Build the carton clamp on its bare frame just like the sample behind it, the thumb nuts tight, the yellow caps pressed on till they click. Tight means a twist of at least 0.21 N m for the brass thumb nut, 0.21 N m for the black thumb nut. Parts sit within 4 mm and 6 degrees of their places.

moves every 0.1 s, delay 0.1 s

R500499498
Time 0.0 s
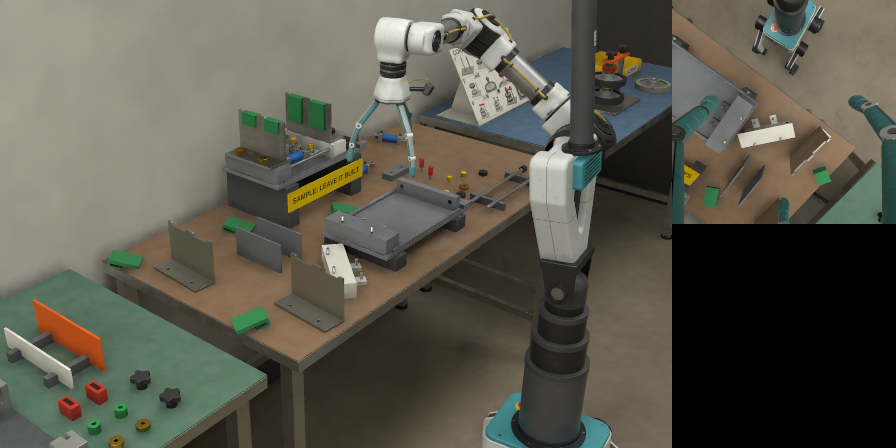C527 R533697727500600500446500416175t500404700i583548700m417548700e590641796

R500500498
hold
Re500498501
Re500495502
Re500492502
Re500491502
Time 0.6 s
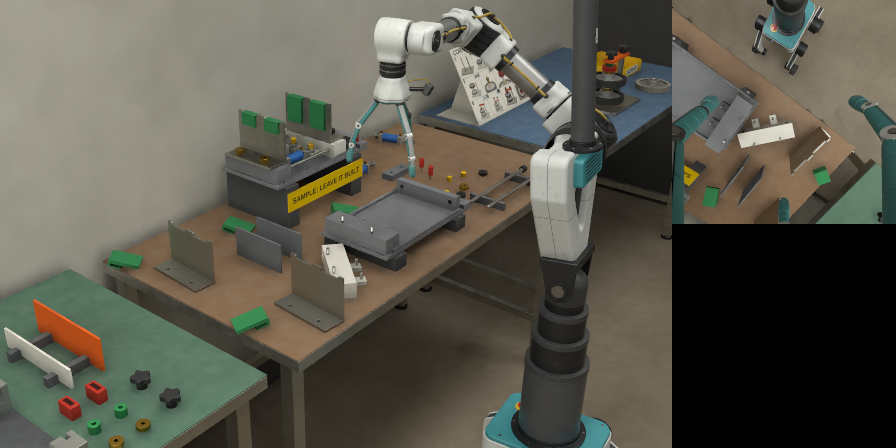C527 R533697727500600500446500416175t500404700i583548700m417548700e591639796

R500501499e500490502
R500501499e500489502
Re500487503
Re500486503
Re500485502
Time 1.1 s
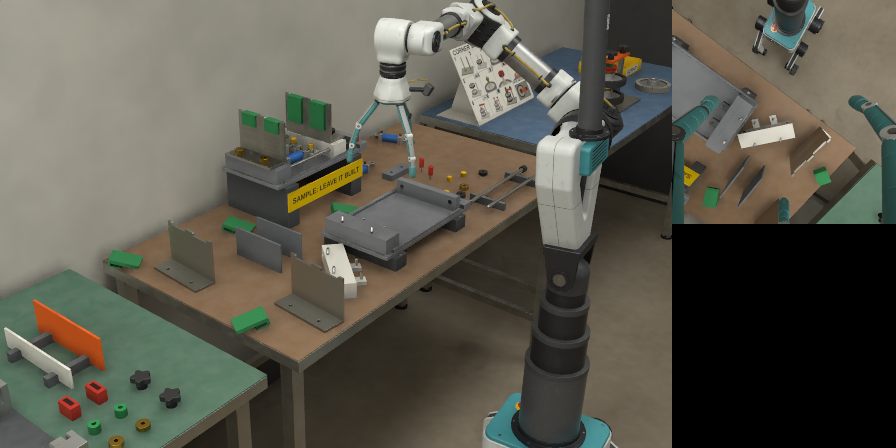C527 R533697727500600500446500416175t500404700i583548700m417548700e591635797

Re499486502
Re499486502
Re499486503
Re498486503
Re498485503
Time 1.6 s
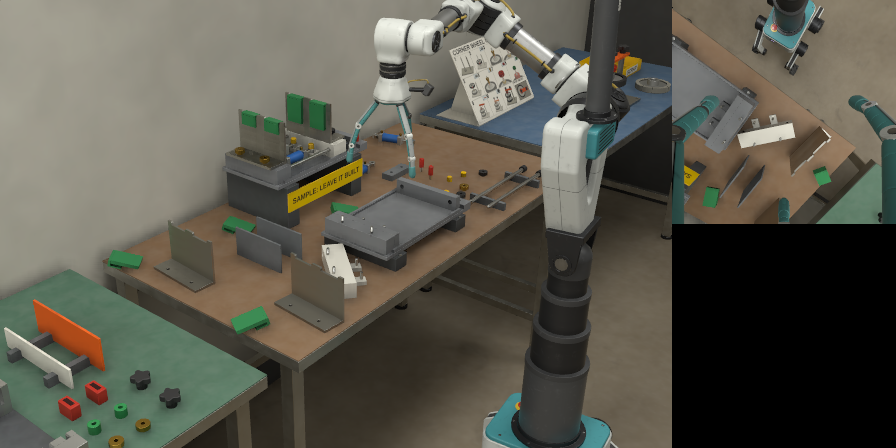C527 R533697727500600500446500416175t500404700i583548700m417548700e591628797

Re498484502
R501499498e498485502
Re498487502
Re498489502
Re498491502
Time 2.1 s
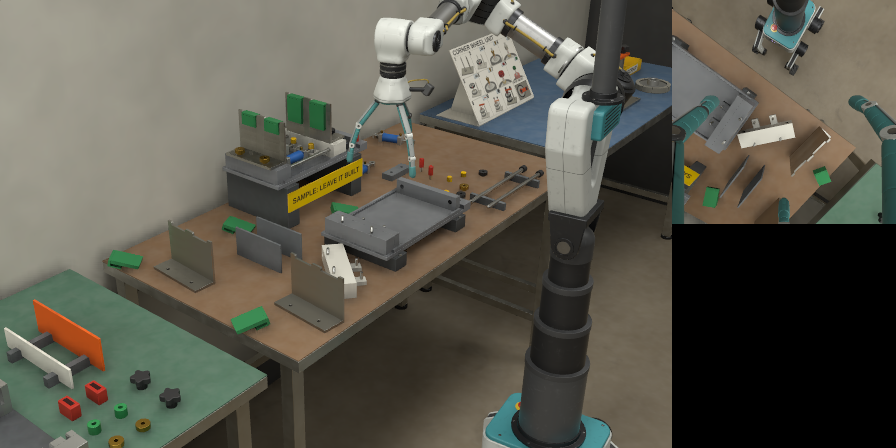C527 R533697727500600500446500416175t500404700i583548700m417548700e590621798

Re498493501
R500498499e499495501
Re499497501
hold
hold
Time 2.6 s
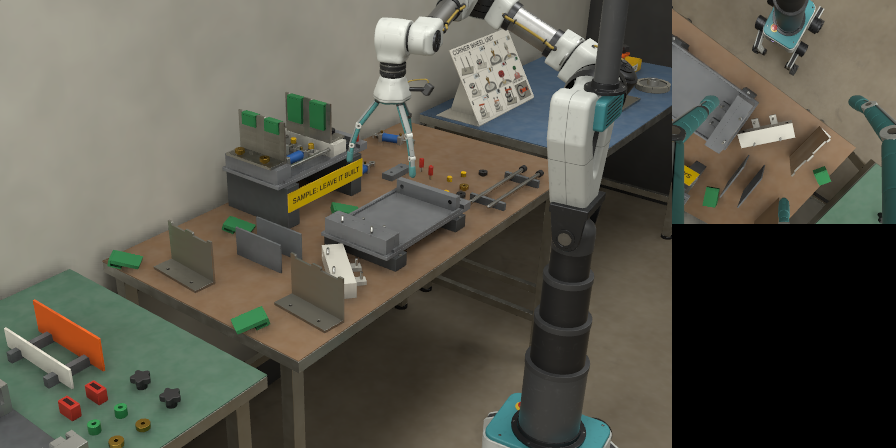C527 R533697727500600500446500416175t500404700i583548700m417548700e589617799

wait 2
R500499498
R497501500500500502500
R491503502499500503500
R485505504498500505500
R480507507497499507500
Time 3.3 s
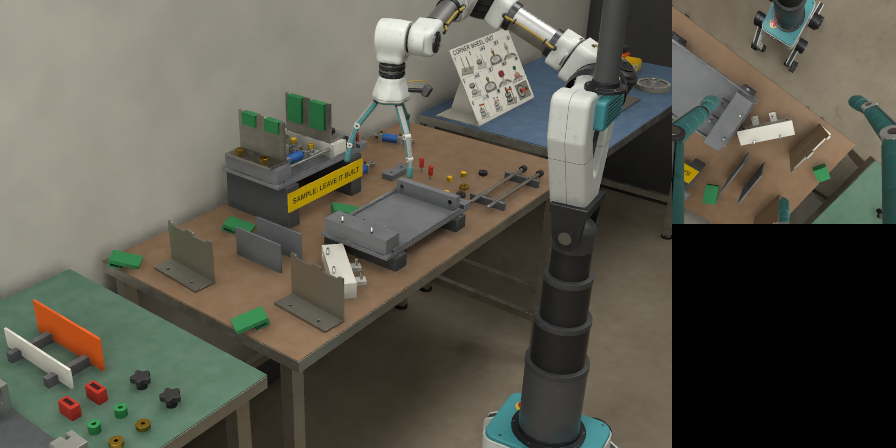C527 R531698728498600499446498416175t500404700i583548700m417548700e589617799

R475510509497499510500
R471512511496498512500
R466513512496498514500
R463514515495497515500
R462516516495496517500
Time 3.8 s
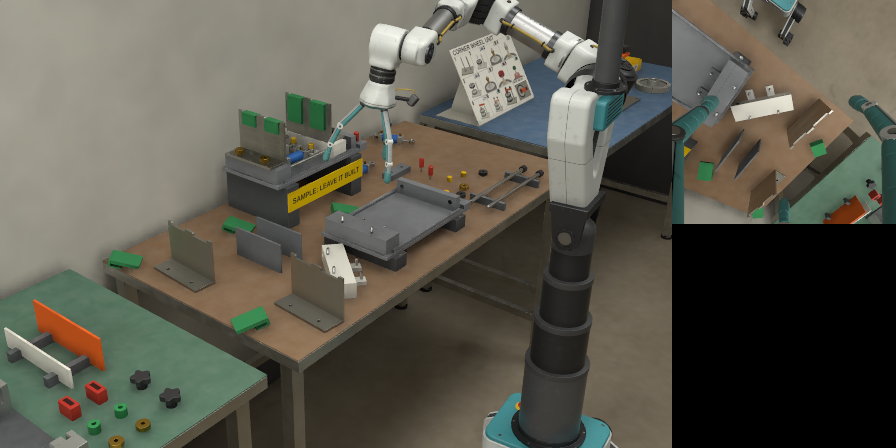C527 R517703732482598493449484415175t500404700i583548700m417548700e590623805

R461517517495494519500
R463517517496493520500
R465517517496491521500
R469518515496489522500
R475520513497487522500
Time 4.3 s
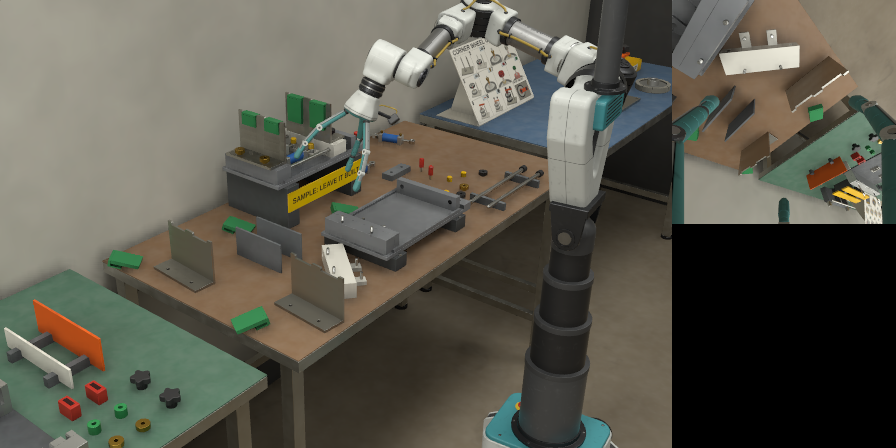C527 R498710740456588482466465413175t500404700i583548700m417548700e593635816

R483521509497485522500e518539530
R491521504497483522500e521540530
R495512495498481524500e520537526
R492491483498479527500e515530518
R486466469498478530500
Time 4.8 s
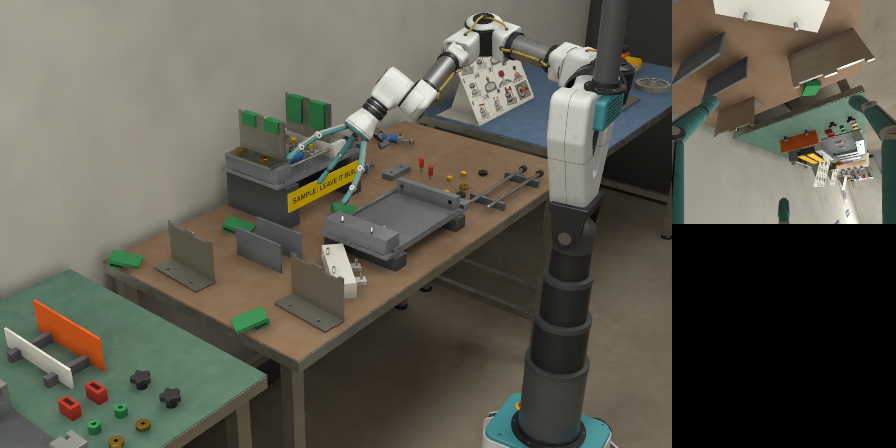C527 R489717741435568465503456410175t500404700i583548700m417548700e600651829

R484446458498476532500
R487436451499474533500e495505496
R495435447501470533500e491496492
R507443444504467530500e489493489
R517458443508465527500
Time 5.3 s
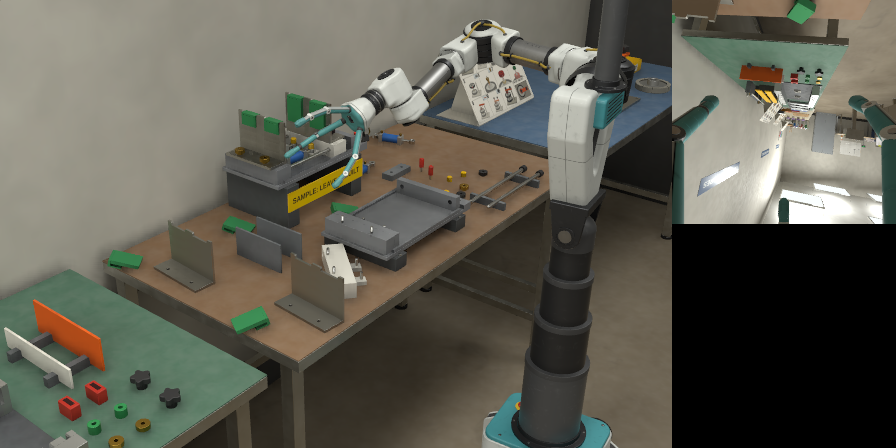C527 R484690720431534436557470423175t500404700i583548700m417548700e600656829

R524471446512465524500e483501484
R530489450516465520500
R533509459520466516500e481507480
R532524470523468512500e481507480
R527538485527471508500
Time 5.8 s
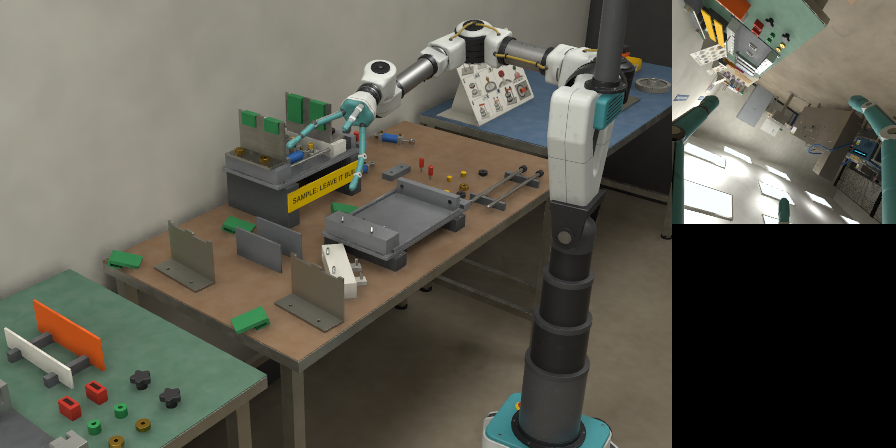C527 R499683696462532413592508463175t500404700i583548700m417548700e592654822

R521546498530475505500
R516549510532479503500e483500479
R510551521533483501500
R503551533533488499500e485517481
R499546541533491498500e487508481
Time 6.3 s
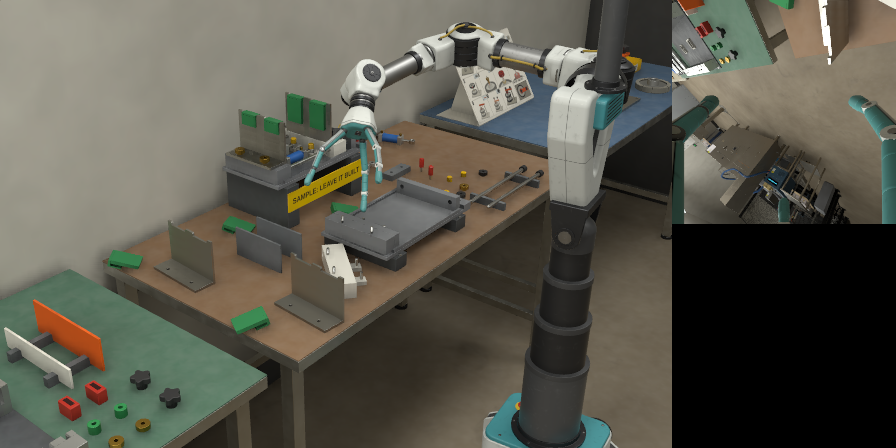C527 R508707700487568428597522504175t500404700i583548700m417548700e585653812

R497541544532494497500e487508481
R495533547531496496500
R494526547529498496500
R495521545527500496500
R495515543524502496500
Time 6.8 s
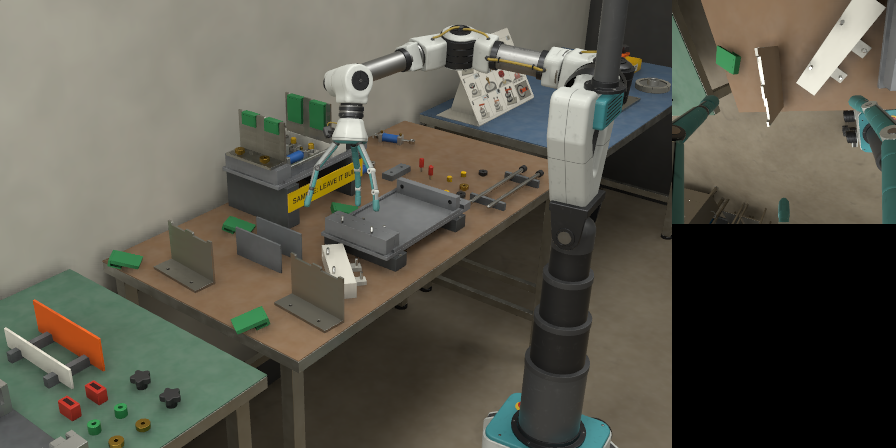C527 R507725724496594466597512520175t500404700i583548700m417548700e580653804

R496510539521503497500e492517489
R497506534518503497500e493525492
R498505528515503498500e494521493
R498501522512503498500e496505491
R500500513509502499500e496501493
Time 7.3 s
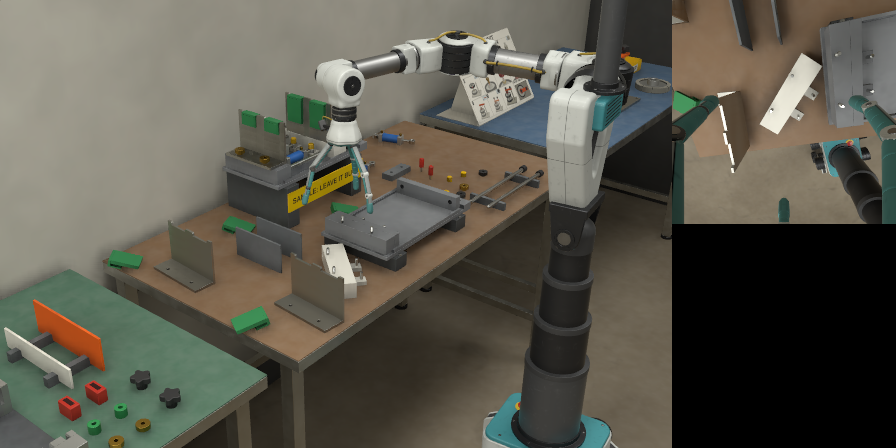C527 R505730742499600494598502518175t500404700i583548700m417548700e578655799

R500500507
hold
R500499501501500500500
R501499499
hold
hold
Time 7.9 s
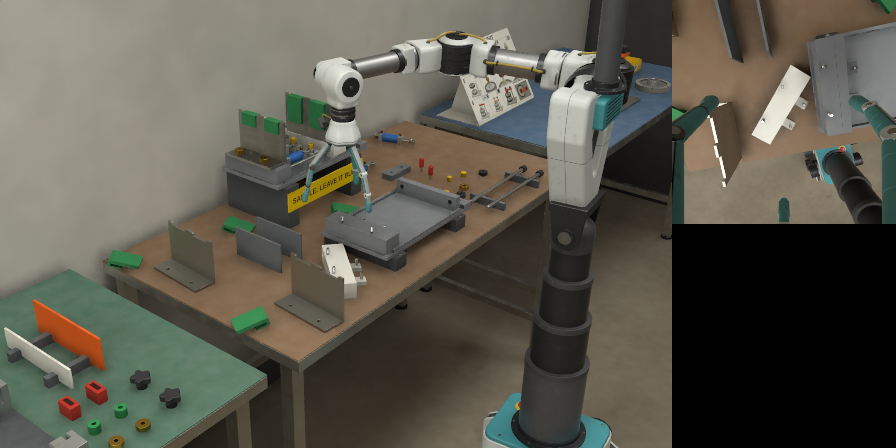C527 R505730746500600500599500516175t500404700i583548700m417548700e577655798

hold
hold
R501498497
hold
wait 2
R500500498
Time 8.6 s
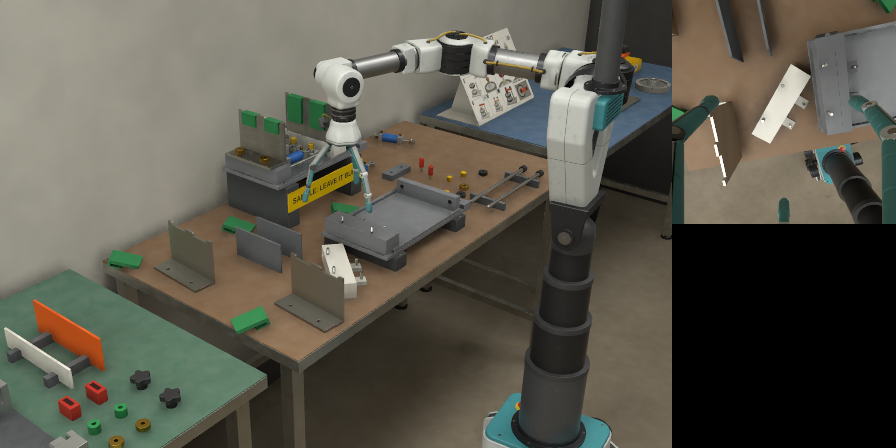C527 R505730745500600500599500516175t500404700i583548700m417548700e577655798

R500503498t500506500i495497500m505497500
R501510498t500512500i490494500m510494500
R501529499t500512500i490494500m510494500
R501548499t500511500i490495500m510495500
R501563499t500511500i490495500m510495500
R500566499501500500500t500511500i490495500m510495500
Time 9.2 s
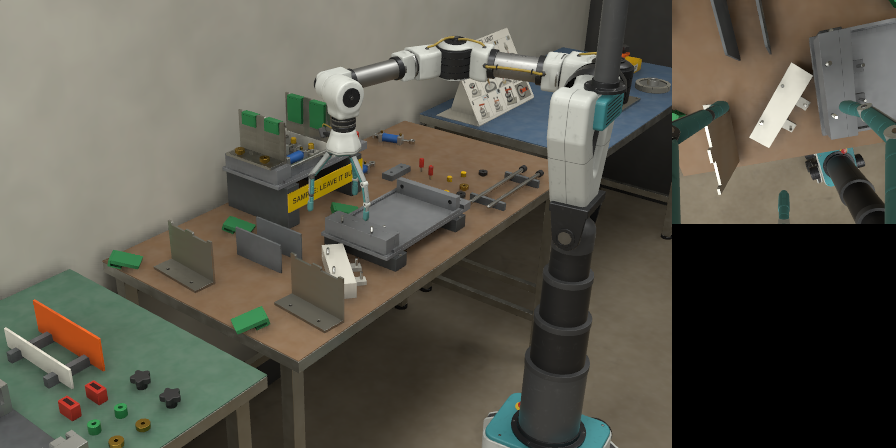C527 R505739745500600500599500516151t500418700i571541700m429541700e577660798

R501563499t500511500i491494500m509494500
R501556499t500511500i491494500m509494500
R501543499t500511500i490494500m509494500
R501528499t500510500i491495500m509495500
R501514499t500510500i487493500m513493500
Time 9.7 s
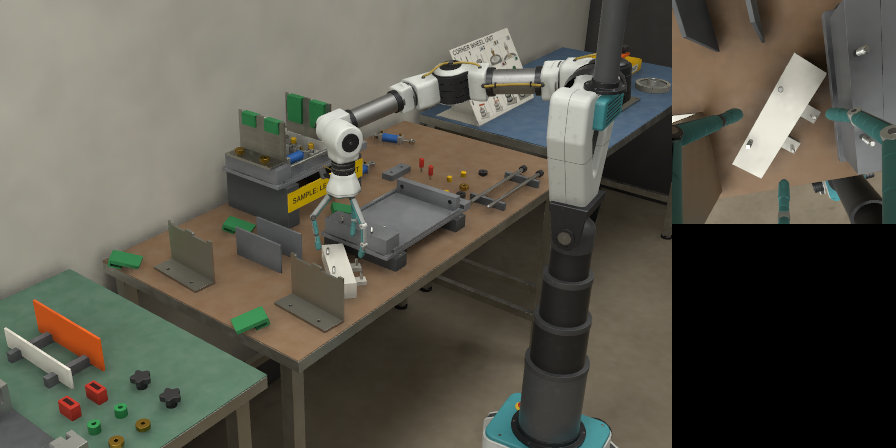C527 R505767746500600500599499516110t500439700i553531700m446531700e577675794

Rt500501500i499500500m501500500
Rt500505500i494497500m506497500
R500499499t500498500i503501500m497501500
hold
R500500499
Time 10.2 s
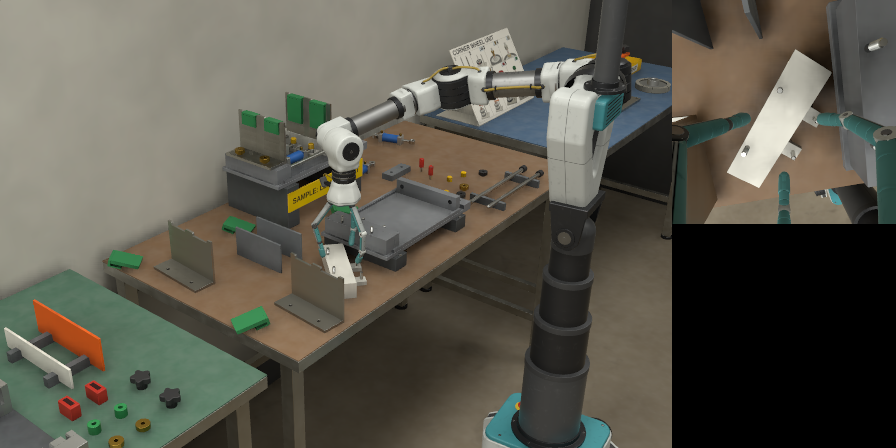C527 R505770746500600500599500516094t500446700i546527700m454527700e577676794

R499508499
R498517499
R499522499
R499522498
R500518498
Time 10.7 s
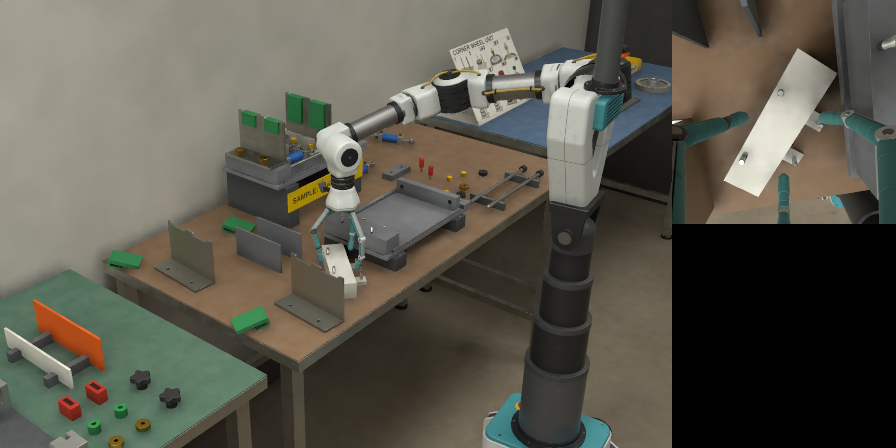C527 R504775746500600500599500516100t500443700i549528700m451528700e577679793

R501514498
R501508499
hold
hold
hold
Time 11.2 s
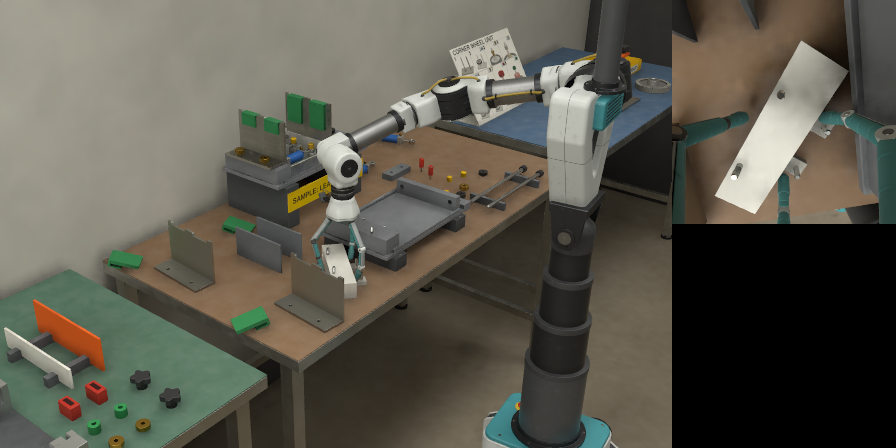C527 R504781746500600500599500516100t500443700i549528700m451528700e577683791

Rt500512500i490495500m510495500
Rt500522500i486492500m514492500
Rt500521500
Rt500520499
Rt500523497i493494499m507494499
Ri491490498m510490498
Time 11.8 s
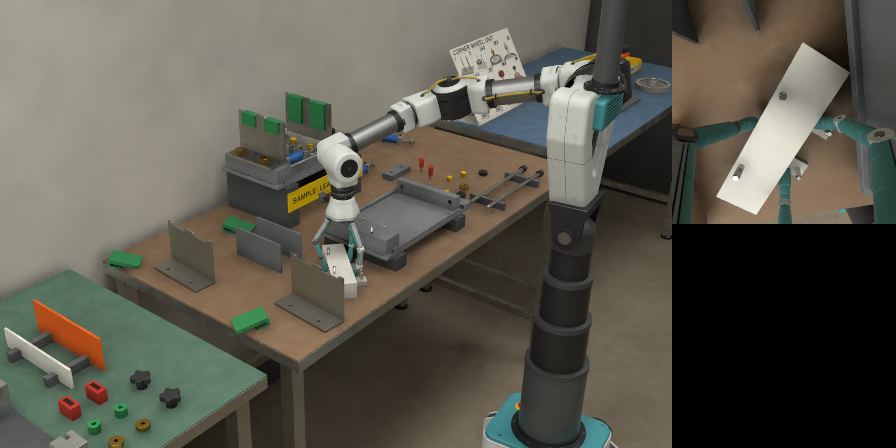C527 R504781746500600500599500516075t500458701i538524700m462524700e577682791

Ri488485497m512485497
Ri487481496m513480496
Ri486477496m514477496
Ri485475495m514474495
hold
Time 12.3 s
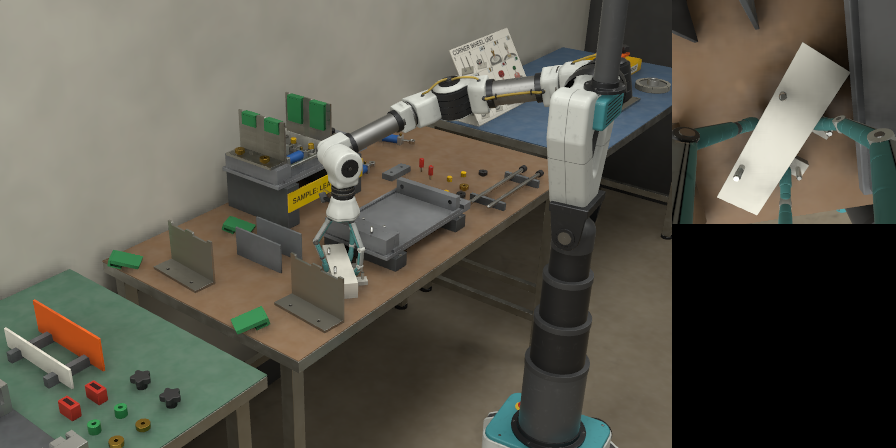C527 R505781746500600500599500516072t500458701i536522700m464523700e577682792

hold
hold
R495493497
R491486496
R492470495
R496456496500501500500
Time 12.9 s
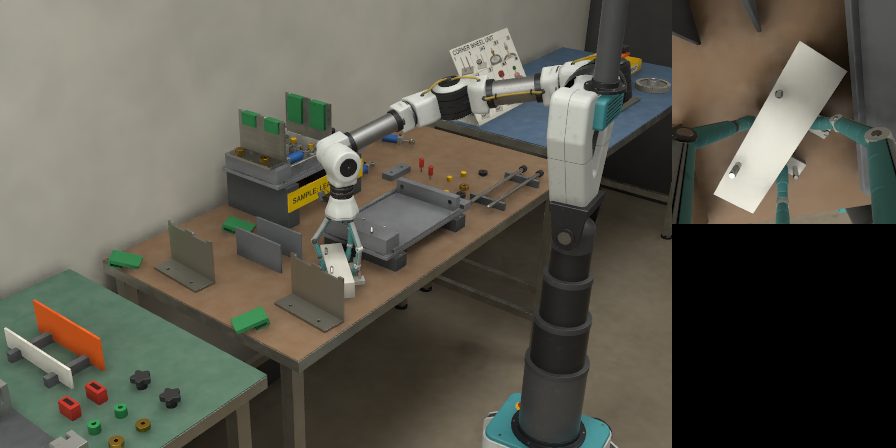C527 R503779745500600500599500516072t500454701i535519699m464518699e576682790

R500444498
R501442500
R504442504500504500500
R509445509500510500500
R519453523500522500500
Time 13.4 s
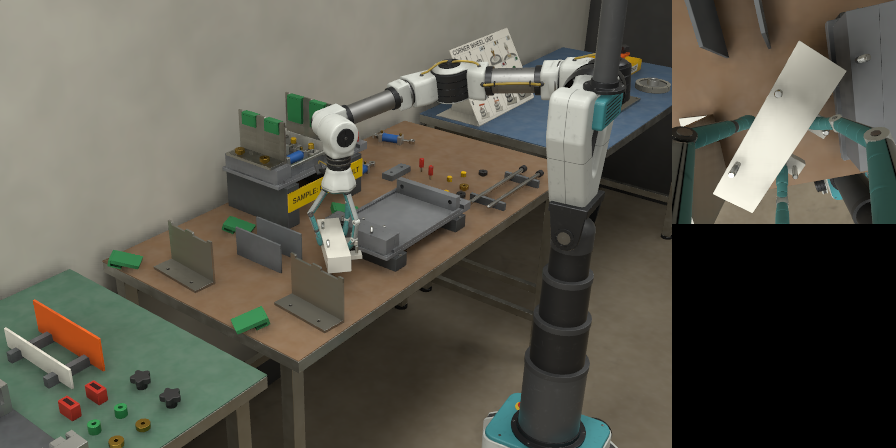C527 R502758745500600500599500514071t500453701i535518699m464518699e576670794

R528464535500534500500
R535478546499543500500
R538488550499547500500
R539495551500549500500
R539496551500550499500
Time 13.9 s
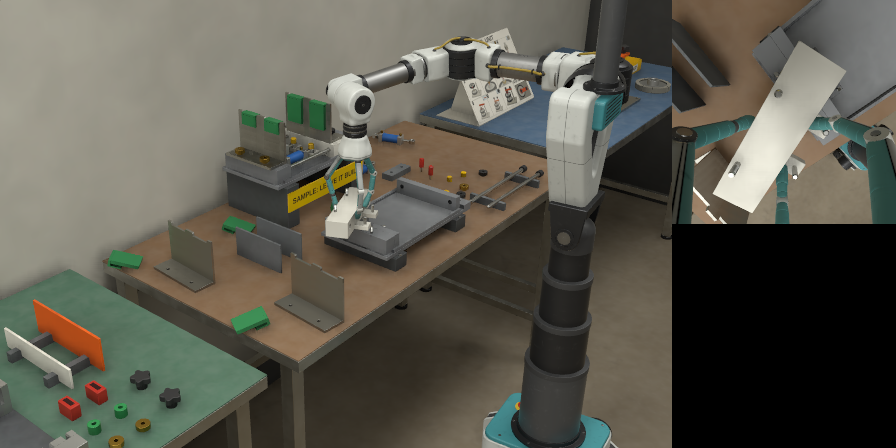C527 R513745761499600500593500464071t500453701i534518699m464518699e586662814

R539497550500550499500
R539497550500550499500
R539497550500550499500
R539497550500550499500e545495534
R539497550500550499500
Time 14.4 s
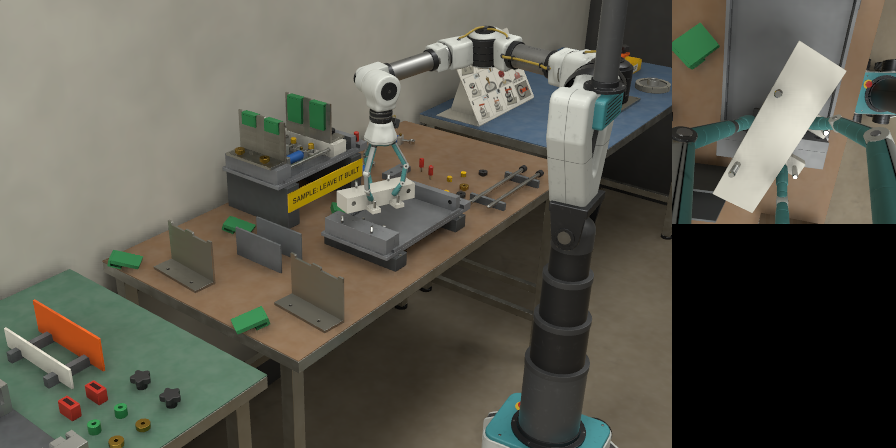C527 R531745785500600499541500409071t500453701i534518699m464518699e605660834

R539497550501549500500
R538498550501549500500
R537501549501548499500
R534510543500544499500
R528521535500536499500
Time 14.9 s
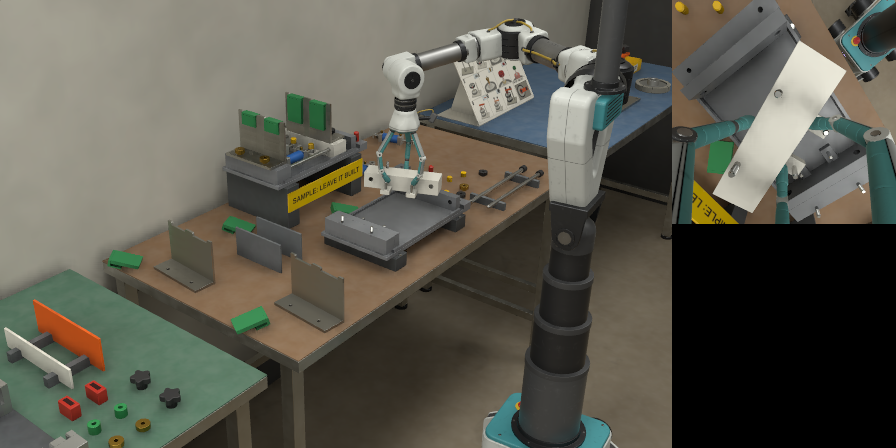C527 R548745809499600500466499406071t500453701i534518699m464518699e627659847

R518532521500523499500
R508537510501511499500e507515502
R502533501e498513499
R500524498501501500500e498510499
R501512498e501507500
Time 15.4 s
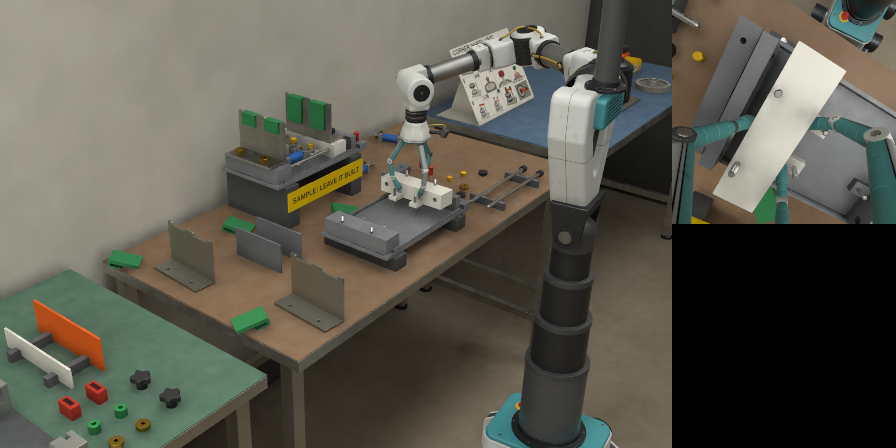C527 R555760819500600499436500423071t500453701i534518699m464517699e635665850

R501503498e501503500
hold
hold
hold
hold
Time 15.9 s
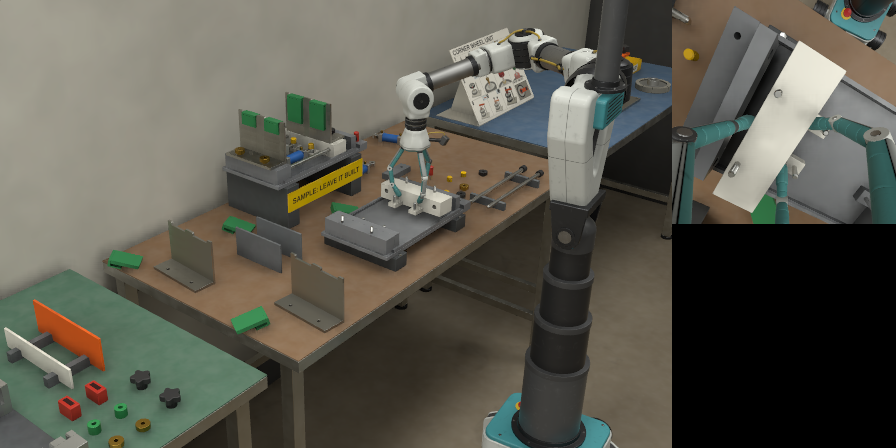C527 R555764819500600499435500424071t500453701i534518699m464517699e635667850

hold
hold
R500495499
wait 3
R499498496502499499500
R498499495503498499500
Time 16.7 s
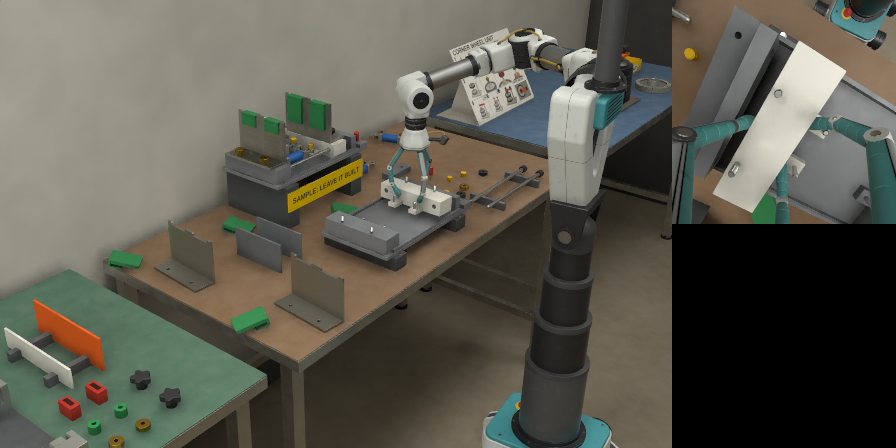C527 R555763819500600499436500424071t500453701i534518699m464517699e635667850

R498501495
R499502497
R501504498
R501505498
R501503498
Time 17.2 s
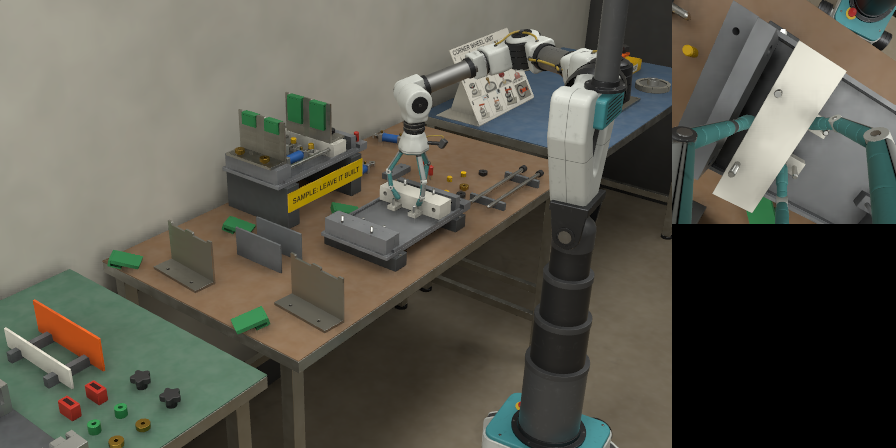C527 R554766818501600502437502422071t500453701i534518699m464517699e633667849

hold
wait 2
Rt500488499i509505500m491505500
Rt500477499i516509500m484509500
Rt500474498i520512499m480512499
R501501499t500490499i510507500m490507500
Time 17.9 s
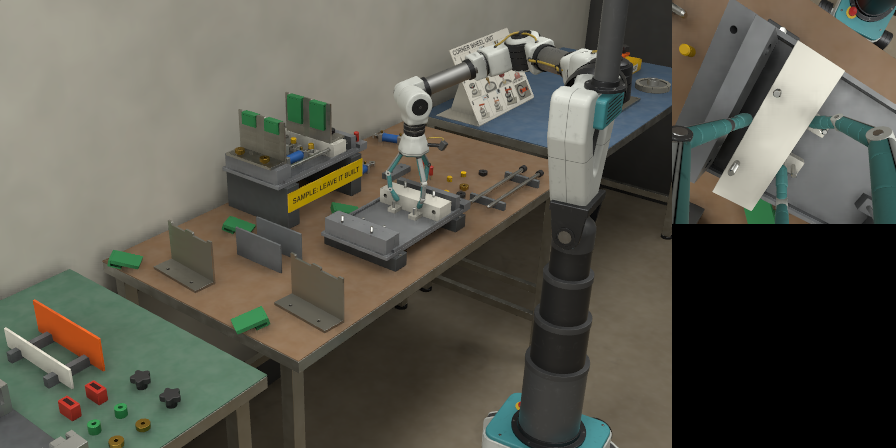C527 R554767818501600502437502422088t500442701i541522699m457521700e632668849

R501502500t500502499i497499500m504499500
Ri491495500m509496500
Rm508496500
Ri496498500m504498500
hold
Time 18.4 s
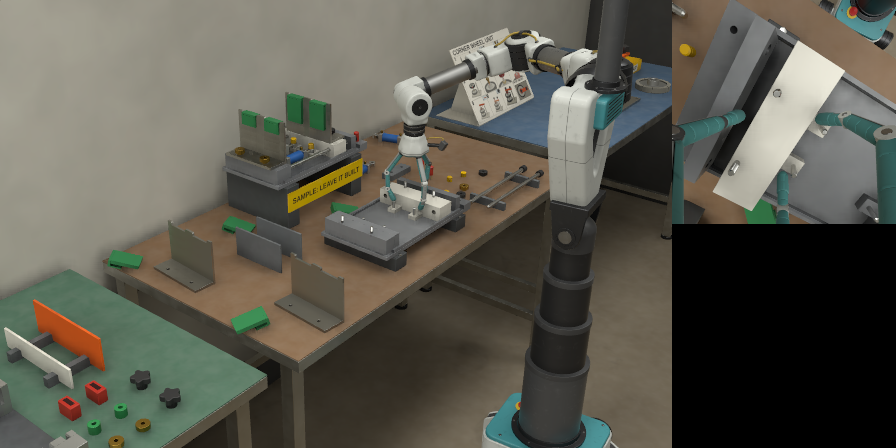C527 R554767818501600502437502422096t500439700i544524699m455524699e632668849

Rt500500499
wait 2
Rm501500500
R500497498
R500486498
R500474499m501501500
R500462499
R501458499i500501500
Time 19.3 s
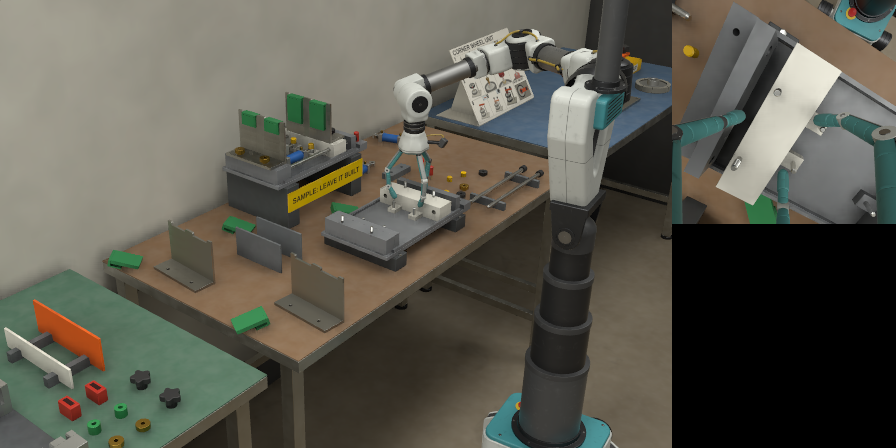C527 R554763818501600502437502422093t500439699i543524699m457524699e633666849

R501464498
R500474498
R500486498
hold
hold
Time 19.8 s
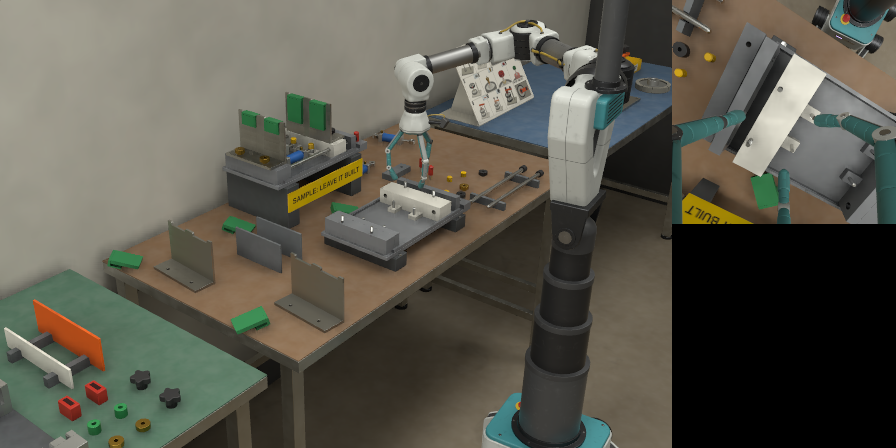C527 R554750818501600502437502422093t500439699i542525699m457524699e634661850

hold
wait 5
B500498502
B499492508
R501500499 B498483516
B497473524
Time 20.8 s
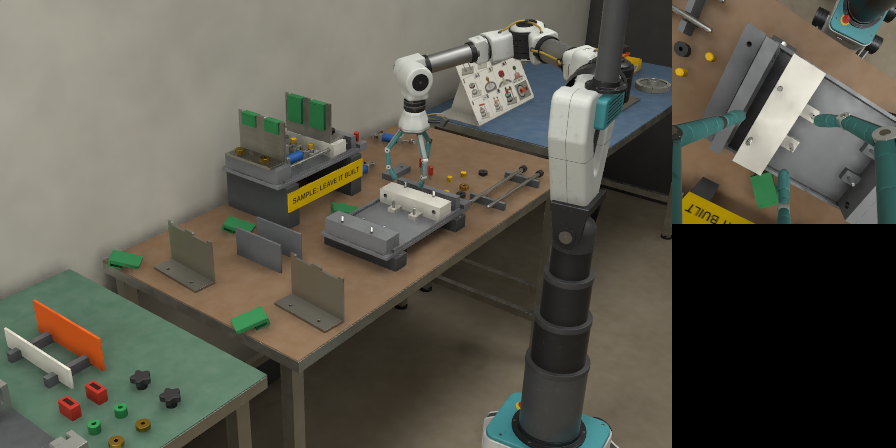C527 R554750818501600502438502422093t500439699i542525699m457524699e634661851

B497464532
B496457540
B496450546
B495445551
B495441555
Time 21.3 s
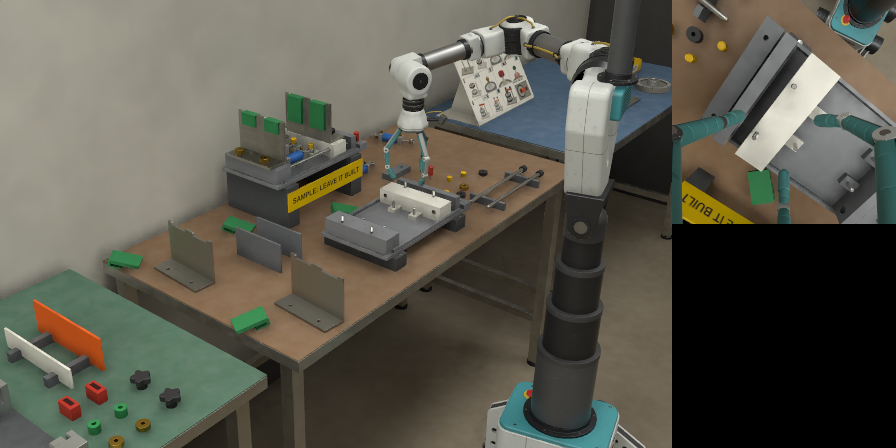C527 R553750822501600502448502414093t500439699i542525699m457524699e629661865

B495438559
B496435561
R500499499 B496434562
B495434561
B495436559
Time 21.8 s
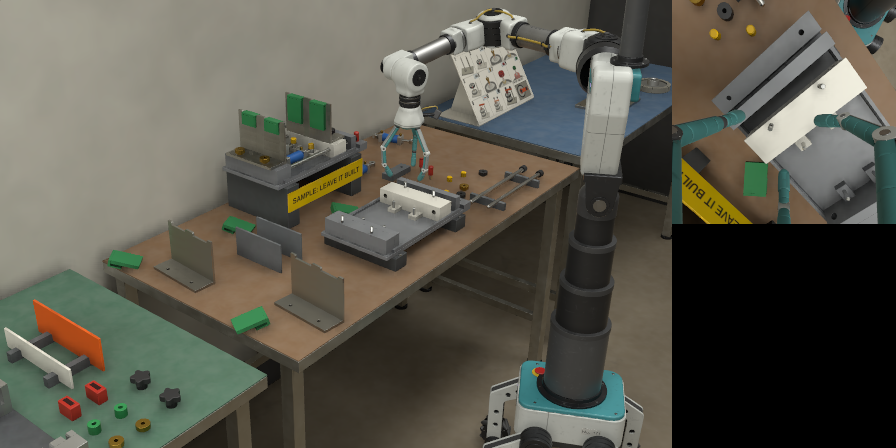C527 R551750828500600502468502405093t500439699i542525699m457524699e615661887

B496439557
B496443553
B496449547
B496456541
B496463535
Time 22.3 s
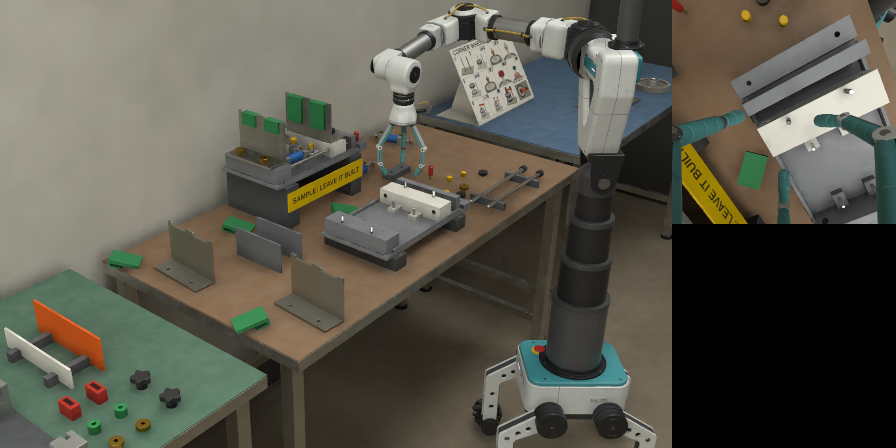C527 R547750834500600502490502401093t500439699i542525699m457524699e594661905

B497471528
B498479519
B499489510
hold
hold
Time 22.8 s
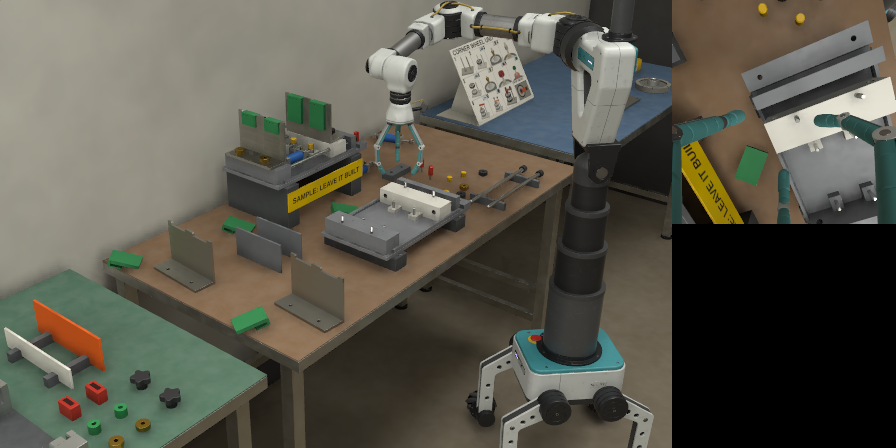C527 R545750836500600502498502400093t500439699i542525699m457524699e588661909

R499488506500497501500t500504500i502501500m498501500
R496478520499493501500t500506500
R491474542497487502500t500506500
R488477558496482503500t500501500m500501500
R485481568495479503500t500505500i494497500m506497500
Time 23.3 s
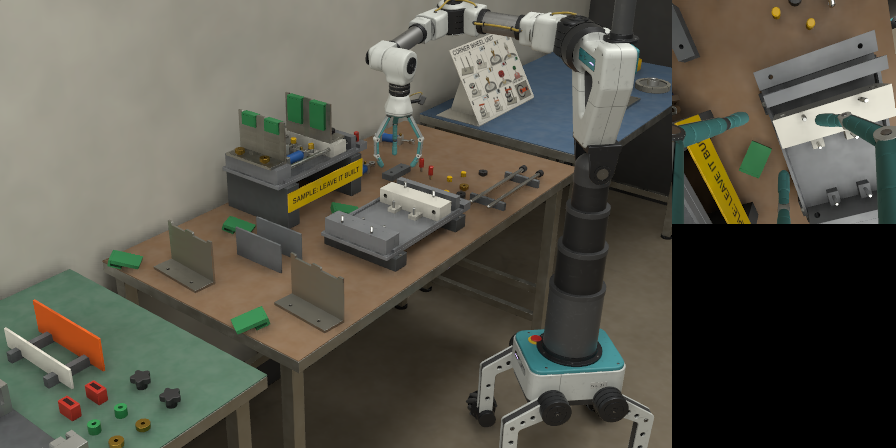C527 R543744841498600501506501400092t500445699i544525699m456525699e592659915

R484483570496477504500t500503500i500500501m500501500
R483483569497477505500m498501500
R484483568497476505500e536498530
R484483568497477505500
R484483569497477506500
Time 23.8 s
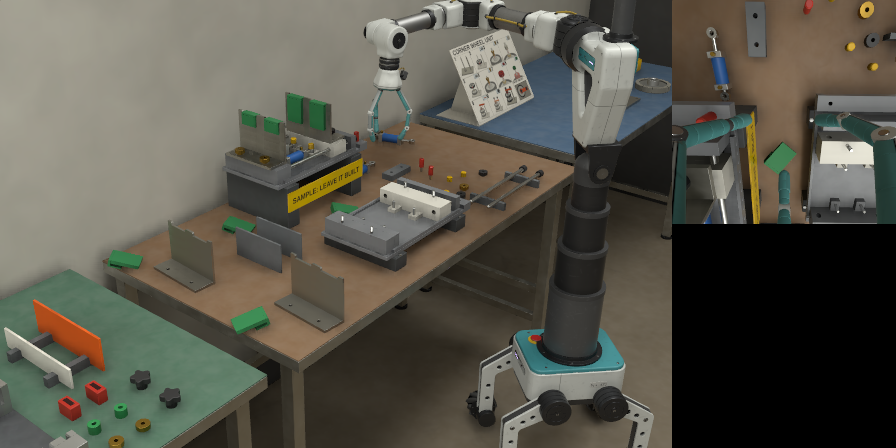C527 R535737872493599492539496408089t500448699i544525700m456526699e609659932

R484483569498477507500
R485485569498477507500
R485494565499478507500
R486507559499480507500
R490524543500485505500
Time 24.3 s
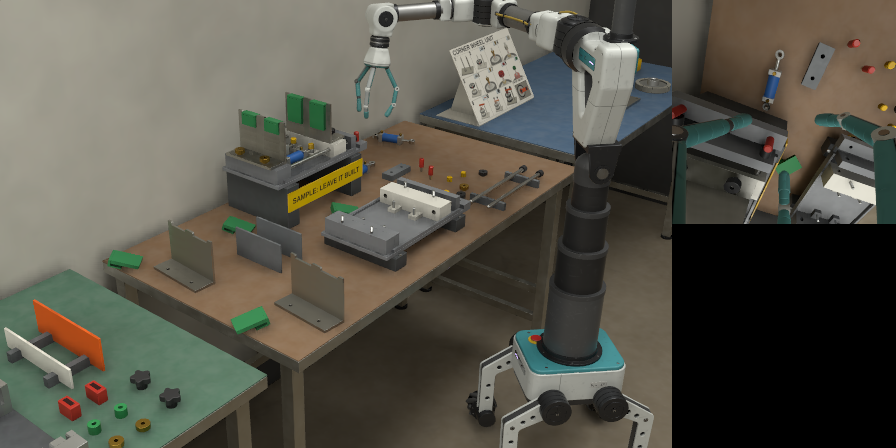C527 R526731902488598484569497428090t500448699i544525700m455526699e620659940

R495537526500491504500
R499545511
R500547503e497512498
R501548500
R501548499
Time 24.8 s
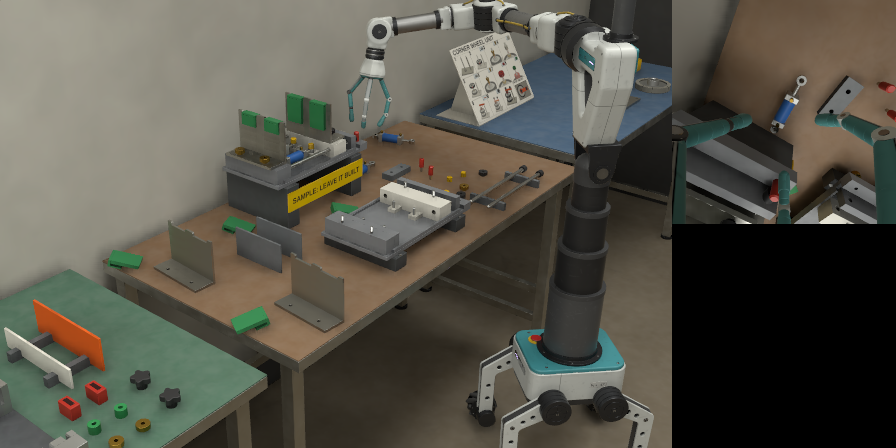C527 R523749915486597482579500439090t500448699i544525700m455526699e621666940

R502548499
R502545499
R502537499
R501527498500499500500
R501514499
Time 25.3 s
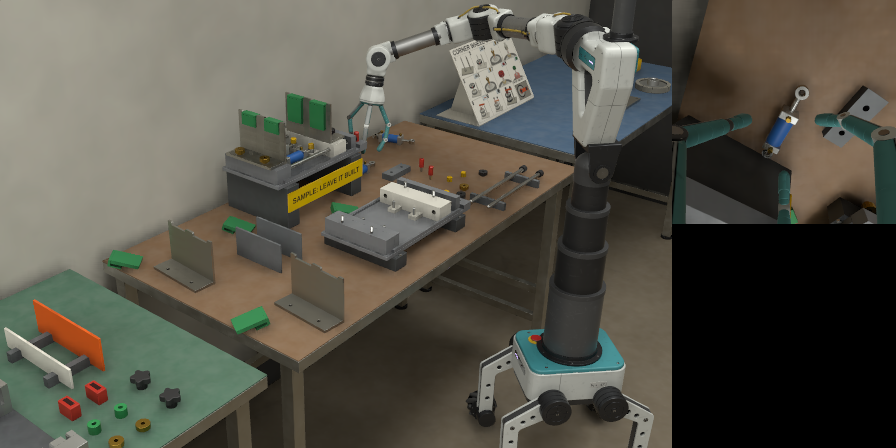C527 R523768915486597482579500438090t500448699i544525700m455526699e619671938

hold
hold
hold
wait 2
R500497499
hold
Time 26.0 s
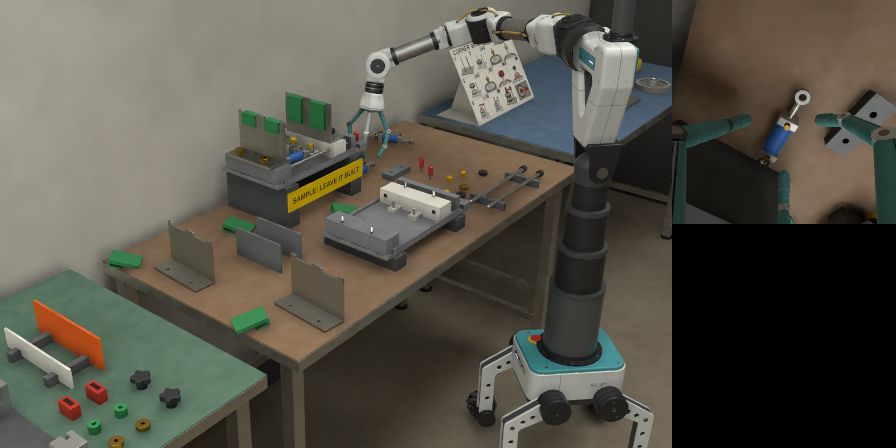C527 R523772915486597482579500439090t500448699i544525700m455526699e618673938

hold
hold
Rt500512500
Rt500518500
Rt500517500
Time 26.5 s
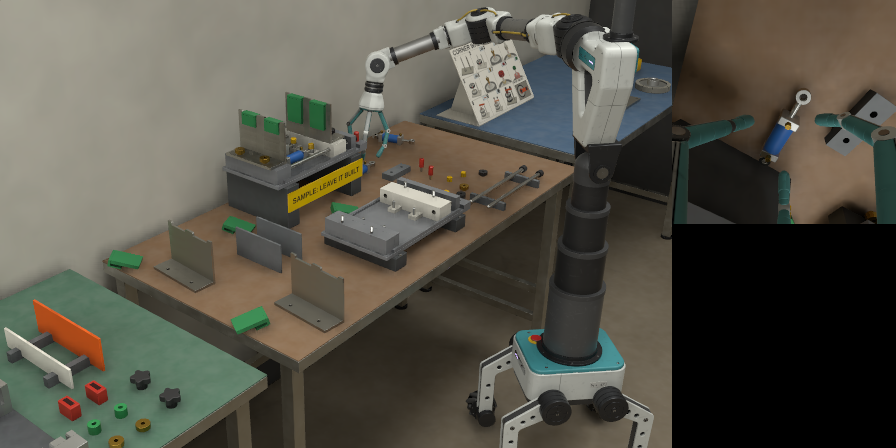C527 R523772915486597482579500439085t500456699i544525700m455526699e618673938

Rt500514500
hold
hold
hold
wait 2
R498509494500498501500
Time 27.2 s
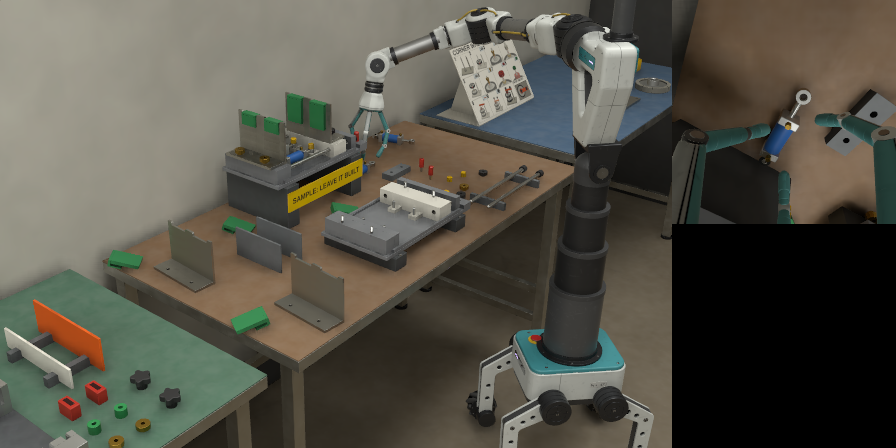C527 R523772915486597482579500439073t500474699i544525700m455526699e618673938

R495520490500496501500
R492525486500496500500
R491523486500497500500
R492517487
R495514489
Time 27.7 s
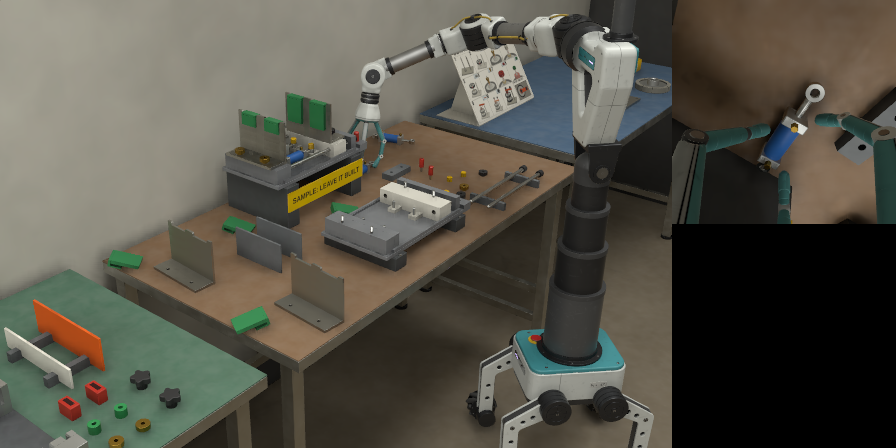C527 R519781911487597481582500443073t500474699i544525700m455526699e613677934

hold
R500503496
hold
Ri501501499
Ri502501499
Rt500513500i501501499m510494500
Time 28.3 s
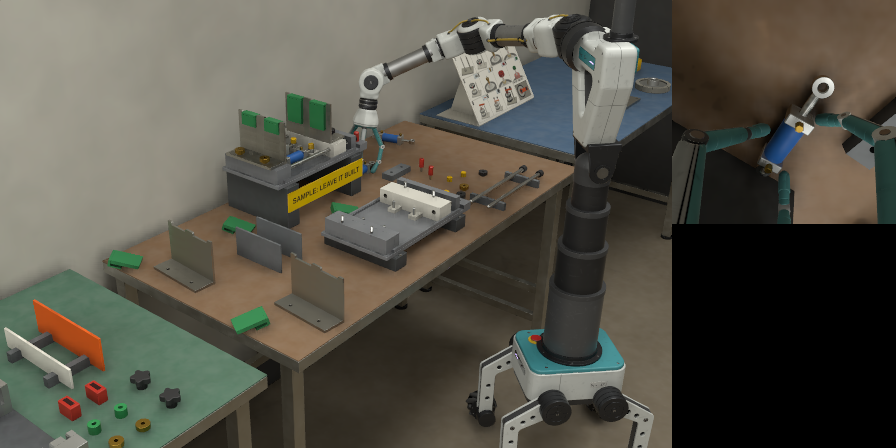C527 R518784909487597481582500443073t500474699i544525699m455526699e611679932

Rt500512501i483491500m514492500
Rt500512500i482490500
R501498499t500512500m510493500
Rt500515498m511490499
Rt500518497m512487499
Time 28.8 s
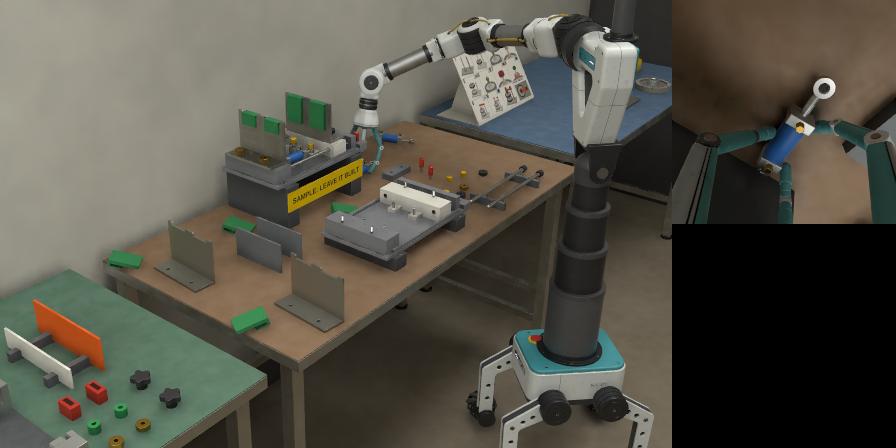C527 R518784909486597481582500443050t500483702i531523700m468522700e611679932

Rt500523493m512483497
Rt500524491m511479496
Rm510477495
hold
hold
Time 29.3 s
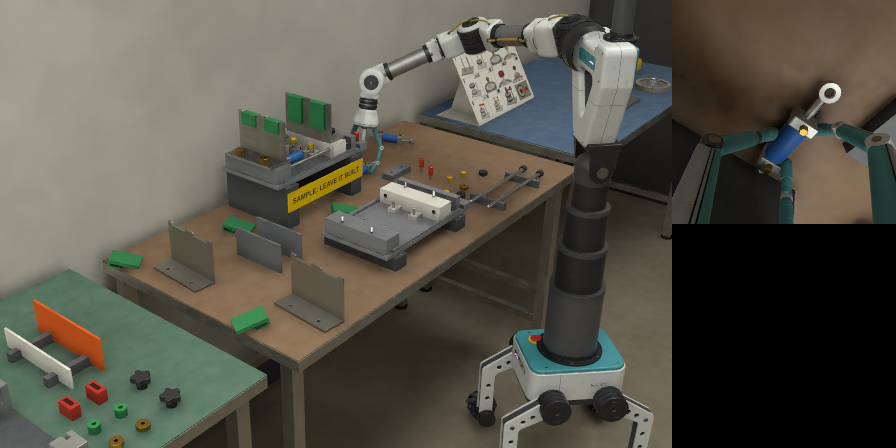C527 R518783908486597481582500443045t500486701i530526700m473519700e611679932

R505489505
R510479511
R514469518
R517464520
R516459519
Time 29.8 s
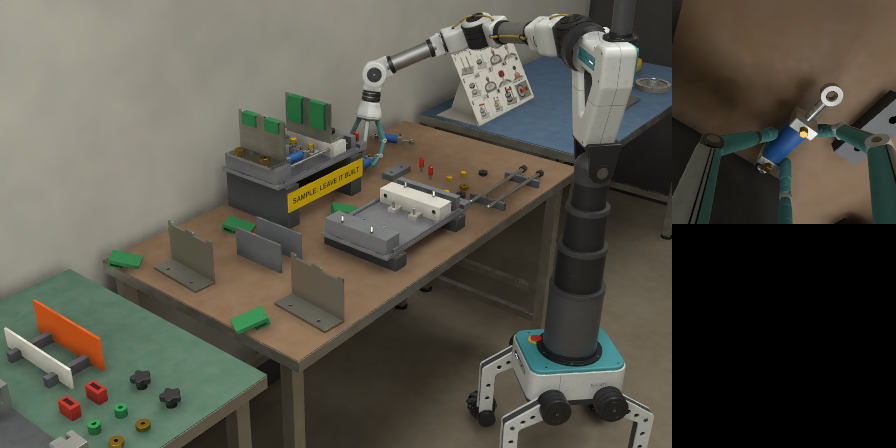C527 R521777913486597481582500443044t500486701i529527700m473518700e615676935

R513455515
R508449509e512481509
R505446503
R502443500
R502443498
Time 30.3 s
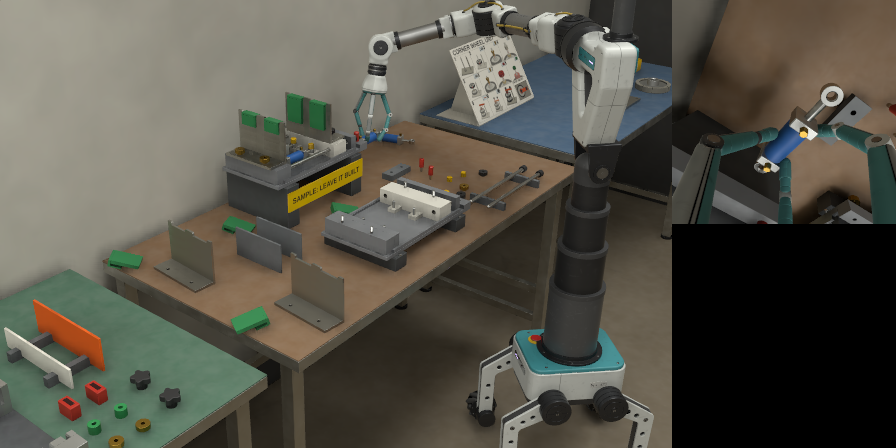C527 R525756919486597481582501443044t500486701i529527700m473518700e623668941

R501442498
R502443494
R502445483
R502452469500501500500
R502468450
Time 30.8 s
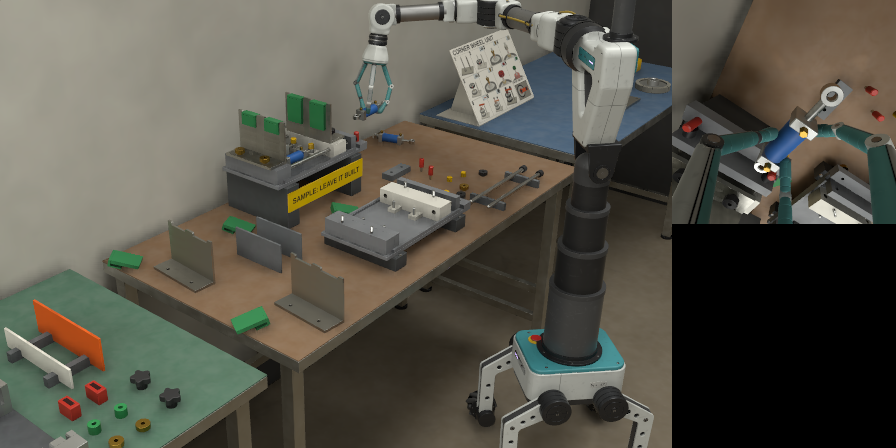C527 R525732915486597481582501443044t500486701i529527700m473518700e625661942

R502486436500501499500e486494493
R502500427501501499500e480496489
R502505425500502499500e478497487
R503507424
R503508425499502500500
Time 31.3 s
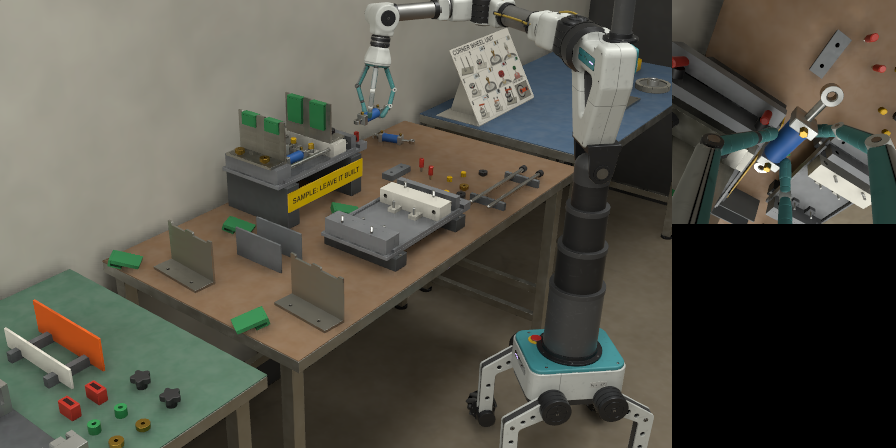C527 R526728887486597482581500441044t500486701i529527700m473518700e618658938

R503508425
R502508425
R502507425500501500500
R503508425500502500500e467500470
R503508425e466499466
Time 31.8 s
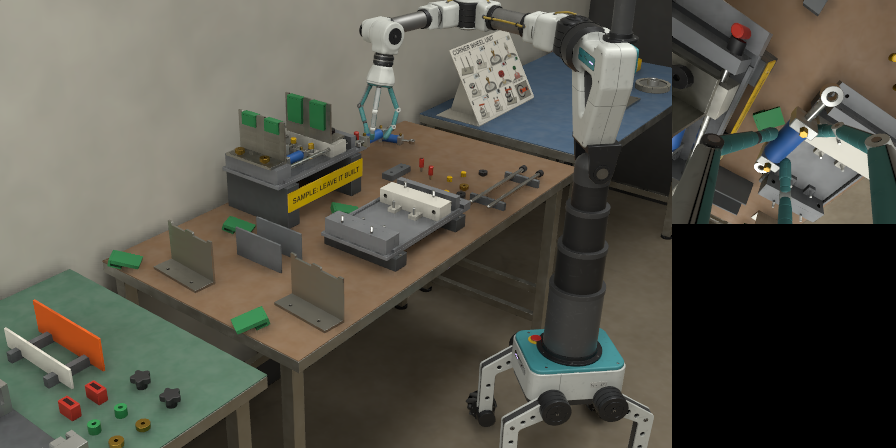C527 R527732853486597482579500439044t500486701i529527700m473518700e604659928

R503508425
R503508425500501501500
R503509426500502501500
R503512428
R502518434499502500500
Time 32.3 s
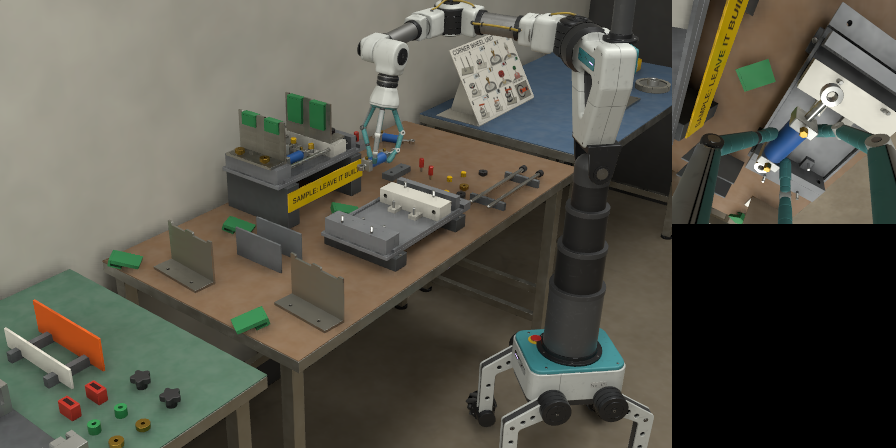C527 R528737820485597483578501437044t500486701i529527700m473518700e588659909

R502528448
R502538465e487518472
R502545482e494519485
R502545493e498522492
R502539499e500520497
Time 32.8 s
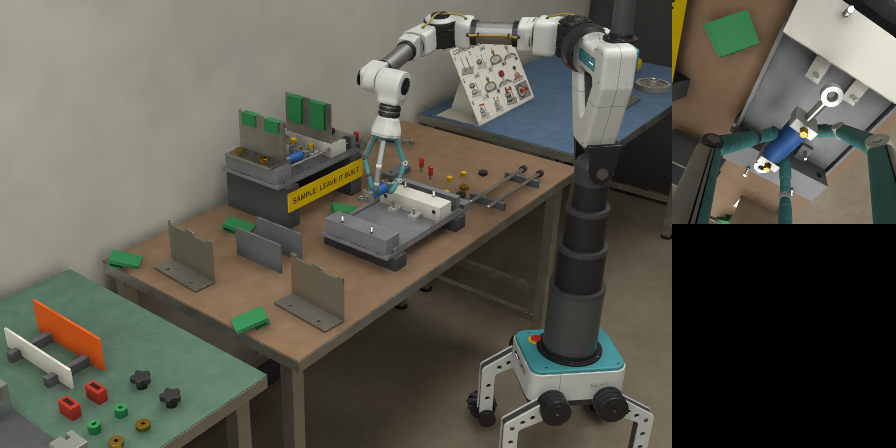C527 R528753801485597483577500436044t500486701i529527700m473518700e579665892

R501528500e501516499
R501516499
hold
hold
hold
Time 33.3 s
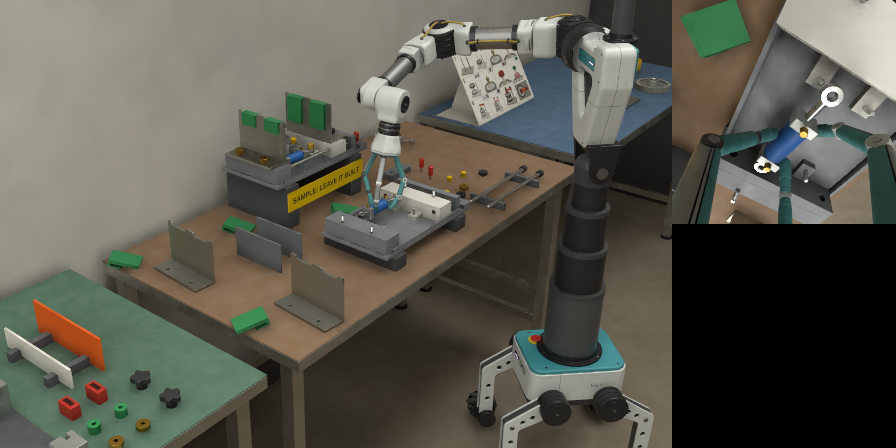C527 R528763801485597482577500436044t500486701i529527700m473518700e579671891

hold
hold
R502498499
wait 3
R501497502498496501500
R500496504496493501500
R500496505496491500500
R500497504496492500500
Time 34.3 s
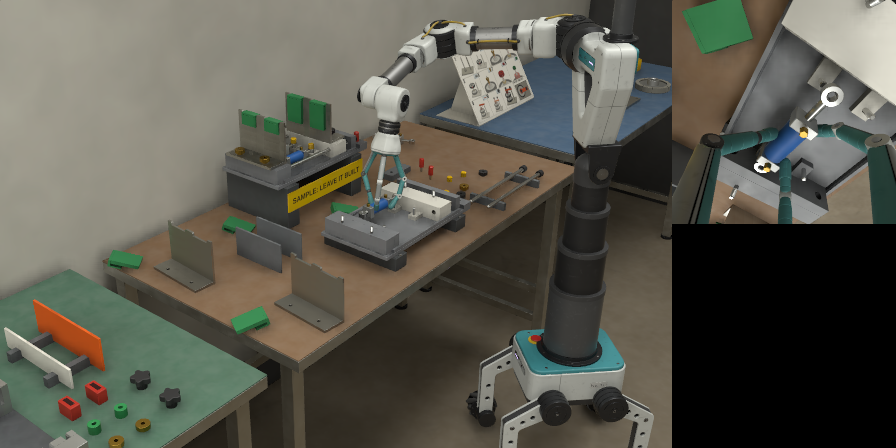C527 R528763802485597479580499440044t500486701i529527700m473518700e580671893

R500497501
hold
hold
hold
R501501500499499501500
R502503500498499502500
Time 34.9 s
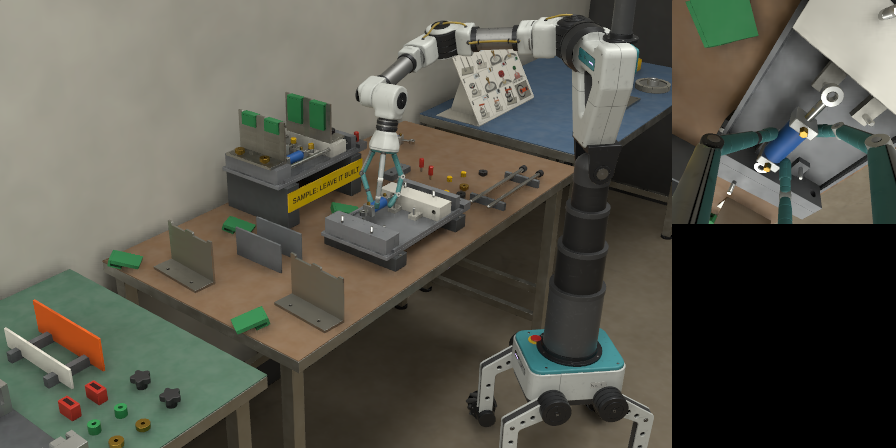C527 R528762803487596475583497445044t500486701i529527700m473518700e581673896

R502504500
R502503499
R501503499
R501503499
R501503499501500499500
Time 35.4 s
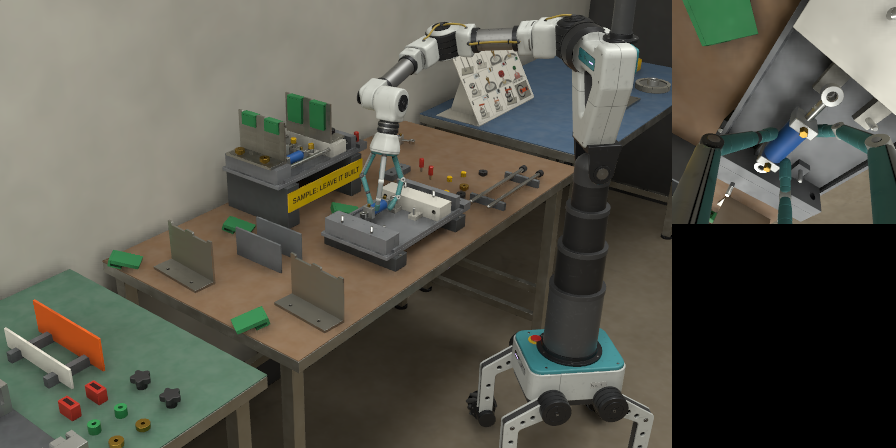C527 R528764803486595473584497446044t500486701i529527700m473518700e582674897

R501502499502500499500
R501501498
R501500499501500499500
hold
hold
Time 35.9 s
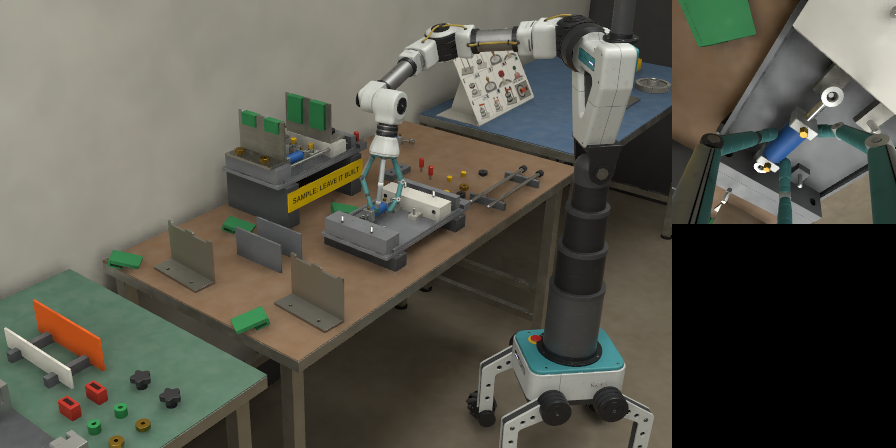C527 R528766803487596475584497446044t500486701i528527700m473517700e581675895

hold
R501502499
R501507499
R501509499500500501500
R501507499
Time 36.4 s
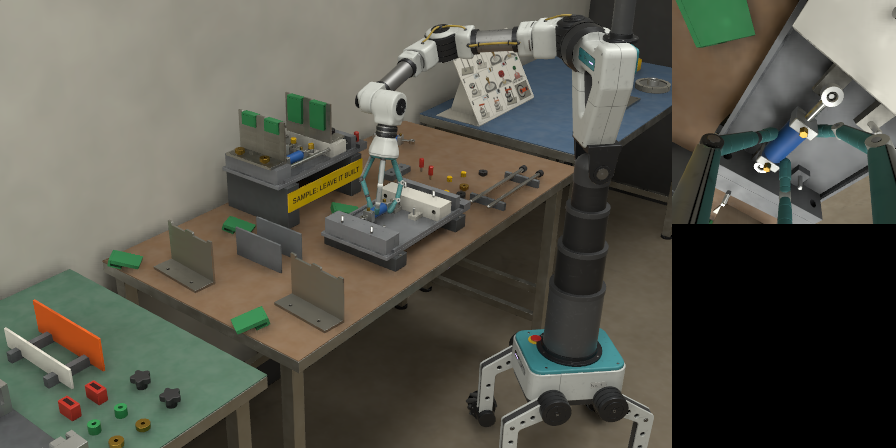C527 R528767803487596475584497446044t500486701i528527700m473517700e581675895

R502503500
R502501500
hold
hold
hold
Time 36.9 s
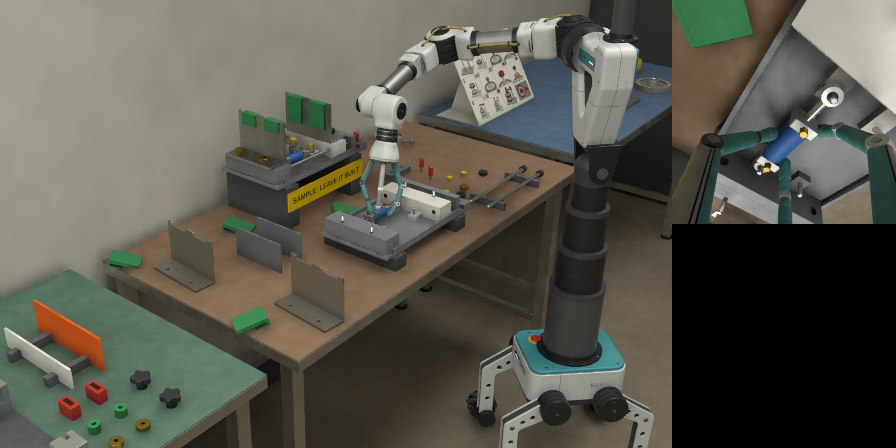C527 R528770803487596475584497446044t500486701i528527700m473518700e582677895

Rt500489500i509505500m491505500
Rt500488499i516509500m484509500
Rt500489499i520511500m482511500
Rt500493500i509506499m482511499
Rt500502500i499495500m499500500
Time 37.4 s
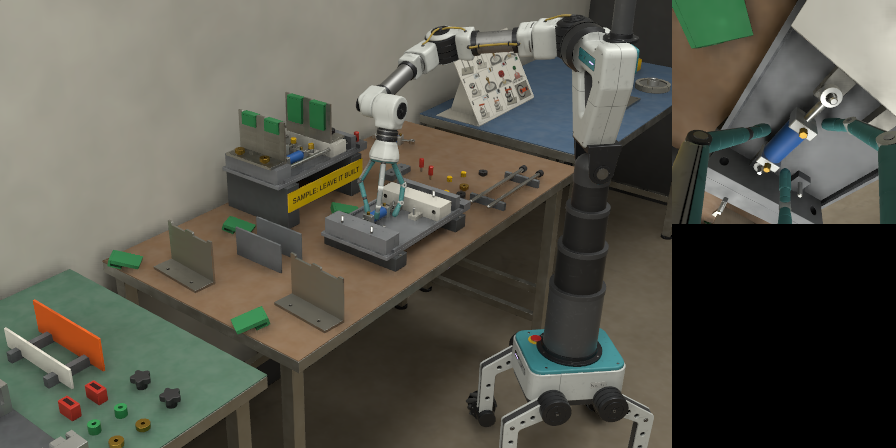C527 R528770803487596475584497446078t500474700i546537700m457527699e582676895

Rt500505500i495490500m507495500
Rt500506499i497490500m510492500
Rt500504499i499494500m506495500
Ri499495500
Rt500501500i498493500
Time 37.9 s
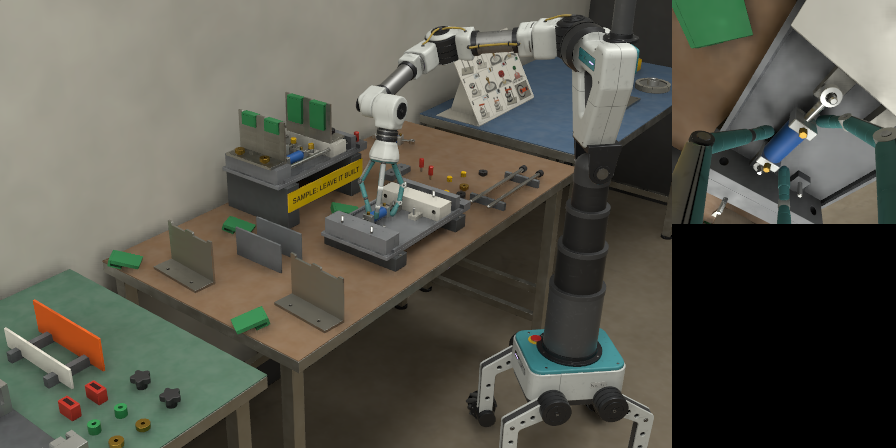C527 R528770803487596475584497446064t500479699i543527700m462522699e582677895

Ri497492500
Ri495493499
Ri493497499
R501497499t500484500i486497500m506496500
R500485498t500479500i489499500m501499500
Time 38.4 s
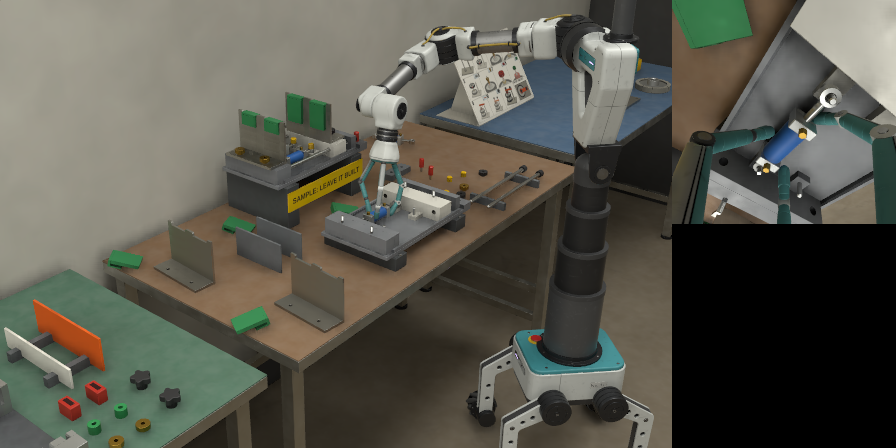C527 R528770803487596475584497446062t500479700i543521699m463522699e582677895

R500471499t500477500i494502500m495502500
R500458502500501500500t500483500i499505500m488506500
R502454509500503499500i500505500m491505500
R505462528501507498500i502503500m496503500
R507474548501511497500i504500500
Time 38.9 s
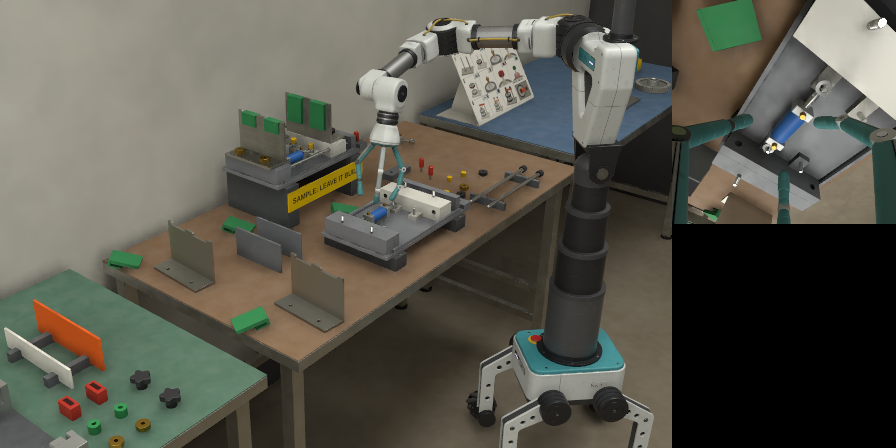C527 R528756805487596475583497444088t500449700i541526700m455526699e582671898

R509485563501514496500e527489545
R509491569501515496500e531491546
R510494571502516495500e534493545
R510495570502516495500e534496540
R510494570502516496500e536497538
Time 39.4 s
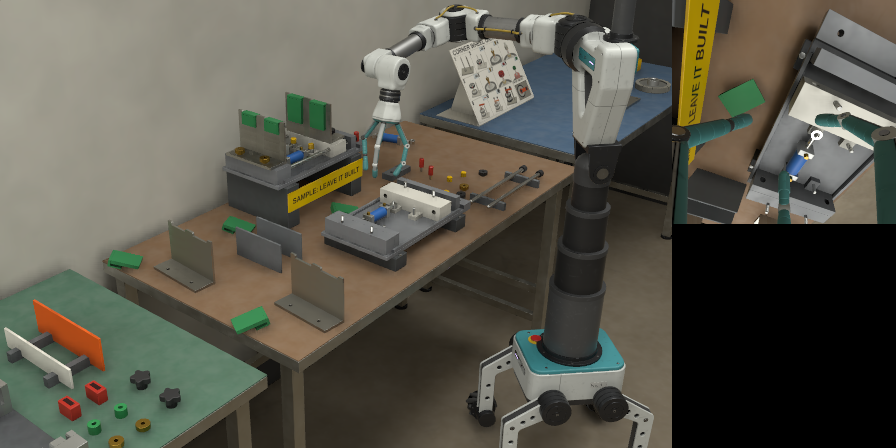C527 R531751835487597480568494427090t500448700i544526700m455526699e593665917

R509494570502516496500e537495536
R509495570502516497500
R509495570502516497500
R510495570502516497500
R510494570502517497500
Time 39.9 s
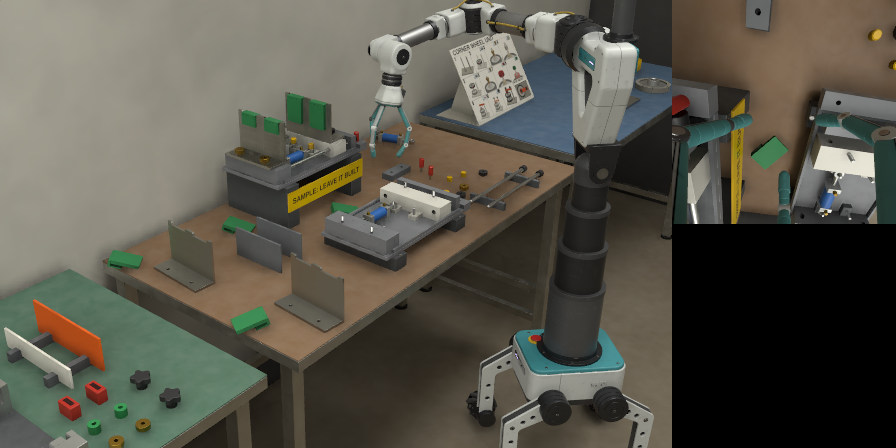C527 R535749867487598485547493412090t500448700i544526700m455526699e610664933

R510494570502517497500
R509494570502517497500
R509494570502516497500
R509495570502516498500
R510495570502516498500
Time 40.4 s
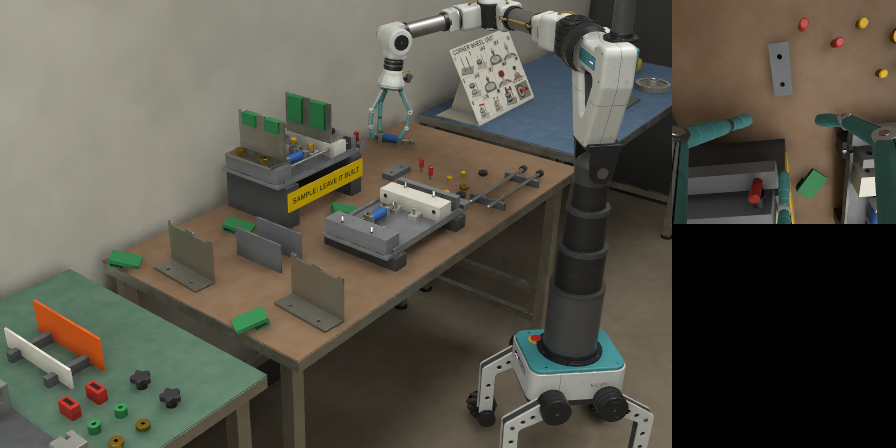C527 R538747900489599490523493403090t500448700i544526700m455526699e626663943

R510495570502517498500
R510494570503517498500
R509494570503517499500
R509494570503516499500
R510494571502516499500
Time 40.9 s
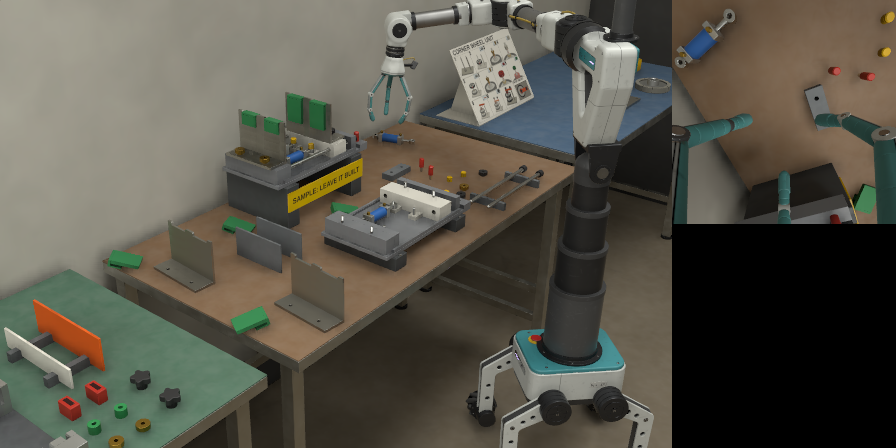C527 R542745933490599496497495400090t500448700i544526700m455526699e637663947

R510494570502517500500
R510495570503517500500
R510497569503516500500
R509500567503516500500
R508512558503514500500
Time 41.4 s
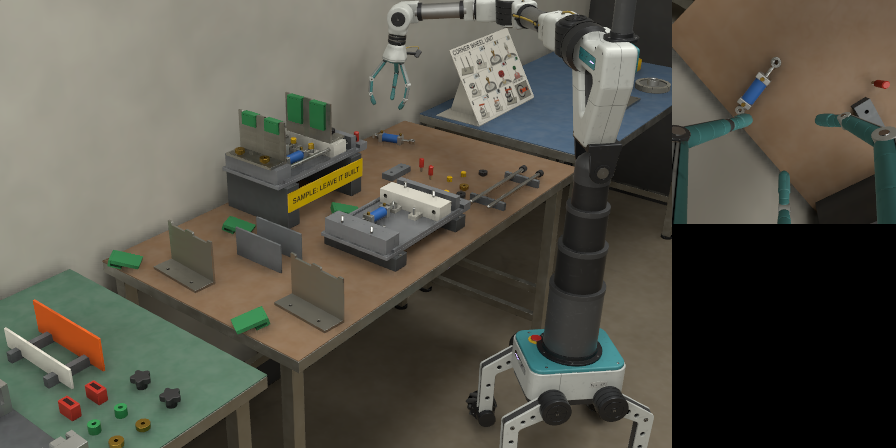C527 R545744965490599501471498404090t500448700i544526700m455526699e641663949

R507525546502511500500e485504496
R505537529502507500500e484506495
R503542515
R502545505
R502545500
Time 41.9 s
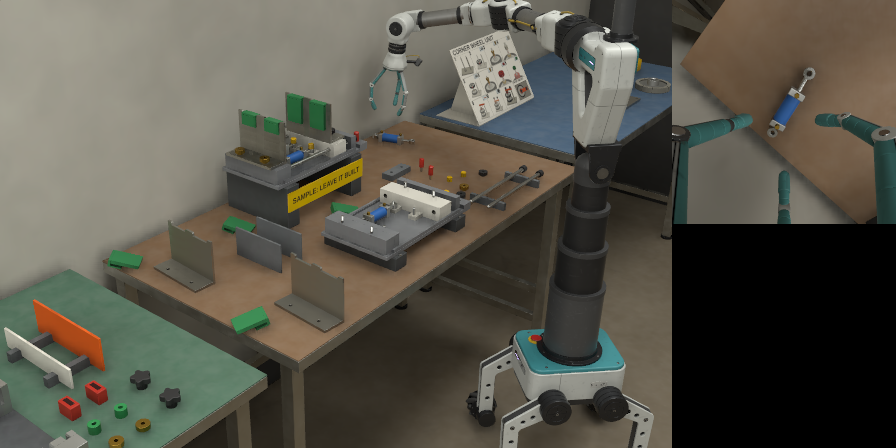C527 R547760982491599504459500409090t500448700i544526700m455526699e636666947

R501537499
R501528498
R502515499
hold
hold
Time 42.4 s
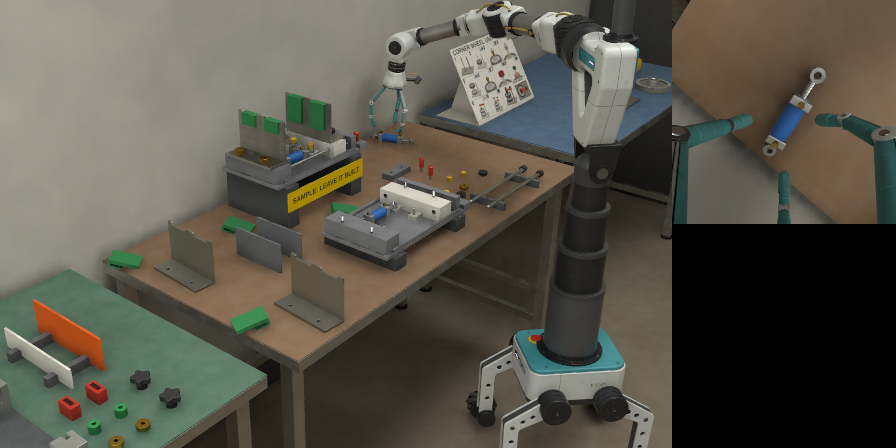C527 R547772982491599504459500409090t500448700i544526700m455526699e633670945

R502498498500501500500
hold
hold
Rt500514500
Rt500520500
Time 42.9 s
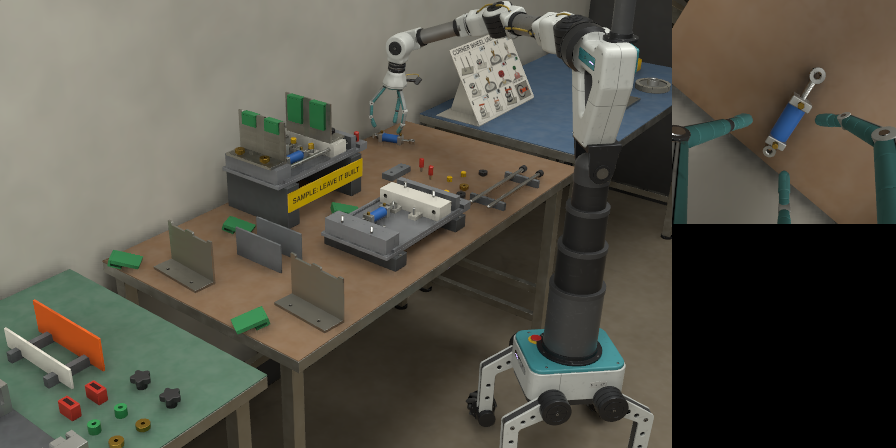C527 R547773982491599504458500409089t500449700i544526700m455526699e633670945

Rt500519500
Rt500512500
hold
hold
hold
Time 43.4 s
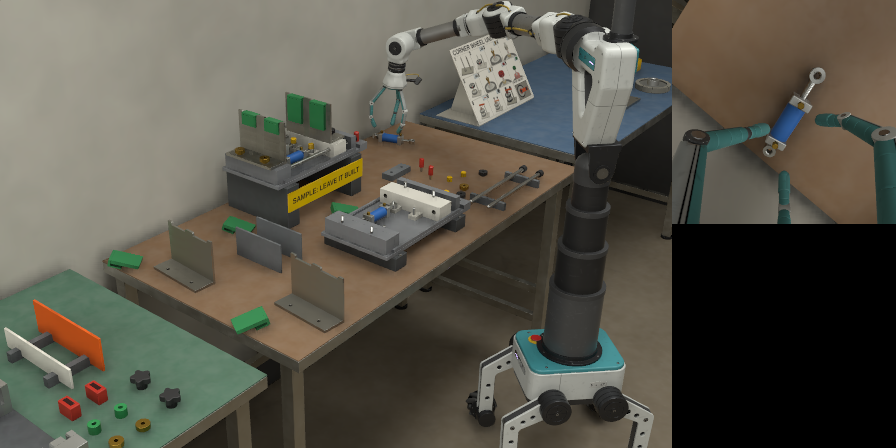C527 R547773982491599504458500409073t500473700i544526700m455526699e633670945

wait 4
R501497497
hold
hold
hold
R505507498
R509517498
R509523497
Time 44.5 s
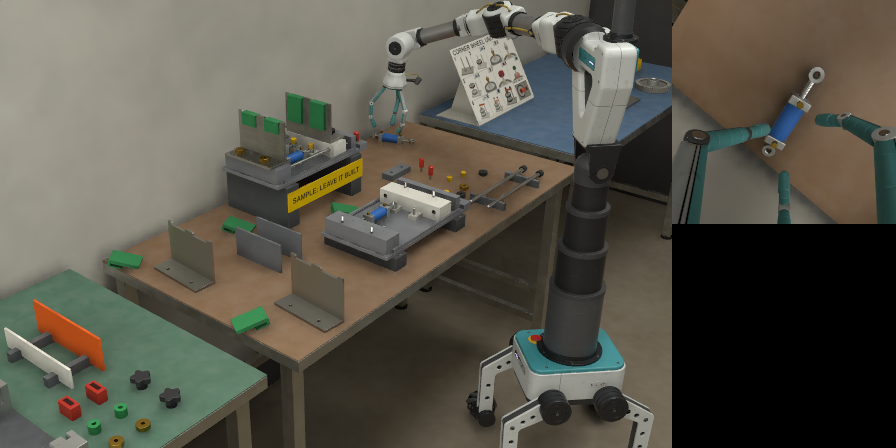C527 R547773982491599504458500409073t500473700i544526700m455526699e633670945

R506522498
R502518498
R502514499
R502508498
hold
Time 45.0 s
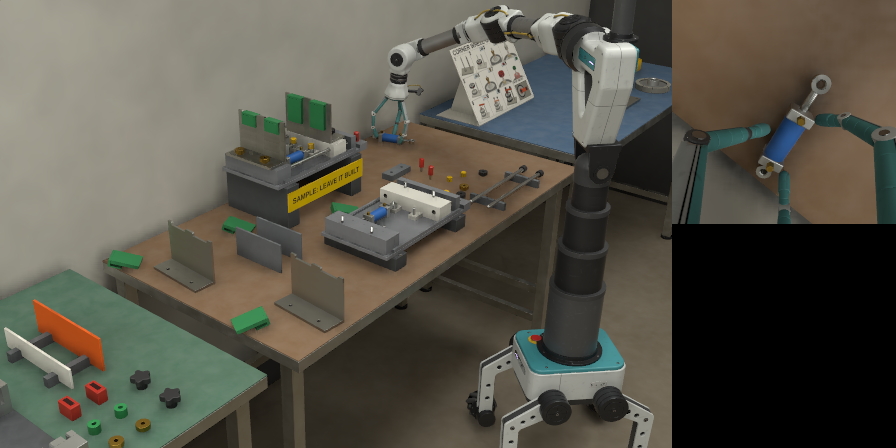C527 R549783982491599504458500409073t500474700i544526700m455526699e631674945

hold
hold
Rt500513500i489493500m510494500
Rt500514500i487492500m514492500
Rt500512500
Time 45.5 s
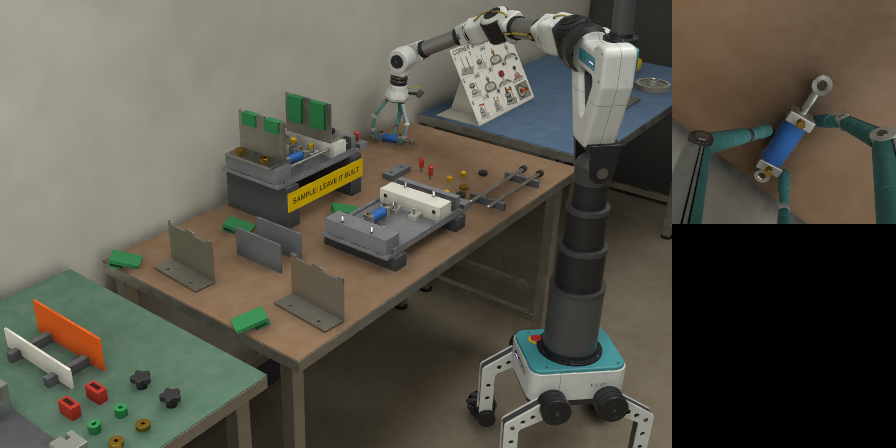C527 R549784982491599504458500409060t500481700i538522700m461523700e631674944

Rt500512498i490492498m510493499
Rt500518496i488489497m511489499
Rt500521494i486486496m513486498
Rt500524492i487482496m513482497
Rt500525491i489479496m512479496
Ri490477496m510477495
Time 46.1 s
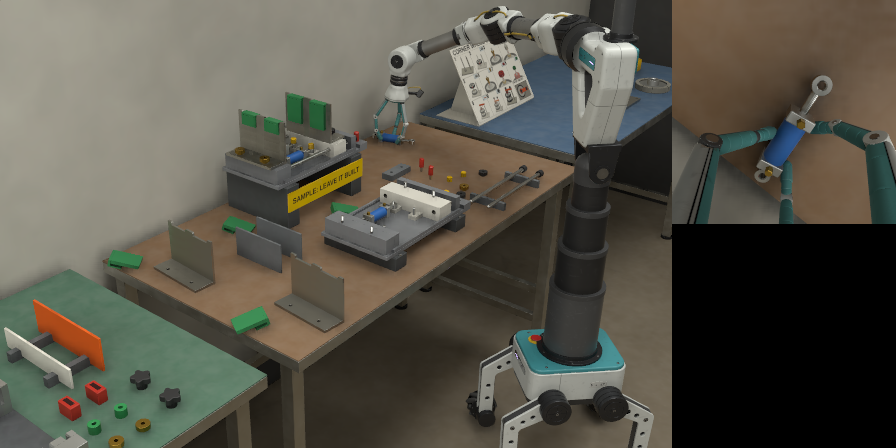C527 R549784982491599505458500409047t500483702i529521699m470521700e631674944

hold
hold
R501482498
R501467498
R501452493500499501500
R502448484500497500500
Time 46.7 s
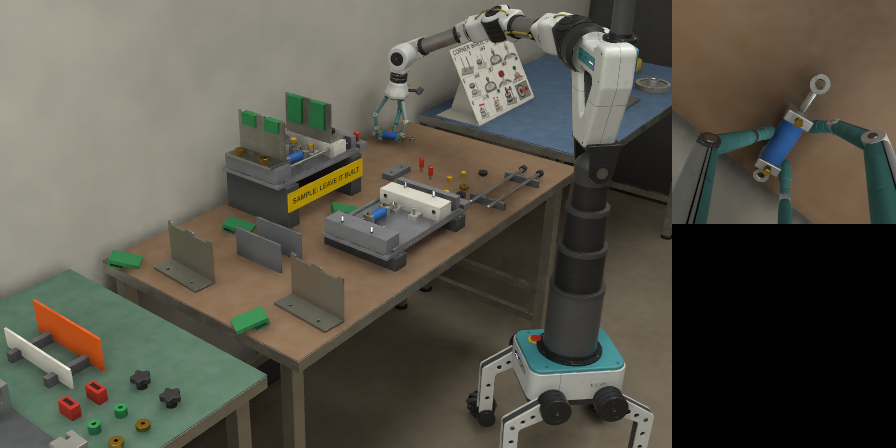C527 R548780982491599505458500409046t500481702i529519699m470519700e633672945

R500454466500494500500
R499465450500491499500
R498478436500488499500
R498486430500486499500
R498490427499486499500
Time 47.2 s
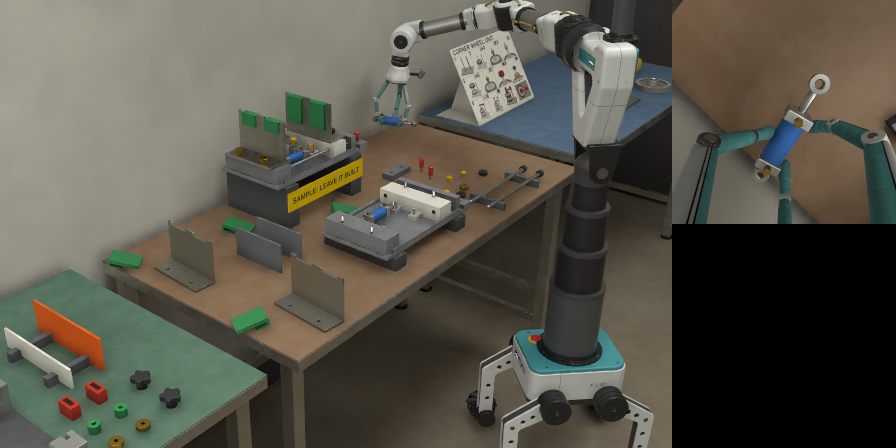C527 R548763966490599504468501405046t500481702i529519699m470519700e641665949

R498490427499486499500
R498490427499486499500e489496498
R498490427499486499500
R498490427499486499500
R498491428500486499500
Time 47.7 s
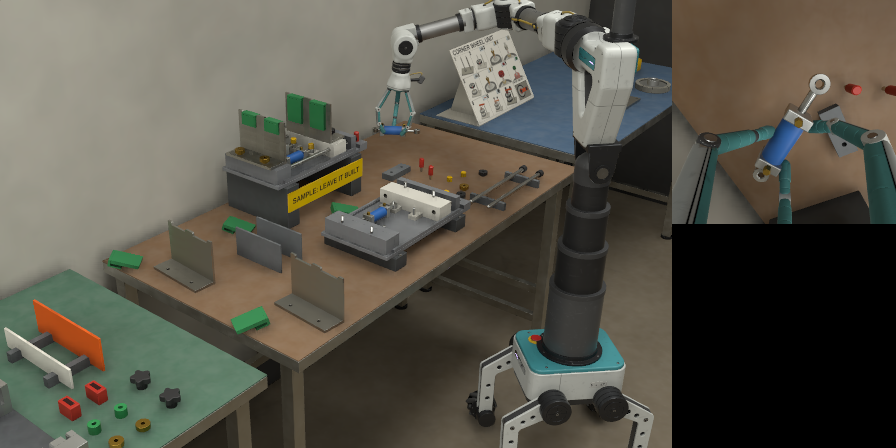C527 R547759934490600502489501401046t500481702i529519699m470519700e639664948

R498491428500486499500
R498491428500486499500
R498491427499486500500
R499491427499486500500
R498491428499486500500e465498482
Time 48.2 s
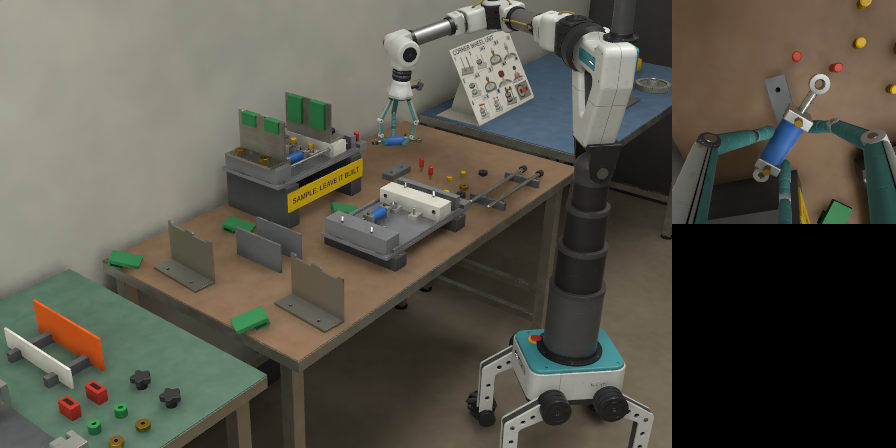C527 R546756902492600500511501401046t500481702i529519699m470519700e628664944

R498491428499486500500
R498491428499486500500
R499491428499486500500
R498491427499486500500
R498491427499486500500e460498467
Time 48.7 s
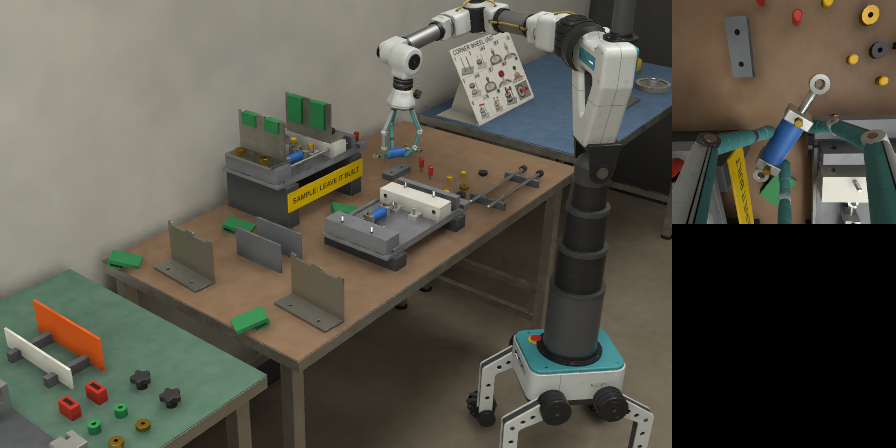C527 R545753869492600497533500405046t500481702i529519699m470519700e611664934

R498491427500486500500
R498490428500486501500
R498490428500486501500
R498491428499486501500
R498491428499486501500e467498452
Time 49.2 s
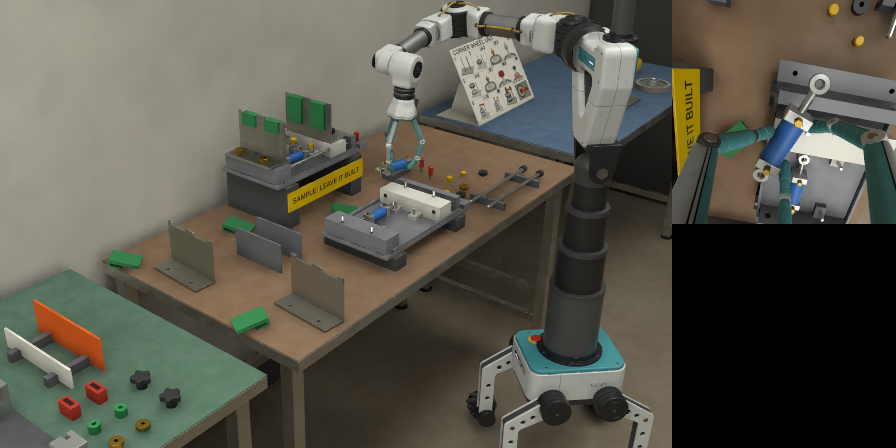C527 R544749837492600495553500415046t500481702i529519699m470519700e593663916

R498491428499486501500
R498492429499486501500
R499495430499486501500
R499504437500487501500
R499516447500489501500
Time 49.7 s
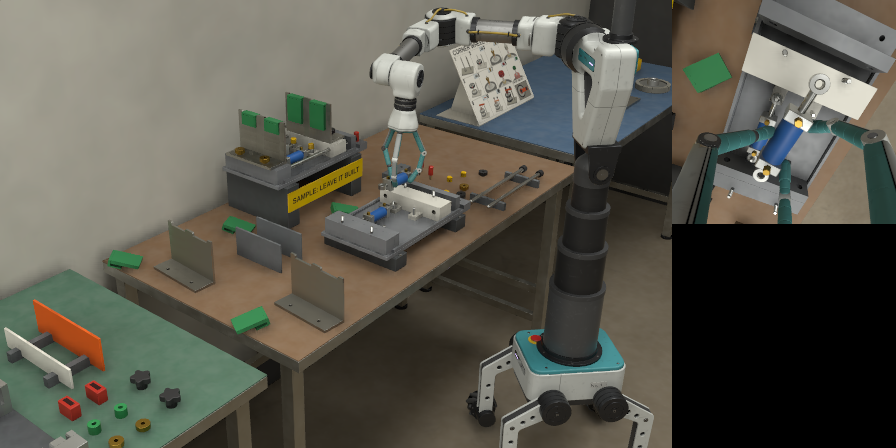C527 R543747804493600493570500428046t500481702i529519699m470519700e579663892

R500530466
R500538483499497501500
R501535495
R501527499
R501515500
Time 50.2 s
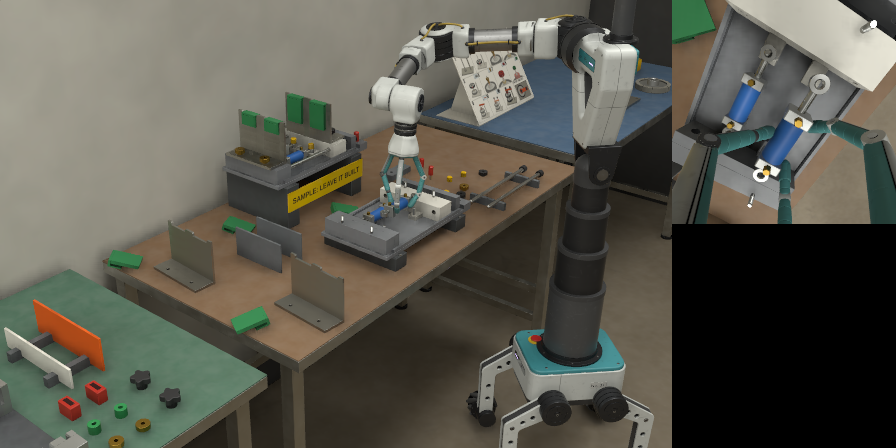C527 R542759790493599492577500436046t500481702i529519699m470519700e575670878

hold
hold
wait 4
R502499499
hold
hold
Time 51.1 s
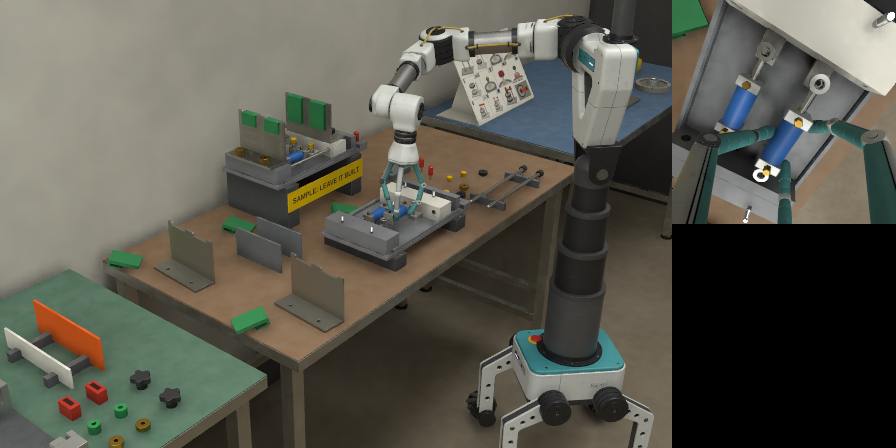C527 R542764790493599492577500436046t500481702i529519699m470519700e575672878

R502500500
R502501499499501501500
R502503499
R502503499
R502503500
R501502500
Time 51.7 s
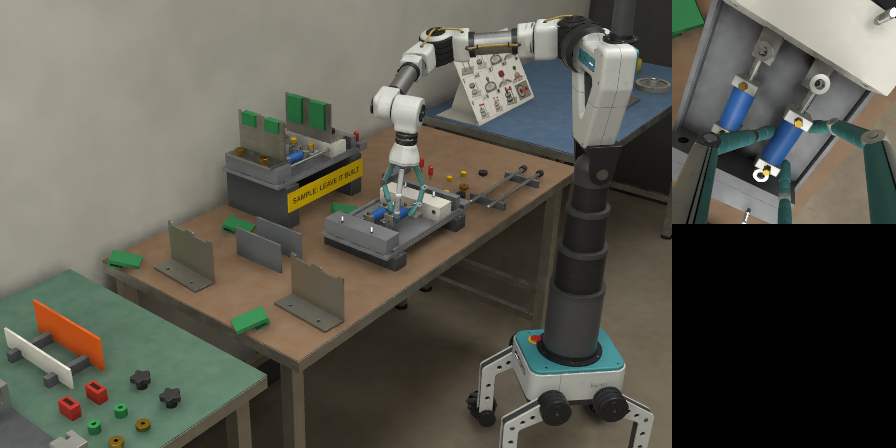C527 R543765790492599491576500435046t500481702i529519699m470519700e576673879

R501503499501500499500
R501503499502500499500
hold
hold
R502499499500500500500
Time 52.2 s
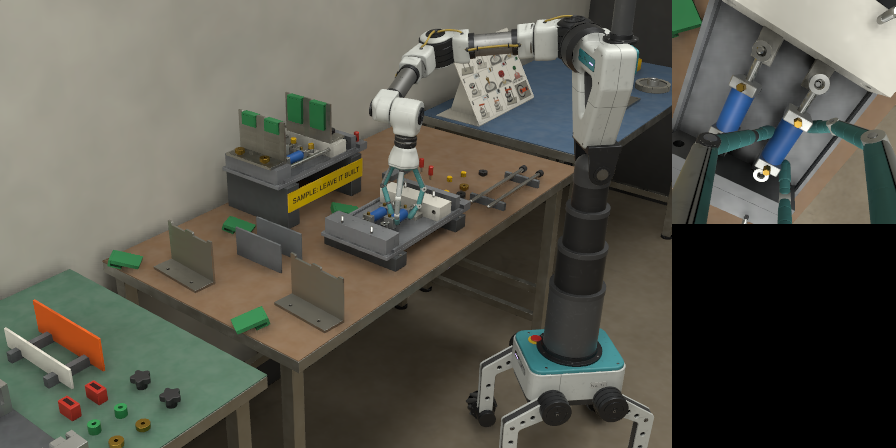C527 R543767790493600493576500435046t500481702i529518699m470519700e575674877

hold
hold
R502503500
R502507500
R502509500
R502507500
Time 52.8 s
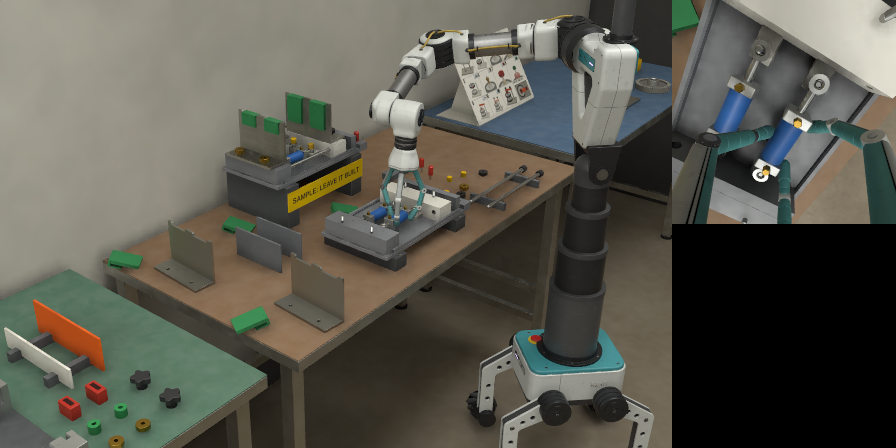C527 R543769790493599493576500435046t500481702i529518699m470518700e575675877

R502504500
hold
hold
hold
Rt500487499i509505500m491505500
Rt500488499i516509500m484509500
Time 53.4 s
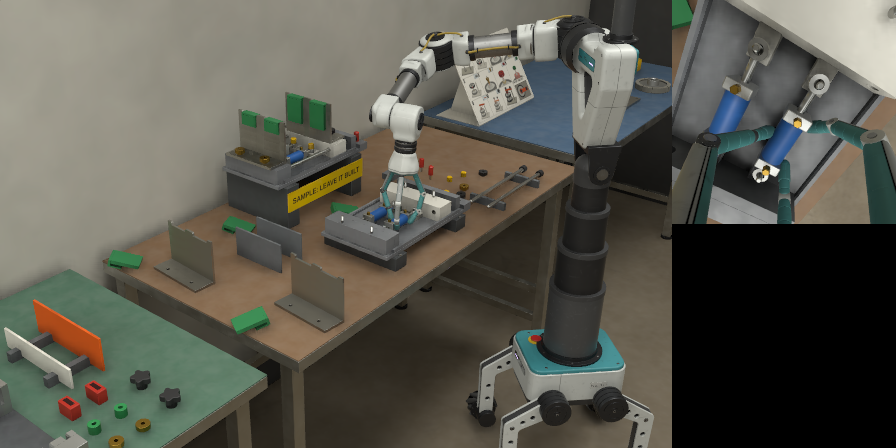C527 R543770790493599492576500435046t500480702i529518699m470518700e575676877

Rt500489498i518511500m482511500
R500499500t500493499i510506499m491506499
Rt500502500i498498500m503498500
Rt500506500i493495500m507495500
R501499499499500500500t500507500m507496501
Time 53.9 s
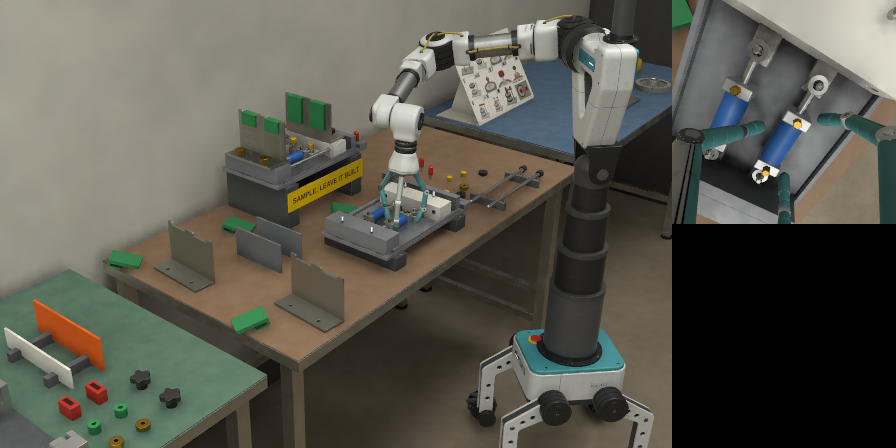C527 R543770790493600493576500435079t500467700i545527699m454527699e576676877

Rt500504499m504498500
hold
Rt500501500
Rt500501500
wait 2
R501487499e499491500
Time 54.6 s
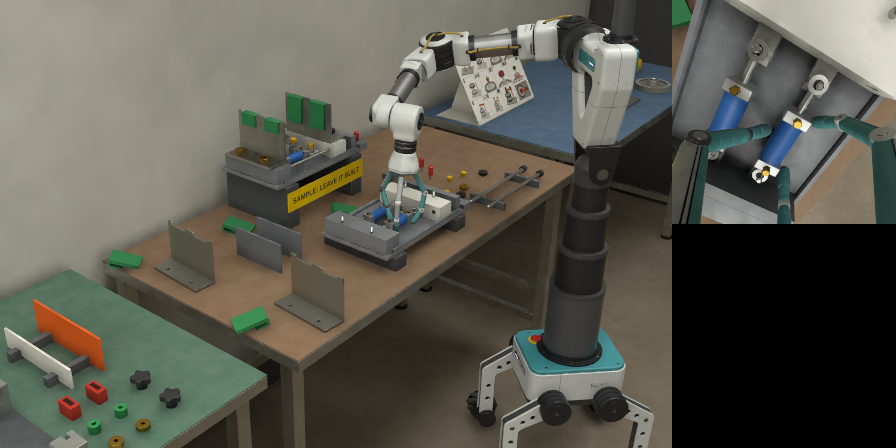C527 R543770790493599492576500435063t500475700i539523699m461523700e576676878

R501474499
R501461499
R502459499
R501464499
R502474499
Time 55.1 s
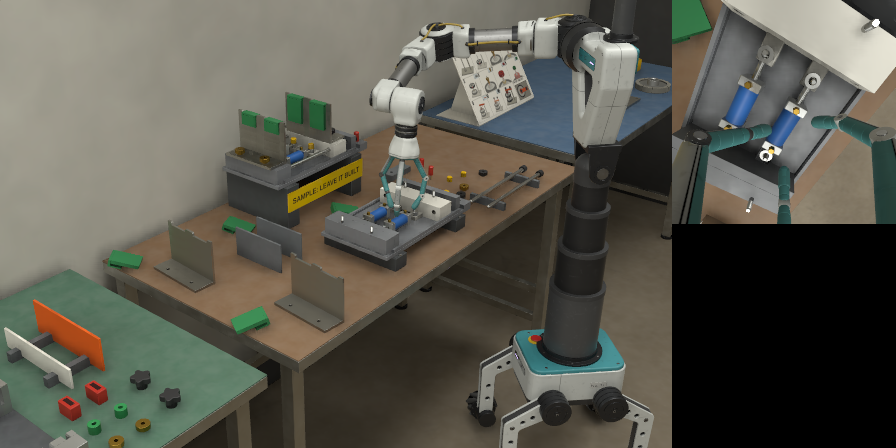C527 R543758790493599492576500435063t500475700i539523699m461523700e575670879

R502486499
hold
hold
hold
hold
B500501497
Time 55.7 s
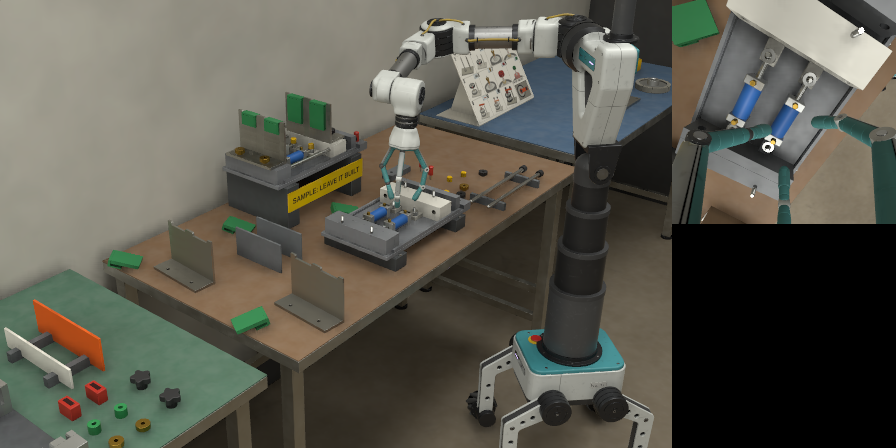C527 R543753790493599492576500435063t500475700i539523699m461523700e575667880

B500507486
B501515470
B502523454
R501499495501500500500 B503529442
B504533434
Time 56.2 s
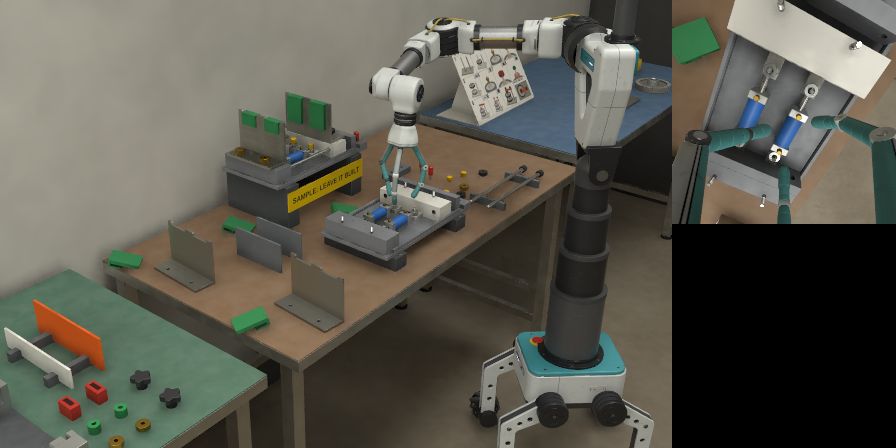C527 R542753797493599492571499429063t500475700i539523699m461523700e581667882

R501499497 B504534431
B504533431
B504531435
B503527444
B502521456
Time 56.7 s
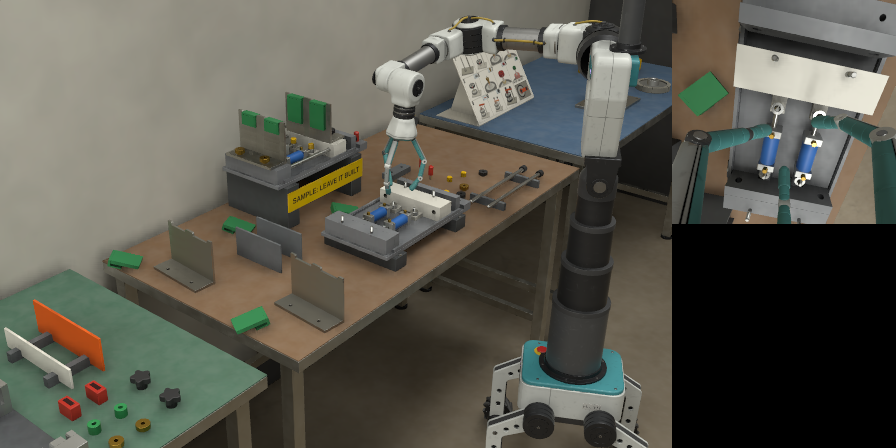C527 R542753812491599495551500414063t500475700i539523699m461523700e601666885

B501514471
B500506487
hold
hold
hold
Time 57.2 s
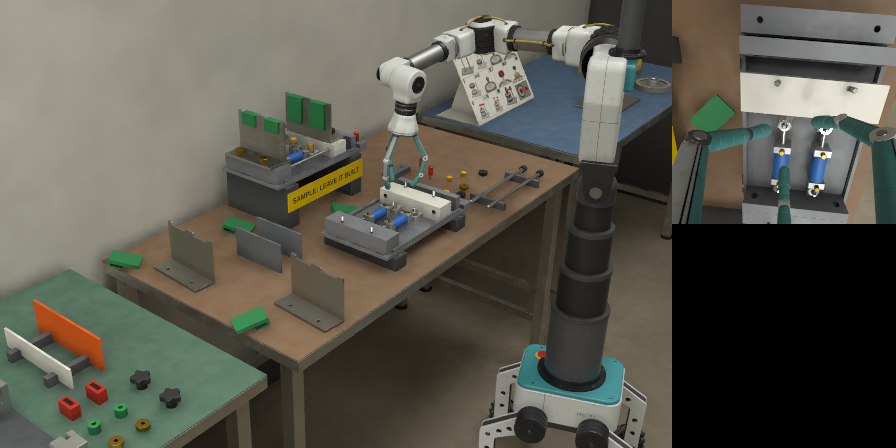C527 R543753818491599496542500409063t500475700i539523699m461523700e610667887

hold
hold
hold
hold
hold
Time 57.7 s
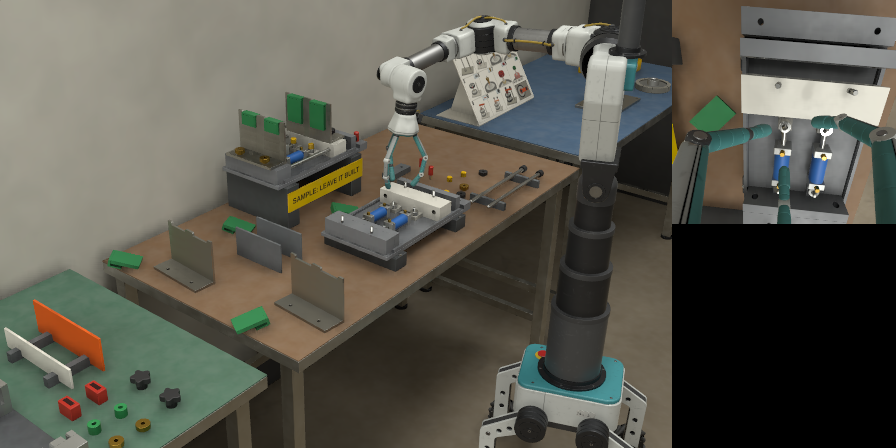C527 R543753819491599495542500409063t500475700i539523699m461523700e609667886

hold
R508492504500499500500t500488500i493496500m507496500
R517487511501498500500t500482500i498498500m502499500
R531490523501496499500t500479500i504502500m495502500
R543500532501495498500t500485500i509505500m490505500
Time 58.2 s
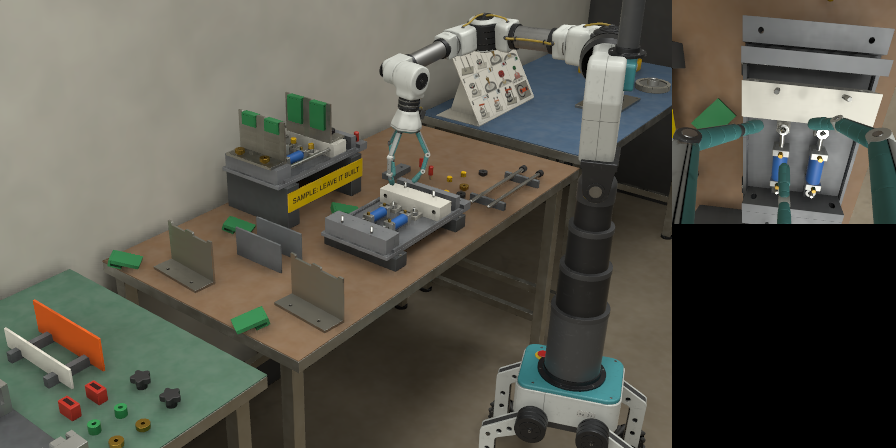C527 R548750822491600496545500410073t500457700i537521699m463522700e613665891

R550508538501494498500t500491500
R553512540502493498500
R554513540502493498500m499501500
R554513540502493497500
R553512540502493497500e553501531
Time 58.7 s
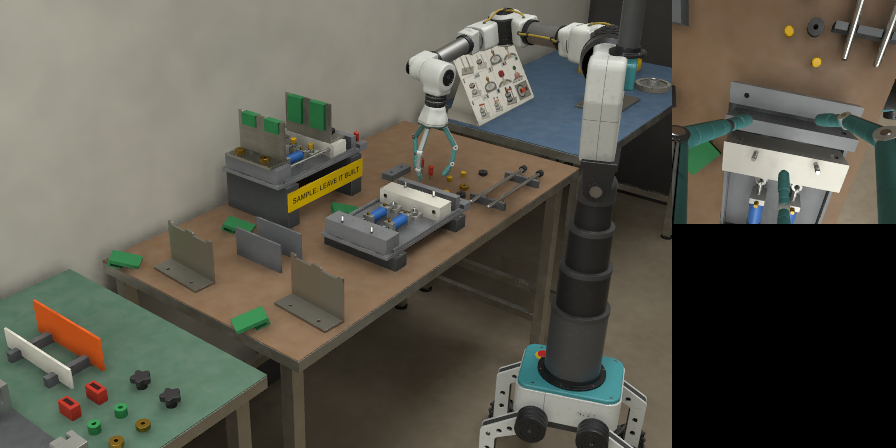C527 R569755839493600497552501415089t500449700i544525699m456525700e629666905

R553512540502493498500e554499527
R553512539502493498500e557498525
R554512539502493498500
R554512540501493497500
R554513540501493497500
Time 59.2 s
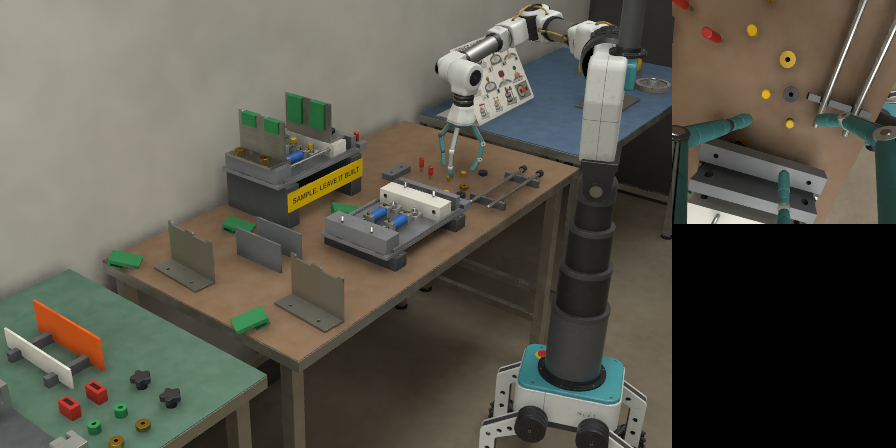C527 R593761858496600499562502421089t500449700i544525699m456525700e654666918

R553513540502493497500
R553512539502493498500
R553512539502494498500
R552513538501494498500
R548514535501494498500
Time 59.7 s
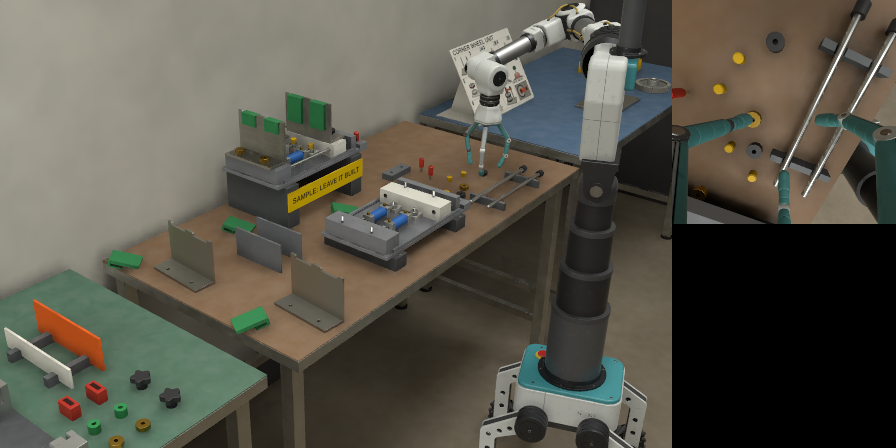C527 R616767877499600501570501428089t500449700i544525699m456526700e684666923

R541516530501495498500
R527517519501496498500
R513516509
R503511502
hold
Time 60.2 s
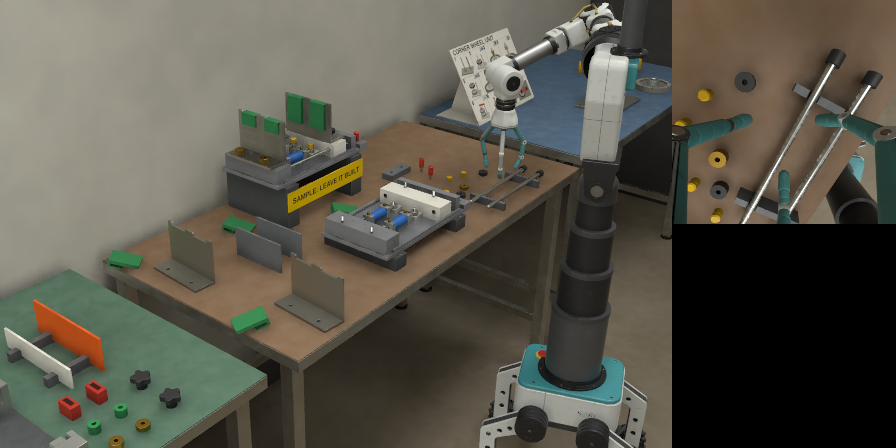C527 R630774888501600501574500433089t500449700i544525699m456525700e702666921

hold
hold
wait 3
R500499498
hold
hold
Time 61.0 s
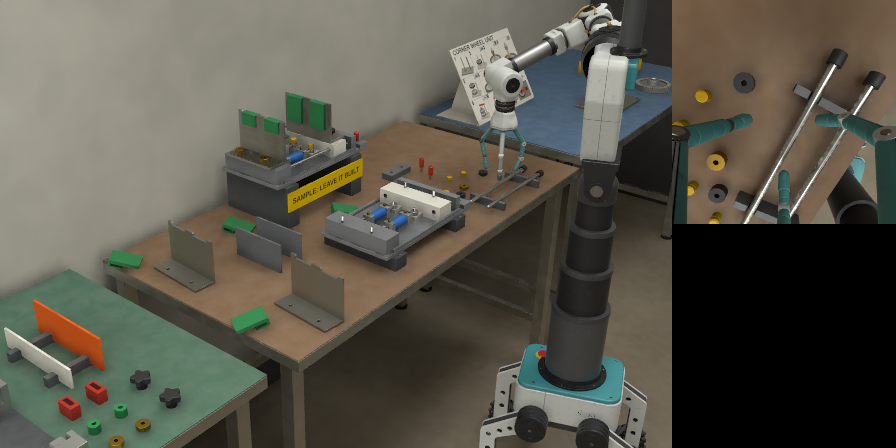C527 R630775888502600502574500433089t500449700i544525699m456525700e702666922

hold
Rt500514500
Rt500516501
Rt500516501
Rt500515501
Rt500515500
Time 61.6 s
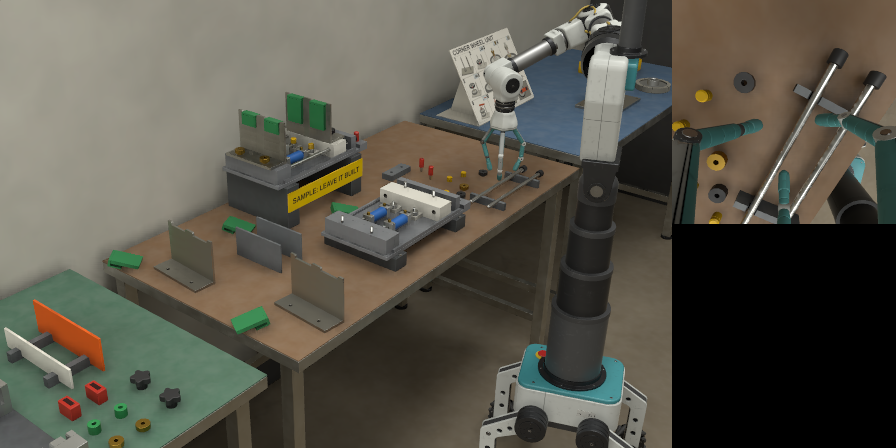C527 R630775888502600502574500433078t500465701i544525699m456525700e702666922

Rt500516499
Rt500514499
Rt500509499
hold
hold
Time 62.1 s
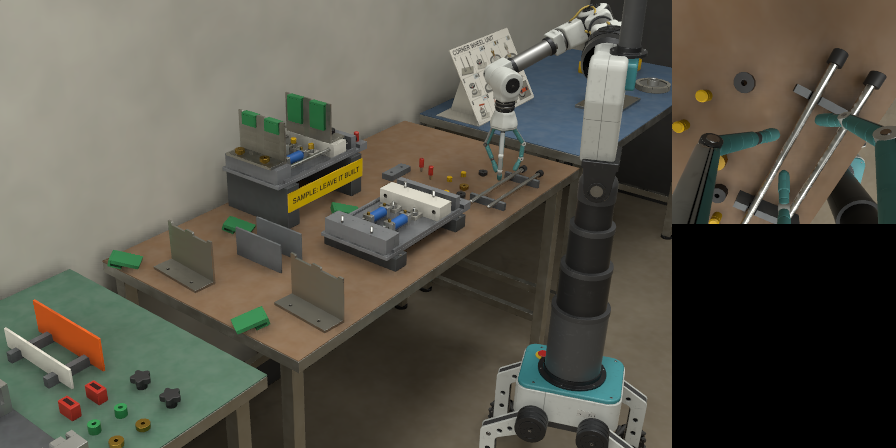C527 R630775888502600502574500433063t500488700i544525699m456525700e702666922

R501508498
R502517497
R502521497
R501518498
R501511499
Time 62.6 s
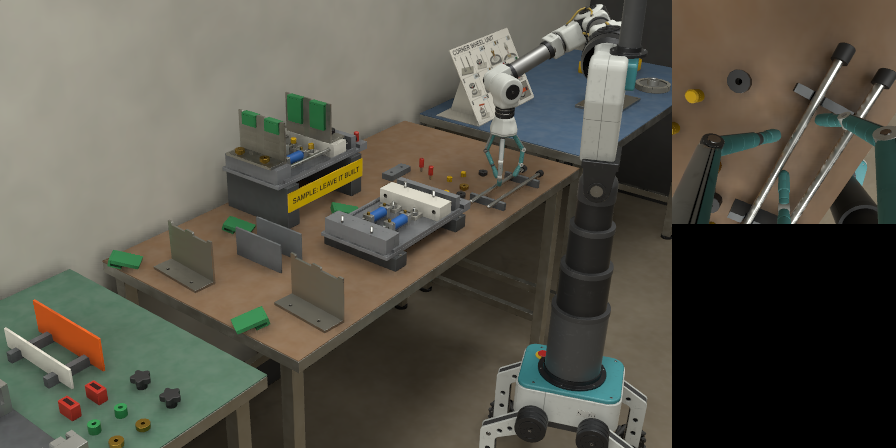C527 R630781887502600502574500433062t500489700i544525699m456526700e700667922

R501505499501501501500
hold
hold
R500498499500500500500
hold
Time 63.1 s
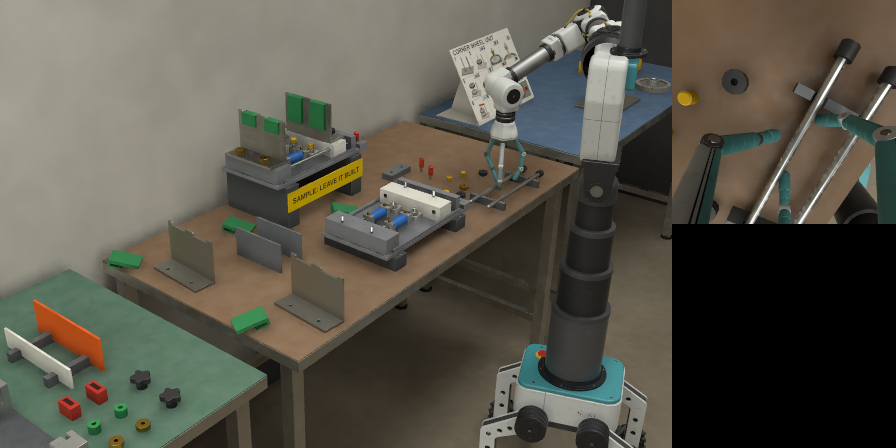C527 R630783887501600502574501432063t500489700i544525699m456527700e699668922

hold
Rt500505500i497498500m498500500
Rt500513495i491495500m508494500
Rt500513495i491495500
Rt500512495i491495500m509494499
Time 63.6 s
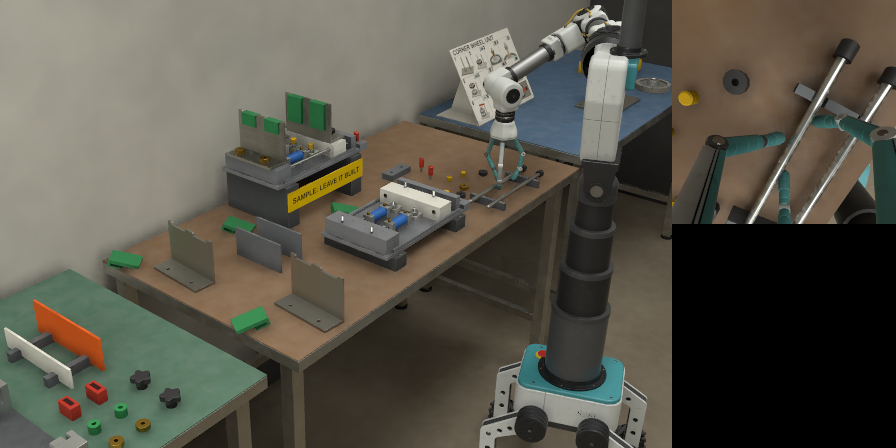C527 R630783888501600502574501432050t500499697i538522699m458525700e699668922

Rt500509497i492495500m510492499
Rt500509497i492494500m510491499
Rt500510496i493492500m509489499
Rt500511495i493490499m506488498
Rt500512494i493488498m504487498
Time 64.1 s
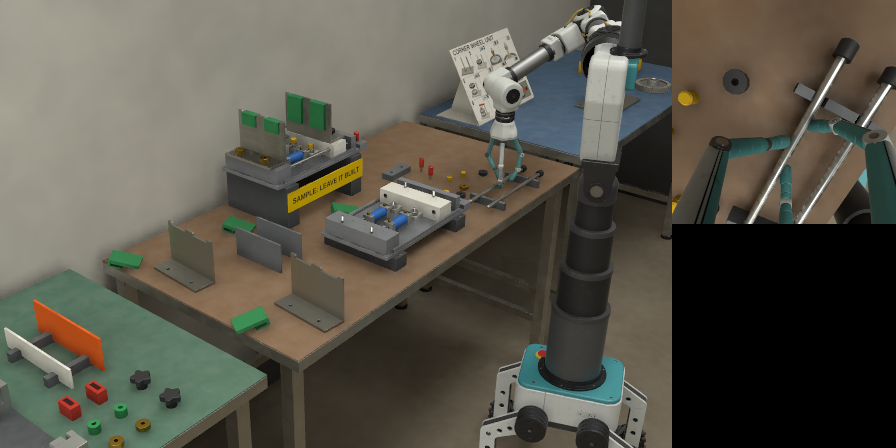C527 R630783888501600502574501433042t500502695i532521700m465523700e698668922

Ri494486498m503488498
hold
hold
R494488500
R484477501
R467471503e482493503
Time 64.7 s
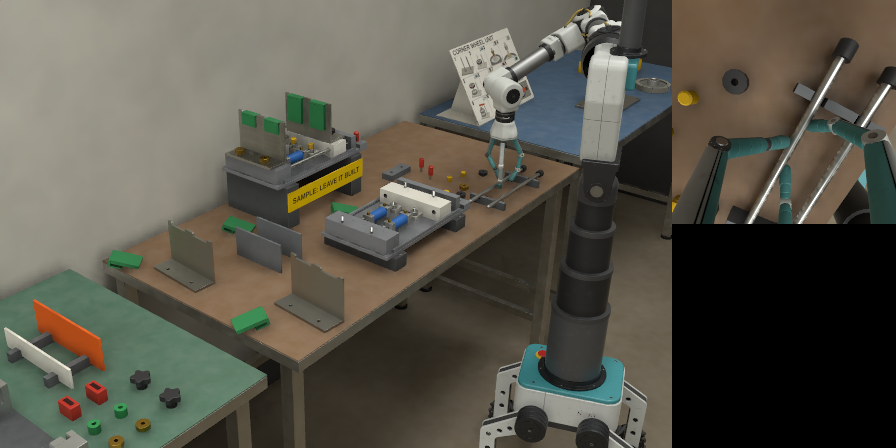C527 R630783888501600502574500432041t500502695i531520700m465523699e698668922

R453472504
R443473506500499500500
R439474506
R439475507
R439477506
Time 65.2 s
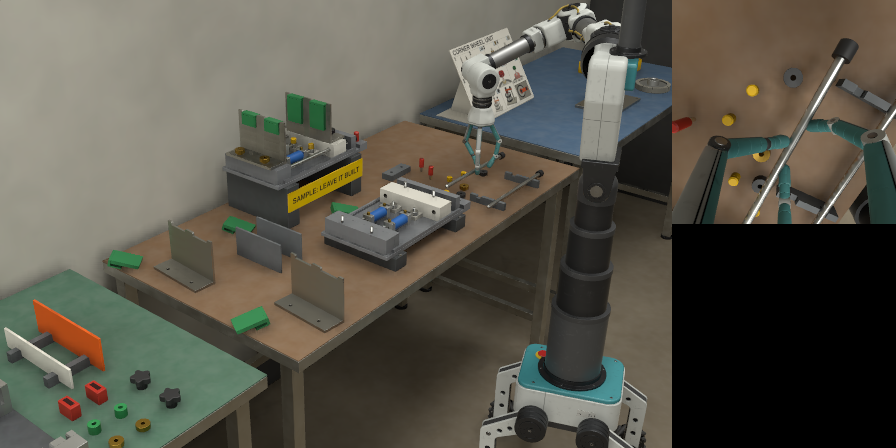C527 R609771890501600502574500433040t500502695i531519700m464522699e683666923

R443482506
R450488505e460498494
R467498503e472499495
R484505501
R497507499
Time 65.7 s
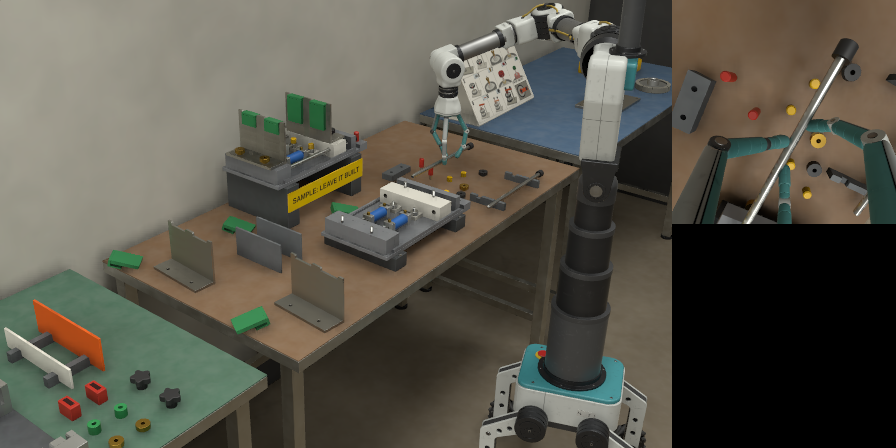C527 R585766893502600502574500433040t500501695i531519700m464521699e663666920

hold
hold
hold
hold
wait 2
R501497499
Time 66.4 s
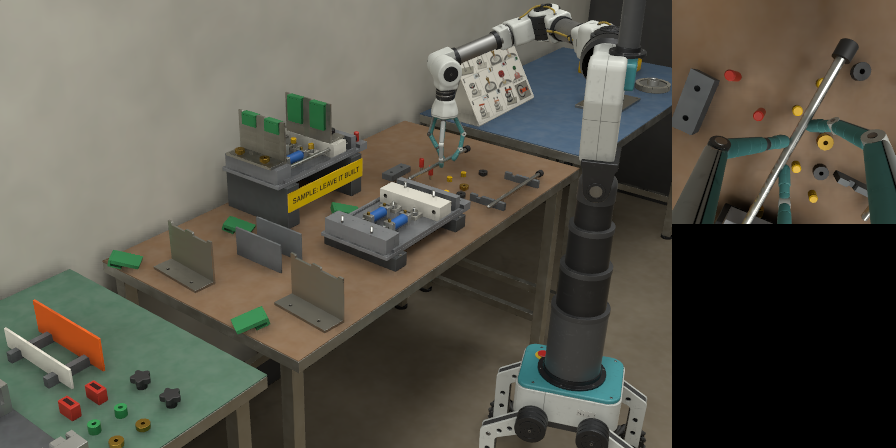C527 R584768893501600502574501433040t500501695i531519700m464521699e663666920

hold
hold
R501498498
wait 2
Rt500509497i496495499m496502500
Rt500510496i494494498m495503500
Rt500511496i494492498m493503500
Rt500512495i494489498m495498500
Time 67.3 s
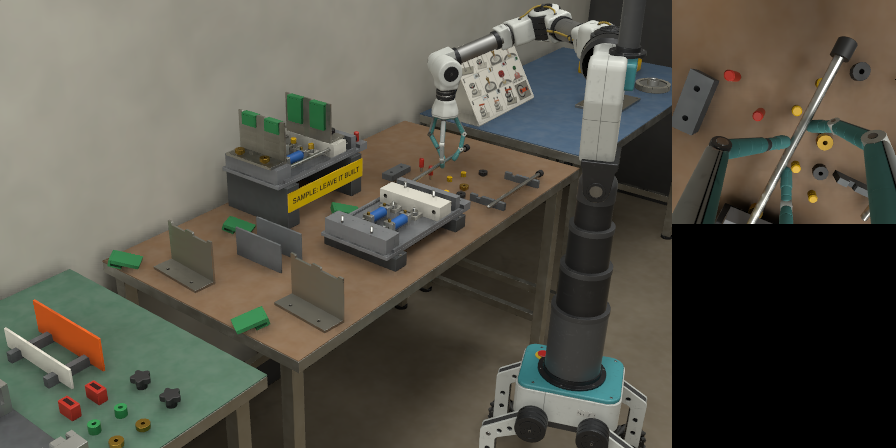C527 R584768893501600502574501433045t500503695i531520700m461527700e663666920

Rt500512494i493487497m498493499
R501498499t500512494i493486497m502488499
hold
hold
Rt500508497m505493500
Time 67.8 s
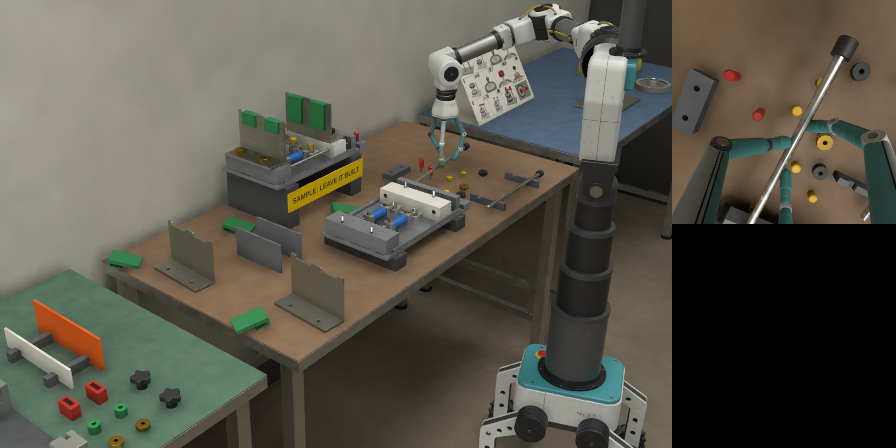C527 R584768893501600502574501433046t500504695i530519700m459526699e663666920

Rt500510496m506492500
Rt500511495m506490500
Rt500512494m506489500
Rm506487499
Rm507486498
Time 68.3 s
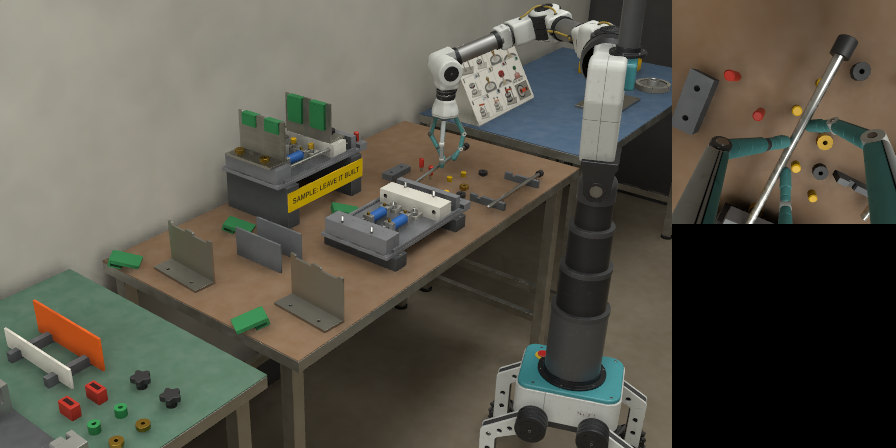C527 R584767893501600502574500433044t500503695i531518700m461525700e663666920

R501501498498502502500
R501505497495504504500
R500506496494504504500
R499503495496503503500
R497501494
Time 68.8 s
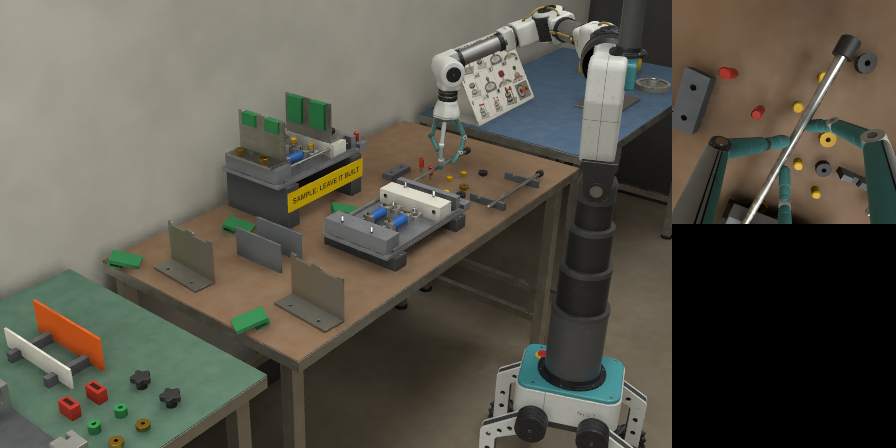C527 R584770892497600496572499430041t500502695i531518700m462523699e666667921

R496499493499501501500
R496498492
R496498492
R497498494
hold
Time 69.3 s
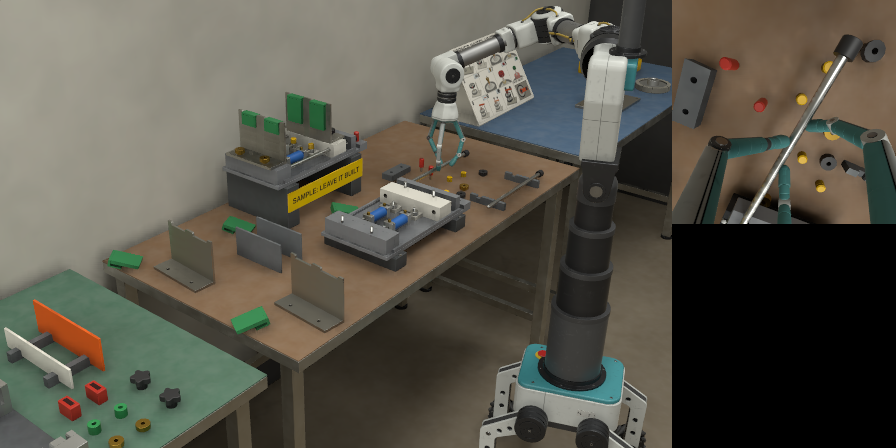C527 R582770890496600495571499430040t500502696i531518700m464522699e665668921

hold
hold
R502498500
R505498504
R507498506
R508498506
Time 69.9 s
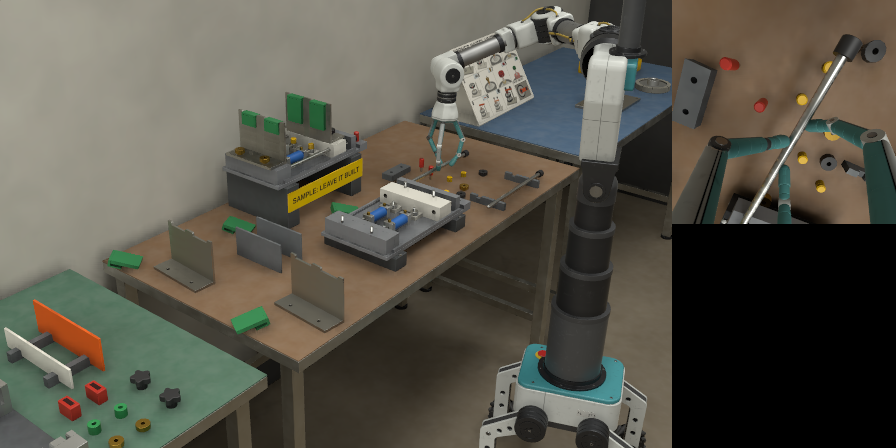C527 R583770890495600494571499430040t500502696i531518700m464522699e665668921

R506498504
R503498501501500499500
hold
hold
R501497498499499501500
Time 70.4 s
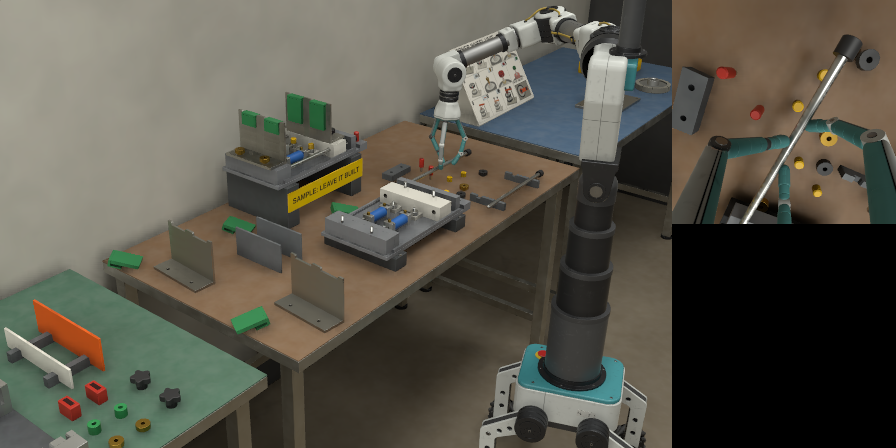C527 R584770892496600495571499430040t500502696i531518700m464521699e668668921

R501496497497498503500
R501496497497498503500
R499497496
R497498495
R496498493
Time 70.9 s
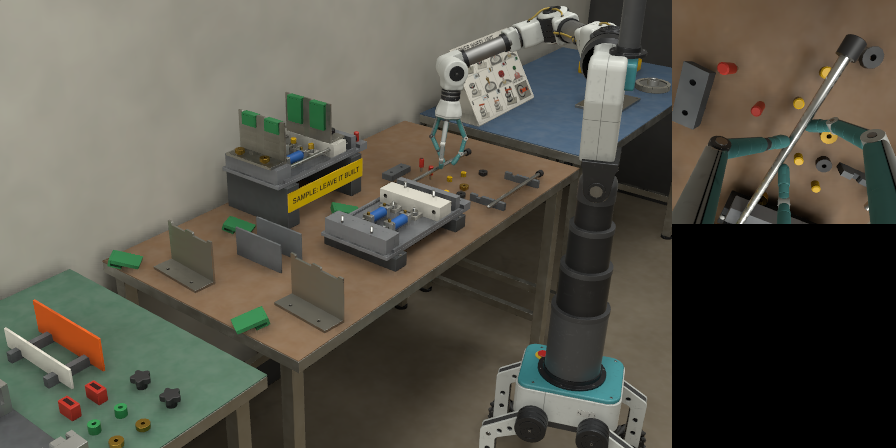C527 R584769891493599491573499431039t500502695i530518700m465520699e670668922

R495498493
R496498493
R497498495
hold
hold
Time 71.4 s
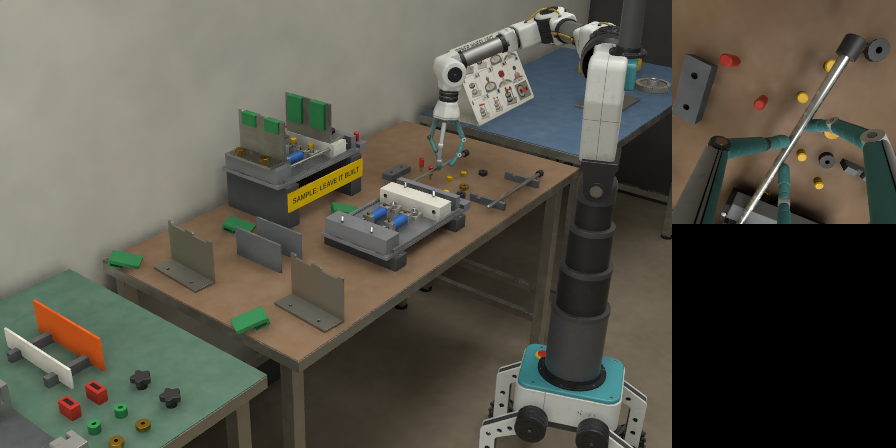C527 R583770889493599491573499431039t500502695i531518700m465520699e668669921

R502498500
R505499503
R507499506
R508500506
R505499504
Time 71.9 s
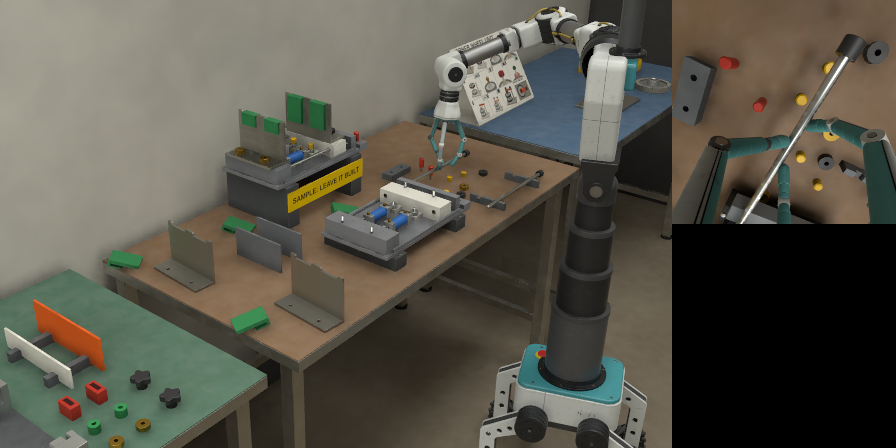C527 R583770890493599491573499431039t500502695i531518700m465520699e669669922

hold
R501498500
hold
hold
hold
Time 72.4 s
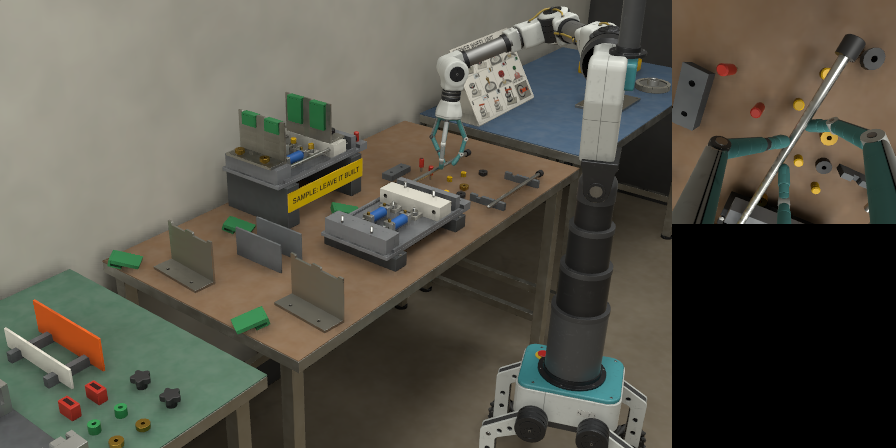C527 R585770892493599491573499431039t500502695i531518700m465520699e671669922

R500500498499499501500
R500500497498498502500
R499500495498499502500
R497499493
R495499491
R494498491
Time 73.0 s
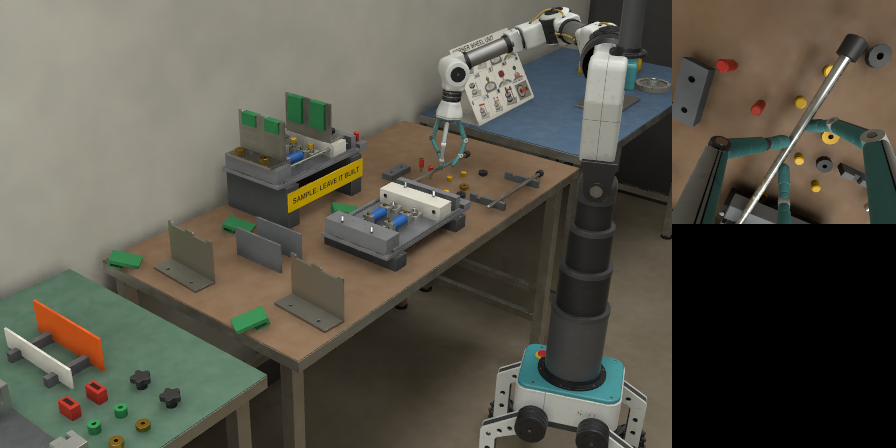C527 R584771891491599488573499432039t500502695i531518700m465520699e672669922

R496498493
hold
hold
R502497500
R505496504
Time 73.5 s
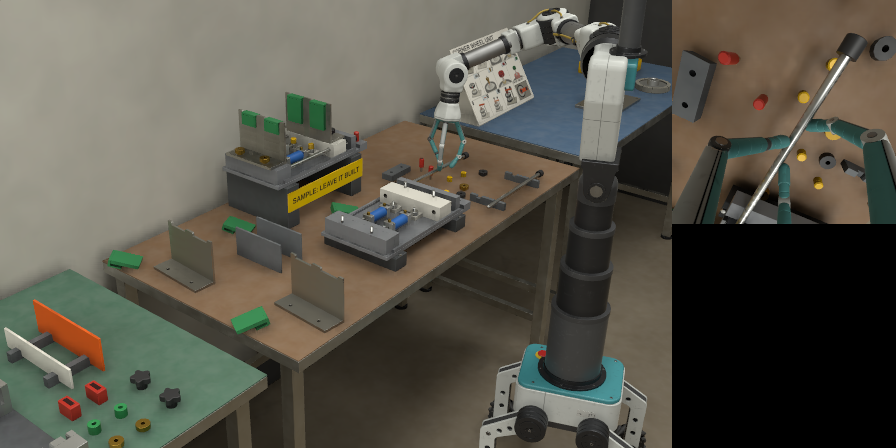C527 R583771889491599489573499432039t500502695i531518700m466520699e670669922

R507496506500500500500
R508496507
hold
hold
R501498499
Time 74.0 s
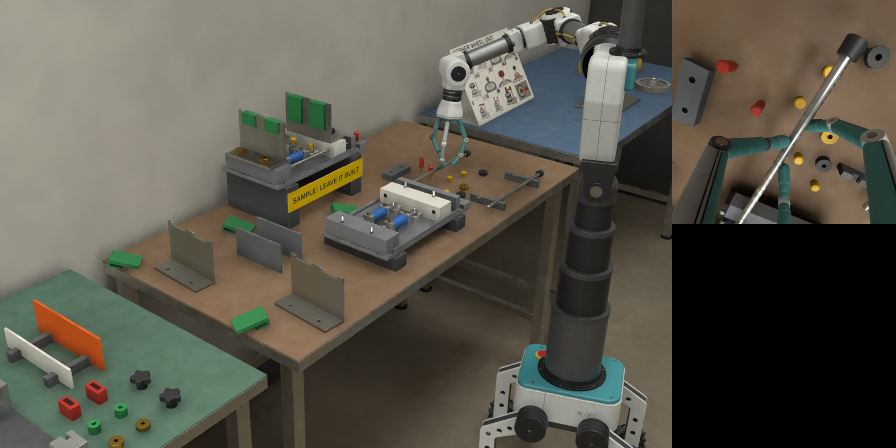C527 R585770892491599488573499432039t500502695i531518700m465520699e673669922

hold
hold
R500498499498499501500
R498498499497499503500
R496498498
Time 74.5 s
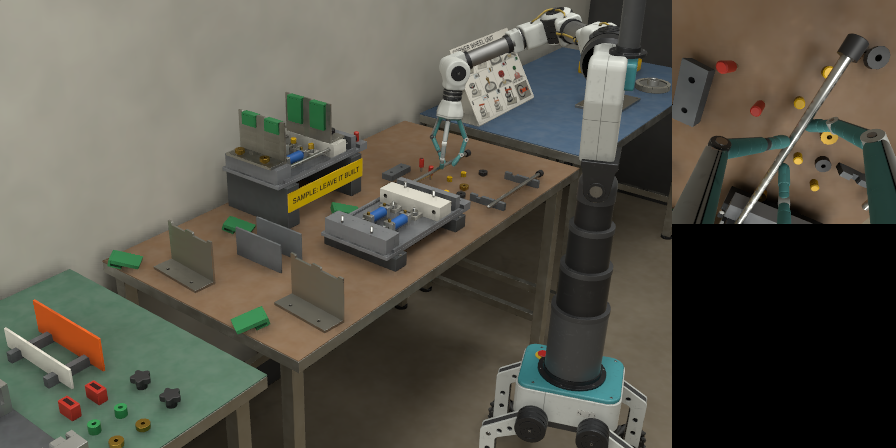C527 R585770892490599487574498433039t500502695i531518700m466520699e673669922

R495498494
R495498492
R495499491t500497502m495509501
R497499494
hold
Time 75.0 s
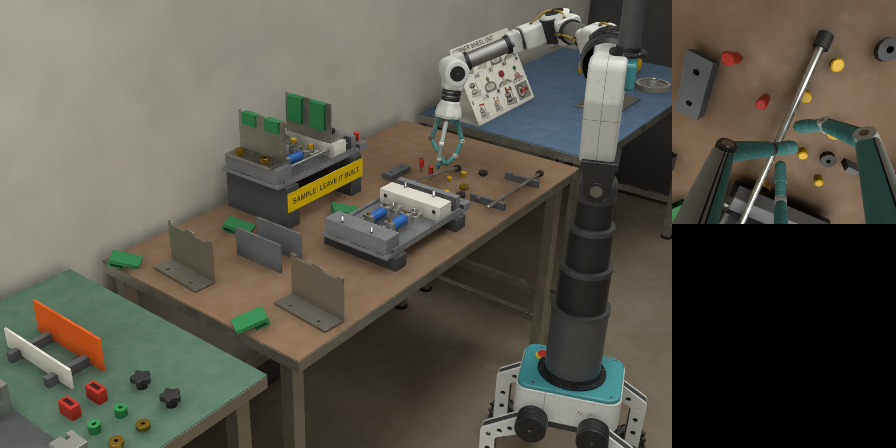C527 R582770889488598485574499433037t500511692i524506697m465518699e672670922

R500499498
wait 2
R504498501
R508498504
R510498506
R509499506
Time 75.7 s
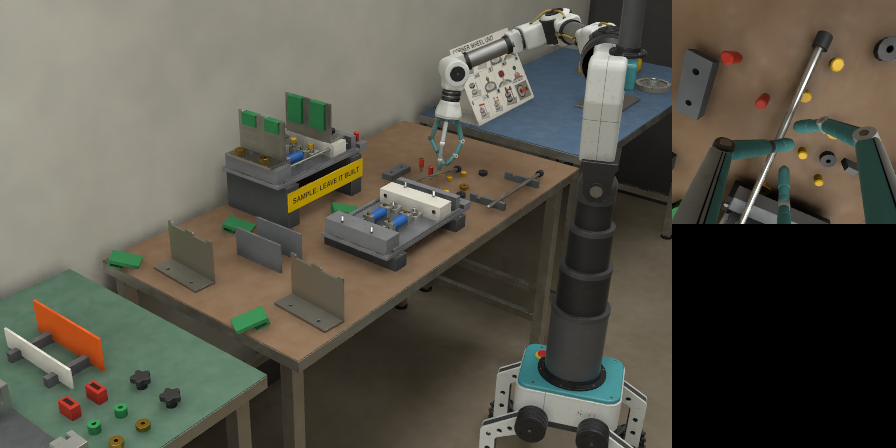C527 R583770890488598485574499433038t500508693i524506697m462522699e674670922

Re506496501
hold
hold
hold
hold
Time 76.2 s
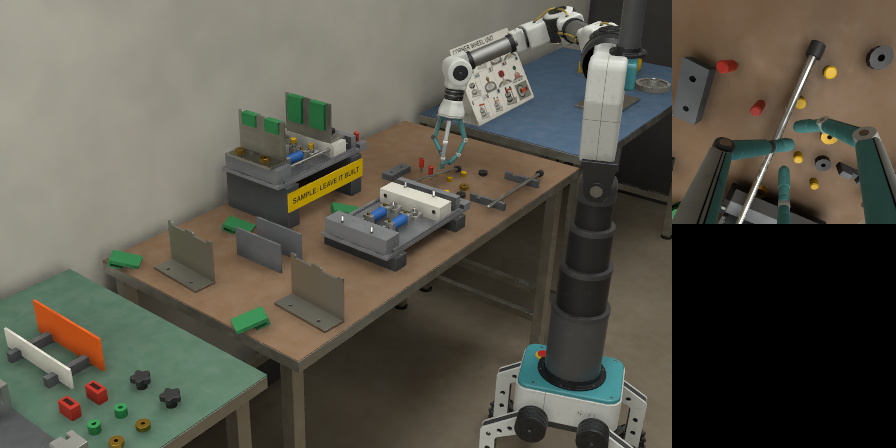C527 R585770892488598485574499433038t500508693i524506697m462522699e675669922

Rt500487505i508512502m493504500
hold
Rt500488504i509511502
Rt500492502i511507501
Ri510506500
Ri509506500
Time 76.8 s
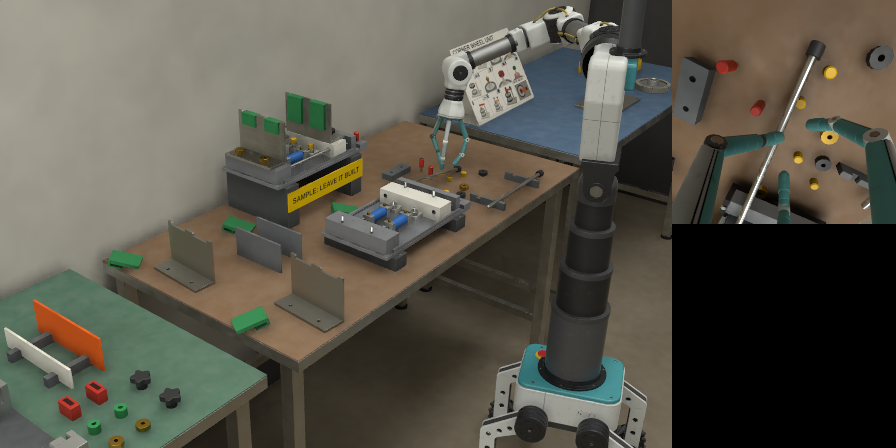C527 R585770892488598485574499433053t500492699i535520700m455526699e675669922

hold
Ri503502500
hold
hold
R494505500500496500500
R488512502501493500500
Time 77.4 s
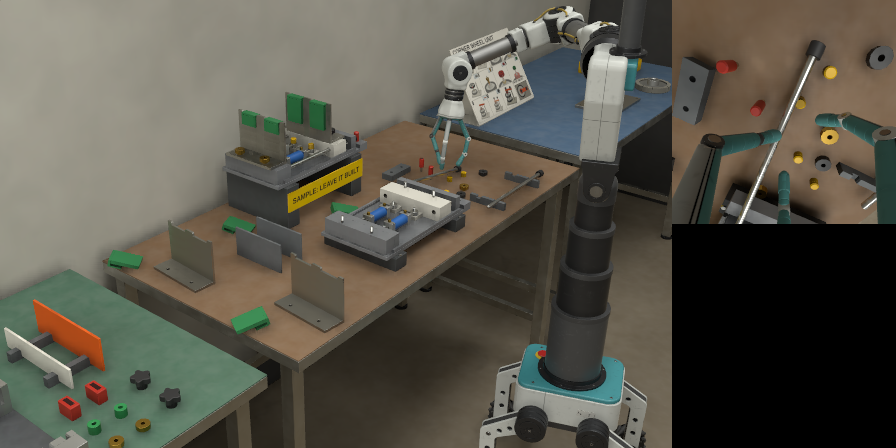C527 R584771892488598485575499434062t500490699i544526700m455526699e674669922

R487517502501493499500
R491518501501495500500
R497515500
R500513499
R500508499
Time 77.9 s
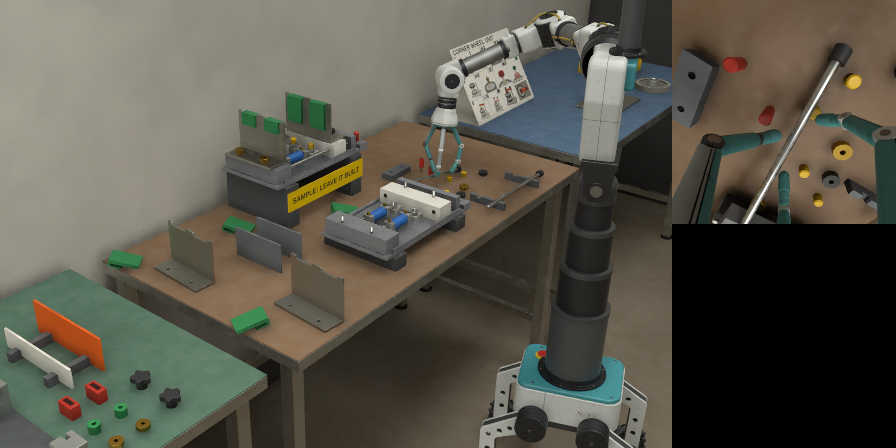C527 R581778893490598485579499439062t500490699i544526700m455526699e669672921

hold
hold
hold
Rt500511497i490494500m508495501
Rt500513496
Rt500512496i490494500
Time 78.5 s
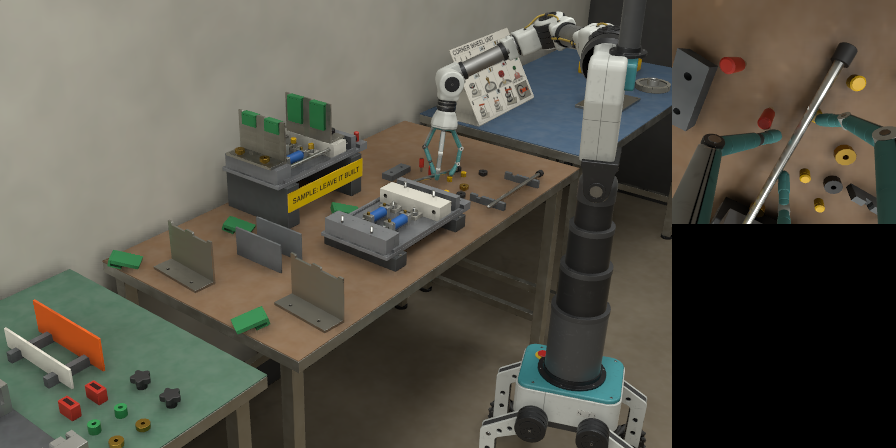C527 R581780893489598485579499439058t500492699i542525700m457525699e668673921

Rt500510496i494496500m506496499
Rt500512495i493495500m507495499
R501498498t500512494i491492499m507493498
Rt500512494i491490498m506491498
Rt500512494i492487498m505489498
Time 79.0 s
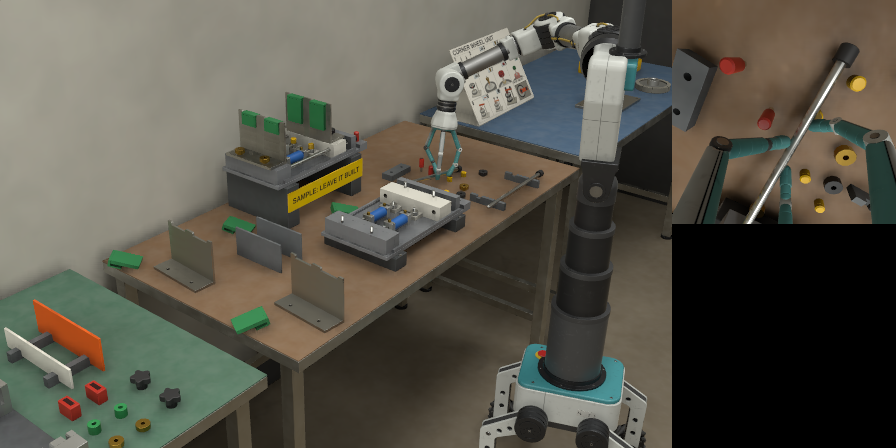C527 R581780893489598485579499439044t500503695i532522700m464523700e668673921

Ri494486498m504488499
Rm503488499
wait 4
R501497499
hold
hold
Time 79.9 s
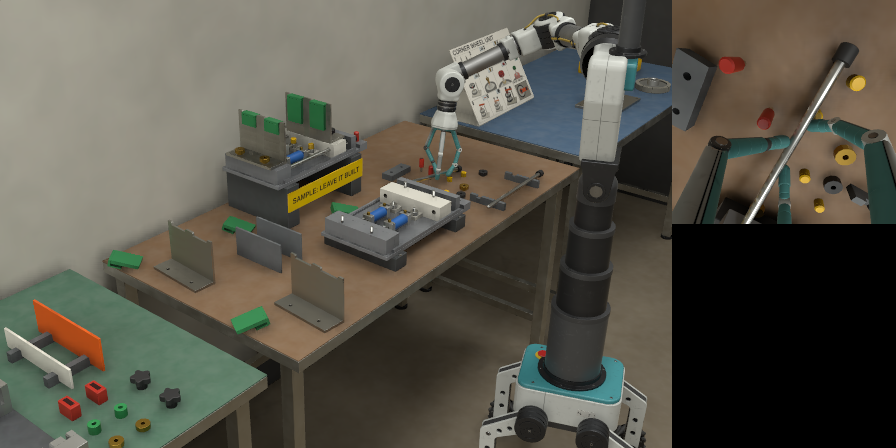C527 R581780893489598485579500439041t500502695i532520700m464522699e668673921

hold
R501491498502501498500
R503484498504502496500
R504478497507503495500
R506476496508503494500
R507477497509504493500
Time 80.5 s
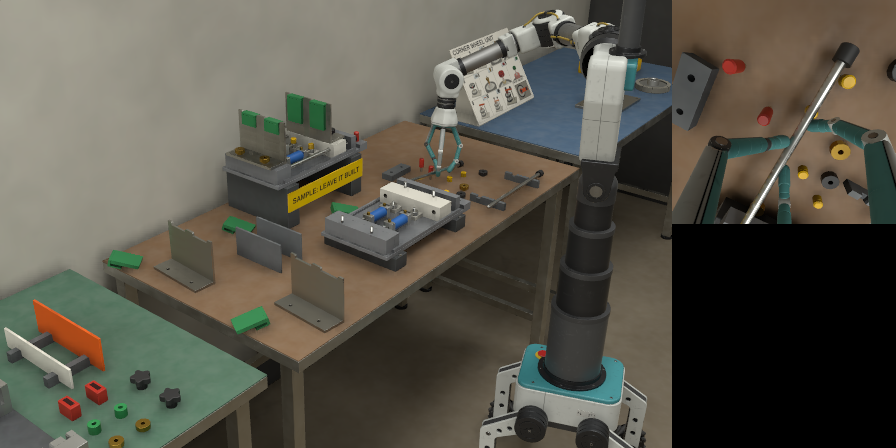C527 R582776893493599490578499438041t500502695i532520700m464521699e667671921

R506479497508504493500
R504484497506503495500
R503489497504502497500
hold
R502496499501500499500
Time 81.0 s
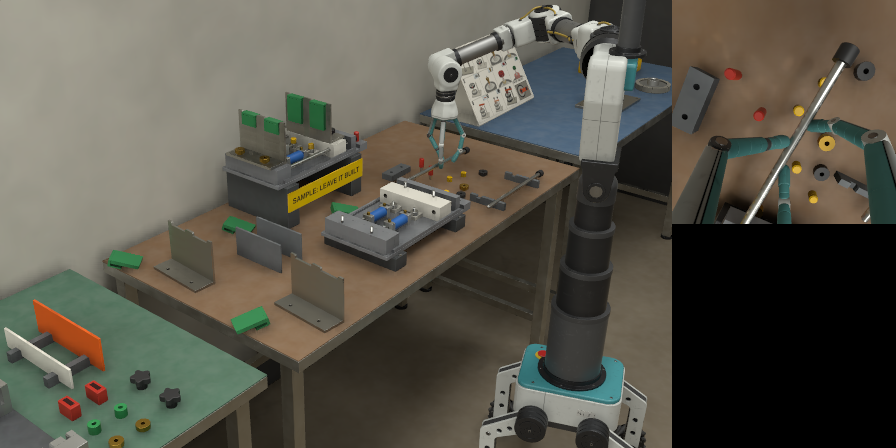C527 R584768893501600501575500434041t500502695i532520700m464521699e663667920

hold
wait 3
R500498498
R500499498
hold
hold
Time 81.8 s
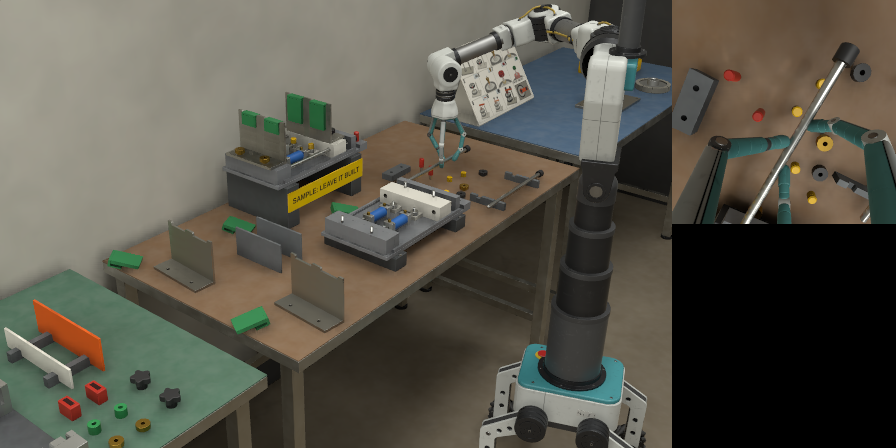C527 R584768893502600502575500434041t500502695i532520700m464521699e662667920

hold
R501501497499500501500
R500504495499499501500
R500504495
R498501495
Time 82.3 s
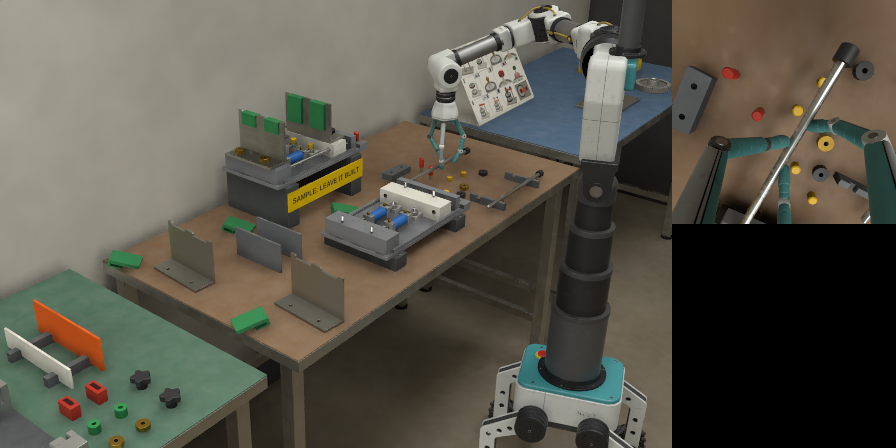C527 R584770892501600501575500434041t500502695i532520700m464521699e663667920

R497499494
R496498493
R496497493
R496497493
hold
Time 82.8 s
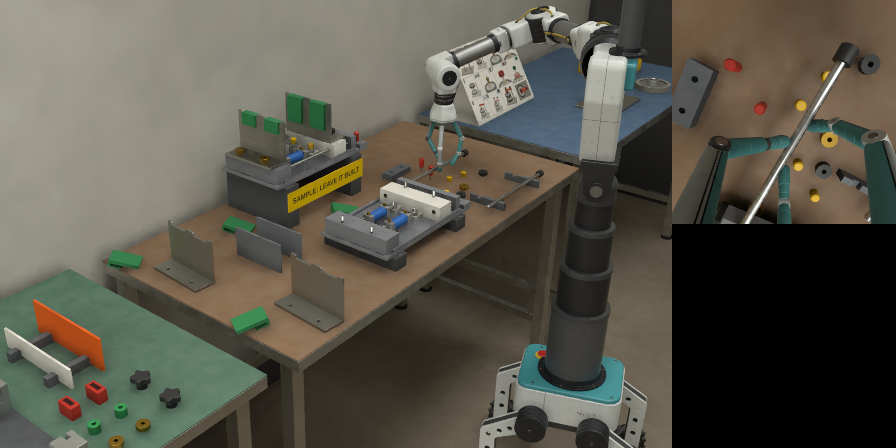C527 R583770890501600501575500434041t500502695i532520700m464521699e660668920

hold
R500498498
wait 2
R493498490
R487498482e482498495
R483497477e477499493
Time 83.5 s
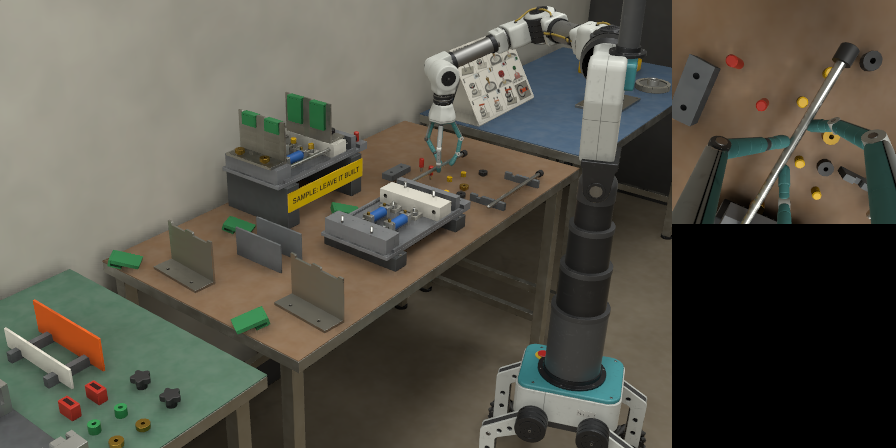C527 R581770889501600501575500434041t500502695i532520700m464521699e659668919

R483497479
R485497480
R486498480
R482498477
R479498474
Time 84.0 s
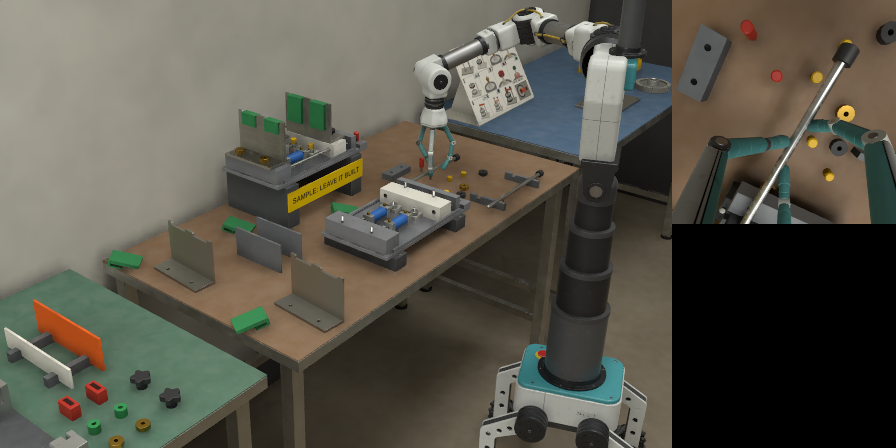C527 R574770880501600501575500434041t500502695i532520700m464521699e649668916

R480498475
R485498480
R492498488
hold
hold
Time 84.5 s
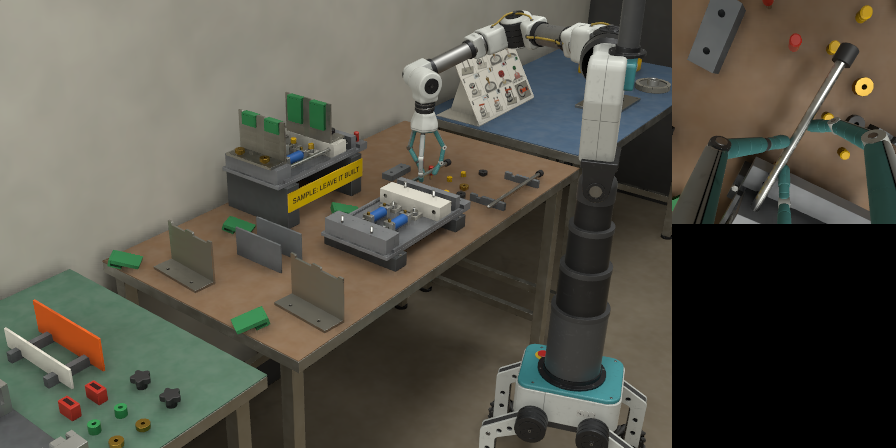C527 R566770871501600501575500434041t500502695i532520700m464521699e639669911

hold
Rt500488504i509505500m490506500
Ri510506500m489507500
Rt500487504i511507500m488507500
Rt500496502i506504500m495503500
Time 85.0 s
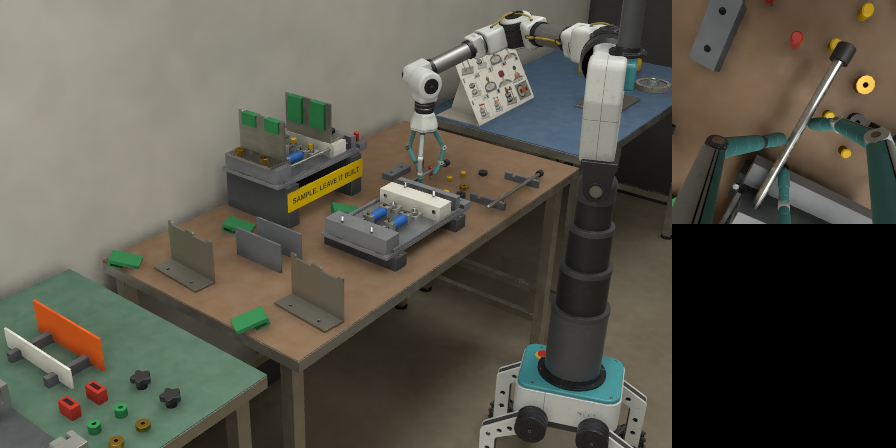C527 R566770870501600501575500434055t500493698i538523700m456525700e639669911

Rt500503500i501499500m501499500
Rt500507499i498498499m503498500
Ri498498499m503498500
Rt500503499
Ri500499500m501499500
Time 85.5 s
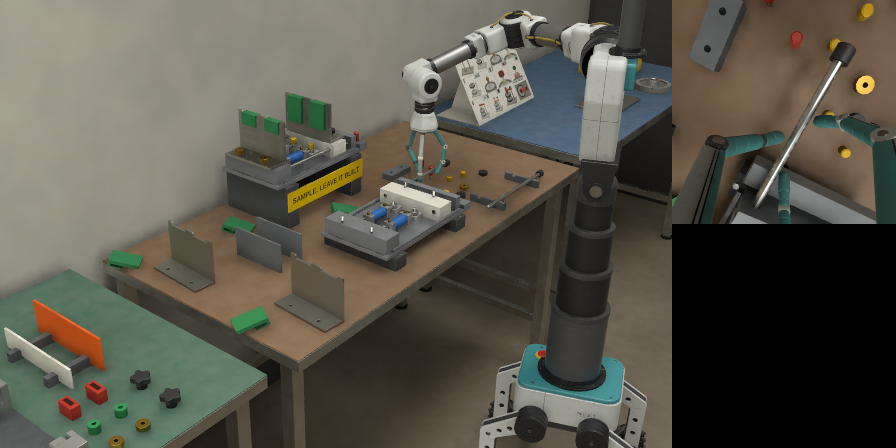C527 R566770870501600501575500434058t500495699i541524700m454527700e639669911

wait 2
R502486500
R506474504
R521474518
R537485533500499500500
R549494545499499500500e561492523
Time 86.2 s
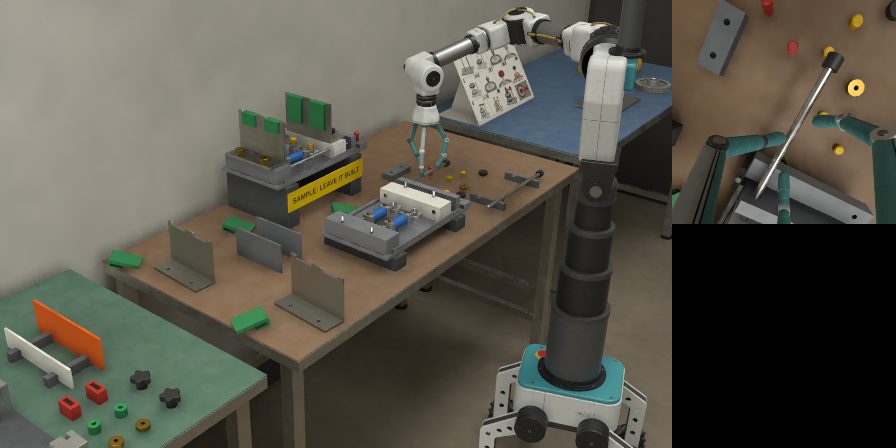C527 R570763874501600501575500434056t500496698i541523699m455526700e648666916

R552497549499498500500
R549501545
R541506537500499500500
R525515522500499500500
R510521507
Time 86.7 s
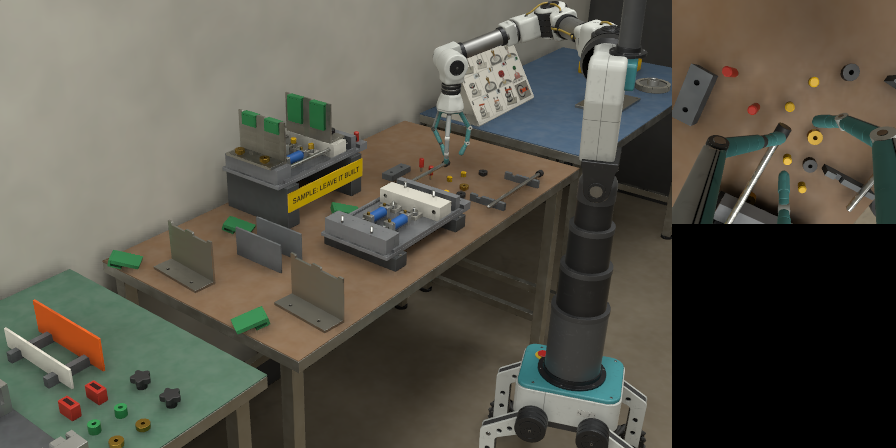C527 R589763893500600500577500436056t500496698i541523699m455526700e669664922

R496517494
R489509485
R483501478
R480499474
R476499469t500501501
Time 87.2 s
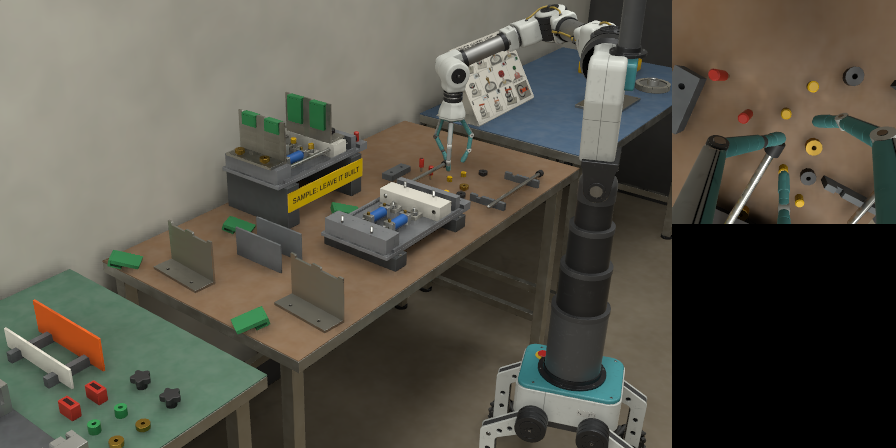C527 R589770892500600500577500436056t500496698i541523699m455526700e667667921

R474499468
R474498467e466501490
R474498466t500499500e466500489
R473498466
R474499467t500498499
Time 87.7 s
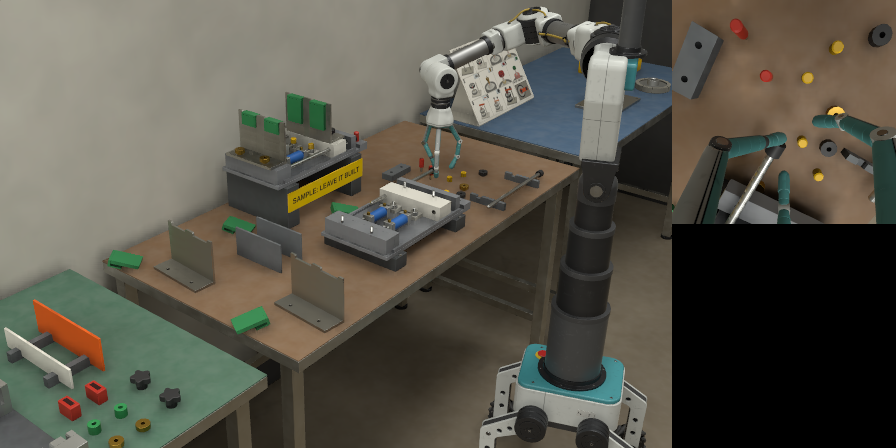C527 R578770879500600500577500436055t500497699i541523699m455526700e652668917

R474499467t500498499
R475499469
R479499473t500500499
R484498480t500502500
R491498488t500503501
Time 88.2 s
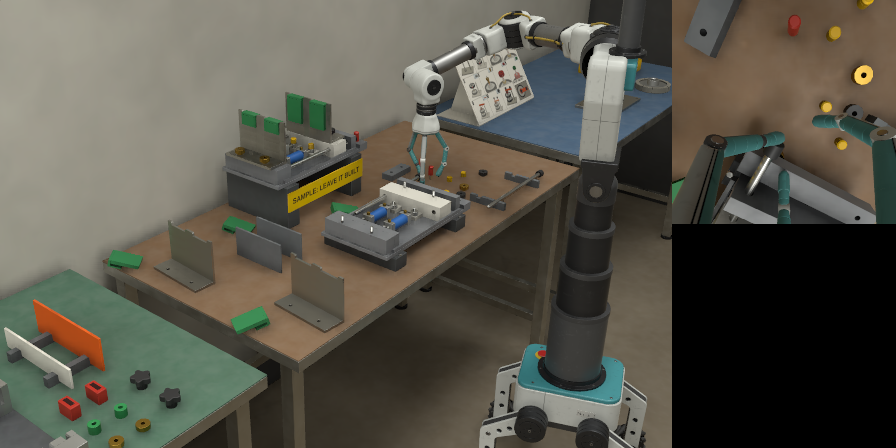C527 R566770865500600500577500436057t500495698i541523699m455526700e637669910

Rt500504501
Rt500503501
Rt500501501
Rt500498501
R501497499t500496500
R502489502t500496499
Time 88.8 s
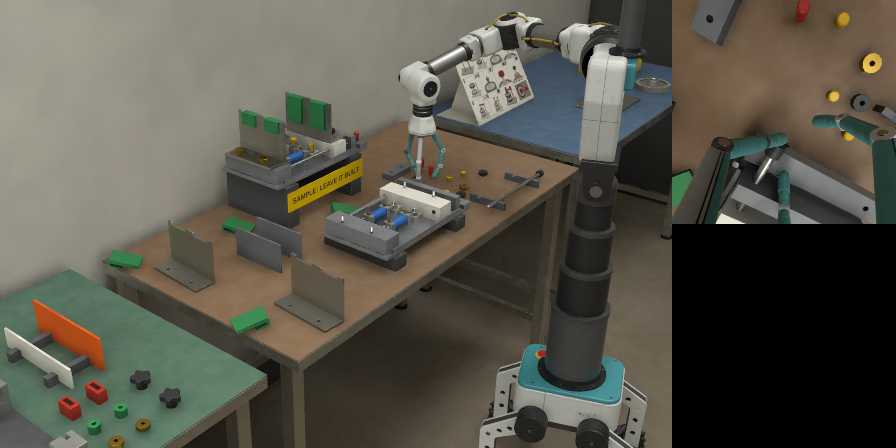C527 R564770862500600500577500436054t500498700i541523699m455526700e634670908

R502480505t500496499
R502476505t500500499
R502480502t500502500
R501488499
hold
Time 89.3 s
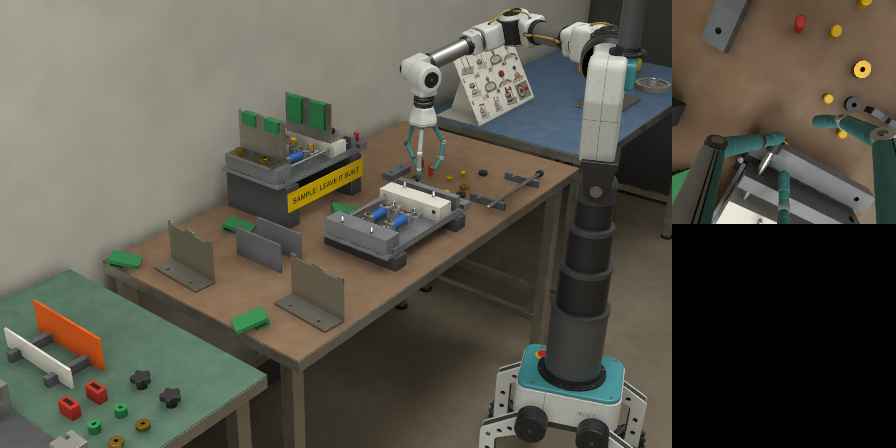C527 R564763864500600500577500436056t500495698i541523699m455526700e637667910

R501497499
hold
hold
R498484496t500482501i497499500m502499500
R494471491i493496500m507496500e494486497
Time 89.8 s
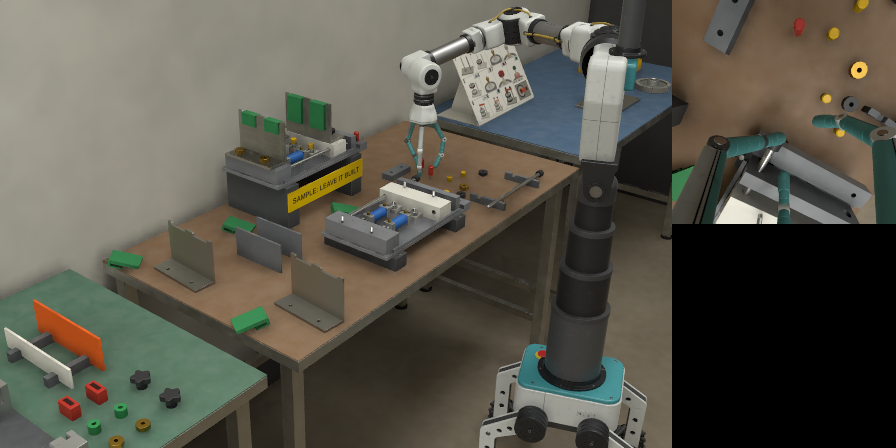C527 R564761864500600500577500436056t500496699i541523699m455526700e637666910

R481469475i490494500m510494500
R469479460t500496500i490494500m510494500
R458492447i490494500m510494500
R454498442i489494500m511494500
R454501441i495497500m511494500
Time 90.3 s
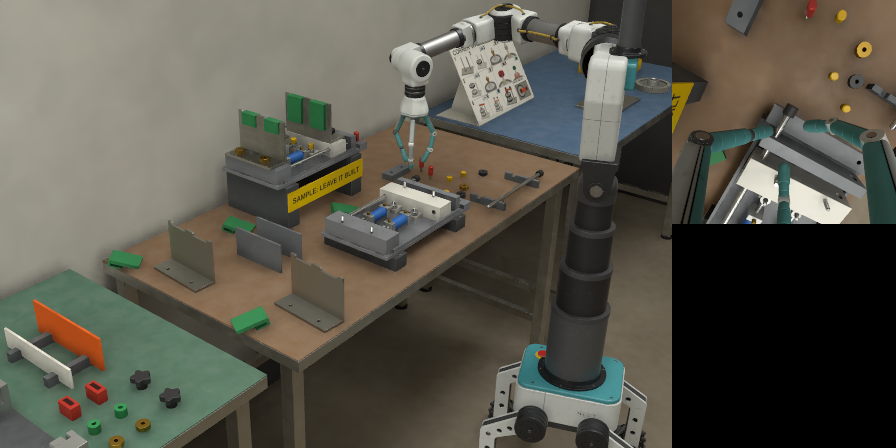C527 R555752852500600500577500436049t500477700i528516700m468519700e625662902

R454502441i495497500m509495500
R454503442m505497500
R456505444t500503499i496498499m502499499
R462512451t500501500i499500500m501499500
R470521461
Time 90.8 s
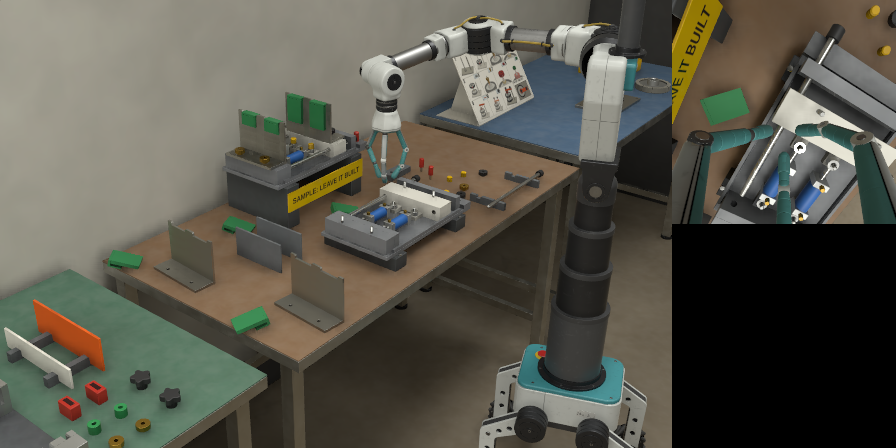C527 R534754826501600500577499437032t500478699i520511699m480512699e603666878

R482529477t500498500
R492531490t500499500
R499528498
R501520499
R501511499
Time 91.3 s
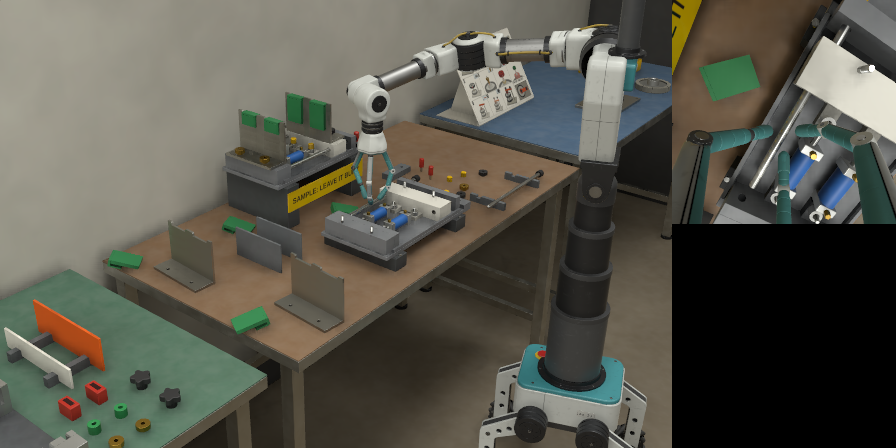C527 R526766816501600500577500436032t500477699i519512699m480511700e597673865

hold
hold
hold
Rt500503500i498498500m503499500
Rt500505500i496497500m505498500
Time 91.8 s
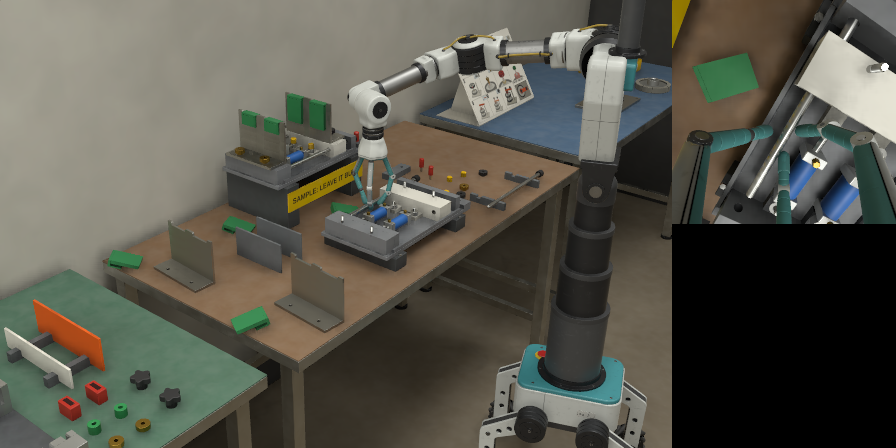C527 R526769816500600500577500437032t500478700i519512699m480511700e597675865

Rt500505500i496497500m505497500
Rt500505500i496497500m504497500
Rt500505500i496497500m504497500
Rt500504499i495497498m505497498
Rt500513495i483490493m518490493
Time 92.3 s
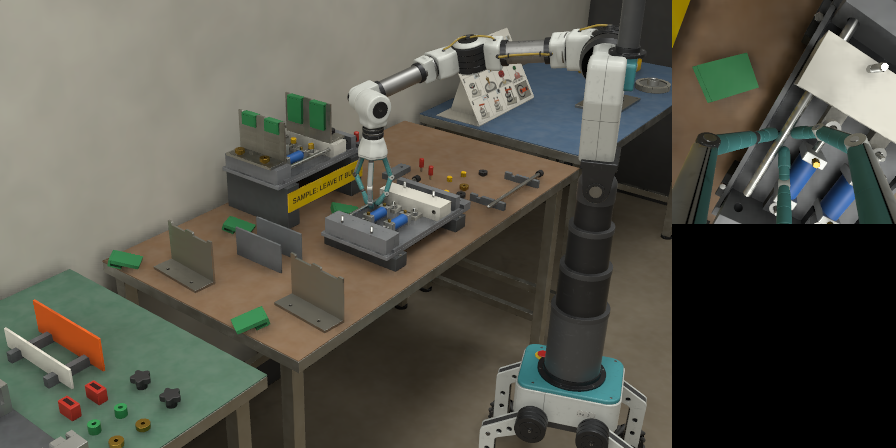C527 R526769816500600500577500436018t500485700i514508700m487508700e597675865

Rt500522491i474484487m526484487
R500499498
R498499495t500519493i483487492m517487492
R495500491t500517494i485488493m514488493
R494500490t500516494i486489494m513489494
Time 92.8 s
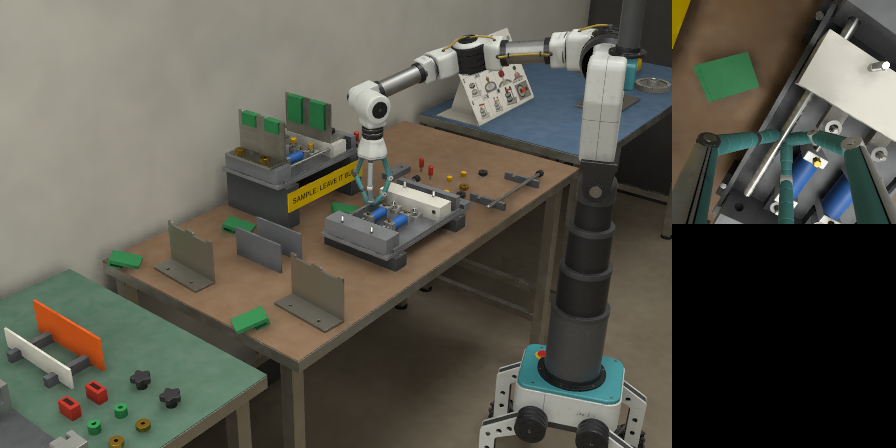C527 R525769815500600500577500436005t500488698i505506696m497506696e597675864

R495500492t500515495i488490494m512489494
Rt500514495i489491495m510490495
R499499497t500513496i490491496m509491496
Rt500512496i491492496m508491496
Rm508492496
Rt500510497i493493497m506492497
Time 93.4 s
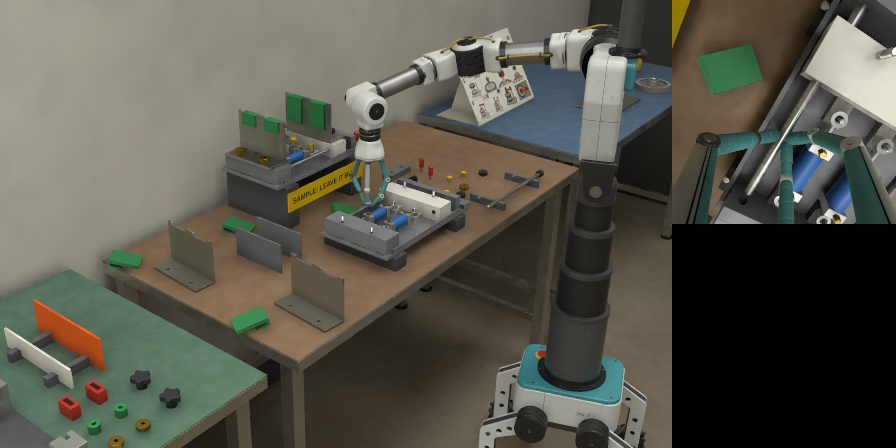C527 R523769813500600500577500436006t500487698i505506697m496506697e596675861

Ri494494497m505493497
R499500497t500509497
R498500495i495494498m504494498
R496499493500501500500t500509498
R496499492
R495499491
R494500491t500507497i497495498m502495498
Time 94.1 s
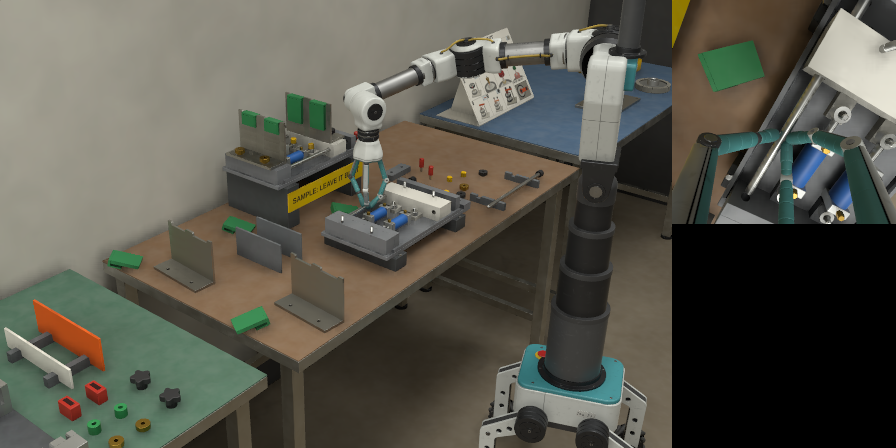C527 R522769811500600500577500436006t500487699i506506697m496506697e595676858

R494500490t500505498i499497499m500496499
R494500490t500503499i500498500m497497500
R496500493t500505499i498497499m499496500
Rt500509498i493494497m505493498
Rt500510497i491493496m506493497
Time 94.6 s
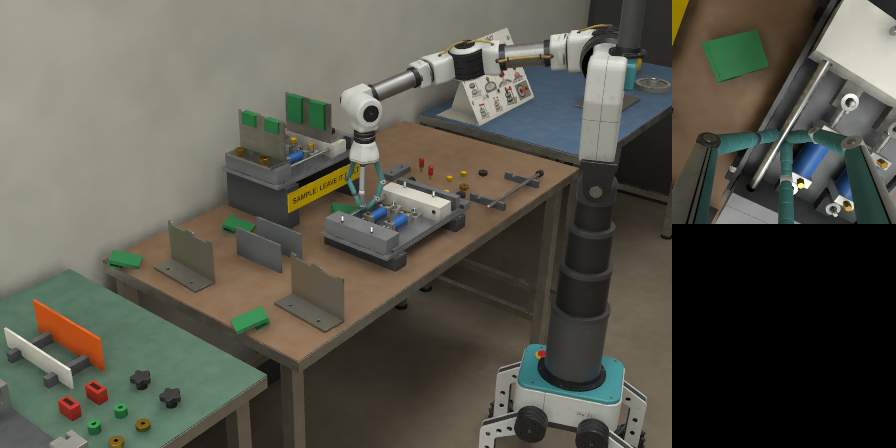C527 R519769808500600500577500436007t500487699i508506698m496506697e594676854

Rt500509497i493494497m505493497
R500500498t500507498i496495498m502495498
Rt500505498i498497499m500496499
R497500495t500504499i499497500m499497500
R495500492
R494500490t500506498i496495498m502495499
R494500491i496496498m501495499
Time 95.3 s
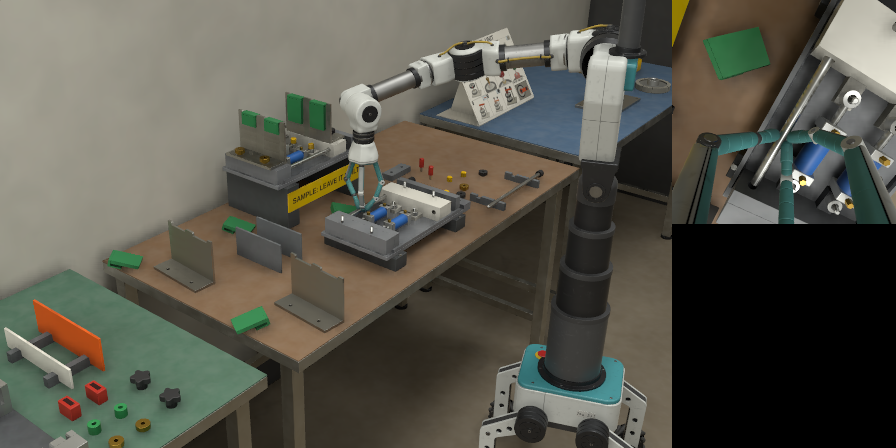C527 R519769807500600500577500436007t500487699i508506698m496506697e593676852

Rt500505498i497496498m500496499
Rt500505499
Rt500506499i496496498m501496499
Rt500509498i493494497m504494498
Rt500509497
R499500498t500507498i495495498m502495499
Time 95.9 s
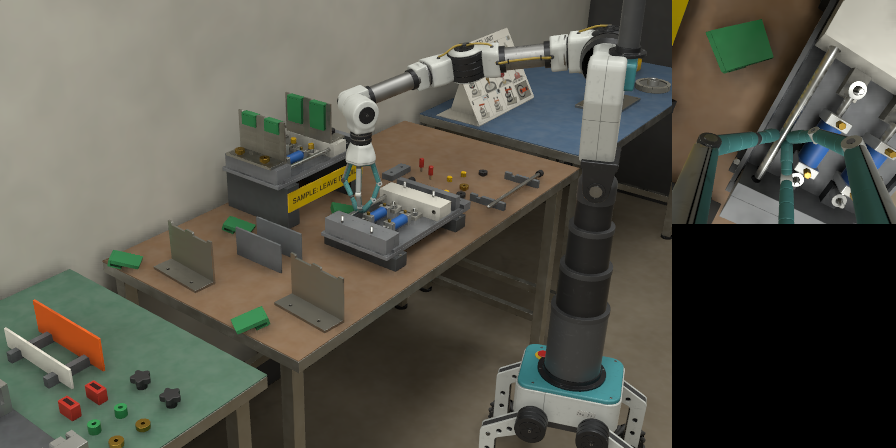C527 R517769805500600500577500436006t500488699i507506698m497506697e592677849

R497500495t500506498i497496498m501495499
R496500493t500505499i498497499m500496500
R496500493t500504499i498497499m498496500
hold
Rt500504499i499498500m498497500
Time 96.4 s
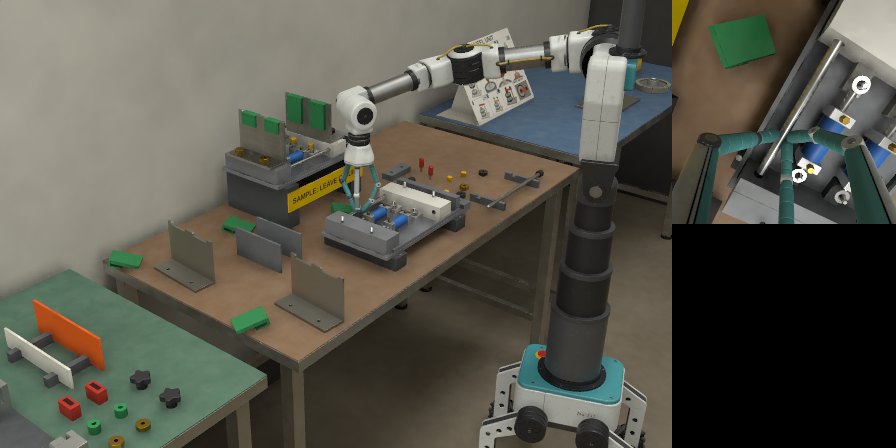C527 R516769804500600500577500436007t500487699i508506698m496506697e592677847

Rt500503499m498497500
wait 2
Rt500501500i501499500m496499501
Rt500497500i505502501m491502502
Rt500495500i508503501m489503502
Rt500495500i508503501m491503501
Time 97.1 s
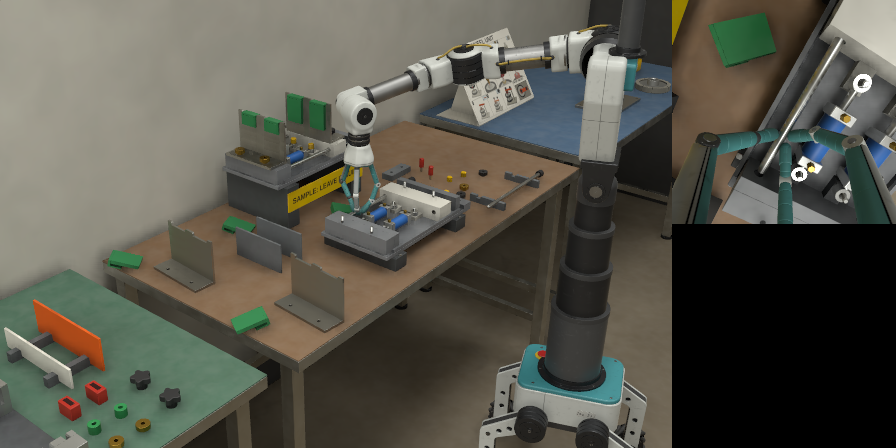C527 R516769803500600500577500436014t500485699i511507699m490507699e592677846

Rt500497501
Ri501501500
R504499503
R507499507
R510500512500499501500
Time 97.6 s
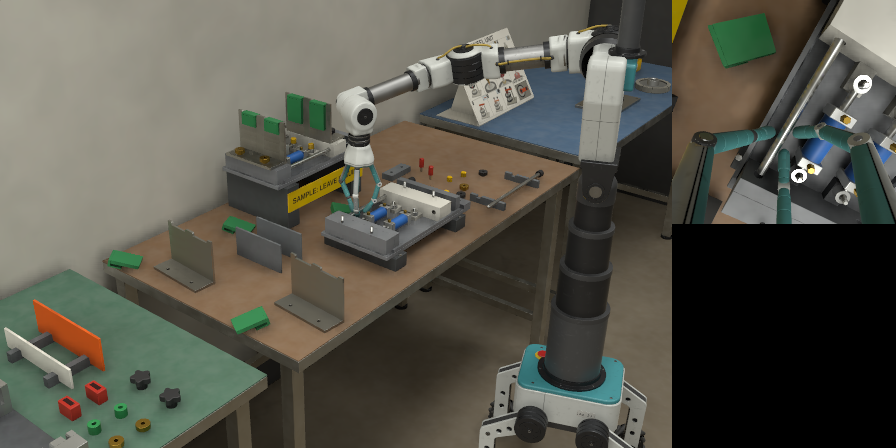C527 R516769804500600500577500436025t500481700i516510699m483510699e592677847

R512501513
R512502513
R510502510
R506501505
hold
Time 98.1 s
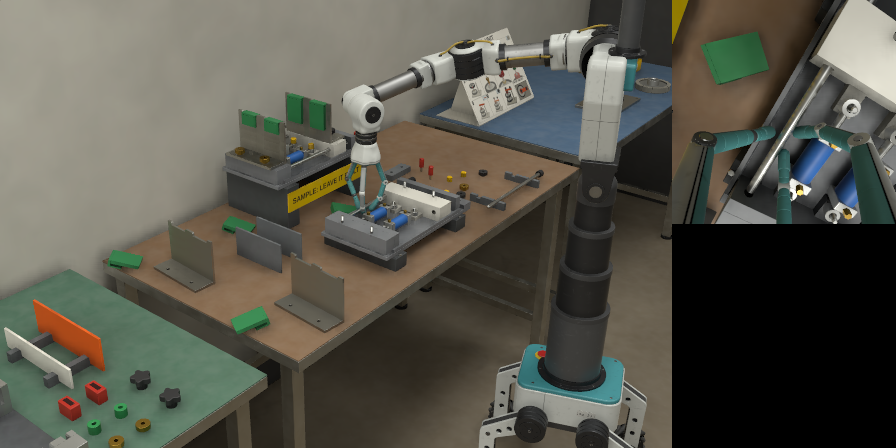C527 R520770810499600500577501436025t500481700i516510699m483510699e595676857

hold
hold
Rt500506499i497498500m504498500
hold
Rt500505500i497498500m504498500
Rt500505499i494496498m506496498
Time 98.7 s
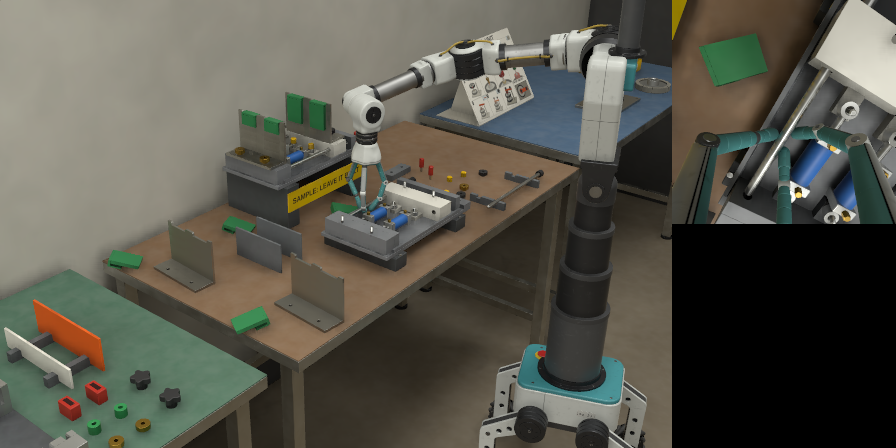C527 R521770810499600500577500436018t500486699i514508699m486508699e595677857

Rt500517493i478487490m522487490
Rt500528487i466480482m534480482
R501498499501500499500t500523490i476484487m524484487
R502495500t500517494i481488491m519488491
R503494500t500512496i486491494m514492494
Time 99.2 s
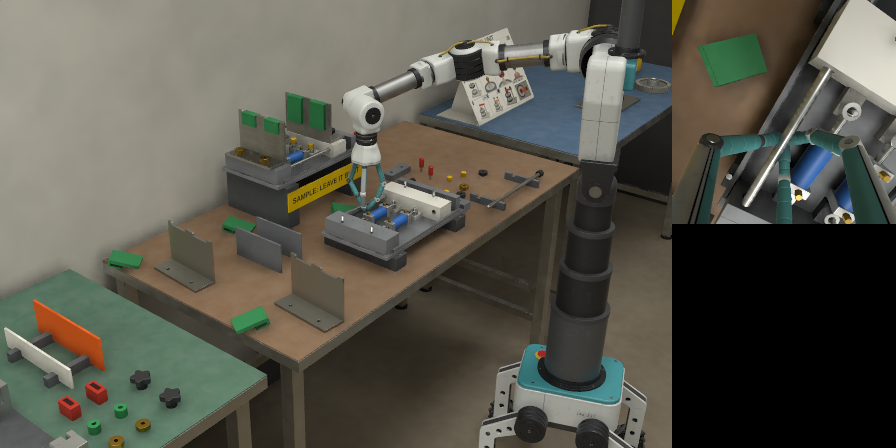C527 R521771810500600500577500436000t500494696i504503695m496503696e595677857

R503494500t500509498i490493496m510494496
Rt500506499i494495498m507496498
Rt500503499i497497499m503498499
Rt500501500i500499500m501499500
Rt500501500i501500500m499500500
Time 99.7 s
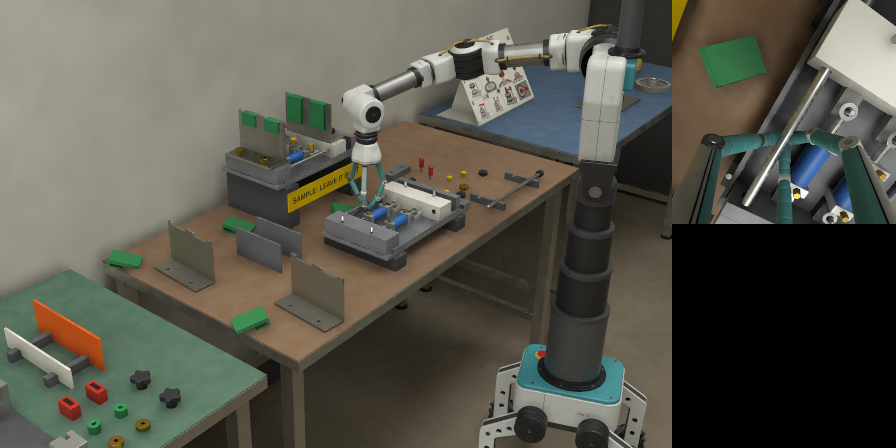C527 R521770810500600501577500436001t500492698i505504697m495503697e595676857

Rt500495503i516508502m485508502
Rt500495503i517507502m484508502
Rt500496502i518506502m483507502
Rt500501500i517508501m483508501
Rt500503499i515510500m484509500
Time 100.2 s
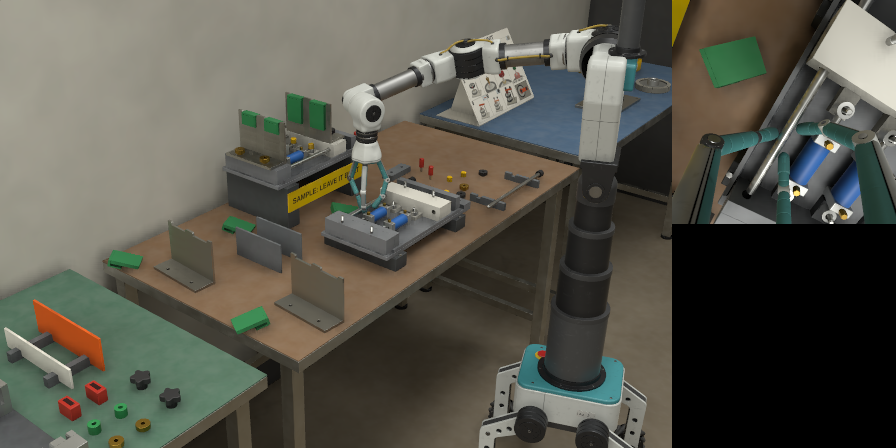C527 R521769811500600500577500436033t500485702i525512700m477513700e595676857

Rt500504498i509507499m488508499
Ri502503499m495504499
Rt500502498i499500500m497504499
Rt500503498m497505500
Rt500504498m497506501
Rm497507501
Rm497507502
Rt500503501m498507502
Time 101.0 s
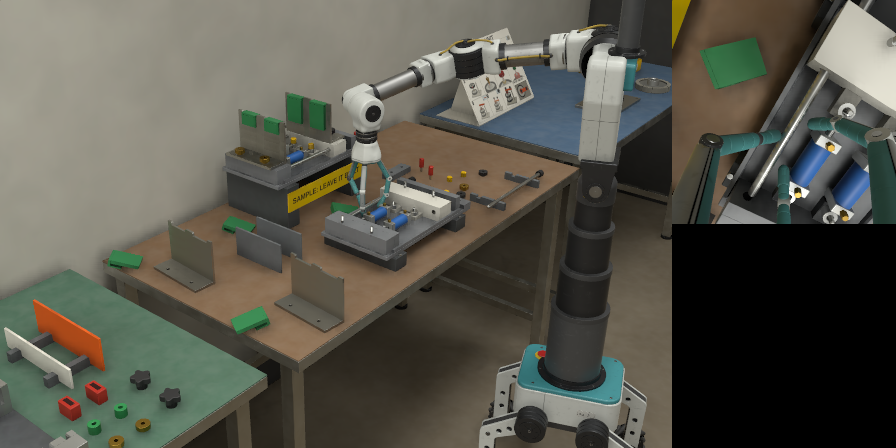C527 R521769811500600500577500436050t500489699i535520700m463521699e595676857

Rt500502501m499506501
R501500498t500502502m501505500
R498501500501501499500t500501501m501504499
R496502501501502499500t500500499m501504498
R494502502502502499500t500497498m500502498
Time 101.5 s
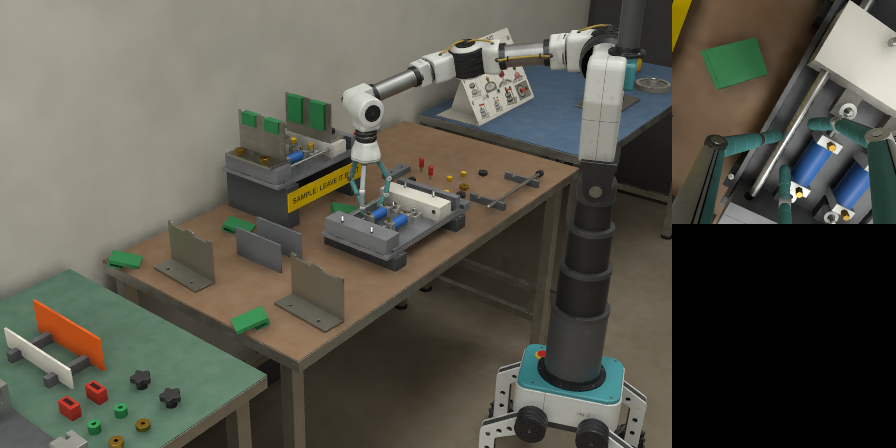C527 R521769811500600500577500436049t500491701i535520700m463523700e594676857

R495501503502502499500t500498499m498498498
R497499502m499496500
Rm500497501
hold
hold
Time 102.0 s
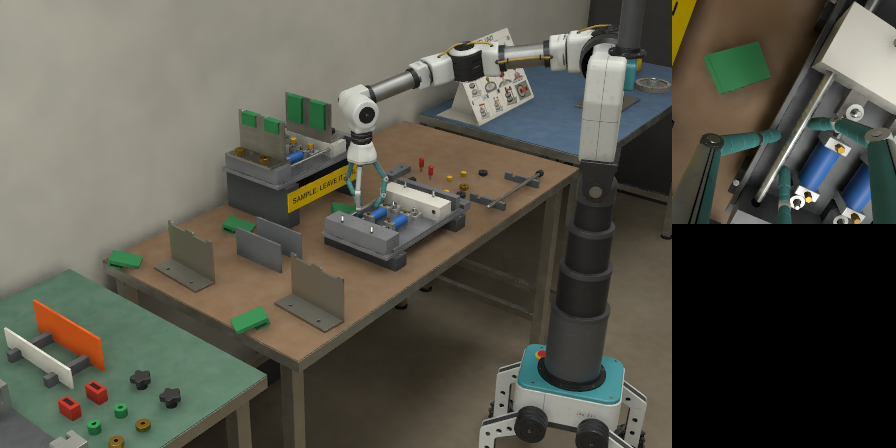C527 R519770812502600502575500434050t500489700i535520700m463522699e593677853

hold
hold
Rt500511497i496498500
Rt500513495
Rt500512495
Rt500511496i497497500
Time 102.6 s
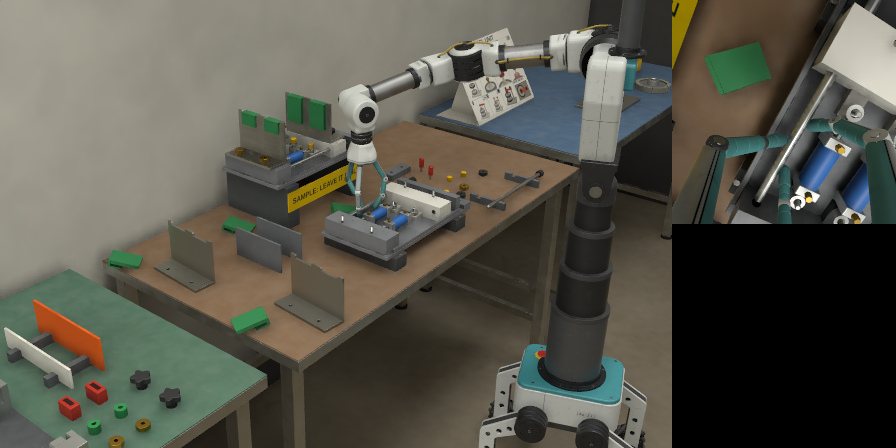C527 R519770812502600502575500434041t500499696i532520700m463522699e593677853

Ri496495500m500498501
Rt500510496i495493499m500496500
Rt500511495i495491498m500494500
R501499498t500512495i495489498m500492500
Rt500512494i495487497m501491499
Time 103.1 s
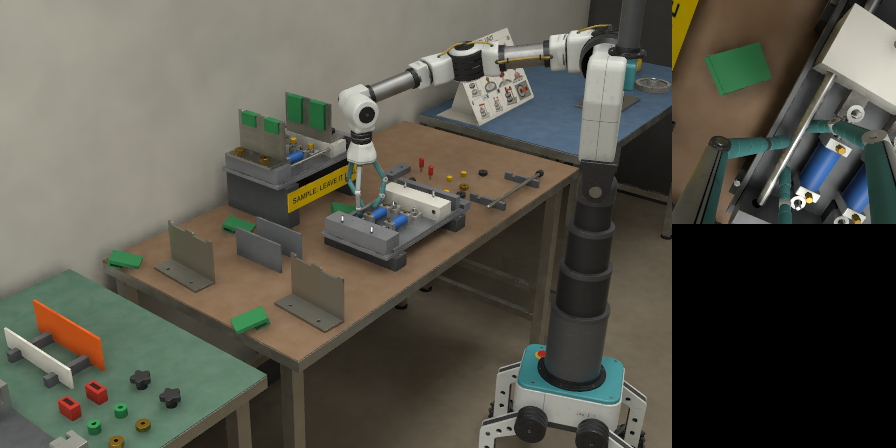C527 R519770813502600502575500434042t500502695i531520700m463523700e593677853

Rm501489499
hold
hold
R500498500
R499497501
R498497501
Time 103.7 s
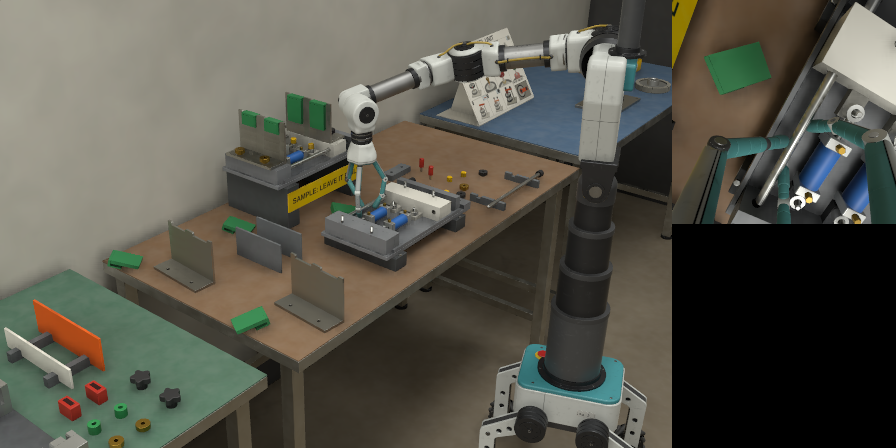C527 R519770812502600502575500434040t500501695i531519699m463521700e593677853

R499497500500500500500
hold
Rt500509497m501502500
Rm502503500
Rm503503500
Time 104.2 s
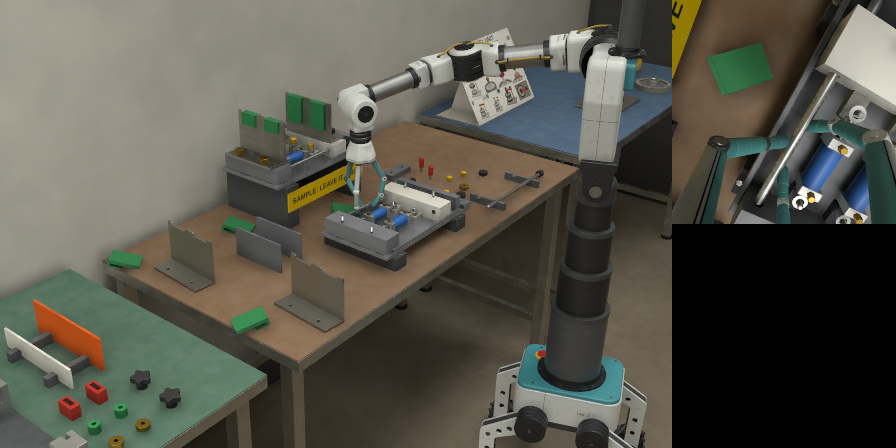C527 R518770813502600502575500434040t500501695i531519699m463521700e593677853

Rt500511495
R500499498t500512494m500498499
R499498496m499497500
R498498493
R496498492t500507498m498496501
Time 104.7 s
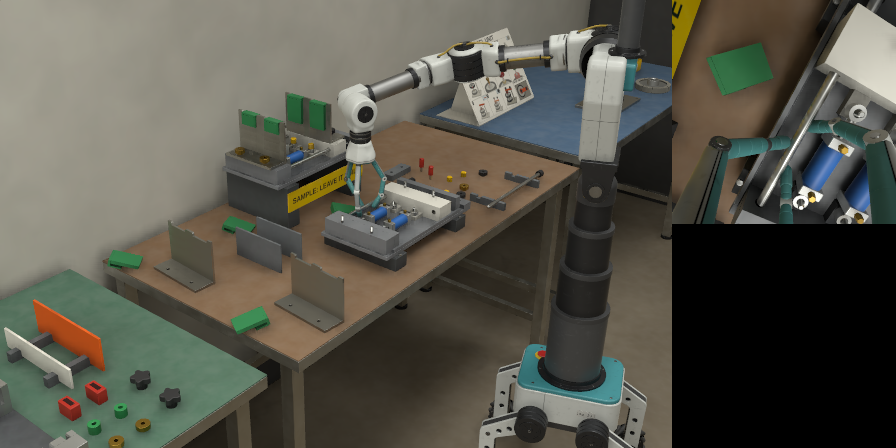C527 R518770813502600502575500433042t500503695i531520699m465524699e593677852

R495498490t500509497m497494500
R494498490m497493500
R495498492t500512495m497492499
R497499495
Rm499493498
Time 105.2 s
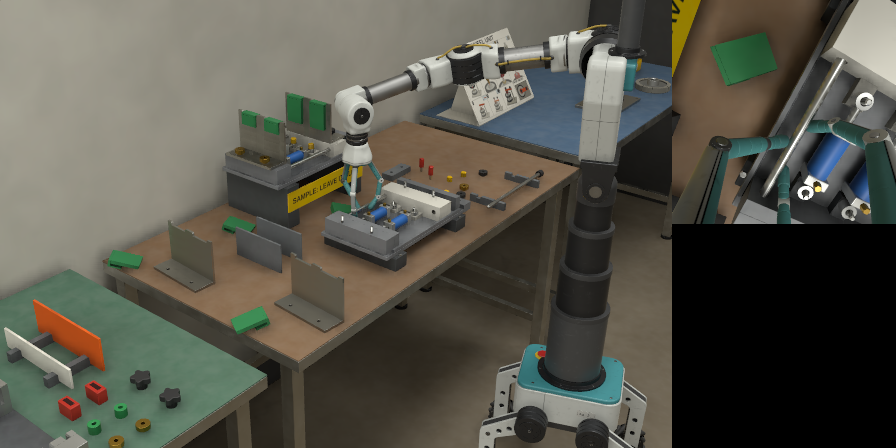C527 R515770809502600502575500434041t500501696i531519699m463521700e592677847

hold
hold
Rt500489504i511506501m490505501
Rt500488504i512507501m488507500
Rt500487504i512507501m488507500
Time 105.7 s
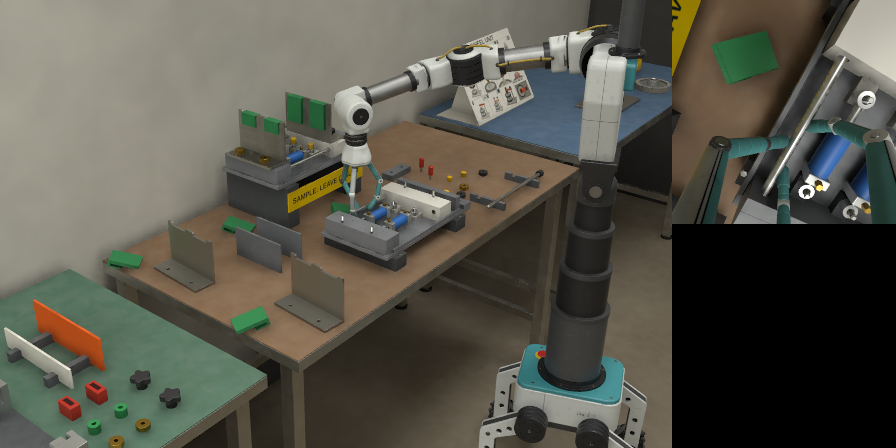C527 R515770809502600502575500434042t500500697i532520699m461522699e592677846

Rt500492501i509505499m498502500
Rt500498499i503501499m503499500
Rt500501499m505498500
Ri498499500
Rt500502500i499499500
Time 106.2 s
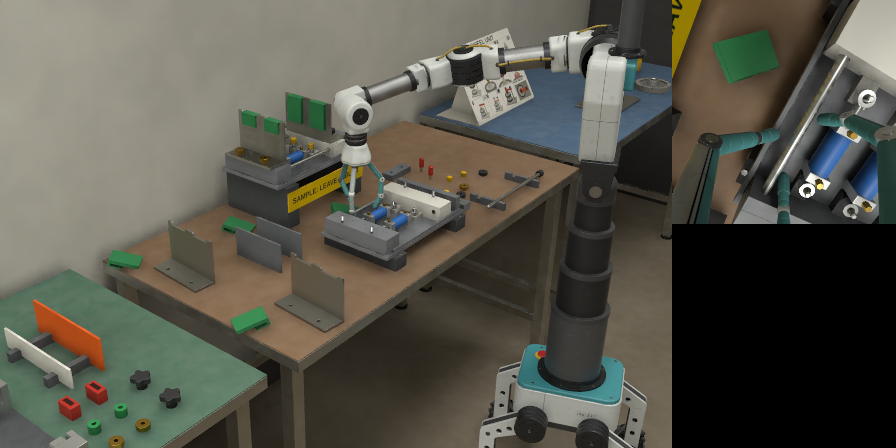C527 R515770809502600502575500434066t500487699i546527699m454526699e592677846

Rt500501500
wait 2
R501487499
R500475500
R500461500
R503455501
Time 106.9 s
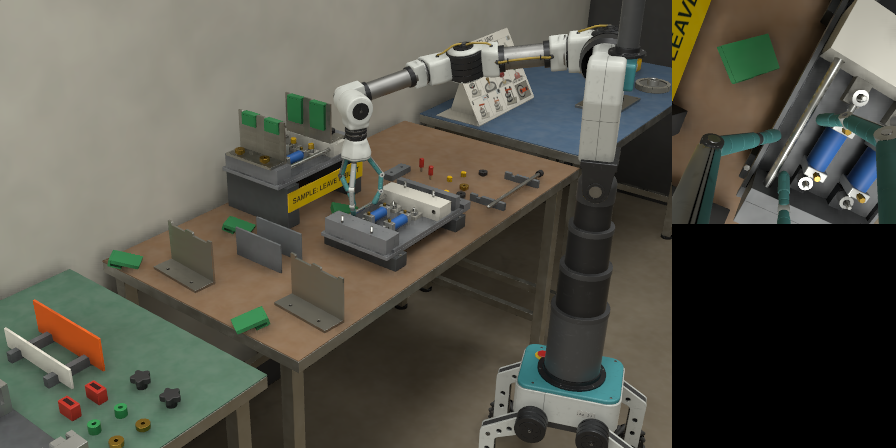C527 R515765809502600502575500434063t500489699i545526699m455526699e592675847

R515456506
R529463514
R546478523e521480558
R557492529
R564503532
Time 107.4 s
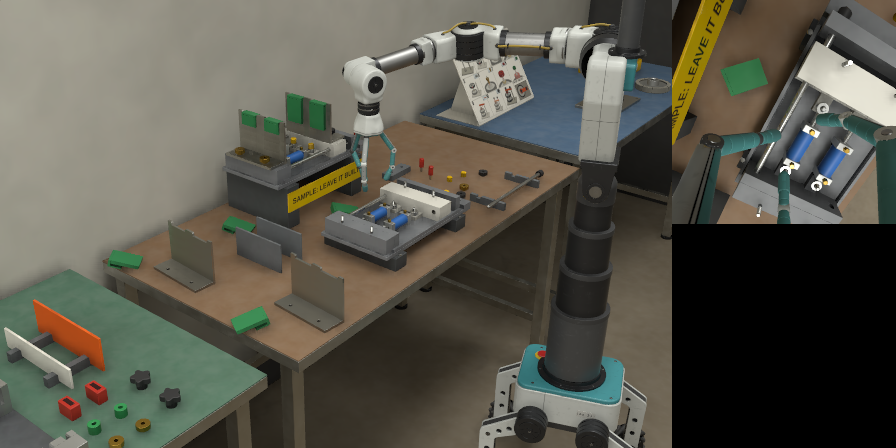C527 R525750815501600502575501434063t500489699i545526699m455526699e595665862

R566508533
R566509533
R565509532
R565508532
R565509532500501499500
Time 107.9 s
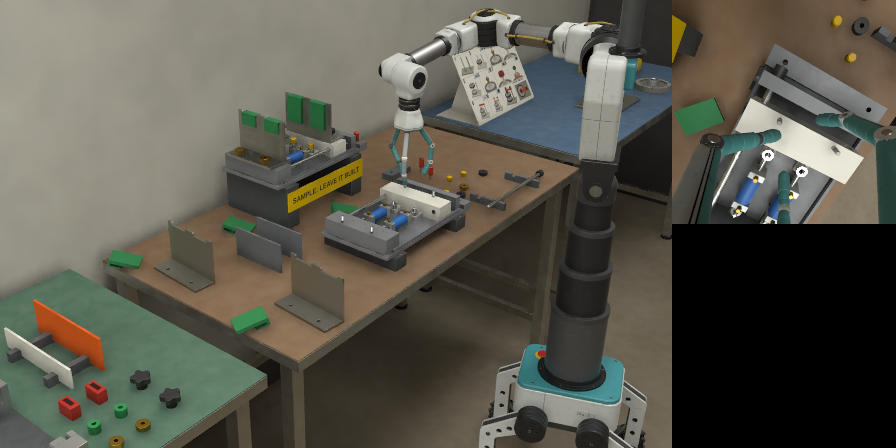C527 R554753831501600502575501434063t500489699i545526699m455526699e612662890

R565509532
R565508532
R565508532
R565508532e561500534
R565508532e565498531
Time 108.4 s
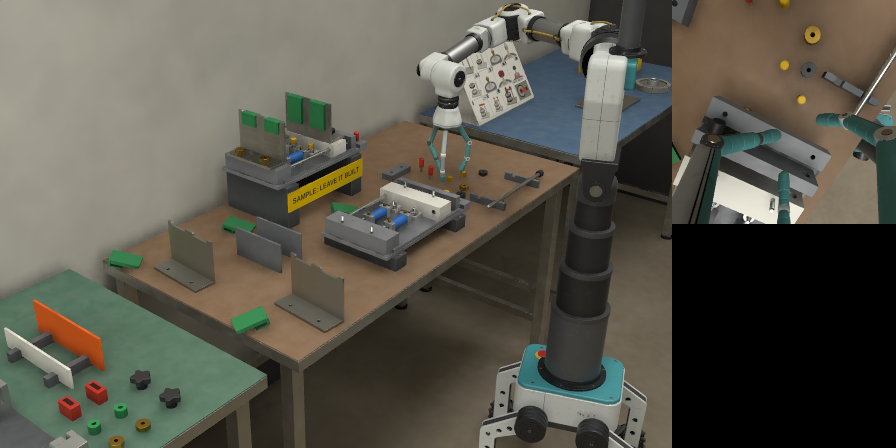C527 R583757847501600502574501433063t500489699i545526699m455526699e635663909

R565507532
R565507532
R565508532
R564508532
R564508532
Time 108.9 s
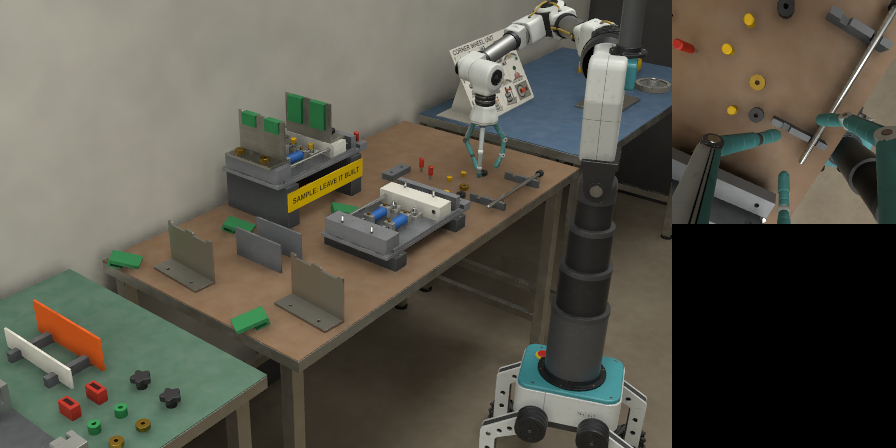C527 R615762864501600502574501433063t500489699i545526699m455526699e674664922

R563509531
R561511529
R552518525
R540525519
R522527511
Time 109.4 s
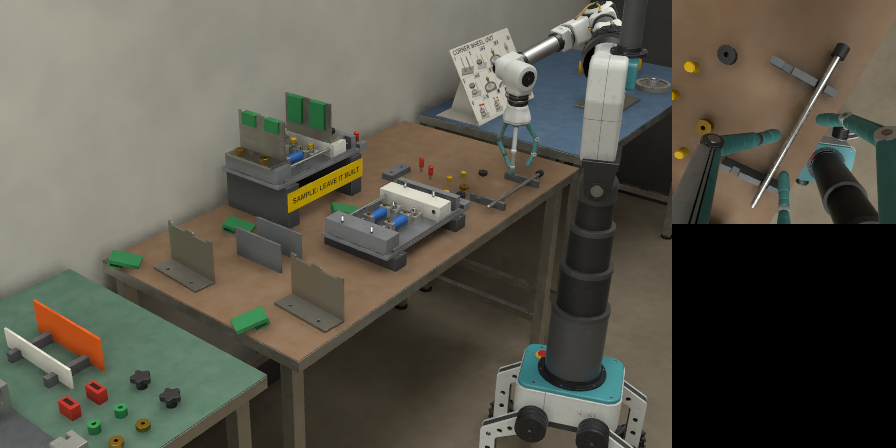C527 R638768876501600502574500433063t500489699i545526699m455526699e704665921

R509524504
R502514500
R500506498500501500500
hold
hold
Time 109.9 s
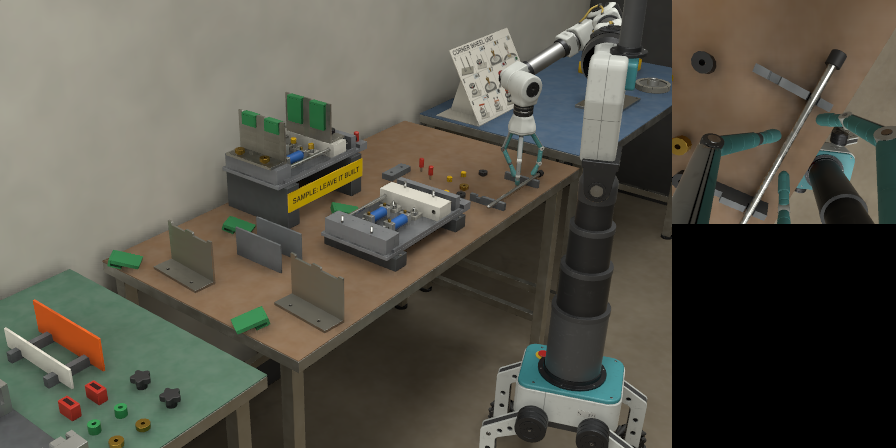C527 R642775878501600502574500433063t500489699i545526699m455526699e709665920

hold
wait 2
R501508498
R500517497500499500500
R500521498
R500517498
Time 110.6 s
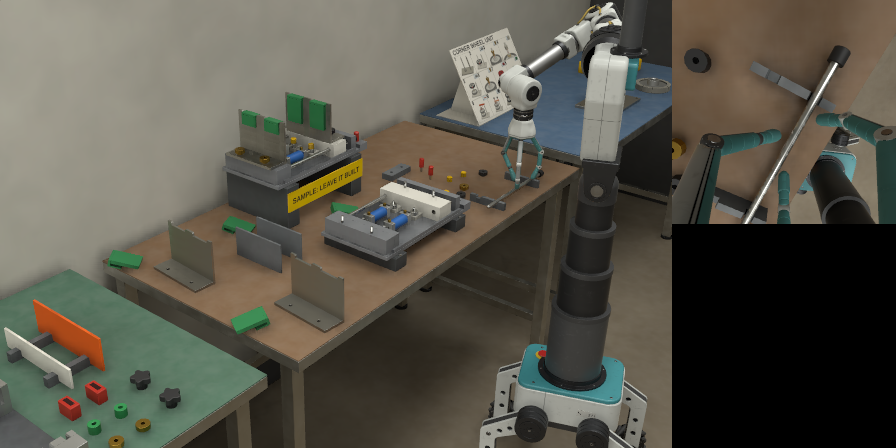C527 R642779878502600502574500433063t500489699i545526699m455526699e707666920

R501510499
hold
Rm501498501
hold
Rm501497501
Rt500511497i491494500m498499500
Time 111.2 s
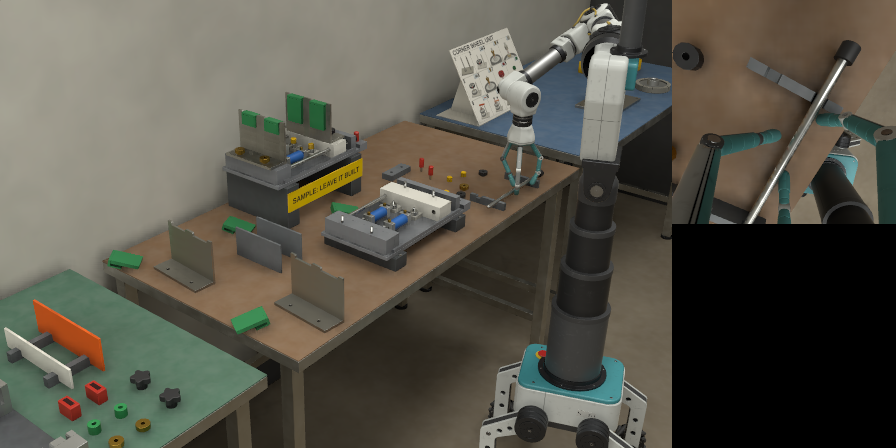C527 R642783878501600502575500433063t500489699i545526699m456526700e704667921

Rt500512495m510493499
Rt500512496i491495500m512493499
Rt500510497i492495500
Ri492495500
Rt500510496i492494500
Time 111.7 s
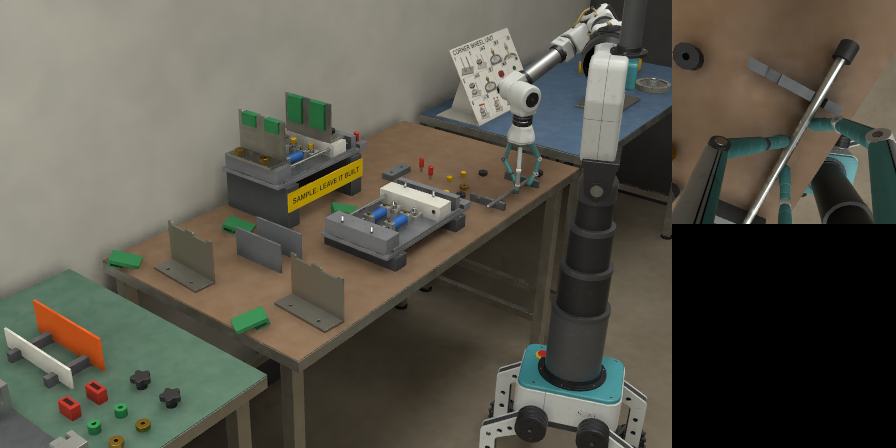C527 R642783878501600502575500433043t500502696i533521700m464523700e704667921

Rt500512494i492492499
Ri492489498
Rt500512494i493487498
Ri494486498
hold
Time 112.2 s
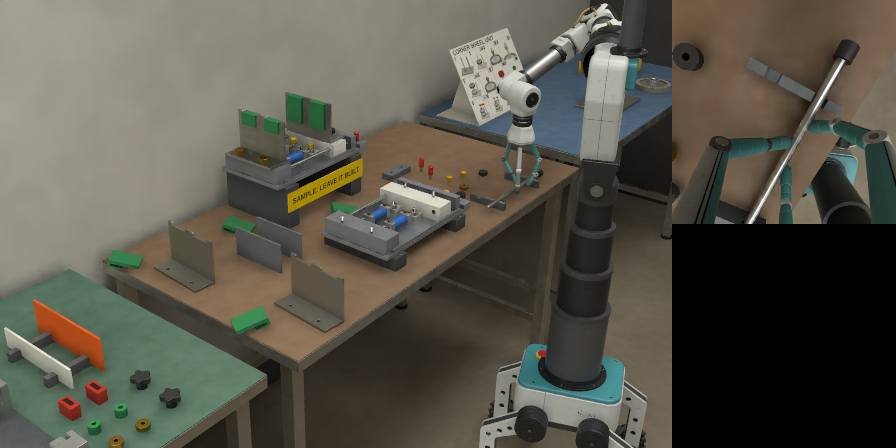C527 R642783878501600502574500433043t500503695i531521700m464524700e704667921

hold
R496488496
R490477493
R478469487
R467466483e470494506
R458467479e455494506
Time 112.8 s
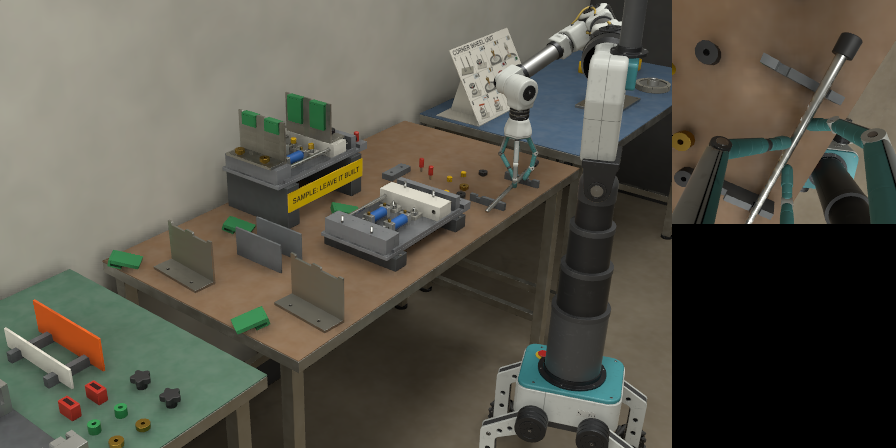C527 R637776875501600502574500433043t500505694i532517700m466525700e702666921

R455469478501499500500
R458476478t500500501i494492498
R463485480i499499500
R476497487
R490506493
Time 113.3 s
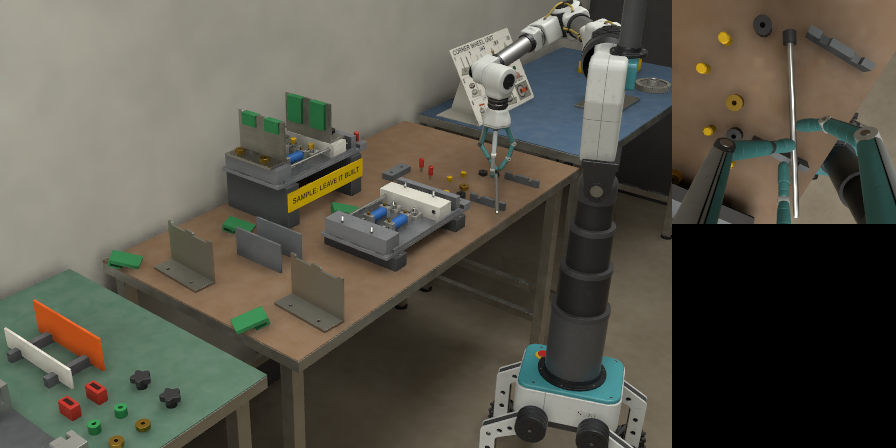C527 R619766867501600502575501434037t500509693i526508698m467518699e680664923

hold
R502503499
hold
hold
R500499499
Rt500487505i507511501m490506500
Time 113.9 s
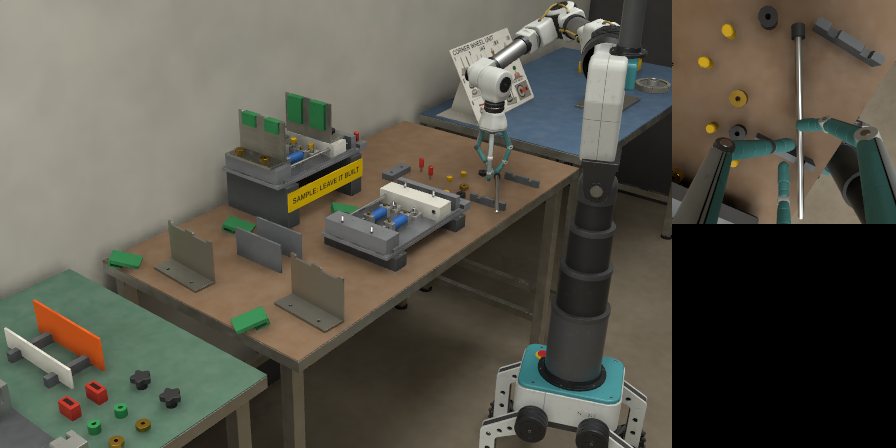C527 R617768866501600502575501434036t500509693i526508699m467518699e676665923

Ri508512502
Rt500488504i509510501m490506500
Rt500491502i509506500m496503500
Ri509505499
Ri508505500
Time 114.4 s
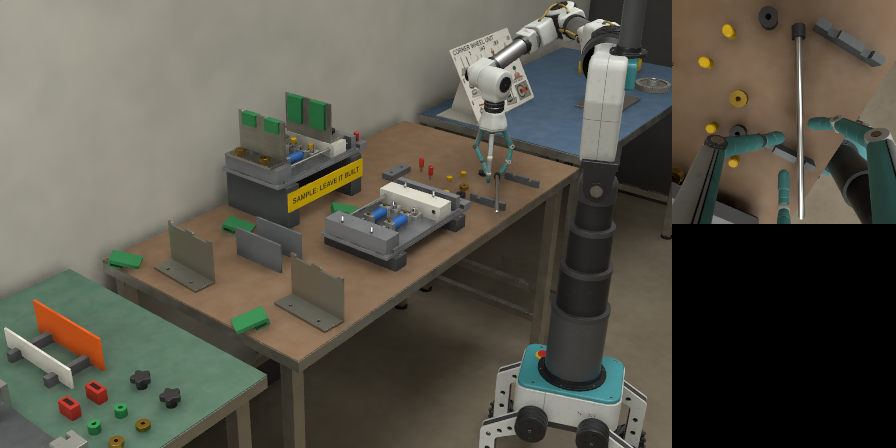C527 R617768866501600502575501434057t500491699i538522700m456525699e676665923

hold
Ri502501500
hold
hold
R504504502499491500500
R507509506497482500500
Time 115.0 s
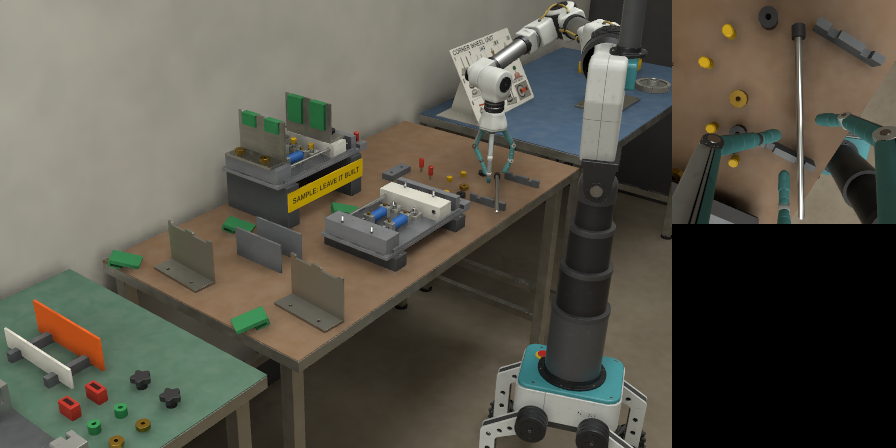C527 R617768866501600502575501434062t500489699i544526700m456526699e676665923

R511515510496472501500
R512519512495468502500
R512520511496470502500
R509520509497476502500
R506519505498485502500
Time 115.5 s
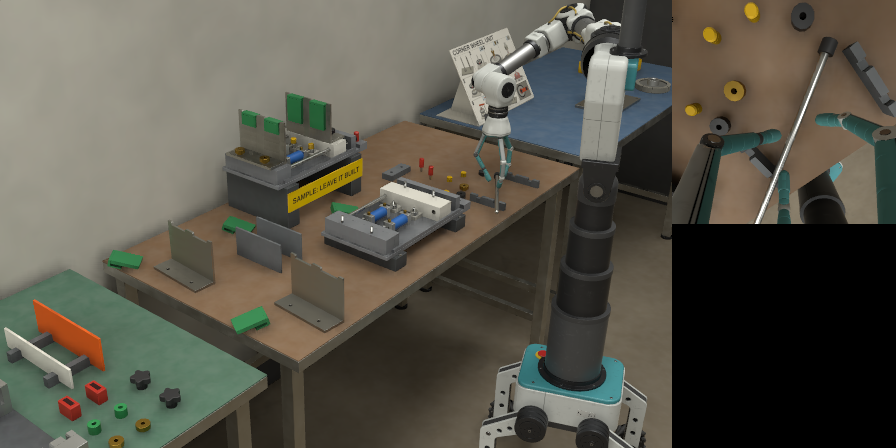C527 R622776871500600496596499474062t500489699i544526700m456526699e686667923

R503518501499493501500
R501516499e496502500
R500513498
R500507499
hold
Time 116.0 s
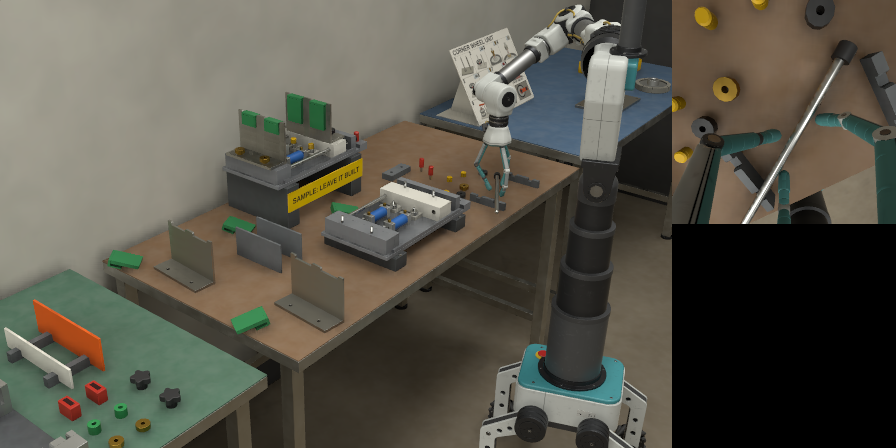C527 R622784871500600495598499480062t500489699i544526700m456526699e684668923

hold
hold
Rt500512496i490494500m507496500
hold
Rt500511496i490494500
Rt500509497i494497500m504497500
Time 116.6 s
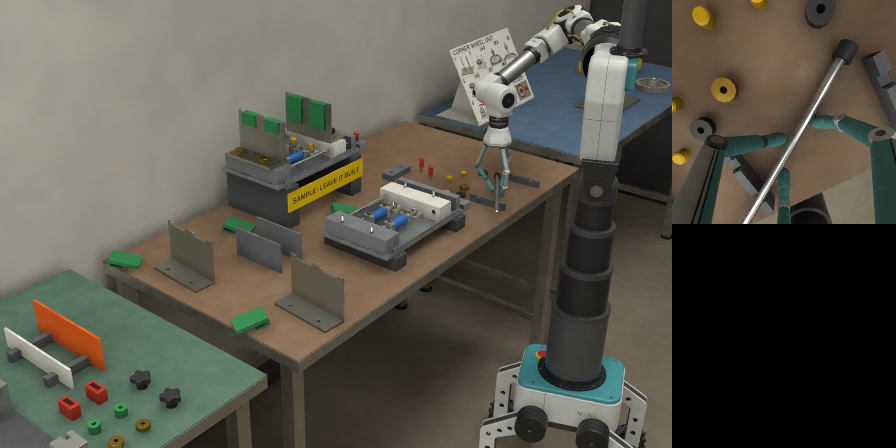C527 R622784872499600495598500480047t500499696i537521700m461523699e684668923

Rt500510496i491495499m505496500
R501499498t500511496i490493499m506494500
Rt500511495i491490498m506492500
Rt500512494i493487498m505491499
Ri494486498m504490499
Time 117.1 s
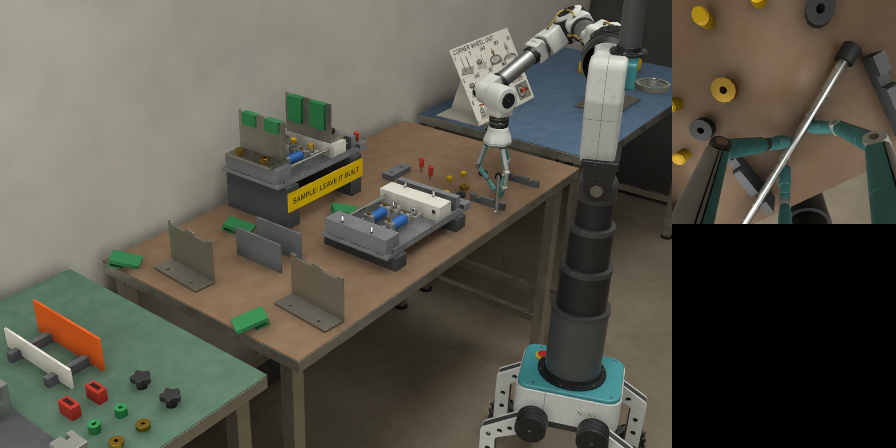C527 R622784872499600495598500480042t500502695i530521700m464522700e684668923

Rm503490498
hold
hold
R500492499
R500485499
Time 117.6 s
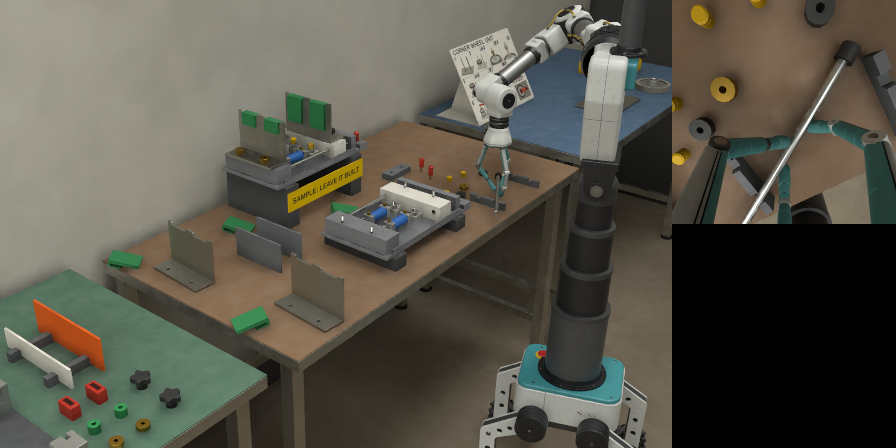C527 R623784871499600495598500480040t500502695i530520700m464521699e684668923

R499480498501502500500
R499479497501504500500
R499478496502510499500
R498479495503515499500
R497481494503519498500
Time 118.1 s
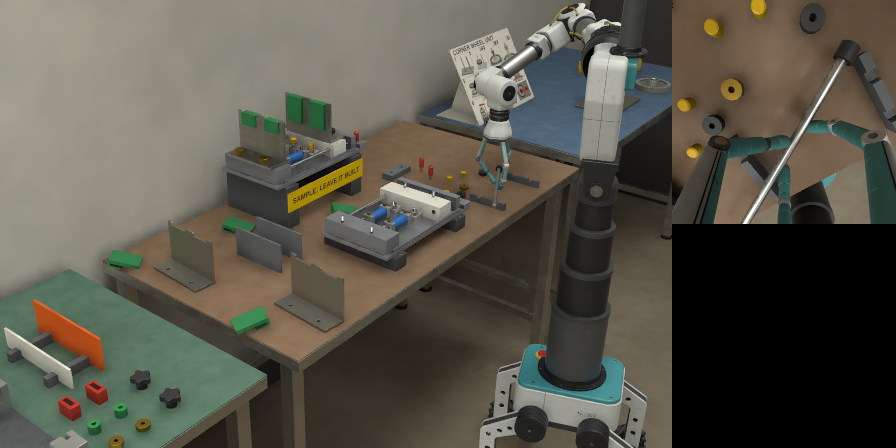C527 R622777871499600496597500475040t500502695i530520700m464521700e686667923

R496484494504520498500
R494486492504521499500
R493487490503521499500
R492490488502519500500e484497499
R492493488501515500500
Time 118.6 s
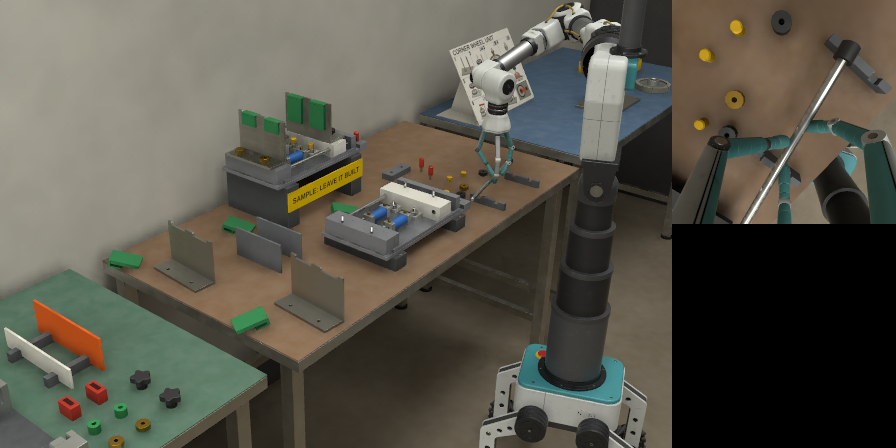C527 R620770869501600502584500446040t500502695i530520700m464521700e681666923

R493495490500510500500
R496496493
R498497497500502500500
R500498498500501500500
hold
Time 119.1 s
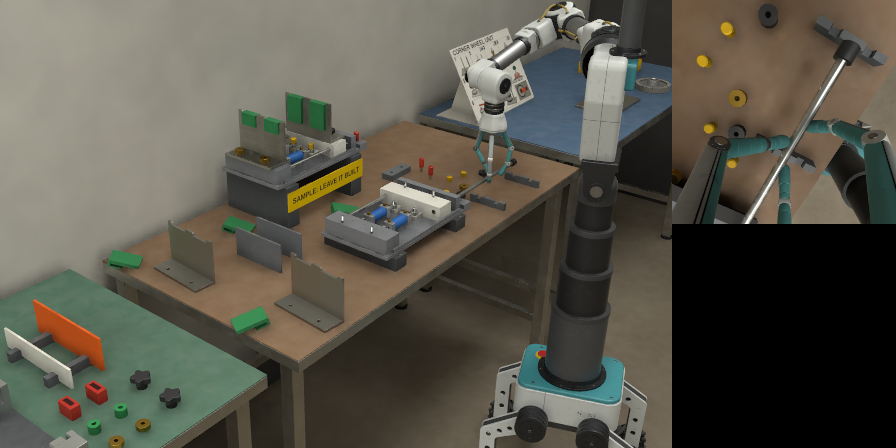C527 R617769866501600502575500434040t500502695i530520700m464521700e675665923

hold
hold
R499500497
R498502494499500501500
R498502493
R498501494
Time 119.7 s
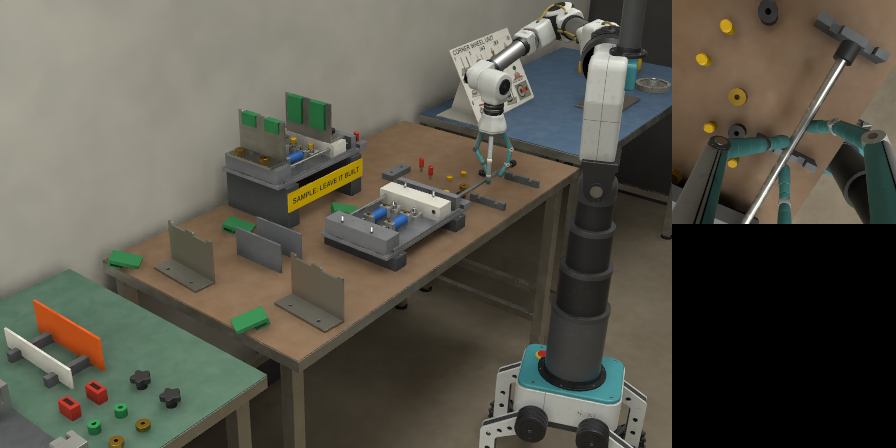C527 R617770865501600502575500434040t500502695i530520700m464521700e674666922

R497499494
R496498493
R496498493
R496498493
hold
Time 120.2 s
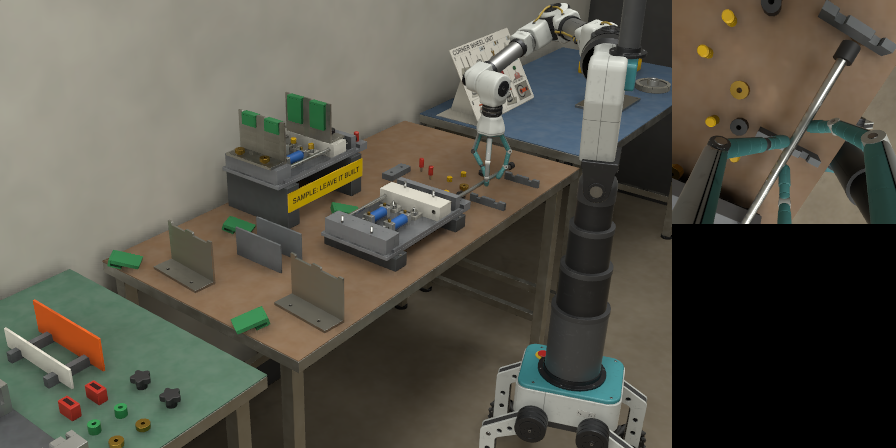C527 R615770862501600501575500434040t500502695i530520700m464521700e671666922

hold
R500498498
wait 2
R493498490
R487498482
R482498477
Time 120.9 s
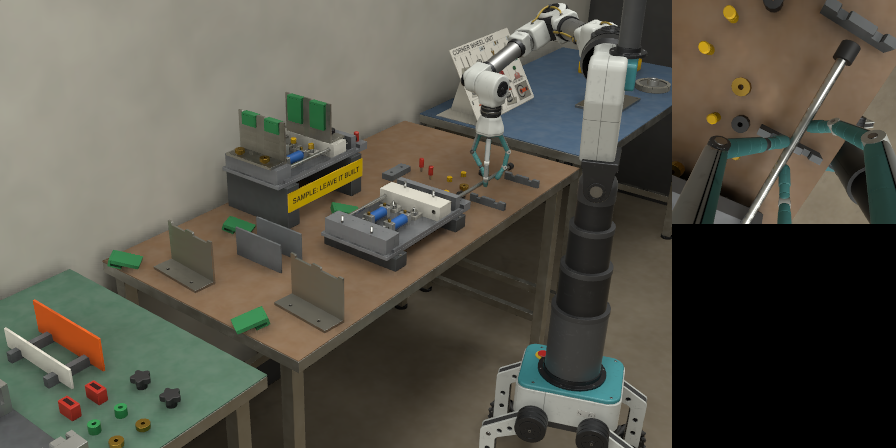C527 R614770861501600501575500434040t500502695i530520700m464521699e669666922

R483498478
R485498480
R486498481e477499493
R482498477
R479498473
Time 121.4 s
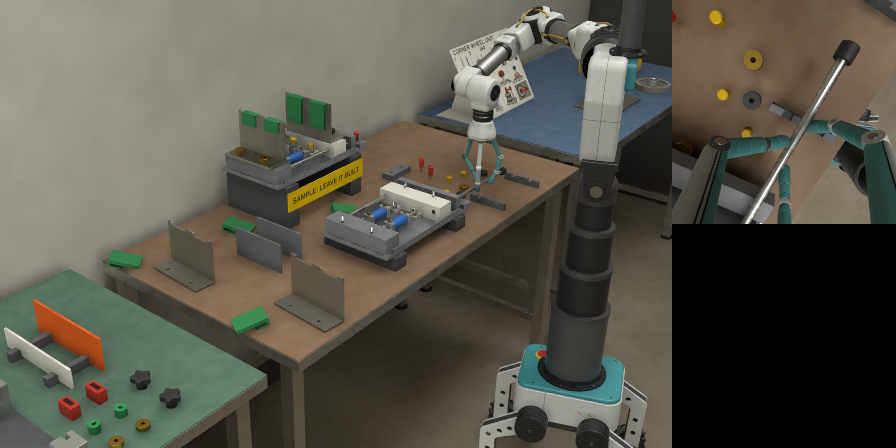C527 R606770852501600501575500434040t500502695i530520700m464521699e655668918

R480498474
R485498480
R492498489
hold
hold
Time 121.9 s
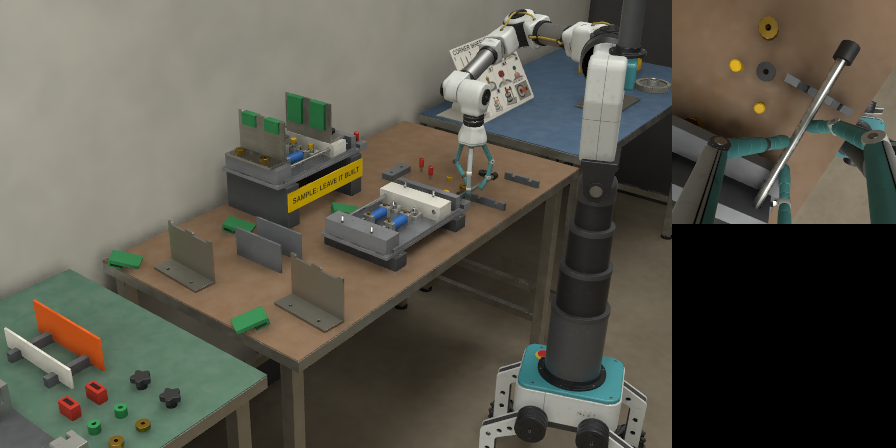C527 R599770843501600501575500434040t500502695i530520700m464521699e642669913

hold
Rt500487504i510506500m489506500
Ri512507501m488507501
Rt500487504m488507500
R501500499t500497502i507504499m496503499
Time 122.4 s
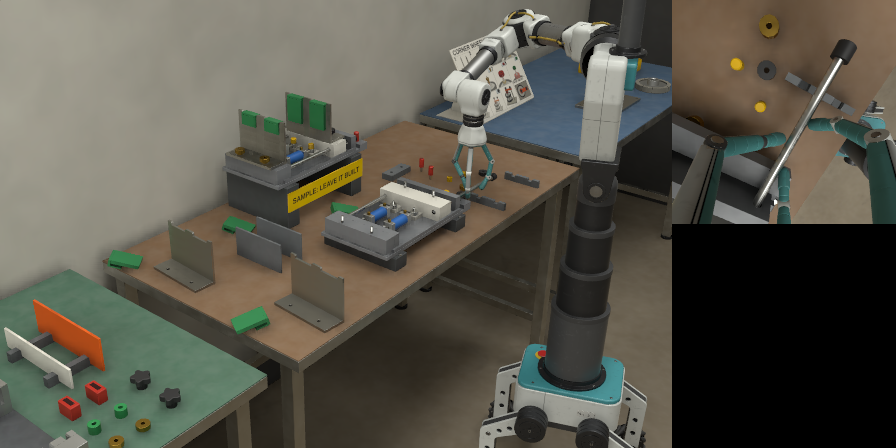C527 R598770843501600501575500434056t500492698i538523700m456525700e642669913

Rt500504500i502500499m501499499
Rt500507499i500499499m503498500
Rt500506499i499498500
hold
Rm501499500
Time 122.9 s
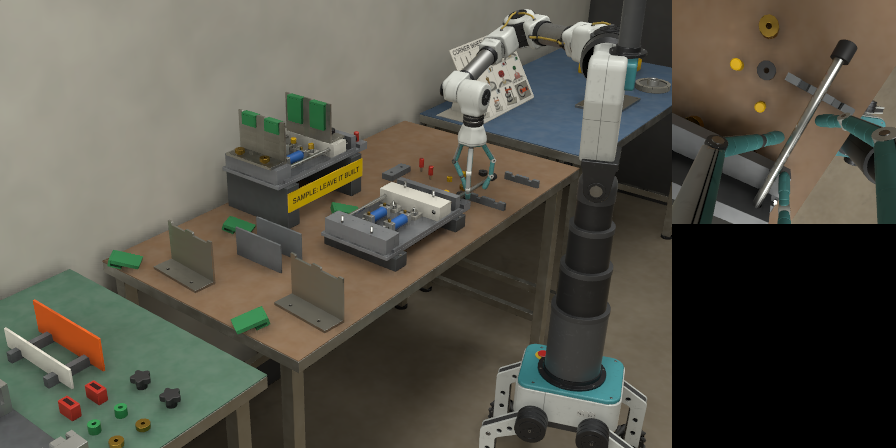C527 R599770843501600501575500434059t500494699i543526700m455527699e642669913

hold
hold
R502485500
R506474504500499500500
R520474518
R537485533500499500500e561489523
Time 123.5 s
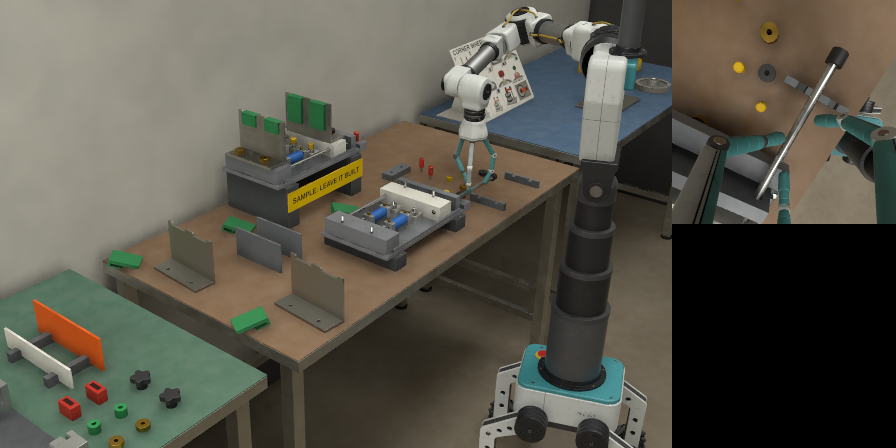C527 R601764845500600501575500434057t500496699i543525700m455526699e647666915

R549494546500499500500e581491524
R553497549499498500500
R549501546
R542505538500499500500
R526515523
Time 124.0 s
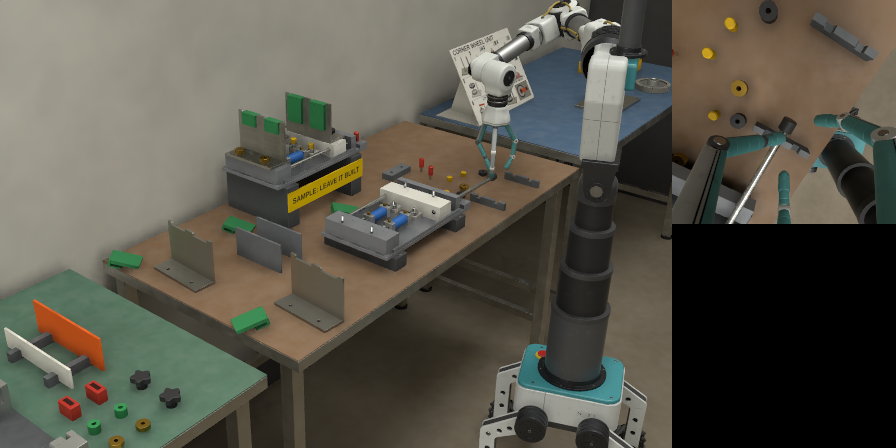C527 R620763864500600500577500436057t500496699i543525700m455526699e677664923

R511521508501499500500
R497518494
R488509486
R483502479
R480499475e463500498
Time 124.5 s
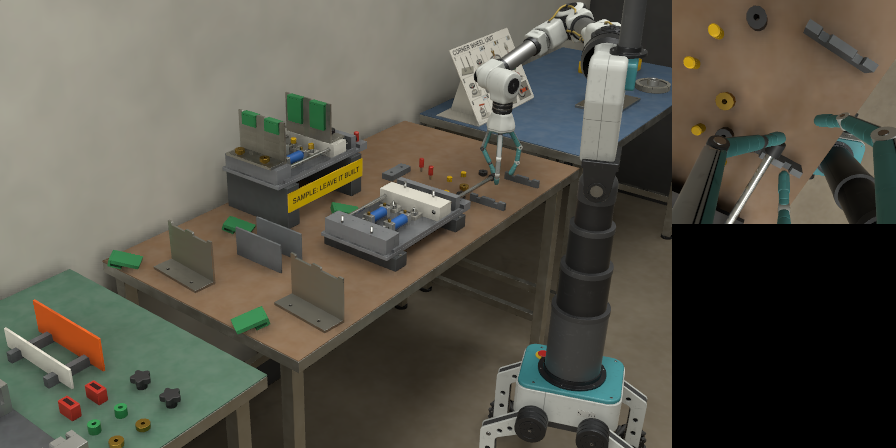C527 R622770866500600500577500436057t500496699i543525700m455526699e683666923

R476499470t500501500
R474499468
R474499466
R474499466
R473499466t500499500
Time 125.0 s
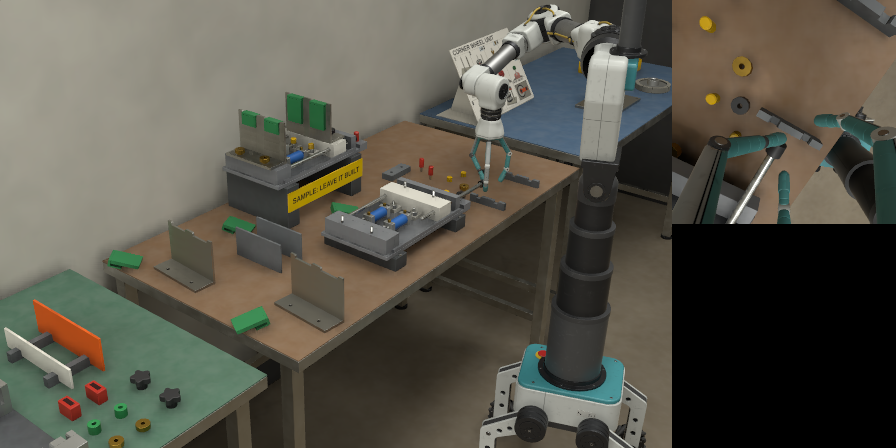C527 R610770852500600501577500436056t500497699i543525700m455526699e658668919

R474499467t500498500e458504485
R474499467e460501485
R475499469t500498500
R479499473
R484499479t500501500
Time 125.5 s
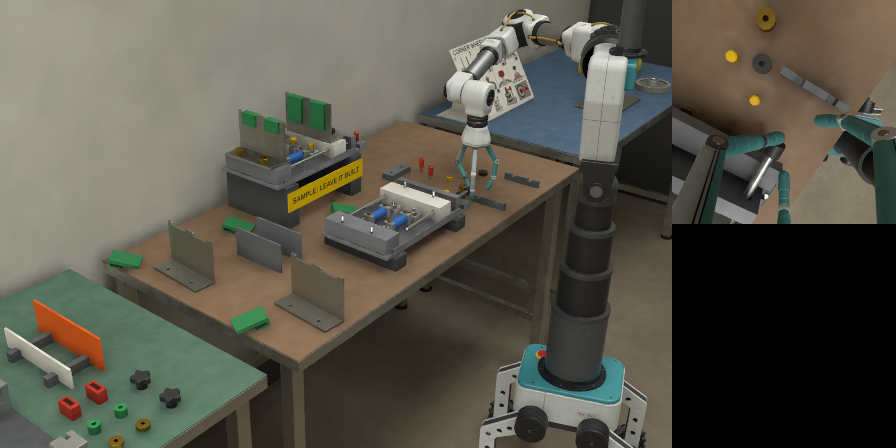C527 R600770839500600501577500436058t500495699i543525700m455526699e642669913

R491499488t500502500
Rt500504500
hold
hold
Rt500499500
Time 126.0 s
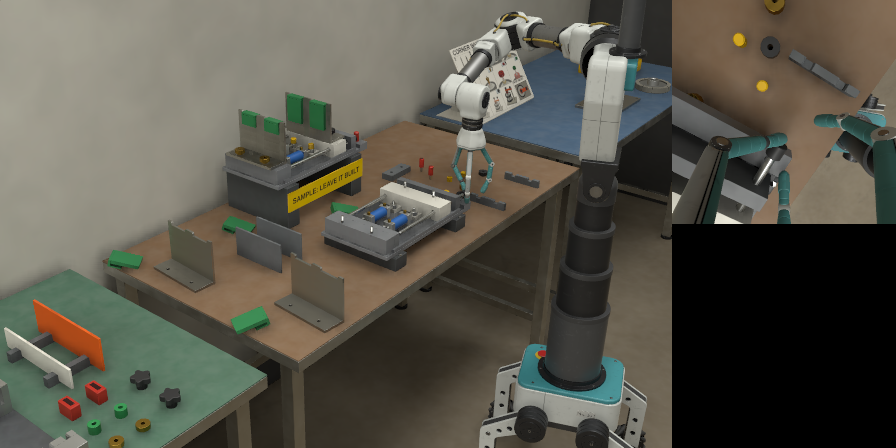C527 R596770835500600500577500436055t500498699i543525700m455526699e636670909

R501497499t500498500
R502487500t500496500
R502476501
R497468496500501500500t500499500
R489466487t500501500
R474474472e470488482
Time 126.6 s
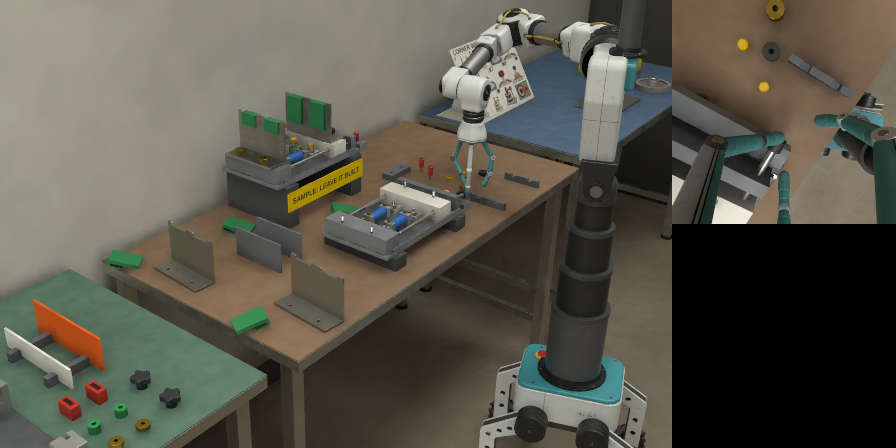C527 R597763835500600500577500436058t500494699i543525700m455526699e637667910

R462484459t500501500e455493470
R455493450501501499500e447500460
R452496447e448502455
R452497447
R452497448500501500500
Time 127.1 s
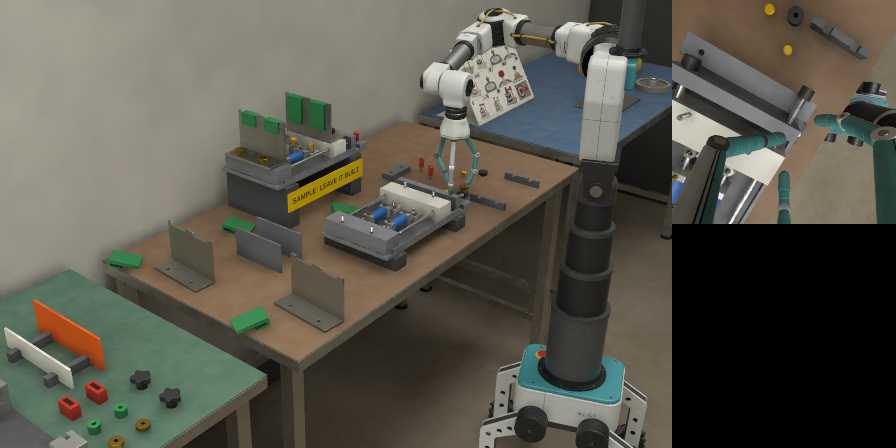C527 R581756818501600501576500435057t500496699i543525700m455526699e617664895

R453498449
R456501451500502501500
R463510459
R472520468500501501500
R484528482
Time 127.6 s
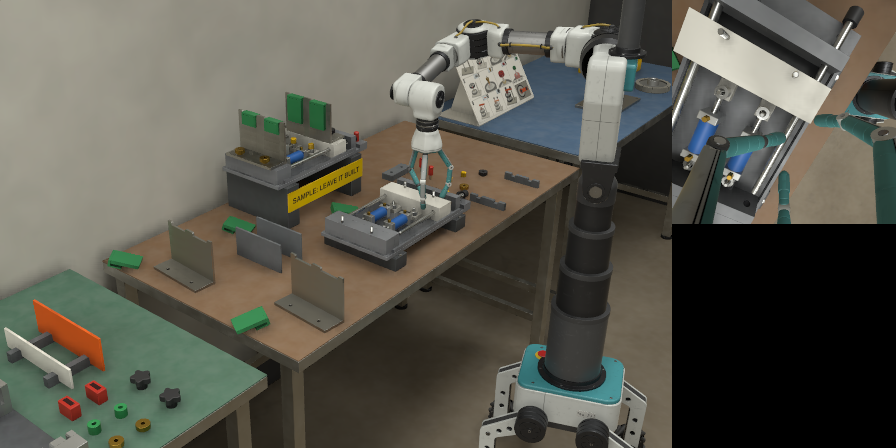C527 R560757796502600501575500434057t500496699i543525700m455526699e600667872

R493530492500500501500
R500526498
R501519499
R501510499
hold
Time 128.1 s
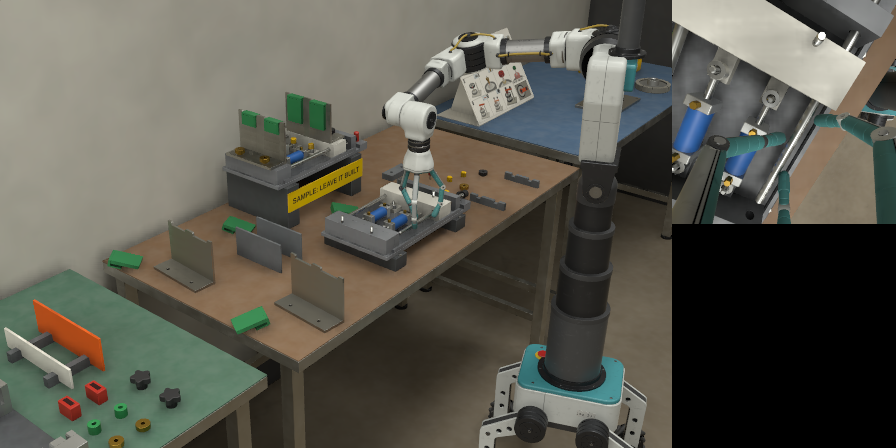C527 R556769792502600502575500433057t500496699i543525700m455526699e598674866

R501500499
hold
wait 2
Rt500512495i490494500m508495500
hold
Ri490494500m507496500
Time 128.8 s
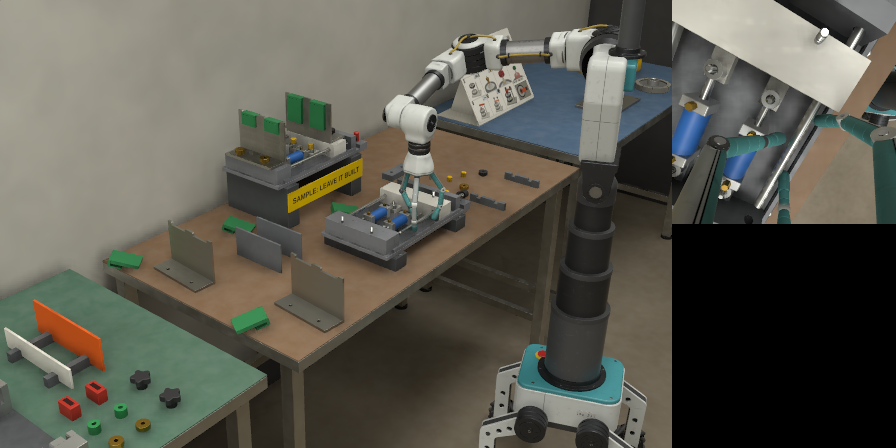C527 R556770792501600501575500433052t500499697i540524700m457525699e598675866

Rt500511495i491494499m508494500
Rt500512494i490491498m509492499
Rt500512494i491489498m509490499
Rt500512494i493487498m506488498
Ri494486498m504487498
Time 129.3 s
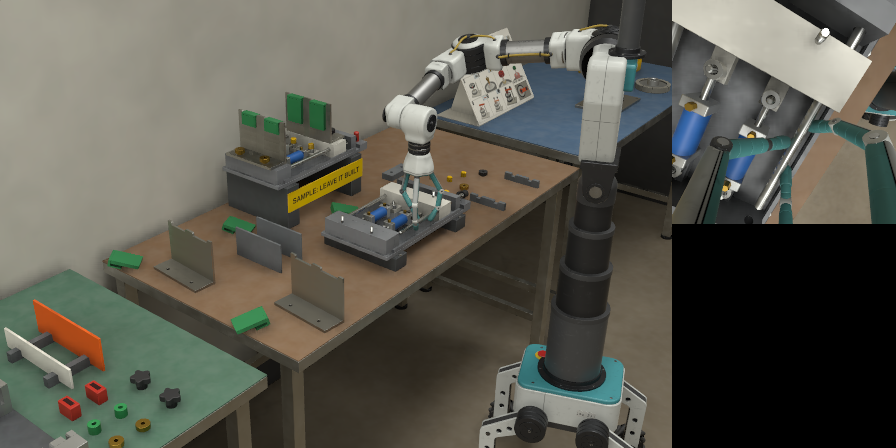C527 R556770792501600501575500433042t500503695i531521700m465523700e598675866

Rm502488498
hold
hold
R495499493
R491499488
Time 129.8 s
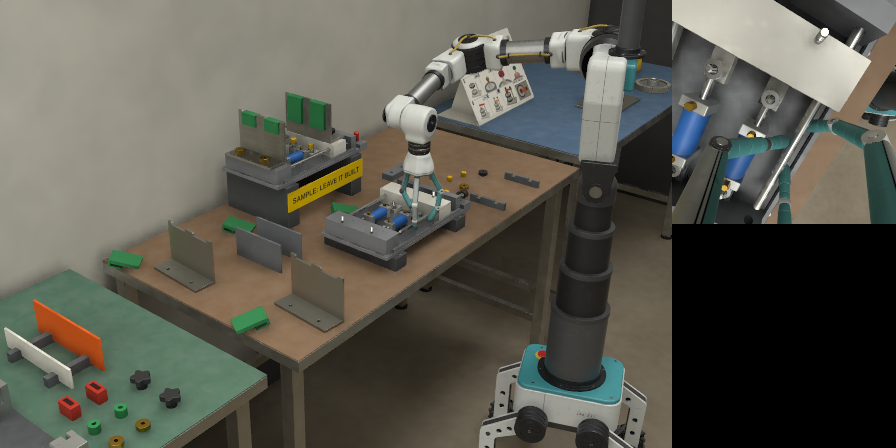C527 R556770792501600501575500434040t500502696i531519700m465521699e598675866

R490499485501500500500
R492499488
R495499492
hold
hold
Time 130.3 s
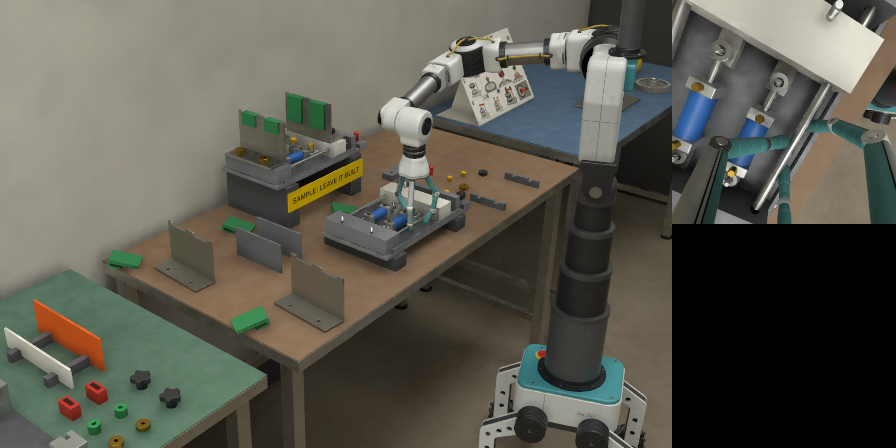C527 R552770788502600502575500433040t500502696i531519700m465521699e595675860

hold
R501498498
R500497497
R498497496
R496497494
R495498492
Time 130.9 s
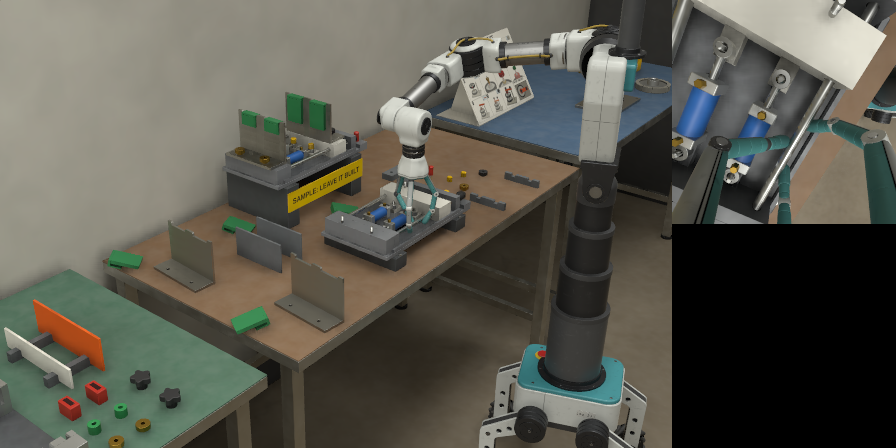C527 R552770787501600502575501434040t500502696i531519700m465521699e595675859

R494498491
R494498490
R495498491
R496498494
hold
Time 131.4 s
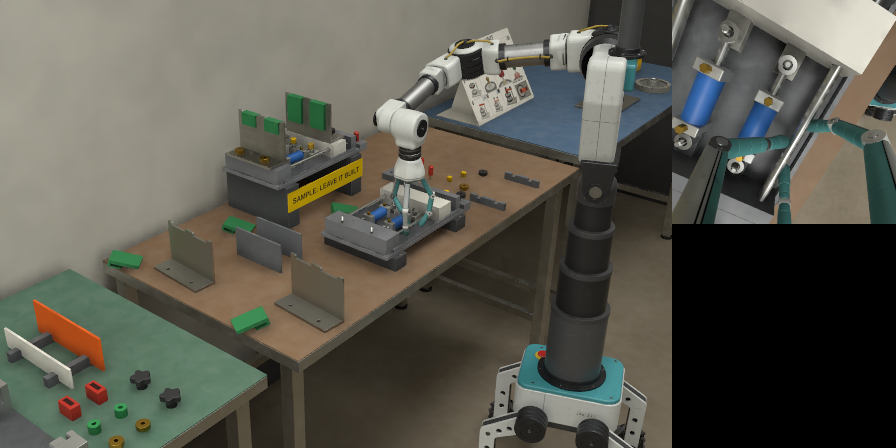C527 R549770783501600502575501434040t500502696i531519700m465521699e594676855

hold
hold
Rt500487504i511506500m489506500
Ri512507501m488507501
R500498498t500487505i512507501m488507501
Rt500494502i507504500m495503500
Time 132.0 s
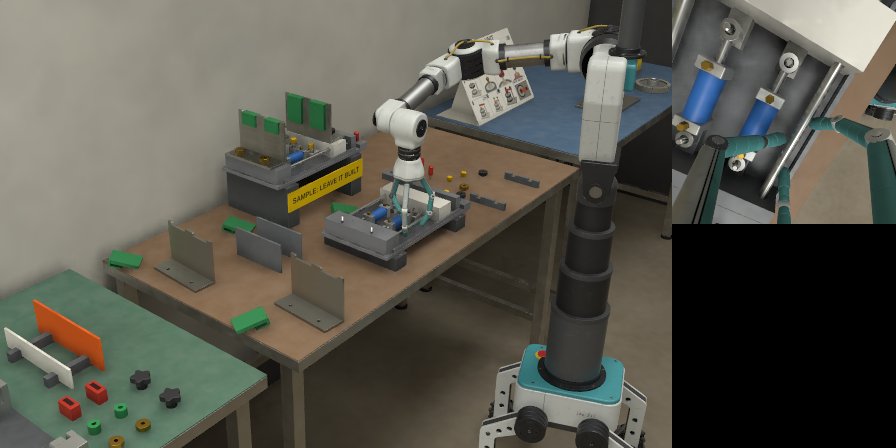C527 R549770783501600502575501434056t500492699i539523701m457525700e594676855

Rt500501500i501500499m501499499
Rt500503499i499499499
Ri498498499m502498500
hold
Rt500501500
hold
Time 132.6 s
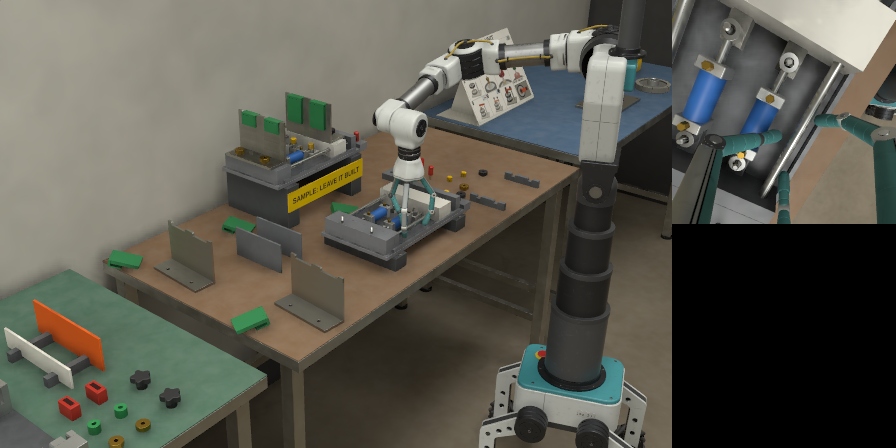C527 R549770783501600502575501434060t500491700i543525700m455526699e594676855

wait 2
R500490499
R500481499
R500478499
R501483499
R501490499
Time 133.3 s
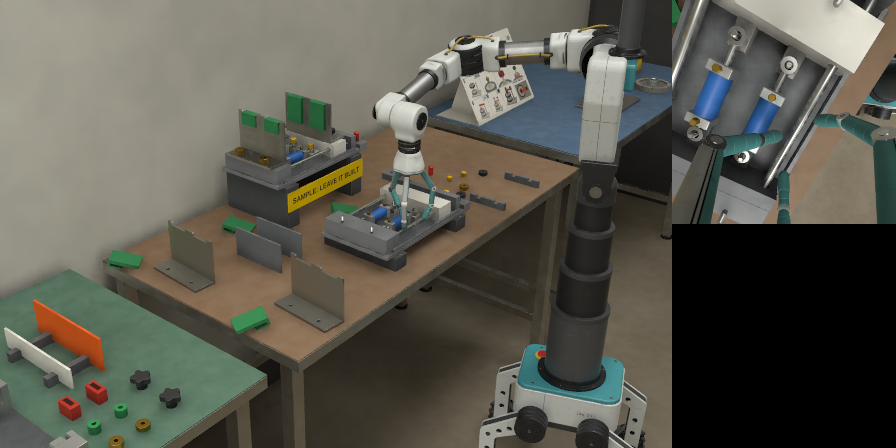C527 R549764783501600502575501434060t500491700i543525700m455526699e594673855

hold
hold
hold
R500484499t500487500i498499500m503499500
R501469501i493496500m507496500
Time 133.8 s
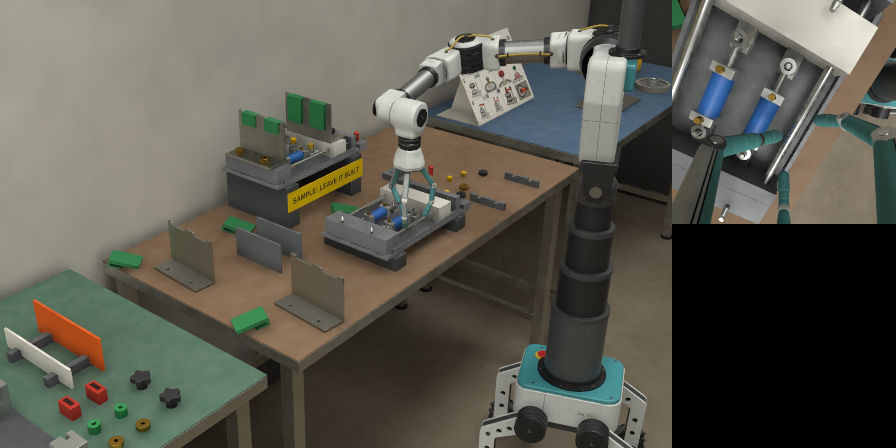C527 R549763783501600502575500434061t500491700i543525700m455526699e593672856

R504461515i490494500m511494500
R510466532t500498500i490494500m510494500
R514479551i489494500m510494500
R516493562499499500500i489494500m510494500e528492556
R518502568i489494500m511494500
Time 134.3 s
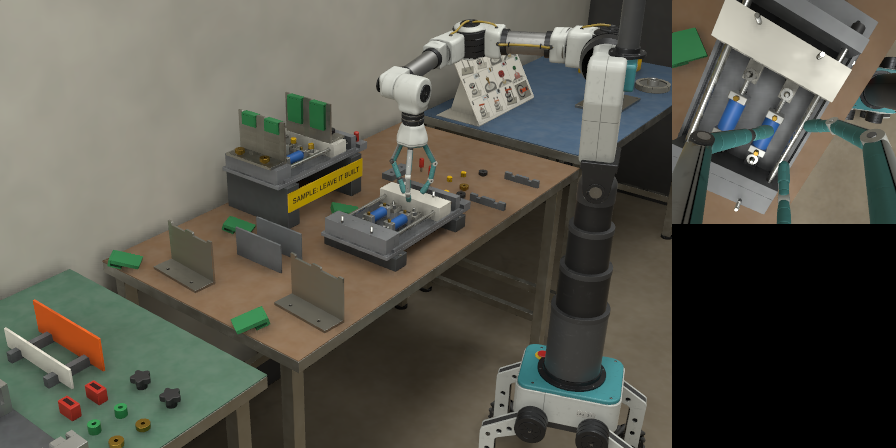C527 R552750796501600502575501434047t500478700i528516700m470517700e597664866

R518506570i495497500m510494500
R519507570i496497500m505498500
R518507569500499499500t500501499i498499499
R518507569t500500499i498499500m501499500
R519506569t500499500
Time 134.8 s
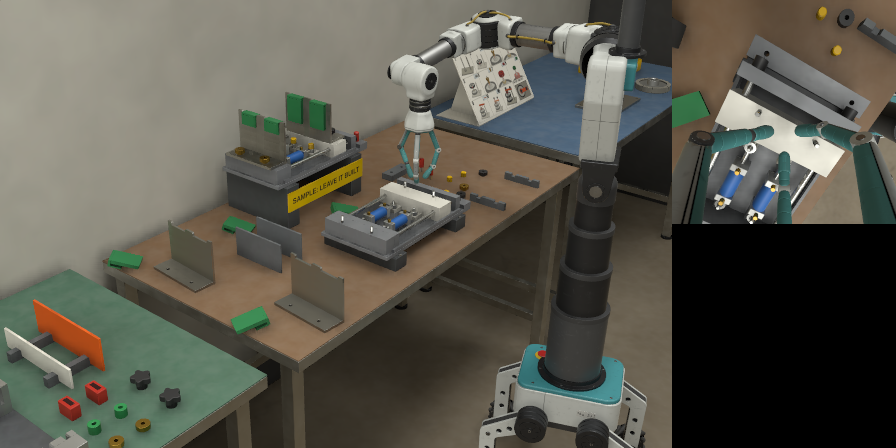C527 R559753828501600501576500435031t500479699i519511699m480512700e614664892

R519506570t500499501
R519506569500499500500e547499534
R518507570
R518506569
R518506570
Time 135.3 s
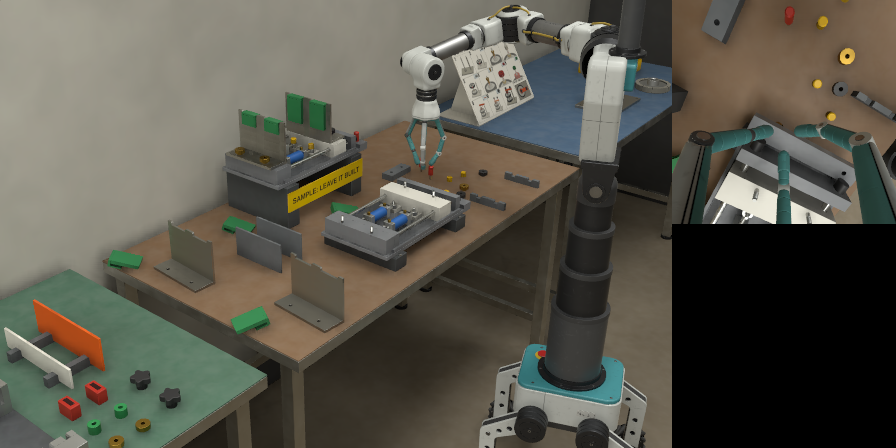C527 R567756860501600500576500436031t500478700i519511700m481511700e635664909

R518507569
R518507568500499501500
R517510565e538503513
R515517556e529504509
R512524543
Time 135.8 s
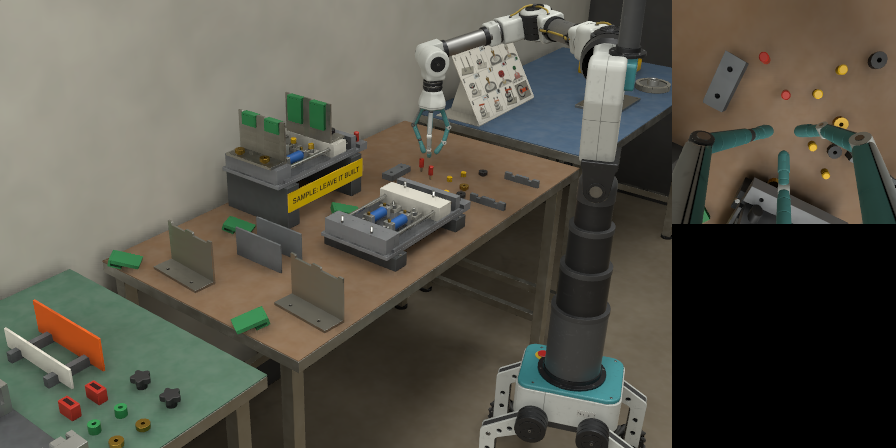C527 R574760891500600499577500436031t500478700i519511700m481511700e655666918

R507527524
R503523510
R501514501
R500505498
hold
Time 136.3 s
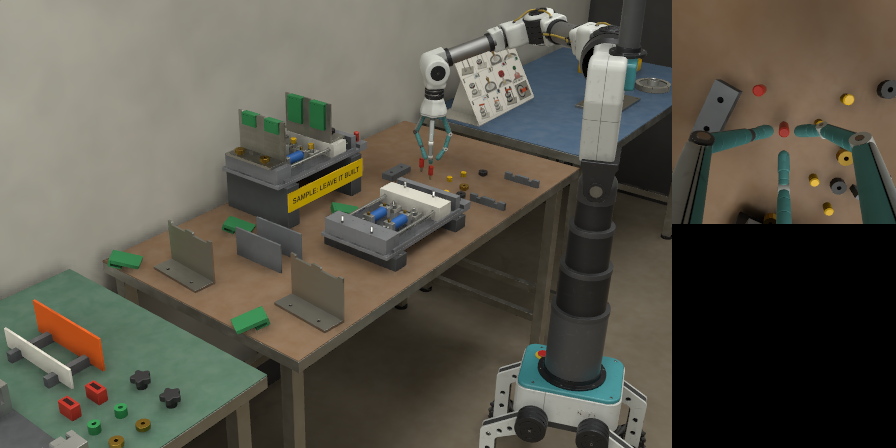C527 R576770901500600500577500436031t500478700i519511700m481511700e659669919

hold
hold
R501509499
R501518499
R502522499
R501517499
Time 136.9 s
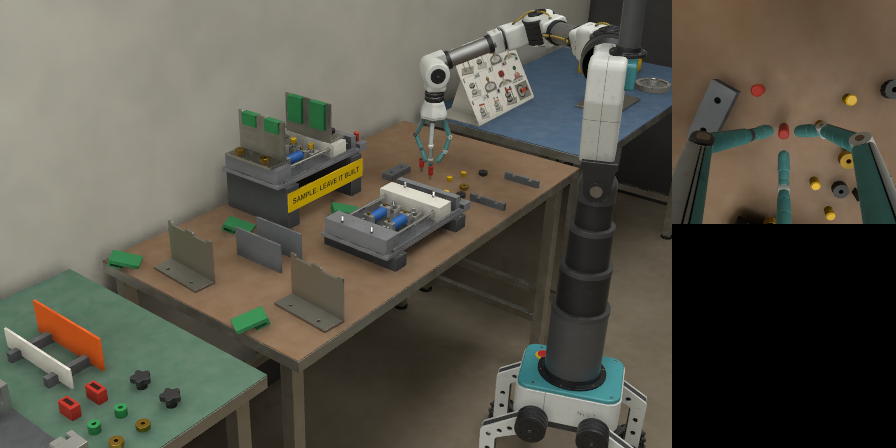C527 R576773900500600500577500436031t500478700i519511700m481511700e658670919

R501510499
hold
hold
hold
Rt500504500i497498500m503499500
Rt500506500i495497500m504498500
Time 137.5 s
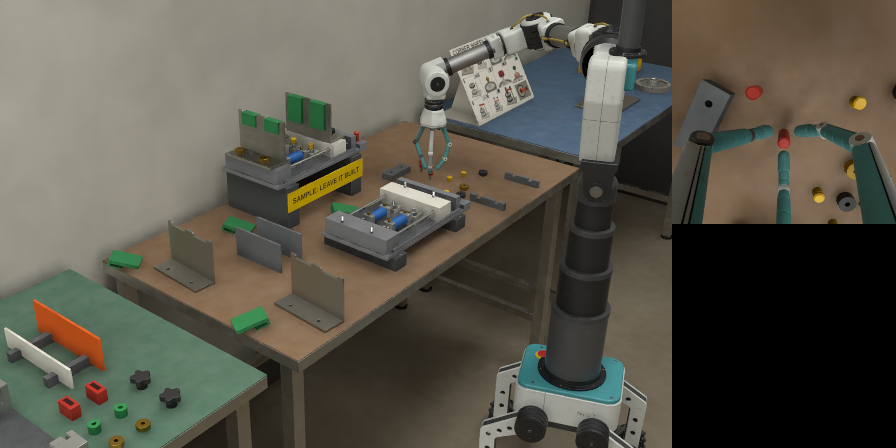C527 R576778901500600500577500436031t500478700i519511700m481511700e657672918

Rt500506500m504498500
Rt500506500i495497500m504497500
Rt500506500i495497500m504498500
Rt500506500i495497500m504498500
Rt500502500i499500500m505498500
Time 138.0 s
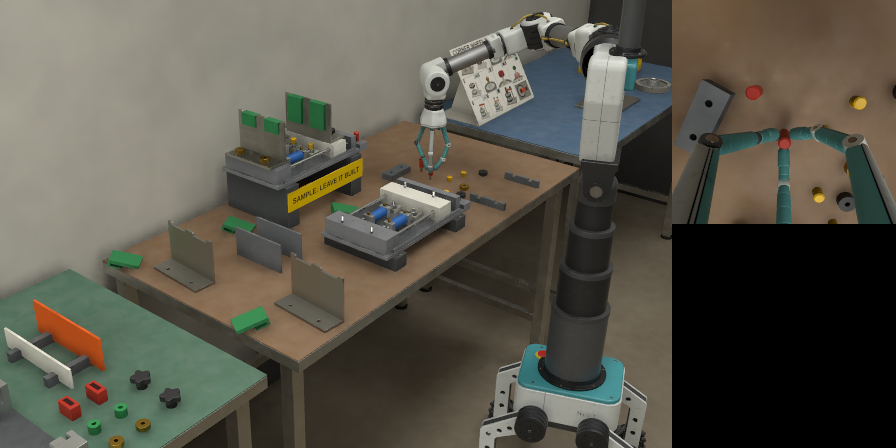C527 R576778901500600500577500436014t500488700i512507700m487507700e657672918

Rt500504498i495497498m505497498
Rt500508496i489493495m510494495
Rt500507497i490494496m508495496
R500497498
R498487492500498500500
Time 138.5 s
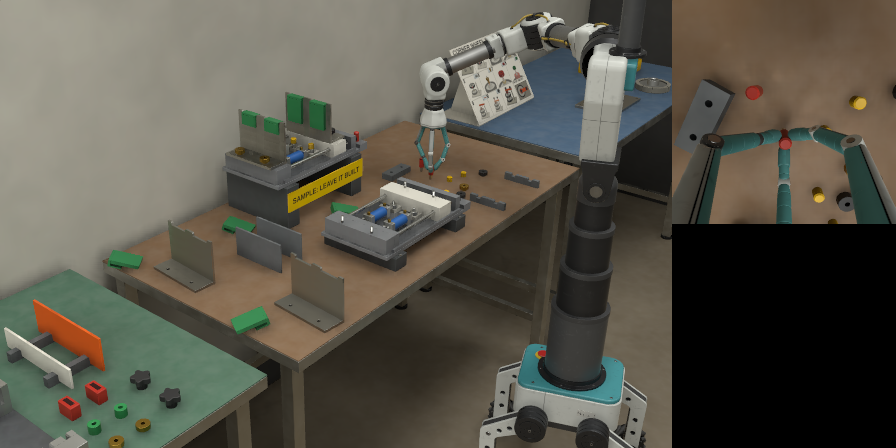C527 R576778901500600500577500436011t500490699i511506699m488507699e657672918

R494477483500495500500
R487472467501490500500
R481474453501485500500e474491492
R476476444500482499500e465491488
R474477441500480499500
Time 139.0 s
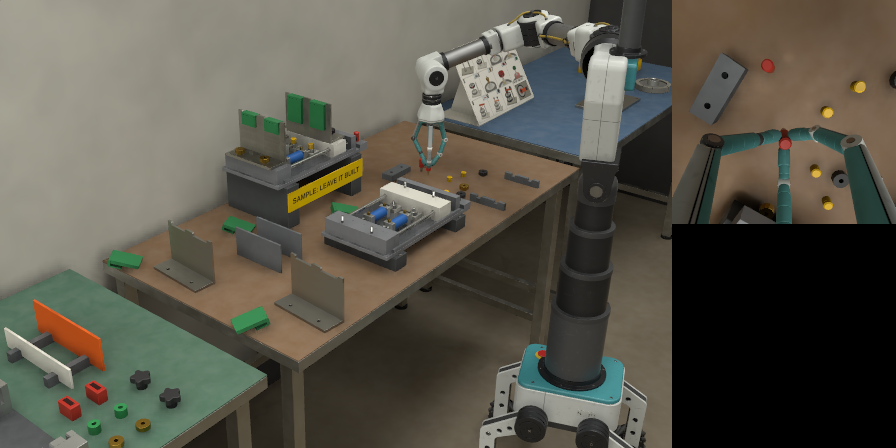C527 R572770891500600500583501445011t500490699i511506700m488507699e653670917

R475478439500480499500
R475478439500480500500
R477481442500482500500
R479485448500484500500
R485494463500488500500
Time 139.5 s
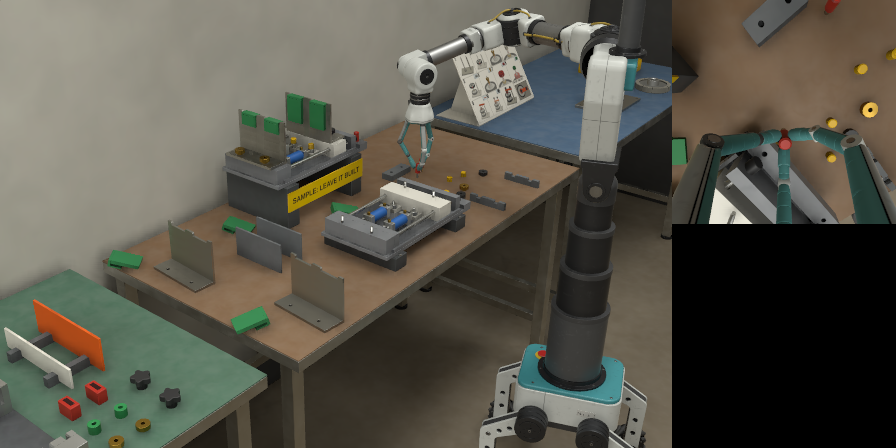C527 R561761865501600501596500473011t500490699i511506700m488507699e634667909

R492503479
R498506492499497501500
hold
R501500499
hold
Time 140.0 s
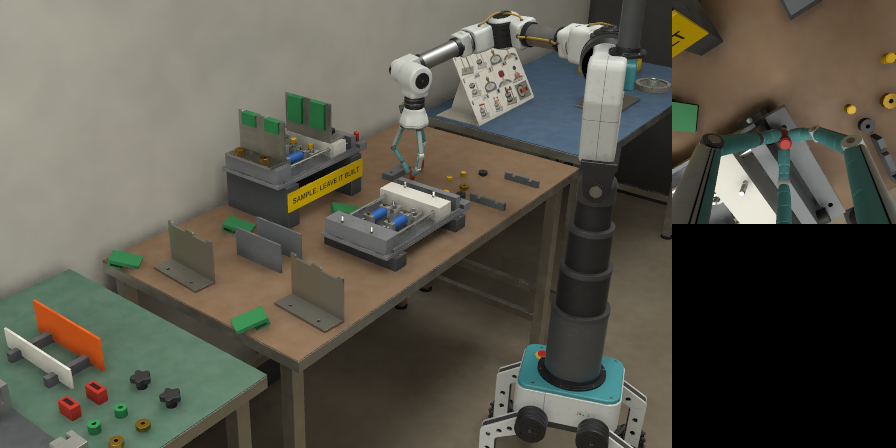C527 R557761855500600500599500483011t500490699i511506700m488507699e628668904

hold
R499500499501500498500
R498502500501500496500
R498505500
R499507499500501498500
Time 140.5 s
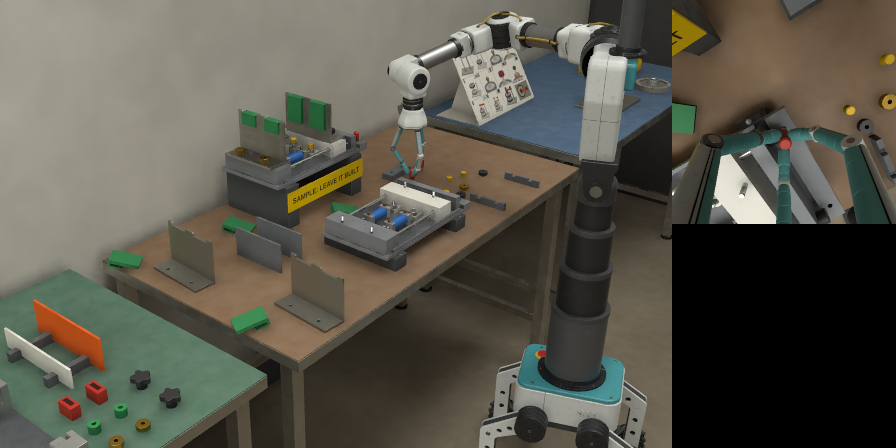C527 R557762855503600501599497484011t500490699i511506700m488507699e627668903

R500506499
hold
hold
hold
R501502498
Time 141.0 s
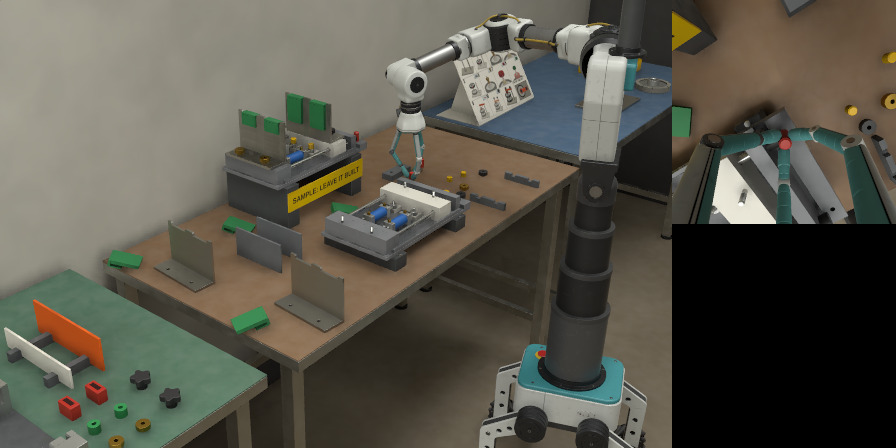C527 R556764855504600501598496483011t500490699i511506699m488507699e625669902

R501505499t500505499i490495496m509496497
R501508499
R500507499
hold
hold
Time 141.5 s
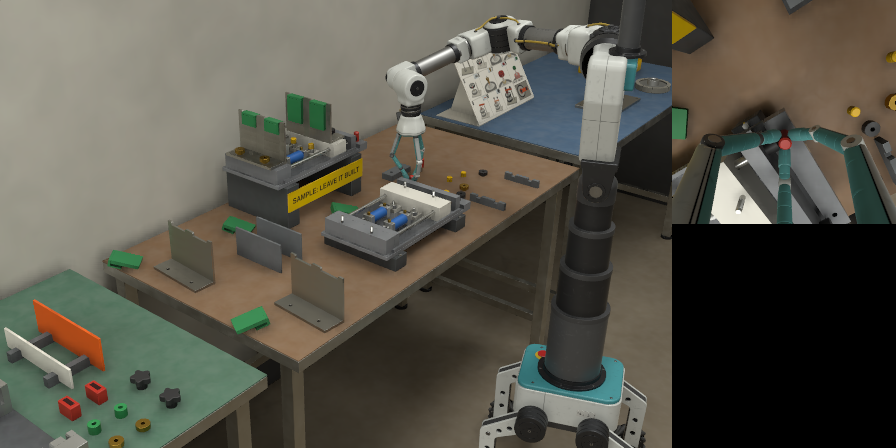C527 R556767855504600500598496483011t500490699i511506699m489508699e625670902

Rt500507497i488494495m509493496
Ri486494495m510492496
Rt500508497i485493494m511491495
Rt500506498i489495496m508493497
Rt500502500i496498499m503498499
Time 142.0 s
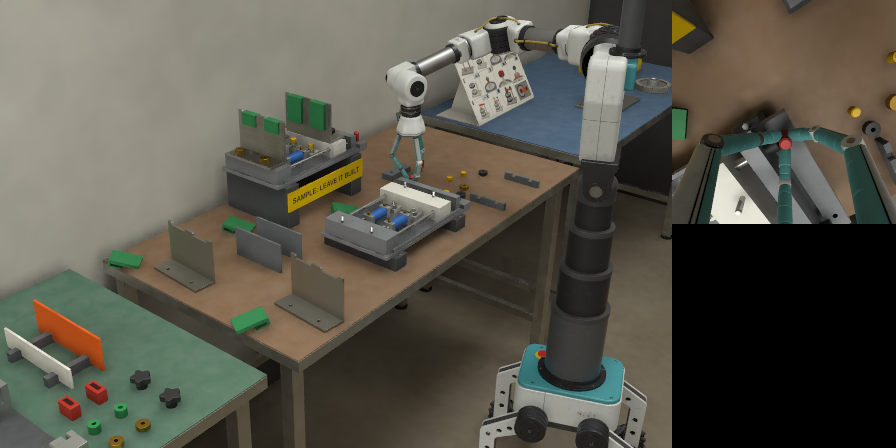C527 R556767855504600500598496483011t500490699i510506699m489508699e625671902

Rt500499500i501500500m500501500
Rt500499500i501501500m499501500
Rt500498500i501501500m498501500
Rt500497500i502501500m497501500
Rt500492500i505502500m494502500
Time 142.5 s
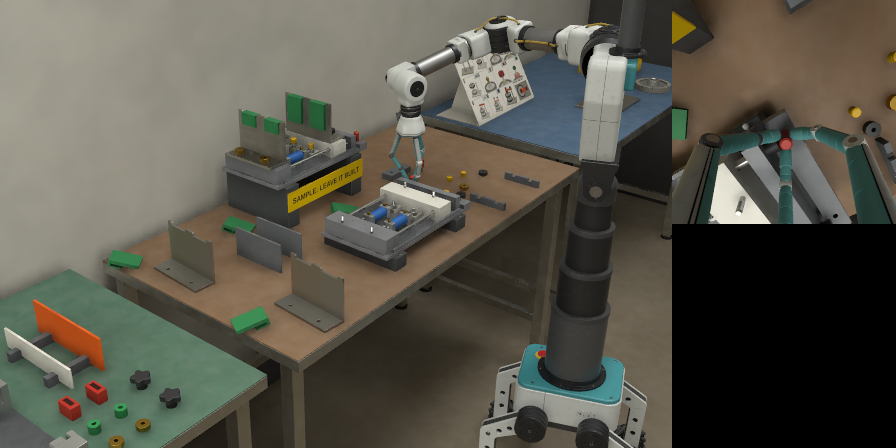C527 R556767855504600501598496483015t500488699i513508700m488510699e625671902

Rt500489500i505503499m491503500
Rt500492500m493502500
Rt500498500i502501500m498500500
Rm502498500
hold
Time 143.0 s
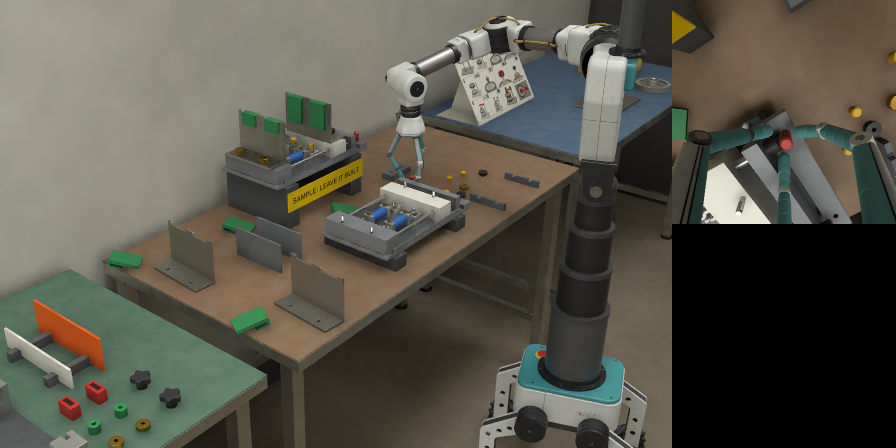C527 R556767855504600501598496483032t500478699i518510699m479512699e625671902

R501498499
R501495499
R501490499
R501478499
R501469502e505484505
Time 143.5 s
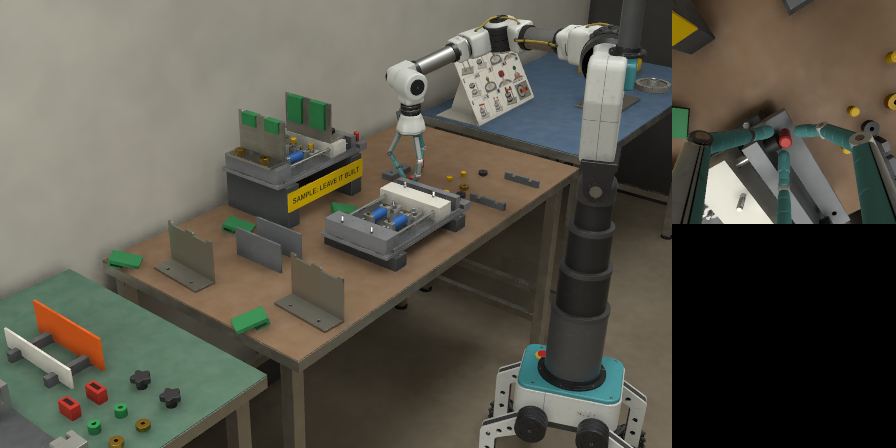C527 R556764855504600501598496483030t500479699i519511699m481511699e626669902

R505473518e512485510
R510486537
R515501555500500501500
R517509564
R518514568
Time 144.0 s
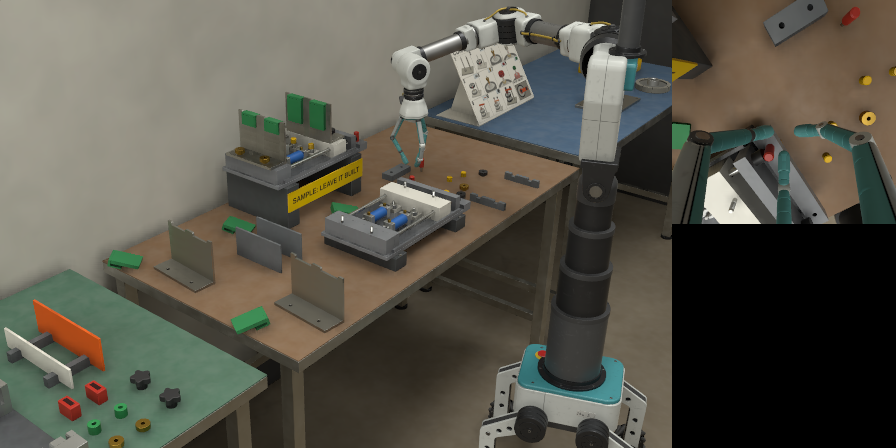C527 R559759869503600500598497483030t500479699i519510699m481511699e633665908

R518515568500500501500
R517516568
R517515567501499502500
R516514563e527503510
R515512557
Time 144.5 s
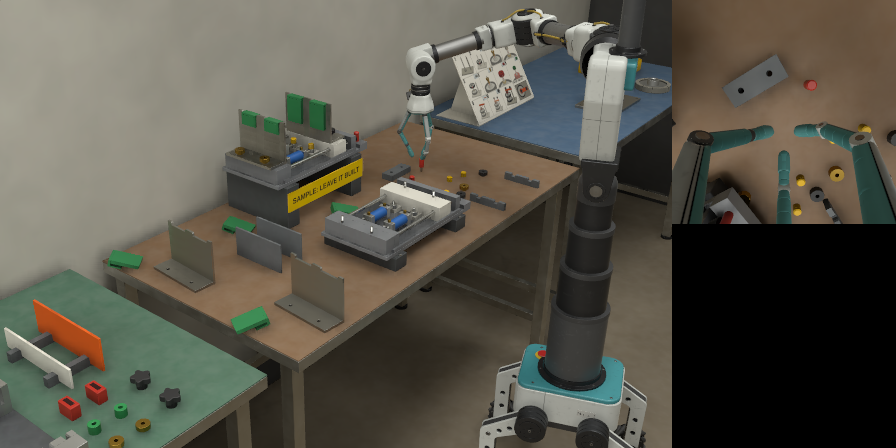C527 R566766901501600500599499483030t500479699i519510699m481511699e649669916

R512509543
R508506528
R504503513
hold
hold
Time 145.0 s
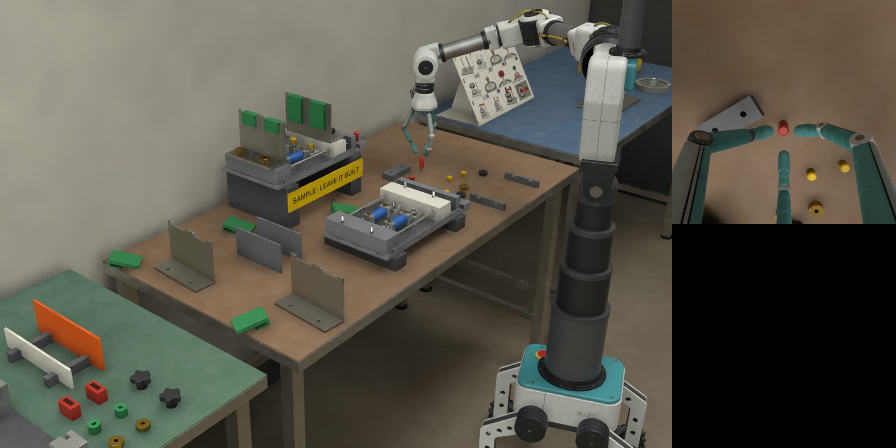C527 R570770916501600500599499484030t500479699i519510699m481511699e655670918

hold
R500508499500501501500
R499518500
R500522500
R500518500500500501500
R500509499
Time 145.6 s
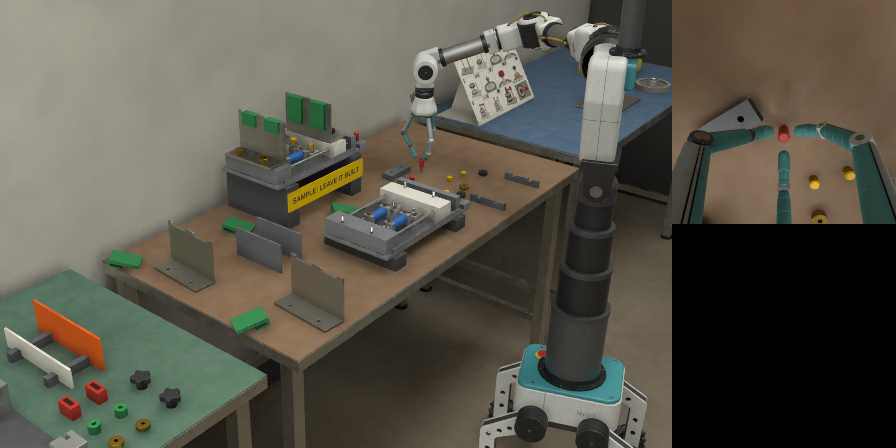C527 R570776917500600500598500483030t500479699i519510699m481511699e654673917

R501503498
hold
hold
hold
Rt500502500i497499500m501499500
Rt500504500i496498500m503498500
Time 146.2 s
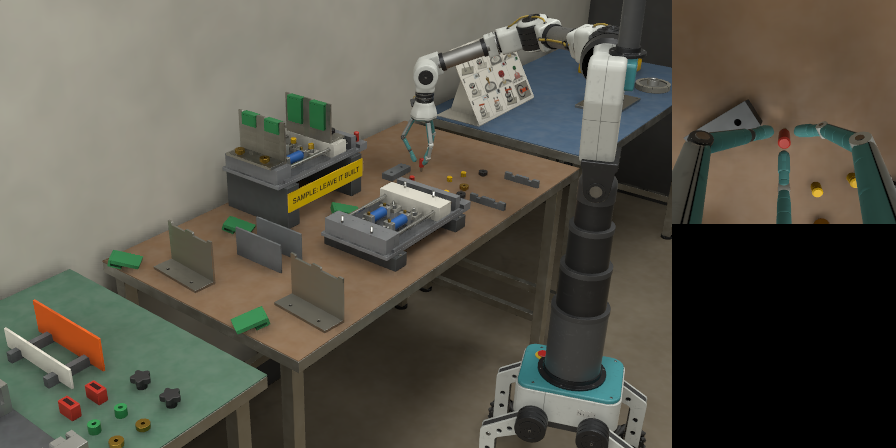C527 R570778917499600500599501483030t500479699i519510699m481511699e654673917

Ri496498500
Rt500504500i496497500m503498500
Rt500504500i496498500m503498500
Rt500504500i496498500m503498500
Rt500504500i496498500m503498500
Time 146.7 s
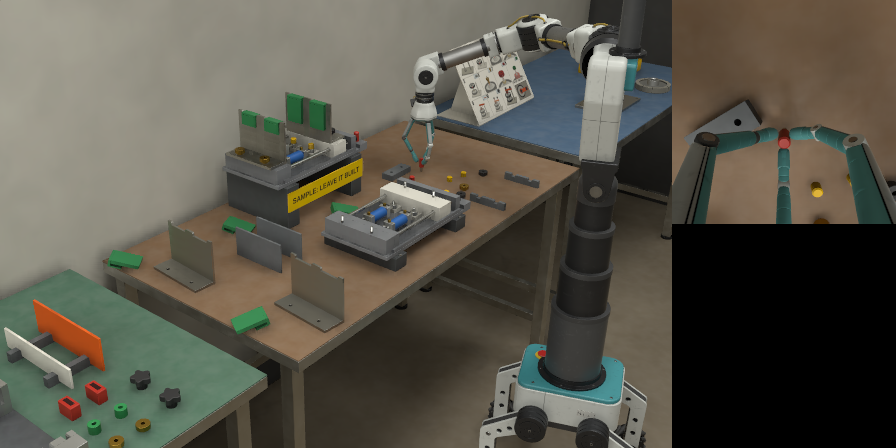C527 R570778917499600500599501483017t500485699i512507699m486508699e654673917

Rt500504500i496498500m503498500
Rt500499500i499499499m500501500
Rt500503498i494496497m505497498
Rt500507497i489494495m511494496
Rt500509497i488494496m512493496
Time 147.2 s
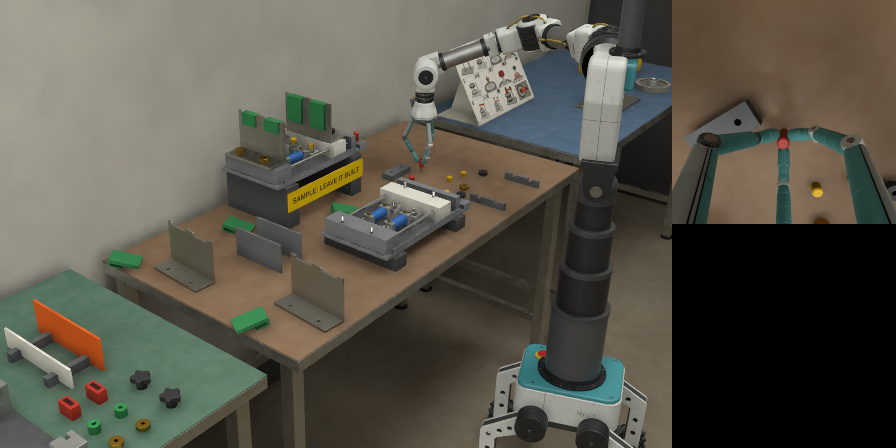C527 R570778917499600500599501483012t500487699i510505699m487507699e654673917

R501497497
R502487490m511494496
R505477479
R508473461
R512476444
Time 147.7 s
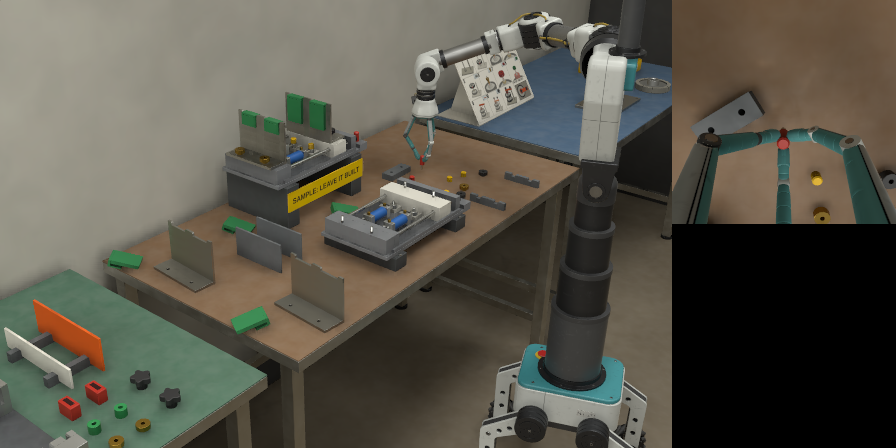C527 R571774913499600500599501483011t500488698i509505699m488506699e655672918

R514480433
R515481429e498491500
R516482429e492491498
R516482428
R516483428
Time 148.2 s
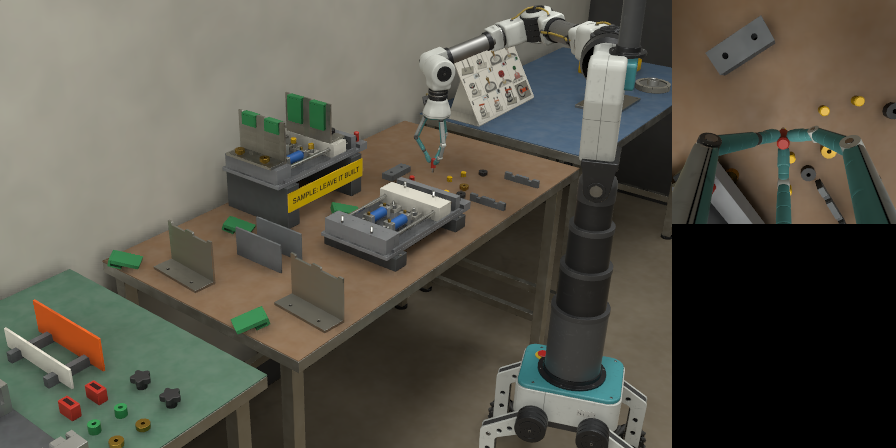C527 R577765883499600501598502483011t500488698i509505699m488506699e656667918

R515482428
R515482428499499499500
R515482429
R516483429e466497484
R515485430e463497481
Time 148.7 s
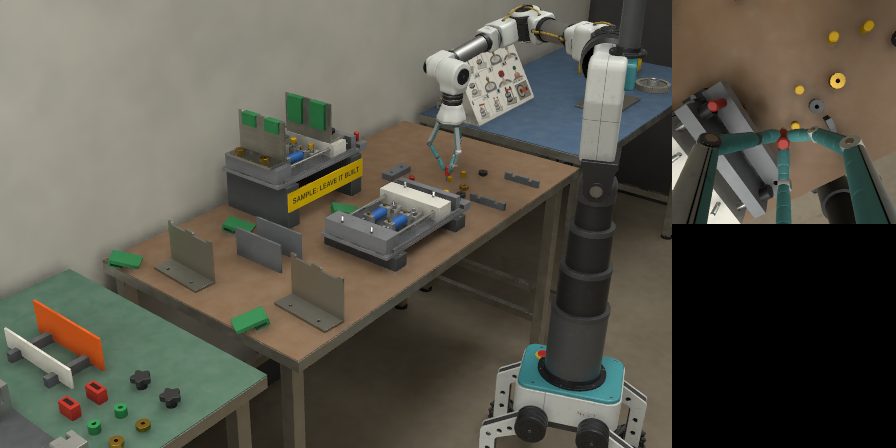C527 R584758852499600500599501483011t500488698i509505699m488506699e645665915

R514494437e464500480
R512504447i490493496m512493495e468505480
R508514466
R504517484
R502513496
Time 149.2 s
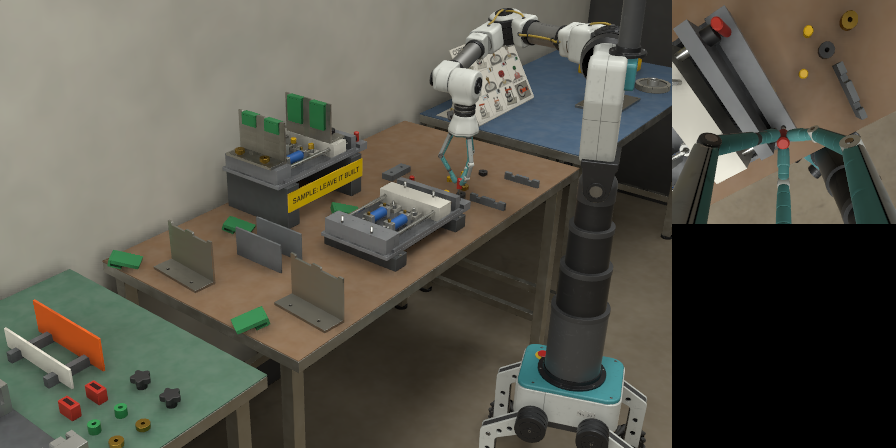C527 R589758828500600500599500484011t500488698i509505699m488506699e629666905

hold
hold
hold
hold
R500501499499500499500
R500503499
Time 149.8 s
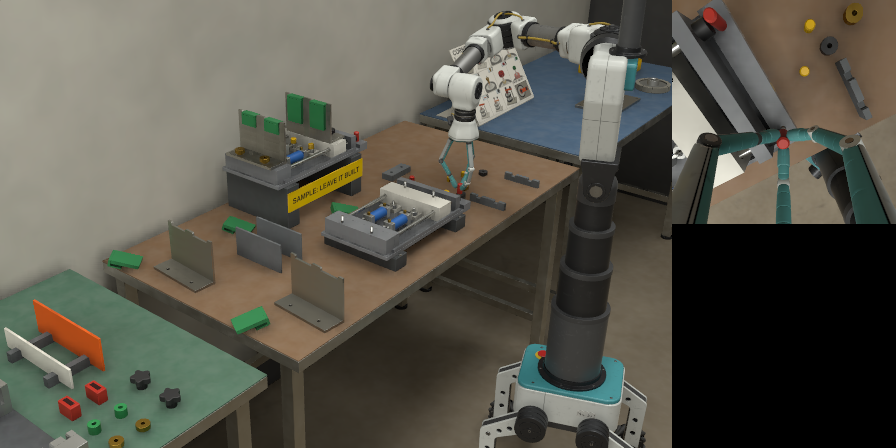C527 R590761828500600500599500484011t500488698i509505699m488506699e629668905

R500506499499500499500
R500507498
R500506498
hold
hold
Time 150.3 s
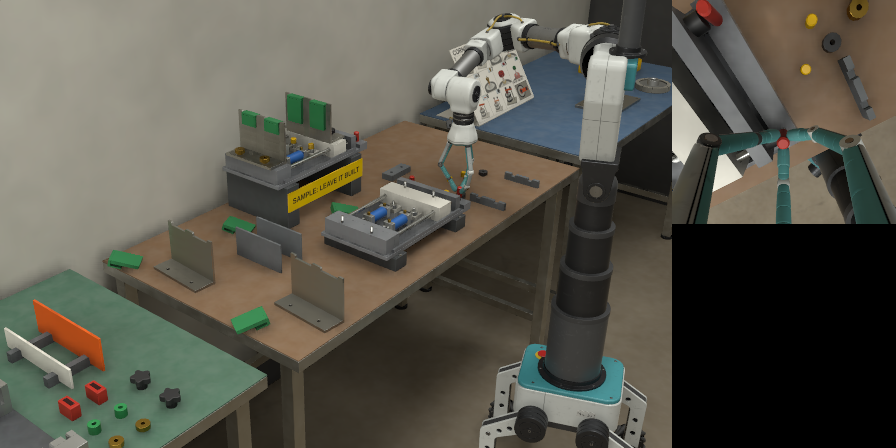C527 R590764828501600499599499484011t500488698i509505699m488506699e629670905

hold
R501502499
R501506499
R501508499
R500507499
R500504499
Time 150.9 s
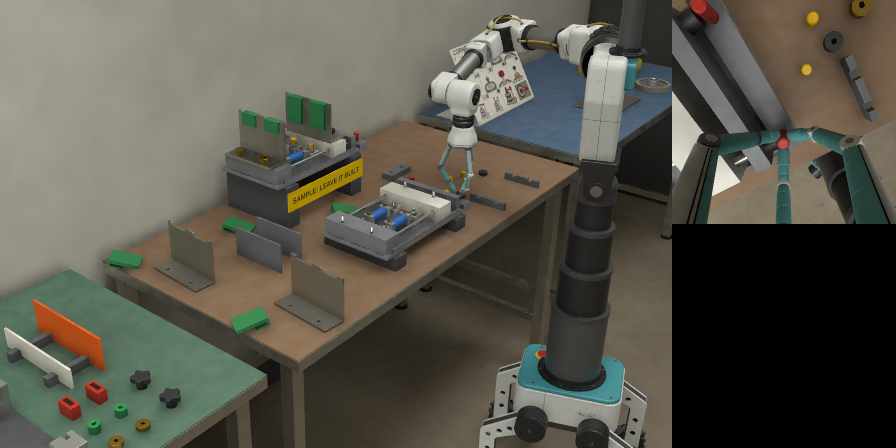C527 R590766828501600499599499484011t500488698i509505699m488506699e629671905

hold
R501500498
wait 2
Rt500504499i494497498m505496498
Rt500501500i499500500m500500501
Rt500499500i501501500m499501500
R500499499t500498500i501501500m499501500
Rt500498500i502501500m498501500
Rt500497500i502501500m498501500
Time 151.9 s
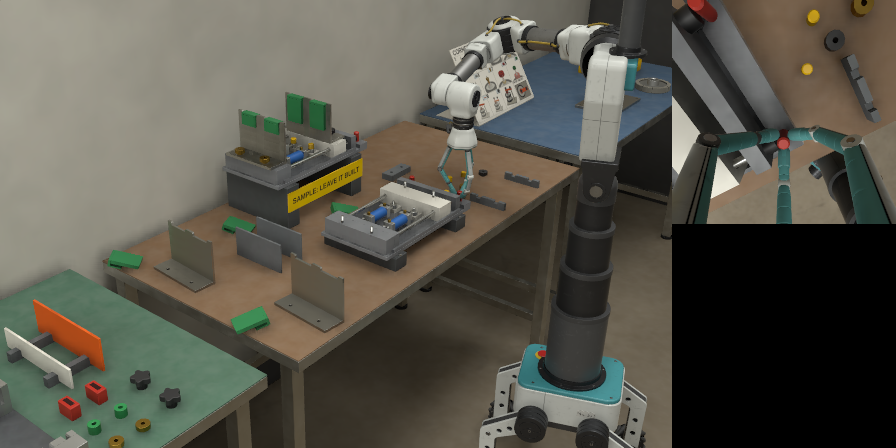C527 R590767828501600499599499484015t500486699i511506699m487508699e629672904

Rt500493500i508504500m493504500
Ri507504500
Rm496502500
Rt500498501
Ri501501500
hold
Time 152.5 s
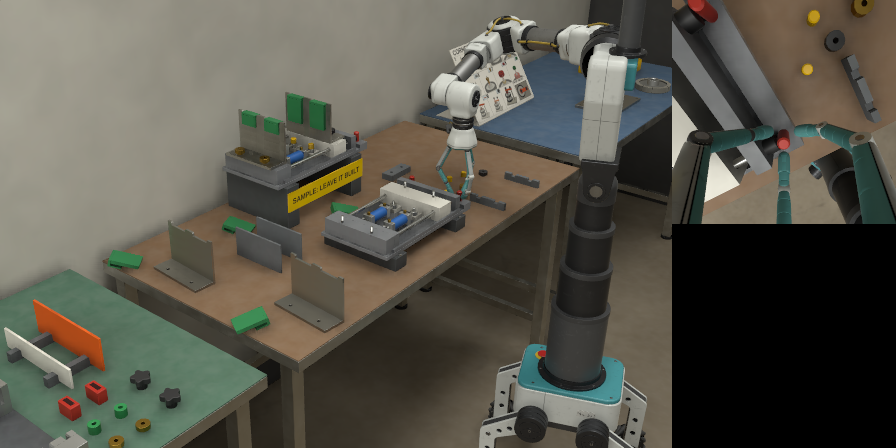C527 R589767828501600499599499484032t500478700i519511700m480512699e629671905

R501498499
R501496499
R501488498
R501478498
R502473506
R504476520
R508487536
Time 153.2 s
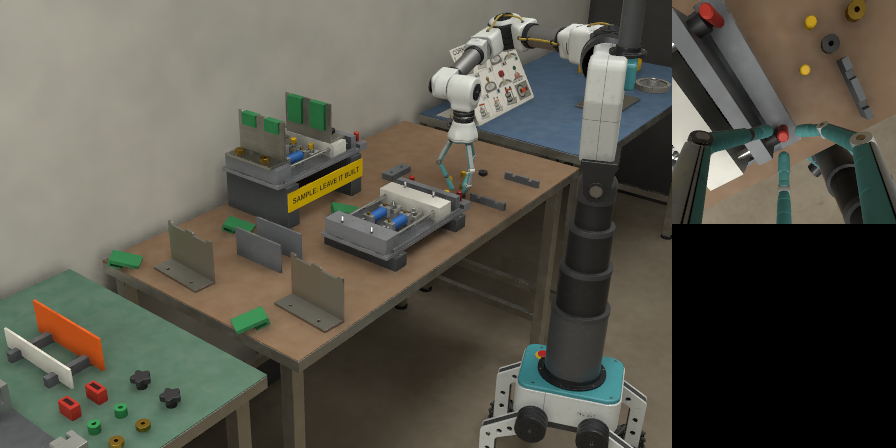C527 R590761829501600499599499484032t500478700i519511700m480511699e630669906

R511501551e547493526
R513511560
R513516563
R514518564501500500500
R513518564
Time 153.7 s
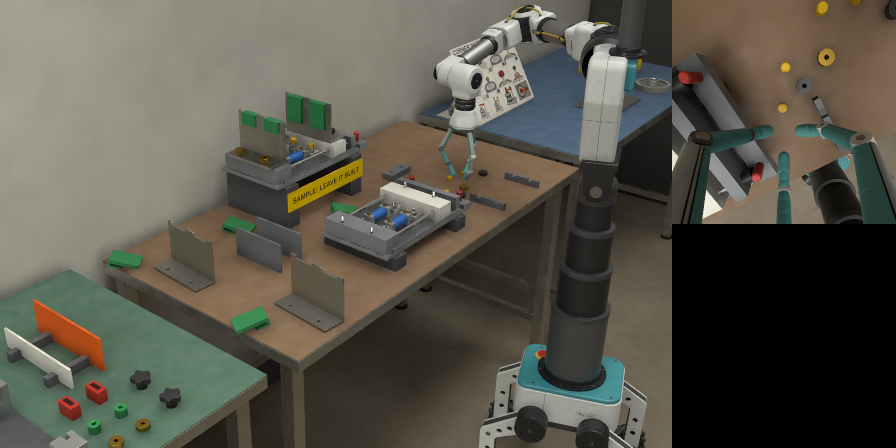C527 R594761851501600498599499484032t500478700i519511700m480511699e650666916

R513518564
R513518564
R514518564e544499507
R513517564
R513517561502501501500
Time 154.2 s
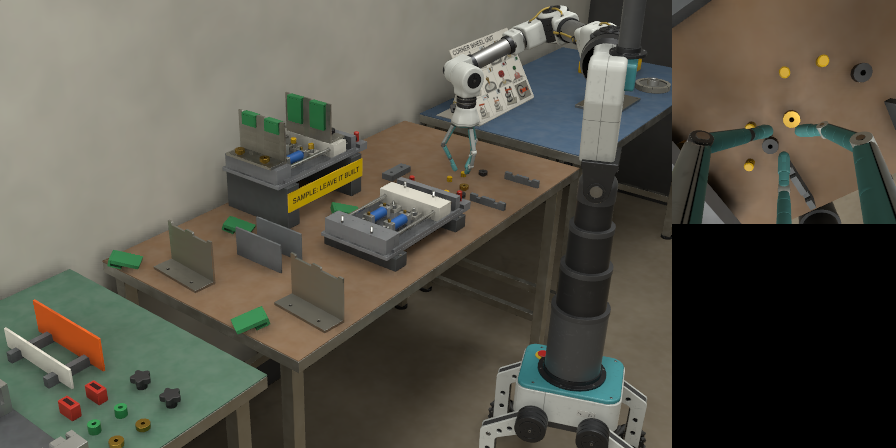C527 R599770881501600499599499484032t500478700i519511700m480511699e672668922

R512516556
R510512546
R507508532
R504504518
hold
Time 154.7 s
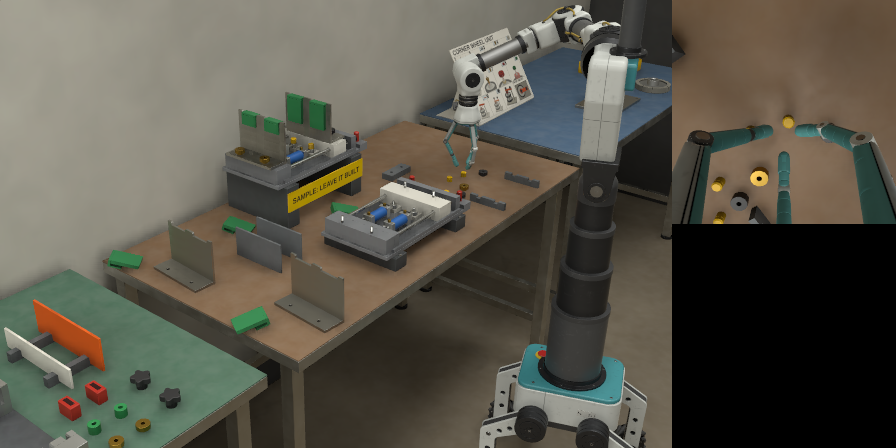C527 R603777905500600500599500483032t500478700i519511700m480511699e683668923

hold
hold
hold
R500508499500499500500
R500518500
R500522500
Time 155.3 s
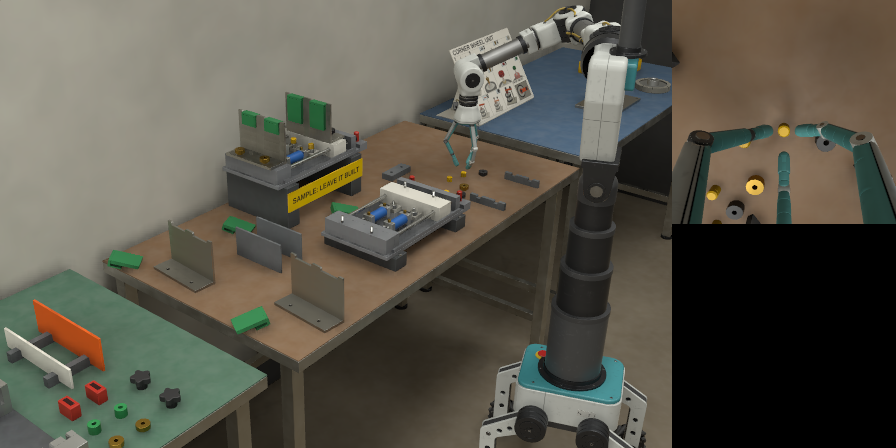C527 R604778907500600500599500483032t500478700i519511700m480511699e683668923

R500518499
R501510499
R501503498
hold
hold
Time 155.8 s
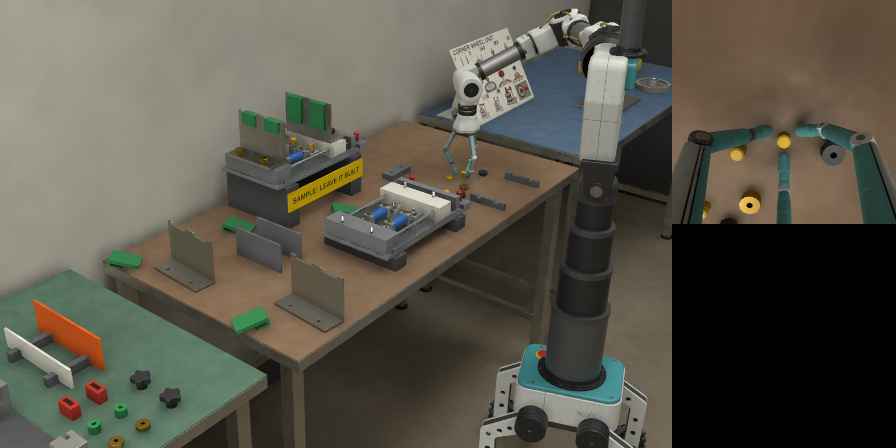C527 R604785907500600500599500484032t500478700i519511700m480511699e681671923

hold
Rt500506500i496497500m503498501
hold
Rt500506500i496498500m504498500
Rt500506500i495498500m505497500
Rt500506500i495498500m505497500
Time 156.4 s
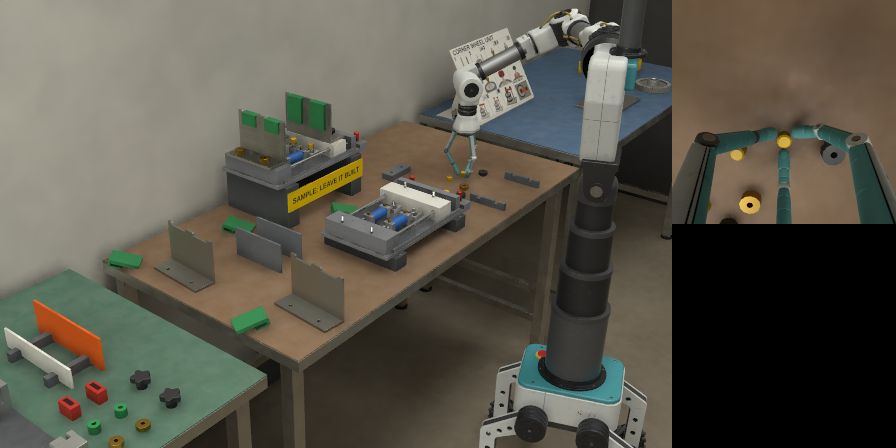C527 R604785907500600500599500484022t500485700i515509700m484509700e681671923

Rt500506500i496497500m505497500
Rt500502499i499499499m502499499
Rt500505498i493496497m507496497
Rt500509496i488493495m512493495
Rt500511496i485492494m515491494
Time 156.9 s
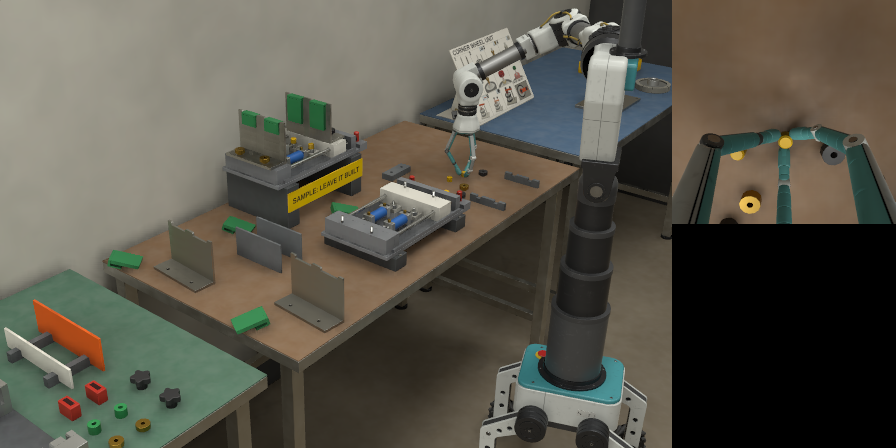C527 R604785907500600500599500484014t500489699i512507699m487508700e681671923

R500491499
R500476498
R500461498e511488501
R500451497i486493495e513485501
R495449490500498500500e508486501
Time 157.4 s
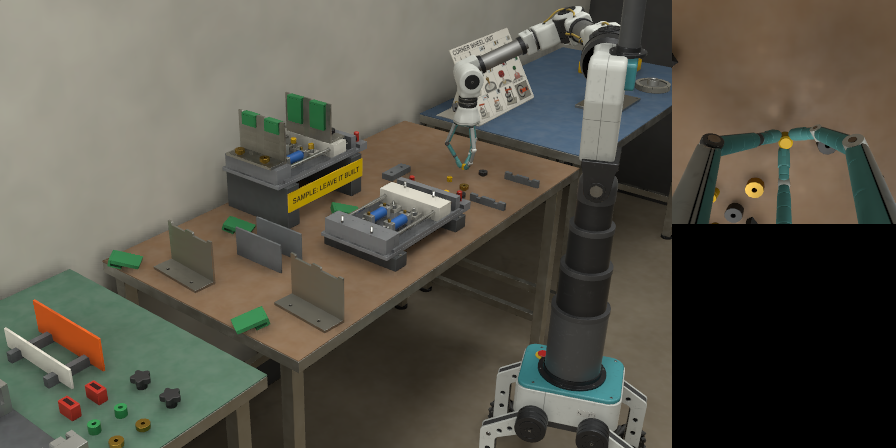C527 R603774907500600500599500484012t500490699i511507699m487507699e684667923

R487451480500496500500e497488501
R477460466500494500500
R467471454500493499500
R461482446500491499500
R458488443500491499500
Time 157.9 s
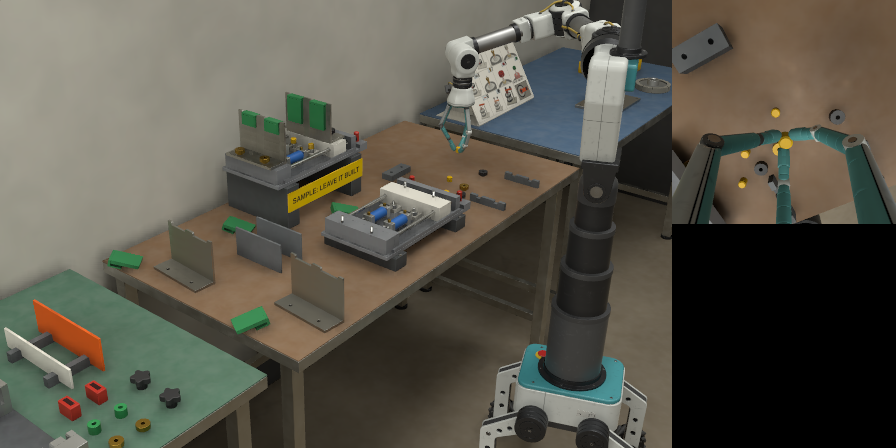C527 R595759894500600500600500491012t500490699i511507699m487507699e678664923

R459490442500490500500
R459490441500490500500
R459491441500490501500e442499481
R458491442500491501500e443497478
R459491442500491501500e444498474
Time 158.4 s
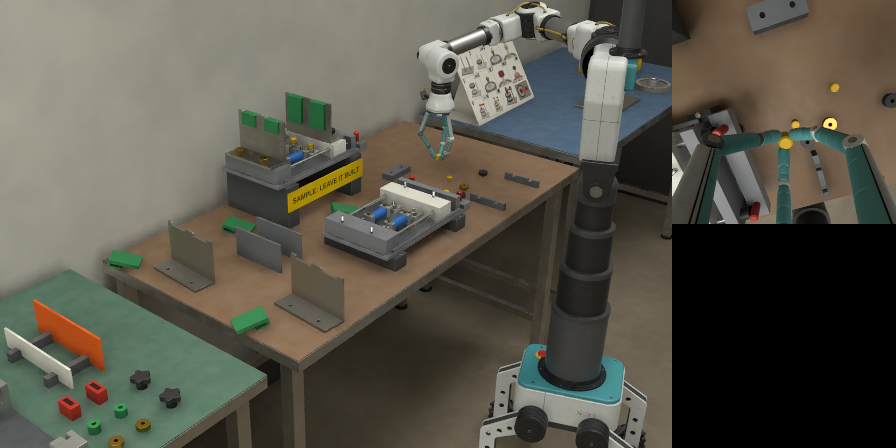C527 R576755868500600500600500507012t500490699i511507699m487507699e651663917

R459491442500490501500t500509497i486494495m516492494e446499471
R459490442500490501500
R459491442500490500500
R459491442500490500500
R458491441500490501500
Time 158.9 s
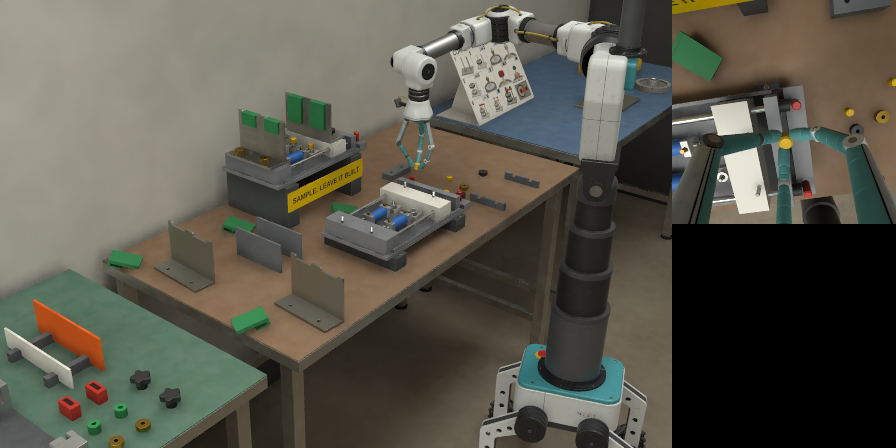C527 R557751843500600500598500522012t500490699i511507699m487507699e625662902

R459490442500490501500
R459490442500491501500
R459490442500491501500
R459491442500490501500
R459492442500490501500
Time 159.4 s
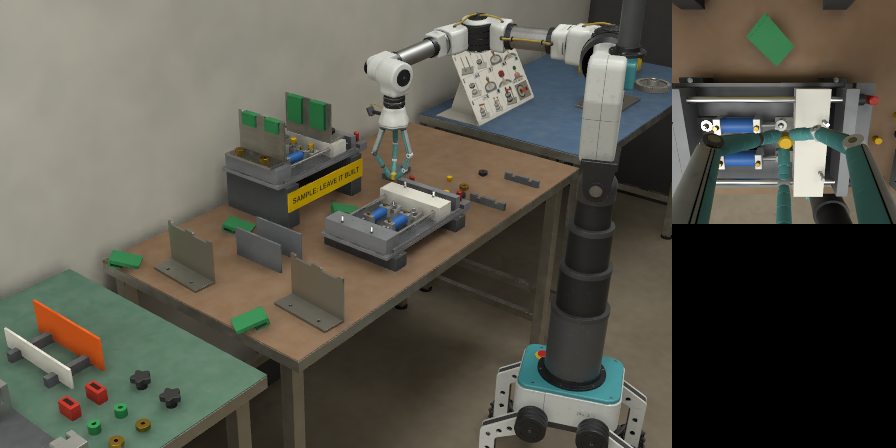C527 R536747814500600500593499538012t500490699i511507699m487507699e601663874

R460492442500490501500
R462498446500491501500
R467510452500492501500
R476524465500494501500
R487536480m516493494
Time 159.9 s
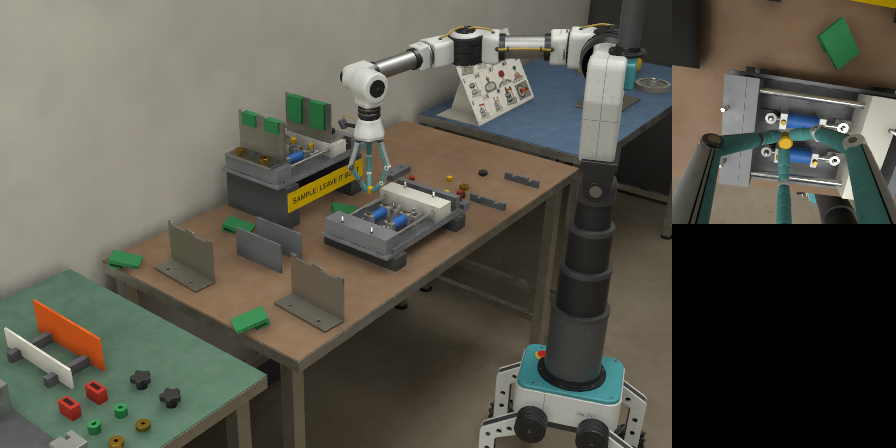C527 R521748793501600500587499549012t500490699i511507699m487507699e591665850

R495538493
R499532499
R500521500
hold
R501502499500500501500
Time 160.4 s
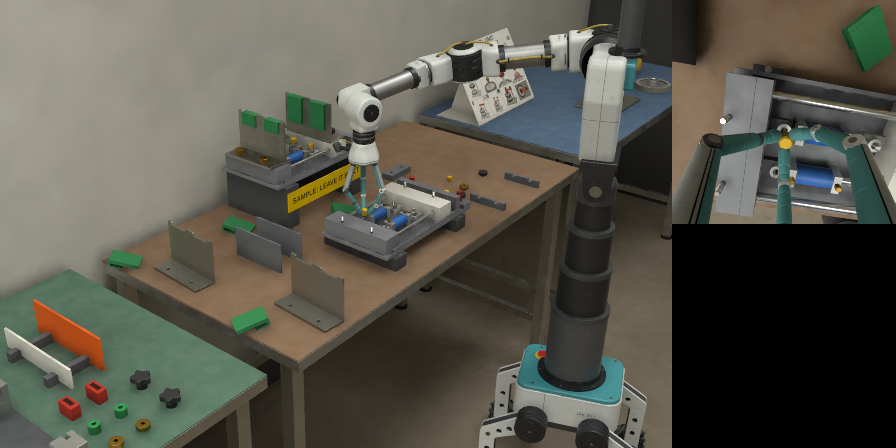C527 R519762790500600500586500551012t500490699i511507699m487508699e590674841

hold
hold
R501499499
R500500499
R499502499i485495495
R498504499501500499500
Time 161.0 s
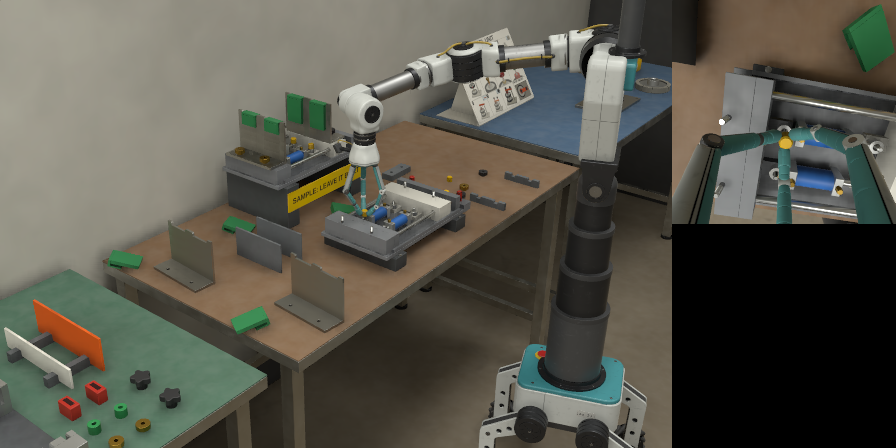C527 R519762790500600500586500551012t500490699i511507699m487508699e590674841

R499505498
R500505498
R501506498
R501505499
hold
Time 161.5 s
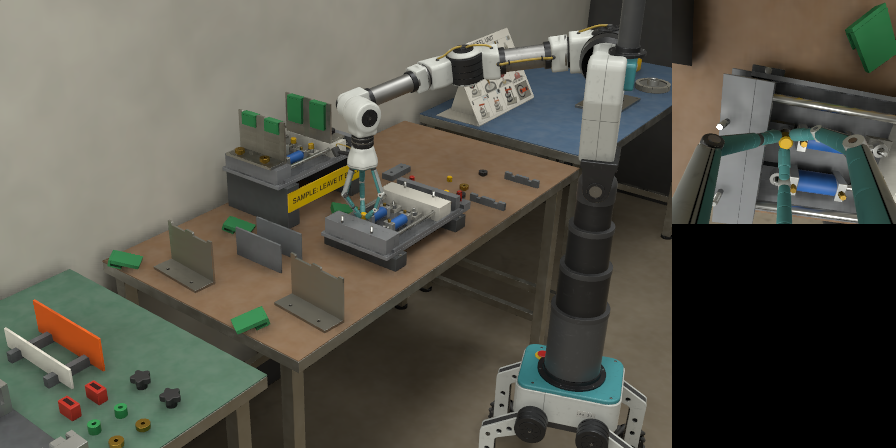C527 R518765790501600501586499551012t500490699i511508699m487508699e590675838

hold
hold
Rt500506498i489495496m512495495
Rt500502500i496498499m504498499
Rt500499500i501500500m499500500
Rt500499500i501501500m499501500
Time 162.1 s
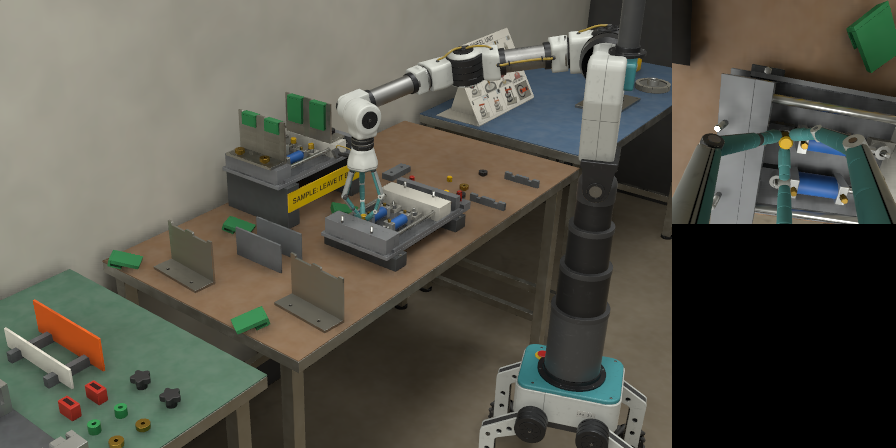C527 R518766790500600501586499551013t500490699i512508699m487508699e590676838

Rt500498500i501501500m499501500
Rt500498500i502501500m498501500
Rt500494500i504503500m496502500
Rt500492500i506503500
Rt500491501m499500500
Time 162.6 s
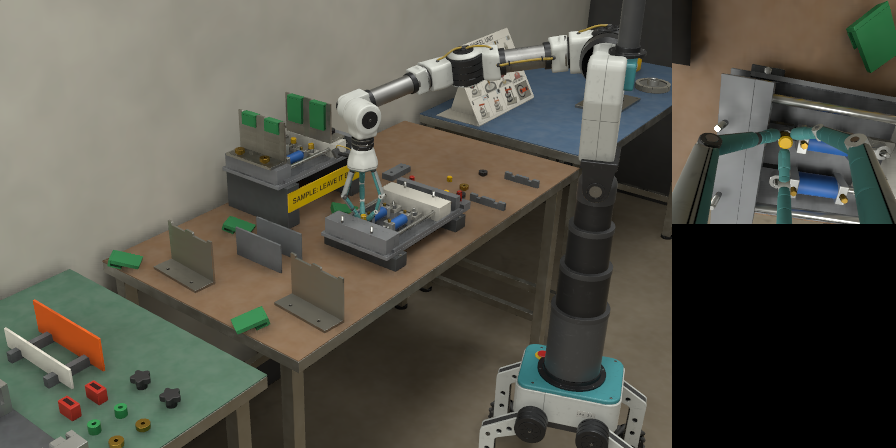C527 R518766790500600501586499551019t500487699i514509699m484510700e590676838

Rt500490502i506503501m501499500
Rt500490502i506504502
R500495499t500489502i507505502
R501490499499500501500t500488502
R501486499t500488502i507506502
R502485497t500489502i503503501
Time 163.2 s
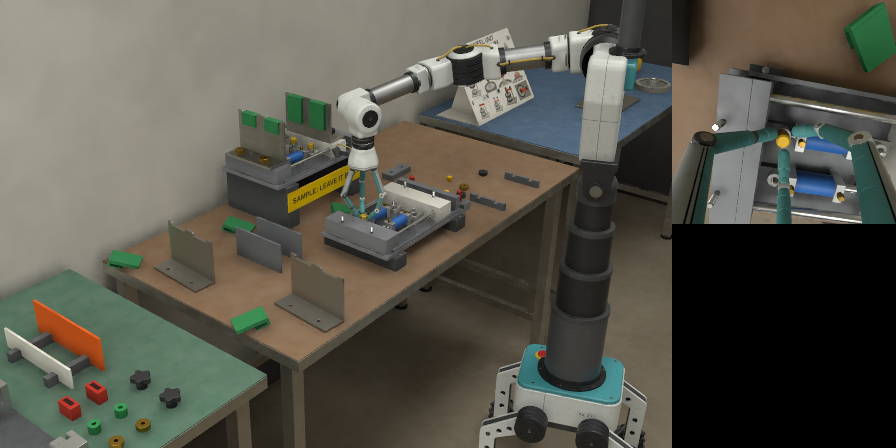C527 R518765790501600501586499551026t500483698i519510699m483510700e590675839

R502491498t500494502i496498500
R501495498t500500501
Rt500506500i496497500
Rt500507499
Rt500505499
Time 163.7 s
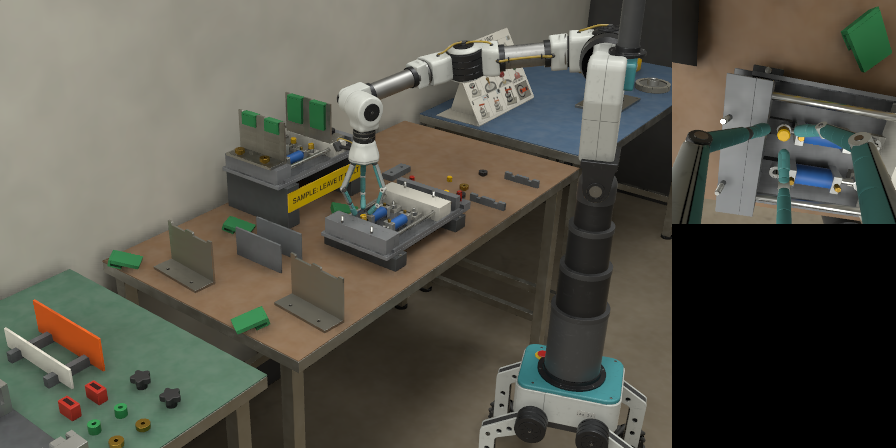C527 R519761790500600500586500551031t500475701i518510700m483510700e590673841

R503499500i499500499
R510499504
R516499508
R516503508
R511507505
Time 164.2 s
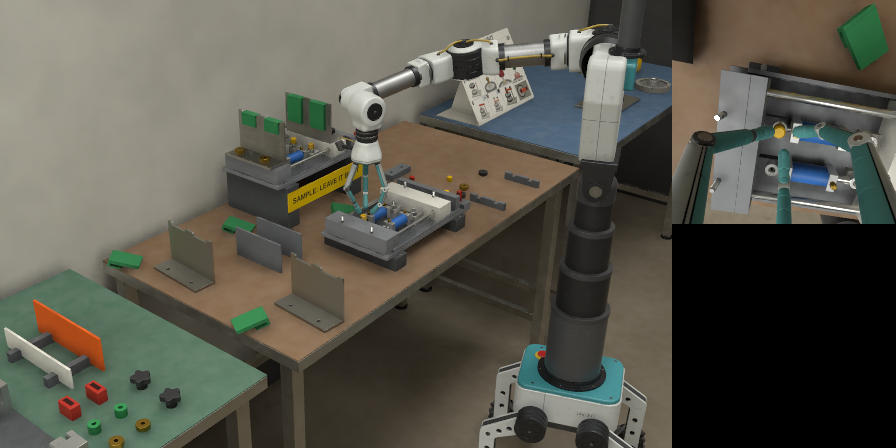C527 R521761791500600500586500551026t500480700i517510699m483510700e591673845

R506510501
R502509499
R502509499
R502511499
hold
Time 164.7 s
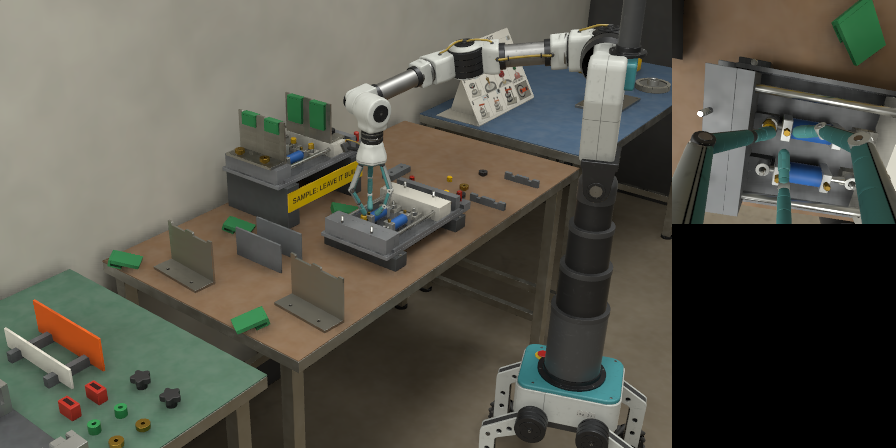C527 R523763793499600500586501550025t500482699i517510699m483510700e592674849

hold
Rt500497502
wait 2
R502501499t500496503
R501494498t500495503
R495492495
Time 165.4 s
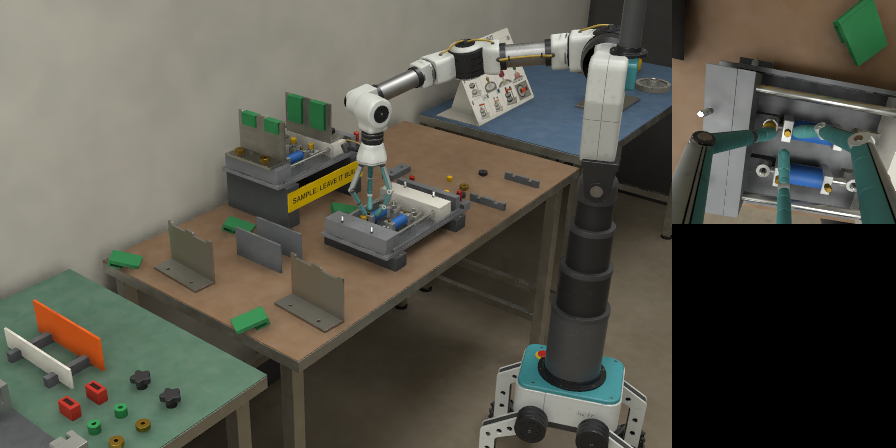C527 R523764793498600499586502550025t500482699i517510699m483510700e592674849

R488494491
R487500490t500501499
R490507492t500502499
R495511495t500502499
R499511498
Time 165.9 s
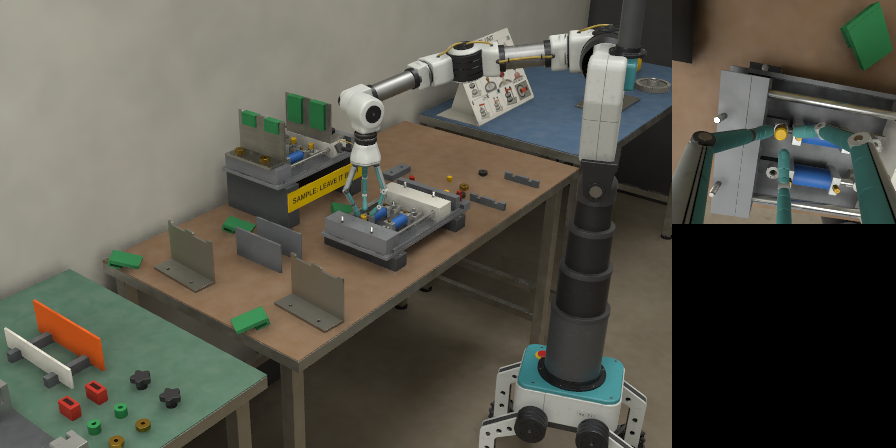C527 R519764790500600500586500551026t500480700i517510699m483510700e590675841

hold
hold
R500504498t500496501i501501502
hold
Rt500495501
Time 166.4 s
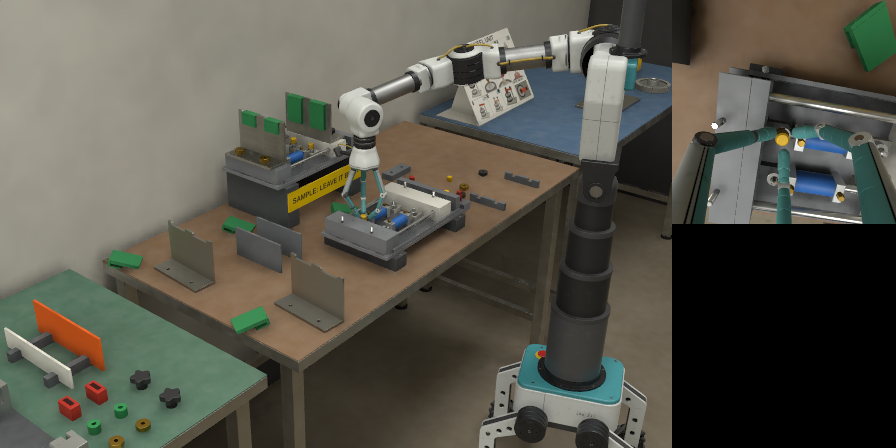C527 R519765790500600500586500551024t500483699i516509698m483510700e591675840

Rt500501501i501500502m503498500
Rt500504501i498499502m505497500
Rt500505500m505497500
Rt500507499i498498501m505497499
Rt500502500i497497501m501499500
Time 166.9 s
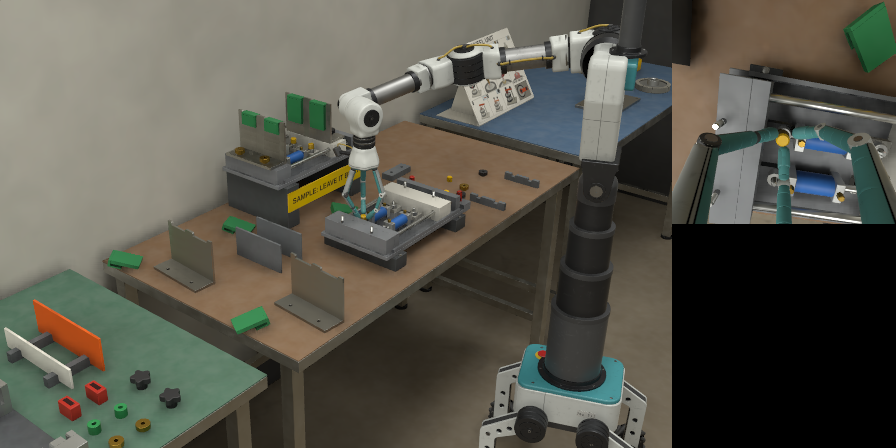C527 R519765790500600501586500551019t500486700i515510699m487508700e590675840

R502504498
R502504498t500501499
Ri496498500
Rt500506498i497499499m506497498
Rt500510497i491496497m511494496
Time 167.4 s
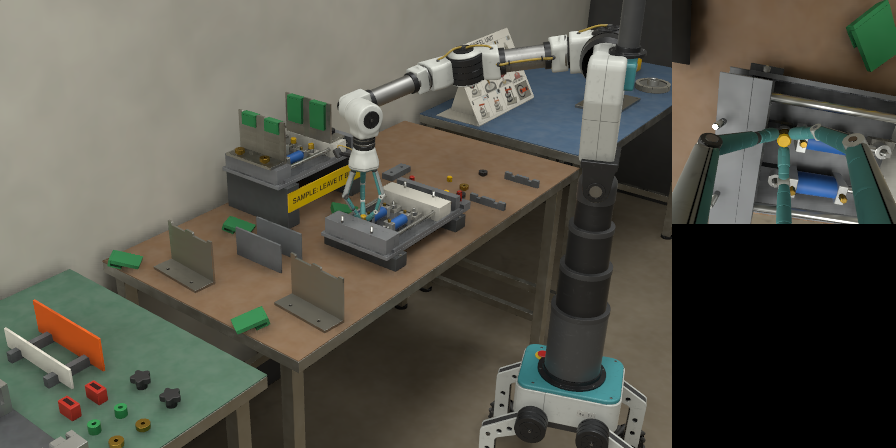C527 R519766790500600500586500551015t500486700i512506699m487507700e590676840

Rt500514496i486493495m515491494
hold
hold
R501500499i487493495
R501500498
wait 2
Rt500506498i493496498m507495497
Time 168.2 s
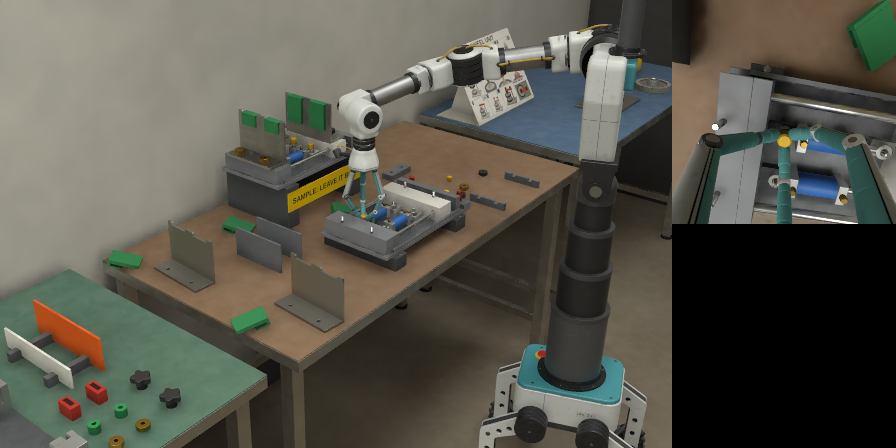C527 R519766790500600500586500551014t500487700i512506699m488507700e591676840

Rt500499500i499500500m500499500
R501501498i501500500m499500500
Rt500499500i501501500m499501500
R501502498t500498500i502502500m498501500
Rt500497500i503502500m498501500
R501500499t500489500i509506501m494504500
R501495499t500488501i510507502m494503500
R501482498t500487501i512509502
R500469498t500487502i511510503
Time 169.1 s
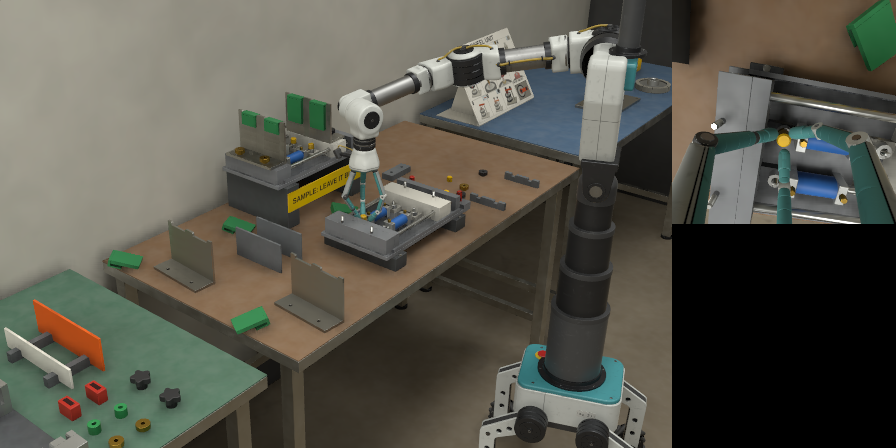C527 R519766790500600500586500551023t500484698i515506697m482511700e591676840

R501455500t500487502i507506502
R506452506t500498500i497498500
R517461522t500505500i494496500
R528477539t500506499i495496499
R536493552t500504500e521492565
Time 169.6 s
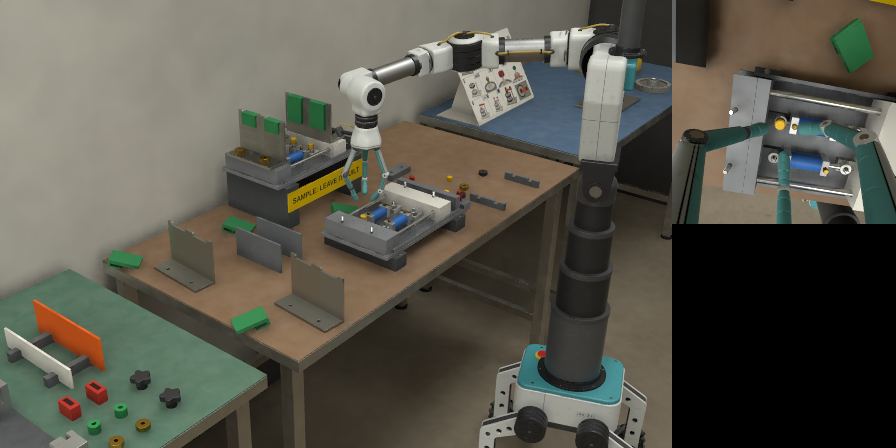C527 R521750792499600500586500551037t500473700i522513700m480511700e591666848

R540503557t500502500e527496566
R542508558e531499563
R542509558e535501560
R542510557e538502557
R542510557e542502554
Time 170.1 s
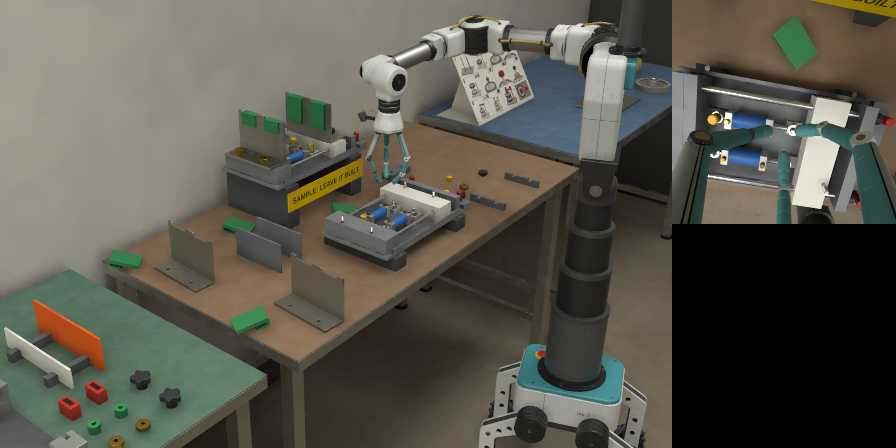C527 R539751821499600500586501551032t500478700i520511699m480511700e607664883

R542509557
R541508557
R542510557500500499500
R542510557
R542510558
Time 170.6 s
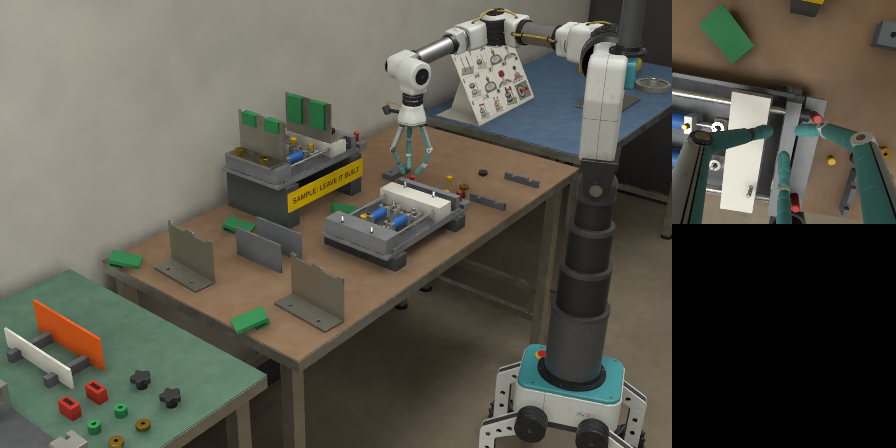C527 R556755845499600500586501551032t500478700i520511699m480511700e623664901

R541509558
R541509557
R541509557e556498525
R541509557
R541509557
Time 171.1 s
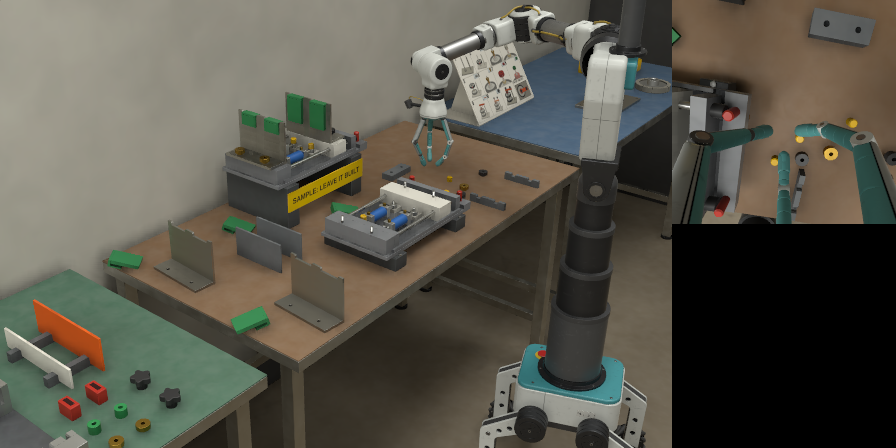C527 R574760872499600500586501551032t500478700i520511699m480511700e648665916

R539513553
R535520547
R525530533
R515537520
R506535508
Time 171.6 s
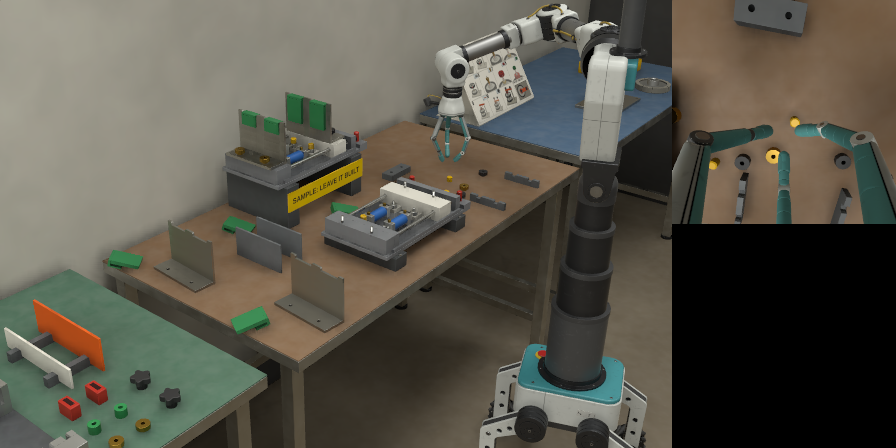C527 R590768895500600499586501551032t500478700i520511699m480511700e670667922

R502527501
R501515499
hold
hold
hold
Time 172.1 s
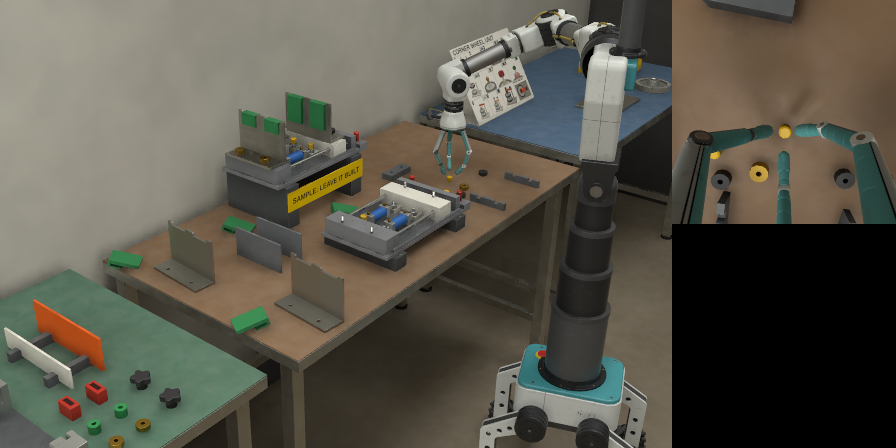C527 R591779897500600500586500551032t500478700i520511699m480511700e669671921

R500507500
R500514500
R500517500
R500514499e496503499
R500507499
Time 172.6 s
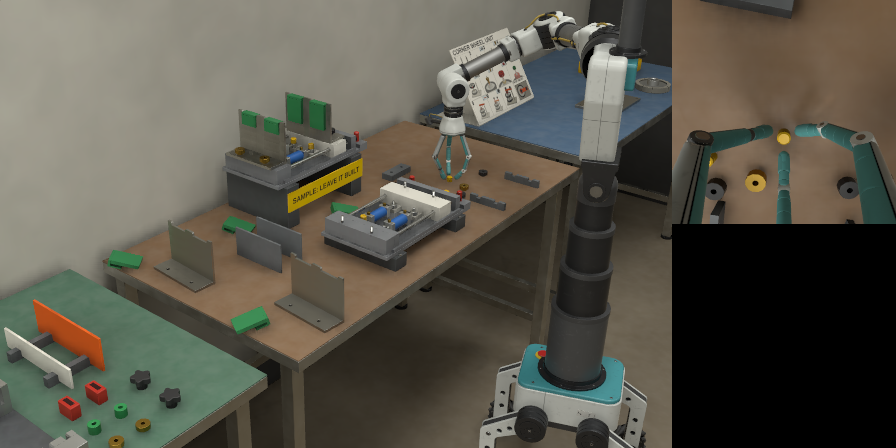C527 R591784898500600500586500551032t500478700i520511699m480511700e668672921

R500502499
hold
hold
Rt500503500i498499500m503498500
Rt500505500i496498500m505497500
Rt500505500i496498500m505497500
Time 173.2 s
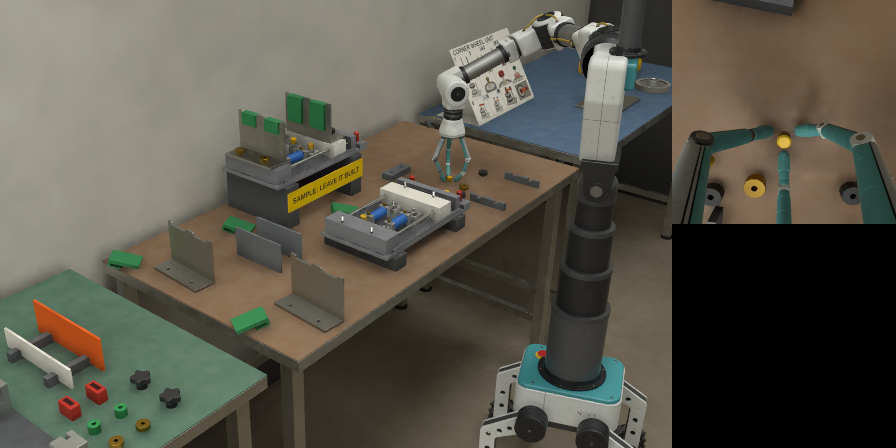C527 R591785898500600500586500551029t500479700i519510699m482510700e667672921

Rt500505500i496498500m505497500
Rt500505500i496498500m505497500
Rt500505500i496498500m505497500
Rt500505500i496498500m505497500
Rt500503499i497498499m504498498
Rt500506497i492495496m509495495
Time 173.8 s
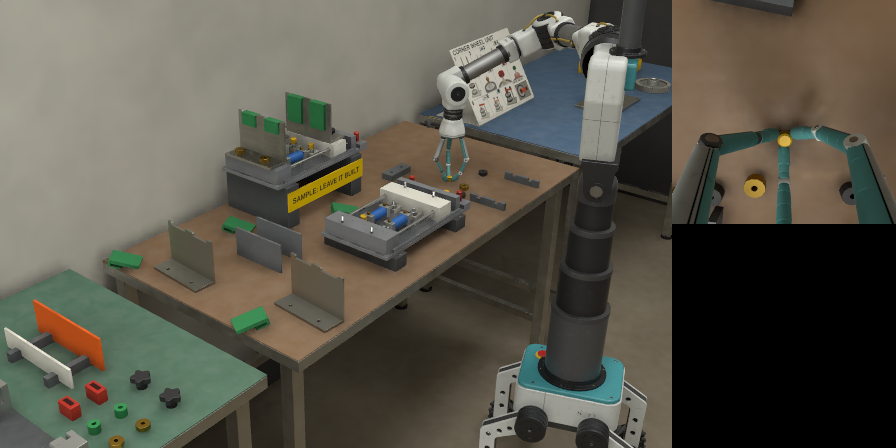C527 R591785898500600500586500551015t500487700i513508700m488507701e667672921

Rt500510495i486492494m514492493
R501497499t500511496i485492494m514492494
R501484498t500510497
R500468498
R500454497
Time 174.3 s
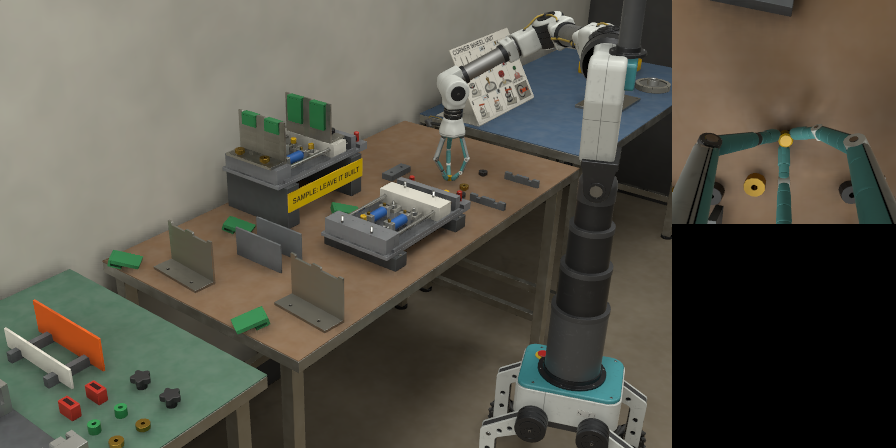C527 R591784898500600500586500551013t500488699i513507699m490506699e668672921

R499449494500499500500
R493449483500497500500
R486455470500494499500
R478466454500490499500e469491495
R472477444501488499500e456493491
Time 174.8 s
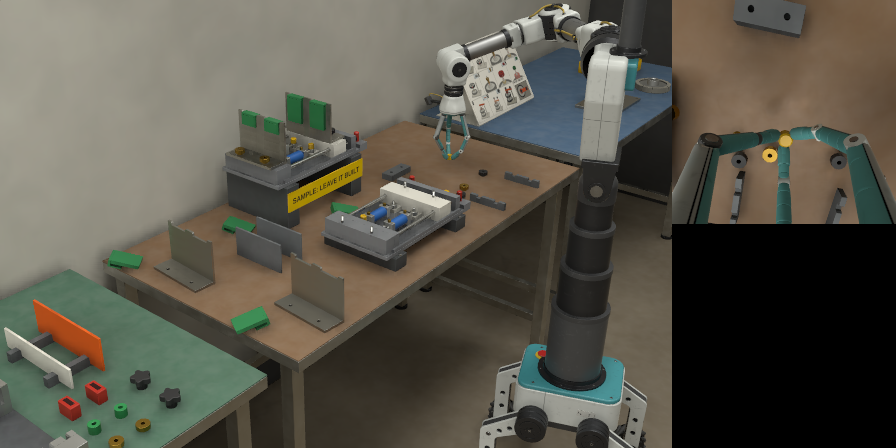C527 R588762891499600500584501555012t500488699i513507699m490506699e666665921

R469485438501487500500e449495487
R469489435500487500500e446497483
R469490435500487500500t500509497m514494495
R469490435500487500500
R469490435499487500500
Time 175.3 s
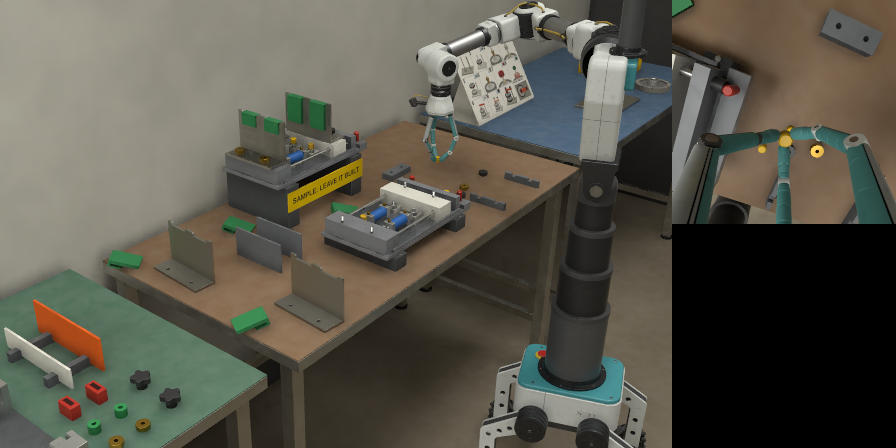C527 R576756866500600501573500569013t500488699i513507699m490506699e646663915

R469490435499486500500
R469490435500486500500
R469490435500487501500e450499461
R469490435500487501500e453497459
R469490435500487501500e455497455
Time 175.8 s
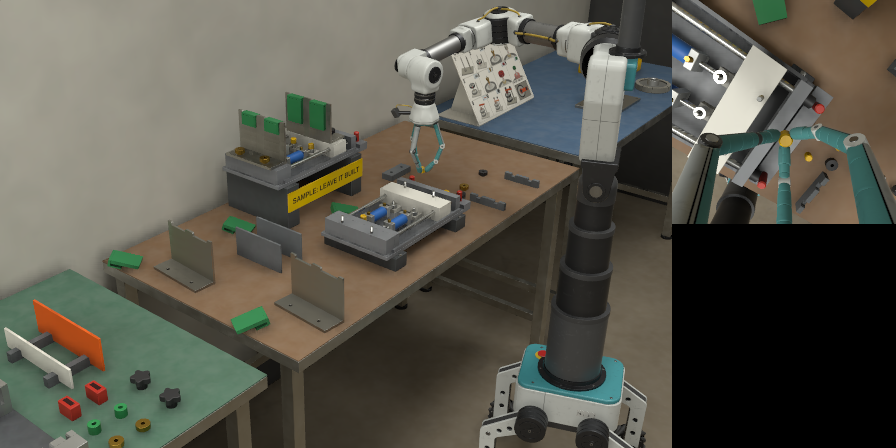C527 R561752837500600500557499582013t500488699i513507699m490506699e622663899

R469491435500486501500
R469490435500486501500
R469490435500487501500
R469490435499487501500
R469491436499487501500i484493494
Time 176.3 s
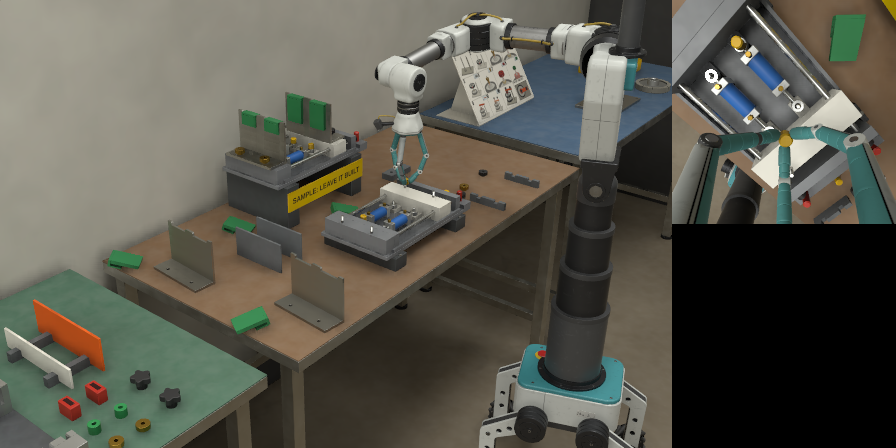C527 R547748808500600501538499593013t500488699i513507699m490506699e602662876

R470494438500487500500
R473504444500488501500
R478516451500490501500
R486530469500493501500
R493538484
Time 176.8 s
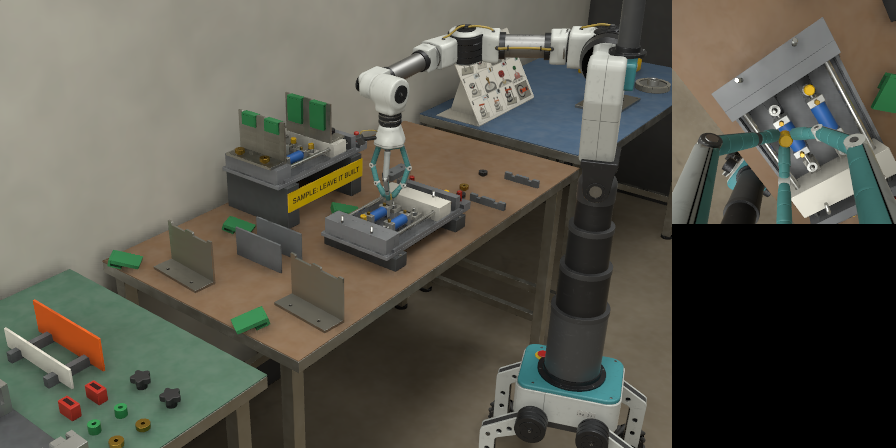C527 R535749782501600500520500598013t500489699i513508699m490506699e591665849

R498536496
R500527499
R501514500
hold
R501501499
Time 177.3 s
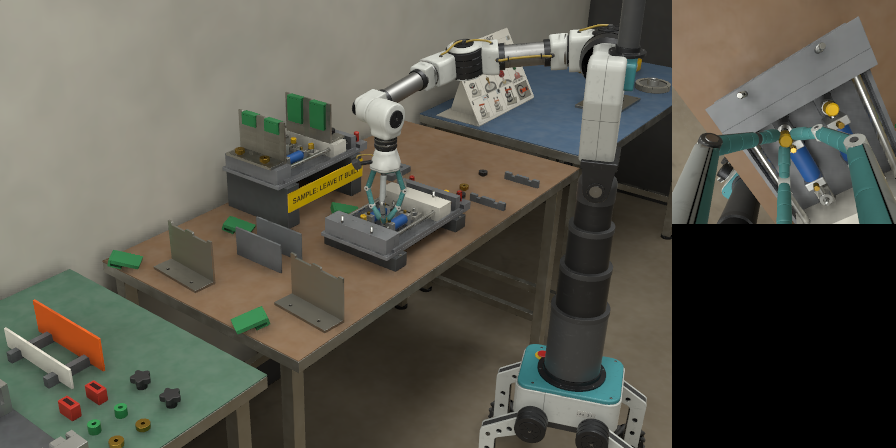C527 R533762778500600500517500599013t500489699i513508699m490506699e591673844

hold
hold
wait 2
R502501499500500501500
R503503499
R503506499
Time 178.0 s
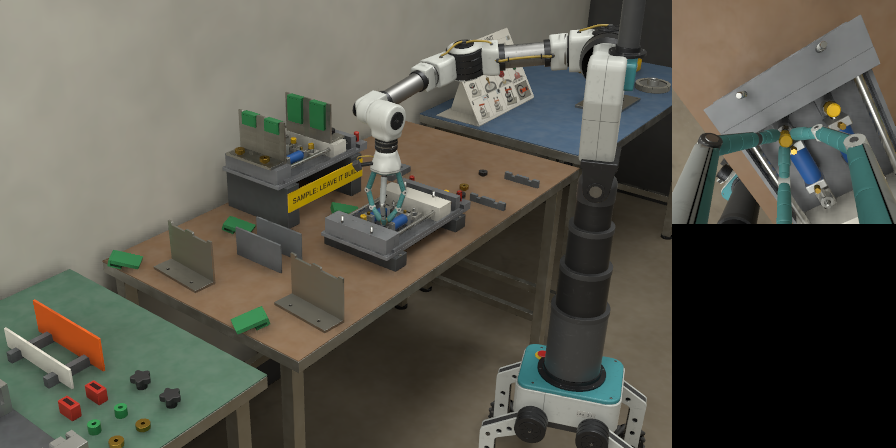C527 R533763778500600500517500599013t500489699i513508699m490506699e591673844

R502508499
R501506498
hold
hold
R501500499
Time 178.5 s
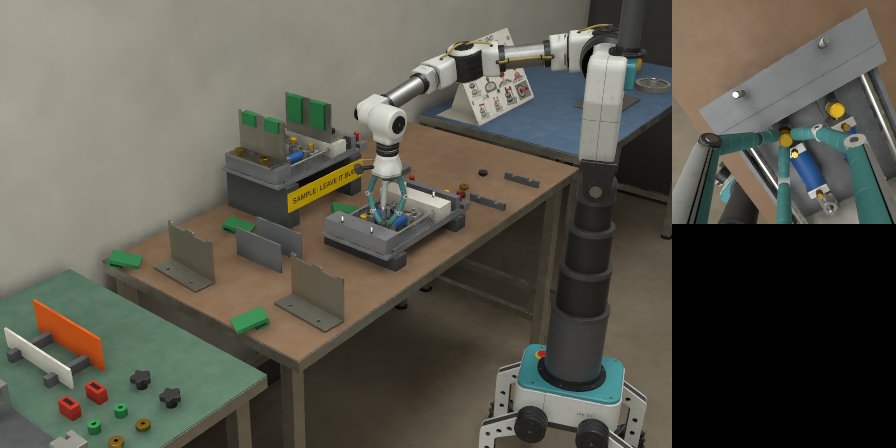C527 R533766778499600500517500599012t500489698i513508699m490506699e591674844

hold
Rt500506499i488494496m511496497
Rt500502500i496498499m504499499
Rt500499500i501500500m499500500
Rt500499499i501501500m499501500
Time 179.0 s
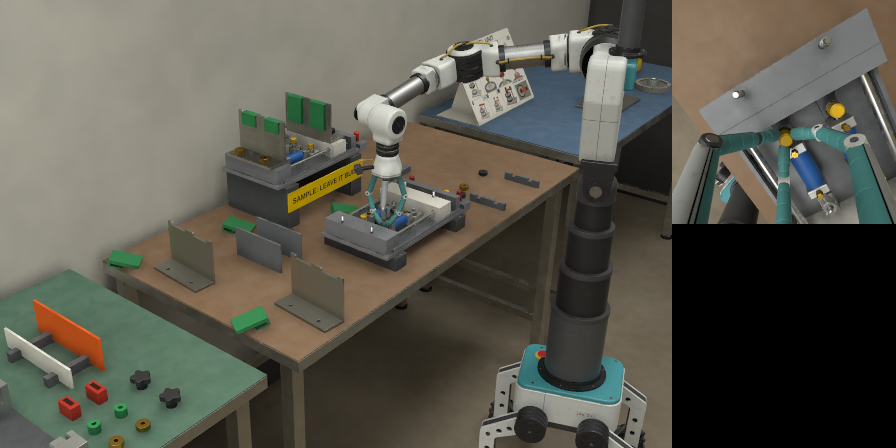C527 R533766778499600500517500599013t500488699i513508699m490506699e591674844

Rt500498499i501501499m498501500
Ri501501499m497502500
Rt500497500i502502500m495503501
Rm494504501
R501499499i500501500m494504501
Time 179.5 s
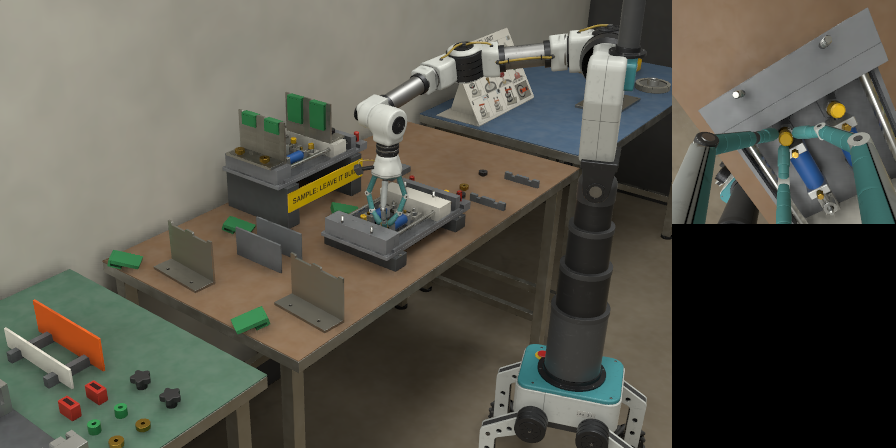C527 R533766778499600500517500599018t500485698i516510699m489506698e591674844

R500495500i499499500m493505501
R500490500i499499500m493505502
R499486500
R499486500500500499500t500499500
R499490500t500498501i501500500m501499500
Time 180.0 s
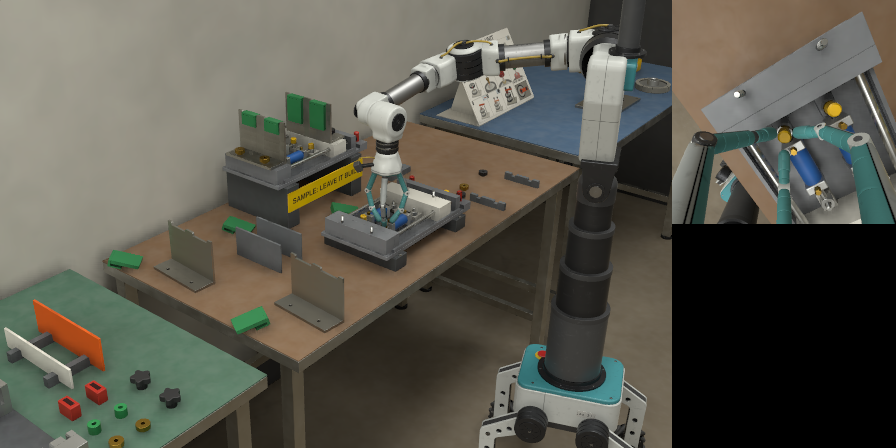C527 R533763778499600500517500599025t500483698i516510699m482511700e591672844

R500495499t500498501
Rt500498501
hold
R501499499
R501499500
R502499508
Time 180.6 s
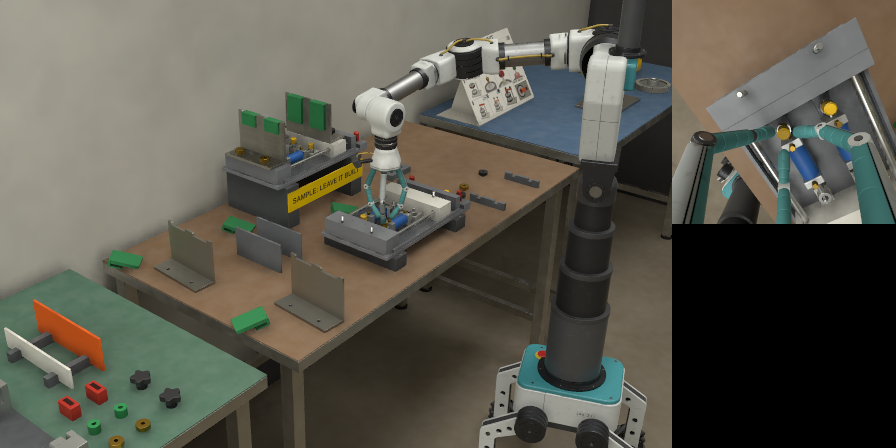C527 R533761778500600500517500599026t500481700i517510699m483510700e591672844

R503501515
R503504514
R502508507
R501509501
R501508499
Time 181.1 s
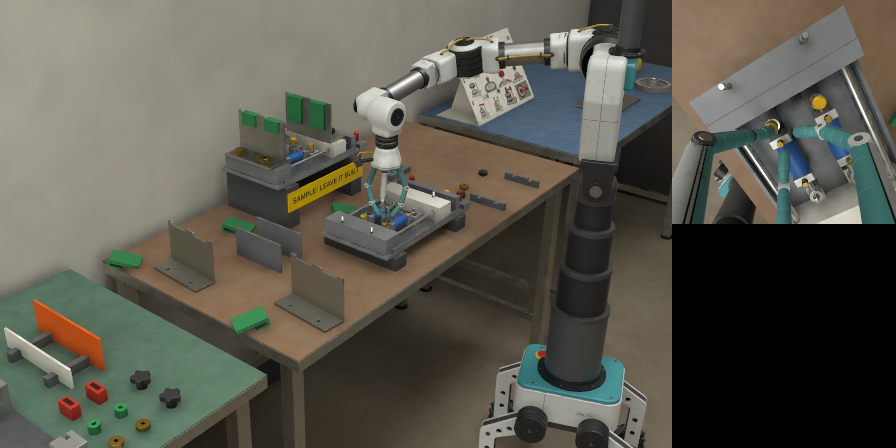C527 R533763783500600500517500599026t500481699i517510699m483510700e592673848

R501509499
R501511500t500498501
Rt500497501
Rt500496502
Rt500495502
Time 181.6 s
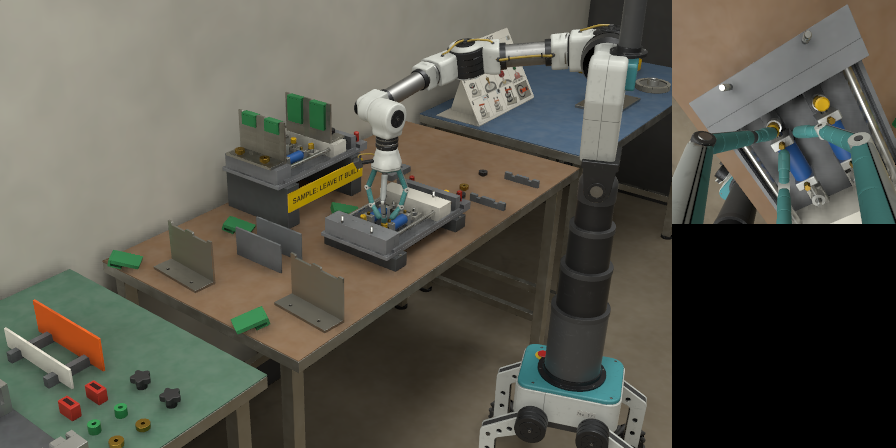C527 R533764783499600499517501599025t500483698i517510699m483510700e592674848

Rt500495503
R501509501502501500500t500494503m501499500
hold
Rt500493503
Rt500493504
R500508501t500492504
R500502500
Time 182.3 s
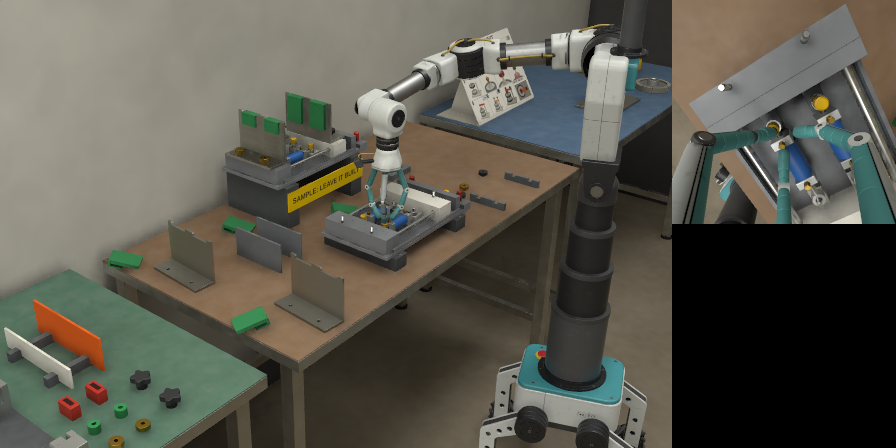C527 R533763783499600499517502598025t500483699i517510699m483510700e592674849

R500496499t500491503
R499494492t500492503
R499494485t500493502
R499500484t500501500
R500507489t500505498
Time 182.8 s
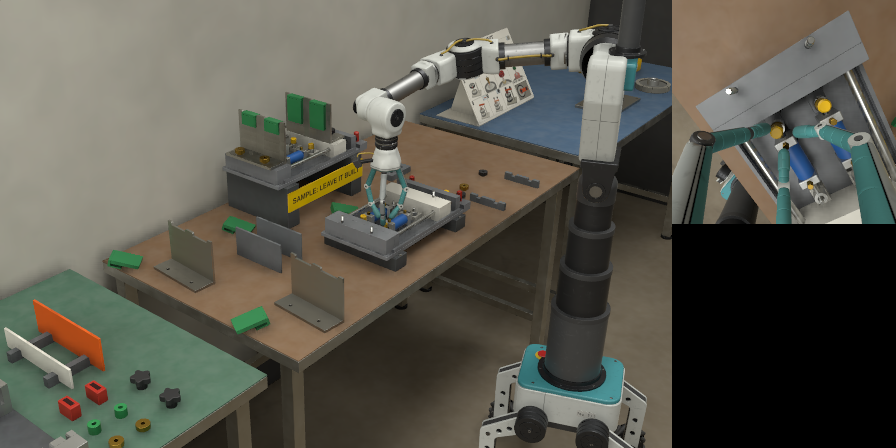C527 R533762780500600500517500598030t500474702i517510699m483509700e591673846

R500511495t500506497
R500511498t500503498
hold
Rm499500500
R500504498m499501501
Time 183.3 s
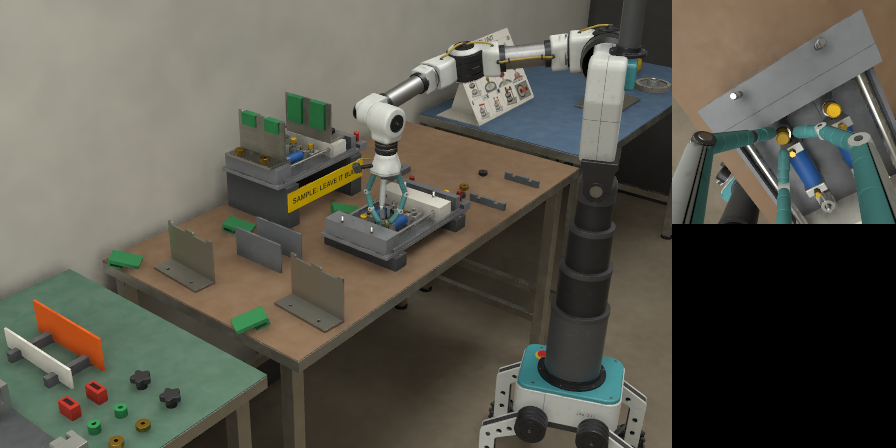C527 R533765779500600500517500598024t500482699i517510699m484509699e591674844

Rt500498500
Rt500497501
Rt500500501i498499500m499500502
Rt500503501i496498500m502499501
Rt500504500
Rt500505500i496498500m502498501
Rt500505500i496498500
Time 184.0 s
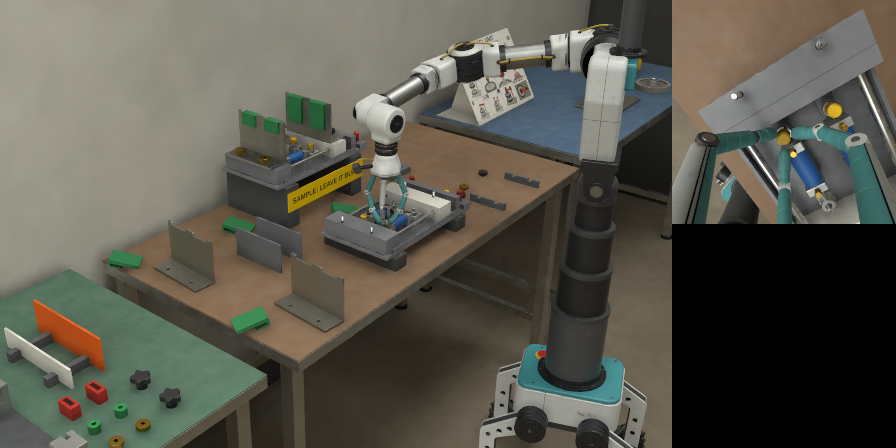C527 R533765778500600500517500598020t500485699i514508699m484510698e591674843

Rt500499500i496498500
Rt500503499i498498499m500498500
Rt500507497i493495497m505496498
Rt500512496i489493495m510493497
Rt500512496i487492495m511493497
Ri488492495
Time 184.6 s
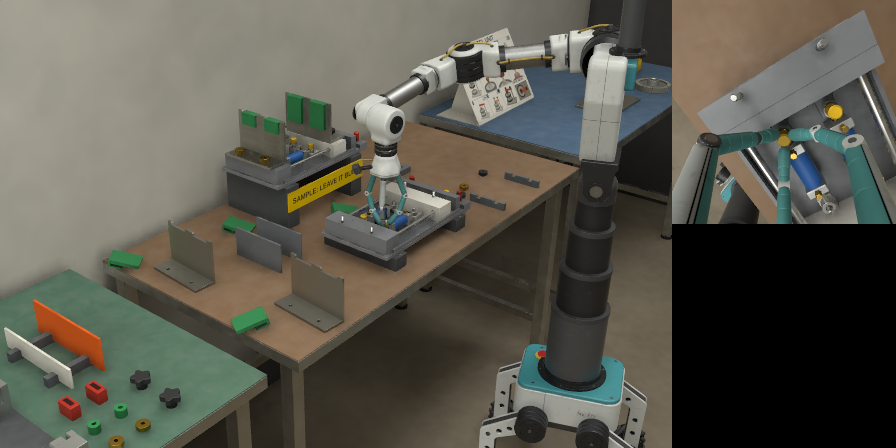C527 R532766778500600500517500598013t500488699i510507699m487508697e591675843

R502501500500499500500t500510497
R501502500i489491495
hold
hold
R501502499t500507498i492494497m506496498
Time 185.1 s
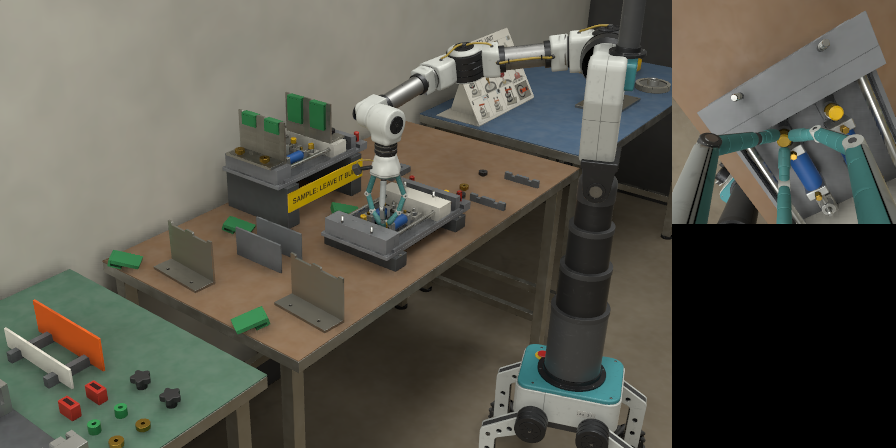C527 R532766778500600500517500599013t500488699i510507698m488508697e591675843

R501503499t500502499i497498499m502499499
Rt500499500i501500500m499500500
Rt500499500i501500500m499501500
R501503499t500498500i501501500m498501501
Rt500498500i502501500m497502501
R501501500t500493500i506503500m493504502
R501497500m490506503
R501485499t500493501i505502501m487507504
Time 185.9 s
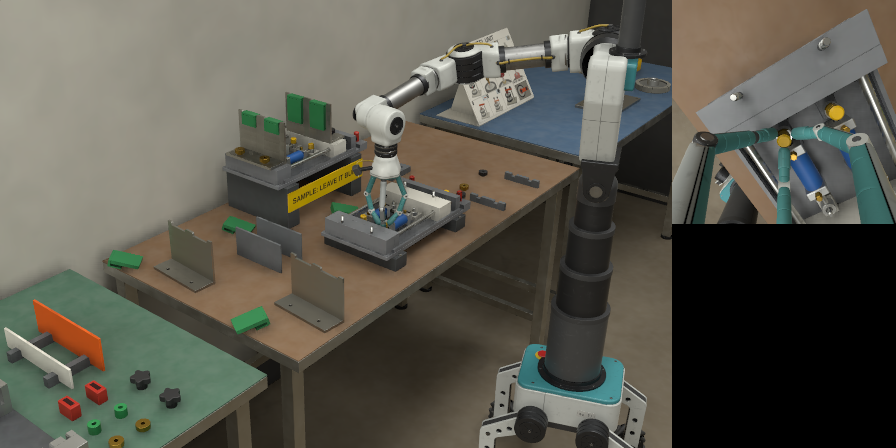C527 R532766778500600500517500599020t500483698i516510699m487507696e591675843

R502474501t500493501m486509504
R510470513t500493502
R519475530t500499500m502499500
R528486546t500501500m506496500
R533493556
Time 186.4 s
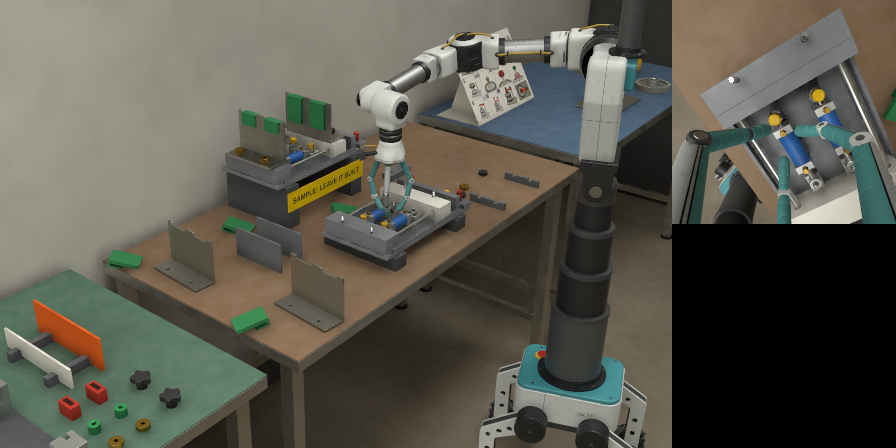C527 R536757785499600500517500599036t500476700i519511700m476514700e592669851

R537499560t500501500m503498500
R537501561
R537501560e534494557
R537501560
R537501560
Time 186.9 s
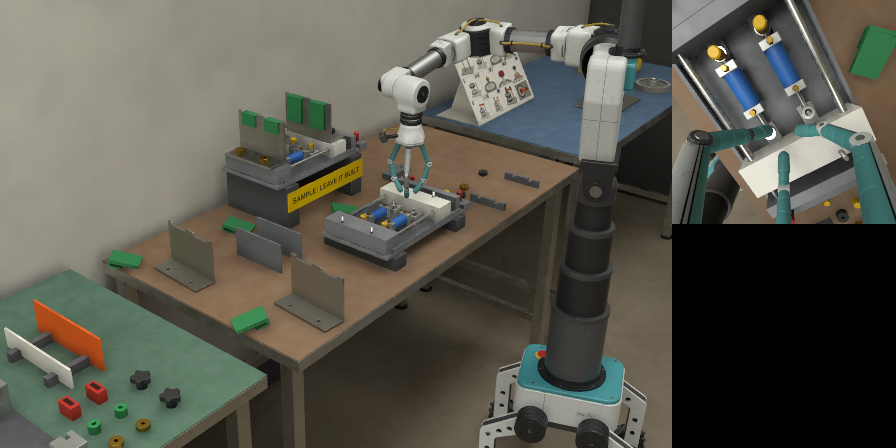C527 R552757813499600500517500599032t500477699i519511700m480511700e604667879

R537502560
R537502560
R537501560
R537501560
R537501560e556496536
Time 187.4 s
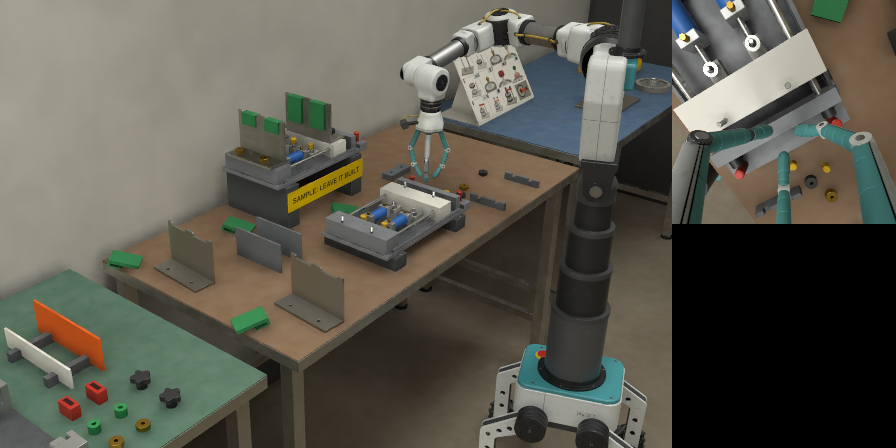C527 R568758841499600500517500599032t500477699i519511700m480511700e625665902

R536503559e559496533
R534506556e556498527
R530517548
R524528537
R515538522
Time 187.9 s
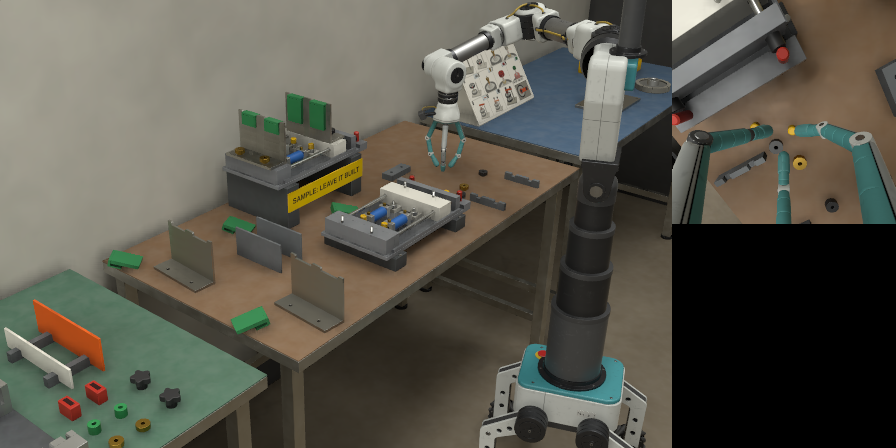C527 R583762866499600500517500599032t500477699i519511700m480511700e650664916

R506541510
R501536501
R500527499
R501515498
hold
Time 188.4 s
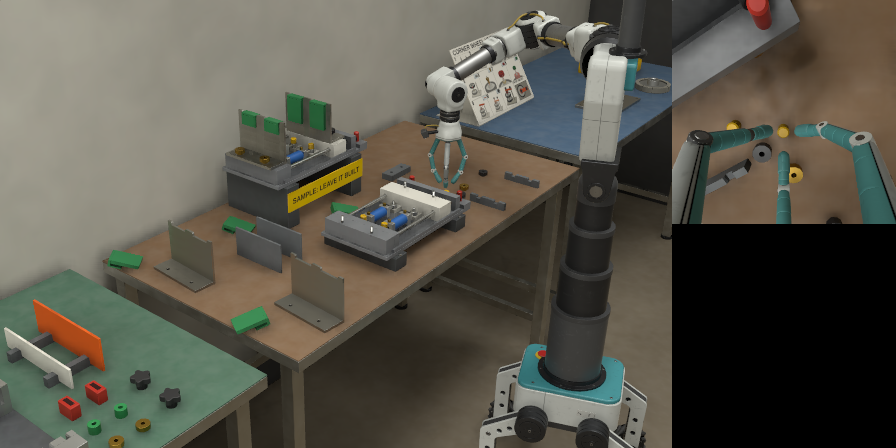C527 R585778871500600500516500599032t500477699i519511700m480511700e653671917

hold
hold
R501507499
R501515499
R501519498
R501515498
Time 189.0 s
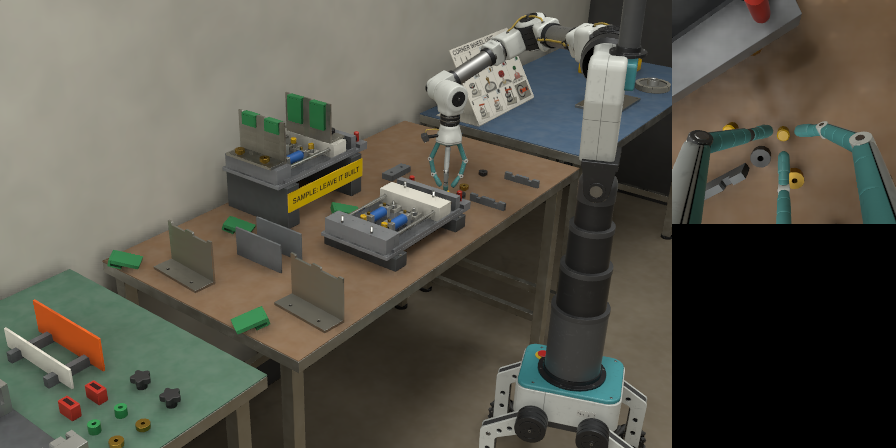C527 R585781871500600500517500599032t500477699i519511700m480511700e652673917

R501508498
hold
hold
R500499499
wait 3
Rt500505500i495497500m505497500
hold
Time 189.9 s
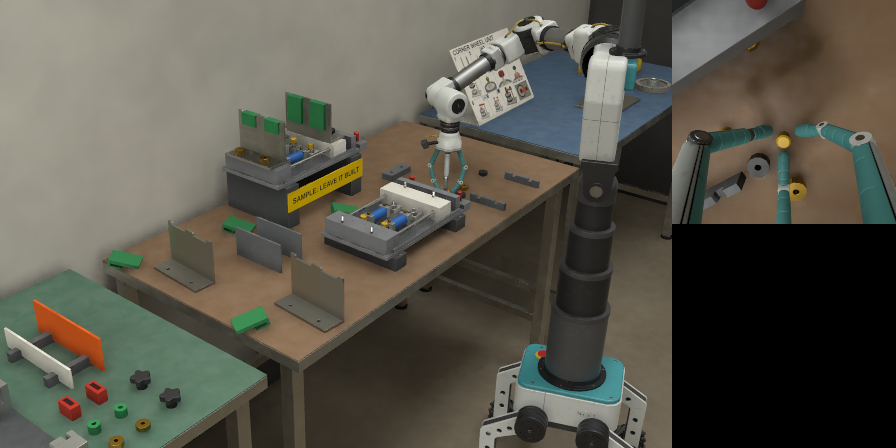C527 R585786871500600500517500599032t500477699i519511700m480511700e651675916

Rt500505500i495497500m505497500
Rt500505500i495497500m506497500
Rt500505500i495497500m505497500
Rt500505500i495497500m506497500
Rt500502499i496498498m505498498
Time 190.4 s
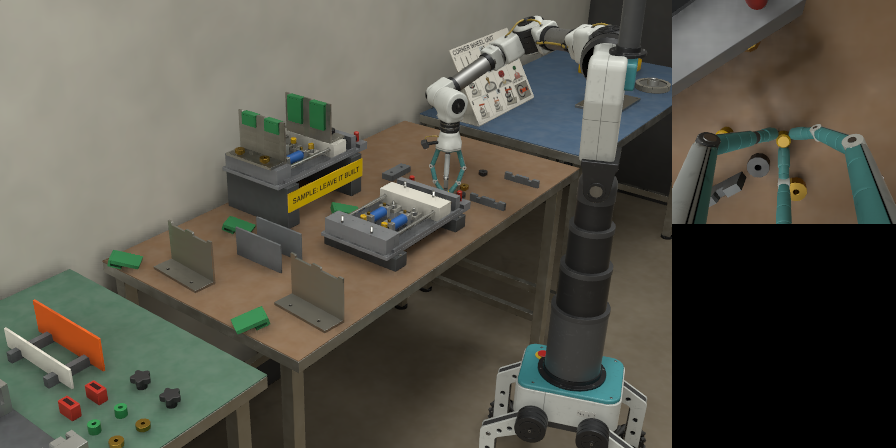C527 R585786870500600500517500599016t500485700i512507700m487507700e651675916

Rt500506498i491495496m510495496
Rt500510496i486492494m514491493
Rt500511496i486492494m514491494
R501490499
R501475499i485492494e507489504
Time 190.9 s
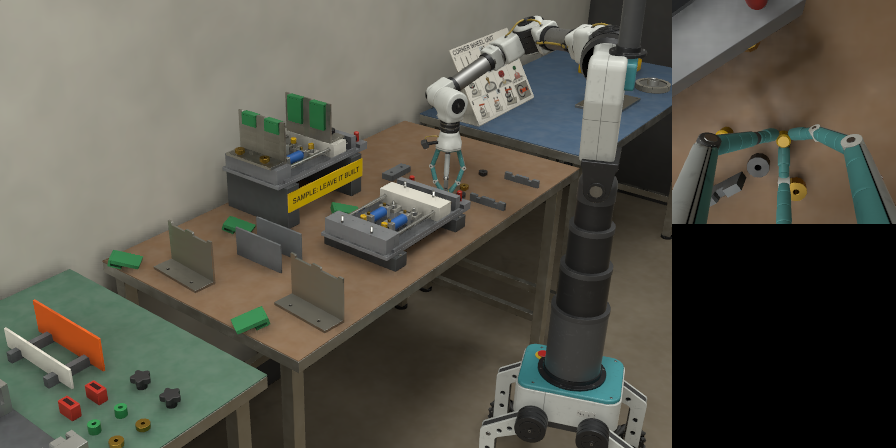C527 R585786871500600500517500599013t500487699i511506699m489506699e651675916

R500460498e508481505
R499450497500499500500
R494447491500493499500
R485449480500484499500
R474456467500474499500
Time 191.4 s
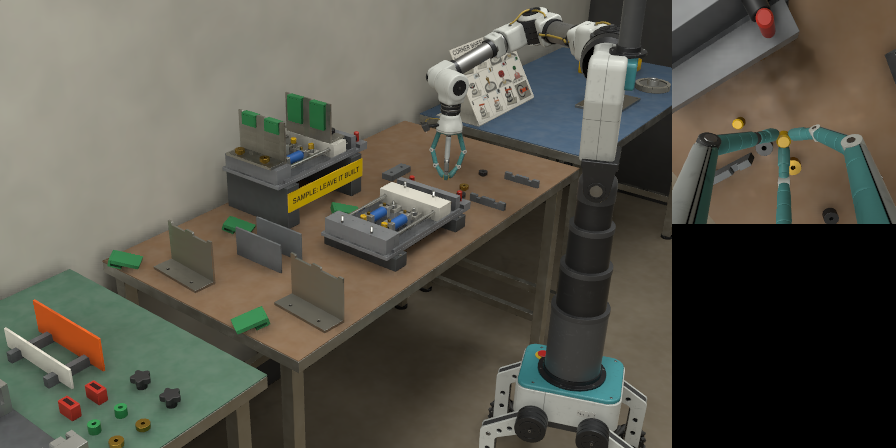C527 R585769870499600500514500599012t500487699i511506699m489506699e654667918

R464466456500464500500
R458475449500458500500e447490475
R455479446500455500500
R455481444500455500500
R455481444500454500500
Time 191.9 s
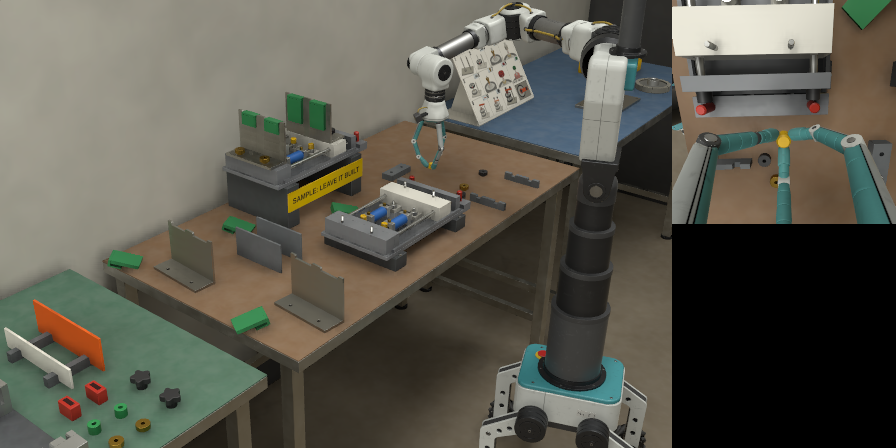C527 R569755851500600500461500592012t500487699i511506699m489506699e634662908

R455482444500454500500
R455482445500454501500
R457490447499456501500
R461501451499460501500
R471517462500469501500
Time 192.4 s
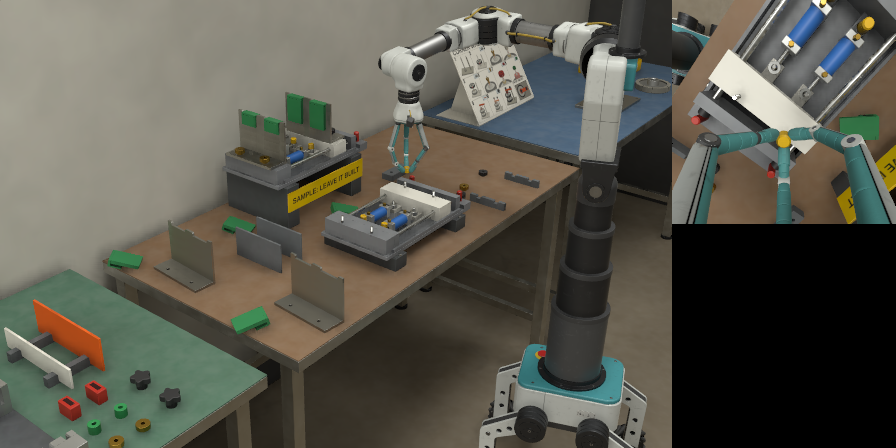C527 R549747827500600500410500544012t500487699i511506699m489506699e611661888

R483531478500482501500
R494537491500492501500
R500533498
R501522499
R501510499
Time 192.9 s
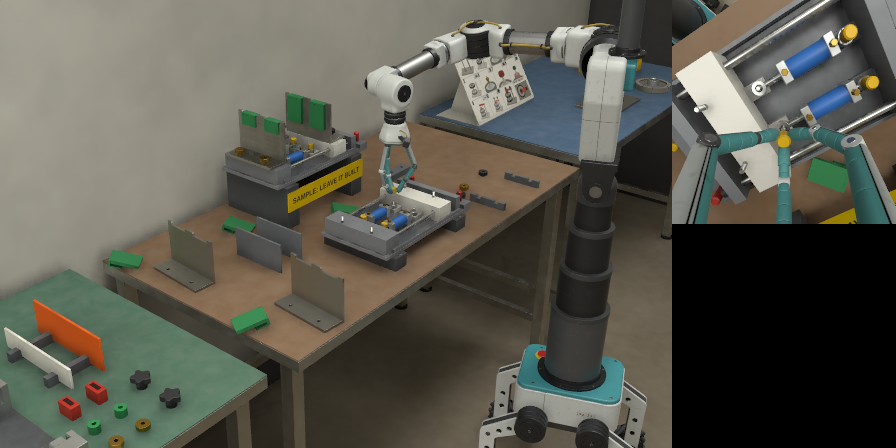C527 R541760817501600500401501517012t500487699i511506699m489506699e603668877

hold
hold
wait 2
R501501499
R501504499501500500500
R501505499
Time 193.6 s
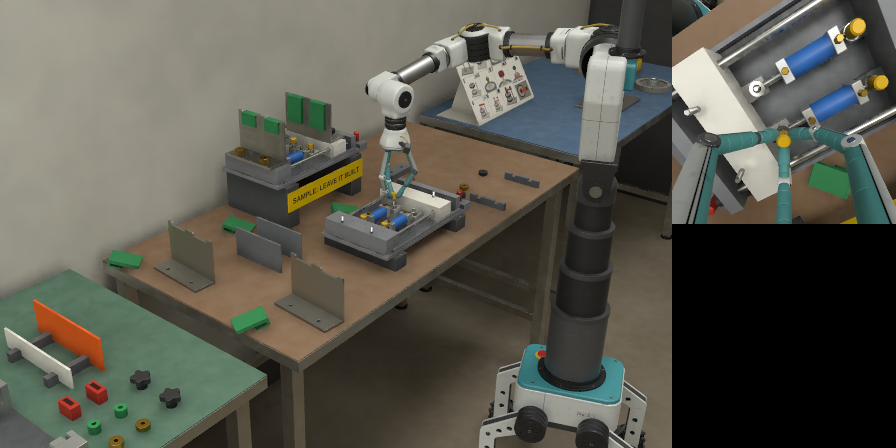C527 R541762817500600499401500517012t500487699i511506699m489506699e603670877

R500505498
R500506499
R501506499e499502498
R501504499e500499500
Re500499500
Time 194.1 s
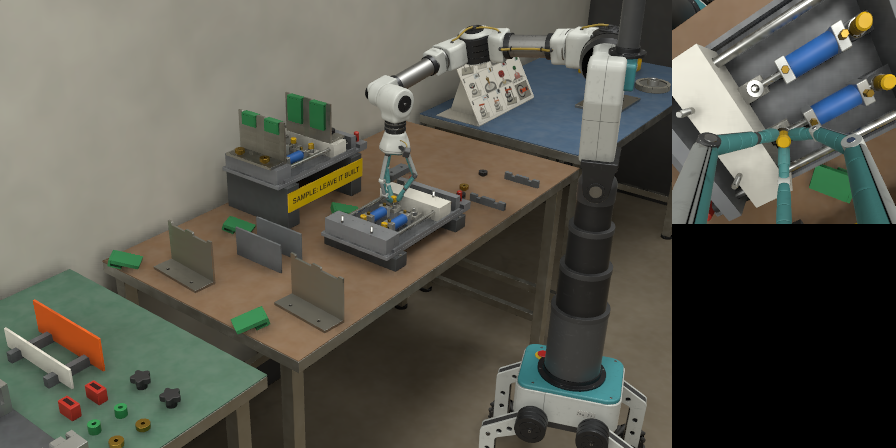C527 R541766817500600500401500517012t500487699i511506699m489506699e603671877

hold
hold
hold
Rt500507498i489494496m510494496
Rt500502499i496498499m503498499
Rt500499500i501500500m499500500
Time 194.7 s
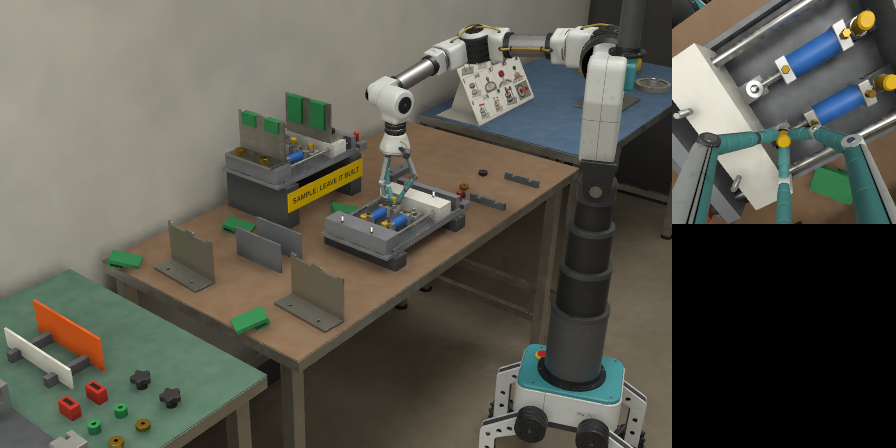C527 R541766817500600500401500517013t500486699i511506699m489506700e603671877

Rt500499500i501501500m499501500
Rt500499500i502501500m499501500
Rt500498500i502501500m498501500
Rt500496500i503502500m497502500
Rt500497500i503502500m496502500
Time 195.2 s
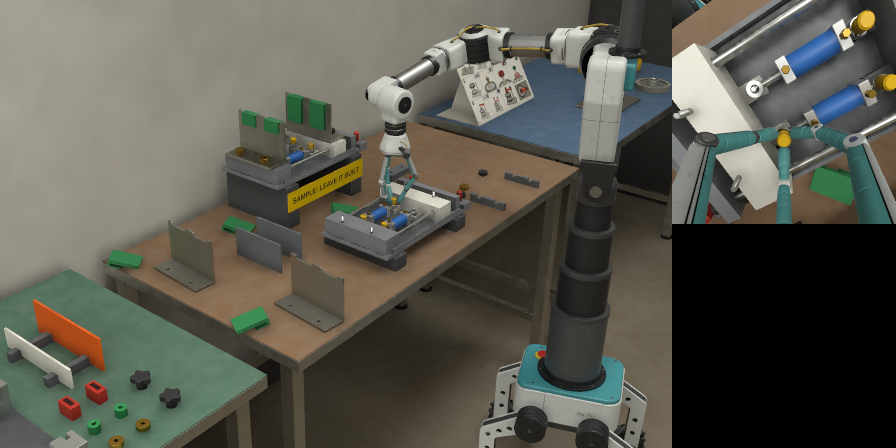C527 R541766817500600500401500517019t500484699i514508700m486508700e603671877

hold
hold
Rt500499501
R501494498
R501489498t500499500
R501486498
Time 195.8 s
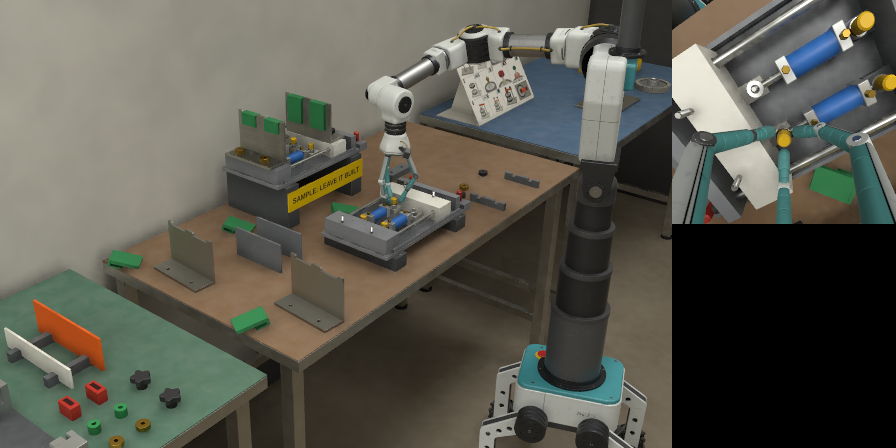C527 R541765817500600500401500517026t500480700i517509700m483510700e603671877

R501486499
R501490499
hold
hold
hold
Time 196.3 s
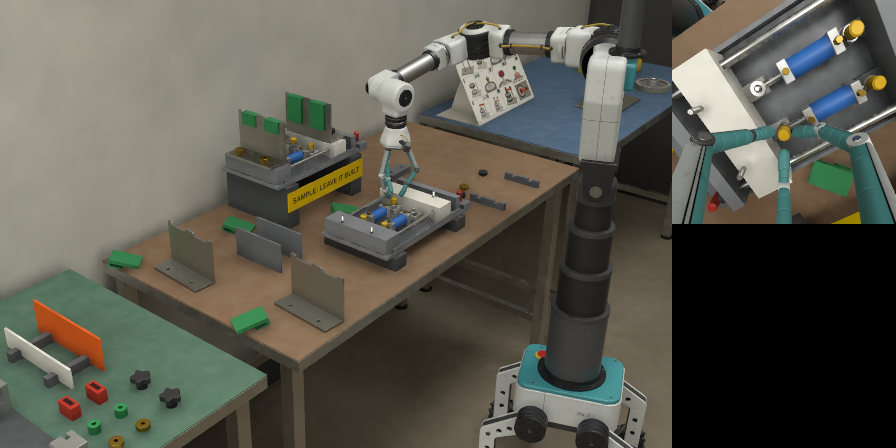C527 R541761817500600500401500517026t500480699i517509700m483510700e603668877

R491499501
R484500502500499500500
R484504501
R492508500
R498509499
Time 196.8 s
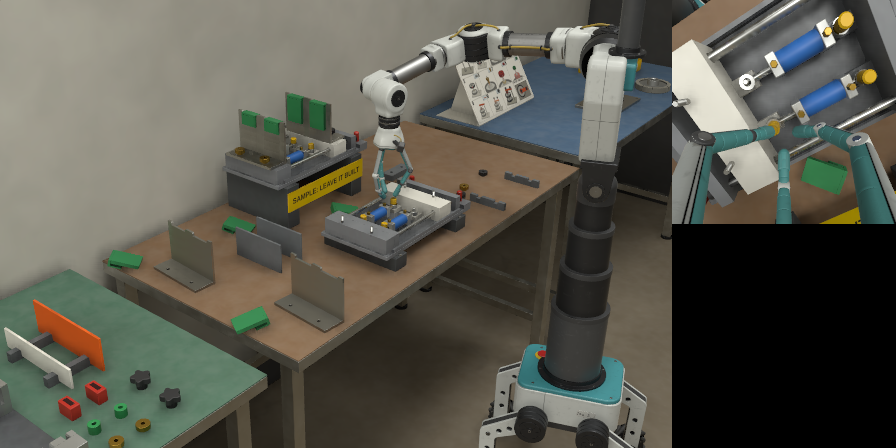C527 R536762817500600500401500516026t500480699i517509700m483510700e602669875

R500508499
R500509499
R500511499
hold
Rt500500502
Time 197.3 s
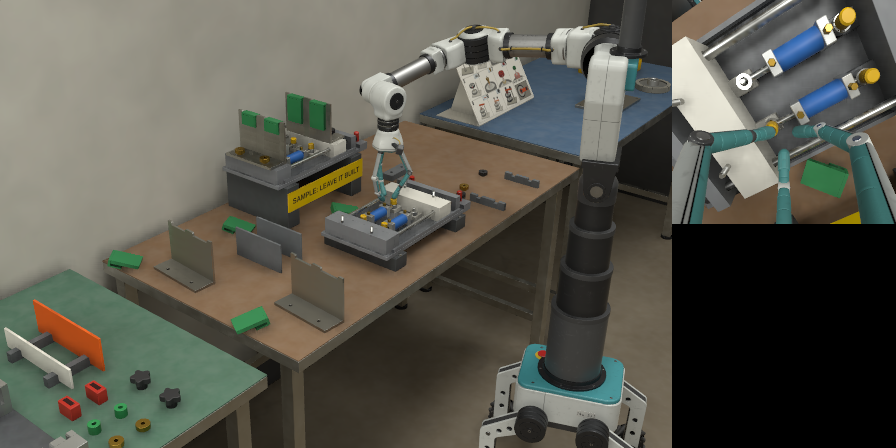C527 R536764817501600500401501516025t500481698i517509700m483510700e601671874

hold
Rt500499503
hold
R499509499
R500503499t500498503
R501496499
R507494498t500498502
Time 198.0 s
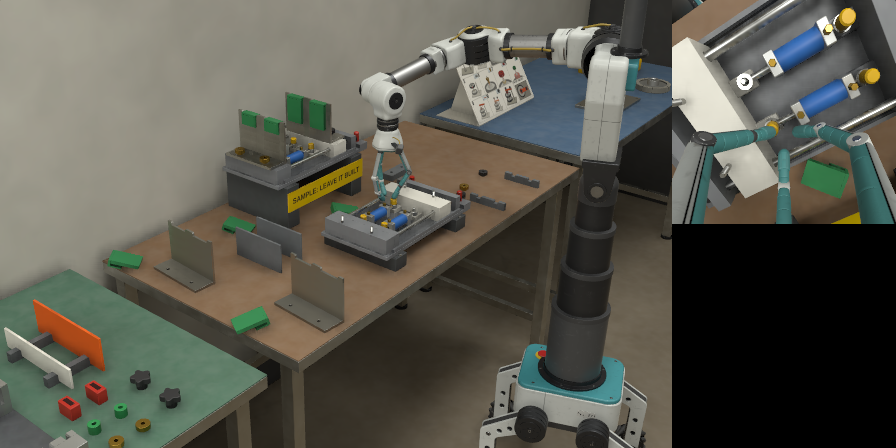C527 R536763817501600500401501516025t500481700i517509700m483510700e601671873

R514495497
R516500496t500499499
R512506497t500501498
R507511498
R503511499
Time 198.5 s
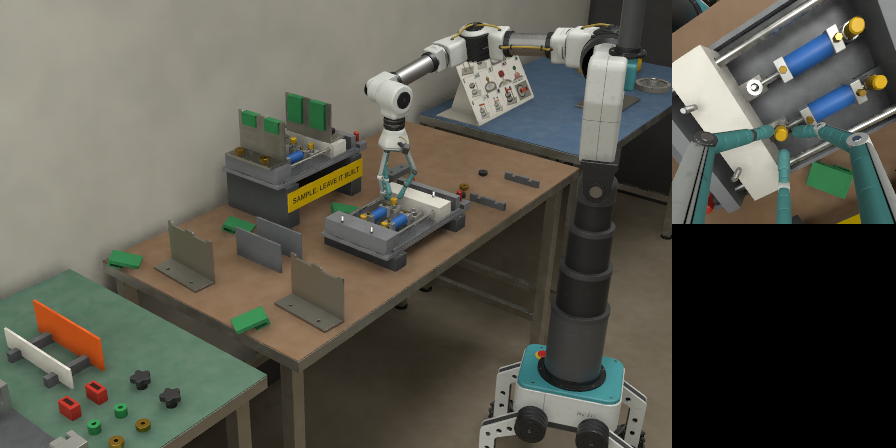C527 R540763817500600500401500516026t500480701i517509700m483510700e603670877

hold
R500502499
hold
hold
hold
Rt500503500i497498500m503498500
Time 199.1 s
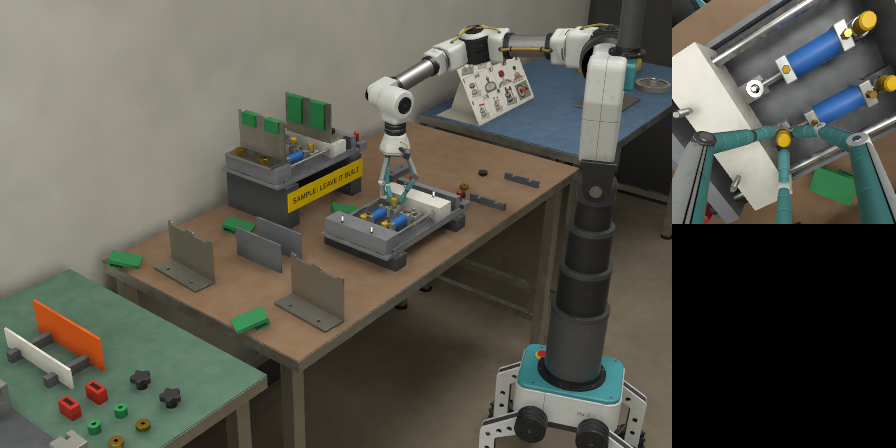C527 R541766817500600500401500516026t500481700i517509700m483510700e603671877

Rt500506500i495497500m505497500
Ri495497500m505497500
Rt500506500i495497500m505497500
Rt500501500i499500500m505497500
Rt500503498i496498498m504498498
Rt500508497i490494496m509495496
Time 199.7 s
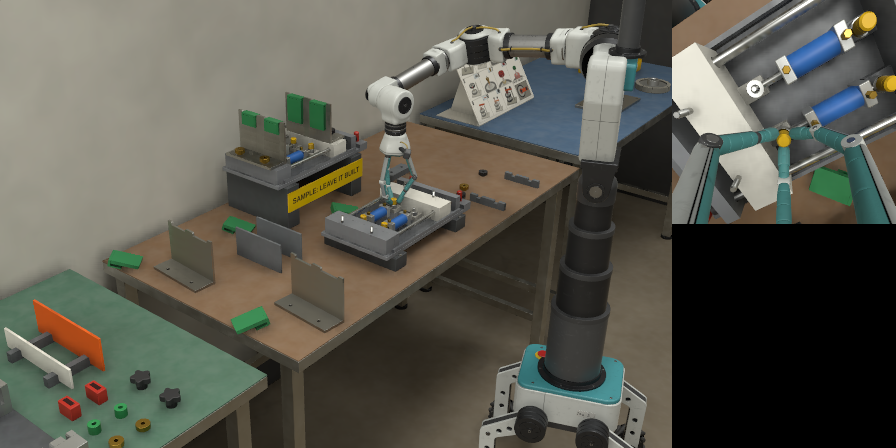C527 R541766817500600500401500516015t500486699i512507700m488507700e603671877

Rt500509497i488493495m510494495
hold
R501497498500501500500
R501495498i490494496
Rm510495496
Rt500509497i488493495m512493495
Rt500510497i487492495m513492495
Rt500511496i485491494m515491494
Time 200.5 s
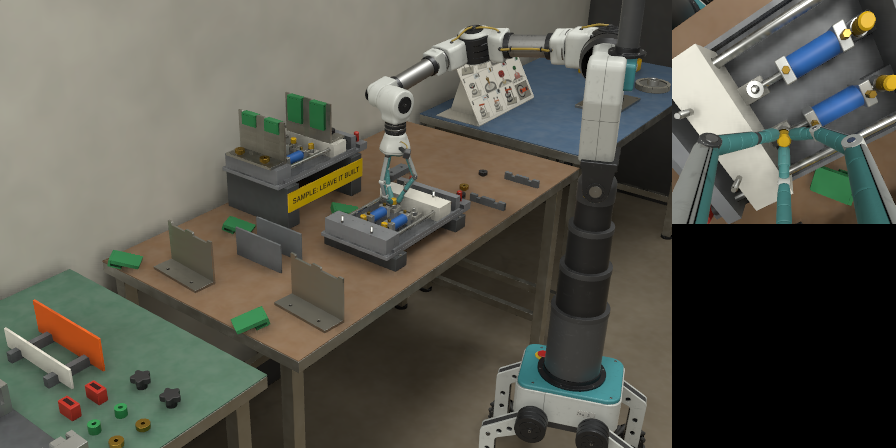C527 R541766817500600500401500517013t500487699i511507700m489507700e603671877

hold
Rt500508498i489493496m511494496
Rt500503500i496498499m504498499
R501497498t500499500i501500500m499500500
Ri501501500m499501500
Rt500498499i502501499m499501499
Rt500498500i502501500m499501500
Rt500494500i505503500m496503499
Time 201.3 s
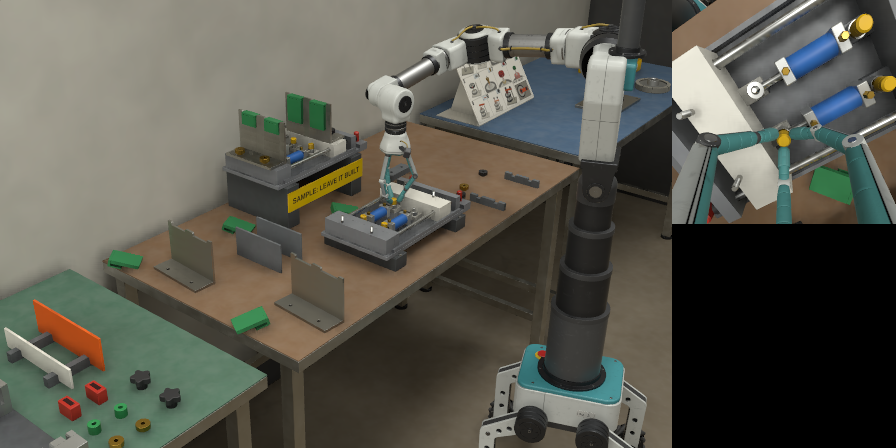C527 R541765816500600500401500517017t500485699i513507700m486508700e603671877

Rt500493500i506504500m494503500
Ri505503500
Rm498501500
hold
R501500499
hold
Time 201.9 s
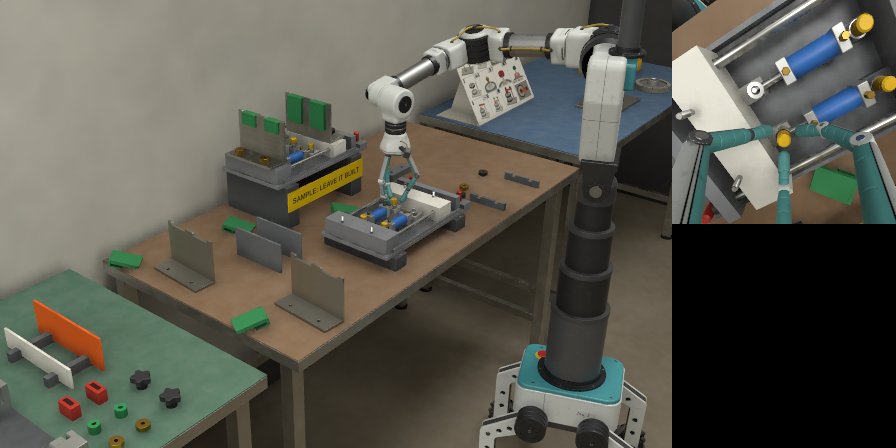C527 R541766816500600500401500517032t500478699i519511700m481511700e603671877

R501500499
hold
R500496499
R500490499
R500477499
R503466500500501500500
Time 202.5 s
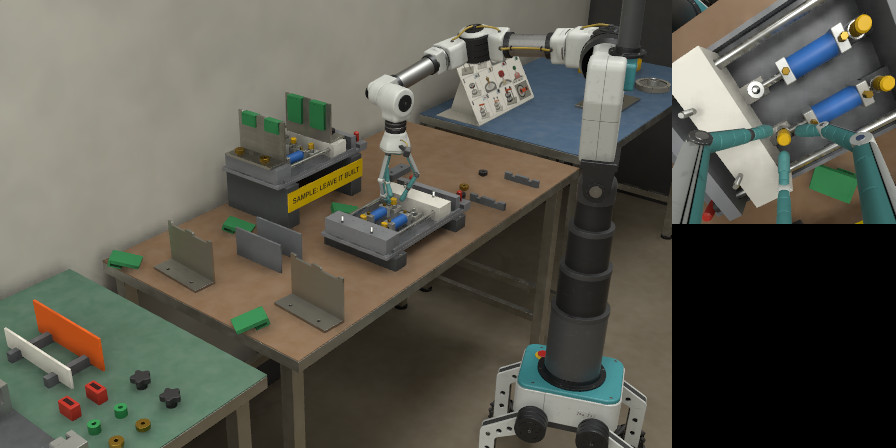C527 R541764817500600500401500517032t500478699i519511700m481511700e603670877

R514463508500508500500
R528470518500516500500
R543486529500525500500
R553500536500531499500
R559511539500535499500e544498546
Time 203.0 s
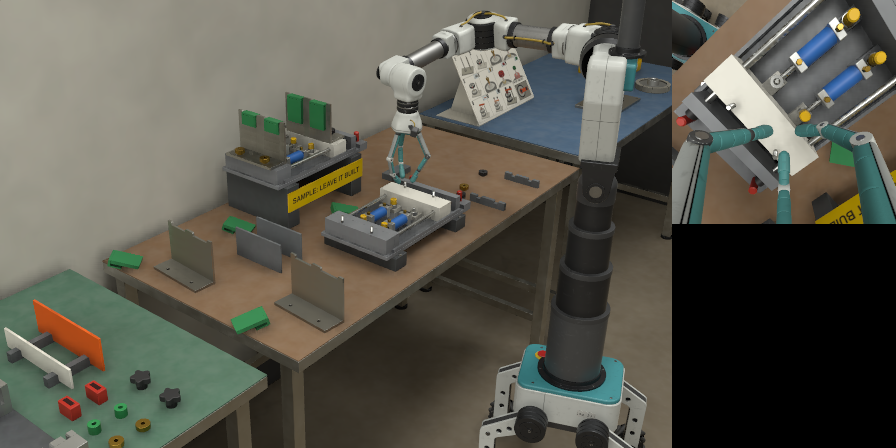C527 R551753824499600500407499538032t500478699i519511700m481511700e609663886

R561514540500536499500e549500545
R561515540500536499500
R560515540500536499500
R557519538500534499500
R551523533501531499500
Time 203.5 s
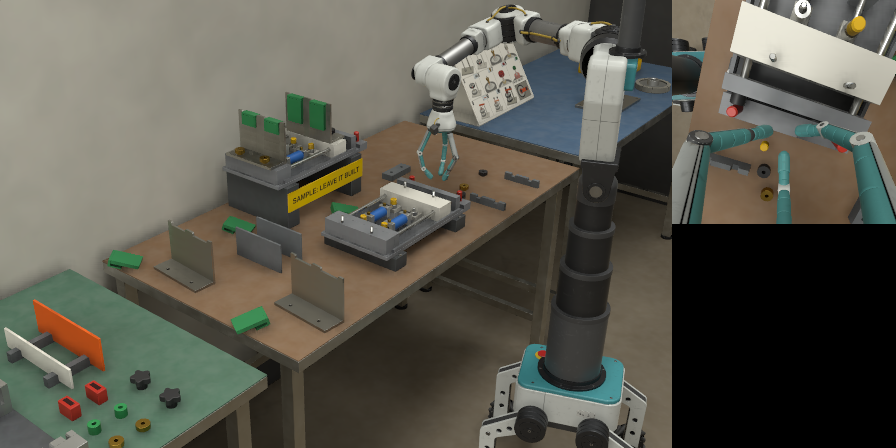C527 R578759843499600500442500581032t500478699i519511700m481511700e631664907

R538532523501522499500
R523538513501514499500
R510537505
R503529501
R501516499
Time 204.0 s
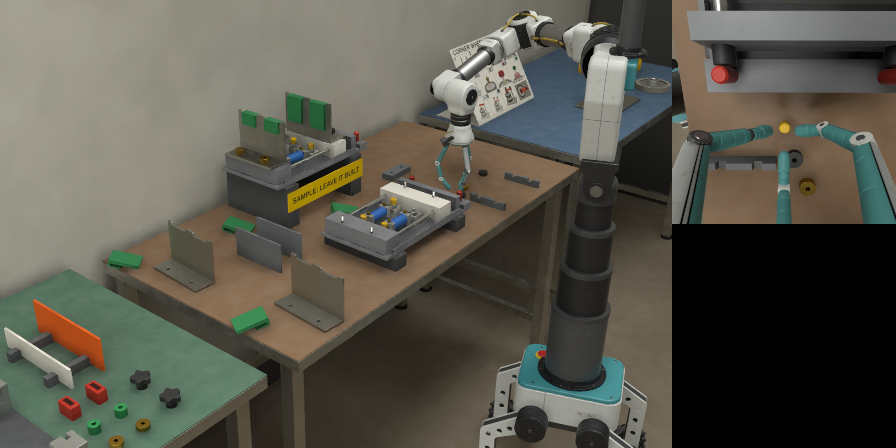C527 R591774852500600500465500594032t500478699i519511700m481511700e645670914

R501506499
hold
hold
hold
R499509499499500501500
R499519499e500507499
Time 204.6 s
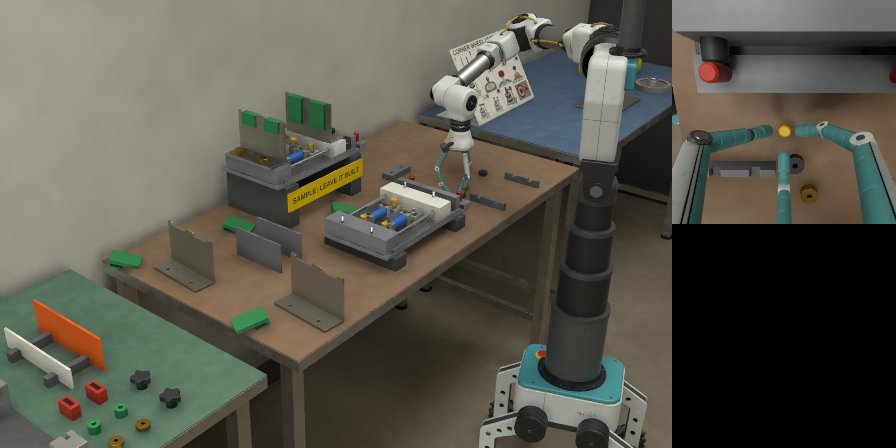C527 R591777852500600500465500594032t500478699i519511700m481511700e645672914

R500523500
R499518499
R500510499
hold
R501500499
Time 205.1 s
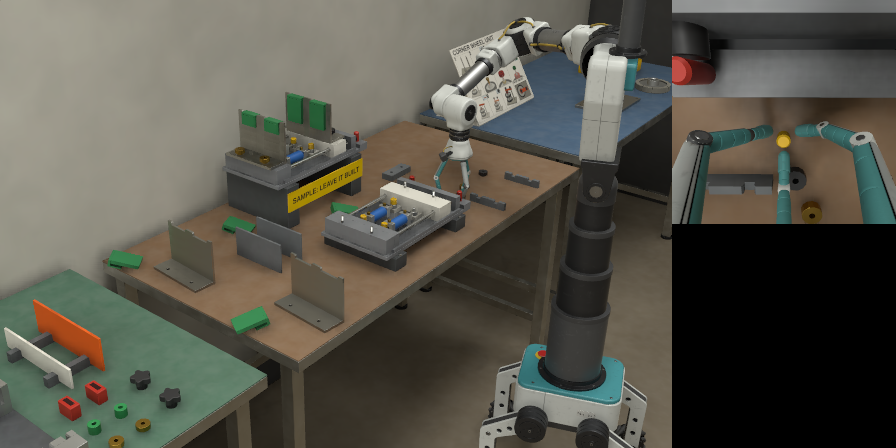C527 R590785852500600499465501594032t500478699i519511700m481511700e644675913

hold
hold
Rt500504500i495497500m505497500
hold
Rt500504500i495497500
Rt500504500i495497500m505497500
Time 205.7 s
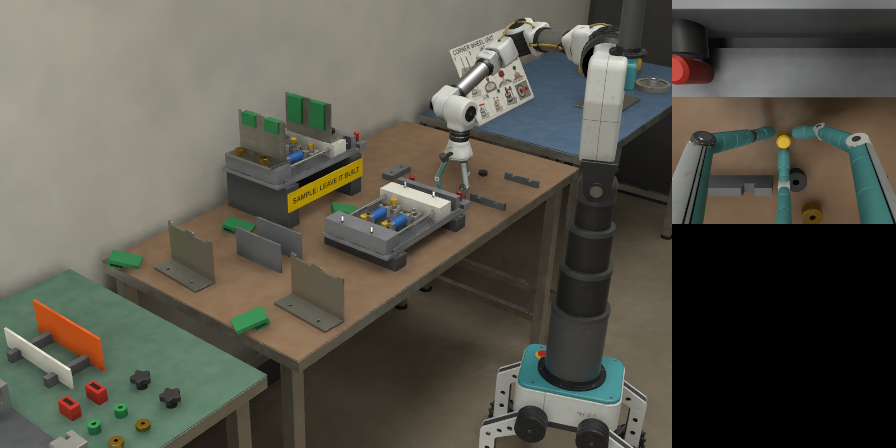C527 R590786852500600499465500594023t500481699i515509700m485509700e644676913

Rt500504500i495497500
Rt500504500i495497500m505497500
Rt500499500i499499499m501499499
Rt500504498i494496497m506496497
Rt500508497i489494495m511494495
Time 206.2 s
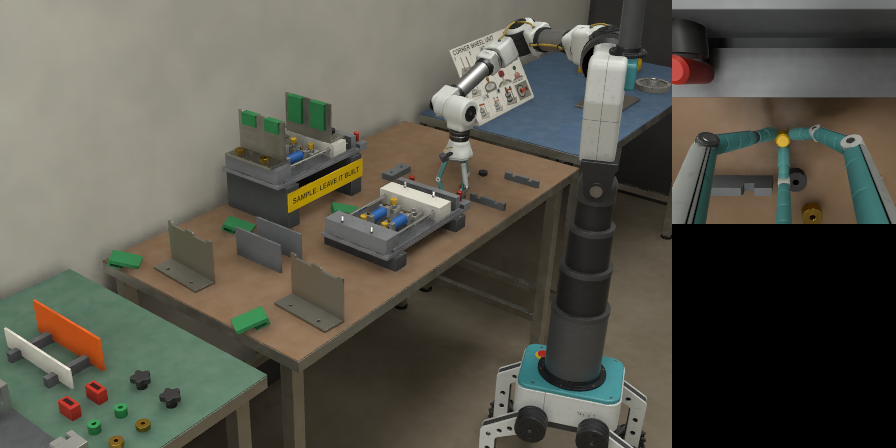C527 R590786852500600499465500594016t500484699i511506700m488507700e644676913

Rt500512496i486493494m514492494
R500490499
R500475499t500510497i487492495
R500459498i488492496
R500449496500499500500
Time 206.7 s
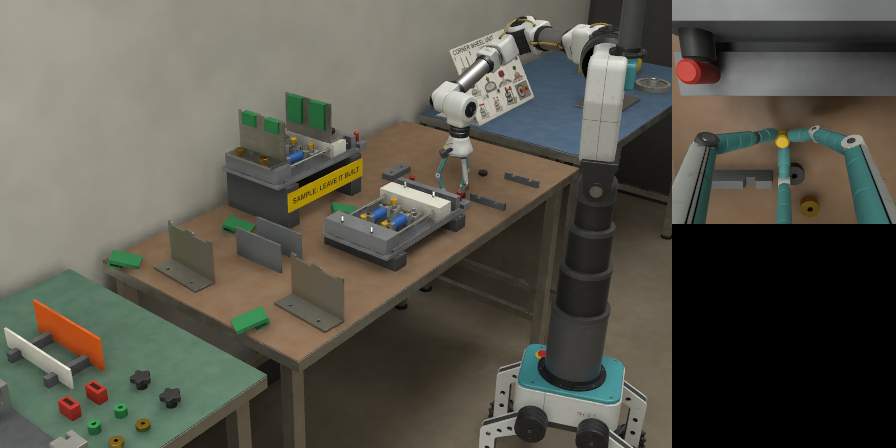C527 R590778852499600499465500594012t500486699i509506699m489506699e645672914

R494446489500494500500
R484447478501487500500e483477494
R474455464501478499500e464478484
R465464452501471499500
R460473445501466499500
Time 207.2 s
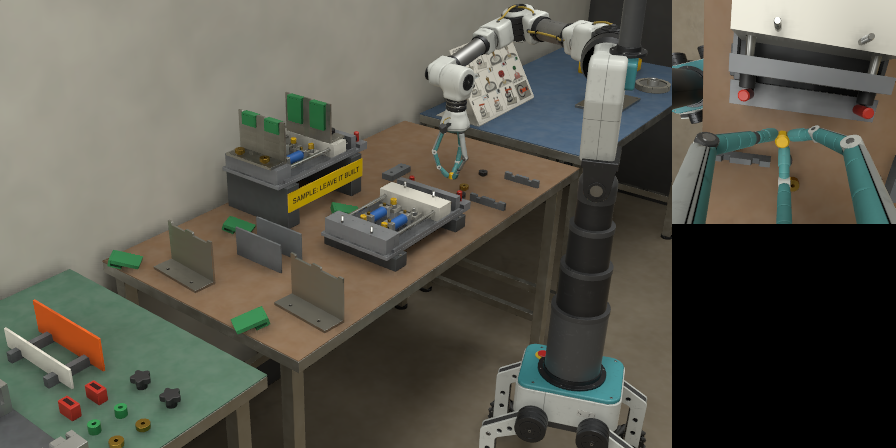C527 R584759844499600500449500586012t500486699i509506699m489506699e640664912

R457477442500464500500
R457478442500464500500
R457479442500464500500m513490495
R459485444500465500500
R461496447500467501500
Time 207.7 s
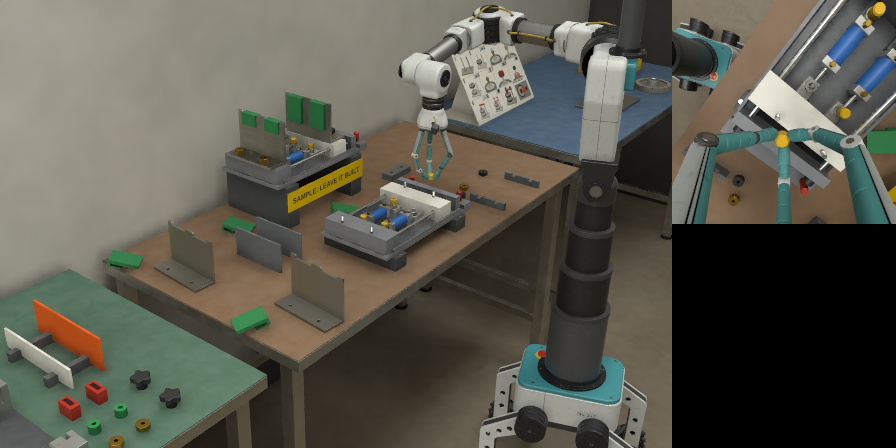C527 R565749818500600500411500546012t500485699i509506699m489506699e615661893

R470513458500474501500
R482530475500484501500e483516475
R493537490
R499534497
R501523499499499501500
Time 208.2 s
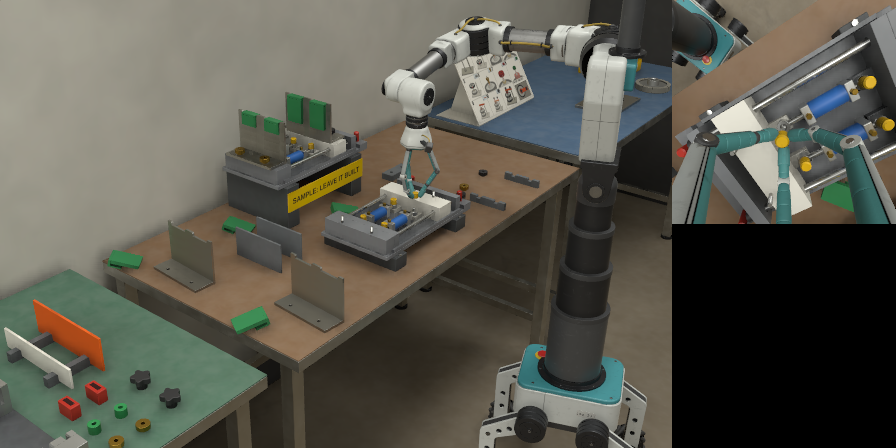C527 R554760805500600501402500518012t500485699i509506699m489506699e602667876

hold
R501503499
Ri489492495m513490495
hold
hold
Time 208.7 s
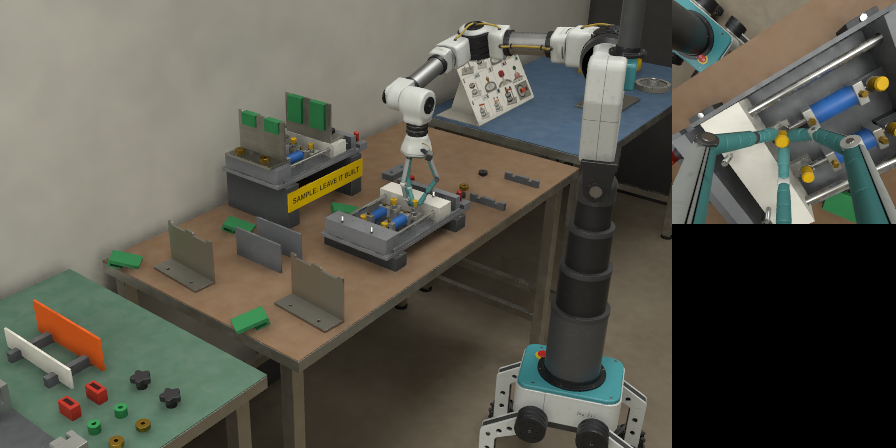C527 R555763805500600500401500517012t500485699i509506699m489506699e603668877

R499501499501500500500
R499503498
R499504498
R500505498
R500505499
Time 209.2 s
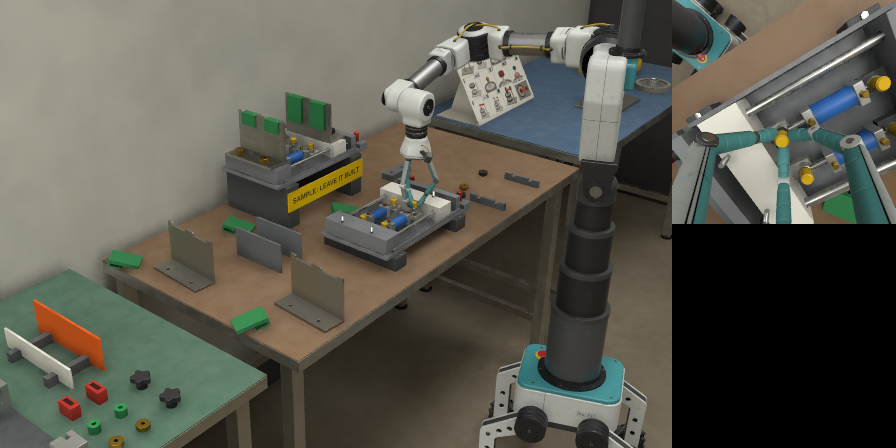C527 R554764805500600501401500517012t500485699i509505699m489506699e602669876

R501506499
R501504499
R501502499i490492496
hold
hold
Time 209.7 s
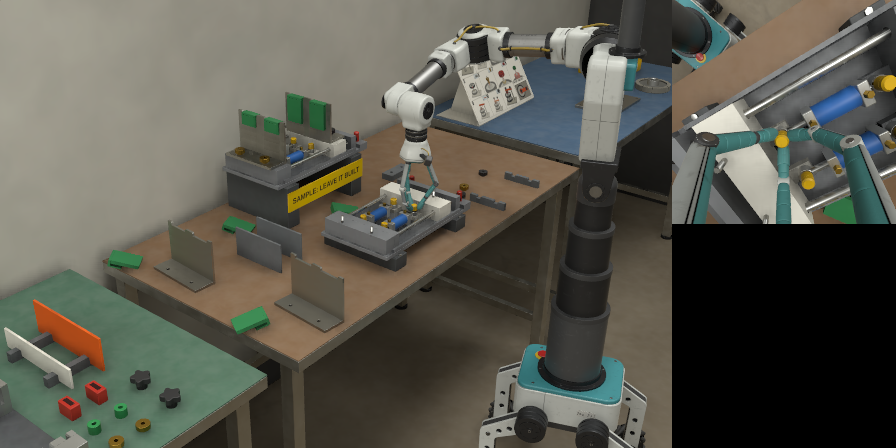C527 R554766805500600501401500517012t500485699i509505699m489506699e602670876

Rt500505498i495496498m506495497
Rt500501500i499500500m499500500
Rt500499500i501501500
Rt500499500i501501500m499501500
Rt500498500i502501500m499501500
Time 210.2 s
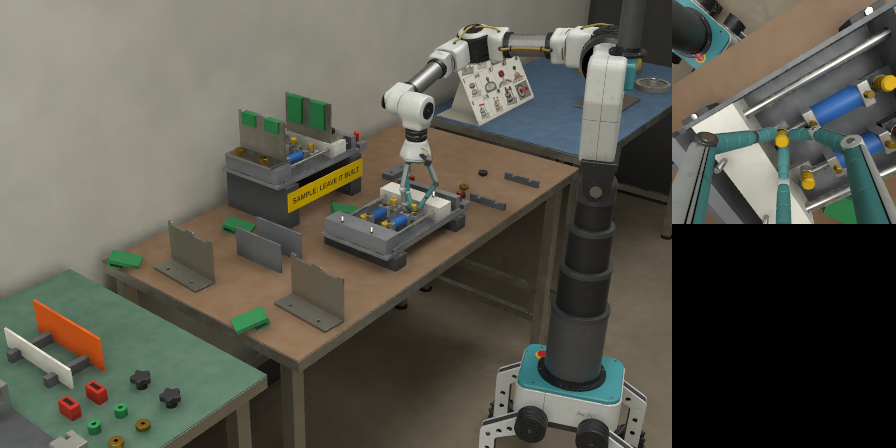C527 R554766805500600501401500517016t500483699i511507699m487507700e602670876

Rt500497500i502501500m498501500
Ri503501500m498501500
Ri505502500m496502500
Rt500501500i504502500
Rt500501500
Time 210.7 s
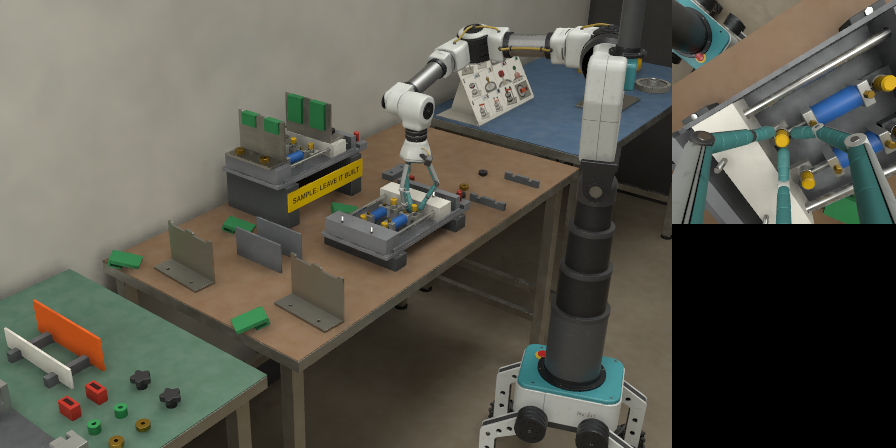C527 R554766805500600501401500517024t500480699i515509699m484509700e602670876

R501496499t500500501
R501492499
R502487499
R502486499
R502488499
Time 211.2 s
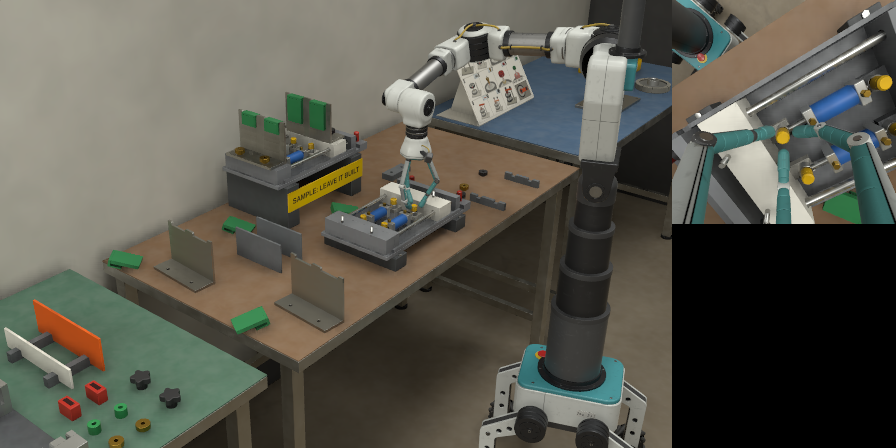C527 R554763805500600501401500517026t500480700i517509700m483509700e602669876

R501492498
R501496498
hold
hold
R492499501
R484500503
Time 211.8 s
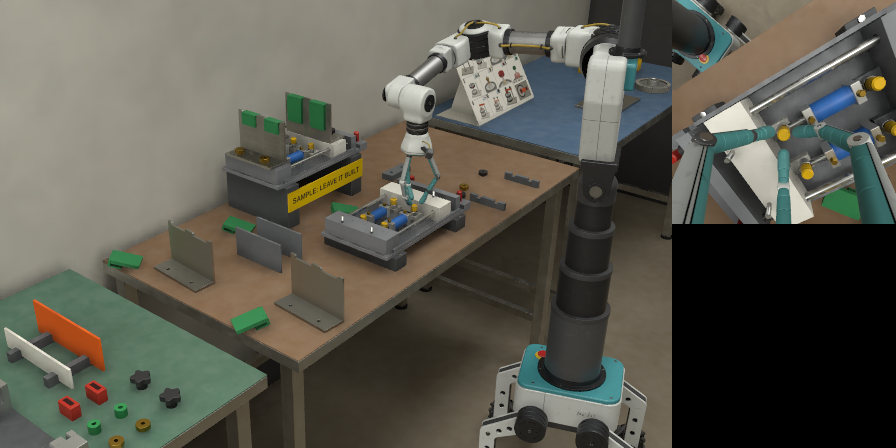C527 R555761805500600500401500517026t500480700i517509700m483509700e603667876

R485504503
R492508501
R498509500499501500500
R500508499
R500510499
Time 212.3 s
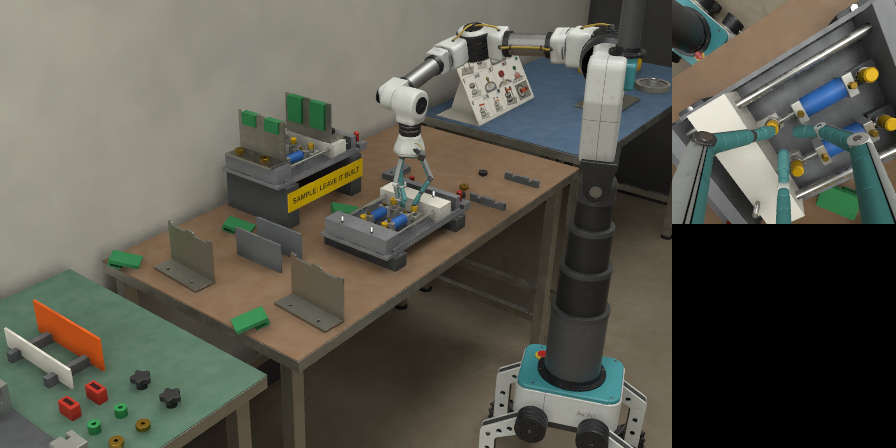C527 R550763806500600500401500517026t500481700i517509700m483509700e602669875

R500511499t500499500
R500511499
hold
R499510499501500501500t500498502
hold
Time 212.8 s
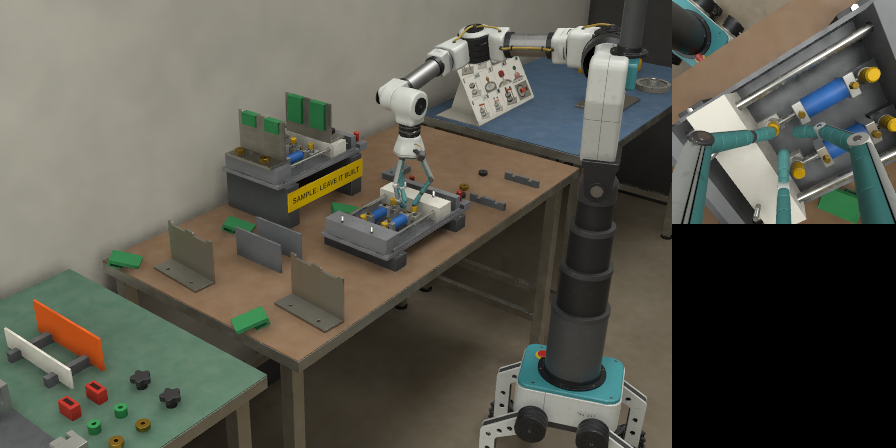C527 R550764806501600499402501517025t500482698i517509700m483509700e602670875

Rt500497503
R500508499
R500502499t500497503
R501495499t500497503
R507493497
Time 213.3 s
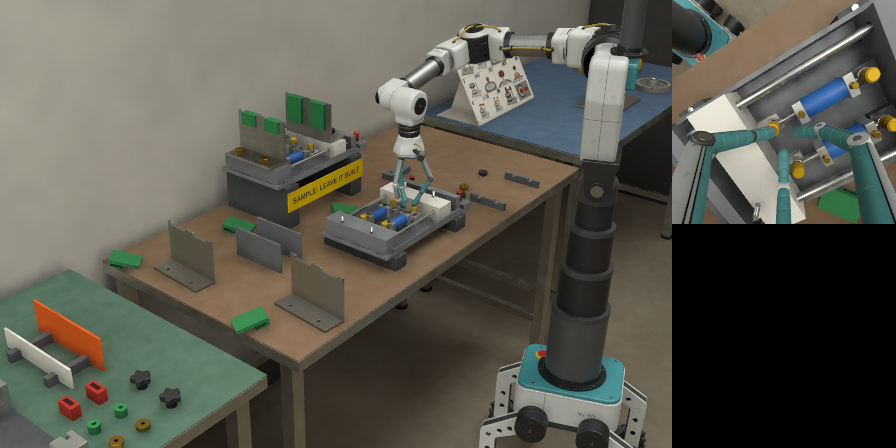C527 R550763806501600500401501517025t500481699i517509700m483509700e601670874

R515494496
R516500496t500501499
R512507497
R506511498
R502511498t500501499
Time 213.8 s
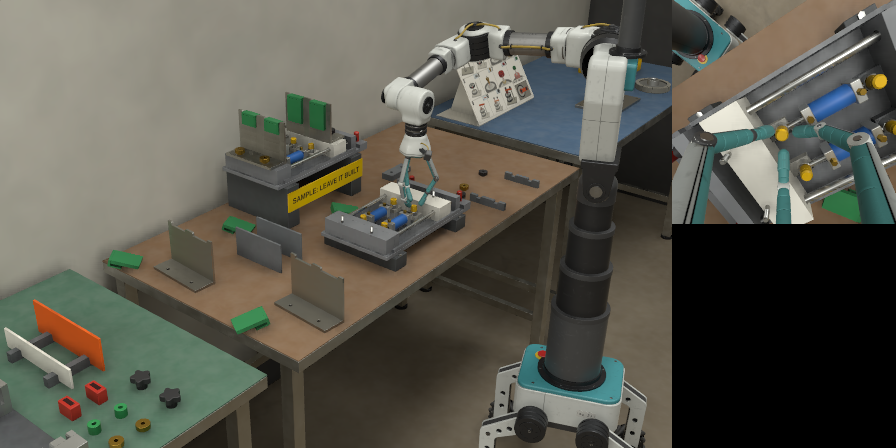C527 R554763805500600500401500517027t500480700i517509700m483509700e603669876

R501507498
hold
hold
hold
Rt500503500i497499500m503499500
Rt500505500i496498500m505498500
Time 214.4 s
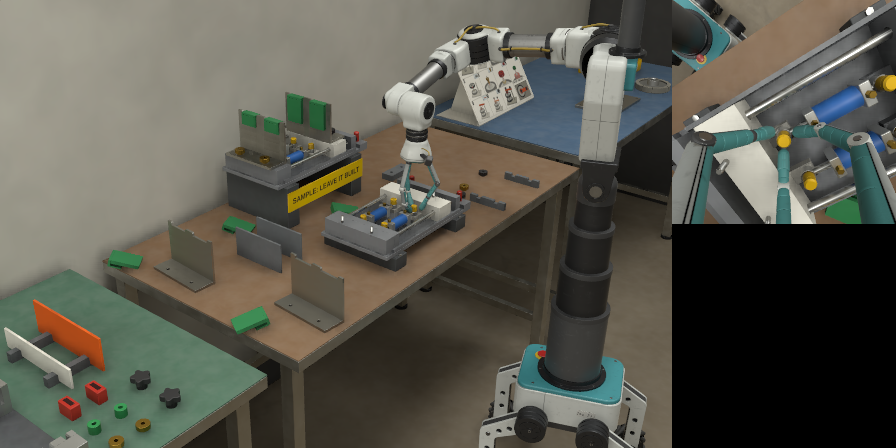C527 R555766805500600500402500517026t500481699i517509700m483509700e603671876

Rt500505500i496498500m505498500
Rt500505500i496497500m505497500
Rt500505500i496497500m505497500
Rt500500499i499500500m501499499
Rt500504498i495497498m506496497
Rt500509497i489494496m512493495
Rt500512496i486492494m515491494
R501497499
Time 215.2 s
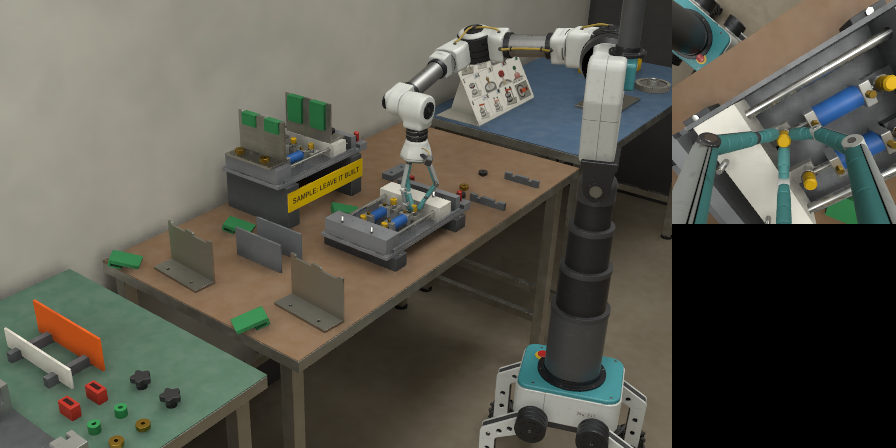C527 R555766805500600500402500517013t500487699i511506699m488507700e603671876

R501496499500499500500m515492494
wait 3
Rt500505498i493496497m507496497
Rt500501500i500500501m500499500
Rt500499500i501500500m499500500
Rt500498500i501501500m499501500
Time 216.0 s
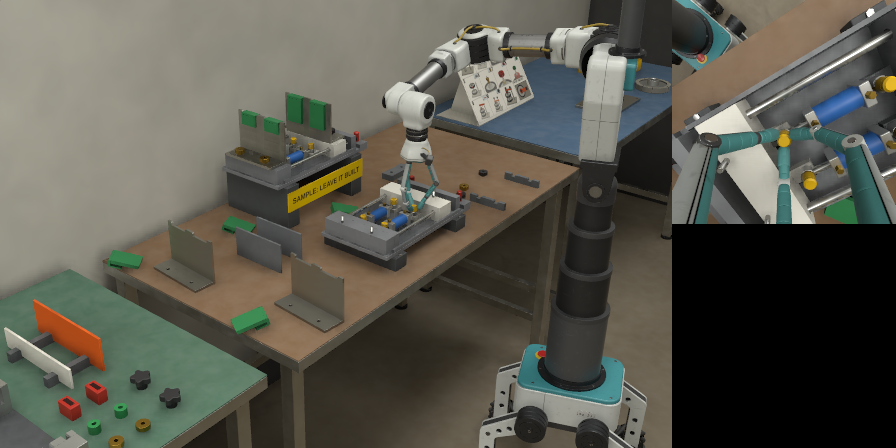C527 R555766805500600500401500516015t500487699i512507700m487507700e603671876

Rt500498500i501501499m499501500
Rt500498500i502501500m498501500
Rt500496500i504502500m496502500
hold
hold
hold
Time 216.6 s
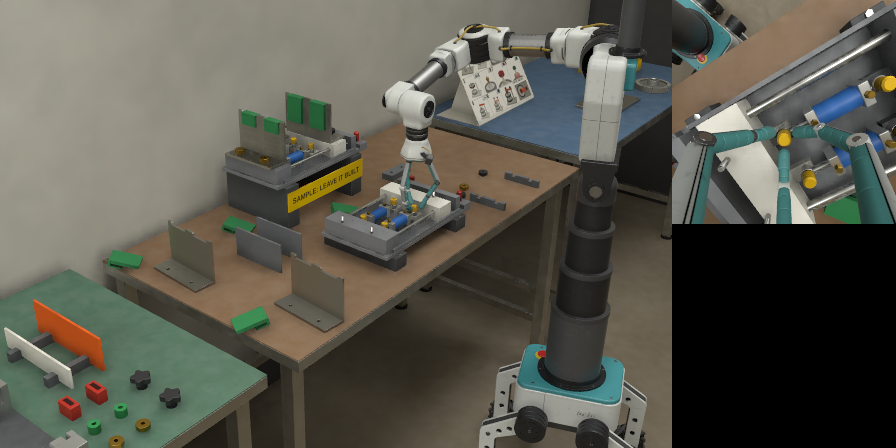C527 R555766805500600500401500516026t500481699i517510700m483510700e603670876

hold
R501500499
R501501499
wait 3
R500493498
R500483498
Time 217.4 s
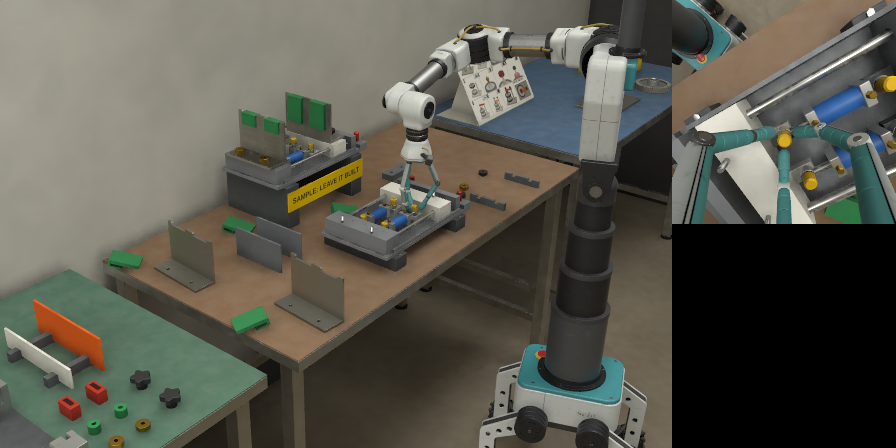C527 R555766805500600500401500516026t500481699i517510700m483510700e603671876

R500471498
R501462499
R501462499
R501469499
R501481499
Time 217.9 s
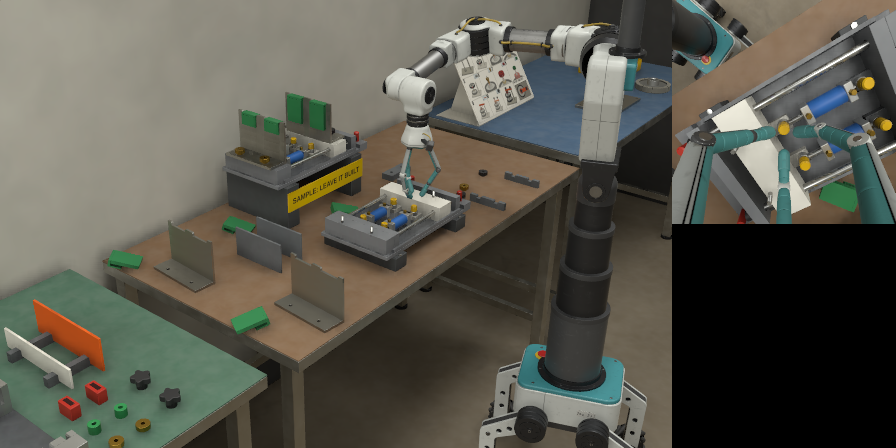C527 R555754805500600500401500516026t500481699i517510700m483510700e603664878

hold
R501497499
hold
hold
B500503500
B502510500
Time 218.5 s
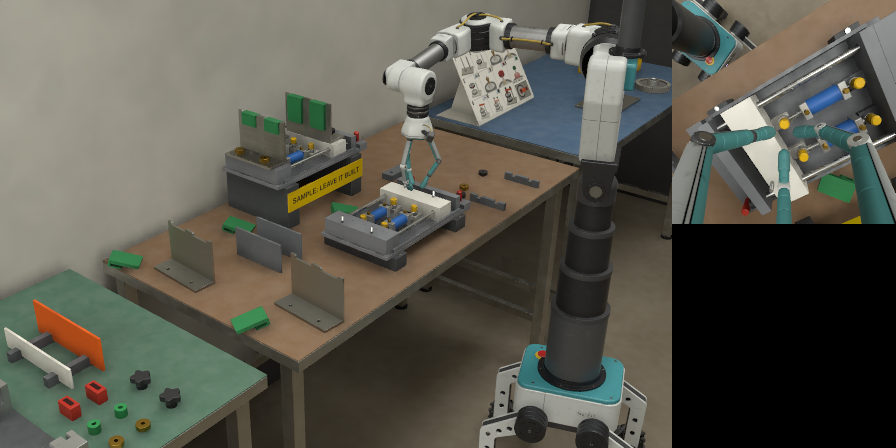C527 R555749805500600500401500516026t500481699i517510700m483510700e603662878

B504521500
B506533500
B507544500
B509552500
R499499495 B510557500
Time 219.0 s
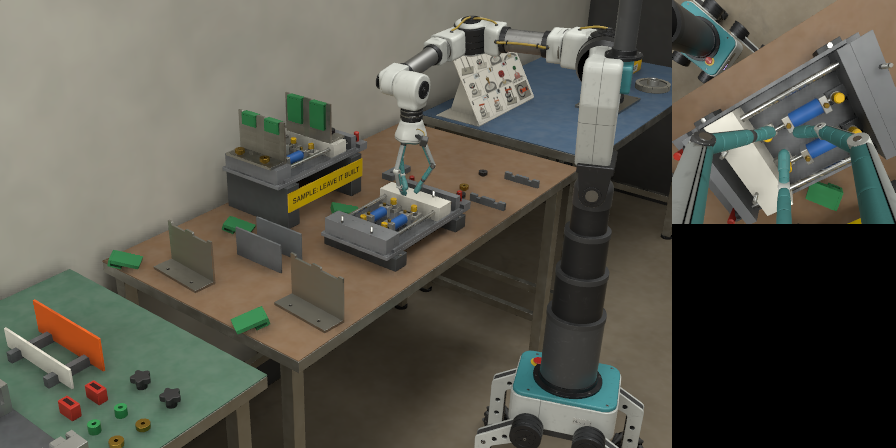C527 R549749794500600499401500516026t500481699i517510700m483510700e596662865

B511561500
B511563500
B511564499
B511563499
B510560500
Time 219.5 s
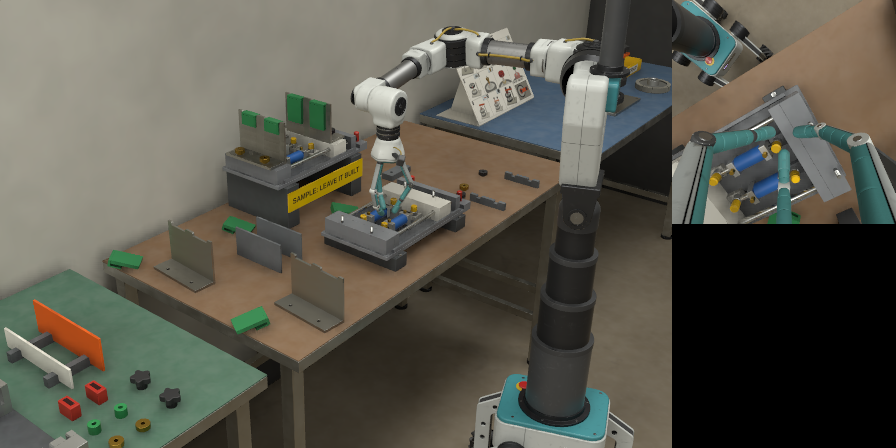C527 R530750760500600500401500517026t500481699i517510700m483510700e576662830

B509554500
B508547500
B507538500
B505528500
B503518500
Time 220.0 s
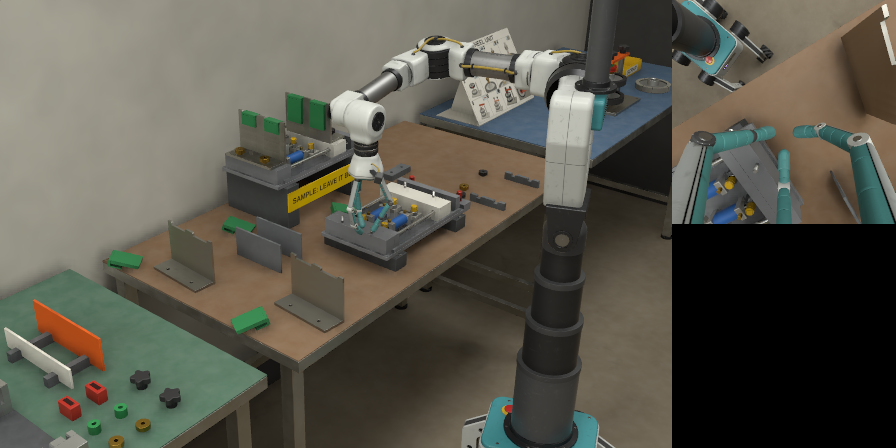C527 R518750739500600500401500517026t500481699i517510700m483510700e567662813

hold
hold
R502497502500501500500t500499501 B500500500
R498491498500507500500t500494501i505503500m495503500
R493486491500514500500t500488500i510506500m490505500
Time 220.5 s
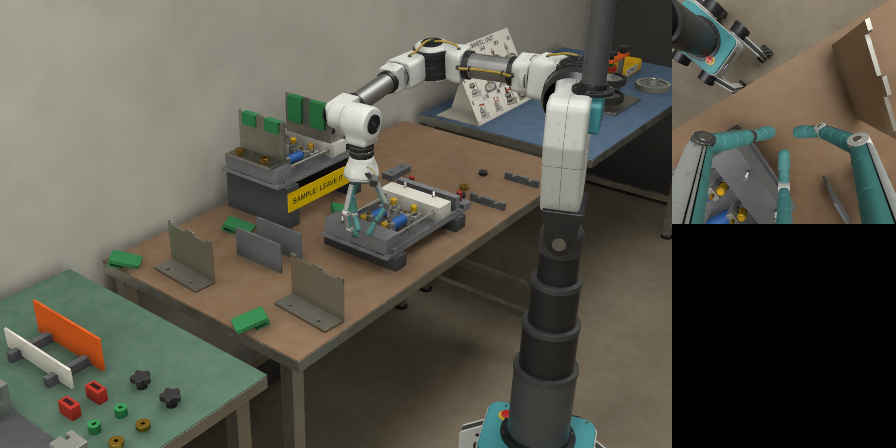C527 R516749736500600500401500517026t500481699i517510700m483510700e565662809

R487486483500527500500t500484500i514508500m487508500
R483491480500538500500t500483500i515508500m486508500
R479496476501545500500t500488500i511506500m489506500
R478499477501548500500
R479501477500548501500
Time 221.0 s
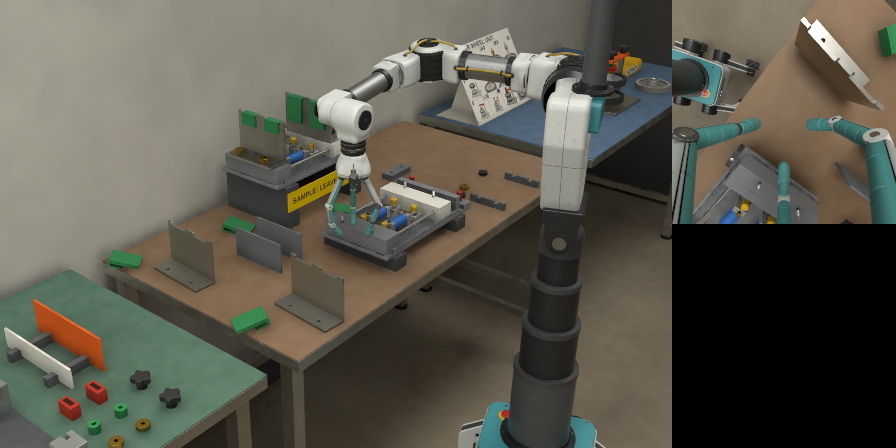C527 R510745729501600500418501557069t500458700i535520700m465520700e560661801

R479501477500548501500
R479501477500548501500
R479501477500548501500
R479501477500548501500
R479502477500548501500
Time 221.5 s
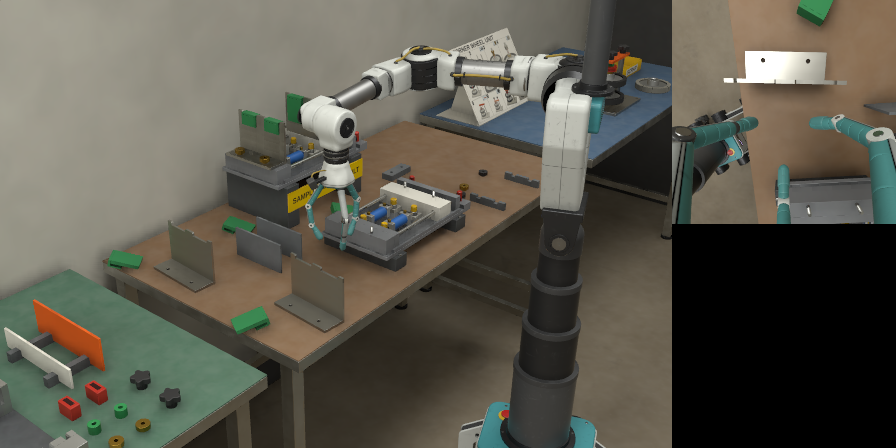C527 R500746719501600500479500598073t500457700i537521700m463521700e555662788

R479502477500548501500
R480503477500548501500
R481505479500545500500
R483508481500540500500
R488511487500527501500
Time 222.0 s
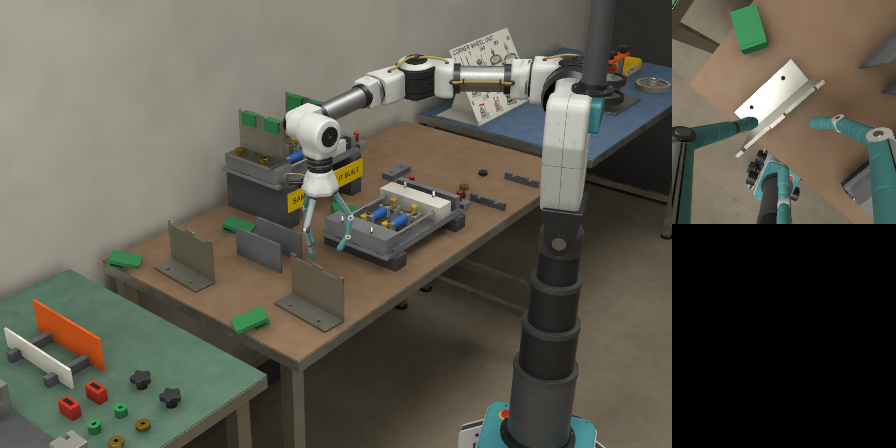C527 R490747710500600499551500586073t500457700i537521700m463521700e551664775

R494513492501514501500
R499509497
R501504498
hold
hold
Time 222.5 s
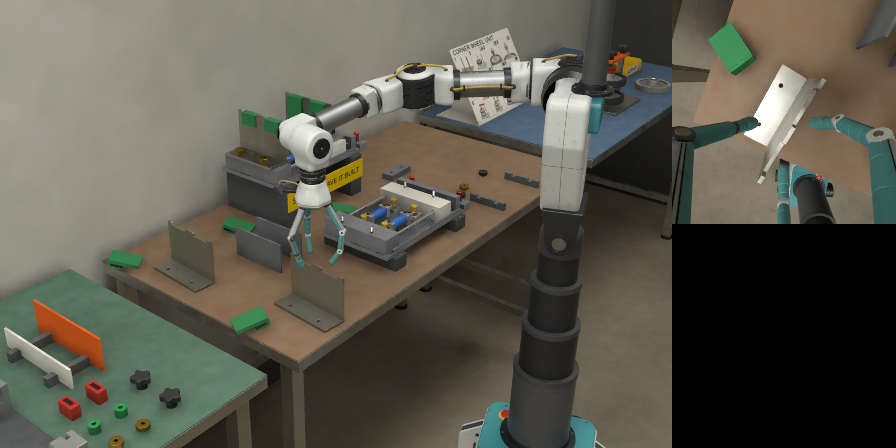C527 R487752706500600500570500571073t500457700i537521700m463521700e550667768

hold
hold
R501500500
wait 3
Rt500515500i502501500m499501500
Rt500517500
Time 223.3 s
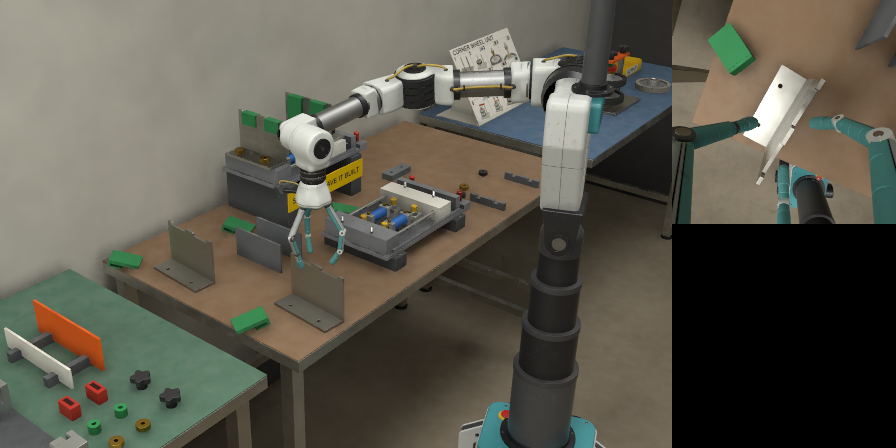C527 R487752707500600500570500571073t500457700i537521700m463521700e550667769

Rt500516500
Rt500513500
hold
hold
hold
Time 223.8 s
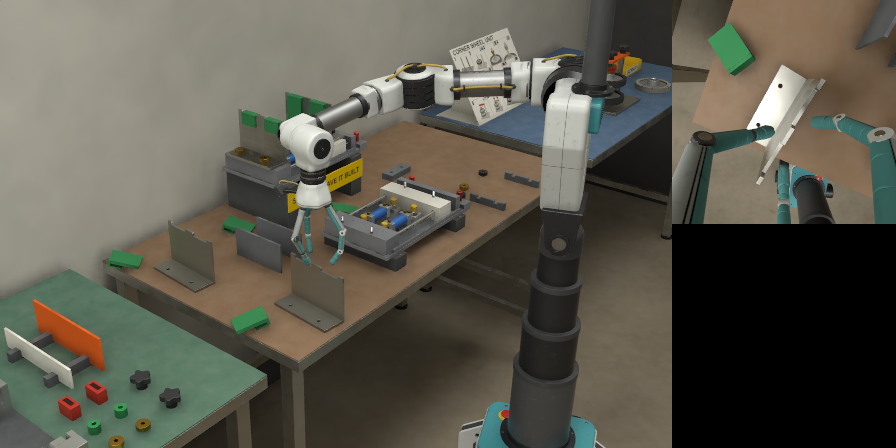C527 R487752707500600500570500571059t500481700i539522700m462522700e550667769

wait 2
R500508498
R499518497
R499524497500501500500
R500523498
R501518499
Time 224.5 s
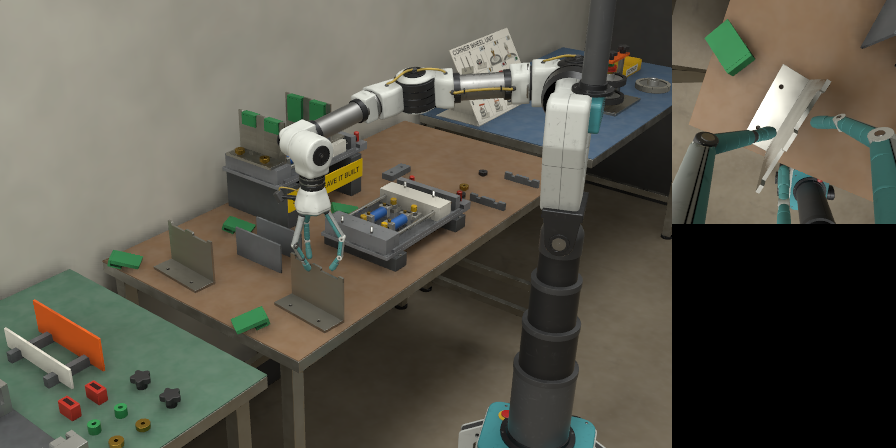C527 R487757706500600500570500571058t500482700i539522700m462522700e550670767

R501514499
R501508499
hold
hold
hold
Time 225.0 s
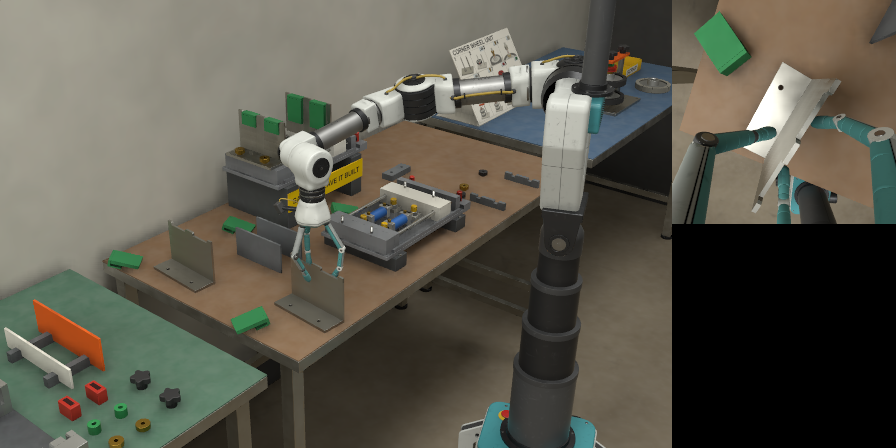C527 R487764706500600500571500571058t500482700i539522700m462522700e550673766

Rt500521494i485491500m515491500
hold
Rt500519494m512493499
Rt500512497i492495499m508494499
Rt500517494i491493498m509492497
Rt500518493i489490497m511489497
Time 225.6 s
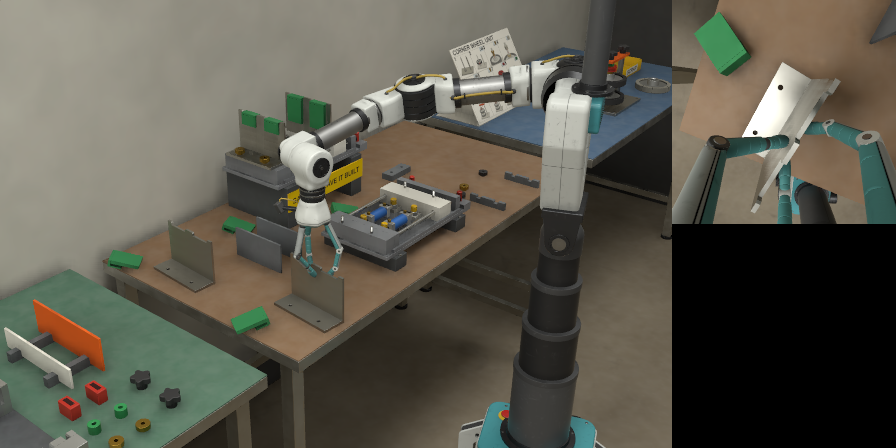C527 R487764706500600500571500571028t500502695i524517700m475517700e550673766

Rt500521490i490486497m511486496
Rt500523488i490482496m511482495
Ri491479495m511478494
hold
hold
R501493499
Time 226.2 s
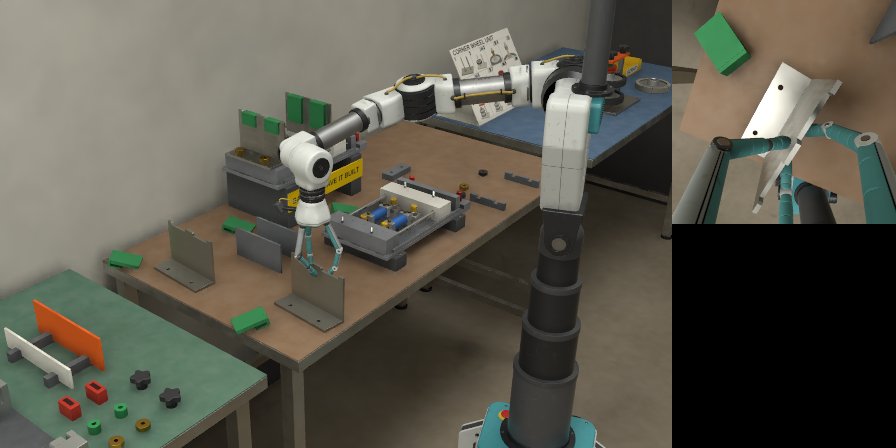C527 R487764706500600500571500571027t500504695i523516700m477517700e550673766

R501488499
R501486499
R501488499
R501490499
hold
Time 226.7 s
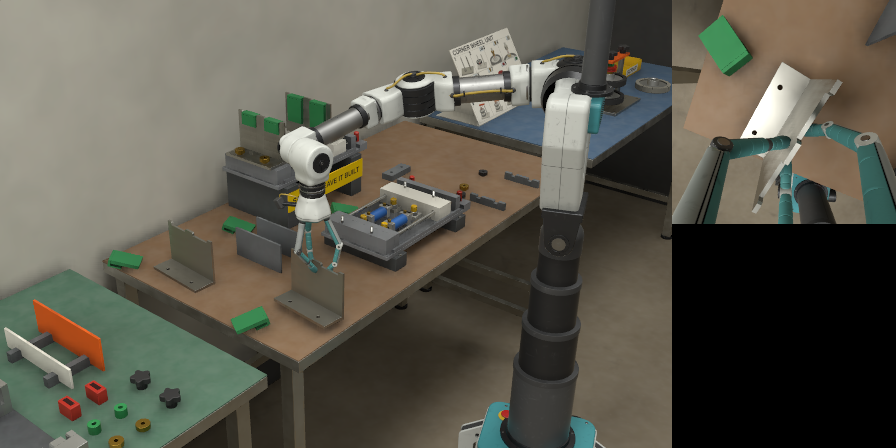C527 R487760706500600500571500571027t500504695i523516700m477516700e550671767

hold
hold
hold
R501482499
R501467499
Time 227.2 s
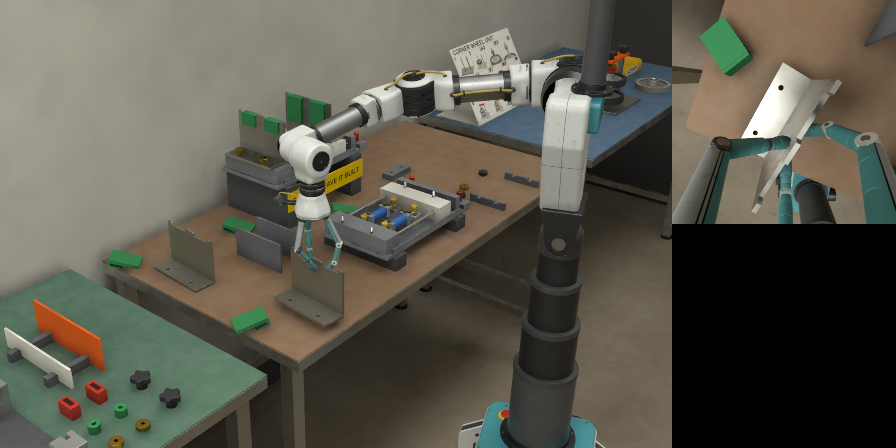C527 R487759706500600500571500571027t500504695i523516700m477516700e550670767

R501452499
R503448500
R506445506500505500500
R511447514500512500500
R520456529500524500500
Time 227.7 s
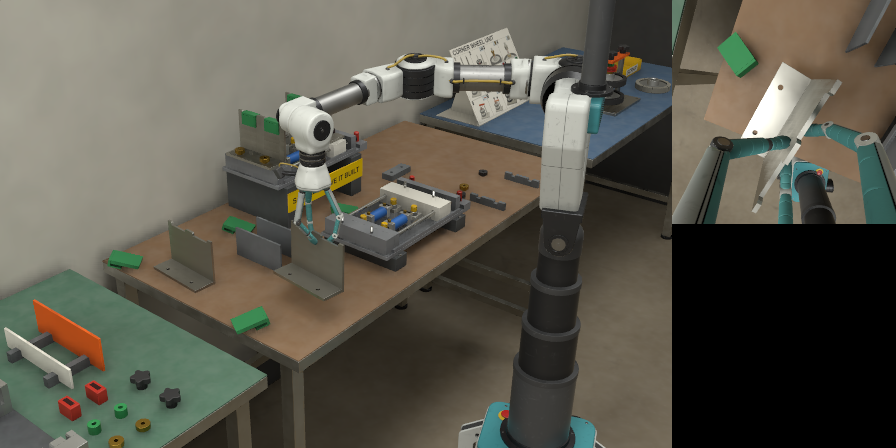C527 R488739707500600500573500568027t500504695i523516700m477516700e550661770

R528468543500534500500e515476552
R534482554500542499500
R537491559500546499500
R538496560500548499500
R539498559500548499500
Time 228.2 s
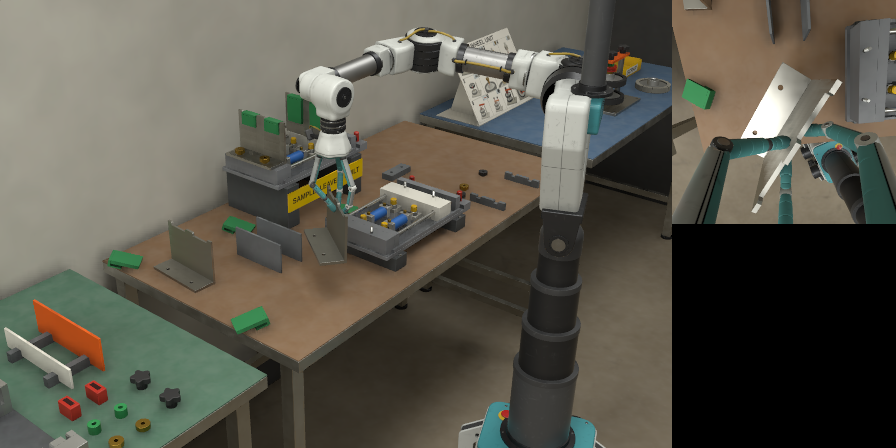C527 R502729731499600500599501510027t500504695i523516700m477516700e560651800

R538498559500548499500
R538497558500548499500
R538497559500549499500
R538497559500549499500
R538497559500548499500
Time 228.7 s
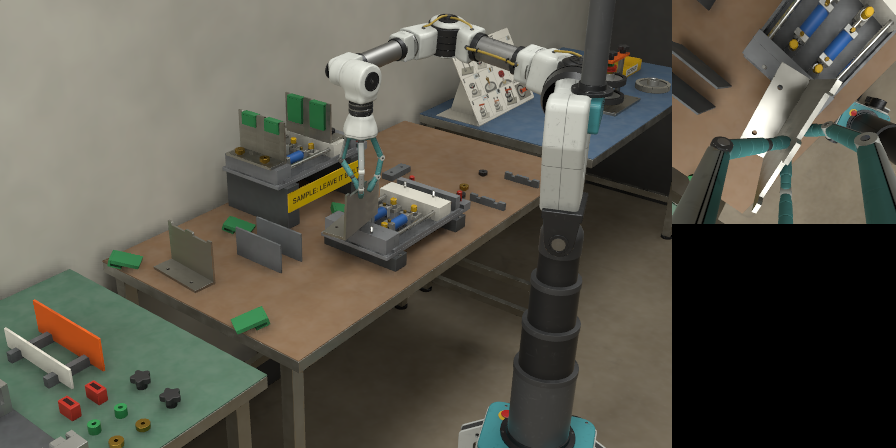C527 R517729756499600499584501445027t500504695i523516700m477516700e574649820

R538497558500548499500e553497542
R538497558501548499500e555496538
R538496558501548499500
R538497558500548499500
R538496558500548500500
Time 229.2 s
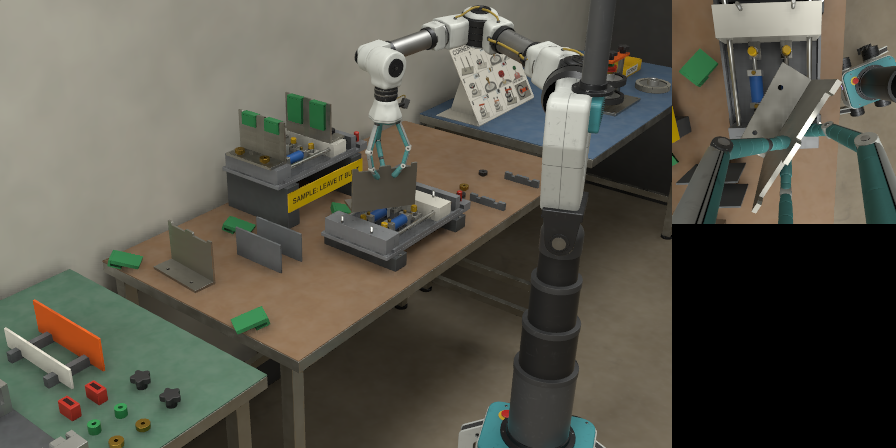C527 R533729784499600500524500403027t500504695i523516700m477516700e598648840

R538497558500548500500
R538497557501547499500
R535499554500545499500e558505514
R531501548500541499500
R522505534500529499500
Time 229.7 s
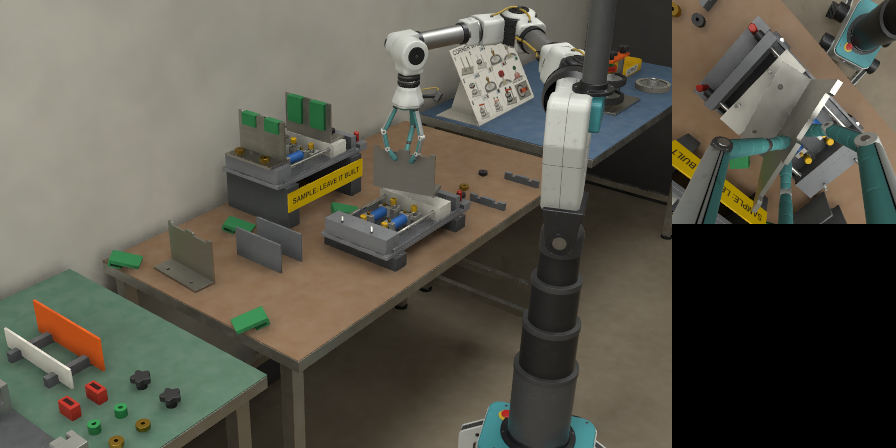C527 R549730810499600499453499412027t500504695i523516700m477516700e626651851

R513508518501516499500
R505506506501506500500
R501501500501502500500
R501498498
hold
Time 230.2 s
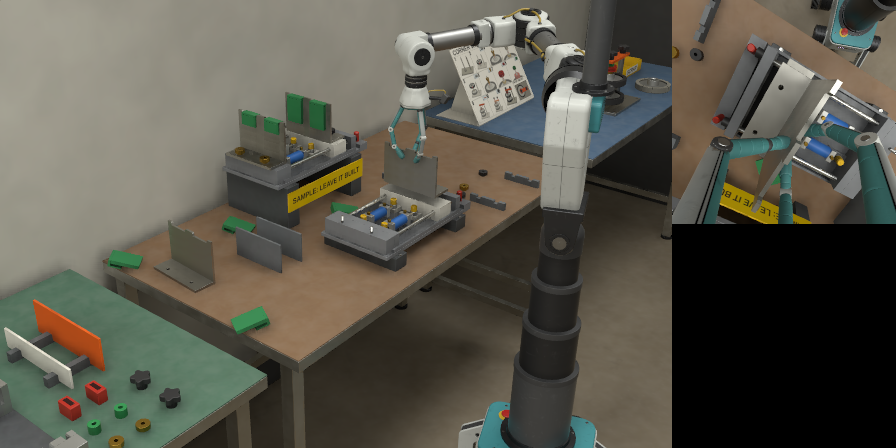C527 R554733818499600500435499424027t500504695i523516700m477516700e635653852

hold
R502496500499500501500
R503494501498499501500
R504494501
hold
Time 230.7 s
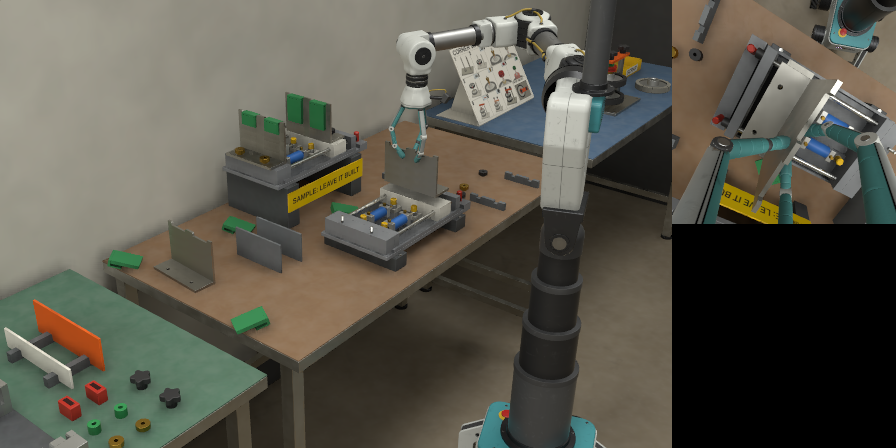C527 R554733818499600498436498423027t500504695i523516700m477516700e637653852

hold
hold
hold
hold
hold
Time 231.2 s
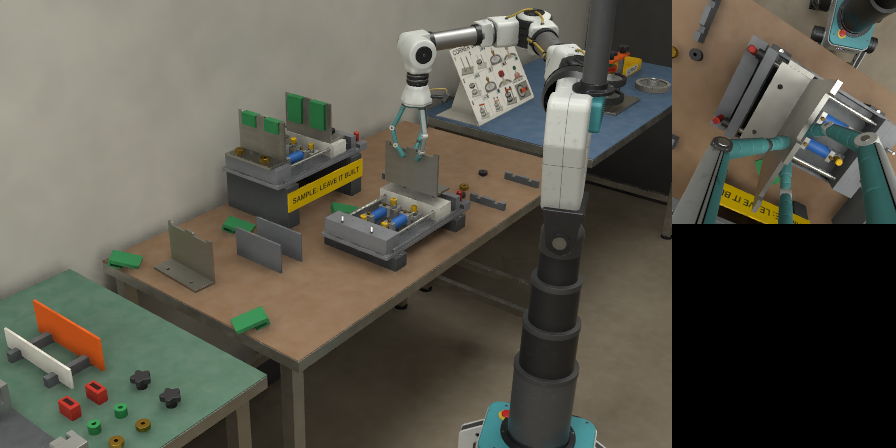C527 R554732819499600498436498423027t500504695i523516700m477516700e638654852

hold
hold
R501499498500500501500
R501502498499500502500
R501504498
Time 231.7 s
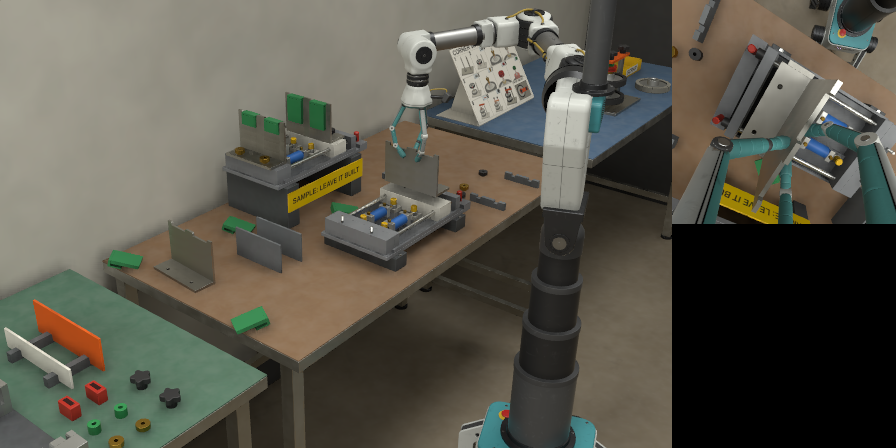C527 R554733818498600498436497423027t500504695i523516700m477516700e638654852

R501504499
R500505498
R500507498
R501509498
R501509499
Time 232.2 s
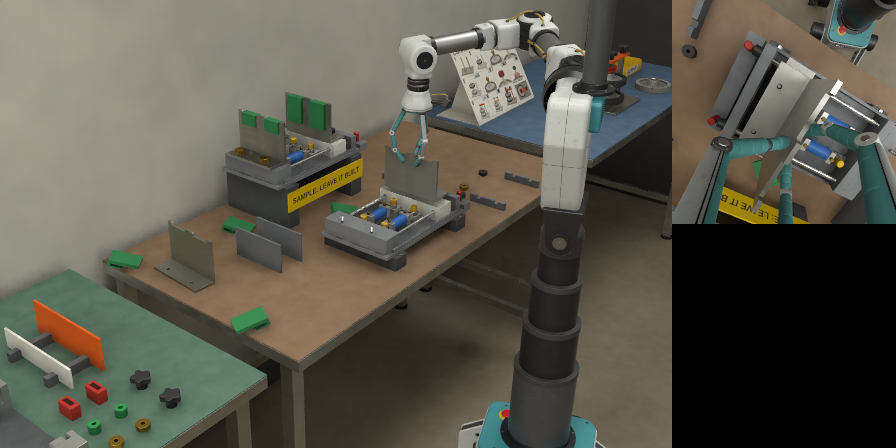C527 R554737818497600497436496423027t500504695i523516700m477516700e639655853

R501505499
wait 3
R501498498t500504498i500498500m500499500
Rt500499500i500500501m500500501
Ri501500500m499500500
Rt500499500i501500500m499500500
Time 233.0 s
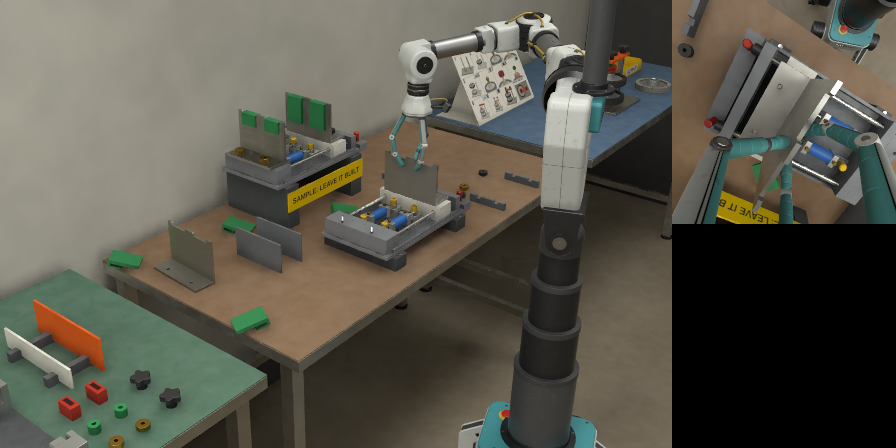C527 R554739818497600497436496423027t500502696i523518701m476517701e638656853

Rt500499499i502500499m498500499
Rt500498499i503501499m497501499
Rt500483502i509502499m492502499
Rt500471504i512504500m488504500
Rt500469503i514505500m486506500
Rt500479501m490505500
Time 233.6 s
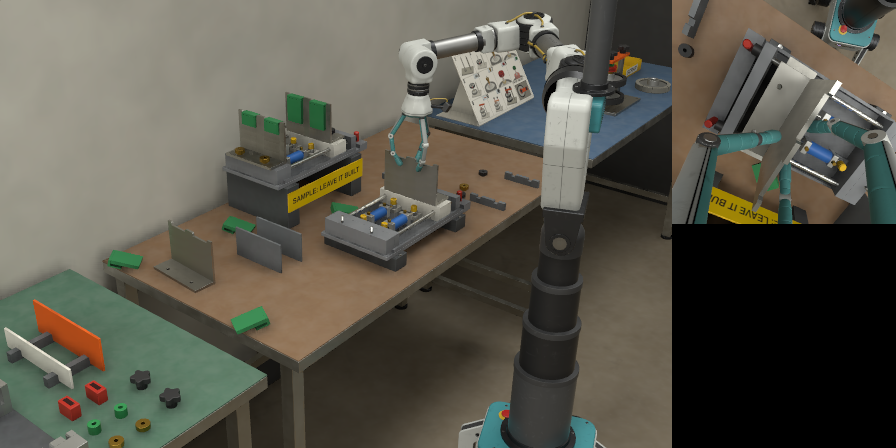C527 R554739818497600497436496423049t500483698i532520700m468520699e638656853

Ri504501500m496502500
Ri499499500m500499500
Rt500499501i497498500m503498500
Ri496498500m504498500
Rt500499500i496498500m504498500
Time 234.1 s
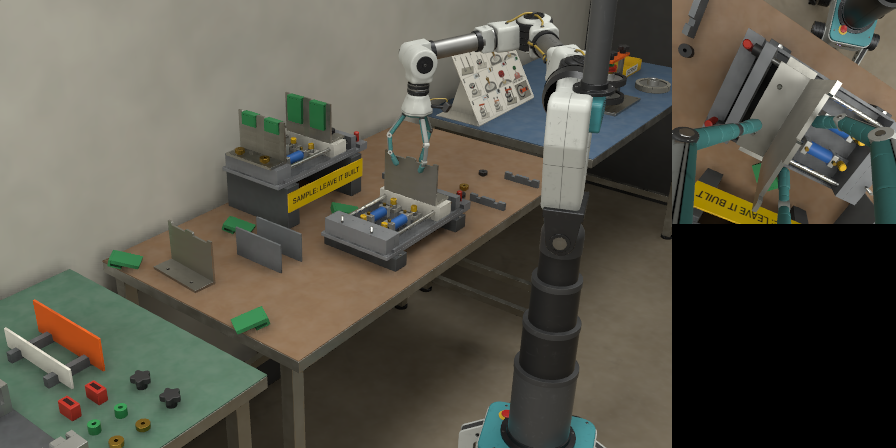C527 R554739818497600497436496423073t500462700i539522700m461523700e638656853

Ri496498500m504498500
Rm504497500
hold
R500498499
R500497499
R500490498
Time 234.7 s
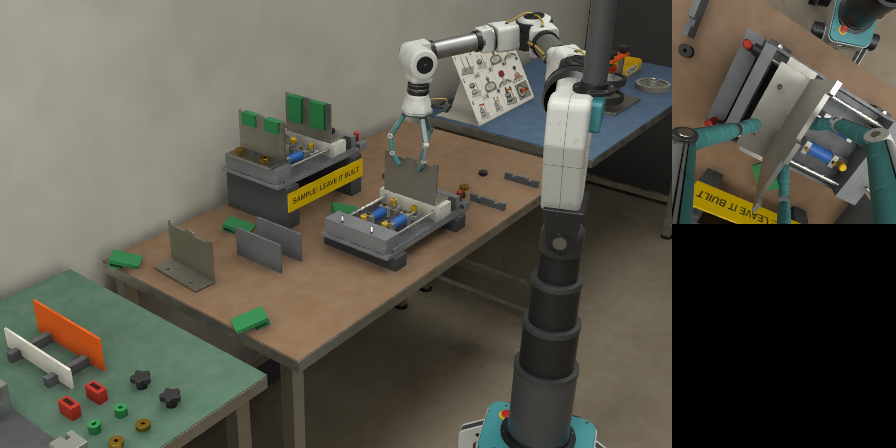C527 R554739818497600497436496423066t500461699i534520700m466519700e638656853

R501481498
R501471498
R501465498
R501466498
R500472499
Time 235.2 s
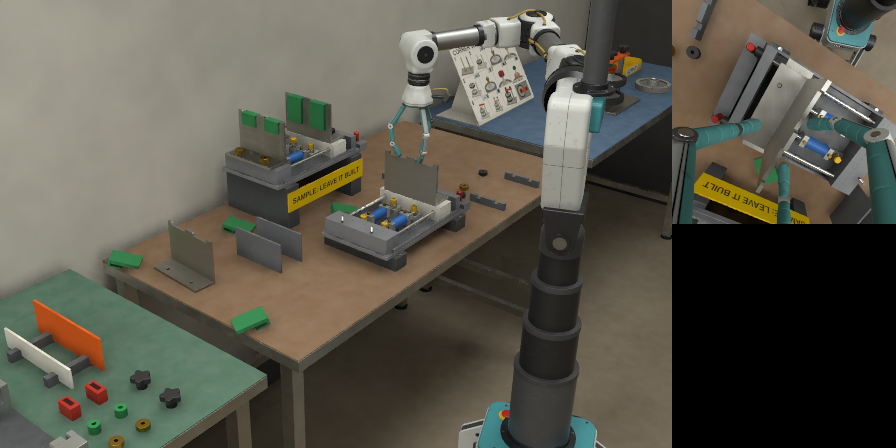C527 R554731818497600497436496423065t500461699i534520700m466519700e639654853

R501481499
hold
hold
R500498498
hold
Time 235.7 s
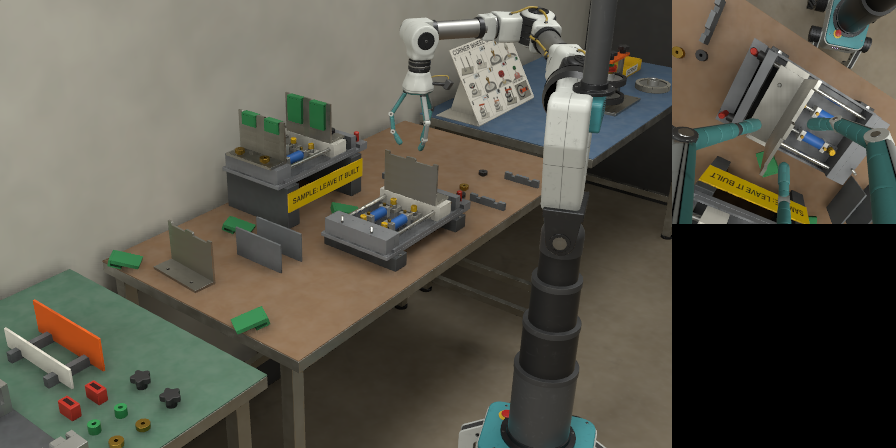C527 R554723818497600497436496423065t500461699i534520700m466519700e639652852

hold
B502501503
B508504511
B517509523
B525515535
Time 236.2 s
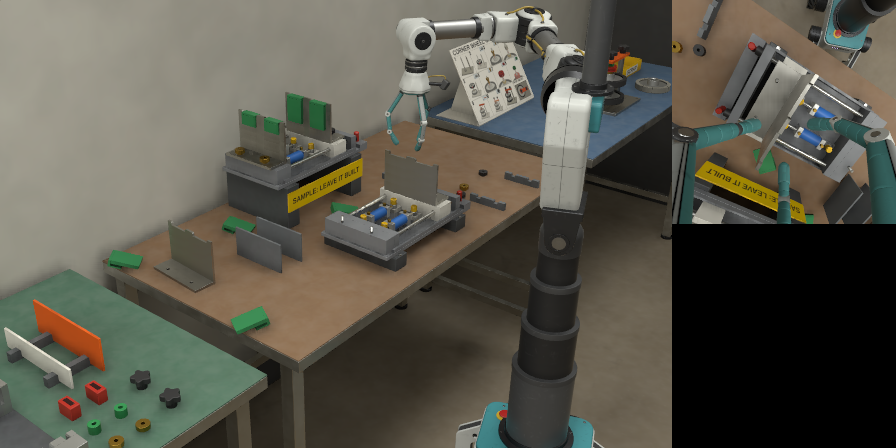C527 R547723816497600497439495421065t500461699i534520700m466519700e630652852

B533519547
B540523556
B545527564
B549530571
B552531575
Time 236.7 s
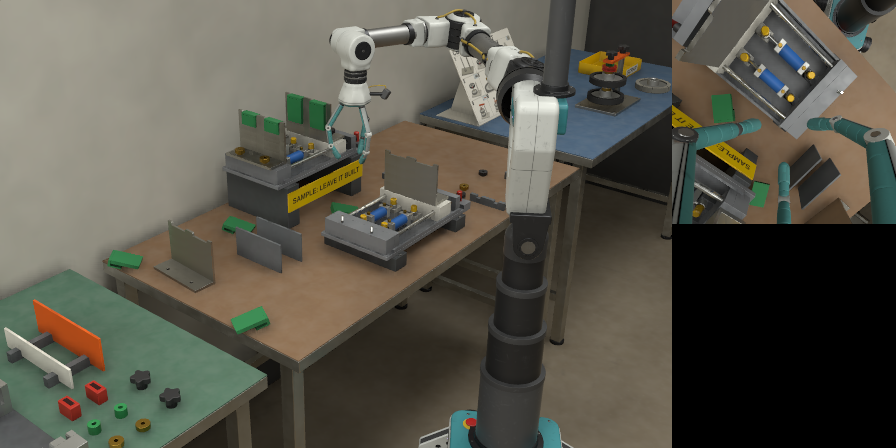C527 R506723791498600496455496411065t500461699i534520700m466519700e587652845

B553532576
B553532576
B552531574
B548529570
B544526564
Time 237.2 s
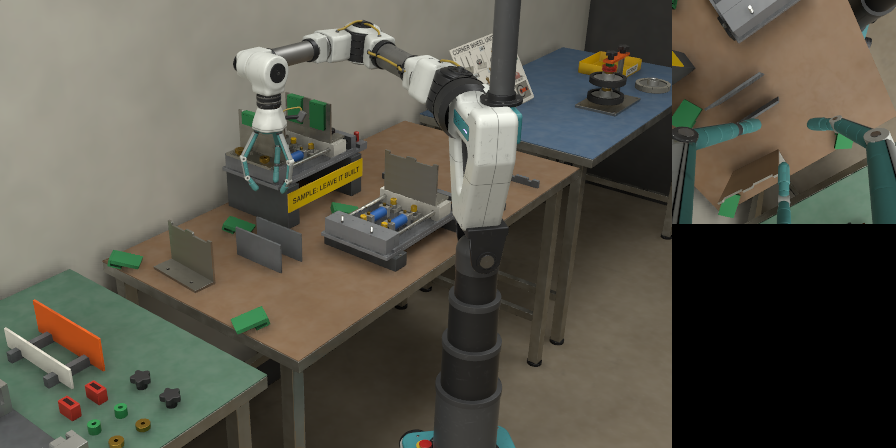C527 R456723743499600496482496402065t500461699i534520700m466519700e519652817

B538522555
B531518545
B524513534
B516508522
B507504510
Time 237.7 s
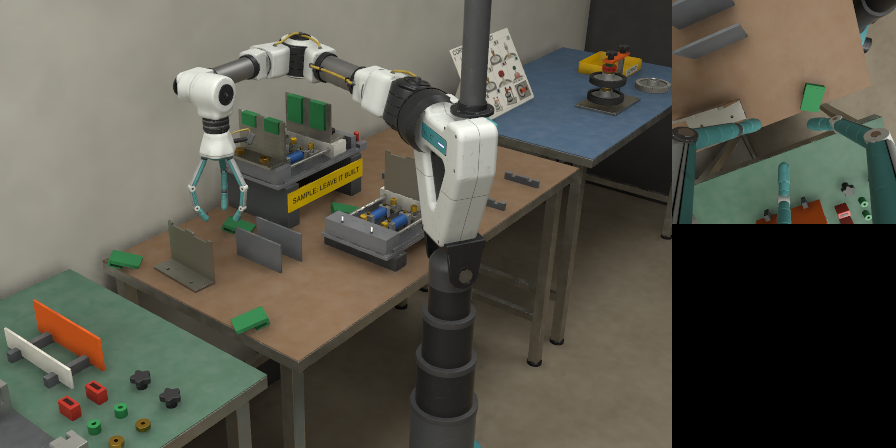C527 R433723706500600496499496400065t500461699i534520700m466519700e479652788

hold
hold
hold
hold
hold
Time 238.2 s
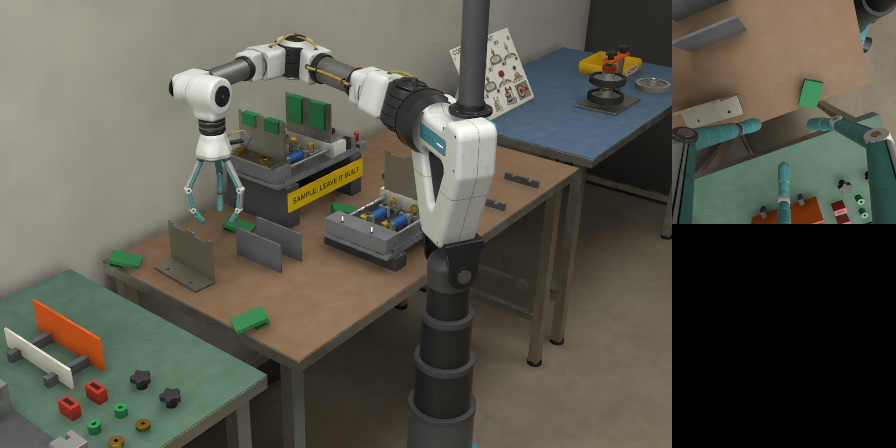C527 R432723705500600496500496400065t500461699i534520700m466519700e475653786

hold
hold
hold
R494495505500495502500t500498500i502501500m498501500
R484494513501490504500t500493500i506503500m493504500
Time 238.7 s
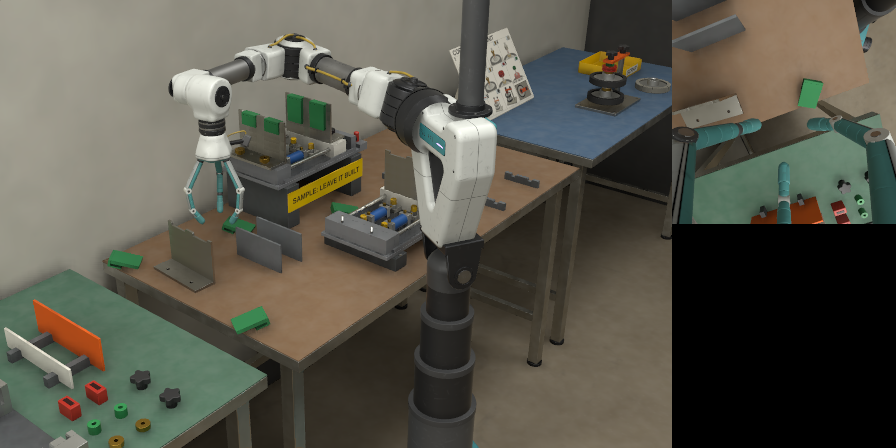C527 R431723705499600496502496400066t500461699i535520700m466519700e475652785

R471504524501482507500t500493500
R461518533502475508500
R454529538503471510500
R452532540505470511500
R452533540506470511500
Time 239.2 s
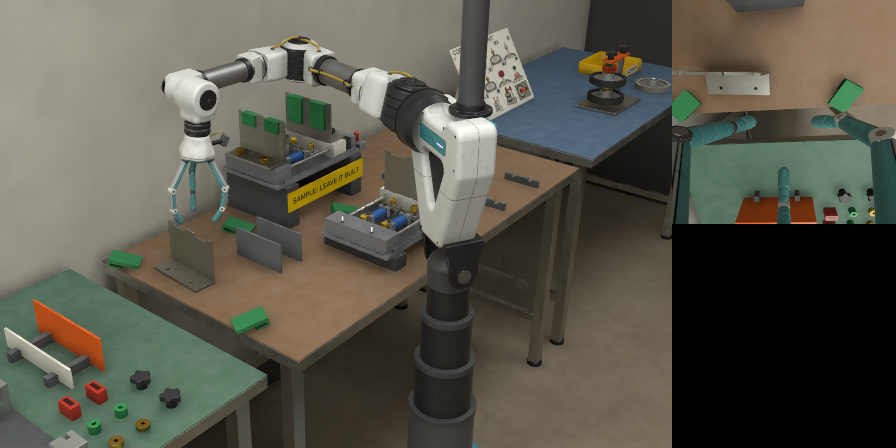C527 R415729717490599496533500406080t500454699i540523700m460523700e478655788

R452533539506470511500
R452533539507470511500e502508503
R452533540508471511500e500506501
R452533540509471511500
R452534539509471511500
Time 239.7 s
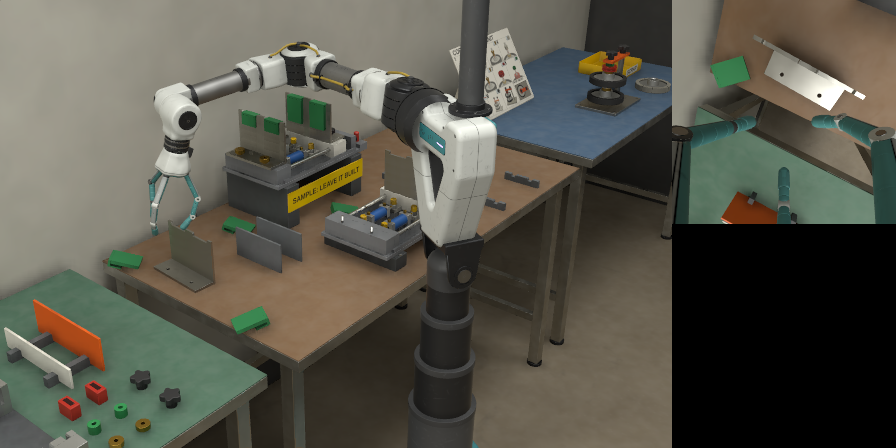C527 R391745735476597498571516431080t500454699i540523700m460523700e480659790

R451534539510471511500
R451533539511471511500
R451533538512472511500
R453533538513472511500
R456533535512475511500
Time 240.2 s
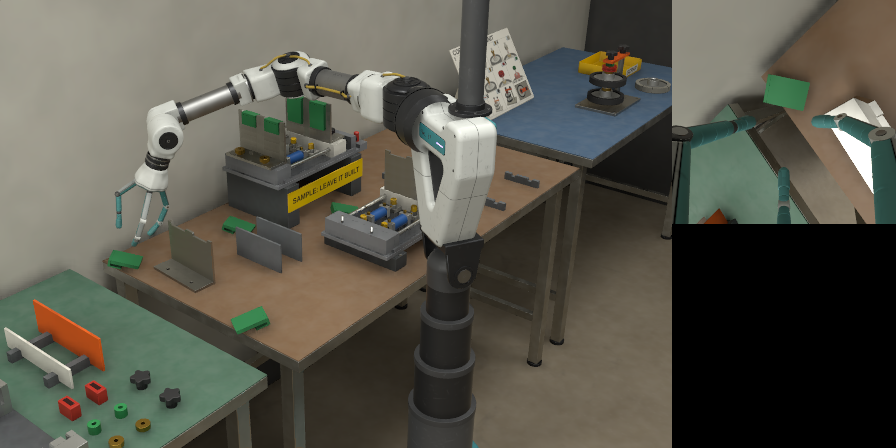C527 R368760753463593499589536472080t500454699i540523700m460523700e475664786

R462532530511478509500
R475528520508486507500
R488521508
R497512501
hold
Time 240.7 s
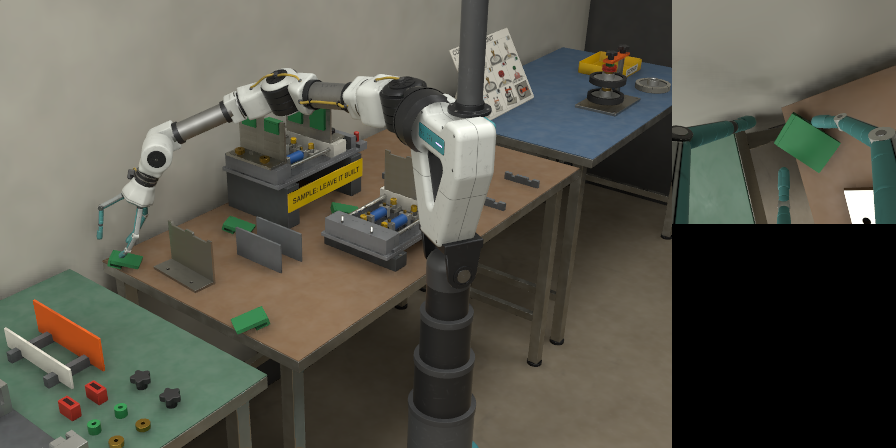C527 R354773764454589500589546500080t500454699i540523700m460523700e470673779

R502500498500500501500
hold
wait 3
R502497498
hold
hold
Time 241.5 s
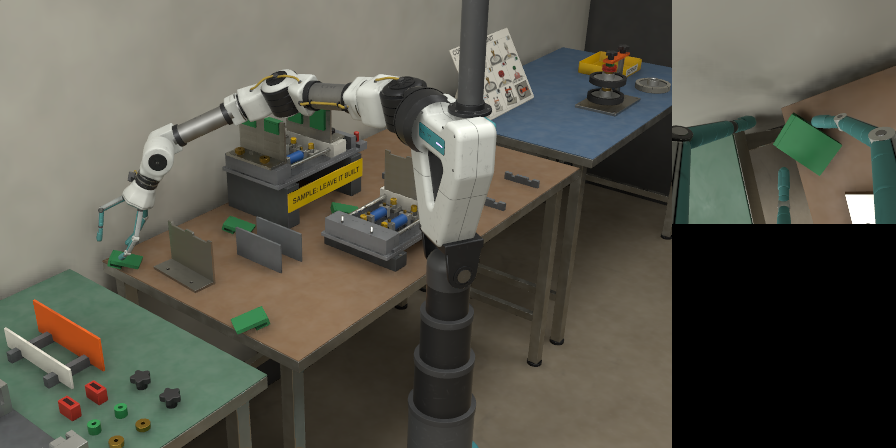C527 R354774764453588500588547500080t500454699i540523700m460523700e469674779

hold
R502507499
R502516499
R502519499
R503516499
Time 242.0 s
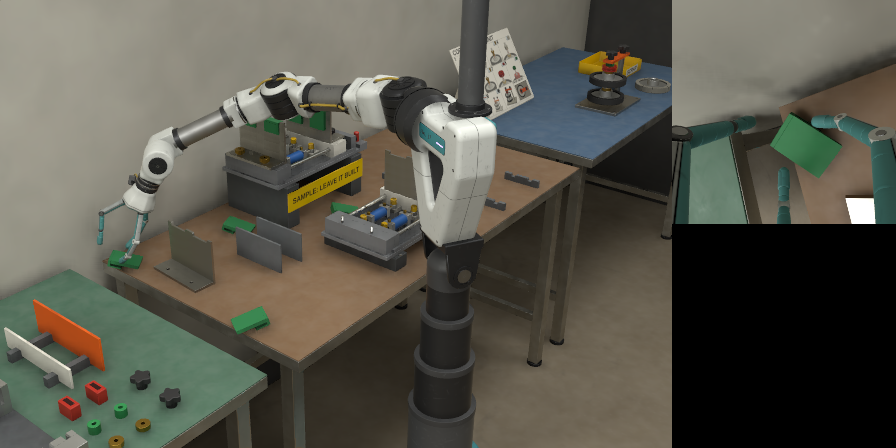C527 R354778764453588500588547500080t500454699i540523700m460523700e469675778

R503508500
R503502499500500500500
hold
hold
hold
R502498499i491495500m508495500
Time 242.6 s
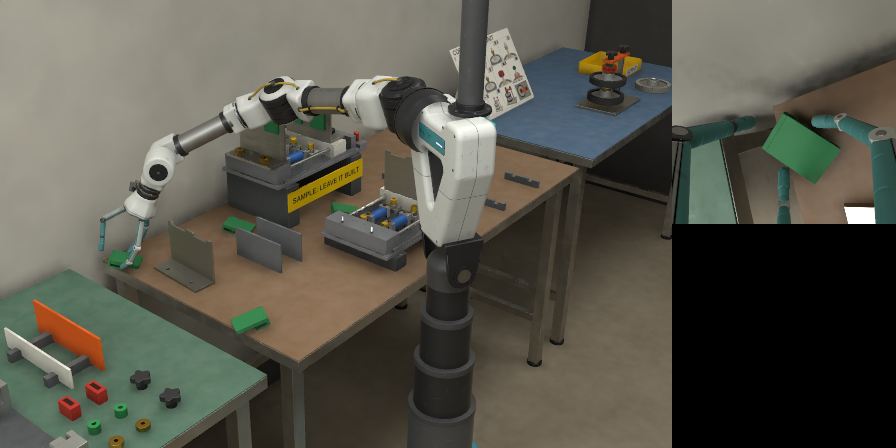C527 R354782764453588500588547500080t500454699i540523700m460523700e468678776

hold
Rm508496500
Ri497498500
Ri495498499m505498499
Ri493498498m507497499
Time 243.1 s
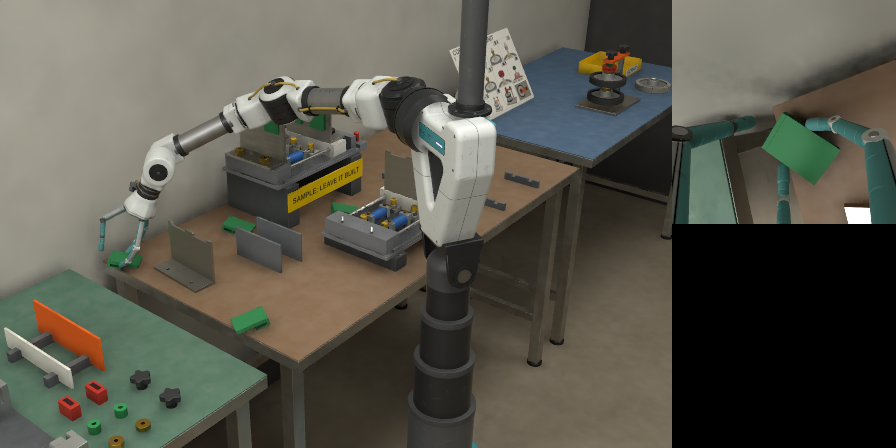C527 R354782764453588500588547500069t500454699i533518700m467519700e468678776

Ri492498498m509497499
Ri491498499m510497499
Ri490498499m511498499
Ri489499499m511499498
hold
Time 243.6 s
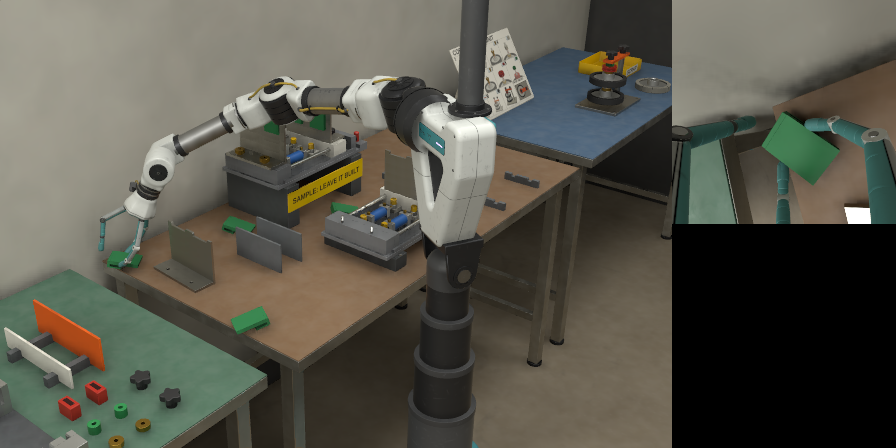C527 R354782764453588500588547500067t500454699i532518700m468517700e468678776

hold
R502482499
R502466499e503484507
R502451498e504477510
R504447498501499499500
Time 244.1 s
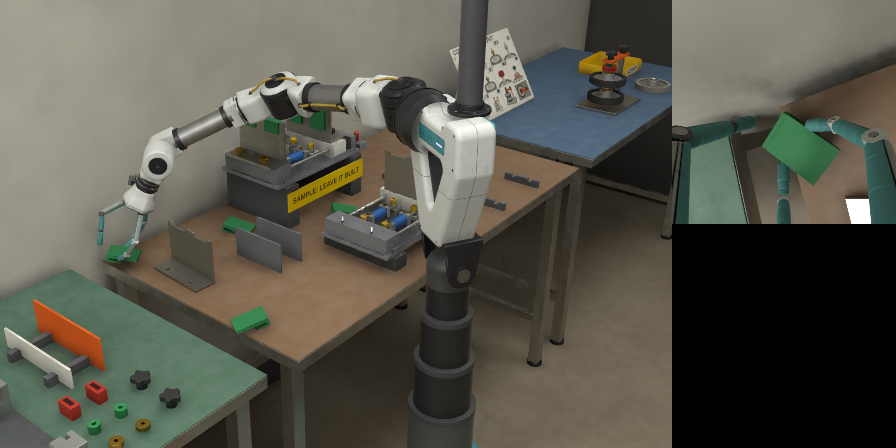C527 R354775764453588500588547500067t500454699i532519700m468518700e469675778

R509445495503494498500
R518446493506488495500
R534455488510476491500
R547466482513466488500
R556479479515457485500
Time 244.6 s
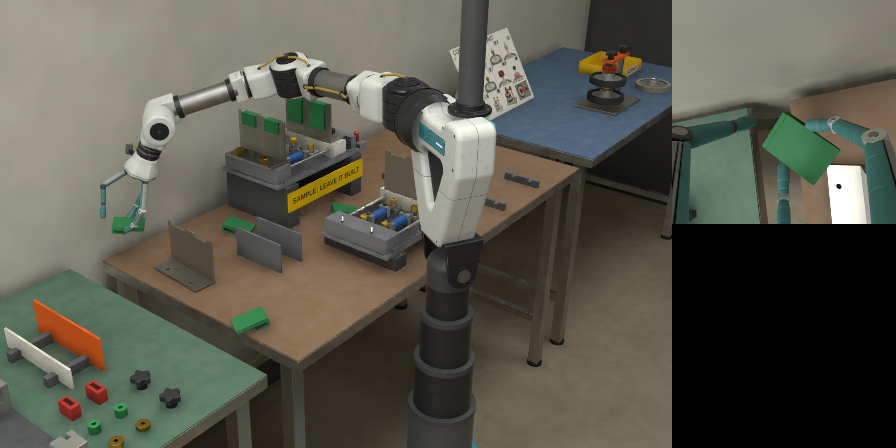C527 R362753761459591499589540521067t500454699i532519700m468518700e474664785

R560487477515453484500
R562491476513450483500
R563493476510449483500
R563494476507449484500
R563495476505449484500e507498506
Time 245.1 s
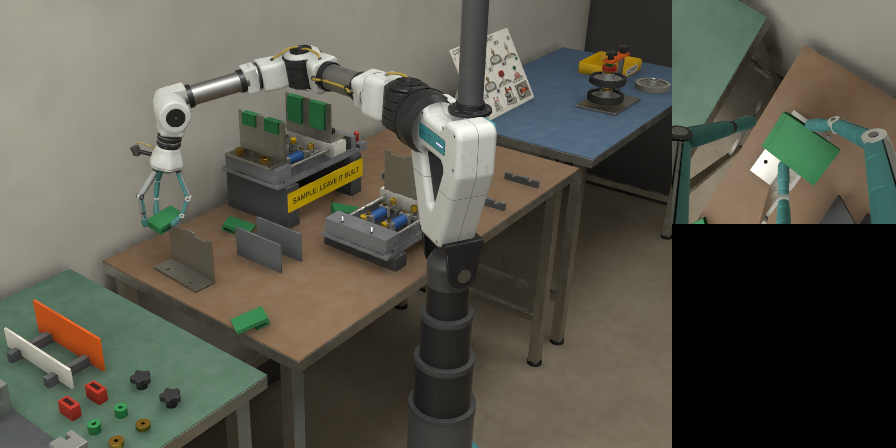C527 R392748750485599497548510587067t500454699i532518700m468518700e483661792

R563495476502449484500e506497506
R562494476500448484500
R562494476497448484500
R562495476494448485500
R563496476491449485500
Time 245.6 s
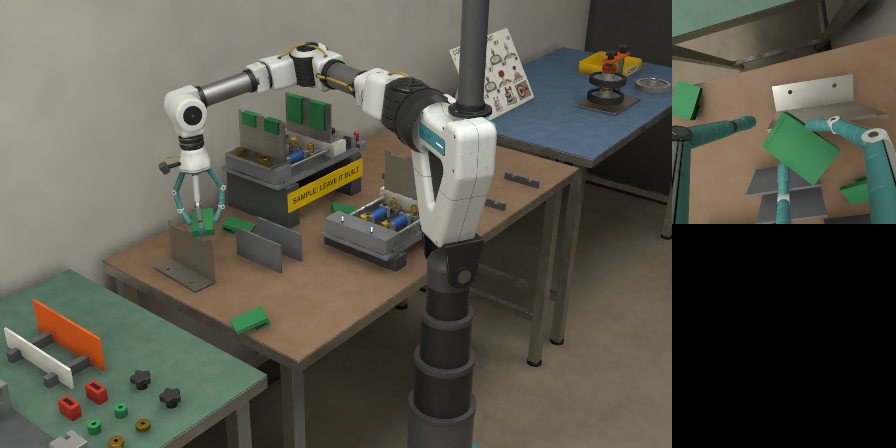C527 R419747741508600496480506598067t500454699i532518700m468518700e485660794

R563495476488449485500
R563495476486450485500
R562497476484451486500
R558505477483454487500
R553516480483459488500
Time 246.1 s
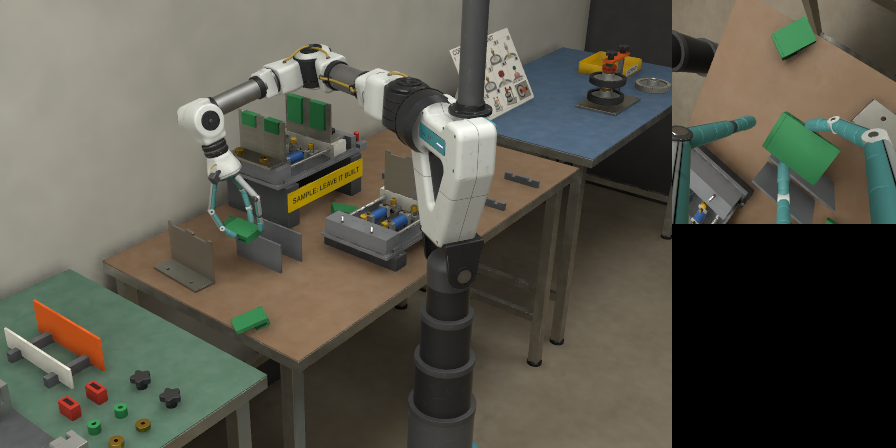C527 R451745730535593493418534546067t500454699i532519700m468518700e488662796

R540530485486470491500e495506497
R526540490490481494500e493506495
R513545495
R506547498498497499500
R502547499
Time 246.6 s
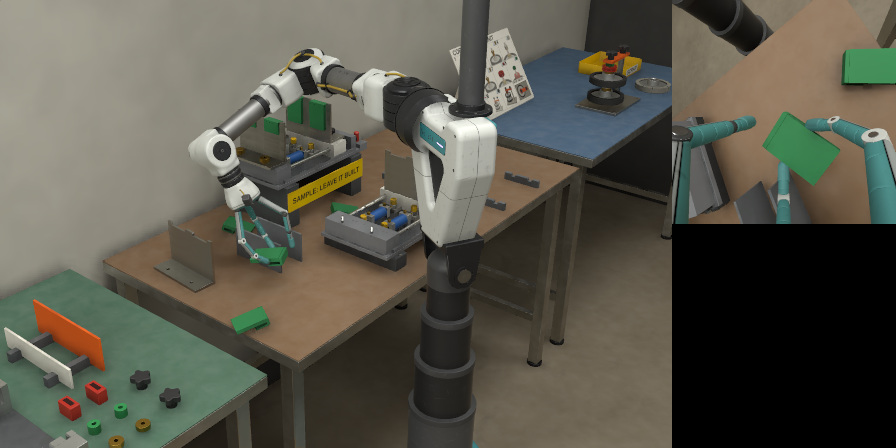C527 R462760726546589493413546515067t500454699i532519700m468518700e485665794

R501545500
R501537500
R502527500
R502514499
R501505500
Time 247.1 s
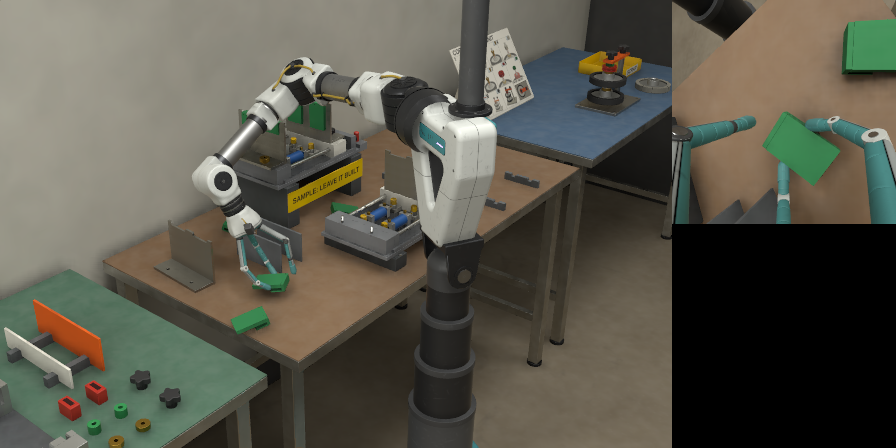C527 R463778726546588493413547515067t500454699i532519700m468518700e481670790

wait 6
R501499500
hold
hold
hold
R501502499
R500505499
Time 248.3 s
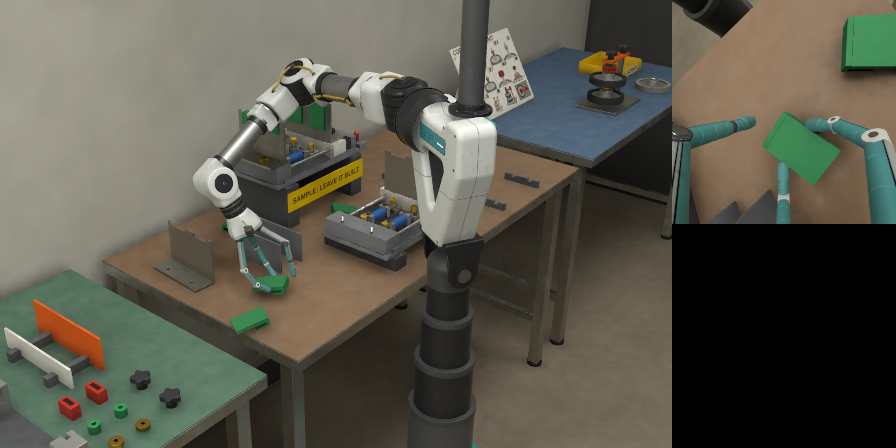C527 R462779726546589493413546515067t500454699i532519700m468518700e481670790

R500506499
R500505499
R501503499
R501501500500500500500
hold
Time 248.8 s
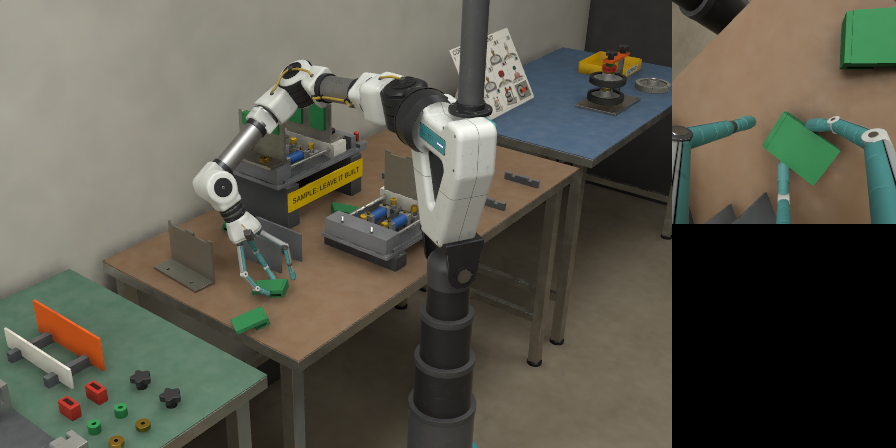C527 R462782726546589493413546515067t500454699i532519700m468518700e480671789

hold
hold
Ri509505500m491505500
Ri510506501m490506501
Ri510506501m489505501
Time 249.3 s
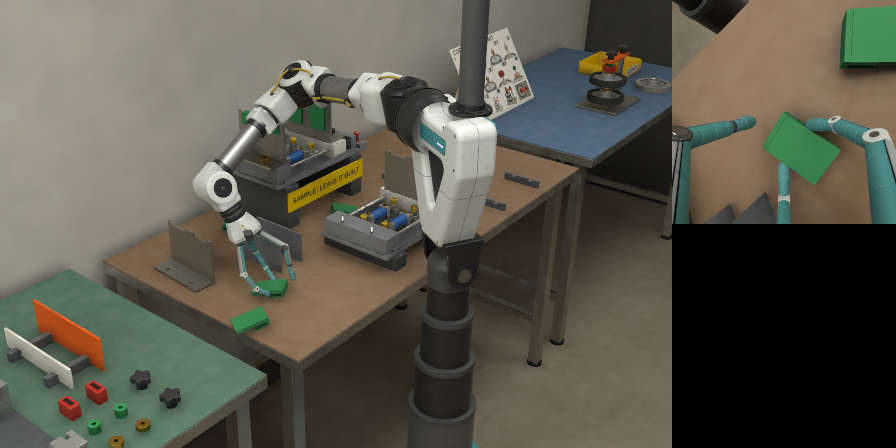C527 R462782726546589493413547515072t500454699i535521700m465520700e480671789

Ri506503500m495503500
Ri500500499m500500499
Ri498499499
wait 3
R502488499
R502479499
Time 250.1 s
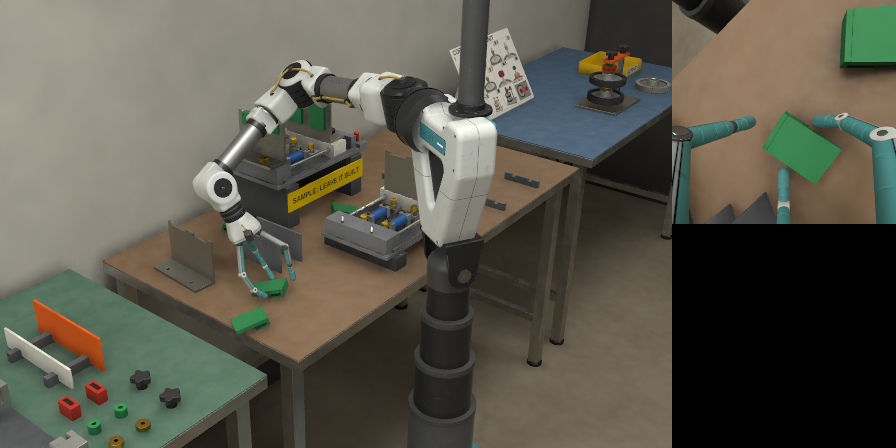C527 R462782726546589493413547515081t500454699i541524700m459523700e480671789

R502476499
R502482499
R501490499
hold
hold
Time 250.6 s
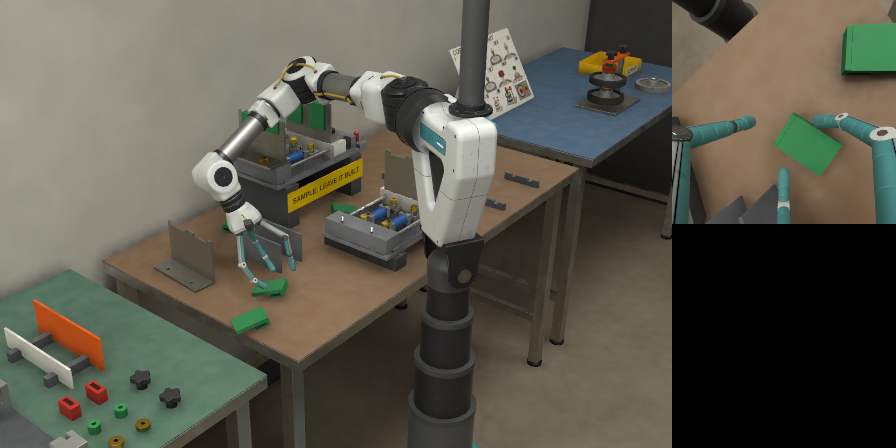C527 R462774726546589493413546515081t500454699i541524700m459523700e482669791

hold
R501483499t500503500i498498500m503499500
R501466500t500504500i494497500m506497500
R501451500t500516498i481489497m520489497e512487510
R500446501501502500500t500502500i497498500m503498500e512486510
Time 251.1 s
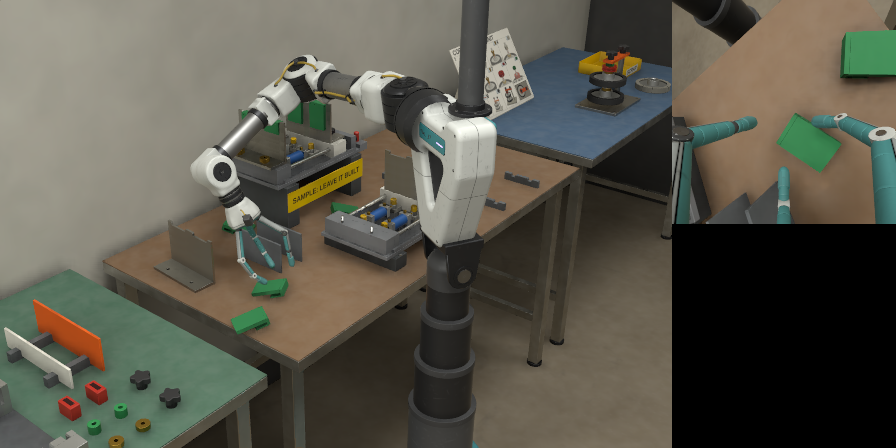C527 R462769726546589493413546515076t500456699i539522700m462522700e483668792

R492445503505510501500t500496501i505502501m495503501e510486508
R482448508511520502500
R470461514516532504500i504503500
R461477518520541506500
R456490520521547508500
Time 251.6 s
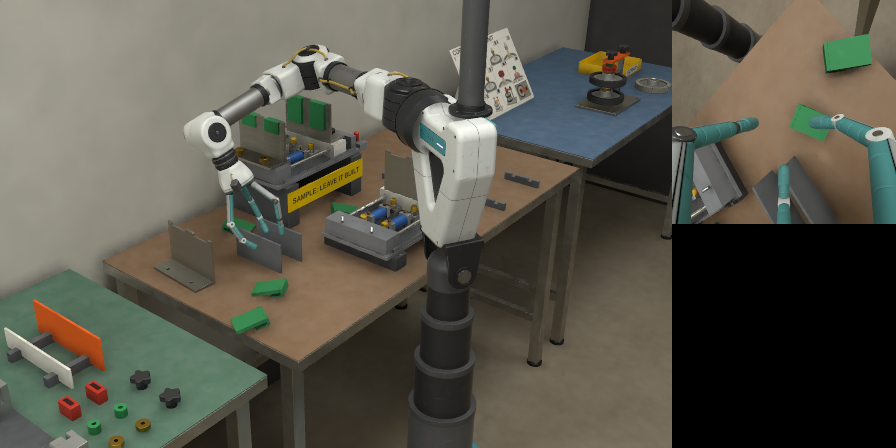C527 R456747729541591493417541538073t500457700i538521700m463521700e487662796

R454497520520549508500
R454499520518550509500
R455501521517551509500
R455501521515552510500
R455501521513552510500
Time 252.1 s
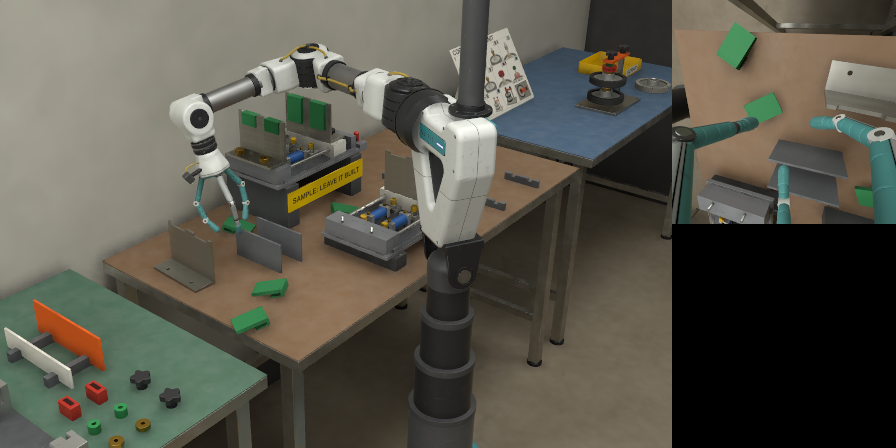C527 R434746738525597495467513593074t500457700i538522700m463522700e486661795

R455501521511552511500e494496497
R455502521509552511500
R457503519507550511500
R462507518505546510500
R474511512503532508500
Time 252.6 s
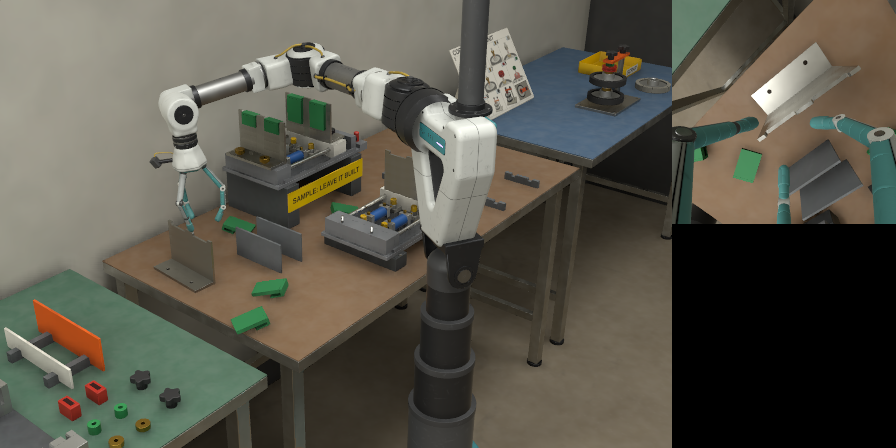C527 R410748749506600498551498586074t500457700i538522700m463522700e482660792

R486514506502518505500
R496510501
hold
hold
hold
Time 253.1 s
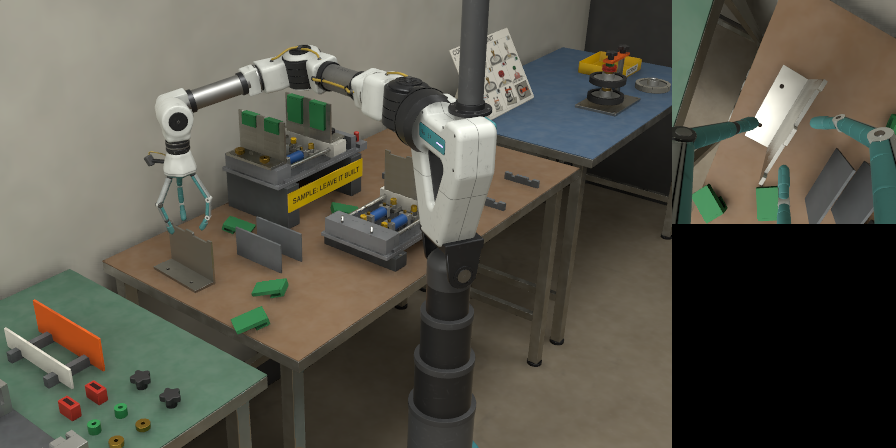C527 R403752751500600500569500572074t500457700i538522700m463522700e481661791

Rt500514500i501500500m499501500
Rt500516501
Rt500516500
Rt500513500
Rt500509499
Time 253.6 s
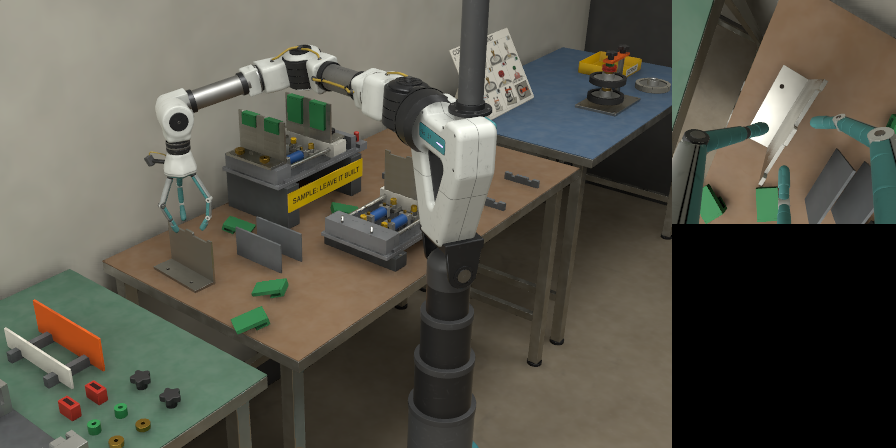C527 R403753751500600500569500572064t500473700i538522700m462522700e482661791

hold
hold
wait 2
R502508500
R502517501
R502523501
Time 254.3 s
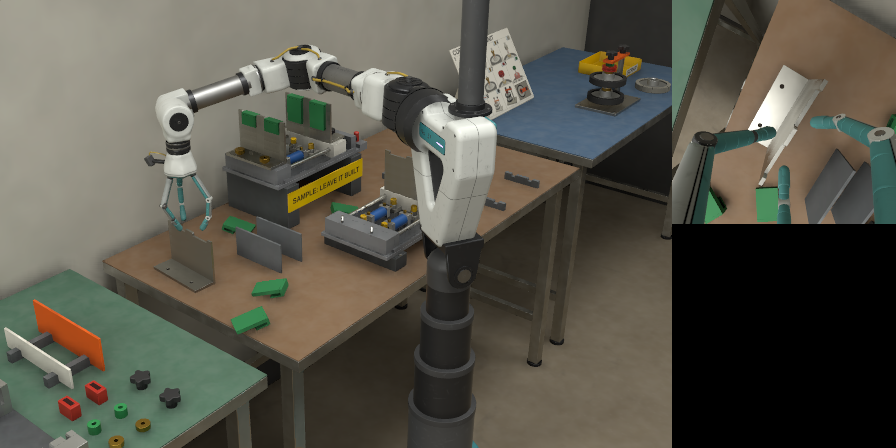C527 R403753751500600500569500572058t500482699i538522700m462522700e482661791

R501522500
R501518499
R501513499
R502507499
hold
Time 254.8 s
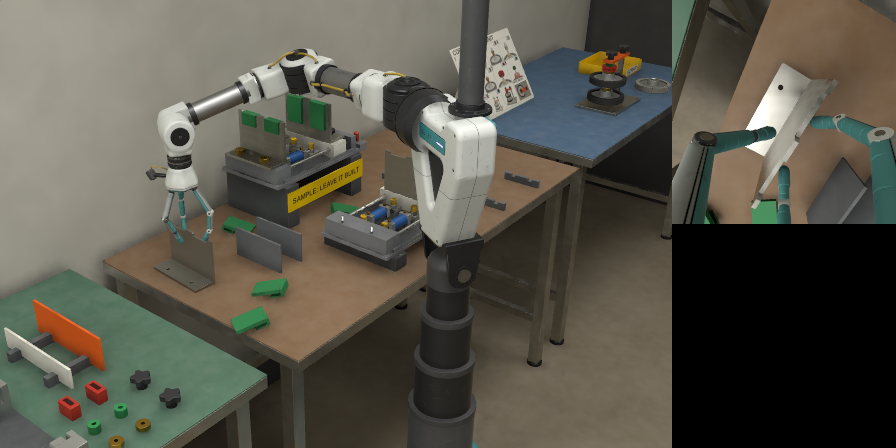C527 R403763752500600500569500572058t500482699i538522700m462522700e480664790

hold
hold
Rt500520495i485491500m515491500
hold
Rt500519495
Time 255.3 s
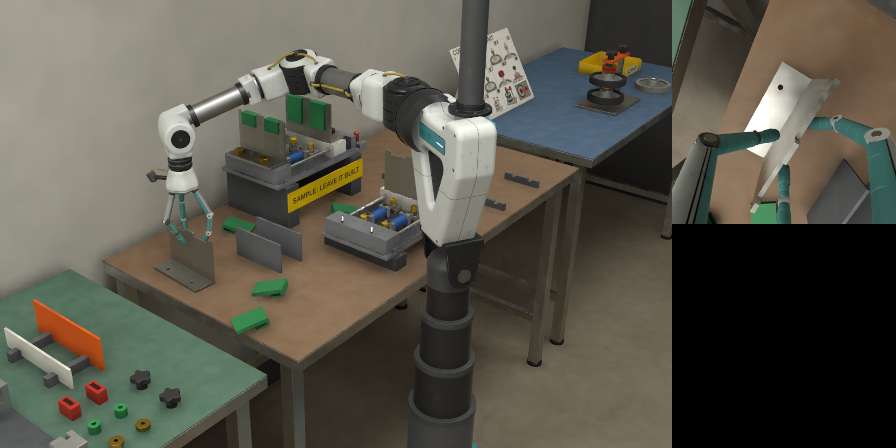C527 R404764752500600500569500572038t500494697i531517700m470518700e480664790

Rt500512496i493496499m506496499
Rt500517494i492494499m506494498
Rt500519492i491491498m508492497
Rt500520491i491487498m509488497
Rt500522488i491483496m509484495
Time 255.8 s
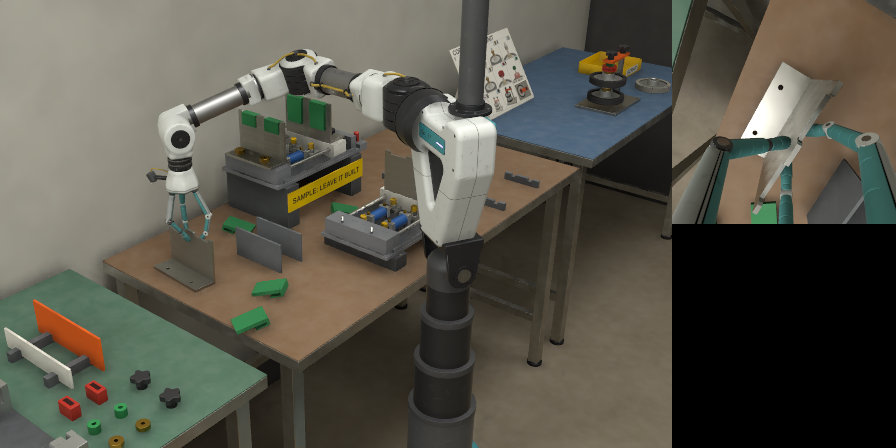C527 R403764752500600500569500572029t500504695i523518700m476518700e480664790

Rt500523487i491479495m509480495
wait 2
R501493499
R501487499
R501485499
R502486498
R502489498
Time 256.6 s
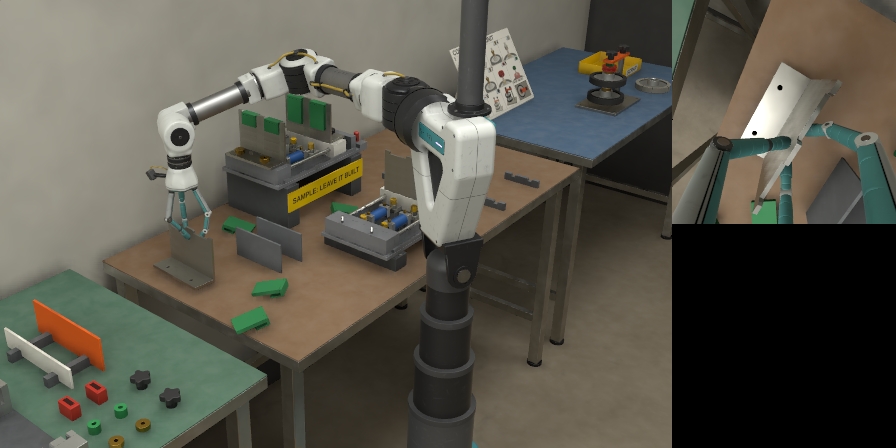C527 R403761752500600500569500572028t500504695i523517700m476517700e481663791

hold
hold
hold
R502481499
R502464499e503491503
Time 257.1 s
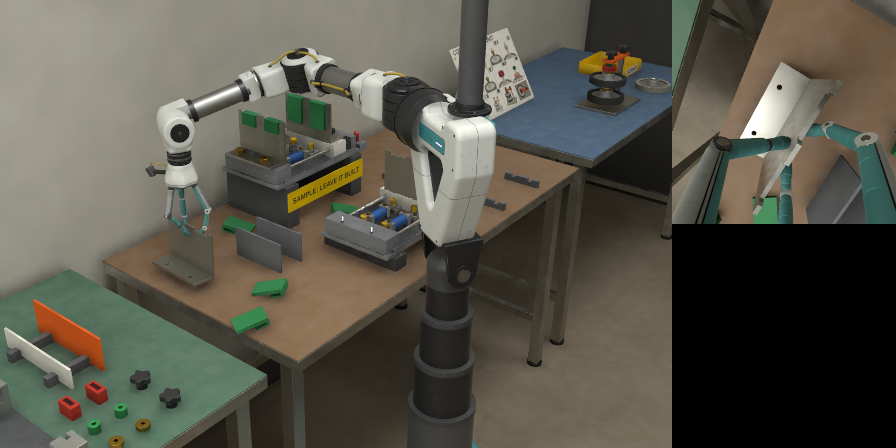C527 R403760752500600500569500572028t500504695i523517700m476517700e481663791

R502445499e505488505
R503434499e506487504
R503428499e505486502
R502425498
R502425498
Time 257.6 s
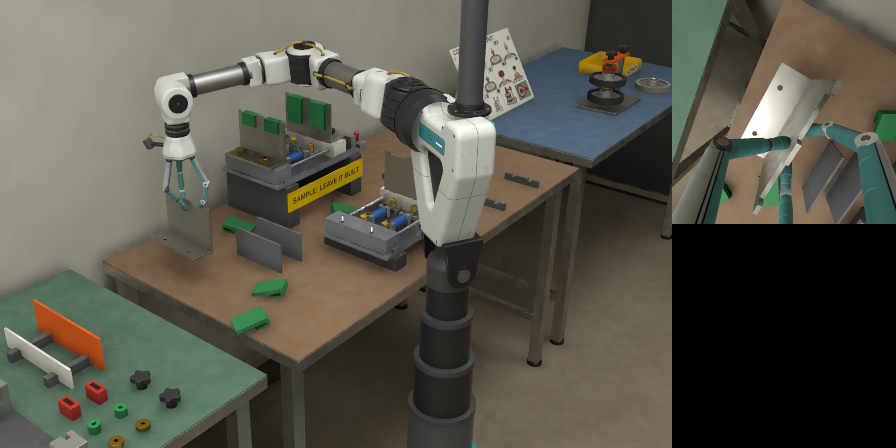C527 R404738752500600500569500572028t500504695i523517700m476517700e483658793

R502425498
R502425499
R502425498
R502425498
R502426498e491475488
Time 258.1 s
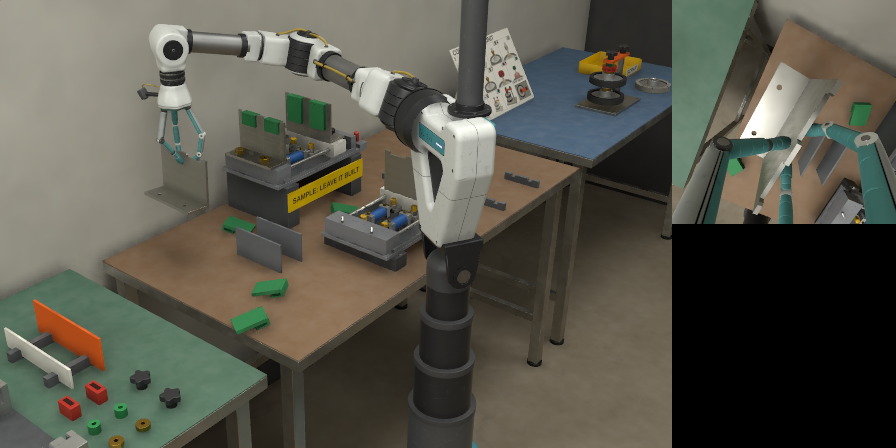C527 R404706752500600499569501572028t500504695i523517700m476517700e482651791

R502431498
R503439499
R503454499
R502470499
R502484499
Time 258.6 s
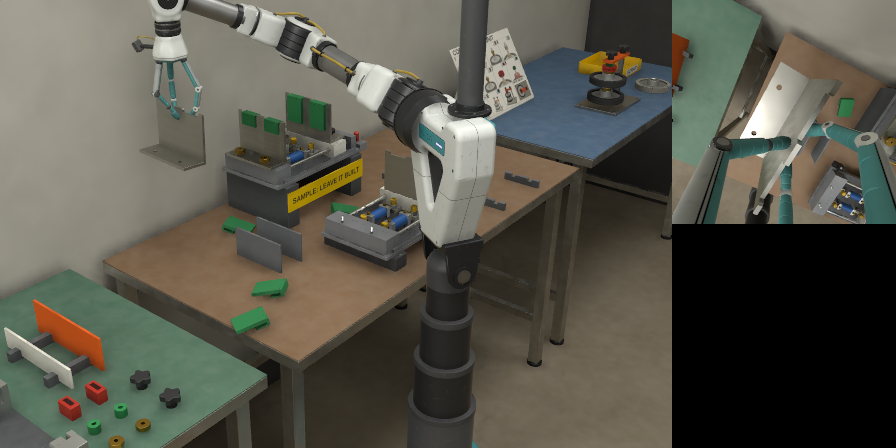C527 R404678751500600499569500572028t500504695i523517700m476517700e478641786

R502491499
hold
hold
hold
hold
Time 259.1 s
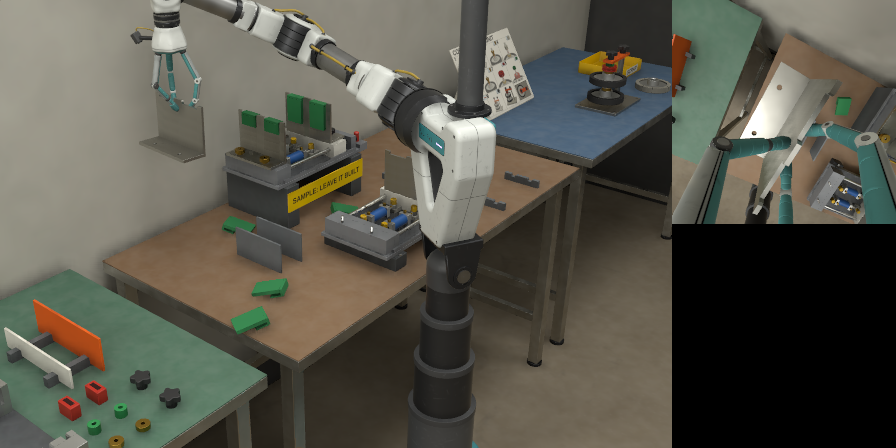C527 R404675751500600500569500572028t500504695i523517700m476517700e478640785

hold
R503497498
hold
hold
hold
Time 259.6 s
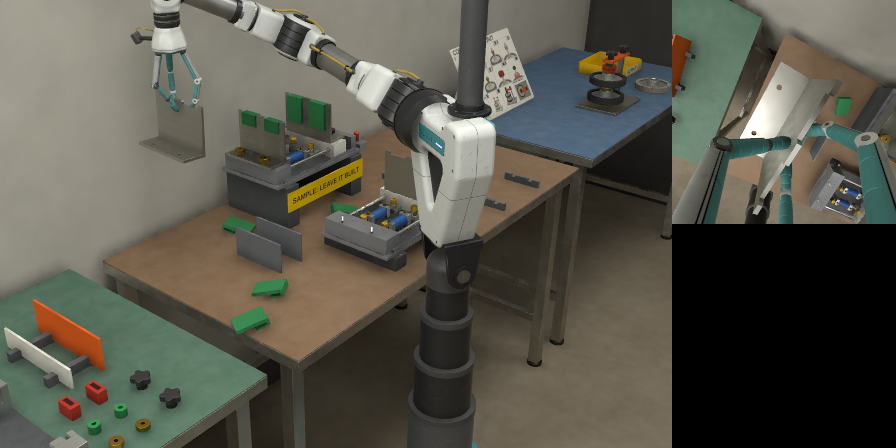C527 R404675751500600500569500572028t500504695i523517700m476517700e478640785

hold
B495498494
B487494484
B477490473
B468486462
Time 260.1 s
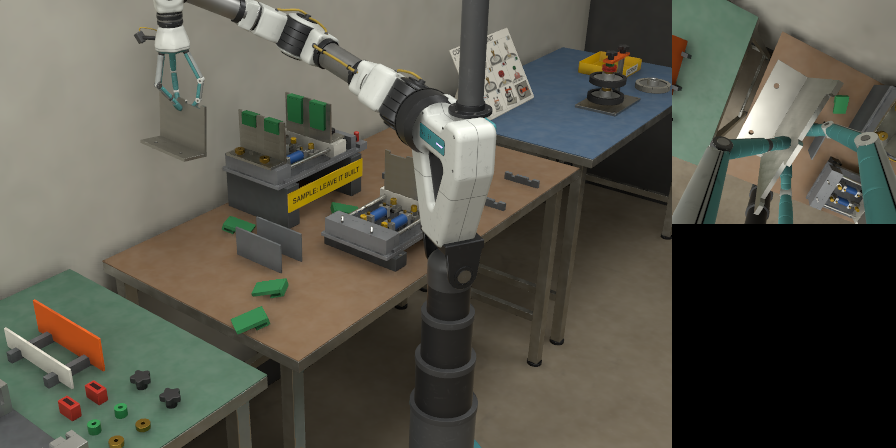C527 R407675755500600500571499571028t500504695i523516700m476517700e482640789

B459483453
B451481444
R503497499 B445480437
B441478432
B438477428
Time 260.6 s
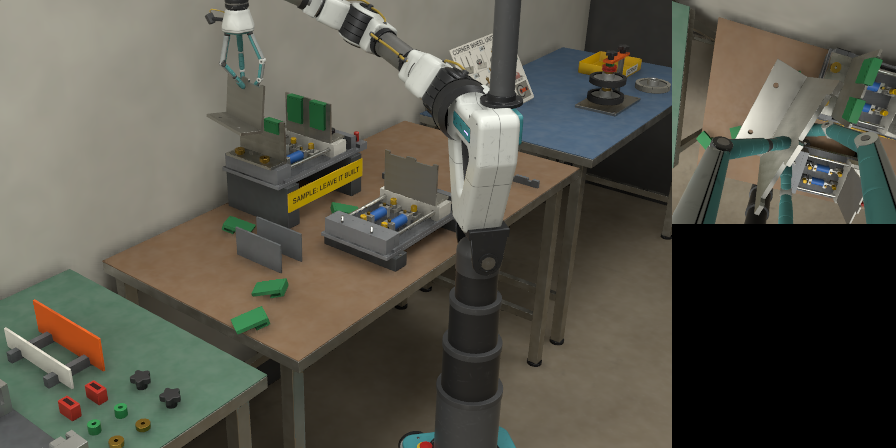C527 R445675801500600500583500556028t500504695i523517700m476517700e525640818

B437477426
B437477426
B438478429
B441478433
B447480438
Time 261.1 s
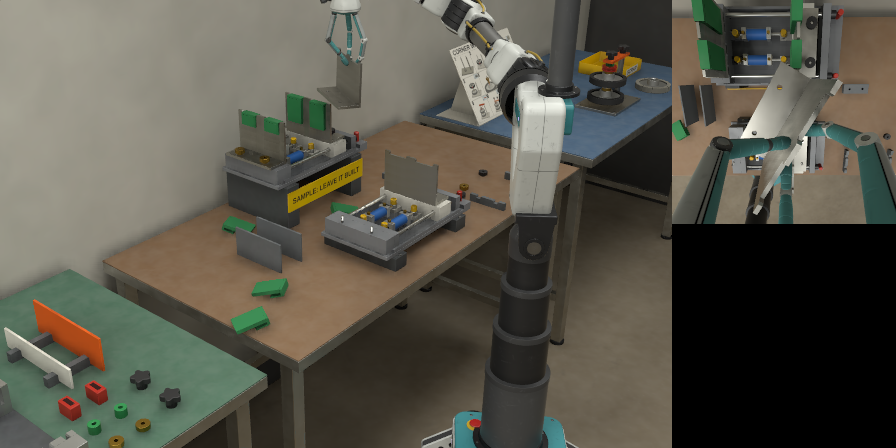C527 R514675849500600500595500532028t500504695i523517700m476517700e595640844

B454482445
B461485453
B469487463
B478491474
B488495486
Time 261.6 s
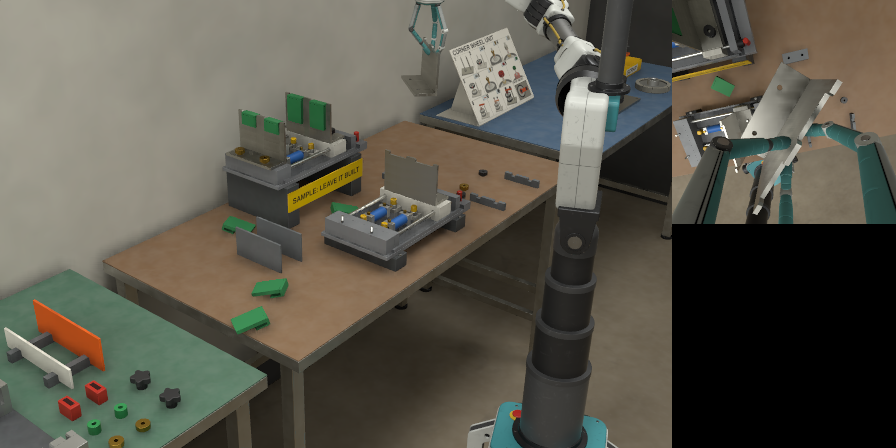C527 R570675871500600500599500513028t500504695i523517700m476517700e647640851

hold
Rt500511495i500494499m501493500
Rt500517492i500491498m501490499
Rt500521490i500488497m502487499
Rt500523487i498484496m503483497
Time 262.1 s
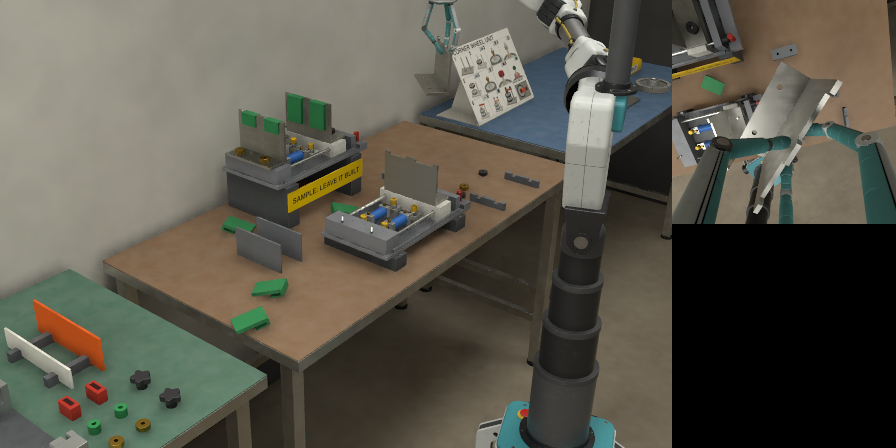C527 R576675872500600500599500510029t500504695i524517700m476518700e654640851

Ri497481496m504479496
Ri496478496m506477495
hold
hold
R497492490500498500500
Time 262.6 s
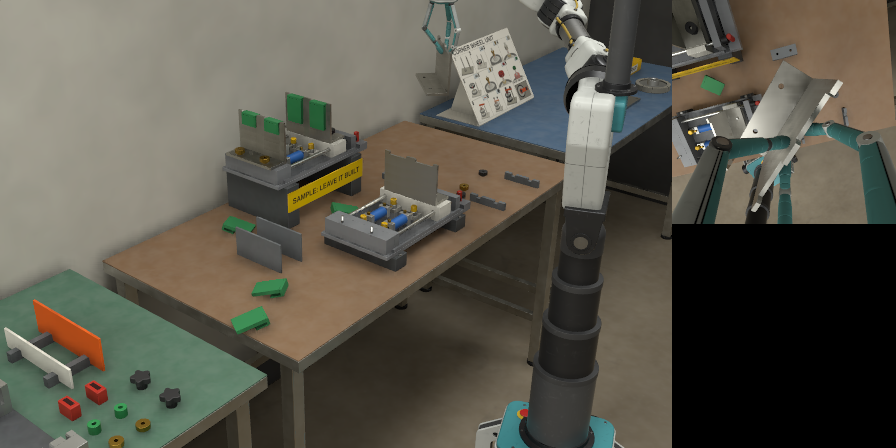C527 R576675873500600500599500510027t500503695i524516699m476516700e654640851

R490490480500496500500e494494498
R481498465500493500500e491495498
R474511453501490500500e489500499
R470522446500488500500e486505500
R468526444500487500500e483506500
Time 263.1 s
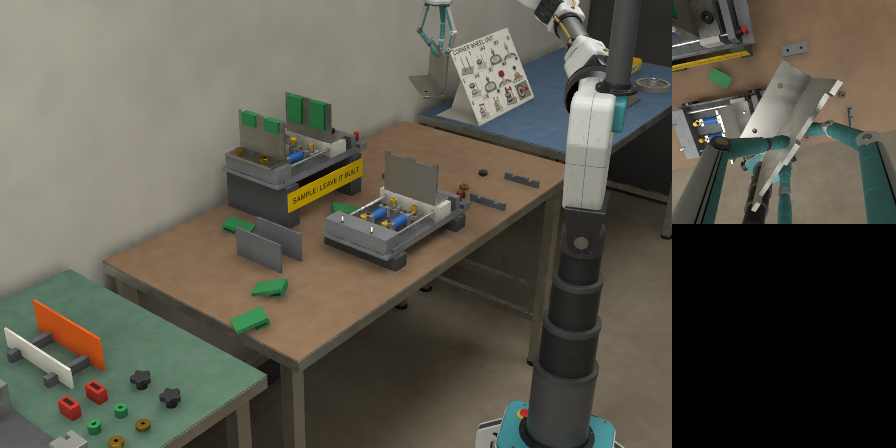C527 R569677861500600500598500520027t500503695i524515699m476515700e650639850

R468527444499487501500e480504499
R468527444499487501500
R469527445499488501500
R468527445500488500500
R468527445500488500500
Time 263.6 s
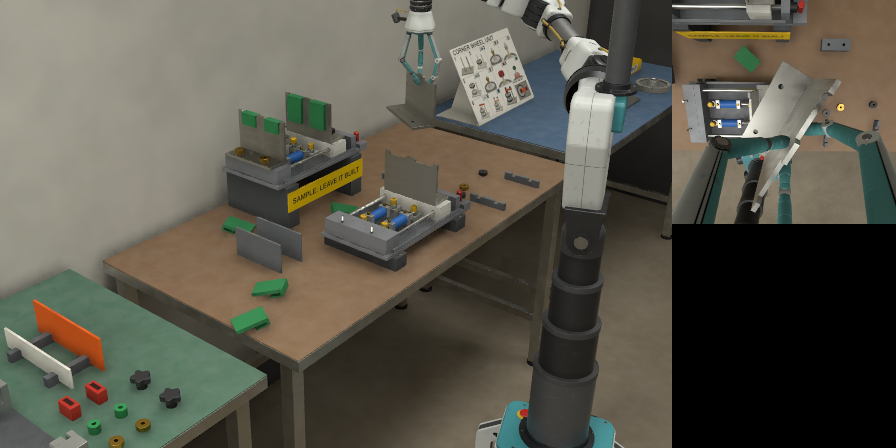C527 R556689839500600500593500537027t500503695i524515699m476515700e641640849

R468528444500487500500
R469527444499487501500e465503490
R469527444499488501500
R469527445499488501500
R469528445500488501500
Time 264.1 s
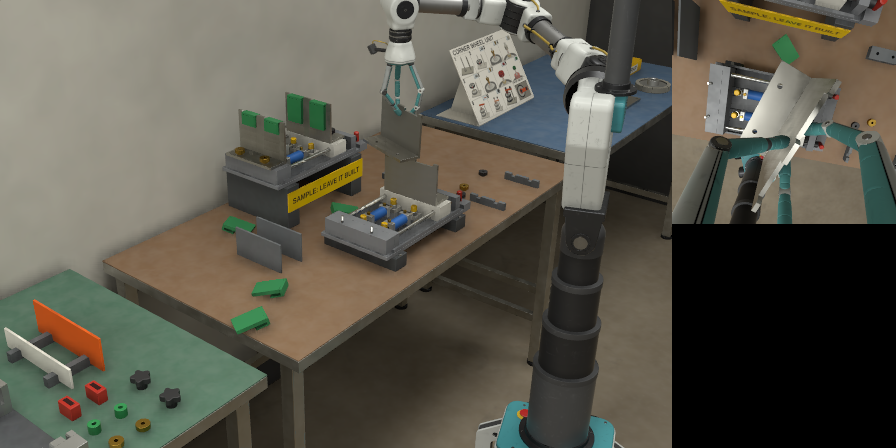C527 R541703814501600500584499555027t500503695i524515699m476515700e624641844

R468527445500487501500
R468527445500487501500
R469527446499488501500
R471528449500489501500e460512474
R476531457500491501500e467513477
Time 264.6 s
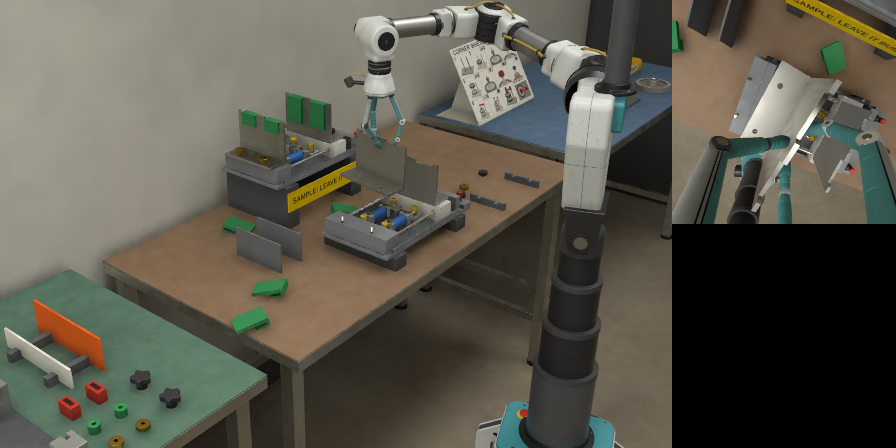C527 R527717790501600500572499570027t500503695i524515699m476515700e603645834

R483533467500492501500e474514481
R491529481
R497521492
R500511498
hold
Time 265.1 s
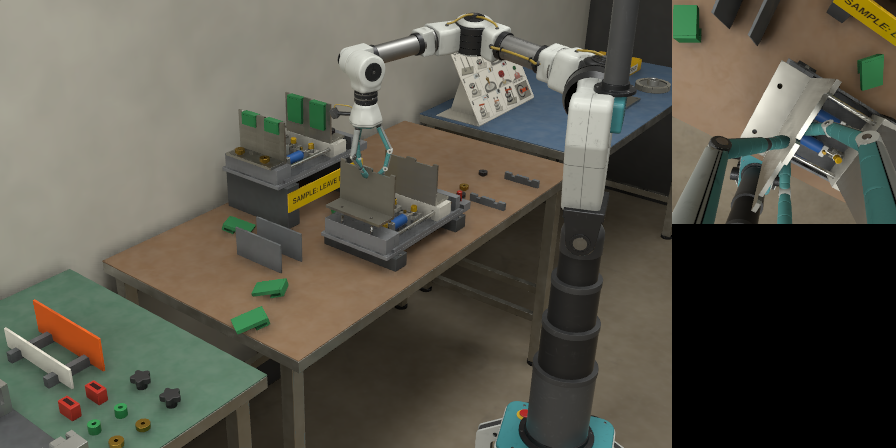C527 R519731777500600500564500577026t500503695i524515699m476515700e593651826

R501498498500500500500
hold
hold
hold
hold
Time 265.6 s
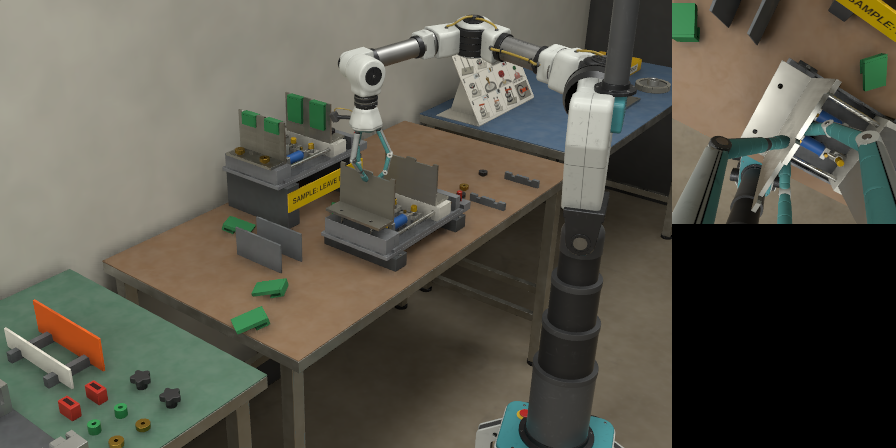C527 R519733777500600500564500577026t500502695i524515699m476515700e593651827

R501496499
hold
hold
R501499499500500499500
R501501498501501498500
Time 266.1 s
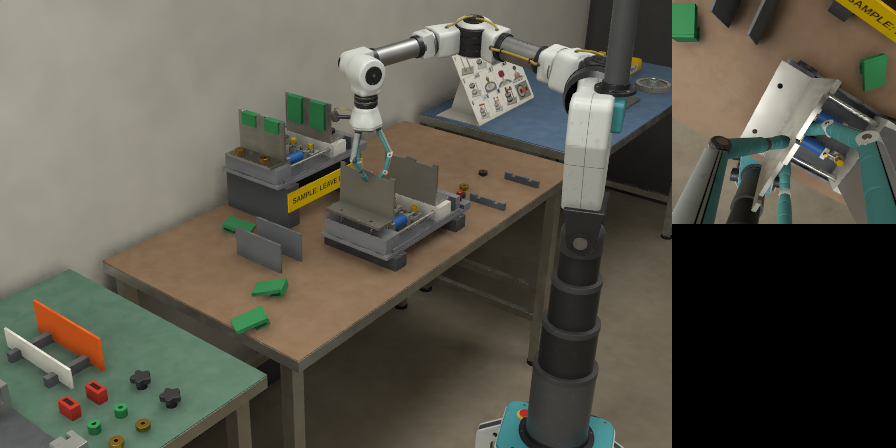C527 R519733777500600500564500577026t500503695i524515699m476515700e593651827

R501503498
R501504498500500499500
R501506498
R501508499
R501510499
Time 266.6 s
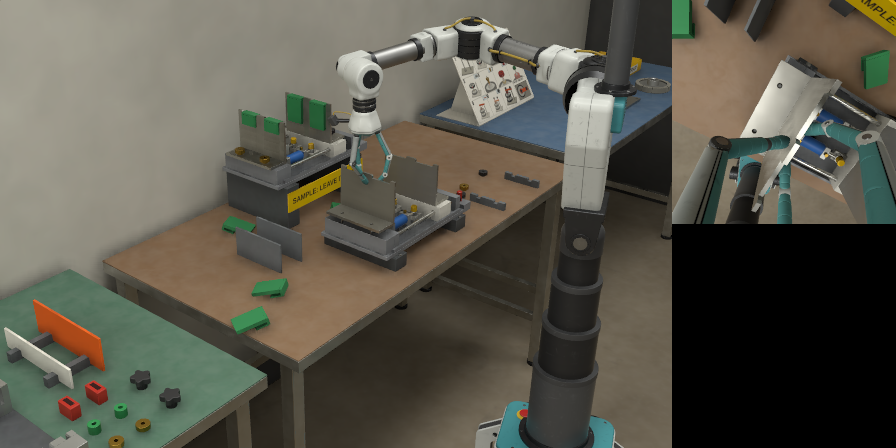C527 R520736777502600500564498577026t500503695i524515699m476515700e591653826

R501509498
R501505498
hold
hold
hold
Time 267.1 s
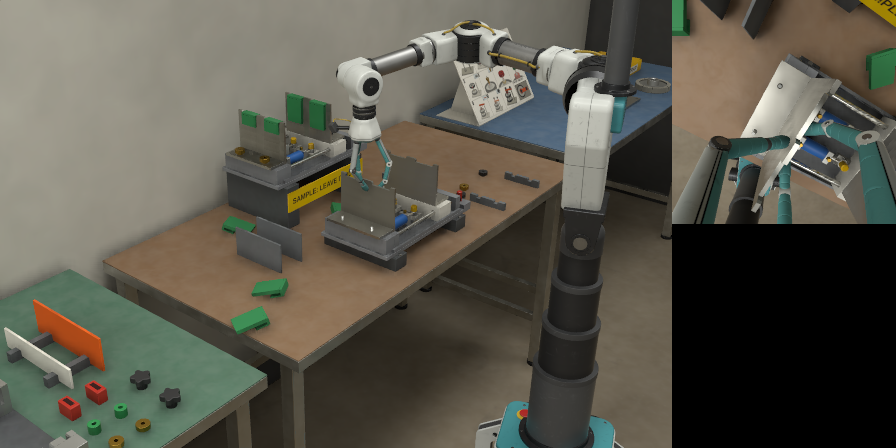C527 R520740777502600500564498577026t500503695i524515699m476515700e591655826

R501498499t500504498i499499500m500499499
Rt500501500i501500500m500500501
Rt500499500i501500500m499500500
Rt500499500i502500500m498500500
Rt500499499i502500499
Rt500498500i503501500m497501500
Rt500484502i508503500m493503500
Rt500469503i512506500m489505499
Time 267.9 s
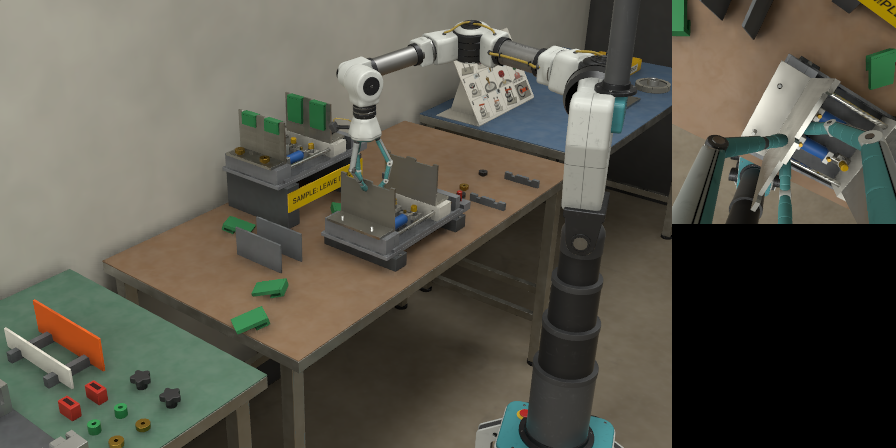C527 R520739777502600500564498577030t500499696i526517699m474517700e591655826

Rt500468502i515507500m486506499
Rt500480501i509505500m492504499
R500499498i503501500m498501500
Ri498499500m502499500
Ri497498500m503498500
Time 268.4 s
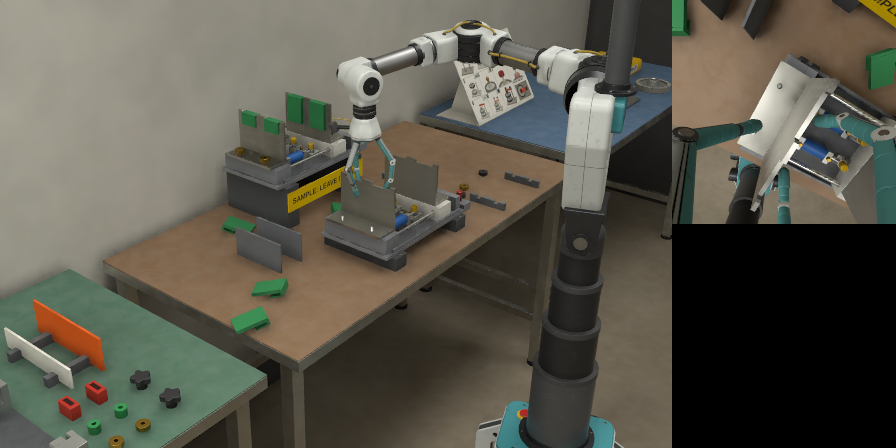C527 R520739777502600500564498577075t500462699i542524699m460523699e591655826

Ri496498500m504498500
Ri496498500m504498500
Ri496498500m504498500
Ri496498500
Ri497498500m501499500
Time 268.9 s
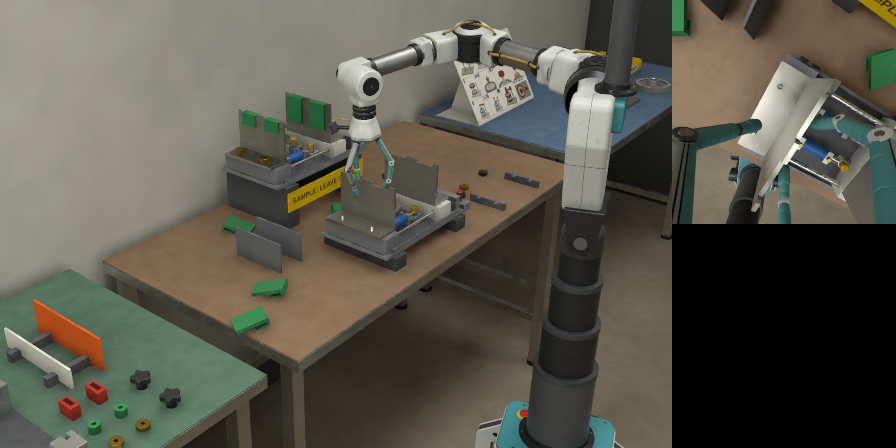C527 R519740777502600500564498577067t500462699i536521699m465520699e591655826

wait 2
R501498499
hold
R501492499
R501483498
R501474498
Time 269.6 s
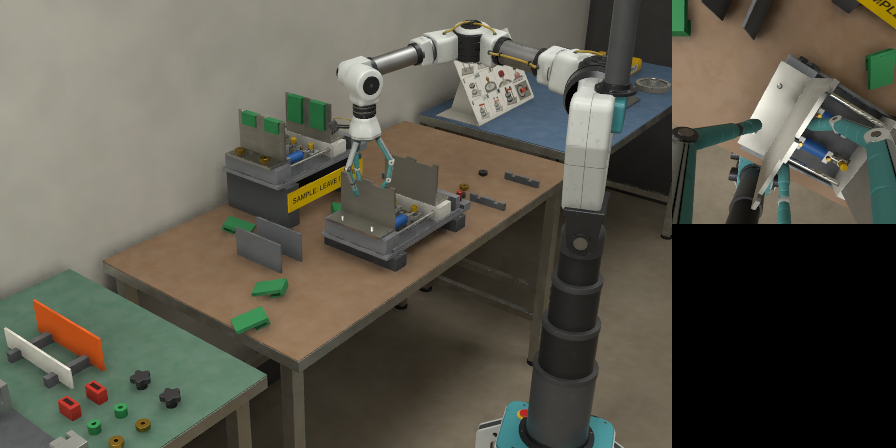C527 R520738777502600500564498577065t500462699i534520699m466520699e591655826

R501468498
R501468499
R500473499
R500481499
hold
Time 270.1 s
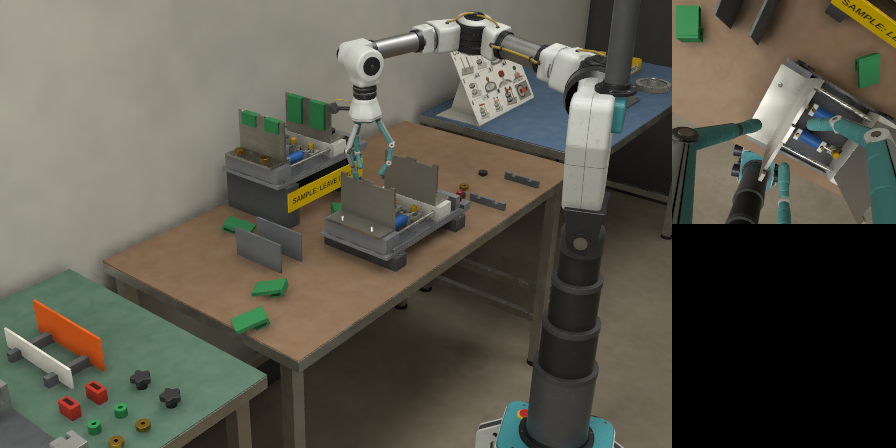C527 R520726777502600500564499577065t500462699i534520699m466520699e592649826

hold
hold
Rt500512500i493496500m507496500
Rt500514501
Rt500525494
Rt500525493
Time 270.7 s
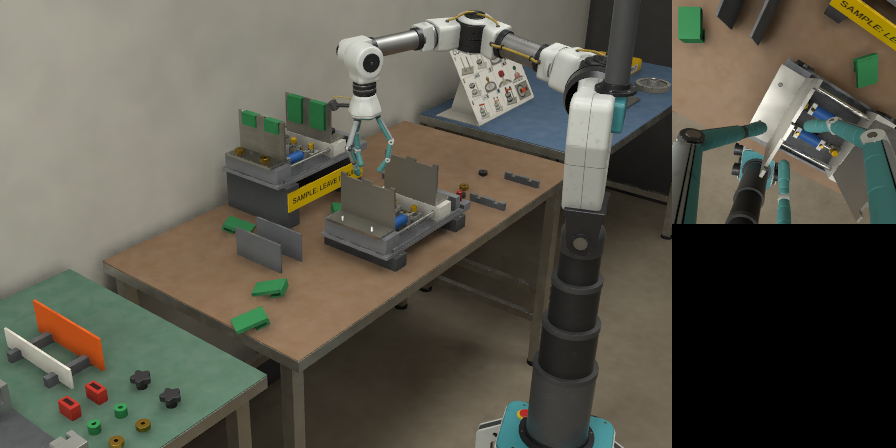C527 R520725777502600500564498577050t500472699i529517699m471517700e592648826

Rt500524491
Rt500523489
Rt500522488
Rt500521487
Rt500520485
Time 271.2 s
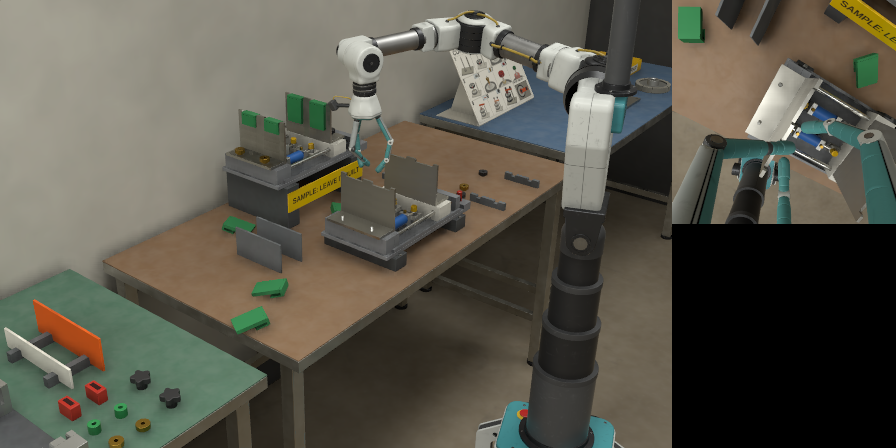C527 R520725777502600500564498577037t500513683i527516699m473516700e592648826

Rt500518486
Rt500515489
Rt500513491
Rt500512491
R502497500t500512491
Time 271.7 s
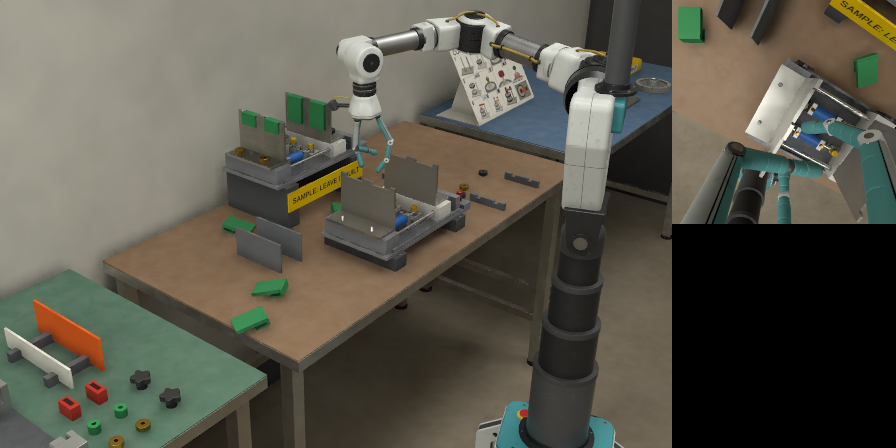C527 R520725777502600500564498577057t500541663i527516699m473516700e592648826

R506490507499500501500
R513484518497500503500
R524486535493500507500e547501537
R533494550490500509500e568509548
R539501561487500511500
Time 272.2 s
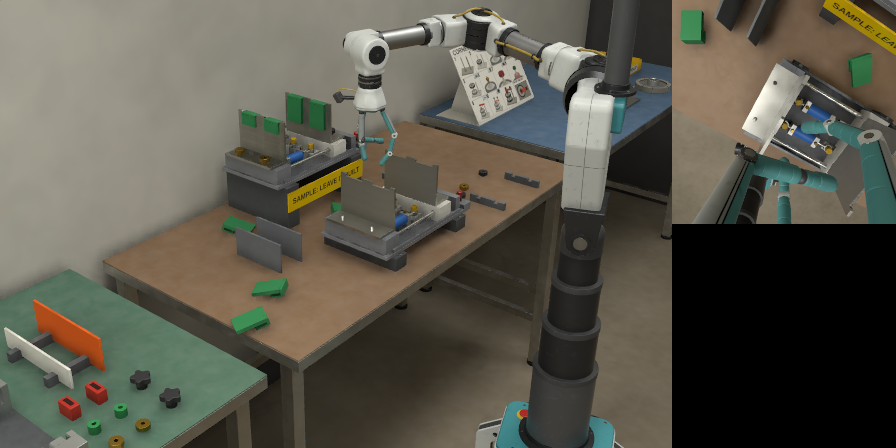C527 R523721783499600497564503577064t500553654i527516699m473516700e600647832

R541503563487500511500
R541504563487500511500
R541504562487500511500
R540505562487500511500
R540505562487500511500e577515509
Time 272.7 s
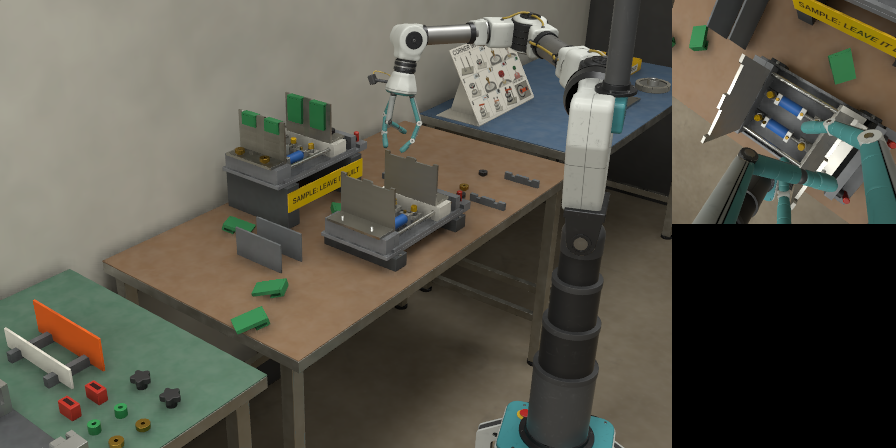C527 R539722810482596477561529573064t500553654i527516699m473516700e638657851

R540506562487500512500
R540506562487501512500
R541506563487501512500
R540507563487500511500
R538511560488500511500
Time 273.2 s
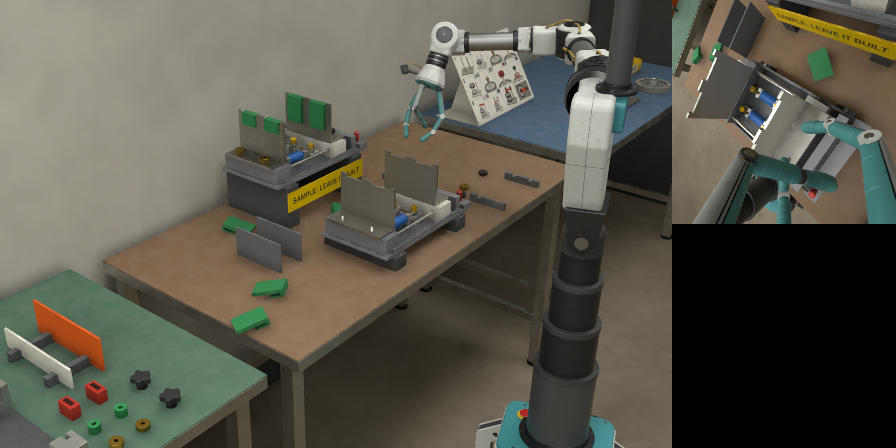C527 R556725838466584458554554564064t500553654i527516699m473516699e669663853

R534518554489500510500
R527529542492500508500
R519539528495500506500
R511546514497500503500
R505548505
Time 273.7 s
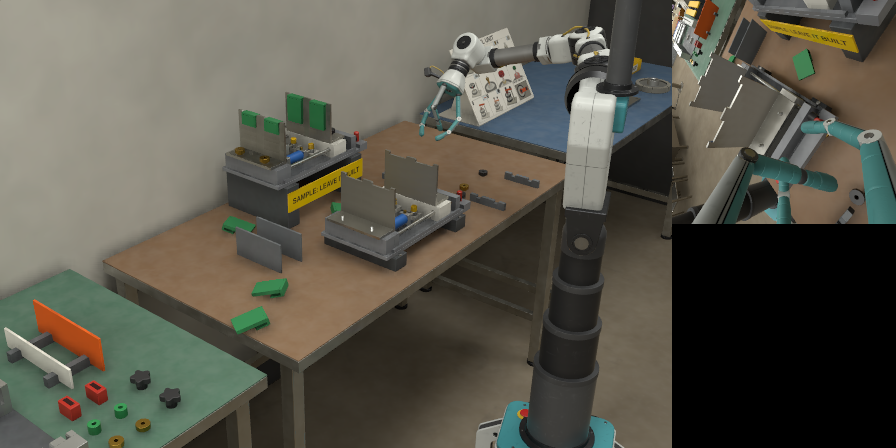C527 R569734860455571445545571554064t500553654i527516699m473516699e677666852

R502548500
R501547499e483512502
R500547498
R500546499
R501547498
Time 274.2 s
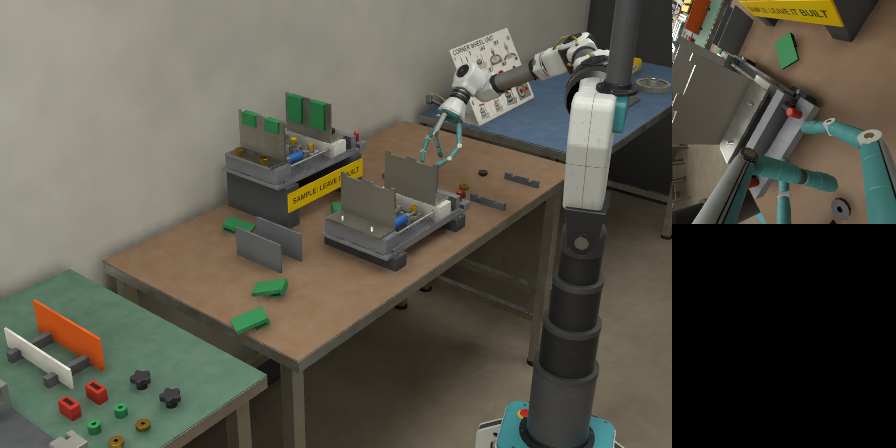C527 R570756862454569444544572553064t500553654i527516699m473516699e671671852

R501545498
R501537498
R500526498
R501513498
hold
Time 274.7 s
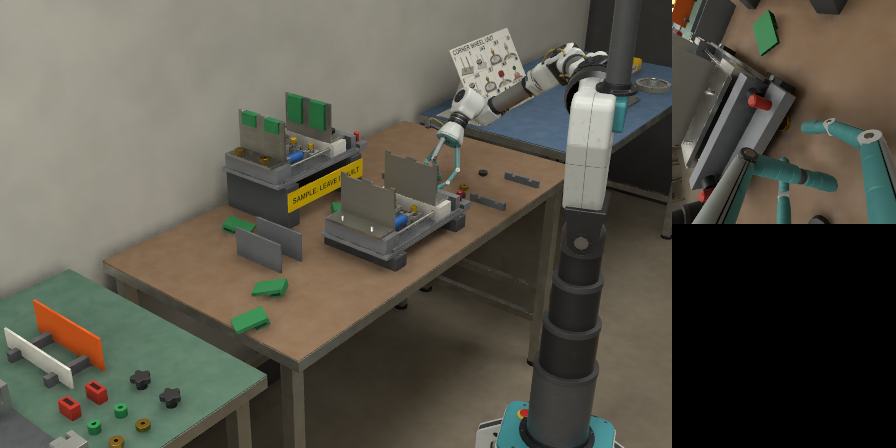C527 R570776862454569444544572553064t500553654i527516699m473516699e664679851

hold
hold
R498508496
R495517492501501501500
R492518487
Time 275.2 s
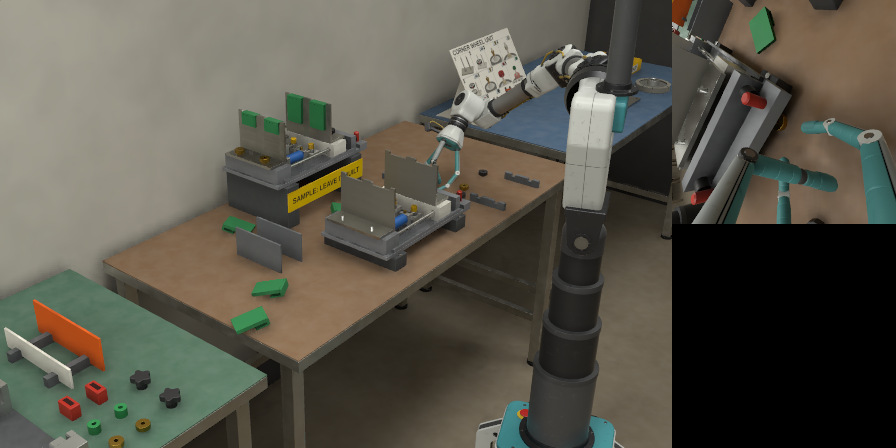C527 R569778861454569445545572553064t500553654i527516699m473516699e663681851

R489512485
R488505484
R488502483
R488500483
R488500484
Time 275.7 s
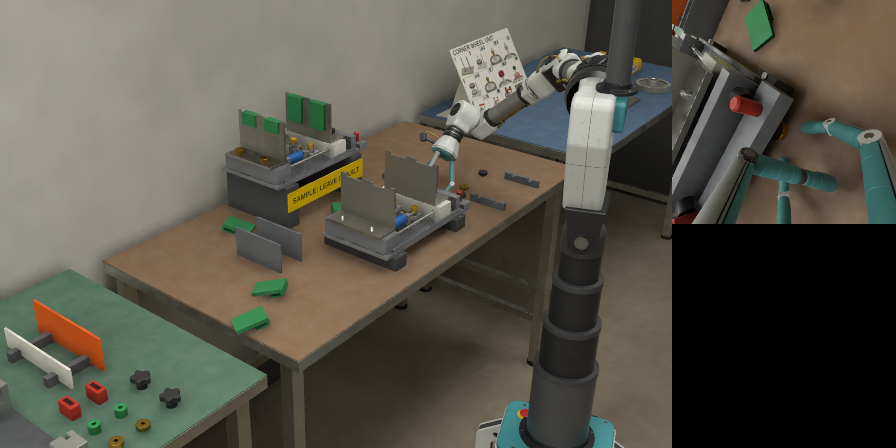C527 R564783855453569445544572553064t500553654i527516699m473516699e661683851

R489500486e491501500
R491500487
R494499491
hold
hold
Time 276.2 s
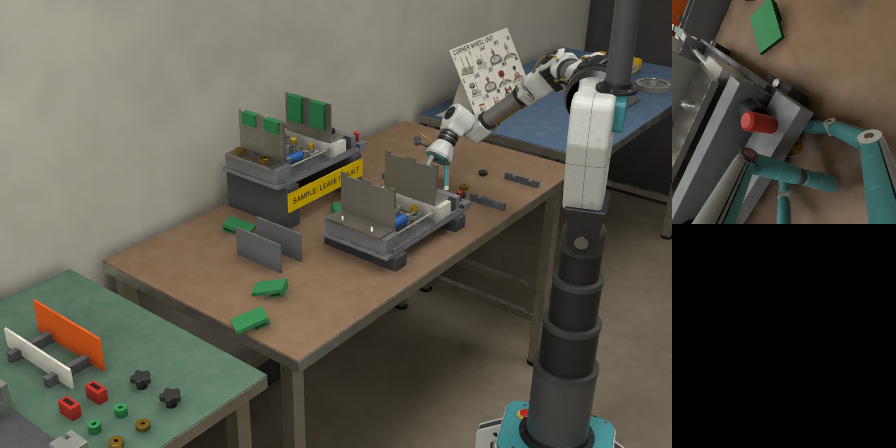C527 R560784850453569445544572553064t500553654i527516699m473516699e659682851

hold
Ri498499501m502499501
hold
Ri498499500
Ri497498500m503498500
Ri497498500m503498500
Ri497498500m504498500
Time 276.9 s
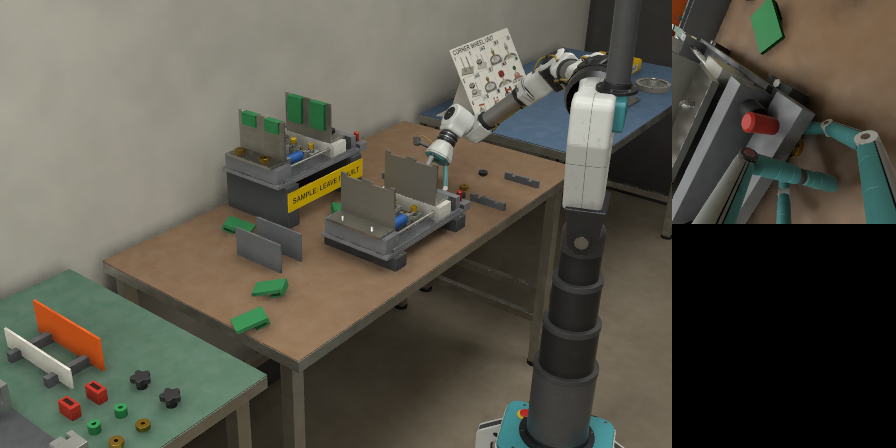C527 R560784850453569445544572553059t500553654i524514700m476514700e659682851

Ri497498499m504498499
Ri497498499m504498499
Ri497498500
Rm503499500
hold
Ri496499500m503499500
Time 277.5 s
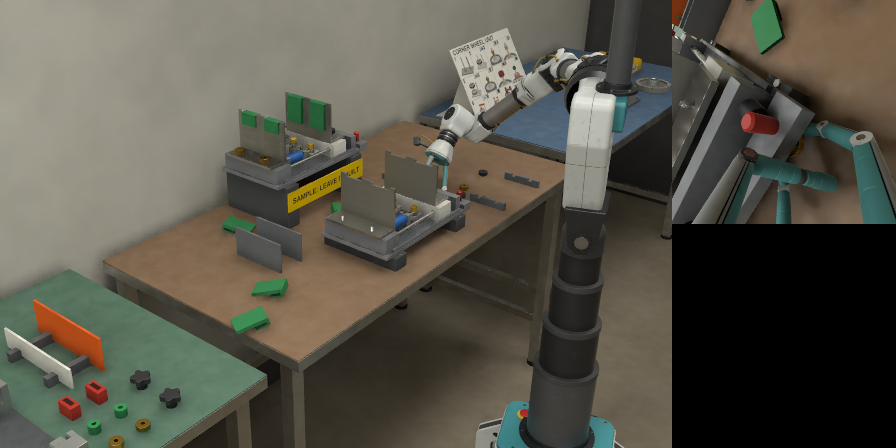C527 R560784850453569445544572553053t500553654i520511700m480511700e659682851

Ri495499499m504498499
R502498500
R507496505500499500500i495500499m505498499
R512494511m505499499
R518493518
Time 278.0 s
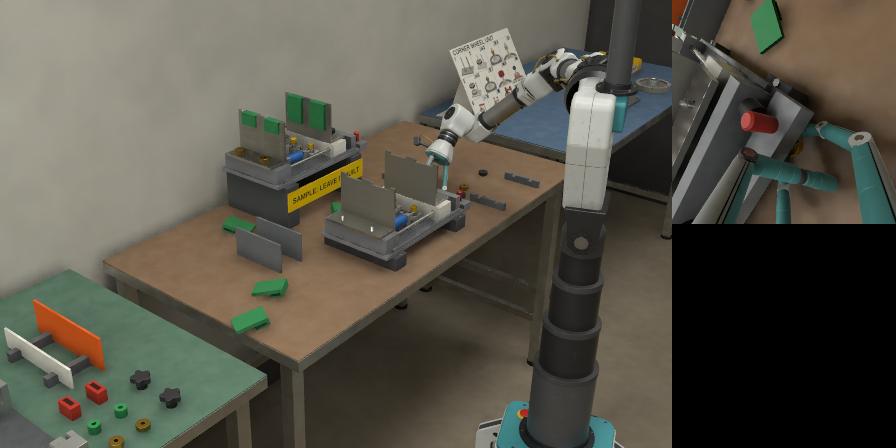C527 R560784851453569445544572553052t500553654i519511700m480511700e660682851

R520491521
R517479518
R512464512500500499500
R506451505
R503445501
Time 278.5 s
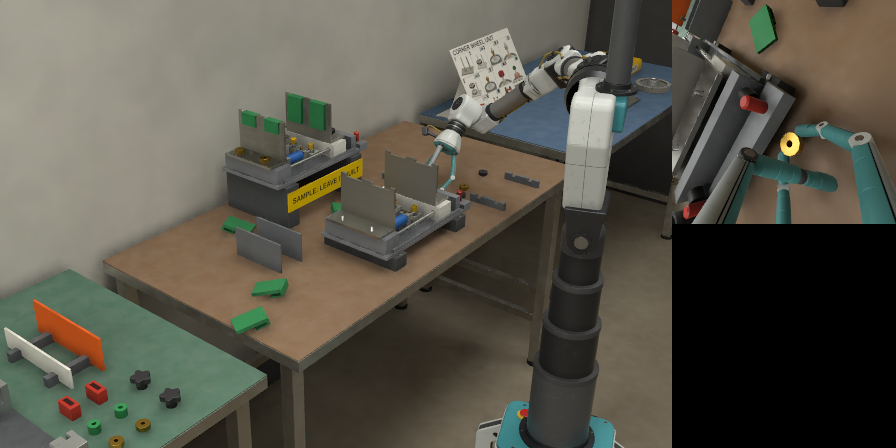C527 R568777859454570445544572554052t500553654i519512700m481511700e664679852

R501443499
R501443498
R500443498
R501443498
R500442498
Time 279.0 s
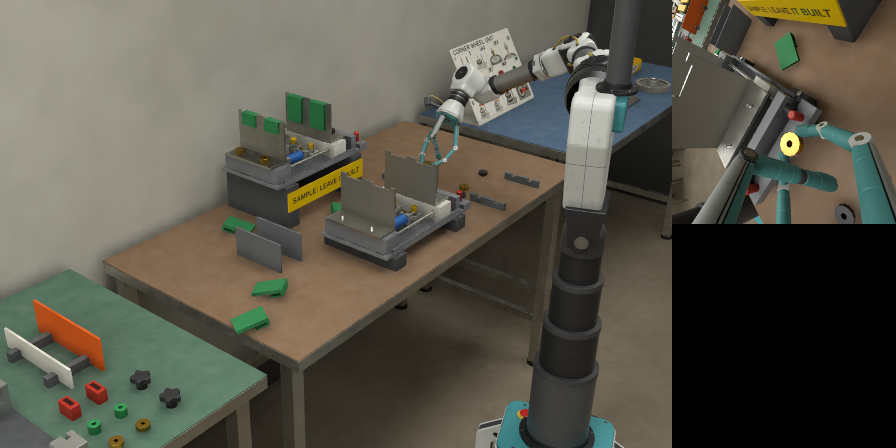C527 R568753860454570445545571554052t500553654i519512700m481511700e673670852

R499442496500501499500
R492443488500506495500
R484447477502513489500
R474460463503522483500
R467475453505529479500
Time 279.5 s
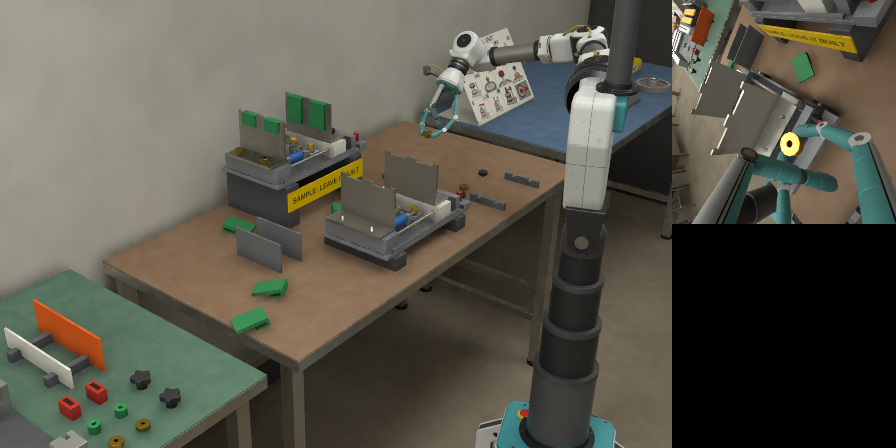C527 R566728857454573449553568551052t500553654i519512700m481511700e678665851

R462487447506534479500e480493505
R461493447506536481500e467492506
R461496447507538484500e457489506
R462497448508539487500e447488505
R461498447509540489500e434484500
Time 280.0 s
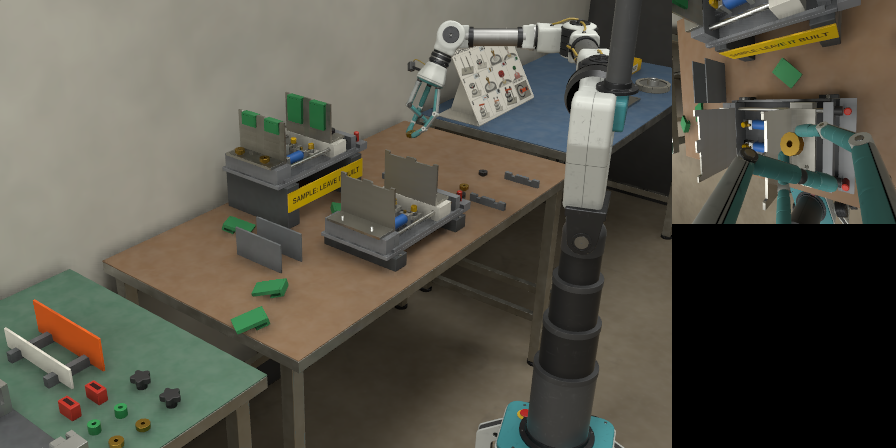C527 R550723837461589478588543519052t500553654i519512700m481511700e667661853

R460499446510541492500
R459499444511543494500
R458499441512545498500
R457499440513546502500
R456500439515546506500e391483445
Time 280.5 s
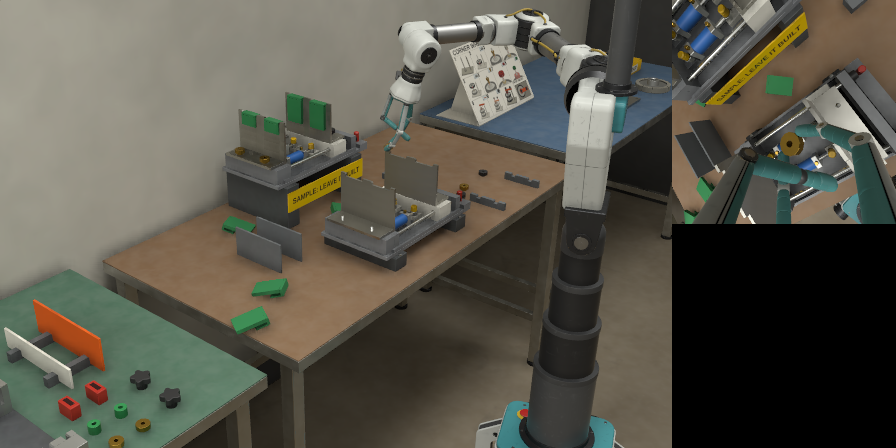C527 R533724815470594515588533467052t500553654i519512700m481511700e630652849

R456501439516545509500e395489432
R456502439517543512500e402494419
R458507440518541515500e414503411
R461517445518536517500e428503406
R467528453516529516500e444507410
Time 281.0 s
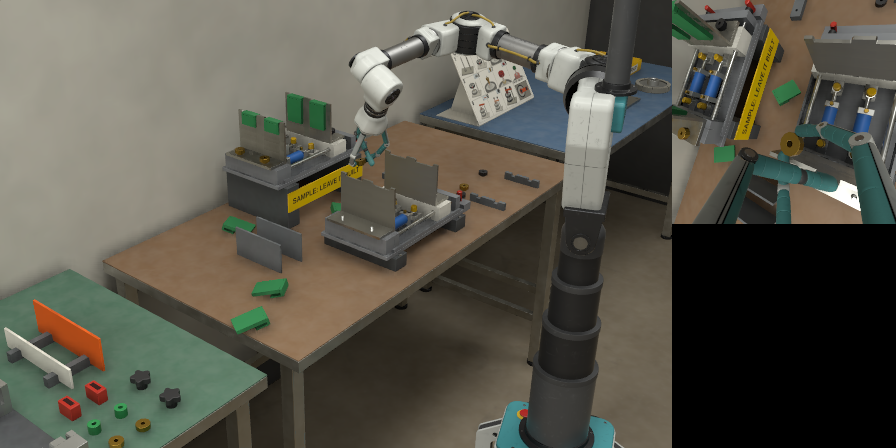C527 R513724791483582554544556430052t500553654i519512700m481511700e584648817

R479538468511519512500e464513433
R489544482506510508500
R497548494
R500546499
R501539500
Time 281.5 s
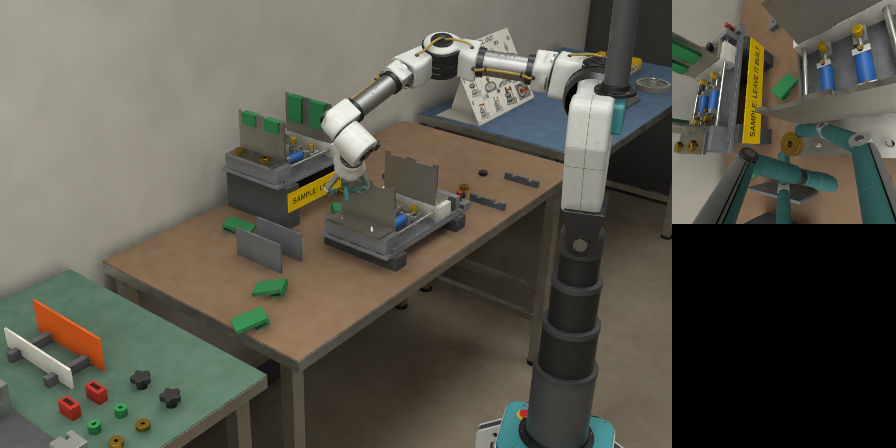C527 R504743779489570571513572432052t500553654i519512700m481511700e567658788

R501528499
R501515498
hold
hold
hold
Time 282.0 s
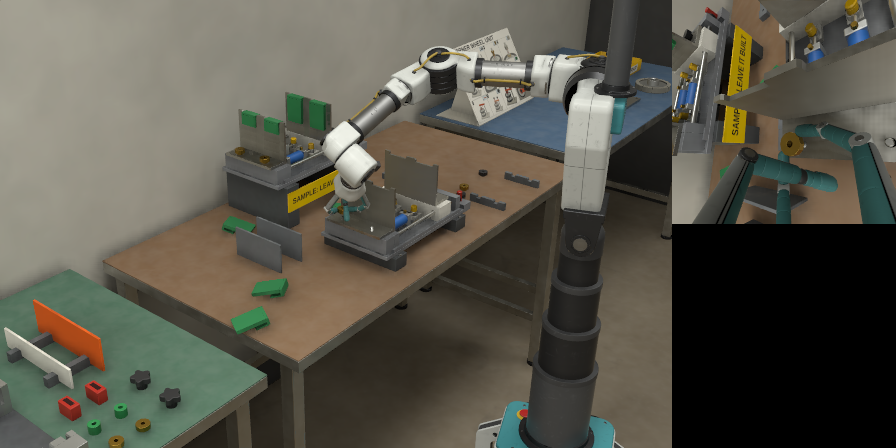C527 R504753779488570571513572432052t500553654i519512700m481511700e567662787

R499501499499501500500
R499504500498501500500
R499507499
R500508499
hold
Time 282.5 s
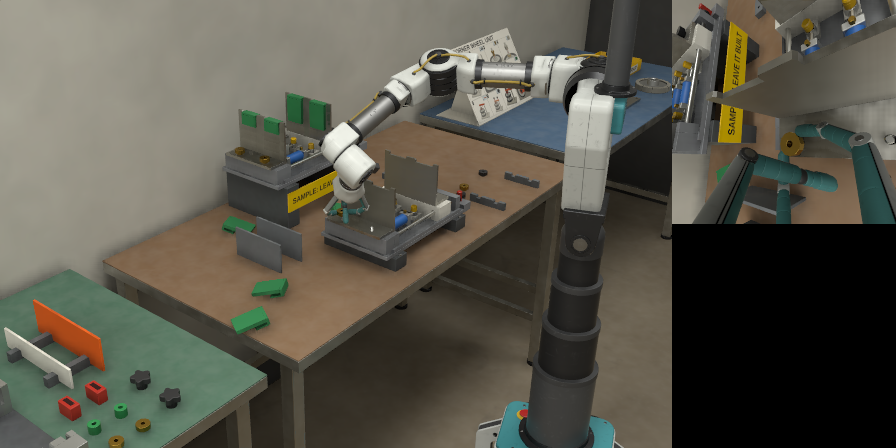C527 R504755779489571569512570430052t500553654i519511700m481511700e567664787

R500502499
hold
hold
hold
hold
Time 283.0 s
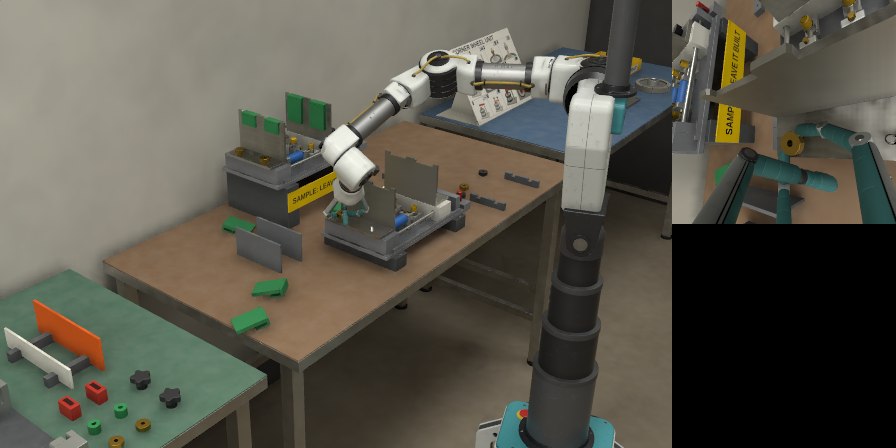C527 R504756779489571569512570430053t500553654i520511701m482511700e567665787

R500499498500505500500
R499500498500511500500
R498501498500518500500
R498501498500522501500
R498500499500522501500
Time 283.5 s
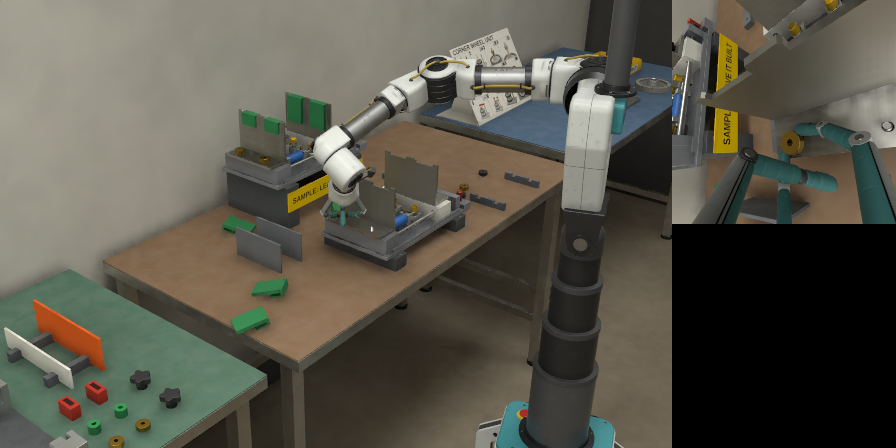C527 R504757779499571570502570429052t500553654i521510701m482511700e566667783

R499500499500517500500
R500499499500510500500
hold
R501499499
hold
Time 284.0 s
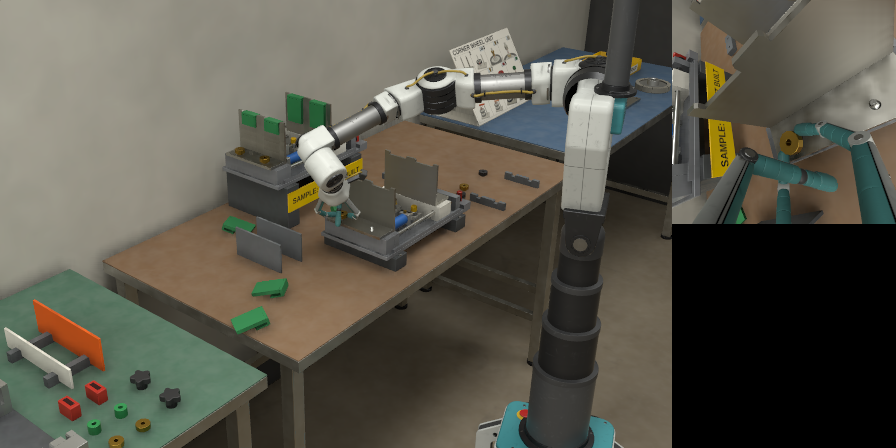C527 R504757779513571569488570430052t500553654i520510700m481510700e564672775

hold
Ri502501500m498501500
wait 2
Ri502502500m498501500
Rm498502500
Ri501502499
Ri501502499m498502499
hold
Ri502502500m497502500
Ri503502500m496502500
hold
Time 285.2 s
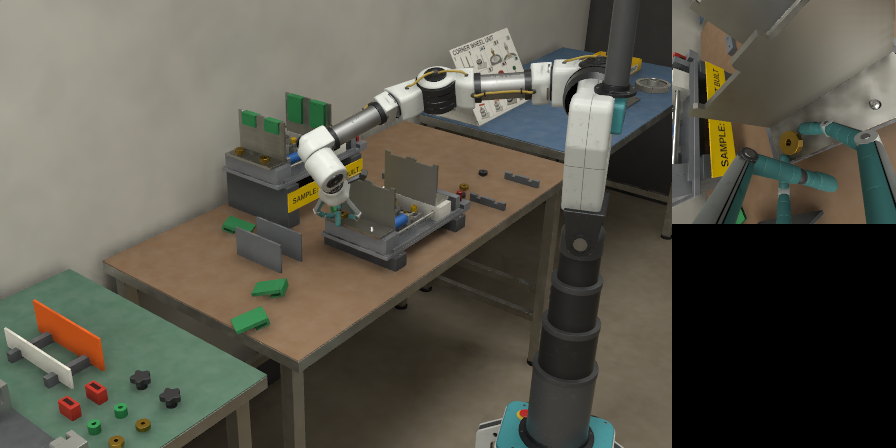C527 R504757779513571569488570430060t500553654i524514700m476514699e564672775

Rm498501500
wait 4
R500499500
hold
hold
hold
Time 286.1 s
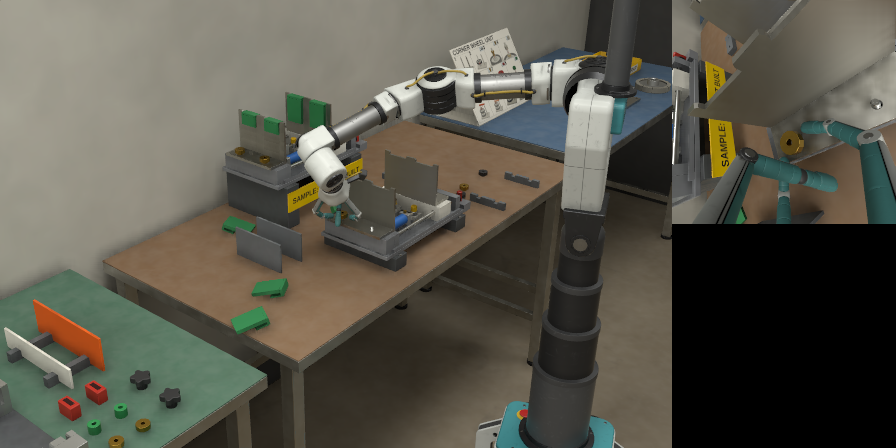C527 R504757779513571569488570430064t500553654i527515700m473515699e564672775

R501486498
R501474498
R501469499
R502475499
R501486498
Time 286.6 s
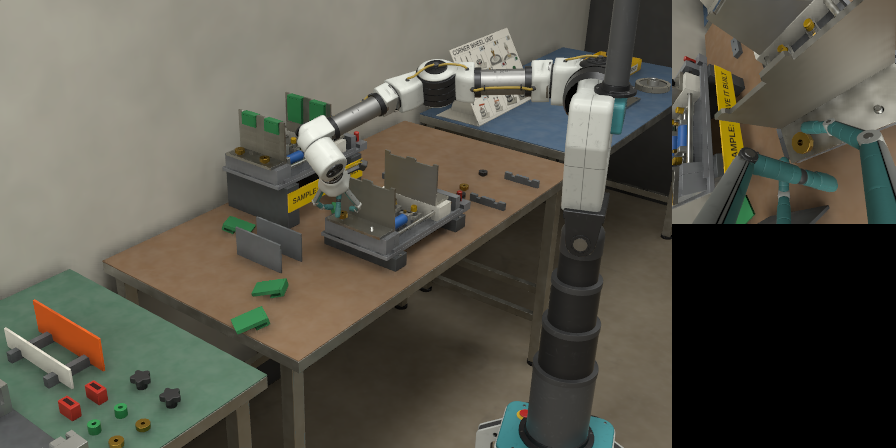C527 R504748779513571569488570430064t500553654i527515700m473515699e564666777

hold
hold
R501498499
hold
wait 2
R501484499t500441541i493496500m508496500
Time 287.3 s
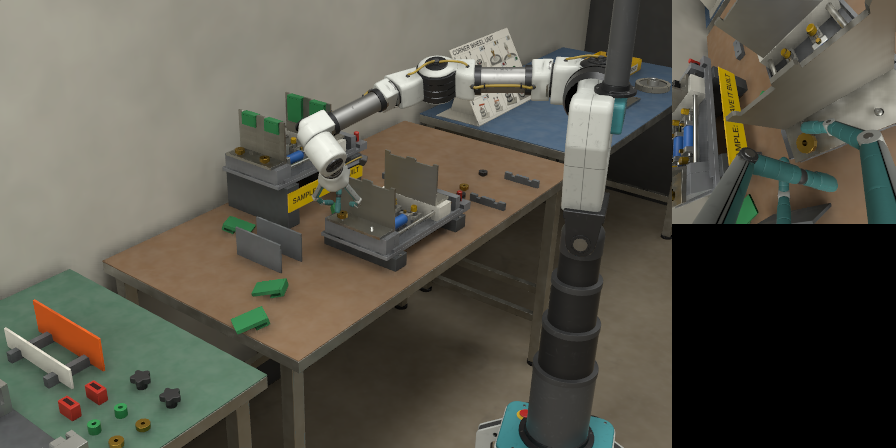C527 R504747779513571569488570430064t500553654i527515700m473515699e564665777

R501468499t500424544i497499500m503499500
R501454499t500442529i499500500m501500500e500467501
R502449500t500470507i502501500e502456499
R507447505499501500500e507458511
R515449512496501501500
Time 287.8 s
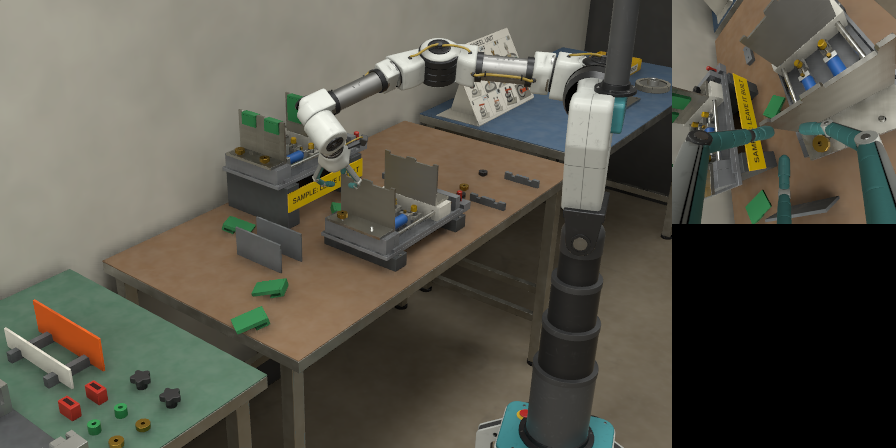C527 R504731779512571569488570430041t500476699i524514700m476514699e565655779

R528461528492501501500
R539475540489500502500
R547490549487500502500
R551499551486500502500
R551503552486501502500
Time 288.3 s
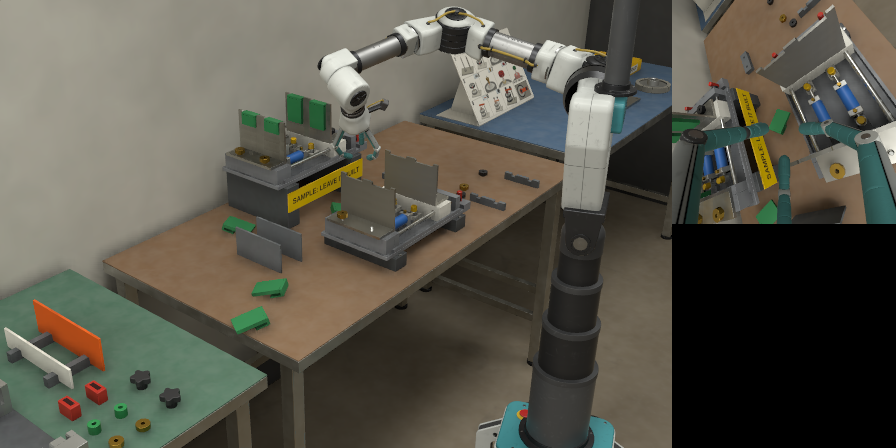C527 R518719794510581558486559420044t500472699i524514700m476514699e577641803

R551505551486501502500
R551505551486501502500
R551505551486500502500
R551504551486500502500
R551504551486500502500e582513543
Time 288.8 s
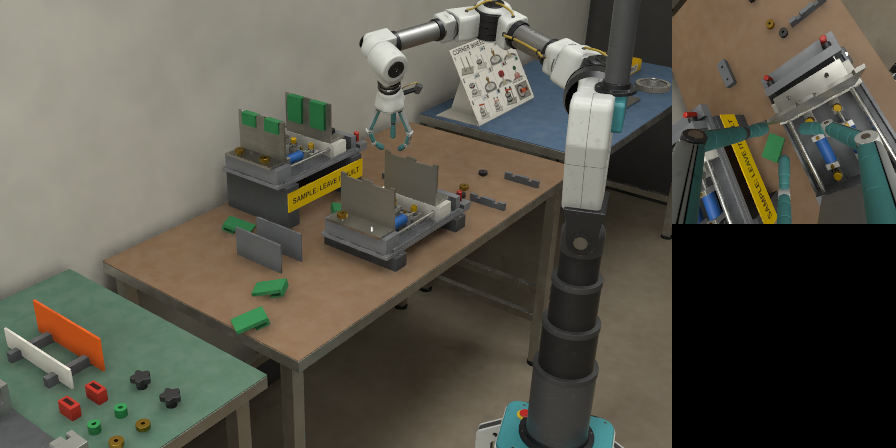C527 R541723817507592539484539409044t500472699i524514700m476514699e606643835

R551505552486501502500e584513535
R551505552486501502500
R551506551486500502500
R550505551486500503500
R551506552486500503500
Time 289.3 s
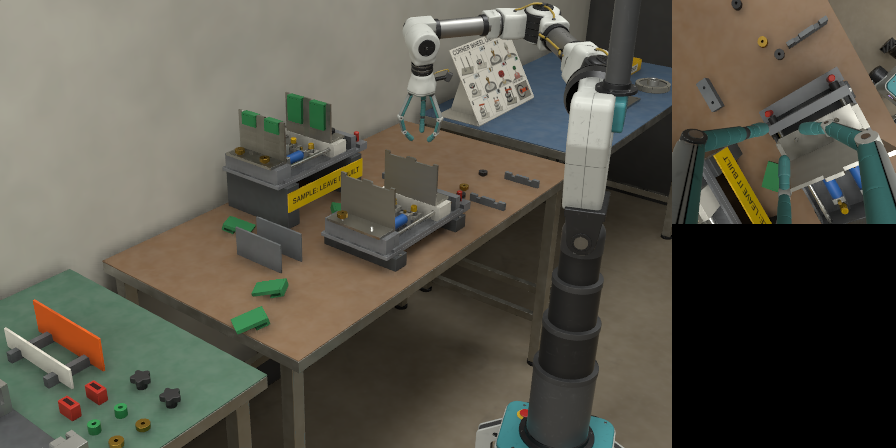C527 R563726840503598517483517403044t500472699i524514700m476514699e642649851

R551506552486500503500
R551506552486500502500
R551506552486500502500
R550507552486500502500
R549510550487500503500
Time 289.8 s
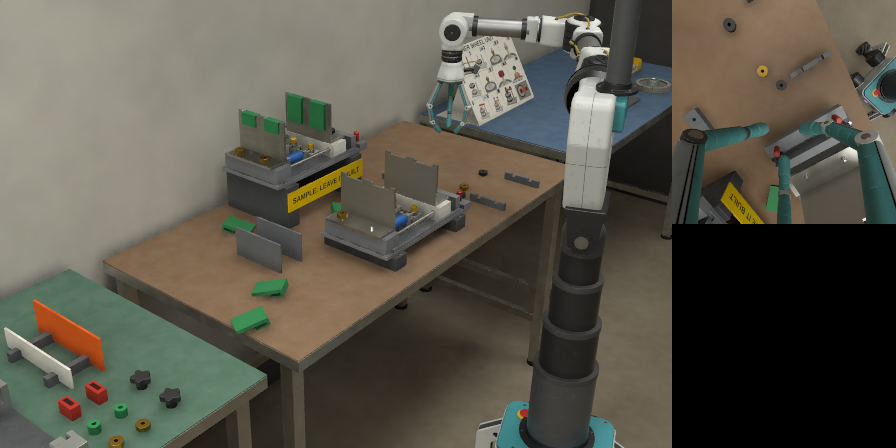C527 R585730863499600494483494402044t500472699i524514700m476514699e672658852

R543519543489500503500
R536530535491500502500
R524539523494500501500
R513544513
R505546504
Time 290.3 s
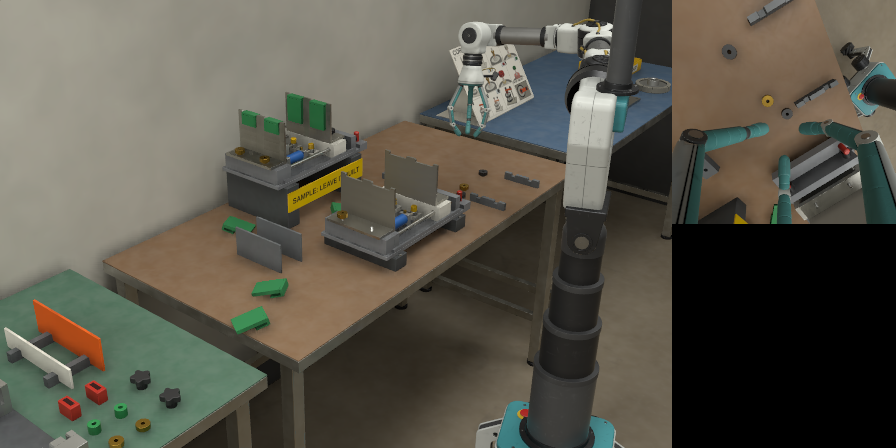C527 R601742879496598478483478404044t500472699i524514700m476514699e681662851

R502546500
R501546499
R501546499
R501546499
R501544498e484506504
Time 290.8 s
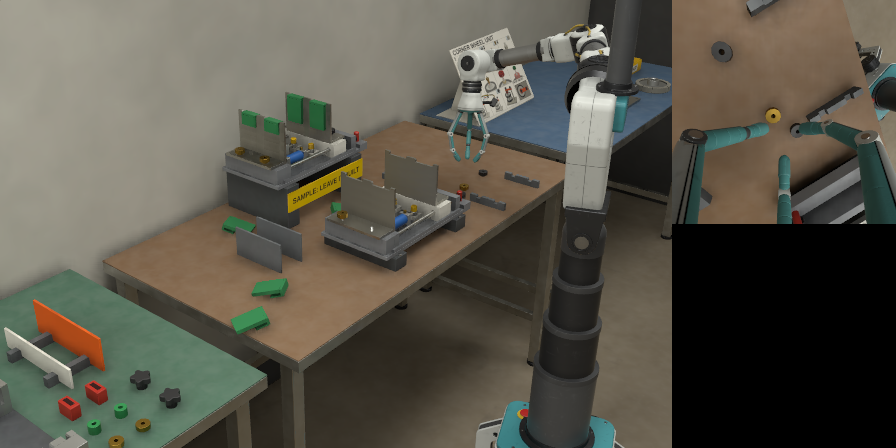C527 R602764880497598478483478404044t500472699i524514700m476514699e678664851

R501536498e484505503
R500525499
R501513499
hold
hold
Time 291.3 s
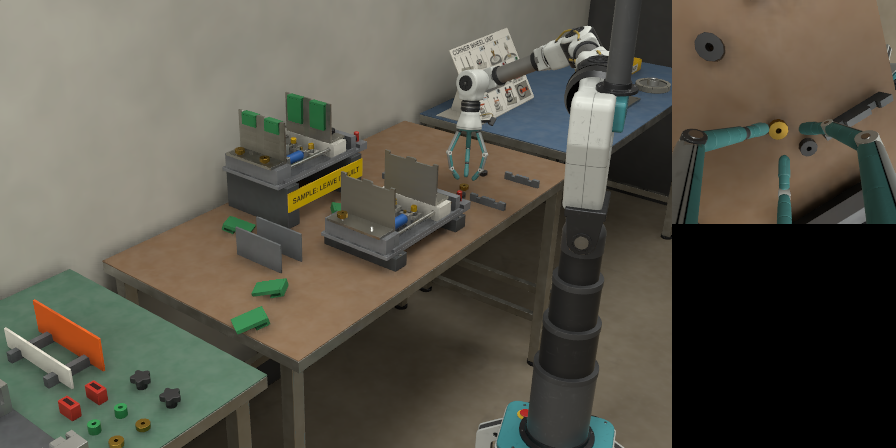C527 R602777881496598478483478404044t500472699i524514700m476514699e673666852

hold
hold
hold
R500498497
hold
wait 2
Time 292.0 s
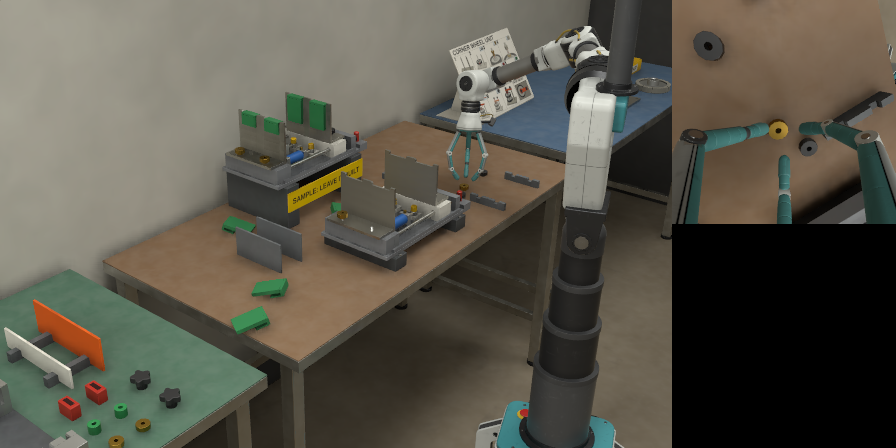C527 R601777880496598479483478404044t500472699i524514700m476514699e673666852

R500508499499500500500
R499518500
R500522500
R500517500
R500509499
hold
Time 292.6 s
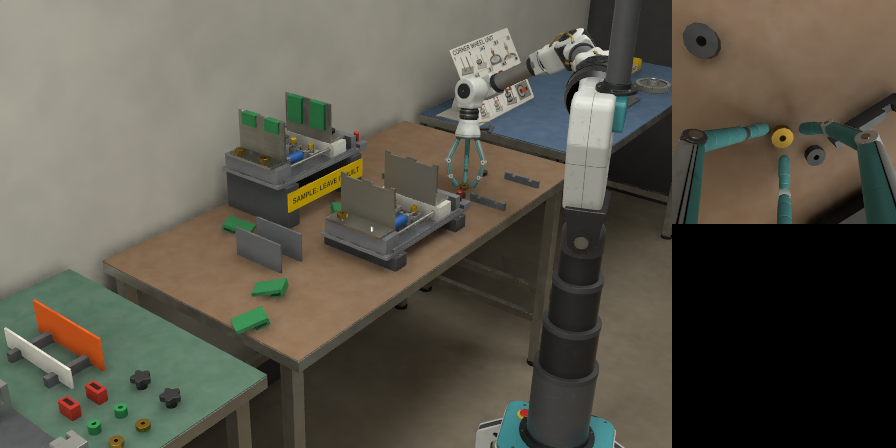C527 R601784881496597477483477404044t500472699i524514700m476514699e669668853

hold
hold
Rt500504501i495497500m504497500
hold
Rt500504500i495497500m504497500
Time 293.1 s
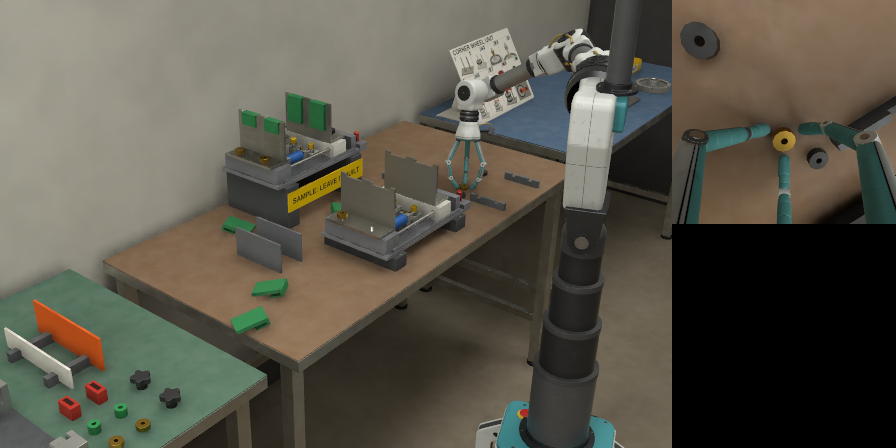C527 R601785881496597478483478404038t500475699i522513700m478513699e669669853

R501499498t500505500i495497500m504498500
Rt500505500i495497500m504498500
Rt500504500i495497500m504498500
Rt500501500i499499499m501500500
Rt500505498i492496497m507496498
Rt500511496i486492494m513492495
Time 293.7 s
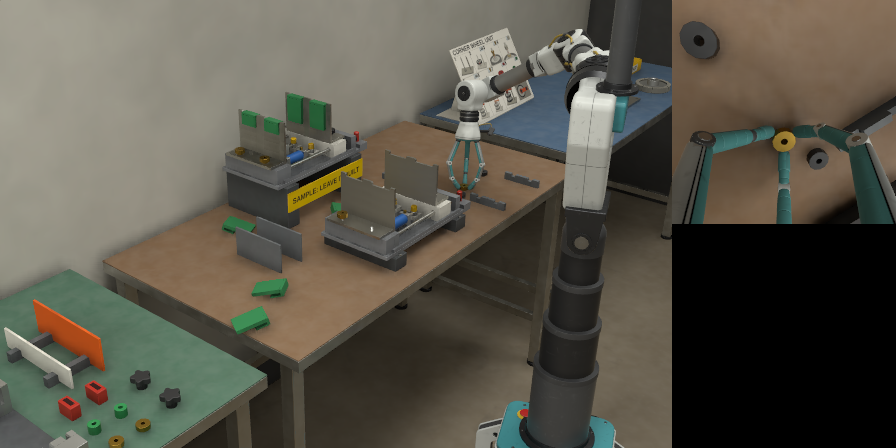C527 R601785881496597478483478404027t500480700i517510700m482511700e669669853

Rt500514495i482489493m518490493
R500490498
R500475498
R500459498m517490494
R502449498
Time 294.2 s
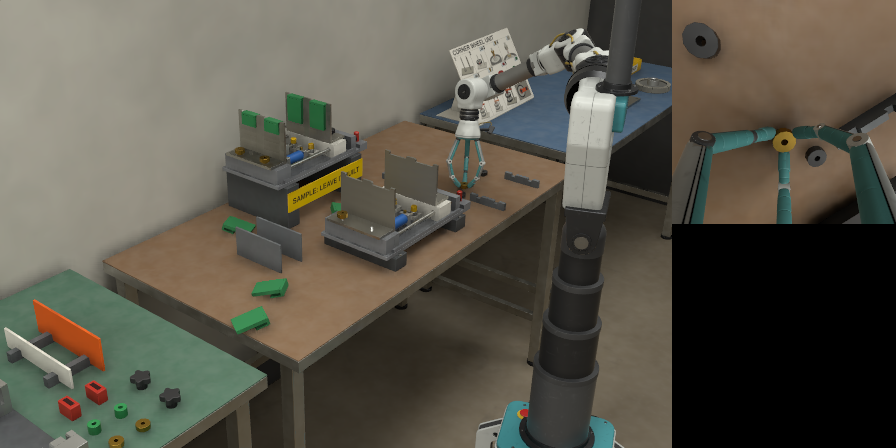C527 R601782881496597478483478404024t500482698i515509699m483510699e670668852

R501445498
R501444499
R500444499
R500444498499499500500
R498444494500497500500
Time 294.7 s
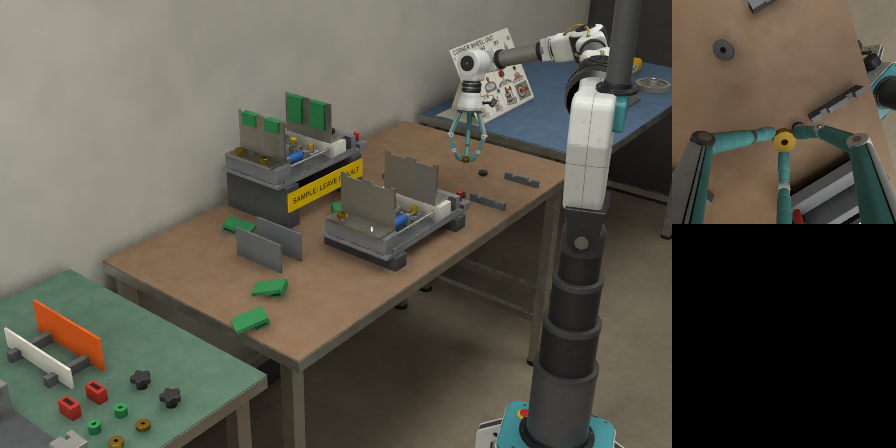C527 R601759881496598478483478404024t500482698i515509699m483510699e678664851

R494443488501493501500
R486448476502485502500
R476458461503476503500
R468470449505468504500
R463480441506463505500
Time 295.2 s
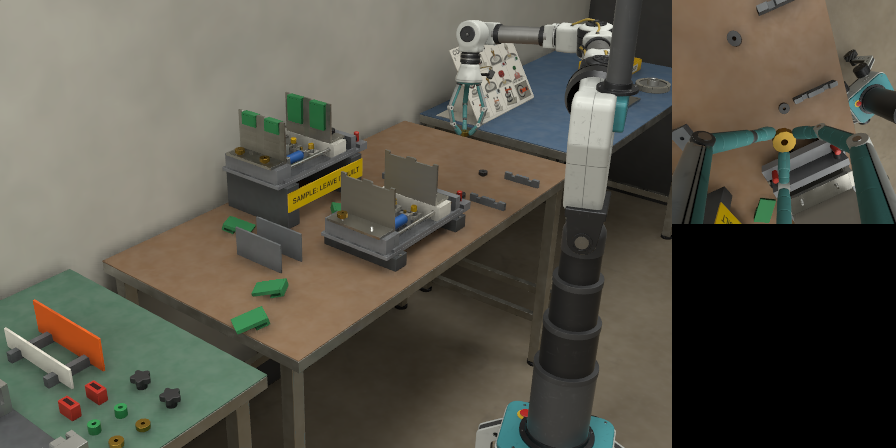C527 R597736874496598480499480402024t500482698i515509699m483510699e681661851

R461485438506460505500
R460488436505459504500
R460488437505459504500
R460489437505459503500
R461488437505459503500
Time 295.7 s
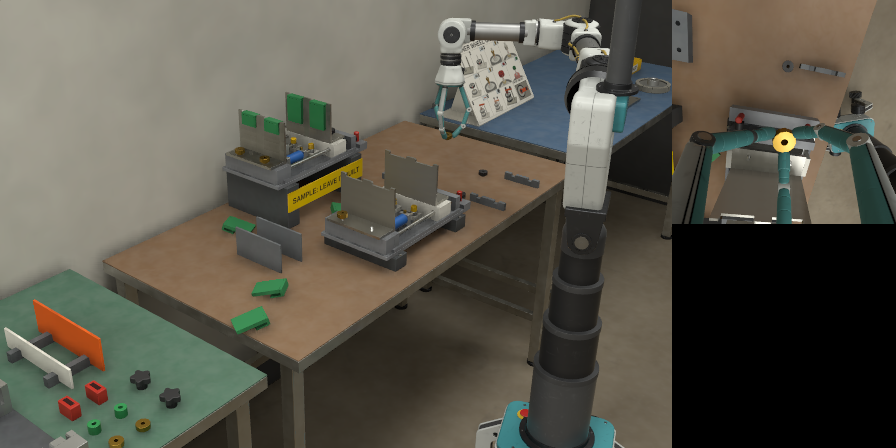C527 R580730848500599488557490419024t500482698i515509699m483510699e669659853

R460488436504460502500
R460489437504460501500e444473495
R460489437504459500500
R461487438504459500500t500512497i484489494m518491494
R461488436504459499500
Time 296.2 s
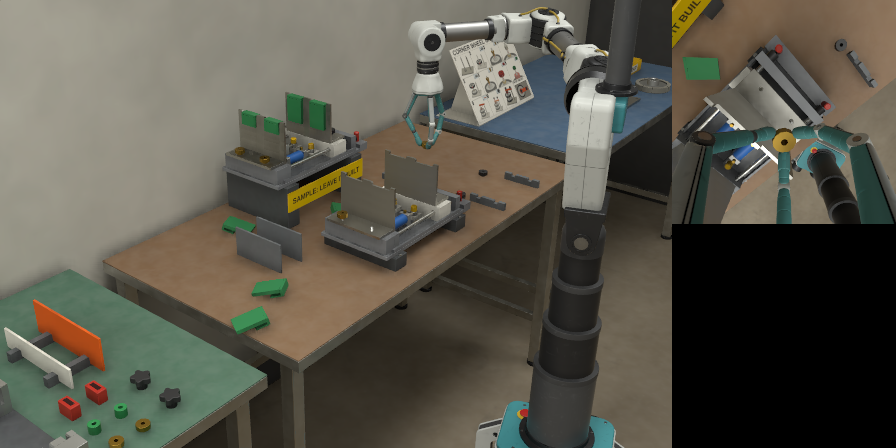C527 R562725820502600496595497468024t500482698i515509699m483510699e644651852

R461489437503459499500
R460489437503459498500
R461489437503459498500e434487466
R461488436503460497500
R461489437503460496500
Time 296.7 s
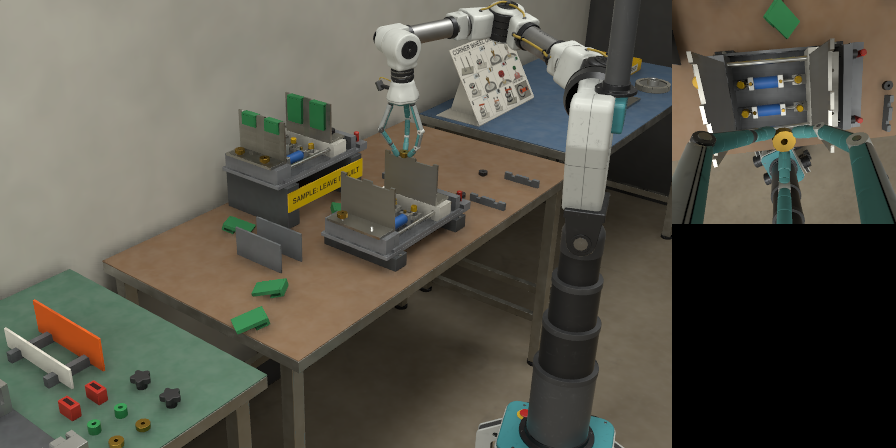C527 R544721793505600504595494532024t500481699i516509699m484510699e613645840

R461491437502460495500
R464501442502463495500
R469515450501468496500i482491493m516490493
R478529463501476497500
R488540478500485499500
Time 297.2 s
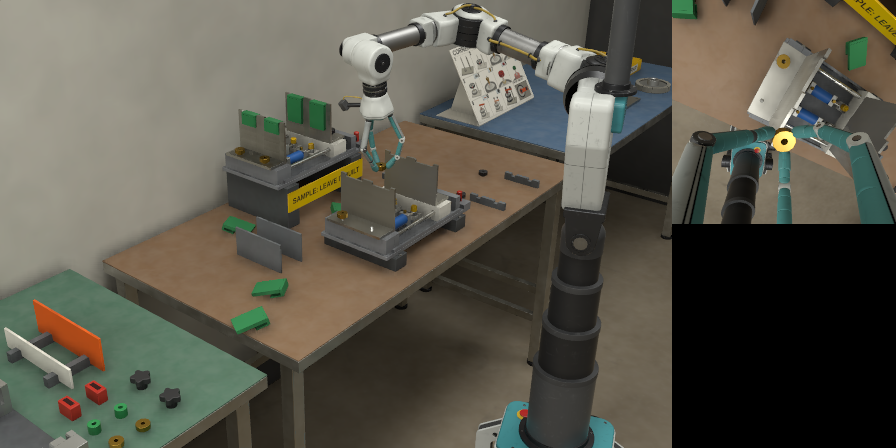C527 R527720767508599512560485579024t500481699i516509699m484510699e586643818

R495546490500493500500e490521492
R499548497
R500547499i484490494m517491494
R501547499
R501542498
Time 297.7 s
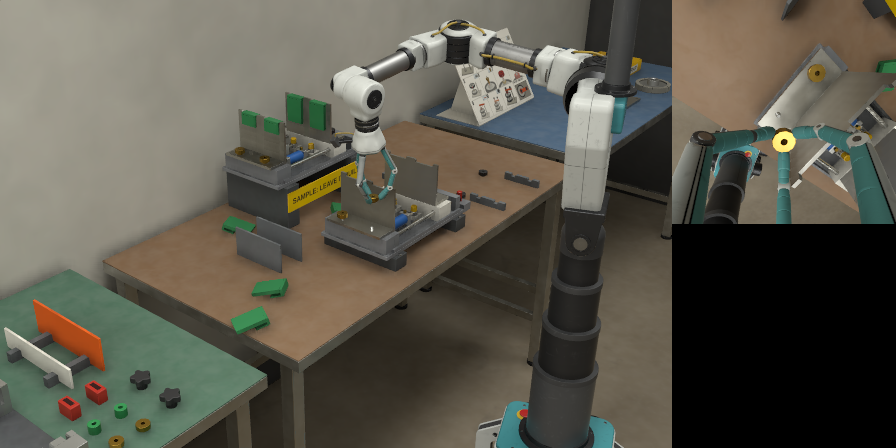C527 R524740761508599514549484586024t500481699i515509699m483509699e580652813

R501533498
R501521499
hold
hold
hold
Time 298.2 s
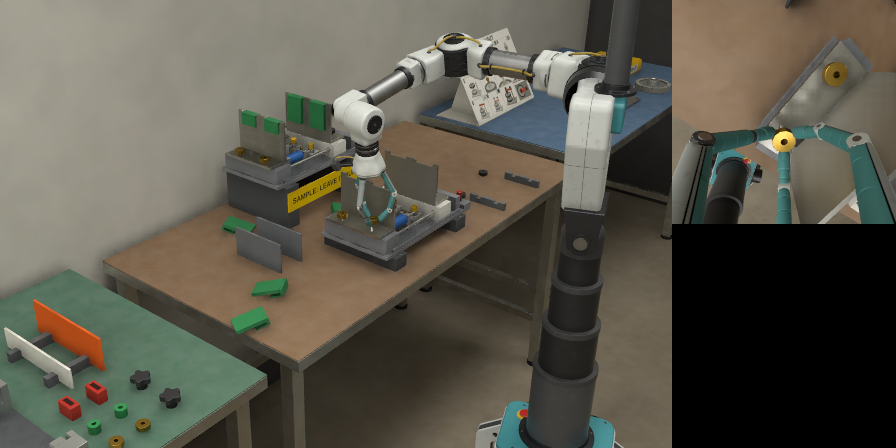C527 R524754761508599514549484586024t500481699i515509699m484510699e579660812

R499501499501500500500
R498503500
R498504500
R499504499501500500500
R500505499
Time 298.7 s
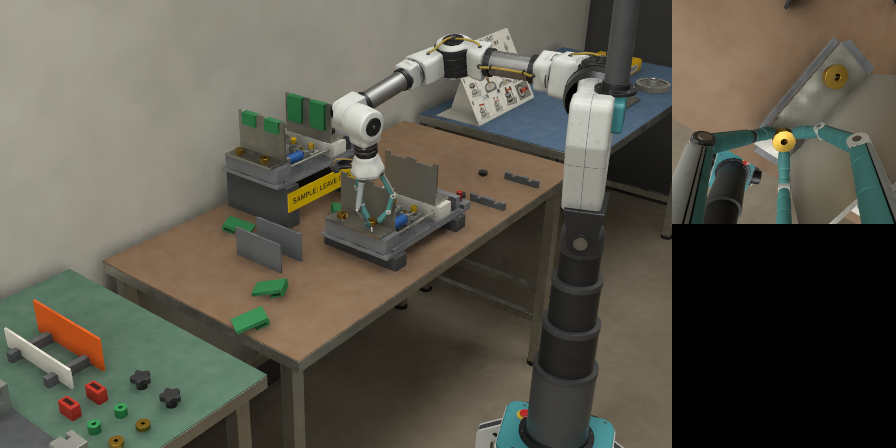C527 R523755762508599514549484586024t500481699i515509699m484510699e579661811

R501506499
R501504499
hold
hold
hold
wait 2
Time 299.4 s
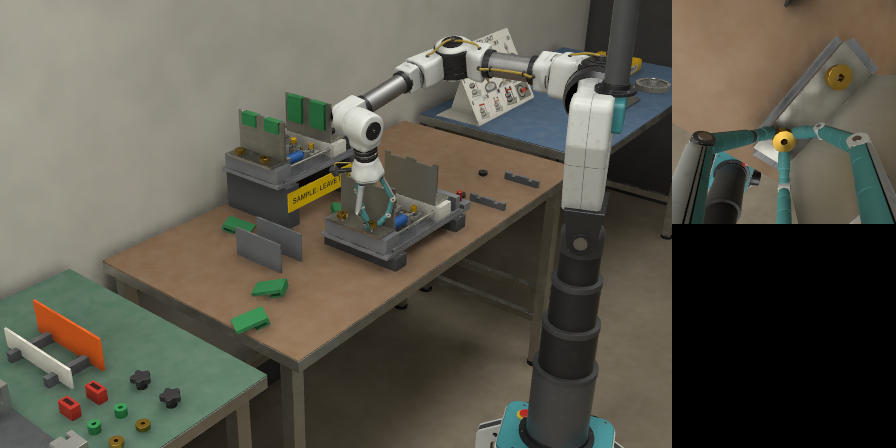C527 R523758762508599515549483586024t500481699i515509699m484510699e579662811

R500499499
hold
R501500499
R501499499
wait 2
R500499499500505500500
R500500499500511500500
R500500499500518500500
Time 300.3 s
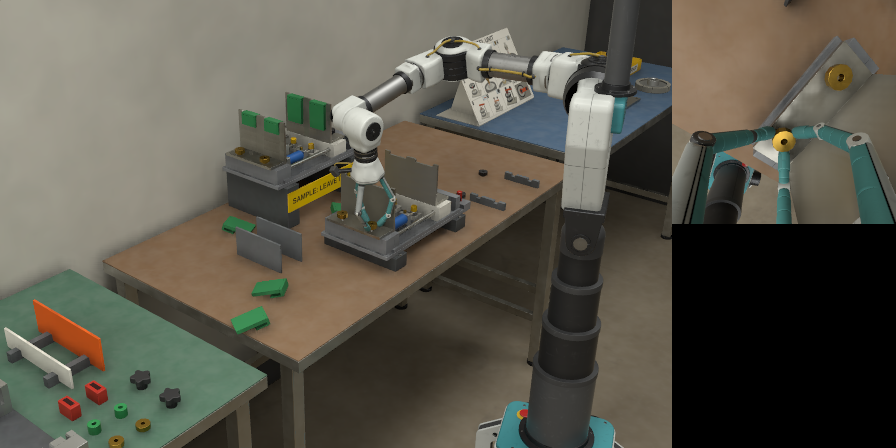C527 R523758762508599515550483585024t500481699i515509699m484510699e579662811

R500501500500522500500
R500501500500522500500m516489494
R500500500500518500500
R500500499501511500500
hold
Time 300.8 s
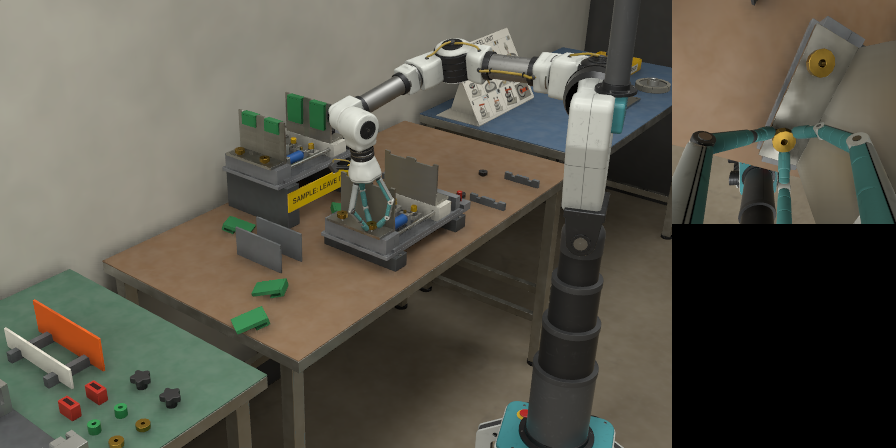C527 R523758762513599511574483565024t500481699i516509699m484510699e579664811

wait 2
Rt500510497i487493496m512492496
Rt500503499i496498499m504497499
Rt500499500i501500500m499500500
Rt500499500i501500500m499501500
Rt500498500i501501500m499501500
Rt500498500i502501500m498501500
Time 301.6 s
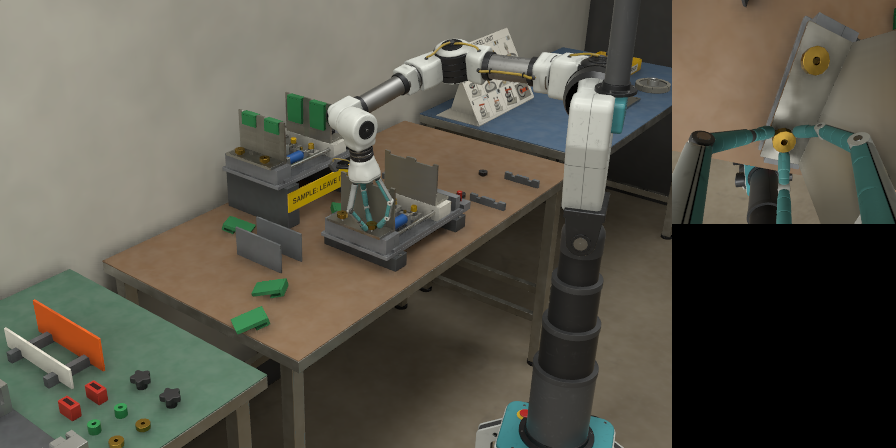C527 R523758762513598511575483563028t500480699i517510699m482511699e578664810

Rt500494500i506503500m495502500
R501499499t500494500i506504500m495503500
Rt500495500i505503500
Rm498501500
hold
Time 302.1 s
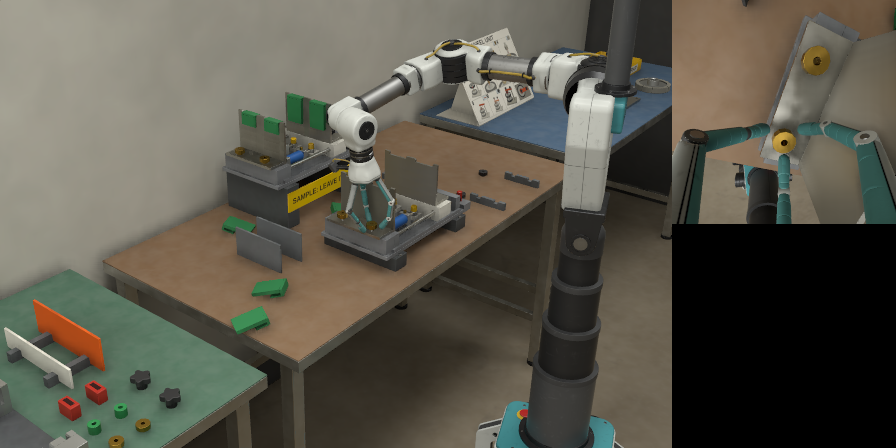C527 R523759762513598511575483563042t500473699i524514699m476514699e578664810

hold
R501498498
R501495499
R501491499
R500480499
R500468498
R501456498
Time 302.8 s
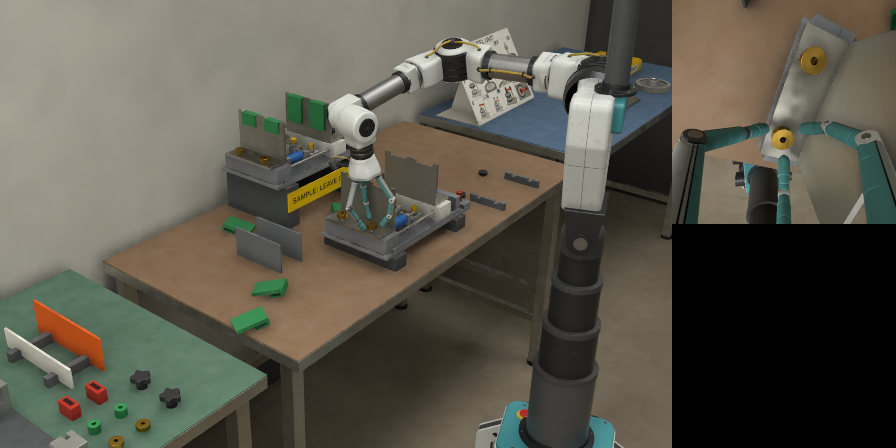C527 R523754762513599511575483564043t500472699i524514699m476514699e579661811

R502450498
R502446500500500500500
R504446502499499500500e507473506
R510449512499497499500e515472514
R519454524498495499500e524478525
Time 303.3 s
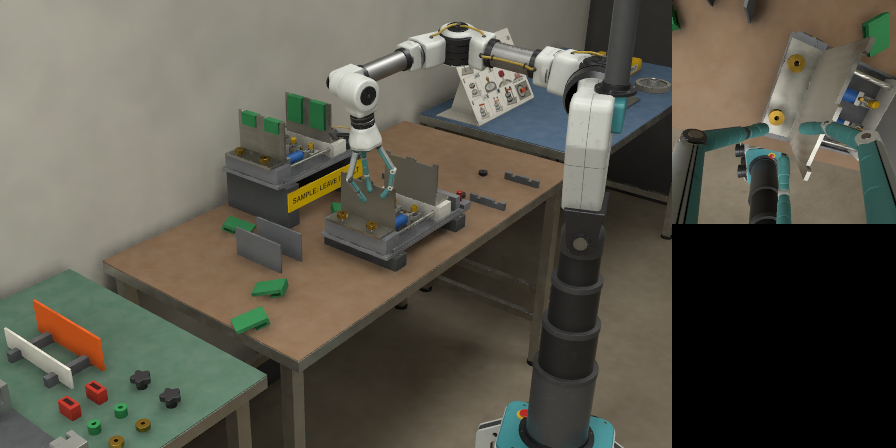C527 R523734762512599511575483564043t500472699i524514699m476514699e581651813

R529470540496493498500e536488538
R537484551495491498500e545499546
R541496557495490498500e552505548
R543500558495489498500e555509545
R543502557495489498500e558509541
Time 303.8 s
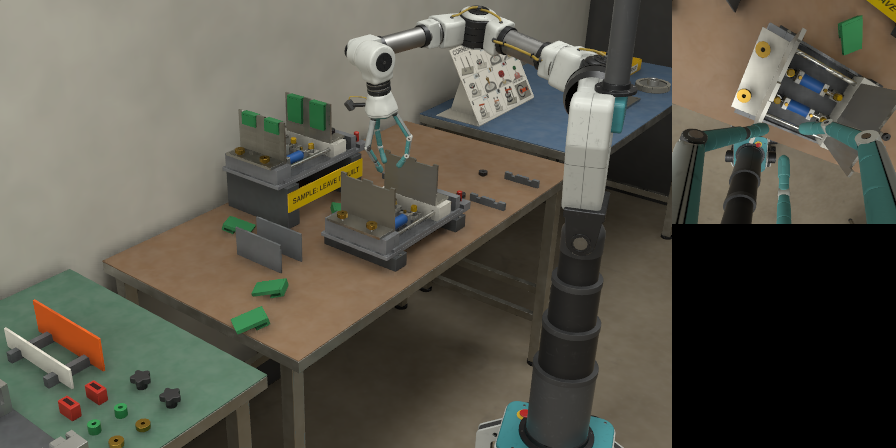C527 R536722780513599507567486573043t500472699i524514699m476514699e597646830

R542502557495489498500e559508536
R542502557495489498500
R542502557494489498500
R543502557494489499500
R542502557494489499500
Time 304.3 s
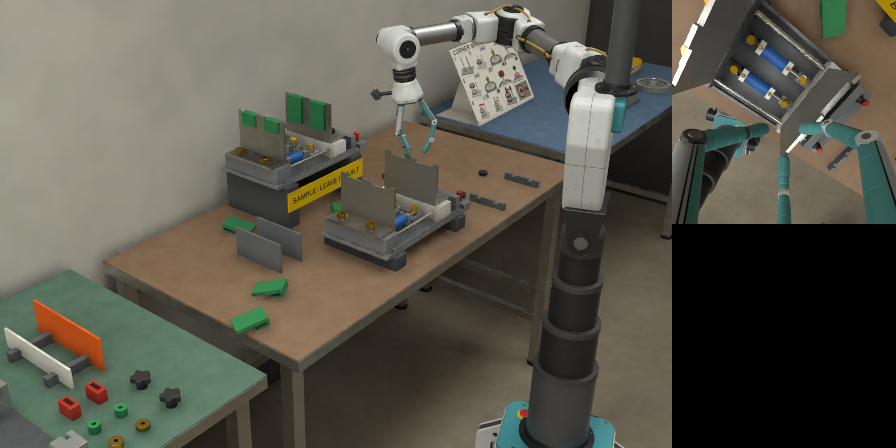C527 R555724807514599500553492584043t500472699i524514699m476514699e624650846

R542502557495489499500
R542502557495489499500
R543503558495489500500
R543502558495489500500e551508504
R543502558495490500500e545506501
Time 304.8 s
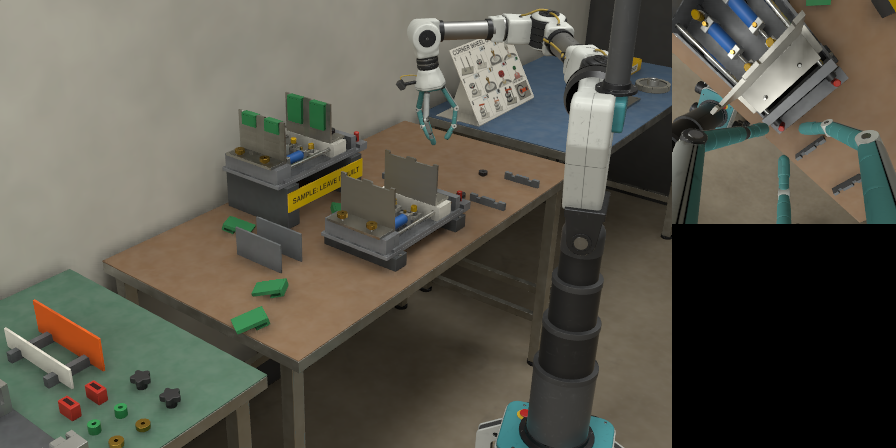C527 R573725833515599494538500593043t500472699i524514699m476514699e650655853

R541503557495490500500e539505499
R540509554495490500500
R537516549495490500500
R529527538497492500500
R520538526498495500500
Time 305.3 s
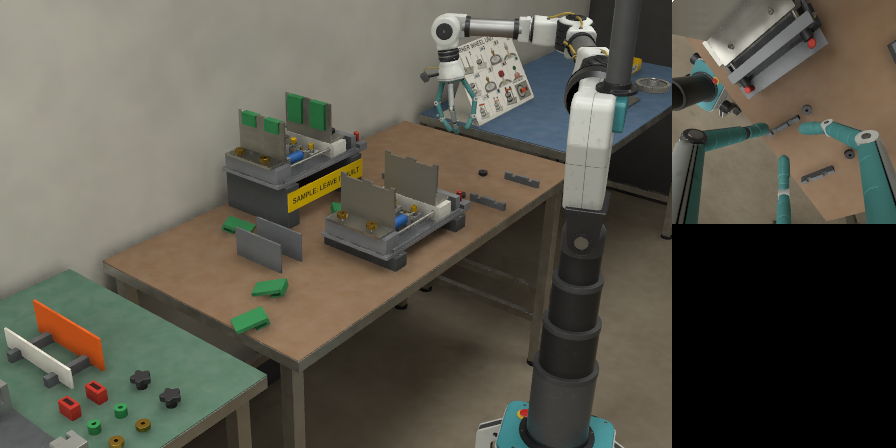C527 R591729859516598487523509597043t500472699i524514699m476514699e667658853

R511545513
R505546505500499500500
R501546501
R500546499
R500547498
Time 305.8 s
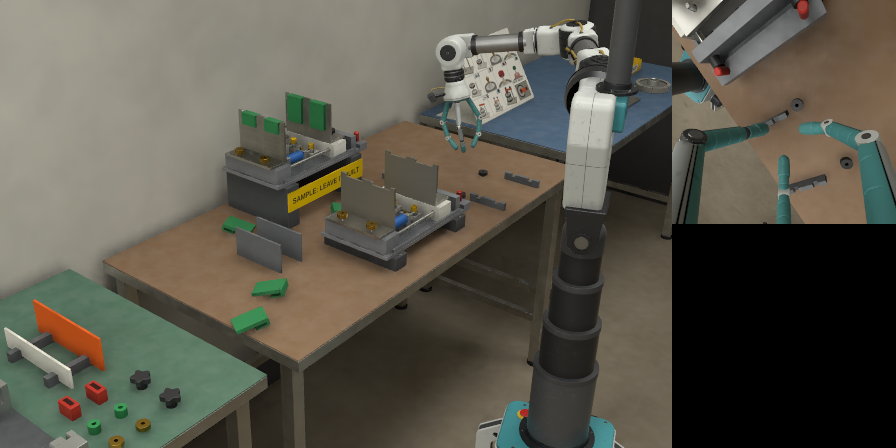C527 R596750866517597486518511598043t500472699i524514699m476514699e668663853

R501547499
R501546499e487508501
R500544499
R500535499
R501526498
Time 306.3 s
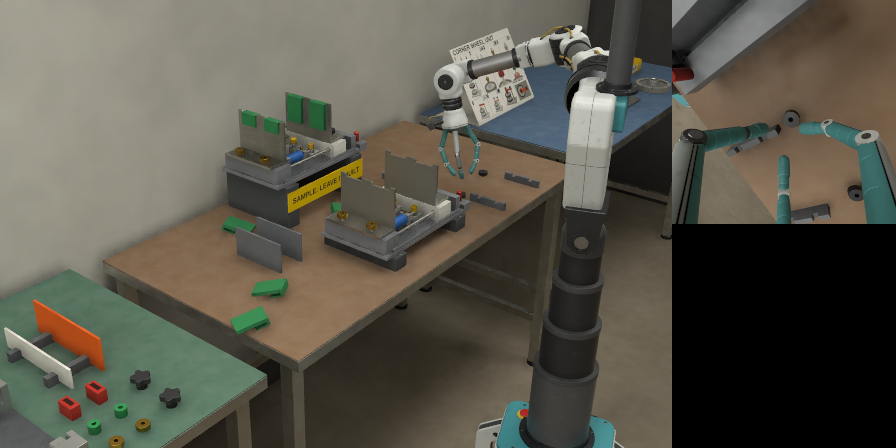C527 R596770866517597486518511598043t500472699i524514699m476514699e664666853

R501513498
R501505498
hold
hold
hold
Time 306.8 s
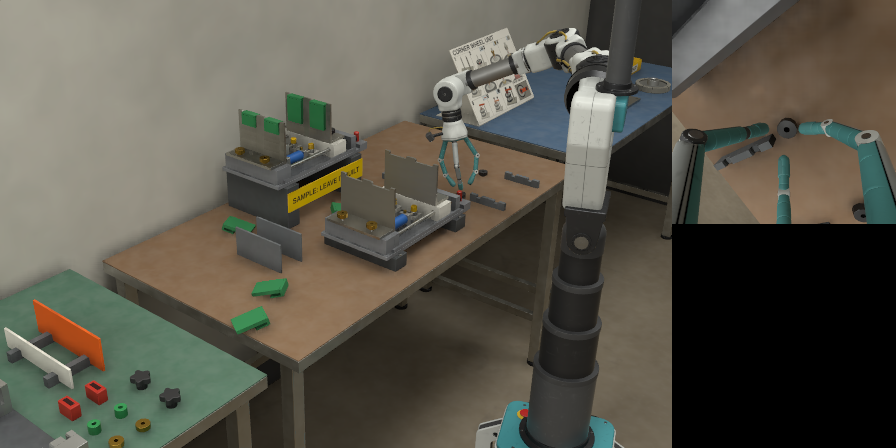C527 R596777866517598486518511598043t500472699i524514699m476514699e662668853

R501508498
R500518497500499500500
R500522497
R500517498
R501509499
R501503499
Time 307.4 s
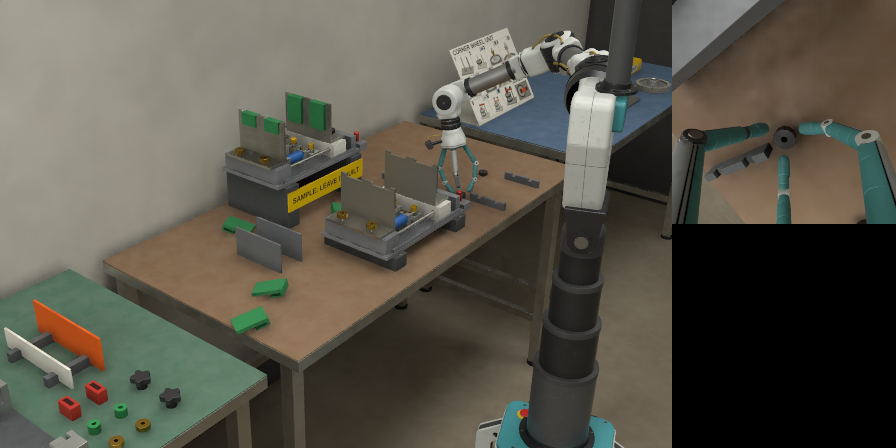C527 R596784866517597486517511598043t500472699i524514699m476514699e659670853

hold
hold
Rt500502500i499499500m502499500
Rt500504500i497498500m504498500
hold
Rt500504501i497498501m504498501
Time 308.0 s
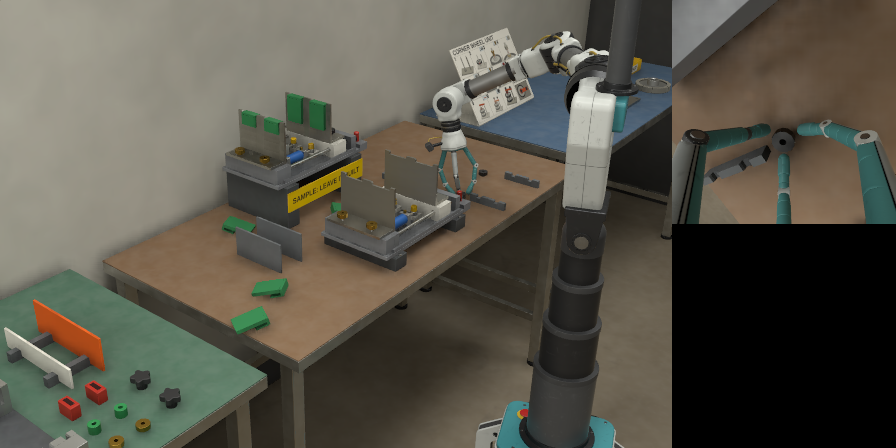C527 R596785866517598486517511598037t500475699i522512699m478513699e659670853

Rt500504501i497499501m504498501
Rt500505500i497498501m504498500
Rt500506499i496498500m505497499
Rt500506500i496498500m505497500
Rt500502499i497498499m503498499
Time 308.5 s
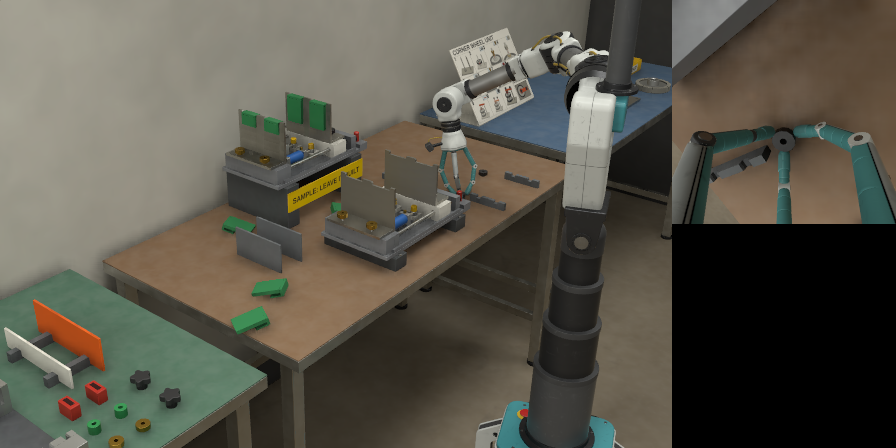C527 R596785866517598486517511598027t500481700i518510700m483510700e659670853

Rt500507497i491494496m510494496
Rt500512495i484491494m516490493
Rt500514495i482490493m518489493
R501496498
R501484498t500513496
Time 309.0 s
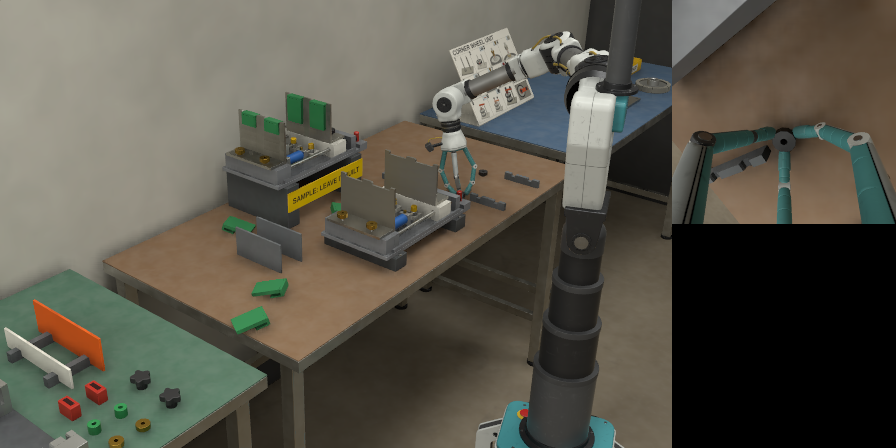C527 R596785866517598486517511598024t500482698i516509699m484510699e659670853

R500470498500501500500
R497458497500503500500
R493453494501506500500
R483455486502515500500
R472460478504526501500
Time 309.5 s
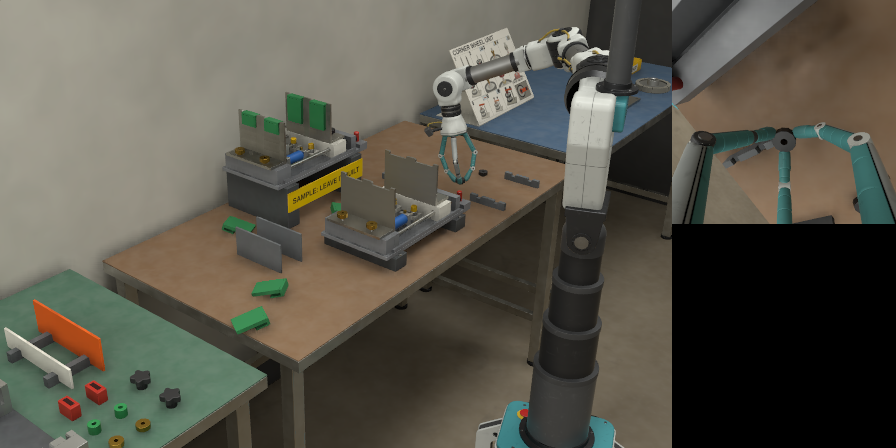C527 R593769864515598486525510596024t500482698i516509699m484510699e664666853

R461468469504536501500e488493501
R453475465504542501500e480493501
R450480462504545501500e475493501
R449482462503547501500
R450482461501547502500
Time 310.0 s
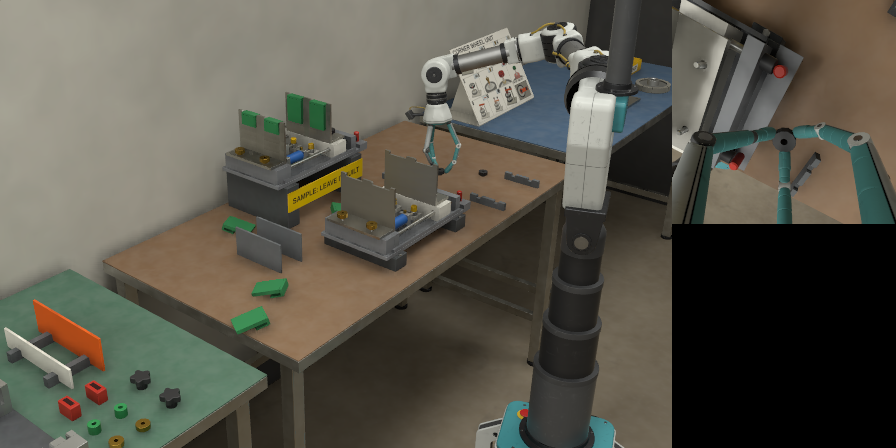C527 R575759851506599486572506569024t500482698i516509699m484510699e658663853

R451483462500547502500
R454486464499544502500
R458489468499539502500
R471497477499528501500
R485505487499516501500
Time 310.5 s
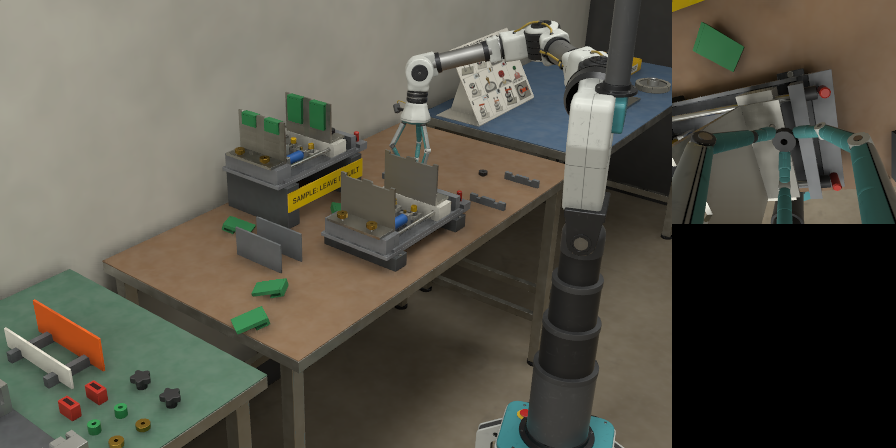C527 R553753836494599486599508509024t500482698i516509699m484510699e646662852

R495507494
hold
hold
Rt500512497m517488493
hold
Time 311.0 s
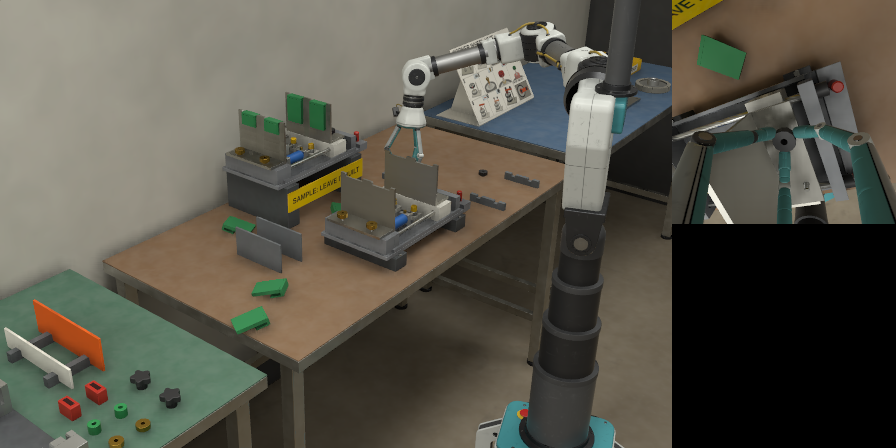C527 R550755833492599486600508500024t500482698i516509699m484510699e643663852

hold
R500500499500500499500
R499502498
R499505498
R500507498
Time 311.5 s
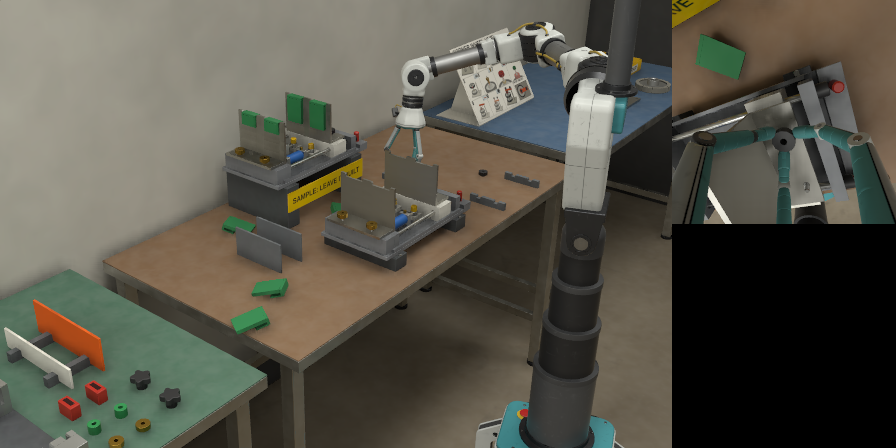C527 R550756833493599485600507500024t500482699i516509699m484509699e642663852

R501505499
hold
hold
hold
R500499498500505500500
R501500498500511500500
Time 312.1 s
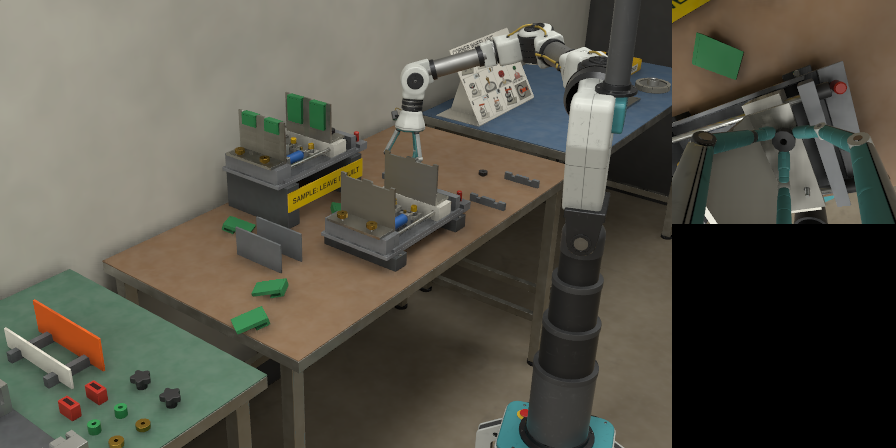C527 R550758833493599485600507500024t500482699i516509699m484509699e641663852

R501501498500518500500
R501500498500523500500
R501500498500522500500e506497501
R501500498500518500500
hold
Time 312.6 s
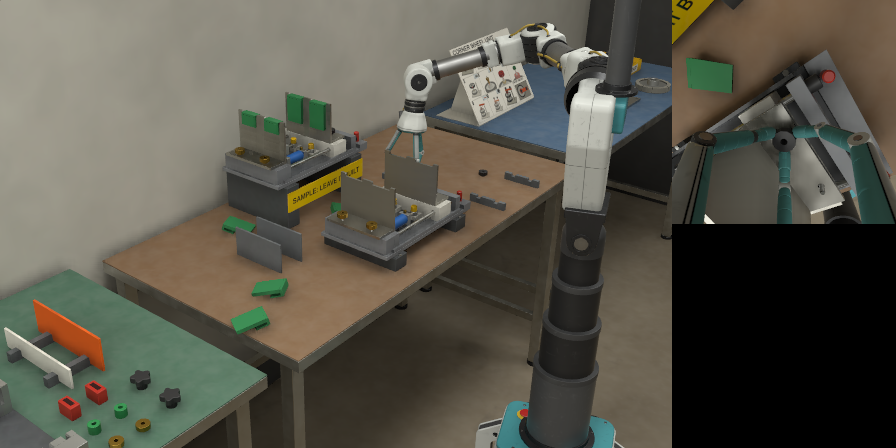C527 R550758833489599488596507474024t500482699i516509699m484510699e643663852

R500500499500505500500
hold
hold
Ri482492493
Rt500509497i486494495m513491495
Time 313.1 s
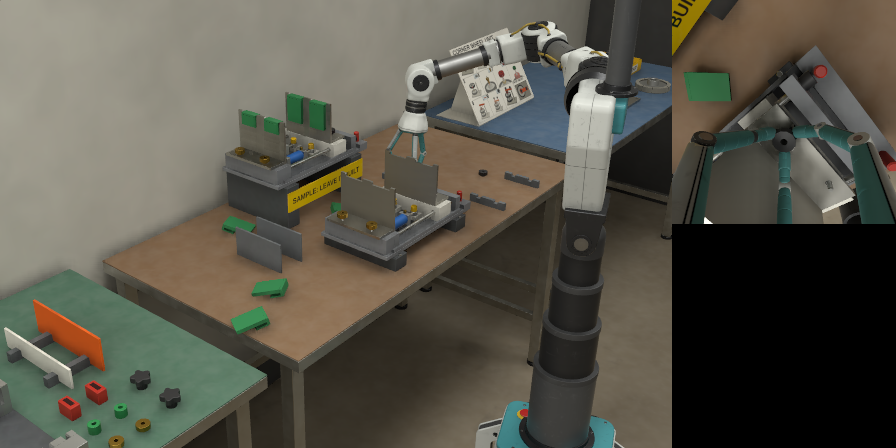C527 R550758833488599488593507465024t500482699i516509699m484510699e644662852

Rt500503499i495498499m504497499
Rt500499500i501500500m499500500
Rt500498500i501500500m499500500
Rt500498500i502500500m499500500
Rt500498500i502500500m499501500
R501498498t500494500i505503500m495503500
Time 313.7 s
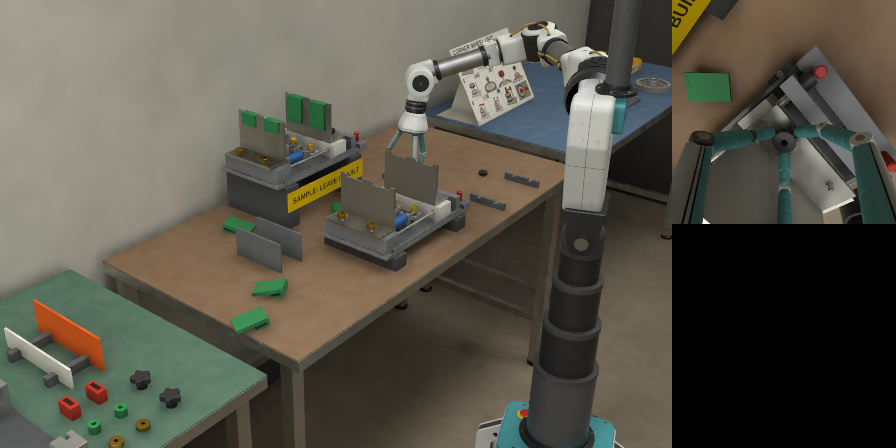C527 R550759833488599488593507465028t500480699i518510699m482511699e644663852

Rt500493500i505504500m493503500
Ri504503500m495502500
Rt500497501
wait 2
R500498499
R500496499
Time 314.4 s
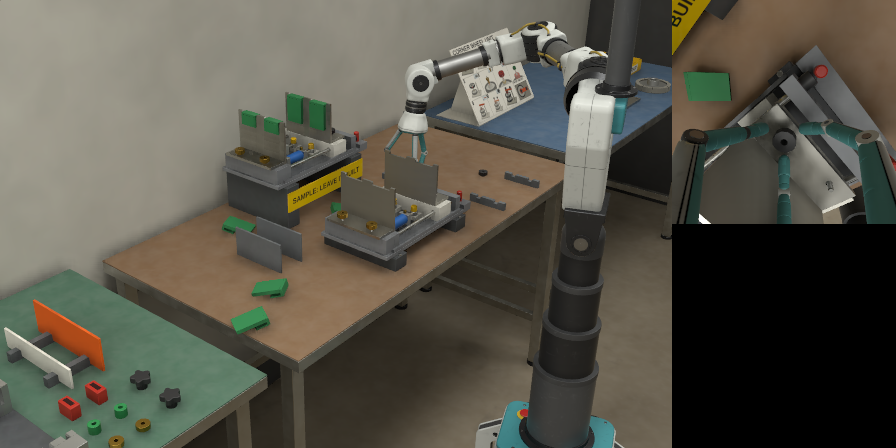C527 R550758833488599488593507465043t500472700i524514699m476514700e644663852

R500492499
R501482498
R503473500
R512473509
R523480521
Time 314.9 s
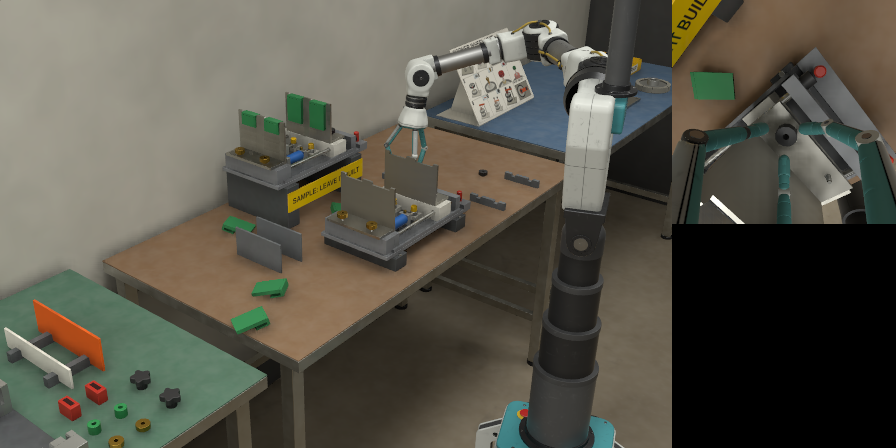C527 R550753833488599488593507465043t500472700i524514699m476514700e645661852

R535494534
R542505542499500501500
R547513546
R548516547499500501500e543504498
R548516548500500501500
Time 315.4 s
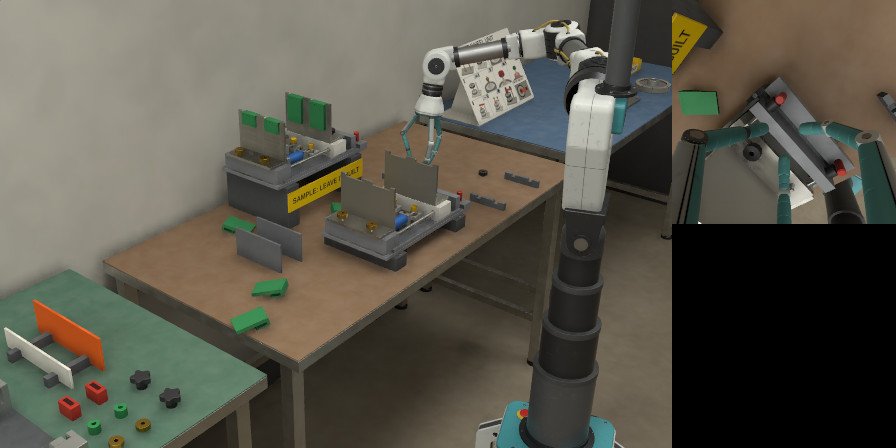C527 R565751849487598488593508465043t500472700i524514699m476514700e661662853

R547516548500500501500
R548516547500500501500
R548516547
R548515547500500501500
R548515547500500501500
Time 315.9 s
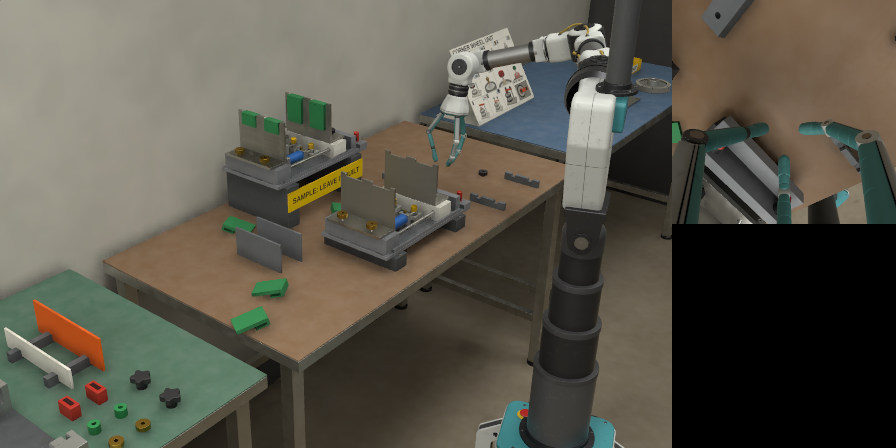C527 R585759871486598487593509465043t500472700i524514699m476514700e677664851

R548515547500500501500
R548516548500500501500
R547516547500500502500
R546516546
R543517542
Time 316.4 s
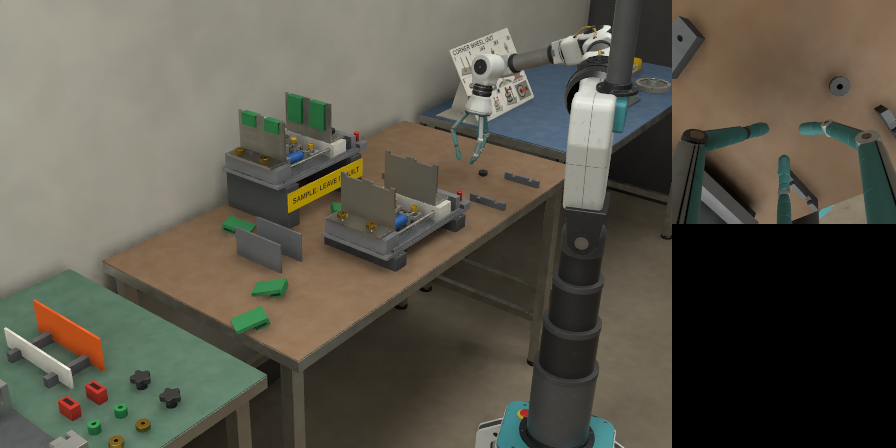C527 R606767893484598485593510465043t500472700i524514699m476514700e684665850

R537518536
R524518523
R512516511
R503510502
hold
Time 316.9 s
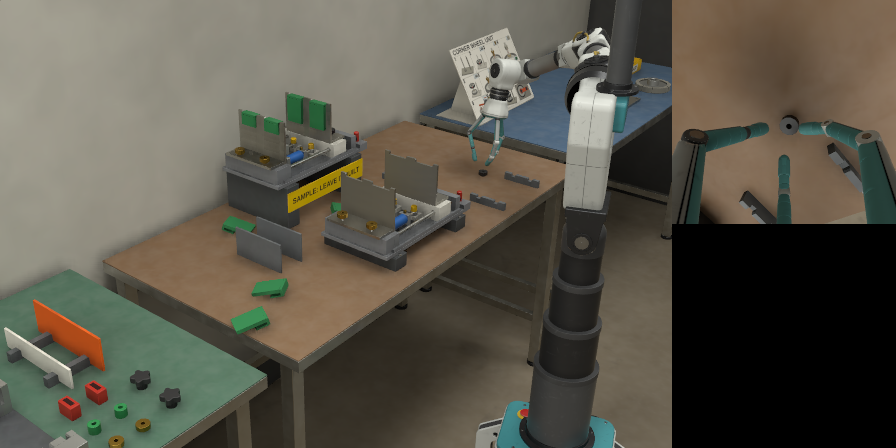C527 R620776908483597485593511465043t500472700i524514699m476514700e680667851

hold
hold
hold
R500508497500500501500
R500517497500499501500
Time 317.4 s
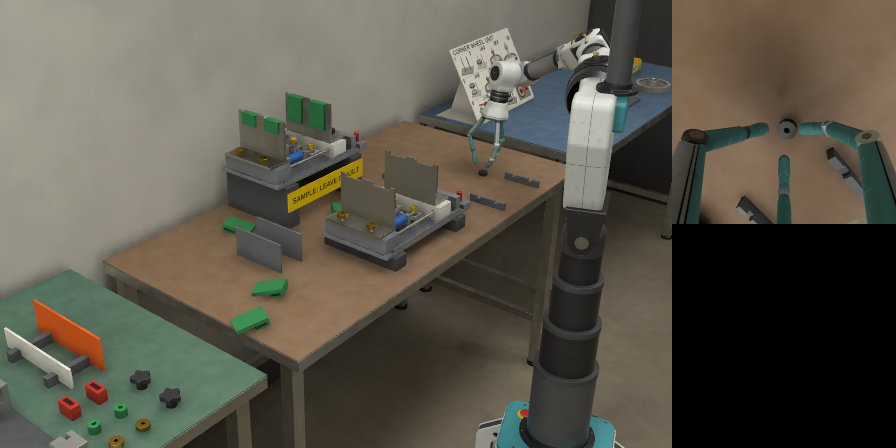C527 R620777909483598486593511465043t500472700i524514699m476514700e680668851

R500521497
R500517498
R500509497
R501503497
hold
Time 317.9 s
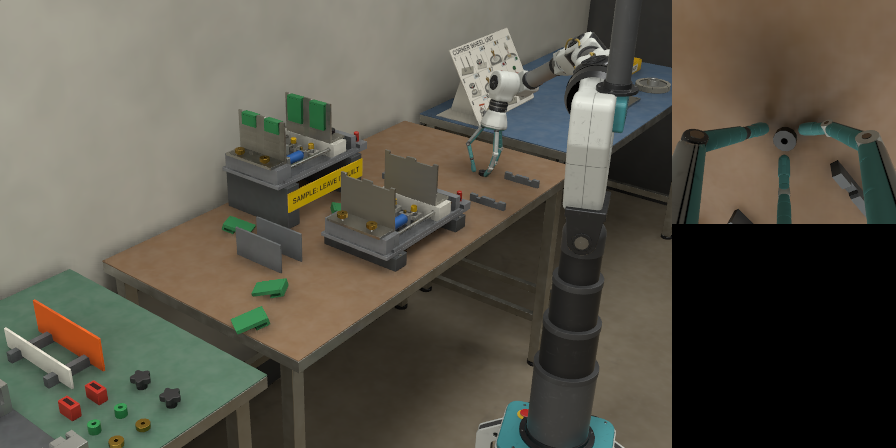C527 R620785908482597485593512466043t500472700i524514699m476514700e676671851

Ri501501501
hold
Rt500503500i500500501m502498500
Rt500506500i497499501m504497500
Rm504497500
Rt500506500i497498501m505498500
Rt500506500i497498501m505498500
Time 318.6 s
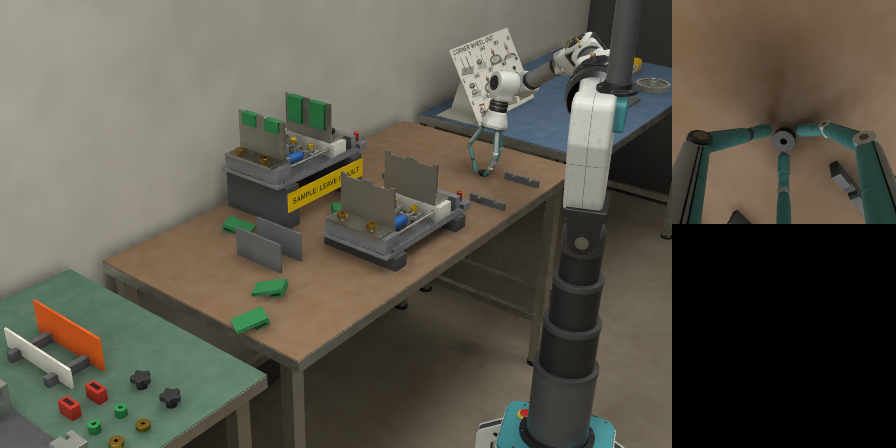C527 R620785908482597486593512466034t500477700i520512699m479512700e677671851

Rt500506500i497498501m505498500
Rt500501500i496498500m504497500
Rt500504499i496498499m504497499
Rt500510497i490494497m511493496
Rt500515495i484491494m517490493
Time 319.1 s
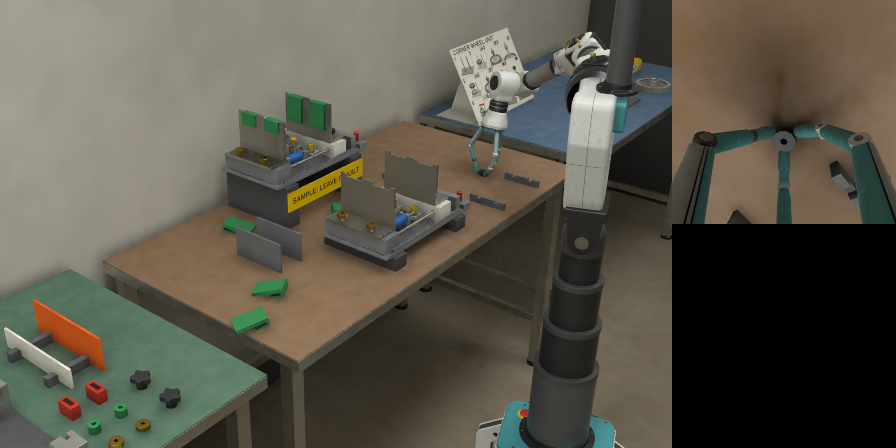C527 R620785908482597486593512466027t500481700i518510699m483510700e677671851

R500496496t500515495i483490494m518490493
R496487490
R491477482500499500500t500511496i486492495m514491494
R482472466500496500500t500509497i488493496m511492496
R474473452501495499500
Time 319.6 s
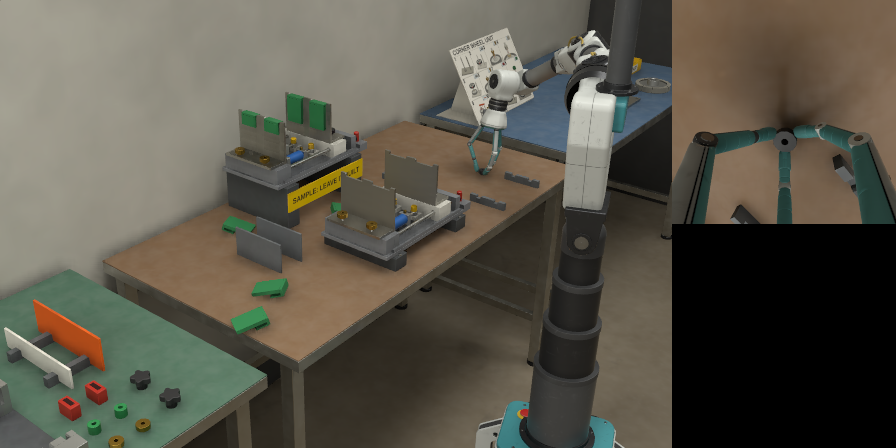C527 R619782906483597486593512466024t500483699i517510699m484510699e679669851

R468476442501494499500
R466477439501493499500
R465478438500493499500
R465478438500493499500m513492495
R465479438500493499500t500510497i487492495m514492495
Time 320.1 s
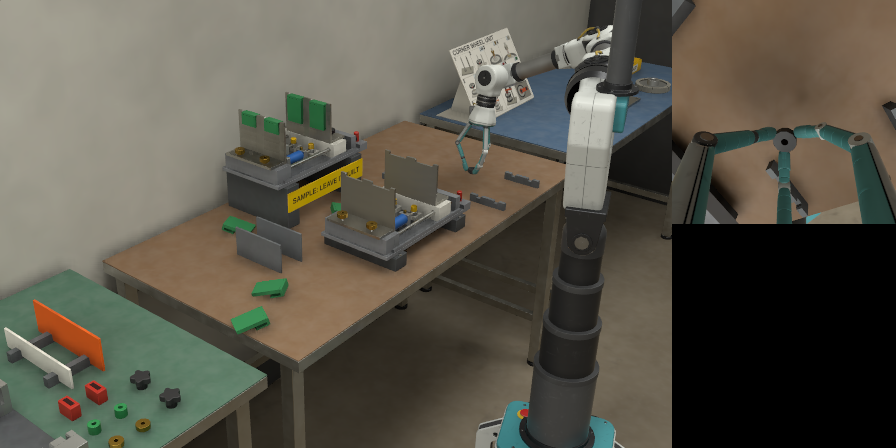C527 R605772882485598486596511475024t500483699i517510699m484510699e687665849

R465479438500493499500
R465479439500493499500
R466479439500494499500t500509498i488493496m512492496
R466479439500494499500
R466479438500493499500
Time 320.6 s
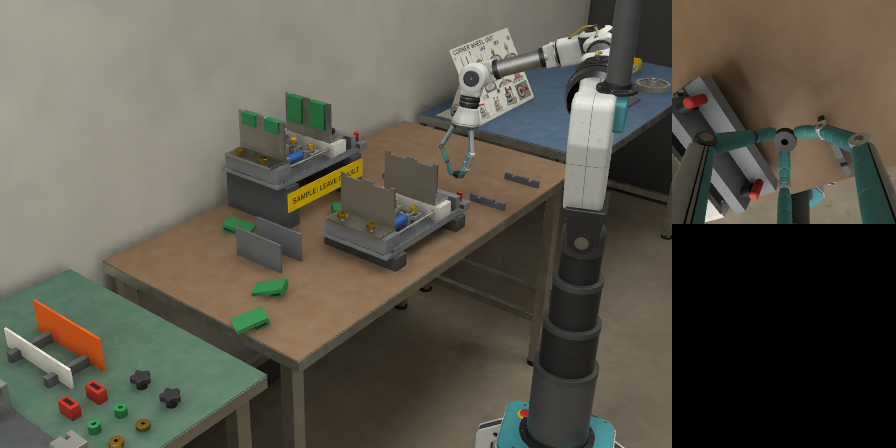C527 R590763855488598486598510485024t500483699i517510699m484510699e683664850

R465479438500493499500t500509497i489493496
R466479439500493499500
R467481442500494500500e459491506
R471485447500494500500e459487504
R479494462500496500500e467488502
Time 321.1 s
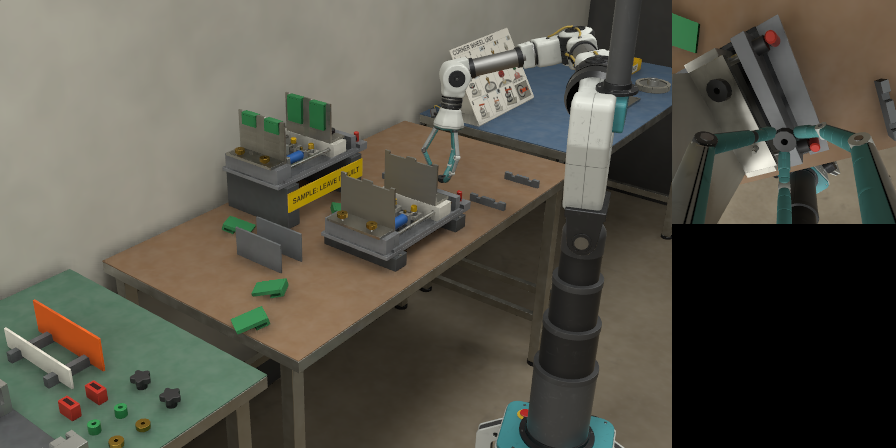C527 R575755828491599485600509496024t500483699i517510699m484510699e667665853

R489504476
hold
R500503496
hold
R500499499500499500500
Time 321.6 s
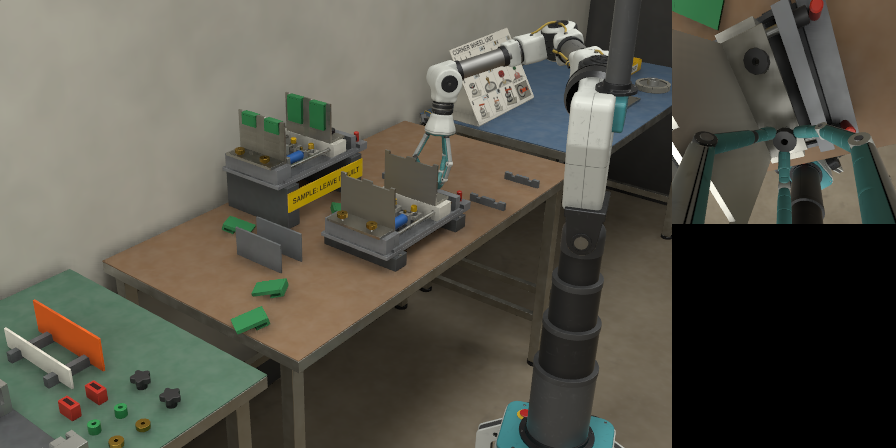C527 R569755817492599485600508499024t500483699i517510699m484510699e658662853

hold
hold
R501501498
R500503498
R500506498500500499500
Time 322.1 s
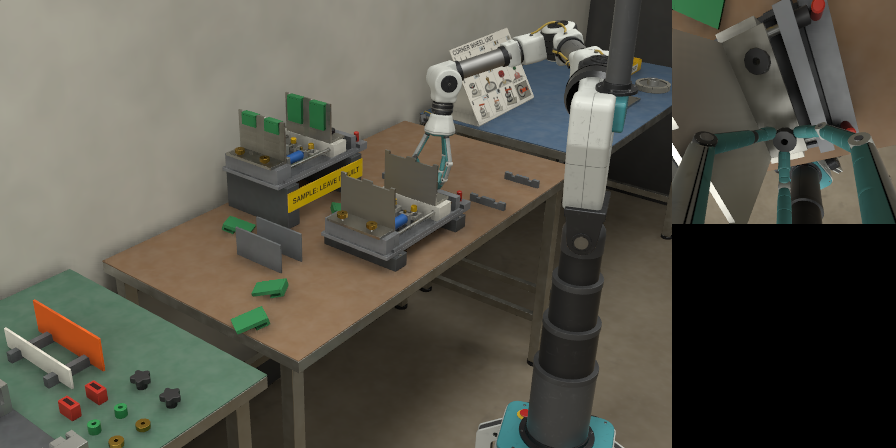C527 R569755817492599485600508500024t500483699i517510699m484510699e658662853

R500507498
R500506498
hold
hold
hold
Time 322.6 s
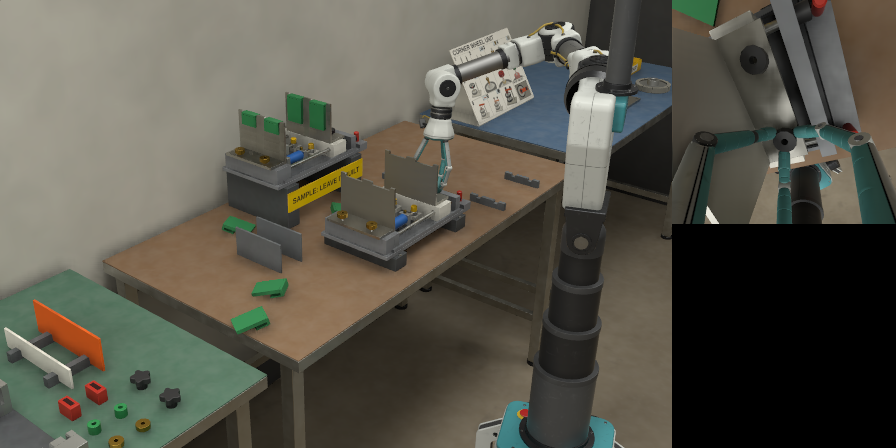C527 R569758817493599485600507500024t500483699i517510699m484510699e656663853

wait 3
R500497498
hold
Ri487492495m513493495
Rt500510497i485491494m515491494
Rt500511496i483490493m517490493
Rt500512496i482489493
R500499499500501500500t500508498i488492496m512493496
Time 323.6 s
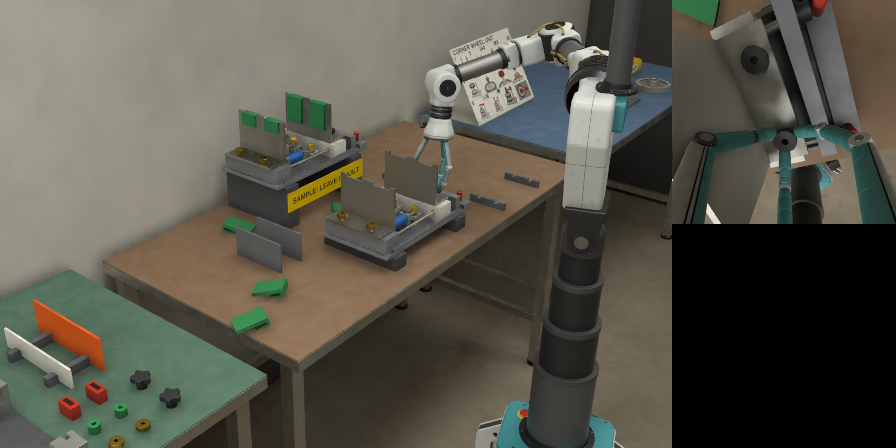C527 R569758817493599485600507500024t500483699i517510699m484510699e656663853

R501500499500505500500i488493496
R501500499500510500500
R501501498500518501500i486492495m512491495
R501501498500523501500i487493496m511492496
R501500498500522500500
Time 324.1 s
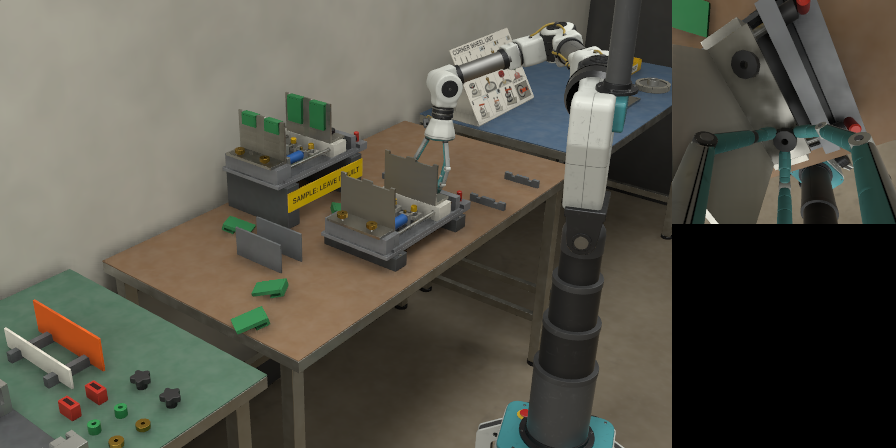C527 R569758817490599486599508485024t500483699i517510699m484510699e657663853

R501499498500517500500i486492495m513492495
R500500498500510500500t500510497i484491494m514491494
Rt500511497i482491494m516489494
Rt500512497i481490493
Rm516488494
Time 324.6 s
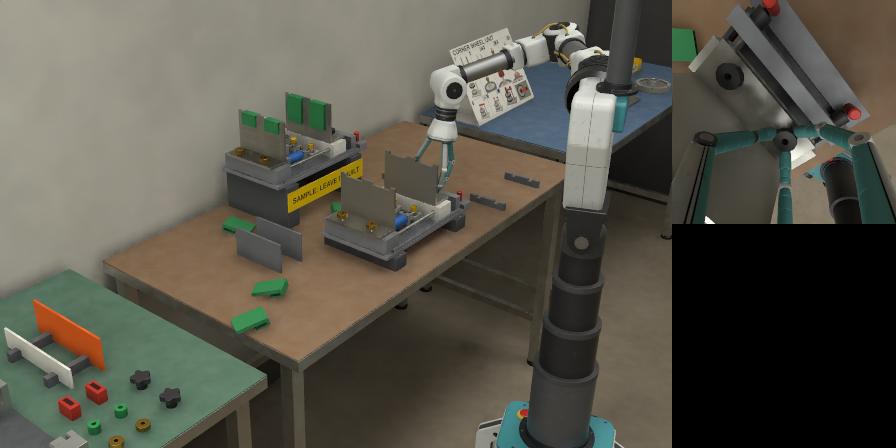C527 R569758817487598488594508465024t500483699i518510699m485511699e659663853

Ri481491493
Rt500509497i486493495m512491495
Rt500503499i495498499m504497499
R500499498t500499500i501500500m500501500
Ri501500500m499501500
Rt500498500i501500500m498500500
Rt500497500i501501500m498500500
R501499499t500493500i504502500m496502500
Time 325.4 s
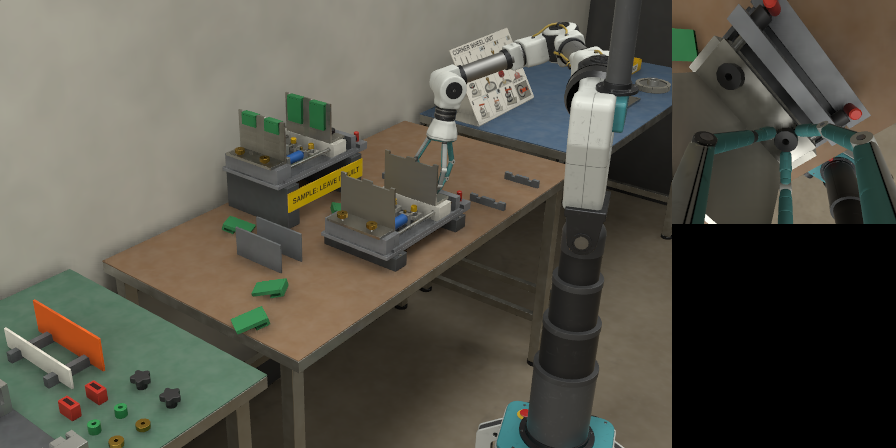C527 R569758817487598488594508466028t500482699i520511699m483512699e659663853

Ri504503500m496501500
Ri502501500
Ri499500500
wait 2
R501498498
R501495498
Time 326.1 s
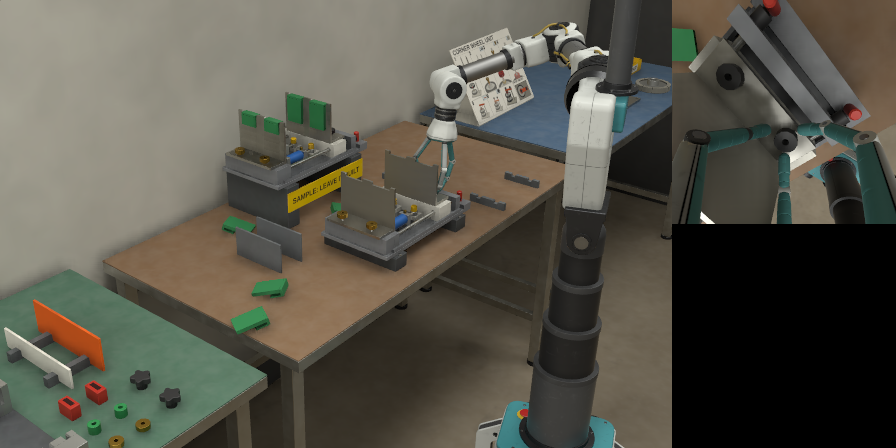C527 R569758817487598488594508466038t500475699i522513699m479513699e659663853

R500490498
R500479499
R503469497
R515468486
R529475474
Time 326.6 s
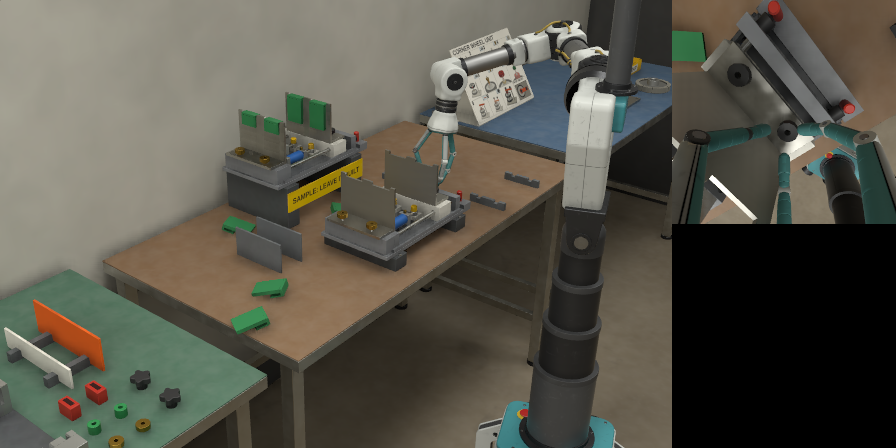C527 R569751817487598488594508466038t500475699i522513699m479513699e661662853

R540485464
R544493462
R537498467
R526499477
R513499487
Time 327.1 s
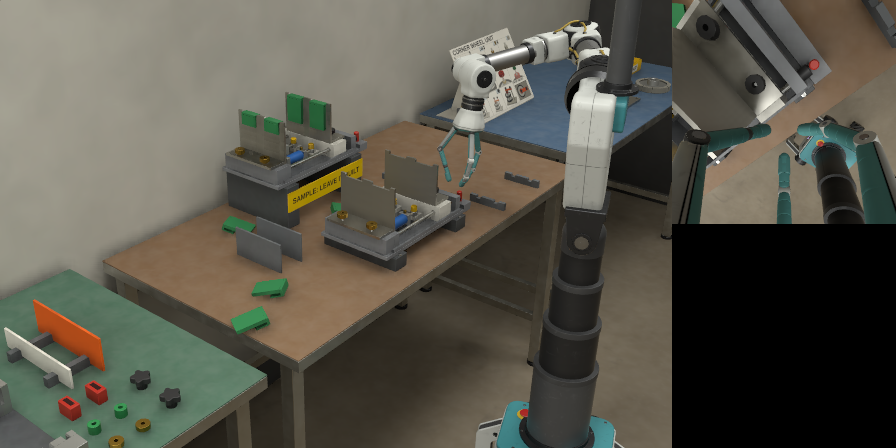C527 R587746802487598488594508466038t500475699i522513699m478513699e673662852

R505499494
hold
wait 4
R501500499
hold
hold
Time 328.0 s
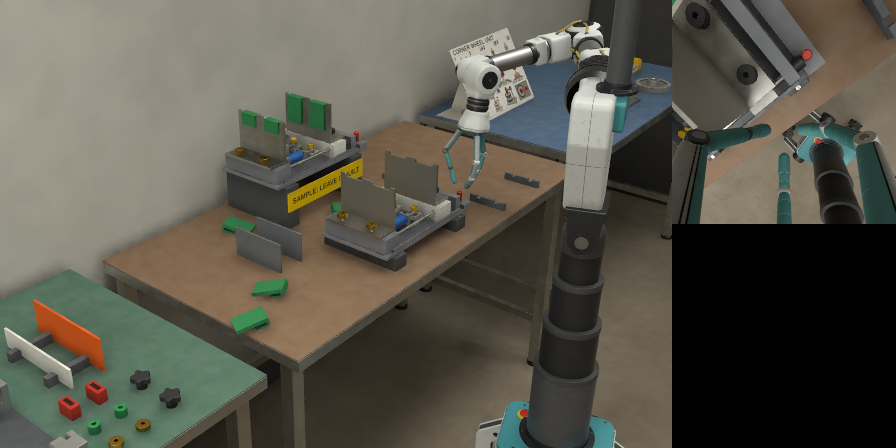C527 R588746801487598488594508466038t500475699i522513699m478513699e674662852

hold
B500501499
B501507491
B504520475
B507534458
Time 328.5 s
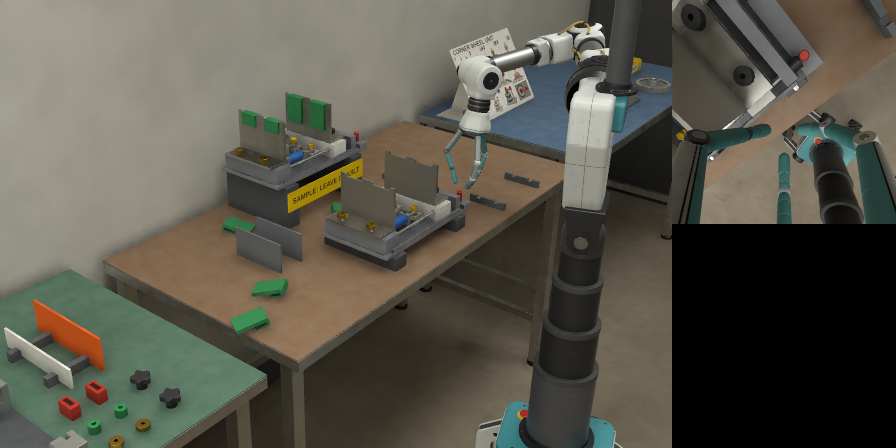C527 R589747802487598488593508464038t500475699i522513699m478513699e675662851

B510545445
B511551437
B511552434
B511549437
B510542445
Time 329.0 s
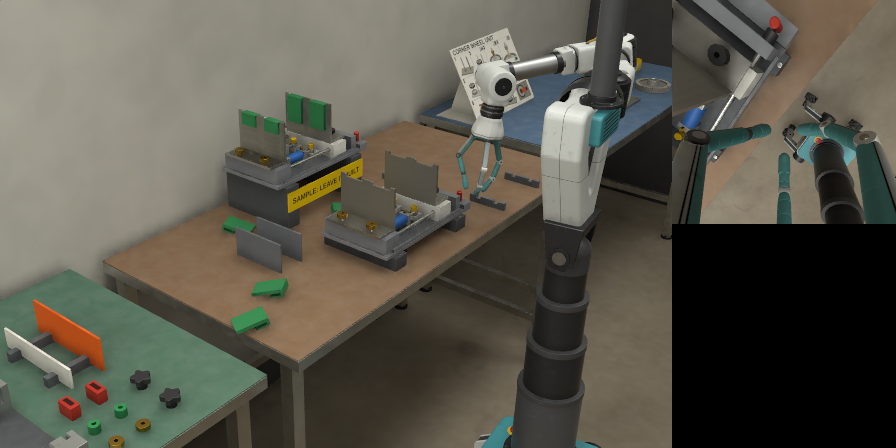C527 R595746789485599492583508445038t500475699i522513699m478513699e687662823

B507531458
B504518475
hold
hold
hold
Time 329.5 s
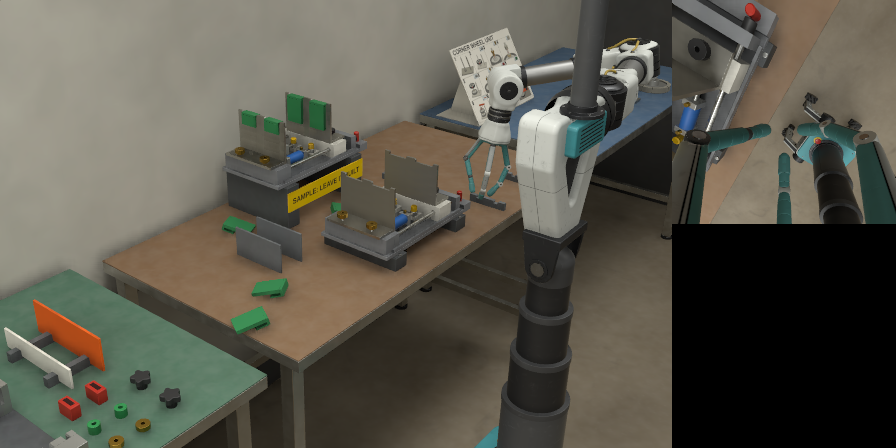C527 R598746784484599493576508436038t500475699i522513699m478513699e697662803

hold
hold
hold
hold
hold
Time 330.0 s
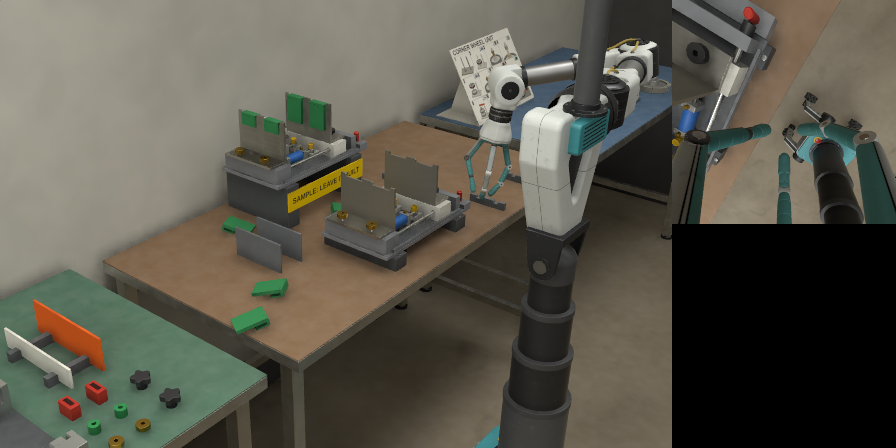C527 R598746785484598493576508436038t500475699i522513699m478513699e696662804

hold
hold
R493499510505493505500t500501500i499499500m501499500
R485499523511484509500t500505500i496497500m504497500
R477500538519475514500
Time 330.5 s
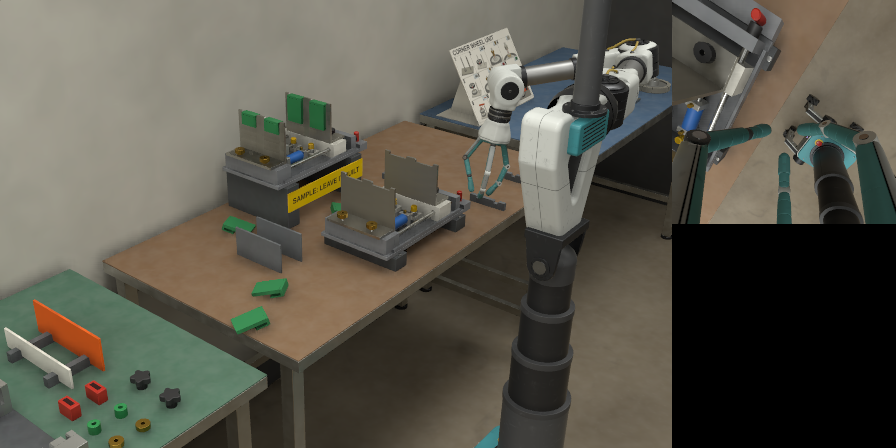C527 R596746787481598495579512440036t500475699i522513699m479512699e696662804

R472501547525470516500t500505500i496498500m504498500
R470501551529468516500t500500501i499500500m501500500
R469501553531468515500t500509497i488493496m512493496
R468502553534469514500t500502500i498499500m501499500
R469506551534471512500t500507498i493496498m507496498
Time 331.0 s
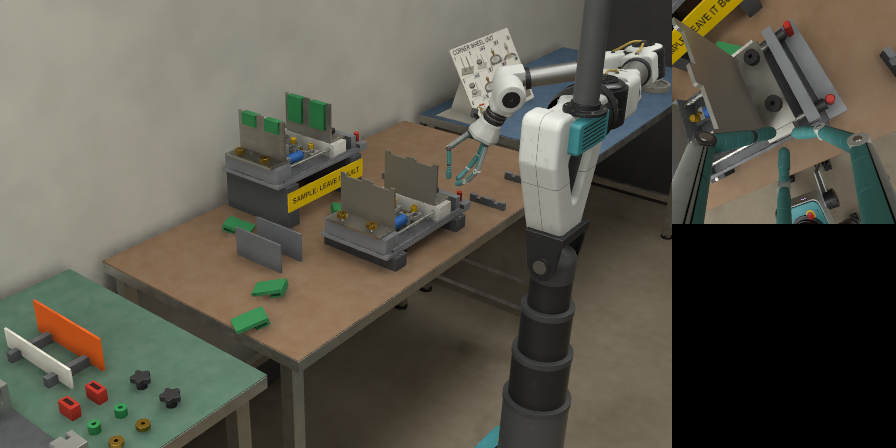C527 R582747810456588518589546493015t500485698i512507697m489507697e699663802

R473514543531477509500t500497501i504502502m496503502
R479522533525483507500t500498501
R488525518515490504500
R495523507
R499513500
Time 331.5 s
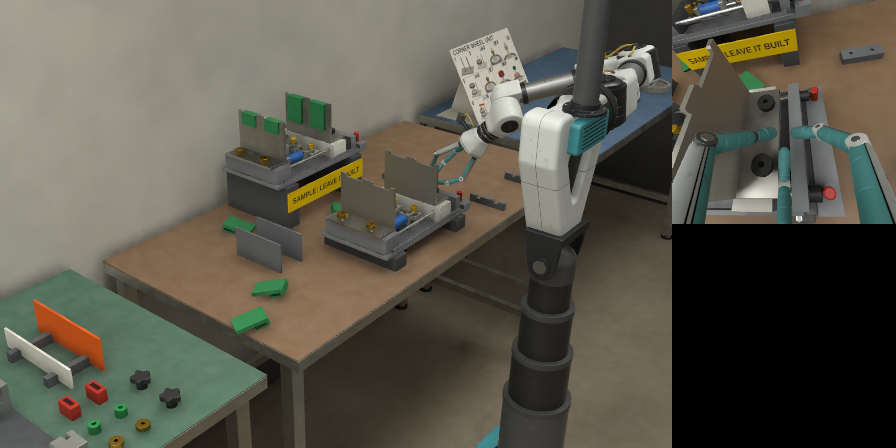C527 R570754828439572533579550536021t500483699i515508699m486509699e697665803

hold
hold
hold
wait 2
R499499498
R499499497
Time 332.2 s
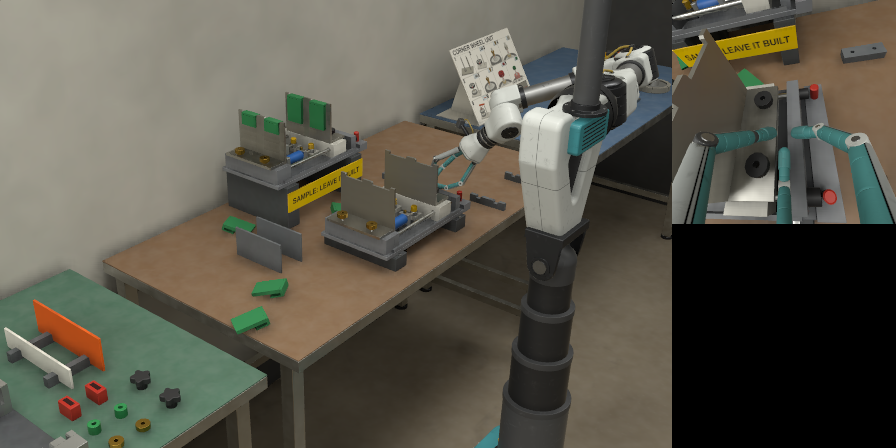C527 R570756828439572533579550537021t500483700i515508699m486509699e695666804

hold
hold
hold
R492498505e494498504
R484497511e485498508
R474496511
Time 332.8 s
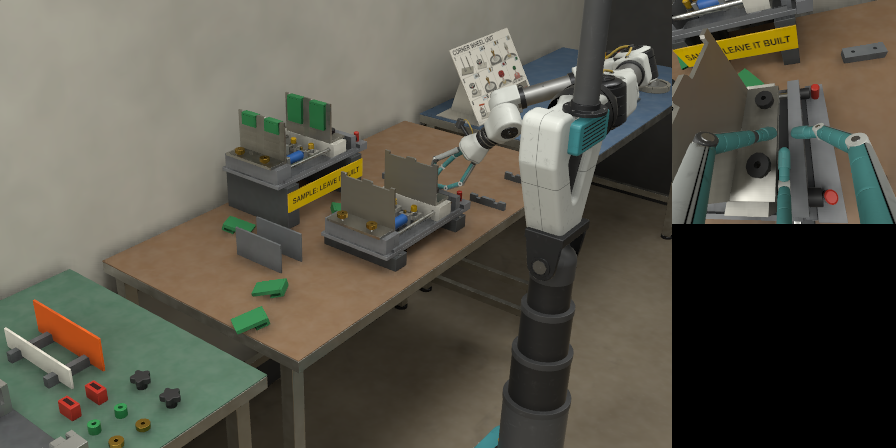C527 R570756828439572533579550537021t500483700i515508699m486509699e695666804

R472498504501500500500
R481498489
R496498475
R516498464500500501500
R530499460m493497501
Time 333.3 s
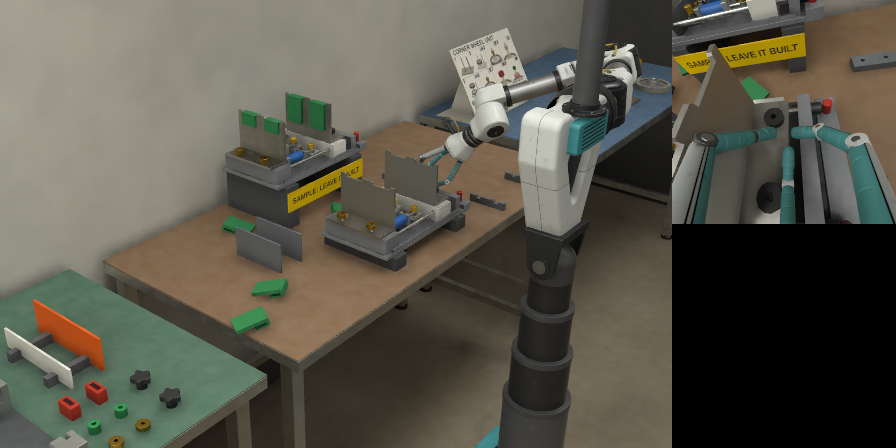C527 R561756829439572534579549537021t500483700i515508699m492514698e686666808

R536498468m489492502
R534498482m487491502
R520498502m486490502
R504499518m489493501
R484499531m501501500
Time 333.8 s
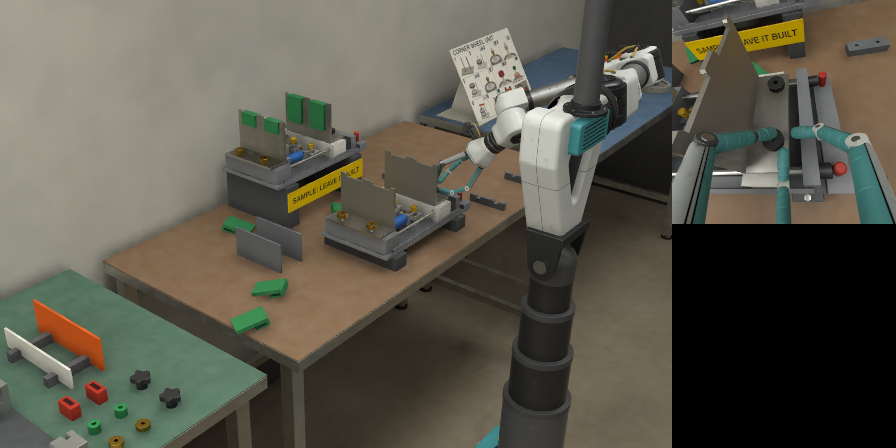C527 R574756819438571533578550537022t500483700i515508699m482507700e699665802

R469499533m505503499
R463499524e466501518
R465499509
R479498490
R497499475
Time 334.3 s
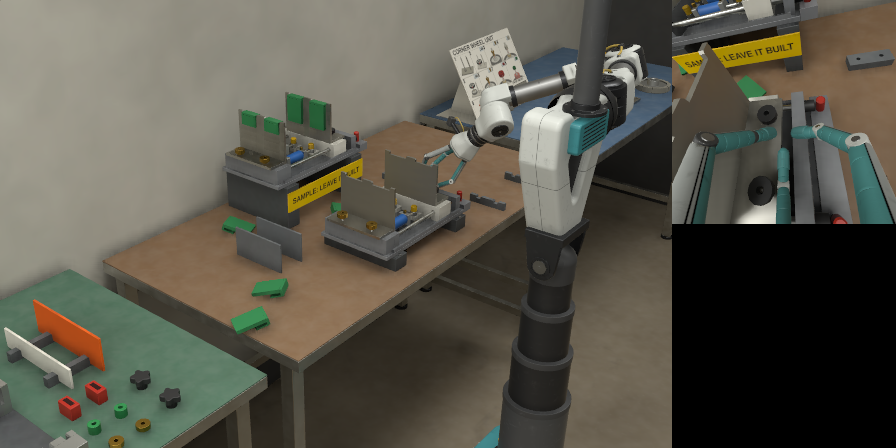C527 R563756831438572533578550537022t500483700i515508699m484508699e688666808

R517499464
R530499460m492497502
R536498468m490497502
R534498481m488496502
R521498501m488495502
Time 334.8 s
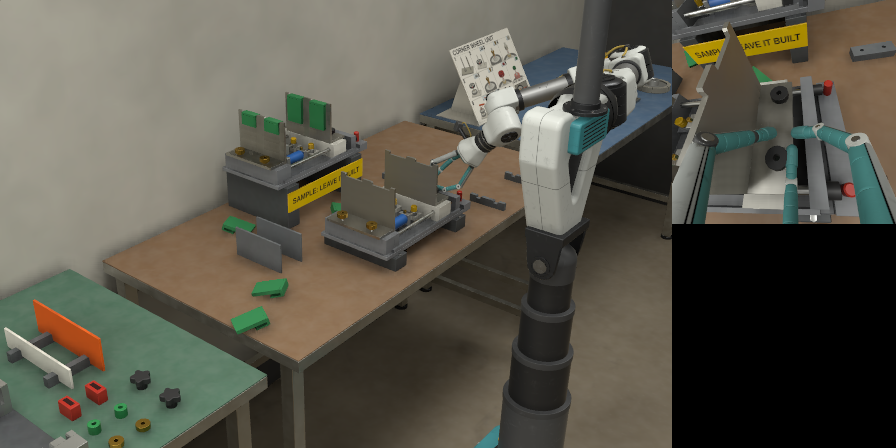C527 R569756821438571533578550537021t500483700i515508699m493515698e694666805

R505499519m492493501
R484500532m500497500
R469500533m503500499
R463499523e466502518
R465498509m502501500
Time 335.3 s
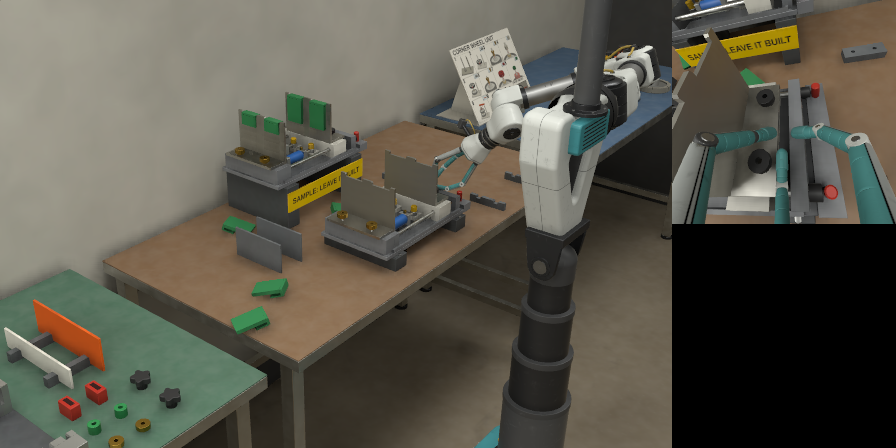C527 R569756828438571533578550537022t500483700i515508699m483508700e695666804

R479498490
R496498475
R517499464
R530499460m493497501
R536498468m490496501
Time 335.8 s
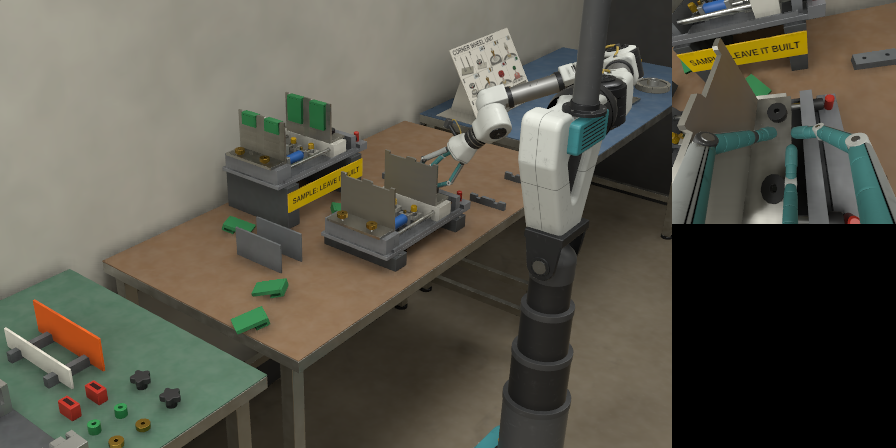C527 R563756826439572533578550537020t500483700i515508699m495515698e688666808

R534498481m489495501
R521498502m488494502
R505500519m491493501
R484500532m500498500
R469500533
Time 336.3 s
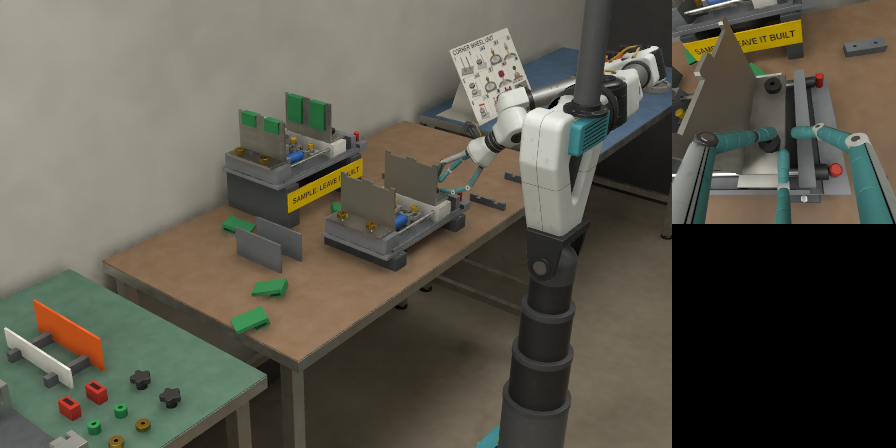C527 R574756822438571533578550537023t500483700i515508699m482508700e699665802

R463499523m504502500
R465498509m502501500e469502515
R479498490e482499509
R496498475
R516499464
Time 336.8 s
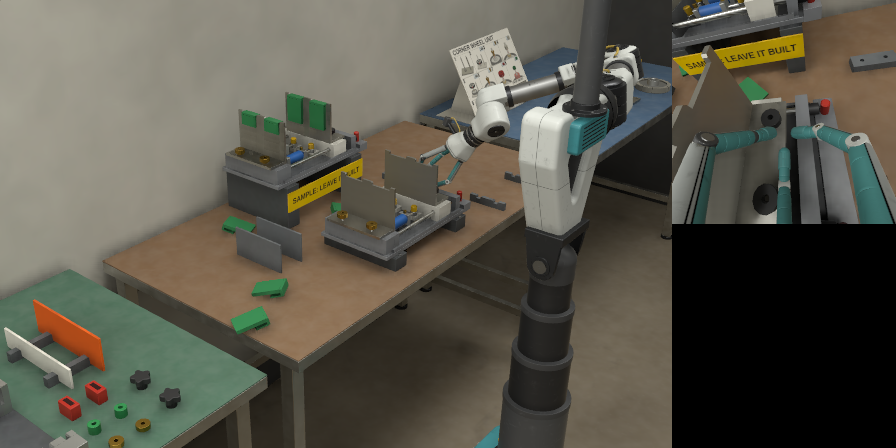C527 R561756830439572533578550537021t500483700i515508699m487511700e687667808

R531499460m493497501
R537498467m490496501
R534498482m488495502
R520498502m488494502
R504499520m492493501
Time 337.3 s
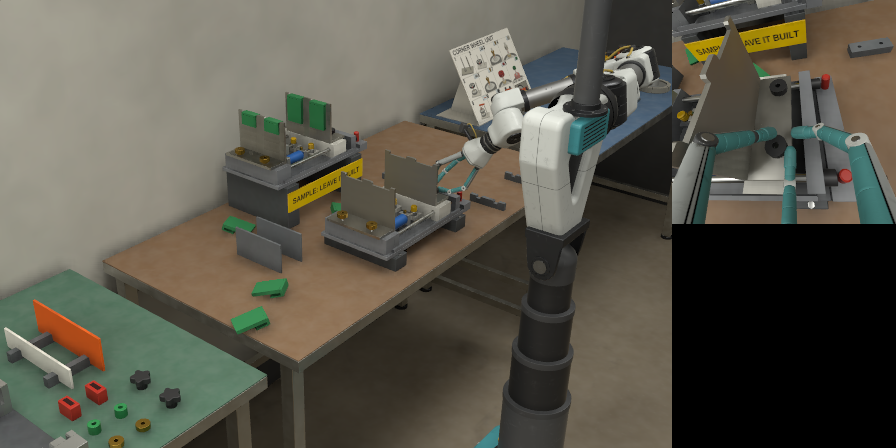C527 R573756819438571533578550537021t500483700i515508699m488512699e697666803

R484499531m500498500
R470499533m503500499
R463499523
R465499509
R479498490e480500509
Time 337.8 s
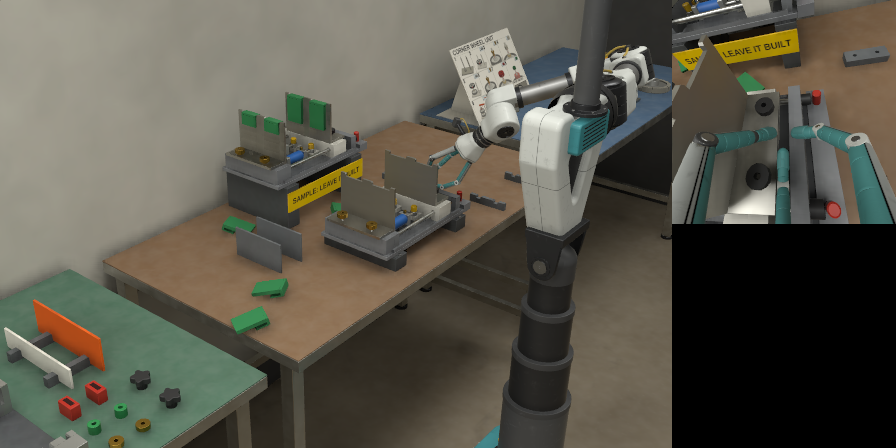C527 R566756830438572533578550537022t500483700i515508699m484508699e691667806

R496498475e496498502
R516498464
R530499459m494497501
R536498467m488492502
R534498481m487492502
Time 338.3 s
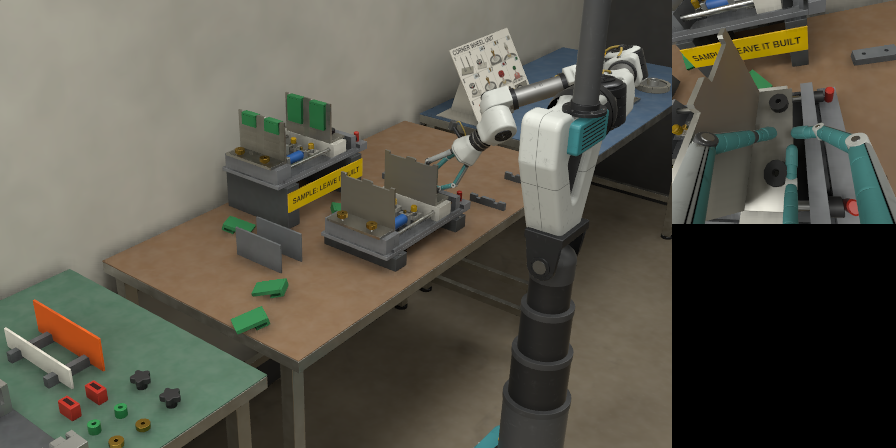C527 R566756823438571533578550537021t500483700i515508699m494515698e691667806

R521499502m486491502
R504499518m489493501
R484500531m500501500
R469500533m504503500
R463499523m505503500
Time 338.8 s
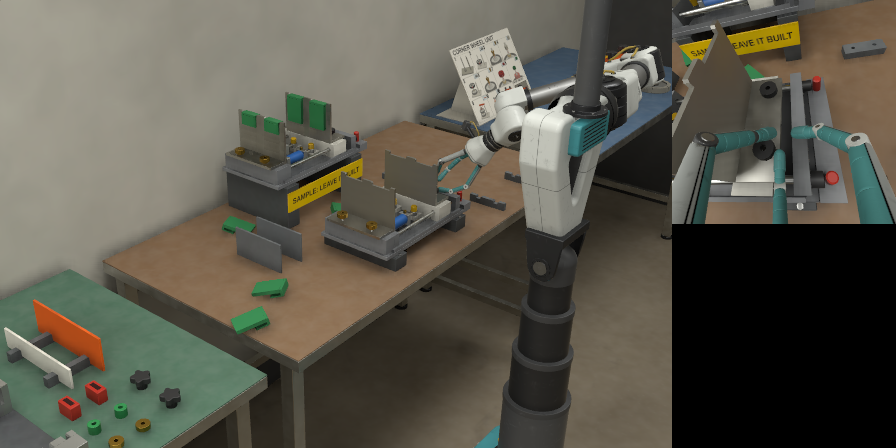C527 R572756825438571533578550537024t500483700i515508699m480506700e697666803

R465498509
R479498490
R497499475
R517499464
R531499460m492497501
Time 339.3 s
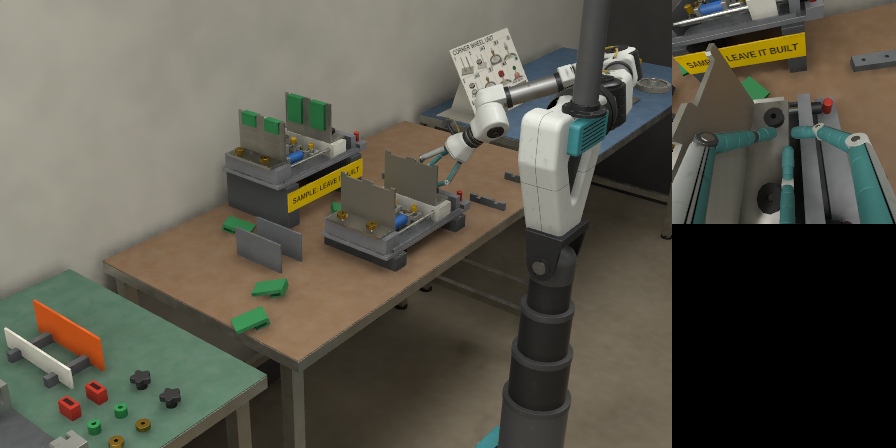C527 R561756829439572533578550537020t500483700i515508699m493513699e687668808

R536498468m489497501
R533498482m488496501
R513499508m488495502
R493500528m491493501
R486500529m500497500e490498507
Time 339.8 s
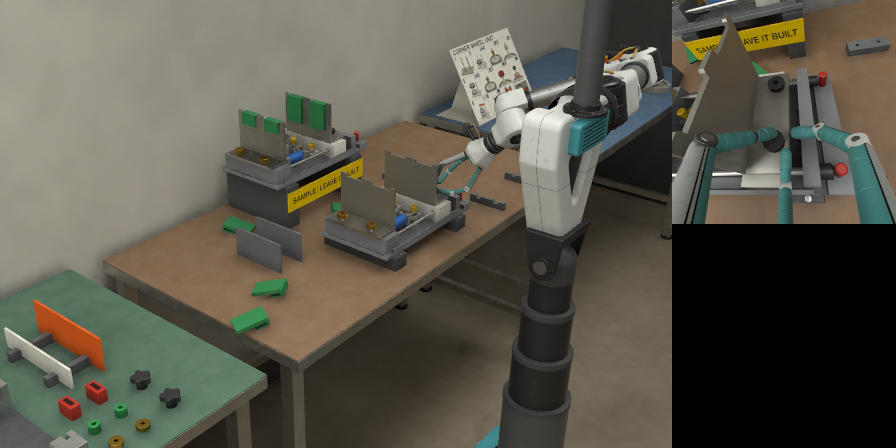C527 R574756820438571533578550537023t500483700i515508699m484511699e698666802

Rm503500500
hold
R501498498m502501500
hold
hold
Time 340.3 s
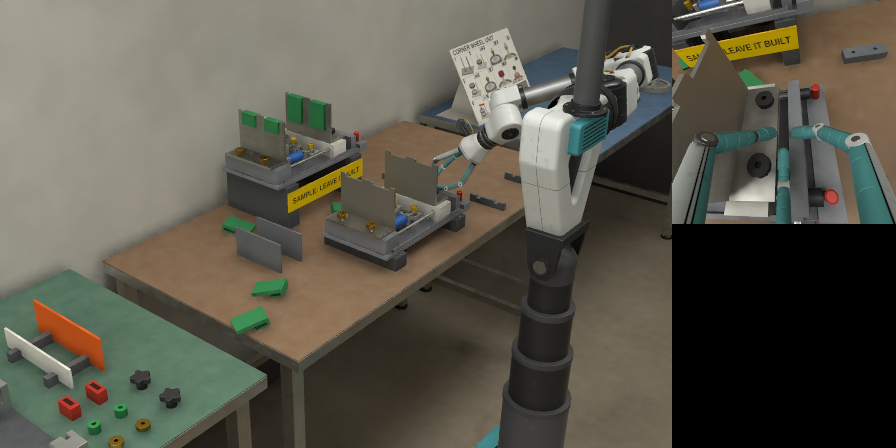C527 R570756827438571533578550537022t500483700i515508699m484509700e695666804

hold
R493498505
R484499511
R474499511
R471499504500500499500
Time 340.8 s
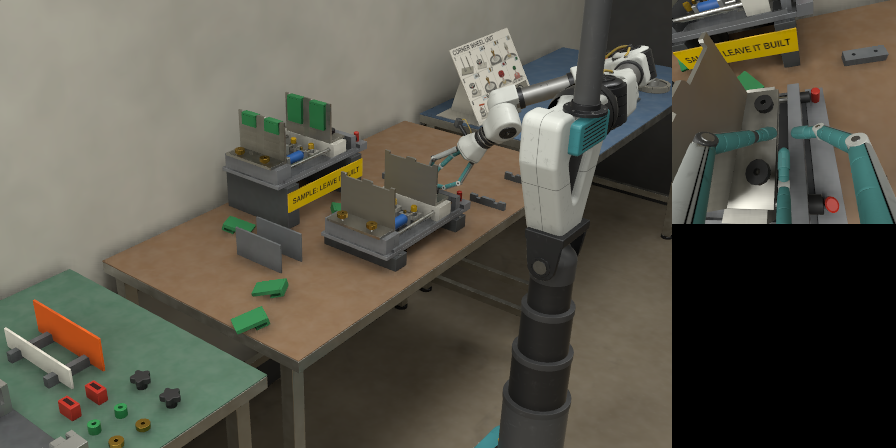C527 R568756830438571533578550537022t500483700i515508699m484509700e693666805

R481498489
R496498474
R517499464
R531499460m493497501
R536498468m489497501
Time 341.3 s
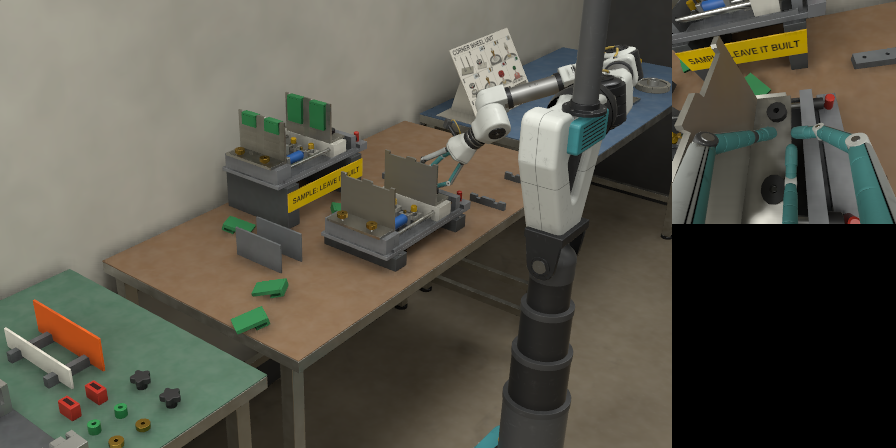C527 R565757825439572533579549537020t500483700i515508699m495515698e691667806

R534498482m488496502
R520498502m488495502
R505499520m492493501
R484500531m500497500
R470500533m503500499
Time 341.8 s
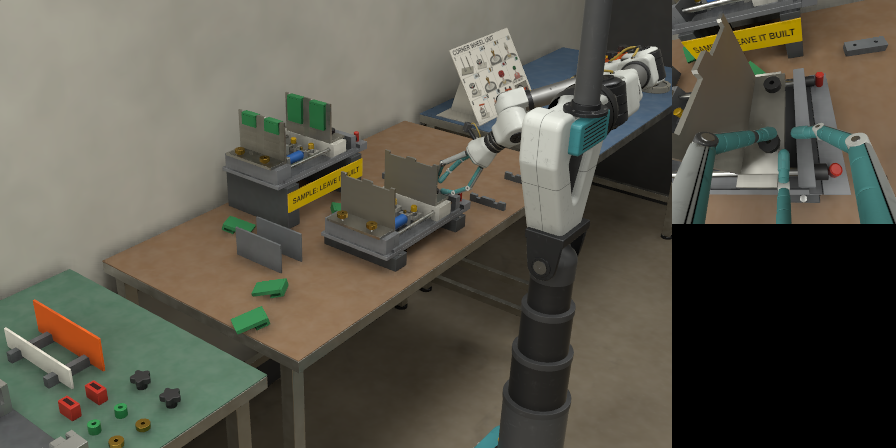C527 R574756822439572533578550537023t500483700i515508699m482509700e699666802

R462499523e468505517
R465498509e469503515
R479498490m501500500e482502508
R496499475e498499502
R516499464
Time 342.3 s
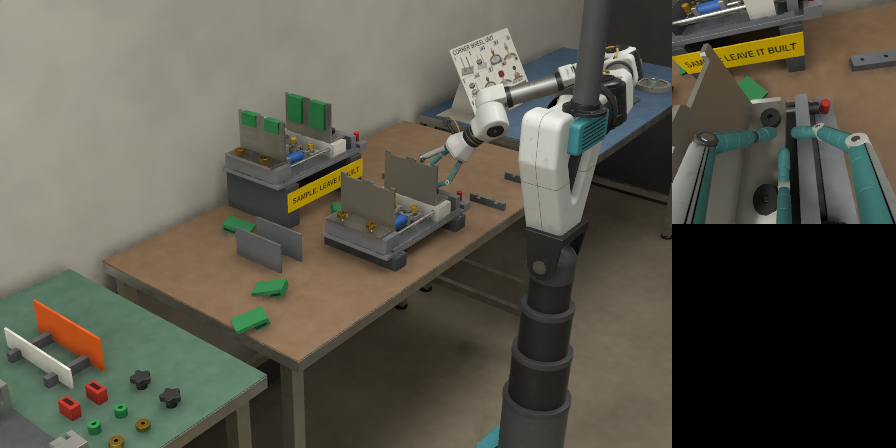C527 R561757831439572533579549537021t500483700i515508699m487510699e687668808

R530499460m493497501
R536498468m487493502
R534498481m485492502
R521498501m487496502
R505499518m489494502
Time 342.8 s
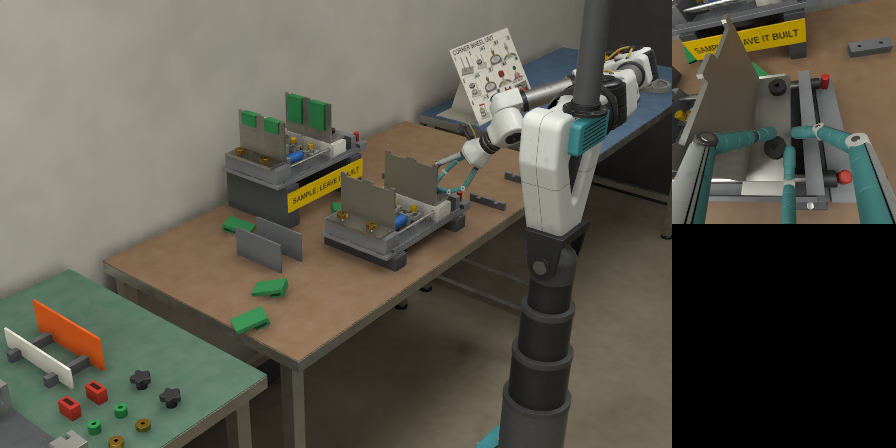C527 R572756820439572533578550537020t500483700i515508699m489511699e697666803

R484500531m501500500
R470500533m504500499
R462499523m505502499
R465498509
R479498490
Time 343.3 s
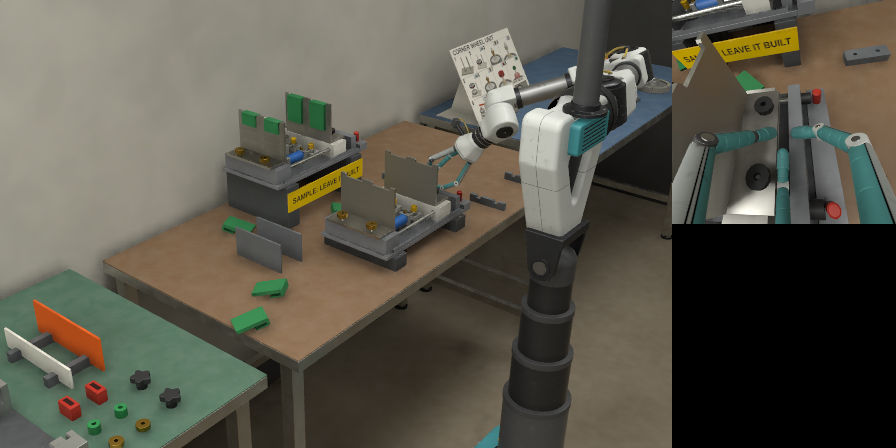C527 R566757831439572533579550537022t500483700i515508699m484508699e691667806

R497499475
R517499464
R530499460m493497501
R536498468m488493502
R534498481m487492502
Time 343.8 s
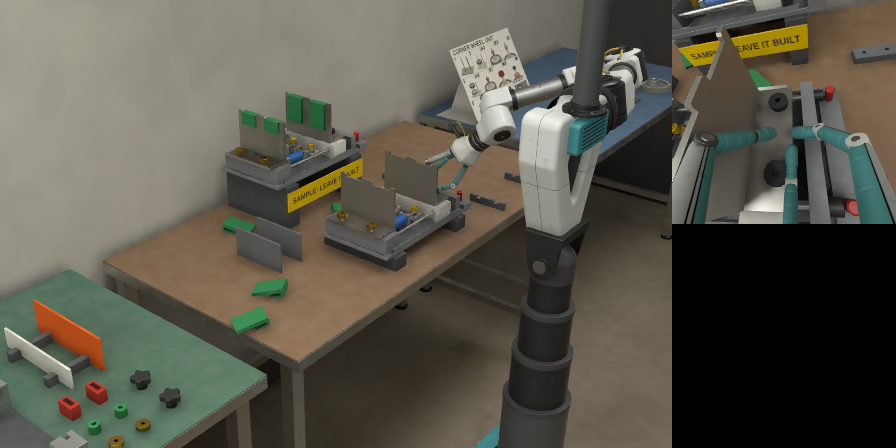C527 R566757823439572533579549537020t500483700i515508699m495515698e691668806

R521498501m488495502
R504499518m489494501
R484500531m500499500
R469500533m503501500e473503515
R463499523m505502500e467503517
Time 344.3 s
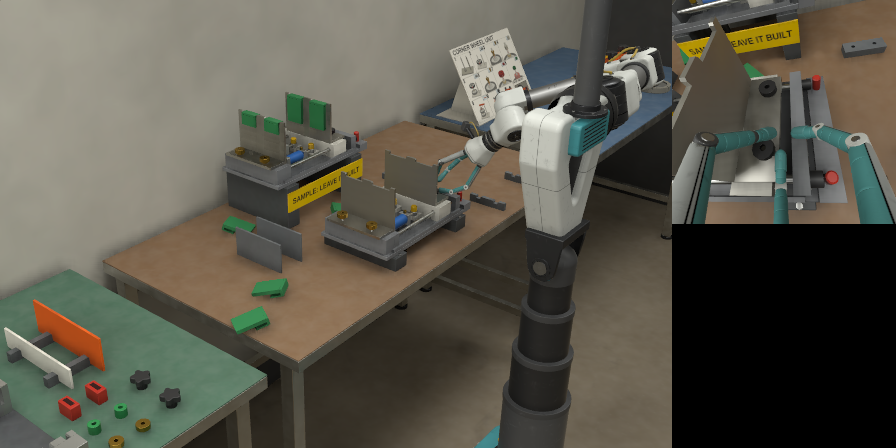C527 R572757825439572533579550537024t500483700i515508699m480506700e697667803

R465498509e469502515
R479498490
R496498475
R517499465
R531499460m492497501
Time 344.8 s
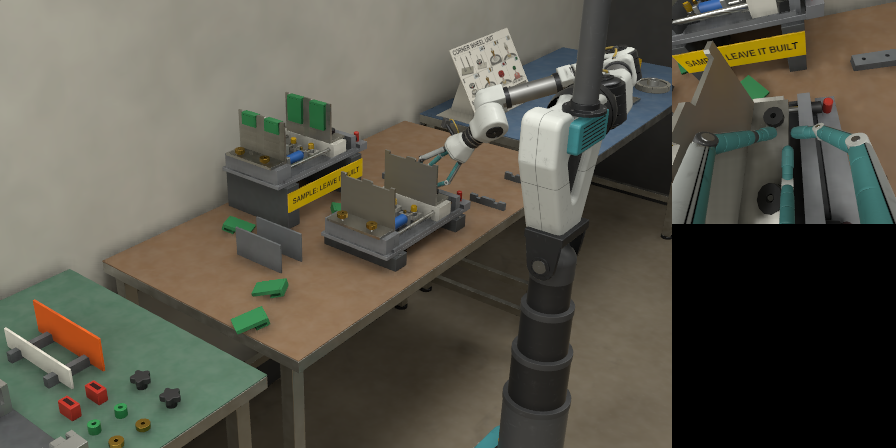C527 R561757829439572533579549537019t500483700i515508699m493512699e687668808

R537499467m487499502
R534498481m486498502
R521499502m486496502
R505499519m490493501
R484499531m500497500
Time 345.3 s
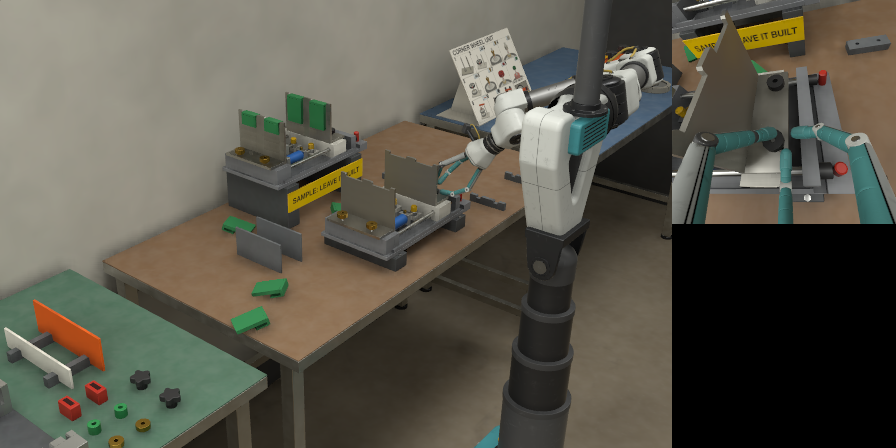C527 R574757820439572533578550537023t500483700i515508699m483511700e699666802

R469499533m504499499
R462499523
R465499509m503501500
R479498490e483503508
R497498475e498500501
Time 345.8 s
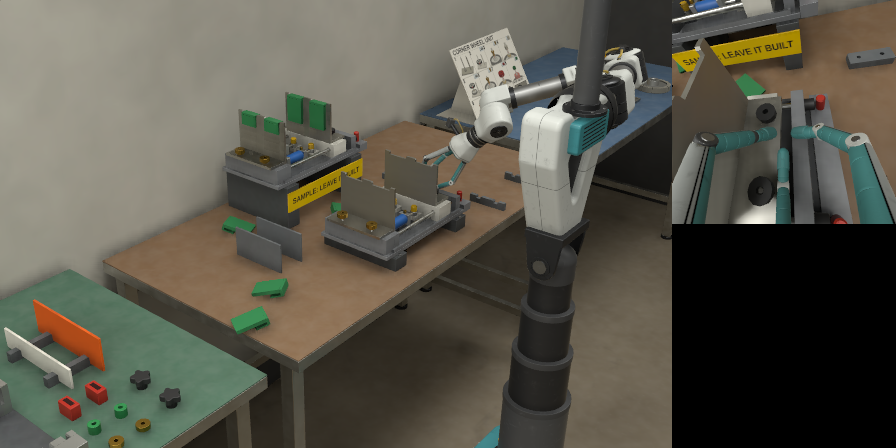C527 R562757831439572533579550537022t500483700i515508699m484508699e688669807

R516498465m498498500e517497493
R531499460m493497501e528496486
R537499467m487498502e535494482
R534499480m484498503e532492483
R520499502m485496502
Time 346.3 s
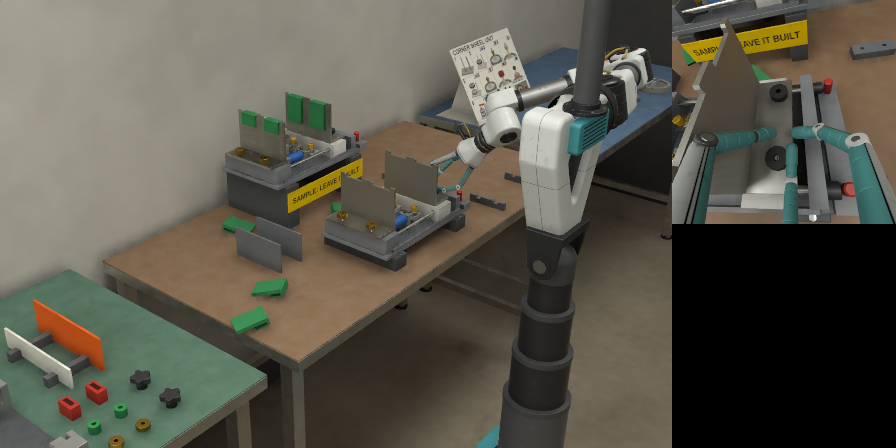C527 R570757821439572533579549537020t500483700i515508699m494514698e694667805

R504499520m489494501
R485500531m500497500
R470499533m505500500
R463499523
R465498509
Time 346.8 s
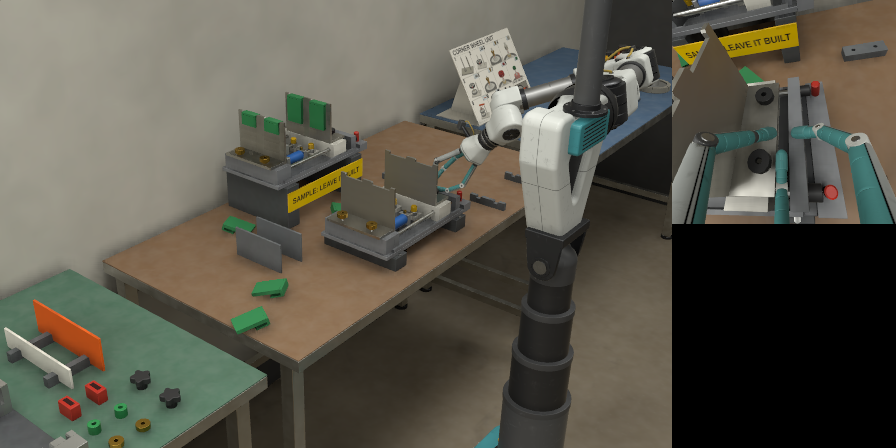C527 R568757830439572533579550537022t500483700i515508699m483509700e691667806

R479498490
R496498475
R516499464
R531499460
R538500466m484501503
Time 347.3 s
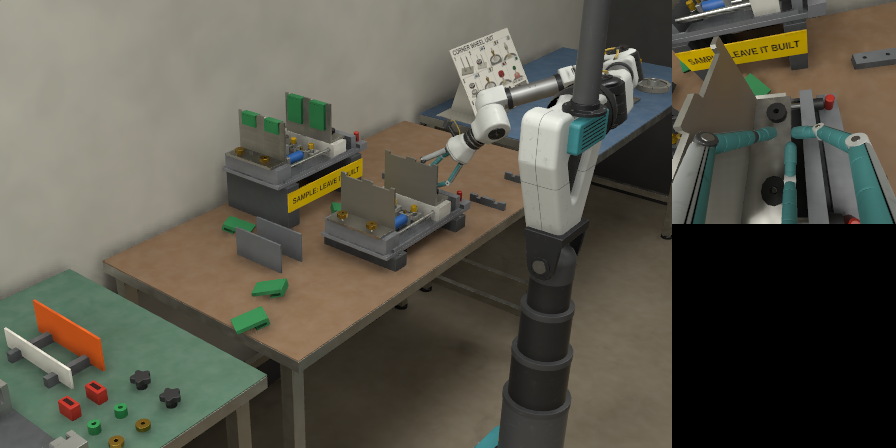C527 R564756825439572533578549538015t500483700i515508699m501508696e691668806

R535501484m481503504
R515502511m481507504
R495501530m482508504
R487500529m486511505
R490502518m488511505
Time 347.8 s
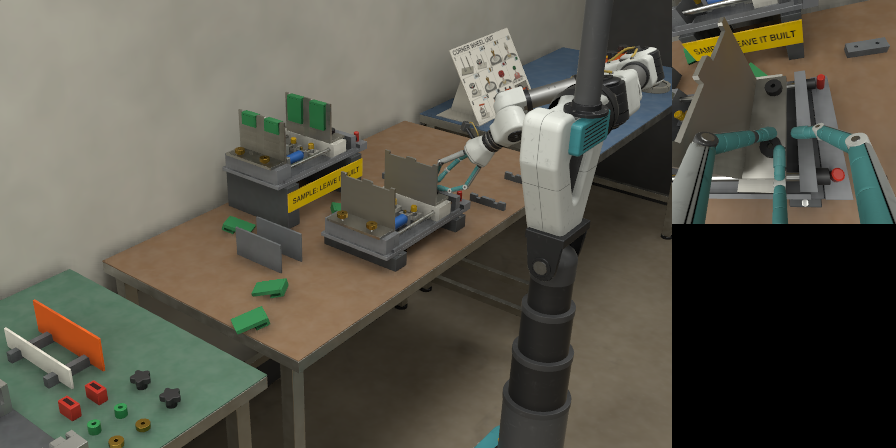C527 R572756823439572533578550537020t500483700i515508699m485502697e697667803

Rm504501500
R501497498m509497498
Rm509497498
R498498500m505498499
R489494507
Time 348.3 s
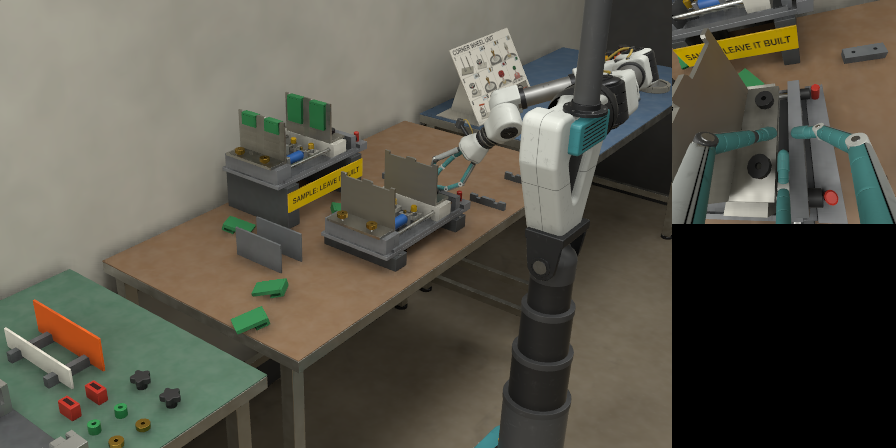C527 R570756828439572533579550537023t500483700i515508699m483509700e695667804

R479487516
R466481527e475499513
R460480533500500501500e467498515
R461490531e468501514
R469504525e471506511
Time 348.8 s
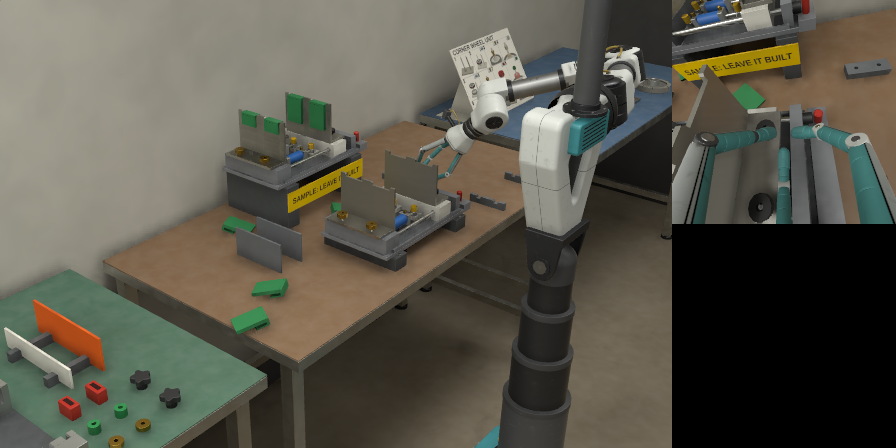C527 R559751836439572533578550537022t500483700i515508699m485509699e687667808

R482515514e479508507
R492517506
R499511500
hold
hold
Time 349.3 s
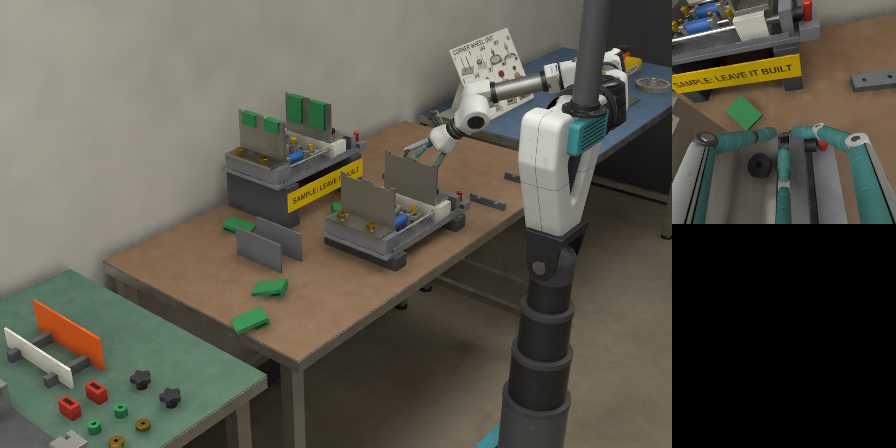C527 R551756844438572533578550537022t500483700i515508699m485509699e678670811

hold
R493499506
R485498512501500499500
R475498512
R471498504
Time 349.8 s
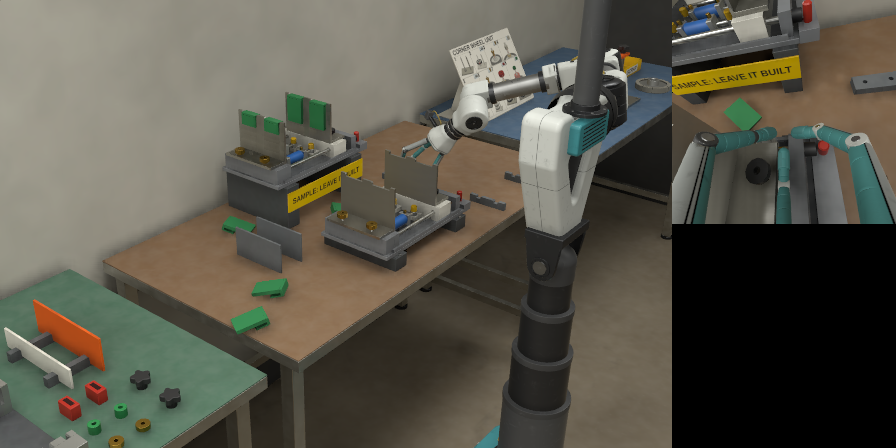C527 R549756846438571533578550537022t500483700i515508699m485509699e675670812

R481498489
R496498475
R516498464
R530498460m494496501
R536498468m492496501
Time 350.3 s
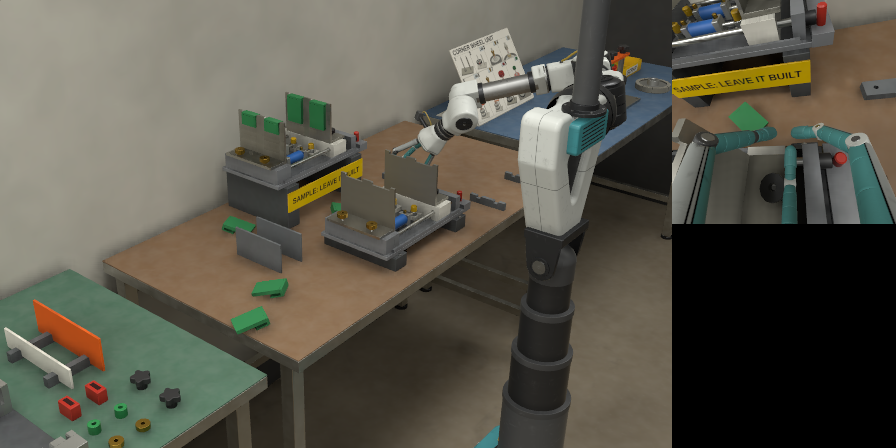C527 R544756842439572534579549538021t500483700i515508699m493515698e671671813

R534498482m491496501
R520498502m491495501e519493494
R505499520m495495501
R484499531m500498500
R469499533
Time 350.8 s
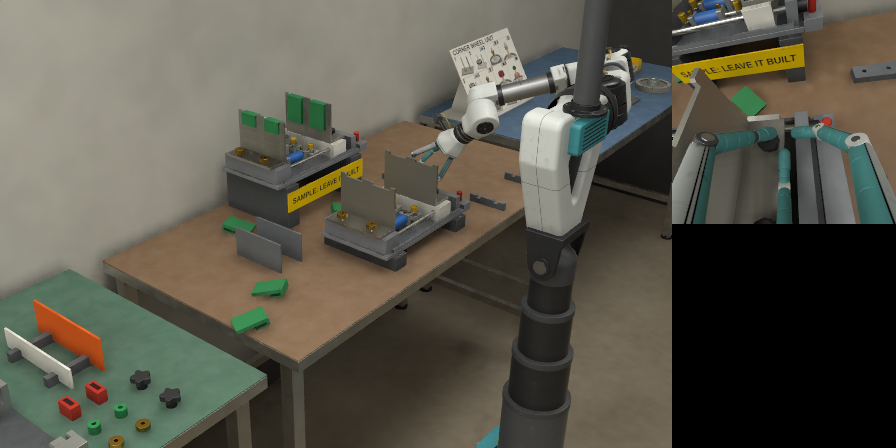C527 R555756838439571534578550538023t500483700i515508699m483509700e682669810

R463499523
R465498509m501500500
R480498490
R496498475
R516499465
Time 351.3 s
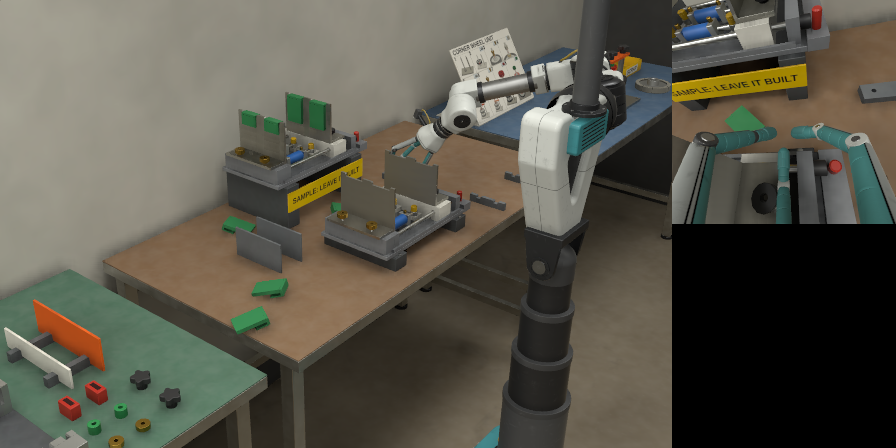C527 R542756847439572533579549537021t500483700i515508699m486510700e669671813

R530499460m494496500
R536498468m492496501
R534497481m490496501
R521498502m490495502e518493494
R505499520m494495501
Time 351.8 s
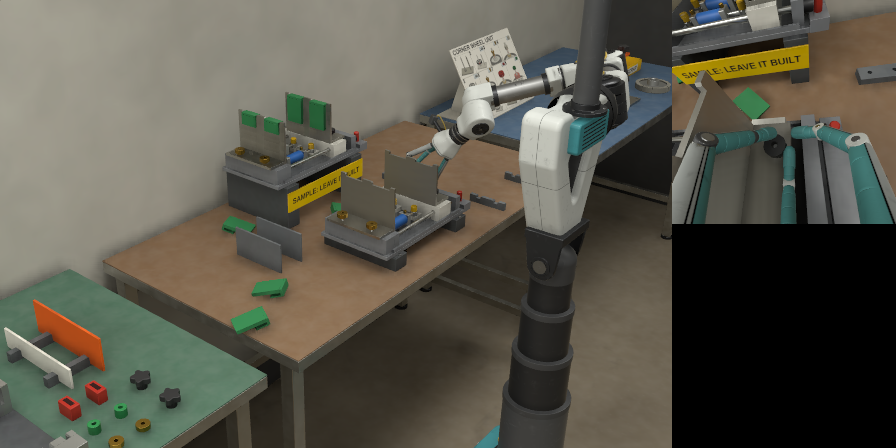C527 R553756835439571534578549538021t500483700i515508699m488512699e680670810

R483499531m500498500
R469499533m502500500
R463499523
R465498509
R480498489
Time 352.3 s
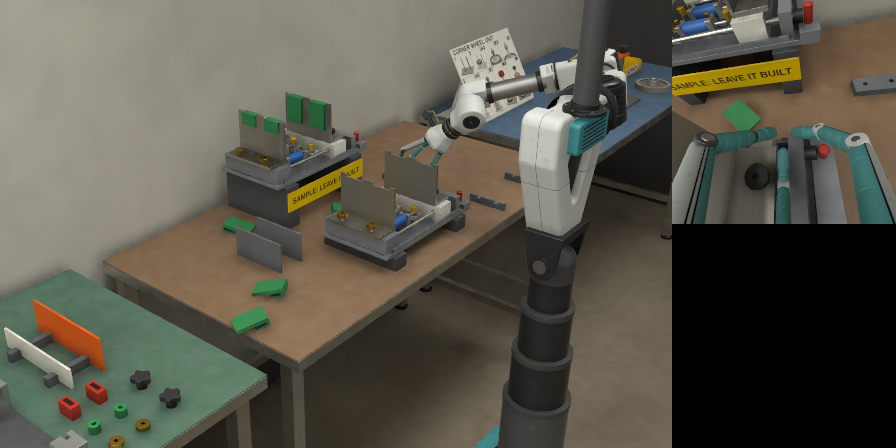C527 R547756847439572533579549537022t500483700i515508699m484509700e673670812

R497499475
R517499465
R530499460m494496500
R536498468m492496501
R534498482m490496501
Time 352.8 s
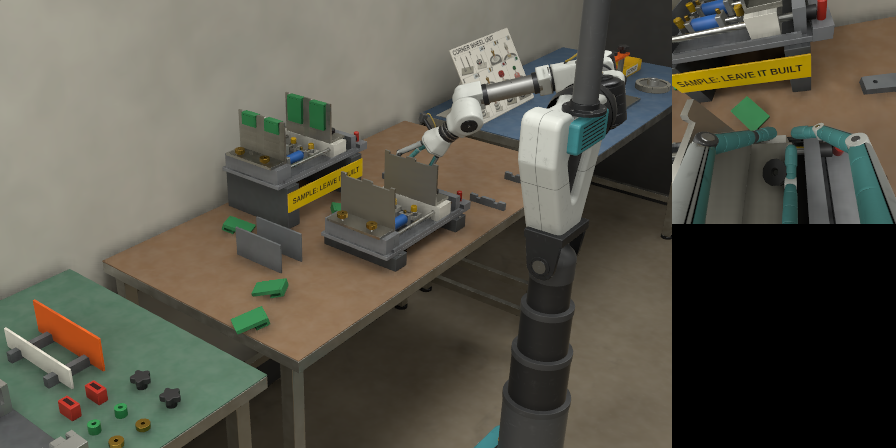C527 R547756839439572534578549538020t500483700i515508699m494514698e674671812

R520498502m489496501e519493494
R504499520m493495501
R484498531m500498500
R470500532
R463498523m503501500
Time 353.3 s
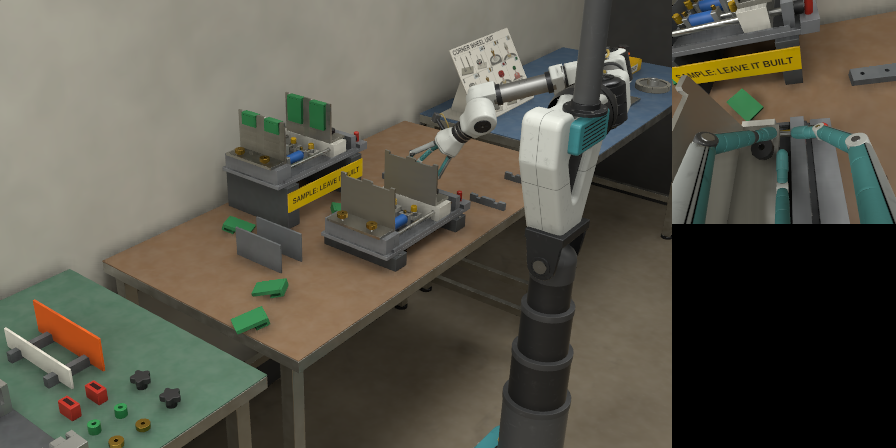C527 R554756841439572533578550537023t500483700i515508699m482508700e680669811

R465498509
R479498490
R497498475
R517499465
R530499460m494496500e530494493
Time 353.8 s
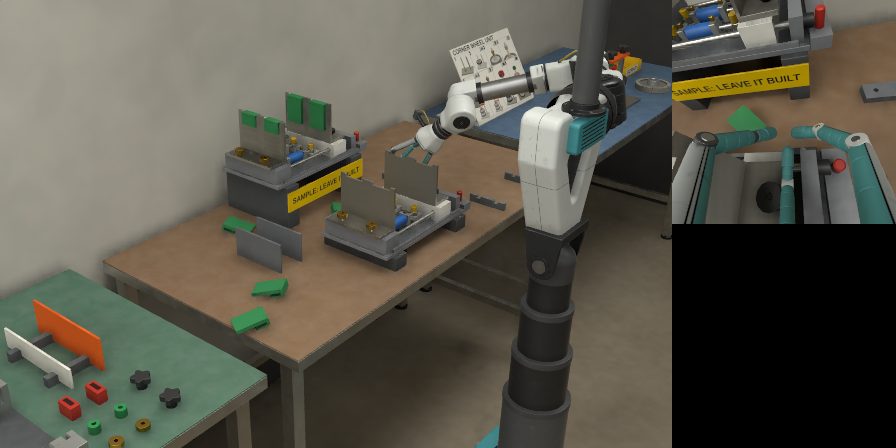C527 R542756845439572534579549537020t500483700i515508699m491513699e669671813

R536498468m492496501e536494490
R534498481m490496501e532493490
R521498502m489495501e521496493
R504499520m493495501
R484500531m500498500
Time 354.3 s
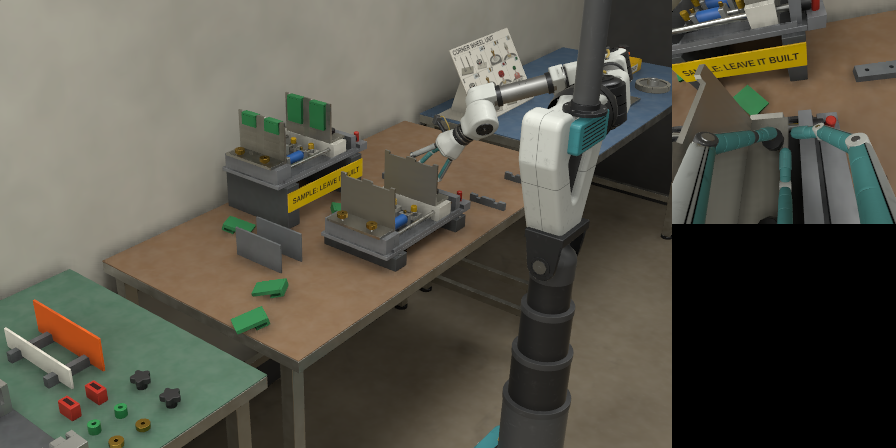C527 R555756836439571534578550538022t500483700i515508699m484510699e682669810

R469500532m503500500
R463499523
R465498509
R480498490
R497498475
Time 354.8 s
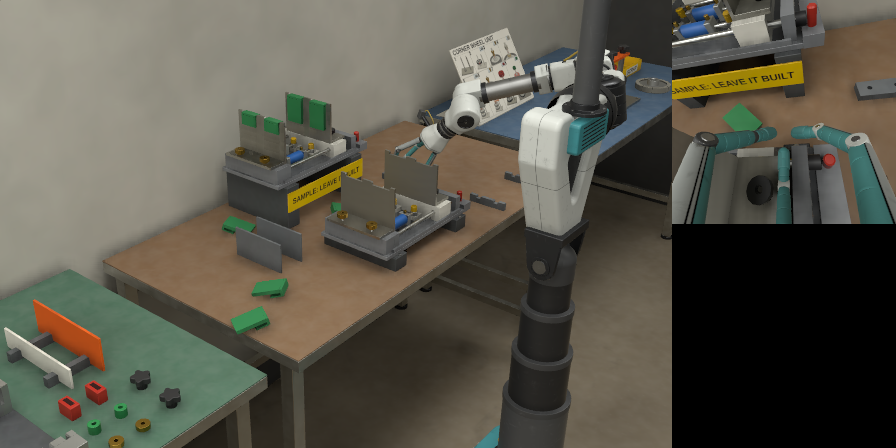C527 R544756847439572533579549537021t500483700i515508699m485509700e670671813

R517499465
R530498460m494497501e532496492
R536498468m492497501e536494490
R534498481m490496501e534492490
R521499502m490495501
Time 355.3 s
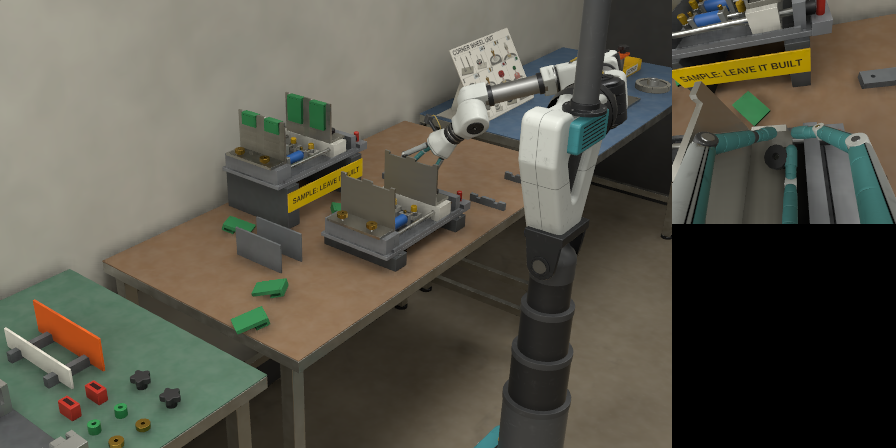C527 R551756837439571534578549538021t500483700i515508699m492515699e677670811

R504499520m494495501
R484499531m500498500
R469499532
R463499523
R465499509
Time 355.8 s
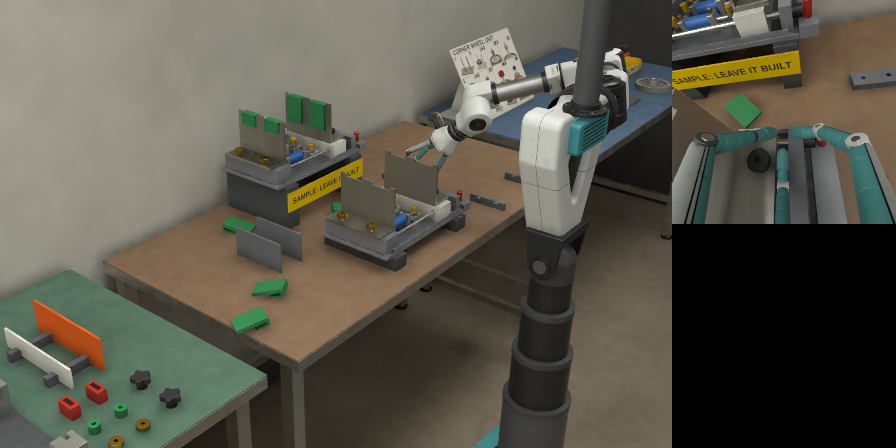C527 R550756844439572533579549537022t500483700i515508699m484508700e676670812

R480498490m501500500
R497498475
R517498465
R530498461m494496501
R536498468m492496501e535494490
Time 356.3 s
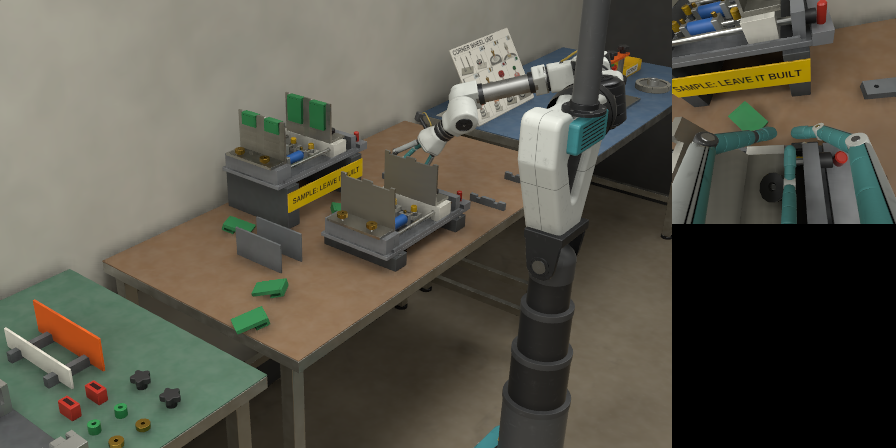C527 R544757842439572534579549538020t500483700i515508699m493514698e671671813

R532498483m491496501
R513498507m490495501
R493499528m493495501
R486499528m499498500
R491499516m502500500
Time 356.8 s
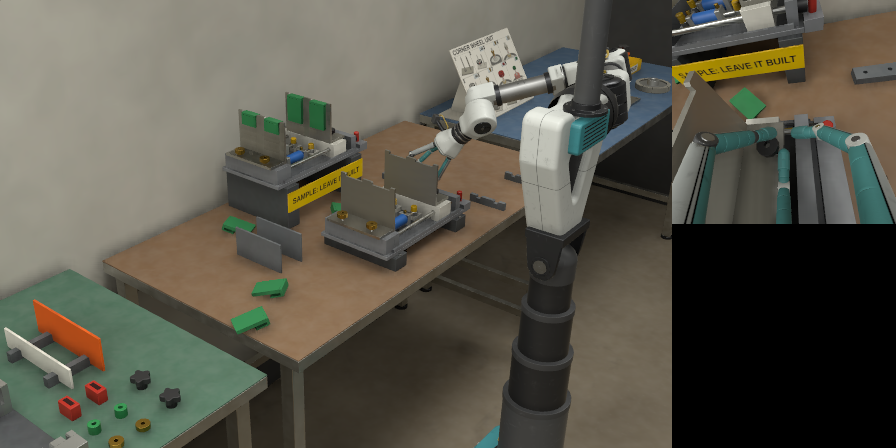C527 R553756839439572534578549537023t500483700i515508699m482509700e679669811

hold
Rm502501500
hold
R498499499
R493499505
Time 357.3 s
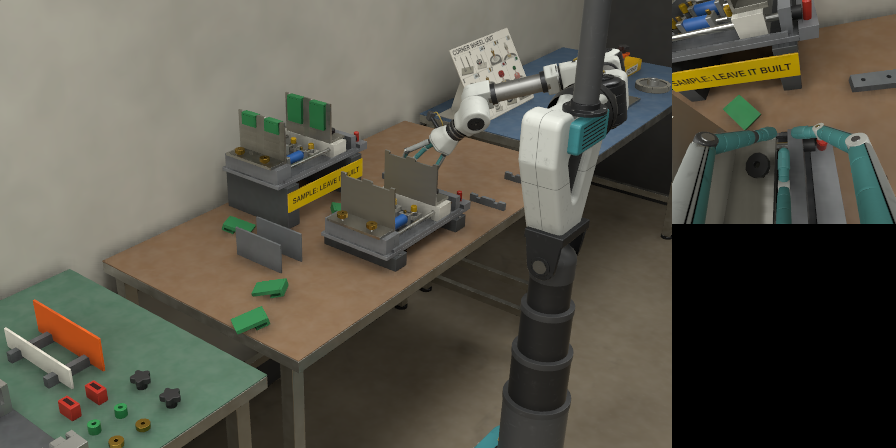C527 R551756844439572533578549537022t500483700i515508699m485509700e677670811

R485498510499500501500
R476499509
R471499503
R481499489
R496498475e497497501
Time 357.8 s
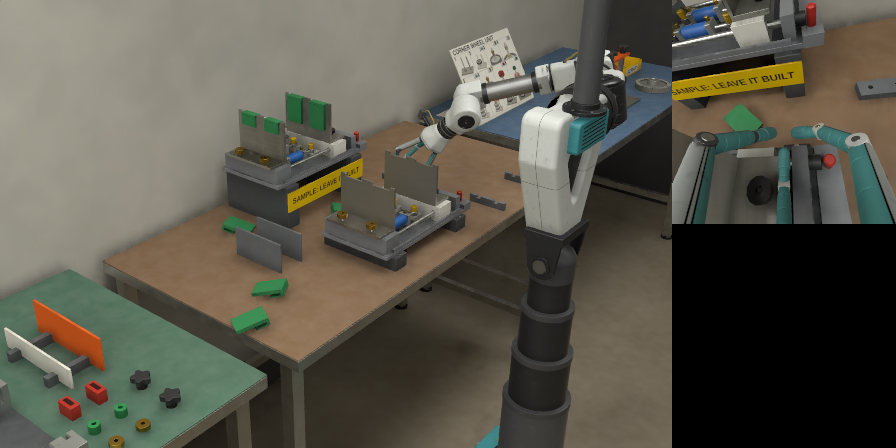C527 R544757847438572532578551537022t500483700i515508699m485509700e671671813

R517498464e517496496
R530498460
R536498468m490493501
R534498482m488492501
R520498502m490494501
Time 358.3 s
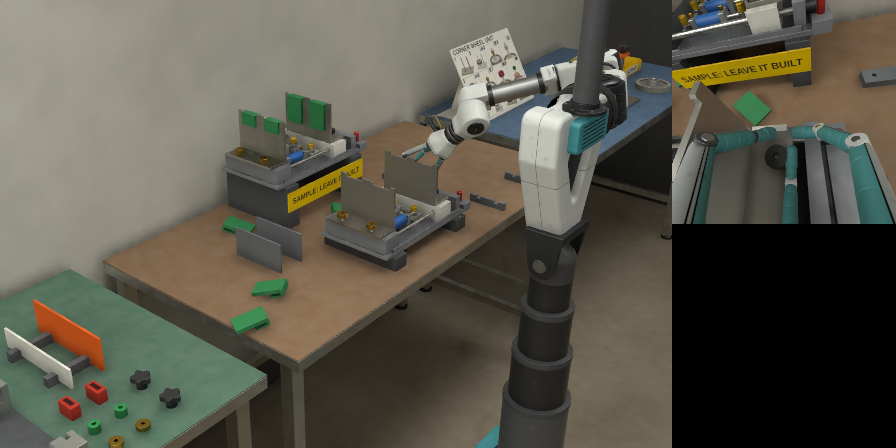C527 R551757837438571533578550537021t500483700i515508699m492515699e678670811

R504499519m493495500
R484500530m501500500
R470500532
R463499523m503502500
R465498510e466501509
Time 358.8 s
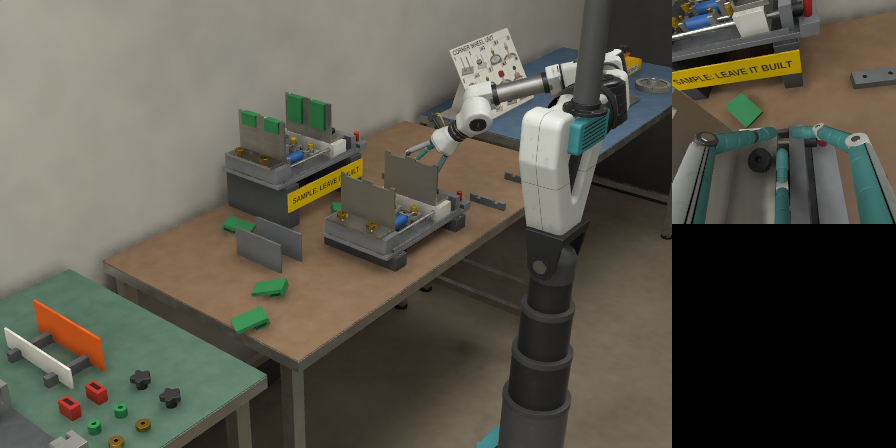C527 R550757844438572533578551537022t500483700i515508699m483508699e677670811

R479497490e480499505
R496498475e500501500
R517498464e519501495
R531498460m494496501e532500491
R536498468m490492501e535495490
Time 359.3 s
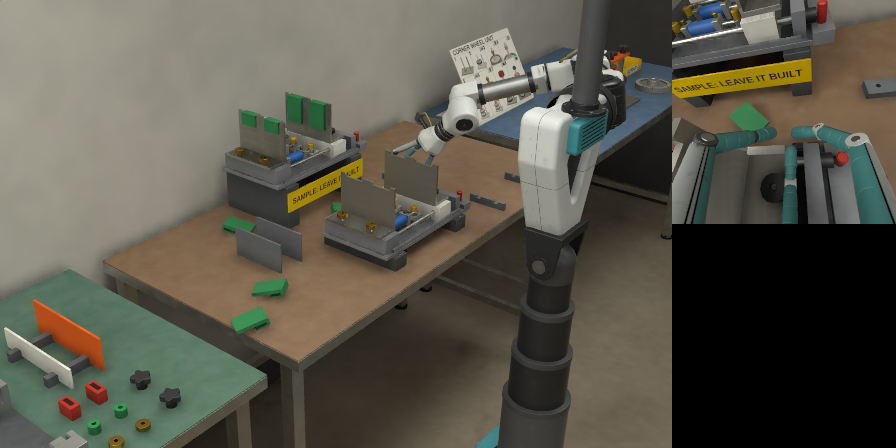C527 R544757842438572533578550537021t500483700i515508699m493515698e671670813

R534499481m488491502e533497489
R520499501m490494502e521498493
R505499518m491494501e503498499
R484499531m500500499e483500506
R469499533m503501499
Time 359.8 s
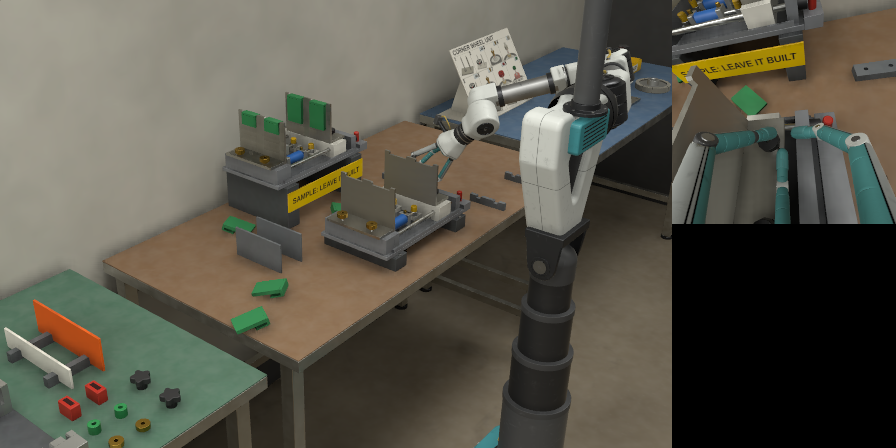C527 R555757838438571533578551537023t500483700i515508699m482507700e681669810

R463499523
R466499509m502501500
R480498490
R497498475
R516498464
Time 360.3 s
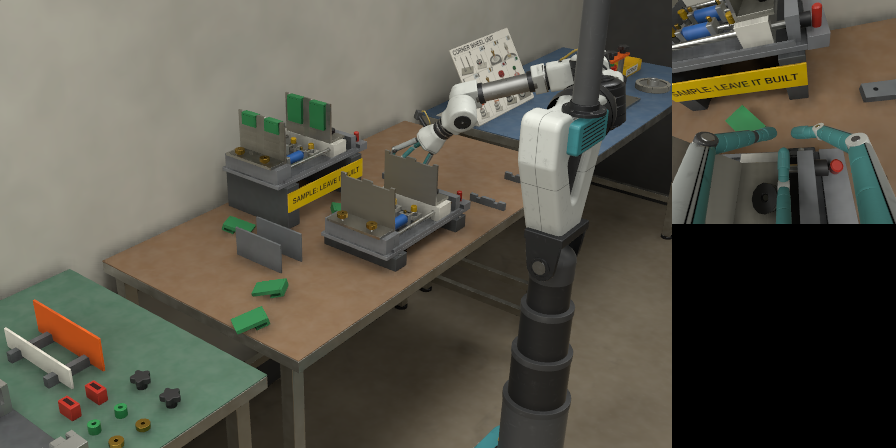C527 R542757847438572533578550537021t500483700i515508699m486510699e669670813

R530498460m494497501
R536498468500501500500m492497501
R534498481m490496502
R520498502m489495502
R504499520m494495501
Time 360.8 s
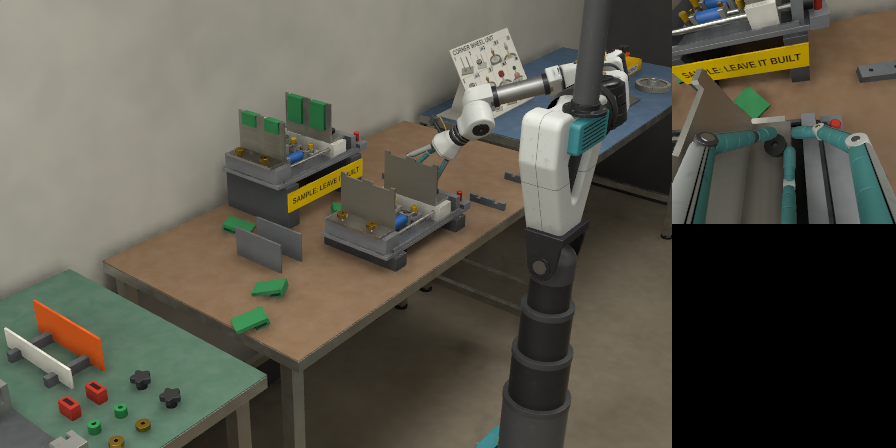C527 R555757835438571533578550537022t500483700i515508699m485511700e682670810

R484500531m500498500e483499506
R469499533m502500499e468501510
R463498523e465502510
R465498509
R480498490
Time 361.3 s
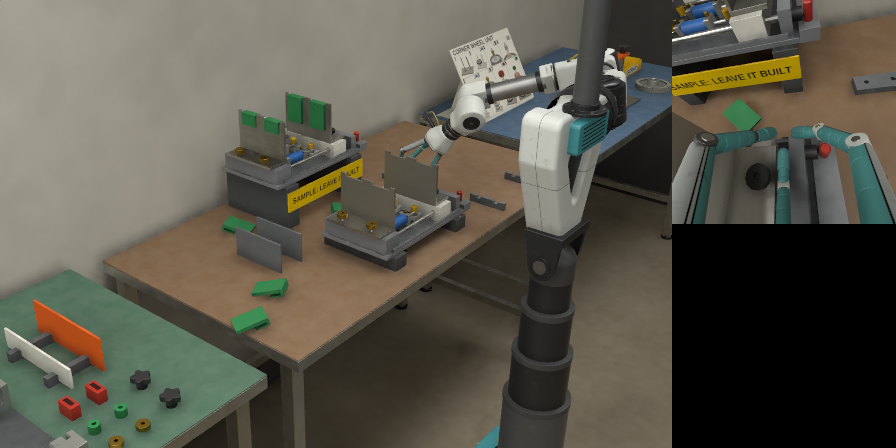C527 R547757846439572533578550536022t500483700i515508699m484509699e673670813

R497498475
R516499464
R530499460m494496501
R536498468m492496502
R534498482m490496502
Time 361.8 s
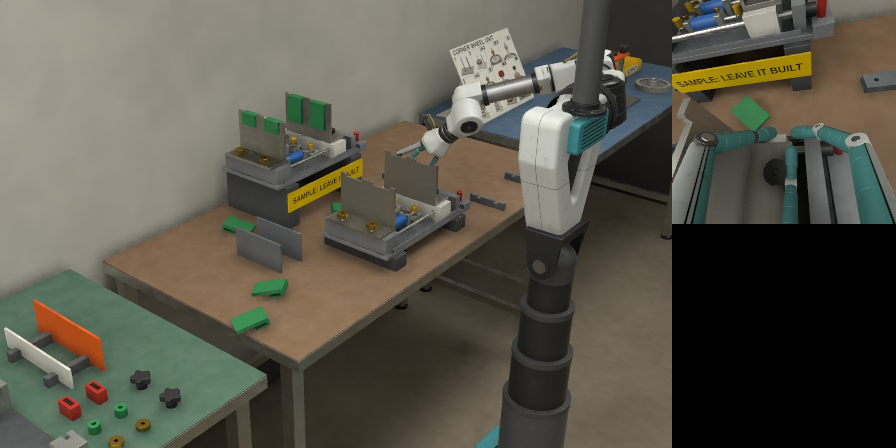C527 R547757839439572533578550537021t500483700i515508699m494515698e674671812

R520498501m489495502
R505500519m494495501
R484500531m500498500e483499506
R470500533m502500499e468501510
R463498523m503501499
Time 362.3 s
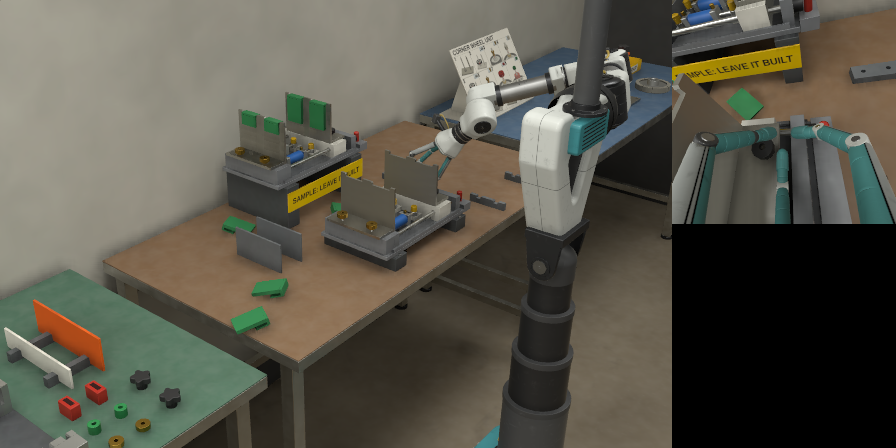C527 R552757843439572533578550537022t500483700i515508699m483508700e676670812

R465498509
R479497490
R496498475
R517498465
R531499460m493497501
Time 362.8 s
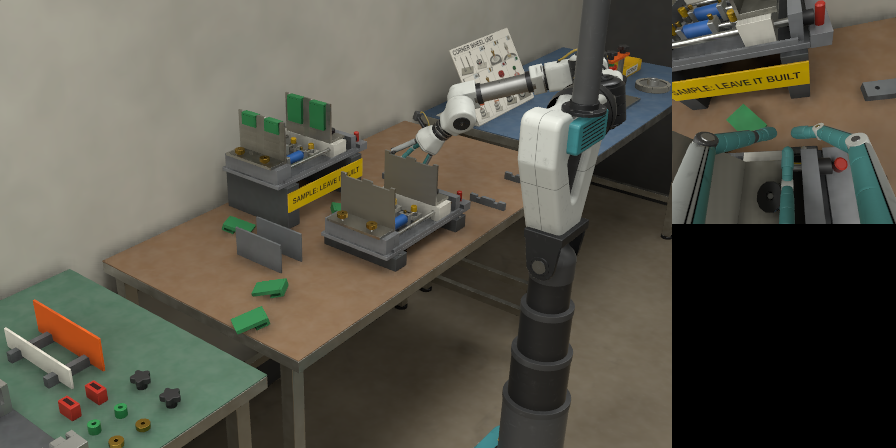C527 R542757845439572533579550537020t500483700i515508699m492513698e669671813

R537499467m487499503
R534498481m486497503
R520498502m487496502
R505500519m492494501
R485500531m501497500e483498506
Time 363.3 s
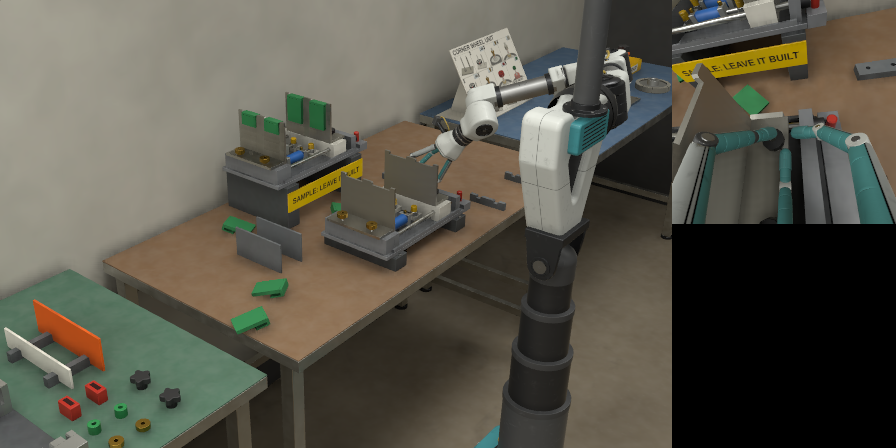C527 R555757836439571533578550537023t500483700i515508699m483511700e682670810

R469499533m504499499
R462498524
R465498509
R480498490
R497498475
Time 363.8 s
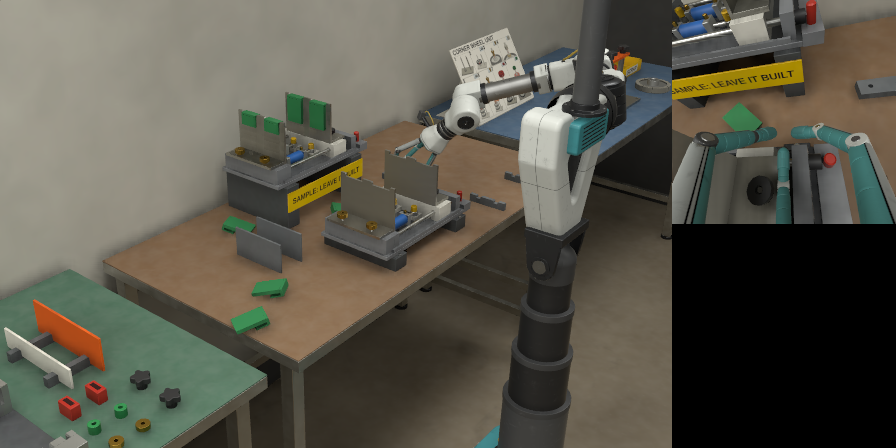C527 R544757847439572533578550537021t500483700i515508699m484508699e670670813

R516498464
R530498459m492498502
R537499466m487499503
R533498482m484494503
R513498508m486496502
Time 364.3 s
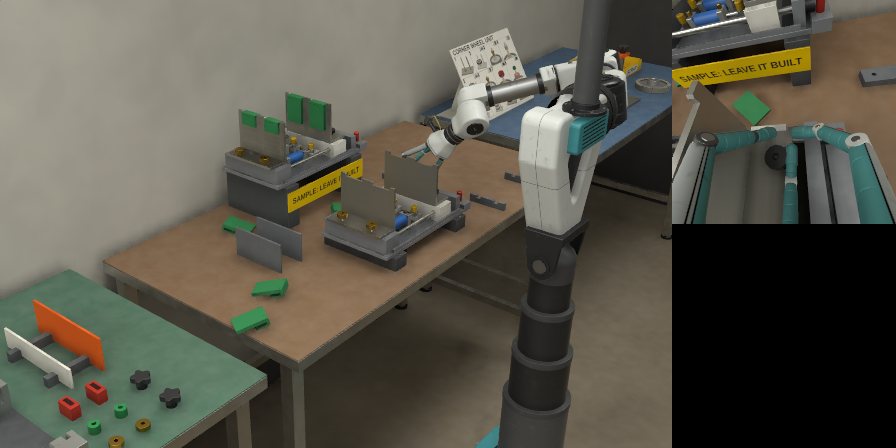C527 R551757837439572533578550537020t500483700i515508699m494514698e677670811

R493497528m491495501e492496503
R486498528m501499499e486498505
Rm504500499
R498498503m505501499
hold
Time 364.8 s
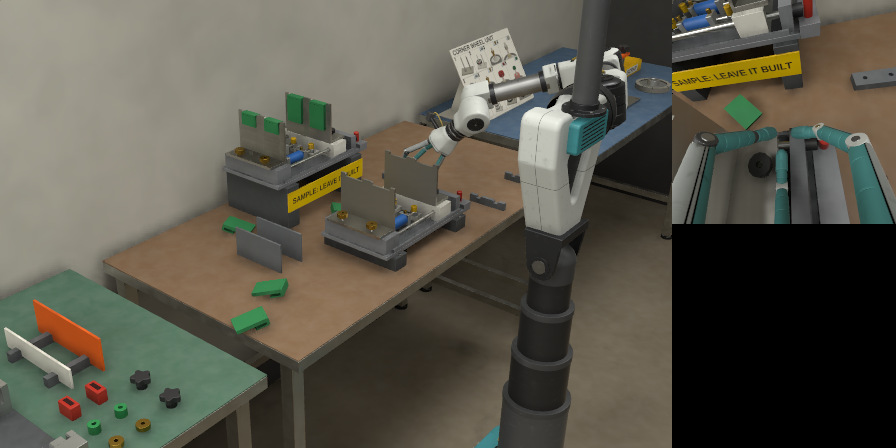C527 R551757843439572533579550536023t500483700i515508699m482508700e677669811

hold
Rm501500500
R501499498
hold
R502499497
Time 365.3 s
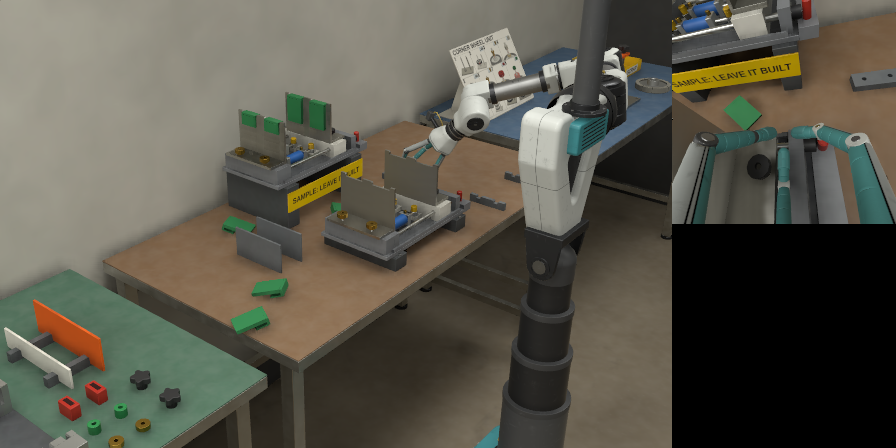C527 R551756844439572533578550536021t500483700i515508699m485509699e677669811

hold
R501499498
hold
hold
R500485497499500499500t500494500i505503500m495503500
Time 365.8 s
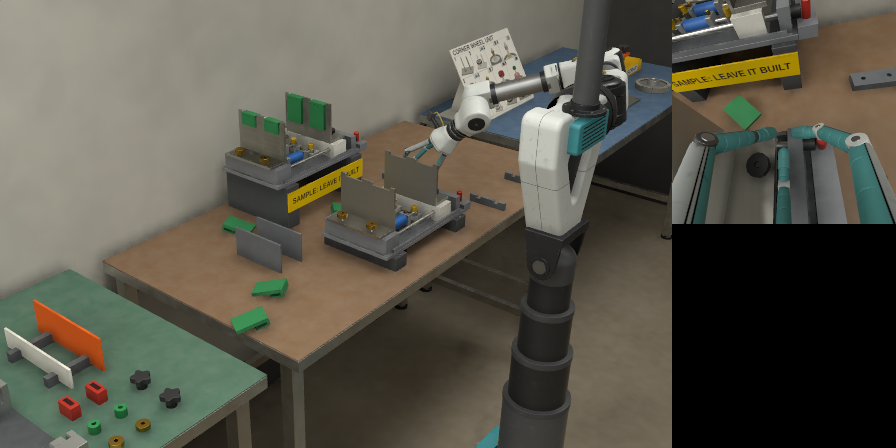C527 R551757844439572533578550536021t500483700i515508699m485509699e678669811

R499473497497501498500t500491500i508505500m493504500
R497472495491503493500
R496483492485504488500i503502500
R494494490481505485500
R494500489479506483500
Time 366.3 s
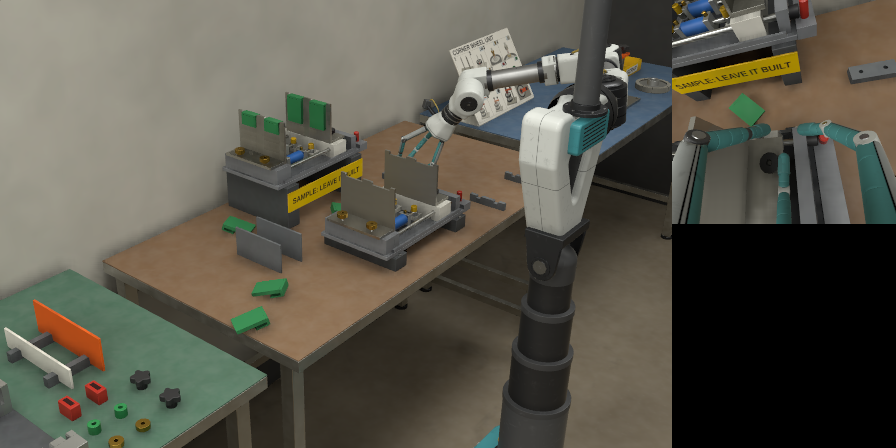C527 R551749842447581526584546527039t500474700i522513699m478513699e675667812

R494503489479507482500
R494504489480507482500
R494506490481507481500e449500506
R494507490482507481500e450500503
R495506491485507483500
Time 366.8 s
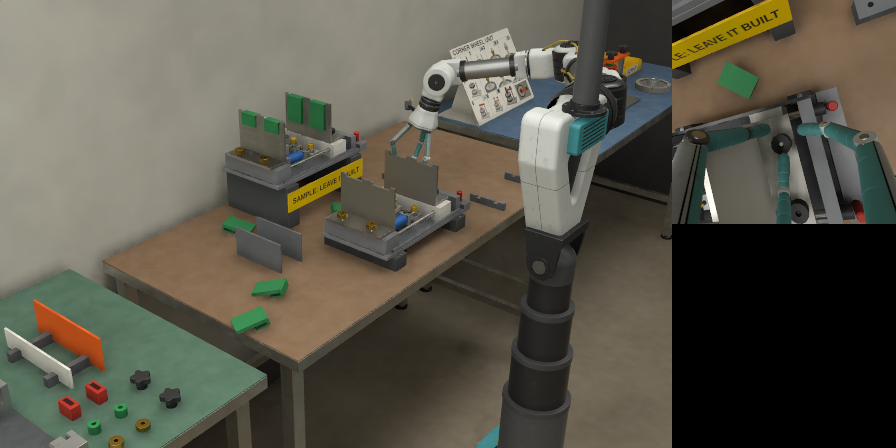C527 R550753836474597502597525506039t500474700i522513699m478513699e657666815

R496504492488506486500
R498502494492504490500
R499501496495502494500
R500500498498501497500
hold
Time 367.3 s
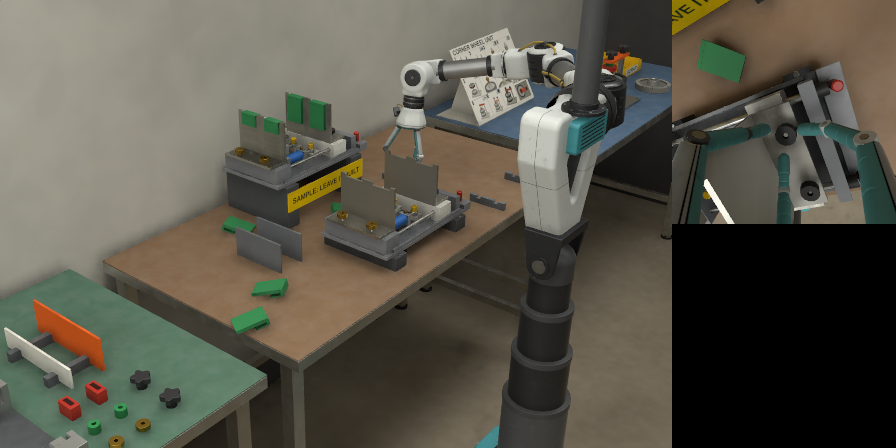C527 R550755833491599488600508497039t500474700i522513699m478513699e641667815

R500499498
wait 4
R500498499
hold
hold
hold
R500503499500496500500
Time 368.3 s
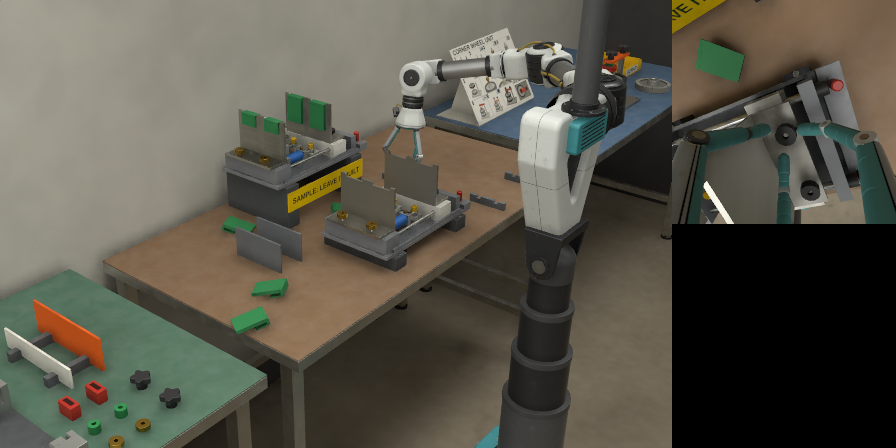C527 R550755833492599487600508497039t500474700i522513699m478513699e640667815

R500507499500493500500
R500510499500492500500
R500509499501493500500
R500506498
hold
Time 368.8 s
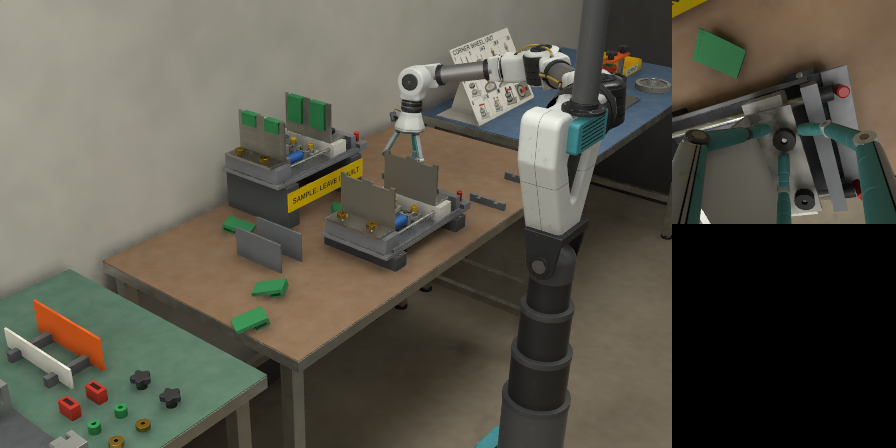C527 R550759833493599487600508506039t500474700i522513699m478513699e638668815

R501500498500500500500
hold
R501498499
R500498499
hold
Rt500506500i495497500m505497500
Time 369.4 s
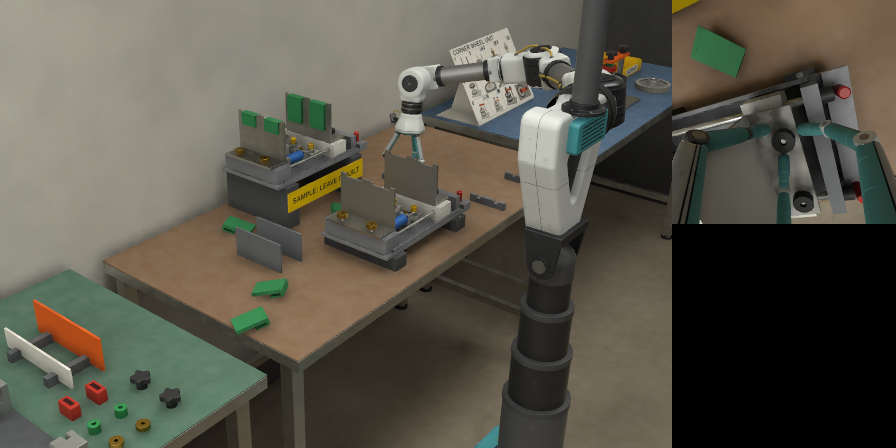C527 R550760833493599487600508506039t500474700i522513699m478513699e638669815

Rt500511500i491495500m509495500
Rt500509498i489493497m512493497
Rt500521492i473484488m528484488
Rt500532485i458476477m542476477
Rt500530487i463480481m539477479
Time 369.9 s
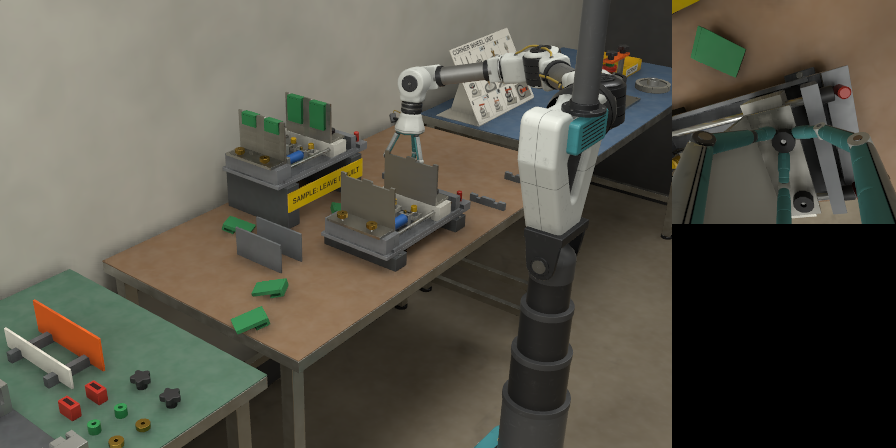C527 R550760833493599487600508506023t500482698i515508698m484510699e638669815

R500498499500501500500t500527489i466481484m536478481
R501499498500504500500i465481483m537477480
R501499498500509500500t500527488i464480482m538476479
R501499498500513500500t500531486i460478478m542473476
R501499499500515500500t500535484i455476475m545471473
R501499499500516500500i454478475m544470473
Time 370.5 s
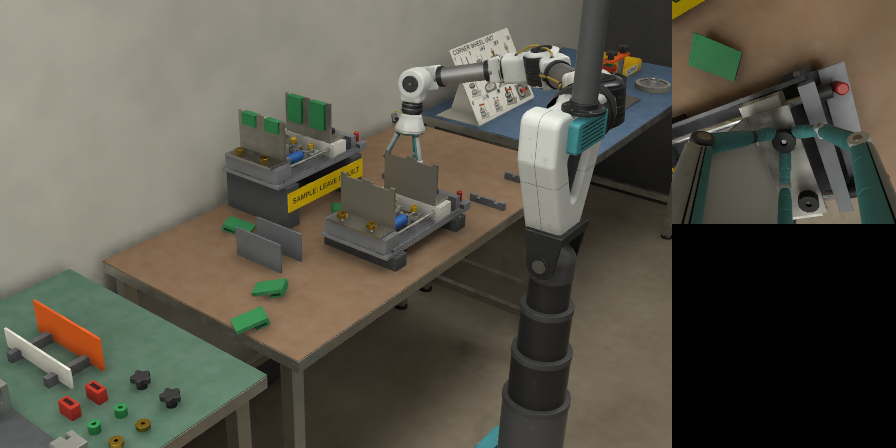C527 R550760833493599487600507498022t500483697i516507698m485511698e639669815

R501499499500516500500m542469473
R501499499500513500500i453481475m542467473
R501498498500509501500t500532486i457485478m538467475
Rt500524491i465492486m528470483
Rt500527489i461490483m531467480
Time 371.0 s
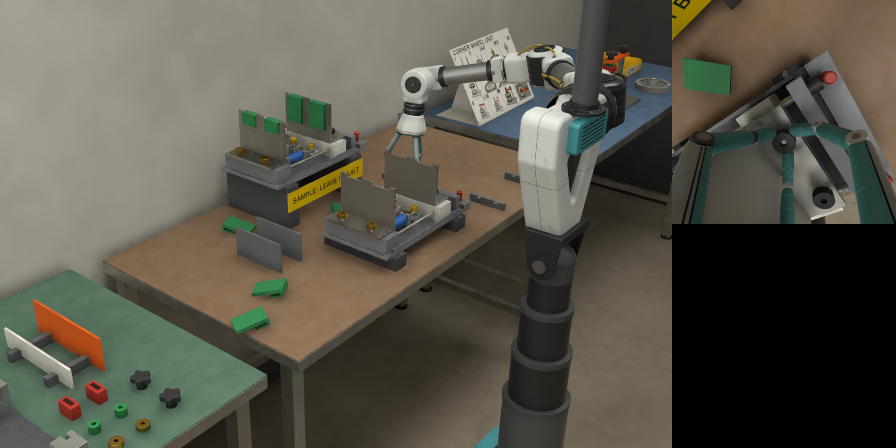C527 R550760833490599489597507477022t500483697i516504697m487514698e641669815

Rt500531487i456488480m535464476
Rt500535484i452486476m539461472
Ri452487476m539460472
R500499498500502500500i452488476m539460471
R500499498500504500500m538459472
R500498498501507500500
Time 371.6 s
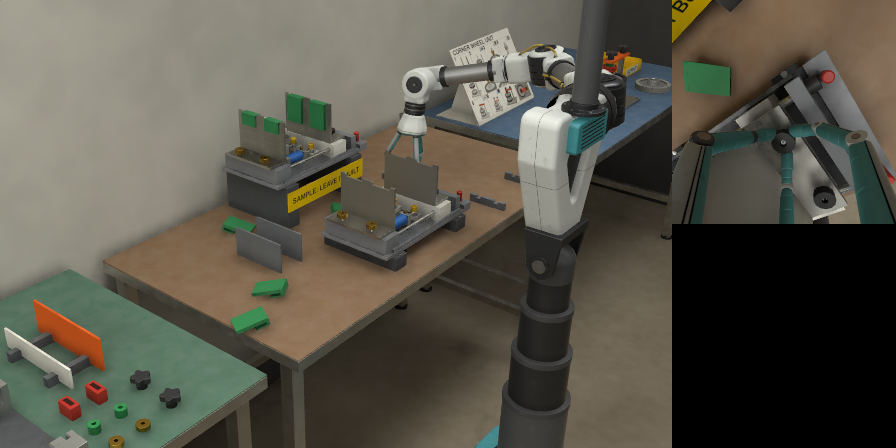C527 R550760833490599489597508475022t500483697i516504697m486513698e641669815

R500498498501509500500i452489476m538458471
R500498497500510500500
R500498497500509500500i452490477m538458471
R500498498500507500500
hold
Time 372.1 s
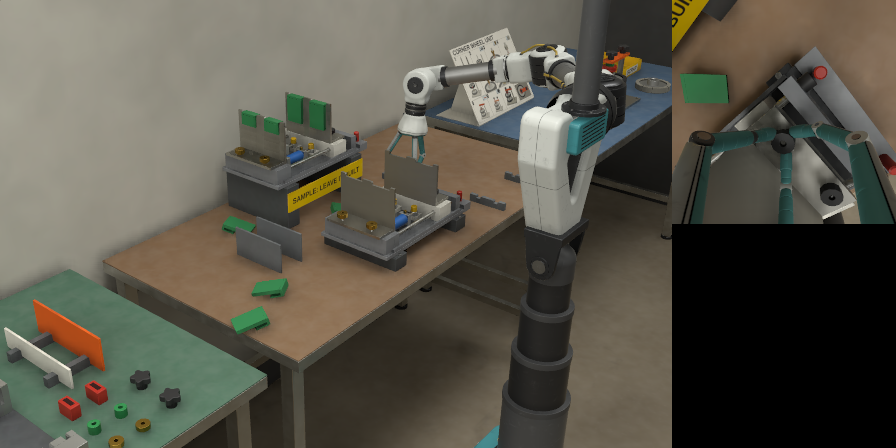C527 R550760834489599491593507463022t500483697i515505697m485512698e642668815

Ri452492477m538457470
hold
Rm538456470
hold
R499498497500502501500i452493478m537455470
R499498497500505501500
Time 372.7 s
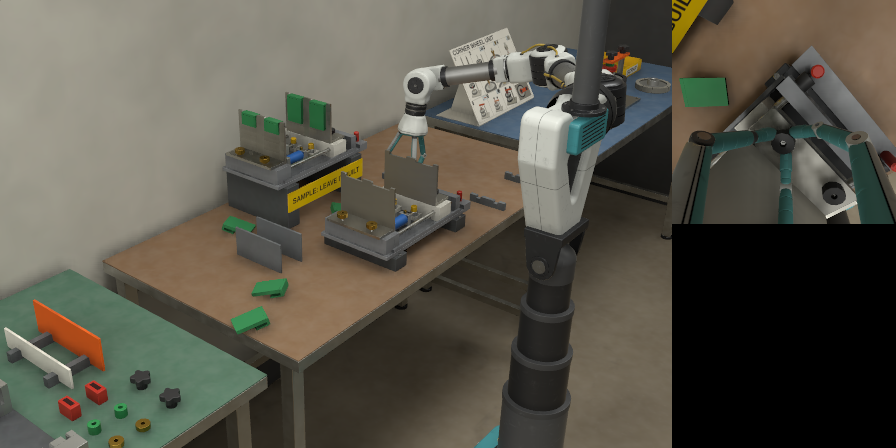C527 R550760834489599491592507462022t500483697i515506697m485512698e642668815

R500498497500508500500
R499498496500510500500
R499498496500511500500
R499498496500510500500i455492479
R499498496500508500500
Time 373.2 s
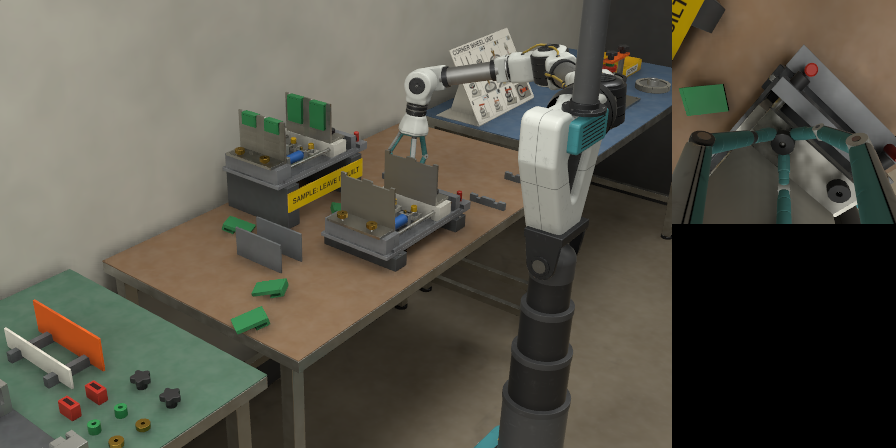C527 R550760834488599492588507452022t500483697i513508697m482510699e643668815

hold
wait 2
Rt500527489i468489486m536468478
Rt500509497i488498496m511488495
Rt500499500i500501500m499500500
Rt500499500i500502500m498500500
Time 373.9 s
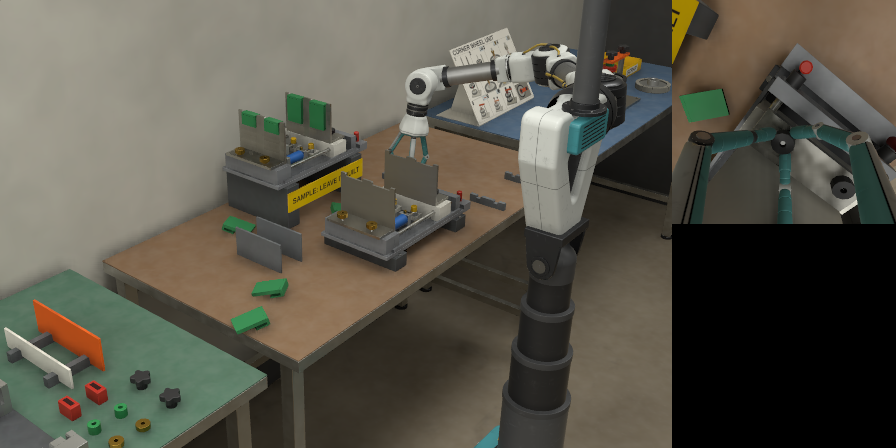C527 R550760834487599493585507447023t500482697i515507698m483512699e644668815

Rt500499500i500502500m497499500
Rt500498500i500502500m496499500
Rt500497500i501503500m494500500
Rm493500500
Rt500500499m493500500
R499498497t500501500m492499500
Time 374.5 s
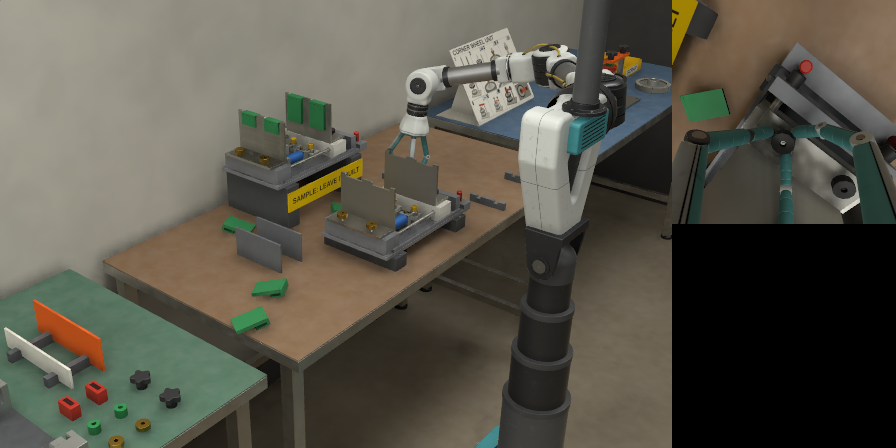C527 R550760834487599492584507447030t500478698i517510698m482513699e644668815

Ri501501500m492499500
Ri502501500m491499500
hold
R498496496m492500500
R498494496m492500500
R498486496i500499500
R498478496i499499500m492500500
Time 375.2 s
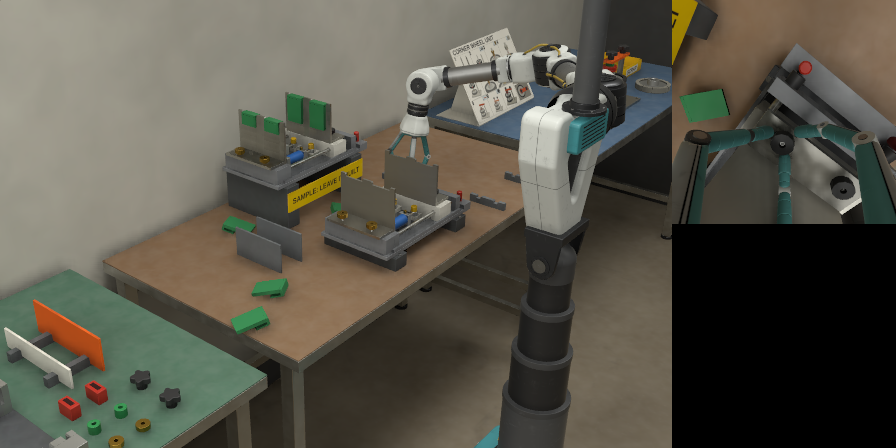C527 R551760834487599492584507447032t500479698i518511697m479513699e644668815

R498476496m492500500
R498481496e500490500
R497488496
R497493496m493499500
hold
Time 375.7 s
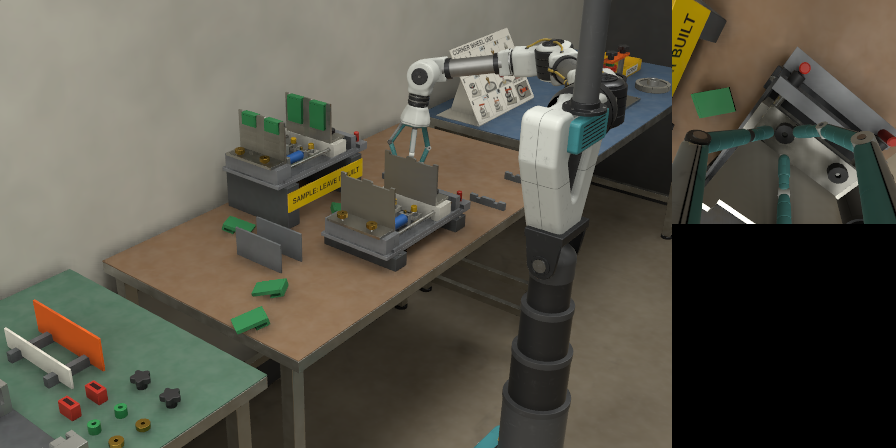C527 R551753834486599492584508447033t500479698i518510697m477514699e645664816

hold
R498483496t500501500i499500500m495498500
R498469495501500499500m496498500
R501456493501498500500
R506456489501494499500m496498501
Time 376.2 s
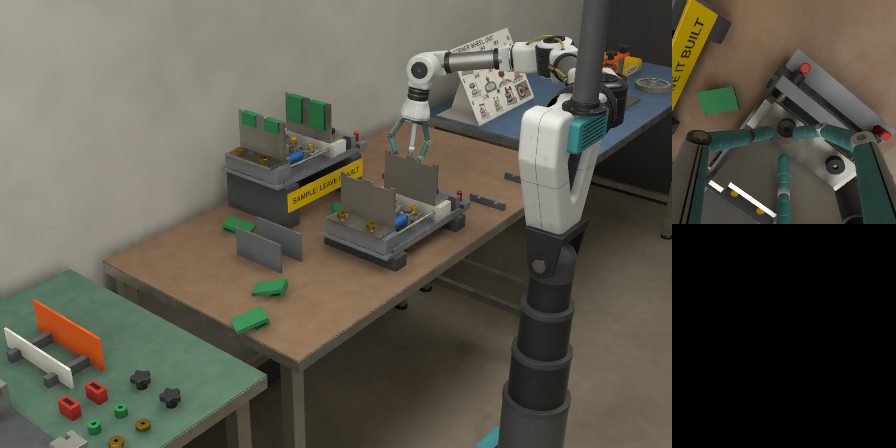C527 R551747834486599492585508447031t500480698i517510697m478513698e645663816

R519471479501485499500
R532492470501475499500m497499501
R540512466500469499500t500497501i504502501m503501500
R540524467500469499500t500496501i505503502m504502500
R530532474499476500500t500496501
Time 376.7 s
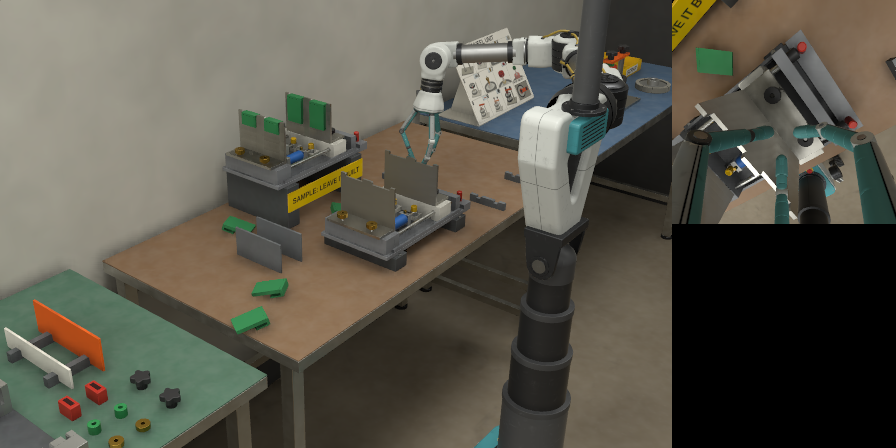C527 R562741823490599490597508476034t500478698i519511698m475512699e655660816

R520536481499483500500
R510531489t500498501i501501500e507508499
R505523495
R502512498
R500504498500500500500
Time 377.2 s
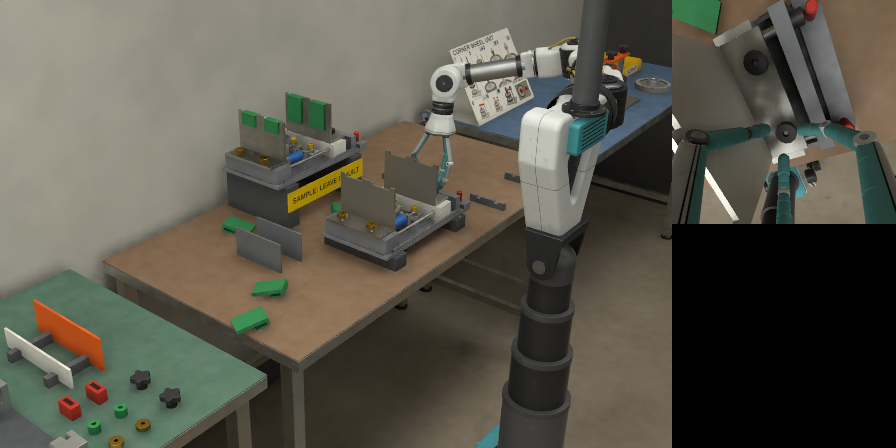C527 R569755817492599488600507496039t500474700i522513699m477513699e662664815

hold
hold
hold
R500503499500496500500
R500507500500492500500
R500510500500491500500
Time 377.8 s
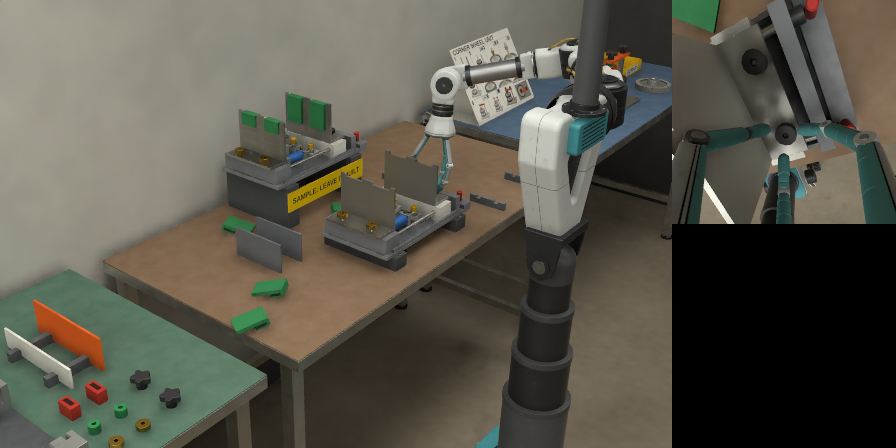C527 R569756817492599487600508497039t500474700i522513699m477513699e661664815

R500509499500493500500
R500506498
R500502498501498500500
hold
hold
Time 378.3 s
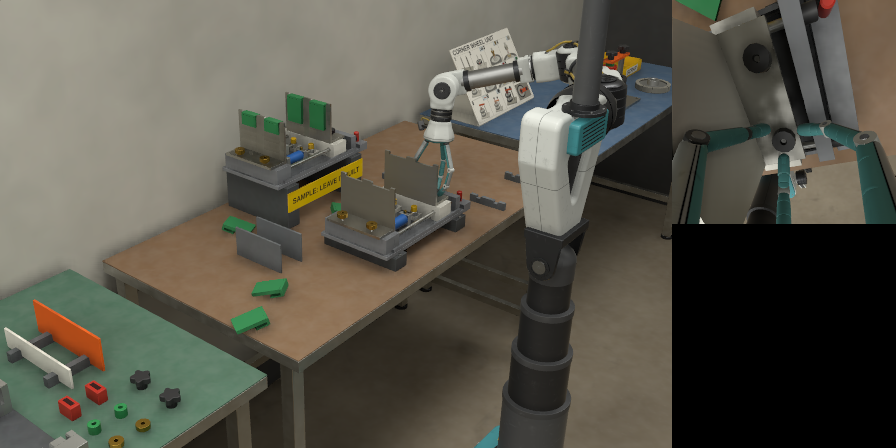C527 R569760817493599487600507506039t500474700i522513699m477513699e660666815

hold
Rt500506500i496497500m505498500
Rt500511500i491495500m510495500
Rt500505499i494496499m507496499
Rt500517494i479488492m521487492
Rt500530486i461477480m538478480
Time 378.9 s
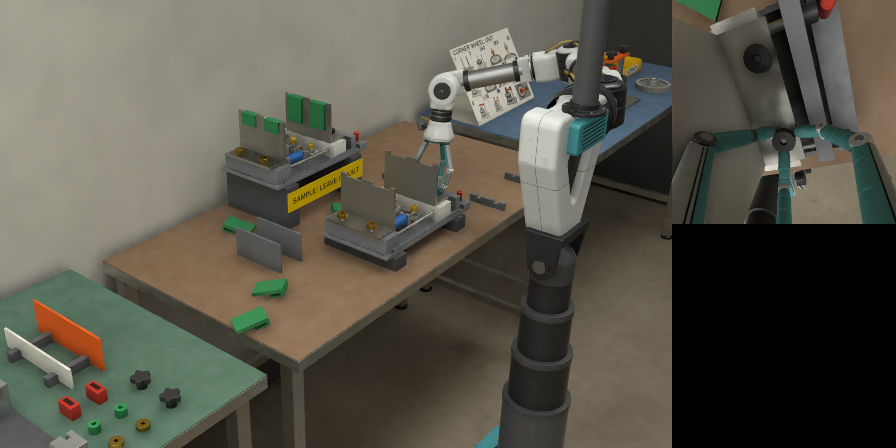C527 R569759817494599487599507507028t500480700i518511700m483510700e660666815

Rt500530487
R500498499500502500500t500526490i467482485m533480483
R501498499500505500500m533479483
R501499499500508500500
R501499499500512500500t500529488i462479481m537476480
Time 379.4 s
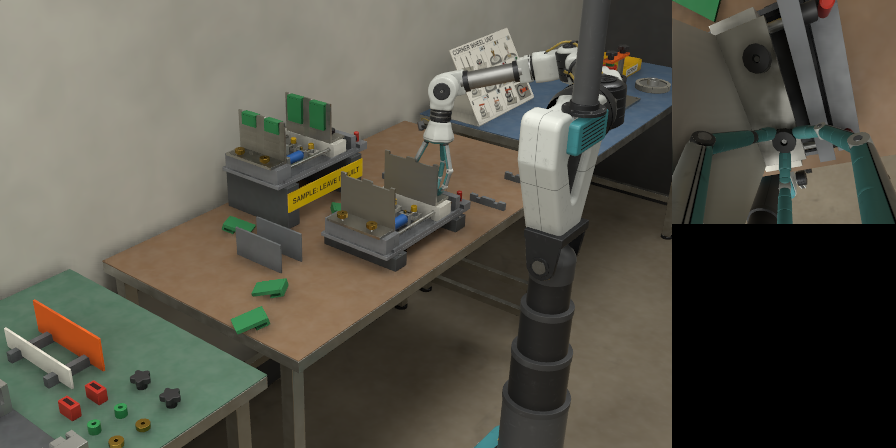C527 R569760817494599487600507505023t500483698i516509698m485510699e660666815

R501499499500515500500t500533486i458477477m541473476
R501499499500517500500t500536484i454475474m545471472
R501499499500516501500m545470472
R501499499500513501500i454475474
R501498499500509500500
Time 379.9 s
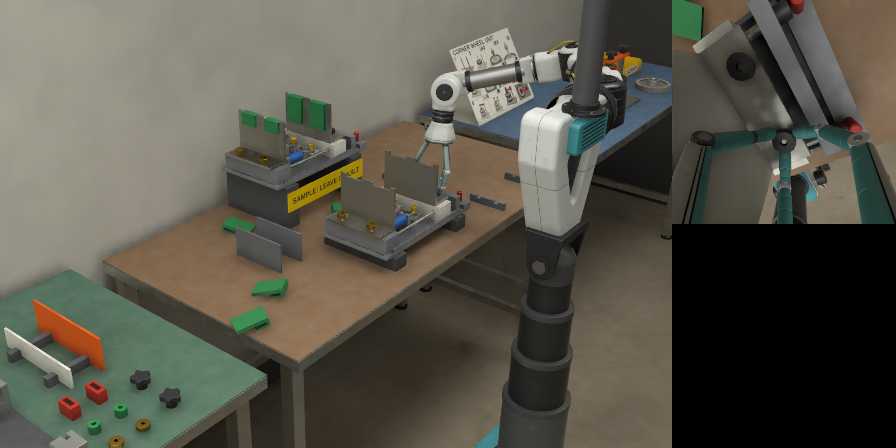C527 R569760817491599489598507481022t500483698i516508698m485510699e662666815

hold
hold
Ri453477474m544469472
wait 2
R501499499500503501500i452478474m543468472
R501499499500507501500
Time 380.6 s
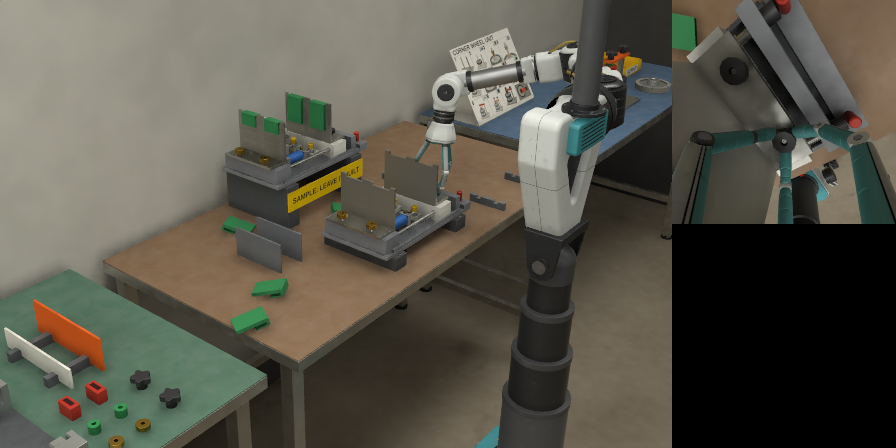C527 R569760817490599490597507476022t500483698i516508698m486511698e662666815

R501499499500511501500
R501499498500514500500
R501498498500516500500
R501498498500517500500m543467472
R501499499500515500500
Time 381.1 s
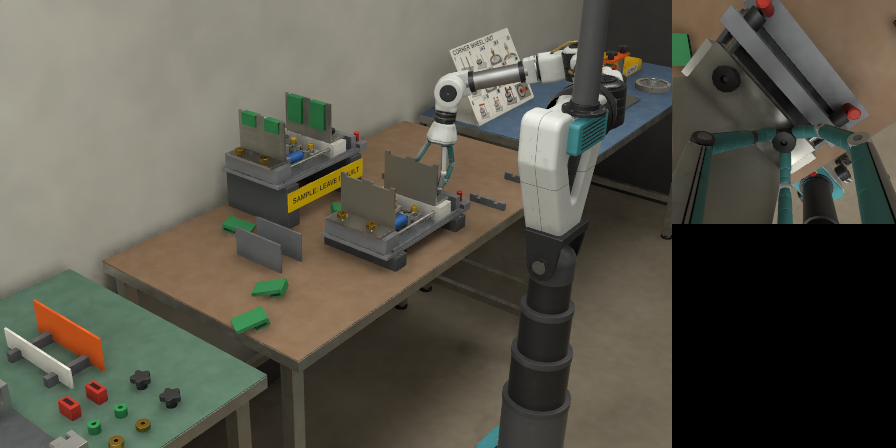C527 R569760817488599491592507461022t500483698i516508698m485510698e664666815

R501499499500511500500
R501499499500507500500i451480474m542466472
hold
Ri452482474m542464471
hold
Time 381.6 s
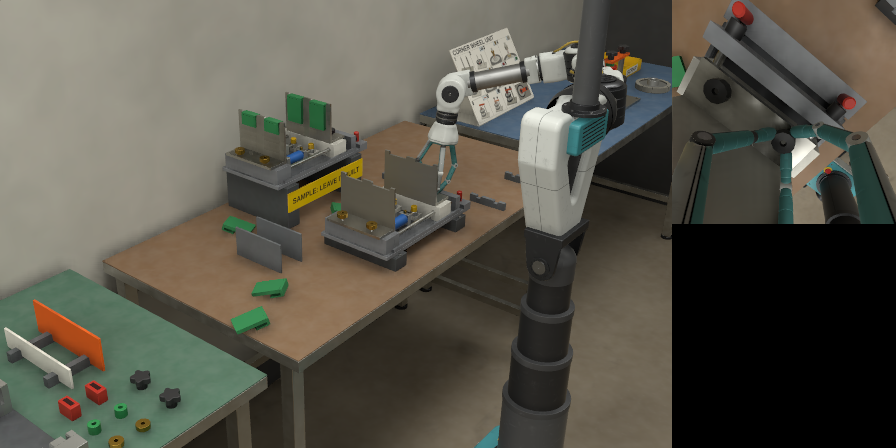C527 R570760817487599493585507447022t500483698i515506698m485512699e665666814

hold
Rt500492500i512507500m493504500
Rt500488500i512507499m490506500
Rt500486500m487508500
R499498498t500493500i509504500m488507500
Rt500504500i500499501m492501501
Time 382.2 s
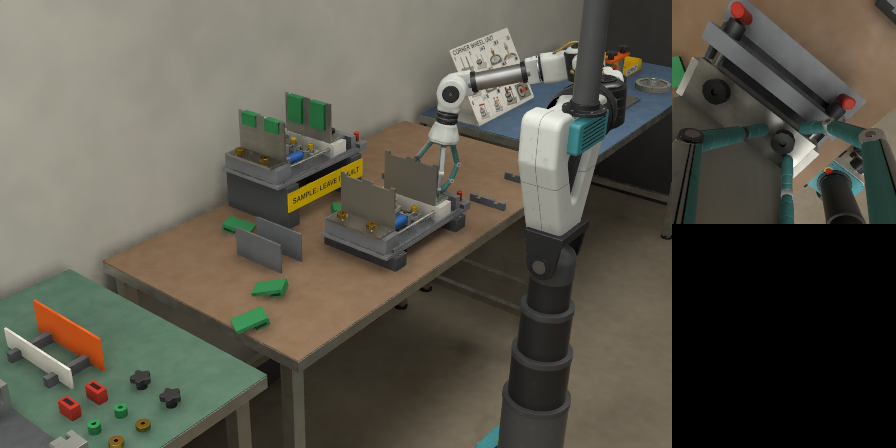C527 R570760817487599493585507447046t500470698i526513697m477519698e665666814

Rt500508500i496498501m498495502
Rt500507500m504488502
Ri497499500m506484501
Rm509483499
Rm508488498
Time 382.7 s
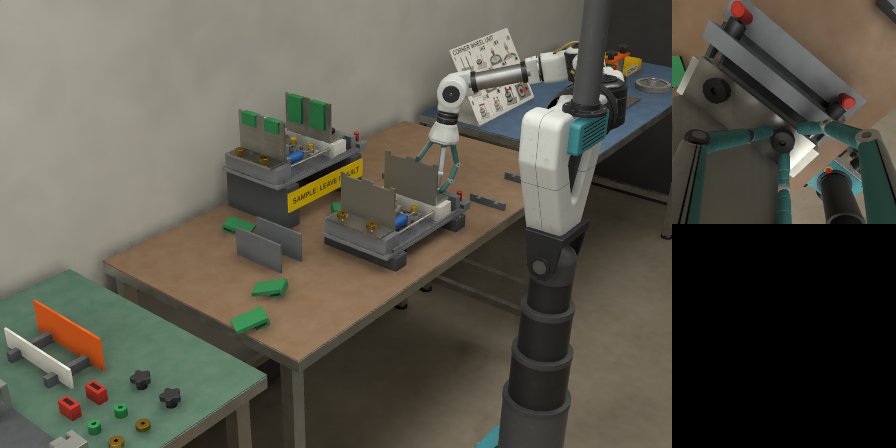C527 R570760817487599493585507447033t500478697i523511698m481510700e665666814

Rm507494496
Rm504501496
Rt500501500m499508496
R499498499501500500500m497511496
R499497498501495500500m496510497
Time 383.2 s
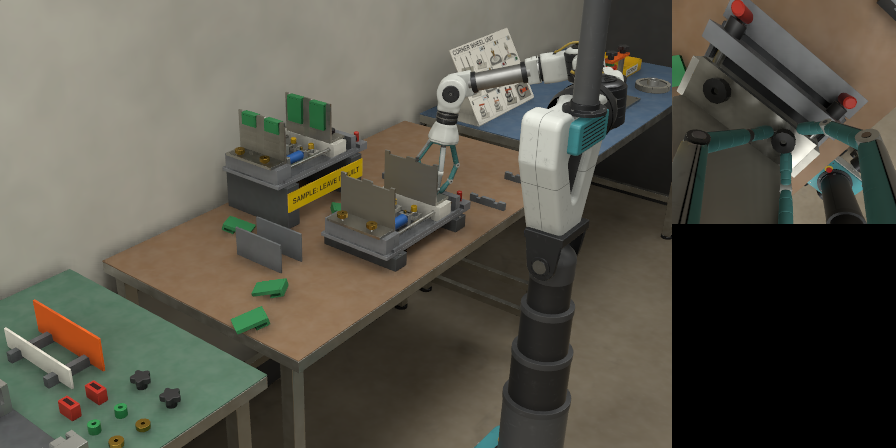C527 R569760817487599492585507447033t500479698i523511698m484514697e665666814

R500497499501488500500m494506500
R500498499501479499500t500499501i499500501m498497503e495498501
R500498500501472499500t500498501m500492503
R499498499500468500500t500498501i498501501m501492502
R499498499500468500500t500498501m501495501
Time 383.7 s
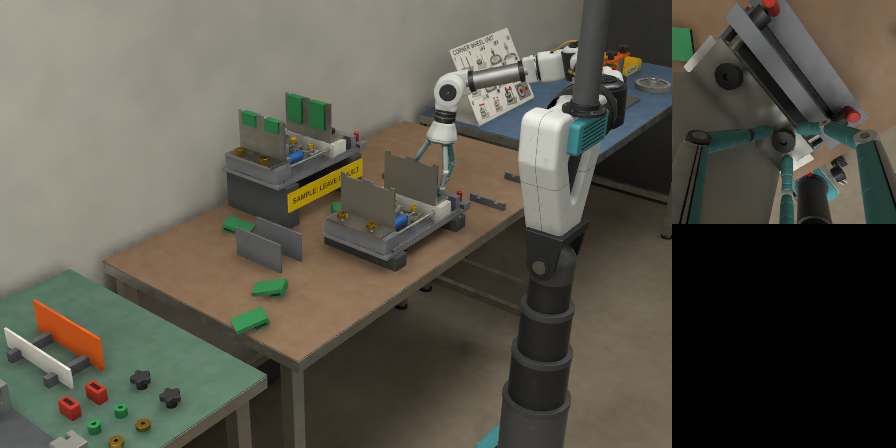C527 R569759817490599490596507472037t500477698i523511699m479516699e663666815

R499499499500473500500
R499499499500479500500i500500501
R500499499500488500500
R500498499500494500500
hold
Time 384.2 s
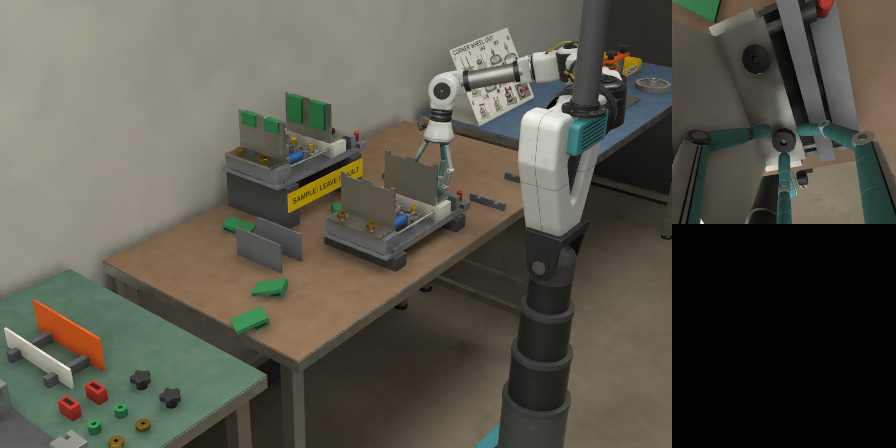C527 R569760817493599487600507506036t500476699i522512700m479512699e660666815

hold
R500499498
Rt500502500i497498500m502498500
Rt500505500i495497500m504497500
R500499498500501500500i495497500
R501499498500503500500t500505500i495497500m504498500
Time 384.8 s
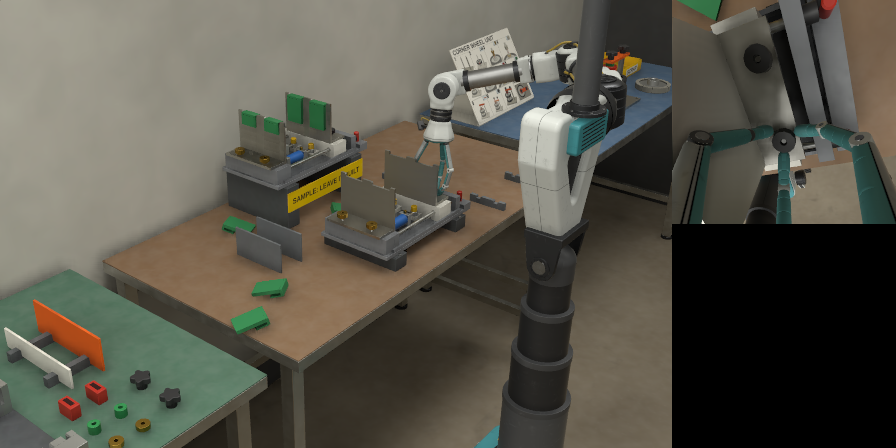C527 R569759817494599487599507507029t500479699i519511700m481511700e660666815

R501500498500506500500t500501500i498499499m501499500
R501500498500510500500t500514495i480489492m519489493
R501500498500514500500t500529488i462479481m537479482
R501500498500516500500t500540481i450472471m548472471
R501499498501517500500i452475473m546470471
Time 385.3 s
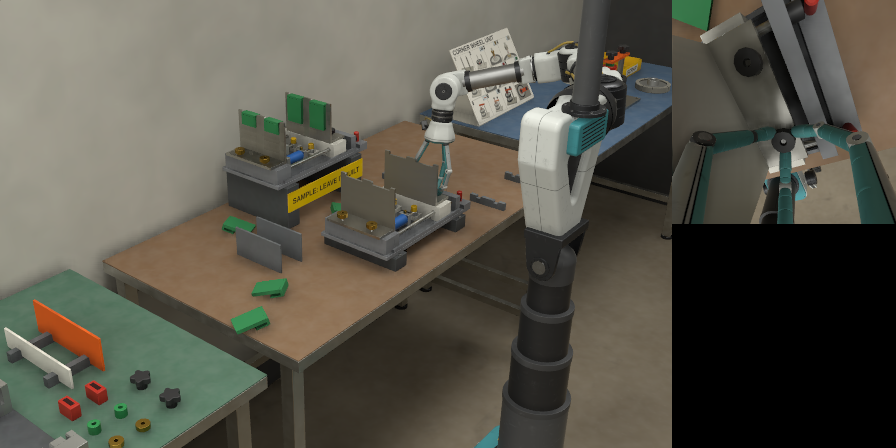C527 R569760817492599488599507493023t500482698i516507698m485512699e661666815

R501499498501514500500t500537483i452478473m544467472
R501499498500511500500i451480473m542465472
Ri450482473m541464473
Ri449483473m540463473
Ri449484473m539462473
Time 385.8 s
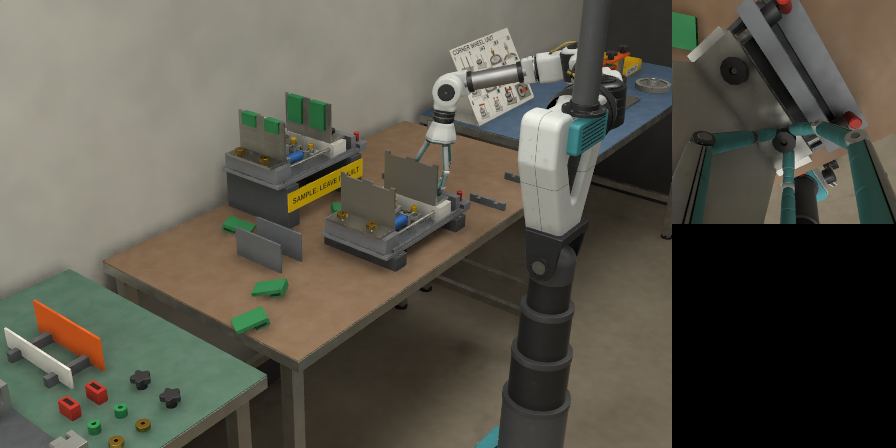C527 R569760817490599489597507476022t500483698i517504698m488514698e662666815

Ri448484473m539461472
Ri448485473m538460472
R501498498500501500500
R501498498500504500500i448487474m538459472
R501499498500508500500
R501499498500512500500i447488474m538457471
R501499498500515500500e506498499
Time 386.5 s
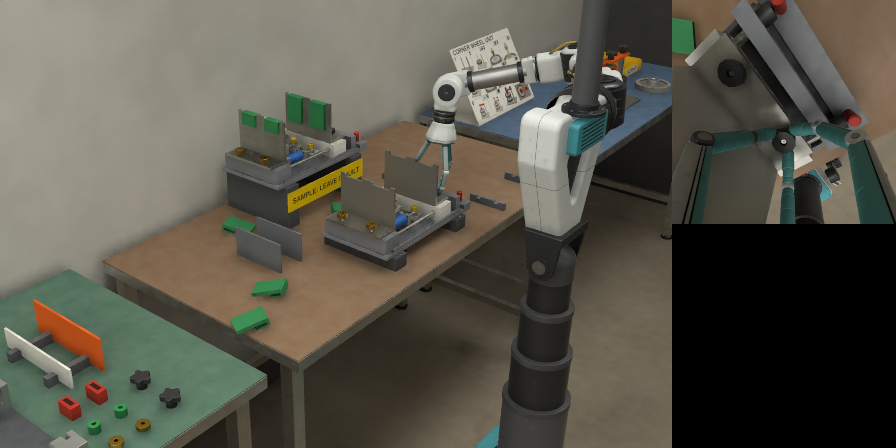C527 R569760817490599490596507471022t500483698i517504698m488513698e663666815

R501498498500515500500i447490474m536456471
R501498498500512500500
R500499498500508500500t501537483i447492475m536454471
hold
Rt501537483i446493474
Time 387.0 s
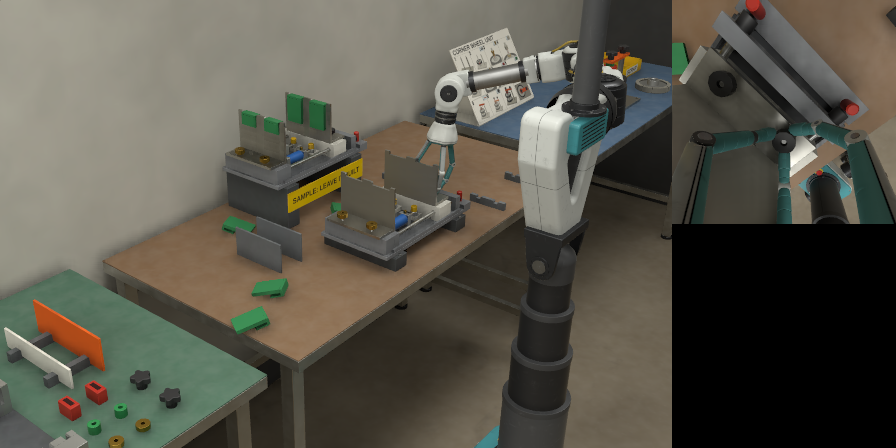C527 R569760817488599492590507456022t500483698i517504698m483507699e664666815

R501498498m542463471
hold
hold
R501498497500504501500
R501498497500506501500t501536484i447491474m544465471
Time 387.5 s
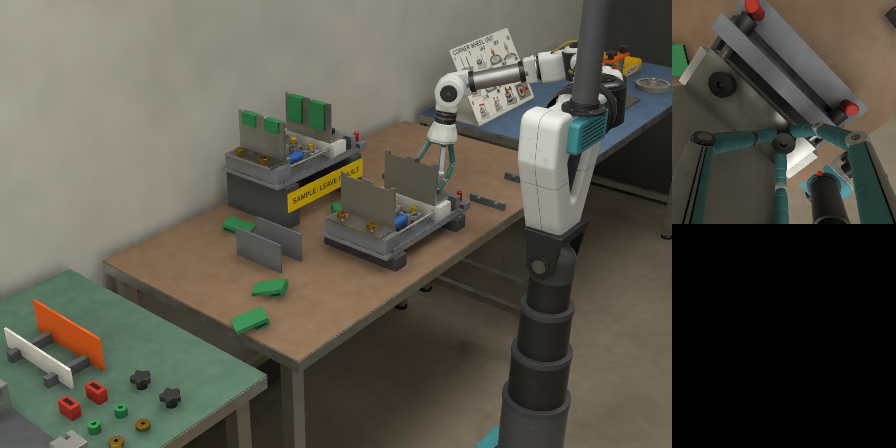C527 R569760817488599492589507456022t500484697i516506698m481506699e664666815

R501498497500508500500
R501498497500508500500
R501498497500506500500
Ri451483474m544465470
R500498498500503500500i452480474m544466470
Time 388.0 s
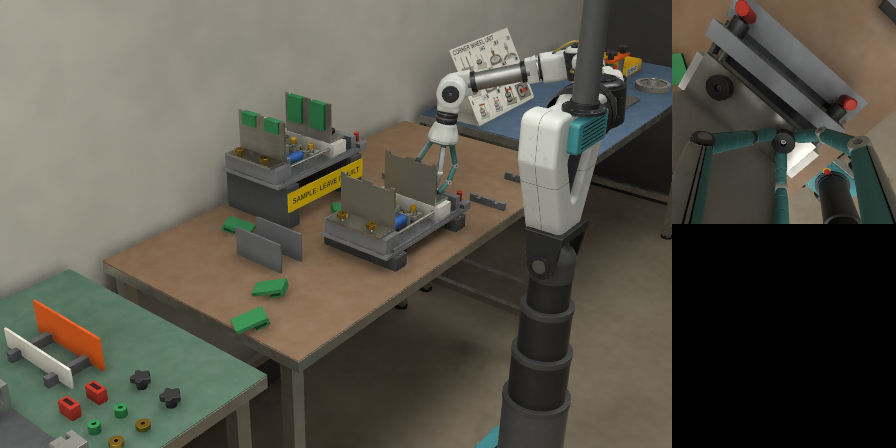C527 R569760817487599493586508449022t500483698i505516697m483506699e665666814

Ri486472487m542468472
Rt500534486i496480496m538497483
Rt500491501i523497512m486507506
Rt500492500i526501512m482509505
Rt500493500i524503510m483508505
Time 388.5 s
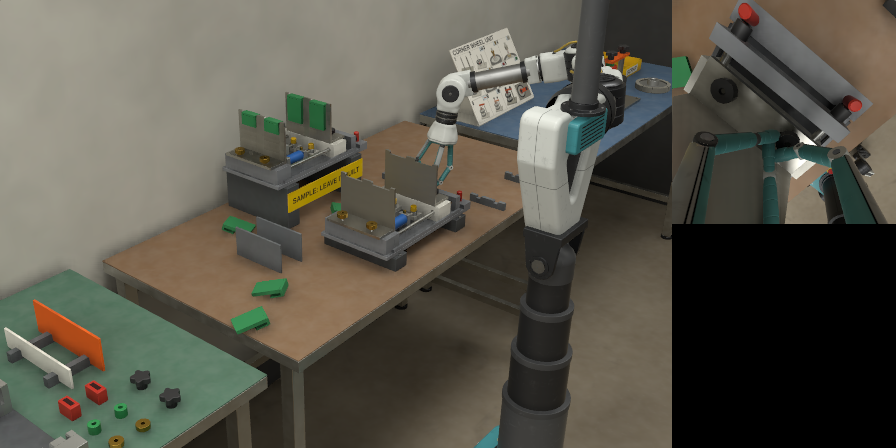C527 R569760818485599492585508448021t500485696i485498689m491482692e665666814

Rt500498500i525505510m484509503
Ri525504509m485509502
Rt500501500i526503509m486507500
Ri526503509m486504499
Ri525505508m484501498
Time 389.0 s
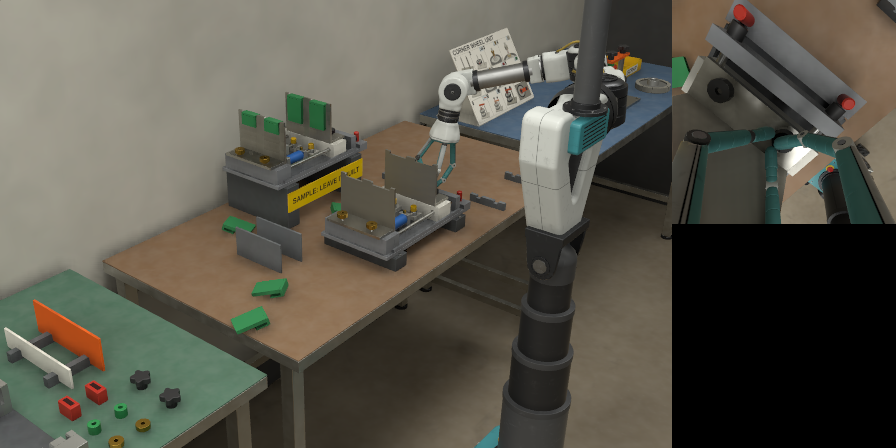C527 R570759818485599491585508447019t500480696i496495691m480493695e666666814

Rt500502500i524508509m481499499
hold
hold
hold
R498502494503495497500
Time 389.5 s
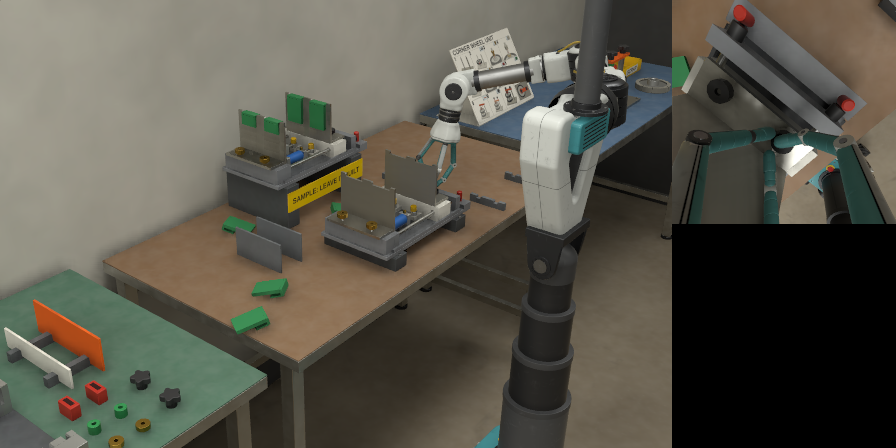C527 R570759818484598491585509448021t500481697i497495691m475493694e666666814

R497501494503489497500
R497502495503480497500
R498502495503473497500
R498503496502468498500
R499504497501467498500t500500499i517520508m493506505e487501502
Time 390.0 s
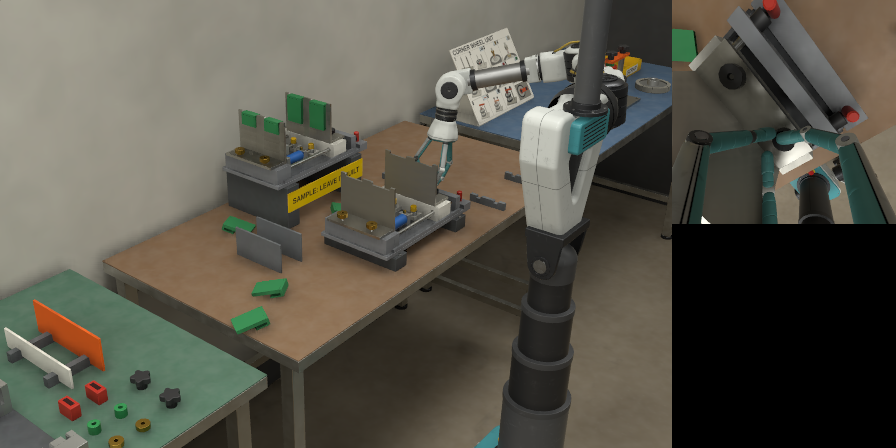C527 R569758817488599489596508472022t500482697i503495692m472492693e664666815

R499504498501472499500t500499499i514526507m497507505e489499502
R500505499501478499500i513528507m503507505e493500501
R503506499501487499500i513528506m504500500
Rt500500501i514526506m503496498
Ri516522506m501495497
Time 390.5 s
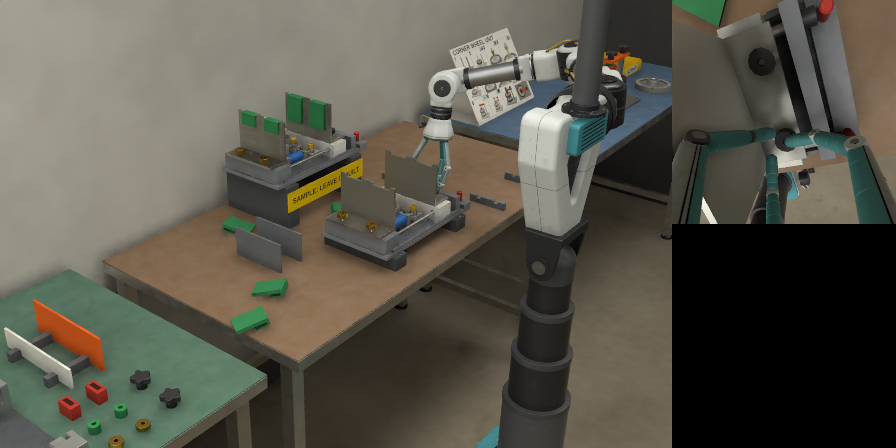C527 R568758818492599486599509505025t500482696i504506693m469498698e660665815

R503505497t500500501i518519506
Rt500500501i519516506
Rt500496503i512501507m509518503
Rt500499503i510500508m514515504
Rt500501501m514508502
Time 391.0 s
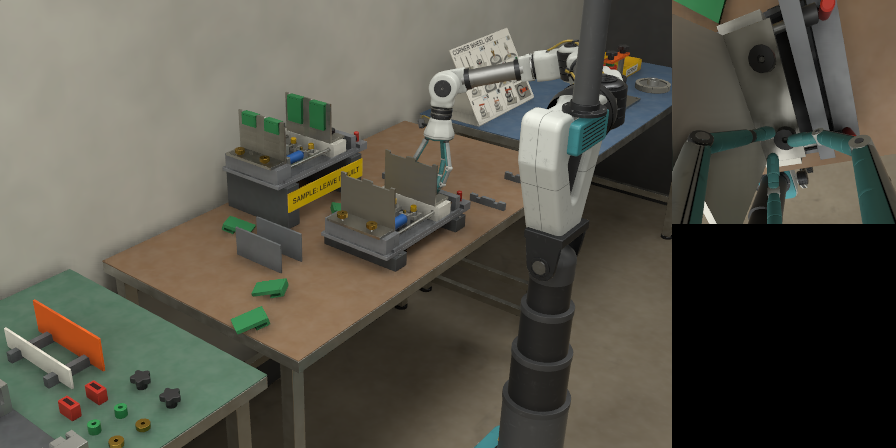C527 R569758817493599487599508506024t500479699i506507692m475506698e660666815

R500506498500502499500t500505500i508501507m505500500
R499507498500506499500t500501500i511503506
R500508497500510499500t500507498i503499503m509495497
R500508497500513500500
R500508497500515500500t500507498i502498503m509495497
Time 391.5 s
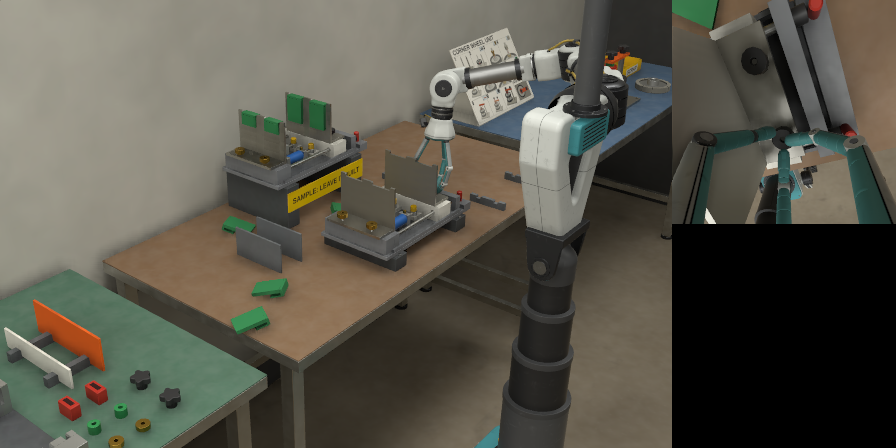C527 R570758817492599488600507498016t500482699i505505693m484509699e660665815

R500507498500516500500
R500507498500514500500
R500508498500511500500
R500508498
R500508498500503499500t500506498i500499502m507493498
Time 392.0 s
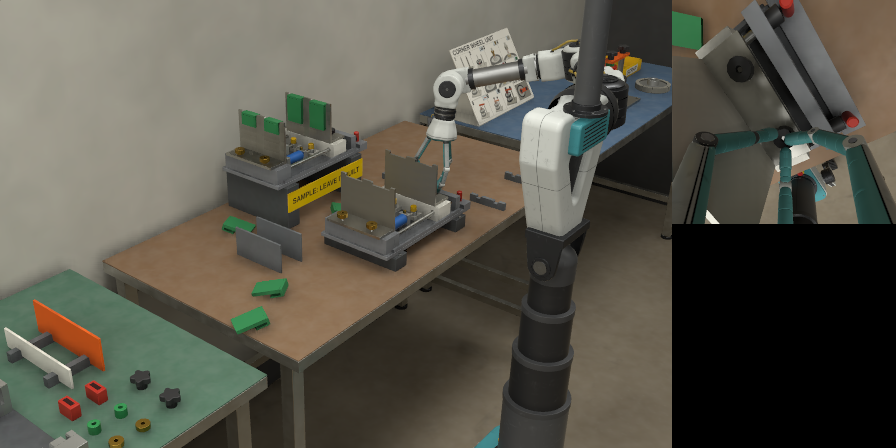C527 R569758817489599490597508477012t500485698i505504694m487510698e663665815

Rt500506498i499498501m509492497
Rt500507498i497498501m510492497
Rt500508498i496497500m511491496
Rt500492500i511506500m491505500
Rt500486500i509505497m488507499
Ri509505497m487507499
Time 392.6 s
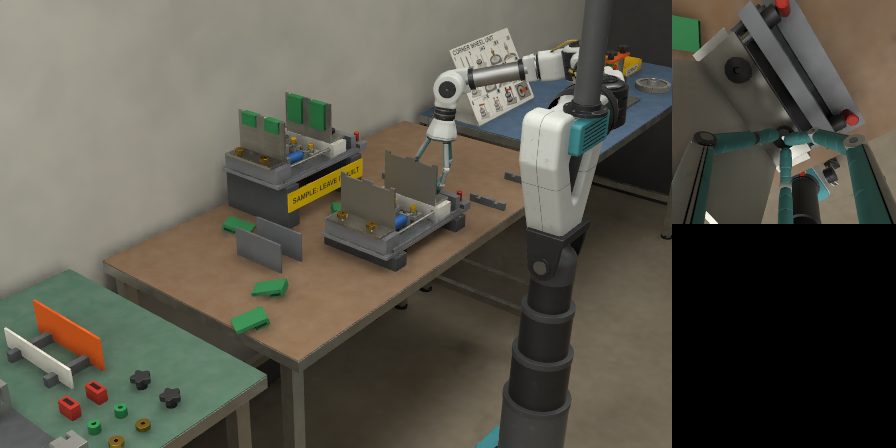C527 R569758817490599490597508475014t500486696i506504692m486511697e663665815

Rt500480503i511507499m491505500
Rt500477505i516510503m500500501
Rt500488504i521512506m504498501
Rt500508501i520511506m505497501
Rt500515499i519508506m503498500
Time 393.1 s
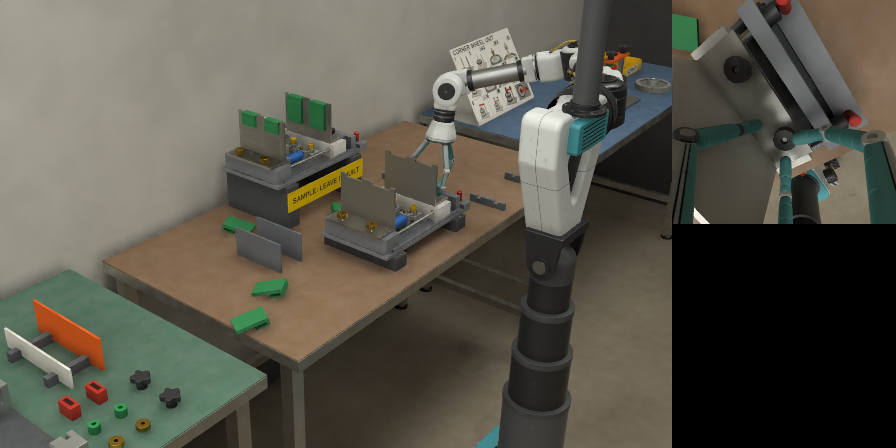C527 R569759817490599490597507476039t500466700i515511688m478515698e662666815

Rt500513498i517506506
Rt500504499i498497504m501499500
Ri491495504m500498501
Rt500498501i491496504
Ri495498503m500499501
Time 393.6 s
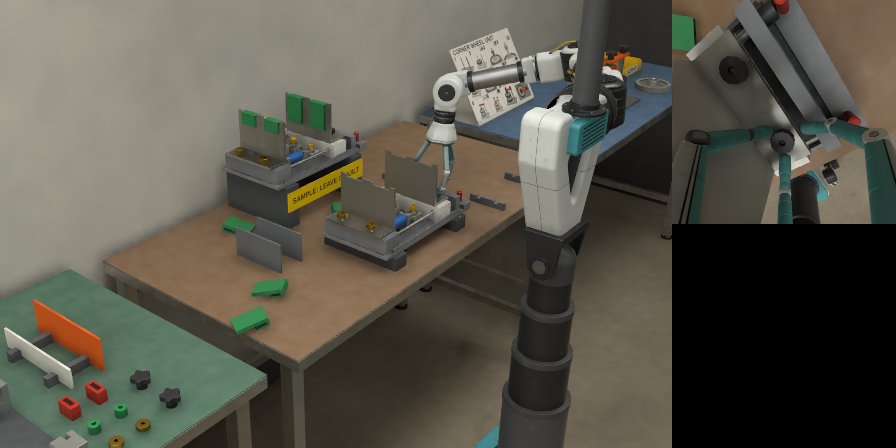C527 R570760817490599490597507476038t500477698i525514697m479513698e662666815

Ri498499502
R499498499500499500500
R499498499500496500500
R499498499500491500500
R500498498500485500500
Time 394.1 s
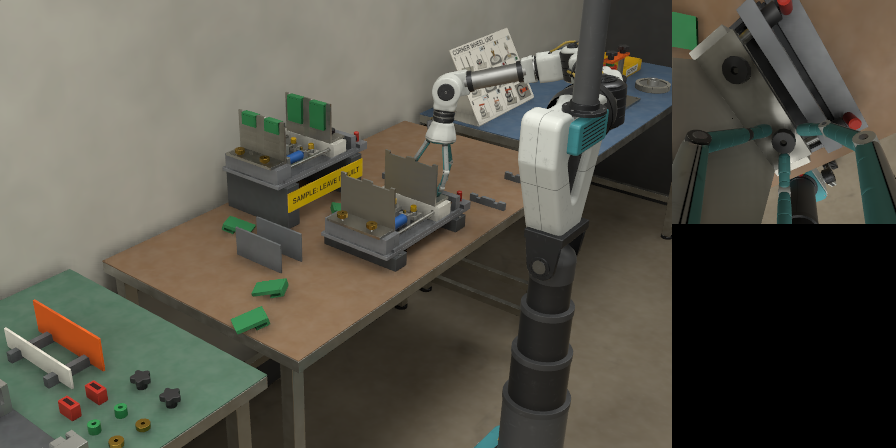C527 R569760817490599489597507478036t500476699i522512699m479513699e662666815

R500498498500481500500
R500499499500482500500
R500499499500485500500
hold
hold
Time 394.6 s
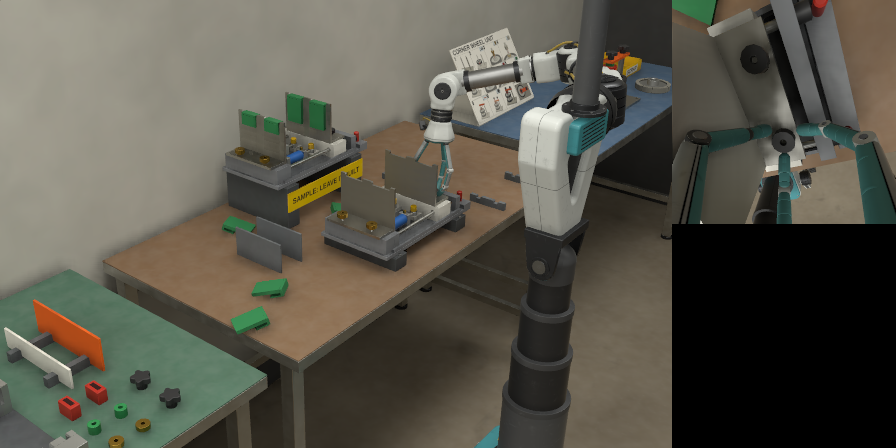C527 R569760817493599487600507503036t500476699i521512699m479513699e660666815

hold
hold
Rt500504500i496498500m504497500
Ri491495500m508495500
R500500498500502500500t500504500i496498500m503498500
R500500498500506500500t500504500i501501500m499500500
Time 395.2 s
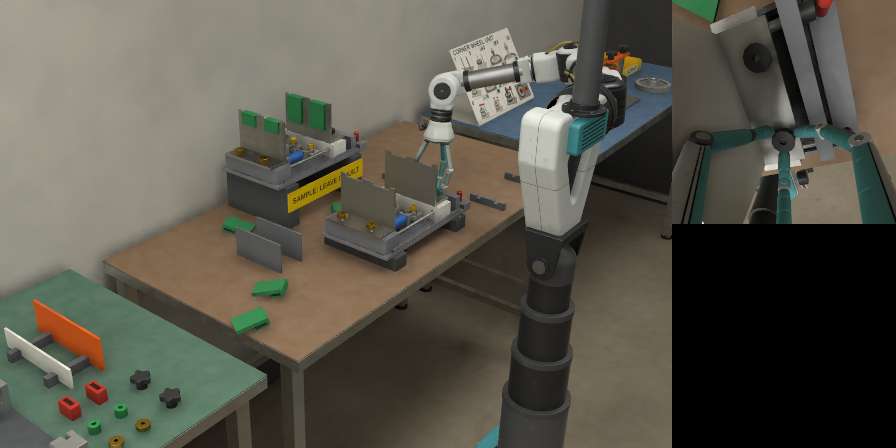C527 R569760817493599487600507504027t500479699i517510700m483510699e660667815

R500501498500511500500t500501500i498499500m502499500
R501500498501514500500t500514495i479488492m521488492
R501500498501516500500t500528488i461478481m538478481
R501500498500516500500t500539482i450473471m548472471
R501499499500514500500i450475471
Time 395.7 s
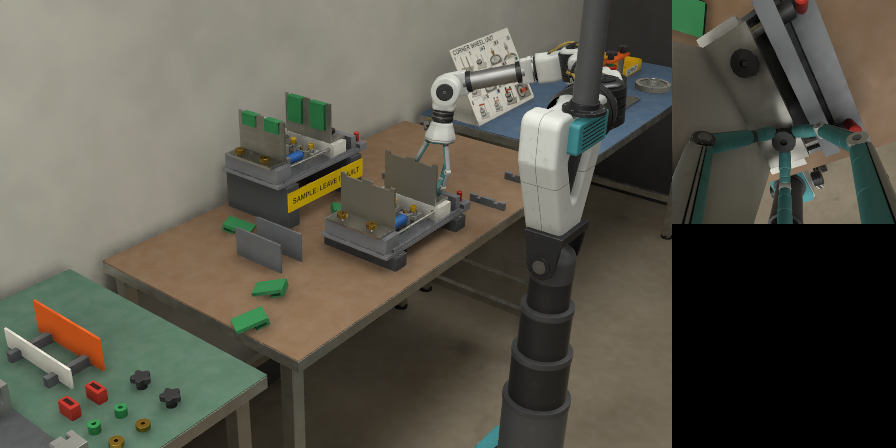C527 R569760817491599489599507486023t500483698i517507698m486511699e661667815

R501499499500511500500t500537483i449476471m545469472e503496500
Ri449478472m543468473
Ri448479472m542467473
hold
Ri447481472m541466473
hold
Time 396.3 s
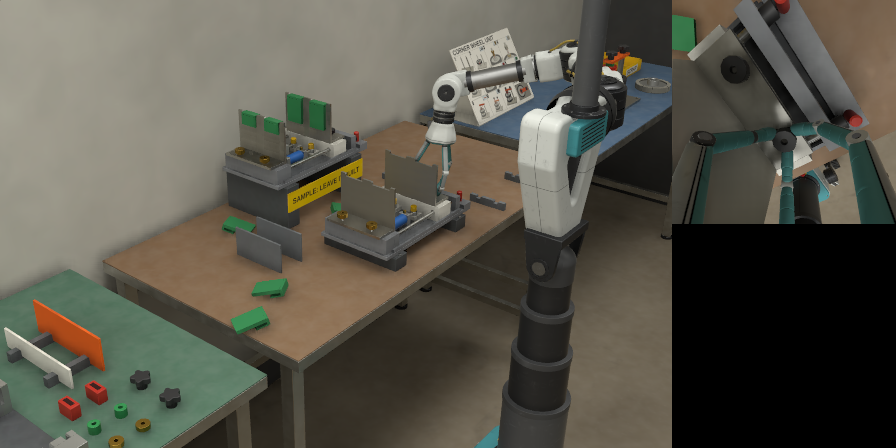C527 R569760817490599490596507475022t500483698i518505698m488512698e662665815

R501499500500501501500i446482472m541465473
R501499500500504501500
R501499499500508500500
R501499499500510500500i446483471m540464472
R501499499500510500500t501537483i445484471
Rt501536483i444486472m538462473
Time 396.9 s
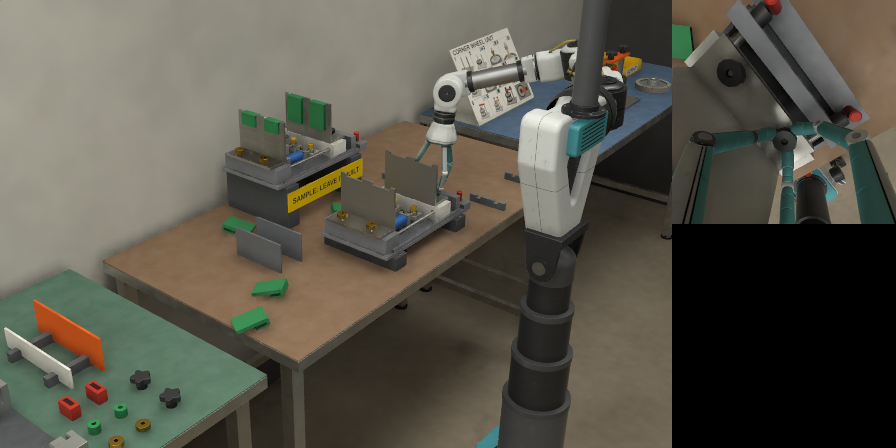C527 R569760817489599491594507467022t500483698i518505698m488513698e663665815

Rt501537483i445486472m539461472
Rt501537483i446488472m540460471
R500499498500501500500
Rt501536483i446489472m540458471
hold
R500498497500503501500t501536484i446490473m539457471
R500498497500506501500
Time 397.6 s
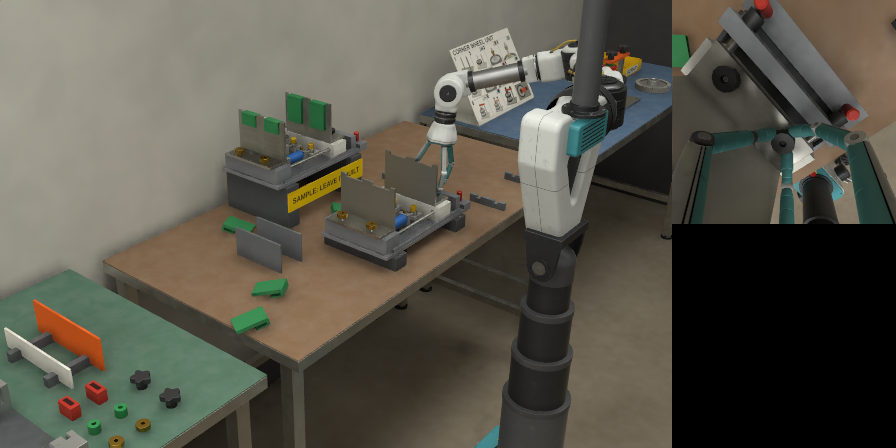C527 R569760817489599491593507463021t500483697i515504698m486513699e663665815

R500498497500509501500t501536484i445492473m539456471
R500499497500512500500
R500499497500512500500t501536484i445493473m538455470
R500498497500510500500t501536484i445495473m538454470
Rt501536484i445496473m537452470
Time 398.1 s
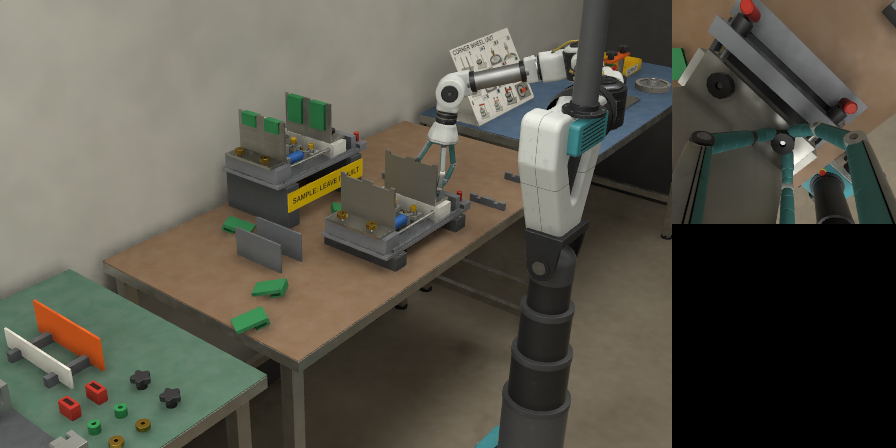C527 R570760817488599493587507452021t500483698i515503698m487514698e664665815

Rt501537483i445497473
Rt501537483i445499473m536450469
Rt501536484i444499473m535449469
Rt501536484
Rt500504498i480503494m513478492
Rt500490500i512507500m488507500
Rt500487500i511506499
Rt500488500i511507499m487509500
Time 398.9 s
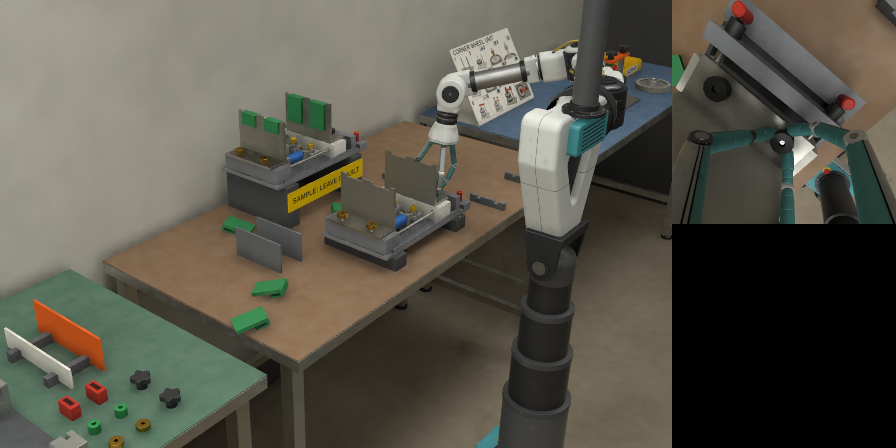C527 R570760817488599493585507448025t500479697i517503697m486514698e664665815

R499499498t500499501i505504501m495502501
Rt500506501i498502502m502494501
Rt500507501i496500502m507487502
Rt500504500m506484501
Ri498499500m507485500
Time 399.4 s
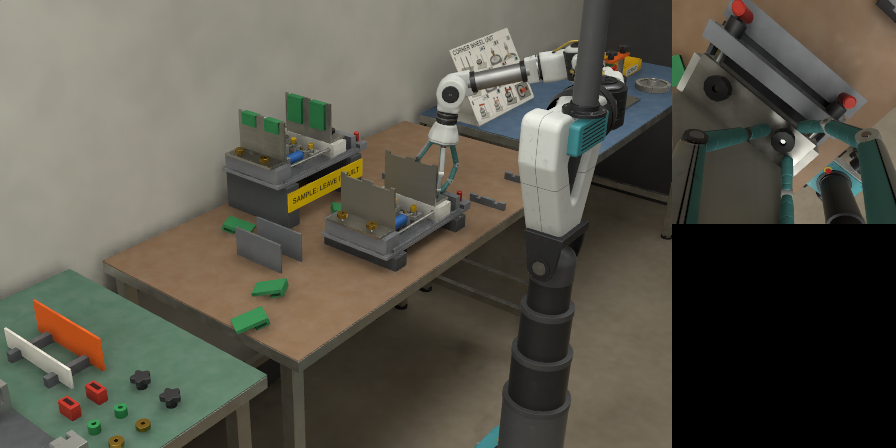C527 R569760817487599493585507447039t500475699i524511699m479515699e664665815

Rm504492499
Ri499500500m502500498
Rm499507497
Rm496513496
Rm497514496
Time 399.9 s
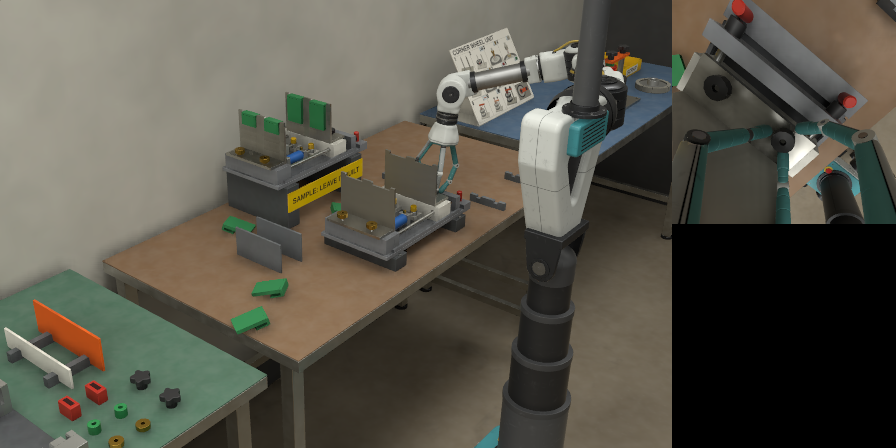C527 R569760817487599493585507448032t500476698i522510699m483510699e665665815

Rm495508499
R500498499500495500500i499501500m498497502
R500497499500489500500t500500501m499491504
R500497499500480500500t500499501i499502501
R500498499500473500500m501495501
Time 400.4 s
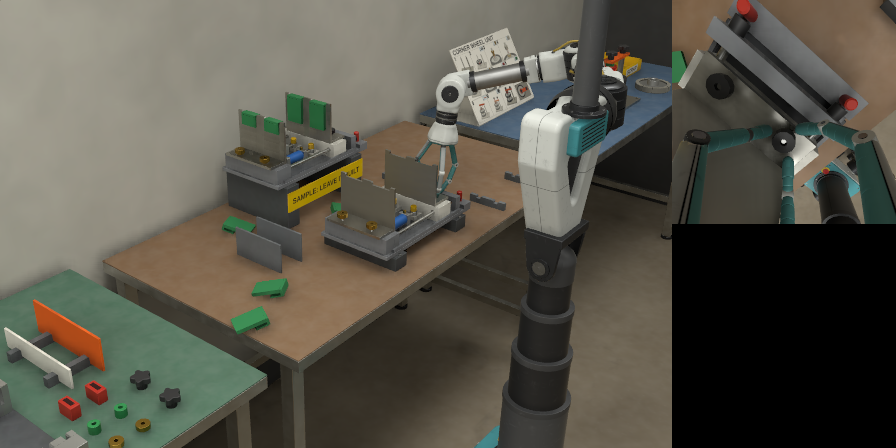C527 R569760817488599492588507452038t500476699i521511699m478517698e664665815

R499499500500469500500
R499499500500469500500
R499499499500474500500
R500498499501480500500
R500498499501488500500
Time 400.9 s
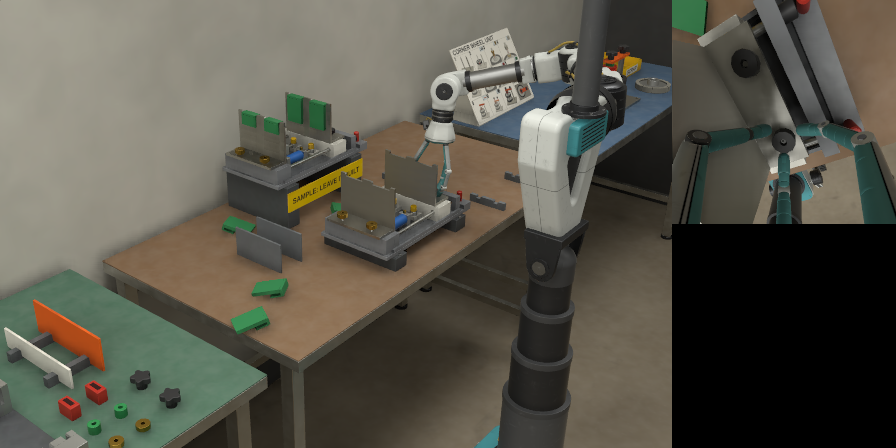C527 R569760817492599487600507494036t500476699i521512700m478512700e661666815

hold
R500499498500499500500
R500499498
hold
Rt500502500i497498500m502499500
Rt500505500i495497500m507496500
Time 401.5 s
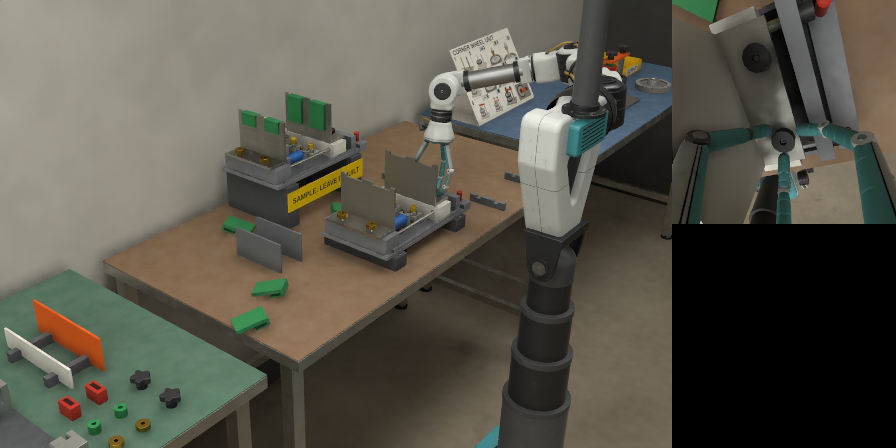C527 R569760817493599487600507504036t500476699i521512700m478512700e660667815

Ri495497500m504498500
R500499498500503500500t500505500i499499500m504497500
R500500498500506500500t500501500i497498499m502499499
R500500498500511500500t500515495i478488492m521488492
R500500498500514500500t500529488i460478480m538478481
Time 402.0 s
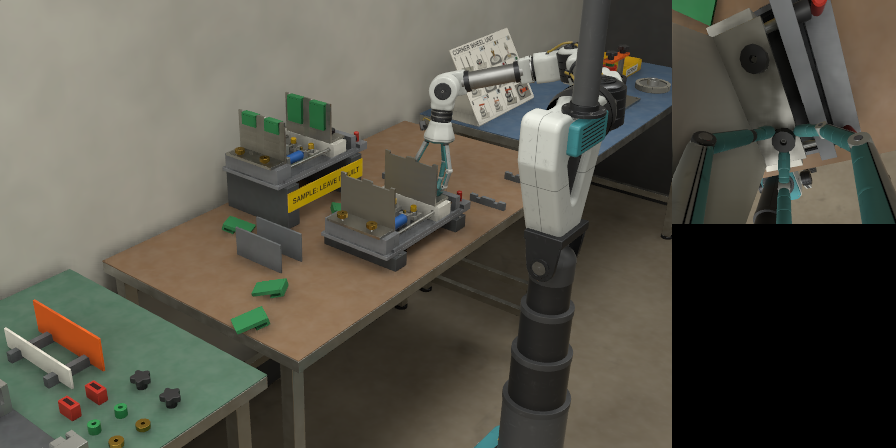C527 R569760817493599487600507499027t500480700i519510700m483510700e660667815

R500500498500516500500t500539481i448472469m548471471e506498499
R501499498500516500500t500535484i450475472m543473474
R501499498500514500500t500535484i448475471m543470473
R501499499500511501500t500536483i446476470m544468472
Ri445478470m542467473
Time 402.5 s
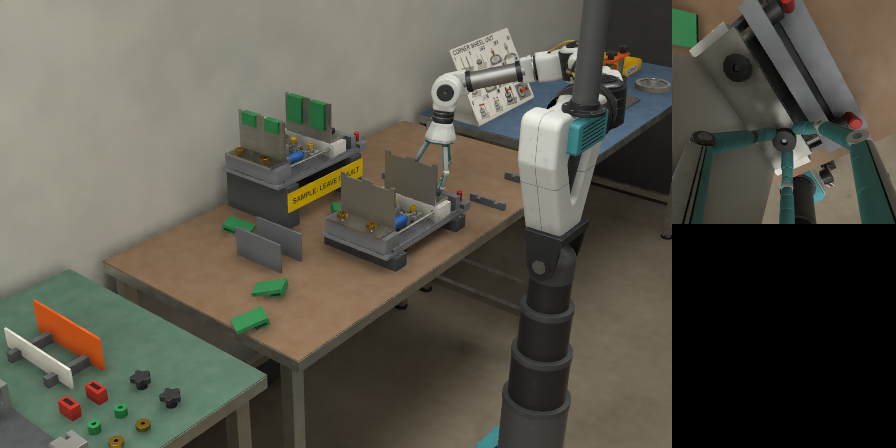C527 R569760817491599490597507477024t500483698i520506700m488512698e662666815

R501499500499503501500t500537483i444480469m541466473
hold
Ri443481469m540465473
hold
R501499500499502501500i442483469m539464473
R501499500499505501500
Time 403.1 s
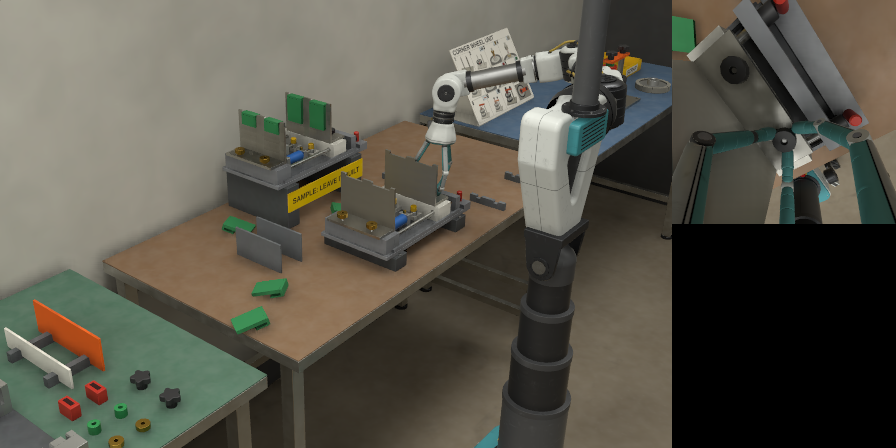C527 R569760817490599491596507474024t500483698i521506700m488512698e662666815

R501499499499508501500i441484469m539463473
R501499499499510501500
R501499499499510501500t501536484i440486469m538461473
R501499498499507501500t501536484m540460472
Rt501536484i442488469m540459472
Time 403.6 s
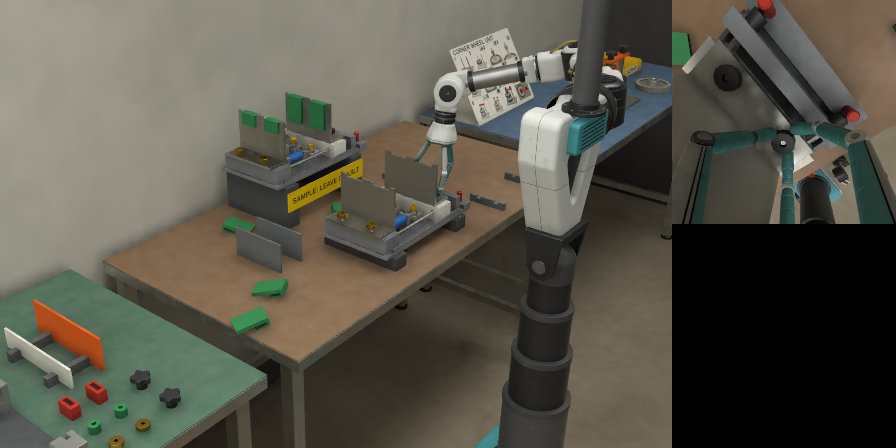C527 R569760818489599492593507464023t500483698i518504699m486514699e663666815

Rt501536484i442490469m540458471
hold
Rt501536484i441491469m539456471
Rt500503498i477499492m514482493
Rt500490500i513507500m492505500
Rt500487500m489508500
Rt500489500i516505500m487511500
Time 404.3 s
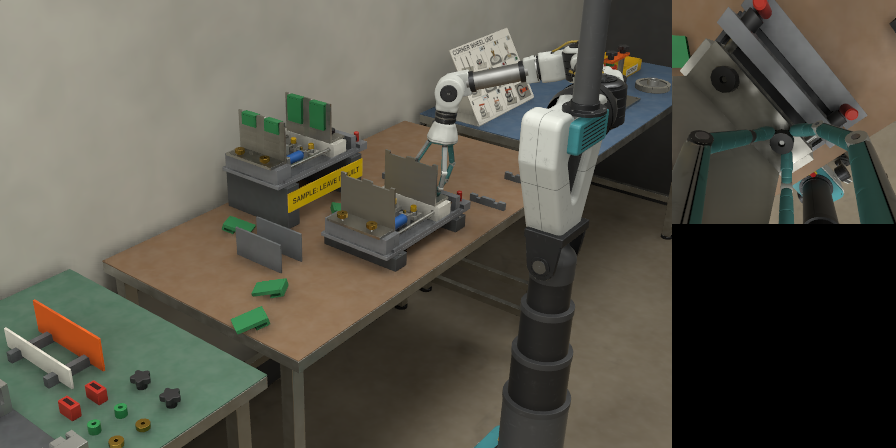C527 R570760817489599492592507462026t500479698i517506698m485513698e664666815

Rt500499501i503502501m495502501
R500498498t500505501i494500501m502495501
Rt500506501i491500500m505492500
Rt500503501i494500500m504494500
hold
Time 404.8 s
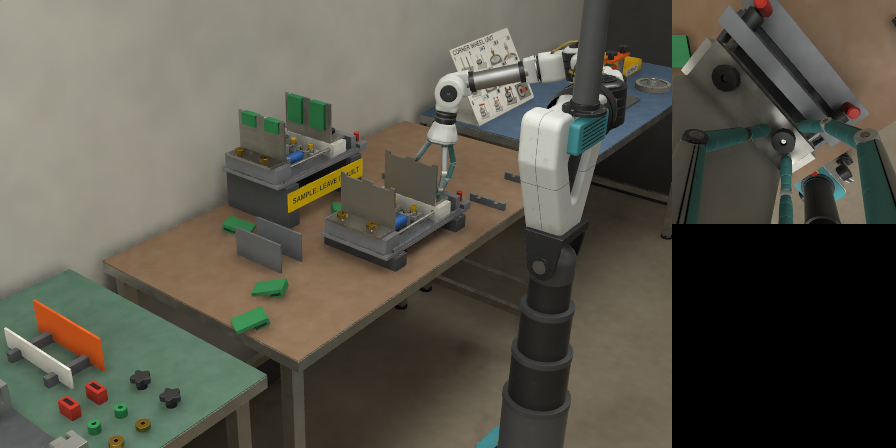C527 R569760817488599491592507462041t500475699i525511700m477516699e664666815

Ri498500500
hold
hold
R500498499500494500500
R500497499500487500500
R499497499500477500500
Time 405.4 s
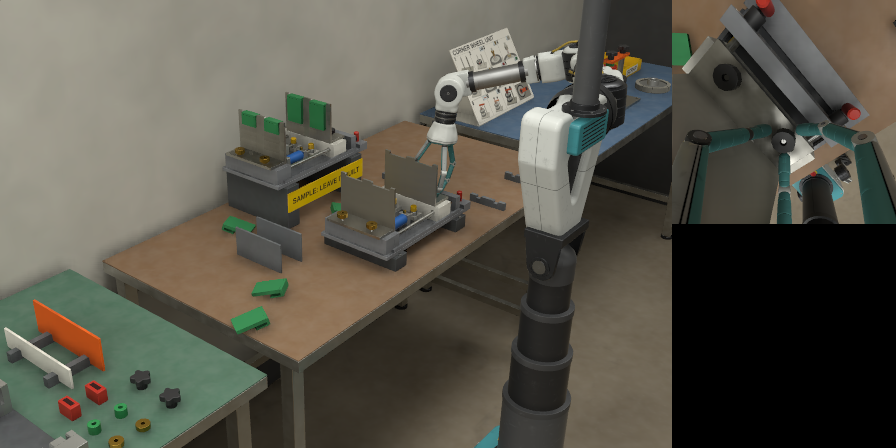C527 R569760817489599491594507465036t500476700i521512699m479513699e664666815

R499498499500471500500
R499498499500472500500
R500499499500478500500
R500499499500487500500
hold
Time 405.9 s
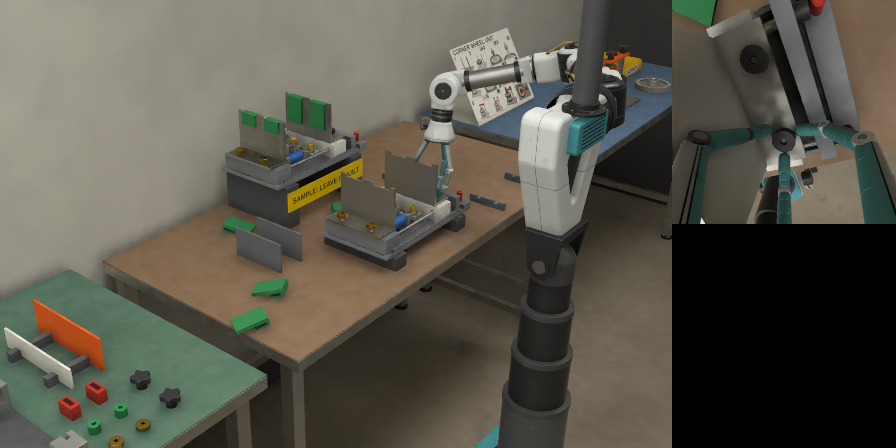C527 R569759817493599487600507502036t500476700i521512699m479513699e661667815

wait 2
Rt500503500i498499500m502498500
Rt500505500i496498500m504497500
R500499499500503500500t500505500i496498500
R500499499500506500500t500505500i496498500m504498500e501498500
R501499498501511500500t500501500i499500500m501500500
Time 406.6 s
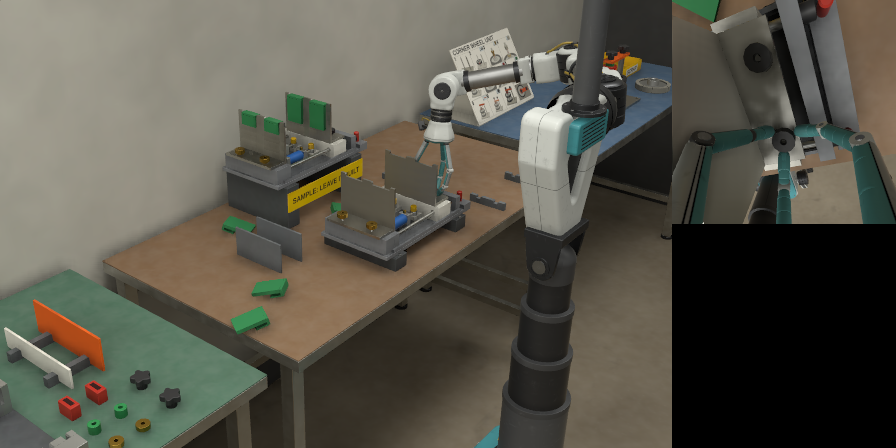C527 R569760817493599487600507504029t500480700i519511700m482510699e660667815

R501499498501514500500t500515495i481489493m518489493
R501500498500516500500t500529488i463479482m536478482
R501499499500516500500t500540481i450472470m547471472
R501499499500514500500
R501499499500511500500t500538482i448474470m544470473
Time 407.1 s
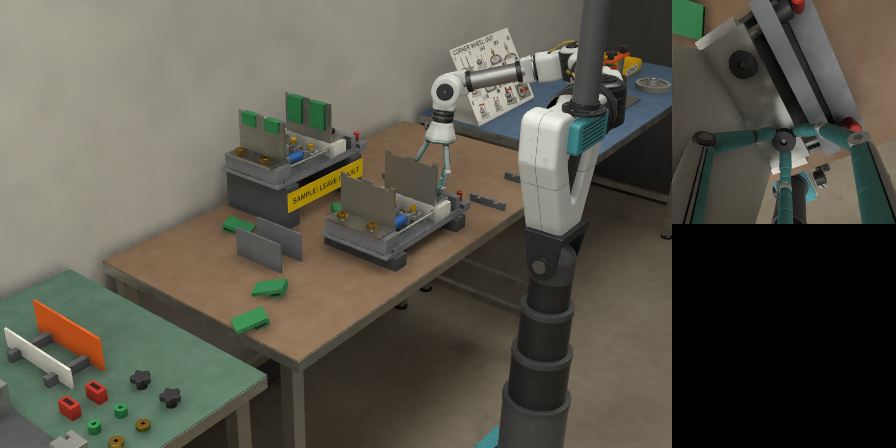C527 R569760817491599489598507484024t500483699i519508699m486511699e662666815

Ri447476470m542468473
Ri447477471m541468474
Ri447478471m540467474
hold
Ri446479470m540466473
R501499500499502501500
R501499500499506501500i445480470m539465473
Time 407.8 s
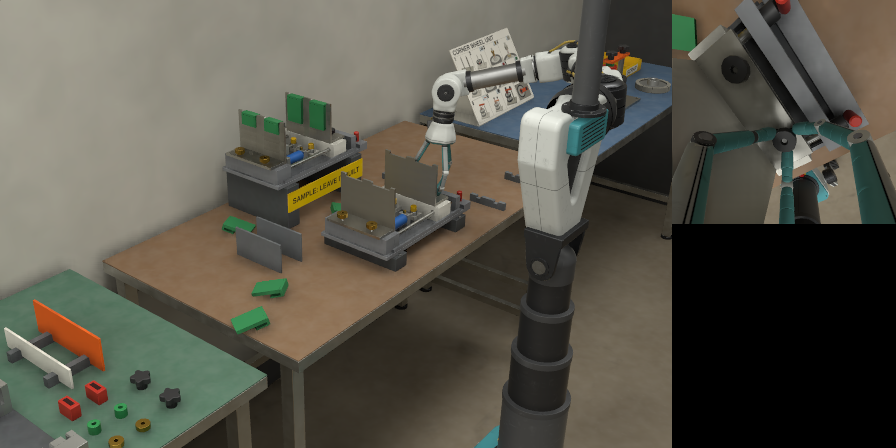C527 R569760817491599490597507475024t500483698i520507699m488512698e662666815

R501499500499510501500
R502499499500512501500
R502499500500512501500t501537483i444482470m538463473
R501498498499509501500
Rt501537483i445485470m540460472
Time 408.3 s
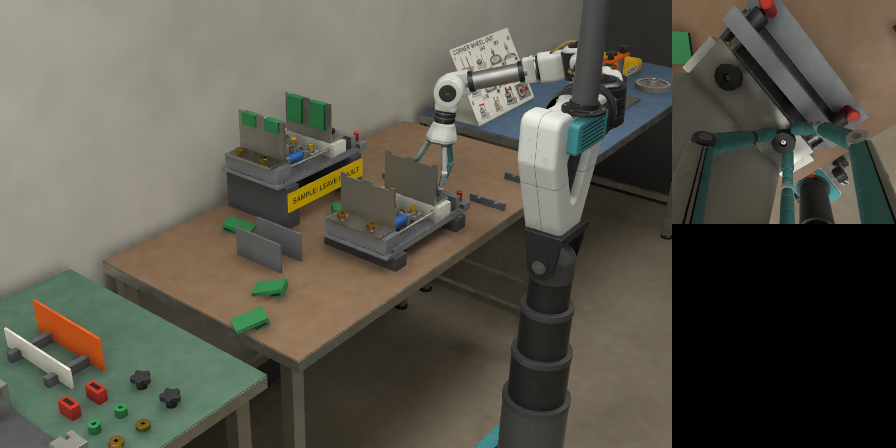C527 R569760817489599492592507462024t500483698i518505699m486514699e664666815

hold
Rt501537483i444487470m539458472
hold
Rt501537483i443489470m538457472
R500498497500505500500
R500498497500509500500t501537483i442490469m537456471
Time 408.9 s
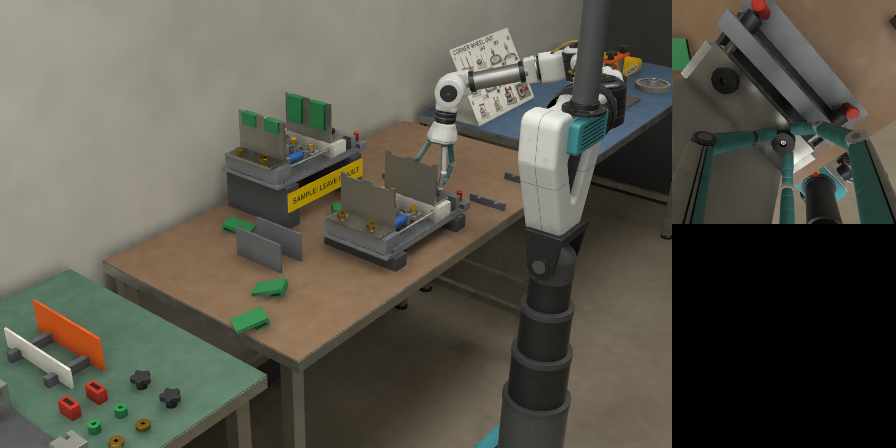C527 R569760818488599492591507460024t500483698i518505699m486513699e664666815

R500498497500512500500
R500498497499512501500t501537483i447492473m536454471
R500498497499509501500
Rt501537483i447494474m535452471
hold
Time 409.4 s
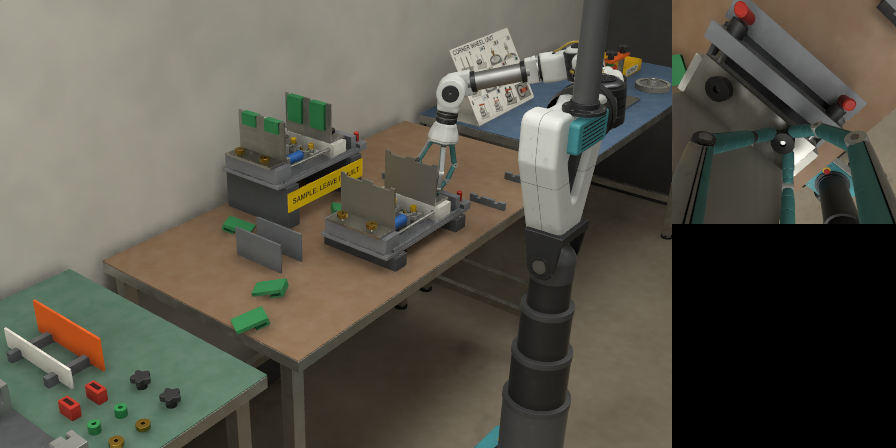C527 R570760818487599493585507448021t500483698i515504697m487514699e665666815

Rt501537483i447496474m534450470
Rt501537483i447497474m534449470
Rt500505498i484502495m511479493
Rt500490500i513507500m492505500
Rt500487500i511507499m489507500
Rt500488499i511508498m486509500
Rt500499501i504503501m495502501
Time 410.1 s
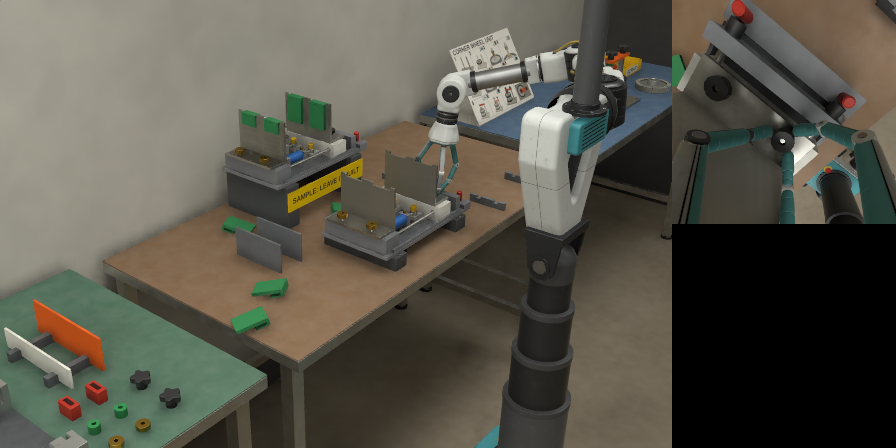C527 R570760817487599493585507447037t500474698i523509697m482517698e665666814

R500499499t500505501i498500502m502494501
Rt500507501i495498502m507486501
Rm507484501
Rt500502500m508486500
Rm505493500
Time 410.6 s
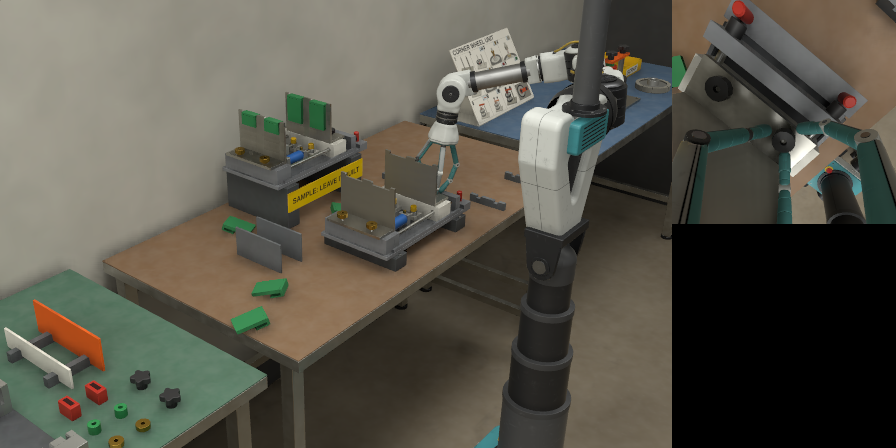C527 R569760817487599493585507447033t500476699i523511698m482510700e665666814

Rm504500498
Rm501507496
Rm496514496
Rm497514496
R500498498501499500500m495507499
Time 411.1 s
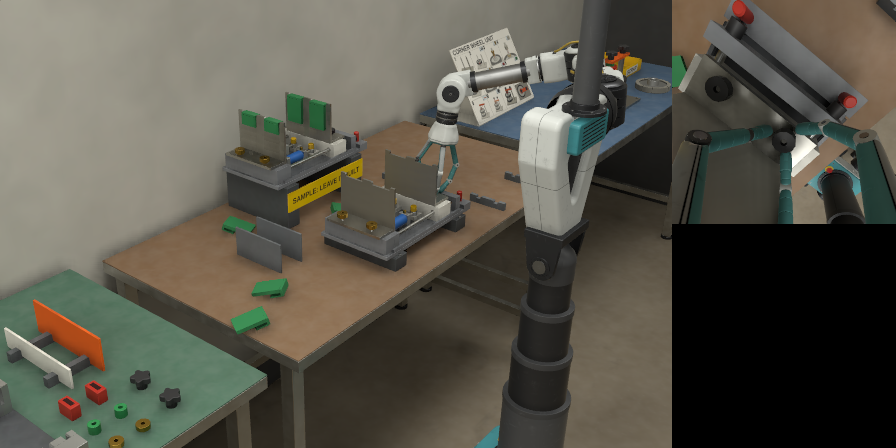C527 R569760817487599493584507447034t500477699i522510698m483515698e665666814

R500498498501494500500i499501501m498495502
R500498499500488500500t500499500m499491503
R500498499500480500500i499501501m500492502e495498501
R499498500500474500500t500499501
R499498499500470500500
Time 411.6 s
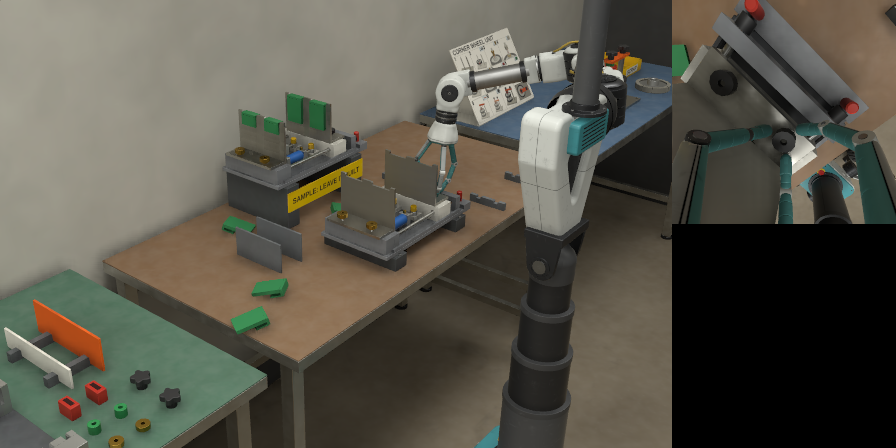C527 R569760817488599491591508458036t500476699i521511699m479514699e664666815

R499498499500470500500
R500499499500474500500
R500499499500480500500m500499500
R500498499500488500500
hold
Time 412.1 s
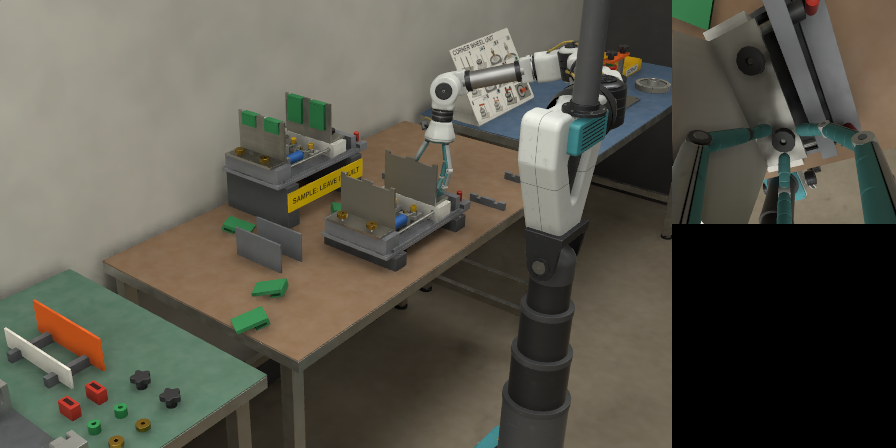C527 R569760817492599487600507499036t500476700i521512699m478513699e661666815

hold
hold
Rt500504499i498499500m502499500
R500499498501501500500t500506499i496498500m506497500
R500500498501503500500t500505500i496498500m508495500
R500500498500506500500t500504500i496498500m503498500
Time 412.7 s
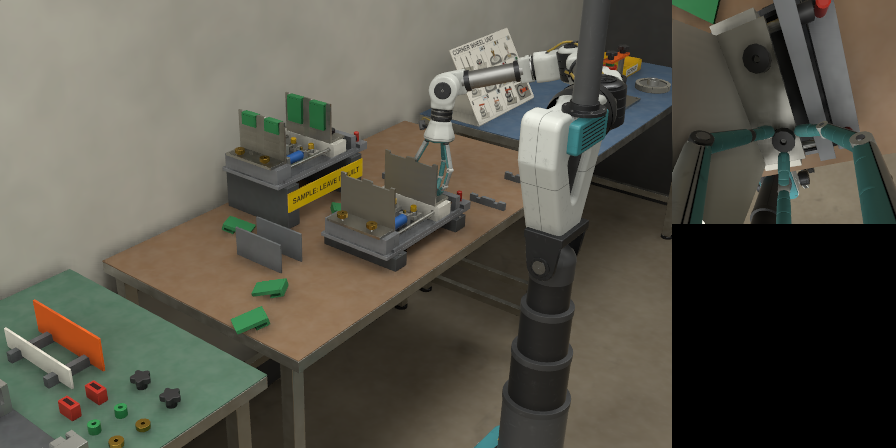C527 R569759817493599487600508503028t500480699i518510699m482510699e660666815

R500500499500510500500t500499500i496498500m499501500
R501500499500514500500t500514495i482490493m518490493
R501500498500516500500t500526490i469482485m533480484
R501499498500516500500t500528489i465481483m536478483
R501499498500514500500i465483483m534478483
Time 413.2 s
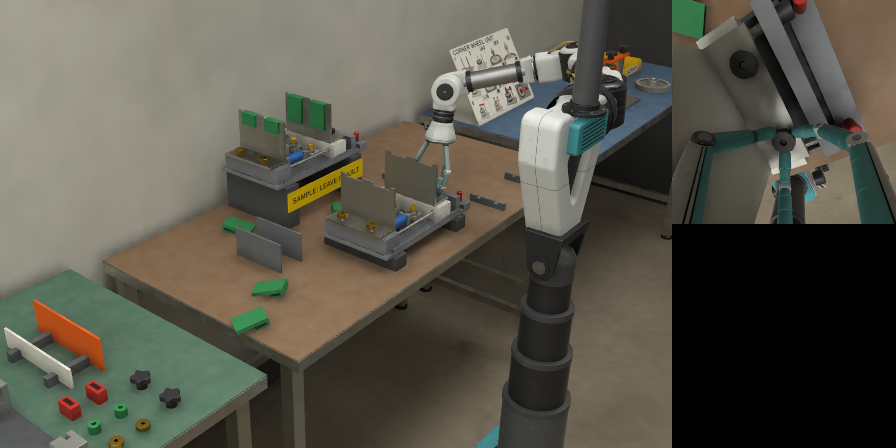C527 R569760817491599488599508485023t500482698i516507699m485511699e662666815

R501499499500511500500t500531487i459482480m537475480
R500499499500507500500t500535485i454481476m539471477
Rt500538482i449479472m543468473
Ri449480472m542467473
R501498499m542466473
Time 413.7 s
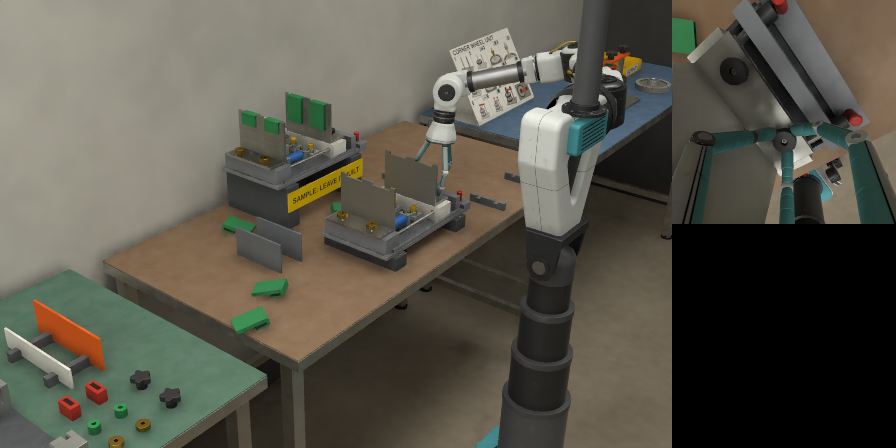C527 R569760817490599490596507473022t500483698i517505698m487513698e663666815

Rt500537483i449481472m541465472
R501498499500501500500
R501498498500504500500i449482472m541464472
R501498498500508500500
R501498497500511500500i450483473m542463471
R501498497501511500500
R500498497501508500500i449486473m541461471
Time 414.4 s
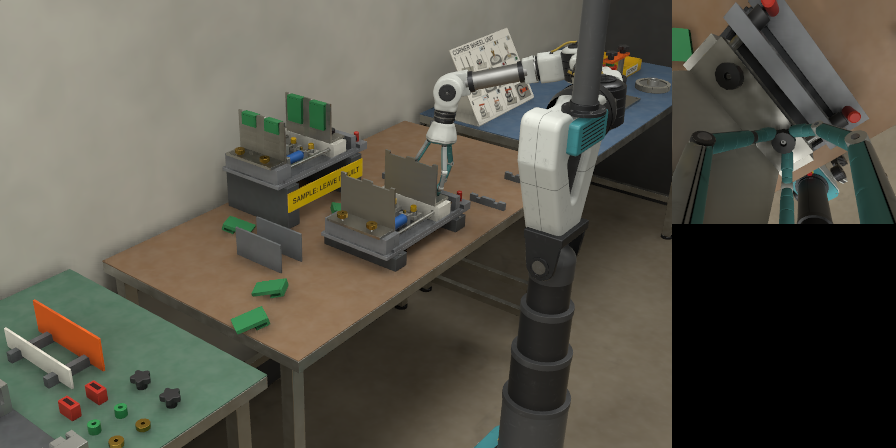C527 R569760817489599490593507465022t500483698i516504698m487513698e663666815

Rm540459471
R500498498i448488473m539458471
hold
Rt501537483i448489473m539457471
R500498498500501501500
R500498498500505501500t501537483i448490474m538456471
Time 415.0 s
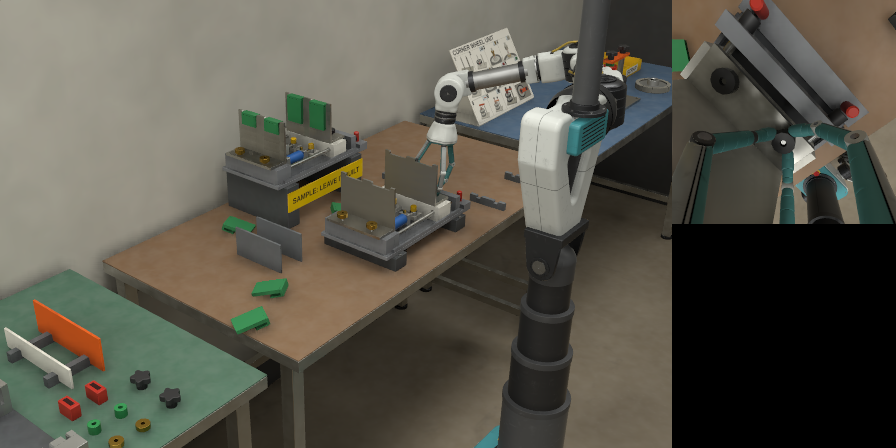C527 R569760817489599492591507459021t500483698i516504698m487513698e664666815

R500498497500508500500
R500498497500510500500t501537483i447492474m537454470
R500498497500511500500
Rt501537483i447494474m536453470
hold
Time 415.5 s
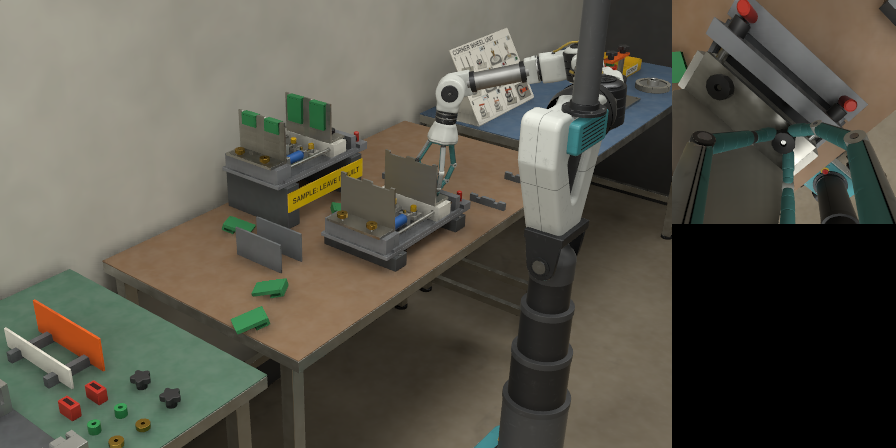C527 R569760817487599493585507449021t500483698i516503698m488514698e664666815

Rt501537483i447496475m535450470
Rt501537483i447497475
Rt501537483i446498475m534449469
Rt501529488i457494481m531461477
Rt500510497i486498496m511488496
Rt500499500i501500500m500500501
Rt500499500i500501500m498500500
Rt500499500i500502500m497500500
Rt500499500i499503500m497500500
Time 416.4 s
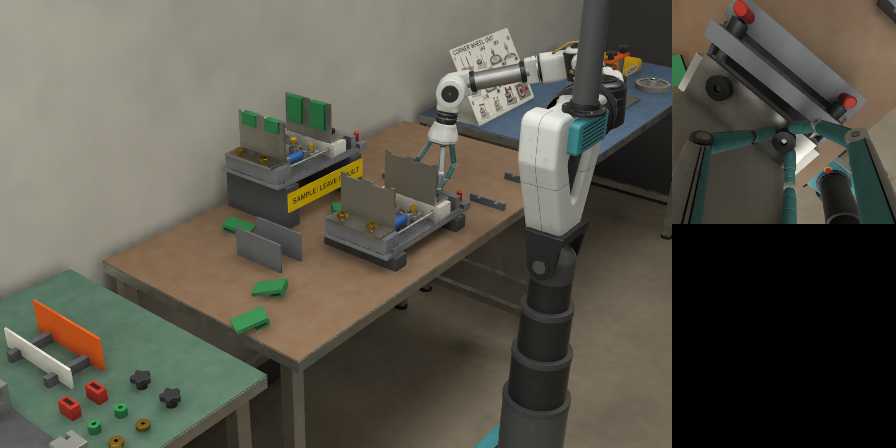C527 R569760817487599493585507448026t500481698i519502698m488516699e664666815

Rt500495500i503506500m494501500
Rt500492500i504509500m493499500
Rt500494501i504510501m494498501
Rt500498501i502505501m496498501
Rm496498501
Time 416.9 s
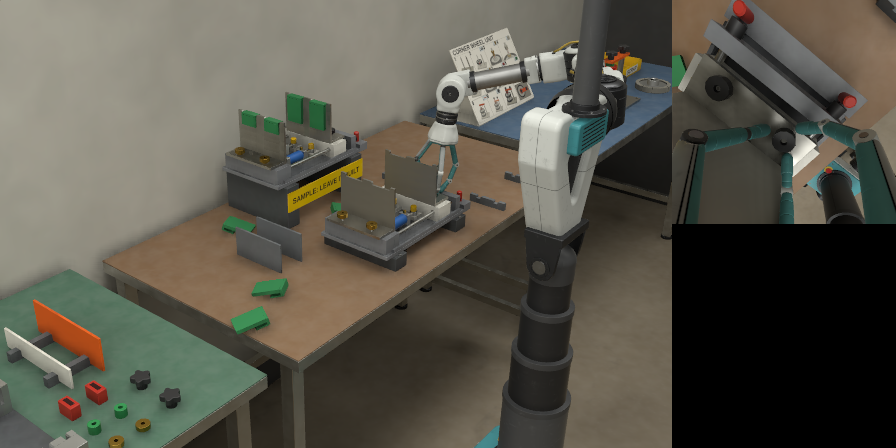C527 R569760817487599493585507447039t500473698i523512699m480516699e665666815

Rm497497500
Ri499500500m497497500
R499497499m497497500
R499495498m497497500e501496500
R499487498m497497500
R499479498m496498500
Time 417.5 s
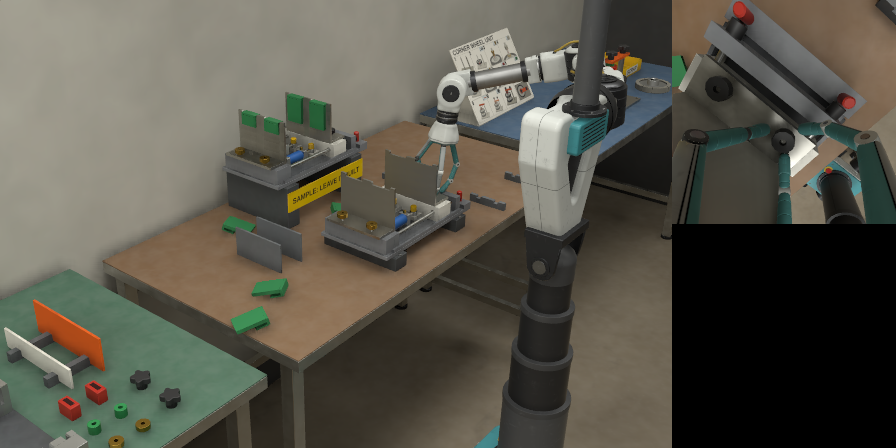C527 R570759817487599493585507448040t500473699i523514699m478513700e665666814

R499478498
R499482497
R499489498
hold
hold
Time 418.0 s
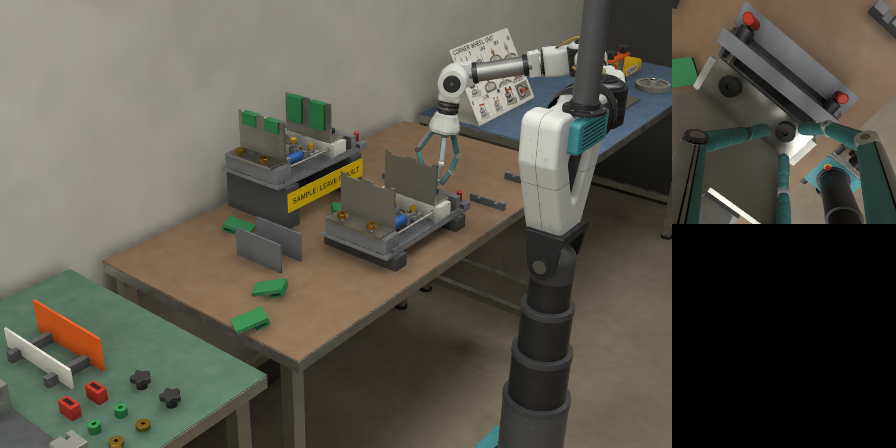C527 R570753817487599493585508448040t500473699i523514699m477513700e666663814

hold
R499482497t500502500i498499500m501498500
R499466497t500508500i496497500m504498500
R498452496t500504500m505498500
R496448494502499500500t500504500i496498500m505498500
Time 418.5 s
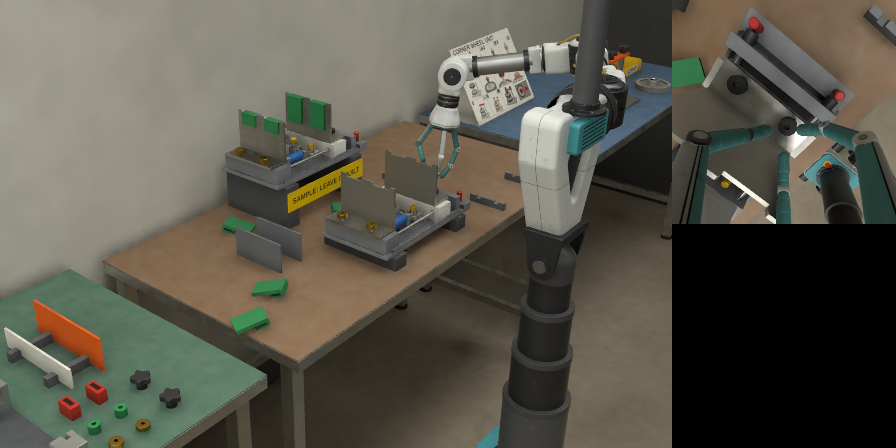C527 R569746817487599493585508447032t500479699i520512699m480511700e667662814

R487451484506494502500t500503500i496498500m505498500
R477458472510489504500t500501500i499499500m501499500e489482501
R465472458515483505500t500509497i488493496m512493496
R457484450519480506500t500501500i498499500m501499500
R452494445522478506500t500505499i493496498m507496498
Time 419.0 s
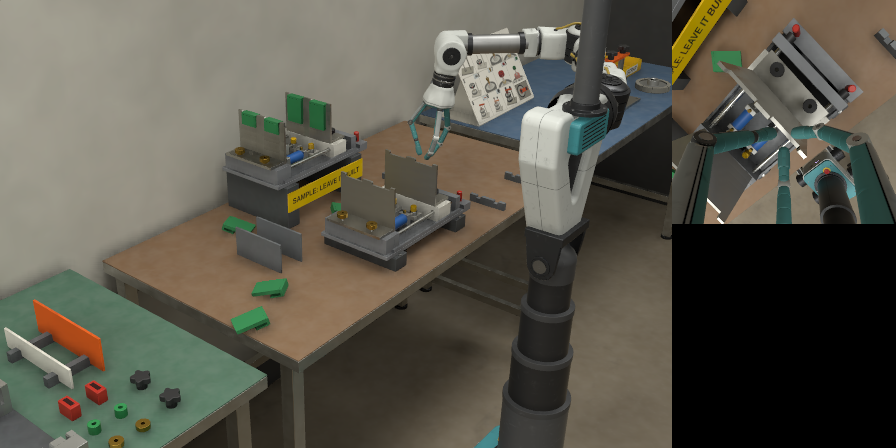C527 R560728807482598504591519462013t500486698i511506697m490506698e663654815

R451498444523477505500t500497502i504503502m495503502e445485501
R451499443524477504500t500498501
R452499444524478503500
R452500444524479502500
R452501444525479501500
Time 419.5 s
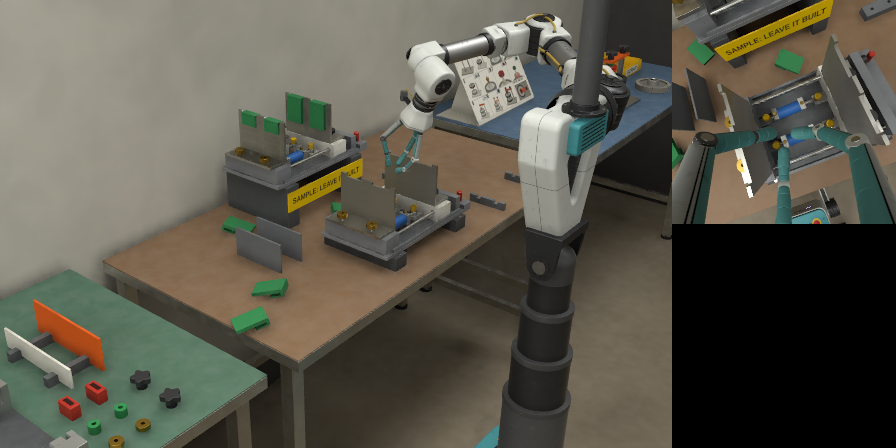C527 R537727784469590530595531505020t500483699i514509699m486508699e634647814

R452503444525480499500e411485464
R454506446525482499500e413489456
R461518455522485498500
R470530464518488498500
R482541478511493499500
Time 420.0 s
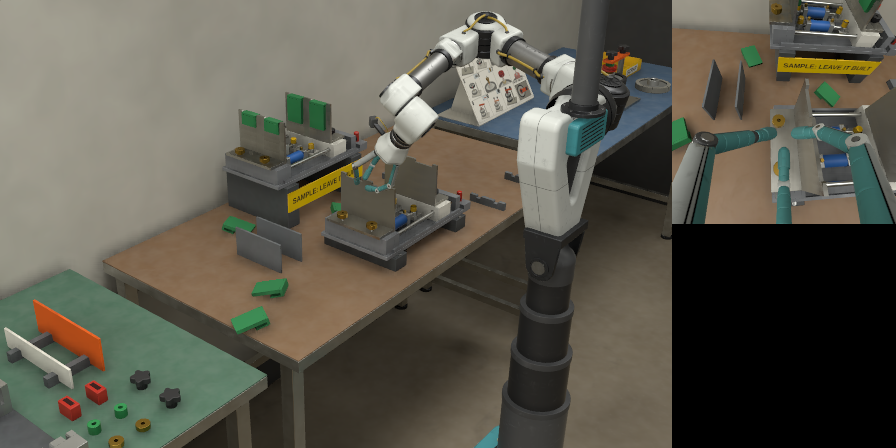C527 R515732762458574552588519543021t500483699i514509699m486508699e590644793

R491545488506496500500
R498547496
R500545499
R501538499
R500528498
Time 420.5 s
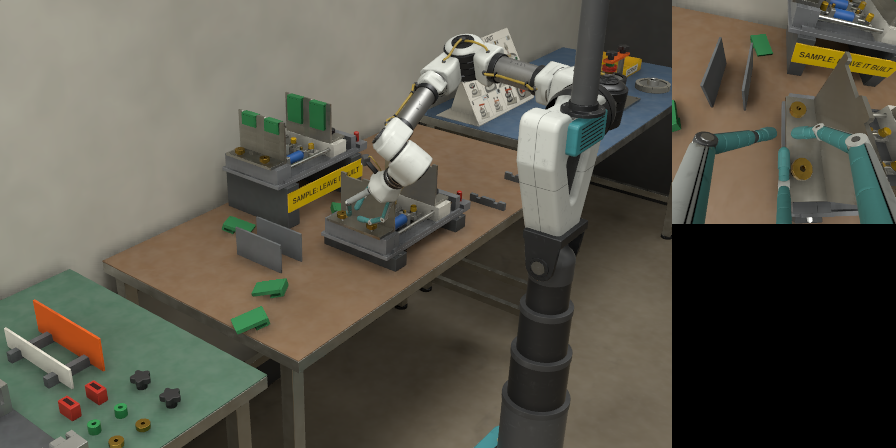C527 R513751759457572555587516547021t500483699i514509699m486508699e582655788

R500515498
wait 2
R500499499
hold
R502499498
R508497492e499497499
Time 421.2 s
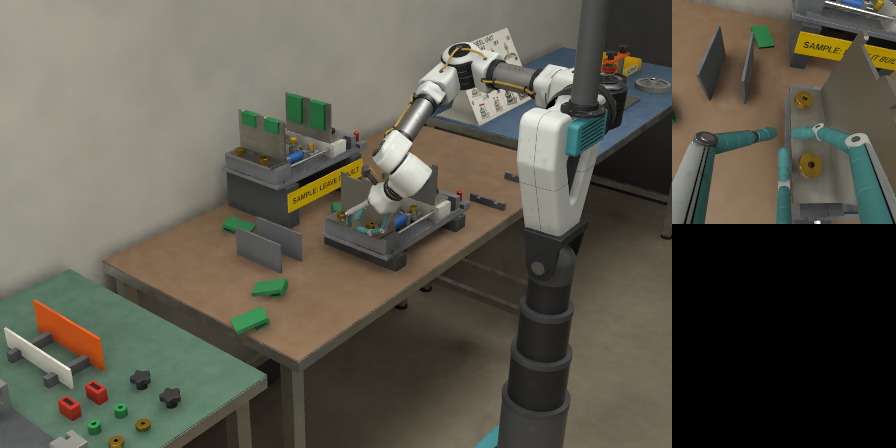C527 R513756759457572555587517547021t500483699i514509699m486508699e581660788

R515496487e499496500
R524496487e501497501
R528498493
R520499508500501500500
R504499522
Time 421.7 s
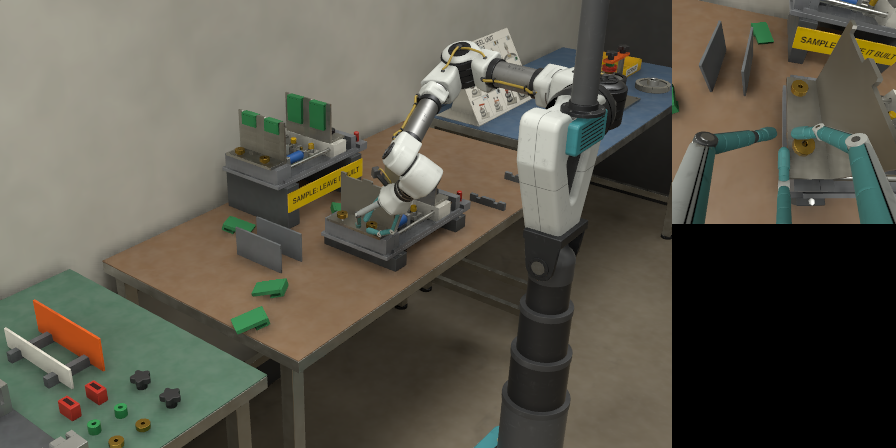C527 R520756756456572554587517547021t500483699i514509699m486508699e581659788

R484500532
R468500536
R461501531m507509501
R465500517m509511500
R480499496m510511500
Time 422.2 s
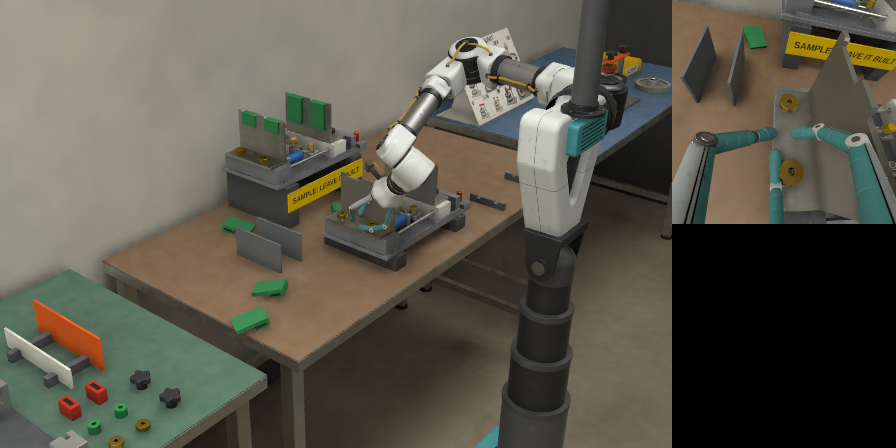C527 R513756766457572554587517546024t500483699i514509699m478500699e586658792

R496499479
R516499466m504504500e487502488
R530499463m499499500e490502491
R537499473m497497500e497499498
R535499487
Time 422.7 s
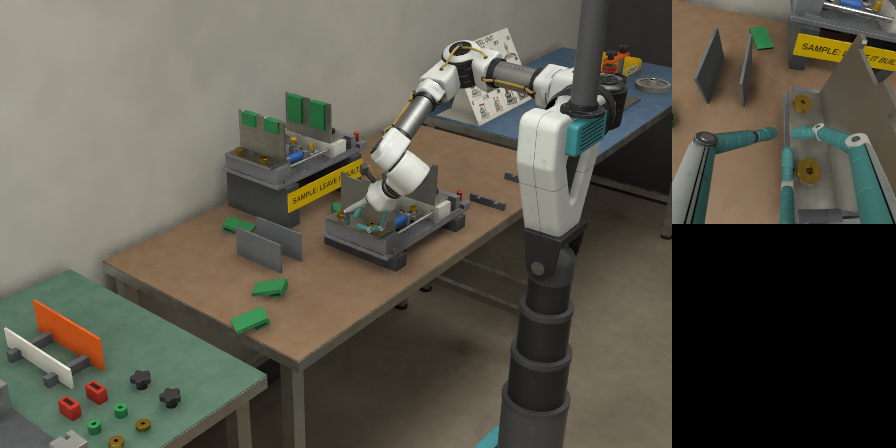C527 R514756759457572555587517546021t500483699i514509699m488512699e581659788

R521499507
R504500522
R483499532
R468499535
R460499530m507503501
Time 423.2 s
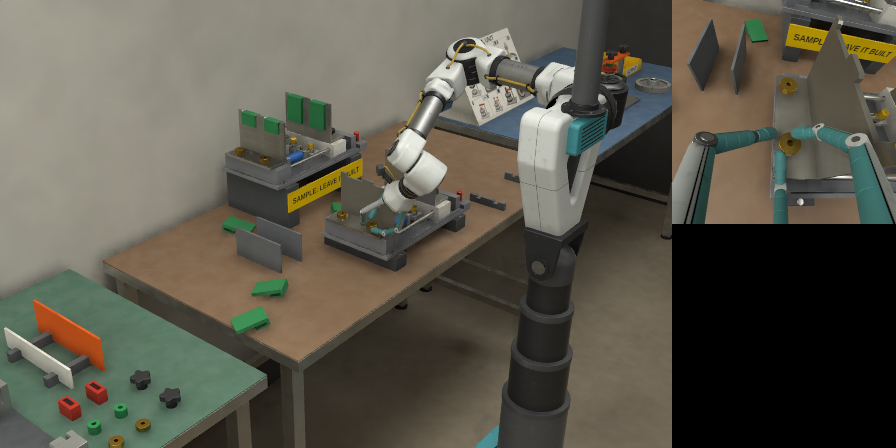C527 R519755762456572554587517547026t500483699i514509699m476501699e586657792

R464500517m511510501
R479499496m512511500
R496499478m509507500
R516499465m503503500e487503488
R530499464m498499500e490500491
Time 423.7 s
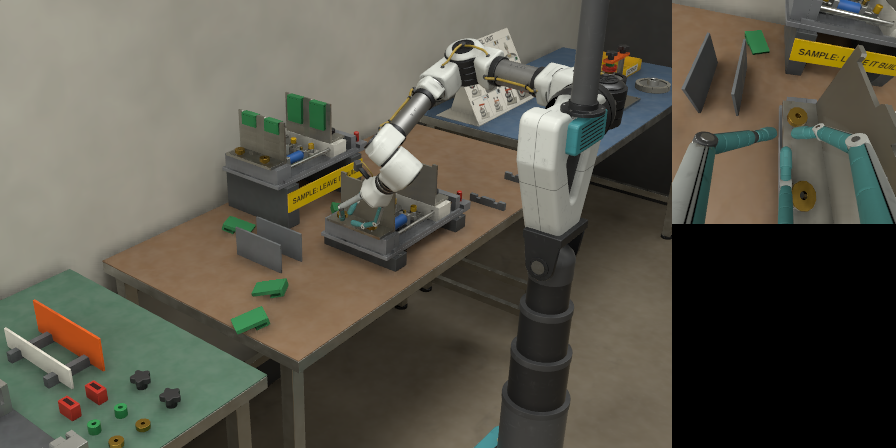C527 R509756764457572555587517546020t500483699i514509699m488510700e582659788

R537499473m497498500e497500498
R535499488m497498500
R521499507
R504499522
R484499532
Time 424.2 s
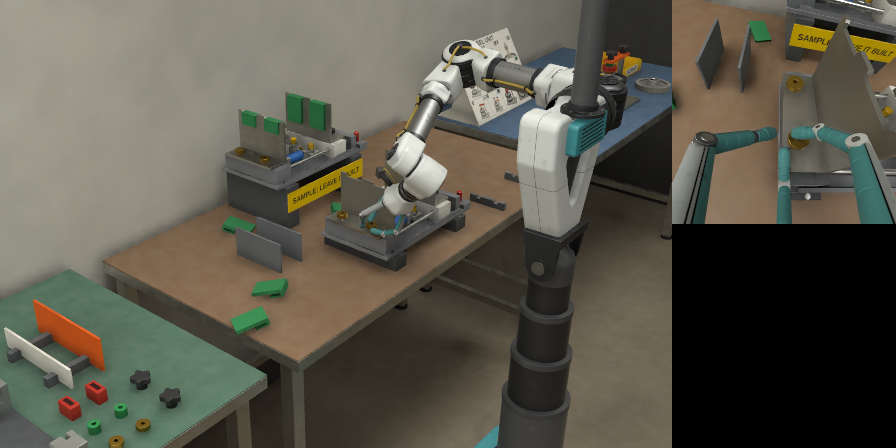C527 R522756757456572555587517547021t500483699i514509699m486509700e582659789

R469499535
R460500530m507503500
R464501517m511511500
R479499496m511511500
R496498478e486502487
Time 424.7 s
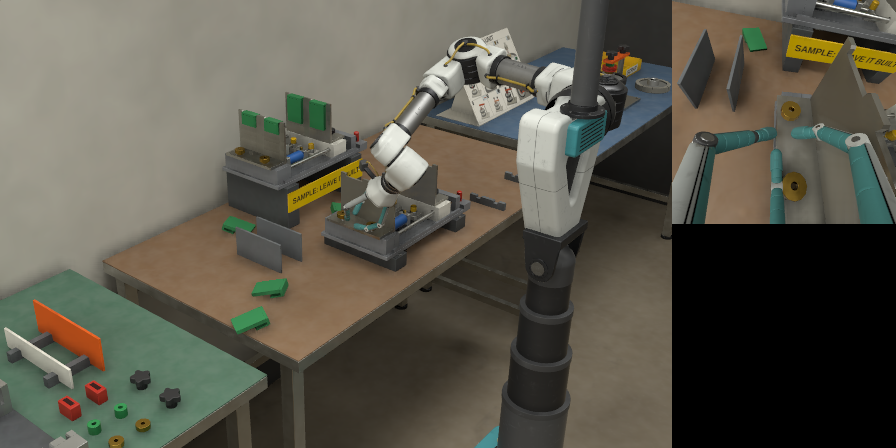C527 R511756768457572555587517546023t500483699i514509699m480503699e585658791

R516499466m503503500e487501488
R530499464m498499500e490500491
R537500473m497498500e497501498
R534499488m497498500
R521499507
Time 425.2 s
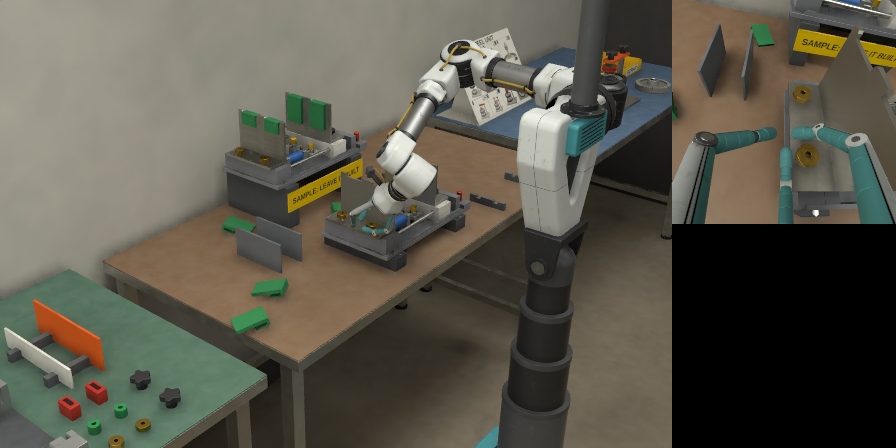C527 R517756757457572555587517547021t500483699i514509699m487510699e580658787

R504499522
R484499531
R468499534
R460500530m508502500
R464500518m510506500
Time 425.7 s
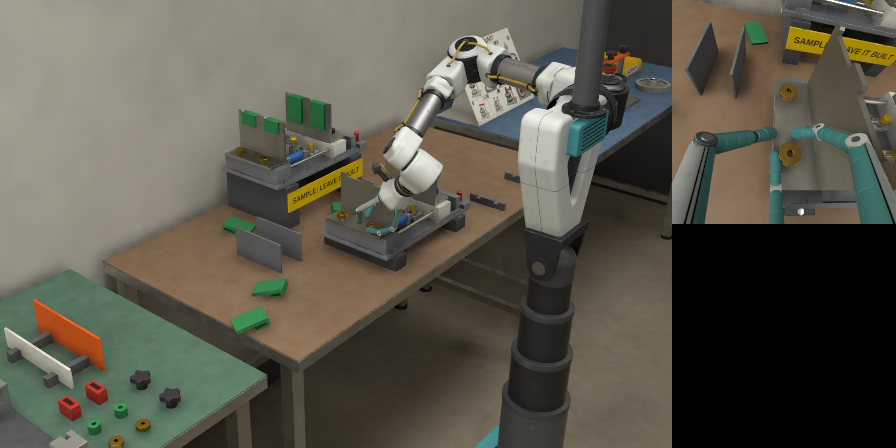C527 R518756763457572554587517547026t500483699i514509699m476500699e585657791

R479499496m510507500
R496498478m509507500
R516499466m505506500
R530499464m499502500e491502492
R537499473m497499500e497500498
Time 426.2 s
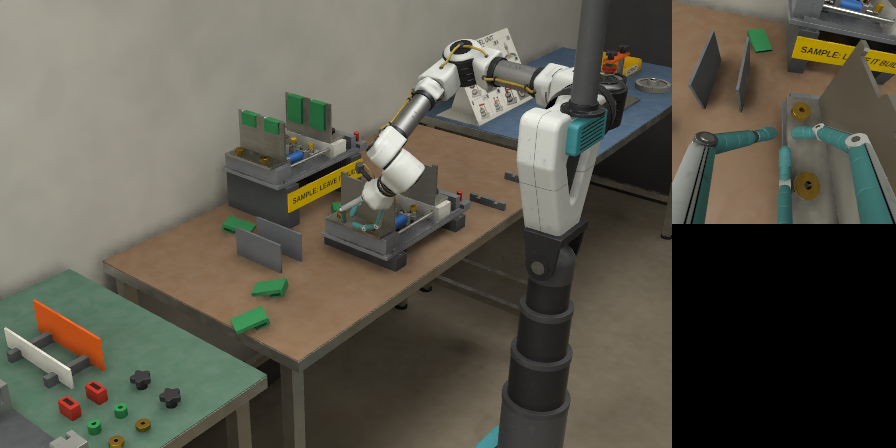C527 R511756762457572555587517546020t500483699i514509699m488510699e582658788

R535499487e503499503
R521500507e511496511
R504499522
R483499532
R468499535
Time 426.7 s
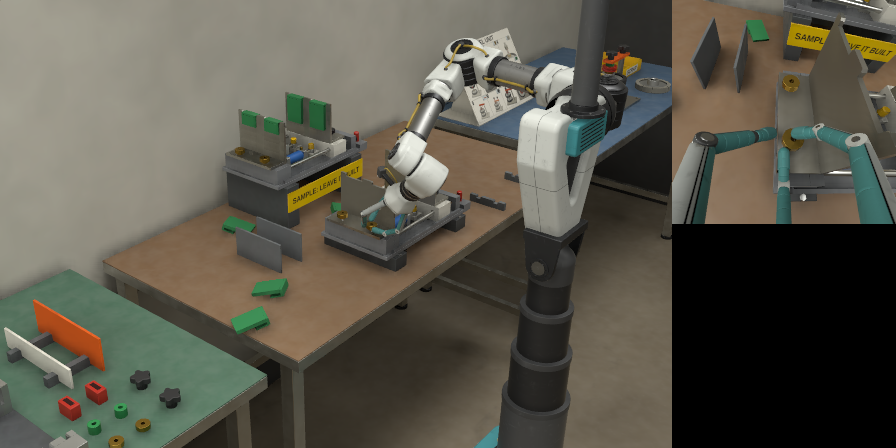C527 R522756760457572554587517547024t500483699i514509699m480506699e584657791

R460500531m507503501
R464501517m509506501
R479499496m509507501
R496499478m509508500
R516499466m504506500
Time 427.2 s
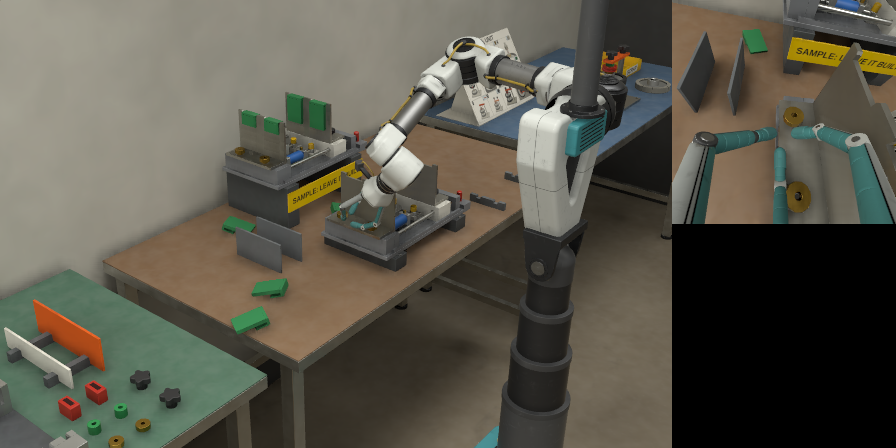C527 R509756767457572555587517546021t500483699i514509699m484506700e584657790

R530499463m499502500e490501491
R537499473m497499500
R535499488
R521499507
R504499522
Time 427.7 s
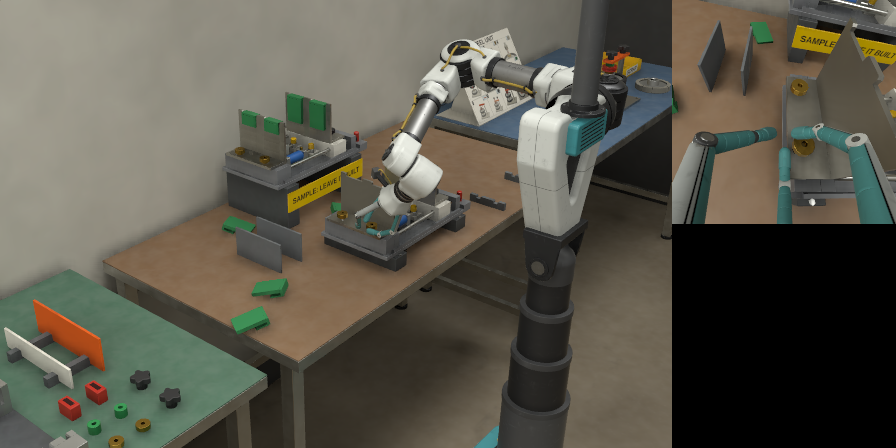C527 R520756756456572555587517547021t500483699i514509699m485509700e581658787

R483499532
R468499534
R460500531m508502500
R465501516m510506500
R487500490m510507499e488501490
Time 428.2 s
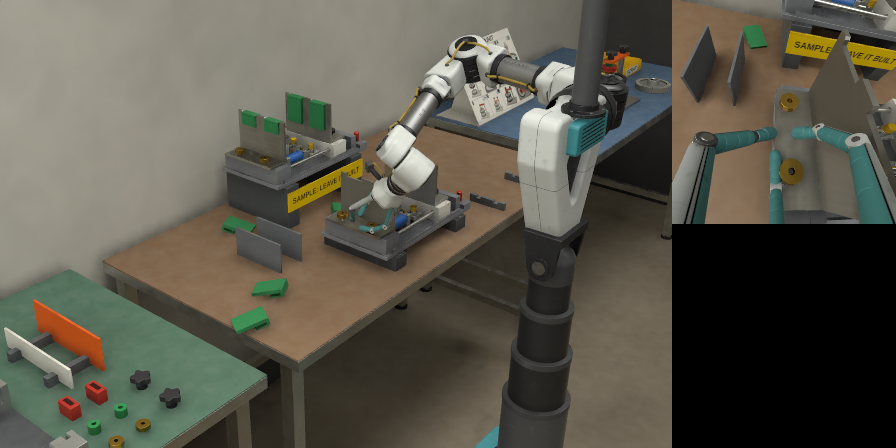C527 R512756767457572554587517546024t500483699i514509699m478501700e585657791

R508499469m509508499
R514498469m505506500
R508498482m499502500
Rm497499500
Rm497498500
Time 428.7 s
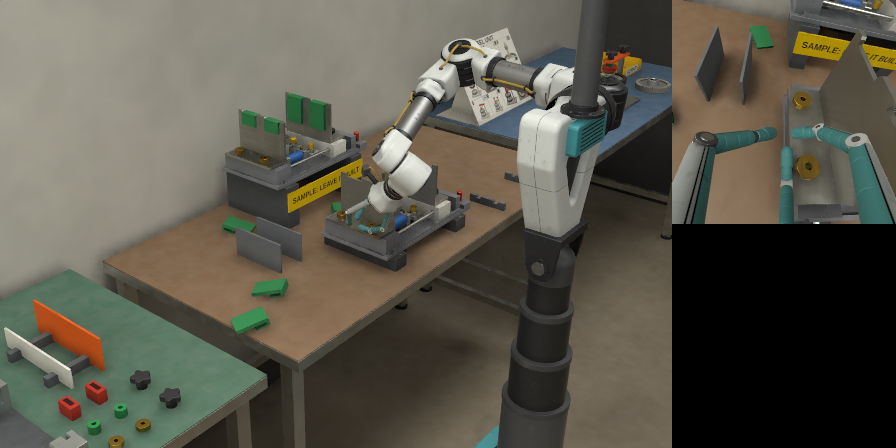C527 R513756760457572555587517546020t500483699i514509699m488511699e581658787

R500499498
hold
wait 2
R500499498
hold
hold
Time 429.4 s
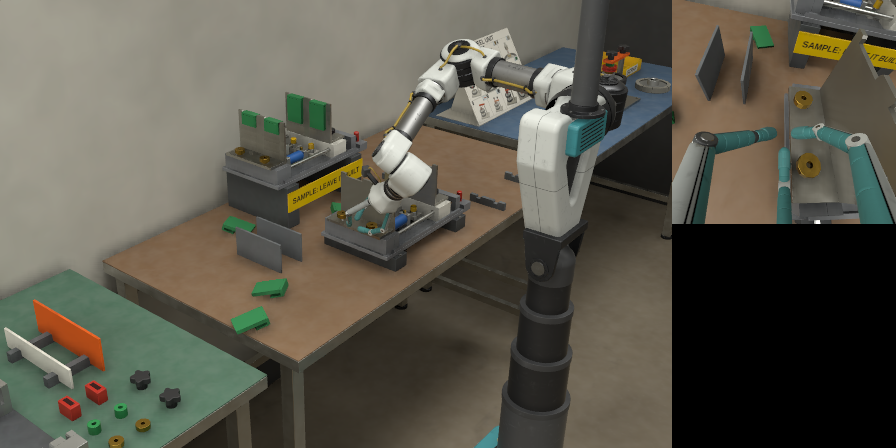C527 R513756759457572555587517546021t500483699i514509699m486509699e580658787

R506499492
R514499486
R524499485500499500500
R528499493
R520499508
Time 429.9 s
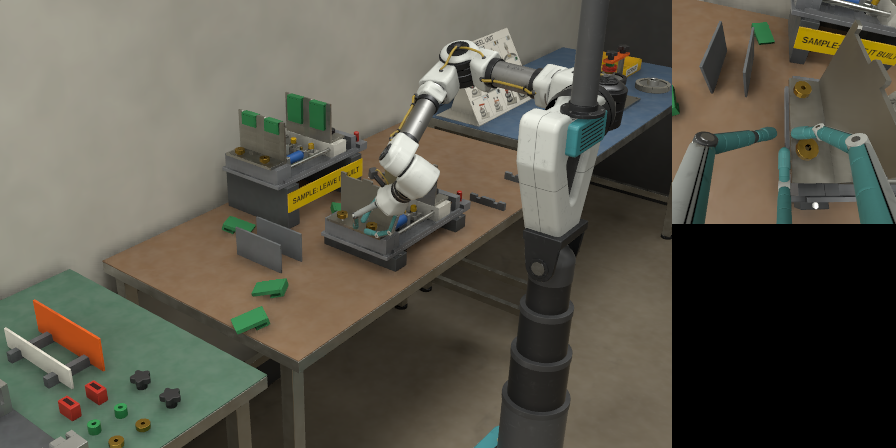C527 R519756755456572554587517547021t500483699i514509699m486509699e580658786

R505499523
R484499532
R468500535e510493510
R461501530m504505501
R465500515m508510501
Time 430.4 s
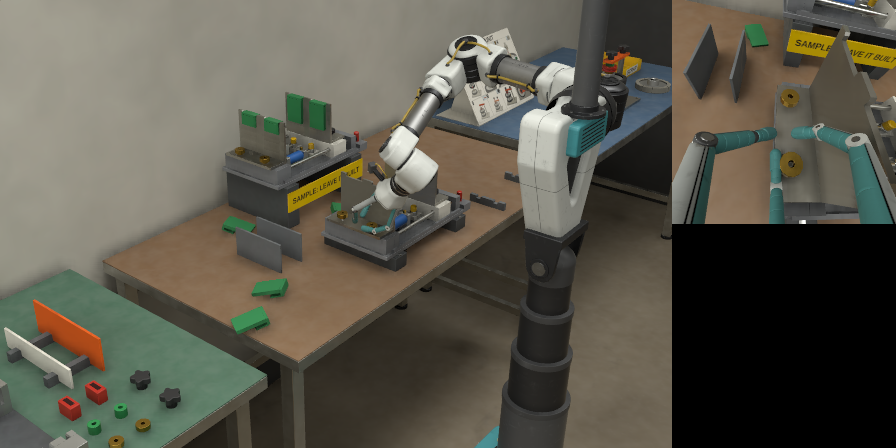C527 R515756765456572554586517547024t500483699i514509699m478500699e585657791

R480499495m509511501
R496499478
R516500466m505505500
R530499464m499499500
R537499473m498497500
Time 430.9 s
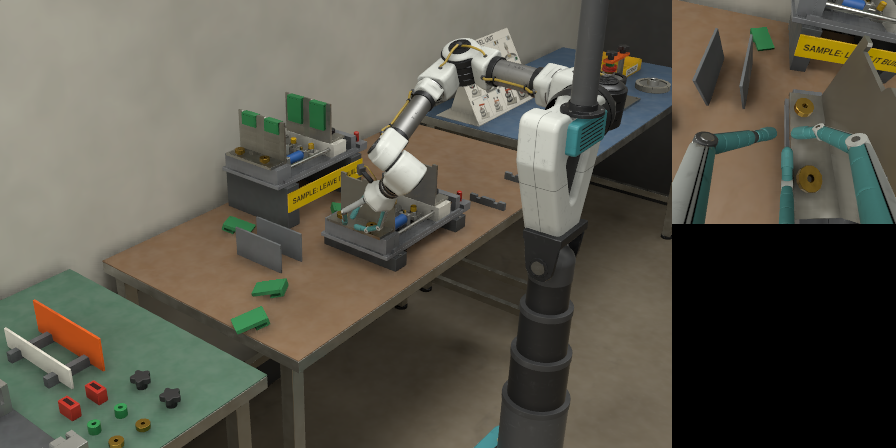C527 R512757760457572554587517547021t500483699i514509699m488513700e581657787

R535499488
R522500507
R504499522e515492514
R483499532e514490513
R468499534
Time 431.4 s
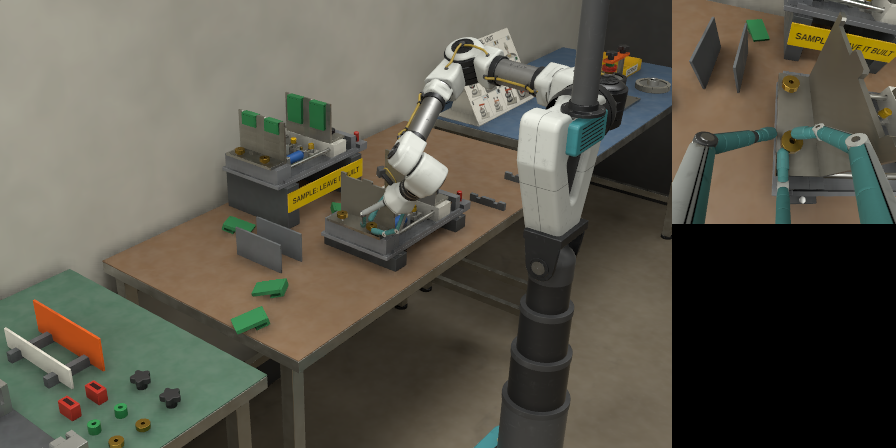C527 R522756759456572554586517547023t500483699i514509699m480506700e583658789

R461501529m506503500
R465500516m509509500
R480499495m510510500
R496499478
R516499466m505504499
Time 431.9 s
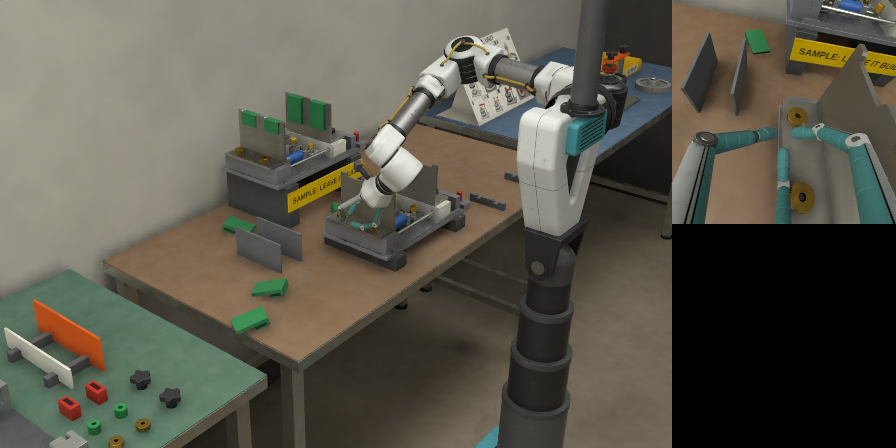C527 R508757766457572554587517547021t500483699i514509699m487510700e583656789

R530499464m499499500
R537499473m497498500
R535499488e503498503
R521499507m498499500
R504499522
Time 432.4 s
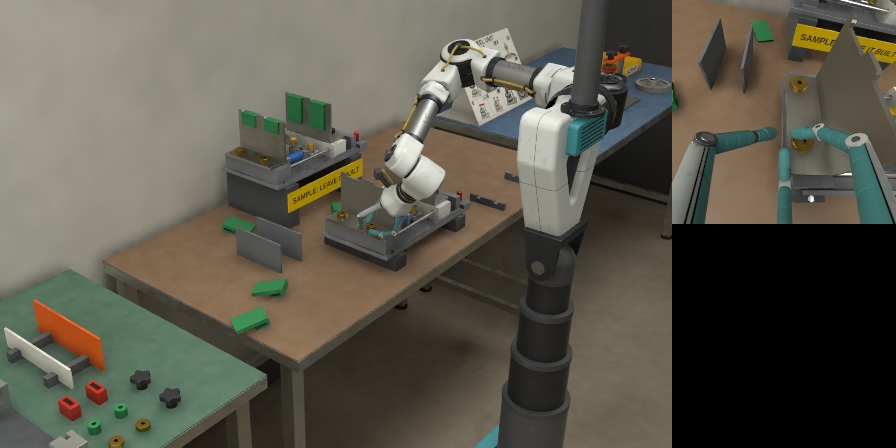C527 R522757756456572554586517547021t500483699i514509699m485509699e581657788

R484499531
R468500535
R461500529m506503501
R464501516m510509501
R479499495m510510500
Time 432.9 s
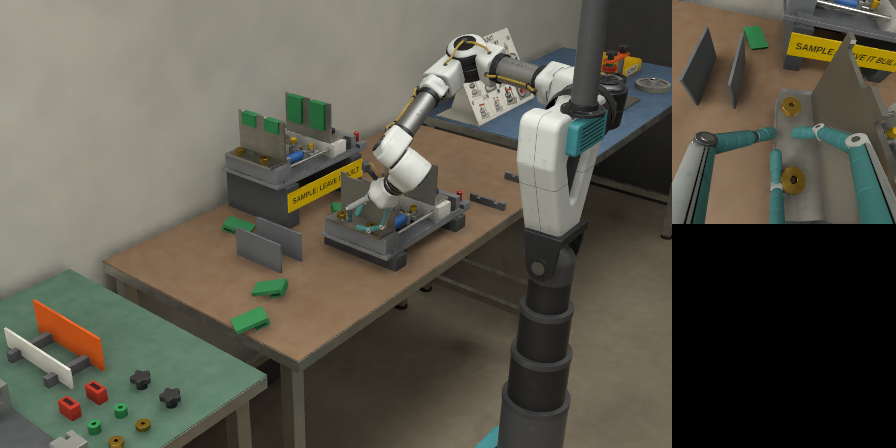C527 R512757767457572554587517547024t500483699i514509699m479502700e585656791

R496499478
R516499466m504504499e487502487
R530499464m499499500
R537499474m497498500
R535499488
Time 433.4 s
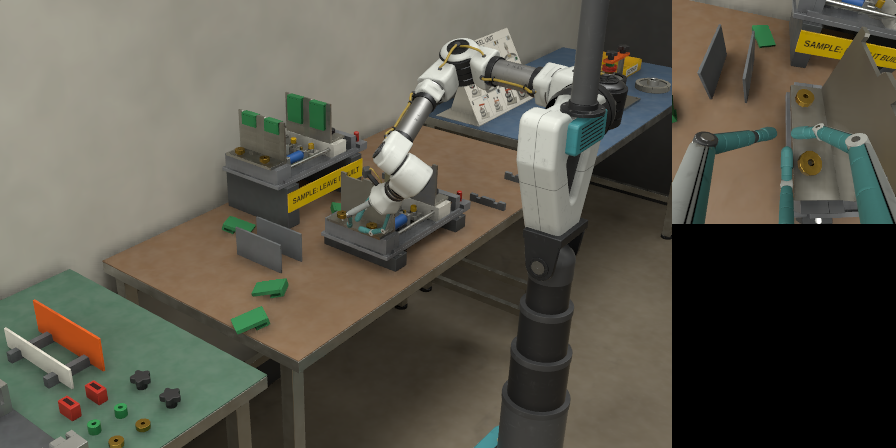C527 R515757757456572554586517547020t500483699i514509699m488510699e580657786

R522499508
R504499522
R484499531
R468499534
R460500529m507503501e502497503
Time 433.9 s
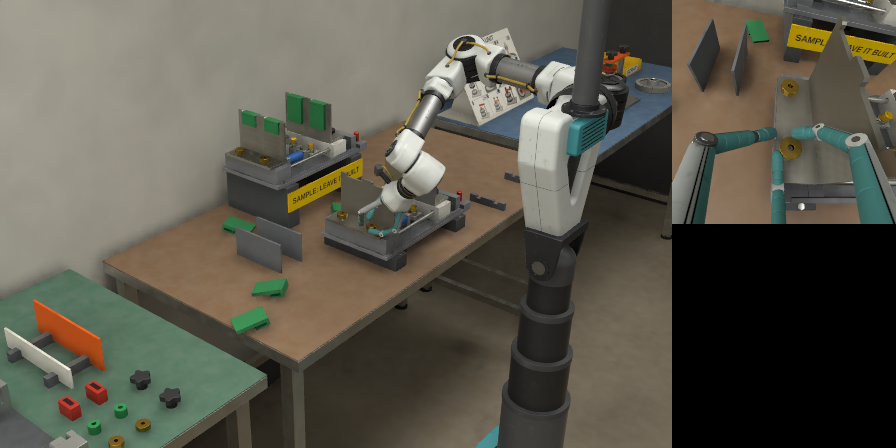C527 R519756762456572554586517547025t500483699i514509699m477501699e584656790

R464501516m510509501e494500495
R479500495m510510500
R496499478m508507500
R516499466m505504499
R530499464m499499500
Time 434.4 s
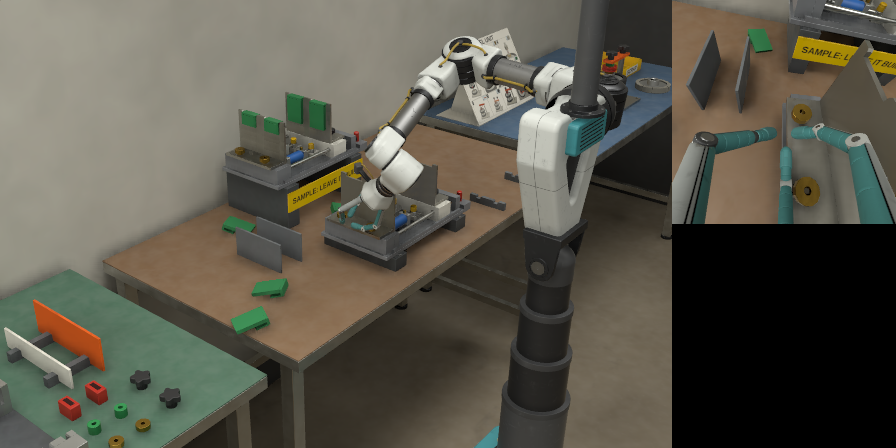C527 R509757763457572554587517547020t500483699i514509699m488511700e582656788

R537499473m497498500
R535499488
R521499508m498499500
R504499522e514491514
R483499531
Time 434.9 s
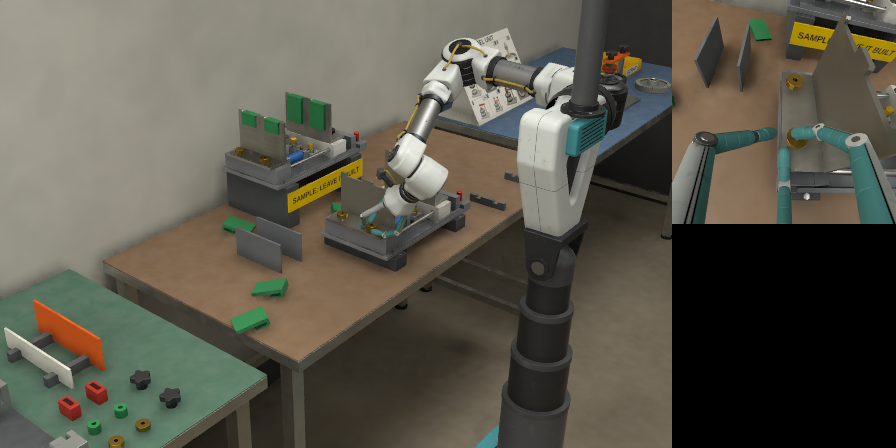C527 R522757758456572554586517547021t500483699i514509699m485508699e581657788

R468499534
R461500529m506504500
R465500516m509509500
R480499495m510510500
R495499478
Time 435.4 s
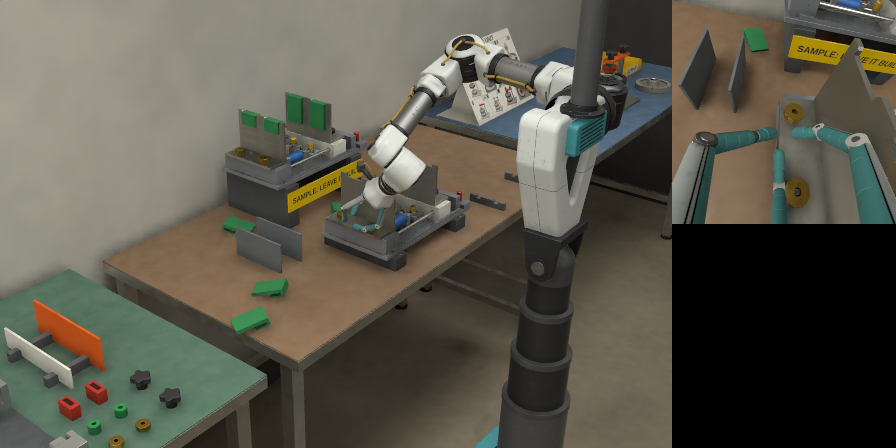C527 R509757767457572554587517546022t500483699i514509699m482506699e584656790

R515499466m505504500
R530499464m499499500e490503489
R537499473m497497500e497500498
R535499488e503498503
R521499507
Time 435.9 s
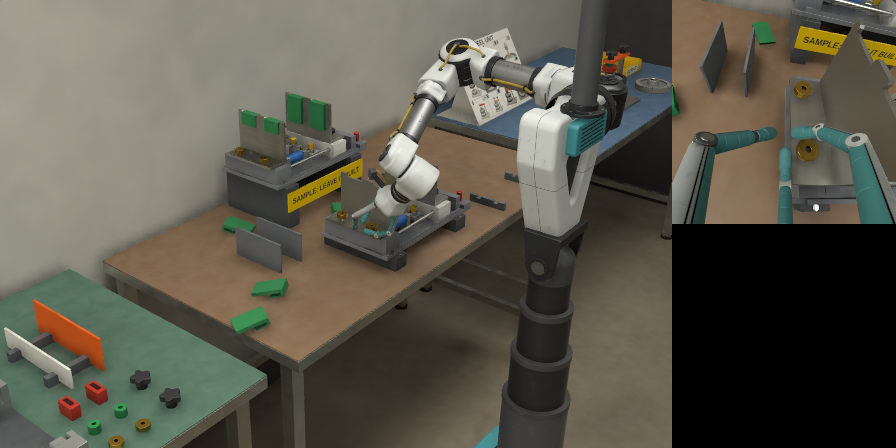C527 R518757756456572554586517547021t500483699i514509699m486509699e579657786

R505499522
R484499531
R469499535m502502501
R461501530m504505501
R466500515m508510501
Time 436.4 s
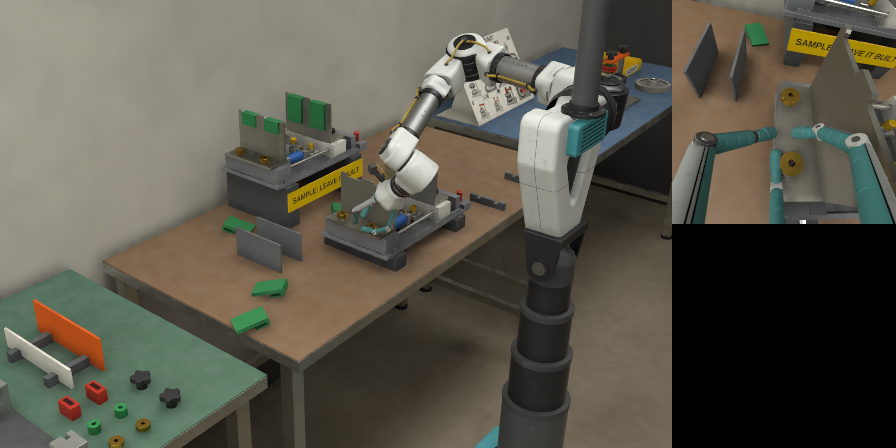C527 R515757765456572554587517547024t500483699i514509699m478500699e584655790

R487498489m509511500
R507497469m508508500
R514497469m505506500e488499489
Rm500499500e494499494
Rm497497500
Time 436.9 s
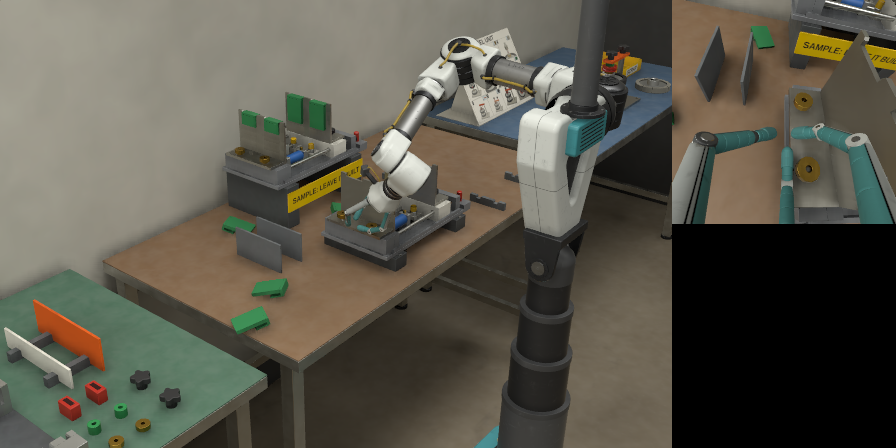C527 R513756760456572554587517547021t500483699i514509699m489513699e580656787

hold
hold
R500499498
hold
R497494501
R491485506
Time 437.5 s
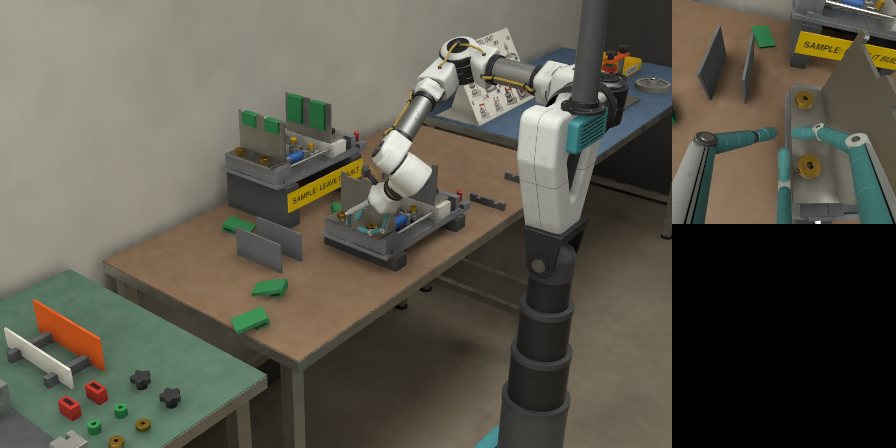C527 R513756759456572554587517547021t500483699i514509699m485509699e580656786

R480482516
R466486527
R459495534
R457502535
R467508527
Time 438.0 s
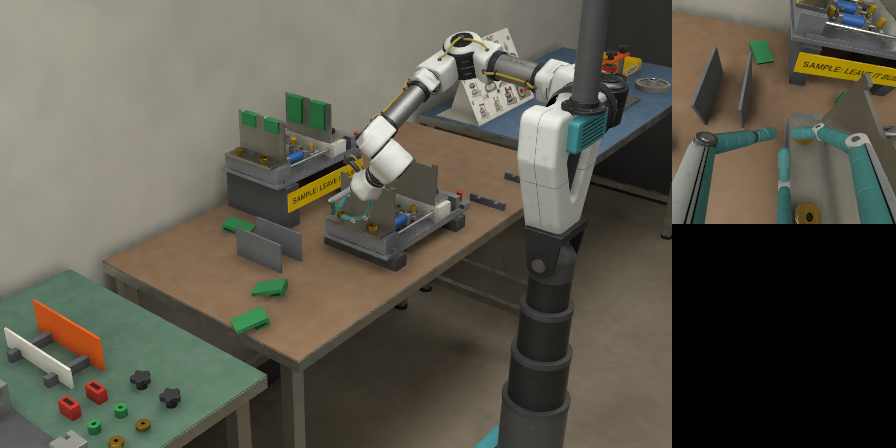C527 R500752769457572554587517547021t500483699i514509699m485509699e582653788

R482512515
R494511505500500501500
R499506500
R500502498
hold
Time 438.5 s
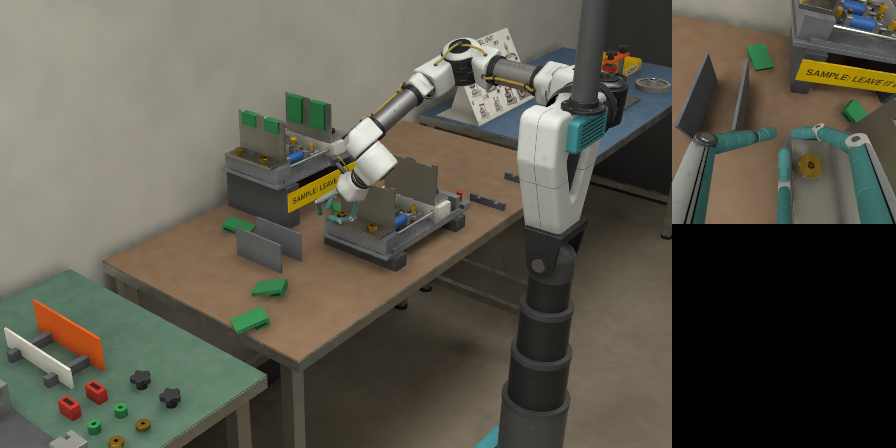C527 R494756775457572554587517547021t500483699i514509699m485509699e581657787

hold
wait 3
R500499500
hold
hold
hold
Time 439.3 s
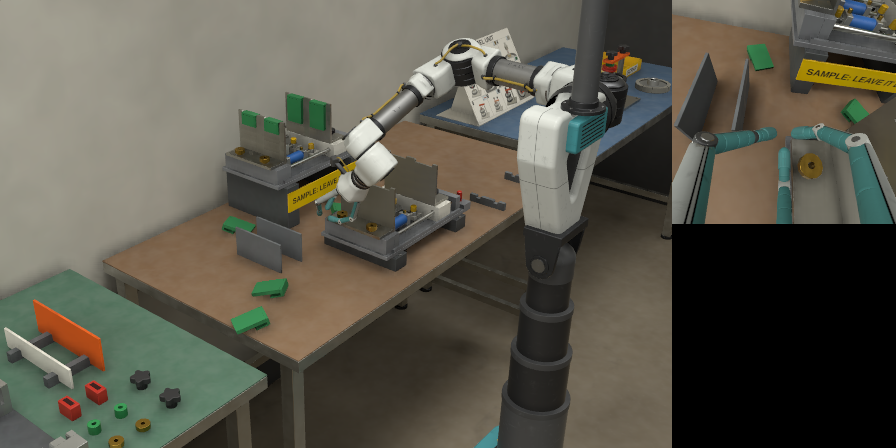C527 R494756775456572554587517547021t500483699i514509699m485509699e581657787

R508497492e500496500
R517496486501500499500e500494500
R526496486e504493504
R529497493
R520498509
R505499522
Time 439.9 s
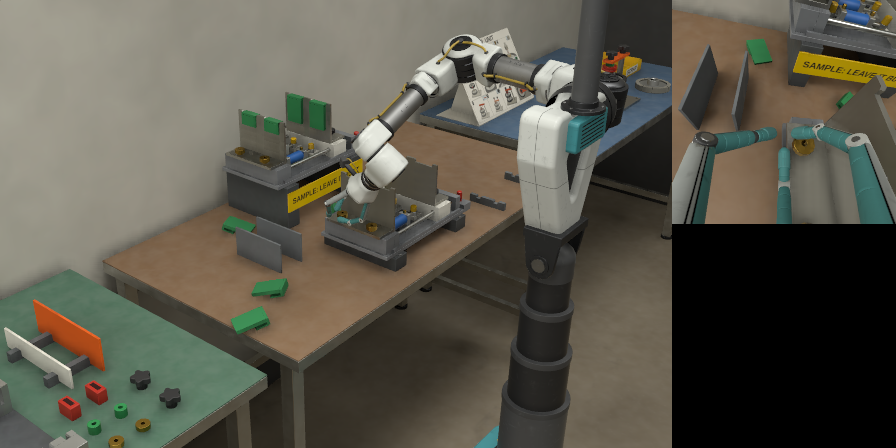C527 R501755772457572555587516547021t500483699i514509699m485509699e582655789

R484499531
R468500536
R459502533m507503501
R464502518m508506501
R480499496m508507500
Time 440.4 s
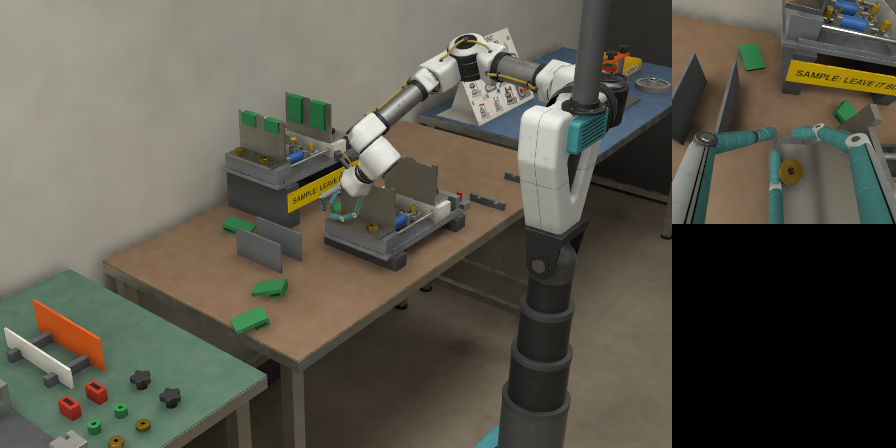C527 R494756782457572554587516546024t500483699i514509699m478500699e585656791

R496498478m509508500e488499489
R516499466m507508500
R530498464m500502500
R537498473m497498500
R535499488
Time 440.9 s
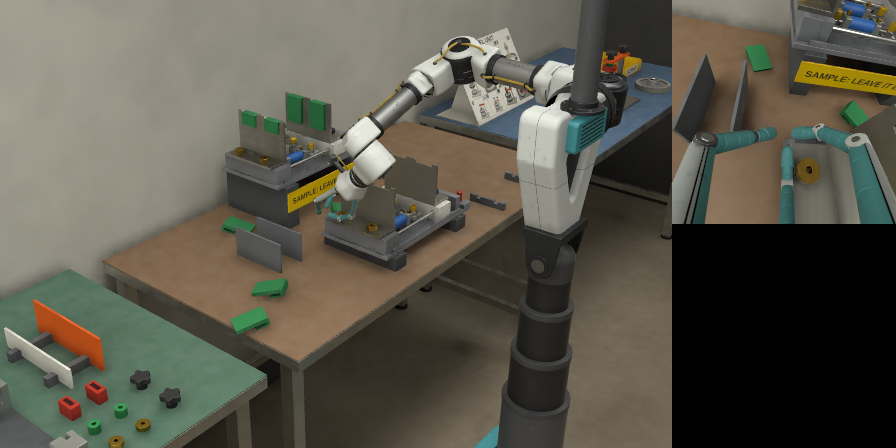C527 R495756775457572555587516547020t500483699i514509699m489512700e581656787

R521500507
R505500522
R484499531
R468499535
R460500531m507503500
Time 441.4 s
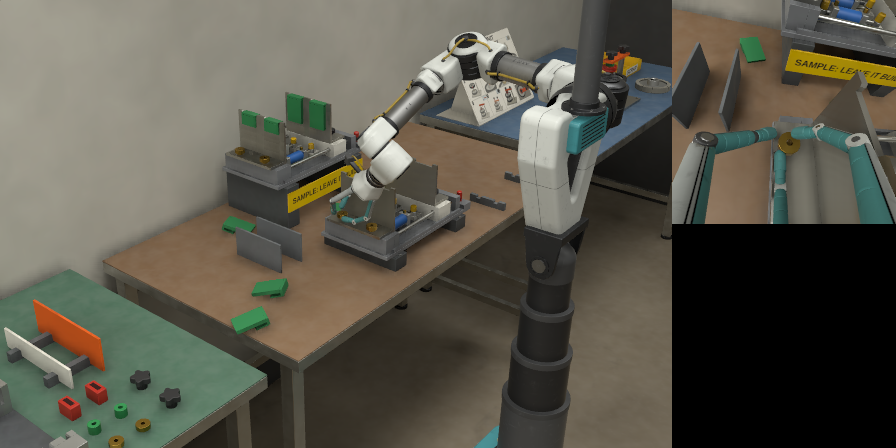C527 R502755776457572554587517547025t500483699i514509699m477503699e585655791

R464501518m509506500e489506491
R480499496m509507500e487504488
R496498479m509508500e489500490
R515498466m507508500e493498493
R530499464m500502500e498497498
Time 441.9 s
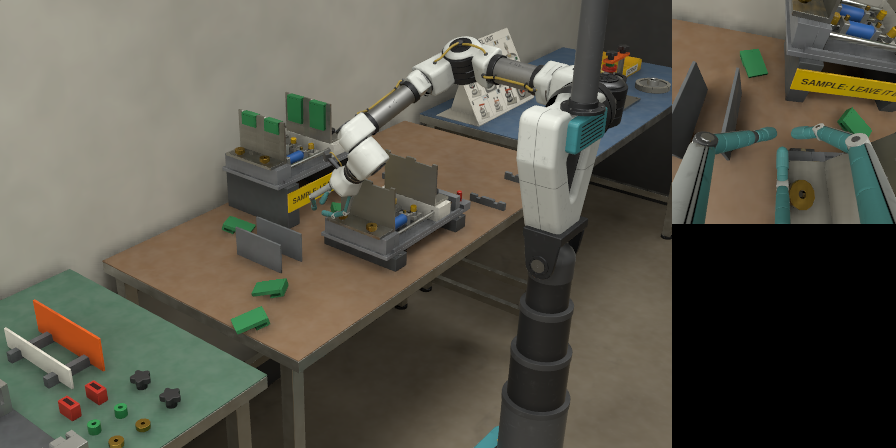C527 R490756781457572555587516546020t500483699i514509699m486508699e581656788

R537498473m497498500e504495503
R535499487
R521499507m498499500
R504500522
R484500531
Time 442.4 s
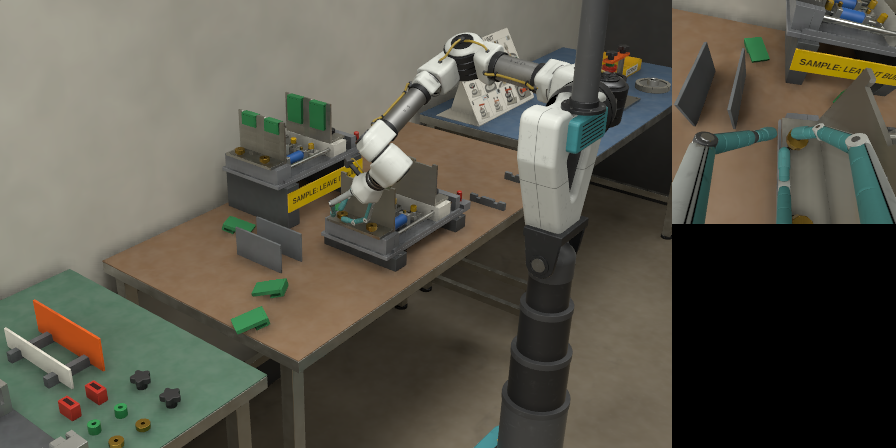C527 R503756773457571555587517547021t500483699i514509699m485509699e583654789

R468499536
R460501532m506504501
R465501517m509507501
R480499496m509507500
R496498479m509508500
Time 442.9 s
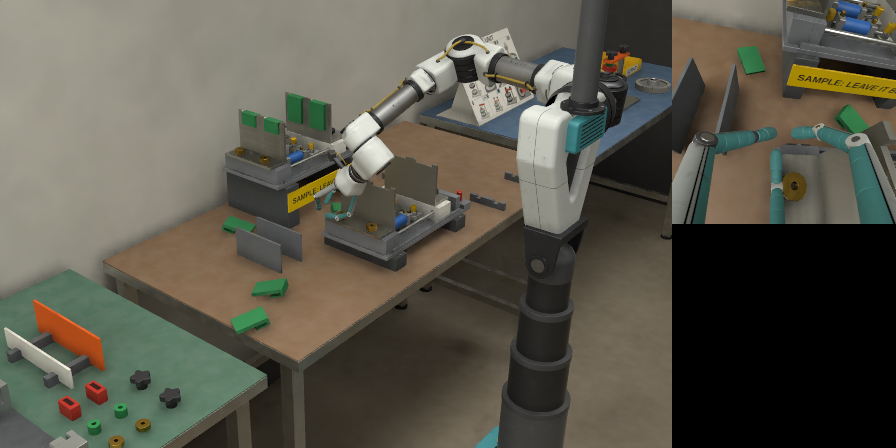C527 R491756783458572555587516546024t500483699i514509699m479502700e583656789

R515499466m507508500e493496494
R530499464m500502500e497494497
R537499473m497498500
R535499488
R521499507
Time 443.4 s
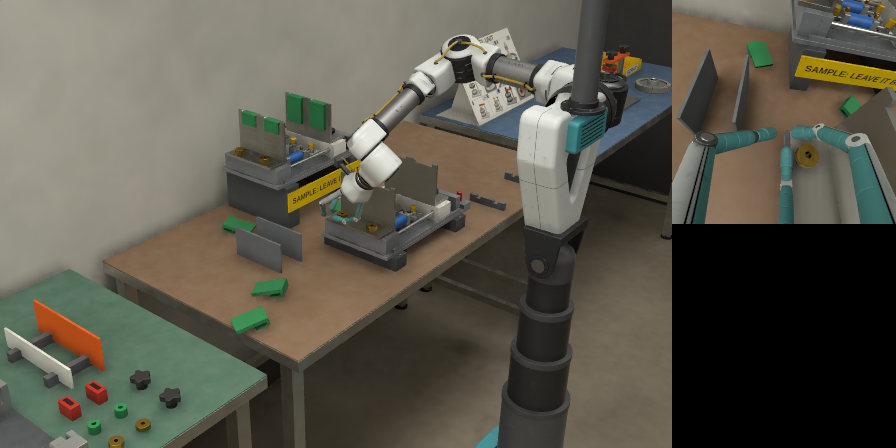C527 R500756772457571555587517547021t500483699i514509699m486509700e582654788

R505499522
R484499531
R468499536
R459502533m506504501
R464502518m510511500
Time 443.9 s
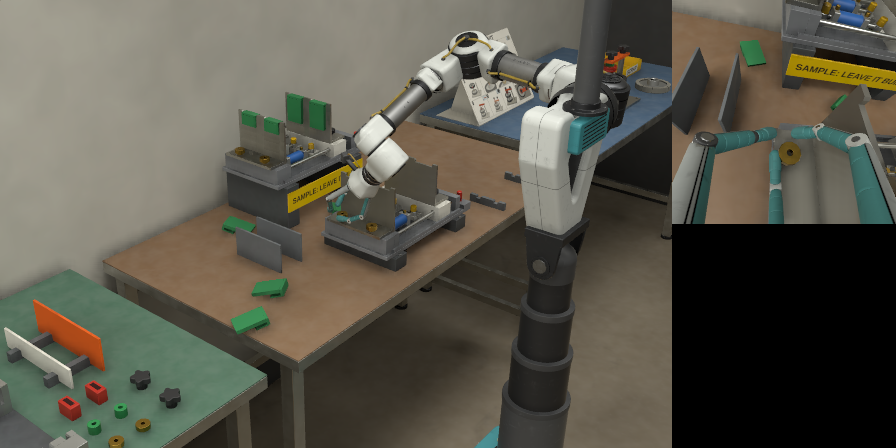C527 R498755779457572554587517547025t500483699i514509699m477500699e585654791

R480499496m511511500
R496498479
R516499466m505505500e492496492
R530499464m499500500
R537498473m497498500
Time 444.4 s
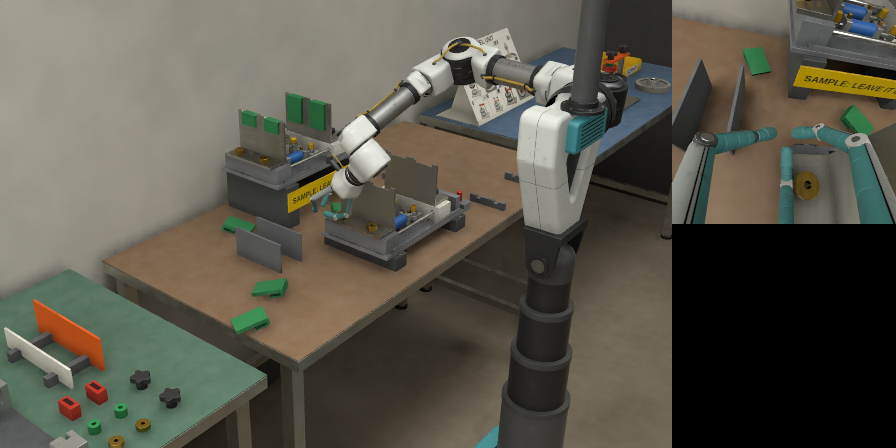C527 R491756778457572555587516546020t500483699i514509699m489512699e581656787

R535499488m496497500
R521499507
R504499522
R484499531
R468499536
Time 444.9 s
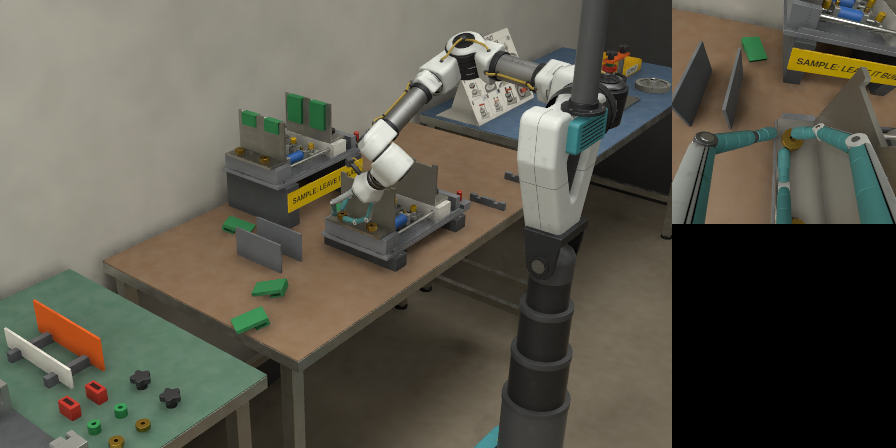C527 R503756776457572554587516547024t500483699i514509699m480507699e585654791

R460500531m509502500
R464501518m512509500
R480499496m512510500
R496499479e489500490
R516499466m503503500e492496492
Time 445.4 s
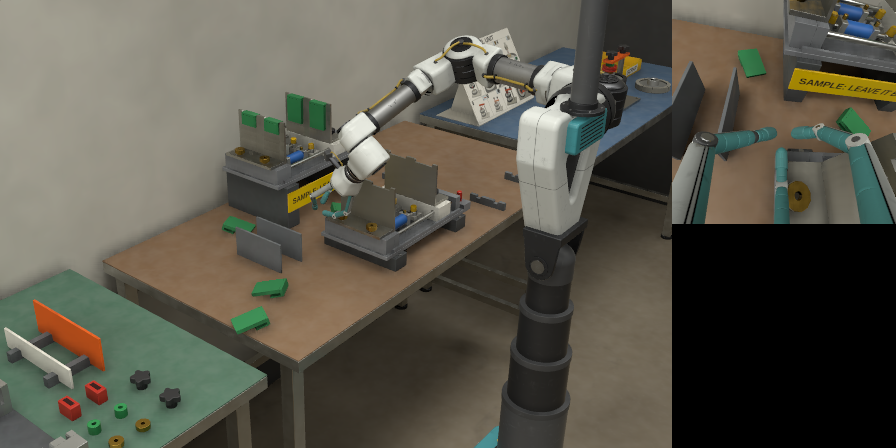C527 R490756783458572555587516546021t500483699i514509699m486508699e582656788

R530499464m498499500
R537499473m497498500
R535499488m497498500
R521499508
R505499522
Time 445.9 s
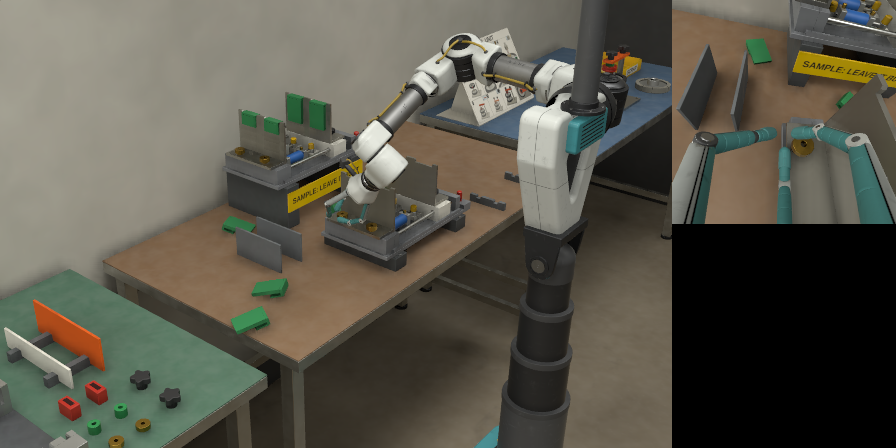C527 R501756772457572555587517547021t500483699i514509699m486509699e582654788

R484499531
R468499536m502502501
R459501531m508503501
R465501517m512510501
R488499490m512511500e488502489
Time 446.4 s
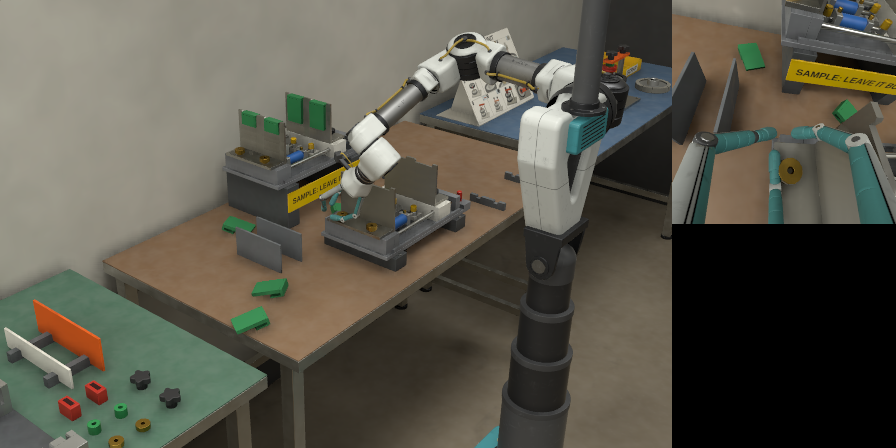C527 R494756782457572554587516547025t500483699i514509699m477500699e584655790

R508499470e490498491
R514499469m504506500e493498493
Rm500502500e497500498
R502499494m496498500
hold
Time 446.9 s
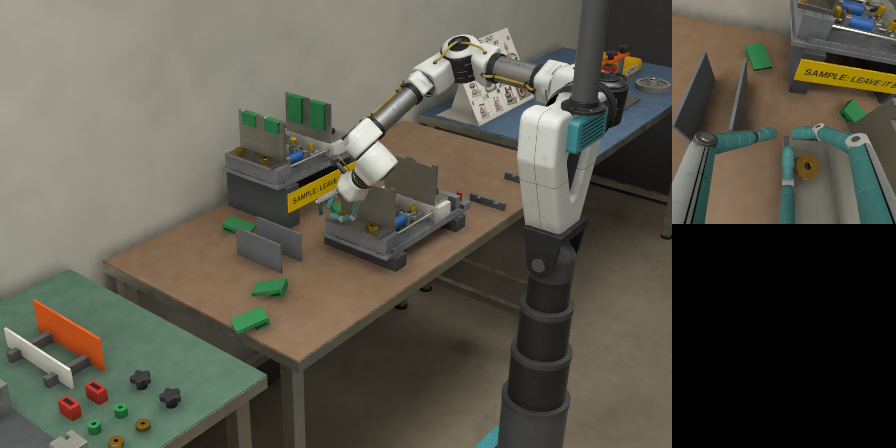C527 R494756776457572555587516547020t500483699i514509699m489512699e580655787

Rm497498500
hold
hold
hold
R499499498
hold
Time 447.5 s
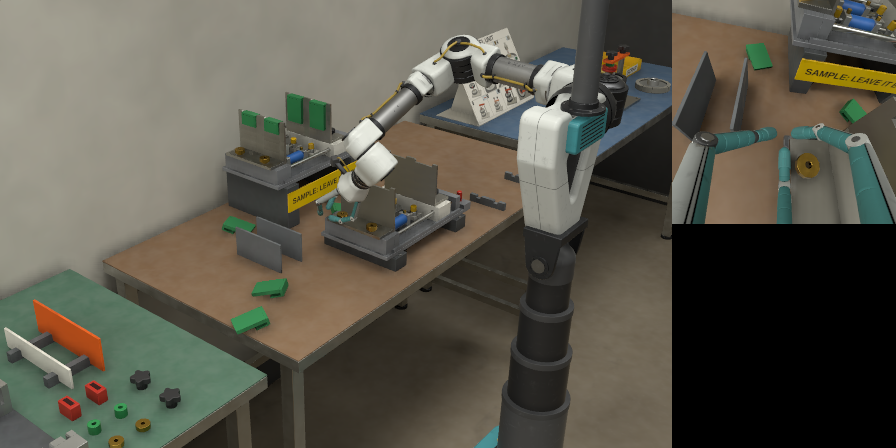C527 R494756776457572555587516547021t500483699i514509699m486509699e580655786

hold
hold
hold
R508499492500500501500
R516499486
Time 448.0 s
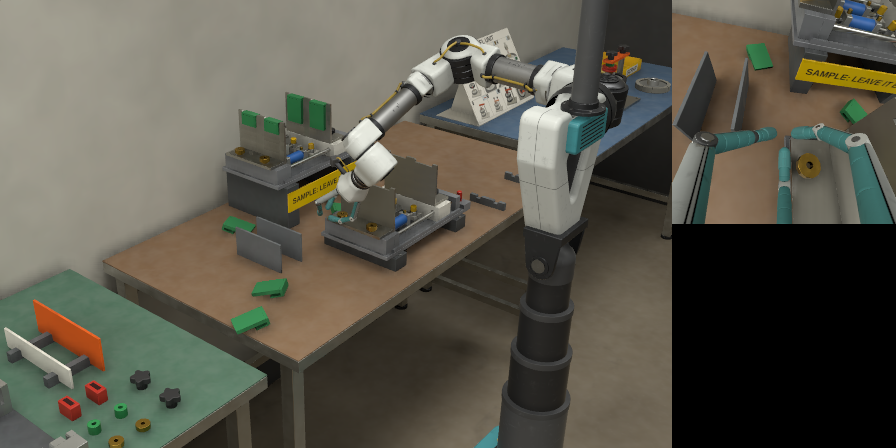C527 R494756775457572555587516547021t500483699i514509699m486509699e580655786

R525499486
R528499493
R519500508
R505500522
R484499531e508499508
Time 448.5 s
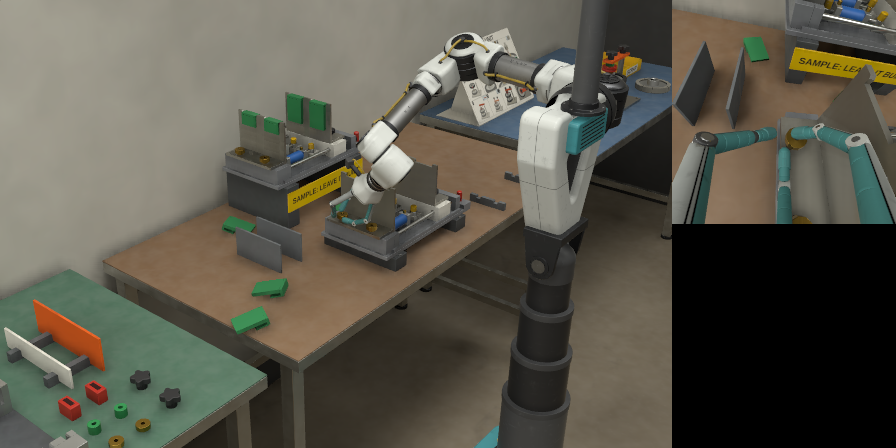C527 R503756774456571555587517547021t500483699i514509699m485509699e583654789

R469499534e501500502
R461499531m506503500
R465501517m510509500
R479499496500500500500m510510500
R496499478m509507500
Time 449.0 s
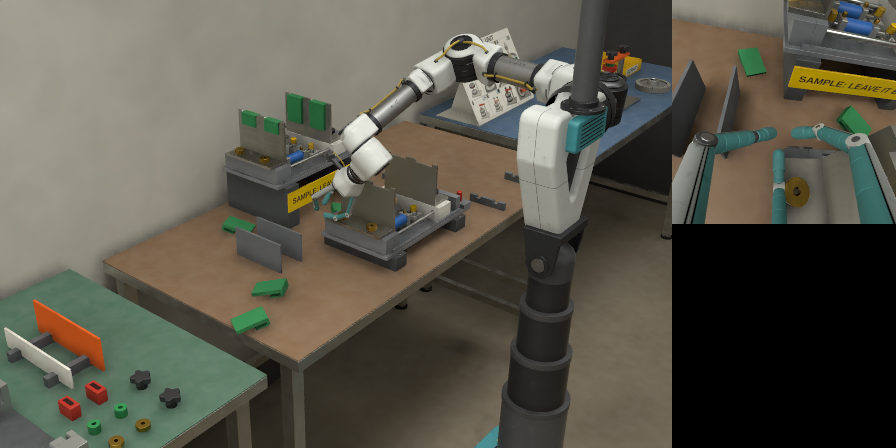C527 R490757784457572555587517546022t500483699i514509699m482506699e583655789

R516499466
R530499464m498499500
R537498474m497498500
R535499488
R521499507
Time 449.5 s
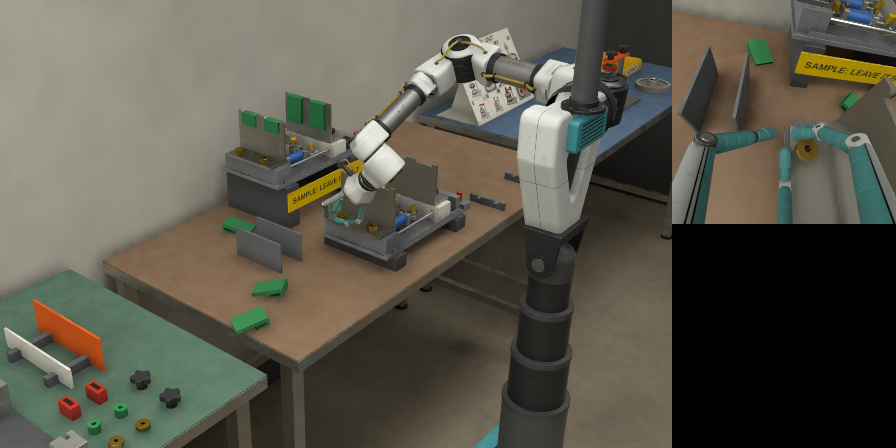C527 R500756772456572554587518547021t500483699i514509699m486509699e581655787

R504500522e511495510
R484499531
R469499534
R461500530m506503501
R465501517m510509501
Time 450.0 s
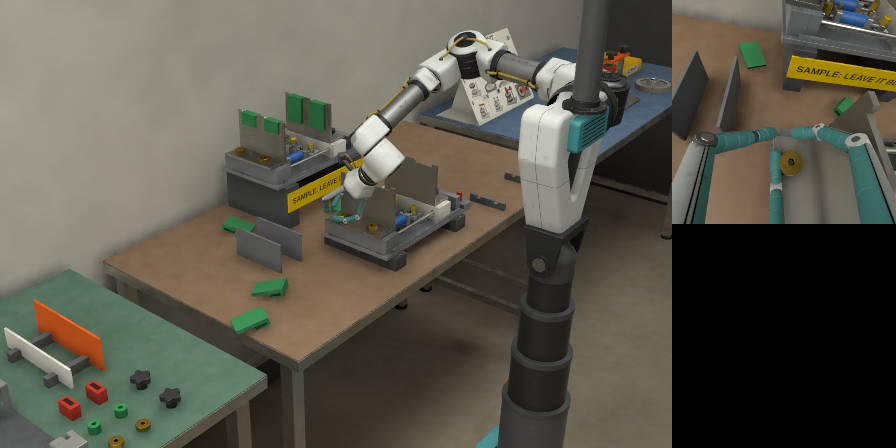C527 R496756781457572554587518546025t500483699i514509699m477501699e584654790

R480499496m510510500
R496498478m508507500
R516499466m504505499
R530499464m499499500
R537499474m497498500e503493503
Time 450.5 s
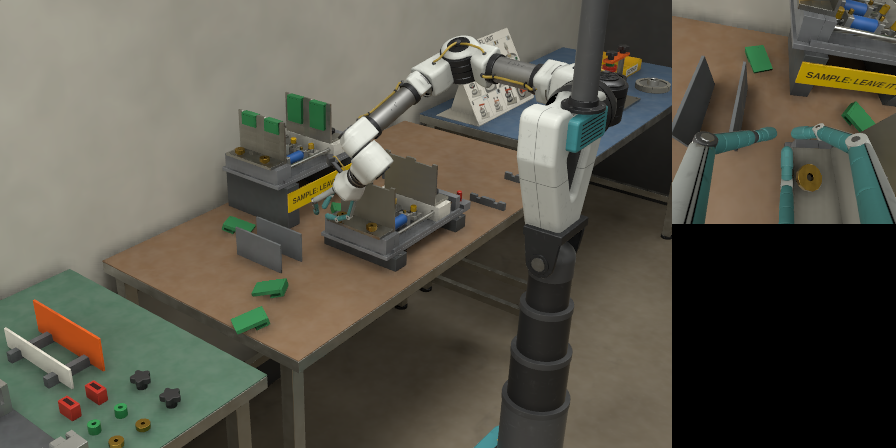C527 R495757775457572554587517546021t500483699i514509699m488512699e580655787

R535499488e508494508
R521499507m498499500e511495511
R504499522
R484499532
R469500534
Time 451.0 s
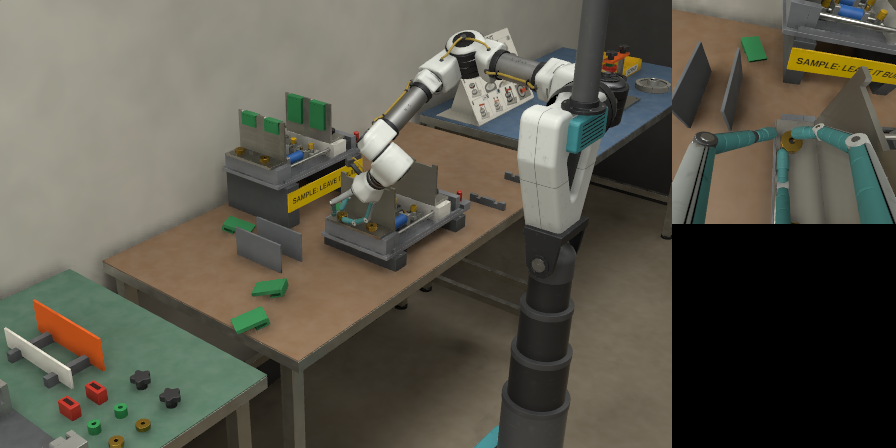C527 R503757776456572554587518547024t500483699i514509699m480506699e584653790

R461500530m508503500
R464501517m511509500
R479499496m511510500
R496498478m509507500
R516498466m505504500e493497493
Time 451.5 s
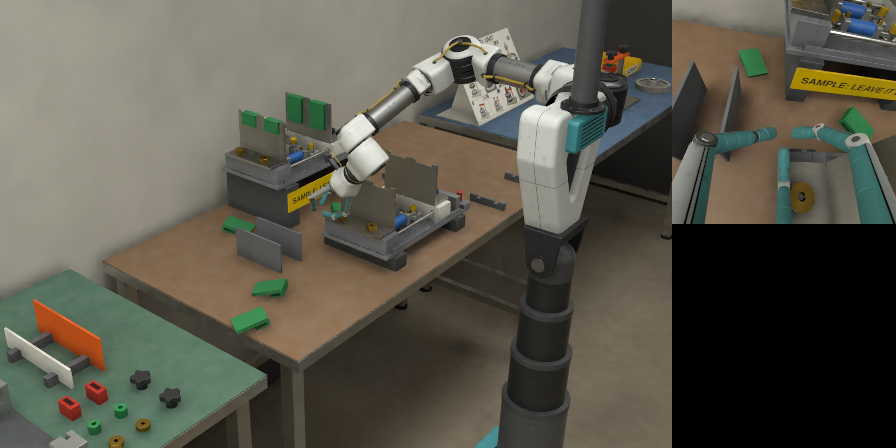C527 R489757782457572554587517546021t500483699i514509699m487510699e582656788

R531499464m498499500e497494496
R537499474m496498500
R535500488m496497500
R521499507
R504499522
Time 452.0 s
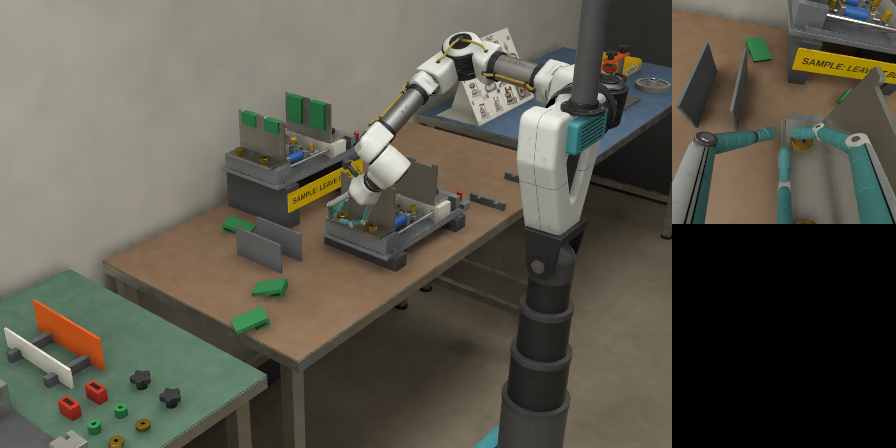C527 R503757773456572554587518547021t500483699i514509699m485509699e583653789

R484499531
R469499534m502501500
R461500530m506504501
R464501517m510509500
R480499496m510510500
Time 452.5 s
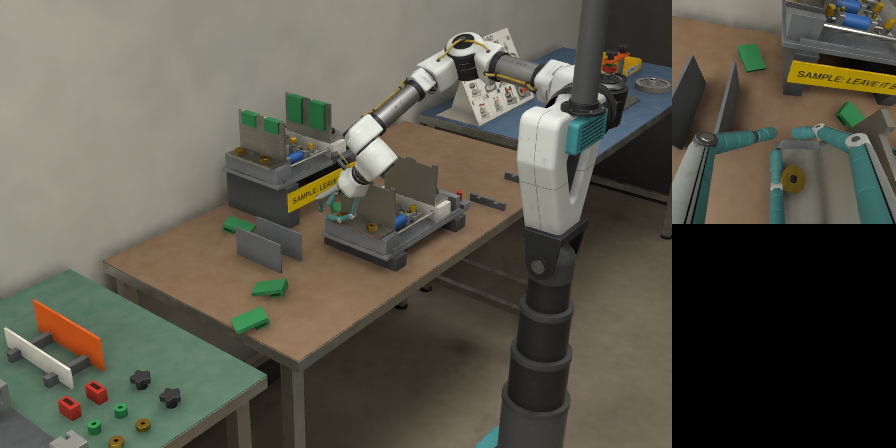C527 R493757783457572554587517546024t500483699i514509699m478502700e584654790

R496499478m509507500
R516499466m505504500e493497493
R530499464m499499500e496493497
R537498473m497498500
R535500487m496497500
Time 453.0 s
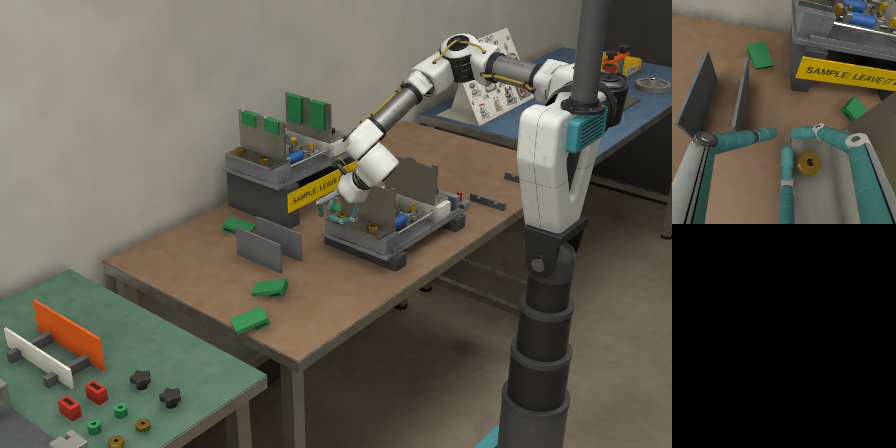C527 R496757773456572554587518547020t500483699i514509699m488510699e580654786

R521499508m498499500
R504499522
R484499531
R469499533
R461500530m506503500
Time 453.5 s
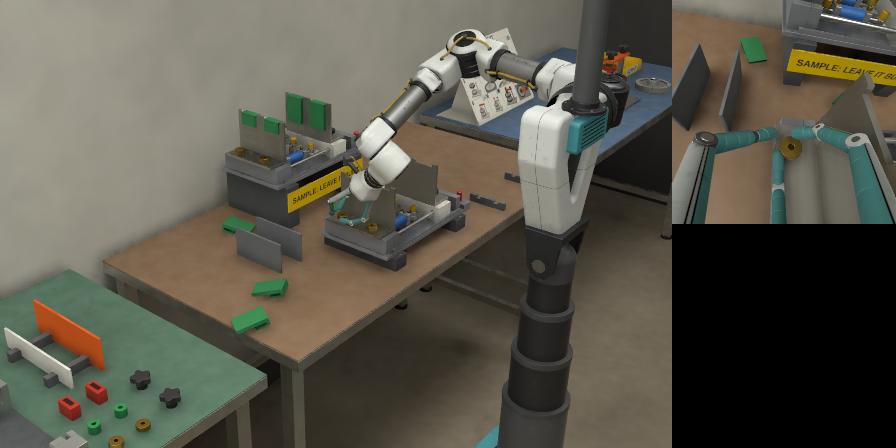C527 R500756778456572554587518547025t500483699i514509699m477501699e584653790

R464501517m510509500
R480499496m510510500
R497498478
R516498466m504504500e493497493
R530499464m499499500e496493496
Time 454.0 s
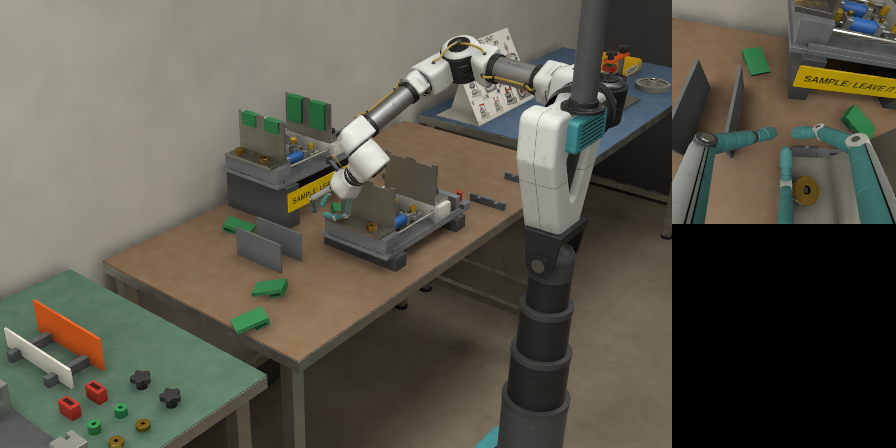C527 R490757780457572554587517546020t500483699i514509699m488511699e581656787

R537499474m497498500e502493503
R535499488
R521499507m498499500
R504500522
R484499531
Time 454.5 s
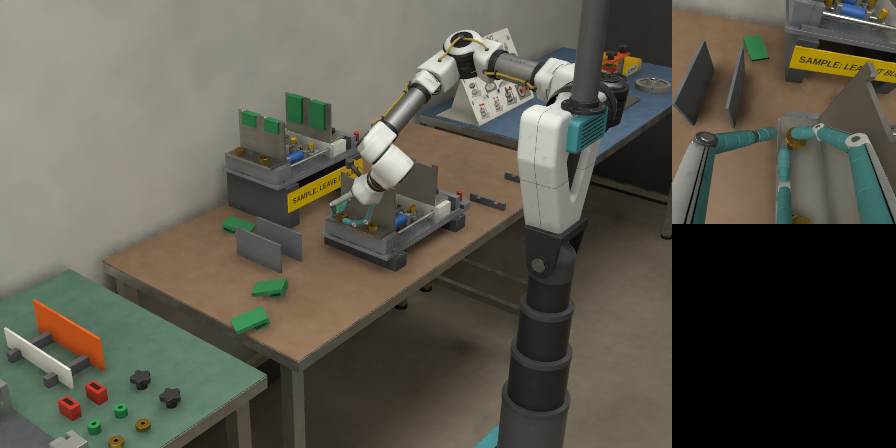C527 R503757774456572554587518547021t500483699i514509699m485509699e582653788

R469499533
R461500530m507503501
R465500516m510509501
R487498490m510510500
R508497470m508507500e490498491
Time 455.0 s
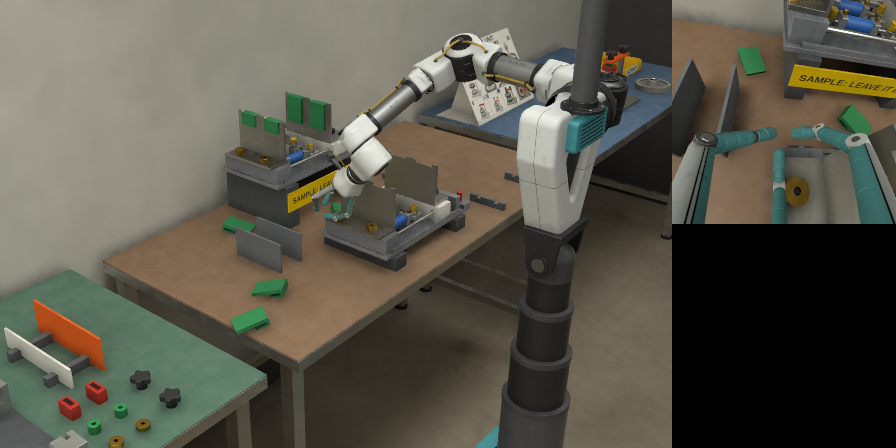C527 R490757783457572554587517546022t500483699i514509699m483506700e582655788

R515497469m505504500
Rm499500500
Rm497498500
hold
hold
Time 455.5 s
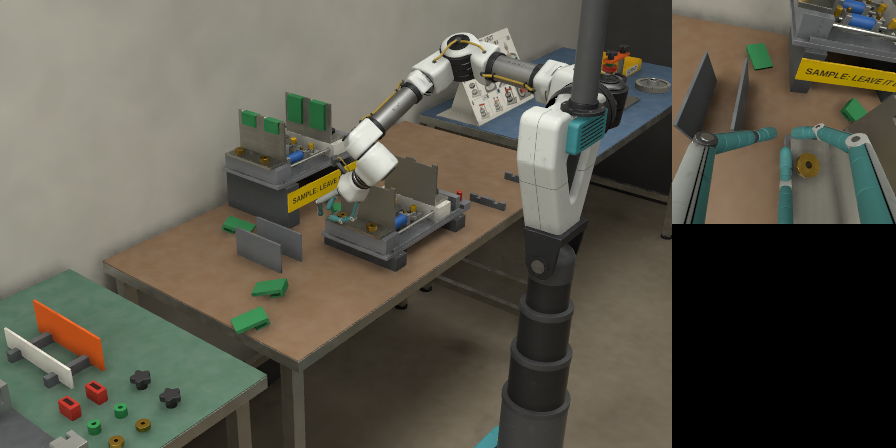C527 R494756775457572554587517546021t500483699i514509699m486510700e580654786

R500486498500499499500t500497500i503501500m497501500
R501474499499498497500t500491500i508504500m492504500
R503473501497495489500
R506483502494491480500
R507493504492487475500
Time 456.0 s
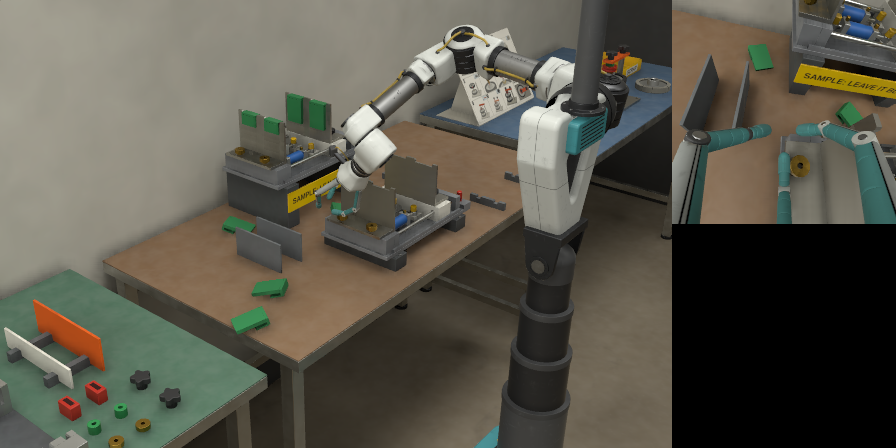C527 R495750775460576551586511550037t500475699i522512699m478513700e582649787

R507500505490485473500
R507503504488484474500
R507505504487484475500
R507507505486483476500
R507508504486483477500
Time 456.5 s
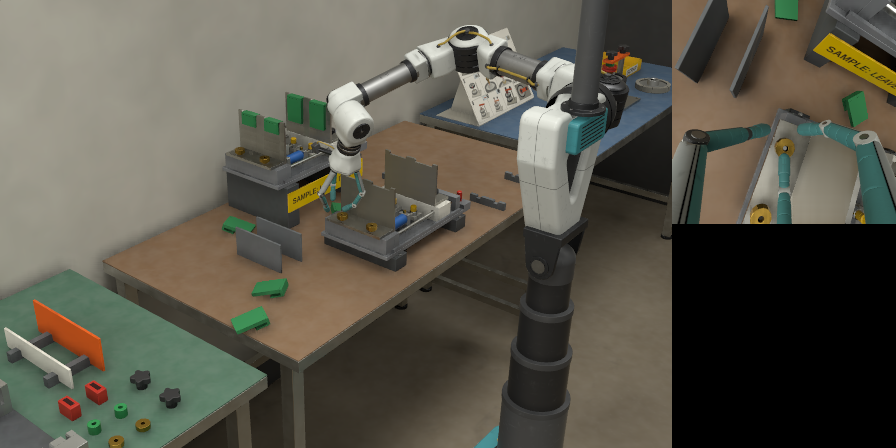C527 R500752777486594531572488568039t500474699i522513699m478513700e585650790

R506507503487485481500
R505505502489488485500
R504503501492491490500
R503501501496495494500
R502501499498497497500
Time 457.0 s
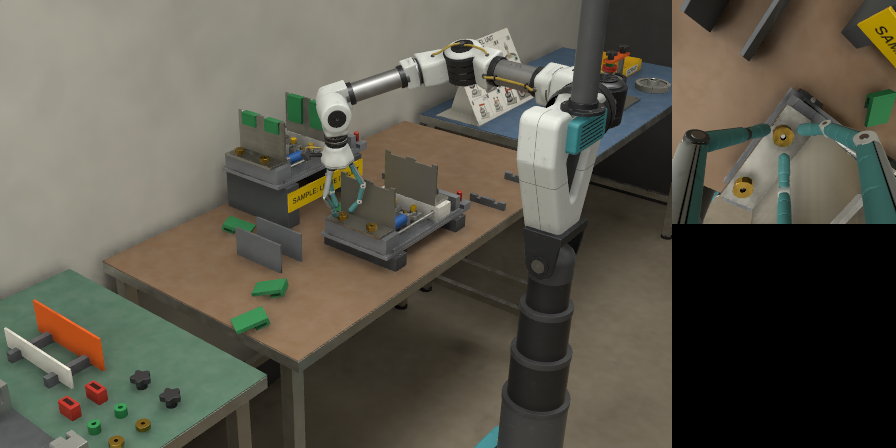C527 R503755777506599513554485583039t500474699i522513699m478513700e582658789

hold
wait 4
R500498500
hold
hold
hold
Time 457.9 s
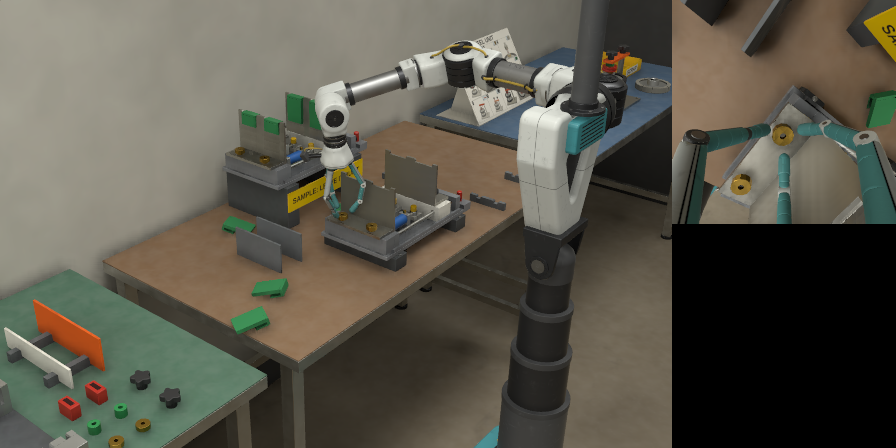C527 R504755778508599513552485584039t500474699i522513699m478513700e582659788

R501502499501493500500
R502505499501486500500
R502510498500484500500
R501511498500488500500
R501509498
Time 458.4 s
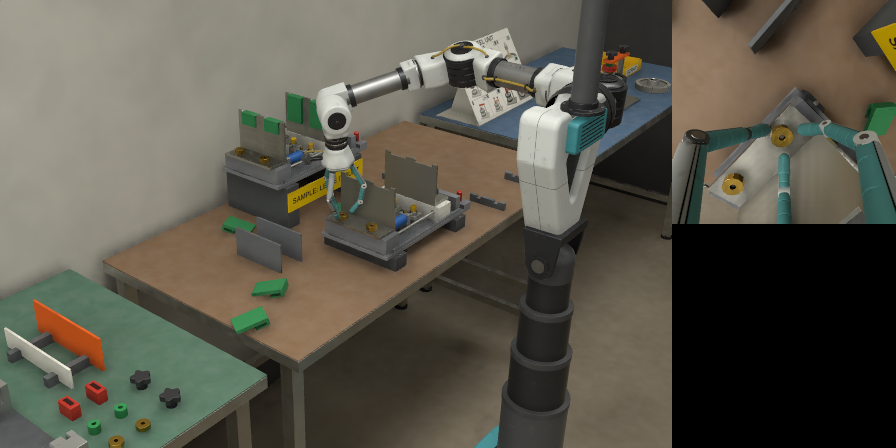C527 R504758778506599514539485591039t500474699i522513699m478513700e583660789

hold
R501501500500499501500
hold
hold
Rt500502500i498499500m503500500
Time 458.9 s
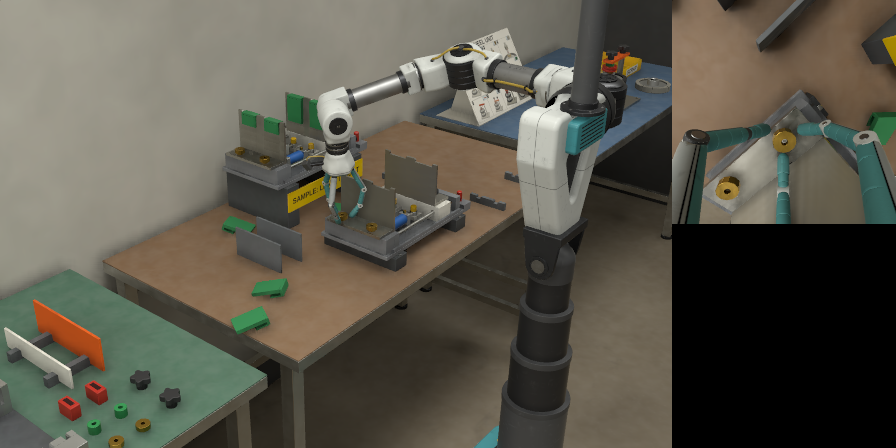C527 R504759778505599515536484592038t500474699i522513699m478512700e583661789

Rt500508500i493496500m508497500
Rt500501500i499499500m502500500
Rt500511497i486492496m514492495
Rt500523492i472484488m529484487
Rt500535485i459476477m543476476
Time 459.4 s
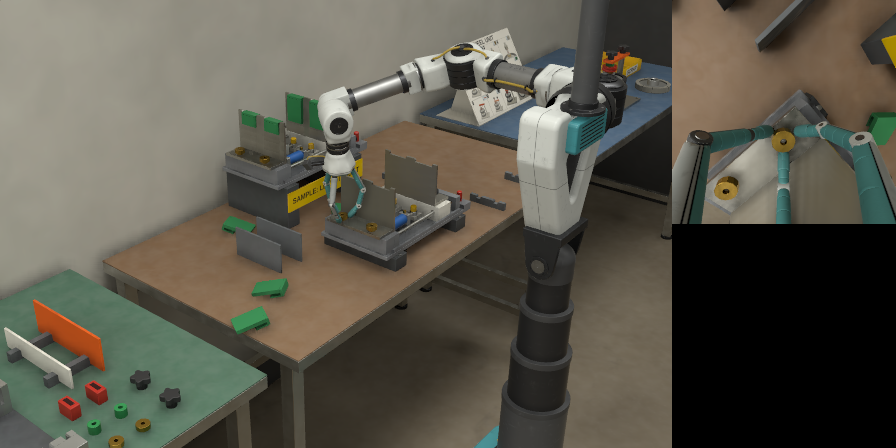C527 R504759778505599514536485592027t500479699i517510699m483509699e583661789

Rt500538483i455474473m547473472
R500499499500503500500t500529488i463479480m539477479
R500499499500506500500t500528489i463480481m537476480
R500499499500511500500t500531487i459477477m542474476
R500499499500514500500t500530488i460478479m541475477
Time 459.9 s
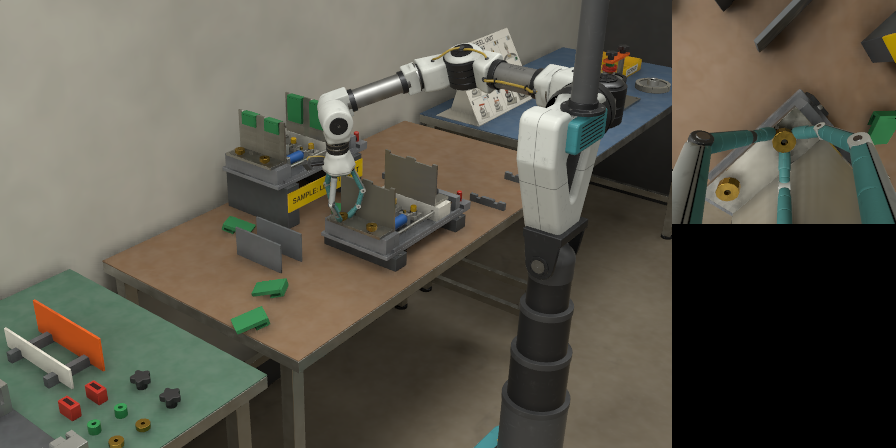C527 R504760778505599514539485591023t500482697i515509698m485509699e583661789

R500499499500516500500t500524491i468482484m533479483
R500499499500516500500
R500499499500514500500
R500499499501511500500
hold
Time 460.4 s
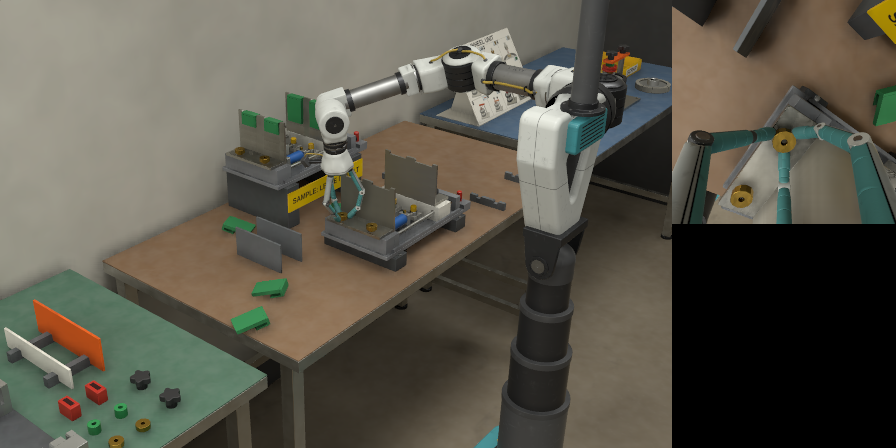C527 R504760778508599512558485580023t500482697i515509698m485509699e581662788

hold
R500499499500501500500
hold
hold
R500499499500503500500
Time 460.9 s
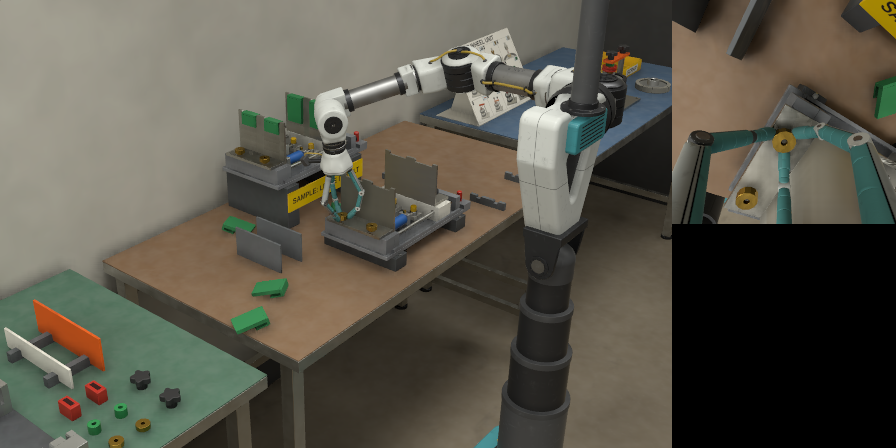C527 R504760778509599512562485577023t500482697i515509698m484509699e581662787

R500499499500507500500
R500499499500513500500
R500499499500516500500t500527490i463480481m538476480
R500499499500519500500t500531487i458478477m542473475
R500499499500519500500t500535485i454476473m546471471
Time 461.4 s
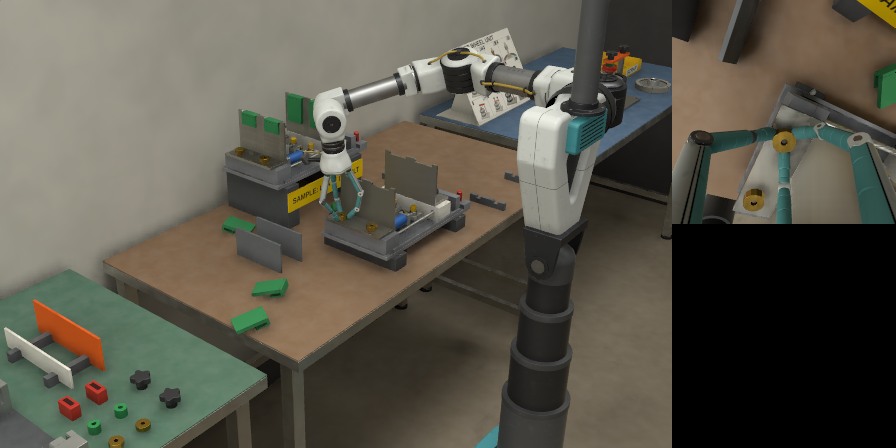C527 R504760778511599510572485568023t500482697i515509698m485509699e581663787

R500499499501516500500
R500499499501512500500i455475473
R500499499501507500500
hold
hold
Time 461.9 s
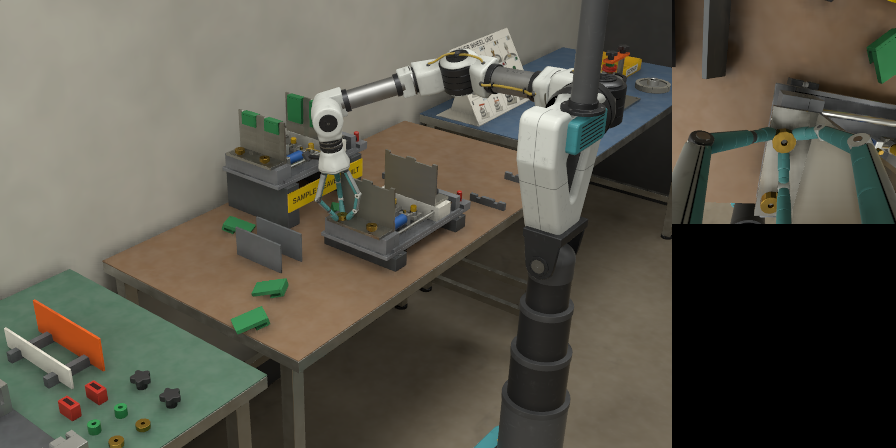C527 R504760778513599508585485550022t500483697i514509698m484509698e580664786

R501499499500501501500
hold
hold
R500499499500500500500t500501499i484492493m518489492
Rt500495500i512507500m488507500
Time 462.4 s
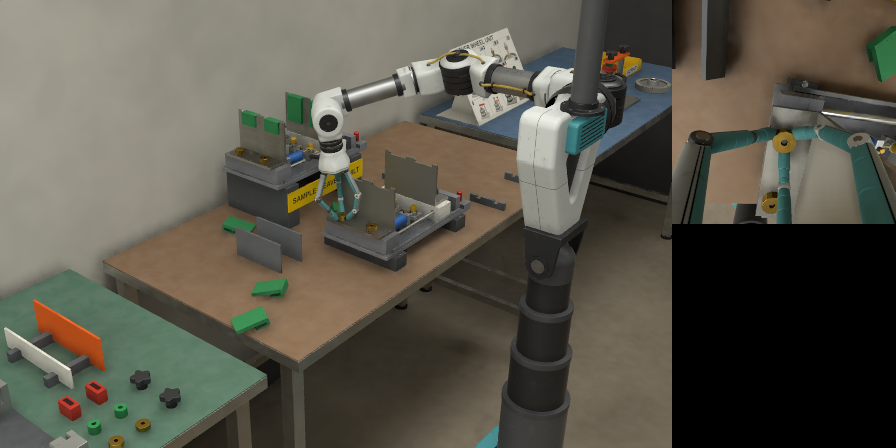C527 R504760778513599508586485550022t500482697i515509698m484509698e580664786

Rt500494500m487507499
Ri513508499m487509499
Rt500501500i511509500m497502500
Rt500503500i505509501m505498501
Rt500503500i499508503m507496501
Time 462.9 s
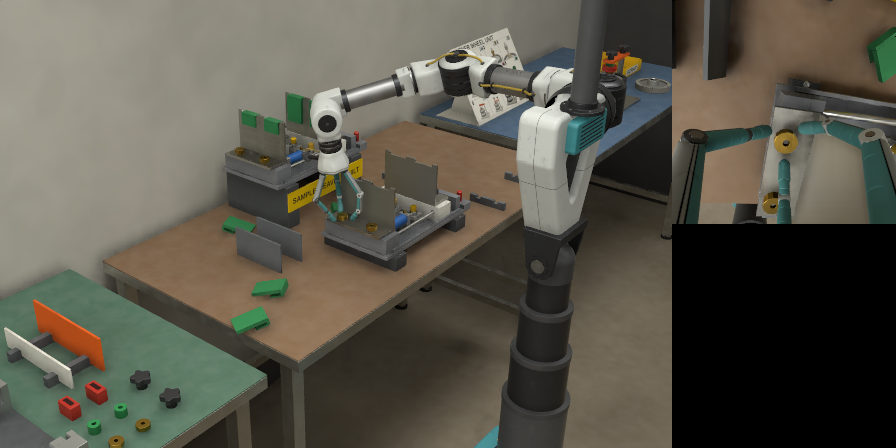C527 R504760778513599508585485550044t500477697i526513697m471517697e579664786

Rt500502500i492507504m505497501
Ri486505503
Ri482502500m501499500
Ri486498497
Ri496495496
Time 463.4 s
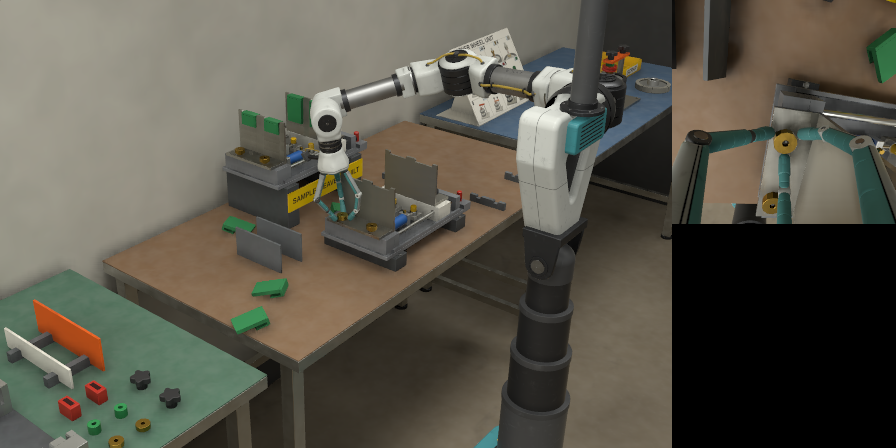C527 R503760778513599508585485550031t500480697i514516701m479513699e580664786

Ri510495497
R502499499499500501500i516493497
R501498500499495501500i517491496
R501498499499487501500i506500499
R501498497500478500500t500502500i496504501e502494501
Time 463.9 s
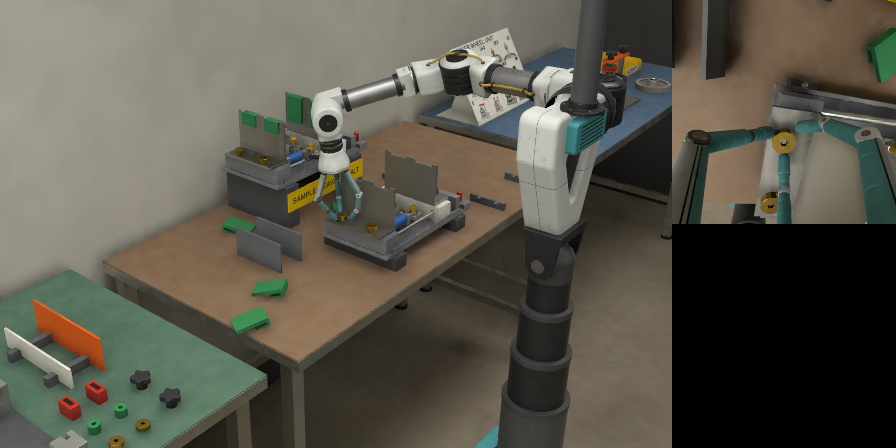C527 R504760778513599508584485551036t500480697i527507697m479513699e580664786

R501498497500470500500i492506502
R502498497500466500500t500503499i493503501
R502499498500465500500t500503499
R502499498500470500500t500503498
R501498499501477500500
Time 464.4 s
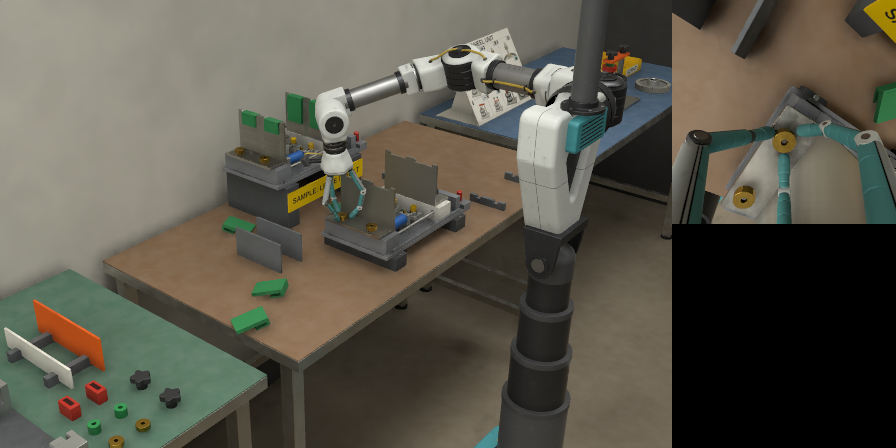C527 R504760778508599512554485583033t500481697i521512698m479513699e582661788

R501498499501487500500t500503499
hold
R501499500t500501501m500503500
Rt500500502m500505501
R501499500499500500500t500498502m500507500
Rt500498501m500508500
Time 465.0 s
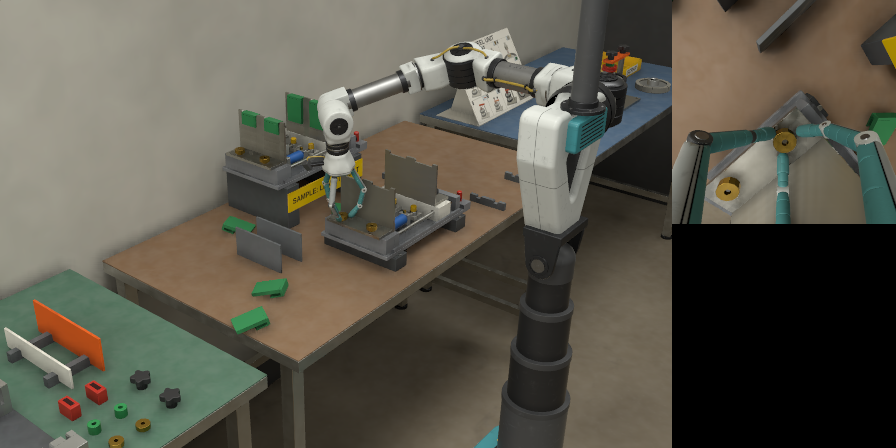C527 R504759777505599515536484592032t500481698i520512698m479512699e583660789

Rt500498500m501507500
Rt500500501i501500502m501499501
Rt500502501i496497502m505495501
Rt500503501i492495501m508494500
R500500500499502500500t500500501i496497500m505497500
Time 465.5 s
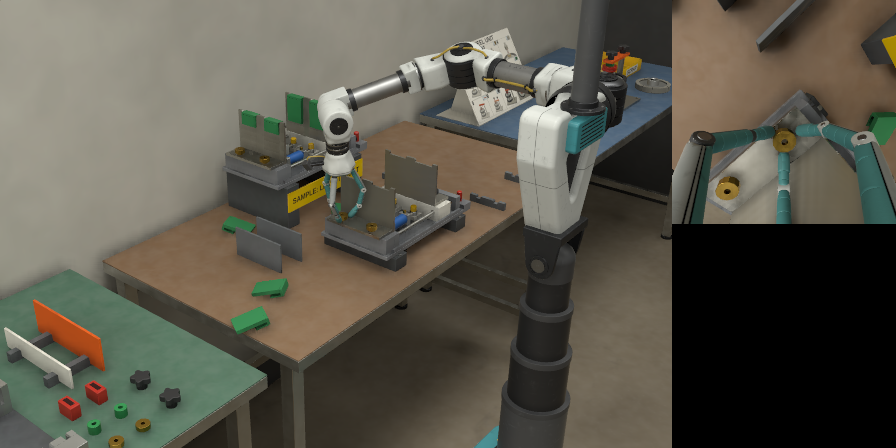C527 R504759778505599515536484592029t500480700i519511700m482510700e583660789

R500501498500506500500m500500499
R500501498500511500500t500516495i483490493m518490493
R499501498500514500500t500529488i466481483m535480483
R499501499500516500500t500538482i454474473m546473473
R499500499500516500500t500538482i452474472m546471472
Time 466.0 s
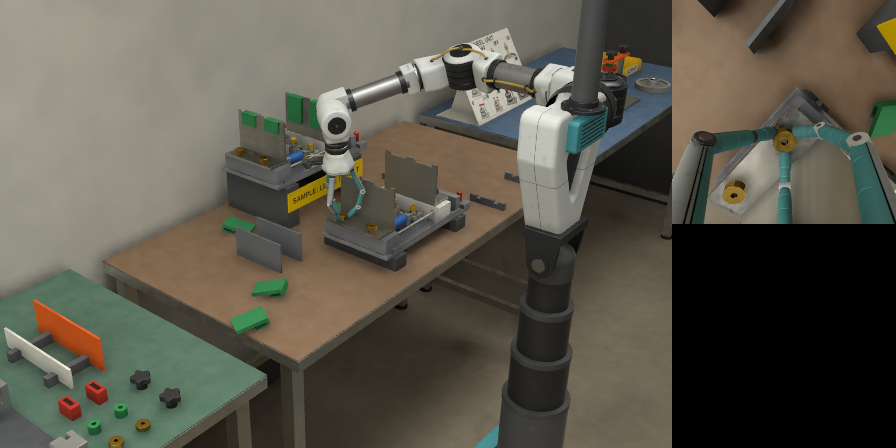C527 R504760778507599513548485587023t500483698i516509699m485511699e582661788

R500499500501514500500i451473471m546469471
R500499500501511500500i450473471m546468471
R500499500500507500500m546467471
hold
Ri450474471
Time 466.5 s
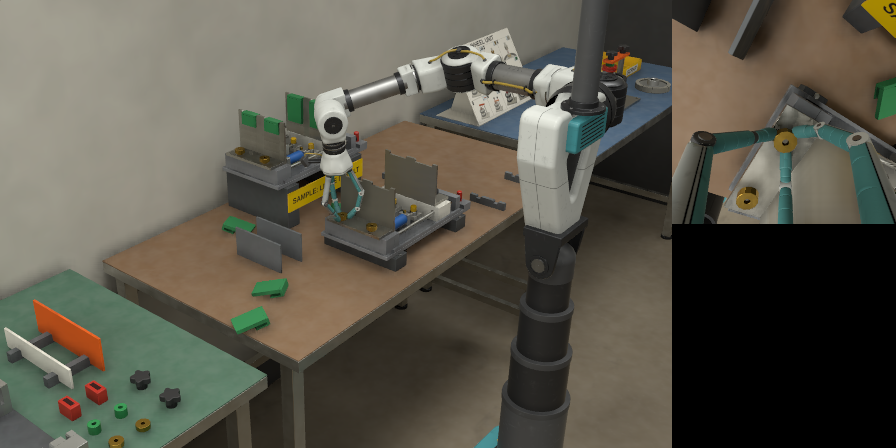C527 R504760778509599512562485577022t500484698i516508699m486511699e581662787

hold
Ri450475471
hold
R500499499501503500500
R500499499501507500500
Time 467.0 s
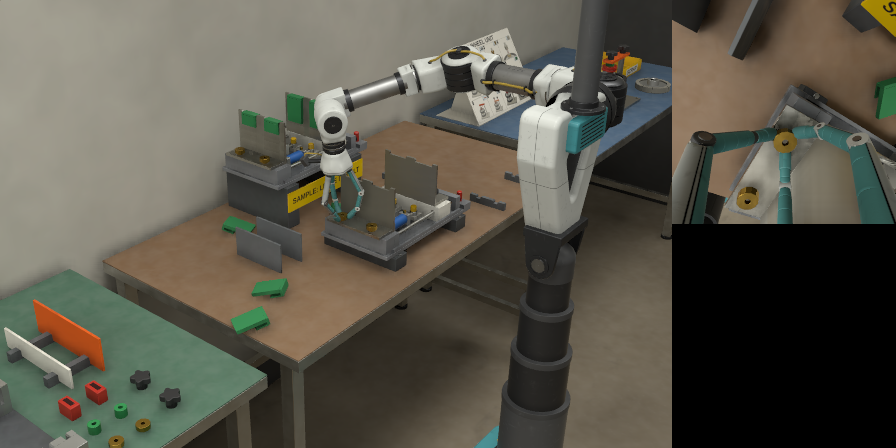C527 R504760778509599511562485577022t500484698i516509699m485510699e581662787

R500499499500509500500
R500499499500510500500
Rt500536484i449475470m546467470
hold
hold
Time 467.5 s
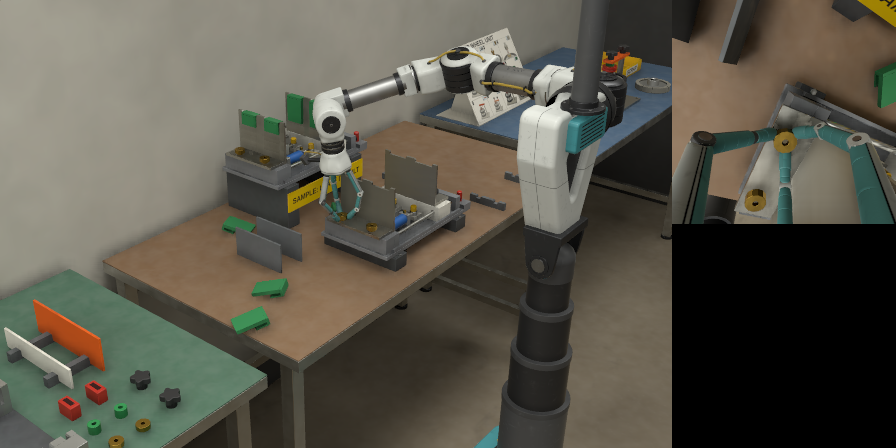C527 R504760778511599511571485569022t500484698i516509699m485510699e580662787

Rt500528489i460481480m536474480
Rt500510497i486493495m513491495
Rt500499500i501500500m499500500
Rt500499500m499500500
Rt500499500i501501500m499501500
Rt500499500i501501500m499501500
Rt500495500i505503500m495503500
Rt500492501i505503500m494502500
Rt500494501
Rm498500500
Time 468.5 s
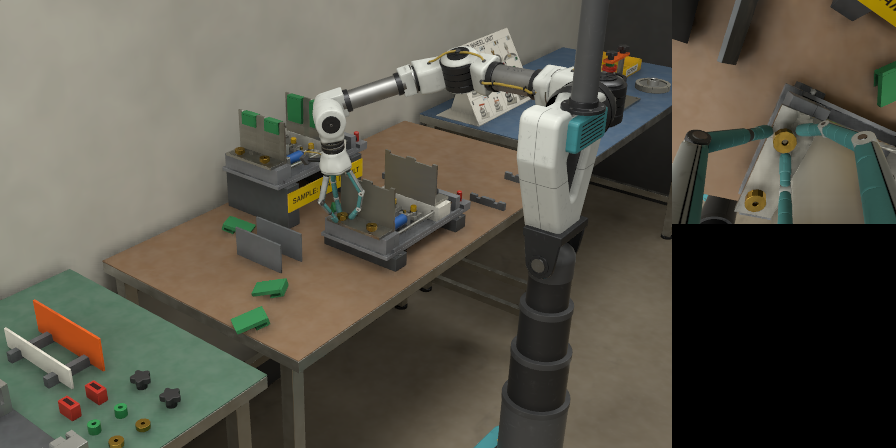C527 R504760778511599511571485569037t500476698i522512699m479514699e580662787

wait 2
R500498499
hold
R500495499
R501488498
R501480498
R501479498
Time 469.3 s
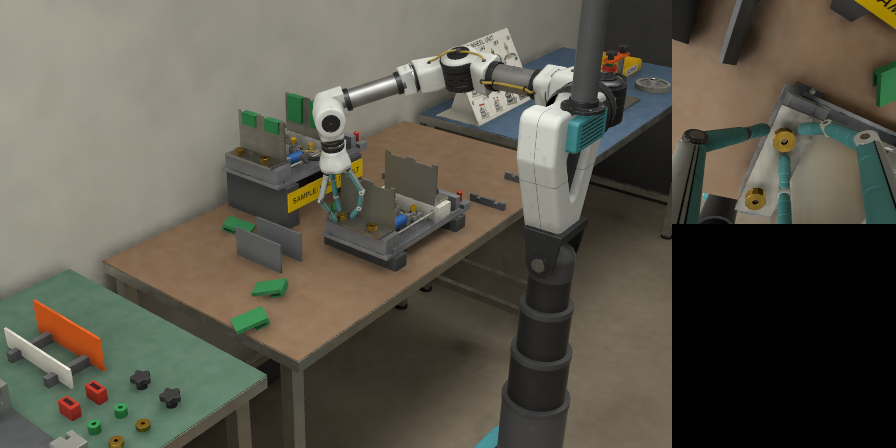C527 R504759778511599511571485569041t500473699i523513699m477514699e580661787

R500483499
R500491499
R500495499
hold
hold
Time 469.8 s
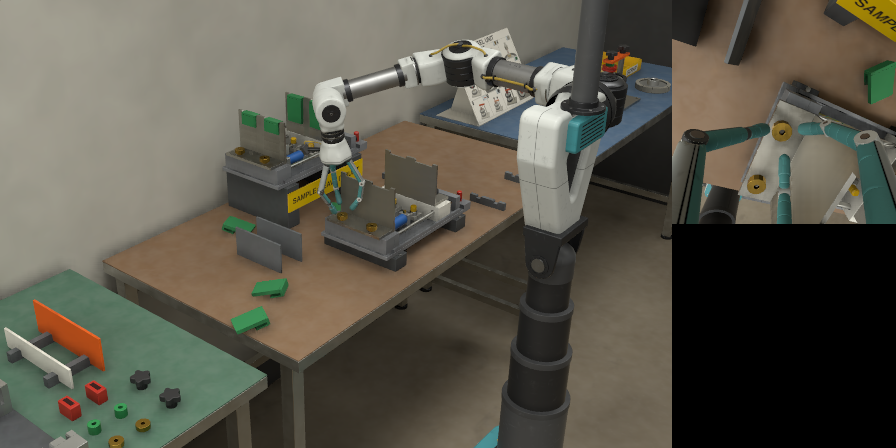C527 R504752778511599511571485569041t500473699i523513699m477514699e581658787

hold
R501485498m500499500
R503472496500499500500t500504499i494497498m506496498
R514464487500495501500t500501500i499500500m501499500
R528468476500491500500t500504499i495497499m505497499
R539475466500486500500t500498501i502501501m497501501
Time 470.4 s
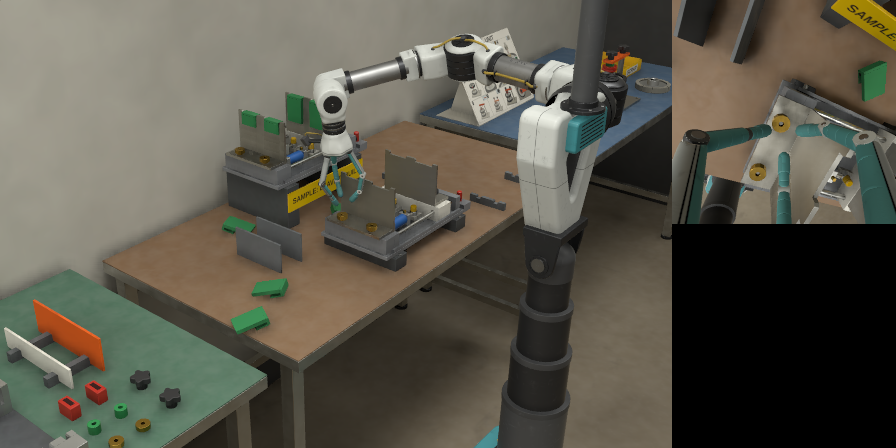C527 R505745776510599511570485570034t500476699i520512698m480512698e583654789

R543485463500485499500i502501501e522481515
R537503467500487499500t500498501m497502501
R528520475500490499500
R515534486
R507538494
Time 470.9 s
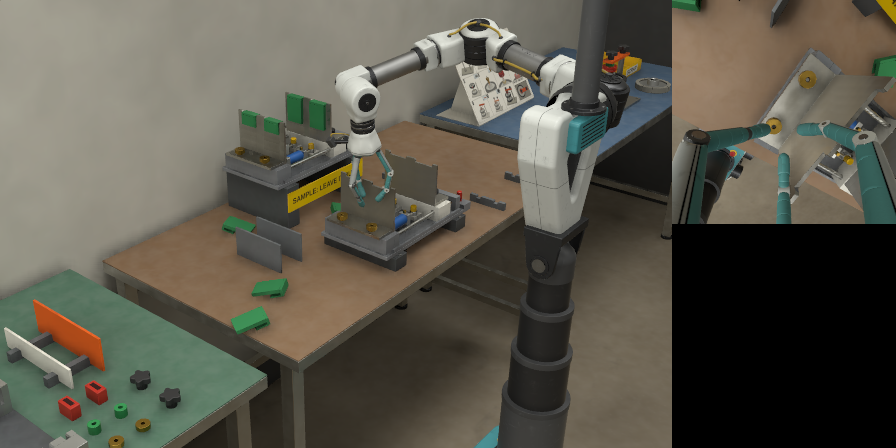C527 R522742763507599513554485583038t500474700i522513700m478513700e591647795

R501533497
R500524498
R500513498
hold
hold
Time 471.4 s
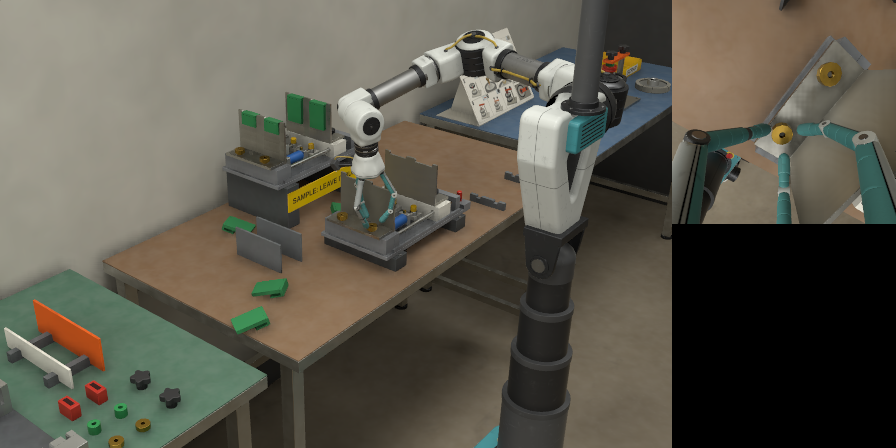C527 R523755762508599513553485584038t500474700i522513700m478513700e590654795

hold
R500501498500491500500
R500504498499484500500
R501509498499483500500
R501511499500488500500
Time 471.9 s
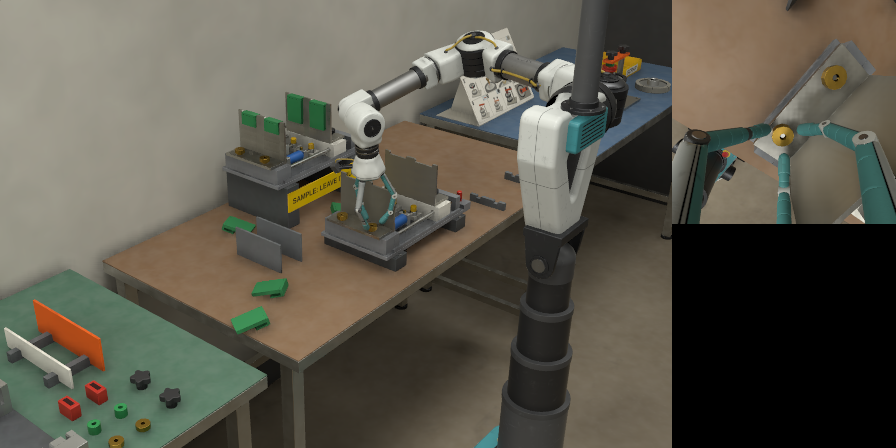C527 R523756762506599513545485588038t500474700i522513700m478513700e590655795

R501508499500493500500
hold
R500501499500499500500
Rm500502500
hold
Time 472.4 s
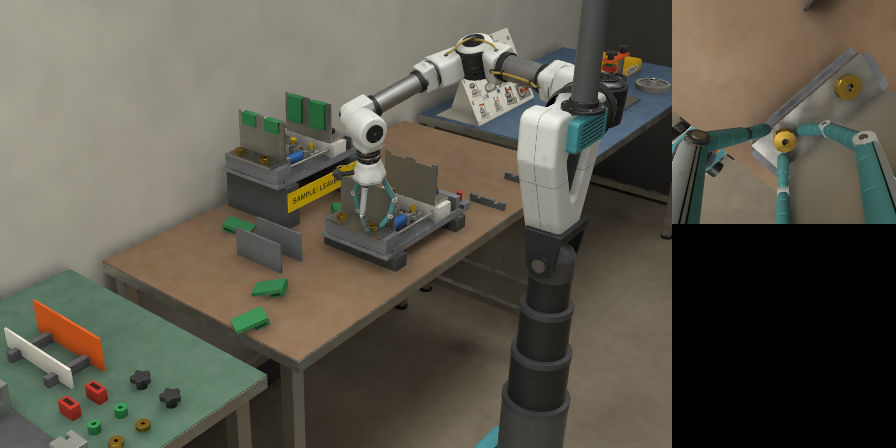C527 R523759762505599514535485593038t500474700i522513700m478512700e590656796

Rt500503500i497498500m503500500
Rt500509500i493496500m508497500
Rt500504499i495497499m506498499
Rt500516494i479488492m521488492
Rt500531487i463479481m537479481
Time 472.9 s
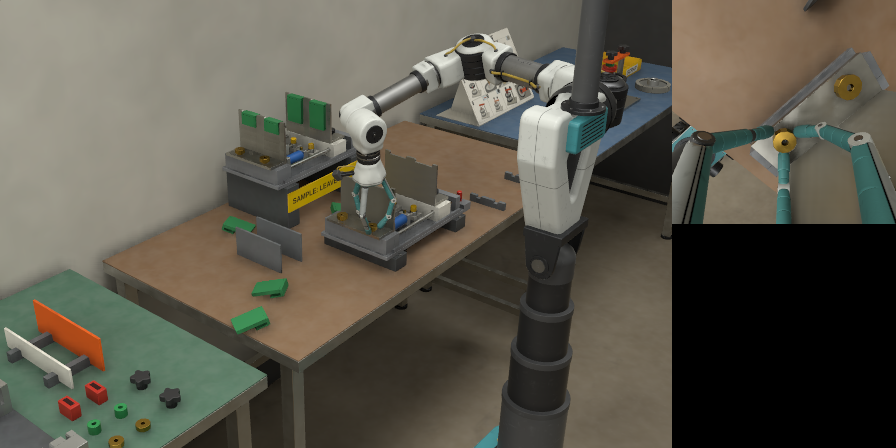C527 R523760762505599514535485593028t500479700i517510700m482510700e590657795

Rt500538483i452473472m548473472
hold
R500498499500503500500t500528489i461478479m540477479
R500499499500506500500t500523492i466481483m534480483
R500499499500511500500
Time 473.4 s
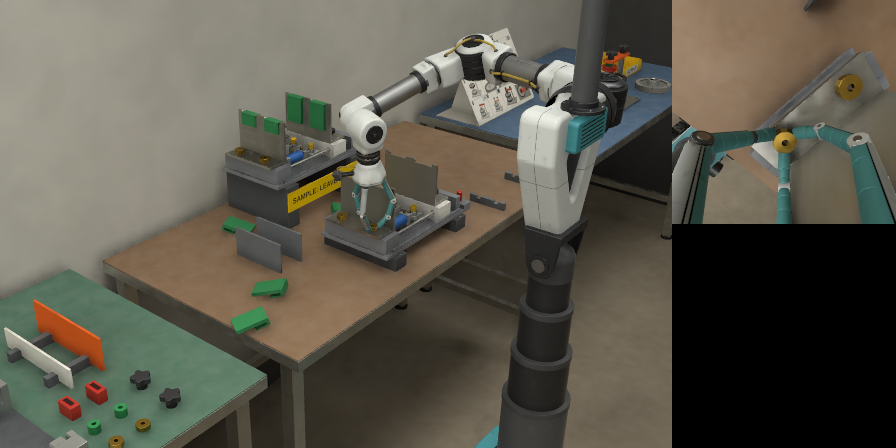C527 R523760762505599514536485592022t500483697i515509698m484509699e590657796

R500499499500514500500
R500499499500516500500
R499499499500516500500
R500499499501514500500
R500499499501511500500
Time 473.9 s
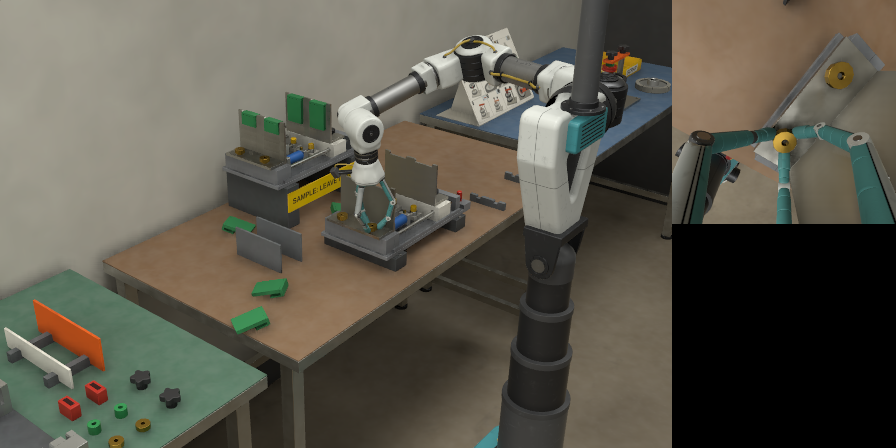C527 R523760762508599512554486583023t500483697i516509698m484509699e590658795

hold
R500499499500503500500
Ri465482483
hold
hold
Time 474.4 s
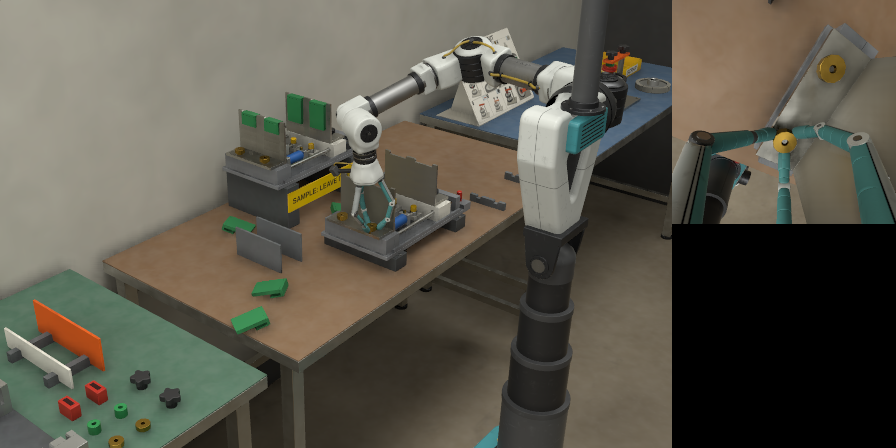C527 R523760762509599511562485577023t500483697i516509698m484509699e589658795

hold
hold
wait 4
R500499499500503500500
R500499499500507500500
R500499499500513500500
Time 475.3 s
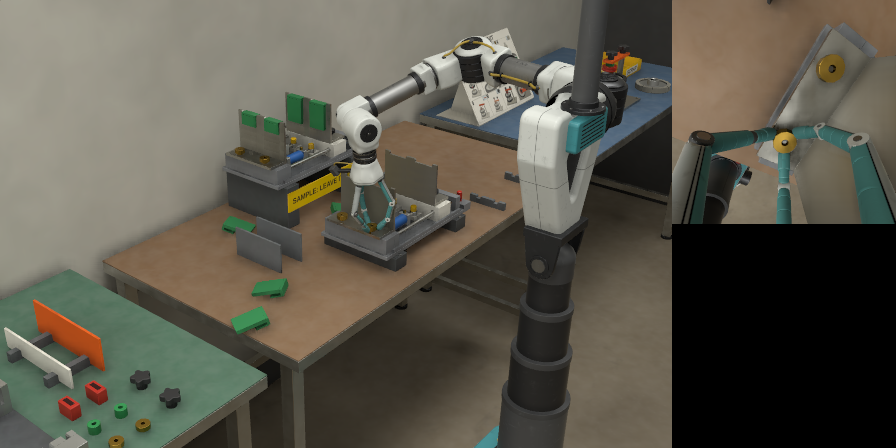C527 R523760762509599511563485576023t500483697i515509698m484509699e589658795

R500499499500517500500
R500499499500519500500t500523492i464482483m535481483
R500499499501518500500
R500499499501516500500
R500499499500512500500e500499500
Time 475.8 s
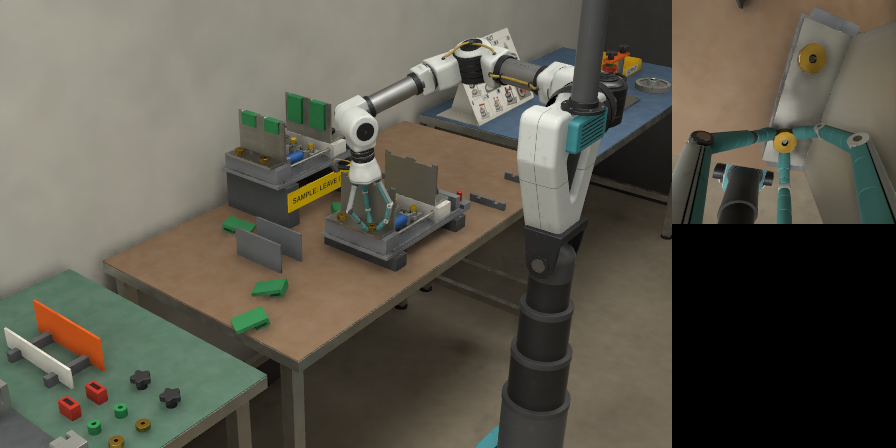C527 R523760762512599508582485555023t500483697i515509699m484510699e589659795

R500499499500507500500
hold
Rt500525492i462481481m537479481
R500499499500501500500t500529489i457479477m541476477
Rt500532487i453476473m546473473
Rt500502498i481491491m518490492
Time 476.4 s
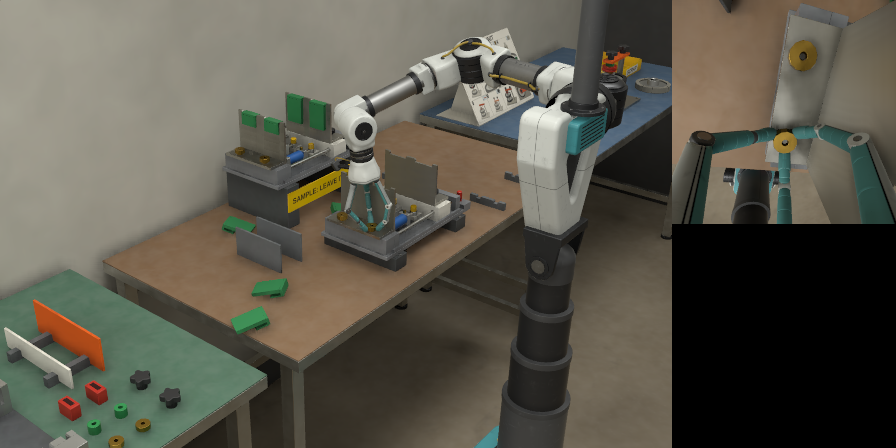C527 R523760762513599507585485550022t500483697i515509698m484510699e589658794

Rt500490500i513507500m492505500
Rt500486500m488507500
Rt500486501i512509499m486508500
Rt500500501i511510500m496502501
Rt500508500i505509500m505497500
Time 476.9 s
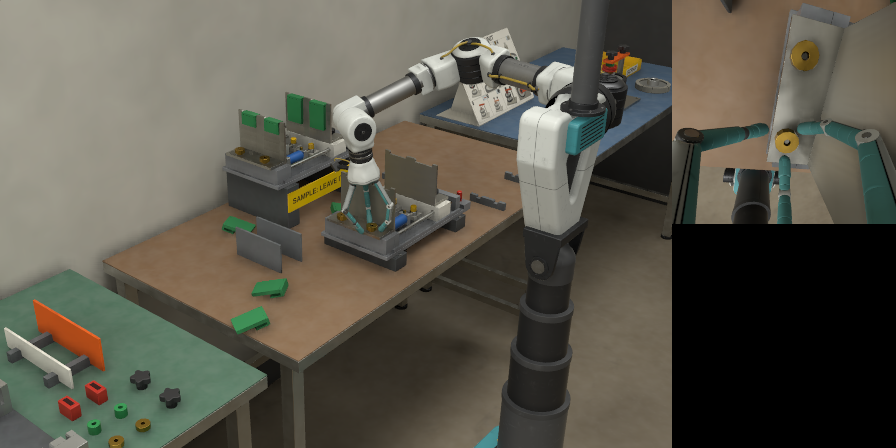C527 R523760761513599508585485550046t500470697i525513698m474516698e588658794

Rt500509500i500507502m508495501
Ri493504502m506497500
Rt500502500i487500502
R503499501i483497500
Ri486494498
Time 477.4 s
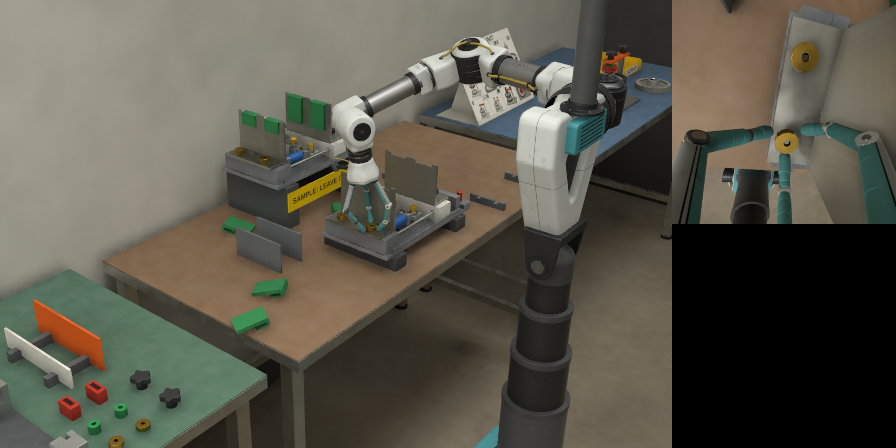C527 R523760762513599508585484550035t500478698i521516700m480513699e588658794

Ri494492496
Ri504494496
Ri514497497
R500499499499499501500i513498496
R501498499499494500500i512504498
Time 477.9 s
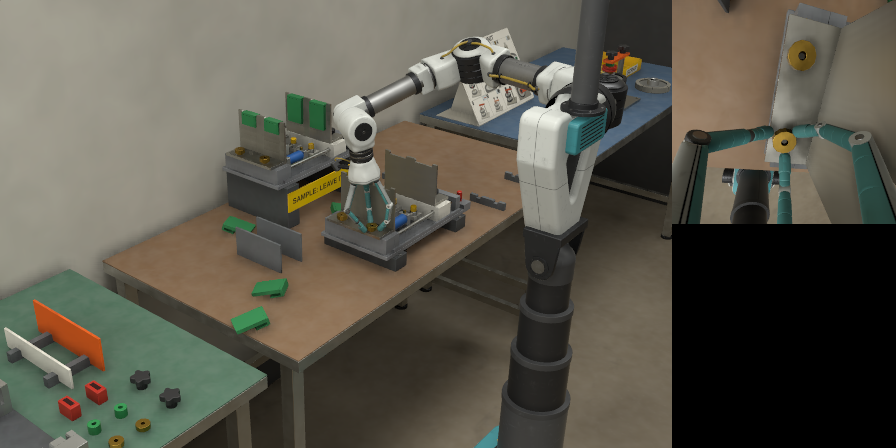C527 R523760762513599508585484550031t500479698i519507697m480513699e588658794

R501498499499487500500i507511500
R501498499499478500500i501517504
R501498498499470501500i489514504
R501498498500466501500t500499500i489503503
R501498497500465500500t500499501i493492501m499499500
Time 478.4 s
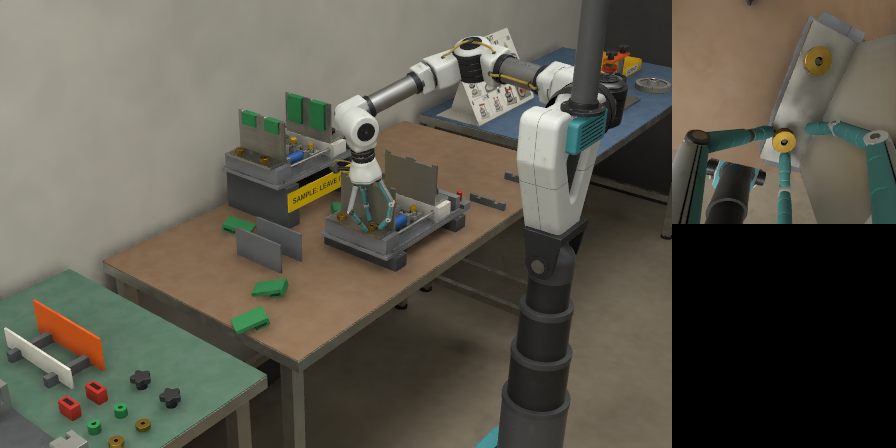C527 R523760762511599510571485569040t500479698i526523699m480513699e589658795

R501499497500470500500i500490500
R501499498500477500500t500499501i501493499
R500499499500487500500t500498501
Ri501499500m499501501
hold
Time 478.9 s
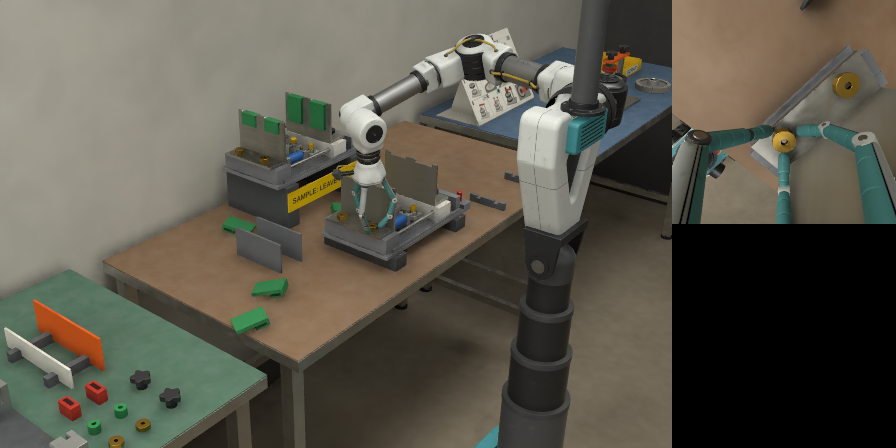C527 R523759762505599514536485592034t500477699i520513699m479511699e590657796

Rm500502501
Rm501502500
Rt500502500i498498500m503499500
Rt500505500i496497500m505497500
Ri495497500m505497500
R500500498500502500500t500505500i495497500m505497500
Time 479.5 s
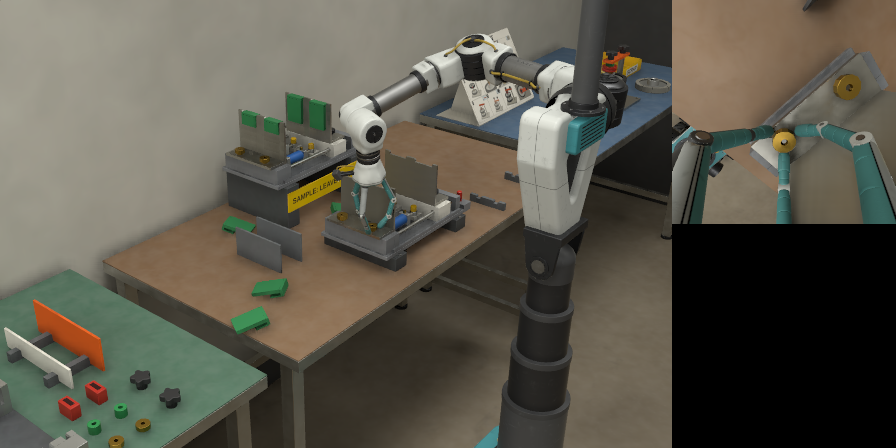C527 R523759762505599514535485592028t500480699i518510700m482510700e590657796

R500500498500506500500t500499500i495497500m501499499
R500500498500511500500t500512496i485491494m516490494
R500500499500514500500t500525490i469482484m533480484
R500500499500516500500t500534485i458477476m543475476
R499499499500516500500t500527489i465482482m535478482
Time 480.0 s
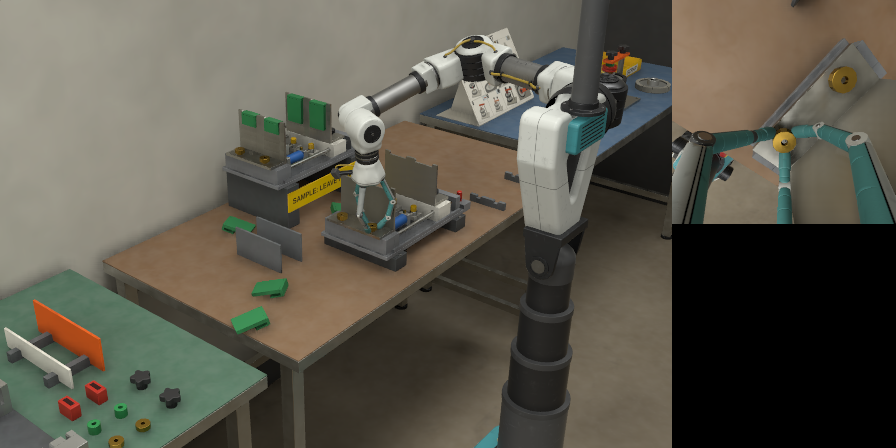C527 R523760762507599512550486586022t500483698i516507699m485511699e590658795

R499499499500514500500t500526490i464483482m534477482
R500499499500510500500m533476482
R500499499501506500500t500527489i461481480m536474480
Rt500531488i457479477m540472477
Rt500535485i453477473m544469473
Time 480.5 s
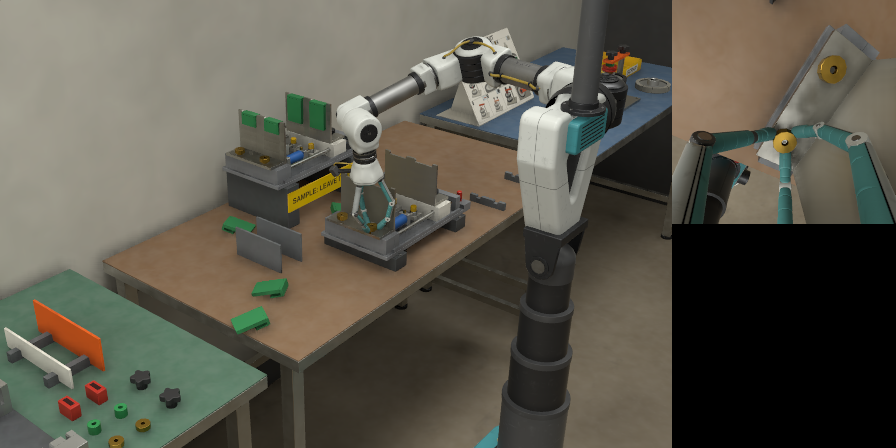C527 R523760762509599511561485578022t500483698i516508699m485511699e589658795

Rt500536484i451475471m546468471
hold
R500499499500501500500i451476471
R500499499500504500500
R500499499500508500500
R500499499500512500500
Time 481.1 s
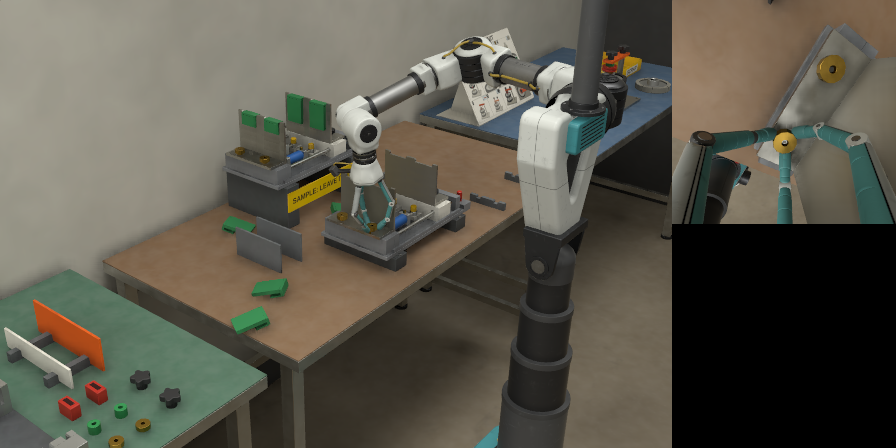C527 R523760762509599511563485577022t500484697i515508699m485510699e589658795

R500499499500516500500
R500499499500519500500e499499499
R500499499500519500500i450476470m546467470
R500499499500516500500
R500499499500513500500
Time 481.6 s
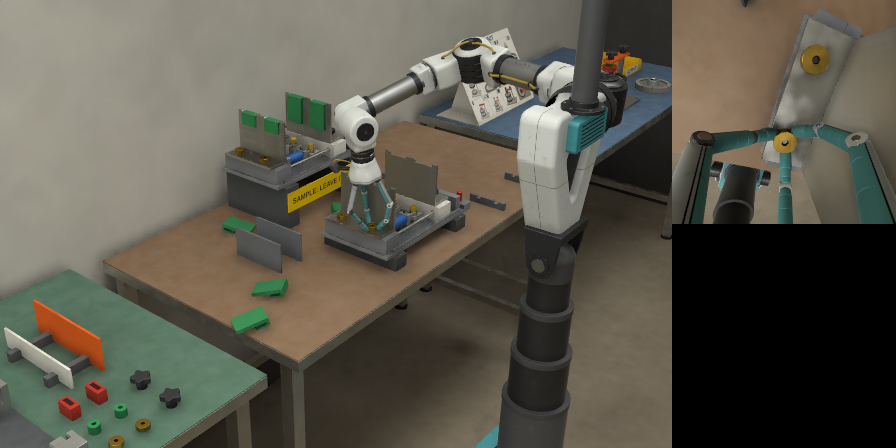C527 R523760762512599509579485560022t500484697i516508699m485511699e589658794

Ri449478471m545466471
hold
hold
Rt500504498i480492492m516486492
Rt500490500i512507500m492505500
Rt500487500m489507500
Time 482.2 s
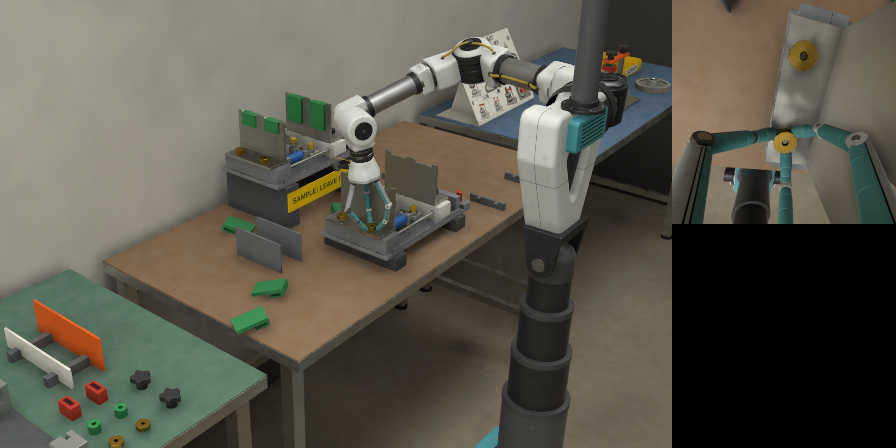C527 R523760762513599507585485551023t500483698i516507699m485511699e589658794

Rt500487500i513509500m486509500
Rt500500501i511510500m496503501
Rt500507500i505508500m505497500
Rt500509500i498505501m508495500
Ri491501502
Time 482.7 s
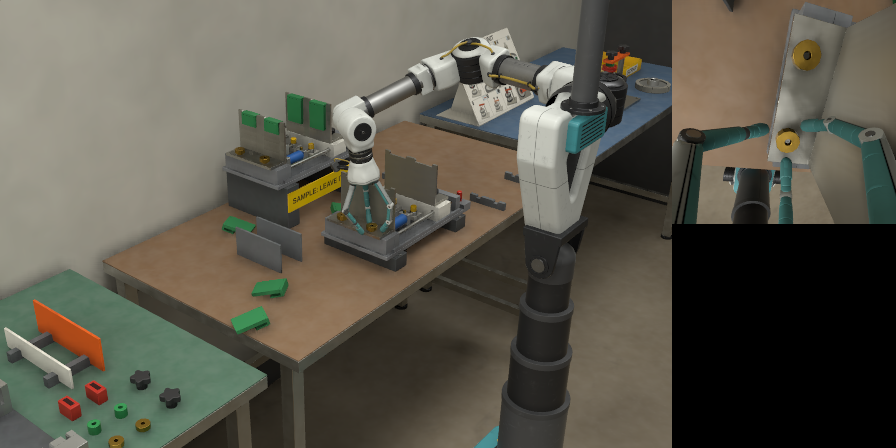C527 R523760761513599508585485551046t500474698i529514699m476517699e588659794

Ri485497501m503498500
Ri485495500
R501499500500501501500i487491498
Ri495491497
Ri502492496
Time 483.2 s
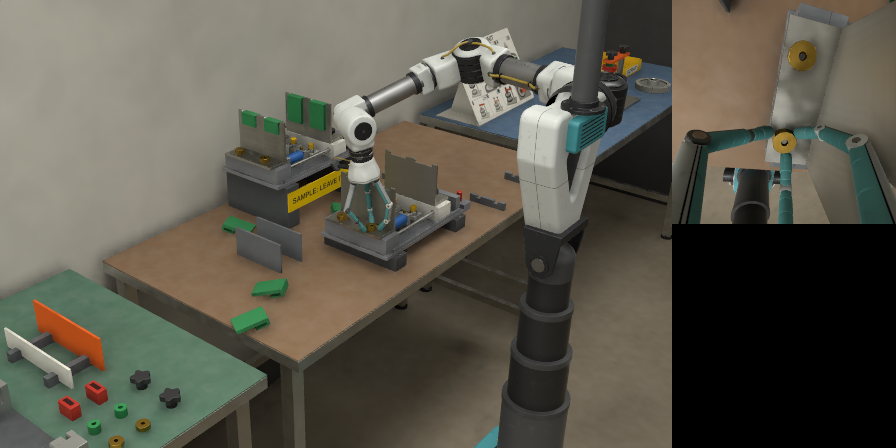C527 R523760762513599508585485550028t500479698i515511701m482513699e589658794

R500499497500499500500i511496496
R500498497499494500500t500501500i512499496
R500497498500487500500i512507499
R501498498500478500500t500499501i501507502m499499500
R501498498500470500500t500497501i495505503m498499500
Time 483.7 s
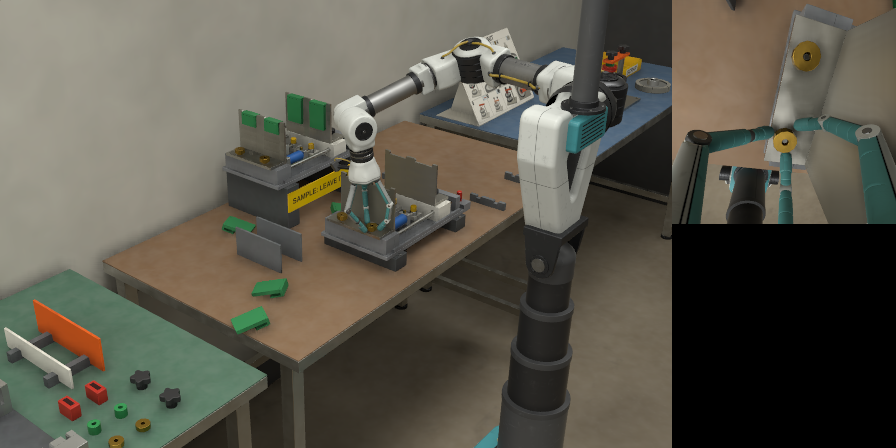C527 R523760762512599508582485556035t500480698i528507696m482513699e589658794

R501499497500465500500t500497501i493501502m498499500
R501499498500465500500t500498501i495500501m498500500
R501499498500470500500
R501499498500477500500
R501499498500487500500
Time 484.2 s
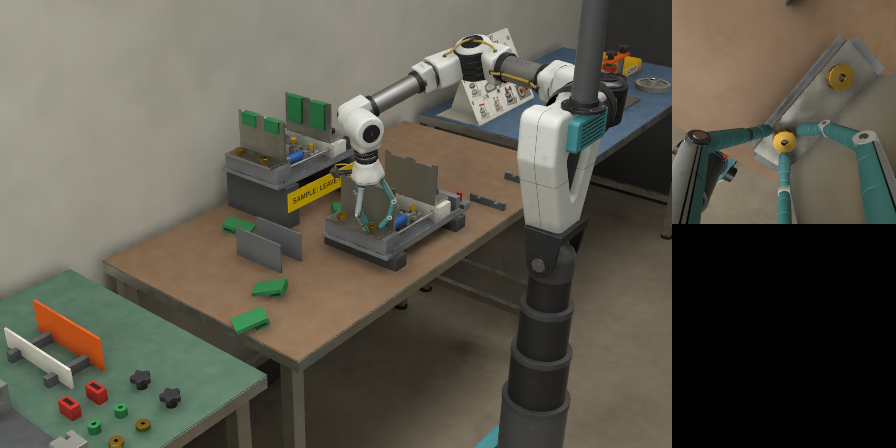C527 R523760762507599513546485588036t500476699i522512699m479512699e590657795

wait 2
R500499499
Rm499500501
Rt500502500i498499500m502499500
Rt500505500i493496500m504498500
Ri496498500m505497500
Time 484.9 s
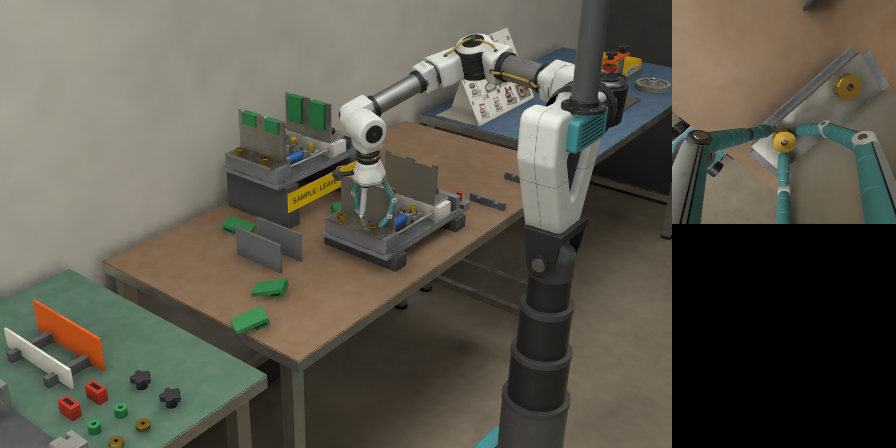C527 R523760762505599514535485592033t500477699i520511699m480512700e590657795

R500500499500502500500t500505500i496498500m504498500
R500500499500506500500t500501500i499500500m501500500
R500500499500511500500t500514495i481489493m519489493
R500500499500514500500t500529488i463479482m536478482
R500500499500516500500t500539481i451473470m548471470
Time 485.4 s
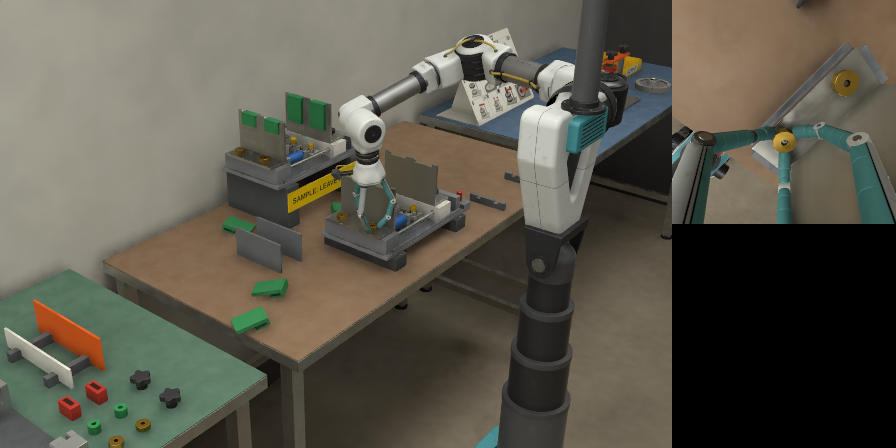C527 R523760762507599513543485589024t500482699i516508699m484510699e590657795

R499499499500516500500t500538482i451474471m546471471
R499499500501514500500i450475471m545469472
R499499500501511500500t500535484i449476470m543467472
Ri448478471m542466472
hold
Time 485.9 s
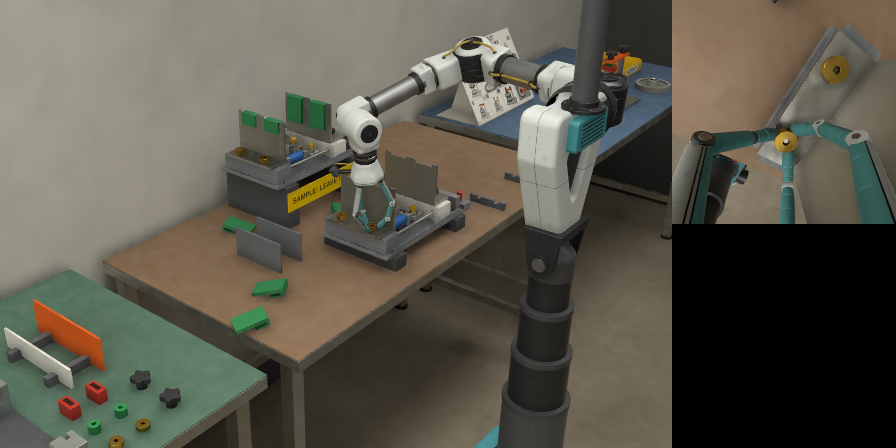C527 R523760761509599512560485578022t500484697i518505699m488513699e589658795

Ri447480471m540464472
R500498500500501500500
Ri447481471m540463472
hold
R500499500500503500500i446482471m540463472
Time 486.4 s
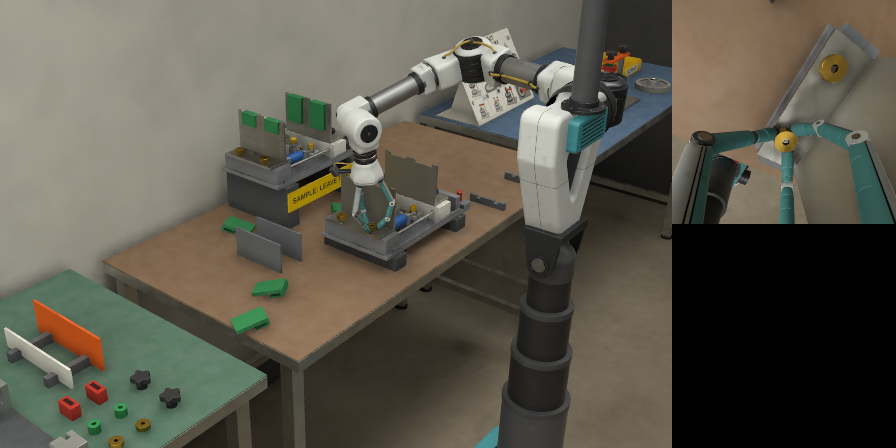C527 R523760761509599511561485578022t500484697i518506699m487512699e589658795

R499499500500506500500
R499499500500510500500
R499499500501512500500i446482470m540462472
R500499500501512500500
R500499500500509500500
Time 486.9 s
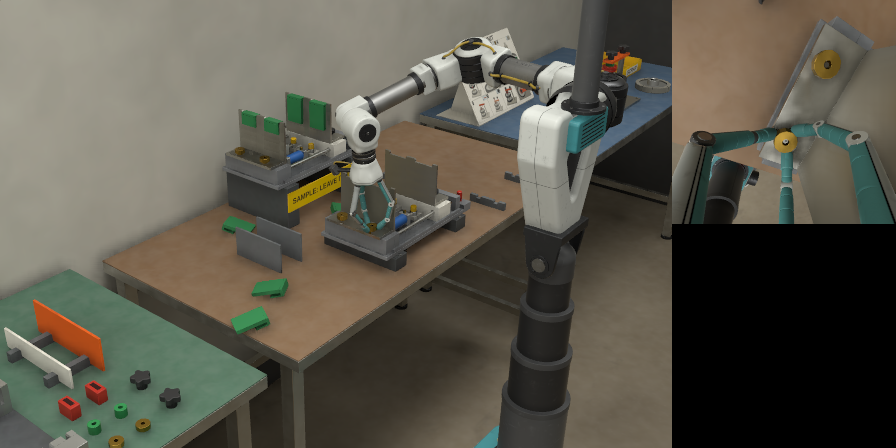C527 R523760761511599510571485569022t500484697i517506699m487512699e589659795

R500499500500506500500i445484470m539461471
hold
Rt501535485i445484470m539460471
hold
hold
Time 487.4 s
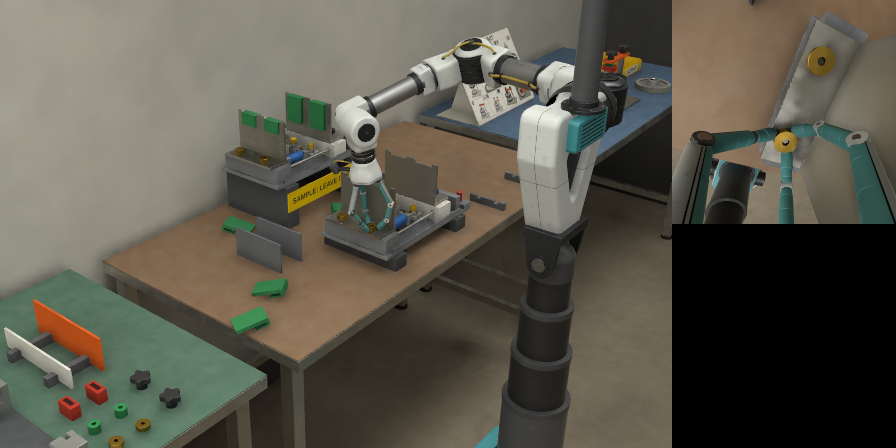C527 R523760762511599510573485566022t500484697i517507699m486512699e589659795

Rt501518494i471489489m523481489
R500498499t500501500i500500501m501500500
Rt500499500i501501500m499500500
Rt500499500m498500500
Rt500499499i501501499m498500499
Rt500499500i502502500
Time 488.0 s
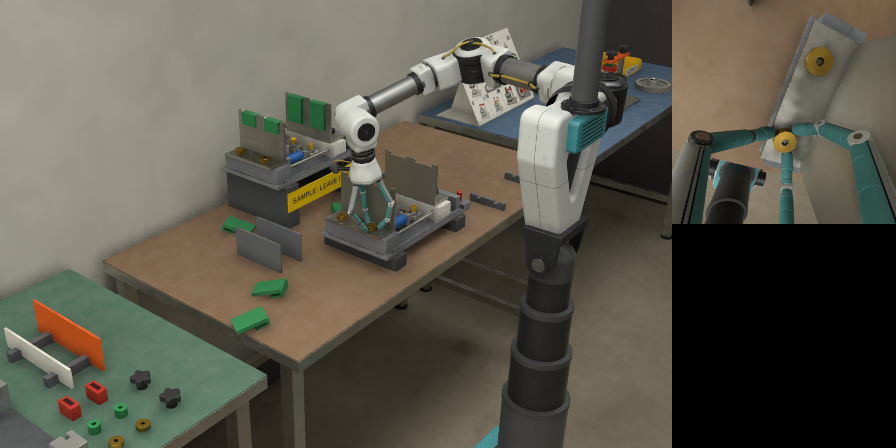C527 R523760762511599510574485566029t500480698i520508699m484514699e589659795

Rt500494500i505504500m494502500
Rt500492501i504505500m494501500
Rt500494501i502504500
Rt500499501m498499500
Rm499499501
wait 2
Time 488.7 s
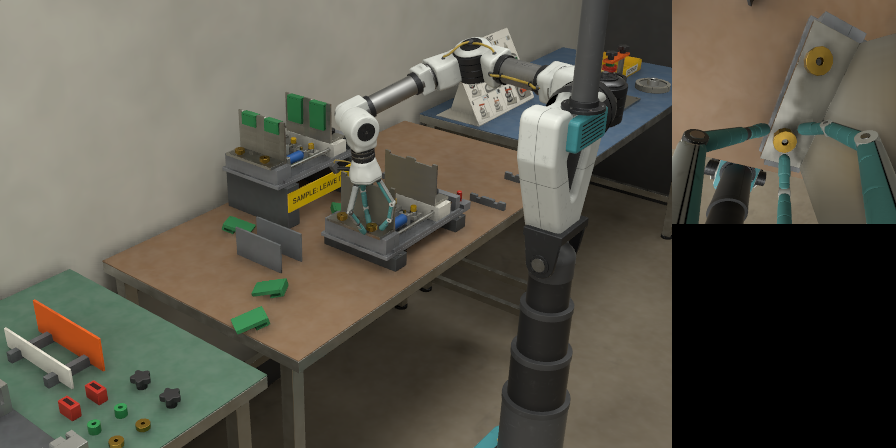C527 R523760762511599510574485566040t500474699i523513699m477514700e589659795

R500498499
R500492499
R500483499
R500479499
R500481498
R501487498
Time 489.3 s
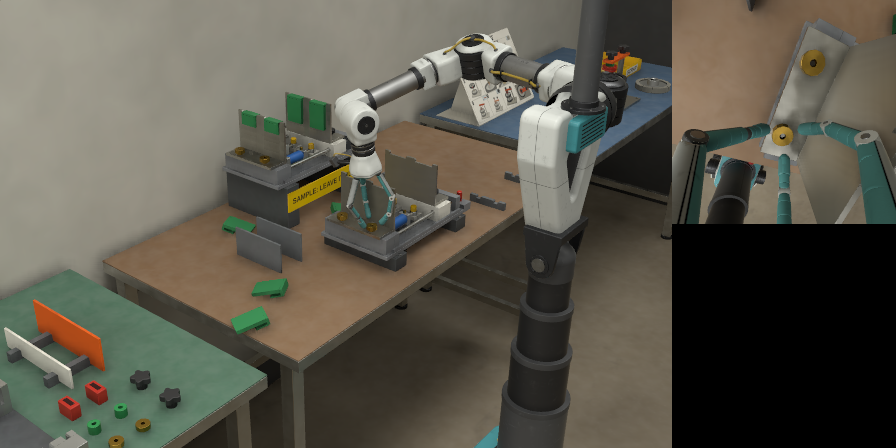C527 R523755762511599510574485566040t500474699i523513699m477514700e590656795

hold
hold
hold
R500486498m501499499
R498472499t500504499i495497499m506496498e502484500
R492462505500497500500t500501500i499500500m500499500e500479498
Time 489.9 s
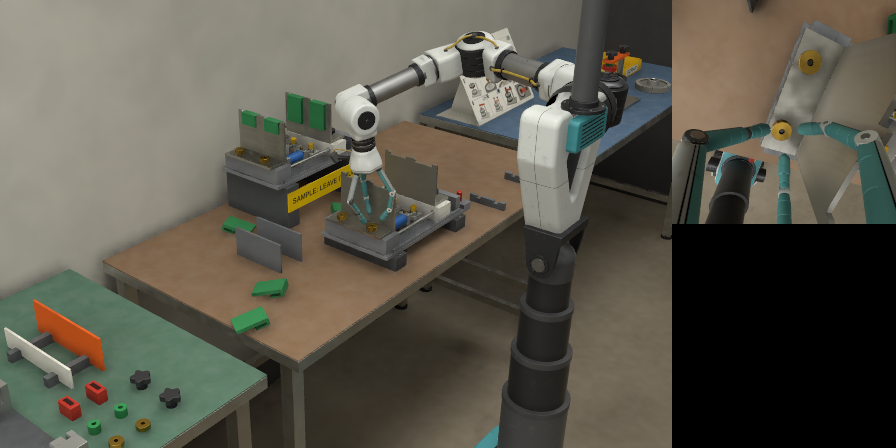C527 R523751762511599510574485566040t500474699i523513699m477514700e590654795

R484464513500493500500t500503499i496498499m504497499
R471477523500487500500t500498501i502501501m497502501
R462492530500483500500
R460508532500482500500
R465520529501484500500
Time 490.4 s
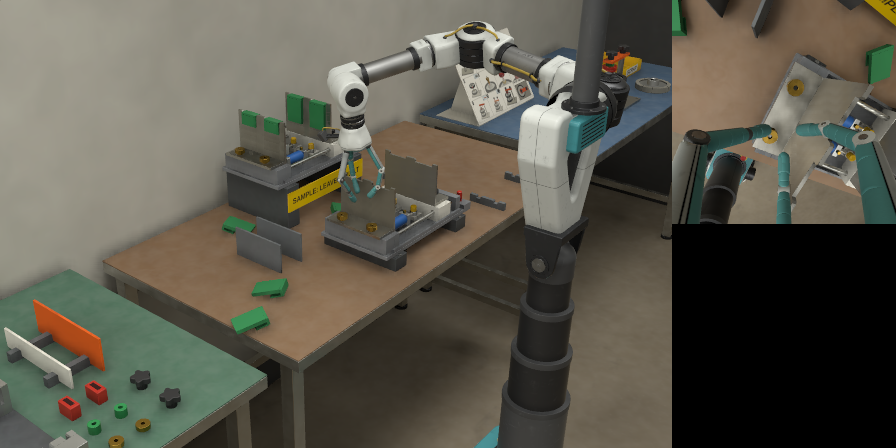C527 R514739769510599511565486575037t500475699i522512699m478512699e588649793

R477530518501489501500
R489535508501494501500
R496531502
R499523500
R500512499
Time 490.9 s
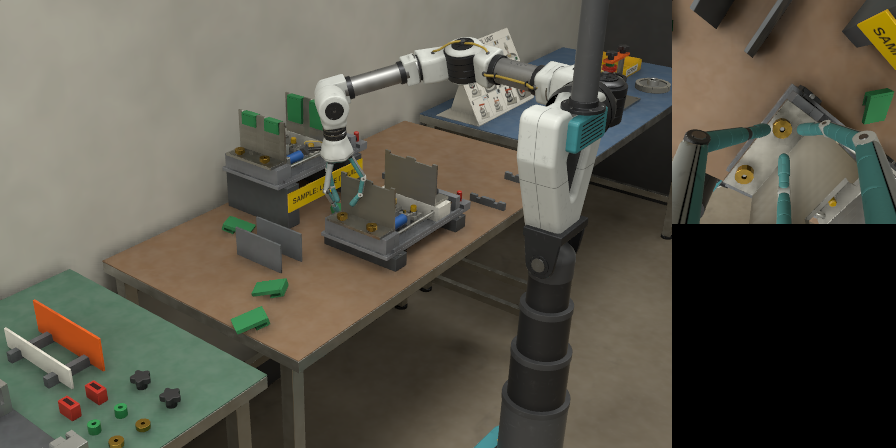C527 R504753777508599512552486584039t500474700i522513700m478513699e582659788

hold
R501500498
hold
hold
R501502499500492500500
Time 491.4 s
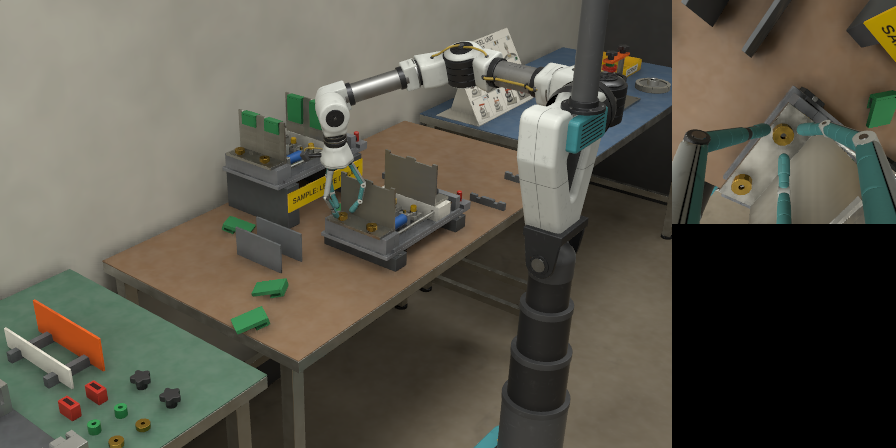C527 R504755778508599512552485584039t500474700i522513700m478513699e582659788

R502506499500485500500
R502510499500484500500
R501511498500488500500
R500508498
R500504499501497500500
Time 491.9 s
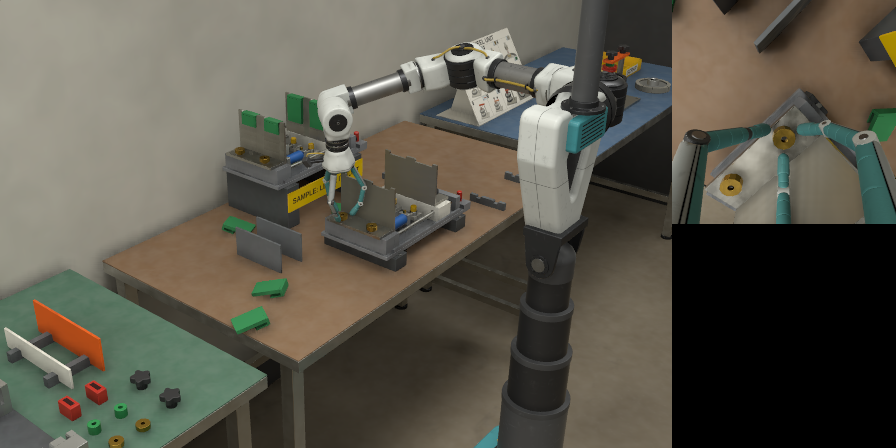C527 R504758777506599513537486592038t500474700i522513700m477512699e583661789

hold
hold
hold
Rt500506500i495497500m505498500
Rt500511500i491495500m510496500
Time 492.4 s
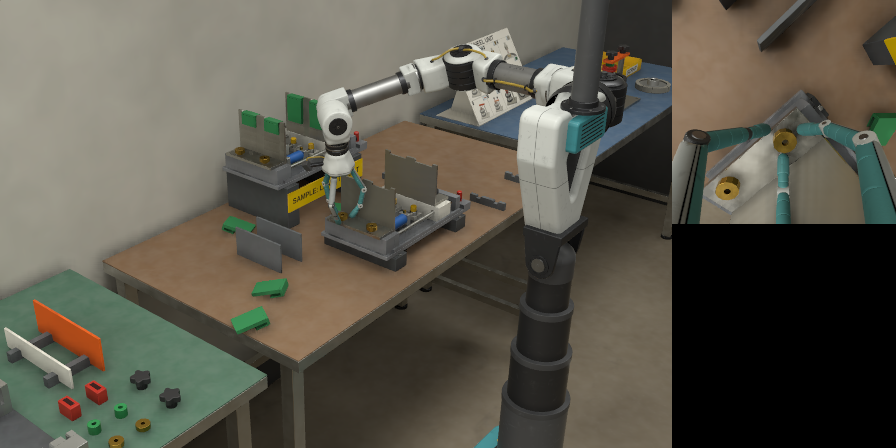C527 R504760778506599515535484592038t500474700i522513700m477512699e582661789

Rt500510497i488493496m512494496
Rt500522492i472484488m528484488
Rt500536483i457475475m543474475
Rt500540482i454474473m547472473
R501498499500502500500
R501498499500504500500m546470472
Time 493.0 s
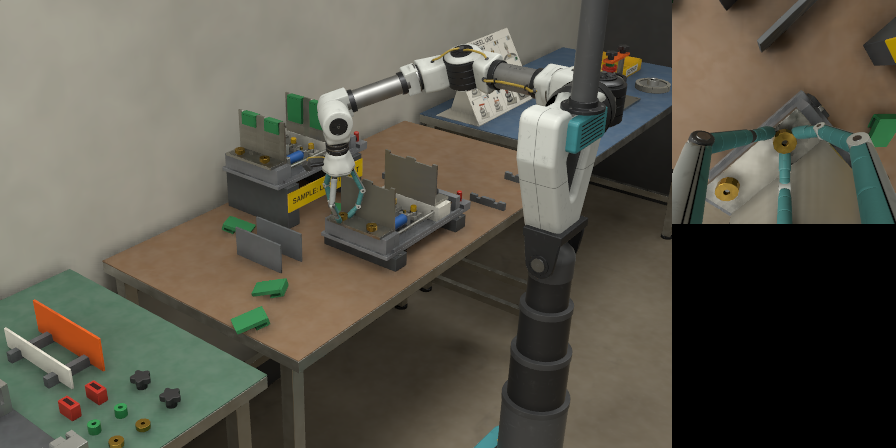C527 R504760778505599514535485592024t500481698i515508698m484511699e583661789

R501499499500508500500
R500499499501512500500i454475473m545469472
R500499499501515500500t500535484i452475472
R499499499501517499500
R500499500500516499500
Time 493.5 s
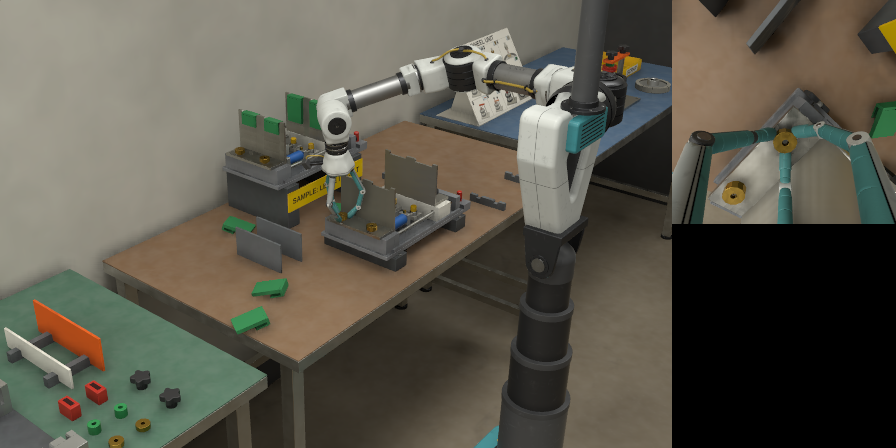C527 R504760778507599513547486587022t500483697i516508698m485511698e582662789

R500499499500513500500
R500499499500508500500t500535485i451477472m544468472
hold
Ri452479473m544466471
hold
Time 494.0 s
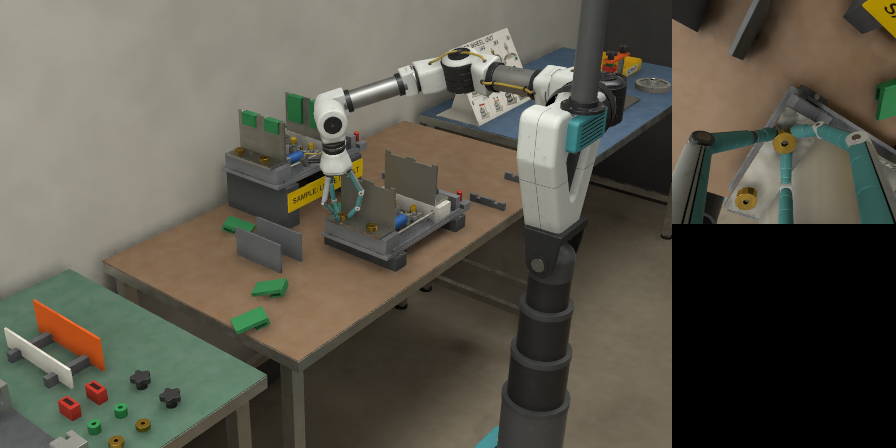C527 R504760778509599511562485577022t500483697i516506698m485512699e581663787

Ri451480473m543465471
hold
R501499498501502500500
R501499498501506500500i450481473m542464472
R501499499500510500500
R501499499500515500500
R501499499500518500500i450483472m542463471
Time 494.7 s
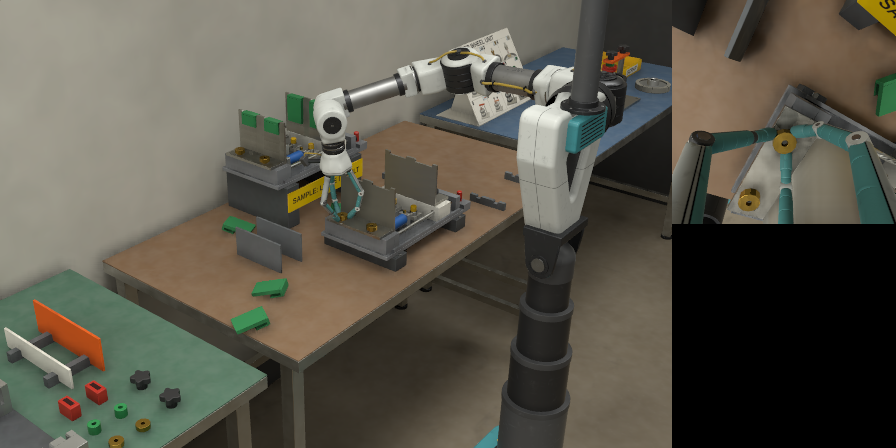C527 R504760778510599511566485574022t500483697i516506698m485512699e581663787

R501499499500520500500
R501499498500518500500t500534486i449484473m541461471
R501499498500515500500
R501499498500511500500i449487474m540460471
hold
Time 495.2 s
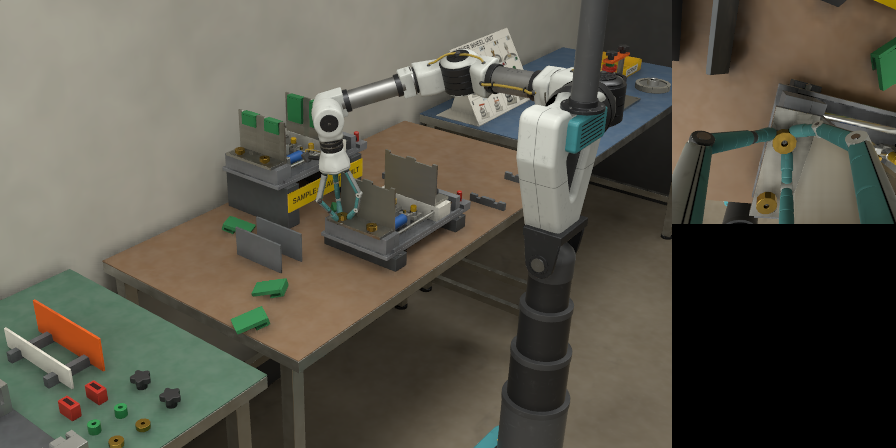C527 R504760778512599508583486555022t500483697i516505698m486513699e580664786

Ri448489474m539458471
hold
Ri448490474m539457470
hold
Rt500496500i512507500m493504500
Rt500494500i512507499m490506500
Rt500493500m487508499
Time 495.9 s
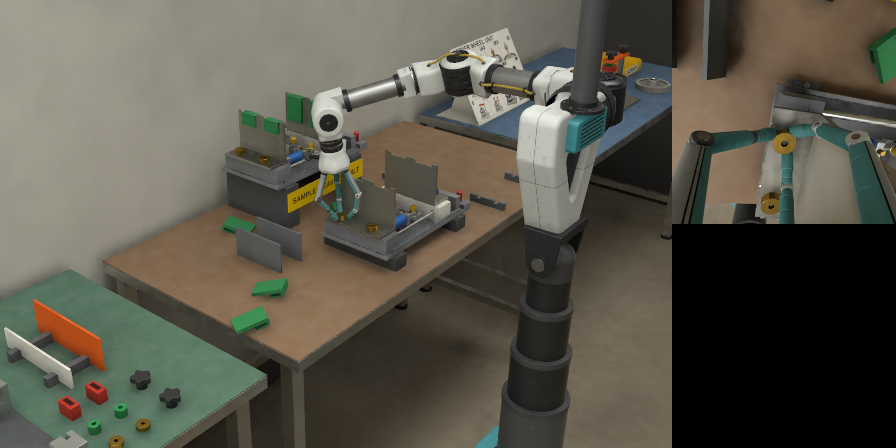C527 R504760778512599507585486551023t500483697i517505698m485513699e580664786

Rt500495501i509504500m493505501
Rt500501500i502502501m503498500
Rt500504500i497500503m507496501
Ri492499503m506496500
Rt500502500i487498502
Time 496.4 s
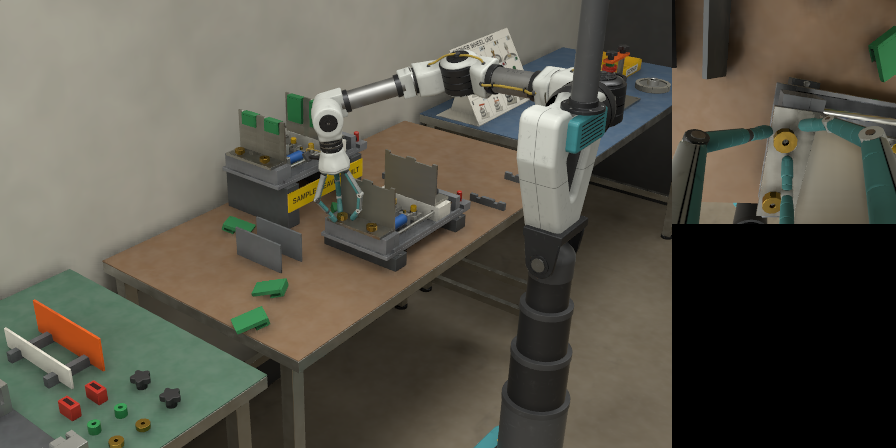C527 R504760778513599507585486550040t500478697i528511698m479517699e580664786

Rt500502500i493498500
Rt500503500i501499499
Rt500504500i507499497
Rt500504499i510500496
Rt500504499i504500499
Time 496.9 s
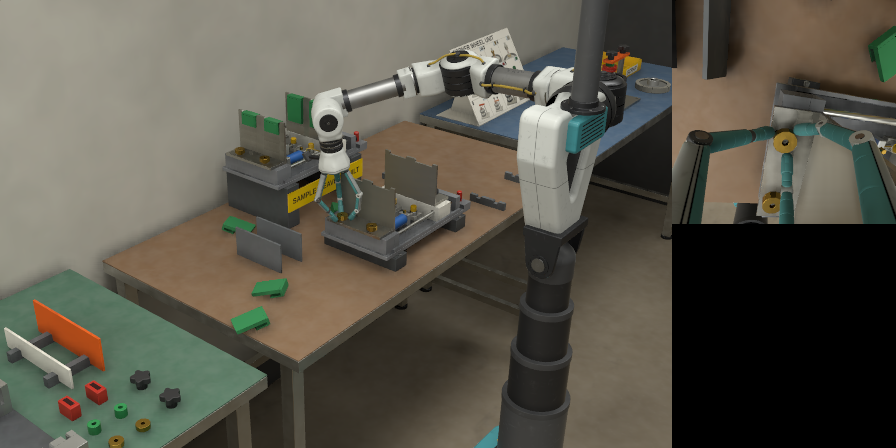C527 R504760778512599507585486550032t500480698i521509699m481515699e580664786

Rt500504498i499501501
hold
Rt500502498
R501497499t500501499i499500500
R501496499
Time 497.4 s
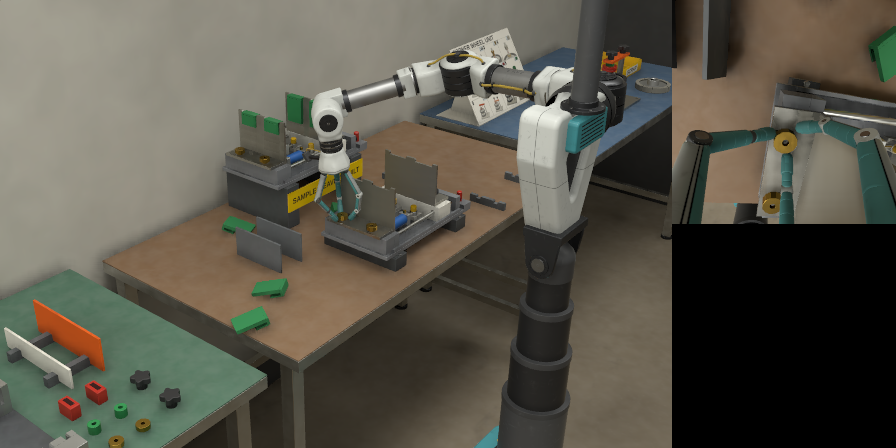C527 R504760778512599507585486550032t500482697i524509698m481515699e580664786

Rt500500501
Rt500501502
Rt500501502
Rt500502501
Rt500502499
Rt500499500i498503502m497497501
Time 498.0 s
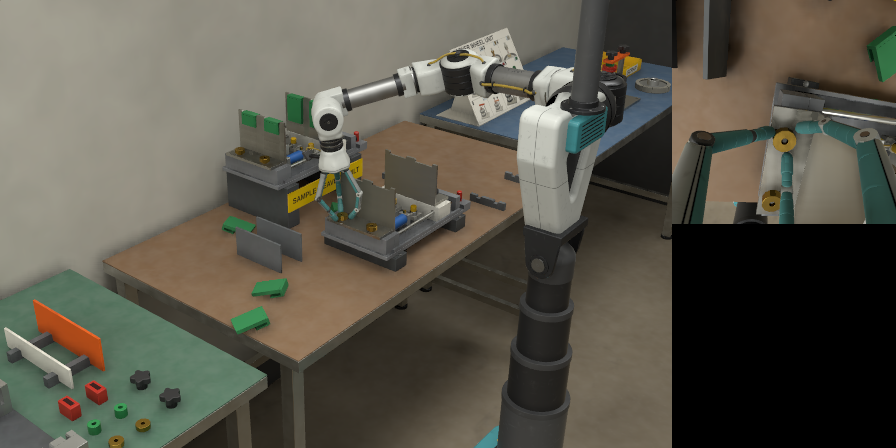C527 R504759778512599507585486550033t500481699i524510698m481515699e580664786

Rt500496500
Rt500494500i498502501
Rt500497500i496503500m500499500
Rt500501500i496504500
Ri496504500
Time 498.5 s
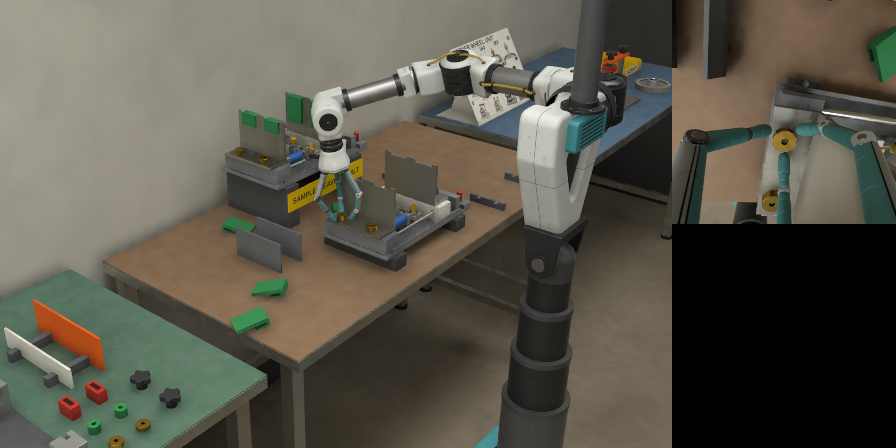C527 R504759778513599507585486550036t500476699i521512700m478512700e580664786

Rt500502500
Ri500502499
Ri503501499
Ri506500499
Ri508500500
Ri508501501
Ri504502502
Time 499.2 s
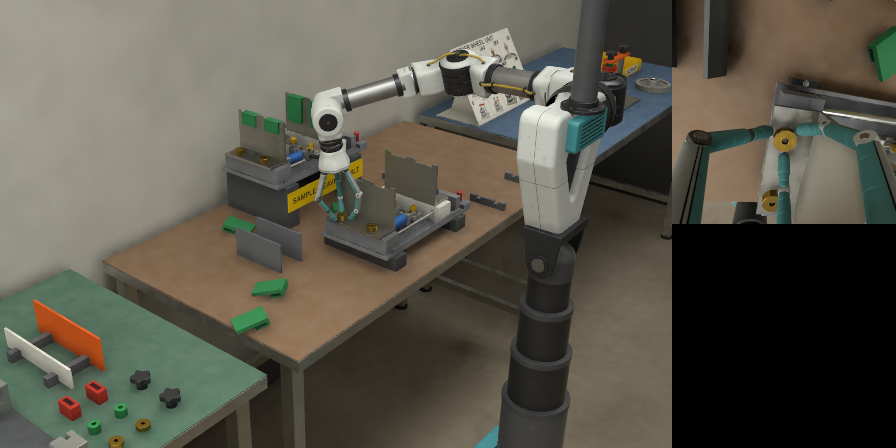C527 R504759778513599507585485550035t500478699i523511698m479512700e580664786

Ri499503503
R500499499500499500500i493504502
R500499498500494500500i488504501
R501500498500487500500i486503498
R501499497500478500500i492500497
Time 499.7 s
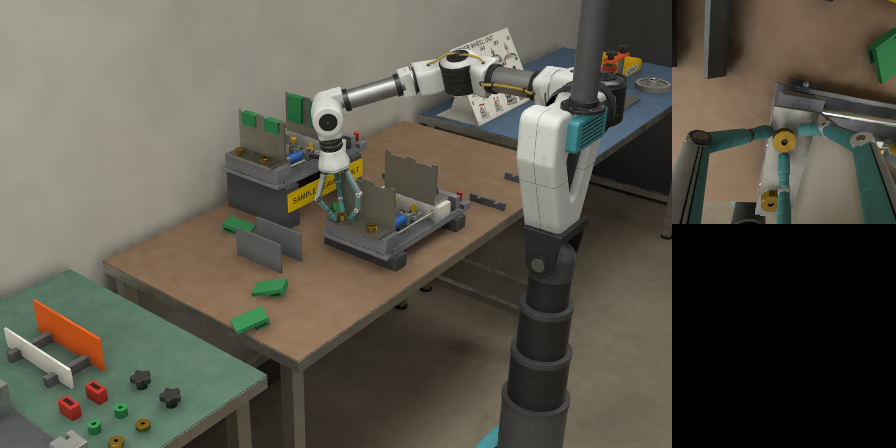C527 R504760778513599508584485552035t500478699i520515701m479512700e580664786

R501499497500470500500t500499501i503497498
R501499497500466500500i511495499
R501499498500465500500i517492499
R502499498500470500500t500499500i509497500e503494504
R501499499500477500500i500501501
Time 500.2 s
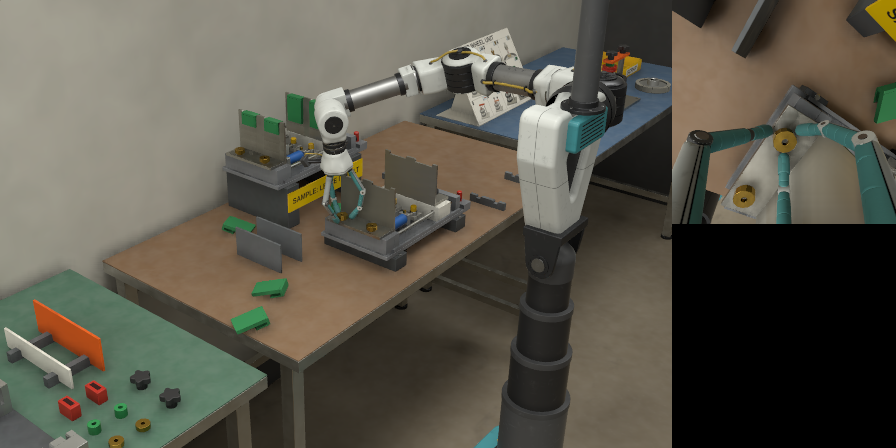C527 R504760778508599512554485583036t500477700i524510699m479512700e582663788

R501499498500487500500t500499500i494504501
R500498498
Ri497501500m501501500
Rm501502500
Rm501503500
Rt500503500i498499500m503499500
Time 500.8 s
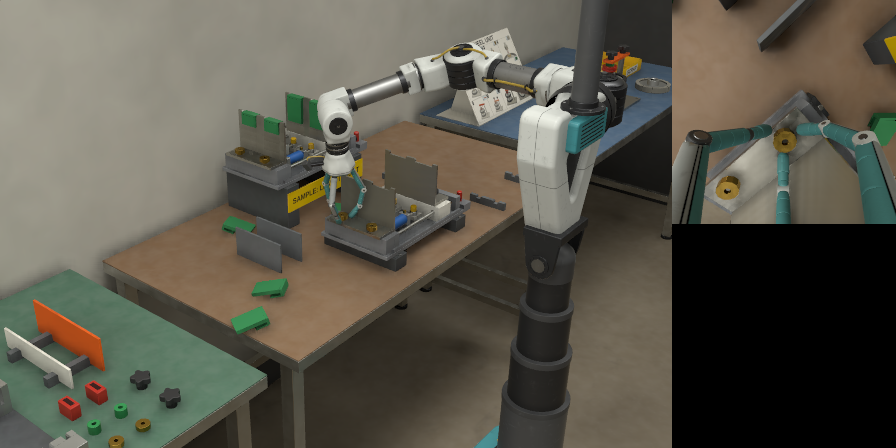C527 R504760778505599514536485592035t500476700i522512699m479511700e583661789

Rt500505500i496498500m505498500
Rt500505500i496498500m504497500
R500500499500502500500t500505500i496498500m504497500
R500501499500506500500t500500499i496498500m500500499
R500501499500510500500t500508498i492495498m509495497
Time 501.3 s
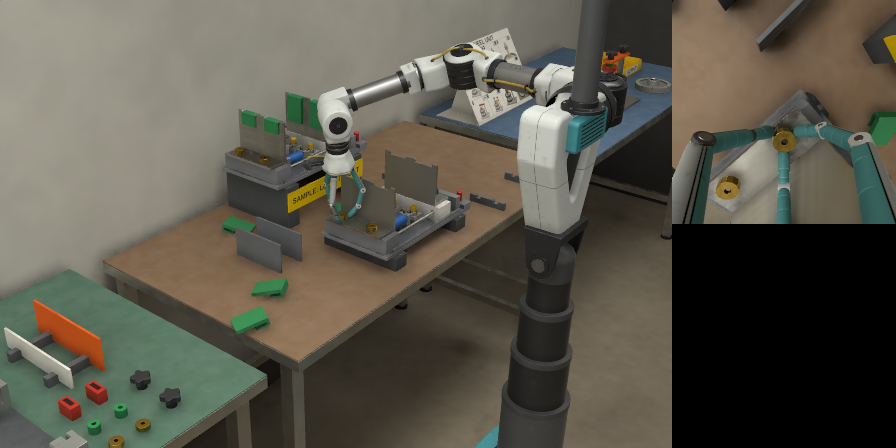C527 R504760778506599514538485591028t500480700i517510700m482510700e582661789

R500500499500514500500t500523492i474485489m528484488
R500499499500516500500t500537484i458476476m544474476
R499499499501516500500t500541481i452473471m548471471
R499499500501514500500i451473471m546470472
R499499500501511500500t500539482i450474471m544468472
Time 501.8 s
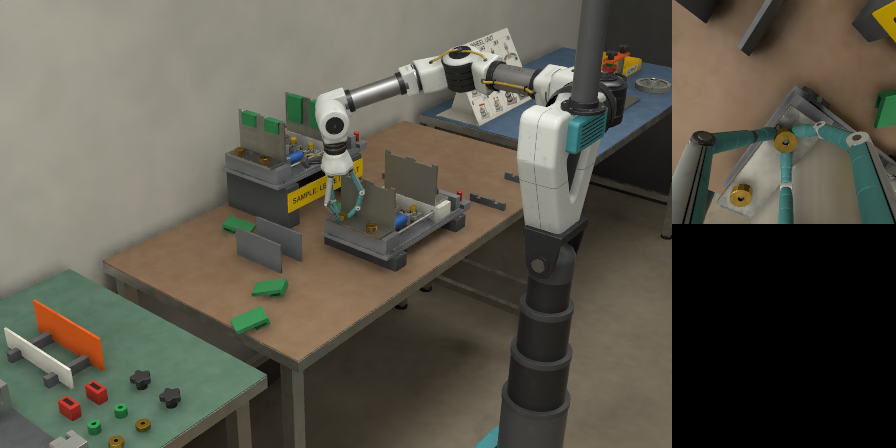C527 R504760777508599512556486582023t500483698i517508699m487512699e582662788

Ri449475471m543467472
R500498500t500536484i449477470m544466471
hold
Ri448478470m543465471
hold
R500498500500501500500i448479470m542464471
R500498500500504500500
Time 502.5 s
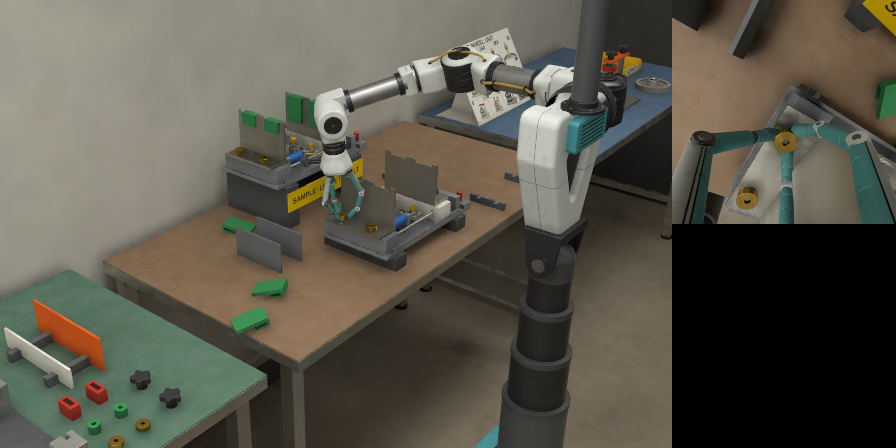C527 R504760777509599511562485577022t500484697i517507699m487512699e581662787

R500498500500508500500
R500498500501513500500i447480470m542463471
R499498500501517500500
R499498500501519500500i446482471m540461471
R499498501500520500500i445484471m539459471
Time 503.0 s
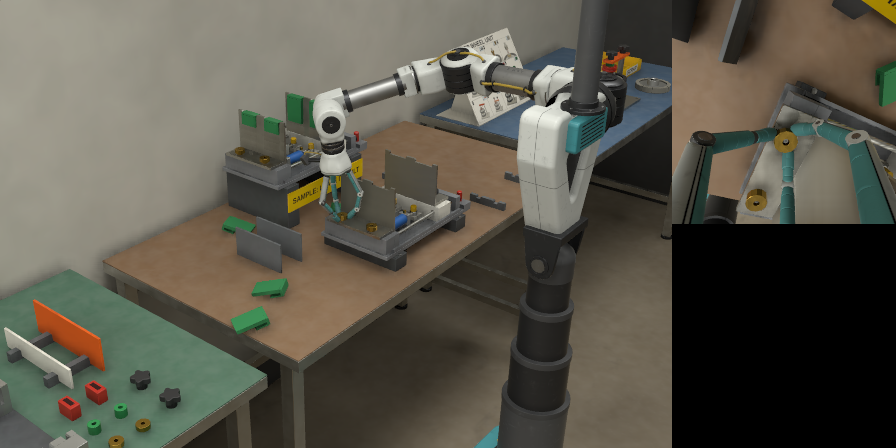C527 R504760777511599510573485567022t500484697i518505699m489513699e580663787

R500498501500517500500
R500498501501514500500i444486470m538457470
hold
Rt501536485i443487470m537456470
hold
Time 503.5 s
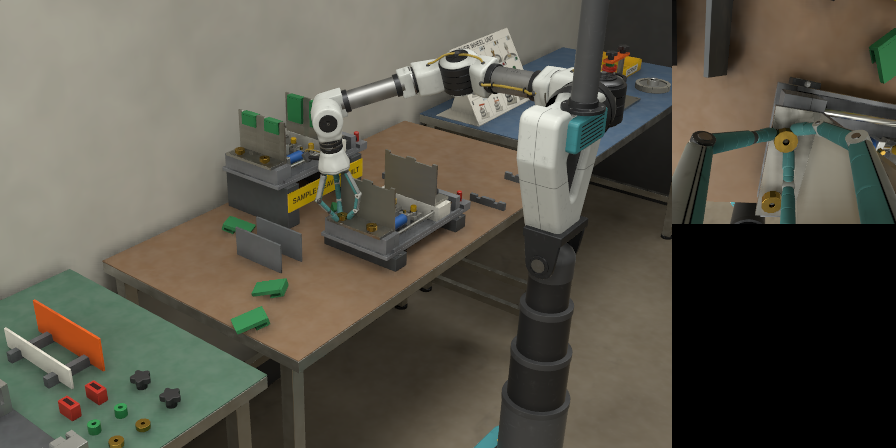C527 R504760777513599508585485551022t500484697i518505699m489513699e580664786

R500498500500502500500t501536485i443489470m537454470
hold
Rt500505498i479497493m513481492
Rt500490500i508504500m488507500
Rt500487500i512506500m488508499
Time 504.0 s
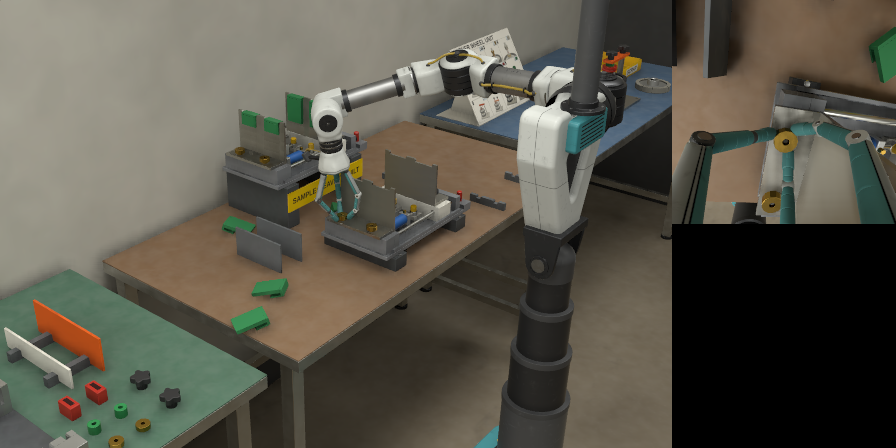C527 R504760778513599507585485551024t500482698i518505699m488513699e580664786

R500499498t500488500i515509501m488509499
Rt500498501i505504501m496502501
Rt500505501i494501501m502495501
Rt500507501i485499500m504493501
Ri482499499m504495500
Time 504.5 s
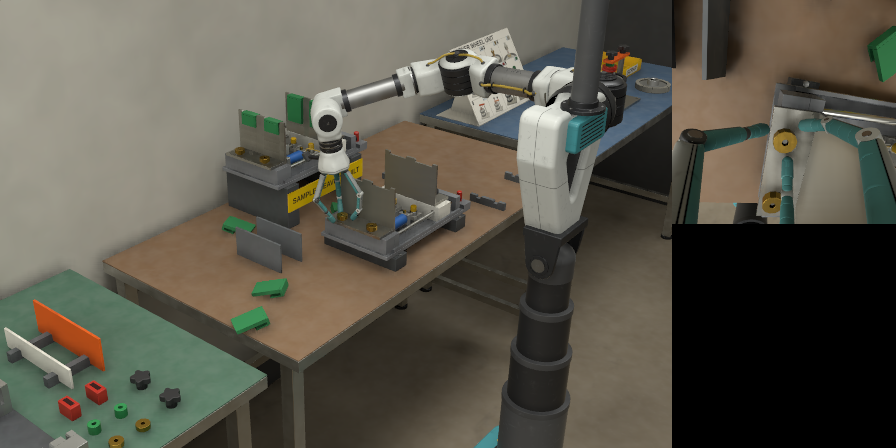C527 R504760778513599507585485550042t500474699i525512700m477517699e580664786

Ri488498499
Ri501498500
Ri507497499
Ri512497499
Ri512498499
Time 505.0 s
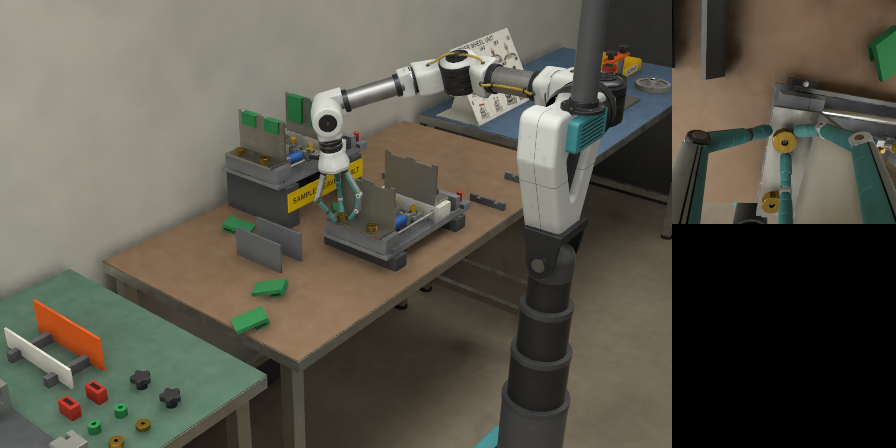C527 R504760778513599507585485550033t500477699i520509699m480514699e580664786

Ri502502500m500499500
R500499499500499500500t500499501i495504501m499499501
R500498499500495500500
R501497498500489500500m499499500
R501497498500482500500i498500500
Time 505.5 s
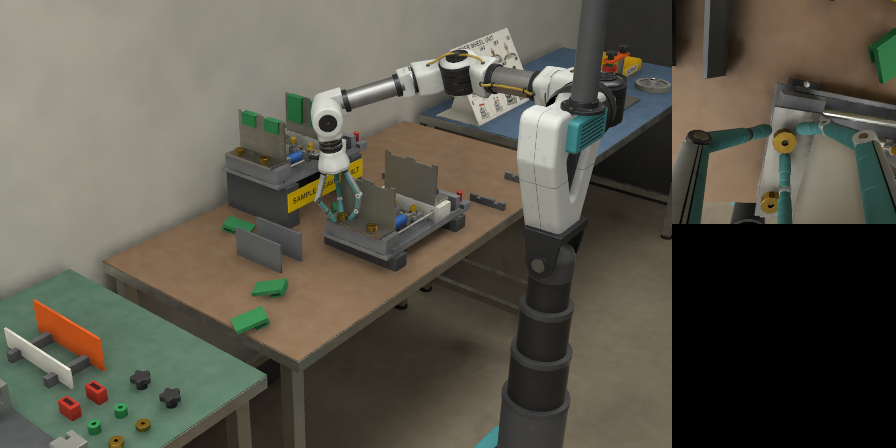C527 R504760778513599508582485555036t500476700i522512700m479513700e580663786

R501498498500477500500
R501499498500478500500
R501499498500482500500
R501499498500489500500
hold
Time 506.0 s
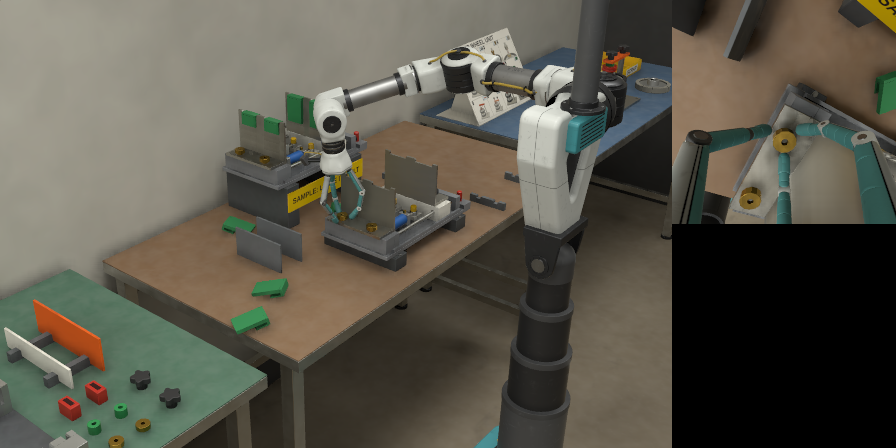C527 R504760778510599511564485575036t500476700i521512700m479513699e581662787

hold
hold
Rt500503500i497499500m502499500
Rt500506500i495498500m507496500
R500499499501503500500m504497500
R500500499501507500500t500506500i496497500m504497500
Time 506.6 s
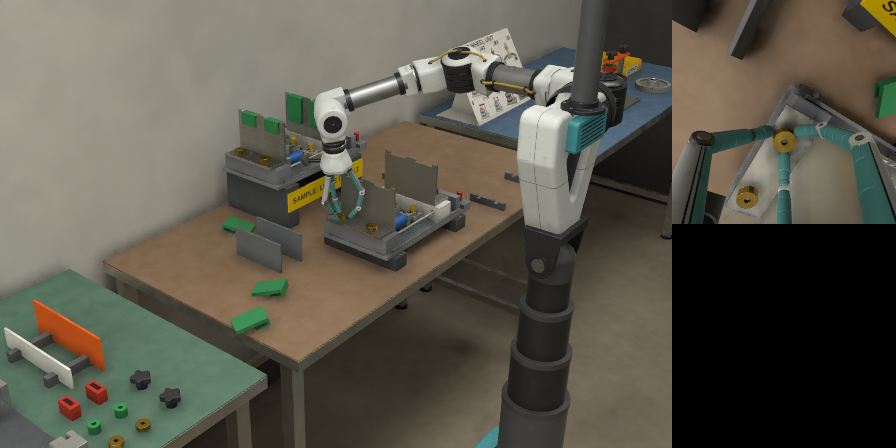C527 R504760778510599511563485577028t500480700i518510700m483510699e581662787

R500500499500513500500t500502499i499499499m501499499
R500500499500516500500t500516494i481489492m520488492
R500500499500518500500t500530488i463480482m537478482
R500499499500519500500t500530488i463481482m536478482
R500499500501516500500t500532486i458480479m536475480
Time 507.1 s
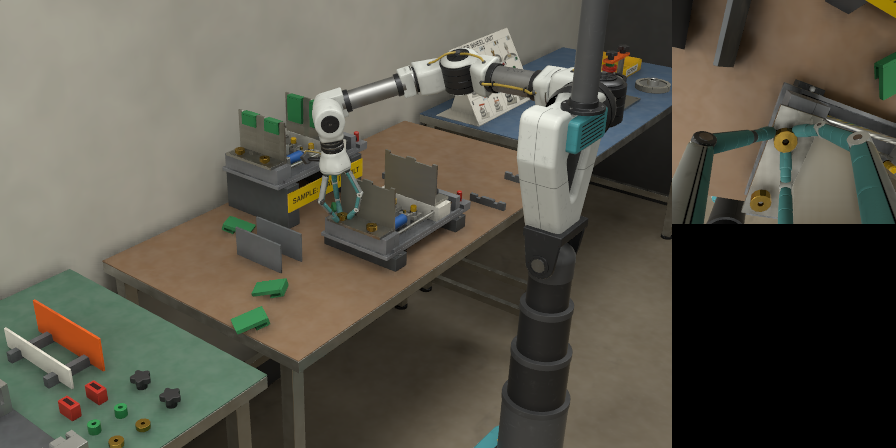C527 R504760777512599509577485562024t500482699i518508699m487511699e580663786

R499499501501513500500t500536484i452478475m538470477
R499499501501508500500t500540481i446477470m540467473
Ri445478470m539465473
Rt500539482i445480471m538464473
Ri444481471m537463473
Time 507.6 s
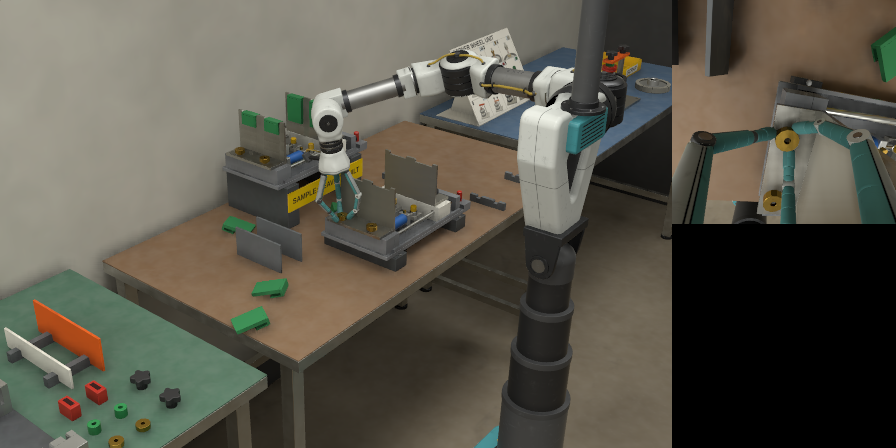C527 R504760777513599507585486551024t500483698i520506699m490513698e580664786

hold
Rt500506497i478493493m511486493
Rt500490500i504502500m488507499
Rt500487500i506503500
Rt500486501i510505501m489510499
Rt500499501i504504501m495503501
Rt500506501i498502501m500496502
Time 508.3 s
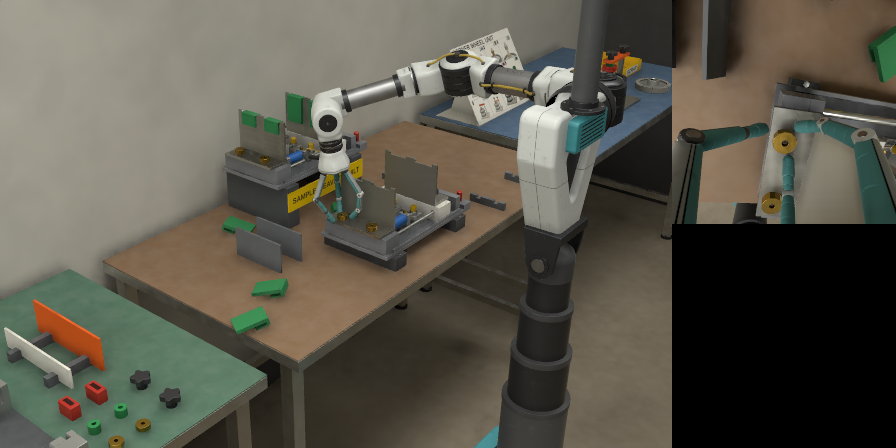C527 R504760778513599507585485550045t500469698i525509699m478520697e580664786

Ri495501500m502492502
Ri496501500m503493501
hold
hold
Ri499500500m500499500
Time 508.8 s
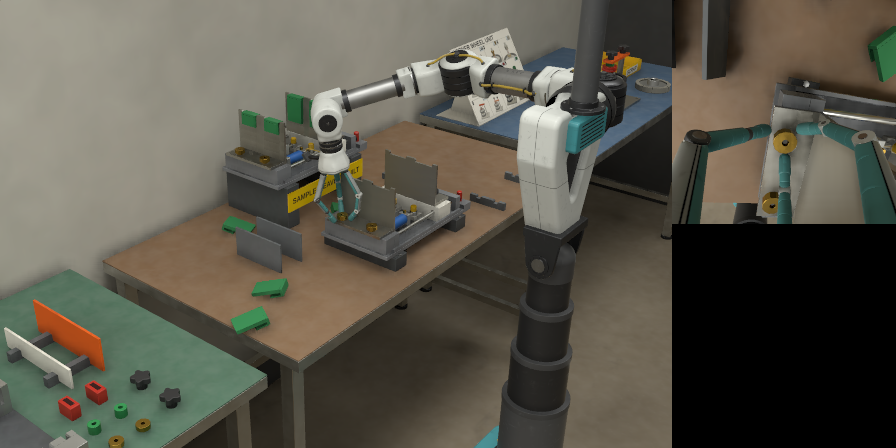C527 R504760778513599507585485550036t500475699i521512700m479512699e580664786

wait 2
R501498499500494500500
R501497498500487500500
R501497498500477500500
R501498497500470500500
R501499498500465500500
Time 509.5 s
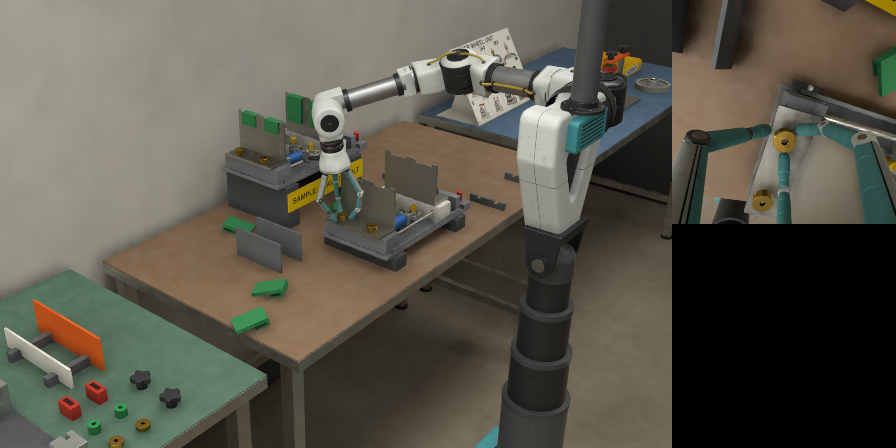C527 R504760778511599510574485565036t500475699i521512700m479512699e580663786

R502499498500465500500
R502499498500470500500
R501499498500477500500
R500499498500487500500
R500499498500494500500
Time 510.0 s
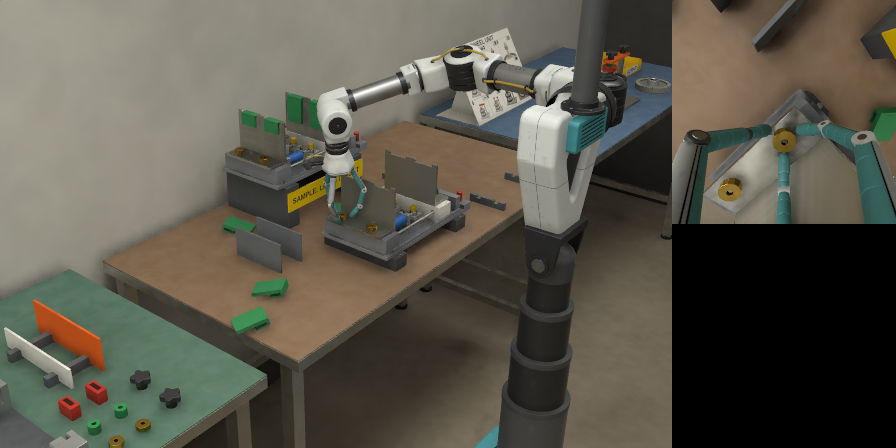C527 R504760778506599514538485591036t500475699i521512700m479512699e583662789

hold
Rm500502501
Rm500503501
Rt500502500i497499500m502499500
Rt500508500i495498500m505497499
Rt500505500i495498500m505497499
R500499499500503500500t500505500i495497500m505498500
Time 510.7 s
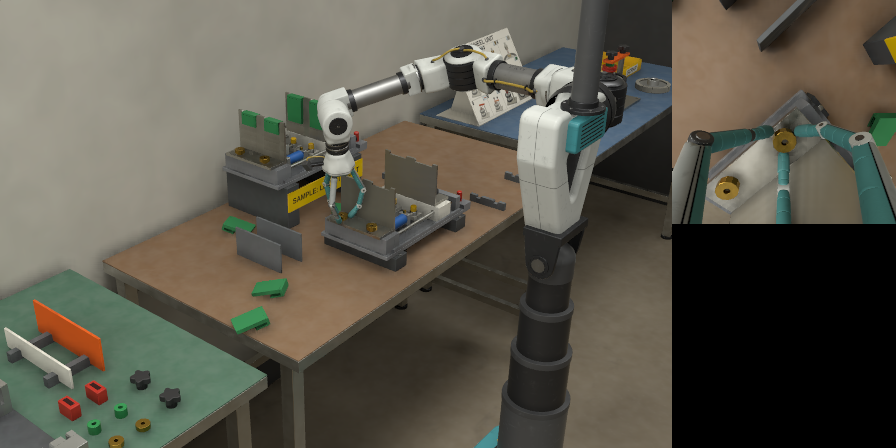C527 R504760778506599514535485592028t500480700i518510700m482510699e583662789

R500500499500506500500t500502499i498499499m502499499
R500500499500511500500t500517494i480489492m519489492
R500500499500514500500t500531487i463479481m537478481
R500499499501516500500t500541481i451473471m547471472
R500499499501516500500t500539482m546469472
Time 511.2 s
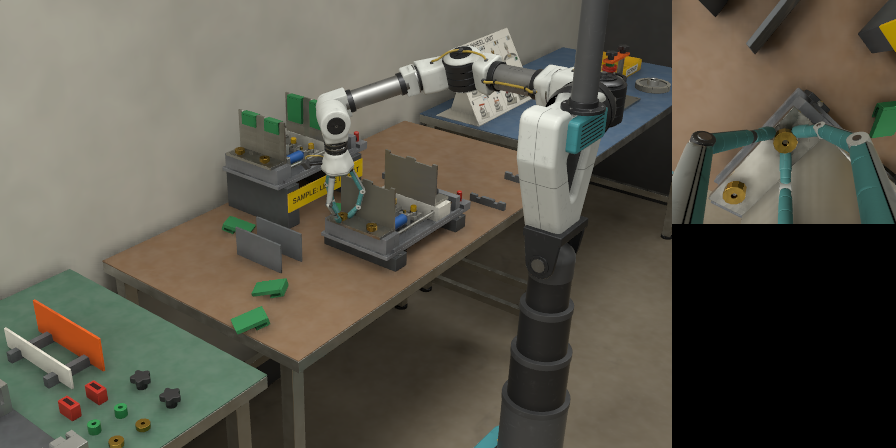C527 R504760778507599512548486587024t500482698i517508699m485512699e582662788

R501499499501514500500i451477472m545467472
R501498499500511500500t500536484m544465471
Ri449480472m542463471
hold
Ri448483472m541461471
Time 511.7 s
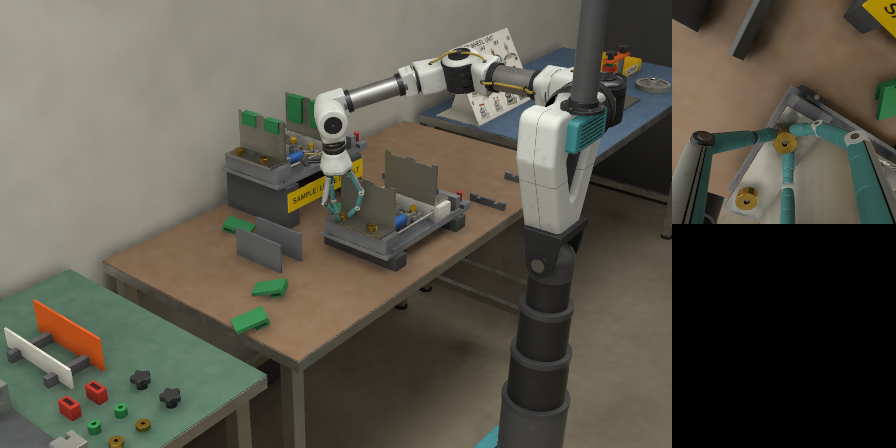C527 R504760778509599511562485577022t500484697i517504698m487514699e581663788

hold
Ri448484472m541460471
R501499499500501500500
R501499499500503500500i447486472m540459471
R501499499500506500500m539458471
R501499499501510499500
R501499499501513499500i447488472m538457470
R501499498501513499500
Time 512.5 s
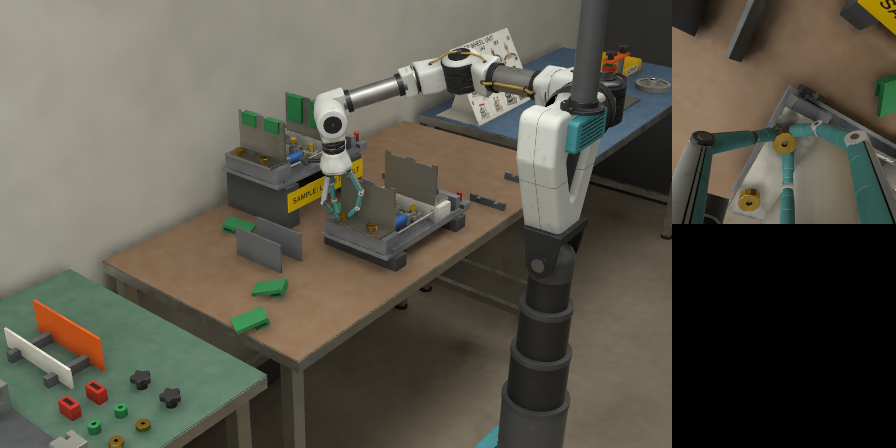C527 R504760778510599511567485573022t500484697i516504698m487514699e581663787

R501498499500511500500i446490473m539457471
R501498499500507500500t501534486i444491472m543463471
R506499500t500531486i454476473m535497484
Rt500525489i467480479m530502488
Rt500519492i474486485m524505493
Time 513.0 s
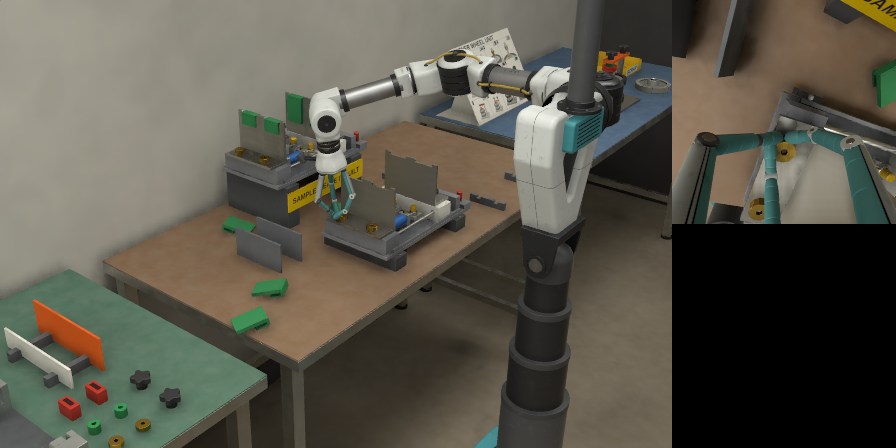C527 R501760779510599510575486564008t500492695i506502696m494485690e580664786

Rt500518494i479496491m523505495
Rt500492500i509514506m496520508
Rt500488500i515518506m487524508
Rt500490498i513520505m489524506
Rt500494500i509526503m490525504
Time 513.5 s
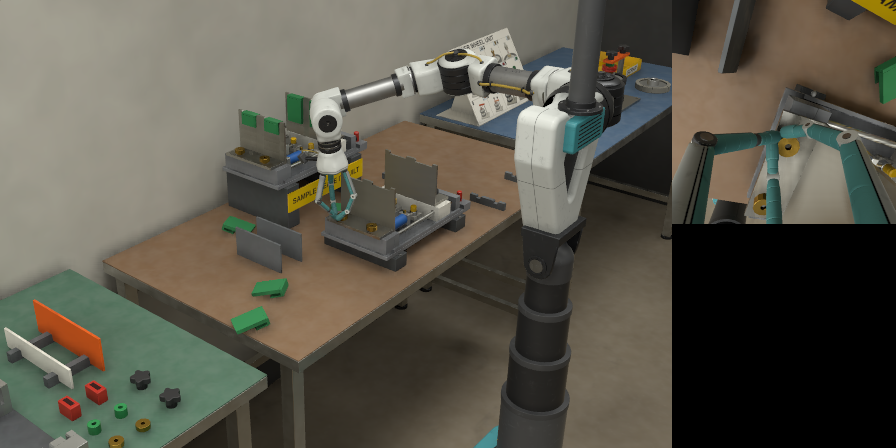C527 R502759777511599509576486564015t500486695i514498698m489492695e580663787

Rt500501501i508525500m491526502
Rt500503502i504506500m493512501
Rt500507501i501492499m499497500
Rt500508500i498481498m503489499
Rt500509498i497486499m504491499
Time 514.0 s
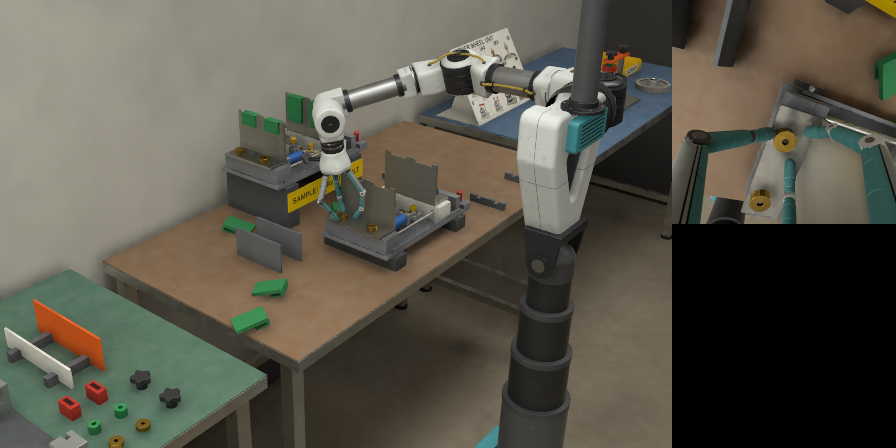C527 R504760778511599509575485564039t500482697i524517700m476519700e580664787

Rt500509496i498497500m502496500
Rt500508494i499505501m501498500
Rt500505494
Rt500504495
Rt500503498i500501500
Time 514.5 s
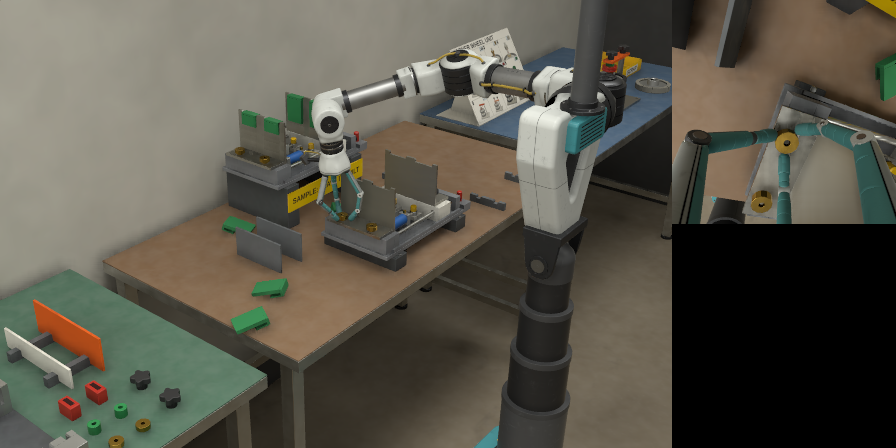C527 R504760777511599509575485564030t500484693i521511700m478513700e580664787

Rt500503501
R501497500t500502504
R501496499t500504504
Rt500503504
Rt500504501
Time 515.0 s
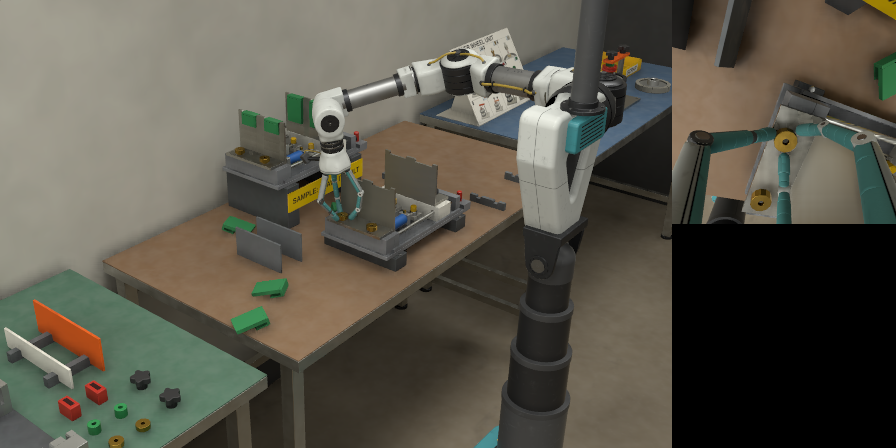C527 R504759777511599509575485564031t500483697i521512700m478513700e580664787

Rt500504498
R501500500t500502495
Rt500497496
Rt500494497
Rt500492501
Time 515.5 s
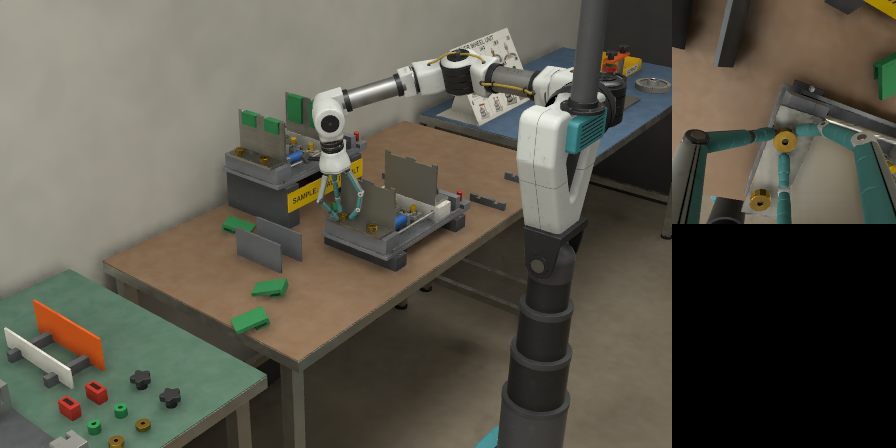C527 R504760778511599509575485564033t500480695i521512700m478513700e581664787

Rt500495503
Rt500499504
hold
hold
Rt500501501
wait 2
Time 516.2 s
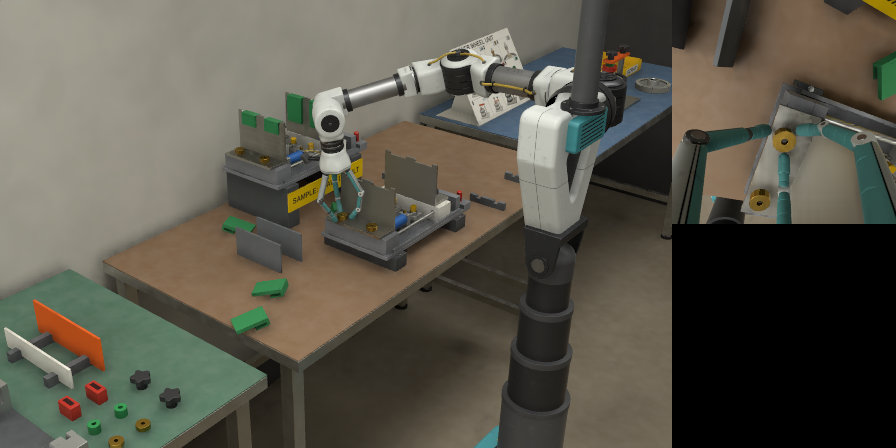C527 R504760778511599510575485564036t500476699i521512700m478513700e580664787

hold
R500499498500495500500
R500499498500490500500
R501499498500487500500
R501499498500487500500
R501499499500490500500
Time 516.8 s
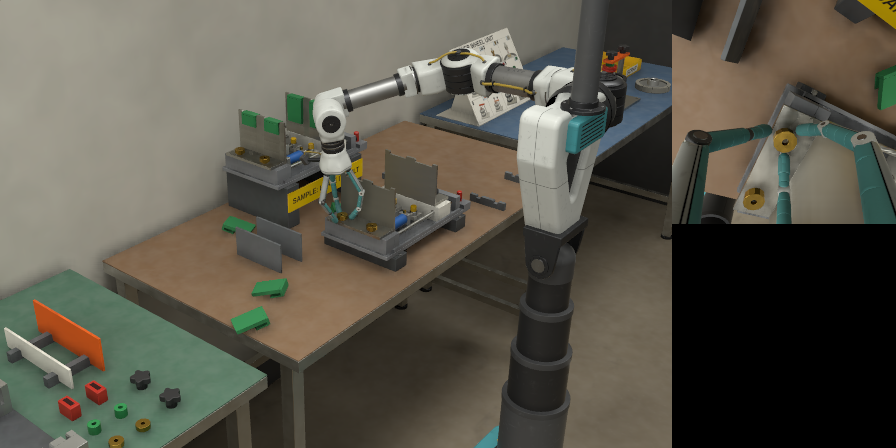C527 R504760778510599511567485572036t500476699i521512700m478513700e581663787

hold
hold
hold
Rt500503500i497499500m503498500
R500499498501501500500t500505500i495497500m504497500
R500500499501504500500t500505500m504497500
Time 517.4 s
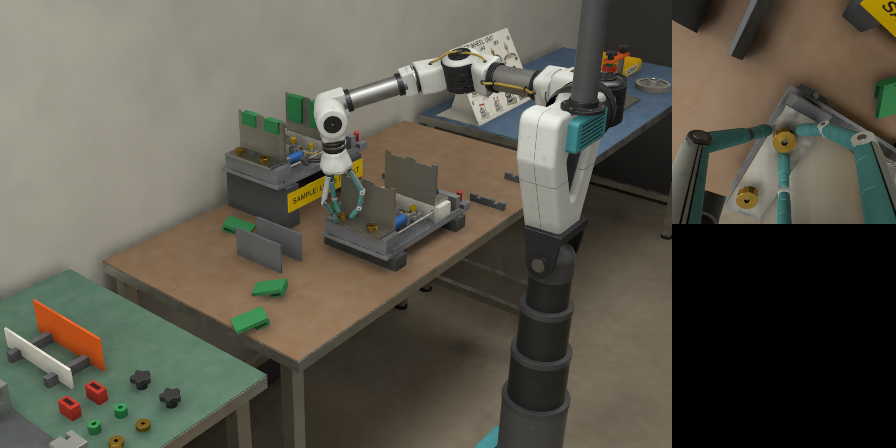C527 R504760778509599511562485577034t500477699i520512700m479512700e581663787

R500500499500507500500t500505500i496497500m504498500
R500500499500512500500t500501500i499499500m501500500
R500500499500516500500t500515495i481489493m519489493e498502497
R500500500500518500500t500529488i463480481m536478482
R500500500500518500500t500538482i451474471m545472473
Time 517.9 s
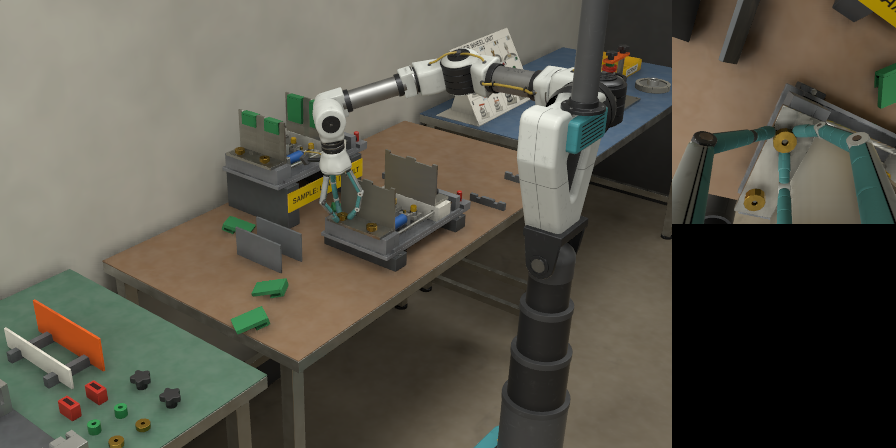C527 R504760778511599510572485568025t500482699i517509700m484510699e580663787

R500499501501516500500i451475472m542471474
R500499501501513500500i448476471m540469474
R500499502501508500500t500538482i446478470m539467474
Ri445480470m537466474
Rm536464475
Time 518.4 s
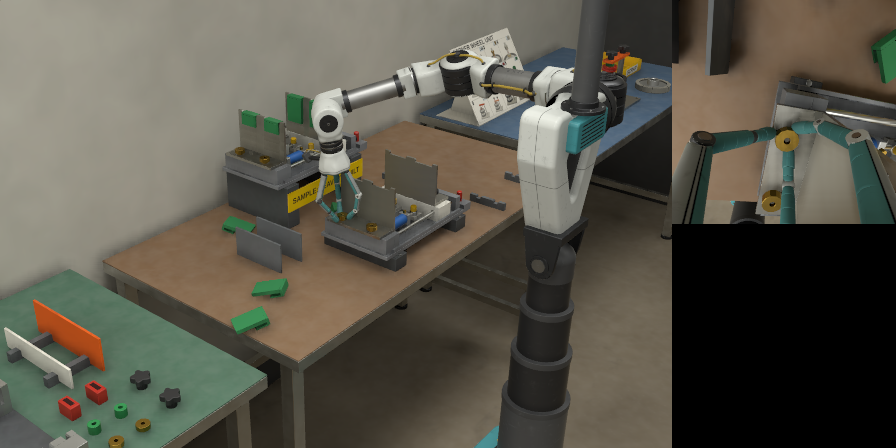C527 R504760777513599507584486552024t500482698i520505700m490513698e580664786

Ri444481470
Ri443482470m536463474
Rt500507497i478493493m510487494
Rt500490500i504502500m488507499
Rt500487500i506503500
R499499499t500487500i510505501m490510498
Rt500499501i504504501m495503501
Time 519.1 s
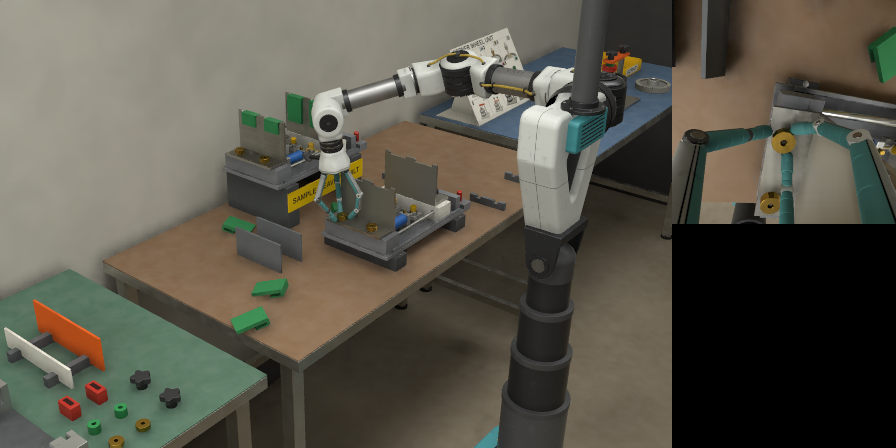C527 R504760778513599507585485551036t500474698i521506699m481516697e580664786

R500498498t500506501i498503500m500496502
Rt500507501i495502500m502493502
Rm503494501
Ri498501500
Ri499501500m501498501
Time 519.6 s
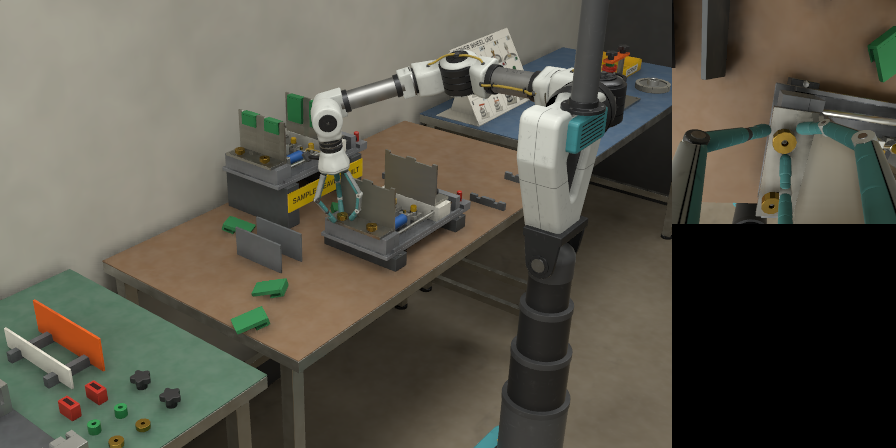C527 R504760778513599507585485550038t500475699i522511700m478514699e580664786

hold
Ri499501499m500499500
Ri498501499
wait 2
R501498498500496500500i500501501
R501497498500490500500i501501501
R501497498500482500500
R501497498500477500500
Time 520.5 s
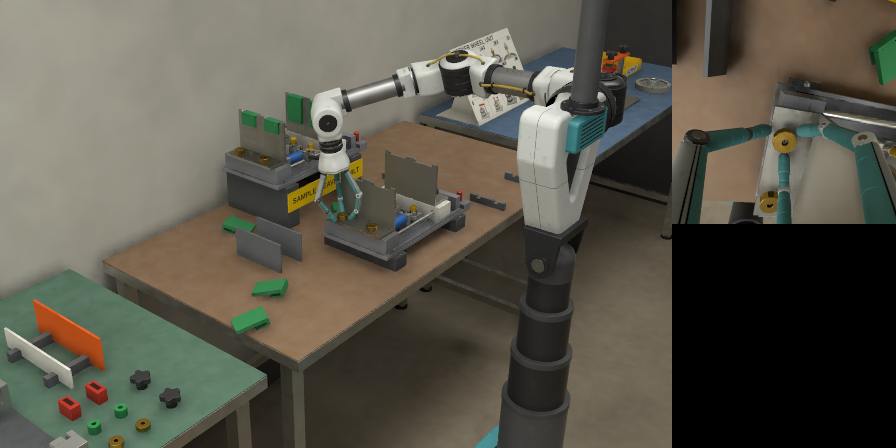C527 R504760778513599508583485554036t500475699i521513700m479512699e580664786

R501498498500477500500i500499500
R501499498500482500500
R500499498500489500500
R500499498
hold
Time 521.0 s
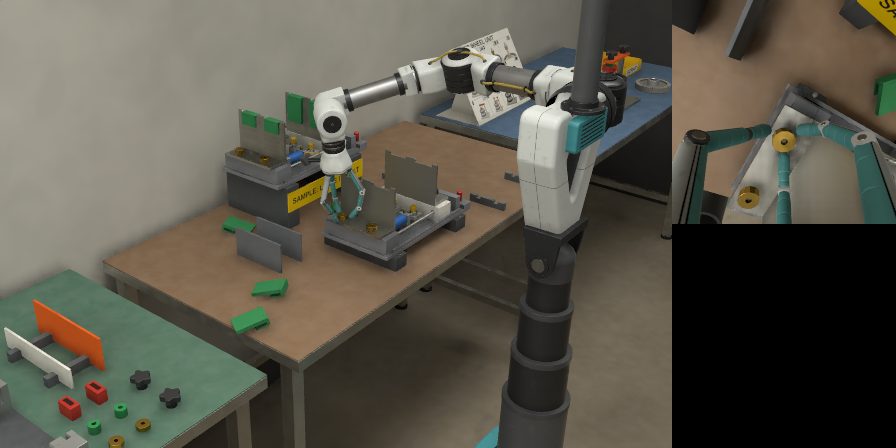C527 R504760778510599511563485576036t500475699i521512700m479512699e581663787

hold
hold
Rt500504501i495497500m504497500
Rt500510501
R500500499500503500500t500504500i495497500m504498500
R500500499500507500500t500501500i499499500m501500500
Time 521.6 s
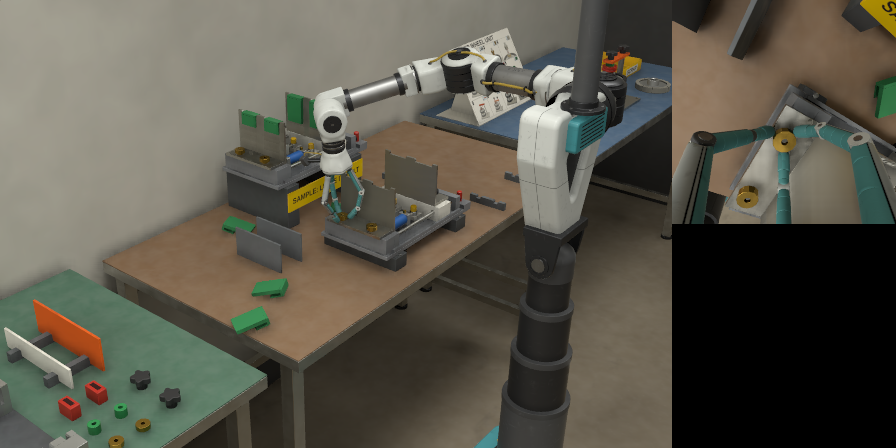C527 R504759778510599511563485577027t500481700i517510700m482510700e581663787

R500500499501512500500t500514495i482489493m518490494
R500500499501516500500t500529489i465480483m534480484
R500500499500519500500t500540481i451473471m547472472
R500499500500519500500t500538482i452475472m544471473
R500499500500516500500t500536484i451476472m542470474
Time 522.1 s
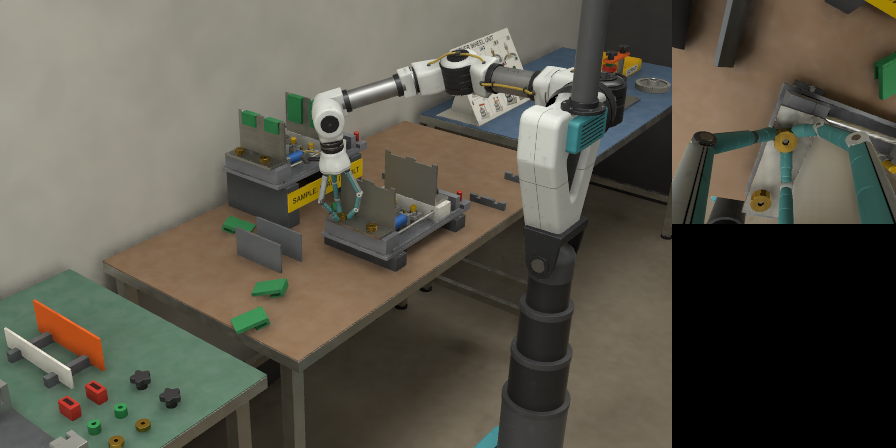C527 R504760777512599509577485562022t500484698i517507699m487512699e580664786

R500498500501512500500t500536484i448477470m542466472
R500498500501508500500i446478470m541465472
Ri446480470m540463472
hold
Ri445482470m539462472
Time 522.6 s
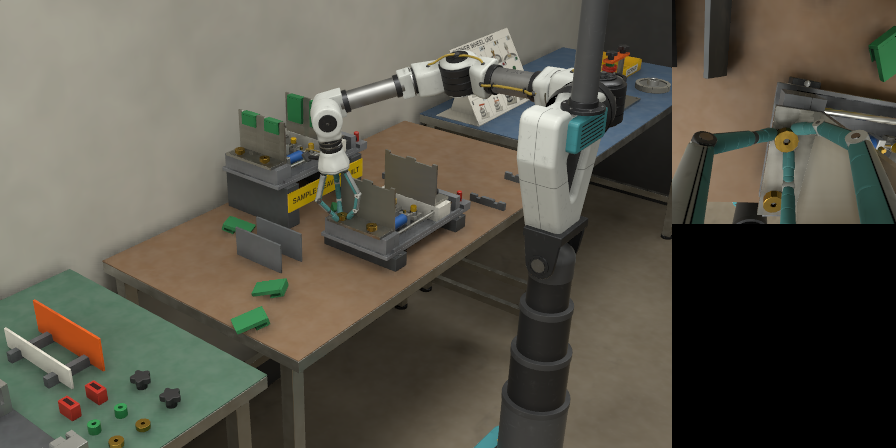C527 R504760777513599508585485550022t500484698i519506699m489514699e580664786

hold
Rt500505498i478494492m512485493
Rt500490500i509505500m488507500
Rt500487500i512507500m488508499
R500499499t500488499i515509500m488509499
Rt500498501i504504501m496501501
Rt500504501i493500500m502495501
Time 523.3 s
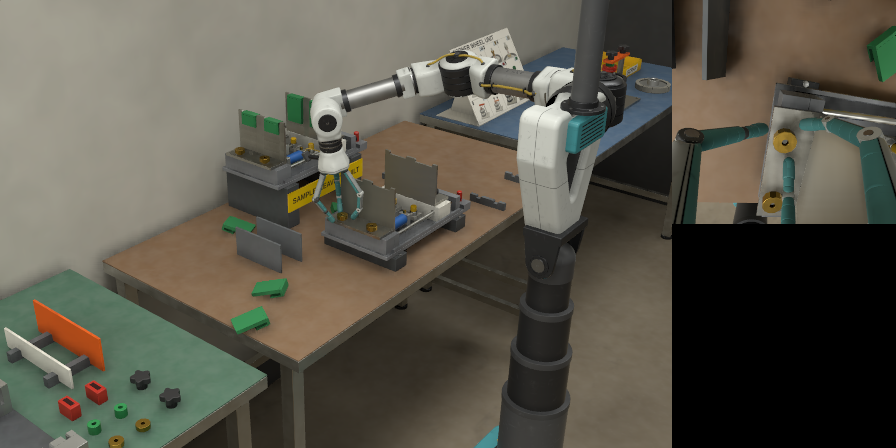C527 R504760778513599508585485550050t500470697i530512699m476521698e580664786

Rt500506501i484498501m505493501
Rt500504500i484498500
Ri493498500
Rt500500501i503500500m500498501
Ri508500499
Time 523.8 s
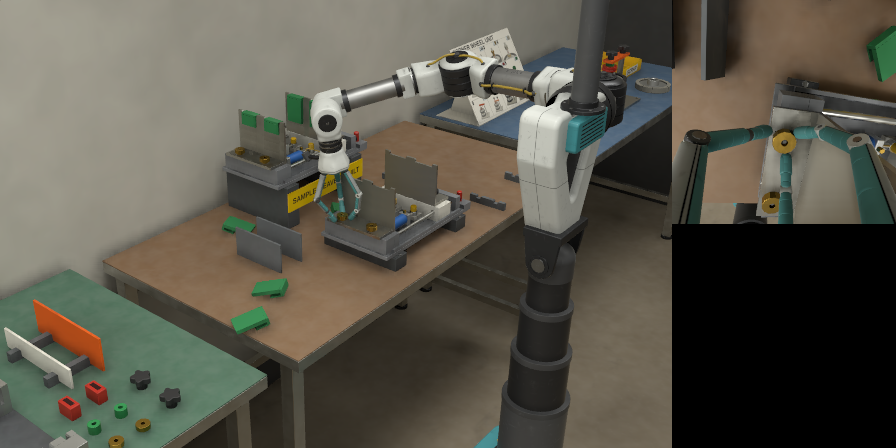C527 R504760778513599508586485550032t500477698i516511700m480514699e580664786

Ri511500498m500499500
Ri504501499
Ri499501500m499499500
R501498498500499500500i496501501
R501498498500494500500i496501501
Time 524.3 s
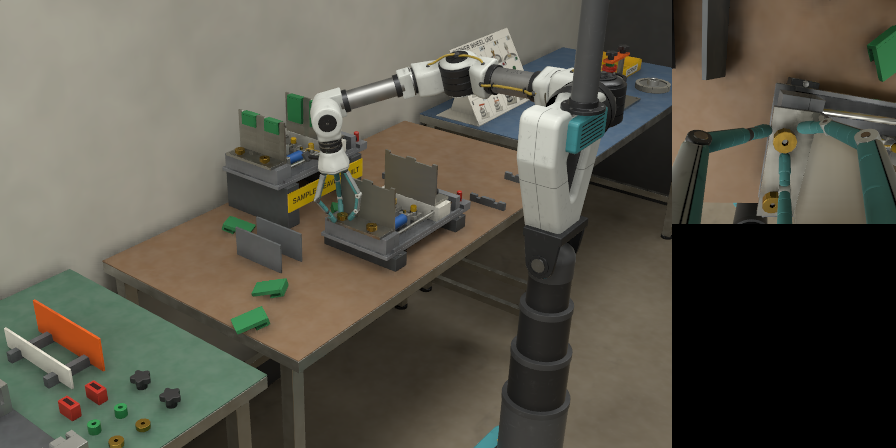C527 R504760778513599508585485550036t500476699i524512699m479512700e580664786

R501497498500487500500
R501498498500477500500t500499500i499500500
R501498498500470500500
R501499498500465500500
R501499498500465500500e505495505
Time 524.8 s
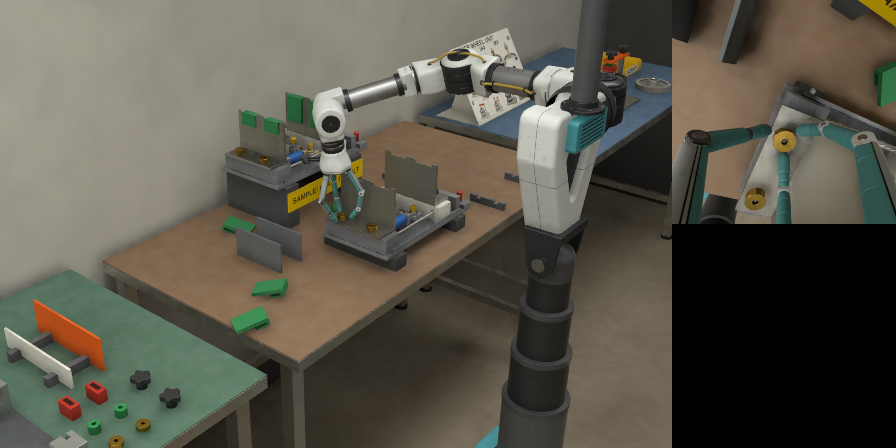C527 R504759778510599511567485573036t500475699i521512700m479512700e581663787

R502499497500470500500
R501499498500477500500
R501498498500487500500
R500499499500494500500
R500499499
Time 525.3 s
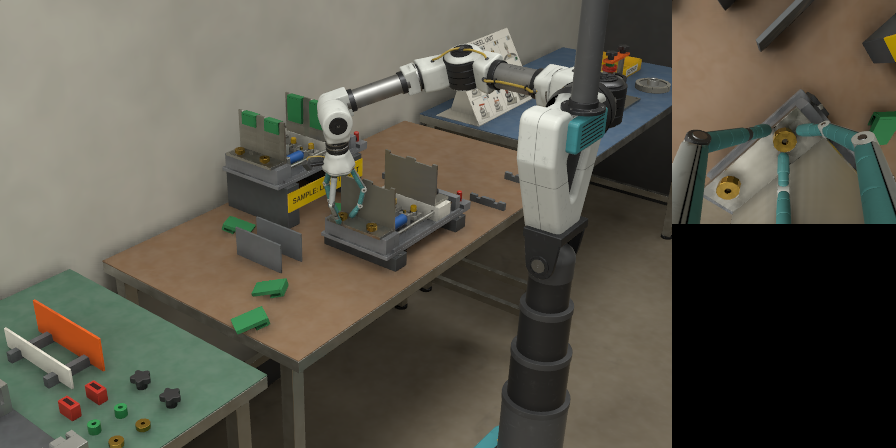C527 R504760778506599514536485592036t500475699i521512699m479511700e583661789

Rm500502499
Rm500503499
Rt500503500i498498500m503499500
Rt500508500i496497500m503499501
Rt500505500
R500499498500503500500t500505500i496498500m504498500
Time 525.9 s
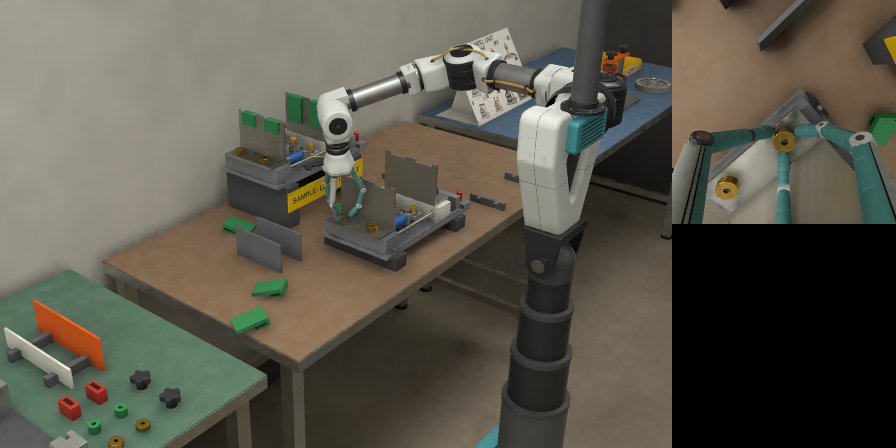C527 R504760778506599514535485592029t500480700i518510700m482511700e583661789

R500500499500506500500t500500499i499500500m505497500
R500500499500511500500t500507498i492495497m509495497
R500500499500514500500t500521492i474485488m526484488
R499499499500516500500t500531488i463480482m535479482
R499499499500516500500m533478482
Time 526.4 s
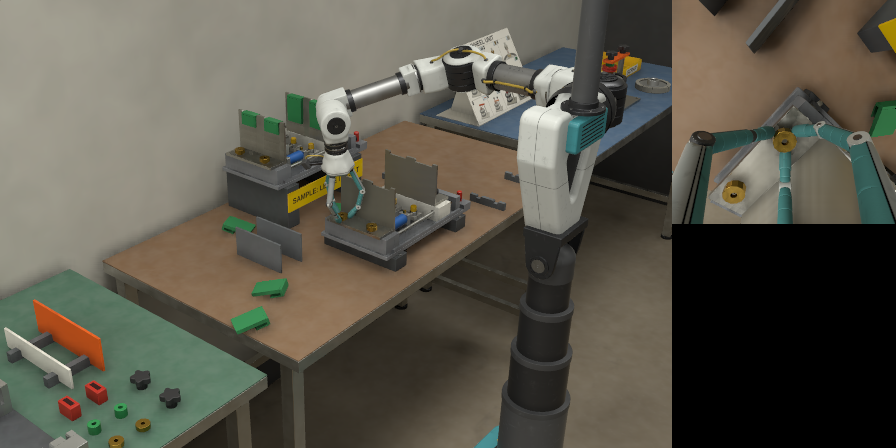C527 R504760778508599513547485587024t500481699i517507699m485511699e582662788

R500499499500514500500t500529489i463483483m532475483
R500498499501511500500t500529489i461484481m534472480
Rt500531488i457484479m536469478
Rt500534485i453483476m540466474
R501499498500501500500t500537483i449481472m543462470
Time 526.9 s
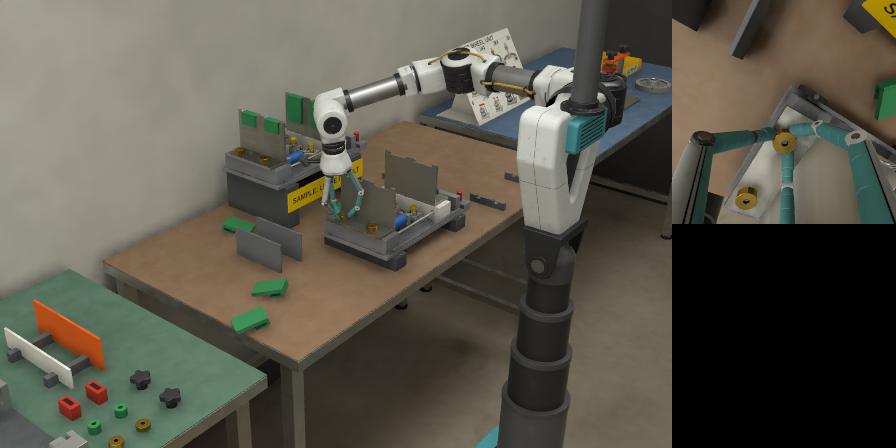C527 R504760778510599512562485577022t500483698i517505698m487514699e581663787

Ri449482472
Ri449483473m542461470
Ri448484472m542460469
R501498498500502500500t500536484m541459470
R501498498500505500500
R501498498500509500500i447485472m540458469
R501498498501511500500
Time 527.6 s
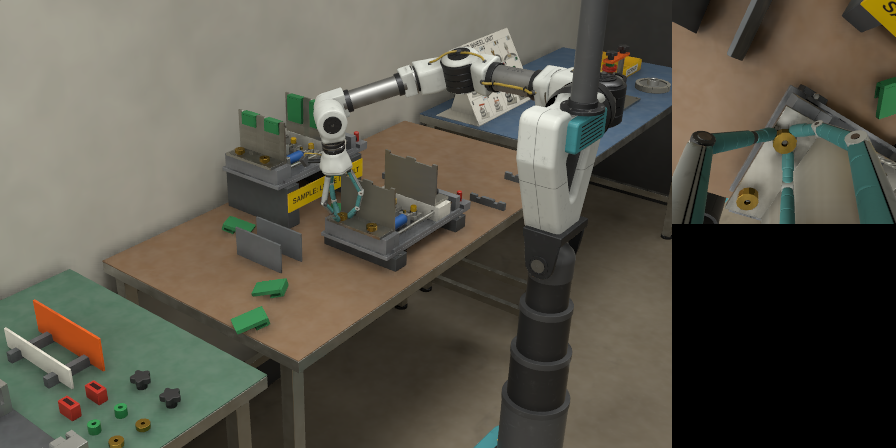C527 R504760778510599511564485575022t500484697i516504698m487514699e581663787

R501498498501511500500i447488472m539456469
R501498498500509500500
Rt501535485i445489472m542461469
hold
Ri444491471m543462469
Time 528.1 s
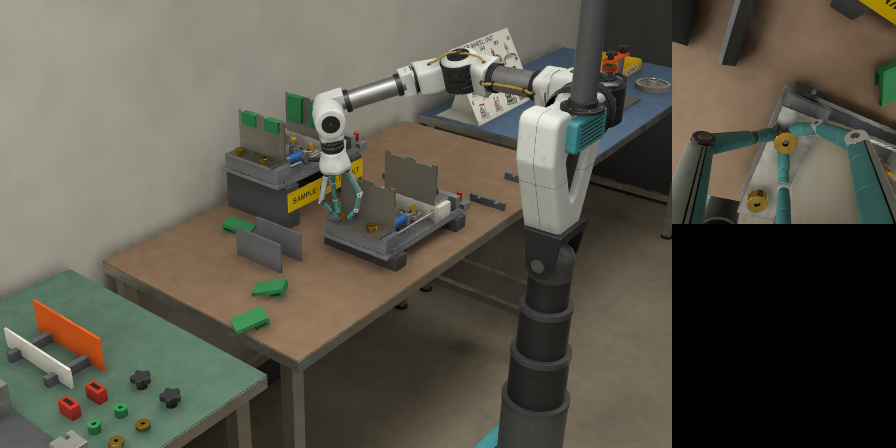C527 R504760778511599510572486567021t500485697i517504698m483509699e581663787

hold
Rt501534486i444492472
R501499499501502500500
R501499499501505500500t501534486i443493472
R501498499500508500500
R501498499500511500500t501533486i443494471
R501499499500511500500
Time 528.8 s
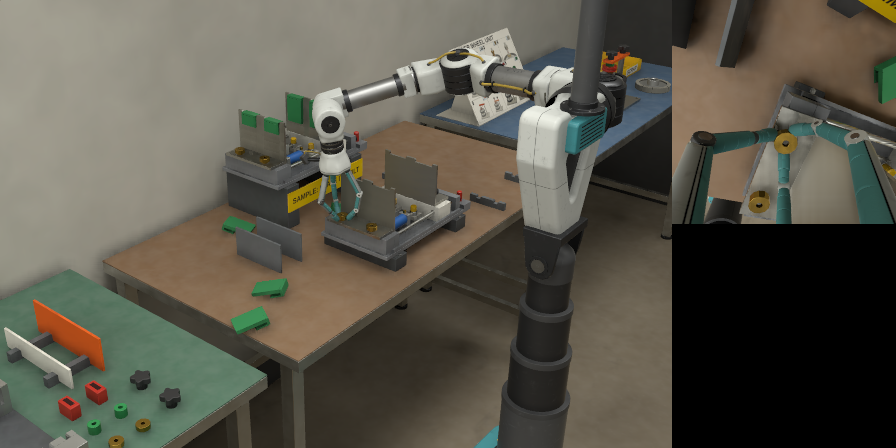C527 R504760778511599510575485565022t500485697i517504698m483510699e580663787

Rt501533486i442496471m543460468
R502498499500505499500
Rt501532487i441498471m542458468
hold
hold
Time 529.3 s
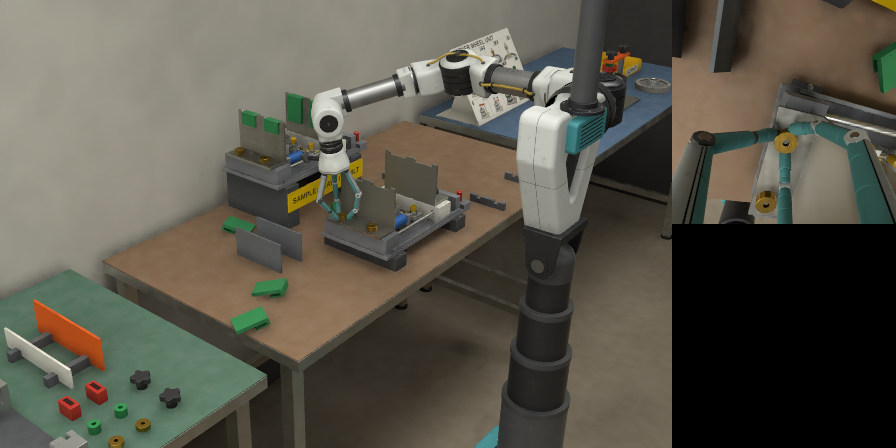C527 R504760778512599508580485558022t500485697i518502698m484511699e580664786

R501499499501504500500
R501499499501507500500
R501499499500508500500
R501498500500508500500t501533487m541457467
R501498500500506500500
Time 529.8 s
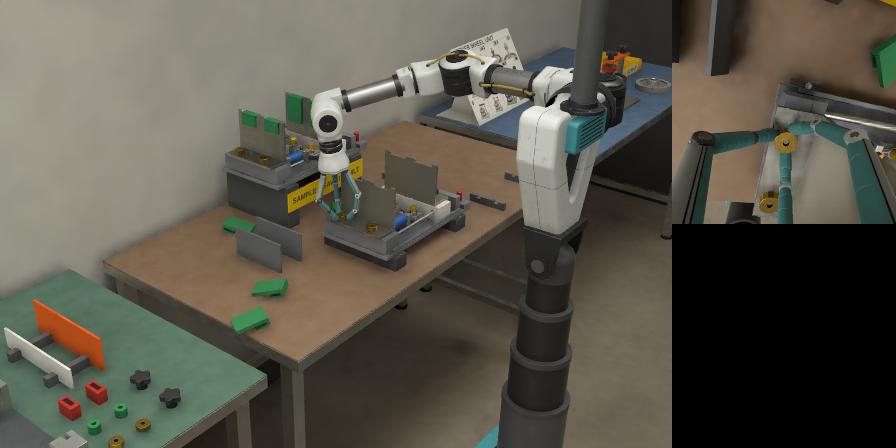C527 R504760777512599508583485554022t500485697i518502698m485511699e580664786

hold
Rt501533487i441500472m540455467
hold
hold
Rt501513495i473492489m513499495
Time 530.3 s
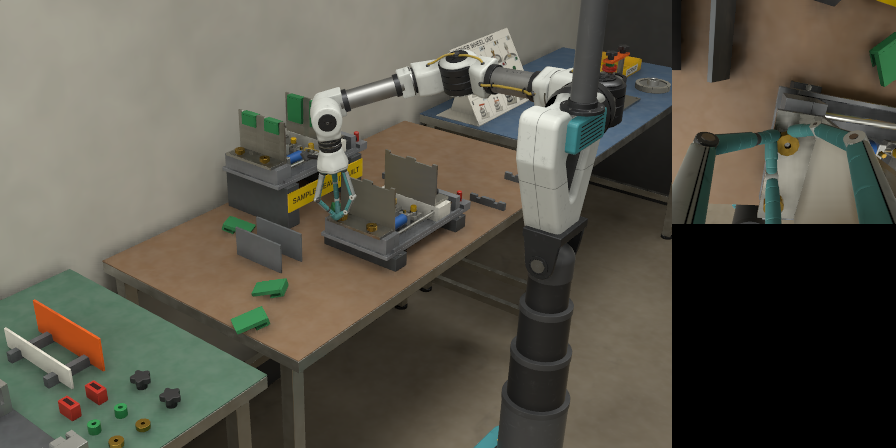C527 R502760779511599508585486551013t500490696i509504697m493483690e580664786

Rt500489503i510500502m488534513
Rt500485505i515497503m482538517
Rt500488503i513502503m486533511
Rt500494501i507501501m489525507
R507500495t500487502i508507501m484528507
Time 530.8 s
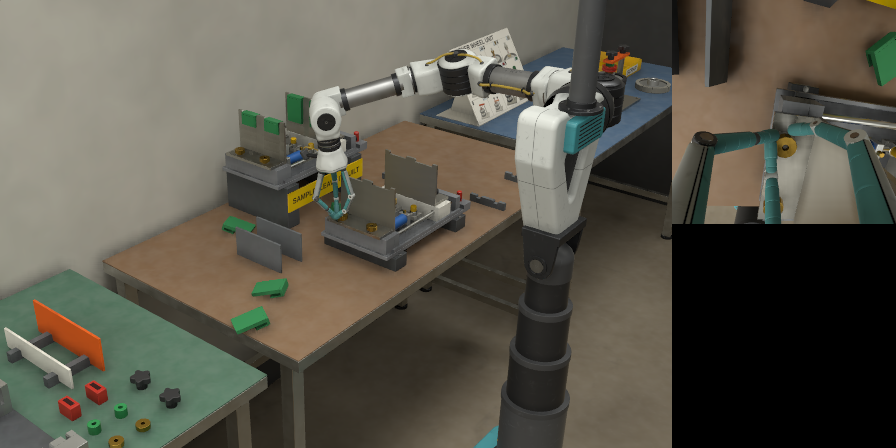C527 R502759779512599508586486549018t500487696i517503698m493486692e580664786

Rt500481503i511511501m477534507
Rt500475503i514514501m462536507
Rt500480501i515512500m448543507
Rt500486500i512509500m439549505
Rm436553504
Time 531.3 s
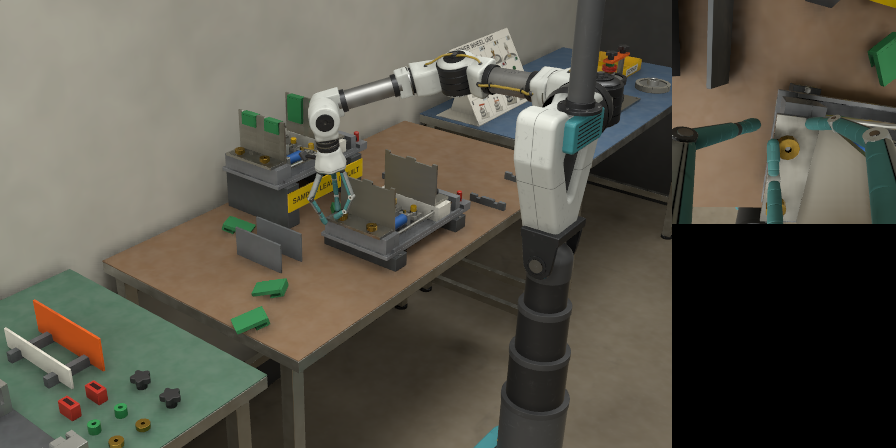C527 R501760778512599508586486549051t500457699i536519699m491490691e580664786

Rt500498500m437555504
Ri500502500m502507500
Ri498506500m525486503
Rm526482503
Ri499508500
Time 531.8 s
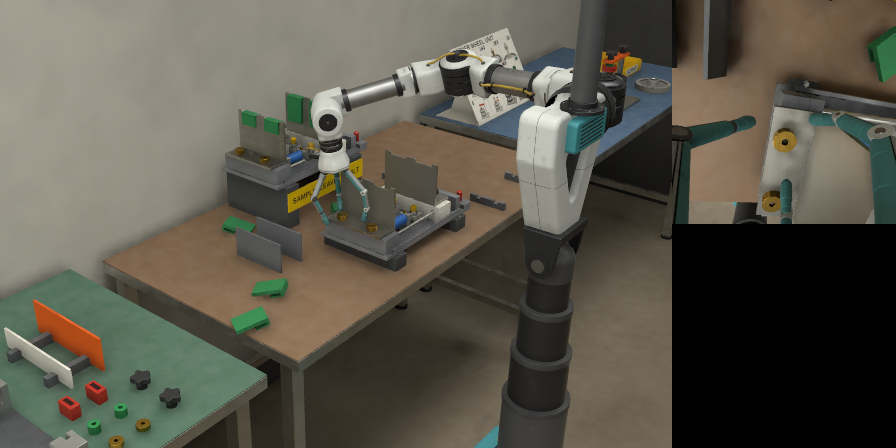C527 R504760778513599507585485550086t500453699i541519699m451531699e580664786

Ri499508500
Ri499509500m502498500
hold
Ri499509500
R502497500
R502493500i499509500
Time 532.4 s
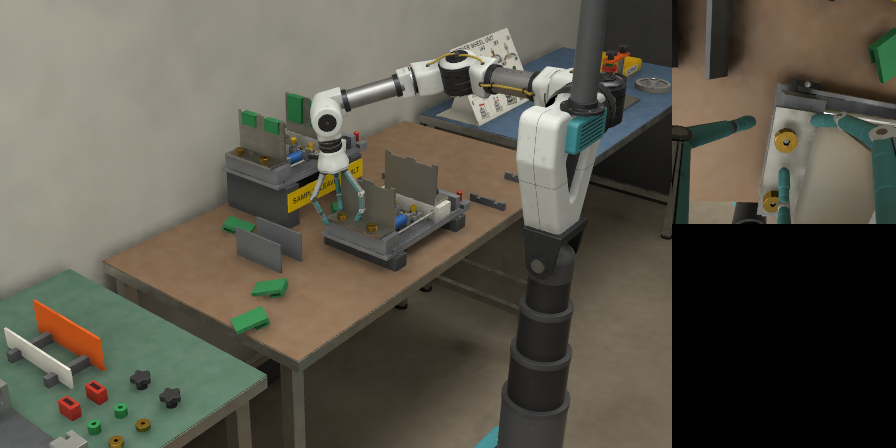C527 R503760777513599507585485551080t500453699i541521699m460523699e580664786

R502483500
R502470499i499510500
R496468489500502503500i498510500
R486477472498503508500i498511500
R476492454496504512500
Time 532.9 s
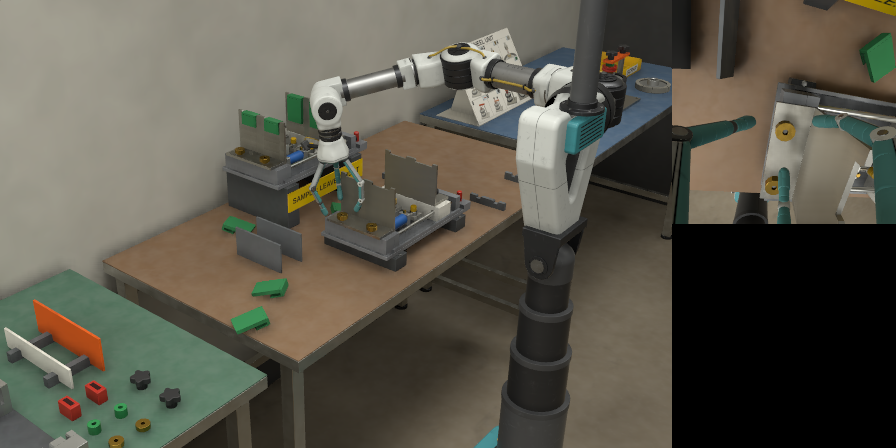C527 R502751776511599507585487550081t500453699i541526699m460523699e581660787

R469504443494504515500i500501500e492505492
R465510438493504516500i501494500
R465513437493503516500i501492500
R465514437493503517500
R465514438493503517500
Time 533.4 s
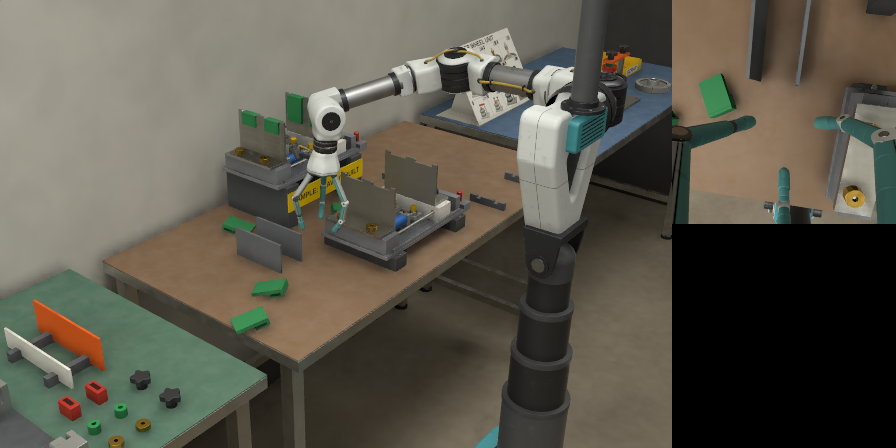C527 R487754750489599498588511545081t500453699i540525699m460523699e577661783

R465514438493503517500i500499500
R465513438493503517500
R465514438492503517500
R465514439492503517500
R466515439492503517500
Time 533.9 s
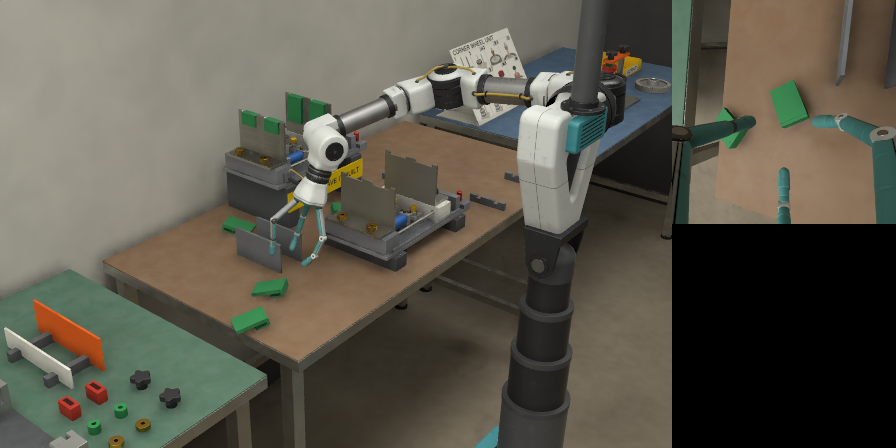C527 R470760722464593488584538538080t500453699i540523699m460523699e571669775

R466515439492503516500
R467516441492503516500
R469518445493503515500
R477520457494502512500
R487520474
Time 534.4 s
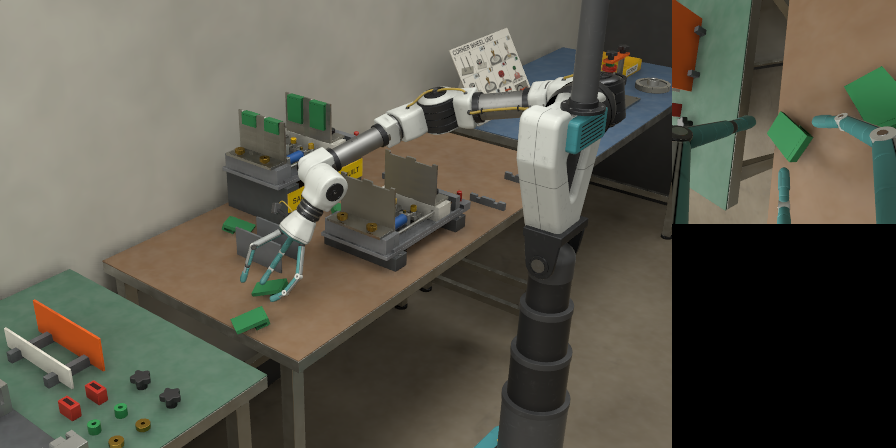C527 R454767695443580479574560529080t500453699i540523699m460523699e565680761

R495515490
R499508497
hold
hold
hold
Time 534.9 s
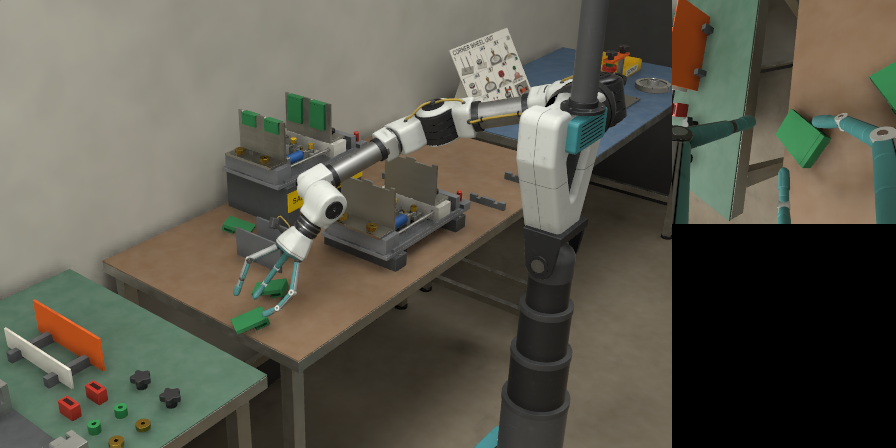C527 R451772691440577478572564527080t500453699i540523699m460523699e564685755

hold
hold
R501499500
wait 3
R501509499500500501500
R501517499500501501500
R501521499
R501516499
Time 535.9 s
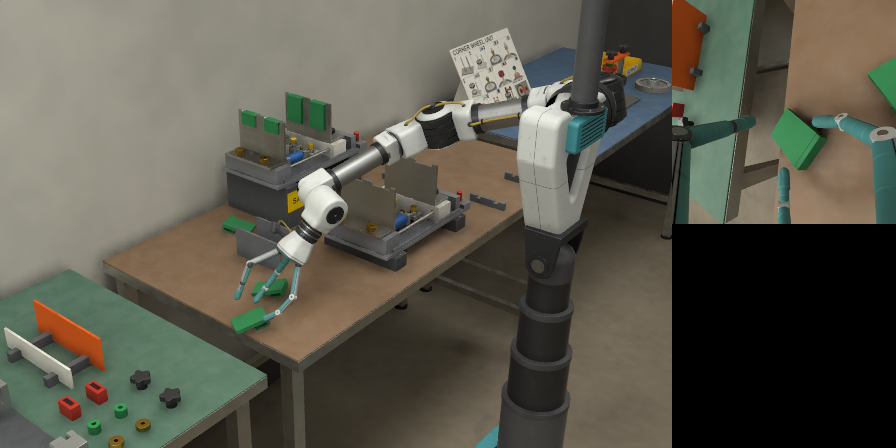C527 R451776691439576478572565526080t500453699i540523699m460523699e564687755

hold
R501503498
hold
hold
hold
Ri491495500m509495500
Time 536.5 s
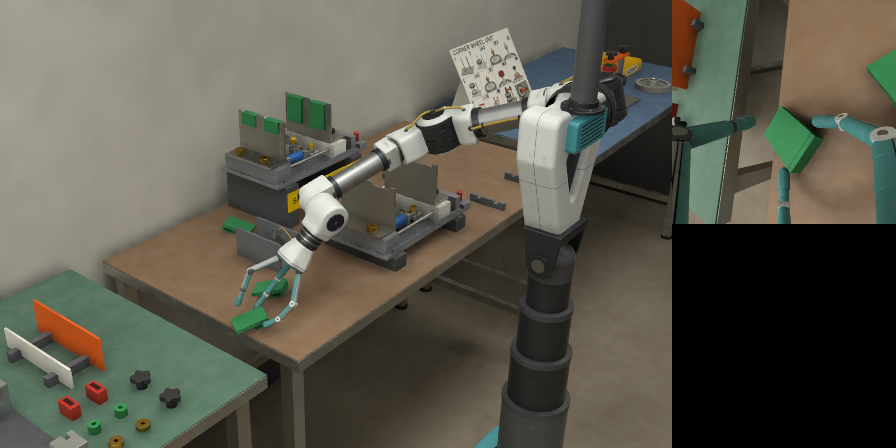C527 R451779691439576478572565526080t500453699i540523699m460523699e564690753

hold
hold
Ri497498500m504498500
Ri495497500m506497500
Ri493496500m507496501
Ri491496499m508496500
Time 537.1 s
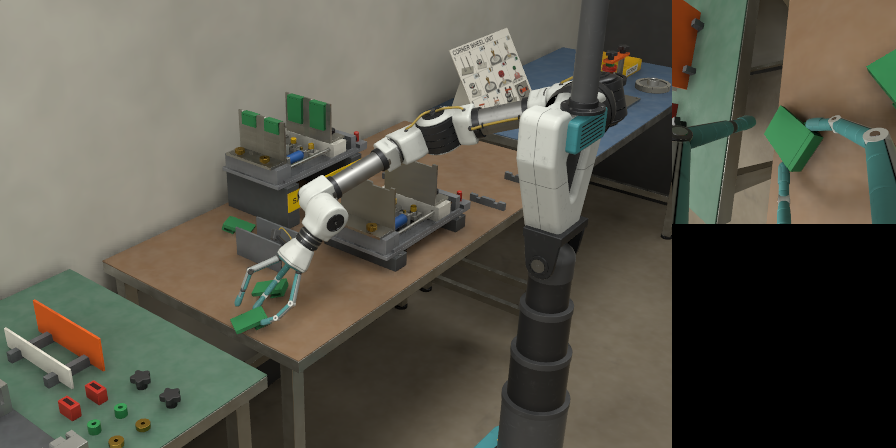C527 R451779691439576478572565526068t500453699i533518700m467519699e564690753

Ri489497499m508497500
Ri488499498m510498498
Ri488501498m510500498
hold
hold
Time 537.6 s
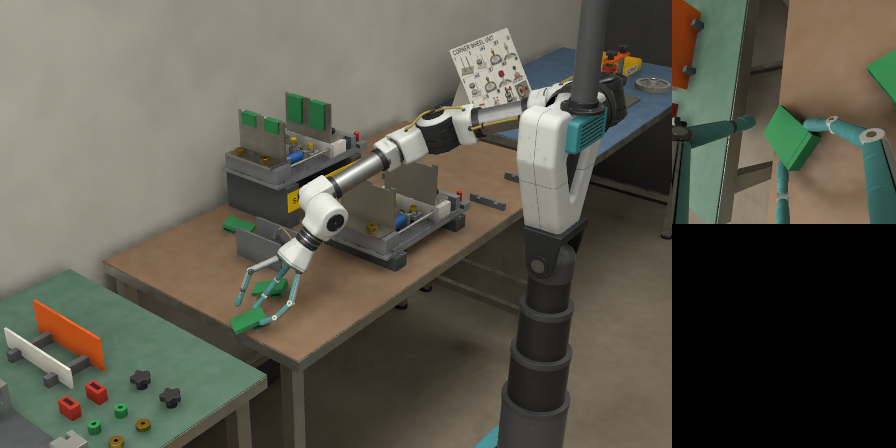C527 R451779691439576478572565526066t500453699i531517700m467517701e564690753

R501484499
R501468499e497478510
R500453499
R501449499
R501446499
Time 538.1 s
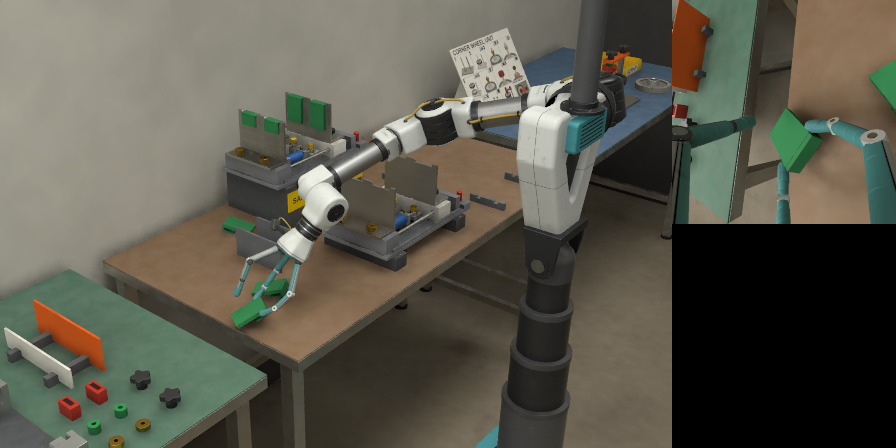C527 R451771691439576478572565526067t500453699i531519700m467518700e563684756

R501445500
R501445499
R501445499
R501446499
R502446500
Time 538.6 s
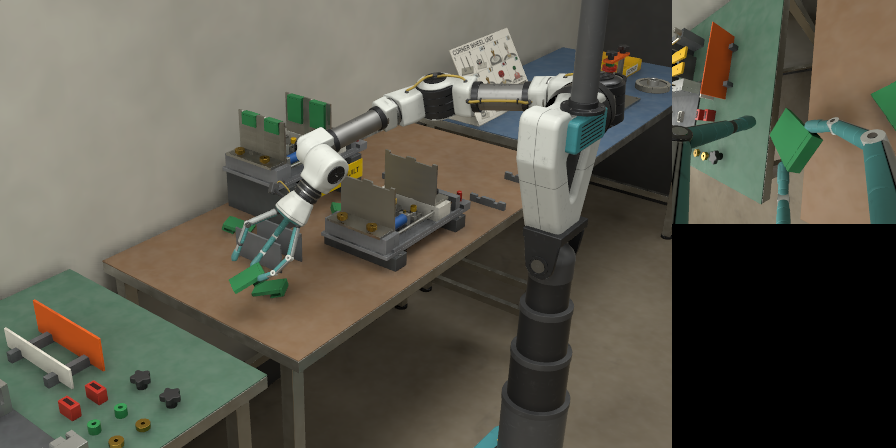C527 R451747691439576478572565526067t500453699i531519700m467518700e563669761

R505445504501499499500
R509446511503499497500
R518453524506498494500
R527464537509497491500e514467520
R534476548511496488500e518471524
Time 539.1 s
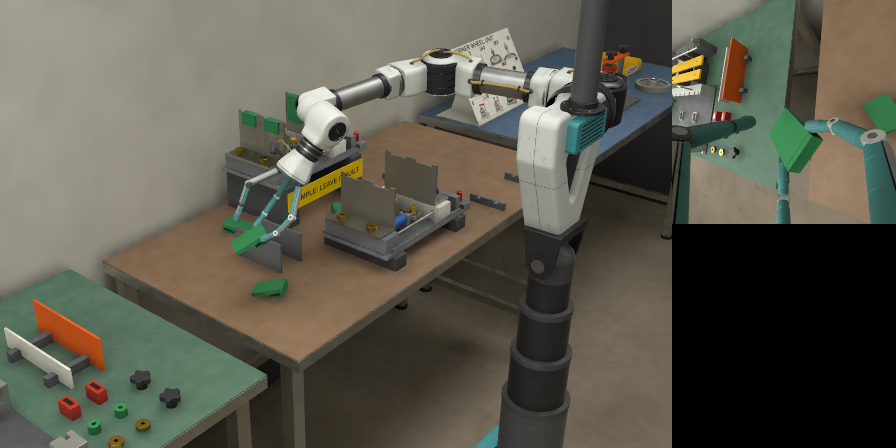C527 R454723695442579480573561529067t500453699i531519700m467518700e565655766

R537485554512496487500e519477524
R539490555512495486500
R539493556513495485500
R539493556512495485500
R539493555512495485500
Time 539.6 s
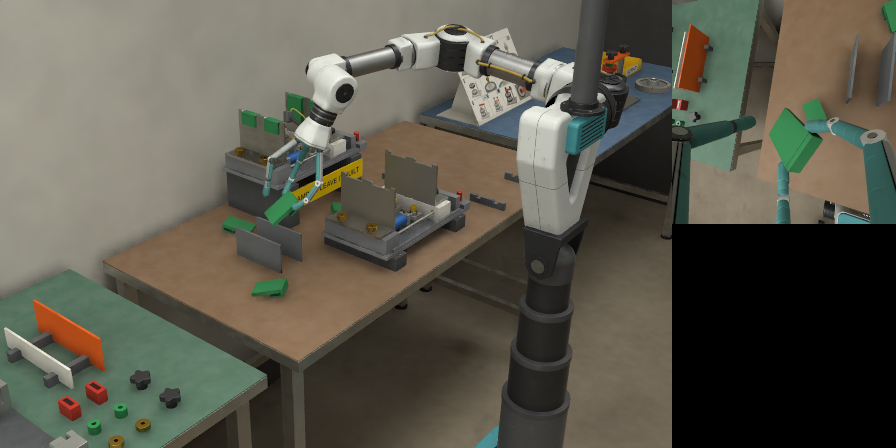C527 R471717720459591492580540544067t500453699i531519700m467518700e574644777

R539494555512495485500
R538493555512495484500
R538494555512495484500
R538493555511495484500
R538494555511494484500
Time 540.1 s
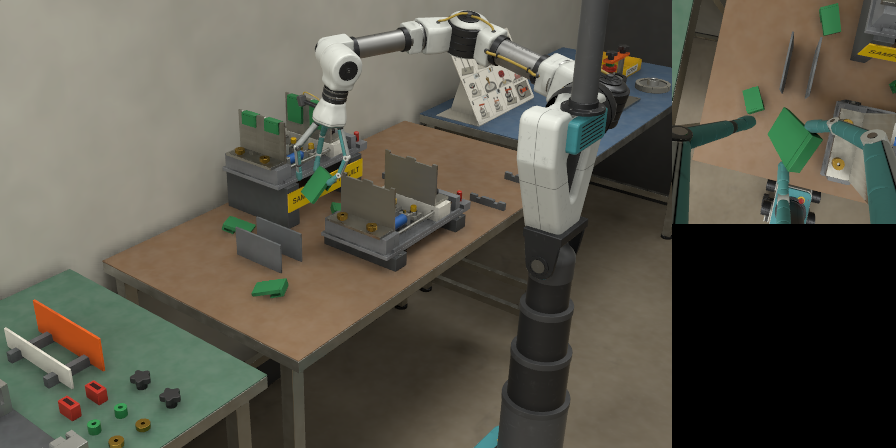C527 R490715747480598507582513555067t500453699i531519700m467518700e582638785

R538494555510494484500
R538494555510495484500
R539494555510495484500
R539494555510495483500e513490507
R538494555510495483500
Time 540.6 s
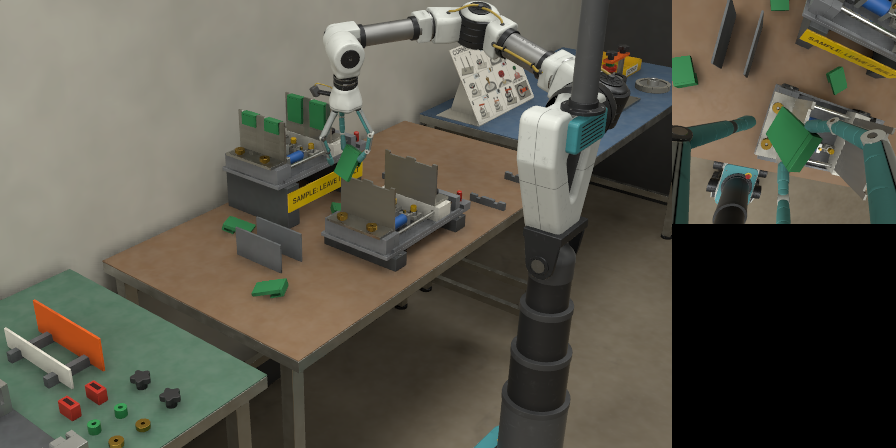C527 R508713774502598522577484562067t500453699i530519700m467518700e590634791

R538495555509495483500
R538496555509495483500
R538497554508495483500
R537499553508496484500
R532511545507496485500
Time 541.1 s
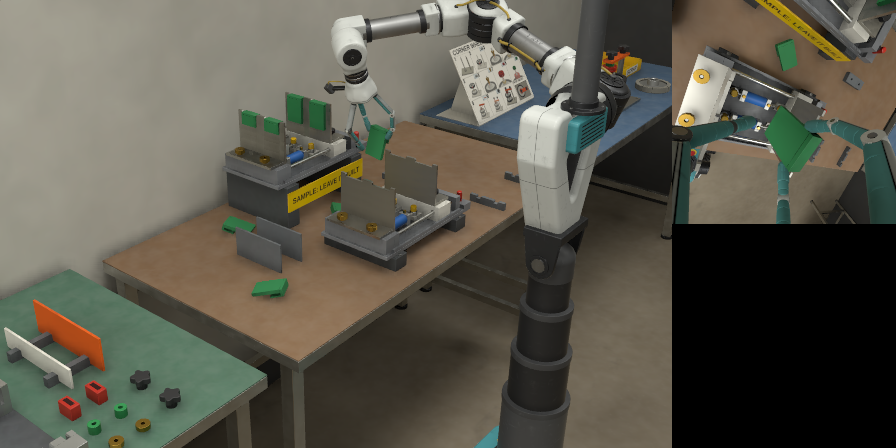C527 R527711801524590536564457564067t500453699i531519700m467518700e595631794

R526523536506497488500
R516536522504498492500
R507540509
R502536501
R500527498
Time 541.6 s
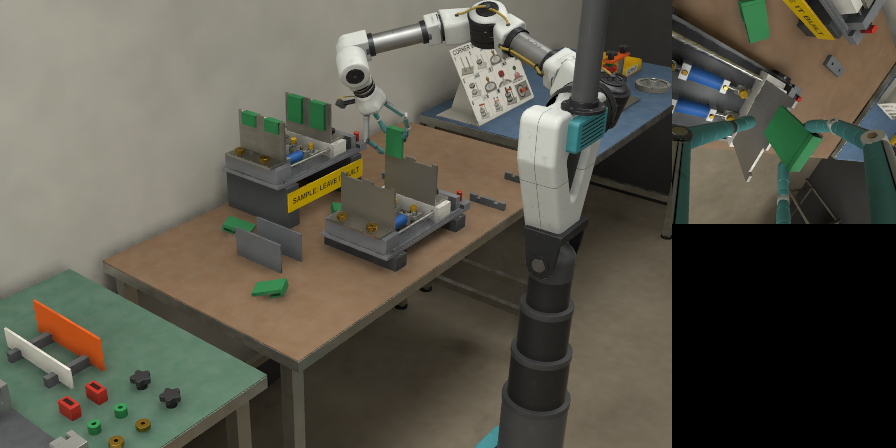C527 R538722817537582543553443563067t500453699i531519700m467518700e596637797

R500515498
hold
hold
hold
hold
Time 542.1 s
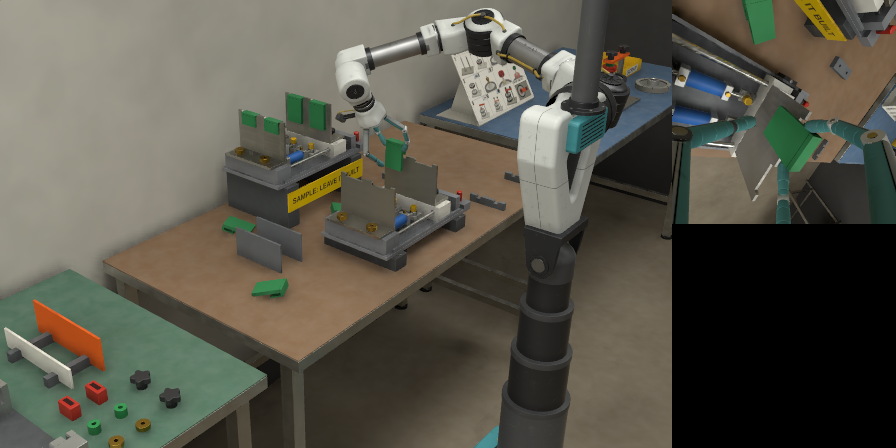C527 R538729817537582544553443562067t500453699i531519700m467518700e595641797

hold
hold
R500498497
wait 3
R503499503499500500500
R505501507498501500500
R506504507
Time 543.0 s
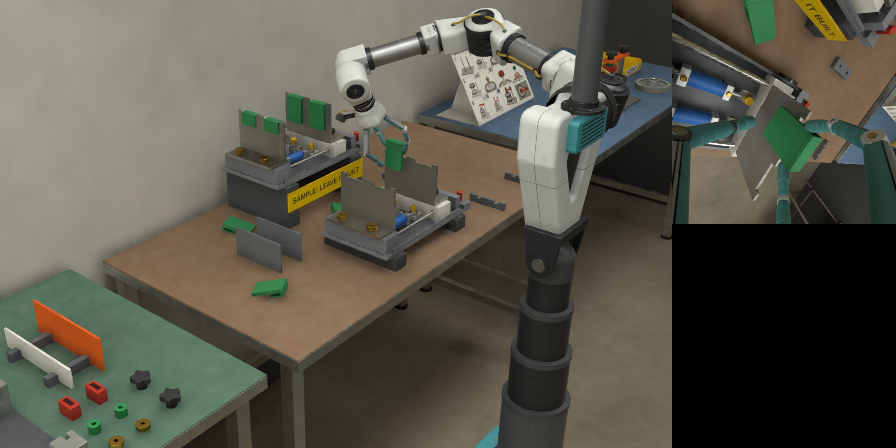C527 R538729817537582543553443563067t500453699i531519700m467518700e595641797

R504507503
R501508500
R500508498
R499509497501500499500
R499510497
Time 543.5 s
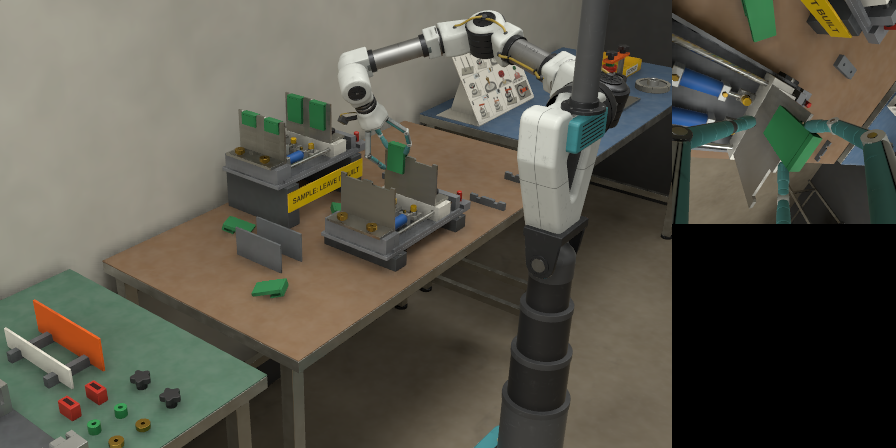C527 R539732819537583542554444563067t500453699i531519700m467518700e596643798

R499512497501500499500
R499513498
R500512498
R500510498e495505498
R500506498
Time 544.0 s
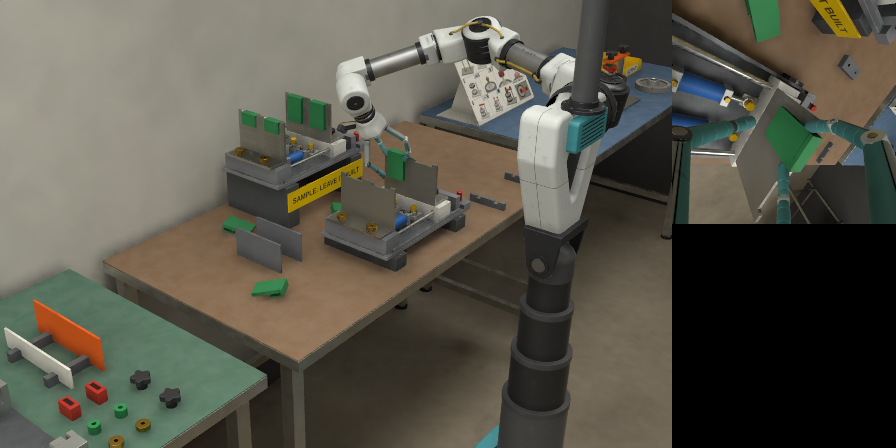C527 R539738819538582542553443563067t500453699i531519700m467519700e594646797

hold
hold
hold
Ri509505500m493504500
Ri510506500m490506500
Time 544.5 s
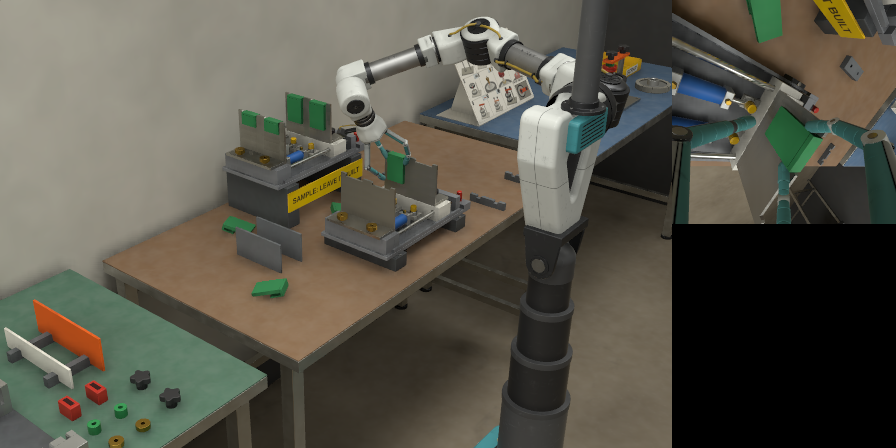C527 R539740819538582543553443562068t500453699i531520700m467519700e594646797

Ri511506500m489506500
Ri510506500
Ri507505501m498503501
Ri501503501m504501501
Ri495502501m509499501
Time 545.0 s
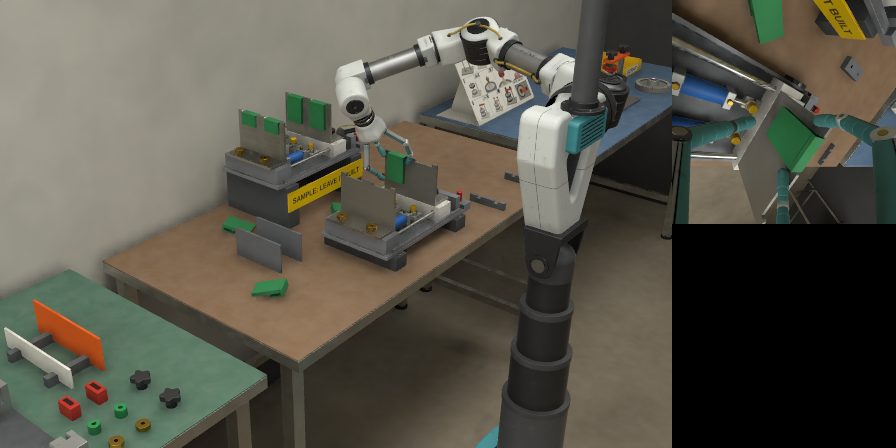C527 R538740818538582542553443563083t500453699i542524700m458523701e593646797

Ri489500501m512498500
Ri487500500m512497499
Ri487500499m507497498
Ri492501498m502497498
Ri496503498m497498498
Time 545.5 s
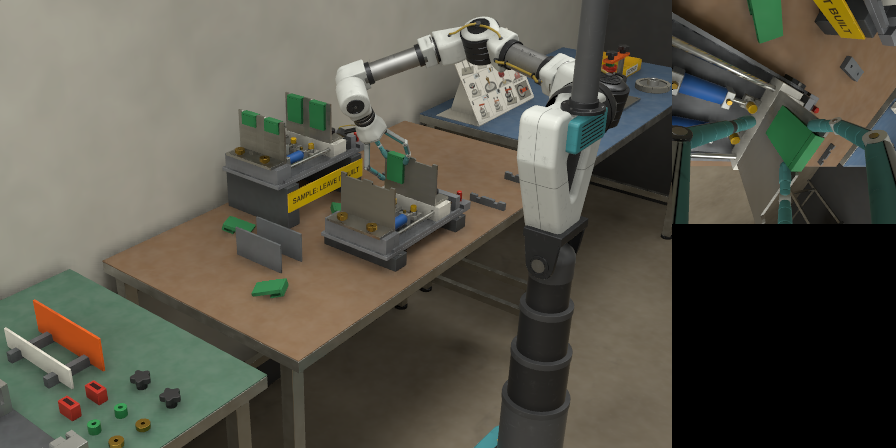C527 R539740819538582543553443563070t500453699i532522701m467520700e594646797

Ri501504498m494499499
R500497498i503503499m495500500
R496491494i501501501m501501501
R493483490t500499500i500499502m504501501
R492472489t500497500i502500501m501502500
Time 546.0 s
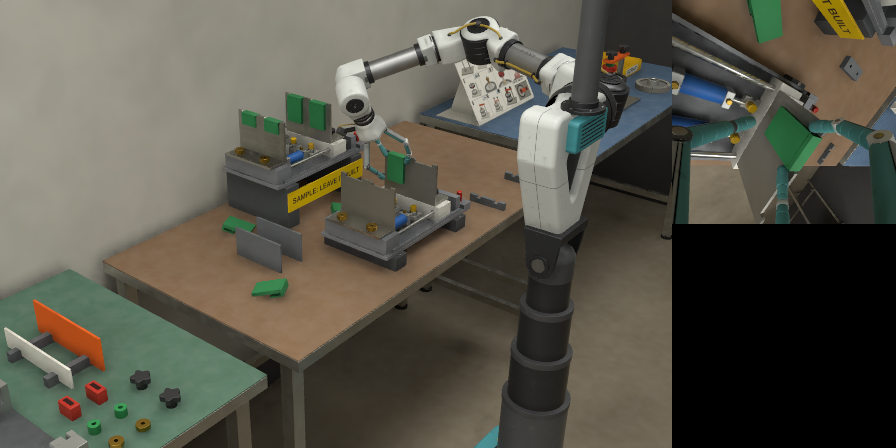C527 R538739818538582542553443563073t500453699i533523699m463520700e594646797

R494462491i507502500m496503500
R494456491500501502500t500499500i507502499
R491458486500503506500t500502500
R479471473500506513500i502499500
R468487459500510519500t500502500
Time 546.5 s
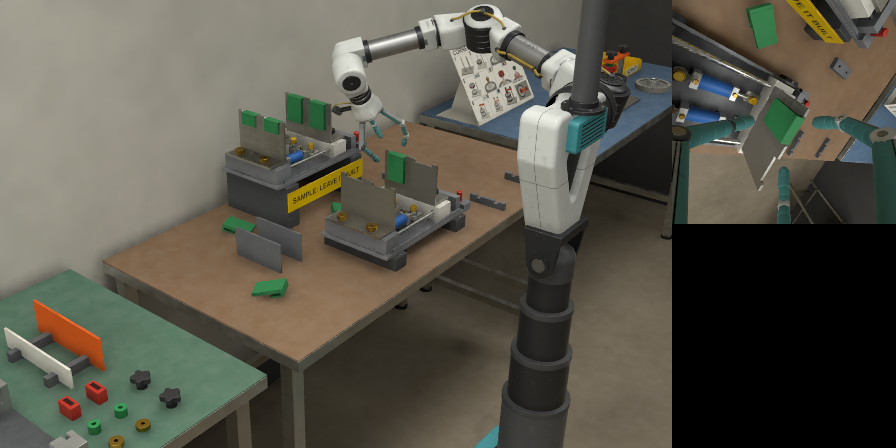C527 R534723813535584542557446562081t500452699i540524699m460523700e594638795

R460500450500512523500
R458506446499513525500
R458508446497513525500
R459509446496514525500
R458509446495514525500
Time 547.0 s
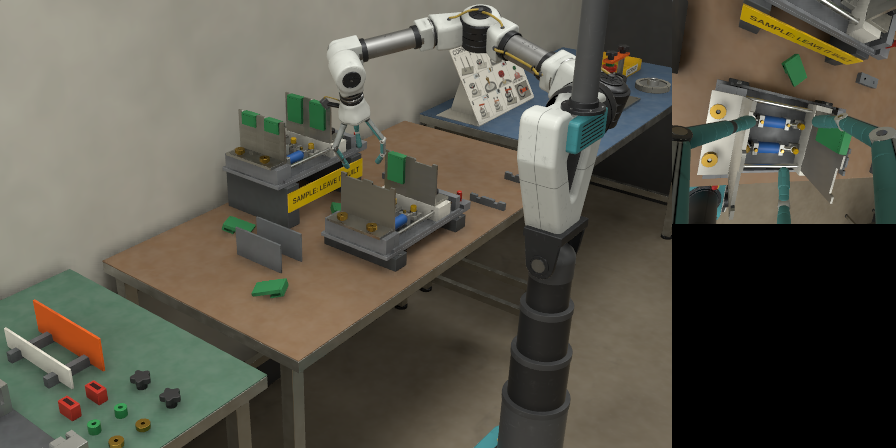C527 R515724791510593535583472549080t500453699i540523700m460523700e591638793

R458509446494514526500e490507494
R458510446493514525500e489508493
R458510446492514525500
R458511446491514524500
R458511446490513524500
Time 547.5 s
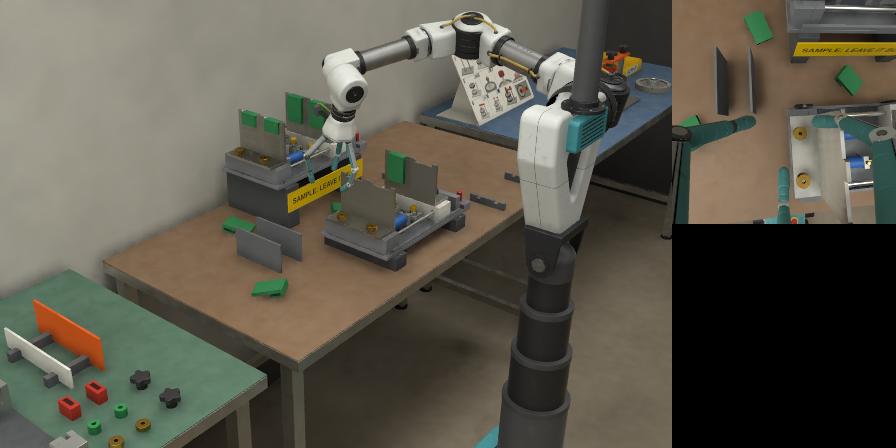C527 R494729766481594527595511529080t500453699i540523700m460523700e585641789

R458511446489513524500
R458511447488513524500
R458512446487513524500
R459514447487512523500
R462521452488511520500
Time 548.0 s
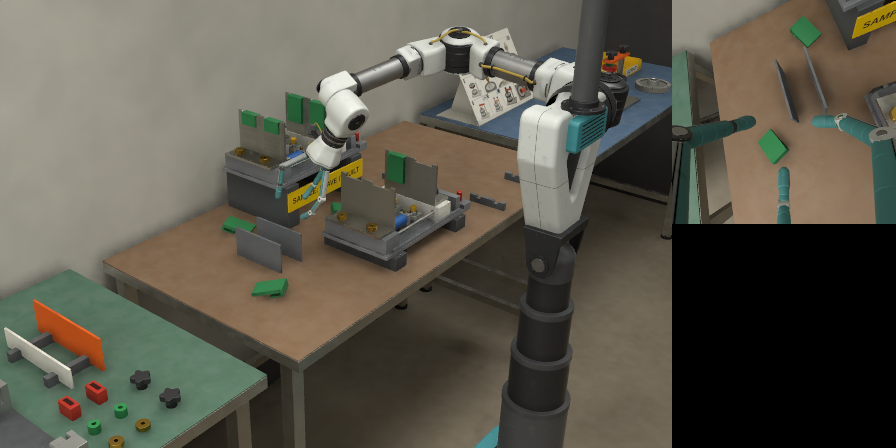C527 R473734742453586517588547504080t500453699i540523700m460523700e577648782

R468529459489509517500e482530480
R477539471492506512500e486531483
R486544481494503508500e492532489
R494547491497501505500e495532492
R498547496e497531493
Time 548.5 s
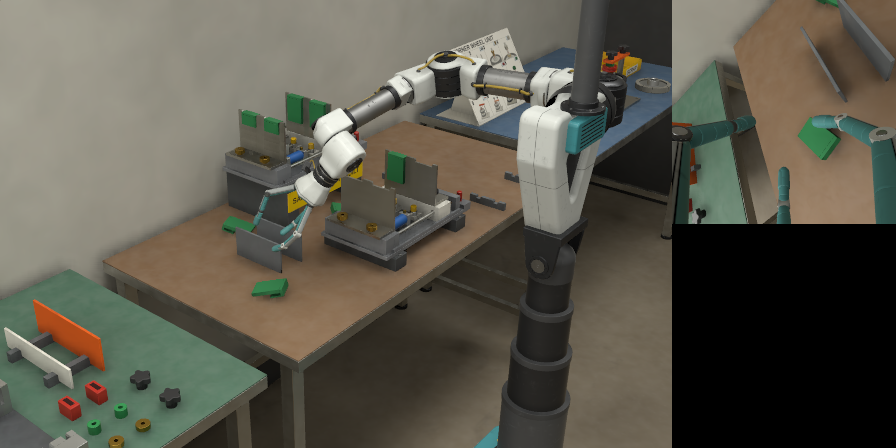C527 R461749727438577511576563487080t500453699i540523700m460523700e570661774

R500547499e497530492
R501545498e498530491
R501538499e498525491
R501528499
R500515499
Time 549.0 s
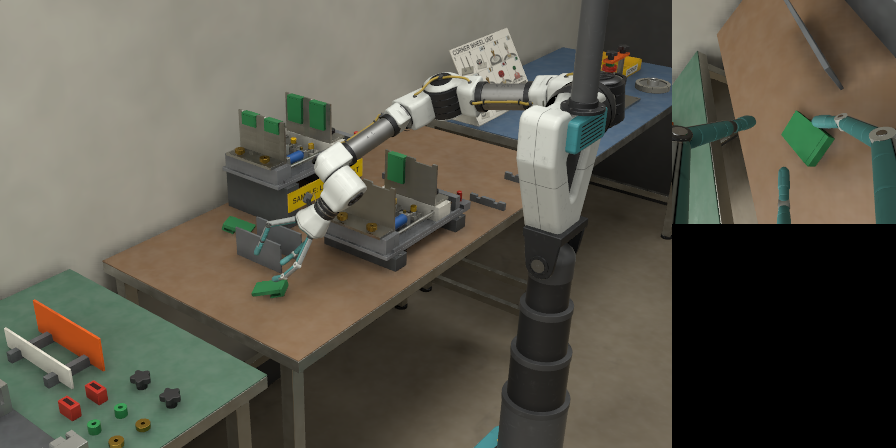C527 R460770727436576511575565487080t500453699i540523700m460523700e569675770

hold
R500500499
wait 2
R501508499
R502516498500501499500
R502520498
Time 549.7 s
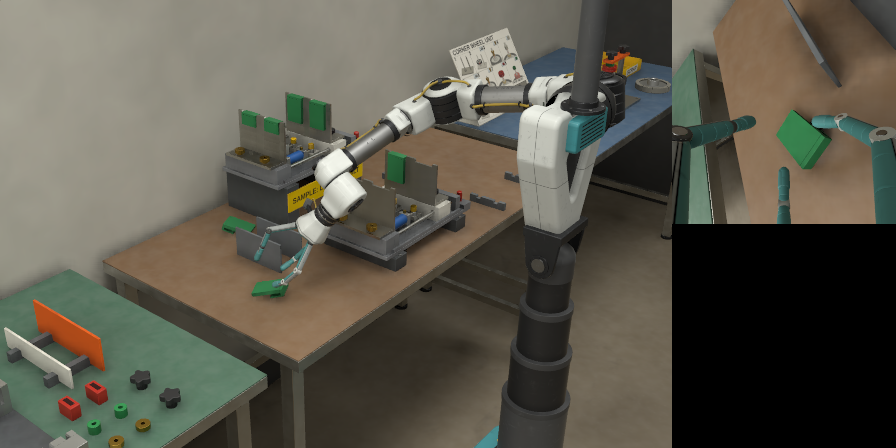C527 R460772727436576511575565487080t500453699i540523700m460523700e569677769

R501516498
R501509499
R501504499
hold
hold
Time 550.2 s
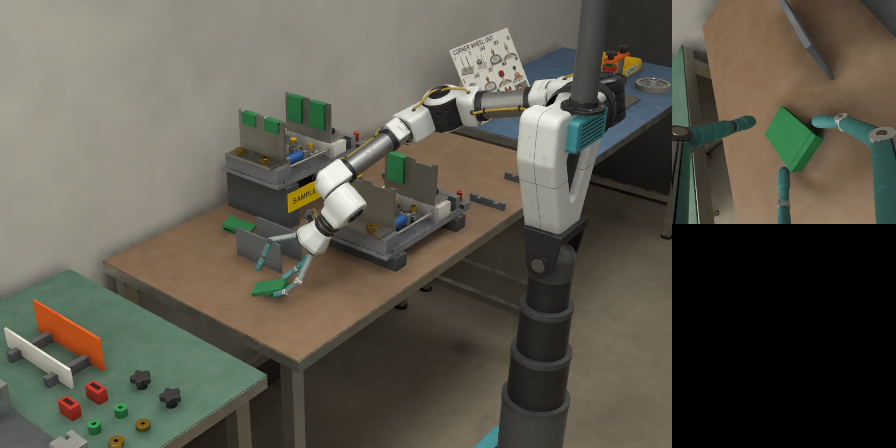C527 R461779727437577512576564486080t500453699i540523700m460523700e568681767

hold
hold
Ri491495500m509495499
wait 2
Ri497498500m504498500
Ri495497499m506497500
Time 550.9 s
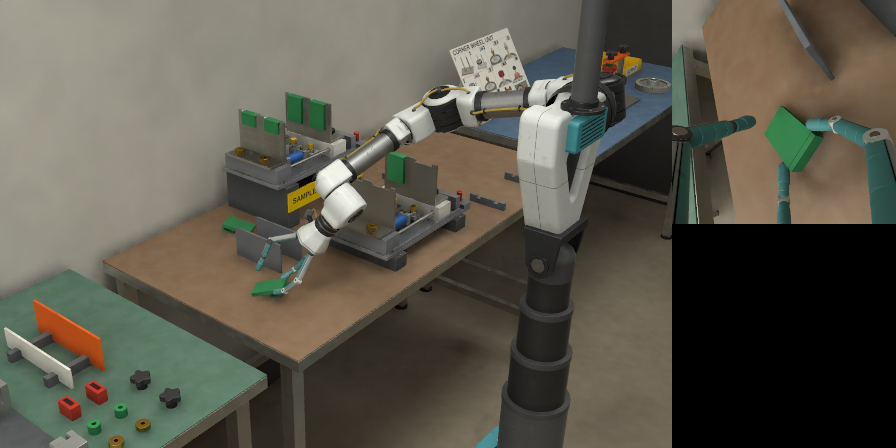C527 R461779727437577512576564486069t500453699i533519700m467519699e569681767

Ri493497499m508496500
Ri491497498m509496500
Ri489497498
Ri487498498m510499498
Ri487499498m510500498
hold
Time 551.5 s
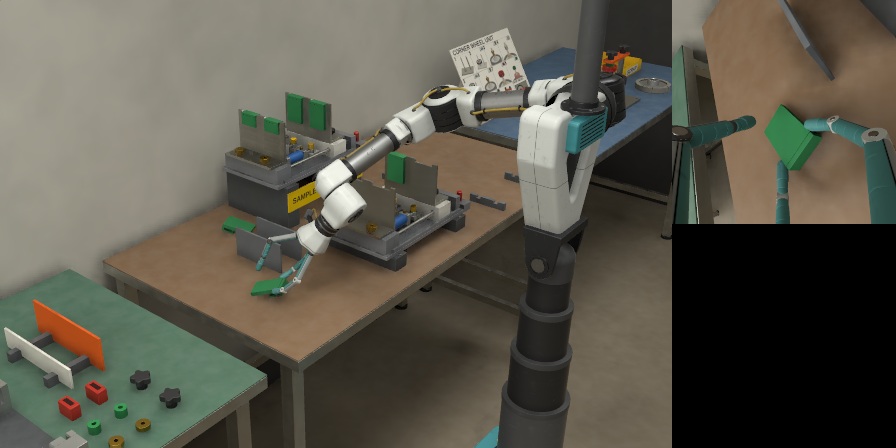C527 R461779727437577512576564486066t500453699i532517699m468517701e569681767

hold
R500483498
R500467498
R500452498e501471511
R501447498e501467511
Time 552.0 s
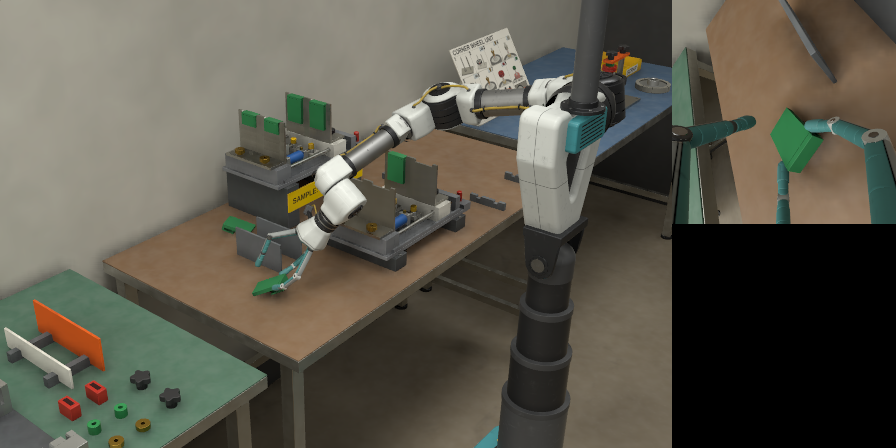C527 R461774727437577512576564486067t500453699i531518699m467518700e569678769

R501444498e501464510
R501444499
R501444498
R500444498
R500444498
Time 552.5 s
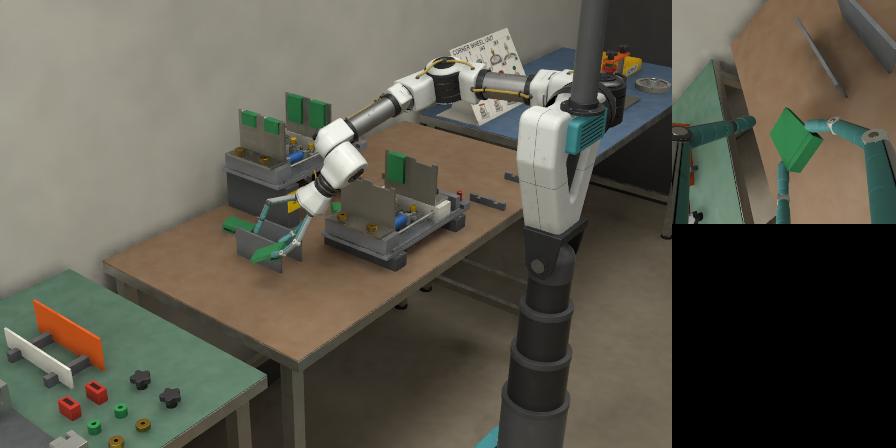C527 R461750727437577512576564486067t500453699i531518699m467518700e570663773

R502444500501500500500
R508444504503498497500
R516446511505497494500
R529455522508494488500e517464514
R541467531511491483500
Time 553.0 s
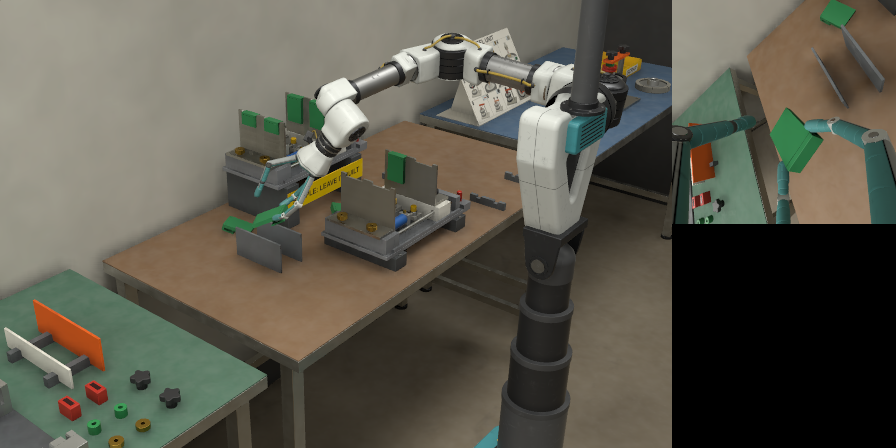C527 R463726729439578513578562489067t500453699i531518699m467518700e573649777

R549479539513489480500
R553487541514488478500
R555491543513487476500
R555492543512487475500
R555492543511486475500
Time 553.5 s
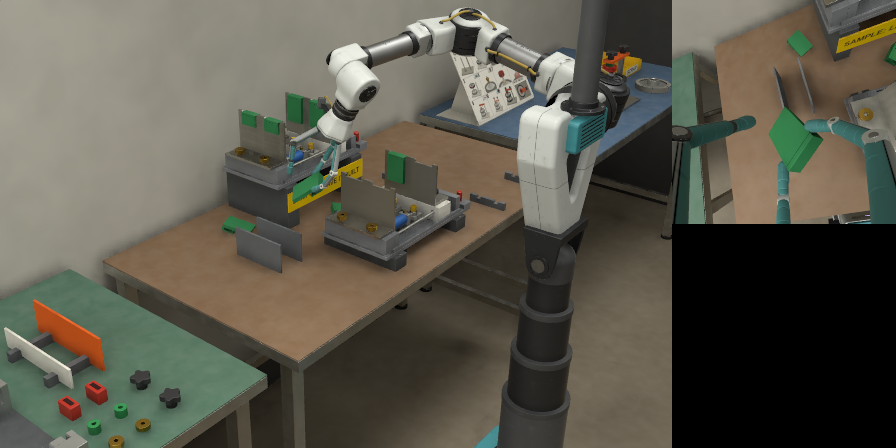C527 R486716746461590521592537513067t500453699i531518699m467518700e583637786

R555493543511486475500
R555493543510486475500
R554493543509486474500
R554493543507486474500
R554494544506486474500e519491510
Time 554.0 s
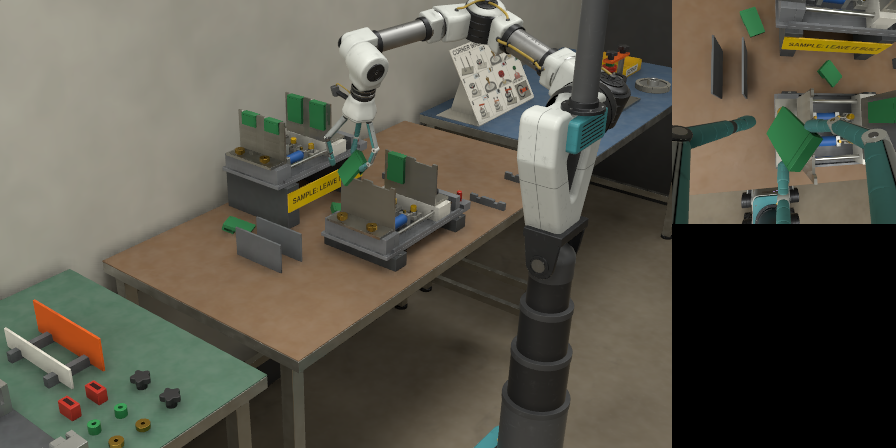C527 R515713770493595532592494539067t500453699i531518699m467518700e595631794

R555493543505487474500
R555494543505487473500
R554494542504487473500
R552498541503488474500e516493506
R546508537502490477500e512493504
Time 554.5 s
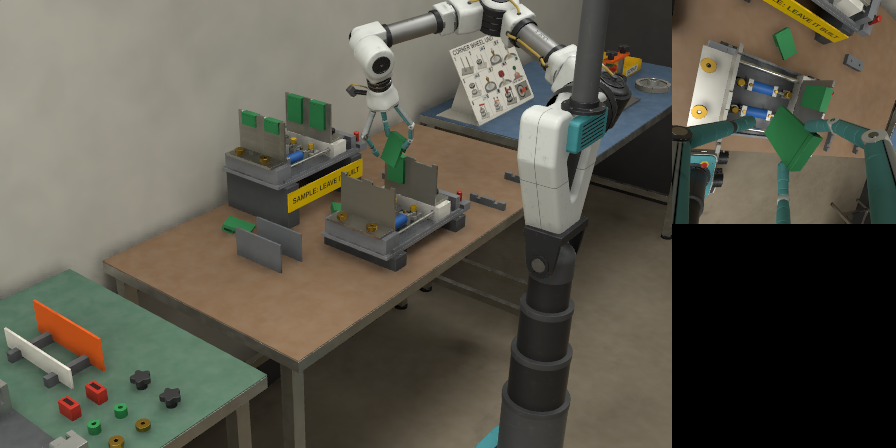C527 R538711789520590539574460554067t500453699i531518699m467518700e603628798

R538521530501492480500e506500503
R525534519500495487500
R512541509500497493500
R503538502
R500529498
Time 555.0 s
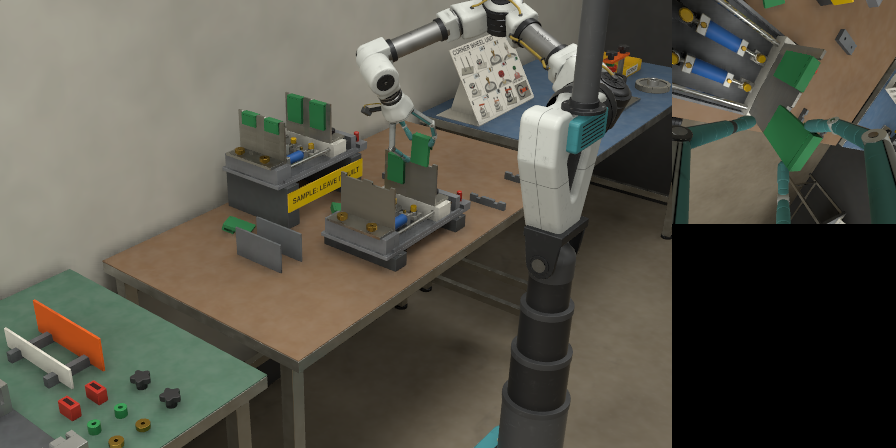C527 R555721802538582544554442561067t500453699i531518699m467518700e605630800

R500516497
hold
hold
hold
R502499503
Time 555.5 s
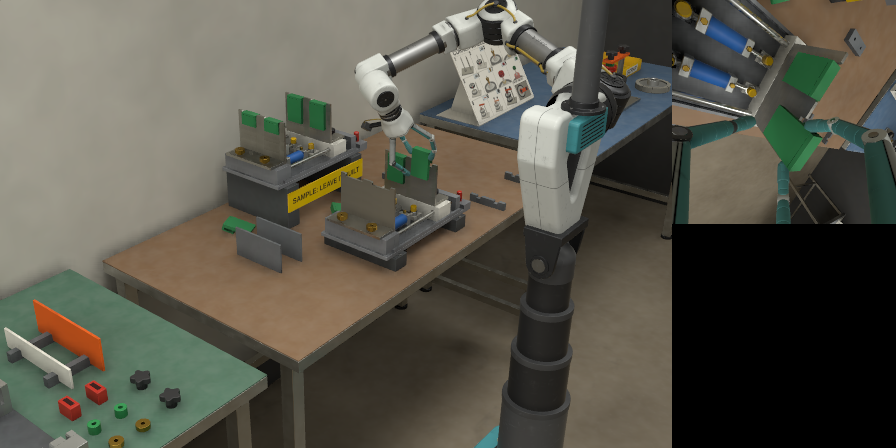C527 R555729802538581544554442561067t500453699i531518699m467518700e603634800

R504500507499500499500
R504503507
R502507504
R500509500500500499500
R499509498501500499500
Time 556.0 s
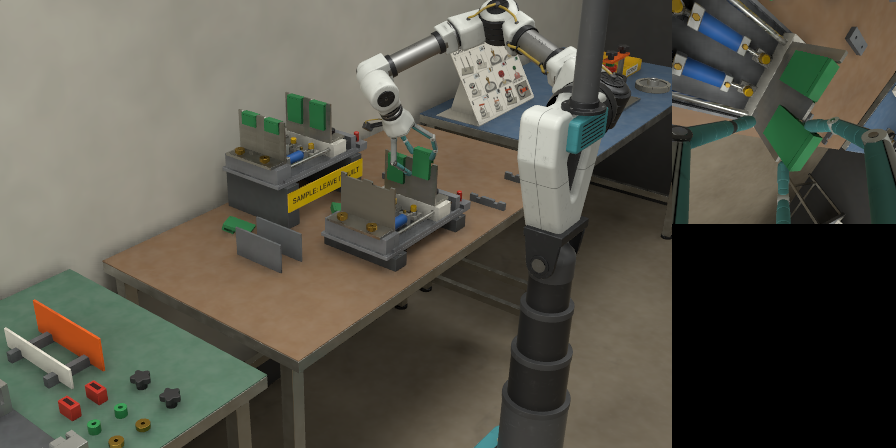C527 R556731804538582543553442562067t500453699i531518699m467518700e604635801

R499509497
R499510497502500499500
R499512497
R499513497
R500512498
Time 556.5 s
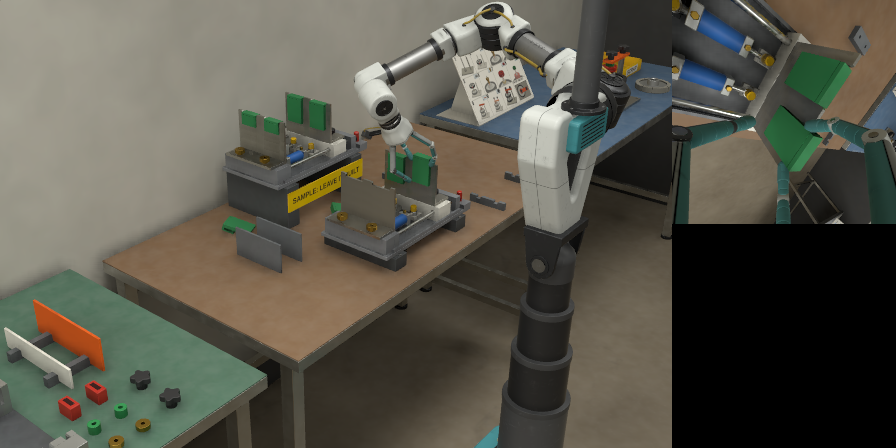C527 R556736804540580544553440561067t500453699i531518699m467518700e601638800

R500510498
R500506498
hold
hold
hold
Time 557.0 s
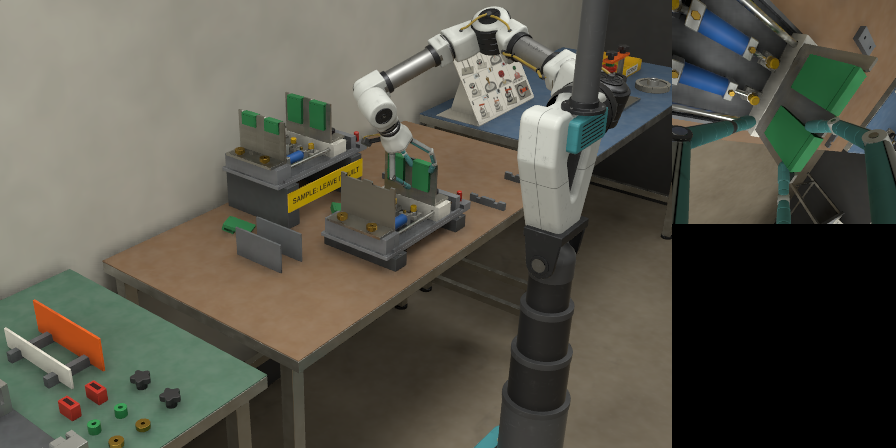C527 R556740804540580545552440561068t500453699i531519699m467519700e600641800

Ri509505500m493504500
Ri510506500m490506500
Ri511506500m489506500
Rm497502500
Ri503502501m502500500
Ri498500501m507498500
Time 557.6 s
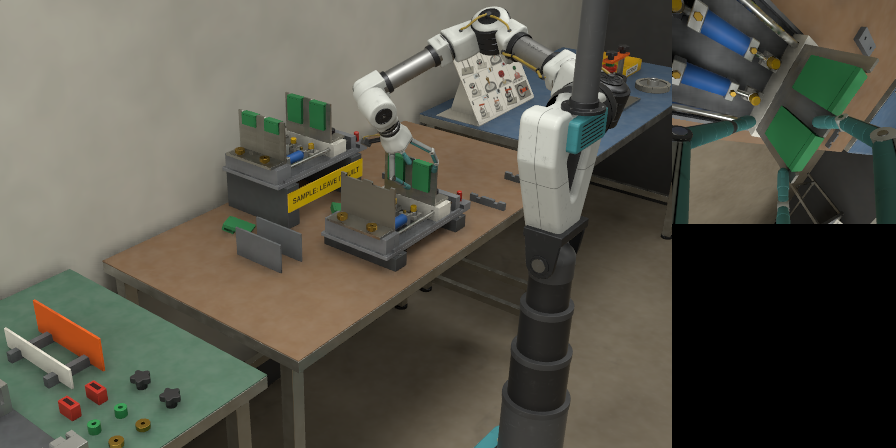C527 R555740804540580545552440561082t500453699i540524699m458523700e600641800

Ri494499501m510496500
Ri491499500m504498500
Ri490499500m499500500
Ri493500499m496501500
Ri499501499
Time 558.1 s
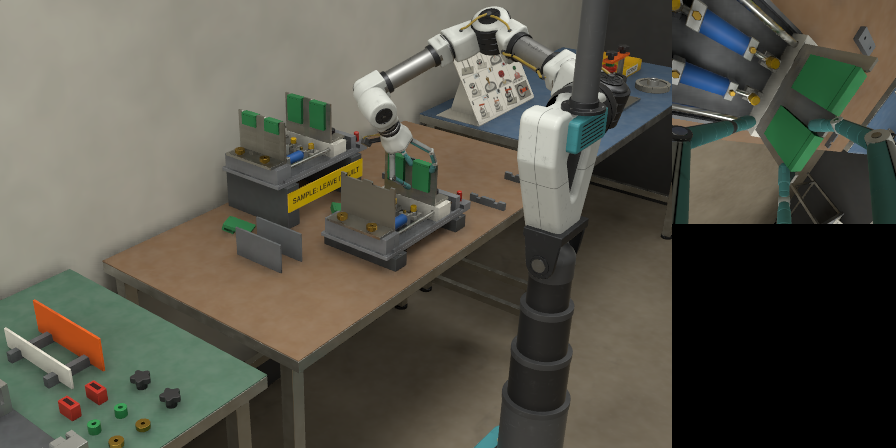C527 R555740804540580545552440561072t500453699i533522700m465520700e600641800

Ri505501499m499500500
Ri509501499
R499497498i509501500
R496491494i503500500
R492482490i499500501
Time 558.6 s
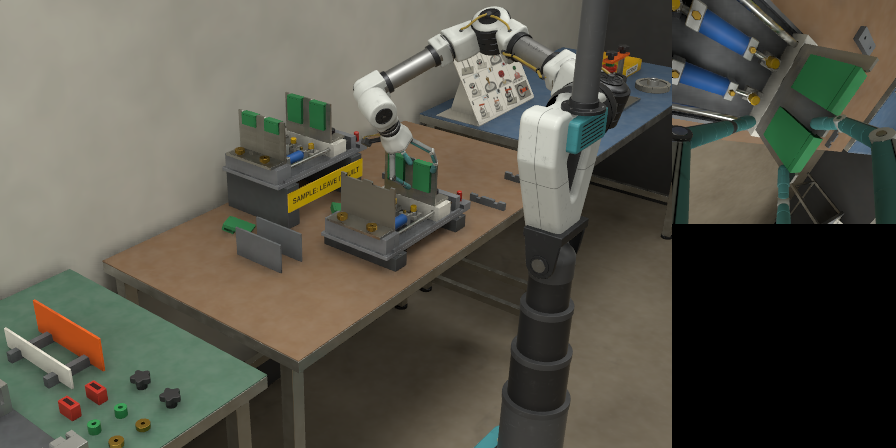C527 R555740804540580545552440561077t500453699i539523699m462521700e600641800

R493470490m500501500
R495460492i499500501
R498451496m499501499e507473496
R500447497i501500500
R500455498
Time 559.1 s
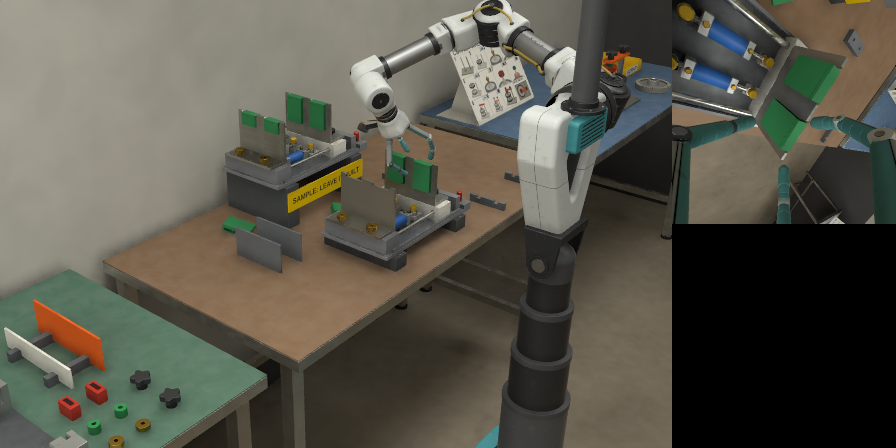C527 R553727801540580545553440561077t500453699i538523700m462522700e601634799

R501468498
R500483499
hold
hold
hold
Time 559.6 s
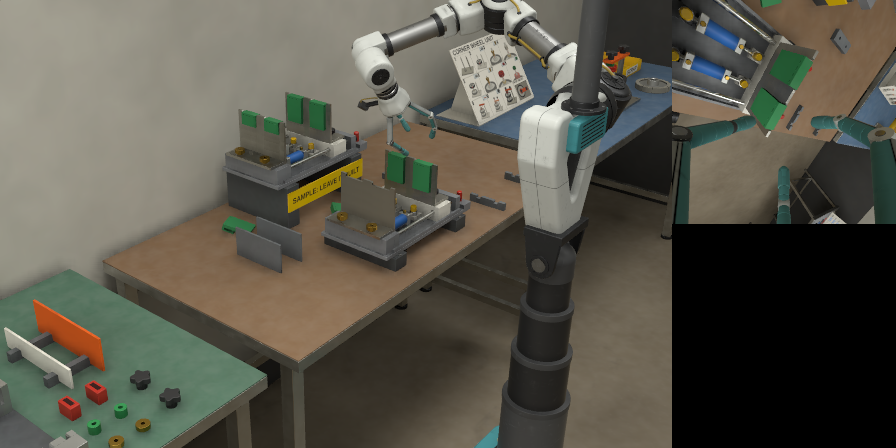C527 R553714801540580545553440561078t500453699i539523700m461522699e604627798

B500501501
B502503505
B505508514
B509513526
B512519537
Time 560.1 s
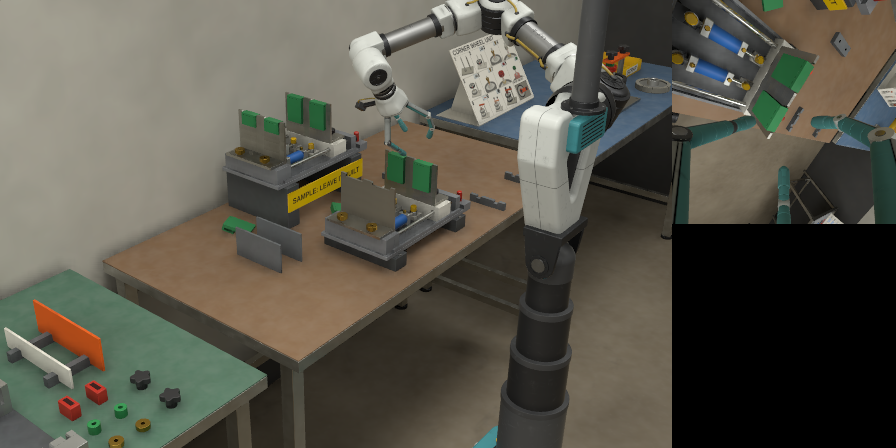C527 R548714799538580546551441562078t500453699i539523700m461522699e594627795

B515524546
B517529554
B519532562
B521535569
B523538574
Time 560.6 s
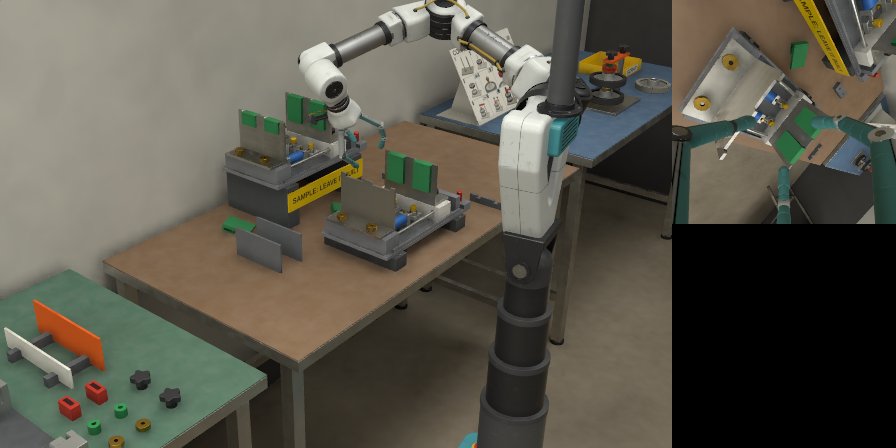C527 R513714778530580552539440570078t500453699i539523700m461522699e562627784

B524540577
B524541579
B523541579
R502498499 B523541578
B523539575
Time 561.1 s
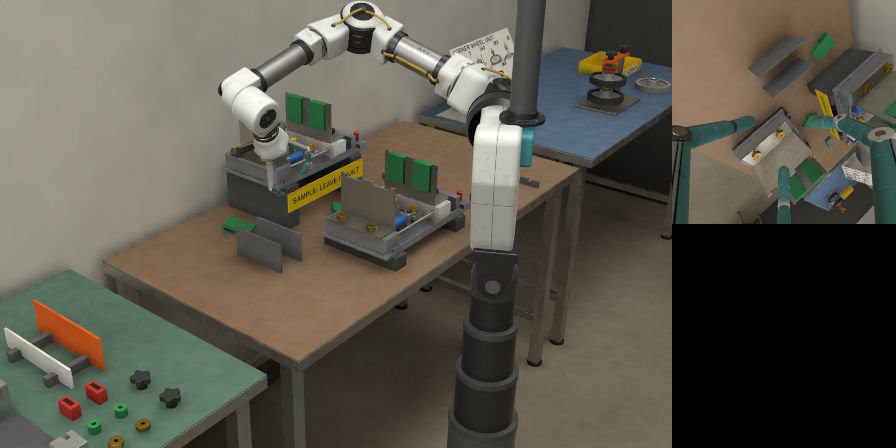C527 R466714733514580558517440578078t500453699i539523700m461522699e511627752

B522537571
B520534566
B518530559
B516526551
B513521542
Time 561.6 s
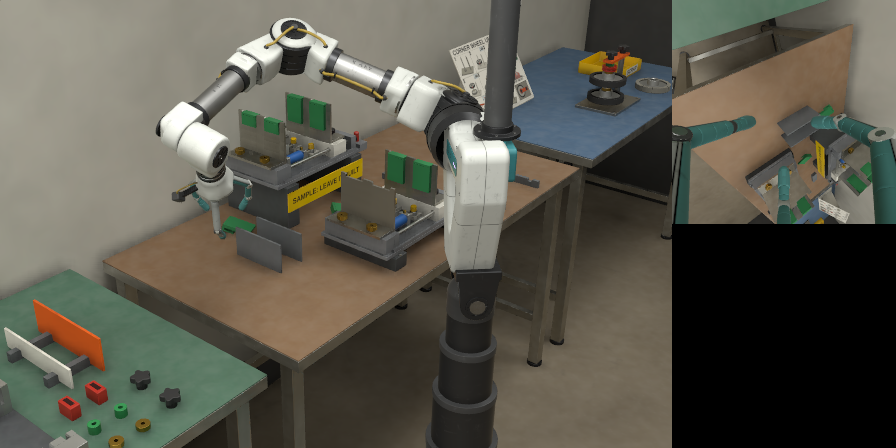C527 R436714681499580560497440580078t500453699i539523700m461522699e475627714

B510516532
B507510521
B503505510
hold
hold
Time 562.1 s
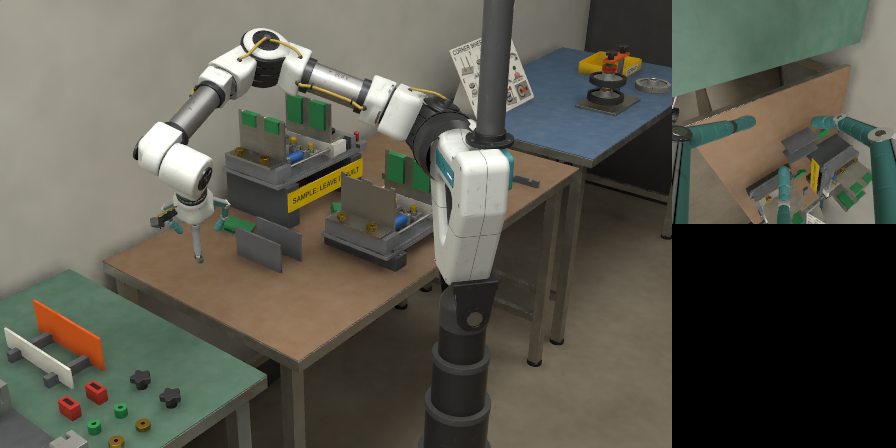C527 R428714659492580560488440579078t500453699i539523700m461522699e464627696

hold
hold
hold
hold
hold
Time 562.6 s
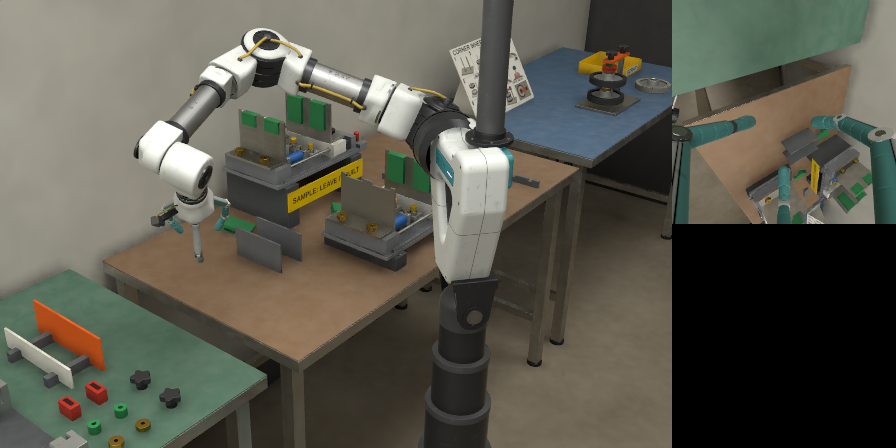C527 R428714660492580559488440579078t500453699i539523700m461522699e464627695

hold
hold
R502494510499501501500t500497500i504502500m496503500
R502491523497501502500t500491500i509505500m491505500
R501497543495502503500t500486500i513507500m487508500
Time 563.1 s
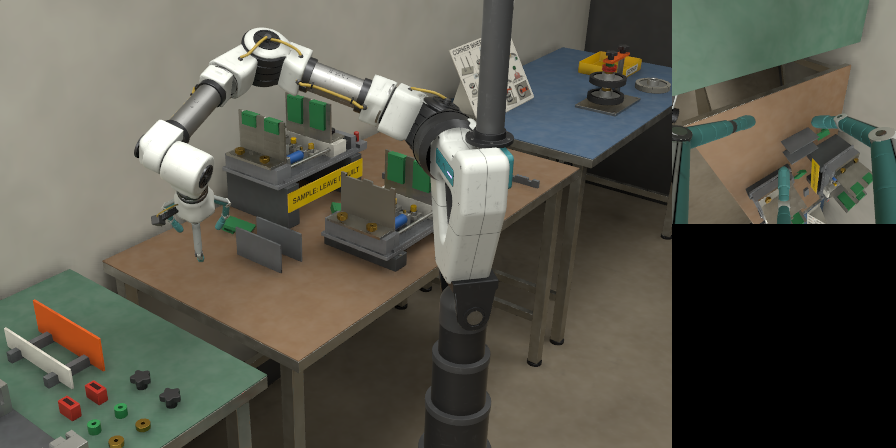C527 R428713661492580559489441580082t500451699i541524700m459524699e464627696

R502509559494503503500t500489500i511506500m489506500
R502520568493504503500
R502523571492505504500
R502523570492505504500e535516568
R502523570493504504500e539518564
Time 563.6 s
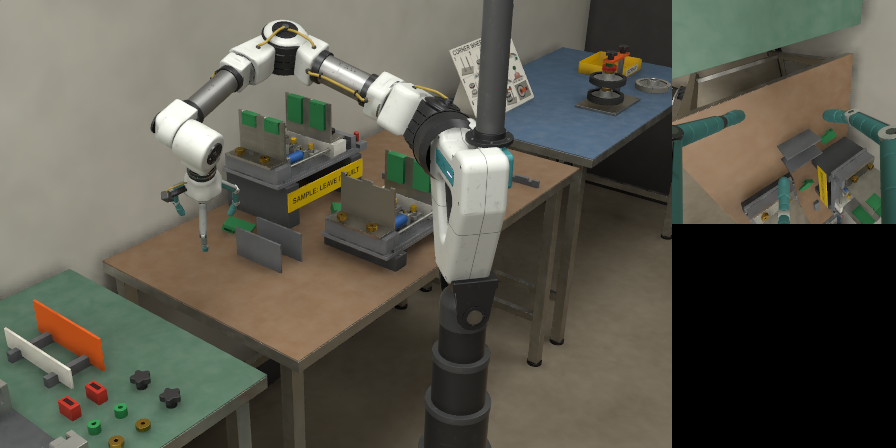C527 R428720688491586550496449586110t500439699i553531700m447531699e473629723

R502524569493504504500e542521560
R502524569493504503500e546530559
R502524570492505503500e549538556
R502524570492505503500e550537549
R502524571493505504500e550531541
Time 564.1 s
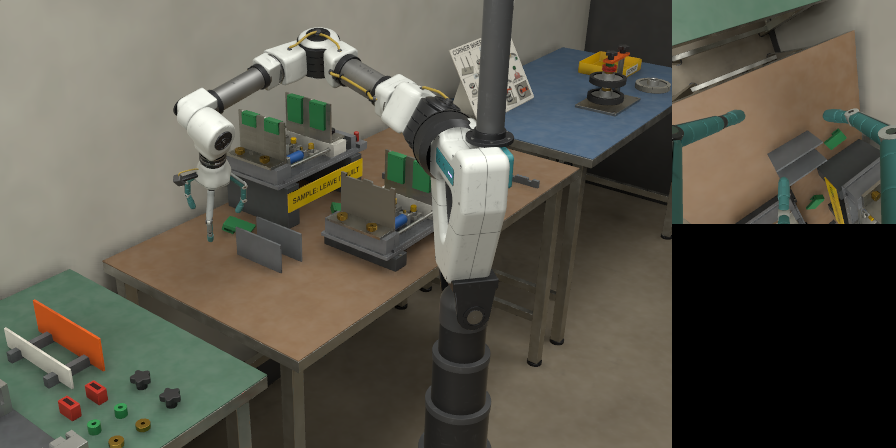C527 R428731719490591540505461592110t500439699i553531700m447531699e492640751

R502523570493504504500
R502523570493504504500
R502524570493504503500
R502524571493505503500
R502524571492505503500
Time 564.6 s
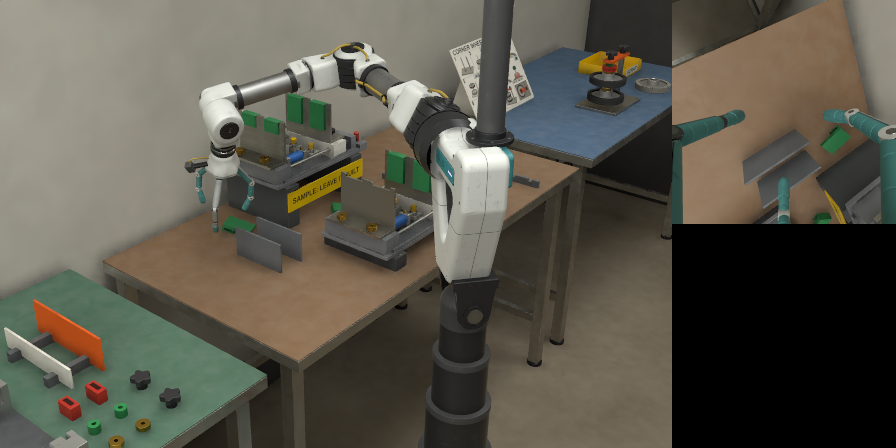C527 R427743751488595529513472595110t500439699i553531700m447531699e513653766

R502524571492505503500
R503524570492505503500
R502524570493505503500
R502524569493505503500
R502526565493504503500
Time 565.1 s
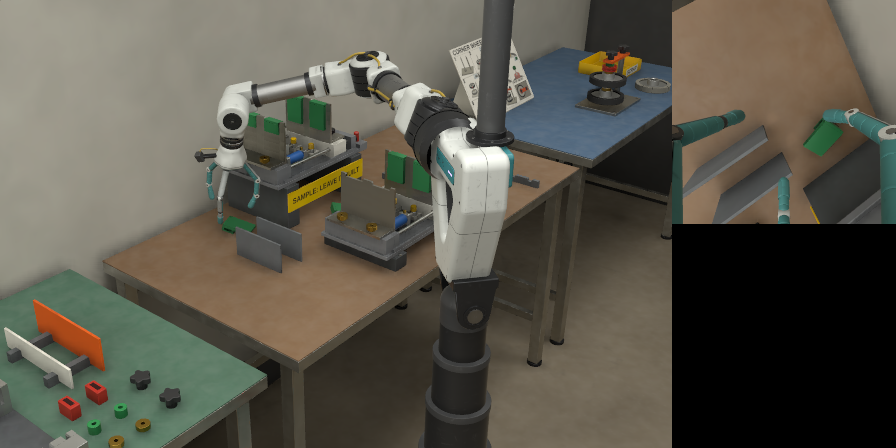C527 R427755783487598518521485597110t500439699i553531700m447531699e523660771

R502530557494504503500
R501536541
R501540525499502502500
R501536510
R502528502
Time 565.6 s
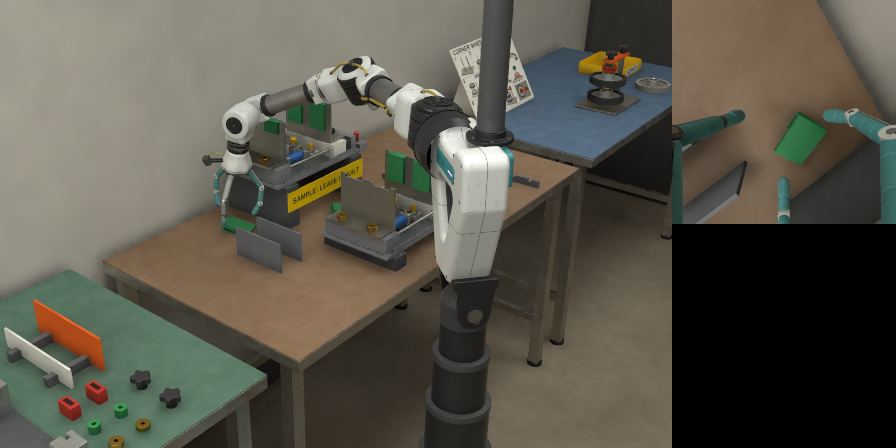C527 R427771803485598511526493596110t500439699i553531700m446531699e517663768

R502515498
hold
hold
hold
R502498498
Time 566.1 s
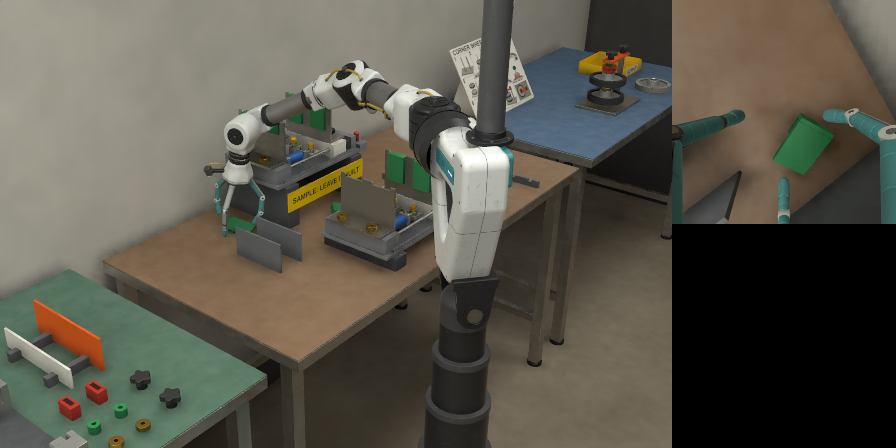C527 R427777803485598512526493596110t500439699i553531700m446531699e514665767

R502499498
R503507498499500500500
R504514498
R504517499
R503514499
R502507498
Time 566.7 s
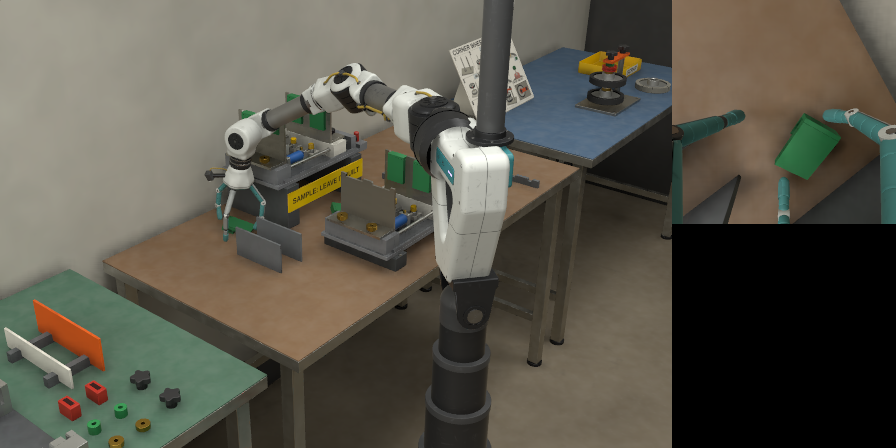C527 R427782803485598511526494596110t500439699i553531700m446531699e513667766

hold
hold
R502498498
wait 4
Ri495497500m507496500
Rm510494500
Rm510494500
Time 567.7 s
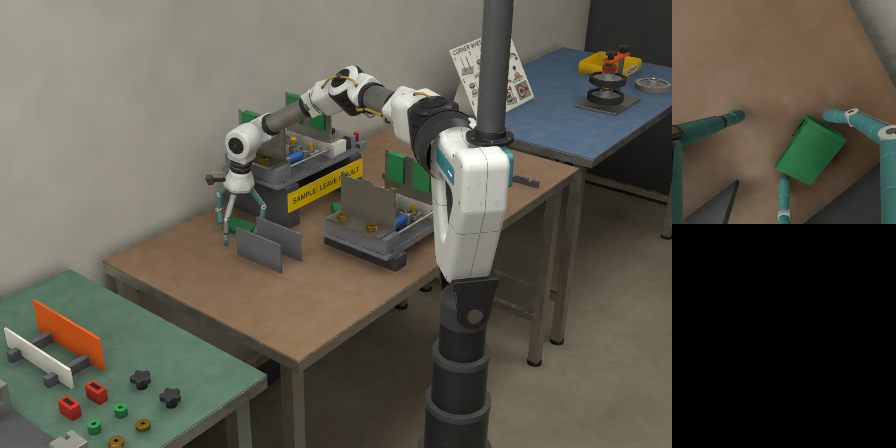C527 R427784803485598511526494596109t500439699i553530700m448530699e512668766

R502497498m502499500
Rm497502500
Rm494505500
Rm496503500
Rm499501500
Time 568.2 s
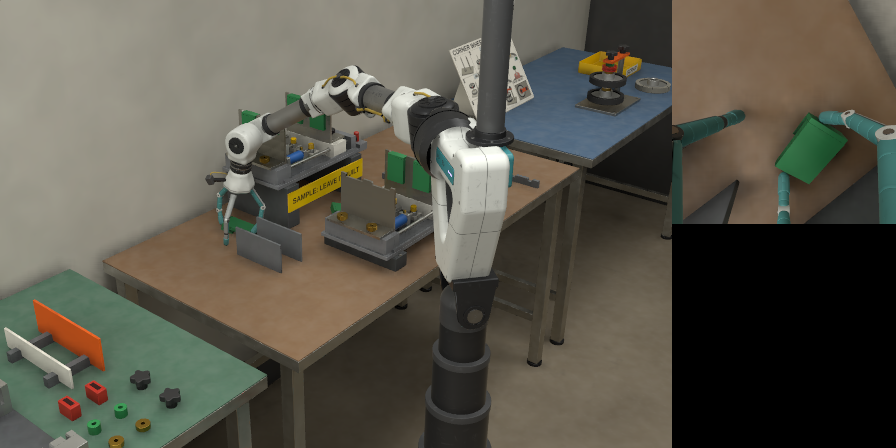C527 R427784803485598511526494596103t500439699i549528700m452528699e512668766

Rm501499500
hold
hold
R502498498
R502499498
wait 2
Ri494497500m504497500
Rm509494500
Ri490495499m510493499
Ri489495499m510494499
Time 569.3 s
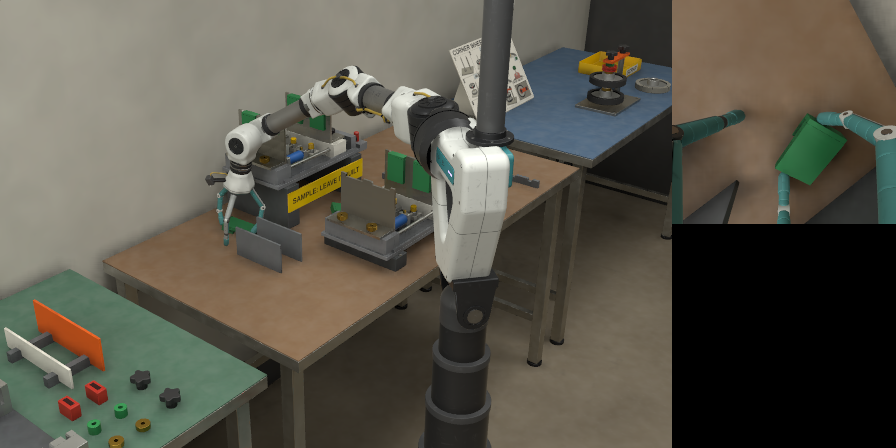C527 R427785803485598511526494596099t500439699i547526700m455526699e512668766

Rm510495500
Ri488497499m509498500
Ri488498499m510501501
Ri487499499m510503501
Ri487501500
Rm508502500
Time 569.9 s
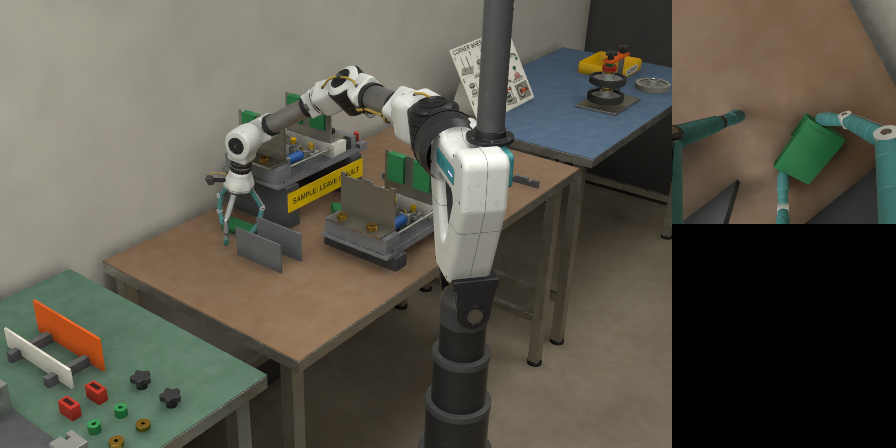C527 R427785803485598511526494596097t500439699i545525699m455525700e512668766

hold
hold
R503484498500500500500
R503469498
R502454497500501500500i499496500
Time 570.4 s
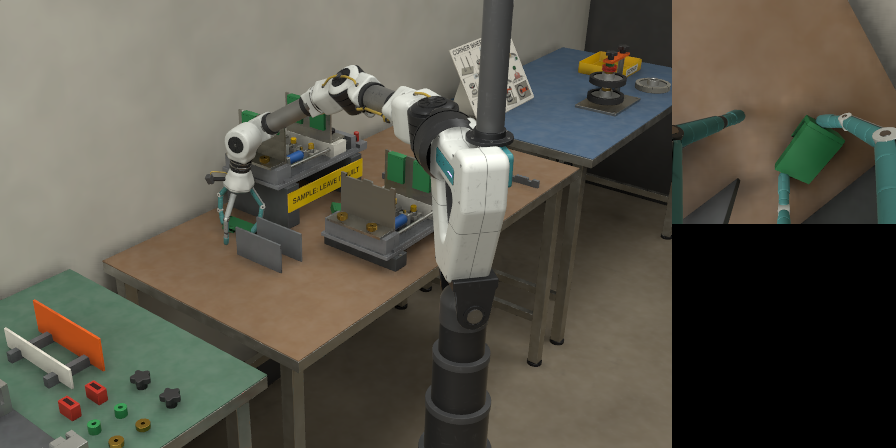C527 R427782803485598511526494596098t500439699i543527700m453527700e512668766

R504448494i498494499m509500500
R509450483500502500500i497493499m509500500
R517456470500504499500i493496499m507500500
R526470455500507499500i489500499m507501500
R531483445500509499500i487502500
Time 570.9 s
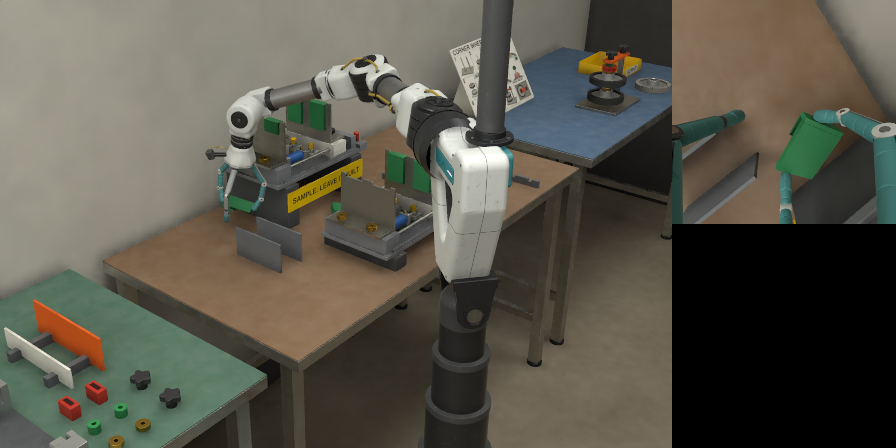C527 R431762797485598511530494595097t500439699i547521699m456529700e524662771

R534494439500509499500
R534498437499509499500
R534500437499509499500
R534500436499509500500
R534500436500509500500
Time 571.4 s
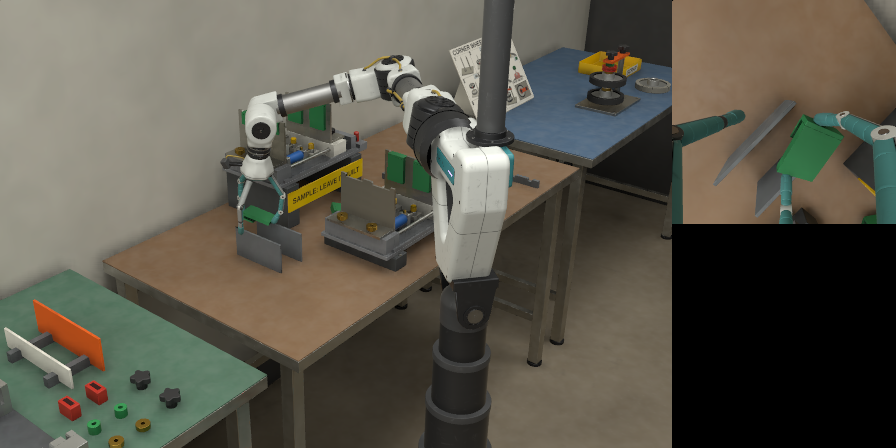C527 R446760770487598513543493590098t500439699i544524700m454530701e539663774

R535499437500510499500
R534499437499510499500
R534500438499510499500
R534500437499509500500
R534500437500509500500
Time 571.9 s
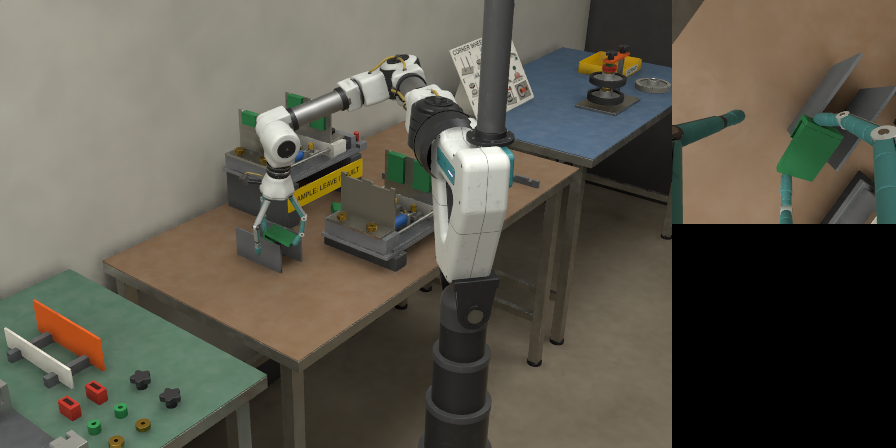C527 R461761743489598515556493583098t500439699i544524700m454530701e543663775

R533502438500509500500
R532506441500509499500
R527517451500508499500
R521528462500506499500
R514537477
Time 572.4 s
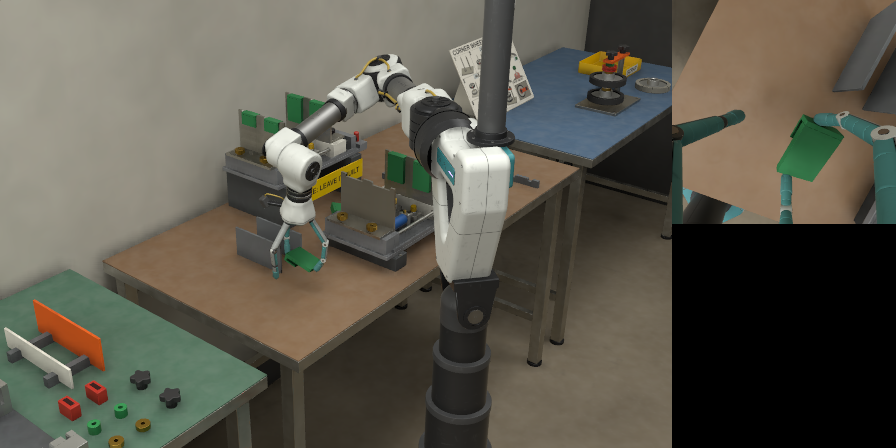C527 R475765718491598517566493574098t500439699i544524700m454530701e532663773

R507540489e476504494
R503535497e483502495
R501526499
R501514499
hold
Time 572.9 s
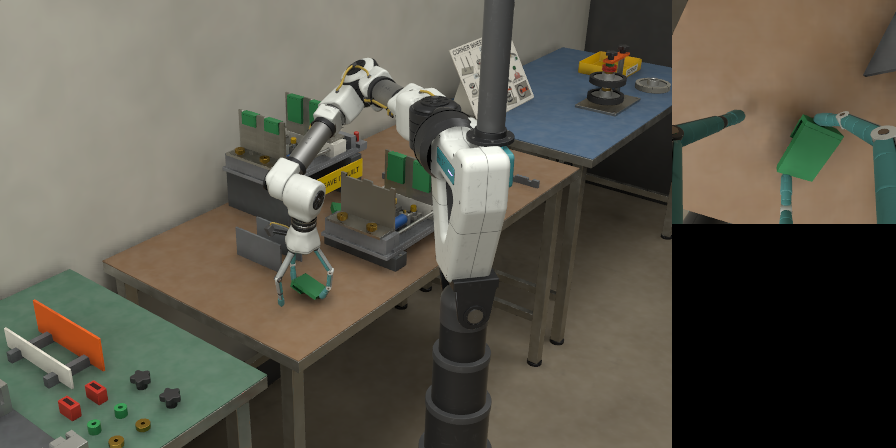C527 R477781714492598517568493573098t500439699i544524700m454530701e520664769

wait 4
R501499499
R500499499
hold
hold
hold
R501501500
R501504500
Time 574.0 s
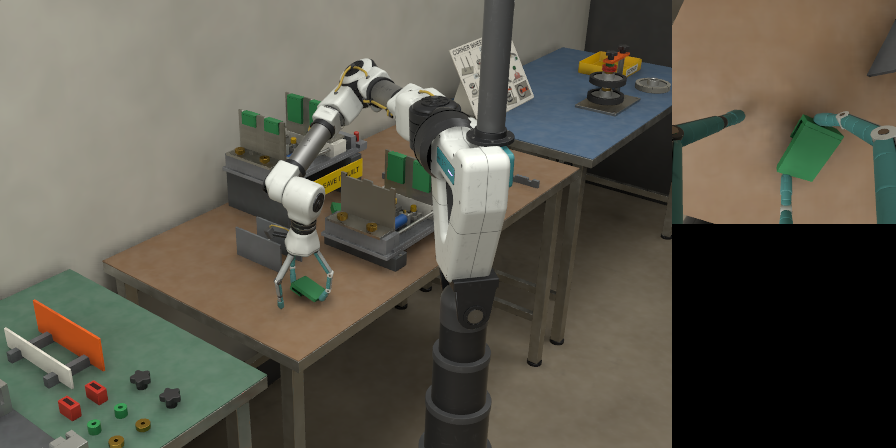C527 R477782714492598517568493573098t500439699i544524700m454530701e519665769

R501506500
R500505500
hold
R501500500
hold
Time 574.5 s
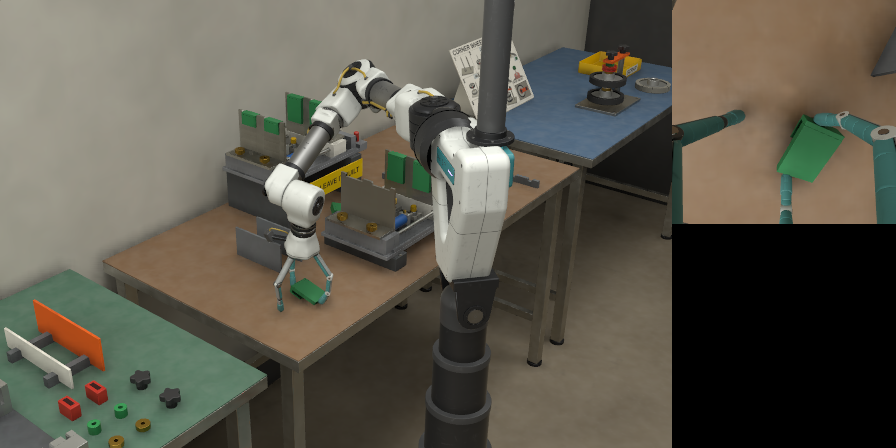C527 R477784714492598517568493573098t500439699i544524700m454530701e518665768

hold
hold
Ri508505500m495503500
Ri510506500m491505500
Ri511506500m490506499
R501499499m496501499
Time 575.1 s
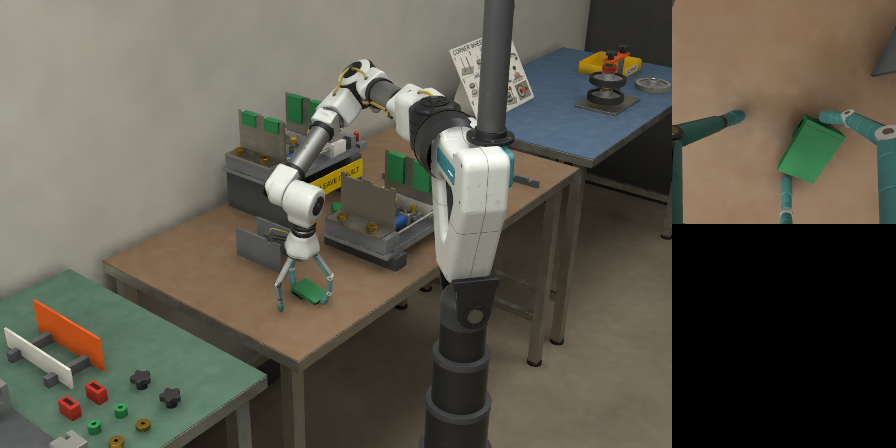C527 R477784714492598517568493573109t500439699i551529700m448534701e518665768

Ri500501500m501497500
Rm503495500
hold
Ri499500500
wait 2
R501488499m500499500
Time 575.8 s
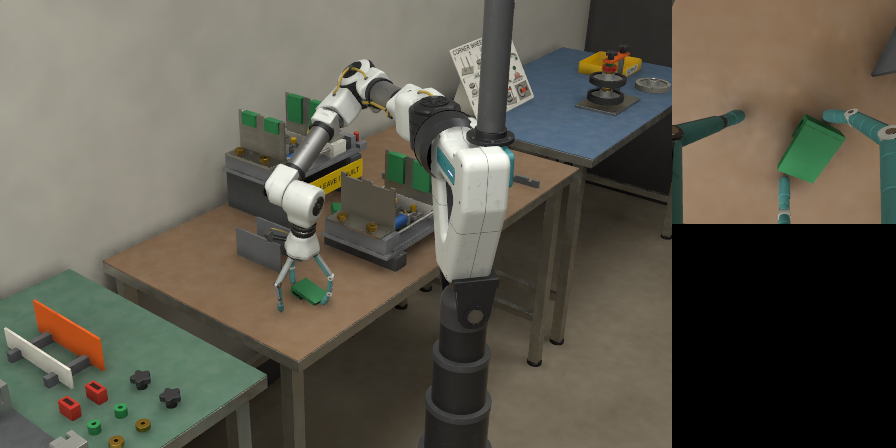C527 R477784714492598517568493573110t500439699i553530700m447531700e518665768

R501479499
R501477499
R502482498
hold
R501495499
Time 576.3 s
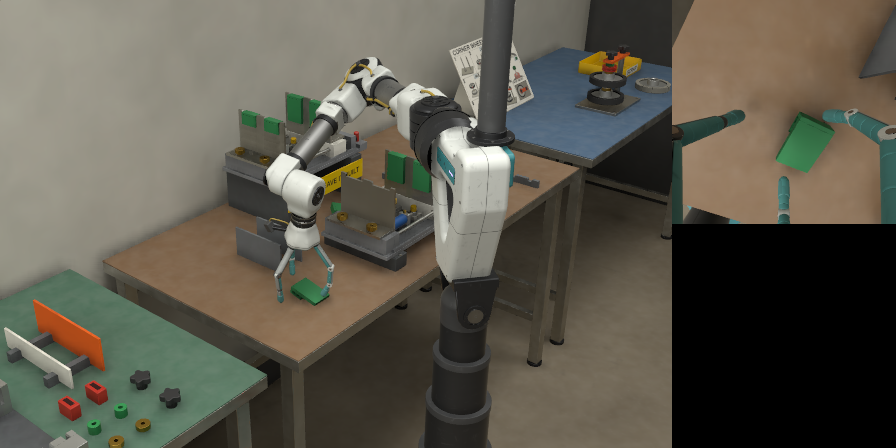C527 R477777714492598517568493573109t500439699i553530700m447530700e521664770

R501498499
hold
hold
R501490501498493497500t500506500i496498500m504498500
R501482504495485493500t500512500i491495500m509495500
R501481508490474487500t500512500i490494500m510495500
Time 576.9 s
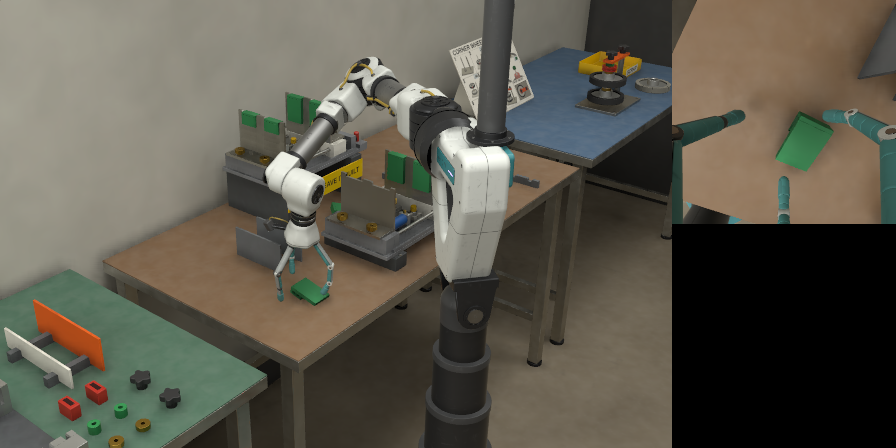C527 R477775714494599515564492577103t500442699i551529700m449529700e525663771

R501486510486464483500t500505500i491495500m508495500
R500490511481458483500t500504500i496498500
R500493512478455484500t500507500i493496499m507496499
R501494513474454486500t500502500i499499500m501500500
R501495513472453488500
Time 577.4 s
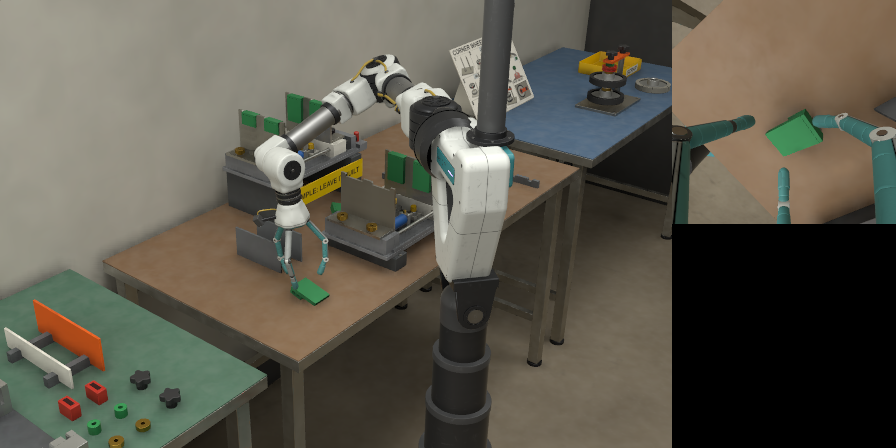C527 R478770717513599496517502598079t500454699i540523700m460523700e531663773

R501496513468453491500m498501500
R501497513466455494500i501501500
R502500513465458496500
R502502511465462499500e472506492
R501507508473472500500e472506491
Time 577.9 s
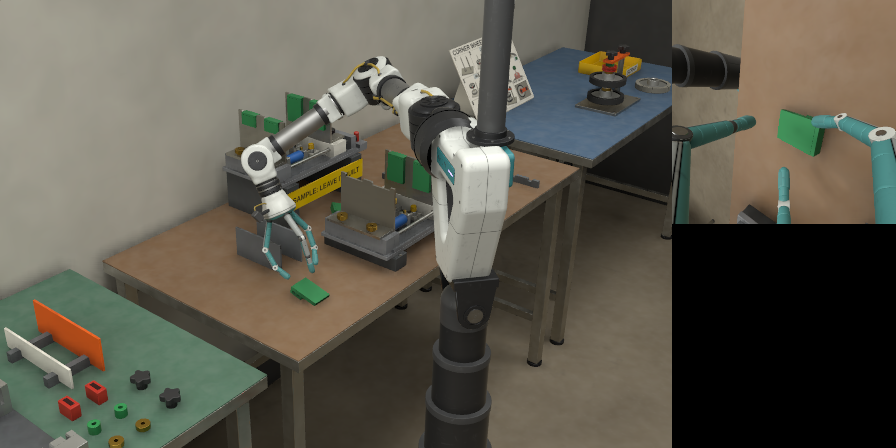C527 R480768722541586469455548575080t500453699i540523700m460523699e526664771

R501511504484484501500
R502510501
R502506499
R502501499
hold
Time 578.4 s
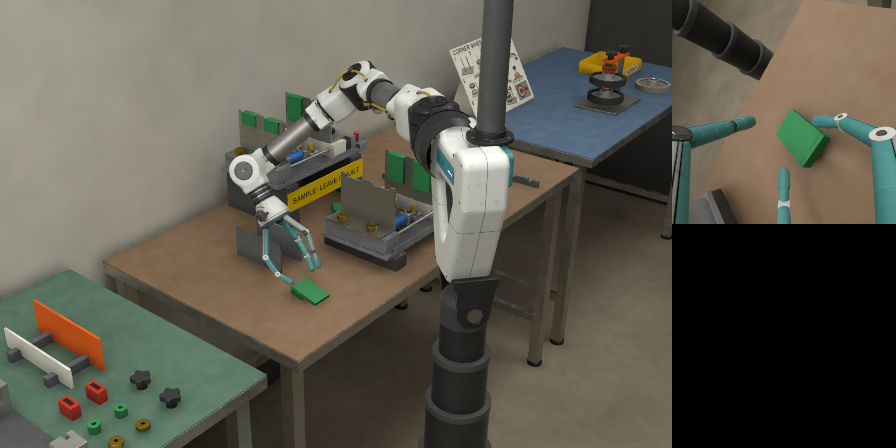C527 R481772724550577460440564547080t500453699i540523700m460523699e519666769

hold
R501508499
R501517498500500499500
R501520498
R501516499
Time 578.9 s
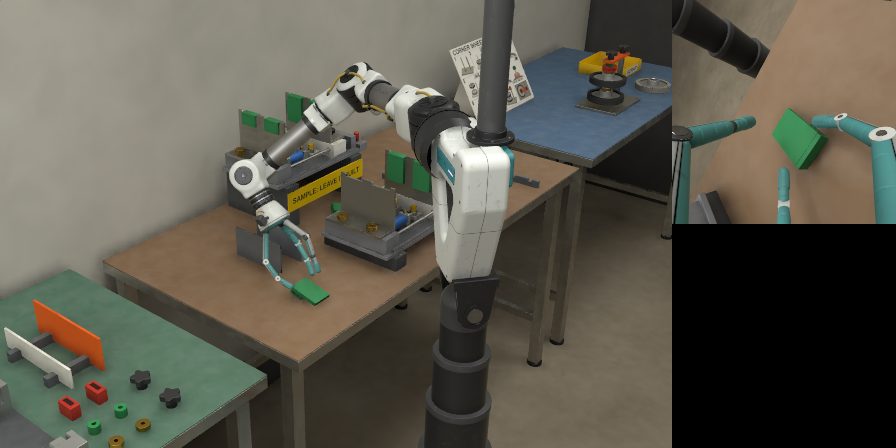C527 R481776724551576460440564547080t500453699i540523700m460523699e517667768

R501509499
hold
hold
hold
Ri491495500m509495500
hold
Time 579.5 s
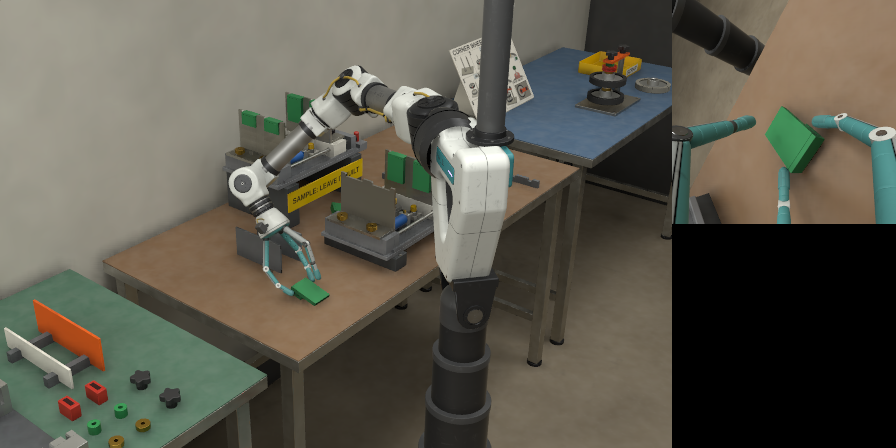C527 R481779723551576460440565547080t500453699i540523700m460523699e514669767

hold
Ri497498500m504498500
Ri495497499m506497500
Ri493496499m508496500
Ri491496498m509496499
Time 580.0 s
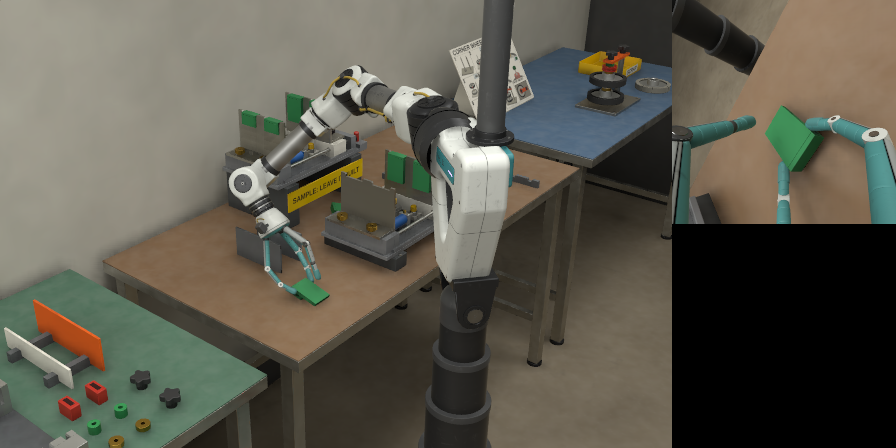C527 R481779723551576460440565547068t500453699i533518700m468518700e514668767

Ri489497498m510497498
Ri487498498m510498498
Ri486500498m510500498
hold
hold
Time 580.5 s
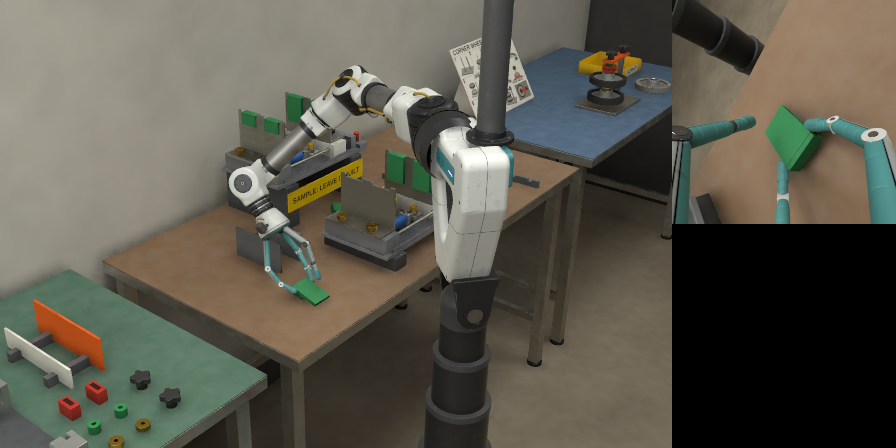C527 R481779723551576460440565547067t500453699i531518699m468517700e514668767

R505485496
R510473492
R523467481
R537471469
R546475460
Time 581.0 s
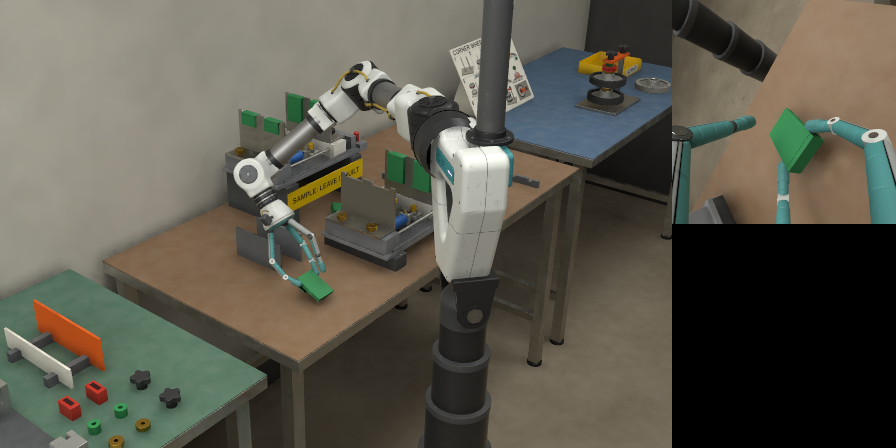C527 R486771720550577460440564548067t500453699i531519699m467518700e520666769

R551478456
R551479455
R552480455
R552480456
R552480456
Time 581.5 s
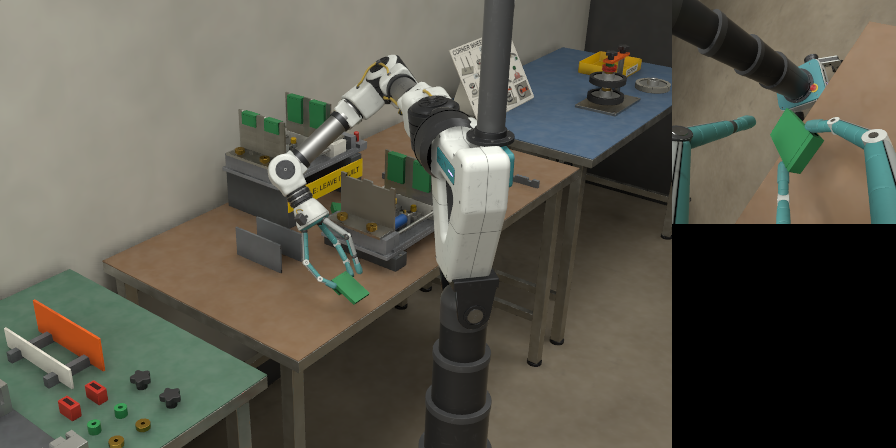C527 R508762701550577461440564548067t500453699i531519699m467518700e535664774

R548481459
R543483463
R532487472
R522491481
R511495490
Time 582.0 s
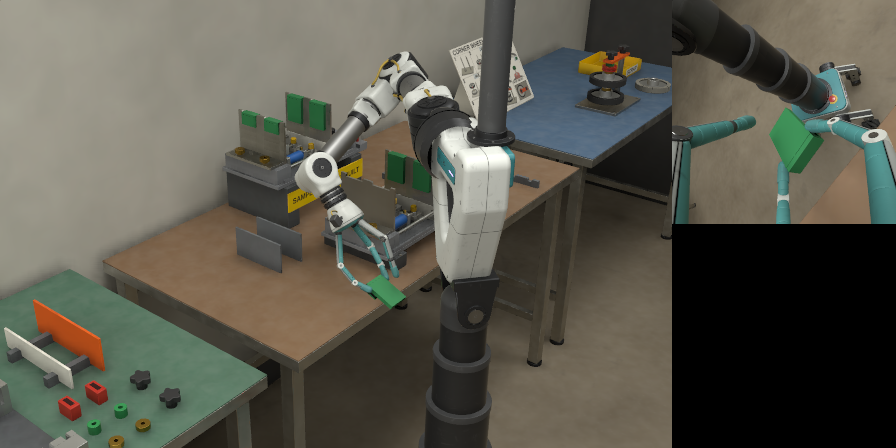C527 R528755684550577460440564548067t500453699i531519699m467518700e543662775

R505498495
R502499498
hold
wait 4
R501500499
hold
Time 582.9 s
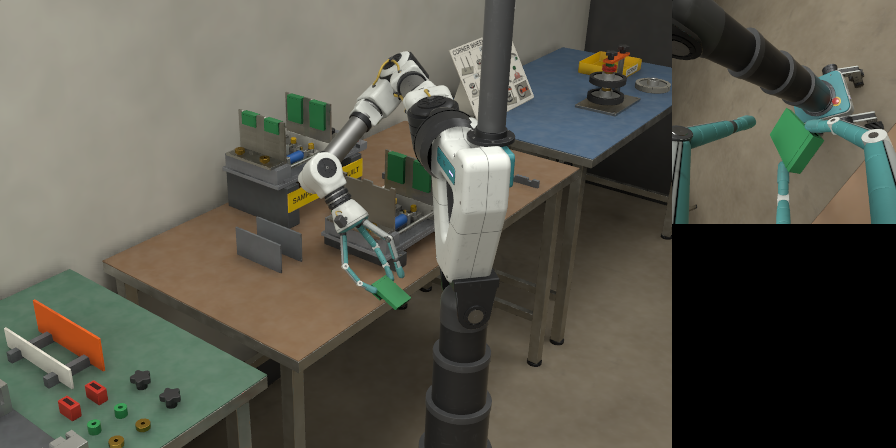C527 R529755683551576460440565547067t500453699i531519699m467518700e543662775

hold
hold
hold
B498495494
B494487482
B489477469
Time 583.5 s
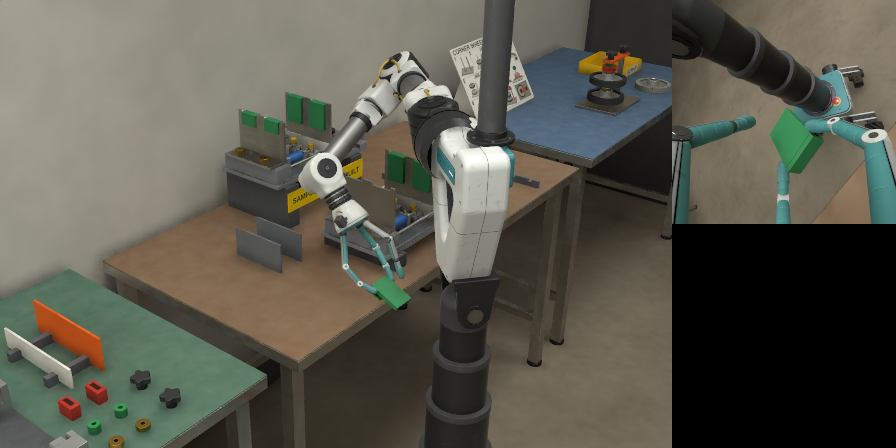C527 R530755684550576460441564548067t500453699i531519699m467518700e547662778

B485468458
B481460448
B477455438
R501499502 B474451431
B472448427
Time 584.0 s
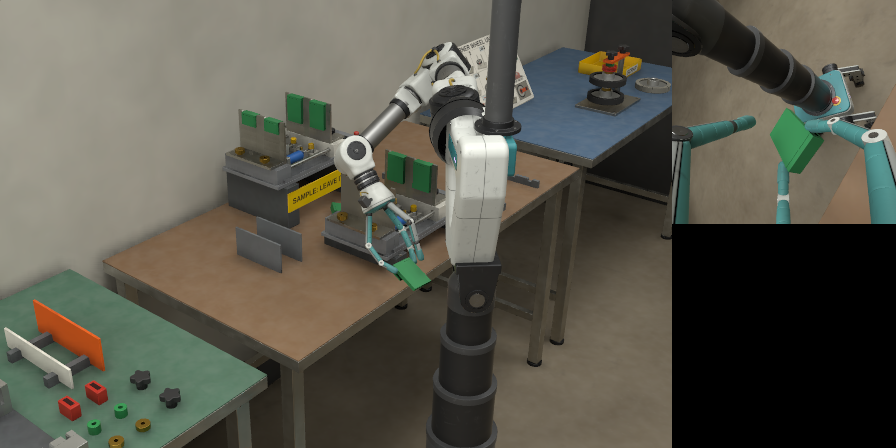C527 R546755708543576452450565557067t500453699i531519699m467518700e577662796

B471446424
B471446424
B472447426
B474450430
B476455436
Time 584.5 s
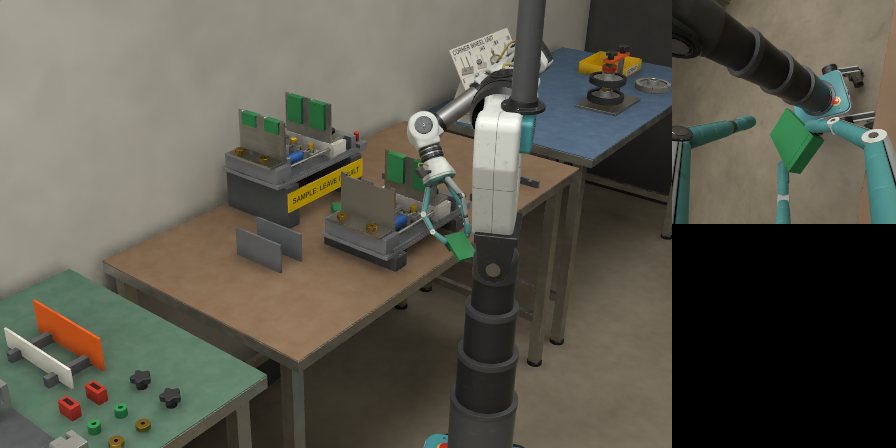C527 R581755742528576441467565569067t500453699i531519699m467518700e635662817

B479460445
B484467455
B488476466
B493485479
B497494491
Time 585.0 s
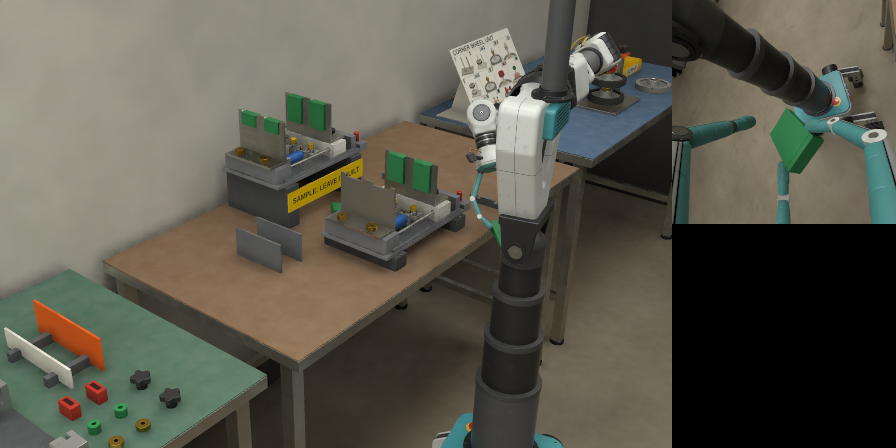C527 R611755758515576437481565574067t500453699i531519699m467518700e676662822

hold
hold
hold
hold
hold
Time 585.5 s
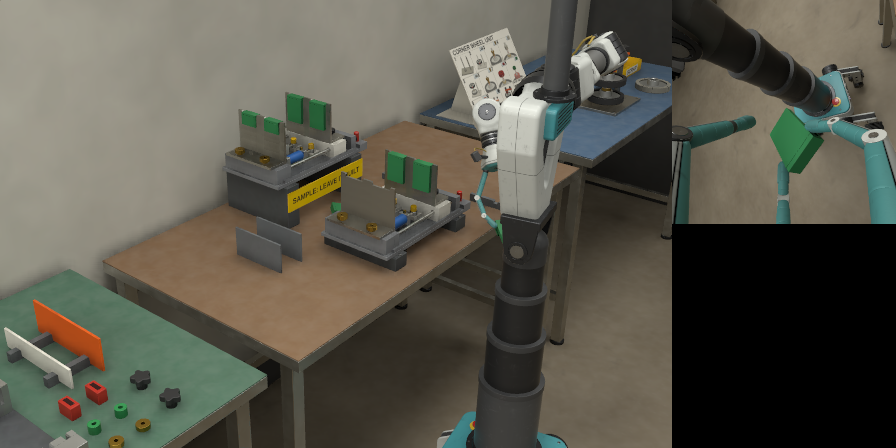C527 R612754758515577437482564574067t500453699i531519699m467518700e680662822

R496489503501506496500 B500500500
R488480505503514491500
R477476509506526485500
R469481513507535479500
R464485516507541476500
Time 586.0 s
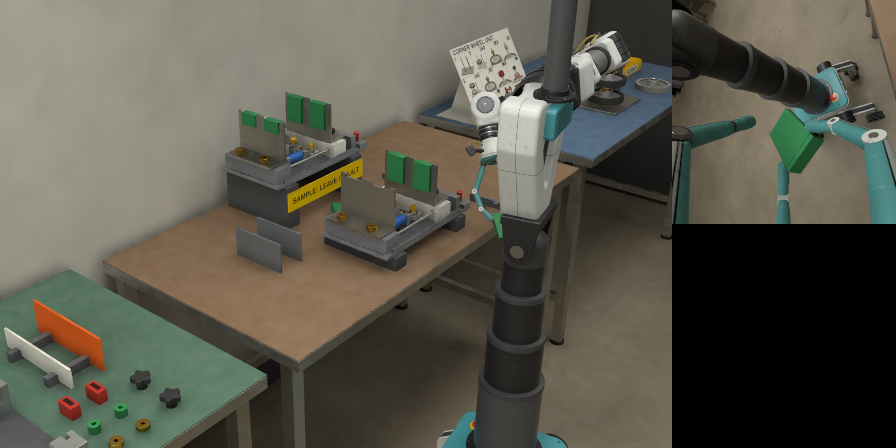C527 R607749761511578438507561579067t500453699i531519699m467518700e680662822

R462487516507543475500
R462488516506544475500
R462488516505545475500
R462489516503545476500
R462489516502545476500
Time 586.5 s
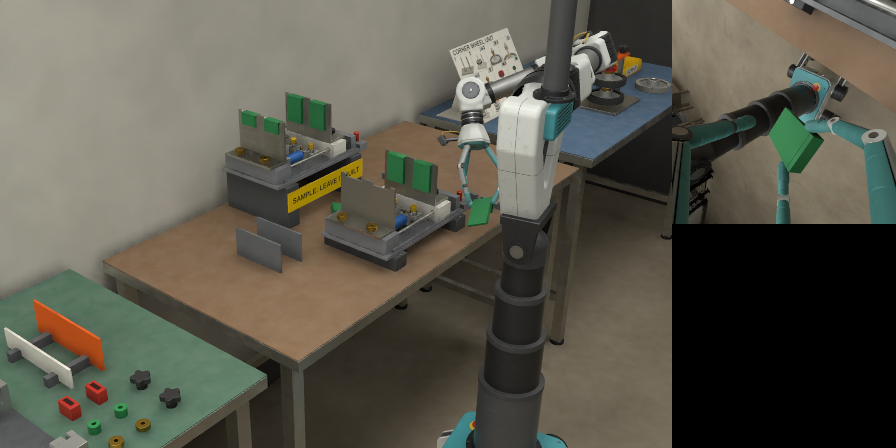C527 R589744769502581441575538555067t500453699i531519699m467518700e671662827

R463489516501545477500
R463488516501546477500
R463488516500546477500
R463489516498546478500
R463489516497546479500
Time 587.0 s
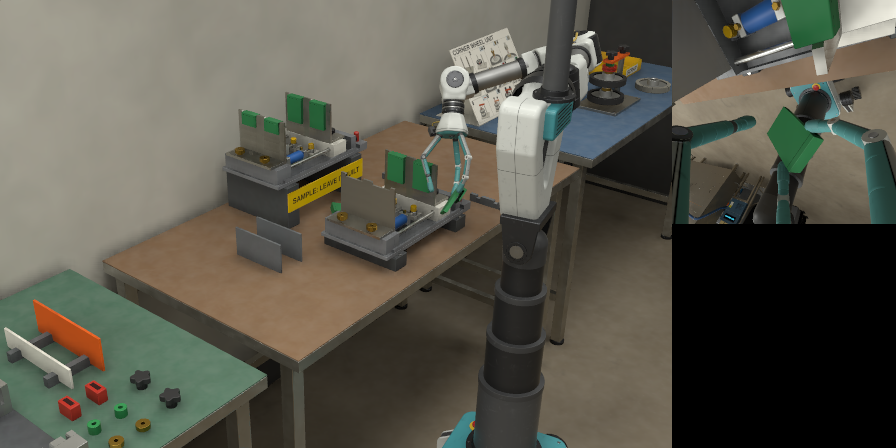C527 R573740776492583445600507497067t500453699i531519699m467518700e665663830

R463489516496547479500e485497506
R463488516495547479500e483496507
R463488516494546479500e483496506
R463489516493546480500e483496506
R463489516491546481500
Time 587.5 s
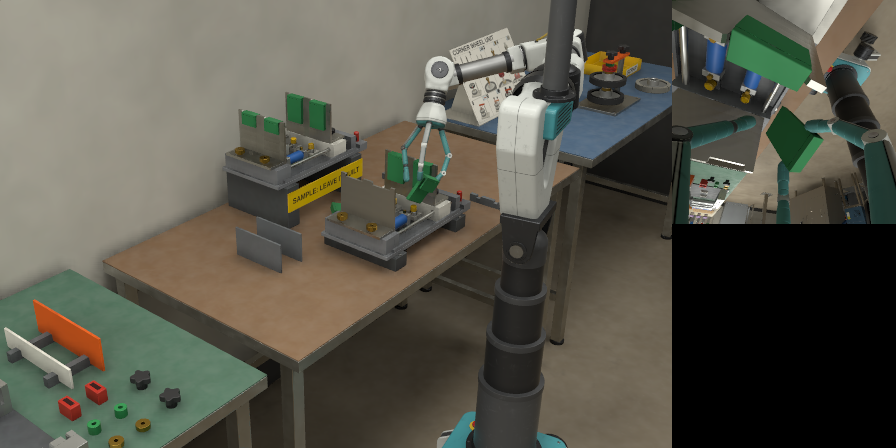C527 R555735785482584449570475433067t500453699i531519699m467518700e656662833

R463489516490547482500
R463489516489547482500
R463489516488546482500
R463489515487545483500
R466489514487542484500
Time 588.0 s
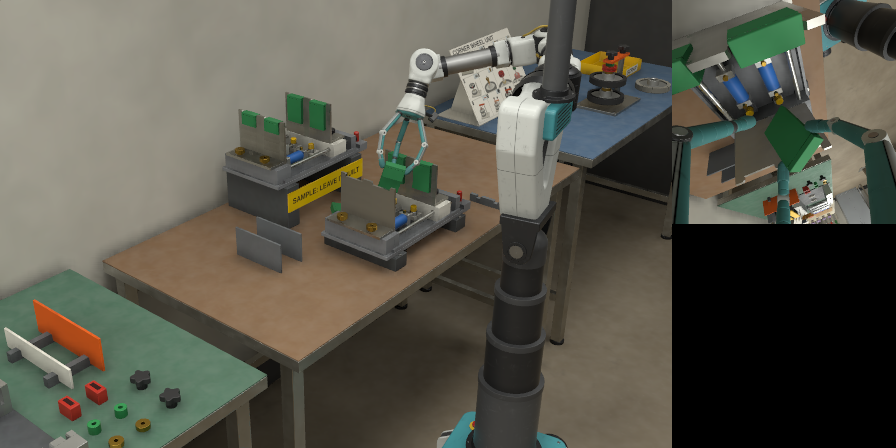C527 R537731793471583453500451413067t500453699i531519699m467518700e647661835

R470490512488537487500
R479493509491527491500
R487495505494517494500
R495497501497509497500
hold
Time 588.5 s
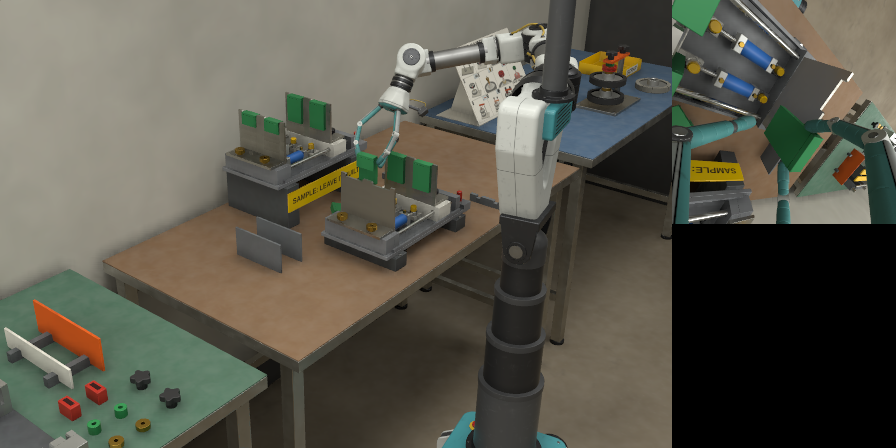C527 R525728798463582456450443435067t500453699i531519699m467518700e640660836

hold
hold
R500498499
hold
R498499496
R494501491
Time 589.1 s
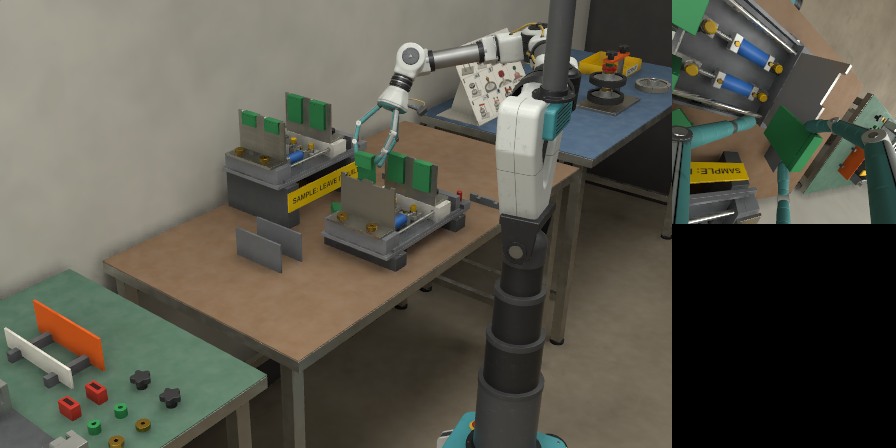C527 R524727799463582456447443438067t500453699i531519699m467518700e639659836

R490503487501499501500e490497502
R488503485
R488502486501499502500
R491501487
R494501491
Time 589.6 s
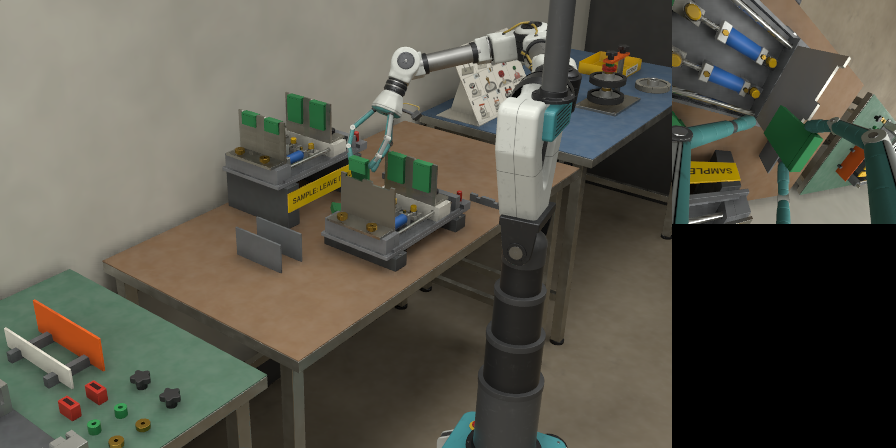C527 R519729794462582457449442436067t500453699i531519699m467518700e635658837

R497500494
R499499497
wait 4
R501498498
hold
hold
hold
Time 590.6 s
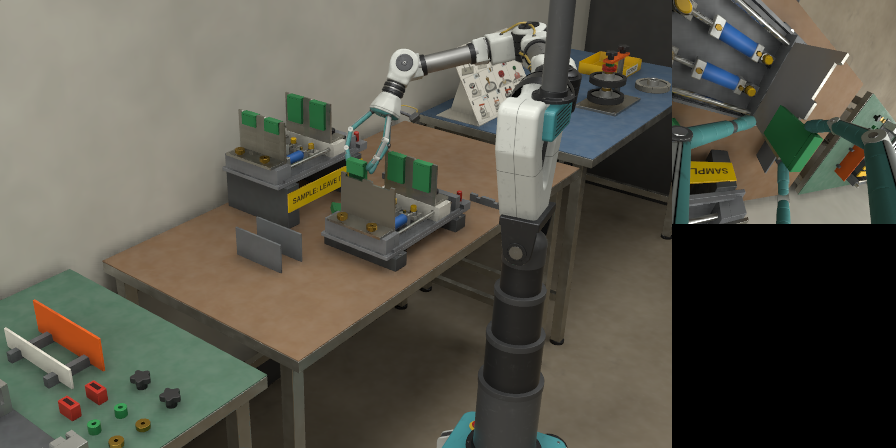C527 R518729792462582457449442436067t500453699i531519699m467518700e633659837

R498501495
R496503493
R496506493501500499500
R498507496
R500508498500500500500
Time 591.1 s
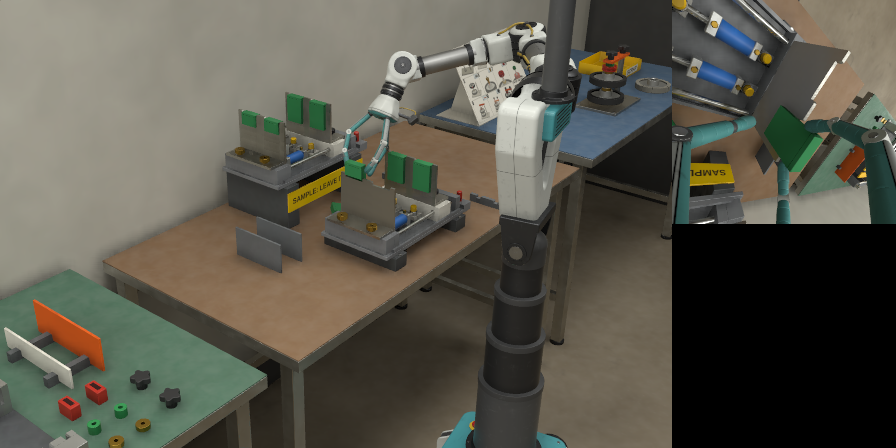C527 R517731791462582457449443436067t500453699i531519699m467518700e632659837

R502508499499500501500
R502509500
R502510500499500501500
R501512499
R501512499
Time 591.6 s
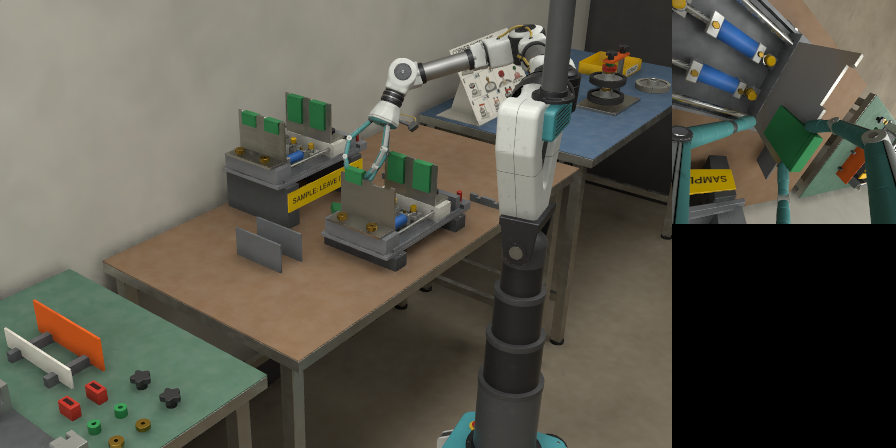C527 R517736791462581456449442437067t500453699i531519699m467518700e632661837

R500511499
R500509498
R500505498
hold
hold
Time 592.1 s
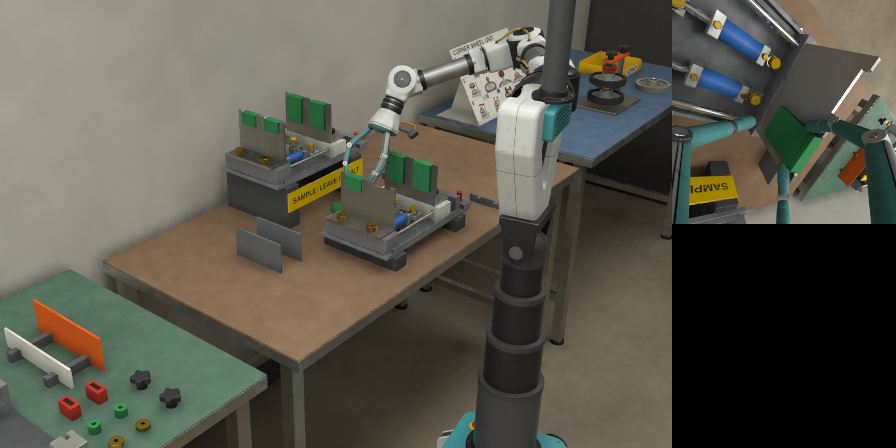C527 R517740791462581456449441437067t500453699i531519699m467518700e631662837

R501499499
hold
Ri507504500m493504500
Ri510506500m490506500
Ri511506500m489506500
Ri508504500m492505500
hold
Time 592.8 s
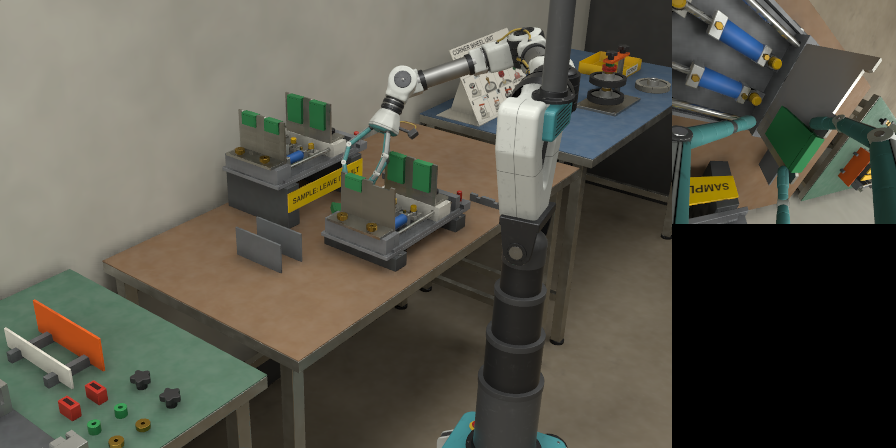C527 R518740791462581456449441437078t500453699i538522699m459522700e631663837

Ri500503501m500503501
Ri496502501m504502501
Ri492501501m507501501
Ri489500501m510500500
hold
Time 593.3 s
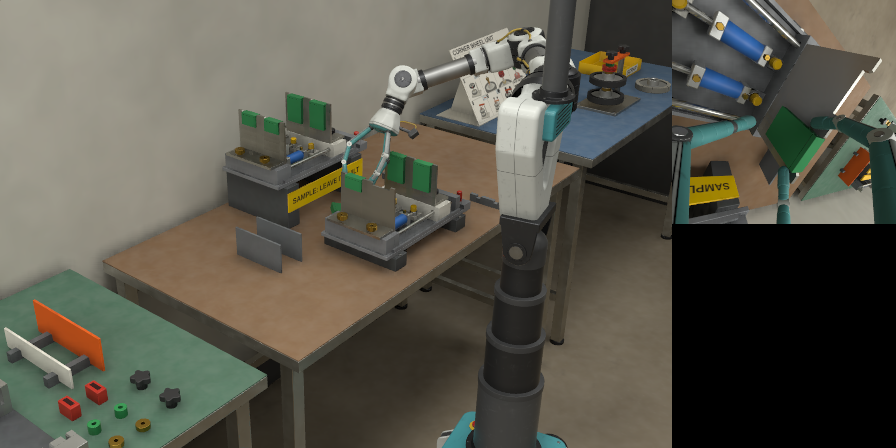C527 R518740791461581456449441437076t500453699i536523700m462522701e631662837

hold
hold
R503492502i504501499m497500500
R507483506i501500500m499500500
R508470507
R505464505501499501500t500496500i505502500m495503500
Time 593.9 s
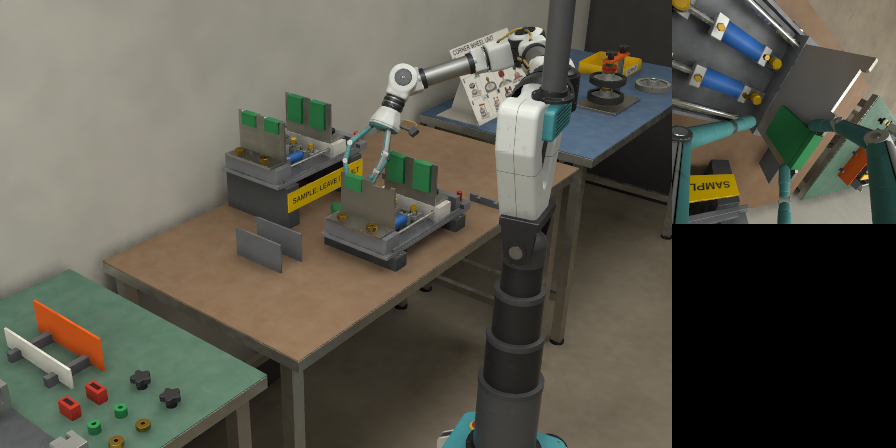C527 R519737793461581456449441437073t500453699i534522700m464521700e634661837

R499468508507490505500t500497500i507503499
R494478514514480509500t500499500i506502499m496502499
R491492521521470513500t500503500m499500499
R488503526525464516500i501499500e488498501
R488510528527459516500
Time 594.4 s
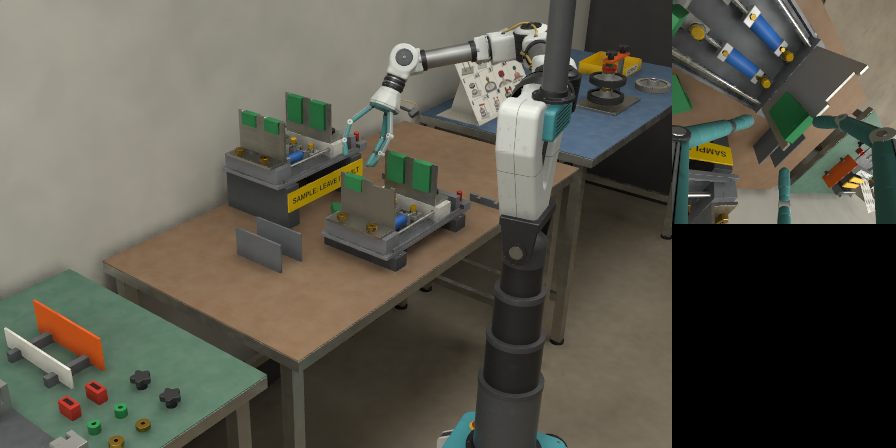C527 R518727798462583460469447421082t500452699i540524700m459524700e634659837

R487512529528458516500
R488513529529457514500
R488513529528457514500
R487513529528456512500
R487513529528456511500
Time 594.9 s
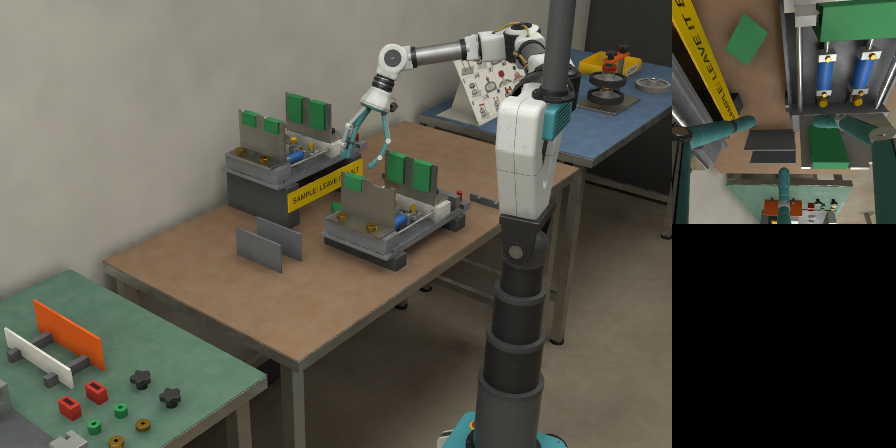C527 R512733813463589472537486408081t500453699i541523700m459523699e627660837

R487513529528455509500e485502499
R488514529528455508500e486501499
R488518528527455507500e483502499
R488524528527455506500
R488531526525459504500
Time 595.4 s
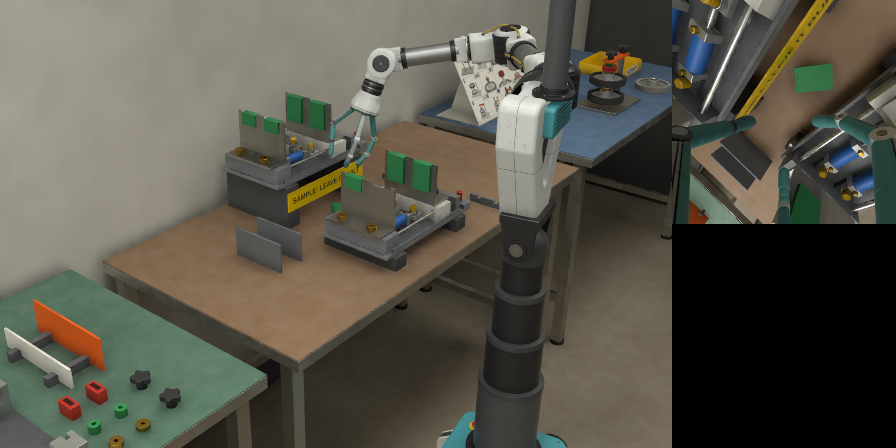C527 R506741827465593485587526457081t500453699i541523700m459523699e620661836

R490539522521464503500
R494545514515476501500
R497547507508486501500
R499546502
R501545499
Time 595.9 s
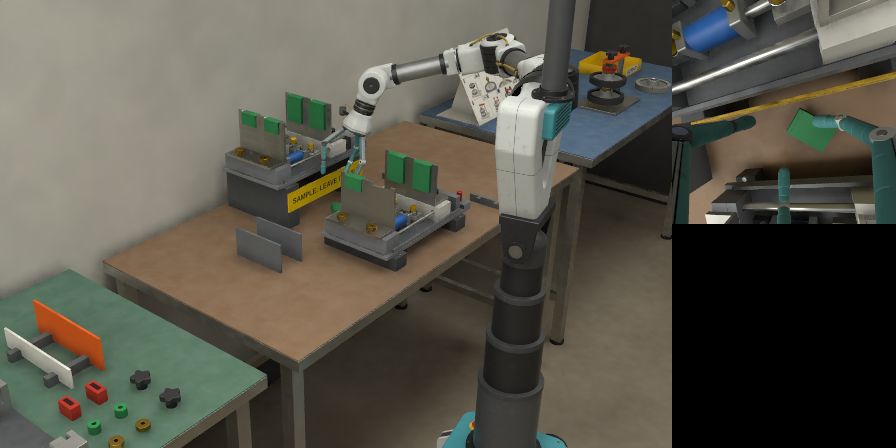C527 R502759837466594494593534511081t500453699i541523700m459523699e612667835

R501537498501500500500
R501527498
R500514499
hold
hold
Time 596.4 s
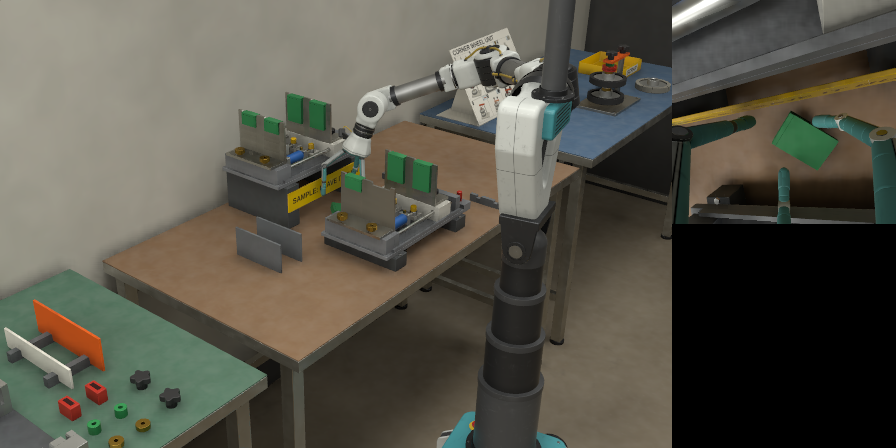C527 R502774838467594495593534513081t500453699i541523700m459523699e610674834

hold
R501507498
R501516499501501501500
R501520499
R501516499
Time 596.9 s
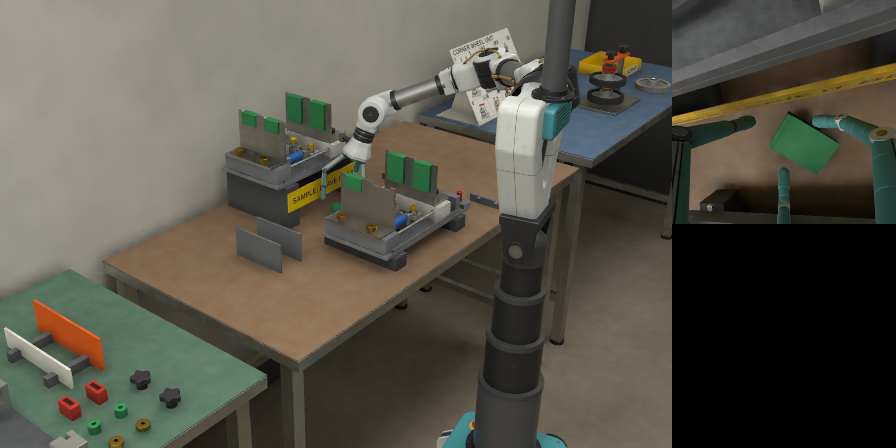C527 R502779838466594495593534512081t500453699i541523700m459523699e609676833

R500508499
R501503498
hold
hold
hold
Ri491495500m508495500
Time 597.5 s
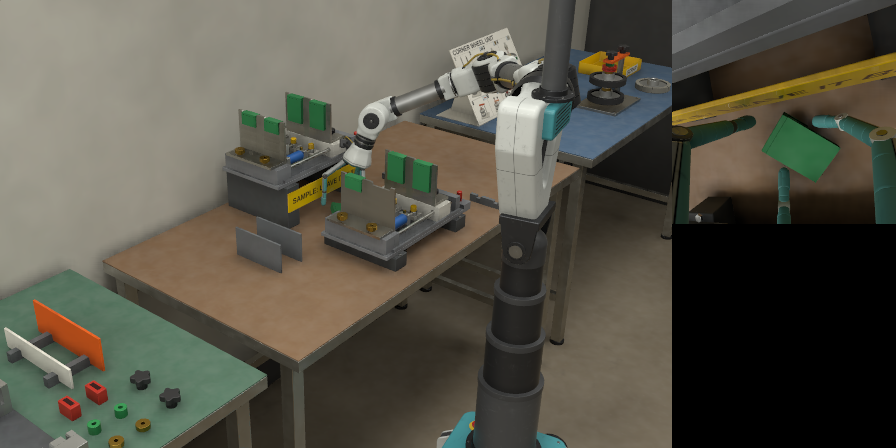C527 R502782838466594496593535512081t500453699i541523700m459523699e609678833

hold
Ri492495500m508496500
Ri497498500m504498500
Ri496498499m505498500
Ri494498499m507497500
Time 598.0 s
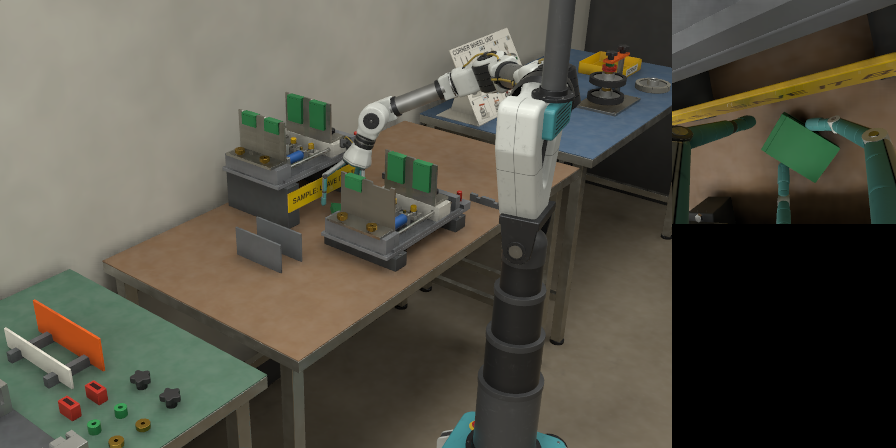C527 R502782838466594496593535512069t500453699i533518700m467519700e609678833

Ri492498498m508497499
Ri490498498m510497499
Ri489498498m510498498
Ri489499499m511499498
hold
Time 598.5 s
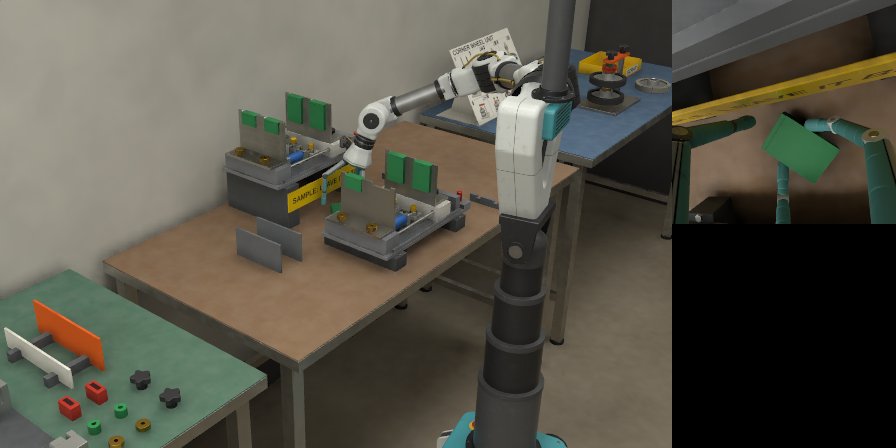C527 R502782838466594496593535512067t500453699i532518699m468517700e609678833

hold
R500483499
R500467499e505484504
R500452499
R501447498
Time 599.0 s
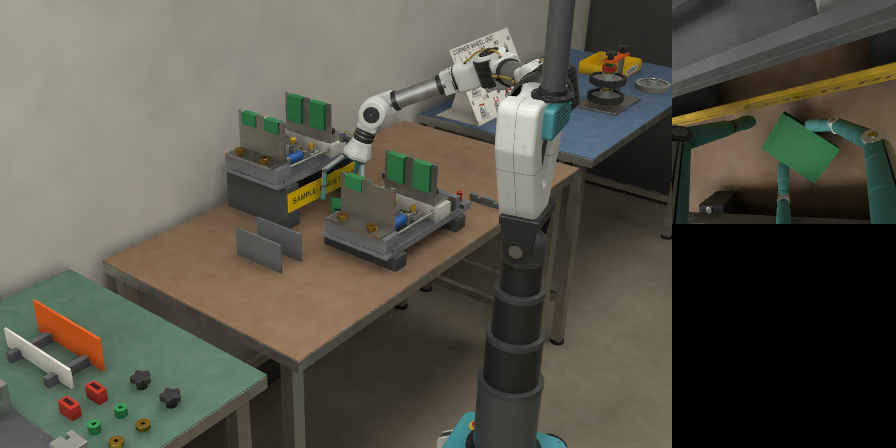C527 R502776838465594496593535512067t500453699i532518700m468518700e609675834

R500445498
R500445498
R500445498
R501445498
R501444498
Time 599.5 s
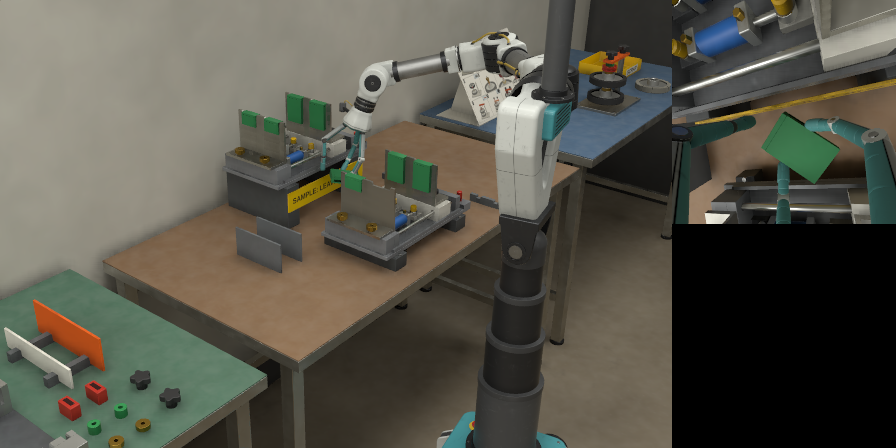C527 R502752838465594496593535512067t500453699i532518700m468518700e614665836

R500444497e503479501
R501445491500501499500
R502447481500502499500
R504457463500505499500
R505469446500507499500
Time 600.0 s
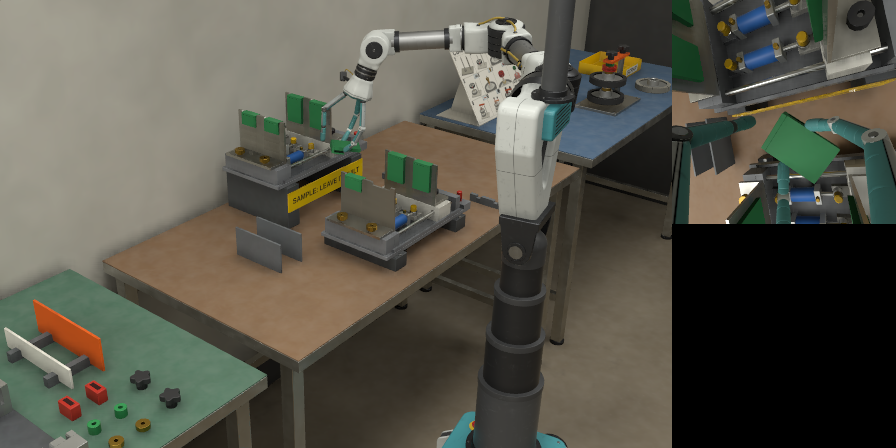C527 R502728834466594497593535511067t500453699i532518700m468518700e616656836

R506484434500509499500
R506493428500510499500
R507499426500511499500e485489497
R507500425499511499500e480488496
R507500425499511500500e474489494
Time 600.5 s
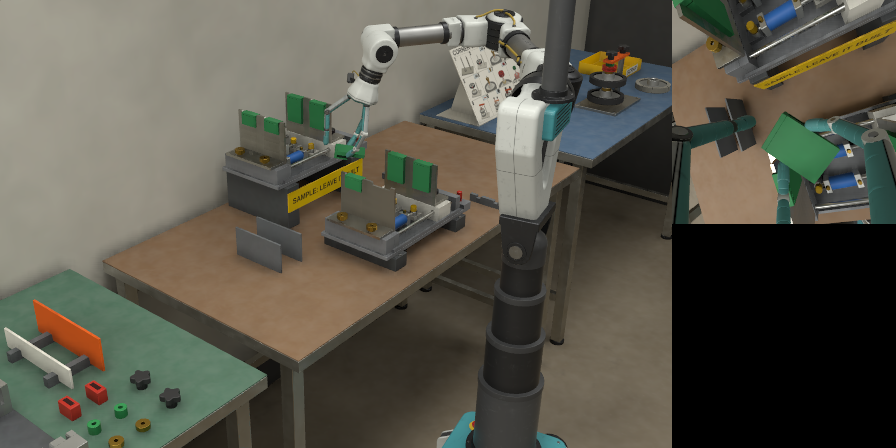C527 R505723805466594502594534497067t500453699i532518700m468518700e613650835

R507500425500510500500e467488491
R507501425500510500500
R507501426500511499500
R507500426500511500500
R507500426499511500500
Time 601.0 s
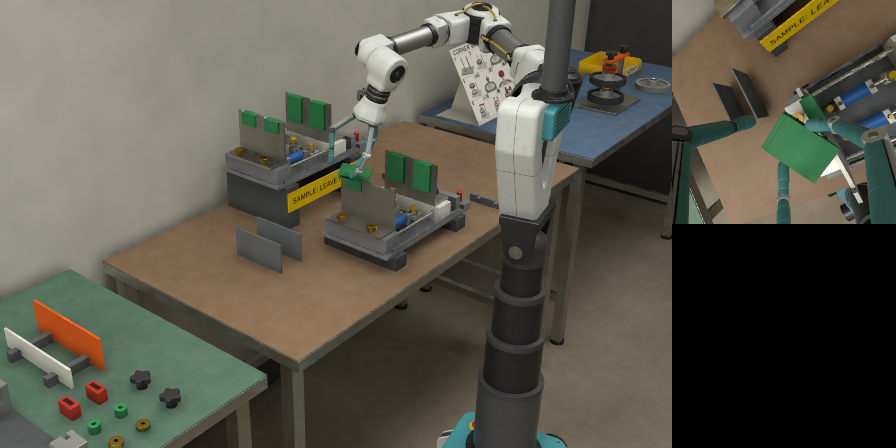C527 R509723772467594508592534481067t500453699i532518700m468518700e596644830

R507502426499510500500e444490469
R507505429499510500500e443491463
R506516438500509500500
R505528449500507500500
R504540467500504500500
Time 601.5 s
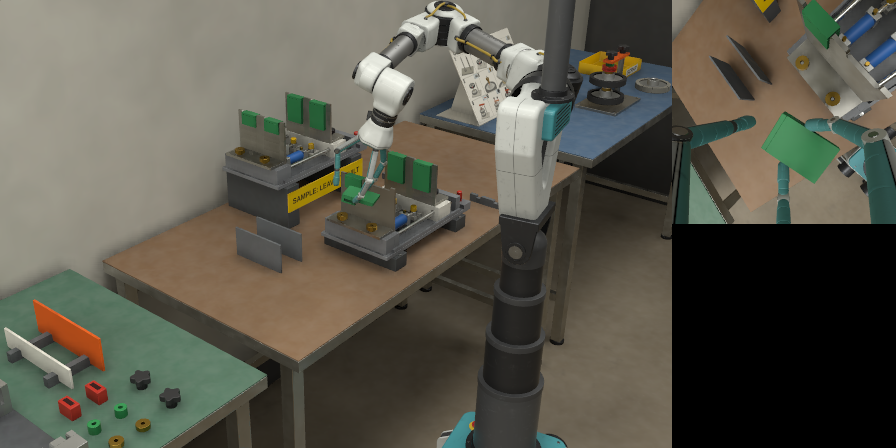C527 R512727742468594513588534467067t500453699i532518700m468518700e570640814

R503545482500502501500
R502547493
R502547497e492527496
R501547499
R501547498
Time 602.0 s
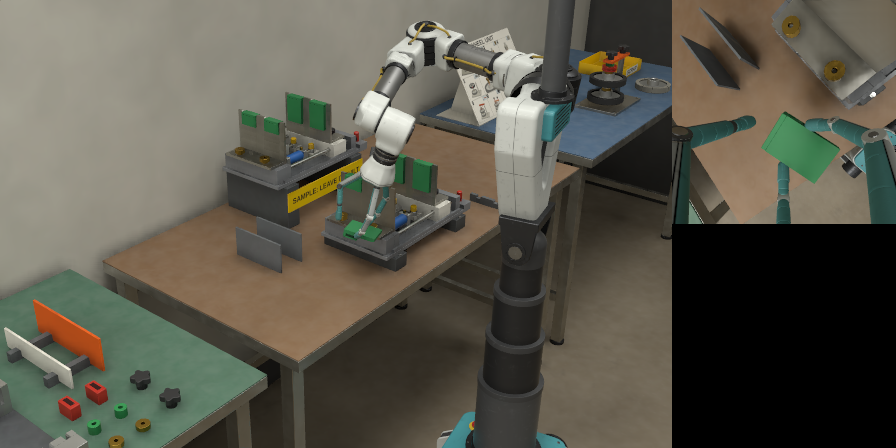C527 R512748736468594514587535465067t500453699i532518700m468518700e559651807

R500547499
R501547499
R501547499e497529495
R501545498e497527494
R501536498e498521495
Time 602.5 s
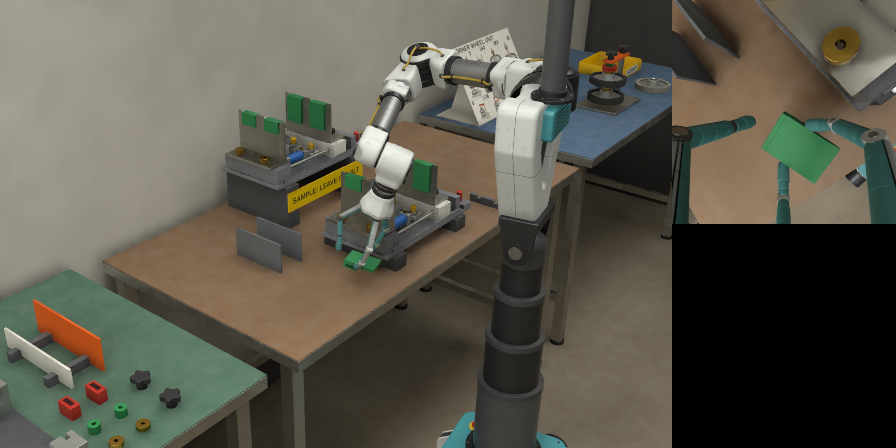C527 R513770736468594513587534465067t500453699i532518700m468518700e557664805

R501526499
R500513499
hold
hold
hold
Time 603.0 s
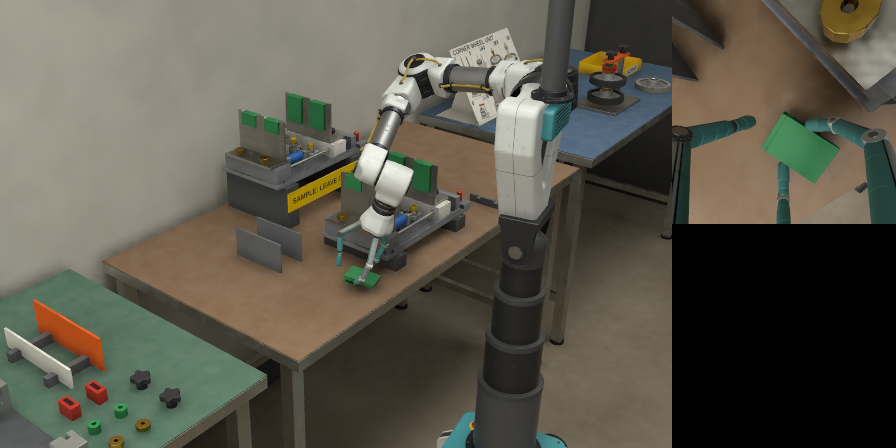C527 R512779736468594513587535465067t500453699i532518700m468518700e556671803

R501503498
R501506498
R501508498
R501507498
hold
hold
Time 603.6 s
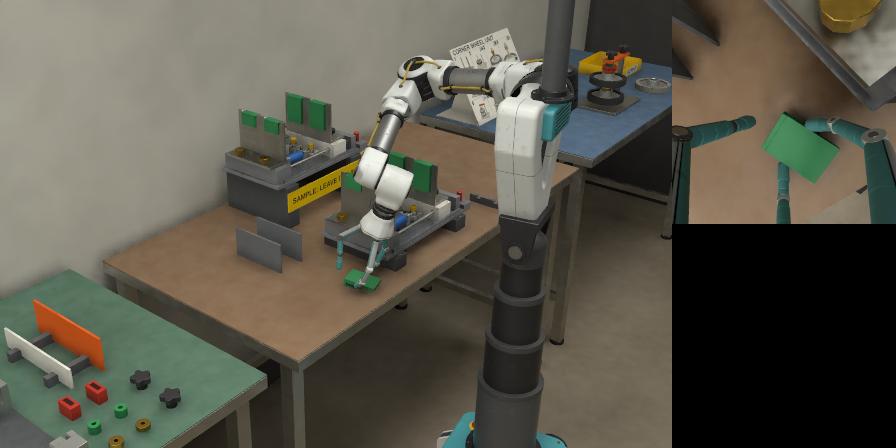C527 R513782736468594513587535465067t500453699i532518700m468518700e556673802

hold
Ri508505500m492505500
Ri509505501m491505501
Ri510506501m490506501
Ri506503500m494503500
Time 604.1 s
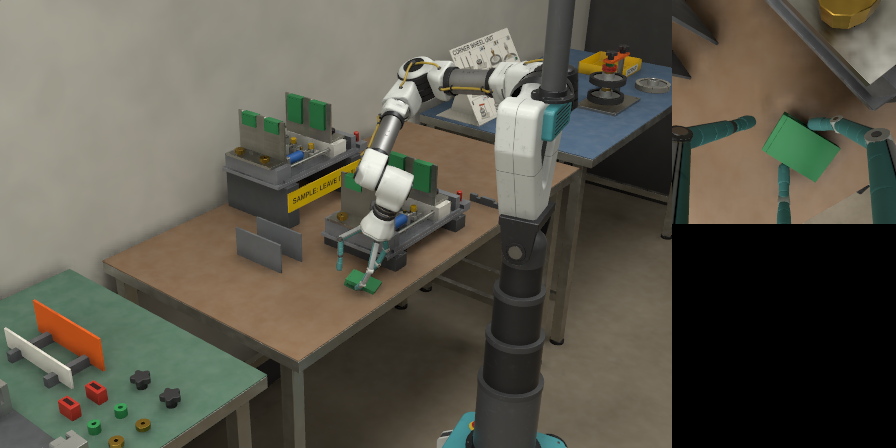C527 R513782736468594513587535465076t500453699i537522700m463521700e556673802

Ri501501499m499501499
Ri499499499
hold
Ri499499500m501500500
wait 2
R500487499
R500474499
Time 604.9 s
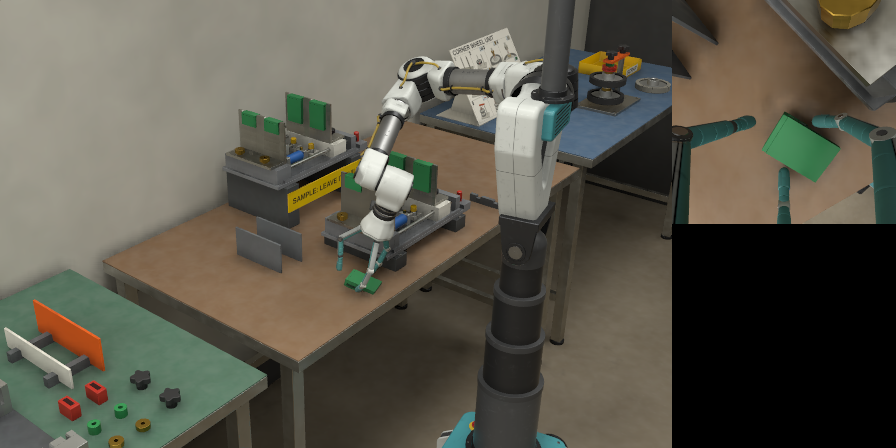C527 R513782736468594513587535465081t500453699i541523700m459524700e556673802

R500460499e502473506
R501455498501498499500
R499459499503485493500
R499469499504470486500
R498480500504458482500
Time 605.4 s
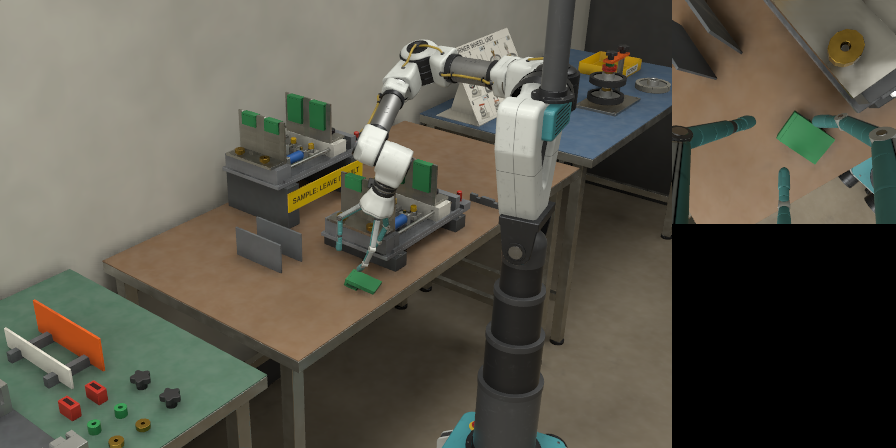C527 R513766736471595512592531475081t500453699i541523700m459524700e556663804

R498489500503453481500
R497495500501450481500
R497498500499449482500
R497500500496449483500
R498501500494449485500
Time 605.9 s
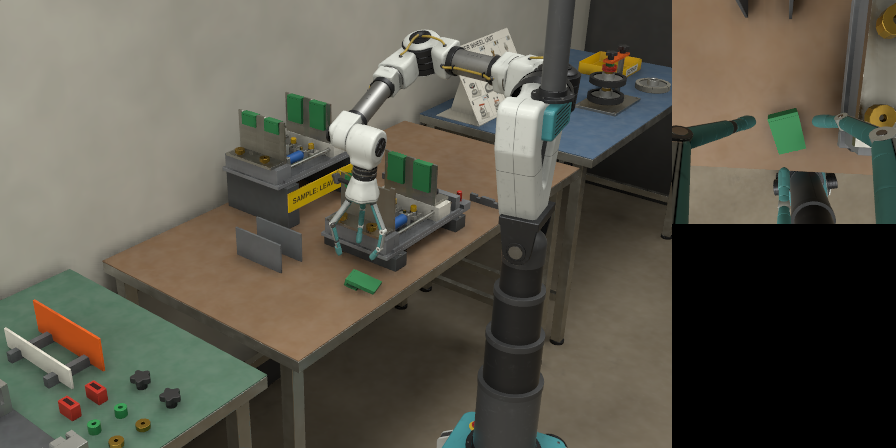C527 R513762735494600502589504546081t500453699i541523700m459524700e557657806

R498502500491449486500
R498503500489449487500
R498504500486449488500
R498504500484450489500
R498504500481451490500
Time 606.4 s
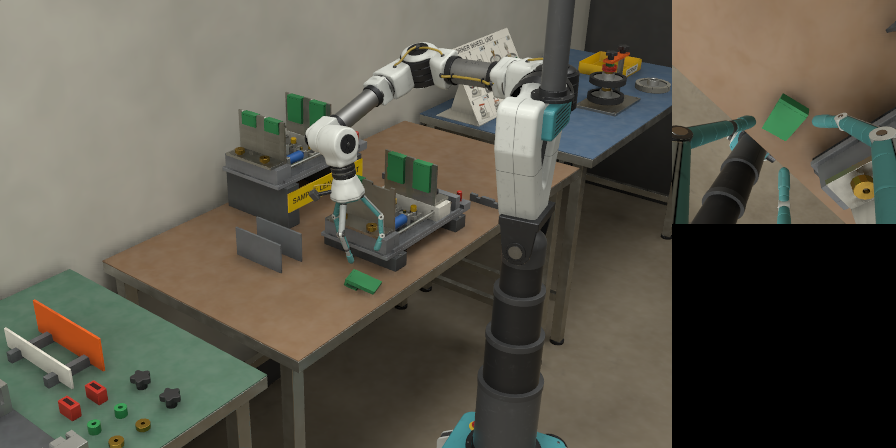C527 R514764735519598492530502595081t500453699i541523700m459524700e557664805

R498505499479451491500
R498505499477452493500
R498505499475453494500
R498506500472455495500
R499507500471456495500
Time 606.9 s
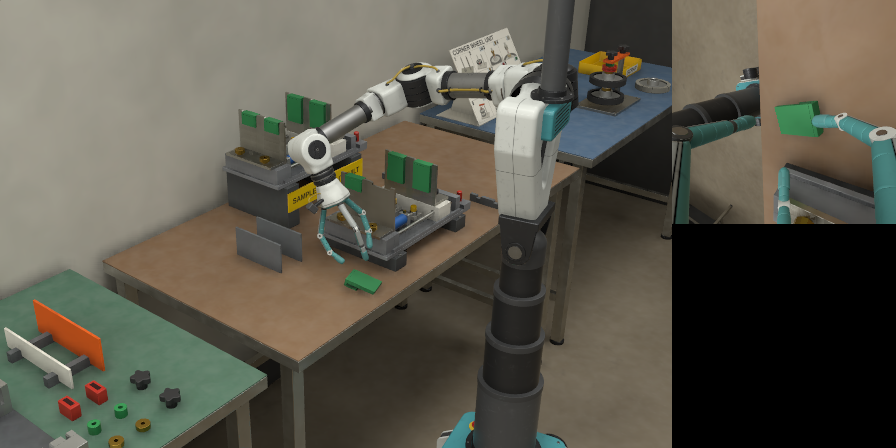C527 R514765735542589482461536585081t500453699i541523700m459524700e554676800

R499509500470459496500
R499510499471463497500
R500513499479475499500
R500514499488486500500
R501510499
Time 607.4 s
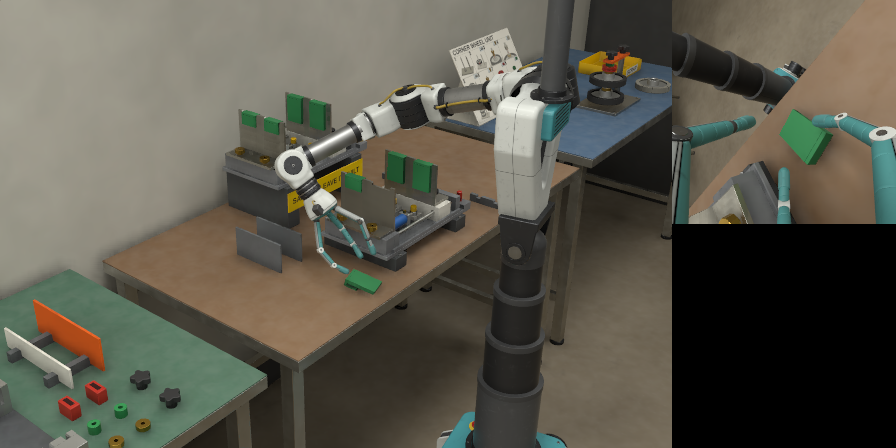C527 R515770735559577474431564534081t500453699i541523700m459524700e550687790

R501505499
hold
hold
hold
R500508498
R500517498
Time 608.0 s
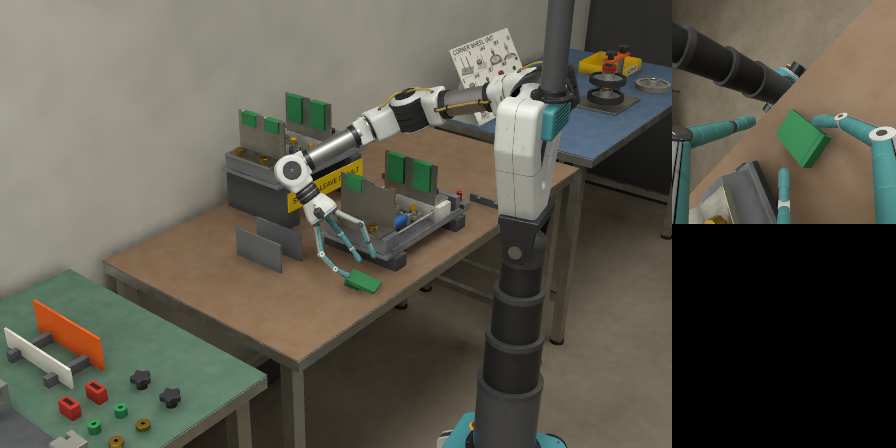C527 R515772735559577474430564530081t500453699i541523700m459524700e550689788

R500520498501499500500
R500516499
R501509499
R501504499
hold
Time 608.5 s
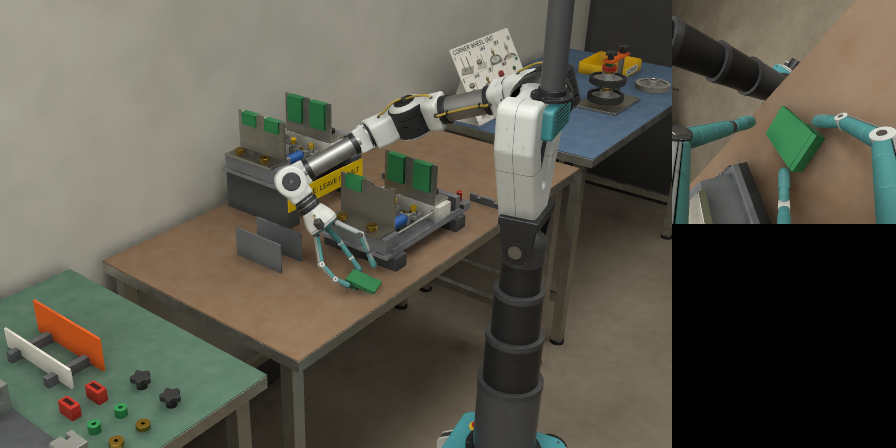C527 R515779735559577475430564530081t500453699i541523700m459524700e549693785

hold
hold
Ri490495500m510494500
hold
hold
Ri496498499
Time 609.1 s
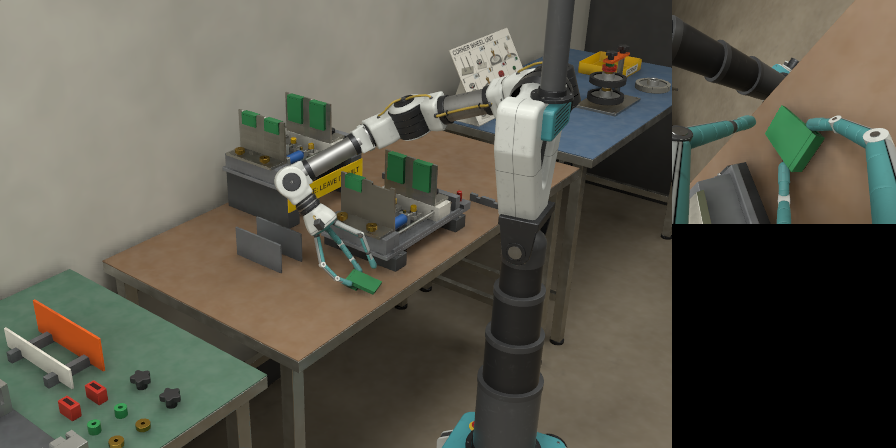C527 R515779735559577475429564530069t500453699i533519700m467519700e550693785

Ri495497499m505498499
Ri493496498m507497498
Ri491496499m509497498
Ri489496499m510498498
Ri488498499m510499498
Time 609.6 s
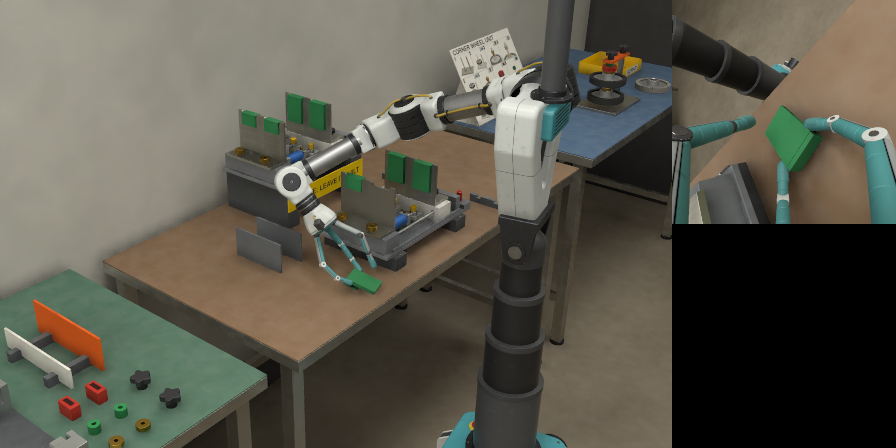C527 R515779735559577475429564530067t500453699i532517699m468517699e550693785

Ri488499498m512500498
hold
hold
R500483499e498489505
R500467499
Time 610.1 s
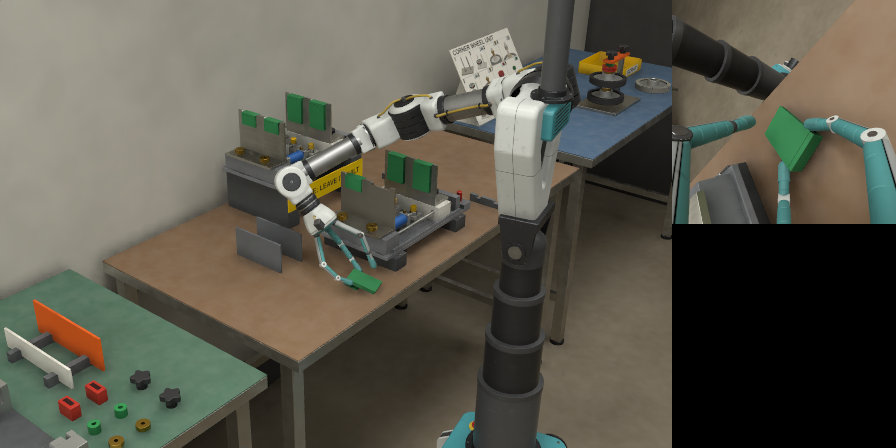C527 R515778735559577475429564530067t500453699i532517700m468518699e549692785

R500453499
R501448499
R501445499
R500444499
R501444498
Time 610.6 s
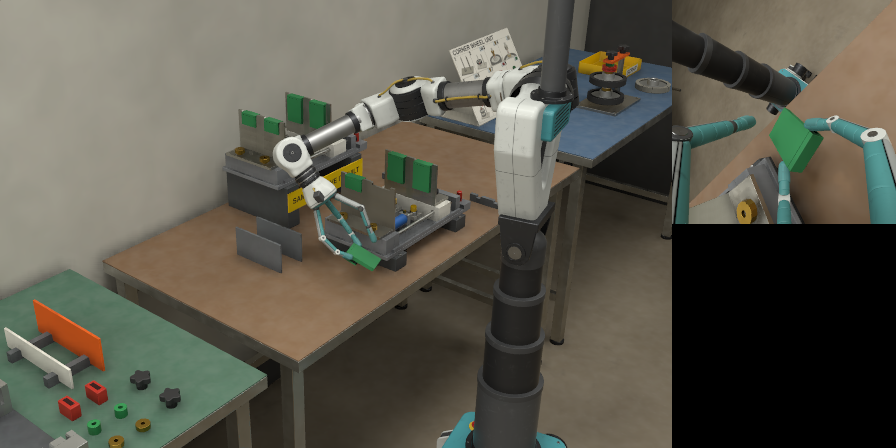C527 R514758735559577476429563530067t500453699i532517700m469519699e550683791

R501445499500501499500
R502445501503505499500
R503445503508512498500e506468514
R506451507515523498500
R508459511521534497500
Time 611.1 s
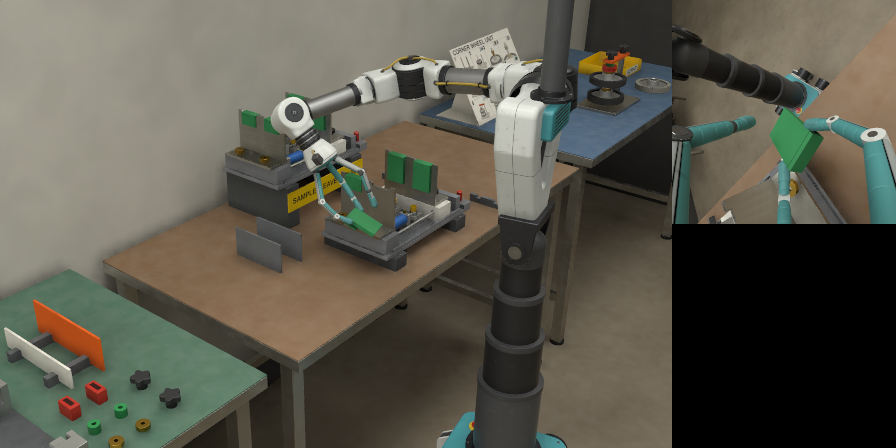C527 R515734736557578475433562540067t500453699i532517700m469519699e551670797

R510470514523541496500
R511477515523545495500
R511483515522546495500
R511486514521546494500e529475525
R511488514520547494500
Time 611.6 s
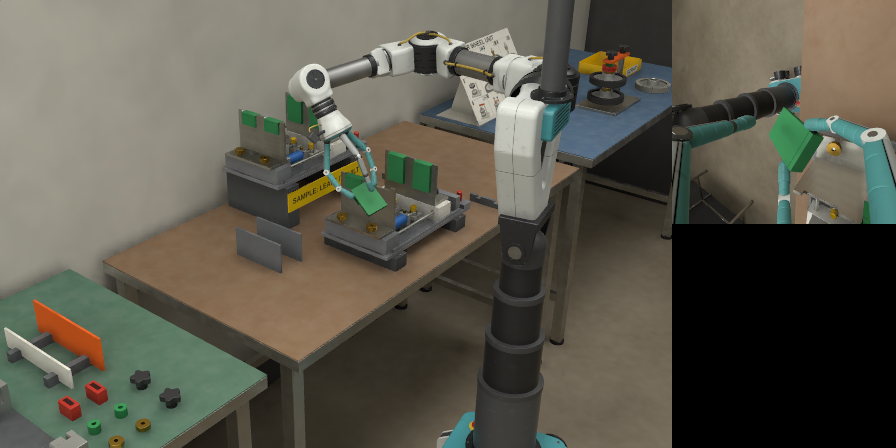C527 R518723743543585471480541589067t500453699i532517700m469519699e561658810

R510490514518548494500
R510491514516548493500
R510492515515548493500
R511493515513549493500
R511493514512549493500e537483519
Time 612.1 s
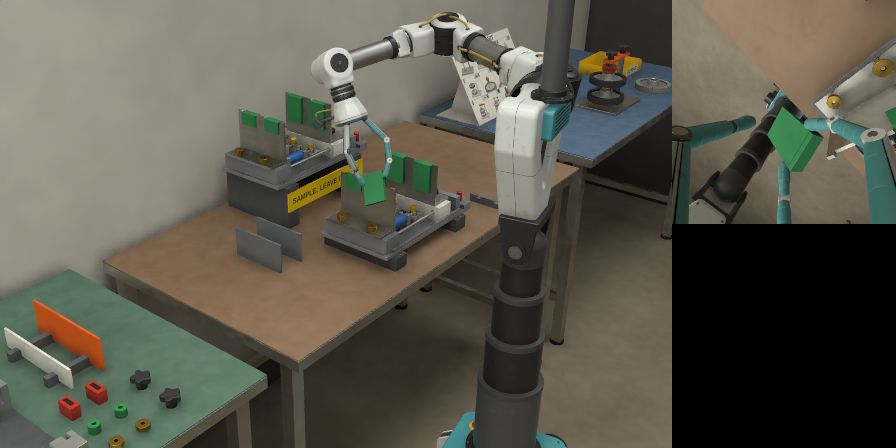C527 R522719750527590467558513581067t500453699i532517700m469519699e578647822

R511493514510550492500e537483517
R511493514508550491500e537484515
R511494514506550491500
R511493514505550491500
R510493514503550491500
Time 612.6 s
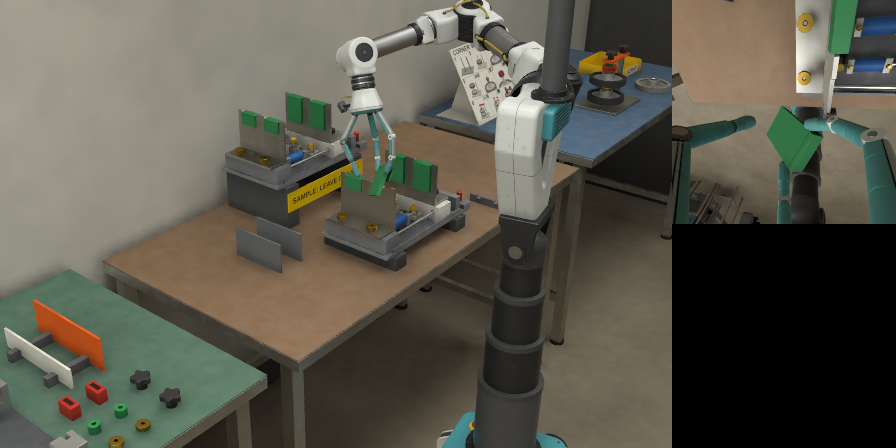C527 R525717756512592463597497525067t500453699i532517700m469519699e591641827

R510493514502550491500
R511494515500550490500e541495510
R511494514498550490500e542496509
R511493514496550490500e543499508
R511494514494549490500e542501506
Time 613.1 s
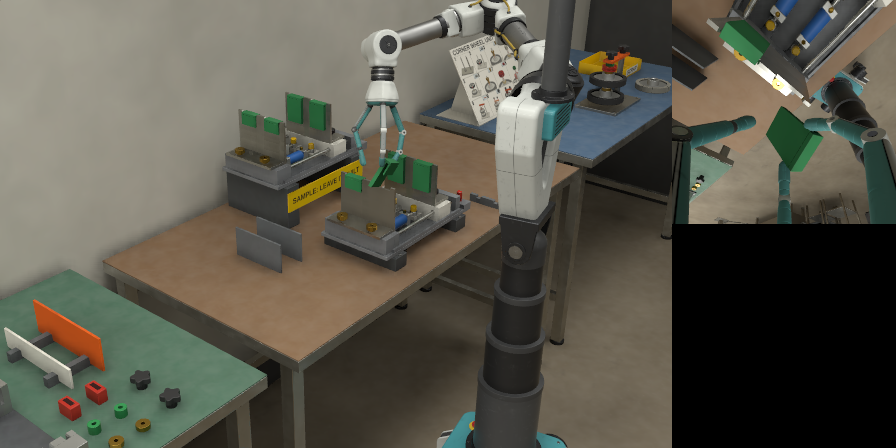C527 R529714764496592461585483449067t500453699i532517700m469519699e608638832

R511495514492549489500e543503505
R510495514491549489500
R510496514489548488500
R510497514487548488500
R511500514486547488500
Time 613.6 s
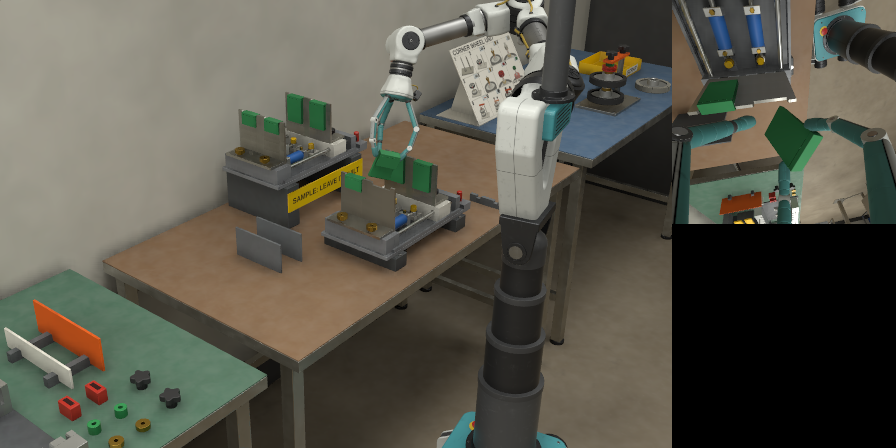C527 R532713771480588458523463410067t500453699i532517700m469519699e627639834

R511502514485547488500
R511508514483546488500
R510516512483542489500
R507528508487530492500e528527499
R504537504492516496500e513525499
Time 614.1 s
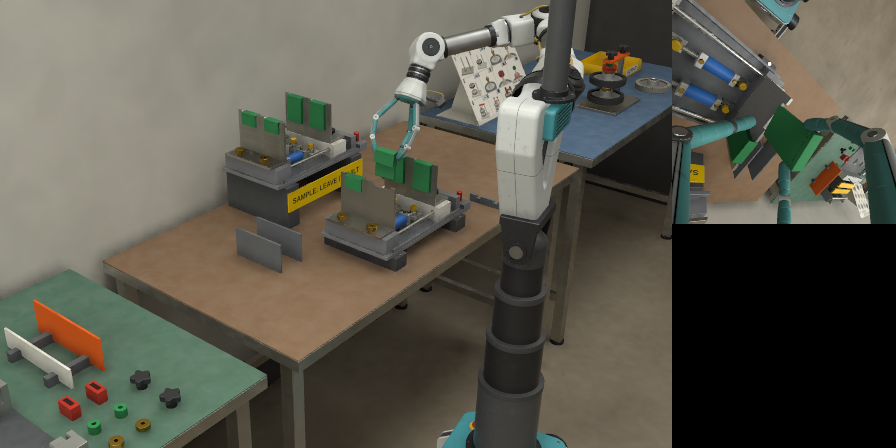C527 R536716777465583456455444430067t500453699i532517700m469519699e644647835

R501536501497506498500e505518501
R500528499
R500515498
hold
hold
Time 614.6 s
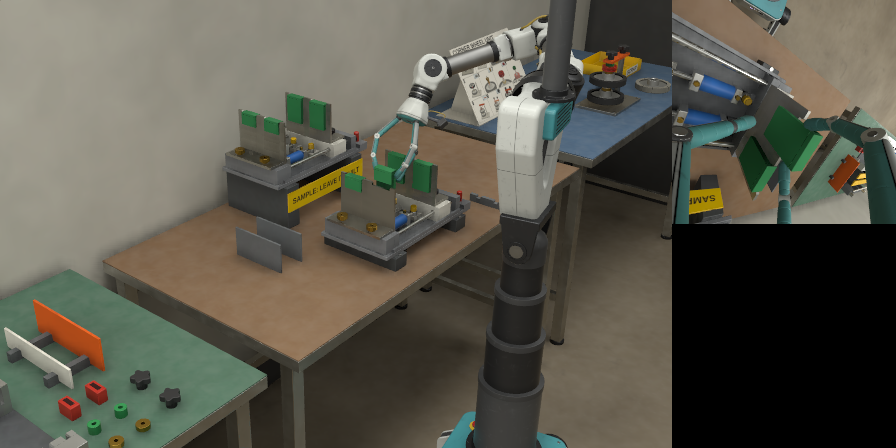C527 R536729778463582456447442437067t500453699i532517700m469519699e646653835

hold
R497500495500501500500
R494502492499502499500
R494505492
R497507495
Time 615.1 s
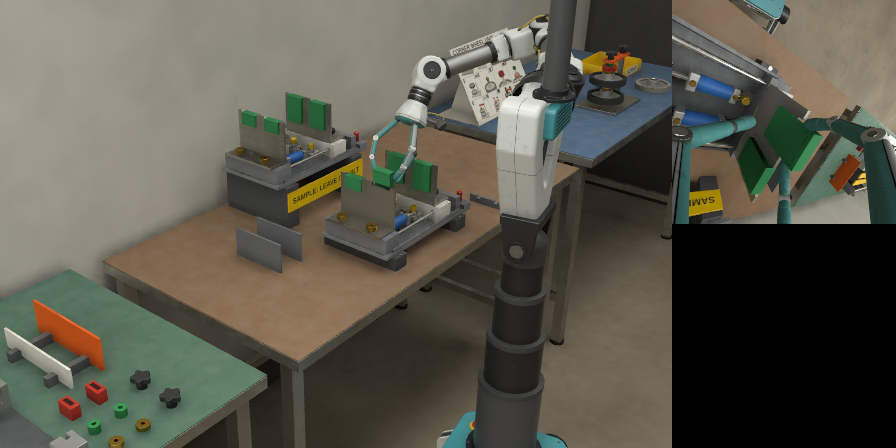C527 R535730777463582456446442438067t500453699i532517700m469519699e645653835

R500508498
R501508499499500501500
R501509500
R501510500499500501500
R501512500
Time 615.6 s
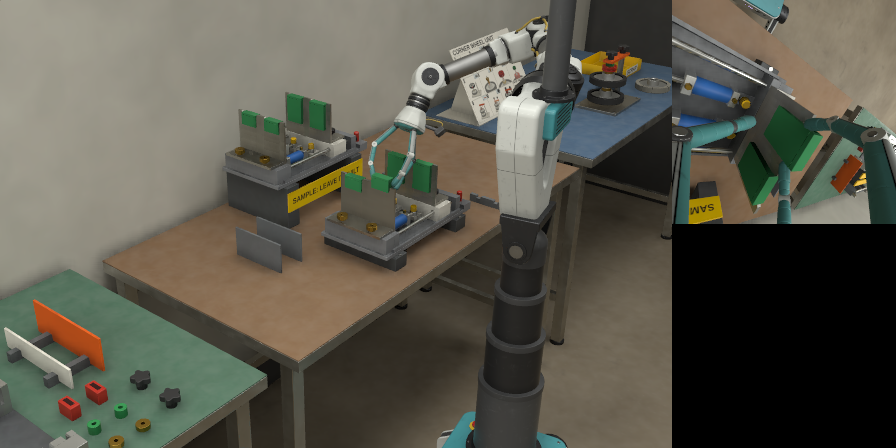C527 R534734777463581455446441439067t500453699i532517700m469519699e643654836

R501513499
R501512498
R501510498
Re504508500
R501502499
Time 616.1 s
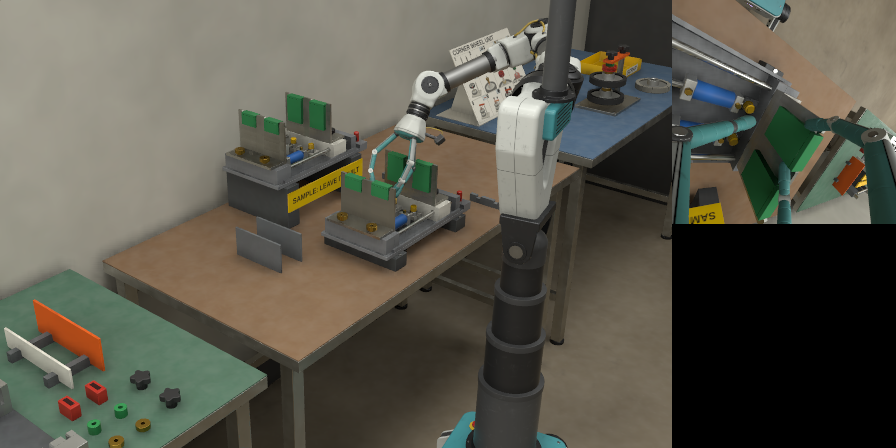C527 R534740777462581454446441440067t500453699i532518700m469519699e643656836

hold
hold
hold
Ri507504500m493504500
Ri510506500m490506500
Ri511506500m489506500
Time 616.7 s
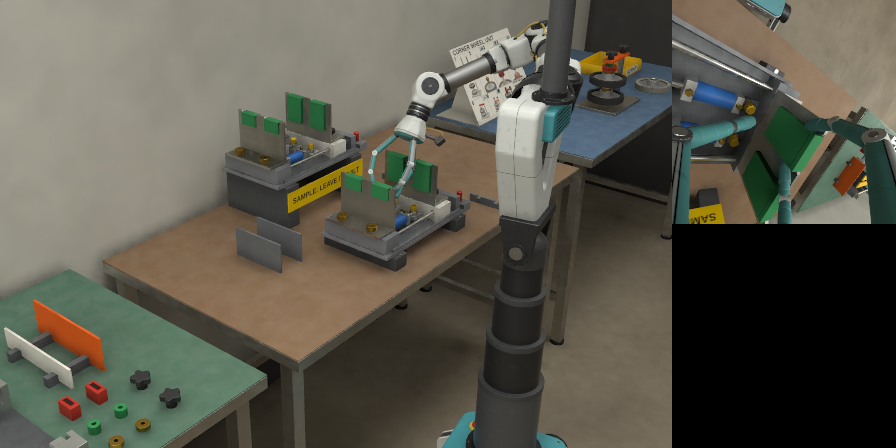C527 R534740777462581455446441440069t500453699i533519700m468520699e643658836

Ri507505500m495503500
Rm499501500
Ri500503501m503500501
Ri497503501m506499501
Ri494502501m508498501
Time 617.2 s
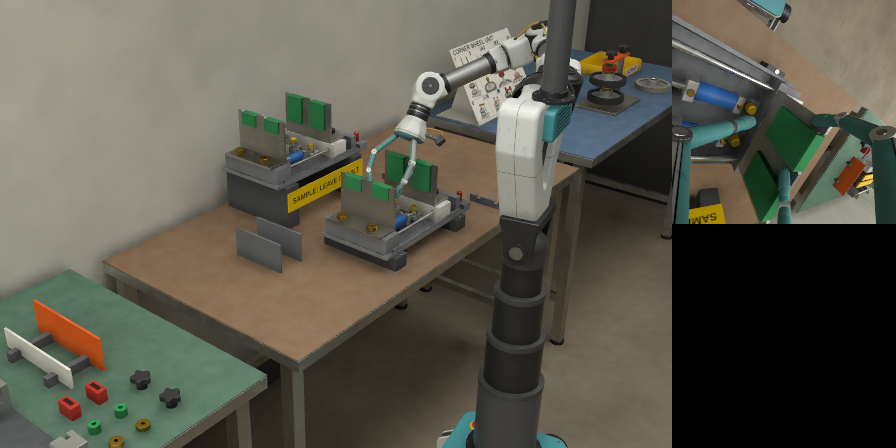C527 R535740777462581454447441440080t500453699i541522700m460524700e643658836

Ri491502501m507498500
Ri491502500m500499499
Rm496500499
Ri500504499m492501499
Ri505504499m496501500
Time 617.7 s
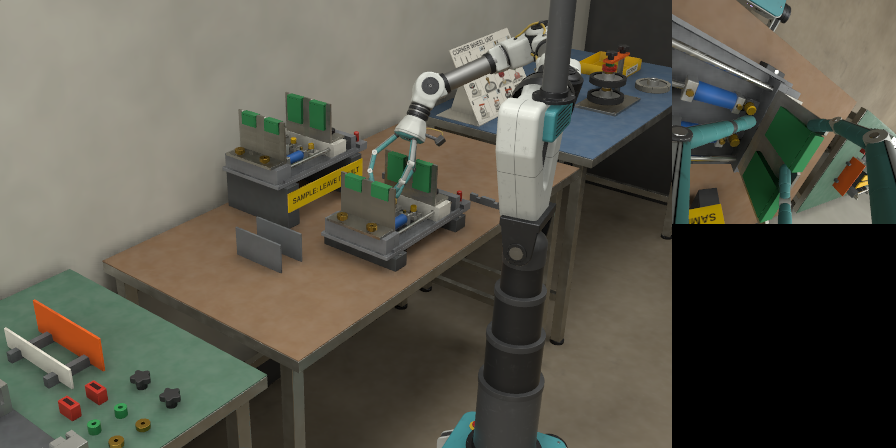C527 R535740777463581454447441439073t500453699i533521700m462522699e643658836

R500498499i507503498m500501500
R504491503i509503499m502500500
R508481506i510502500
R508469506i504500501
R505460504i498499501
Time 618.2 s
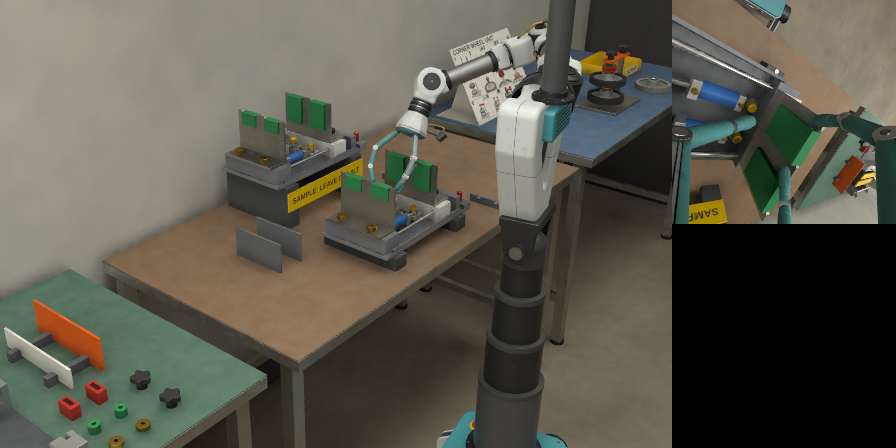C527 R536736779462581455447441440081t500453699i544524699m462523699e645657835

R499453502504500496500i495499501
R494449502509500492500m499500500
R490450502515500487500i498499500
R487454503519500484500e448455501
R485458503521500482500e439448496
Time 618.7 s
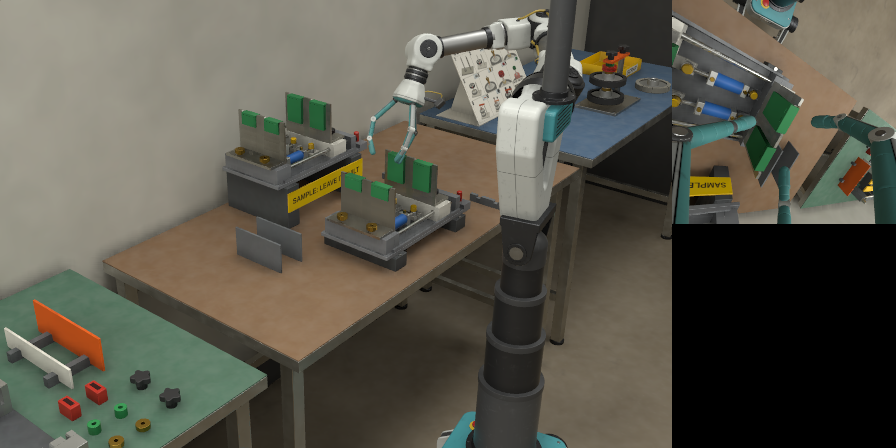C527 R535716781471589465441454433078t500453699i539522700m461523699e642650835

R484462504522500482500
R486466503521500483500
R488469503518501485500
R492476501514501489500
R495484501509500493500
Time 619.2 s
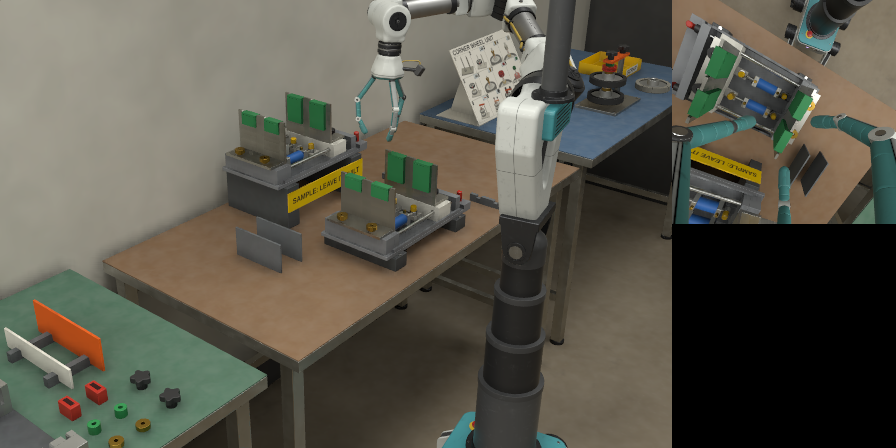C527 R530702785495600494434493425078t500453699i539522700m461523699e614628830

hold
R500497500502500499500
hold
hold
hold
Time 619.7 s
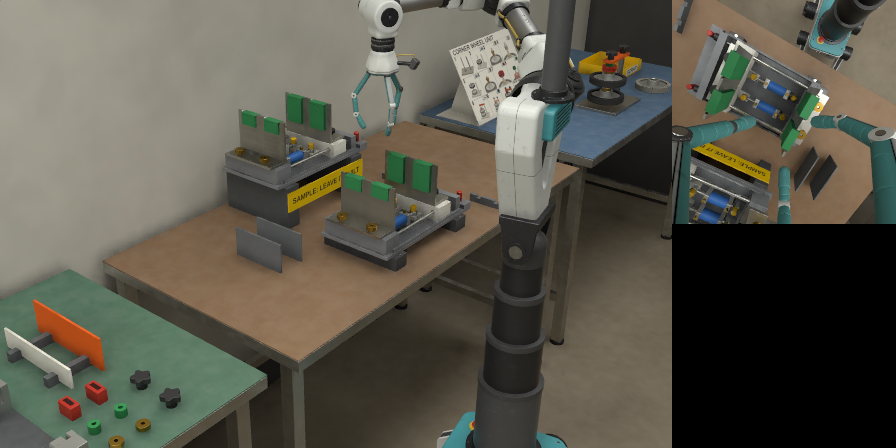C527 R529699786500600500434500425078t500453699i539522700m461523699e608623827

hold
hold
hold
hold
hold
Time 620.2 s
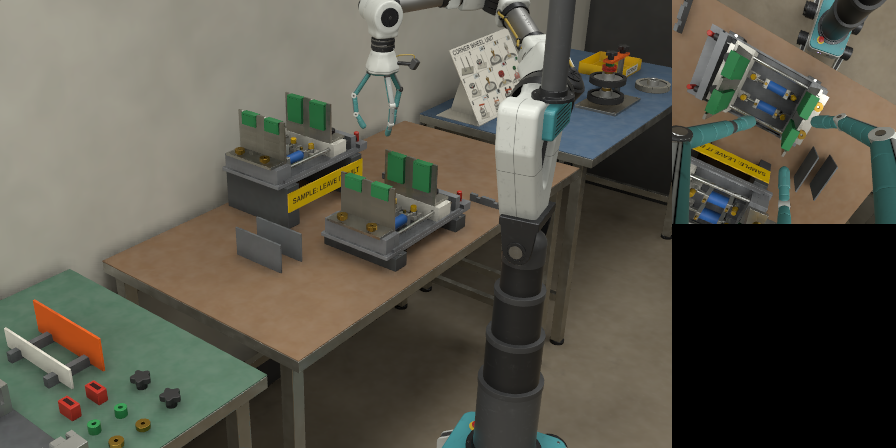C527 R529699786499600500434500425078t500453699i539522700m461523699e608623827

hold
hold
hold
hold
hold
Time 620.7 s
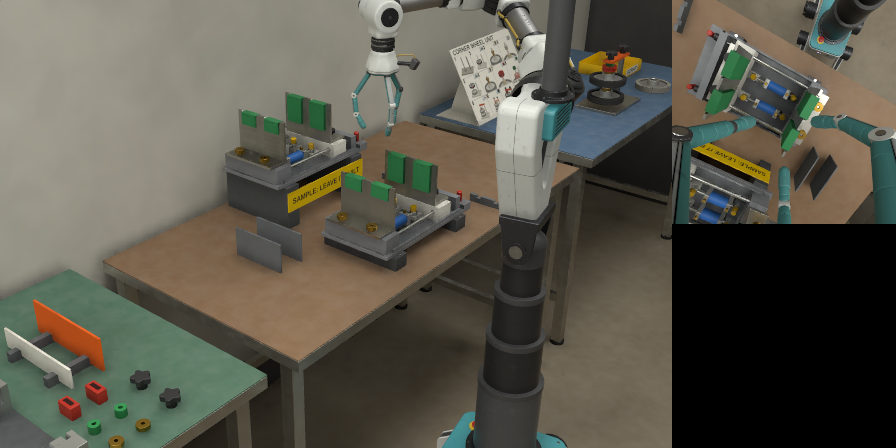C527 R529699786499600500434500425078t500453699i539522700m461523699e608623827

done
